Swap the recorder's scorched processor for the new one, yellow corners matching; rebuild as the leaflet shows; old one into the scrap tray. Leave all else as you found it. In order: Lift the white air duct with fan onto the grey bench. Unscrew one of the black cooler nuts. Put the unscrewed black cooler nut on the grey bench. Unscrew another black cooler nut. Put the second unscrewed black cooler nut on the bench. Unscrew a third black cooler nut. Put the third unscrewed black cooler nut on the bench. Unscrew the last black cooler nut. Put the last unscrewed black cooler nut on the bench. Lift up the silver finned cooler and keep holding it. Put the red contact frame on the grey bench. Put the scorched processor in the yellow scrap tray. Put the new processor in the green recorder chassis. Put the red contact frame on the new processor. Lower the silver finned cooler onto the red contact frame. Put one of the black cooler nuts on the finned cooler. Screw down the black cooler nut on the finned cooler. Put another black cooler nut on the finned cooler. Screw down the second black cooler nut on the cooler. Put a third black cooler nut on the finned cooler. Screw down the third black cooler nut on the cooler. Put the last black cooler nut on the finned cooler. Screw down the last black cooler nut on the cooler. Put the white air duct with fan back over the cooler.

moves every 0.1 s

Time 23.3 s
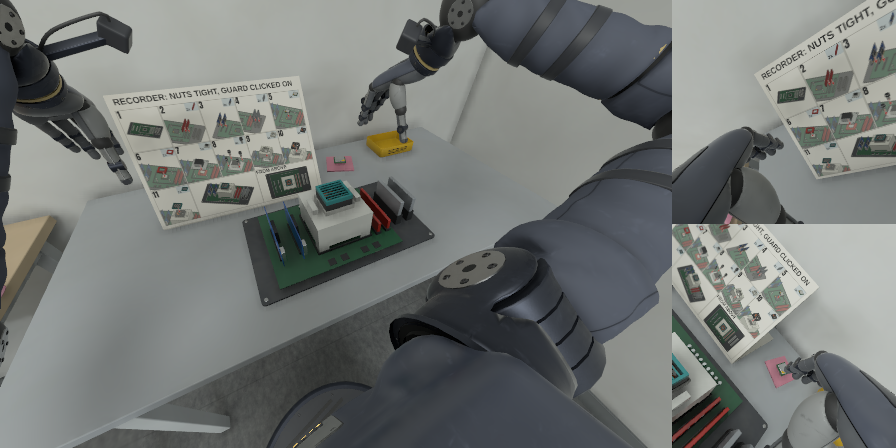C546 R527553372500600500434500575096t515488623i521606624m504606625r487607622l472604602e606524309 L409551334500600500566500425096t515512623i521394624m504394625r487393622l472396602e406559261 E458546

hold
R500499500 L500499500
R500496500e500496500 L500496500e500496500
R500491500e500491500 L500491500e500491500
R500487499e500486500 L500487499e500487500
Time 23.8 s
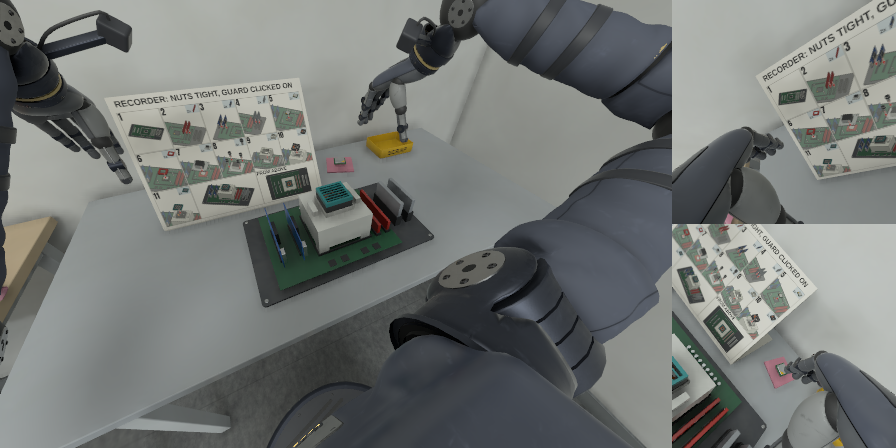C546 R527553372500600500434500575096t515488623i521606624m504606625r487607622l472604602e606524309 L409551334500600500566500425096t515512623i521394624m504394625r487393622l472396602e406558261 E458546

R500483499e500483500 L500483499e500484500
R500480500e500481500 L500480500e500480500
R500476500e499479501 L500476500e500477500
R500474500e499478501 L500474500e501475501
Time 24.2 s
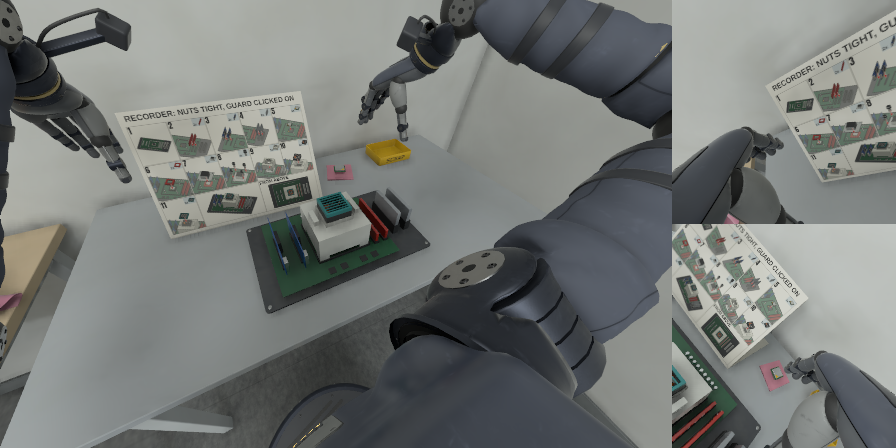C546 R527552372500600500434500575096t515488623i521606624m504606625r487607622l472604602e606524309 L409550334500600500566500425096t515512623i521394624m504394625r487393622l472396602e406558261 E458546

R500476499e499478500 L500475499e501476501
R500480499e500480500 L500480499e500480500
R499479500e500480500 L500480500e500480500
R499480500e500480500 L499481500e500480500
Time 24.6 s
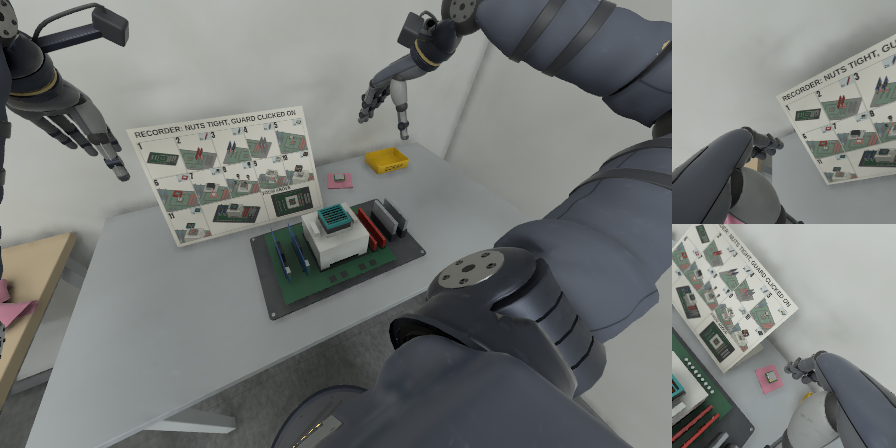C546 R527551372500600500434500575096t515488623i521606624m504606625r487607622l472604602e606524309 L409549334500600500566500425096t515512623i521394624m504394625r487393622l472396602e406557262 E458546

R500480500e500480500 L500480500e500480500
R500481500e500480500 L500480500e500481500
R500481500e500481500 L500481500e500481500
R500481499e500481500 L500482500e500481500
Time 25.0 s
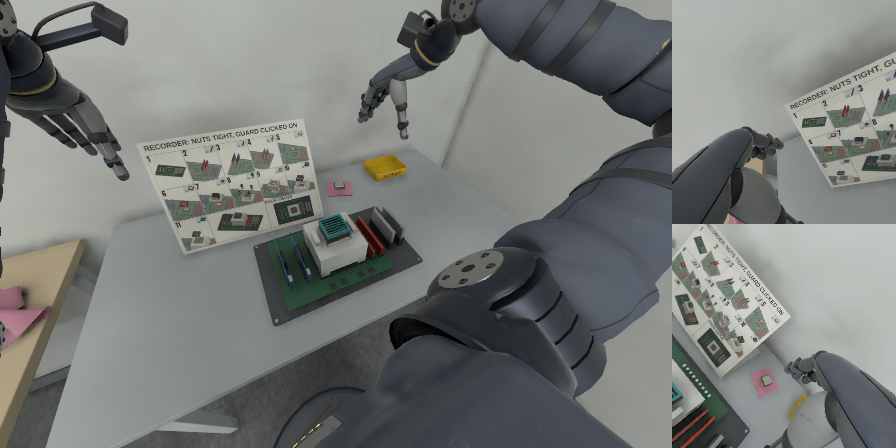C546 R527551372500600500434500575096t515488623i521606624m504606625r487607622l472604602e606524309 L409549334500600500566500425096t515512623i521394624m504394625r487393622l472396602e406557262 E458546

R500479500e500480500 L500480500e500480500
R500479500e500480500 L500479499e500479500
R500480500e500481500 L500480499e500480500
R500481499e500481500 L500481500e500481500
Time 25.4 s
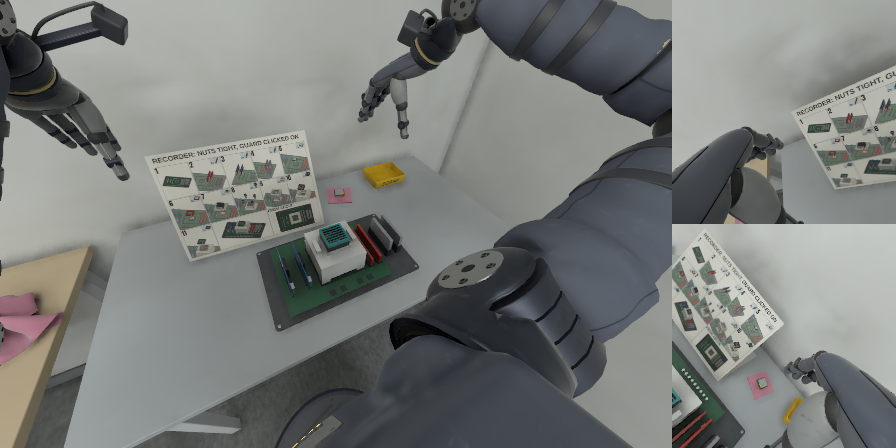C546 R527551372500600500434500575096t515488623i521606624m504606625r487607622l472604602e606524309 L409549334500600500566500425096t515512623i521394624m504394625r487393622l472396602e406557261 E458546

R500481500e500481500 L500481500e500481500
R500482500e500481500 L500481500e500481500
R500482500e500481500 L500481500e500482500
R500481499e500481500 L500481500e500482500
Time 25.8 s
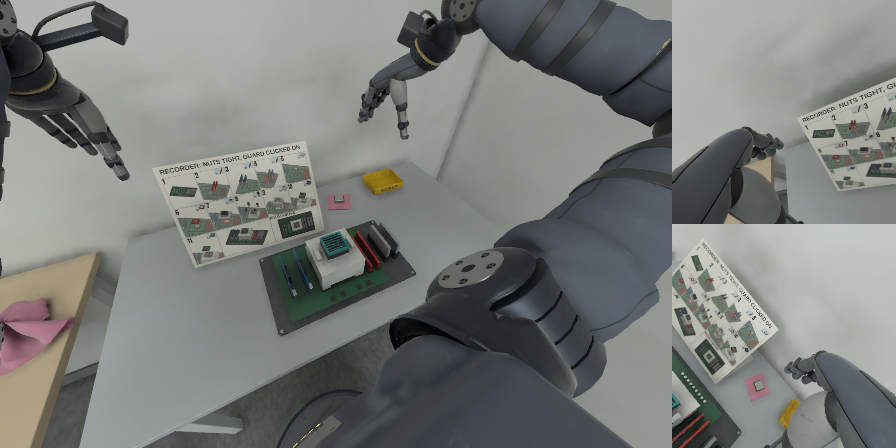C546 R527551372500600500434500575096t515488623i521606624m504606625r487607622l472604602e606524309 L409549334500600500566500425096t515512623i521394624m504394625r487393622l472396602e406557261 E458546

R500480499e500481500 L500481499e500481500
R500481500e500481500 L500481499e499481500
R500481500e500481500 L499481500e500481500
R500481500e500481500 L499481500e500481500
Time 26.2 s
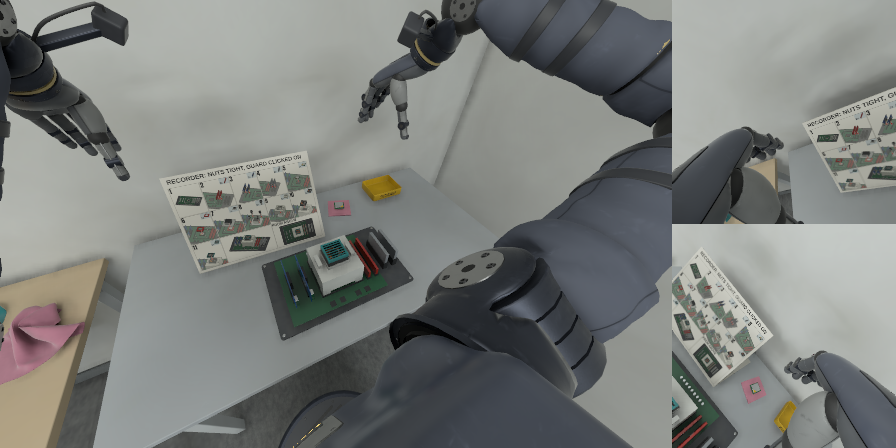C546 R527551372500600500434500575096t515488623i521606624m504606625r487607622l472604602e606524309 L409549334500600500566500425096t515512623i521394624m504394625r487393622l472396602e406557262 E458546

R499481500e500481500 L500481500e500481500
R499482500e500481500 L500482499e500482500
R500480499e500481500 L500481500e500481500
R500480499e500481500 L500480500e500480500
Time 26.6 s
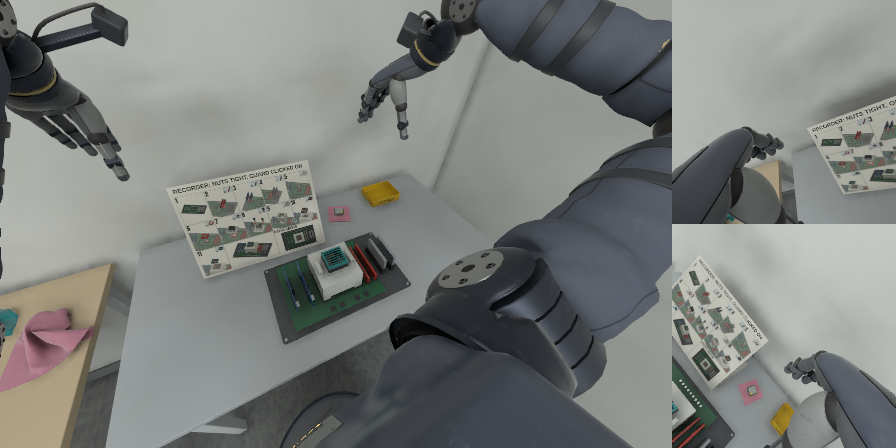C546 R527551372500600500434500575096t515488623i521606624m504606625r487607622l472604602e606524309 L409549334500600500566500425096t515512623i521394624m504394625r487393622l472396602e406557261 E458546

R500481500e500481500 L500480499e500481500
R500482500e500481500 L500482499e500482500
R500484500e501482500 L500485500e499484499
R500488500e501484499 L500489500e499487499
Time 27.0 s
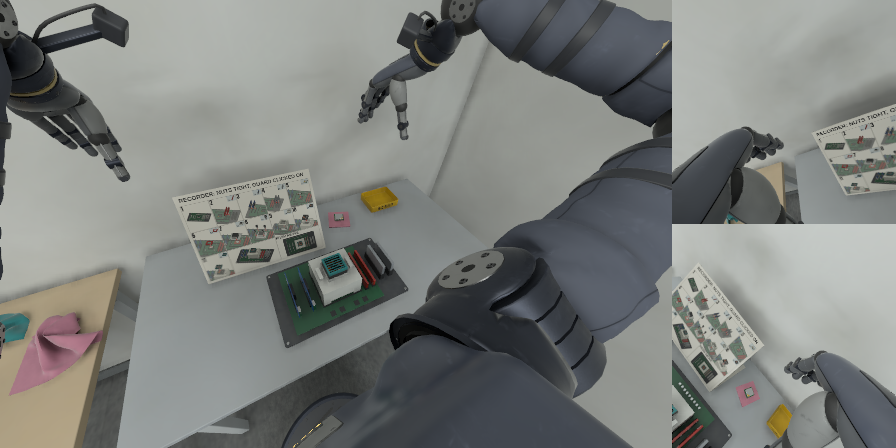C546 R527552372500600500434500575096t515488623i521606624m504606625r487607622l472604602e606524309 L409550334500600500566500425096t515512623i521394624m504394625r487393622l472396602e406558261 E458546

R500493499e501490499 L500493500e500492499
R500497499
hold
hold
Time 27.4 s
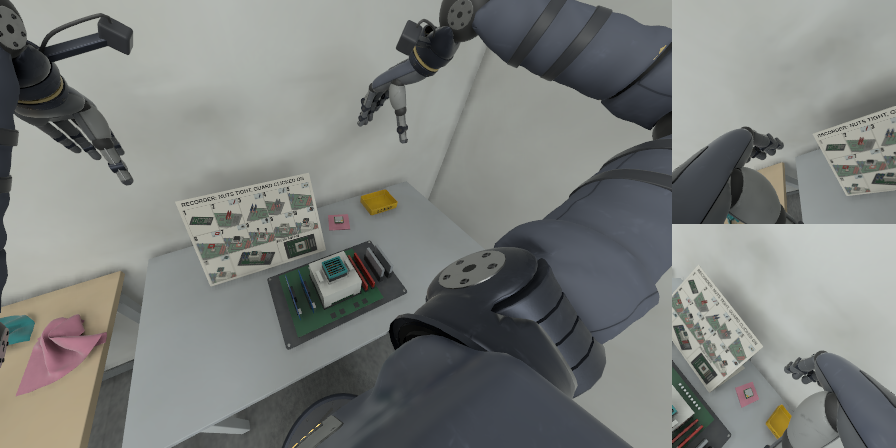C546 R527553372500600500434500575096t515488623i521606624m504606625r487607622l472604602e606524309 L409551334500600500566500425096t515512623i521394624m504394625r487393622l472396602e406559261 E458546

hold
hold
hold
B500500493
B500500482
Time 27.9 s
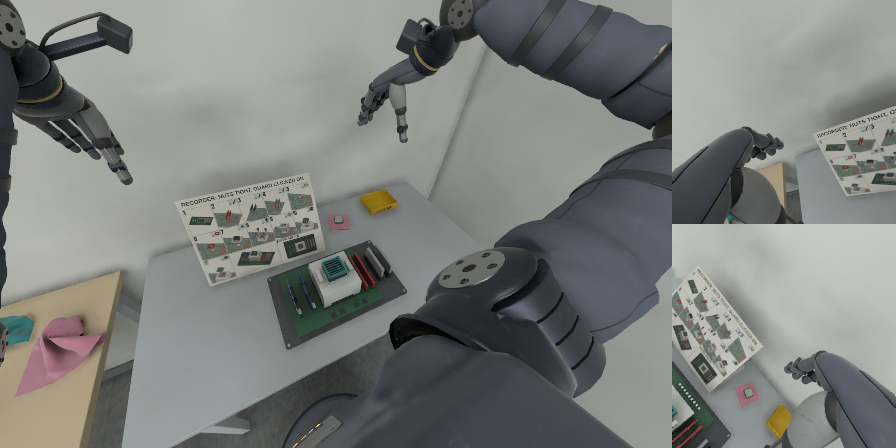C546 R527553372500600500434500575096t515488623i521606624m504606625r487607622l472604602e606524309 L409551334500600500566500425096t515512623i521394624m504394625r487393622l472396602e406559261 E458546

B500500468
R503500500 L502499501 B500500457
L503499501 B500500446
R503500500 B500500438
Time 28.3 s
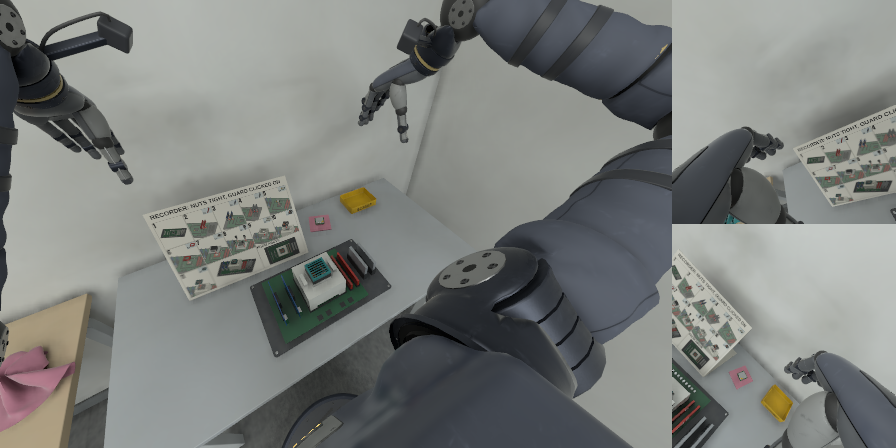C546 R527553372500600500434500575096t515488623i521606624m504606625r487607622l472604602e607524309 L409551334500600500566500425096t515512623i521394624m504394625r487393622l472396602e406559261 E458546

L502499500 B500500431
B500500426
B500500424
B500500424
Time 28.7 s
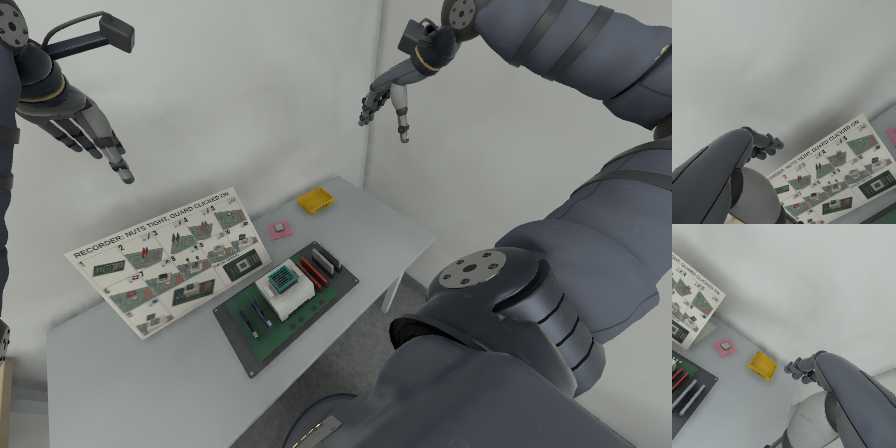C546 R527553372500600500434500575096t515488623i521606624m504606625r487607622l472604602e607524309 L409551334500600500566500425096t515512623i521394624m504394625r487393622l472396602e407558261 E458546

B500500427
R500499499 B500500431
B500500438
R499499499 B500500447
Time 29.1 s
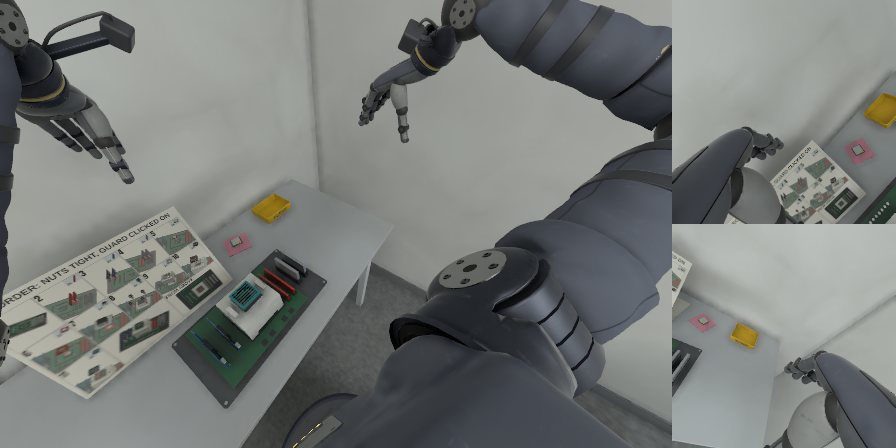C546 R527553372500600500434500575096t515488623i521606624m504606625r487607622l472604602e606525309 L409551334500600500566500425096t515512623i521394624m504394625r487393622l472396602e406558261 E458546

B500500457
L498500499 B500500469
R498500499 B500500481
R497500499 L497500498
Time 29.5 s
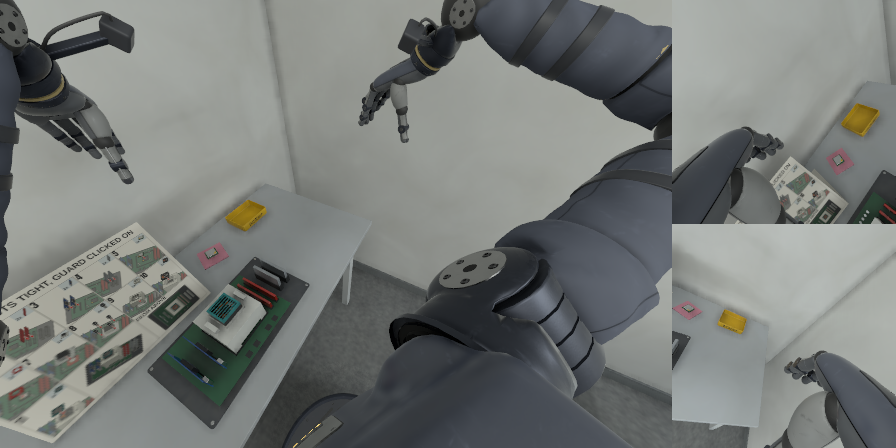C546 R527553372500600500434500575096t515488623i521606624m504606625r487607622l472604602e606524309 L409551334500600500566500425096t515512623i521394624m504394625r487393622l472396602e406558261 E458546

R497499500
R498499500
hold
hold
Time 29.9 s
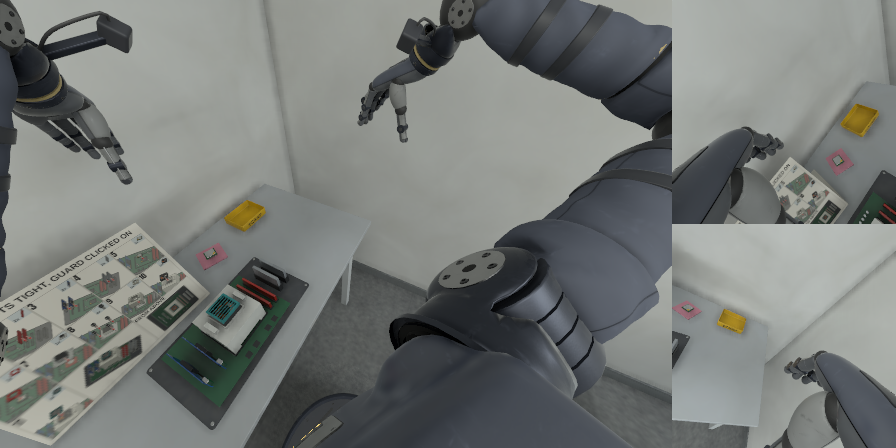C546 R527553372500600500434500575096t515488623i521606624m504606625r487607622l472604602e606524309 L409551334500600500566500425096t515512623i521394624m504394625r487393622l472396602e406559261 E458546

hold
E504501
E523505
E555511
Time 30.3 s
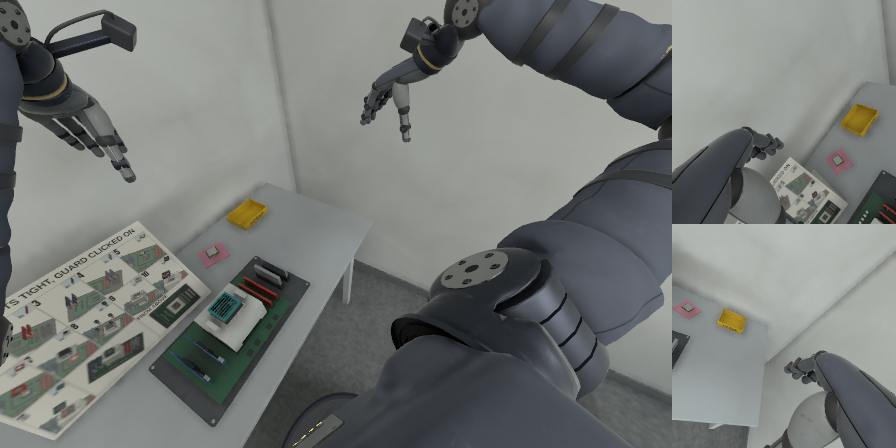C547 R530553372500600500436500577096t515488623i521606624m504606625r487607622l472604602e608524307 L411551336500600500564500423096t515512623i521394624m504394625r487393622l472396602e407558264 E460547

E588518
E612524
E620525
E608523
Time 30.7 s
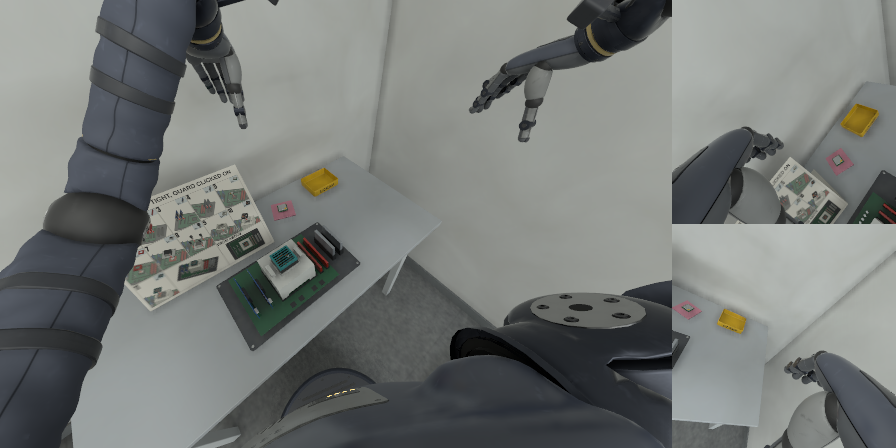C552 R587551348500600500473500596096t515488623i521606624m504606625r487607622l472604602e631522257 L463549365500600500527500404096t515512623i521394624m504394625r487393622l472396602e430557300 E484552

E579517
hold
hold
hold
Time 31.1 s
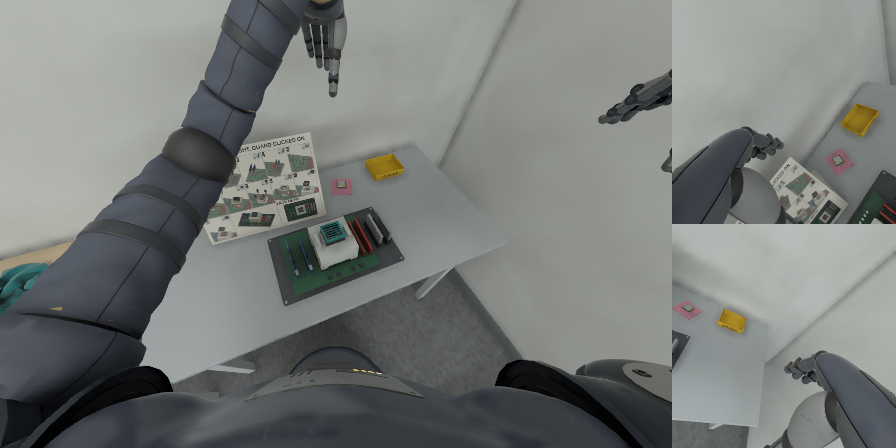C555 R615550322500600500500500600096t515488623i521606624m504606625r487607622l472604602e633521222 L501548371500600500500500400096t515512623i521394624m504394625r487393622l472396602e451555317 E500555

hold
hold
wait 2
R488513499500498500500 L491512492500502500500e481510500
R476527498500495500500 L482525483500503500500e463519499
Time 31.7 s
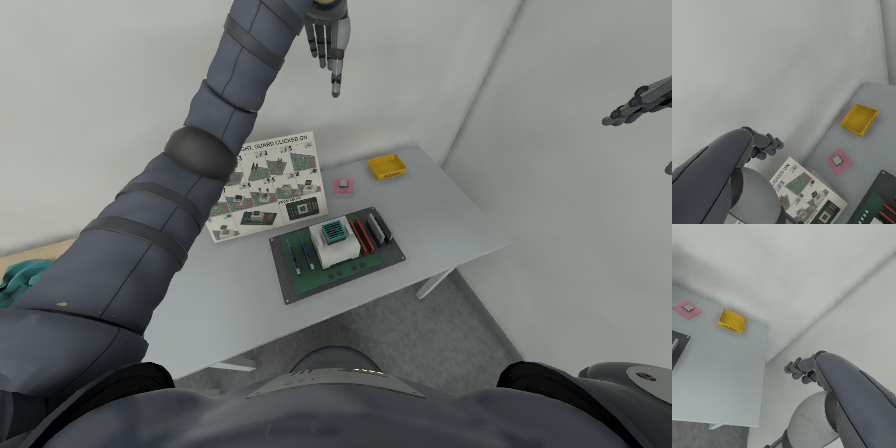C555 R614552321500600500499500600096t515488623i521606624m504606625r487607622l472604602e633522221 L500549369500600500499500400096t515512623i521394624m504394625r487393622l472396602e448557318 E500555

R468535498500494500500 L475532478500503500500e452521496
R465537498500494500500 L472534476500504500500e448516493
R465539497500494500500 L472536475499504500500e445512489
R467540497500494500500 L474536475499504500500e444508485
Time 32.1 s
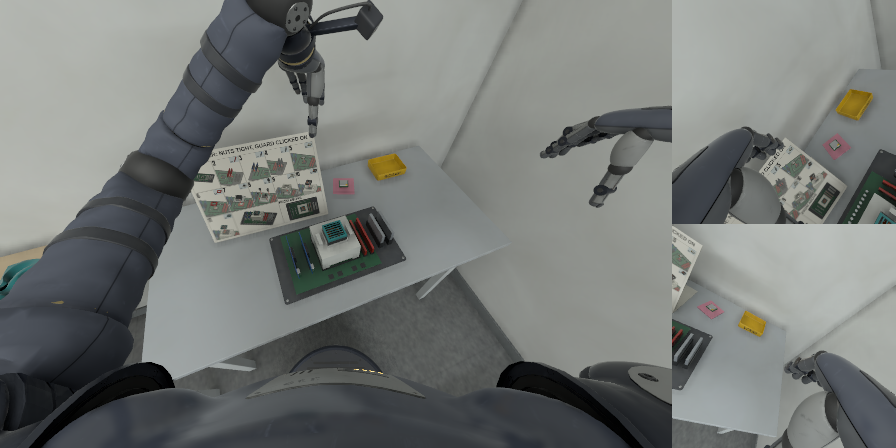C555 R600568320500600500490500600096t515488623i521606624m504606625r487607622l472604602e635524222 L490564360500600501493501400096t515512623i521394624m504394625r487393622l472396602e427564315 E500555

R468539497500494500500 L475536475499504500500e443503481
R467539497500495500500 L474536475499504500500e447501478
R466539498501495500500 L473536475499504499500e454508475
R466539499500494501500 L474536475499504499500e461517473
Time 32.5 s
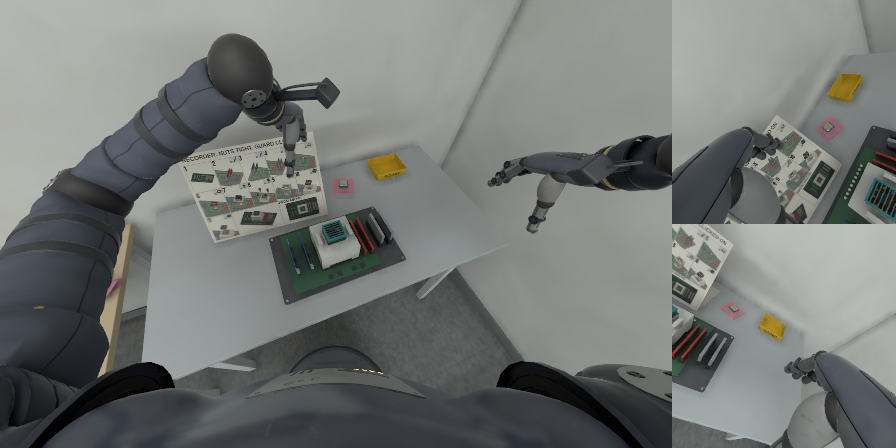C555 R586585319501600500482500598096t515488623i521606624m504606625r487607622l472604602e637530230 L478580349500600501487501401096t515512623i521394624m504394625r487393622l472396602e404567306 E500555

R469539503500494501500 L474535475499504500500e465519471
R473540507500494500500 L475535476500504500500e465517467
R475542507500494500500 L475536476500504500500
R477543502500494500500 L475536476499504500500
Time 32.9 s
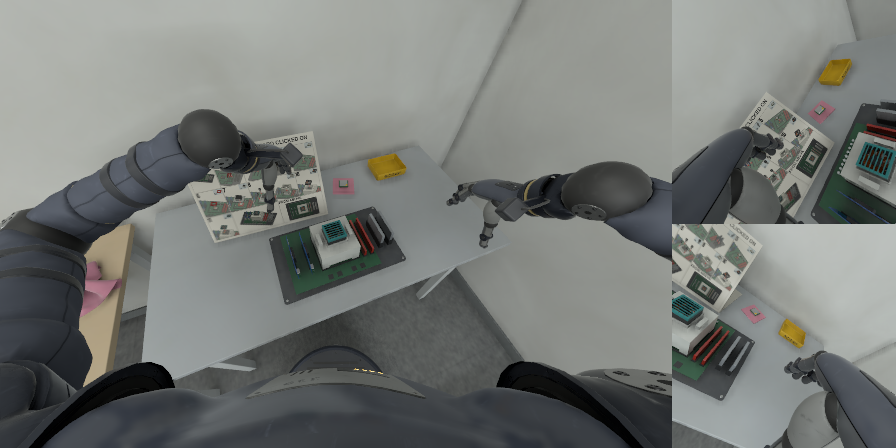C555 R573603321499600499473500596096t515488623i521606624m504606625r487607622l472604602e639558243 L467595338500600501481501402096t515512623i521394624m504394625r487393622l472396602e389574291 E500555

R482541493501494499500 L477538479499504500500e474515462
R488535487501495499500 L481541482500504500500
R495521490500497500500 L488540488500504500500
R499507496 L495534495500503500500
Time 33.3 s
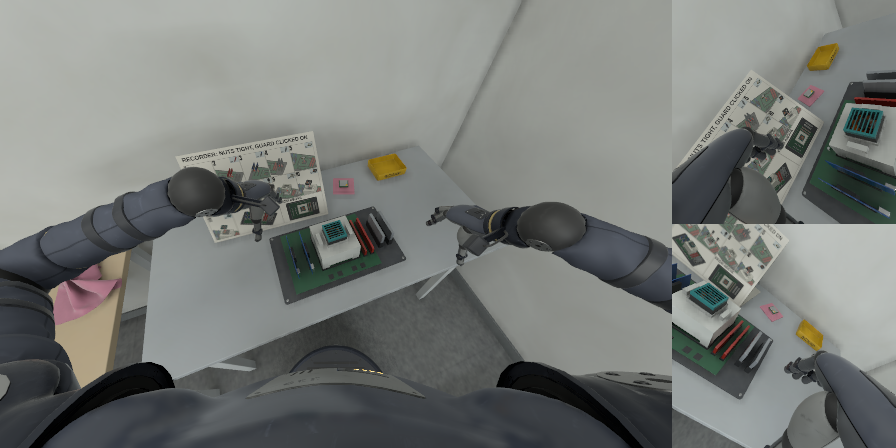C555 R568617318500600500466500594096t515488623i521606624m504606625r487607622l472604602e638566243 L459612331500600500475500403096t515512623i521394624m504394625r487393622l472396602e380580277 E500555

L499520500500502500500
L501507501
L500501500
hold
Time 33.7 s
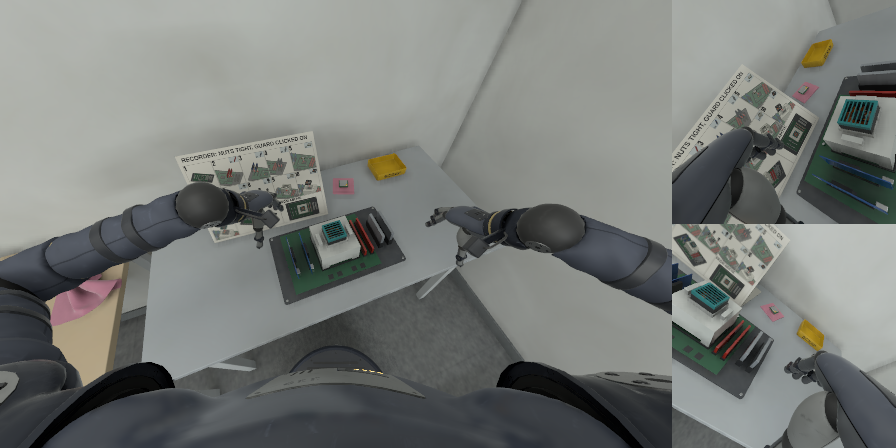C555 R567618318500600500466500594096t515488623i521606624m504606625r487607622l472604602e638566243 L459618330500600500474500404096t515512623i521394624m504394625r487393622l472396602e378581274 E500555

hold
hold
B500500498
B500500492
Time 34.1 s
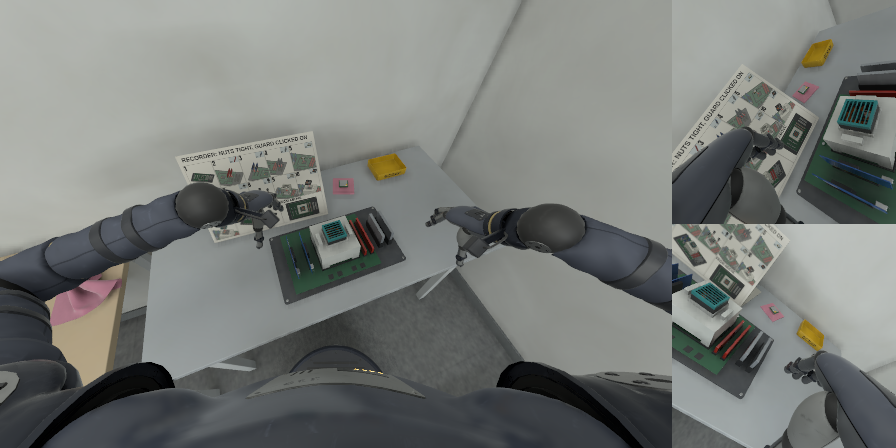C555 R567618318500600500466500594096t515488623i521606624m504606625r487607622l472604602e638566243 L459618331500600500474500404096t515512623i521394624m504394625r487393622l472396602e379581274 E500555

B500500483
B500500474
B500500467
R501500500 B500500459
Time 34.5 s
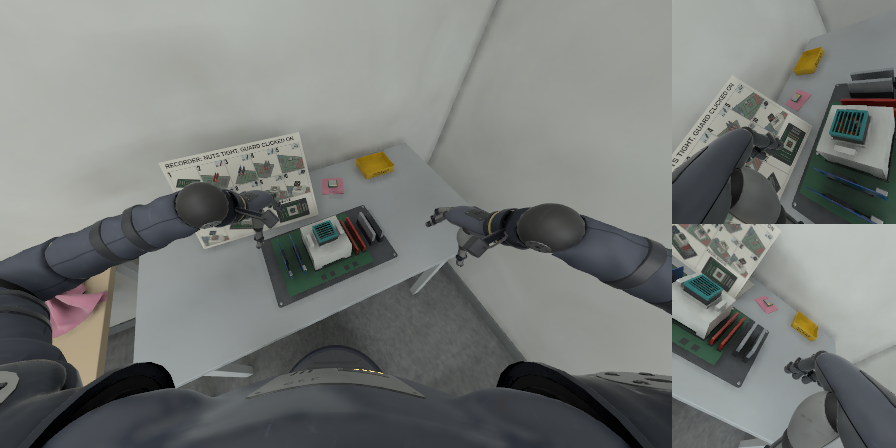C555 R568618318500600500466500594096t515488623i521606624m504606625r487607622l472604602e638566243 L459618331500600500474500404096t515512623i521394624m504394625r487393622l472396602e379581274 E500555

R501500500 L501500500 B500500451
R501500499 B500500444
L501500500 B500500439
L501499500 B500500434
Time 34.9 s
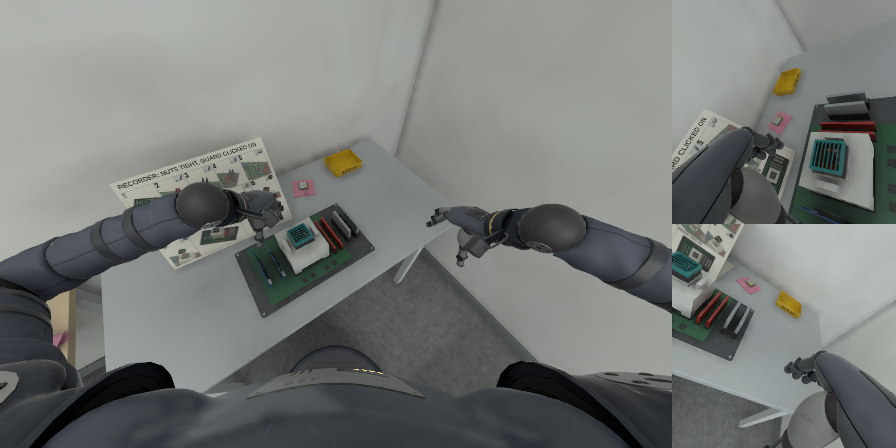C555 R568618317500600500466500594096t515488623i521606624m504606625r487607622l472604602e638565243 L459618331500600500474500404096t515512623i521394624m504394625r487393622l472396602e379581274 E500555

B500500429
L501500500 B500500424
B500500421
R501500499 B500500419
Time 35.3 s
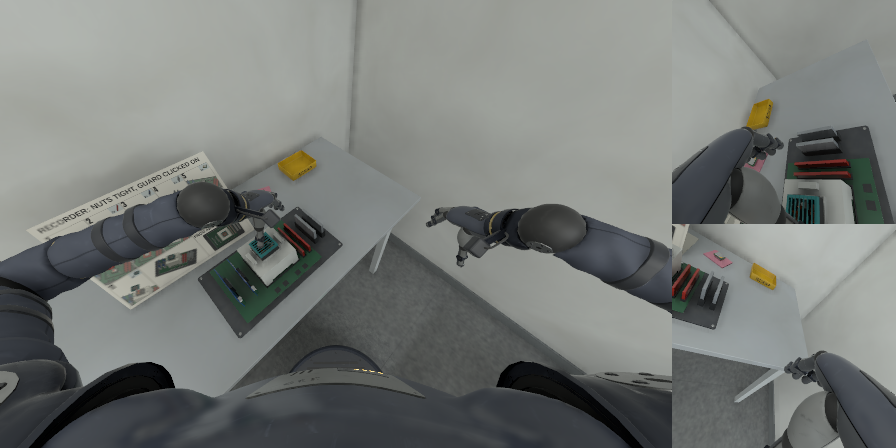C555 R568618317500600500466500594096t515488623i521606624m504606625r487607622l472604602e638565243 L459618331500600500474500404096t515512623i521394624m504394625r487393622l472396602e379581275 E500555

B500500418
B500500417
B500500418
B500500419
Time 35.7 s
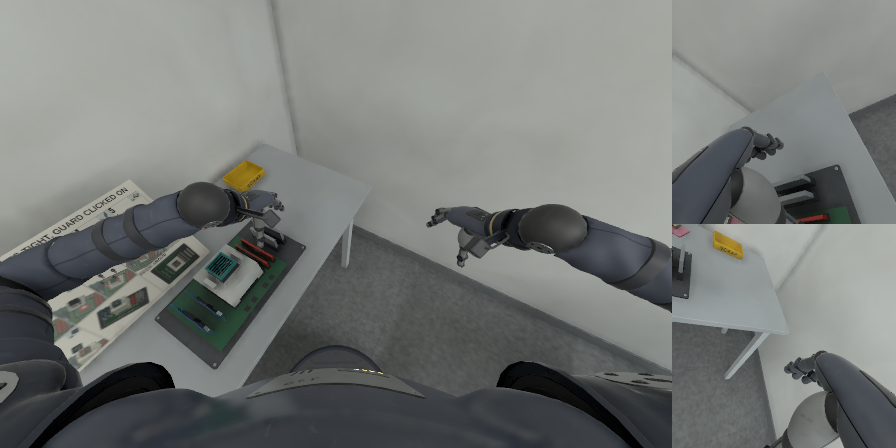C555 R568618317500600500466500594096t515488623i521606624m504606625r487607622l472604602e638564242 L459618331500600500474500404096t515512623i521394624m504394625r487393622l472396602e379581275 E500555

B500500421
B500500425
B500500429
B500500434
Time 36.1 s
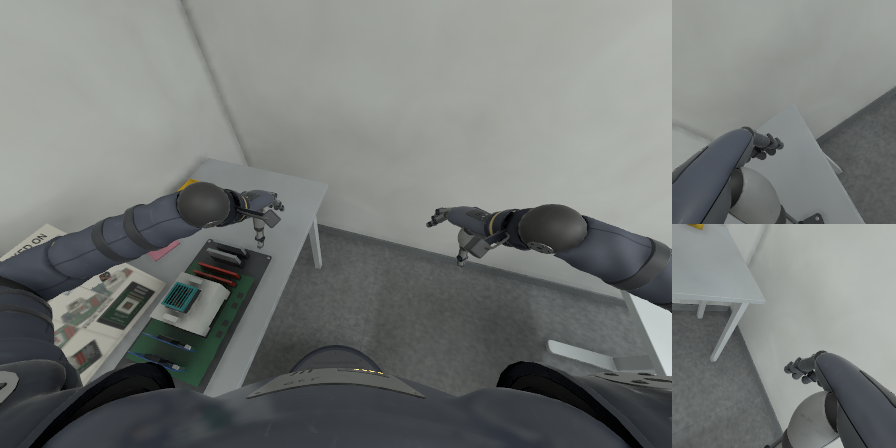C555 R568618317500600500466500594096t515488623i521606624m504606625r487607622l472604602e638564242 L459618331500600500474500404096t515512623i521394624m504394625r487393622l472396602e379581275 E500555

R499500500 B500500439
B500500446
L499500500 B500500452
B500500460
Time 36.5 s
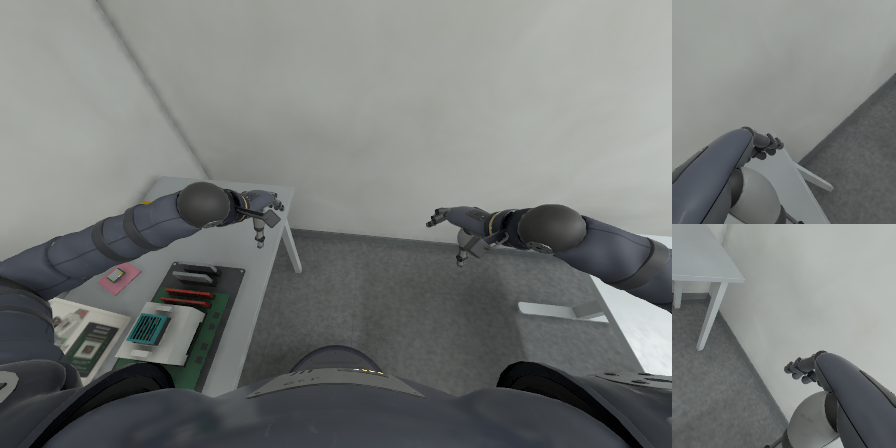C555 R568618317500600500466500594096t515488623i521606624m504606625r487607622l472604602e638565243 L459618331500600500474500404096t515512623i521394624m504394625r487393622l472396602e379581275 E500555

B500500468
L499500499 B500500476
R499500501 B500500484
R498500501 L498500500 B500500493
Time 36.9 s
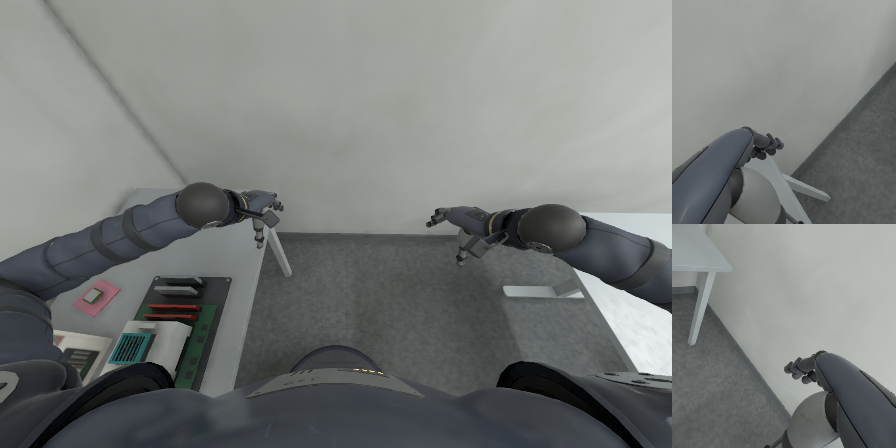C555 R568618318500600500466500594096t515488623i521606624m504606625r487607622l472604602e638565243 L459618331500600500474500404096t515512623i521394624m504394625r487393622l472396602e379581274 E500555

L499500500
hold
R500499500
hold
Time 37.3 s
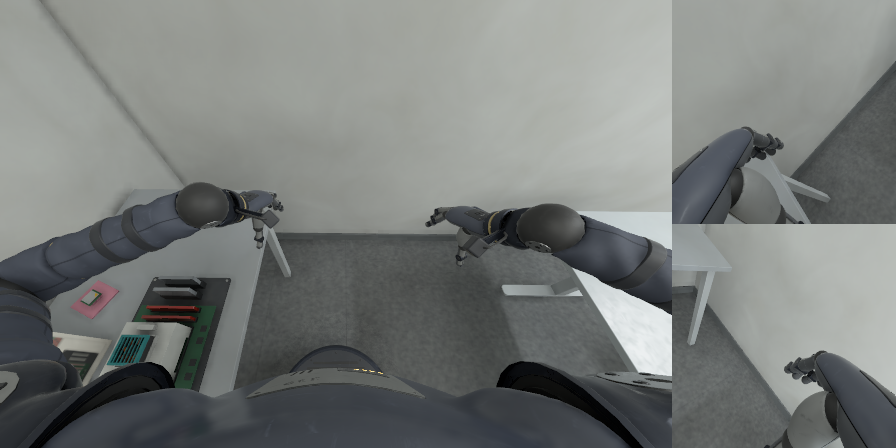C555 R567618318500600500466500594096t515488623i521606624m504606625r487607622l472604602e638566243 L459618331500600500474500404096t515512623i521394624m504394625r487393622l472396602e379581274 E500555

hold
hold
B505500500
B514500500
B526500500
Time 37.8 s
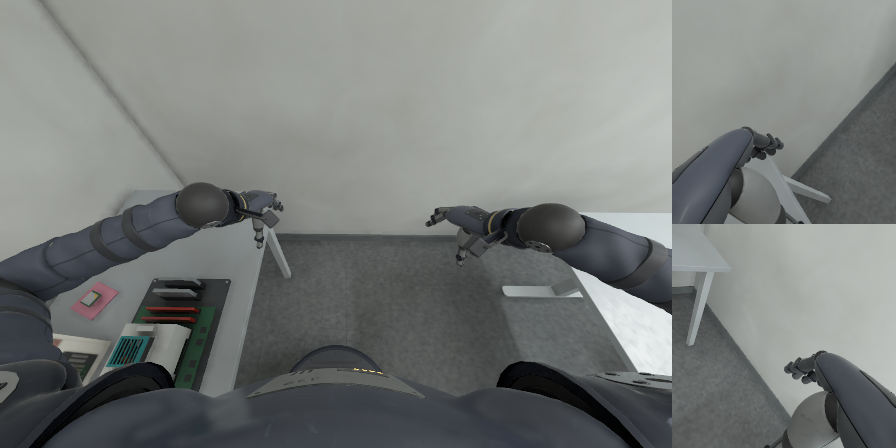C555 R568617318500600500466500594096t515488623i521606624m504606625r487607622l472604602e638566244 L459617331500600501474501404096t515512623i521394624m504394625r487393622l472396602e379581276 E500555

B537500500
B546500500
B554500500
B560500501
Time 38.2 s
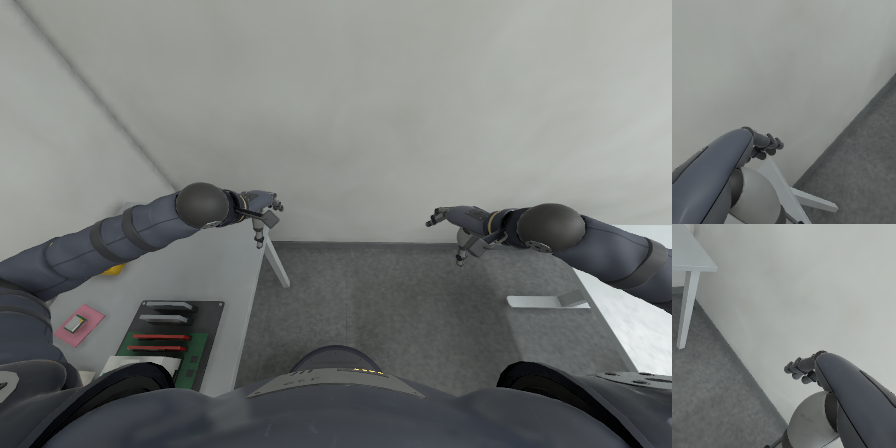C555 R568618318500600500466500594096t515488623i521606624m504606625r487607622l472604602e638566243 L459618331500600500474500404096t515512623i521394624m504394625r487393622l472396602e379581274 E500555

B564500501
B565500501
B565500500
B562500500
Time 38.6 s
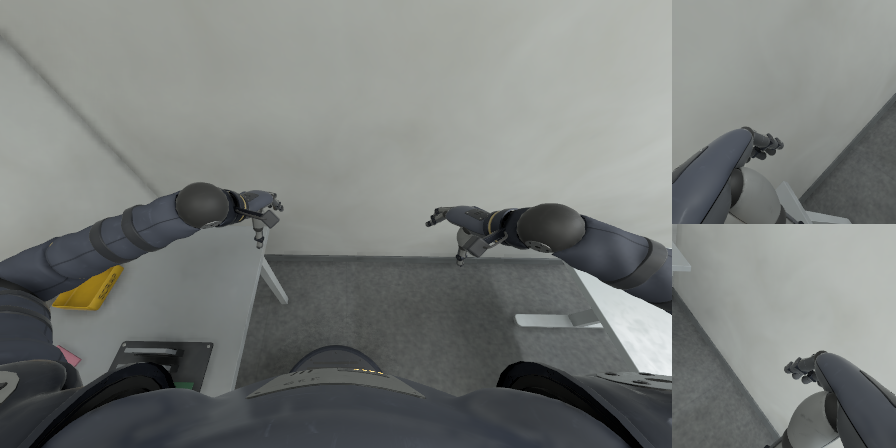C555 R568618318500600500466500594096t515488623i521606624m504606625r487607622l472604602e638566243 L459618330500600500474500404096t515512623i521394624m504394625r487393622l472396602e379581274 E500555

B556500501
B549500501
B540500500
B530500500
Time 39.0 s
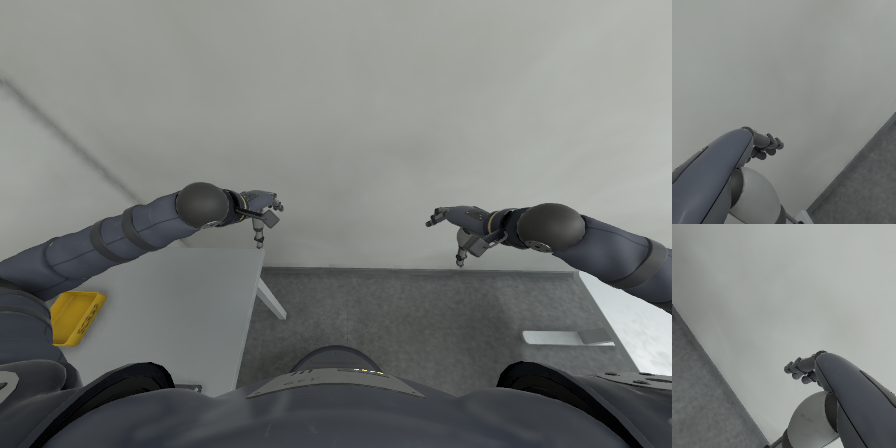C555 R568618317500600500466500594096t515488623i521606624m504606625r487607622l472604602e638566244 L459618330500600500474500404096t515512623i521394624m504394625r487393622l472396602e379581275 E500555

B518500500
B507500501
B501500503
B499500508
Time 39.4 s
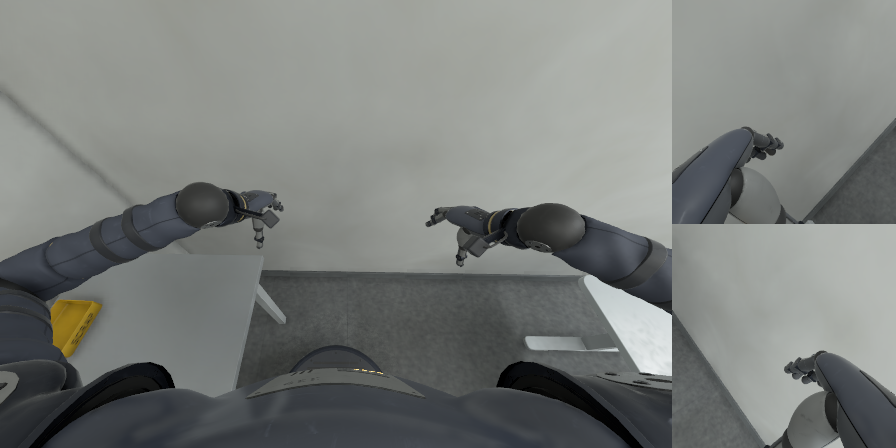C555 R567618318500600500466500594096t515488623i521606624m504606625r487607622l472604602e638566243 L459618330500600500474500404096t515512623i521394624m504394625r487393622l472396602e379581274 E500555

B500500515
B500500522
R499501502 L499501502 B500500527
B500500532
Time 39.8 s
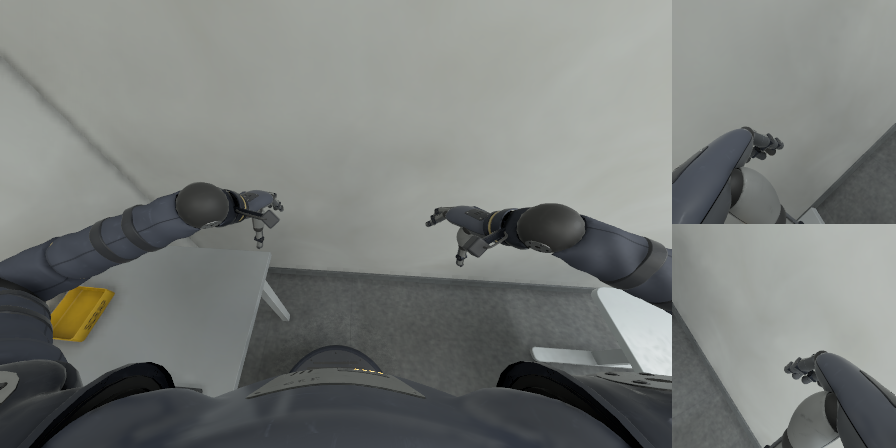C555 R567618318500600500466500594096t515488623i521606624m504606625r487607622l472604602e638566242 L459618330500600500474500404096t515512623i521394624m504394625r487393622l472396602e378581274 E500555

R499499499 L499499498 B500500537
B500500543
B500500548
B500500553
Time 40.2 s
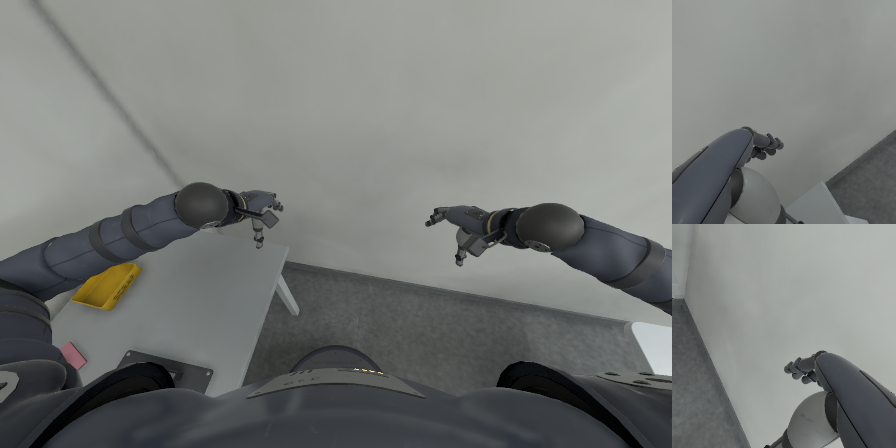C555 R567618318500600500466500594096t515488623i521606624m504606625r487607622l472604602e638566243 L459618330500600500474500404096t515512623i521394624m504394625r487393622l472396602e378581274 E500555

B500500557
L499500499 B500500561
B500500565
B500500569
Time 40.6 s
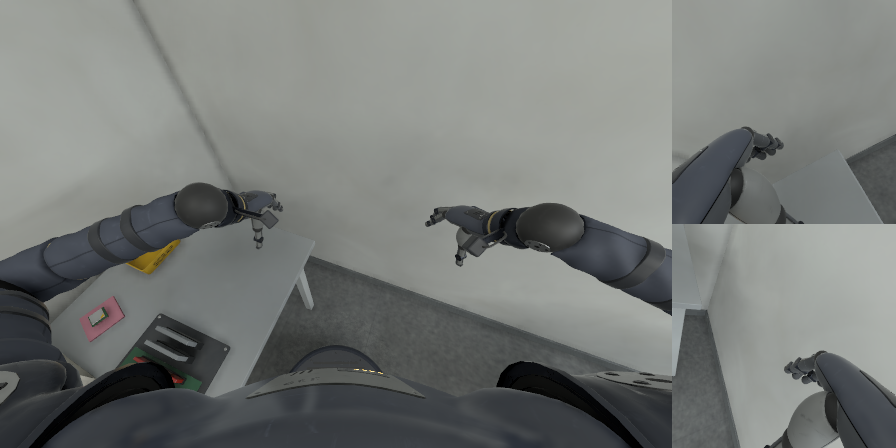C555 R567618318500600500466500594096t515488623i521606624m504606625r487607622l472604602e638566243 L459618330500600500474500404096t515512623i521394624m504394625r487393622l472396602e378581274 E500555

R499500500 B500500573
B500500576
L499500500 B500500578
B500500580
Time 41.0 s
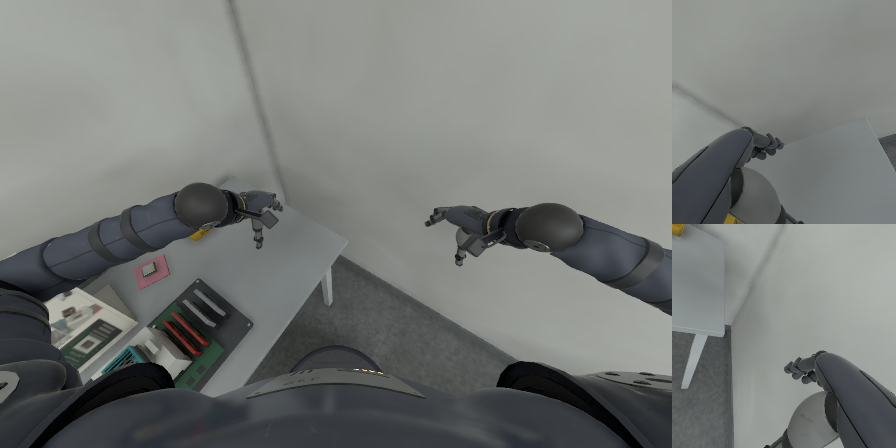C555 R567618318500600500466500594096t515488623i521606624m504606625r487607622l472604602e638567243 L459618330500600500474500404096t515512623i521394624m504394625r487393622l472396602e378581274 E500555

B500500582
B500500584
B500500585
B500500586
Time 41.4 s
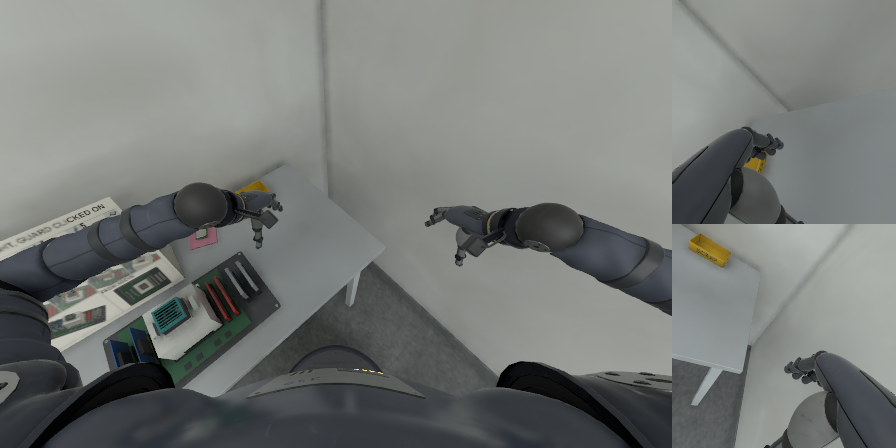C555 R567618318500600500466500594096t515488623i521606624m504606625r487607622l472604602e638567243 L458618330500600500474500404096t515512623i521394624m504394625r487393622l472396602e378581274 E500555

B500500586
B500500586
B500500586
B500500585
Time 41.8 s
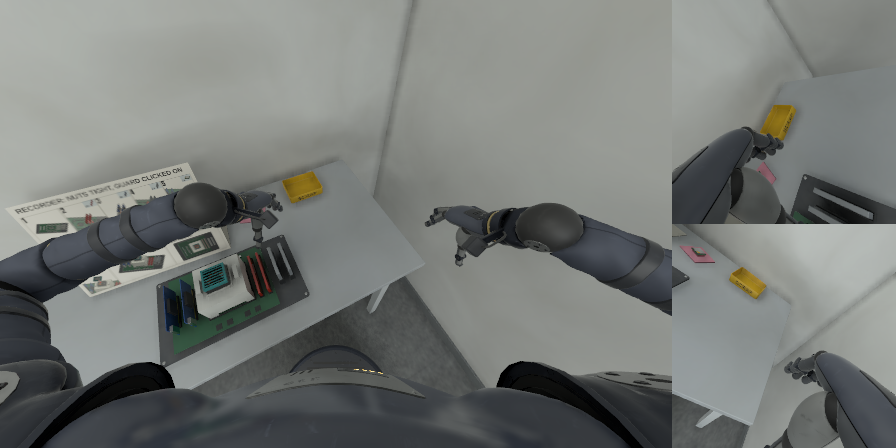C555 R567618318500600500466500594096t515488623i521606624m504606625r487607622l472604602e638567243 L458618330500600500474500404096t515512623i521394624m504394625r487393622l472396602e378581274 E500555

B500500583
B500500581
B500500580
B500500577
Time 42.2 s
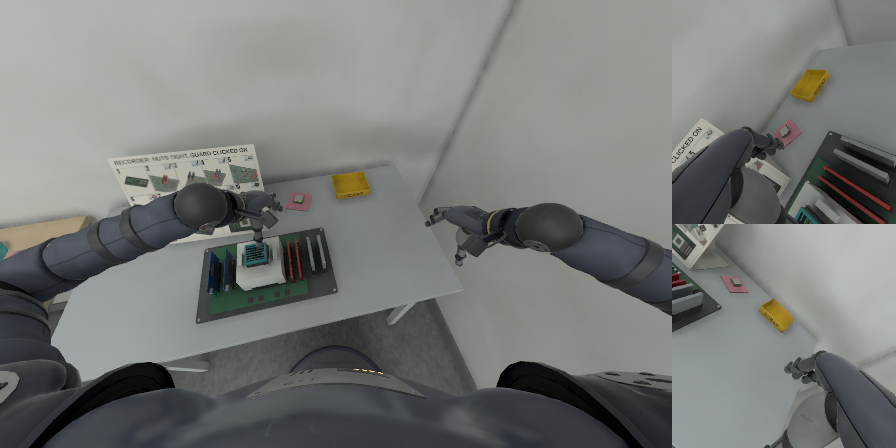C555 R567618318500600500466500594096t515488623i521606624m504606625r487607622l472604602e638567243 L458618330500600500474500404096t515512623i521394624m504394625r487393622l472396602e378581274 E500555

B500500574
B500500571
B500500567
B500500563
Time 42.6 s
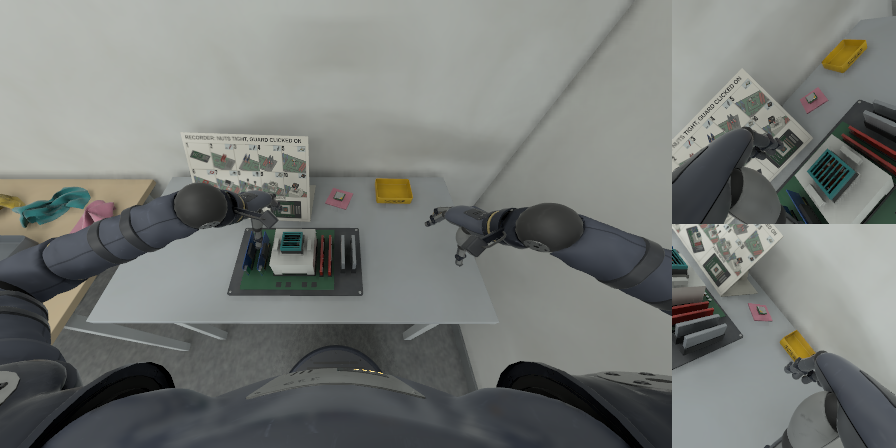C555 R567618318500600500466500594096t515488623i521606624m504606625r487607622l472604602e638567243 L458618330500600500474500404096t515512623i521394624m504394625r487393622l472396602e378581274 E500555

B500500559
L501500500 B500500554
B500500549
B500500545
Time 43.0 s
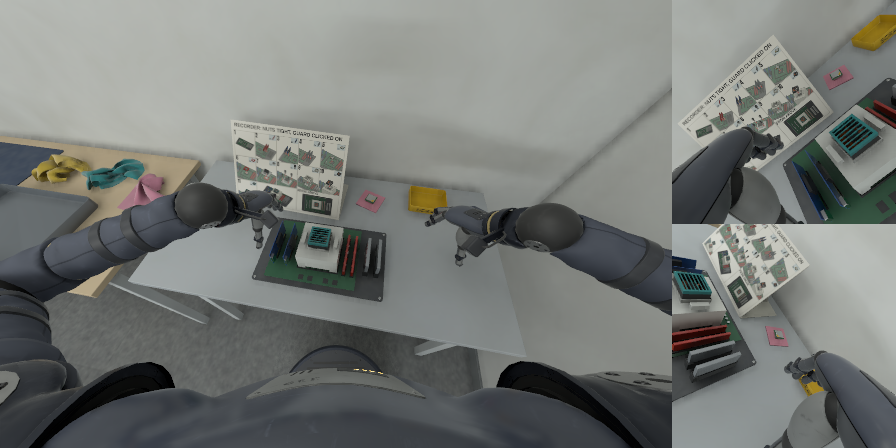C555 R567618318500600500466500594096t515488623i521606624m504606625r487607622l472604602e638567243 L459618330500600500474500404096t515512623i521394624m504394625r487393622l472396602e378581274 E500555

R501500500 B500500540
B500500534
B500500528
B500500523
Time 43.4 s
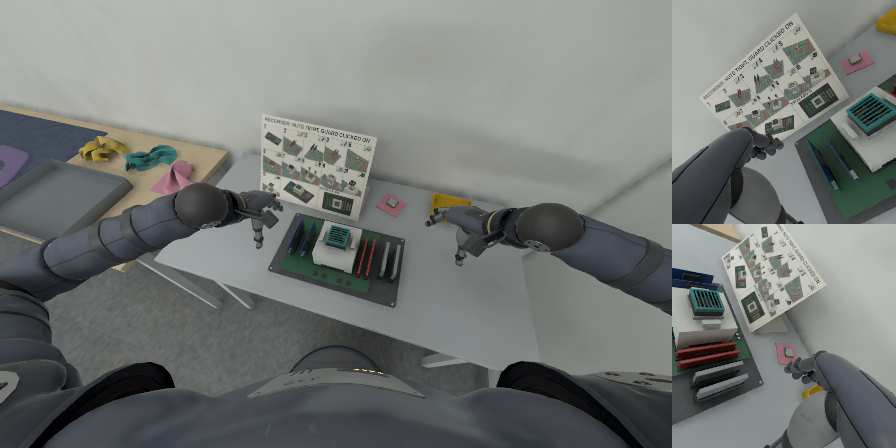C555 R567618318500600500466500594096t515488623i521606624m504606625r487607622l472604602e638567243 L459618330500600500474500404096t515512623i521394624m504394625r487393622l472396602e378581274 E500555

R501500499 L501500500 B500500517
B500500511
L501500500 B500500505
hold
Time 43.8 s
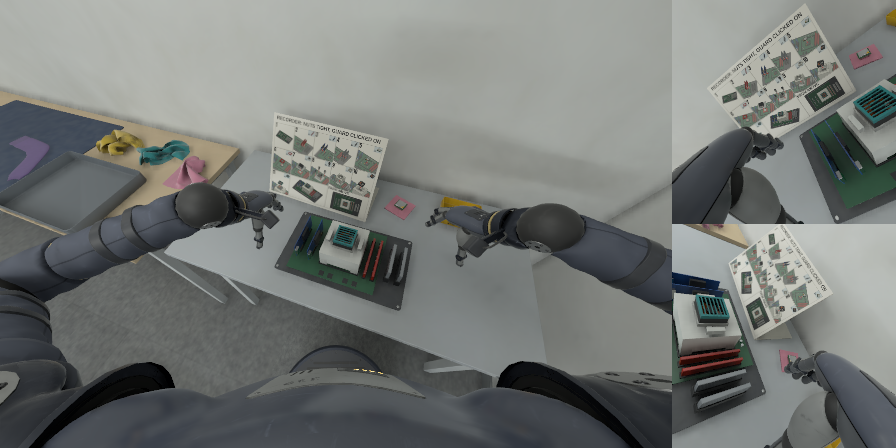C555 R567618318500600500466500594096t515488623i521606624m504606625r487607622l472604602e638566243 L459618330500600500474500404096t515512623i521394624m504394625r487393622l472396602e379581274 E500555

hold
hold
Lr500504501
Li501500500m501500500r500524499l501512505
Li502500500m502500500r501558481l504543504
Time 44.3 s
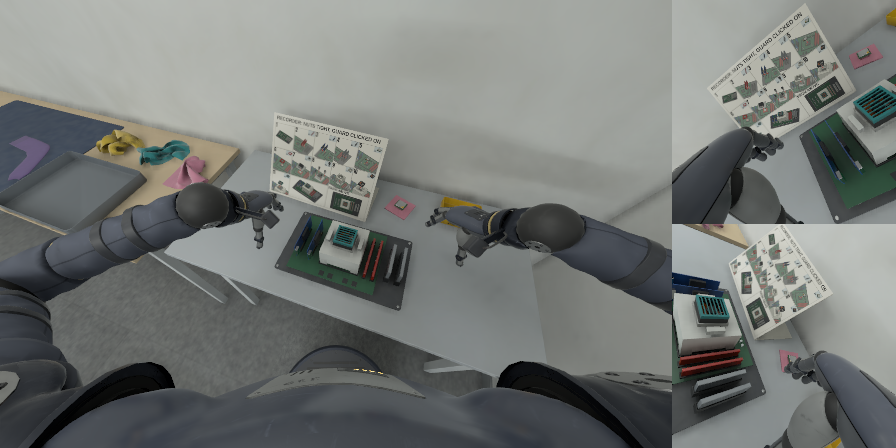C555 R567618318500600500466500594096t515488623i521606624m504606625r487607622l472604602e638566243 L459618330500600500474500404096t515512623i521394624m504394625r487400622l472398604e379581274 E500555

Lr502560455l507563481
Li502500500r503539449l506551456
Ll503523456
Lr501501488
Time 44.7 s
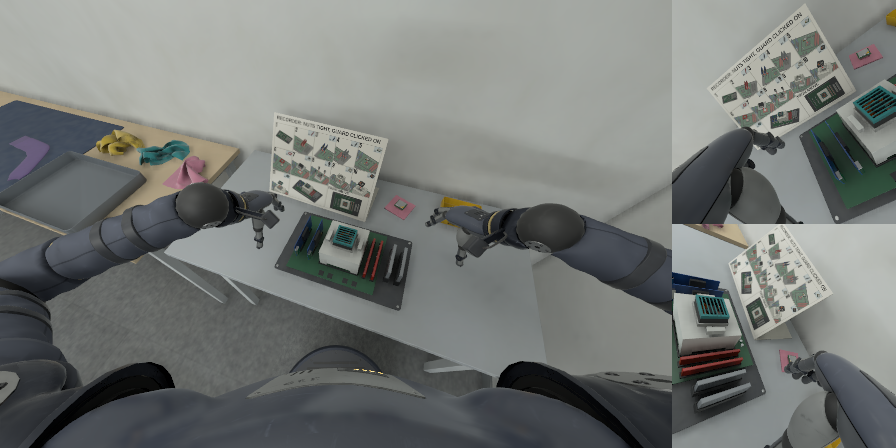C555 R567618318500600500466500594096t515488623i521606624m504606625r487607622l472604602e638566243 L459618330500600500474500404096t515512623i524395624m506394625r490460572l479463569e378581274 E500555

Ll500500494
Lr500499496l500499497
Rr500497501
Ri501500500m501500500r500476499l501488505 Lr500500498
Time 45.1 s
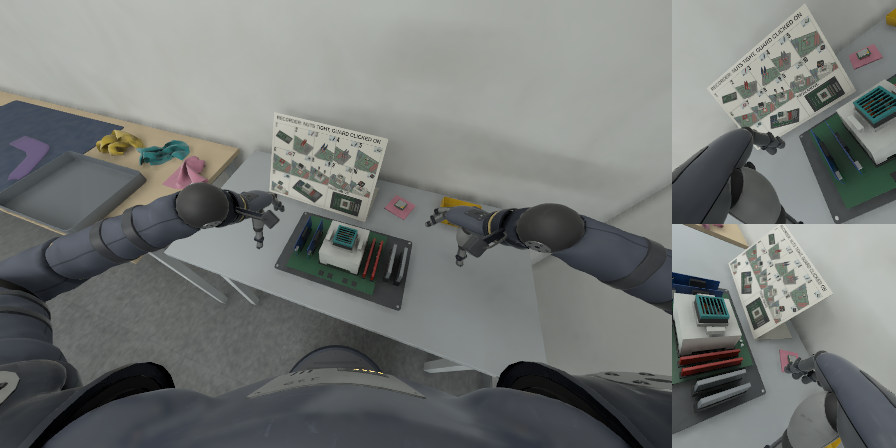C555 R567618318500600500466500594096t515488623i521606624m504606625r487606622l472604602e638566243 L459618330500600500474500404096t515512623i524395624m506394625r490459567l478461560e379581274 E500555

Ri502500500m502500500r501442481l505457504 Lr500500499
Rr502440455l507437481
Ri502500500r502461450l505449456
Rl503477457
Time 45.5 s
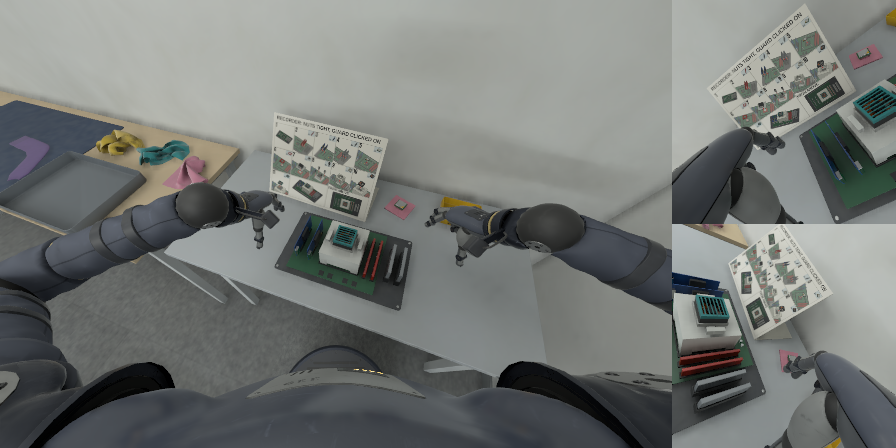C555 R567618318500600500466500594096t515488623i523606624m506606625r489541582l478541586e638566243 L459618330500600500474500404096t515512623i524395624m506394625r490460566l478461560e379581274 E500555

Rr501499488
Rl500501492
R501504498t500505501i500491501m500494500r501500495l500501496 L503501500t500495501i500508501m500506500
R505518494t500512501i500485501m500488500r500500496 L514504502500501500500t500488501m500512500
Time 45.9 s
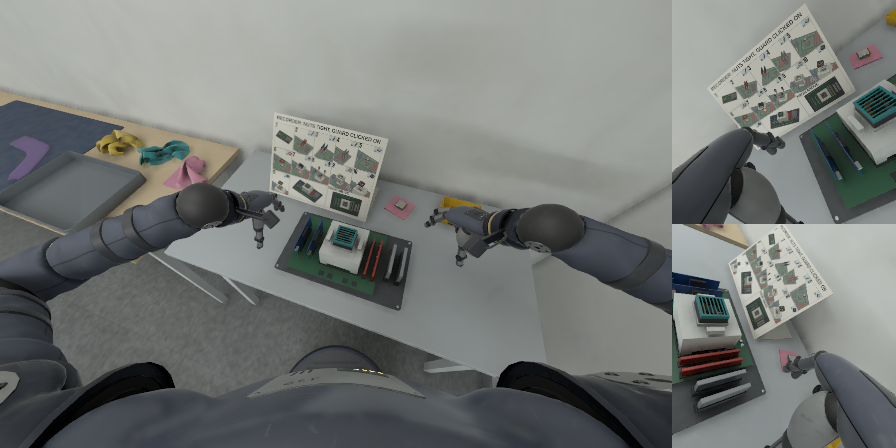C555 R568618317500600500466500594096t515489623i524603625m506605625r490540569l478539561e638566243 L459618331500600500474500404096t515511623i524397625m506395625r490460566l478461560e379582275 E500555

R508533489i500486500m500488500 L527508504500502500500t500492501i500507501m500512500
R507542483t500513500i500489500m500488500 L537512506t500494500i500505500m500505500
R505545481t500513500i500488500m500488500 L544514506500502500500t500497500i500502500
R502542487t500514500i500487500m500488500 L546514507500502500500t500487501i500507500m500505500r500500498l501500498
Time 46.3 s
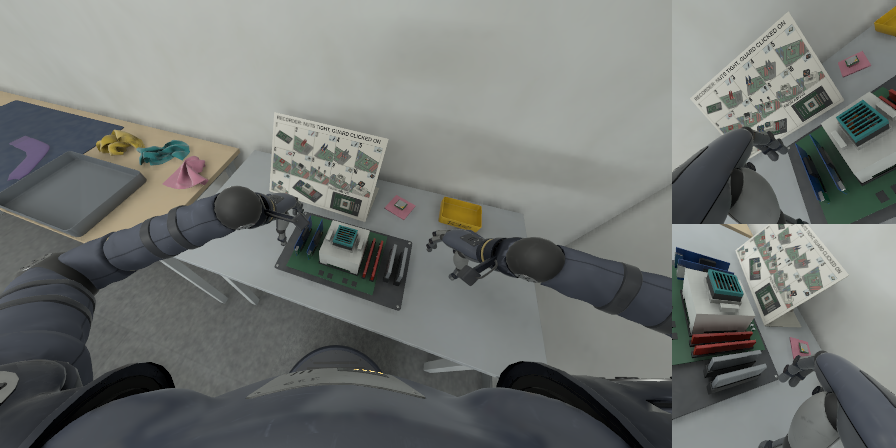C555 R570635311500600500466500594068t515505624i524586625m506589625r490540566l478539560e639563239 L474623333500600500471500404081t515501624i524405626m506405625r490460566l478461560e391590284 E500555

R500534494t500513500i500488500m500488500 L546514507t500498500i500499500m500501500r499500500l501500500
R500518498t500511500i500495500m500488500 L546515506500502500500t500501500i500501500r500500501e540514522
Rt500508500i500495500m501495500 L545515506r500500501l500500501
Rt500502500m501495500 L545515507501502500500
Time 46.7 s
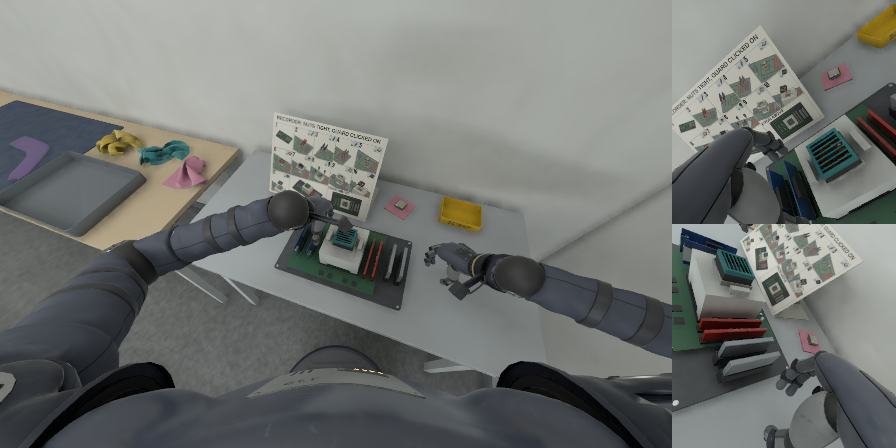C555 R570644309500600500466500594041t515519624i524575625m506575625r490540566l478539560e637569238 L494629335500600499469499405077t515499625i524407626m506406625r490460566l479461560e409597294 E500555

Rt500502500m500497500 L542514506501502500500
R500500500t500504499i500497499m500495499r500500499l501500499 L532513504
Rt500499500i499500500m500499500l501500500 L521511502
Rt500501500i500501500 L509507501
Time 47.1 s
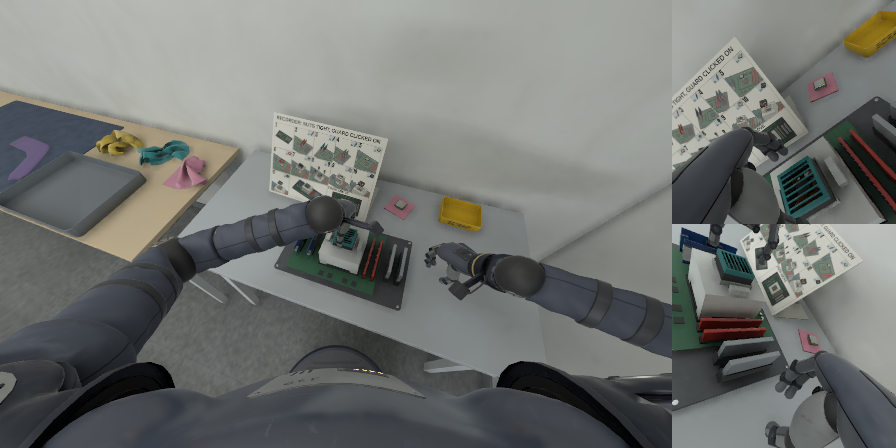C555 R570644309500600500466500594034t515522624i524571625m506571625r490540566l479539559e637569238 L508635337500600500467500406078t515499625i524407626m506406625r490460566l479461560e422601297 E500555

L502502500
hold
hold
L499508500500501500500
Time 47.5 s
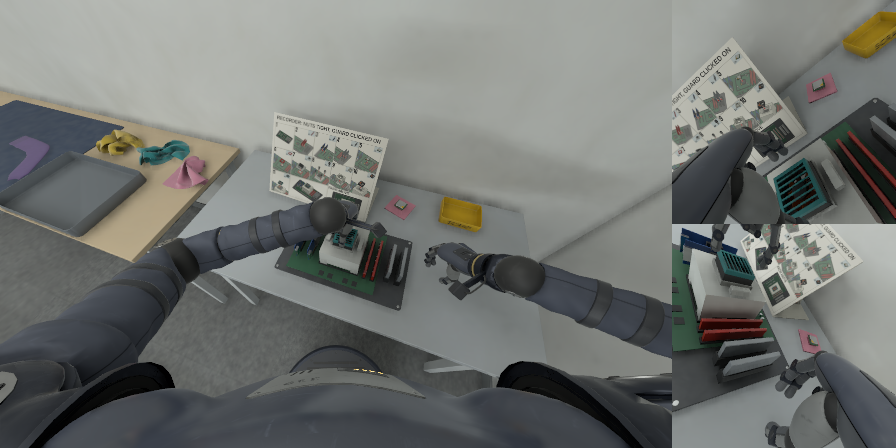C555 R570644310500600500466500594036t515521624i524573625m507572625r490540566l479539560e638569238 L509636338500600500467500406078t515499625i524407626m506406625r490460566l479461560e423601297 E500555

L498516500
L498519499e496504495
L499518499
L499517499
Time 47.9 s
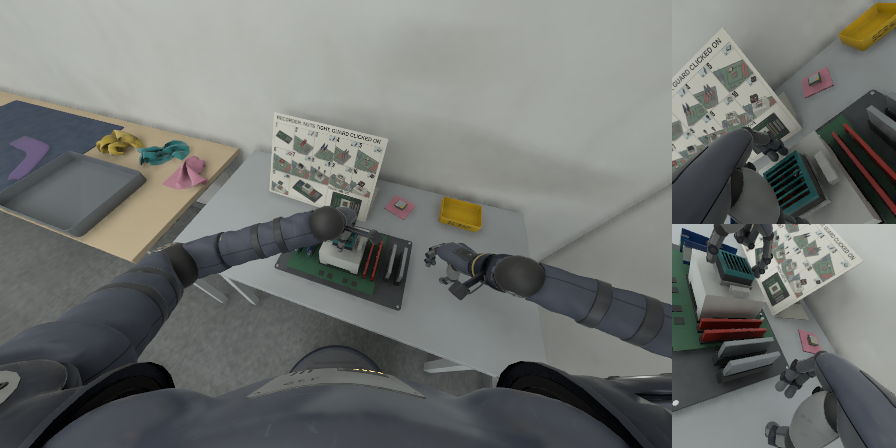C555 R570644310500600500466500594036t515522624i524573625m507572625r490540566l479539560e638569238 L509643337500600500466500406078t515499625i524407626m506406625r490460566l479461560e422603295 E500555

L500513499
L500507500
hold
L500500500
Lt500496500i500503500m500504500
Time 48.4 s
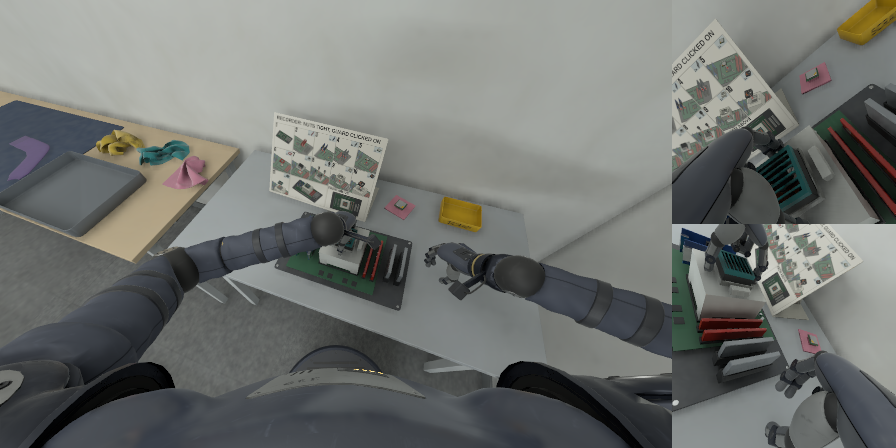C555 R570644309500600500466500594036t515522624i524573625m507572625r490540566l479539560e637569238 L509647337500600500466500406078t515499625i524407626m506406625r490460566l479461560e422604294 E500555

Li500504500m500505500
Lt500496500i500504500
Lt500496500i500504500m500505500
Lt500496500i500504500m500505500
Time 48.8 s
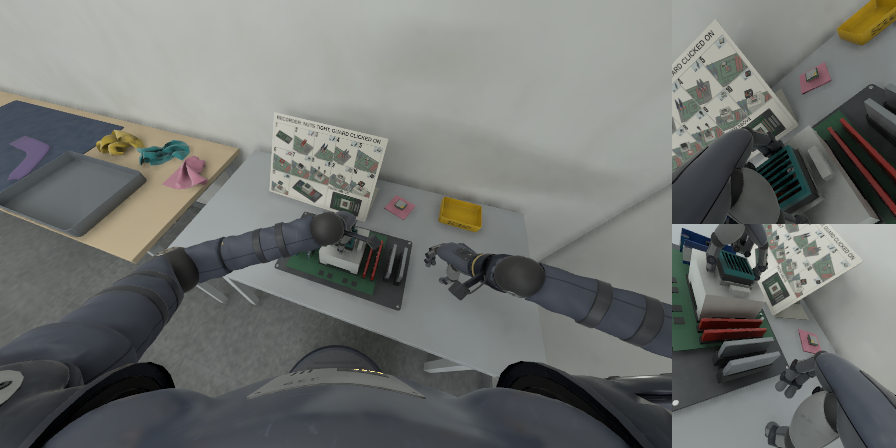C555 R570644309500600500466500594036t515522624i524573625m507572625r490540566l479539560e637569238 L509647337500600500466500406070t515496625i524411626m506411625r490460566l479461560e422604294 E500555

Lt500496500i500504500m501505500
Lt500496500i500504500m501499500
Lt500495500i500502500m500503500l500500499
Lt500483499i499507500m500508499r500500497l500500497
Lt501473496i499513499m499514497
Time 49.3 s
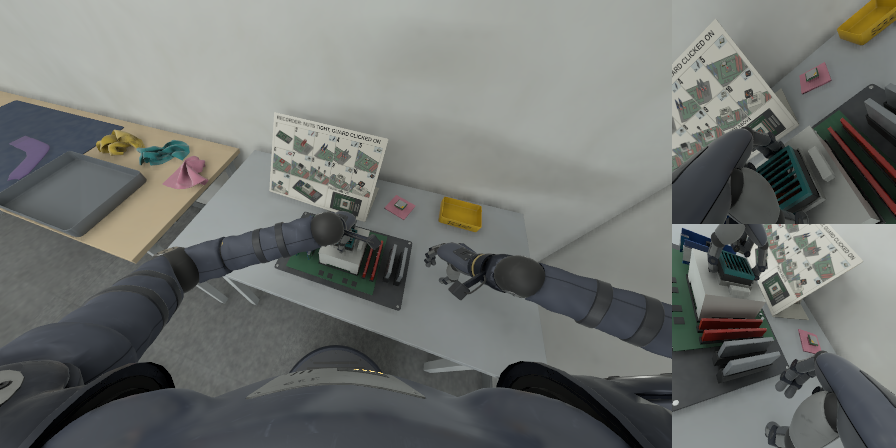C555 R570644310500600500466500594036t515522624i524573625m507572625r490540566l479539560e637569238 L509647337500600500466500406063t515492624i524414626m506414625r490460564l479461558e422604294 E500555

Lt502471496i499514499m500515497r500500497l501500497
Lt502470495i499516499m500516497r500500497l501499498
Lm500516497r500500497l501499498
Lr500500497l500500498
Lr500500497l500500498
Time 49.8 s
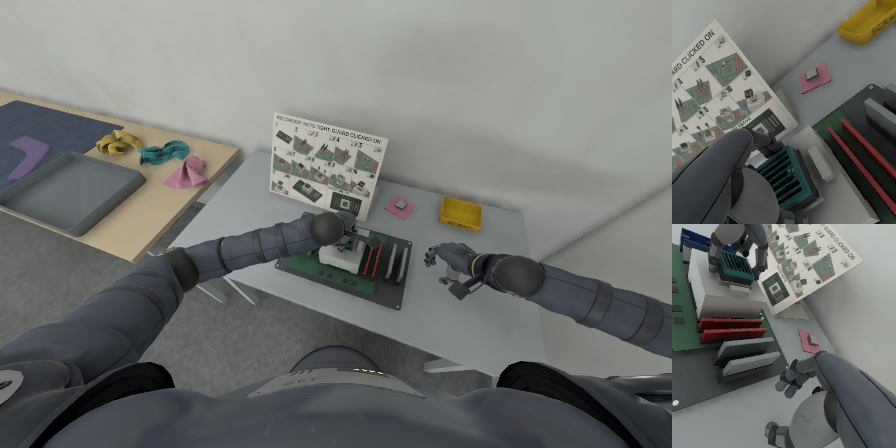C555 R570644309500600500466500594036t515522624i524573625m507572625r490540566l479539560e637569238 L509647337500600500466500406062t515491624i524415626m507415625r490460561l479460555e422604293 E500555

hold
L500499500m499516497r500499497l500499498
L500497500
L500493500
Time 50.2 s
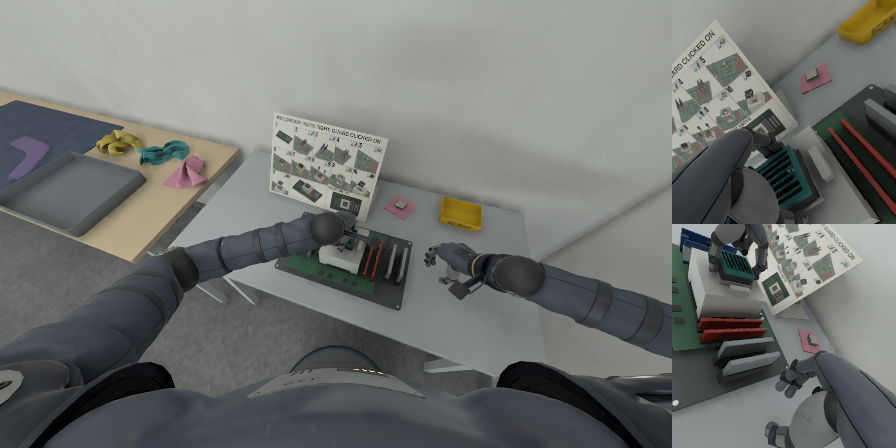C555 R570644309500600500466500594036t515522624i524573625m507572625r490540566l479539560e637569238 L509646337500600500466500406062t515491625i524415626m506415625r490459557l478459552e422604293 E500555

L500488500r499499499l500499498
L500480500
L500474500
L500471500r500498499
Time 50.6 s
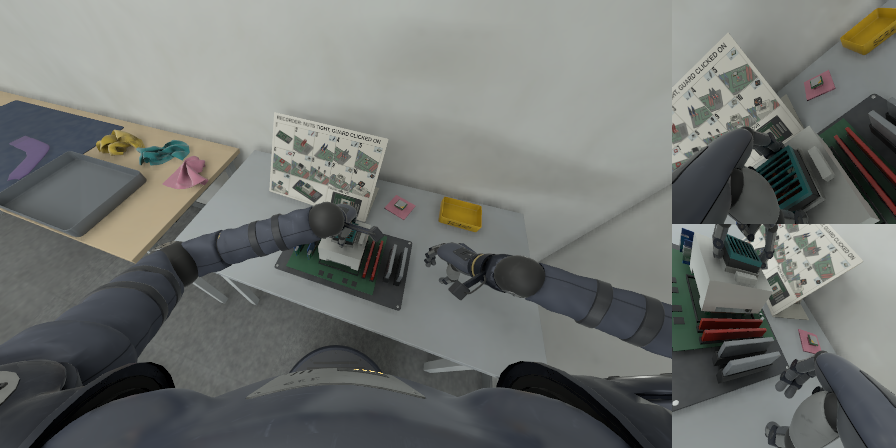C555 R570644309500600500466500594036t515522624i524573625m507572625r490540566l479539560e637569238 L509637337500600500466500406062t515491625i524415626m506415625r490458556l478458551e422602296 E500555

L500472499e500488510
L500472500
L500474500
L500484499
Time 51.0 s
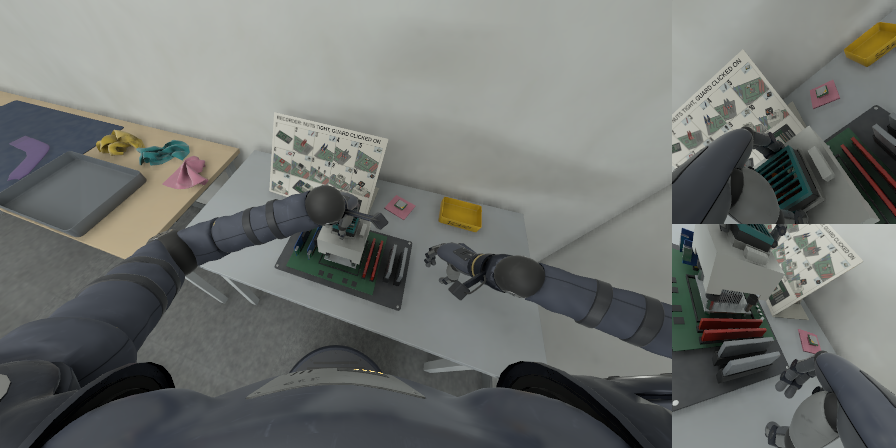C555 R570644309500600500466500594036t515522624i524573625m507572625r490540566l479539560e637569238 L509626337500600500466500406062t515491625i524415626m506415625r490457556l478458551e422598299 E500555

hold
hold
hold
L490499505
L478499511
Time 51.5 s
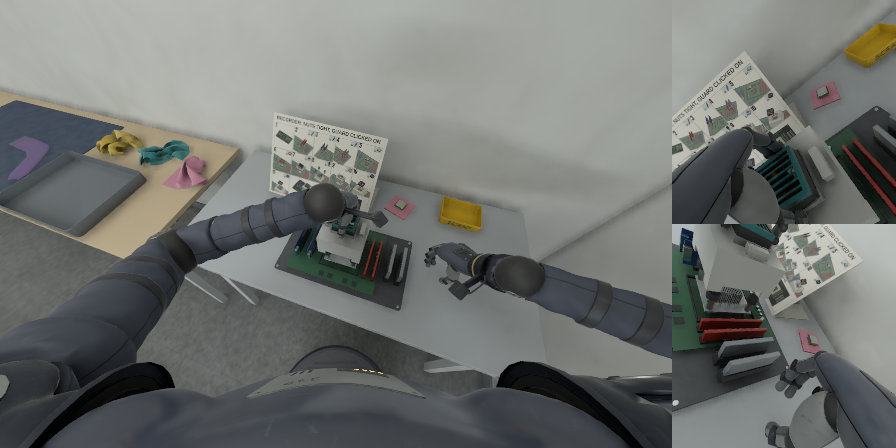C555 R570644309500600500466500594036t515522624i524573625m507572625r490540566l479539560e637569238 L507626338500600500466500406062t515491625i524415626m506415625r490457556l478458551e421597299 E500555

L466499518
L457500522
L453500524e463487489
L453499524e465486488
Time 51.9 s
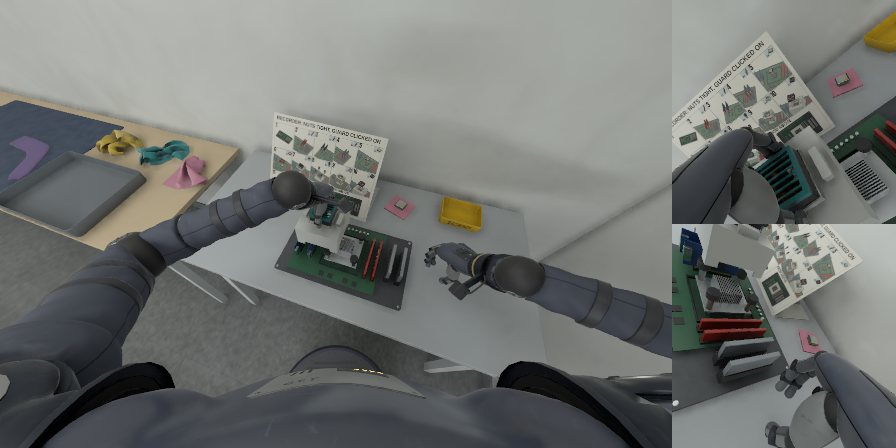C555 R570644309500600500466500594036t515522624i524573625m507572625r490540566l479539560e638569238 L490626347500600500466500406062t515491625i524415626m506415625r490457556l478458551e408593295 E500555

L454498525e469487487
L454500524e472487487
L454500524
L454499524
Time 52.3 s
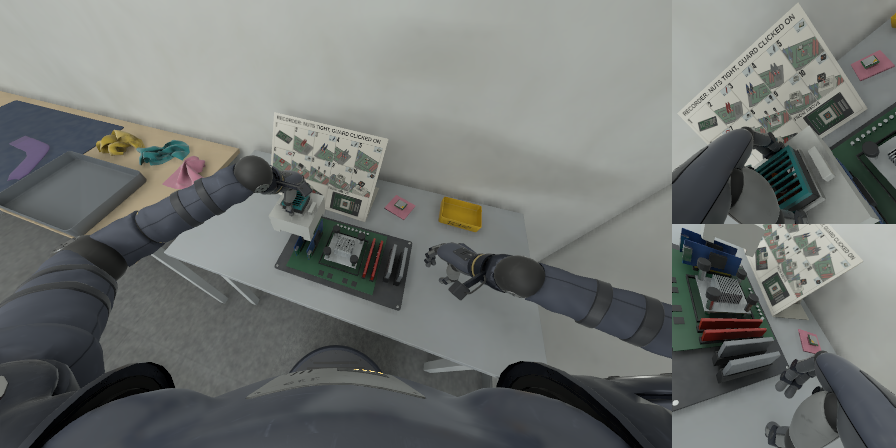C555 R570644309500600500466500594036t515522624i524573625m507572625r490540566l479539560e637569238 L470626358500600500466500406062t515491625i524415626m506415625r490457556l478458551e395588290 E500555

L454499524
L454499524
L454499524
L454499524
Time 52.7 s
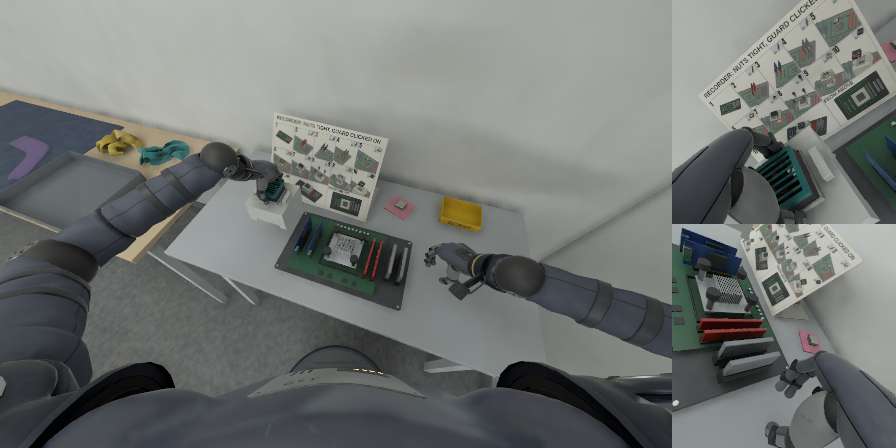C555 R570644309500600500466500594036t515522624i524573625m507572625r490540566l479539560e638569238 L450626368500600500466500406061t515491625i524415626m506415625r490457556l478458551e388583286 E500555

L454499524
L455499524
L454499524
L454499524500501500500
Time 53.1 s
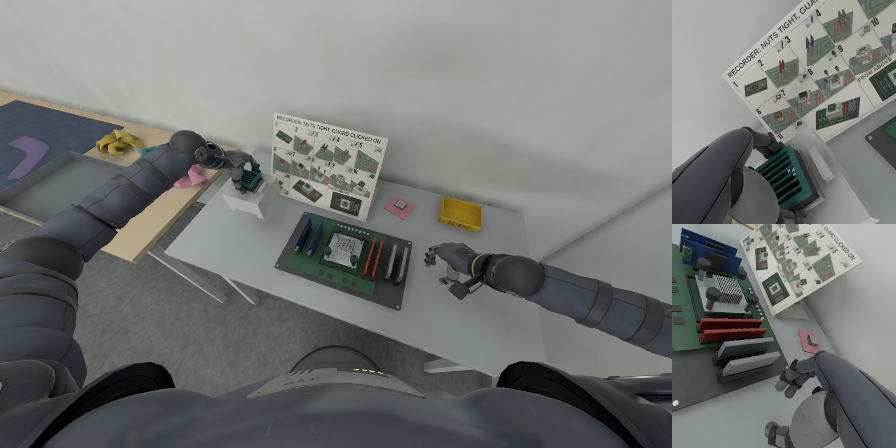C555 R570644309500600500466500594036t515522624i524573625m507572625r490540566l479539560e638569238 L430626379500600500466500406062t515491625i524415626m506415625r490457556l478458551e386580285 E500555

L454499524e502492507
L456502523e505493509
L464513519
L475528513
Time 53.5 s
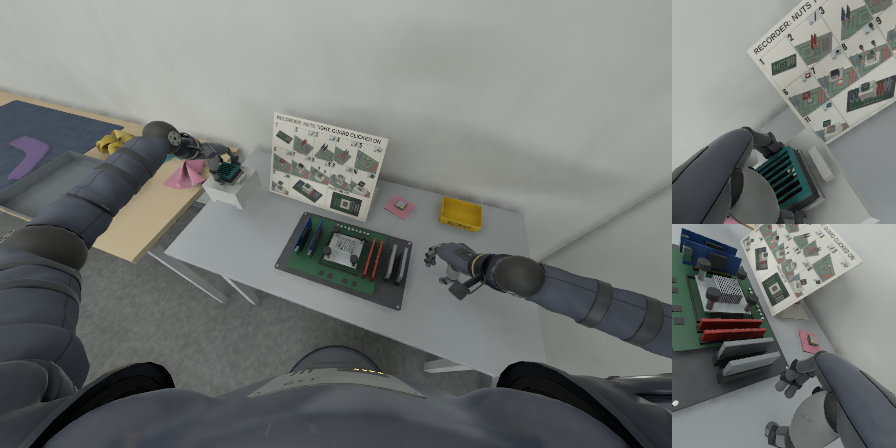C555 R570644309500600500466500594036t515522624i524573625m507572625r490540566l479539560e638569238 L412628389501600500465500406061t515491625i524415626m506415625r490457556l478458551e388578289 E500555

L488542506
L497546502
L501538499
L501525499
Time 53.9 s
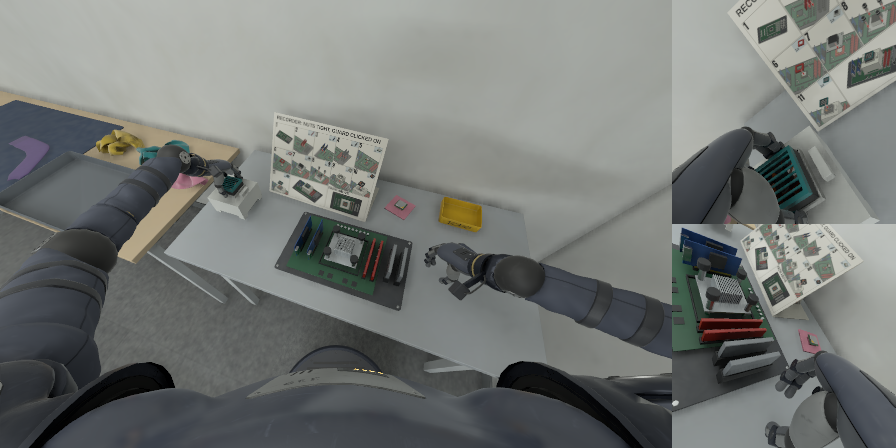C555 R570644309500600500466500594036t515522624i524573625m507572625r490540566l479539560e638569237 L409646390500600499465500406061t515491625i524415626m506415625r490457556l478458551e394585291 E500555

L500512499
hold
hold
hold
hold
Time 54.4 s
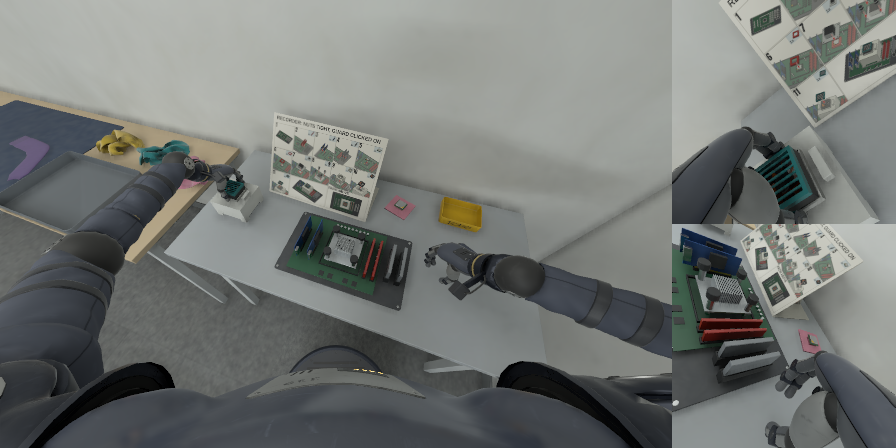C555 R570644309500600500466500594036t515522624i524573625m507572625r490540566l479539560e638569238 L409650391500600500465500406062t515491625i524415626m506415625r490457556l478458551e395586291 E500555

L500502500
L500504500t501477497i500512499m500512498
Lt500492500i500504500m500504500
Lt500501500i500499500m500499500
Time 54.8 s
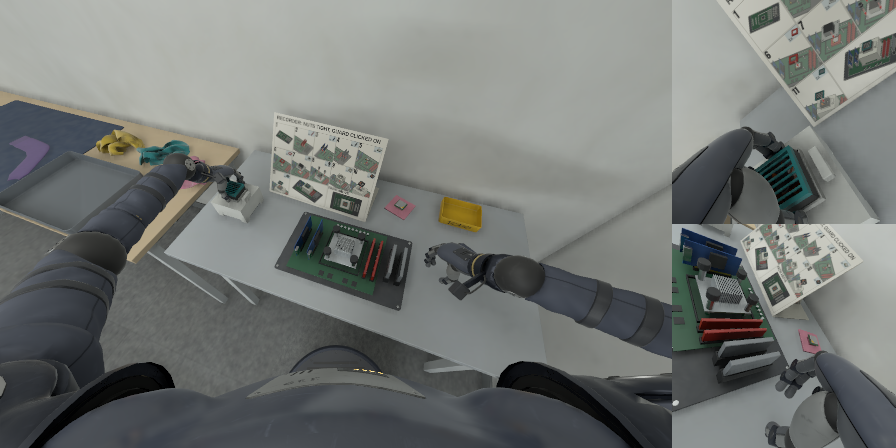C555 R570644309500600500466500594036t515522624i524573625m507572625r490540566l479539560e638569238 L409651391500600500465500406063t515492625i524414625m506414625r490457556l478458551e396587291 E500555

Lt500502500i500498500m500498500
Lt500503500i500496500m500497500
Lt500503500i500496500m500496500
Lt500507500i500494500m500494500r500502504l500501504
Lt500505500i500497500m500496500r500501503l500501503
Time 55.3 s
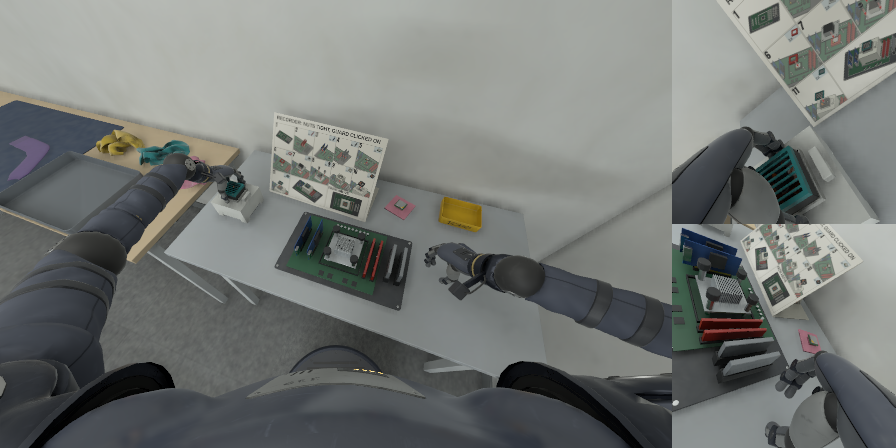C555 R570644309500600500466500594036t515522624i524573625m507572625r490540566l479539560e638569238 L409651391500600500465500406075t515498625i524408626m506408625r490458558l478459552e396587291 E500555

Lt500503500r500502507l501502506
Lr500501504l500500503
L500499500t500499500r500500504l500500503
L500496500r500500502l500500502
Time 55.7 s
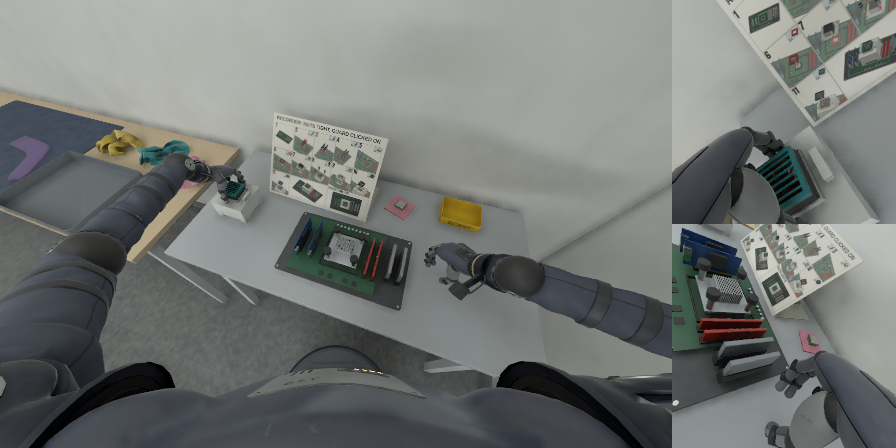C555 R570644309500600500466500594036t515522624i524573625m507572625r490540566l479539560e638569238 L409650391500600500465500406077t515499625i524408626m506407625r490459563l478460557e396587291 E500555

L500491500r500500502
L500479500
L500470500r500500502l501500501
L500477500r500501501
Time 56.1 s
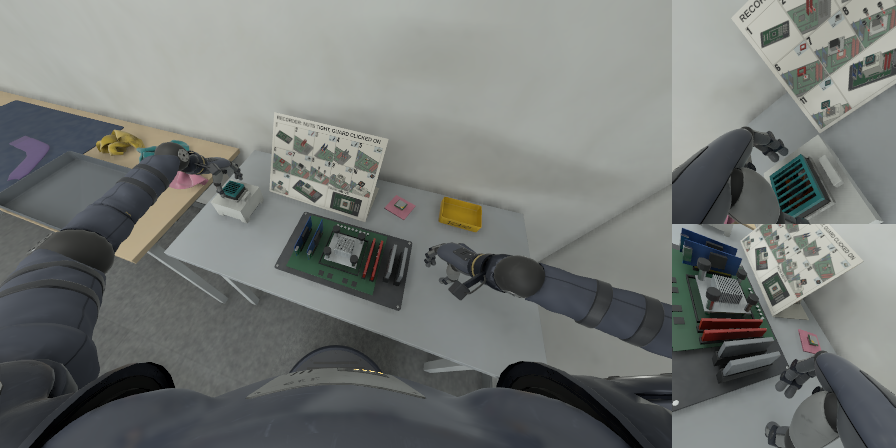C555 R570644309500600500466500594036t515522624i524573625m507572625r490540566l479539560e638569238 L408641391500600500465500406077t515499625i524408626m506407625r490459565l479460558e393584291 E500555

Lr500501501
Ll500501501
hold
hold
Lt500501500i499498500m500506499
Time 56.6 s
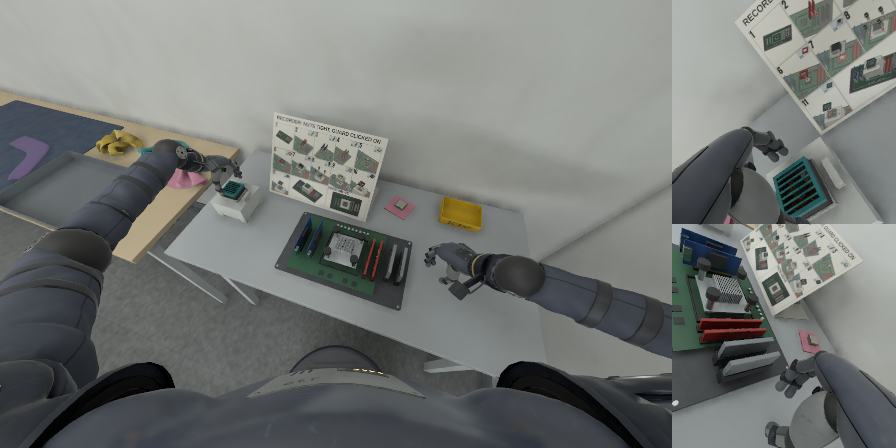C555 R570644309500600500466500594036t515522624i524573625m507572625r490540566l479539560e638569238 L409641391500600500465500406077t515499625i524408626m506407625r490460566l479461559e393583290 E500555

L500499499t500505500i496493500m499526490
Lt500510499i493489499m499541473
Lt500511498i493490498m500539457
Lt500508498i495494498m501523461
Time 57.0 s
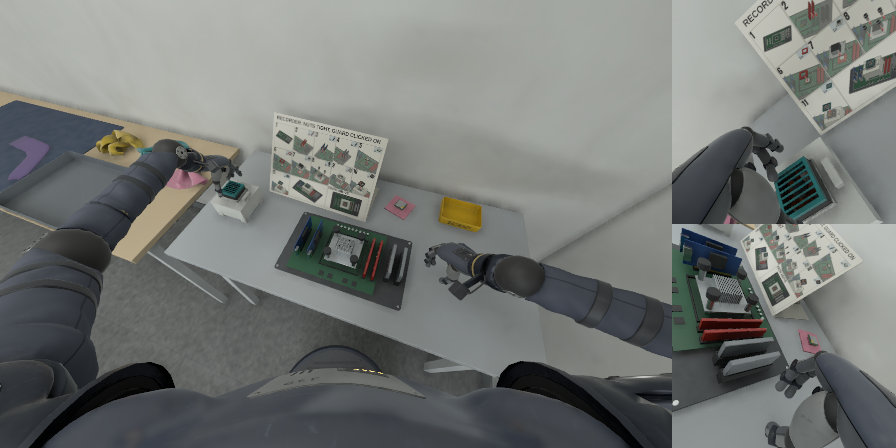C555 R570644309500600500466500594036t515522624i524573625m507572625r490540566l479539560e638569238 L409640391500600500465500406070t515508624i518397625m505448599r490460566l479461559e392583290 E500555

Lt500505499m500508480
Lm501502491
Lm500501496
hold
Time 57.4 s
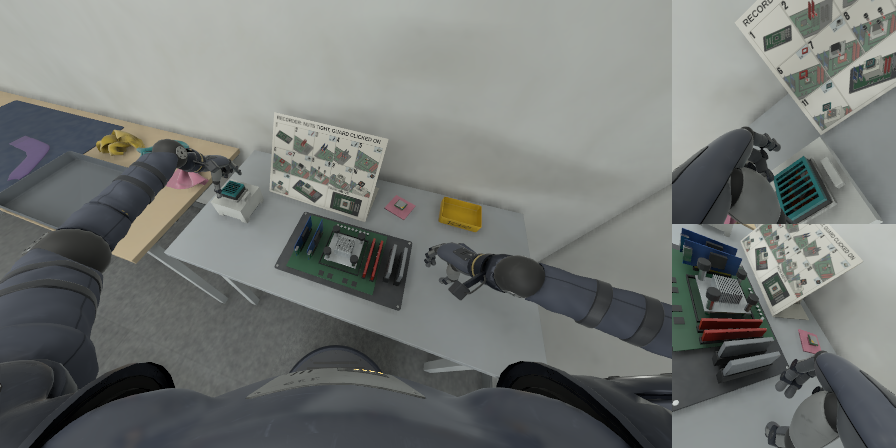C555 R570644310500600500466500594036t515522624i524573625m507572625r490540566l479539560e638569238 L409640391500600500465500406073t515513623i515394624m506456576r490460566l479461559e392583290 E500555

hold
hold
hold
L509491496503513504500t500489502i500512502e495495499
L520484491505527509500t500483502i500518502
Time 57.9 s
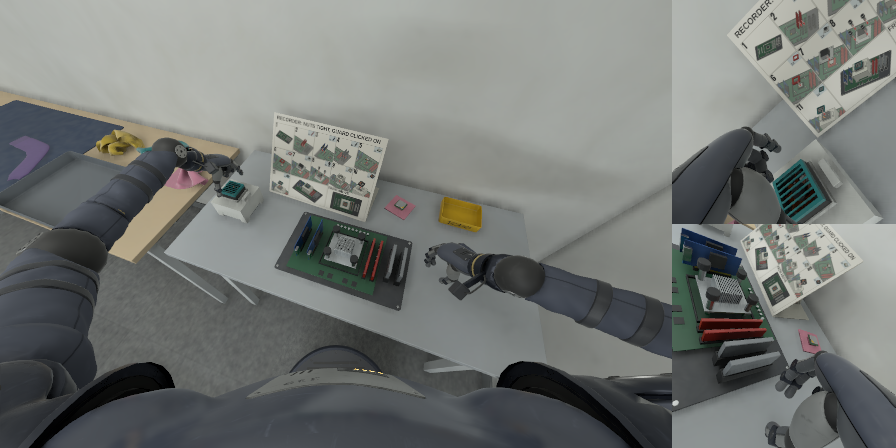C555 R570644309500600500466500594036t515522624i524573625m507572625r490540566l479539560e638569237 L411638389496600503453501412064t515507624i515401625m506457574r490460566l479461559e392582290 E500555

L534487484506532510500t500484501i500516501
L546494479507531509500t500489500i500512500
L550499477508531508500t500490500i500511500
L551500477509531507500t500486500i500512500
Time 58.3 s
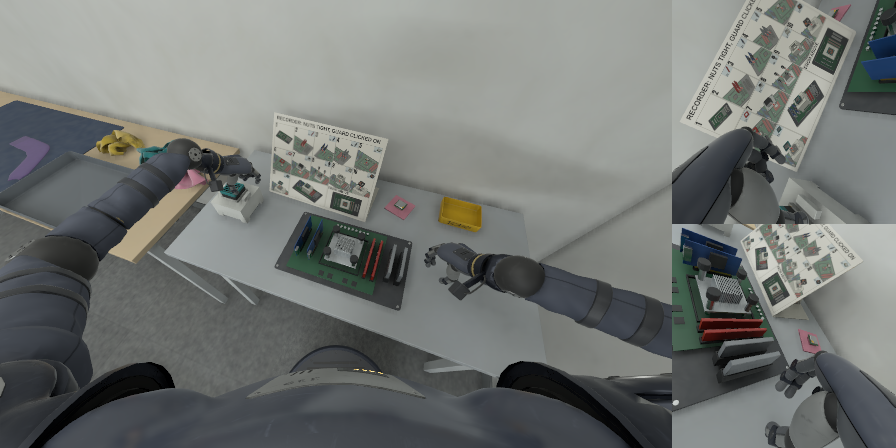C555 R570644310500600500466500594036t515522624i524573625m507572625r490540566l479539560e637569238 L430635381487597519418500443038t515491625i515419626m506457574r490460566l479461559e389583287 E500555

L550501476509532505500t500488500i500512500
L549501476510532504500t500490500i500505500e501505498
L549501477511531503500t500502500e502505499
L549501477511531501500t500495499i500508499m500500499l500500499
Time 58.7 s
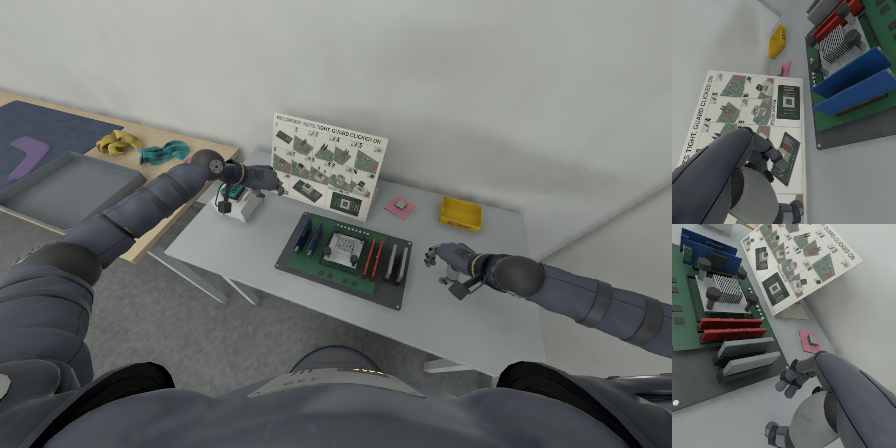C555 R570644309500600500466500594036t515522624i524573625m507572625r490540566l479539560e638569238 L452635372495592539401500487026t515482625i515426626m506457574r490460566l479461559e389586285 E500555

L548501477511531500500t500498500i500503500m500499500l501500500
L547501477511531499500t500492499i500507499
L547501478511532498500t501482496i502515496m500500497r500500497l500499498
L547501478511532496500t500499500i500498500m500500501r500500501l500500501
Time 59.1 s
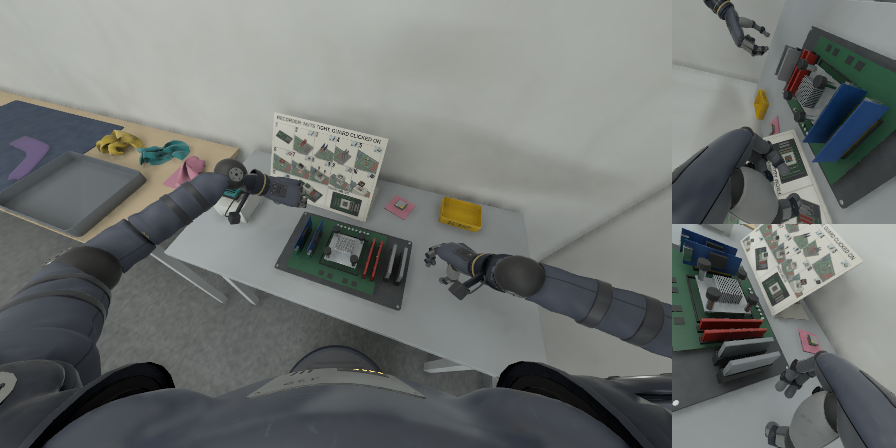C555 R570644310500600500466500594036t515522624i524573625m507572625r490540566l479539560e638569238 L473635362518584551406500534007t515469623i516439623m506456572r490460564l479461558e394591286 E500555

L547501479510531495500t500504501i499494501m500500501r500500501l500500501
L546501479509531494500
L546504480509532493500
L543508482508530493500
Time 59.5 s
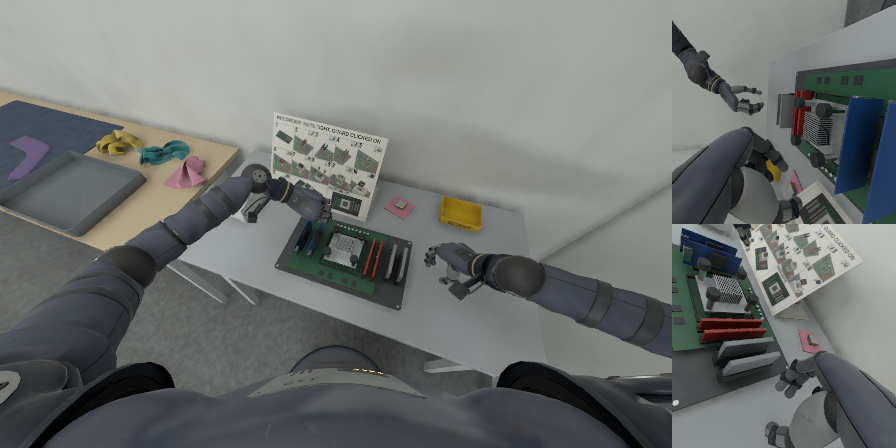C555 R570644310500600500466500594036t515522624i524573625m507572625r490540566l479539560e638569238 L495636353550573547432500573020t515477625i515429625m506456574r490460566l479461560e404597290 E500555

L531515487505518495500e523509508
L516519493
L506513497500501500500
L501505499
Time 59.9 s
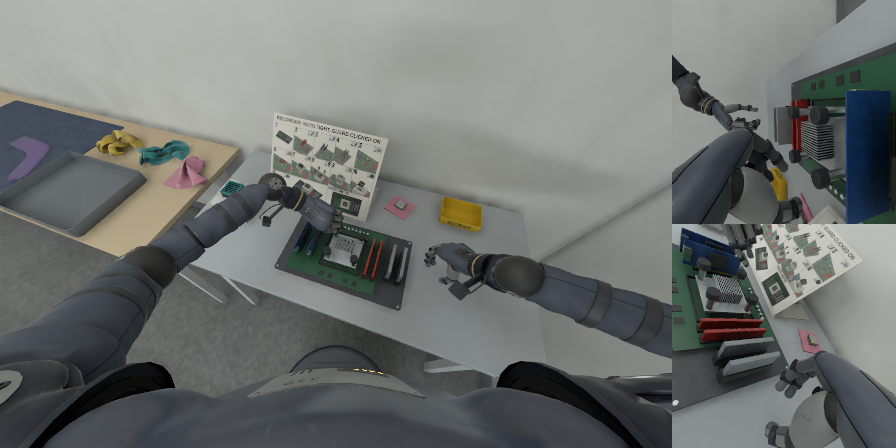C555 R570644310500600500466500594036t515522624i524573625m507572625r490540566l479539560e637569238 L502642350556571543440500580020t515477625i515429625m506456574r490460566l479461560e411600292 E500555

hold
hold
L499507502500509500500
L498514504500518500500
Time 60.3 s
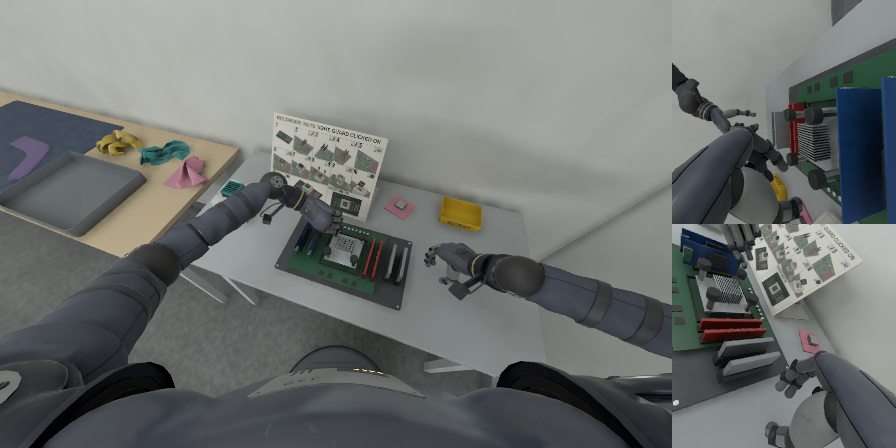C555 R570644310500600500466500594036t515522624i524573625m507572625r490540566l479539560e638569238 L501645350560571537447500585020t515477625i515429625m506456574r490460566l479461560e413600293 E500555

L498517505500522500500
L499517504500523500500
L499517504500523500500
L499515504500521500500t500494500i500504500
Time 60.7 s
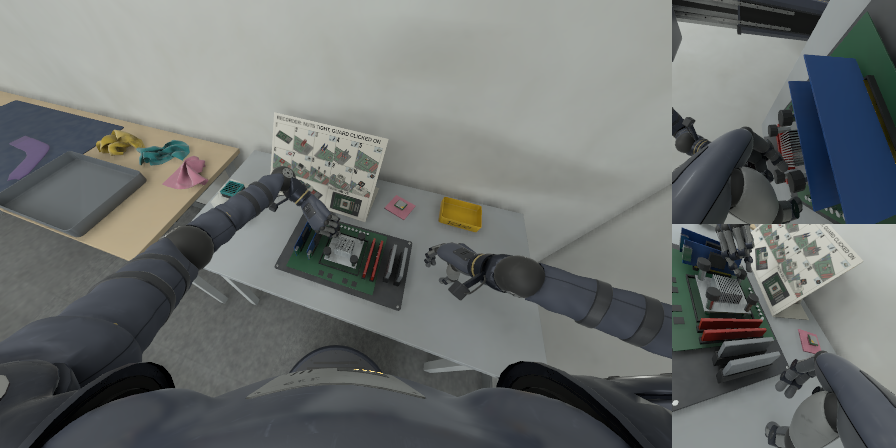C555 R570644309500600500466500594036t515522624i524573625m507572625r490540566l479539560e637569238 L501652351570570515479500598020t515477625i515429625m506456574r490460566l479461560e428597301 E500555

L500509502500513501500
Lt500494500i500505500
L499501500500500501500t500495500i500505500
Lt500495500i500505500
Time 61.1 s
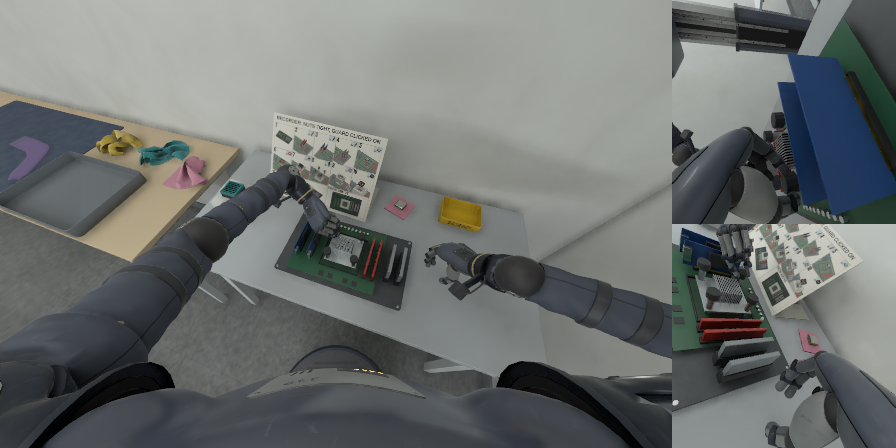C555 R570644310500600500466500594036t515522624i524573625m507572625r490540566l479539560e637569238 L501653351570570510486500599011t515471625i515434626m506456574r490460566l479461560e436595305 E500555

Lt500501500i500502500
L500500500t502481494i503518494m500500498r500500498l500500499
Lt505463482i507536482m500500497r500500497l500500497
Lt508451470i510546470m500500497l501500497
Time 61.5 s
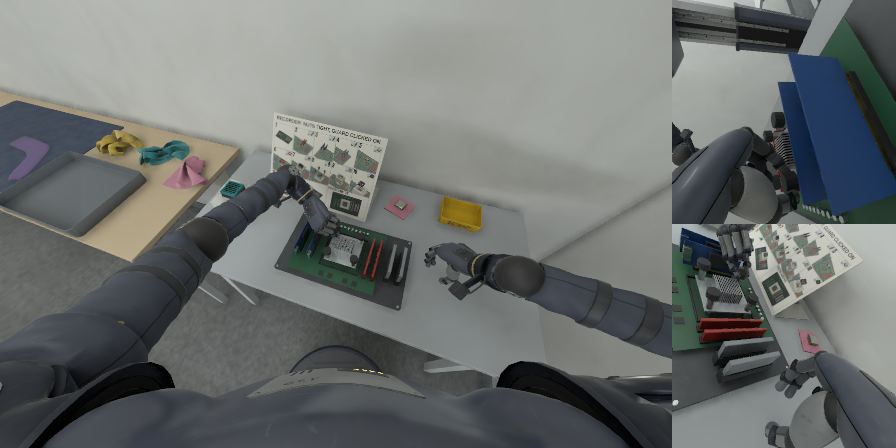C555 R570644309500600500466500594036t515522624i524573625m507572625r490540566l479539560e637569238 L501653351570571510486500599008t515469624i515436625m506456572r490460564l479461558e436595305 E500555

Lt507452471m500500497r500500497
Li510546470m500500497r500500497l501499497
Lm500500497
R499499500 L499499498i511548469m500500497r500500497
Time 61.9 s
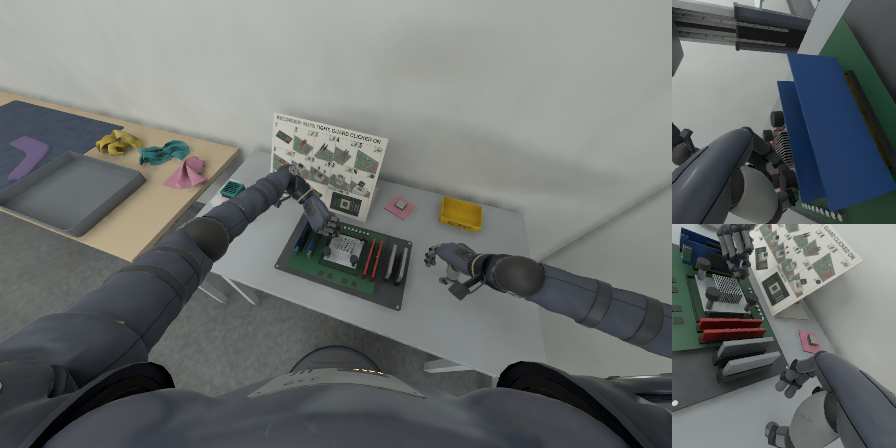C555 R570644309500600500466500594036t515522624i524573625m507572625r490540566l479539560e637569237 L501654352570571510486500599007t515467624i515435625m506456569r490460561l479460555e436595304 E500555

Lt507455472m500500497r500500497l500500498
hold
L499499498500499500500m500500497r500499497l500500498
L499499497500492500500
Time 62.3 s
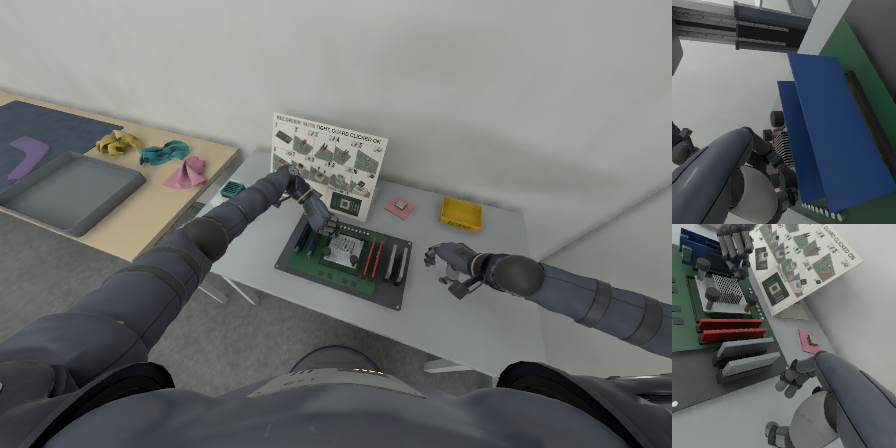C555 R570644310500600500466500594036t515522624i524573625m507572625r490540566l479539560e637570237 L501654352570571511484500599006t515466623i515434625m506456565r490460558l479460553e435595304 E500555

L498499495500485500500
L498499495500481499500m500499498r499499499l500499499
R500500498 L499499495500480499500e466512480
L499498495500480500500i510547471r499499499
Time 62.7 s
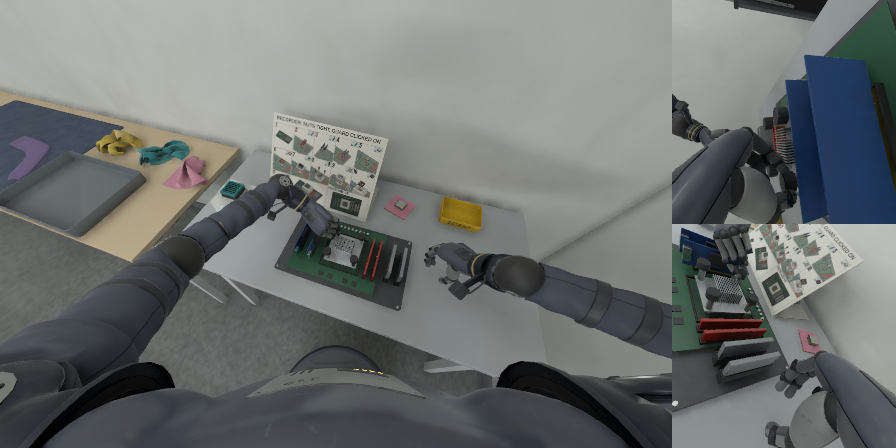C555 R570644309500600500466500594036t515522624i524573625m507572625r490540566l479539560e637570237 L501654351564571529458500591007t512467624i515436624m506455563r490459557l478459551e423600297 E500555

L499498495500479500500
R499499500 L500499495500476500500t511453471i510546472r500498499l500499499
L500499494501472500500
L501499494501471499500
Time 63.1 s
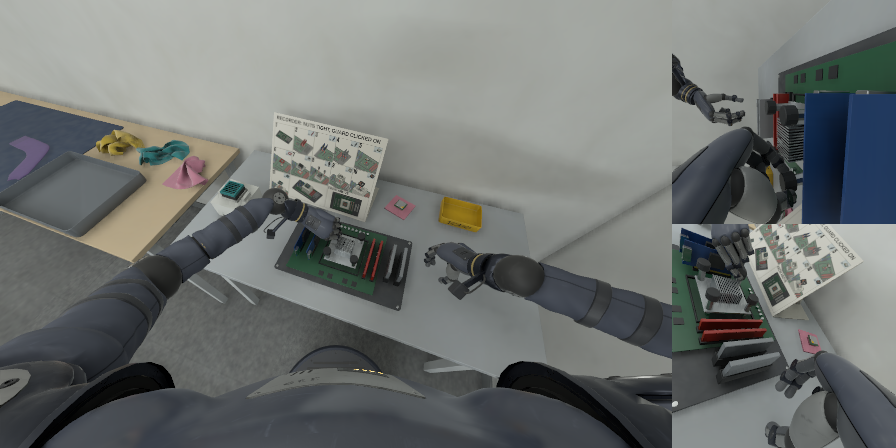C555 R570644310500600500466500594036t515522624i524573625m507572625r490540566l479539560e637570237 L501654351549571550428500570007t512467624i515435624m506455563r490457556l478458551e412604289 E500555

L502499495500471499500
R500500499 L503499495500471500500
L504499495501472500500
L504499495501473499500
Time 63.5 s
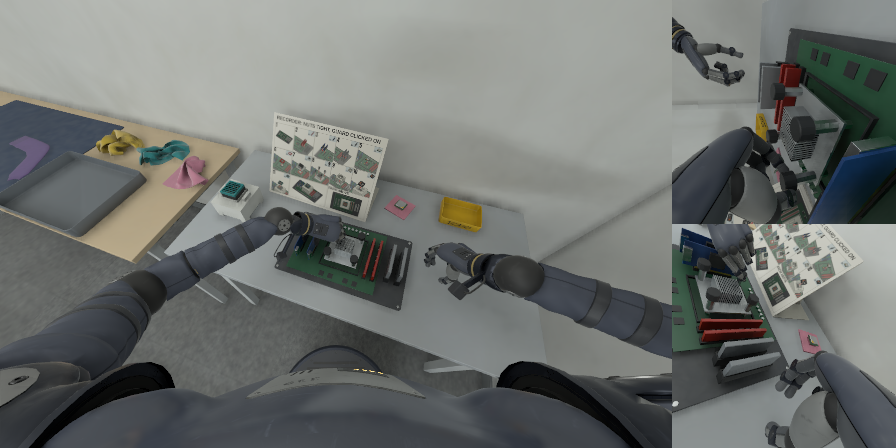C555 R570644310500600500466500594036t515522624i524573625m507572625r490540566l479539560e637570238 L501654351528571565408499540007t512467624i515435624m506455563r490457556l478458551e406607282 E500555

L505499496500474499500
L506499496500473499500t512454471
L506499497501471500500e539541460
L507499498501471500500e549539459
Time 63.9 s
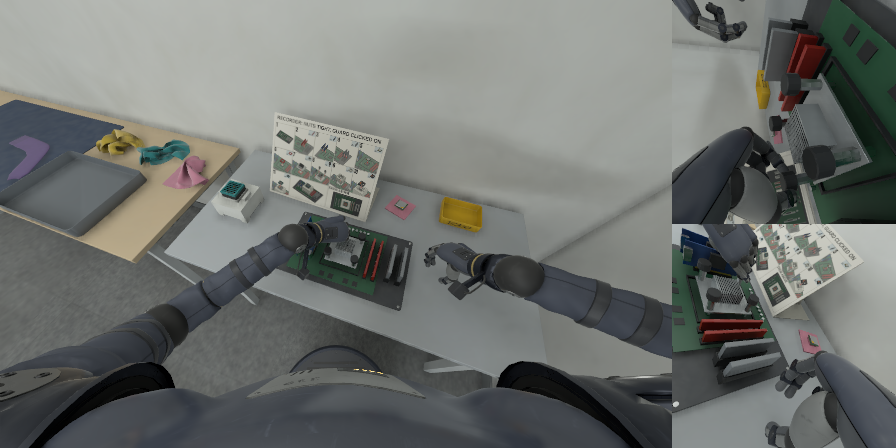C555 R570644310500600500466500594036t515522624i524573625m507572625r490540566l479539560e638570238 L502654350497571571400500496007t513467624i515435624m506455563r490457556l478458551e416620270 E500555

L506499499500471500500e554531463
L506499499500470500500e550521474
R501500500 L506500500500470500500e540511489
L506500501500471500500e533504501
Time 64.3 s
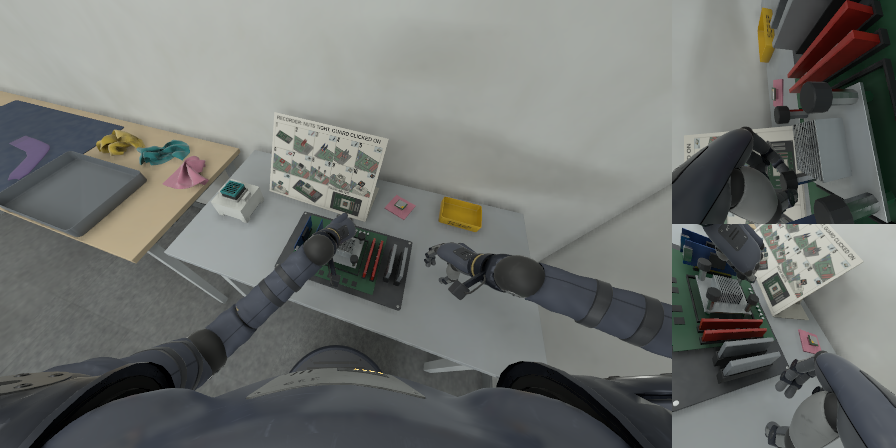C555 R570644310500600500466500594036t515522624i524573625m507572625r490540566l479539560e638570238 L502653351471571564409500459007t514467624i515435624m506455563r490457556l478458551e435629259 E500555

L506499501500471500500e537501502
L506499502501471500500e544501499
L506500502501471500500e540497506
L505499502500480500500e525495511
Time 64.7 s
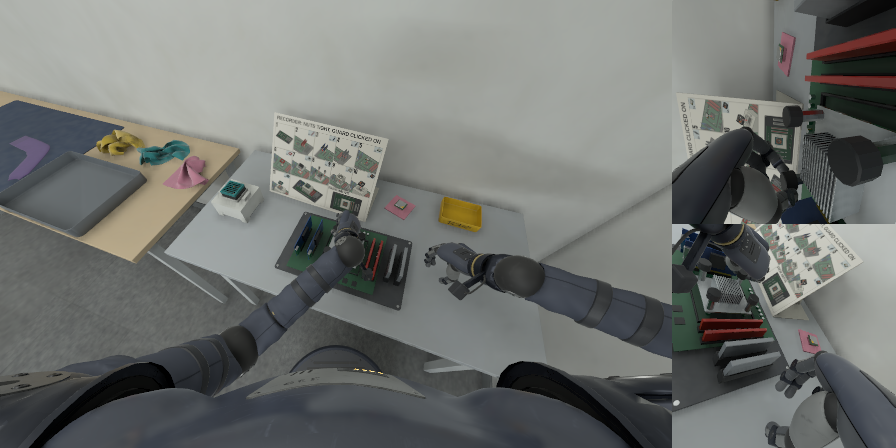C555 R570644310500600500466500594036t515522624i524573625m507572625r490540566l479539560e637570238 L502654351445571544437500422007t514467624i515435624m506455563r490457556l478458551e450629261 E500555

L504499501500491500500e510497507
Le504499502
hold
Lt509456475i509543477
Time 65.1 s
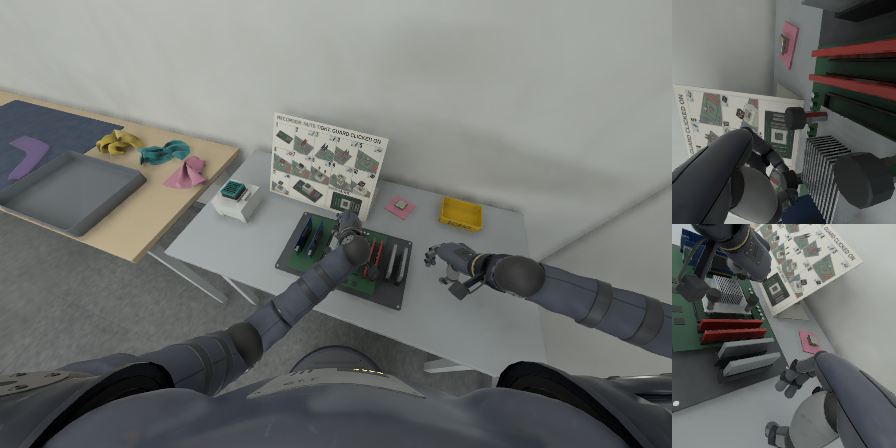C555 R570644310500600500466500594036t515522624i524573625m507572625r490540566l479539560e638569238 L503653351443571542440499420007t515467624i515435624m506455563r490457556l478458551e453628262 E500555

L503499501501503499500t504479492i503522493
L502499501500506499500t500501500i501500500
L500500500496515496500t500501500i500498500
L498500500492526493500t500501499i500496499e463500502
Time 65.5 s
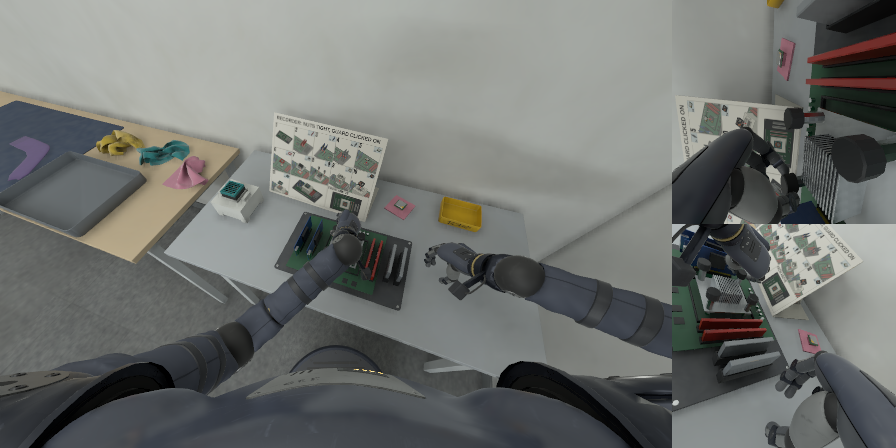C555 R570644310500600500466500594036t515522624i524573625m507572625r490540566l479539560e637569238 L503654351453574548428499431012t514472624i515434624m506455563r490457556l478458551e448628263 E500555

L495499500489533491500t501501499i500495500
L494498501487534491500t501507499i500493500m500501503r500502502l500501502
R499500501 L495497502486533493500t501508500i500496501m500501506r500501504l500501503
L496498502486532494500t500506500i500499501r500502507l501502506
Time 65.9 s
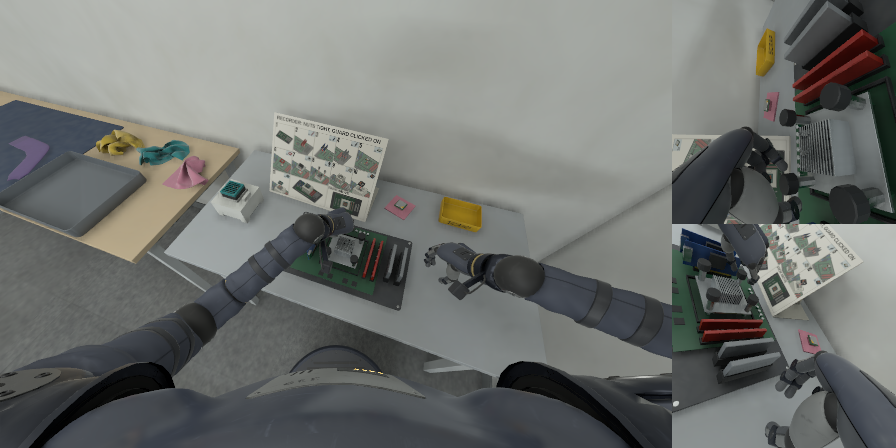C555 R570644310500600500466500594036t515522624i524573625m507572625r490540566l479539560e638570238 L503653351485587548404498473022t515478624i515428625m506456567r490458558l478459553e428623271 E500555

L496498502485533496500t500501501m500500506l501501504
L496498502484534498500m500500506r500500504e487470539
L497498504482536501500r500500502l500500502e506472540
L499499504481539503500t500499500r500500502
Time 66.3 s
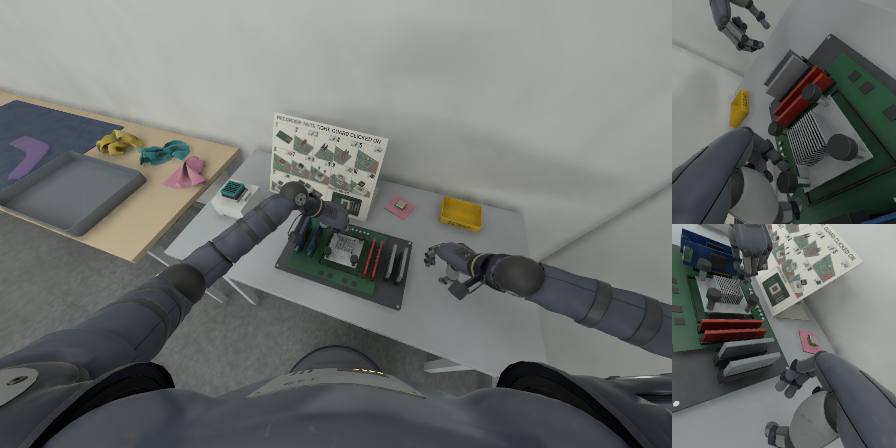C555 R570644310500600500466500594036t515522624i524573625m507572625r490540566l479539560e638570238 L502653351505596527403498525021t515478625i515429625m506456573r490459564l478460557e423611287 E500555

L500497504482540505500r500500502
L501497503485535506500m500500501r500500502l500500501
L502498502489530507500l500500501
R500500499 L502499501490528507500r500501501
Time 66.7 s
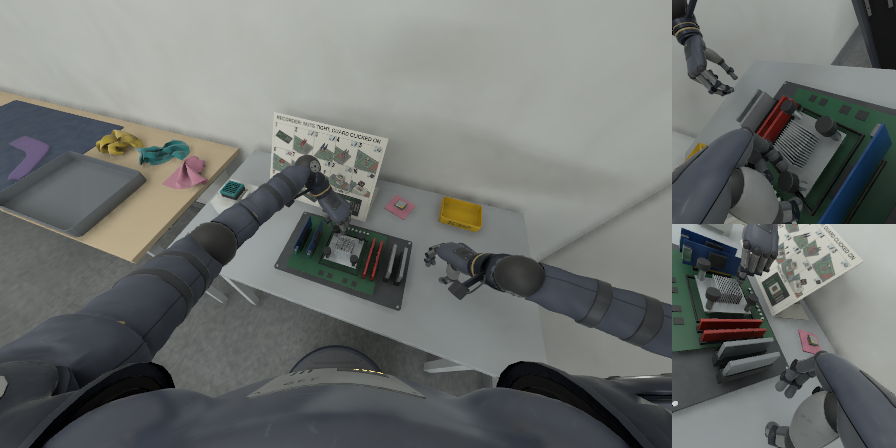C555 R570644310500600500466500594036t515522624i524573625m507572625r490540566l479539560e637570238 L502653351504600505428499569020t515478624i515429625m506456574r490459566l478460558e439597303 E500555

L502498500493528506500e552464521
L501499500497529503500e548463514
L499500500500527501500t500495500i500503500l501501501
L498500500500516501500i500503501
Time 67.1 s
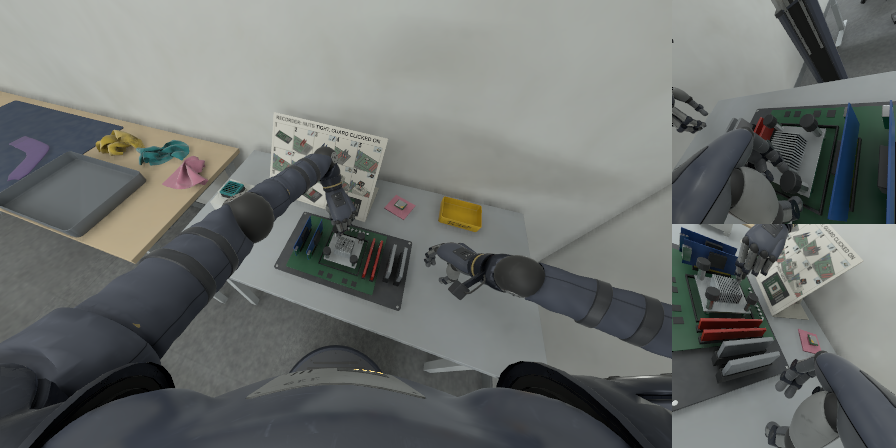C555 R570644309500600500466500594036t515522624i524573625m507572625r490540566l479539560e637569237 L502653351501600500460501592017t515476624i515432625m506457574r490460566l478461559e460583310 E500555

L498500499t500495500
Lt500496500i500504500
Lt499496500i500506500
Lt499496500i500506500
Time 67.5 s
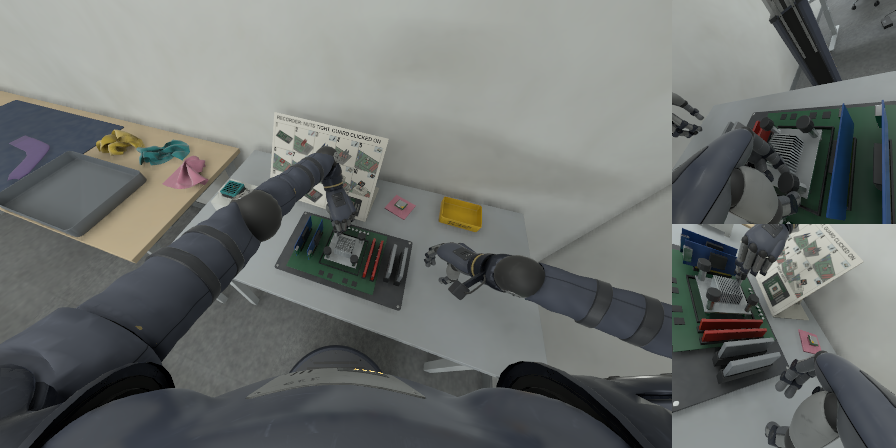C555 R570644310500600500466500594036t515522624i524573625m507572625r490540566l479539560e638569238 L502653351500600499461501592011t515471625i515434626m506456574r490460566l479461560e465581310 E500555

Lt500499500i500502500
Lt501492498i502509497m500500499r500500499l500500499
Lt502484495i503516494m500500497r500500497l500500497
Lt502480493i503520492l501500497
Lm500500497r500500497
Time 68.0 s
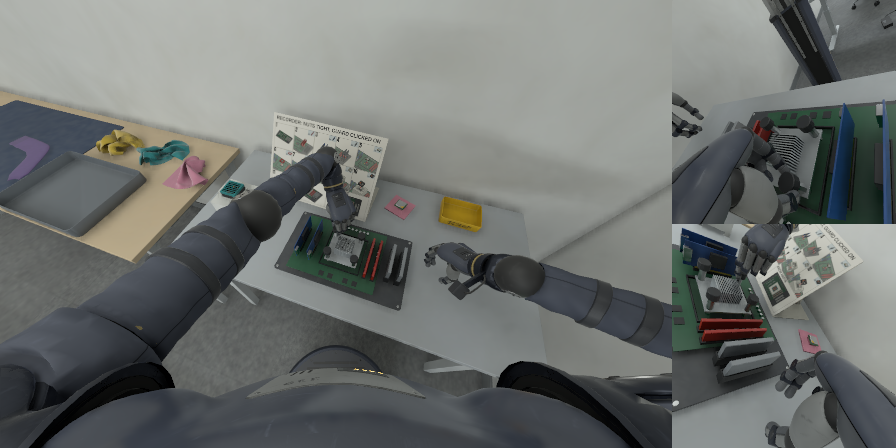C555 R570644310500600500466500594036t515522624i524573625m507572625r490540566l479539560e637569238 L502653351500600500461500592009t515470624i516436625m507456572r490460564l479461557e465581310 E500555

L500499500501497500500t502481494i503521493m500500497r500500497l501499498
L500499501501487500500m500500497l501500498e467507503
L500499501500476499500m500500497r500500497l500500498
L500500500499470499500m500500497r500500497l500500498e451511499
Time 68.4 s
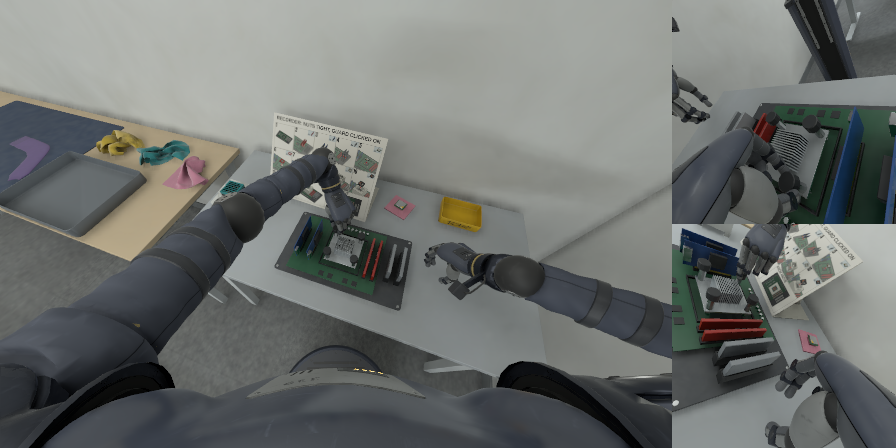C555 R570644310500600500466500594036t515522624i524573625m507572625r490540566l479539560e637570238 L502653352500600500445500583009t516469624i515436625m507456569r490460561l479461555e453584310 E500555

R500500500 L500500500500462499500
L500500500500454500500t500481494m500500497r500499497l500499498
L500500500500450500500
L499500500500450499500m500500497l500499498
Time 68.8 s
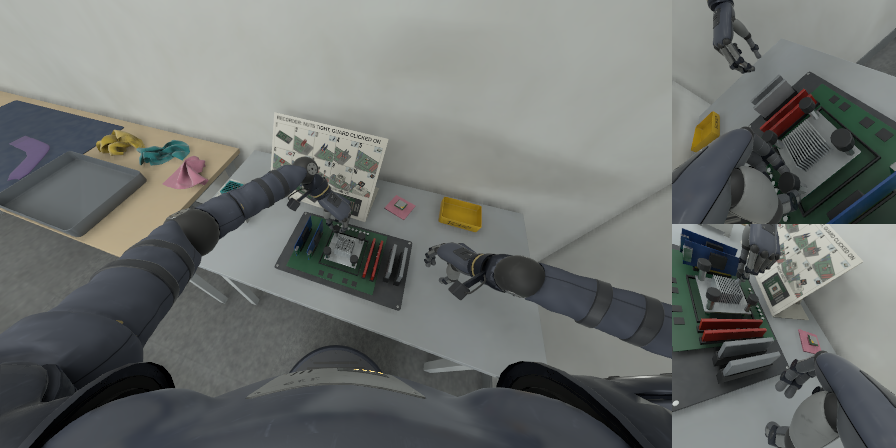C555 R570644310500600500466500594036t515522624i524573625m507572625r490540566l479539560e638569238 L502653352499600500406499534009t516470624i515437625m507456565r490460558l479460552e430591306 E500555

L499500500500453499500
L500500501500457499500m500499498r500499499l500499499e469500489
L500500501500460499500
L499500500500461500500
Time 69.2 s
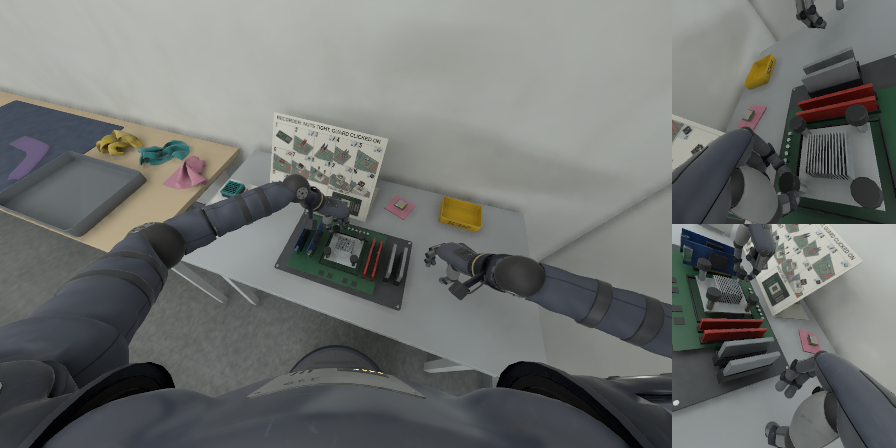C555 R570644310500600500466500594036t515522624i524573625m507572625r490540566l479539560e638569238 L502653352500600500405500469009t515470624i515437625m507455563r490459557l478459551e415593300 E500555

L499501500500461500500t502480493i503520493r499498499
L500501500500458500500
R499500500 L500500500500455500500
L500500501500452500500
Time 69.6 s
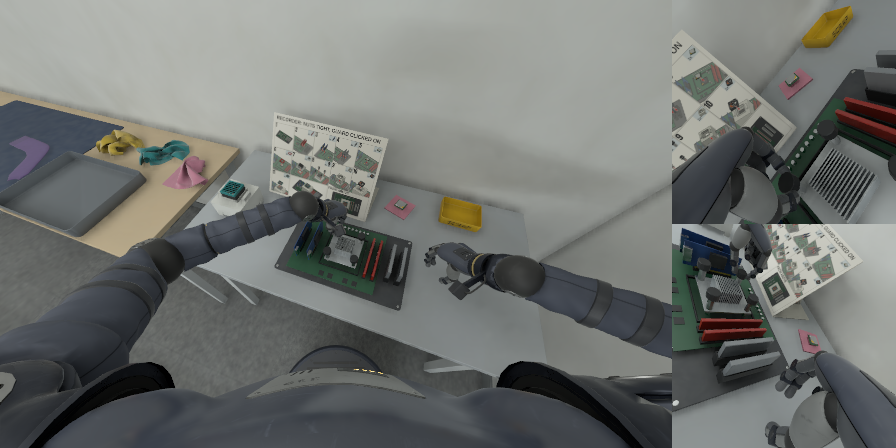C555 R570644310500600500466500594036t515522624i524573625m507572625r490540566l479539560e638570238 L502653351500600500440500420009t515470624i515437626m507455563r490457556l478459551e416600295 E500555

L500501501500450500500
L500501500500449501500
L500500500500449501500e545516497
R501500500 L500501501500449501500
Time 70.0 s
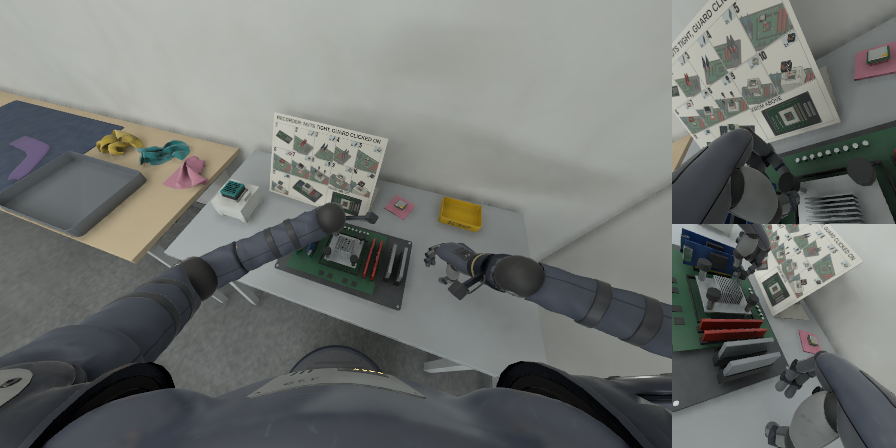C555 R570644310500600500466500594036t515522624i524573625m507572625r490540566l479539560e637570238 L502653352501600500511500401010t515470624i515437625m507455563r490457556l478459551e431610291 E500555

L500501501499450501500
R500500500 L500501500499450501500e554500502
L501501499499450501500t503480494i503517494e547486512
L501500499499464501500t502490498i502508498e530482516
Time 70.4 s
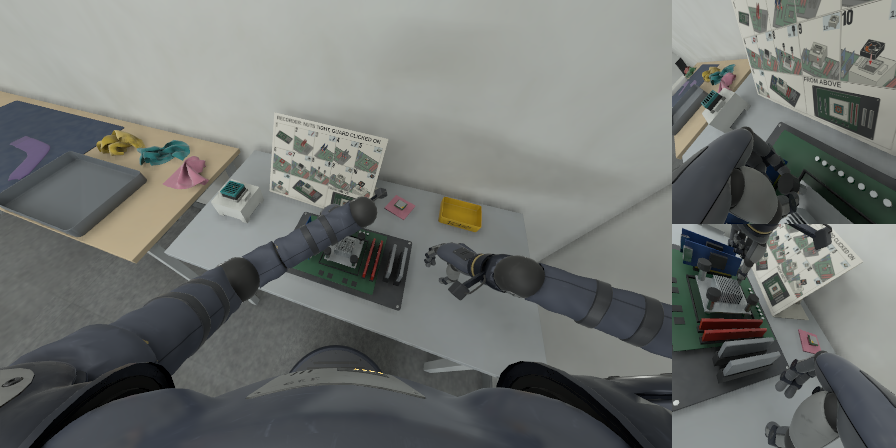C555 R570644310500600500466500594036t515522624i524573625m507572625r490540566l479539560e637570238 L502653352501600501575499434010t514471624i515437625m507455563r490457556l478459551e452610292 E500555

L501500500499486501500t500501500i500501500e510488512
L500500500499512501500t501502500i500499500e485492510
L500501500499535501500t501503500i499498500
L499501499499546500500t501504500i500497500e452495505
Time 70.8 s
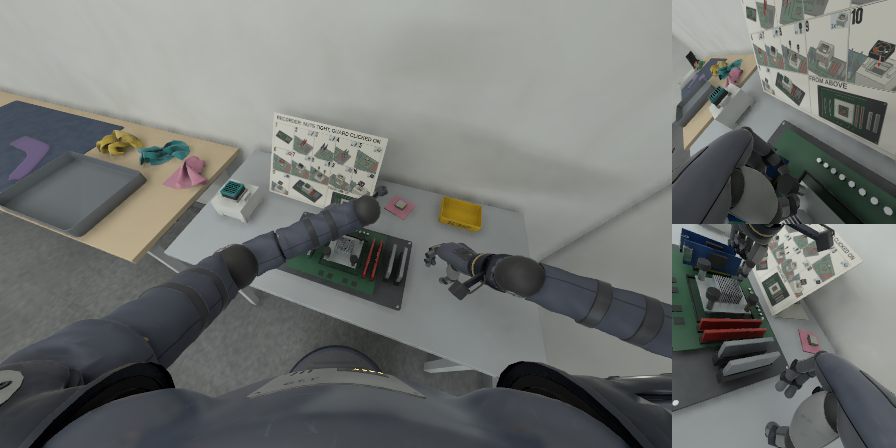C555 R570644310500600500466500594036t515522624i524573625m507572625r490540566l479539560e637569238 L502653352500600501567501426014t514473624i515435626m507455563r490457556l478459551e447606296 E500555

L499501499499549500500t501506500i500493500m500501503r500502502l500501501
L499500499499550500500t501506500m500501504r500501504l500501503
L500501499499550500500m500500506r501503505l501503504
L500501499500550500500t500503500m500500506r500501506l501501505
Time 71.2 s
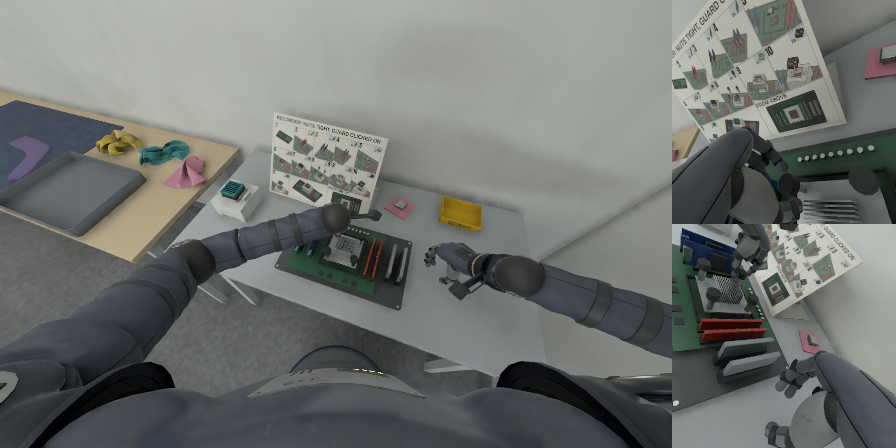C555 R570644310500600500466500594036t515522624i524573625m507572625r490540566l479539560e638569238 L502653352500600500500500400022t515479624i515429626m507456567r490459559l478460554e426602297 E500555

L499500500500550500500t501500500m499500506r500500504
L499500500499549499500t500498500m499501505r500500504l500500503
L499500500499547499500m500500502
L499500500500543499500m500500502r500500502l500500502
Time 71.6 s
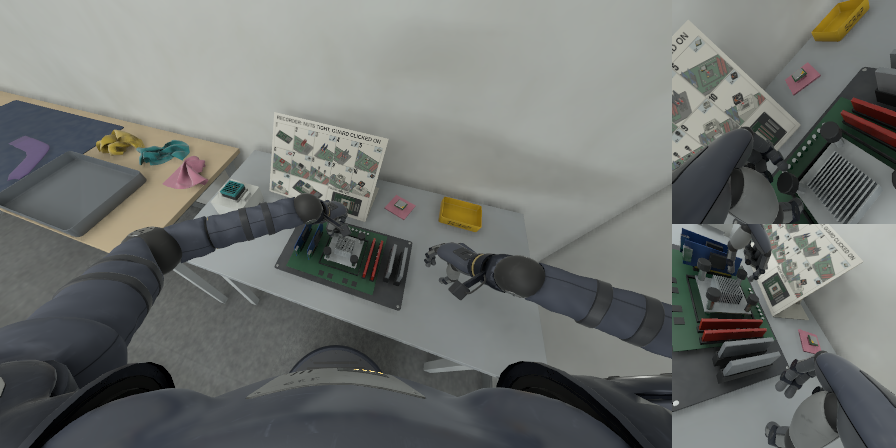C555 R570644310500600500466500594036t515522624i524573625m507572625r490540566l479539560e638569238 L502653351499600500434499425021t515478624i515428626m506457573r490460565l478461558e414593299 E500555

L499499501500539499500
L499499502500535499500r500500501
L500499502500534500500
L501499501499535500500
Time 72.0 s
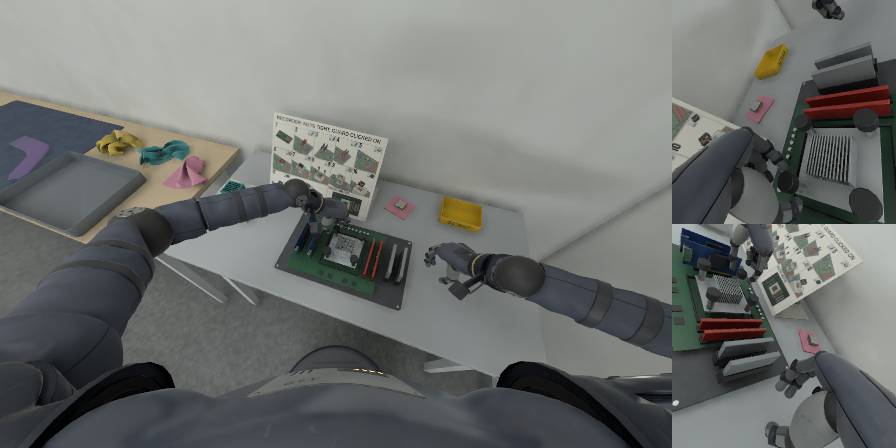C555 R570644310500600500466500594036t515522624i524573625m507572625r490540566l479539560e638569238 L502653351499600501404499470021t515478624i515428626m506457574r490460566l478461559e414585304 E500555

L501499501499536499500
L501500501500540499500
L501500500500545500500
L501499500500549500500
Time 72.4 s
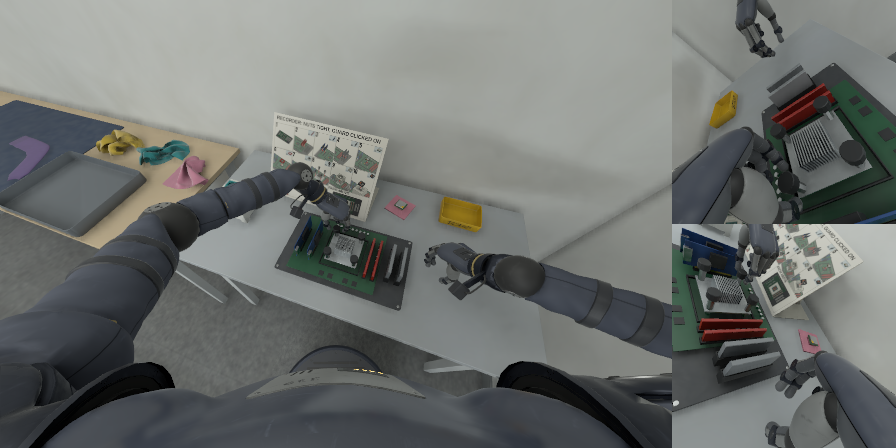C555 R570644309500600500466500594036t515522624i524573625m507572625r490540566l479539560e638569238 L502653351500600500404500529021t515478624i515428626m506457574r490460566l478461559e427586308 E500555

L500499500500550500500t500499500i500503500
L500500500500544500500t500495500i500506500
L500500500500537501500i500507500
L499500500501533501500t500495500i500507500
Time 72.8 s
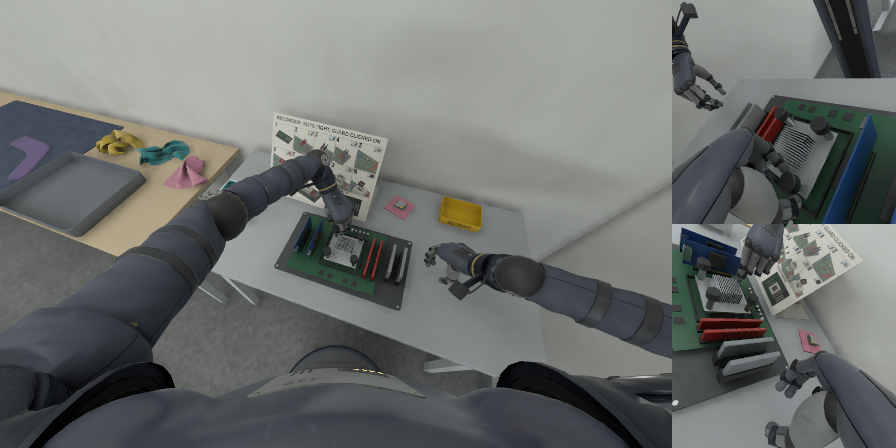C555 R570644309500600500466500594036t515522624i524573625m507572625r490540566l479539560e637569238 L502653351501600499442501581015t515474624i515433626m506457574r490460566l478461559e451583311 E500555

L499499500501524501500t500496500i500507500
L499500500500511501500t500496500i500503499
L499500501500503501500t500497499i500506498
Lt501490497i502513496m500500498r500500498l501500499
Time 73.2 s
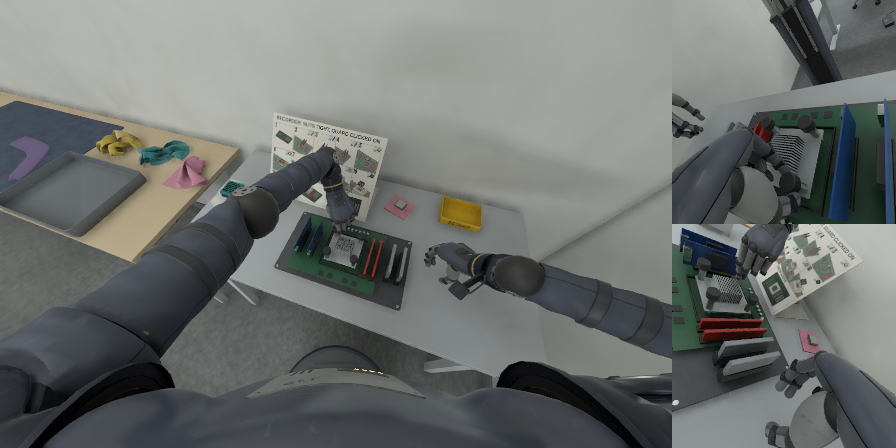C555 R570644310500600500466500594036t515522624i524573625m507572625r490540566l479539560e637569238 L502653351501600499461501592011t515472625i515436626m506456574r490460566l478461559e464580310 E500555

Lt501483494i503520493m500500497r500500497l501500497
L499500500t502481494i504522492m500500497
Lm500500497r500500497
Lm500500497r500500497l500500498
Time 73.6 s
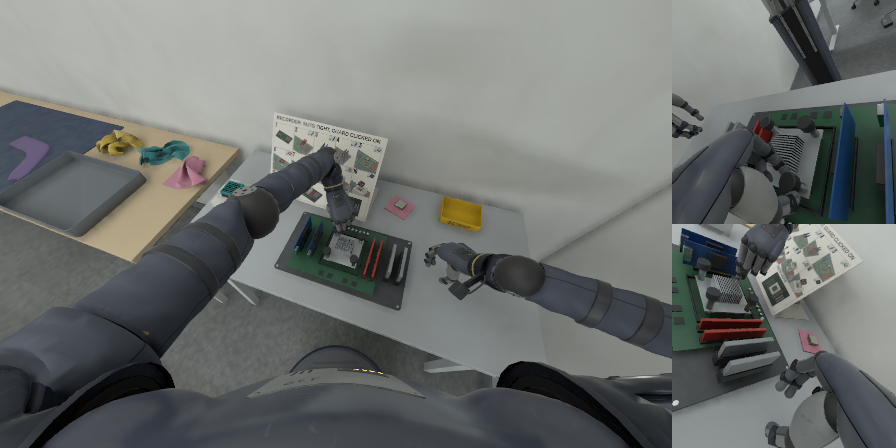C555 R570644310500600500466500594036t515522624i524573625m507572625r490540566l479539560e637569238 L502653351501600500461501592009t515471624i515437625m506456571r490460563l479461556e464580310 E500555

Lm500500497l500500498
L498500501500493501500m500500497r500500497l500499498
L498500501500481501500e459504504
L498500500501473500500m500500497r500499497l500499498
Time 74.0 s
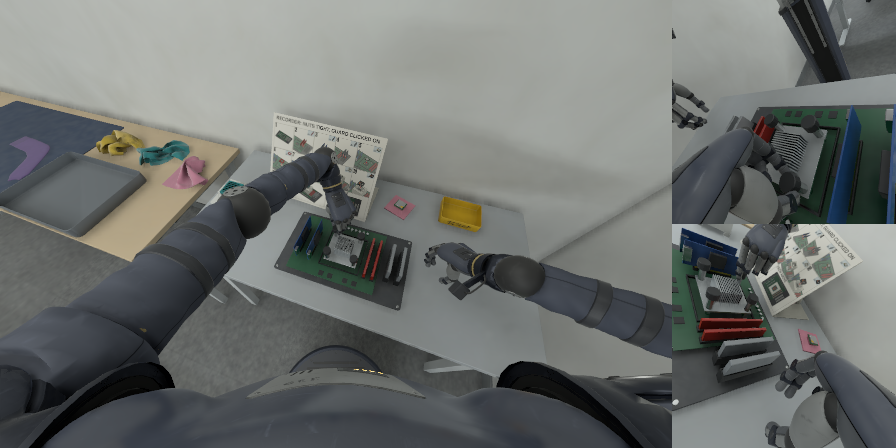C555 R570644310500600500466500594036t515522624i524573625m507572625r490540566l479539560e637569238 L502653352500600500450500587009t515470624i516437626m506456567r490460559l479460554e456581312 E500555

L498500500500468499500
L498500501500460499500m500500497l500499498
L498500500500452500500m500500497r499499498
L498500500500449500500e442506486
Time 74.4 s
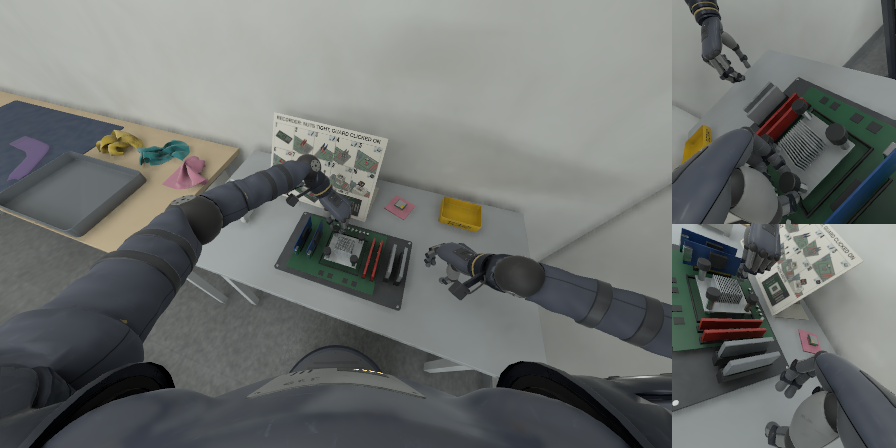C555 R570644310500600500466500594036t515522624i524573625m507572625r490540566l479539560e637569238 L502653352499600500411499545009t514470624i516437626m506456564r490459557l478459552e432586309 E500555

L498500500500451499500
L499500499500457499500m500499500r500498499
L499500499500462499500
L499500499500464500500
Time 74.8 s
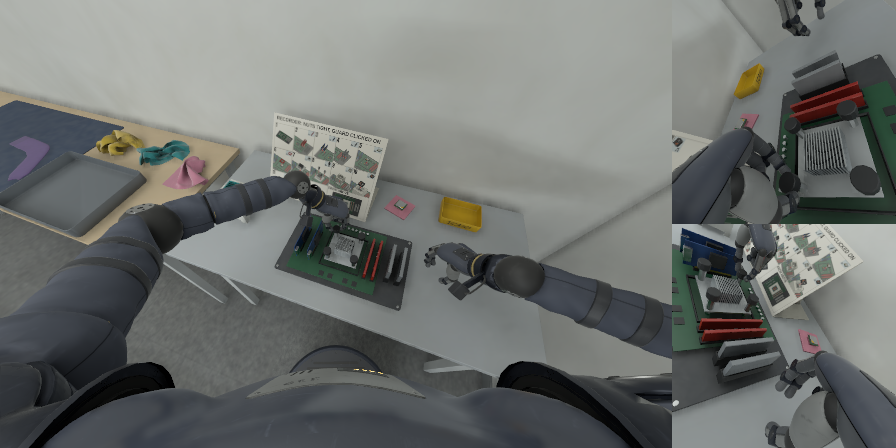C555 R570644309500600500466500594036t515522624i524573625m507572625r490540566l479539560e637570238 L502653352500600500402500482010t514470624i516437626m506455563r490457556l478459551e416585305 E500555

L499500499500465500500e487502493
L499501499500465499500
L500501498500463500500
L501500499500460500500
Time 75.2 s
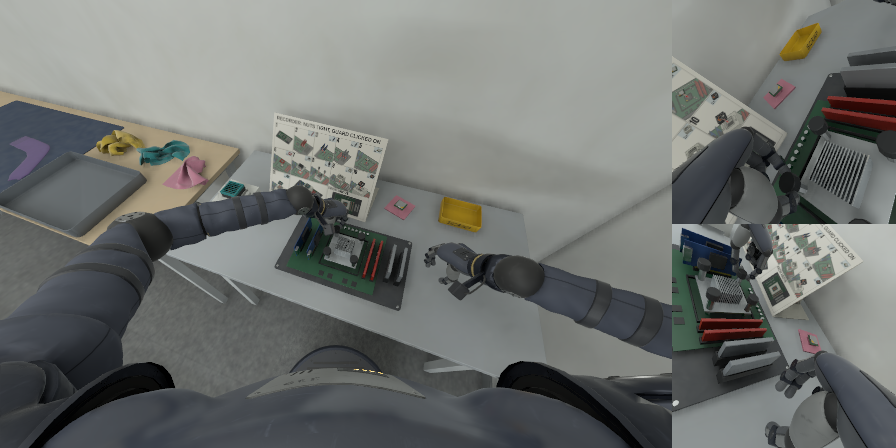C555 R570644309500600500466500594036t515522624i524573625m507572625r490540566l479539560e637570238 L502653352500600499424499435010t514470624i516437626m506455563r490457556l478459551e413588302 E500555

L501500499501456500500
L501500499501453500500t504481494l500500499
L501500499500451500500e532525495
L501500499500450500500
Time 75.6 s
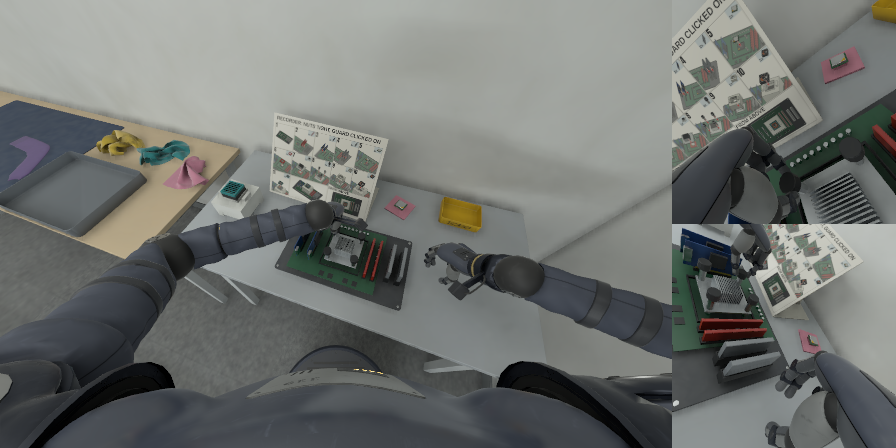C555 R570644310500600500466500594036t515522624i524573625m507572625r490540566l479539560e638570238 L502653352501600499482499402010t515471624i516437625m506455563r490457556l478459551e421599298 E500555

L502501500500449500500
L502500500500449501500e550514499
L502500500500450501500
L502500500500450501500
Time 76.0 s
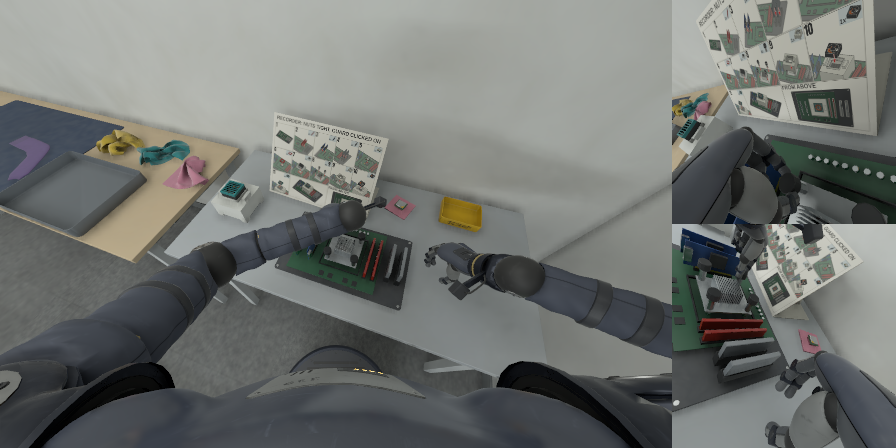C555 R570644310500600500466500594036t515522624i524573625m507572625r490540566l479539560e638569238 L502653352501600500554499416010t514471624i516438625m506455563r490457556l478459551e441606297 E500555

L502500500500456501500t503487497i501513496e545496501
Lt501497499i500503499
L502500500500502500500t500501500i500499500
L501500500500528500500t501503500i501498500
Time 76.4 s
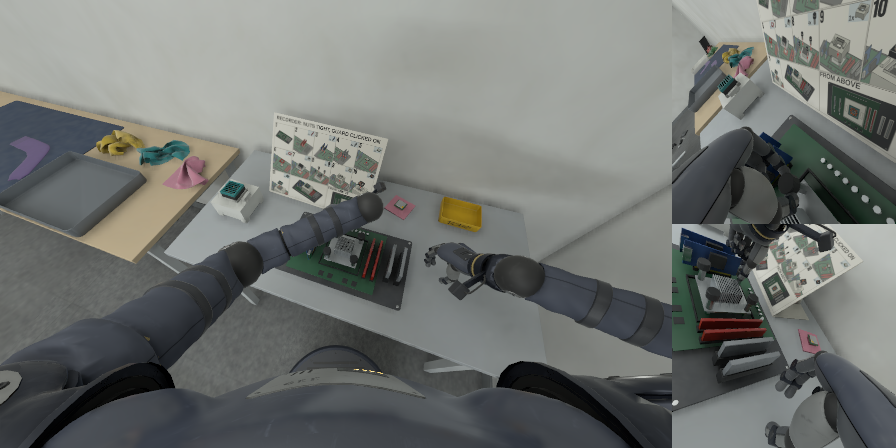C555 R570644310500600500466500594036t515522624i524573625m507572625r490540566l479539560e637570238 L502653351500600500581500441011t513472624i515436626m506455563r490457556l478459551e451605297 E500555

L500500500500547500500t501504500i501497500e452496504
L500500500500554499500t501506500i500495500m500500501r500501501l500500501
L500500499500555499500i500494500m500501505r500502504l500501503e445486502
L499500499500555499500i499496500m500502507l501503504
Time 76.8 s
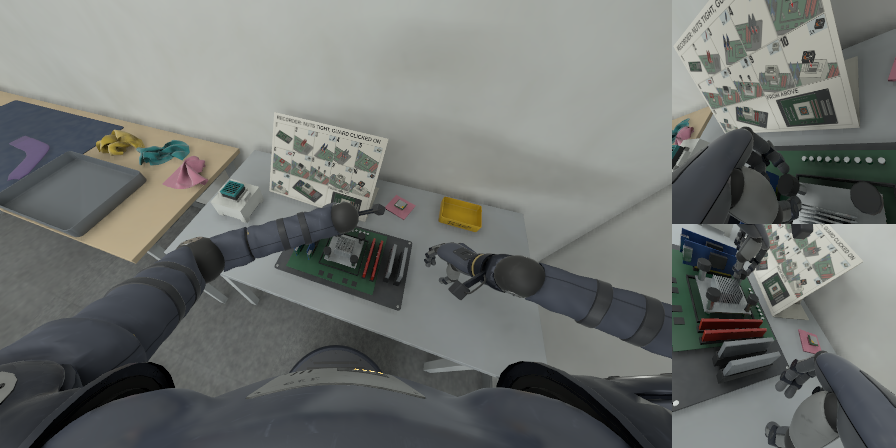C555 R570644310500600500466500594036t515522624i524573625m507572625r490540566l479539560e638569238 L502653352500600500526500404018t514476624i516432626m506455564r490457556l478459551e430602298 E500555

L499501499500554499500m500502508r500502506l501502505
L500500499500553499500t500500501m500500506r500500504l501501503e463474505
L500499500500551499500m500500502r500500503
L500499501500544499500m500499502r500500502l500500502e483465514
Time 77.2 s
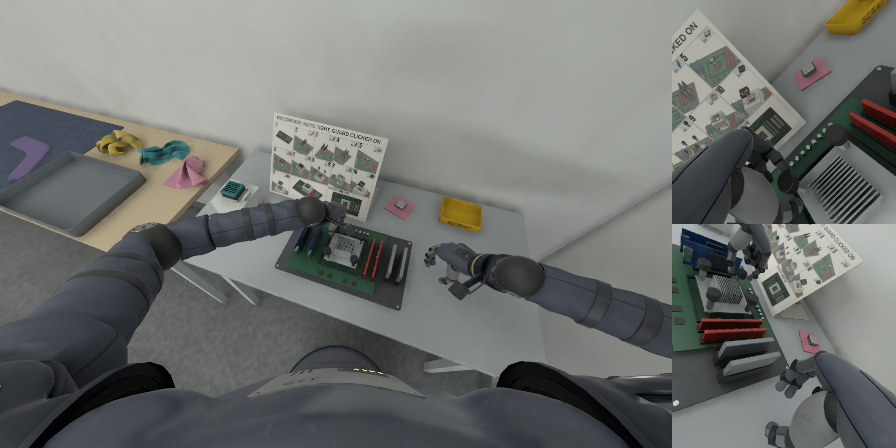C555 R570644310500600500466500594036t515522624i524573625m507572625r490540566l479539560e638569238 L502653351499600500441499419021t514478625i515429626m506457573r490459563l479461556e414591301 E500555

L500499501500538499500r500500502
L500499501499535499500r500500502
L499499501499533499500r500500502l501500502
L500499501500532499500
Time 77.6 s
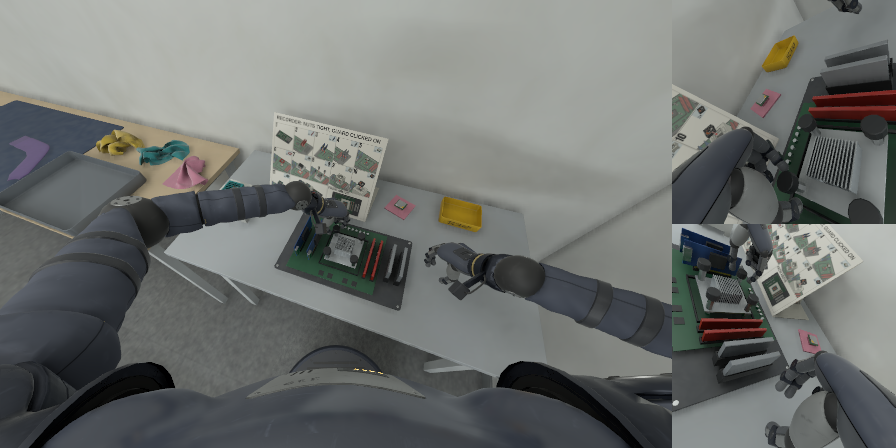C555 R570644309500600500466500594036t515522624i524573625m507572625r490540566l479539560e637569238 L502653351499600500408499461021t514478625i515429626m507456574r490459565l478461558e413580306 E500555

L501499501500532499500r500501501
L501500500500535500500
L501500500500539500500
L501499500500544499500
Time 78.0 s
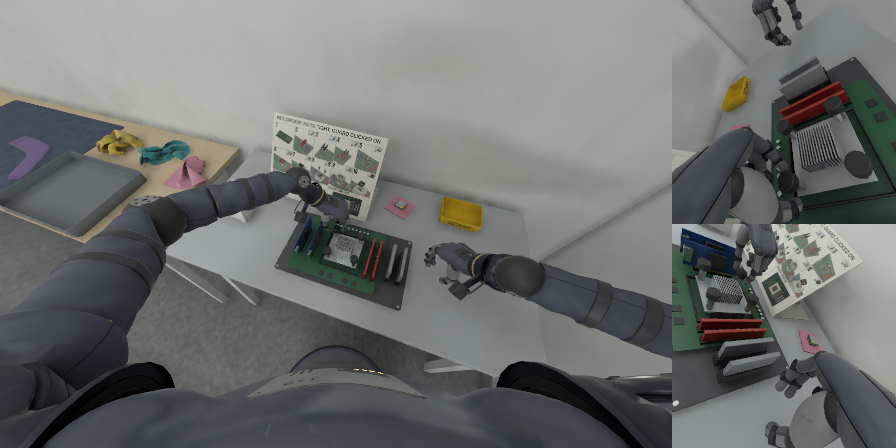C555 R570644310500600500466500594036t515522624i524573625m507572625r490540566l479539560e638569238 L502653351499600500400499504021t514478625i515429626m507456574r490460566l479461559e422583308 E500555

L501500500500549500500
L501500500500551500500t501494500i500505500
L501499500500545500500t501493500
L500499500500536501500t501493500i500506500
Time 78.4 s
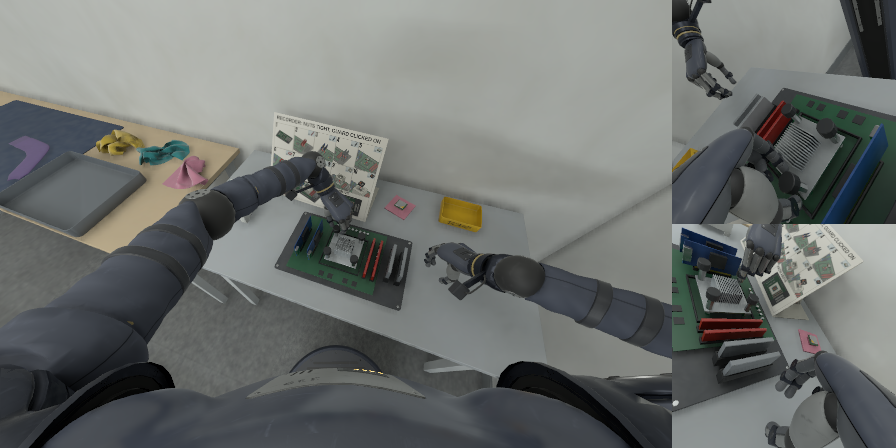C555 R570644309500600500466500594036t515522624i524573625m507572625r490540566l479539560e637569238 L502653351502600500432501574015t515474625i515432626m507456574r490460566l479461559e445582312 E500555

L499500500501532502500t500494500i500506500
L499500500501525501500t499499499i500506500
Lt499495499i500504499
Lt501487496i502511496m500500498r500499498l500499498
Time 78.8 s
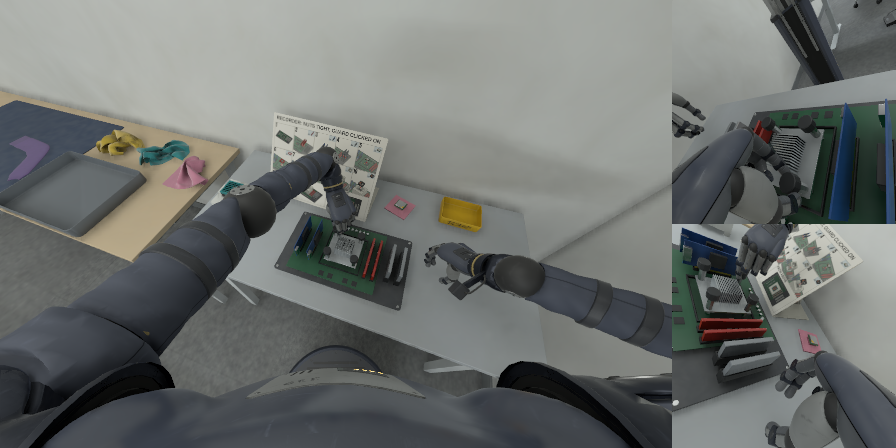C555 R570644310500600500466500594036t515522624i524573625m507572625r490540566l479539560e637569238 L502653351501600500461501592012t515472625i515436626m507456574r490460566l479461559e462579311 E500555

Lt502479493i503517493m500500497r500500497l500500497
L499500500500501501500t502478493i503519493
Li503520493m500500497r500500497l501500498
Lm500500497r500500497l501499498
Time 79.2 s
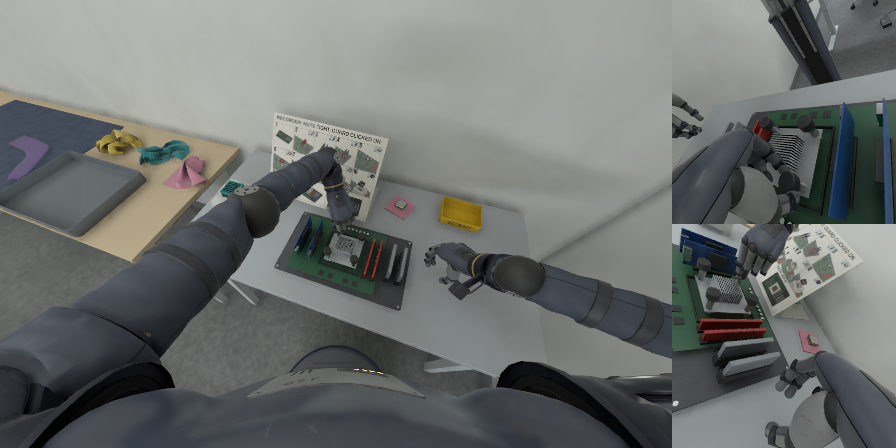C555 R570644309500600500466500594036t515522624i524573625m507572625r490540566l479539560e637569237 L502653351500600500462500592009t515470624i515436625m507456571r490460563l479461556e464579310 E500555

L499499500t502486496i502514496m500500497l501499498
Lt501491498i501509498m500500497r500500497l500500498
Lt502491498m500500497l500500498
L499500500500492500500m500500497r500499497l500500498
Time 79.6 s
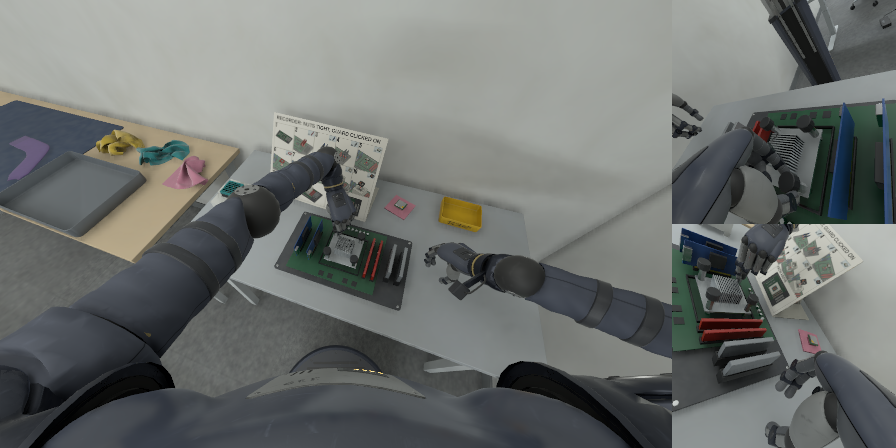C555 R570644309500600500466500594036t515522624i524573625m507572625r490540566l479539560e637569238 L502653351500600500462500592010t515470625i515435626m507456567r490460559l479460554e464579310 E500555

L499500500500480500500m500500497l500499498
L498500500500472500500t502489497i502510497m500500497e445506503
L499500500500467500500t502487496i502512496m500499498r499499498l500499499
L499500500500459500500t502485495i502515495l500499499
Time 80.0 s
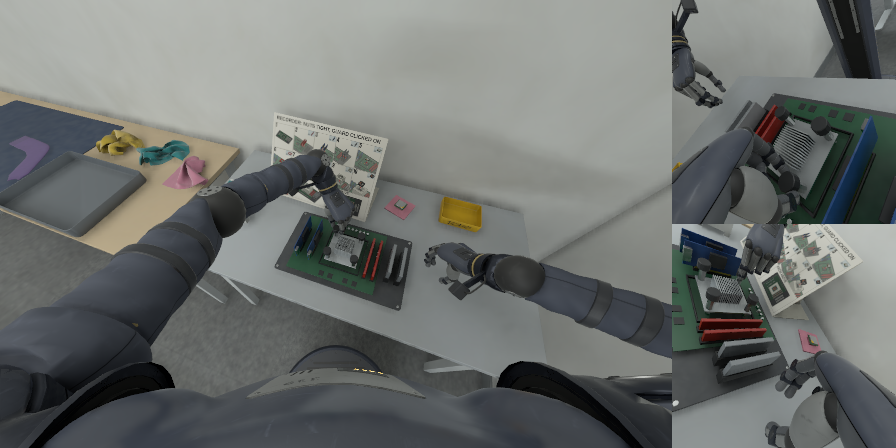C555 R570644309500600500466500594036t515522624i524573625m507572625r490540566l479539560e638569238 L502653351499600500431500572010t514470624i515435625m507456563r490459557l479459552e445582312 E500555

R500500500 L499500500500451499500t503484495i503517494r499499499
L499500499501450499500t503482494i503518494r500498499e441504487
L499500499501453499500t503480493i503520493
L499500500500458499500
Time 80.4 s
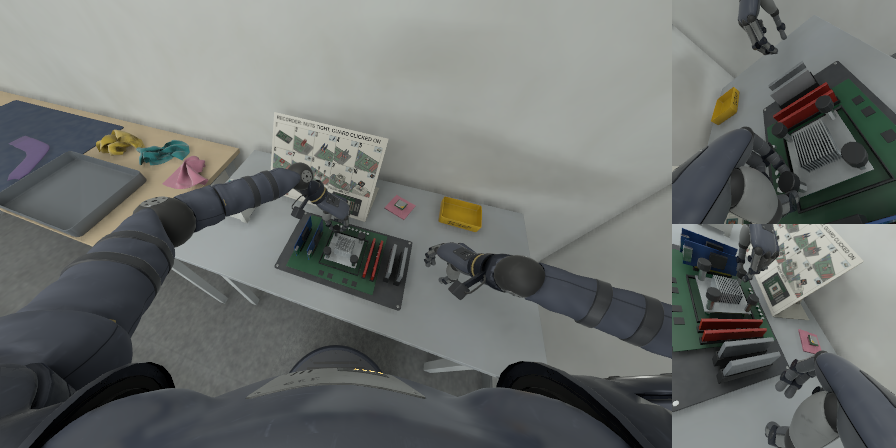C555 R570644310500600500466500594036t515522624i524573625m507572625r490540566l479539560e638569238 L502653352499600500400499510009t515470624i515436625m507455563r490457556l478458551e421584308 E500555

L500500500500463499500
L500500499500466499500t503480494
L500500499500467499500
L500500499500467500500
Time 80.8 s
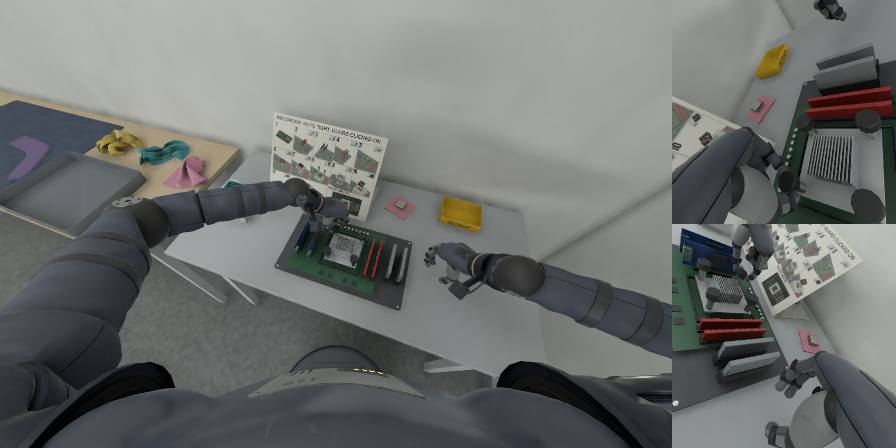C555 R570644310500600500466500594036t515522624i524573625m507572625r490540566l479539560e637569238 L502653352500600500409500458009t515470624i515436625m507455563r490457556l478458551e413581306 E500555

L501500499500467500500
L501500499500466500500
L501500499500460500500
L501500500500451500500
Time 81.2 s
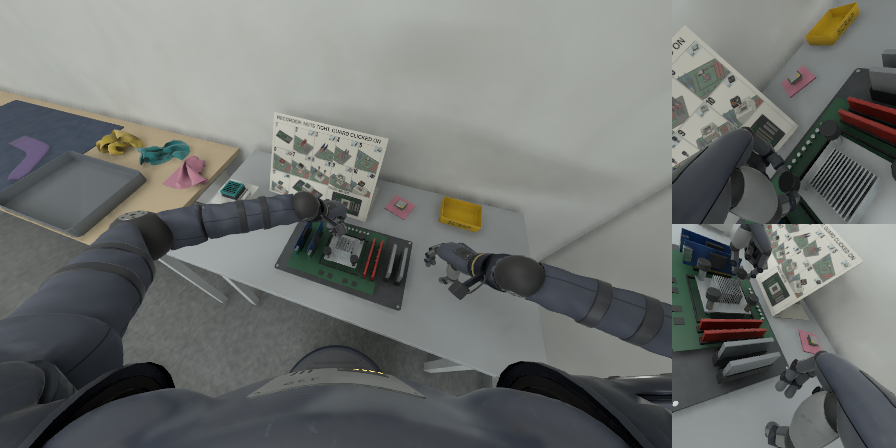C555 R570644310500600500466500594036t515522624i524573625m507572625r490540566l479539560e638569238 L502653351500600499443500418009t514470624i515436625m507455563r490457556l478458551e414589302 E500555

L501500500500446500500
L502500500500445501500
L502500500500444501500e549521498
L502500500500444501500t505479493
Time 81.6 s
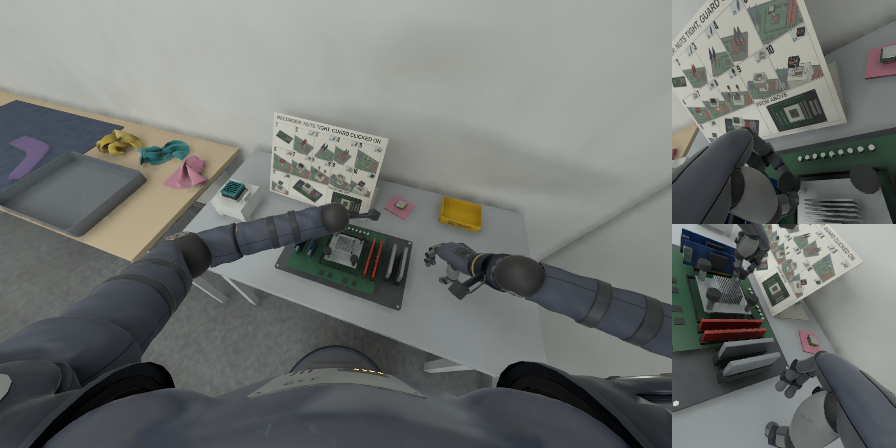C555 R570644310500600500466500594036t515522624i524573625m507572625r490540566l479539560e638570238 L502653352501600500520499402010t513470624i515437625m507455563r490457556l478458551e430601300 E500555

L501500501500445501500
L501500501500447501500t505482495i502516495e556505498
L501500500500465501500t502492498i501507498
L501500500500490501500t500501500i500499500
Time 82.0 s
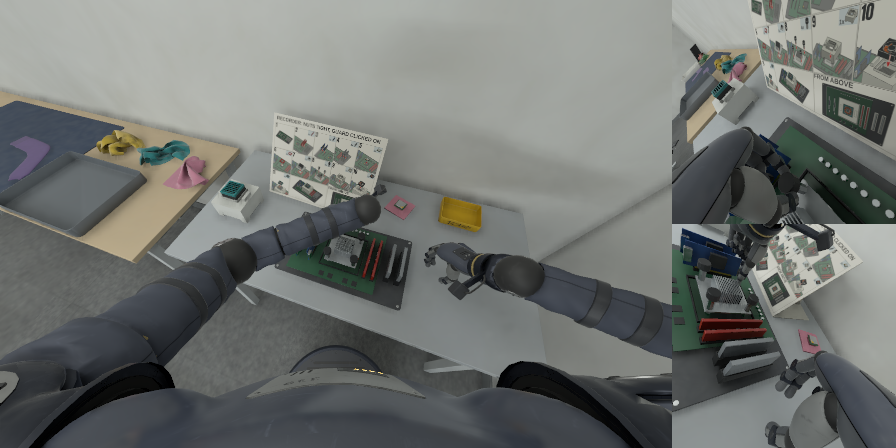C555 R570644310500600500466500594036t515522624i524573625m507572625r490540566l479539560e637570238 L502653352501600501579500438010t513471625i515436625m507455563r490457556l478458551e449604298 E500555

L501500501499519501500t500502500i500498500
L500500501499541500500t501503500i500497500
L499501500499551500500t501504500i500497500e448491504
L499501499500554500500t501506500i500495500m500501504r500502504l500500502
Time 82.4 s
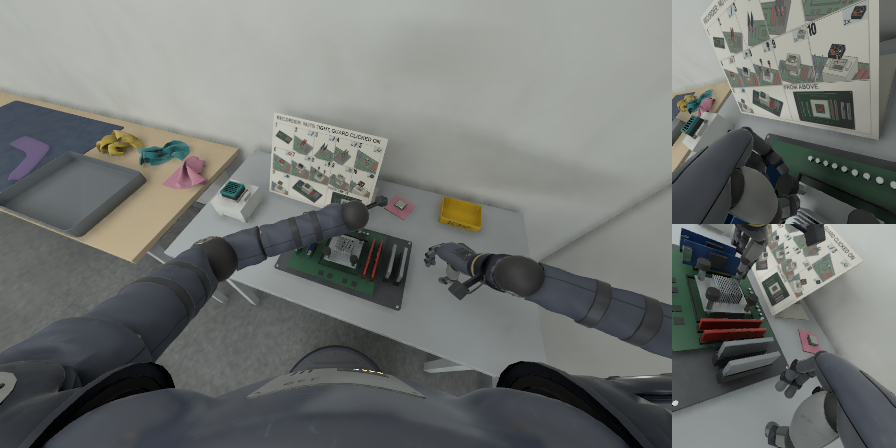C555 R570644310500600500466500594036t515522624i524573625m507572625r490540566l479539560e637570238 L502653352500600500541500409016t514474625i515433625m507455563r490457556l478458551e436602299 E500555

L499500498500555500500t501506500m500501506l500501503e449482502
L499501498499554500500t500506500i500497500r500502507l501502506
L499500499499553500500t501501500m499500506
L499500499499553499500t500499500m499500506l500500503e470470507
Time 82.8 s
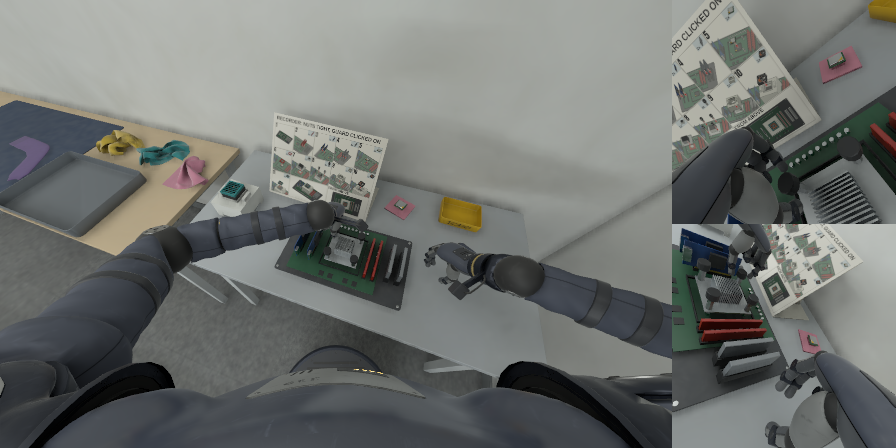C555 R570644310500600500466500594036t515522624i524573625m507572625r490540566l479539560e637570238 L502653351499600500472500404022t515480625i515429625m507456569r490459561l479460556e418594300 E500555

L500500500500547499500t500498500m500500502r500500502l500500502e481464513
L500499501500538499500m500500502r500500502l500500502
L500499501499533499500r500500502l501501502
L499499501499531499500m500500502
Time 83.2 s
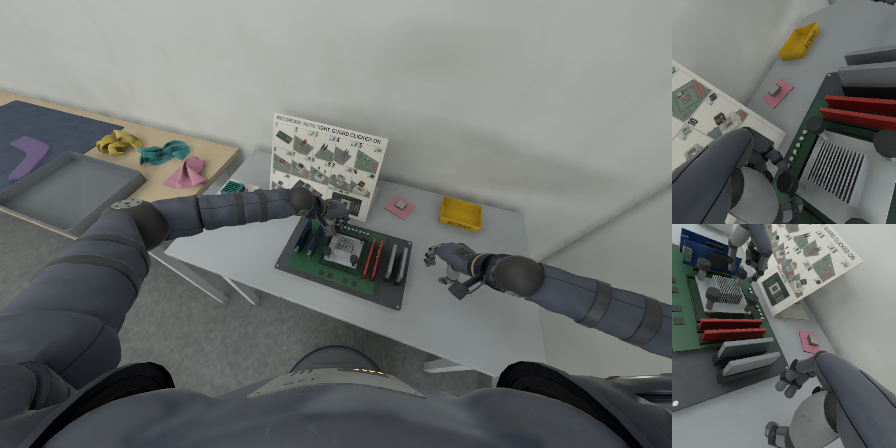C555 R570644310500600500466500594036t515522624i524573625m507572625r490540566l479539560e637570238 L502653351499600500416499446021t515478625i515428625m506457573r490459565l479461559e413581305 E500555

L500499501500531499500
L501500501500531499500
L501500501500531500500
L500500500500536500500e522518501
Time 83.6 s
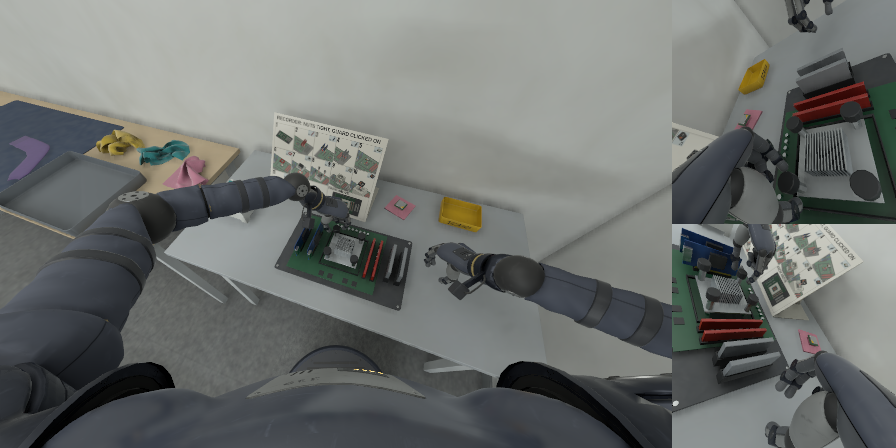C555 R570644310500600500466500594036t515522624i524573625m507572625r490540566l479539560e637570238 L502653352500600500401500489021t515478625i515428625m506456574r490459565l479461559e417580308 E500555

L501499500500543500500
L500500499500549500500
L500500500500552500500
L501500500500548500500t500495500i500505500
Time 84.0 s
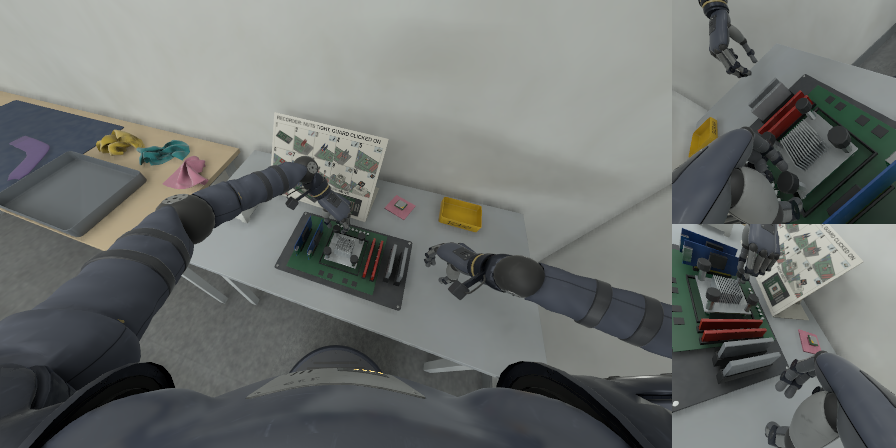C555 R570644310500600500466500594036t515522624i524573625m507572625r490540566l479539560e638570238 L502653351500600500417500555021t515478625i515428625m506456574r490459565l479461559e435584310 E500555

L501499500500540500500
L500499501501534501500t500495500i500505500
L499500501501529501500t500495500i500505500
L499500500500518502500t500495500i500505500
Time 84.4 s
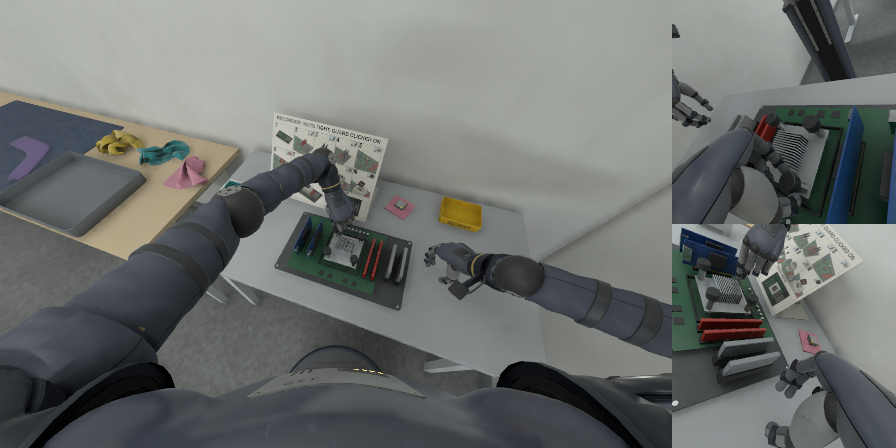C555 R570644310500600500466500594036t515522624i524573625m507572625r490540566l479539560e637570238 L502653351502600500456501590013t515473625i515434625m506456574r490459565l479461559e459580311 E500555

L499499500t500501500i500505500
Lt500498499i500502499
Lt500490497i501508497m500500499l500500499
L498500501501500500500t501482495i502515495m500500497r500500497l500500497
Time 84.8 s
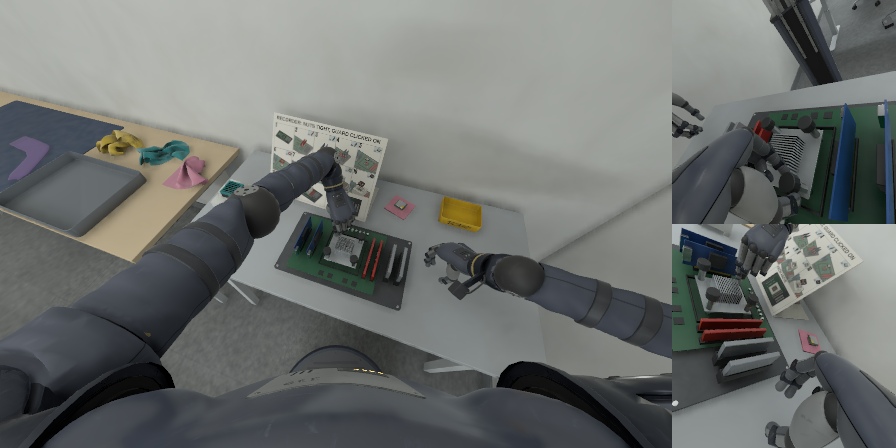C555 R570644310500600500466500594036t515522624i524573625m507572625r490540566l479539560e637570238 L502653351500600499461501592011t515472624i515436625m506456574r490459565l479461559e464579310 E500555

Lt502478493i503520493
L499500501500493500500t503480494m500500497r500500497
L499500500500481501500m500500497r500500497l501499498
L498500500500473500500m500500497l501499498
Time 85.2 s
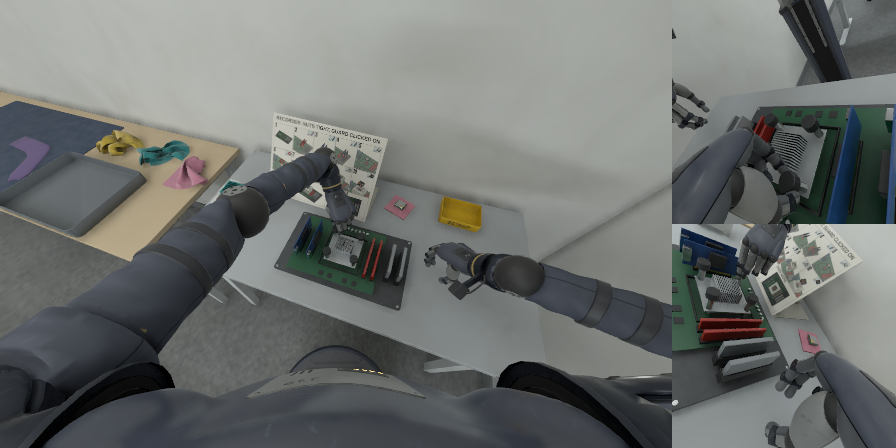C555 R570644310500600500466500594036t515522624i524573625m507572625r490540566l479539560e637570238 L502653352500600500449500586009t514470624i515437625m507456570r490459562l479461556e455581312 E500555

L498500500500468499500m500500497r500500497l501499498e445508500
L498500500500459500500m500500497r500500497l500500498
L499500500500451500500
L499500500500450499500m500500497r500499497l500500498
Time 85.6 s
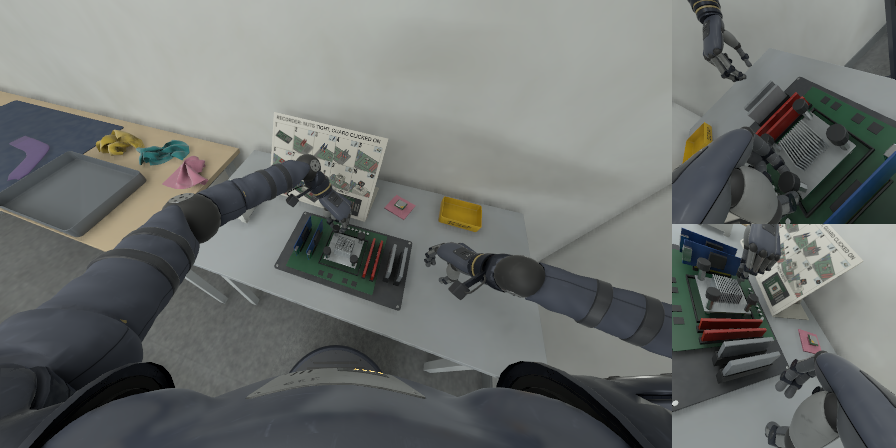C555 R570644310500600500466500594036t515522624i524573625m507572625r490540566l479539560e637569238 L502653352499600500410499544009t514470624i515437625m507456567r490459559l479460553e431585309 E500555

L498500500500453499500e454499488
L499500499500458500500m500500497l500499498
L499500499500463500500
L499500499500466500500m500499498r499499499l500499499e483498494
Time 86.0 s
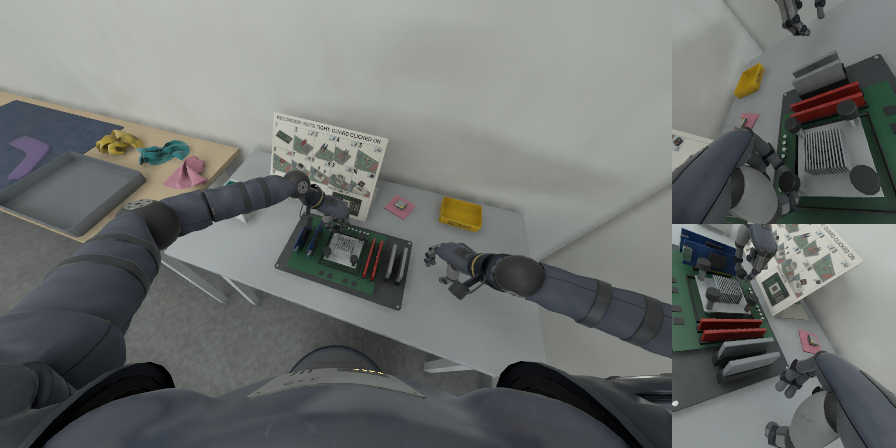C555 R570644310500600500466500594036t515522624i524573625m507572625r490540566l479539560e637569238 L502653352499600500402499482009t514470624i515436625m507456564r490459557l479459551e416583306 E500555

L500500499500467500500
L500501499501467500500
L501501499501467500500
L501501499500464500500
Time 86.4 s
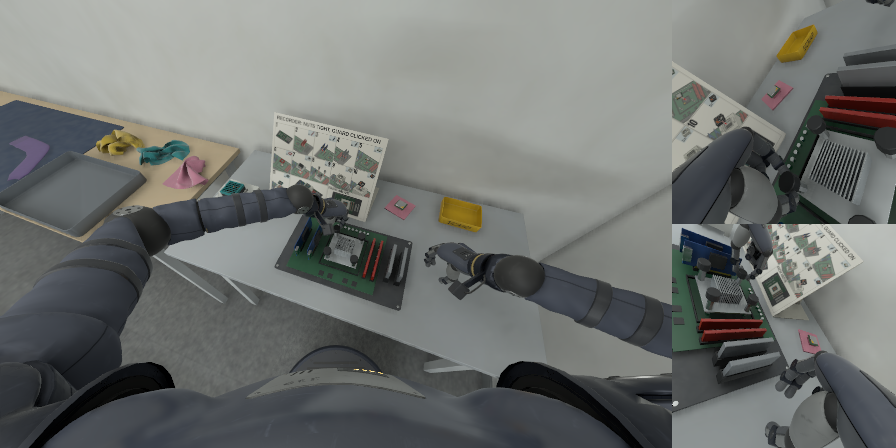C555 R570644310500600500466500594036t515522624i524573625m507572625r490540566l479539560e638570238 L502653352500600500422500438009t514470624i515436625m507455562r490458556l478459551e413586303 E500555

L501500499500458500500
L501500499501451500500
L502500499501447500500
L502500500500446500500e541524497
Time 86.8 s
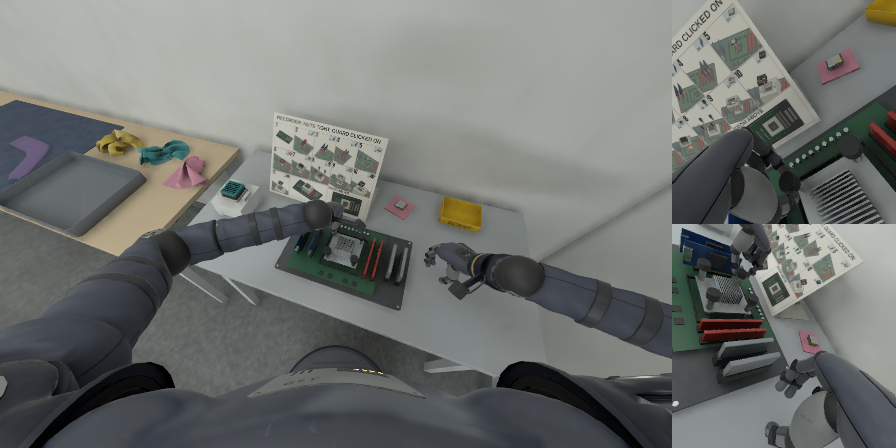C555 R570644310500600500466500594036t515522624i524573625m507572625r490540566l479539560e638570238 L502653351501600500480500402009t514470624i515437625m507455562r490458556l478459551e420598299 E500555

L502501500500446501500t505481494r500499500l500499500
L502500501500446501500
L502500501500446501500e557510499
L502500500500450501500t504485496i502514496
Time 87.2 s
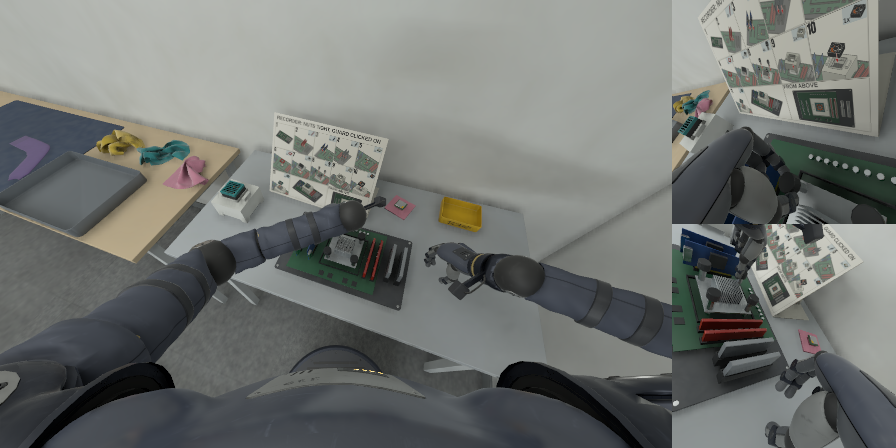C555 R570644310500600500466500594036t515522624i524573625m507572625r490540566l479539560e638570238 L502653352501600500556499417010t513471624i515437625m507455562r490457556l478458551e441605298 E500555

L502500500500470501500t502495499i501505499
L502500501500496501500t500501500i500499500
L501500501500523501500t501502500i500498500
L501501501500543500500t501503500i500497500e458494504
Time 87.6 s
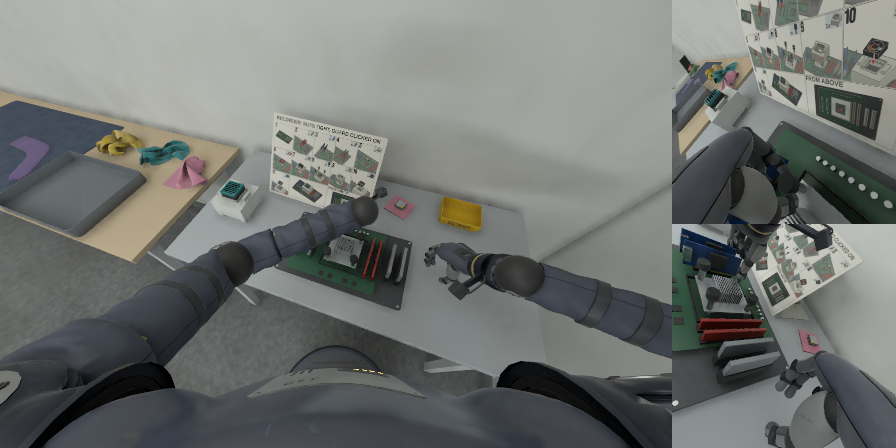C555 R570644310500600500466500594036t515522624i524573625m507572625r490540566l479539560e637570238 L502653352500600500565500424013t513472624i515435625m507455562r490457556l478458551e445605297 E500555

L500501500500552500500t501504500i500497500
L499500499500554500500t501506500i500495500m500501505r500502503l500500502
L499500499500553500500t501506500m500501506r500501503l501502505e451481502
L499500499500553500500i500497500m499500507r500502506l501503506
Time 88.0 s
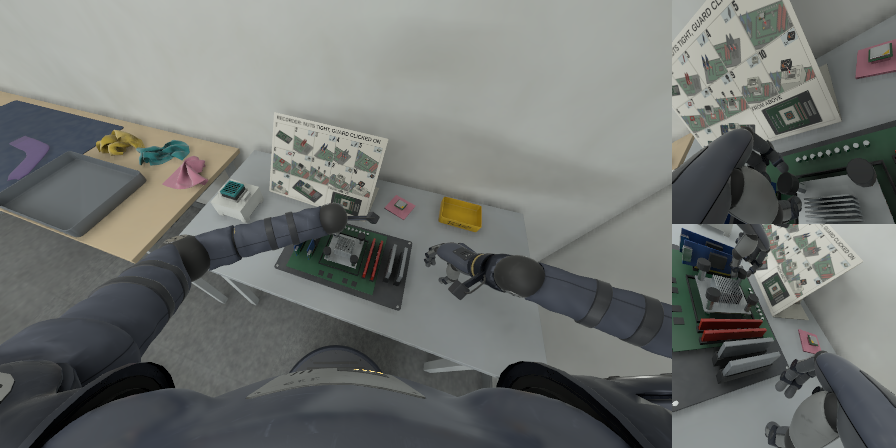C555 R570644310500600500466500594036t515522624i524573625m507572625r490540566l479539560e638570238 L502653351500600500493500400020t514478624i515430625m507456566r490459558l478458553e424599299 E500555

L500500500500553499500t500501500m499500506r500500504l500502504
L500500500499551499500t500499500m500500502l500500502e474469509
L500500500500544499500m500500502r500500502l500500502e485464515
L500499501500537499500m500500502r500500502
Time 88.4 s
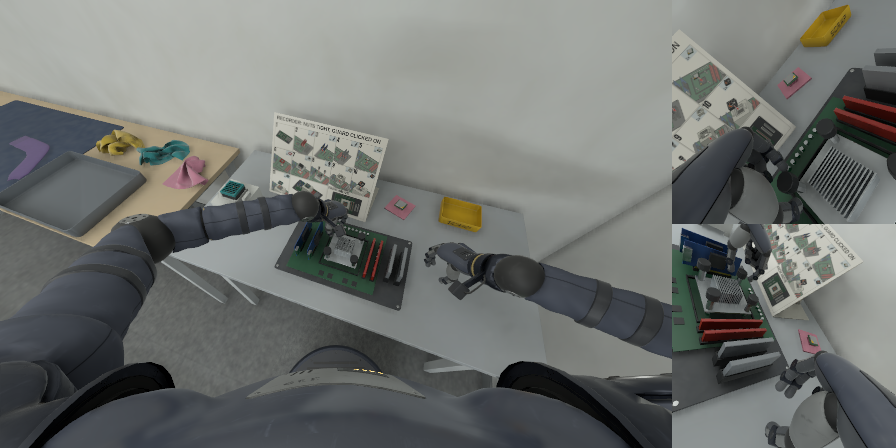C555 R570644310500600500466500594036t515522624i524573625m507572625r490540566l479539560e638570238 L502653351500600500428500431021t515478624i515428625m506456571r490459563l478460557e413587303 E500555

L499499501500533499500m500500503r500500502
L499499502500532500500r500500502l501500501
L500500502500531500500m500500502
L501500501500531499500
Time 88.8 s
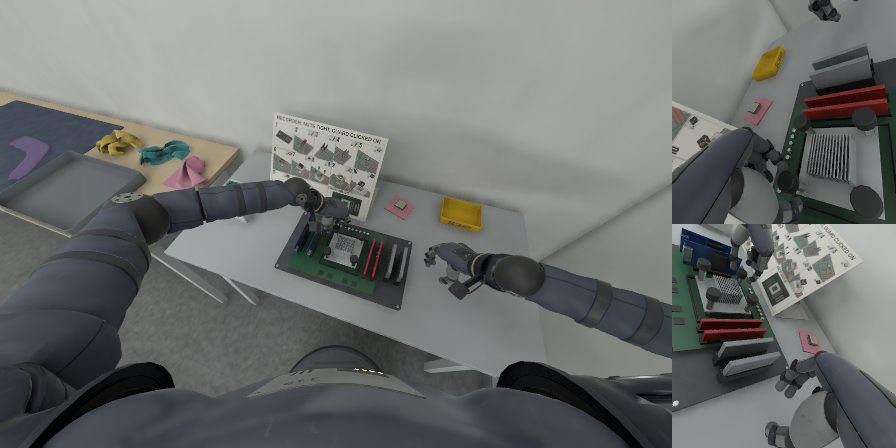C555 R570644310500600500466500594036t515522624i524573625m507572625r490540566l479539560e637570238 L502653352499600500404499472021t515478624i515428625m506456574r490459565l479461559e415580307 E500555

L501500500500533500500r500501501
L500499500500539500500
L501499500500545500500
L501500500500549500500
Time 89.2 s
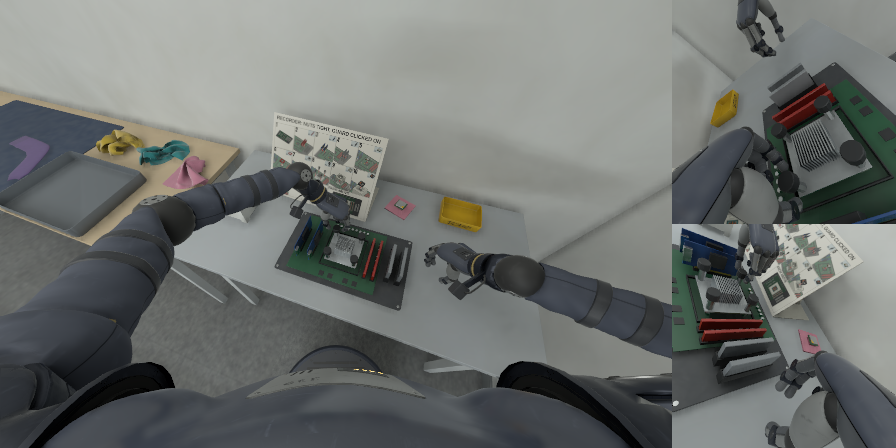C555 R570644310500600500466500594036t515522624i524573625m507572625r490540566l479539560e638570238 L502653352500600500404500529021t515478624i515428625m506456574r490460566l479461559e426583309 E500555

L501500500500551500500t500497500i500504500
L501500500500545500500t500495500i500505500
L500500500500537501500i500505500
L499500500500533502500t500496500i500506500
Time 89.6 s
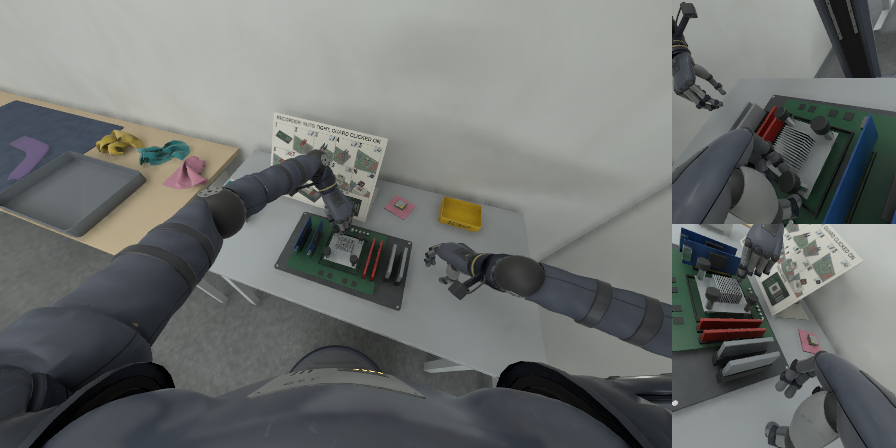C555 R570644310500600500466500594036t515522624i524573625m507572625r490540566l479539560e637570238 L502653351501600500442501581015t515474624i515433626m506456574r490460566l479461559e450581312 E500555

L499499500500524501500t500496500i500505500
L499499500501512501500t500496500i500506500
Lt500499500i500502500
Lt500493498i501509497m500500499r500500499l500500499
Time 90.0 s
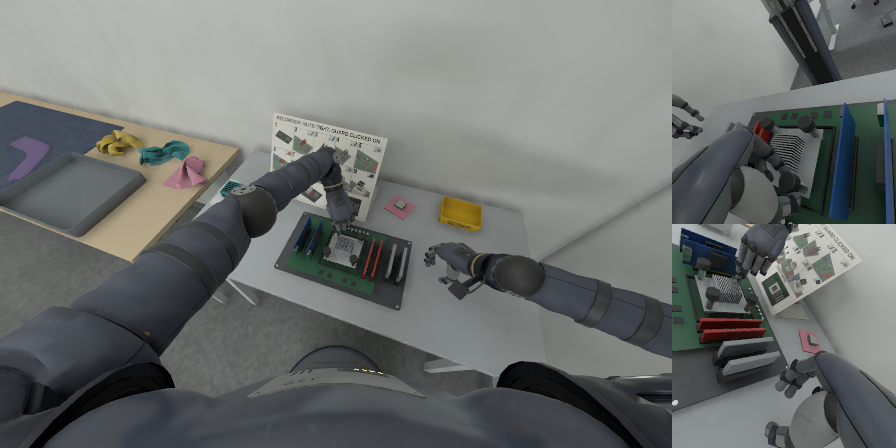C555 R570644310500600500466500594036t515522624i524573625m507572625r490540566l479539560e637570238 L502653351501600500462500592012t515472625i515436626m506456574r490460566l479461559e462579311 E500555

Lt501485495i503517494m500500497r500500497l500500497
L499501501500493501500t502481494i504521492
L499500501500481501500m500500497r500500497
L498499500500472500500t502481494i503521492m500500497r500500497l501499498e447507505
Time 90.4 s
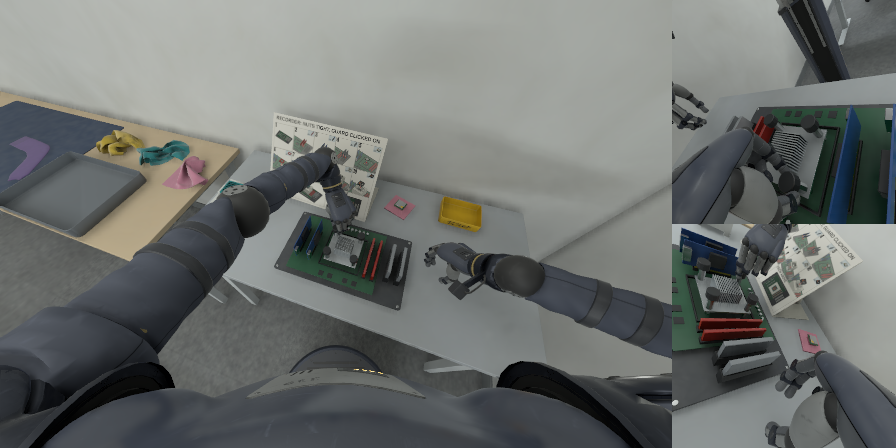C555 R570644310500600500466500594036t515522624i524573625m507572625r490540566l479539560e637570238 L502653352500600500450500587009t515471624i516437625m506456572r490460563l479460557e455581312 E500555

L498499500500467499500m500500497l501499498
L499500500500459500500m500500497r500500497l501499498
L499499501500452500500m500500497r500500497l500500498e438507490
L498499501500449499500
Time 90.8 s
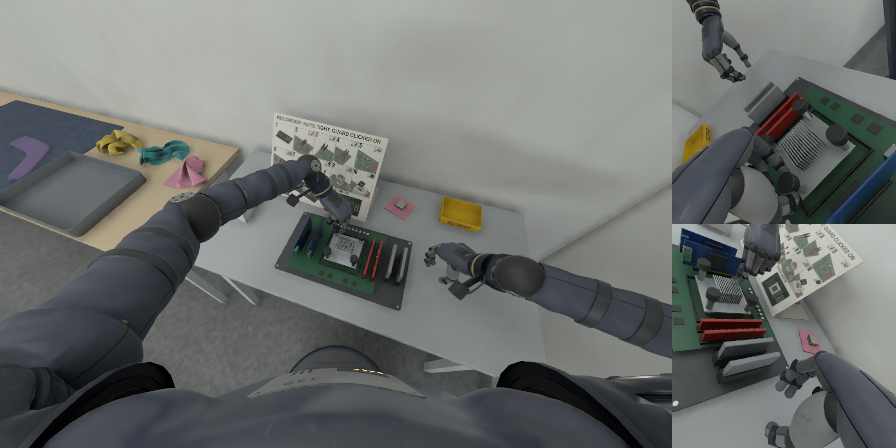C555 R570644310500600500466500594036t515522624i524573625m507572625r490540566l479539560e637570238 L502653351499600500411499545009t514471624i515437625m506456568r490460560l479459554e432584310 E500555

L499499500500451499500m500500497r500499497l500500498
L499499500501457499500e465492492
L498499500501462500500t504481494m500500497l500499498
L499499500500464500500e482494495
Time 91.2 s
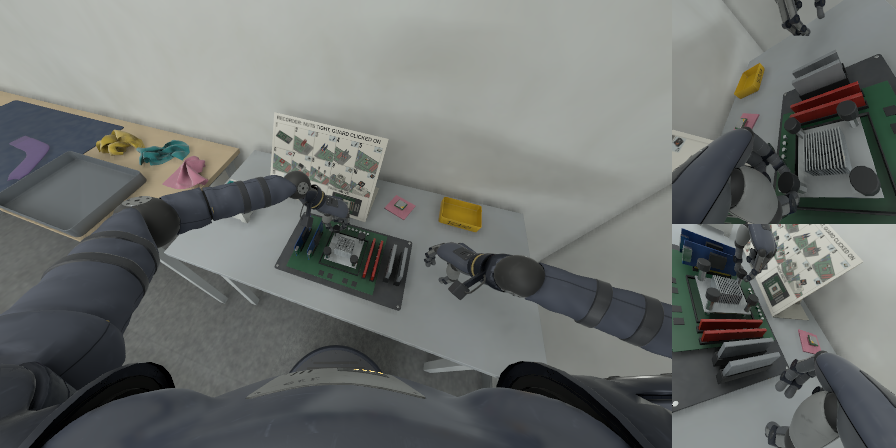C555 R570644310500600500466500594036t515522624i524573625m507572625r490540566l479539560e637570238 L502653351499600500402499481009t514470624i515437625m507456565r490459557l479459552e416581307 E500555

L499499500500466499500m500499498r500499499
L499499499500467499500
L499499499500466500500
L500499499500462500500r499498499
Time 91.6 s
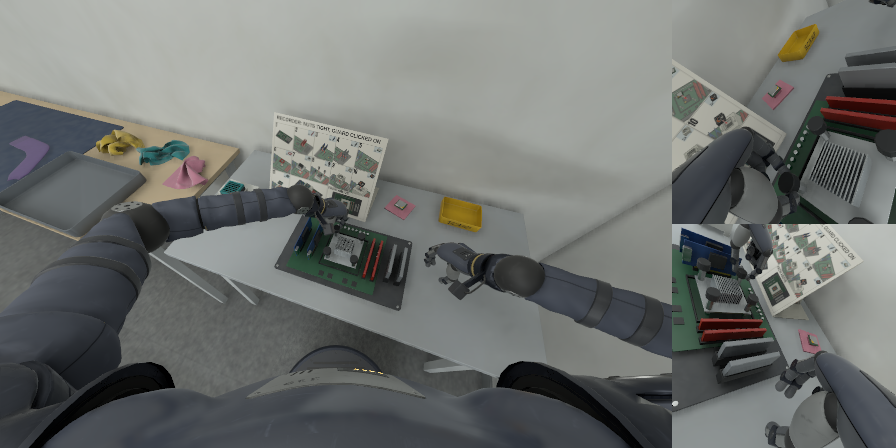C555 R570644310500600500466500594036t515522624i524573625m507572625r490540566l479539560e637570237 L502653351500600499423499436010t515470624i515437625m507455563r490458556l478459551e413584304 E500555

L501499499501458500500
L501499499501453500500
L501499499501450500500
L501499500501450500500e537522498
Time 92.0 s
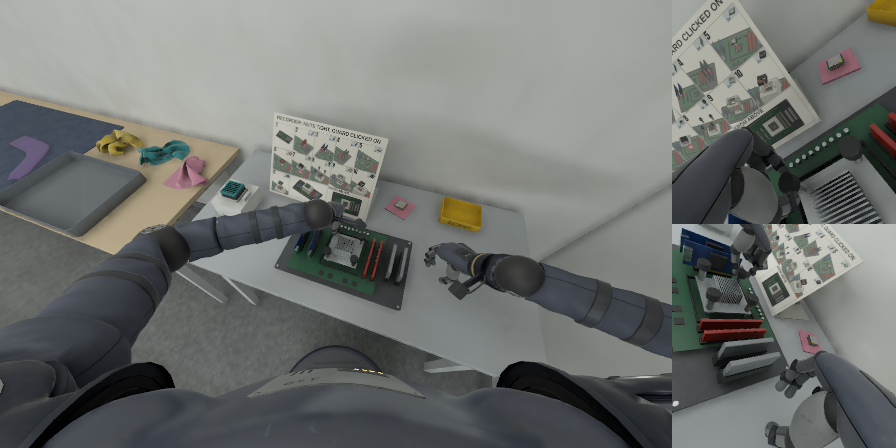C555 R570644310500600500466500594036t515522624i524573625m507572625r490540566l479539560e638570238 L502653351501600500480500402010t515471624i515437625m507455563r490457556l478459551e420596300 E500555

L501499500500450501500
L501499500500449501500
L501498499500451501500e549511499
L501494499500468501500
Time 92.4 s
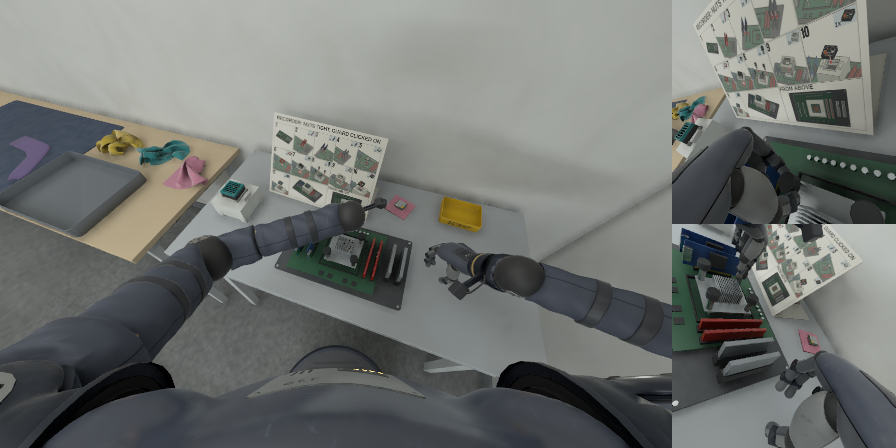C555 R570644310500600500466500594036t515522624i524573625m507572625r490540566l479539560e637570238 L502652351501600500551499414010t515471624i515437625m507455563r490457556l478459551e439603299 E500555

L500490500500488501500
L500488500
L500487500
L500491500
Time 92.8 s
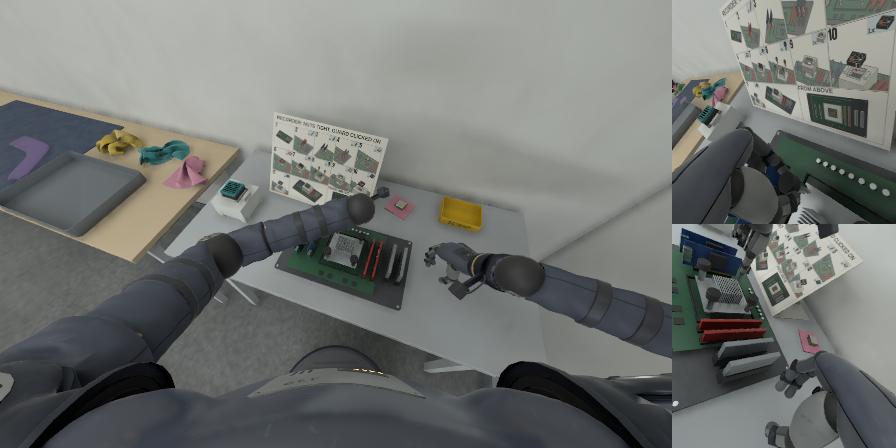C555 R570644310500600500466500594036t515522624i524573625m507572625r490540566l479539560e638570238 L502647352500600500560500420010t515471624i515437625m507455563r490457556l478459551e442602300 E500555

hold
hold
hold
hold
hold
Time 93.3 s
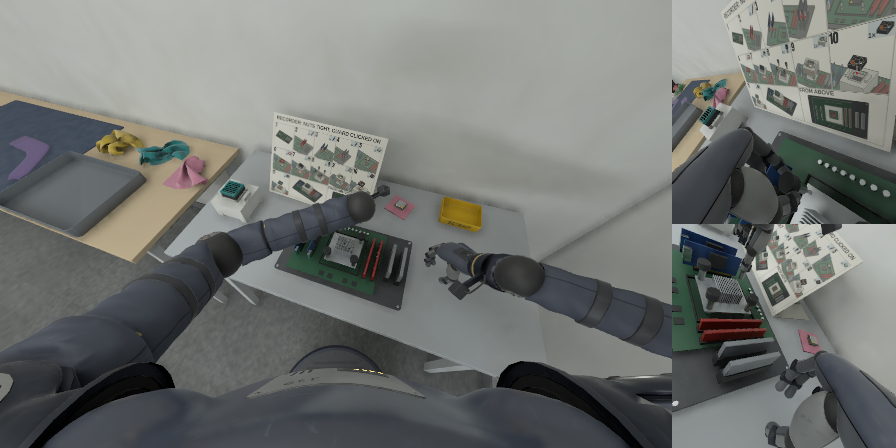C555 R570644310500600500466500594036t515522624i524573625m507572625r490540566l479539560e637570238 L502647352500600500560500420010t515471624i515437625m507455563r490457556l478459551e442601300 E500555

Rt500501500m500499500 L500488499500501500500
R498499500500502500500t500507499i500497500m500496499r500501499l500500499 L497477500500504500500
R488496503500510500500t500503500i500499500m500498500r500501500l500499500 L481475502500511500500
R476494506500519500500t500508499i499496500m500496499r500500498l500500498 L464481504500517500500e449487501
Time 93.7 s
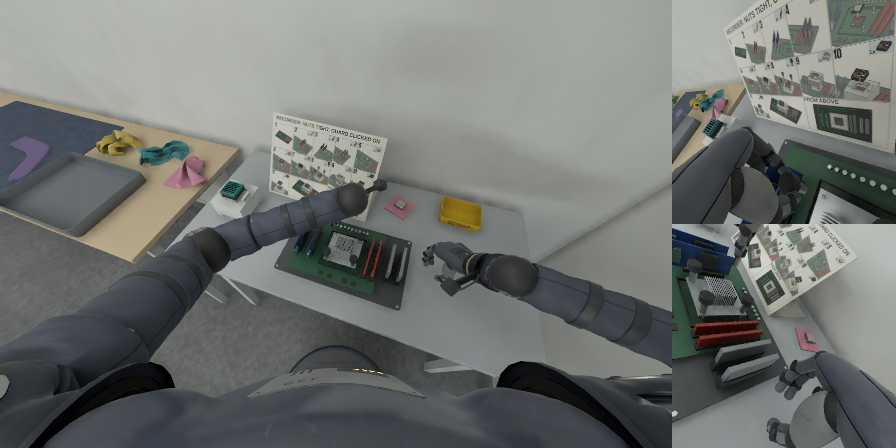C555 R567643311500600500476500597030t515526624i524571625m507570625r490541565l479539559e635574238 L496638352500600500550500413010t516471624i515437625m507455563r490457556l478459551e436599302 E500555

R462495510500524500500t500497500i500501500m500502500r500500501l500500501 L450489506500520500500e436486494
R452497512500525499500i500501500 L445496507500521500500e434487486
R448499513500525499500t500495501l500500501 L445500507500521499500e436486480
R448499513500526499500 L447500507500520499500e440483476
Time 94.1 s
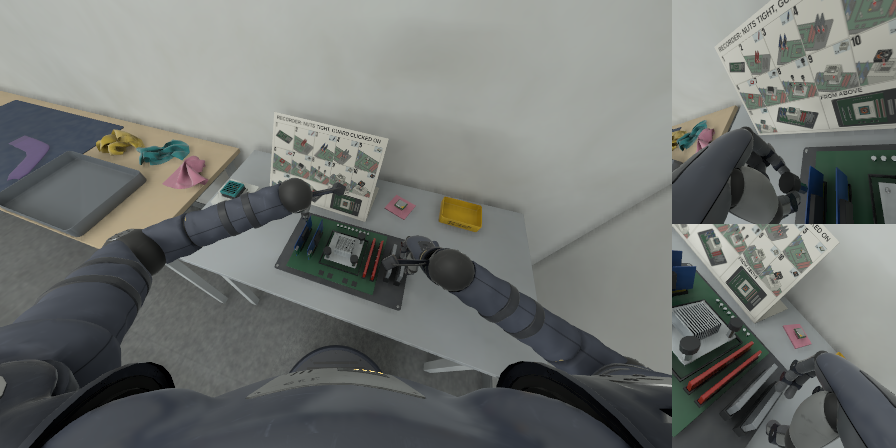C555 R548642316499600500513500599034t515523624i524572625m507572625r490540566l479539560e615609245 L474637355500600500521500402010t516471624i515437625m507455563r490457556l478459551e409593297 E500555

R449499513500526500500 L447500506500520500500e445480473
R449499512500525500500 L448503506500521500500e451479471
R449500512500525499500 L454516505500521500500
R450499512500523499500e420517519 L464531504500520499500
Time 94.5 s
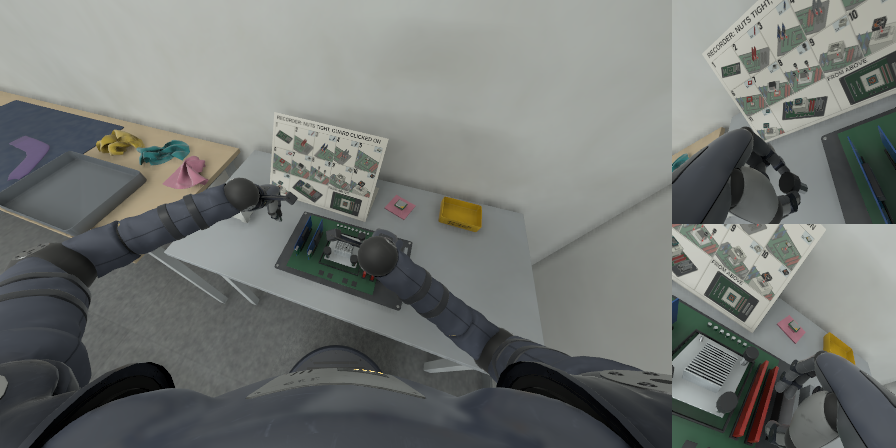C555 R526642321500600500549500587034t515523624i524572625m507572625r490540566l479539560e581626259 L453641358500600500490500400010t516471624i515437625m507455563r490457556l478459551e388585285 E500555

R459499511500518500500e426512502 L479543503500520499500
R471500507500512500500e442508492 L492548501500519500500
R486501503500506500500e468504493 L500540500500514500500
L502528499500507500500
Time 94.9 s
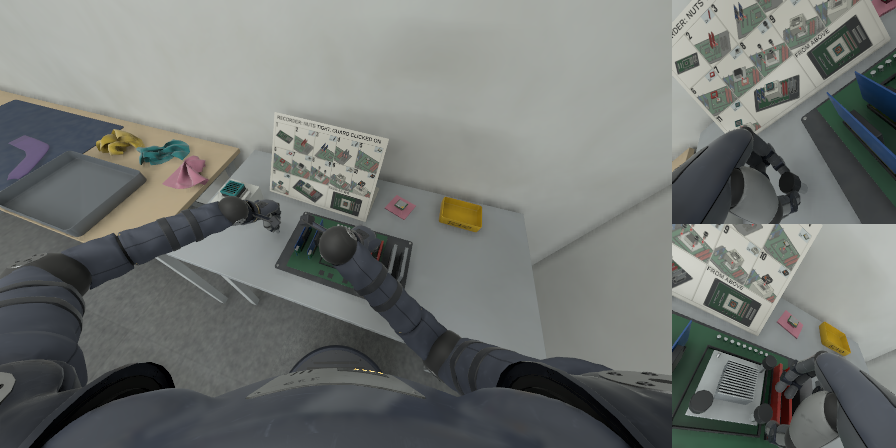C555 R515642324500600499562501579034t515523624i524572625m507572625r490540566l479539560e557629259 L450658358500600500468500405010t516471624i515437625m507455563r490457556l478459551e387587281 E500555

R501500500 L502513500500503500500
hold
L500500500
hold
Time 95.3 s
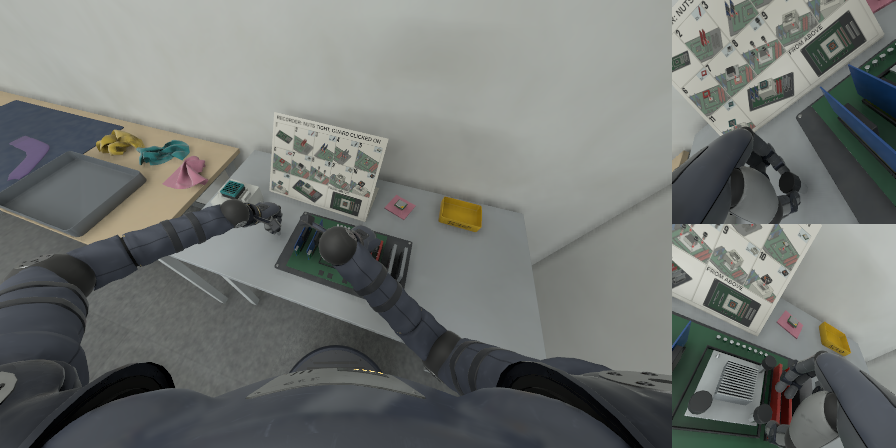C555 R515642324500600500562500579034t515523624i524572625m507572625r490540566l479539560e556629258 L450661358500600500465500406010t516471624i515437625m507455563r490457556l478459551e387588281 E500555

Lt501482494i503519493
L501502500t501483495i503518494
L501504500t500487497i502513496
Lt501496499i501505499
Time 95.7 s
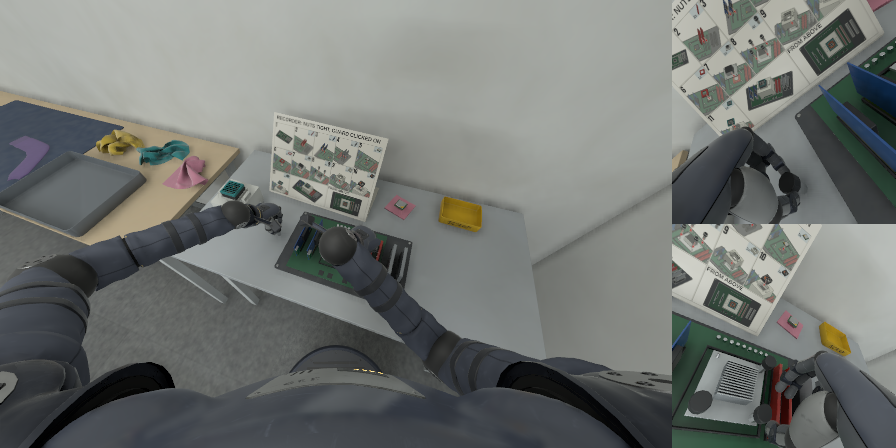C555 R515642324500600500562500579034t515523624i524572625m507572625r490540566l479539560e556629258 L450662358500600500465500406010t515471624i515437625m507455563r490457556l478459551e387588281 E500555

Lt501501500i500499500
Lt501502500i500498500
Lt501503500i500497500
Lt500504500i500496500
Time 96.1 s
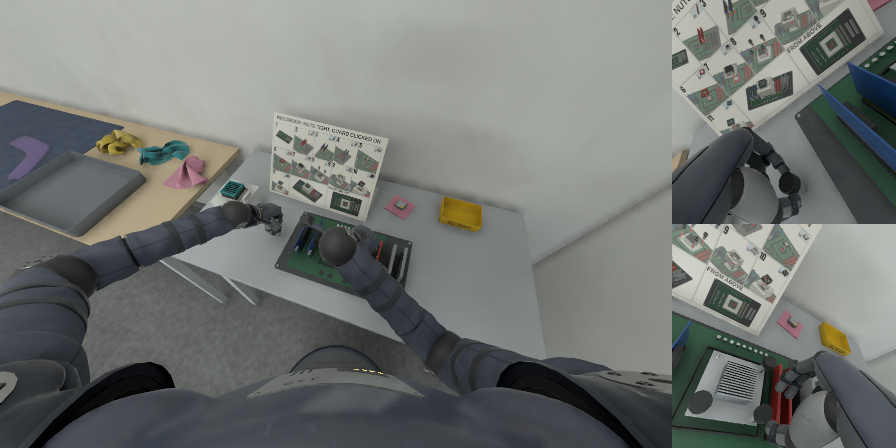C555 R515642324500600500562500579034t515523624i524572625m507572625r490540566l479539560e556629258 L450662358500600500465500406015t516474624i515434625m507455563r490457556l478459551e387588281 E500555

Lt500506500i500493500m500502503r500502504l500500503
Lt500504500m500502507r500501504l500501503
Lt500502500m500501509r500502507l501502506
Lr500500504l501501503
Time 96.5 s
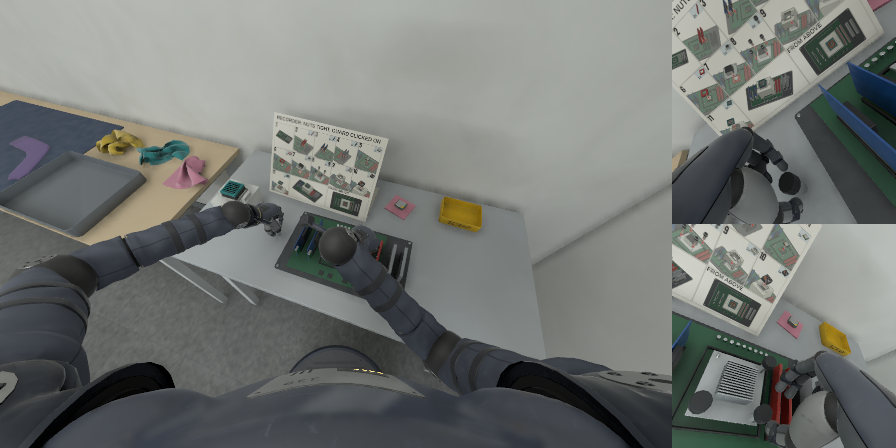C555 R515642324500600500562500579034t515523624i524572625m507572625r490540566l479539560e556629258 L450662358500600500465500406021t515478624i515428625m507457571r490459561l478460556e387588281 E500555

R500501500500501500500 Lm500499505r500500504l500500503
R500506500500504500500 L500496500r500500502l500500502
R500513500500507499500 L500491500r500500502
R500517500500509499500 L498481500r500500502
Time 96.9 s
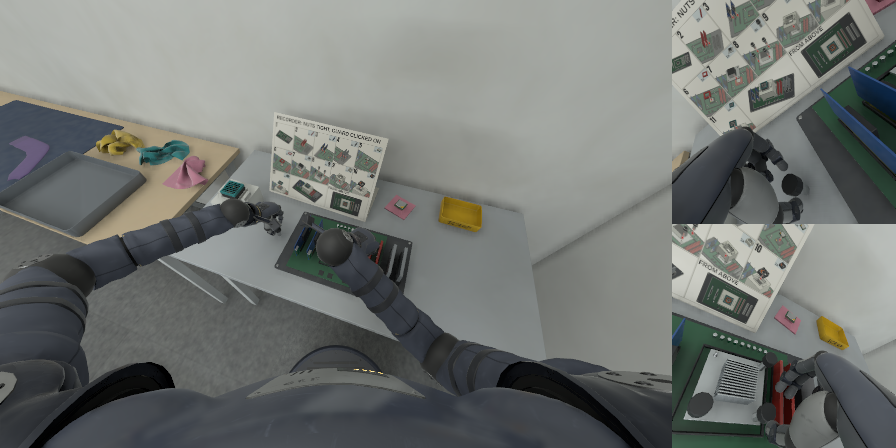C555 R515646324500600500567500574034t515523624i524572625m507572625r490540566l479539560e555630257 L450660358500600500465500406022t515478624i515428625m507456574r490459564l478460558e387588281 E500555

R500517499501510500500 L496473500l501500501
R500516499501509500500 L495470500r500501501
R500515500500508500500 L494473499r500501501
R500510500500505500500 L496484499500500500500l500501501
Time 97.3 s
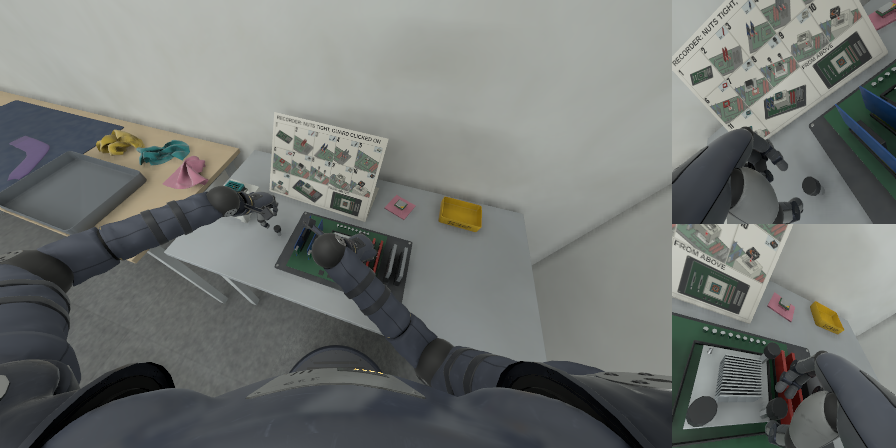C555 R515652324500600500576500565034t515523624i524572625m507572625r490540566l479539560e551630255 L447648358500600500465500406022t515478624i515428625m507456574r490460566l479460559e383583280 E500555

R500503500500502500500
R500500500
Rt500505500i500496500m500497500
Rt500506500m500496500 L501500500
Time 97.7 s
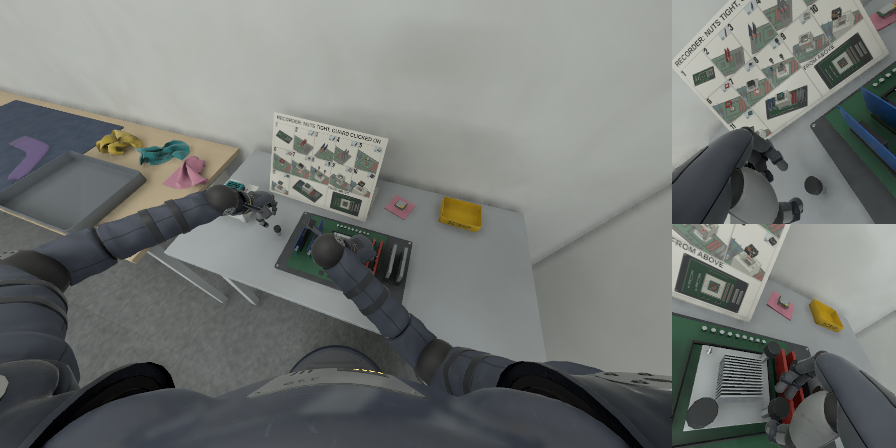C555 R515653324500600500577500564030t515525625i524570625m507570625r490540566l479539560e551630254 L447648358500600500465500406022t515478624i515428625m507456574r490460566l478461560e383582280 E500555

Rt500506500i500496500
Rt500505500i500496500m500496500
Rt500499500i500496500m500496500
Ri500496500m500496500
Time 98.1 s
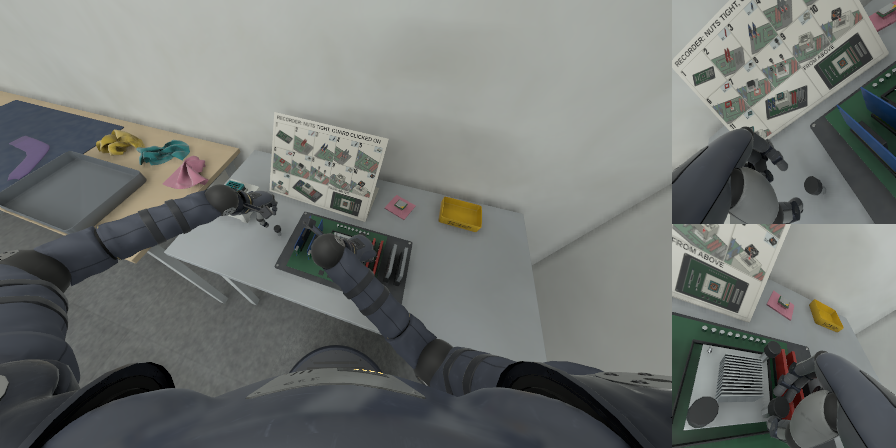C555 R515653324500600500577500564023t515528625i524565625m507565625r490540566l479539560e551630255 L447648358500600500465500406022t515478624i515428625m507456574r490460566l478461560e383582280 E500555

Ri500495500m500496500
Ri500496500m500496500
Ri500495500m500496500
Rt500502500i500499500m499500500
Rt500508498i499497499m500498499r500500499l500500499
Rt501513497i499495498m500496498r500500497l501500497
Rt501513497i499494498m500495498
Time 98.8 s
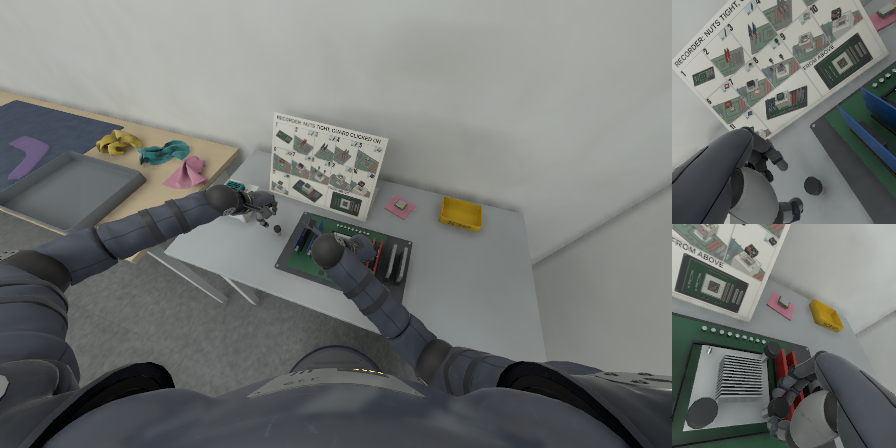C555 R515653324500600500577500564018t515529624i524561626m506562625r490540565l479539559e551630254 L447648358500600500465500406022t515478624i515428625m507456574r490460566l478461560e383582280 E500555

Rt501511497r500500497
Rt501512497i499493498m499494498r500500497l501500497
hold
Ri499492498r500500497
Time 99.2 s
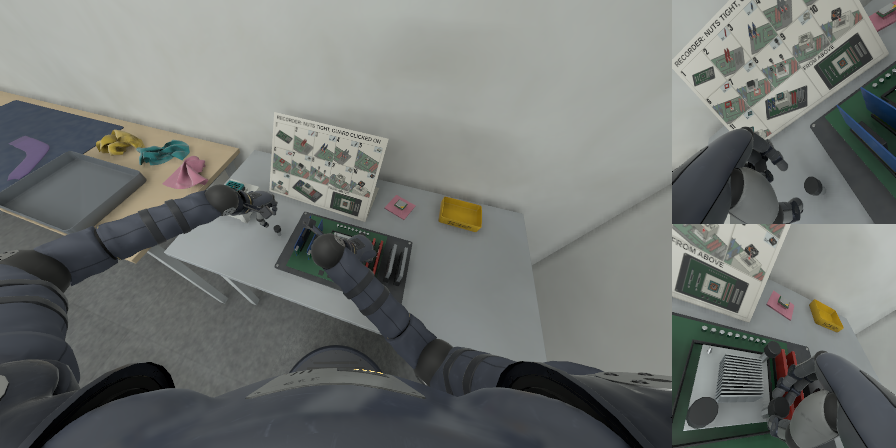C555 R515653324500600500577500564017t515529624i524561625m506561625r490540561l480539555e551630254 L447648358500600500465500406022t515478624i515428625m507456574r490460566l478461560e383582280 E500555

R500500500500497500500t501513497r500500497l500500498
R500500500500479500500l500500498
R500500500500459500500t501514496r500501497e549500499
R501500500500449500500i498492497m501494497l500501498
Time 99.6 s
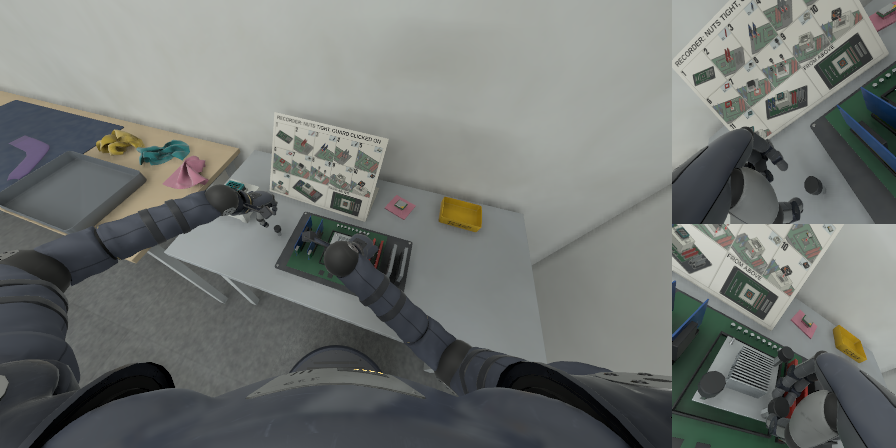C555 R515653324501600500545499589016t518530624i524561626m505561625r491541558l479539553e561631254 L448648358500600500465500406022t515478624i515428625m507456574r490460566l478461560e383582280 E500555

R500500500500447501500 L500500500
R500500500500447501500t496513496i498491497m501495498r499501499e561483509
R499500500500448500500
R500500500500448500500t496513496r499501499l500501500
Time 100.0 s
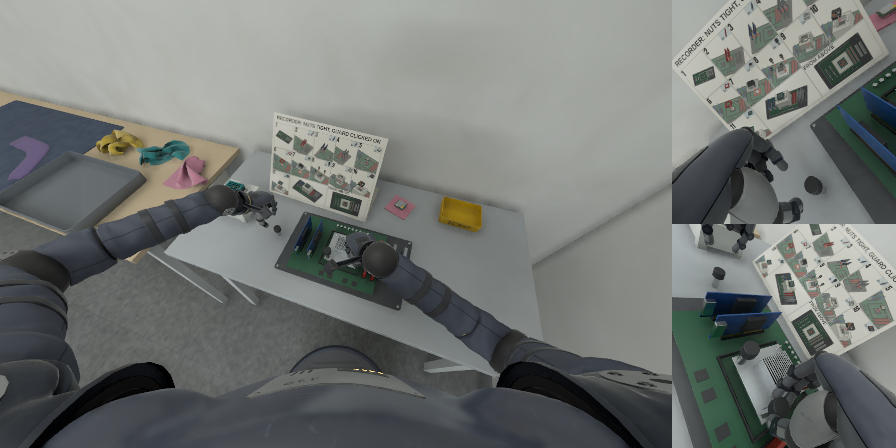C555 R515653324501600501469500595017t516529624i524561625m506561625r490541557l479540551e586624258 L447648358500600500465500406022t515478624i515428625m507456574r490460566l478461560e383582280 E500555

R501500500499448501500 L501500500
R501500500499448501500
R501500501499448501500
R502500501499448501500
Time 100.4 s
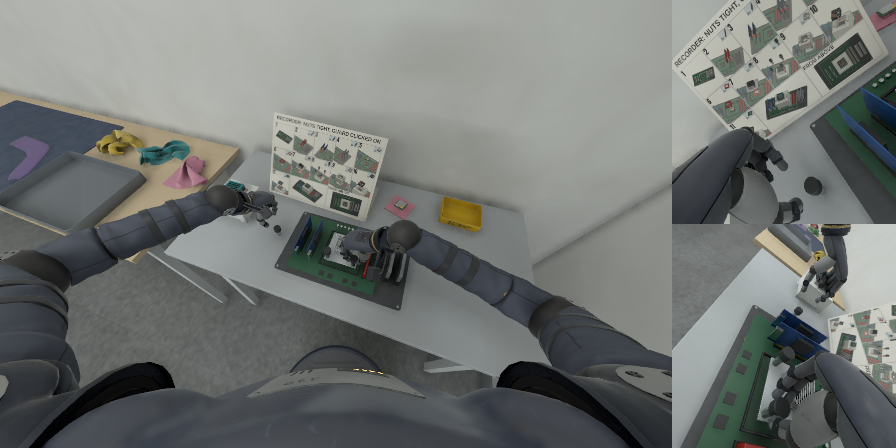C555 R515653324501600500415501553017t514529624i524560625m506562625r490542556l478541551e603610270 L447648358500600500465500406022t515478624i515428625m507456574r490460566l478461560e383582280 E500555

R502500501499448500500
R501500502500448500500
R501500502500448501500
R501500502499447501500t501513496i498493497m500493497r500501499l500501499
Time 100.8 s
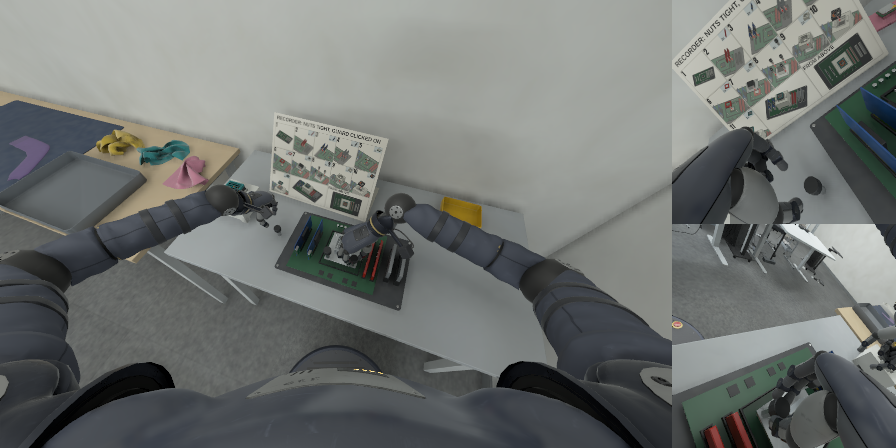C555 R515653324500600501405500469017t514530624i524560625m506562625r490542556l478541551e601601284 L448648358500600500465500406022t515478624i515428625m507456574r490460566l478461560e383582280 E500555

R500500502499447500500
R500500502500447499500
R500500501500451499500t501510497i499494498m500495498
R499500501499472499500t500503500i500498500m500498500 L499500500
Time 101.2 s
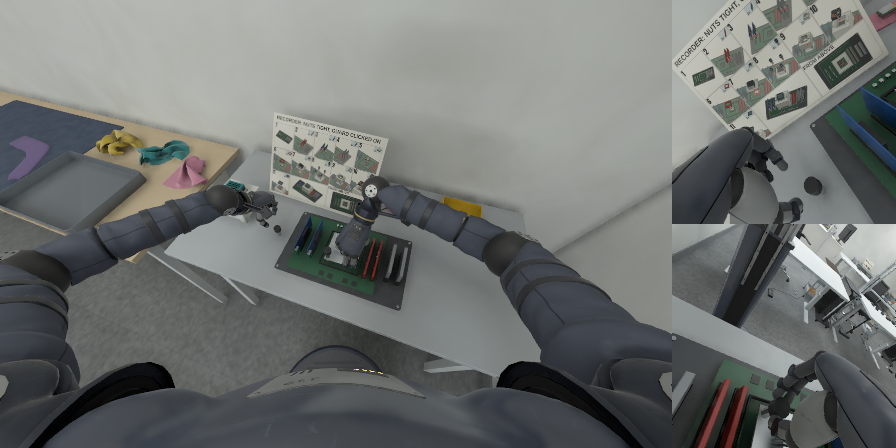C555 R515653324500600501449500414018t515529624i524561625m507562625r490543555l478542550e586597297 L448648358500600500465500406022t515478624i515428625m507456574r490460566l478461560e383582280 E500555

R499500502499497499500t499499500i500501500m500501500
R500500501500523500500t499498500i500502500m500503500
R501500501501542500500t499497500i500503500m500504500
R501500500500550500500t499496500i500504500m500505500
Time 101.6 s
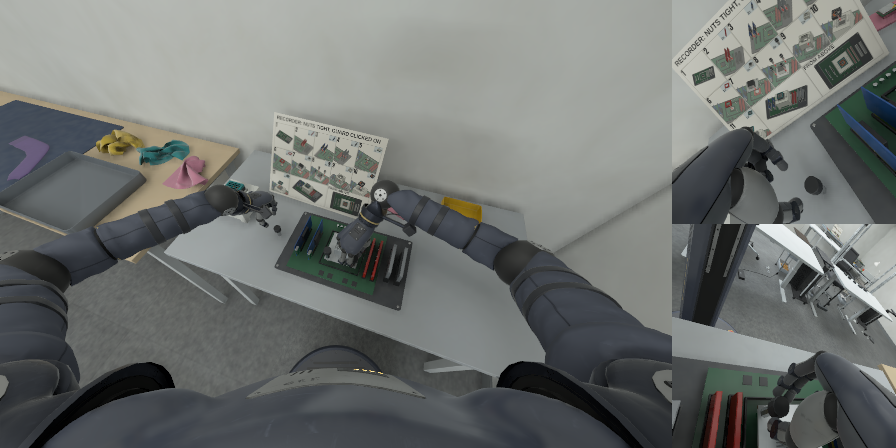C555 R515653324500600500425501434023t515527624i524564626m507565625r490543555l478542550e591599293 L447648358500600500465500406022t515478624i515428625m507456574r490460566l478461560e383582280 E500555

R500500500500551500500t500495500i499508500m500506500r500497503l500499501
R500500500500551500500m500505500r500498506l501498505
R500500500500552500500t501498500i500504500r500499505l501497505 L500500500
R500500499501551501500i500501500r500500507l501498506
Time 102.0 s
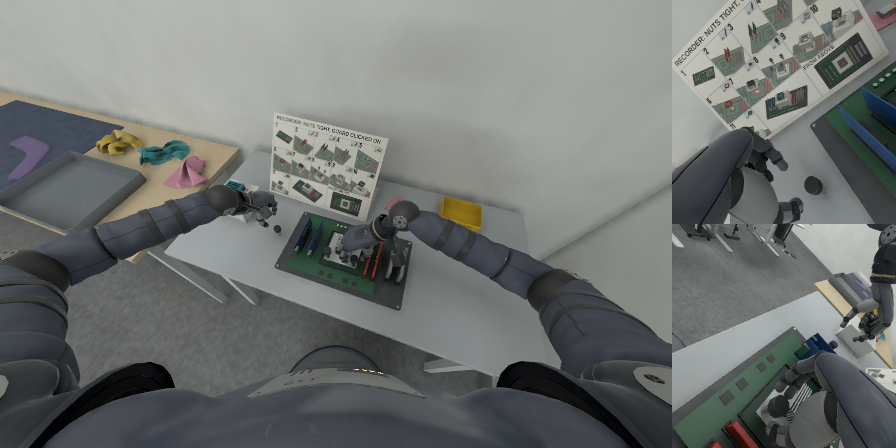C555 R515653324501600499401501514034t515522624i524571626m507571625r490541561l479539555e603602280 L447648358500600500465500406022t515478624i515428625m507456574r490460566l478461560e383582280 E500555

R500500499501549501500l500500503
R499499500501550500500r500500504l500500503
R499500500500551500500r500500502
R500500502501552499500
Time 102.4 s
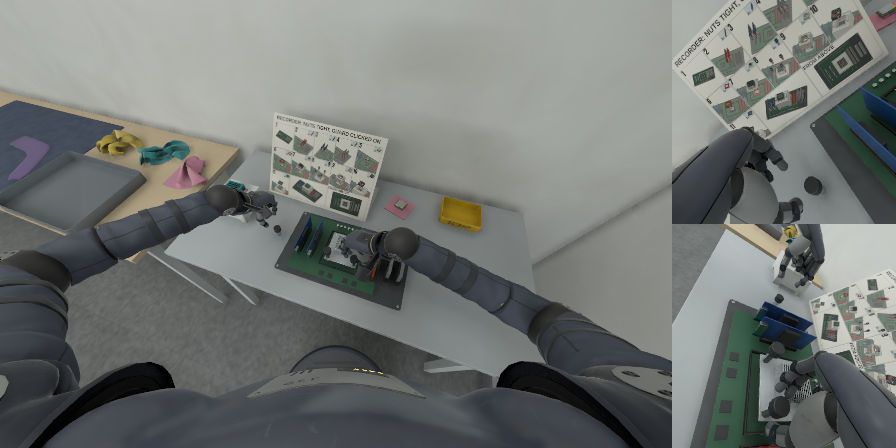C555 R515653324500600499437500578034t515522624i524571626m507571625r490540566l478539559e602612268 L447648358500600500465500406022t515478624i515428625m507456574r490460566l478461560e383582280 E500555

R500500501501552499500l501500501
R500500501501553499500
R500501500500553499500
R499501499500552499500
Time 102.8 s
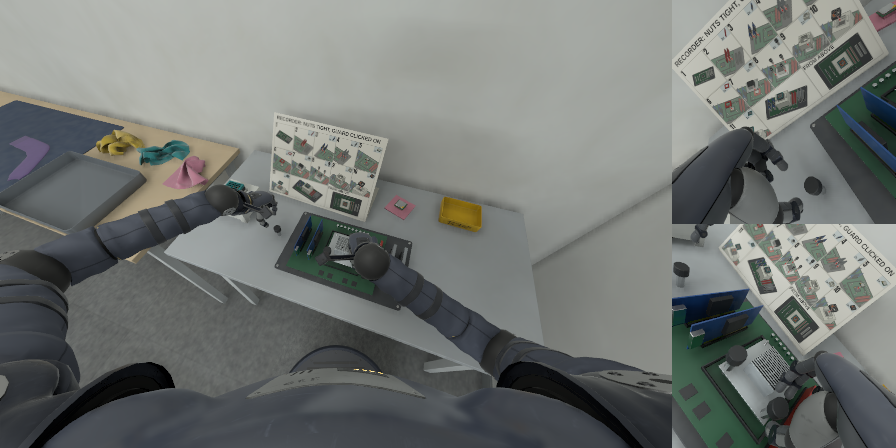C555 R515653324499600500500500600034t515522624i524571626m507571625r490540566l479539559e582626258 L447648358500600500465500406022t515478624i515428625m507456574r490460566l478461560e383582280 E500555

R499500499500552499500t500503500i500496500m500497500
R499500500499552499500t500505500i500495500m500496500
R499501500499549499500i500494500m500495500e442502503
R499501499499532498500t500504500i500494500m500495500
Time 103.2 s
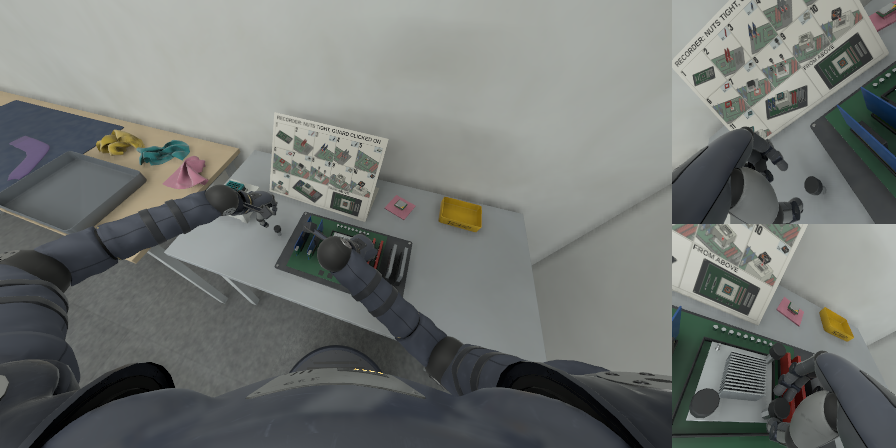C555 R515653324499600501573500568025t515526624i524566626m507567625r490540566l479539559e557630256 L447648358500600500465500406022t515478624i515428625m507456574r490460566l478461560e383582280 E500555

R500500499500513498500t500504500i500494500m500495500
Rt500504500i500494500m500495500
Rt500499500i500494500m500495500
R500500500499497500500t500502500i500498500m499500500
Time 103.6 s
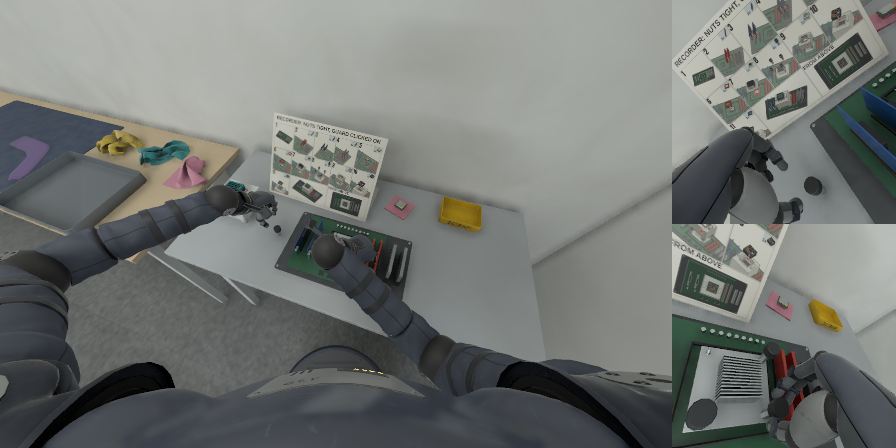C555 R515653324500600501577499564020t515526625i524561626m507562626r490540566l479539559e553630256 L447648358500600500465500406022t515478624i515428625m507456574r490460566l478461560e383582280 E500555

R499500500499480500500t500508498i499497498m499498499r500500499
R499500499500460500500t501514497i499495498m499497498r500500497l500500498
R501500499500450500500t501516495i499493497m500493497e558495501
R502500499500448500500t500514496r500500497l501500497
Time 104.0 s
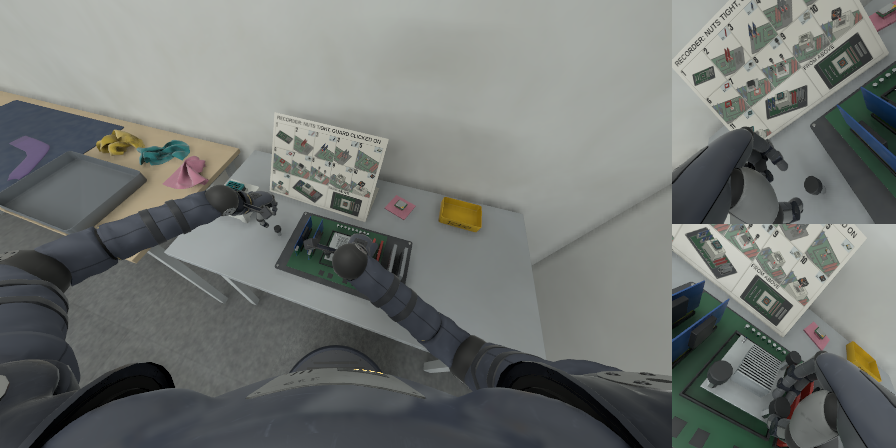C555 R515653324500600500538500593017t516529624i524561626m506562625r490540564l479539558e569629256 L448648358500600500465500406022t515478624i515428625m507456574r490460566l478461560e383582280 E500555

R501500500500448500500t499514496i498491497m500493497r500500497
R501500500500448500500l501501498e559476514
R501499500500448501500r500500497l500500498
R501500500499447501500
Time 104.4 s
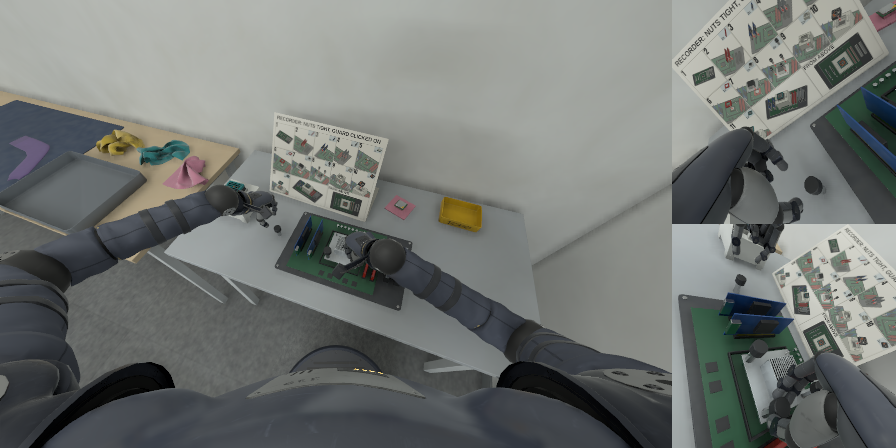C555 R515653324501600500453500588017t516530624i524561625m506562625r490540560l479540555e593620261 L447648358500600500465500406022t515478624i515428625m507456574r490460566l478461560e383582280 E500555

R501500500499447501500i499492498r500501497l500500498
R502500501499448501500
R502500501500449501500t499514496r500501497l500501498
R501500501500450500500
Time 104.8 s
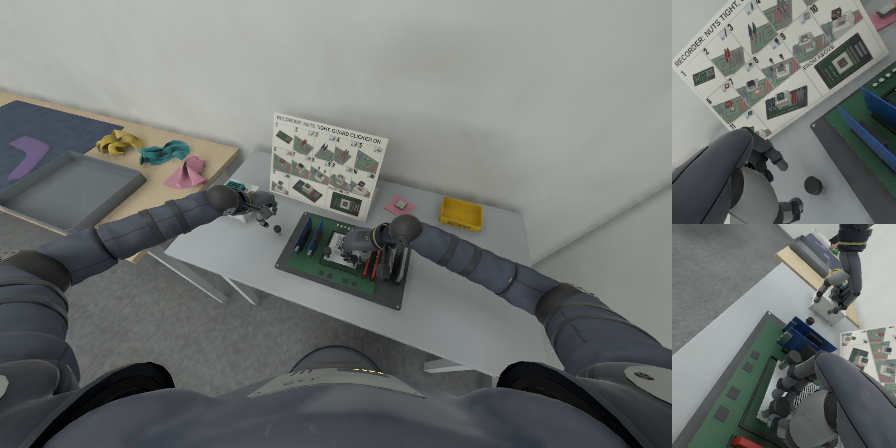C555 R515653324501600500408501539017t516530624i524561626m506562625r490541558l479540553e605605274 L447648358500600500465500406022t515478624i515428625m507456574r490460566l478461560e383582280 E500555

R501500501500450500500e491483531
R501500502499449500500t498514496r499501499l500501499
R501500502499448500500
R500500502499447500500
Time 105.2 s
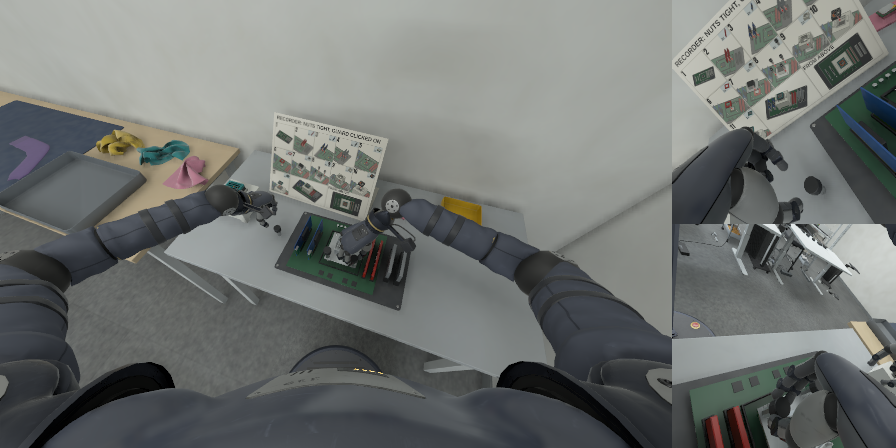C555 R515653324501600501410501456017t515530624i524561626m506562625r490542556l478541551e599599288 L447648358500600500465500406022t515478624i515428625m507456574r490460566l478461560e383582280 E500555

R500500502499447500500
R500500502499449500500t499512497i498493498m500494498r500501499
R499500501500467500500t500505499i499497499m500498499
R499500501500491500500t500499500i500501500m500501500r500499500
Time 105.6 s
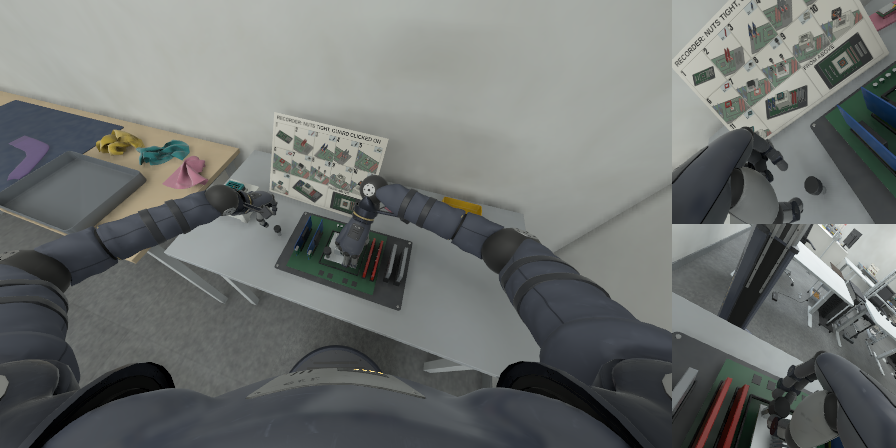C555 R515653324500600500449500414018t516529624i524561626m506562625r490542556l478541551e585596298 L447648358500600500465500406022t515478624i515428625m507456574r490460566l478461560e383582280 E500555

R499500501500517500500t499498500i500502500m500502500r500499500
R499500501500539500500t499497500i500503500m500503500
R500500500500549500500t500496500i500503500m500504500
R501500500500551500500t500494500i500509499m500506500r500499502l500500502
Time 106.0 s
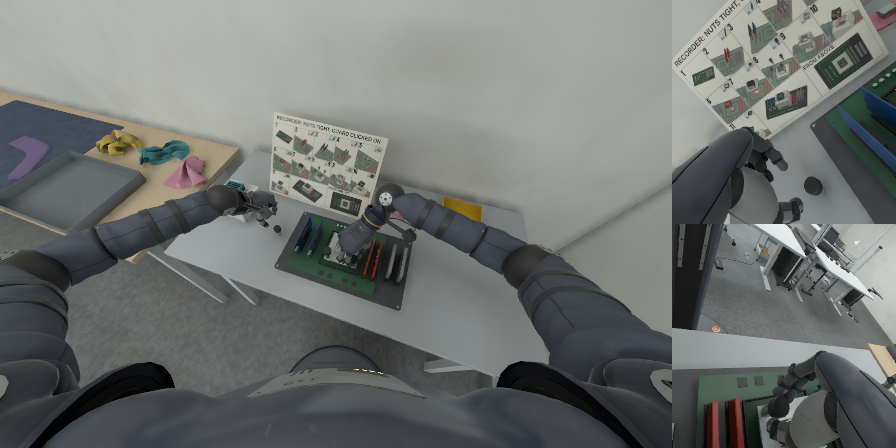C555 R515653324501600500411501455026t515525624i524565626m506566625r490541556l478541551e594599291 L447648358500600500465500406022t515478624i515428625m507456574r490460566l478461560e383582280 E500555

R501500500500552500500t500496500i500508499m500506500r500499506l500499503e533504470
R500499500501552501500i499505500r500499505
R500499499501550501500l501498505
R500500499501549500500r500501504l501500503
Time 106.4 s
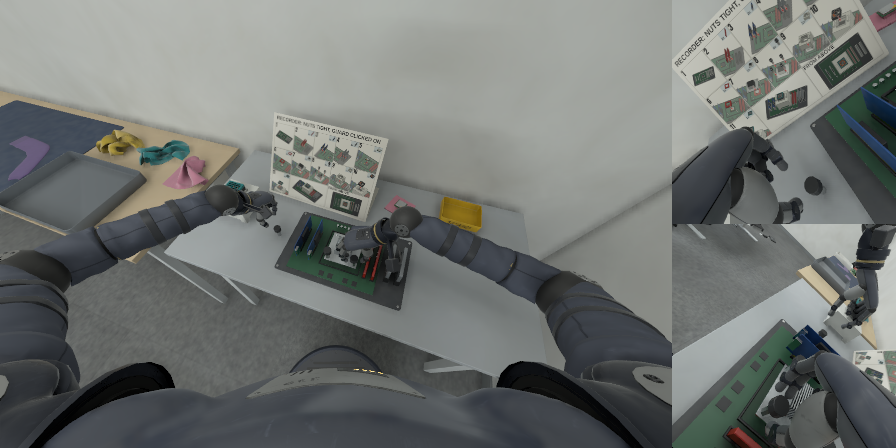C555 R515653324501600500404501529035t515522624i523572626m506571625r490540561l478540556e605601279 L447648358500600500465500406022t515478624i515428625m507456574r490460566l478461560e383582280 E500555

R499500500500550500500l500500503e496526470
R499500500501551500500l500500502
R500500501501552500500r500500502
R500500501501552500500m500500501
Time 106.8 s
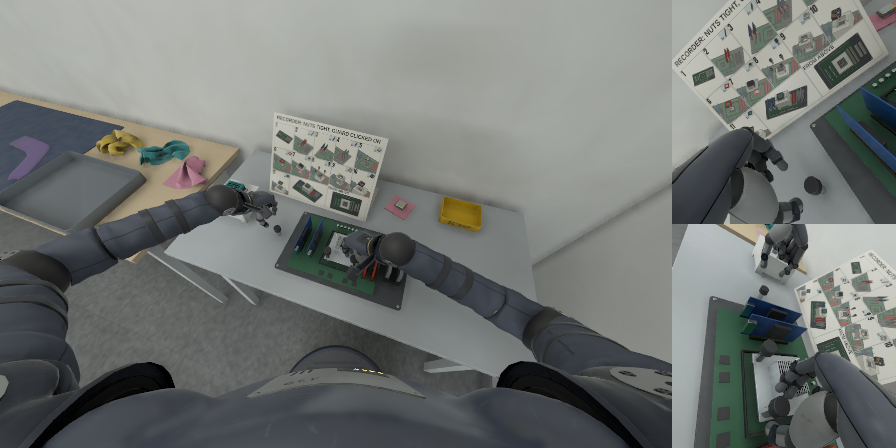C555 R515653324499600500451500587035t515522624i523571626m506571625r490541565l478540559e600614266 L447648358500600500465500406022t515478624i515428625m507456574r490460566l478461560e383582280 E500555

R500500501501552499500r500499501l501500501
R500500500500552499500
R499500500500552499500e442523490
R499501500500551499500t500502500i500497500m500498500
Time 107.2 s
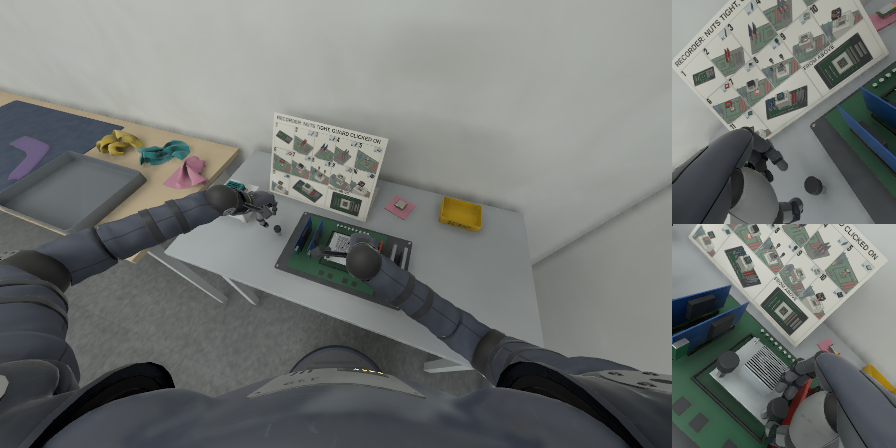C555 R515653324499600501526500597034t515522624i523571626m506571626r490540566l479540559e578627258 L447648358500600500465500406022t515478624i515428625m507456574r490460566l478461560e383582280 E500555

R499501499500551499500t500505500i500494500m500494500
R499500499499551499500t500505500i500494500e440505502
R499500499499536498500t500505500i500493500m500494500
R499500499499515498500t500504500i500493500m500494500
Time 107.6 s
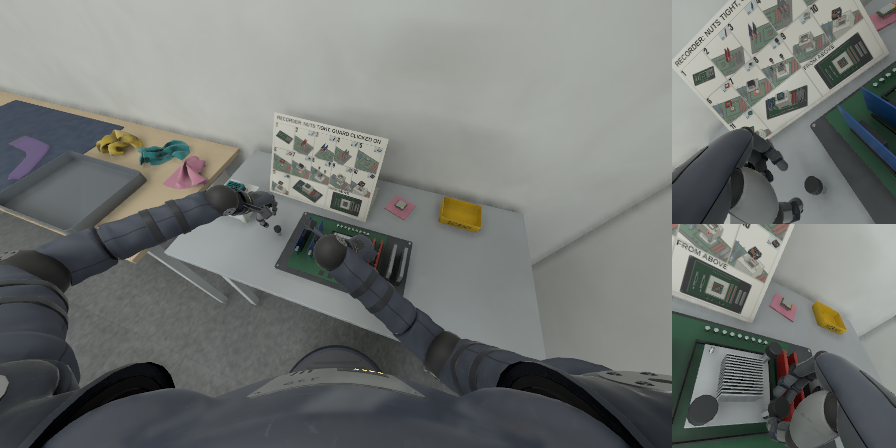C555 R516653324500600500576500565022t515527625i523564626m506565626r490540566l479540559e557630258 L448648358500600500465500406022t515478624i515428625m507456574r490460566l478461560e383582280 E500555

R499500500t500502500i500493500m500494500
R500500500500500500500t500499500i500498500m500494500
Rt500505498i500496498m500498498
R499500499t501512497i499495498m500497498r500500498l500500498
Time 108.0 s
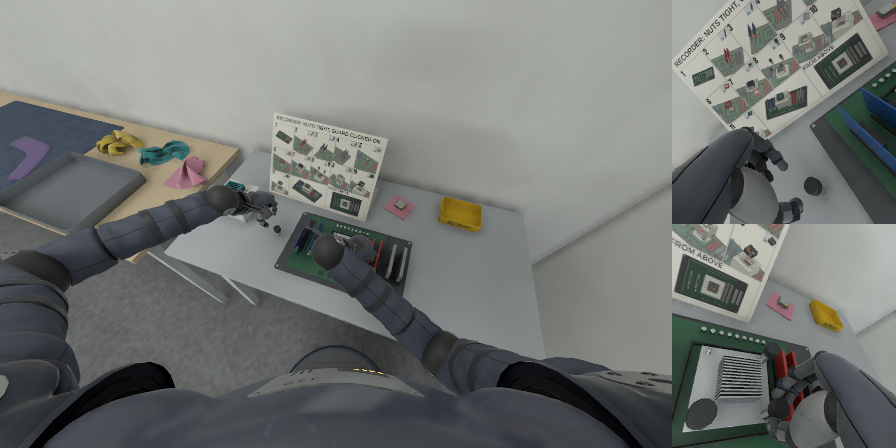C555 R515653324500600501577500564019t515527624i524561626m506562626r490540566l479540559e555629258 L447648358500600500465500406022t515478624i515428625m507456574r490460566l478461560e382582280 E500555

R499500499500484500500t501514496i499494497m500496497r500500497
R499500500500463500500t501511498i499494498l501500497
R500499500500451500500i499493498r500500497e555495502
R501499500500448500500r500500497l501500498
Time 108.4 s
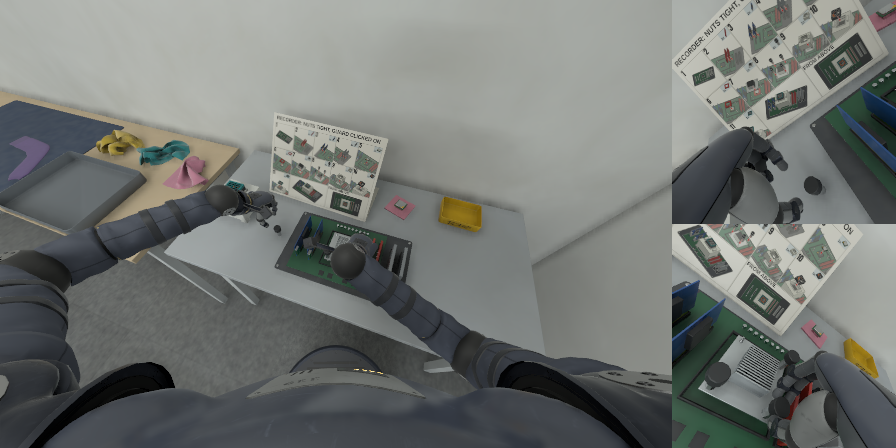C555 R515653324500600500532500595018t516529624i524561626m506562625r490540562l479540556e569629258 L447648358500600500465500406022t515478624i515428625m507456574r490460566l478461560e382582280 E500555

R500500500500448500500t501511497l500500498
R500500500500448500500t500513497i498492498m500494498r500500497l500500498e558476512
R501500500499448501500t500514496i498492497m500494497l500500498
R501500500499448501500t501514496r500501497l500501498
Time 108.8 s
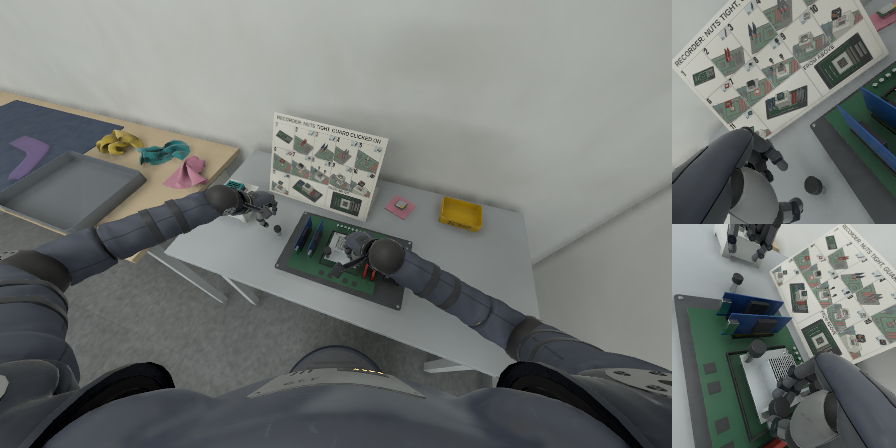C555 R515653324501600500455500589018t515529624i524561626m506562625r490540559l479540554e593619263 L447648358500600500465500406022t515478624i515428625m507456574r490460566l478461560e383582280 E500555

R501500500500448501500l500501498
R501500500500448501500r500501498l500501498
R501500500499449500500
R501500501499450500500
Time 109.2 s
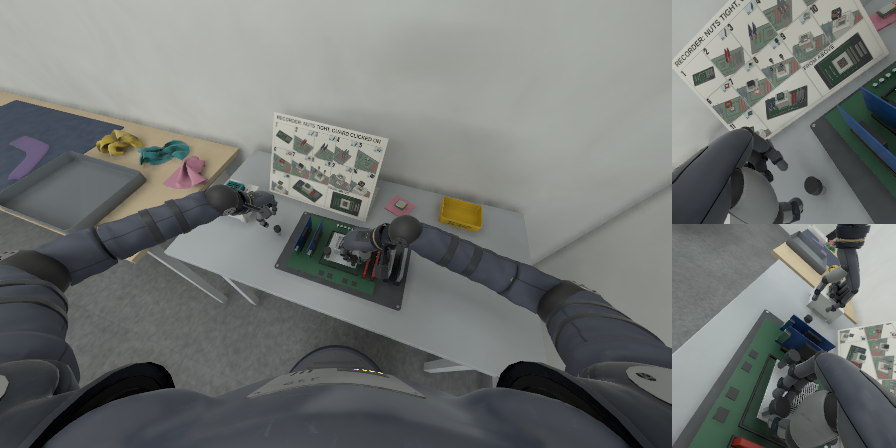C555 R515653324501600500406501533018t515530624i524562625m506562625r490541557l478541552e606604275 L447648358500600500465500406022t515478624i515428625m507456574r490460566l478461560e383582280 E500555

R501500501499450501500r500501499l500501499
R501500501499449501500
R501500501499448500500
R500500501500447500500r499502499
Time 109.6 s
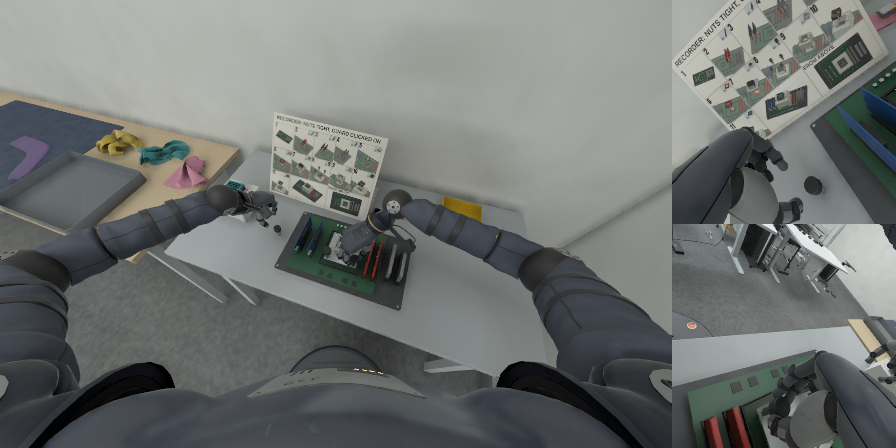C555 R515653324500600501409500458018t516530624i524562625m506562625r490542556l478542551e600597288 L447648358500600500465500406022t515478624i515428625m507456574r490460566l478461560e383582280 E500555

R500500501500447500500
R500500501499448499500t500512497m500494498
R500500501499463499500t500506499i499496499m500497499r500499500
Rt500499500i500501500m500501500
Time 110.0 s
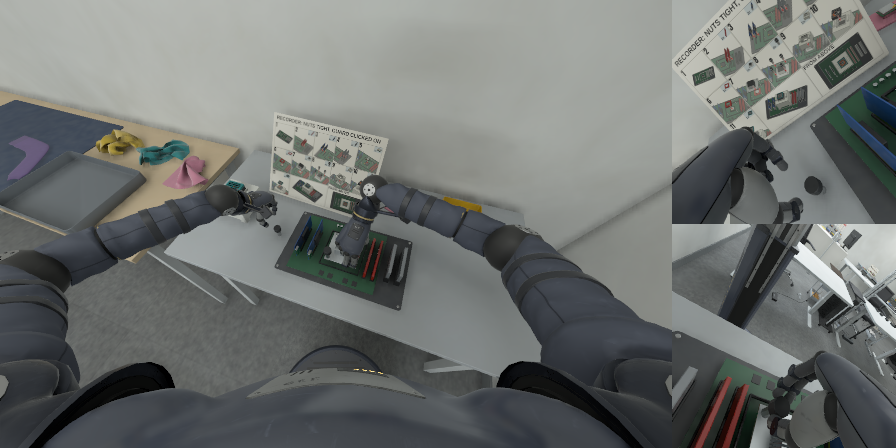C555 R515653324500600500450500413018t516529624i524562626m506562625r490542556l478542551e586594299 L448648358500600500465500406022t515478624i515428625m507456574r490460566l478461560e383582280 E500555

R500500501500512499500t500498500i500502500m500502500
R500500501500536499500t499497500i500503500m500503500
R501500500500548500500t500497500i500503500m500504500
R501500499500551500500t500495500i500508500m500506500r500500502l500499502
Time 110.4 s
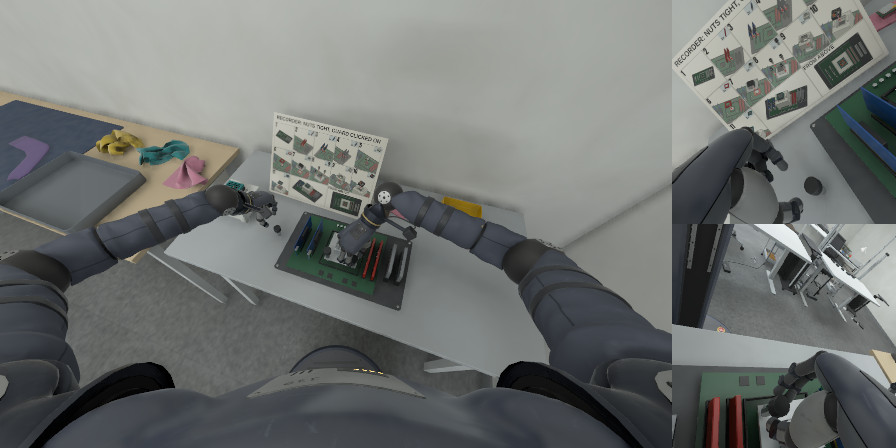C555 R515653324501600500413501451025t516526624i524566626m506566625r490542556l478542551e594597293 L447648358500600500465500406022t515478624i515428625m507456574r490460566l478461560e383582280 E500555

R500500499500551500500t500496500m500506500r500499506l500499503
R499500500501550501500t499497500i500504500r500499505l501498506
R499499500501550501500l500499504e519513468
R500499499500550500500r500498503e508521466
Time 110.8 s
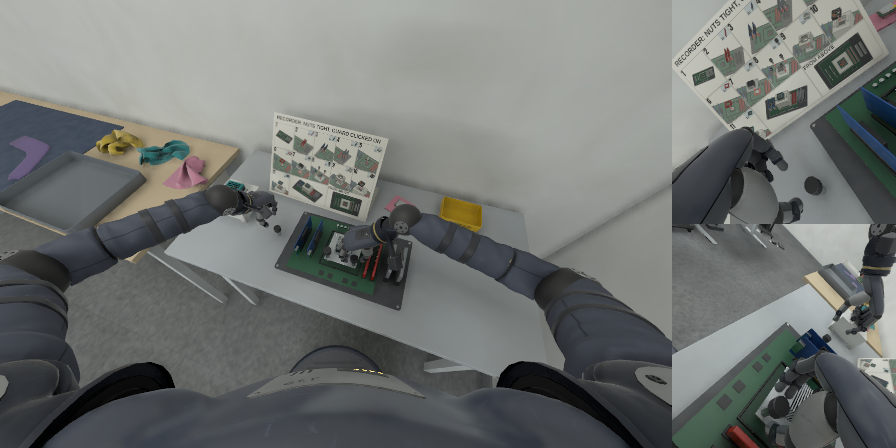C555 R515653324501600500403501523034t515522624i524571626m506571625r490541561l478540556e605601280 L447648358500600500465500406022t515478624i515428625m507456574r490460566l478461560e383582280 E500555

R500500499500550500500r500498503l500500502
R500500500501551500500r500499503
R499500501501552500500 L500500500
R499500501501552500500r500501501l501500501
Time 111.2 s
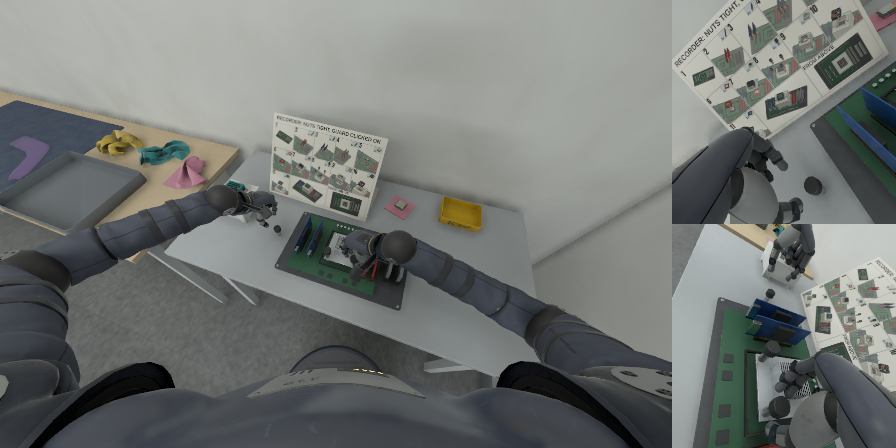C555 R515653324500600500445500584034t515522624i524571626m506571625r490539564l478540558e601613267 L447648358500600500465500406022t515478624i515428625m507456574r490460566l478461560e383582280 E500555

R500500501501552499500r500501501
R500500501500553499500r500501501l500500501
R500500501500553499500
R500501500500552499500r500500501l500499501e442518495
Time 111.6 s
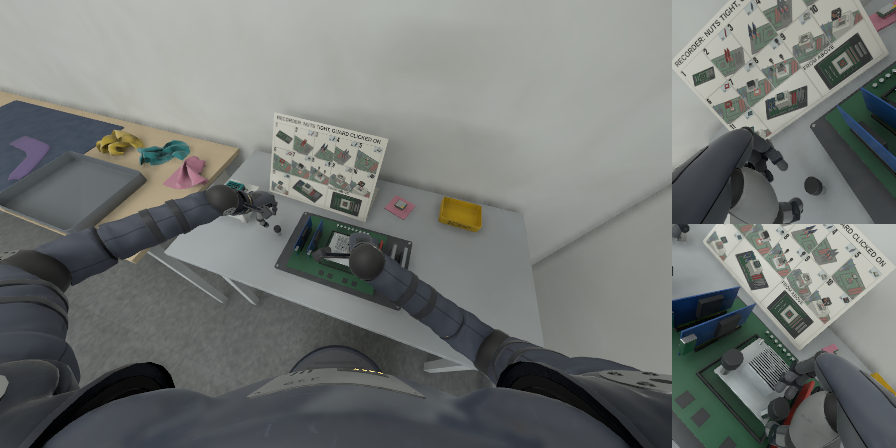C555 R515653324499600500519500598034t515522624i524571626m506571625r490540566l478540559e580626258 L447648358500600500465500406022t515478624i515428625m507456574r490460566l478461560e383582280 E500555

R500501499500552498500t500505500i500494500m500496500
R500500500500553498500e441506503
R499500499500543499500t500505500i500493499m500496500
R499500499500522499500t500504500i500493499m500496500
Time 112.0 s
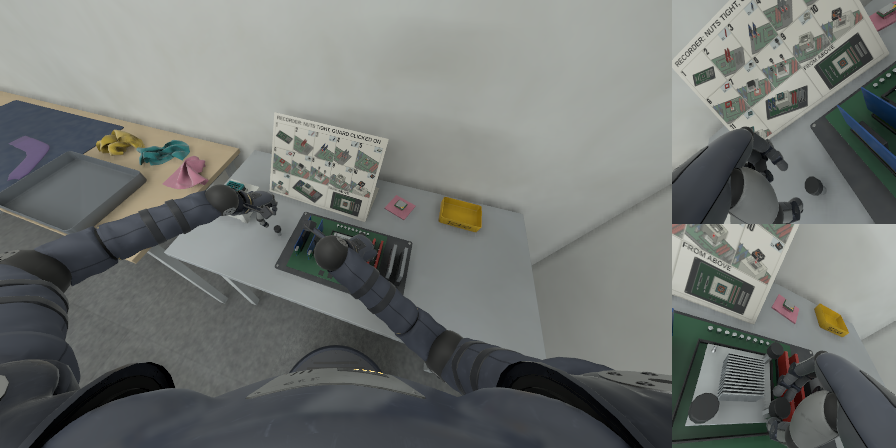C555 R515653324499600501576500566024t515527624i524564625m506567625r490540566l478539559e558629258 L448648358500600500465500406022t515478624i515428625m507456574r490460566l478461560e383582280 E500555

R500500499t500504500i500494500m500496500
Rt500504500m500496500
Rt500499500i499501500m500496500
R500500500499491500500m500496500
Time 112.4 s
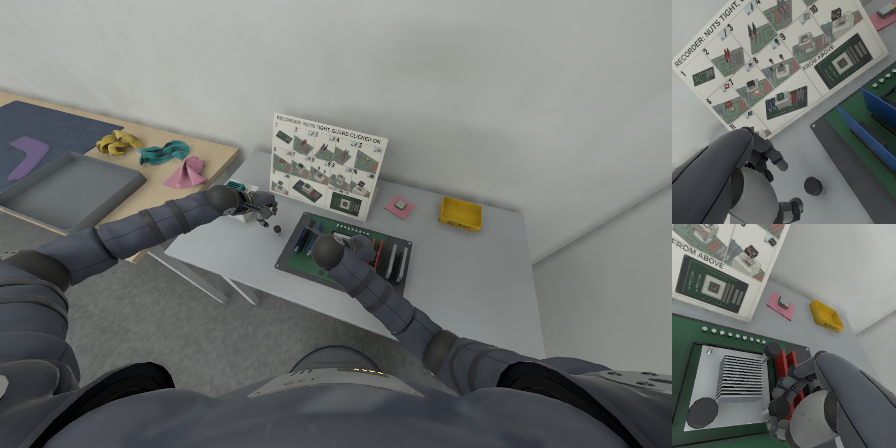C555 R515653324500600500576500565021t515527625i524562626m506563625r490540566l478539559e555629259 L447648358500600500465500406022t515478624i515428625m507456574r490460566l478461560e383582280 E500555

R500500500499471500500t500503499i499499499m500501500
R500500500500454500500t500508498i500494499m500498499r500500499
R501500499500449500500t500511498i500493499m500497499r500500497l501500497e559491502
R501500499500449500500t500511497m500495498
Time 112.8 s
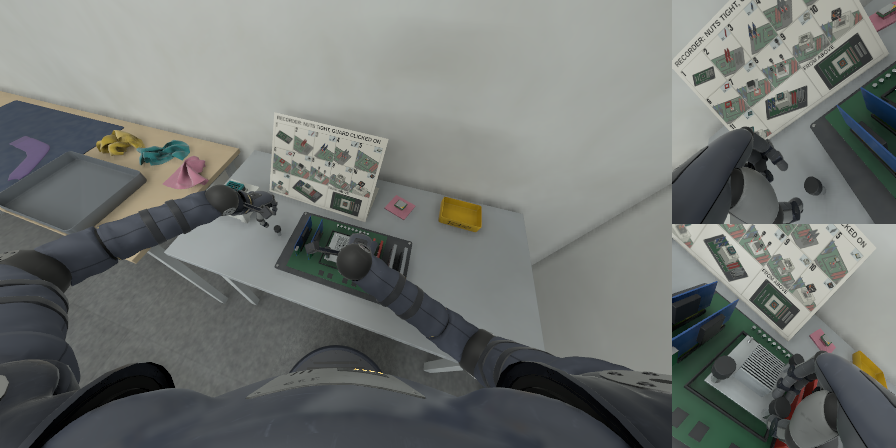C555 R515653324501600500520500598018t516529624i524561626m506563625r490540564l479539558e573628259 L447648358500600500465500406022t515478624i515428625m507456574r490460566l478461560e383582280 E500555

R501500500500449500500t499512497i499493498m500495498r500500497
R501500500500449501500t499513496i498492497m500494497r500500497l501501497
R501500500500448501500t499514496m500494497r500500497e552467520
R502500500499448501500t499515496m499493497r500500497
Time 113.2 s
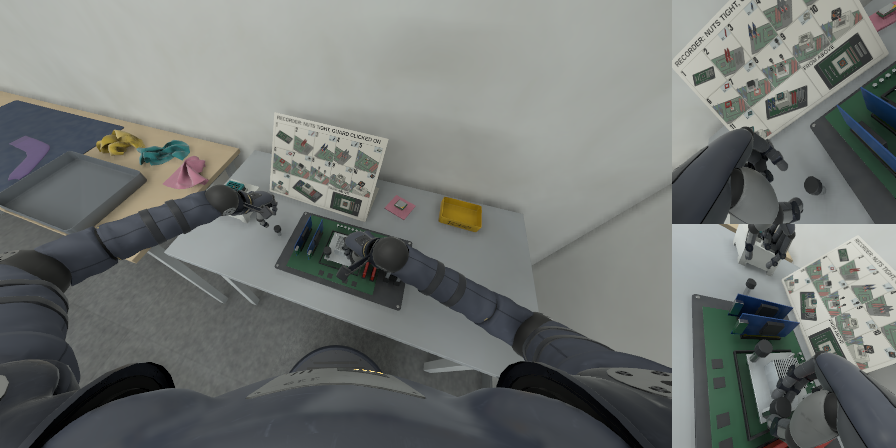C555 R515653324501600500445500584017t516530624i524560625m507563625r490540561l479540555e596617264 L447648358500600500465500406022t515478624i515428625m507456574r490460566l478461560e383582280 E500555

R502500501499449501500r500500497l500500498
R502500501500450501500t500514496l500500498
R502499502500451501500i499492498r500501497l500500498
R501500502499451500500e498478530
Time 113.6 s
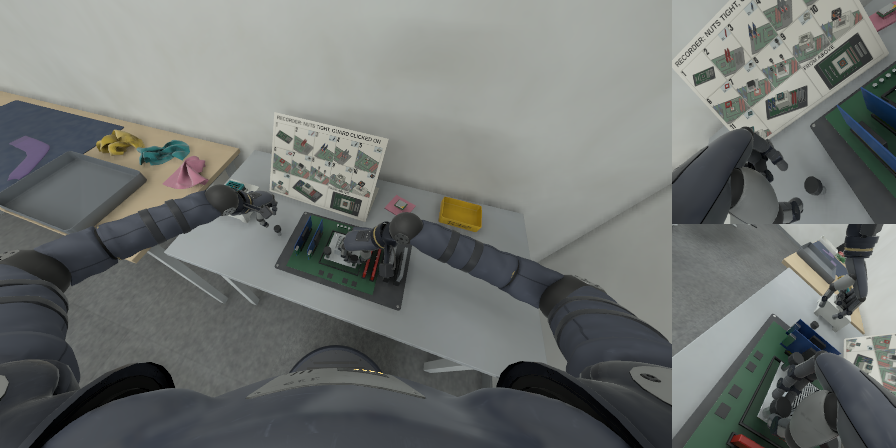C555 R515653324501600500403501525017t516530624i524561626m506563625r490540558l479540552e606602277 L447648358500600500465500406022t515478624i515428625m507456574r490460566l478461560e383582280 E500555

R501500502499450500500
R501500502499449500500t499514496r499501499l500501499
R500500502500448500500
R500500502500448500500
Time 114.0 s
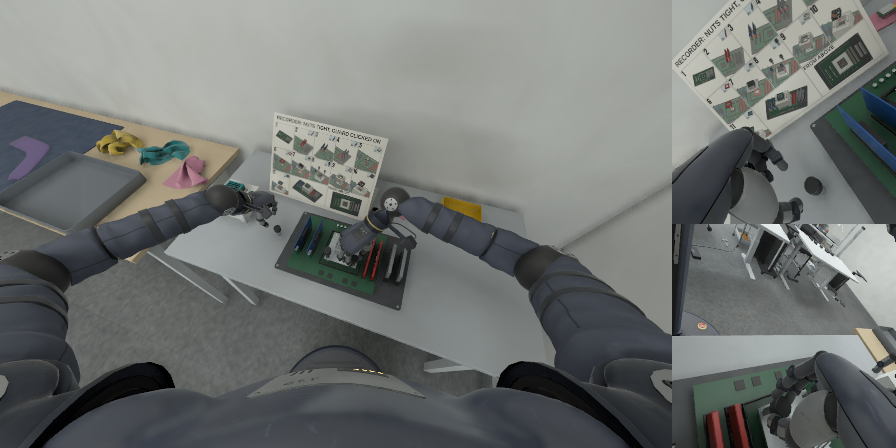C555 R515653324501600501413501451016t516530624i525560626m506563625r490541557l478541551e598597290 L447648358500600500465500406022t515478624i515428625m507456574r490460566l478461560e383582280 E500555

R499500502499448500500i498491497r500502499l500501499
R499500502499457500500t499508498i499495498m500496499r500501500
Rt500501500i500499500m500499500r500499500l500499500 L499500500
R498500501500504500500t500499500i500501500m500501500l500499501
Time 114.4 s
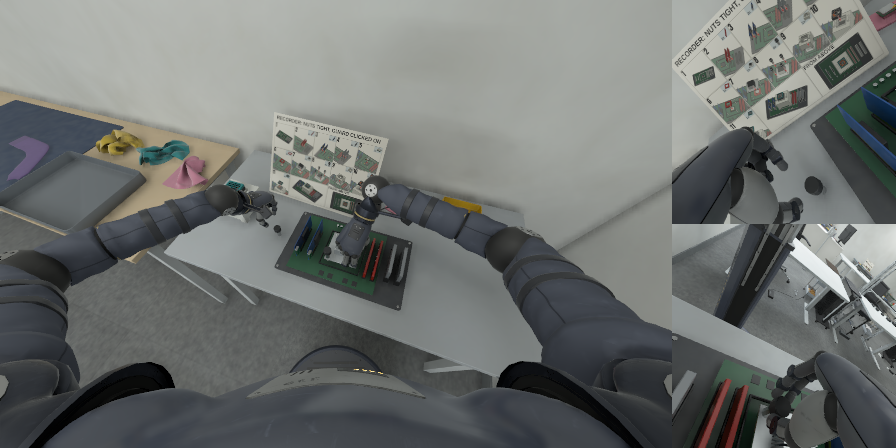C555 R515653324500600500444500417018t517529625i525561626m506563625r490541556l478541551e587595298 L447648358500600500465500406022t515478624i515428625m507456574r490460566l478461560e383582280 E500555

R499500501500528499500t499498500i500502500m500503500r500499500
R499500501500544499500t499497500i500504500m500504500
R500500500500550500500t499494500i500508500m500507500r500500501l501500501e536506472
R501500500500551501500t499494500i500510499r500500504l500500503
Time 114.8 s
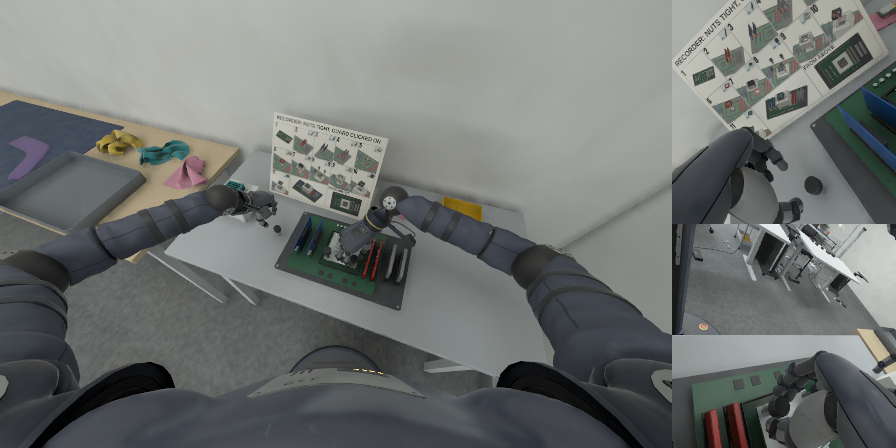C555 R515653324501600500405501467029t516525625i525568626m506569625r490541557l478541552e597597290 L447648358500600500465500406022t515478624i515428625m507456574r490460566l478461560e383582280 E500555

R501500500500550501500t499496500i499507499r500499507l501499503 L501500500
R500500499501549500500i499502500l501499506
R499499499501548500500m501500500r500500504e509521466 L500500500
R499499500501548501500i499499500m501500500r500500502l500499504
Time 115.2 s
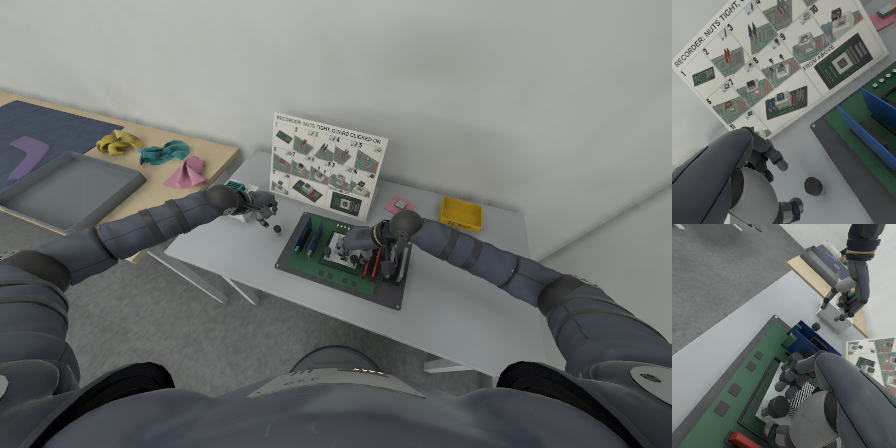C555 R515653324500600500408500539035t515522625i524572626m506571625r490540564l479539558e606602277 L447648358500600500465500406022t515478624i515428625m507456574r490460566l478461560e383582280 E500555

R500501499500550500500r500500502l500500502e488533466
R500500500500551500500r500500502
R499500501501551499500
R499500501501551499500
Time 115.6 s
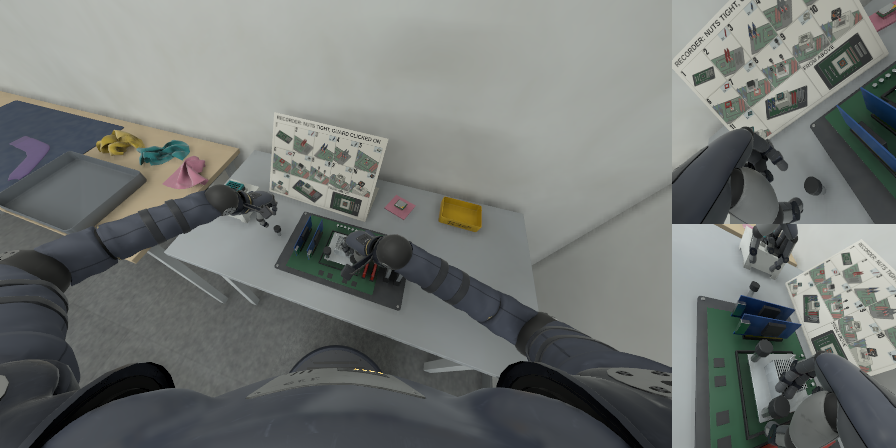C555 R515653324499600500459500591034t515522625i523571625m507571625r490540566l479539559e597616264 L447648358500600500465500406022t515478624i515428625m507456574r490460566l478461560e383582280 E500555

R500500500500552499500
R500500500500552499500
R500501500500551498500e444518495
R500501500500551498500t500506500i500496500m500496500e445511502
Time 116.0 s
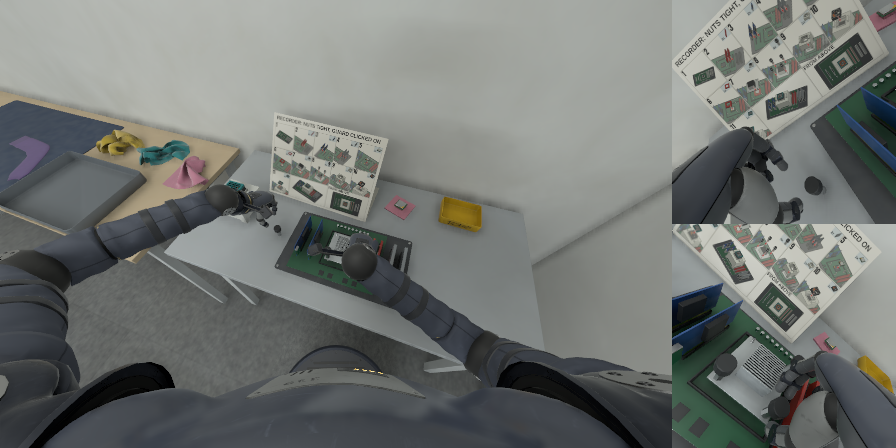C555 R515653324499600500533500594034t515522625i523571625m507571625r490540566l479539559e575628258 L447648358500600500465500406022t515478624i515428625m507456574r490460566l478461560e383582280 E500555

R500500500500552499500
R499500499500547499500i500495500m500495500
R499500498499528498500t500501500i500495500m500495500
Rt500499500i500495500m500495500
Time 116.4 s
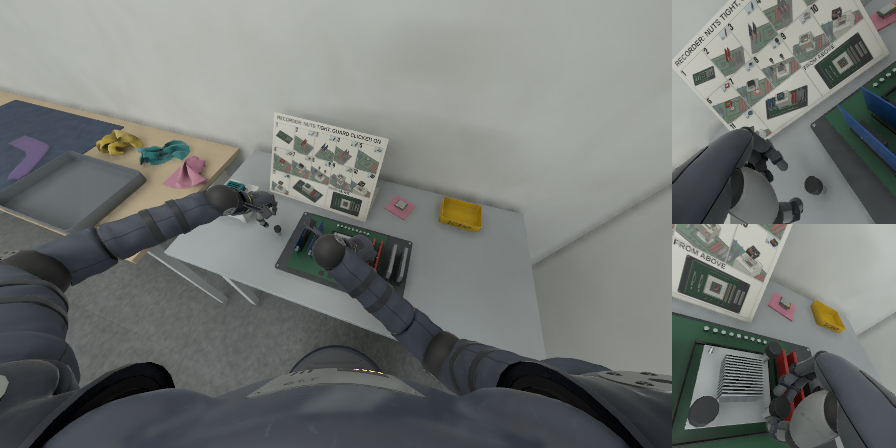C555 R515653324500600500577500564023t515527625i523565625m507565625r490540566l479539559e556630258 L448648358500600500465500406022t515478624i515428625m507456574r490460566l478461560e383582280 E500555

Ri500495500m500495500
R500500500500500500500i500495500m500501500
R500500500i500495500m500502500
R499500499t500505499i500499499m500498499
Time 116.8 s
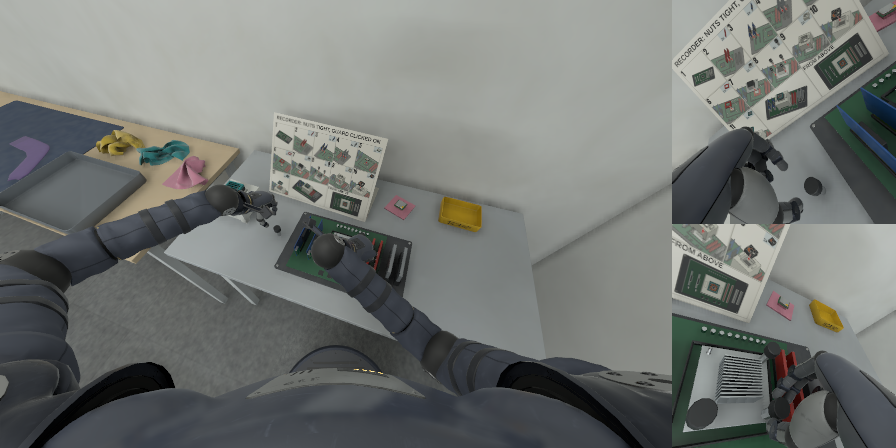C555 R515653324500600500577500564022t515526625i524561626m507565625r490540566l479539559e555629258 L447648358500600500465500406022t515478624i515428625m507456574r490460566l478461560e383582280 E500555

Rt500509498i499498499m500495499r500501498l500500499
Rt501514497i499495498m499492498r500500497l501500497
R500500500500495500500t501509497i499495498m499495498
R500500500500476500500t501509498i499494498m499494498r500500497
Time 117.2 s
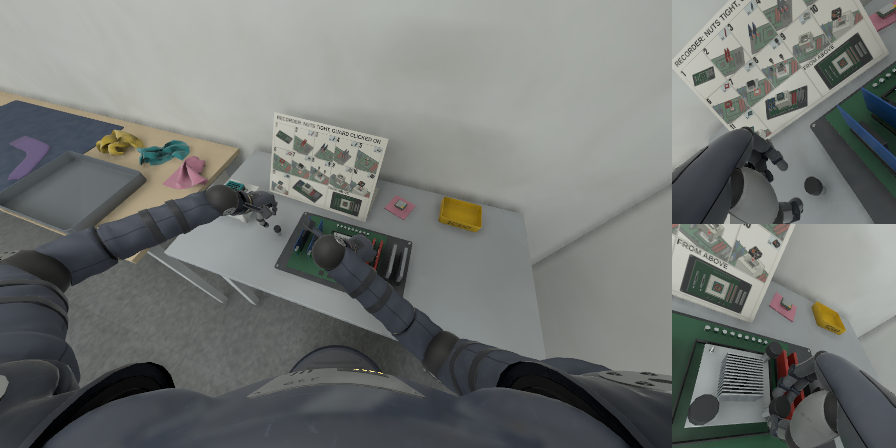C555 R515653324500600500575500566018t515529624i524562625m506562625r490540564l479539557e555630258 L447648358500600500465500406022t515478624i515428625m507456574r490460566l478461560e383582280 E500555

R501500500500457500500r500500497l500500498e550497501
R501500500500448500500t500509498l500500498
R501500500500446500500t500510498r500500497l500500498
R500500500499446500500t499512497l501501498e561479510
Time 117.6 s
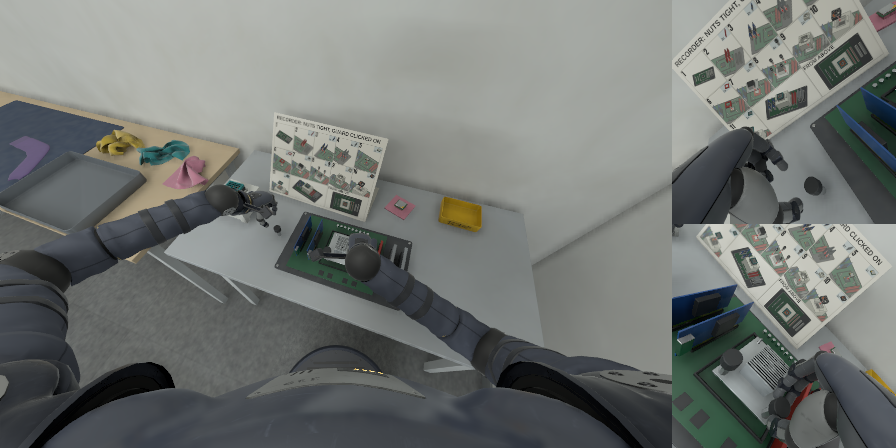C555 R515653324501600500503500600017t516529624i523561625m506561625r490540560l479539555e578626259 L447648358500600500465500406022t515478624i515428625m507456574r490460566l478461560e383582280 E500555

R500500500499447501500t499513496i499493498m500495498r500501497l500501498
R501500500500447501500t499514496m500494498l500501498
R501500500500447501500r500501498l500501498
R501500500499448501500t499513496
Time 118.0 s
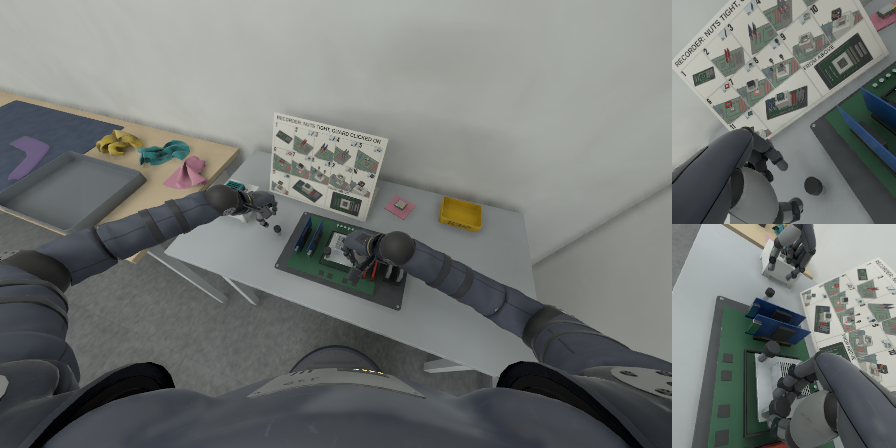C555 R515653324501600500431501572017t515530624i524561625m506561625r490541557l479541552e600613267 L447648358500600500465500406022t515478624i515428625m507456574r490460566l478461560e383582280 E500555

R501500500499449501500r500501499l500501499
R501500501499450501500
R501500501499451501500e501471534
R501500501500451500500r499501499
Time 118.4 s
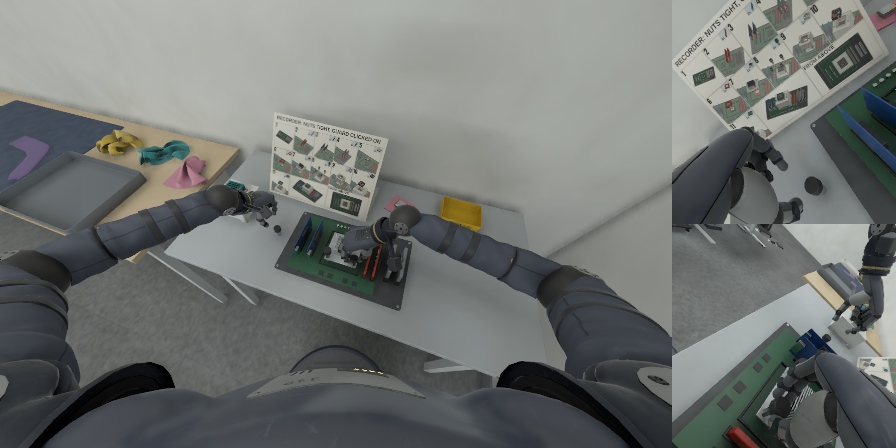C555 R515653324501600500401500515017t515530624i524561625m505562625r490542557l478542551e606600280 L447648358500600500465500406022t515478624i515428625m507456574r490460566l478461560e383582280 E500555

R501500501500450500500
R501500501499448500500
R500500501499447500500
R500500501499446500500
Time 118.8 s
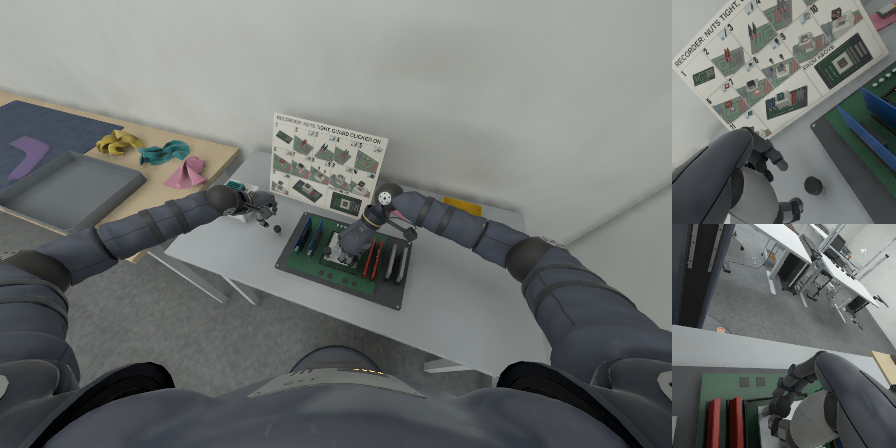C555 R515653324500600501424500435017t515530624i524561625m505562625r490542556l478542551e595596293 L447648358500600500465500406022t515478624i515428625m507456574r490460566l478461560e383582280 E500555

R500500501500447499500t500511497i499493498
R500500501500464499500t500505499i500497499m500497499
R499500501499488499500t500499500i500501500m500501500
R500500501500515499500t500498500i500502500m500502500
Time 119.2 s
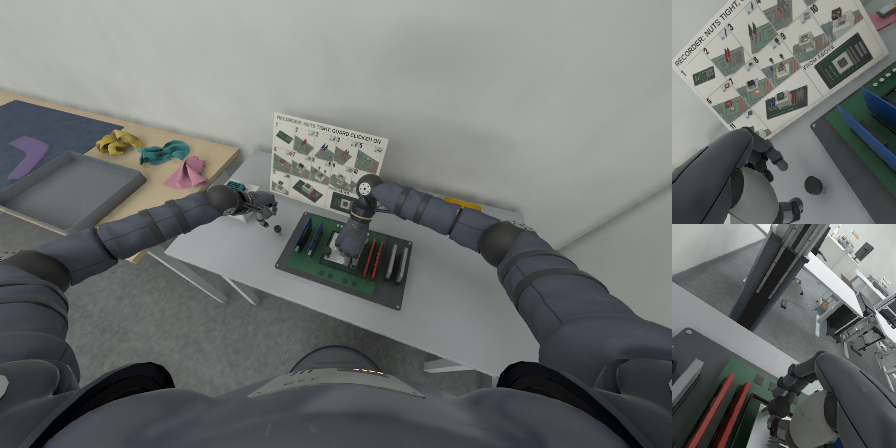C555 R515653324500600500454500411019t516528624i524563625m506562625r490542556l478542551e584593301 L448648358500600500465500406022t515478624i515428625m507456574r490460566l478461560e383582280 E500555

R500500501500538500500t499497500i499503500m500503500e529506483
R501500500500550500500t499496500i500503500m500504500
R501500500500553500500t500494500i500507500m500508500r500498502l500499501
R500500500500552500500t500496500r500498506l501498505
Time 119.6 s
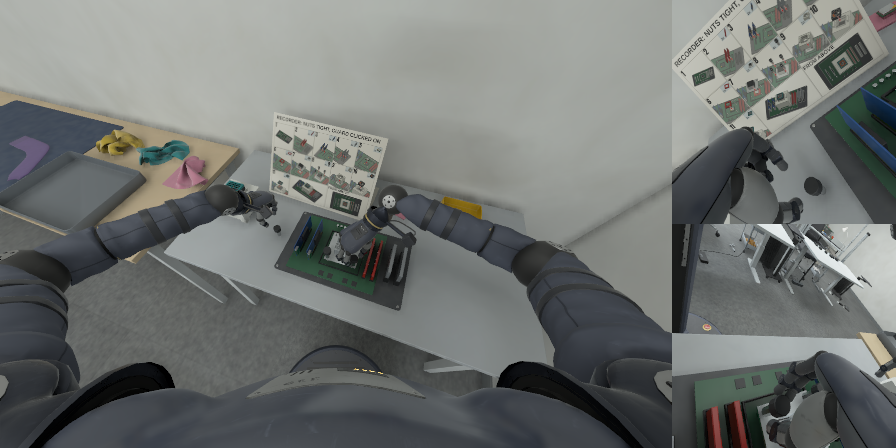C555 R515653324501600500407501464030t515523624i524568625m506569625r490541557l478541552e597596291 L447648358500600500465500406022t515478624i515428625m507456574r490460566l478461560e382582280 E500555

R499500500501551500500l500499503
R500500499501550501500m501501500l500499502e522510469
R500499499501549501500r500500502l501498503
R500500499501549501500r500500502l501498503
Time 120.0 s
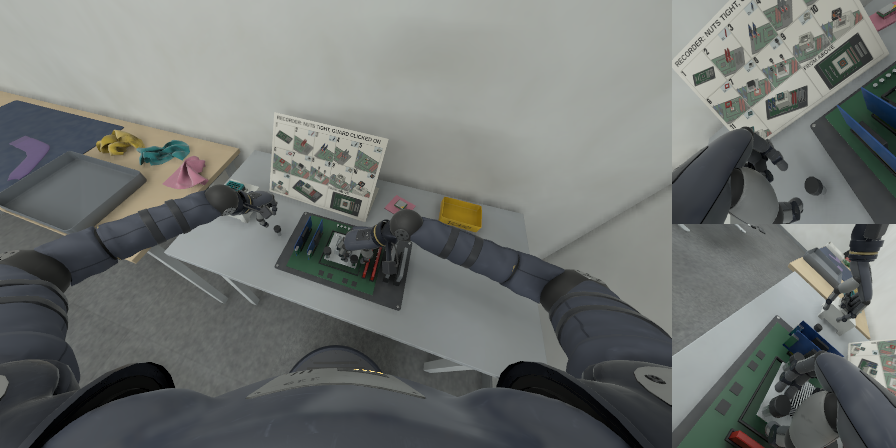C555 R515653324501600500407501537034t515522624i524571625m506571625r490540563l479539556e606600279 L447648358500600500465500406022t515478624i515428625m507456574r490460566l478461560e383582280 E500555

R499500500501550500500r500500502
R499500501500551500500r500500502l500500502
R500500503501552500500r500500502
R500500501501553500500r500500502
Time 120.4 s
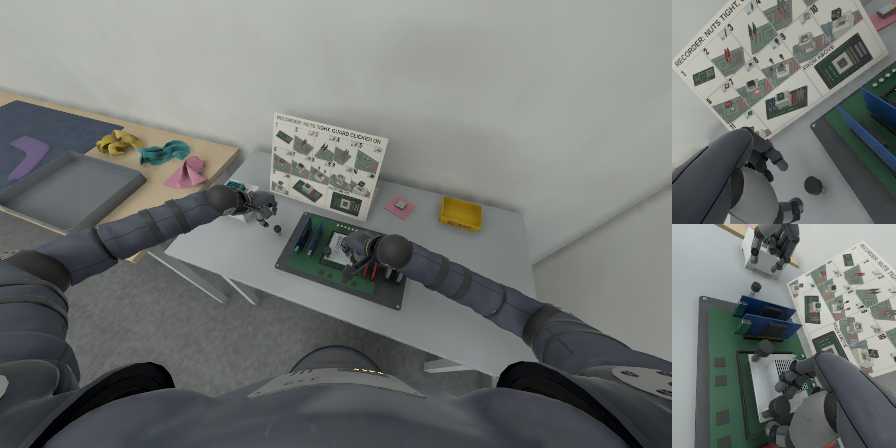C555 R515653324499600500449500586034t515522624i524571625m507571625r490540565l479538559e600613267 L447648358500600500465500406022t515478624i515428625m507456574r490460566l478461560e383582280 E500555

R500500500501553499500l500501501
R500500500500553499500
R499500500500553499500
R499500500500553498500t500504500i500495500m500495500
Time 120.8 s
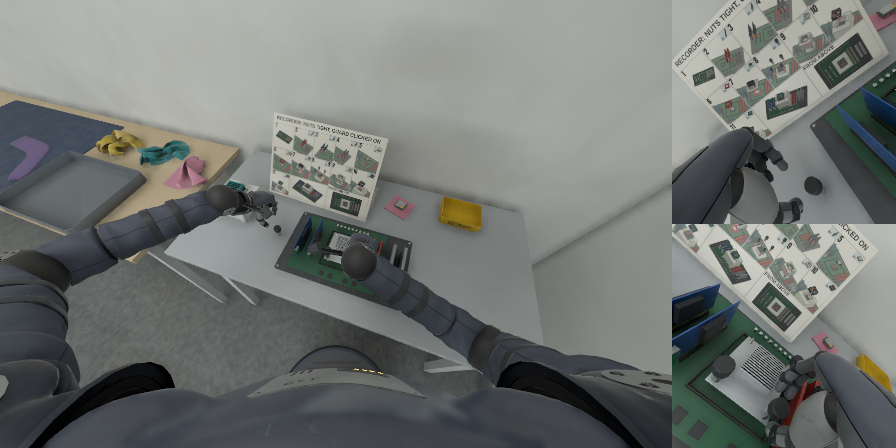C555 R515653324499600501535500594034t515522624i524571625m507571625r490540566l478539560e577626260 L447648358500600500465500406022t515478624i515428625m507456574r490460566l478461560e383582280 E500555

R499501499499553499500e437510499
R499500499499545499500t500504500i500495500m500495500e443505496
R499500499500525498500t500504500i500495500m500495500
Ri500495500m500495500
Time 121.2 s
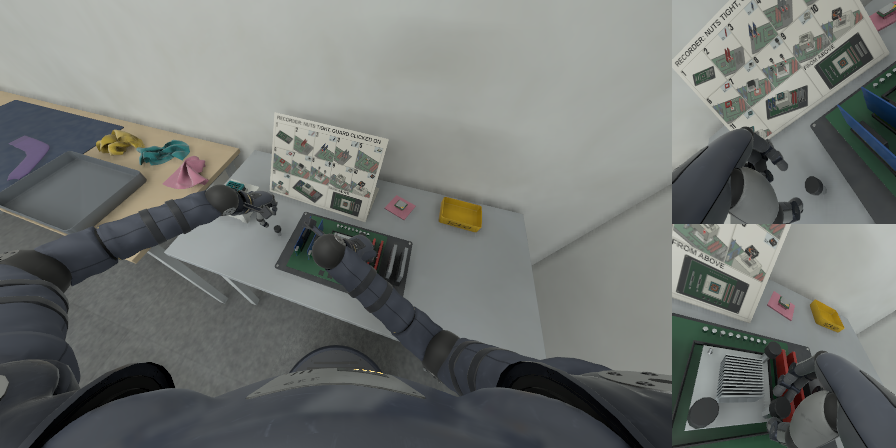C555 R515653324500600501577499564022t515527624i524564626m507564626r490540566l478539560e556629258 L448648358500600500465500406022t515478624i515428625m507456574r490460566l478461560e383582280 E500555

Rt500503500i500495500m500495500
Rt500499500i500494500m500499500
R500500500499491500500t500501500i499499500m500498499
R500500500499470500500t500507498i499497499m500496498r500500499l501500499
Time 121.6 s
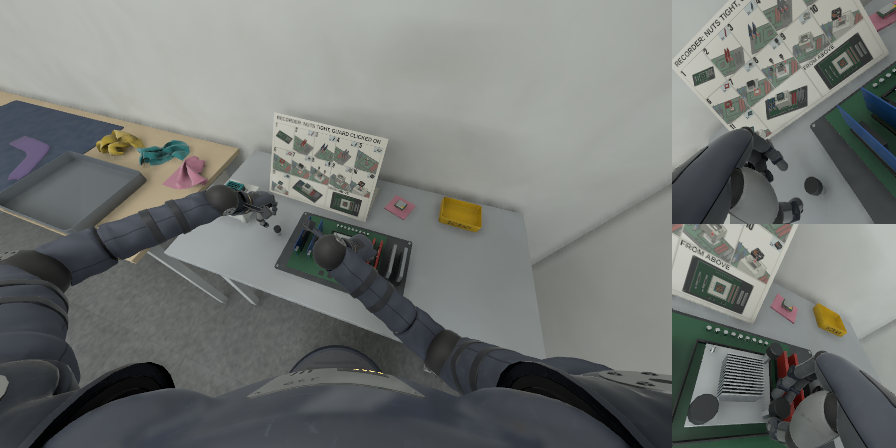C555 R515653324500600500574499568021t515527624i524561626m507563626r490540566l478539560e556629259 L447648358500600500465500406022t515478624i515428625m507456574r490460566l478461560e383582280 E500555

R500500499500453500500t501512497i499496498m499494497r500500497l501500497
R501500499500446500500t500512497
R501499499500445501500t500513497i499495498m500494498r500500497e564483507
R501499500500445501500t499513497i499494498m500494498r500500497l501500498
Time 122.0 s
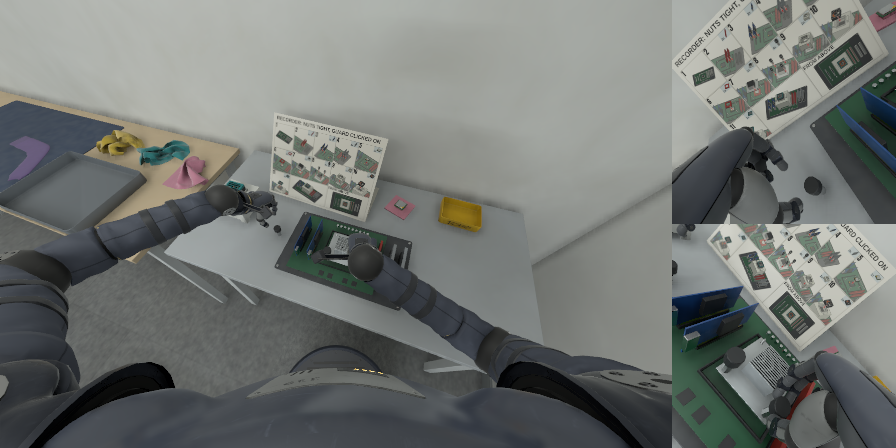C555 R515653324501600500497500600017t517529624i524561625m506562625r490540563l479539557e580626259 L447648358500600500465500406022t515478624i515428625m507456574r490460566l478461560e383582280 E500555

R501499500500445500500l501501498
R501499500500445500500t498513497r500500497l501501498
R501499500499446501500r500500497l500500498
R501499500499448501500
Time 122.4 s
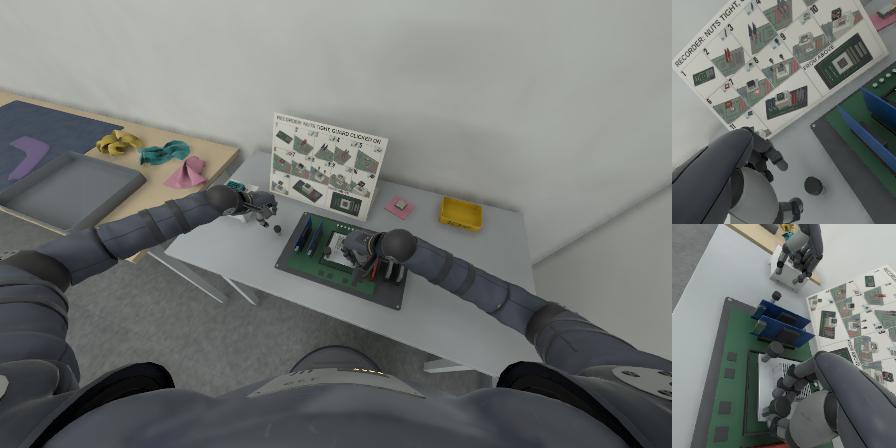C555 R515653324501600500426501567017t516530624i524561625m506562625r490540560l479540554e601612268 L447648358500600500465500406022t515478624i515428625m507456574r490460566l478461560e383582280 E500555

R501499501499449501500t498512496m500493497r500501497l500500498
R501499501499450501500e509467535
R501499501500450501500
R501498501500448501500r500501499l500501499
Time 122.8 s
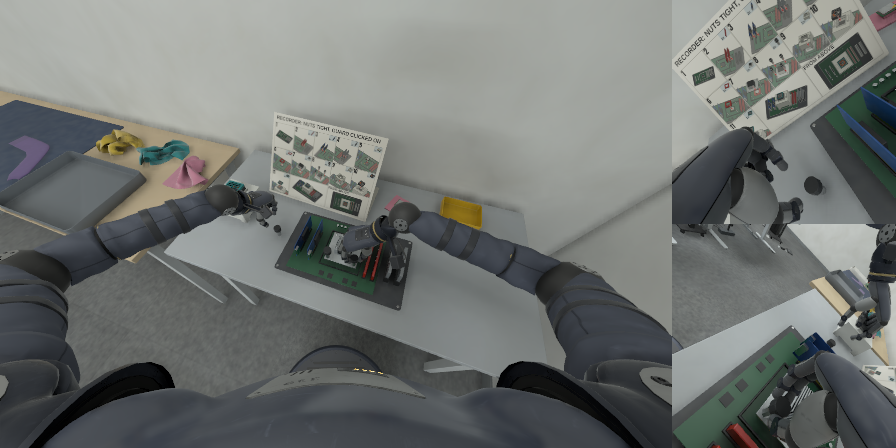C555 R515653324501600501400501508017t516530624i524561625m506562625r490541557l479540552e605599282 L447648358500600500465500406022t515478624i515428625m507456574r490460566l478461560e383582280 E500555

R501498501499446501500
R500498501499445500500
R499498501499447500500r499501499l500501499
R499494501499465500500
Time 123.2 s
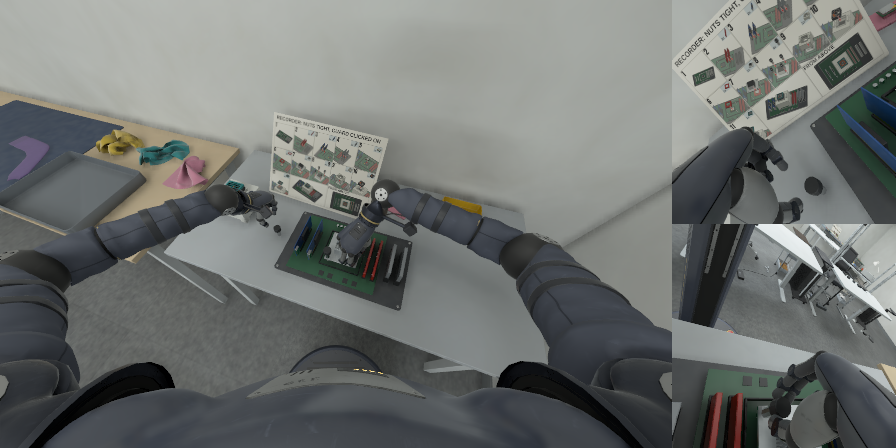C555 R515652324500600500429500430017t515530624i524561625m506562625r490542556l478541551e592595295 L447648358500600500465500406022t515478624i515428625m507456574r490460566l478461560e383582280 E500555

R500489501
R500487500500497500500
R500487500
R500492499
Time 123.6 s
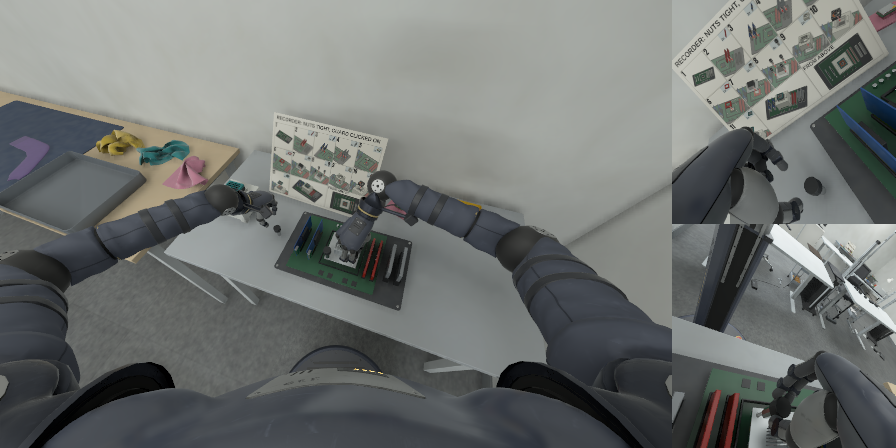C555 R515647324500600500433500426017t514530624i524561625m506562625r490542556l478542551e590593298 L447648358500600500465500406022t515478624i515428625m507456574r490460566l478461560e382582280 E500555

L499500500
hold
hold
R501488500500504500500 L508490496504511507500i500501500
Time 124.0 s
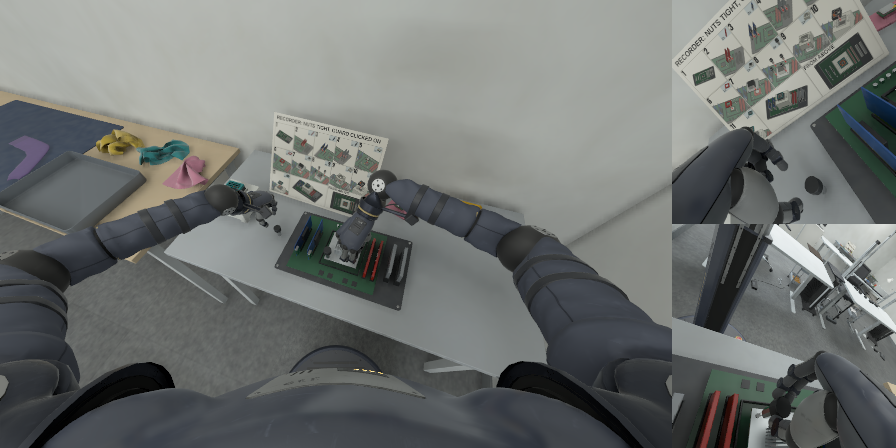C555 R515646324500600500433500426017t514530624i524561625m506562625r490542556l478542551e591593298 L447647358499600500464500407022t515478624i515428625m507456574r490460566l478461560e383582280 E500555

R506478499500510500500 L518481491507522514500
R522479494500523500500 L531484482510526517500e505494510
R539487489500536500500 L542493474511526516500e509501511
R550493486500542500500 L547498470513526515500e513508511
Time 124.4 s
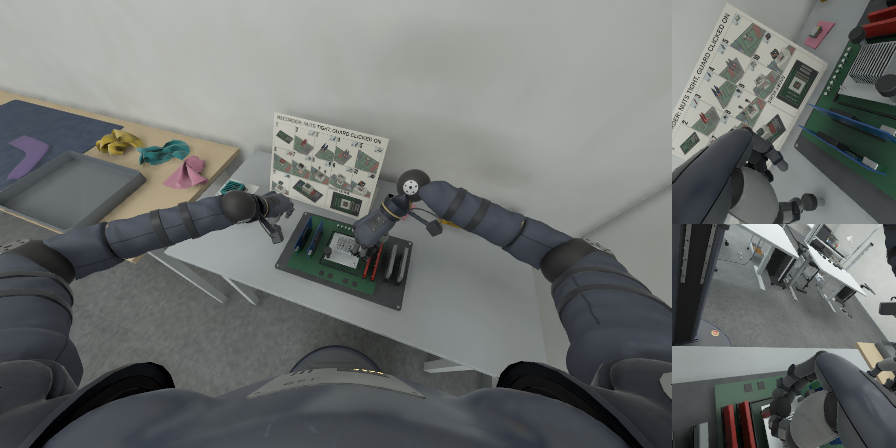C555 R527639321501600500409501459017t514530624i524561625m506562625r490542556l478542551e606590289 L461642350479596520431500428022t515478624i515428625m507456574r490460566l478461560e385580283 E500555

R552497486500542501500 L547500470514526513500e515512510
R550500486500542501500 L545502471515525511500e516514508
R549500486500542500500 L543503471516525510500
R549500486500543500500 L543502471517526509500
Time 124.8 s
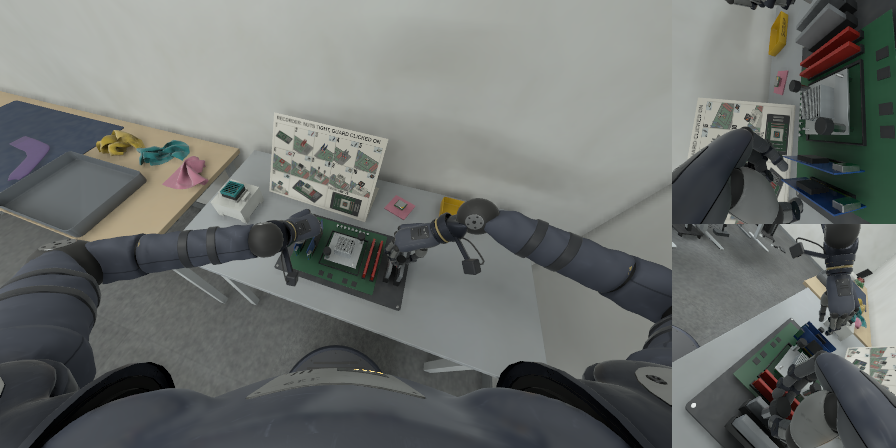C555 R549639315500600500402500521017t514529624i524561625m506562625r490542556l478542551e629580263 L481642339477583551409500459022t515478624i515428625m507456574r490460566l478461560e391586287 E500555

R549503487500542500500 L542502472517525507500
R543511489500539500500 L533502478513519504500
R536519490500537500500 L524501484509512501500
R523527493500534500500e503497481 L514501492505507500500
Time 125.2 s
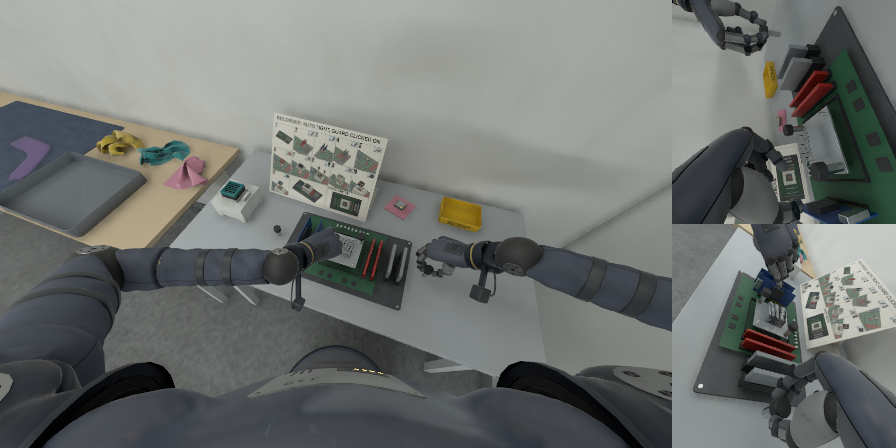C555 R566644310500600500430500571017t514529624i524561625m506562625r490542556l478542551e638565245 L494642331489571569401500483021t515478624i515428625m507456574r490460566l478461560e397593288 E500555

R510533497500532500500t501513497m500493498r500501500e497521488 L505501497
R503537500500531500500
R502532501500524500500
R501525501500515499500
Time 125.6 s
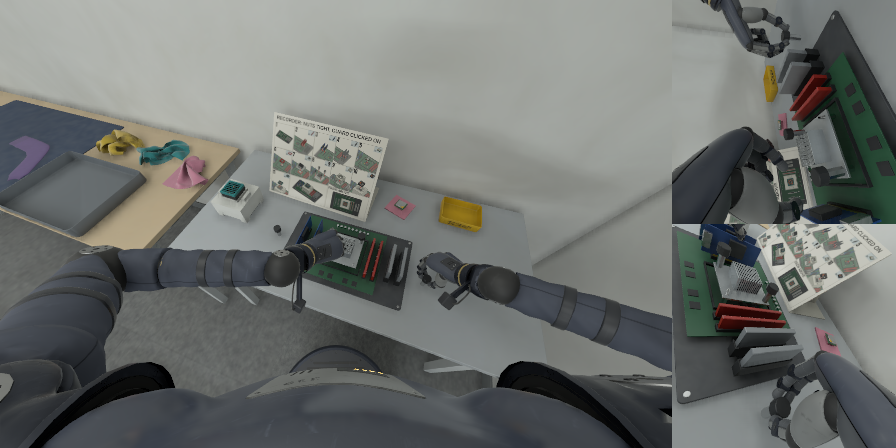C555 R568658309499600500462500592017t514530624i524561625m507563626r490543556l478542551e635576241 L495642330489571570401500485021t515478624i515428625m507456574r490460566l478461560e397593288 E500555

R500515501500508499500
hold
hold
hold
R500503500t502518494i498491497m499490496
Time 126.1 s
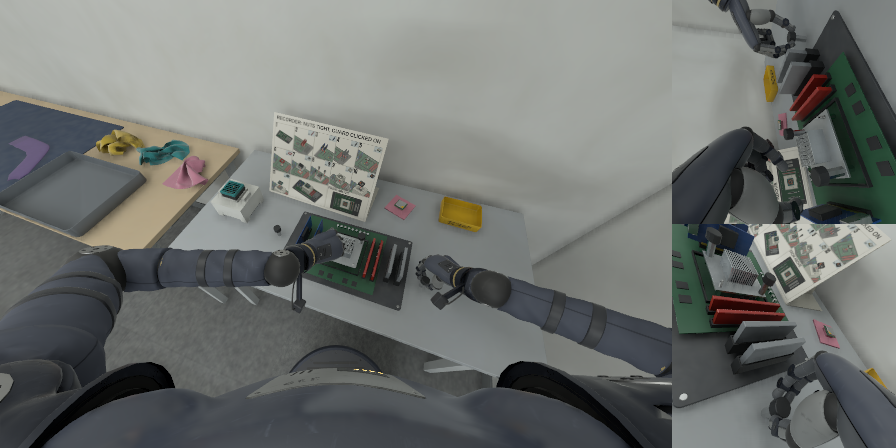C555 R568661310500600500466500594017t514530624i524561625m507563626r490543556l478542551e634580240 L495642330489571570401500485021t515478624i515428625m507456574r490460566l478461560e398593288 E500555

R500505500t502519494l500500501
Rt501507498i499497499m500497499l500500501
Rt500499500i500501500m501501500l500500499
Rt500497500i500502500m501503500l500500499
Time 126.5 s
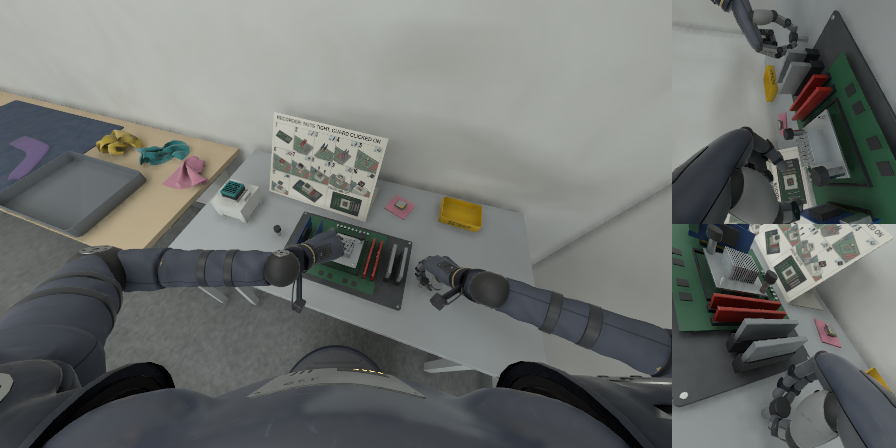C555 R568662310500600500466500594018t515529624i524561625m506563626r490543556l478542551e634581240 L495642330489571570401500484021t515478624i515428625m507456574r490460566l478461560e397593288 E500555

Rt500496500i500503500m500504500
Rt500496500i500504500m500504500
Rt500493500i500509500m500508500r500498503l500500501
Rt500496500r500499503l501498505
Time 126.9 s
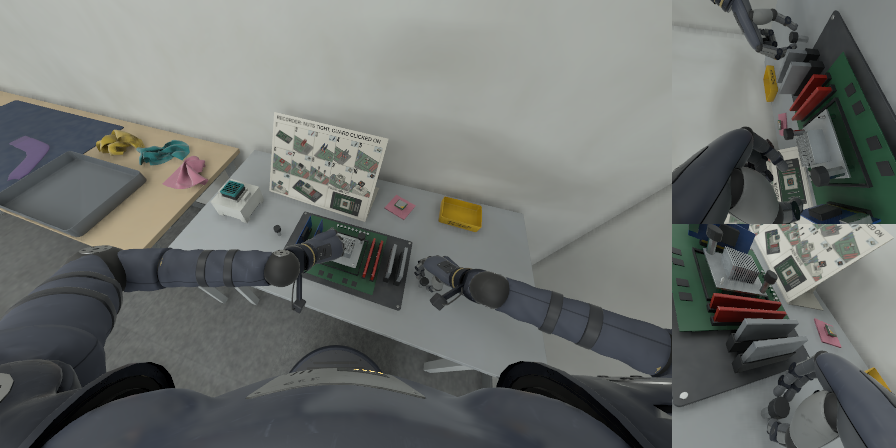C555 R568662310500600500466500594029t515524624i524566625m507569626r490542557l477542551e634581240 L495642330489571570401500484021t515478624i515428625m507456574r490460566l478461560e397593288 E500555

Rm500504499r500498507l501498504
Ri500502500l501498506
R500499500r500500504l500500503 L500501500502500500500
R500496500r500500502l500500503 L500509499508500502500
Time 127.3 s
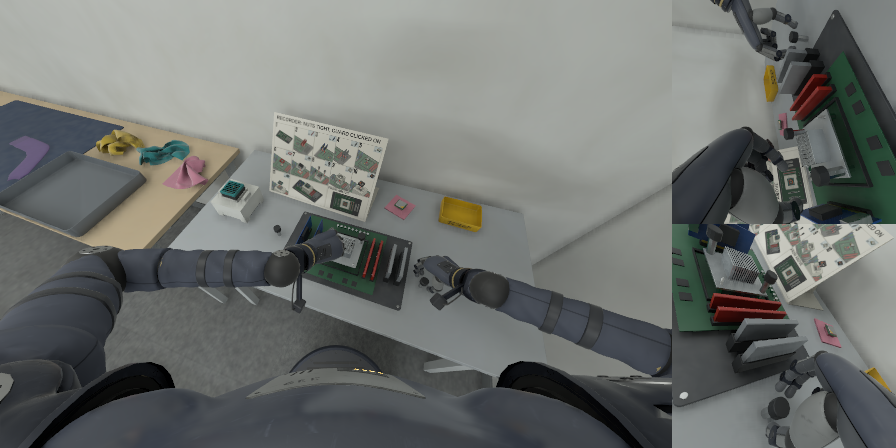C555 R568662310500600500466500594036t514522624i524572625m507572625r490541563l478539557e634581240 L495642330489570571401501485021t515478624i515428625m507456574r490460566l478461560e397594288 E500555

R500491500r500500502l501500502 L500517498515500503500e505519487
R501482499 L500520497519500503500
R502473499r500500502 L500519498519500503500
R504471500l500500501 L500520498519500503500
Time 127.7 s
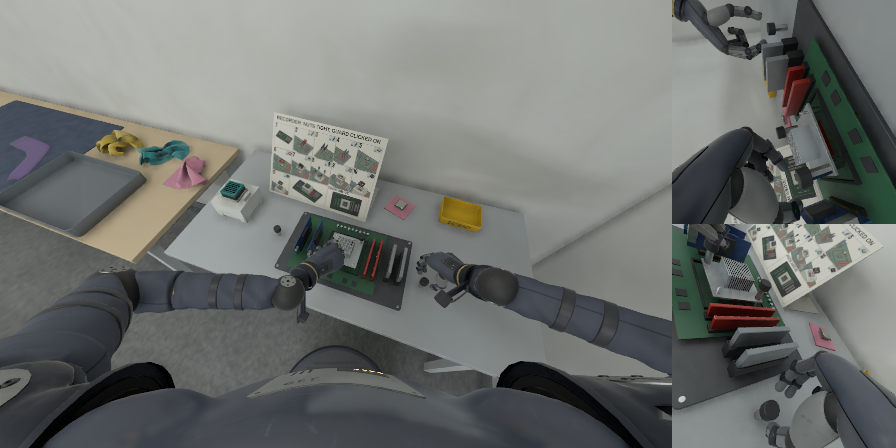C555 R568655309500600500466500594036t514522624i524572625m507572625r490541565l479539559e636576240 L495650330486550585401500484021t515478624i515428625m507456574r490460566l478461560e400603281 E500555

R505474500 L501518498518500503500
R503484500 L501511498512500502500
hold
hold
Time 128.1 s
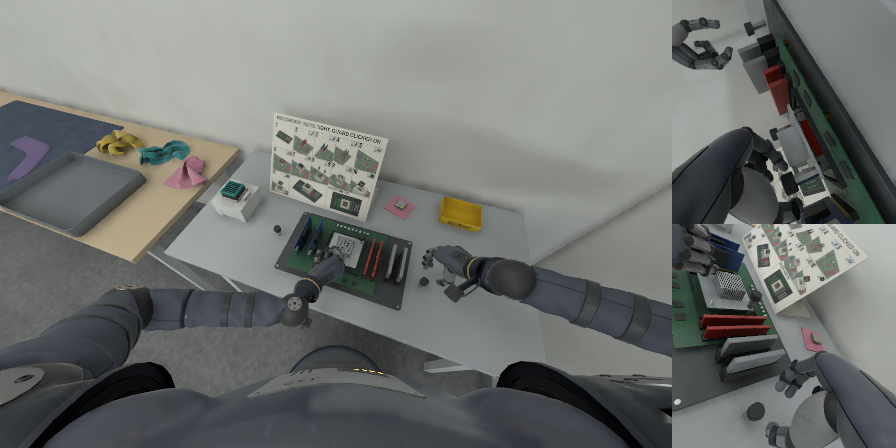C555 R570647309500600500466500594036t514522624i524572625m507572625r490541566l478539560e637569241 L495654330485534593401500484021t515478624i515428625m507456574r490460566l478461560e403609276 E500555

Lt500496500i500504500
L499500500t500495500i500505500
Li500505500
Lt500496500i500505500
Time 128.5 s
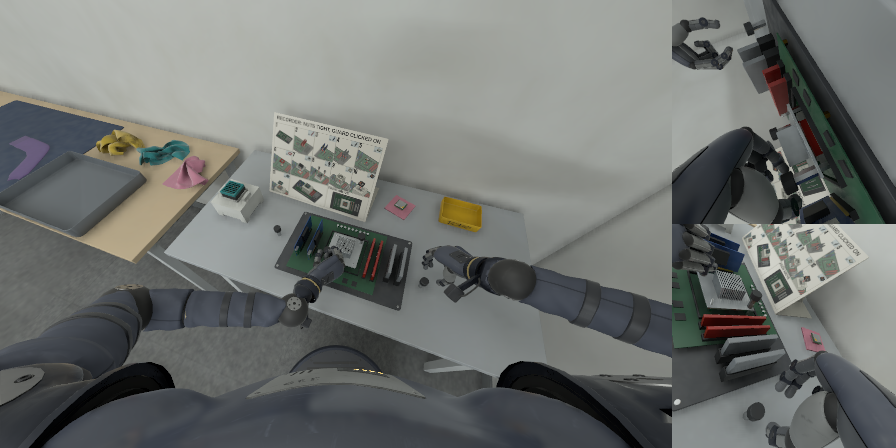C555 R570648309500600500466500594036t514522624i524572625m507572625r490541566l478539560e637569241 L495654330485534593401500484015t516474624i515433626m507456574r490460566l478461560e403609276 E500555

Lt499496500i500505500
Lt499496500i500505500
Lt500496500i500501500
Lt502482494i503520493m500500499r500500499l501499499
Lt504464483i507537481m500500497r500500497l501500497
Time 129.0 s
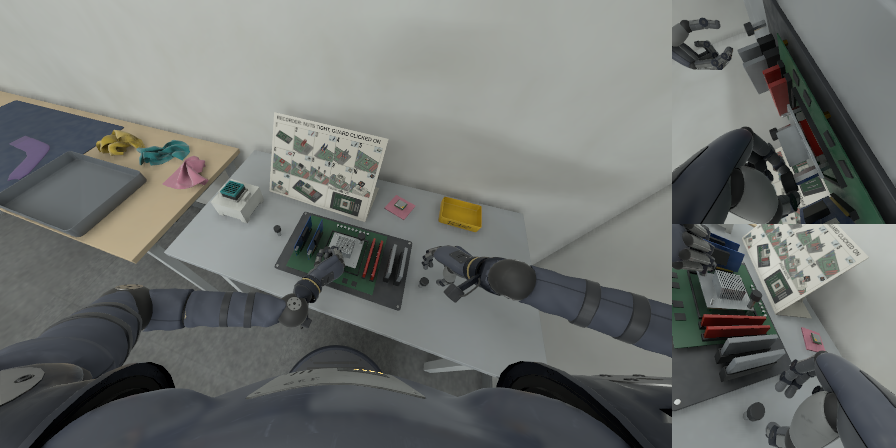C555 R570648309500600500466500594036t514522624i524572625m507572625r490541566l478539560e637569241 L495654330485534593401500484009t515470624i515436626m507456574r490460566l479461559e403609276 E500555

Lt507452471i511548468
Lm500500497r500500497l501500497
Lm500500497r500500497l501500497
Lt506455473i511549468m500500497
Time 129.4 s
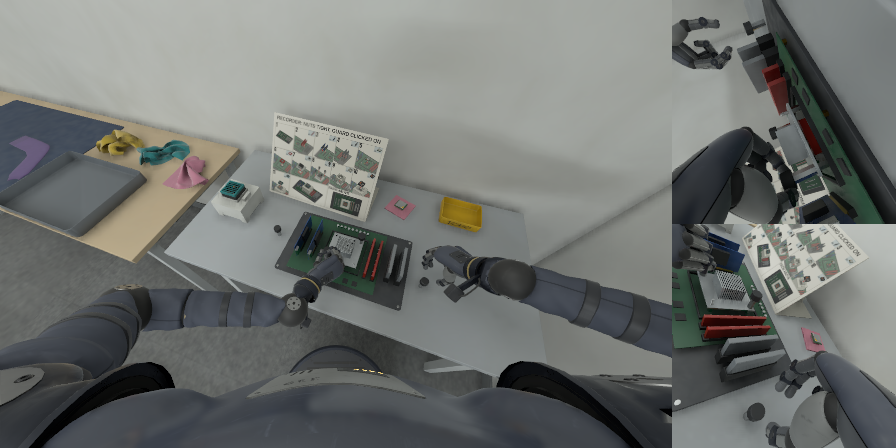C555 R570648309500600500466500594036t514522624i524572625m507572625r490541566l478539560e638569241 L495654330485534593401500484007t515467623i515435625m507456570r490460562l479461555e403609276 E500555

Lm500500497r500500497l500500498
Li512550467m500500497r500499497l500500498
L502500500500499500500
L504500499500492500500m500500497r500499497l500499498
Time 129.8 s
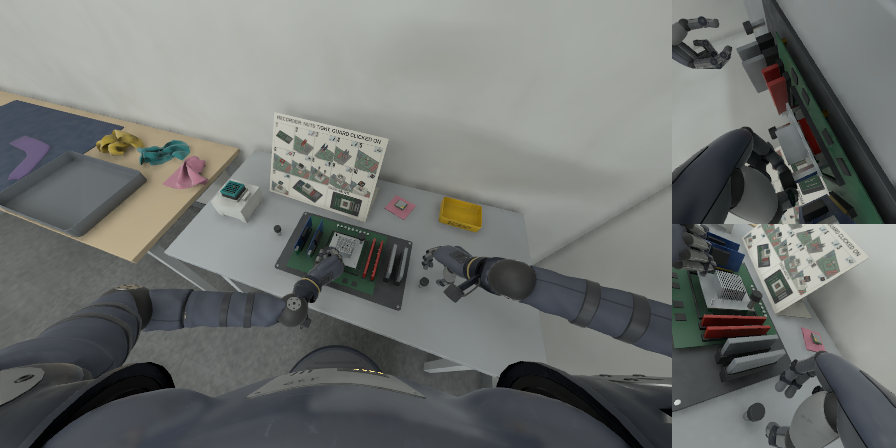C555 R570648309500600500466500594036t514522624i524572625m507572625r490541566l478539560e638569241 L495654330485534593401500484007t515467623i515435625m507456567r490459559l479461553e403609276 E500555

L505499499500485500500e523516498
L506499499500481500500m500500497r500499498e530519497
L506499499500480500500i511549469m500499498l500499499e533520495
L506499499498480499500
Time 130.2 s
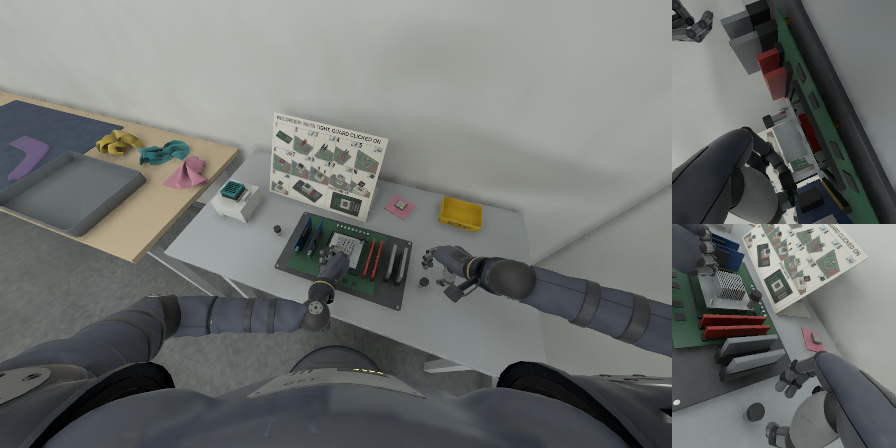C555 R570648309500600500466500594036t514522624i524572625m507572625r490541566l478539560e637569240 L495654330459534585410500457007t514468624i515436624m507455563r490458557l478459551e413616274 E500555

L507498497496480498500t508455472i511548470r499499499l500499499
L508498497495480496500
L508497498493480495500
L508497498492480494500
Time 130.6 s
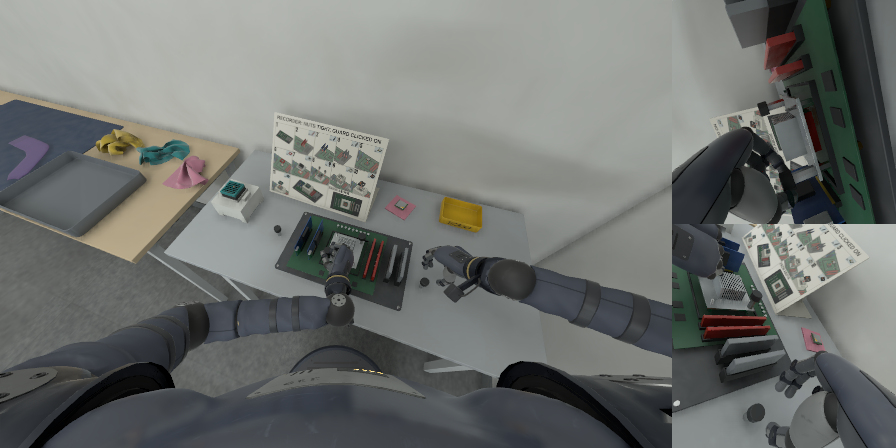C555 R570648309500600500466500594036t514522624i524572625m507572625r490541566l478539560e638569240 L495654331440544566426500433007t513468623i515437624m507455563r490458556l478459551e426622271 E500555

L508497498493480493500
L508496499492478490500e535507498
L508496501491475487500e536505499
L507495502491474484500
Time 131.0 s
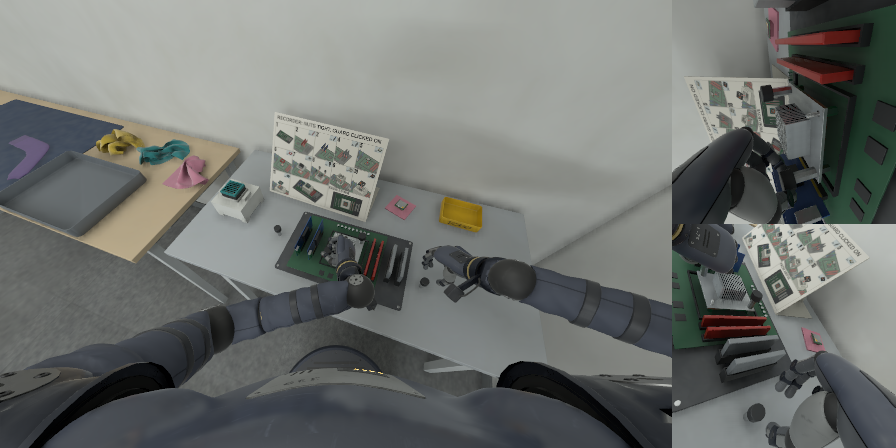C555 R570647309500600500466500594036t514522624i524572625m507572625r490541566l478539560e638569240 L495654331430560538453501412006t513467623i515437624m507455563r490458556l478459551e439625270 E500555

L508494502491475481500
L508494502493475479500
L507494502495474478500t512456473i511546472r500499500
L506494502497475477500
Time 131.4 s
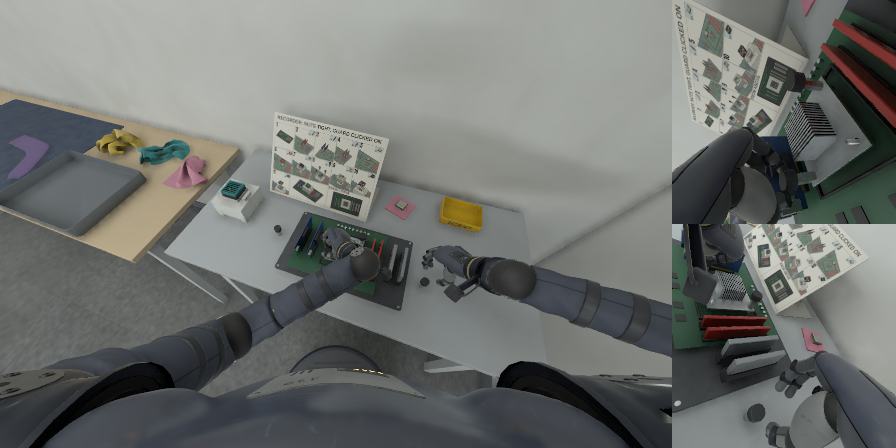C555 R570647309500600500466500594036t514522624i524572625m507572625r490541566l478539560e638569240 L494654331444582507489501401004t510465622i516439624m507455563r490457556l478459551e448626267 E500555

L506494502498477478500t511456473i510545471e514500498
L509494502499485486500e508498504
L510495502t512459475
hold
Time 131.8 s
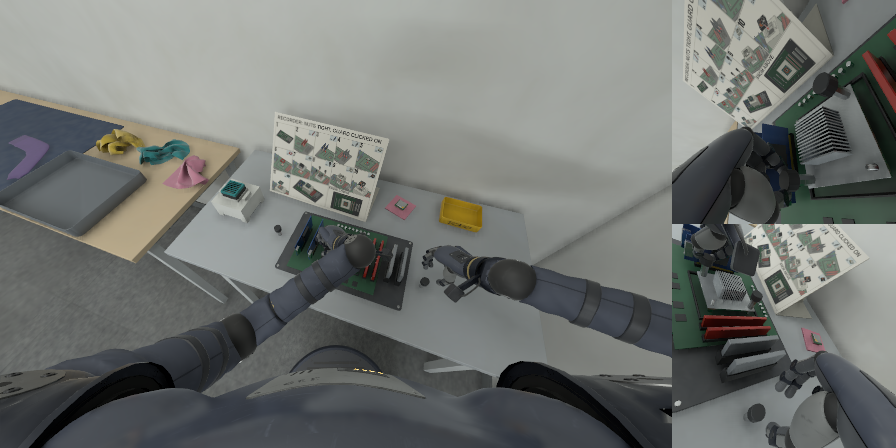C555 R570647309500600500466500594036t514522624i524572625m507572625r490541566l478539560e638569240 L494654331457590497508500400002t507463622i516439624m507455563r490457556l478459551e451627266 E500555

hold
L510484500500520499500
L510474499500539499500t510468484i507536481
L511473498502546503500t502488496i502513496
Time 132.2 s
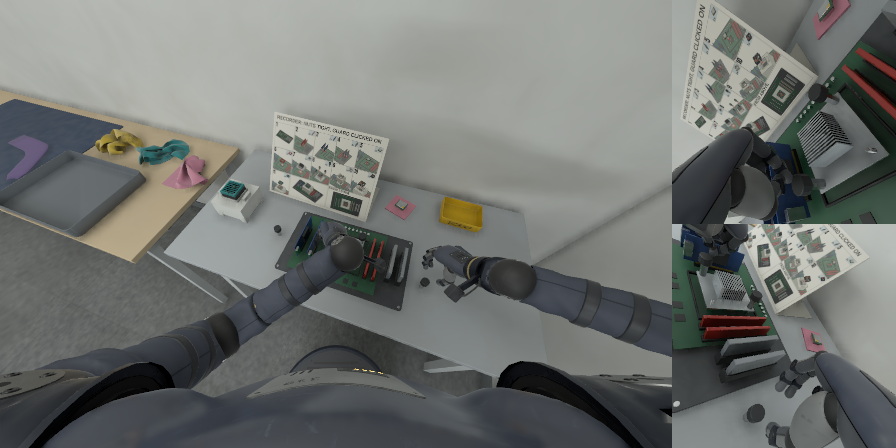C555 R570647309500600500466500594036t514522624i524572625m507572625r490541566l478539560e638569240 L496648331459590513472501404000t509446615i519456618m507455563r490457556l478459551e442626266 E500555

L507487492503544510500t499523507i498488502m500500502r500501502l500501501e455490510
L500493494506543511500t503531509i496470508m500502504r500503503l500501503e450486510
R498500501 L496494496508543509500t505528507i497475506m499501508r500502506l501502507e446482508
L495494496509543508500t505515503i499489502m499501504r500500504e444477507
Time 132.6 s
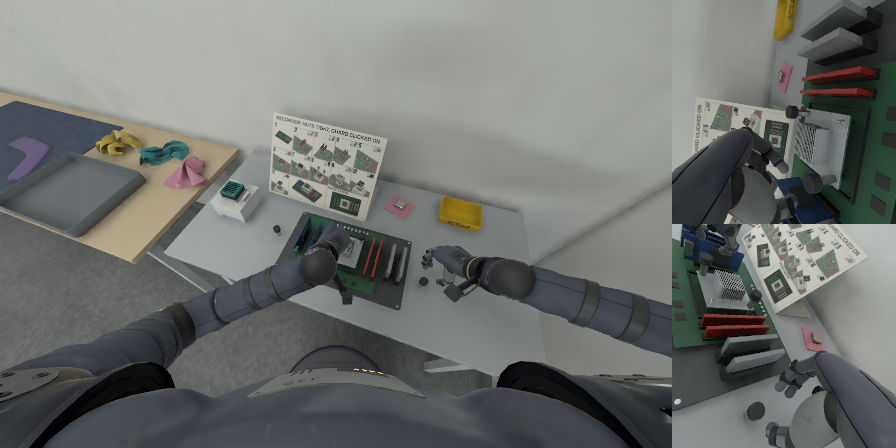C555 R569648310500600500466500594036t514522624i524572625m507572625r490541566l478539560e637569241 L496644331464580548420500440017t512475623i515430625m506456569r490460561l478461555e421621271 E500555

L495494496510541506500t503505501m499500506r500500503l501500503e444471507
L496495495510535504500i500499501m500501504r500500502l500500502
L496497495508528502500t502500500r500500502l500500502
L497499497504516501500t501500500m500500502r500500502
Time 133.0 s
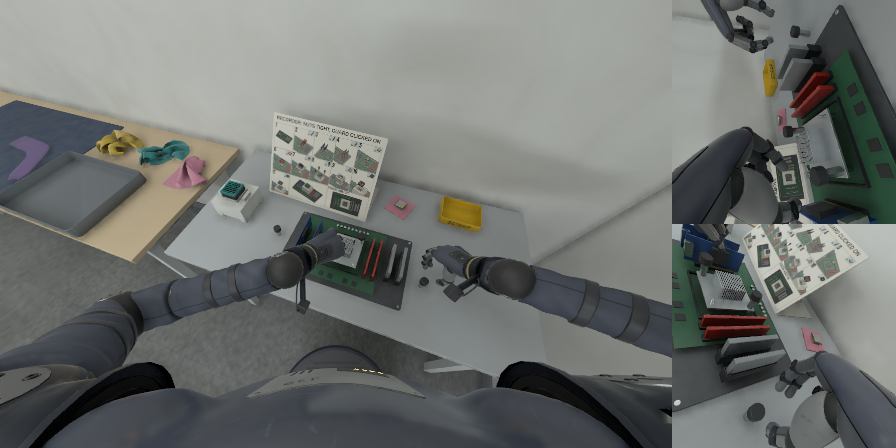C555 R569648310500600500466500594036t514522624i524572625m507572625r490541566l478539560e637570241 L495642330487571570402500482020t515477624i515428626m506457573r490459564l478461559e401610273 E500555

L499500500501506500500r500500502
Lm500499501
R501500499 Lr500500502
hold
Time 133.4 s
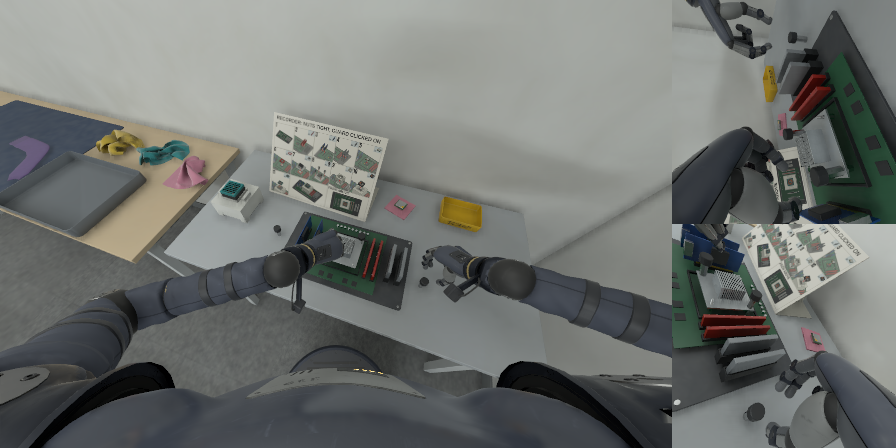C555 R570648309500600500466500594036t514522624i524572625m507572625r490541566l478539560e637569241 L495642330489571570401500485021t515478624i515428626m506457574r490459566l478461559e399608273 E500555

L500501500501501500500
L499508500508504501500
L499516499515508502500
L498519497518510501500
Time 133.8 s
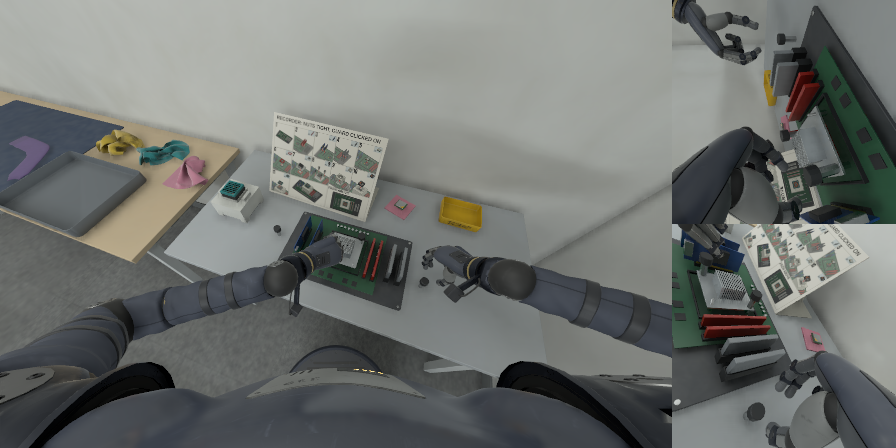C555 R570648309500600500466500594036t514522624i524572625m507572625r490541566l478539560e637569240 L495646330494559580400500493021t515478624i515428626m506457574r490459566l478461559e398609269 E500555

L498519497519510500500
L499519498520510500500
L499519498519510500500t500497500i499506499
L499513498512507500500t500496500i499507499
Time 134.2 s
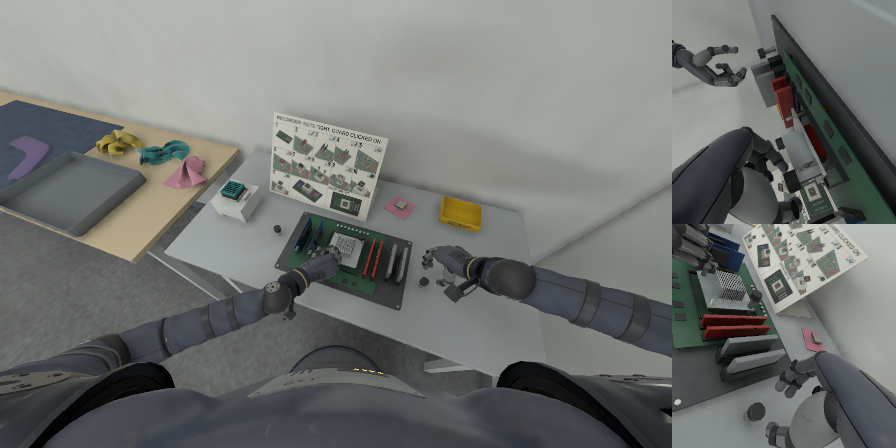C555 R570648309500600500466500594036t514522624i524572625m507572625r490541566l478539560e637569241 L495654330507536593400500507018t515476624i515431625m506457574r490459566l478461559e398615255 E500555

Lt500496500
Lt500496500i500505500
Lt500497500i500504500
Lt500497500i500504500
Lt500501500i500501500
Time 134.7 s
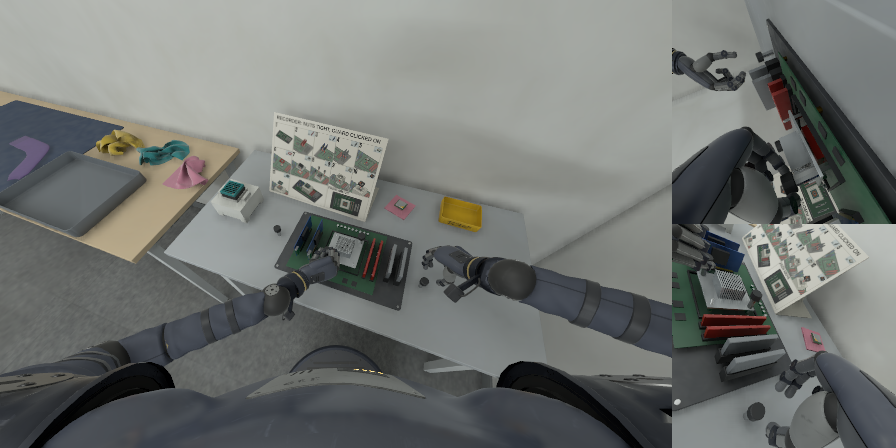C555 R570648309500600500466500594036t514522624i524572625m507572625r490541566l478539560e637569241 L495654330508534594400500508012t515472624i515436626m506457574r490459566l478461559e398616252 E500555

Lt502481494i504519493m500500499r500500498l501500499
Lt504463483i507536481m500500497r500500497l501500497
Lt507452473i511546469
Li509545469m500500497r500500497
Lm500500497r500500497l501500498
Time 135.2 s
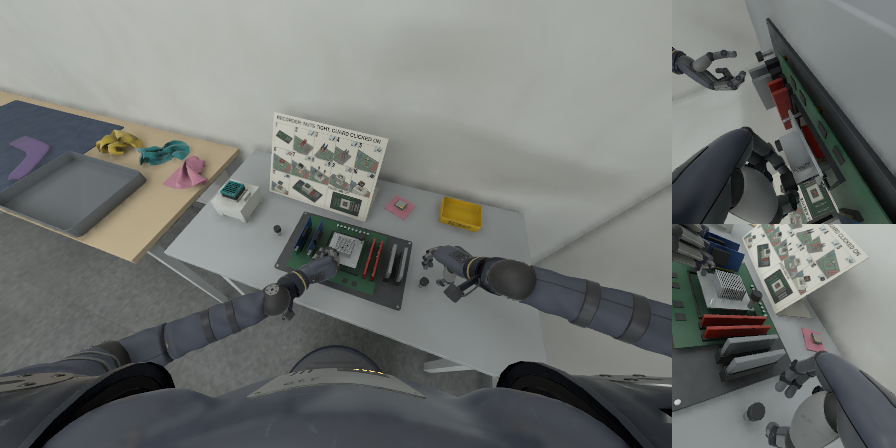C555 R570648309500600500466500594036t514522624i524572625m507572625r490541566l478539560e637569241 L495654330508534594400500508008t515469623i515437625m506456571r490459563l479461557e398616252 E500555

Li511546470m500500497l501499498
L502500499500496500500t507456474i511547469m500500497r500500497l500499498
L504500498500488500500m500500497l500500498
L505499497500483500500
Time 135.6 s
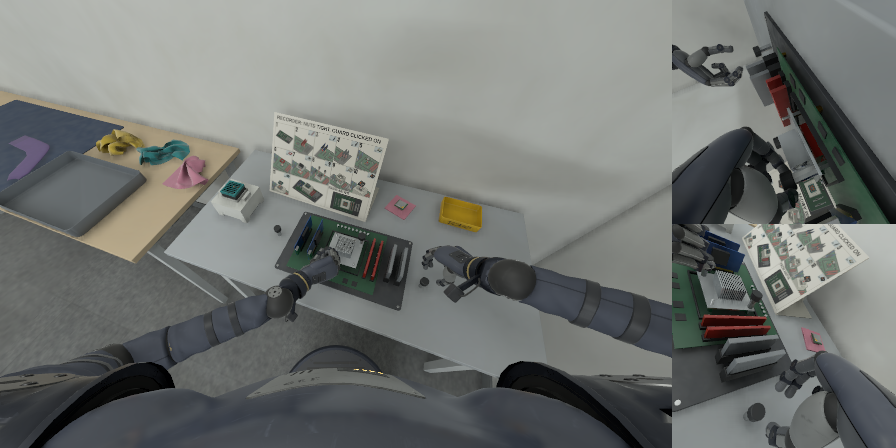C555 R570647309500600500466500594036t514522624i524572625m507572625r490541566l478539560e638569240 L495654330500534594400500500007t515468623i515436624m506456567r490459560l479460554e401619250 E500555

L505499497500481500500i511547470m500500497r500499497l500499498e528518485
L505499497500480500500
L505499497500480500500
L506499497500480500500t508455473i510546472m500499498r500499498l500499499
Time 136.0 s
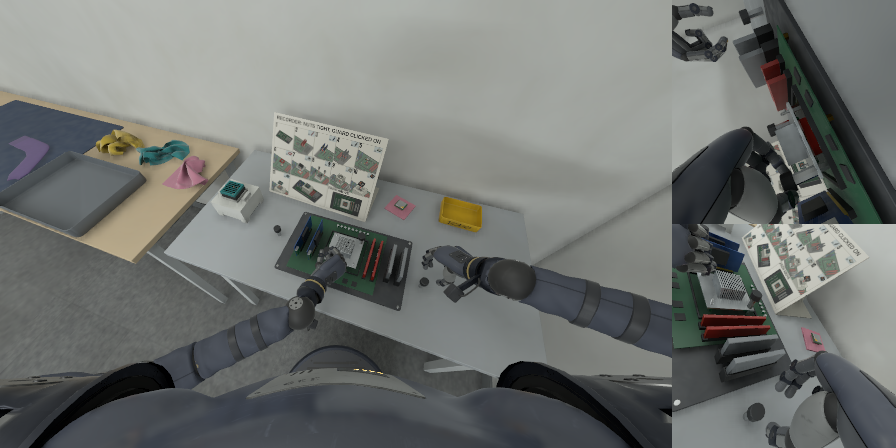C555 R570648309500600500466500594036t514522624i524572625m507572625r490541566l478539560e638569240 L495654330475534590404500473008t514469623i515437624m507456564r490459557l479459552e414626244 E500555

L506499497500479500500
L506498498496479498500
L506497499491480494500
L506496500487479491500
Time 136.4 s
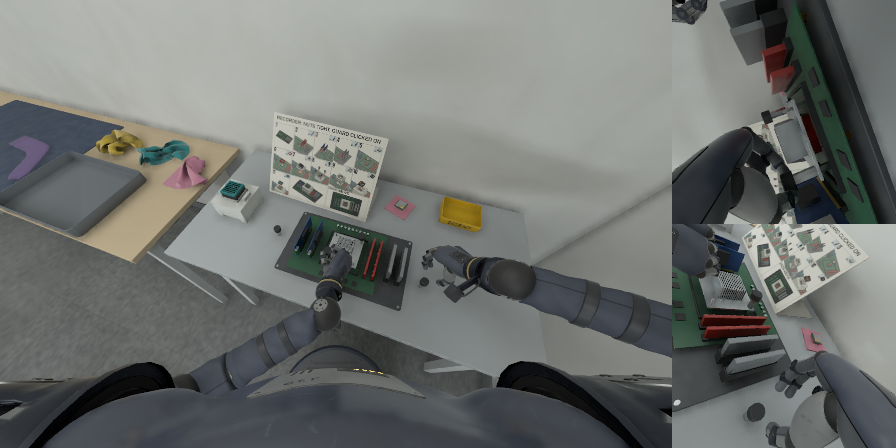C555 R570648309500600500466500594036t514522624i524572625m507572625r490541566l478539560e637569240 L495654330451541577416501446008t514469623i516437624m507455563r490458556l478458551e430631239 E500555

L506496501484476488500
L505496503484475485500
L504496503485474483500e541499510
L503496504486474481500e527497524
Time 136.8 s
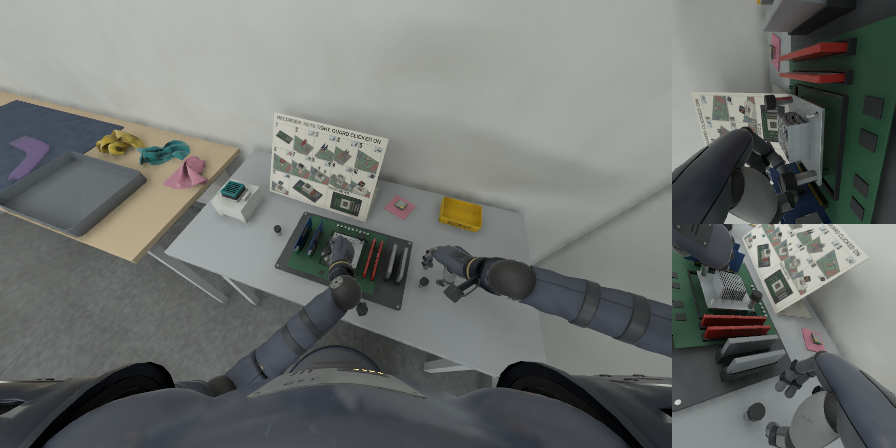C555 R570648309500600500466500594036t514522624i524572625m507572625r490541566l478539560e637569241 L496654331440566545440501420008t513469623i515436624m507455563r490458556l478458551e448633240 E500555

L502496504488474480500e516496530
L501496504490474480500e509495530
L500496505492474479500e504495528
L500497504495479483500t512455473r499499500e501496521
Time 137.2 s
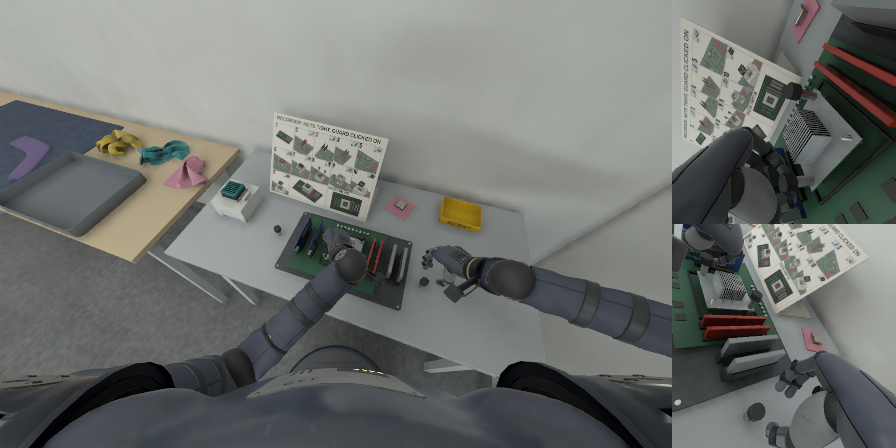C555 R570648309500600500466500594036t514522624i524572625m507572625r490541566l478539560e637569241 L496654331453587513474500403008t511468623i516436624m507455563r490458556l478458551e452631252 E500555

Le501498511
L502498502499497498500
L502499501499499499500
hold
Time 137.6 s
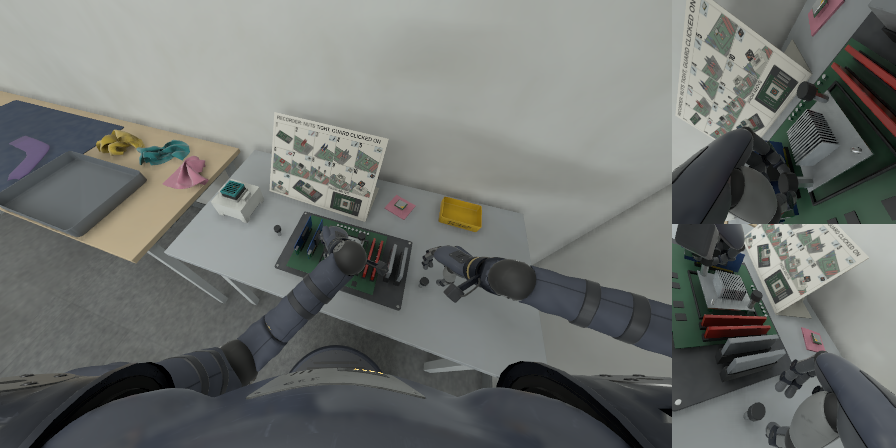C555 R570647309500600500466500594036t514522624i524572625m507572625r490541566l478539560e638569241 L496653331458590507483500402008t512468623i516436624m507455563r489457556l478458551e451630255 E500555

L501499501500501499500t507474490i504526490
L500498501500504499500t500501500i500501500
L499499501499516498500t500501500i500498500
L498499500497533494500t499502500i498497500e446496511
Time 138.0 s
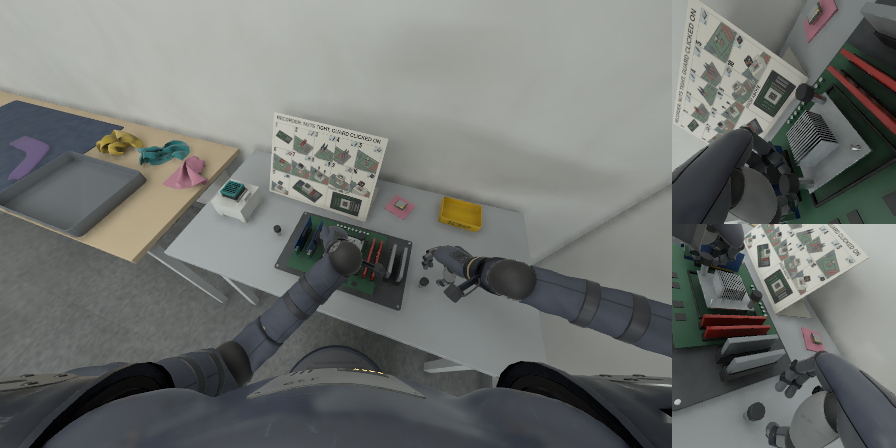C555 R570648309500600500466500594036t514522624i524572625m507572625r490541566l478539560e637569241 L495653331460591512472500404012t512472624i516436625m507455563r489457556l478458551e447631254 E500555

L496499498495545492500t499501499i499496500e428489518
L495499498493549492500t500506499i499494500m500501503r500501502l500501501e430481521
L495500500492548492500t502507500m500500506r500502504l500500503e444478521
L497499501492547494500t503505501i500498501m500500506r500501503l500501504e456475526
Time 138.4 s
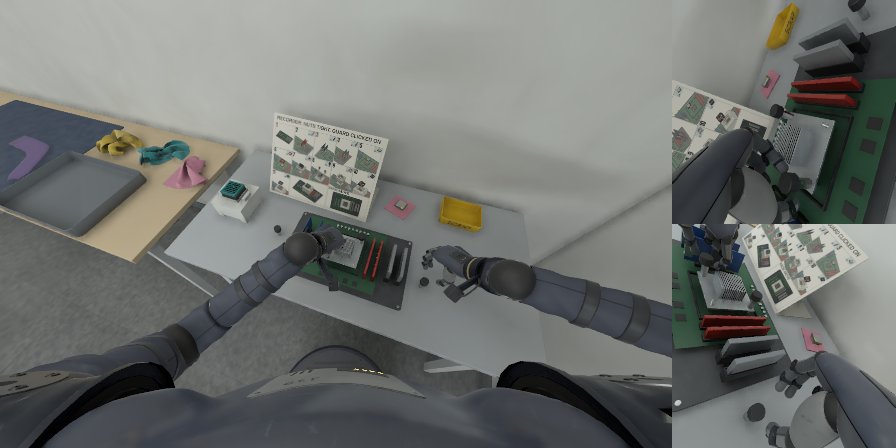C555 R570648309500600500466500594036t514522624i524572625m507572625r490541566l478539560e638569241 L495653331483596523417499444020t512477623i515430624m507456566r490458558l478459552e420624263 E500555

R501500500 L498499500491546495500t503501501i500499501m500500506r500501506
L499500500490546497500m500500502l501502505
L498499503490547498500i500497501m500500502r500501505l501502503e498475541
L499499503489548500500t500499500m500500502r500500502l501501503
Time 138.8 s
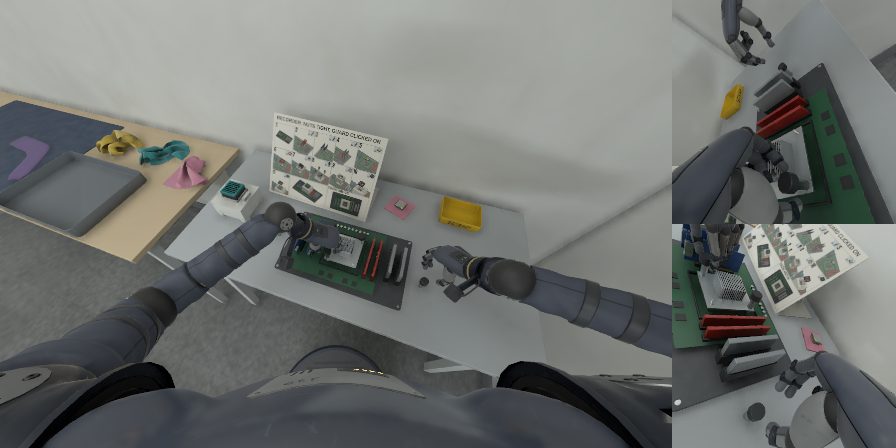C555 R570647309500600500466500594036t514522624i524572625m507572625r490541566l478539560e637569241 L495653331500599516401499510021t515478624i515429626m507456570r490460564l478461558e411612279 E500555

L500499502490549502500r500500502
L501499502491550504500m500500502
L501499501492549505500m500500502l500500501
L501499501496545504500e540476533
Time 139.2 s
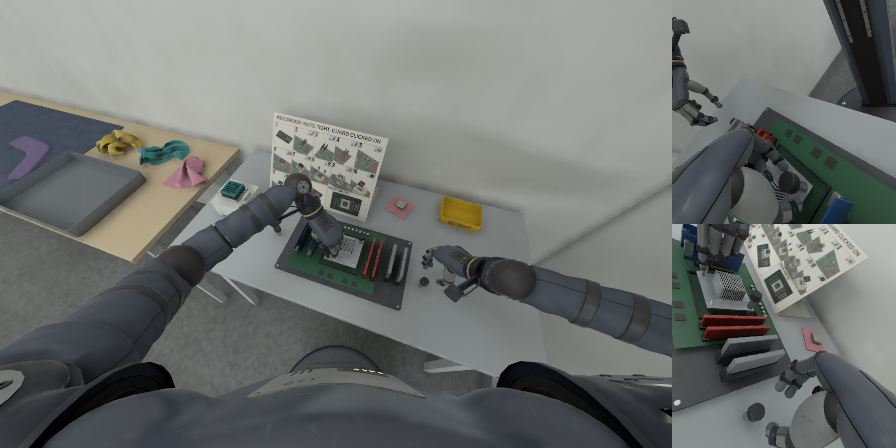C555 R570647309500600500466500594036t514522624i524572625m507572625r490541566l478539560e637569241 L495653331502600501433500574021t515478624i515428626m507456573r490460566l479461559e425603296 E500555

L500499500498537502500t500495500i499507499e529478524
R500500499 L499499500499520501500
Li500506500
Lt500496500i500505500
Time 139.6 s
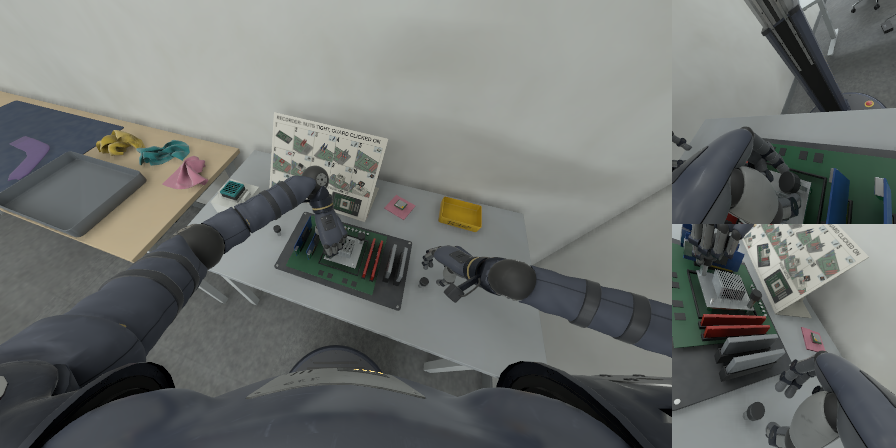C555 R570648309500600500466500594036t514522624i524572625m507572625r490541566l478539560e637569241 L495653331500600499461501592014t515473624i515434625m507456574r490460566l478461560e433597302 E500555

Lt500496500i500499500
Lt500496500
Lt500499500i501504499
Lt501489497i503516496m500500498r500500498l501500499
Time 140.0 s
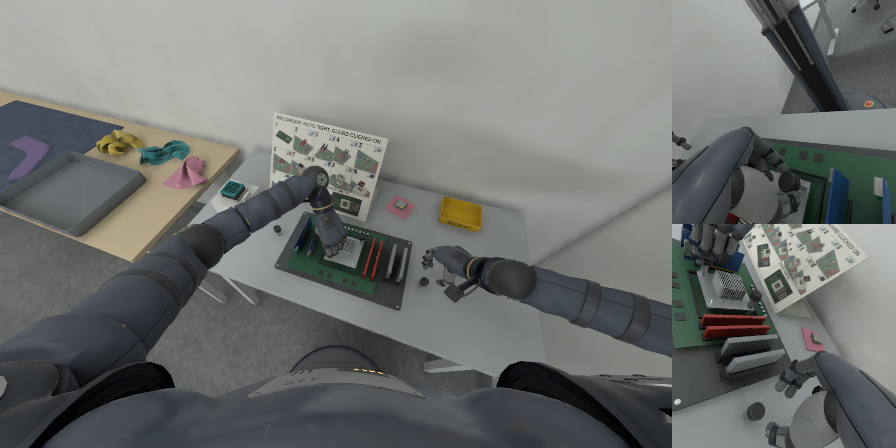C555 R570648309500600500466500594036t514522624i524572625m507572625r490541566l478539560e637569240 L495653331500600499461501592011t515471624i515434625m507456574r490460566l478461560e433597302 E500555

Lt502479493i504525492m500500497r500500497l501500497
Lt503473489i505529488m500500497
Lm500500497r500500497l501500497
Li505528489m500500497r500500497l501499497
Lm500500497
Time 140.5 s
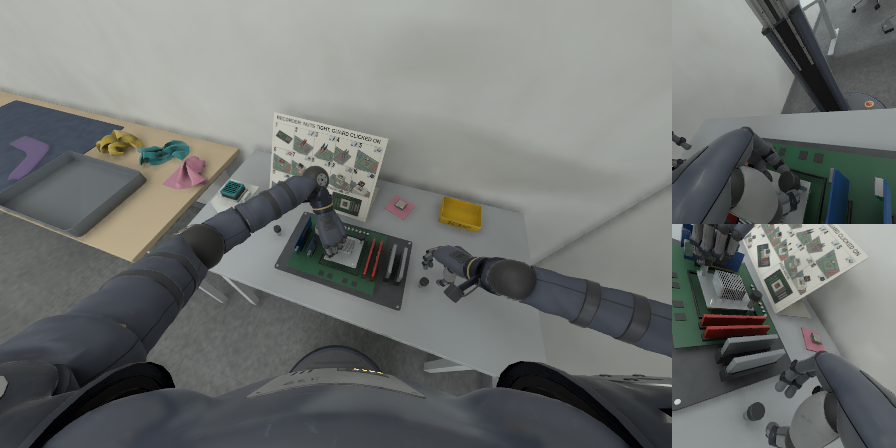C555 R570648309500600500466500594036t514522624i524572625m507572625r490541566l478539560e637569240 L495653331500600499461501592009t516469624i515436625m507456570r490460562l479461556e433597302 E500555

Lm500500497r500500497l500500498
Lm500500497r500499497l500500498
L499500499500494500500
L499500499501474500500m500500497r500499498l500499498
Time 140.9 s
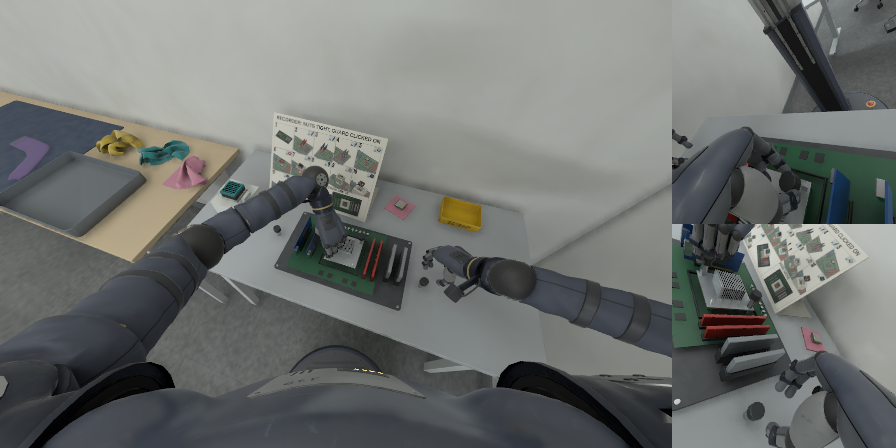C555 R570648309500600500466500594036t514522624i524572625m507572625r490541566l478539560e637569240 L495653331500600499457501590009t516469624i517436626m507456566r490459559l479460553e432598302 E500555

L499500500501454500500
L499500500500446500500m500499497r500499498e459517472
L500500501500445500500t508474490l500499499
L500500502500445500500t513474490r500499499
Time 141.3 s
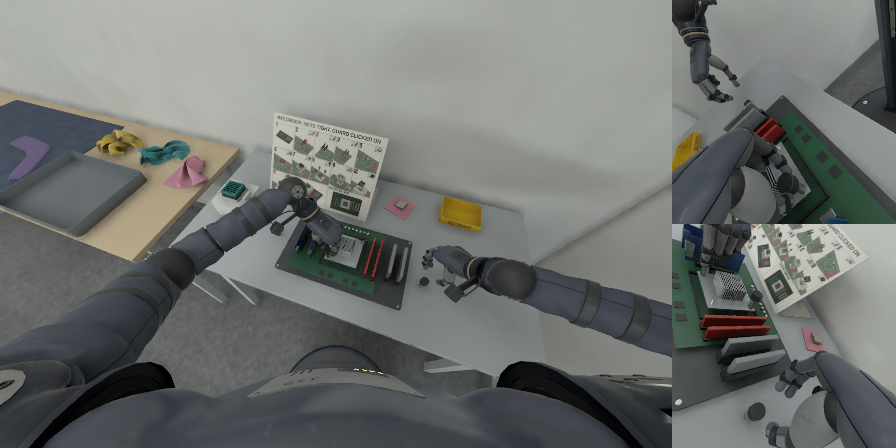C555 R570647310500600500466500594036t514522624i524572625m507572625r490541566l478539560e638569241 L495653331499600499412500547007t508468623i518438626m507455563r490458557l478459552e417605291 E500555

L500500502501445500500
L500500501501445500500t514473490r500499499
L500501501501445500500t513474490i501525489e495521466
L499501500500445500500t512482494i500517493
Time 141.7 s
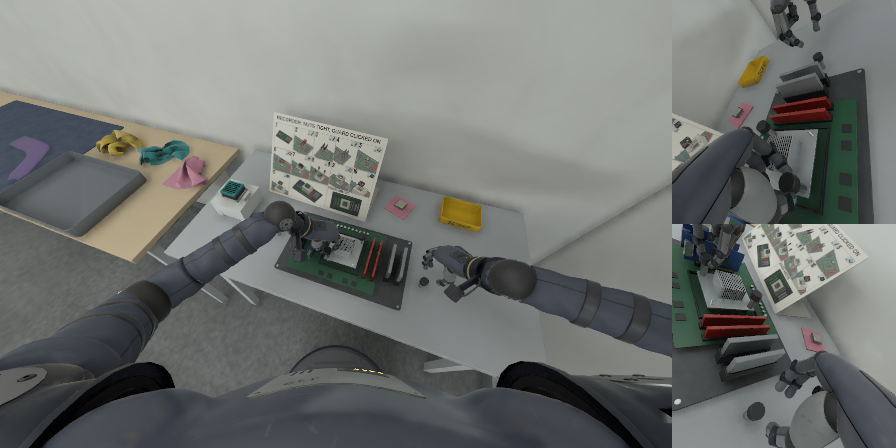C555 R570647309500600500466500594036t514522624i524572625m507572625r490541566l478539560e638569241 L495653331500600500409500459008t511469624i521438626m507455563r490457556l478458551e409612277 E500555

L500501499500444500500i497517494
R500500500 L502501498500444501500t513480493i494521491
L501501499500444501500t512476491i500522491
L502501500500445501500t508473490i503524491
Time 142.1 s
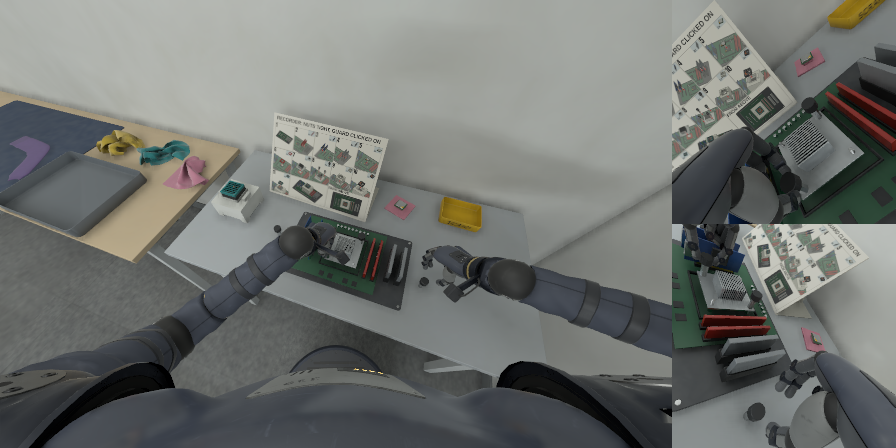C555 R570648310500600500466500594036t514522624i524572625m507572625r490541566l478539560e637570241 L494653332501600500469500405010t518471624i517437625m507455563r490457556l478458551e422625264 E500555

L502501500500445501500t506471488i503525489
R501500500 L503501500499445501500t505471489
L503501500499452501500t503480494i501516494
L503501500500475501500t501495499i502504499
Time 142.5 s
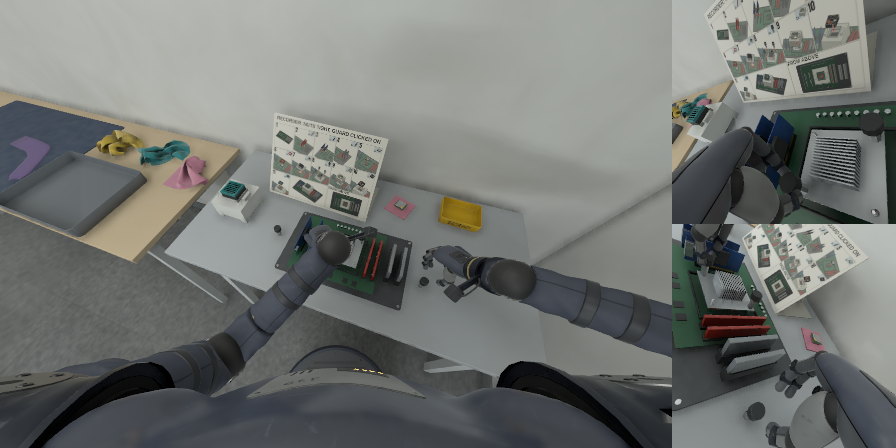C555 R570647310500600500466500594036t514522624i524572625m507572625r490541566l478539560e637569241 L494653332501600500545500411010t519471624i515438625m507455563r490457556l478458551e447630258 E500555

L503501500500502501500t500501500i501499500
L502501501499529501500t501502500i501498500e469499506
L501501500499547501500t501503500i501497500
L500501499499554500500t500505500i501495500m500500501r500500501l500500501
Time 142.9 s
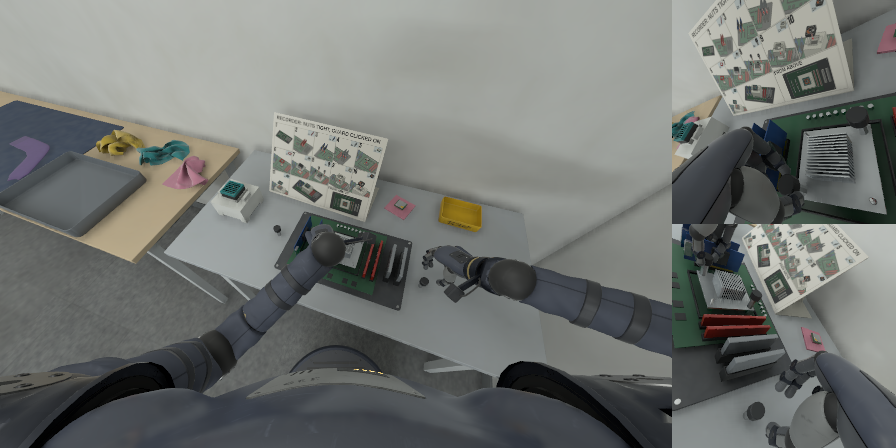C555 R570647309500600500466500594036t514522624i524572625m507572625r490541566l478539560e637569241 L495653332500600500514500401014t519474625i517436625m507455563r490457556l478458551e437629259 E500555

L500500499499555500500t497506499i499494500m500501505r500500503l500501504e442483516
L500500499500555500500t497503500i499495500m500502507r500501504l500501503
L500500499499555499500t497501500i498497500m499502508r500502507l501502505
L500501499499555499500m499500506r500501504l500500503
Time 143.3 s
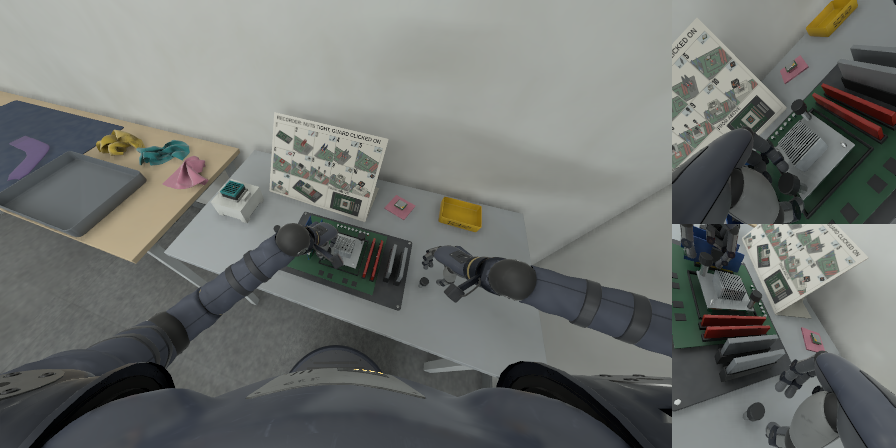C555 R570647309500600500466500594036t514522624i524572625m507572625r490541566l478539560e638569241 L495653331499600500438500422021t516478624i516429625m507457569r490458560l478460555e415620268 E500555

L499500500499555499500m500500504r499499503l500500503
L499500500499555499500r500500502l500500502
L501500499499555499500m500500502r500500502e504477534
L502500500499554499500
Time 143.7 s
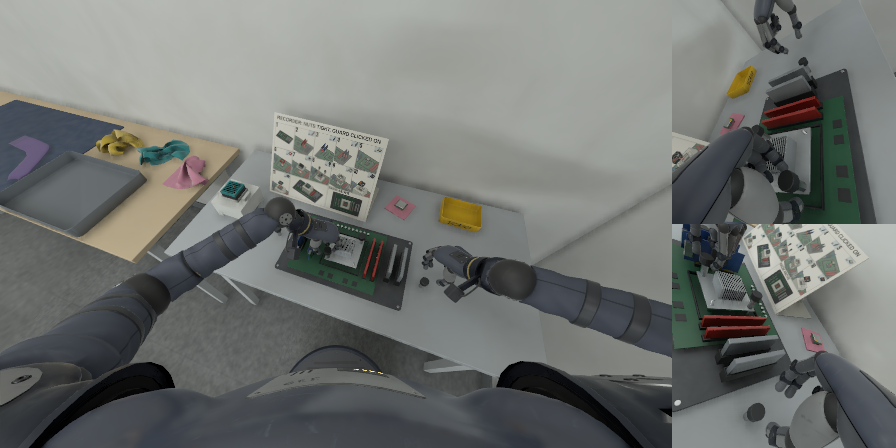C555 R570647309500600500466500594036t514522624i524572625m507572625r490541566l478539560e638569241 L495653331499600501400499491020t516478624i515430625m507457573r490459564l478460558e409607283 E500555

L502500500499554500500r500501501l501500501
L500499501499555500500r500501501
L500499500499555500500t499495500i500504500r500501501l501501501
L500499500499555500500
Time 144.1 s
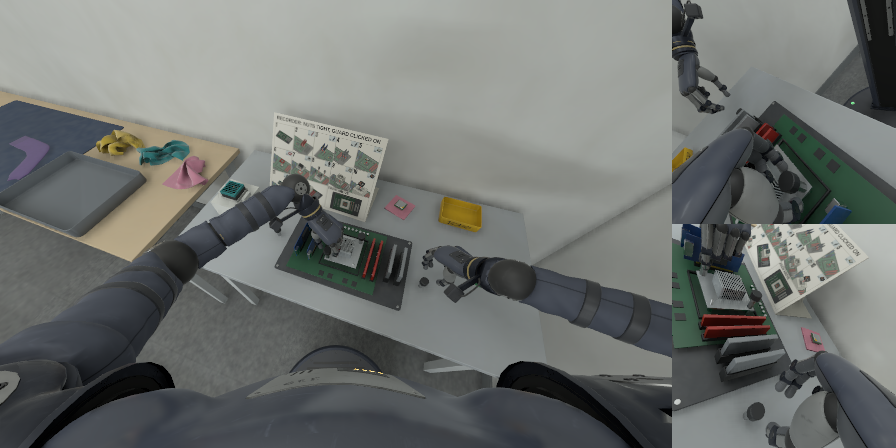C555 R570648309500600500466500594036t514522624i524572625m507572625r490541566l478539560e637569240 L495653331500600500425500566020t516477624i515429625m506457574r490460565l479461559e422601297 E500555

R500500500 L500499499499548500500i500505500
L500499499499527501500t500496500i500505500
L500500500500509501500t500496500i500505500
L499500500t500496500i500505500
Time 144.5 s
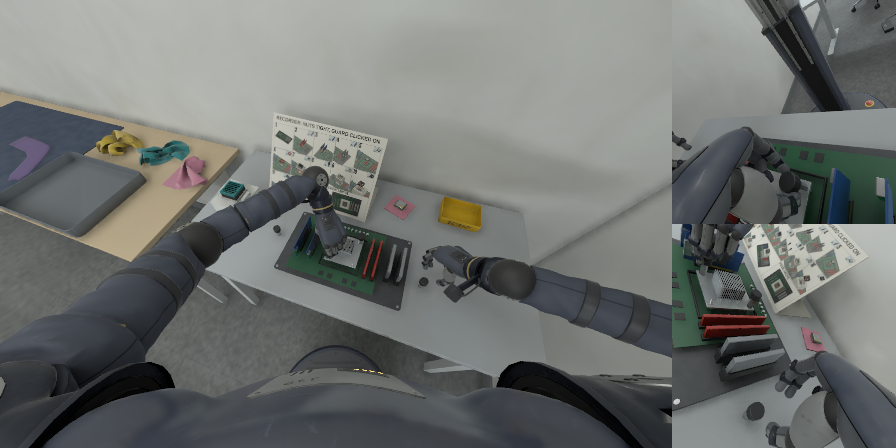C555 R569648309500600500466500594036t514522624i524572625m507572625r490541566l478539560e637569241 L495653331500600500461500592012t515472624i515434626m506457574r490460566l479461559e432596303 E500555

Lt500496500i500500499
R500500500 L499500500500493501500t501493498i501509497
L500501500500473501500t502483494i503520493m500500497r500500497l500500498
L500500500500454500500t504474490i505529489
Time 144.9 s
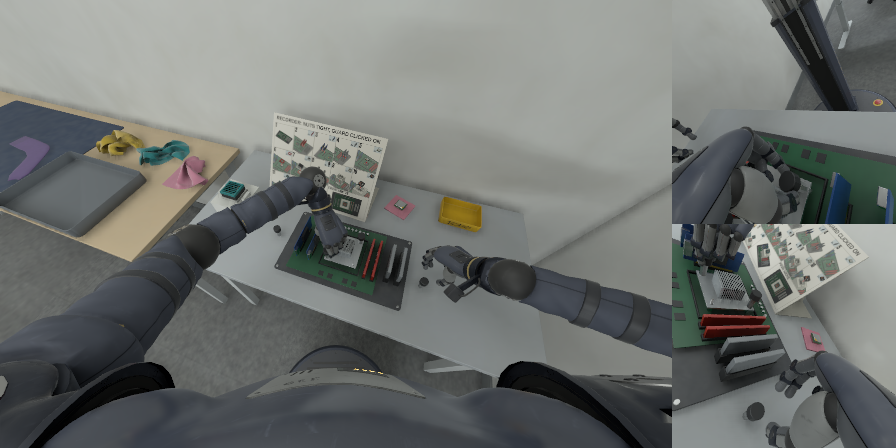C555 R569648309500600500466500594036t514522624i524572625m507572625r490541566l478539560e637569240 L495653331499600500446500584009t514470624i515436625m506457574r490460565l479461559e429598301 E500555

L498500499500446499500t504473489m500500497r500500497l501500497
L498500499500445499500m500500497r500500497l501499497e459515469
L499500499500445500500m500500497r500500497
R500500500 L499500499500446500500t506474490m500500497r500500497l500500498
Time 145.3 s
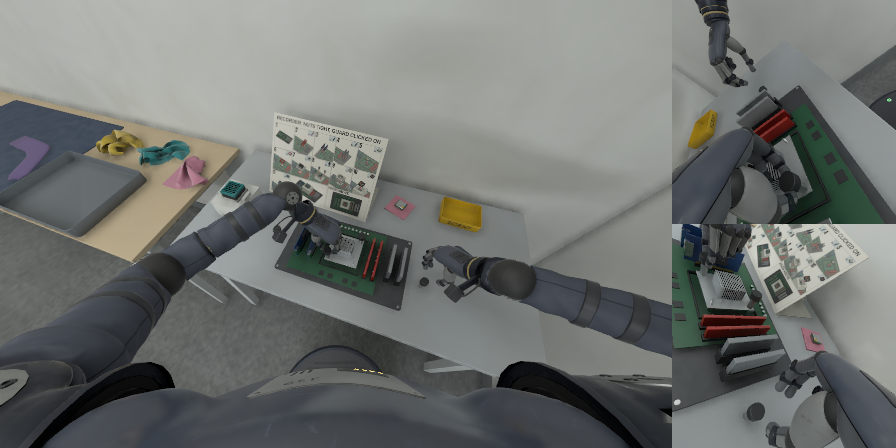C555 R570648309500600500466500594036t514522624i524572625m507572625r490541566l478539560e637569240 L495653331499600500402500519008t513469624i516437625m506457569r490460561l479460555e413605288 E500555

L499500499500447500500m500500497r500500497l500500498
L500500498500447500500e492520468
L500500498501446500500t506474490m500500497r500499498l500499498
L501500498501446500500
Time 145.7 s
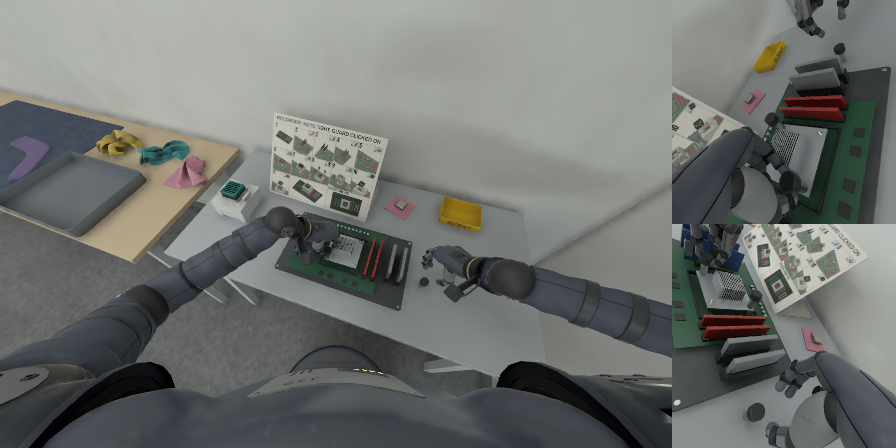C555 R570648309500600500466500594036t514522624i524572625m507572625r490541566l478539560e638569240 L495653331500600499417499444008t513469624i516437625m506457566r491460558l479460553e408613275 E500555

L502500499500445500500t507474490m500500497r499499498l500499498
L502500499500445500500
L502500499501445501500
L503500500500445501500i504525490m500498499r500498499l500499499
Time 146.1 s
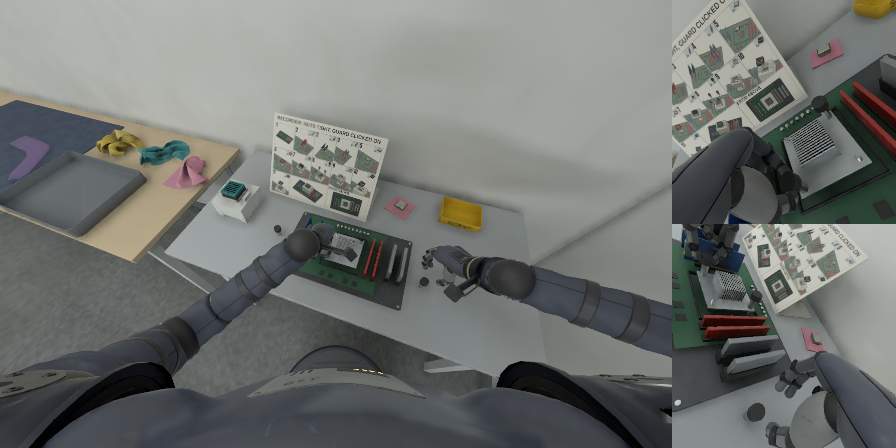C555 R570648310500600500466500594036t514522624i524572625m507572625r490541566l478539560e638569241 L494653331501600499484500401008t514470624i516437625m507457563r490459557l478459551e425625264 E500555

L503500500500445501500
L503500500500450501500t505480494i502518494m500499500r500499500
L503500501501472501500t502494499i500505499m500501500r500501500l500501500
L503500501500499501500t501501500i500499500l500501501
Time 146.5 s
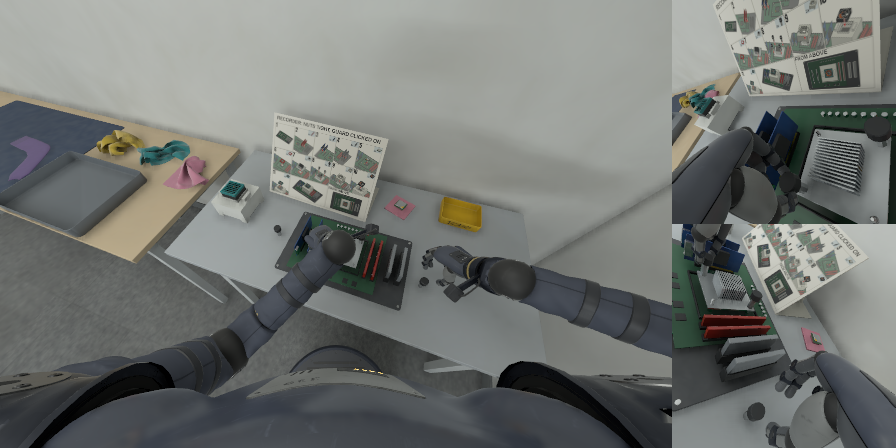C555 R570648310500600500466500594036t514522624i524572625m507572625r490541566l478539560e637569241 L494653331500600500547500412010t512470624i515437625m507455563r490458556l478459551e446629260 E500555

L502500501500526500500t501502500i500498500m500501500r500501500e471498505
L501501501500545500500t502503500i501497500
L499500500500552500500t501504500i500496500m500501501r500500501
L500499500500554499500t501506500i500494500m500501506r500500503l501501504
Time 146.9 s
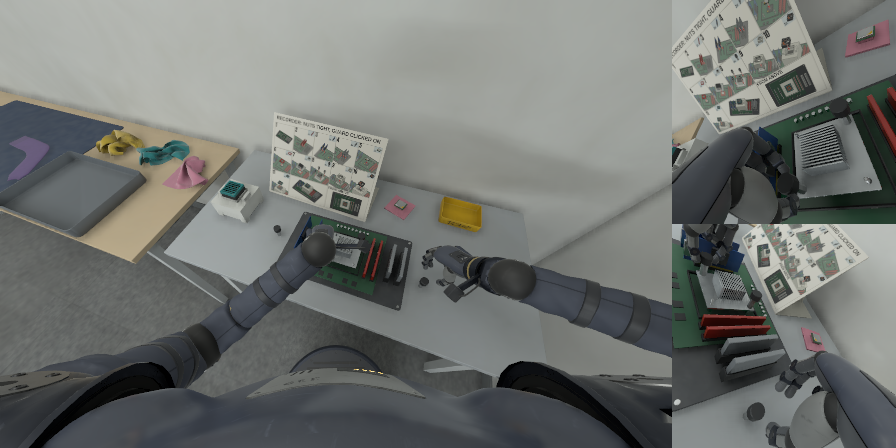C555 R570648309500600500466500594036t514522624i524572625m507572625r490541566l478539560e637569241 L495653331499600500503500400014t513473624i516434625m507456563r490459556l478459551e429627263 E500555

L500499500500554499500t501504500i499496500m500500507r500501504l501501503e446475521
L499499500500554499500m500499507r500501507l501501506
L499500500499554499500m500499506
L500500500499554499500m500501503r500500504l500500504
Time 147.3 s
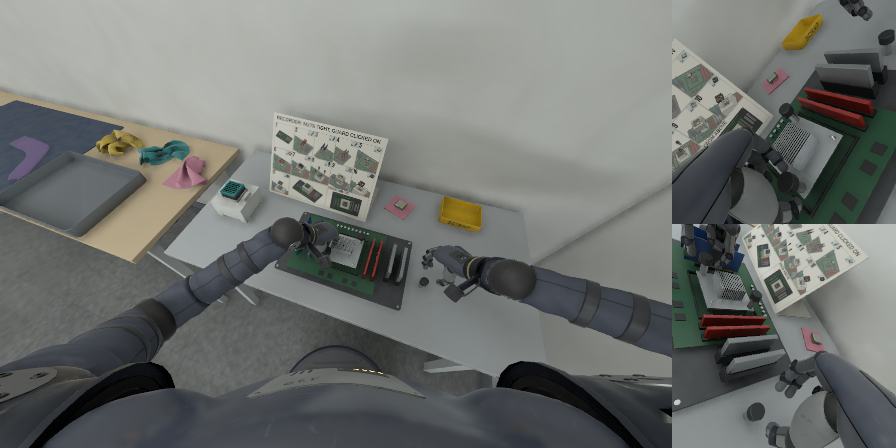C555 R570647310500600500466500594036t514522624i524572625m507572625r490541566l478539560e637569241 L495653331499600500423499436020t514478624i515429625m507456571r490460563l479461557e410615273 E500555

L500499501500554499500m500500502r500500502l500500502
L501499500499554499500i501498500m500500502r500500502e504478532
L501499501499554499500i500497500
L502499500499554499500
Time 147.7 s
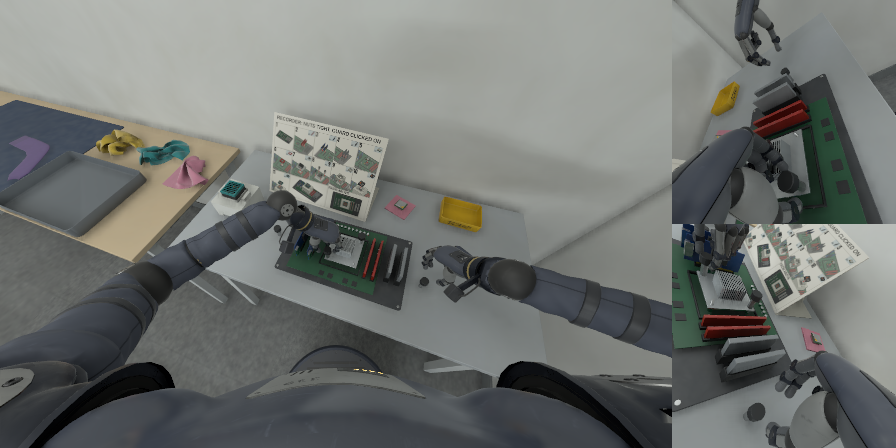C555 R570647309500600500466500594036t514522624i524572625m507572625r490541566l478539560e637569241 L495653331499600500401499511020t514478624i515429625m507457574r490460566l479461559e410604288 E500555

L501499500499554499500
L500500500499554499500t501495500i500504500
L500500500500554500500
L500499500500549501500
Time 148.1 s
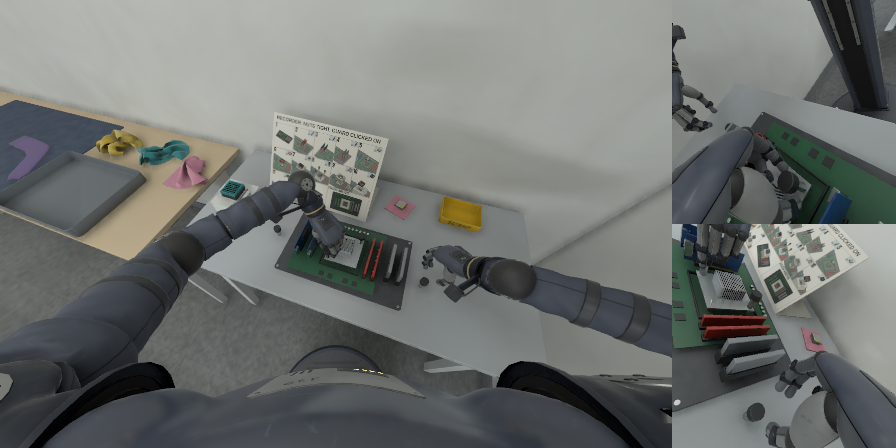C555 R570647309500600500466500594036t514522624i524572625m507572625r490541566l478539560e638569241 L495653331501600500431501572018t515476624i515430625m507457575r490460566l479461559e426598300 E500555

L501499500500530501500t500496500i500504500
Li500504500
L499500499t500497500
Lt500501500
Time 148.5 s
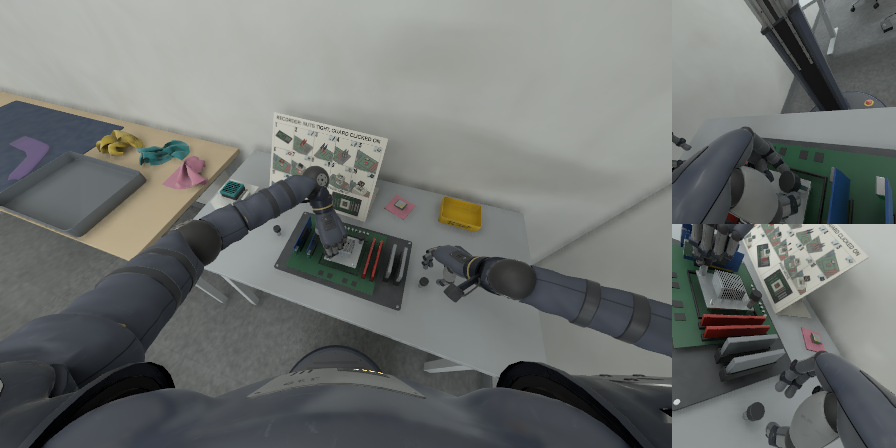C555 R570647310500600500466500594036t514522624i524572625m507572625r490541566l478539560e637569241 L495653331500600500461500592012t515472624i515434625m507457575r490460566l479461559e432595304 E500555

Lt501491498i501509498m500500498r500500499l500500499
Lt501486496i502514496m500500497r500500497l501500497
L500500500500486500500t501488497i502512497m500500497
L499500500500464500500t501488497i502513497m500500497r500500497
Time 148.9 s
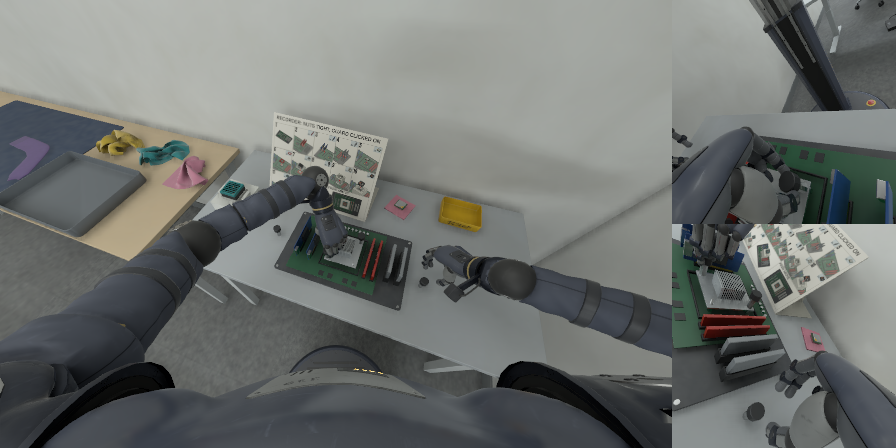C555 R569647309500600500466500594036t514522624i524572625m507572625r490541566l478539560e637569241 L495653331500600500459500591010t515470624i515436625m507457572r490460564l479461557e430596303 E500555

L499500500500450500500t501487496i502513496m500500497r500500497l501500498
L499500500500446500500t502485496i502514496m500500497l500500498e458514472
L499500500500446500500t503483495i503517494m500500497r500500497l500500498
L500500500500446500500t504480494i503520493m500500497r500500497l500500498
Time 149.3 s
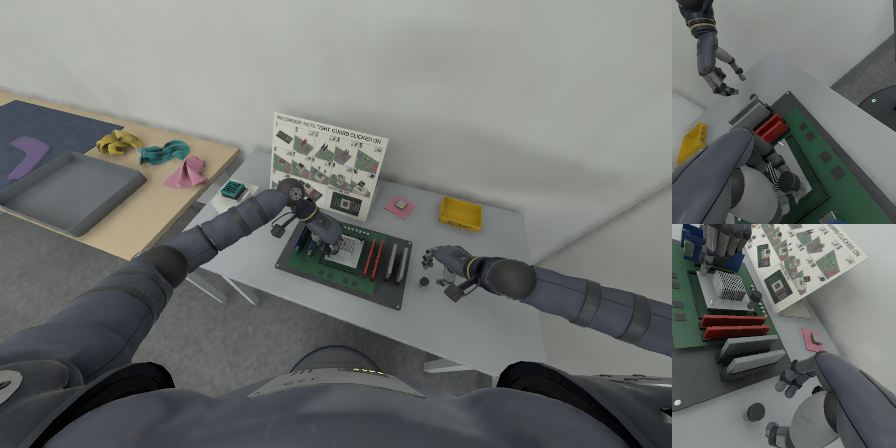C555 R570647310500600500466500594036t514522624i524572625m507572625r490541566l478539560e638569241 L495653331499600500405499531009t514470624i516436625m507457568r490460561l479461555e414602292 E500555

L500500499501447499500t504478492i503522491m500500497l500499498
L500500499501448499500t505475490i503524490m500500497r500499498l500499498e489525462
L500500499500447500500t505473489i503526489m500500497r500499498
L500500500500446500500t506473490m500499498l500499499e515532464
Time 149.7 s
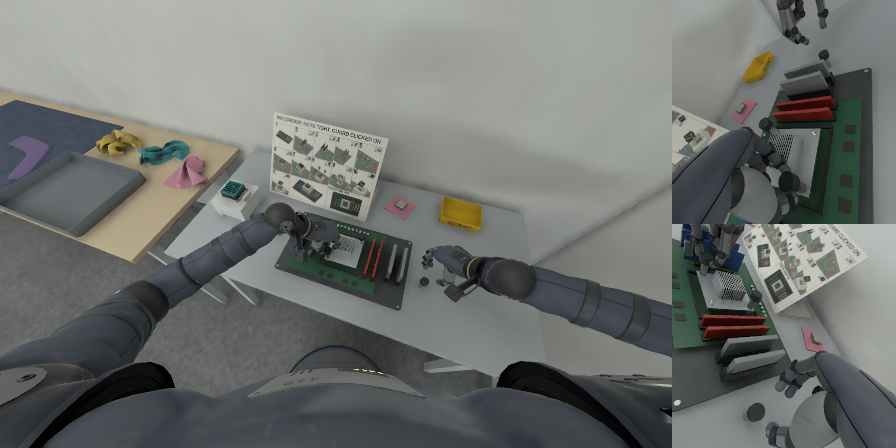C555 R570647309500600500466500594036t514522624i524572625m507572625r490541566l478539560e638569241 L495653331500600499411500454008t513469623i520437625m507456565r490460558l479460552e408611277 E500555

L502500499501446500500r499499499l500499499
L503500497501446501500t512475491i491524489m500499499
L503499498500446501500t516476490i489522488r499499499l500499499
L502499500500445501500t520477491i492524488r500498499e553521484
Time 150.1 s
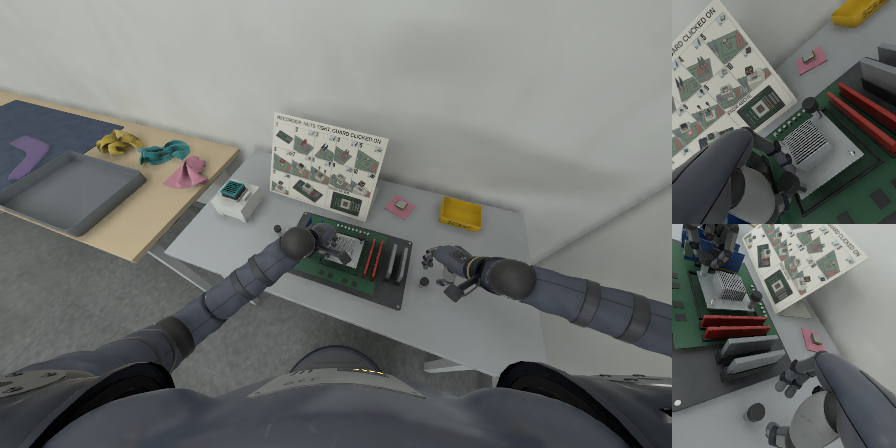C555 R570647310500600500466500594036t514522624i524572625m507572625r490541566l478539560e638569241 L495653331501600499471500404006t506467623i522439625m507455563r490459557l478459551e423625264 E500555

L500500501500445502500t520474489i498525488e555513493
L501501500500445502500i501523490
L502500499500459501500t505484496i501512496
Lt493499499i499500500r500501500
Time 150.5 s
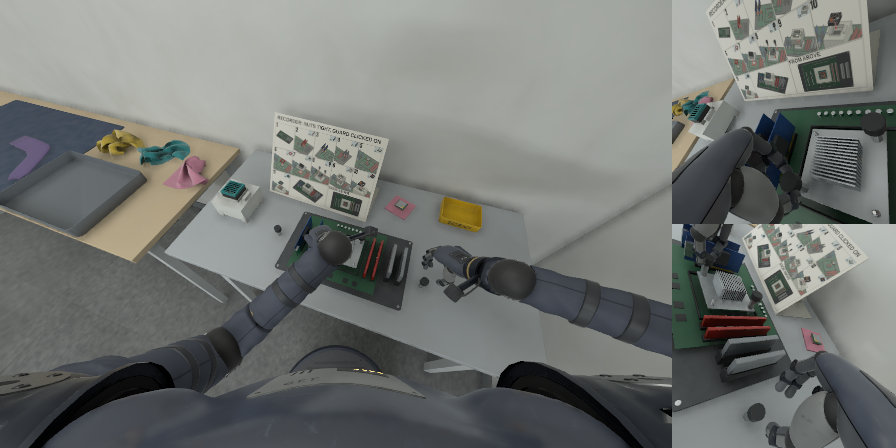C555 R570647310500600500466500594036t514522624i524572625m507572625r490541566l478539560e638569241 L494653331501600500544499410010t518471624i518437625m507455563r490457556l478458551e445629261 E500555

L503501502500510501500t493501500i500499500
R500500500 L502501501500535501500t495502499i501498500e462496506
L499500500500549501500t499503500i501497500
L498500499500554500500t500507499i500493500m500501503r500501502l500501501
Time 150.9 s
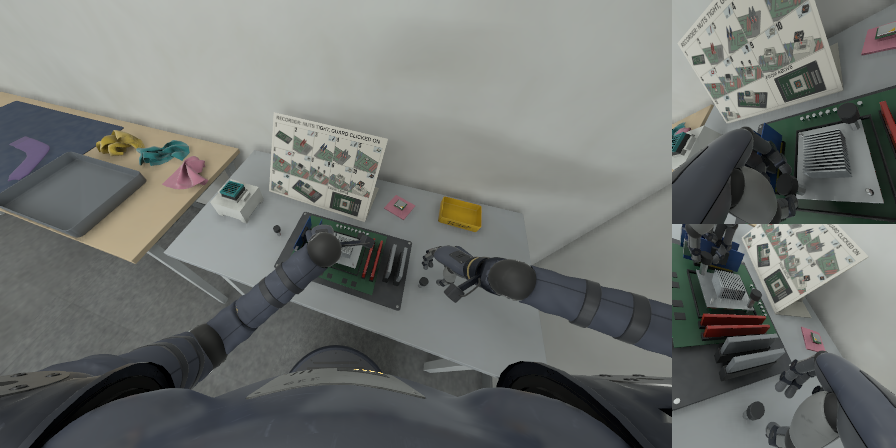C555 R570648309500600500466500594036t514522624i524572625m507572625r490541566l478539560e637569241 L495653332500600500505500400014t511474624i518435625m507455563r490458556l478458551e432627262 E500555

L499500499500555500500t502507500i498495500m500501506r500501506l501503503
L500500500500555500500t503504500l500501504
L501500500499554499500t503500501i497499500m499500506l500501503
L500500500499554499500i498499500m499500506r500500502l500499504
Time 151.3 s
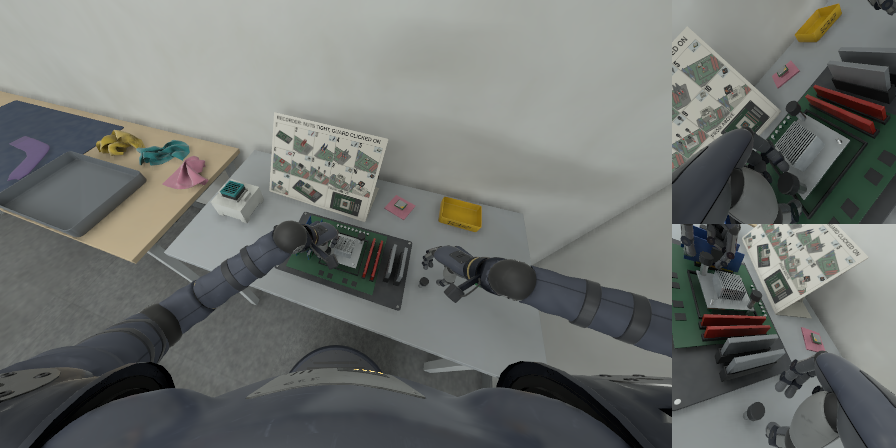C555 R570648309500600500466500594036t514522624i524572625m507572625r490541566l478539560e637569241 L495653331499600500432499427022t514479624i516430625m507456569r490459562l478460555e412617271 E500555

L499499500500554499500r500500502l501501505
L499500500499553499500t501499500r500500502
L502500499499552499500i500497501r500500502
L502499501499552499500i500498500r500500502
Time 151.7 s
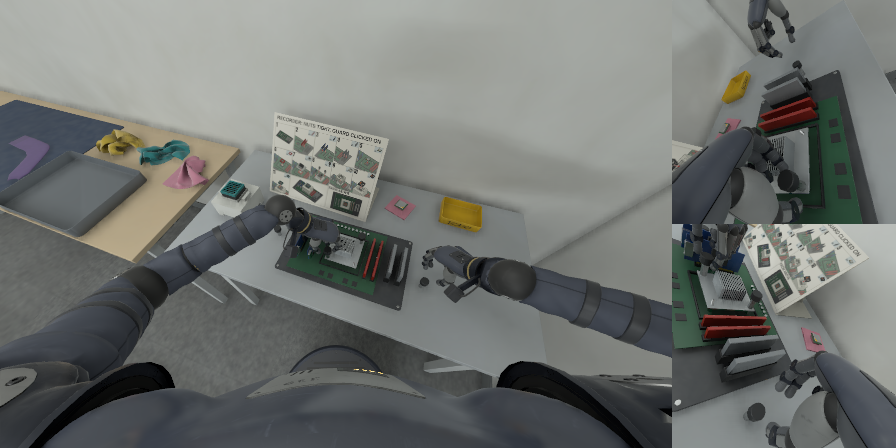C555 R570648309500600500466500594036t514522624i524572625m507572625r490541566l478539560e638569241 L495653331499600500400499497021t515478625i515429625m506457574r490459564l479461559e408605286 E500555

L501500501499553500500
L500500500500554500500
L500499499500554500500t500494500i500505500
L500499500499554500500i500504500
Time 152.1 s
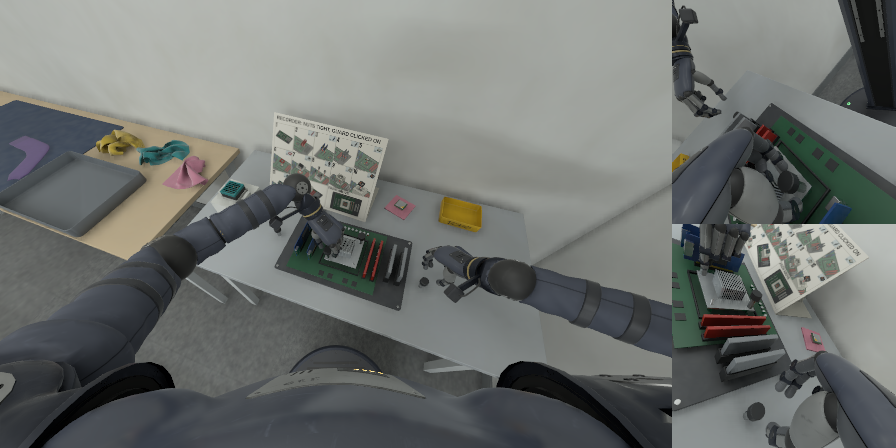C555 R570648309500600500466500594036t514522624i524572625m507572625r490541566l478539560e638569240 L495653331500600501428500569020t515477625i515429625m506456574r490459565l479461560e422599299 E500555

R500500500 L500499500499544500500i500504500
L501499500499523501500t500495500i500505500
L500500500500507501500t500496500
Lt500496500i500505500
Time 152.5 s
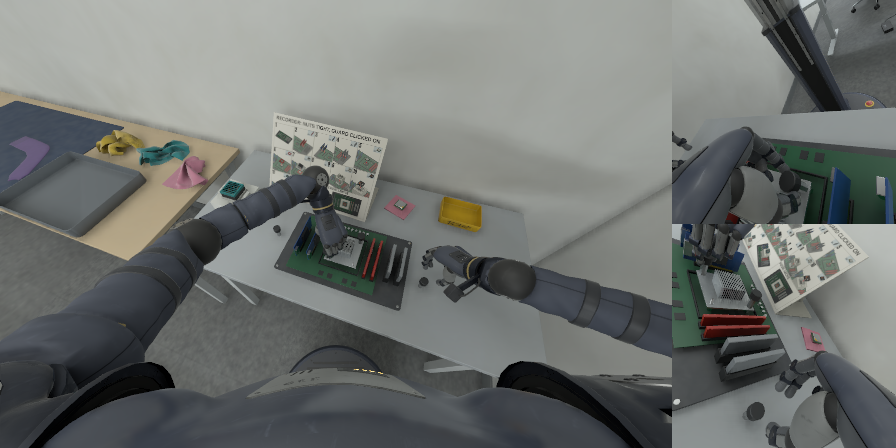C555 R569648309500600500466500594036t514522624i524572625m507572625r490541566l478539560e637569240 L495653331501600499461501592011t515471625i515434626m506456574r490459565l479461560e432595304 E500555

Lt500496499i500504499
Lt501486495i502515495m500500498r500500499l500500498
L500500500500497501500t503476491i504524491m500500497r500500497
L499500499500479501500t503472489i505527489m500500497l501500497
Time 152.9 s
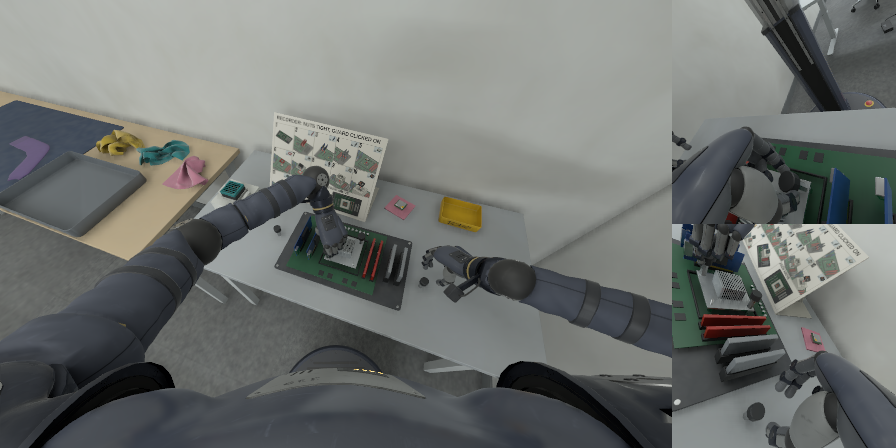C555 R569648309500600500466500594036t514522624i524572625m507572625r490541566l478539560e637569241 L495653331500600500460500592009t515469624i515436625m506456572r490459564l479461558e432595304 E500555

L499500499500459500500m500500497r500500497
L499500499500448499500m500500497r500500497l501499497
L499500500500446500500m500500497
L500500500500446500500t505473489m500500497r500500497l500500498
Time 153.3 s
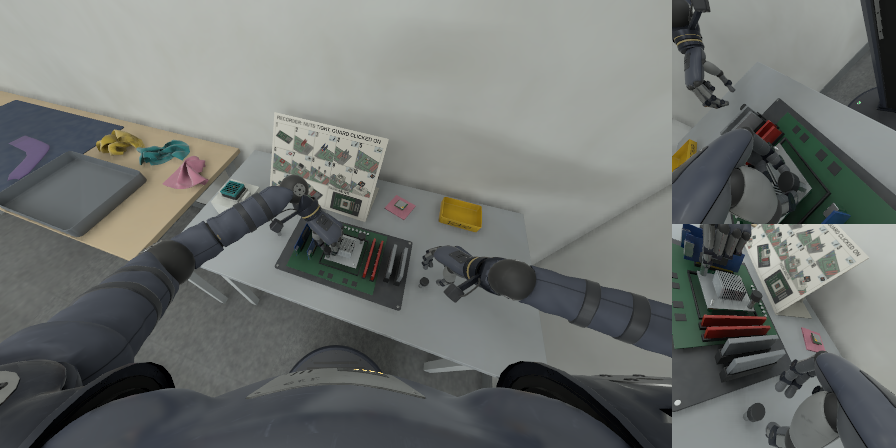C555 R570648309500600500466500594036t514522624i524572625m507572625r490541566l478539560e638569241 L495653331500600499410500545008t513469624i516436625m506456569r490459561l479460555e417602294 E500555

L500500500501446500500m500500497l500500498
L500500499501446500500m500500497r500499497l500500498
L501500499500447499500e492524464
L501500499500447499500m500499497l500499498
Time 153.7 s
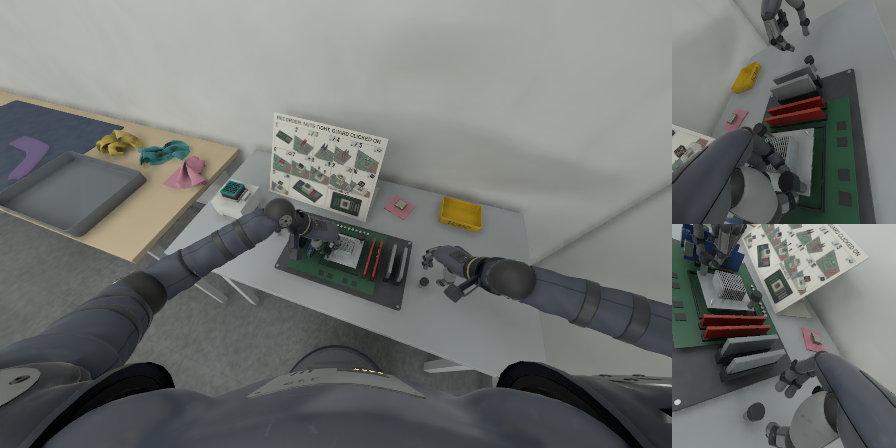C555 R570648309500600500466500594036t514522624i524572625m507572625r490541566l478539560e638569241 L495653331500600499406500467008t514469624i516436625m506456565r490459558l479460553e407609280 E500555

L501500499500447500500r499499498e518532465
L502501500500446501500
L502501500500445501500
L501500500501445501500
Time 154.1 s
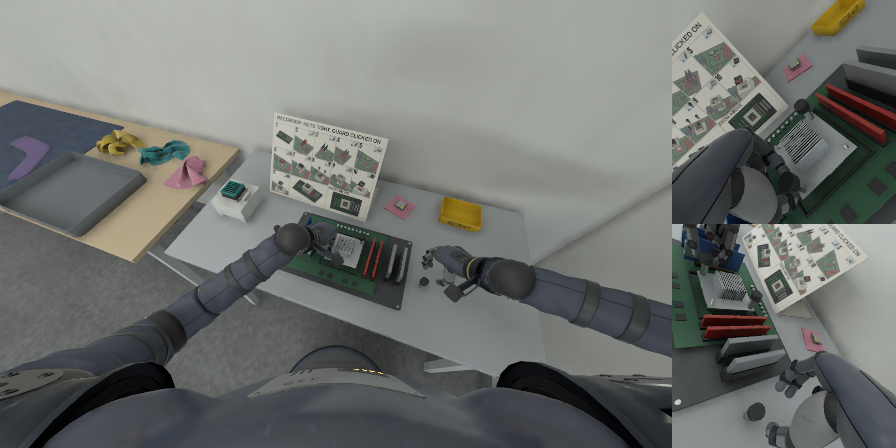C555 R570648310500600500466500594036t514522624i524572625m507572625r490541566l478539560e638569241 L495653331501600499458500409009t513469624i516437625m506455563r490458556l478459551e419622266 E500555

L501501500500445501500t507472489r500499500l500499500e553519488
L501501501500445501500
L501500501500447502500t506476492i503522492e559507498
L502500501499465502500t502489497i501509497
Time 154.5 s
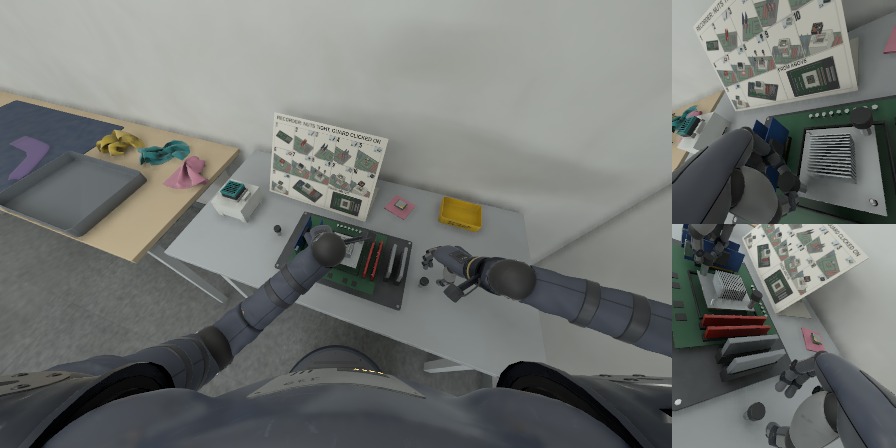C555 R570647310500600500466500594036t514522624i524572625m507572625r490541566l478539560e637569241 L495653331501600500537500407009t514470624i515437625m506455563r490457556l478458551e441629261 E500555

L502500501499490501500t499500500i500499500r500501500l500501500
L501501501500519501500t500501500i500498500
L500501501500541501500t501502500i501497500e455495505
L499501500500552500500t501503499i501496500
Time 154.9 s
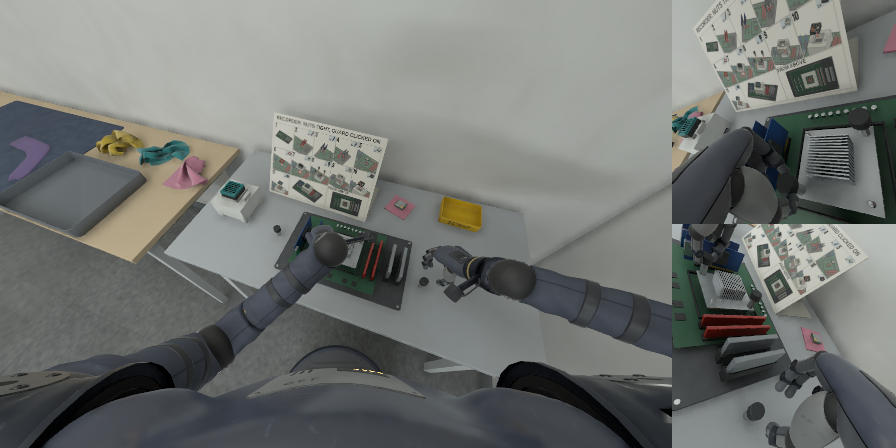C555 R569648310500600500466500594036t514522624i524572625m507572625r490541566l478539560e637569241 L495653332500600500519500402014t513473625i515435625m506455563r490458556l478459551e436628262 E500555

L499500500499554500500t501506499i500494500m500501504r500500503l501500501
R500500500 L500500499499555500500i499496501m500502507r500501504l501501505
L500500499500555500500t501503500i499498500m500501509r500501507e451470525
R500500500 L500500500500554499500t501500501l500501503
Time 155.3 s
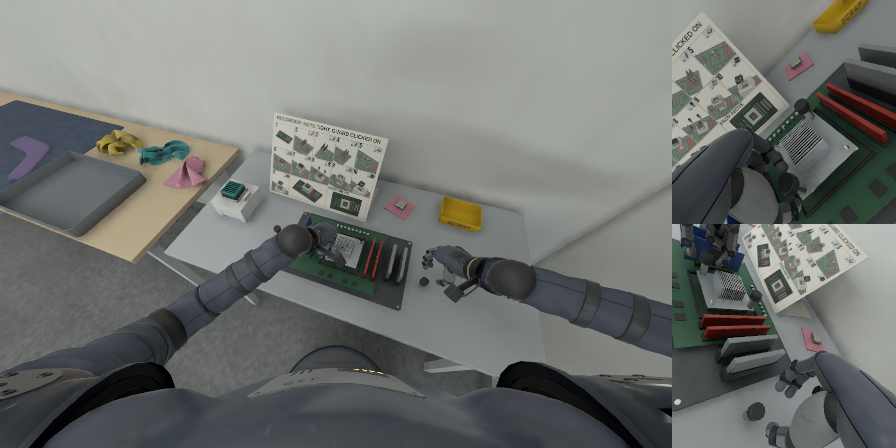C555 R570648309500600500466500594036t514522624i524572625m507572625r490541566l478539560e638569241 L495653331499600500451500413021t514478624i515429626m506457568r490459559l478460554e414619270 E500555

L499500500499554499500m500500502r500501504l500500502
L499500500499553499500m500500502r500500502l500500502
L500500500499552499500i500499501m500500502r500500502e501476531
R501500500 L501500500499552499500i500498501r500500502l500500502
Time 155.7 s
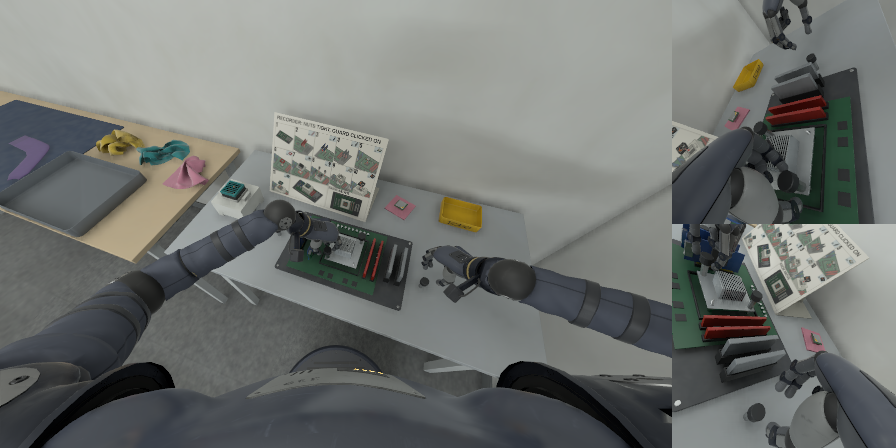C555 R570648309500600500466500594036t514522624i524572625m507572625r490541566l478539560e638569240 L495653331499600500401499483019t515478625i515430625m506457573r490460565l478460558e407606283 E500555

L502500500499554500500
L501500501500554500500l501500501
L500499501499554499500t500498500i500503500l501501501
L500499500499554500500t500494500i500507500
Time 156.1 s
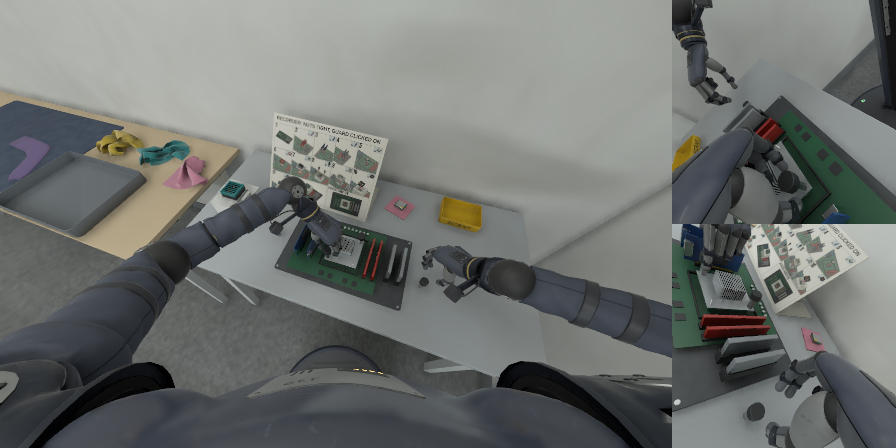C555 R570648309500600500466500594036t514522624i524572625m507572625r490541566l478539560e637569240 L495653331500600500419500558020t515477625i515429626m506457574r490460566l479461559e419600297 E500555

L501499499500554500500
L501499499500539501500t500495500i500507500
L500499500499517501500t500495500i500507500
Lt500495500i500503500
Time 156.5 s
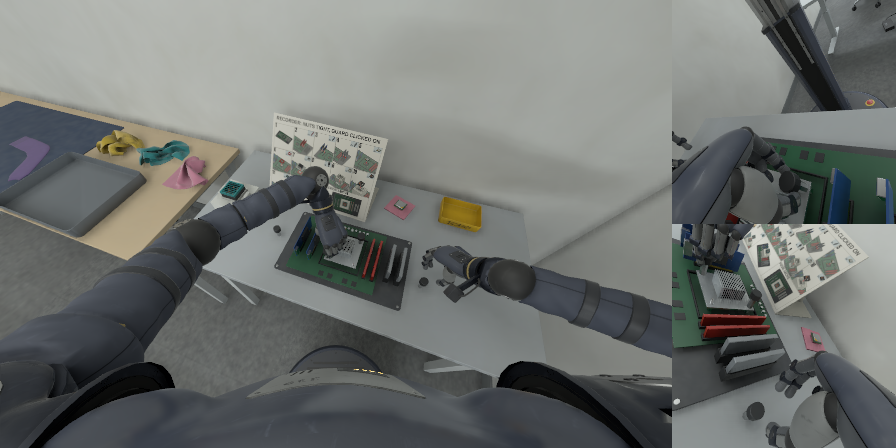C555 R569648309500600500466500594036t514522624i524572625m507572625r490541566l478539560e637569241 L495653331501600500461500592011t515472625i515435626m506457574r490460566l479461559e431595304 E500555

Lt501493498i502510497r500500499
Lt502483494i504520493m500500498r500500497l500499498
Lt503473489i505529487m500500497l501500497
L499500500500493501500t503473489i505529487m500500497r500500497
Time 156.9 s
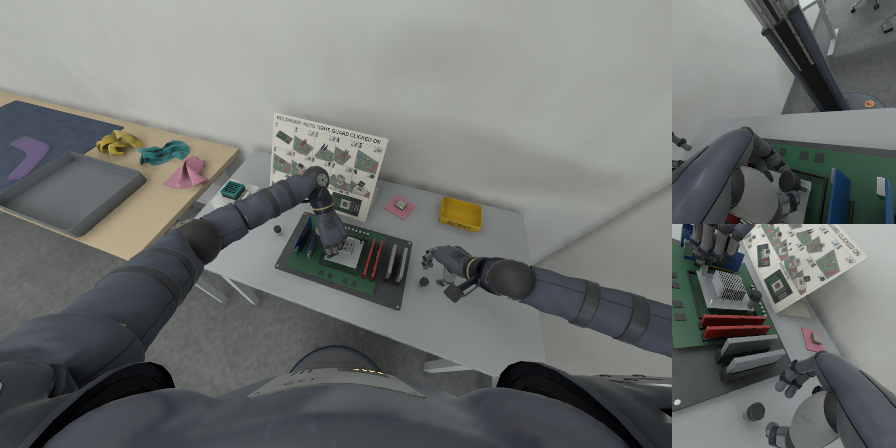C555 R570648309500600500466500594036t514522624i524572625m507572625r490541566l478539560e637569241 L495653331501600499461501592009t515470624i516436626m506457573r490460565l479461558e432595304 E500555

L498500500501473501500t503472489i504530486m500500497r500500497l501499497
L498500500501455500500i503530487m500500497r500500497l501500498
L498500500500448500500t505472489m500500497r500500497l500500498
L499500500500446500500i505529487m500500497r500500497l500500498e459513472
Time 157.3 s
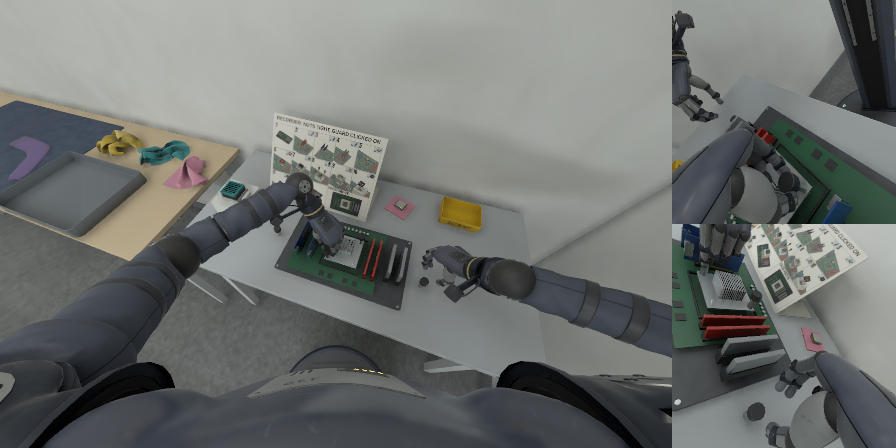C555 R570648310500600500466500594036t514522624i524572625m507572625r490541566l478539560e638569241 L495653331500600500418500558008t513469624i516437626m506457568r490460561l479461555e420600296 E500555

L500500500500446500500
L499500500500446499500m500500497r500499497l500499498
L499500499501447499500e480518466
L500500499501448500500e496528463
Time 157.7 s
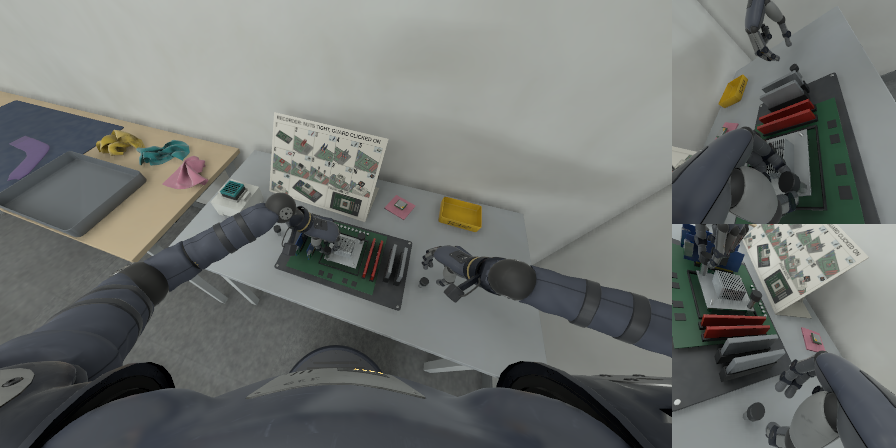C555 R570647309500600500466500594036t514522624i524572625m507572625r490541566l478539560e637569241 L495653331500600500402500482008t513470624i516437626m507457565r490460558l479460552e407606283 E500555

L500501499500447500500t507472489m500499498r499499499l500499499
L500501499500446500500
L501501499500446500500
L501501499500446501500m500499499r500498499l500499499
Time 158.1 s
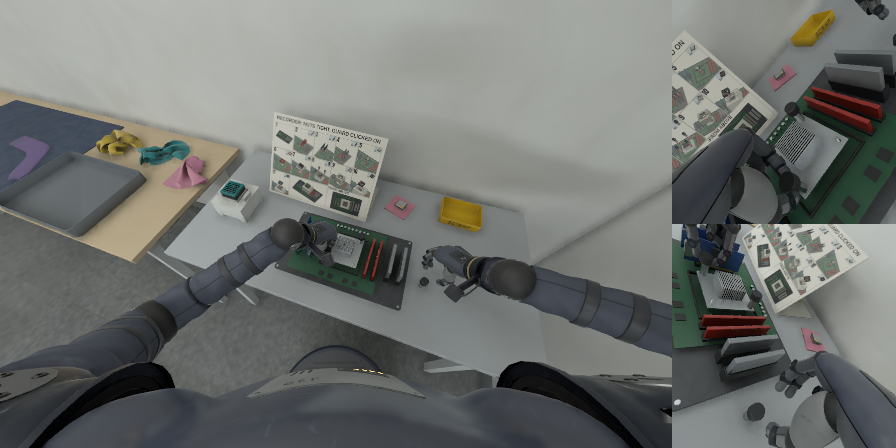C555 R570647309500600500466500594036t514522624i524572625m507572625r490541566l478539560e638569241 L495653331501600499444500417009t514470624i516437626m507456563r490459557l478459552e414619270 E500555

L502501499500446501500
L502501500501445501500e555520485
L502501500501445501500
L502500500500451501500t505479493i503520492e554507496
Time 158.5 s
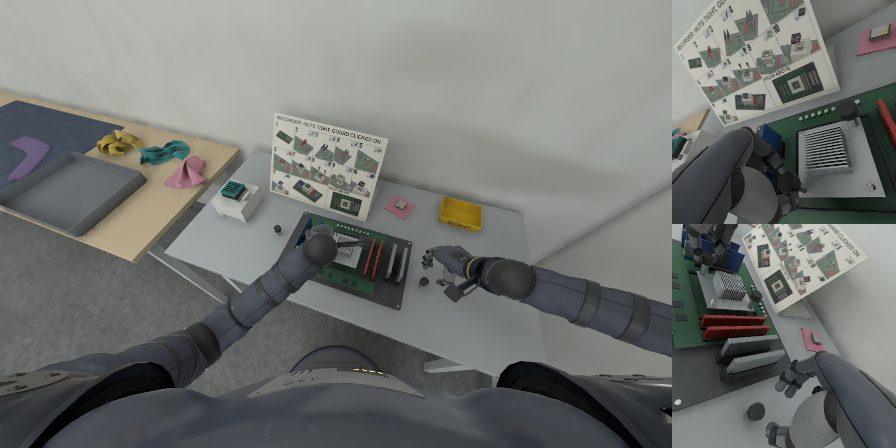C555 R570647310500600500466500594036t514522624i524572625m507572625r490541566l478539560e637569241 L494653332501600500521500402009t514470624i516438625m507455563r490457556l478458551e436628262 E500555

L502500500500473501500t502494499i501506499
L502500501500499501500t500501500i500499500
L501501501500526500500t501502500i499498500
L501501500500544500500t501503500i499497500
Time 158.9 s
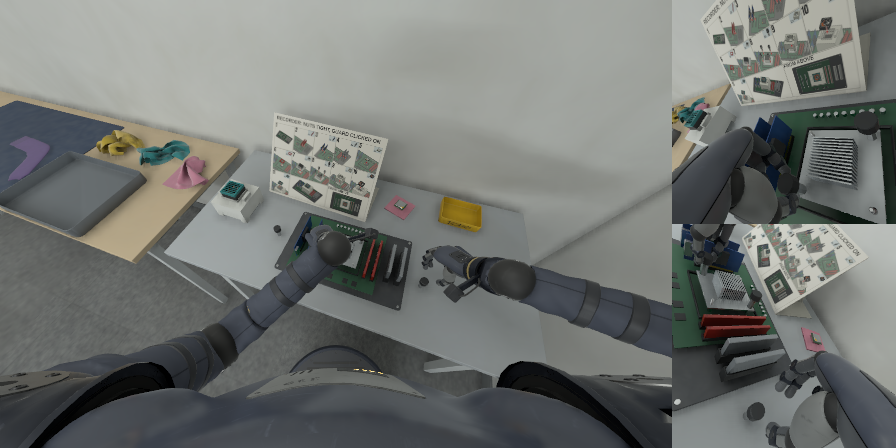C555 R569648309500600500466500594036t514522624i524572625m507572625r490541566l478539560e637569241 L495653332500600500527500404013t513473624i516436626m507455563r490457556l478458551e438628262 E500555

L500500500500552500500t501503500i500496500m500500501r500500501l500500501e444486511
L500500500500554500500t501506500i500493500m500500502r500500503l500501501
L500500500500553499500t501504500i500495500m500502507r500501504l501502505
L500500499499553499500m500502508r500502507l500501503
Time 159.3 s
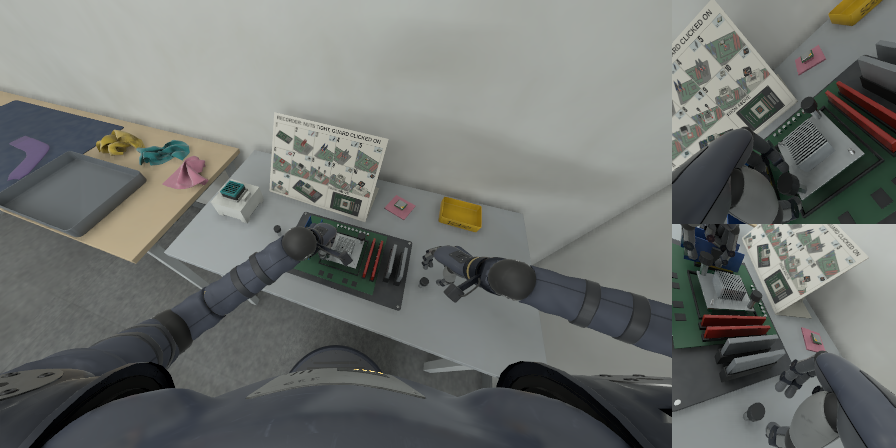C555 R570648309500600500466500594036t514522624i524572625m507572625r490541566l478539560e638569241 L495653331499600500452500412021t515478624i516429626m507455565r490457559l478459552e416620269 E500555

L499499499499553499500m500501508r500501504l501502505
L499499500499553499500m500500505r500500503l500501504
L500500500499552499500r500500502
L501500499499552498500i500498500r500500502l500500502
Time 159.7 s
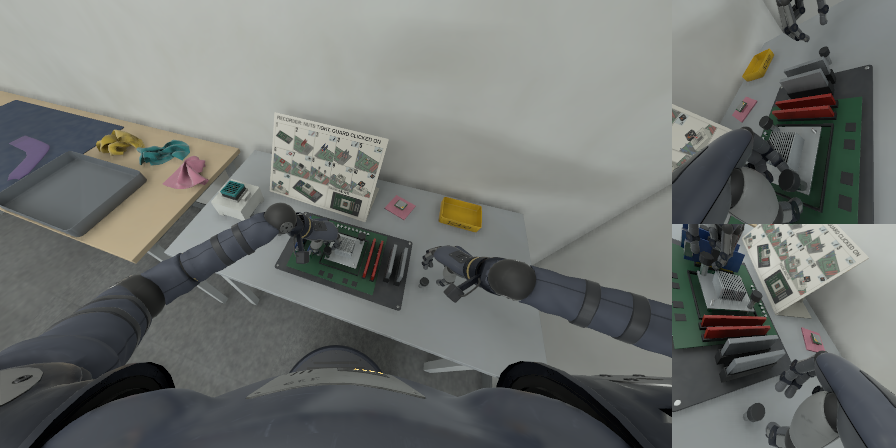C555 R570648309500600500466500594036t514522624i524572625m507572625r490541566l478539560e638569240 L495653331499600500404499472020t515478624i516431625m507457573r490459564l478461558e407607282 E500555

L502500500499552499500i499497500
L502499501500552499500r500501501l501500501
L501499500500553499500m500500501r500501501
L500499500499553500500t500495500i500505500r500501501
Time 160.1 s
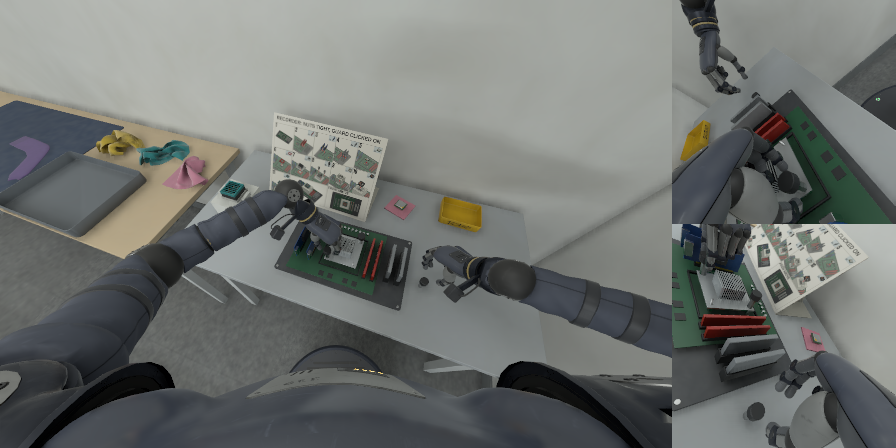C555 R570648309500600500466500594036t514522624i524572625m507572625r490541566l478539560e637569241 L495653331500600501412500548021t515478624i515428625m507457574r490459565l479461559e416600295 E500555

L500500500499553500500
L500500500500550500500t500495500i500506500
L500499500500532501500t500495500i500506500
L500499500t500496500i500506500
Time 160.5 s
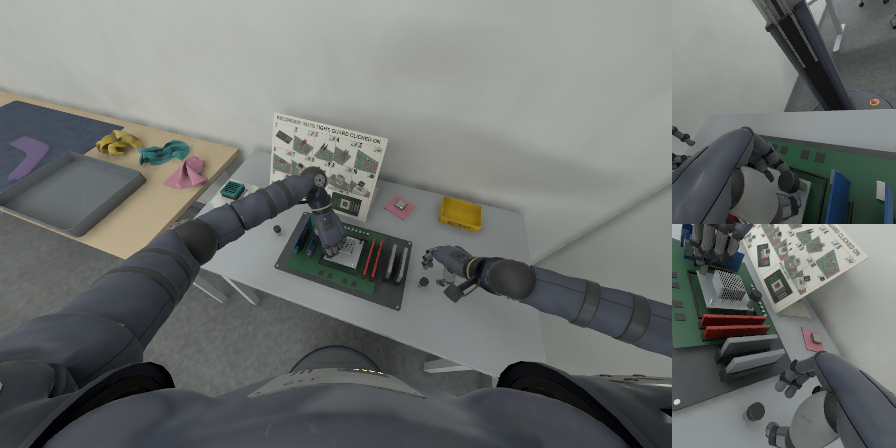C555 R569648309500600500466500594036t514522624i524572625m507572625r490541566l478539560e637569240 L495653331501600500460500592013t515473624i515434626m507457574r490460566l479461559e431595304 E500555

L499500499500502501500t500496500i500501500
Lt500500499i501504499
L499500500500497500500t501490497i502513496m500500499r500500499l500500499
L500500500500479500500t503480493i504524492m500500497r500500497l500500497
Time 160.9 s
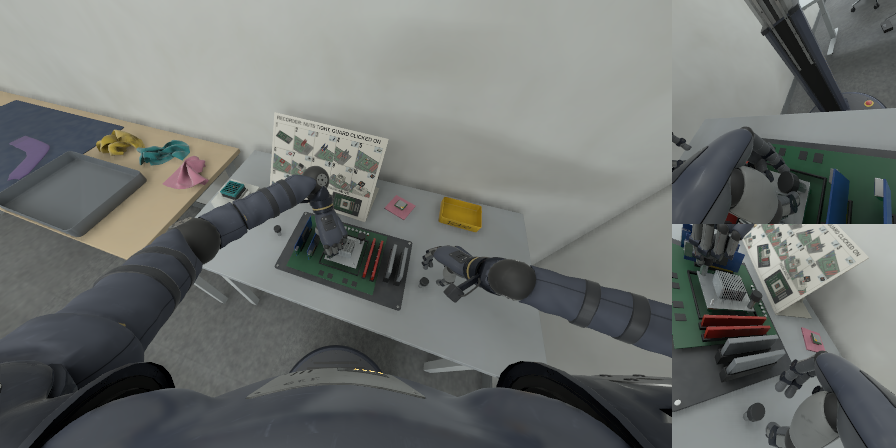C555 R570648309500600500466500594036t514522624i524572625m507572625r490541566l478539560e637569241 L495653331500600500460500592010t515471624i515435626m507457574r490460566l479461559e432595304 E500555

L500500500500460501500t503472490i505530488
L499500500500452500500i505528488m500500497r500500497
L499500500500450500500t503472489m500500497r500500497l501499498
L499500500500450500500t505472489m500500497l501499498
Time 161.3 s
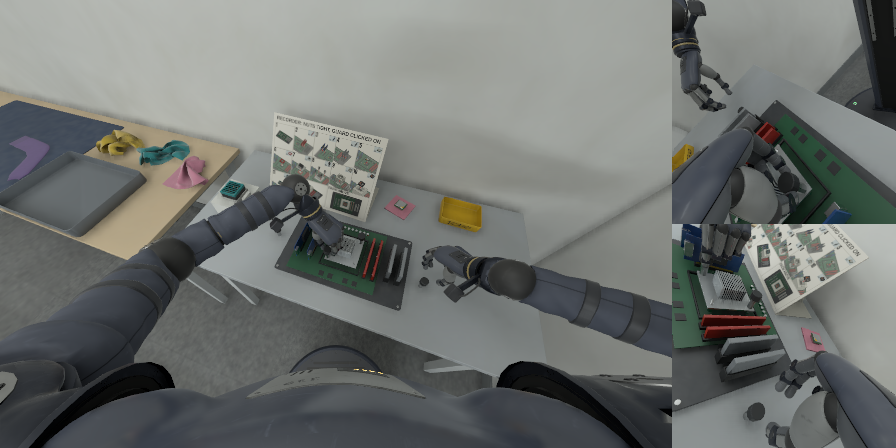C555 R570648309500600500466500594036t514522624i524572625m507572625r490541566l478539560e638569241 L495653331499600500412500548008t514470624i516437626m507457571r490460562l479461556e417601295 E500555

L499499501501450500500m500500497r500500497l501499498
L499499500501450500500m500500497r500500497l500500498
L499499500500450499500
L499499500500450499500m500500497r500499497l500500498
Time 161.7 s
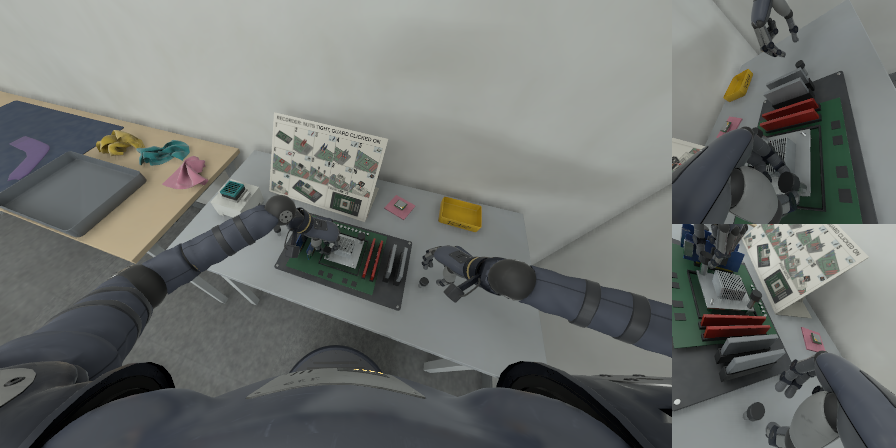C555 R570648309500600500466500594036t514522624i524572625m507572625r490541566l478539560e637569241 L495653331500600499403500476008t515470624i515437625m507456567r490460559l479460553e406606283 E500555

L500499499501450500500
L500499500501450501500m500500497l500499498
L500499500501450501500
L501499500501449501500m500499498r499499499l500499499
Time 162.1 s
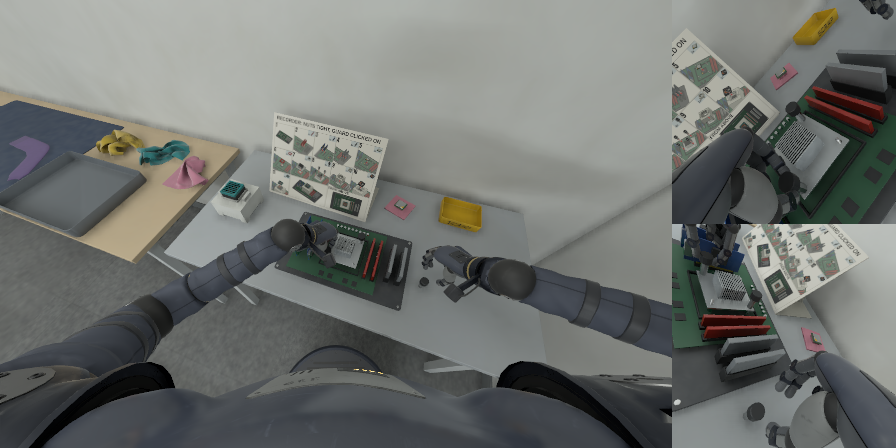C555 R570648309500600500466500594036t514522624i524572625m507572625r490541566l478539560e637569241 L495653331500600499445500417008t515470624i515437625m507456564r490459557l478459551e412617272 E500555

L501499500500449501500
L501499500500450501500
L501499500500453501500r500498500
L501494499501470501500
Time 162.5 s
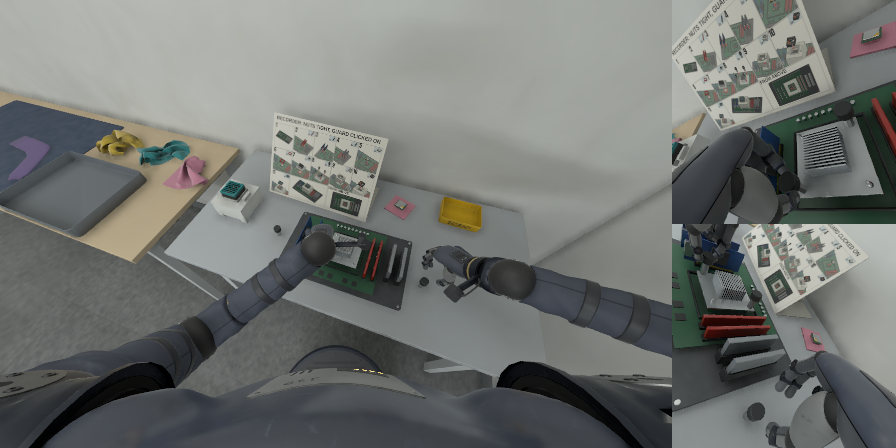C555 R570648309500600500466500594036t514522624i524572625m507572625r490541566l478539560e637569241 L495652331501600499515499401009t515470624i515437625m507455563r490458556l478458551e432626265 E500555

L501490499e513500505
L500488500500498501500
L499488500
L500492500
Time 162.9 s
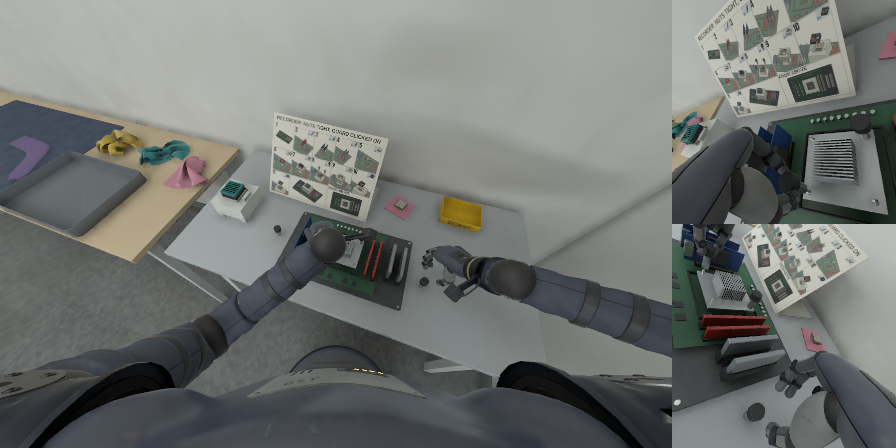C555 R570648309500600500466500594036t514522624i524572625m507572625r490541566l478539560e638569240 L495648331500600500524500403009t516470624i515437625m507455563r490457556l478458551e436626266 E500555

hold
hold
hold
hold
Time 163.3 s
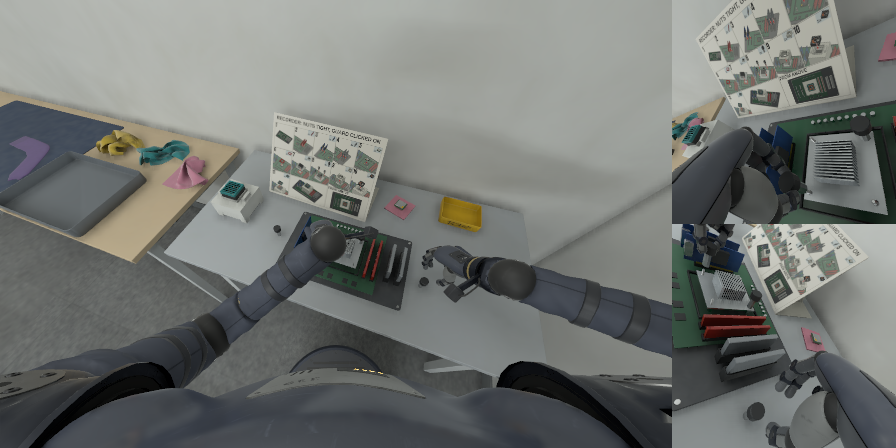C555 R570648309500600500466500594036t514522624i524572625m507572625r490541566l478539560e637569241 L495647331500600500524500403009t516470624i515437625m507455563r490457556l478458551e436626267 E500555

hold
Rt501503500i500499500m500499500 L500489500500501500500
Rt501508499i499497499m500497499r500500498l501500498 L498478502500502500500
Rt501503500i500499500m500499500r500500499l501500500 L489476512500505500500
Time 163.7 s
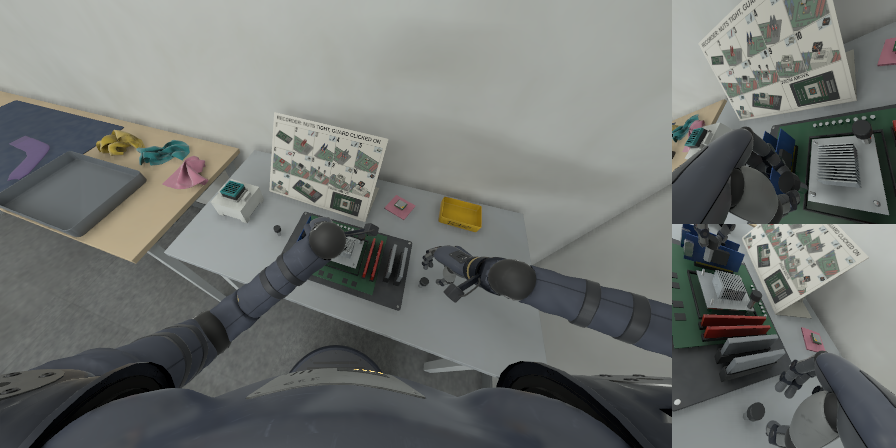C555 R570648309500600500466500594032t515524624i524571625m507571625r490541566l478539559e637569241 L495642332500600500523500403009t516470624i515437625m507455563r490457556l478458551e436626268 E500555

R499498501500501500500t500498500r500499500 L478479524500509500500
R493490505500510500500l500500501 L471488533500511500500
R484483511500520500500i500501500r500500501 L467496537500511500500
R472486521500524500500 L465500537500511500500
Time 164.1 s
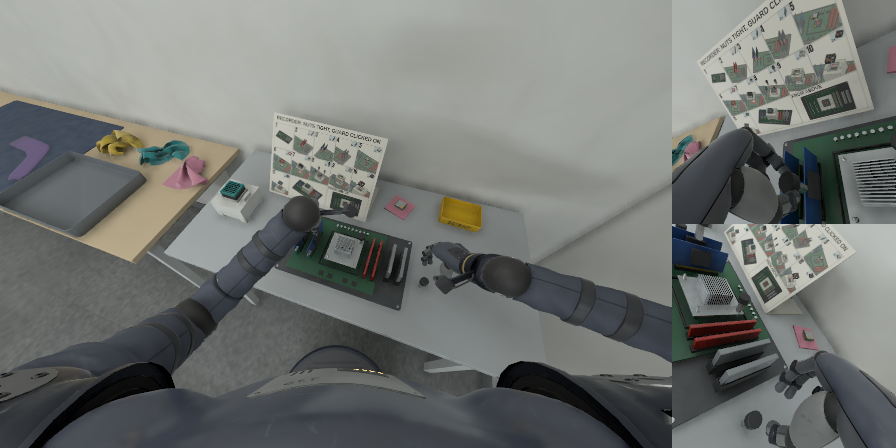C555 R567644312500600500481500598034t515523624i524571625m507571625r490540566l479539560e636575242 L483637345500600500508500400009t516470624i515437625m507455563r490457556l478458551e427621274 E500555

R461493529501525499500 L465500537500511500500e470484511
R455498532500525499500 L466500538500511499500
R453499533500525500500e433564547 L466500539500510499500
R453500533500525500500 L465501538501510500500
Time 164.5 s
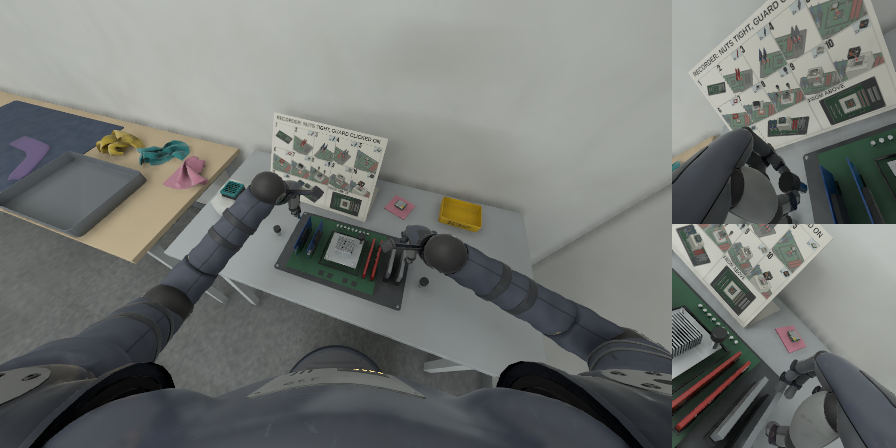C555 R549642325500600500518500598034t515522624i524572625m507571625r490540566l479539560e613607258 L469637361500600499492499400009t516470624i515437625m507455563r490457556l478458551e416614279 E500555

R453500533500525499500 L466505535501511500500
R453499533500525499500 L472518529500511499500
R455499531500524500500 L479532522500511499500
R464500525500518500500 L490544512501511500500
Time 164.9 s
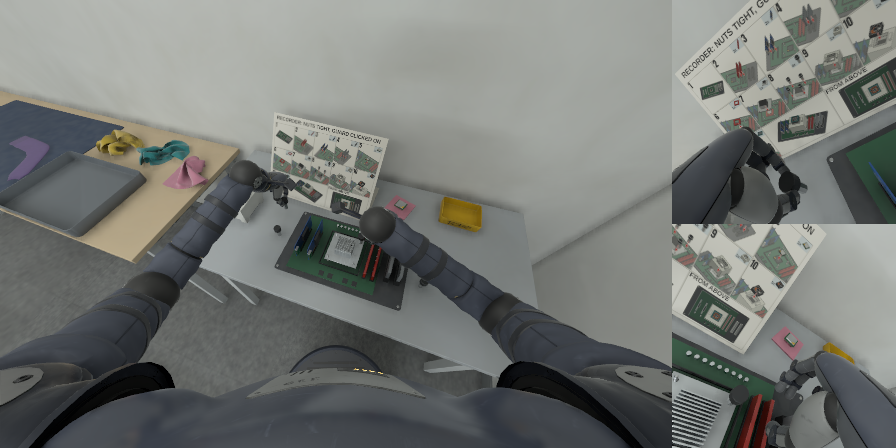C555 R529642339500600500553500585034t515522624i524572625m507571625r490540566l479539560e581618276 L457644374500600499475499403009t516470624i515437625m507455563r490457556l478458551e411609283 E500555

R474500518501512499500 L497547503501510500500
R487499509501506500500e482497511 L501539498501507500500
L502526498
L502513499
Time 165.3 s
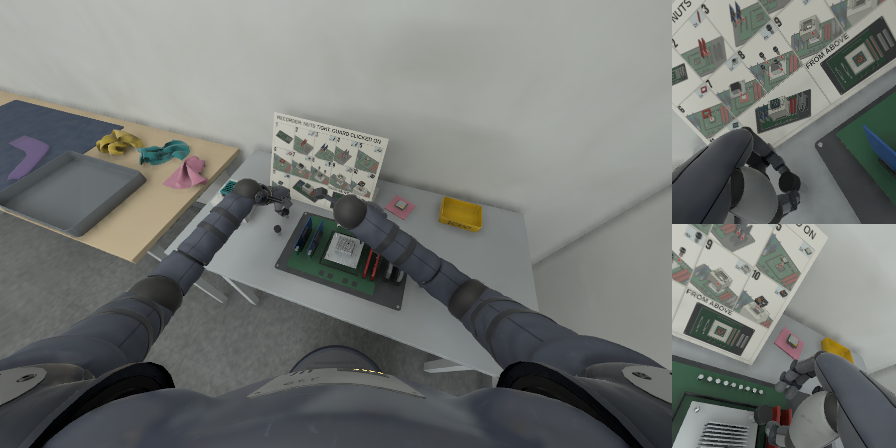C555 R522642344500600500562500578034t515522624i524572625m507571625r490540566l479539560e571617281 L456660375500600500466500406009t516470624i515437625m507455563r490457556l478458551e413611281 E500555

hold
hold
hold
hold
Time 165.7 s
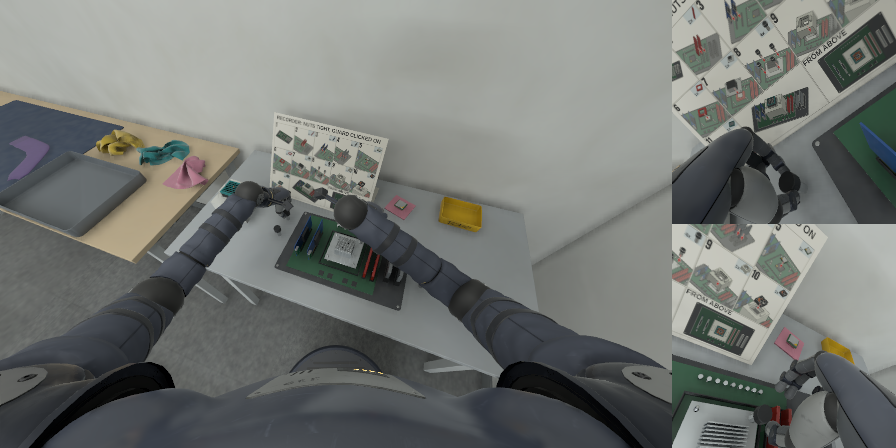C555 R522642344500600500562500579034t515522624i524572625m507571625r490540566l479539560e571617281 L456661375500600500466500406009t516470624i515437625m507455563r490457556l478458551e413612280 E500555

L500502499t503475491i504525490
L500504500t502482494i503518494
R500500500 L501503500t501494498i501506498
Lt500501500i500499500
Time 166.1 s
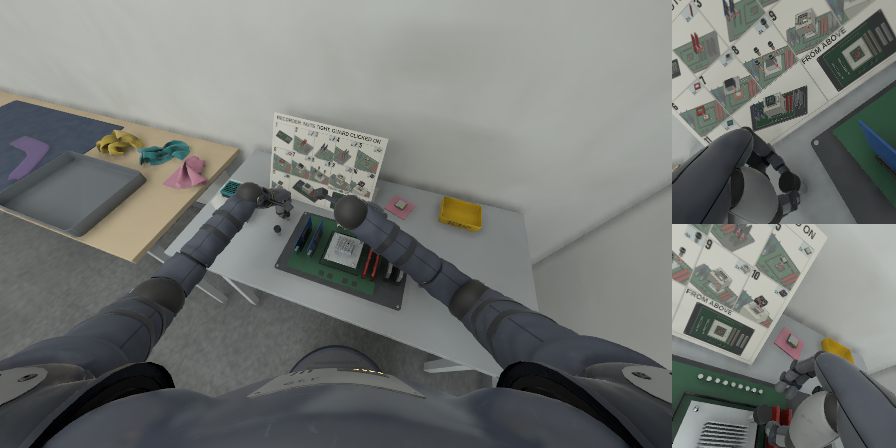C555 R522642344500600500562500579034t515522624i524572625m507571625r490540566l479539560e571617281 L456662375500600500466500406010t516470624i515437626m507455563r490457556l478458551e413612280 E500555

Lt500502500i500498500
Lt500503500i500497500
Lt500504500i500496500
Lt500507500i500493500m500499503r500502503l500500503
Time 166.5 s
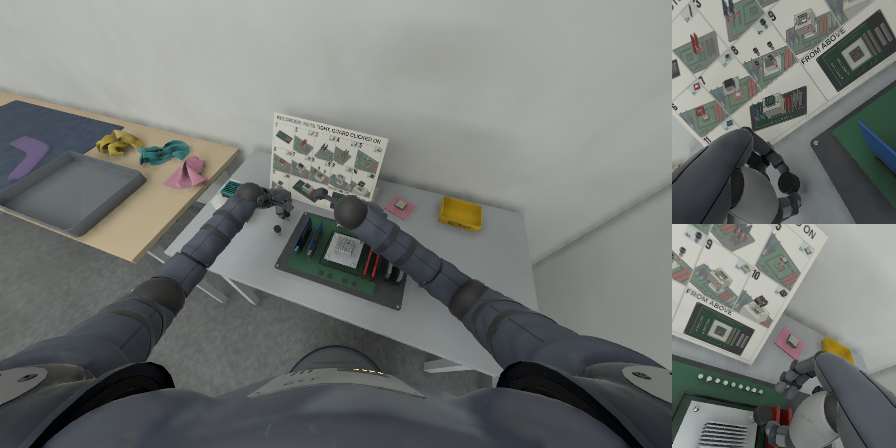C555 R522642344500600500562500579034t515522624i524572625m507571625r490540566l479539560e571617281 L456663375500600500466500406015t516474624i515433626m507455563r490457556l478458551e413612280 E500555

Lm500502507r500501503l500501503
Lt499503500i500497500m499502508r500502506l501502506
Lm499501507r500501503l500501504
R500501500500501500500 Lm499499505l500500503
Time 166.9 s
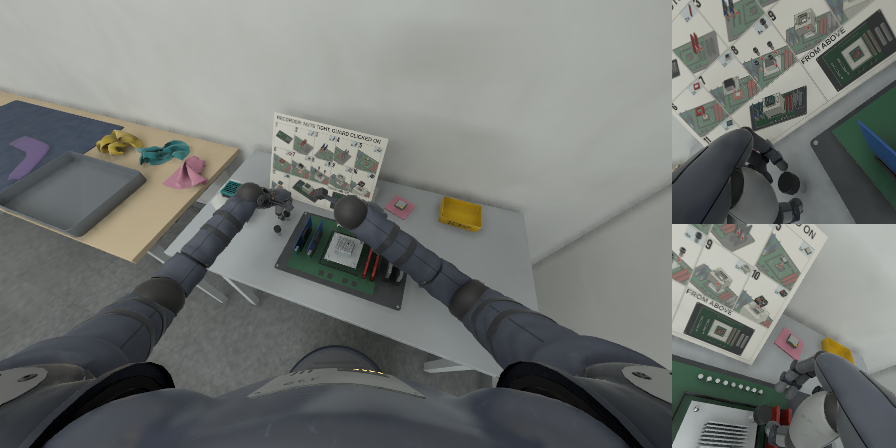C555 R522642344500600500562500579034t515522624i524572625m507571625r490540566l479539560e571617281 L456663375500600500466500406022t515479624i515428626m506457571r490459562l478460556e413612280 E500555

R500507500500504500500 L499496500m500500502r500500502l500500502
R500514500500507500500 L498491500m500500502
R500517500500509500500 L494480500m500500501r500500502
R500517499500509500500 L489470500r500500502l501500501
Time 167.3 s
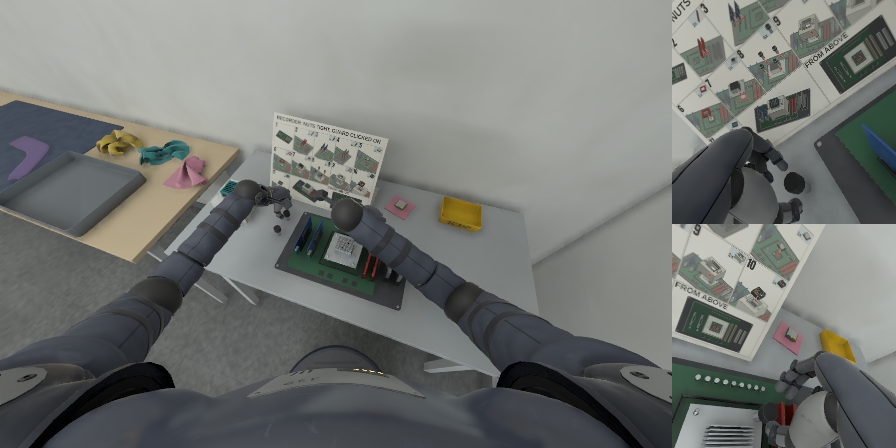C555 R522647344500600500569500573034t515522624i524572625m507571625r490540566l479539560e568619280 L455658375500600500466500406022t515479624i515428626m506457574r490459563l478460558e411611280 E500555

R500517499500509500500 L482469500r500500502
R501515500500509499500 L479475500
R500509500 L486486500r500501501l500501501
R500503500500502500500 L495496500
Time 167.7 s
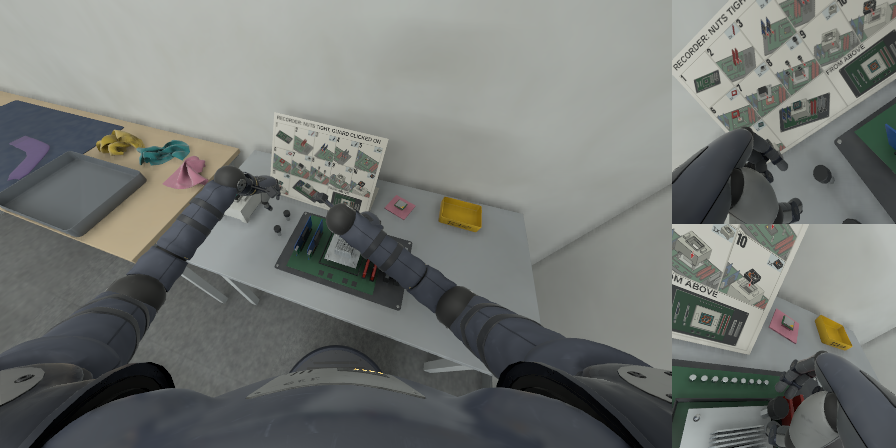C555 R522653344501600500576500564034t515522624i524572625m507571625r490540566l479539560e565620278 L448648375500600500466500406022t515479624i515428626m506457574r490459565l479460559e406607280 E500555

hold
Rt500503500i500497500m500496500
Rt500504500i500496500
Ri500496500m500496500
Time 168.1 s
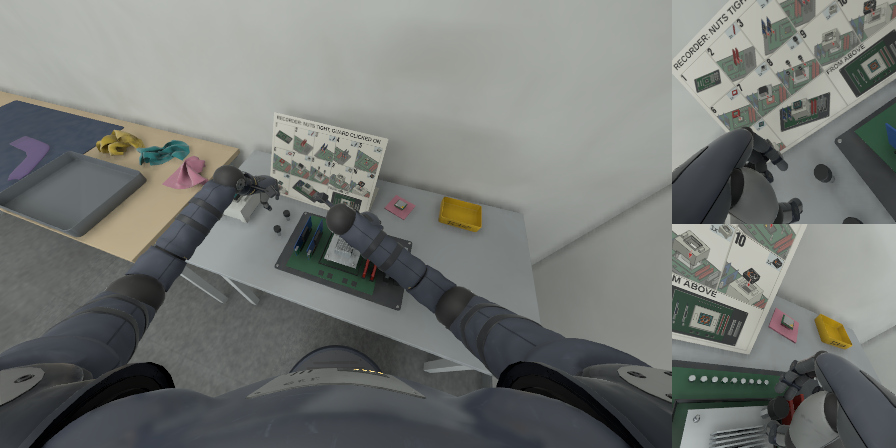C555 R522653344500600500577500564030t515524624i524569625m507568625r490540566l479539560e565620278 L447648375500600500466500406022t515479624i515427626m506457574r490460566l479461560e405607280 E500555

Rt500504500i500496500m500496500
Ri500496500m500496500
Rt500503500i500496500m500496500
Rt500503500i500496500m500496500
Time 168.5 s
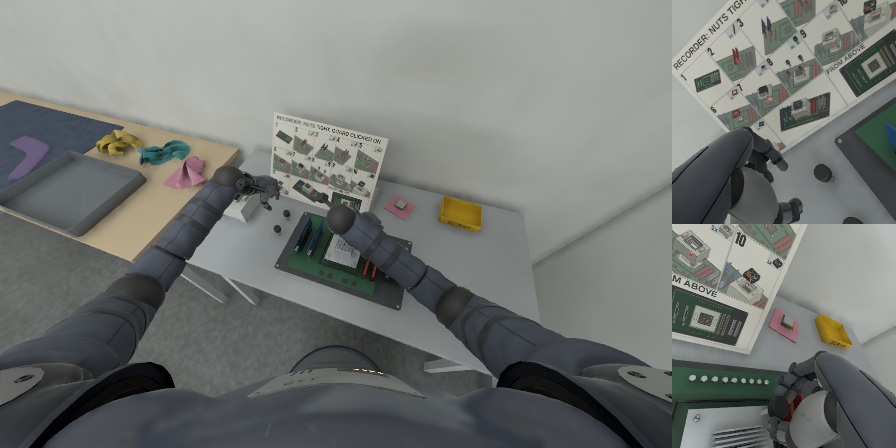C555 R522653344500600500577500564022t515527624i524564625m507564625r490540566l479539560e565620278 L447648375500600500466500406022t515479624i515427626m506457574r490460566l479461560e405607280 E500555

Rt500499500i500496500m500496500
Ri500496500m499500500
Rt500502500i500499500m500499500
Rt501508499i499498499m500497499r500500498l500500499
Rt501511497i499496498m500495498r500500497l501500497
Rt501509498i499497499m500496498
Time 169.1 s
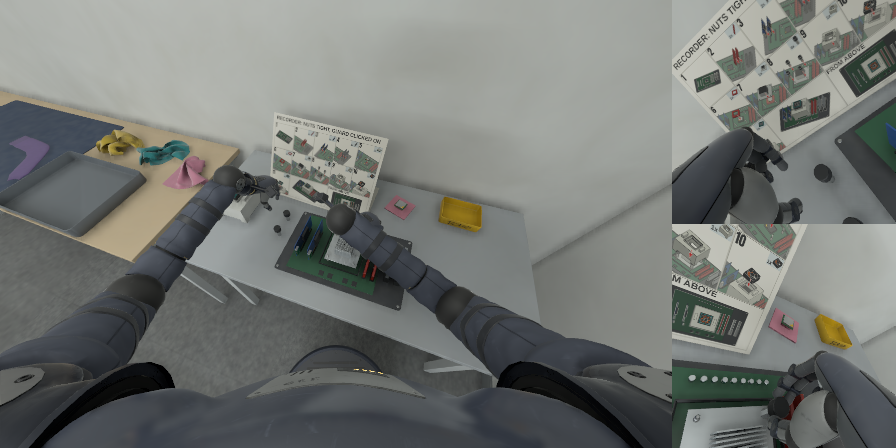C555 R522653344500600500577500564018t515529624i524562625m506562625r490540564l479539558e565620278 L448648375500600500466500406022t515479624i515428626m506457574r490460566l479461560e406607280 E500555

Rt500509498i499496499m500495498r500500497
Rr500500497l501500497
R500500500500488500500
R500500500500467500500r500500497e536495497
R500500500500453500500r500500497l500500498
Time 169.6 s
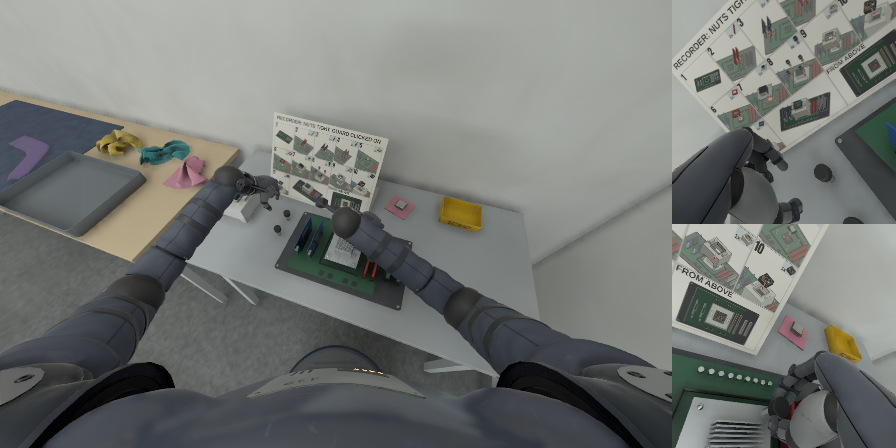C555 R523653344501600500567500574018t515529624i523562625m507562625r490540561l479539555e572620277 L448648375500600500466500406022t515479624i515427626m506457574r490460566l479461560e406607280 E500555

R500500500500448501500t501510497i500495498m499495498l500500498
R500500500500447501500t501511497r500501497e554480499 L500500500
R499500500500448500500t500513496i499494498m499494497l500501498
R500500500500448500500
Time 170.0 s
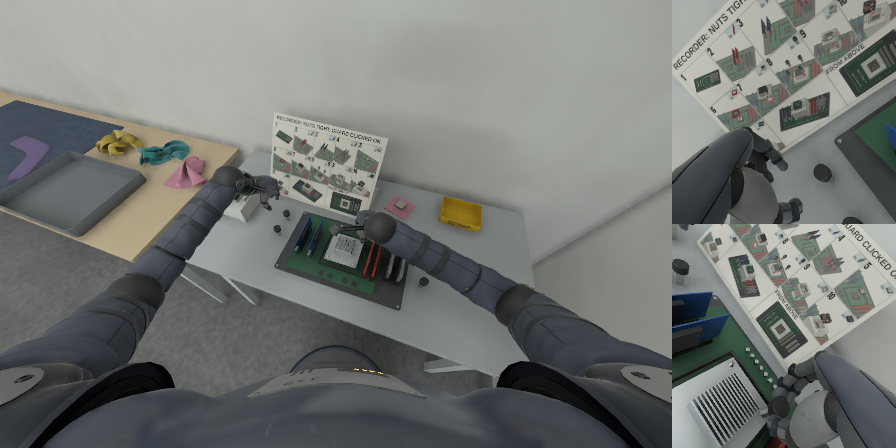C555 R522653344501600500487500599017t516529624i524562625m506561625r490540558l479540552e593612277 L447648375500600500466500406022t515479624i515428626m506457574r490460566l479461560e405607281 E500555

R500500500500447501500m500494498r500501499
R501500500499449501500l500501499
R501500500499453501500
R500500500499456501500r499501499e509468522
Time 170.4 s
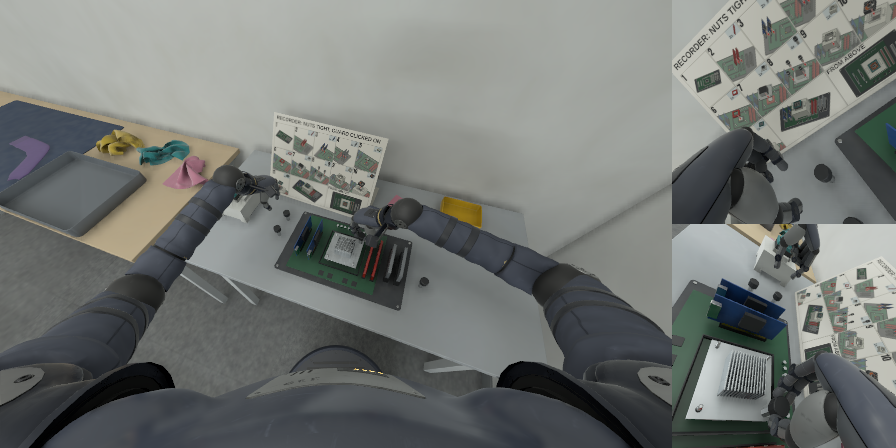C555 R522653344501600500428501570017t515530624i523562625m506562625r490541557l478541551e605598282 L447648375500600500466500406022t515479624i515428626m506457574r490460566l479461560e405607280 E500555

R500500501500458501500
R501500501500460501500
R501500501499458500500
R500500501499452500500 L501500500
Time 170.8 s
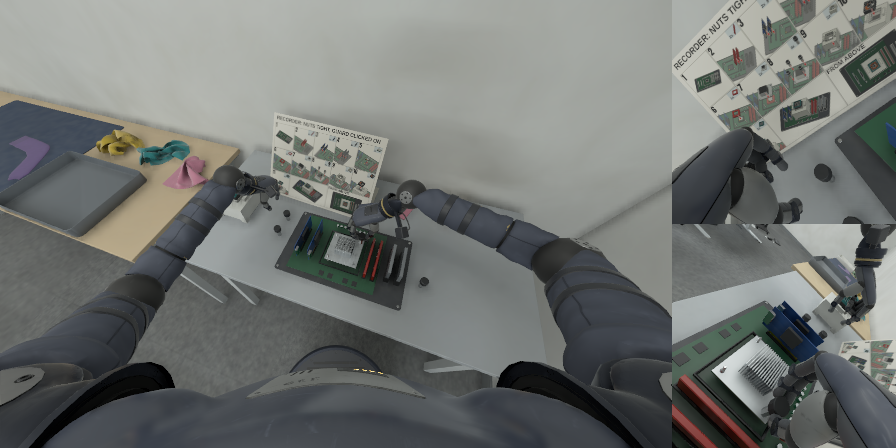C555 R522653344501600501400501507017t516530624i523562625m506562625r490542556l478541551e602591291 L447648375500600500466500406022t515479624i515428626m506457574r490460566l479461560e405607281 E500555

R500500501499448500500
R500500500499447500500
R500500500500447500500
R500500500500447499500t499511497r500501500l500501500e452487526
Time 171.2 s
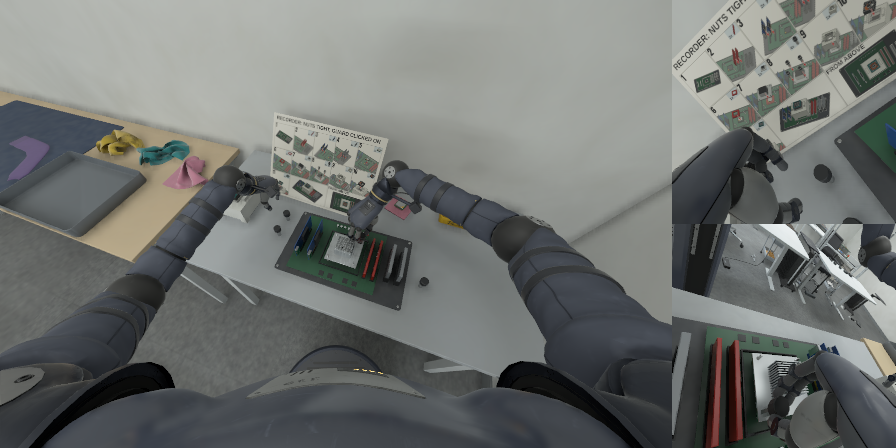C555 R522653344499600501424500435017t516530624i523562625m506561625r490542556l478541551e585589302 L448648375500600500466500406022t515479624i515427626m506457574r490460566l479461560e406607280 E500555

R500500500499461499500t499506499i500497499m500497499
Rt500501500i500500501m500499500r500499500l500499500e483491509
R500500500500510499500t500499500i500502500m500502500r500499500l500499500
R500500500500533499500t500498500i500503500m500503500 L500499499
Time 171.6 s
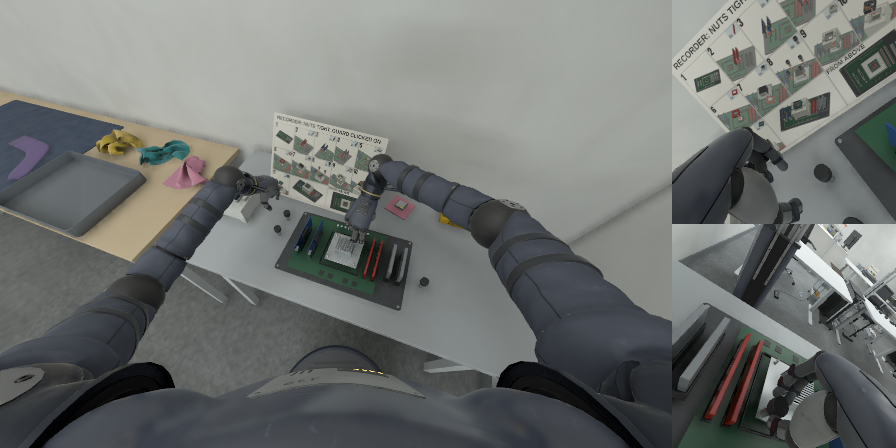C555 R522653344500600500444500417020t516529624i524564626m506562625r490541556l478541551e579586307 L448648375500600500466500406022t515479624i515428626m506457574r490460566l479461560e406607280 E500555

R501501500500547500500t500496500i500504500m500504500
R501500500500552500500t500494500i500506500m500508500r500499502l501500501e546508475 L500500500
R500499500500552500500r500499504l501499505 L500500500
R499499500500550501500t500497500i500504500l501499504
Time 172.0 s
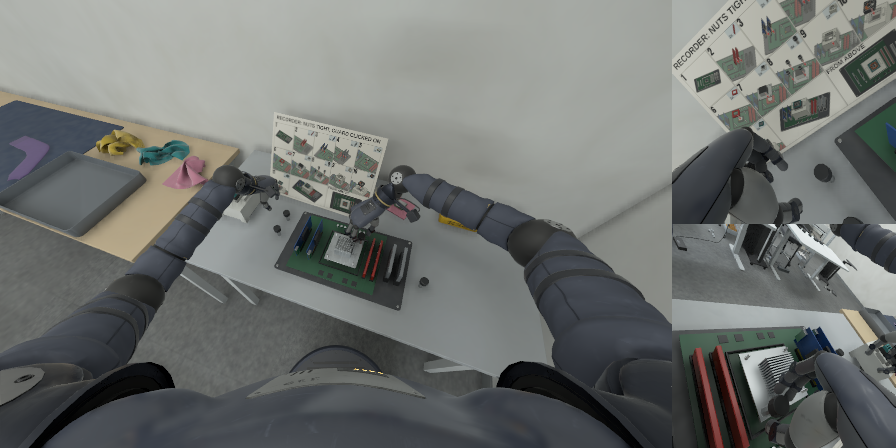C555 R522653344501600500403501475031t515523624i524569625m506570625r490541558l478541552e596589297 L447648375500600500466500406022t515479624i515428626m506457574r490460566l479461560e405607280 E500555

R500500500501549501500r500500506 L500500500
R500500499501546501500i500504500l501498503e523507476
R498500498500543501500r500500504l501498503e510523472
R498500499500544501500i500501500e496541466 L500500500
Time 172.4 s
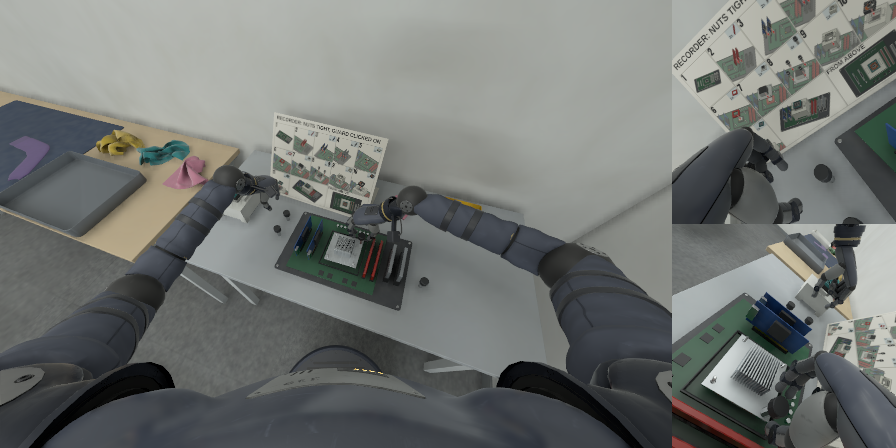C555 R522653344500600500409500542035t515522624i524572625m506571625r490540564l479538557e605594286 L447648375500600500466500406022t515479624i515428626m506457574r490460566l479461560e405607280 E500555

R500501500500547500500r500500502l500500502e486546466
R501501501500550499500i500499500m501500500
R501500501501551499500
R500500501501552499500l500501501
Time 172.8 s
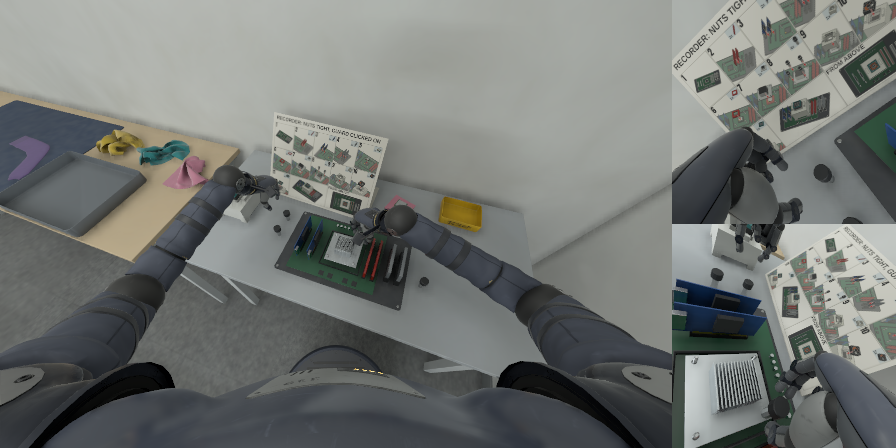C555 R522653344499600500460500592035t515522624i524571625m506571625r490540566l479538559e598611275 L447648375500600500466500406022t515479624i515428626m506457574r490460566l479461560e405607281 E500555

R500500500500553499500
R500500500500553499500
R500501500499552499500t500502500i500498500m500497500
R500501499499552499500t500504500i500496500m500495500e443511505
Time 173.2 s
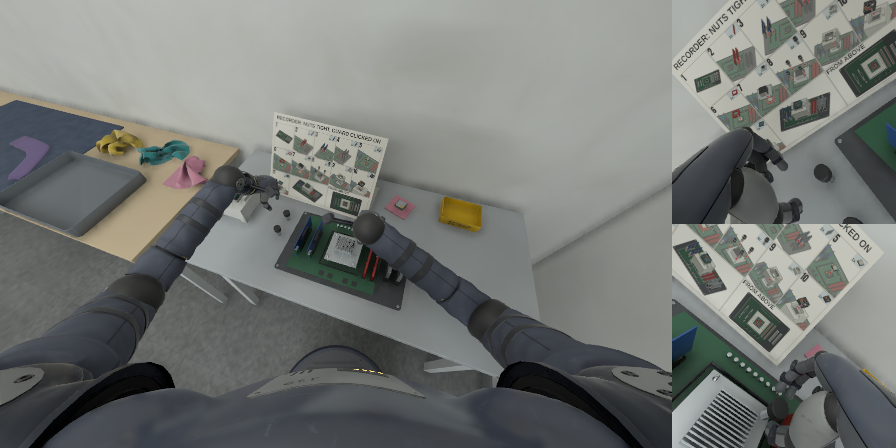C555 R522652345498600501536500593034t515522624i524571625m507571625r490540566l478539560e577622272 L448648375500600500466500406022t515479624i515427626m506457574r490460566l479461560e405607281 E500555

R500501499499551498500i500496500
R499500499499535498500t499504500i500496500m500495500
Rt499504500i500496500m500495500
Ri500496500m500495500
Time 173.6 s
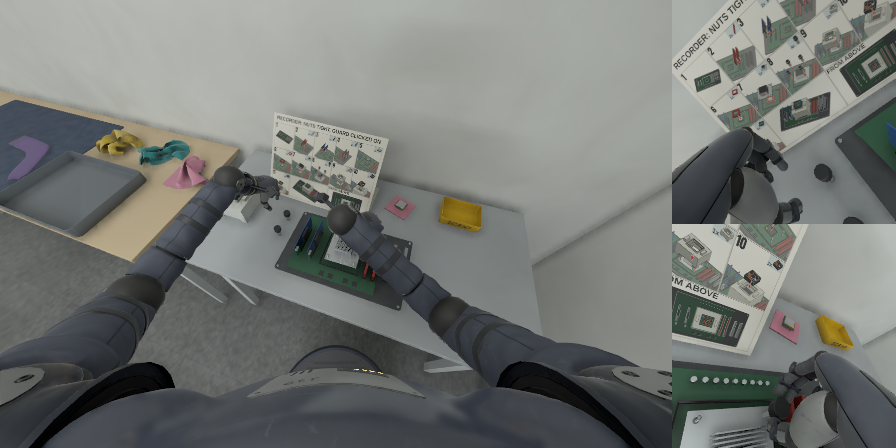C555 R523653344500600501577500564023t515527624i524566625m507564625r490540566l478539560e561623274 L448648375500600500466500406022t515479624i515428626m506457574r490460566l479461560e406607280 E500555

R500501499t500504500i500496500m500495500
R500501499500499500500t500499500i500496500m499500500
R500500500500483500500i500496500 L499500500
R500501500499462500500i500497500e541498496
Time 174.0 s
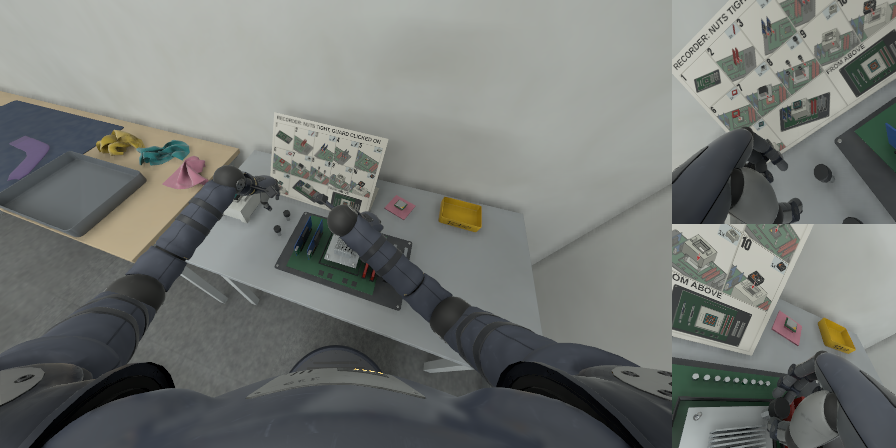C555 R522653344500600500570500572021t515526625i524562625m506564626r490540566l478539560e564623273 L448648375500600500466500406022t515479624i515427626m506457574r490460566l479461560e406607280 E500555

R501501499500451500500t500507499m500495499
R501500499500448500500t501513497i499497498m500493497r500500497l500500498 L502499500
R500499499500448500500t501517496i499494498m500491497l501500497e555480500
R500499499500448500500t500515496i498493497r500500497
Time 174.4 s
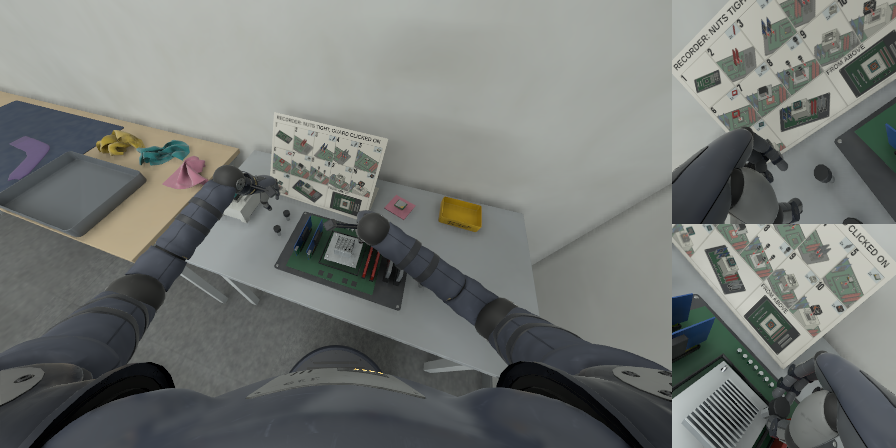C555 R522653344501600500502500600018t516529624i524562625m506562625r490540564l478539558e586618272 L447648375500600500466500406022t515479624i515428626m506457574r490460566l479461560e405607281 E500555

R500499500500448501500r500500497l501501497
R501499500499448501500r500500497
R501499500499450501500t499514496i499493498l500500498
R501499500500453501500r500500497l500500498
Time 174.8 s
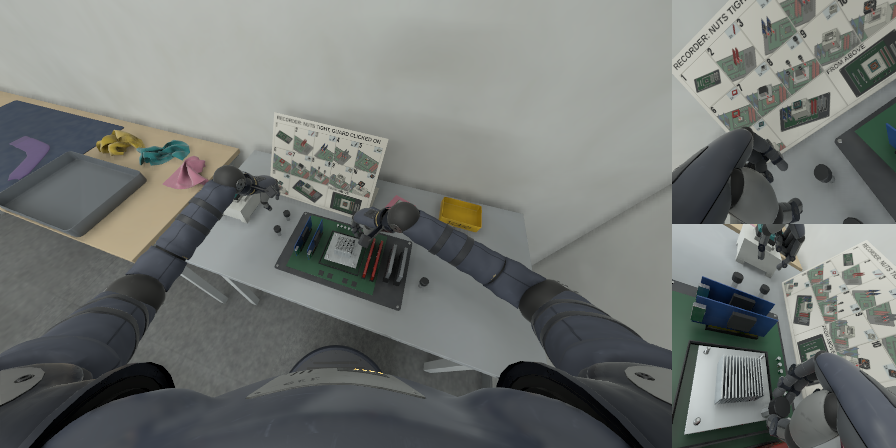C555 R522653344501600500432501573018t517529624i523562625m506562626r490540560l479540555e601605278 L447648375500600500466500406022t515479624i515428626m506457574r490460566l479461560e405607280 E500555

R501499500500454501500
R501500501499454501500t498513496r500501497l500501498e498478525
R501500501499454501500
R501500501500452500500
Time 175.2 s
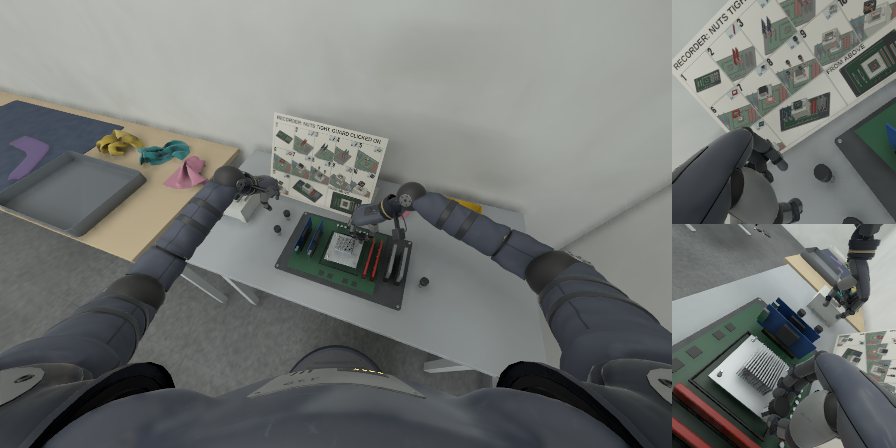C555 R522653344501600500401501514018t516529624i524562625m506562626r490541557l478541553e601596288 L448648375500600500466500406022t515479624i515428626m506457574r490460566l479461560e406607281 E500555

R501500501500449500500r500501499l500501499
R501500501499447500500
R500500501499447500500
R500500501499448500500r499501499l500501499
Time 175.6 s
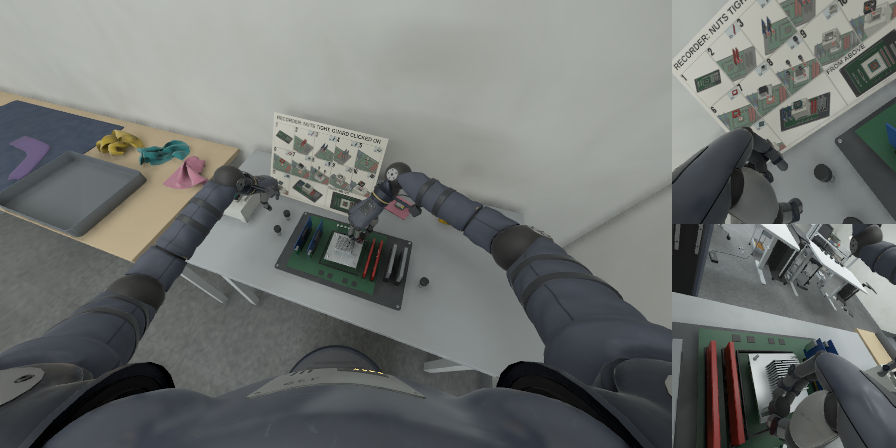C555 R522653344500600501419500441018t516529624i524562625m506562626r490542557l478542552e586593300 L448648375500600500466500406022t515479624i515427626m506457574r490460566l479461560e406607281 E500555

R500499501500455500500t498509498i499495499m500495498r500501499e460482525
R500499501500476499500t500502500i500499500m500499500r501500500l500499500
R500499501500501499500t500499500i500501500m500501500r500499501l500499501 L500500499
R500500501500527500500t500498500i500502500m500502500
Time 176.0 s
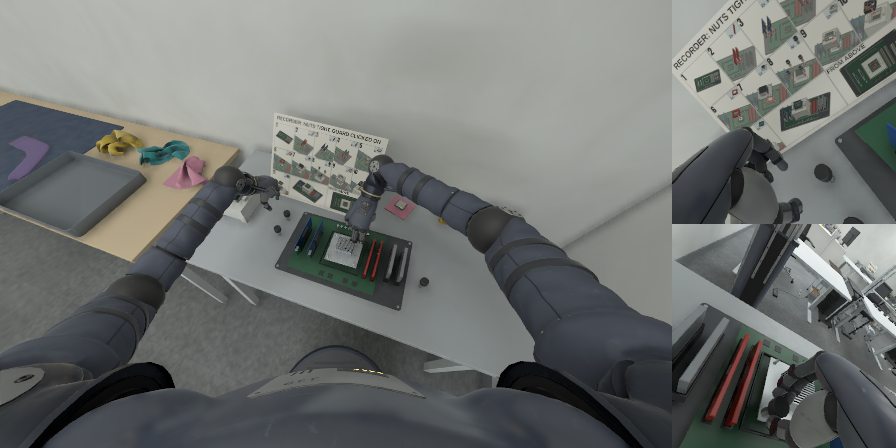C555 R522653344500600500447500415019t516528625i524562626m506562626r491542556l478542551e578589305 L448648375500600500466500406022t515479624i515428626m506457574r490460566l479461560e406607280 E500555

R500500500500544500500t500497500i500503500m500503500
R501500500500550500500t500495500i500506500m500507500r500500501e544510475
R500500500500551500500i500507500m500508500r500498503l500500501
R500500500500552501500t499497500r500499506l501498503
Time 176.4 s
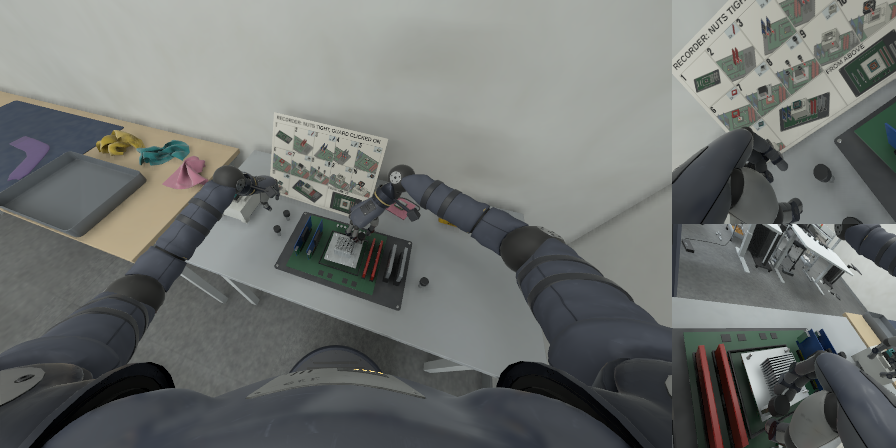C555 R522653344501600500404501471030t516524624i524569626m506569626r490541558l478541552e594593296 L447648375500600500466500406022t515479624i515428626m506457574r490460566l479461560e405607280 E500555

R499499499501552501500l501499503
R499500498501550501500m500500499r500500503l501497504e521516469 L500500500
R498500499500548501500i500505500r500500502l501498503e504534463
R500500500500549500500i500501500r500500502l501499503e493538465
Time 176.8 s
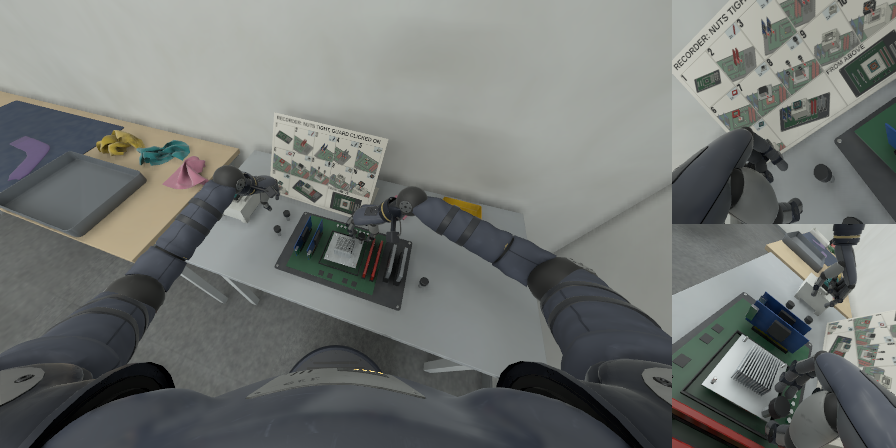C555 R522653344500600500407500536034t515523624i524571626m506571625r490540563l479539556e603601282 L447648375500600500466500406022t515479624i515427626m506457574r490460566l479461560e405607280 E500555

R500500500501550500500r500500502
R500500501501550500500r500500502 L500500500
R500500501501551499500l500500501
R500500501500552499500
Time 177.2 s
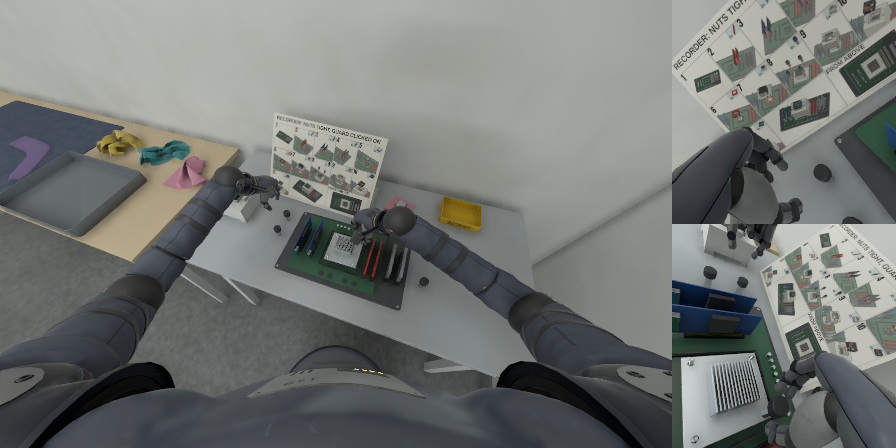C555 R522653344499600500465500593034t515522624i524572626m506571625r490540566l479538558e594614272 L447648375500600500466500406022t515479624i515428626m506457574r490460566l479461560e405607280 E500555

R499500500500552499500l500501501
R499501500500552499500
R500501499500552499500t500505500i500495500m500497501e447513504
R500501499499552498500i500494500m500496501
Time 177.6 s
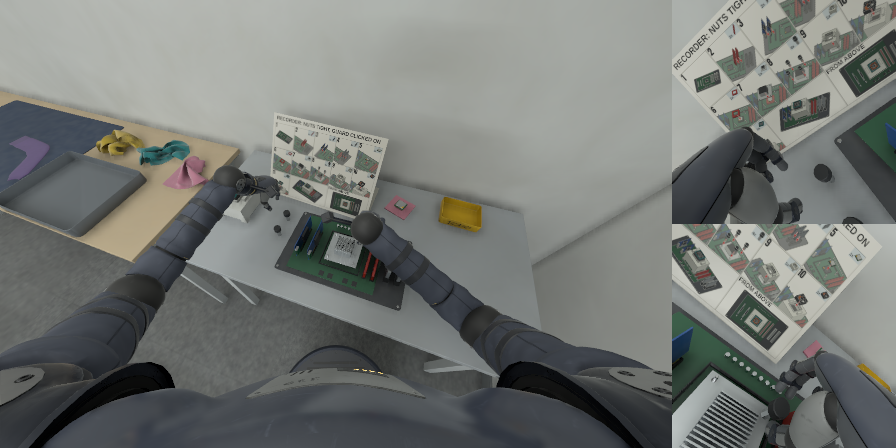C555 R523653344498600500540500592033t515523625i524571626m506571625r490540566l479539559e574623270 L448648375500600500466500406022t515479624i515428626m506457574r490460566l479461560e406607280 E500555

R499500500499548498500t500505500i500494500m500495500e448502511
R498500499500530498500t500502500i500494500m500494500
R499499499500511498500t500499500i500494500m500494500
Ri500494500m500495500
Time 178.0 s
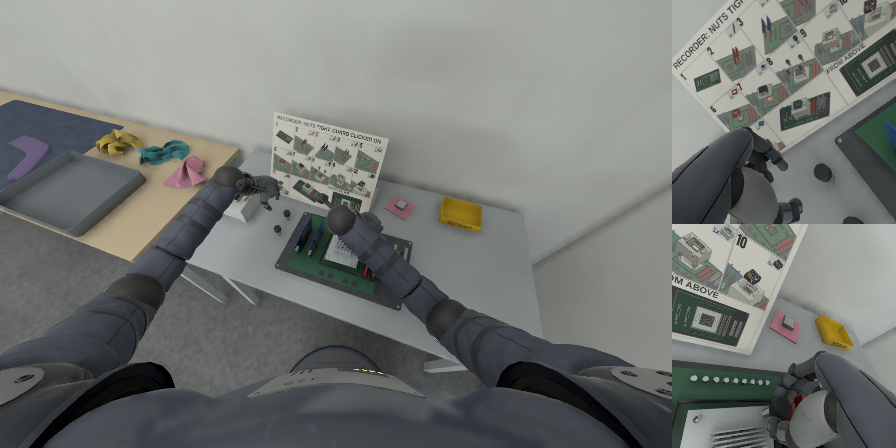C555 R523653344500600501577499564022t515527625i524563626m506564626r490540566l479539559e560624272 L448648375500600500466500406022t515479624i515428626m506457574r490460566l479461560e406607280 E500555

Ri500494500
R499500499499496500500t500504499i499498499m500498499
R499501500499478500500t501510498i499496498m500496498r500501498l500500499 L499500500
R499501500500458500500t501514496i498494497m500494497r500500497l500500497e546498494
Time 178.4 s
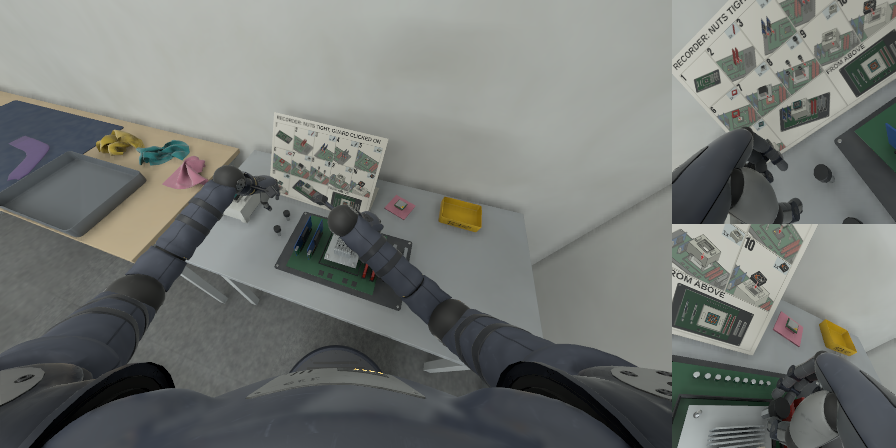C555 R522653344501600500567500574019t515528624i524561626m506562625r490540566l479539559e563624272 L448648375500600500466500406022t515479624i515427626m506457574r490460566l479461560e406607280 E500555

R500500499500448500500t501512497
R500500499500446501500t501510498i499495499m500495498r500500497
R500500500500446501500t500511498i499494498m500494498r500500497l501501498e556480501 L500500500
R500500499500446500500t500512497i499493498l501501498
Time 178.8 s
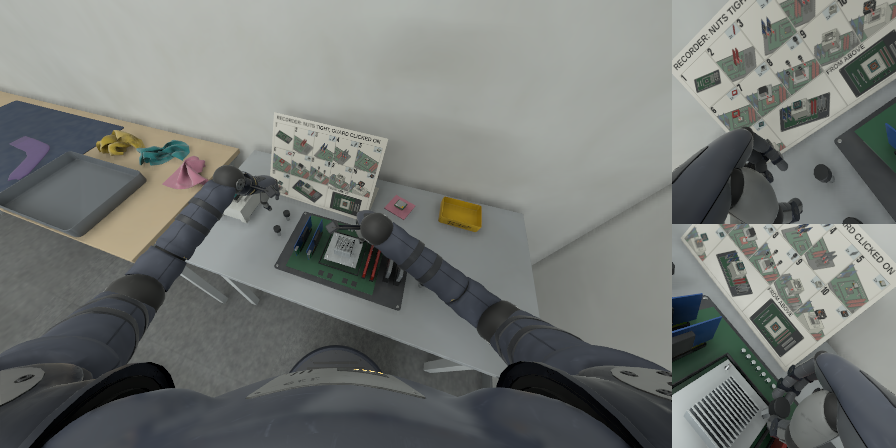C555 R522653344501600500495500600018t516529624i524561626m506561625r490540562l479540556e587618271 L447648375500600500466500406022t515479624i515427626m506457574r490460566l479461560e405607280 E500555

R501500499499447500500t500513496r500500497l501501498 L500500500
R501500500499447501500m500493497l500500498
R501500500499450501500r500501497l500500498
R501500500500452501500l500500498
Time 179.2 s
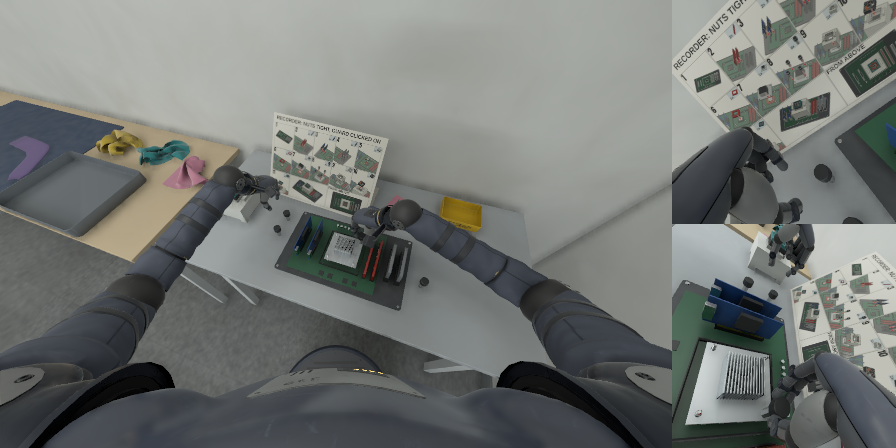C555 R522653344501600500426501567017t515529624i524561625m506562625r490540559l479540553e602605278 L447648375500600500466500406022t515479624i515428626m506457574r490460566l479461560e405607280 E500555

R501500501500454501500e504474525
R501500501499455501500r499501498l500501498
R501500501499454500500
R501500501499451500500
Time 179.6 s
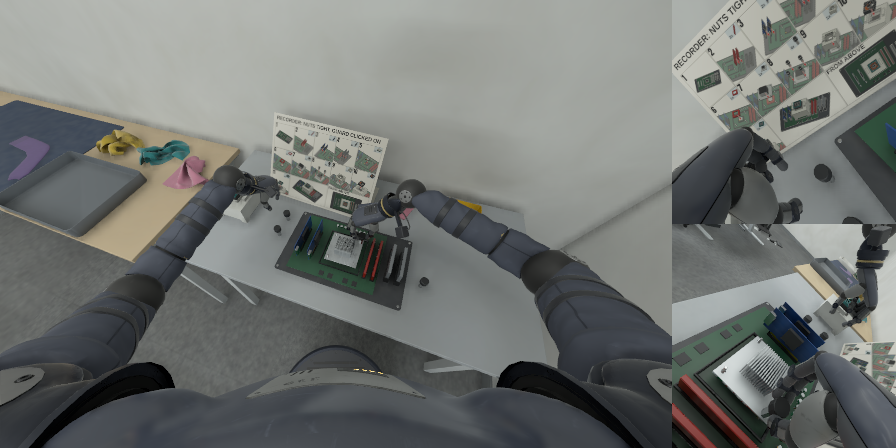C555 R522653344501600500400501505017t516529624i524561626m506562625r490541556l478541551e600597289 L448648375500600500466500406022t515479624i515427626m506457574r490460566l479461560e405607281 E500555

R501500501499448500500r500502499
R501500501500446500500
R501500501500445500500
R500500501499446499500e452480530
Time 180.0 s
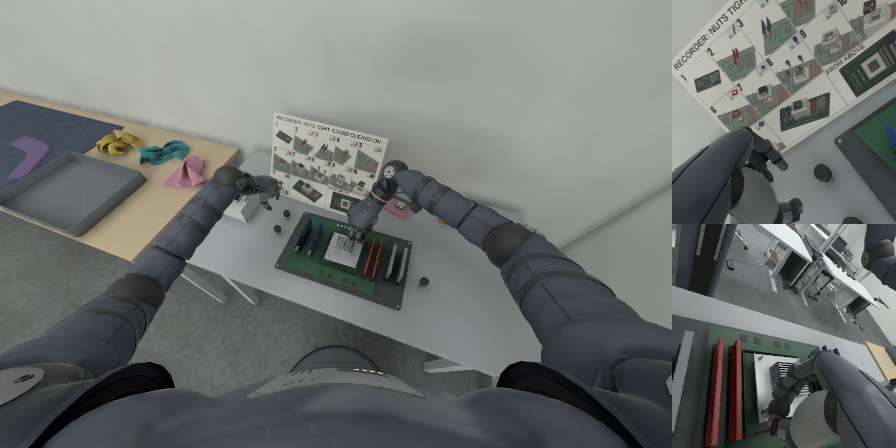C555 R522653344499600501426500432017t516529624i524561626m506562625r490543556l478541551e583593301 L448648375500600500466500406022t515479624i515428626m506457574r490460566l479461560e405607281 E500555

R500500501499455499500t500507498i499495498m500496498
Rt500501500i500499500m500499500
R500500501500504499500t500499500i500501500m500501500 L500500500
R500500501500530499500t499498500i500502500m500503500
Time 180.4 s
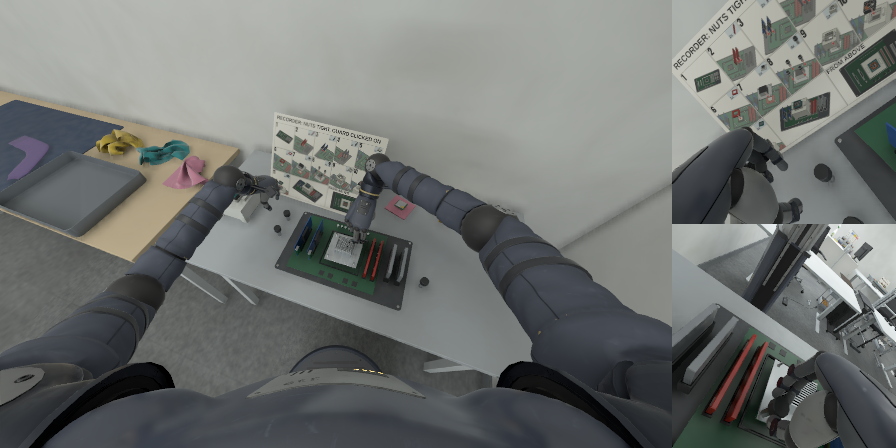C555 R522653344500600500454500411019t516528624i524562626m506562625r490543556l478541551e575589306 L448648375500600500466500406022t515479624i515428626m506457574r490460566l479461560e406607280 E500555

R500500501500547500500t499496500i500503500m500504500e541511480
R501500500500552500500t500494500i500508500m500508500r500499501l500499501
R501500499500553500500t500495500i499509499r500499502l501498503
R500500499500554500500t500498500i499506499r500498506l500498505
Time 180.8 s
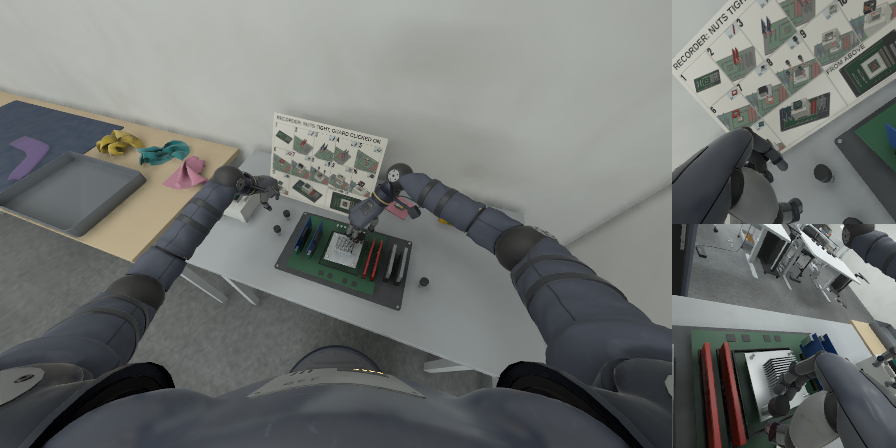C555 R522653344501600500406501465032t516523624i524570626m506570625r490542557l478540552e592594296 L447648375500600500466500406022t515479624i515428626m506457574r490460566l479461560e405607280 E500555

R500499500500553501500r500499504
R499500500501549501500t499500500r500499507e523516469 L500500500
R500500500501547500500i500501501l500501503e512521470
R500500500500546500500r500499504
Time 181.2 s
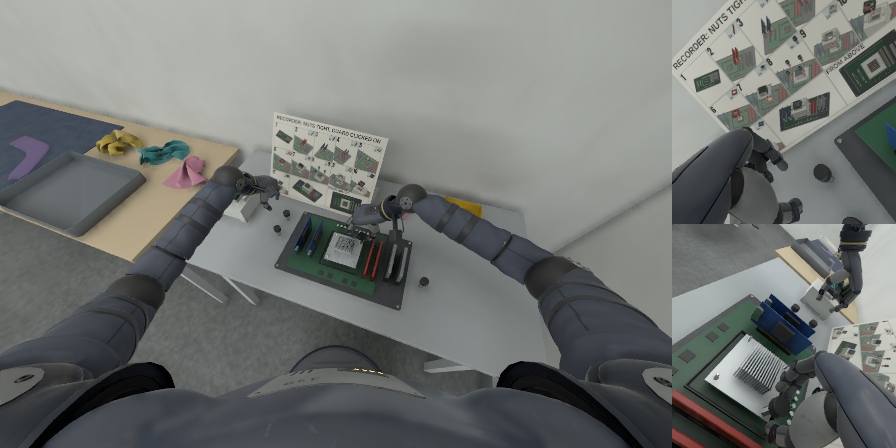C555 R522653344501600500408501539034t515522624i524572625m506571625r490541564l478539556e603600283 L447648375500600500466500406022t515479624i515428626m506457574r490460566l479461560e405607280 E500555

R500500500501546500500r500500502l501500502
R499501499501548500500i500499500l501500501
R499500500501551500500
R500500501500553499500l500500501
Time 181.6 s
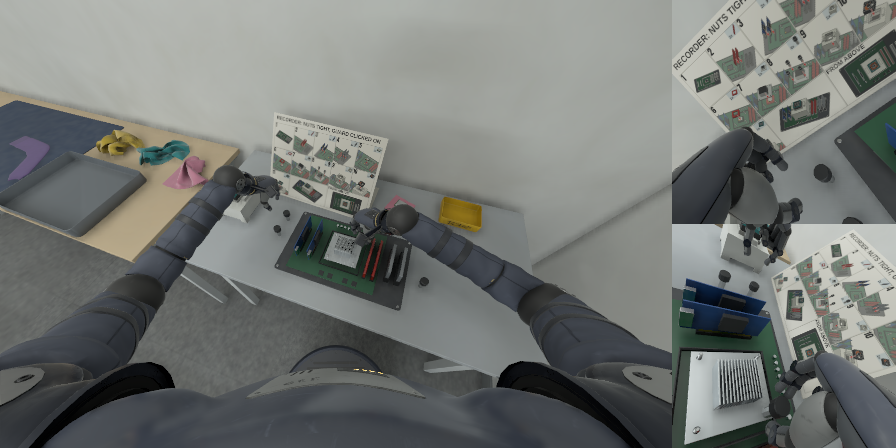C555 R522653344499600500456500590034t515522624i524571626m506571625r490540566l479540558e598610275 L447648375500600500466500406022t515479624i515428626m506457574r490460566l479461560e405607280 E500555

R500500501500554499500
R500500500500554499500l500499501
R500501500500553499500i500498500m500498500
R500501500500553498500t500504500i500494500m500495500
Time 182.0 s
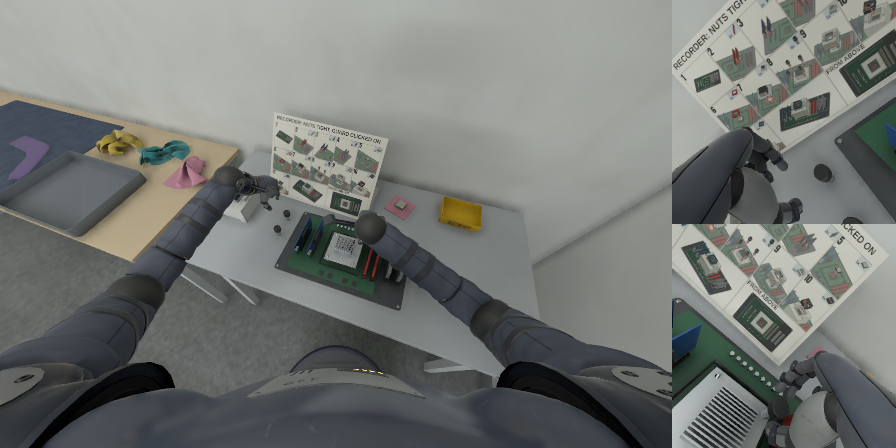C555 R522653344498600500533500595034t515522624i524571626m506571625r490540566l479539560e578621272 L448648375500600500466500406022t515479624i515428626m506457574r490460566l479461560e405607280 E500555

R500501499499553498500
R499500498499538498500i500494500m500495500
R499500499499517498500t500503501i500494500m500495500e482498506
Rt500503500i500494500m500495500
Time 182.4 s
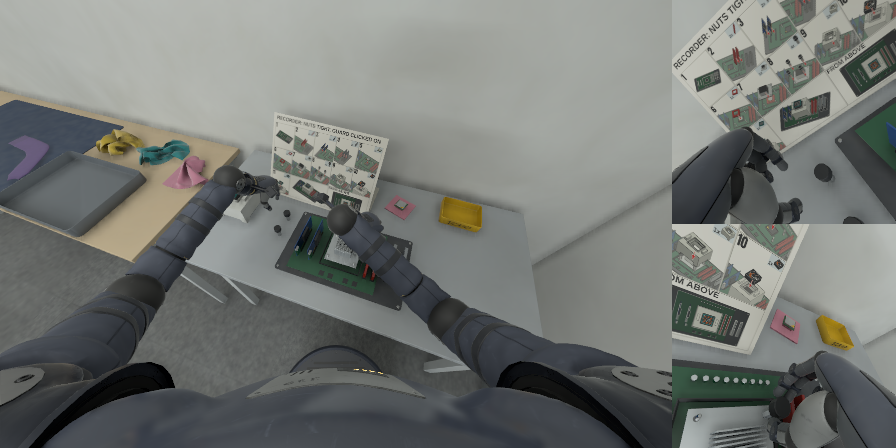C555 R523653344500600500577500564023t515526624i524564626m506565625r490540566l479539560e561623273 L448648375500600500466500406022t515479624i515428626m506457574r490460566l479461560e406607280 E500555

R501500499t500504500i500494500m500495500
R500500499500499500500t500502500i500498500m500499500
R499500499500484500500t500507498i499496498m500498498r500500499l500500499
R500500499500463500500t501513496i499494497m499495497r500500497l501500497
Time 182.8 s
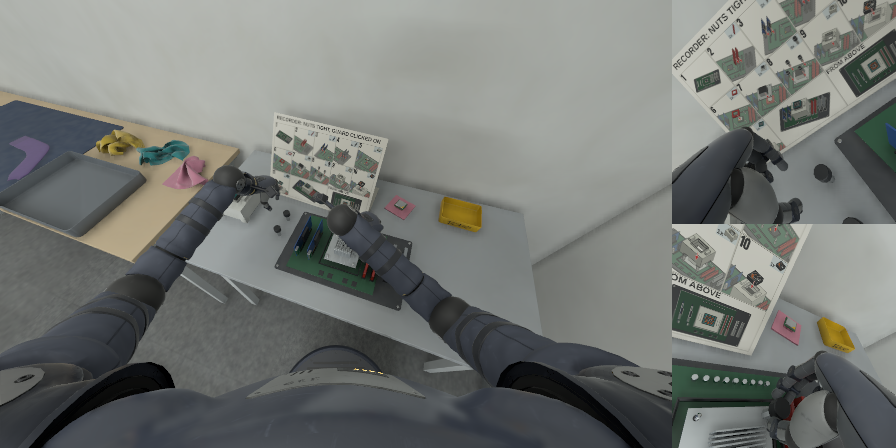C555 R522653344500600500571500571020t515528625i524561626m507563626r490540566l479539559e563623273 L448648375500600500466500406022t515479624i515428626m506457574r490460566l479461560e406607280 E500555

R500500499500450500500t501515496i499493497m499493497e554494495
R501500499500447500500i499493498r500500497l501501497
R502500500500446500500t499513497r500500497l501501497
R501500500500446500500
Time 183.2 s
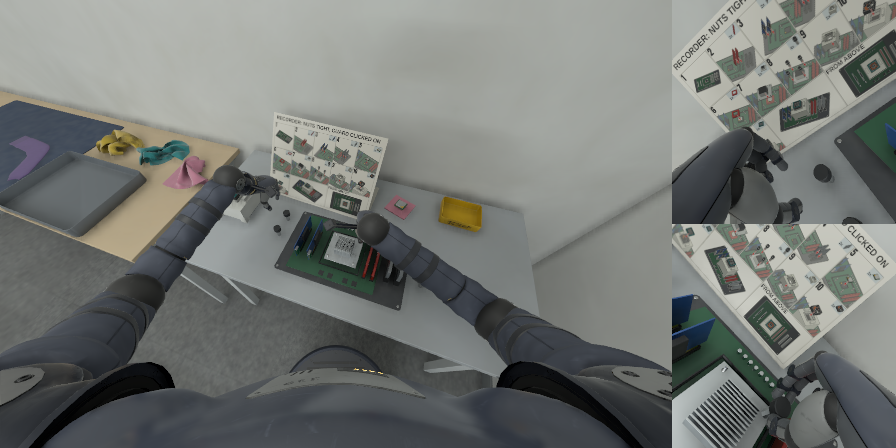C555 R522653344501600500502500600017t517529624i524560625m506562625r490540562l479540556e586619272 L447648375500600500466500406022t515479624i515428626m506457574r490460566l479461560e405607281 E500555

R501500500499446500500r500500497l500500498e547469510
R502500500499447501500t498513496r500500497l500500498
R502500501500449501500
R502500501500452501500r500501497l500501498
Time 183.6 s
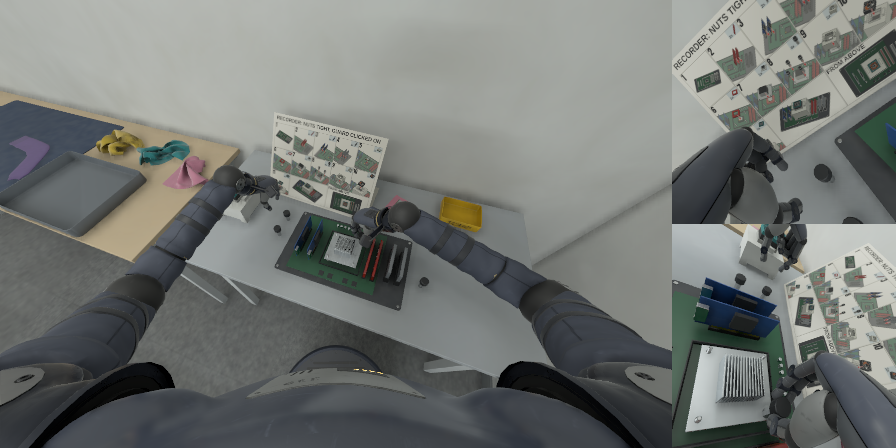C555 R522653344501600500430501572017t516530624i524560625m506562625r491540559l479540553e602605278 L447648375500600500466500406022t515479624i515427626m506457574r490460566l479461560e405607280 E500555

R502500501500454501500e507472524
R501500502499455501500
R501500502499455500500r499501499l500501499
R501500502500451500500
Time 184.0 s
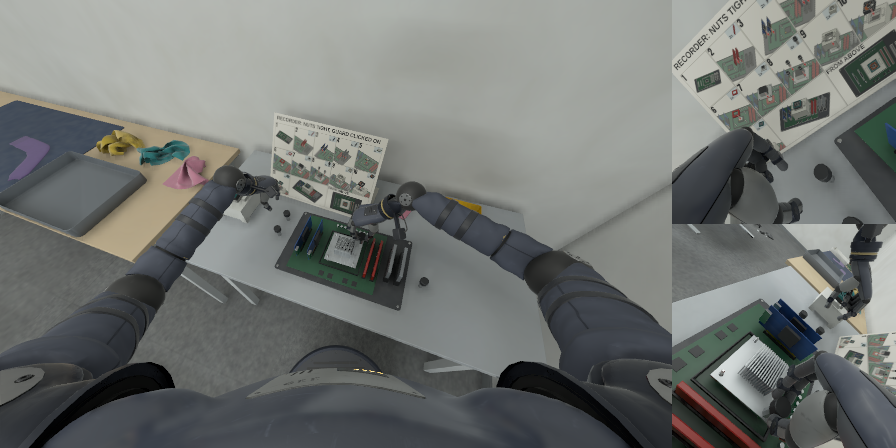C555 R522653344501600500401501512017t516530624i524560625m506562625r490541557l479541551e601597288 L448648375500600500466500406022t515479624i515428626m506457574r490460566l479461560e405607281 E500555

R501500502500448501500
R500500502500447501500t498512496i498492497r500502499
R499500502500446500500
R499500502499446499500e451482532 L499500500
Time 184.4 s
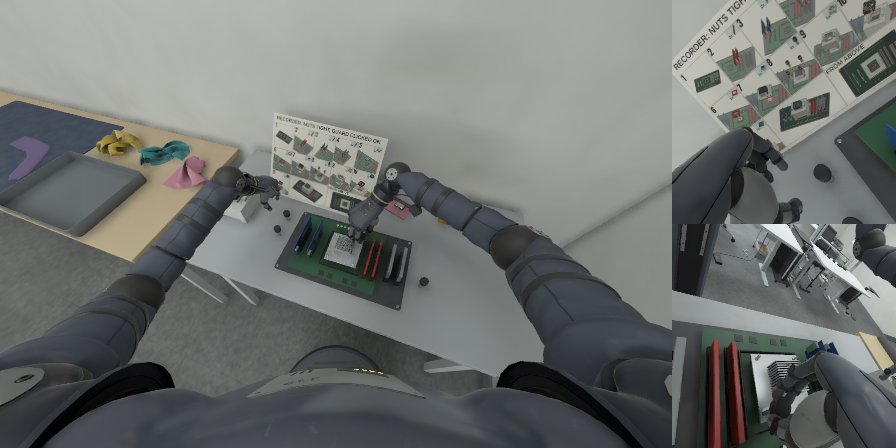C555 R522653344500600501421500439017t516530624i524560625m506562625r490543556l478542551e585593300 L447648375500600500466500406022t515479624i515428626m506457574r490460566l479461560e405607281 E500555

R499500502499450499500t498509497i499494498m501495498
R499499502500471500500t499503500i500498500m500498500r500499500
R499499501500496500500t500499500i500501500m500501500
R499500501500522500500t500498500i500502500m499502500e518503493
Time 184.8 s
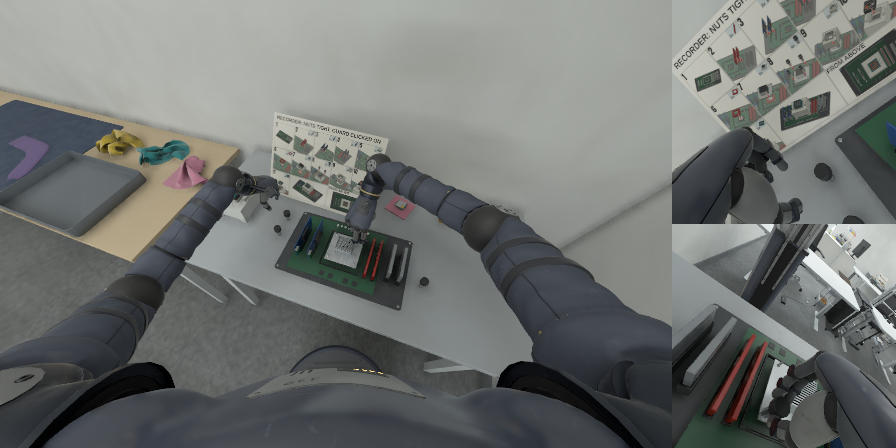C555 R523653344500600500454500411019t516528624i524561626m506563625r490543556l478542551e575589306 L447648375500600500466500406022t515479624i515428626m506457574r490460566l479461560e406607280 E500555

R499501501500542500500t500497500i500503500m500504500
R500500501500551500500t500496500i500504500m500505500
R501499500500553500500t500496500i499509499m500507500r500499504l500499504
R501499499500553500500t499497500m500505500l500499503e543508470 L501500500
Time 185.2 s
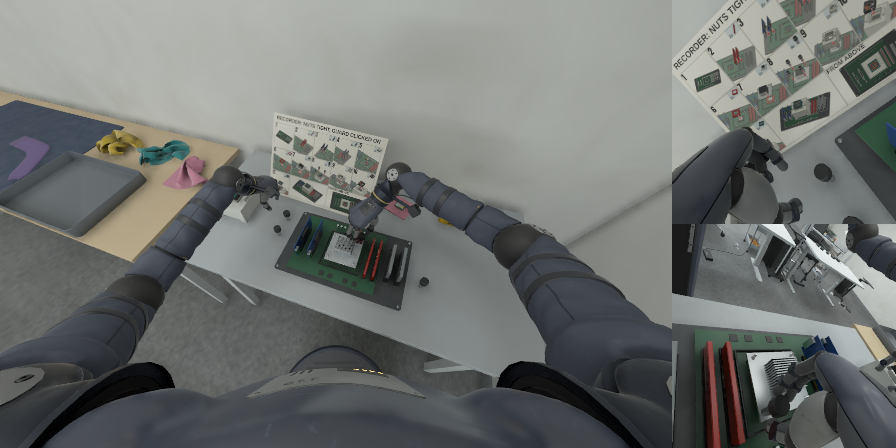C555 R522653344501600500408501462028t516524624i524567625m506568625r490542557l478541552e591593297 L447648375500600500466500406022t515479624i515428626m506457574r490460566l479461560e405607280 E500555

R500500499501553501500i499505500r500499507l501498506
R499500499501552501500m501501500r500499505l500499503e527513468
R498500499500550501500r500499505l500500503e511529464
R499500500501548500500l500500502e501532467
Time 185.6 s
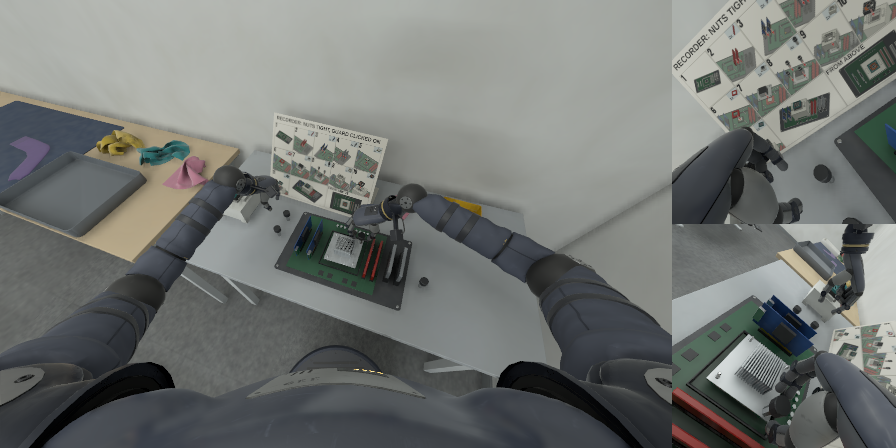C555 R522653344500600499407501537034t515523624i523571625m506571625r490540564l478540557e602600283 L447648375500600500466500406022t515479624i515428626m506457574r490460566l479461560e405607280 E500555

R500500501501547500500r500500502
R500499501501548500500
R499500500501551500500l500500501
R500500501501553499500
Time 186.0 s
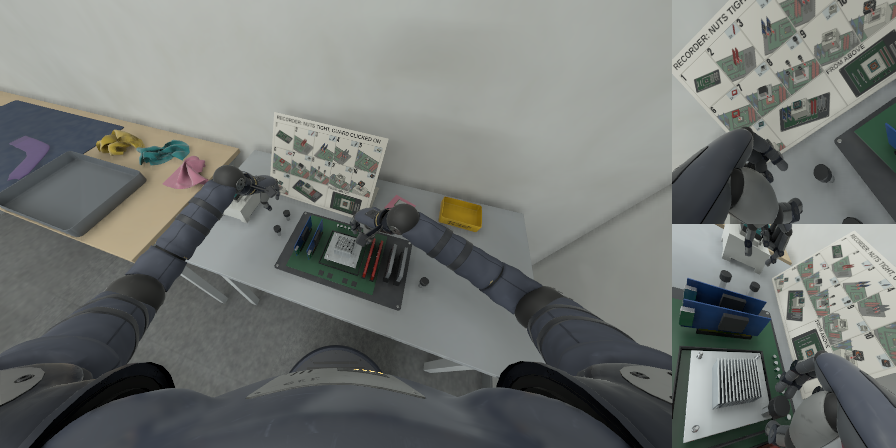C555 R522653344500600500446500584034t515523624i523572625m507571625r490540566l478539558e597611273 L448648375500600500466500406022t515479624i515428626m506457574r490460566l479461560e405607280 E500555

R500500501500553499500
R499500501500553499500
R500501500500553499500i500499500m500499500
R500500499500553498500t500504500i500495500m500495500
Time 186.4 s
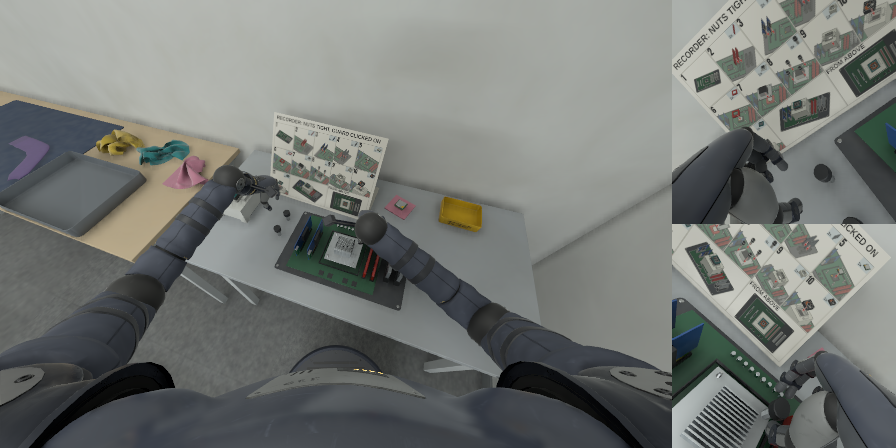C555 R522653344499600500531500595034t515523624i523572625m507571625r490540566l478540559e577623270 L448648375500600500466500406022t515479624i515428626m506457574r490460566l479461560e405607280 E500555

R500500499499553498500e441505508
R499500499499540499500t500504500i500495500m500495500
R499500499500519499500t500503500i500495500m500495500
Rt500503500i500495500m500495500
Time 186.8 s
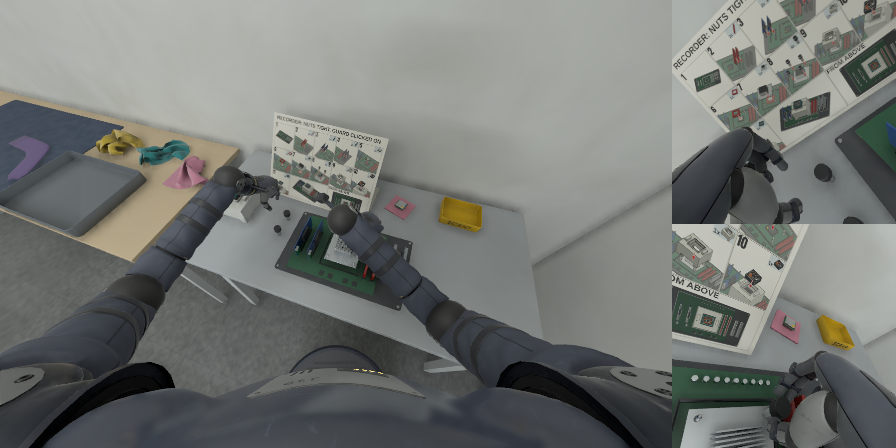C555 R522653344499600501577500564023t515527624i523565625m507565625r490540566l478540559e560624272 L448648375500600500466500406022t515479624i515428626m506457574r490460566l479461560e406607280 E500555

R500500499499500499500t500503500i500495500m500495500 L501499499
Rt500499500i500495500m500499500
Rt500501500i500499500m500499500 L499500500
Rt500507498i500497498m500496498r500500499
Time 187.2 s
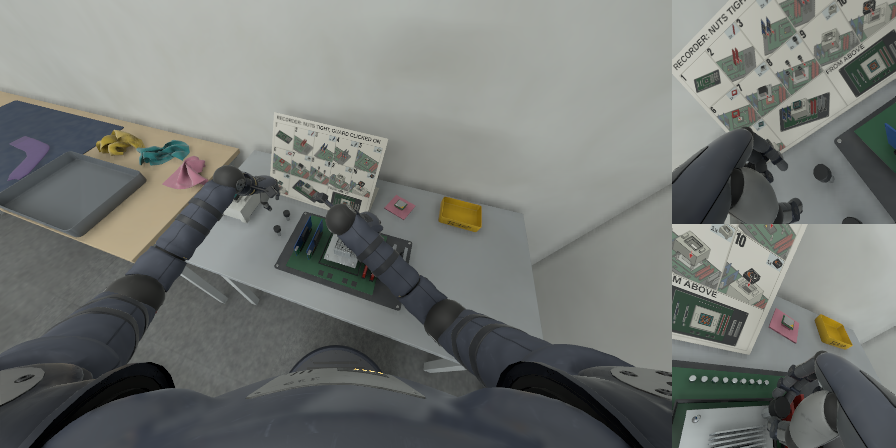C555 R522653344500600500577500564021t515527624i524562626m507563626r490540566l478540559e559624272 L447648375500600500466500406022t515479624i515428626m506457574r490460566l479461560e405607280 E500555

R500500500500495500500t501512497i499494498m499493497r500500497l501500497
R500500500500475500500t501514496i499493497m499492496
R500500500500456500500i499493498m499492497r500500497e548498494
R501500500500448500500r500500497l501501498
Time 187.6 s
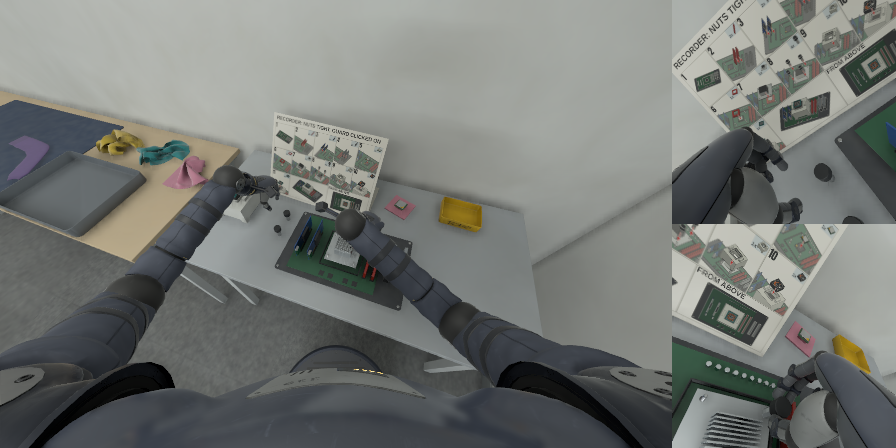C555 R522653344501600500550500586017t515529624i524561625m506562625r490540563l479540556e569624271 L447648375500600500466500406022t515479624i515428626m506457574r490460566l479461560e406607280 E500555

R501499500500447501500l501501498
R500499500500447501500m500494498r500500497l500500498e555479502
R501500500500447500500r500500497l500500498
R501500500500447500500
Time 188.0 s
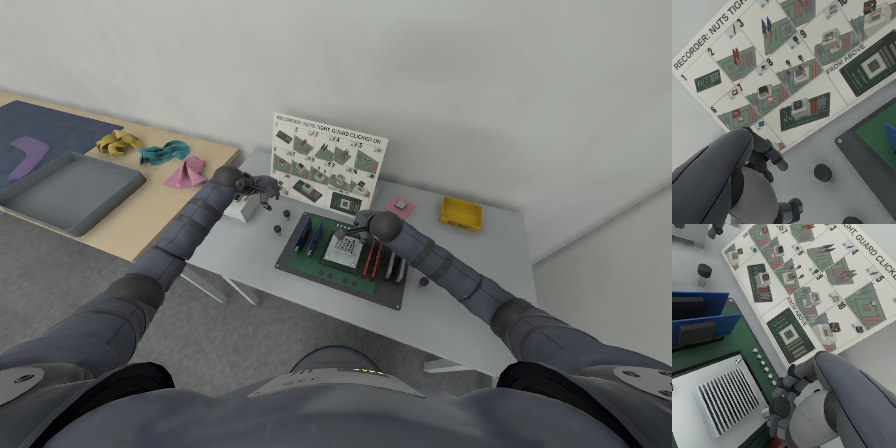C555 R522653344501600500473500596017t516529624i524561625m506561625r490540559l479540554e592616272 L447648375500600500466500406022t515479624i515428626m506457574r490460566l479461560e405607280 E500555

R501500500499448501500t499513496r500501497l500501498
R501500500499450501500
R501500500500453501500
R501500501500454501500r499501499l500501499
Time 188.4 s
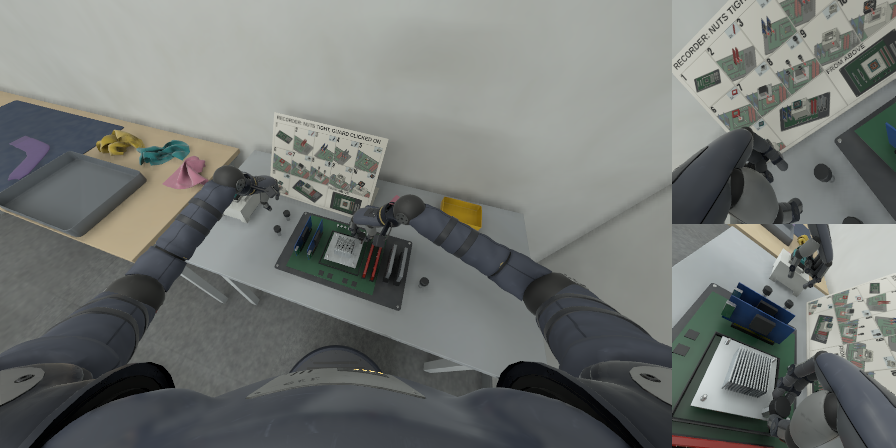C555 R522653344501600501415501553017t516530624i524561625m506562625r491541557l479541552e602603280 L447648375500600500466500406022t515479624i515428626m506457574r490460566l479461560e405607280 E500555

R501500501499454501500
R501500501499452500500
R501500501499449500500r500502499
R500500501499447500500
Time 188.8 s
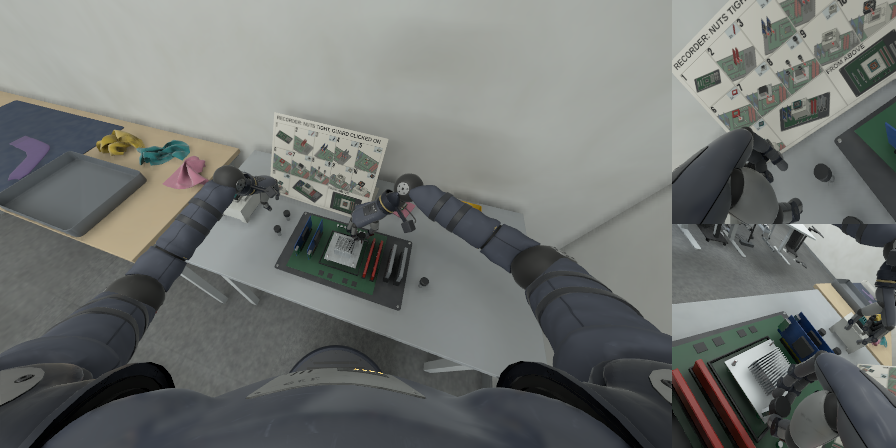C555 R522653344500600501401501483017t516530624i524561625m506562625r490542556l478542551e596597291 L447648375500600500466500406022t515479624i515427626m506457574r490460566l479461560e405607280 E500555

R500500501499446500500
R500500501500446500500e456482532
R500500501500446499500
R499500501499460499500t499506499i499496499m500497499e463483521
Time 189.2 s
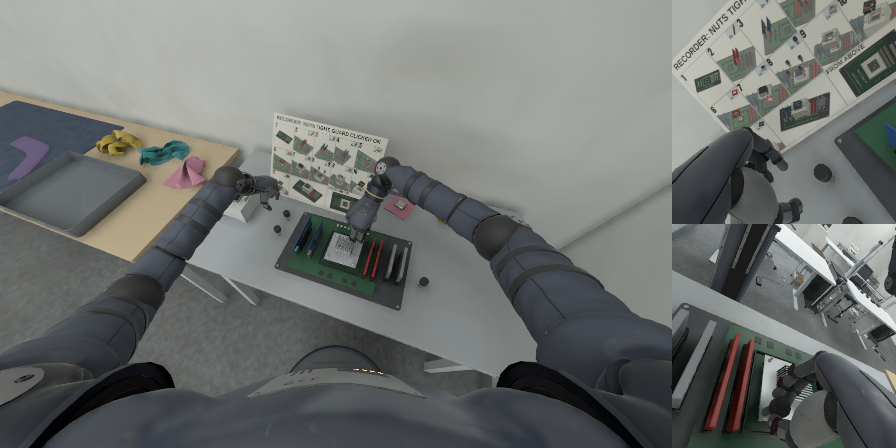C555 R522653344499600501443501418017t516530624i524561625m506562625r490543556l478542551e578591304 L447648375500600500466500406022t515479624i515428626m506457574r490460566l479461560e405607280 E500555

Rt500499500i500499500m500499500
R500500501500510499500t500499500i500501500m500502500
R500500500500534499500t499498500i500503500m500503500
R501500500500548500500t500497500i500504500m500504500
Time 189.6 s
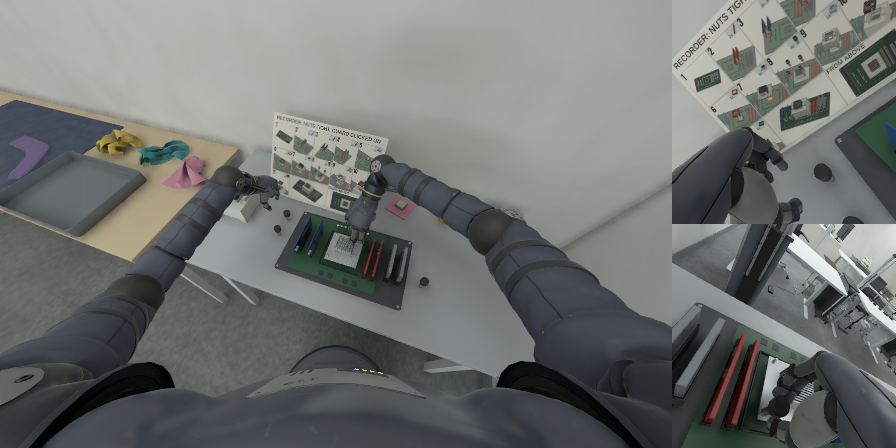C555 R522653344500600500444501417020t516528624i525563626m506563626r490543556l478542551e580590304 L448648375500600500466500406022t515479624i515428626m506457574r490460566l479461560e406607280 E500555

R501500500500552500500t500493500i500508500m500508500r500499502l500499501
R500500500500553500500t500494500r500496504l500500503e543510470
R500500500500553500500t499497500i499504500r500499505l500499503
R500499499501552501500i499502500r500499503l501498506 L500500500
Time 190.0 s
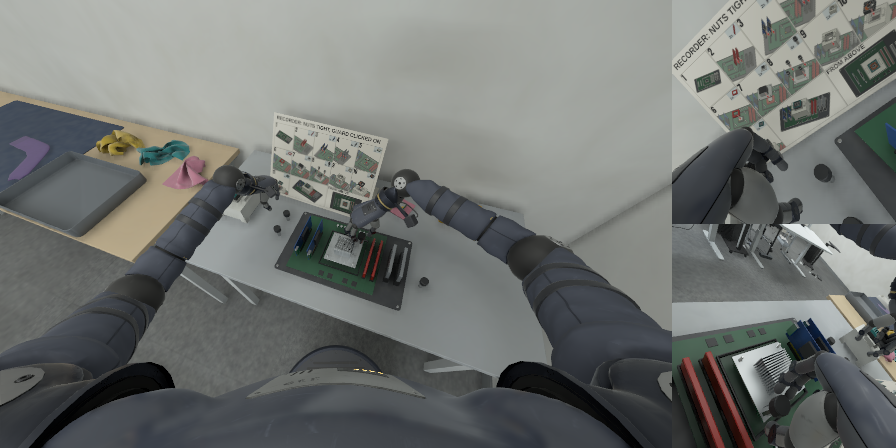C555 R522653344501600500401501490033t515522624i524569625m506571625r490541559l478541553e597595292 L447648375500600500466500406022t515479624i515428626m506457574r490460566l479461560e405607280 E500555

R499500499501549501500i499503500m501500500r500501505e520518468
R499500500500546501500l500500503e509523469
R500501500500546500500l500500502
R500500500501546500500r500500502
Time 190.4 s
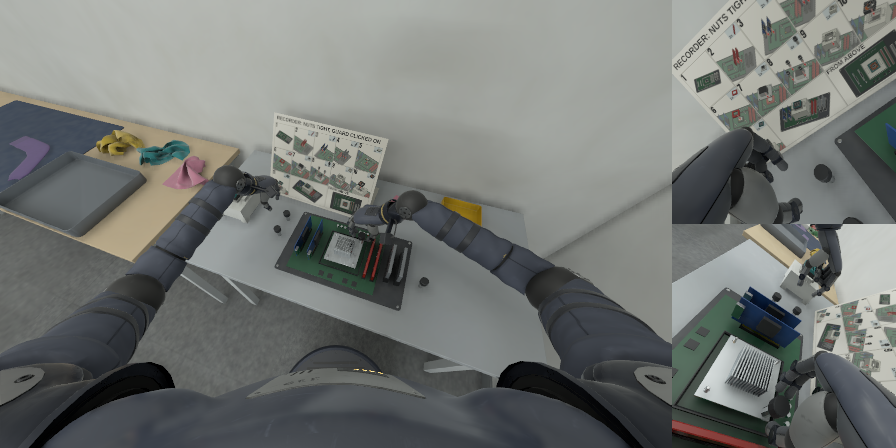C555 R522653344500600499418501557035t515522624i523572625m507571625r490541564l478540558e603603280 L447648375500600500466500406022t515479624i515428626m506457574r490460566l479461560e405607280 E500555

R499500500501548500500
R499500500500551499500r500499501
R500501501500553499500r500499501
R500501501500554499500
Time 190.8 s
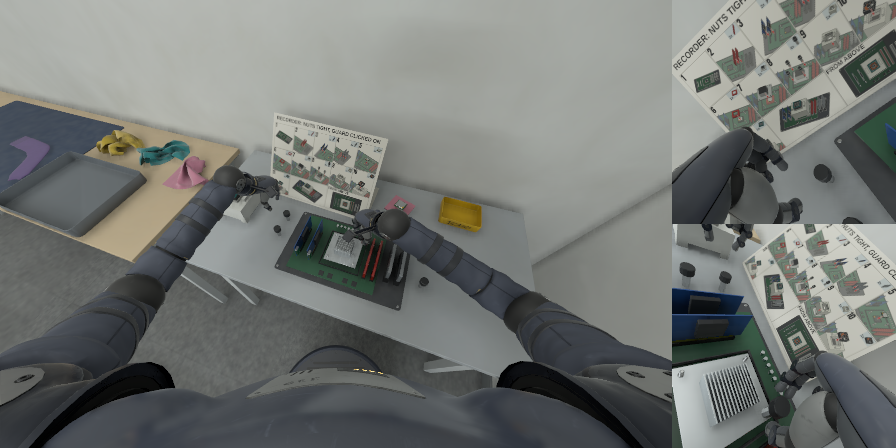C555 R522653344499600500478500598035t515522624i523572625m507571625r490541565l478540559e593615272 L447648375500600500466500406022t515479624i515428626m506457574r490460566l479461560e405607280 E500555

R500501500500553499500
R500500500500553498500t500503500i500498500m500496500
R500500500500553498500t500504500i500496500m500495500
R499501499499551499500m500495500e444505508
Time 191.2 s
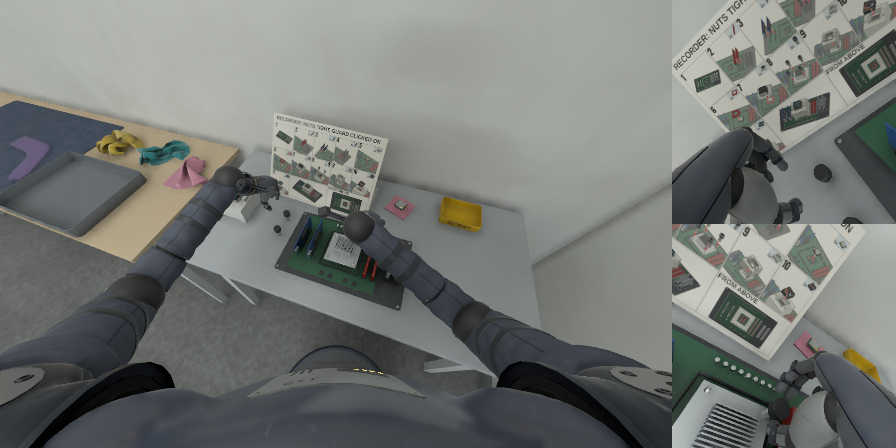C555 R522653345499600501546500589032t515523624i523571625m507569625r490540566l478540559e569623271 L448648375500600500466500406022t515479624i515428626m506457574r490460566l479461560e405607280 E500555

R499501498499534499500t500503500i500496500m500495500
R500500498499513498500t500503500i500496500m500495500
R501500499t500503500i501496500m500495500
R500500499t500503500i500496500m500500499
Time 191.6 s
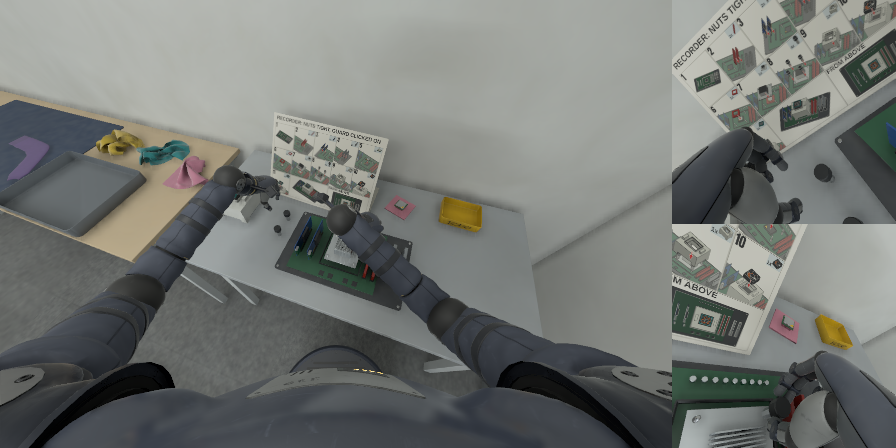C555 R522653344500600501577500564022t515527624i523565625m507563626r490540566l478540559e560623273 L448648375500600500466500406022t515479624i515428626m506457574r490460566l479461560e406607280 E500555

R499500499500498500500t500499500i500496500
R499500500500482500500i500496500 L499500500
R500500500499462500500t500502500i500499500m500498500
R501500500499453500500t500508499i500498499m499495499r500500499e552494496
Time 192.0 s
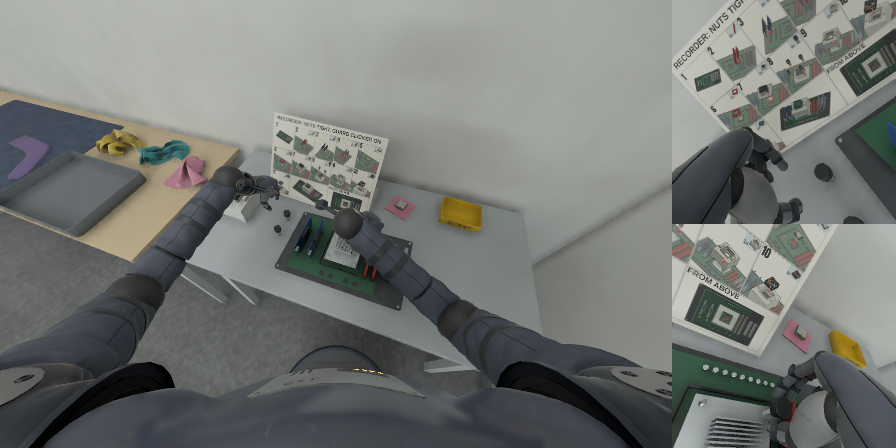C555 R522653344500600500556500583021t515527624i524562625m507564625r490540566l478540559e569623272 L448648375500600500466500406022t515479624i515428626m506457574r490460566l479461560e406607280 E500555

R501499499500451500500t501513497i499496498m499493498r500500497l501500497
R501499499500450500500t501514496i499494498m499493498
R501499500500450501500t500514496i499493498r500500497 L500500500
R501499500500451501500t499513496r500500497l500500498e545473508
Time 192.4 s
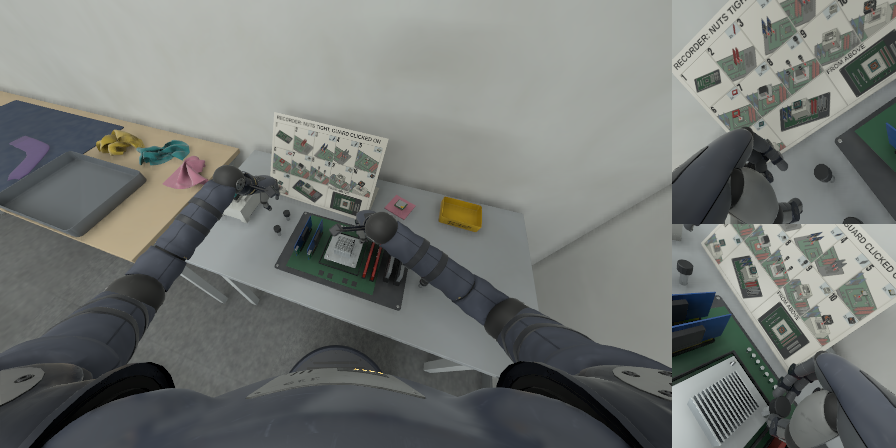C555 R522653344501600500486500599017t517530624i524562625m506562625r490540563l479540556e590617272 L447648375500600500466500406022t515479624i515428626m506457574r490460566l479461560e405607280 E500555

R501499500500451501500l500500498
R501499500500452501500m501493497r500500497l500501498
R501499501500453501500
R501499501499453501500t499512497r500501497l500501498
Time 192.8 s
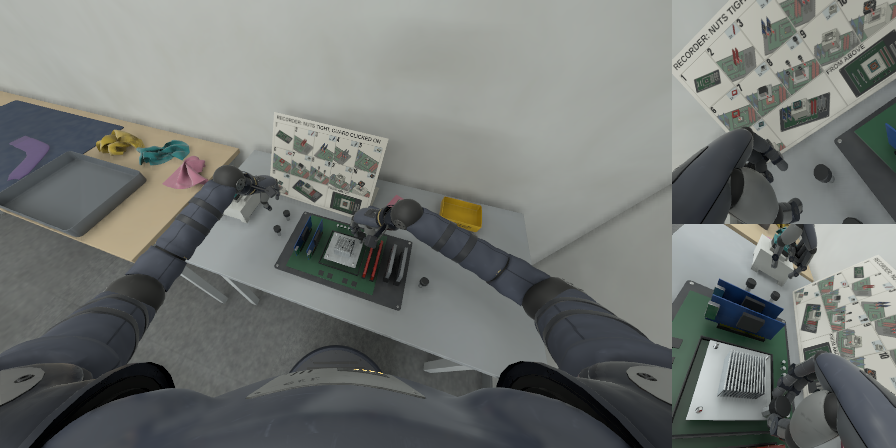C555 R522653344501600500424501565017t516530624i524562625m506562625r490540560l479540554e602604278 L448648375500600500466500406022t515479624i515427626m506457574r490460566l479461560e405607280 E500555

R501498501499453501500
R501499501500452500500
R500499501500451500500m499493497r499501498l500501498
R500498501499451501500
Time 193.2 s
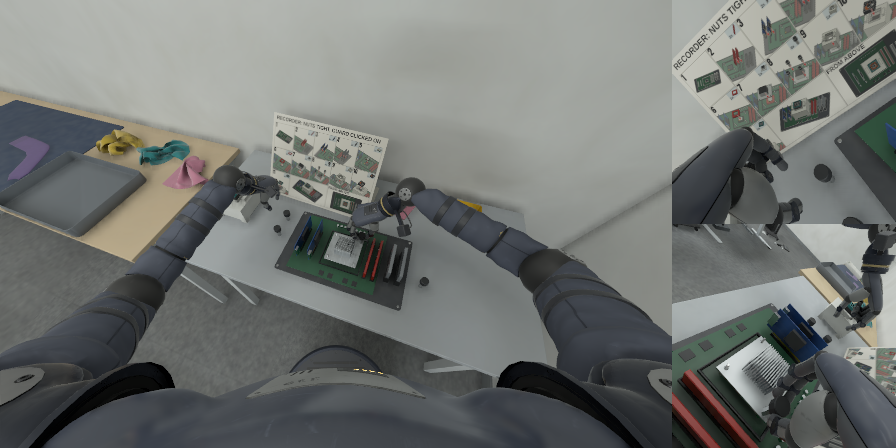C555 R522653344501600501400501500017t516530624i524562625m507562625r490541557l478541552e599597289 L448648375500600500466500406022t515479624i515428626m506457574r490460566l479461560e405607280 E500555

R500498501499451501500
R500498501500450500500t499512496r500502499
R500498501500451500500
R499495500499465500500
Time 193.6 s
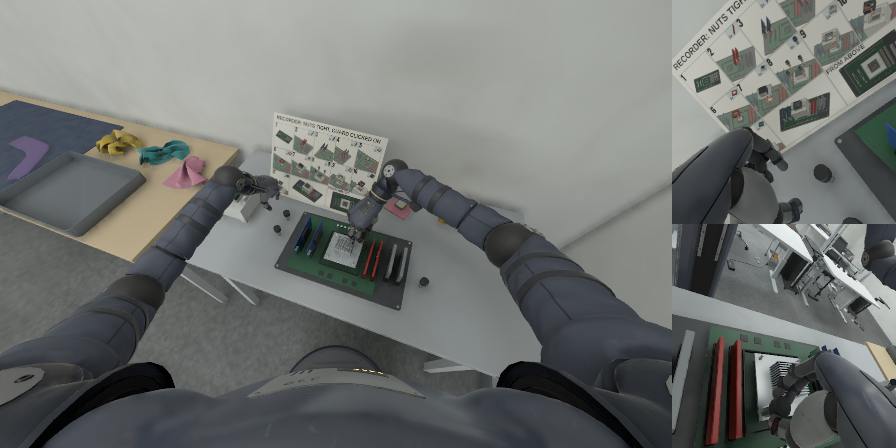C555 R522652344500600501426500433017t515530624i524562625m506562625r490543556l478542551e584593301 L448648375500600500466500406022t515479624i515428626m506457574r490460566l479461560e405607280 E500555

R499490500499484499500 L499500500
R500487500500496499500
R500487500
R500491499
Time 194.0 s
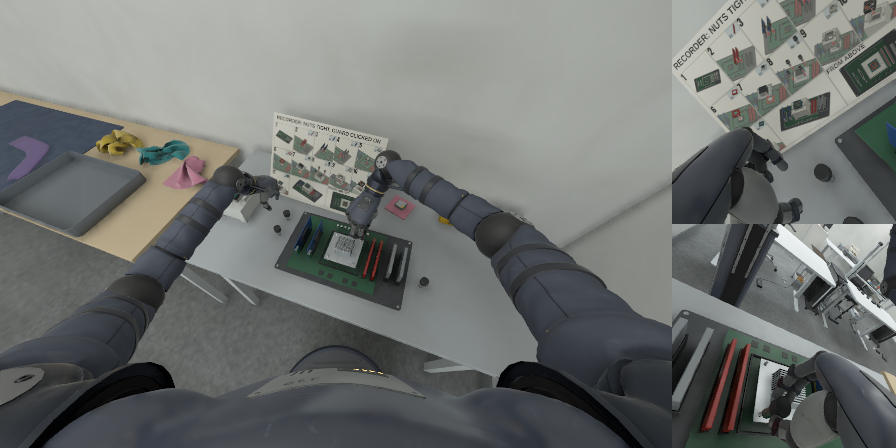C555 R522648344500600500436500423017t514530624i524561625m506562625r490543556l478542551e581590304 L447648375500600500466500406022t515479624i515428626m506457574r490460566l479461560e405607280 E500555

hold
R500499500
hold
hold
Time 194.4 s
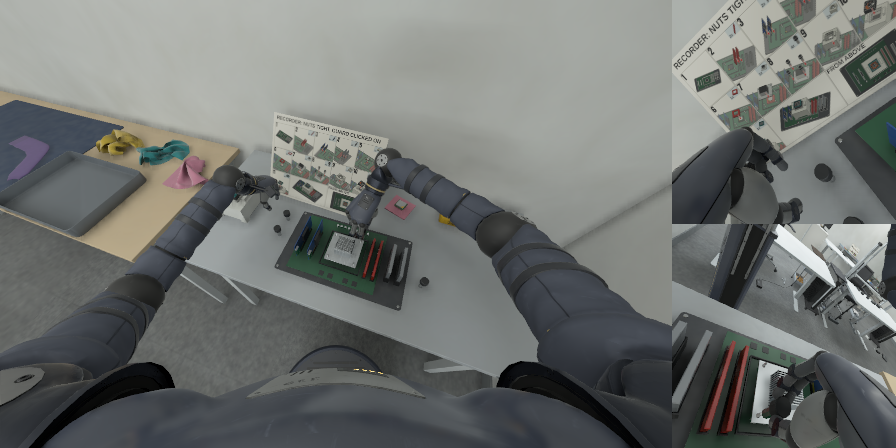C555 R522647344500600500436500423017t514530624i524561625m506562625r490543556l478542551e581590304 L447648375500600500466500406022t515479624i515428626m506457574r490460566l479461560e405607280 E500555

Lt500502500i500497500m500500502
L501500500t500510502i501488502m499499515
Lt500522502i502477501m499482538
Lt500529499i505476499m498450547
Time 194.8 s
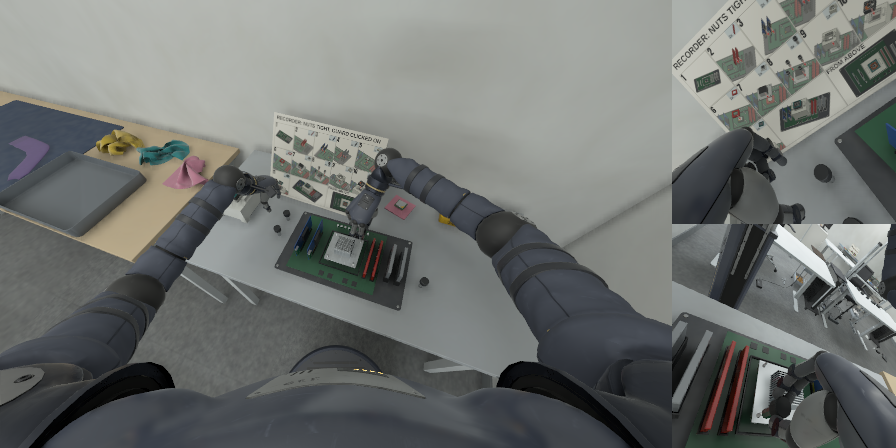C555 R522647344500600500436500423017t514530624i524561625m506562625r490543556l478542551e581590304 L448648375500600500466500406039t515489626i516415628m505456591r490460566l479461560e406607280 E500555

Lt501524497i504480497m501441535
Rt502513496 L500499499i506488497m501457513
Lm502478501
hold
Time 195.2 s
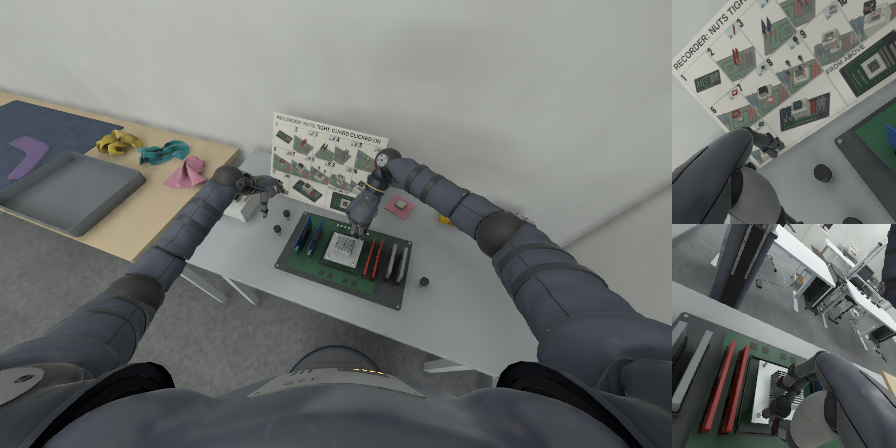C555 R522647344500600500436500423017t515530624i524561625m506562625r490543556l478542551e581590304 L448648375500600500466500406096t515512623i522395624m506398625r490460566l479461560e405607280 E500555

L500500500
hold
hold
hold
R501489499500504500500 L510494494t500490501i500510501m500506500
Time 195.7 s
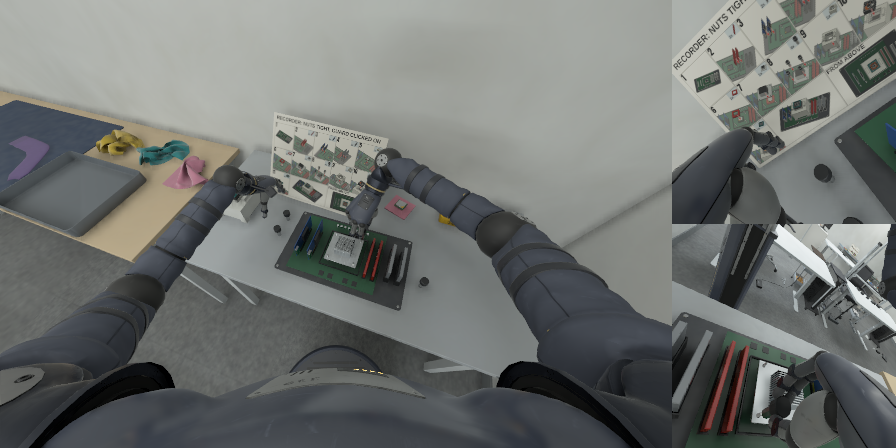C555 R522646344500600500435500424017t515530624i524561625m506562625r490543556l478542551e581590304 L448647375500600500466500406096t515512623i523394624m506394625r490460566l479461560e405607280 E500555

R505479498500510500500 L522489487t500484501i500516501m500512500
R522479493500523500500 L535491479t499485501i500515501m500512500
R539486487500536501500e562501465 L544496473t499494500i500505500m500512500
R549493483500542501500 L549498470t500495500i500504500m500505500
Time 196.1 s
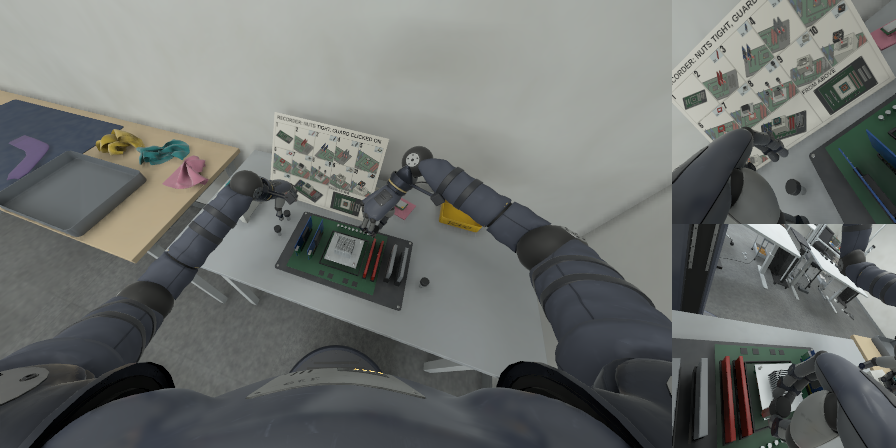C555 R534639340500600500410500456017t515530624i524561625m506562625r490543556l478542551e598590295 L464645365500600500466500406073t515497624i523410625m506409625r490460566l479461560e409611278 E500555

R551497482500544501500 L550499470t500497500m500505500
R550500482500544500500 L548500471t500495500i500502500m500501500
R548500483500543500500 L546500471t500491500i500504500m500504500r500500499l500499498
R548500484500543500500 L546500471499500500500t500499500i500501500m500502500r500500501l501500500e524510499
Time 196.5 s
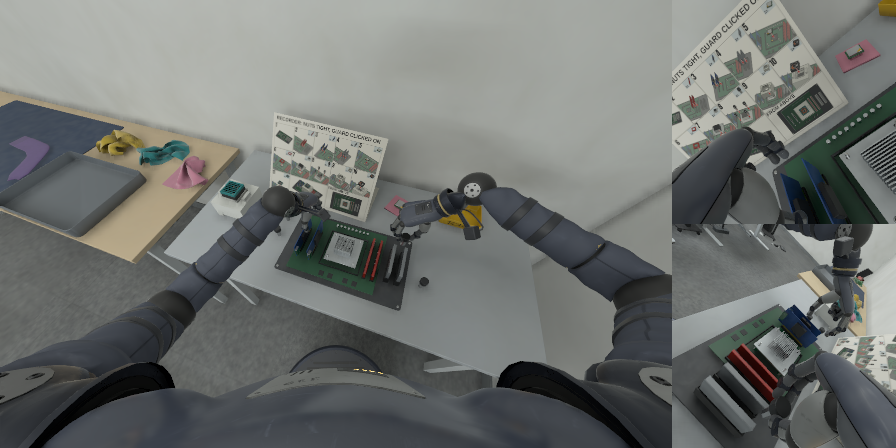C555 R552639334501600500401500512017t515530624i524561625m506562625r490543556l478542551e623586271 L482645354500600500466500406065t515492624i523413625m506411625r490460566l478461559e418617276 E500555

R549502484500543500500 L547500471t500502500r500500501e526509500
R544512485500542500500 L547500472r500500501l500500501
R537524487500541500500 L545501473
R522533492500539501500 L534505480500500500500
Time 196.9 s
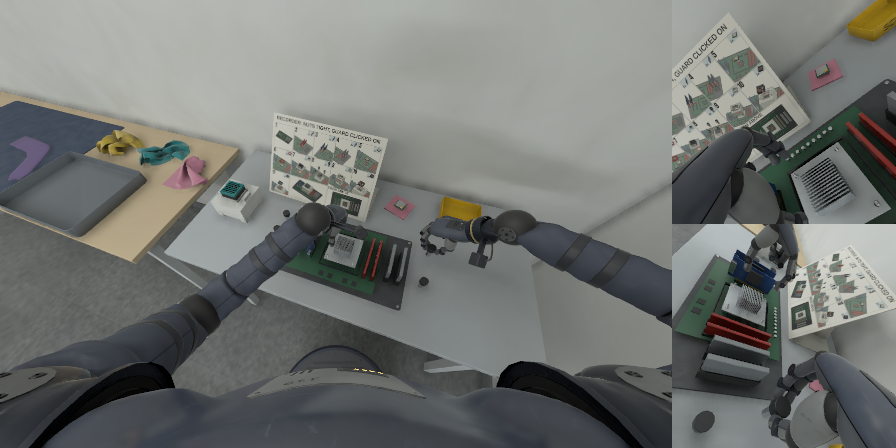C555 R573646327501600500432501574017t515530624i524561625m506562625r490543556l478542551e635574251 L504645341500600500466500406065t515493624i523413625m506413625r490460566l478461560e430621276 E500555

R508538497500536501500e494525483 L521510488
R500538500500530500500e487541485 L511510493
R500531500500521499500e487535489 L505505496
R500520501500511499500
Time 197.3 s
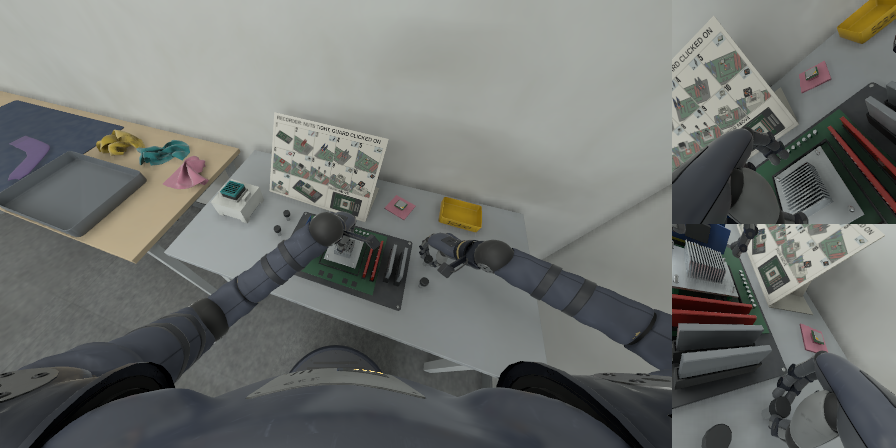C555 R574660326500600500464500593017t515530624i524561625m506562625r490543556l478542551e631585245 L509648338500600500466500406066t515493624i523413625m506413625r490460566l478461560e435623274 E500555

R500510501 L500500500
R500503500500501500500
hold
hold
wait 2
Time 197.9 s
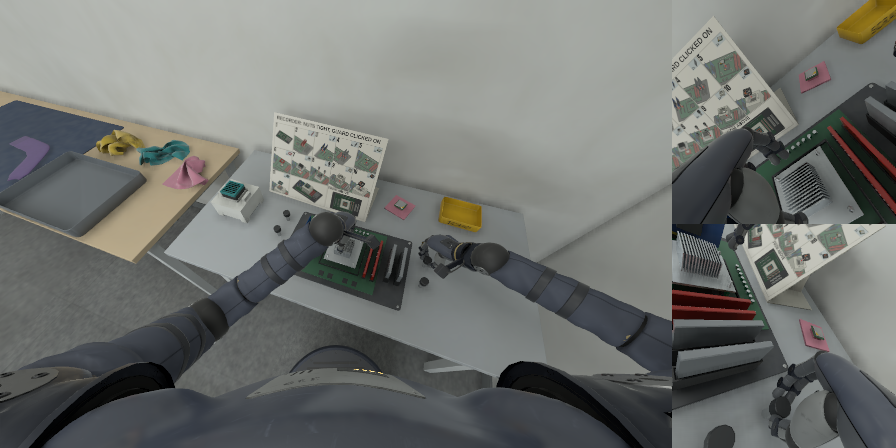C555 R574661326500600500466500594017t515530624i524561625m506562625r490543556l478542551e630587244 L509648338500600500466500406066t515493624i523413625m506413625r490460566l478461560e434623274 E500555

R499500501
L499500500
hold
hold
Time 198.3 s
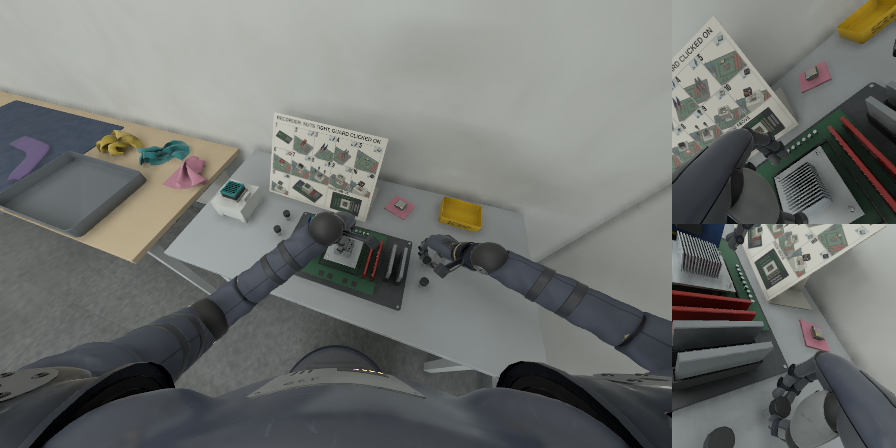C555 R574661327500600500466500594017t515530624i524561625m506562625r490543556l478542551e630588244 L508648338500600500466500406066t515493624i523413625m506413625r490460566l478461560e434623274 E500555

hold
R500502500t502516495i498492497m500491496
R500504500t502515496i498492498
Rt501505499i499498499m500497499
Rt500499500i500501500m500501500
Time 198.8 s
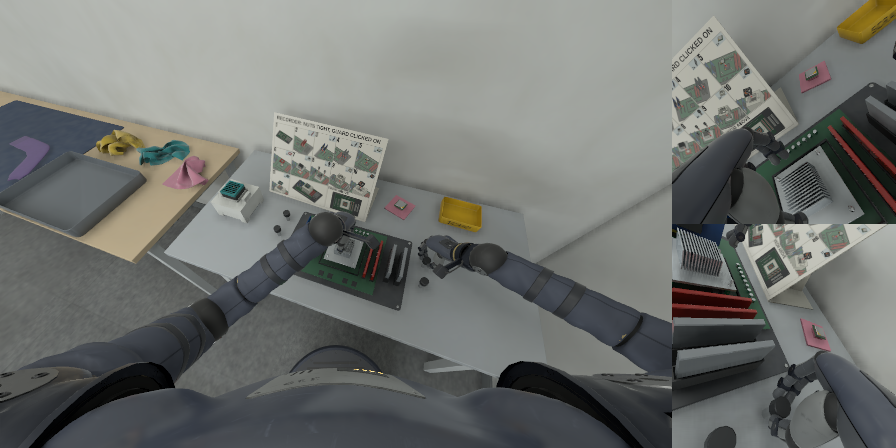C555 R574662327500600500466500594017t515529624i523561625m506562625r490543556l478542551e630588244 L508648338500600500466500406066t515493624i523413625m506413625r490460566l478461560e434623273 E500555

Rt500498500i501503500m500503500
Rt500497500i501503500m500504500
Rt500496500i500504500m500504500
Rt500494500i500508500m500507500r500498504l500498504
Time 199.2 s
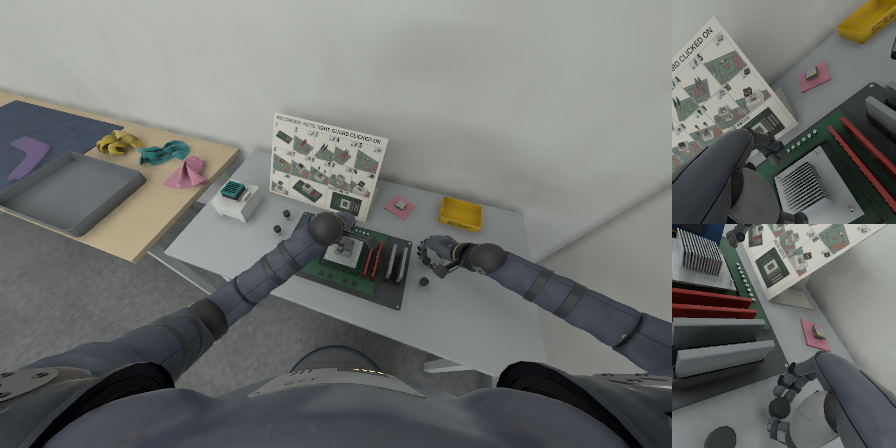C555 R574662327500600500466500594025t515526624i524565625m506566625r490543556l478542551e630588244 L508648338500600500466500406066t515493624i523413625m506413625r490460566l478461560e434623274 E500555

Rl500499503
Rr500498507l501498506
Rr500500504
R500499500r500500504l500500503
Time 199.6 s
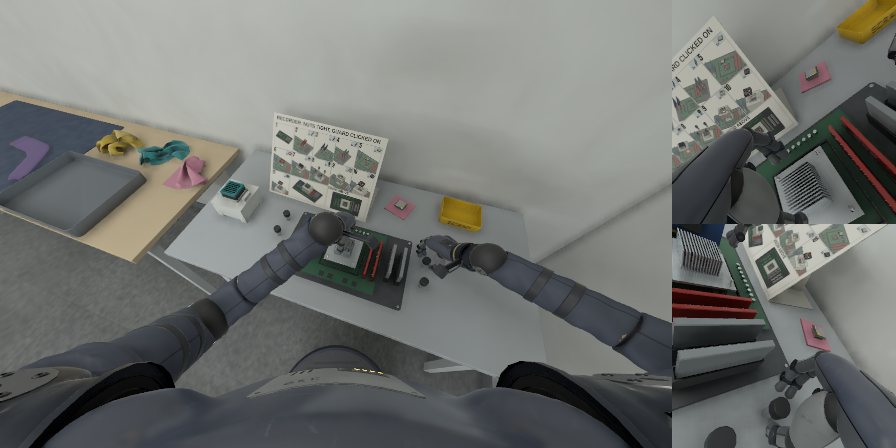C555 R574662327500600500466500594035t515522624i524572625m506572625r490541562l479539557e630588244 L508648338500600500466500406066t515493624i523413625m506413625r490460566l478461560e434623274 E500555

R500496500r500500502l500500502
R500491500r500500502l500500502 L500501500
R500482500r500500502 L500510500
R499473500 L500519500
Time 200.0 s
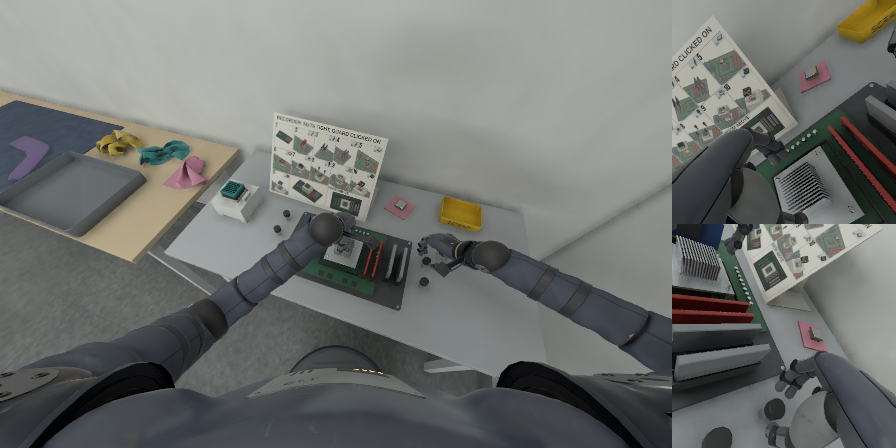C555 R574658327500600500466500594036t515521624i524572625m506572625r490541565l478539559e631586244 L508650338500600500466500406066t515493624i523413625m506413625r490460566l478461560e434623273 E500555

R500470499r500499501 L499524500
R499474499 L499522501
R499485500500500500500 L499514500
R500494500
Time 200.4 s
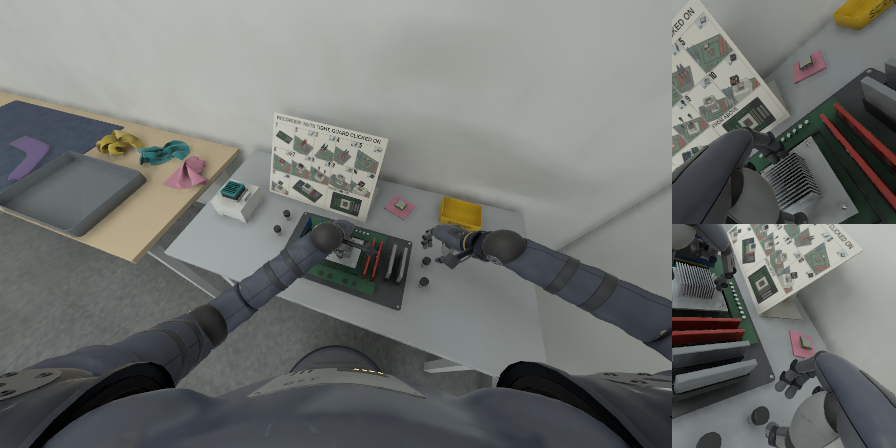C555 R573648326500600500466500594036t515521624i524572625m506572625r490540566l478539559e633580245 L508658338500600500466500406066t515493624i523413625m506413625r490460566l478461560e434624270 E500555

hold
R500500500 Lt500495500i500505500m500504500
Lm500505500
Lt500495500i500505500m500505500
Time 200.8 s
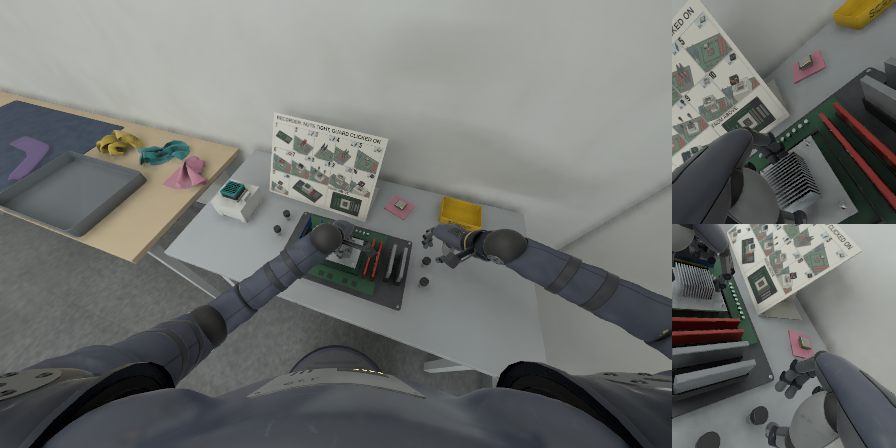C555 R574648326500600500466500594036t515521624i524572625m506572625r490540566l478539559e634580245 L508658338500600500466500406059t515490624i523417625m506416625r490460566l478461560e434624270 E500555

Lt500495500i500505500m500505500
Lt500496500i500505500m500505500
Lt500501500i500505500m500505500
Li501500500m500505500
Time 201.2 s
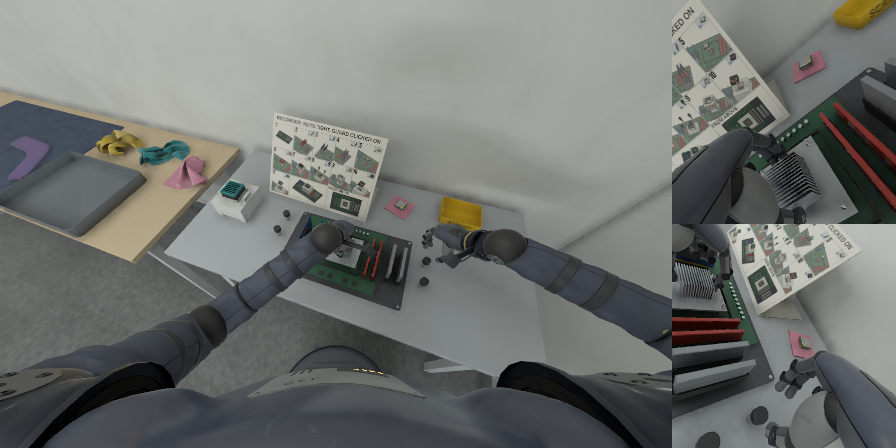C555 R574648326500600500466500594036t515521624i524572625m506572625r490540566l478539559e634580245 L508658338500600500466500406052t515489624i523422625m506421626r490460566l478461560e434624270 E500555

Lt500494500i500502500m500502499r500500499
L500500500t501480498i500507499m500506498r500500497l501500498
Lt502470494i499513498m500511497
Lt502470494i499514498m500513497r500500497l501500497
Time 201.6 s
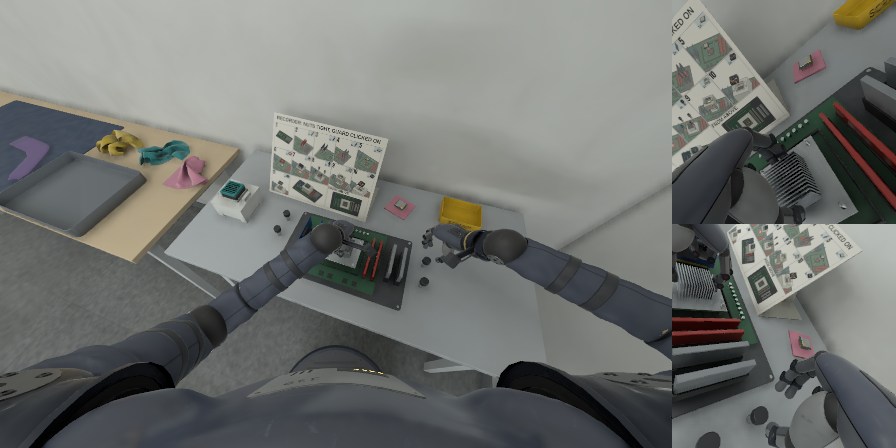C555 R574648326500600500466500594036t515521624i524572625m506572625r490540566l478539559e634580245 L508658338500600500466500406049t515485624i524422625m507422625r490460563l479461558e434624270 E500555

Lt502470493i498516497m499515496r500500497
Lr500500497l501500497
Lr500500497
R500500500 Lr500500497l500500498
L500499500l500500498
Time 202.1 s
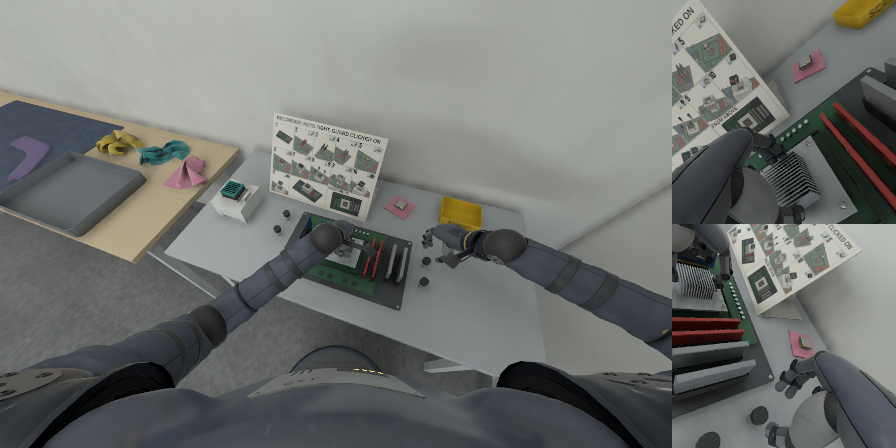C555 R574648326500600500466500594036t515521624i524572625m506572625r490540566l478539559e634580245 L508658338500600500466500406049t515485624i523422625m506422625r490460560l479461555e434624270 E500555

L500495500r500499497l500500498
L500491500
L500489500l500499498
L500488500
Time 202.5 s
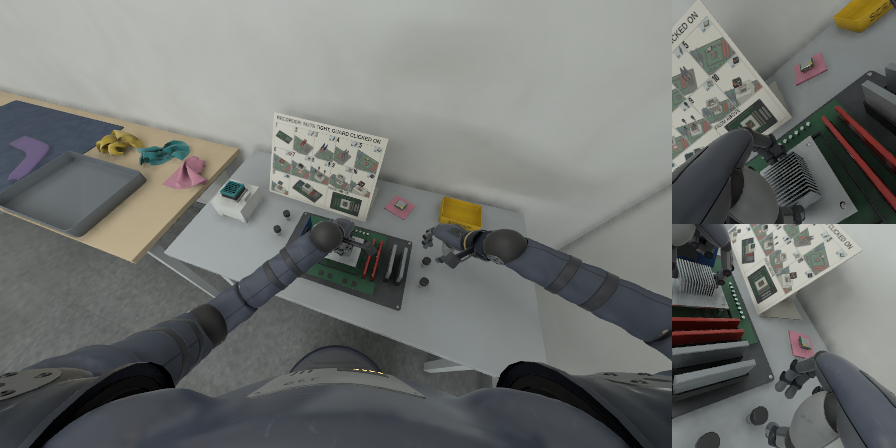C555 R574648326500600500466500594036t515521624i524572625m506572625r490540566l478539559e633580245 L508656338500600500466500406049t515485624i523422625m506422625r491460557l479460552e434624271 E500555

L500488500r499499499
L500488500
Lr499498499l500499499
L499497500
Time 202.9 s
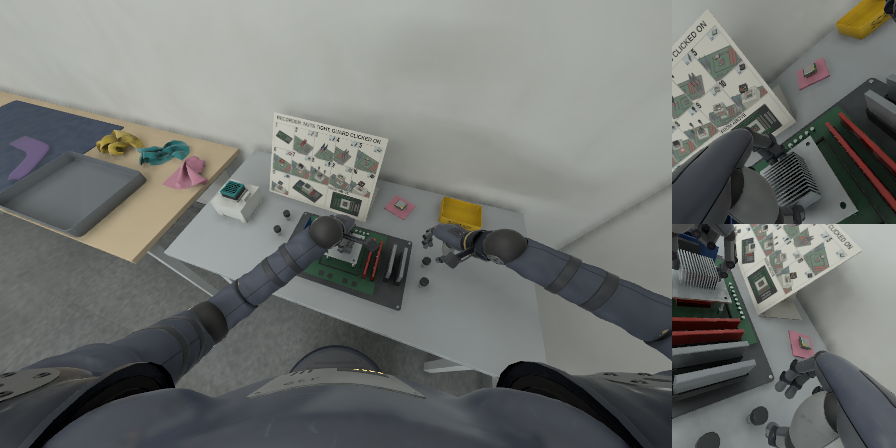C555 R574648326500600500466500594036t515521624i524572625m506572625r490540566l478539559e634580245 L508652338500600500466500406049t515485624i523422625m506422625r490459556l478459551e434623272 E500555

hold
hold
Rt500495500i500505500m500505500 L500486500
R498500500500501500500t500487500i500514500m500514500 L496473500
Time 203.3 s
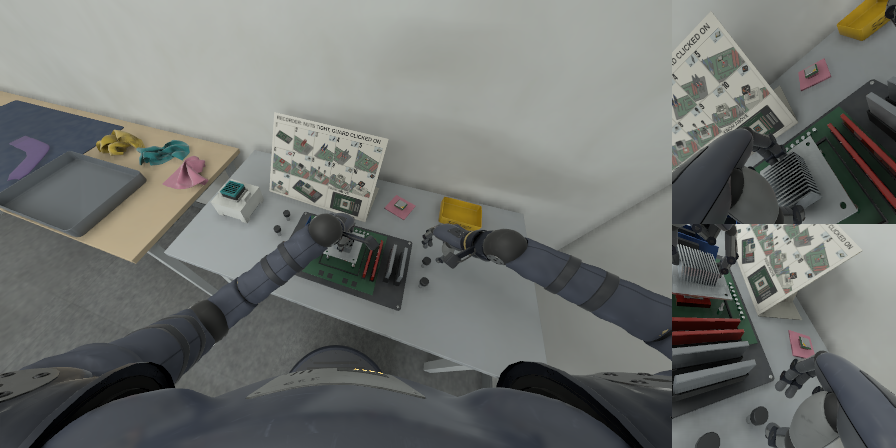C555 R574648326500600500466500594040t515519624i524574625m506574625r490540566l478539559e634580245 L508648338500600500466500406049t515485624i523422625m506422625r490458556l478459551e434623273 E500555

R487498502500506500500t500484500i499517500m500517500 L482471502e486493509
R473496504500511500500 L464478504
R459496507500514500500 L452488505
R450498508500515499500i500501500 L447496505
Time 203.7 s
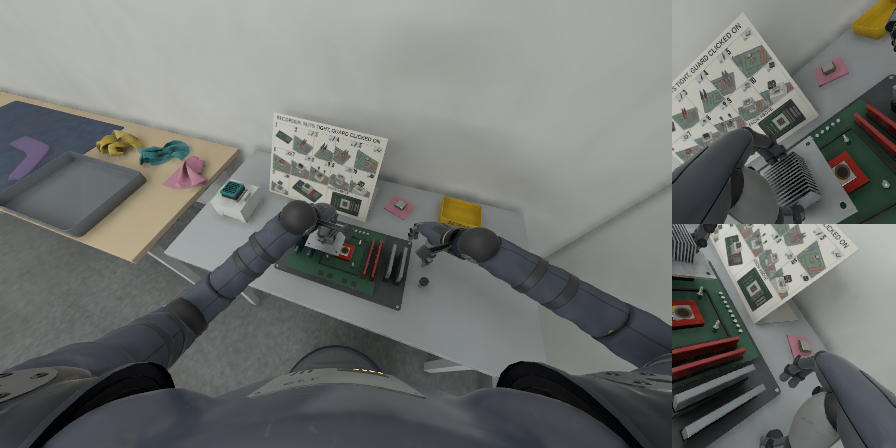C555 R560647329500600500482500598069t515505624i523589625m506589625r490540566l478539559e627593248 L492640340500600500466500406049t515485624i523422625m506422625r490458556l478459551e424620274 E500555

R446499509500515499500 L446499506
R446499509501514500500 L447499506
R447500509501514500500 L448499505
R447500508500514499500e441531529 L447500505
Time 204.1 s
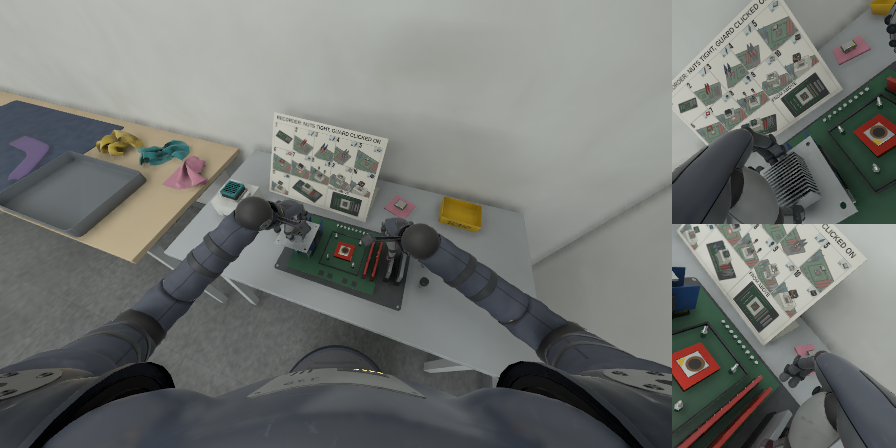C555 R537647333500600500504500600070t515505624i523589625m506590625r490540566l478539559e604613260 L469640342500600500466500406049t515485624i523422625m506422625r490458556l478459551e407616267 E500555

R446499508500514499500e439524528 L447499506
R447500508500514500500e438518525 L447499506
R448505508500515500500e439513520 L447499506
R453510508500514500500 L447500505
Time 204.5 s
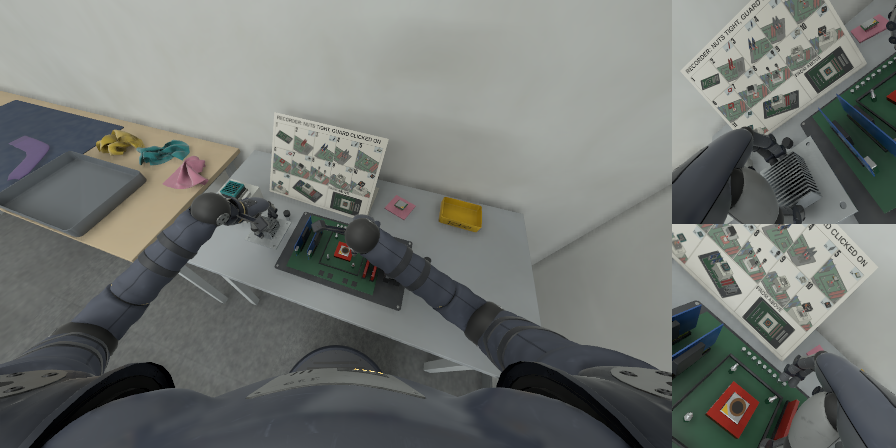C555 R515648337500600500526500597070t515505624i523589625m506590625r490540566l478539559e578622271 L446640345500600500466500406048t515485624i523422625m506422625r490458556l478459551e392609260 E500555

R468517505500510500500 L448499505
R485521502501506500500 L450503505
R497515499 L462518504
R501505499 L476533502
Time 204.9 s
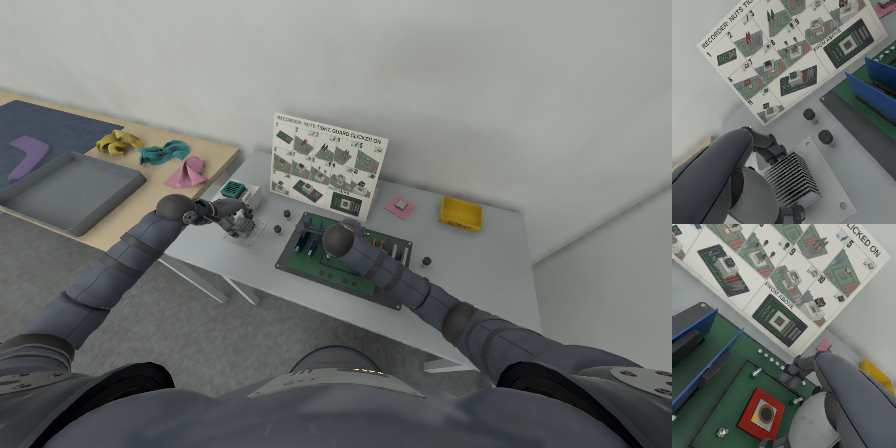C555 R508655338500600500534499594070t515505624i523589625m506590625r490540566l478539559e567624271 L427646347500600500466500406048t515485624i523422625m506422625r490458556l478459551e383601254 E500555

L488535501
L496528500
L500515499
L501504499
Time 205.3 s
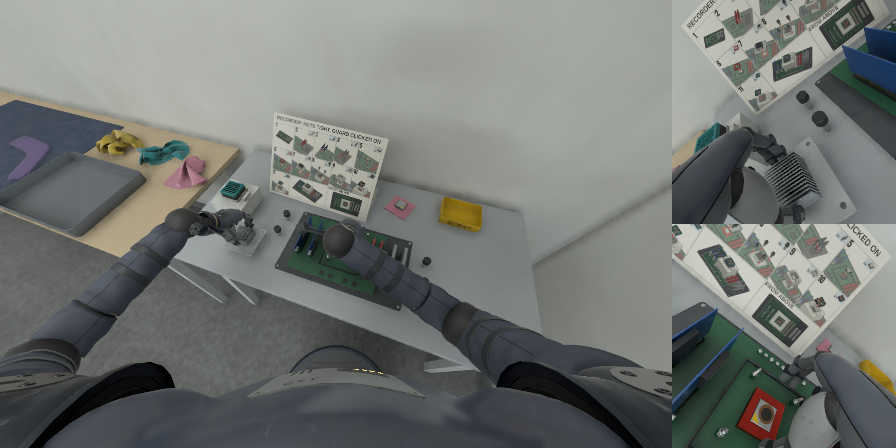C555 R508655338500600501533499594070t515505624i523589625m506590625r490540566l478539559e567624271 L425656347500600500466500406048t515485624i523422625m506422625r490458556l478459551e384604252 E500555

hold
hold
hold
R500500500
R500506500
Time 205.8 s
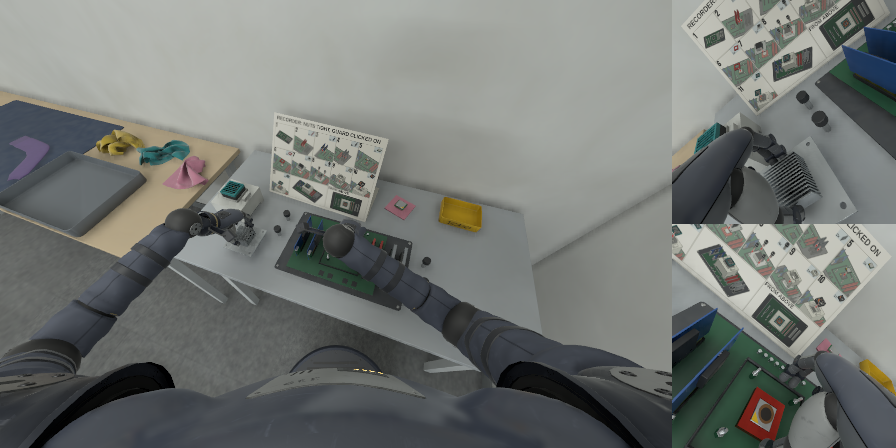C555 R508655338500600501533499594070t515505624i523589625m506590625r490540566l478539559e567624271 L425656347500600500466500406048t515485624i523422625m506422625r490458556l478459551e384604252 E500555

R501516501499500500500
R501523501
R501525501
R501519500
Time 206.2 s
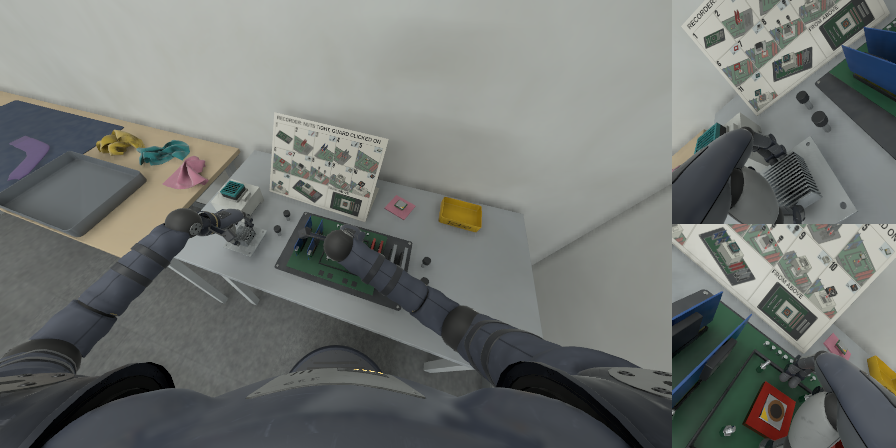C555 R509663338500600499533501594070t515505624i523589625m506590625r490540566l478539559e567625269 L425656347500600500466500406048t515485624i523422625m506422625r490458556l478459551e384604252 E500555

R501509499
hold
hold
Rt500507500i500494500m500495500
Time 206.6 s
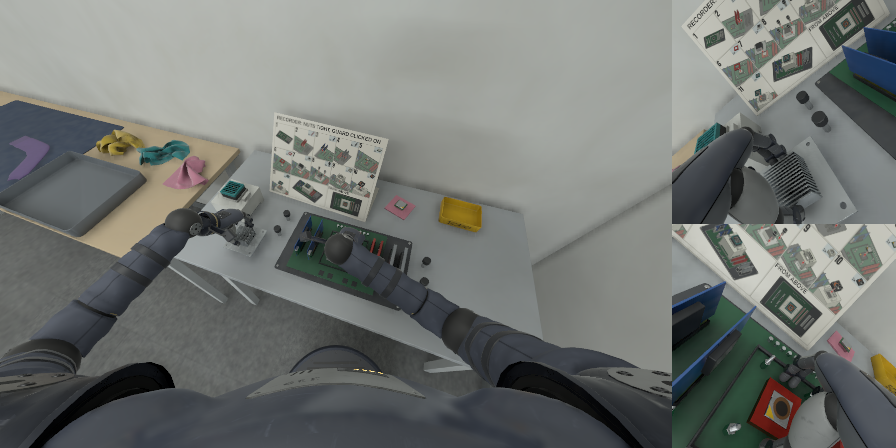C555 R509666338500600500533500594070t515505624i523589625m506590625r490540566l478539559e567625268 L425656347500600500466500406048t515485624i523422625m506422625r490458556l478459551e384604252 E500555

hold
Ri500494500m500495500
Rt500505500i500495500m500495500
Rt500500501i500495500m500495500 Lt501471493i500516497r500499500
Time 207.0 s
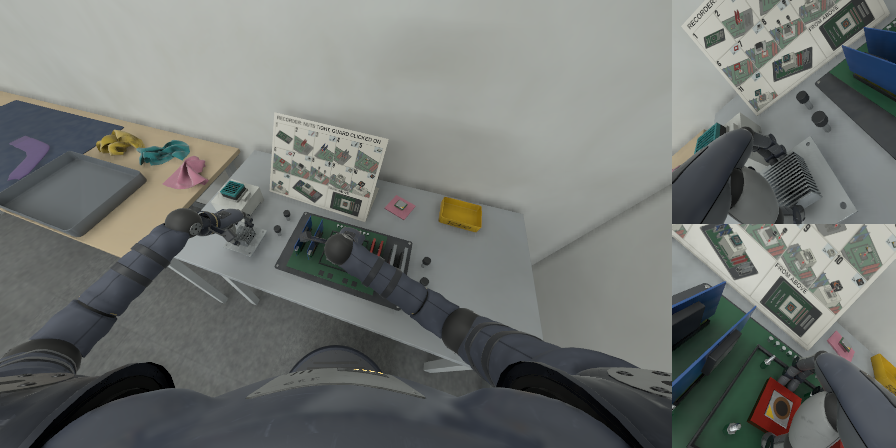C555 R509666338500600500533500594057t515511624i523581625m506583625r490540566l478539559e567625268 L425656347500600500466500406048t515485624i523422625m506422625r490458556l478459551e384604252 E500555

Rt500499500i500495500m500495500
Ri501500500m500495500
Ri500501500m500495500
Ri500499500m500501500
Rt501510500i499495500m500498500r500500499
Rt501518498i499491499m500494498r500500497l501500498
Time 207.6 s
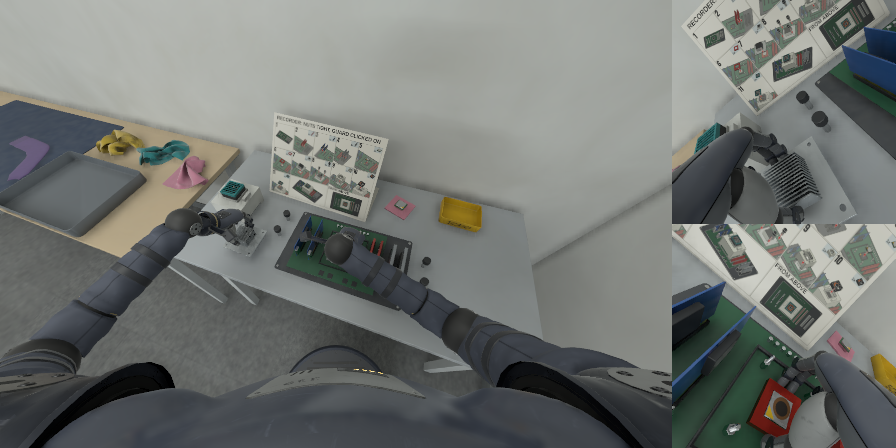C555 R509666338500600500533500594055t515509624i524579625m506579625r490540566l478539559e567625268 L425656347500600500466500406048t514485624i524423625m506422625r490457556l478459551e384604252 E500555

Rt501524497i499489498m500489497
Rt501521497r500500497l501500497
R500499500t501522497i499487499m500488498r500500497
R500498500i499488499l500500498 Lt503470493
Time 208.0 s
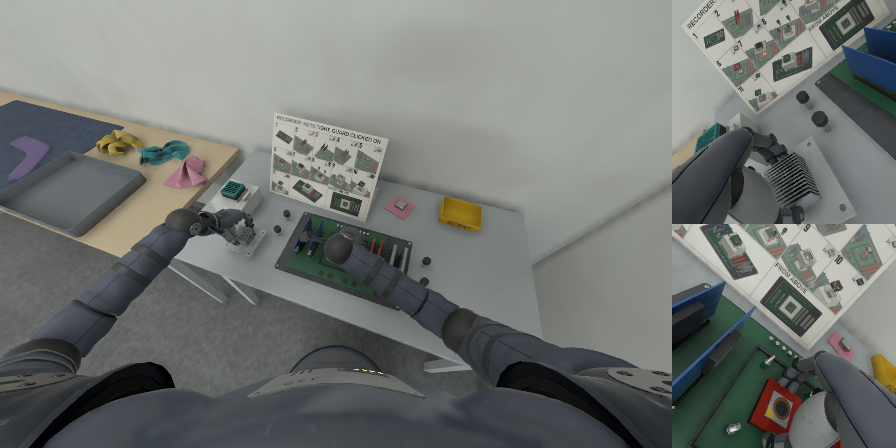C555 R509666338500600500533500594052t515512624i523578625m506579625r490540563l479539557e567625268 L425656347500600500466500406048t514485624i524423625m506422625r490457556l478459551e384604252 E500555

R500494500t501523497r500500497l500500498
R500490500e502498505
R500488500r500501497l500501498
R501488500
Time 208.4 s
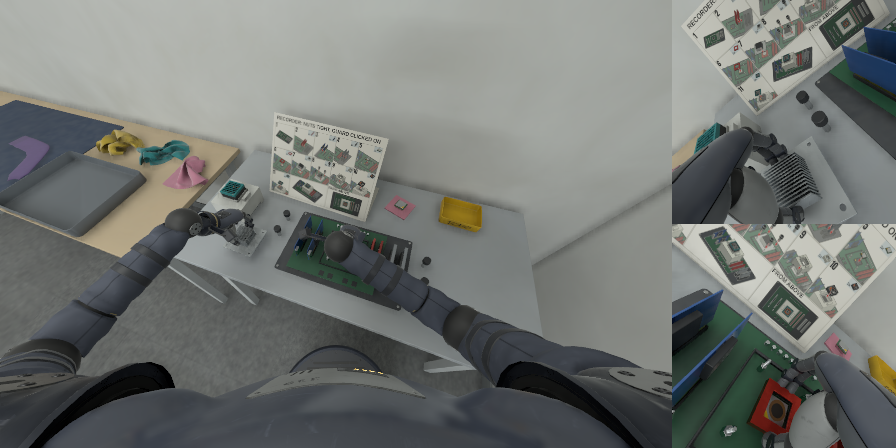C555 R509662338500600500533500594052t514511624i523578626m506578625r490540559l479540554e567625269 L425656347500600500466500406048t514485624i524423625m506422625r490457556l478459551e384604252 E500555

R500490500t502523497r500501498l500501498
hold
R500498500r499501498l500501498 Lt504470493i498515498
hold
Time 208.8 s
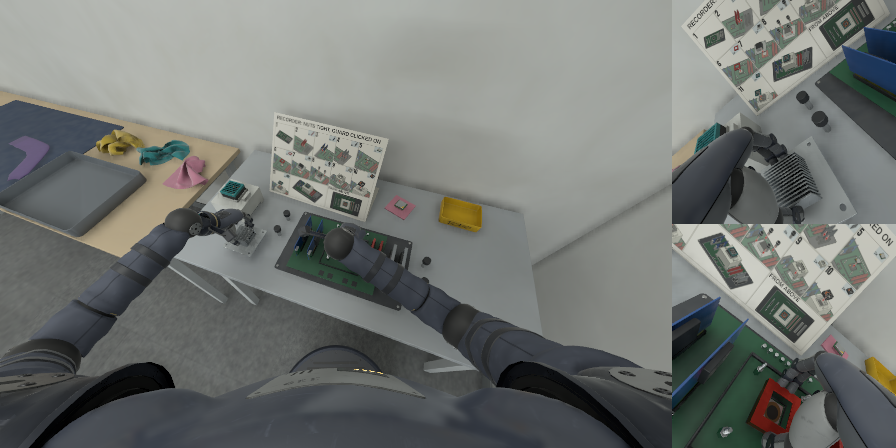C555 R509660338500600500533500594052t515511624i523578626m506578625r490541557l478541552e567624270 L425656347500600500466500406048t514485624i524423625m506422625r490457556l478459551e384604252 E500555

hold
R500489499r500502499
R502477499500499500500
R513470501500495500500
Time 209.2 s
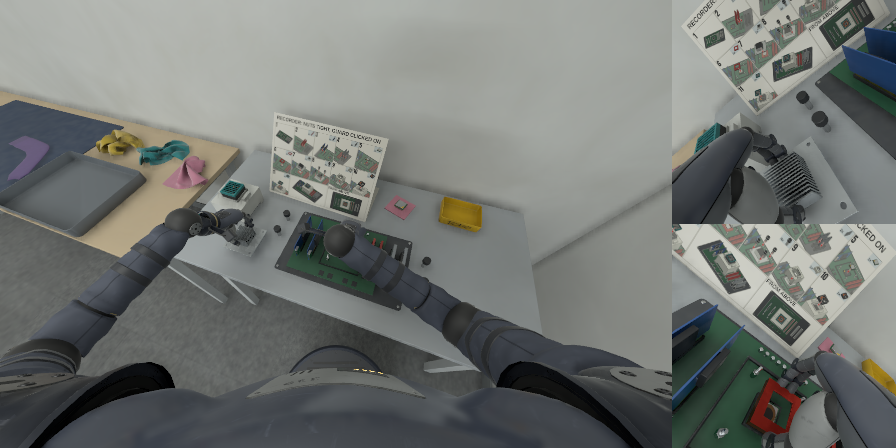C555 R509655338500600500533500594052t515511624i523578626m506578625r490543556l478542551e567624271 L425656347500600500466500406049t515485624i524422626m506422625r490457556l478459551e384604252 E500555

R528472502500491500500
R542482503500489500500e545490498
R550494503500489500500e554487491
R554499503500489500500
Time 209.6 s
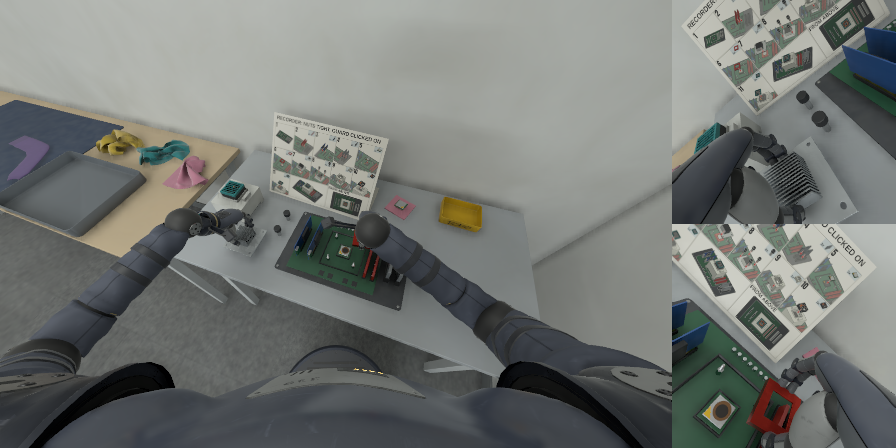C555 R525647339500600500519500598052t515511624i523578626m507578625r490543556l478542551e585620270 L425656347500600500466500406049t515485624i524422626m506422625r490457556l478459551e384604252 E500555

R553499503500489500500
R553499503500488501500
R553500503500488501500 L500499500
R554500503500489500500
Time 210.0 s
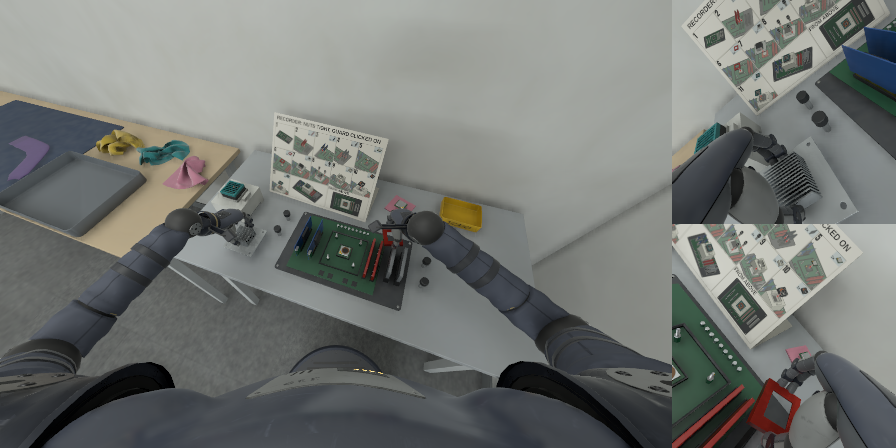C555 R546647340500600500503500600052t515511624i523578626m507578625r490543556l478542551e607610261 L425656347500600500466500406049t515485624i524422626m506422625r490457556l478459551e384604252 E500555

R554500503500489500500e543465482
R553500503500489500500e540462483
R552501503500489500500
R549510503500489500500
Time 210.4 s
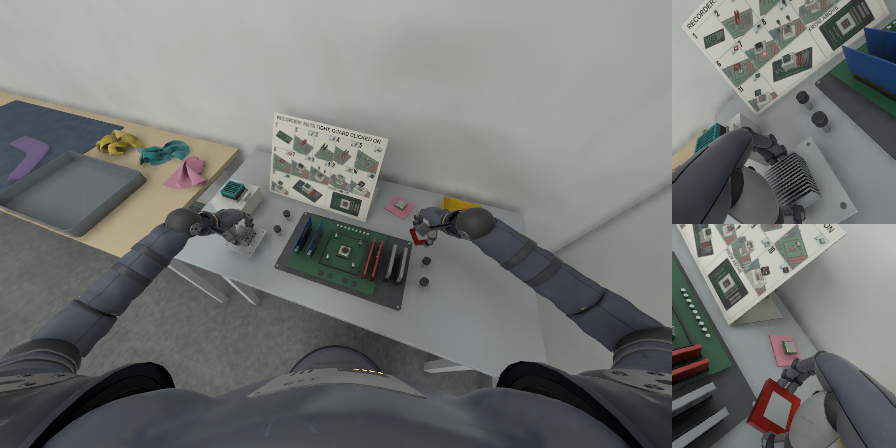C555 R571647342500600500484500599052t515511624i523578626m507578625r490543556l478542551e624595254 L425656348500600500466500406049t515485624i524422626m506422625r490457556l478459551e384604252 E500555

R543521503500489500500
R528536501500489500500
R514544500500490500500
R504539500500493500500
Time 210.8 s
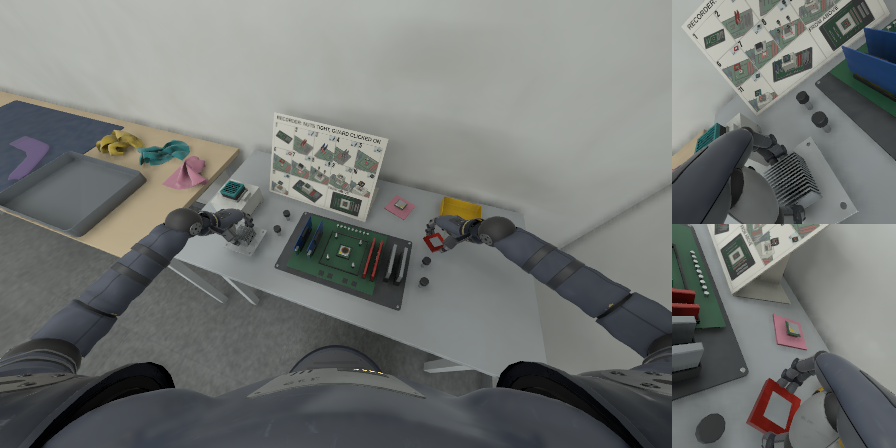C555 R584661343500600499468501595052t515511624i523578626m507578625r490543556l478542551e627591251 L425656348500600500466500406049t515485624i524422626m506422625r490457556l478459551e384604252 E500555

R500526500
R499513499
hold
hold
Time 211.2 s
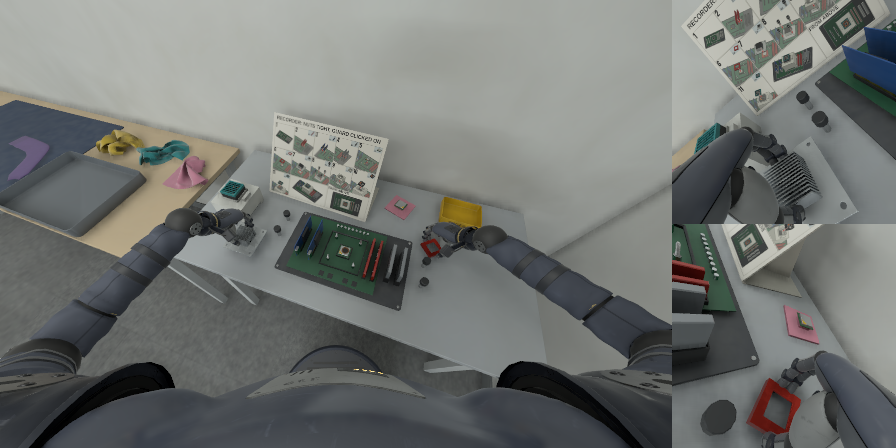C555 R584668343500600500466501594052t515511624i523578626m507578625r490543556l478542551e625594252 L425656348500600500466500406049t515485624i524422626m506422625r490457556l478459551e384604252 E500555

hold
R500502500
R500504500t501518498i500491499m499491498
Rt500506500i500497500m500497500
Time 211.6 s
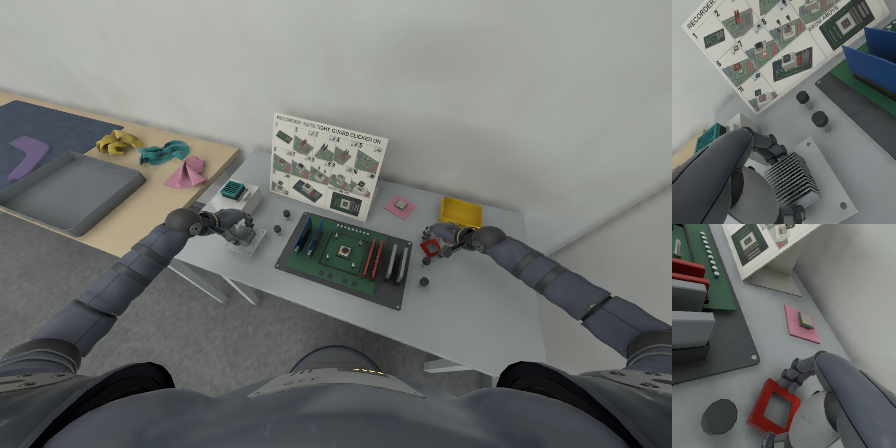C555 R584669343500600499466501594052t515511624i524578626m506578625r490543556l478542551e625595252 L425656348500600500466500406049t515485624i524422626m506422625r490457556l478459551e384604252 E500555

Rt500499500i500501500m500501500
Rt500498500i500502500m500502500
Rt500497500i500504500m500503500
Rt500496500i500504500m500504500 Lt502470493i498516497m500514497
Rt500493500i500509500m500509500r500498504l500499504
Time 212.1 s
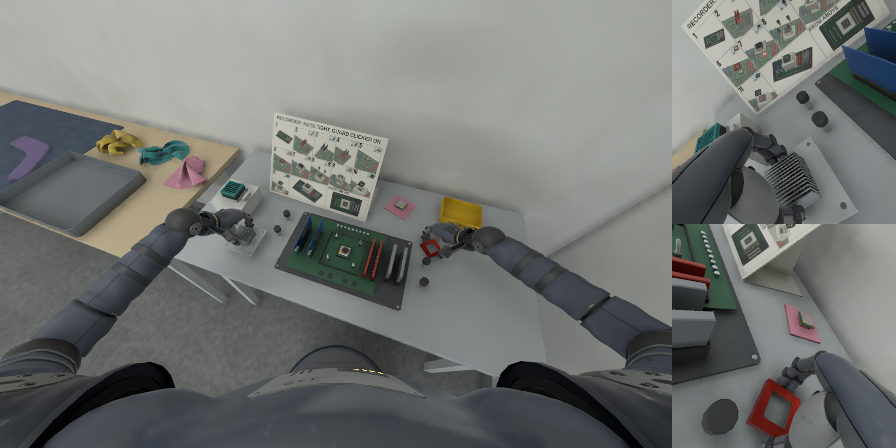C555 R584669343500600500466501594061t514507624i524583626m506582626r490543556l478542551e625595252 L425656348500600500466500406049t515485624i523422626m506422625r490457556l478459551e384604252 E500555

Rt500496500l500499503
Rr500498507l501498506
Rt500501500r500500504l500499503
R500499500r500500503l500500503
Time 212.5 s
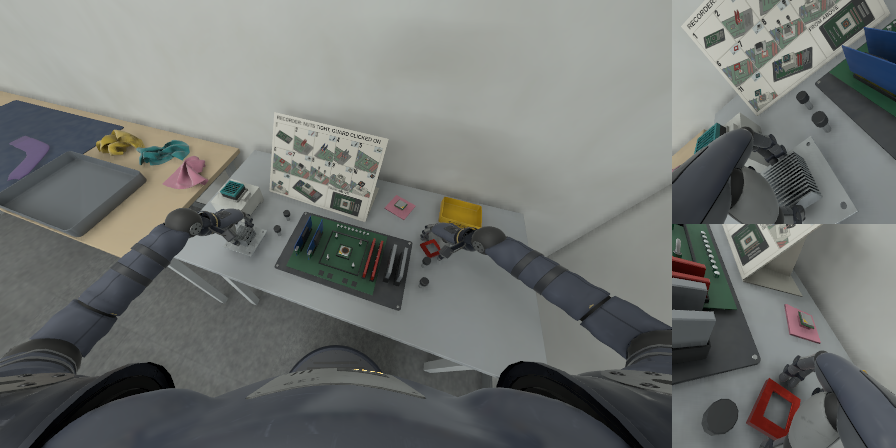C555 R584669343500600500466501594070t514504624i524589626m506589626r490541562l478540557e625595252 L425656348500600500466500406049t515485624i523422626m506422626r490457556l478459551e384604252 E500555

R500496500r500500502l500500502
R500491500r500500502
R500482500r500500502
R500473499r500500502l501500501
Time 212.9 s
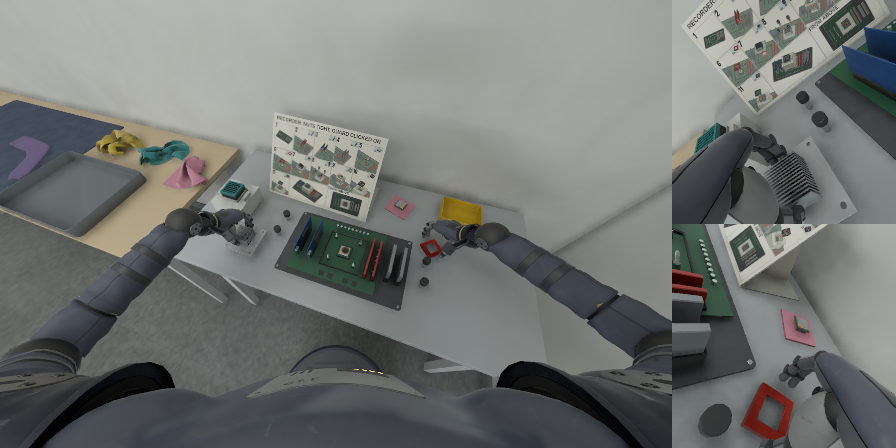C555 R584664343501600500466500594070t514504624i524589626m506589626r490541565l478539558e626593252 L425656348500600500466500406049t515485624i523422626m506422626r490457556l478459551e384604252 E500555

R500468499
R500469500r500499501
R500481500
hold
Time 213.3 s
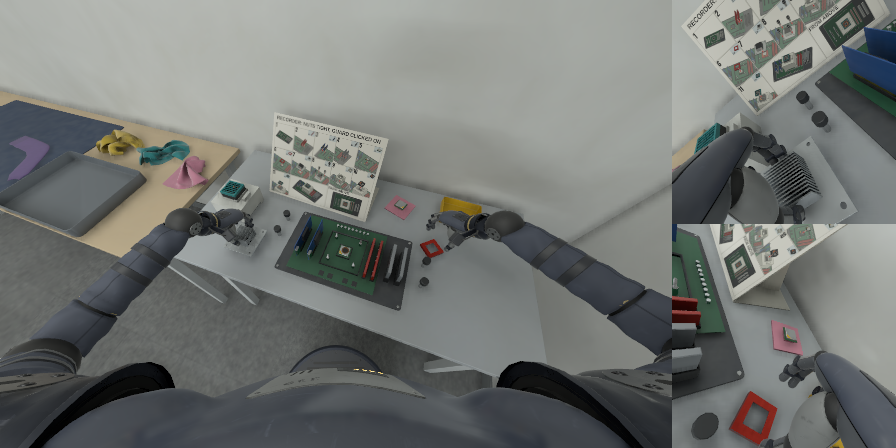C555 R584654343501600500466500594070t514504624i524589626m506589626r490540566l479540559e629587251 L425656348500600500466500406049t515485624i523422626m506422626r490457556l478459551e384604252 E500555

hold
R500500500
hold
Rt501498500i499503500m500495499
Rt500493500i496508500m499478490
Rt500488500i493513499m499462473
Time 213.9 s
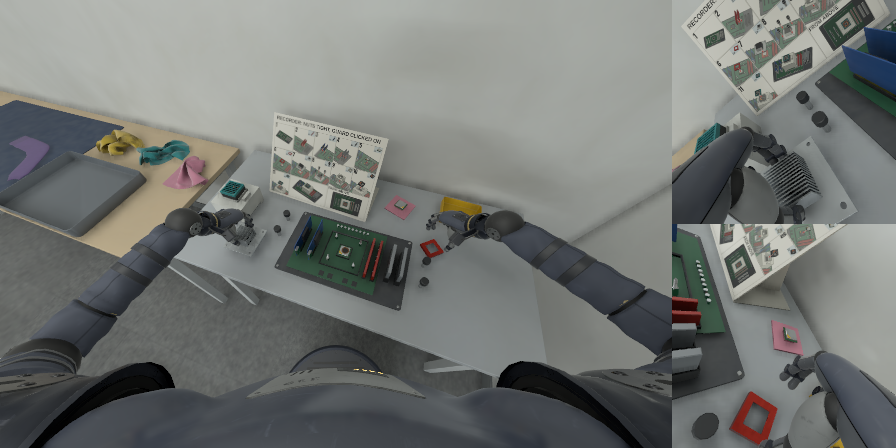C555 R584654343501600500466501594070t515502625i523592626m506582623r490540566l479540559e629587251 L425656348500600500466500406049t515485624i523422626m506422626r490457556l478459551e384604252 E500555

Rt500486499i493513498m500462459
Ri496508498m498478462
Ri496505498m500491479
Rt500498499i498501499m501497493
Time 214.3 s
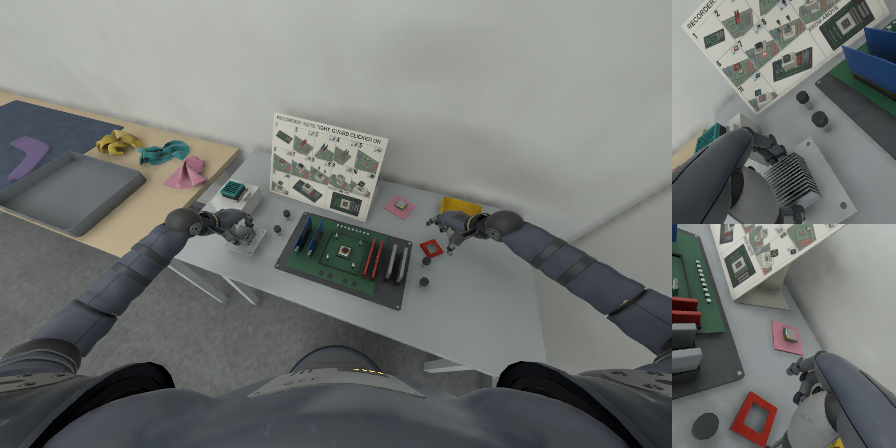C555 R584654343500600500466501594071t515489623i516605624m505544579r490540566l479540559e629587251 L425656348500600500466500406049t515485624i523422626m506422626r490457556l478459551e384604252 E500555

Ri499501500m501499495
hold
hold
hold
hold
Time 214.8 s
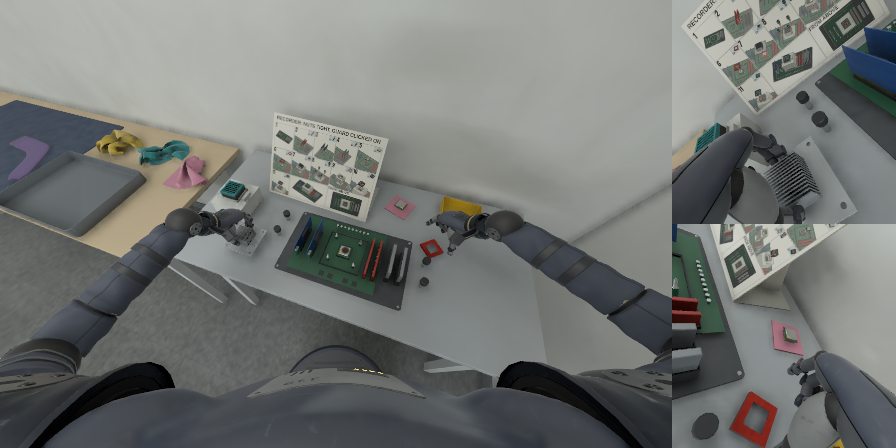C555 R584654343500600500466501594072t515488623i515606624m506544574r490540566l479540559e629587251 L425656348500600500466500406049t515485624i523422626m506422626r490457556l478459551e384604252 E500555

R490493499500505500500t500511502i499495502
R478487498500511500500t501516501i500488502
R463490497500513500500t501517497i500489502
R452496496500513500500t500513491i500490500
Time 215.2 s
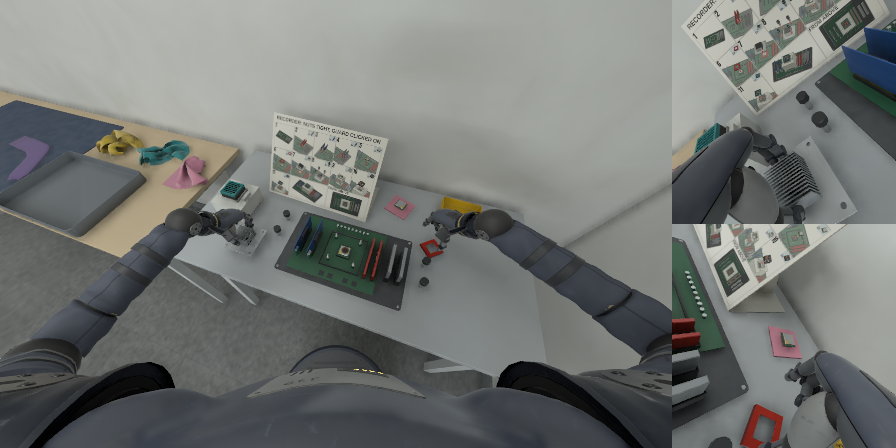C555 R578650342500600499476501597055t515500624i515596627m506544574r490540566l479540559e626593252 L425656348500600500466500406049t515485624i523422626m506422626r490457556l478459551e384604252 E500555

R448499497500513500500t501513483i500497498
R447499497501513500500
R447499496500512500500t501511491i500495489
R447500496500512500500t500504497i501489482
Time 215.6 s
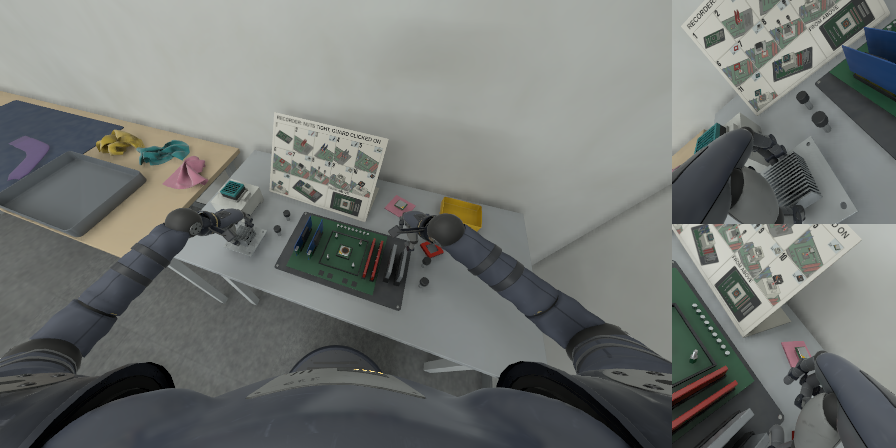C555 R552650341500600500497500600034t517517607i515588624m506543574r490540566l479540559e611609259 L425656348500600500466500406049t515485624i523422626m506422626r490457556l478459551e384604252 E500555

R447500496500513499500t500505499i501490484e453528520
R447500496500513499500i501491491
R447500496500512500500i499501502
R448501496500512500500t501507498i500497501m500500498r500500498l500500499
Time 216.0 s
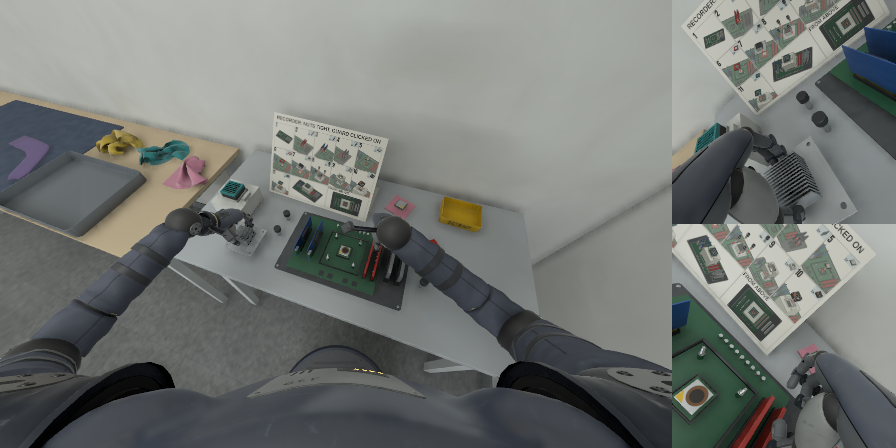C555 R529650339500600500516500599023t517521606i516576609m506543574r490540566l479540559e589620267 L425656348500600500466500406049t515485624i523422626m506422626r490457556l478459551e384604252 E500555

R449504495500512500500t500498500i501497499m500500499r500501500l500500501
R452509496500512500500t500501499i502491495m500500498r500500499l500500499
R468516497500508500500t500504499i502488495m500500497r500500497l500500497e466505504
R485520498500504500500t500498500i500498499m500500501r500500501l500499500e486502500
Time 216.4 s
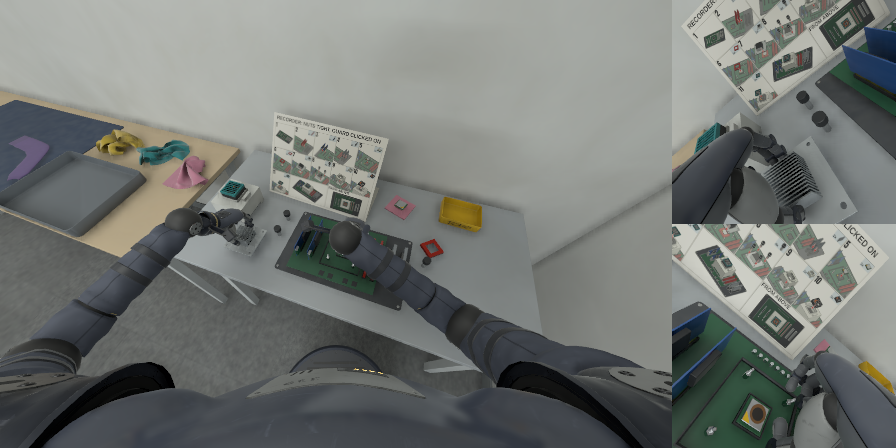C555 R510654338500600500532500595017t517524605i518568606m506544572r490540564l479540558e569624270 L425656348500600500466500406049t515485624i523422626m506422626r490457556l478459551e385604252 E500555

R496515499t500498501i499504502l500500501
R500506500500500500500m500500503r500500502 Lt501470493i500516497
Rr500500501l500500501
hold
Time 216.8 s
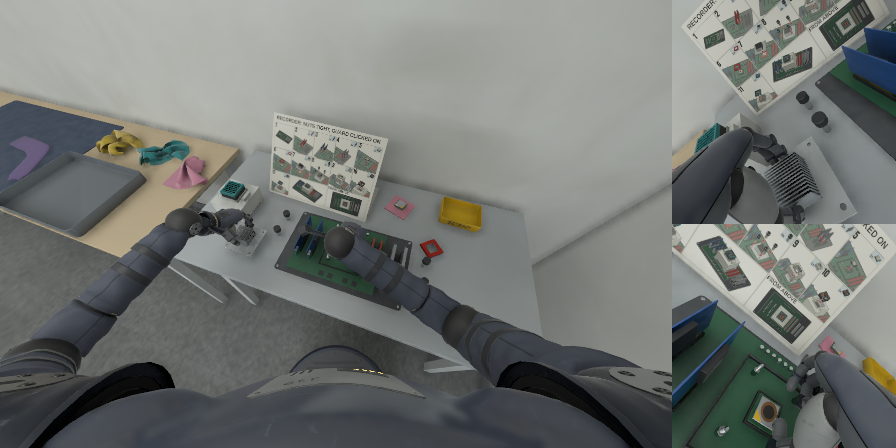C555 R509658338500600500534500594021t517522606i517572608m506543574r490540566l478539559e567625270 L425656348500600500466500406048t514485624i524422626m507422626r490457556l478459551e384604252 E500555

R500501499
R501507499
R502514499501500500500
R501518499
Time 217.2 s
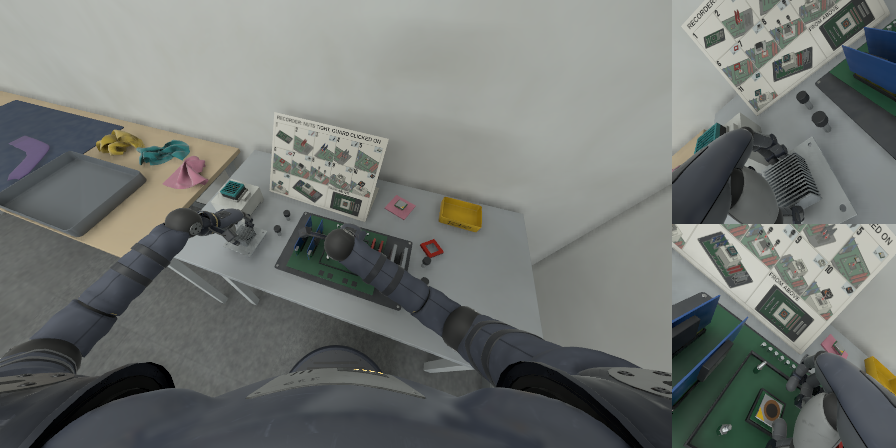C555 R509661338500600500533500594021t517522606i517572608m506543574r490540566l478539559e567625269 L425656348500600500466500406048t513485624i525423626m507422626r490457556l478459551e384604252 E500555

R500518499
R500515500 Lt504470493i498515497m499515496
R500511500
R500506500
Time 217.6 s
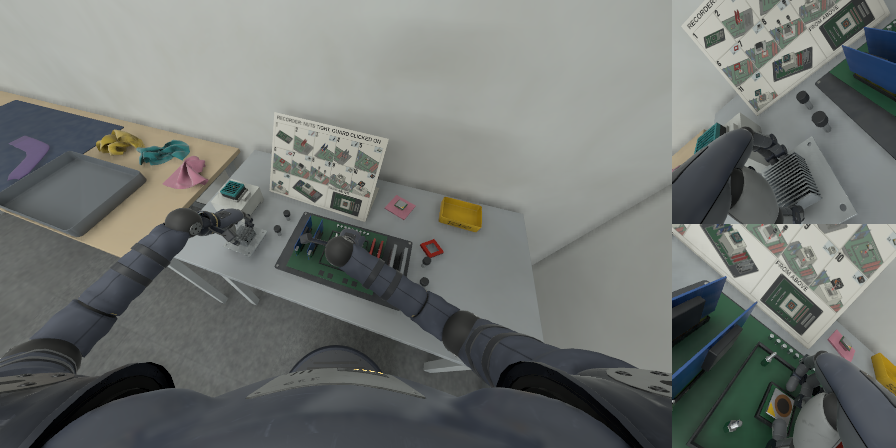C555 R509667337500600500533500594021t517522606i517572608m506543574r490540566l478539559e567626267 L425656348500600500466500406048t514485624i524422626m507422626r490457556l478459551e384604252 E500555

hold
hold
Rt500504500i500496500
Rt501505500i501495500
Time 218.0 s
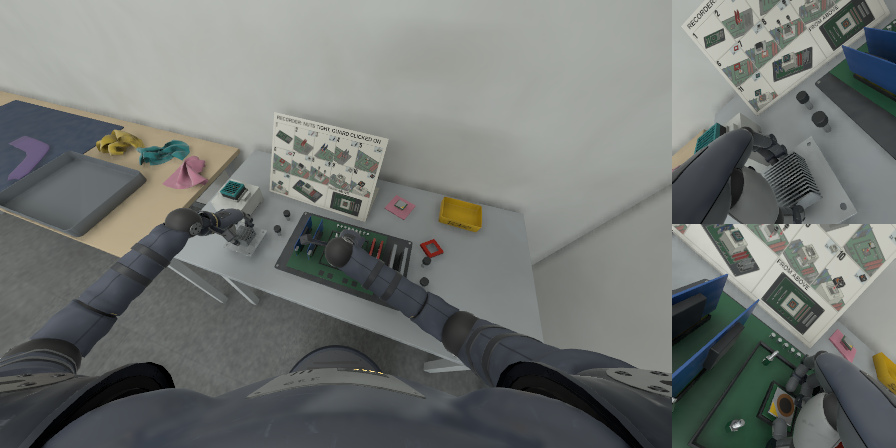C555 R509668338500600501533499594019t517523606i517570608m506543574r490540566l478539559e567626267 L425656348500600500466500406048t515485624i524422626m506422626r490457556l478459551e384604252 E500555

Ri501495500
Ri501495500
R501500500t500498500i500499500
Rt499501499i500496498m500500499r500500499l501500499
Rt500506497i501493496m500500497r500500497l501500497
hold
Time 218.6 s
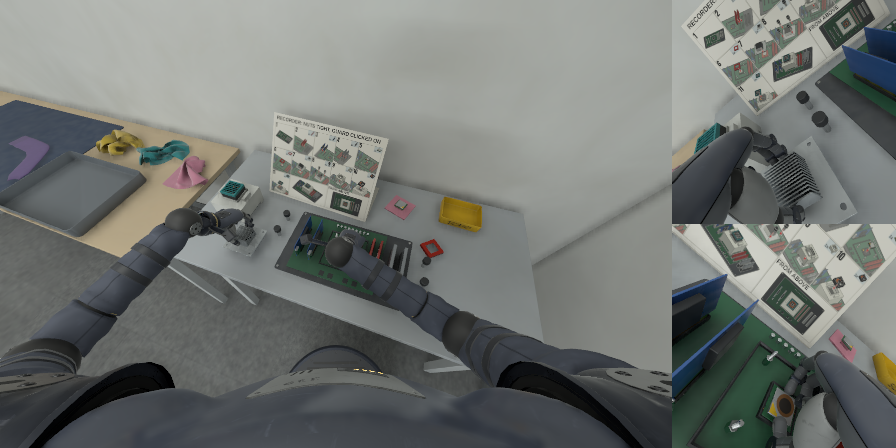C555 R509668338500600501533499594016t517524607i517567608m506544573r490540565l479539558e567626267 L425656348500600500466500406048t515485624i524422626m506422626r490457556l478459551e384604252 E500555

Rt501508497i502491496m500500497r500500497
Rt501509497i502490496m500500497r500500497l501500498
Rt500509497m500500497l501501498
Ri501489496m500500497r500500497l501501498
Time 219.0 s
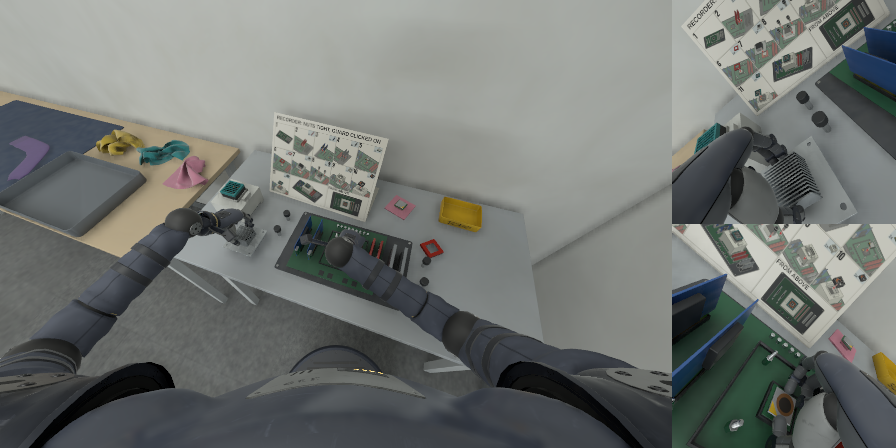C555 R509668338500600501533499594016t518525607i518567608m506544570r490540562l479539556e567626267 L425656348500600500466500406048t515485624i524422626m506422626r490457556l478459551e384604252 E500555

Rm500500497r500500497l500500498
hold
R500497499m500500497r500501497l500500498 Lt504470493i498516497
R500493499
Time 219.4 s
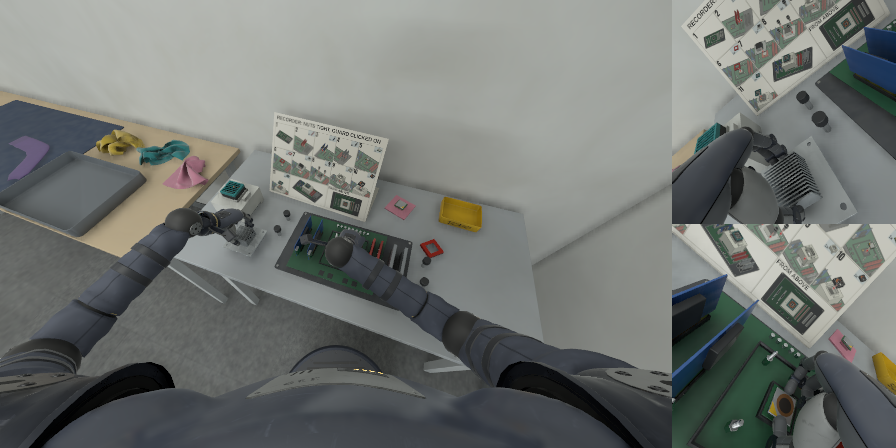C555 R509668337500600500533500594016t517525607i517567608m506544566r491540559l479539553e567626267 L425656348500600500466500406048t515485624i524422626m506422626r490457556l478459551e384604252 E500555

R500490500
R500490500m500501498r499501499l500501499
R500490500
R500491500
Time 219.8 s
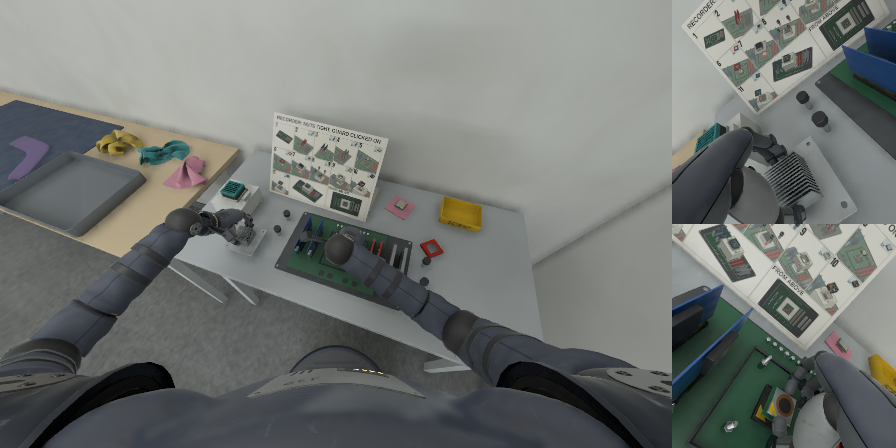C555 R509664337500600501534499594016t517525607i517567608m506544563r490541557l479540552e567626267 L425656348500600500466500406048t516486625i524422626m506423626r490457556l478459551e384604252 E500555

R500494500r500501499l500501499
hold
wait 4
R501500499
hold
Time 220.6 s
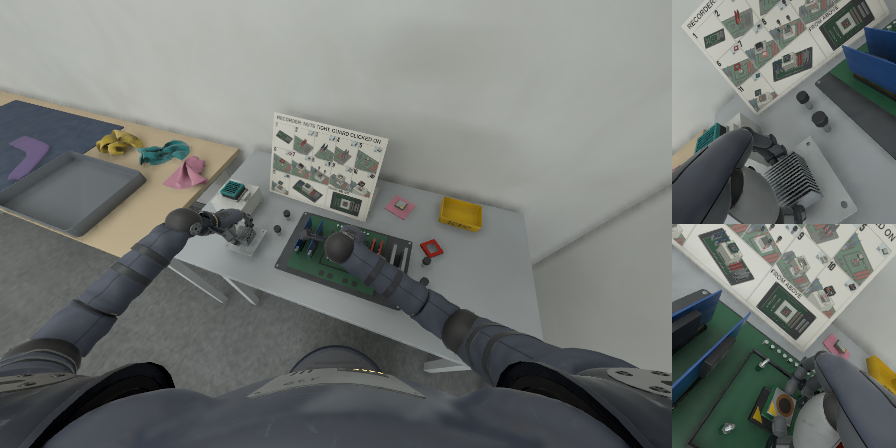C555 R509662337500600501533499594016t517525607i517567608m506545563r490542556l478541551e567626268 L425656348500600500466500406048t516486625i524422626m506423626r490457556l478459551e384604252 E500555

hold
hold
R506487502 Lt501470493
R515477505e513495508
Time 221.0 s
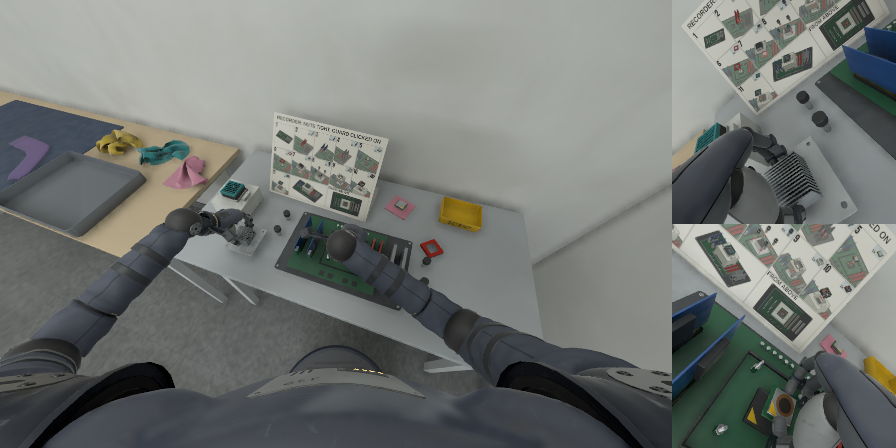C555 R510660338500600501533499594016t517525607i517567608m506545563r490542556l478541551e568625268 L425656348500600500466500406048t516486625i524422626m506422626r490457556l478459551e384604252 E500555

R531479511500497500500e528492507
R545487516500493500500e541489502
R552492519500491501500
R553494519500490501500
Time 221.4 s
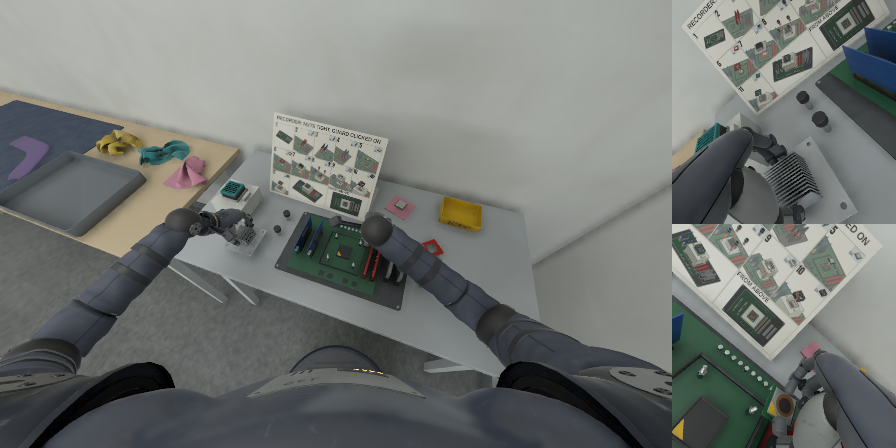C555 R530654345500600500524500597016t517525607i517567608m506545563r490542556l478541551e583621269 L425656348500600500466500406048t515486624i524422626m506422626r490457556l478459551e384604252 E500555

R553494519500490500500
R552494519500490500500
R552495519500491500500
R553495519500491500500e538475496
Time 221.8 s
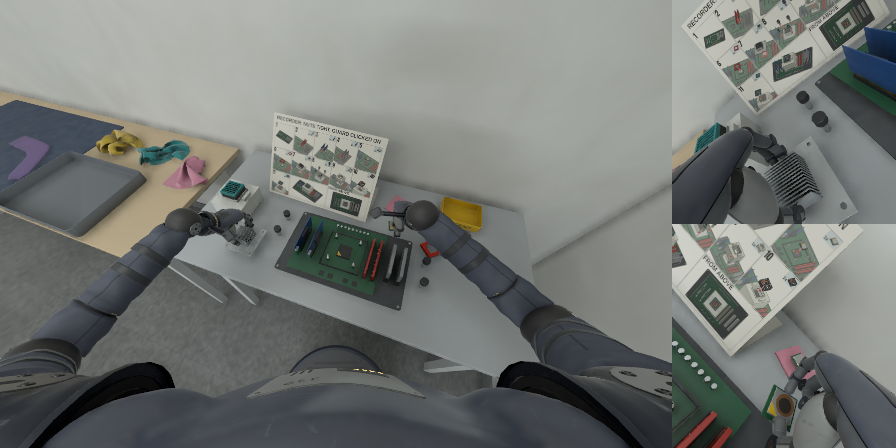C555 R550652352500600500511500599016t517525607i517567608m506545563r490542556l478541551e601613267 L425656348500600500466500406048t515486624i524422626m506422626r490457556l478459551e384604252 E500555

R553494519500490500500
R553494519500490500500
R552494518500491500500
R552494519501491500500
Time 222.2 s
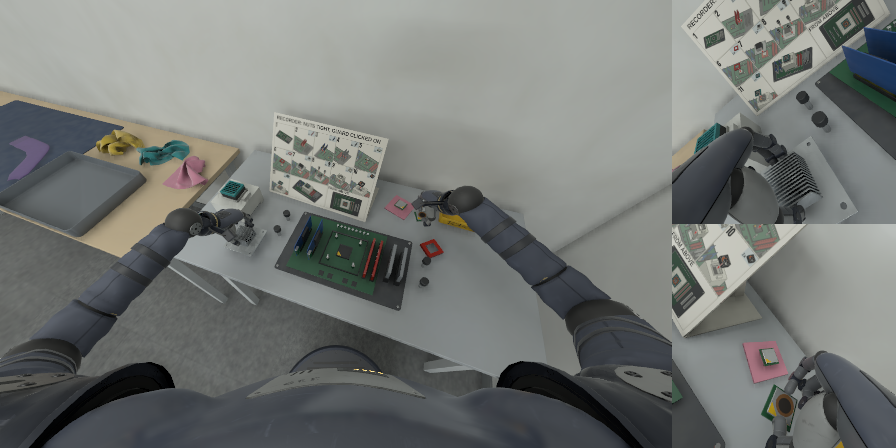C555 R576649361500600500494500600016t517525607i517567608m506545563r490542556l478541551e614602266 L425656348500600500466500406048t515486624i524422626m506422626r490457556l478459551e384604252 E500555

R553494519501490500500
R553495519500490500500
R553495519500491500500
R552495518500491500500
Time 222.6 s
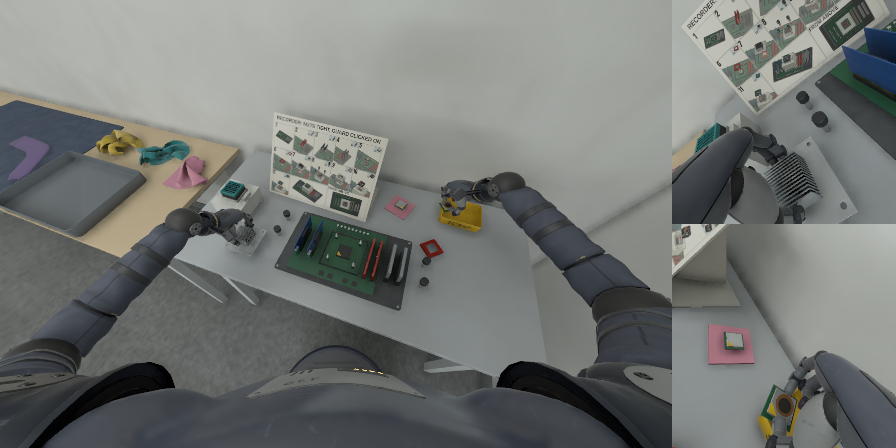C555 R599647370500600500480500598016t517525607i517567608m506545563r490542556l478541551e620593268 L425656348500600500466500406048t515486624i524422626m506422626r490457556l478459551e384604252 E500555

R552494518501490500500
R550494518501491500500
R541496515500495500500
R529497511
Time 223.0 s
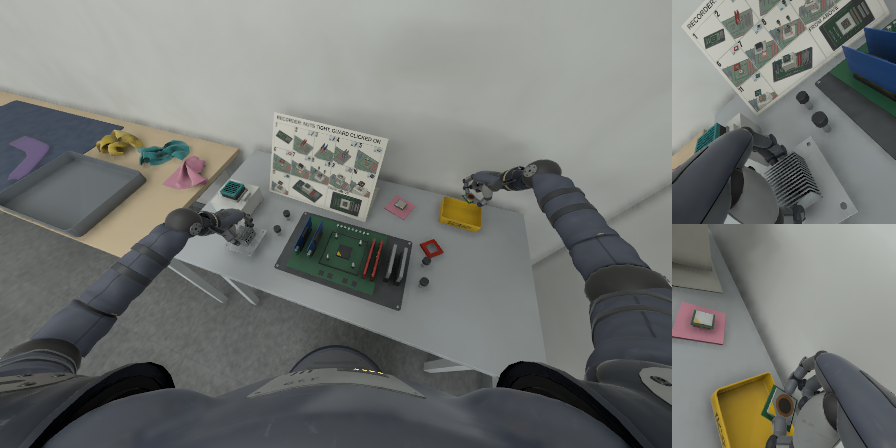C555 R618645377499600500470500596016t517525607i517567608m506545563r490542556l478541551e618589276 L425656348500600500466500406048t515486624i524422626m506422626r490457556l478459551e384604252 E500555

R515498505
R505499501
hold
hold
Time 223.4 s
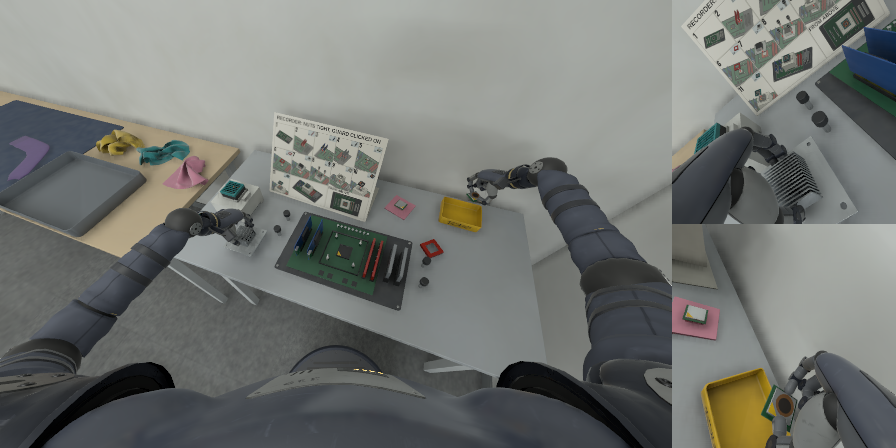C555 R621645378500600500470500596016t517525607i517567608m506545563r490542556l478541551e617588278 L425656348500600500466500406048t515486624i524422626m506422626r490457556l478459551e384604252 E500555

hold
R500502499 L500498500
R500506499e501506499 Le496502502
R500511500e501511500 Le495506502
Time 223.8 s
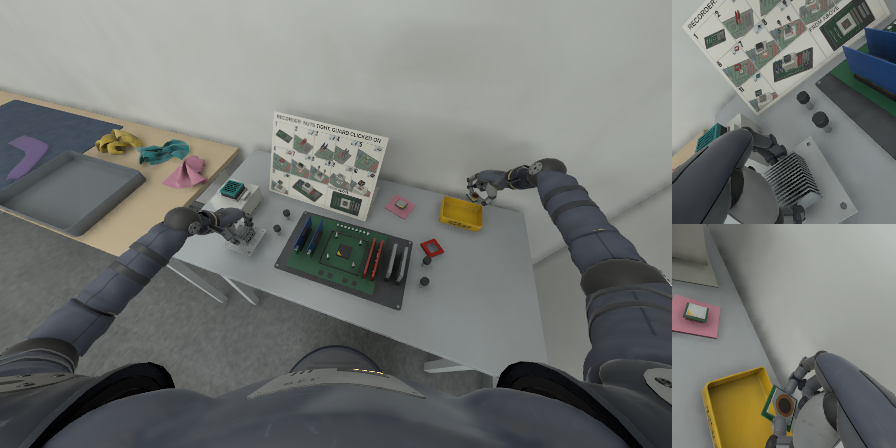C555 R621645378500600500470500596016t517525607i517567608m506545563r490542556l478541551e617587278 L425654348500600500466500406048t515486624i524422626m506422626r490457556l478459551e384602252 E500555

R500514500e501515500 Le495509502
R500516500e501516499 Le495510502
R500517499e500518499 Le495512502
R500517500e500518500 Le496512502
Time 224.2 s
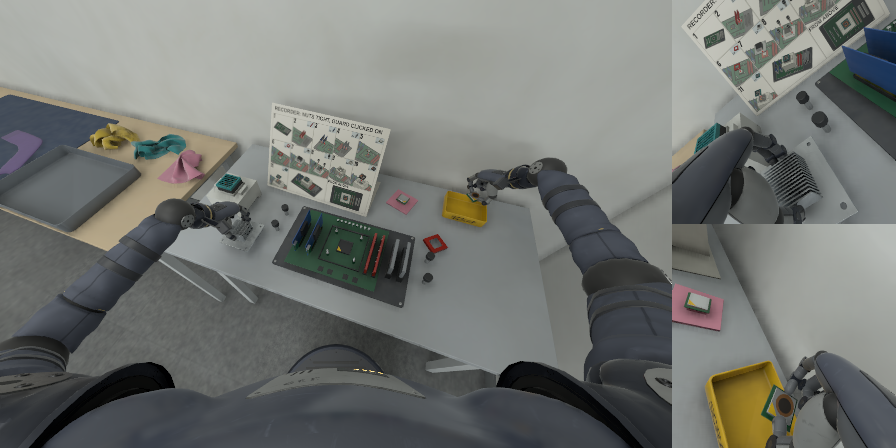C555 R621645378500600500471500596016t517525607i517567608m506545563r490542556l478541551e617587278 L425647347500600500466500406048t515486624i524422626m506422626r490457556l478459551e382600253 E500555

R500516500e500517500 Le496511503
R500513500e500514500 L500499500e497509502
R500509500e500510499 Le498506502
R500506499e500506499
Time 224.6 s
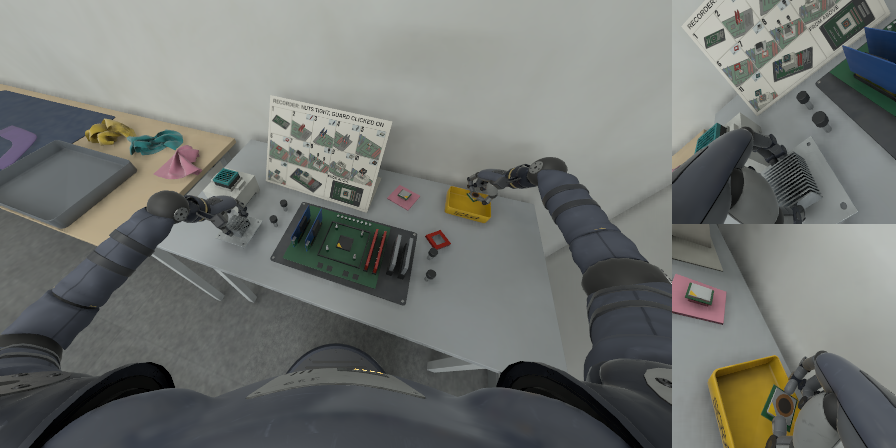C555 R621644378500600500470500596016t517525607i517567608m506545563r490542556l478541551e617588278 L425641348500600500466500406048t515486624i524422626m506422626r490457556l478459551e380598254 E500555

hold
hold
hold
hold
R498510501500499500500
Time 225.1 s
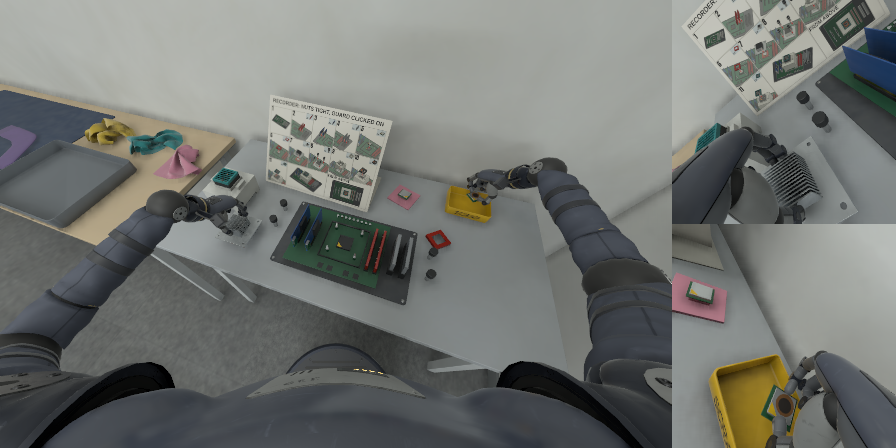C555 R621645378500600500470500595016t517525607i517567608m506545563r490542556l478541551e617588278 L425641348500600500466500406048t515486624i524422626m506422626r490457556l478459551e380598254 E500555

R496520502
R496524501
R499524500
R500519500500499500500
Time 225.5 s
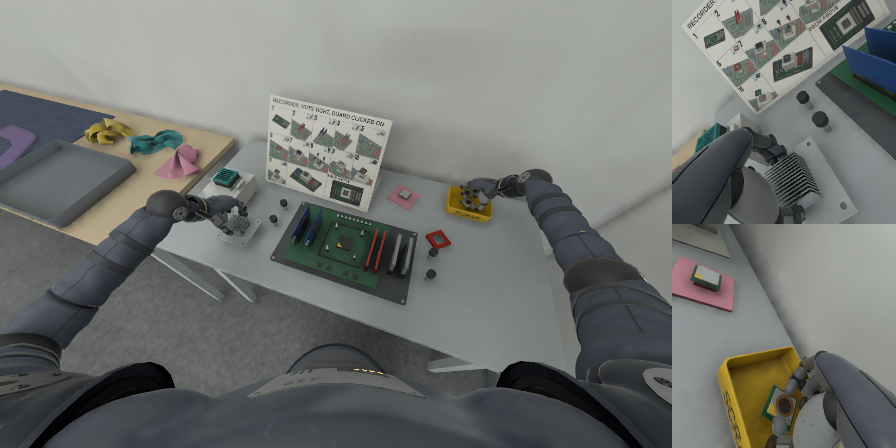C555 R620655378500600500469500595016t517525607i517567608m506545563r490542556l478541551e613591280 L425641348500600500466500406048t515486624i524422626m506422626r490457556l478459551e380598254 E500555

R500513500t500507497i502492497r500501500
Rt500503499i501497499
Rt500499500i500501500r500499500
Rt500497500i499502500r500499500
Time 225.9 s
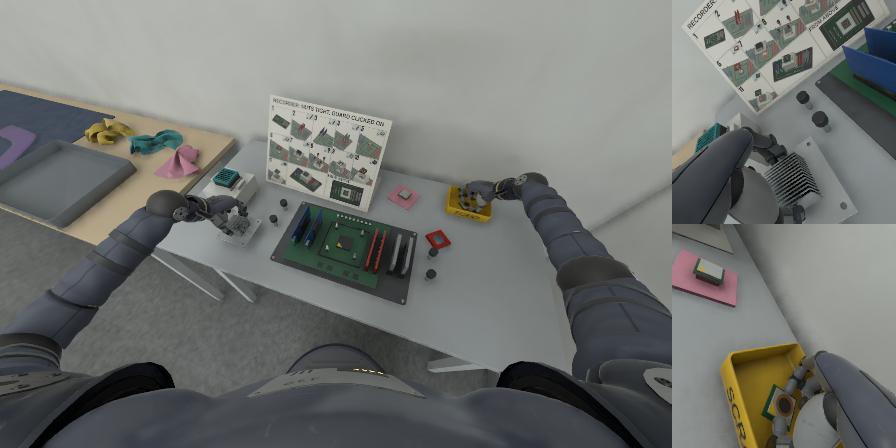C555 R620657378500600500469500595017t517524607i518567608m506545563r490542556l478541551e611592282 L425641348500600500466500406048t515486624i524422626m506422626r490457556l478459551e380598254 E500555

Rt500496500i499504500
Rt500498500i499504500m500500501
Rm500499505r500498503l500499503
Rt500501499i500501499m500500506r500499506
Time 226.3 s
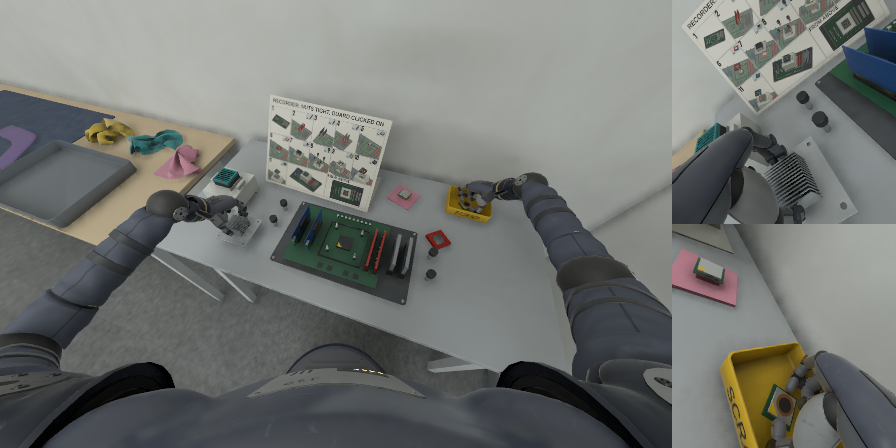C555 R620657378500600500469500595021t517522607i517571608m506544566r490541558l478541552e611592282 L425641348500600500466500406048t515486624i524422626m506422626r490457556l478459551e380598254 E500555

Rm500500506r500499505l501498506
R500497500m500500506l500500504
R500490500m500499505r500500502l500500502
R500472499r500500502l500500502
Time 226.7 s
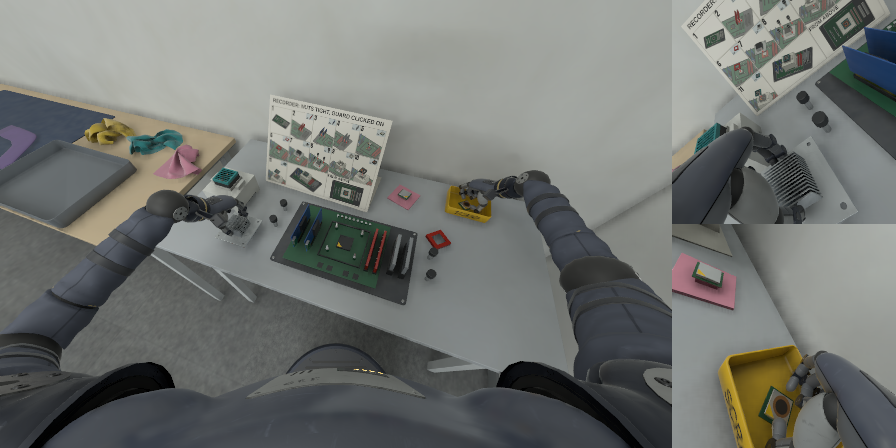C555 R620656378500600500469500595020t517522606i517571607m506544572r490540562l478540556e612592281 L425641348500600500466500406048t515486624i524422626m506422626r490457556l478459551e380598254 E500555

R498458500500499500500i500501500
R488469502500494500500m500500501r500500502
R475489505500489500500r500500502l500500502
R462500508500487500500r500500502
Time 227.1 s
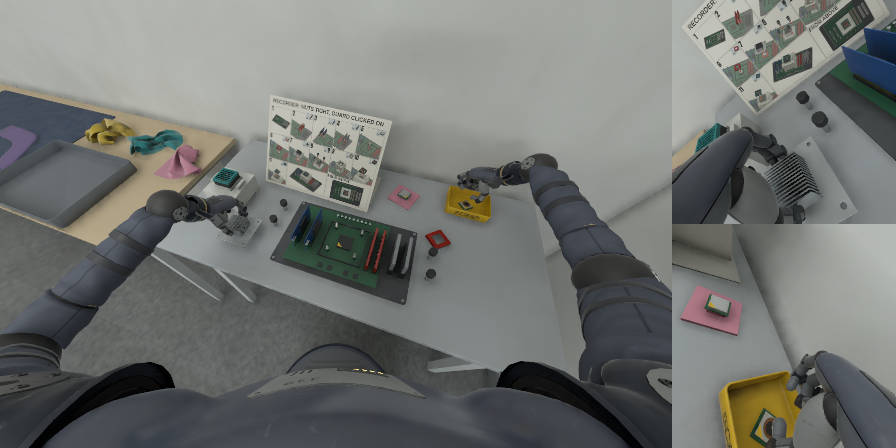C555 R612644380500600500459500591021t517522606i517572608m506543574r490540565l478540559e614589281 L425641348500600500466500406048t515486624i524422626m506422626r490457556l478459551e380598254 E500555

R455501510500486500500
R452501510500486500500
R452500509500487500500l501499500e483501516
R451500509500487500500e482500517
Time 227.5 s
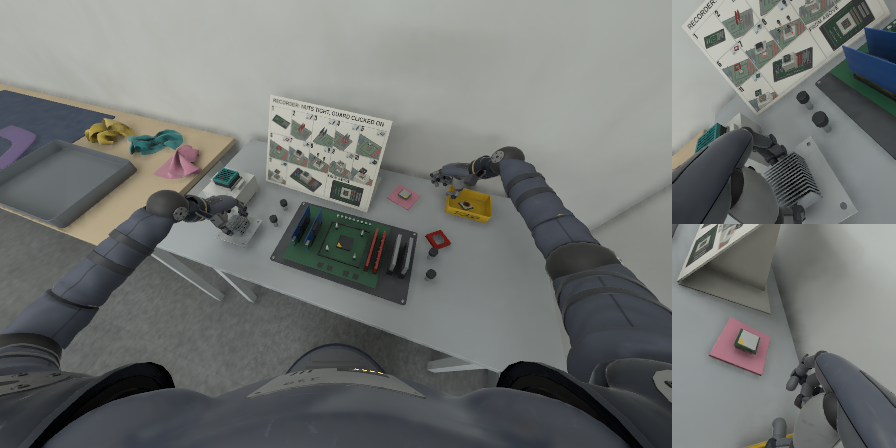C555 R592644384500600500441500581021t517522606i517572608m506543574r490540566l479539560e608590287 L425641348500600500466500406048t515486624i524422626m506422626r490457556l478459551e380598254 E500555

R452501510500487500500e479500519
R452501510500487500500
R453500510500487501500
R462500508500490501500
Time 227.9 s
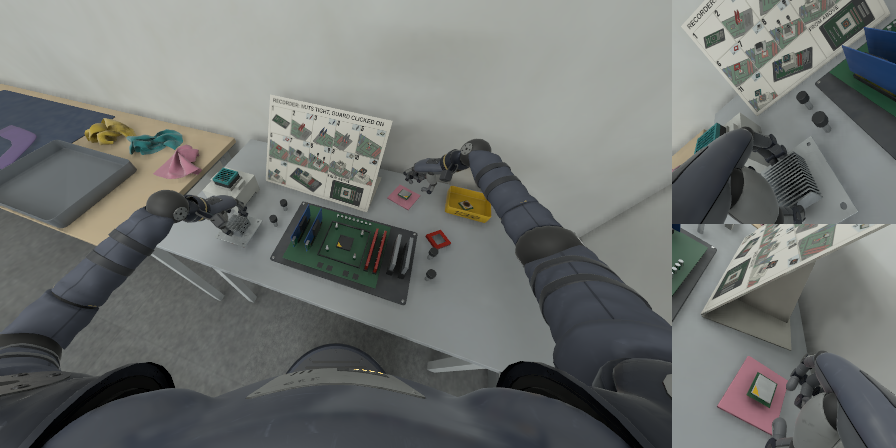C555 R571645389500600500426500568021t517522606i517572608m506543574r490540566l479539560e597590295 L425641348500600500466500406048t515486624i524422626m506422626r490457556l478459551e380598254 E500555

R473500505500493500500
R486500502
hold
hold
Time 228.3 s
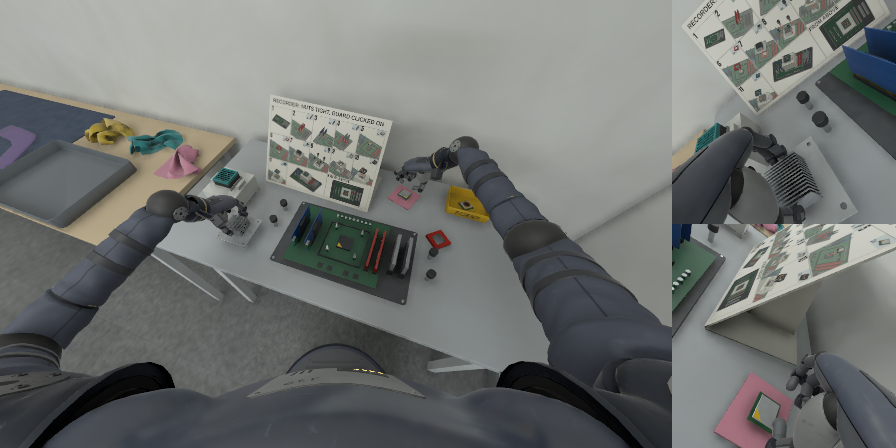C555 R566645390500600500424500565021t517522606i517572608m506543574r490540566l479539560e593590299 L425641348500600500466500406048t515486624i524422626m506422626r490457556l478459551e380598254 E500555

hold
hold
R500512500
R500523500
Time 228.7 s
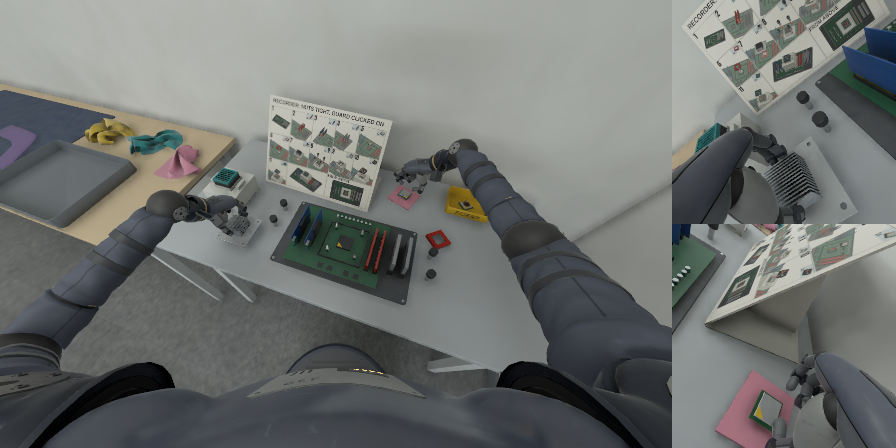C555 R566648390500600500424500565021t517522606i517572608m506543574r490540566l479539559e592590299 L425641348500600500466500406048t515486624i524422626m506422626r490457556l478459551e380598254 E500555

R499524500
R500518500
R500510499
R500503499
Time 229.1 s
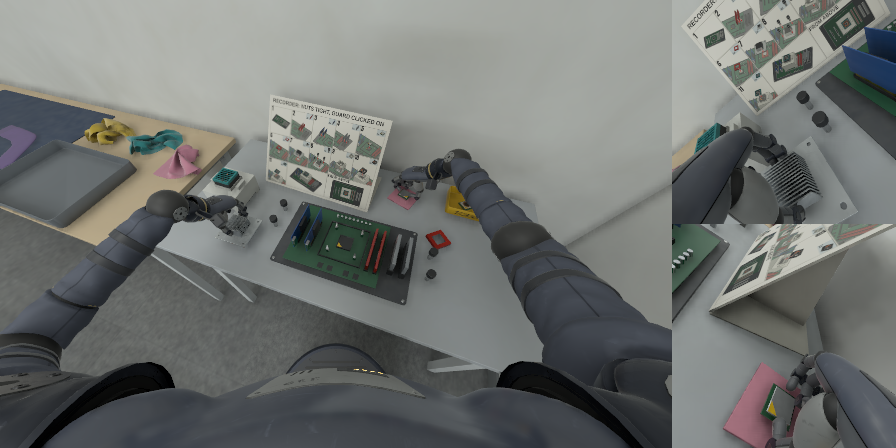C555 R565655390500600500424500565021t517522606i517572608m506543574r490540566l479539559e588592299 L425641348500600500466500406048t515486624i524422626m506422626r490457556l478459551e380598254 E500555

hold
Rt500504500i500496500
Rt500505500i500495500
hold
Ri500495500
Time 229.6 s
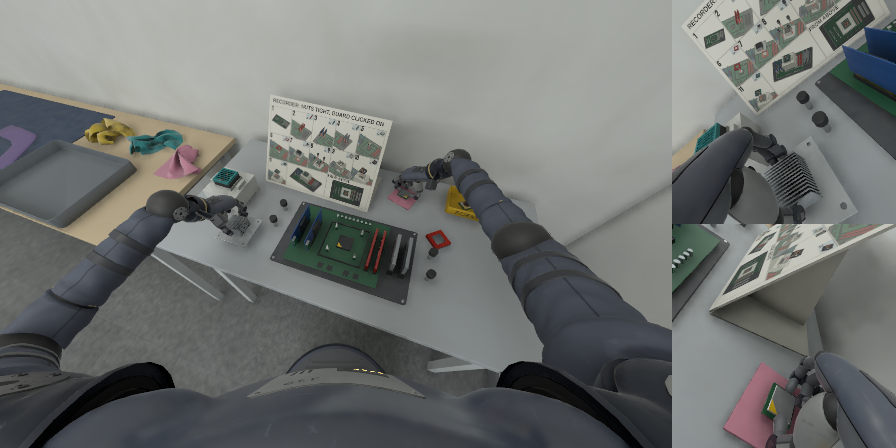C555 R566655390500600500424500565016t517526606i517569608m506543574r490540566l479539559e588592299 L425641348500600500466500406048t515486624i524422626m506422626r490457556l478459551e380598254 E500555

Rt500499499i501498499
Rt500503498i501495497m500500497r500500498l500501498
Rt500507497i501492496r500500497l500500497
Rt501509497m500500497l501500497
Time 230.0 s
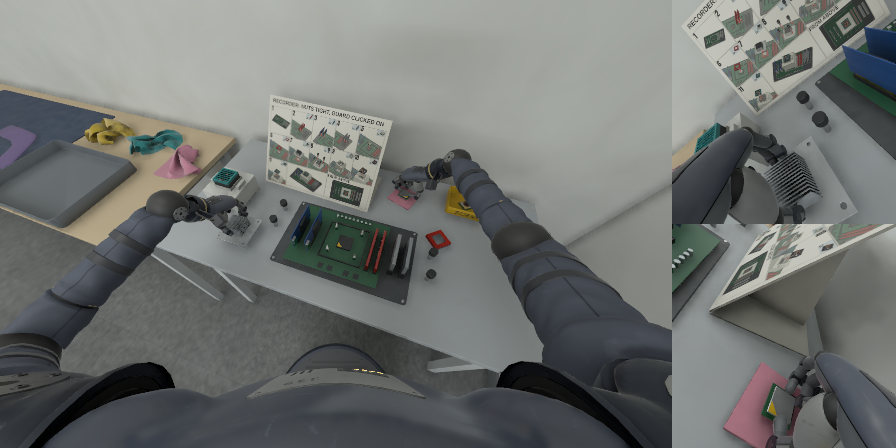C555 R566655390500600500424500565016t517525606i517568607m506543572r490540564l479539558e588592299 L425641348500600500466500406048t515486624i524422626m506422626r490457556l478459551e380598254 E500555

Rt501510497i502490497m500500497r500500497l501500497
Rm500500497r500500497
Rm500500497l500500498
Rm500500497r500500497l500500498
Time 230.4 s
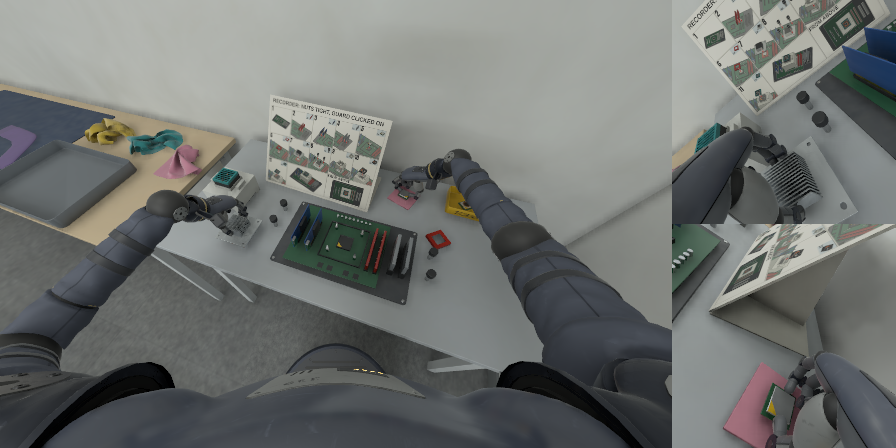C555 R566655390500600500424500565015t517525607i518567608m506543569r491540561l479539555e588592299 L425641348500600500466500406048t515486624i524422626m506422626r490457556l478459551e380598254 E500555

hold
Rm500500497r500501497l500501498
R500497500
R500493500m500500497r499501498l500501498
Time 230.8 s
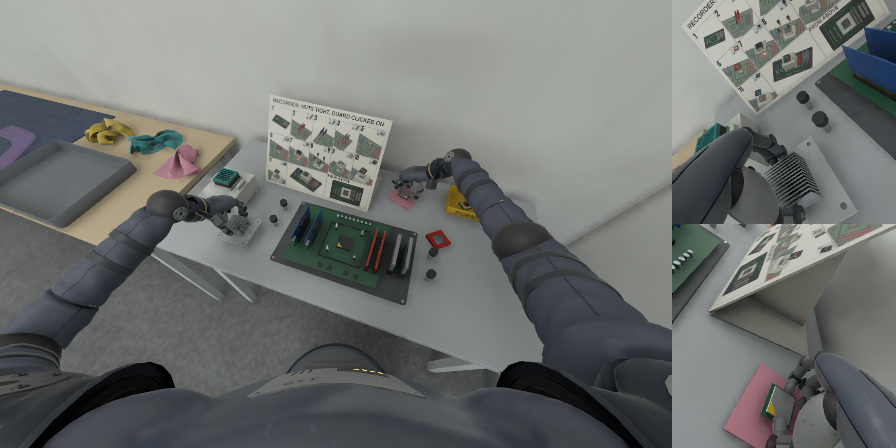C555 R565654390500600500424500565015t517525607i518567608m506543565r491541557l479540552e588592299 L425641348500600500466500406048t515486624i524422626m506422626r490457556l478459551e380598254 E500555

R500490500
R500489499
R500490499m500501499r500502499l500501499
R500491500
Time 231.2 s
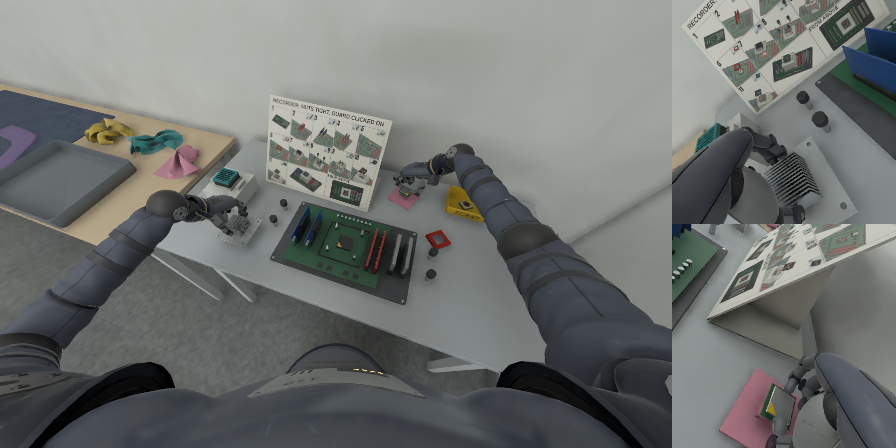C555 R565650390500600500424500565016t517525607i518567608m506544563r490541556l478541551e591591299 L425641348500600500466500406048t515486624i524422626m506422626r490457556l478459551e380598254 E500555

R501494500
hold
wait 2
R500499500
R500496500e501495500 L500500500e501497499
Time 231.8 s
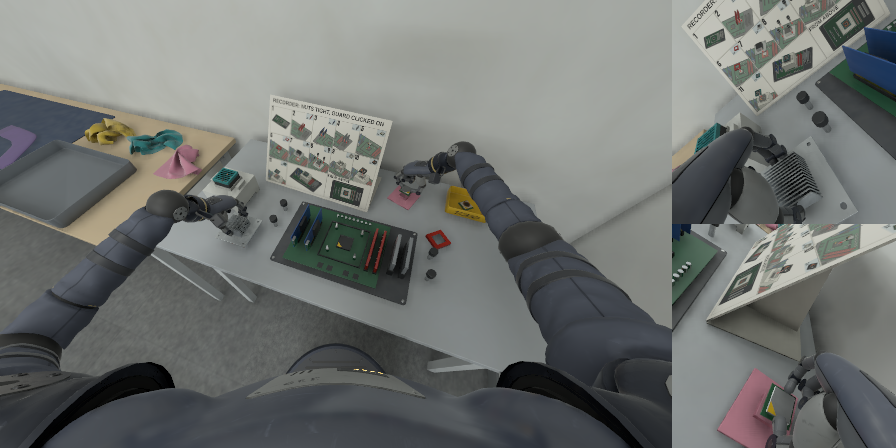C555 R566649390500600500424500565016t517525607i518567608m506544563r490543556l478541551e591591299 L425641348500600500466500406048t515486624i524422626m506422626r490457556l478459551e380598254 E500555

R500491500e501490500 Le502494499
R500486499e501486499 Le503491498
R500483499e500484499 Le504489497
R500482499e500482500 Le504488497
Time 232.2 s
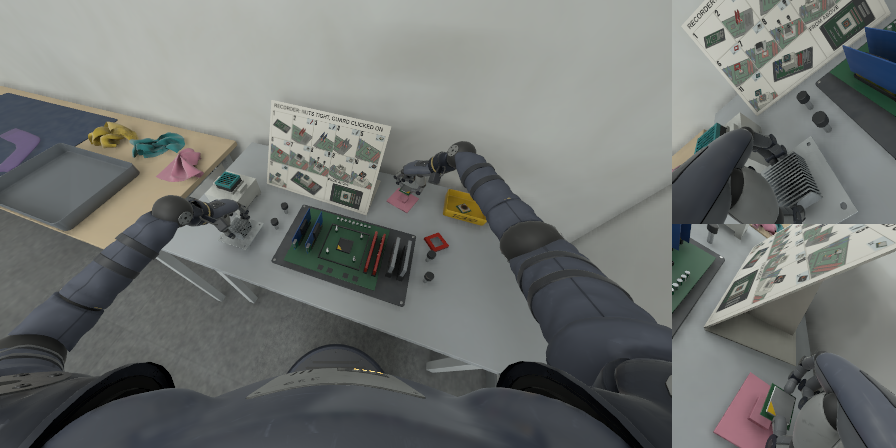C555 R566648390500600500424500565016t517525607i518567608m506544563r490543556l478541551e591591299 L425647348500600500466500406048t515486624i524422626m506422626r490457556l478459551e381600253 E500555

R500483500e500482500 Le504488497
R500483500e500482500 Le504488498
R500484500e500484500 Le504489498
R500487500e500488500 L501498499e503491498
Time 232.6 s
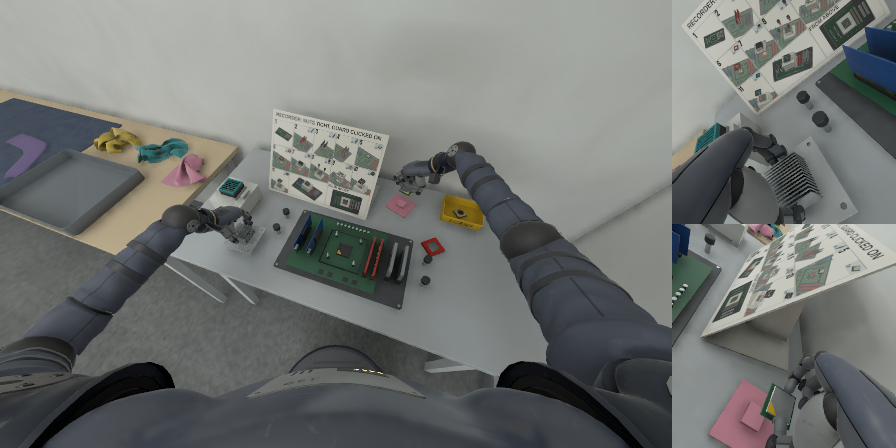C555 R566649390500600500424500565016t517525607i518567608m506544563r490543556l478541551e591590299 L425653348500600500466500406048t515486624i524422626m506422626r490457556l478459551e383602252 E500555

R500491499e500492500 Le502494499
hold
hold
R500500500 L500499500
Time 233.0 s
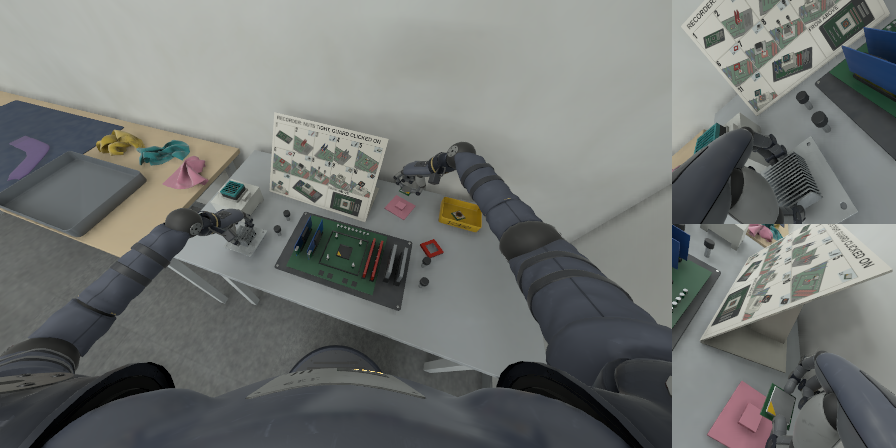C555 R566649390500600500424500565016t517525607i518567608m506544563r490543556l478541551e591591299 L425656348500600500466500406048t515486624i524422626m506422626r490457556l478459551e384603252 E500555

hold
hold
R492500492500502500500
R482501483500506500500
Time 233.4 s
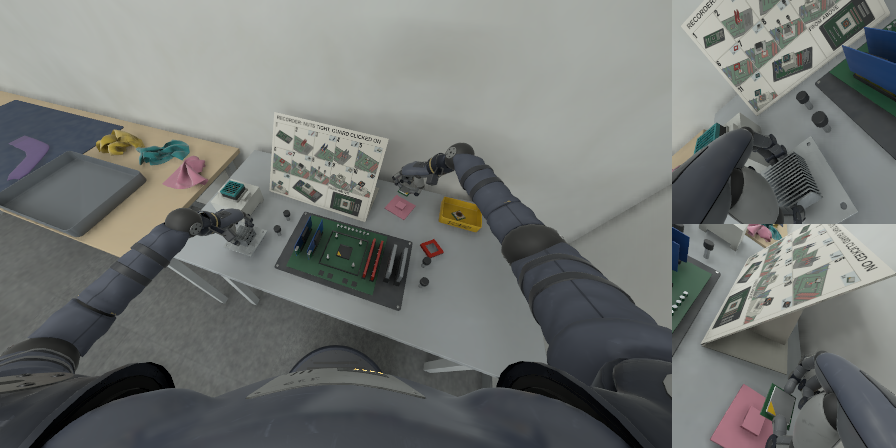C555 R563649387500600500425500566016t517525607i518567608m506544563r490543556l478541551e593592297 L425656347500600500466500406048t515486624i524422626m506422626r490457556l478459551e384603252 E500555

R474504473500513500500
R467504467500519500500 L500498499
R462505463500523500500
R459504462500525501500
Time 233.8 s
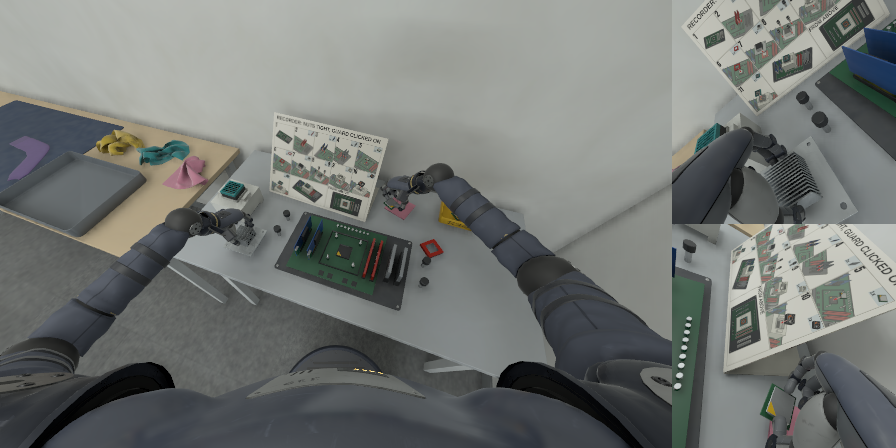C555 R551651376501600500444501583016t517525607i518567608m506544563r490543556l478541551e600600285 L425656348500600500466500406048t515486624i524422626m506422626r490457556l478459551e384603252 E500555

R459504462500526501500
R459504462500526500500
R459504463500526500500
R459504463500526500500
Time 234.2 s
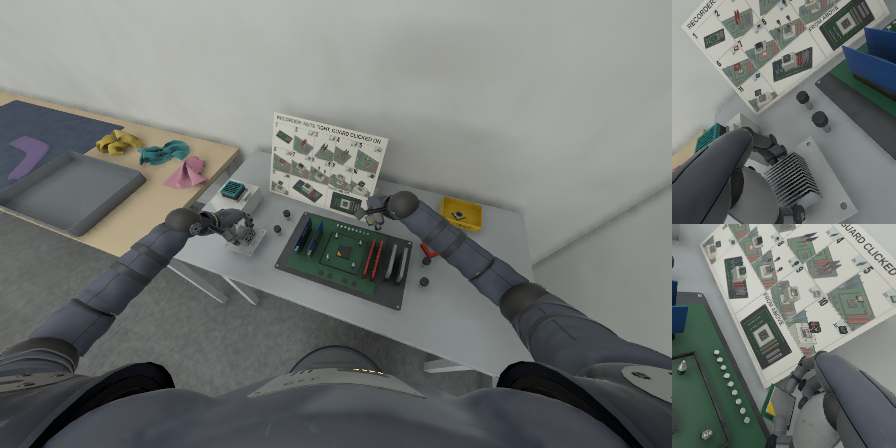C555 R531653357500600500484500599016t518525607i518567608m506544563r490543556l478541551e594611277 L425656348500600500466500406048t515486624i524422626m506422626r490457556l478459551e384603252 E500555

R460504463500527500500
R460505463500527500500
R461509464499526500500
R464515466499525499500
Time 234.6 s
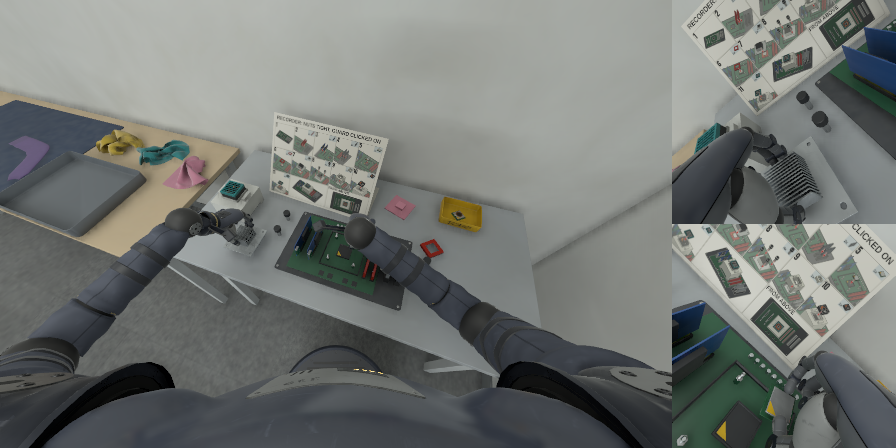C555 R514656342499600501523500597016t518525607i518567608m506544563r490543556l478541551e576622271 L425656348500600500466500406048t515486624i524422626m506422626r490457556l478459551e384603252 E500555

R475521477499519499500
R489523490500511499500
R499516497
R501506499
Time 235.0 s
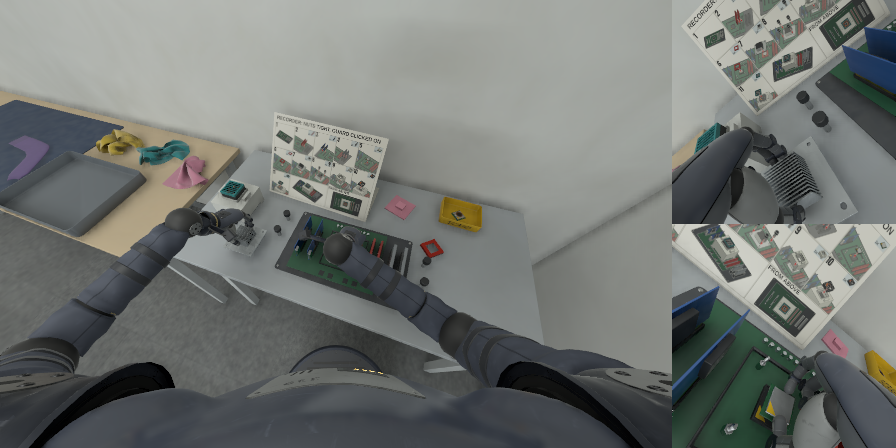C555 R509663337500600501537499593016t518525607i518567608m506544563r490543556l478541551e566626266 L425656348500600500466500406048t515486624i524422626m506422626r490457556l478459551e384603252 E500555

R501501500
R499500500
R499500500
R500502500t502510496i501491496m500501500
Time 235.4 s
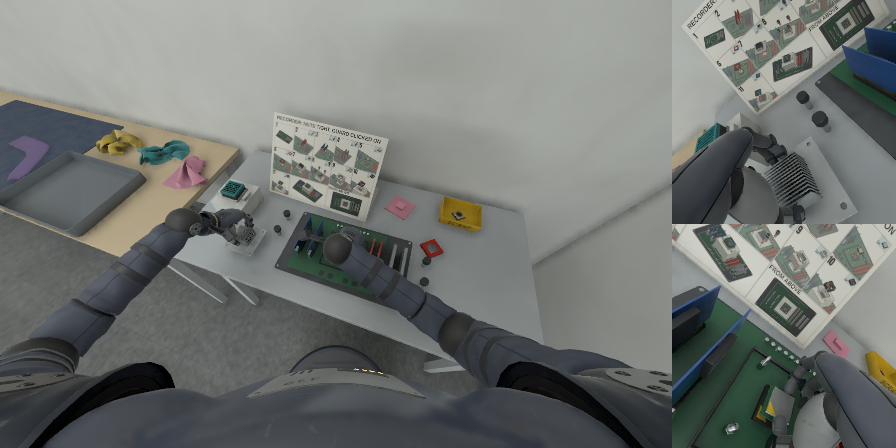C555 R509664337500600501537499593016t518525607i518567608m506544563r490543556l478541551e565626266 L425656348500600500466500406048t515486624i524422626m506422626r490457556l478459551e384603252 E500555

R502505500499499501500
R502506500
R501506500
R500506499
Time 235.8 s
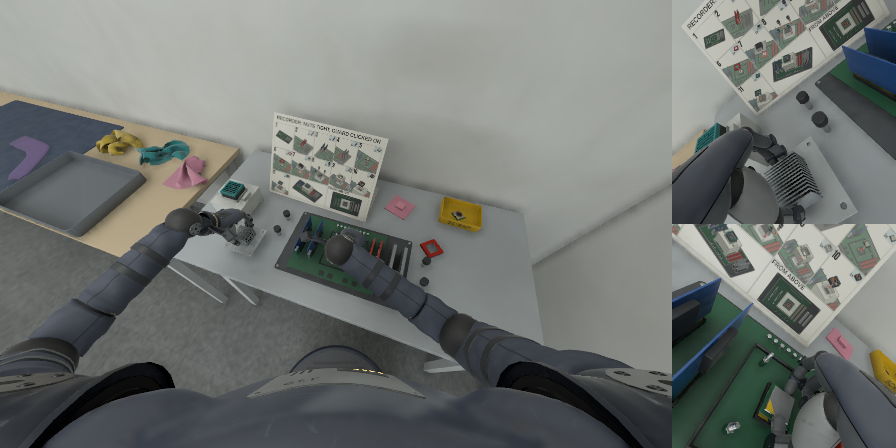C555 R509667337499600500536500593016t519525607i518567608m506545563r490543556l478541551e566626266 L425656348500600500466500406048t515486624i524422626m506422626r490457556l478459551e384603252 E500555

R500505499
R500503500
hold
hold
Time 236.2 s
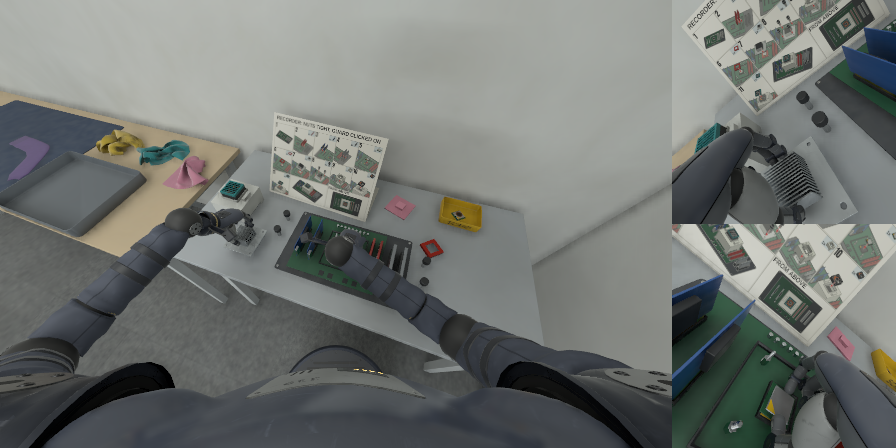C555 R509668337499600500536500593016t519525607i518567608m506545563r490543556l478541551e566627265 L425656348500600500466500406048t515486624i524422626m506422626r490457556l478459551e384603252 E500555

Rt500506498i501494498
Rt500501500i500499500
Rt500499500i500501500
Rt500497500i500503500
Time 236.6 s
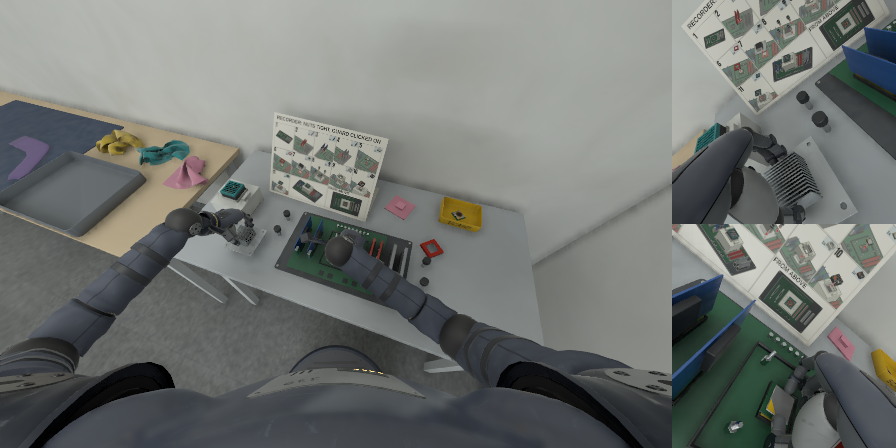C555 R509668337499600500536500593017t519525607i518568608m506545563r490543556l478541551e566627265 L425656348500600500466500406048t515486624i524422626m506422626r490457556l478459551e384603252 E500555

Rt500495501i500504500
Rt500496500i500504500
Rt499498500i499504500m500500501r500500501l500500501
Rm500499502r500499502
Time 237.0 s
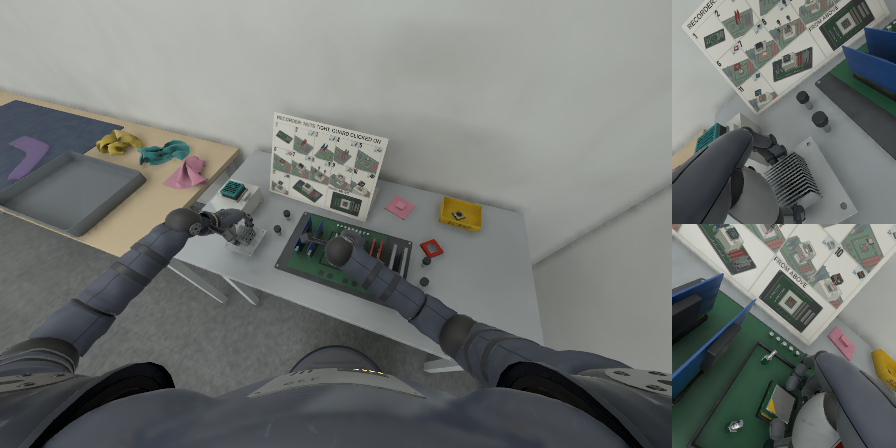C555 R509668337499600500536500593024t519521607i517573608m506545563r490543556l478541551e566627265 L425656348500600500466500406048t515486624i524422626m506422626r490457556l478459551e384603252 E500555

R501498500t498501500i499501500m500498506r500499504l500499503
R501495500i500499500m500498507r500499503l501497504
R500487500m500499507r500499506l501498505
R500474499m500500505l500499503e501496508
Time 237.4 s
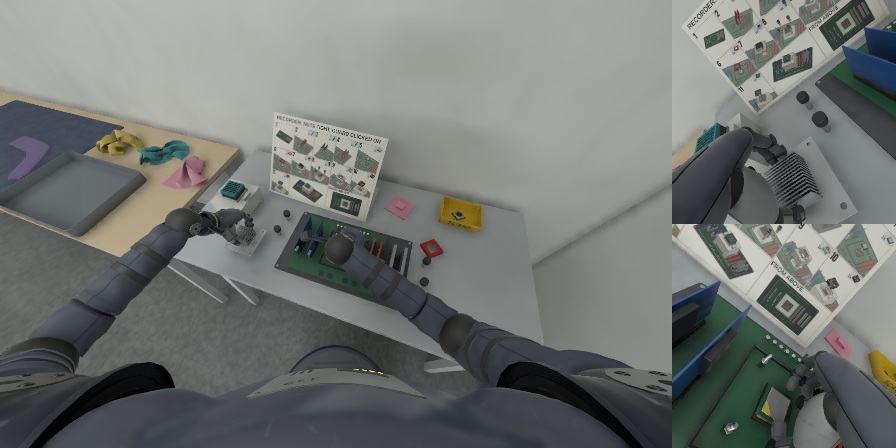C555 R509664337499600500536500593022t517521607i517572608m506543571r490541562l479539556e566626266 L425656348500600500466500406048t515486624i524422626m506422626r490457556l478459551e384603252 E500555

R500470499m500501504r500500504l500500502
R501483500r500500502l500500502
R500495500m500500501r500500502
Rl501500502
hold
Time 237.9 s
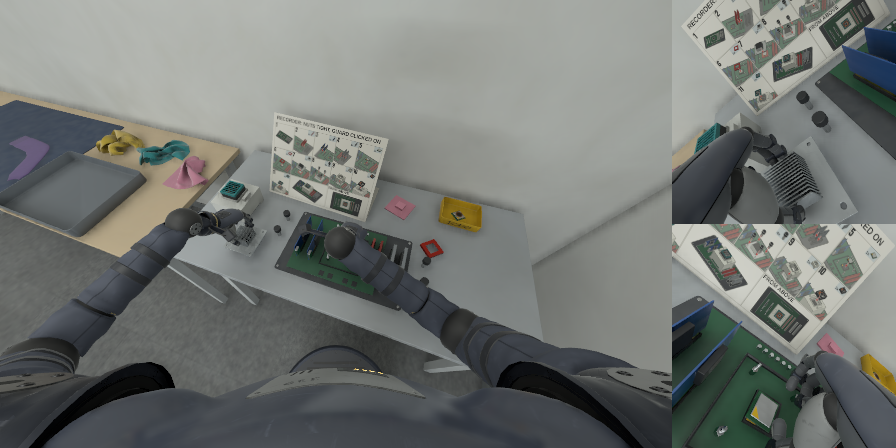C555 R509657337499600500536500593021t517522607i517572608m506544574r490541565l478539558e566625268 L425656348500600500466500406048t515486624i524422626m506422626r490457556l478459551e384603252 E500555

R500503500
R500510500500501499500l500500501
R499516501
R499518501500502500500
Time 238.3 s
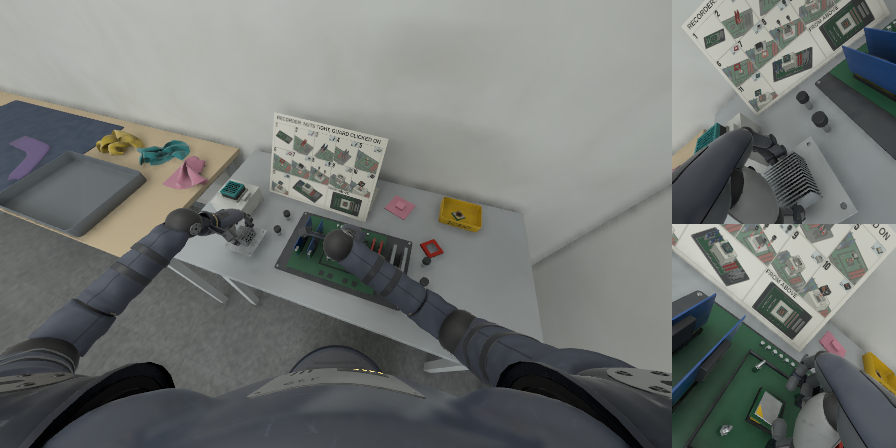C555 R509661338500600500537500593021t517522607i517572608m506543574r490541566l479539560e565626267 L425656348500600500466500406048t515486624i524422626m506422626r490457556l478459551e384603252 E500555

R500517501
R500515500
R500510500500501500500
R500505500
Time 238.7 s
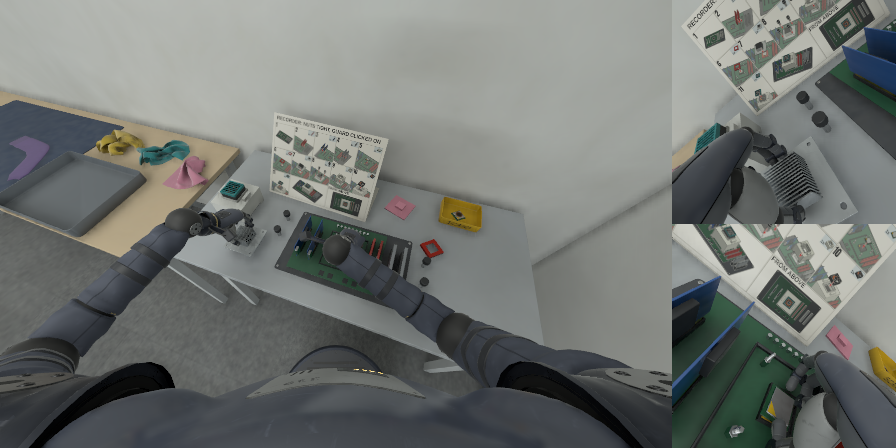C555 R509668338500600499538501592021t517522607i517572608m506543574r490541566l479539560e564626266 L425656348500600500466500406048t515486624i524422626m506422626r490457556l478459551e384603252 E500555

hold
hold
Rt500505500i500495500
hold
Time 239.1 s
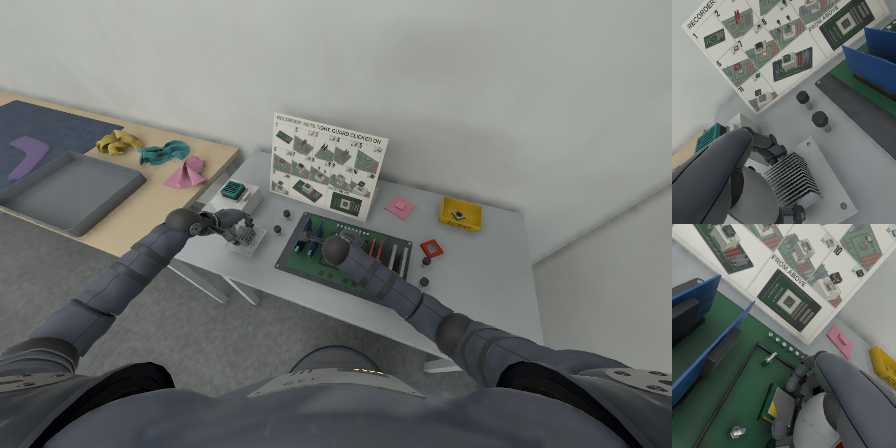C555 R509668338500600499539500592018t517524607i517570608m506543574r490541566l479539560e564627266 L425656348500600500466500406048t515486624i524422626m506422626r490457556l478459551e384603252 E500555

Ri500495500
Rt500499499i500498499
Rt500502498i501496498m500500499r500500499l500500499
Rt500502498m500500497r500500498l500500498
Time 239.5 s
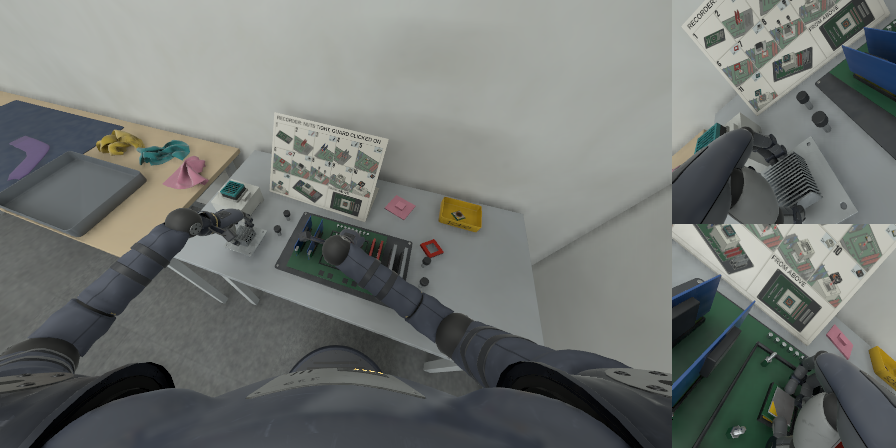C555 R509668338500600499539500592016t517524606i517567607m506543573r490541565l479539559e564627266 L425656348500600500466500406048t515486624i524422626m506422626r490457556l478459551e384603252 E500555

Rt500504499i500496499r500500497l501500497
Rt500505499i500495499m500500497r500500497
Rt500506498i501494498m500500497r500500497l501501497
R500500500t500507498i501493498m500500497r500500497
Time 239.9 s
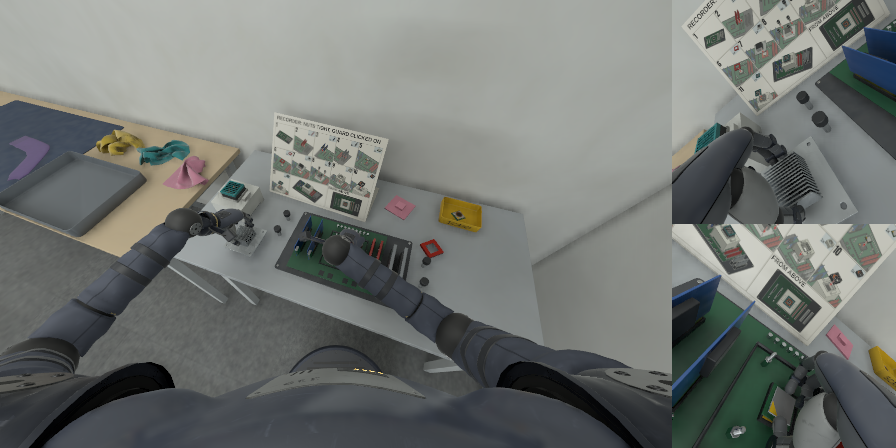C555 R509668338500600499539500592016t517525607i517567608m506543570r490541562l479539556e564627266 L425656348500600500466500406048t515486624i524422626m506422626r490457556l478459551e384603252 E500555

Ri501492497m500500497l500501498
R500499500t500508497m500500497r500501498l500501498
R500495500
R500492500t501510496i502490496m500501498r499501498l500501498
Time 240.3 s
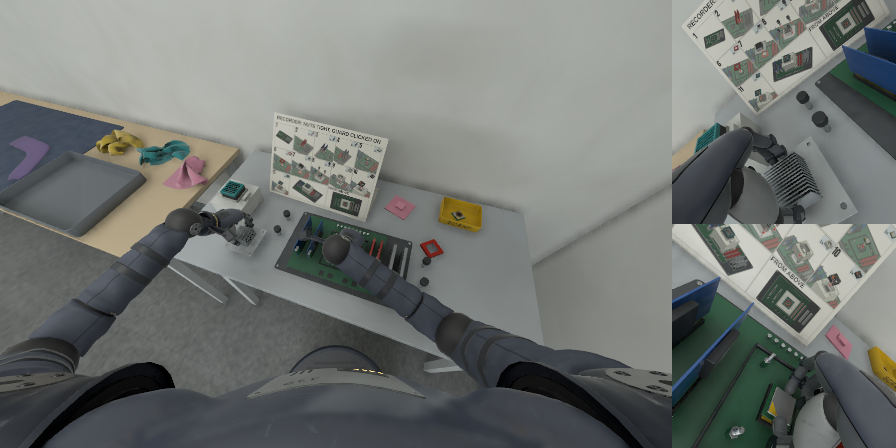C555 R509667338500600499539500592016t517525607i517567608m506544566r491542559l479541554e564626266 L425656348500600500466500406048t515486624i524422626m506422626r490457556l478459551e384603252 E500555

R500490500
R500490500m500501498r499501498l500501498
R500490500
R500492499
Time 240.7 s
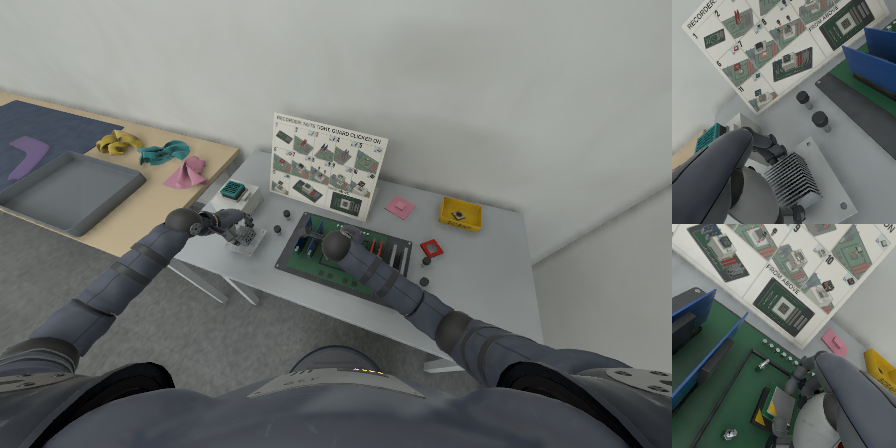C555 R509663338500600500539500592016t517525607i518567608m506545564r490542557l478542552e564626267 L425656348500600500466500406048t515486624i524422626m506422626r490457556l478459551e384603252 E500555

Rm500500499r500501498l500500499
hold
hold
R501506499500497500500
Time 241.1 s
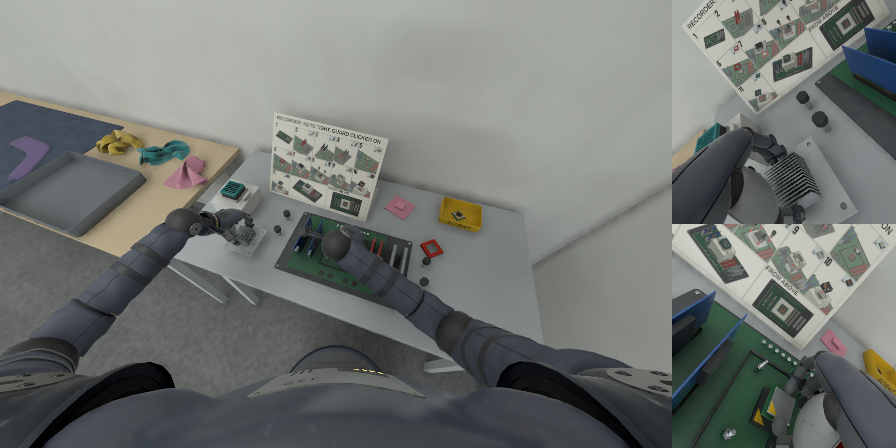C555 R509662338500600500538500592016t517525607i518567608m506545563r490543556l478542551e564626267 L425656348500600500466500406048t515486624i524422626m506422626r490457556l478459551e384603252 E500555

R501512498501495500500e509500499
R501512498
R501508500
R500506500
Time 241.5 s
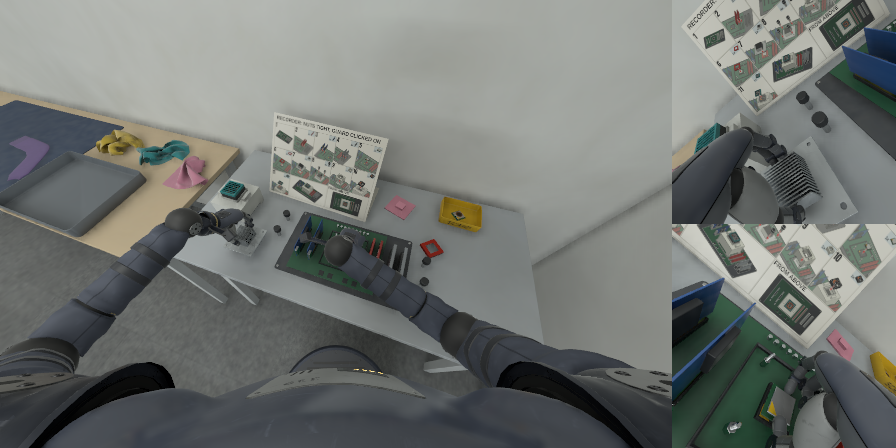C555 R509667338500600500535500594016t517525607i518567608m506545563r490543556l478542551e566626266 L425656348500600500466500406048t515486624i524422626m506422626r490457556l478459551e384603252 E500555

R500505499
hold
hold
Rt500508497i501492497
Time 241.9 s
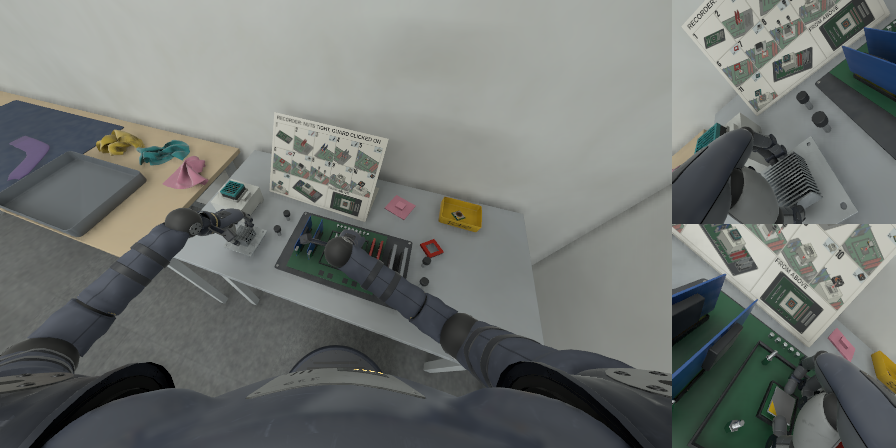C555 R509668337500600500535500594016t517525607i518567608m506545563r490543556l478542551e566626266 L425656348500600500466500406048t515486624i524422626m506422626r490457556l478459551e384603252 E500555

Rt500503499i500497499
Rt500499500i500501500
Rt500497500i500502500
Rt500496500i500504500
Ri499505500m500499503r500498502l500499502
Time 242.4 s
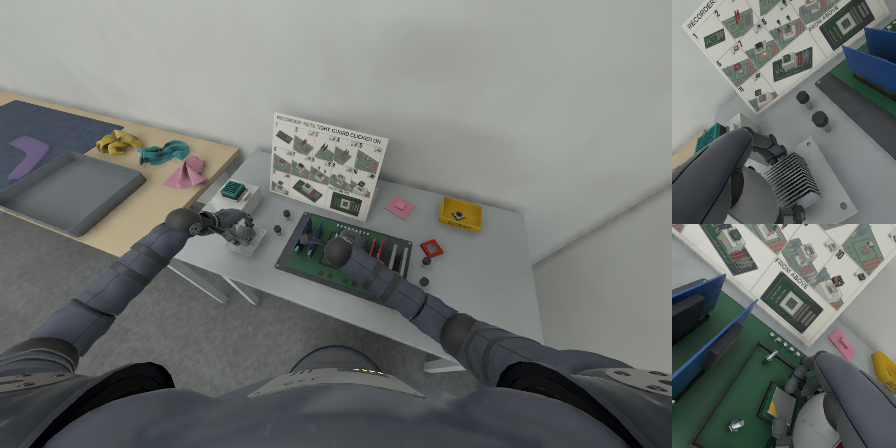C555 R509668337500600500535500594020t517522607i518569608m506545563r490543556l478542551e566626266 L425656348500600500466500406048t515486624i524422626m506422626r490457556l478459551e384603252 E500555

Rm500500506r500499504l500499503
Rm500500506r500498507l501497504
R500499500m500500506r500499506l501499505
R500496500t499500499m500499505r500500504
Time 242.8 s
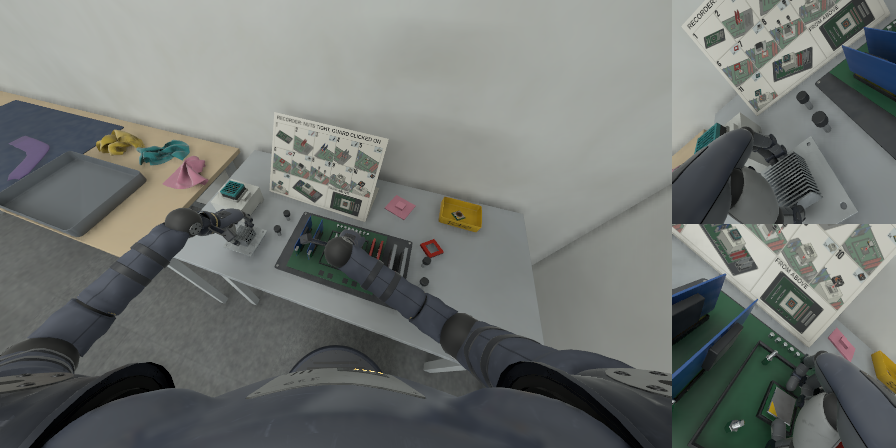C555 R509668337500600500535500594023t517521607i517573608m506544570r490541562l478539555e566626266 L425656348500600500466500406048t515486624i524422626m506422626r490457556l478459551e384603252 E500555

R500490500m500499504r500500502l500500503
R500478500r500500502
R500470500l500500502
R501478500r500500502
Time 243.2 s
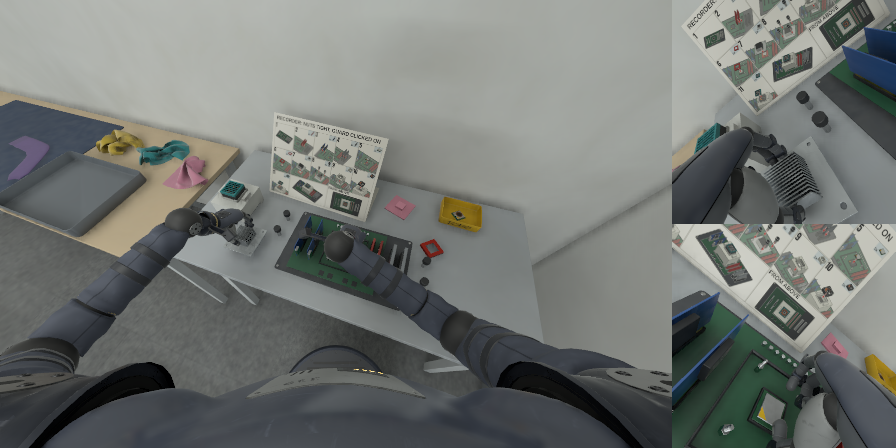C555 R509660337500600500535500594022t516521606i517573608m506543574r490541565l478539558e566626267 L425656348500600500466500406048t515486624i524422626m506422626r490457556l478459551e384603252 E500555

R501492500
Rl501500501
hold
Rr500499500
Rt501499504i500503505m500500505
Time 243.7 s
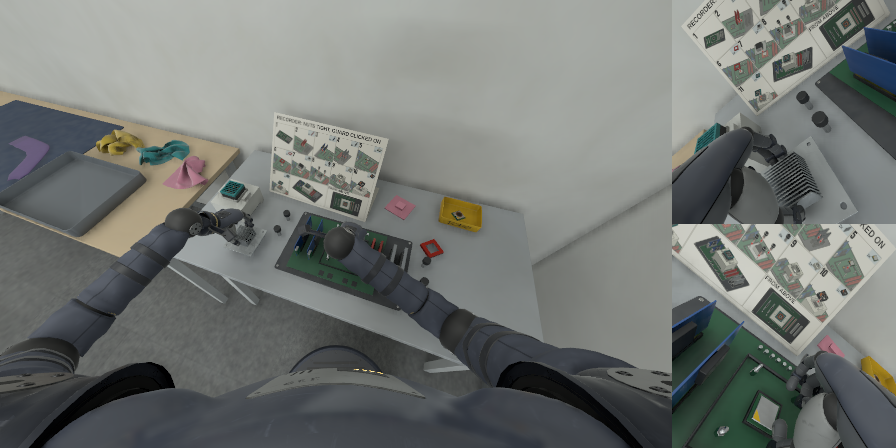C555 R509658338500600500535500594022t516521606i517573608m506543574r490540566l479539560e566626268 L425656348500600500466500406048t515486624i524422626m506422626r490457556l478459551e384603252 E500555

Rt501490513i501513514m499504522
Rt501478517i501525516m498525542
Rt501471513i504528510m500549544
Rt501476504i505516503m501558528
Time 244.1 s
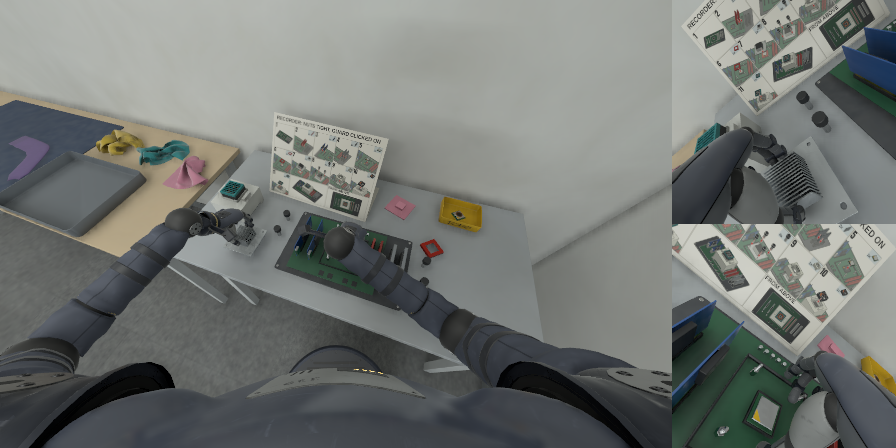C555 R509658338500600500535500594078t518496624i519602625m505576622r490540566l479539560e566626268 L425656348500600500466500406048t515486624i524422626m506422626r490457556l478459551e384603252 E500555

Rt498488500i506507500m502538509
Rt497495499i504502500m501520501
hold
hold
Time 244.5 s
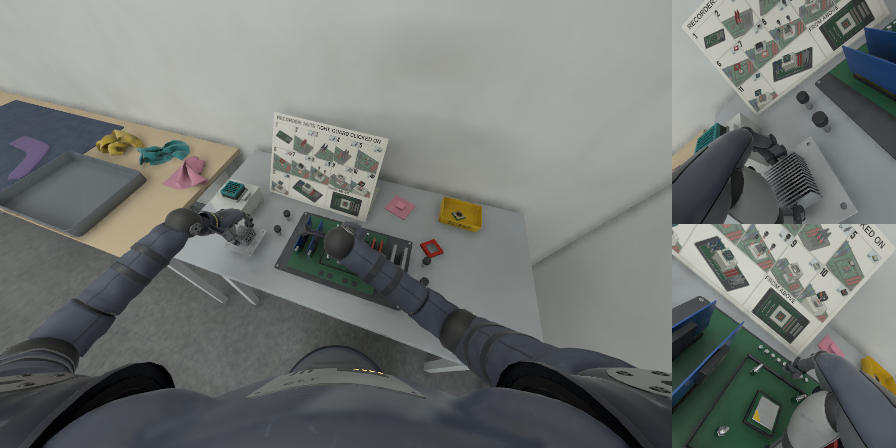C555 R509658338500600500535500594096t515488623i524605624m506605626r490540566l479539560e566626268 L425656348500600500466500406048t515486624i524422626m506422626r490457556l478459551e384603252 E500555

R502486499500495500500t500505501i500497501m500495500
R506474500499490500500t500511501i500488501m500488499e516494509
R521473501499488500500t500516501i500486501m500489500
R538479503500488500500i500489500m500489500
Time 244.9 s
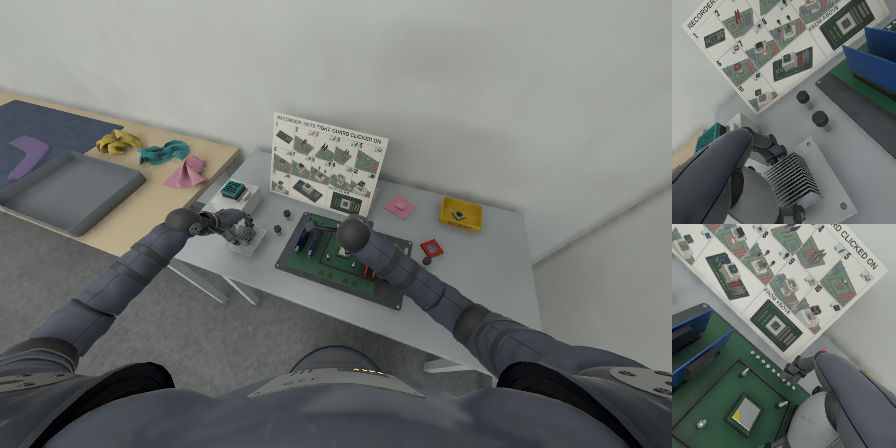C555 R513649338501600500523500597082t515498624i524594626m506596625r490540566l479539560e573623270 L425656348500600500466500406048t515486624i524422626m506422626r490457556l478459551e384603252 E500555

R548488503500488501500t500505500i500497499m500495500
R552496503500489501500t500502500i500501500m500499500
R553500504500489500500i500499500m500498500e554481485
R552500504500488500500
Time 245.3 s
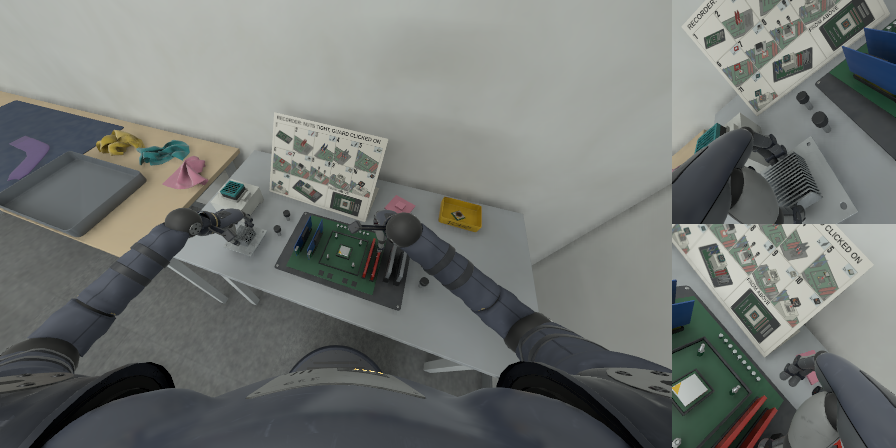C555 R538647340500600500504500600072t515504624i524591625m506591625r490540566l479539560e594618265 L425656348500600500466500406048t515486624i524422626m506422626r490457556l478459551e384603252 E500555

R552499504500488500500
R552500503500489500500
R553500503500489500500
R553500504500489501500
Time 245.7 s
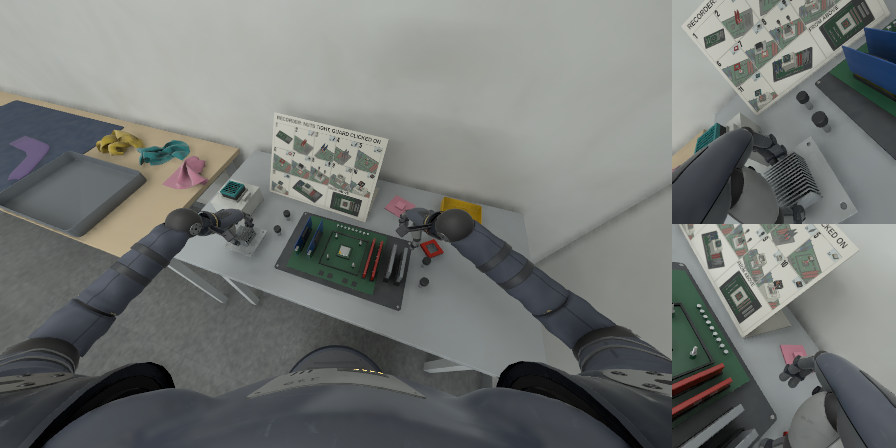C555 R560647341500600500486500599070t515505624i524590625m506589625r490540566l479539560e614606257 L425656348500600500466500406048t515486624i524422626m506422626r490457556l478459551e384603252 E500555

R552500504500489501500
R551502504500489500500
R545513503500489500500
R537524502500489500500
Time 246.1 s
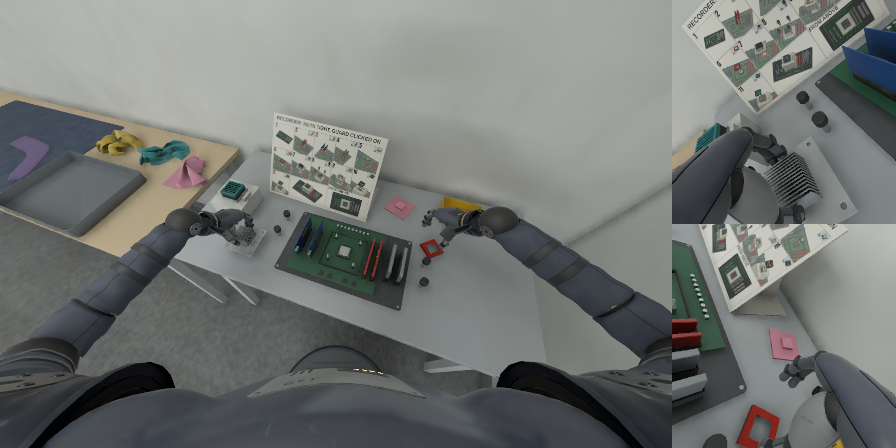C555 R581650342500600500470500595070t515505624i524590625m506589625r490540566l479539560e627592251 L425656348500600500466500406048t515486624i524422626m506422626r490457556l478459551e384603252 E500555

R521529501500493500500
R508526500500497500500
R500516499500499500500
hold
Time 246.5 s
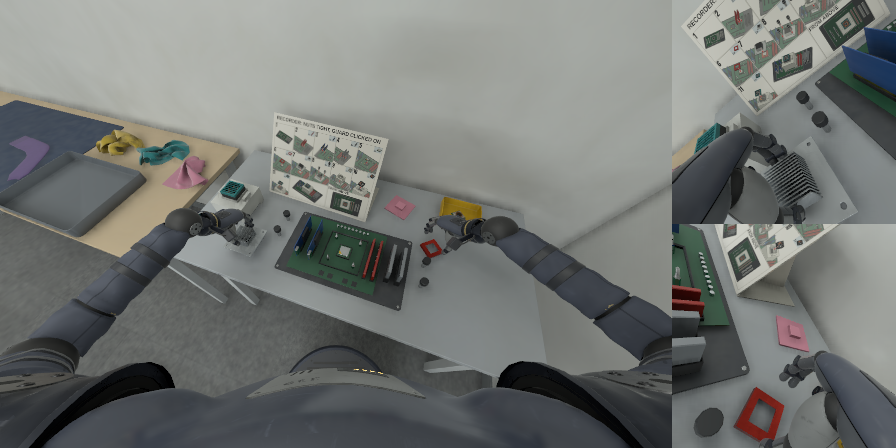C555 R584659343500600500465500594070t515505624i524590625m506589625r490540566l479539560e627592250 L425656347500600500466500406048t515486624i524422626m506422626r490457556l478459551e384603252 E500555

hold
hold
R500512500
R500524500
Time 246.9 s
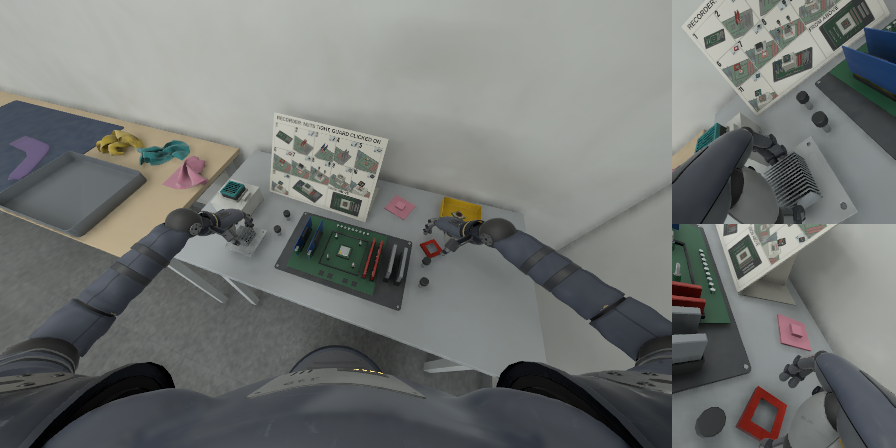C555 R584663343500600500465500594070t515505624i524590625m506589625r490540566l479539560e626593250 L425656348500600500466500406048t515486624i524422626m506422626r490457556l478459551e384603252 E500555

R500526499
R500520500
R501511500
hold
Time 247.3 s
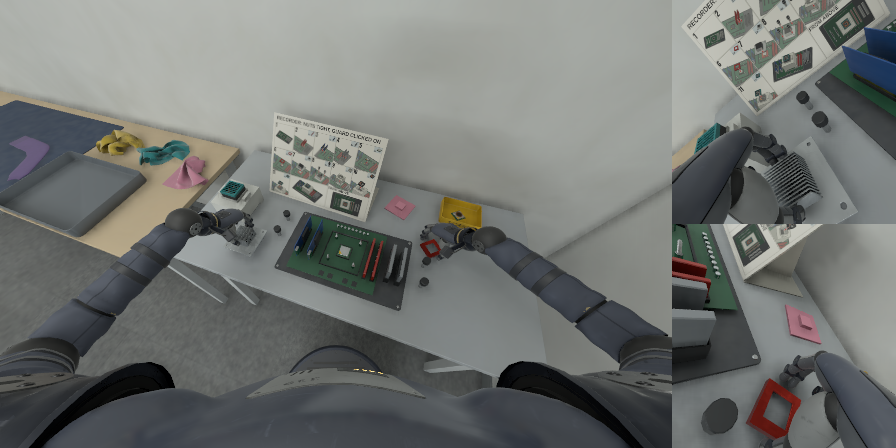C555 R584670343500600500465500594070t515505624i524590625m506589625r490540566l479539560e623597251 L425656348500600500466500406048t515486624i524422626m506422626r490457556l478459551e384603252 E500555

hold
Rt500504500i500496500m500496500
Rt500505500m500495500
Rt500505500i500495500m500495500
Rt500505500i500495500m500495500
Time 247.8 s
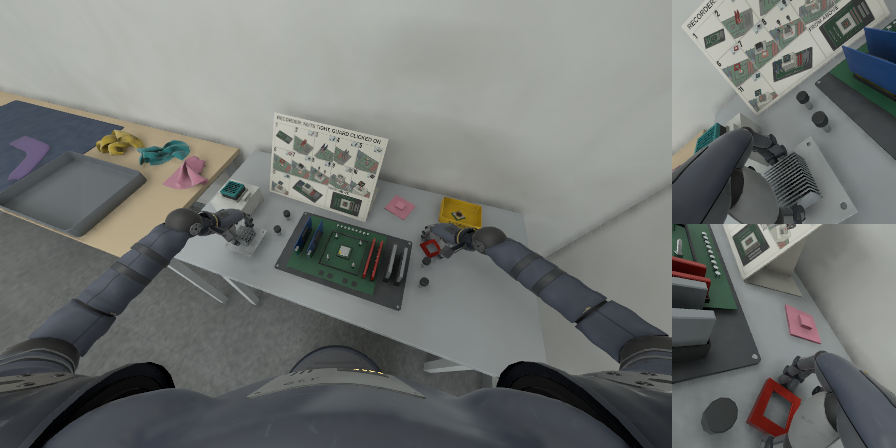C555 R584670343500600500465500594061t515509624i524585625m506584625r490540566l479539560e623597250 L425656348500600500466500406048t515486624i524422626m506422626r490457556l478459551e384603252 E500555

Rt500504500i500495500m500495500
Rt500504500i500495500m500495500
Rt500504500i500495500m500495500
Rt500499500i500499500m500501500
Rt500508499i500497499m500497499r500500499l500500499
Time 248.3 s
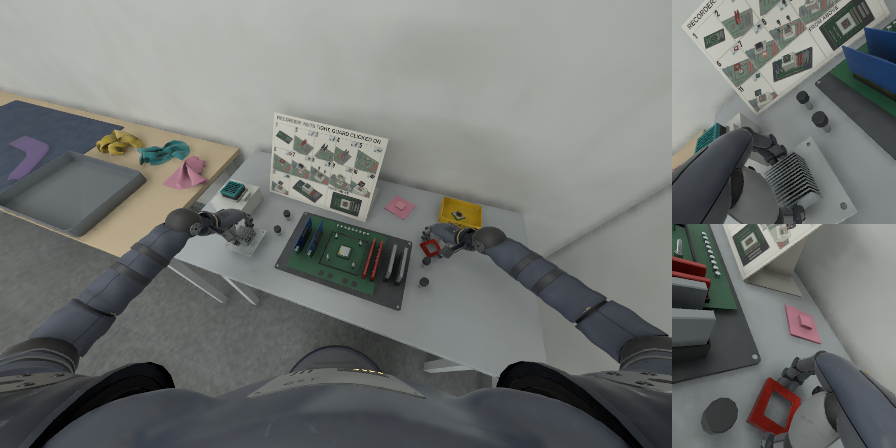C555 R584670343500600500465500594055t515510624i524580626m506581625r490540566l479539560e623597250 L425656348500600500466500406048t515486624i524422626m506422626r490457556l478459551e384603252 E500555

Rt501517498i499494499m500493498r500500497l500500497
Rt501524497i499490499m500489498
Rt501522497r500500497
Rt501522497i499488499m500488498r500500497l501501498
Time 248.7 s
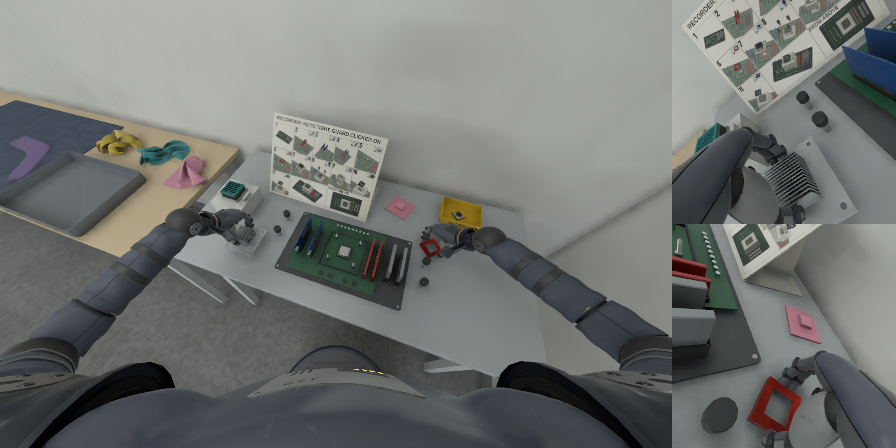C555 R585670343500600500465500594052t515514624i523580625m506580625r490540563l479539557e623597250 L425656348500600500466500406048t515486624i524422626m506422626r490457556l478459551e384603252 E500555

Rl501501498
Rr500500497l501501498
Rr500500497l500500498
R500498500
R500497500t501523496r500501497l500500498
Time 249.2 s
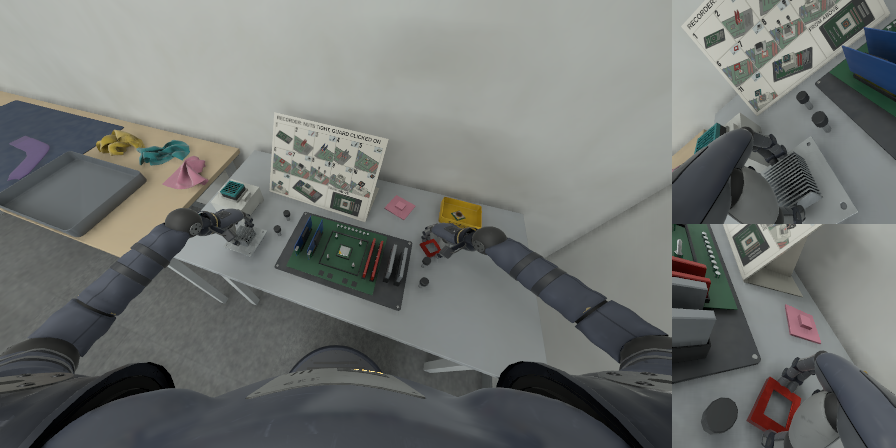C555 R584670343500600500465500594052t515513624i523580625m506580625r490540559l479540554e623597250 L425656348500600500466500406048t515486624i524422626m506422626r490457556l478459551e384603252 E500555

R500493500
R500489499
R500487499r500501499l500501499
R500488499
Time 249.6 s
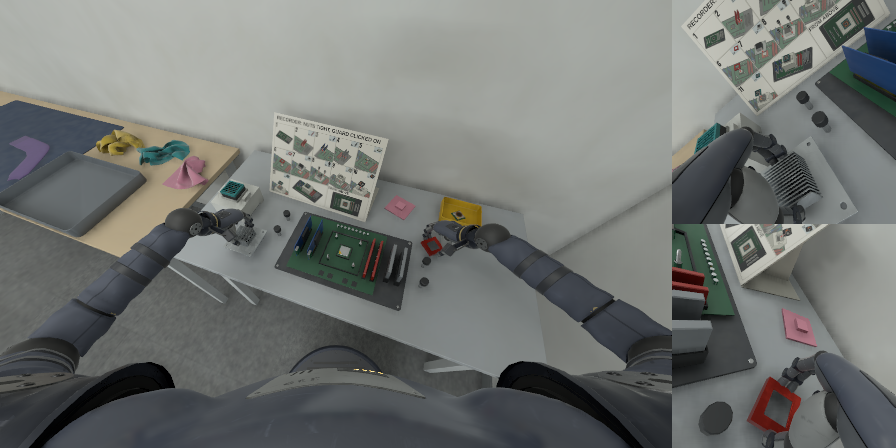C555 R584666343500600500465500594052t515513624i523580625m506580625r490541557l479541552e625595250 L425656348500600500466500406048t515486624i524422626m506422626r490457556l478459551e384603252 E500555

R500492500
Rr499501499l500501499
hold
hold
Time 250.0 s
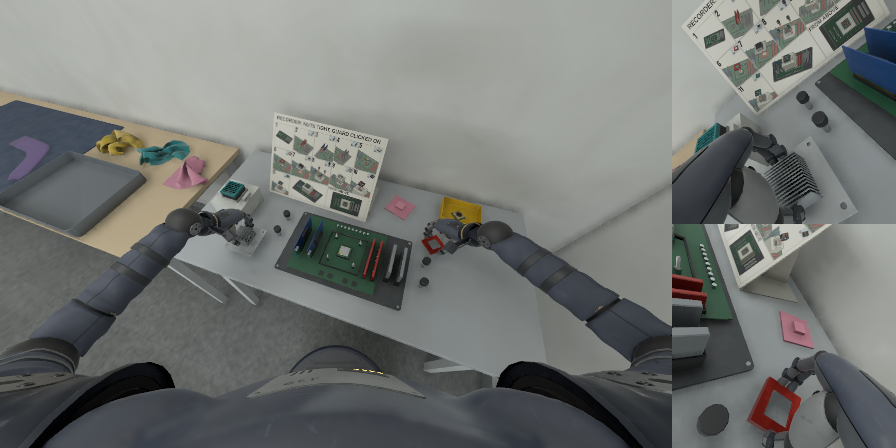C555 R584664343500600500465500594052t515513624i523580625m506580625r490542556l478542551e625595250 L425656348500600500466500406048t515486624i524422626m506422626r490457556l478459551e384603252 E500555

R500489500
R499476500500501500500
R495464499501505500500
R488460498500509500500
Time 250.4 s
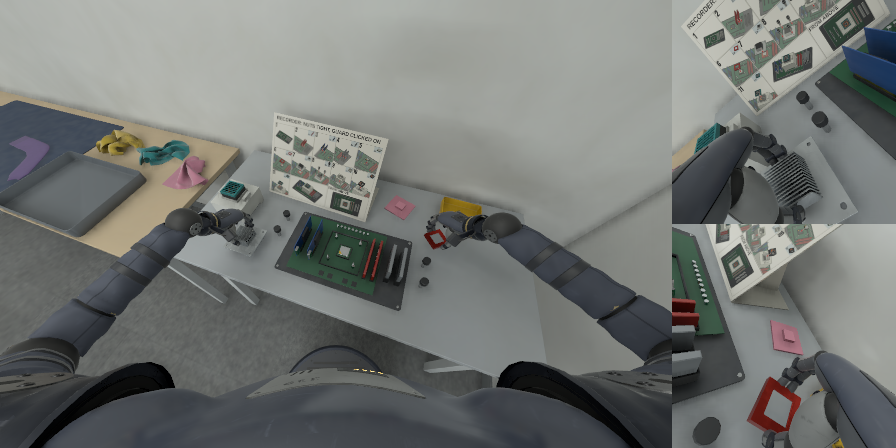C555 R583652342500600500470500595052t515513624i523580625m506580625r490542556l478542551e627591250 L425656348500600500466500406048t515486624i524422626m506422626r490457556l478459551e384603252 E500555

R472473497499511500500
R457488497500511500500
R449497496500512500500
R448499497500512500500e468534517
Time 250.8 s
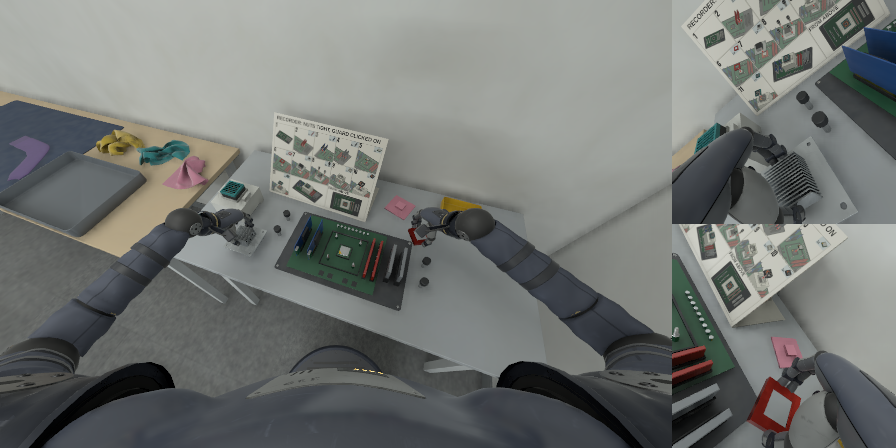C555 R565647341500600500487500599052t515513624i523580625m507580625r490542556l478542551e621600253 L425656348500600500466500406048t515486624i524422626m506422626r490457556l478459551e384603252 E500555

R448500496500511500500
R449500496500511500500
R449500496500511500500
R449500496500511499500
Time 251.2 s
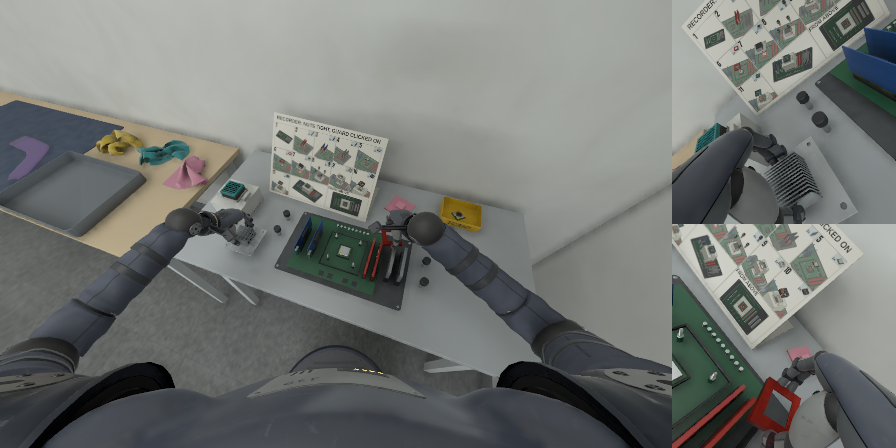C555 R545647340499600500502500600052t515513624i523580625m507580625r490542556l478542551e603614261 L425656348500600500466500406048t515486624i524422626m506422626r490457556l478459551e384603252 E500555

R449500496500512499500
R449499496500512500500e449517517
R449500495500511500500e449513516
R451504496500511500500e449511513
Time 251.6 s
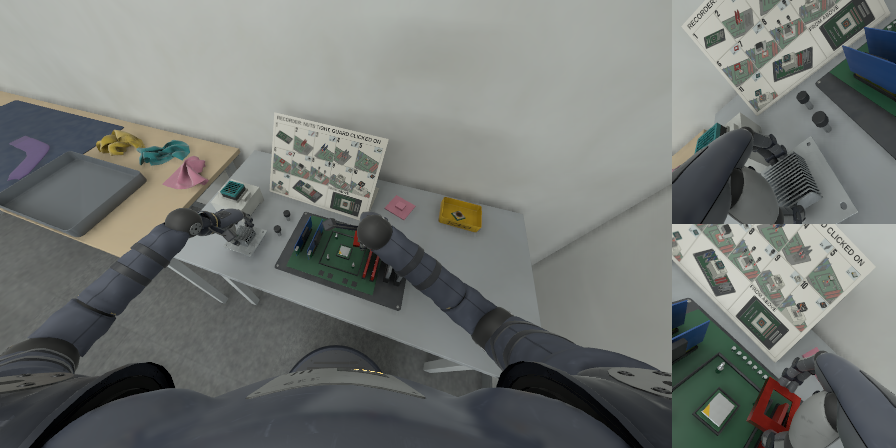C555 R520647338500600500522500598052t515513624i523580625m507580625r490542556l478542551e581622268 L425656348500600500466500406048t515486624i524422626m506422626r490457556l478459551e384603252 E500555

R458516496500511500500t503523496i500489499m499488497r500501500e455509505
R467527497500510500500e464507498
R482530498500507500500e480505494
R495524499
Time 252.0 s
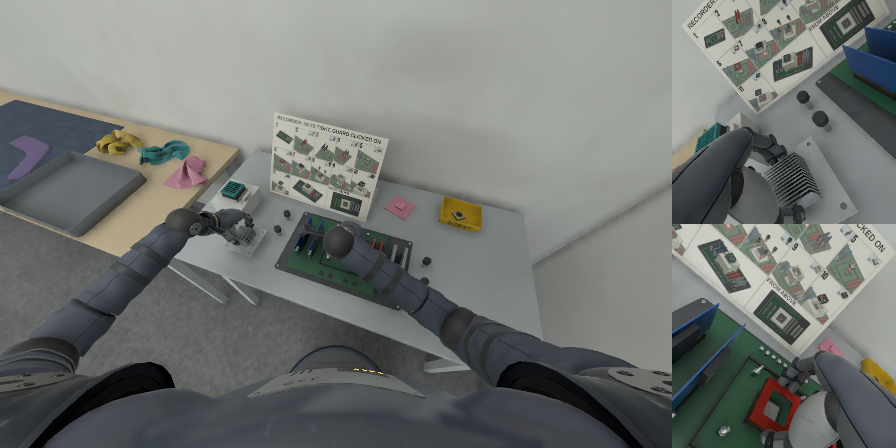C555 R509658338500600500534500594052t517513625i524580626m506580625r490543556l478542551e566625269 L425656348500600500466500406048t515486624i524422626m506422626r490457556l478459551e384603252 E500555

R500514499
hold
hold
R501499500t500523496
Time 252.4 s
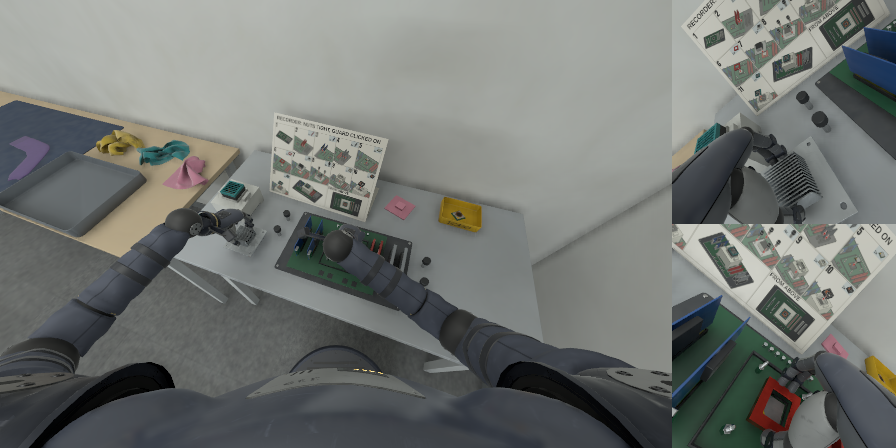C555 R508660337500600500534500594052t517513625i524580626m506580625r490543556l478542551e565626267 L425656348500600500466500406048t515486624i524422626m506422626r490457556l478459551e384603252 E500555

hold
hold
hold
R501499500
hold
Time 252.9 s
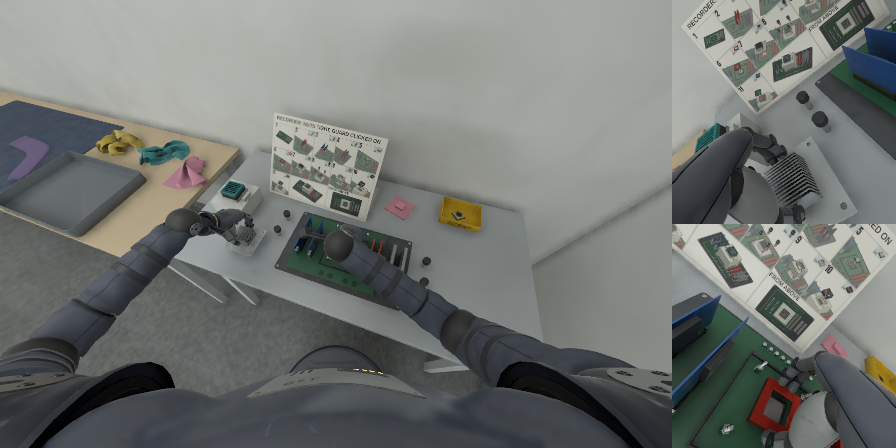C555 R509660337500600500534500594052t516513624i524580626m506580625r490543556l478542551e566626267 L425656348500600500466500406048t515486624i524422626m506422626r490457556l478459551e384603252 E500555

hold
R501504500500499500500
R501508500
R501509500
R500508500
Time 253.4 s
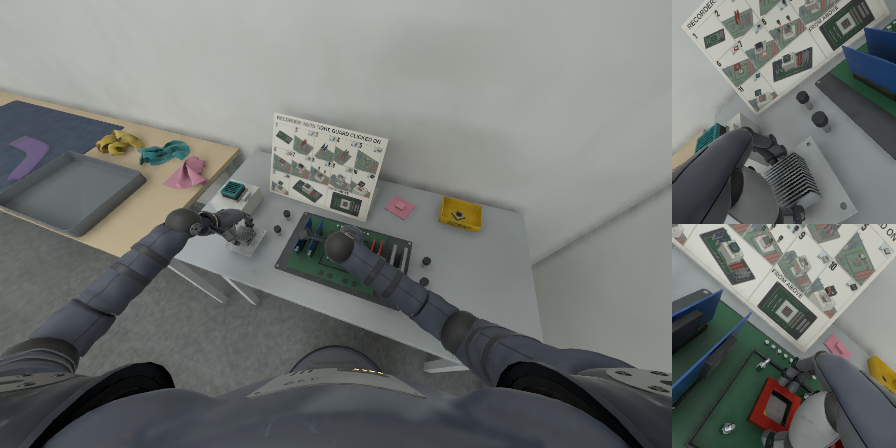C555 R509663338500600500533500594052t516513624i524580626m506580625r490543556l478542551e566626267 L425656348500600500466500406048t515486624i524422626m506422626r490457556l478459551e384603252 E500555

R500507499
R500507499
R500505500
hold
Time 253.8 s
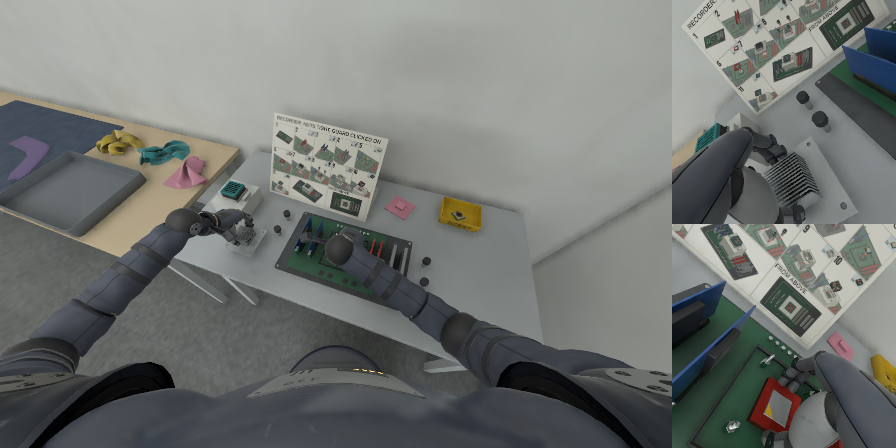C555 R509666338500600500533500594052t516513624i524580626m506580625r490543556l478542551e566626266 L425656348500600500466500406048t515486624i524422626m506422626r490457556l478459551e384603252 E500555

hold
Rt500517498i499491499m500491499
Rt500506500i500497500m500497500
Rt500499500i500501500m500501500
Rt500498500i500502500m500502500 Li500515497m499515495
Rt500497500i500504500m500503500
Rt500496500i500504500m500504500
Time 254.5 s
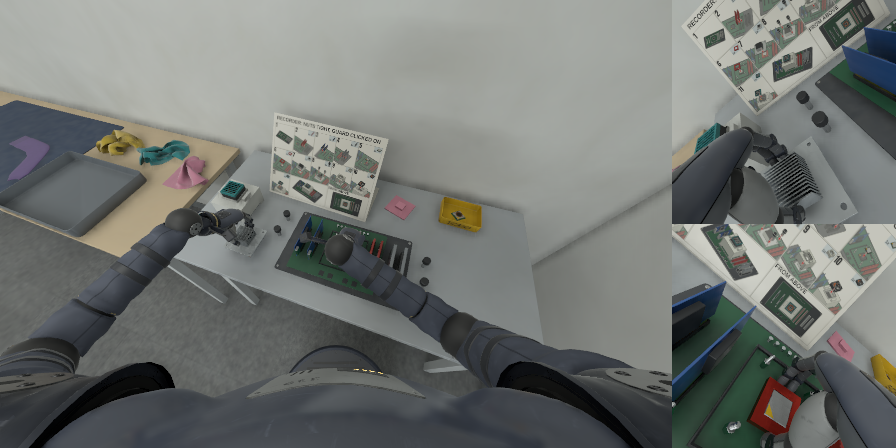C555 R509666338500600500533500594058t515510625i524583626m506582625r490543556l478542551e566626266 L425656348500600500466500406048t515486625i525423625m506423625r490457556l478459551e384603252 E500555

Rt500494500i500507500m500508500r500500503l501498503
Rt500496500i500505500m500508500r500499504l500499503
Rm500507500r500498507l500499504
Rr500499504l500499502
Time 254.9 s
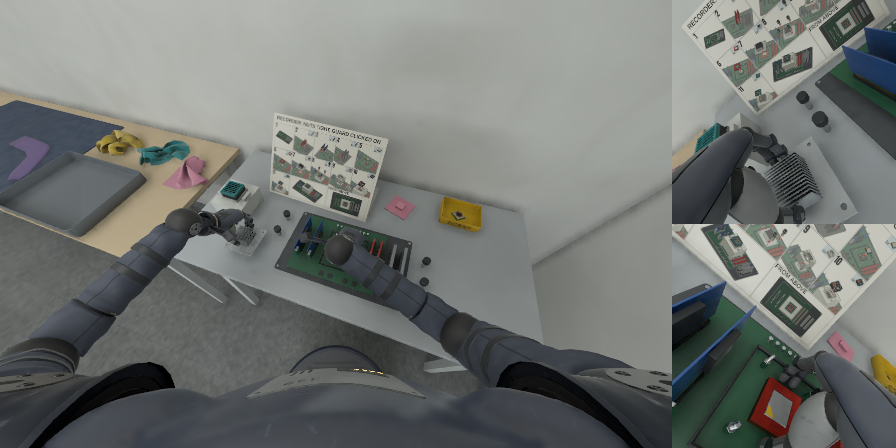C555 R509666338500600500533500594069t515505625i524588626m506590625r490541560l478541554e566626266 L425656348500600500466500406048t515486625i525423625m506423625r490457556l478459551e384603252 E500555

R501499500r500501504l501497504
R501496500r500500502l501499504
R500490499m500498500r500500502
R500478499m500497500l500500502
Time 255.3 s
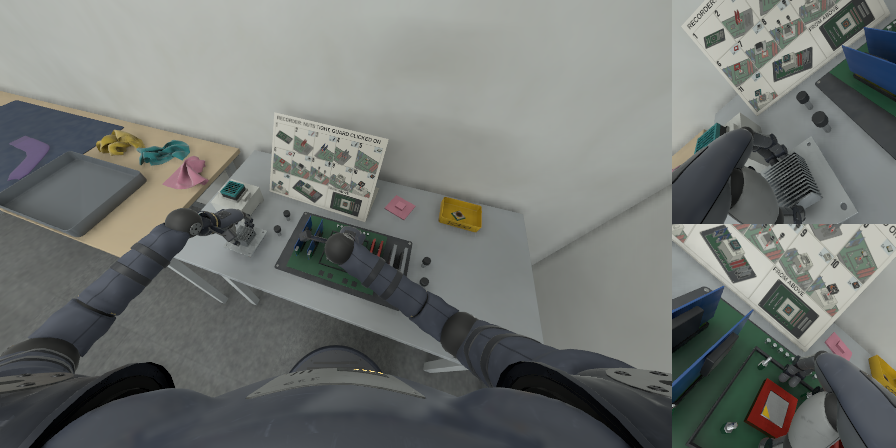C555 R509663337500600500533500594070t515505625i524588626m506591625r490541564l479539559e566626266 L425656348500600500466500406048t515486625i525423625m506423625r490457556l478459551e384603252 E500555

R500470500r500499501l500500501
R500478500r500499501
R500492500
Rr500500501
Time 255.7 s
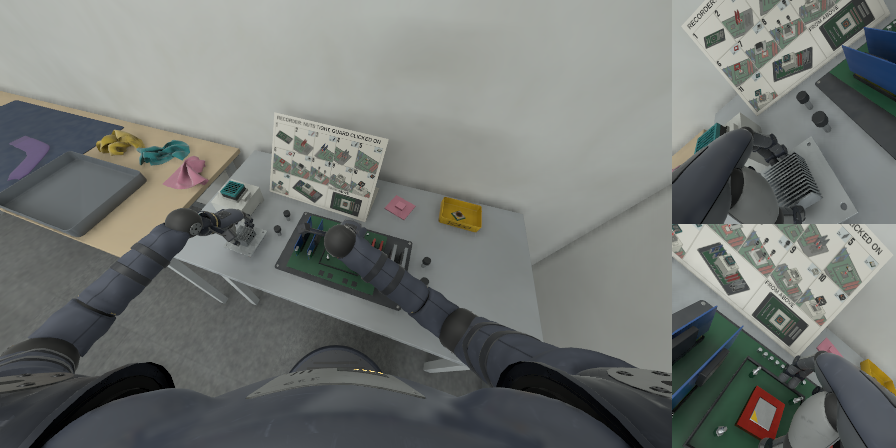C555 R509655338500600500533500594069t515505625i524588626m506589625r490540565l478539559e566625268 L425656348500600500466500406048t515486625i525423625m506423625r490457556l478459551e384603252 E500555

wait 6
Ri499501500m500499500
Rt500496500i498505500m499487496
Rt500490500i495511500m499466481
Rt500485499i493515499m500460463
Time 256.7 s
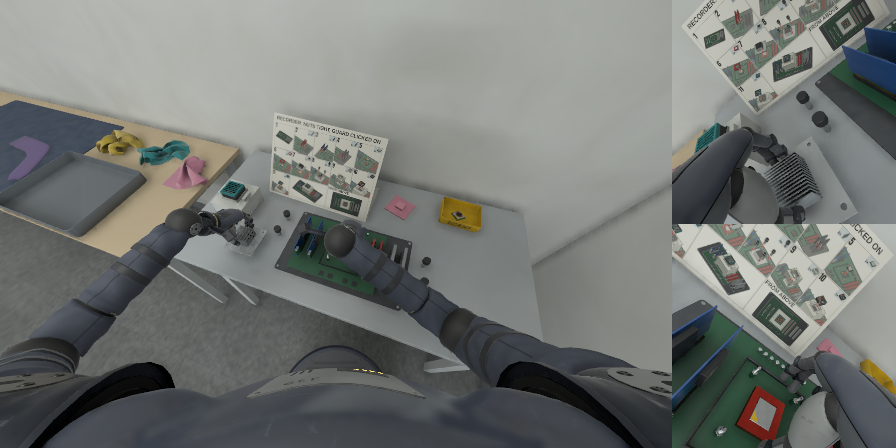C555 R509655338500600500533500594068t515501625i522594626m505573620r490540566l478539560e566625268 L425656348500600500466500406048t515486625i525423625m506423625r490457556l478459551e384603252 E500555

Rt500487498i493512498m501472458
Rm501487472
hold
Rm500498493
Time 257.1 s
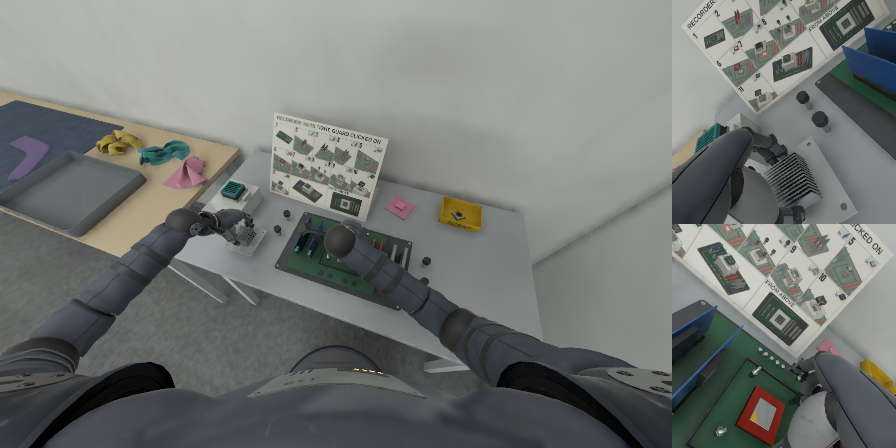C555 R509655338500600500533500594072t515488623i515606624m506544579r490540566l478539560e566625268 L425656348500600500466500406048t515486625i525423625m506423625r490457556l478459551e384603252 E500555

hold
hold
hold
Lt503470493i498515497
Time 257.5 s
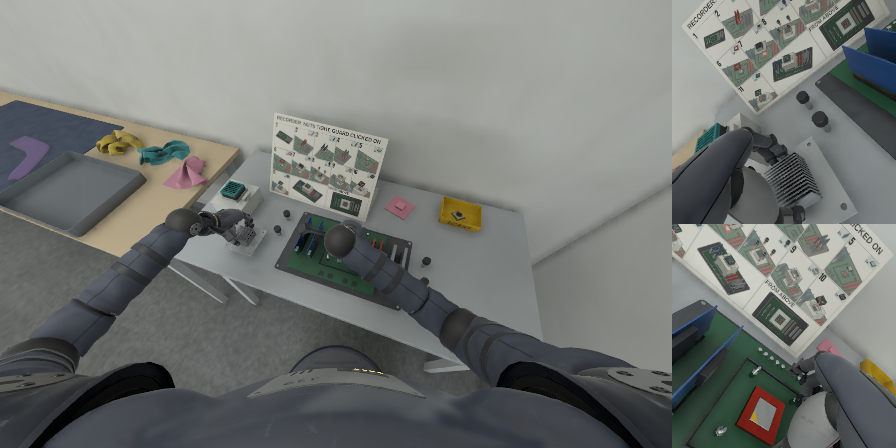C555 R509655338500600500533500594072t515488623i515606624m506543574r490540566l478539560e566625268 L425656348500600500466500406048t515486625i525423625m506423625r490457556l478459551e384603252 E500555

Rt500504501i500494502
R502490498500499500500t500516502i500485502e505498505 L500491500
R507478496500497500500t500517501i500484501 L501479500
R522476490500492500500t500514501i500488500 L507468499
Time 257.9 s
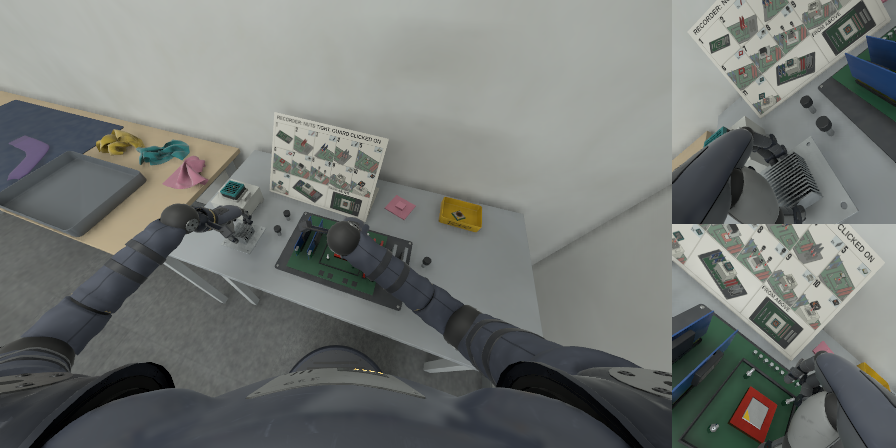C555 R511649336500600500530500596049t515503624i515590626m506543574r490540566l478539560e568624269 L425651348500600500466500406048t515486625i524423625m506423625r490457556l478459551e383602252 E500555

R538484483499488500500t500511500i500490500 L516461497
R549493478499485500500t500514500i500488500 L531469496
R552498476500485501500t500513500i500488500e566485471 L545485494
R552500476500485501500t500511500i500489500 L552497494500501500500
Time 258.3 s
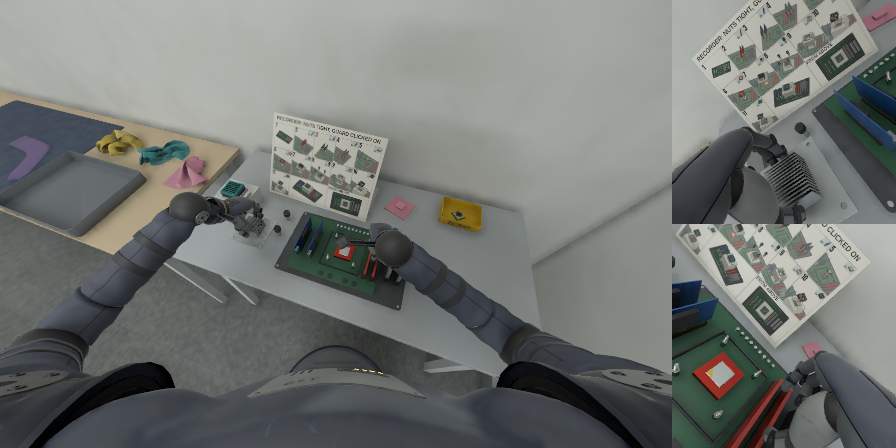C555 R532647327500600500508500600028t515518625i515577626m506543574r490540566l478539560e591621260 L440641346500600500466500406048t515486625i524423625m506423625r490457556l478459551e385603257 E500555

R551500477500485500500t500502500i500496500 L552500494
R550500477500485500500t500497500 L552499494
R550500477500485500500t500499500i500497500 L552499493
R551500477500484500500t501509498i501489498m500500499r500500499l501500499 L553499493
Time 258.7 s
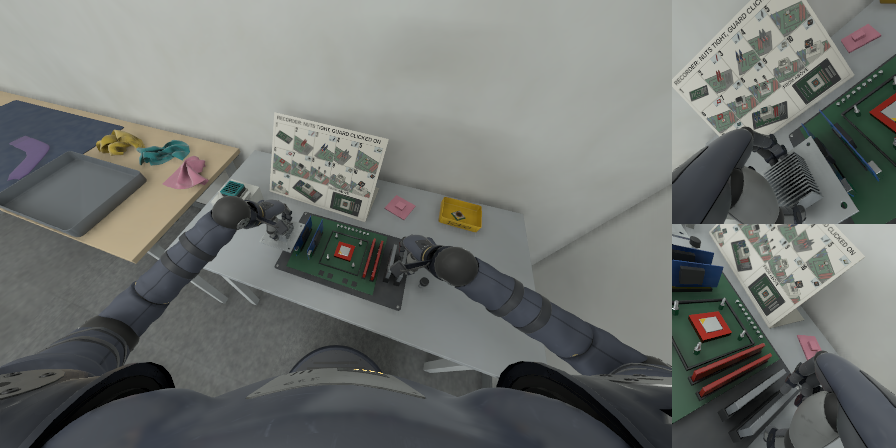C555 R553647317500600500485500599025t515518625i515573626m506543574r490540566l478539560e619604245 L463641343500600500465500406048t515486625i524423625m506423625r490457556l478459551e398612264 E500555

R551502477500485500500t500505500i500497500m500501500r500499500l501500500 L553499493
R540508481500487500500t500508499i500493499r500500499 L553498494
R524515488499489500500t499498501i499504501m500500501r500500501 L553499494
R512513495499493500500 L552500494
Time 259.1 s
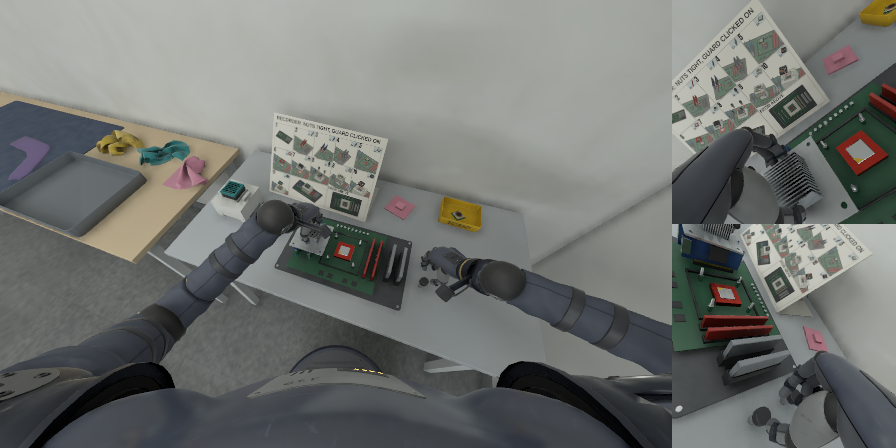C555 R568651310500600500467501594017t515524624i515568625m506544574r490540566l479539559e634579237 L486641340500600500465500406048t516486625i524423625m506423625r490457556l478459551e414619270 E500555

R504506499500497500500 L551500494
Rt500499500 L550506494
R500500499 L546514494t501470493m500514496
L532521495
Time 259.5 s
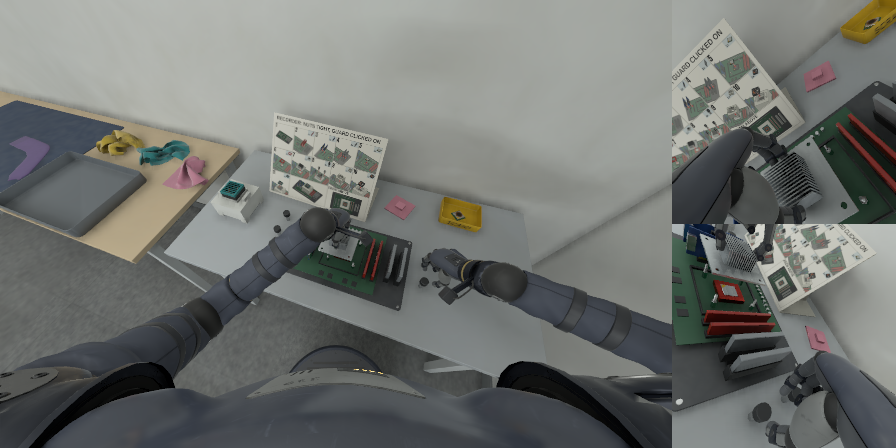C555 R568652310500600500466500594020t515522625i515571626m506543574r490540566l479539560e635578236 L506645338500600500465500406048t515486625i524423625m506423625r490457556l478459551e431622274 E500555

L515522498
L503516499
hold
hold
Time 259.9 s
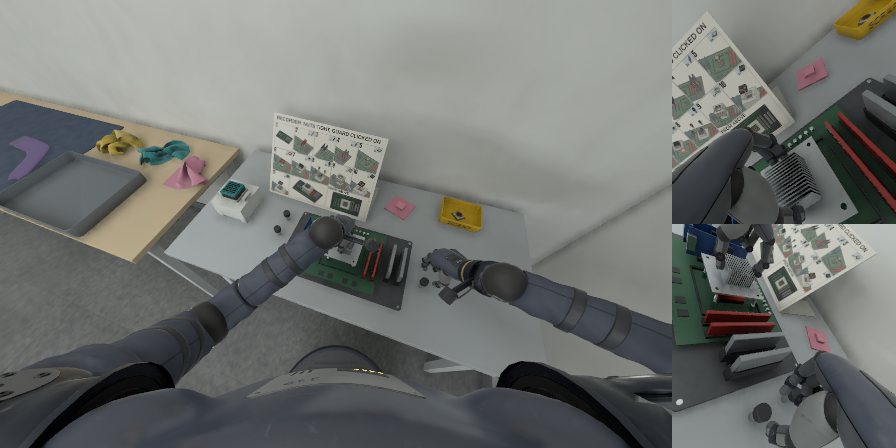C555 R569652310500600500466500594020t515522625i515571626m506543574r490540566l479539560e635578236 L509651337500600500465500406048t515486625i524423625m506423625r490457556l478459551e435624272 E500555

hold
L500502501500499500500
L500505502
L500506501500499500500
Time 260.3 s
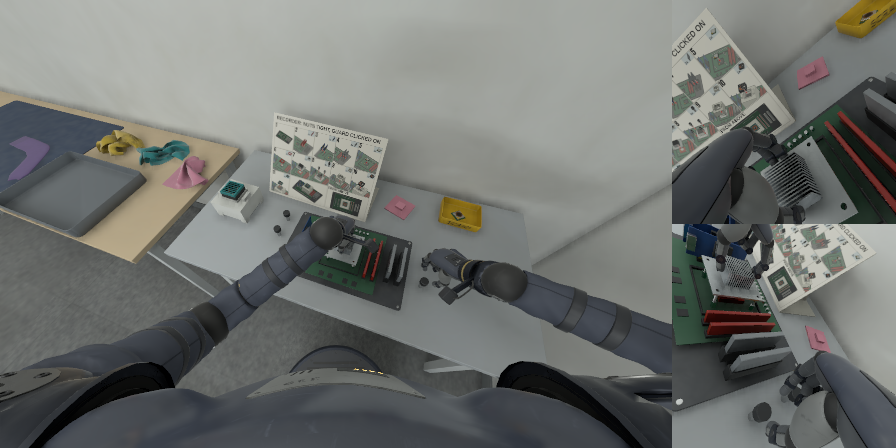C555 R569652310500600500466500594020t515522625i515571626m506543574r490540566l479539560e635578236 L508653338500600500466500406048t515486625i524423625m506423625r490457556l478459551e434624272 E500555

L500505500
L500505499
L500504499
hold
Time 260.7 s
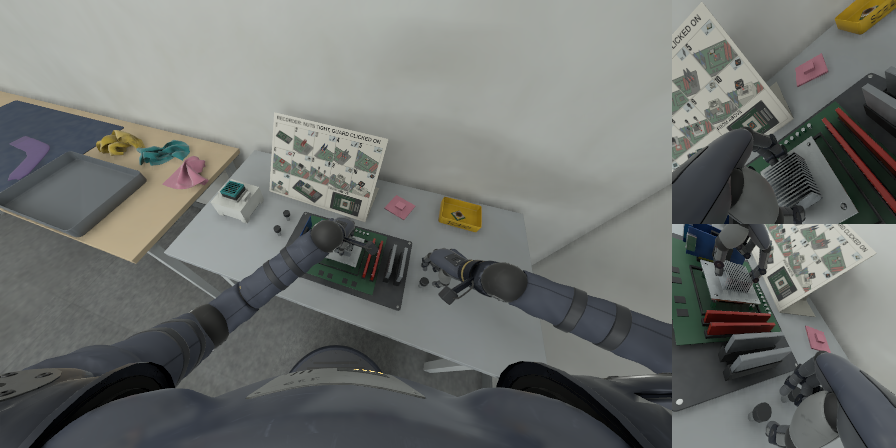C555 R569652310500600500466500594020t515522625i515571626m506543574r490540566l479539560e635578236 L508655338500600500467500406048t515486625i524423625m506423625r490457556l478459551e435624271 E500555

L499500500
hold
hold
L500502500
L500505500
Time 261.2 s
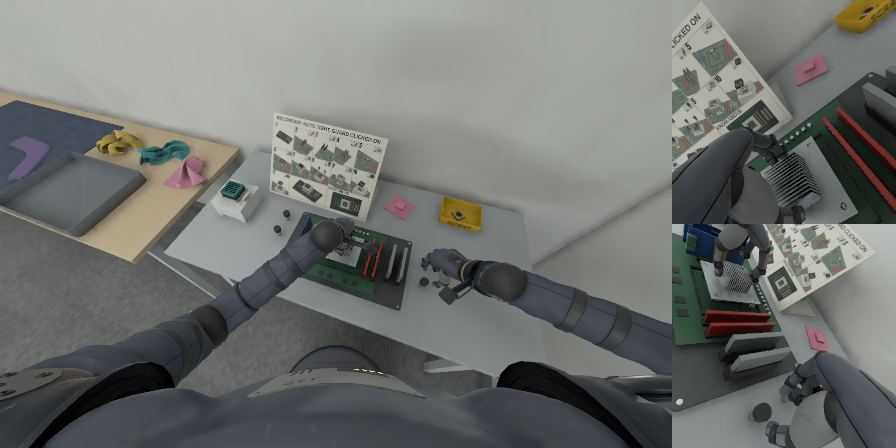C555 R569652310500600500466500594020t515522625i515571626m506543574r490540566l479539560e635578236 L508656338500600500467500406048t515486625i524423625m506423625r490457556l478459551e434624270 E500555

L500507500
L500506500
hold
hold
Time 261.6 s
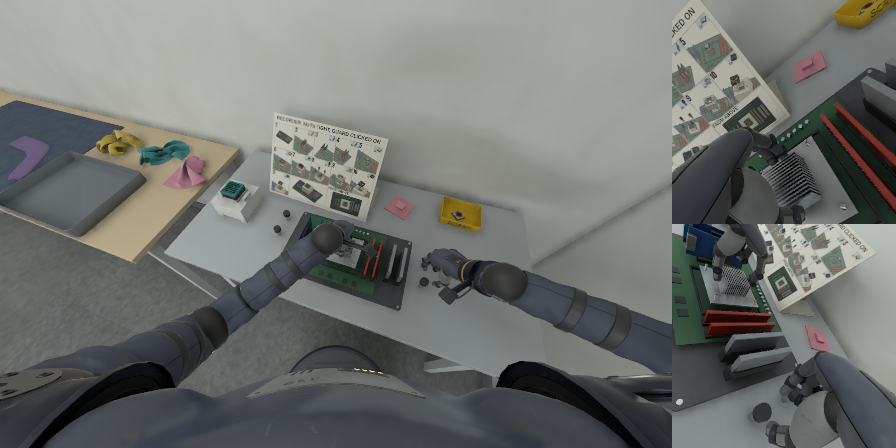C555 R569652310500600500466500594020t515522625i515571626m506543574r490540566l479539560e635578236 L508658338500600500467500406048t515486624i524423625m506423625r490457556l478459551e434625270 E500555

hold
L500500499t501484498i499508499m500507498
Lt501500500i500501500m500501500
Lt500502500i500499500m500499500
L500500500t500502500i500497500m500497500
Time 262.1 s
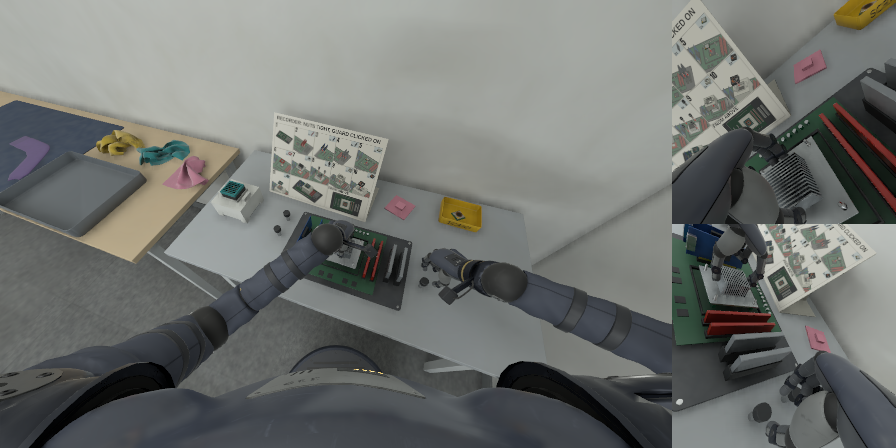C555 R569652310500600500466500594020t515522625i515571626m506543574r490540566l479539560e635578236 L508658338500600500467500406052t515488625i524422625m506422626r490457556l478459551e434625270 E500555

Lt500503500i500496500m500496500
Lt500506500i500493500m500493500r500501502l500501501
Lt500505500i500495500m500495500r500500504l501502505
Lt500502500r500501505l500501504
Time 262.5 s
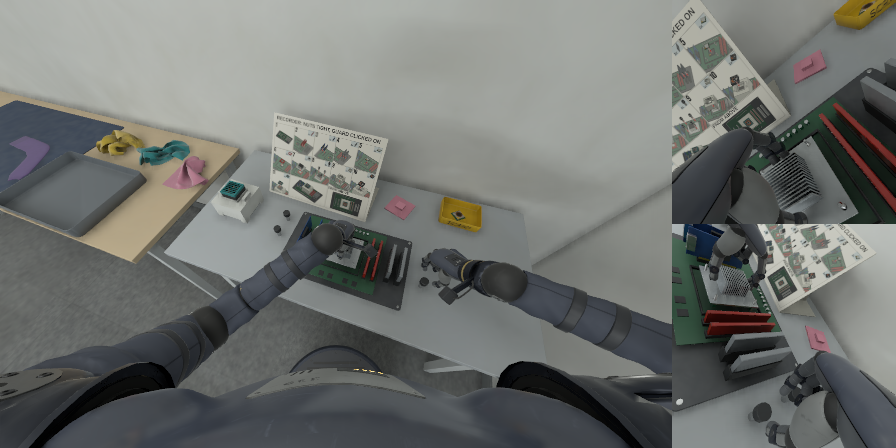C555 R569652310500600500466500594020t515522625i515571626m506543574r490540566l479539560e635578236 L508658338500600500467500406063t515493625i524415626m506415625r490458558l478460552e434625270 E500555

Lt500499500r500501503l500501503
Lr500503504l500500502
L500498500r500502504
L500494500l501500502
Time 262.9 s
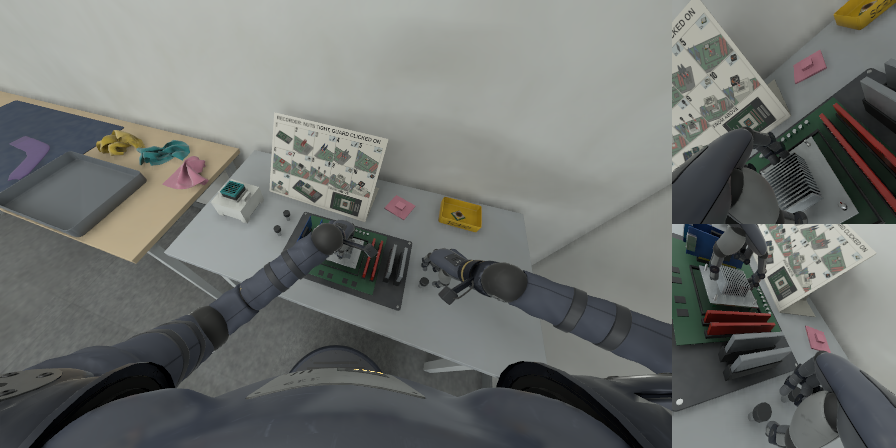C555 R569652310500600500466500594020t515522625i515571626m506543574r490540566l479539560e635578236 L508658338500600500467500406063t515492625i524415625m506415625r490460564l478461556e435625270 E500555

L500487500r500500502
L500477500r500500502l500500502
L496473501t500493500i500508500m500509500l500500503e497495510
L489474504t500489500i500512500m500512500e491494510
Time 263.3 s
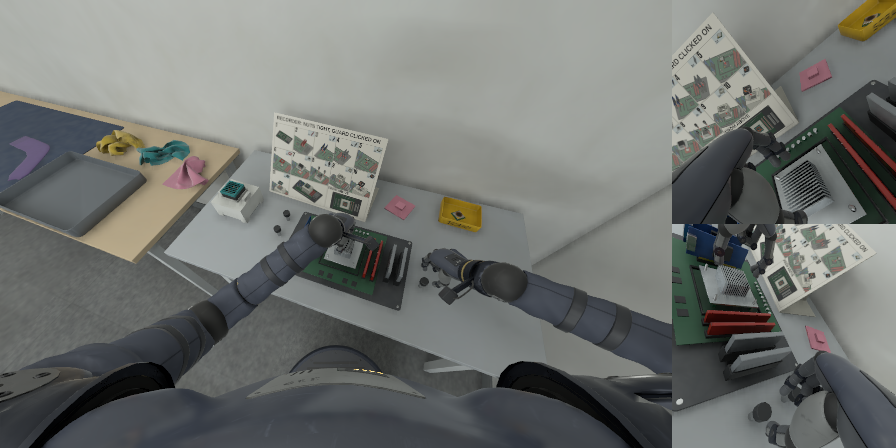C555 R569652310500600500466500594020t515522625i515571626m506543574r490540566l479539560e635578237 L507648338500600500466500406056t515489625i524419626m506419626r490460566l478461559e434623272 E500555

L476482508t500489500i500512500m500512500e483494506
L462490513t500491500i500506500m500506500e472493501
L453497516t500497500i500503500m500503500e465492498
L450499517t500497500
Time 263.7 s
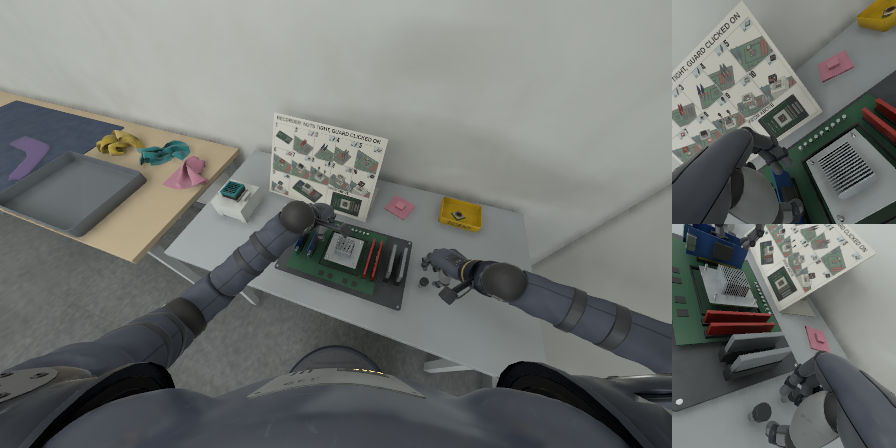C555 R569652310500600500466500594020t515522625i515571626m506543574r490540566l479539560e635578237 L491644344500600500467500406037t515479625i524428626m506428626r490460566l478461560e424620274 E500555

L450500516t501495499i499504499m500504499r500500499l501500499
L451500516t500499500i500501500m500501500r500499500l501500500
L452500517500501500500
L451500517t500501500
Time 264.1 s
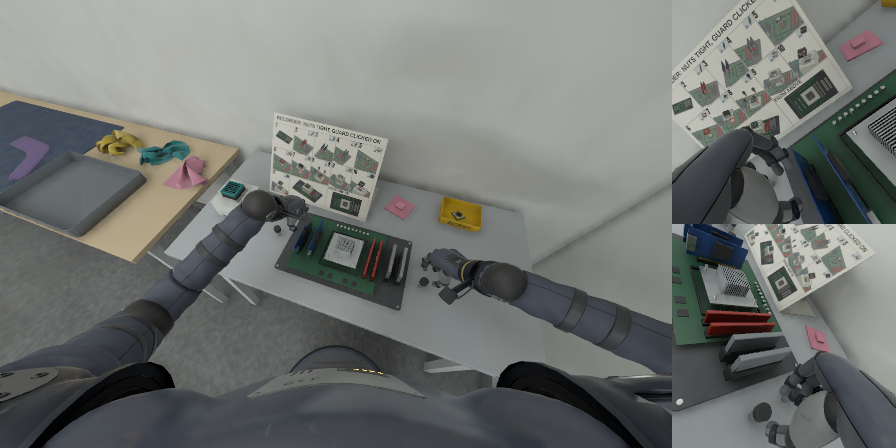C555 R569652310500600500466500594020t515522625i515571626m506543574r490540566l479539560e635578237 L469644352500600500466500406034t515478625i524429625m506429625r490459566l479461560e409616272 E500555

L451502516m500499500
L452506516
L462512513
L478518508
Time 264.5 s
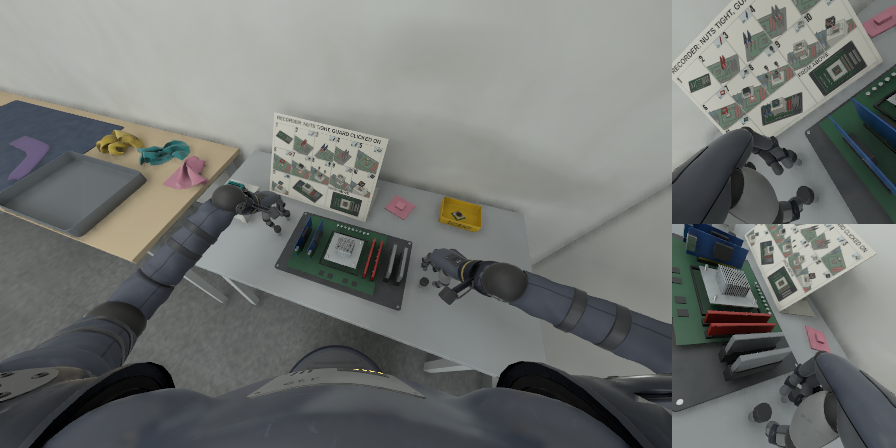C555 R569652310500600500466500594020t515522625i515571626m506543574r490540566l479539560e635578237 L451648358500600500466500406034t515477624i524429626m506429625r490459566l479461560e400611269 E500555

L491517503
hold
L500502500
hold
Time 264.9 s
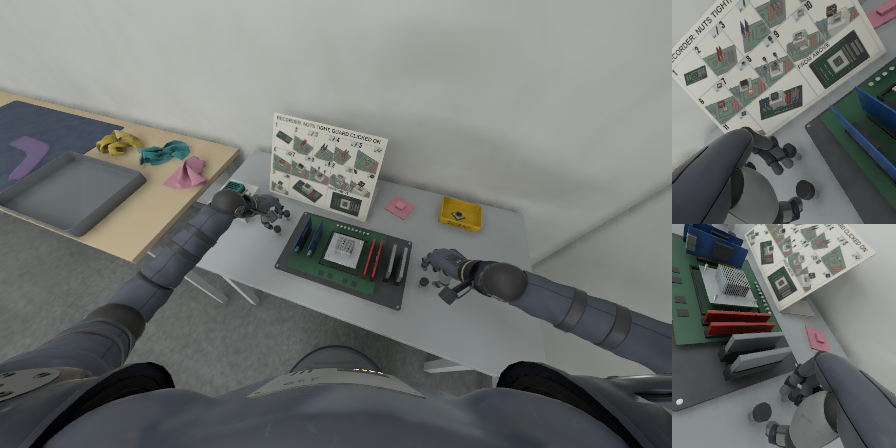C555 R569652310500600500466500594020t515522625i515571626m506543574r490540566l479539560e635578237 L450652358500600500466500406034t515477624i524429626m506429625r490459566l479461560e399611268 E500555

hold
L500512500
L500524500
L500526500
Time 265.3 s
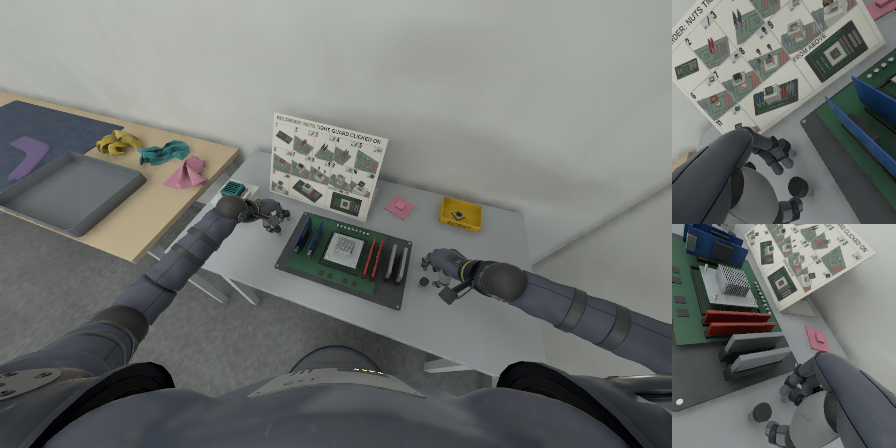C555 R569652310500600500466500594020t515522625i515571626m506543574r490540566l479539560e635578237 L450657358500600500466500406034t515477624i524429626m506429625r490459566l479461560e400612267 E500555

L500520500
L500511500
L500504499
hold
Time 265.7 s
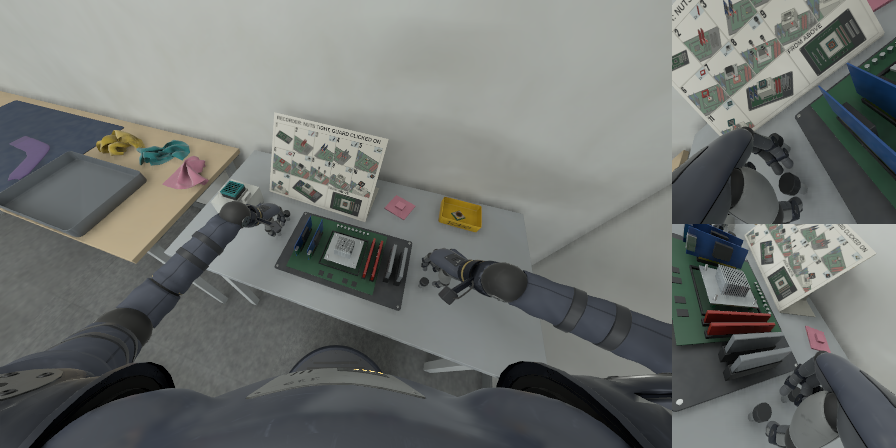C555 R569652310500600500466500594020t515522625i515571626m506543574r490540566l479539560e635578236 L450662358500600500466500406034t515477624i524429626m506429625r490459566l479461560e401614266 E500555

Lt500496500i500505500m500504500
Lt500495500i500506500m500505500
Li500506500m500505500
Lt500496500i500506500m500505500
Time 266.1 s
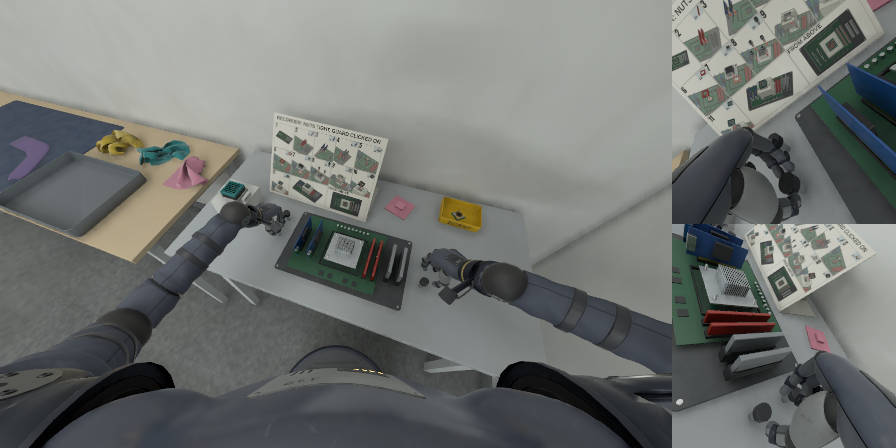C555 R569652310500600500466500594020t515522625i515571626m506543574r490540566l479539560e635578236 L450662358500600500466500406024t515473624i524435626m506434625r490459566l479461560e401614266 E500555

Lt500496500i500506500m500505500
Li500506500m500505500
Lt500501500i499501500m500505500
Lt500499499i499503499m500501499
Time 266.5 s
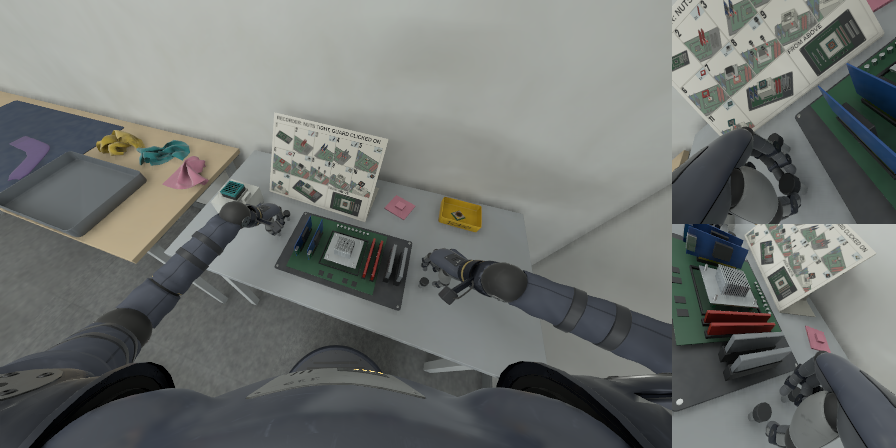C555 R569652310500600500466500594020t515522625i515571626m506543574r490540566l479539560e635578237 L450662358500600500466500406020t515473625i524438626m506439626r490459566l479461560e401614266 E500555

Lt500492498i499505498m500502498r500500499l500500499
Lt501486497i499507498m500503498r500500497l500500497
Lt501487497i499506498
L500499500m500504499r500500497
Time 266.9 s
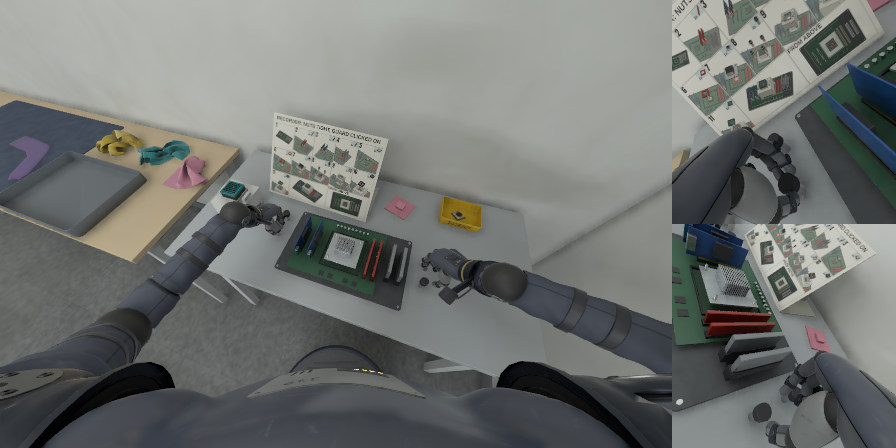C555 R569652310500600500466500594020t515522625i515571626m506543574r490540566l479539560e635578236 L450662358500600500466500406018t515471624i524439626m506438625r490459564l479461557e401614266 E500555

L500493500i499507498r500500497l501500498
L500488500l501499498
L500490500r500500497l501499498
Lr500500497l500500498
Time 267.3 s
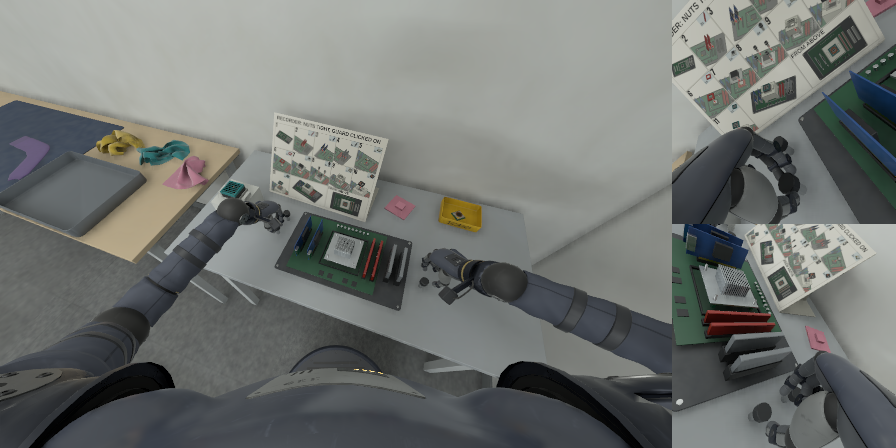C555 R569652310500600500466500594020t515522625i515571626m506543574r490540566l479539560e635578237 L450659358500600500466500406018t515471624i525439626m506438625r490459561l479460555e401613266 E500555

hold
Lt502489497r500499497l500500498
L500498500
L500489500500498500500
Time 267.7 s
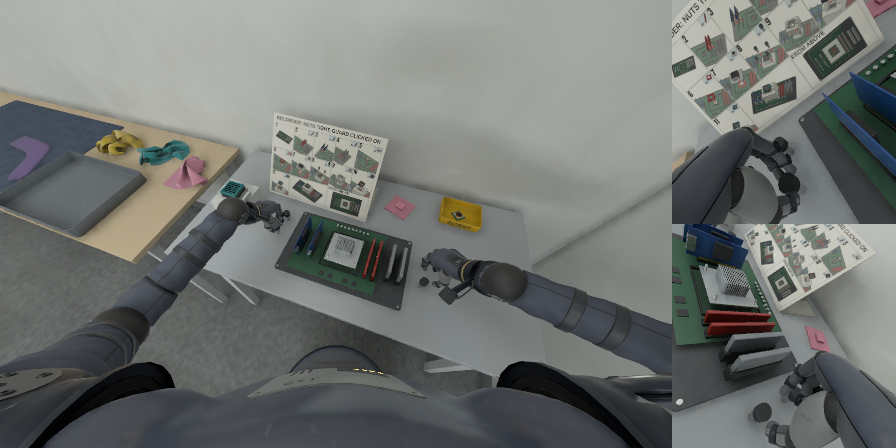C555 R569652310500600500466500594020t515522625i515571626m506543574r490540566l479539560e635578236 L450658358500600500466500406018t515471624i525439626m506438625r490459558l479460553e401613266 E500555

L500477500500494500500r499499498l500499498
L501463500500487500500
L503454500500479500500
L517460498500475500500m499505498r500499499
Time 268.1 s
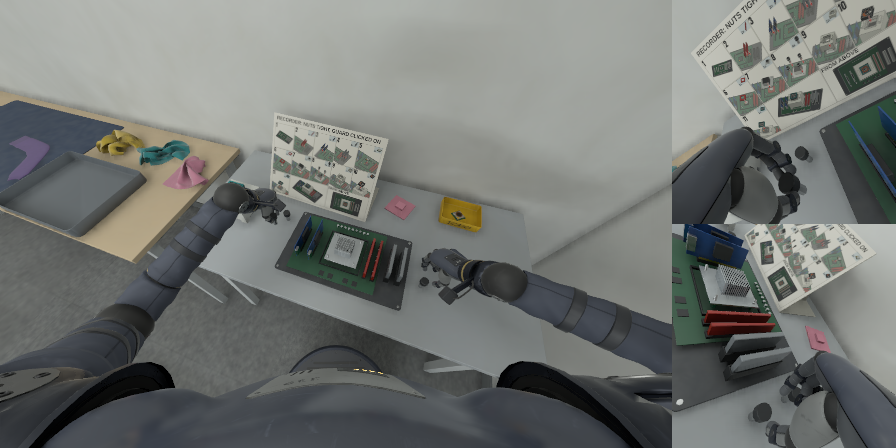C555 R569652310500600500466500594020t515522625i515571626m506543574r490540566l479539560e635578237 L451642358500600500489500401018t515471624i525439626m506438625r490458556l478459551e402613269 E500555

L533473496500474500500t502487497i498508498m499506498l500499500
L546487495500475501500t502486496i498509497m500507497r500499500
L551496495500475501500
L553499494500474500500m500506498e558508519
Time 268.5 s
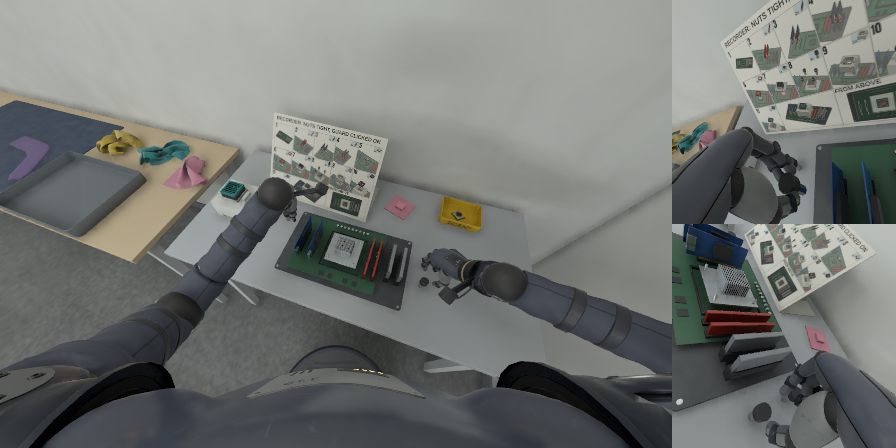C555 R569652310500600500466500594020t515522625i515571626m506543574r490540566l479539560e635578236 L470637356500600501527500404017t515471624i524440626m507439625r490457556l478458551e421618276 E500555

L553500493499474500500t502485496
L552500493500475501500
L552502493500475501500e561495512
L549510494500475500500e550488514
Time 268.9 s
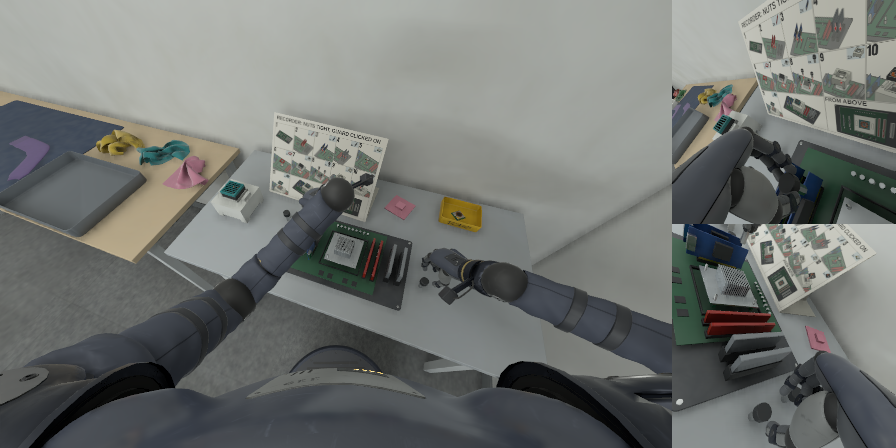C555 R569652310500600500466500594020t515522625i515571626m506543574r490540566l479539560e635578237 L493638353500600500561500421017t515471624i524440626m506439625r490457556l478458551e448618282 E500555

L541519495500477500500e538484515
L524523497500484500500e520488511
L509522499500491500500e506494506
L501514500e500499503
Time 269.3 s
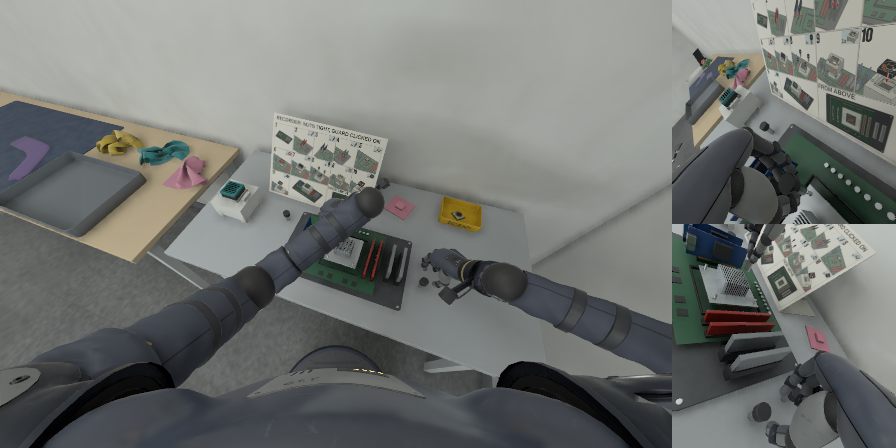C555 R569652310500600500466500594020t515522625i515571626m506543574r490540566l479539560e635578236 L502647352499600500576501435017t515471624i524440626m506439625r490457556l478458551e458613287 E500555

hold
hold
hold
L499502500499492499500e502494505
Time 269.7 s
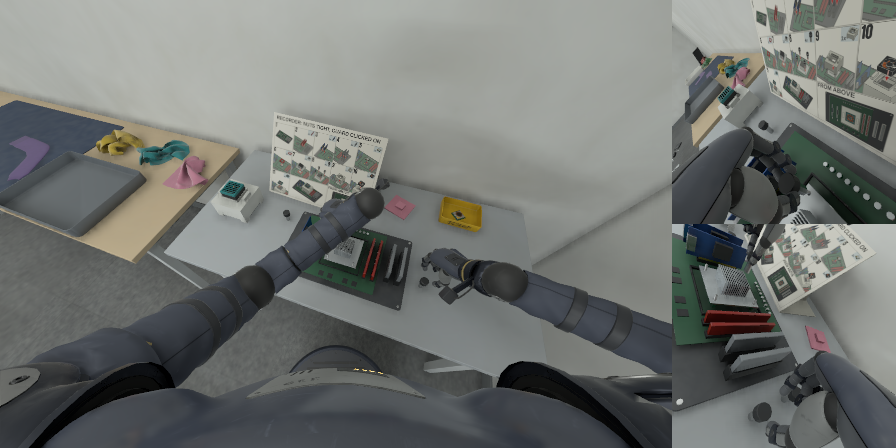C555 R569652310500600500466500594020t515522625i515571626m506543574r490540566l479539560e635578237 L502647352500600500577500436017t515471624i524440626m506439625r490457556l478458551e458613287 E500555

L499505500499485499500e505490510
L500505501500489500500e503491509
L500505500e499496505
L500504500e496498503
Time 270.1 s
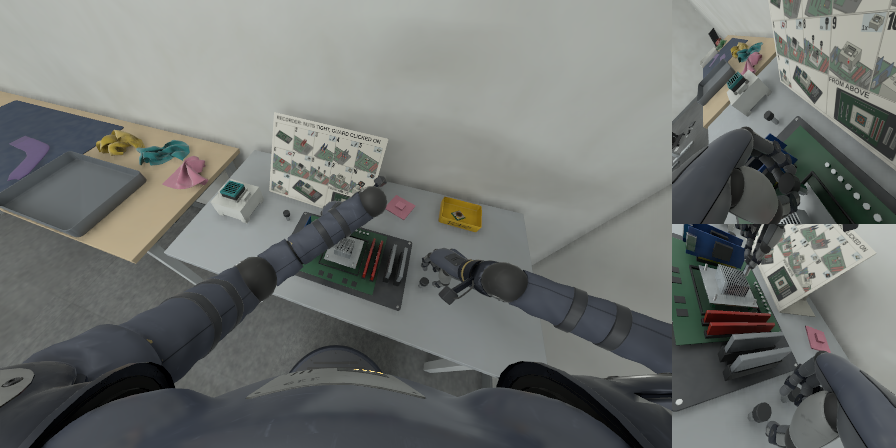C555 R569652310500600500466500594020t515522625i515571626m506543574r490540566l479539560e635578236 L502650352500600500585500447017t515471624i524440626m506439625r490457556l478458551e459610290 E500555

L499504499e496498503
L499502500
hold
L500500500
hold
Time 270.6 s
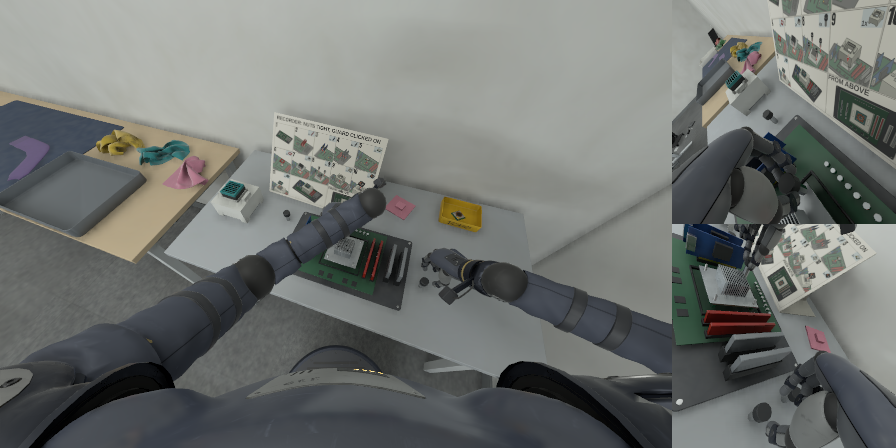C555 R569652310500600500466500594020t515522625i515571626m506543574r490540566l479539560e635578236 L502651352500600500585500447017t515471624i524440626m506439625r490457556l478458551e458610291 E500555

hold
L500502499
L500504499e497498502
L500504499e496497504
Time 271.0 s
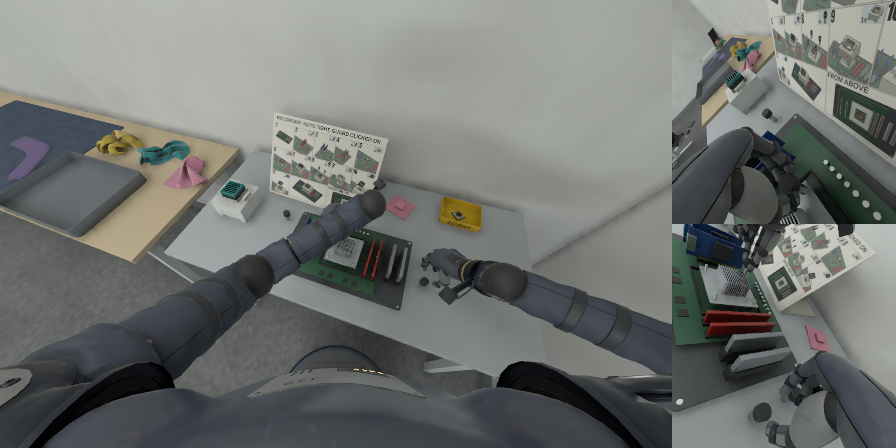C555 R569652310500600500466500594020t515522625i515571626m506543574r490540566l479539560e635578237 L502652351500600500585500447017t515471624i524439626m506439625r490457556l478458551e458610292 E500555

L500504500e497497504
hold
L501500500500504499500
L501501500500521499500e474497507
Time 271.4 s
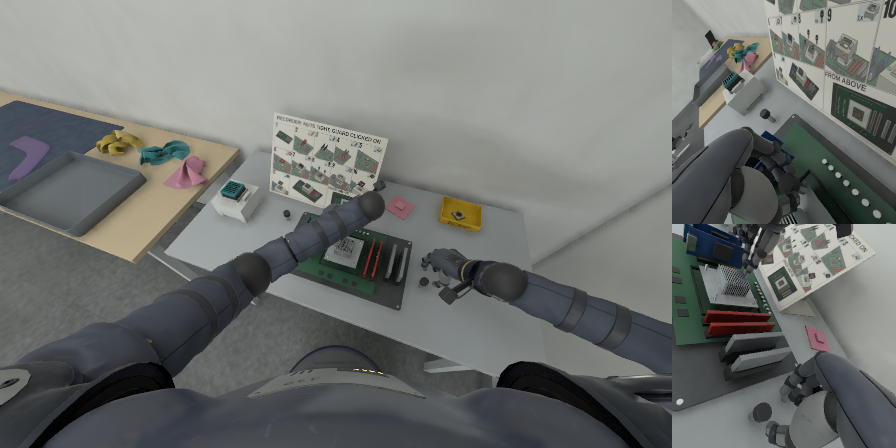C555 R569652310500600500466500594020t515522625i515571626m506543574r490540566l479539560e635578237 L502652352500600500581500442017t515470624i524439626m506438625r490457556l478458551e456609293 E500555

L501501500500540500500
L500501500500549500500e447495505
L500501500499551500500
L500501500499552500500
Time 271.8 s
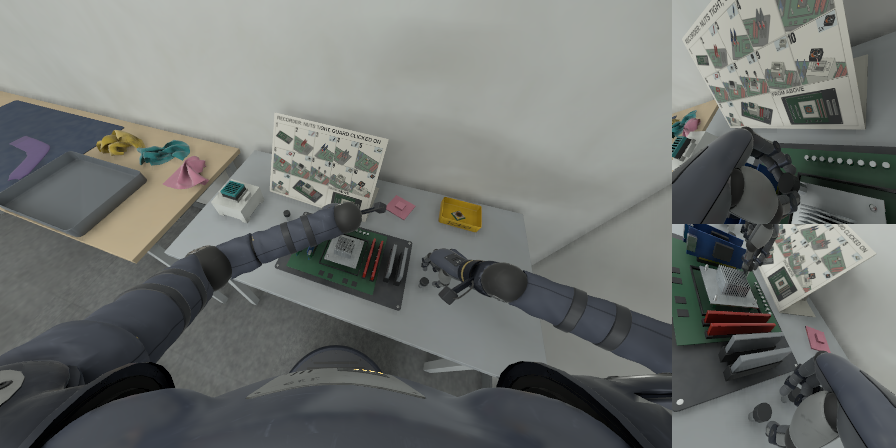C555 R569652310500600500466500594020t515522625i515571626m506543574r490540566l479539560e635578237 L502653352499600500523500403017t515471624i524439626m506439625r490457556l478458551e436607296 E500555

L500501500500552499500
L500501500500552499500
L500501499500551499500
L500501499500549499500
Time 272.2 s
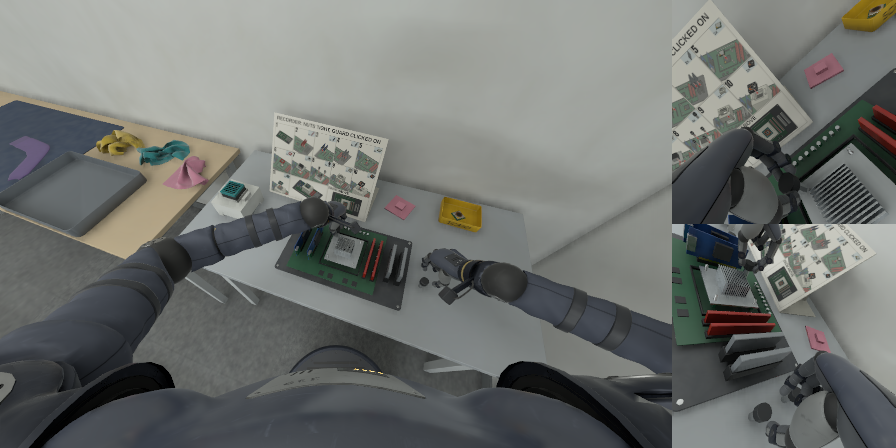C555 R569652310500600500466500594020t515522625i515571626m506543574r490540566l479539560e635578237 L502653351500600500450500413017t515470624i524439626m506439625r490457556l478458551e418600296 E500555

L500501499499548499500
L499501499499544500500
L499501500500539499500
L499501500500537499500
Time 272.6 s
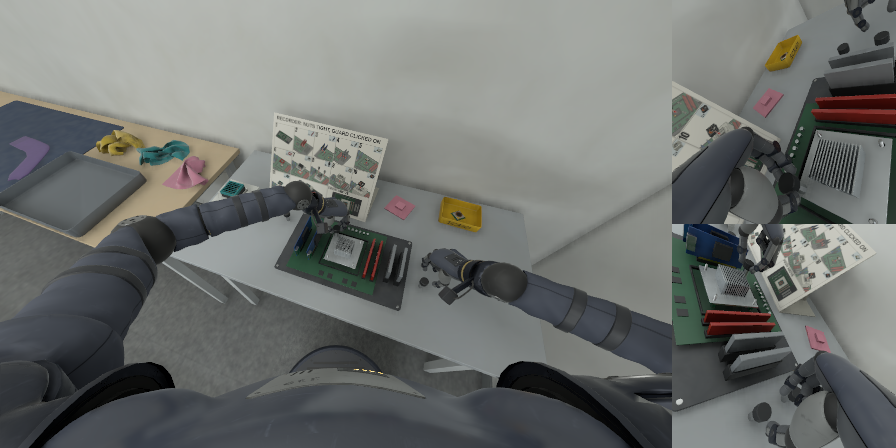C555 R569652310500600500466500594020t515522625i515571626m506543574r490540566l479539560e635578236 L502653351500600500409500459017t515470624i524439626m506439625r490457556l478458551e413589301 E500555

L499501500500537500500
L499501500500537500500
R500500501 L499501500500540499500
L499501500499545500500
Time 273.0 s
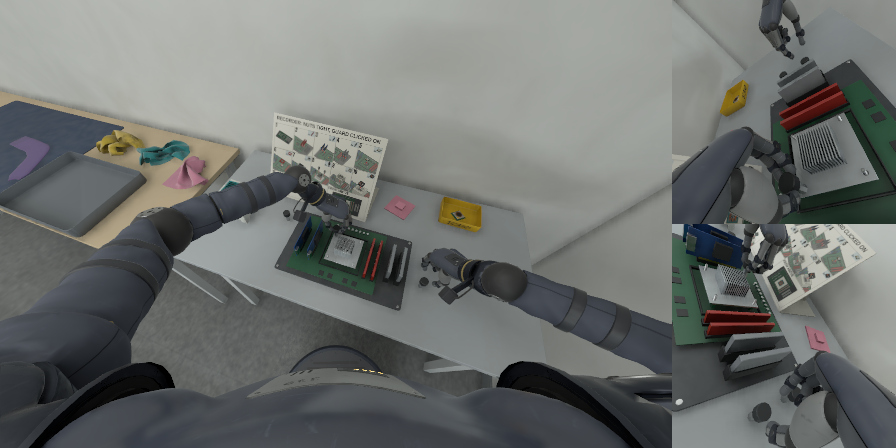C555 R569652310500600500466500594020t515522625i515571626m506543574r490540566l479539560e635578237 L502653351500600500400500508017t516470624i524439626m506439625r490457556l478458551e421588305 E500555

L499501500499549500500
L500501500500551500500
L500500500500543500500t501492498i499506499m500504499
Lt500499500i500501500m500501500
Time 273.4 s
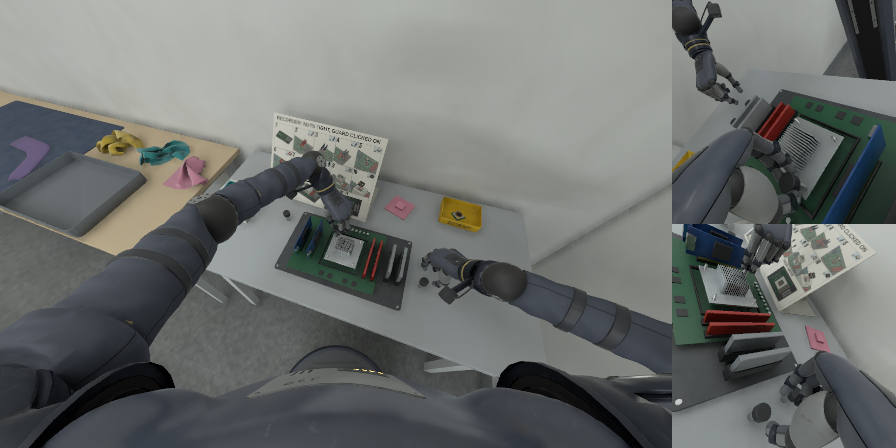C555 R569652310500600500466500594020t515522625i515571626m506543574r490540566l479539560e635578237 L502653351501600500431501573018t516471624i525439626m506439625r490457556l478458551e442585311 E500555

L499501500500495501500t500501500i500499500m500499500
L499501500500471501500t499502500i500497500m500497500e462506495
L499501500500456500500t499503500i500496500m500496500
L499500500500451500500t500506500i500492500m500493500r500501501l500501501
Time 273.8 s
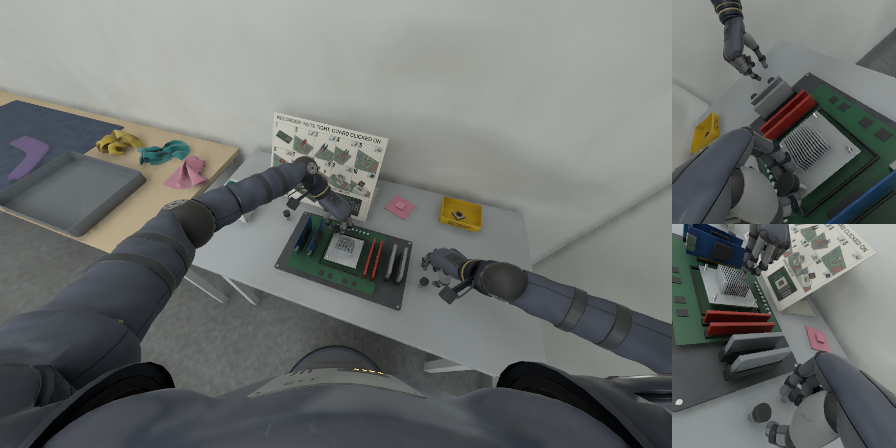C555 R569652310500600500466500594020t515522625i515571626m506543574r490540566l479539560e635578237 L502653351499600500406499535024t516474625i525435626m506435626r490457556l478458551e432586309 E500555

L500499500500452500500i499491499m500492500r500503503l500500503
L501499499501457499500t500503500i499494500m500494500r500502506l500501504e464498489
L501500499501461499500i499498500l501502506
L500499500500463499500r500500503l501502503e482502491
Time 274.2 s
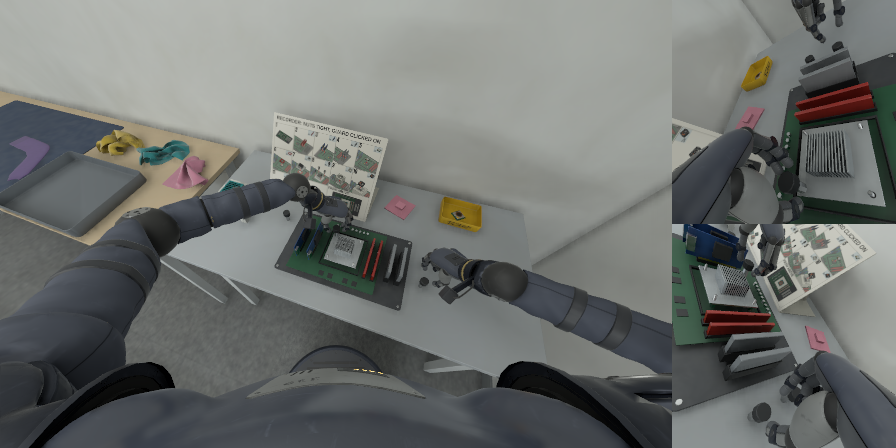C555 R569652310500600500466500594020t515522625i515571626m506543574r490540566l479539560e635578237 L502653352499600500404499473035t516478625i524428626m506428626r490460562l478460556e416586304 E500555

L500500499500464499500r500500502
L501500499500464500500r500500502l500500502
L501500500500462500500r500500502
L501499501500457500500r500500502
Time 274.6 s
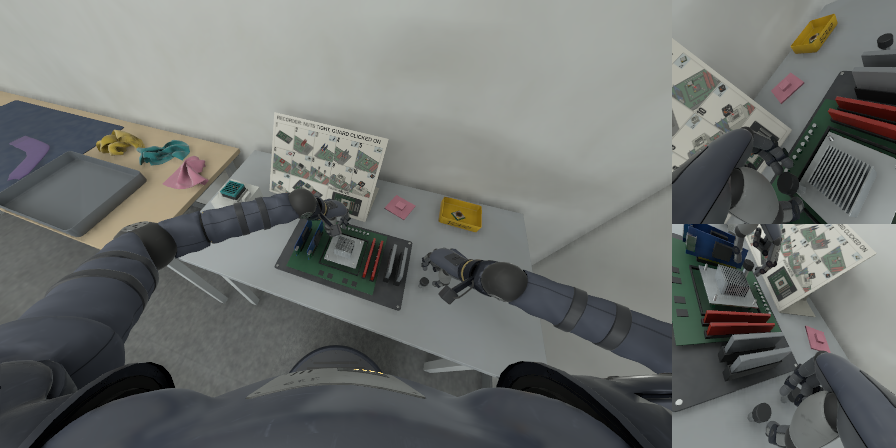C555 R569652310500600500466500594020t515522625i515571626m506543574r490540566l479539560e635578237 L502653351500600499433499426035t516478625i524428626m506428626r490460564l478460559e413592300 E500555

L500500501500453500500r500500502
L500500500501451501500r500500502l501501501
L500500500500450501500
L501500500500450501500e543519498
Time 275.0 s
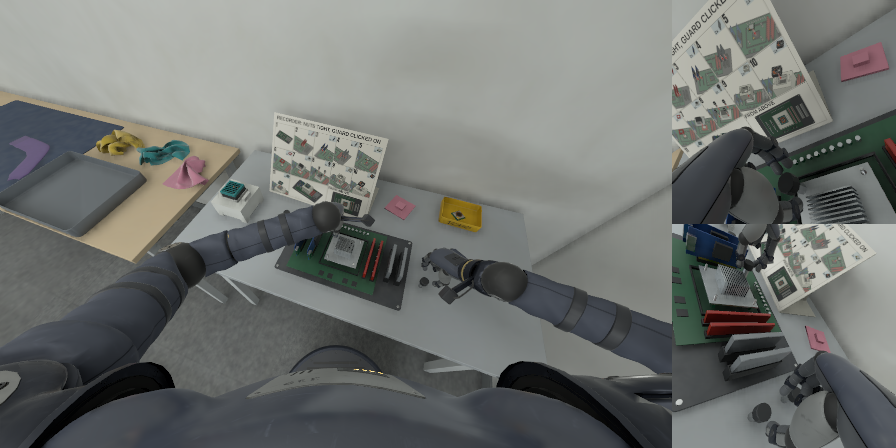C555 R569652310500600500466500594020t515522625i515571626m506543574r490540566l479539560e635578237 L502653351501600499499499400035t516478625i524428626m506428626r490460566l479461560e424603295 E500555

L500500500500449501500
L500500500500449501500
L500501500499449501500t499494500i500507500m500506500e554505499
L500501499499450501500e553496503
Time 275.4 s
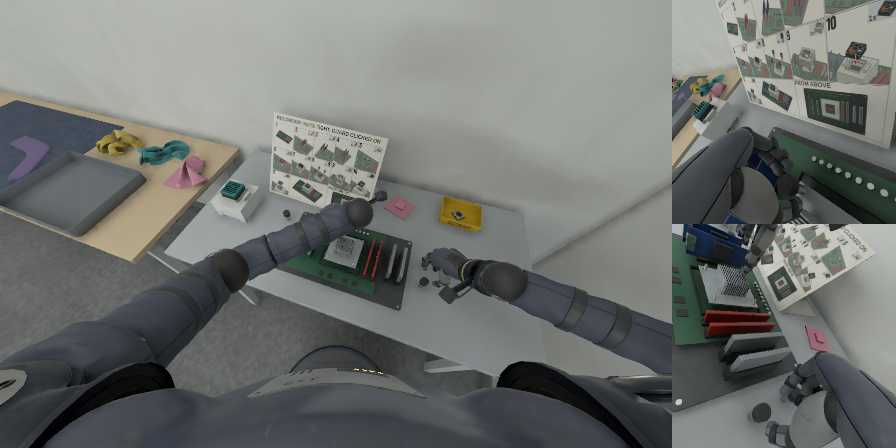C555 R569652310500600500466500594020t515522625i515571626m506543574r490540566l479539560e635578237 L502653352502600500568499427030t515475625i524431626m506431626r490460566l479461560e444608295 E500555

L500500498499461502500i500507500m500506500e539490506
L500500498499481502500t500495500i500507500m500506500
L500500499499495501500t500495500i500507500m500506500
Lt500498499i500505499m500506499
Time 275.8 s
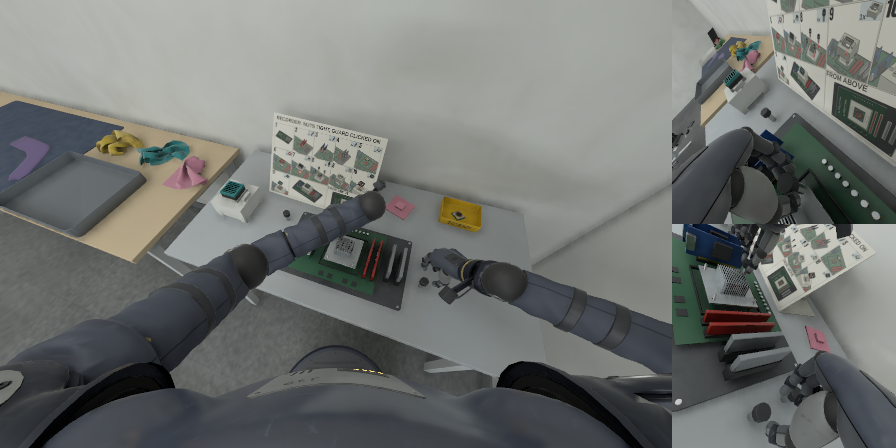C555 R569652310500600500466500594020t515522625i515571626m506543574r490540566l479539560e635578237 L502653351500600500585500447020t515472625i524438627m506437626r490460566l479461560e454606296 E500555

Lt500496499m500502499
Lt501490497i499506498m500504498r500500498l500499498
L501500499500503500500t501484495i498508497m500506497r500500497l501500497e495498503
L500499500500521500500e475494509
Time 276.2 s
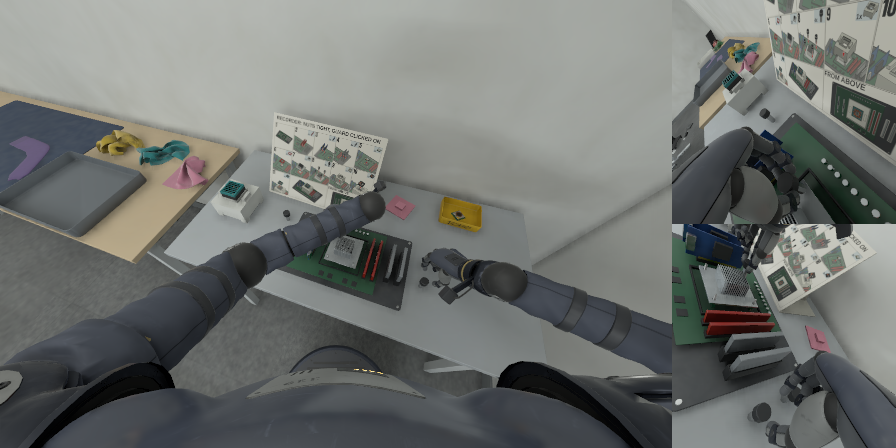C555 R568652310500600500466500594020t515522625i515571626m506543574r490540566l479539560e635578237 L502653351500600500582500442018t515470624i524438626m506437626r490460564l479461558e454605296 E500555

L499499500500540500500i498509497m500507497r500500497l501500497
L499499500500549499500r500500497e449492505
L499499500500550499500l500500498
L500499500500550500500t501486496r500500497l500500498
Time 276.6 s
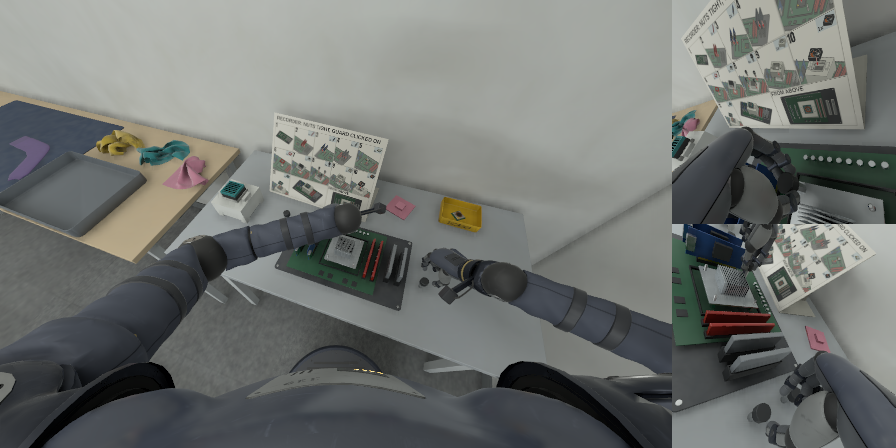C555 R569652310500600500466500594020t515522625i515571626m506543574r490540566l479539560e635578237 L502653351500600500524500403017t515470624i524439626m506438625r490460561l479461555e434602299 E500555

L500499500500551500500
L500499500500551499500r500499497l500499498
L499499500500550499500
L500500500500549499500
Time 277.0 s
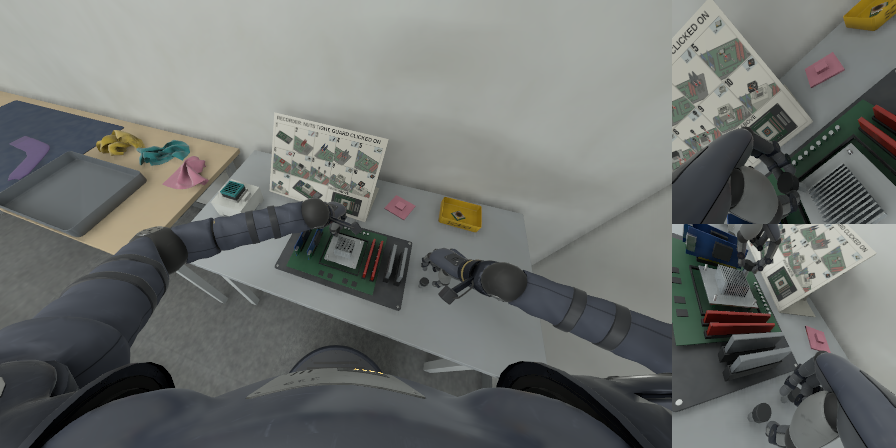C555 R569652310500600500466500594020t515522625i515571626m506543574r490540566l479539560e635578236 L502653351499600500451500413017t515470624i524439626m506438625r490459558l479460553e417595299 E500555

L500500500499547499500r500499498l500499498
L499499500499542499500
L499500500500536499500
L499500501500534499500r499498499l500499499
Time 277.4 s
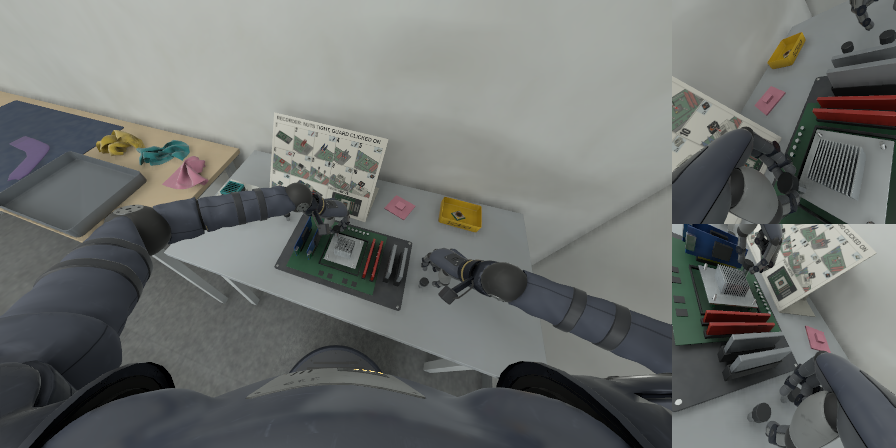C555 R569652310500600500466500594020t515522625i515571626m506543574r490540566l479539560e635578236 L502653351500600500410499456017t515470624i524439626m506438625r490459556l478459551e413584304 E500555

L499499501500534500500
L499499501500534500500
L499500501500535499500
L499500501500540499500
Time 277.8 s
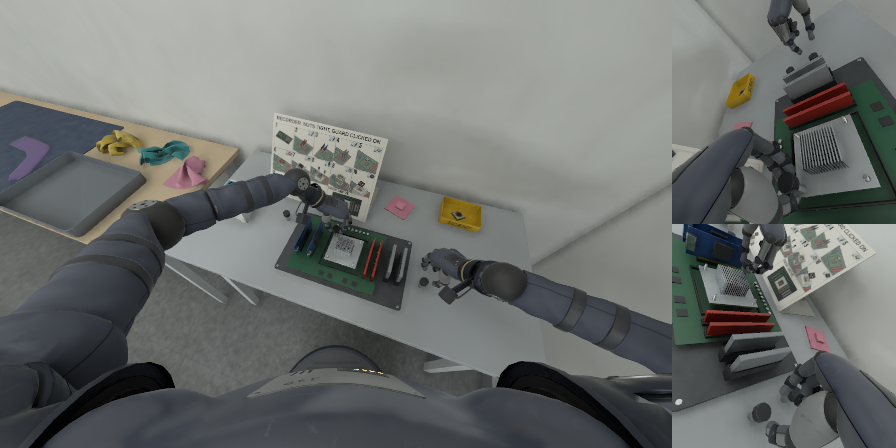C555 R569652310500600500466500594020t515522625i515571626m506543574r490540566l479539560e635578237 L502653351500600500400500507017t516470624i524438626m506438625r490457556l478458550e419584306 E500555

L500500501500547500500
L500500501500550500500
L500499501500548500500t499489497i499507498m500505498
R500500500 L500499500500529501500t500496499i500503499m500502499
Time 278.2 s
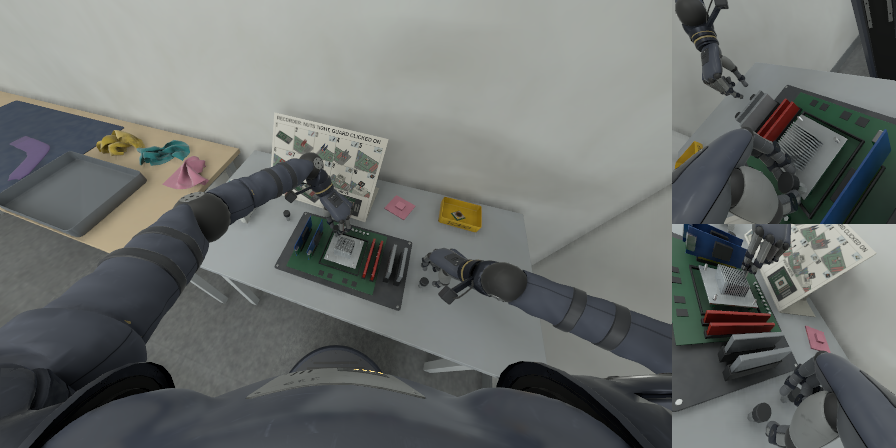C555 R569652310500600500466500594020t515522625i515571626m506543574r490540566l479539560e635578237 L502653351501600500427501569018t516470624i524438626m506438625r490457556l478458550e439584311 E500555

L501499500499506501500t500501500i500499500m500499500e511494503
L500500500500481501500t500502500i500498500m500498500
L499500501500461501500t499502500i499496500m500496500
L498500500500452500500t500503500i499496500m500495500
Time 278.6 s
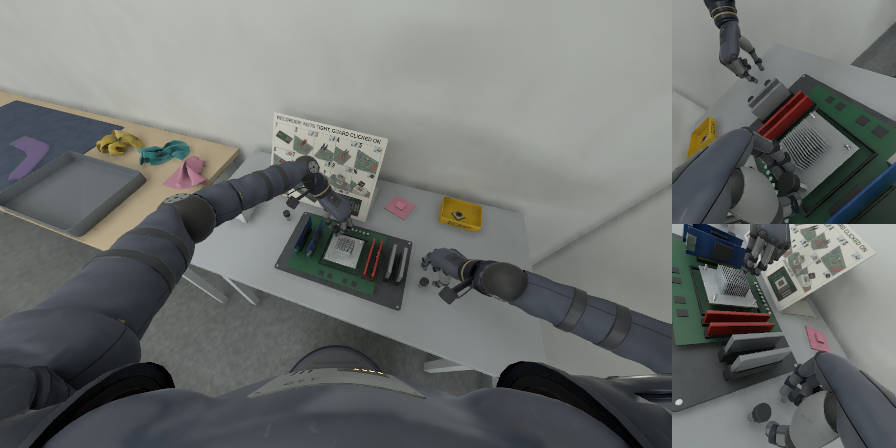C555 R569652310500600500466500594020t515522625i515571626m506543574r490540566l479539560e635578237 L502653352499600500408499539023t516473624i524435626m506435625r490457556l478458550e432584310 E500555

L499499500500451499500t499506500i499491499m500493500r500501502l500501501e451499488
L500500499500455499500t499504500i500493499r500502506l501502505
L501499499500461500500i500496500r500501505l500502504
L501500499500465500500r500501503l501502506
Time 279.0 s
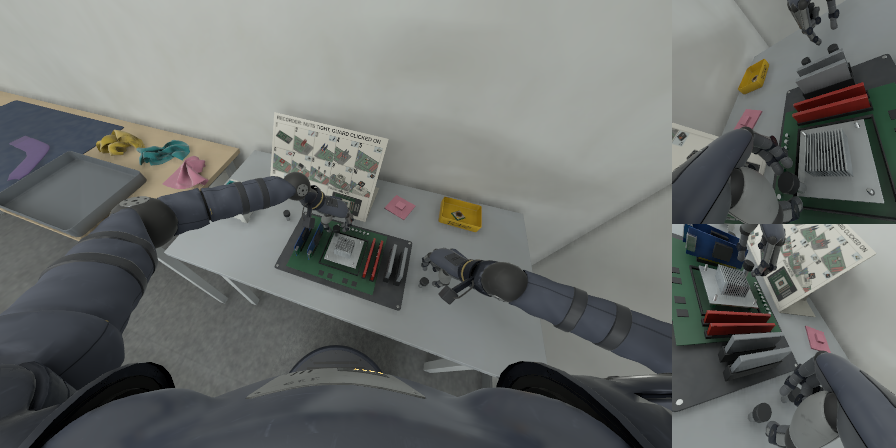C555 R569652310500600500466500594020t515522625i515571626m506543574r490540566l479539560e635578237 L502653351499600500403499477034t515477624i523428625m506429625r490459561l478460555e416582306 E500555

L500500500500467499500i500501500r500502504e488500495
L499500500500468499500l501501504
L500500499500467500500
L500500500500463500500r500500502
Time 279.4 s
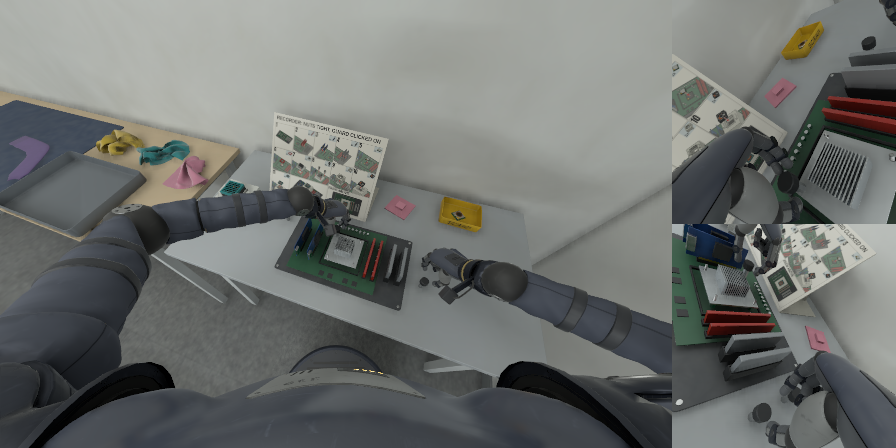C555 R569652310500600500466500594020t515522625i515571626m506543574r490540566l479539560e635578237 L502653351500600499421500439034t515478624i523429625m506429625r490461564l479461559e413584304 E500555

L501500501500458500500
L501500501501453501500r500499501
L501500501501451501500r500499501
L500500500500450501500e536523497
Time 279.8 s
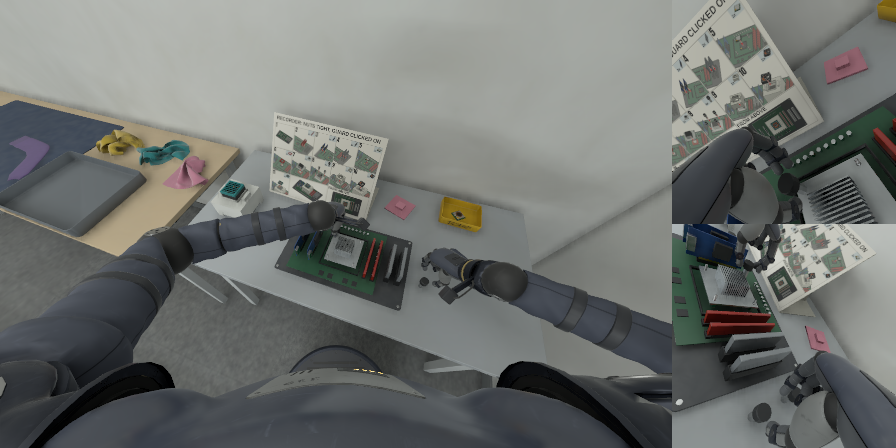C555 R569652310500600500466500594020t515522625i515571626m506543574r490540566l479539560e635578237 L502653351501600500485500401034t515478624i523429625m506429625r490460566l479461559e420596300 E500555

L500500500500450501500
L500500500500450501500e547515499
L500501500499449501500t500499500i500501500m500502500
L500501499499449501500t500495500i500504500m500505500
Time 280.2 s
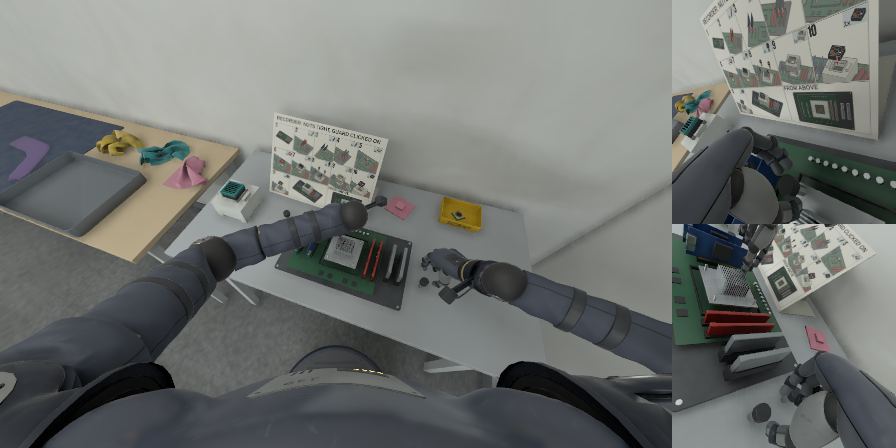C555 R569652310500600500466500594020t515522625i515571626m506543574r490540566l479539560e635578237 L502653352501600500557499418033t515477624i523429625m506430625r490460566l479461559e438603299 E500555

L500501498499451501500m500505500e551501500
L500501498499465501500t500496500i500504500m500505500
L500499499499485501500t500496500i500504500m500505500
Lt500496500i500504500m500505500
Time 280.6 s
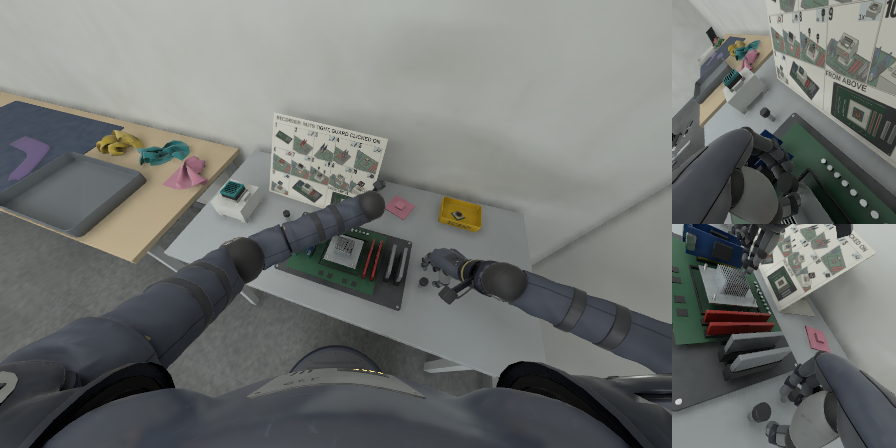C555 R568652310500600500466500594020t515522625i515571626m506543574r490540566l479539560e635578236 L502653351501600500585499447022t515472624i523435625m506435626r490460566l479461559e453603298 E500555

L499500499t500496500i500505500m500501500
L499500499500500501500t500501500i500505500
Lt500499500i500501500m500502499
L500501500500506500500t500493498i500502499m500505498r500500499
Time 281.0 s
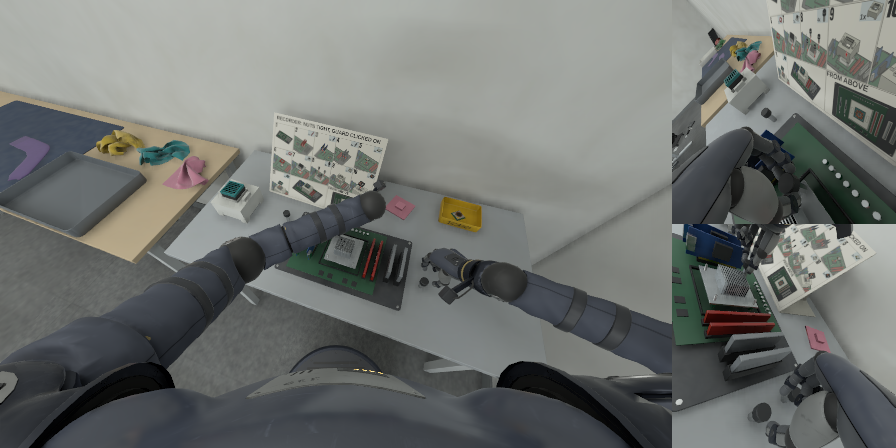C555 R569652310500600500466500594020t515522625i515571626m506543574r490540566l479539560e635578237 L502653351500600500585500447021t516472625i524437626m506436626r490460566l479461559e453603298 E500555

L500501500500525500500t500488497i499503499m500507498r500500497l501500497e474498504
L500500500500542500500i499504498
L499500500500549499500t500489497i499504499r500500497
L499500500500550499500t500488497i499505499r500500497l501500497e450489503
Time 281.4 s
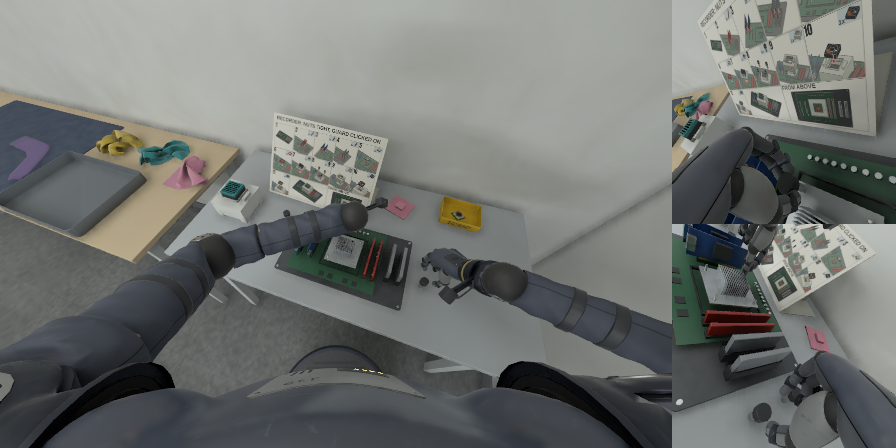C555 R569652310500600500466500594020t515522625i515571626m506543574r490540566l479539560e635578237 L502653351500600500538500408018t516470624i523438625m507438625r490460563l479461556e438602300 E500555

L500500500500550500500t500486496m499507497
L500500500500550500500t499485496i499506498r500500497
L500500500499551499500r500499497l500500498e460478502
L499500500499550499500t499486496
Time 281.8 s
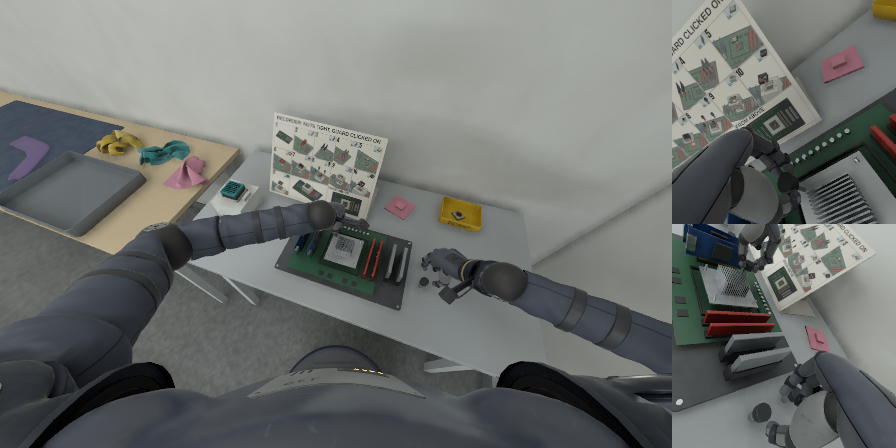C555 R569652310500600500466500594020t515522625i515571626m506543574r490540566l479539560e635578237 L502653351499600500474499404017t516470624i523438625m506438625r490460560l479461554e420594301 E500555

L499500500500548499500r500499498l500499498
L500500500500546499500e485469510
L500500501500540499500t498487496r500499498
L500500501500534499500
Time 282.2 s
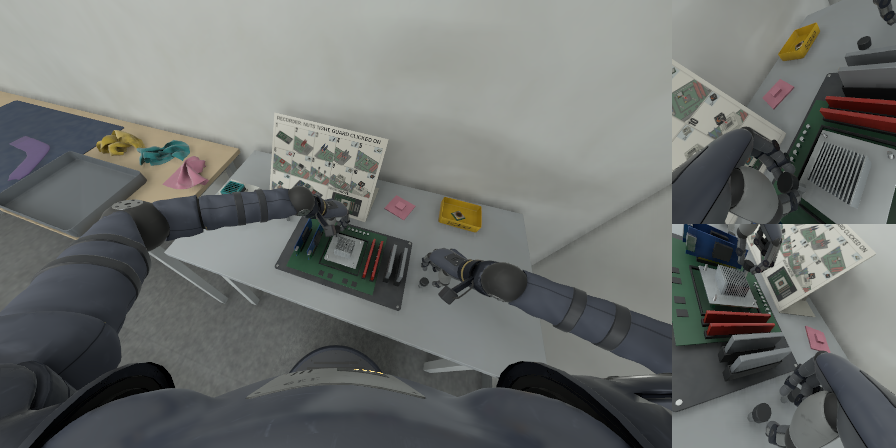C555 R569652310500600500466500594020t515522625i515571626m506543574r490540566l479539560e635578237 L502653351499600500416499446017t516470624i523438625m505438625r490459557l479460552e413582305 E500555

L499500501500531499500l500499499
L500500501500531500500r499499499
L500500502500532500500
L500499501500533499500
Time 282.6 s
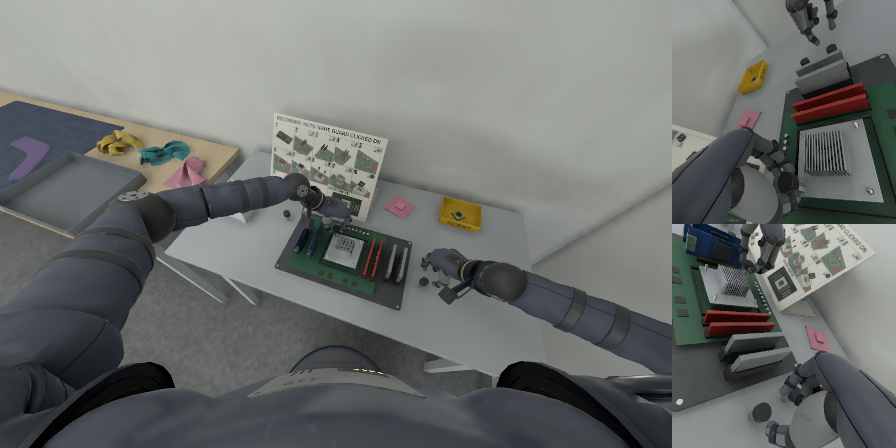C555 R569652310500600500466500594020t515522625i515571626m506543574r490540566l479539560e635578237 L502653351500600500401500490017t516470624i523438625m505438625r490458556l479459551e416579308 E500555

L500499501500538499500r500499499l500499500e525519501
L501500501499544500500
L501500501499549500500
L501500501500550500500t498488497
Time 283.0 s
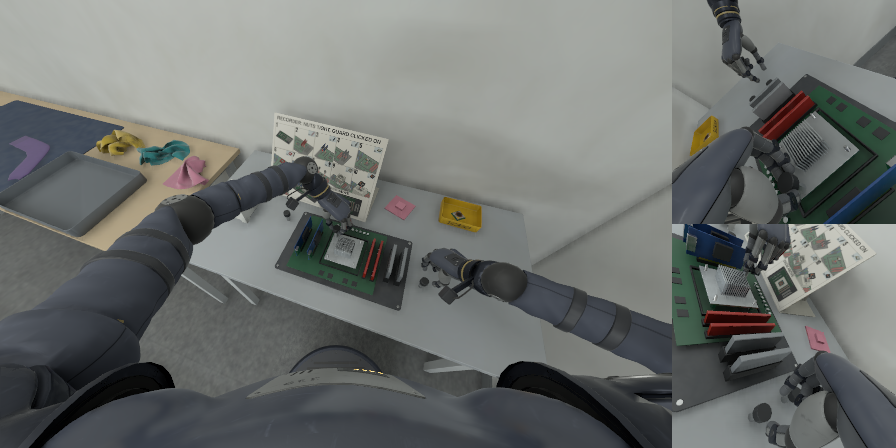C555 R569652310500600500466500594020t515522625i515571626m506543574r490540566l479539560e635578237 L502653351501600500416500554017t516469624i523438625m506438625r490457556l478458551e432584310 E500555

L501499500500534500500t499495498i500502499m500503499
L501499500500511501500t500501500i500499500m500499500
L501500500500485501500t500501500i500498500m500498500
L500500500500464501500t500502500i500497500m500496500e457504493
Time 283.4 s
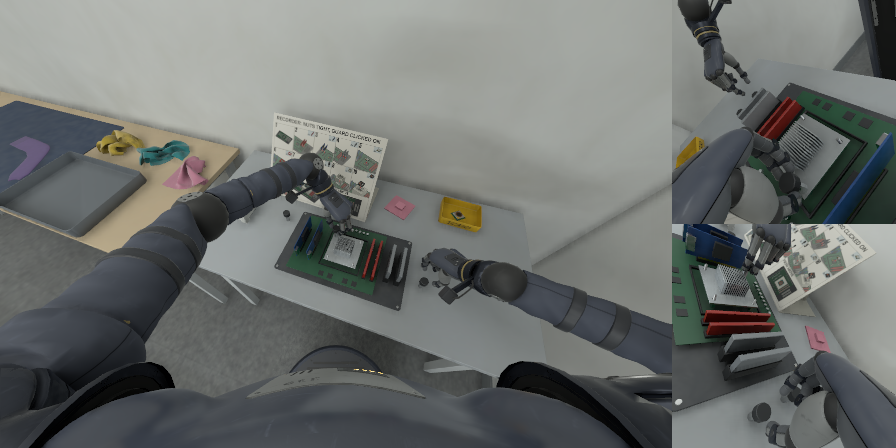C555 R568652310500600500466500594020t515522625i515571626m506543574r490540566l479539560e635578236 L502653351500600500417500556021t516472624i524436625m506437625r490457556l478458551e438584311 E500555

L499500500500454500500t500503500i500496500m500495500
L499500499500452499500t500506500i500494500m500493500r500501502l500501501
L500499499500456499500t499505500r500502506l500501503e462495491
L500499500500462500500t499503500r500501505l501503504
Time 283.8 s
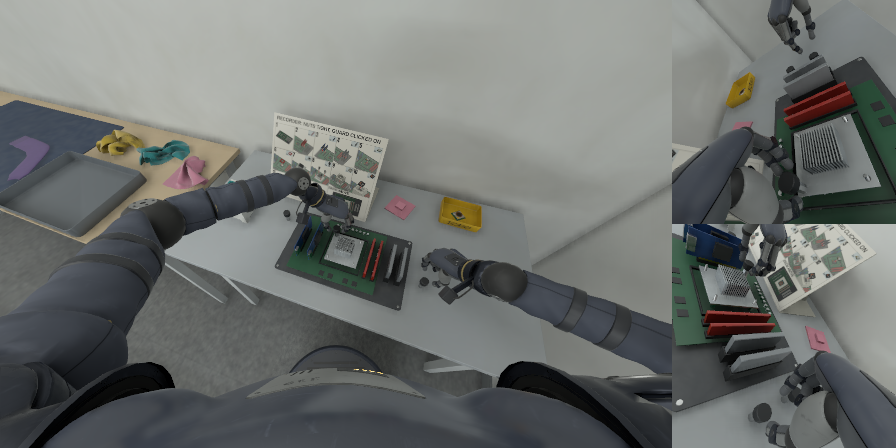C555 R569652310500600500466500594020t515522625i515571626m506543574r490540566l479539560e635578237 L502653352500600500400500492033t516477624i524430625m506429625r490459559l478459553e419583307 E500555

L500500500500466500500m501499500r500501503l501501506e481494495
L500501499500467500500i500499500r500500502l500500503
L500500499500467499500r500500502l500500503
L500499499500467499500r500500502
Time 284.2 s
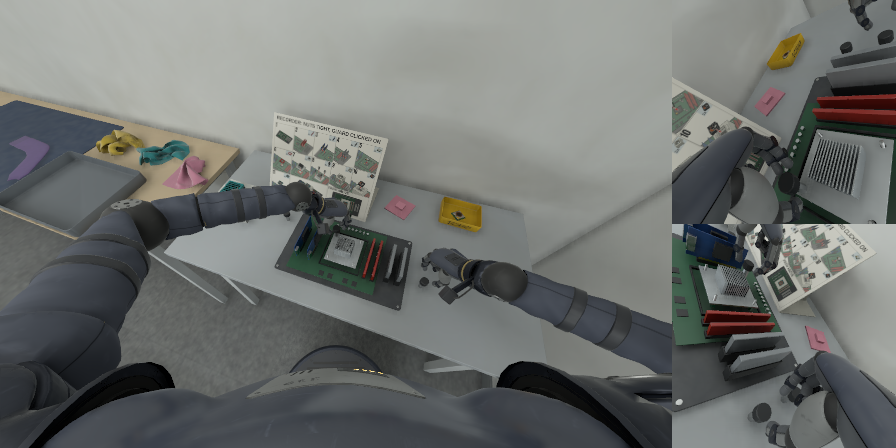C555 R569652310500600500466500594020t515522625i515571626m506543574r490540566l479539560e635578237 L502653351500600500416500446034t515478624i524429625m507429625r490459562l478461558e413582305 E500555

L500500499500464500500r500500502l501501502
L500500501500459500500r500500502
L501500501500455500500r500500502
L501500501500452501500r500500502l500500501
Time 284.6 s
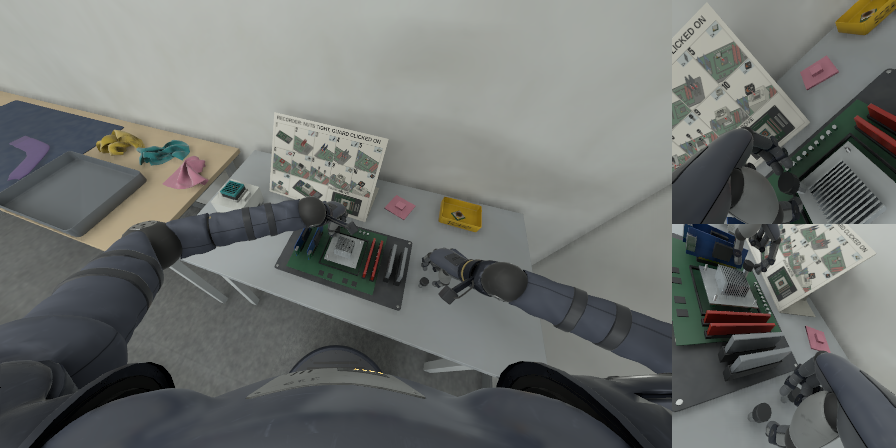C555 R569652310500600500466500594020t515522625i515571626m506543574r490540566l479539560e635578237 L502653351501600499463500407034t515478624i524429625m507429625r490459565l479461559e416592301 E500555

L501500501500450501500
L500500501500450501500r500501501e541520498
L500500500500450501500
L500500500500450501500
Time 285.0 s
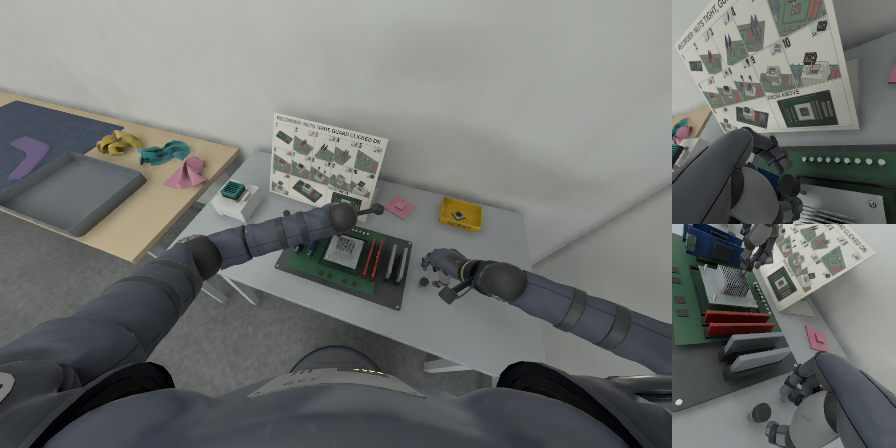C555 R569652310500600500466500594020t515522625i515571626m506543574r490540566l479539560e635578237 L502653352502600500535500406034t515478624i524429625m507429625r490460566l479461560e432602299 E500555

L500501499499450501500t500495500i500504500m500505500e551509499
L500501498499450501500
L500500498499460502500t500495500i500504500m500505500e542497501
L500501498499479502500t500496500i500504500m500505500
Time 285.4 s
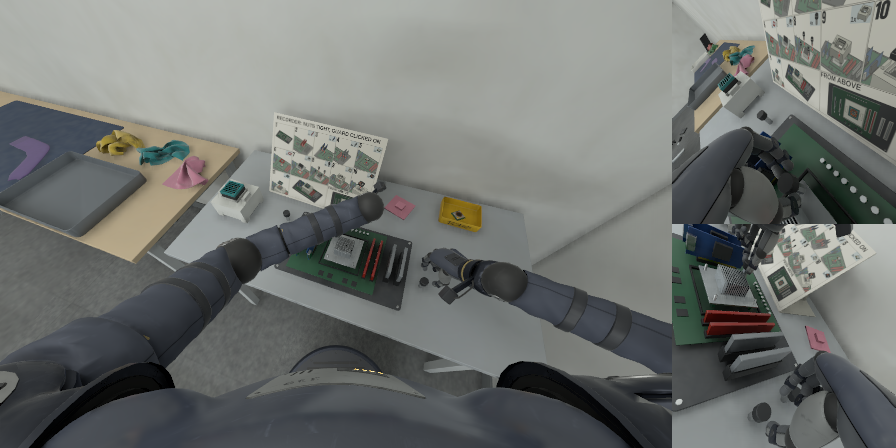C555 R568652310500600500466500594020t515522625i515571626m506543574r490540566l479539560e635578237 L502653351500600500584500445025t515473624i524433625m507434625r490460566l479461560e451604298 E500555

Lt500496500i500504500m500505500
Lt500496500i500504500m500505500
Lt499501500i500504500m500499500
L500500499499510500500i500504500
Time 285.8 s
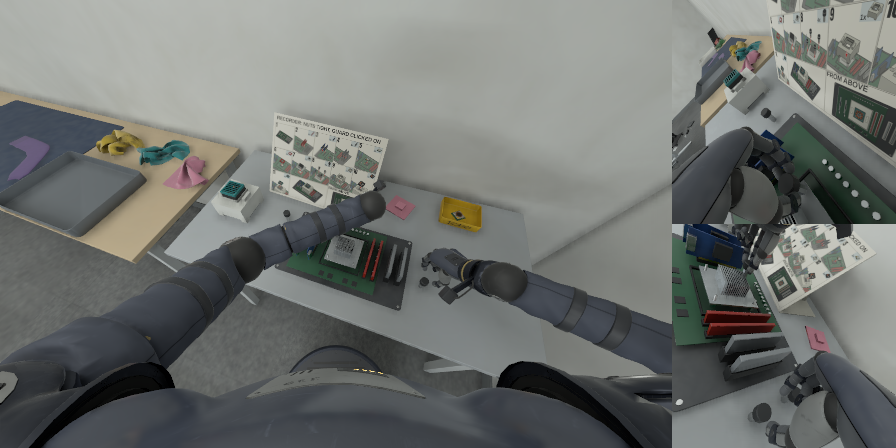C555 R569652310500600500466500594020t515522625i515571626m506543574r490540566l479539560e635578237 L502653351500600500584500445021t515472625i524437625m507436626r490460566l479461560e453603298 E500555

L500500500500529500500t499498499i500500501m500502499e470499504
L500500500500544500500t500492498i499502499m500505498r500500499l500500499
L499500499500550500500t501490498i499503499m499507499r500500497l501500497
L499500500500550499500t501489497i499504498m499506498e450487502
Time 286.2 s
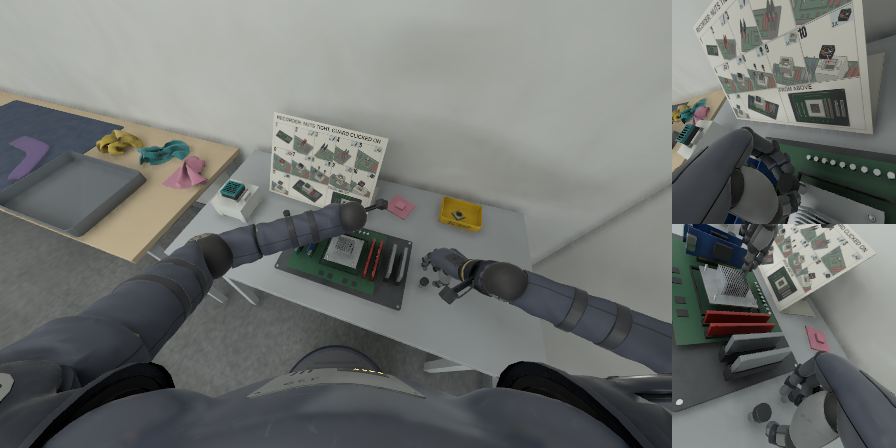C555 R569651310500600500466500594020t515522625i515571626m506543574r490540566l479539560e635578237 L502653351500600500534500406019t516471624i523437625m506437626r490460564l479461558e437602300 E500555

L500500500500550499500t500488497r500500497l501499497
L500500500499550500500t499487496i500505498m500506497r500500497l501499497
L499500500499550500500t498486496i500506498m500507497e461477503
L499500500500549499500t498486496i499506498r500500497l500500498
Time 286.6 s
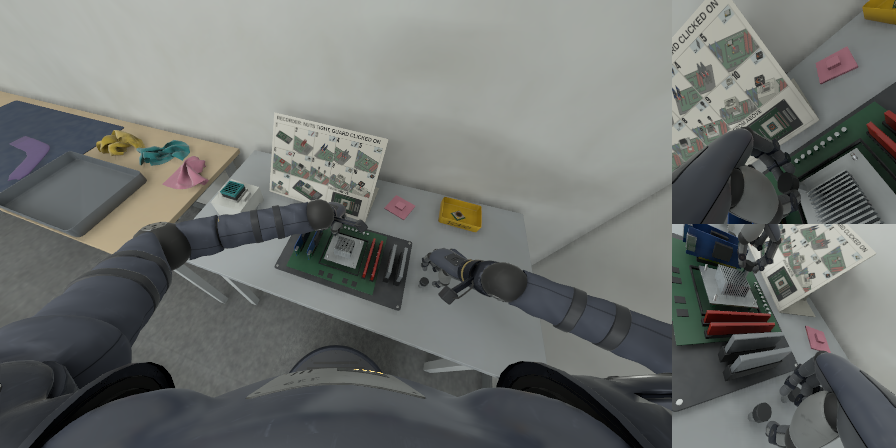C555 R569652310500600500466500594020t515522625i515571626m506543574r490540566l479539560e635578237 L502653351499600500461499408018t516470624i524438625m506437625r490460561l479460555e419594301 E500555

L499500500500547499500r500500497l500500498
L499500500499544499500l500500498
L499500501499538499500m500508497r500499498l500499498
L499500501500533499500
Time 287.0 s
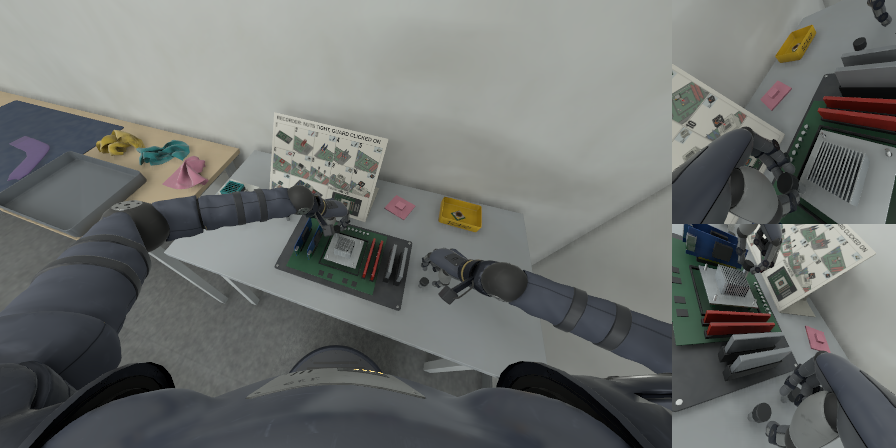C555 R569652310500600500466500594020t515522625i515571626m506543574r490540566l479539560e635578237 L502653351499600500415499448018t515470624i523438625m506437625r490460558l479460552e413582305 E500555

L499500501500531499500
L499500502499531500500r499499499l500499499
L499500502499532500500
L500499502500533499500
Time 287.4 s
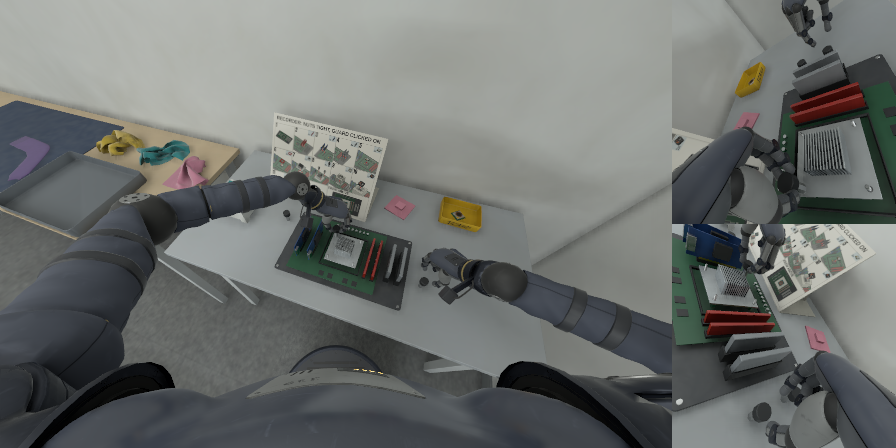C555 R569652310500600500466500594020t515522625i515571626m506543574r490540566l479539560e635578237 L502653351499600500401499487018t516469624i523437625m506437625r490459557l478459551e416580307 E500555

L500500502500538499500t498487496r500499499l500499499e528515503
L500500502499546500500
L501500501499550500500
L501500501500549500500t498489497i499505499m500508498r500499500
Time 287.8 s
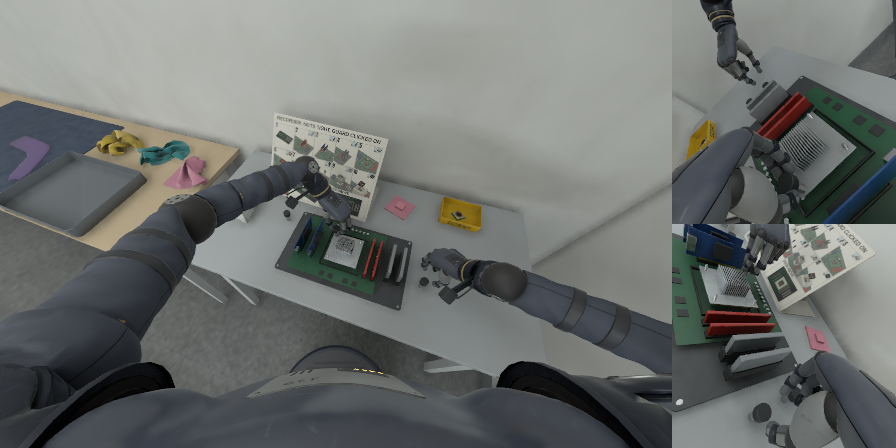C555 R569652310500600500466500594020t515522625i515571626m506543574r490540566l479539560e635578237 L502653351500600500418500557018t515469624i524437625m506437625r490458556l478458551e433584310 E500555

L501499501499531500500t499495499i500502500m500503499
L501499500499508500500t500501500i500499500m500499500r500501500
L501500500500483500500t500502500i500498500m500498500r500501500
L501500501500462501500t499502500i500497500m500497500e455505493
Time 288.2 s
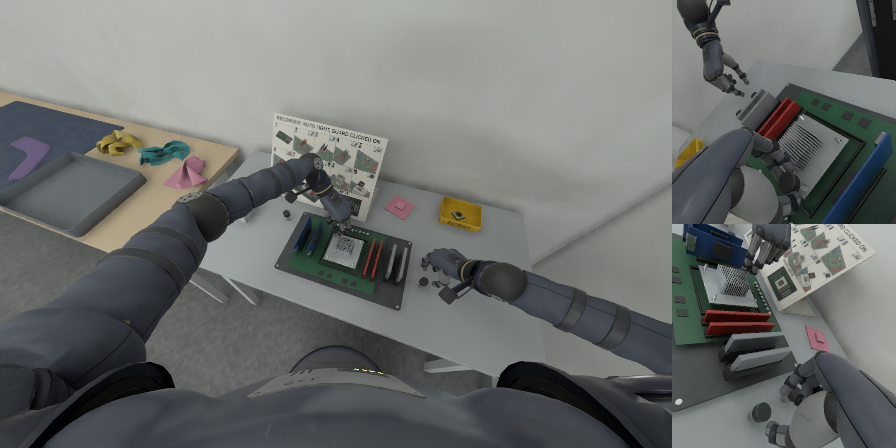C555 R568652310500600500466500594020t515522625i515571626m506543574r490540566l479539560e635578236 L502653352500600501417500556022t516472624i524435625m506435626r490458556l478458551e438584311 E500555

L500500500499452500500t500503500i500496500m500495500
L499499499500451499500t500505500i500494500m500494500r500501502l500501501
L500499499500455499500t500505500r500501506l501502505e461494490
L501499499500461500500r500500505l500502504
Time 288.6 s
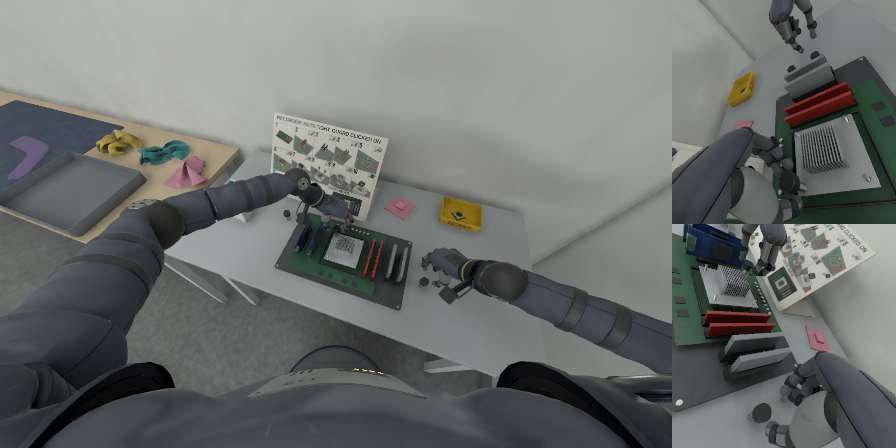C555 R569651310500600500466500594020t515522625i515571626m506543574r490540566l479539560e635578237 L502653352500600500400500491033t515477624i524429625m506429626r490460560l478460553e419584307 E500555

L501500500500465500500r500500504l501502506e483494496
L500501499500466499500r500500502
L499500499500467499500r500500502l501501504
L500499500500466500500r500500502
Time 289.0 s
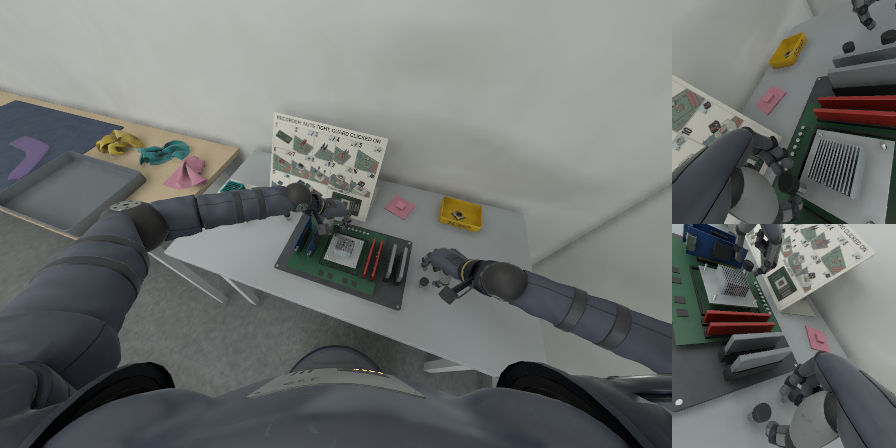C555 R569652310500600500466500594020t515522625i515571626m506543574r490540566l479539560e635578237 L502653351500600500417500444034t515477624i524429625m506429626r490459563l479461558e412582305 E500555

L500500500500462500500r500500502
L501500501500457500500r500500502
L501500501500453500500
L501500501500451501500
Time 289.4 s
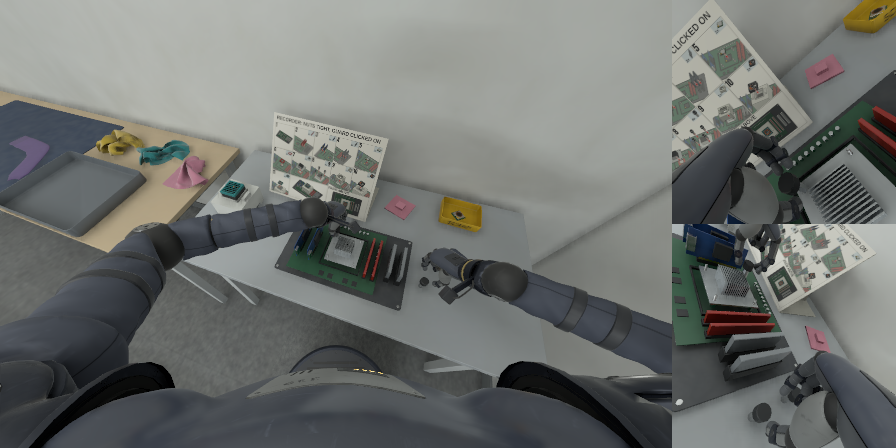C555 R569651310500600500466500594020t515522625i515571626m506543574r490540566l479539560e635578237 L502653351501600499467500406034t515477624i524429625m506429626r490459565l479461559e416593300 E500555

L500500501500450501500
L500500500500450501500e543519498
L500501499500450501500
L500501500500450501500t500499500i500501500m500502500
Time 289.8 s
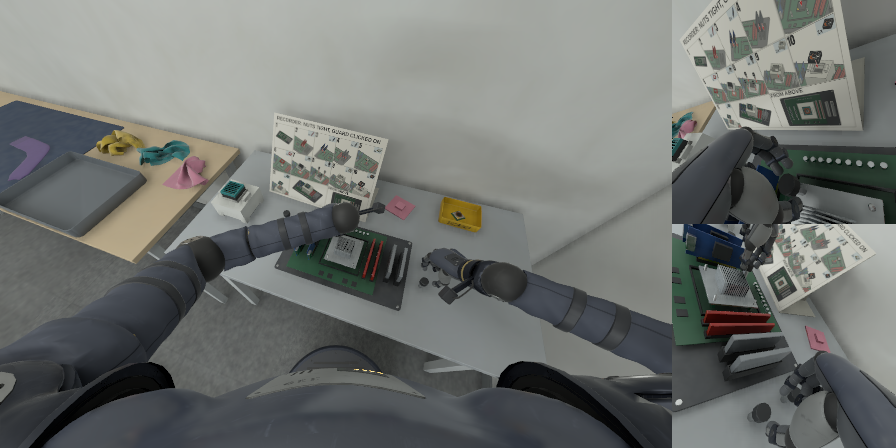C555 R569652310500600500466500594020t515522625i515571626m506543574r490540566l479539560e635578237 L502653352502600500540500408034t515477624i524429625m506429626r490459565l479461559e433602299 E500555

L500501500499449501500t500495500i500505500m500506500e553507499
L500501499499450501500
L500500498499465502500t500496500i500505500m500506500e536496502
L500501497499485502500t500496500i500505500m500506500
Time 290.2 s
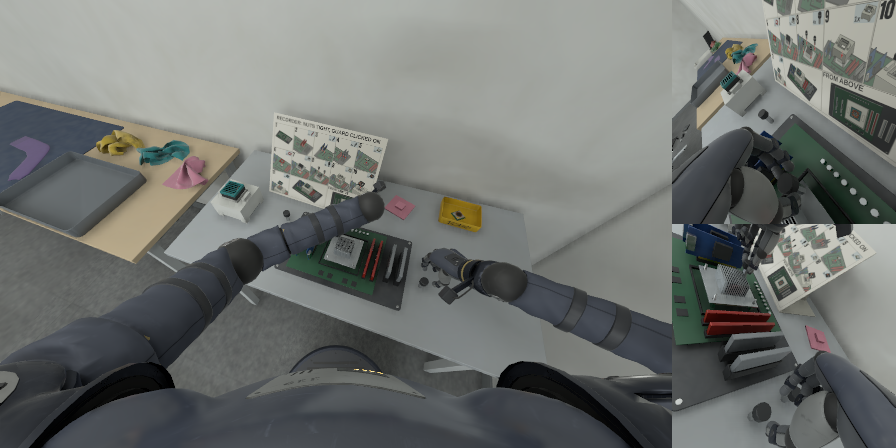C555 R568652310500600500466500594020t515522625i515571626m506543574r490540566l479539560e634578236 L502653352500600501584500446023t516473624i524434625m506435626r490459565l479461559e452604298 E500555

L499500499t499496500i500505500m500501499
Lt499496500i500505500
L500500499499501500500t499501500i500505500
L500500500499516500500t500496498i499502499m500503499
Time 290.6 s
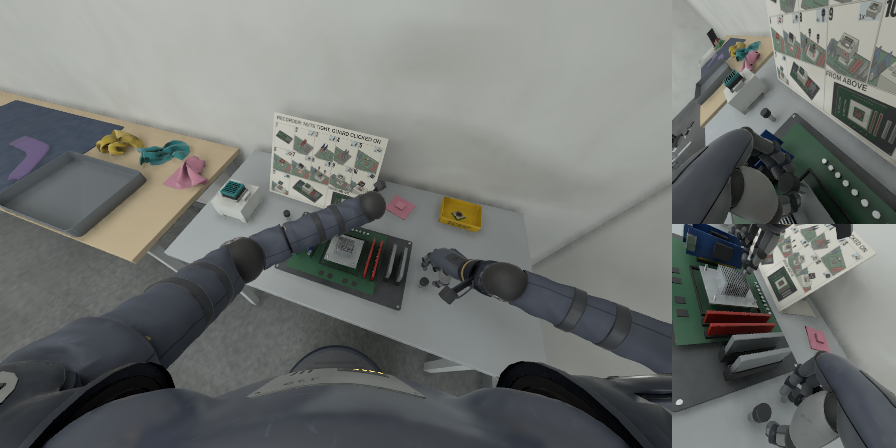C555 R569652310500600500466500594020t515522625i515571626m506543574r490540566l479539560e635578237 L502653351500600500583500444020t515472625i524438626m506436625r490459565l479461559e453603298 E500555

L500500501500537500500t501491497i499504498m500506499r500500498l500499498
L499500500500550500500r500500497l501500497e449494504
L499499499500553499500t500490498l501500497
L499500499500553499500t500489497i499504498m500505498r500500497l501500497e448484503
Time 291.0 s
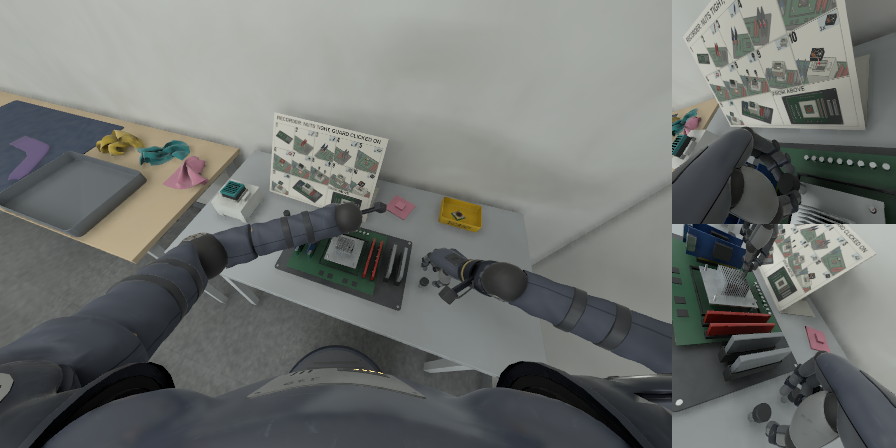C555 R569652310500600500466500594020t515522625i515571626m506543574r490540566l479539560e635578237 L502653352500600500534500406018t517471624i524438625m506438625r490459563l479461557e435601300 E500555

L500500500500553500500t499487497i499506499m500506498r500500497
L500500500499554500500t499486496i499506498l500500498
L499500500499554499500r500500497l500500498e463474504
L499500500500549499500t499487496i499506498m500507497l500500498
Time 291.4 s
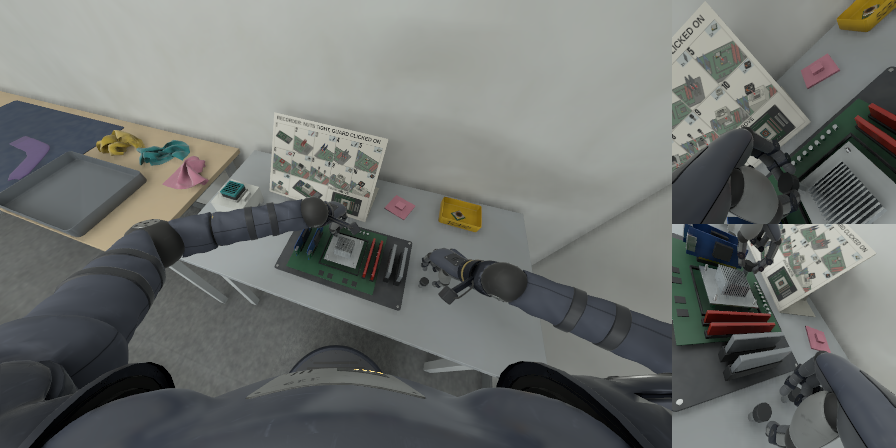C555 R569652310500600500466500594020t515522625i515571626m506543574r490540566l479539560e635578237 L502653351499600500448499415017t516470624i524438625m506437625r490460559l479461554e417592301 E500555

L499500500500542499500r500499497l500499498e485467512
L499500500499538499500
L499500501499535499500
L499500501499532499500m500508497r499499499l500499499
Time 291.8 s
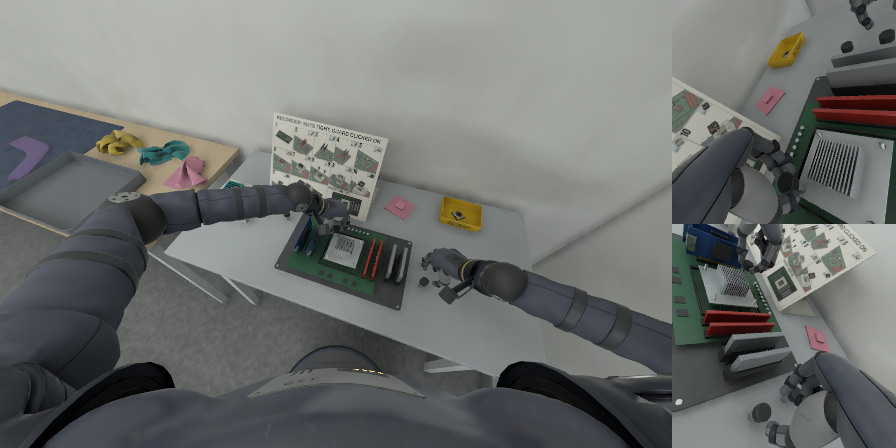C555 R569652310500600500466500594020t515522625i515571626m506543574r490540566l479539560e635578237 L502653351500600500410500456017t516470624i524438625m506437625r491459557l479460552e413579306 E500555

L499500501500530500500
L499500502500531500500
L500500502499535500500r500499499l500499499e518516500
L500499501499538499500e525522499
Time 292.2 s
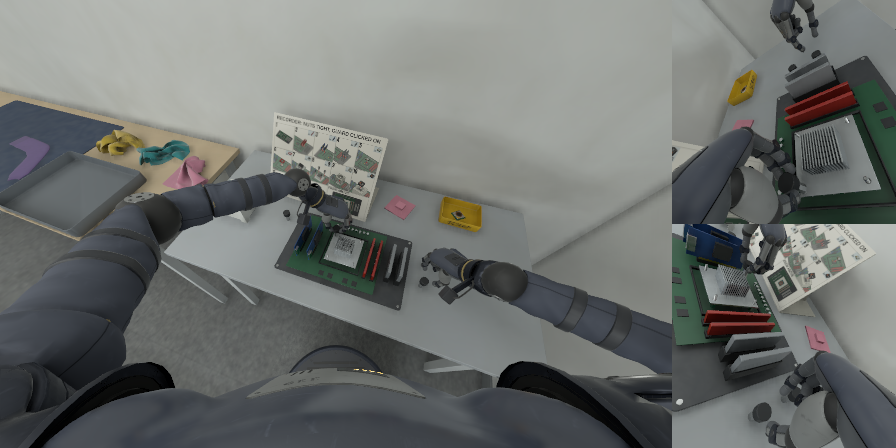C555 R569651310500600500466500594020t515522625i515571626m506543574r490540566l479539560e635578237 L502653351499600500400499504017t516470624i524438625m506438625r490458556l478459551e418581308 E500555

L500500501499542499500
L500500501500548500500
L501500501500551500500
L501500501499549501500
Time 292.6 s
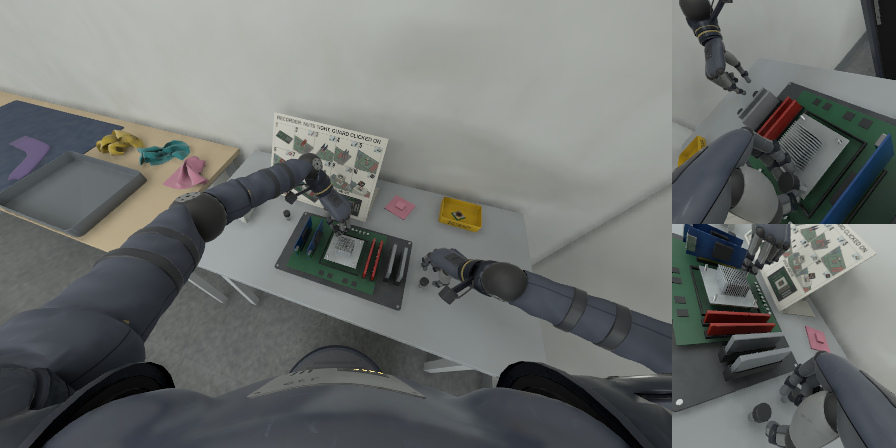C555 R569652310500600500466500594020t515522625i515571626m506543574r490540566l479539560e635578237 L502653352501600500427500568017t516470624i524438625m506437625r490457556l478458551e437584311 E500555

L501499500499539501500t499493498i499504499m500505498e561486506
Lt500499500i500501500m500501500
L501499500500495500500t500501500i500499500m500498500
L500500500500471500500t499502500i500497500m500497500
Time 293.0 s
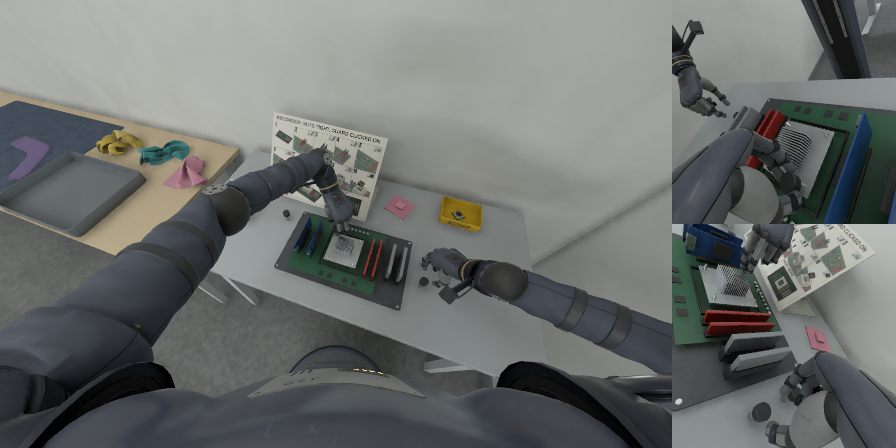C555 R568651310500600500466500594020t515522625i515571626m506543574r490540566l479539560e635578237 L502653351500600500437500578021t517472624i524437625m506437625r490457556l478458551e449581312 E500555

L499500500500455501500t499503500i500496500m500496500
L499500500500449500500t499505500i500493500m500493500r500501502l500501501e437505490
L500499499500449499500i500493500m500494500r500503503
L501499499499455499500i499496500r500502506l501502505
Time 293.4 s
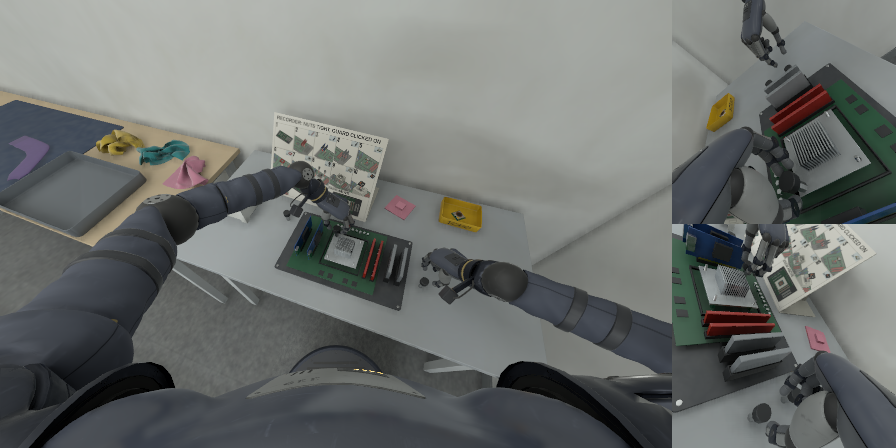C555 R569652310500600500466500594020t515522625i515571626m506543574r490540566l479539560e635578237 L502653351499600500401499516032t516476624i524429625m506430625r490459558l478459552e425583309 E500555

L501499499499460499500r500501504l501501504
L500500500500463500500r500500503l501502504
L499500500500466500500r500500502l501502503
L500500499500468499500r500500502
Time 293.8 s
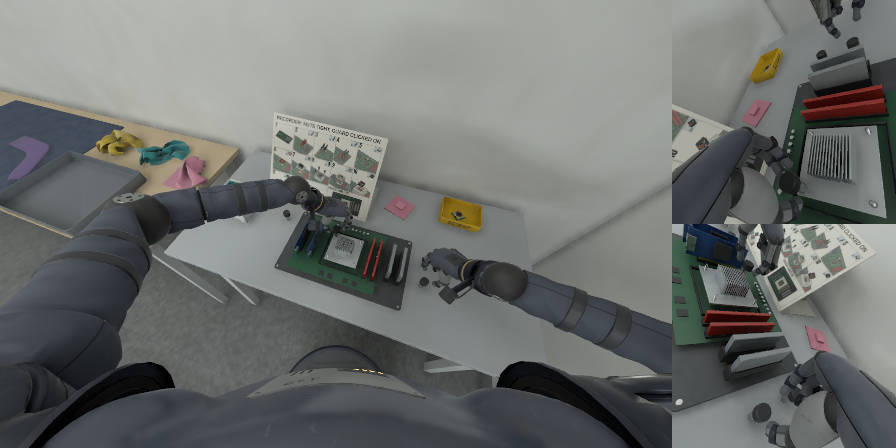C555 R569652310500600500466500594020t515522625i515571626m506543574r490540566l479539560e635578237 L502653351499600500407499464034t515477624i523429625m506429625r490460563l479462557e414580307 E500555

L500500499500469499500t500501500r500500502l500500502
L501500500500467500500r500500502
L500500500500464500500r500500502
L501500500500461500500r500500502l500499501
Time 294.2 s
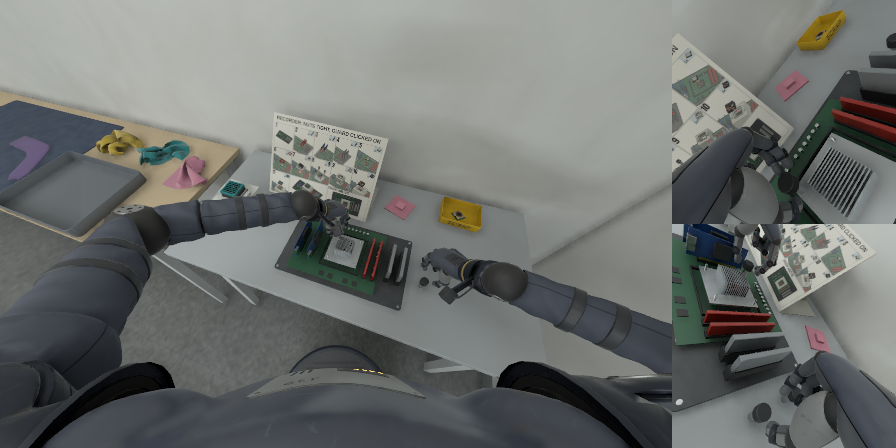C555 R569652310500600500466500594020t515522625i515571626m506543574r490540566l479539560e635578237 L502653351500600499431500428034t515478624i523429625m506429625r490460565l479462558e413584304 E500555

L500500501500454501500
L500500501500449501500
L500500501501447501500l500500501
L500500500500446501500e545521499
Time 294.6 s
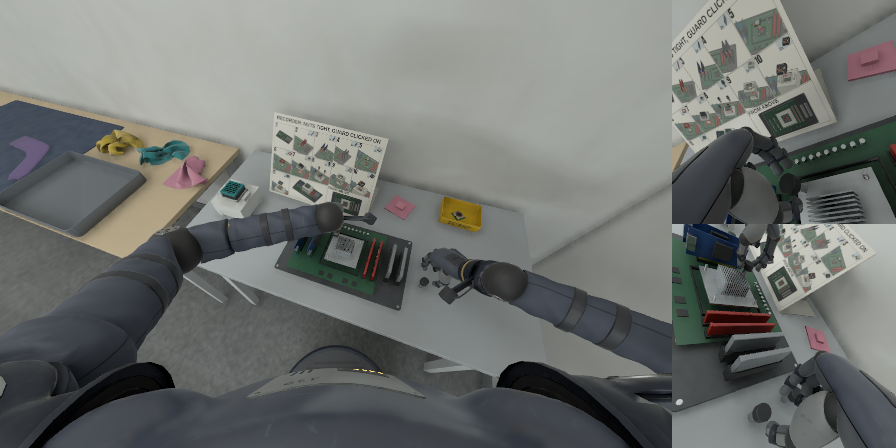C555 R569652310500600500466500594020t515522625i515571626m506543574r490540566l479539560e635578237 L502652352501600500506500400034t515478624i523429625m506429625r490460566l478461559e424597301 E500555

L500501500500446501500
L500501500500447501500t500496500i500505500m500505500
L500501499499447501500e555508498
L500501498498452501500t500496500i500505500m500505500e550498501
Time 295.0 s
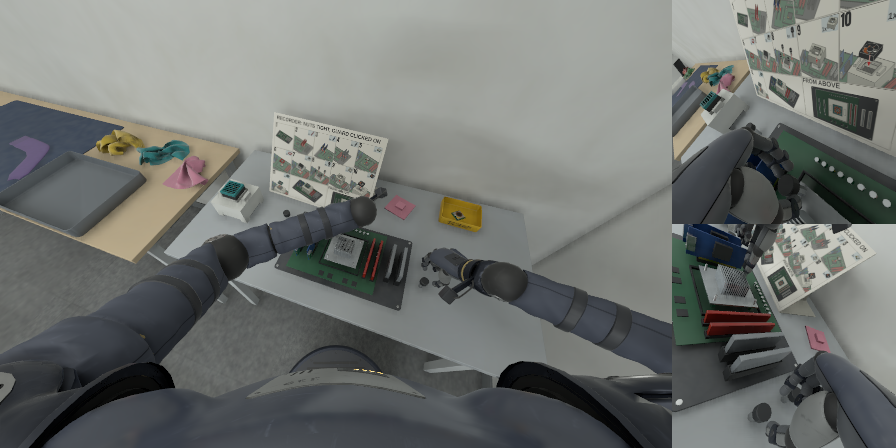C555 R569652310500600500466500594020t515522625i515571626m506543574r490540566l479539560e635578237 L502653352502600501574499433027t515475624i523433625m506433625r490460566l478461560e445602300 E500555

L500500498499471502500t500496500i500505500m500505500
L500500498i500505500m500505500
L499500499499498501500t499496500i500505500m500505500
Lt499499500i500506500m500500499
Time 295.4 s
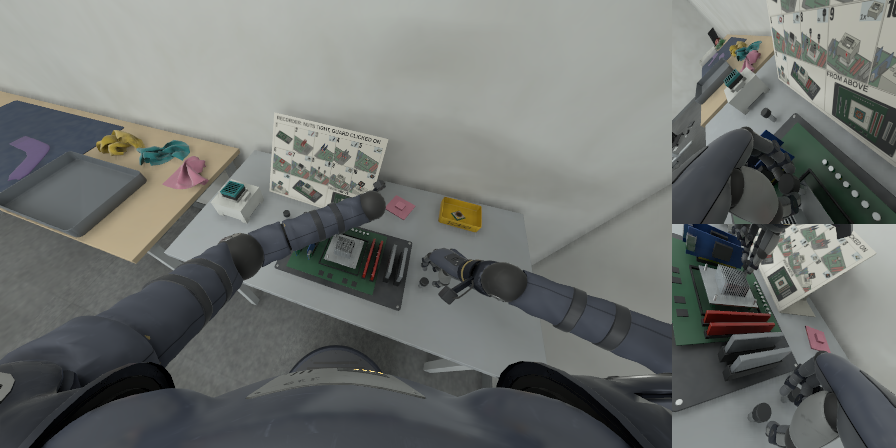C555 R569652310500600500466500594020t515522625i515571626m506543574r490540566l479539560e635578237 L502653352500600500585500447020t515472625i524438626m506437626r490460566l478461560e453602300 E500555

L500500499t500496499i500502499m500502499
Lt500490497i499504498m500504498r500500497l501499498
Lt501488497i499504498m500506498
L500500500500513500500t500491497m500505498r500500497l501500497
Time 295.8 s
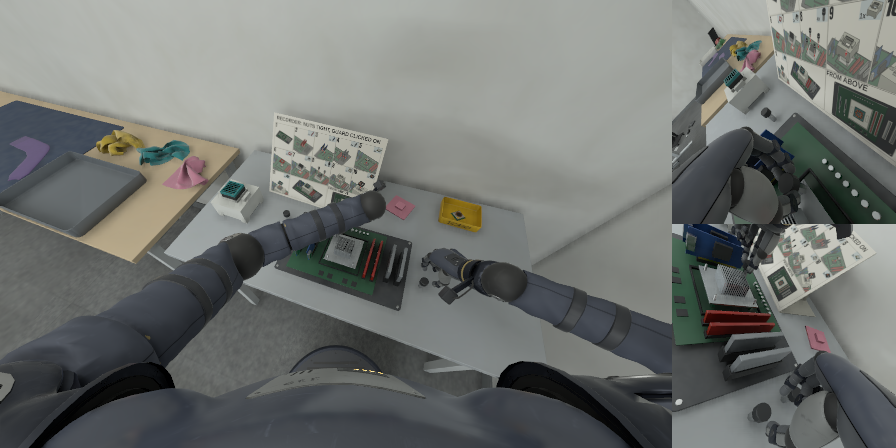C555 R568652310500600500466500594020t515522625i515571626m506543574r490540566l479539560e635578236 L502653351500600500584500445019t516470624i524438625m506437625r490460564l479460558e453602300 E500555

L500500500500533499500t500491498i499506498m500506498r500500497l501500498e466498504
L499500500500545499500r500500497l500500498
L499500500500549500500r500500497l500500498
L500500500500549500500t500489497r500500497l500500498e452486503
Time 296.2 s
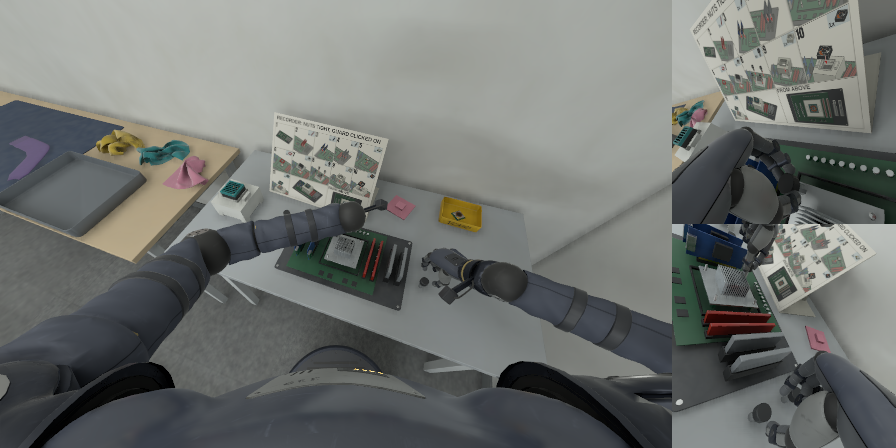C555 R569652310500600500466500594020t515522625i515571626m506543574r490540566l479539560e635578237 L502653351499600500532500405018t516471624i524439625m506438625r490460560l479460555e436600301 E500555

L500500499500549499500t500487496m500506498l500499498
L499500500500549499500t500486496i499506498r500499497l500499498
L499500500500549499500l500499498e463477502
L499500500500549499500i499507498l500499498
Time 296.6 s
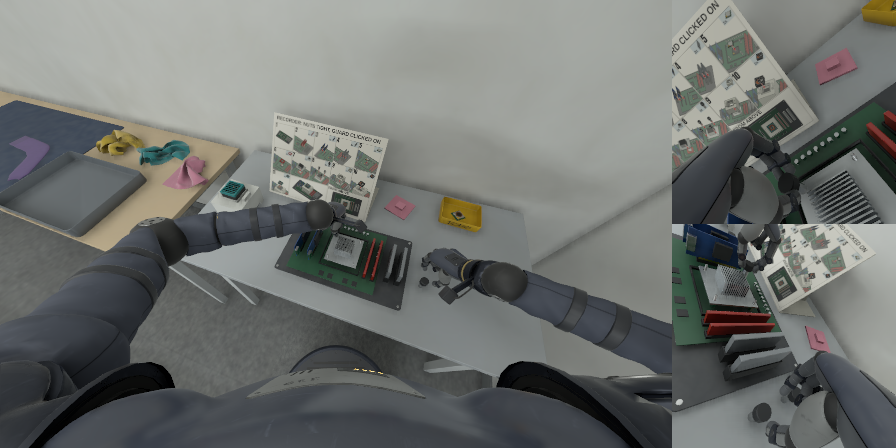C555 R569652310500600500466500594020t515522625i515571626m506543574r490540566l479539560e635578237 L502653351500600500469500405018t517470624i524438625m506437625r490459558l479459553e419591302 E500555

L499500500499548499500m499507497r499499499l500499498
L499500500499543499500
L499500500500536499500
L499500501500531499500t499488496r500498499
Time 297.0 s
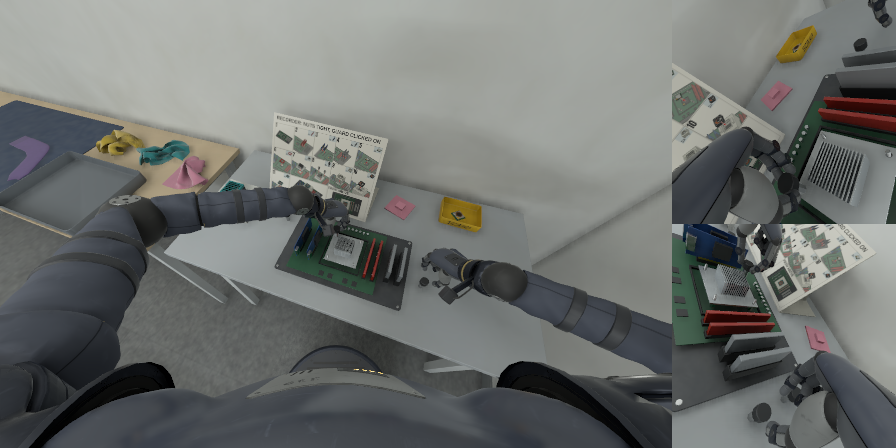C555 R569652310500600500466500594020t515522625i515571626m506543574r490540566l479539560e635578236 L502653351500600500415500448017t517470624i524439625m505437625r490459557l478458551e413580306 E500555

L499500501500529500500
L499500502500529500500
L499500502500530500500
L500499502500531500500e515517499
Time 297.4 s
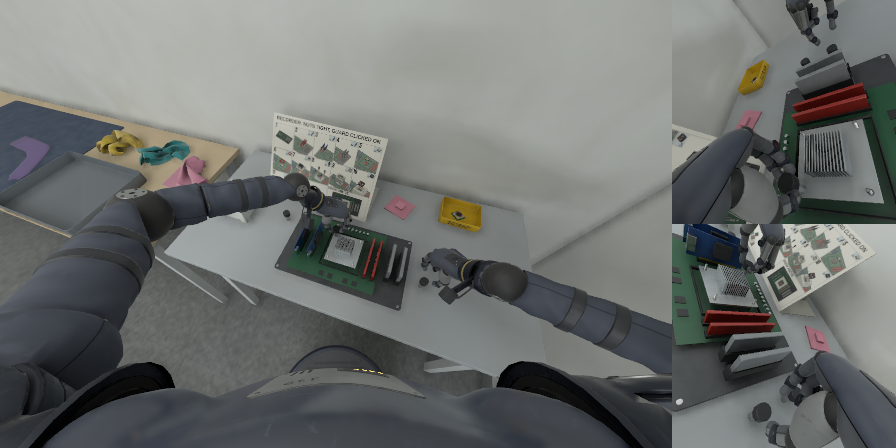C555 R569652310500600500466500594020t515522625i515571626m506543574r490540566l479539560e635578237 L502653351499600500401499489017t517470624i524439625m505437625r490457556l478458551e416578308 E500555

L500500502499536500500
L499500501499541499500
L501499501500531499500t497488497
L501499501
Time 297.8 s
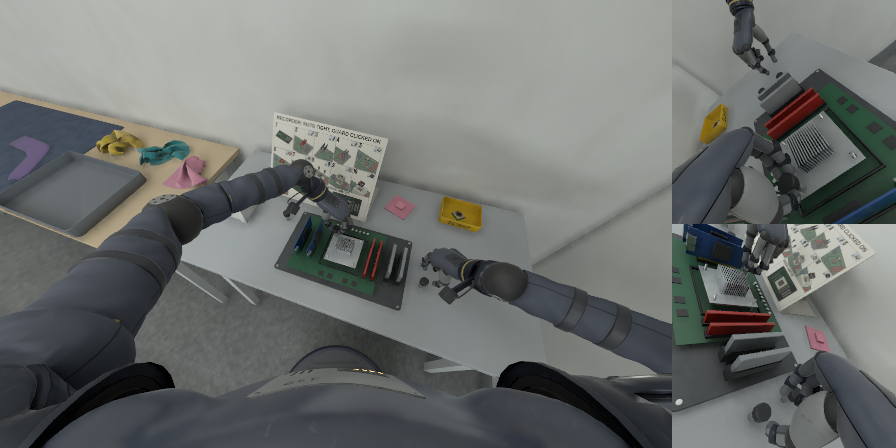C555 R568652310500600500466500594020t515522625i515571626m506543574r490540566l479539560e635578237 L502653351500600500407500536017t517471624i524439625m505438625r490457556l478458551e426583309 E500555

hold
L500499501499500500500
hold
hold
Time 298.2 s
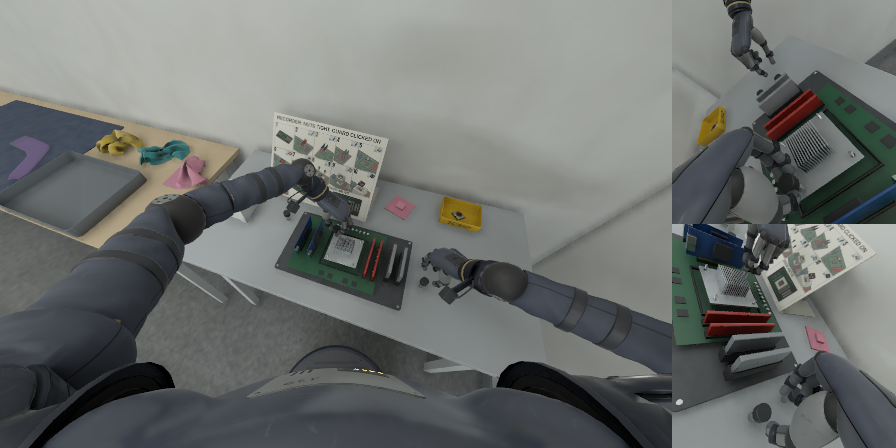C555 R569651310500600500466500594020t515522625i515571626m506543574r490540566l479539560e635578237 L502653351500600500407501536017t516470624i524439625m505438625r490457556l478458551e428583309 E500555

L501500501500497500500t498489497i499505499m501506498
R499500501 L501499501500495500500t499495499i500502499m500502499
L500496501t500501500i500499500m500499500
L501492501t500502500i500498500m499498500
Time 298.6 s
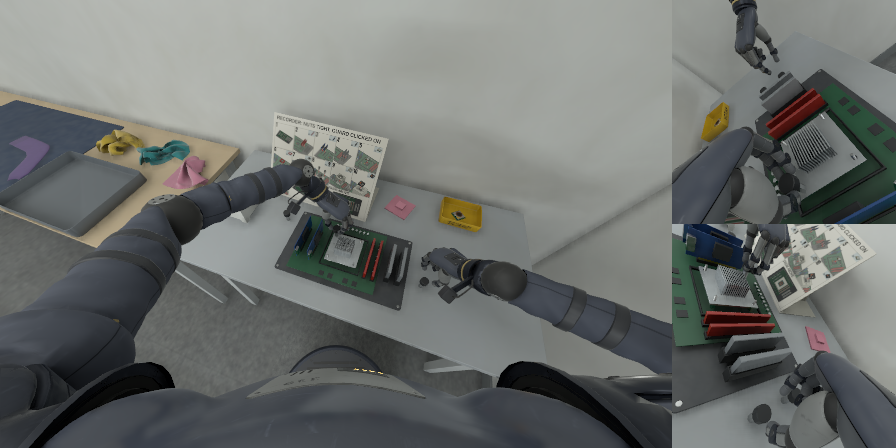C555 R568651310500600500466500594020t515522625i515571626m506543574r490540566l479539560e635578237 L502652351500600500405500532020t516472624i524438625m506436625r490457556l478458551e426583309 E500555

L501485501t500503500i500497500m500498500
L498482501500499500500t500503500i500496500m500496500
L489485505500493500500t500505500i500493500m500494500r500501504l500501503
L477490511500485500500t499504500i500494500m500495500e475490496
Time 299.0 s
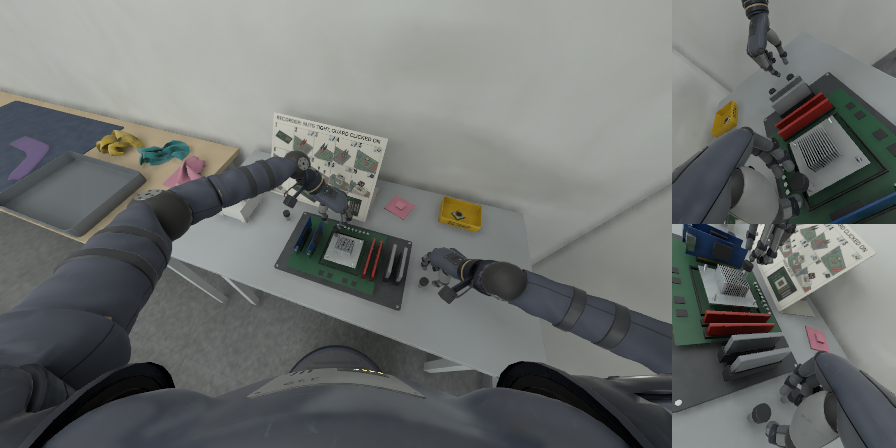C555 R568652310500600500466500594020t515522625i515571626m506543574r490540566l479539560e634578237 L499645353500600500403500525030t516476624i524432625m506431625r490458558l478459552e422580309 E500555

L465495517500474500500r500502507l501502506
L458498521500465500500i500498500m501498500r500500504
L455500521499461500500r500499503l500500503
L454500522500460500500r500500502l500500502
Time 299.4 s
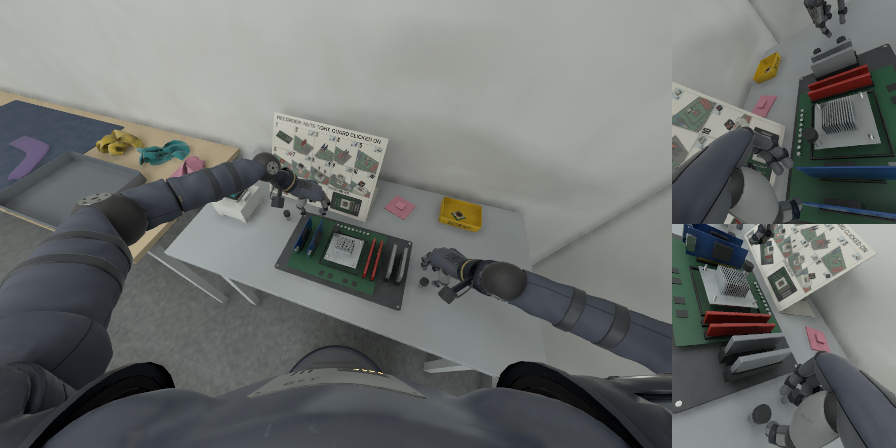C555 R568652310500600500466500594020t515522625i515571626m506543574r490540566l479539560e635578237 L481645362500600499404500473034t515477624i524429625m506429625r490458563l478460557e407577304 E500555

L455500523500460500500l500500502e470485486
L456501522500460500500l501501502
L456504522500460500500r500501501
L459509520500460500500r500501501
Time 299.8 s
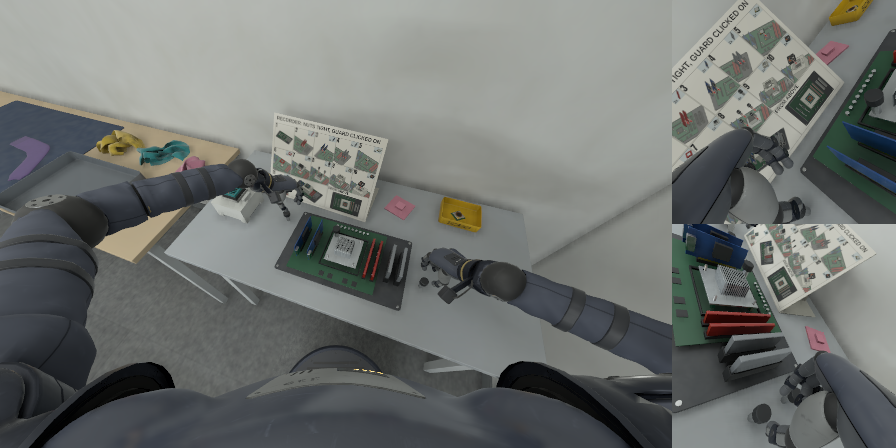C555 R568652310500600500466500594020t515522625i515571626m506543574r490540566l479539560e635579237 L462646372500600500435500424034t515478624i524429625m507428625r490459565l479461559e396572299 E500555

L472515514500464500500r500501501
L487519507500471500500
L496514503500483501500r500500501
R501500500
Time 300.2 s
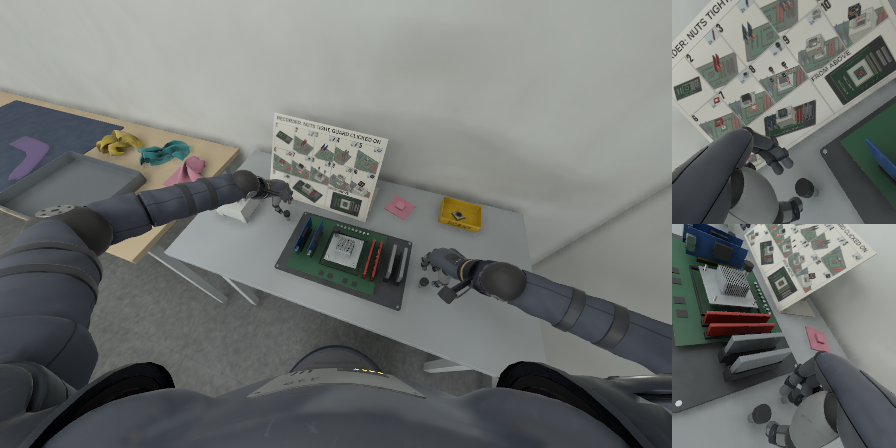C555 R568652310500600500466500594020t515522625i515571626m506543574r490540566l479539560e635579237 L456652375500600500466500406034t515478624i524429625m507428625r490460566l479461560e395576297 E500555

L501500500
L501500499500500500500
hold
R500502500
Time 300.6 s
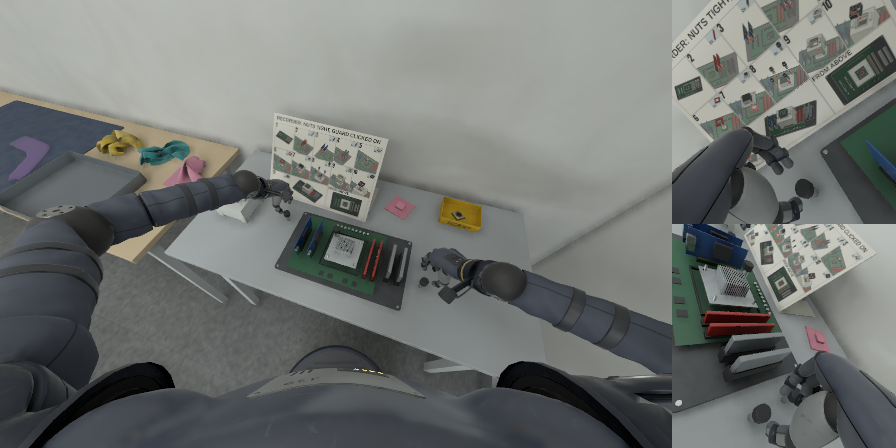C555 R569652310500600500466500594020t515522625i515571626m506543574r490540566l479539560e635579237 L456652375500600500466500406034t515478624i524429625m507428625r490460566l479461560e396576297 E500555

R499512500
R499523499
R499525499
R499520500
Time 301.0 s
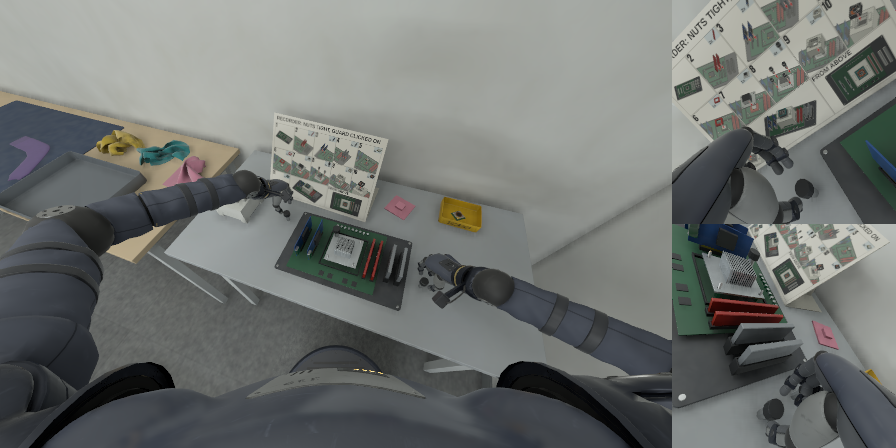C555 R568661310500600500466500594020t515522625i515571626m506543574r490540566l479539560e632584235 L456652375500600500466500406034t515478624i524429625m507428625r490460566l479461560e396576297 E500555

R499511500
Re501500502
hold
Rt500505500i500495500
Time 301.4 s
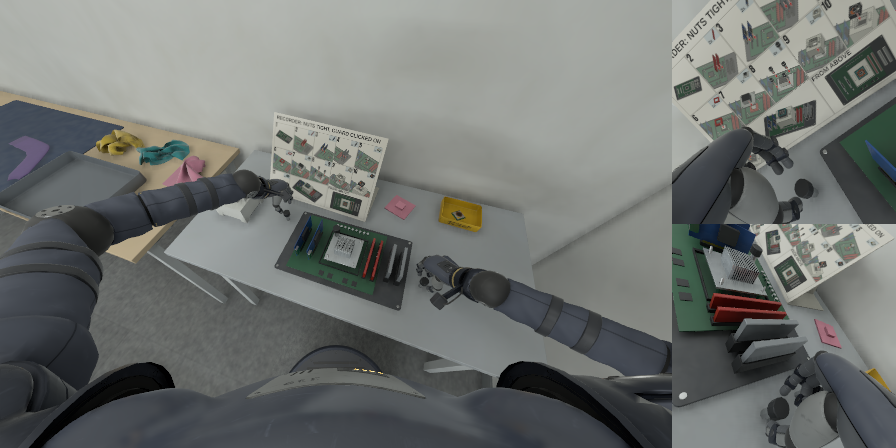C555 R568662310500600500466500594020t515522625i515571626m506543574r490540566l479539560e632585236 L456652375500600500466500406034t515478624i524429625m507428625r490460566l479461560e396576297 E500555

Rt500506500i500494500
Ri500494500
Rt500505500i500494500
Rt500505500i500494500
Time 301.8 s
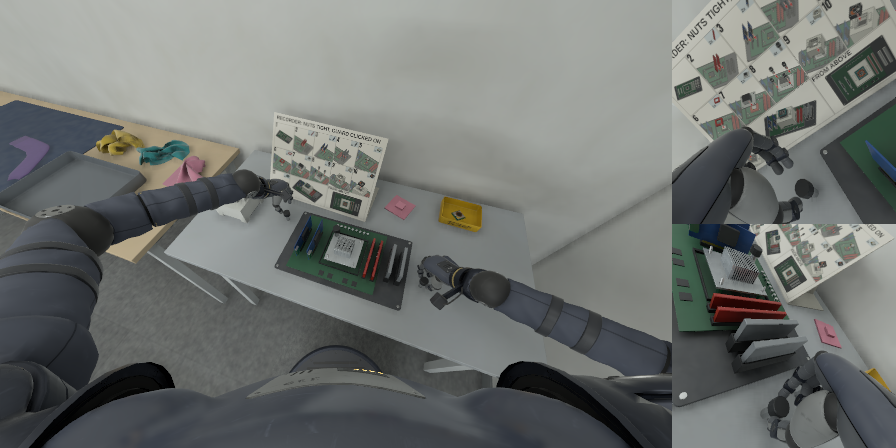C555 R568662310500600500466500594011t515528625i515565626m506543574r490540566l479539560e632585236 L456651375500600500466500406034t515478624i524429625m507428625r490460566l479461560e396576297 E500555

Rt500503499i500495499
Rt501512496i502486495m500500498r500500498l500500498
Rt502521492i504479491m500500497r500500497l500500497
Rt502525491i504477491m500500497
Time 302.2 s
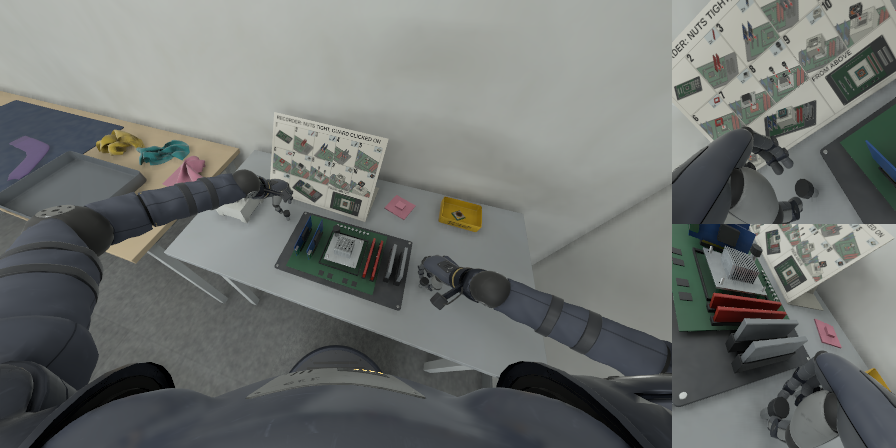C555 R568662310500600500466500594009t515529624i516562625m506543572r490540564l479539557e632585236 L456652375500600500466500406034t515478624i524429625m507428625r490460566l479461560e396576297 E500555

Rt503526491m500500497r500500497l501500497
Rm500500497r500500497
Rt502524492i504477491m500500497l501501498
Rm500500497r500500497l500500498
R500499500
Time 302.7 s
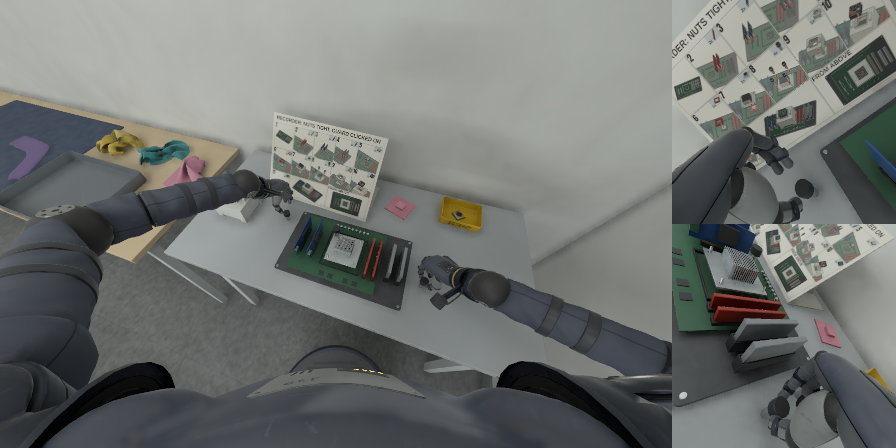C555 R568662310500600500466500594009t515529624i515562625m506544569r490540561l479540555e632585236 L456652375500600500466500406034t515478624i524429625m507428625r490460566l479461560e396576297 E500555

R500493500m500500497r500501497l500500498
R500488500
R500490500m500500497r500501498l500501498
R500496500500500501500
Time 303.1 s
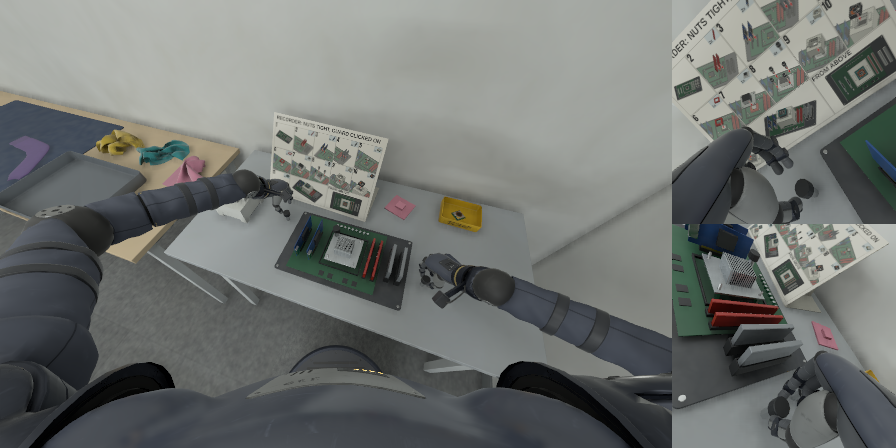C555 R568659310500600500466500594009t515529624i515562625m506544565r490541558l479540552e633583236 L456652375500600500466500406034t515478624i524429625m507428625r490460566l479461560e396576297 E500555

Rm500501498r500501498l500501499
hold
R500499500
R500494500m500501499r499502499l500501499
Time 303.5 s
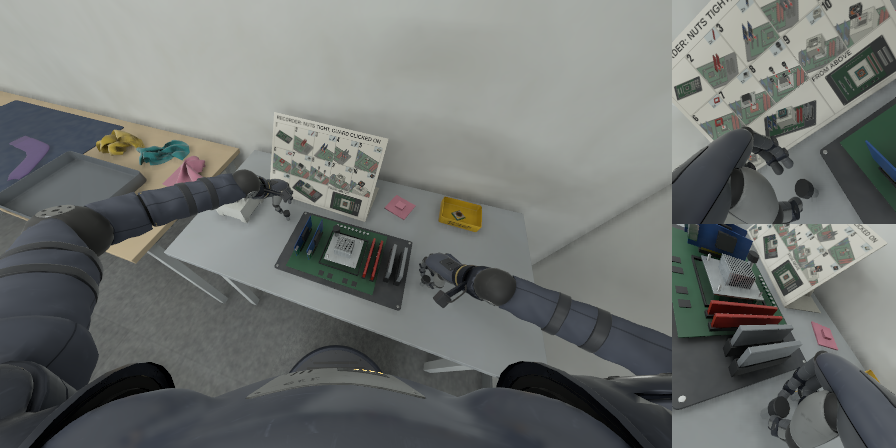C555 R568659310499600500466500594009t515529624i515562625m506545563r490542556l478541551e633583236 L456652375500600500466500406034t515478624i524429625m507428625r490460566l479461560e395576297 E500555

R500486500
R500478500
R499473500
R499471500
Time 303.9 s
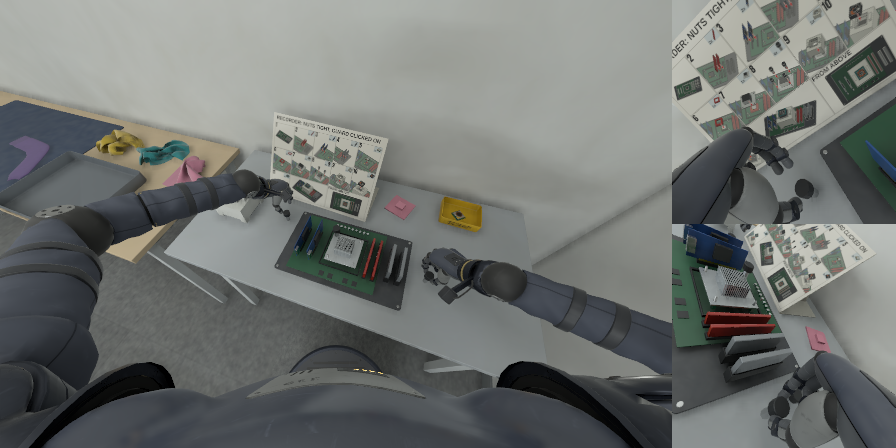C555 R568650310499600500466500594010t515529624i515562625m506545563r490543556l478542550e635577237 L456652375500600500466500406034t515478624i524429625m507428625r490460566l479461560e396576297 E500555

R497471501
R490476502
R482481504
R476489506
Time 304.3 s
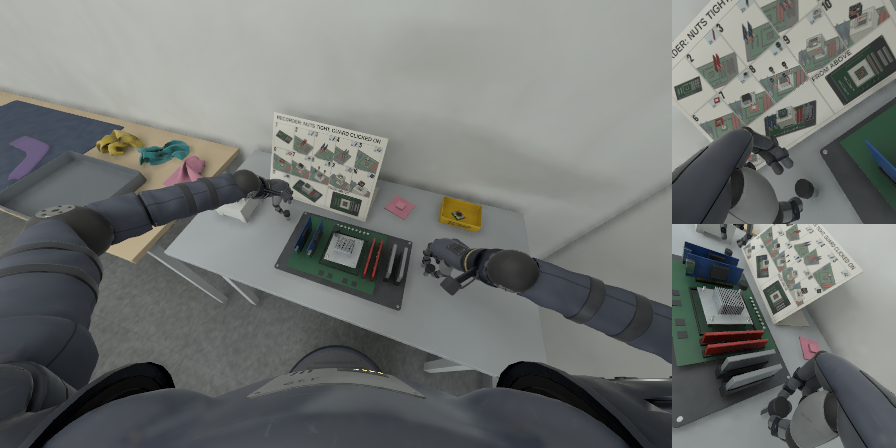C555 R564639311499600500466500594010t515529624i515562625m506546563r490543556l478542550e636576240 L456652375500600500466500406034t515478624i524429625m507428625r490460566l479461560e396576297 E500555

R473496507500498500500
R471500508500485500500
R471501508500470500500
R471500508500461500500
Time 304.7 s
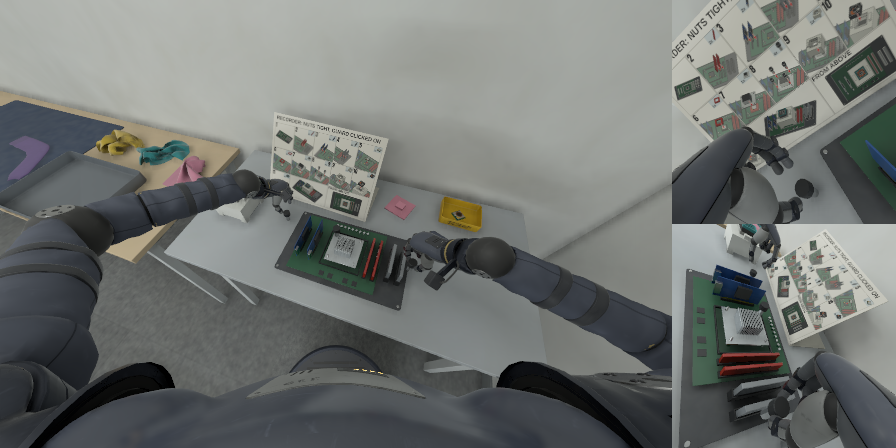C555 R552639314500600499446500584010t515529624i515562625m506546563r490543556l478542550e630587247 L456651375500600500466500406034t515478624i524429625m507428625r490460566l479461560e396576297 E500555

R471499507500456500500
R472499507500454501500
R472500508500454501500
R471500508500454501500
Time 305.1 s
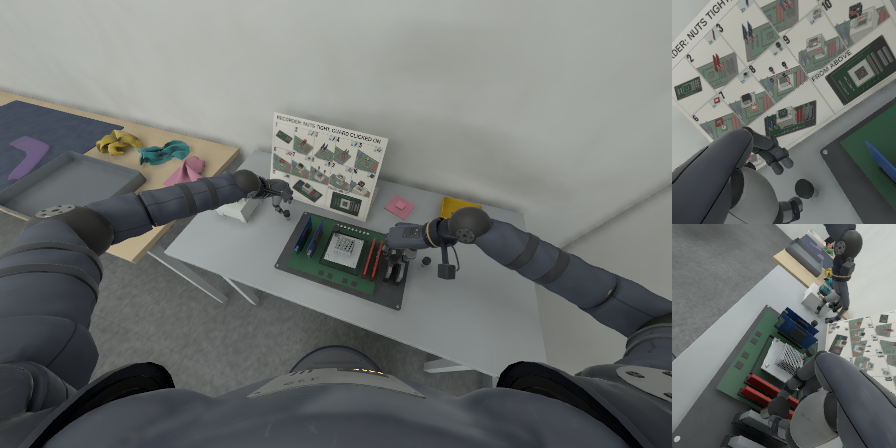C555 R539639317501600500405501532010t515529624i515562625m506546563r490543556l478542550e624590262 L456651375500600500466500406034t515478624i524429625m507428625r490460566l479461560e395576297 E500555

R470499508500454501500
R471499508500455501500
R471500507500455501500
R471502507501454500500
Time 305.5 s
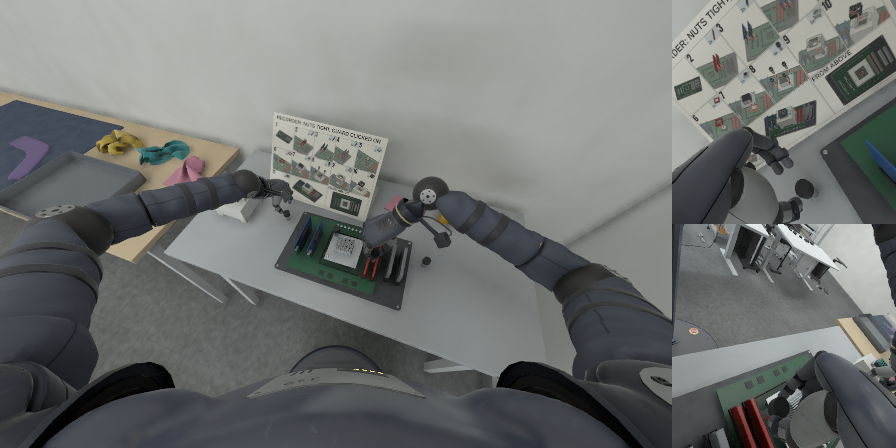C555 R526639321500600499406499465010t515529624i515562625m506546563r490543556l478542550e608595282 L456652375500600500466500406034t515478624i524429625m507428625r490460566l479461560e396576297 E500555

R472504507501455500500
R476511507500460500500
R482517505500468500500
R490517502501481500500
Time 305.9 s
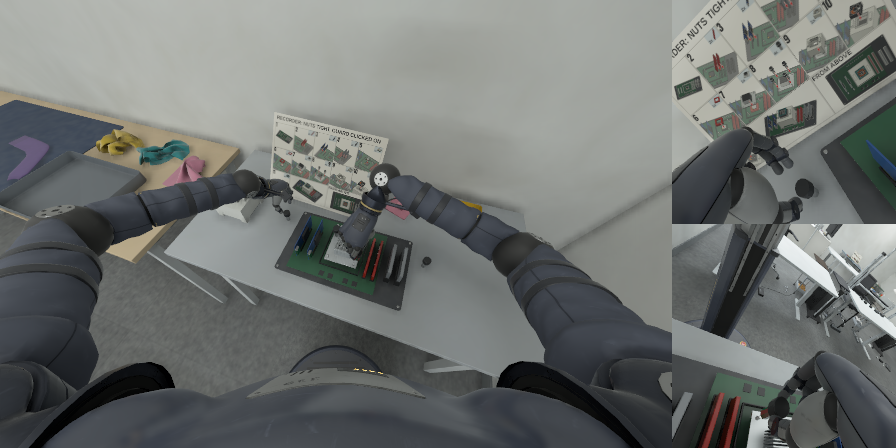C555 R516643323500600499442499418010t515529624i515562625m506546563r490543556l478542550e588596297 L456652375500600500466500406034t515478624i524429625m507428625r490460566l479461560e396576297 E500555

R496513501
R500508500t503524491
hold
hold
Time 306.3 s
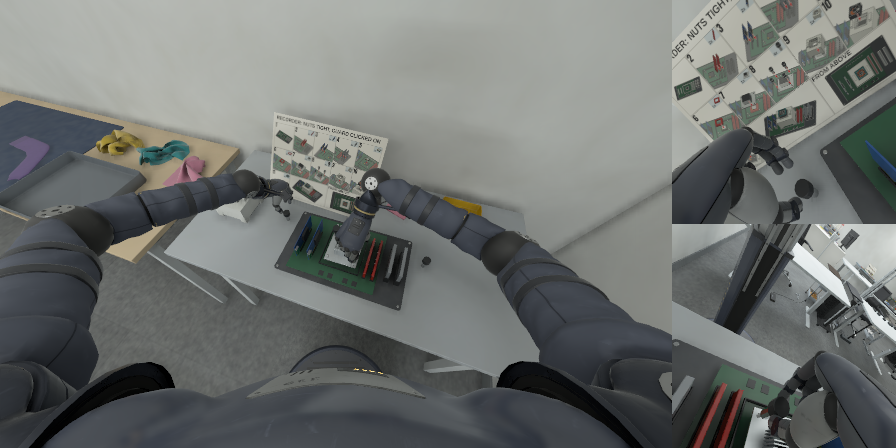C555 R515647324500600500447500415010t515530624i515563625m506546563r490543556l478542550e585597297 L456651375500600500466500406034t515478624i524429625m507428625r490460566l479461560e395576297 E500555

hold
R499502499500492500500
R498505499500485500500
R499506499500488500500
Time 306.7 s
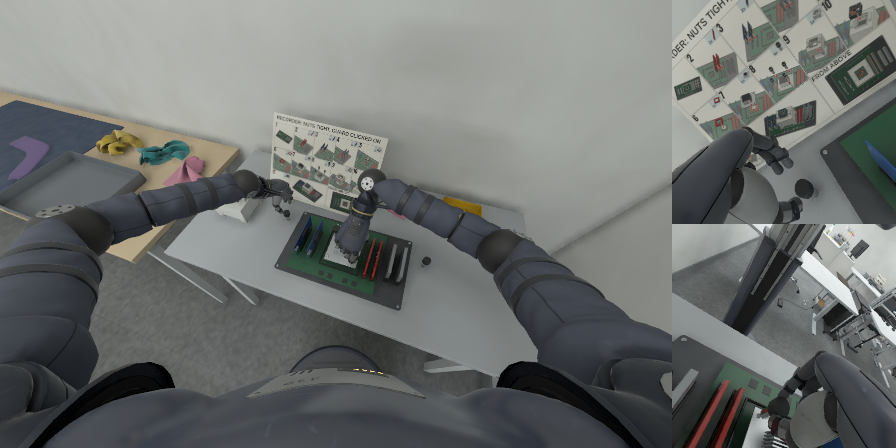C555 R515648323500600500454500411010t515530624i515563625m506546563r490543556l478542550e582597299 L456652375500600500466500406034t515478624i524429625m507428625r490460566l479461560e395576297 E500555

R499506500
R500506500
R500505499
hold
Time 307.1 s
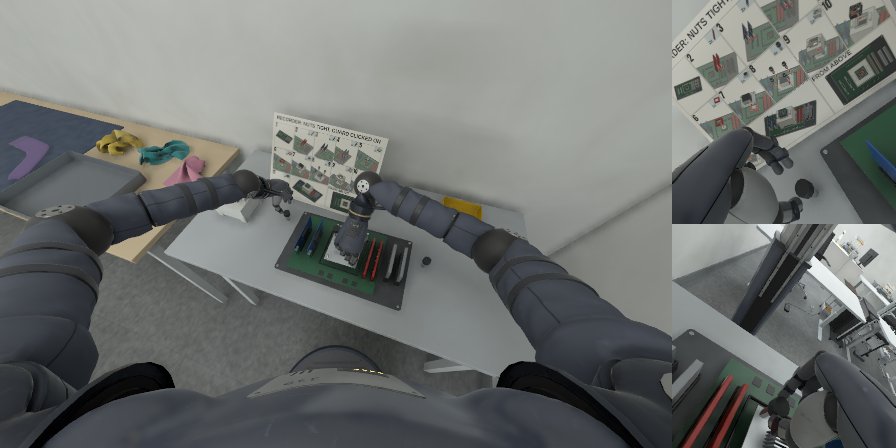C555 R515651323500600500460500408010t515530624i515563625m506546563r490543556l478542550e581597299 L456652375500600500466500406034t515478624i524429625m507428625r490460566l479461560e396576297 E500555

hold
hold
R500502501
R501504501
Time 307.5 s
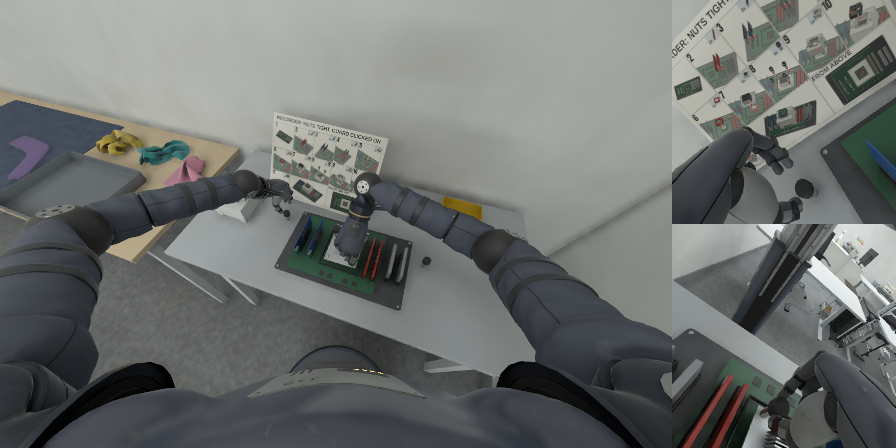C555 R515651324500600500460500408010t515530624i515563625m506546563r490543556l478542550e581597299 L456652375500600500466500406034t515478624i524429625m507428625r490460566l479461560e396576297 E500555

R500504501
R500504502
hold
R500501501500504500500
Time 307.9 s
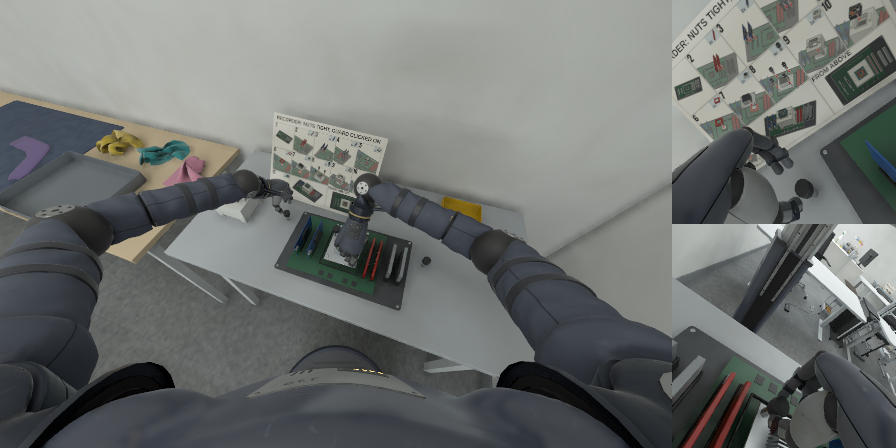C555 R515653324499600500460500408009t516530624i515563625m506546563r490543556l478542550e580598299 L456651375500600500466500406034t515478624i524429625m507428625r490460566l479461560e395576297 E500555

R499501501500522500500
R499501501500542500500 L499501500
R500501501500552500500e537510471
R500502501500554500500
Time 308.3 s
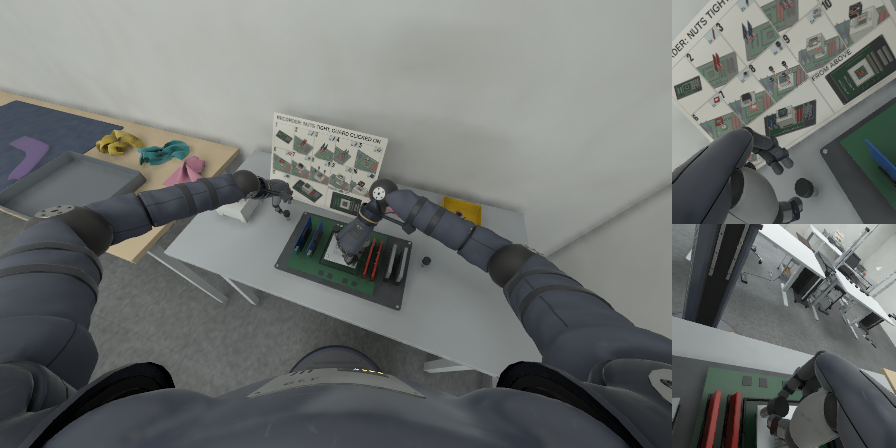C555 R515653324500600499427500432010t516530624i516563625m506545563r490543556l478542550e591601291 L456652375500600500466500406034t515478624i524429625m507428625r490460566l479461560e395576297 E500555

R500502501500555500500
R500501500500554500500
R500501500500553500500 L500500501
R500502500500552500500
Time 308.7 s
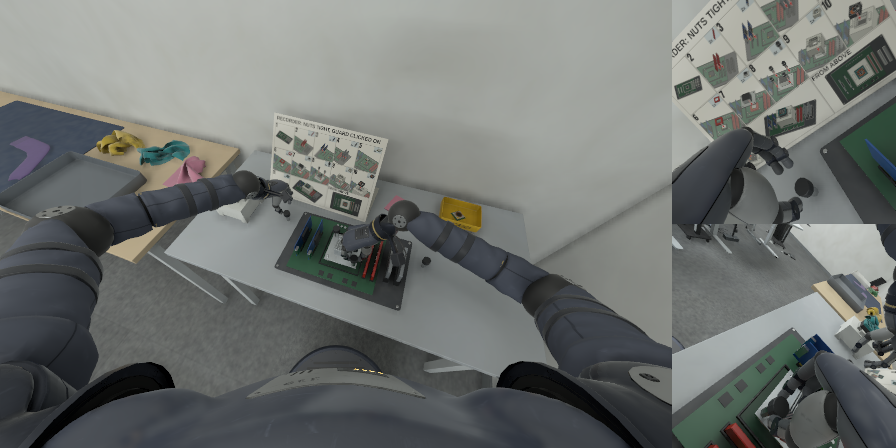C555 R515653324500600499401500515010t515529624i516562625m506545563r490543556l478542550e602605277 L456652375500600500466500406034t515478624i524429625m507428625r490460566l479461560e395576297 E500555

R499502500501553500500e498524466
R499502499501554500500
R499501500500554500500
R499502500500554500500
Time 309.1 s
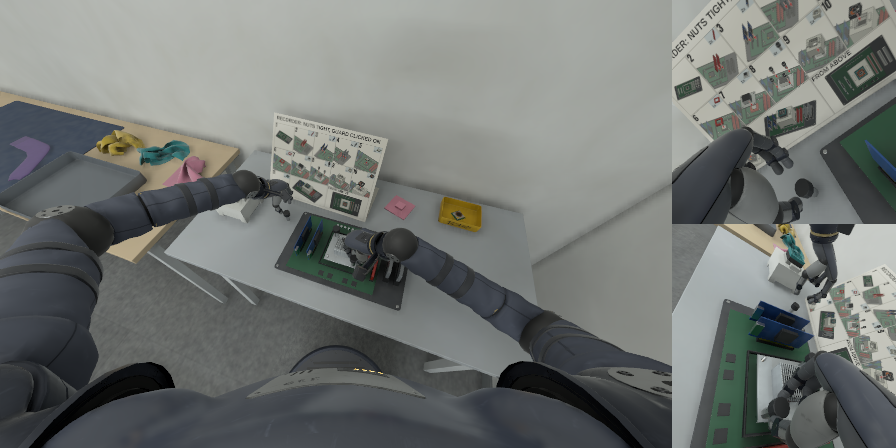C555 R515653324499600499440500580010t514529624i516562625m506545563r490543556l478542550e597617263 L456652375500600500466500406034t515478624i524429625m507428625r490460566l479461560e395576297 E500555

R499502500500555499500
R499501500500555499500
R499501500500555499500
R499502500500554499500e436514493
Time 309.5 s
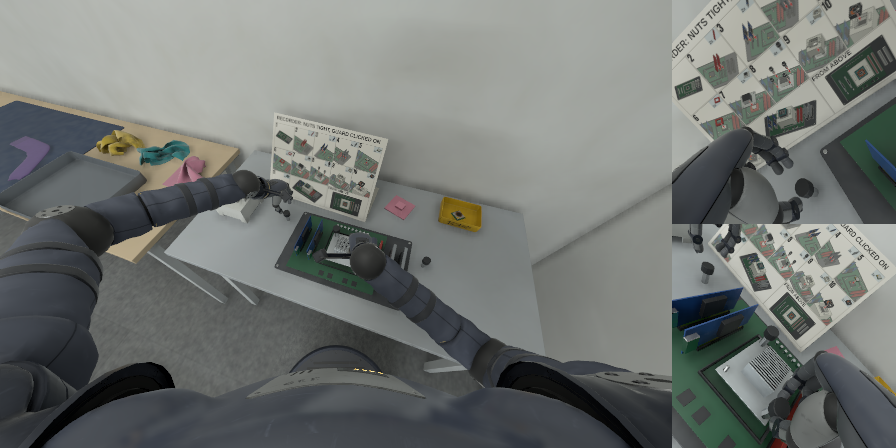C555 R515653324499600500517500599010t513529624i516562625m506545563r490543556l478542550e573629254 L456652375500600500466500406034t515478624i524429625m507428625r490460566l479461560e395576297 E500555

R499501500499554499500t506524492
R499501500499552499500t505520494i503482494e443501506
R498501500500532499500t502508498i501493498
R498501500500507499500t500499500i500501500
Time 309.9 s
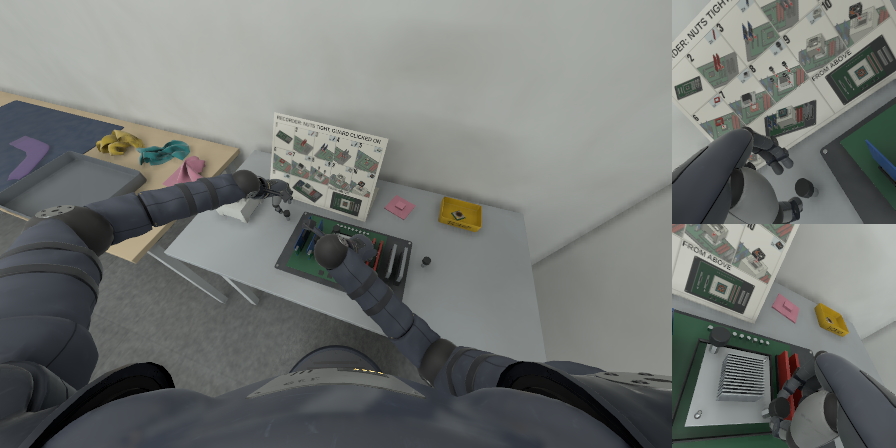C555 R515653324499600500574500567010t512529624i516563625m506545563r490543556l478542550e553630255 L456652375500600500466500406034t515478624i524429625m507428625r490460566l479461560e396576297 E500555

R498501500500479500500t501497500i500501500e524500501
R499501500500458500500t501496500i500502500
R501501500500449500500t500495500i500502499
R501500499500448500500t501495500i500506499m500500503r500499502l500499501e562488505
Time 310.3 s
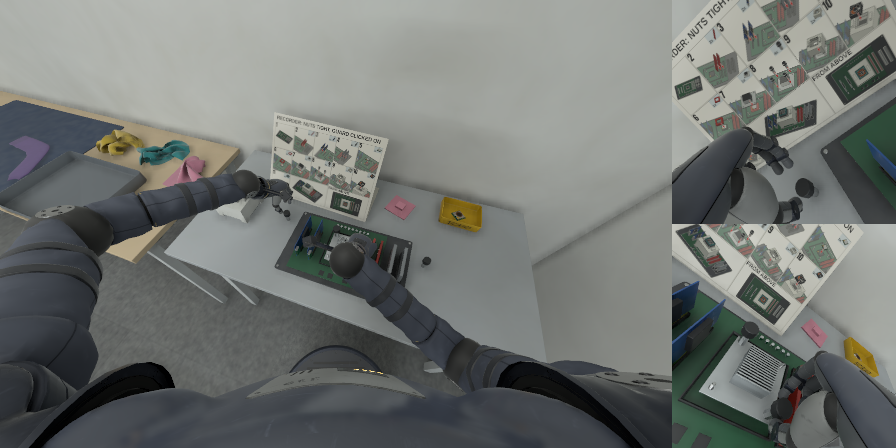C555 R515653324500600500533500594015t513525624i515566625m506545563r490543556l478542550e569630255 L456652375500600500466500406034t515478624i524429625m507428625r490460566l479461560e396576297 E500555

R500499499500447501500m500498507r500498506l501498505
R500499500500447501500t502498501i500504501m500498508r500498504l500498504
R500499500500447501500m500499508r500498507l501499506
R499500500499447502500i500502501
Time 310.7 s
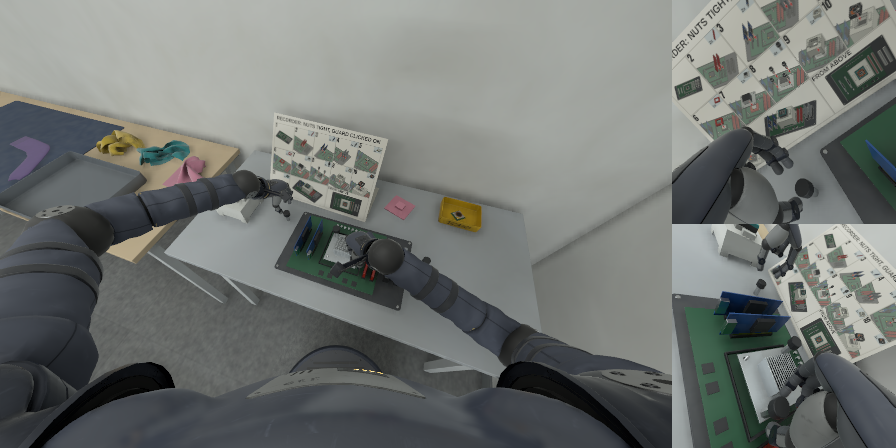C555 R515653324501600500456500590019t514522624i515568625m506543571r490541561l478539555e593620261 L456652375500600500466500406034t515478624i524429625m507428625r490460566l479461560e395576297 E500555

R498501500499447502500m500500502r500499505l501500504
R499500501500447501500i500504501m500500502
R500499501500448501500i500501500
R502499502499449501500
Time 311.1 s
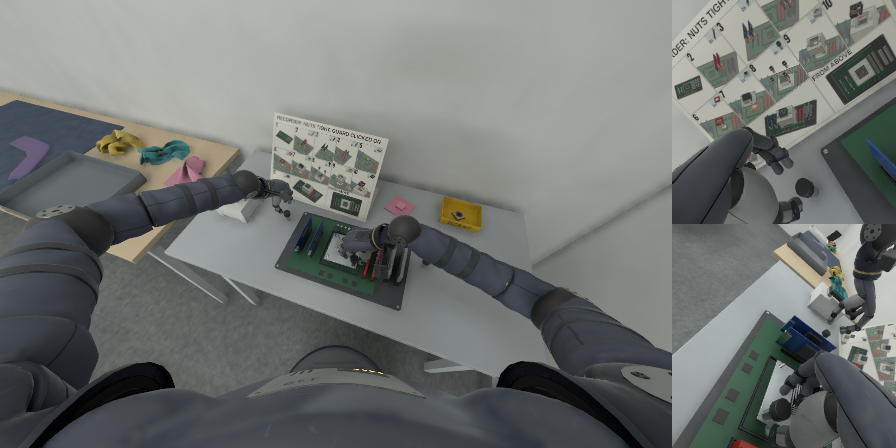C555 R515653324501600500405501532021t515522625i515572626m506543574r490540566l479539559e604605275 L456652375500600500466500406034t515478624i524429625m507428625r490460566l479461560e396576297 E500555

R501499501499449501500
R499499501500448501500
R499499500500447501500 L500500500
R499499500499446500500t501504500i500497500
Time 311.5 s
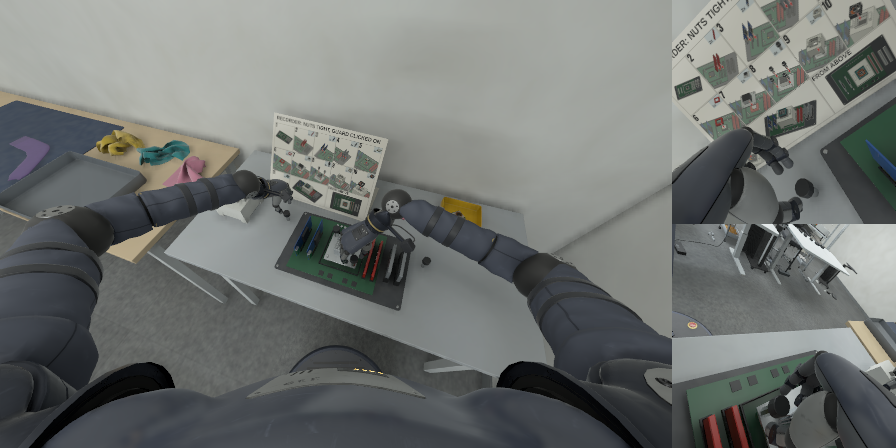C555 R515653324500600501410500457021t515522625i515572626m506543574r490540566l479539559e596599289 L456652375500600500466500406034t515478624i524429625m507428625r490460566l479461560e396576297 E500555

R499499500499446500500t501506500i500495500
R499499500500448500500t500506500i500495500
R500499500500465499500t500506500i500494500
R500499500499485499500t500505500i500494500
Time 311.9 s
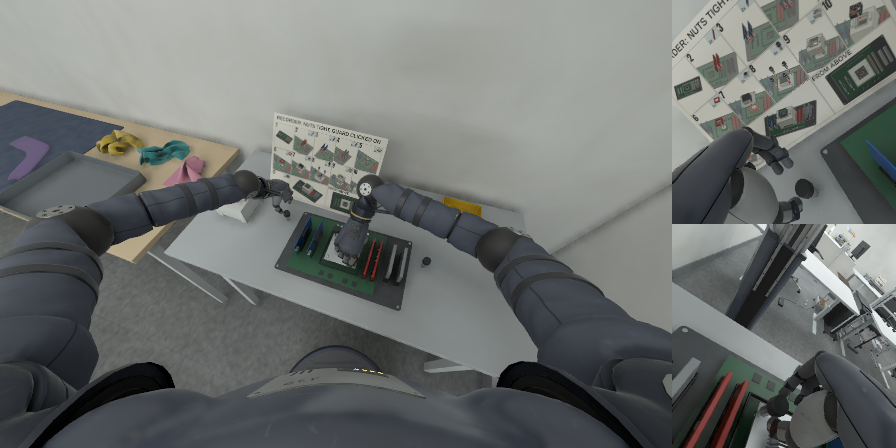C555 R515653324499600500458500409012t515528625i515566626m506543574r490540566l479539559e582596299 L456652375500600500466500406034t515478624i524429625m507428625r490460566l479461560e396576297 E500555

Rt500505500i500494500
Rt500506498i500494498m500500499
R501500500500502499500t501514495i502487495m500500497r500501498l500500498
R500501500500518499500t502521492i503480492r500500497
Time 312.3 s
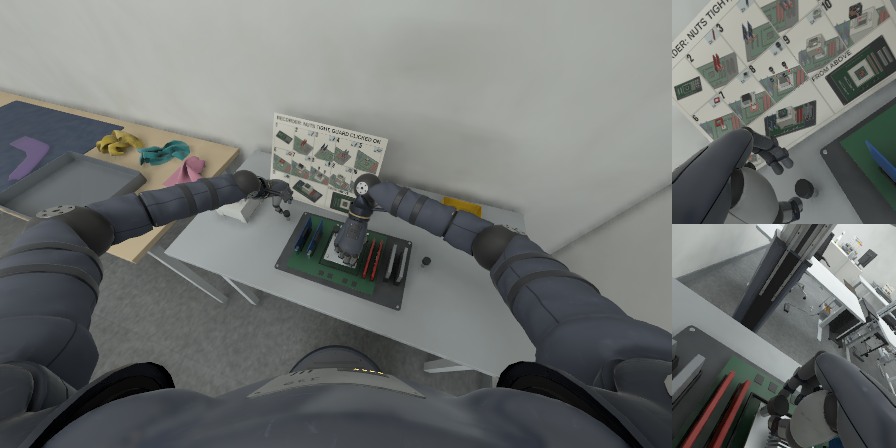C555 R515653324500600499460499409009t515530624i515564626m507544573r490540566l479539559e581596300 L456652375500600500466500406034t515478624i524429625m507428625r490460566l479461560e396576297 E500555

R500500500500539500500t503523491i504477491m500500497l501500497
R501499499501551500500t503523492m500500497r500500497
R501499499500553500500m500500497r500500497l501501498
R500500499500553500500m500500497l500500498
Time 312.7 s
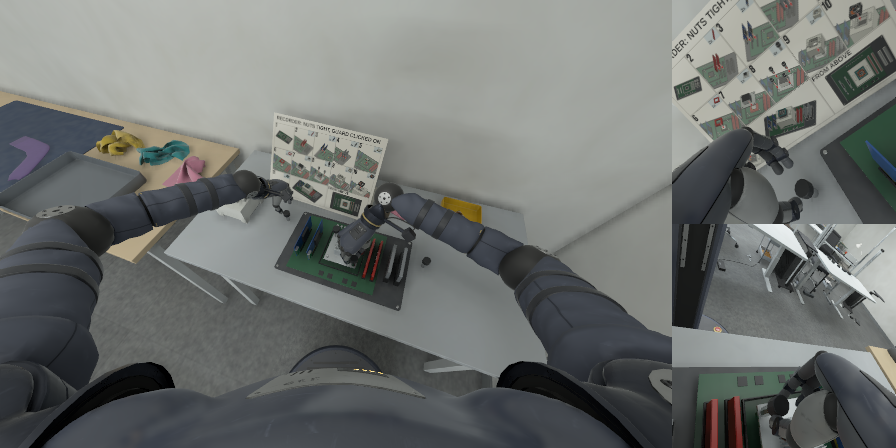C555 R514653324500600500411500454008t513531624i515563625m507544570r490540562l479540556e594600289 L456652375500600500466500406034t515478624i524429625m507428625r490460566l479461560e395576297 E500555

R500500499500554500500m500500497r500500497l500500498
R499499498500553501500
R499500498500551501500t505523492m500500497r500501497l500501498e509522463
R499500498500551500500
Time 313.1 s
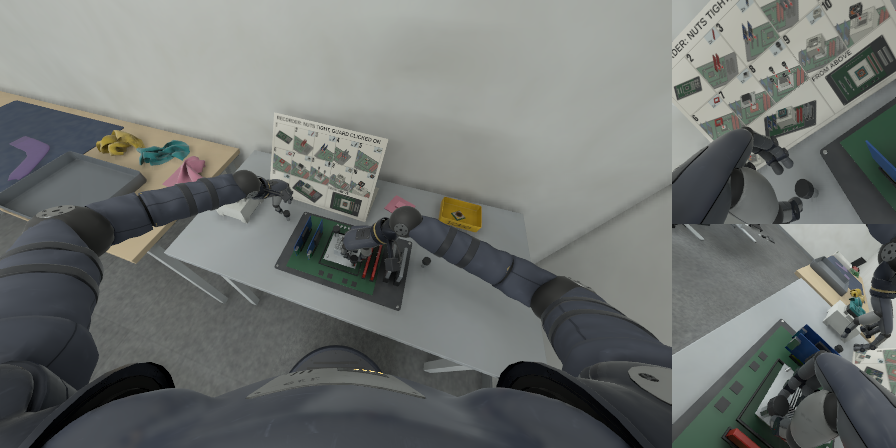C555 R515653324500600499405500530008t513530624i515563625m507544566r490540559l479540553e604606275 L456652375500600500466500406034t515478624i524429625m507428625r490460566l479461560e395576297 E500555

R498500498500553499500m500500497r500501498l500501498
R497500499501554499500e472536466
R497500499501554500500
R497500499501554500500m500501499r500501499l500501499
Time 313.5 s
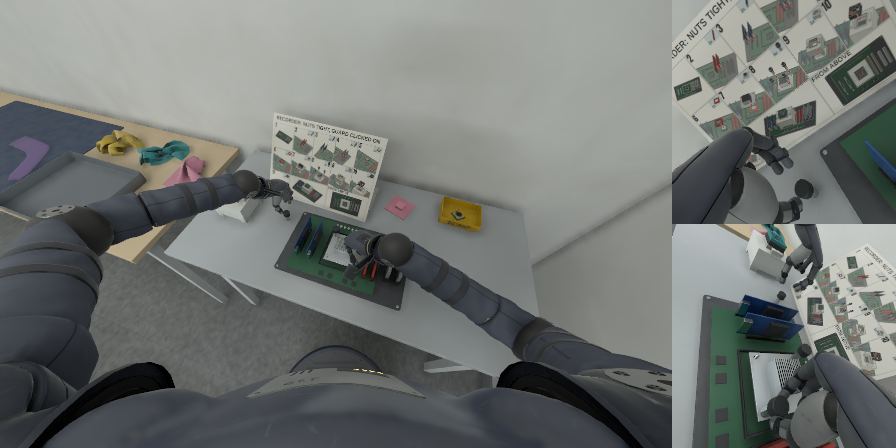C555 R515653324499600499455500589008t512530624i515562625m507544564r490541557l478541552e593620261 L456652375500600500466500406034t515478624i524429625m507428625r490460566l479461560e395576297 E500555

R496500500500554499500 L498500500
R496500500500554499500t507524491r500501499e440522490
R496500500500554499500e441513499
R496499501500554499500e438508502
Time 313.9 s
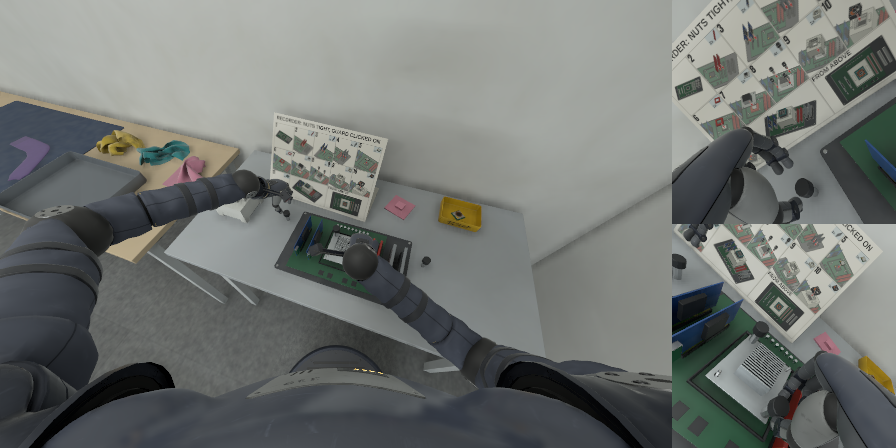C555 R515653324499600500533501594009t512530624i515562625m507545563r490542556l478542551e570629255 L456651375500600500466500406034t515478624i524429625m507428625r490460566l479461560e395576297 E500555

R496499501500553499500t508522493i503482494r499501500e437503503
R496499501500536499500t504510498i501492498r500501500
R496499501499512499500t500499500i500501500r500499500
R497500502499484499500t500498500i500501500r500499500
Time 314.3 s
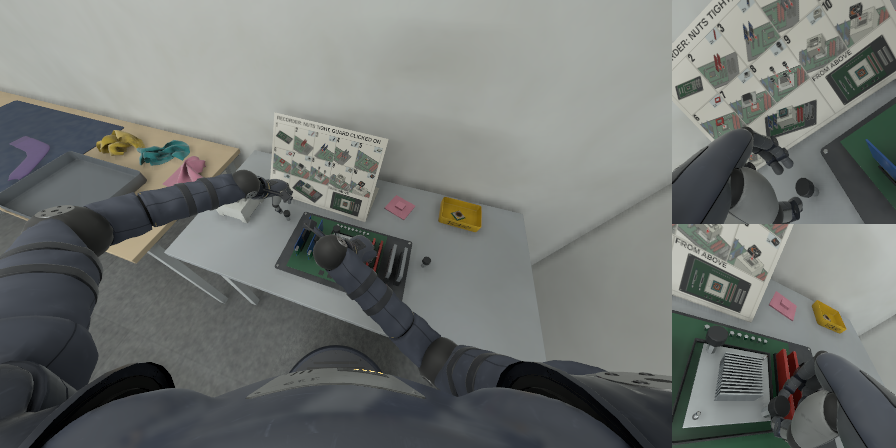C555 R515653324499600500575500566010t511530624i515564625m507545563r490542556l478542551e554630256 L456652375500600500466500406034t515478624i524429625m507428625r490460566l479461560e396576297 E500555

R498500502500461500500t501496500i500502500
R500500500500450500500t501496500i500502500e557496502 L501500500
R501500499500447500500t502494500i500505500m500500502r500500502l500499501
R500500499500446500500t503496500m500499506r500499506l501498505
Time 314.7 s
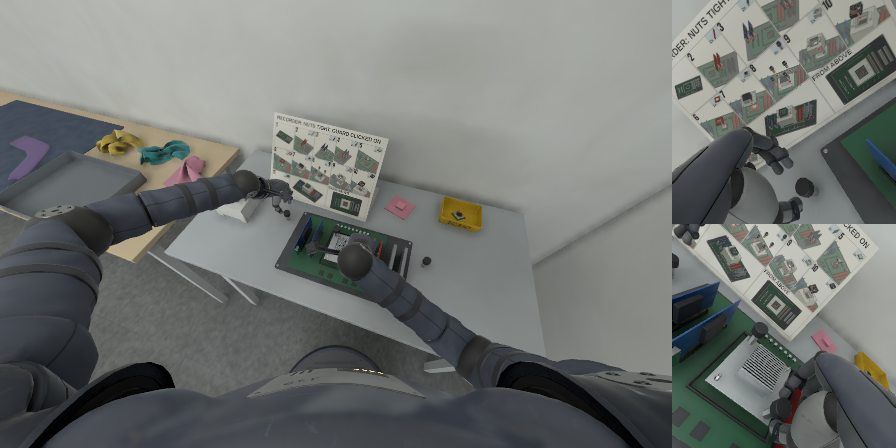C555 R515653324500600500518500598017t512525624i515567625m507545563r490541557l478542551e574628256 L456652375500600500466500406034t515478624i524429625m507428625r490460566l479461560e395576297 E500555

R500499499500447501500i500503500r500499505l500499504e559476514
R500499500500447501500i500502500m499500506l501498504
R499500500500446501500t501500500m499500506r500500502l501498503
R498501499499446501500r500500502l501499503 L500501500
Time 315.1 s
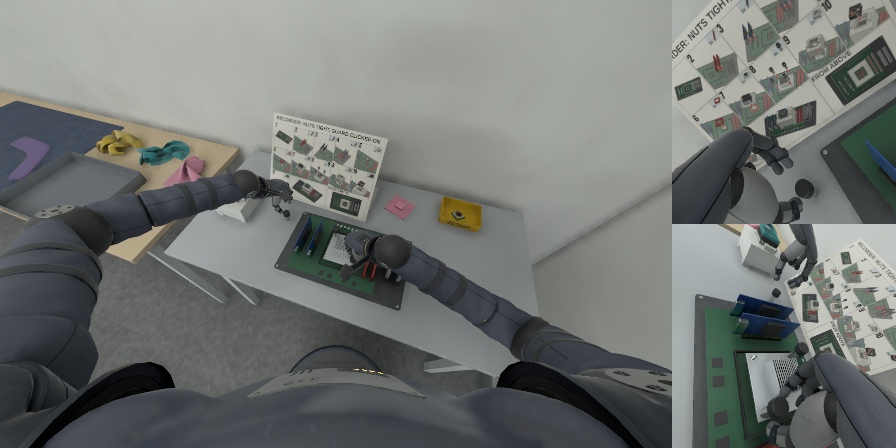C555 R514653324500600500442500581020t514522624i515569625m506544571r490540562l479539556e597616264 L456651375500600500466500406034t515478624i524429625m507428625r490460566l479461560e395576297 E500555

R500501500499447501500i500503501r500500502
R501500501499448501500r500500502l500500502
R501499502500449501500i500499500m500500501r500500502
R501499501500449501500r500500502l500500501e488485531
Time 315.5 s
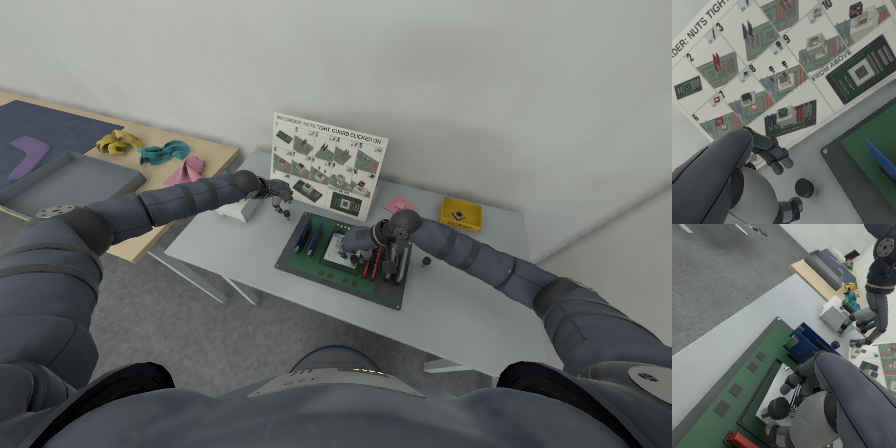C555 R515653324500600500402500517021t515522624i515573626m506544574r490540565l479539559e604603278 L456652375500600500466500406034t515478624i524429625m507428625r490460566l479461560e395576297 E500555

R500500500500448501500
R499500500499447500500
R499500500499446500500
R499500500500446500500t501504500i500495500
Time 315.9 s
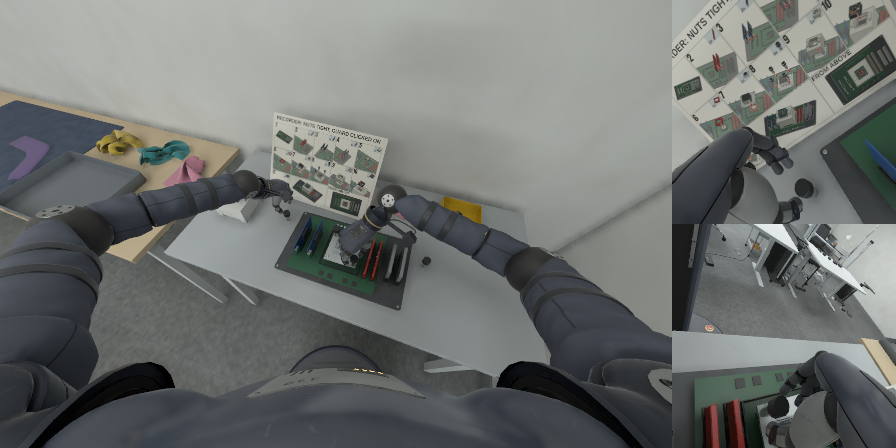C555 R515653324499600500418499443020t515522624i515571626m506543574r490540566l479539559e593599291 L456652375500600500466500406034t515478624i524429625m507428625r490460566l479461560e396576297 E500555

R500500500500447499500
R500499500500460499500t500504500i499495500
R500499500499481499500t500503500i500494500
Rt500503500i500494500
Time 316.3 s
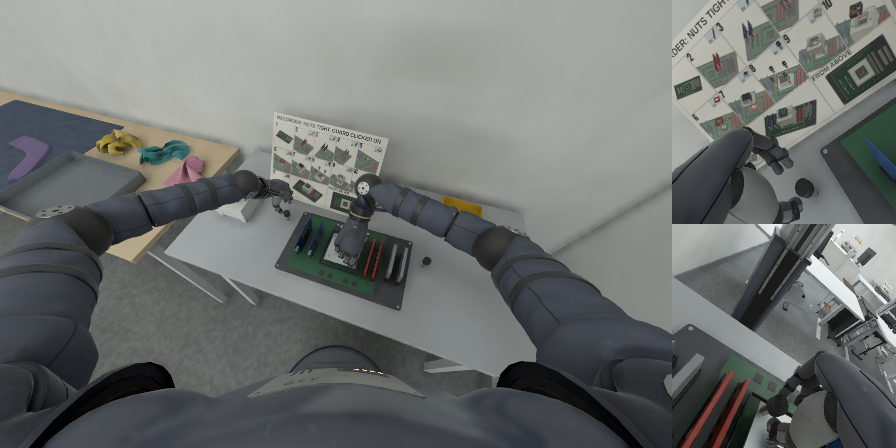C555 R515653324499600500460499408013t515527624i515566626m506543574r490540566l479539559e582596300 L456652375500600500466500406034t515478624i524429625m507428625r490460566l479461560e396576297 E500555

Rt500503500i500498499
Rt500503500i500499499
Rt500504500
R500500500500514500500t500504499i501491498
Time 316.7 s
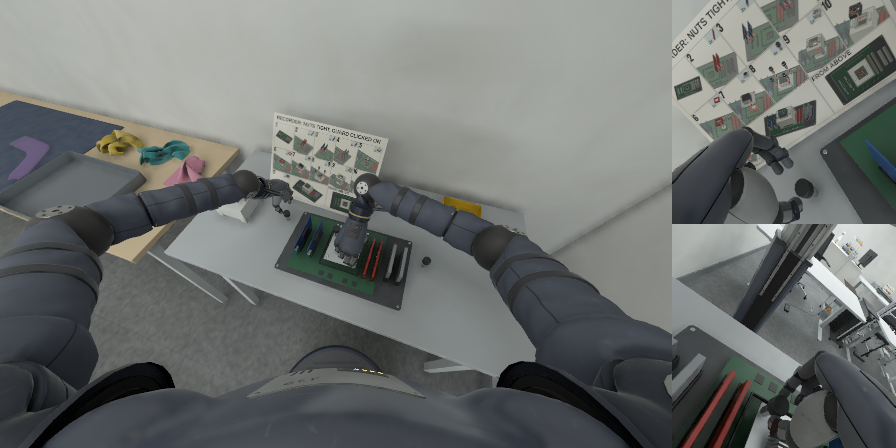C555 R515653324500600499460499408011t515529624i515566625m506544574r490540566l479539559e581596300 L456652375500600500466500406034t515478624i524429625m507428625r490460566l479461560e396576297 E500555

R500500499500535500500t501512496i503482495m500500497r500500498l500501498
R501500499500549500500t502521493i504475491r500500497l501500497e538508475
R502500500500554500500t504523492i504476491m500500497l501501497
R502500500500554500500m500500497r500500497l501501497
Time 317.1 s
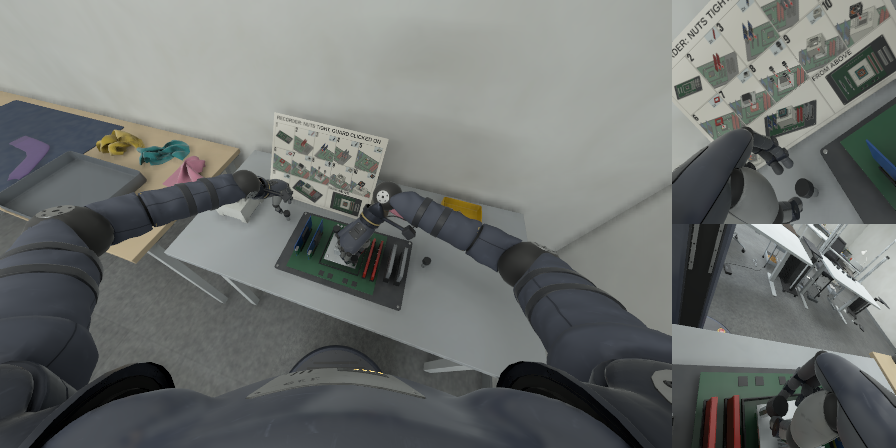C555 R514653324500600500413500450008t513530624i515562625m506544571r490540563l479539557e594599290 L456652375500600500466500406034t515478624i524429625m507428625r490460566l479461560e396576297 E500555

R501500499500554500500m500500497r500500497
R500500498500553500500m500500497l500500498
R500500498500552500500t506523492m500500497r500500497l500500498e511522462
R500500498500552500500
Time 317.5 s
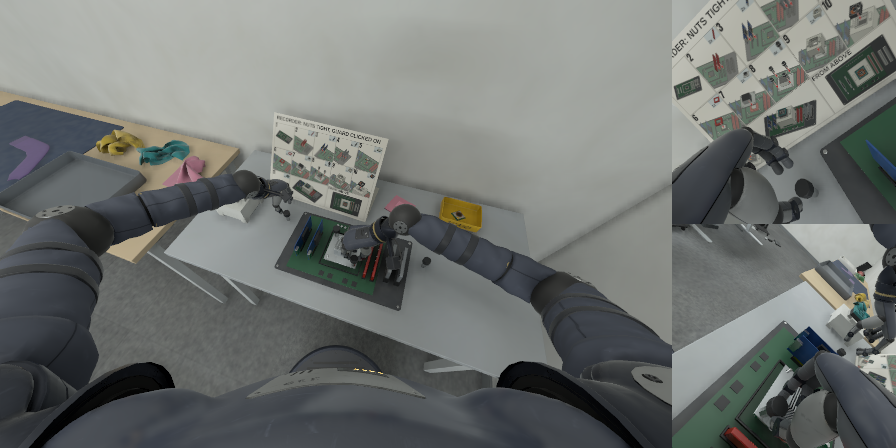C555 R515653324500600499403501526008t513530624i515562625m506544568r490540560l479540554e604605276 L456652375500600500466500406034t515478624i524429625m507428625r490460566l479461560e395576297 E500555

R499500497500553500500i504478492m500500497r500501497l500501498e488533462
R498500497501553500500
R497500498501554500500t507523492m500500497l500501498
R497500498500554500500r499501499
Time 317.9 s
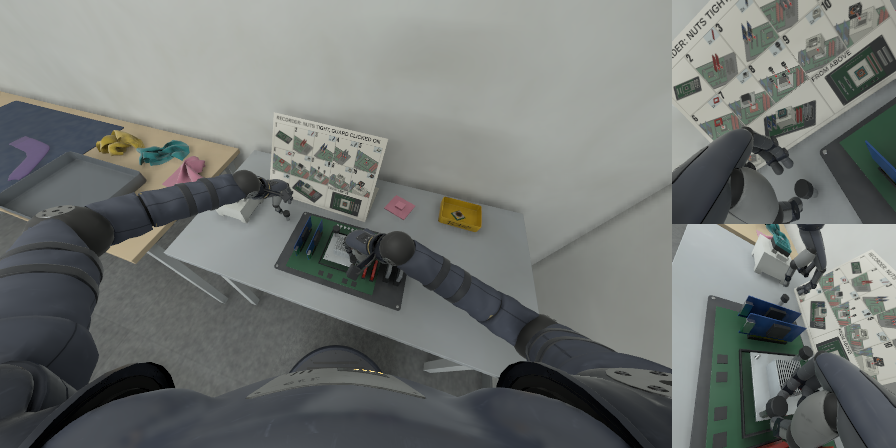C555 R515653325500600500451500587008t512530624i516561625m506544565r490541557l479541552e595619262 L456652375500600500466500406034t515478624i524429625m507428625r490460566l479461560e395576297 E500555

R496500498500554500500
R496500498500554499500t509523492m500501499r500501499e440524487 L498500500
R495500499500554499500e440516497
R495500500500554499500e438510502
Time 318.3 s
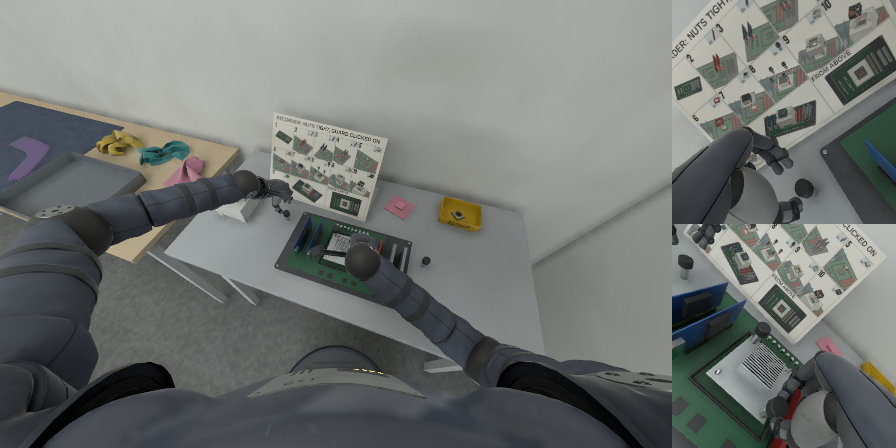C555 R515653324499600500528500596009t512530624i516561625m506545563r490542556l478541551e571629256 L456652375500600500466500406034t515478624i524429625m507428625r490460566l479461560e395576297 E500555

R495500500500554500500e436504503
R495500501500541500500t505512497i501489497
Rt500499500i500499500
R495500502500490500500t500498500i500501500
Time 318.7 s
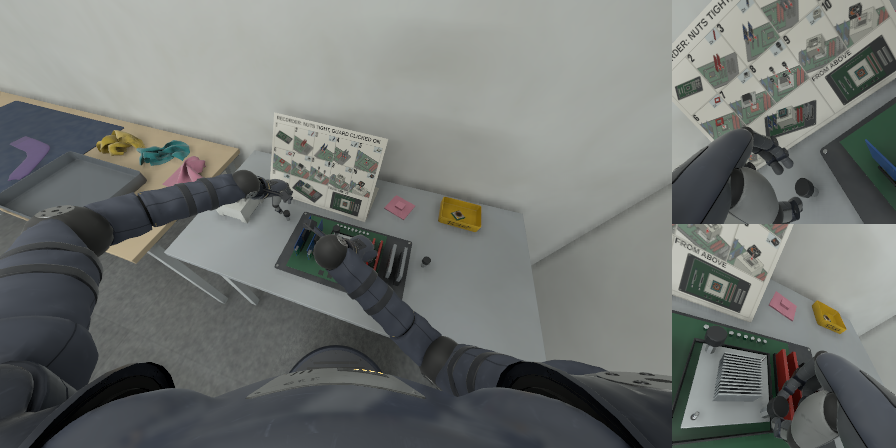C555 R515653324499600500575500566009t511530624i516562626m506545563r490542556l478541551e554630256 L456652375500600500466500406034t515478624i524429625m507428625r490460566l479461560e395576297 E500555

R496500502500465500500t502497500i501502499
R499500500500451500500t502496500i501502499e555496502
R501500499500448500500t502493500i500507499m500500502r500499502l500499501 L502499500
R501499499500447500500t502495500i499507500m500499507r500497503l501497503
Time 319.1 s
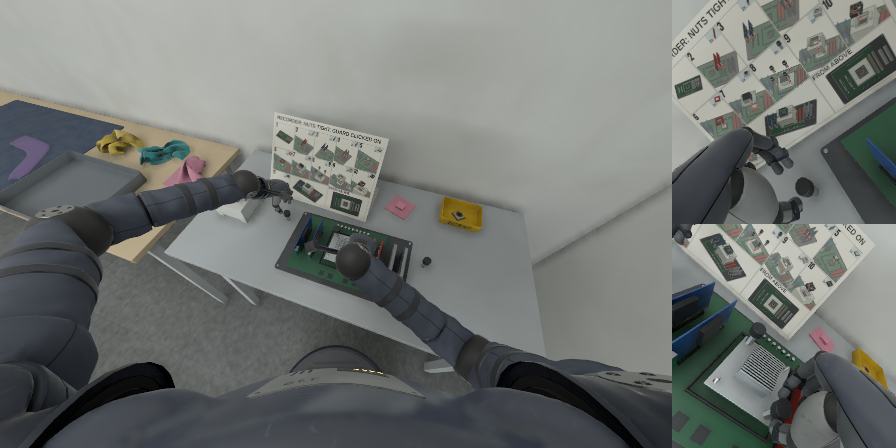C555 R515653324500600500522500598017t512524624i516567625m506545563r490542557l478541551e573628257 L456652375500600500466500406034t515478624i524429625m507428625r490460566l479461560e396576297 E500555

R500500499500446501500t502498500m500498508r500499506l500498505e560477512
R500500499500446501500t502500500m500499507r500499504
R499500499499447501500m500500505r500500503l500500503
R497500499499447501500m500500502r500500502l500501503 L499501500
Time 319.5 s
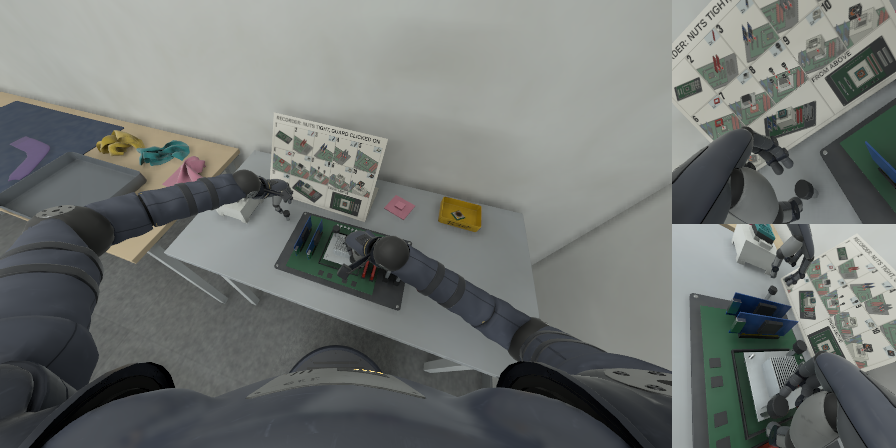C555 R514653324501600500446501584019t514522624i515569625m506543572r490540562l478539556e596617264 L456652375500600500466500406034t515478624i524429625m507428625r490460566l479461560e395576297 E500555

R498501501500447501500i500503501m500500502r500500502
R500500502500447501500r500500502l501500502
R502499501499449501500r500500502
R502499501499449501500i500499500r500500502l500500501
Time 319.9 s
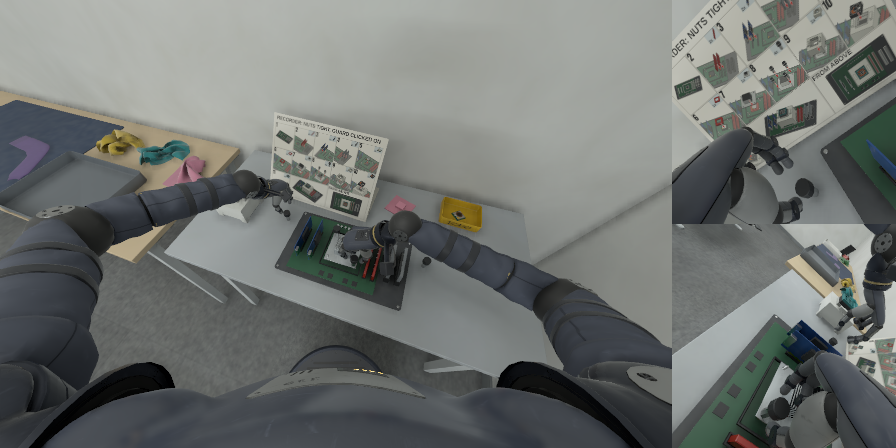C555 R515653324501600500402501521021t514522624i515572626m506543574r490540565l479539559e605603278 L456652375500600500466500406034t515478624i524429625m507428625r490460566l479461560e396576297 E500555

R500499500499448501500l500500501
R498499500499447501500
R498499500500446501500
R499500500500446500500t501504501i500495500
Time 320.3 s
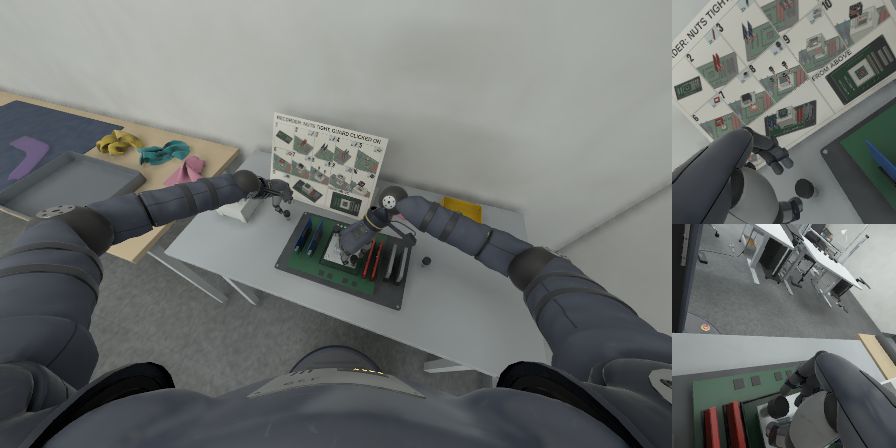C555 R515653324499600501416500446021t514522624i515572626m506543574r490540566l479539560e595598291 L456652375500600500466500406034t515478624i524429625m507428625r490460566l479461560e396576297 E500555

R500500500500447499500
R500499500499457499500i500494500
R500499500499477499500t500505500i500494500
Rt500506500i500494500
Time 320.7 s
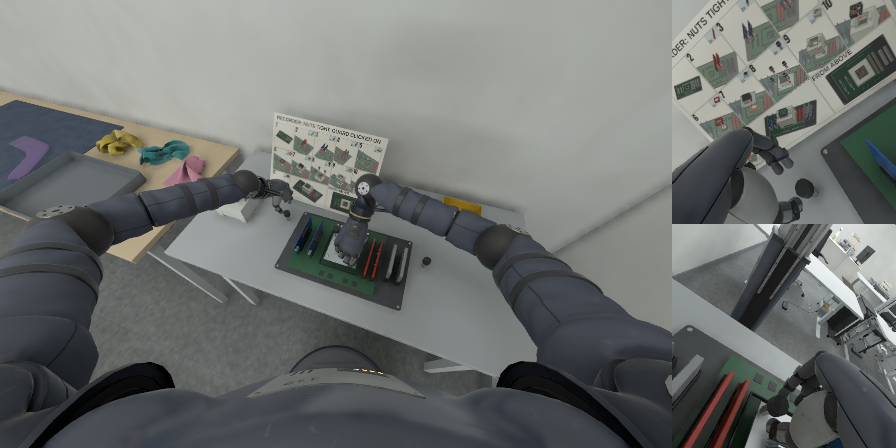C555 R515653324499600500460500409014t515526625i515566626m506543574r490540566l479539560e582595300 L456652375500600500466500406034t515478624i524429625m507428625r490460566l479461560e396576297 E500555

Rt500506500i500499500
R501500500500500500500t500503499i500500499
R500500500t501508498i502488497r500500499l500500499
R500500500500510500500t502516494i503478493m500500497r500500497l500500497
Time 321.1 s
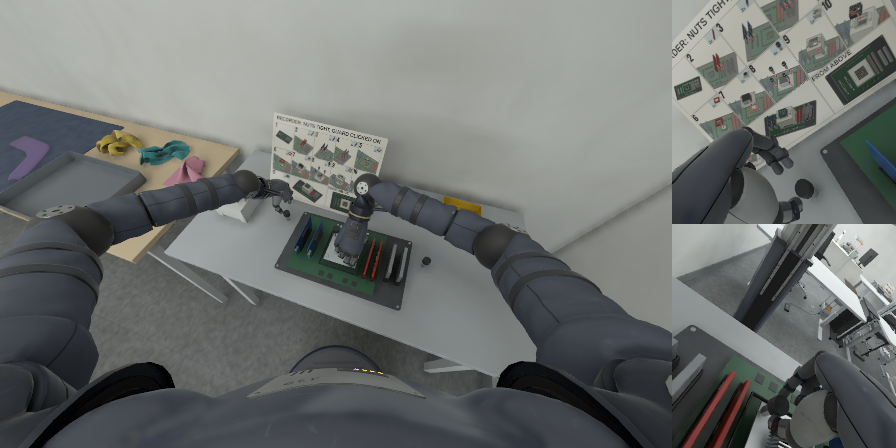C555 R515653324499600500460500408010t515530625i515566626m506543574r490540566l479539559e581595300 L456652375500600500466500406034t515478624i524429625m507428625r490460566l479461560e396576297 E500555

R500500499500531500500t503523491i505472489l501500497
R501500500500547500500t502524491i504474490m500500497r500500497
R501500500500553500500m500500497r500500497l501501498
R501500500500554500500m500500497l500500498
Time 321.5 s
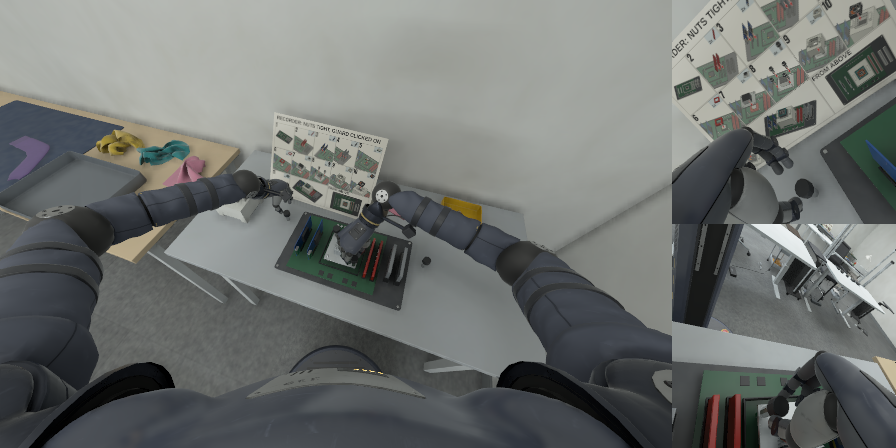C555 R515653324500600500415500447008t514530624i515563625m507543570r491540562l479539556e593599291 L456652375500600500466500406034t515478624i524429625m507428625r490460566l479461560e395576297 E500555

R500500500500554500500t504524491m500500497r500500497l500500498
R500500500500553500500m500500497r500500497l500500498
R500500499500551500500e514518464
R499500499500551500500m500500497r499501498l500501498
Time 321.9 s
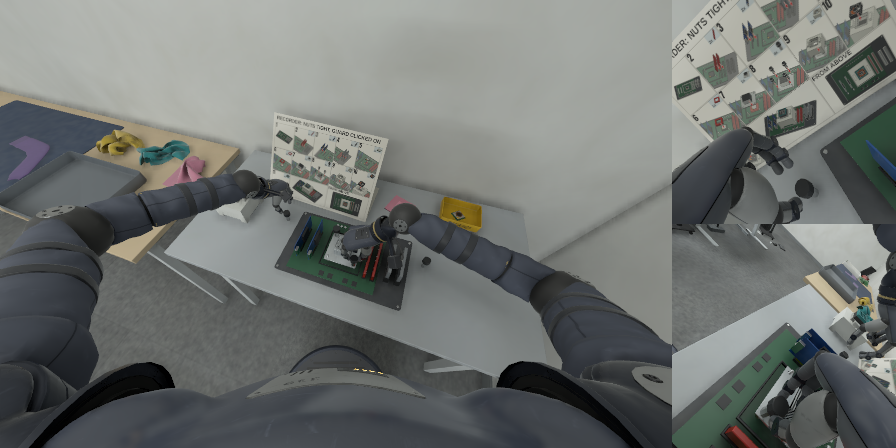C555 R515653324500600499403500523009t514530624i516562625m507543567r491540559l479540554e604604277 L456652375500600500466500406034t515478624i524429625m507428625r490460566l479461560e396576297 E500555

R499500499501553500500e492530464
R498500499501554500500
R498500499500554500500i504477491m500501498r500501499l500501498
R498500499500554499500
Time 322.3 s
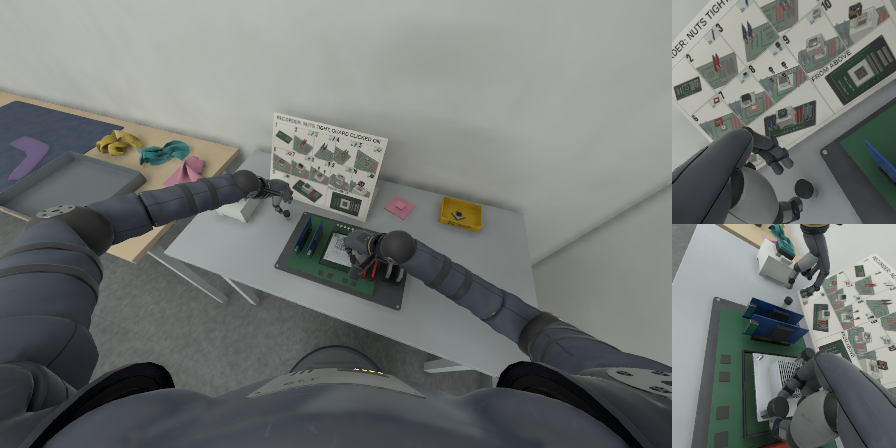C555 R515653324499600499448500585009t513529624i516562625m507544564r490541557l478541552e596618263 L456652375500600500466500406034t515478624i524429625m507428625r490460566l479461560e395576297 E500555

R497500499500554499500 L499500500
R497500499500554499500t508525492m500501499r500501499
R497500499500554499500t511525492
R497500500500554499500e435512497 L499500500
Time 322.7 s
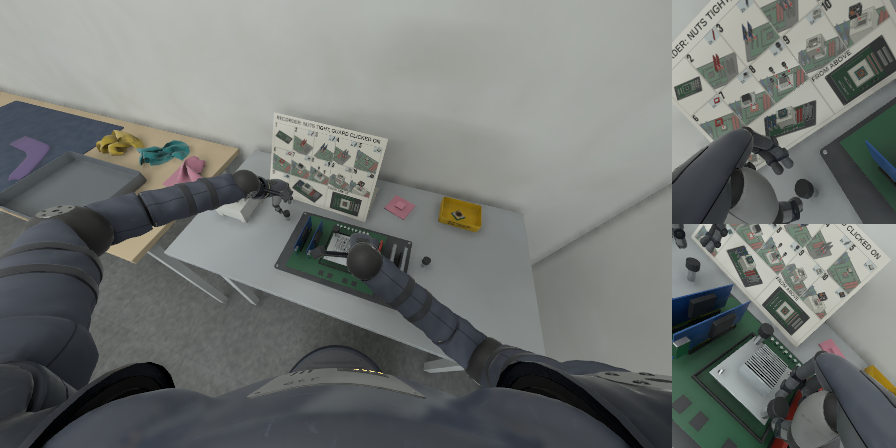C555 R515653324498600500525501597009t510530624i519561626m507545563r490542556l478541551e572629255 L456652375500600500466500406034t515478624i524429625m507428625r490460566l479461560e395576297 E500555

R496500500499554499500
R496500500499544499500t507516496i500485495r500501500
Rt501503499i500498499r500501500
R496500501500495499500t500499500i500501500r500499500
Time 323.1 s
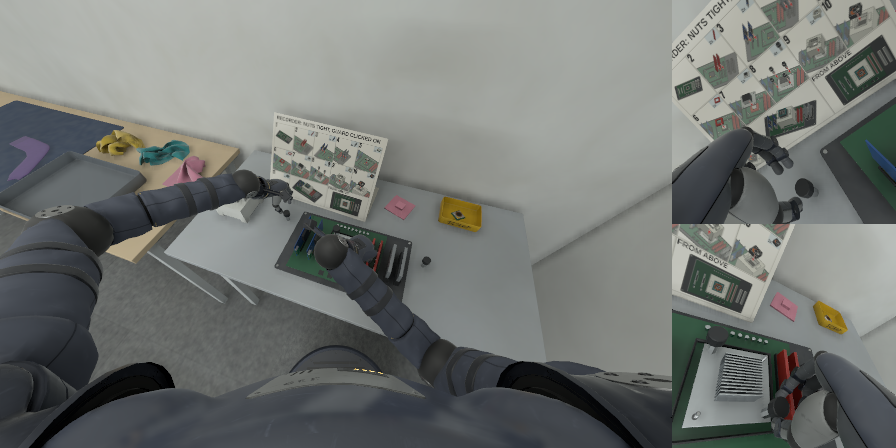C555 R515653324499600500575501566010t510530624i518563626m507545563r490543556l478541551e553630255 L456652375500600500466500406034t515478624i524429625m507428625r490460566l479461560e396576297 E500555

R497500501500470499500t501497500i501502500r500499500e532499502
R499500500499454499500t501496500i501502500
R501500499500448500500t501494500i500505500m500499502r500500501l500499501
R501500499500447501500t503493500i498507500m500499505r500498503l500499503e563487506
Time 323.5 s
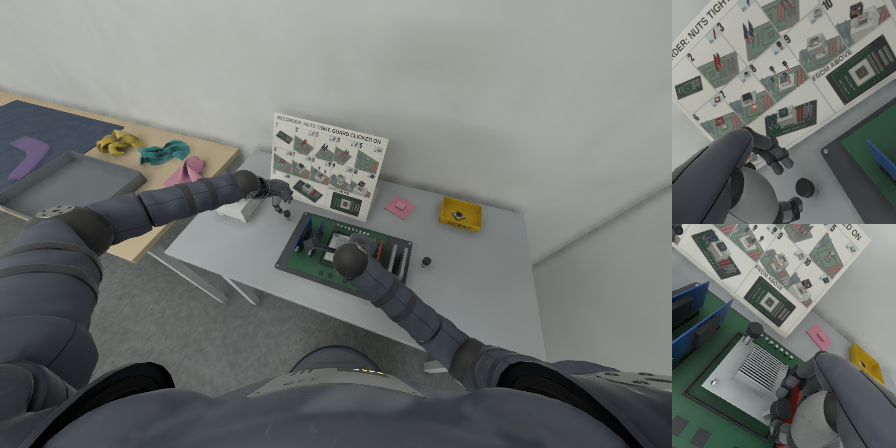C555 R515653324500600500535500593014t511526624i519565626m507545563r490542556l478541551e571629255 L456652375500600500466500406034t515478624i524429625m507428625r490460566l479461560e396576297 E500555

R500499499500446501500t503496500i497505499m500499506r500499506l500499503 L501500500
R500499500500446500500t503499500m500500506l501499506
R499500499500446501500t502501500i498502500m499500506r500500503l500500504
R498501499499447501500i499504501m499500505r500500502l500500502
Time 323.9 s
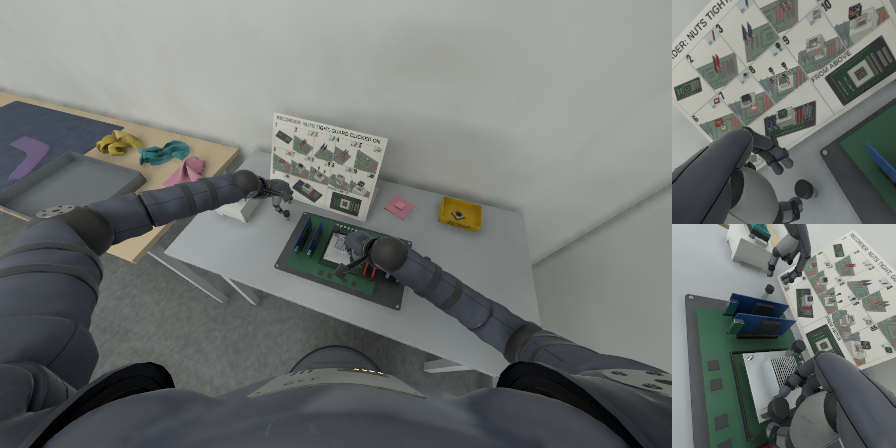C555 R514653324500600500448500586020t514521624i516568625m507544570r490540562l478540556e595619262 L456652375500600500466500406034t515478624i524429625m507428625r490460566l479461560e395576297 E500555

R500500501499448501500i499504501m500500502r500500502l500500502
R501499502499448501500m500500502
R502500502500449501500i499500500r500500502
R501500501500449501500i500499500r500500502l500500501
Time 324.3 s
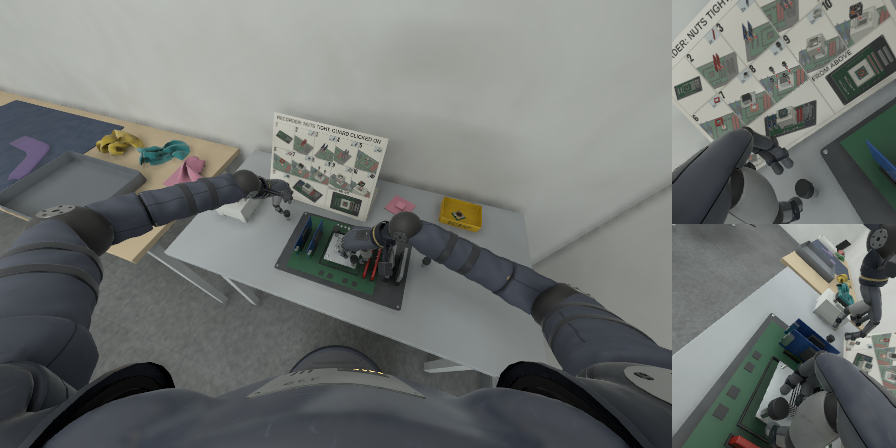C555 R515653324501600500403501525021t515522624i515572626m506544574r490540564l478540558e604604276 L456652375500600500466500406034t515478624i524429625m507428625r490460566l479461560e396576297 E500555

R500500500499448501500
R499499500499447500500
R499499500500447500500l501499501
R499500500500446500500t500504500i500495500
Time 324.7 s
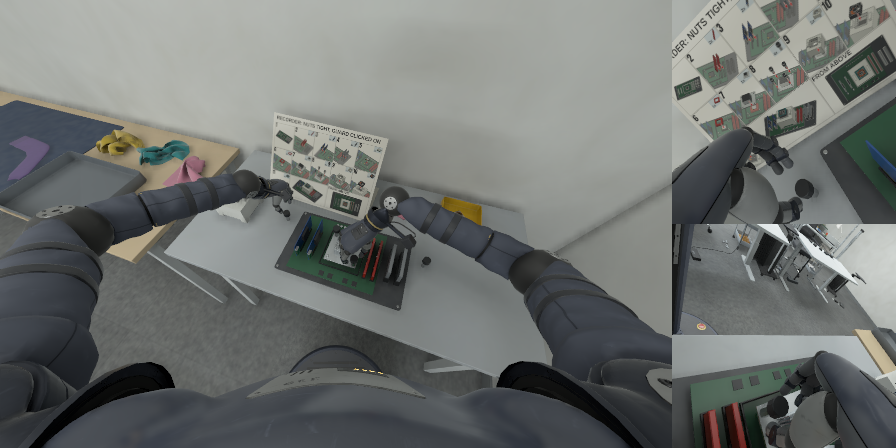C555 R515653324500600501413500450021t515522624i515572626m506544574r490540566l478539559e595599290 L456652375500600500466500406034t515478624i524429625m507428625r490460566l479461560e396576297 E500555

R500500500499446500500
R500499499499453499500i500494500
R500499499500473499500t500503501i500494500
R500500500500491499500t500503501i500494500
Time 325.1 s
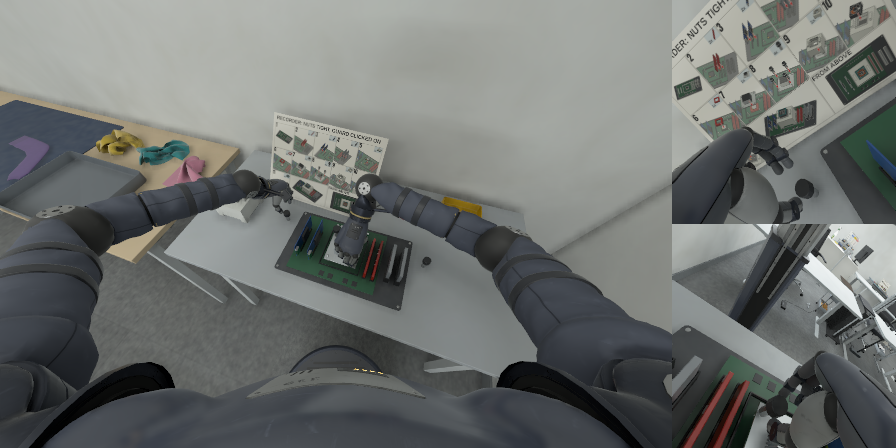C555 R515653324499600500459499409014t515526624i515566626m506544574r490540566l479539560e582596300 L456652375500600500466500406034t515478624i524429625m507428625r490460566l479461560e396576297 E500555

Rt500504500i500496500
Rt500506499i500499499
Rt500506499 L500500500
R500501500500505499500t501507498i502489497l500500499
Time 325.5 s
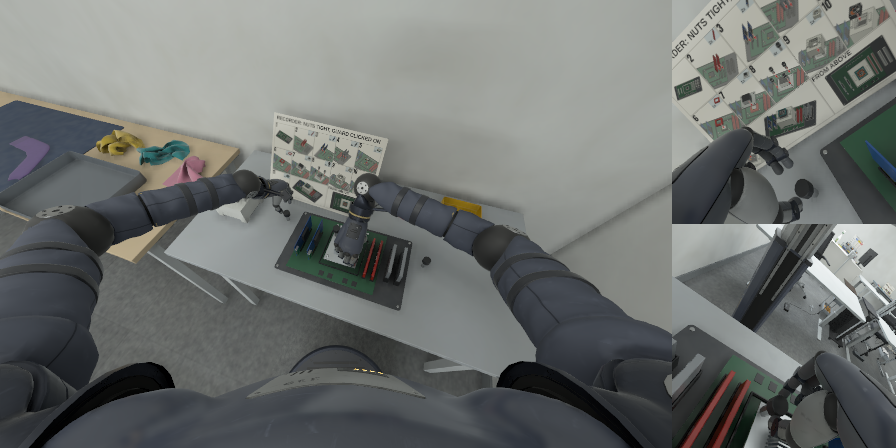C555 R515653324499600500460500408011t514529624i515566626m506544574r490540566l479539560e581596300 L456652375500600500466500406034t515478624i524429625m507428625r490460566l479461560e396576297 E500555

R500500499500522499500t502515496i503479494m500500497r500500497l500500498
R501500499500537500500t503523492i505472490l501500497
R502500500500544501500t503524491m500500497
R502500500500545500500t504525491m500500497r500500497l501501497
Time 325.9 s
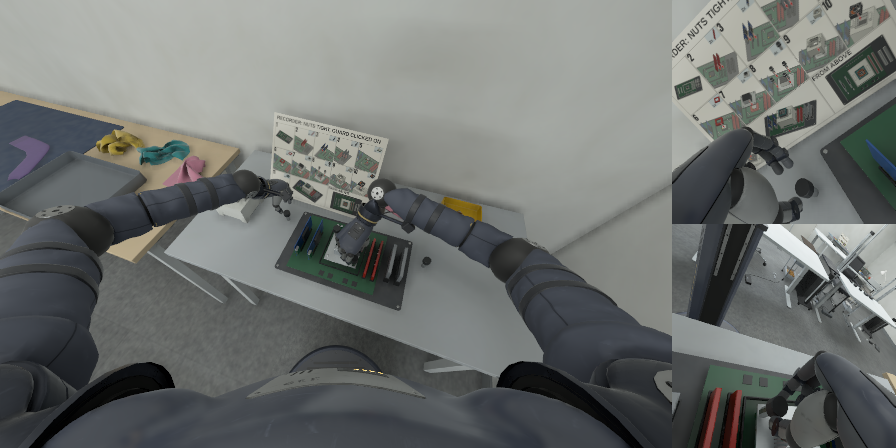C555 R514653324500600500423500436009t513530624i515562625m506544571r490540563l479539557e591599293 L456652375500600500466500406034t515478624i524429625m507428625r490460566l479461560e396576297 E500555

R501500499500545500500m500500497
R500500499500539501500t503516495i503483494m500500498l500500499
Rt501504499i501496499m500500501r500500501l500499501e514500488
R500500499500498500500t500499500i499501500m500500502r500500502
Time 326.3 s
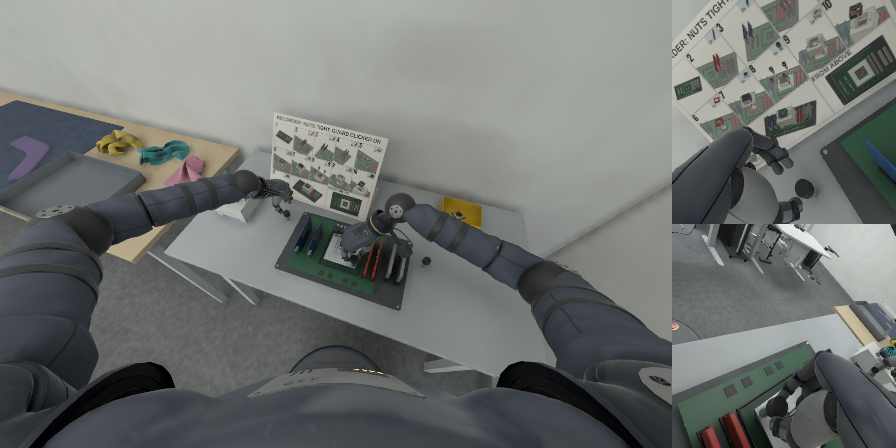C555 R515653324499600500402499482009t512529624i516563626m506544569r491540561l479539555e600601284 L456652375500600500466500406034t515478624i524429625m507428625r490460566l479461560e395576297 E500555

R500500499500477500500t501498500i499502500
R500500499500463500500t501497500i500503500l500500501
R500500500500458500500t501495500i500506500m500500501
R500500500500457500500t502506500i500498500m500499504r499500503l500500503
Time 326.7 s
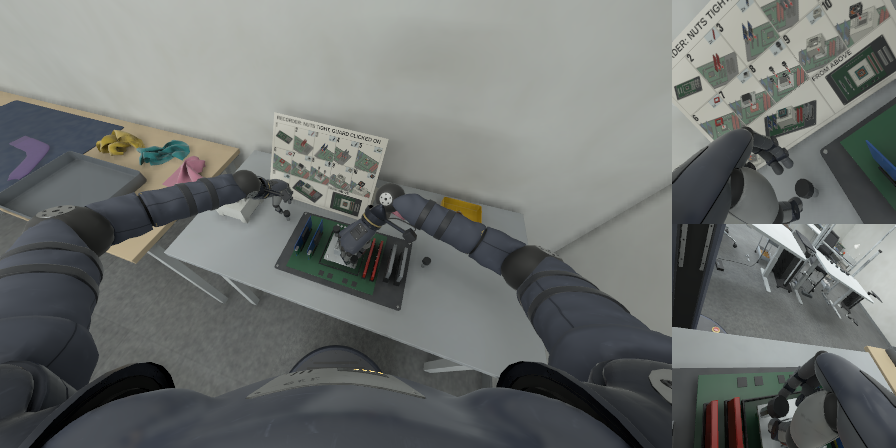C555 R515653324499600500420500439015t513526624i515567626m506544571r491540563l479539557e592599292 L456652375500600500466500406034t515478624i524429625m507428625r490460566l479461560e396576297 E500555

R499500500500457500500t502506500i500498500
R499499500500463499500t501506500i500498500m500500502
R499499500500479499500i500495499r500500501 L499500500
R500499500500493500500t501511497i502486496m500500498r500500499l500501499
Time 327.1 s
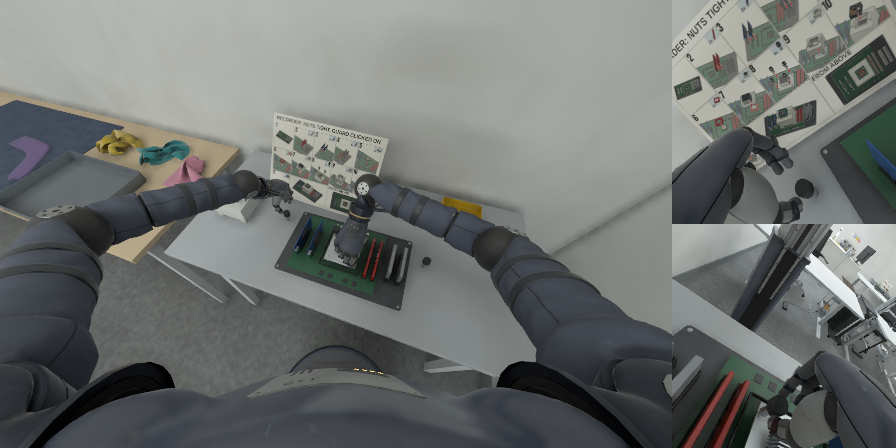C555 R515653324500600500460500408011t515529625i515566626m506544574r490540566l479539559e581596300 L456652375500600500466500406034t515478624i524429625m507428625r490460566l479461560e396576297 E500555

Rt501517494i503480493m500500497r500500497l501500497
Rt500513496i502486496m500500497
Rt501510497i502488497m500500497r500500497l501501497
R500499500500501499500t501510497m500500497r500500497l501500497 L501500500
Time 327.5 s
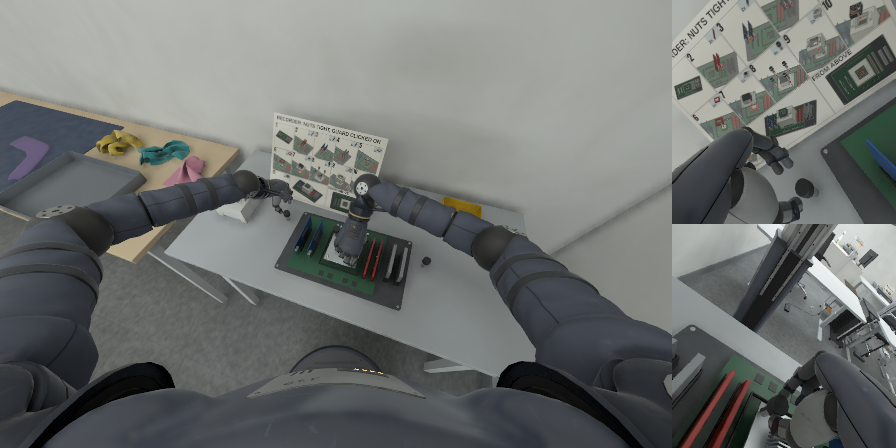C555 R514653324499600500461499408009t515530624i515564626m507544571r490540563l479539557e581596300 L456652375500600500466500406034t515478624i524429625m507428625r490460566l479461560e396576297 E500555

R500500500500516499500m500500497
R501500500500537500500m500500497r500500497l500500498
R502500499500549500500t501511497m500500497r500501497l500500498e539509474
R502500499500552500500t503514496i502486495m500500497 L501499499
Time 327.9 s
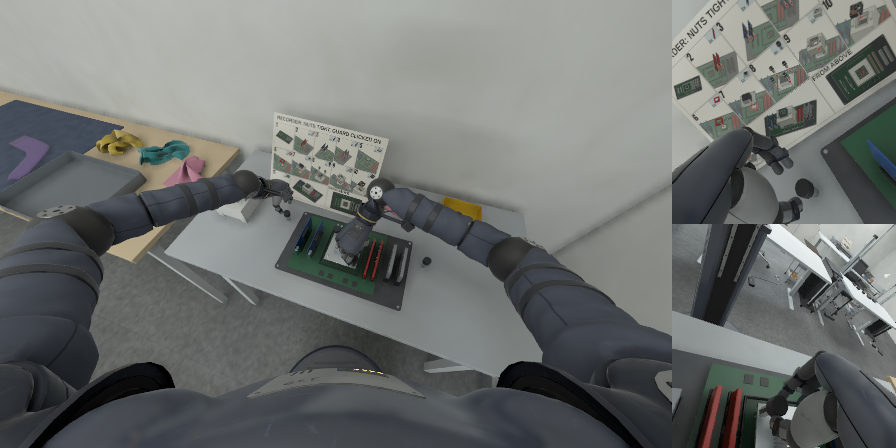C555 R515653324500600500424500435008t512530624i516563626m507544567r490540559l479539554e590599293 L456652375500600500466500406034t515478624i524429625m507428625r490460566l479461560e396576297 E500555

R501500499500553500500t505516495i502484494m500500497r500501498l500501498
R501500499500553500500t506518494i503482493m500500497r500501498
R500499498500552501500t506521493i503480493m500501498
R499499498501551501500t507523492i504478492r500501499l500501499e513520463
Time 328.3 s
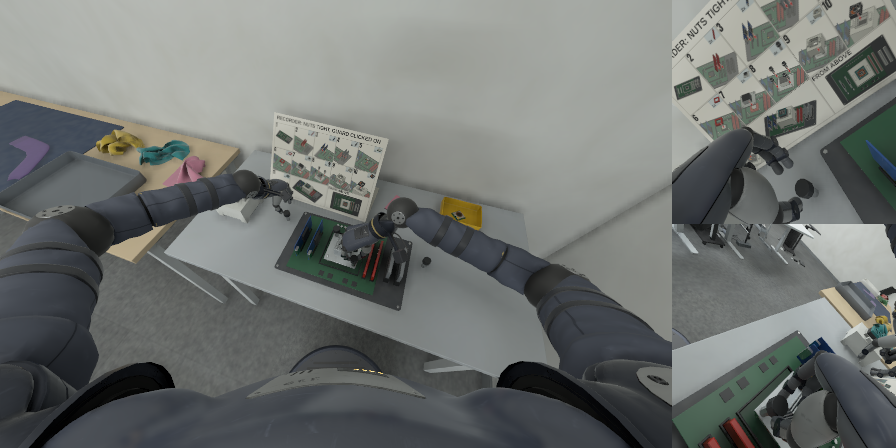C555 R515653324501600499400501507008t512531624i516562625m507544564r490541557l479540552e603602280 L456652375500600500466500406034t515478624i524429625m507428625r490460566l479461560e396576297 E500555

R499500498501551500500t507524492m500501499r499501499e500529461
R499499498500552500500l500501499
R498500497500553500500t508524492r500501499
R497500498500553500500t510523491 L498500499
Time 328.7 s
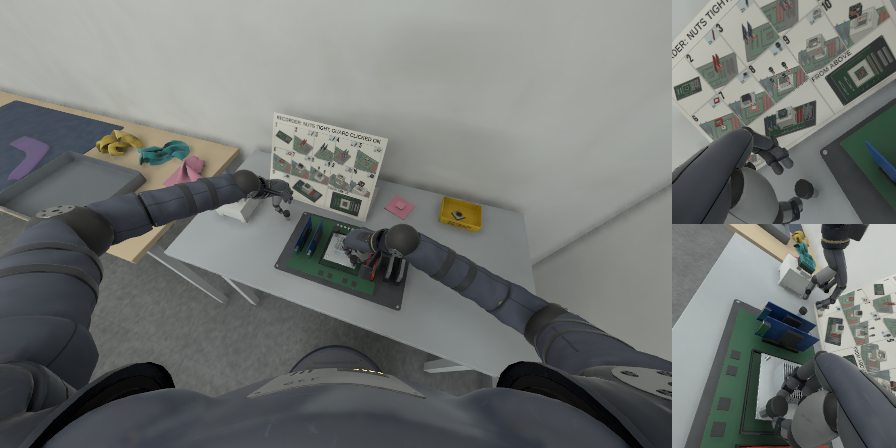C555 R515653324500600499433501574008t510531624i517562625m507545563r490542556l478541551e599614265 L456652375500600500466500406034t515478624i524429625m507428625r490460566l479461560e395576297 E500555

R497499498501553500500
R497499498501553500500t513523492 L499500500
R496500499500554500500
R496500499500554499500e439518493
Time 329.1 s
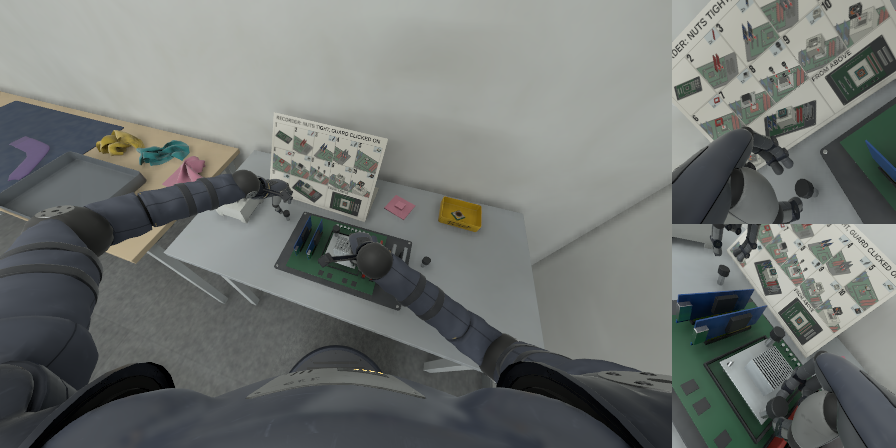C555 R515653324499600500505501600008t509530624i517561625m507545563r490543556l478542551e578627256 L456652375500600500466500406034t515478624i524429625m507428625r490460566l479461560e395576297 E500555

R495499499500553499500t514524492i501480492e440510501
R495499500500552499500e435506499
R495499500500539499500t515524491i502480492e447503497
R495499500500519499500
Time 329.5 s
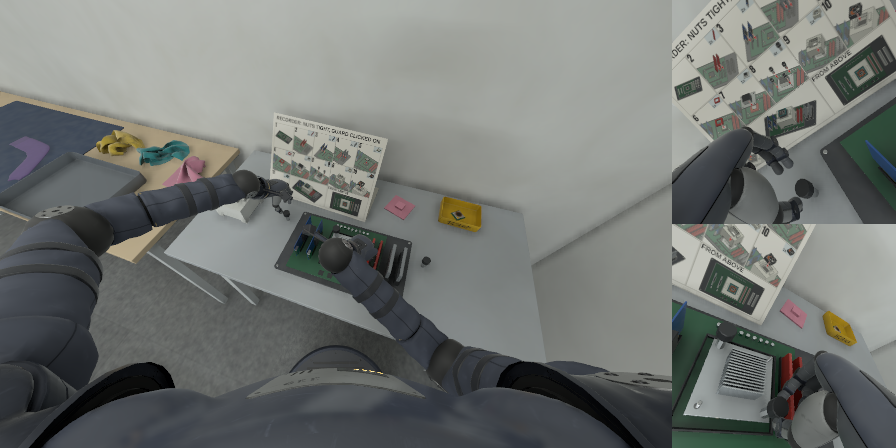C555 R515653324500600500569500572008t509531624i515562625m507545563r490543556l478542551e555630255 L456652375500600500466500406034t515478624i524429625m507428625r490460566l479461560e395576297 E500555

R496499501500505500500
hold
Rt516524491
Re502498507
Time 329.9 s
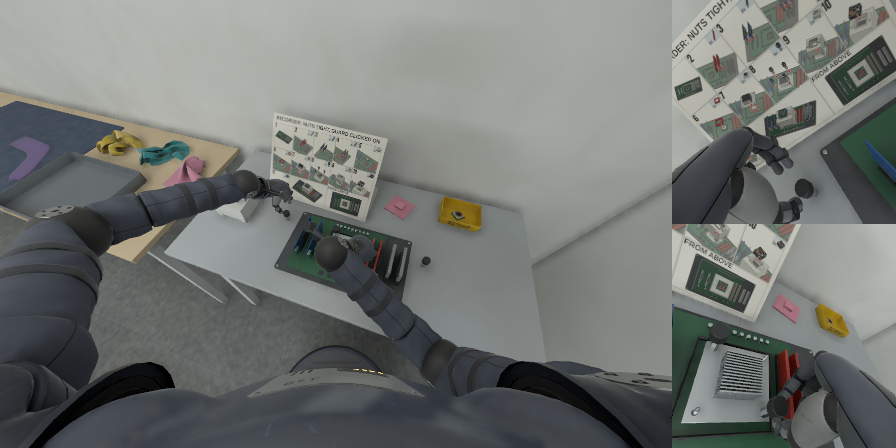C555 R515653324500600500572500569008t510531623i515562625m507545563r490543556l478542551e553630255 L456652375500600500466500406034t515478624i524429625m507428625r490460566l479461560e395576297 E500555

Re510496515
Re515494521
Re513494519
L500501501
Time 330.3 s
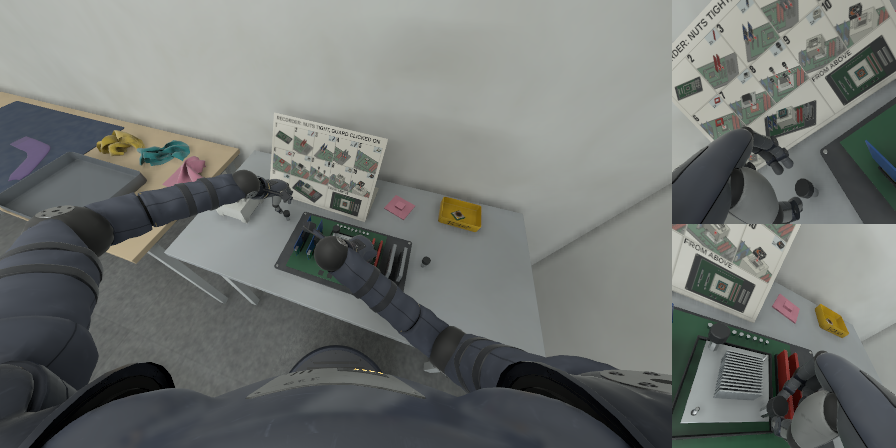C555 R515653324500600500572500569008t511531623i515563625m507545563r490543556l478542551e559629261 L456652375500600500466500406034t515478624i524429625m507428625r490460566l479461560e395576297 E500555

Rt516524491i503480492
hold
hold
R496499503500498501500t510515496i502487496
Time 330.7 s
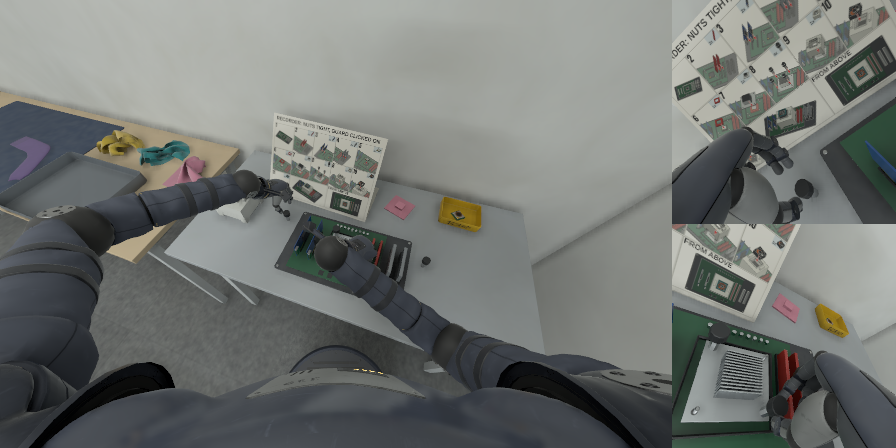C555 R515653324500600500572500569008t511531624i515563625m507545563r490543556l478542551e560628262 L456652375500600500466500406034t515478624i524429625m507428625r490460566l479461560e395576297 E500555

R496499503499493500500t501503500i500498500
R495499503496478494500t500499500i500501500
R493499503493464488500t500498500i500502500e521491520 L499501500
R495500502492457484500t500497499i500502499e525488523
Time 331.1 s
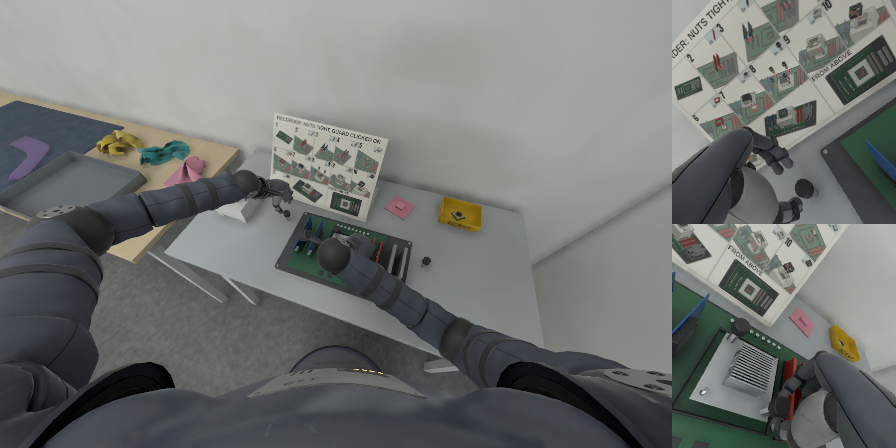C555 R514653324510599495548499588012t510529624i515565626m507545563r490543556l478542550e566627266 L456652375500600500466500406034t515478624i524429625m507428625r490460566l479461560e396576297 E500555

R497501500494456483500t501494500i500505500m500500502r500499502l500499501e526487521 L500500500
R497500498497456482500t503492500i500507500r500497503l501497503
R498500496501456482500t504492500m500498507r500498506l500499504
R498501496504456483500t503497500i500503500m500498508r500499504l500499503
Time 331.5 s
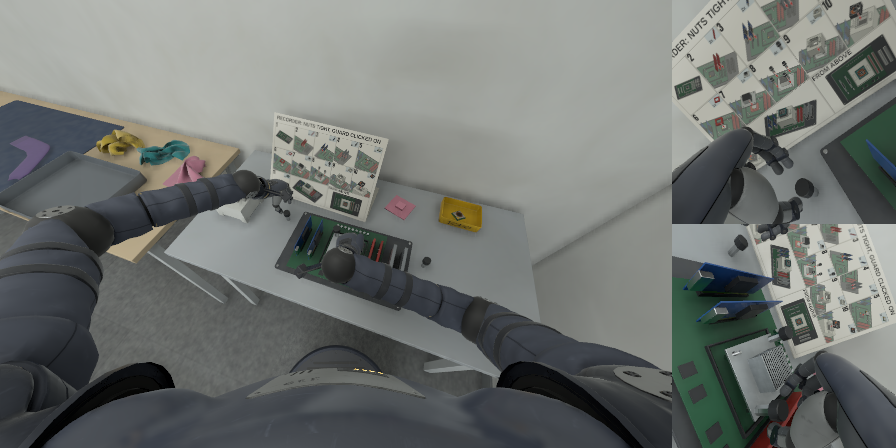C555 R514653324537593507484499599023t513521624i515571625m507544565r490540559l478539553e577621273 L456652375500600500466500406034t515478624i524429625m507428625r490460566l479461560e396576297 E500555

R499502495506456483500m499499508r500500503l500500506e534481512
R500502495509457484500r500501504e537478511
R502503495511457486500e540476507
R503503494513456489500m500501502e544473502
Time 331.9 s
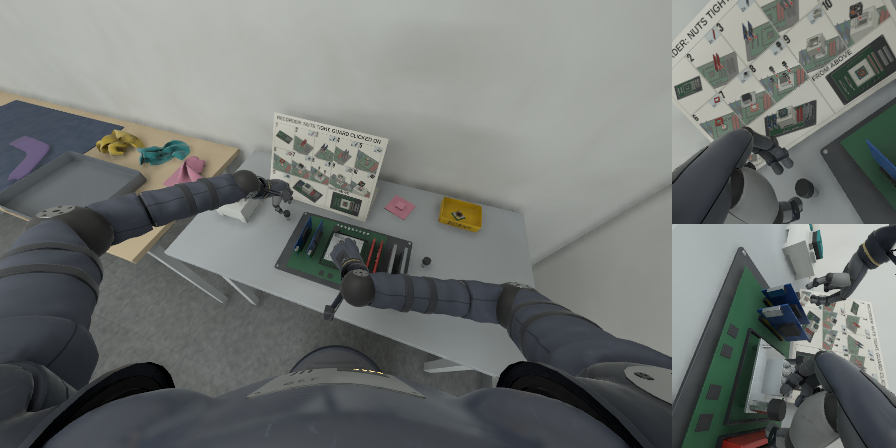C555 R514653324544581540433500574023t515520624i515573625m506543573r490541563l478539558e592612278 L456652375500600500466500406034t515478624i524429625m507428625r490460566l479461560e396576297 E500555

R504503494515456491500r500500502l501500501e546469498
R505502496517456494500m500500501e545467494
R505502497518457497500r500499501e542467491
R506502498516461500500
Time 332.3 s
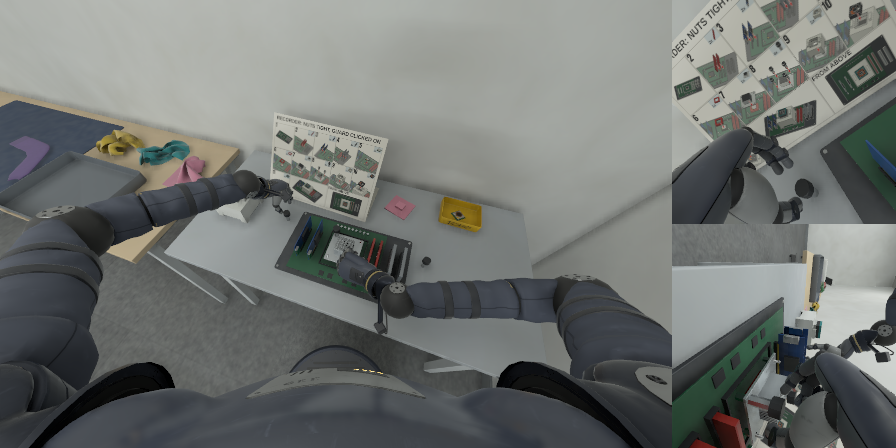C555 R514653323508559581400500510023t515520624i515573625m506543574r490541566l479539560e610599276 L456652375500600500466500406034t515478624i524429625m507428625r490460566l479461560e396576297 E500555

R506502499514466502500
R505502499511472502500t500504501i500495500
R503503499506484501500
R501502500t500504500i500495500
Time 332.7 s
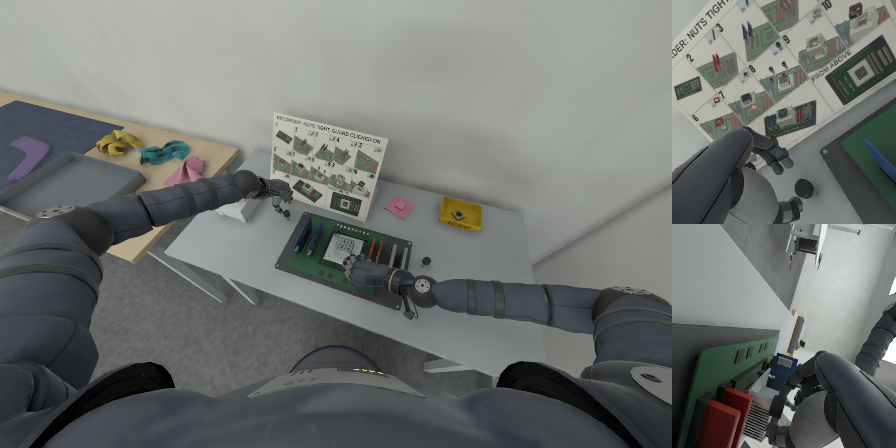C555 R515654323474545585404500471019t515523625i515570625m506543574r490540566l479539560e618595268 L456652375500600500466500406034t515478624i524429625m507428625r490460566l479461560e395576297 E500555

R500500500500499500500t500505500i500495500
Rt500505500i500495500
Ri500495500
R500500500t501500500i500495500
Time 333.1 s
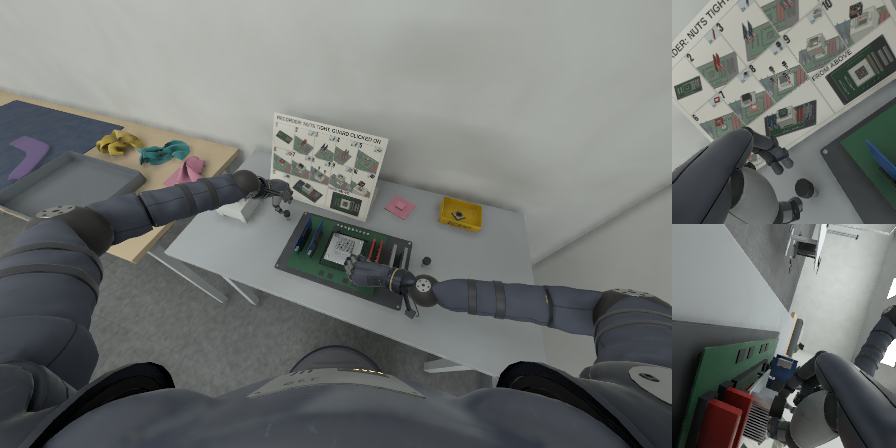C555 R515654323473545585405500470012t515527625i515565626m506543574r490540566l479539560e619595268 L456652375500600500466500406034t515478624i524429625m507428625r490460566l479461560e396576297 E500555

hold
Rt501516495i502485495m500500499r500500499l500500499
Rt504536486i506468485m500500497r500500497l500500497
Rt506550472i510456470
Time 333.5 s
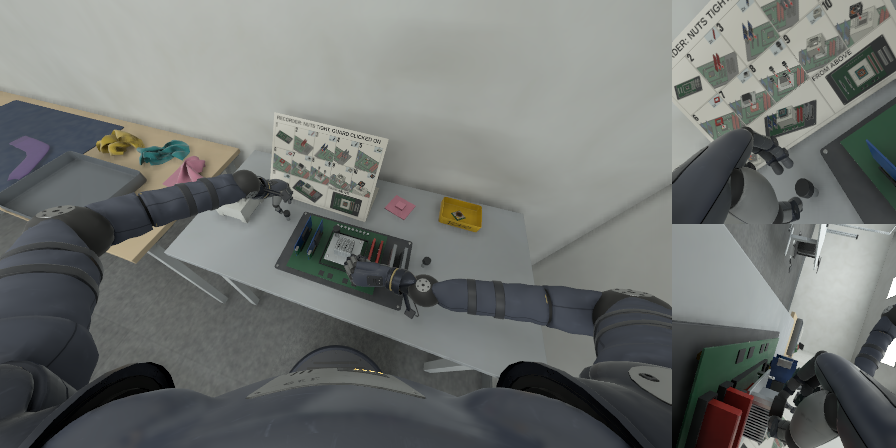C555 R515654323473545585405500470009t515529624i515562625m506543572r490540564l479539558e619595268 L456652375500600500466500406034t515478624i524429625m507428625r490460566l479461560e396576297 E500555

Rt507550471i511455469m500500497r500500497
Ri511454468m500500497r500500497l501501497
Rm500500497
Rt507546472m500500497r500500497
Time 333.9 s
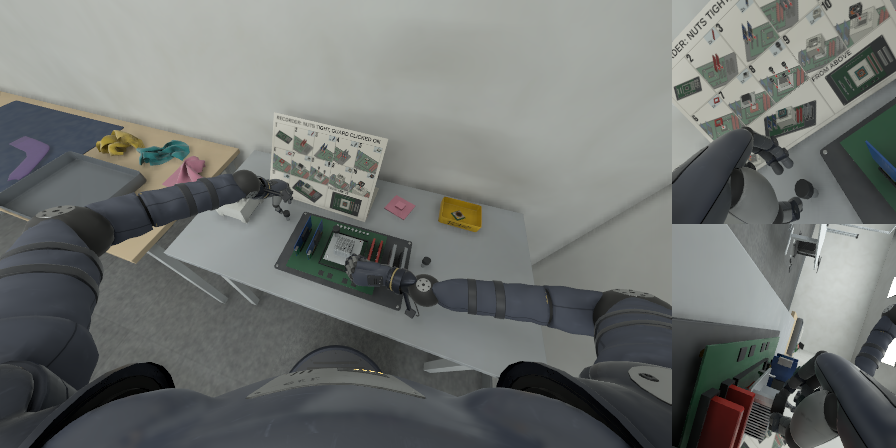C555 R515654323473545585405500470007t515532623i515564625m506544569r491540561l479540555e618595268 L456652375500600500466500406034t515478624i524429625m507428625r490460566l479461560e395576297 E500555

Rt507546473m500500497r500500497l500500498
hold
R497500498501503501500i511451467m500500497r499501498l500500498
R495501497506512502500
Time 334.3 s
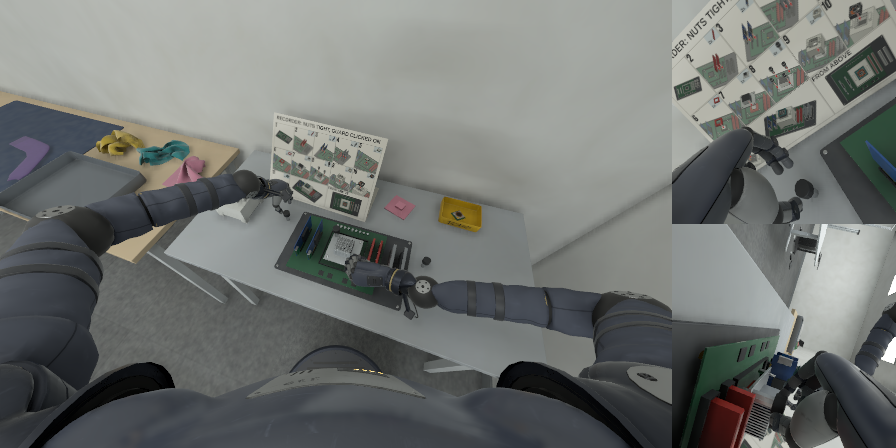C555 R515654323476543587403500474007t515533623i515564625m506544565r490540558l479540553e618595267 L456652375500600500466500406034t515478624i524429625m507428625r490460566l479461560e395576297 E500555

R494501495510521502500
R493501495508524501500i511451468m500501498r500501499l500501499
R492500495504525500500e474530493
R492499496501526500500t507547472i510453470r500501499l500501499e469530494
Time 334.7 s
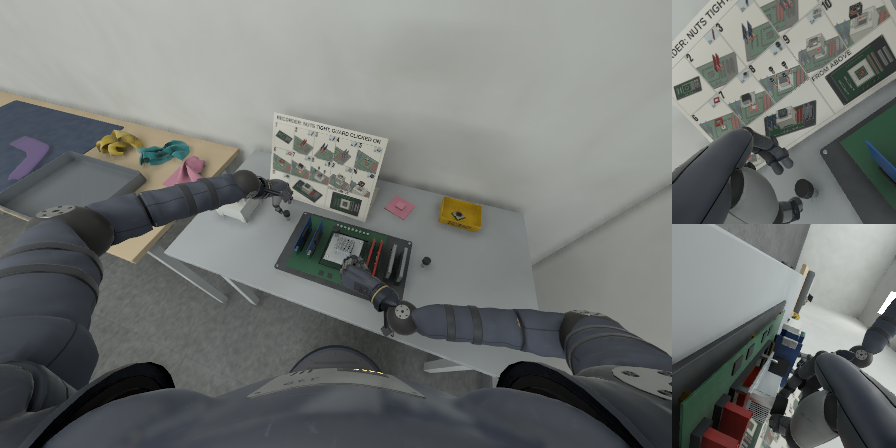C555 R515654323504535594400499505008t514531624i516563624m506544563r490541557l478541552e610607262 L456652375500600500466500406034t515478624i524429625m507428625r490460566l479461560e395576297 E500555

R492499496500526500500e465531492
R492499497500526499500e461531491
R492499497500525499500t508547472r500501499
R492499498500523500500
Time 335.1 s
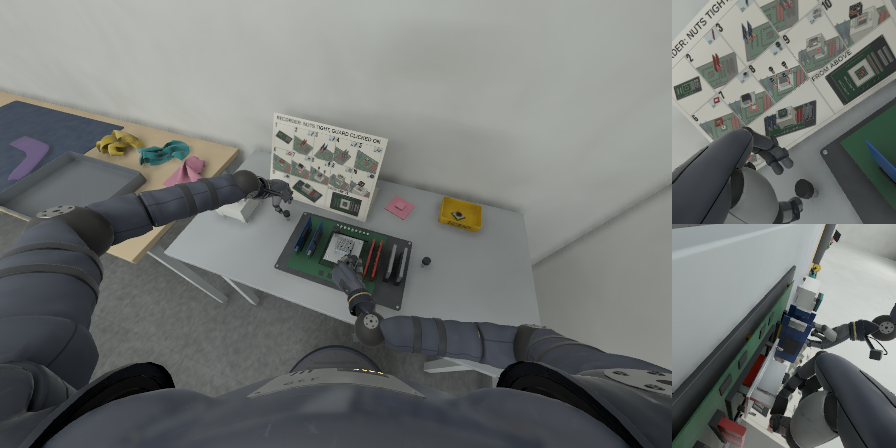C555 R514654323542535584411500545008t514531624i516563624m506545563r490542556l478541551e595619259 L456652375500600500466500406034t515478624i524429625m507428625r490460566l479461560e395576297 E500555

R492499498500521500500
R492499498500520500500
R492499499500519500500
R491499500500519500500
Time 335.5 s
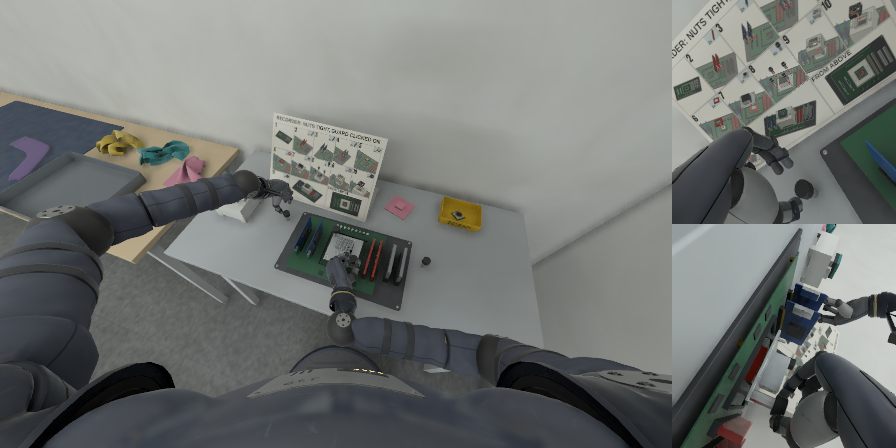C555 R514654323564535569427499568008t514531624i516563624m506545563r490542556l478541551e580627256 L456652375500600500466500406034t515478624i524429625m507428625r490460566l479461560e395576297 E500555

R491499500500520500500e459510500
R492499501499520500500
R492499501499520500500 L498500500
R492499501500520500500
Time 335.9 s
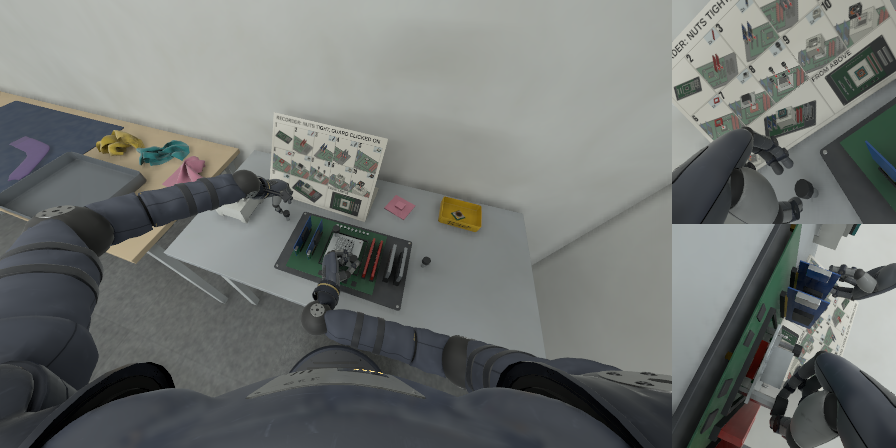C555 R514654323581535547450500586008t513531624i516563624m506545563r490542556l478541551e564630256 L456652375500600500466500406034t515478624i524429625m507428625r490460566l479461560e395576297 E500555

R492499501500517499500t509548471
R492499500499510500500
hold
R493499499500501500500
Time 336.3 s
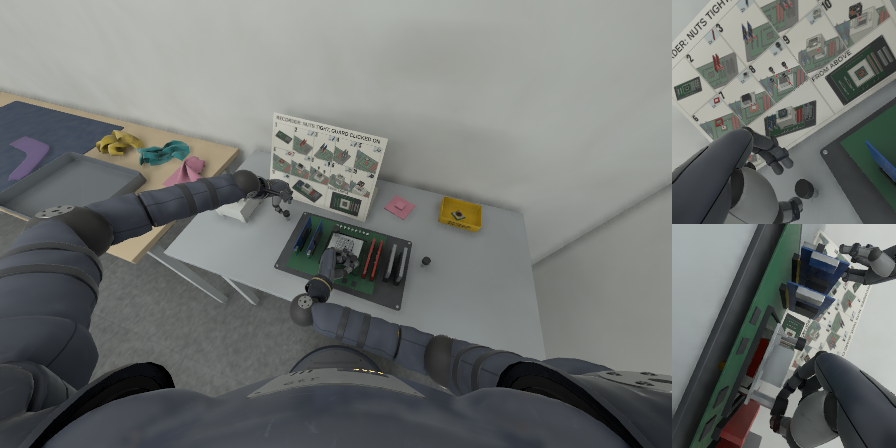C555 R513654323586535537461500592008t513531624i516563624m506545563r490542556l478541551e556630256 L456652375500600500466500406034t515478624i524429625m507428625r490460566l479461560e395576297 E500555

hold
hold
R496499499499497500500t506534485i506467485
R497498500499495500500t501509498i501492498
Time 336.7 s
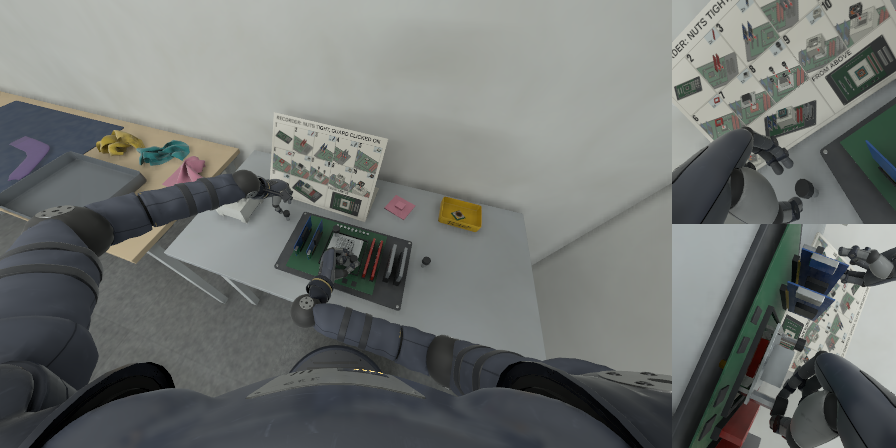C555 R514654324585535540458500591009t514530624i516562624m506544563r490542556l478541551e557630256 L456652375500600500466500406034t515478624i524429625m507428625r490460566l479461560e395576297 E500555

R497495500500497500500t500499500i500501500
R498490500499499503500t500499499i500503500 L501500501
R500480500491500519500t499498499i500504500
R504475501483501533500t499501499i500502500e516500494
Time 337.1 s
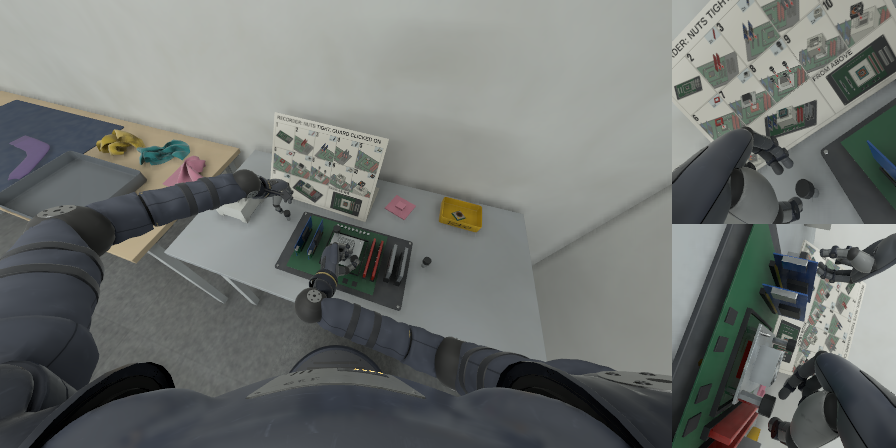C555 R514649324576554537456500590013t514527624i516566624m506544563r490542556l478541551e561630255 L456652375500600500466500406034t515478624i524429625m507428625r490460566l479461560e396576297 E500555

R515479502486501527500t500492500i500507501m500499503r500499502l500499501
R526487502493501514500t501494500i500505501m500500506r500497503l500499504
R537495503495501512500i499503501m500498507r500498506l500499503
R546498503493502515500t501499500i499501500m500500506l501499506
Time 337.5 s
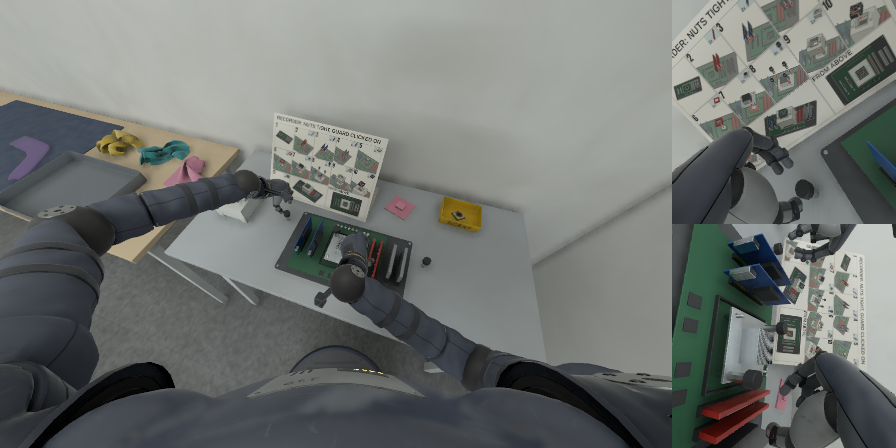C555 R523645324561574529457500590021t514521624i516571625m506544568r490540559l478540554e572630252 L456652375500600500466500406034t515478624i524429625m507428625r490460566l479461560e396576297 E500555

R551498504493503516500m500500505r500500503
R552498504493503516500t501501500r500500502e549486486
R551499503492502517500r500500502l500500502
R551499503492502517500m500500502r500500502
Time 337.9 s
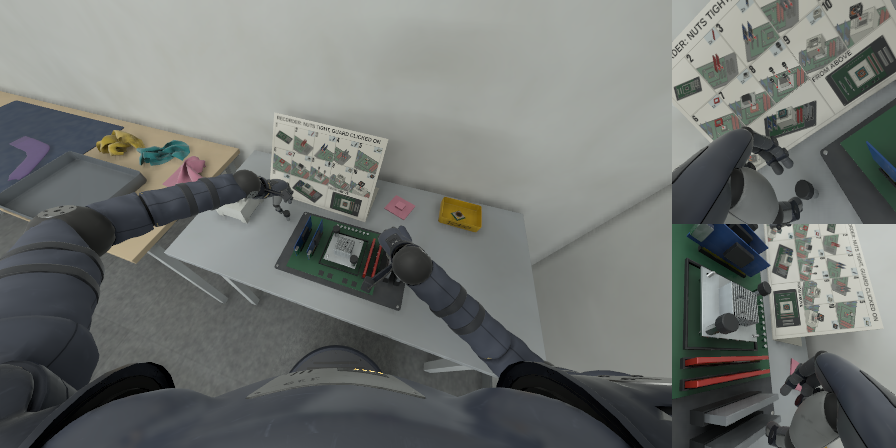C555 R547645325538591516461500592021t515522624i515571625m506543573r490540564l479540559e593624245 L456652375500600500466500406034t515478624i524429625m507428625r490460566l479461560e396576297 E500555

R551499504493503517500r500500502
R551500504493503517500r500500502
R549504503493502517500 L499500499
R546507503493502517500
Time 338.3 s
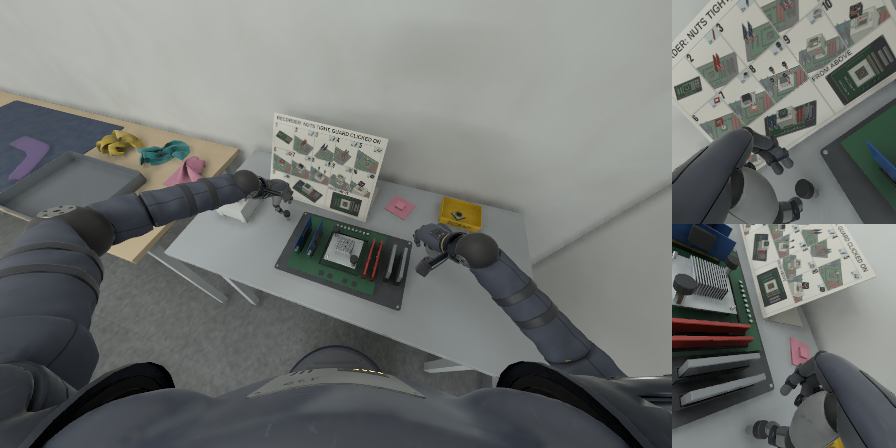C555 R568647326514599505464500593020t515522624i515571625m506543574r490540566l479540559e612612237 L456652375500600500466500406034t515478624i524429625m507428625r490460566l479461560e396576297 E500555

R533513502494502515500 L500500500
R517518501496502512500
R506513500498502507500
R501504500
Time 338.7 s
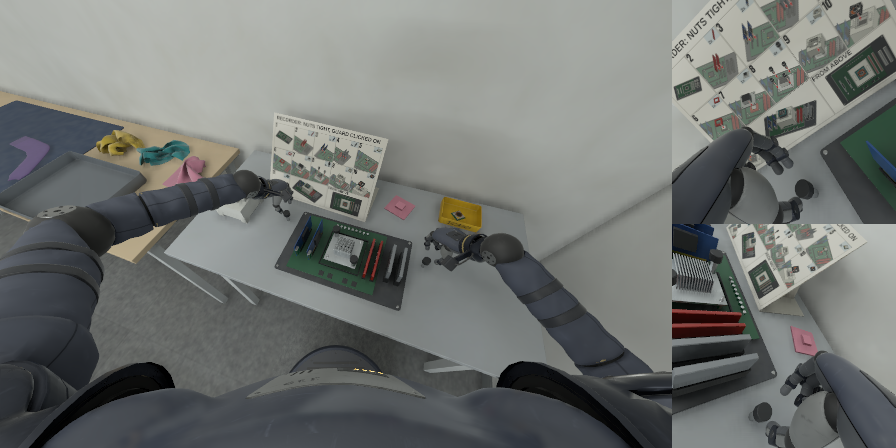C555 R574652327499600500467500594020t515522624i515571625m506543574r490540566l479540559e618606232 L456652375500600500466500406034t515478624i524429625m507428625r490460566l479461560e396576297 E500555

R499500500500500500500
hold
L500502500
L500512500
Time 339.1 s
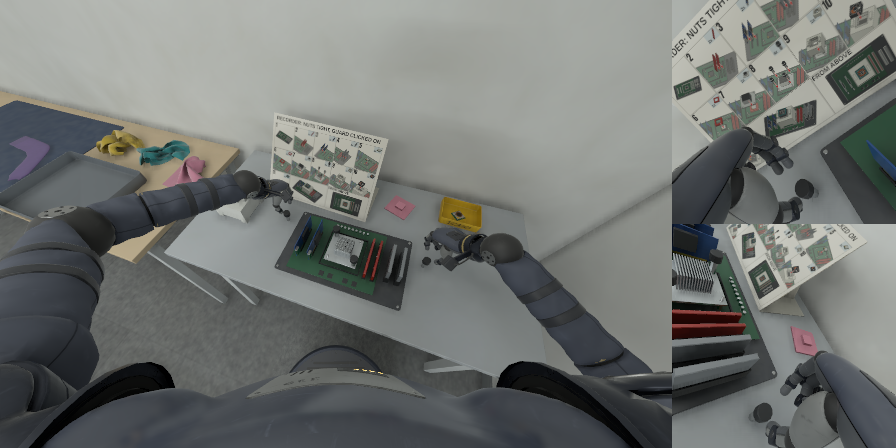C555 R574652327500600500466500594020t515522624i515571625m506543574r490540566l479540559e618606232 L456653375500600500466500406034t515478624i524429625m507428625r490460566l479461560e396577297 E500555

L500522500
L500524500
L500520500e507507502
L501511500501500500500
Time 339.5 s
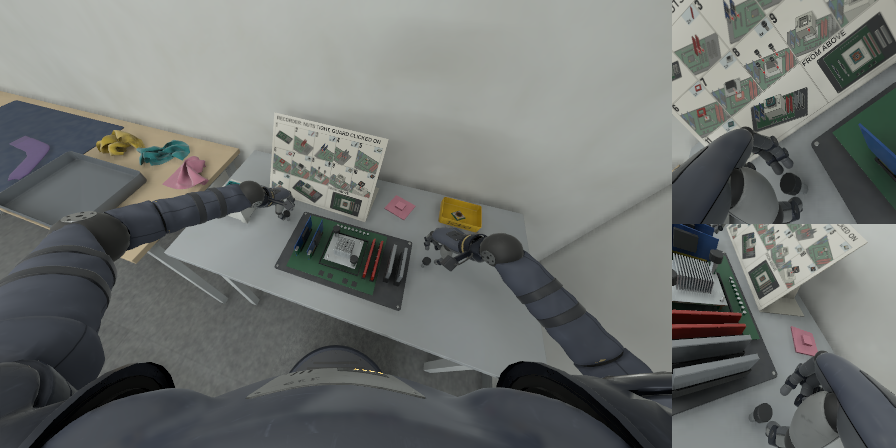C555 R574652327500600500466500594020t515522624i515571625m506543574r490540566l479540559e618606232 L456662375500600500466500406034t515478624i524429625m507428625r490460566l479461560e399581297 E500555

hold
hold
L499500500t500496500i500504500m500504500
Lm500505500
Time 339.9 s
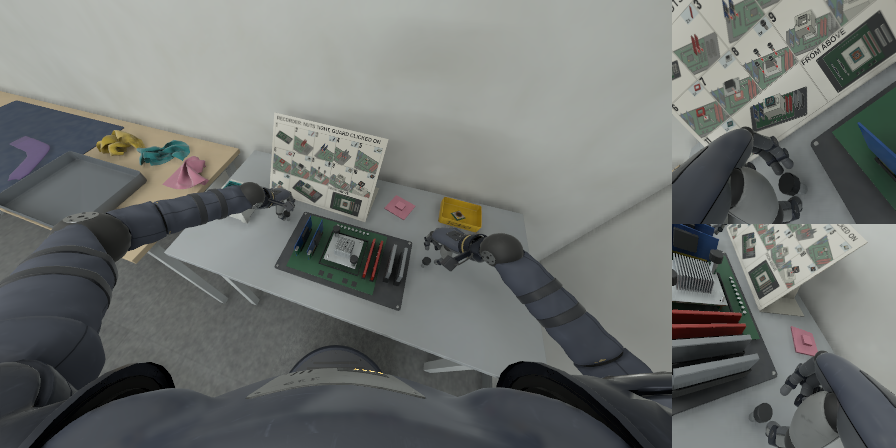C555 R574652327500600500466500594020t515522624i515571625m506543574r490540566l479540559e618606232 L456662375500600500466500406031t515476624i524431625m507430625r490460566l479461560e399581297 E500555

Lt500496500i500505500m500505500
Lt500496500i500505500m500505500
Li500505500m500505500
Lt500497500i499505500m500505500
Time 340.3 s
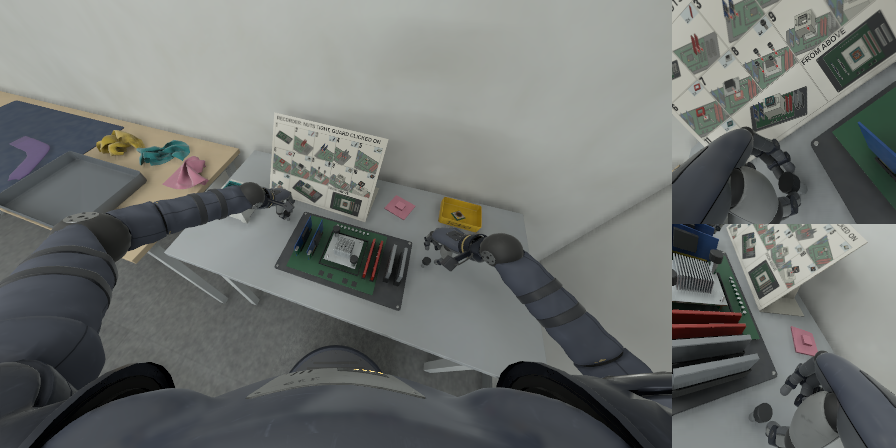C555 R574652327500600500466500594020t515522624i515571625m506543574r490540566l479540559e618606232 L456662375500600500466500406021t515472624i524437625m507437625r490460566l479461560e399581297 E500555

Lt500499500i499505500m500505500
Lt499500500i500501500m500501500
Lt500494499i500502499m500502499r500500499
Lt501487497i499504498m499503498r500500497l500500498
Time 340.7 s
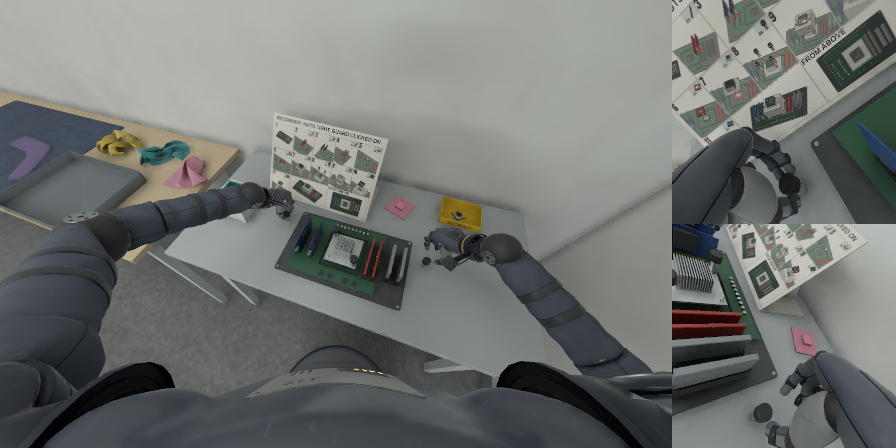C555 R574652327500600500466500594020t515522624i515571625m506543574r490540566l479540559e618606232 L456662375500600500466500406019t515472625i524438625m507438625r490460566l479461560e399581297 E500555

Lt502484495i499506498m499506497
Lt501486496r500500497l501500497
Lt501486496i499508498m500507497r500500497l501499497
Lr500500497
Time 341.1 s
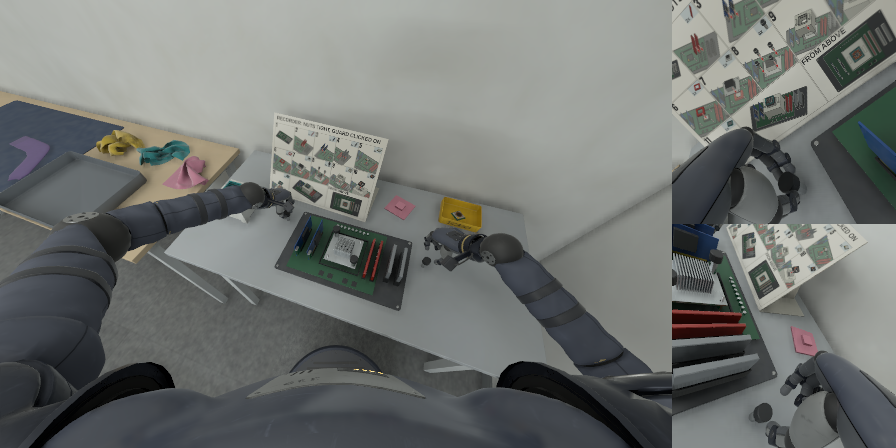C555 R574652327500600500466500594020t515522624i515571625m506543574r490540566l479540559e618606232 L456662375500600500466500406017t515470624i524438625m506438625r490460562l479460556e399581297 E500555

Lr500500497l500500498
L500499500r500500497l500500498
L500493500
L500488500r500499497l500499498
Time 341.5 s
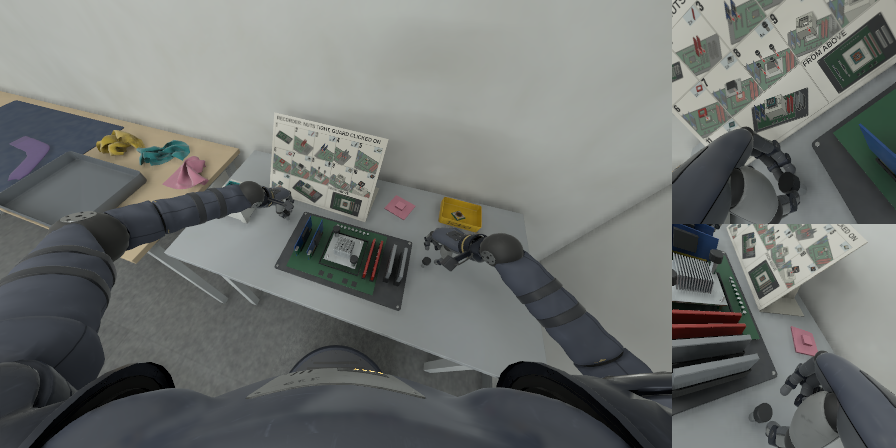C555 R574652327500600500466500594020t515522624i515571625m506543574r490540566l479540559e618606232 L456661375500600500466500406017t515470624i524438625m506438625r490460559l479460554e399581297 E500555

L500490500
hold
L501499500r499499499l500499499
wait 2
Lr500498499l500499499
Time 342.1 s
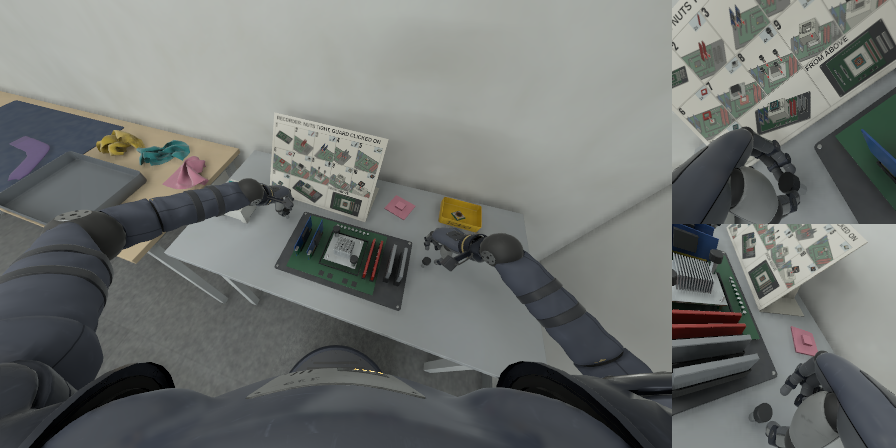C555 R574652327500600500466500594020t515522624i515571625m506543574r490540566l479540559e618606232 L456659375500600500466500406017t515470624i524438625m506438625r490458557l478459552e398580297 E500555

L500493500500499500500
L500482500500498500500
L500467500500494500500
L500454499500489500500
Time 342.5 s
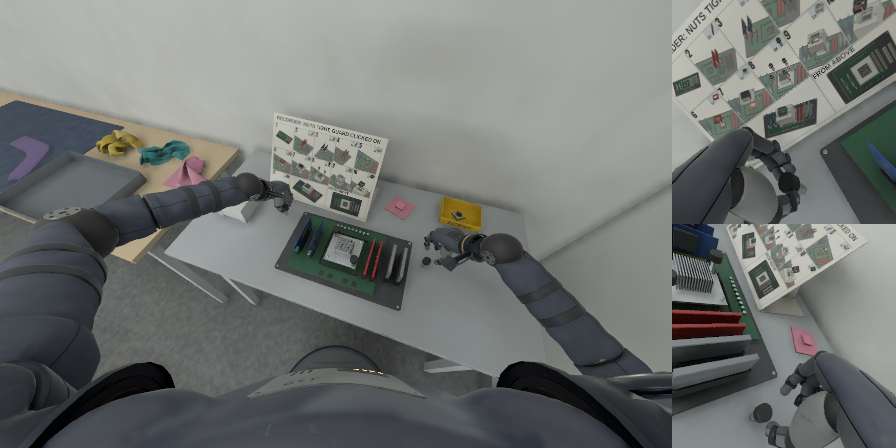C555 R574652327500600500466500594020t515522624i515571625m506543574r490540566l479540559e618606232 L456651375500600500470500405017t515470624i524438625m506438625r490457556l478458551e396577297 E500555

L508455490500485500500e494484502
L521469476499484500500
L532484465499484500500
L537494460500484500500
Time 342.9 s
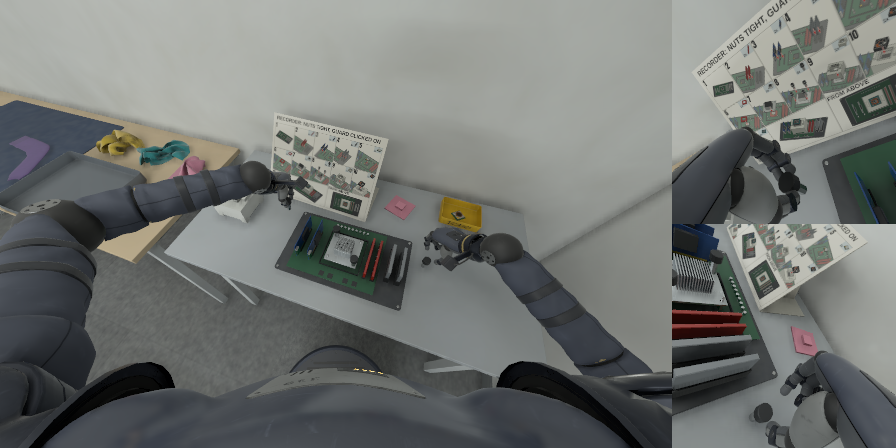C555 R574652327500600500466500594020t515522624i515571625m506543574r490540566l479540559e618606232 L464637366501600500492500400017t515470624i524438625m506438625r490457556l478458551e395574298 E500555

L538499458500484501500
L538501457499484501500e528515513
L538502457499483500500e533516514
R500501500 L538502457499483500500e538519513
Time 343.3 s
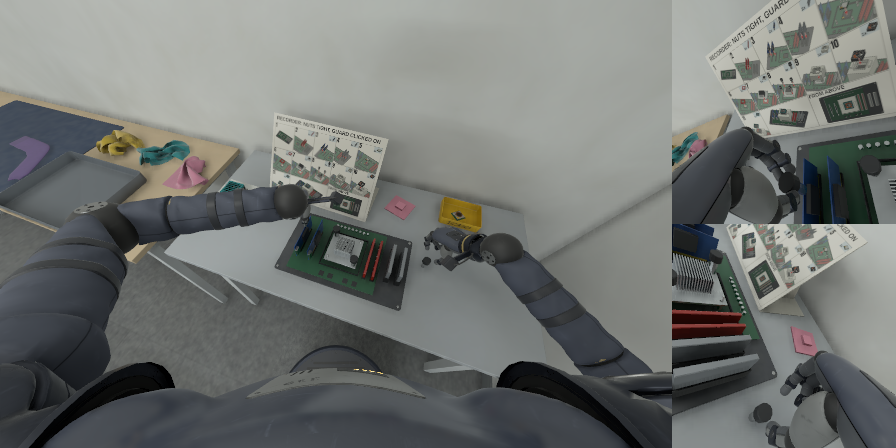C555 R574652327500600500466500594020t515522624i515571625m506543574r490540566l479540559e618606232 L480637348500600501517500401017t515470624i524438625m506438625r490457556l478458551e406580302 E500555

L538507459499484500500e543522511
L535516462500484501500
L526523471499487501500
L514525484499492500500
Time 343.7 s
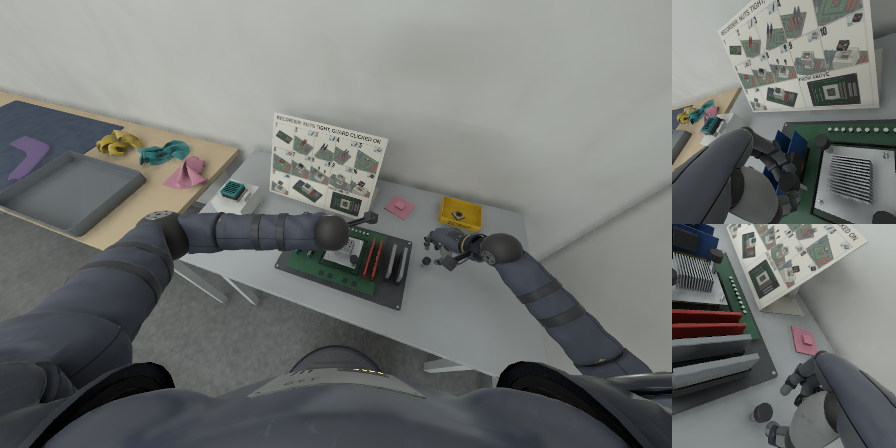C555 R574652327500600500466500594020t515522624i515571625m506543574r490540566l479540559e618606232 L494642333500600500539500408017t515470624i524438625m506438625r490457556l478458551e423591304 E500555

L504519494
L500509499500499500500
hold
L500500500
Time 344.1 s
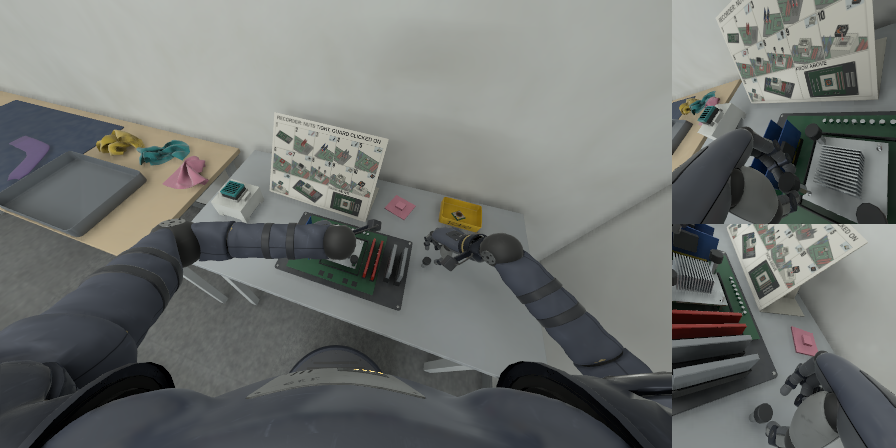C555 R574652327500600500466500594020t515522624i515571625m506543574r490540566l479540559e618606232 L495647331500600500542500409017t515470624i524438625m506438625r490457556l478458551e425594303 E500555

hold
hold
hold
L500500500e500513491
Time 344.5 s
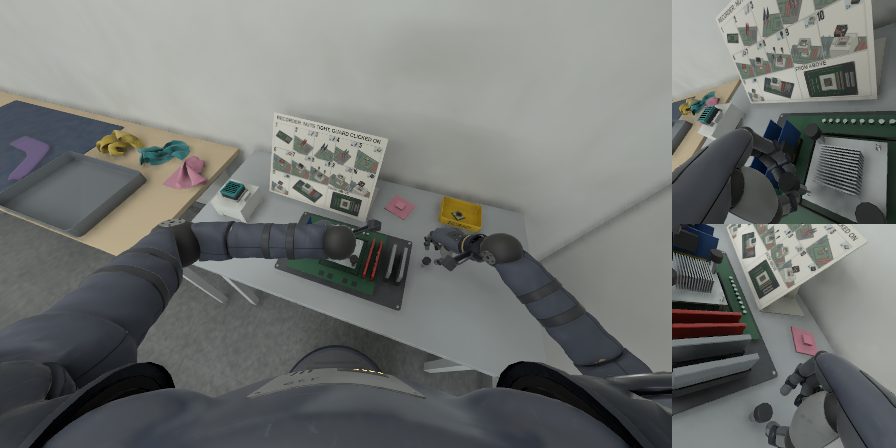C555 R574652327500600500466500594020t515522624i515571625m506543574r490540566l479540559e618606232 L495647331500600500542500409017t515470624i524438625m506438625r490457556l478458551e425594303 E500555

Le501527481
Le503533475
Le506532473
Le508530472
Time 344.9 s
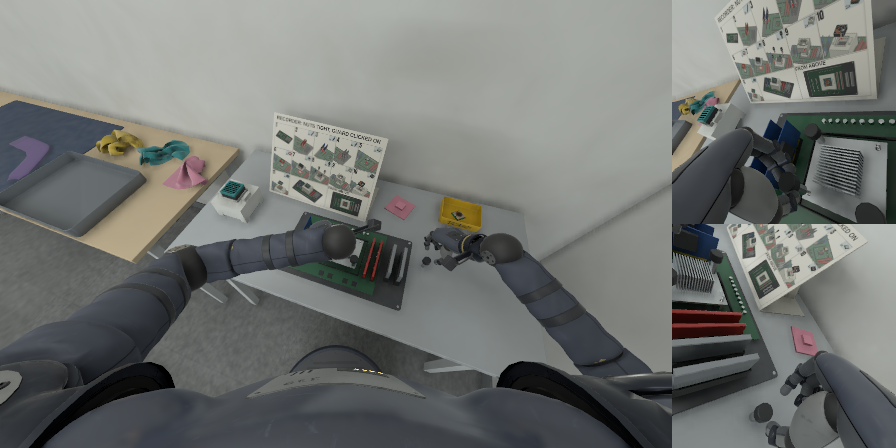C555 R574652327500600500466500594020t515522624i515571625m506543574r490540566l479540559e618606232 L495647332500600500542500409017t515470624i524438625m506438625r490457556l478458551e426606293 E500555

Le511529471
Le513528471
Le515525470
Li498509497m500506498e518523469
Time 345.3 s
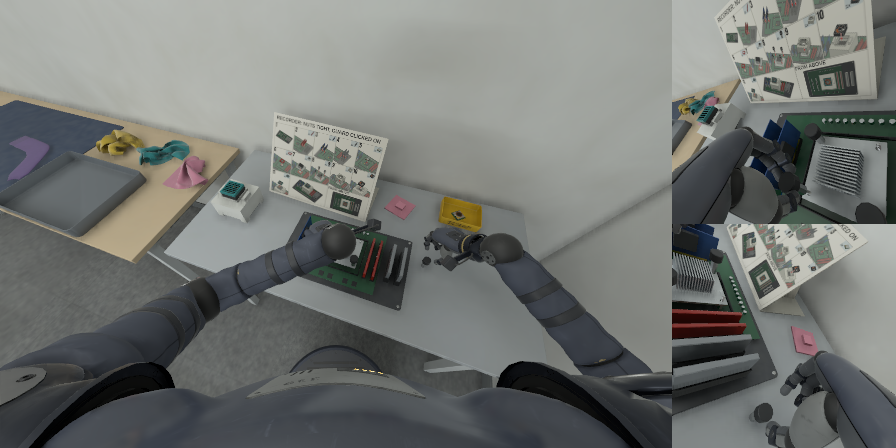C555 R574652327500600500466500594020t515522624i515571625m506543574r490540566l479540559e618606232 L495647331500600499542500409017t515470624i524438625m506439625r490457556l478458551e432618281 E500555

Le515517476
hold
hold
hold
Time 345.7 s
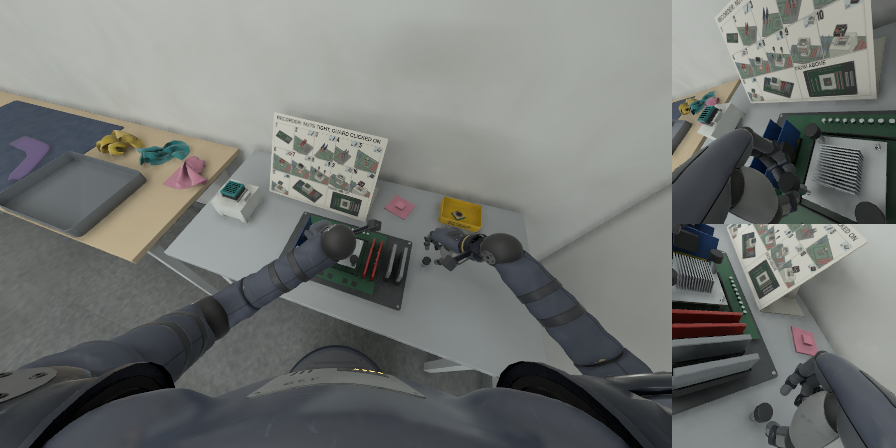C555 R574652327500600500466500594020t515522624i515571625m506543574r490540566l479540559e618606232 L495647331500600500542500409017t515470624i524438625m506439625r490457556l478458551e436622275 E500555

hold
L500500500500488500500
L500500500500476500500
L501499500501471500500e547510480
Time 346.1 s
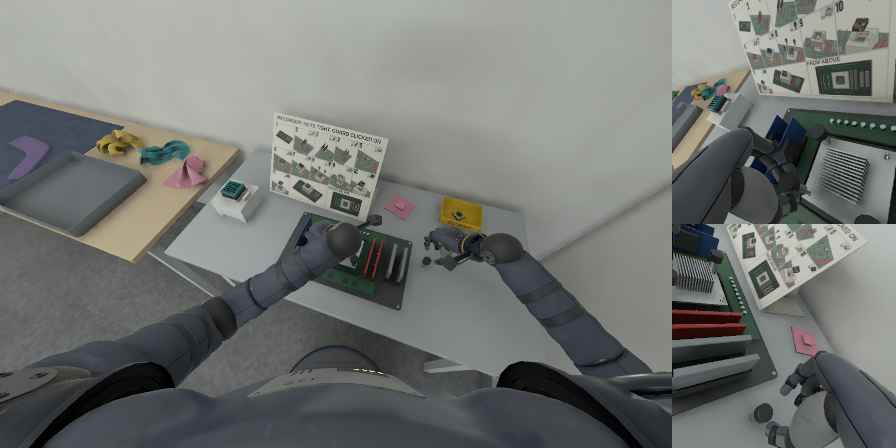C555 R574652327500600500466500594020t515522624i515571625m506543574r490540566l479540559e618606232 L495647332500600500557500418017t515470624i524438625m506439625r490457556l478458551e441623274 E500555

R501500500 L501499500500473500500e559513465
L500501498499483500500e542507473
L499501498500494501500
hold
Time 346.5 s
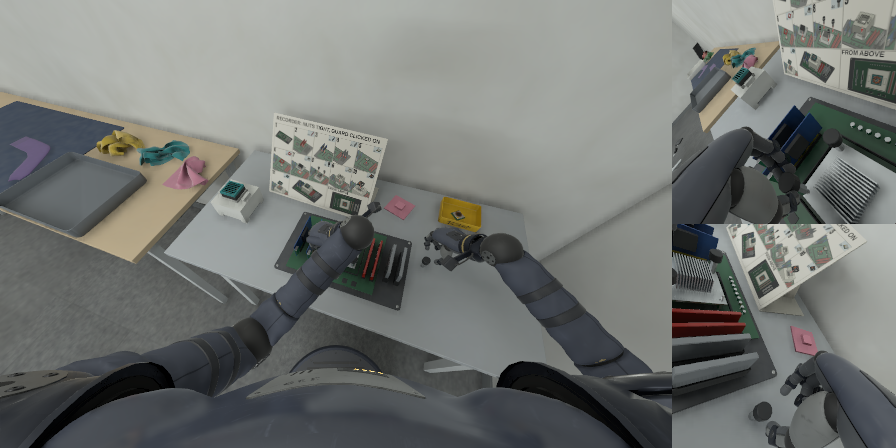C555 R574652327500600500466500594020t515522624i515571625m506543574r490540566l479540559e617606233 L495647332500600500576500435017t515470624i524438625m506439625r490457556l478458551e457627265 E500555

hold
hold
hold
hold
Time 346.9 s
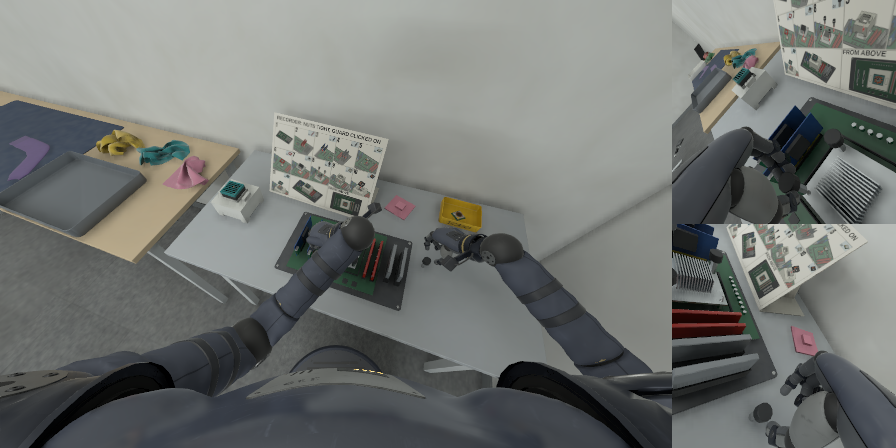C555 R574652327500600500466500594020t515522624i515571625m506543574r490540566l479540559e618606232 L495648331500600500576500435017t515470624i524438625m506439625r490457556l478458551e457627264 E500555

L501499500
hold
L500500500
hold
hold
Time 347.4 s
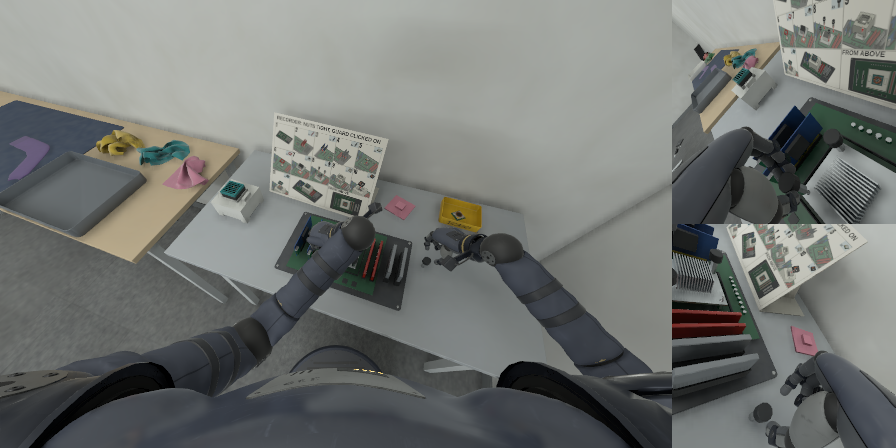C555 R574652327500600500466500594020t515522624i515571625m506543574r490540566l479540559e618606232 L495647331500600500576500435017t515470624i524438625m506439625r490457556l478458551e458626264 E500555

L499502499
L498505499e495501502
L499506499e492500504
L499505500e493499505
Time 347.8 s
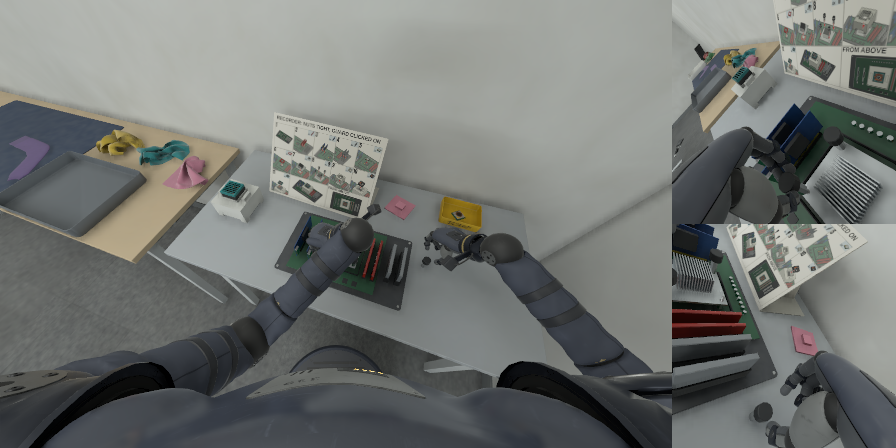C555 R574652327500600500466500594020t515522624i515571625m506543574r490540566l479540559e618606232 L495649331500600500576500435017t515470624i524438625m506439625r490457556l478458551e456627265 E500555

L500505500e495499504
L500505500e495499504
hold
hold
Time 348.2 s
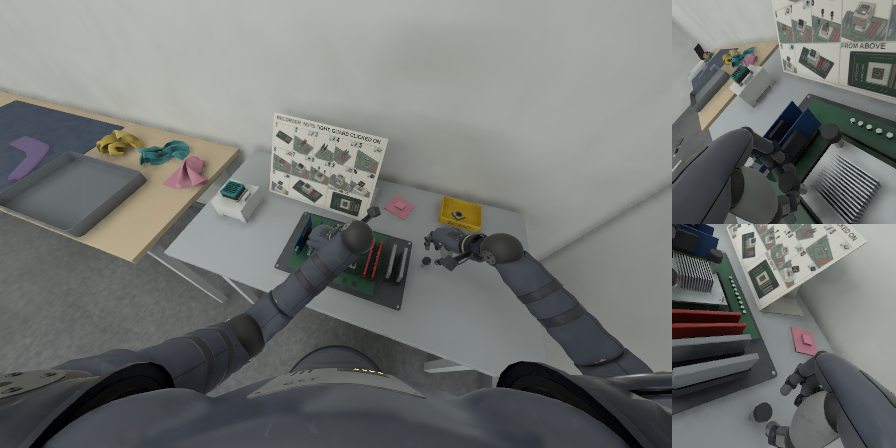C555 R574652327500600500466500594020t515522624i515571625m506543574r490540566l479540559e618606232 L495651331500600500576500435017t515470624i524438625m506439625r490457556l478458551e454626266 E500555

hold
L500502499e498500502
L500504499e496499504
L500504500e495498504
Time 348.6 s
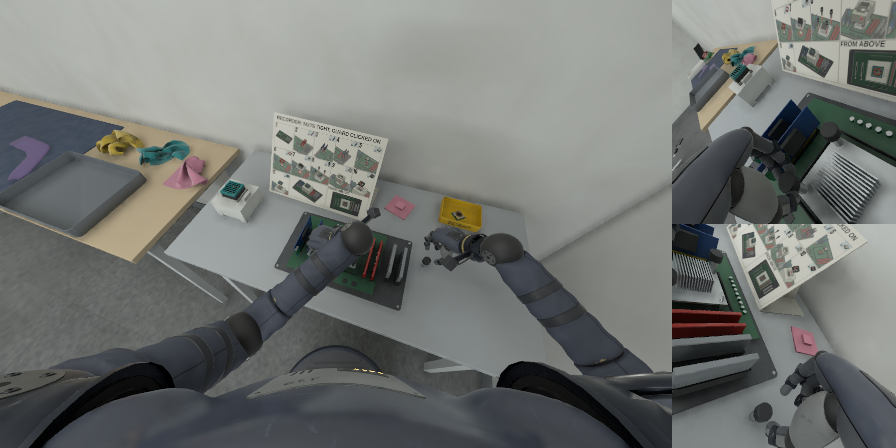C555 R574652327500600500466500594020t515522624i515571625m506543574r490540566l479540559e618606232 L495652331500600500576500435017t515470624i524438625m506439625r490457556l478458551e453626267 E500555

L500504500e496498504
Le497499503
L500501500500503499500
L500501500500521500500
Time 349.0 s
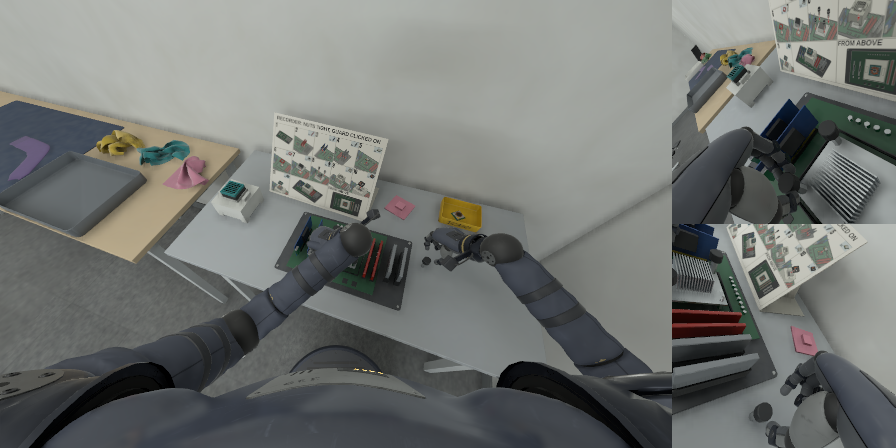C555 R574652327500600500466500594020t515522624i515571625m506543574r490540566l479540559e618606232 L495653331500600500573500431017t515470624i524438625m506439625r490457556l478458551e451626268 E500555

L500501500500540500500
L500501500499550500500e446496502
L500501500499552500500
L501501500500552499500
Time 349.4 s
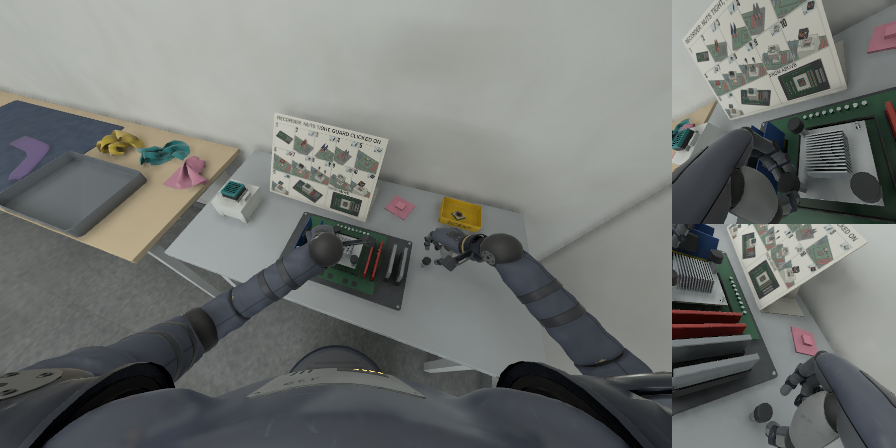C555 R574652327500600500466500594020t515522624i515571625m506543574r490540566l479540559e618606232 L495653331499600500509500400017t515470624i524439625m506439625r490457556l478458551e431624269 E500555

L501501499500552499500
R500500500 L500501499500552499500
L500501499500552499500
L500501499499551499500
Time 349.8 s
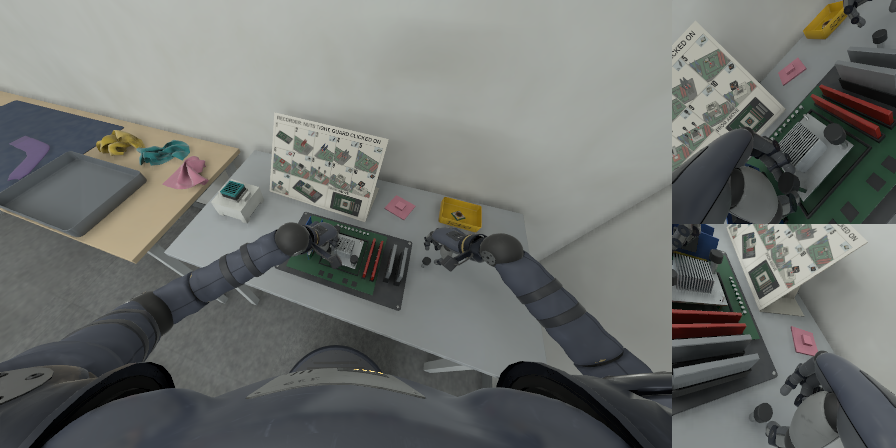C555 R574652327500600500466500594020t515522624i515571625m506543574r490540566l479540559e618606232 L495653331499600500437500423017t515470624i524439625m506439625r490457556l478458551e410614274 E500555

L500501499499551500500
L500501499500550499500
R500500500 L499501499499549499500
L499501499499549500500e509483525
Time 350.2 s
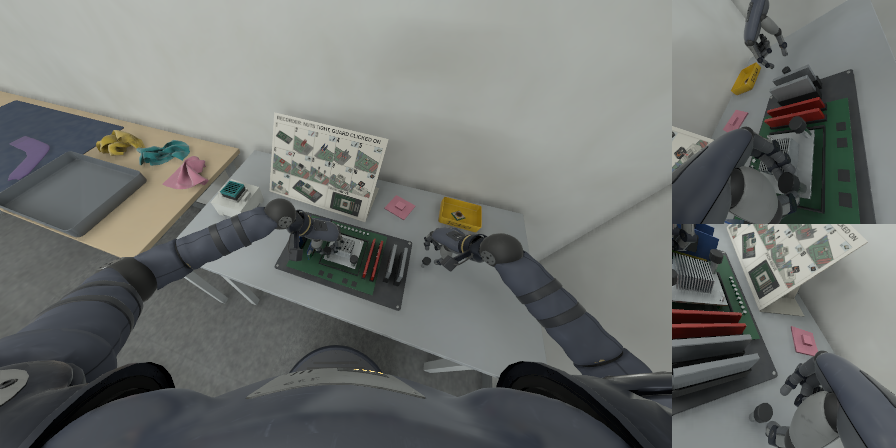C555 R574652327500600500466500594020t515522624i515571625m506543574r490540566l479540559e618606232 L495653331499600500401499485017t515470624i524438625m506438625r490457556l478458551e404601286 E500555

L499501499500549500500
L499501499500550499500
L499501499499552500500
L500501500499552500500
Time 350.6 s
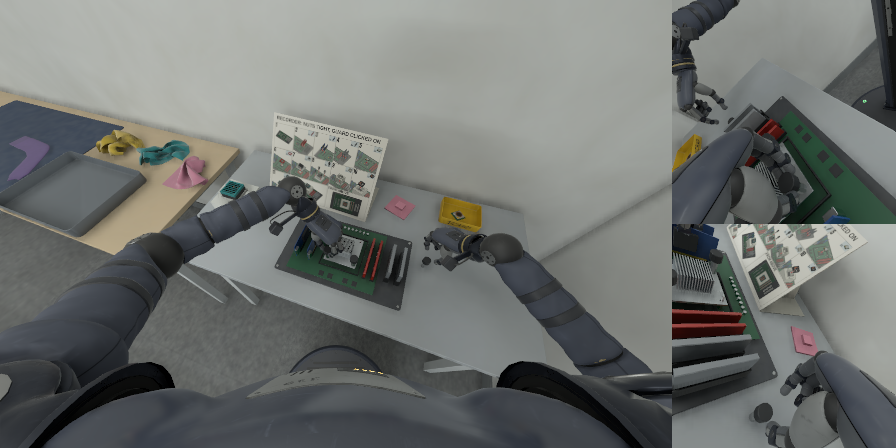C555 R574652327500600500466500594020t515522624i515571625m506543574r490540566l479540559e618606232 L495653331500600500418500557017t514470624i524438625m506438625r490457556l478458551e415597297 E500555

L500501500500550500500t502489497i499507498m500505498
L499500499500532500500t501495499i500503499m500502499
L499500499500508501500t499500500i500499500m500499500
L500501500500482501500t499501500i500498500m500498500
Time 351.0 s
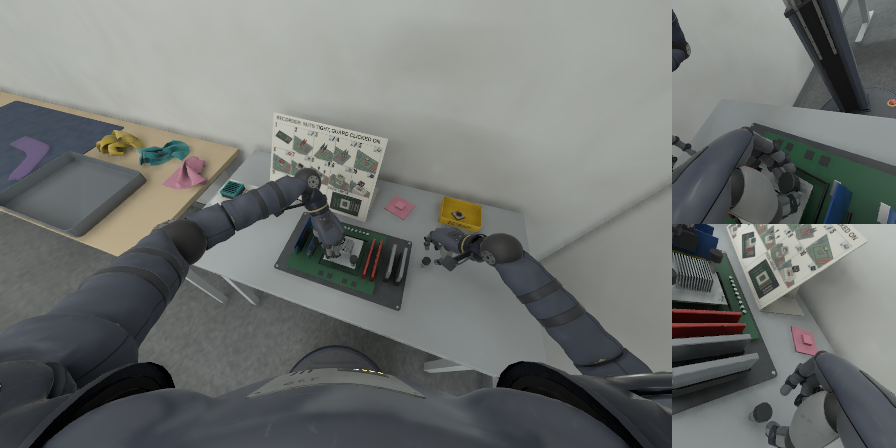C555 R574652327500600500466500594020t515522624i515571625m506543574r490540566l479540559e617606232 L495653331500600500441500581020t515472624i524437625m506438625r490457556l478458551e425594303 E500555

L499501500500462500500t500503500i500497500m500497500
L499500500500452500500t500503500i500496500m500496500e461509477
L500499500500449500500t501507500i500492500m500491500r500502504l501502502
L501499500501450500500t501504500i500494500r500501503l500501503
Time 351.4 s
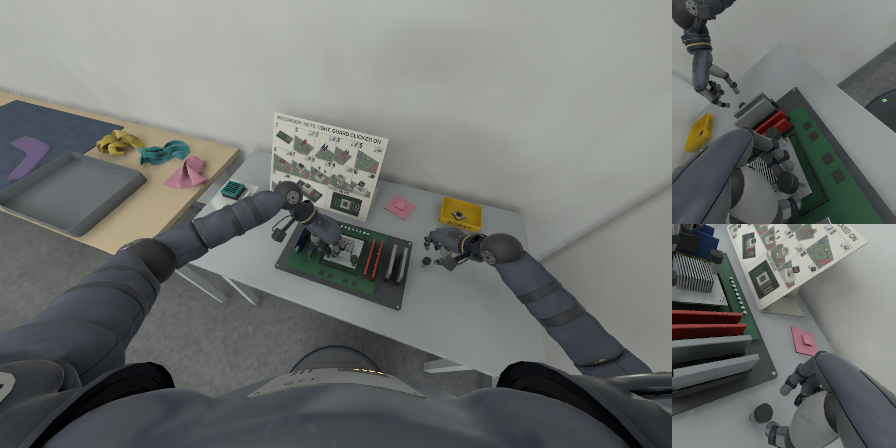C555 R574652327500600500466500594020t515522624i515571625m506543574r490540566l479540559e618606232 L495653331499600499403499523031t515477624i524431625m506431625r490458558l478459552e412598295 E500555

L501500499501451499500m500495500r500502507l501502506
L501499500501451499500r500500504l500501504e485520469
L500499503501451500500r500500504
L501501502500451500500r500500502l500500502e505529470
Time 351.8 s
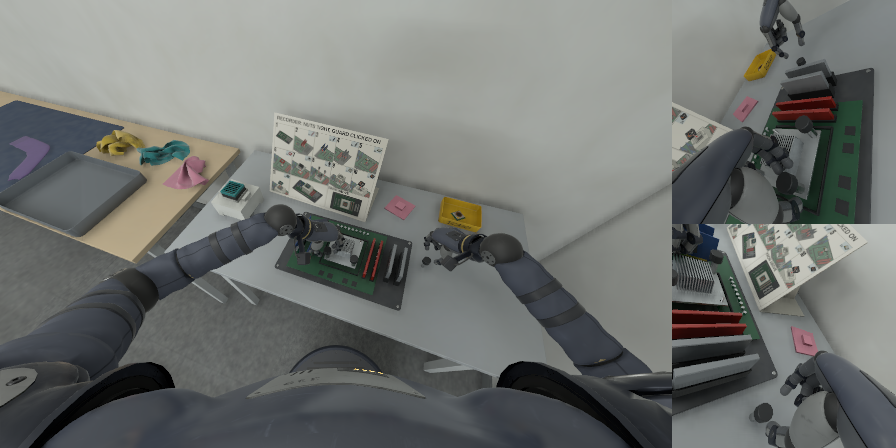C555 R574652327500600500466500594020t515522624i515571625m506543574r490540566l479540559e618606232 L495653331499600499412499453035t515478624i524429625m506428625r490459563l478460557e404605282 E500555

L500500501501450500500r500500502
L500499500501449500500m500501500
L500500502501449501500i499496501r500500502l500500501
L501500502501449501500r500501501
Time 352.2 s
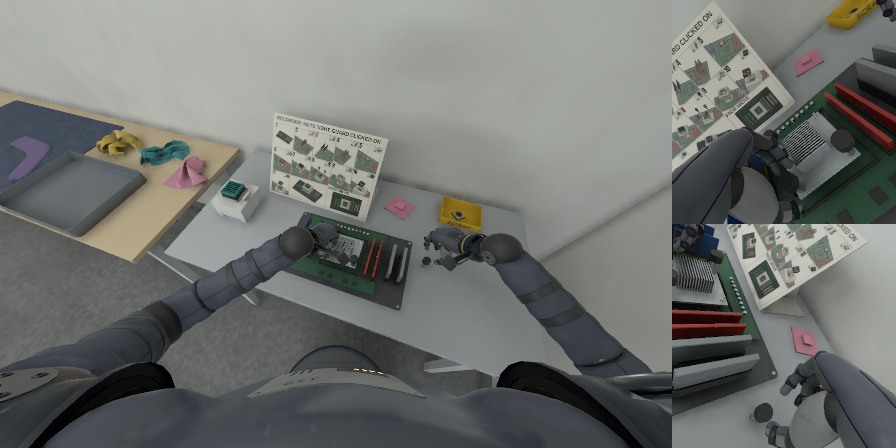C555 R574652327500600500466500594020t515522624i515571625m506543574r490540566l479540559e618606233 L495653331501600499468500405034t515478624i524429625m506429625r490459565l478460558e414618271 E500555

L500500501501449501500i500499500r500501501
L500500499500449501500l501500501e550516495
L500500499500449501500t500499500i500501500l501501501
L501499500500449501500t500495500i500505500m500505500e556506502
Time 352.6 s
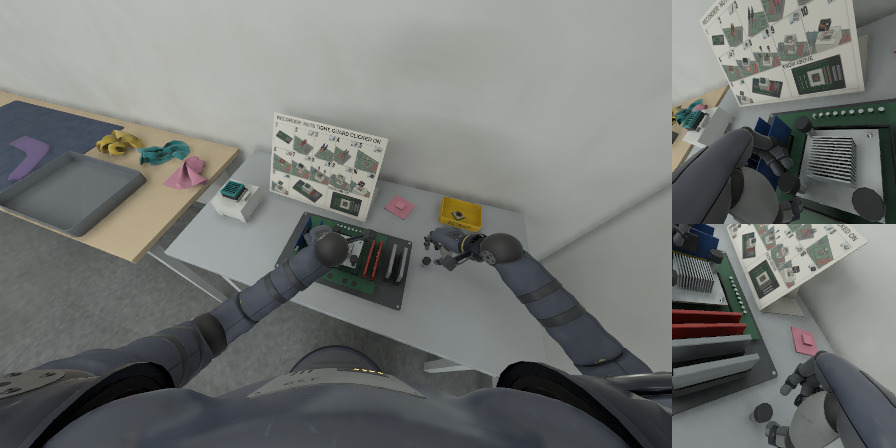C555 R574652327500600500466500594020t515522624i515571625m506543574r490540566l479540559e618606233 L495653331502600500542500409034t515477624i524429625m506429625r490460566l479461559e435626267 E500555

L502500500499449501500
L501500500499463502500t500495500i500505500m500505500e540496506
L501500499499483502500t500496500i500505500m500505500
Lt500496500i500505500m500505500
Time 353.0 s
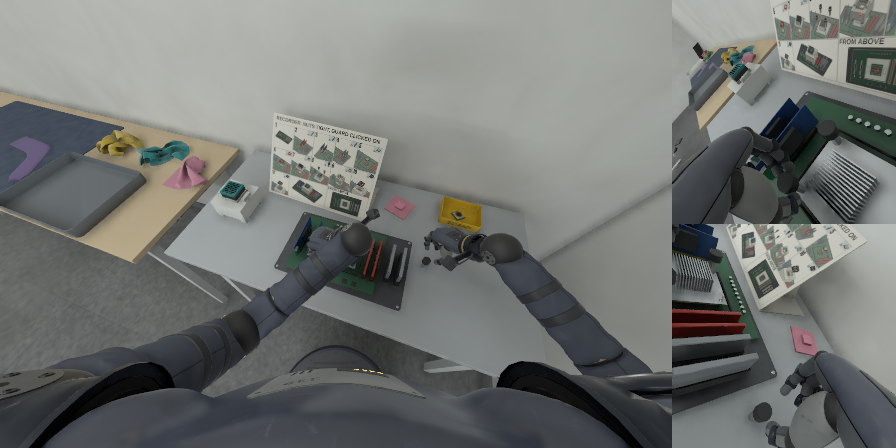C555 R574652327500600500466500594020t515522624i515571625m506543574r490540566l479540559e617606232 L494653331500600500576500435023t515472624i524435626m506435625r490460566l479461560e451626268 E500555

Lt500496500i500505500m500505500
Lt500499500i500501500m500501500
Lt500493498i499503499m500502499r500500499l500500499
L501500499500505500500t501487496i499505498m500504497r500500497l500500497
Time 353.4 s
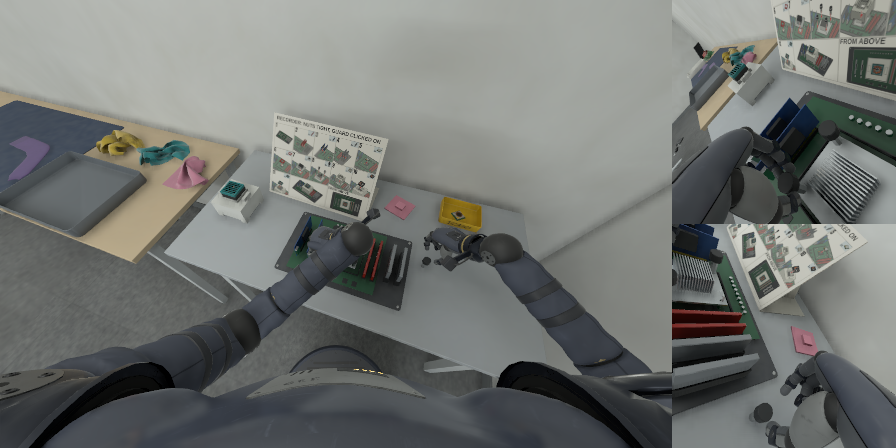C555 R574652327500600500466500594020t515522624i515571625m506543574r490540566l479540559e618606232 L495653331500600500576500435020t515471624i524437626m506436626r490460565l479461559e451626268 E500555

L500500500500523500500t501485496i499507498m500507497l501500497
L499500500500541499500t501487496r500500497e453500501
L499499500500549499500t500487496i499508498m500508497r500500497l501499497
L499499500500551500500
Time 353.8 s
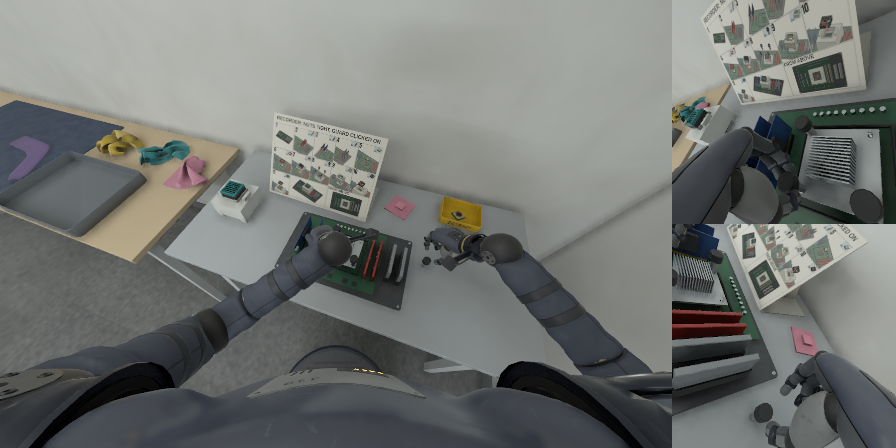C555 R574652327500600500466500594020t515522624i515571625m506543574r490540566l479540559e618606232 L495653331500600499526500404018t517470624i524438626m507437625r490460561l479461555e436625269 E500555

L500500500500551500500t499486496r500500497e444484507
R501500500 L500500500500551499500r500500497l500500498
L500499500500551499500
L500499500500551499500
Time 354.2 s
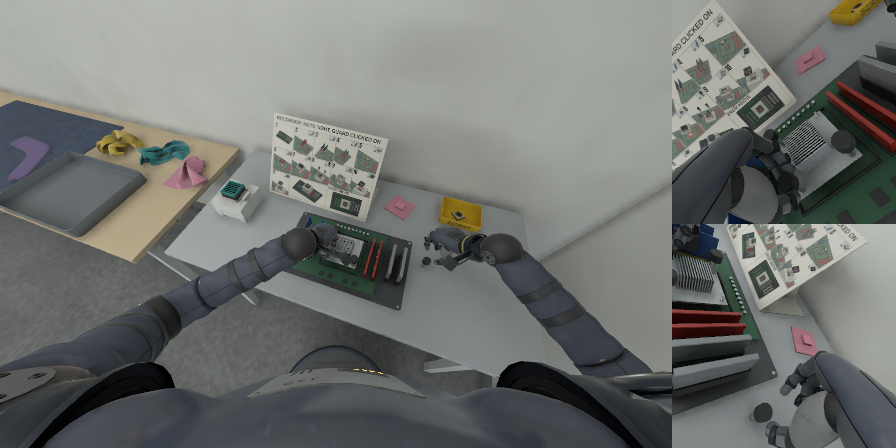C555 R574652327500600500466500594020t515522624i515571625m506543574r490540566l479540559e618606232 L495653331499600500452499412018t516470624i524438625m507437625r490460559l479460553e414617273 E500555

L500500500500551499500m499507498r500499498l500499498
L500500500499551499500
L500499500499549499500
L500500500499547499500i499506498r499499499l500499499
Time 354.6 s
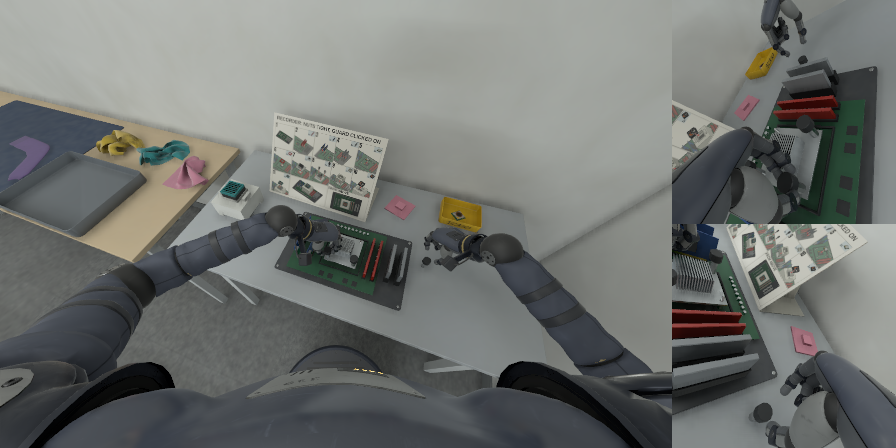C555 R574652327500600500466500594020t515522624i515571625m506543574r490540566l479540559e618606232 L495653331499600500405499467017t516470624i524438625m506438625r491459557l479459551e403603284 E500555

L500500500500547499500
L500500500500548499500
L500500500499549500500r500498499
L500500500499550500500
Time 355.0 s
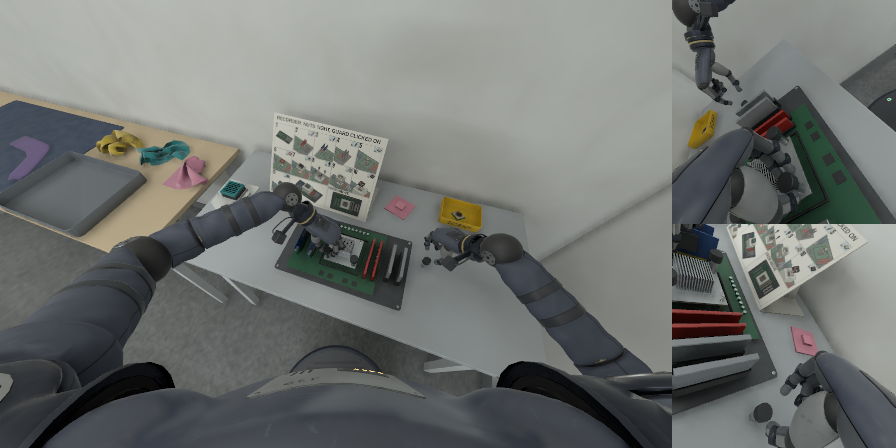C555 R574652327500600500466500594020t515522624i515571625m506543574r490540566l479540559e618606232 L495653331499600500407499538017t516470624i524438625m506438625r490458556l478458551e410596295 E500555

L501500500500551500500
L501499500500549499500t500488497m500505498
L500499500500532500500t500495499i499502499m500502499
L501499500500508500500t499500500i500499500m500499500
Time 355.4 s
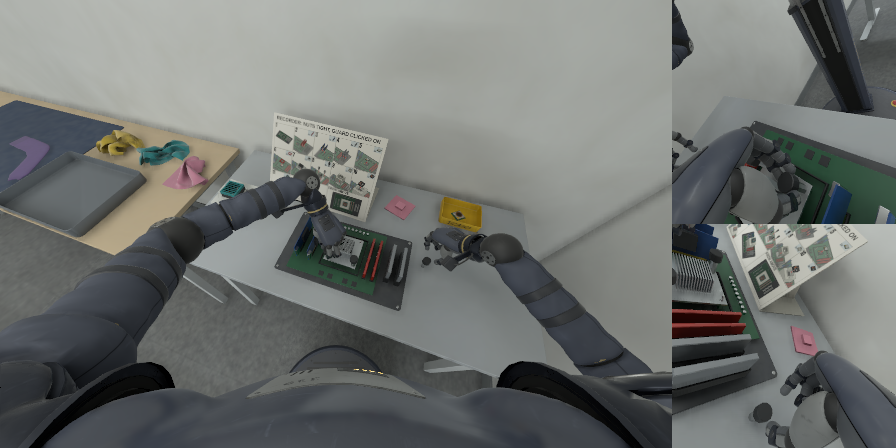C555 R574652327500600500466500594020t515522624i515571625m506543574r490540566l479540559e618606232 L495653331500600500442500581018t516471624i524438625m505438625r490457556l478458551e424593303 E500555

L500500500500482500500t499502500i500498500m500498500
L500500500500462500500t499503500i500497500m500496500
L499500499500452501500t500503500i500496500m500495500e461508478
L499500500500450500500t500506500i500493500m500493500r500500503l500502502
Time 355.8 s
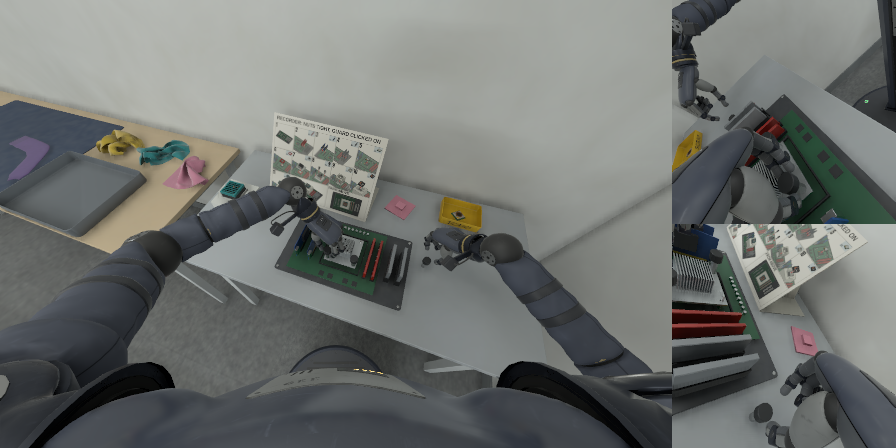C555 R574652327500600500466500594020t515522624i515571625m506543574r490540566l479540559e618606232 L495653331499600500407499538026t515474625i524434625m506433625r490457556l478458551e414595298 E500555

L500500500501451500500t500504500r500502506l500502505
L501500499501452500500m501497500r500501504l500501504e475511474
L500500501501452499500m500498500r500502506l501501503
L500500501500453499500r500500503l500499503e492519474
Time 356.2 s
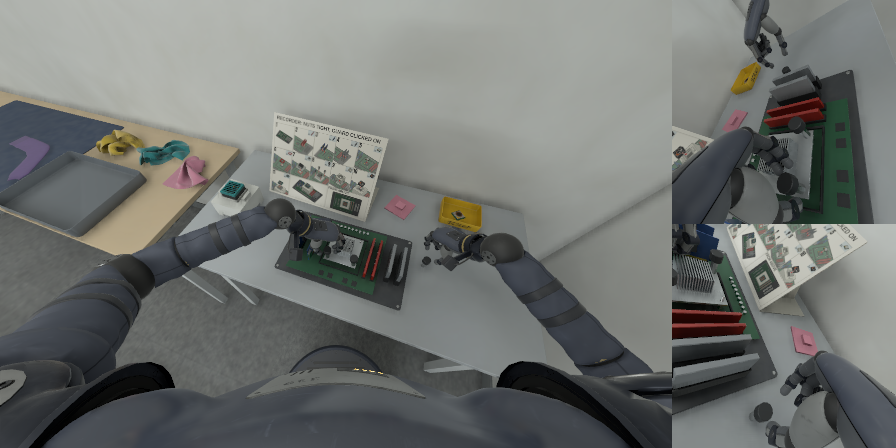C555 R574652327500600500466500594020t515522624i515571625m506543574r490540566l479540559e618606233 L495653331500600499405500468034t515478625i524429625m506429625r490459562l478461555e403600287 E500555

L500500501500453500500l500500503
L500500500501452500500r500500502l500500503
L500500500501450501500
R500500500 L501500500501449501500
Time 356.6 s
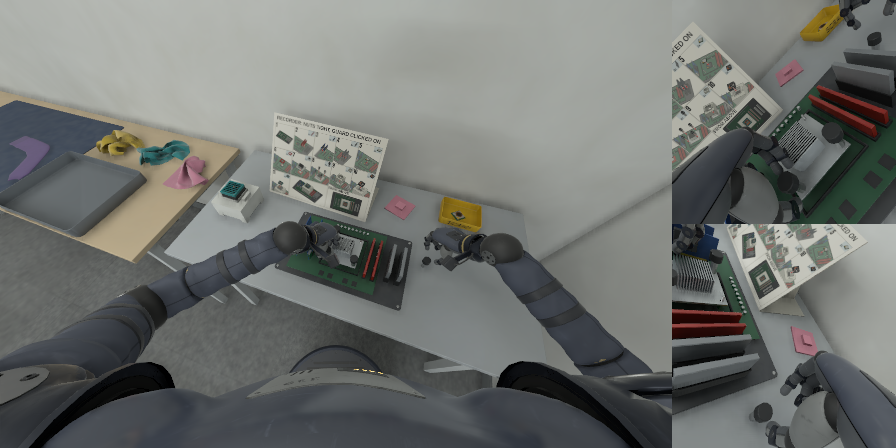C555 R574652327500600500466500594020t515522624i515571625m506543574r490540566l479540559e618606233 L495653331501600499450499413034t515478625i524429625m506428625r490459565l478461559e408612277 E500555

L500500501501449501500r500501501l501500501
L500500501500450501500r500501501
L500500500500450501500
L501500499500450502500e556515495
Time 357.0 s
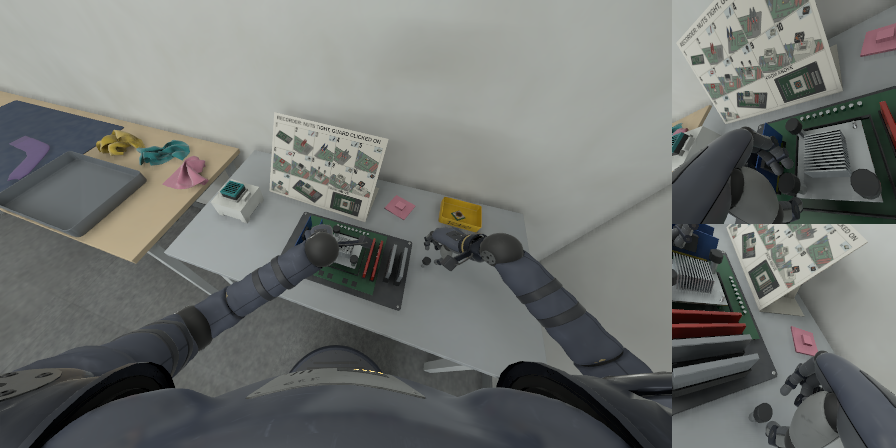C555 R574652327500600500466500594020t515522624i515571625m506543574r490540566l479540559e618606232 L495653331502600500523499403035t515478625i524429625m506428625r490460566l479461559e427623270 E500555

L501501499500450502500t500494500i500505500m500504500
L500500500500449501500
L500500499499461501500i500505500m500505500
L501500498499481502500t500495500i500505500m500505500
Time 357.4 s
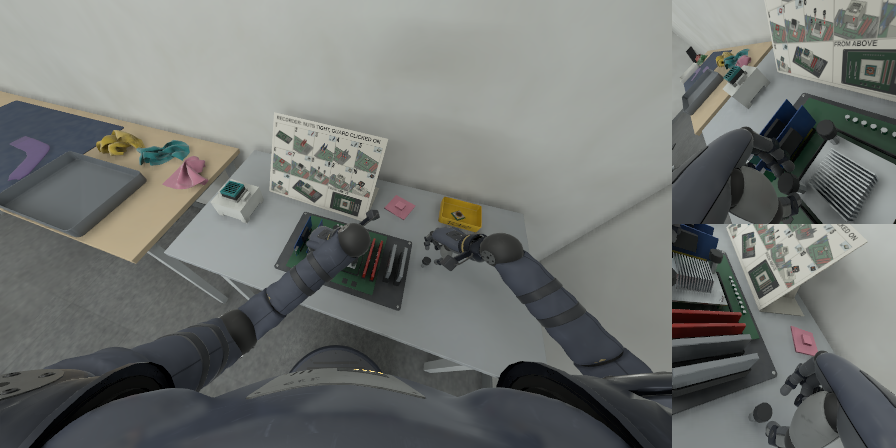C555 R574652327500600500466500594020t515522624i515571625m506543574r490540566l479540559e618606232 L495653331501600500575499434024t515472625i524434625m506433625r490460566l479461559e449626268 E500555

Lt500495500i500505500m500504500
Li500505500m500505500
Lt500501500i499500500m500505500
L500500500500500500500t500497499i499502499m500501500
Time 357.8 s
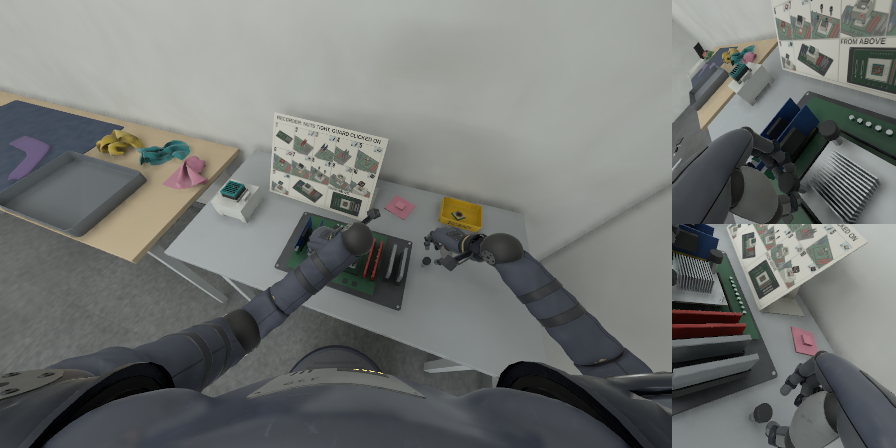C555 R574652327500600500466500594020t515522624i515571625m506543574r490540566l479540559e618606232 L495653331500600500577500436021t516472625i524436626m506437626r490460566l479461559e451626268 E500555

L500500500500504500500t500491498i499505499m500501499r500500499l500500499
L500500500500521500500t500486496i499507498m500503498r500500497l500500497
L500500500500540500500m500504498
L499500500500549499500t501489497r500500497e445496503
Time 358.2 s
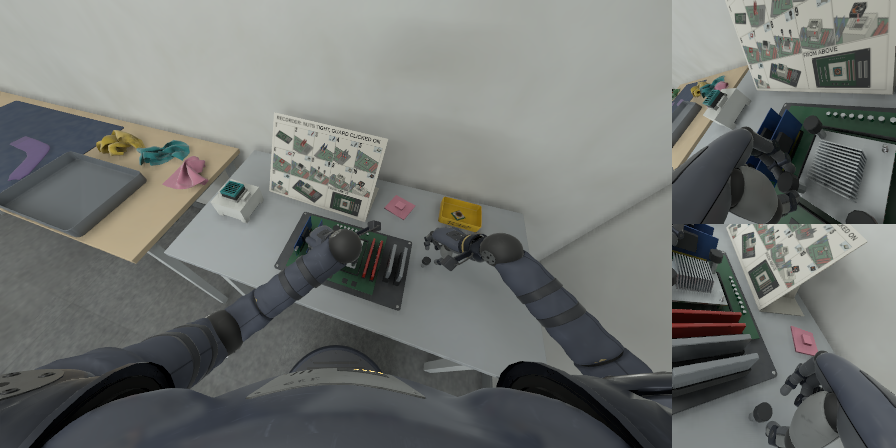C555 R574652327500600500466500594020t515522624i515571625m506543574r490540566l479540559e618606233 L495653331499600500545500411018t515470624i524437626m506436625r490460563l479461557e442626268 E500555

L499500500500551499500t501488497m500505498r500500497l501499498
L499500500500551500500t501487496i499507498m500506498l501499498
L500500500500551500500t501485496i499508498r500500497l501499498e447478510
L500500500500551499500r500500497l500500498
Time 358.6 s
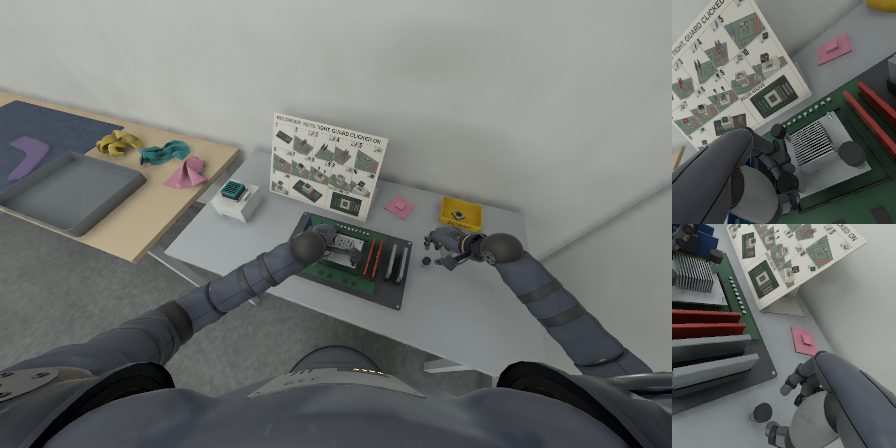C555 R574652327500600500466500594020t515522624i515571625m506543574r490540566l479540559e618606232 L495653331499600500480500402018t515470624i524437625m506437625r490460560l479460555e419620272 E500555

L500500500499551499500l500500498
L500500500499551499500r500499498l500500498
L500500500499550499500
L500500500500548499500
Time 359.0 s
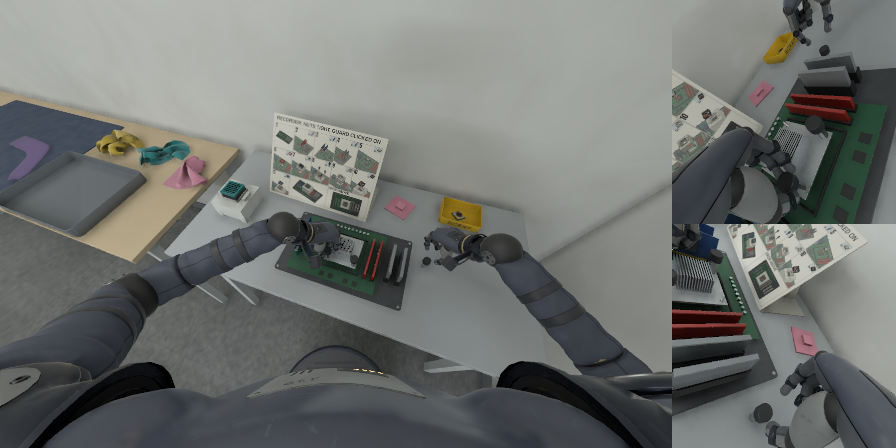C555 R574652327500600500466500594020t515522624i515571625m506543574r490540566l479540559e618606232 L495653331499600500413499450018t515469625i524438626m506437625r491459558l479460552e404606281 E500555

L500500500500547499500m500507497r499499499l500499499
L500500501499547499500
L500500501499548499500
L500500500499549500500r500499499l500499499
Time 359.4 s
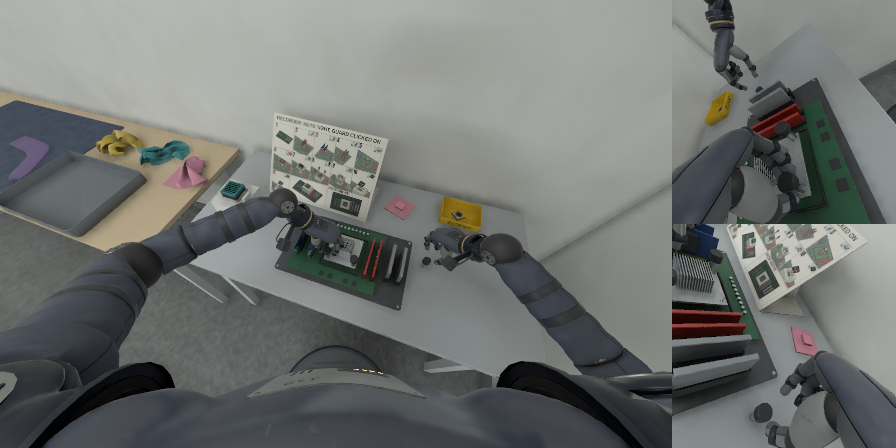C555 R574652327500600500466500594020t515522624i515571625m506543574r490540566l479540559e618606232 L495653331500600500402500518018t515469625i524438626m506437625r490459557l478459552e406597292 E500555

L501500500500550500500
L501500500500551500500
L501500500500550500500t502486496m500505498r500499499
L501500499499534500500t501494498i499503499m500502499
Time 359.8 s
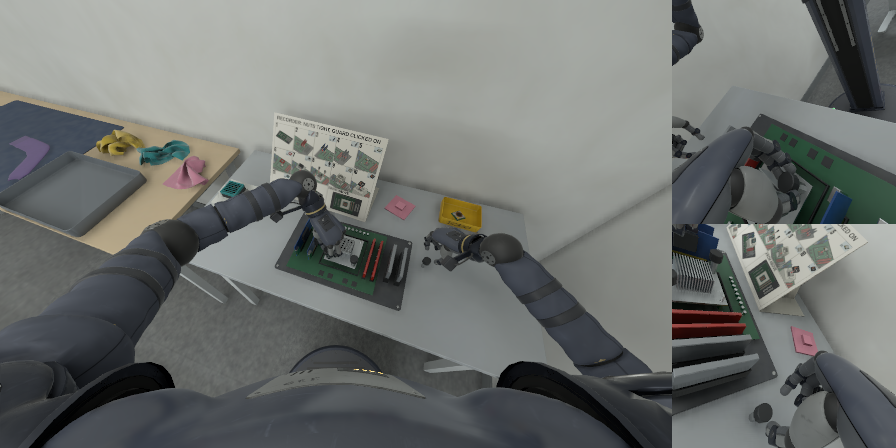C555 R574652327500600500466500594020t515522624i515571625m506543574r490540566l479540559e618606232 L495653331500600500438500579018t516470625i524438626m506437625r490457556l478458551e422593302 E500555

L501500499499511500500t499500500i500499500m500499500r500501500
L500500499500485500500t499501500i500498500m500498500r500501501
L500500499501464501500t499502500i500497500m500496500
L499500499500453501500t499503500i500496500m500496500
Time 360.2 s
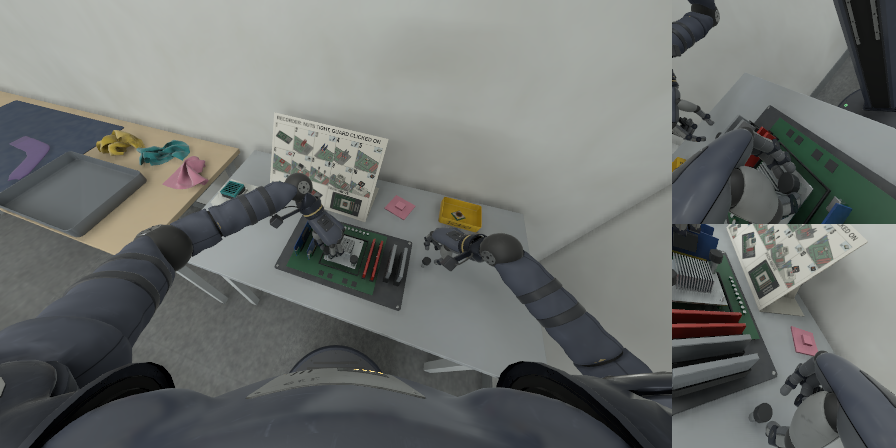C555 R574652327500600500466500594020t515522624i515571625m506543574r490540566l479540559e618606232 L495653331499600500418499557024t515473625i524435626m506434625r490458556l478458551e419595300 E500555

L499500500500450500500t500507500i500492500m500493501r500501502l501502502e461507476
L500500500501450499500m500495501r500501506l500501502
L501500500501451499500t500503499m500497500l501502506e474510474
L500500500501452499500i499499500
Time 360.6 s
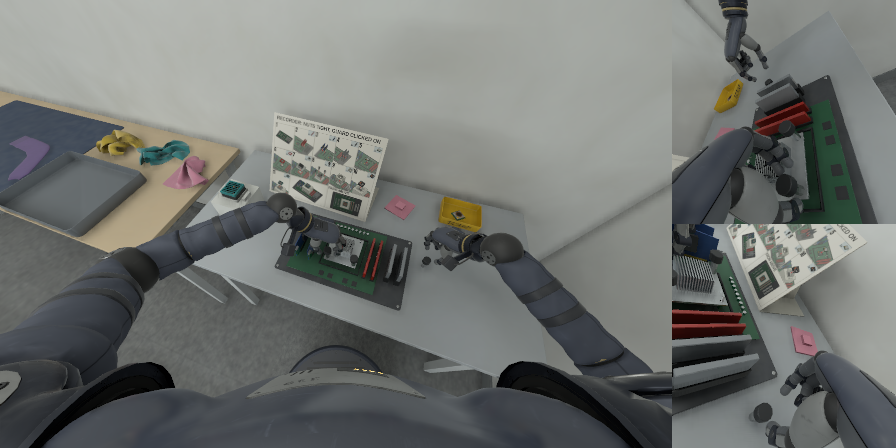C555 R574652327500600500466500594020t515522624i515571625m506543574r490540566l479540559e618606233 L495653331500600500401500487035t515478624i524428626m507430625r490459562l479460555e405598290 E500555

L499500503501453500500r500500502l500501503e492519474
L500500501500453500500r500500502l500500502
L501500501500451500500r500500502l500500502
L500500501501450500500i500499500r500500502l500501502
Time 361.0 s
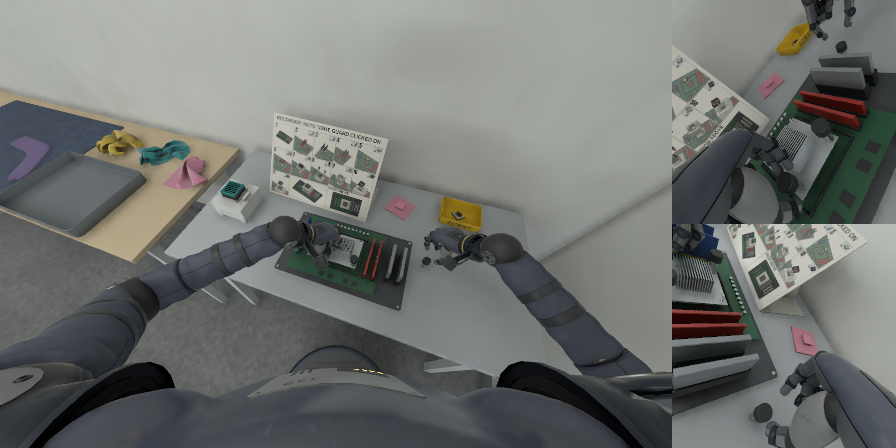C555 R574652327500600500466500594020t515522624i515571625m506543574r490540566l479540559e618606233 L495653331501600499433500426033t515478624i523431625m506429625r490459564l479460558e405608279 E500555

L500500502501449501500r500500502l500500501
L500500501501449501500i500498500l500500501
L500500501501449501500
L500500500500449501500e553521491
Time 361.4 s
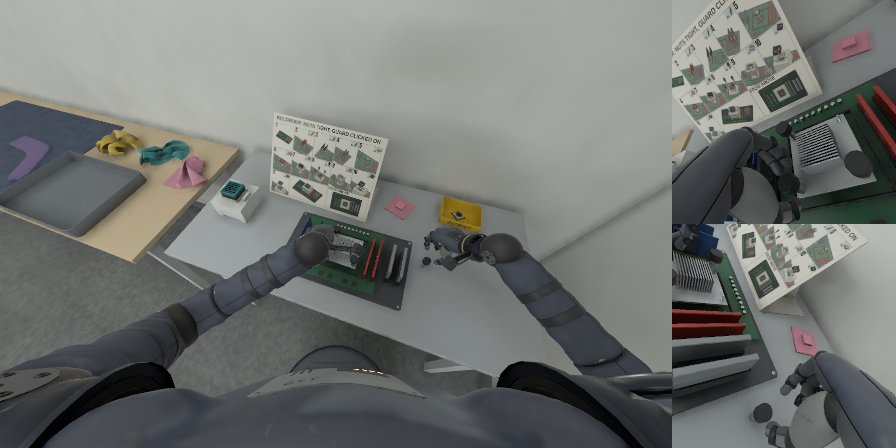C555 R574652327500600500466500594020t515522624i515571625m506543574r490540566l479540559e618606232 L495653331501600500502500400035t515478624i524428625m506429625r490459566l478461559e421621271 E500555

L500500500500449501500i500501500
L500500500500449502500t500496500i500505500m500504500
L501500500500449502500e558505500
L501500499500459501500i500505500m500504500
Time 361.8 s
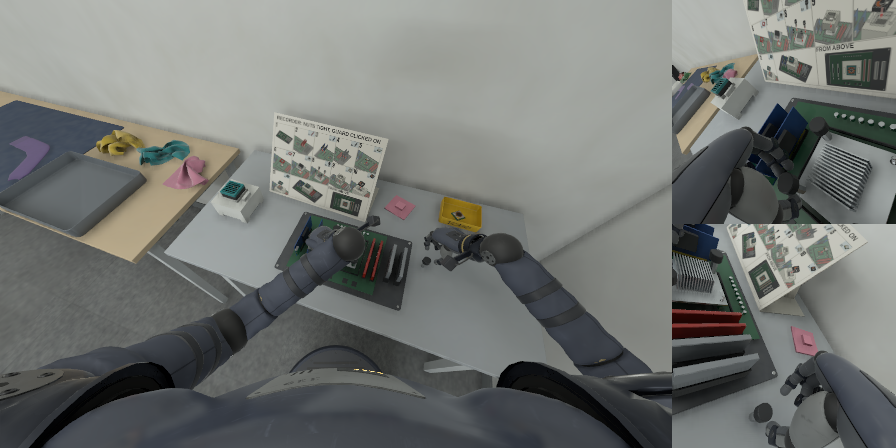C555 R574652327500600500466500594020t515522624i515571625m506543574r490540566l479540559e618606232 L495653331501600500563499422029t515475624i524432625m506432625r490459566l478461559e445626269 E500555

L500499499500479501500t500497500i500505500m500504500
Li500505500m500504500
L499500500500499501500t500497500i500505500m500504500
L500500500t500497500i500501500m500505500
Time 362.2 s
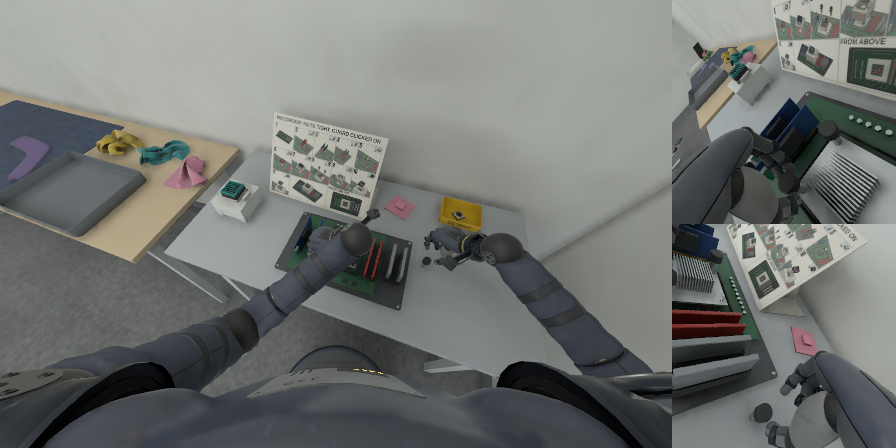C555 R574652327500600500466500594020t515522624i515571625m506543574r490540566l479540559e618606232 L495653331500600500577500436021t515472624i524437626m506437625r490459566l478461559e451626269 E500555

Lt500497500m500505500
L501499500500509500500t500499500i500502499m500501500
L500500500500529500500t500495499i499506499m500502499r500500499l501500499
L499500500500544500500t501491497i499508498m500505497r500500497l501500497
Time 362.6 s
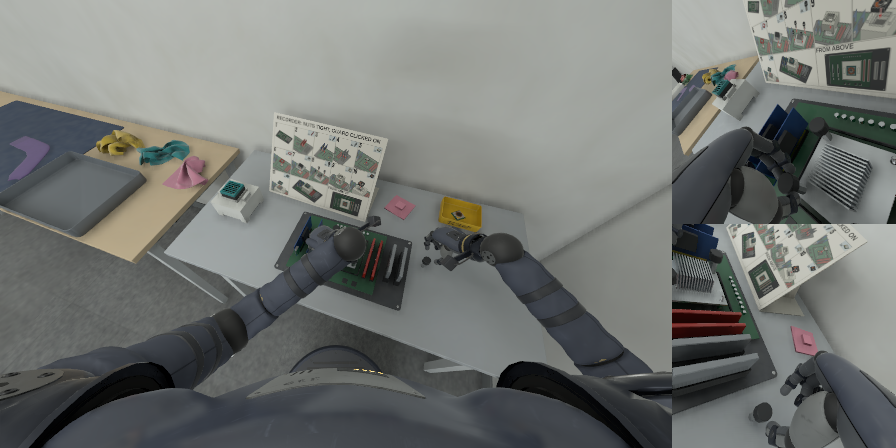C555 R574652327500600500466500594020t515522624i515571625m506543574r490540566l479540559e618606232 L495653331500600500555500417019t515471624i524438626m506437626r490459565l479461559e445626269 E500555

L500500499500549500500t501491498i499506499
L500500499500549500500t500490497i499506498r500500497e445489505
L500500499499549499500t500489497i499507498m500505498r500500497l500500498
L500500500499549499500t500488497m499506498l500500498
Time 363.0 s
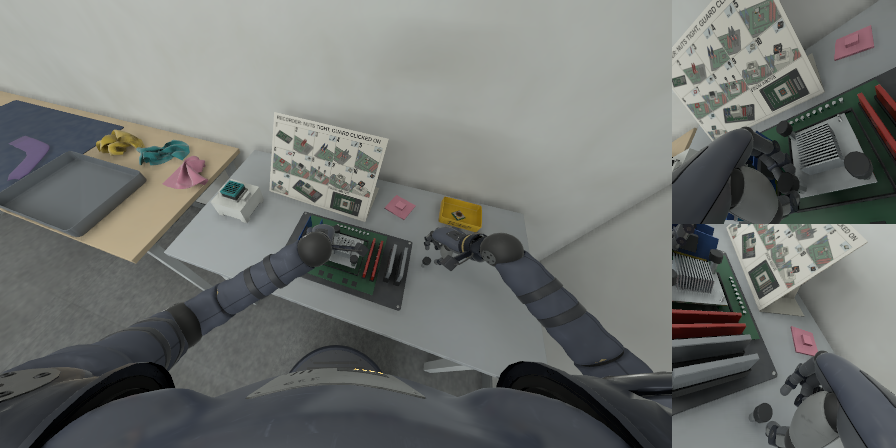C555 R574652327500600500466500594020t515522624i515571625m506543574r490540566l479540559e618606232 L495653331499600500494500400018t515470624i524438626m506438625r490460562l479461556e423622271 E500555

L500500500500550499500r500500497l500500498
L500500499500550499500r500500497l500499498
L499500499499549499500l500499498
L499500500499549499500r500499497l500499498
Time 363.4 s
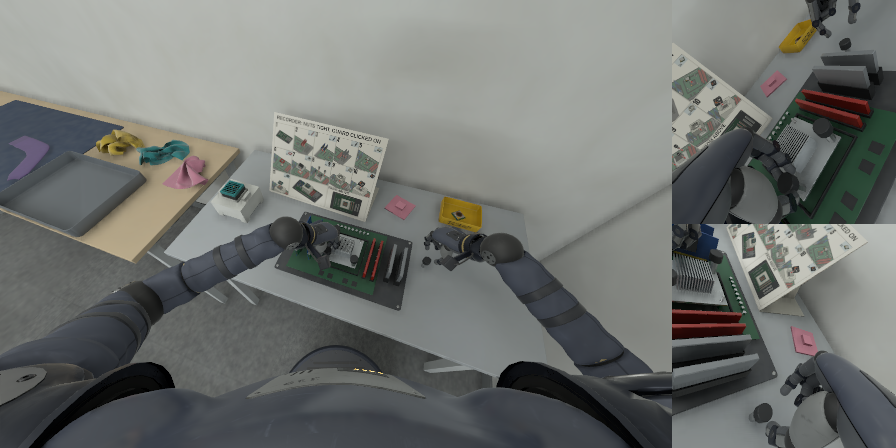C555 R574652327500600500466500594020t515522624i515571625m506543574r490540566l479540559e618606232 L495653331499600500422499437017t515470624i524438626m505438625r490460558l479460553e406610278 E500555

L499500500500548499500
L499500500500547499500
L499500500499546500500m501506497r499499499l500499499
L499500501499547500500
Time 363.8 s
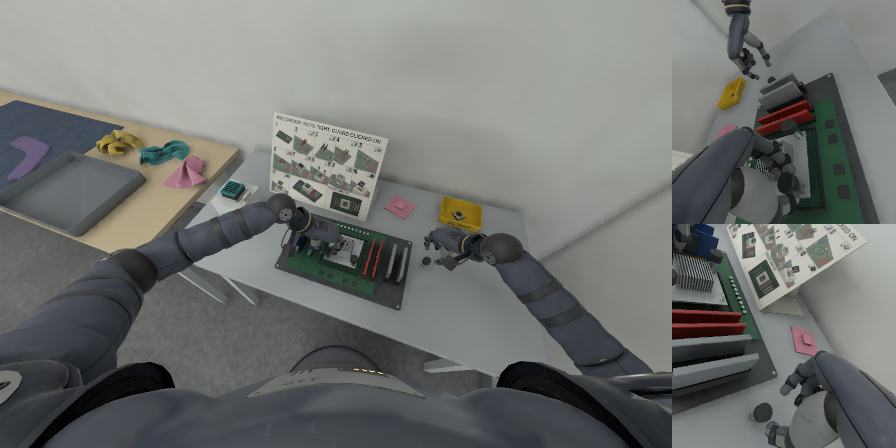C555 R574652327500600500466500594020t515522624i515571625m506543574r490540566l479540559e618606232 L495653331499600500400499502017t515470624i524438626m506438625r490458557l478459552e404598289 E500555

L500500500499549500500
L500500500499549500500r500499499
L500500500500549500500
L500499500500543500500t501492498i499505499m500504499
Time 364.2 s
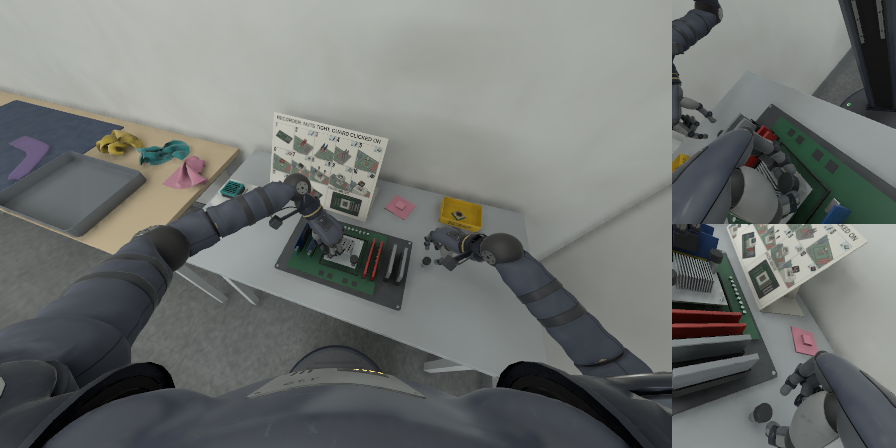C555 R574652327500600500466500594020t515522624i515571625m506543574r490540566l479540559e618606232 L495653331500600500427500568018t515470624i524439626m507438625r490458556l478458551e418595300 E500555

Lt500498500i500501500m500501500r500501500
L500500500500497500500t500501500i500499500m500499500
L500500500500471500500t499502500i500497500m500497500
L499500500500453500500t500503500i500496500m500496500
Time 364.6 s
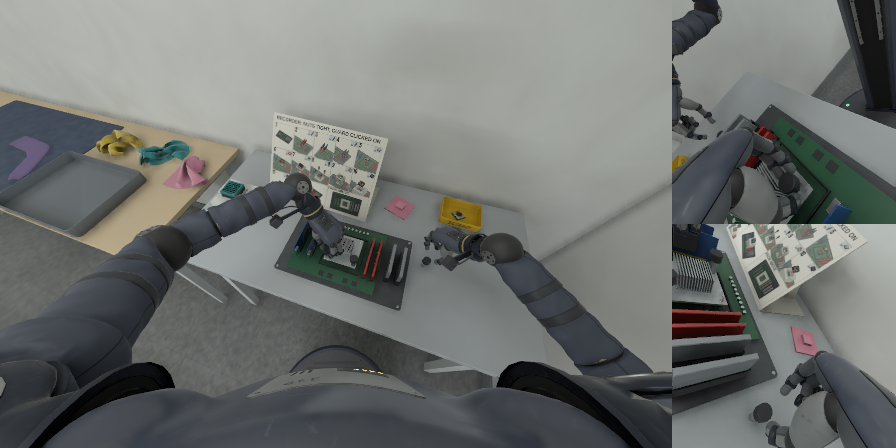C555 R574652327500600500466500594020t515522624i515571625m506543574r490540566l479540559e618606232 L495653331499600500416500555022t515473624i524436626m507436625r490459556l478458551e418595300 E500555

L499500500500447500500t500505500i500493500m500494500r500500501l500500501e460506474
L500500499501448500500t500505500i500493500m500494500r500501502l501502503
L501499499501450499500t500503500r500501506l501503504e475512473
L501499500501452499500r500501504l500501503
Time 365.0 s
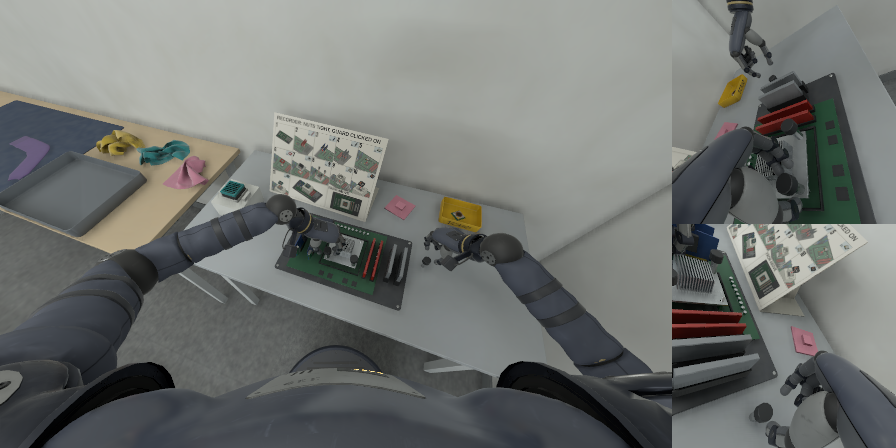C555 R574652327500600500466500594020t515522624i515571625m506543574r490540566l479540559e618606233 L495653331499600500402499482033t515477624i524429626m507430625r490460560l479461554e404598289 E500555

L500500502500453499500m499497501l501502503
L501500501501453500500m500499500r500499504l500500504
L500500500501451500500e516532473
L500499501501448500500i499498500r500500504l500499503
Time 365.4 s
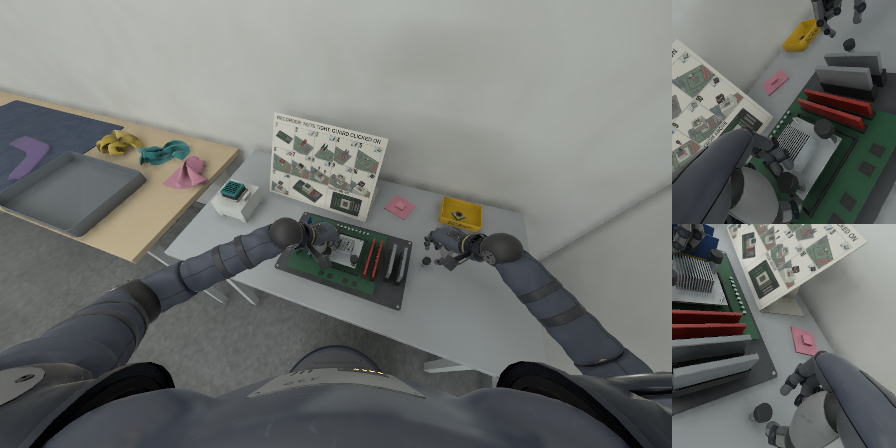C555 R574652327500600500466500594020t515522624i515571625m506543574r490540566l479540559e618606233 L495653331501600499438500422034t515478624i524430626m507429625r490459564l478461559e405609279 E500555

L500501502500446501500
L500501501500445501500
L500500500501444501500
L501500500500444501500e560519493
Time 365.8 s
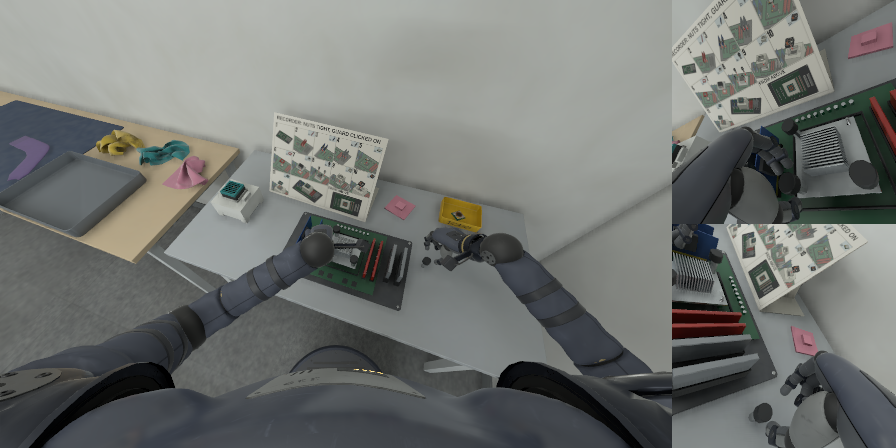C555 R574652327500600500466500594020t515522624i515571625m506543574r490540566l479540559e618606232 L495653331501600500515500401034t515478624i523429626m507429625r490460566l479461560e425623270 E500555

L501500499500445501500t500495500i500505500m500505500
L501500500500445502500
L501500499499455502500t500495500i500506500
L501500498499477501500t500496500i500506500m500505500
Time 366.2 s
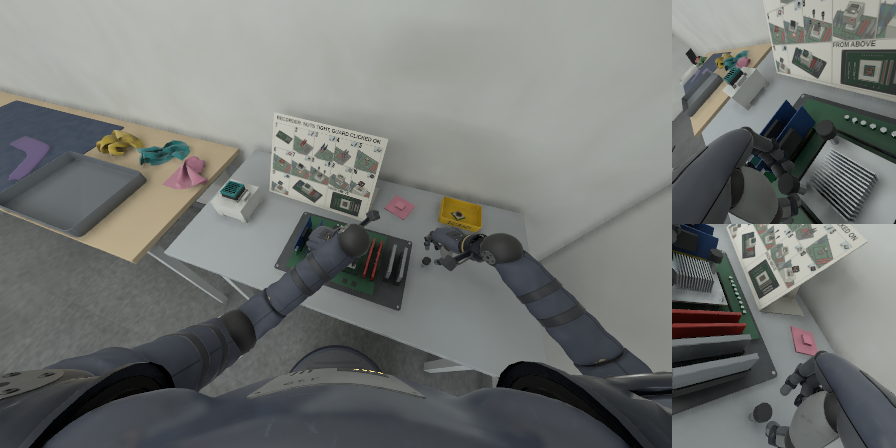C555 R574652327500600500466500594020t515522624i515571625m506543574r490540566l479540559e618606232 L495653331501600500575500434024t515473624i523434626m507433625r490460566l479461560e449626268 E500555

Lt500496500i500506500m500505500
Lt500496500i500506500
Lt500501500i500501500m500505500
Lt500495498i500503498m500501499
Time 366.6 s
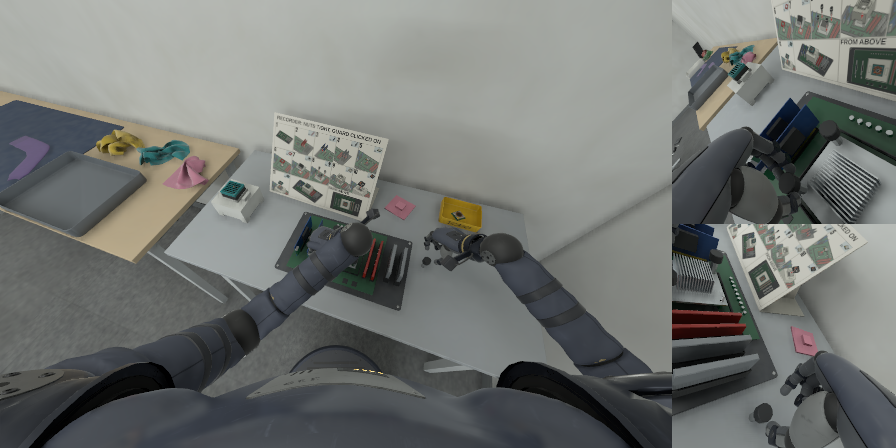C555 R574652327500600500466500594020t515522624i515571625m506543574r490540566l479540559e618606232 L495653331500600500576500436020t515472625i524437626m507438626r490460566l479461560e451626268 E500555

L501500500500502501500t501489497i499506498m499503498r500500497l500500498
L501500500500520500500t501486497i499507498m499504498l501500497
L500499500500541500500t501490498i499506499m500504499r500500497e455500501
L499499500500552500500r500500497l501499497
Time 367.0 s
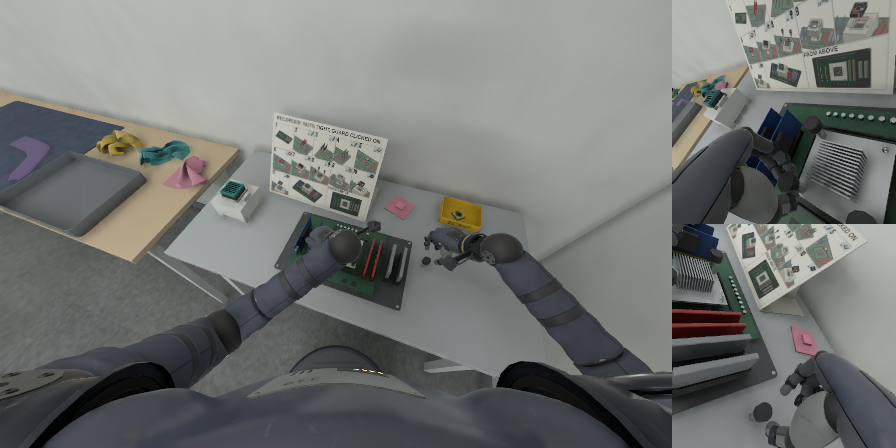C555 R574652327500600500466500594020t515522624i515571625m506543574r490540566l479540559e618606233 L495653331499600500545500411018t515470624i524438626m506437625r490460563l479461557e442626269 E500555

L499500500500554499500i499507498m500505498r500500497
L500500500500554499500t500489497l500500498e441483508
L500500500500554500500t500487496i498508497r500500497l500500498
L500500500500554499500m500505498l500500498
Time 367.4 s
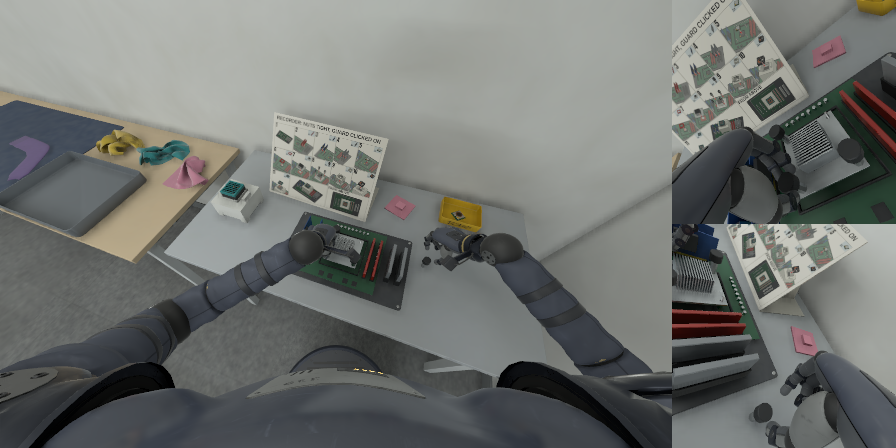C555 R574652327500600500466500594020t515522624i515571625m506543574r490540566l479540559e618606232 L495653331499600500466500406017t515470624i524438626m506438625r490460559l479460554e418619272 E500555

L500500500499554499500r500499497l500499498
L500500500499552499500l500499498
L500500500499550499500
L500499500500548499500r499499499l500499498
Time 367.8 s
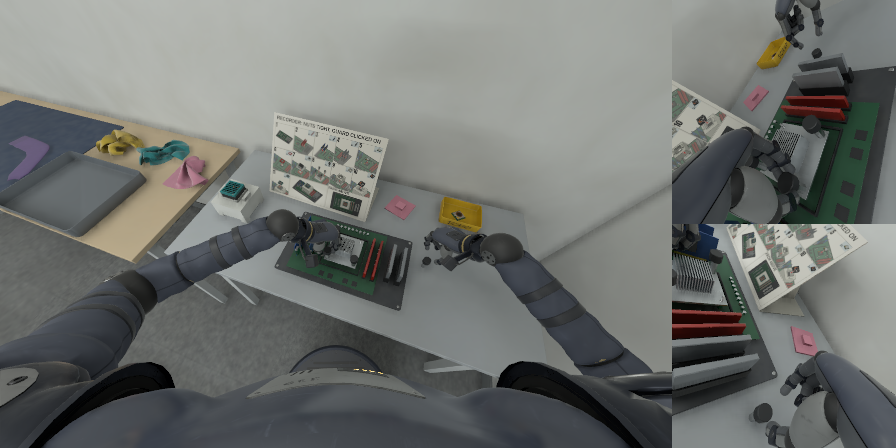C555 R574652327500600500466500594020t515522624i515571625m506543574r490540566l479540559e618606232 L495653331499600500410499456017t515470624i524438625m506438625r490459557l478459552e404605282 E500555

L500499500500547499500e498470529
L499500500499547499500
L500500500499548499500r500498499
L500499500499549500500
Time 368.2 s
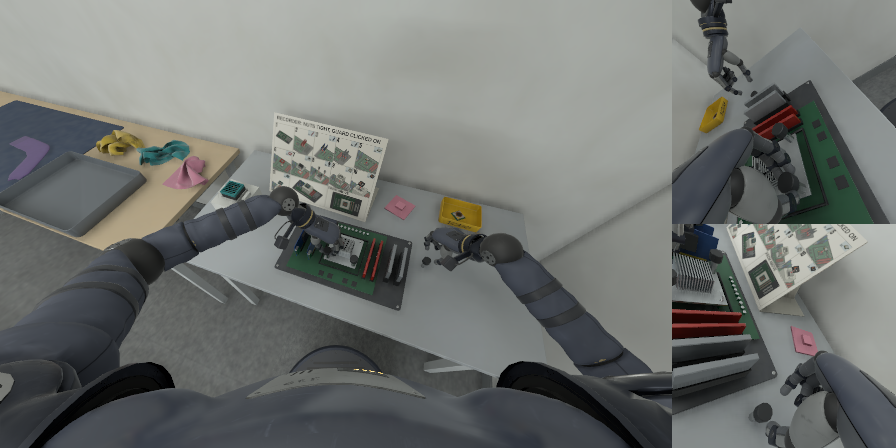C555 R574652327500600500466500594020t515522624i515571625m506543574r490540566l479540559e618606232 L495653331500600500403500525017t515470624i524438625m506437625r490457556l478458551e407596293 E500555

L500499500500552500500
L500499500500546499500t501491498i499505499m500504499
L500499500500524500500t500498500i500501500m500501500r500501500
L500499500500498500500t500501500i500499500m500499500
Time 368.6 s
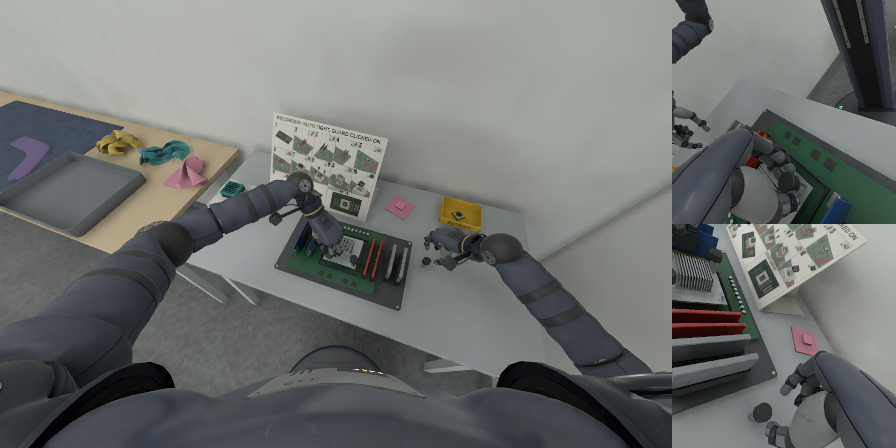C555 R574652327500600500466500594020t515522624i515571625m506543574r490540566l479540559e618606232 L494653331500600500426500568019t515471625i524437626m506437625r490457556l478458550e419593301 E500555

L500500499500472500500t499502500i500498500m500497500
L500500499500455500500t500503500i500496500m500496500e465506479
L499500500500449500500t500504500i500494500m500494500r500500501l500500501
L500500500500449500500t501506500i500493500m500494500r500501502l501503503e471509474
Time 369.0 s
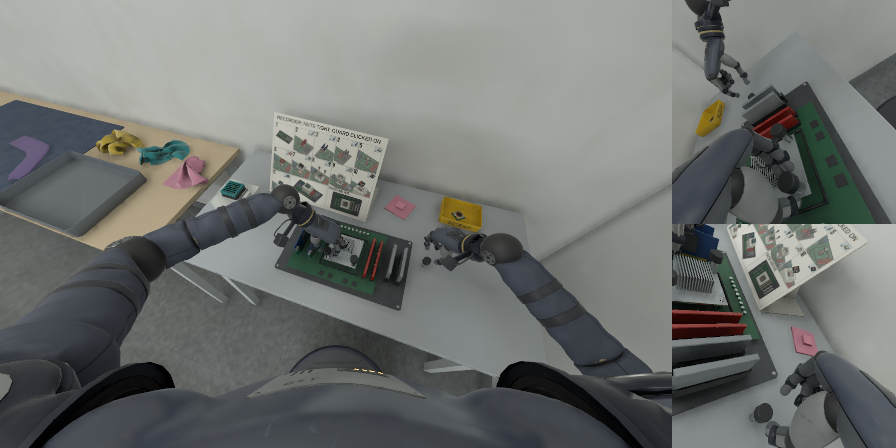C555 R574652327500600500466500594020t515522624i515571625m506543574r490540566l479540559e618606232 L495653331499600499401499510028t515475625i524432626m506432625r490458556l478458551e408595294 E500555

L501500499501452500500t500504500r500502506l501502505
L500500501501454500500m500496501r500501504l500501503
L501500500500454499500l500500506e498523475
L501500500501453499500m500499500r500500502
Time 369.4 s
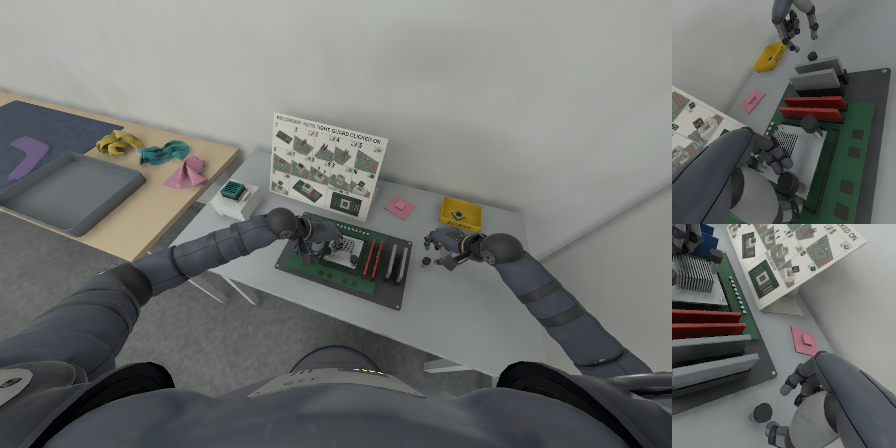C555 R574652327500600500466500594020t515522624i515571625m506543574r490540566l479540559e618606232 L495653330500600499417499444034t515478625i524430625m506428626r490459561l478460557e402602284 E500555

L500500500501451500500l501501504
L499500502501448501500r500500502
L501501501501447501500r500500502
L501501501500446501500i500499500r500500502
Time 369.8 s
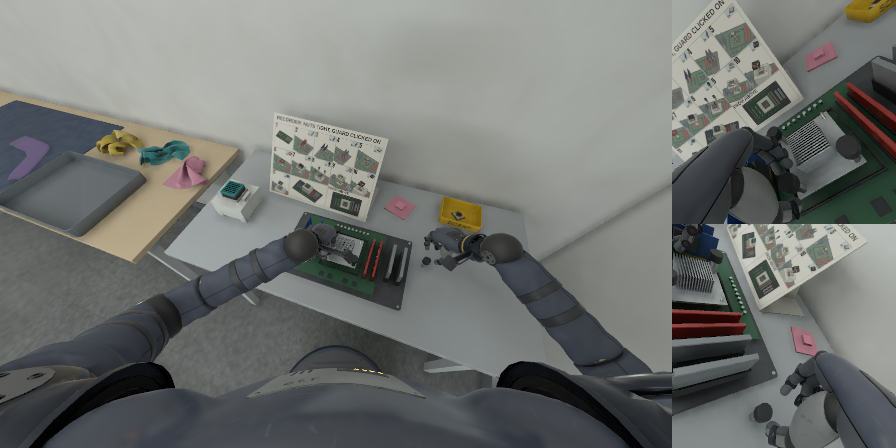C555 R574652327500600500466500594020t515522624i515571625m506543574r490540566l479540559e618606232 L495653331501600500479500402035t515478625i524429626m506428625r490459564l479461559e414617274 E500555

L500500500500446501500r500500502e554524491
L500499499500446501500r500500502
L500499499500447502500t500494500i500506500m500505500
L501500500500447502500
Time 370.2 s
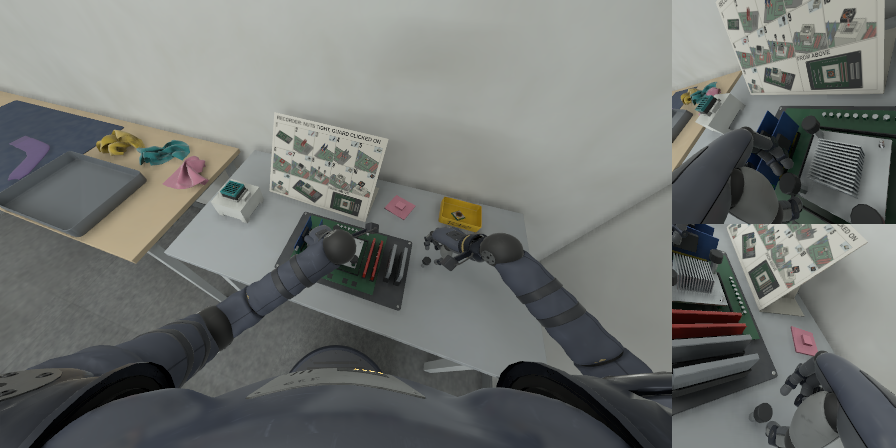C555 R574652327500600500466500594020t515522624i515571625m506543574r490540566l479540559e618606232 L495653331501600500556499417030t515476625i524431626m506431625r490459566l479461559e438625270 E500555

L502500500500459501500t500494500i500506500m500505500e552503495
L501500498499480501500t500495500i500506500m500505500
Lt500495500i500506500m500505500
L499500500500499501500t500495500i500506500m500505500
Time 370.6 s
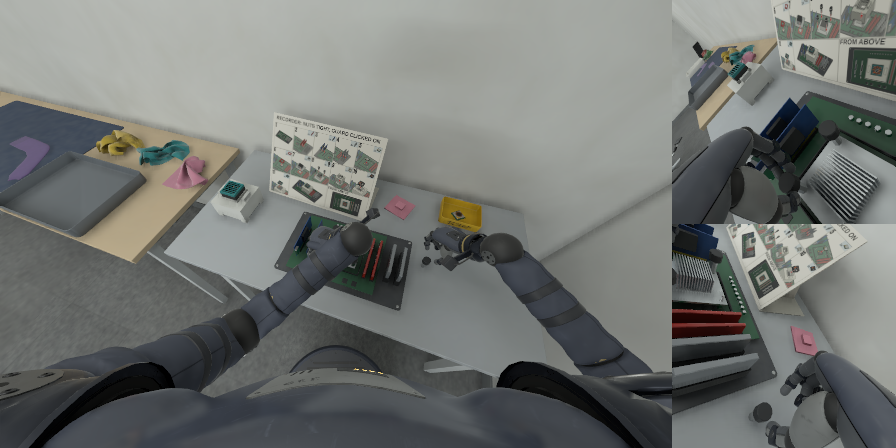C555 R574652327500600500466500594020t515522624i515571625m506543574r490540566l479540559e618606232 L495653331500600500577500436020t515471625i524437626m506436625r490459566l479461559e451626269 E500555

Lt500500499i500501500m500505500
Lt500494498i499503499m500501499
L500501500500512500500t501488497i499506498m500503498r500500498l500499498
L500500500500533500500t501484496i499508497m500505497r500500497l501500497
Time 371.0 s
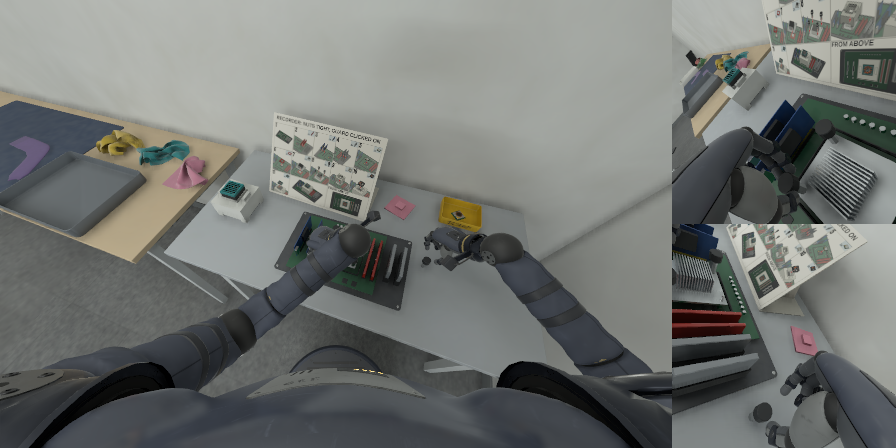C555 R574652327500600500466500594020t515522624i515571625m506543574r490540566l479540559e618606232 L495653331500600500568500426018t515470624i524438626m506437625r490459565l479461558e449626268 E500555

L499500500500548500500t501488497i499506498m500504498
L499500500500552500500t502487497i499507498m500505498r500500497l501500497e442492503
L500500500500552499500t502486496m500506498r500500497
L500500500500552499500t501484495i498509497l500500498
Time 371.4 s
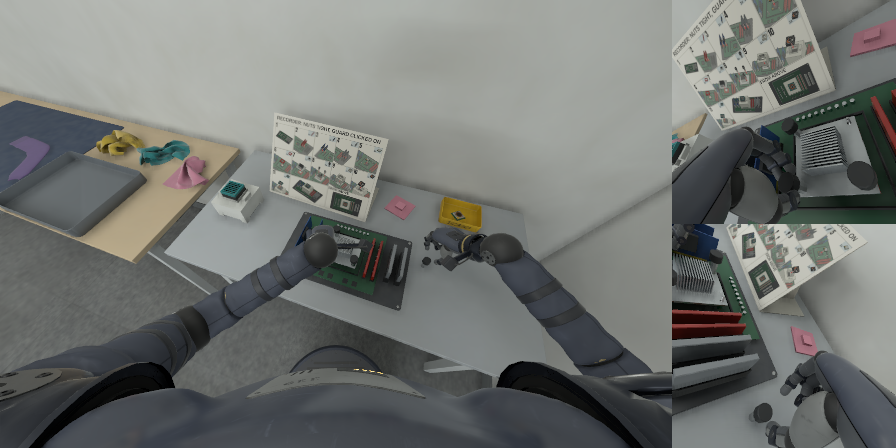C555 R574652327500600500466500594020t515522624i515571625m506543574r490540566l479540559e618606232 L495653331500600500497500400017t515470625i525438626m506437625r490460561l479461555e427623270 E500555

L500500500500553499500r500500497l500500498e447475514
L500500500500553499500l500500498
L500500500500552499500r500499497l500499498
L500500500499551499500
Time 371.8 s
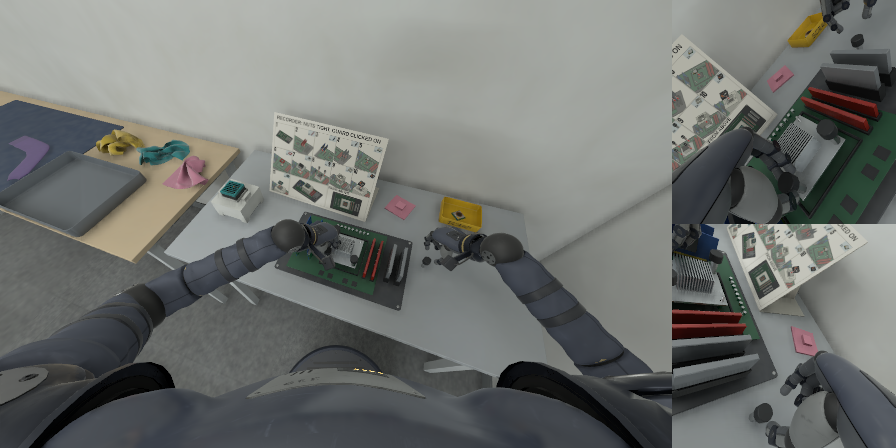C555 R574652327500600500466500594020t515522624i515571625m506543574r490540566l479540559e618606232 L495653331499600500427500431017t515469624i524438626m506437625r491459558l479460553e407611277 E500555

L500500500499550499500
L500500500499548499500t502485496r499499498l500499499
L500500500500547499500
L500500500500548499500
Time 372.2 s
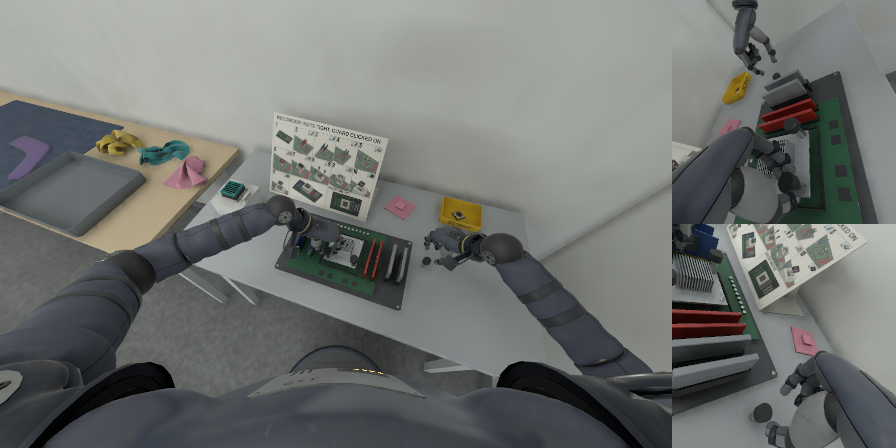C555 R574652327500600500466500594020t515522624i515571625m506543574r490540566l479540559e618606232 L495653331500600500400500496017t516469625i524438626m506438625r490458556l478459552e404598289 E500555

L500500500500545500500
L501499500499528499500
L500499499499510499500
L500500499500502500500t497485495r500499499l500499499
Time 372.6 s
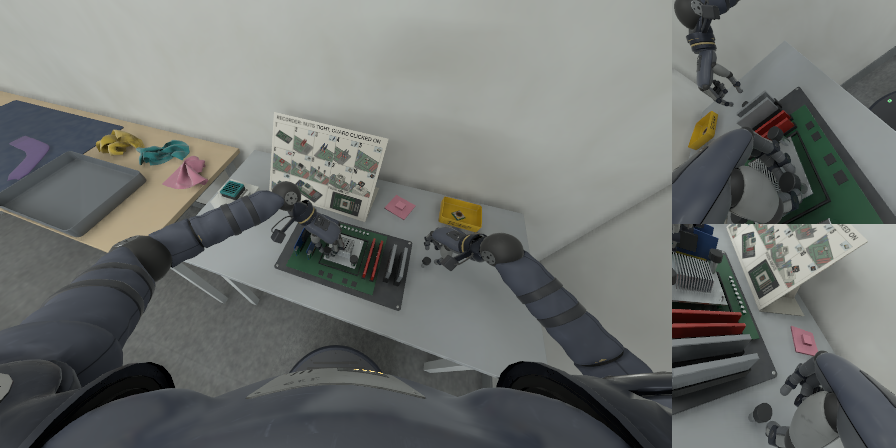C555 R574652327500600500466500594020t515522624i515571625m506543574r490540566l479540559e618606232 L495653331500600500405501530017t518470625i524438626m506438625r490458556l478459551e410596295 E500555

hold
L500500499500502500500
L500500499500510500500
L500500499500516500500t497488497i499507498m500503499
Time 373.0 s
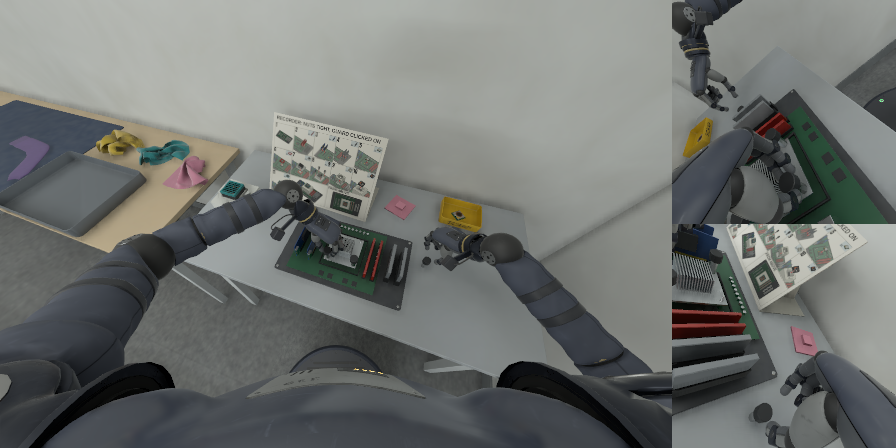C555 R574652327500600500466500594020t515522624i515571625m506543574r490540566l479540559e618606232 L495653331500600500408500539017t518470625i524438626m506438625r490457555l478458551e411596296 E500555

R500500500 Lt499496499i500502499m500501499
L500499499500501500500t500501500i500499500m500499500e500496502
L500496499t500502500i500498500m500498500
L500492499500499500500t500503500i500496500m500497500
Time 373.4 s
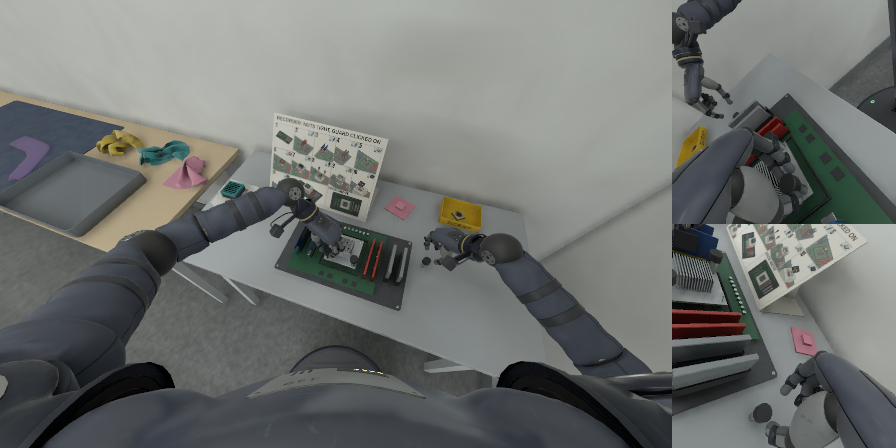C555 R574652327500600500466500594020t515522624i515571625m506543574r490540566l479540559e618606232 L495652331500600500409500543022t518472625i524436626m506436625r490457555l478458551e413595297 E500555

L500486500t500503500i500495500m500496500
L499480501t499503500m500496500r500501502l500501501
L496475504t498510500i500490500m500489500r500501504l501503503
L489473507500498500500t498517500i500483500m500482500r500503505l500501504
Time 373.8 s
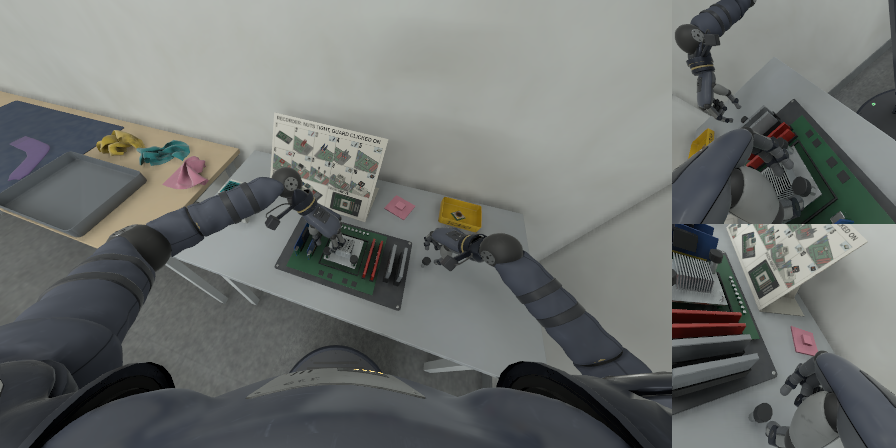C555 R574652327500600500466500594020t515522624i515571625m506543574r490540566l479540559e618606232 L494643332500600500409500542036t517479625i524428626m506428625r490459558l478460553e411592298 E500555

L475480516500489500500t498524499i500476499m500476500r500501506l500501503
L462488525500479500500t499518499l501501506
L454496530500475500500i500490500r500501503
L453499531500475500500t500503500r500500502
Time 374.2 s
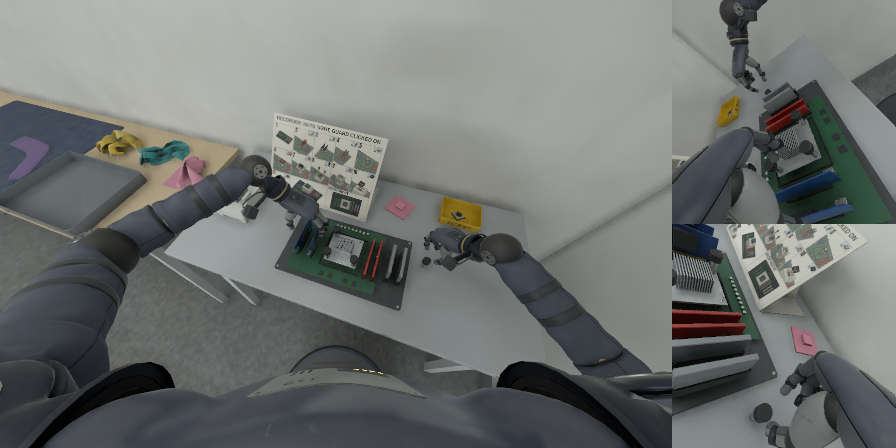C555 R574652327500600500466500594020t515522624i515571625m506543574r490540566l479540559e618606232 L477638343500600500401500513078t515499624i524406625m506407625r490460564l479461559e400588294 E500555

L454500531500474500500m500499500r500500502e475491485
L455500530500474500500e478490487
L454500530500474500500r500500502
L454500531500475500500
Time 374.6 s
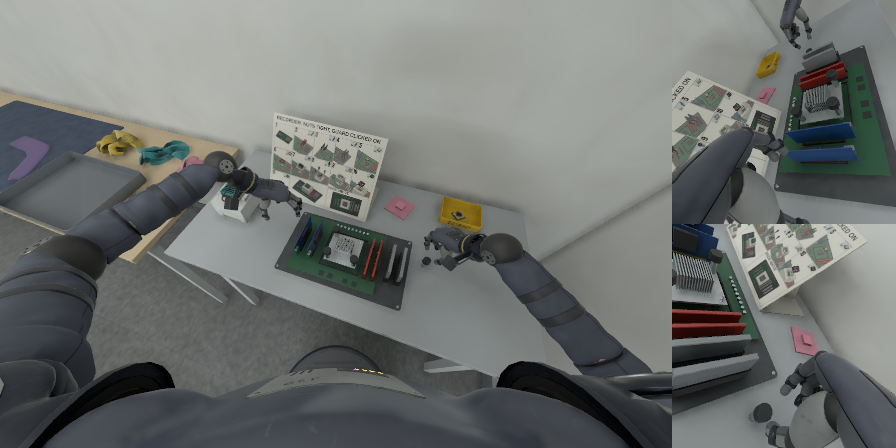C555 R574652327500600500466500594020t515522624i515571625m506543574r490540566l479540559e618606232 L457638356501600499403501474079t515500624i524406626m506407625r490460566l479461559e391584288 E500555

L454501531500475501500
L454500531501474501500
L454500530501474500500
R500500500 L454500530500475500500
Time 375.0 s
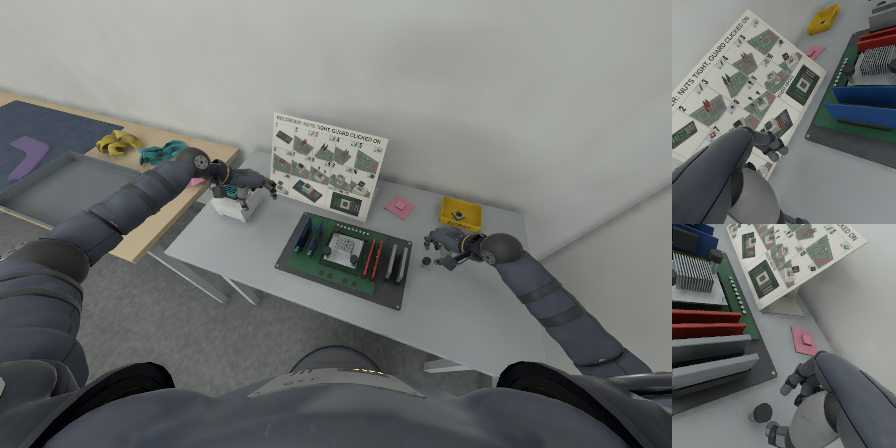C555 R574652327500600500466500594020t515522624i515571625m506543574r490540566l479540559e618606232 L437638370501600500420500439079t515500624i524406626m506407625r490460566l479461559e387582285 E500555

L454500530500475501500
L454500531501474501500e499493503
L454500531501474501500e501493506
L456500529500475500500e505495509
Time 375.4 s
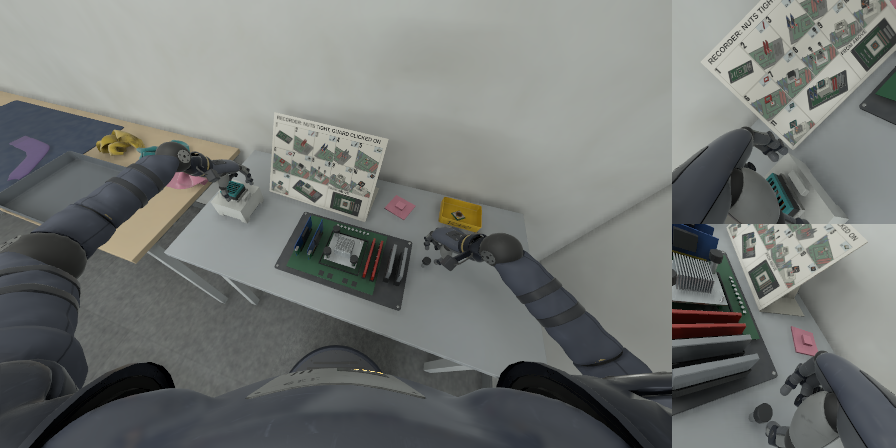C555 R574652327500600500466500594020t515522624i515571625m506543574r490540566l479540559e618606233 L417638383500600500449500414079t515500624i524406626m506407625r490460566l479461559e387580286 E500555

L465503523500480500500
L476504517501486501500
L488504509501492501500
hold
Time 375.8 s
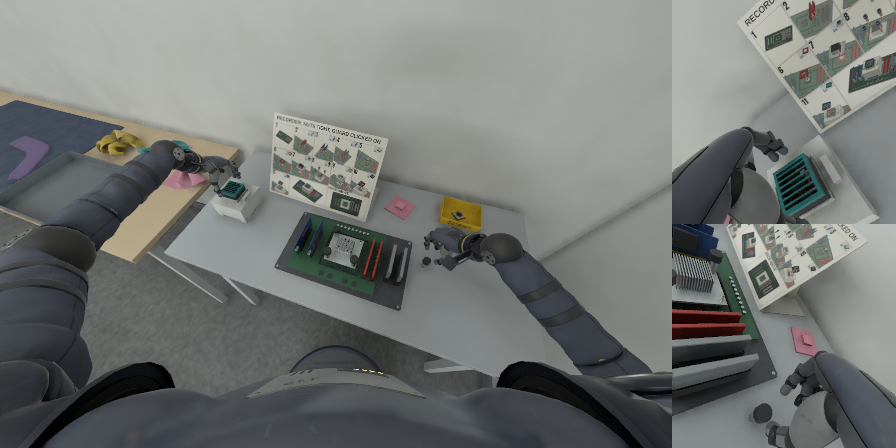C555 R574652327500600500466500594020t515522624i515571625m506543574r490540566l479540559e618606232 L408640389501600500466500406079t515500624i524406626m506407625r490460566l479461559e389580289 E500555

hold
hold
R499511500
R499523500
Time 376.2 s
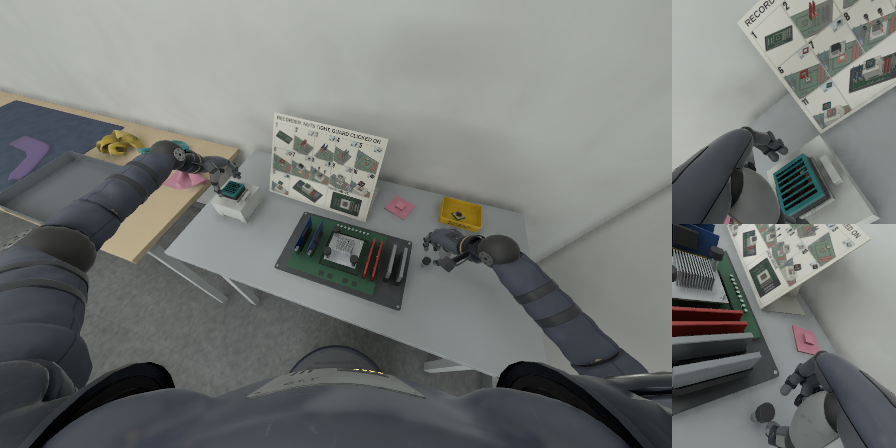C555 R574655327500600500466500594020t515522624i515571625m506543574r490540566l479540559e617607232 L408640389500600500466500406079t515500624i524406626m506407625r490460566l479461559e389580289 E500555

R499525500
R499520500
R499511500
hold
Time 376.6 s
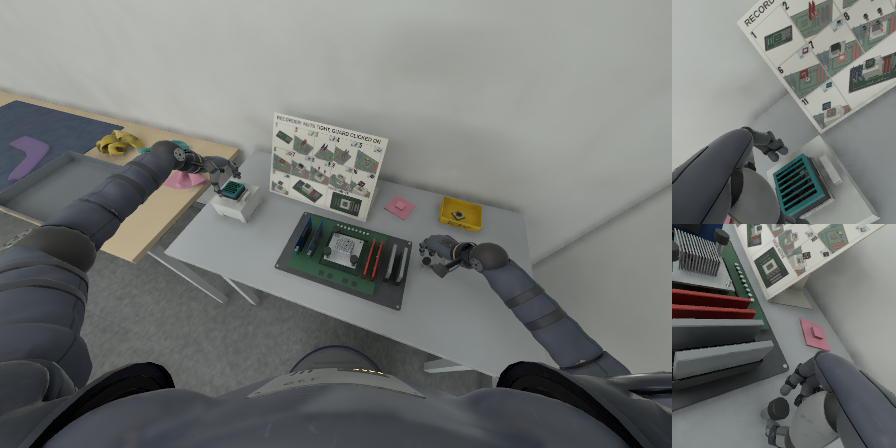C555 R574662327500600500466500594020t515522624i515571625m506543574r490540566l479540559e615609232 L408640389500600500466500406079t515500624i524406626m506407625r490460566l479461559e389580289 E500555

hold
Rt500503500i500497500
Ri500496500
Rt500504500
Ri500496500
Rt500503500i500496500
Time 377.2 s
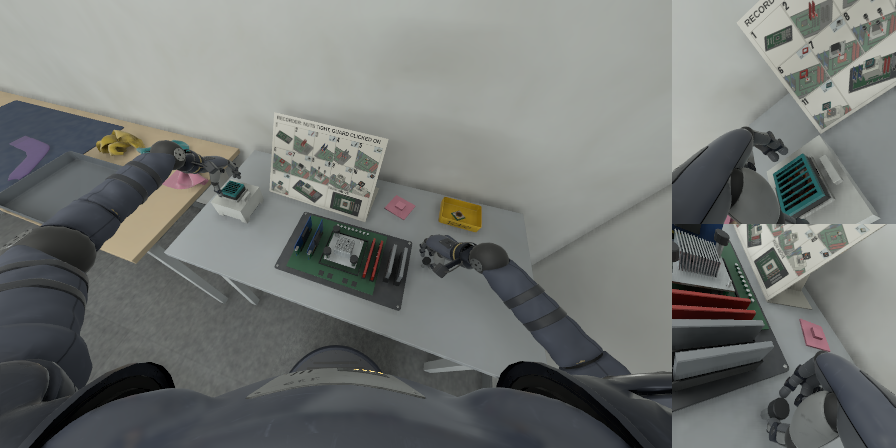C555 R574662327500600500466500594015t515526624i515568625m506543574r490540566l479540559e615609232 L408640389500600500466500406079t515500624i524406626m506407625r490460566l479461559e389580289 E500555

Ri500496500
Rt500503500i500496500
Ri500496500
hold
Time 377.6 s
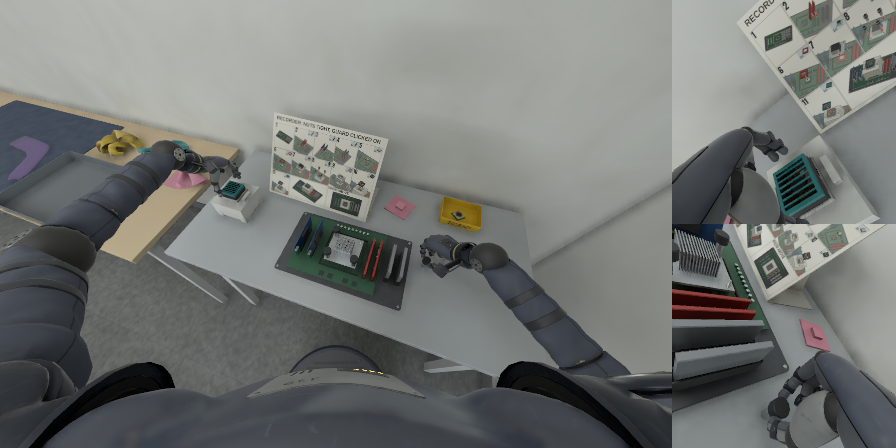C555 R574662327500600500466500594012t515527624i515564626m506543574r490540566l479540559e615609232 L408640389500600500466500406079t515500624i524406626m506407625r490460566l479461559e389580289 E500555

Rt501511497i502489496m500500498r500501498l500500499
Rt502520494i504481493m500500497r500500497l500500497
Rt502523492i504479491m500500497l501500497
Rt502523492i503479492m500500497r500500497
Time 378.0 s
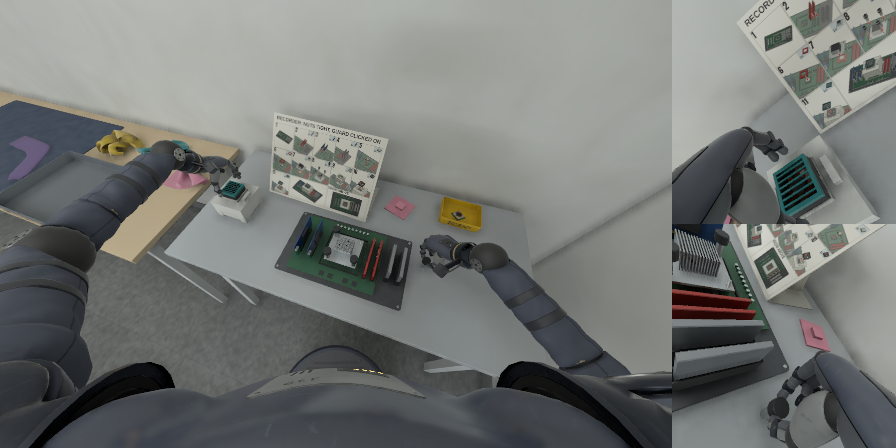C555 R574662327500600500466500594009t515529624i517562625m507543572r490540563l479540557e615609232 L408640389500600500466500406079t515500624i524406626m506407625r490460566l479461559e389580289 E500555

R500499500m500500497r500500497l501501498
R500493500m500500497l500500498
R500488500m500500497r500500497l500500498
R500491500m500500497l500500498
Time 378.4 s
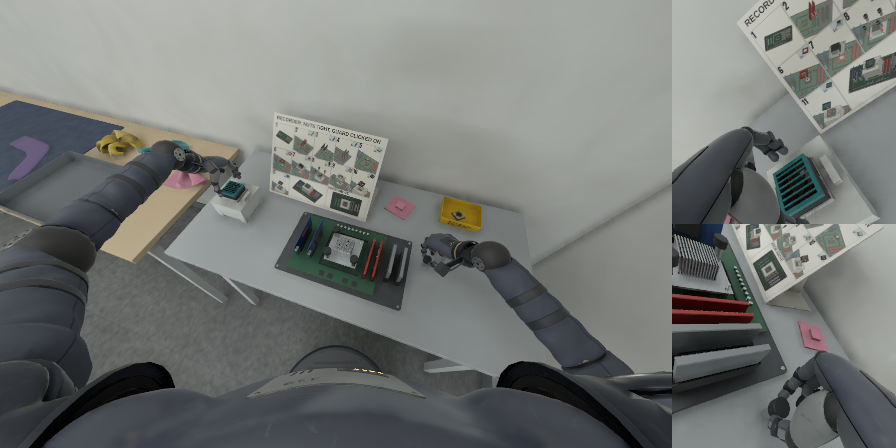C555 R574660327500600500466500594009t515529624i515562625m507544568r490540560l479540555e615609232 L408640389500600500466500406079t515500624i524406626m506407625r490460566l479461559e389580289 E500555

R500496500
Rm500500497r500501498l500501498
hold
R501498500500499500500
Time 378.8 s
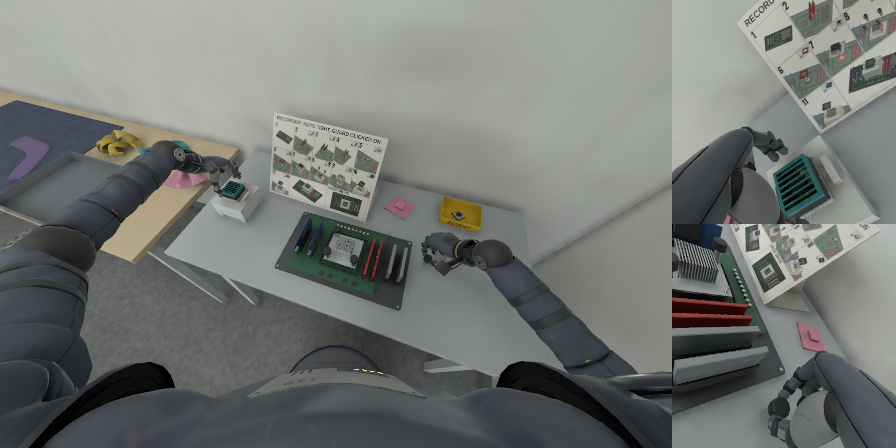C555 R574659327500600500466500594009t515529624i515562625m507544565r491541558l479541552e616608232 L408640389500600500466500406079t515500624i524406626m506407625r490460566l479461559e389580289 E500555

R500489500500496500500m500501498r499501499l500501499
R500477500500490500500
R499464500500475500500
R496457501500461500500m500501499r500501499l500500499e528463528
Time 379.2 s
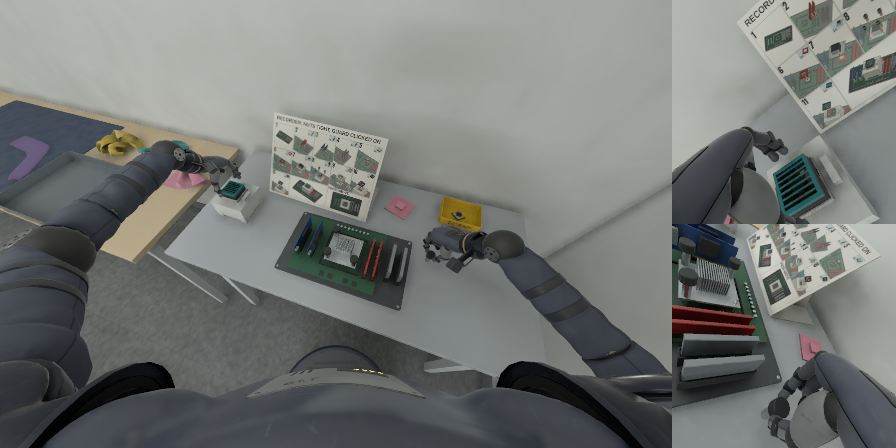C555 R573650327500600500449500586009t515529624i515562625m507545563r490542557l478542552e623600236 L408640389500600500466500406079t515500624i524406626m506407625r490460566l479461559e389580289 E500555

R482465507500455500500e510482539
R465478512500454501500e489505550
R455489515500453501500e473516558
R451496516499453501500e463517562
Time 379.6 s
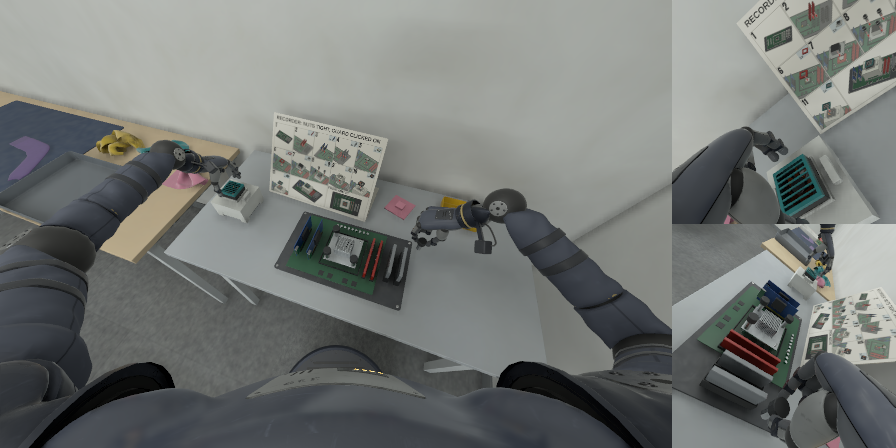C555 R561639331500600500406500534010t515529624i515562625m507545562r490542556l478542551e620599256 L408640389500600500466500406079t515500624i524406626m506407625r490460566l479461559e389580289 E500555

R451499516500453500500
R451500515500454500500
R451499515500454500500
R452500516500454500500
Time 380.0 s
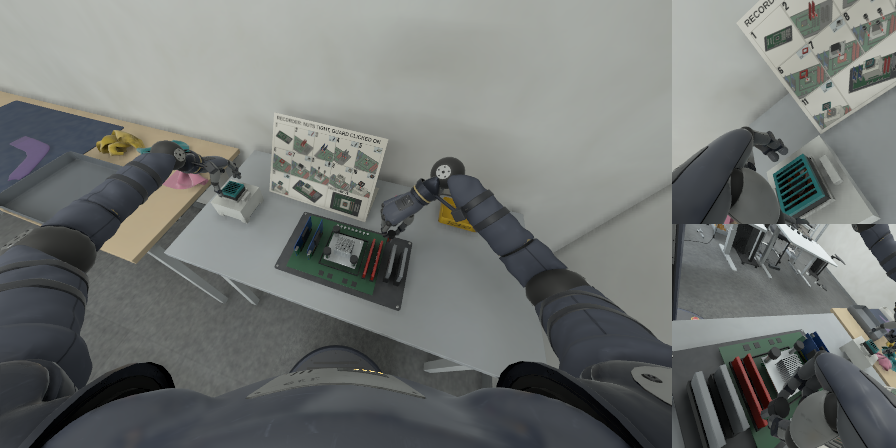C555 R540639338500600500406500466010t515529624i515562625m507545562r490542556l478542551e600602283 L408640389500600500466500406079t515500624i524406626m506407625r490460566l479461559e389580289 E500555

R454506515500454500500
R458514513501456500500
R473518508501469501500
R489519504500484501500
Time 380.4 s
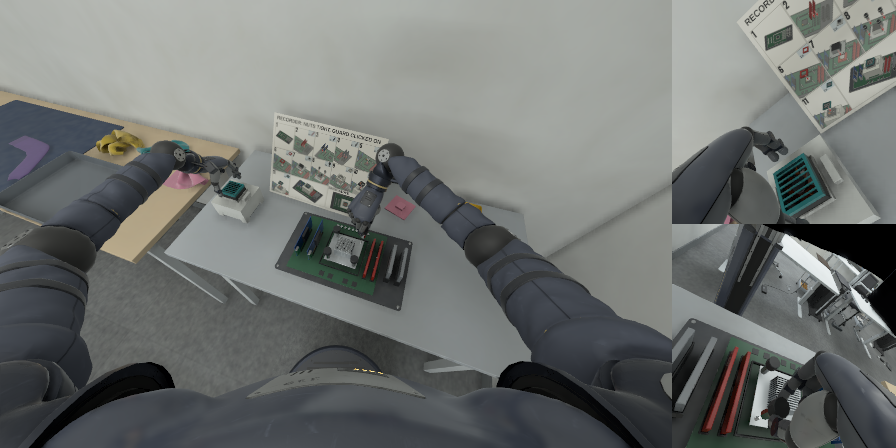C555 R524643343500600500440500420010t515529624i515562625m507545562r490542556l478542551e576596301 L408640389500600500466500406079t515500624i524406626m506407625r490460566l479461559e390580289 E500555

R499513501500494500500
hold
hold
hold
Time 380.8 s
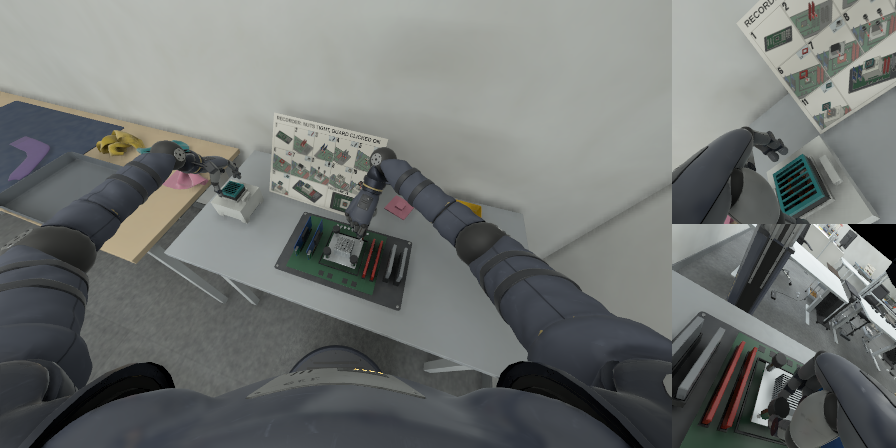C555 R522647344500600499447499415010t515529624i515562625m507545562r490542556l478542551e573596302 L408640389500600500466500406079t515500624i524406626m506407625r490460566l479461559e389580289 E500555

hold
hold
R500503499501492500500
R500506498501485500500e492493507
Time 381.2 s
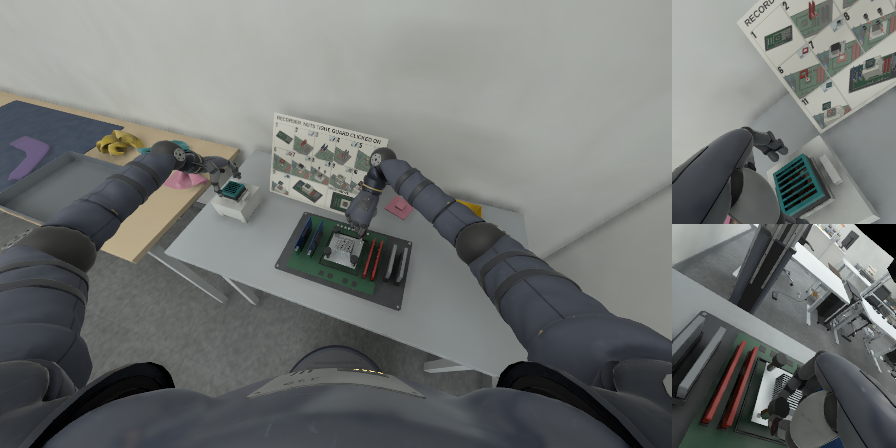C555 R522648344500600500451500413010t515529624i515562625m507545562r490542556l478542551e573596302 L408640389500600500466500406079t515500624i524406626m506407625r490460566l479461559e389580289 E500555

R499506499500488500500e495492507
R500505500e499495504
R500505500
R501504499
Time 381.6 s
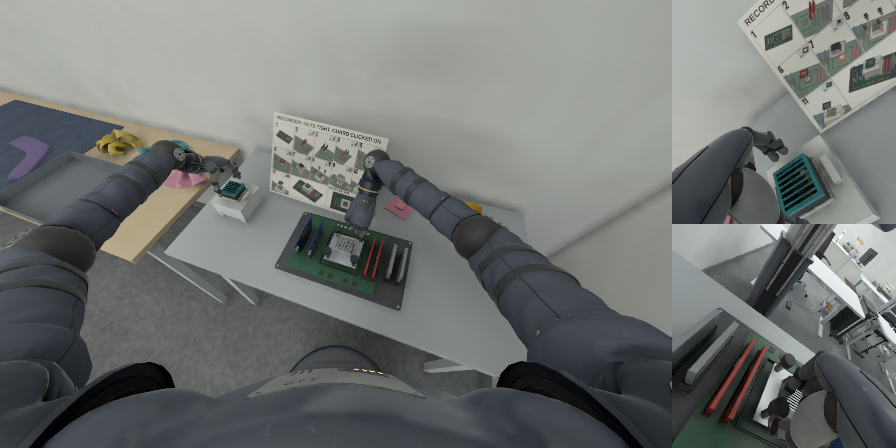C555 R522650344500600500461500408010t515529624i515562625m507545562r490542556l478542551e572593304 L408640389500600500466500406079t515500624i524406626m506407625r490460566l479461559e390580289 E500555

R500503499
hold
hold
hold
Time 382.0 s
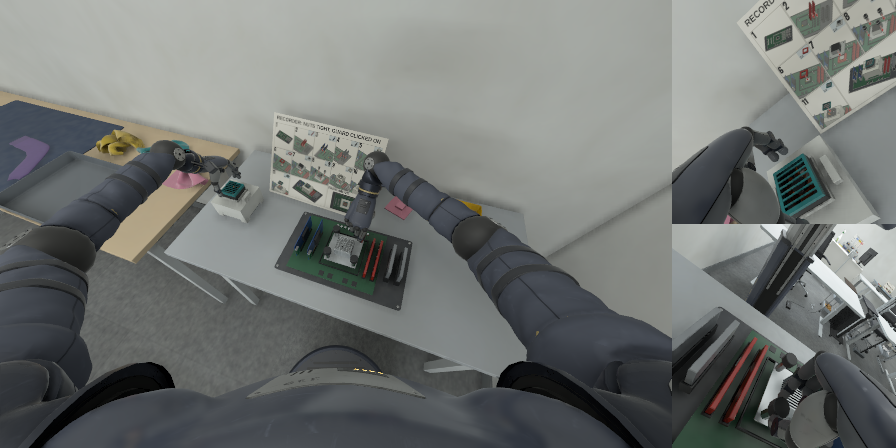C555 R522651344500600500460500408010t515529624i515562625m507545562r490542556l478542551e571594304 L408640389500600500466500406079t515500624i524406626m506407625r490460566l479461559e389580289 E500555

R500501500
R500503501e500497502
R500505502e499495503
R500504502e499495503
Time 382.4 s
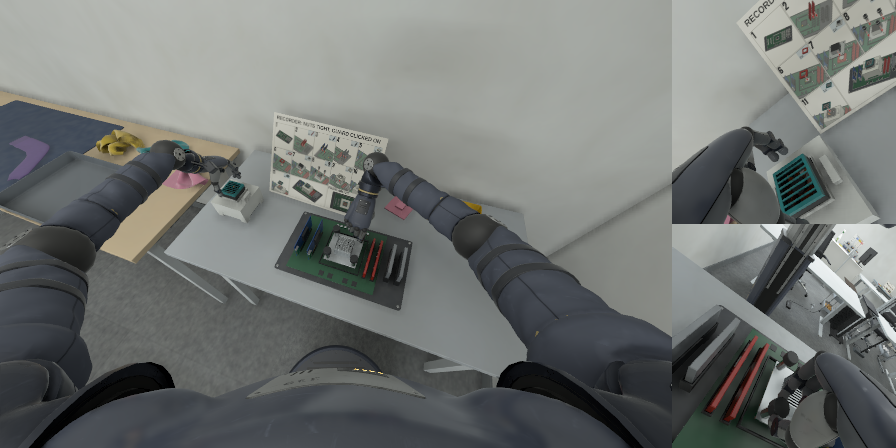C555 R522652344500600500460500408010t515530624i515563625m507545562r490542556l478542551e571593305 L408640389500600500466500406079t515500624i524406626m506407625r490460566l479461559e389580289 E500555

hold
R499501501501504500500
R499502502501521500500
R499502502500539500500 L499500500
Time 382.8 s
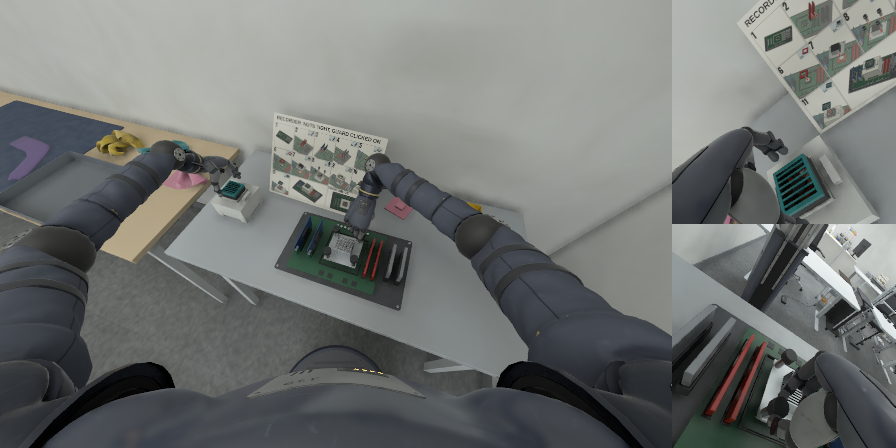C555 R522653344500600500449500414010t517530624i515563625m507545562r490542556l478542551e574594304 L408640389500600500466500406079t515500624i524406626m506407625r490460566l479461559e389580289 E500555

R499502501500548501500
R500502501500551501500
R500502501500551500500
R500502501500551500500
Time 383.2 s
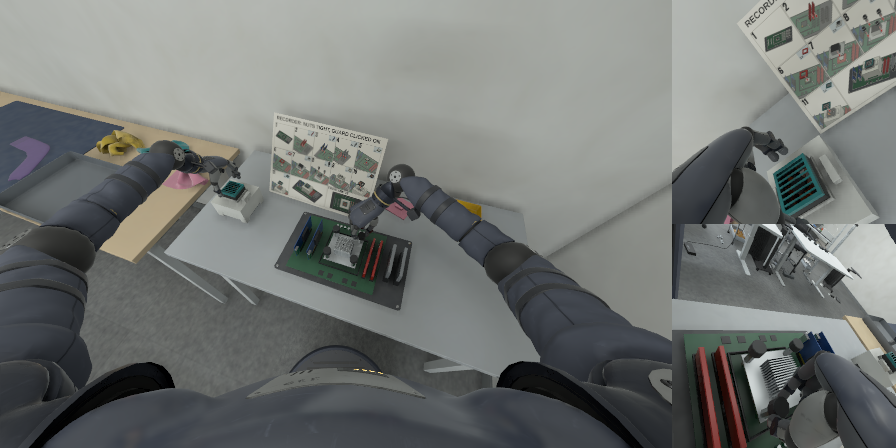C555 R522653344500600500405500470010t516529624i515562625m507545562r490542556l478542551e589602292 L408640389500600500466500406079t515500624i524406626m506407625r490460566l479461559e389580289 E500555

R500502501501551500500
R500502500501551501500e520517466 L501501501
R500502500500551501500
R500502500500551500500
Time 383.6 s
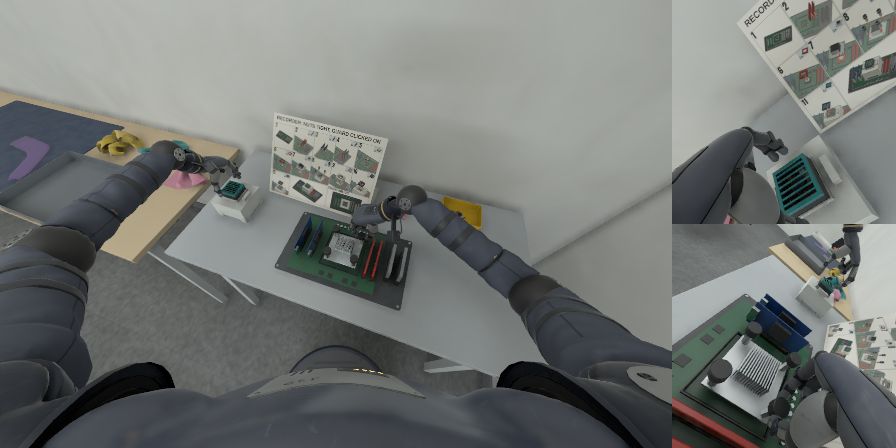C555 R522652344500600500410500543010t515529624i515562625m507545562r490542556l478542551e598608278 L408640389500600500466500406079t515500624i524406626m506407625r490460566l479461559e389580290 E500555

R500502500500551500500e488525472
R500502500501551500500
R500502500501551500500
R500502500500551500500
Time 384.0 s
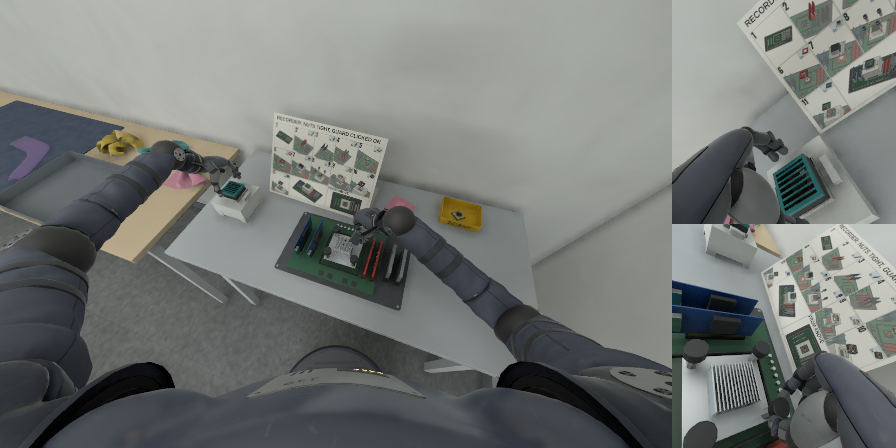C555 R522653344500600500463500593010t514529624i515562625m507545562r490542556l478542551e589619268 L408640389500600500466500406079t515500624i524406626m506407625r490460566l479461559e389580290 E500555

R500502501500551500500
R500502500500551499500e451515498
R500501500500551499500
R500502500499551499500t505522493r500501500e447504507
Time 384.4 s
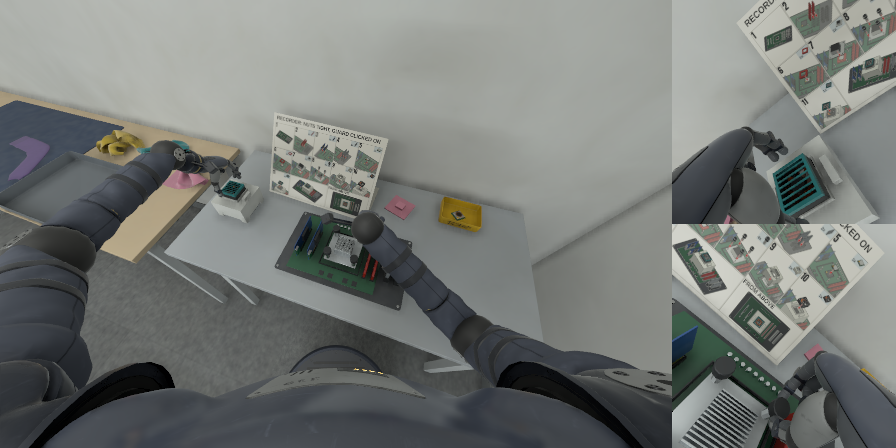C555 R522652345499600501536500593010t514529623i515562625m507545562r490542556l478542551e568626265 L408640389500600500466500406079t515500624i524406626m506407625r490460566l479461559e389580289 E500555

R499502500499551500500
R499502500500547499500t504517495i503484494e458493517
R498501499500528499500t501506499i501494499 L499500500
R499501500500504499500t500499500i500501500r500499500e501497506
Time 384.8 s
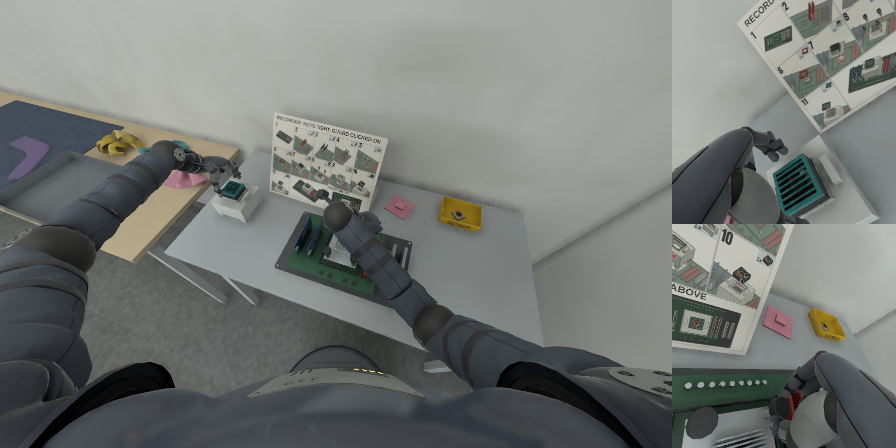C555 R522652344500600501583500555010t513530623i515564625m507545562r490543556l478542551e552625271 L408640389500600500466500406079t515500624i524406626m506407625r490460566l479461559e389580289 E500555

R499501500500478500500t500497500i500501500e525501498
R500501500500460500500t501496500i500502500
R501501499500452500500t500495500i500502500
R501500499500451500500t501495501i500505500m500499505r500499504l500499504
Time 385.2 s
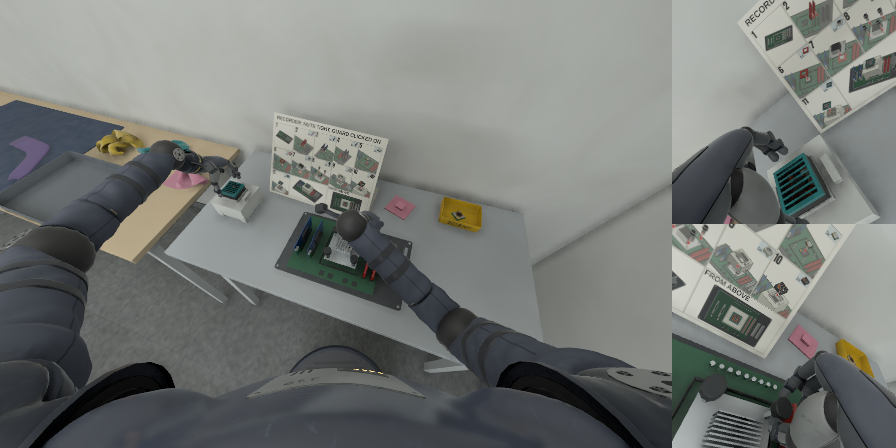C555 R522653344500600500547499588015t514526624i515566625m507545562r490542556l478542551e567625268 L408640389500600500466500406079t515500624i524406626m506407625r490460566l479461559e389580289 E500555

R501500500500451500500m500498507l500499503e555488499 L501500500
R501499500500450501500m500499508r500499507l501498506
R501499500499450501500m499499507r500499505l500500503
R501499500500451501500t501500500i500501500r500499505l500501503
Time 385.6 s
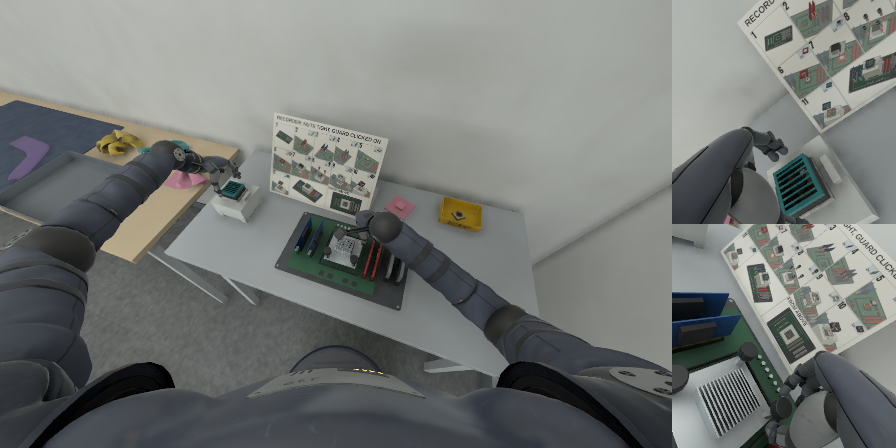C555 R522653344501600500475500597020t514522624i515571625m507544571r490541563l478540556e589618269 L408640389500600500466500406079t515500624i524406626m506407625r490460566l479461559e389580289 E500555

R501499500500451501500m500500502r500500502l500500502
R501499501500451501500m500501501r500500502
R501499501500451501500l501498502
R501499501500450501500m500500501l501500501
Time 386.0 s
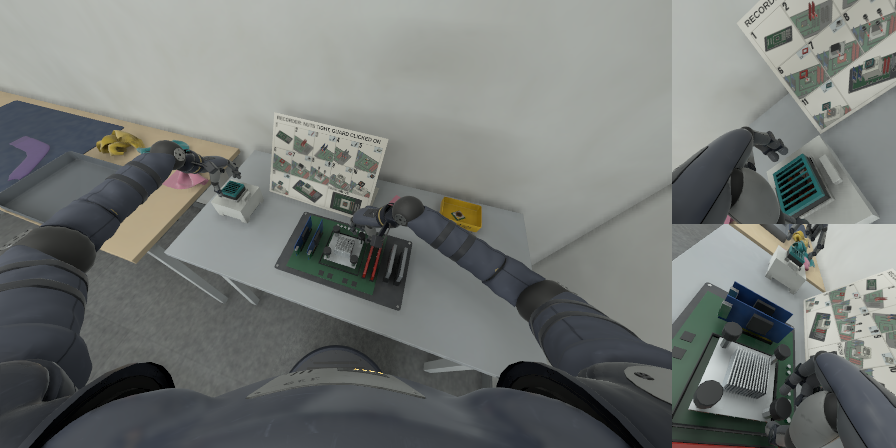C555 R522653344501600500416501555021t515522624i515572625m506544573r490540566l478540558e600606278 L408640389500600500466500406079t515500624i524406626m506407625r490460566l479461559e389580289 E500555

R501498502499450501500l501500501
R500498502499451501500l500500501
R499499501500451501500
R499499500500450501500
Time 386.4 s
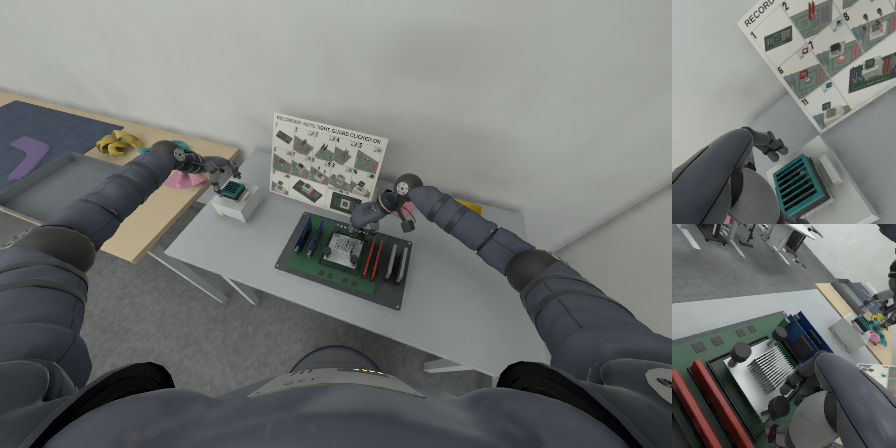C555 R522653344500600501401500484020t515522624i515572625m506543574r490540566l479539560e594599290 L408640389500600500466500406079t515500624i524406626m506407625r490460566l479461559e389580289 E500555

R500499500499450500500
R500500499499450499500t500504500i500497500
R499500499500450499500t500505500i500496500
R499499499500454500500t500505500
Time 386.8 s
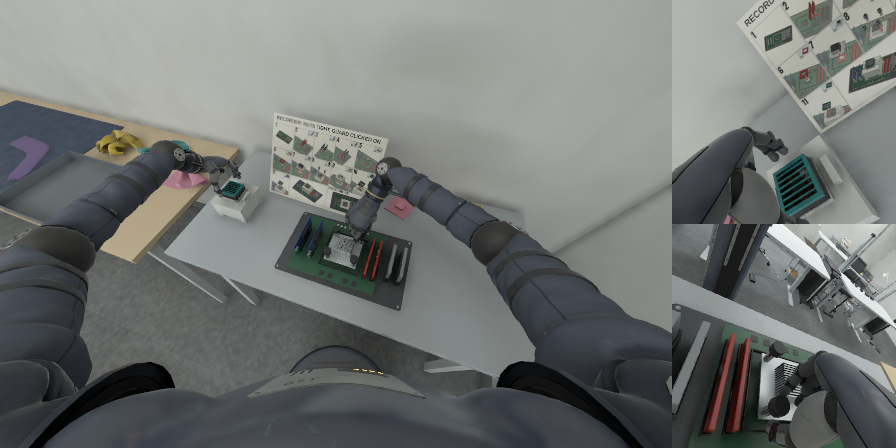C555 R522653344500600500431500427018t515524624i515569625m506543574r490540566l479539560e578593303 L408640389500600500466500406079t515500624i524406626m506407625r490460566l479461559e389580289 E500555

R500499500500471500500t500505500i500496500
Rt500504500i500496500
R501500500500498499500t500504500i500496500
Rt500503499i500497499
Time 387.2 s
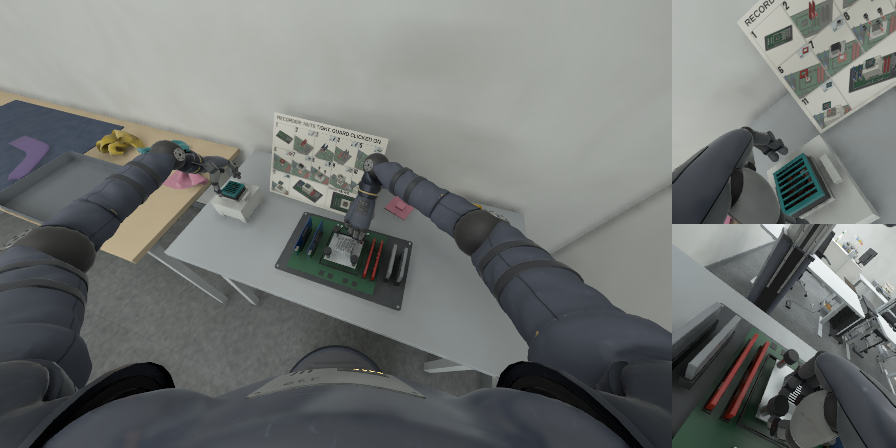C555 R522653344499600500461500408011t515529625i515565626m506543574r490540566l479539560e571591306 L408640389500600500466500406079t515500624i524406626m506407625r490460566l479461559e389580289 E500555

R500500500500504499500t501512496i502488496m500500498r500500498l500500498
R500500500500521500500t502521493i503480493m500500497r500500497l501500497
R501500500500540500500t503523492i504478492m500500497
R501500499500549500500m500500497r500500497l501501497e543515476
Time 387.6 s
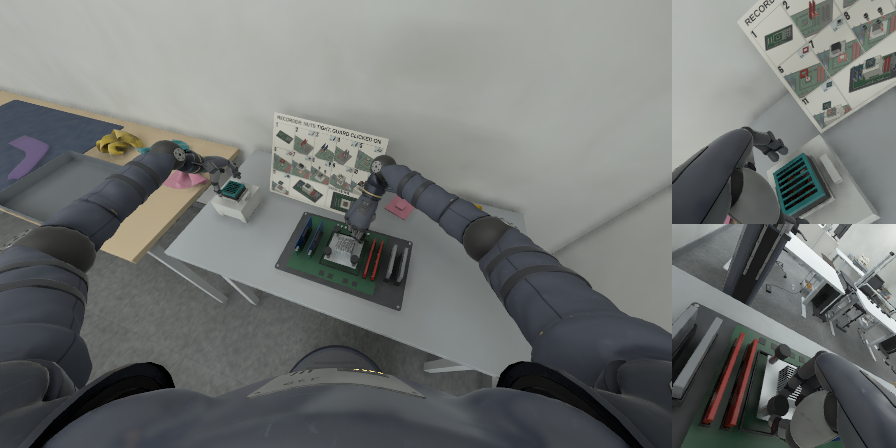C555 R522653344500600500442500418009t515530624i515564625m506543572r490540564l479539558e579594302 L408640389500600500466500406079t515500624i524406626m506407625r490460566l479461559e390580289 E500555

R501500499501550501500t503523492m500500497r500500497
R501500499500550501500i502479492m500500497l500500498
R500500499500550500500t505523492m500500497r500500497l500500498
R500500499500550500500
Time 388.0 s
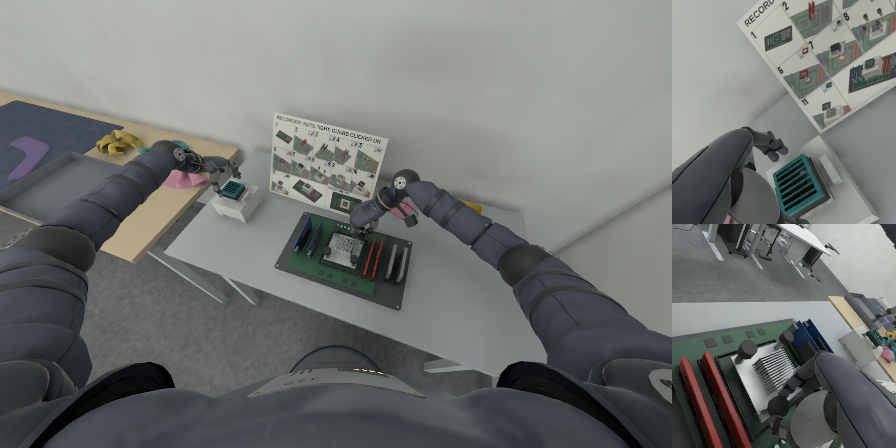C555 R522653344501600500401501489008t513530624i515563625m507544568r491540560l479540555e595600290 L408640389500600500466500406079t515500624i524406626m506407625r490460566l479461559e389580289 E500555

R500500499501550501500m500500497r500500497l500501498
R499500499501548501500e510519469
R499500499500548500500m500500497r499501498l500501498e497527469
R498500499500549500500
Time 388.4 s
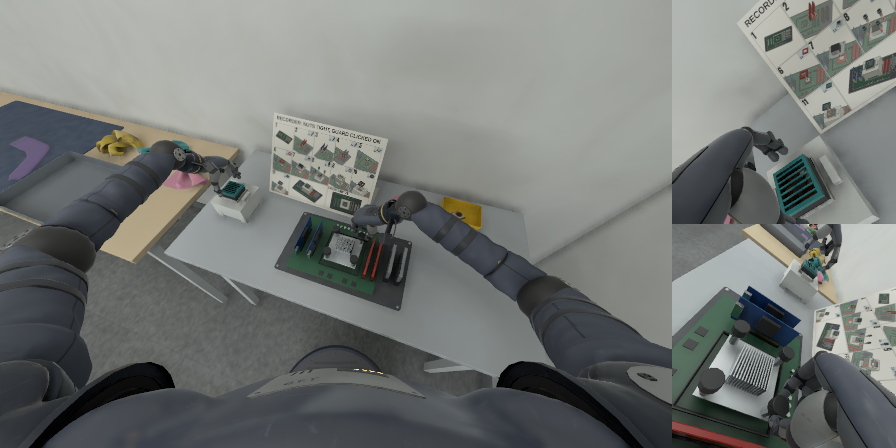C555 R522653344500600499419500558008t514530624i515563625m507544565r490540558l479541552e599607277 L408640389500600500466500406079t515500624i524406626m506407625r490460566l479461559e389580289 E500555

R498500499501550500500
R498500499501550500500t506523492m500501499r500501499l500501499
R497500500501550500500 L499500500
R497500500500550499500
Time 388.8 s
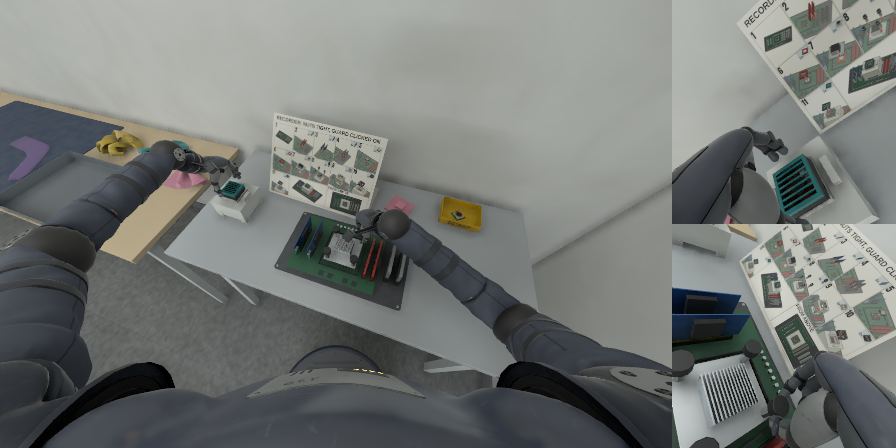C555 R522653344499600500480500598009t514530624i515563625m507544563r490541556l478542551e588619268 L408640389500600500466500406079t515500624i524406626m506407625r490460566l479461559e389580289 E500555

R497500500500550499500r500502499
R497500501500550499500e448512504
R497500501500551499500
R497500501500551499500e445501511
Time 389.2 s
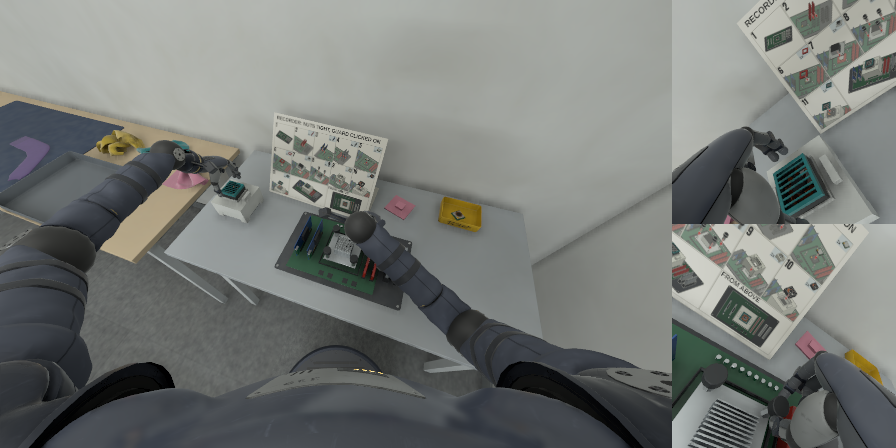C555 R522653344499600500544500590009t513530624i515563625m507544563r490543556l478542551e566625268 L408640389500600500466500406079t515500624i524406626m506407625r490460566l479461559e389580290 E500555

R497500501500548499500t506519494i503484495
R497500502500529499500t502507498i501494498
R497500502499505499500t500499500i500501500
R498500502499480499500t501497500i500501500
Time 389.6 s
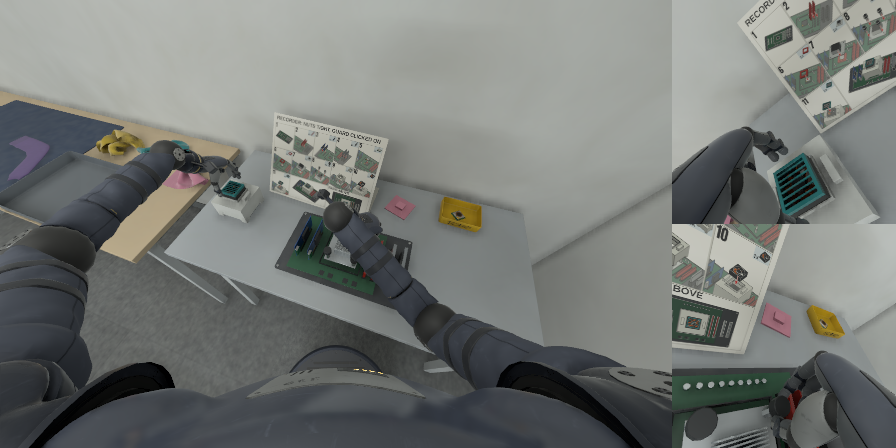C555 R522653344499600500583500556010t512530624i515565625m507545563r490543556l478542551e554625271 L408640389500600500466500406079t515500624i524406626m506407625r490460566l479461559e389580289 E500555

R499500501500461499500t501496500i500502500e541502494
R501500499500452500500t501496500i500503500
R501500499500450500500t501494500i500505500m500499505r500499502l500500502
R500500499500450500500m500498507r500498506l501498505e554489498
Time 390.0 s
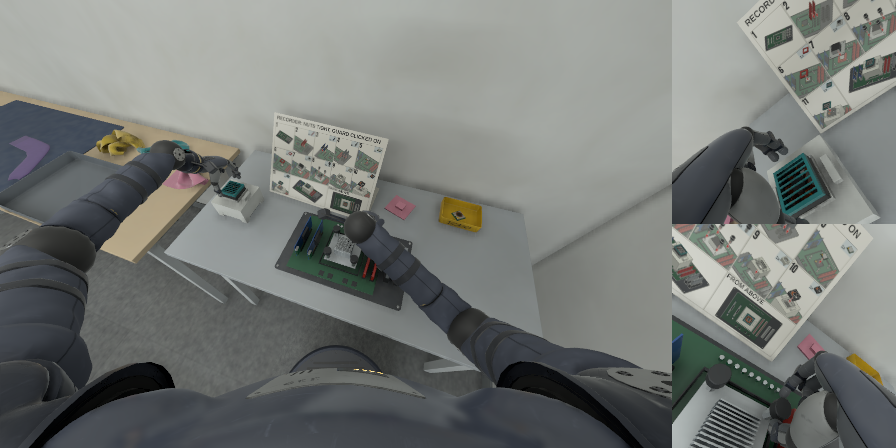C555 R522653345500600500532500595017t513525624i515568625m507544564r490543556l478542551e573624268 L408640389500600500466500406079t515500624i524406626m506407625r490460566l479461559e389580289 E500555

R500500499500450500500t501497500m500499509r500498504l501497505
R500500500500450500500t501500500r500497504l501498505
R500499500500450501500m500501504r500498504l500500503
R501500499500450501500l500500503
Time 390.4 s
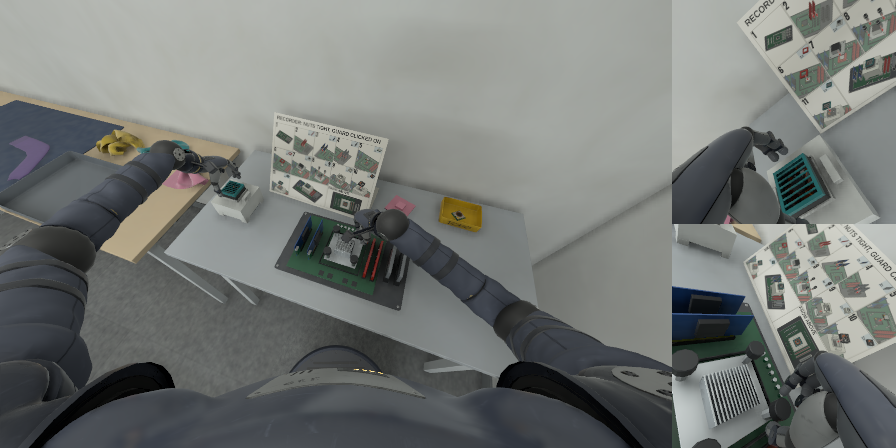C555 R522653344501600500460500592020t514522624i515571625m507543573r490539562l479540557e593616271 L408640389500600500466500406079t515500624i524406626m506407625r490460566l479461559e389580289 E500555

R501500500500450500500
R501500501500451500500m499500501r500501502
R501499501499452501500
R500499501499452501500 L500500500
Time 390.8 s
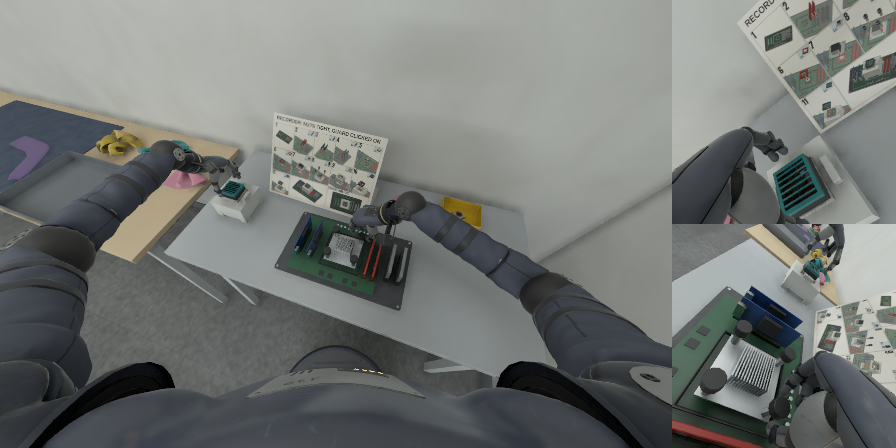C555 R522653344501600500409501542020t515523624i515571625m506543574r490540565l479539559e601603281 L408640389500600500466500406079t515500624i524406626m506407625r490460566l479461559e389580289 E500555

R500499501500451501500l500500501
R499500501500450500500r500500501
R499500500500450500500
R499499500499450500500 L499500500
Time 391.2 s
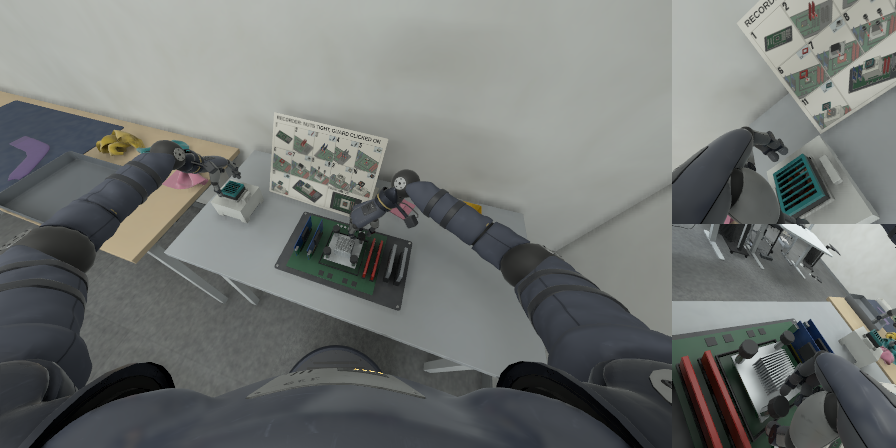C555 R522653344500600501402501479020t515523624i515571625m506543574r490540566l478539560e592598293 L408640389500600500466500406079t515500624i524406626m506407625r490460566l479461559e389580289 E500555

R500499500499450500500t501502500i500499500 L500500500
R499500499500450500500t501504501i500498501
R500500499500451499500t500504500
R500499500500467499500t500504500i500496500
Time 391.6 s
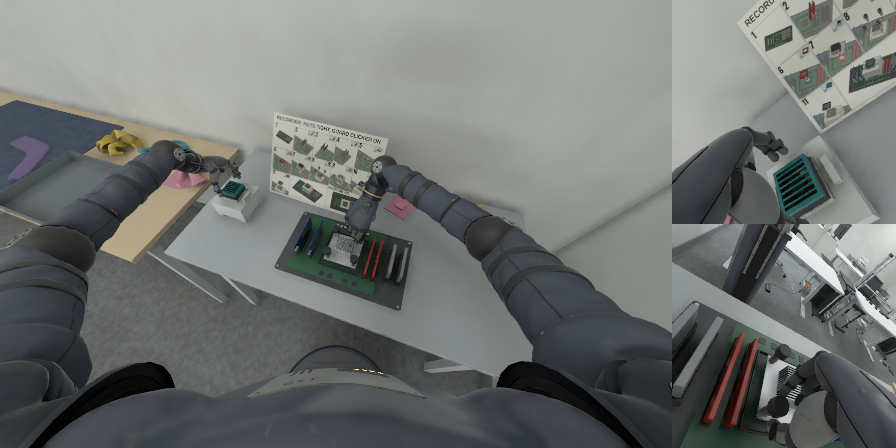C555 R522653344499600501450500414016t515526625i515569626m506543574r490540566l478539560e575592304 L408640389500600500466500406079t515500624i524406626m506407625r490460566l479461559e389580289 E500555

R500499500499487499500t500505500i500494500
R501500500500497499500t500504500i500494500
Rt500504500i500495500
R501500500500501499500t500503499i500495498
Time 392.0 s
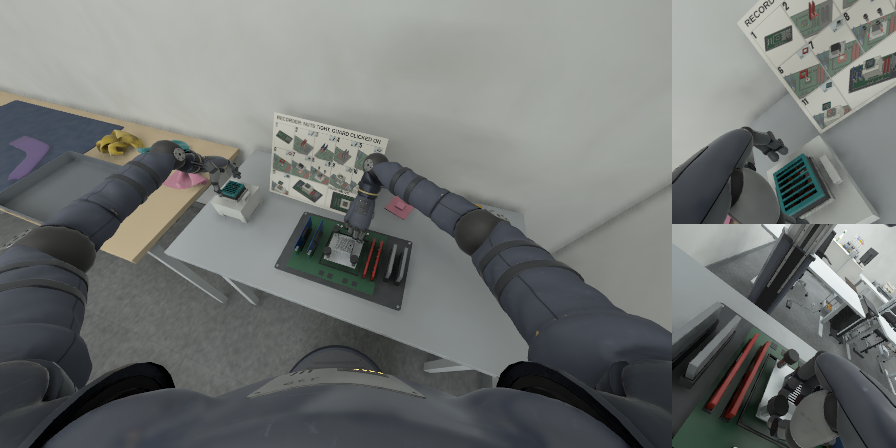C555 R522653344499600501461500408011t515529625i515566626m506543574r490540566l478539560e571591306 L408640389500600500466500406079t515500624i524406626m506407625r490460566l479461559e389580289 E500555

R500500500500517499500t501512496i502486495m500500498r500501498l501500498
R500500500500537500500t503520493i504478492m500500497r500500497
R501500500500548501500t503523492i504477491l501500497e541515477
R502500499500550501500t504523492m500500497r500500497
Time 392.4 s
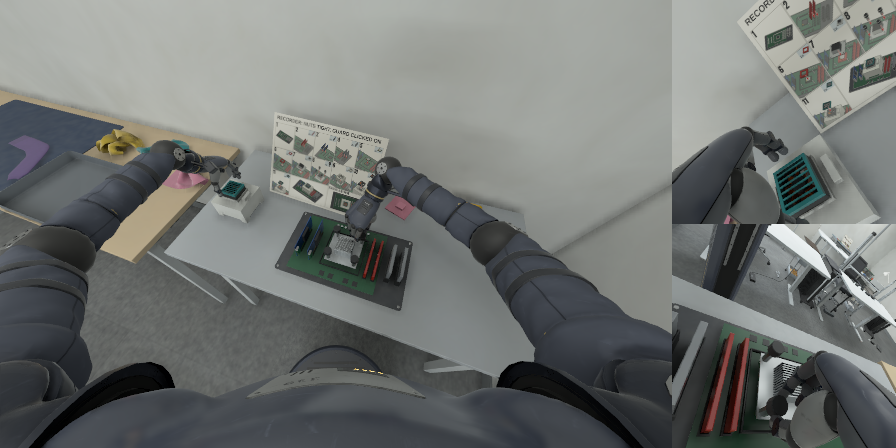C555 R522653344500600500425500434008t513530624i517563625m506543571r490540564l479539558e582595300 L408640389500600500466500406079t515500624i524406626m506407625r490460566l479461559e390580289 E500555

R502500499500550500500m500500497r500500497l500500497
R501500499500551500500t506523492m500500497r500500497
R500500499500551501500m500500497r500500497l500500498
R500500498500551501500t507523492m500500497r500500497l500501498
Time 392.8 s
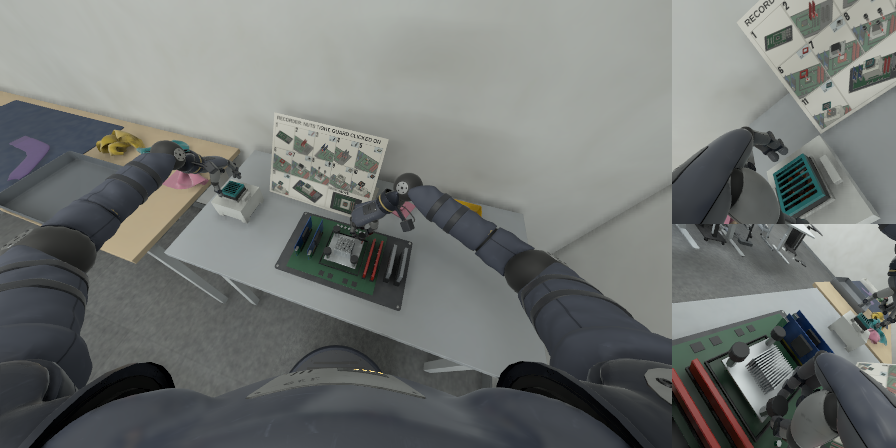C555 R522653345501600500400501504008t512531624i516562625m506544568r491540560l479540555e597601287 L408640389500600500466500406079t515500624i524406626m506407625r490460566l479461559e389580289 E500555

R499500498500549501500e515516470
R499500498501548501500i503479492m500500497r500501498l500501498e503524469
R498500497501549500500
R497500498500550500500
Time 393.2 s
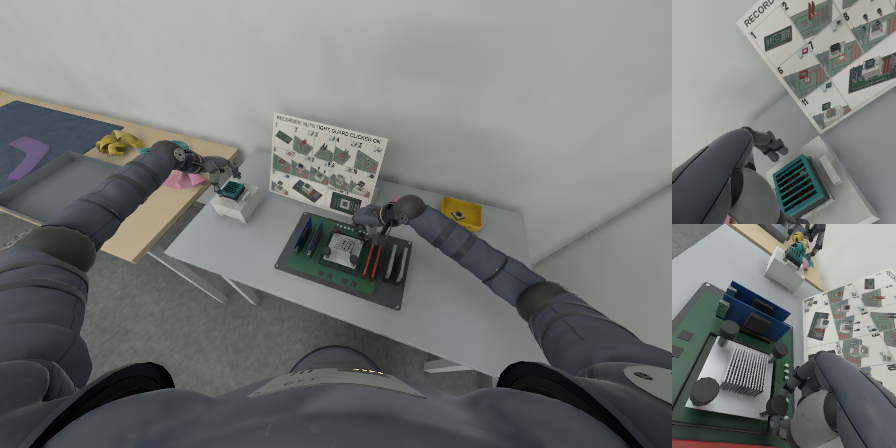C555 R522653345501600500428500569008t512531624i517563625m506544565r491541558l479541553e599609275 L408640389500600500466500406079t515500624i524406626m506407625r490460566l479461559e389580289 E500555

R497500498500550501500t508523492m500501498r499501499l500501498 L499500499
R496500498501550500500
R496500499500551500500
R495500499500551500500t510523492r500501499
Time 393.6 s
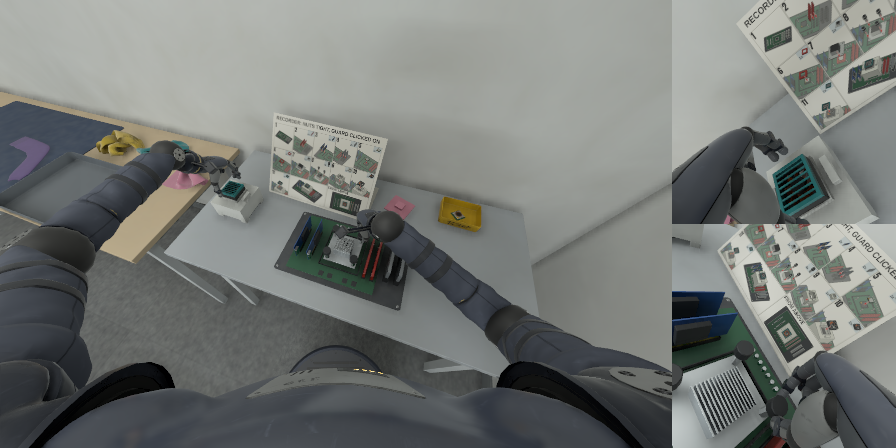C555 R523653345500600500494500600008t512530624i517562625m506545563r490541557l478542551e584621268 L408640389500600500466500406079t515500624i524406626m506407625r490460566l479461559e389580289 E500555

R495500500500551500500e447515501
R495500501500551500500e447508507
R495500501500550499500e445503510
R495500502500549499500t510521493i501482494r500501499e445498511
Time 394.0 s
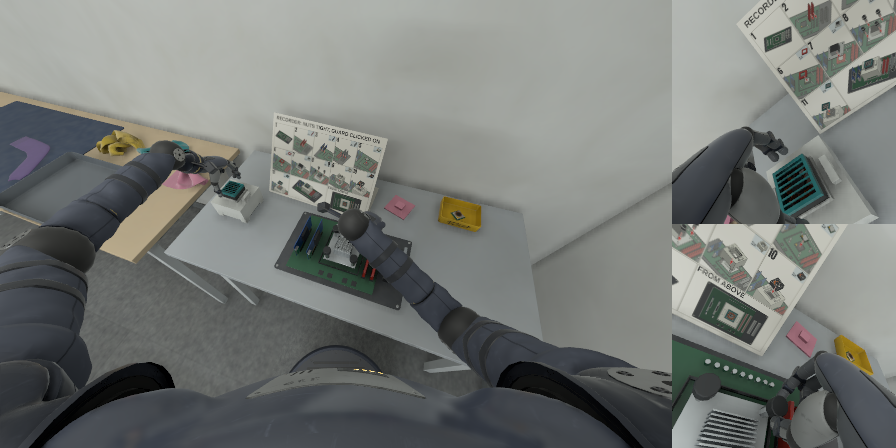C555 R523653344499600500564501577008t512530624i517562625m506545563r490542556l478542551e562625270 L408640389500600500466500406079t515500624i524406626m506407625r490460566l479461559e389580290 E500555

R495500502501534499500t505510498i500491498r500501500
R496499502501511499500t500499500i501500500r500499500 L499501502
R497500503500485500500t500498500i502501500r500499500
R498500503500464501500t501496500i502501499
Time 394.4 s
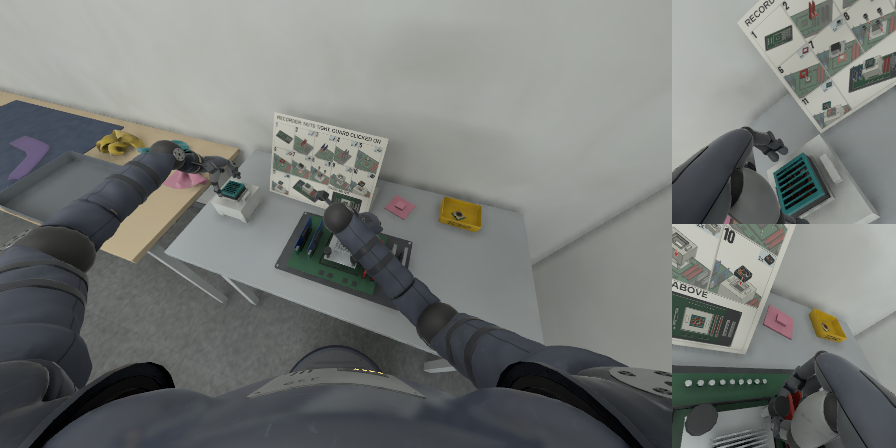C555 R522653344500600500578500563011t511529624i517565626m506545563r490542556l478542551e556625271 L408640389500600500466500406079t515500624i524406626m506407625r490460566l479461559e389580289 E500555

R500500500500454500500t501496500i501502500e550500493
R501500499500451500500t502494500i500506500m500499504r500500503l500499501
R501500499500450500500t502495500i498505500m500499506r500499503l500498505 L501499500
R500500499500450501500t502497500m500500506r500499507l500498504
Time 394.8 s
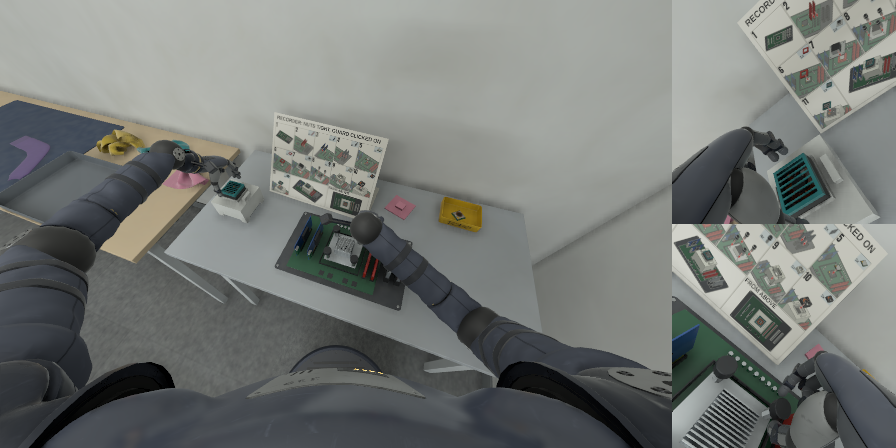C555 R522653345500600500527500596018t513524624i517569625m506544565r490542557l478541551e577623269 L408640389500600500466500406079t515500624i524406626m506407625r490460566l479461559e389580289 E500555

R500499500500450501500i498501500m500500506l500500505e551478506
R500499500500450501500m500500506r500500503l501499504
R500499500500450501500m500500502r500500502l501499504
R501499500500450501500m500500502r500500502
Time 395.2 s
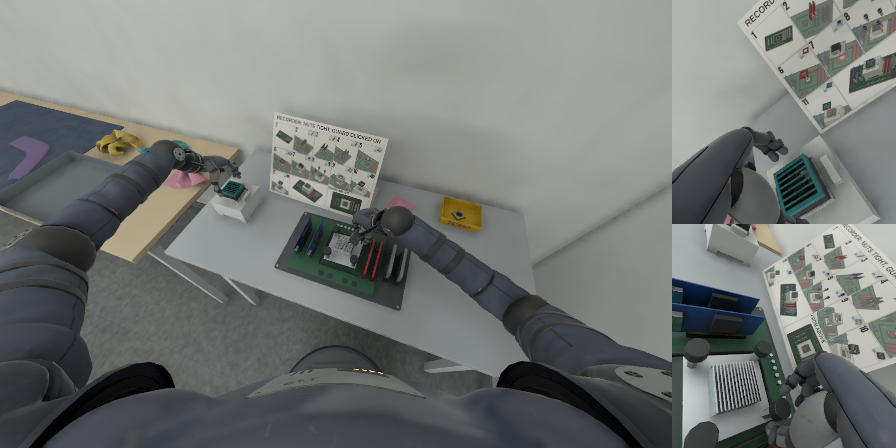C555 R522653344501600500446501584021t514522624i515571625m506543573r490541563l479539558e596612273 L408640389500600500466500406079t515500624i524406626m506407625r490460566l479461559e389580289 E500555

R501499500500451501500m500500502
R501499501500452501500m500500502r500500502
R500499501500452501500
R500499501499452501500
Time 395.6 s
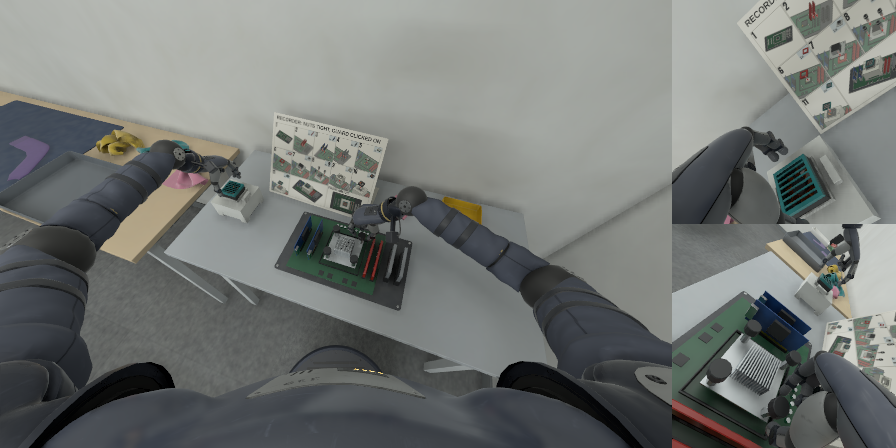C555 R522653344501600501404501528021t514522624i515571625m506543574r490540566l479539559e601601283 L408640389500600500466500406079t515500624i524406626m506407625r490460566l479461559e389580289 E500555

R499499500499451501500
R499499500500450501500 L499500499
R499500500500450500500
R499500500500450499500t501500500
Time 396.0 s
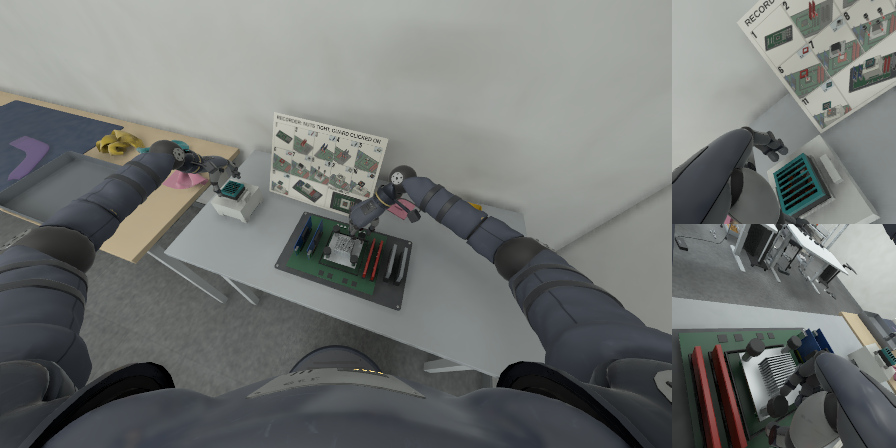C555 R522653345500600501410500456020t514522624i515570625m506543574r490540566l479539559e589597296 L408640389500600500466500406079t515500624i524406626m506407625r490460566l479461559e389580289 E500555

R499500498499450499500t501504500i500496500
R500499499499450500500 L501500500
R500499500500463499500i500496500
R500499500500483499500t500504500i500496500
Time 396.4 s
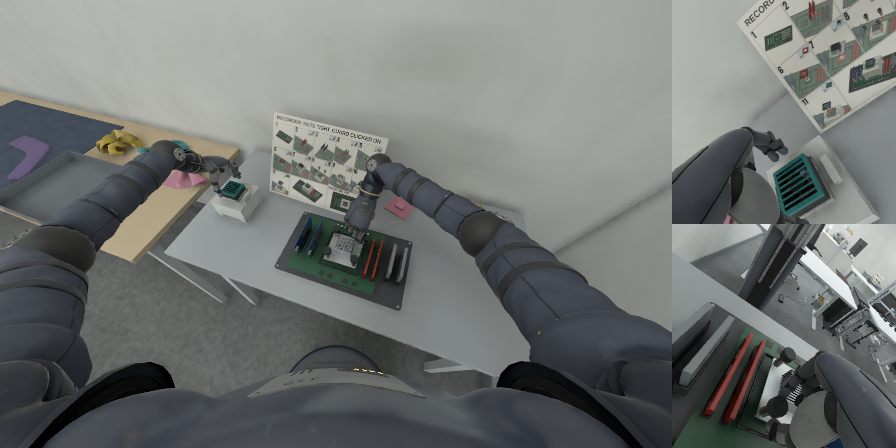C555 R522653344499600500457500410015t515525624i515566625m506543574r490540566l479539559e573591305 L408640389500600500466500406079t515500624i524406626m506407625r490460566l479461559e389580289 E500555

R501500500i500496500
Rt500503500i500496500
Rt500503500i500501500
Rt500499500i500499500
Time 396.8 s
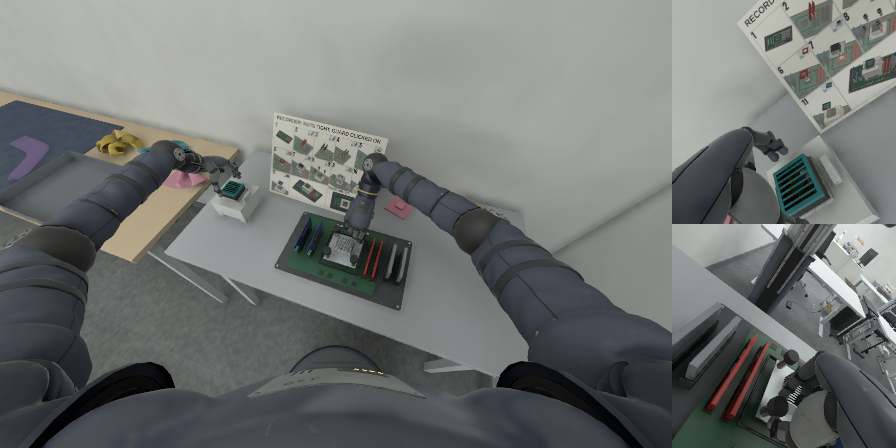C555 R522653344500600500461500408011t515528624i515565626m506543574r490540566l479539559e571590306 L408640389500600500466500406079t515500624i524406626m506407625r490460566l479461559e389580289 E500555

R500501500500505500500t501508498i502489497m500500499r500500499
R500501500500523500500t501516495i503480493m500500497r500500497l500500498
R501500500500541500500t502523492i504475490l501500497
R502500500500549500500i504478491m500500497r500500497e543515475
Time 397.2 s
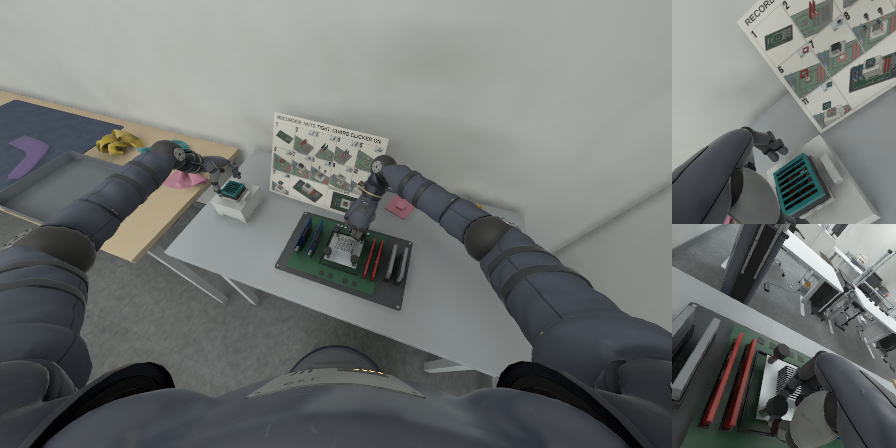C555 R522653344500600500434500425009t514529624i515563625m506544572r490540564l479539558e579594302 L408640389500600500466500406079t515500624i524406626m506407625r490460566l479461559e390580289 E500555

R502500500500550500500i504478492m500500497r500500497l501501497
R501500499500551500500t504522493m500500497
R501500499501551501500m500500497r500500497l500500498
R501500499501549501500t506522493m500500497r499500497l500500498
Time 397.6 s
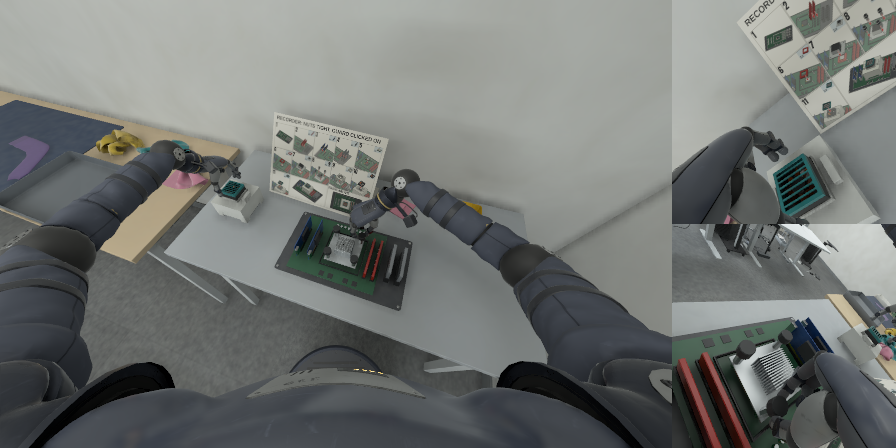C555 R522653345501600500400501491008t513530624i516562625m506544568r491540561l479540555e595600289 L408640389500600500466500406079t515500624i524406626m506407625r490460566l479461559e389580289 E500555

R500500498500548501500
R499500498500548501500t506522492m500500497r500501497l500501498e511517471
R499500498500548501500e500525470
R498500498500549500500
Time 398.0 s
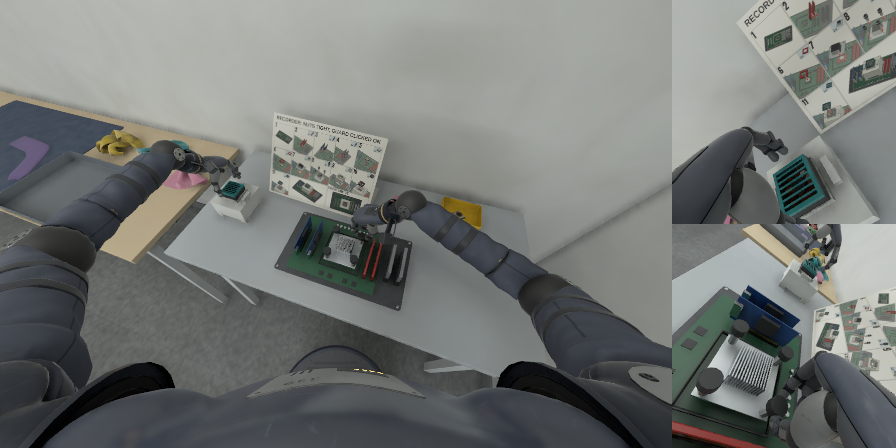C555 R522653345500600500419500558008t514530624i516562625m506544565r490541557l479540552e600607277 L408640389500600500466500406079t515500624i524406626m506407625r490460566l479461559e389580289 E500555

R497500498500550500500m500501498r499501499l500501499 L499499499
R497500498501550500500
R497500499501550500500
R496500499500551500500t507523492i503479492r500502499l500501499
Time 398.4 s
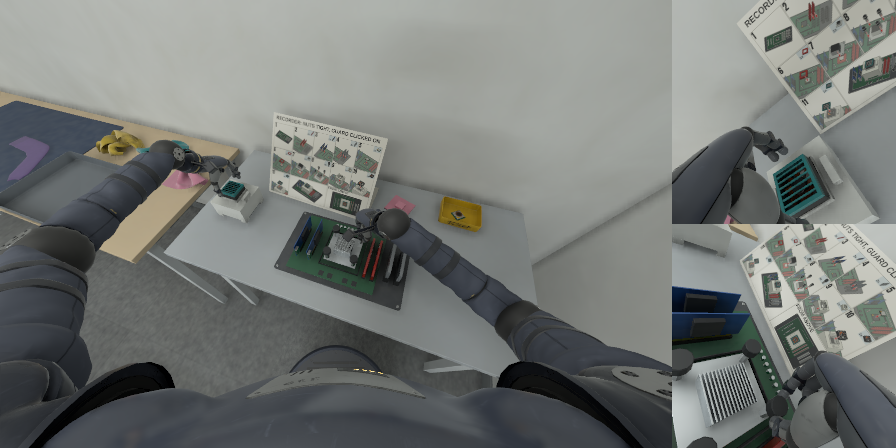C555 R522653345500600500479500598009t513529624i516562625m506545563r490542556l478541551e589618269 L408639389500600500466500406079t515500624i524406626m506407625r490460566l479461559e389580289 E500555

R496500499500551500500 L499501500
R496500500500551500500e447513502
R496500500500550499500e447506508
R496500501500550499500e445501510
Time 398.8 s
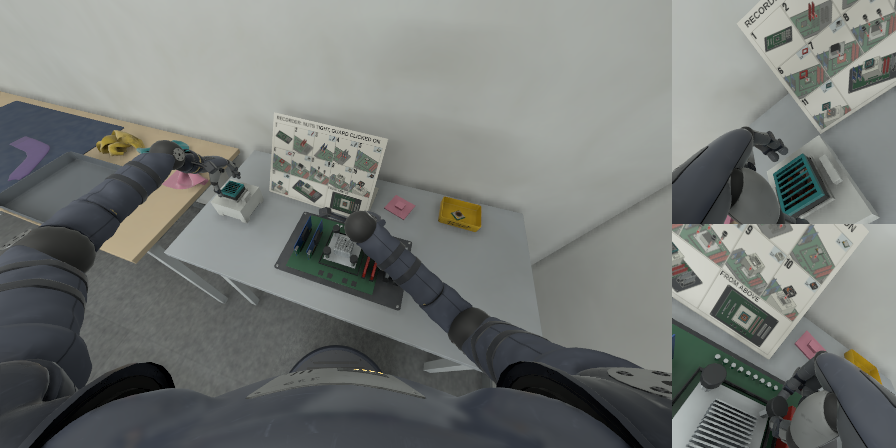C555 R523653344499600500552500586009t513529624i516562625m506545563r490543556l478542550e567625269 L408640389500600500466500406079t515500624i524406626m506407625r490460566l479461559e389580289 E500555

R496500501500548500500t507518494i503484494e446497511
R496500501500530499500t503507498i501494498
R496500502500506499500t500499500i500501500
R497500503500480500500t500497500i500501500
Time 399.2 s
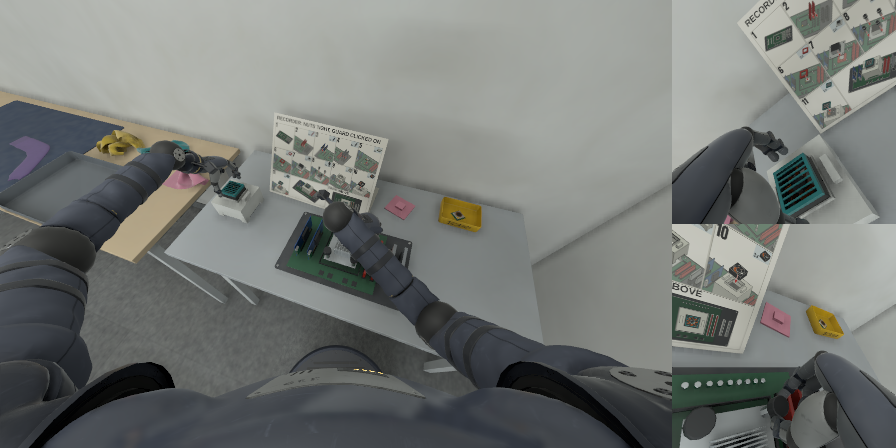C555 R523653344500600500583500556010t512529623i515564625m506545563r490543556l478542550e554624272 L408640389500600500466500406079t515500624i524406626m506407625r490460566l479461559e389580289 E500555

R498500502500461500500t501496500i500502500
R500500500500452500500t501496500i500502500e552499493
R501499499500450500500t502494501i500505500m500499505r500499502l500499501 L501499500
R501499499500450501500t502496501i500505500m500500506r500498506l501498505
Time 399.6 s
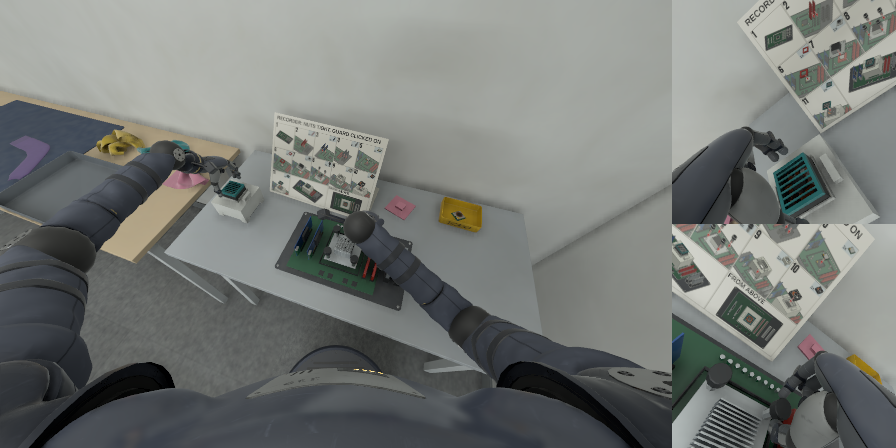C555 R522653345501600500532500595017t513524624i515567625m506544564r490543556l478542551e573624269 L408640389500600500466500406079t515500624i524406626m506407625r490460566l479461559e389580289 E500555

R500500499500450501500m500500507r500498504l500498504e553483501
R500500500500450501500t501500500m500500506r500498506l501498506
R500499500500451501500m500499505r500499505
R500499500500451501500m500500502r500499505l501500504
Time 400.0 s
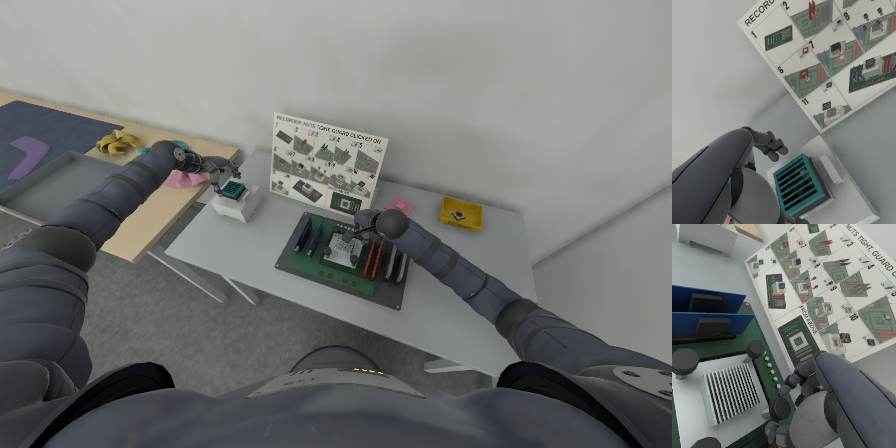C555 R522653344501600500460501591021t515522624i516571625m506544572r490540563l479539557e594615272 L408640389500600500466500406079t515500624i524406626m506407625r490460566l479461559e389580289 E500555

R501499500500450501500m500500502r500500502l500500502
R501499501500451501500r500500501
R501499501500452501500l500500501 L500500500
R500499501500452501500
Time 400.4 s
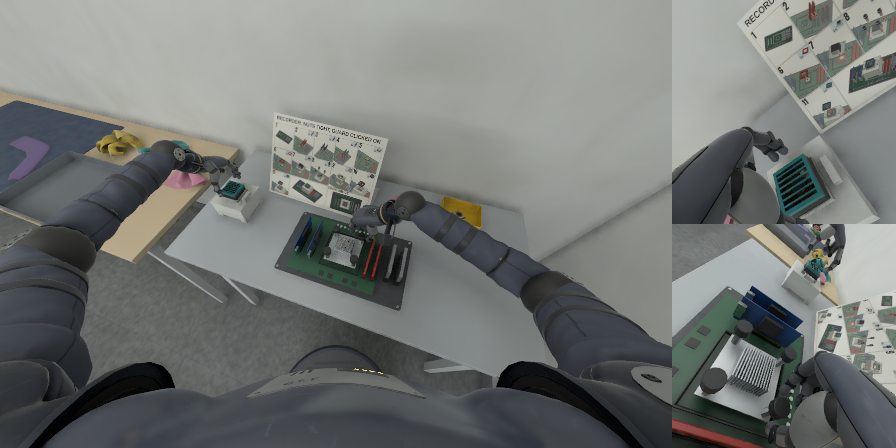C555 R522653344501600500409501541020t515522624i516571625m507544574r490540566l478539559e601603281 L408640389500600500466500406079t515500624i524406626m506407625r490460566l479461559e389580289 E500555

R500499501499451501500
R499499500499450501500
R499499500500450501500
R499499500500450500500
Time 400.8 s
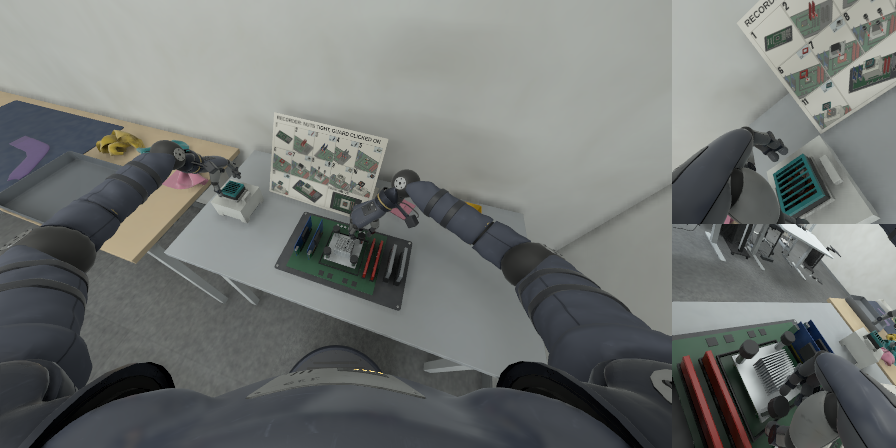C555 R522653344500600501405500469020t515522624i515571625m507544574r490540566l478539560e592598293 L408640389500600500466500406079t515500624i524406626m506407625r490460566l479461559e389580289 E500555

R499499499499450499500t500502500i500499500
R499500499499451499500t500505500i499497500
R499500500500452500500
R500499500500467500500t500504500i500496500
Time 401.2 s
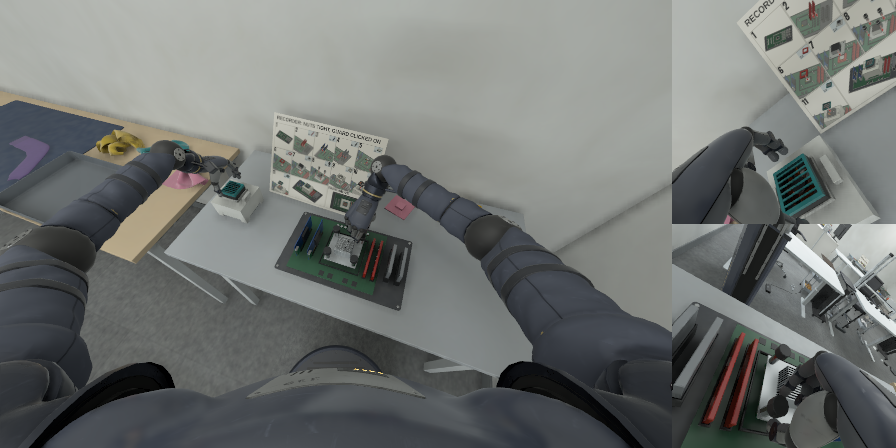C555 R522653344499600500450500414015t515526624i515568625m507544574r490540566l478539560e575592305 L408640389500600500466500406079t515500624i524406626m506407625r490460566l479461559e389580289 E500555

R501499500500487499500t500504500i500496500
Ri500496500
R501500500500500499500t500504500i500496500
Rt501502499
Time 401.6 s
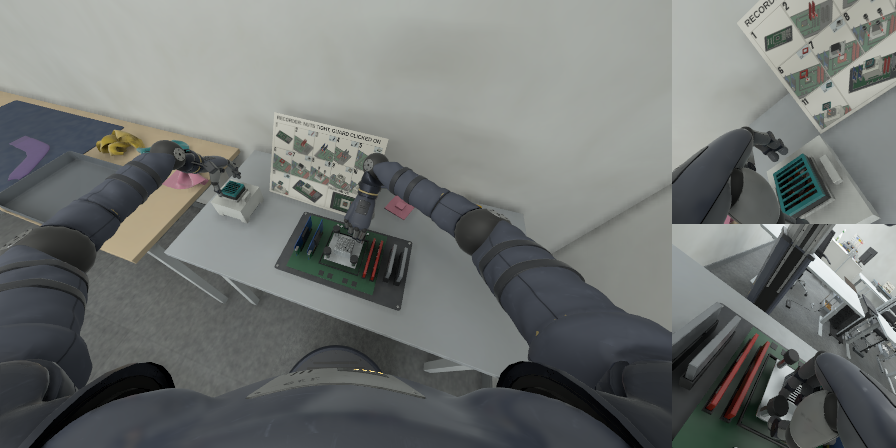C555 R522653344500600500460500408011t515529624i515566626m507544574r490540566l478539560e571590306 L408640389500600500466500406079t515500624i524406626m506407625r490460566l479461559e389580289 E500555

R500500500500501500500t501511497i502488496m500500498r500500498l501500498
R500500500500517500500t502520493i503479492m500500497r500500497
R501500500500537500500t502523492i504477491m500500497l501500497
R501500500500547500500t503523492m500500497r500500497l501500497e542513477
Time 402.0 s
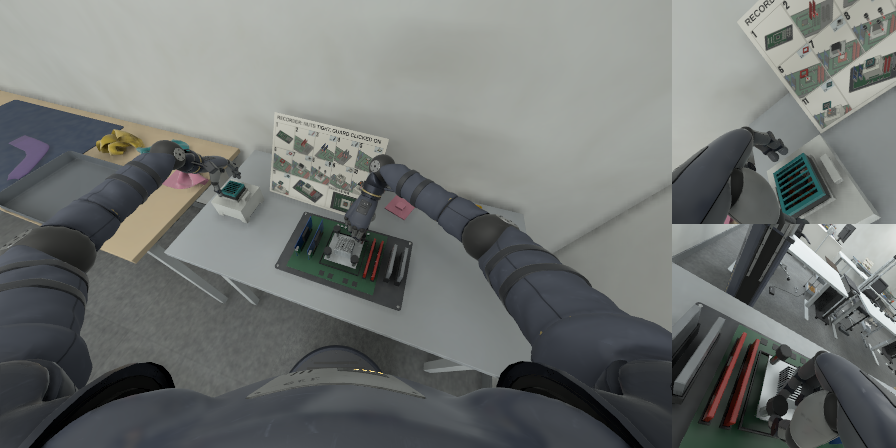C555 R522653344500600500437500422009t515530624i515563625m507544572r490540563l479539557e578593303 L408640389500600500466500406079t515500624i524406626m506407625r490460566l479461559e390580289 E500555

R501500499500549500500m500500497r500500497
R500500499500550501500m500500497l500500498
R500500499500551501500m500500497r500500497l500500498
R500500499500550501500
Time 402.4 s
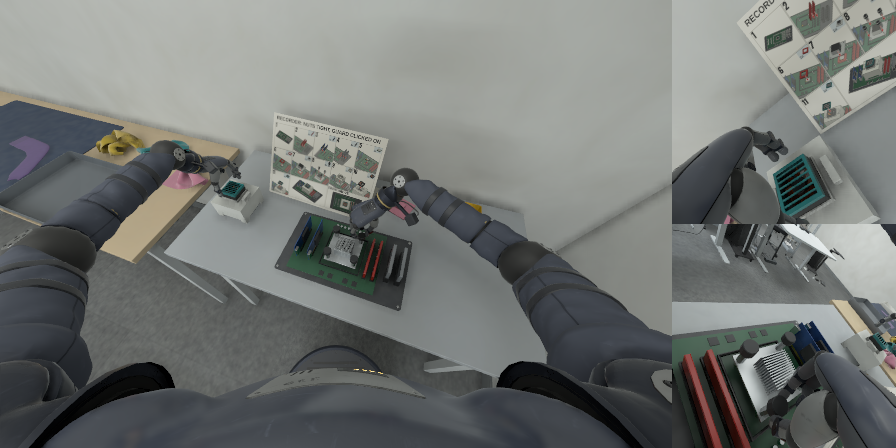C555 R522653344501600500401501485009t514530624i515563625m507544568r490540560l479539555e594599291 L408640389500600500466500406079t515500624i524406626m506407625r490460566l479461559e389580289 E500555

R500500499501548500500t504523492m500500497r500501497l500501498
R499500498501547500500e513518470
R499500498500548501500m500500497l500501498
R498500499500549501500e493526473
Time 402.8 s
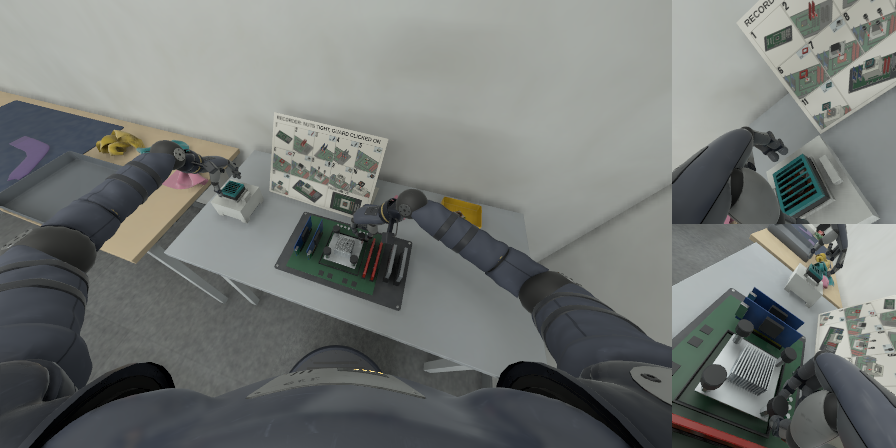C555 R522653344500600500416500554009t513530624i515563625m507544565r490541558l479540552e601605278 L408640389500600500466500406079t515500624i524406626m506407625r490460566l479461559e389580289 E500555

R498500499501549500500t506523492m500501498r500501499l500501499
R497500499501550500500
R497500500500550500500 L499500500
R497500500500550500500r499501499l500501499
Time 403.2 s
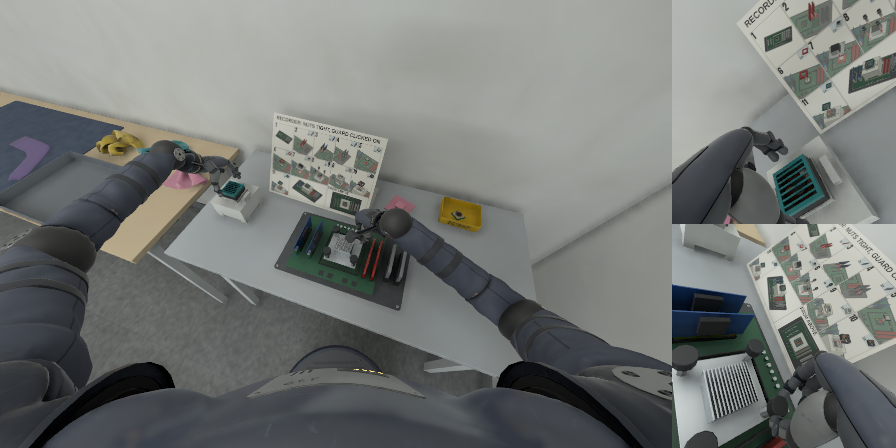C555 R522653344499600500465500594009t513530624i515563625m507545563r490542557l478541551e590617270 L408640389500600500466500406079t515500624i524406626m506407625r490460566l479461559e389580289 E500555

R496500500500550499500
R496500500500551499500e447515502 L499501500
R496500501500551499500e448508508
R497500501500550499500e446503510
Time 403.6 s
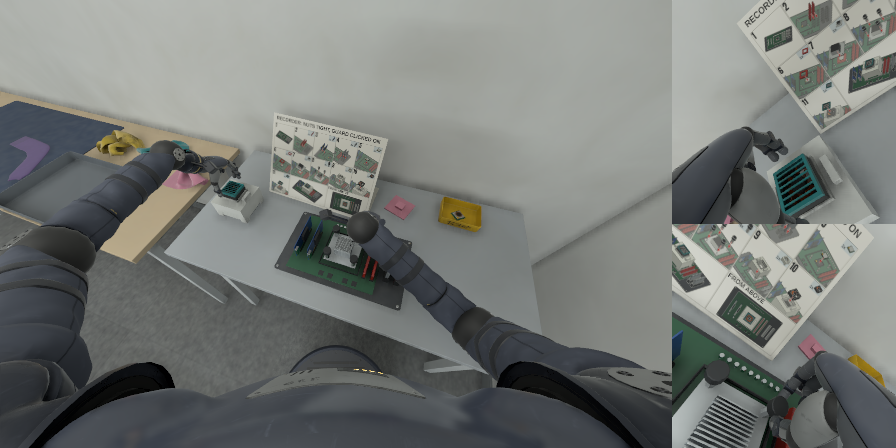C555 R522653344499600500539501592009t513530624i515563625m507545563r490542556l478542551e569625269 L408640389500600500466500406079t515500624i524406626m506407625r490460566l479461559e389580289 E500555

R497500501500550499500
R497500501500537499500
R497500501500517499500
Rt508523492r500501500
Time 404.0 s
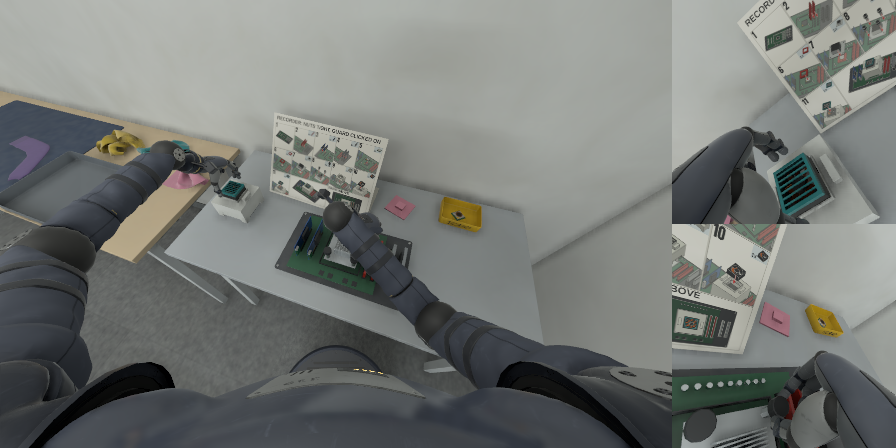C555 R523653344500600501585500553009t512530624i515563625m507545563r490542556l478542551e554624272 L408640389500600500466500406079t515500624i524406626m506407625r490460566l479461559e389580289 E500555

hold
hold
R497500502
R498500502e489502494 L500501501
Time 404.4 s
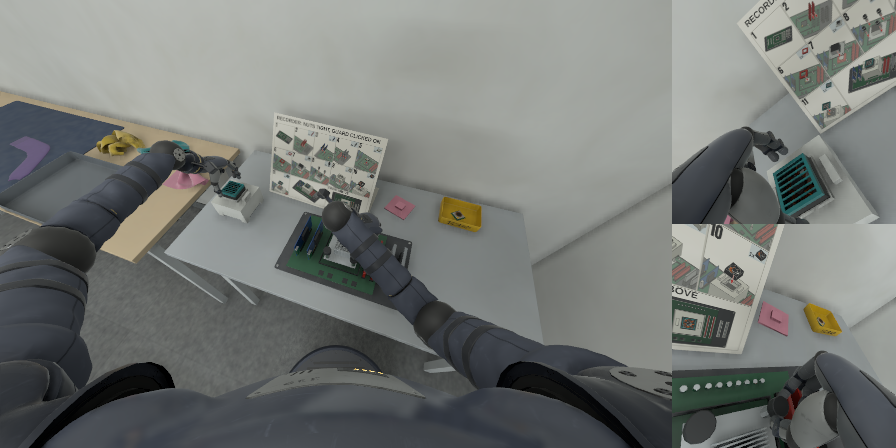C555 R522653344500600501585500552009t513530624i515563625m507545563r490543556l478542551e553624272 L408640389500600500466500406079t515500624i524406626m506407625r490460566l479461559e389580289 E500555

Re483504489
R498500502500500500500t509524492i504480493 L500500501
hold
hold
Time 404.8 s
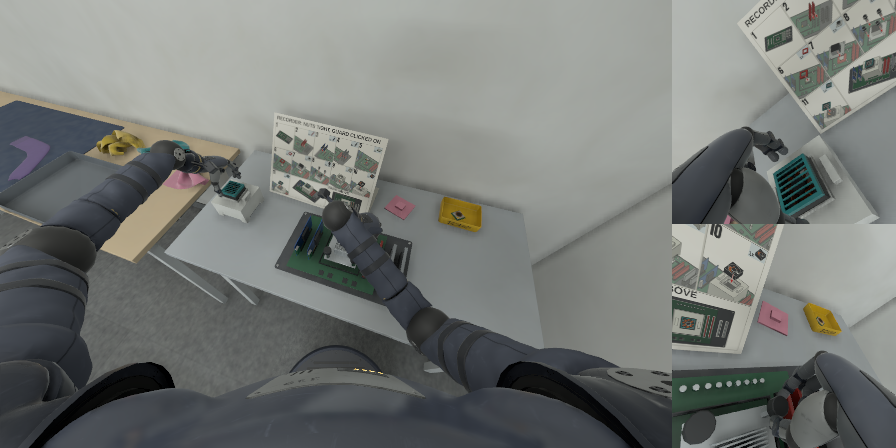C555 R523653344500600500585500552009t514530624i517563625m507545563r490543556l478542551e549625269 L408640389500600500466500406079t515500624i524406626m506407625r490460566l479461559e389580290 E500555

hold
Ri502479492
Rt508522492
R497500503500498500500t504511497i501490497
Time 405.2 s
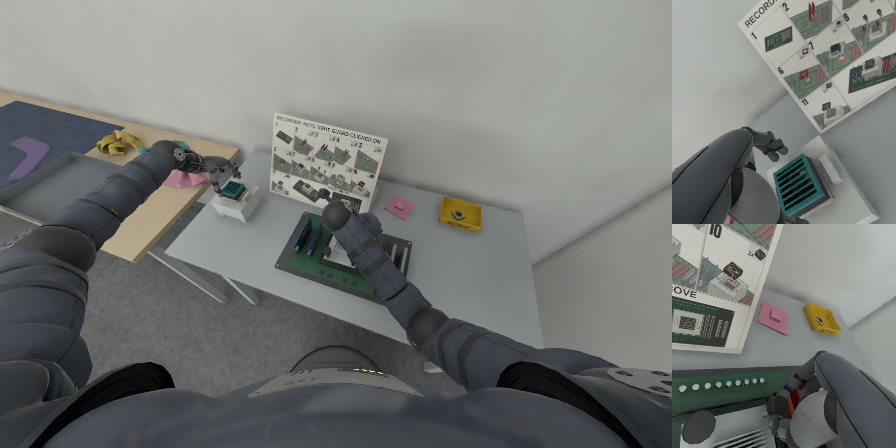C555 R523653344500600500585500552009t514530624i516563625m507545563r490543556l478542551e549625269 L408640389500600500466500406079t515500624i524406626m506407625r490460566l479461559e389580290 E500555

R498500503500495500500t500499500i501500500
R497500503498483498500t500498500i501502500e520498507
R497500503494466495500t500498500i501503500
R498500501493456492500t500497500i500503500
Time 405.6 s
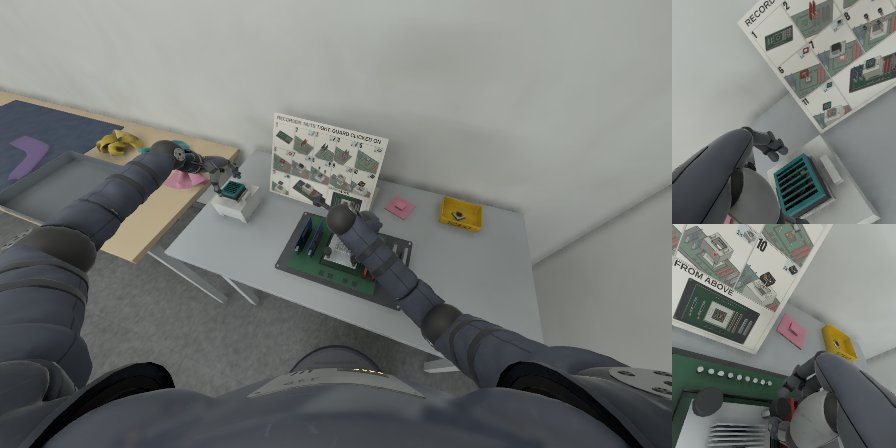C555 R522653344506600496563500578014t514527624i517566625m507545563r490543556l478542551e557625270 L408640389500600500466500406079t515500624i524406626m506407625r490460566l479461559e390580289 E500555

R498500500494453490500t501493500i500506500m500499503r500498502l500499502e539495506
R498500498496452489500t501492500i499505500m500499507r500497504l500499503
R498500498497452488500t501495500i499504500m500498507r500498507l501498506e537493501
R497501498499452488500t500499500i498502500m499500506l501499503
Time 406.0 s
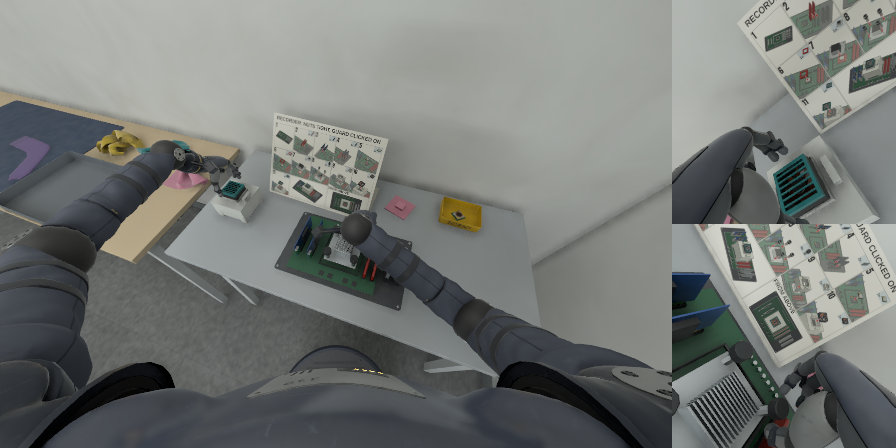C555 R522653344525597501497499600023t515520624i516572625m507543570r490540561l478540555e573622272 L408640389500600500466500406079t515500624i524406626m506407625r490460566l479461559e389580289 E500555

R497501497502452489500m499500505r500500504
R499501496504453489500r500500502l500500502
R501500496505453490500r500500502
R501500496507452491500r500500502
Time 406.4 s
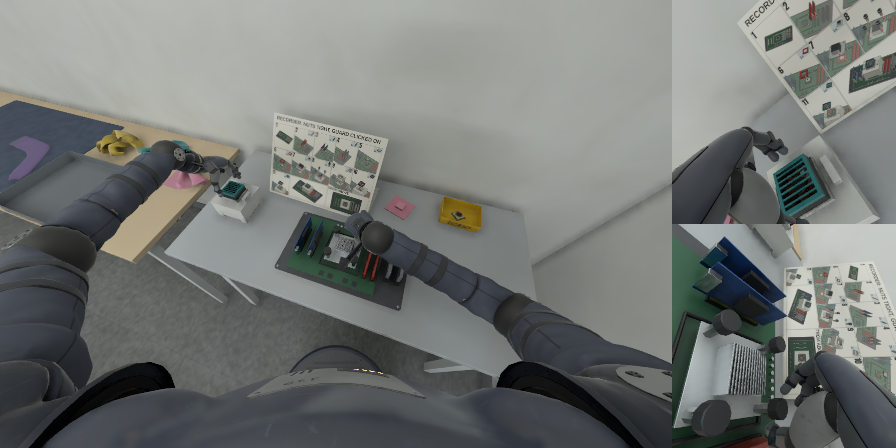C555 R522653344531592524440500580022t515521624i515573625m506543574r490540564l478540557e590616273 L408640389500600500466500406079t515500624i524406626m506407625r490460566l479461559e389580289 E500555

R502501496509452493500r500500502l500500502e546468505
R503502496510452495500e545462508
R504502496510452496500e540456512
R504501498509460498500l501499501
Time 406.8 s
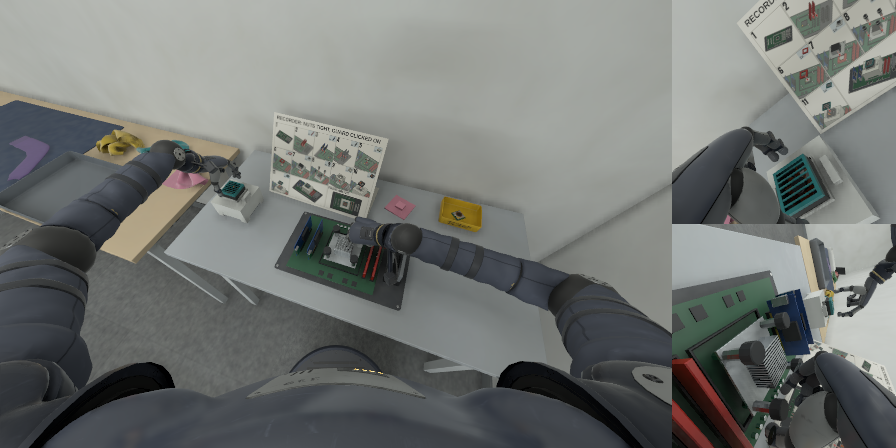C555 R522653343508583556401501513022t515521624i515573625m506543574r490540566l478540559e609600276 L408640389500600500466500406079t515500624i524406626m506407625r490460566l479461559e389580289 E500555

R503500500507472501500
R502500500505480501500
R502500500504482501500
R501500499504482501500
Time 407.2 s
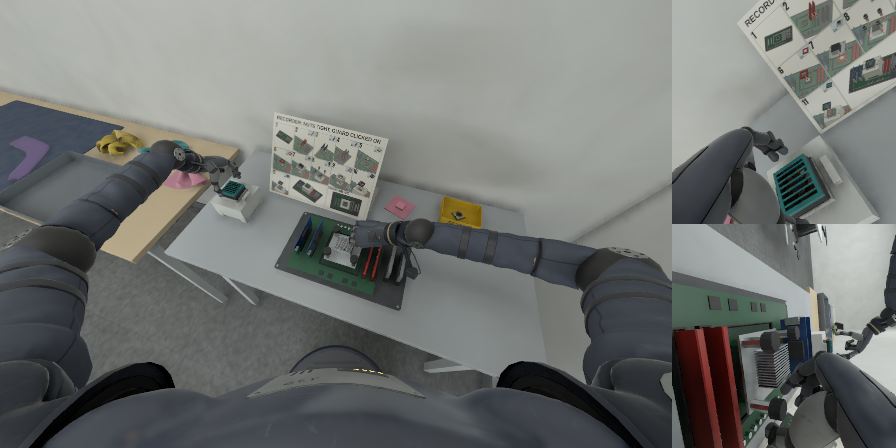C555 R522653343489578561402499482022t515521624i515573625m506543574r490540566l479539560e615587282 L408640389500600500466500406079t515500624i524406626m506407625r490460566l479461559e389580289 E500555

R502500500504484501500
R502501500502488501500e496466523
R502500502502492500500e496479514
R500500501502493500500
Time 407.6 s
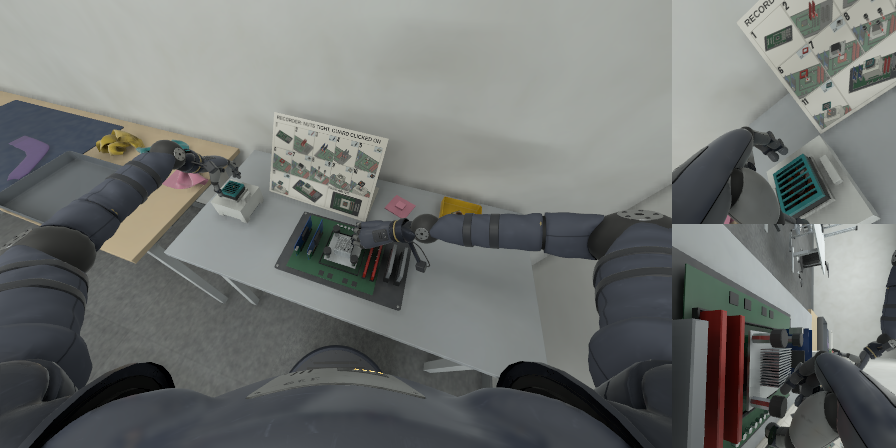C555 R522653344478575562406500466022t515521624i515573625m506543574r490540566l479539560e614573291 L408640389500600500466500406079t515500624i524406626m506407625r490460566l479461559e389580289 E500555

R500500500501493501500
R502501498501493501500
R502499499502493501500
R501500500502493501500
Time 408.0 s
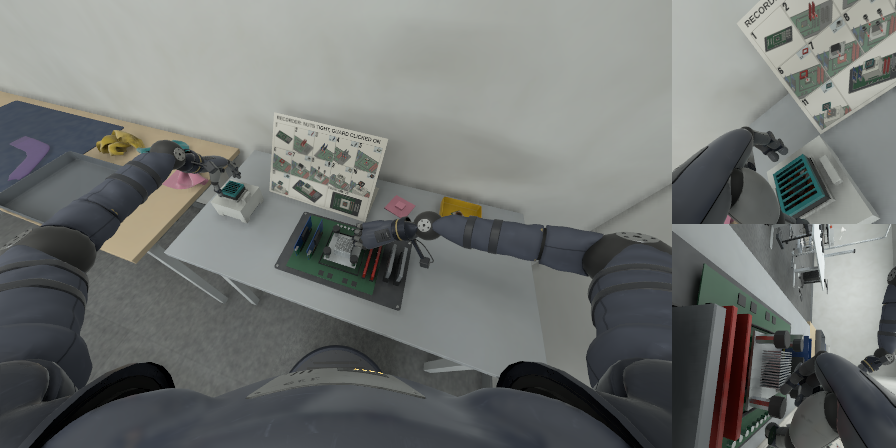C555 R522653343471574561409500458022t515521624i515573625m506543574r490540566l479539560e615581286 L408640389500600500466500406079t515500624i524406626m506407625r490460566l479461559e389580289 E500555

R500501501501493500500
R500500500501493500500
R501500500501493501500
R501500500502493501500
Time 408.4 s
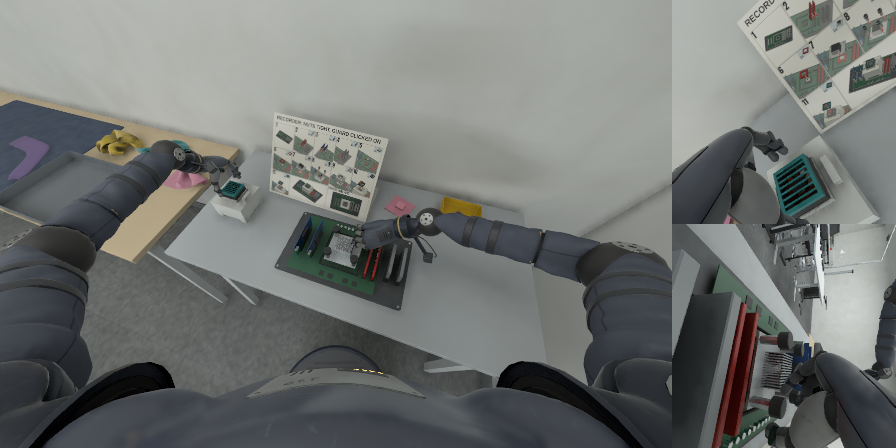C555 R523653343463572559415500447022t515521624i515573625m506543574r490540566l479539560e615584284 L408640389500600500466500406079t515500624i524406626m506407625r490460566l479461559e389580289 E500555

R501500501502493501500
R501500500502493501500t500502500i500498500
R500500500501495501500t500505500i500496500
hold
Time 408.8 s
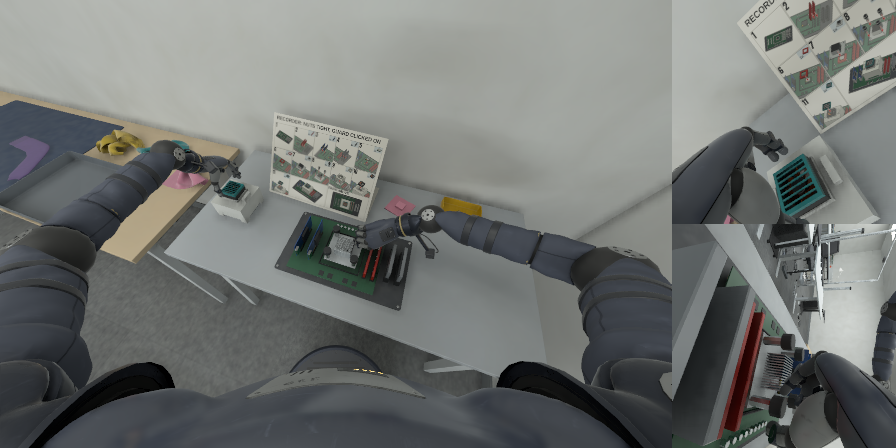C555 R523653344457570557420500440018t515524624i515571625m506543574r490540566l479539560e614587283 L408640389500600500466500406079t515500624i524406626m506407625r490460566l479461559e389580289 E500555

Rt500504500i500496500
Rt500504500i500496500
Ri500495500
Rt500504500i500495500
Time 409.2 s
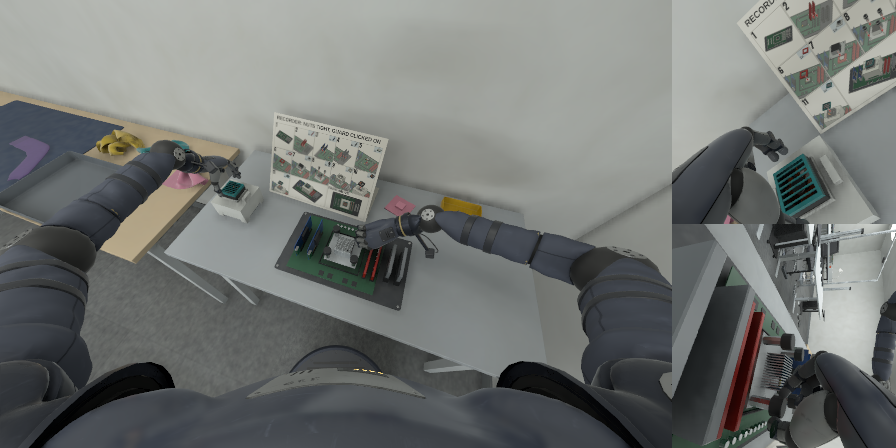C555 R523653344457570557420500440012t515528624i515566625m506543574r490540566l479539560e614587283 L408640389500600500466500406079t515500624i524406626m506407625r490460566l479461559e389580289 E500555

Rt500499500i500495500
Ri500495500
Rt501515495i502485495m500500499r500500499l500500499
Rt504535486i506468484m500500497r500500497l500500498
Rt507549473i510455470l501500497
Rt507548472i510456470m500500497r500500497
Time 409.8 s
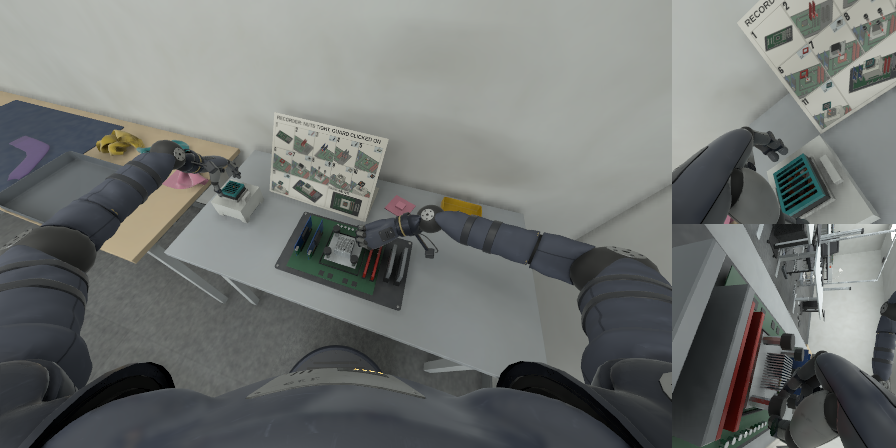C555 R522653344458570557420500440008t515530624i516562625m506543571r490540564l479539558e614587283 L408640389500600500466500406079t515500624i524406626m506407625r490460566l479461559e389580289 E500555

Ri510455470m500500497r500500497l501501497
R500500499t506546473i510454469m500500497r500500497
Ri511452469m500500497r500500497l500500498
Rt506544474i511452468m500500497r500500497l500500498
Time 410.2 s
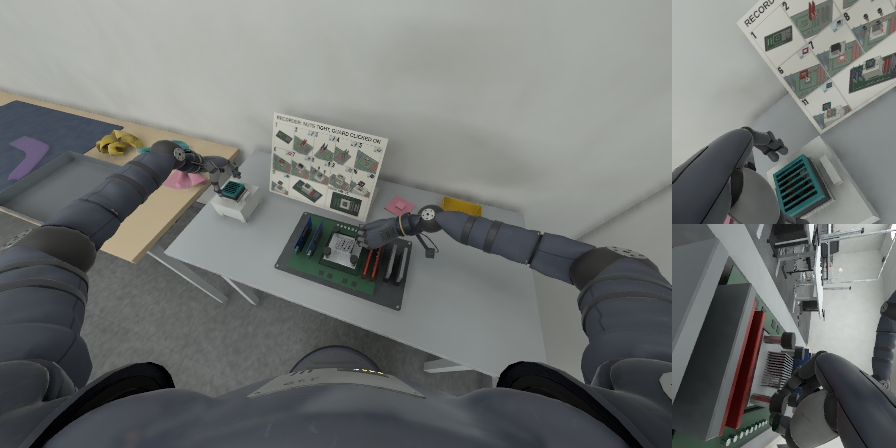C555 R523653344458570557420500441007t515533623i515565625m506544568r490540561l479540555e614587283 L408640389500600500466500406079t515500624i524406626m506407625r490460566l479461559e389580289 E500555

L499500499
R498500497500508499500m500500497r500501497l500501498
R497500496500517499500
R497500496500518500500
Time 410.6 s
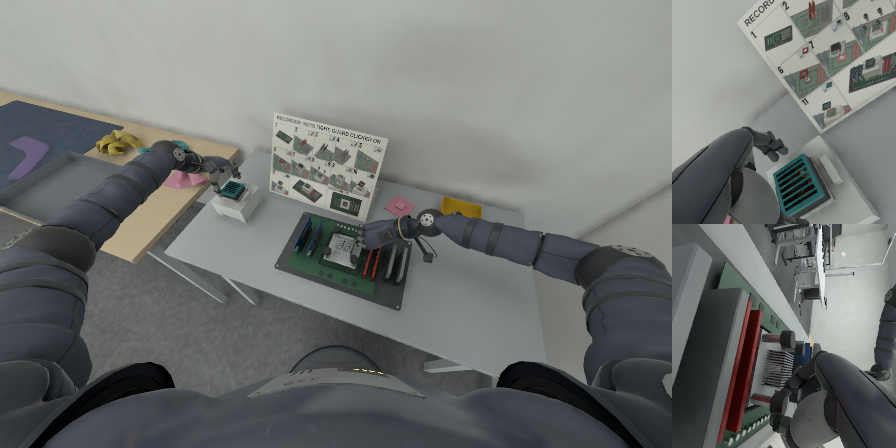C555 R523654344466571562413501451007t515533623i515565624m506544565r490541558l479540552e615585283 L408640389500600500466500406079t515500624i524406626m506407625r490460566l479461559e389580289 E500555

R498500497500513500500i511452470m500501498r500501499l500501499
R499500498500510500500e500481512
R497499496500509501500e499484511
R495499494499508501500r499501499e501504496
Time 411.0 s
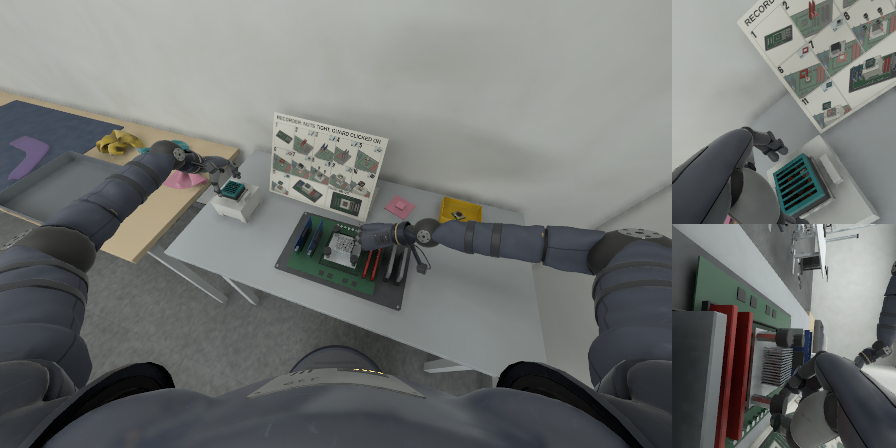C555 R523653343477570567406501466007t513532623i515564624m506545563r490542557l478541551e615578287 L408640389500600500466500406079t515500624i524406626m506407625r490460566l479461559e389580289 E500555

R496499495499509501500e502529478
R496499496500513500500t509547472i510455471r500501499e500546465
R496499496501517500500e495549463
R495499496501520500500e488549463
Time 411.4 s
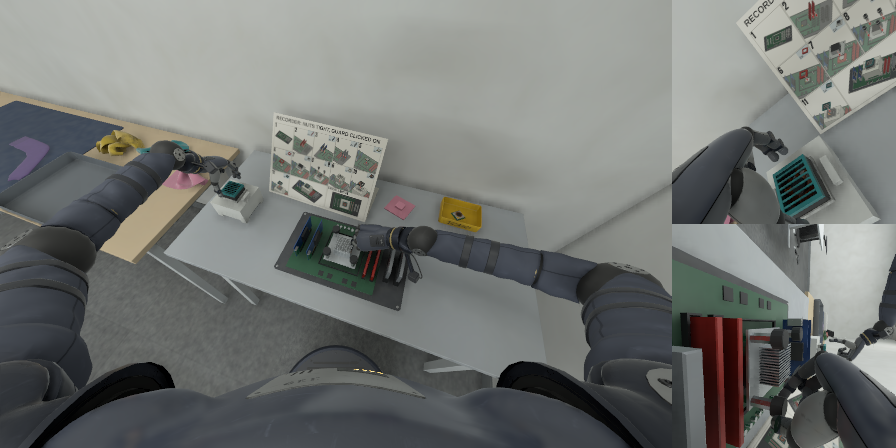C555 R522654343488571570401500484008t512531624i516563624m506545563r490543556l478541551e615593276 L408640389500600500466500406079t515500624i524406626m506407625r490460566l479461559e389580289 E500555

R494499497500522500500e480550463
R494499497500524500500t512547472i510456473e473548465
R495499497501526499500
R495499498501525499500
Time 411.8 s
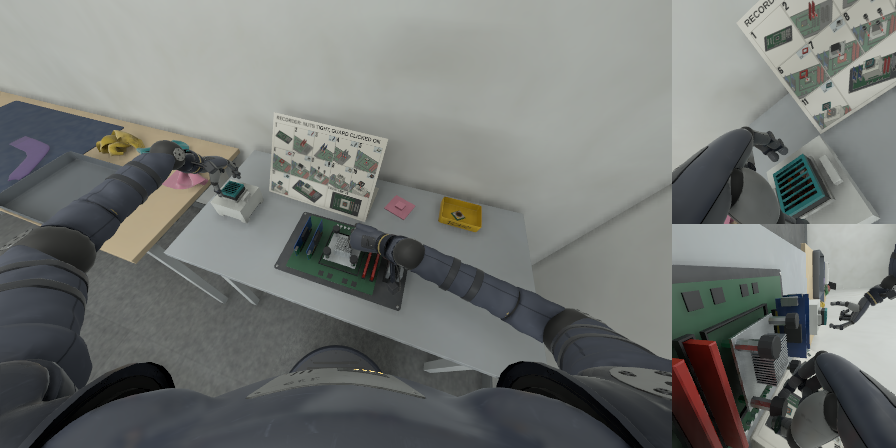C555 R522654343512571570402500518008t511531624i516562623m506545563r490543556l478541551e605612262 L408640389500600500466500406079t515500624i524406626m506407625r490460566l479461559e389580289 E500555

R495499498500523500500
R495499498500521500500t513548471i510456474
R495499497500520500500
R494498497500520500500 L500499499
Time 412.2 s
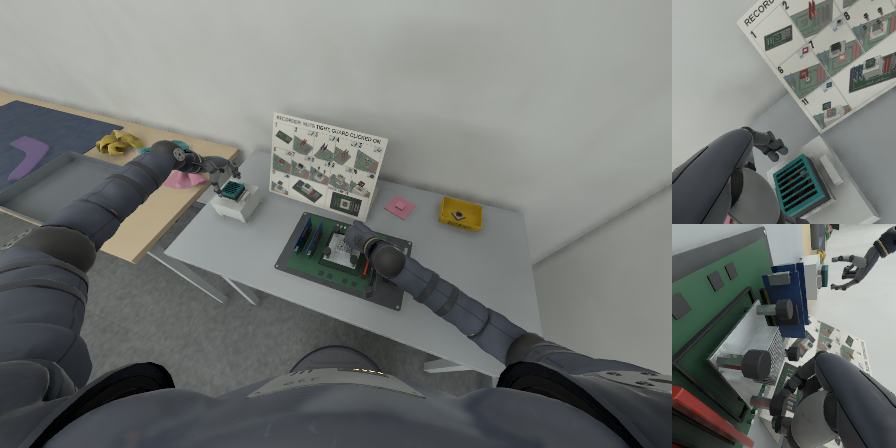C555 R522654344533571562412499547007t511532623i516562623m506545563r490543556l478541551e591623255 L408640389500600500466500406079t515500624i524406626m506407625r490460566l479461559e389580289 E500555

R493498497500520499500
R493499497500516499500
hold
hold
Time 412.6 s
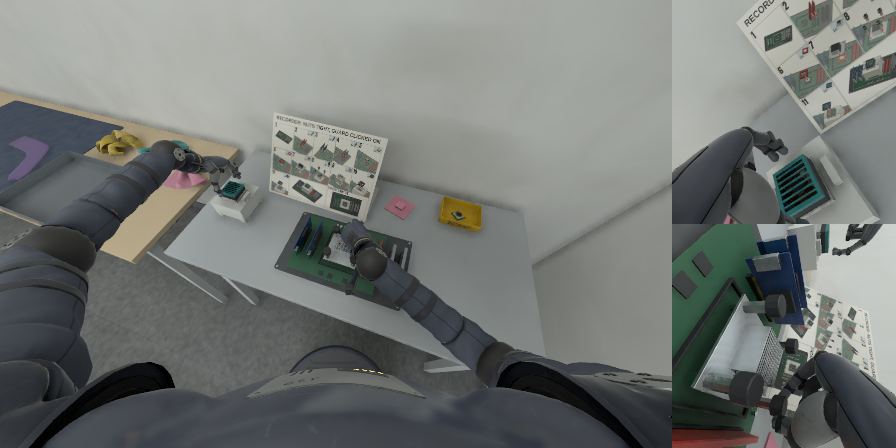C555 R522654344545571554423500564007t511532623i516562623m506545563r490543556l478541551e580628252 L408640389500600500466500406079t515500624i524406626m506407625r490460566l479461559e389580289 E500555

R494498496500501500500
Rt514546471
L498500498
R495498496500499500500t508527490i504475491
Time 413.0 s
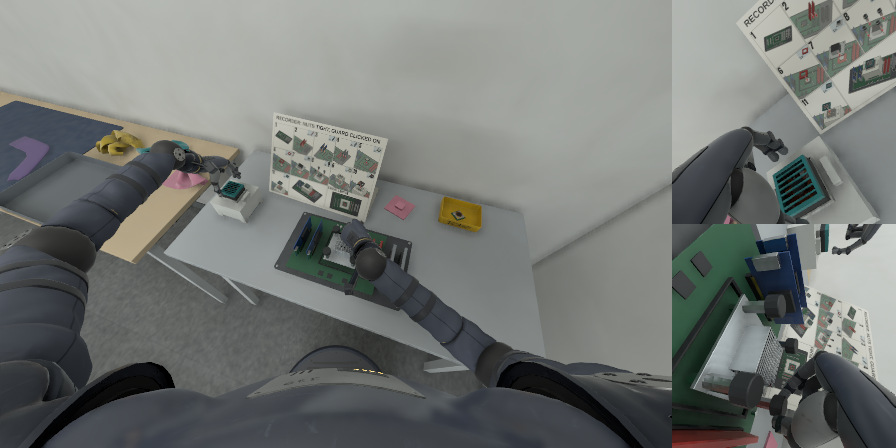C555 R522654344546571554424499565007t511532623i516562623m506545563r490543556l478541551e579628252 L408640389500600500466500406079t515500624i524406626m506407625r490460566l479461559e389580289 E500555

R496498497500496500500t499500500i500499500
R496497497499495500500t499499500i499502500
R496495496t497499499i494504499
R498488498t500499499i499504500 L500499500
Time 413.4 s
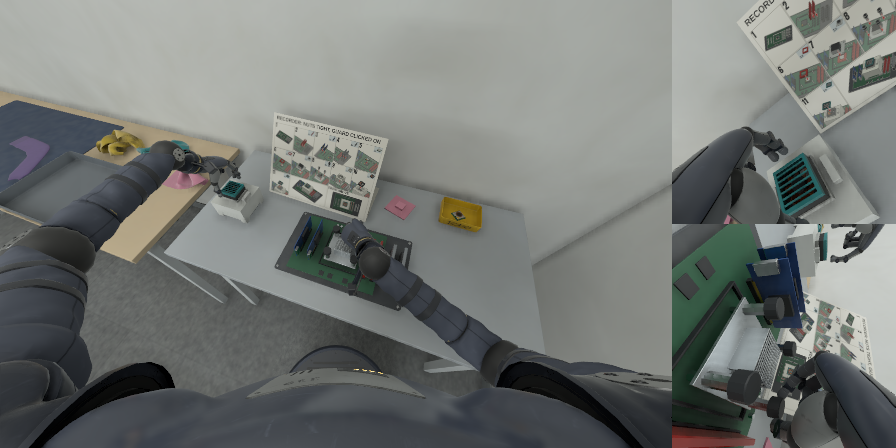C555 R521652344542571556421499561012t511527624i517564624m506545563r490543556l478541551e582627253 L408640389500600500466500406079t515500624i524406626m506407625r490460566l479461559e389580289 E500555

R499482499t501492499i498508500m500499503r500499502l500499501
R500481495500493499500t503492500i498507501m500499506r500497503l500499504
R499481486500479499500t503494501i498504501r500498506l500499503
R496485473500469500500t503499501m500500506r500499504l501499506
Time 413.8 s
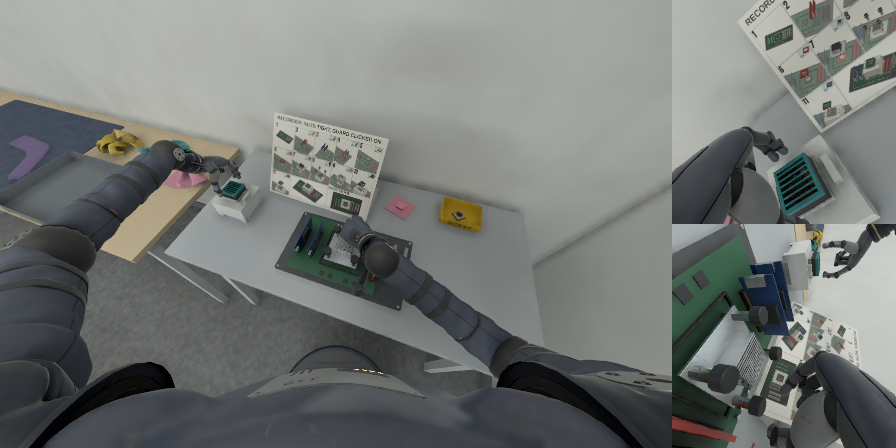C555 R521644341535570562413500549022t513521624i515572625m506543568r490540559l478540554e589624255 L408640389500600500466500406079t515500624i524406626m506407625r490460566l479461559e390580289 E500555

R492492460500466500500m500500506r500500503
R491498458500467500500m500500502r500500502
R492500466499471500500m500500502r500500502l500500502
R495501479499480501500m500500502r500500502
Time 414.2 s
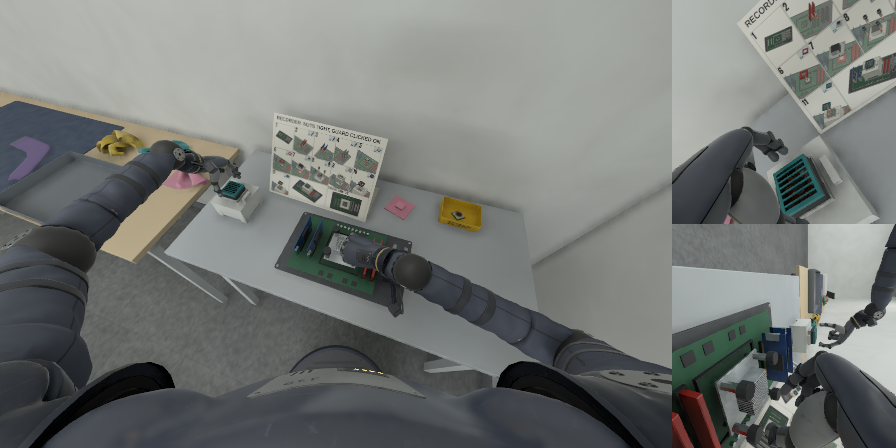C555 R515642326503570571400501504022t515521624i515572625m506543572r490540563l479540558e608611256 L408640389500600500466500406079t515500624i524406626m506407625r490460566l479461559e389580290 E500555

R498501491499491501500r500500502
Rr500500502
hold
R500500500500500500500
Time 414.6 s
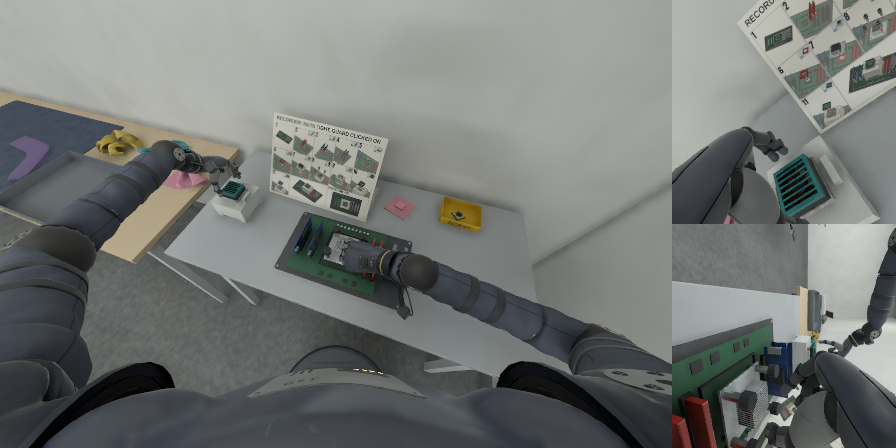C555 R515642323497571571400500496022t515521624i515572625m506543574r490540565l479540559e611608257 L408640389500600500466500406079t515500624i524406626m506407625r490460566l479461559e389580289 E500555

R500504500
R500511499
R501515499
R501516500
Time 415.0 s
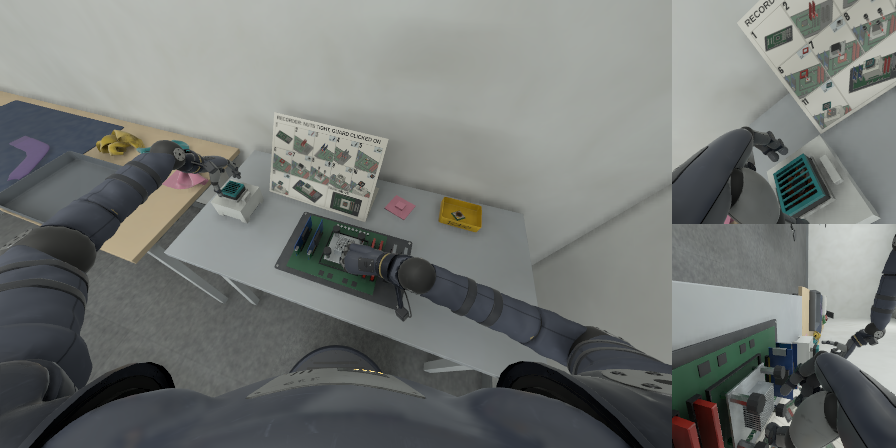C555 R515646323497571571400500496022t515521624i515572625m506543574r490540566l479540559e611609256 L408640389500600500466500406079t515500624i524406626m506407625r490460566l479461559e389580289 E500555

R500516500
R500517500
R500513500
R500506500
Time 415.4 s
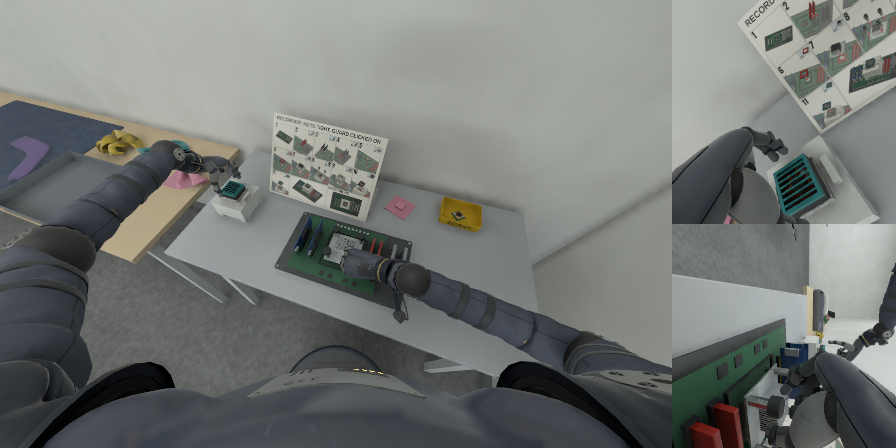C555 R515653323497571571400500496022t515521624i515572625m506543574r490540566l479540559e610611254 L408640389500600500466500406079t515500624i524406626m506407625r490460566l479461559e389580289 E500555

hold
hold
Rt500505500i500495500
hold
Rt500505500i500495500
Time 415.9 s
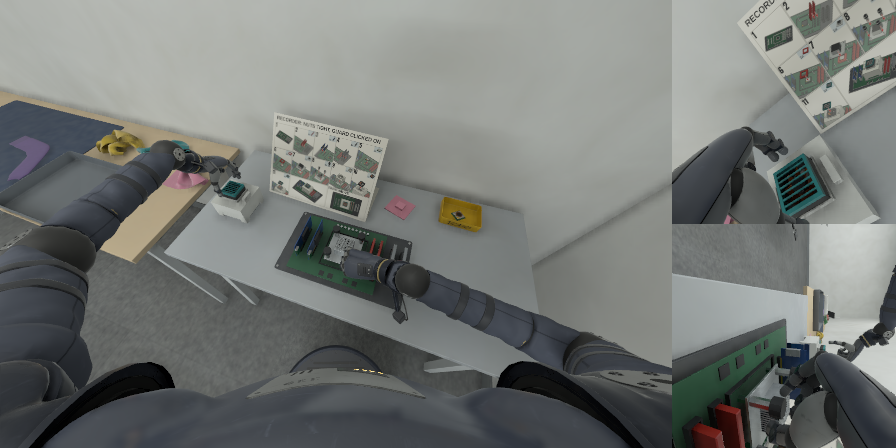C555 R515653323497571571400500496017t515524624i515569625m506543574r490540566l479540559e610611254 L408640389500600500466500406079t515500624i524406626m506407625r490460566l479461559e389580289 E500555

Rt500505500i500495500
Rt500504500i500495500
Rt500505500i500495500
Rt500499500
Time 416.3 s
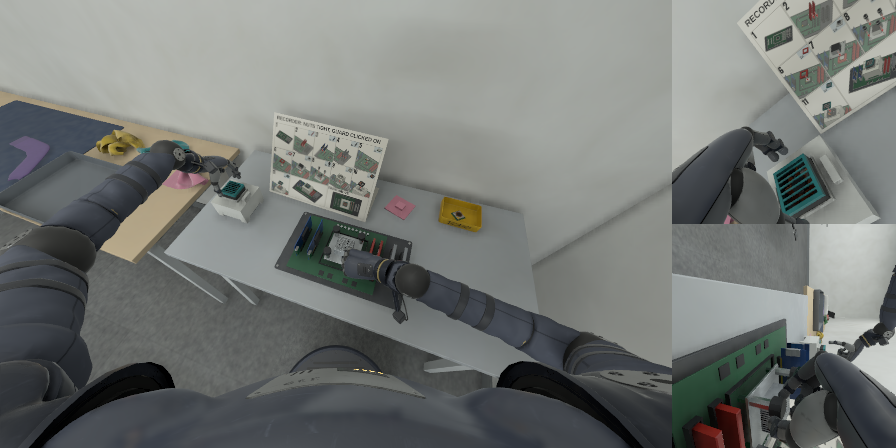C555 R515653323497571571400500496011t515528625i515564626m506543574r490540566l479540559e610611254 L408640389500600500466500406079t515500624i524406626m506407625r490460566l479461559e389580289 E500555

Rt502519494i503481494m500500499r500500499l500500499
Rt504538483i507464482m500500497r500500497l500500497
Rt507550470i511454468l501500497
Rt507548471i511455469m500500497r500500497
R500500499t507549471i510454469m500500497r500500497l501501498
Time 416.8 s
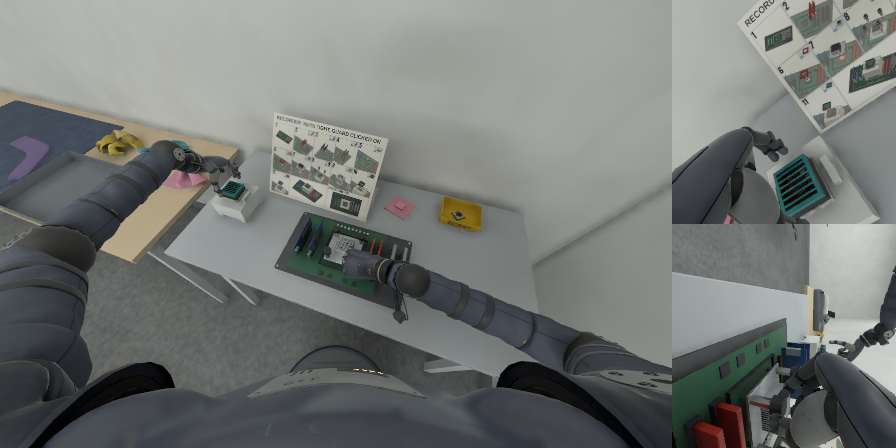C555 R515654323497571571400500496007t515532623i515564625m506543570r490540562l479540556e610611254 L408640389500600500466500406079t515500624i524406626m506407625r490460566l479461559e389580289 E500555

Rt507547472i511453469m500500497l500500498
Rm500500497r500500497l500500498
Rt507545473i511451468m500500497r500500497l500500498
R496500499500505500500
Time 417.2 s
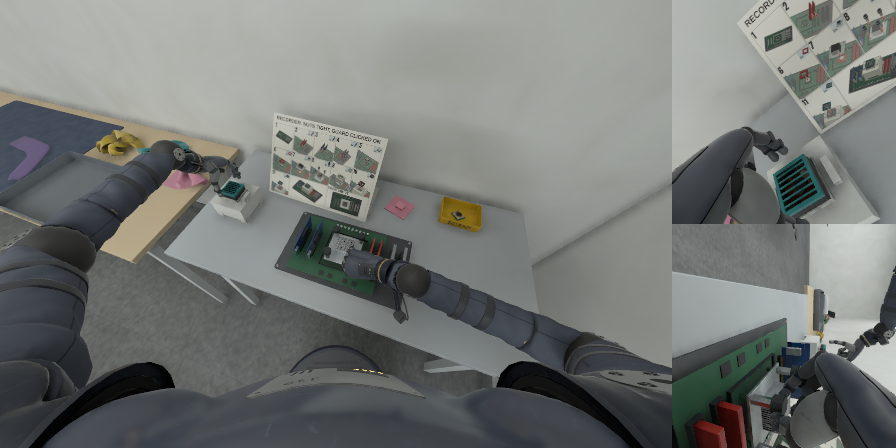C555 R515654323497571571400500496006t515533623i515565625m507543567r491540559l479540554e610611254 L408640389500600500466500406079t515500624i524406626m506407625r490460566l479461559e389580289 E500555

R494500498500515500500m500500497r500501498l500501498 L499500499
R494499498500522500500
R494499498500522500500
R495499498500521500500t510547472i511453470m500501498r499501499l500501499
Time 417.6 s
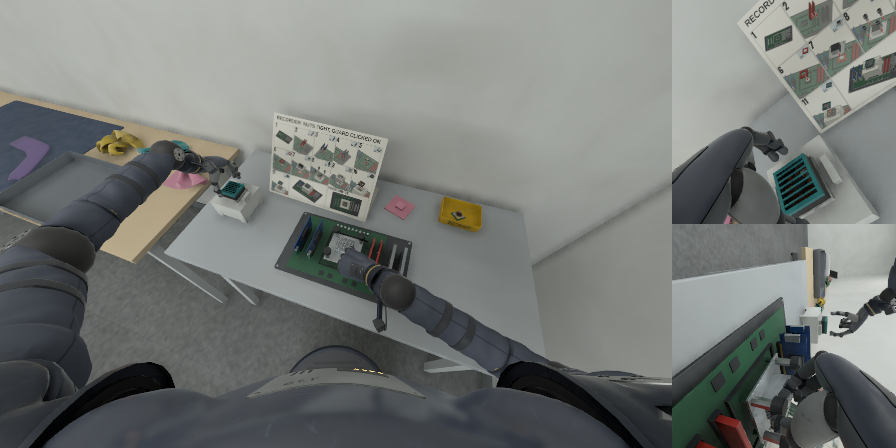C555 R515654323518571568403500525007t512531624i516563624m507543564r491541557l479541552e598621244 L408640389500600500466500406079t515500624i524406626m506407625r490460566l479461559e389580289 E500555

R495499498500521500500 L500500500
R495499499500521500500
R495499499500520500500t512548471i511454471m500501500r500501499 L500500500
R496498499500516500500
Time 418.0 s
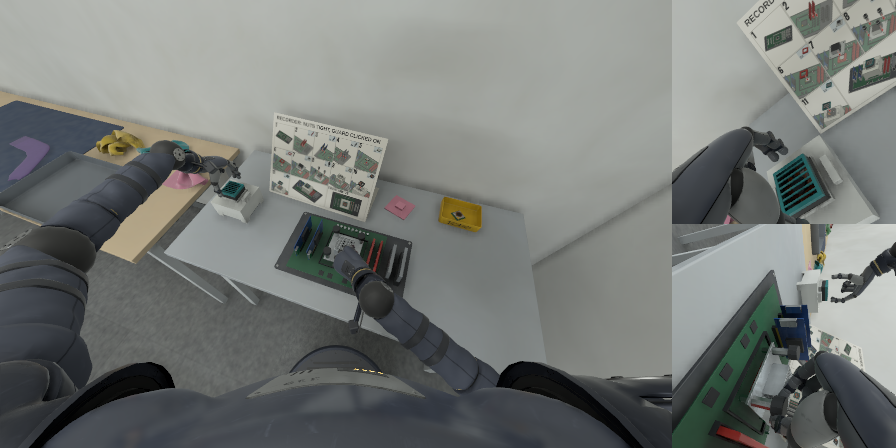C555 R515654323536571561414500551008t512531624i515563624m507545563r490542556l478542551e582629234 L408640389500600500466500406079t515500624i524406626m506407625r490460566l479461559e389580289 E500555

hold
R496498497500503500500
hold
L500499499
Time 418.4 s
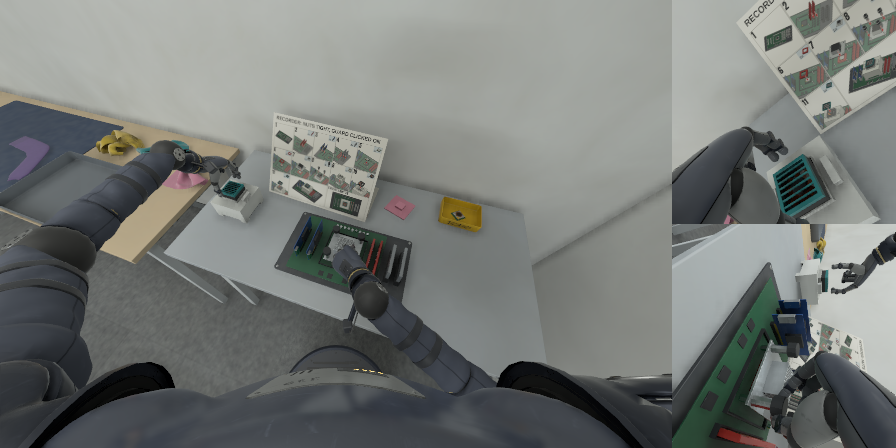C555 R514654323538571559416499555007t511532624i515563624m507545563r490542556l478542551e577630233 L408640389500600500466500406079t515500624i524406626m506407625r490460566l479461559e389580289 E500555

R497498497500499499500t507527490i505474490
R498498498500496499500t500499500i500499500 L500500500
R498496498500496500500t500499500i500502500 L499500500
R499493498t500499499i500503500 L500499500
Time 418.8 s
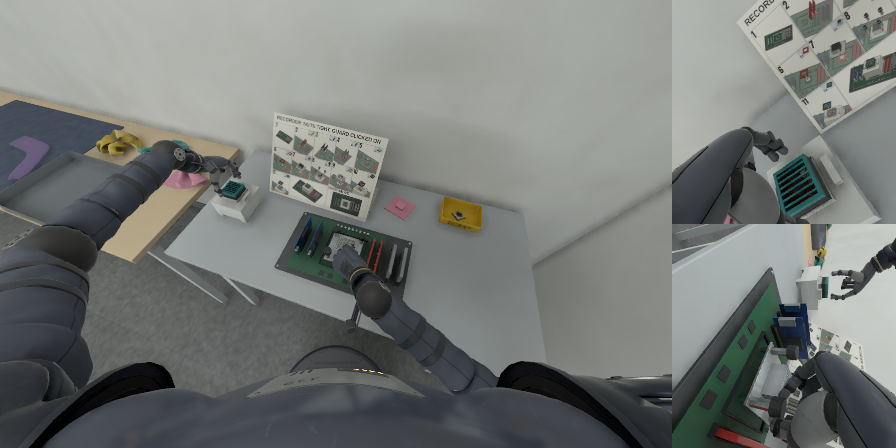C555 R514653323536571561414500551012t511528624i515564624m507545563r490542556l478542551e580629234 L408640389500600500466500406079t515500624i524406626m506407625r490460566l479461559e390580289 E500555

R500488499t500499499i500504500
R500482499500500500500t501491499i500509500m500499503r500499502l500499501e502500508
R510482501496502502500t502491500i500509501m500499506r500497503l500500503e508498509
R529487503489506507500t503494501i500505501m500498507r500499506l500499504
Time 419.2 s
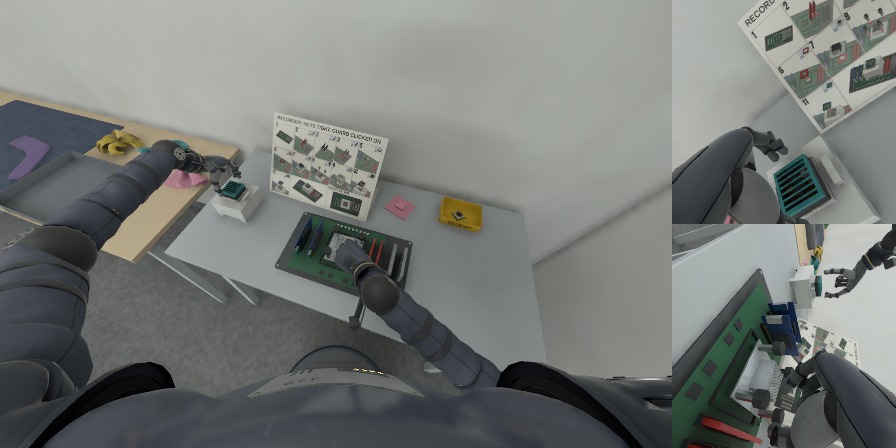C555 R518646323535575557415500553023t513521624i515574625m507544567r490540558l478541553e582629237 L408640390500600500466500406079t515500624i524406626m506407625r490460566l479461559e390580290 E500555

R545492503484508510500i500499501m500499507r500499504
R554495503483509512500t502501500i500498500m500500505r500500503l501497504
R557497503483509513500t501501500r500500502l501498503
R557497502483509513500m499501502r500500502l501499503
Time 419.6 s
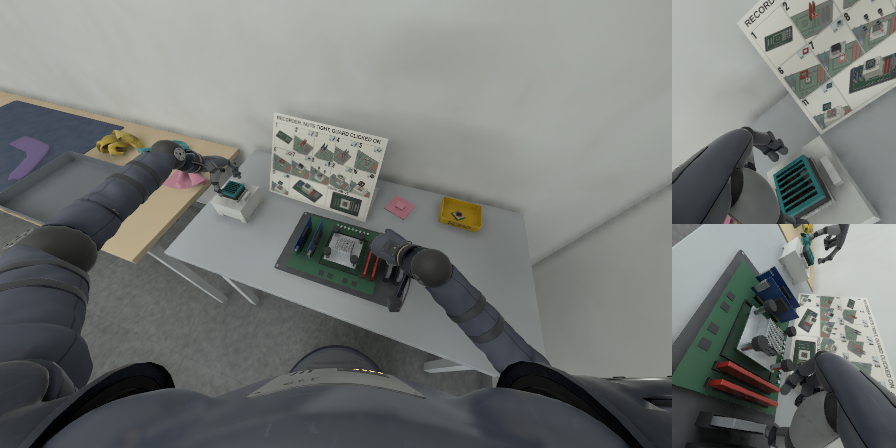C555 R540645323525591532423499564022t515521624i515572625m507543573r490540563l479539558e597623238 L408640390500600500466500406079t515500624i524406626m506407625r490460566l479461559e389580290 E500555

R557497502484509513500r500500502
R557498503485509514500r500500502l500500502
R554498503485509515500r500500502e532474492
R548498502485509515500
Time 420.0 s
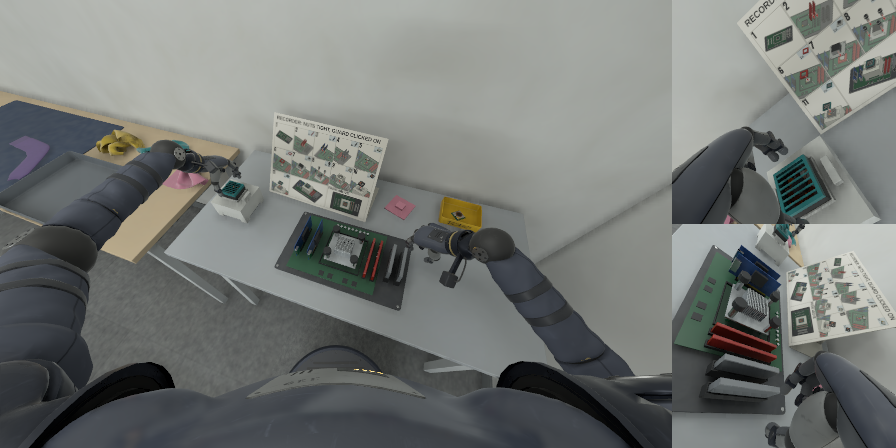C555 R564644323507599508432499574022t515521624i515572625m506544574r490540565l479539560e614610235 L408640390500600500466500406079t515500624i524406626m506407625r490460566l479461559e389580290 E500555

R533499501489507512500
R514499501495504506500
R502500500
hold
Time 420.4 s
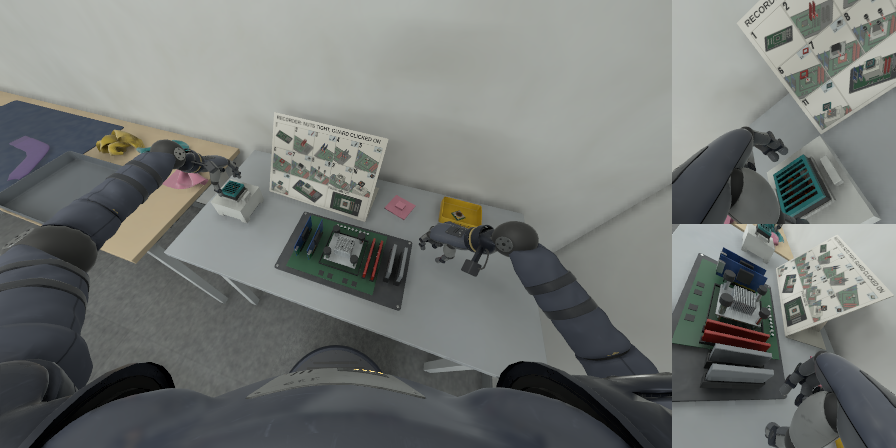C555 R570644323499600500436499577022t515521624i515572625m506544574r490540566l479539560e618606234 L408640390500600500466500406079t515500624i524406626m506407625r490460566l479461559e390580290 E500555

hold
hold
L501508502
L501516503
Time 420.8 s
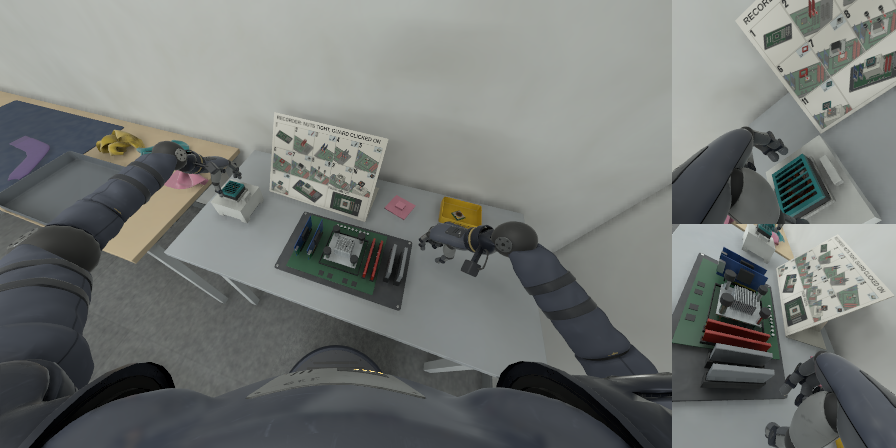C555 R569644323499600500436499577022t515521624i515572625m506544574r490540566l479539560e617606234 L408642390500600500466500406079t515500624i524406626m506407625r490460566l479461559e390580290 E500555

L500519503
L500519502
L500517501
L500513501500500501500
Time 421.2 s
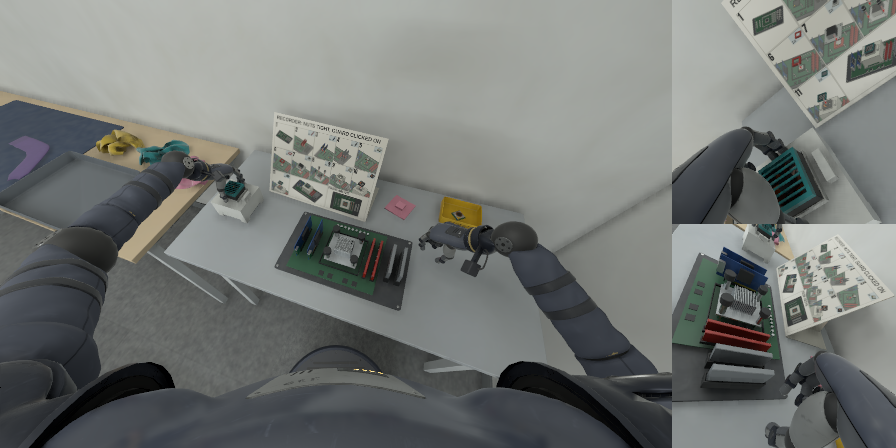C555 R569644323500600500436500577022t515521624i515572625m506544574r490540566l479539560e618607234 L408650391500600500466500406079t515500624i524406626m506407625r490460566l479461559e394584292 E500555

L500507501
hold
hold
Lt500496500i500503500m500504500
Lt500495500i500504500m500505500
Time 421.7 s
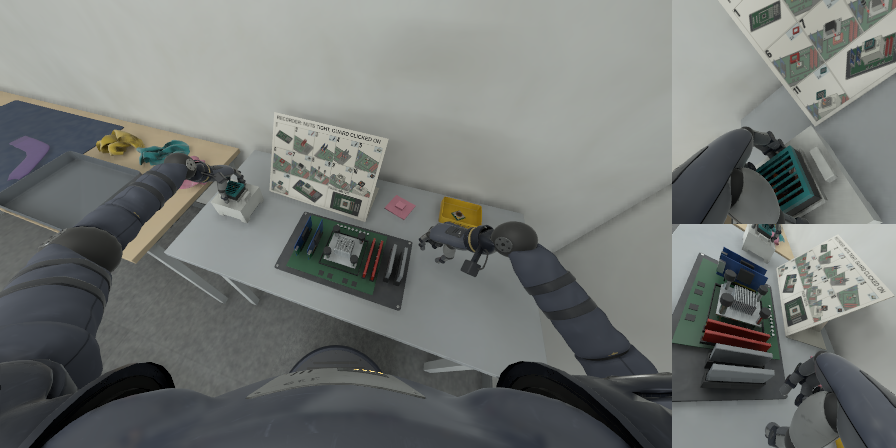C555 R569644323500600500436499577022t515521624i515572625m506544574r490540566l479539560e618607234 L408651391500600500466500406075t515498624i524408626m506409625r490460566l479461559e395584292 E500555

Lt500495500m500505500
Lt500495500i500504500m500505500
Lt500495500i500504500m500505500
Lt500501500m500505500
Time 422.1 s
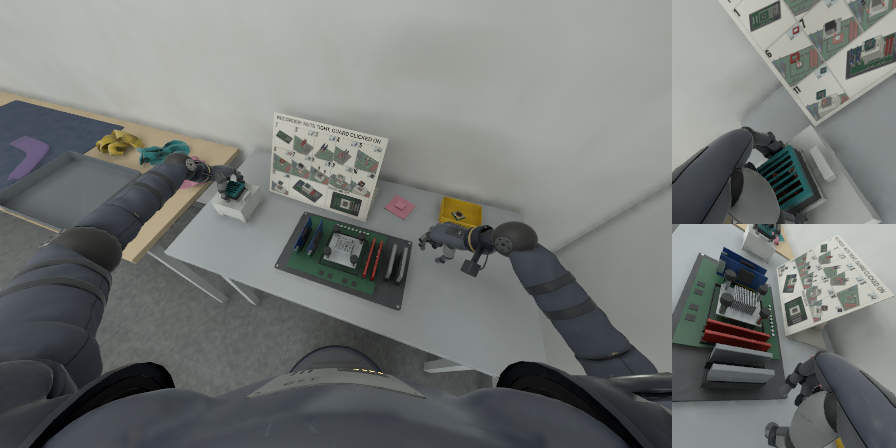C555 R569644323500600500436499577022t515521624i515572625m506544574r490540566l479539560e618607234 L408651391500600500466500406066t515494624i524413626m506414625r490460566l479461559e395584292 E500555

Lt500501500i500504500m501500500
Li500504500
Li500504500m500499500
Lt500495500i499501500m500502500
Lt500484499i499506499m499508499r500499498l500499498
Lt501473497i499512499m499513498r500500497l500500497
Lt502470497i499514499m499514498
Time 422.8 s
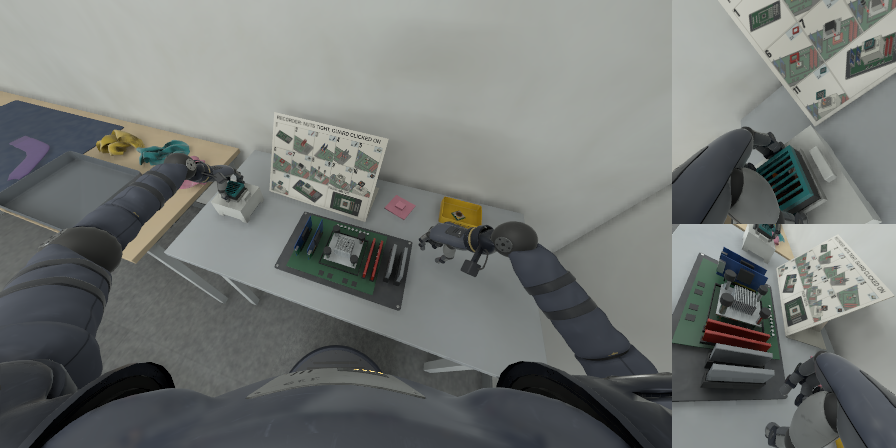C555 R569644323500600500436499577022t515521624i515572625m506544574r490540566l479539560e618607234 L408651391500600500466500406062t515492624i524416625m506416625r490460564l479461557e395584292 E500555

L499500500t502469495i499516498m500516497r500500497l501500497
Li499517498m500516497r500500497
L499500500l501499498
Lr500500497l500500498
hold
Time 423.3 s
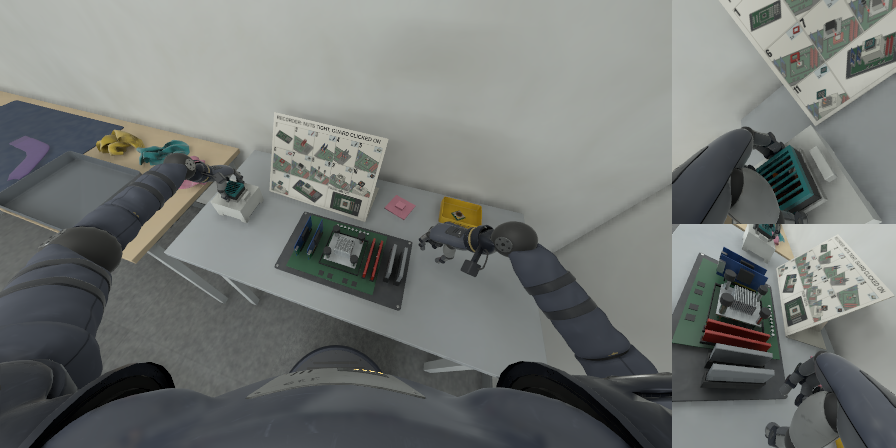C555 R569644323500600500436499577022t515521624i515572625m506544574r490540566l479539560e618607234 L408651391500600500466500406061t515492624i524416625m507416625r490460560l479460554e395584292 E500555

Lr500499497l500500498
L500499500
L500498500
L500495500r499499498l500499499
L500489500
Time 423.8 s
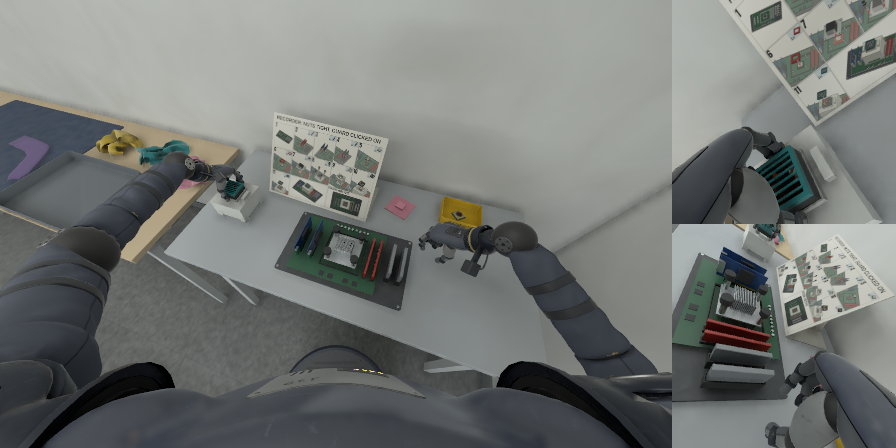C555 R570644323500600500436500577022t515521624i515572625m506544574r490540566l479539560e618606234 L408650391500600500466500406061t515492624i524416625m507416625r490459557l479460552e395584292 E500555

L500489500
L500493500
Lr500498499l500499499
hold
hold
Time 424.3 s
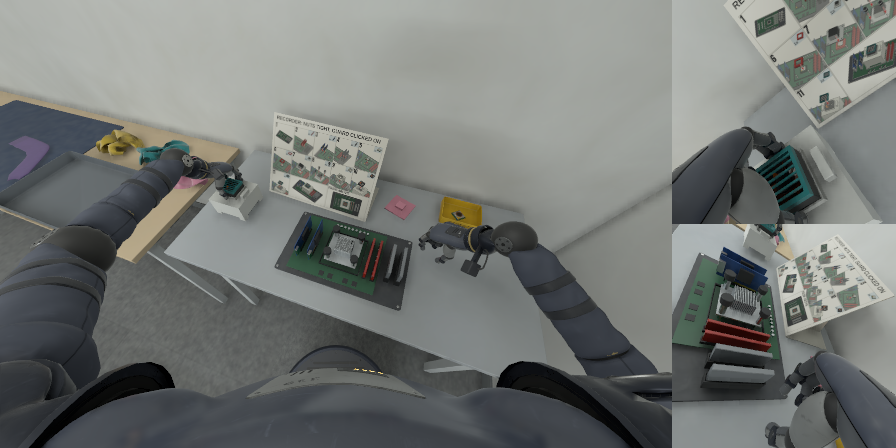C555 R570644323500600500436500577022t515521624i515572625m506544574r490540566l479539560e618607234 L408648391500600500466500406061t515492624i524416625m507416625r490457556l478459551e394583292 E500555

L500487499
L501474499
L501460500e488481499
L503454498
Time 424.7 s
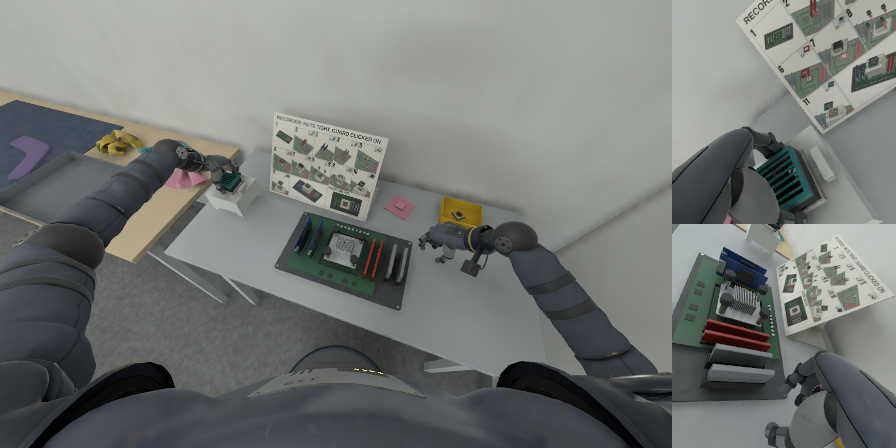C555 R570644323500600500436500577022t515521624i515572625m506544574r490540566l479539560e618606234 L408641391500600500466500406061t515492624i524416625m507416625r490457556l478458551e391579291 E500555

L514458493
L528471485
L539484480
L544494477
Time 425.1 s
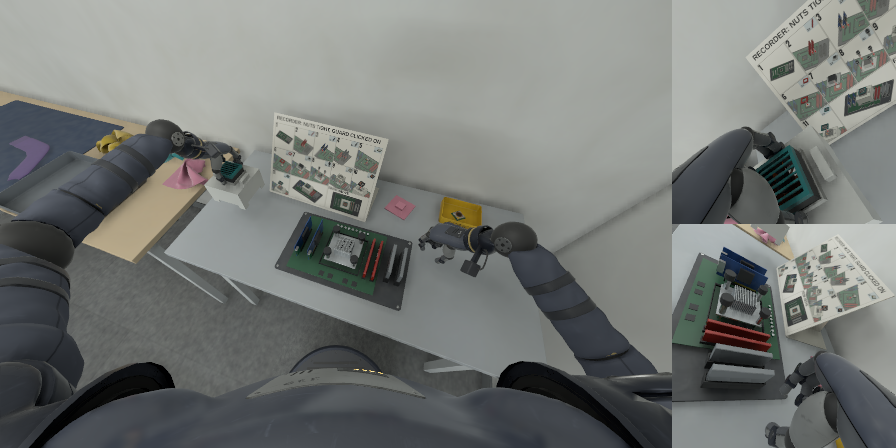C555 R570644323500600500436500577022t515521624i515572625m506544574r490540566l479539560e618607234 L419625386499600500466500406061t515492624i524416625m506416625r490457556l478458551e385574288 E500555

L547500475
L546500475e499502498
L547499476e502503501
L546499476e505504504
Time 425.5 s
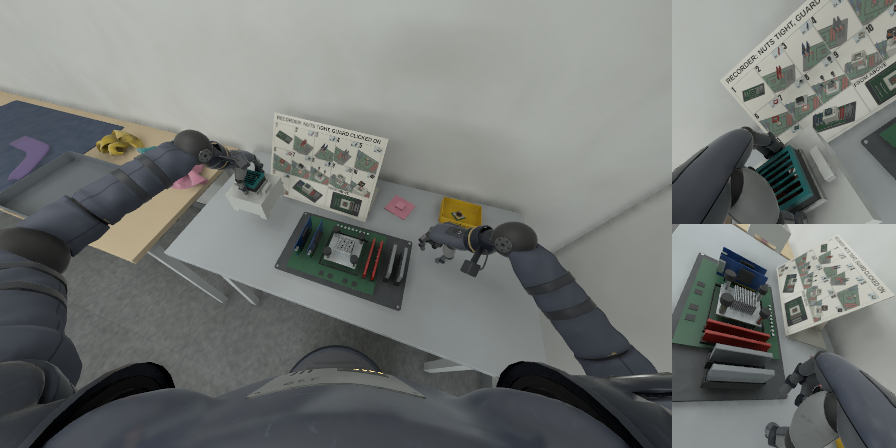C555 R569644323500600500436500577022t515521624i515572625m506544574r490540566l479539560e618607234 L436625376499600500466500406061t515492624i524416625m507416625r490457556l478458551e385576286 E500555

L547500475e507506505
L547499476e510507508
L548499476
L546499476
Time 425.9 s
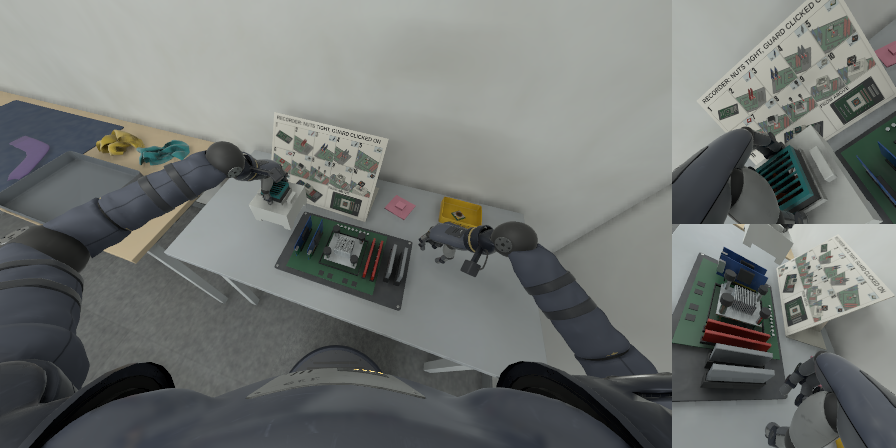C555 R569644323500600500436500577022t515521624i515572625m506544574r490540566l479539560e618607234 L459625364500600500466500406061t515492624i524416625m507416625r490457556l478458551e389579289 E500555

L546500475499499500500
L547500475
L547499475
L546499476e527509515
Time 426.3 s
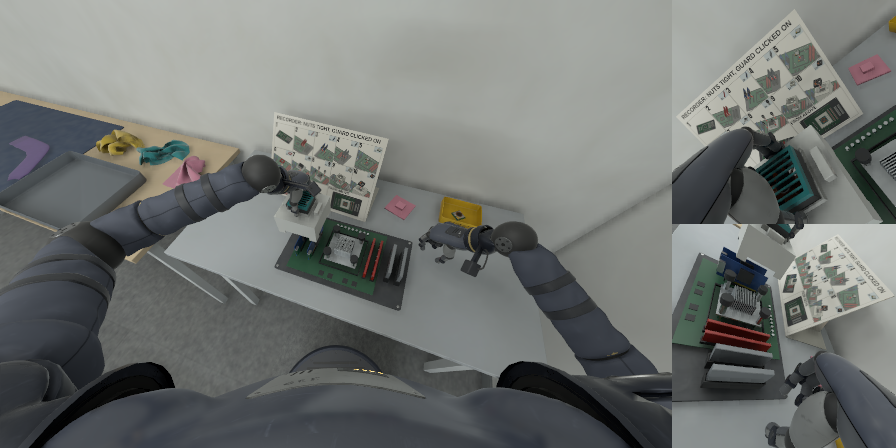C555 R569644323500600500436500577022t515521624i515572625m506544574r490540566l479539560e618607234 L479625353500600500467500406061t515492624i524416625m507416625r490457556l478458551e399584295 E500555

L546500476e530509515
L547499476e533510515
L547501475e536511514
L544506477e535512510
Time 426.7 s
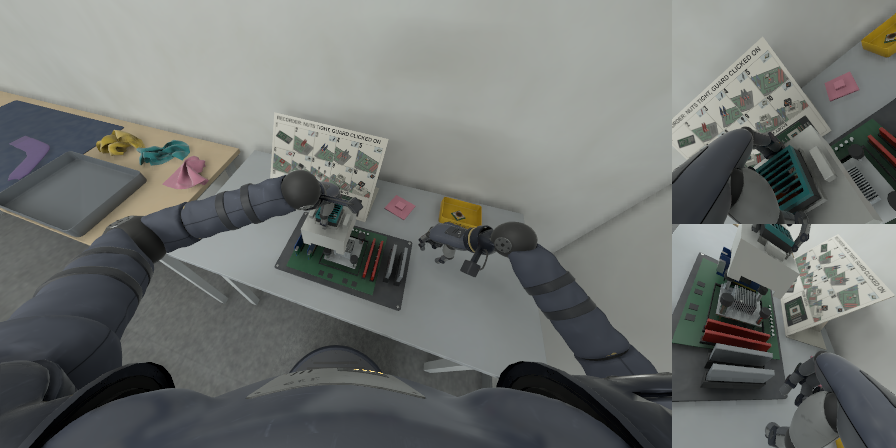C555 R569644323500600500436500577022t515521624i515572625m506544574r490540566l479539560e617607234 L500625343500600500467500406061t515492624i524416625m507416625r490457556l478458551e413589301 E500555

L530523484e525516501
L515538491e512519493
L504538496e503516491
R499499500 L500527499e500510493
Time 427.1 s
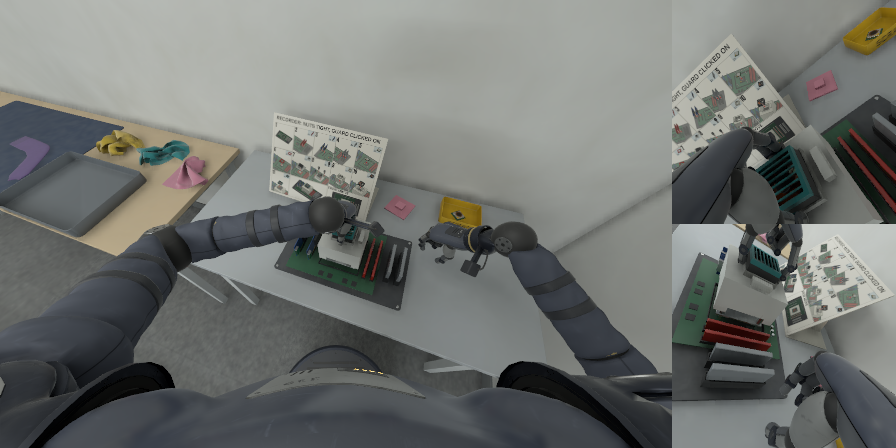C555 R569644323500600500436500577022t515521624i515572625m506544574r490540566l479539560e617607234 L508638338499600499467499406061t515492624i524416625m507416625r490457556l478458551e420596300 E500555

L499513500
hold
hold
L500499500
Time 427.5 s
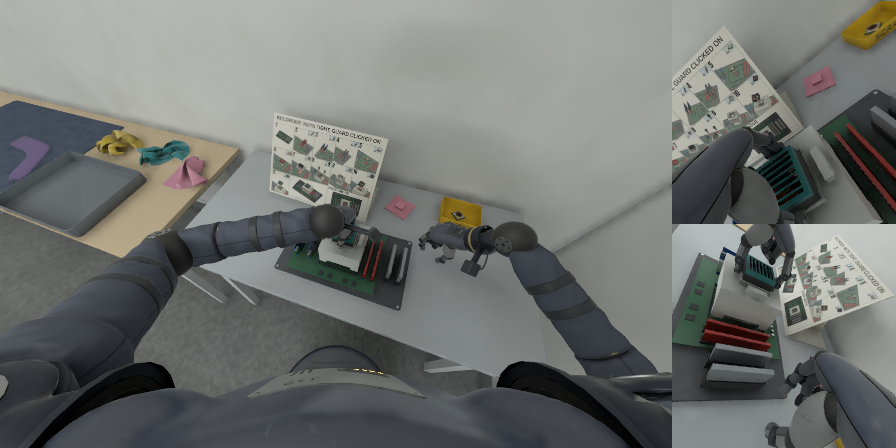C555 R569644323500600500436499577022t515521624i515572625m506544574r490540566l479539560e617607234 L508642338499600500467499406061t515492624i524416625m507416625r490457556l478458551e420597299 E500555

L499500500
L500504500501500499500
L500507499
L500508499
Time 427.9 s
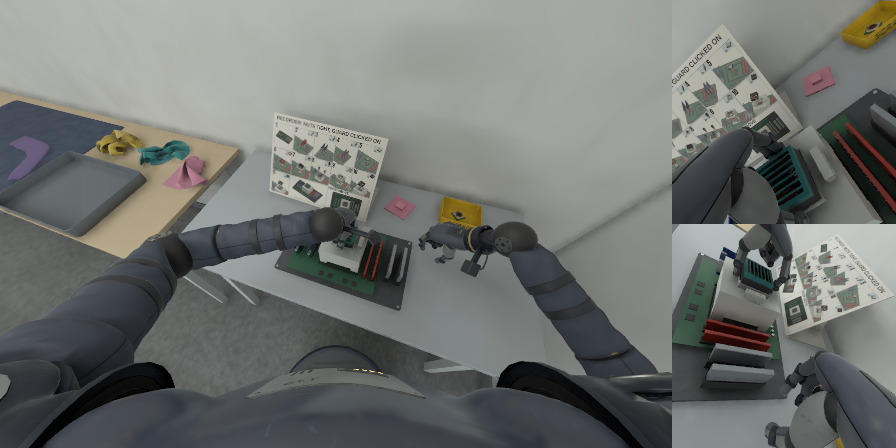C555 R570644323500600500436500577022t515521624i515572625m506544574r490540566l479539560e617607234 L508644338500600500467500406061t515492624i524416625m507416625r490457556l478458551e420598298 E500555

L500507500
L500507500
L500507500
L500505499
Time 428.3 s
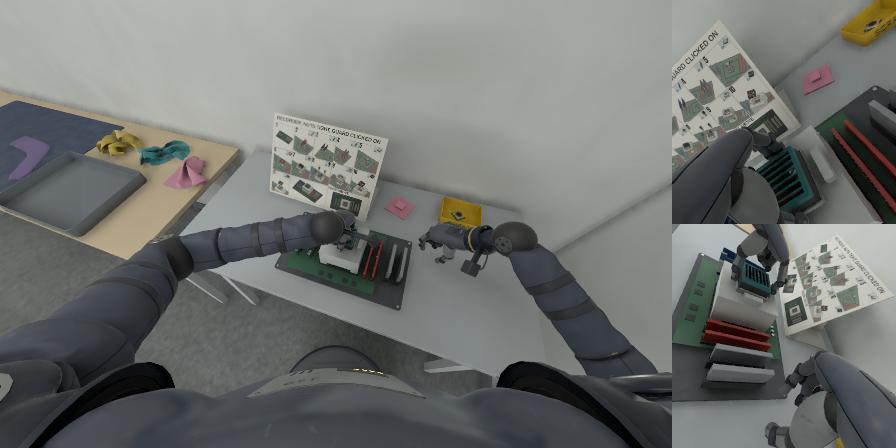C555 R570644323500600500436499577022t515521624i515572625m506544574r490540566l479539560e618607234 L508647338500600501467501406061t515493624i524417625m506417625r490457556l478458551e420599298 E500555

L500504500t501468495i499514499
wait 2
Lt501476497i499511499m500511498
Lt500492500i500504500m500504500
Lt500501500i500499500m500499500
Lt500502500i500498500m500498500
Lt500503500i500497500m500497500
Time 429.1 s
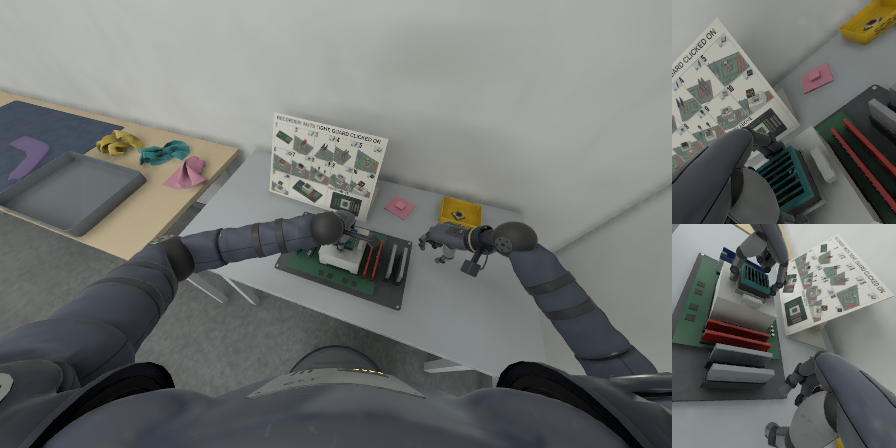C555 R570644323500600500436499577022t515521624i515572625m506544574r490540566l479539560e617607234 L508647338500600500467500406066t515496624i524415625m507415625r490457556l478458551e420599297 E500555

Lt500504500i500496500m500496500
Lt500506500i500493500m500492500r500502504l500501503
Lt500503500m500491500
Lt500501500m499492500r500502507l501502506
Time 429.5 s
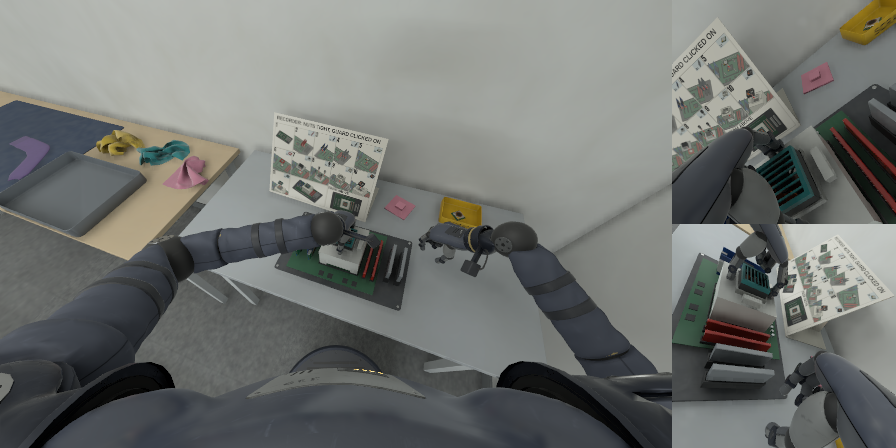C555 R570644323500600500436499577022t515521624i515572625m506544574r490540566l479539560e617607234 L508647338500600500467501406078t515500624i524408625m507407625r490459559l478459553e420600297 E500555

Lt500499500m499494500r500500504l501501503
Lr500500502
L500497500t500499500m500499500r500500502l500500502
L500491500
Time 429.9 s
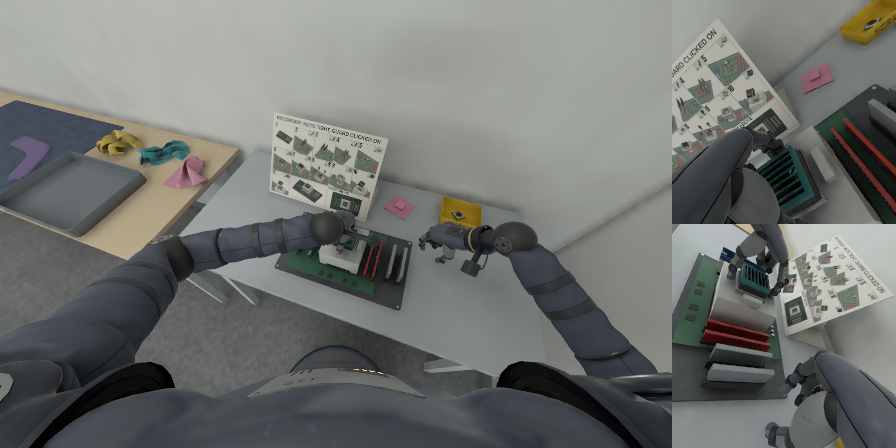C555 R570644323500600500436499577022t515521624i515572625m506544574r490540566l479539560e617607234 L508646338500600500467500406080t515500624i524408625m506403625r490459563l478461557e420599297 E500555

L500476500m500503500r500500502
L500465500m500504500r500500502l500500502e499485511
L500474500
hold
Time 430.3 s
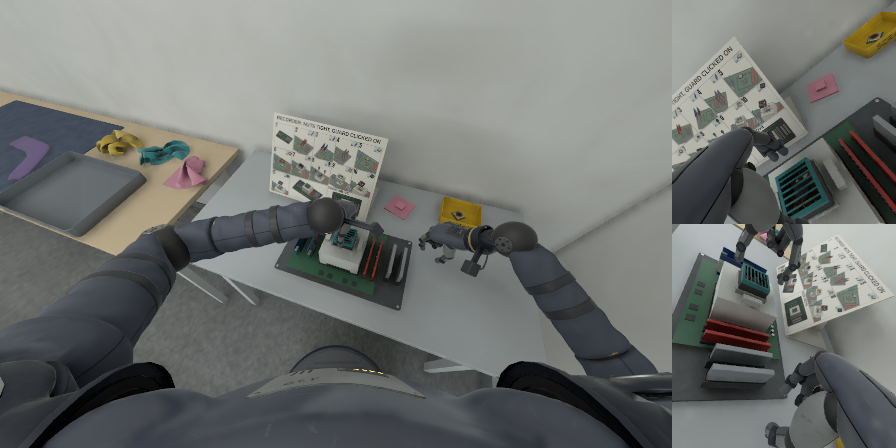C555 R569644323500600500436499577022t515521624i515572625m506544574r490540566l479539560e617607234 L508636338500600500467501406078t515499624i524408625m506407625r490459565l478461559e420595301 E500555

Lr500501501l501500501
hold
Rt500495500i500505500 L497499500t500503500i500496500m500497500
Rt500487500i500513500 L483496500t500506500i500493500m500494500
Rt500479500i500521500 L466493500
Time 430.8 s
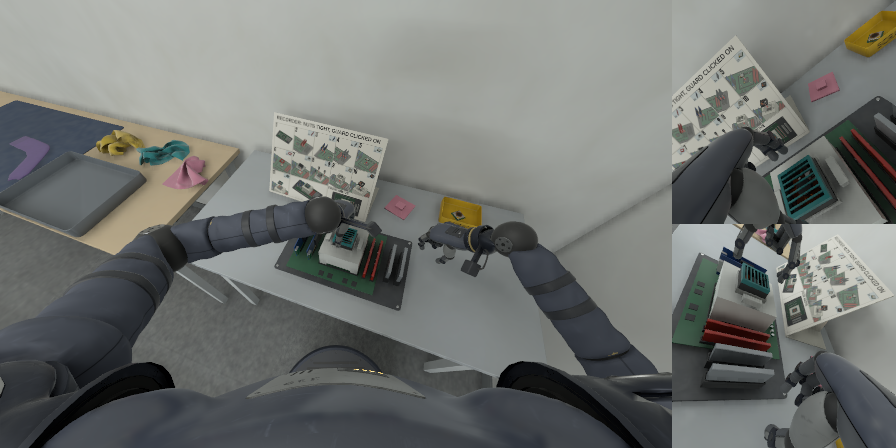C555 R569644323499600500436499577026t515519624i515575625m506544574r490540566l479539560e617607234 L507635338500600500467500406081t515501624i524405625m506406625r490460566l479461560e417594300 E500555

Rt500478500i499522500 L455493499
Ri500515500 L450495499
L449495500e455483479
Ri500501500 L449495500
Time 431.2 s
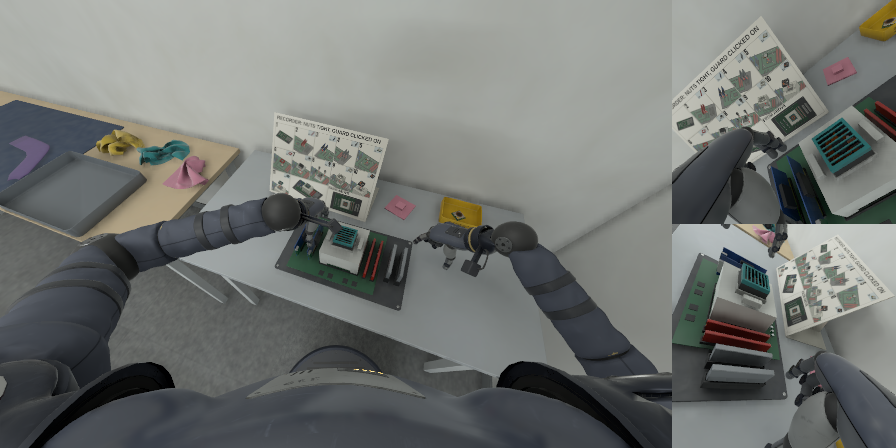C555 R570644323500600500436499577062t515495624i515600625m506544574r490540566l479539560e618607234 L485633338500600501467501406090t515505624i524401625m506401625r490460566l479461560e399589292 E500555

L450495500
L450495500
L449495500
L449495500
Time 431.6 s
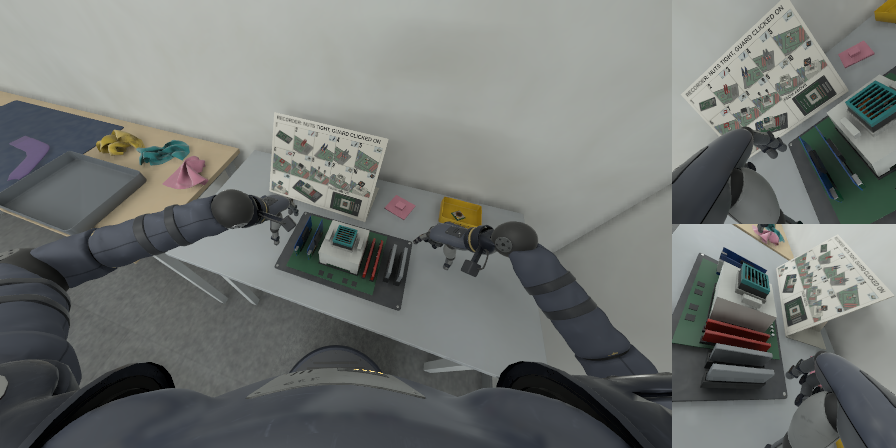C555 R570644323499600500436499577063t515494624i515599625m506544574r490540566l479539560e618606234 L463630338500600501467501406090t515505624i524401625m506401625r490460566l479461560e381581279 E500555

L455496499
L464497500
L480498500
L493499500
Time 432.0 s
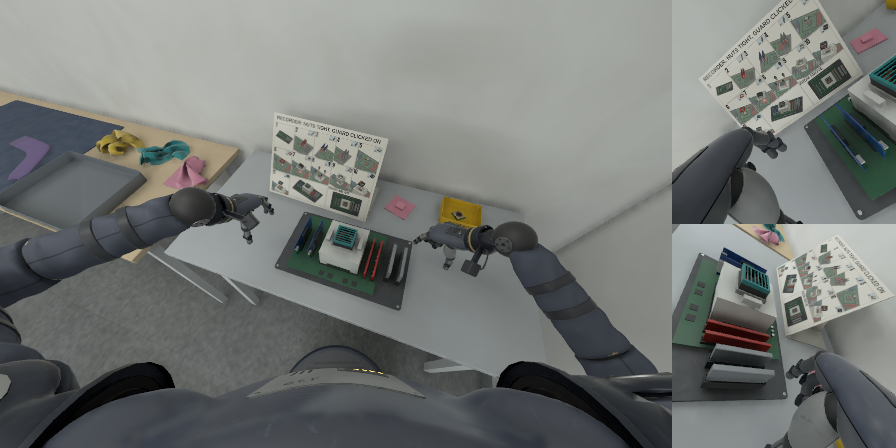C555 R570644323500600500436499577063t515494624i515599625m506544574r490540566l479539560e618607234 L448629338501600500467501406090t515505624i524401625m506401625r490460566l479461560e373574269 E500555

hold
hold
hold
hold
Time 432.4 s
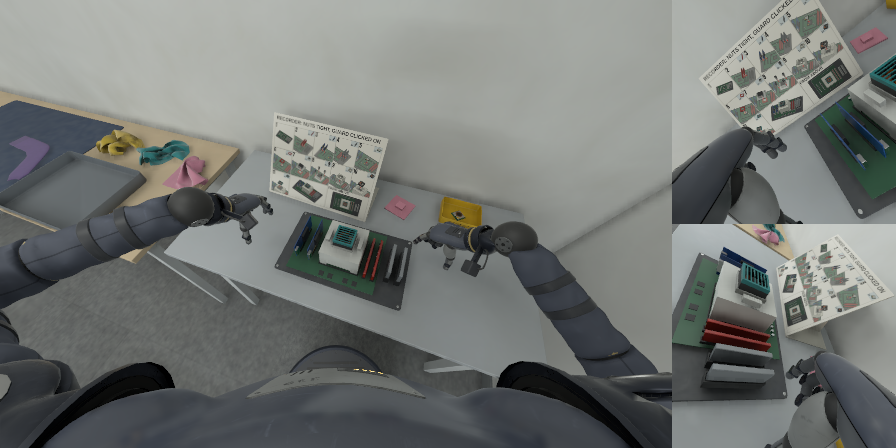C555 R570644323500600500436500577062t515494624i515599625m506544574r490540566l479539560e617606234 L447629338500600500467500406090t515505624i524401625m506401625r490460566l479461560e373574268 E500555

hold
hold
hold
hold
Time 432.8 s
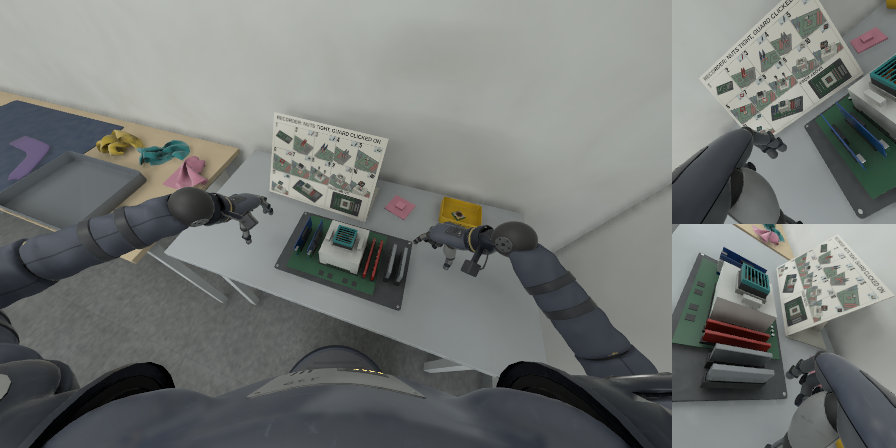C555 R570644323500600500436499577062t515494624i515599625m506544574r490540566l479539560e618606234 L447629338500600500467500406090t515505624i524401625m506401625r490460566l479461560e373574269 E500555

hold
hold
hold
hold
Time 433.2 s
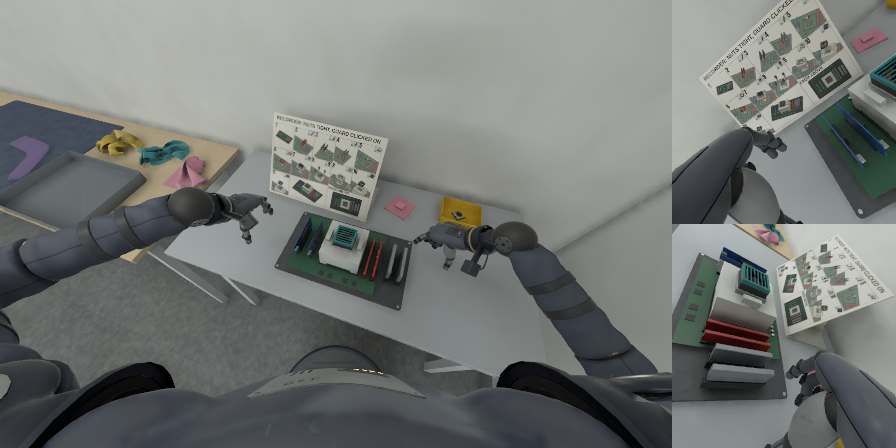C555 R570644323500600500436499577062t515494624i515599625m506544574r490540566l479539560e618606234 L447629338500600500467500406090t515505624i524401625m506401625r490460566l479461560e373574269 E500555

done
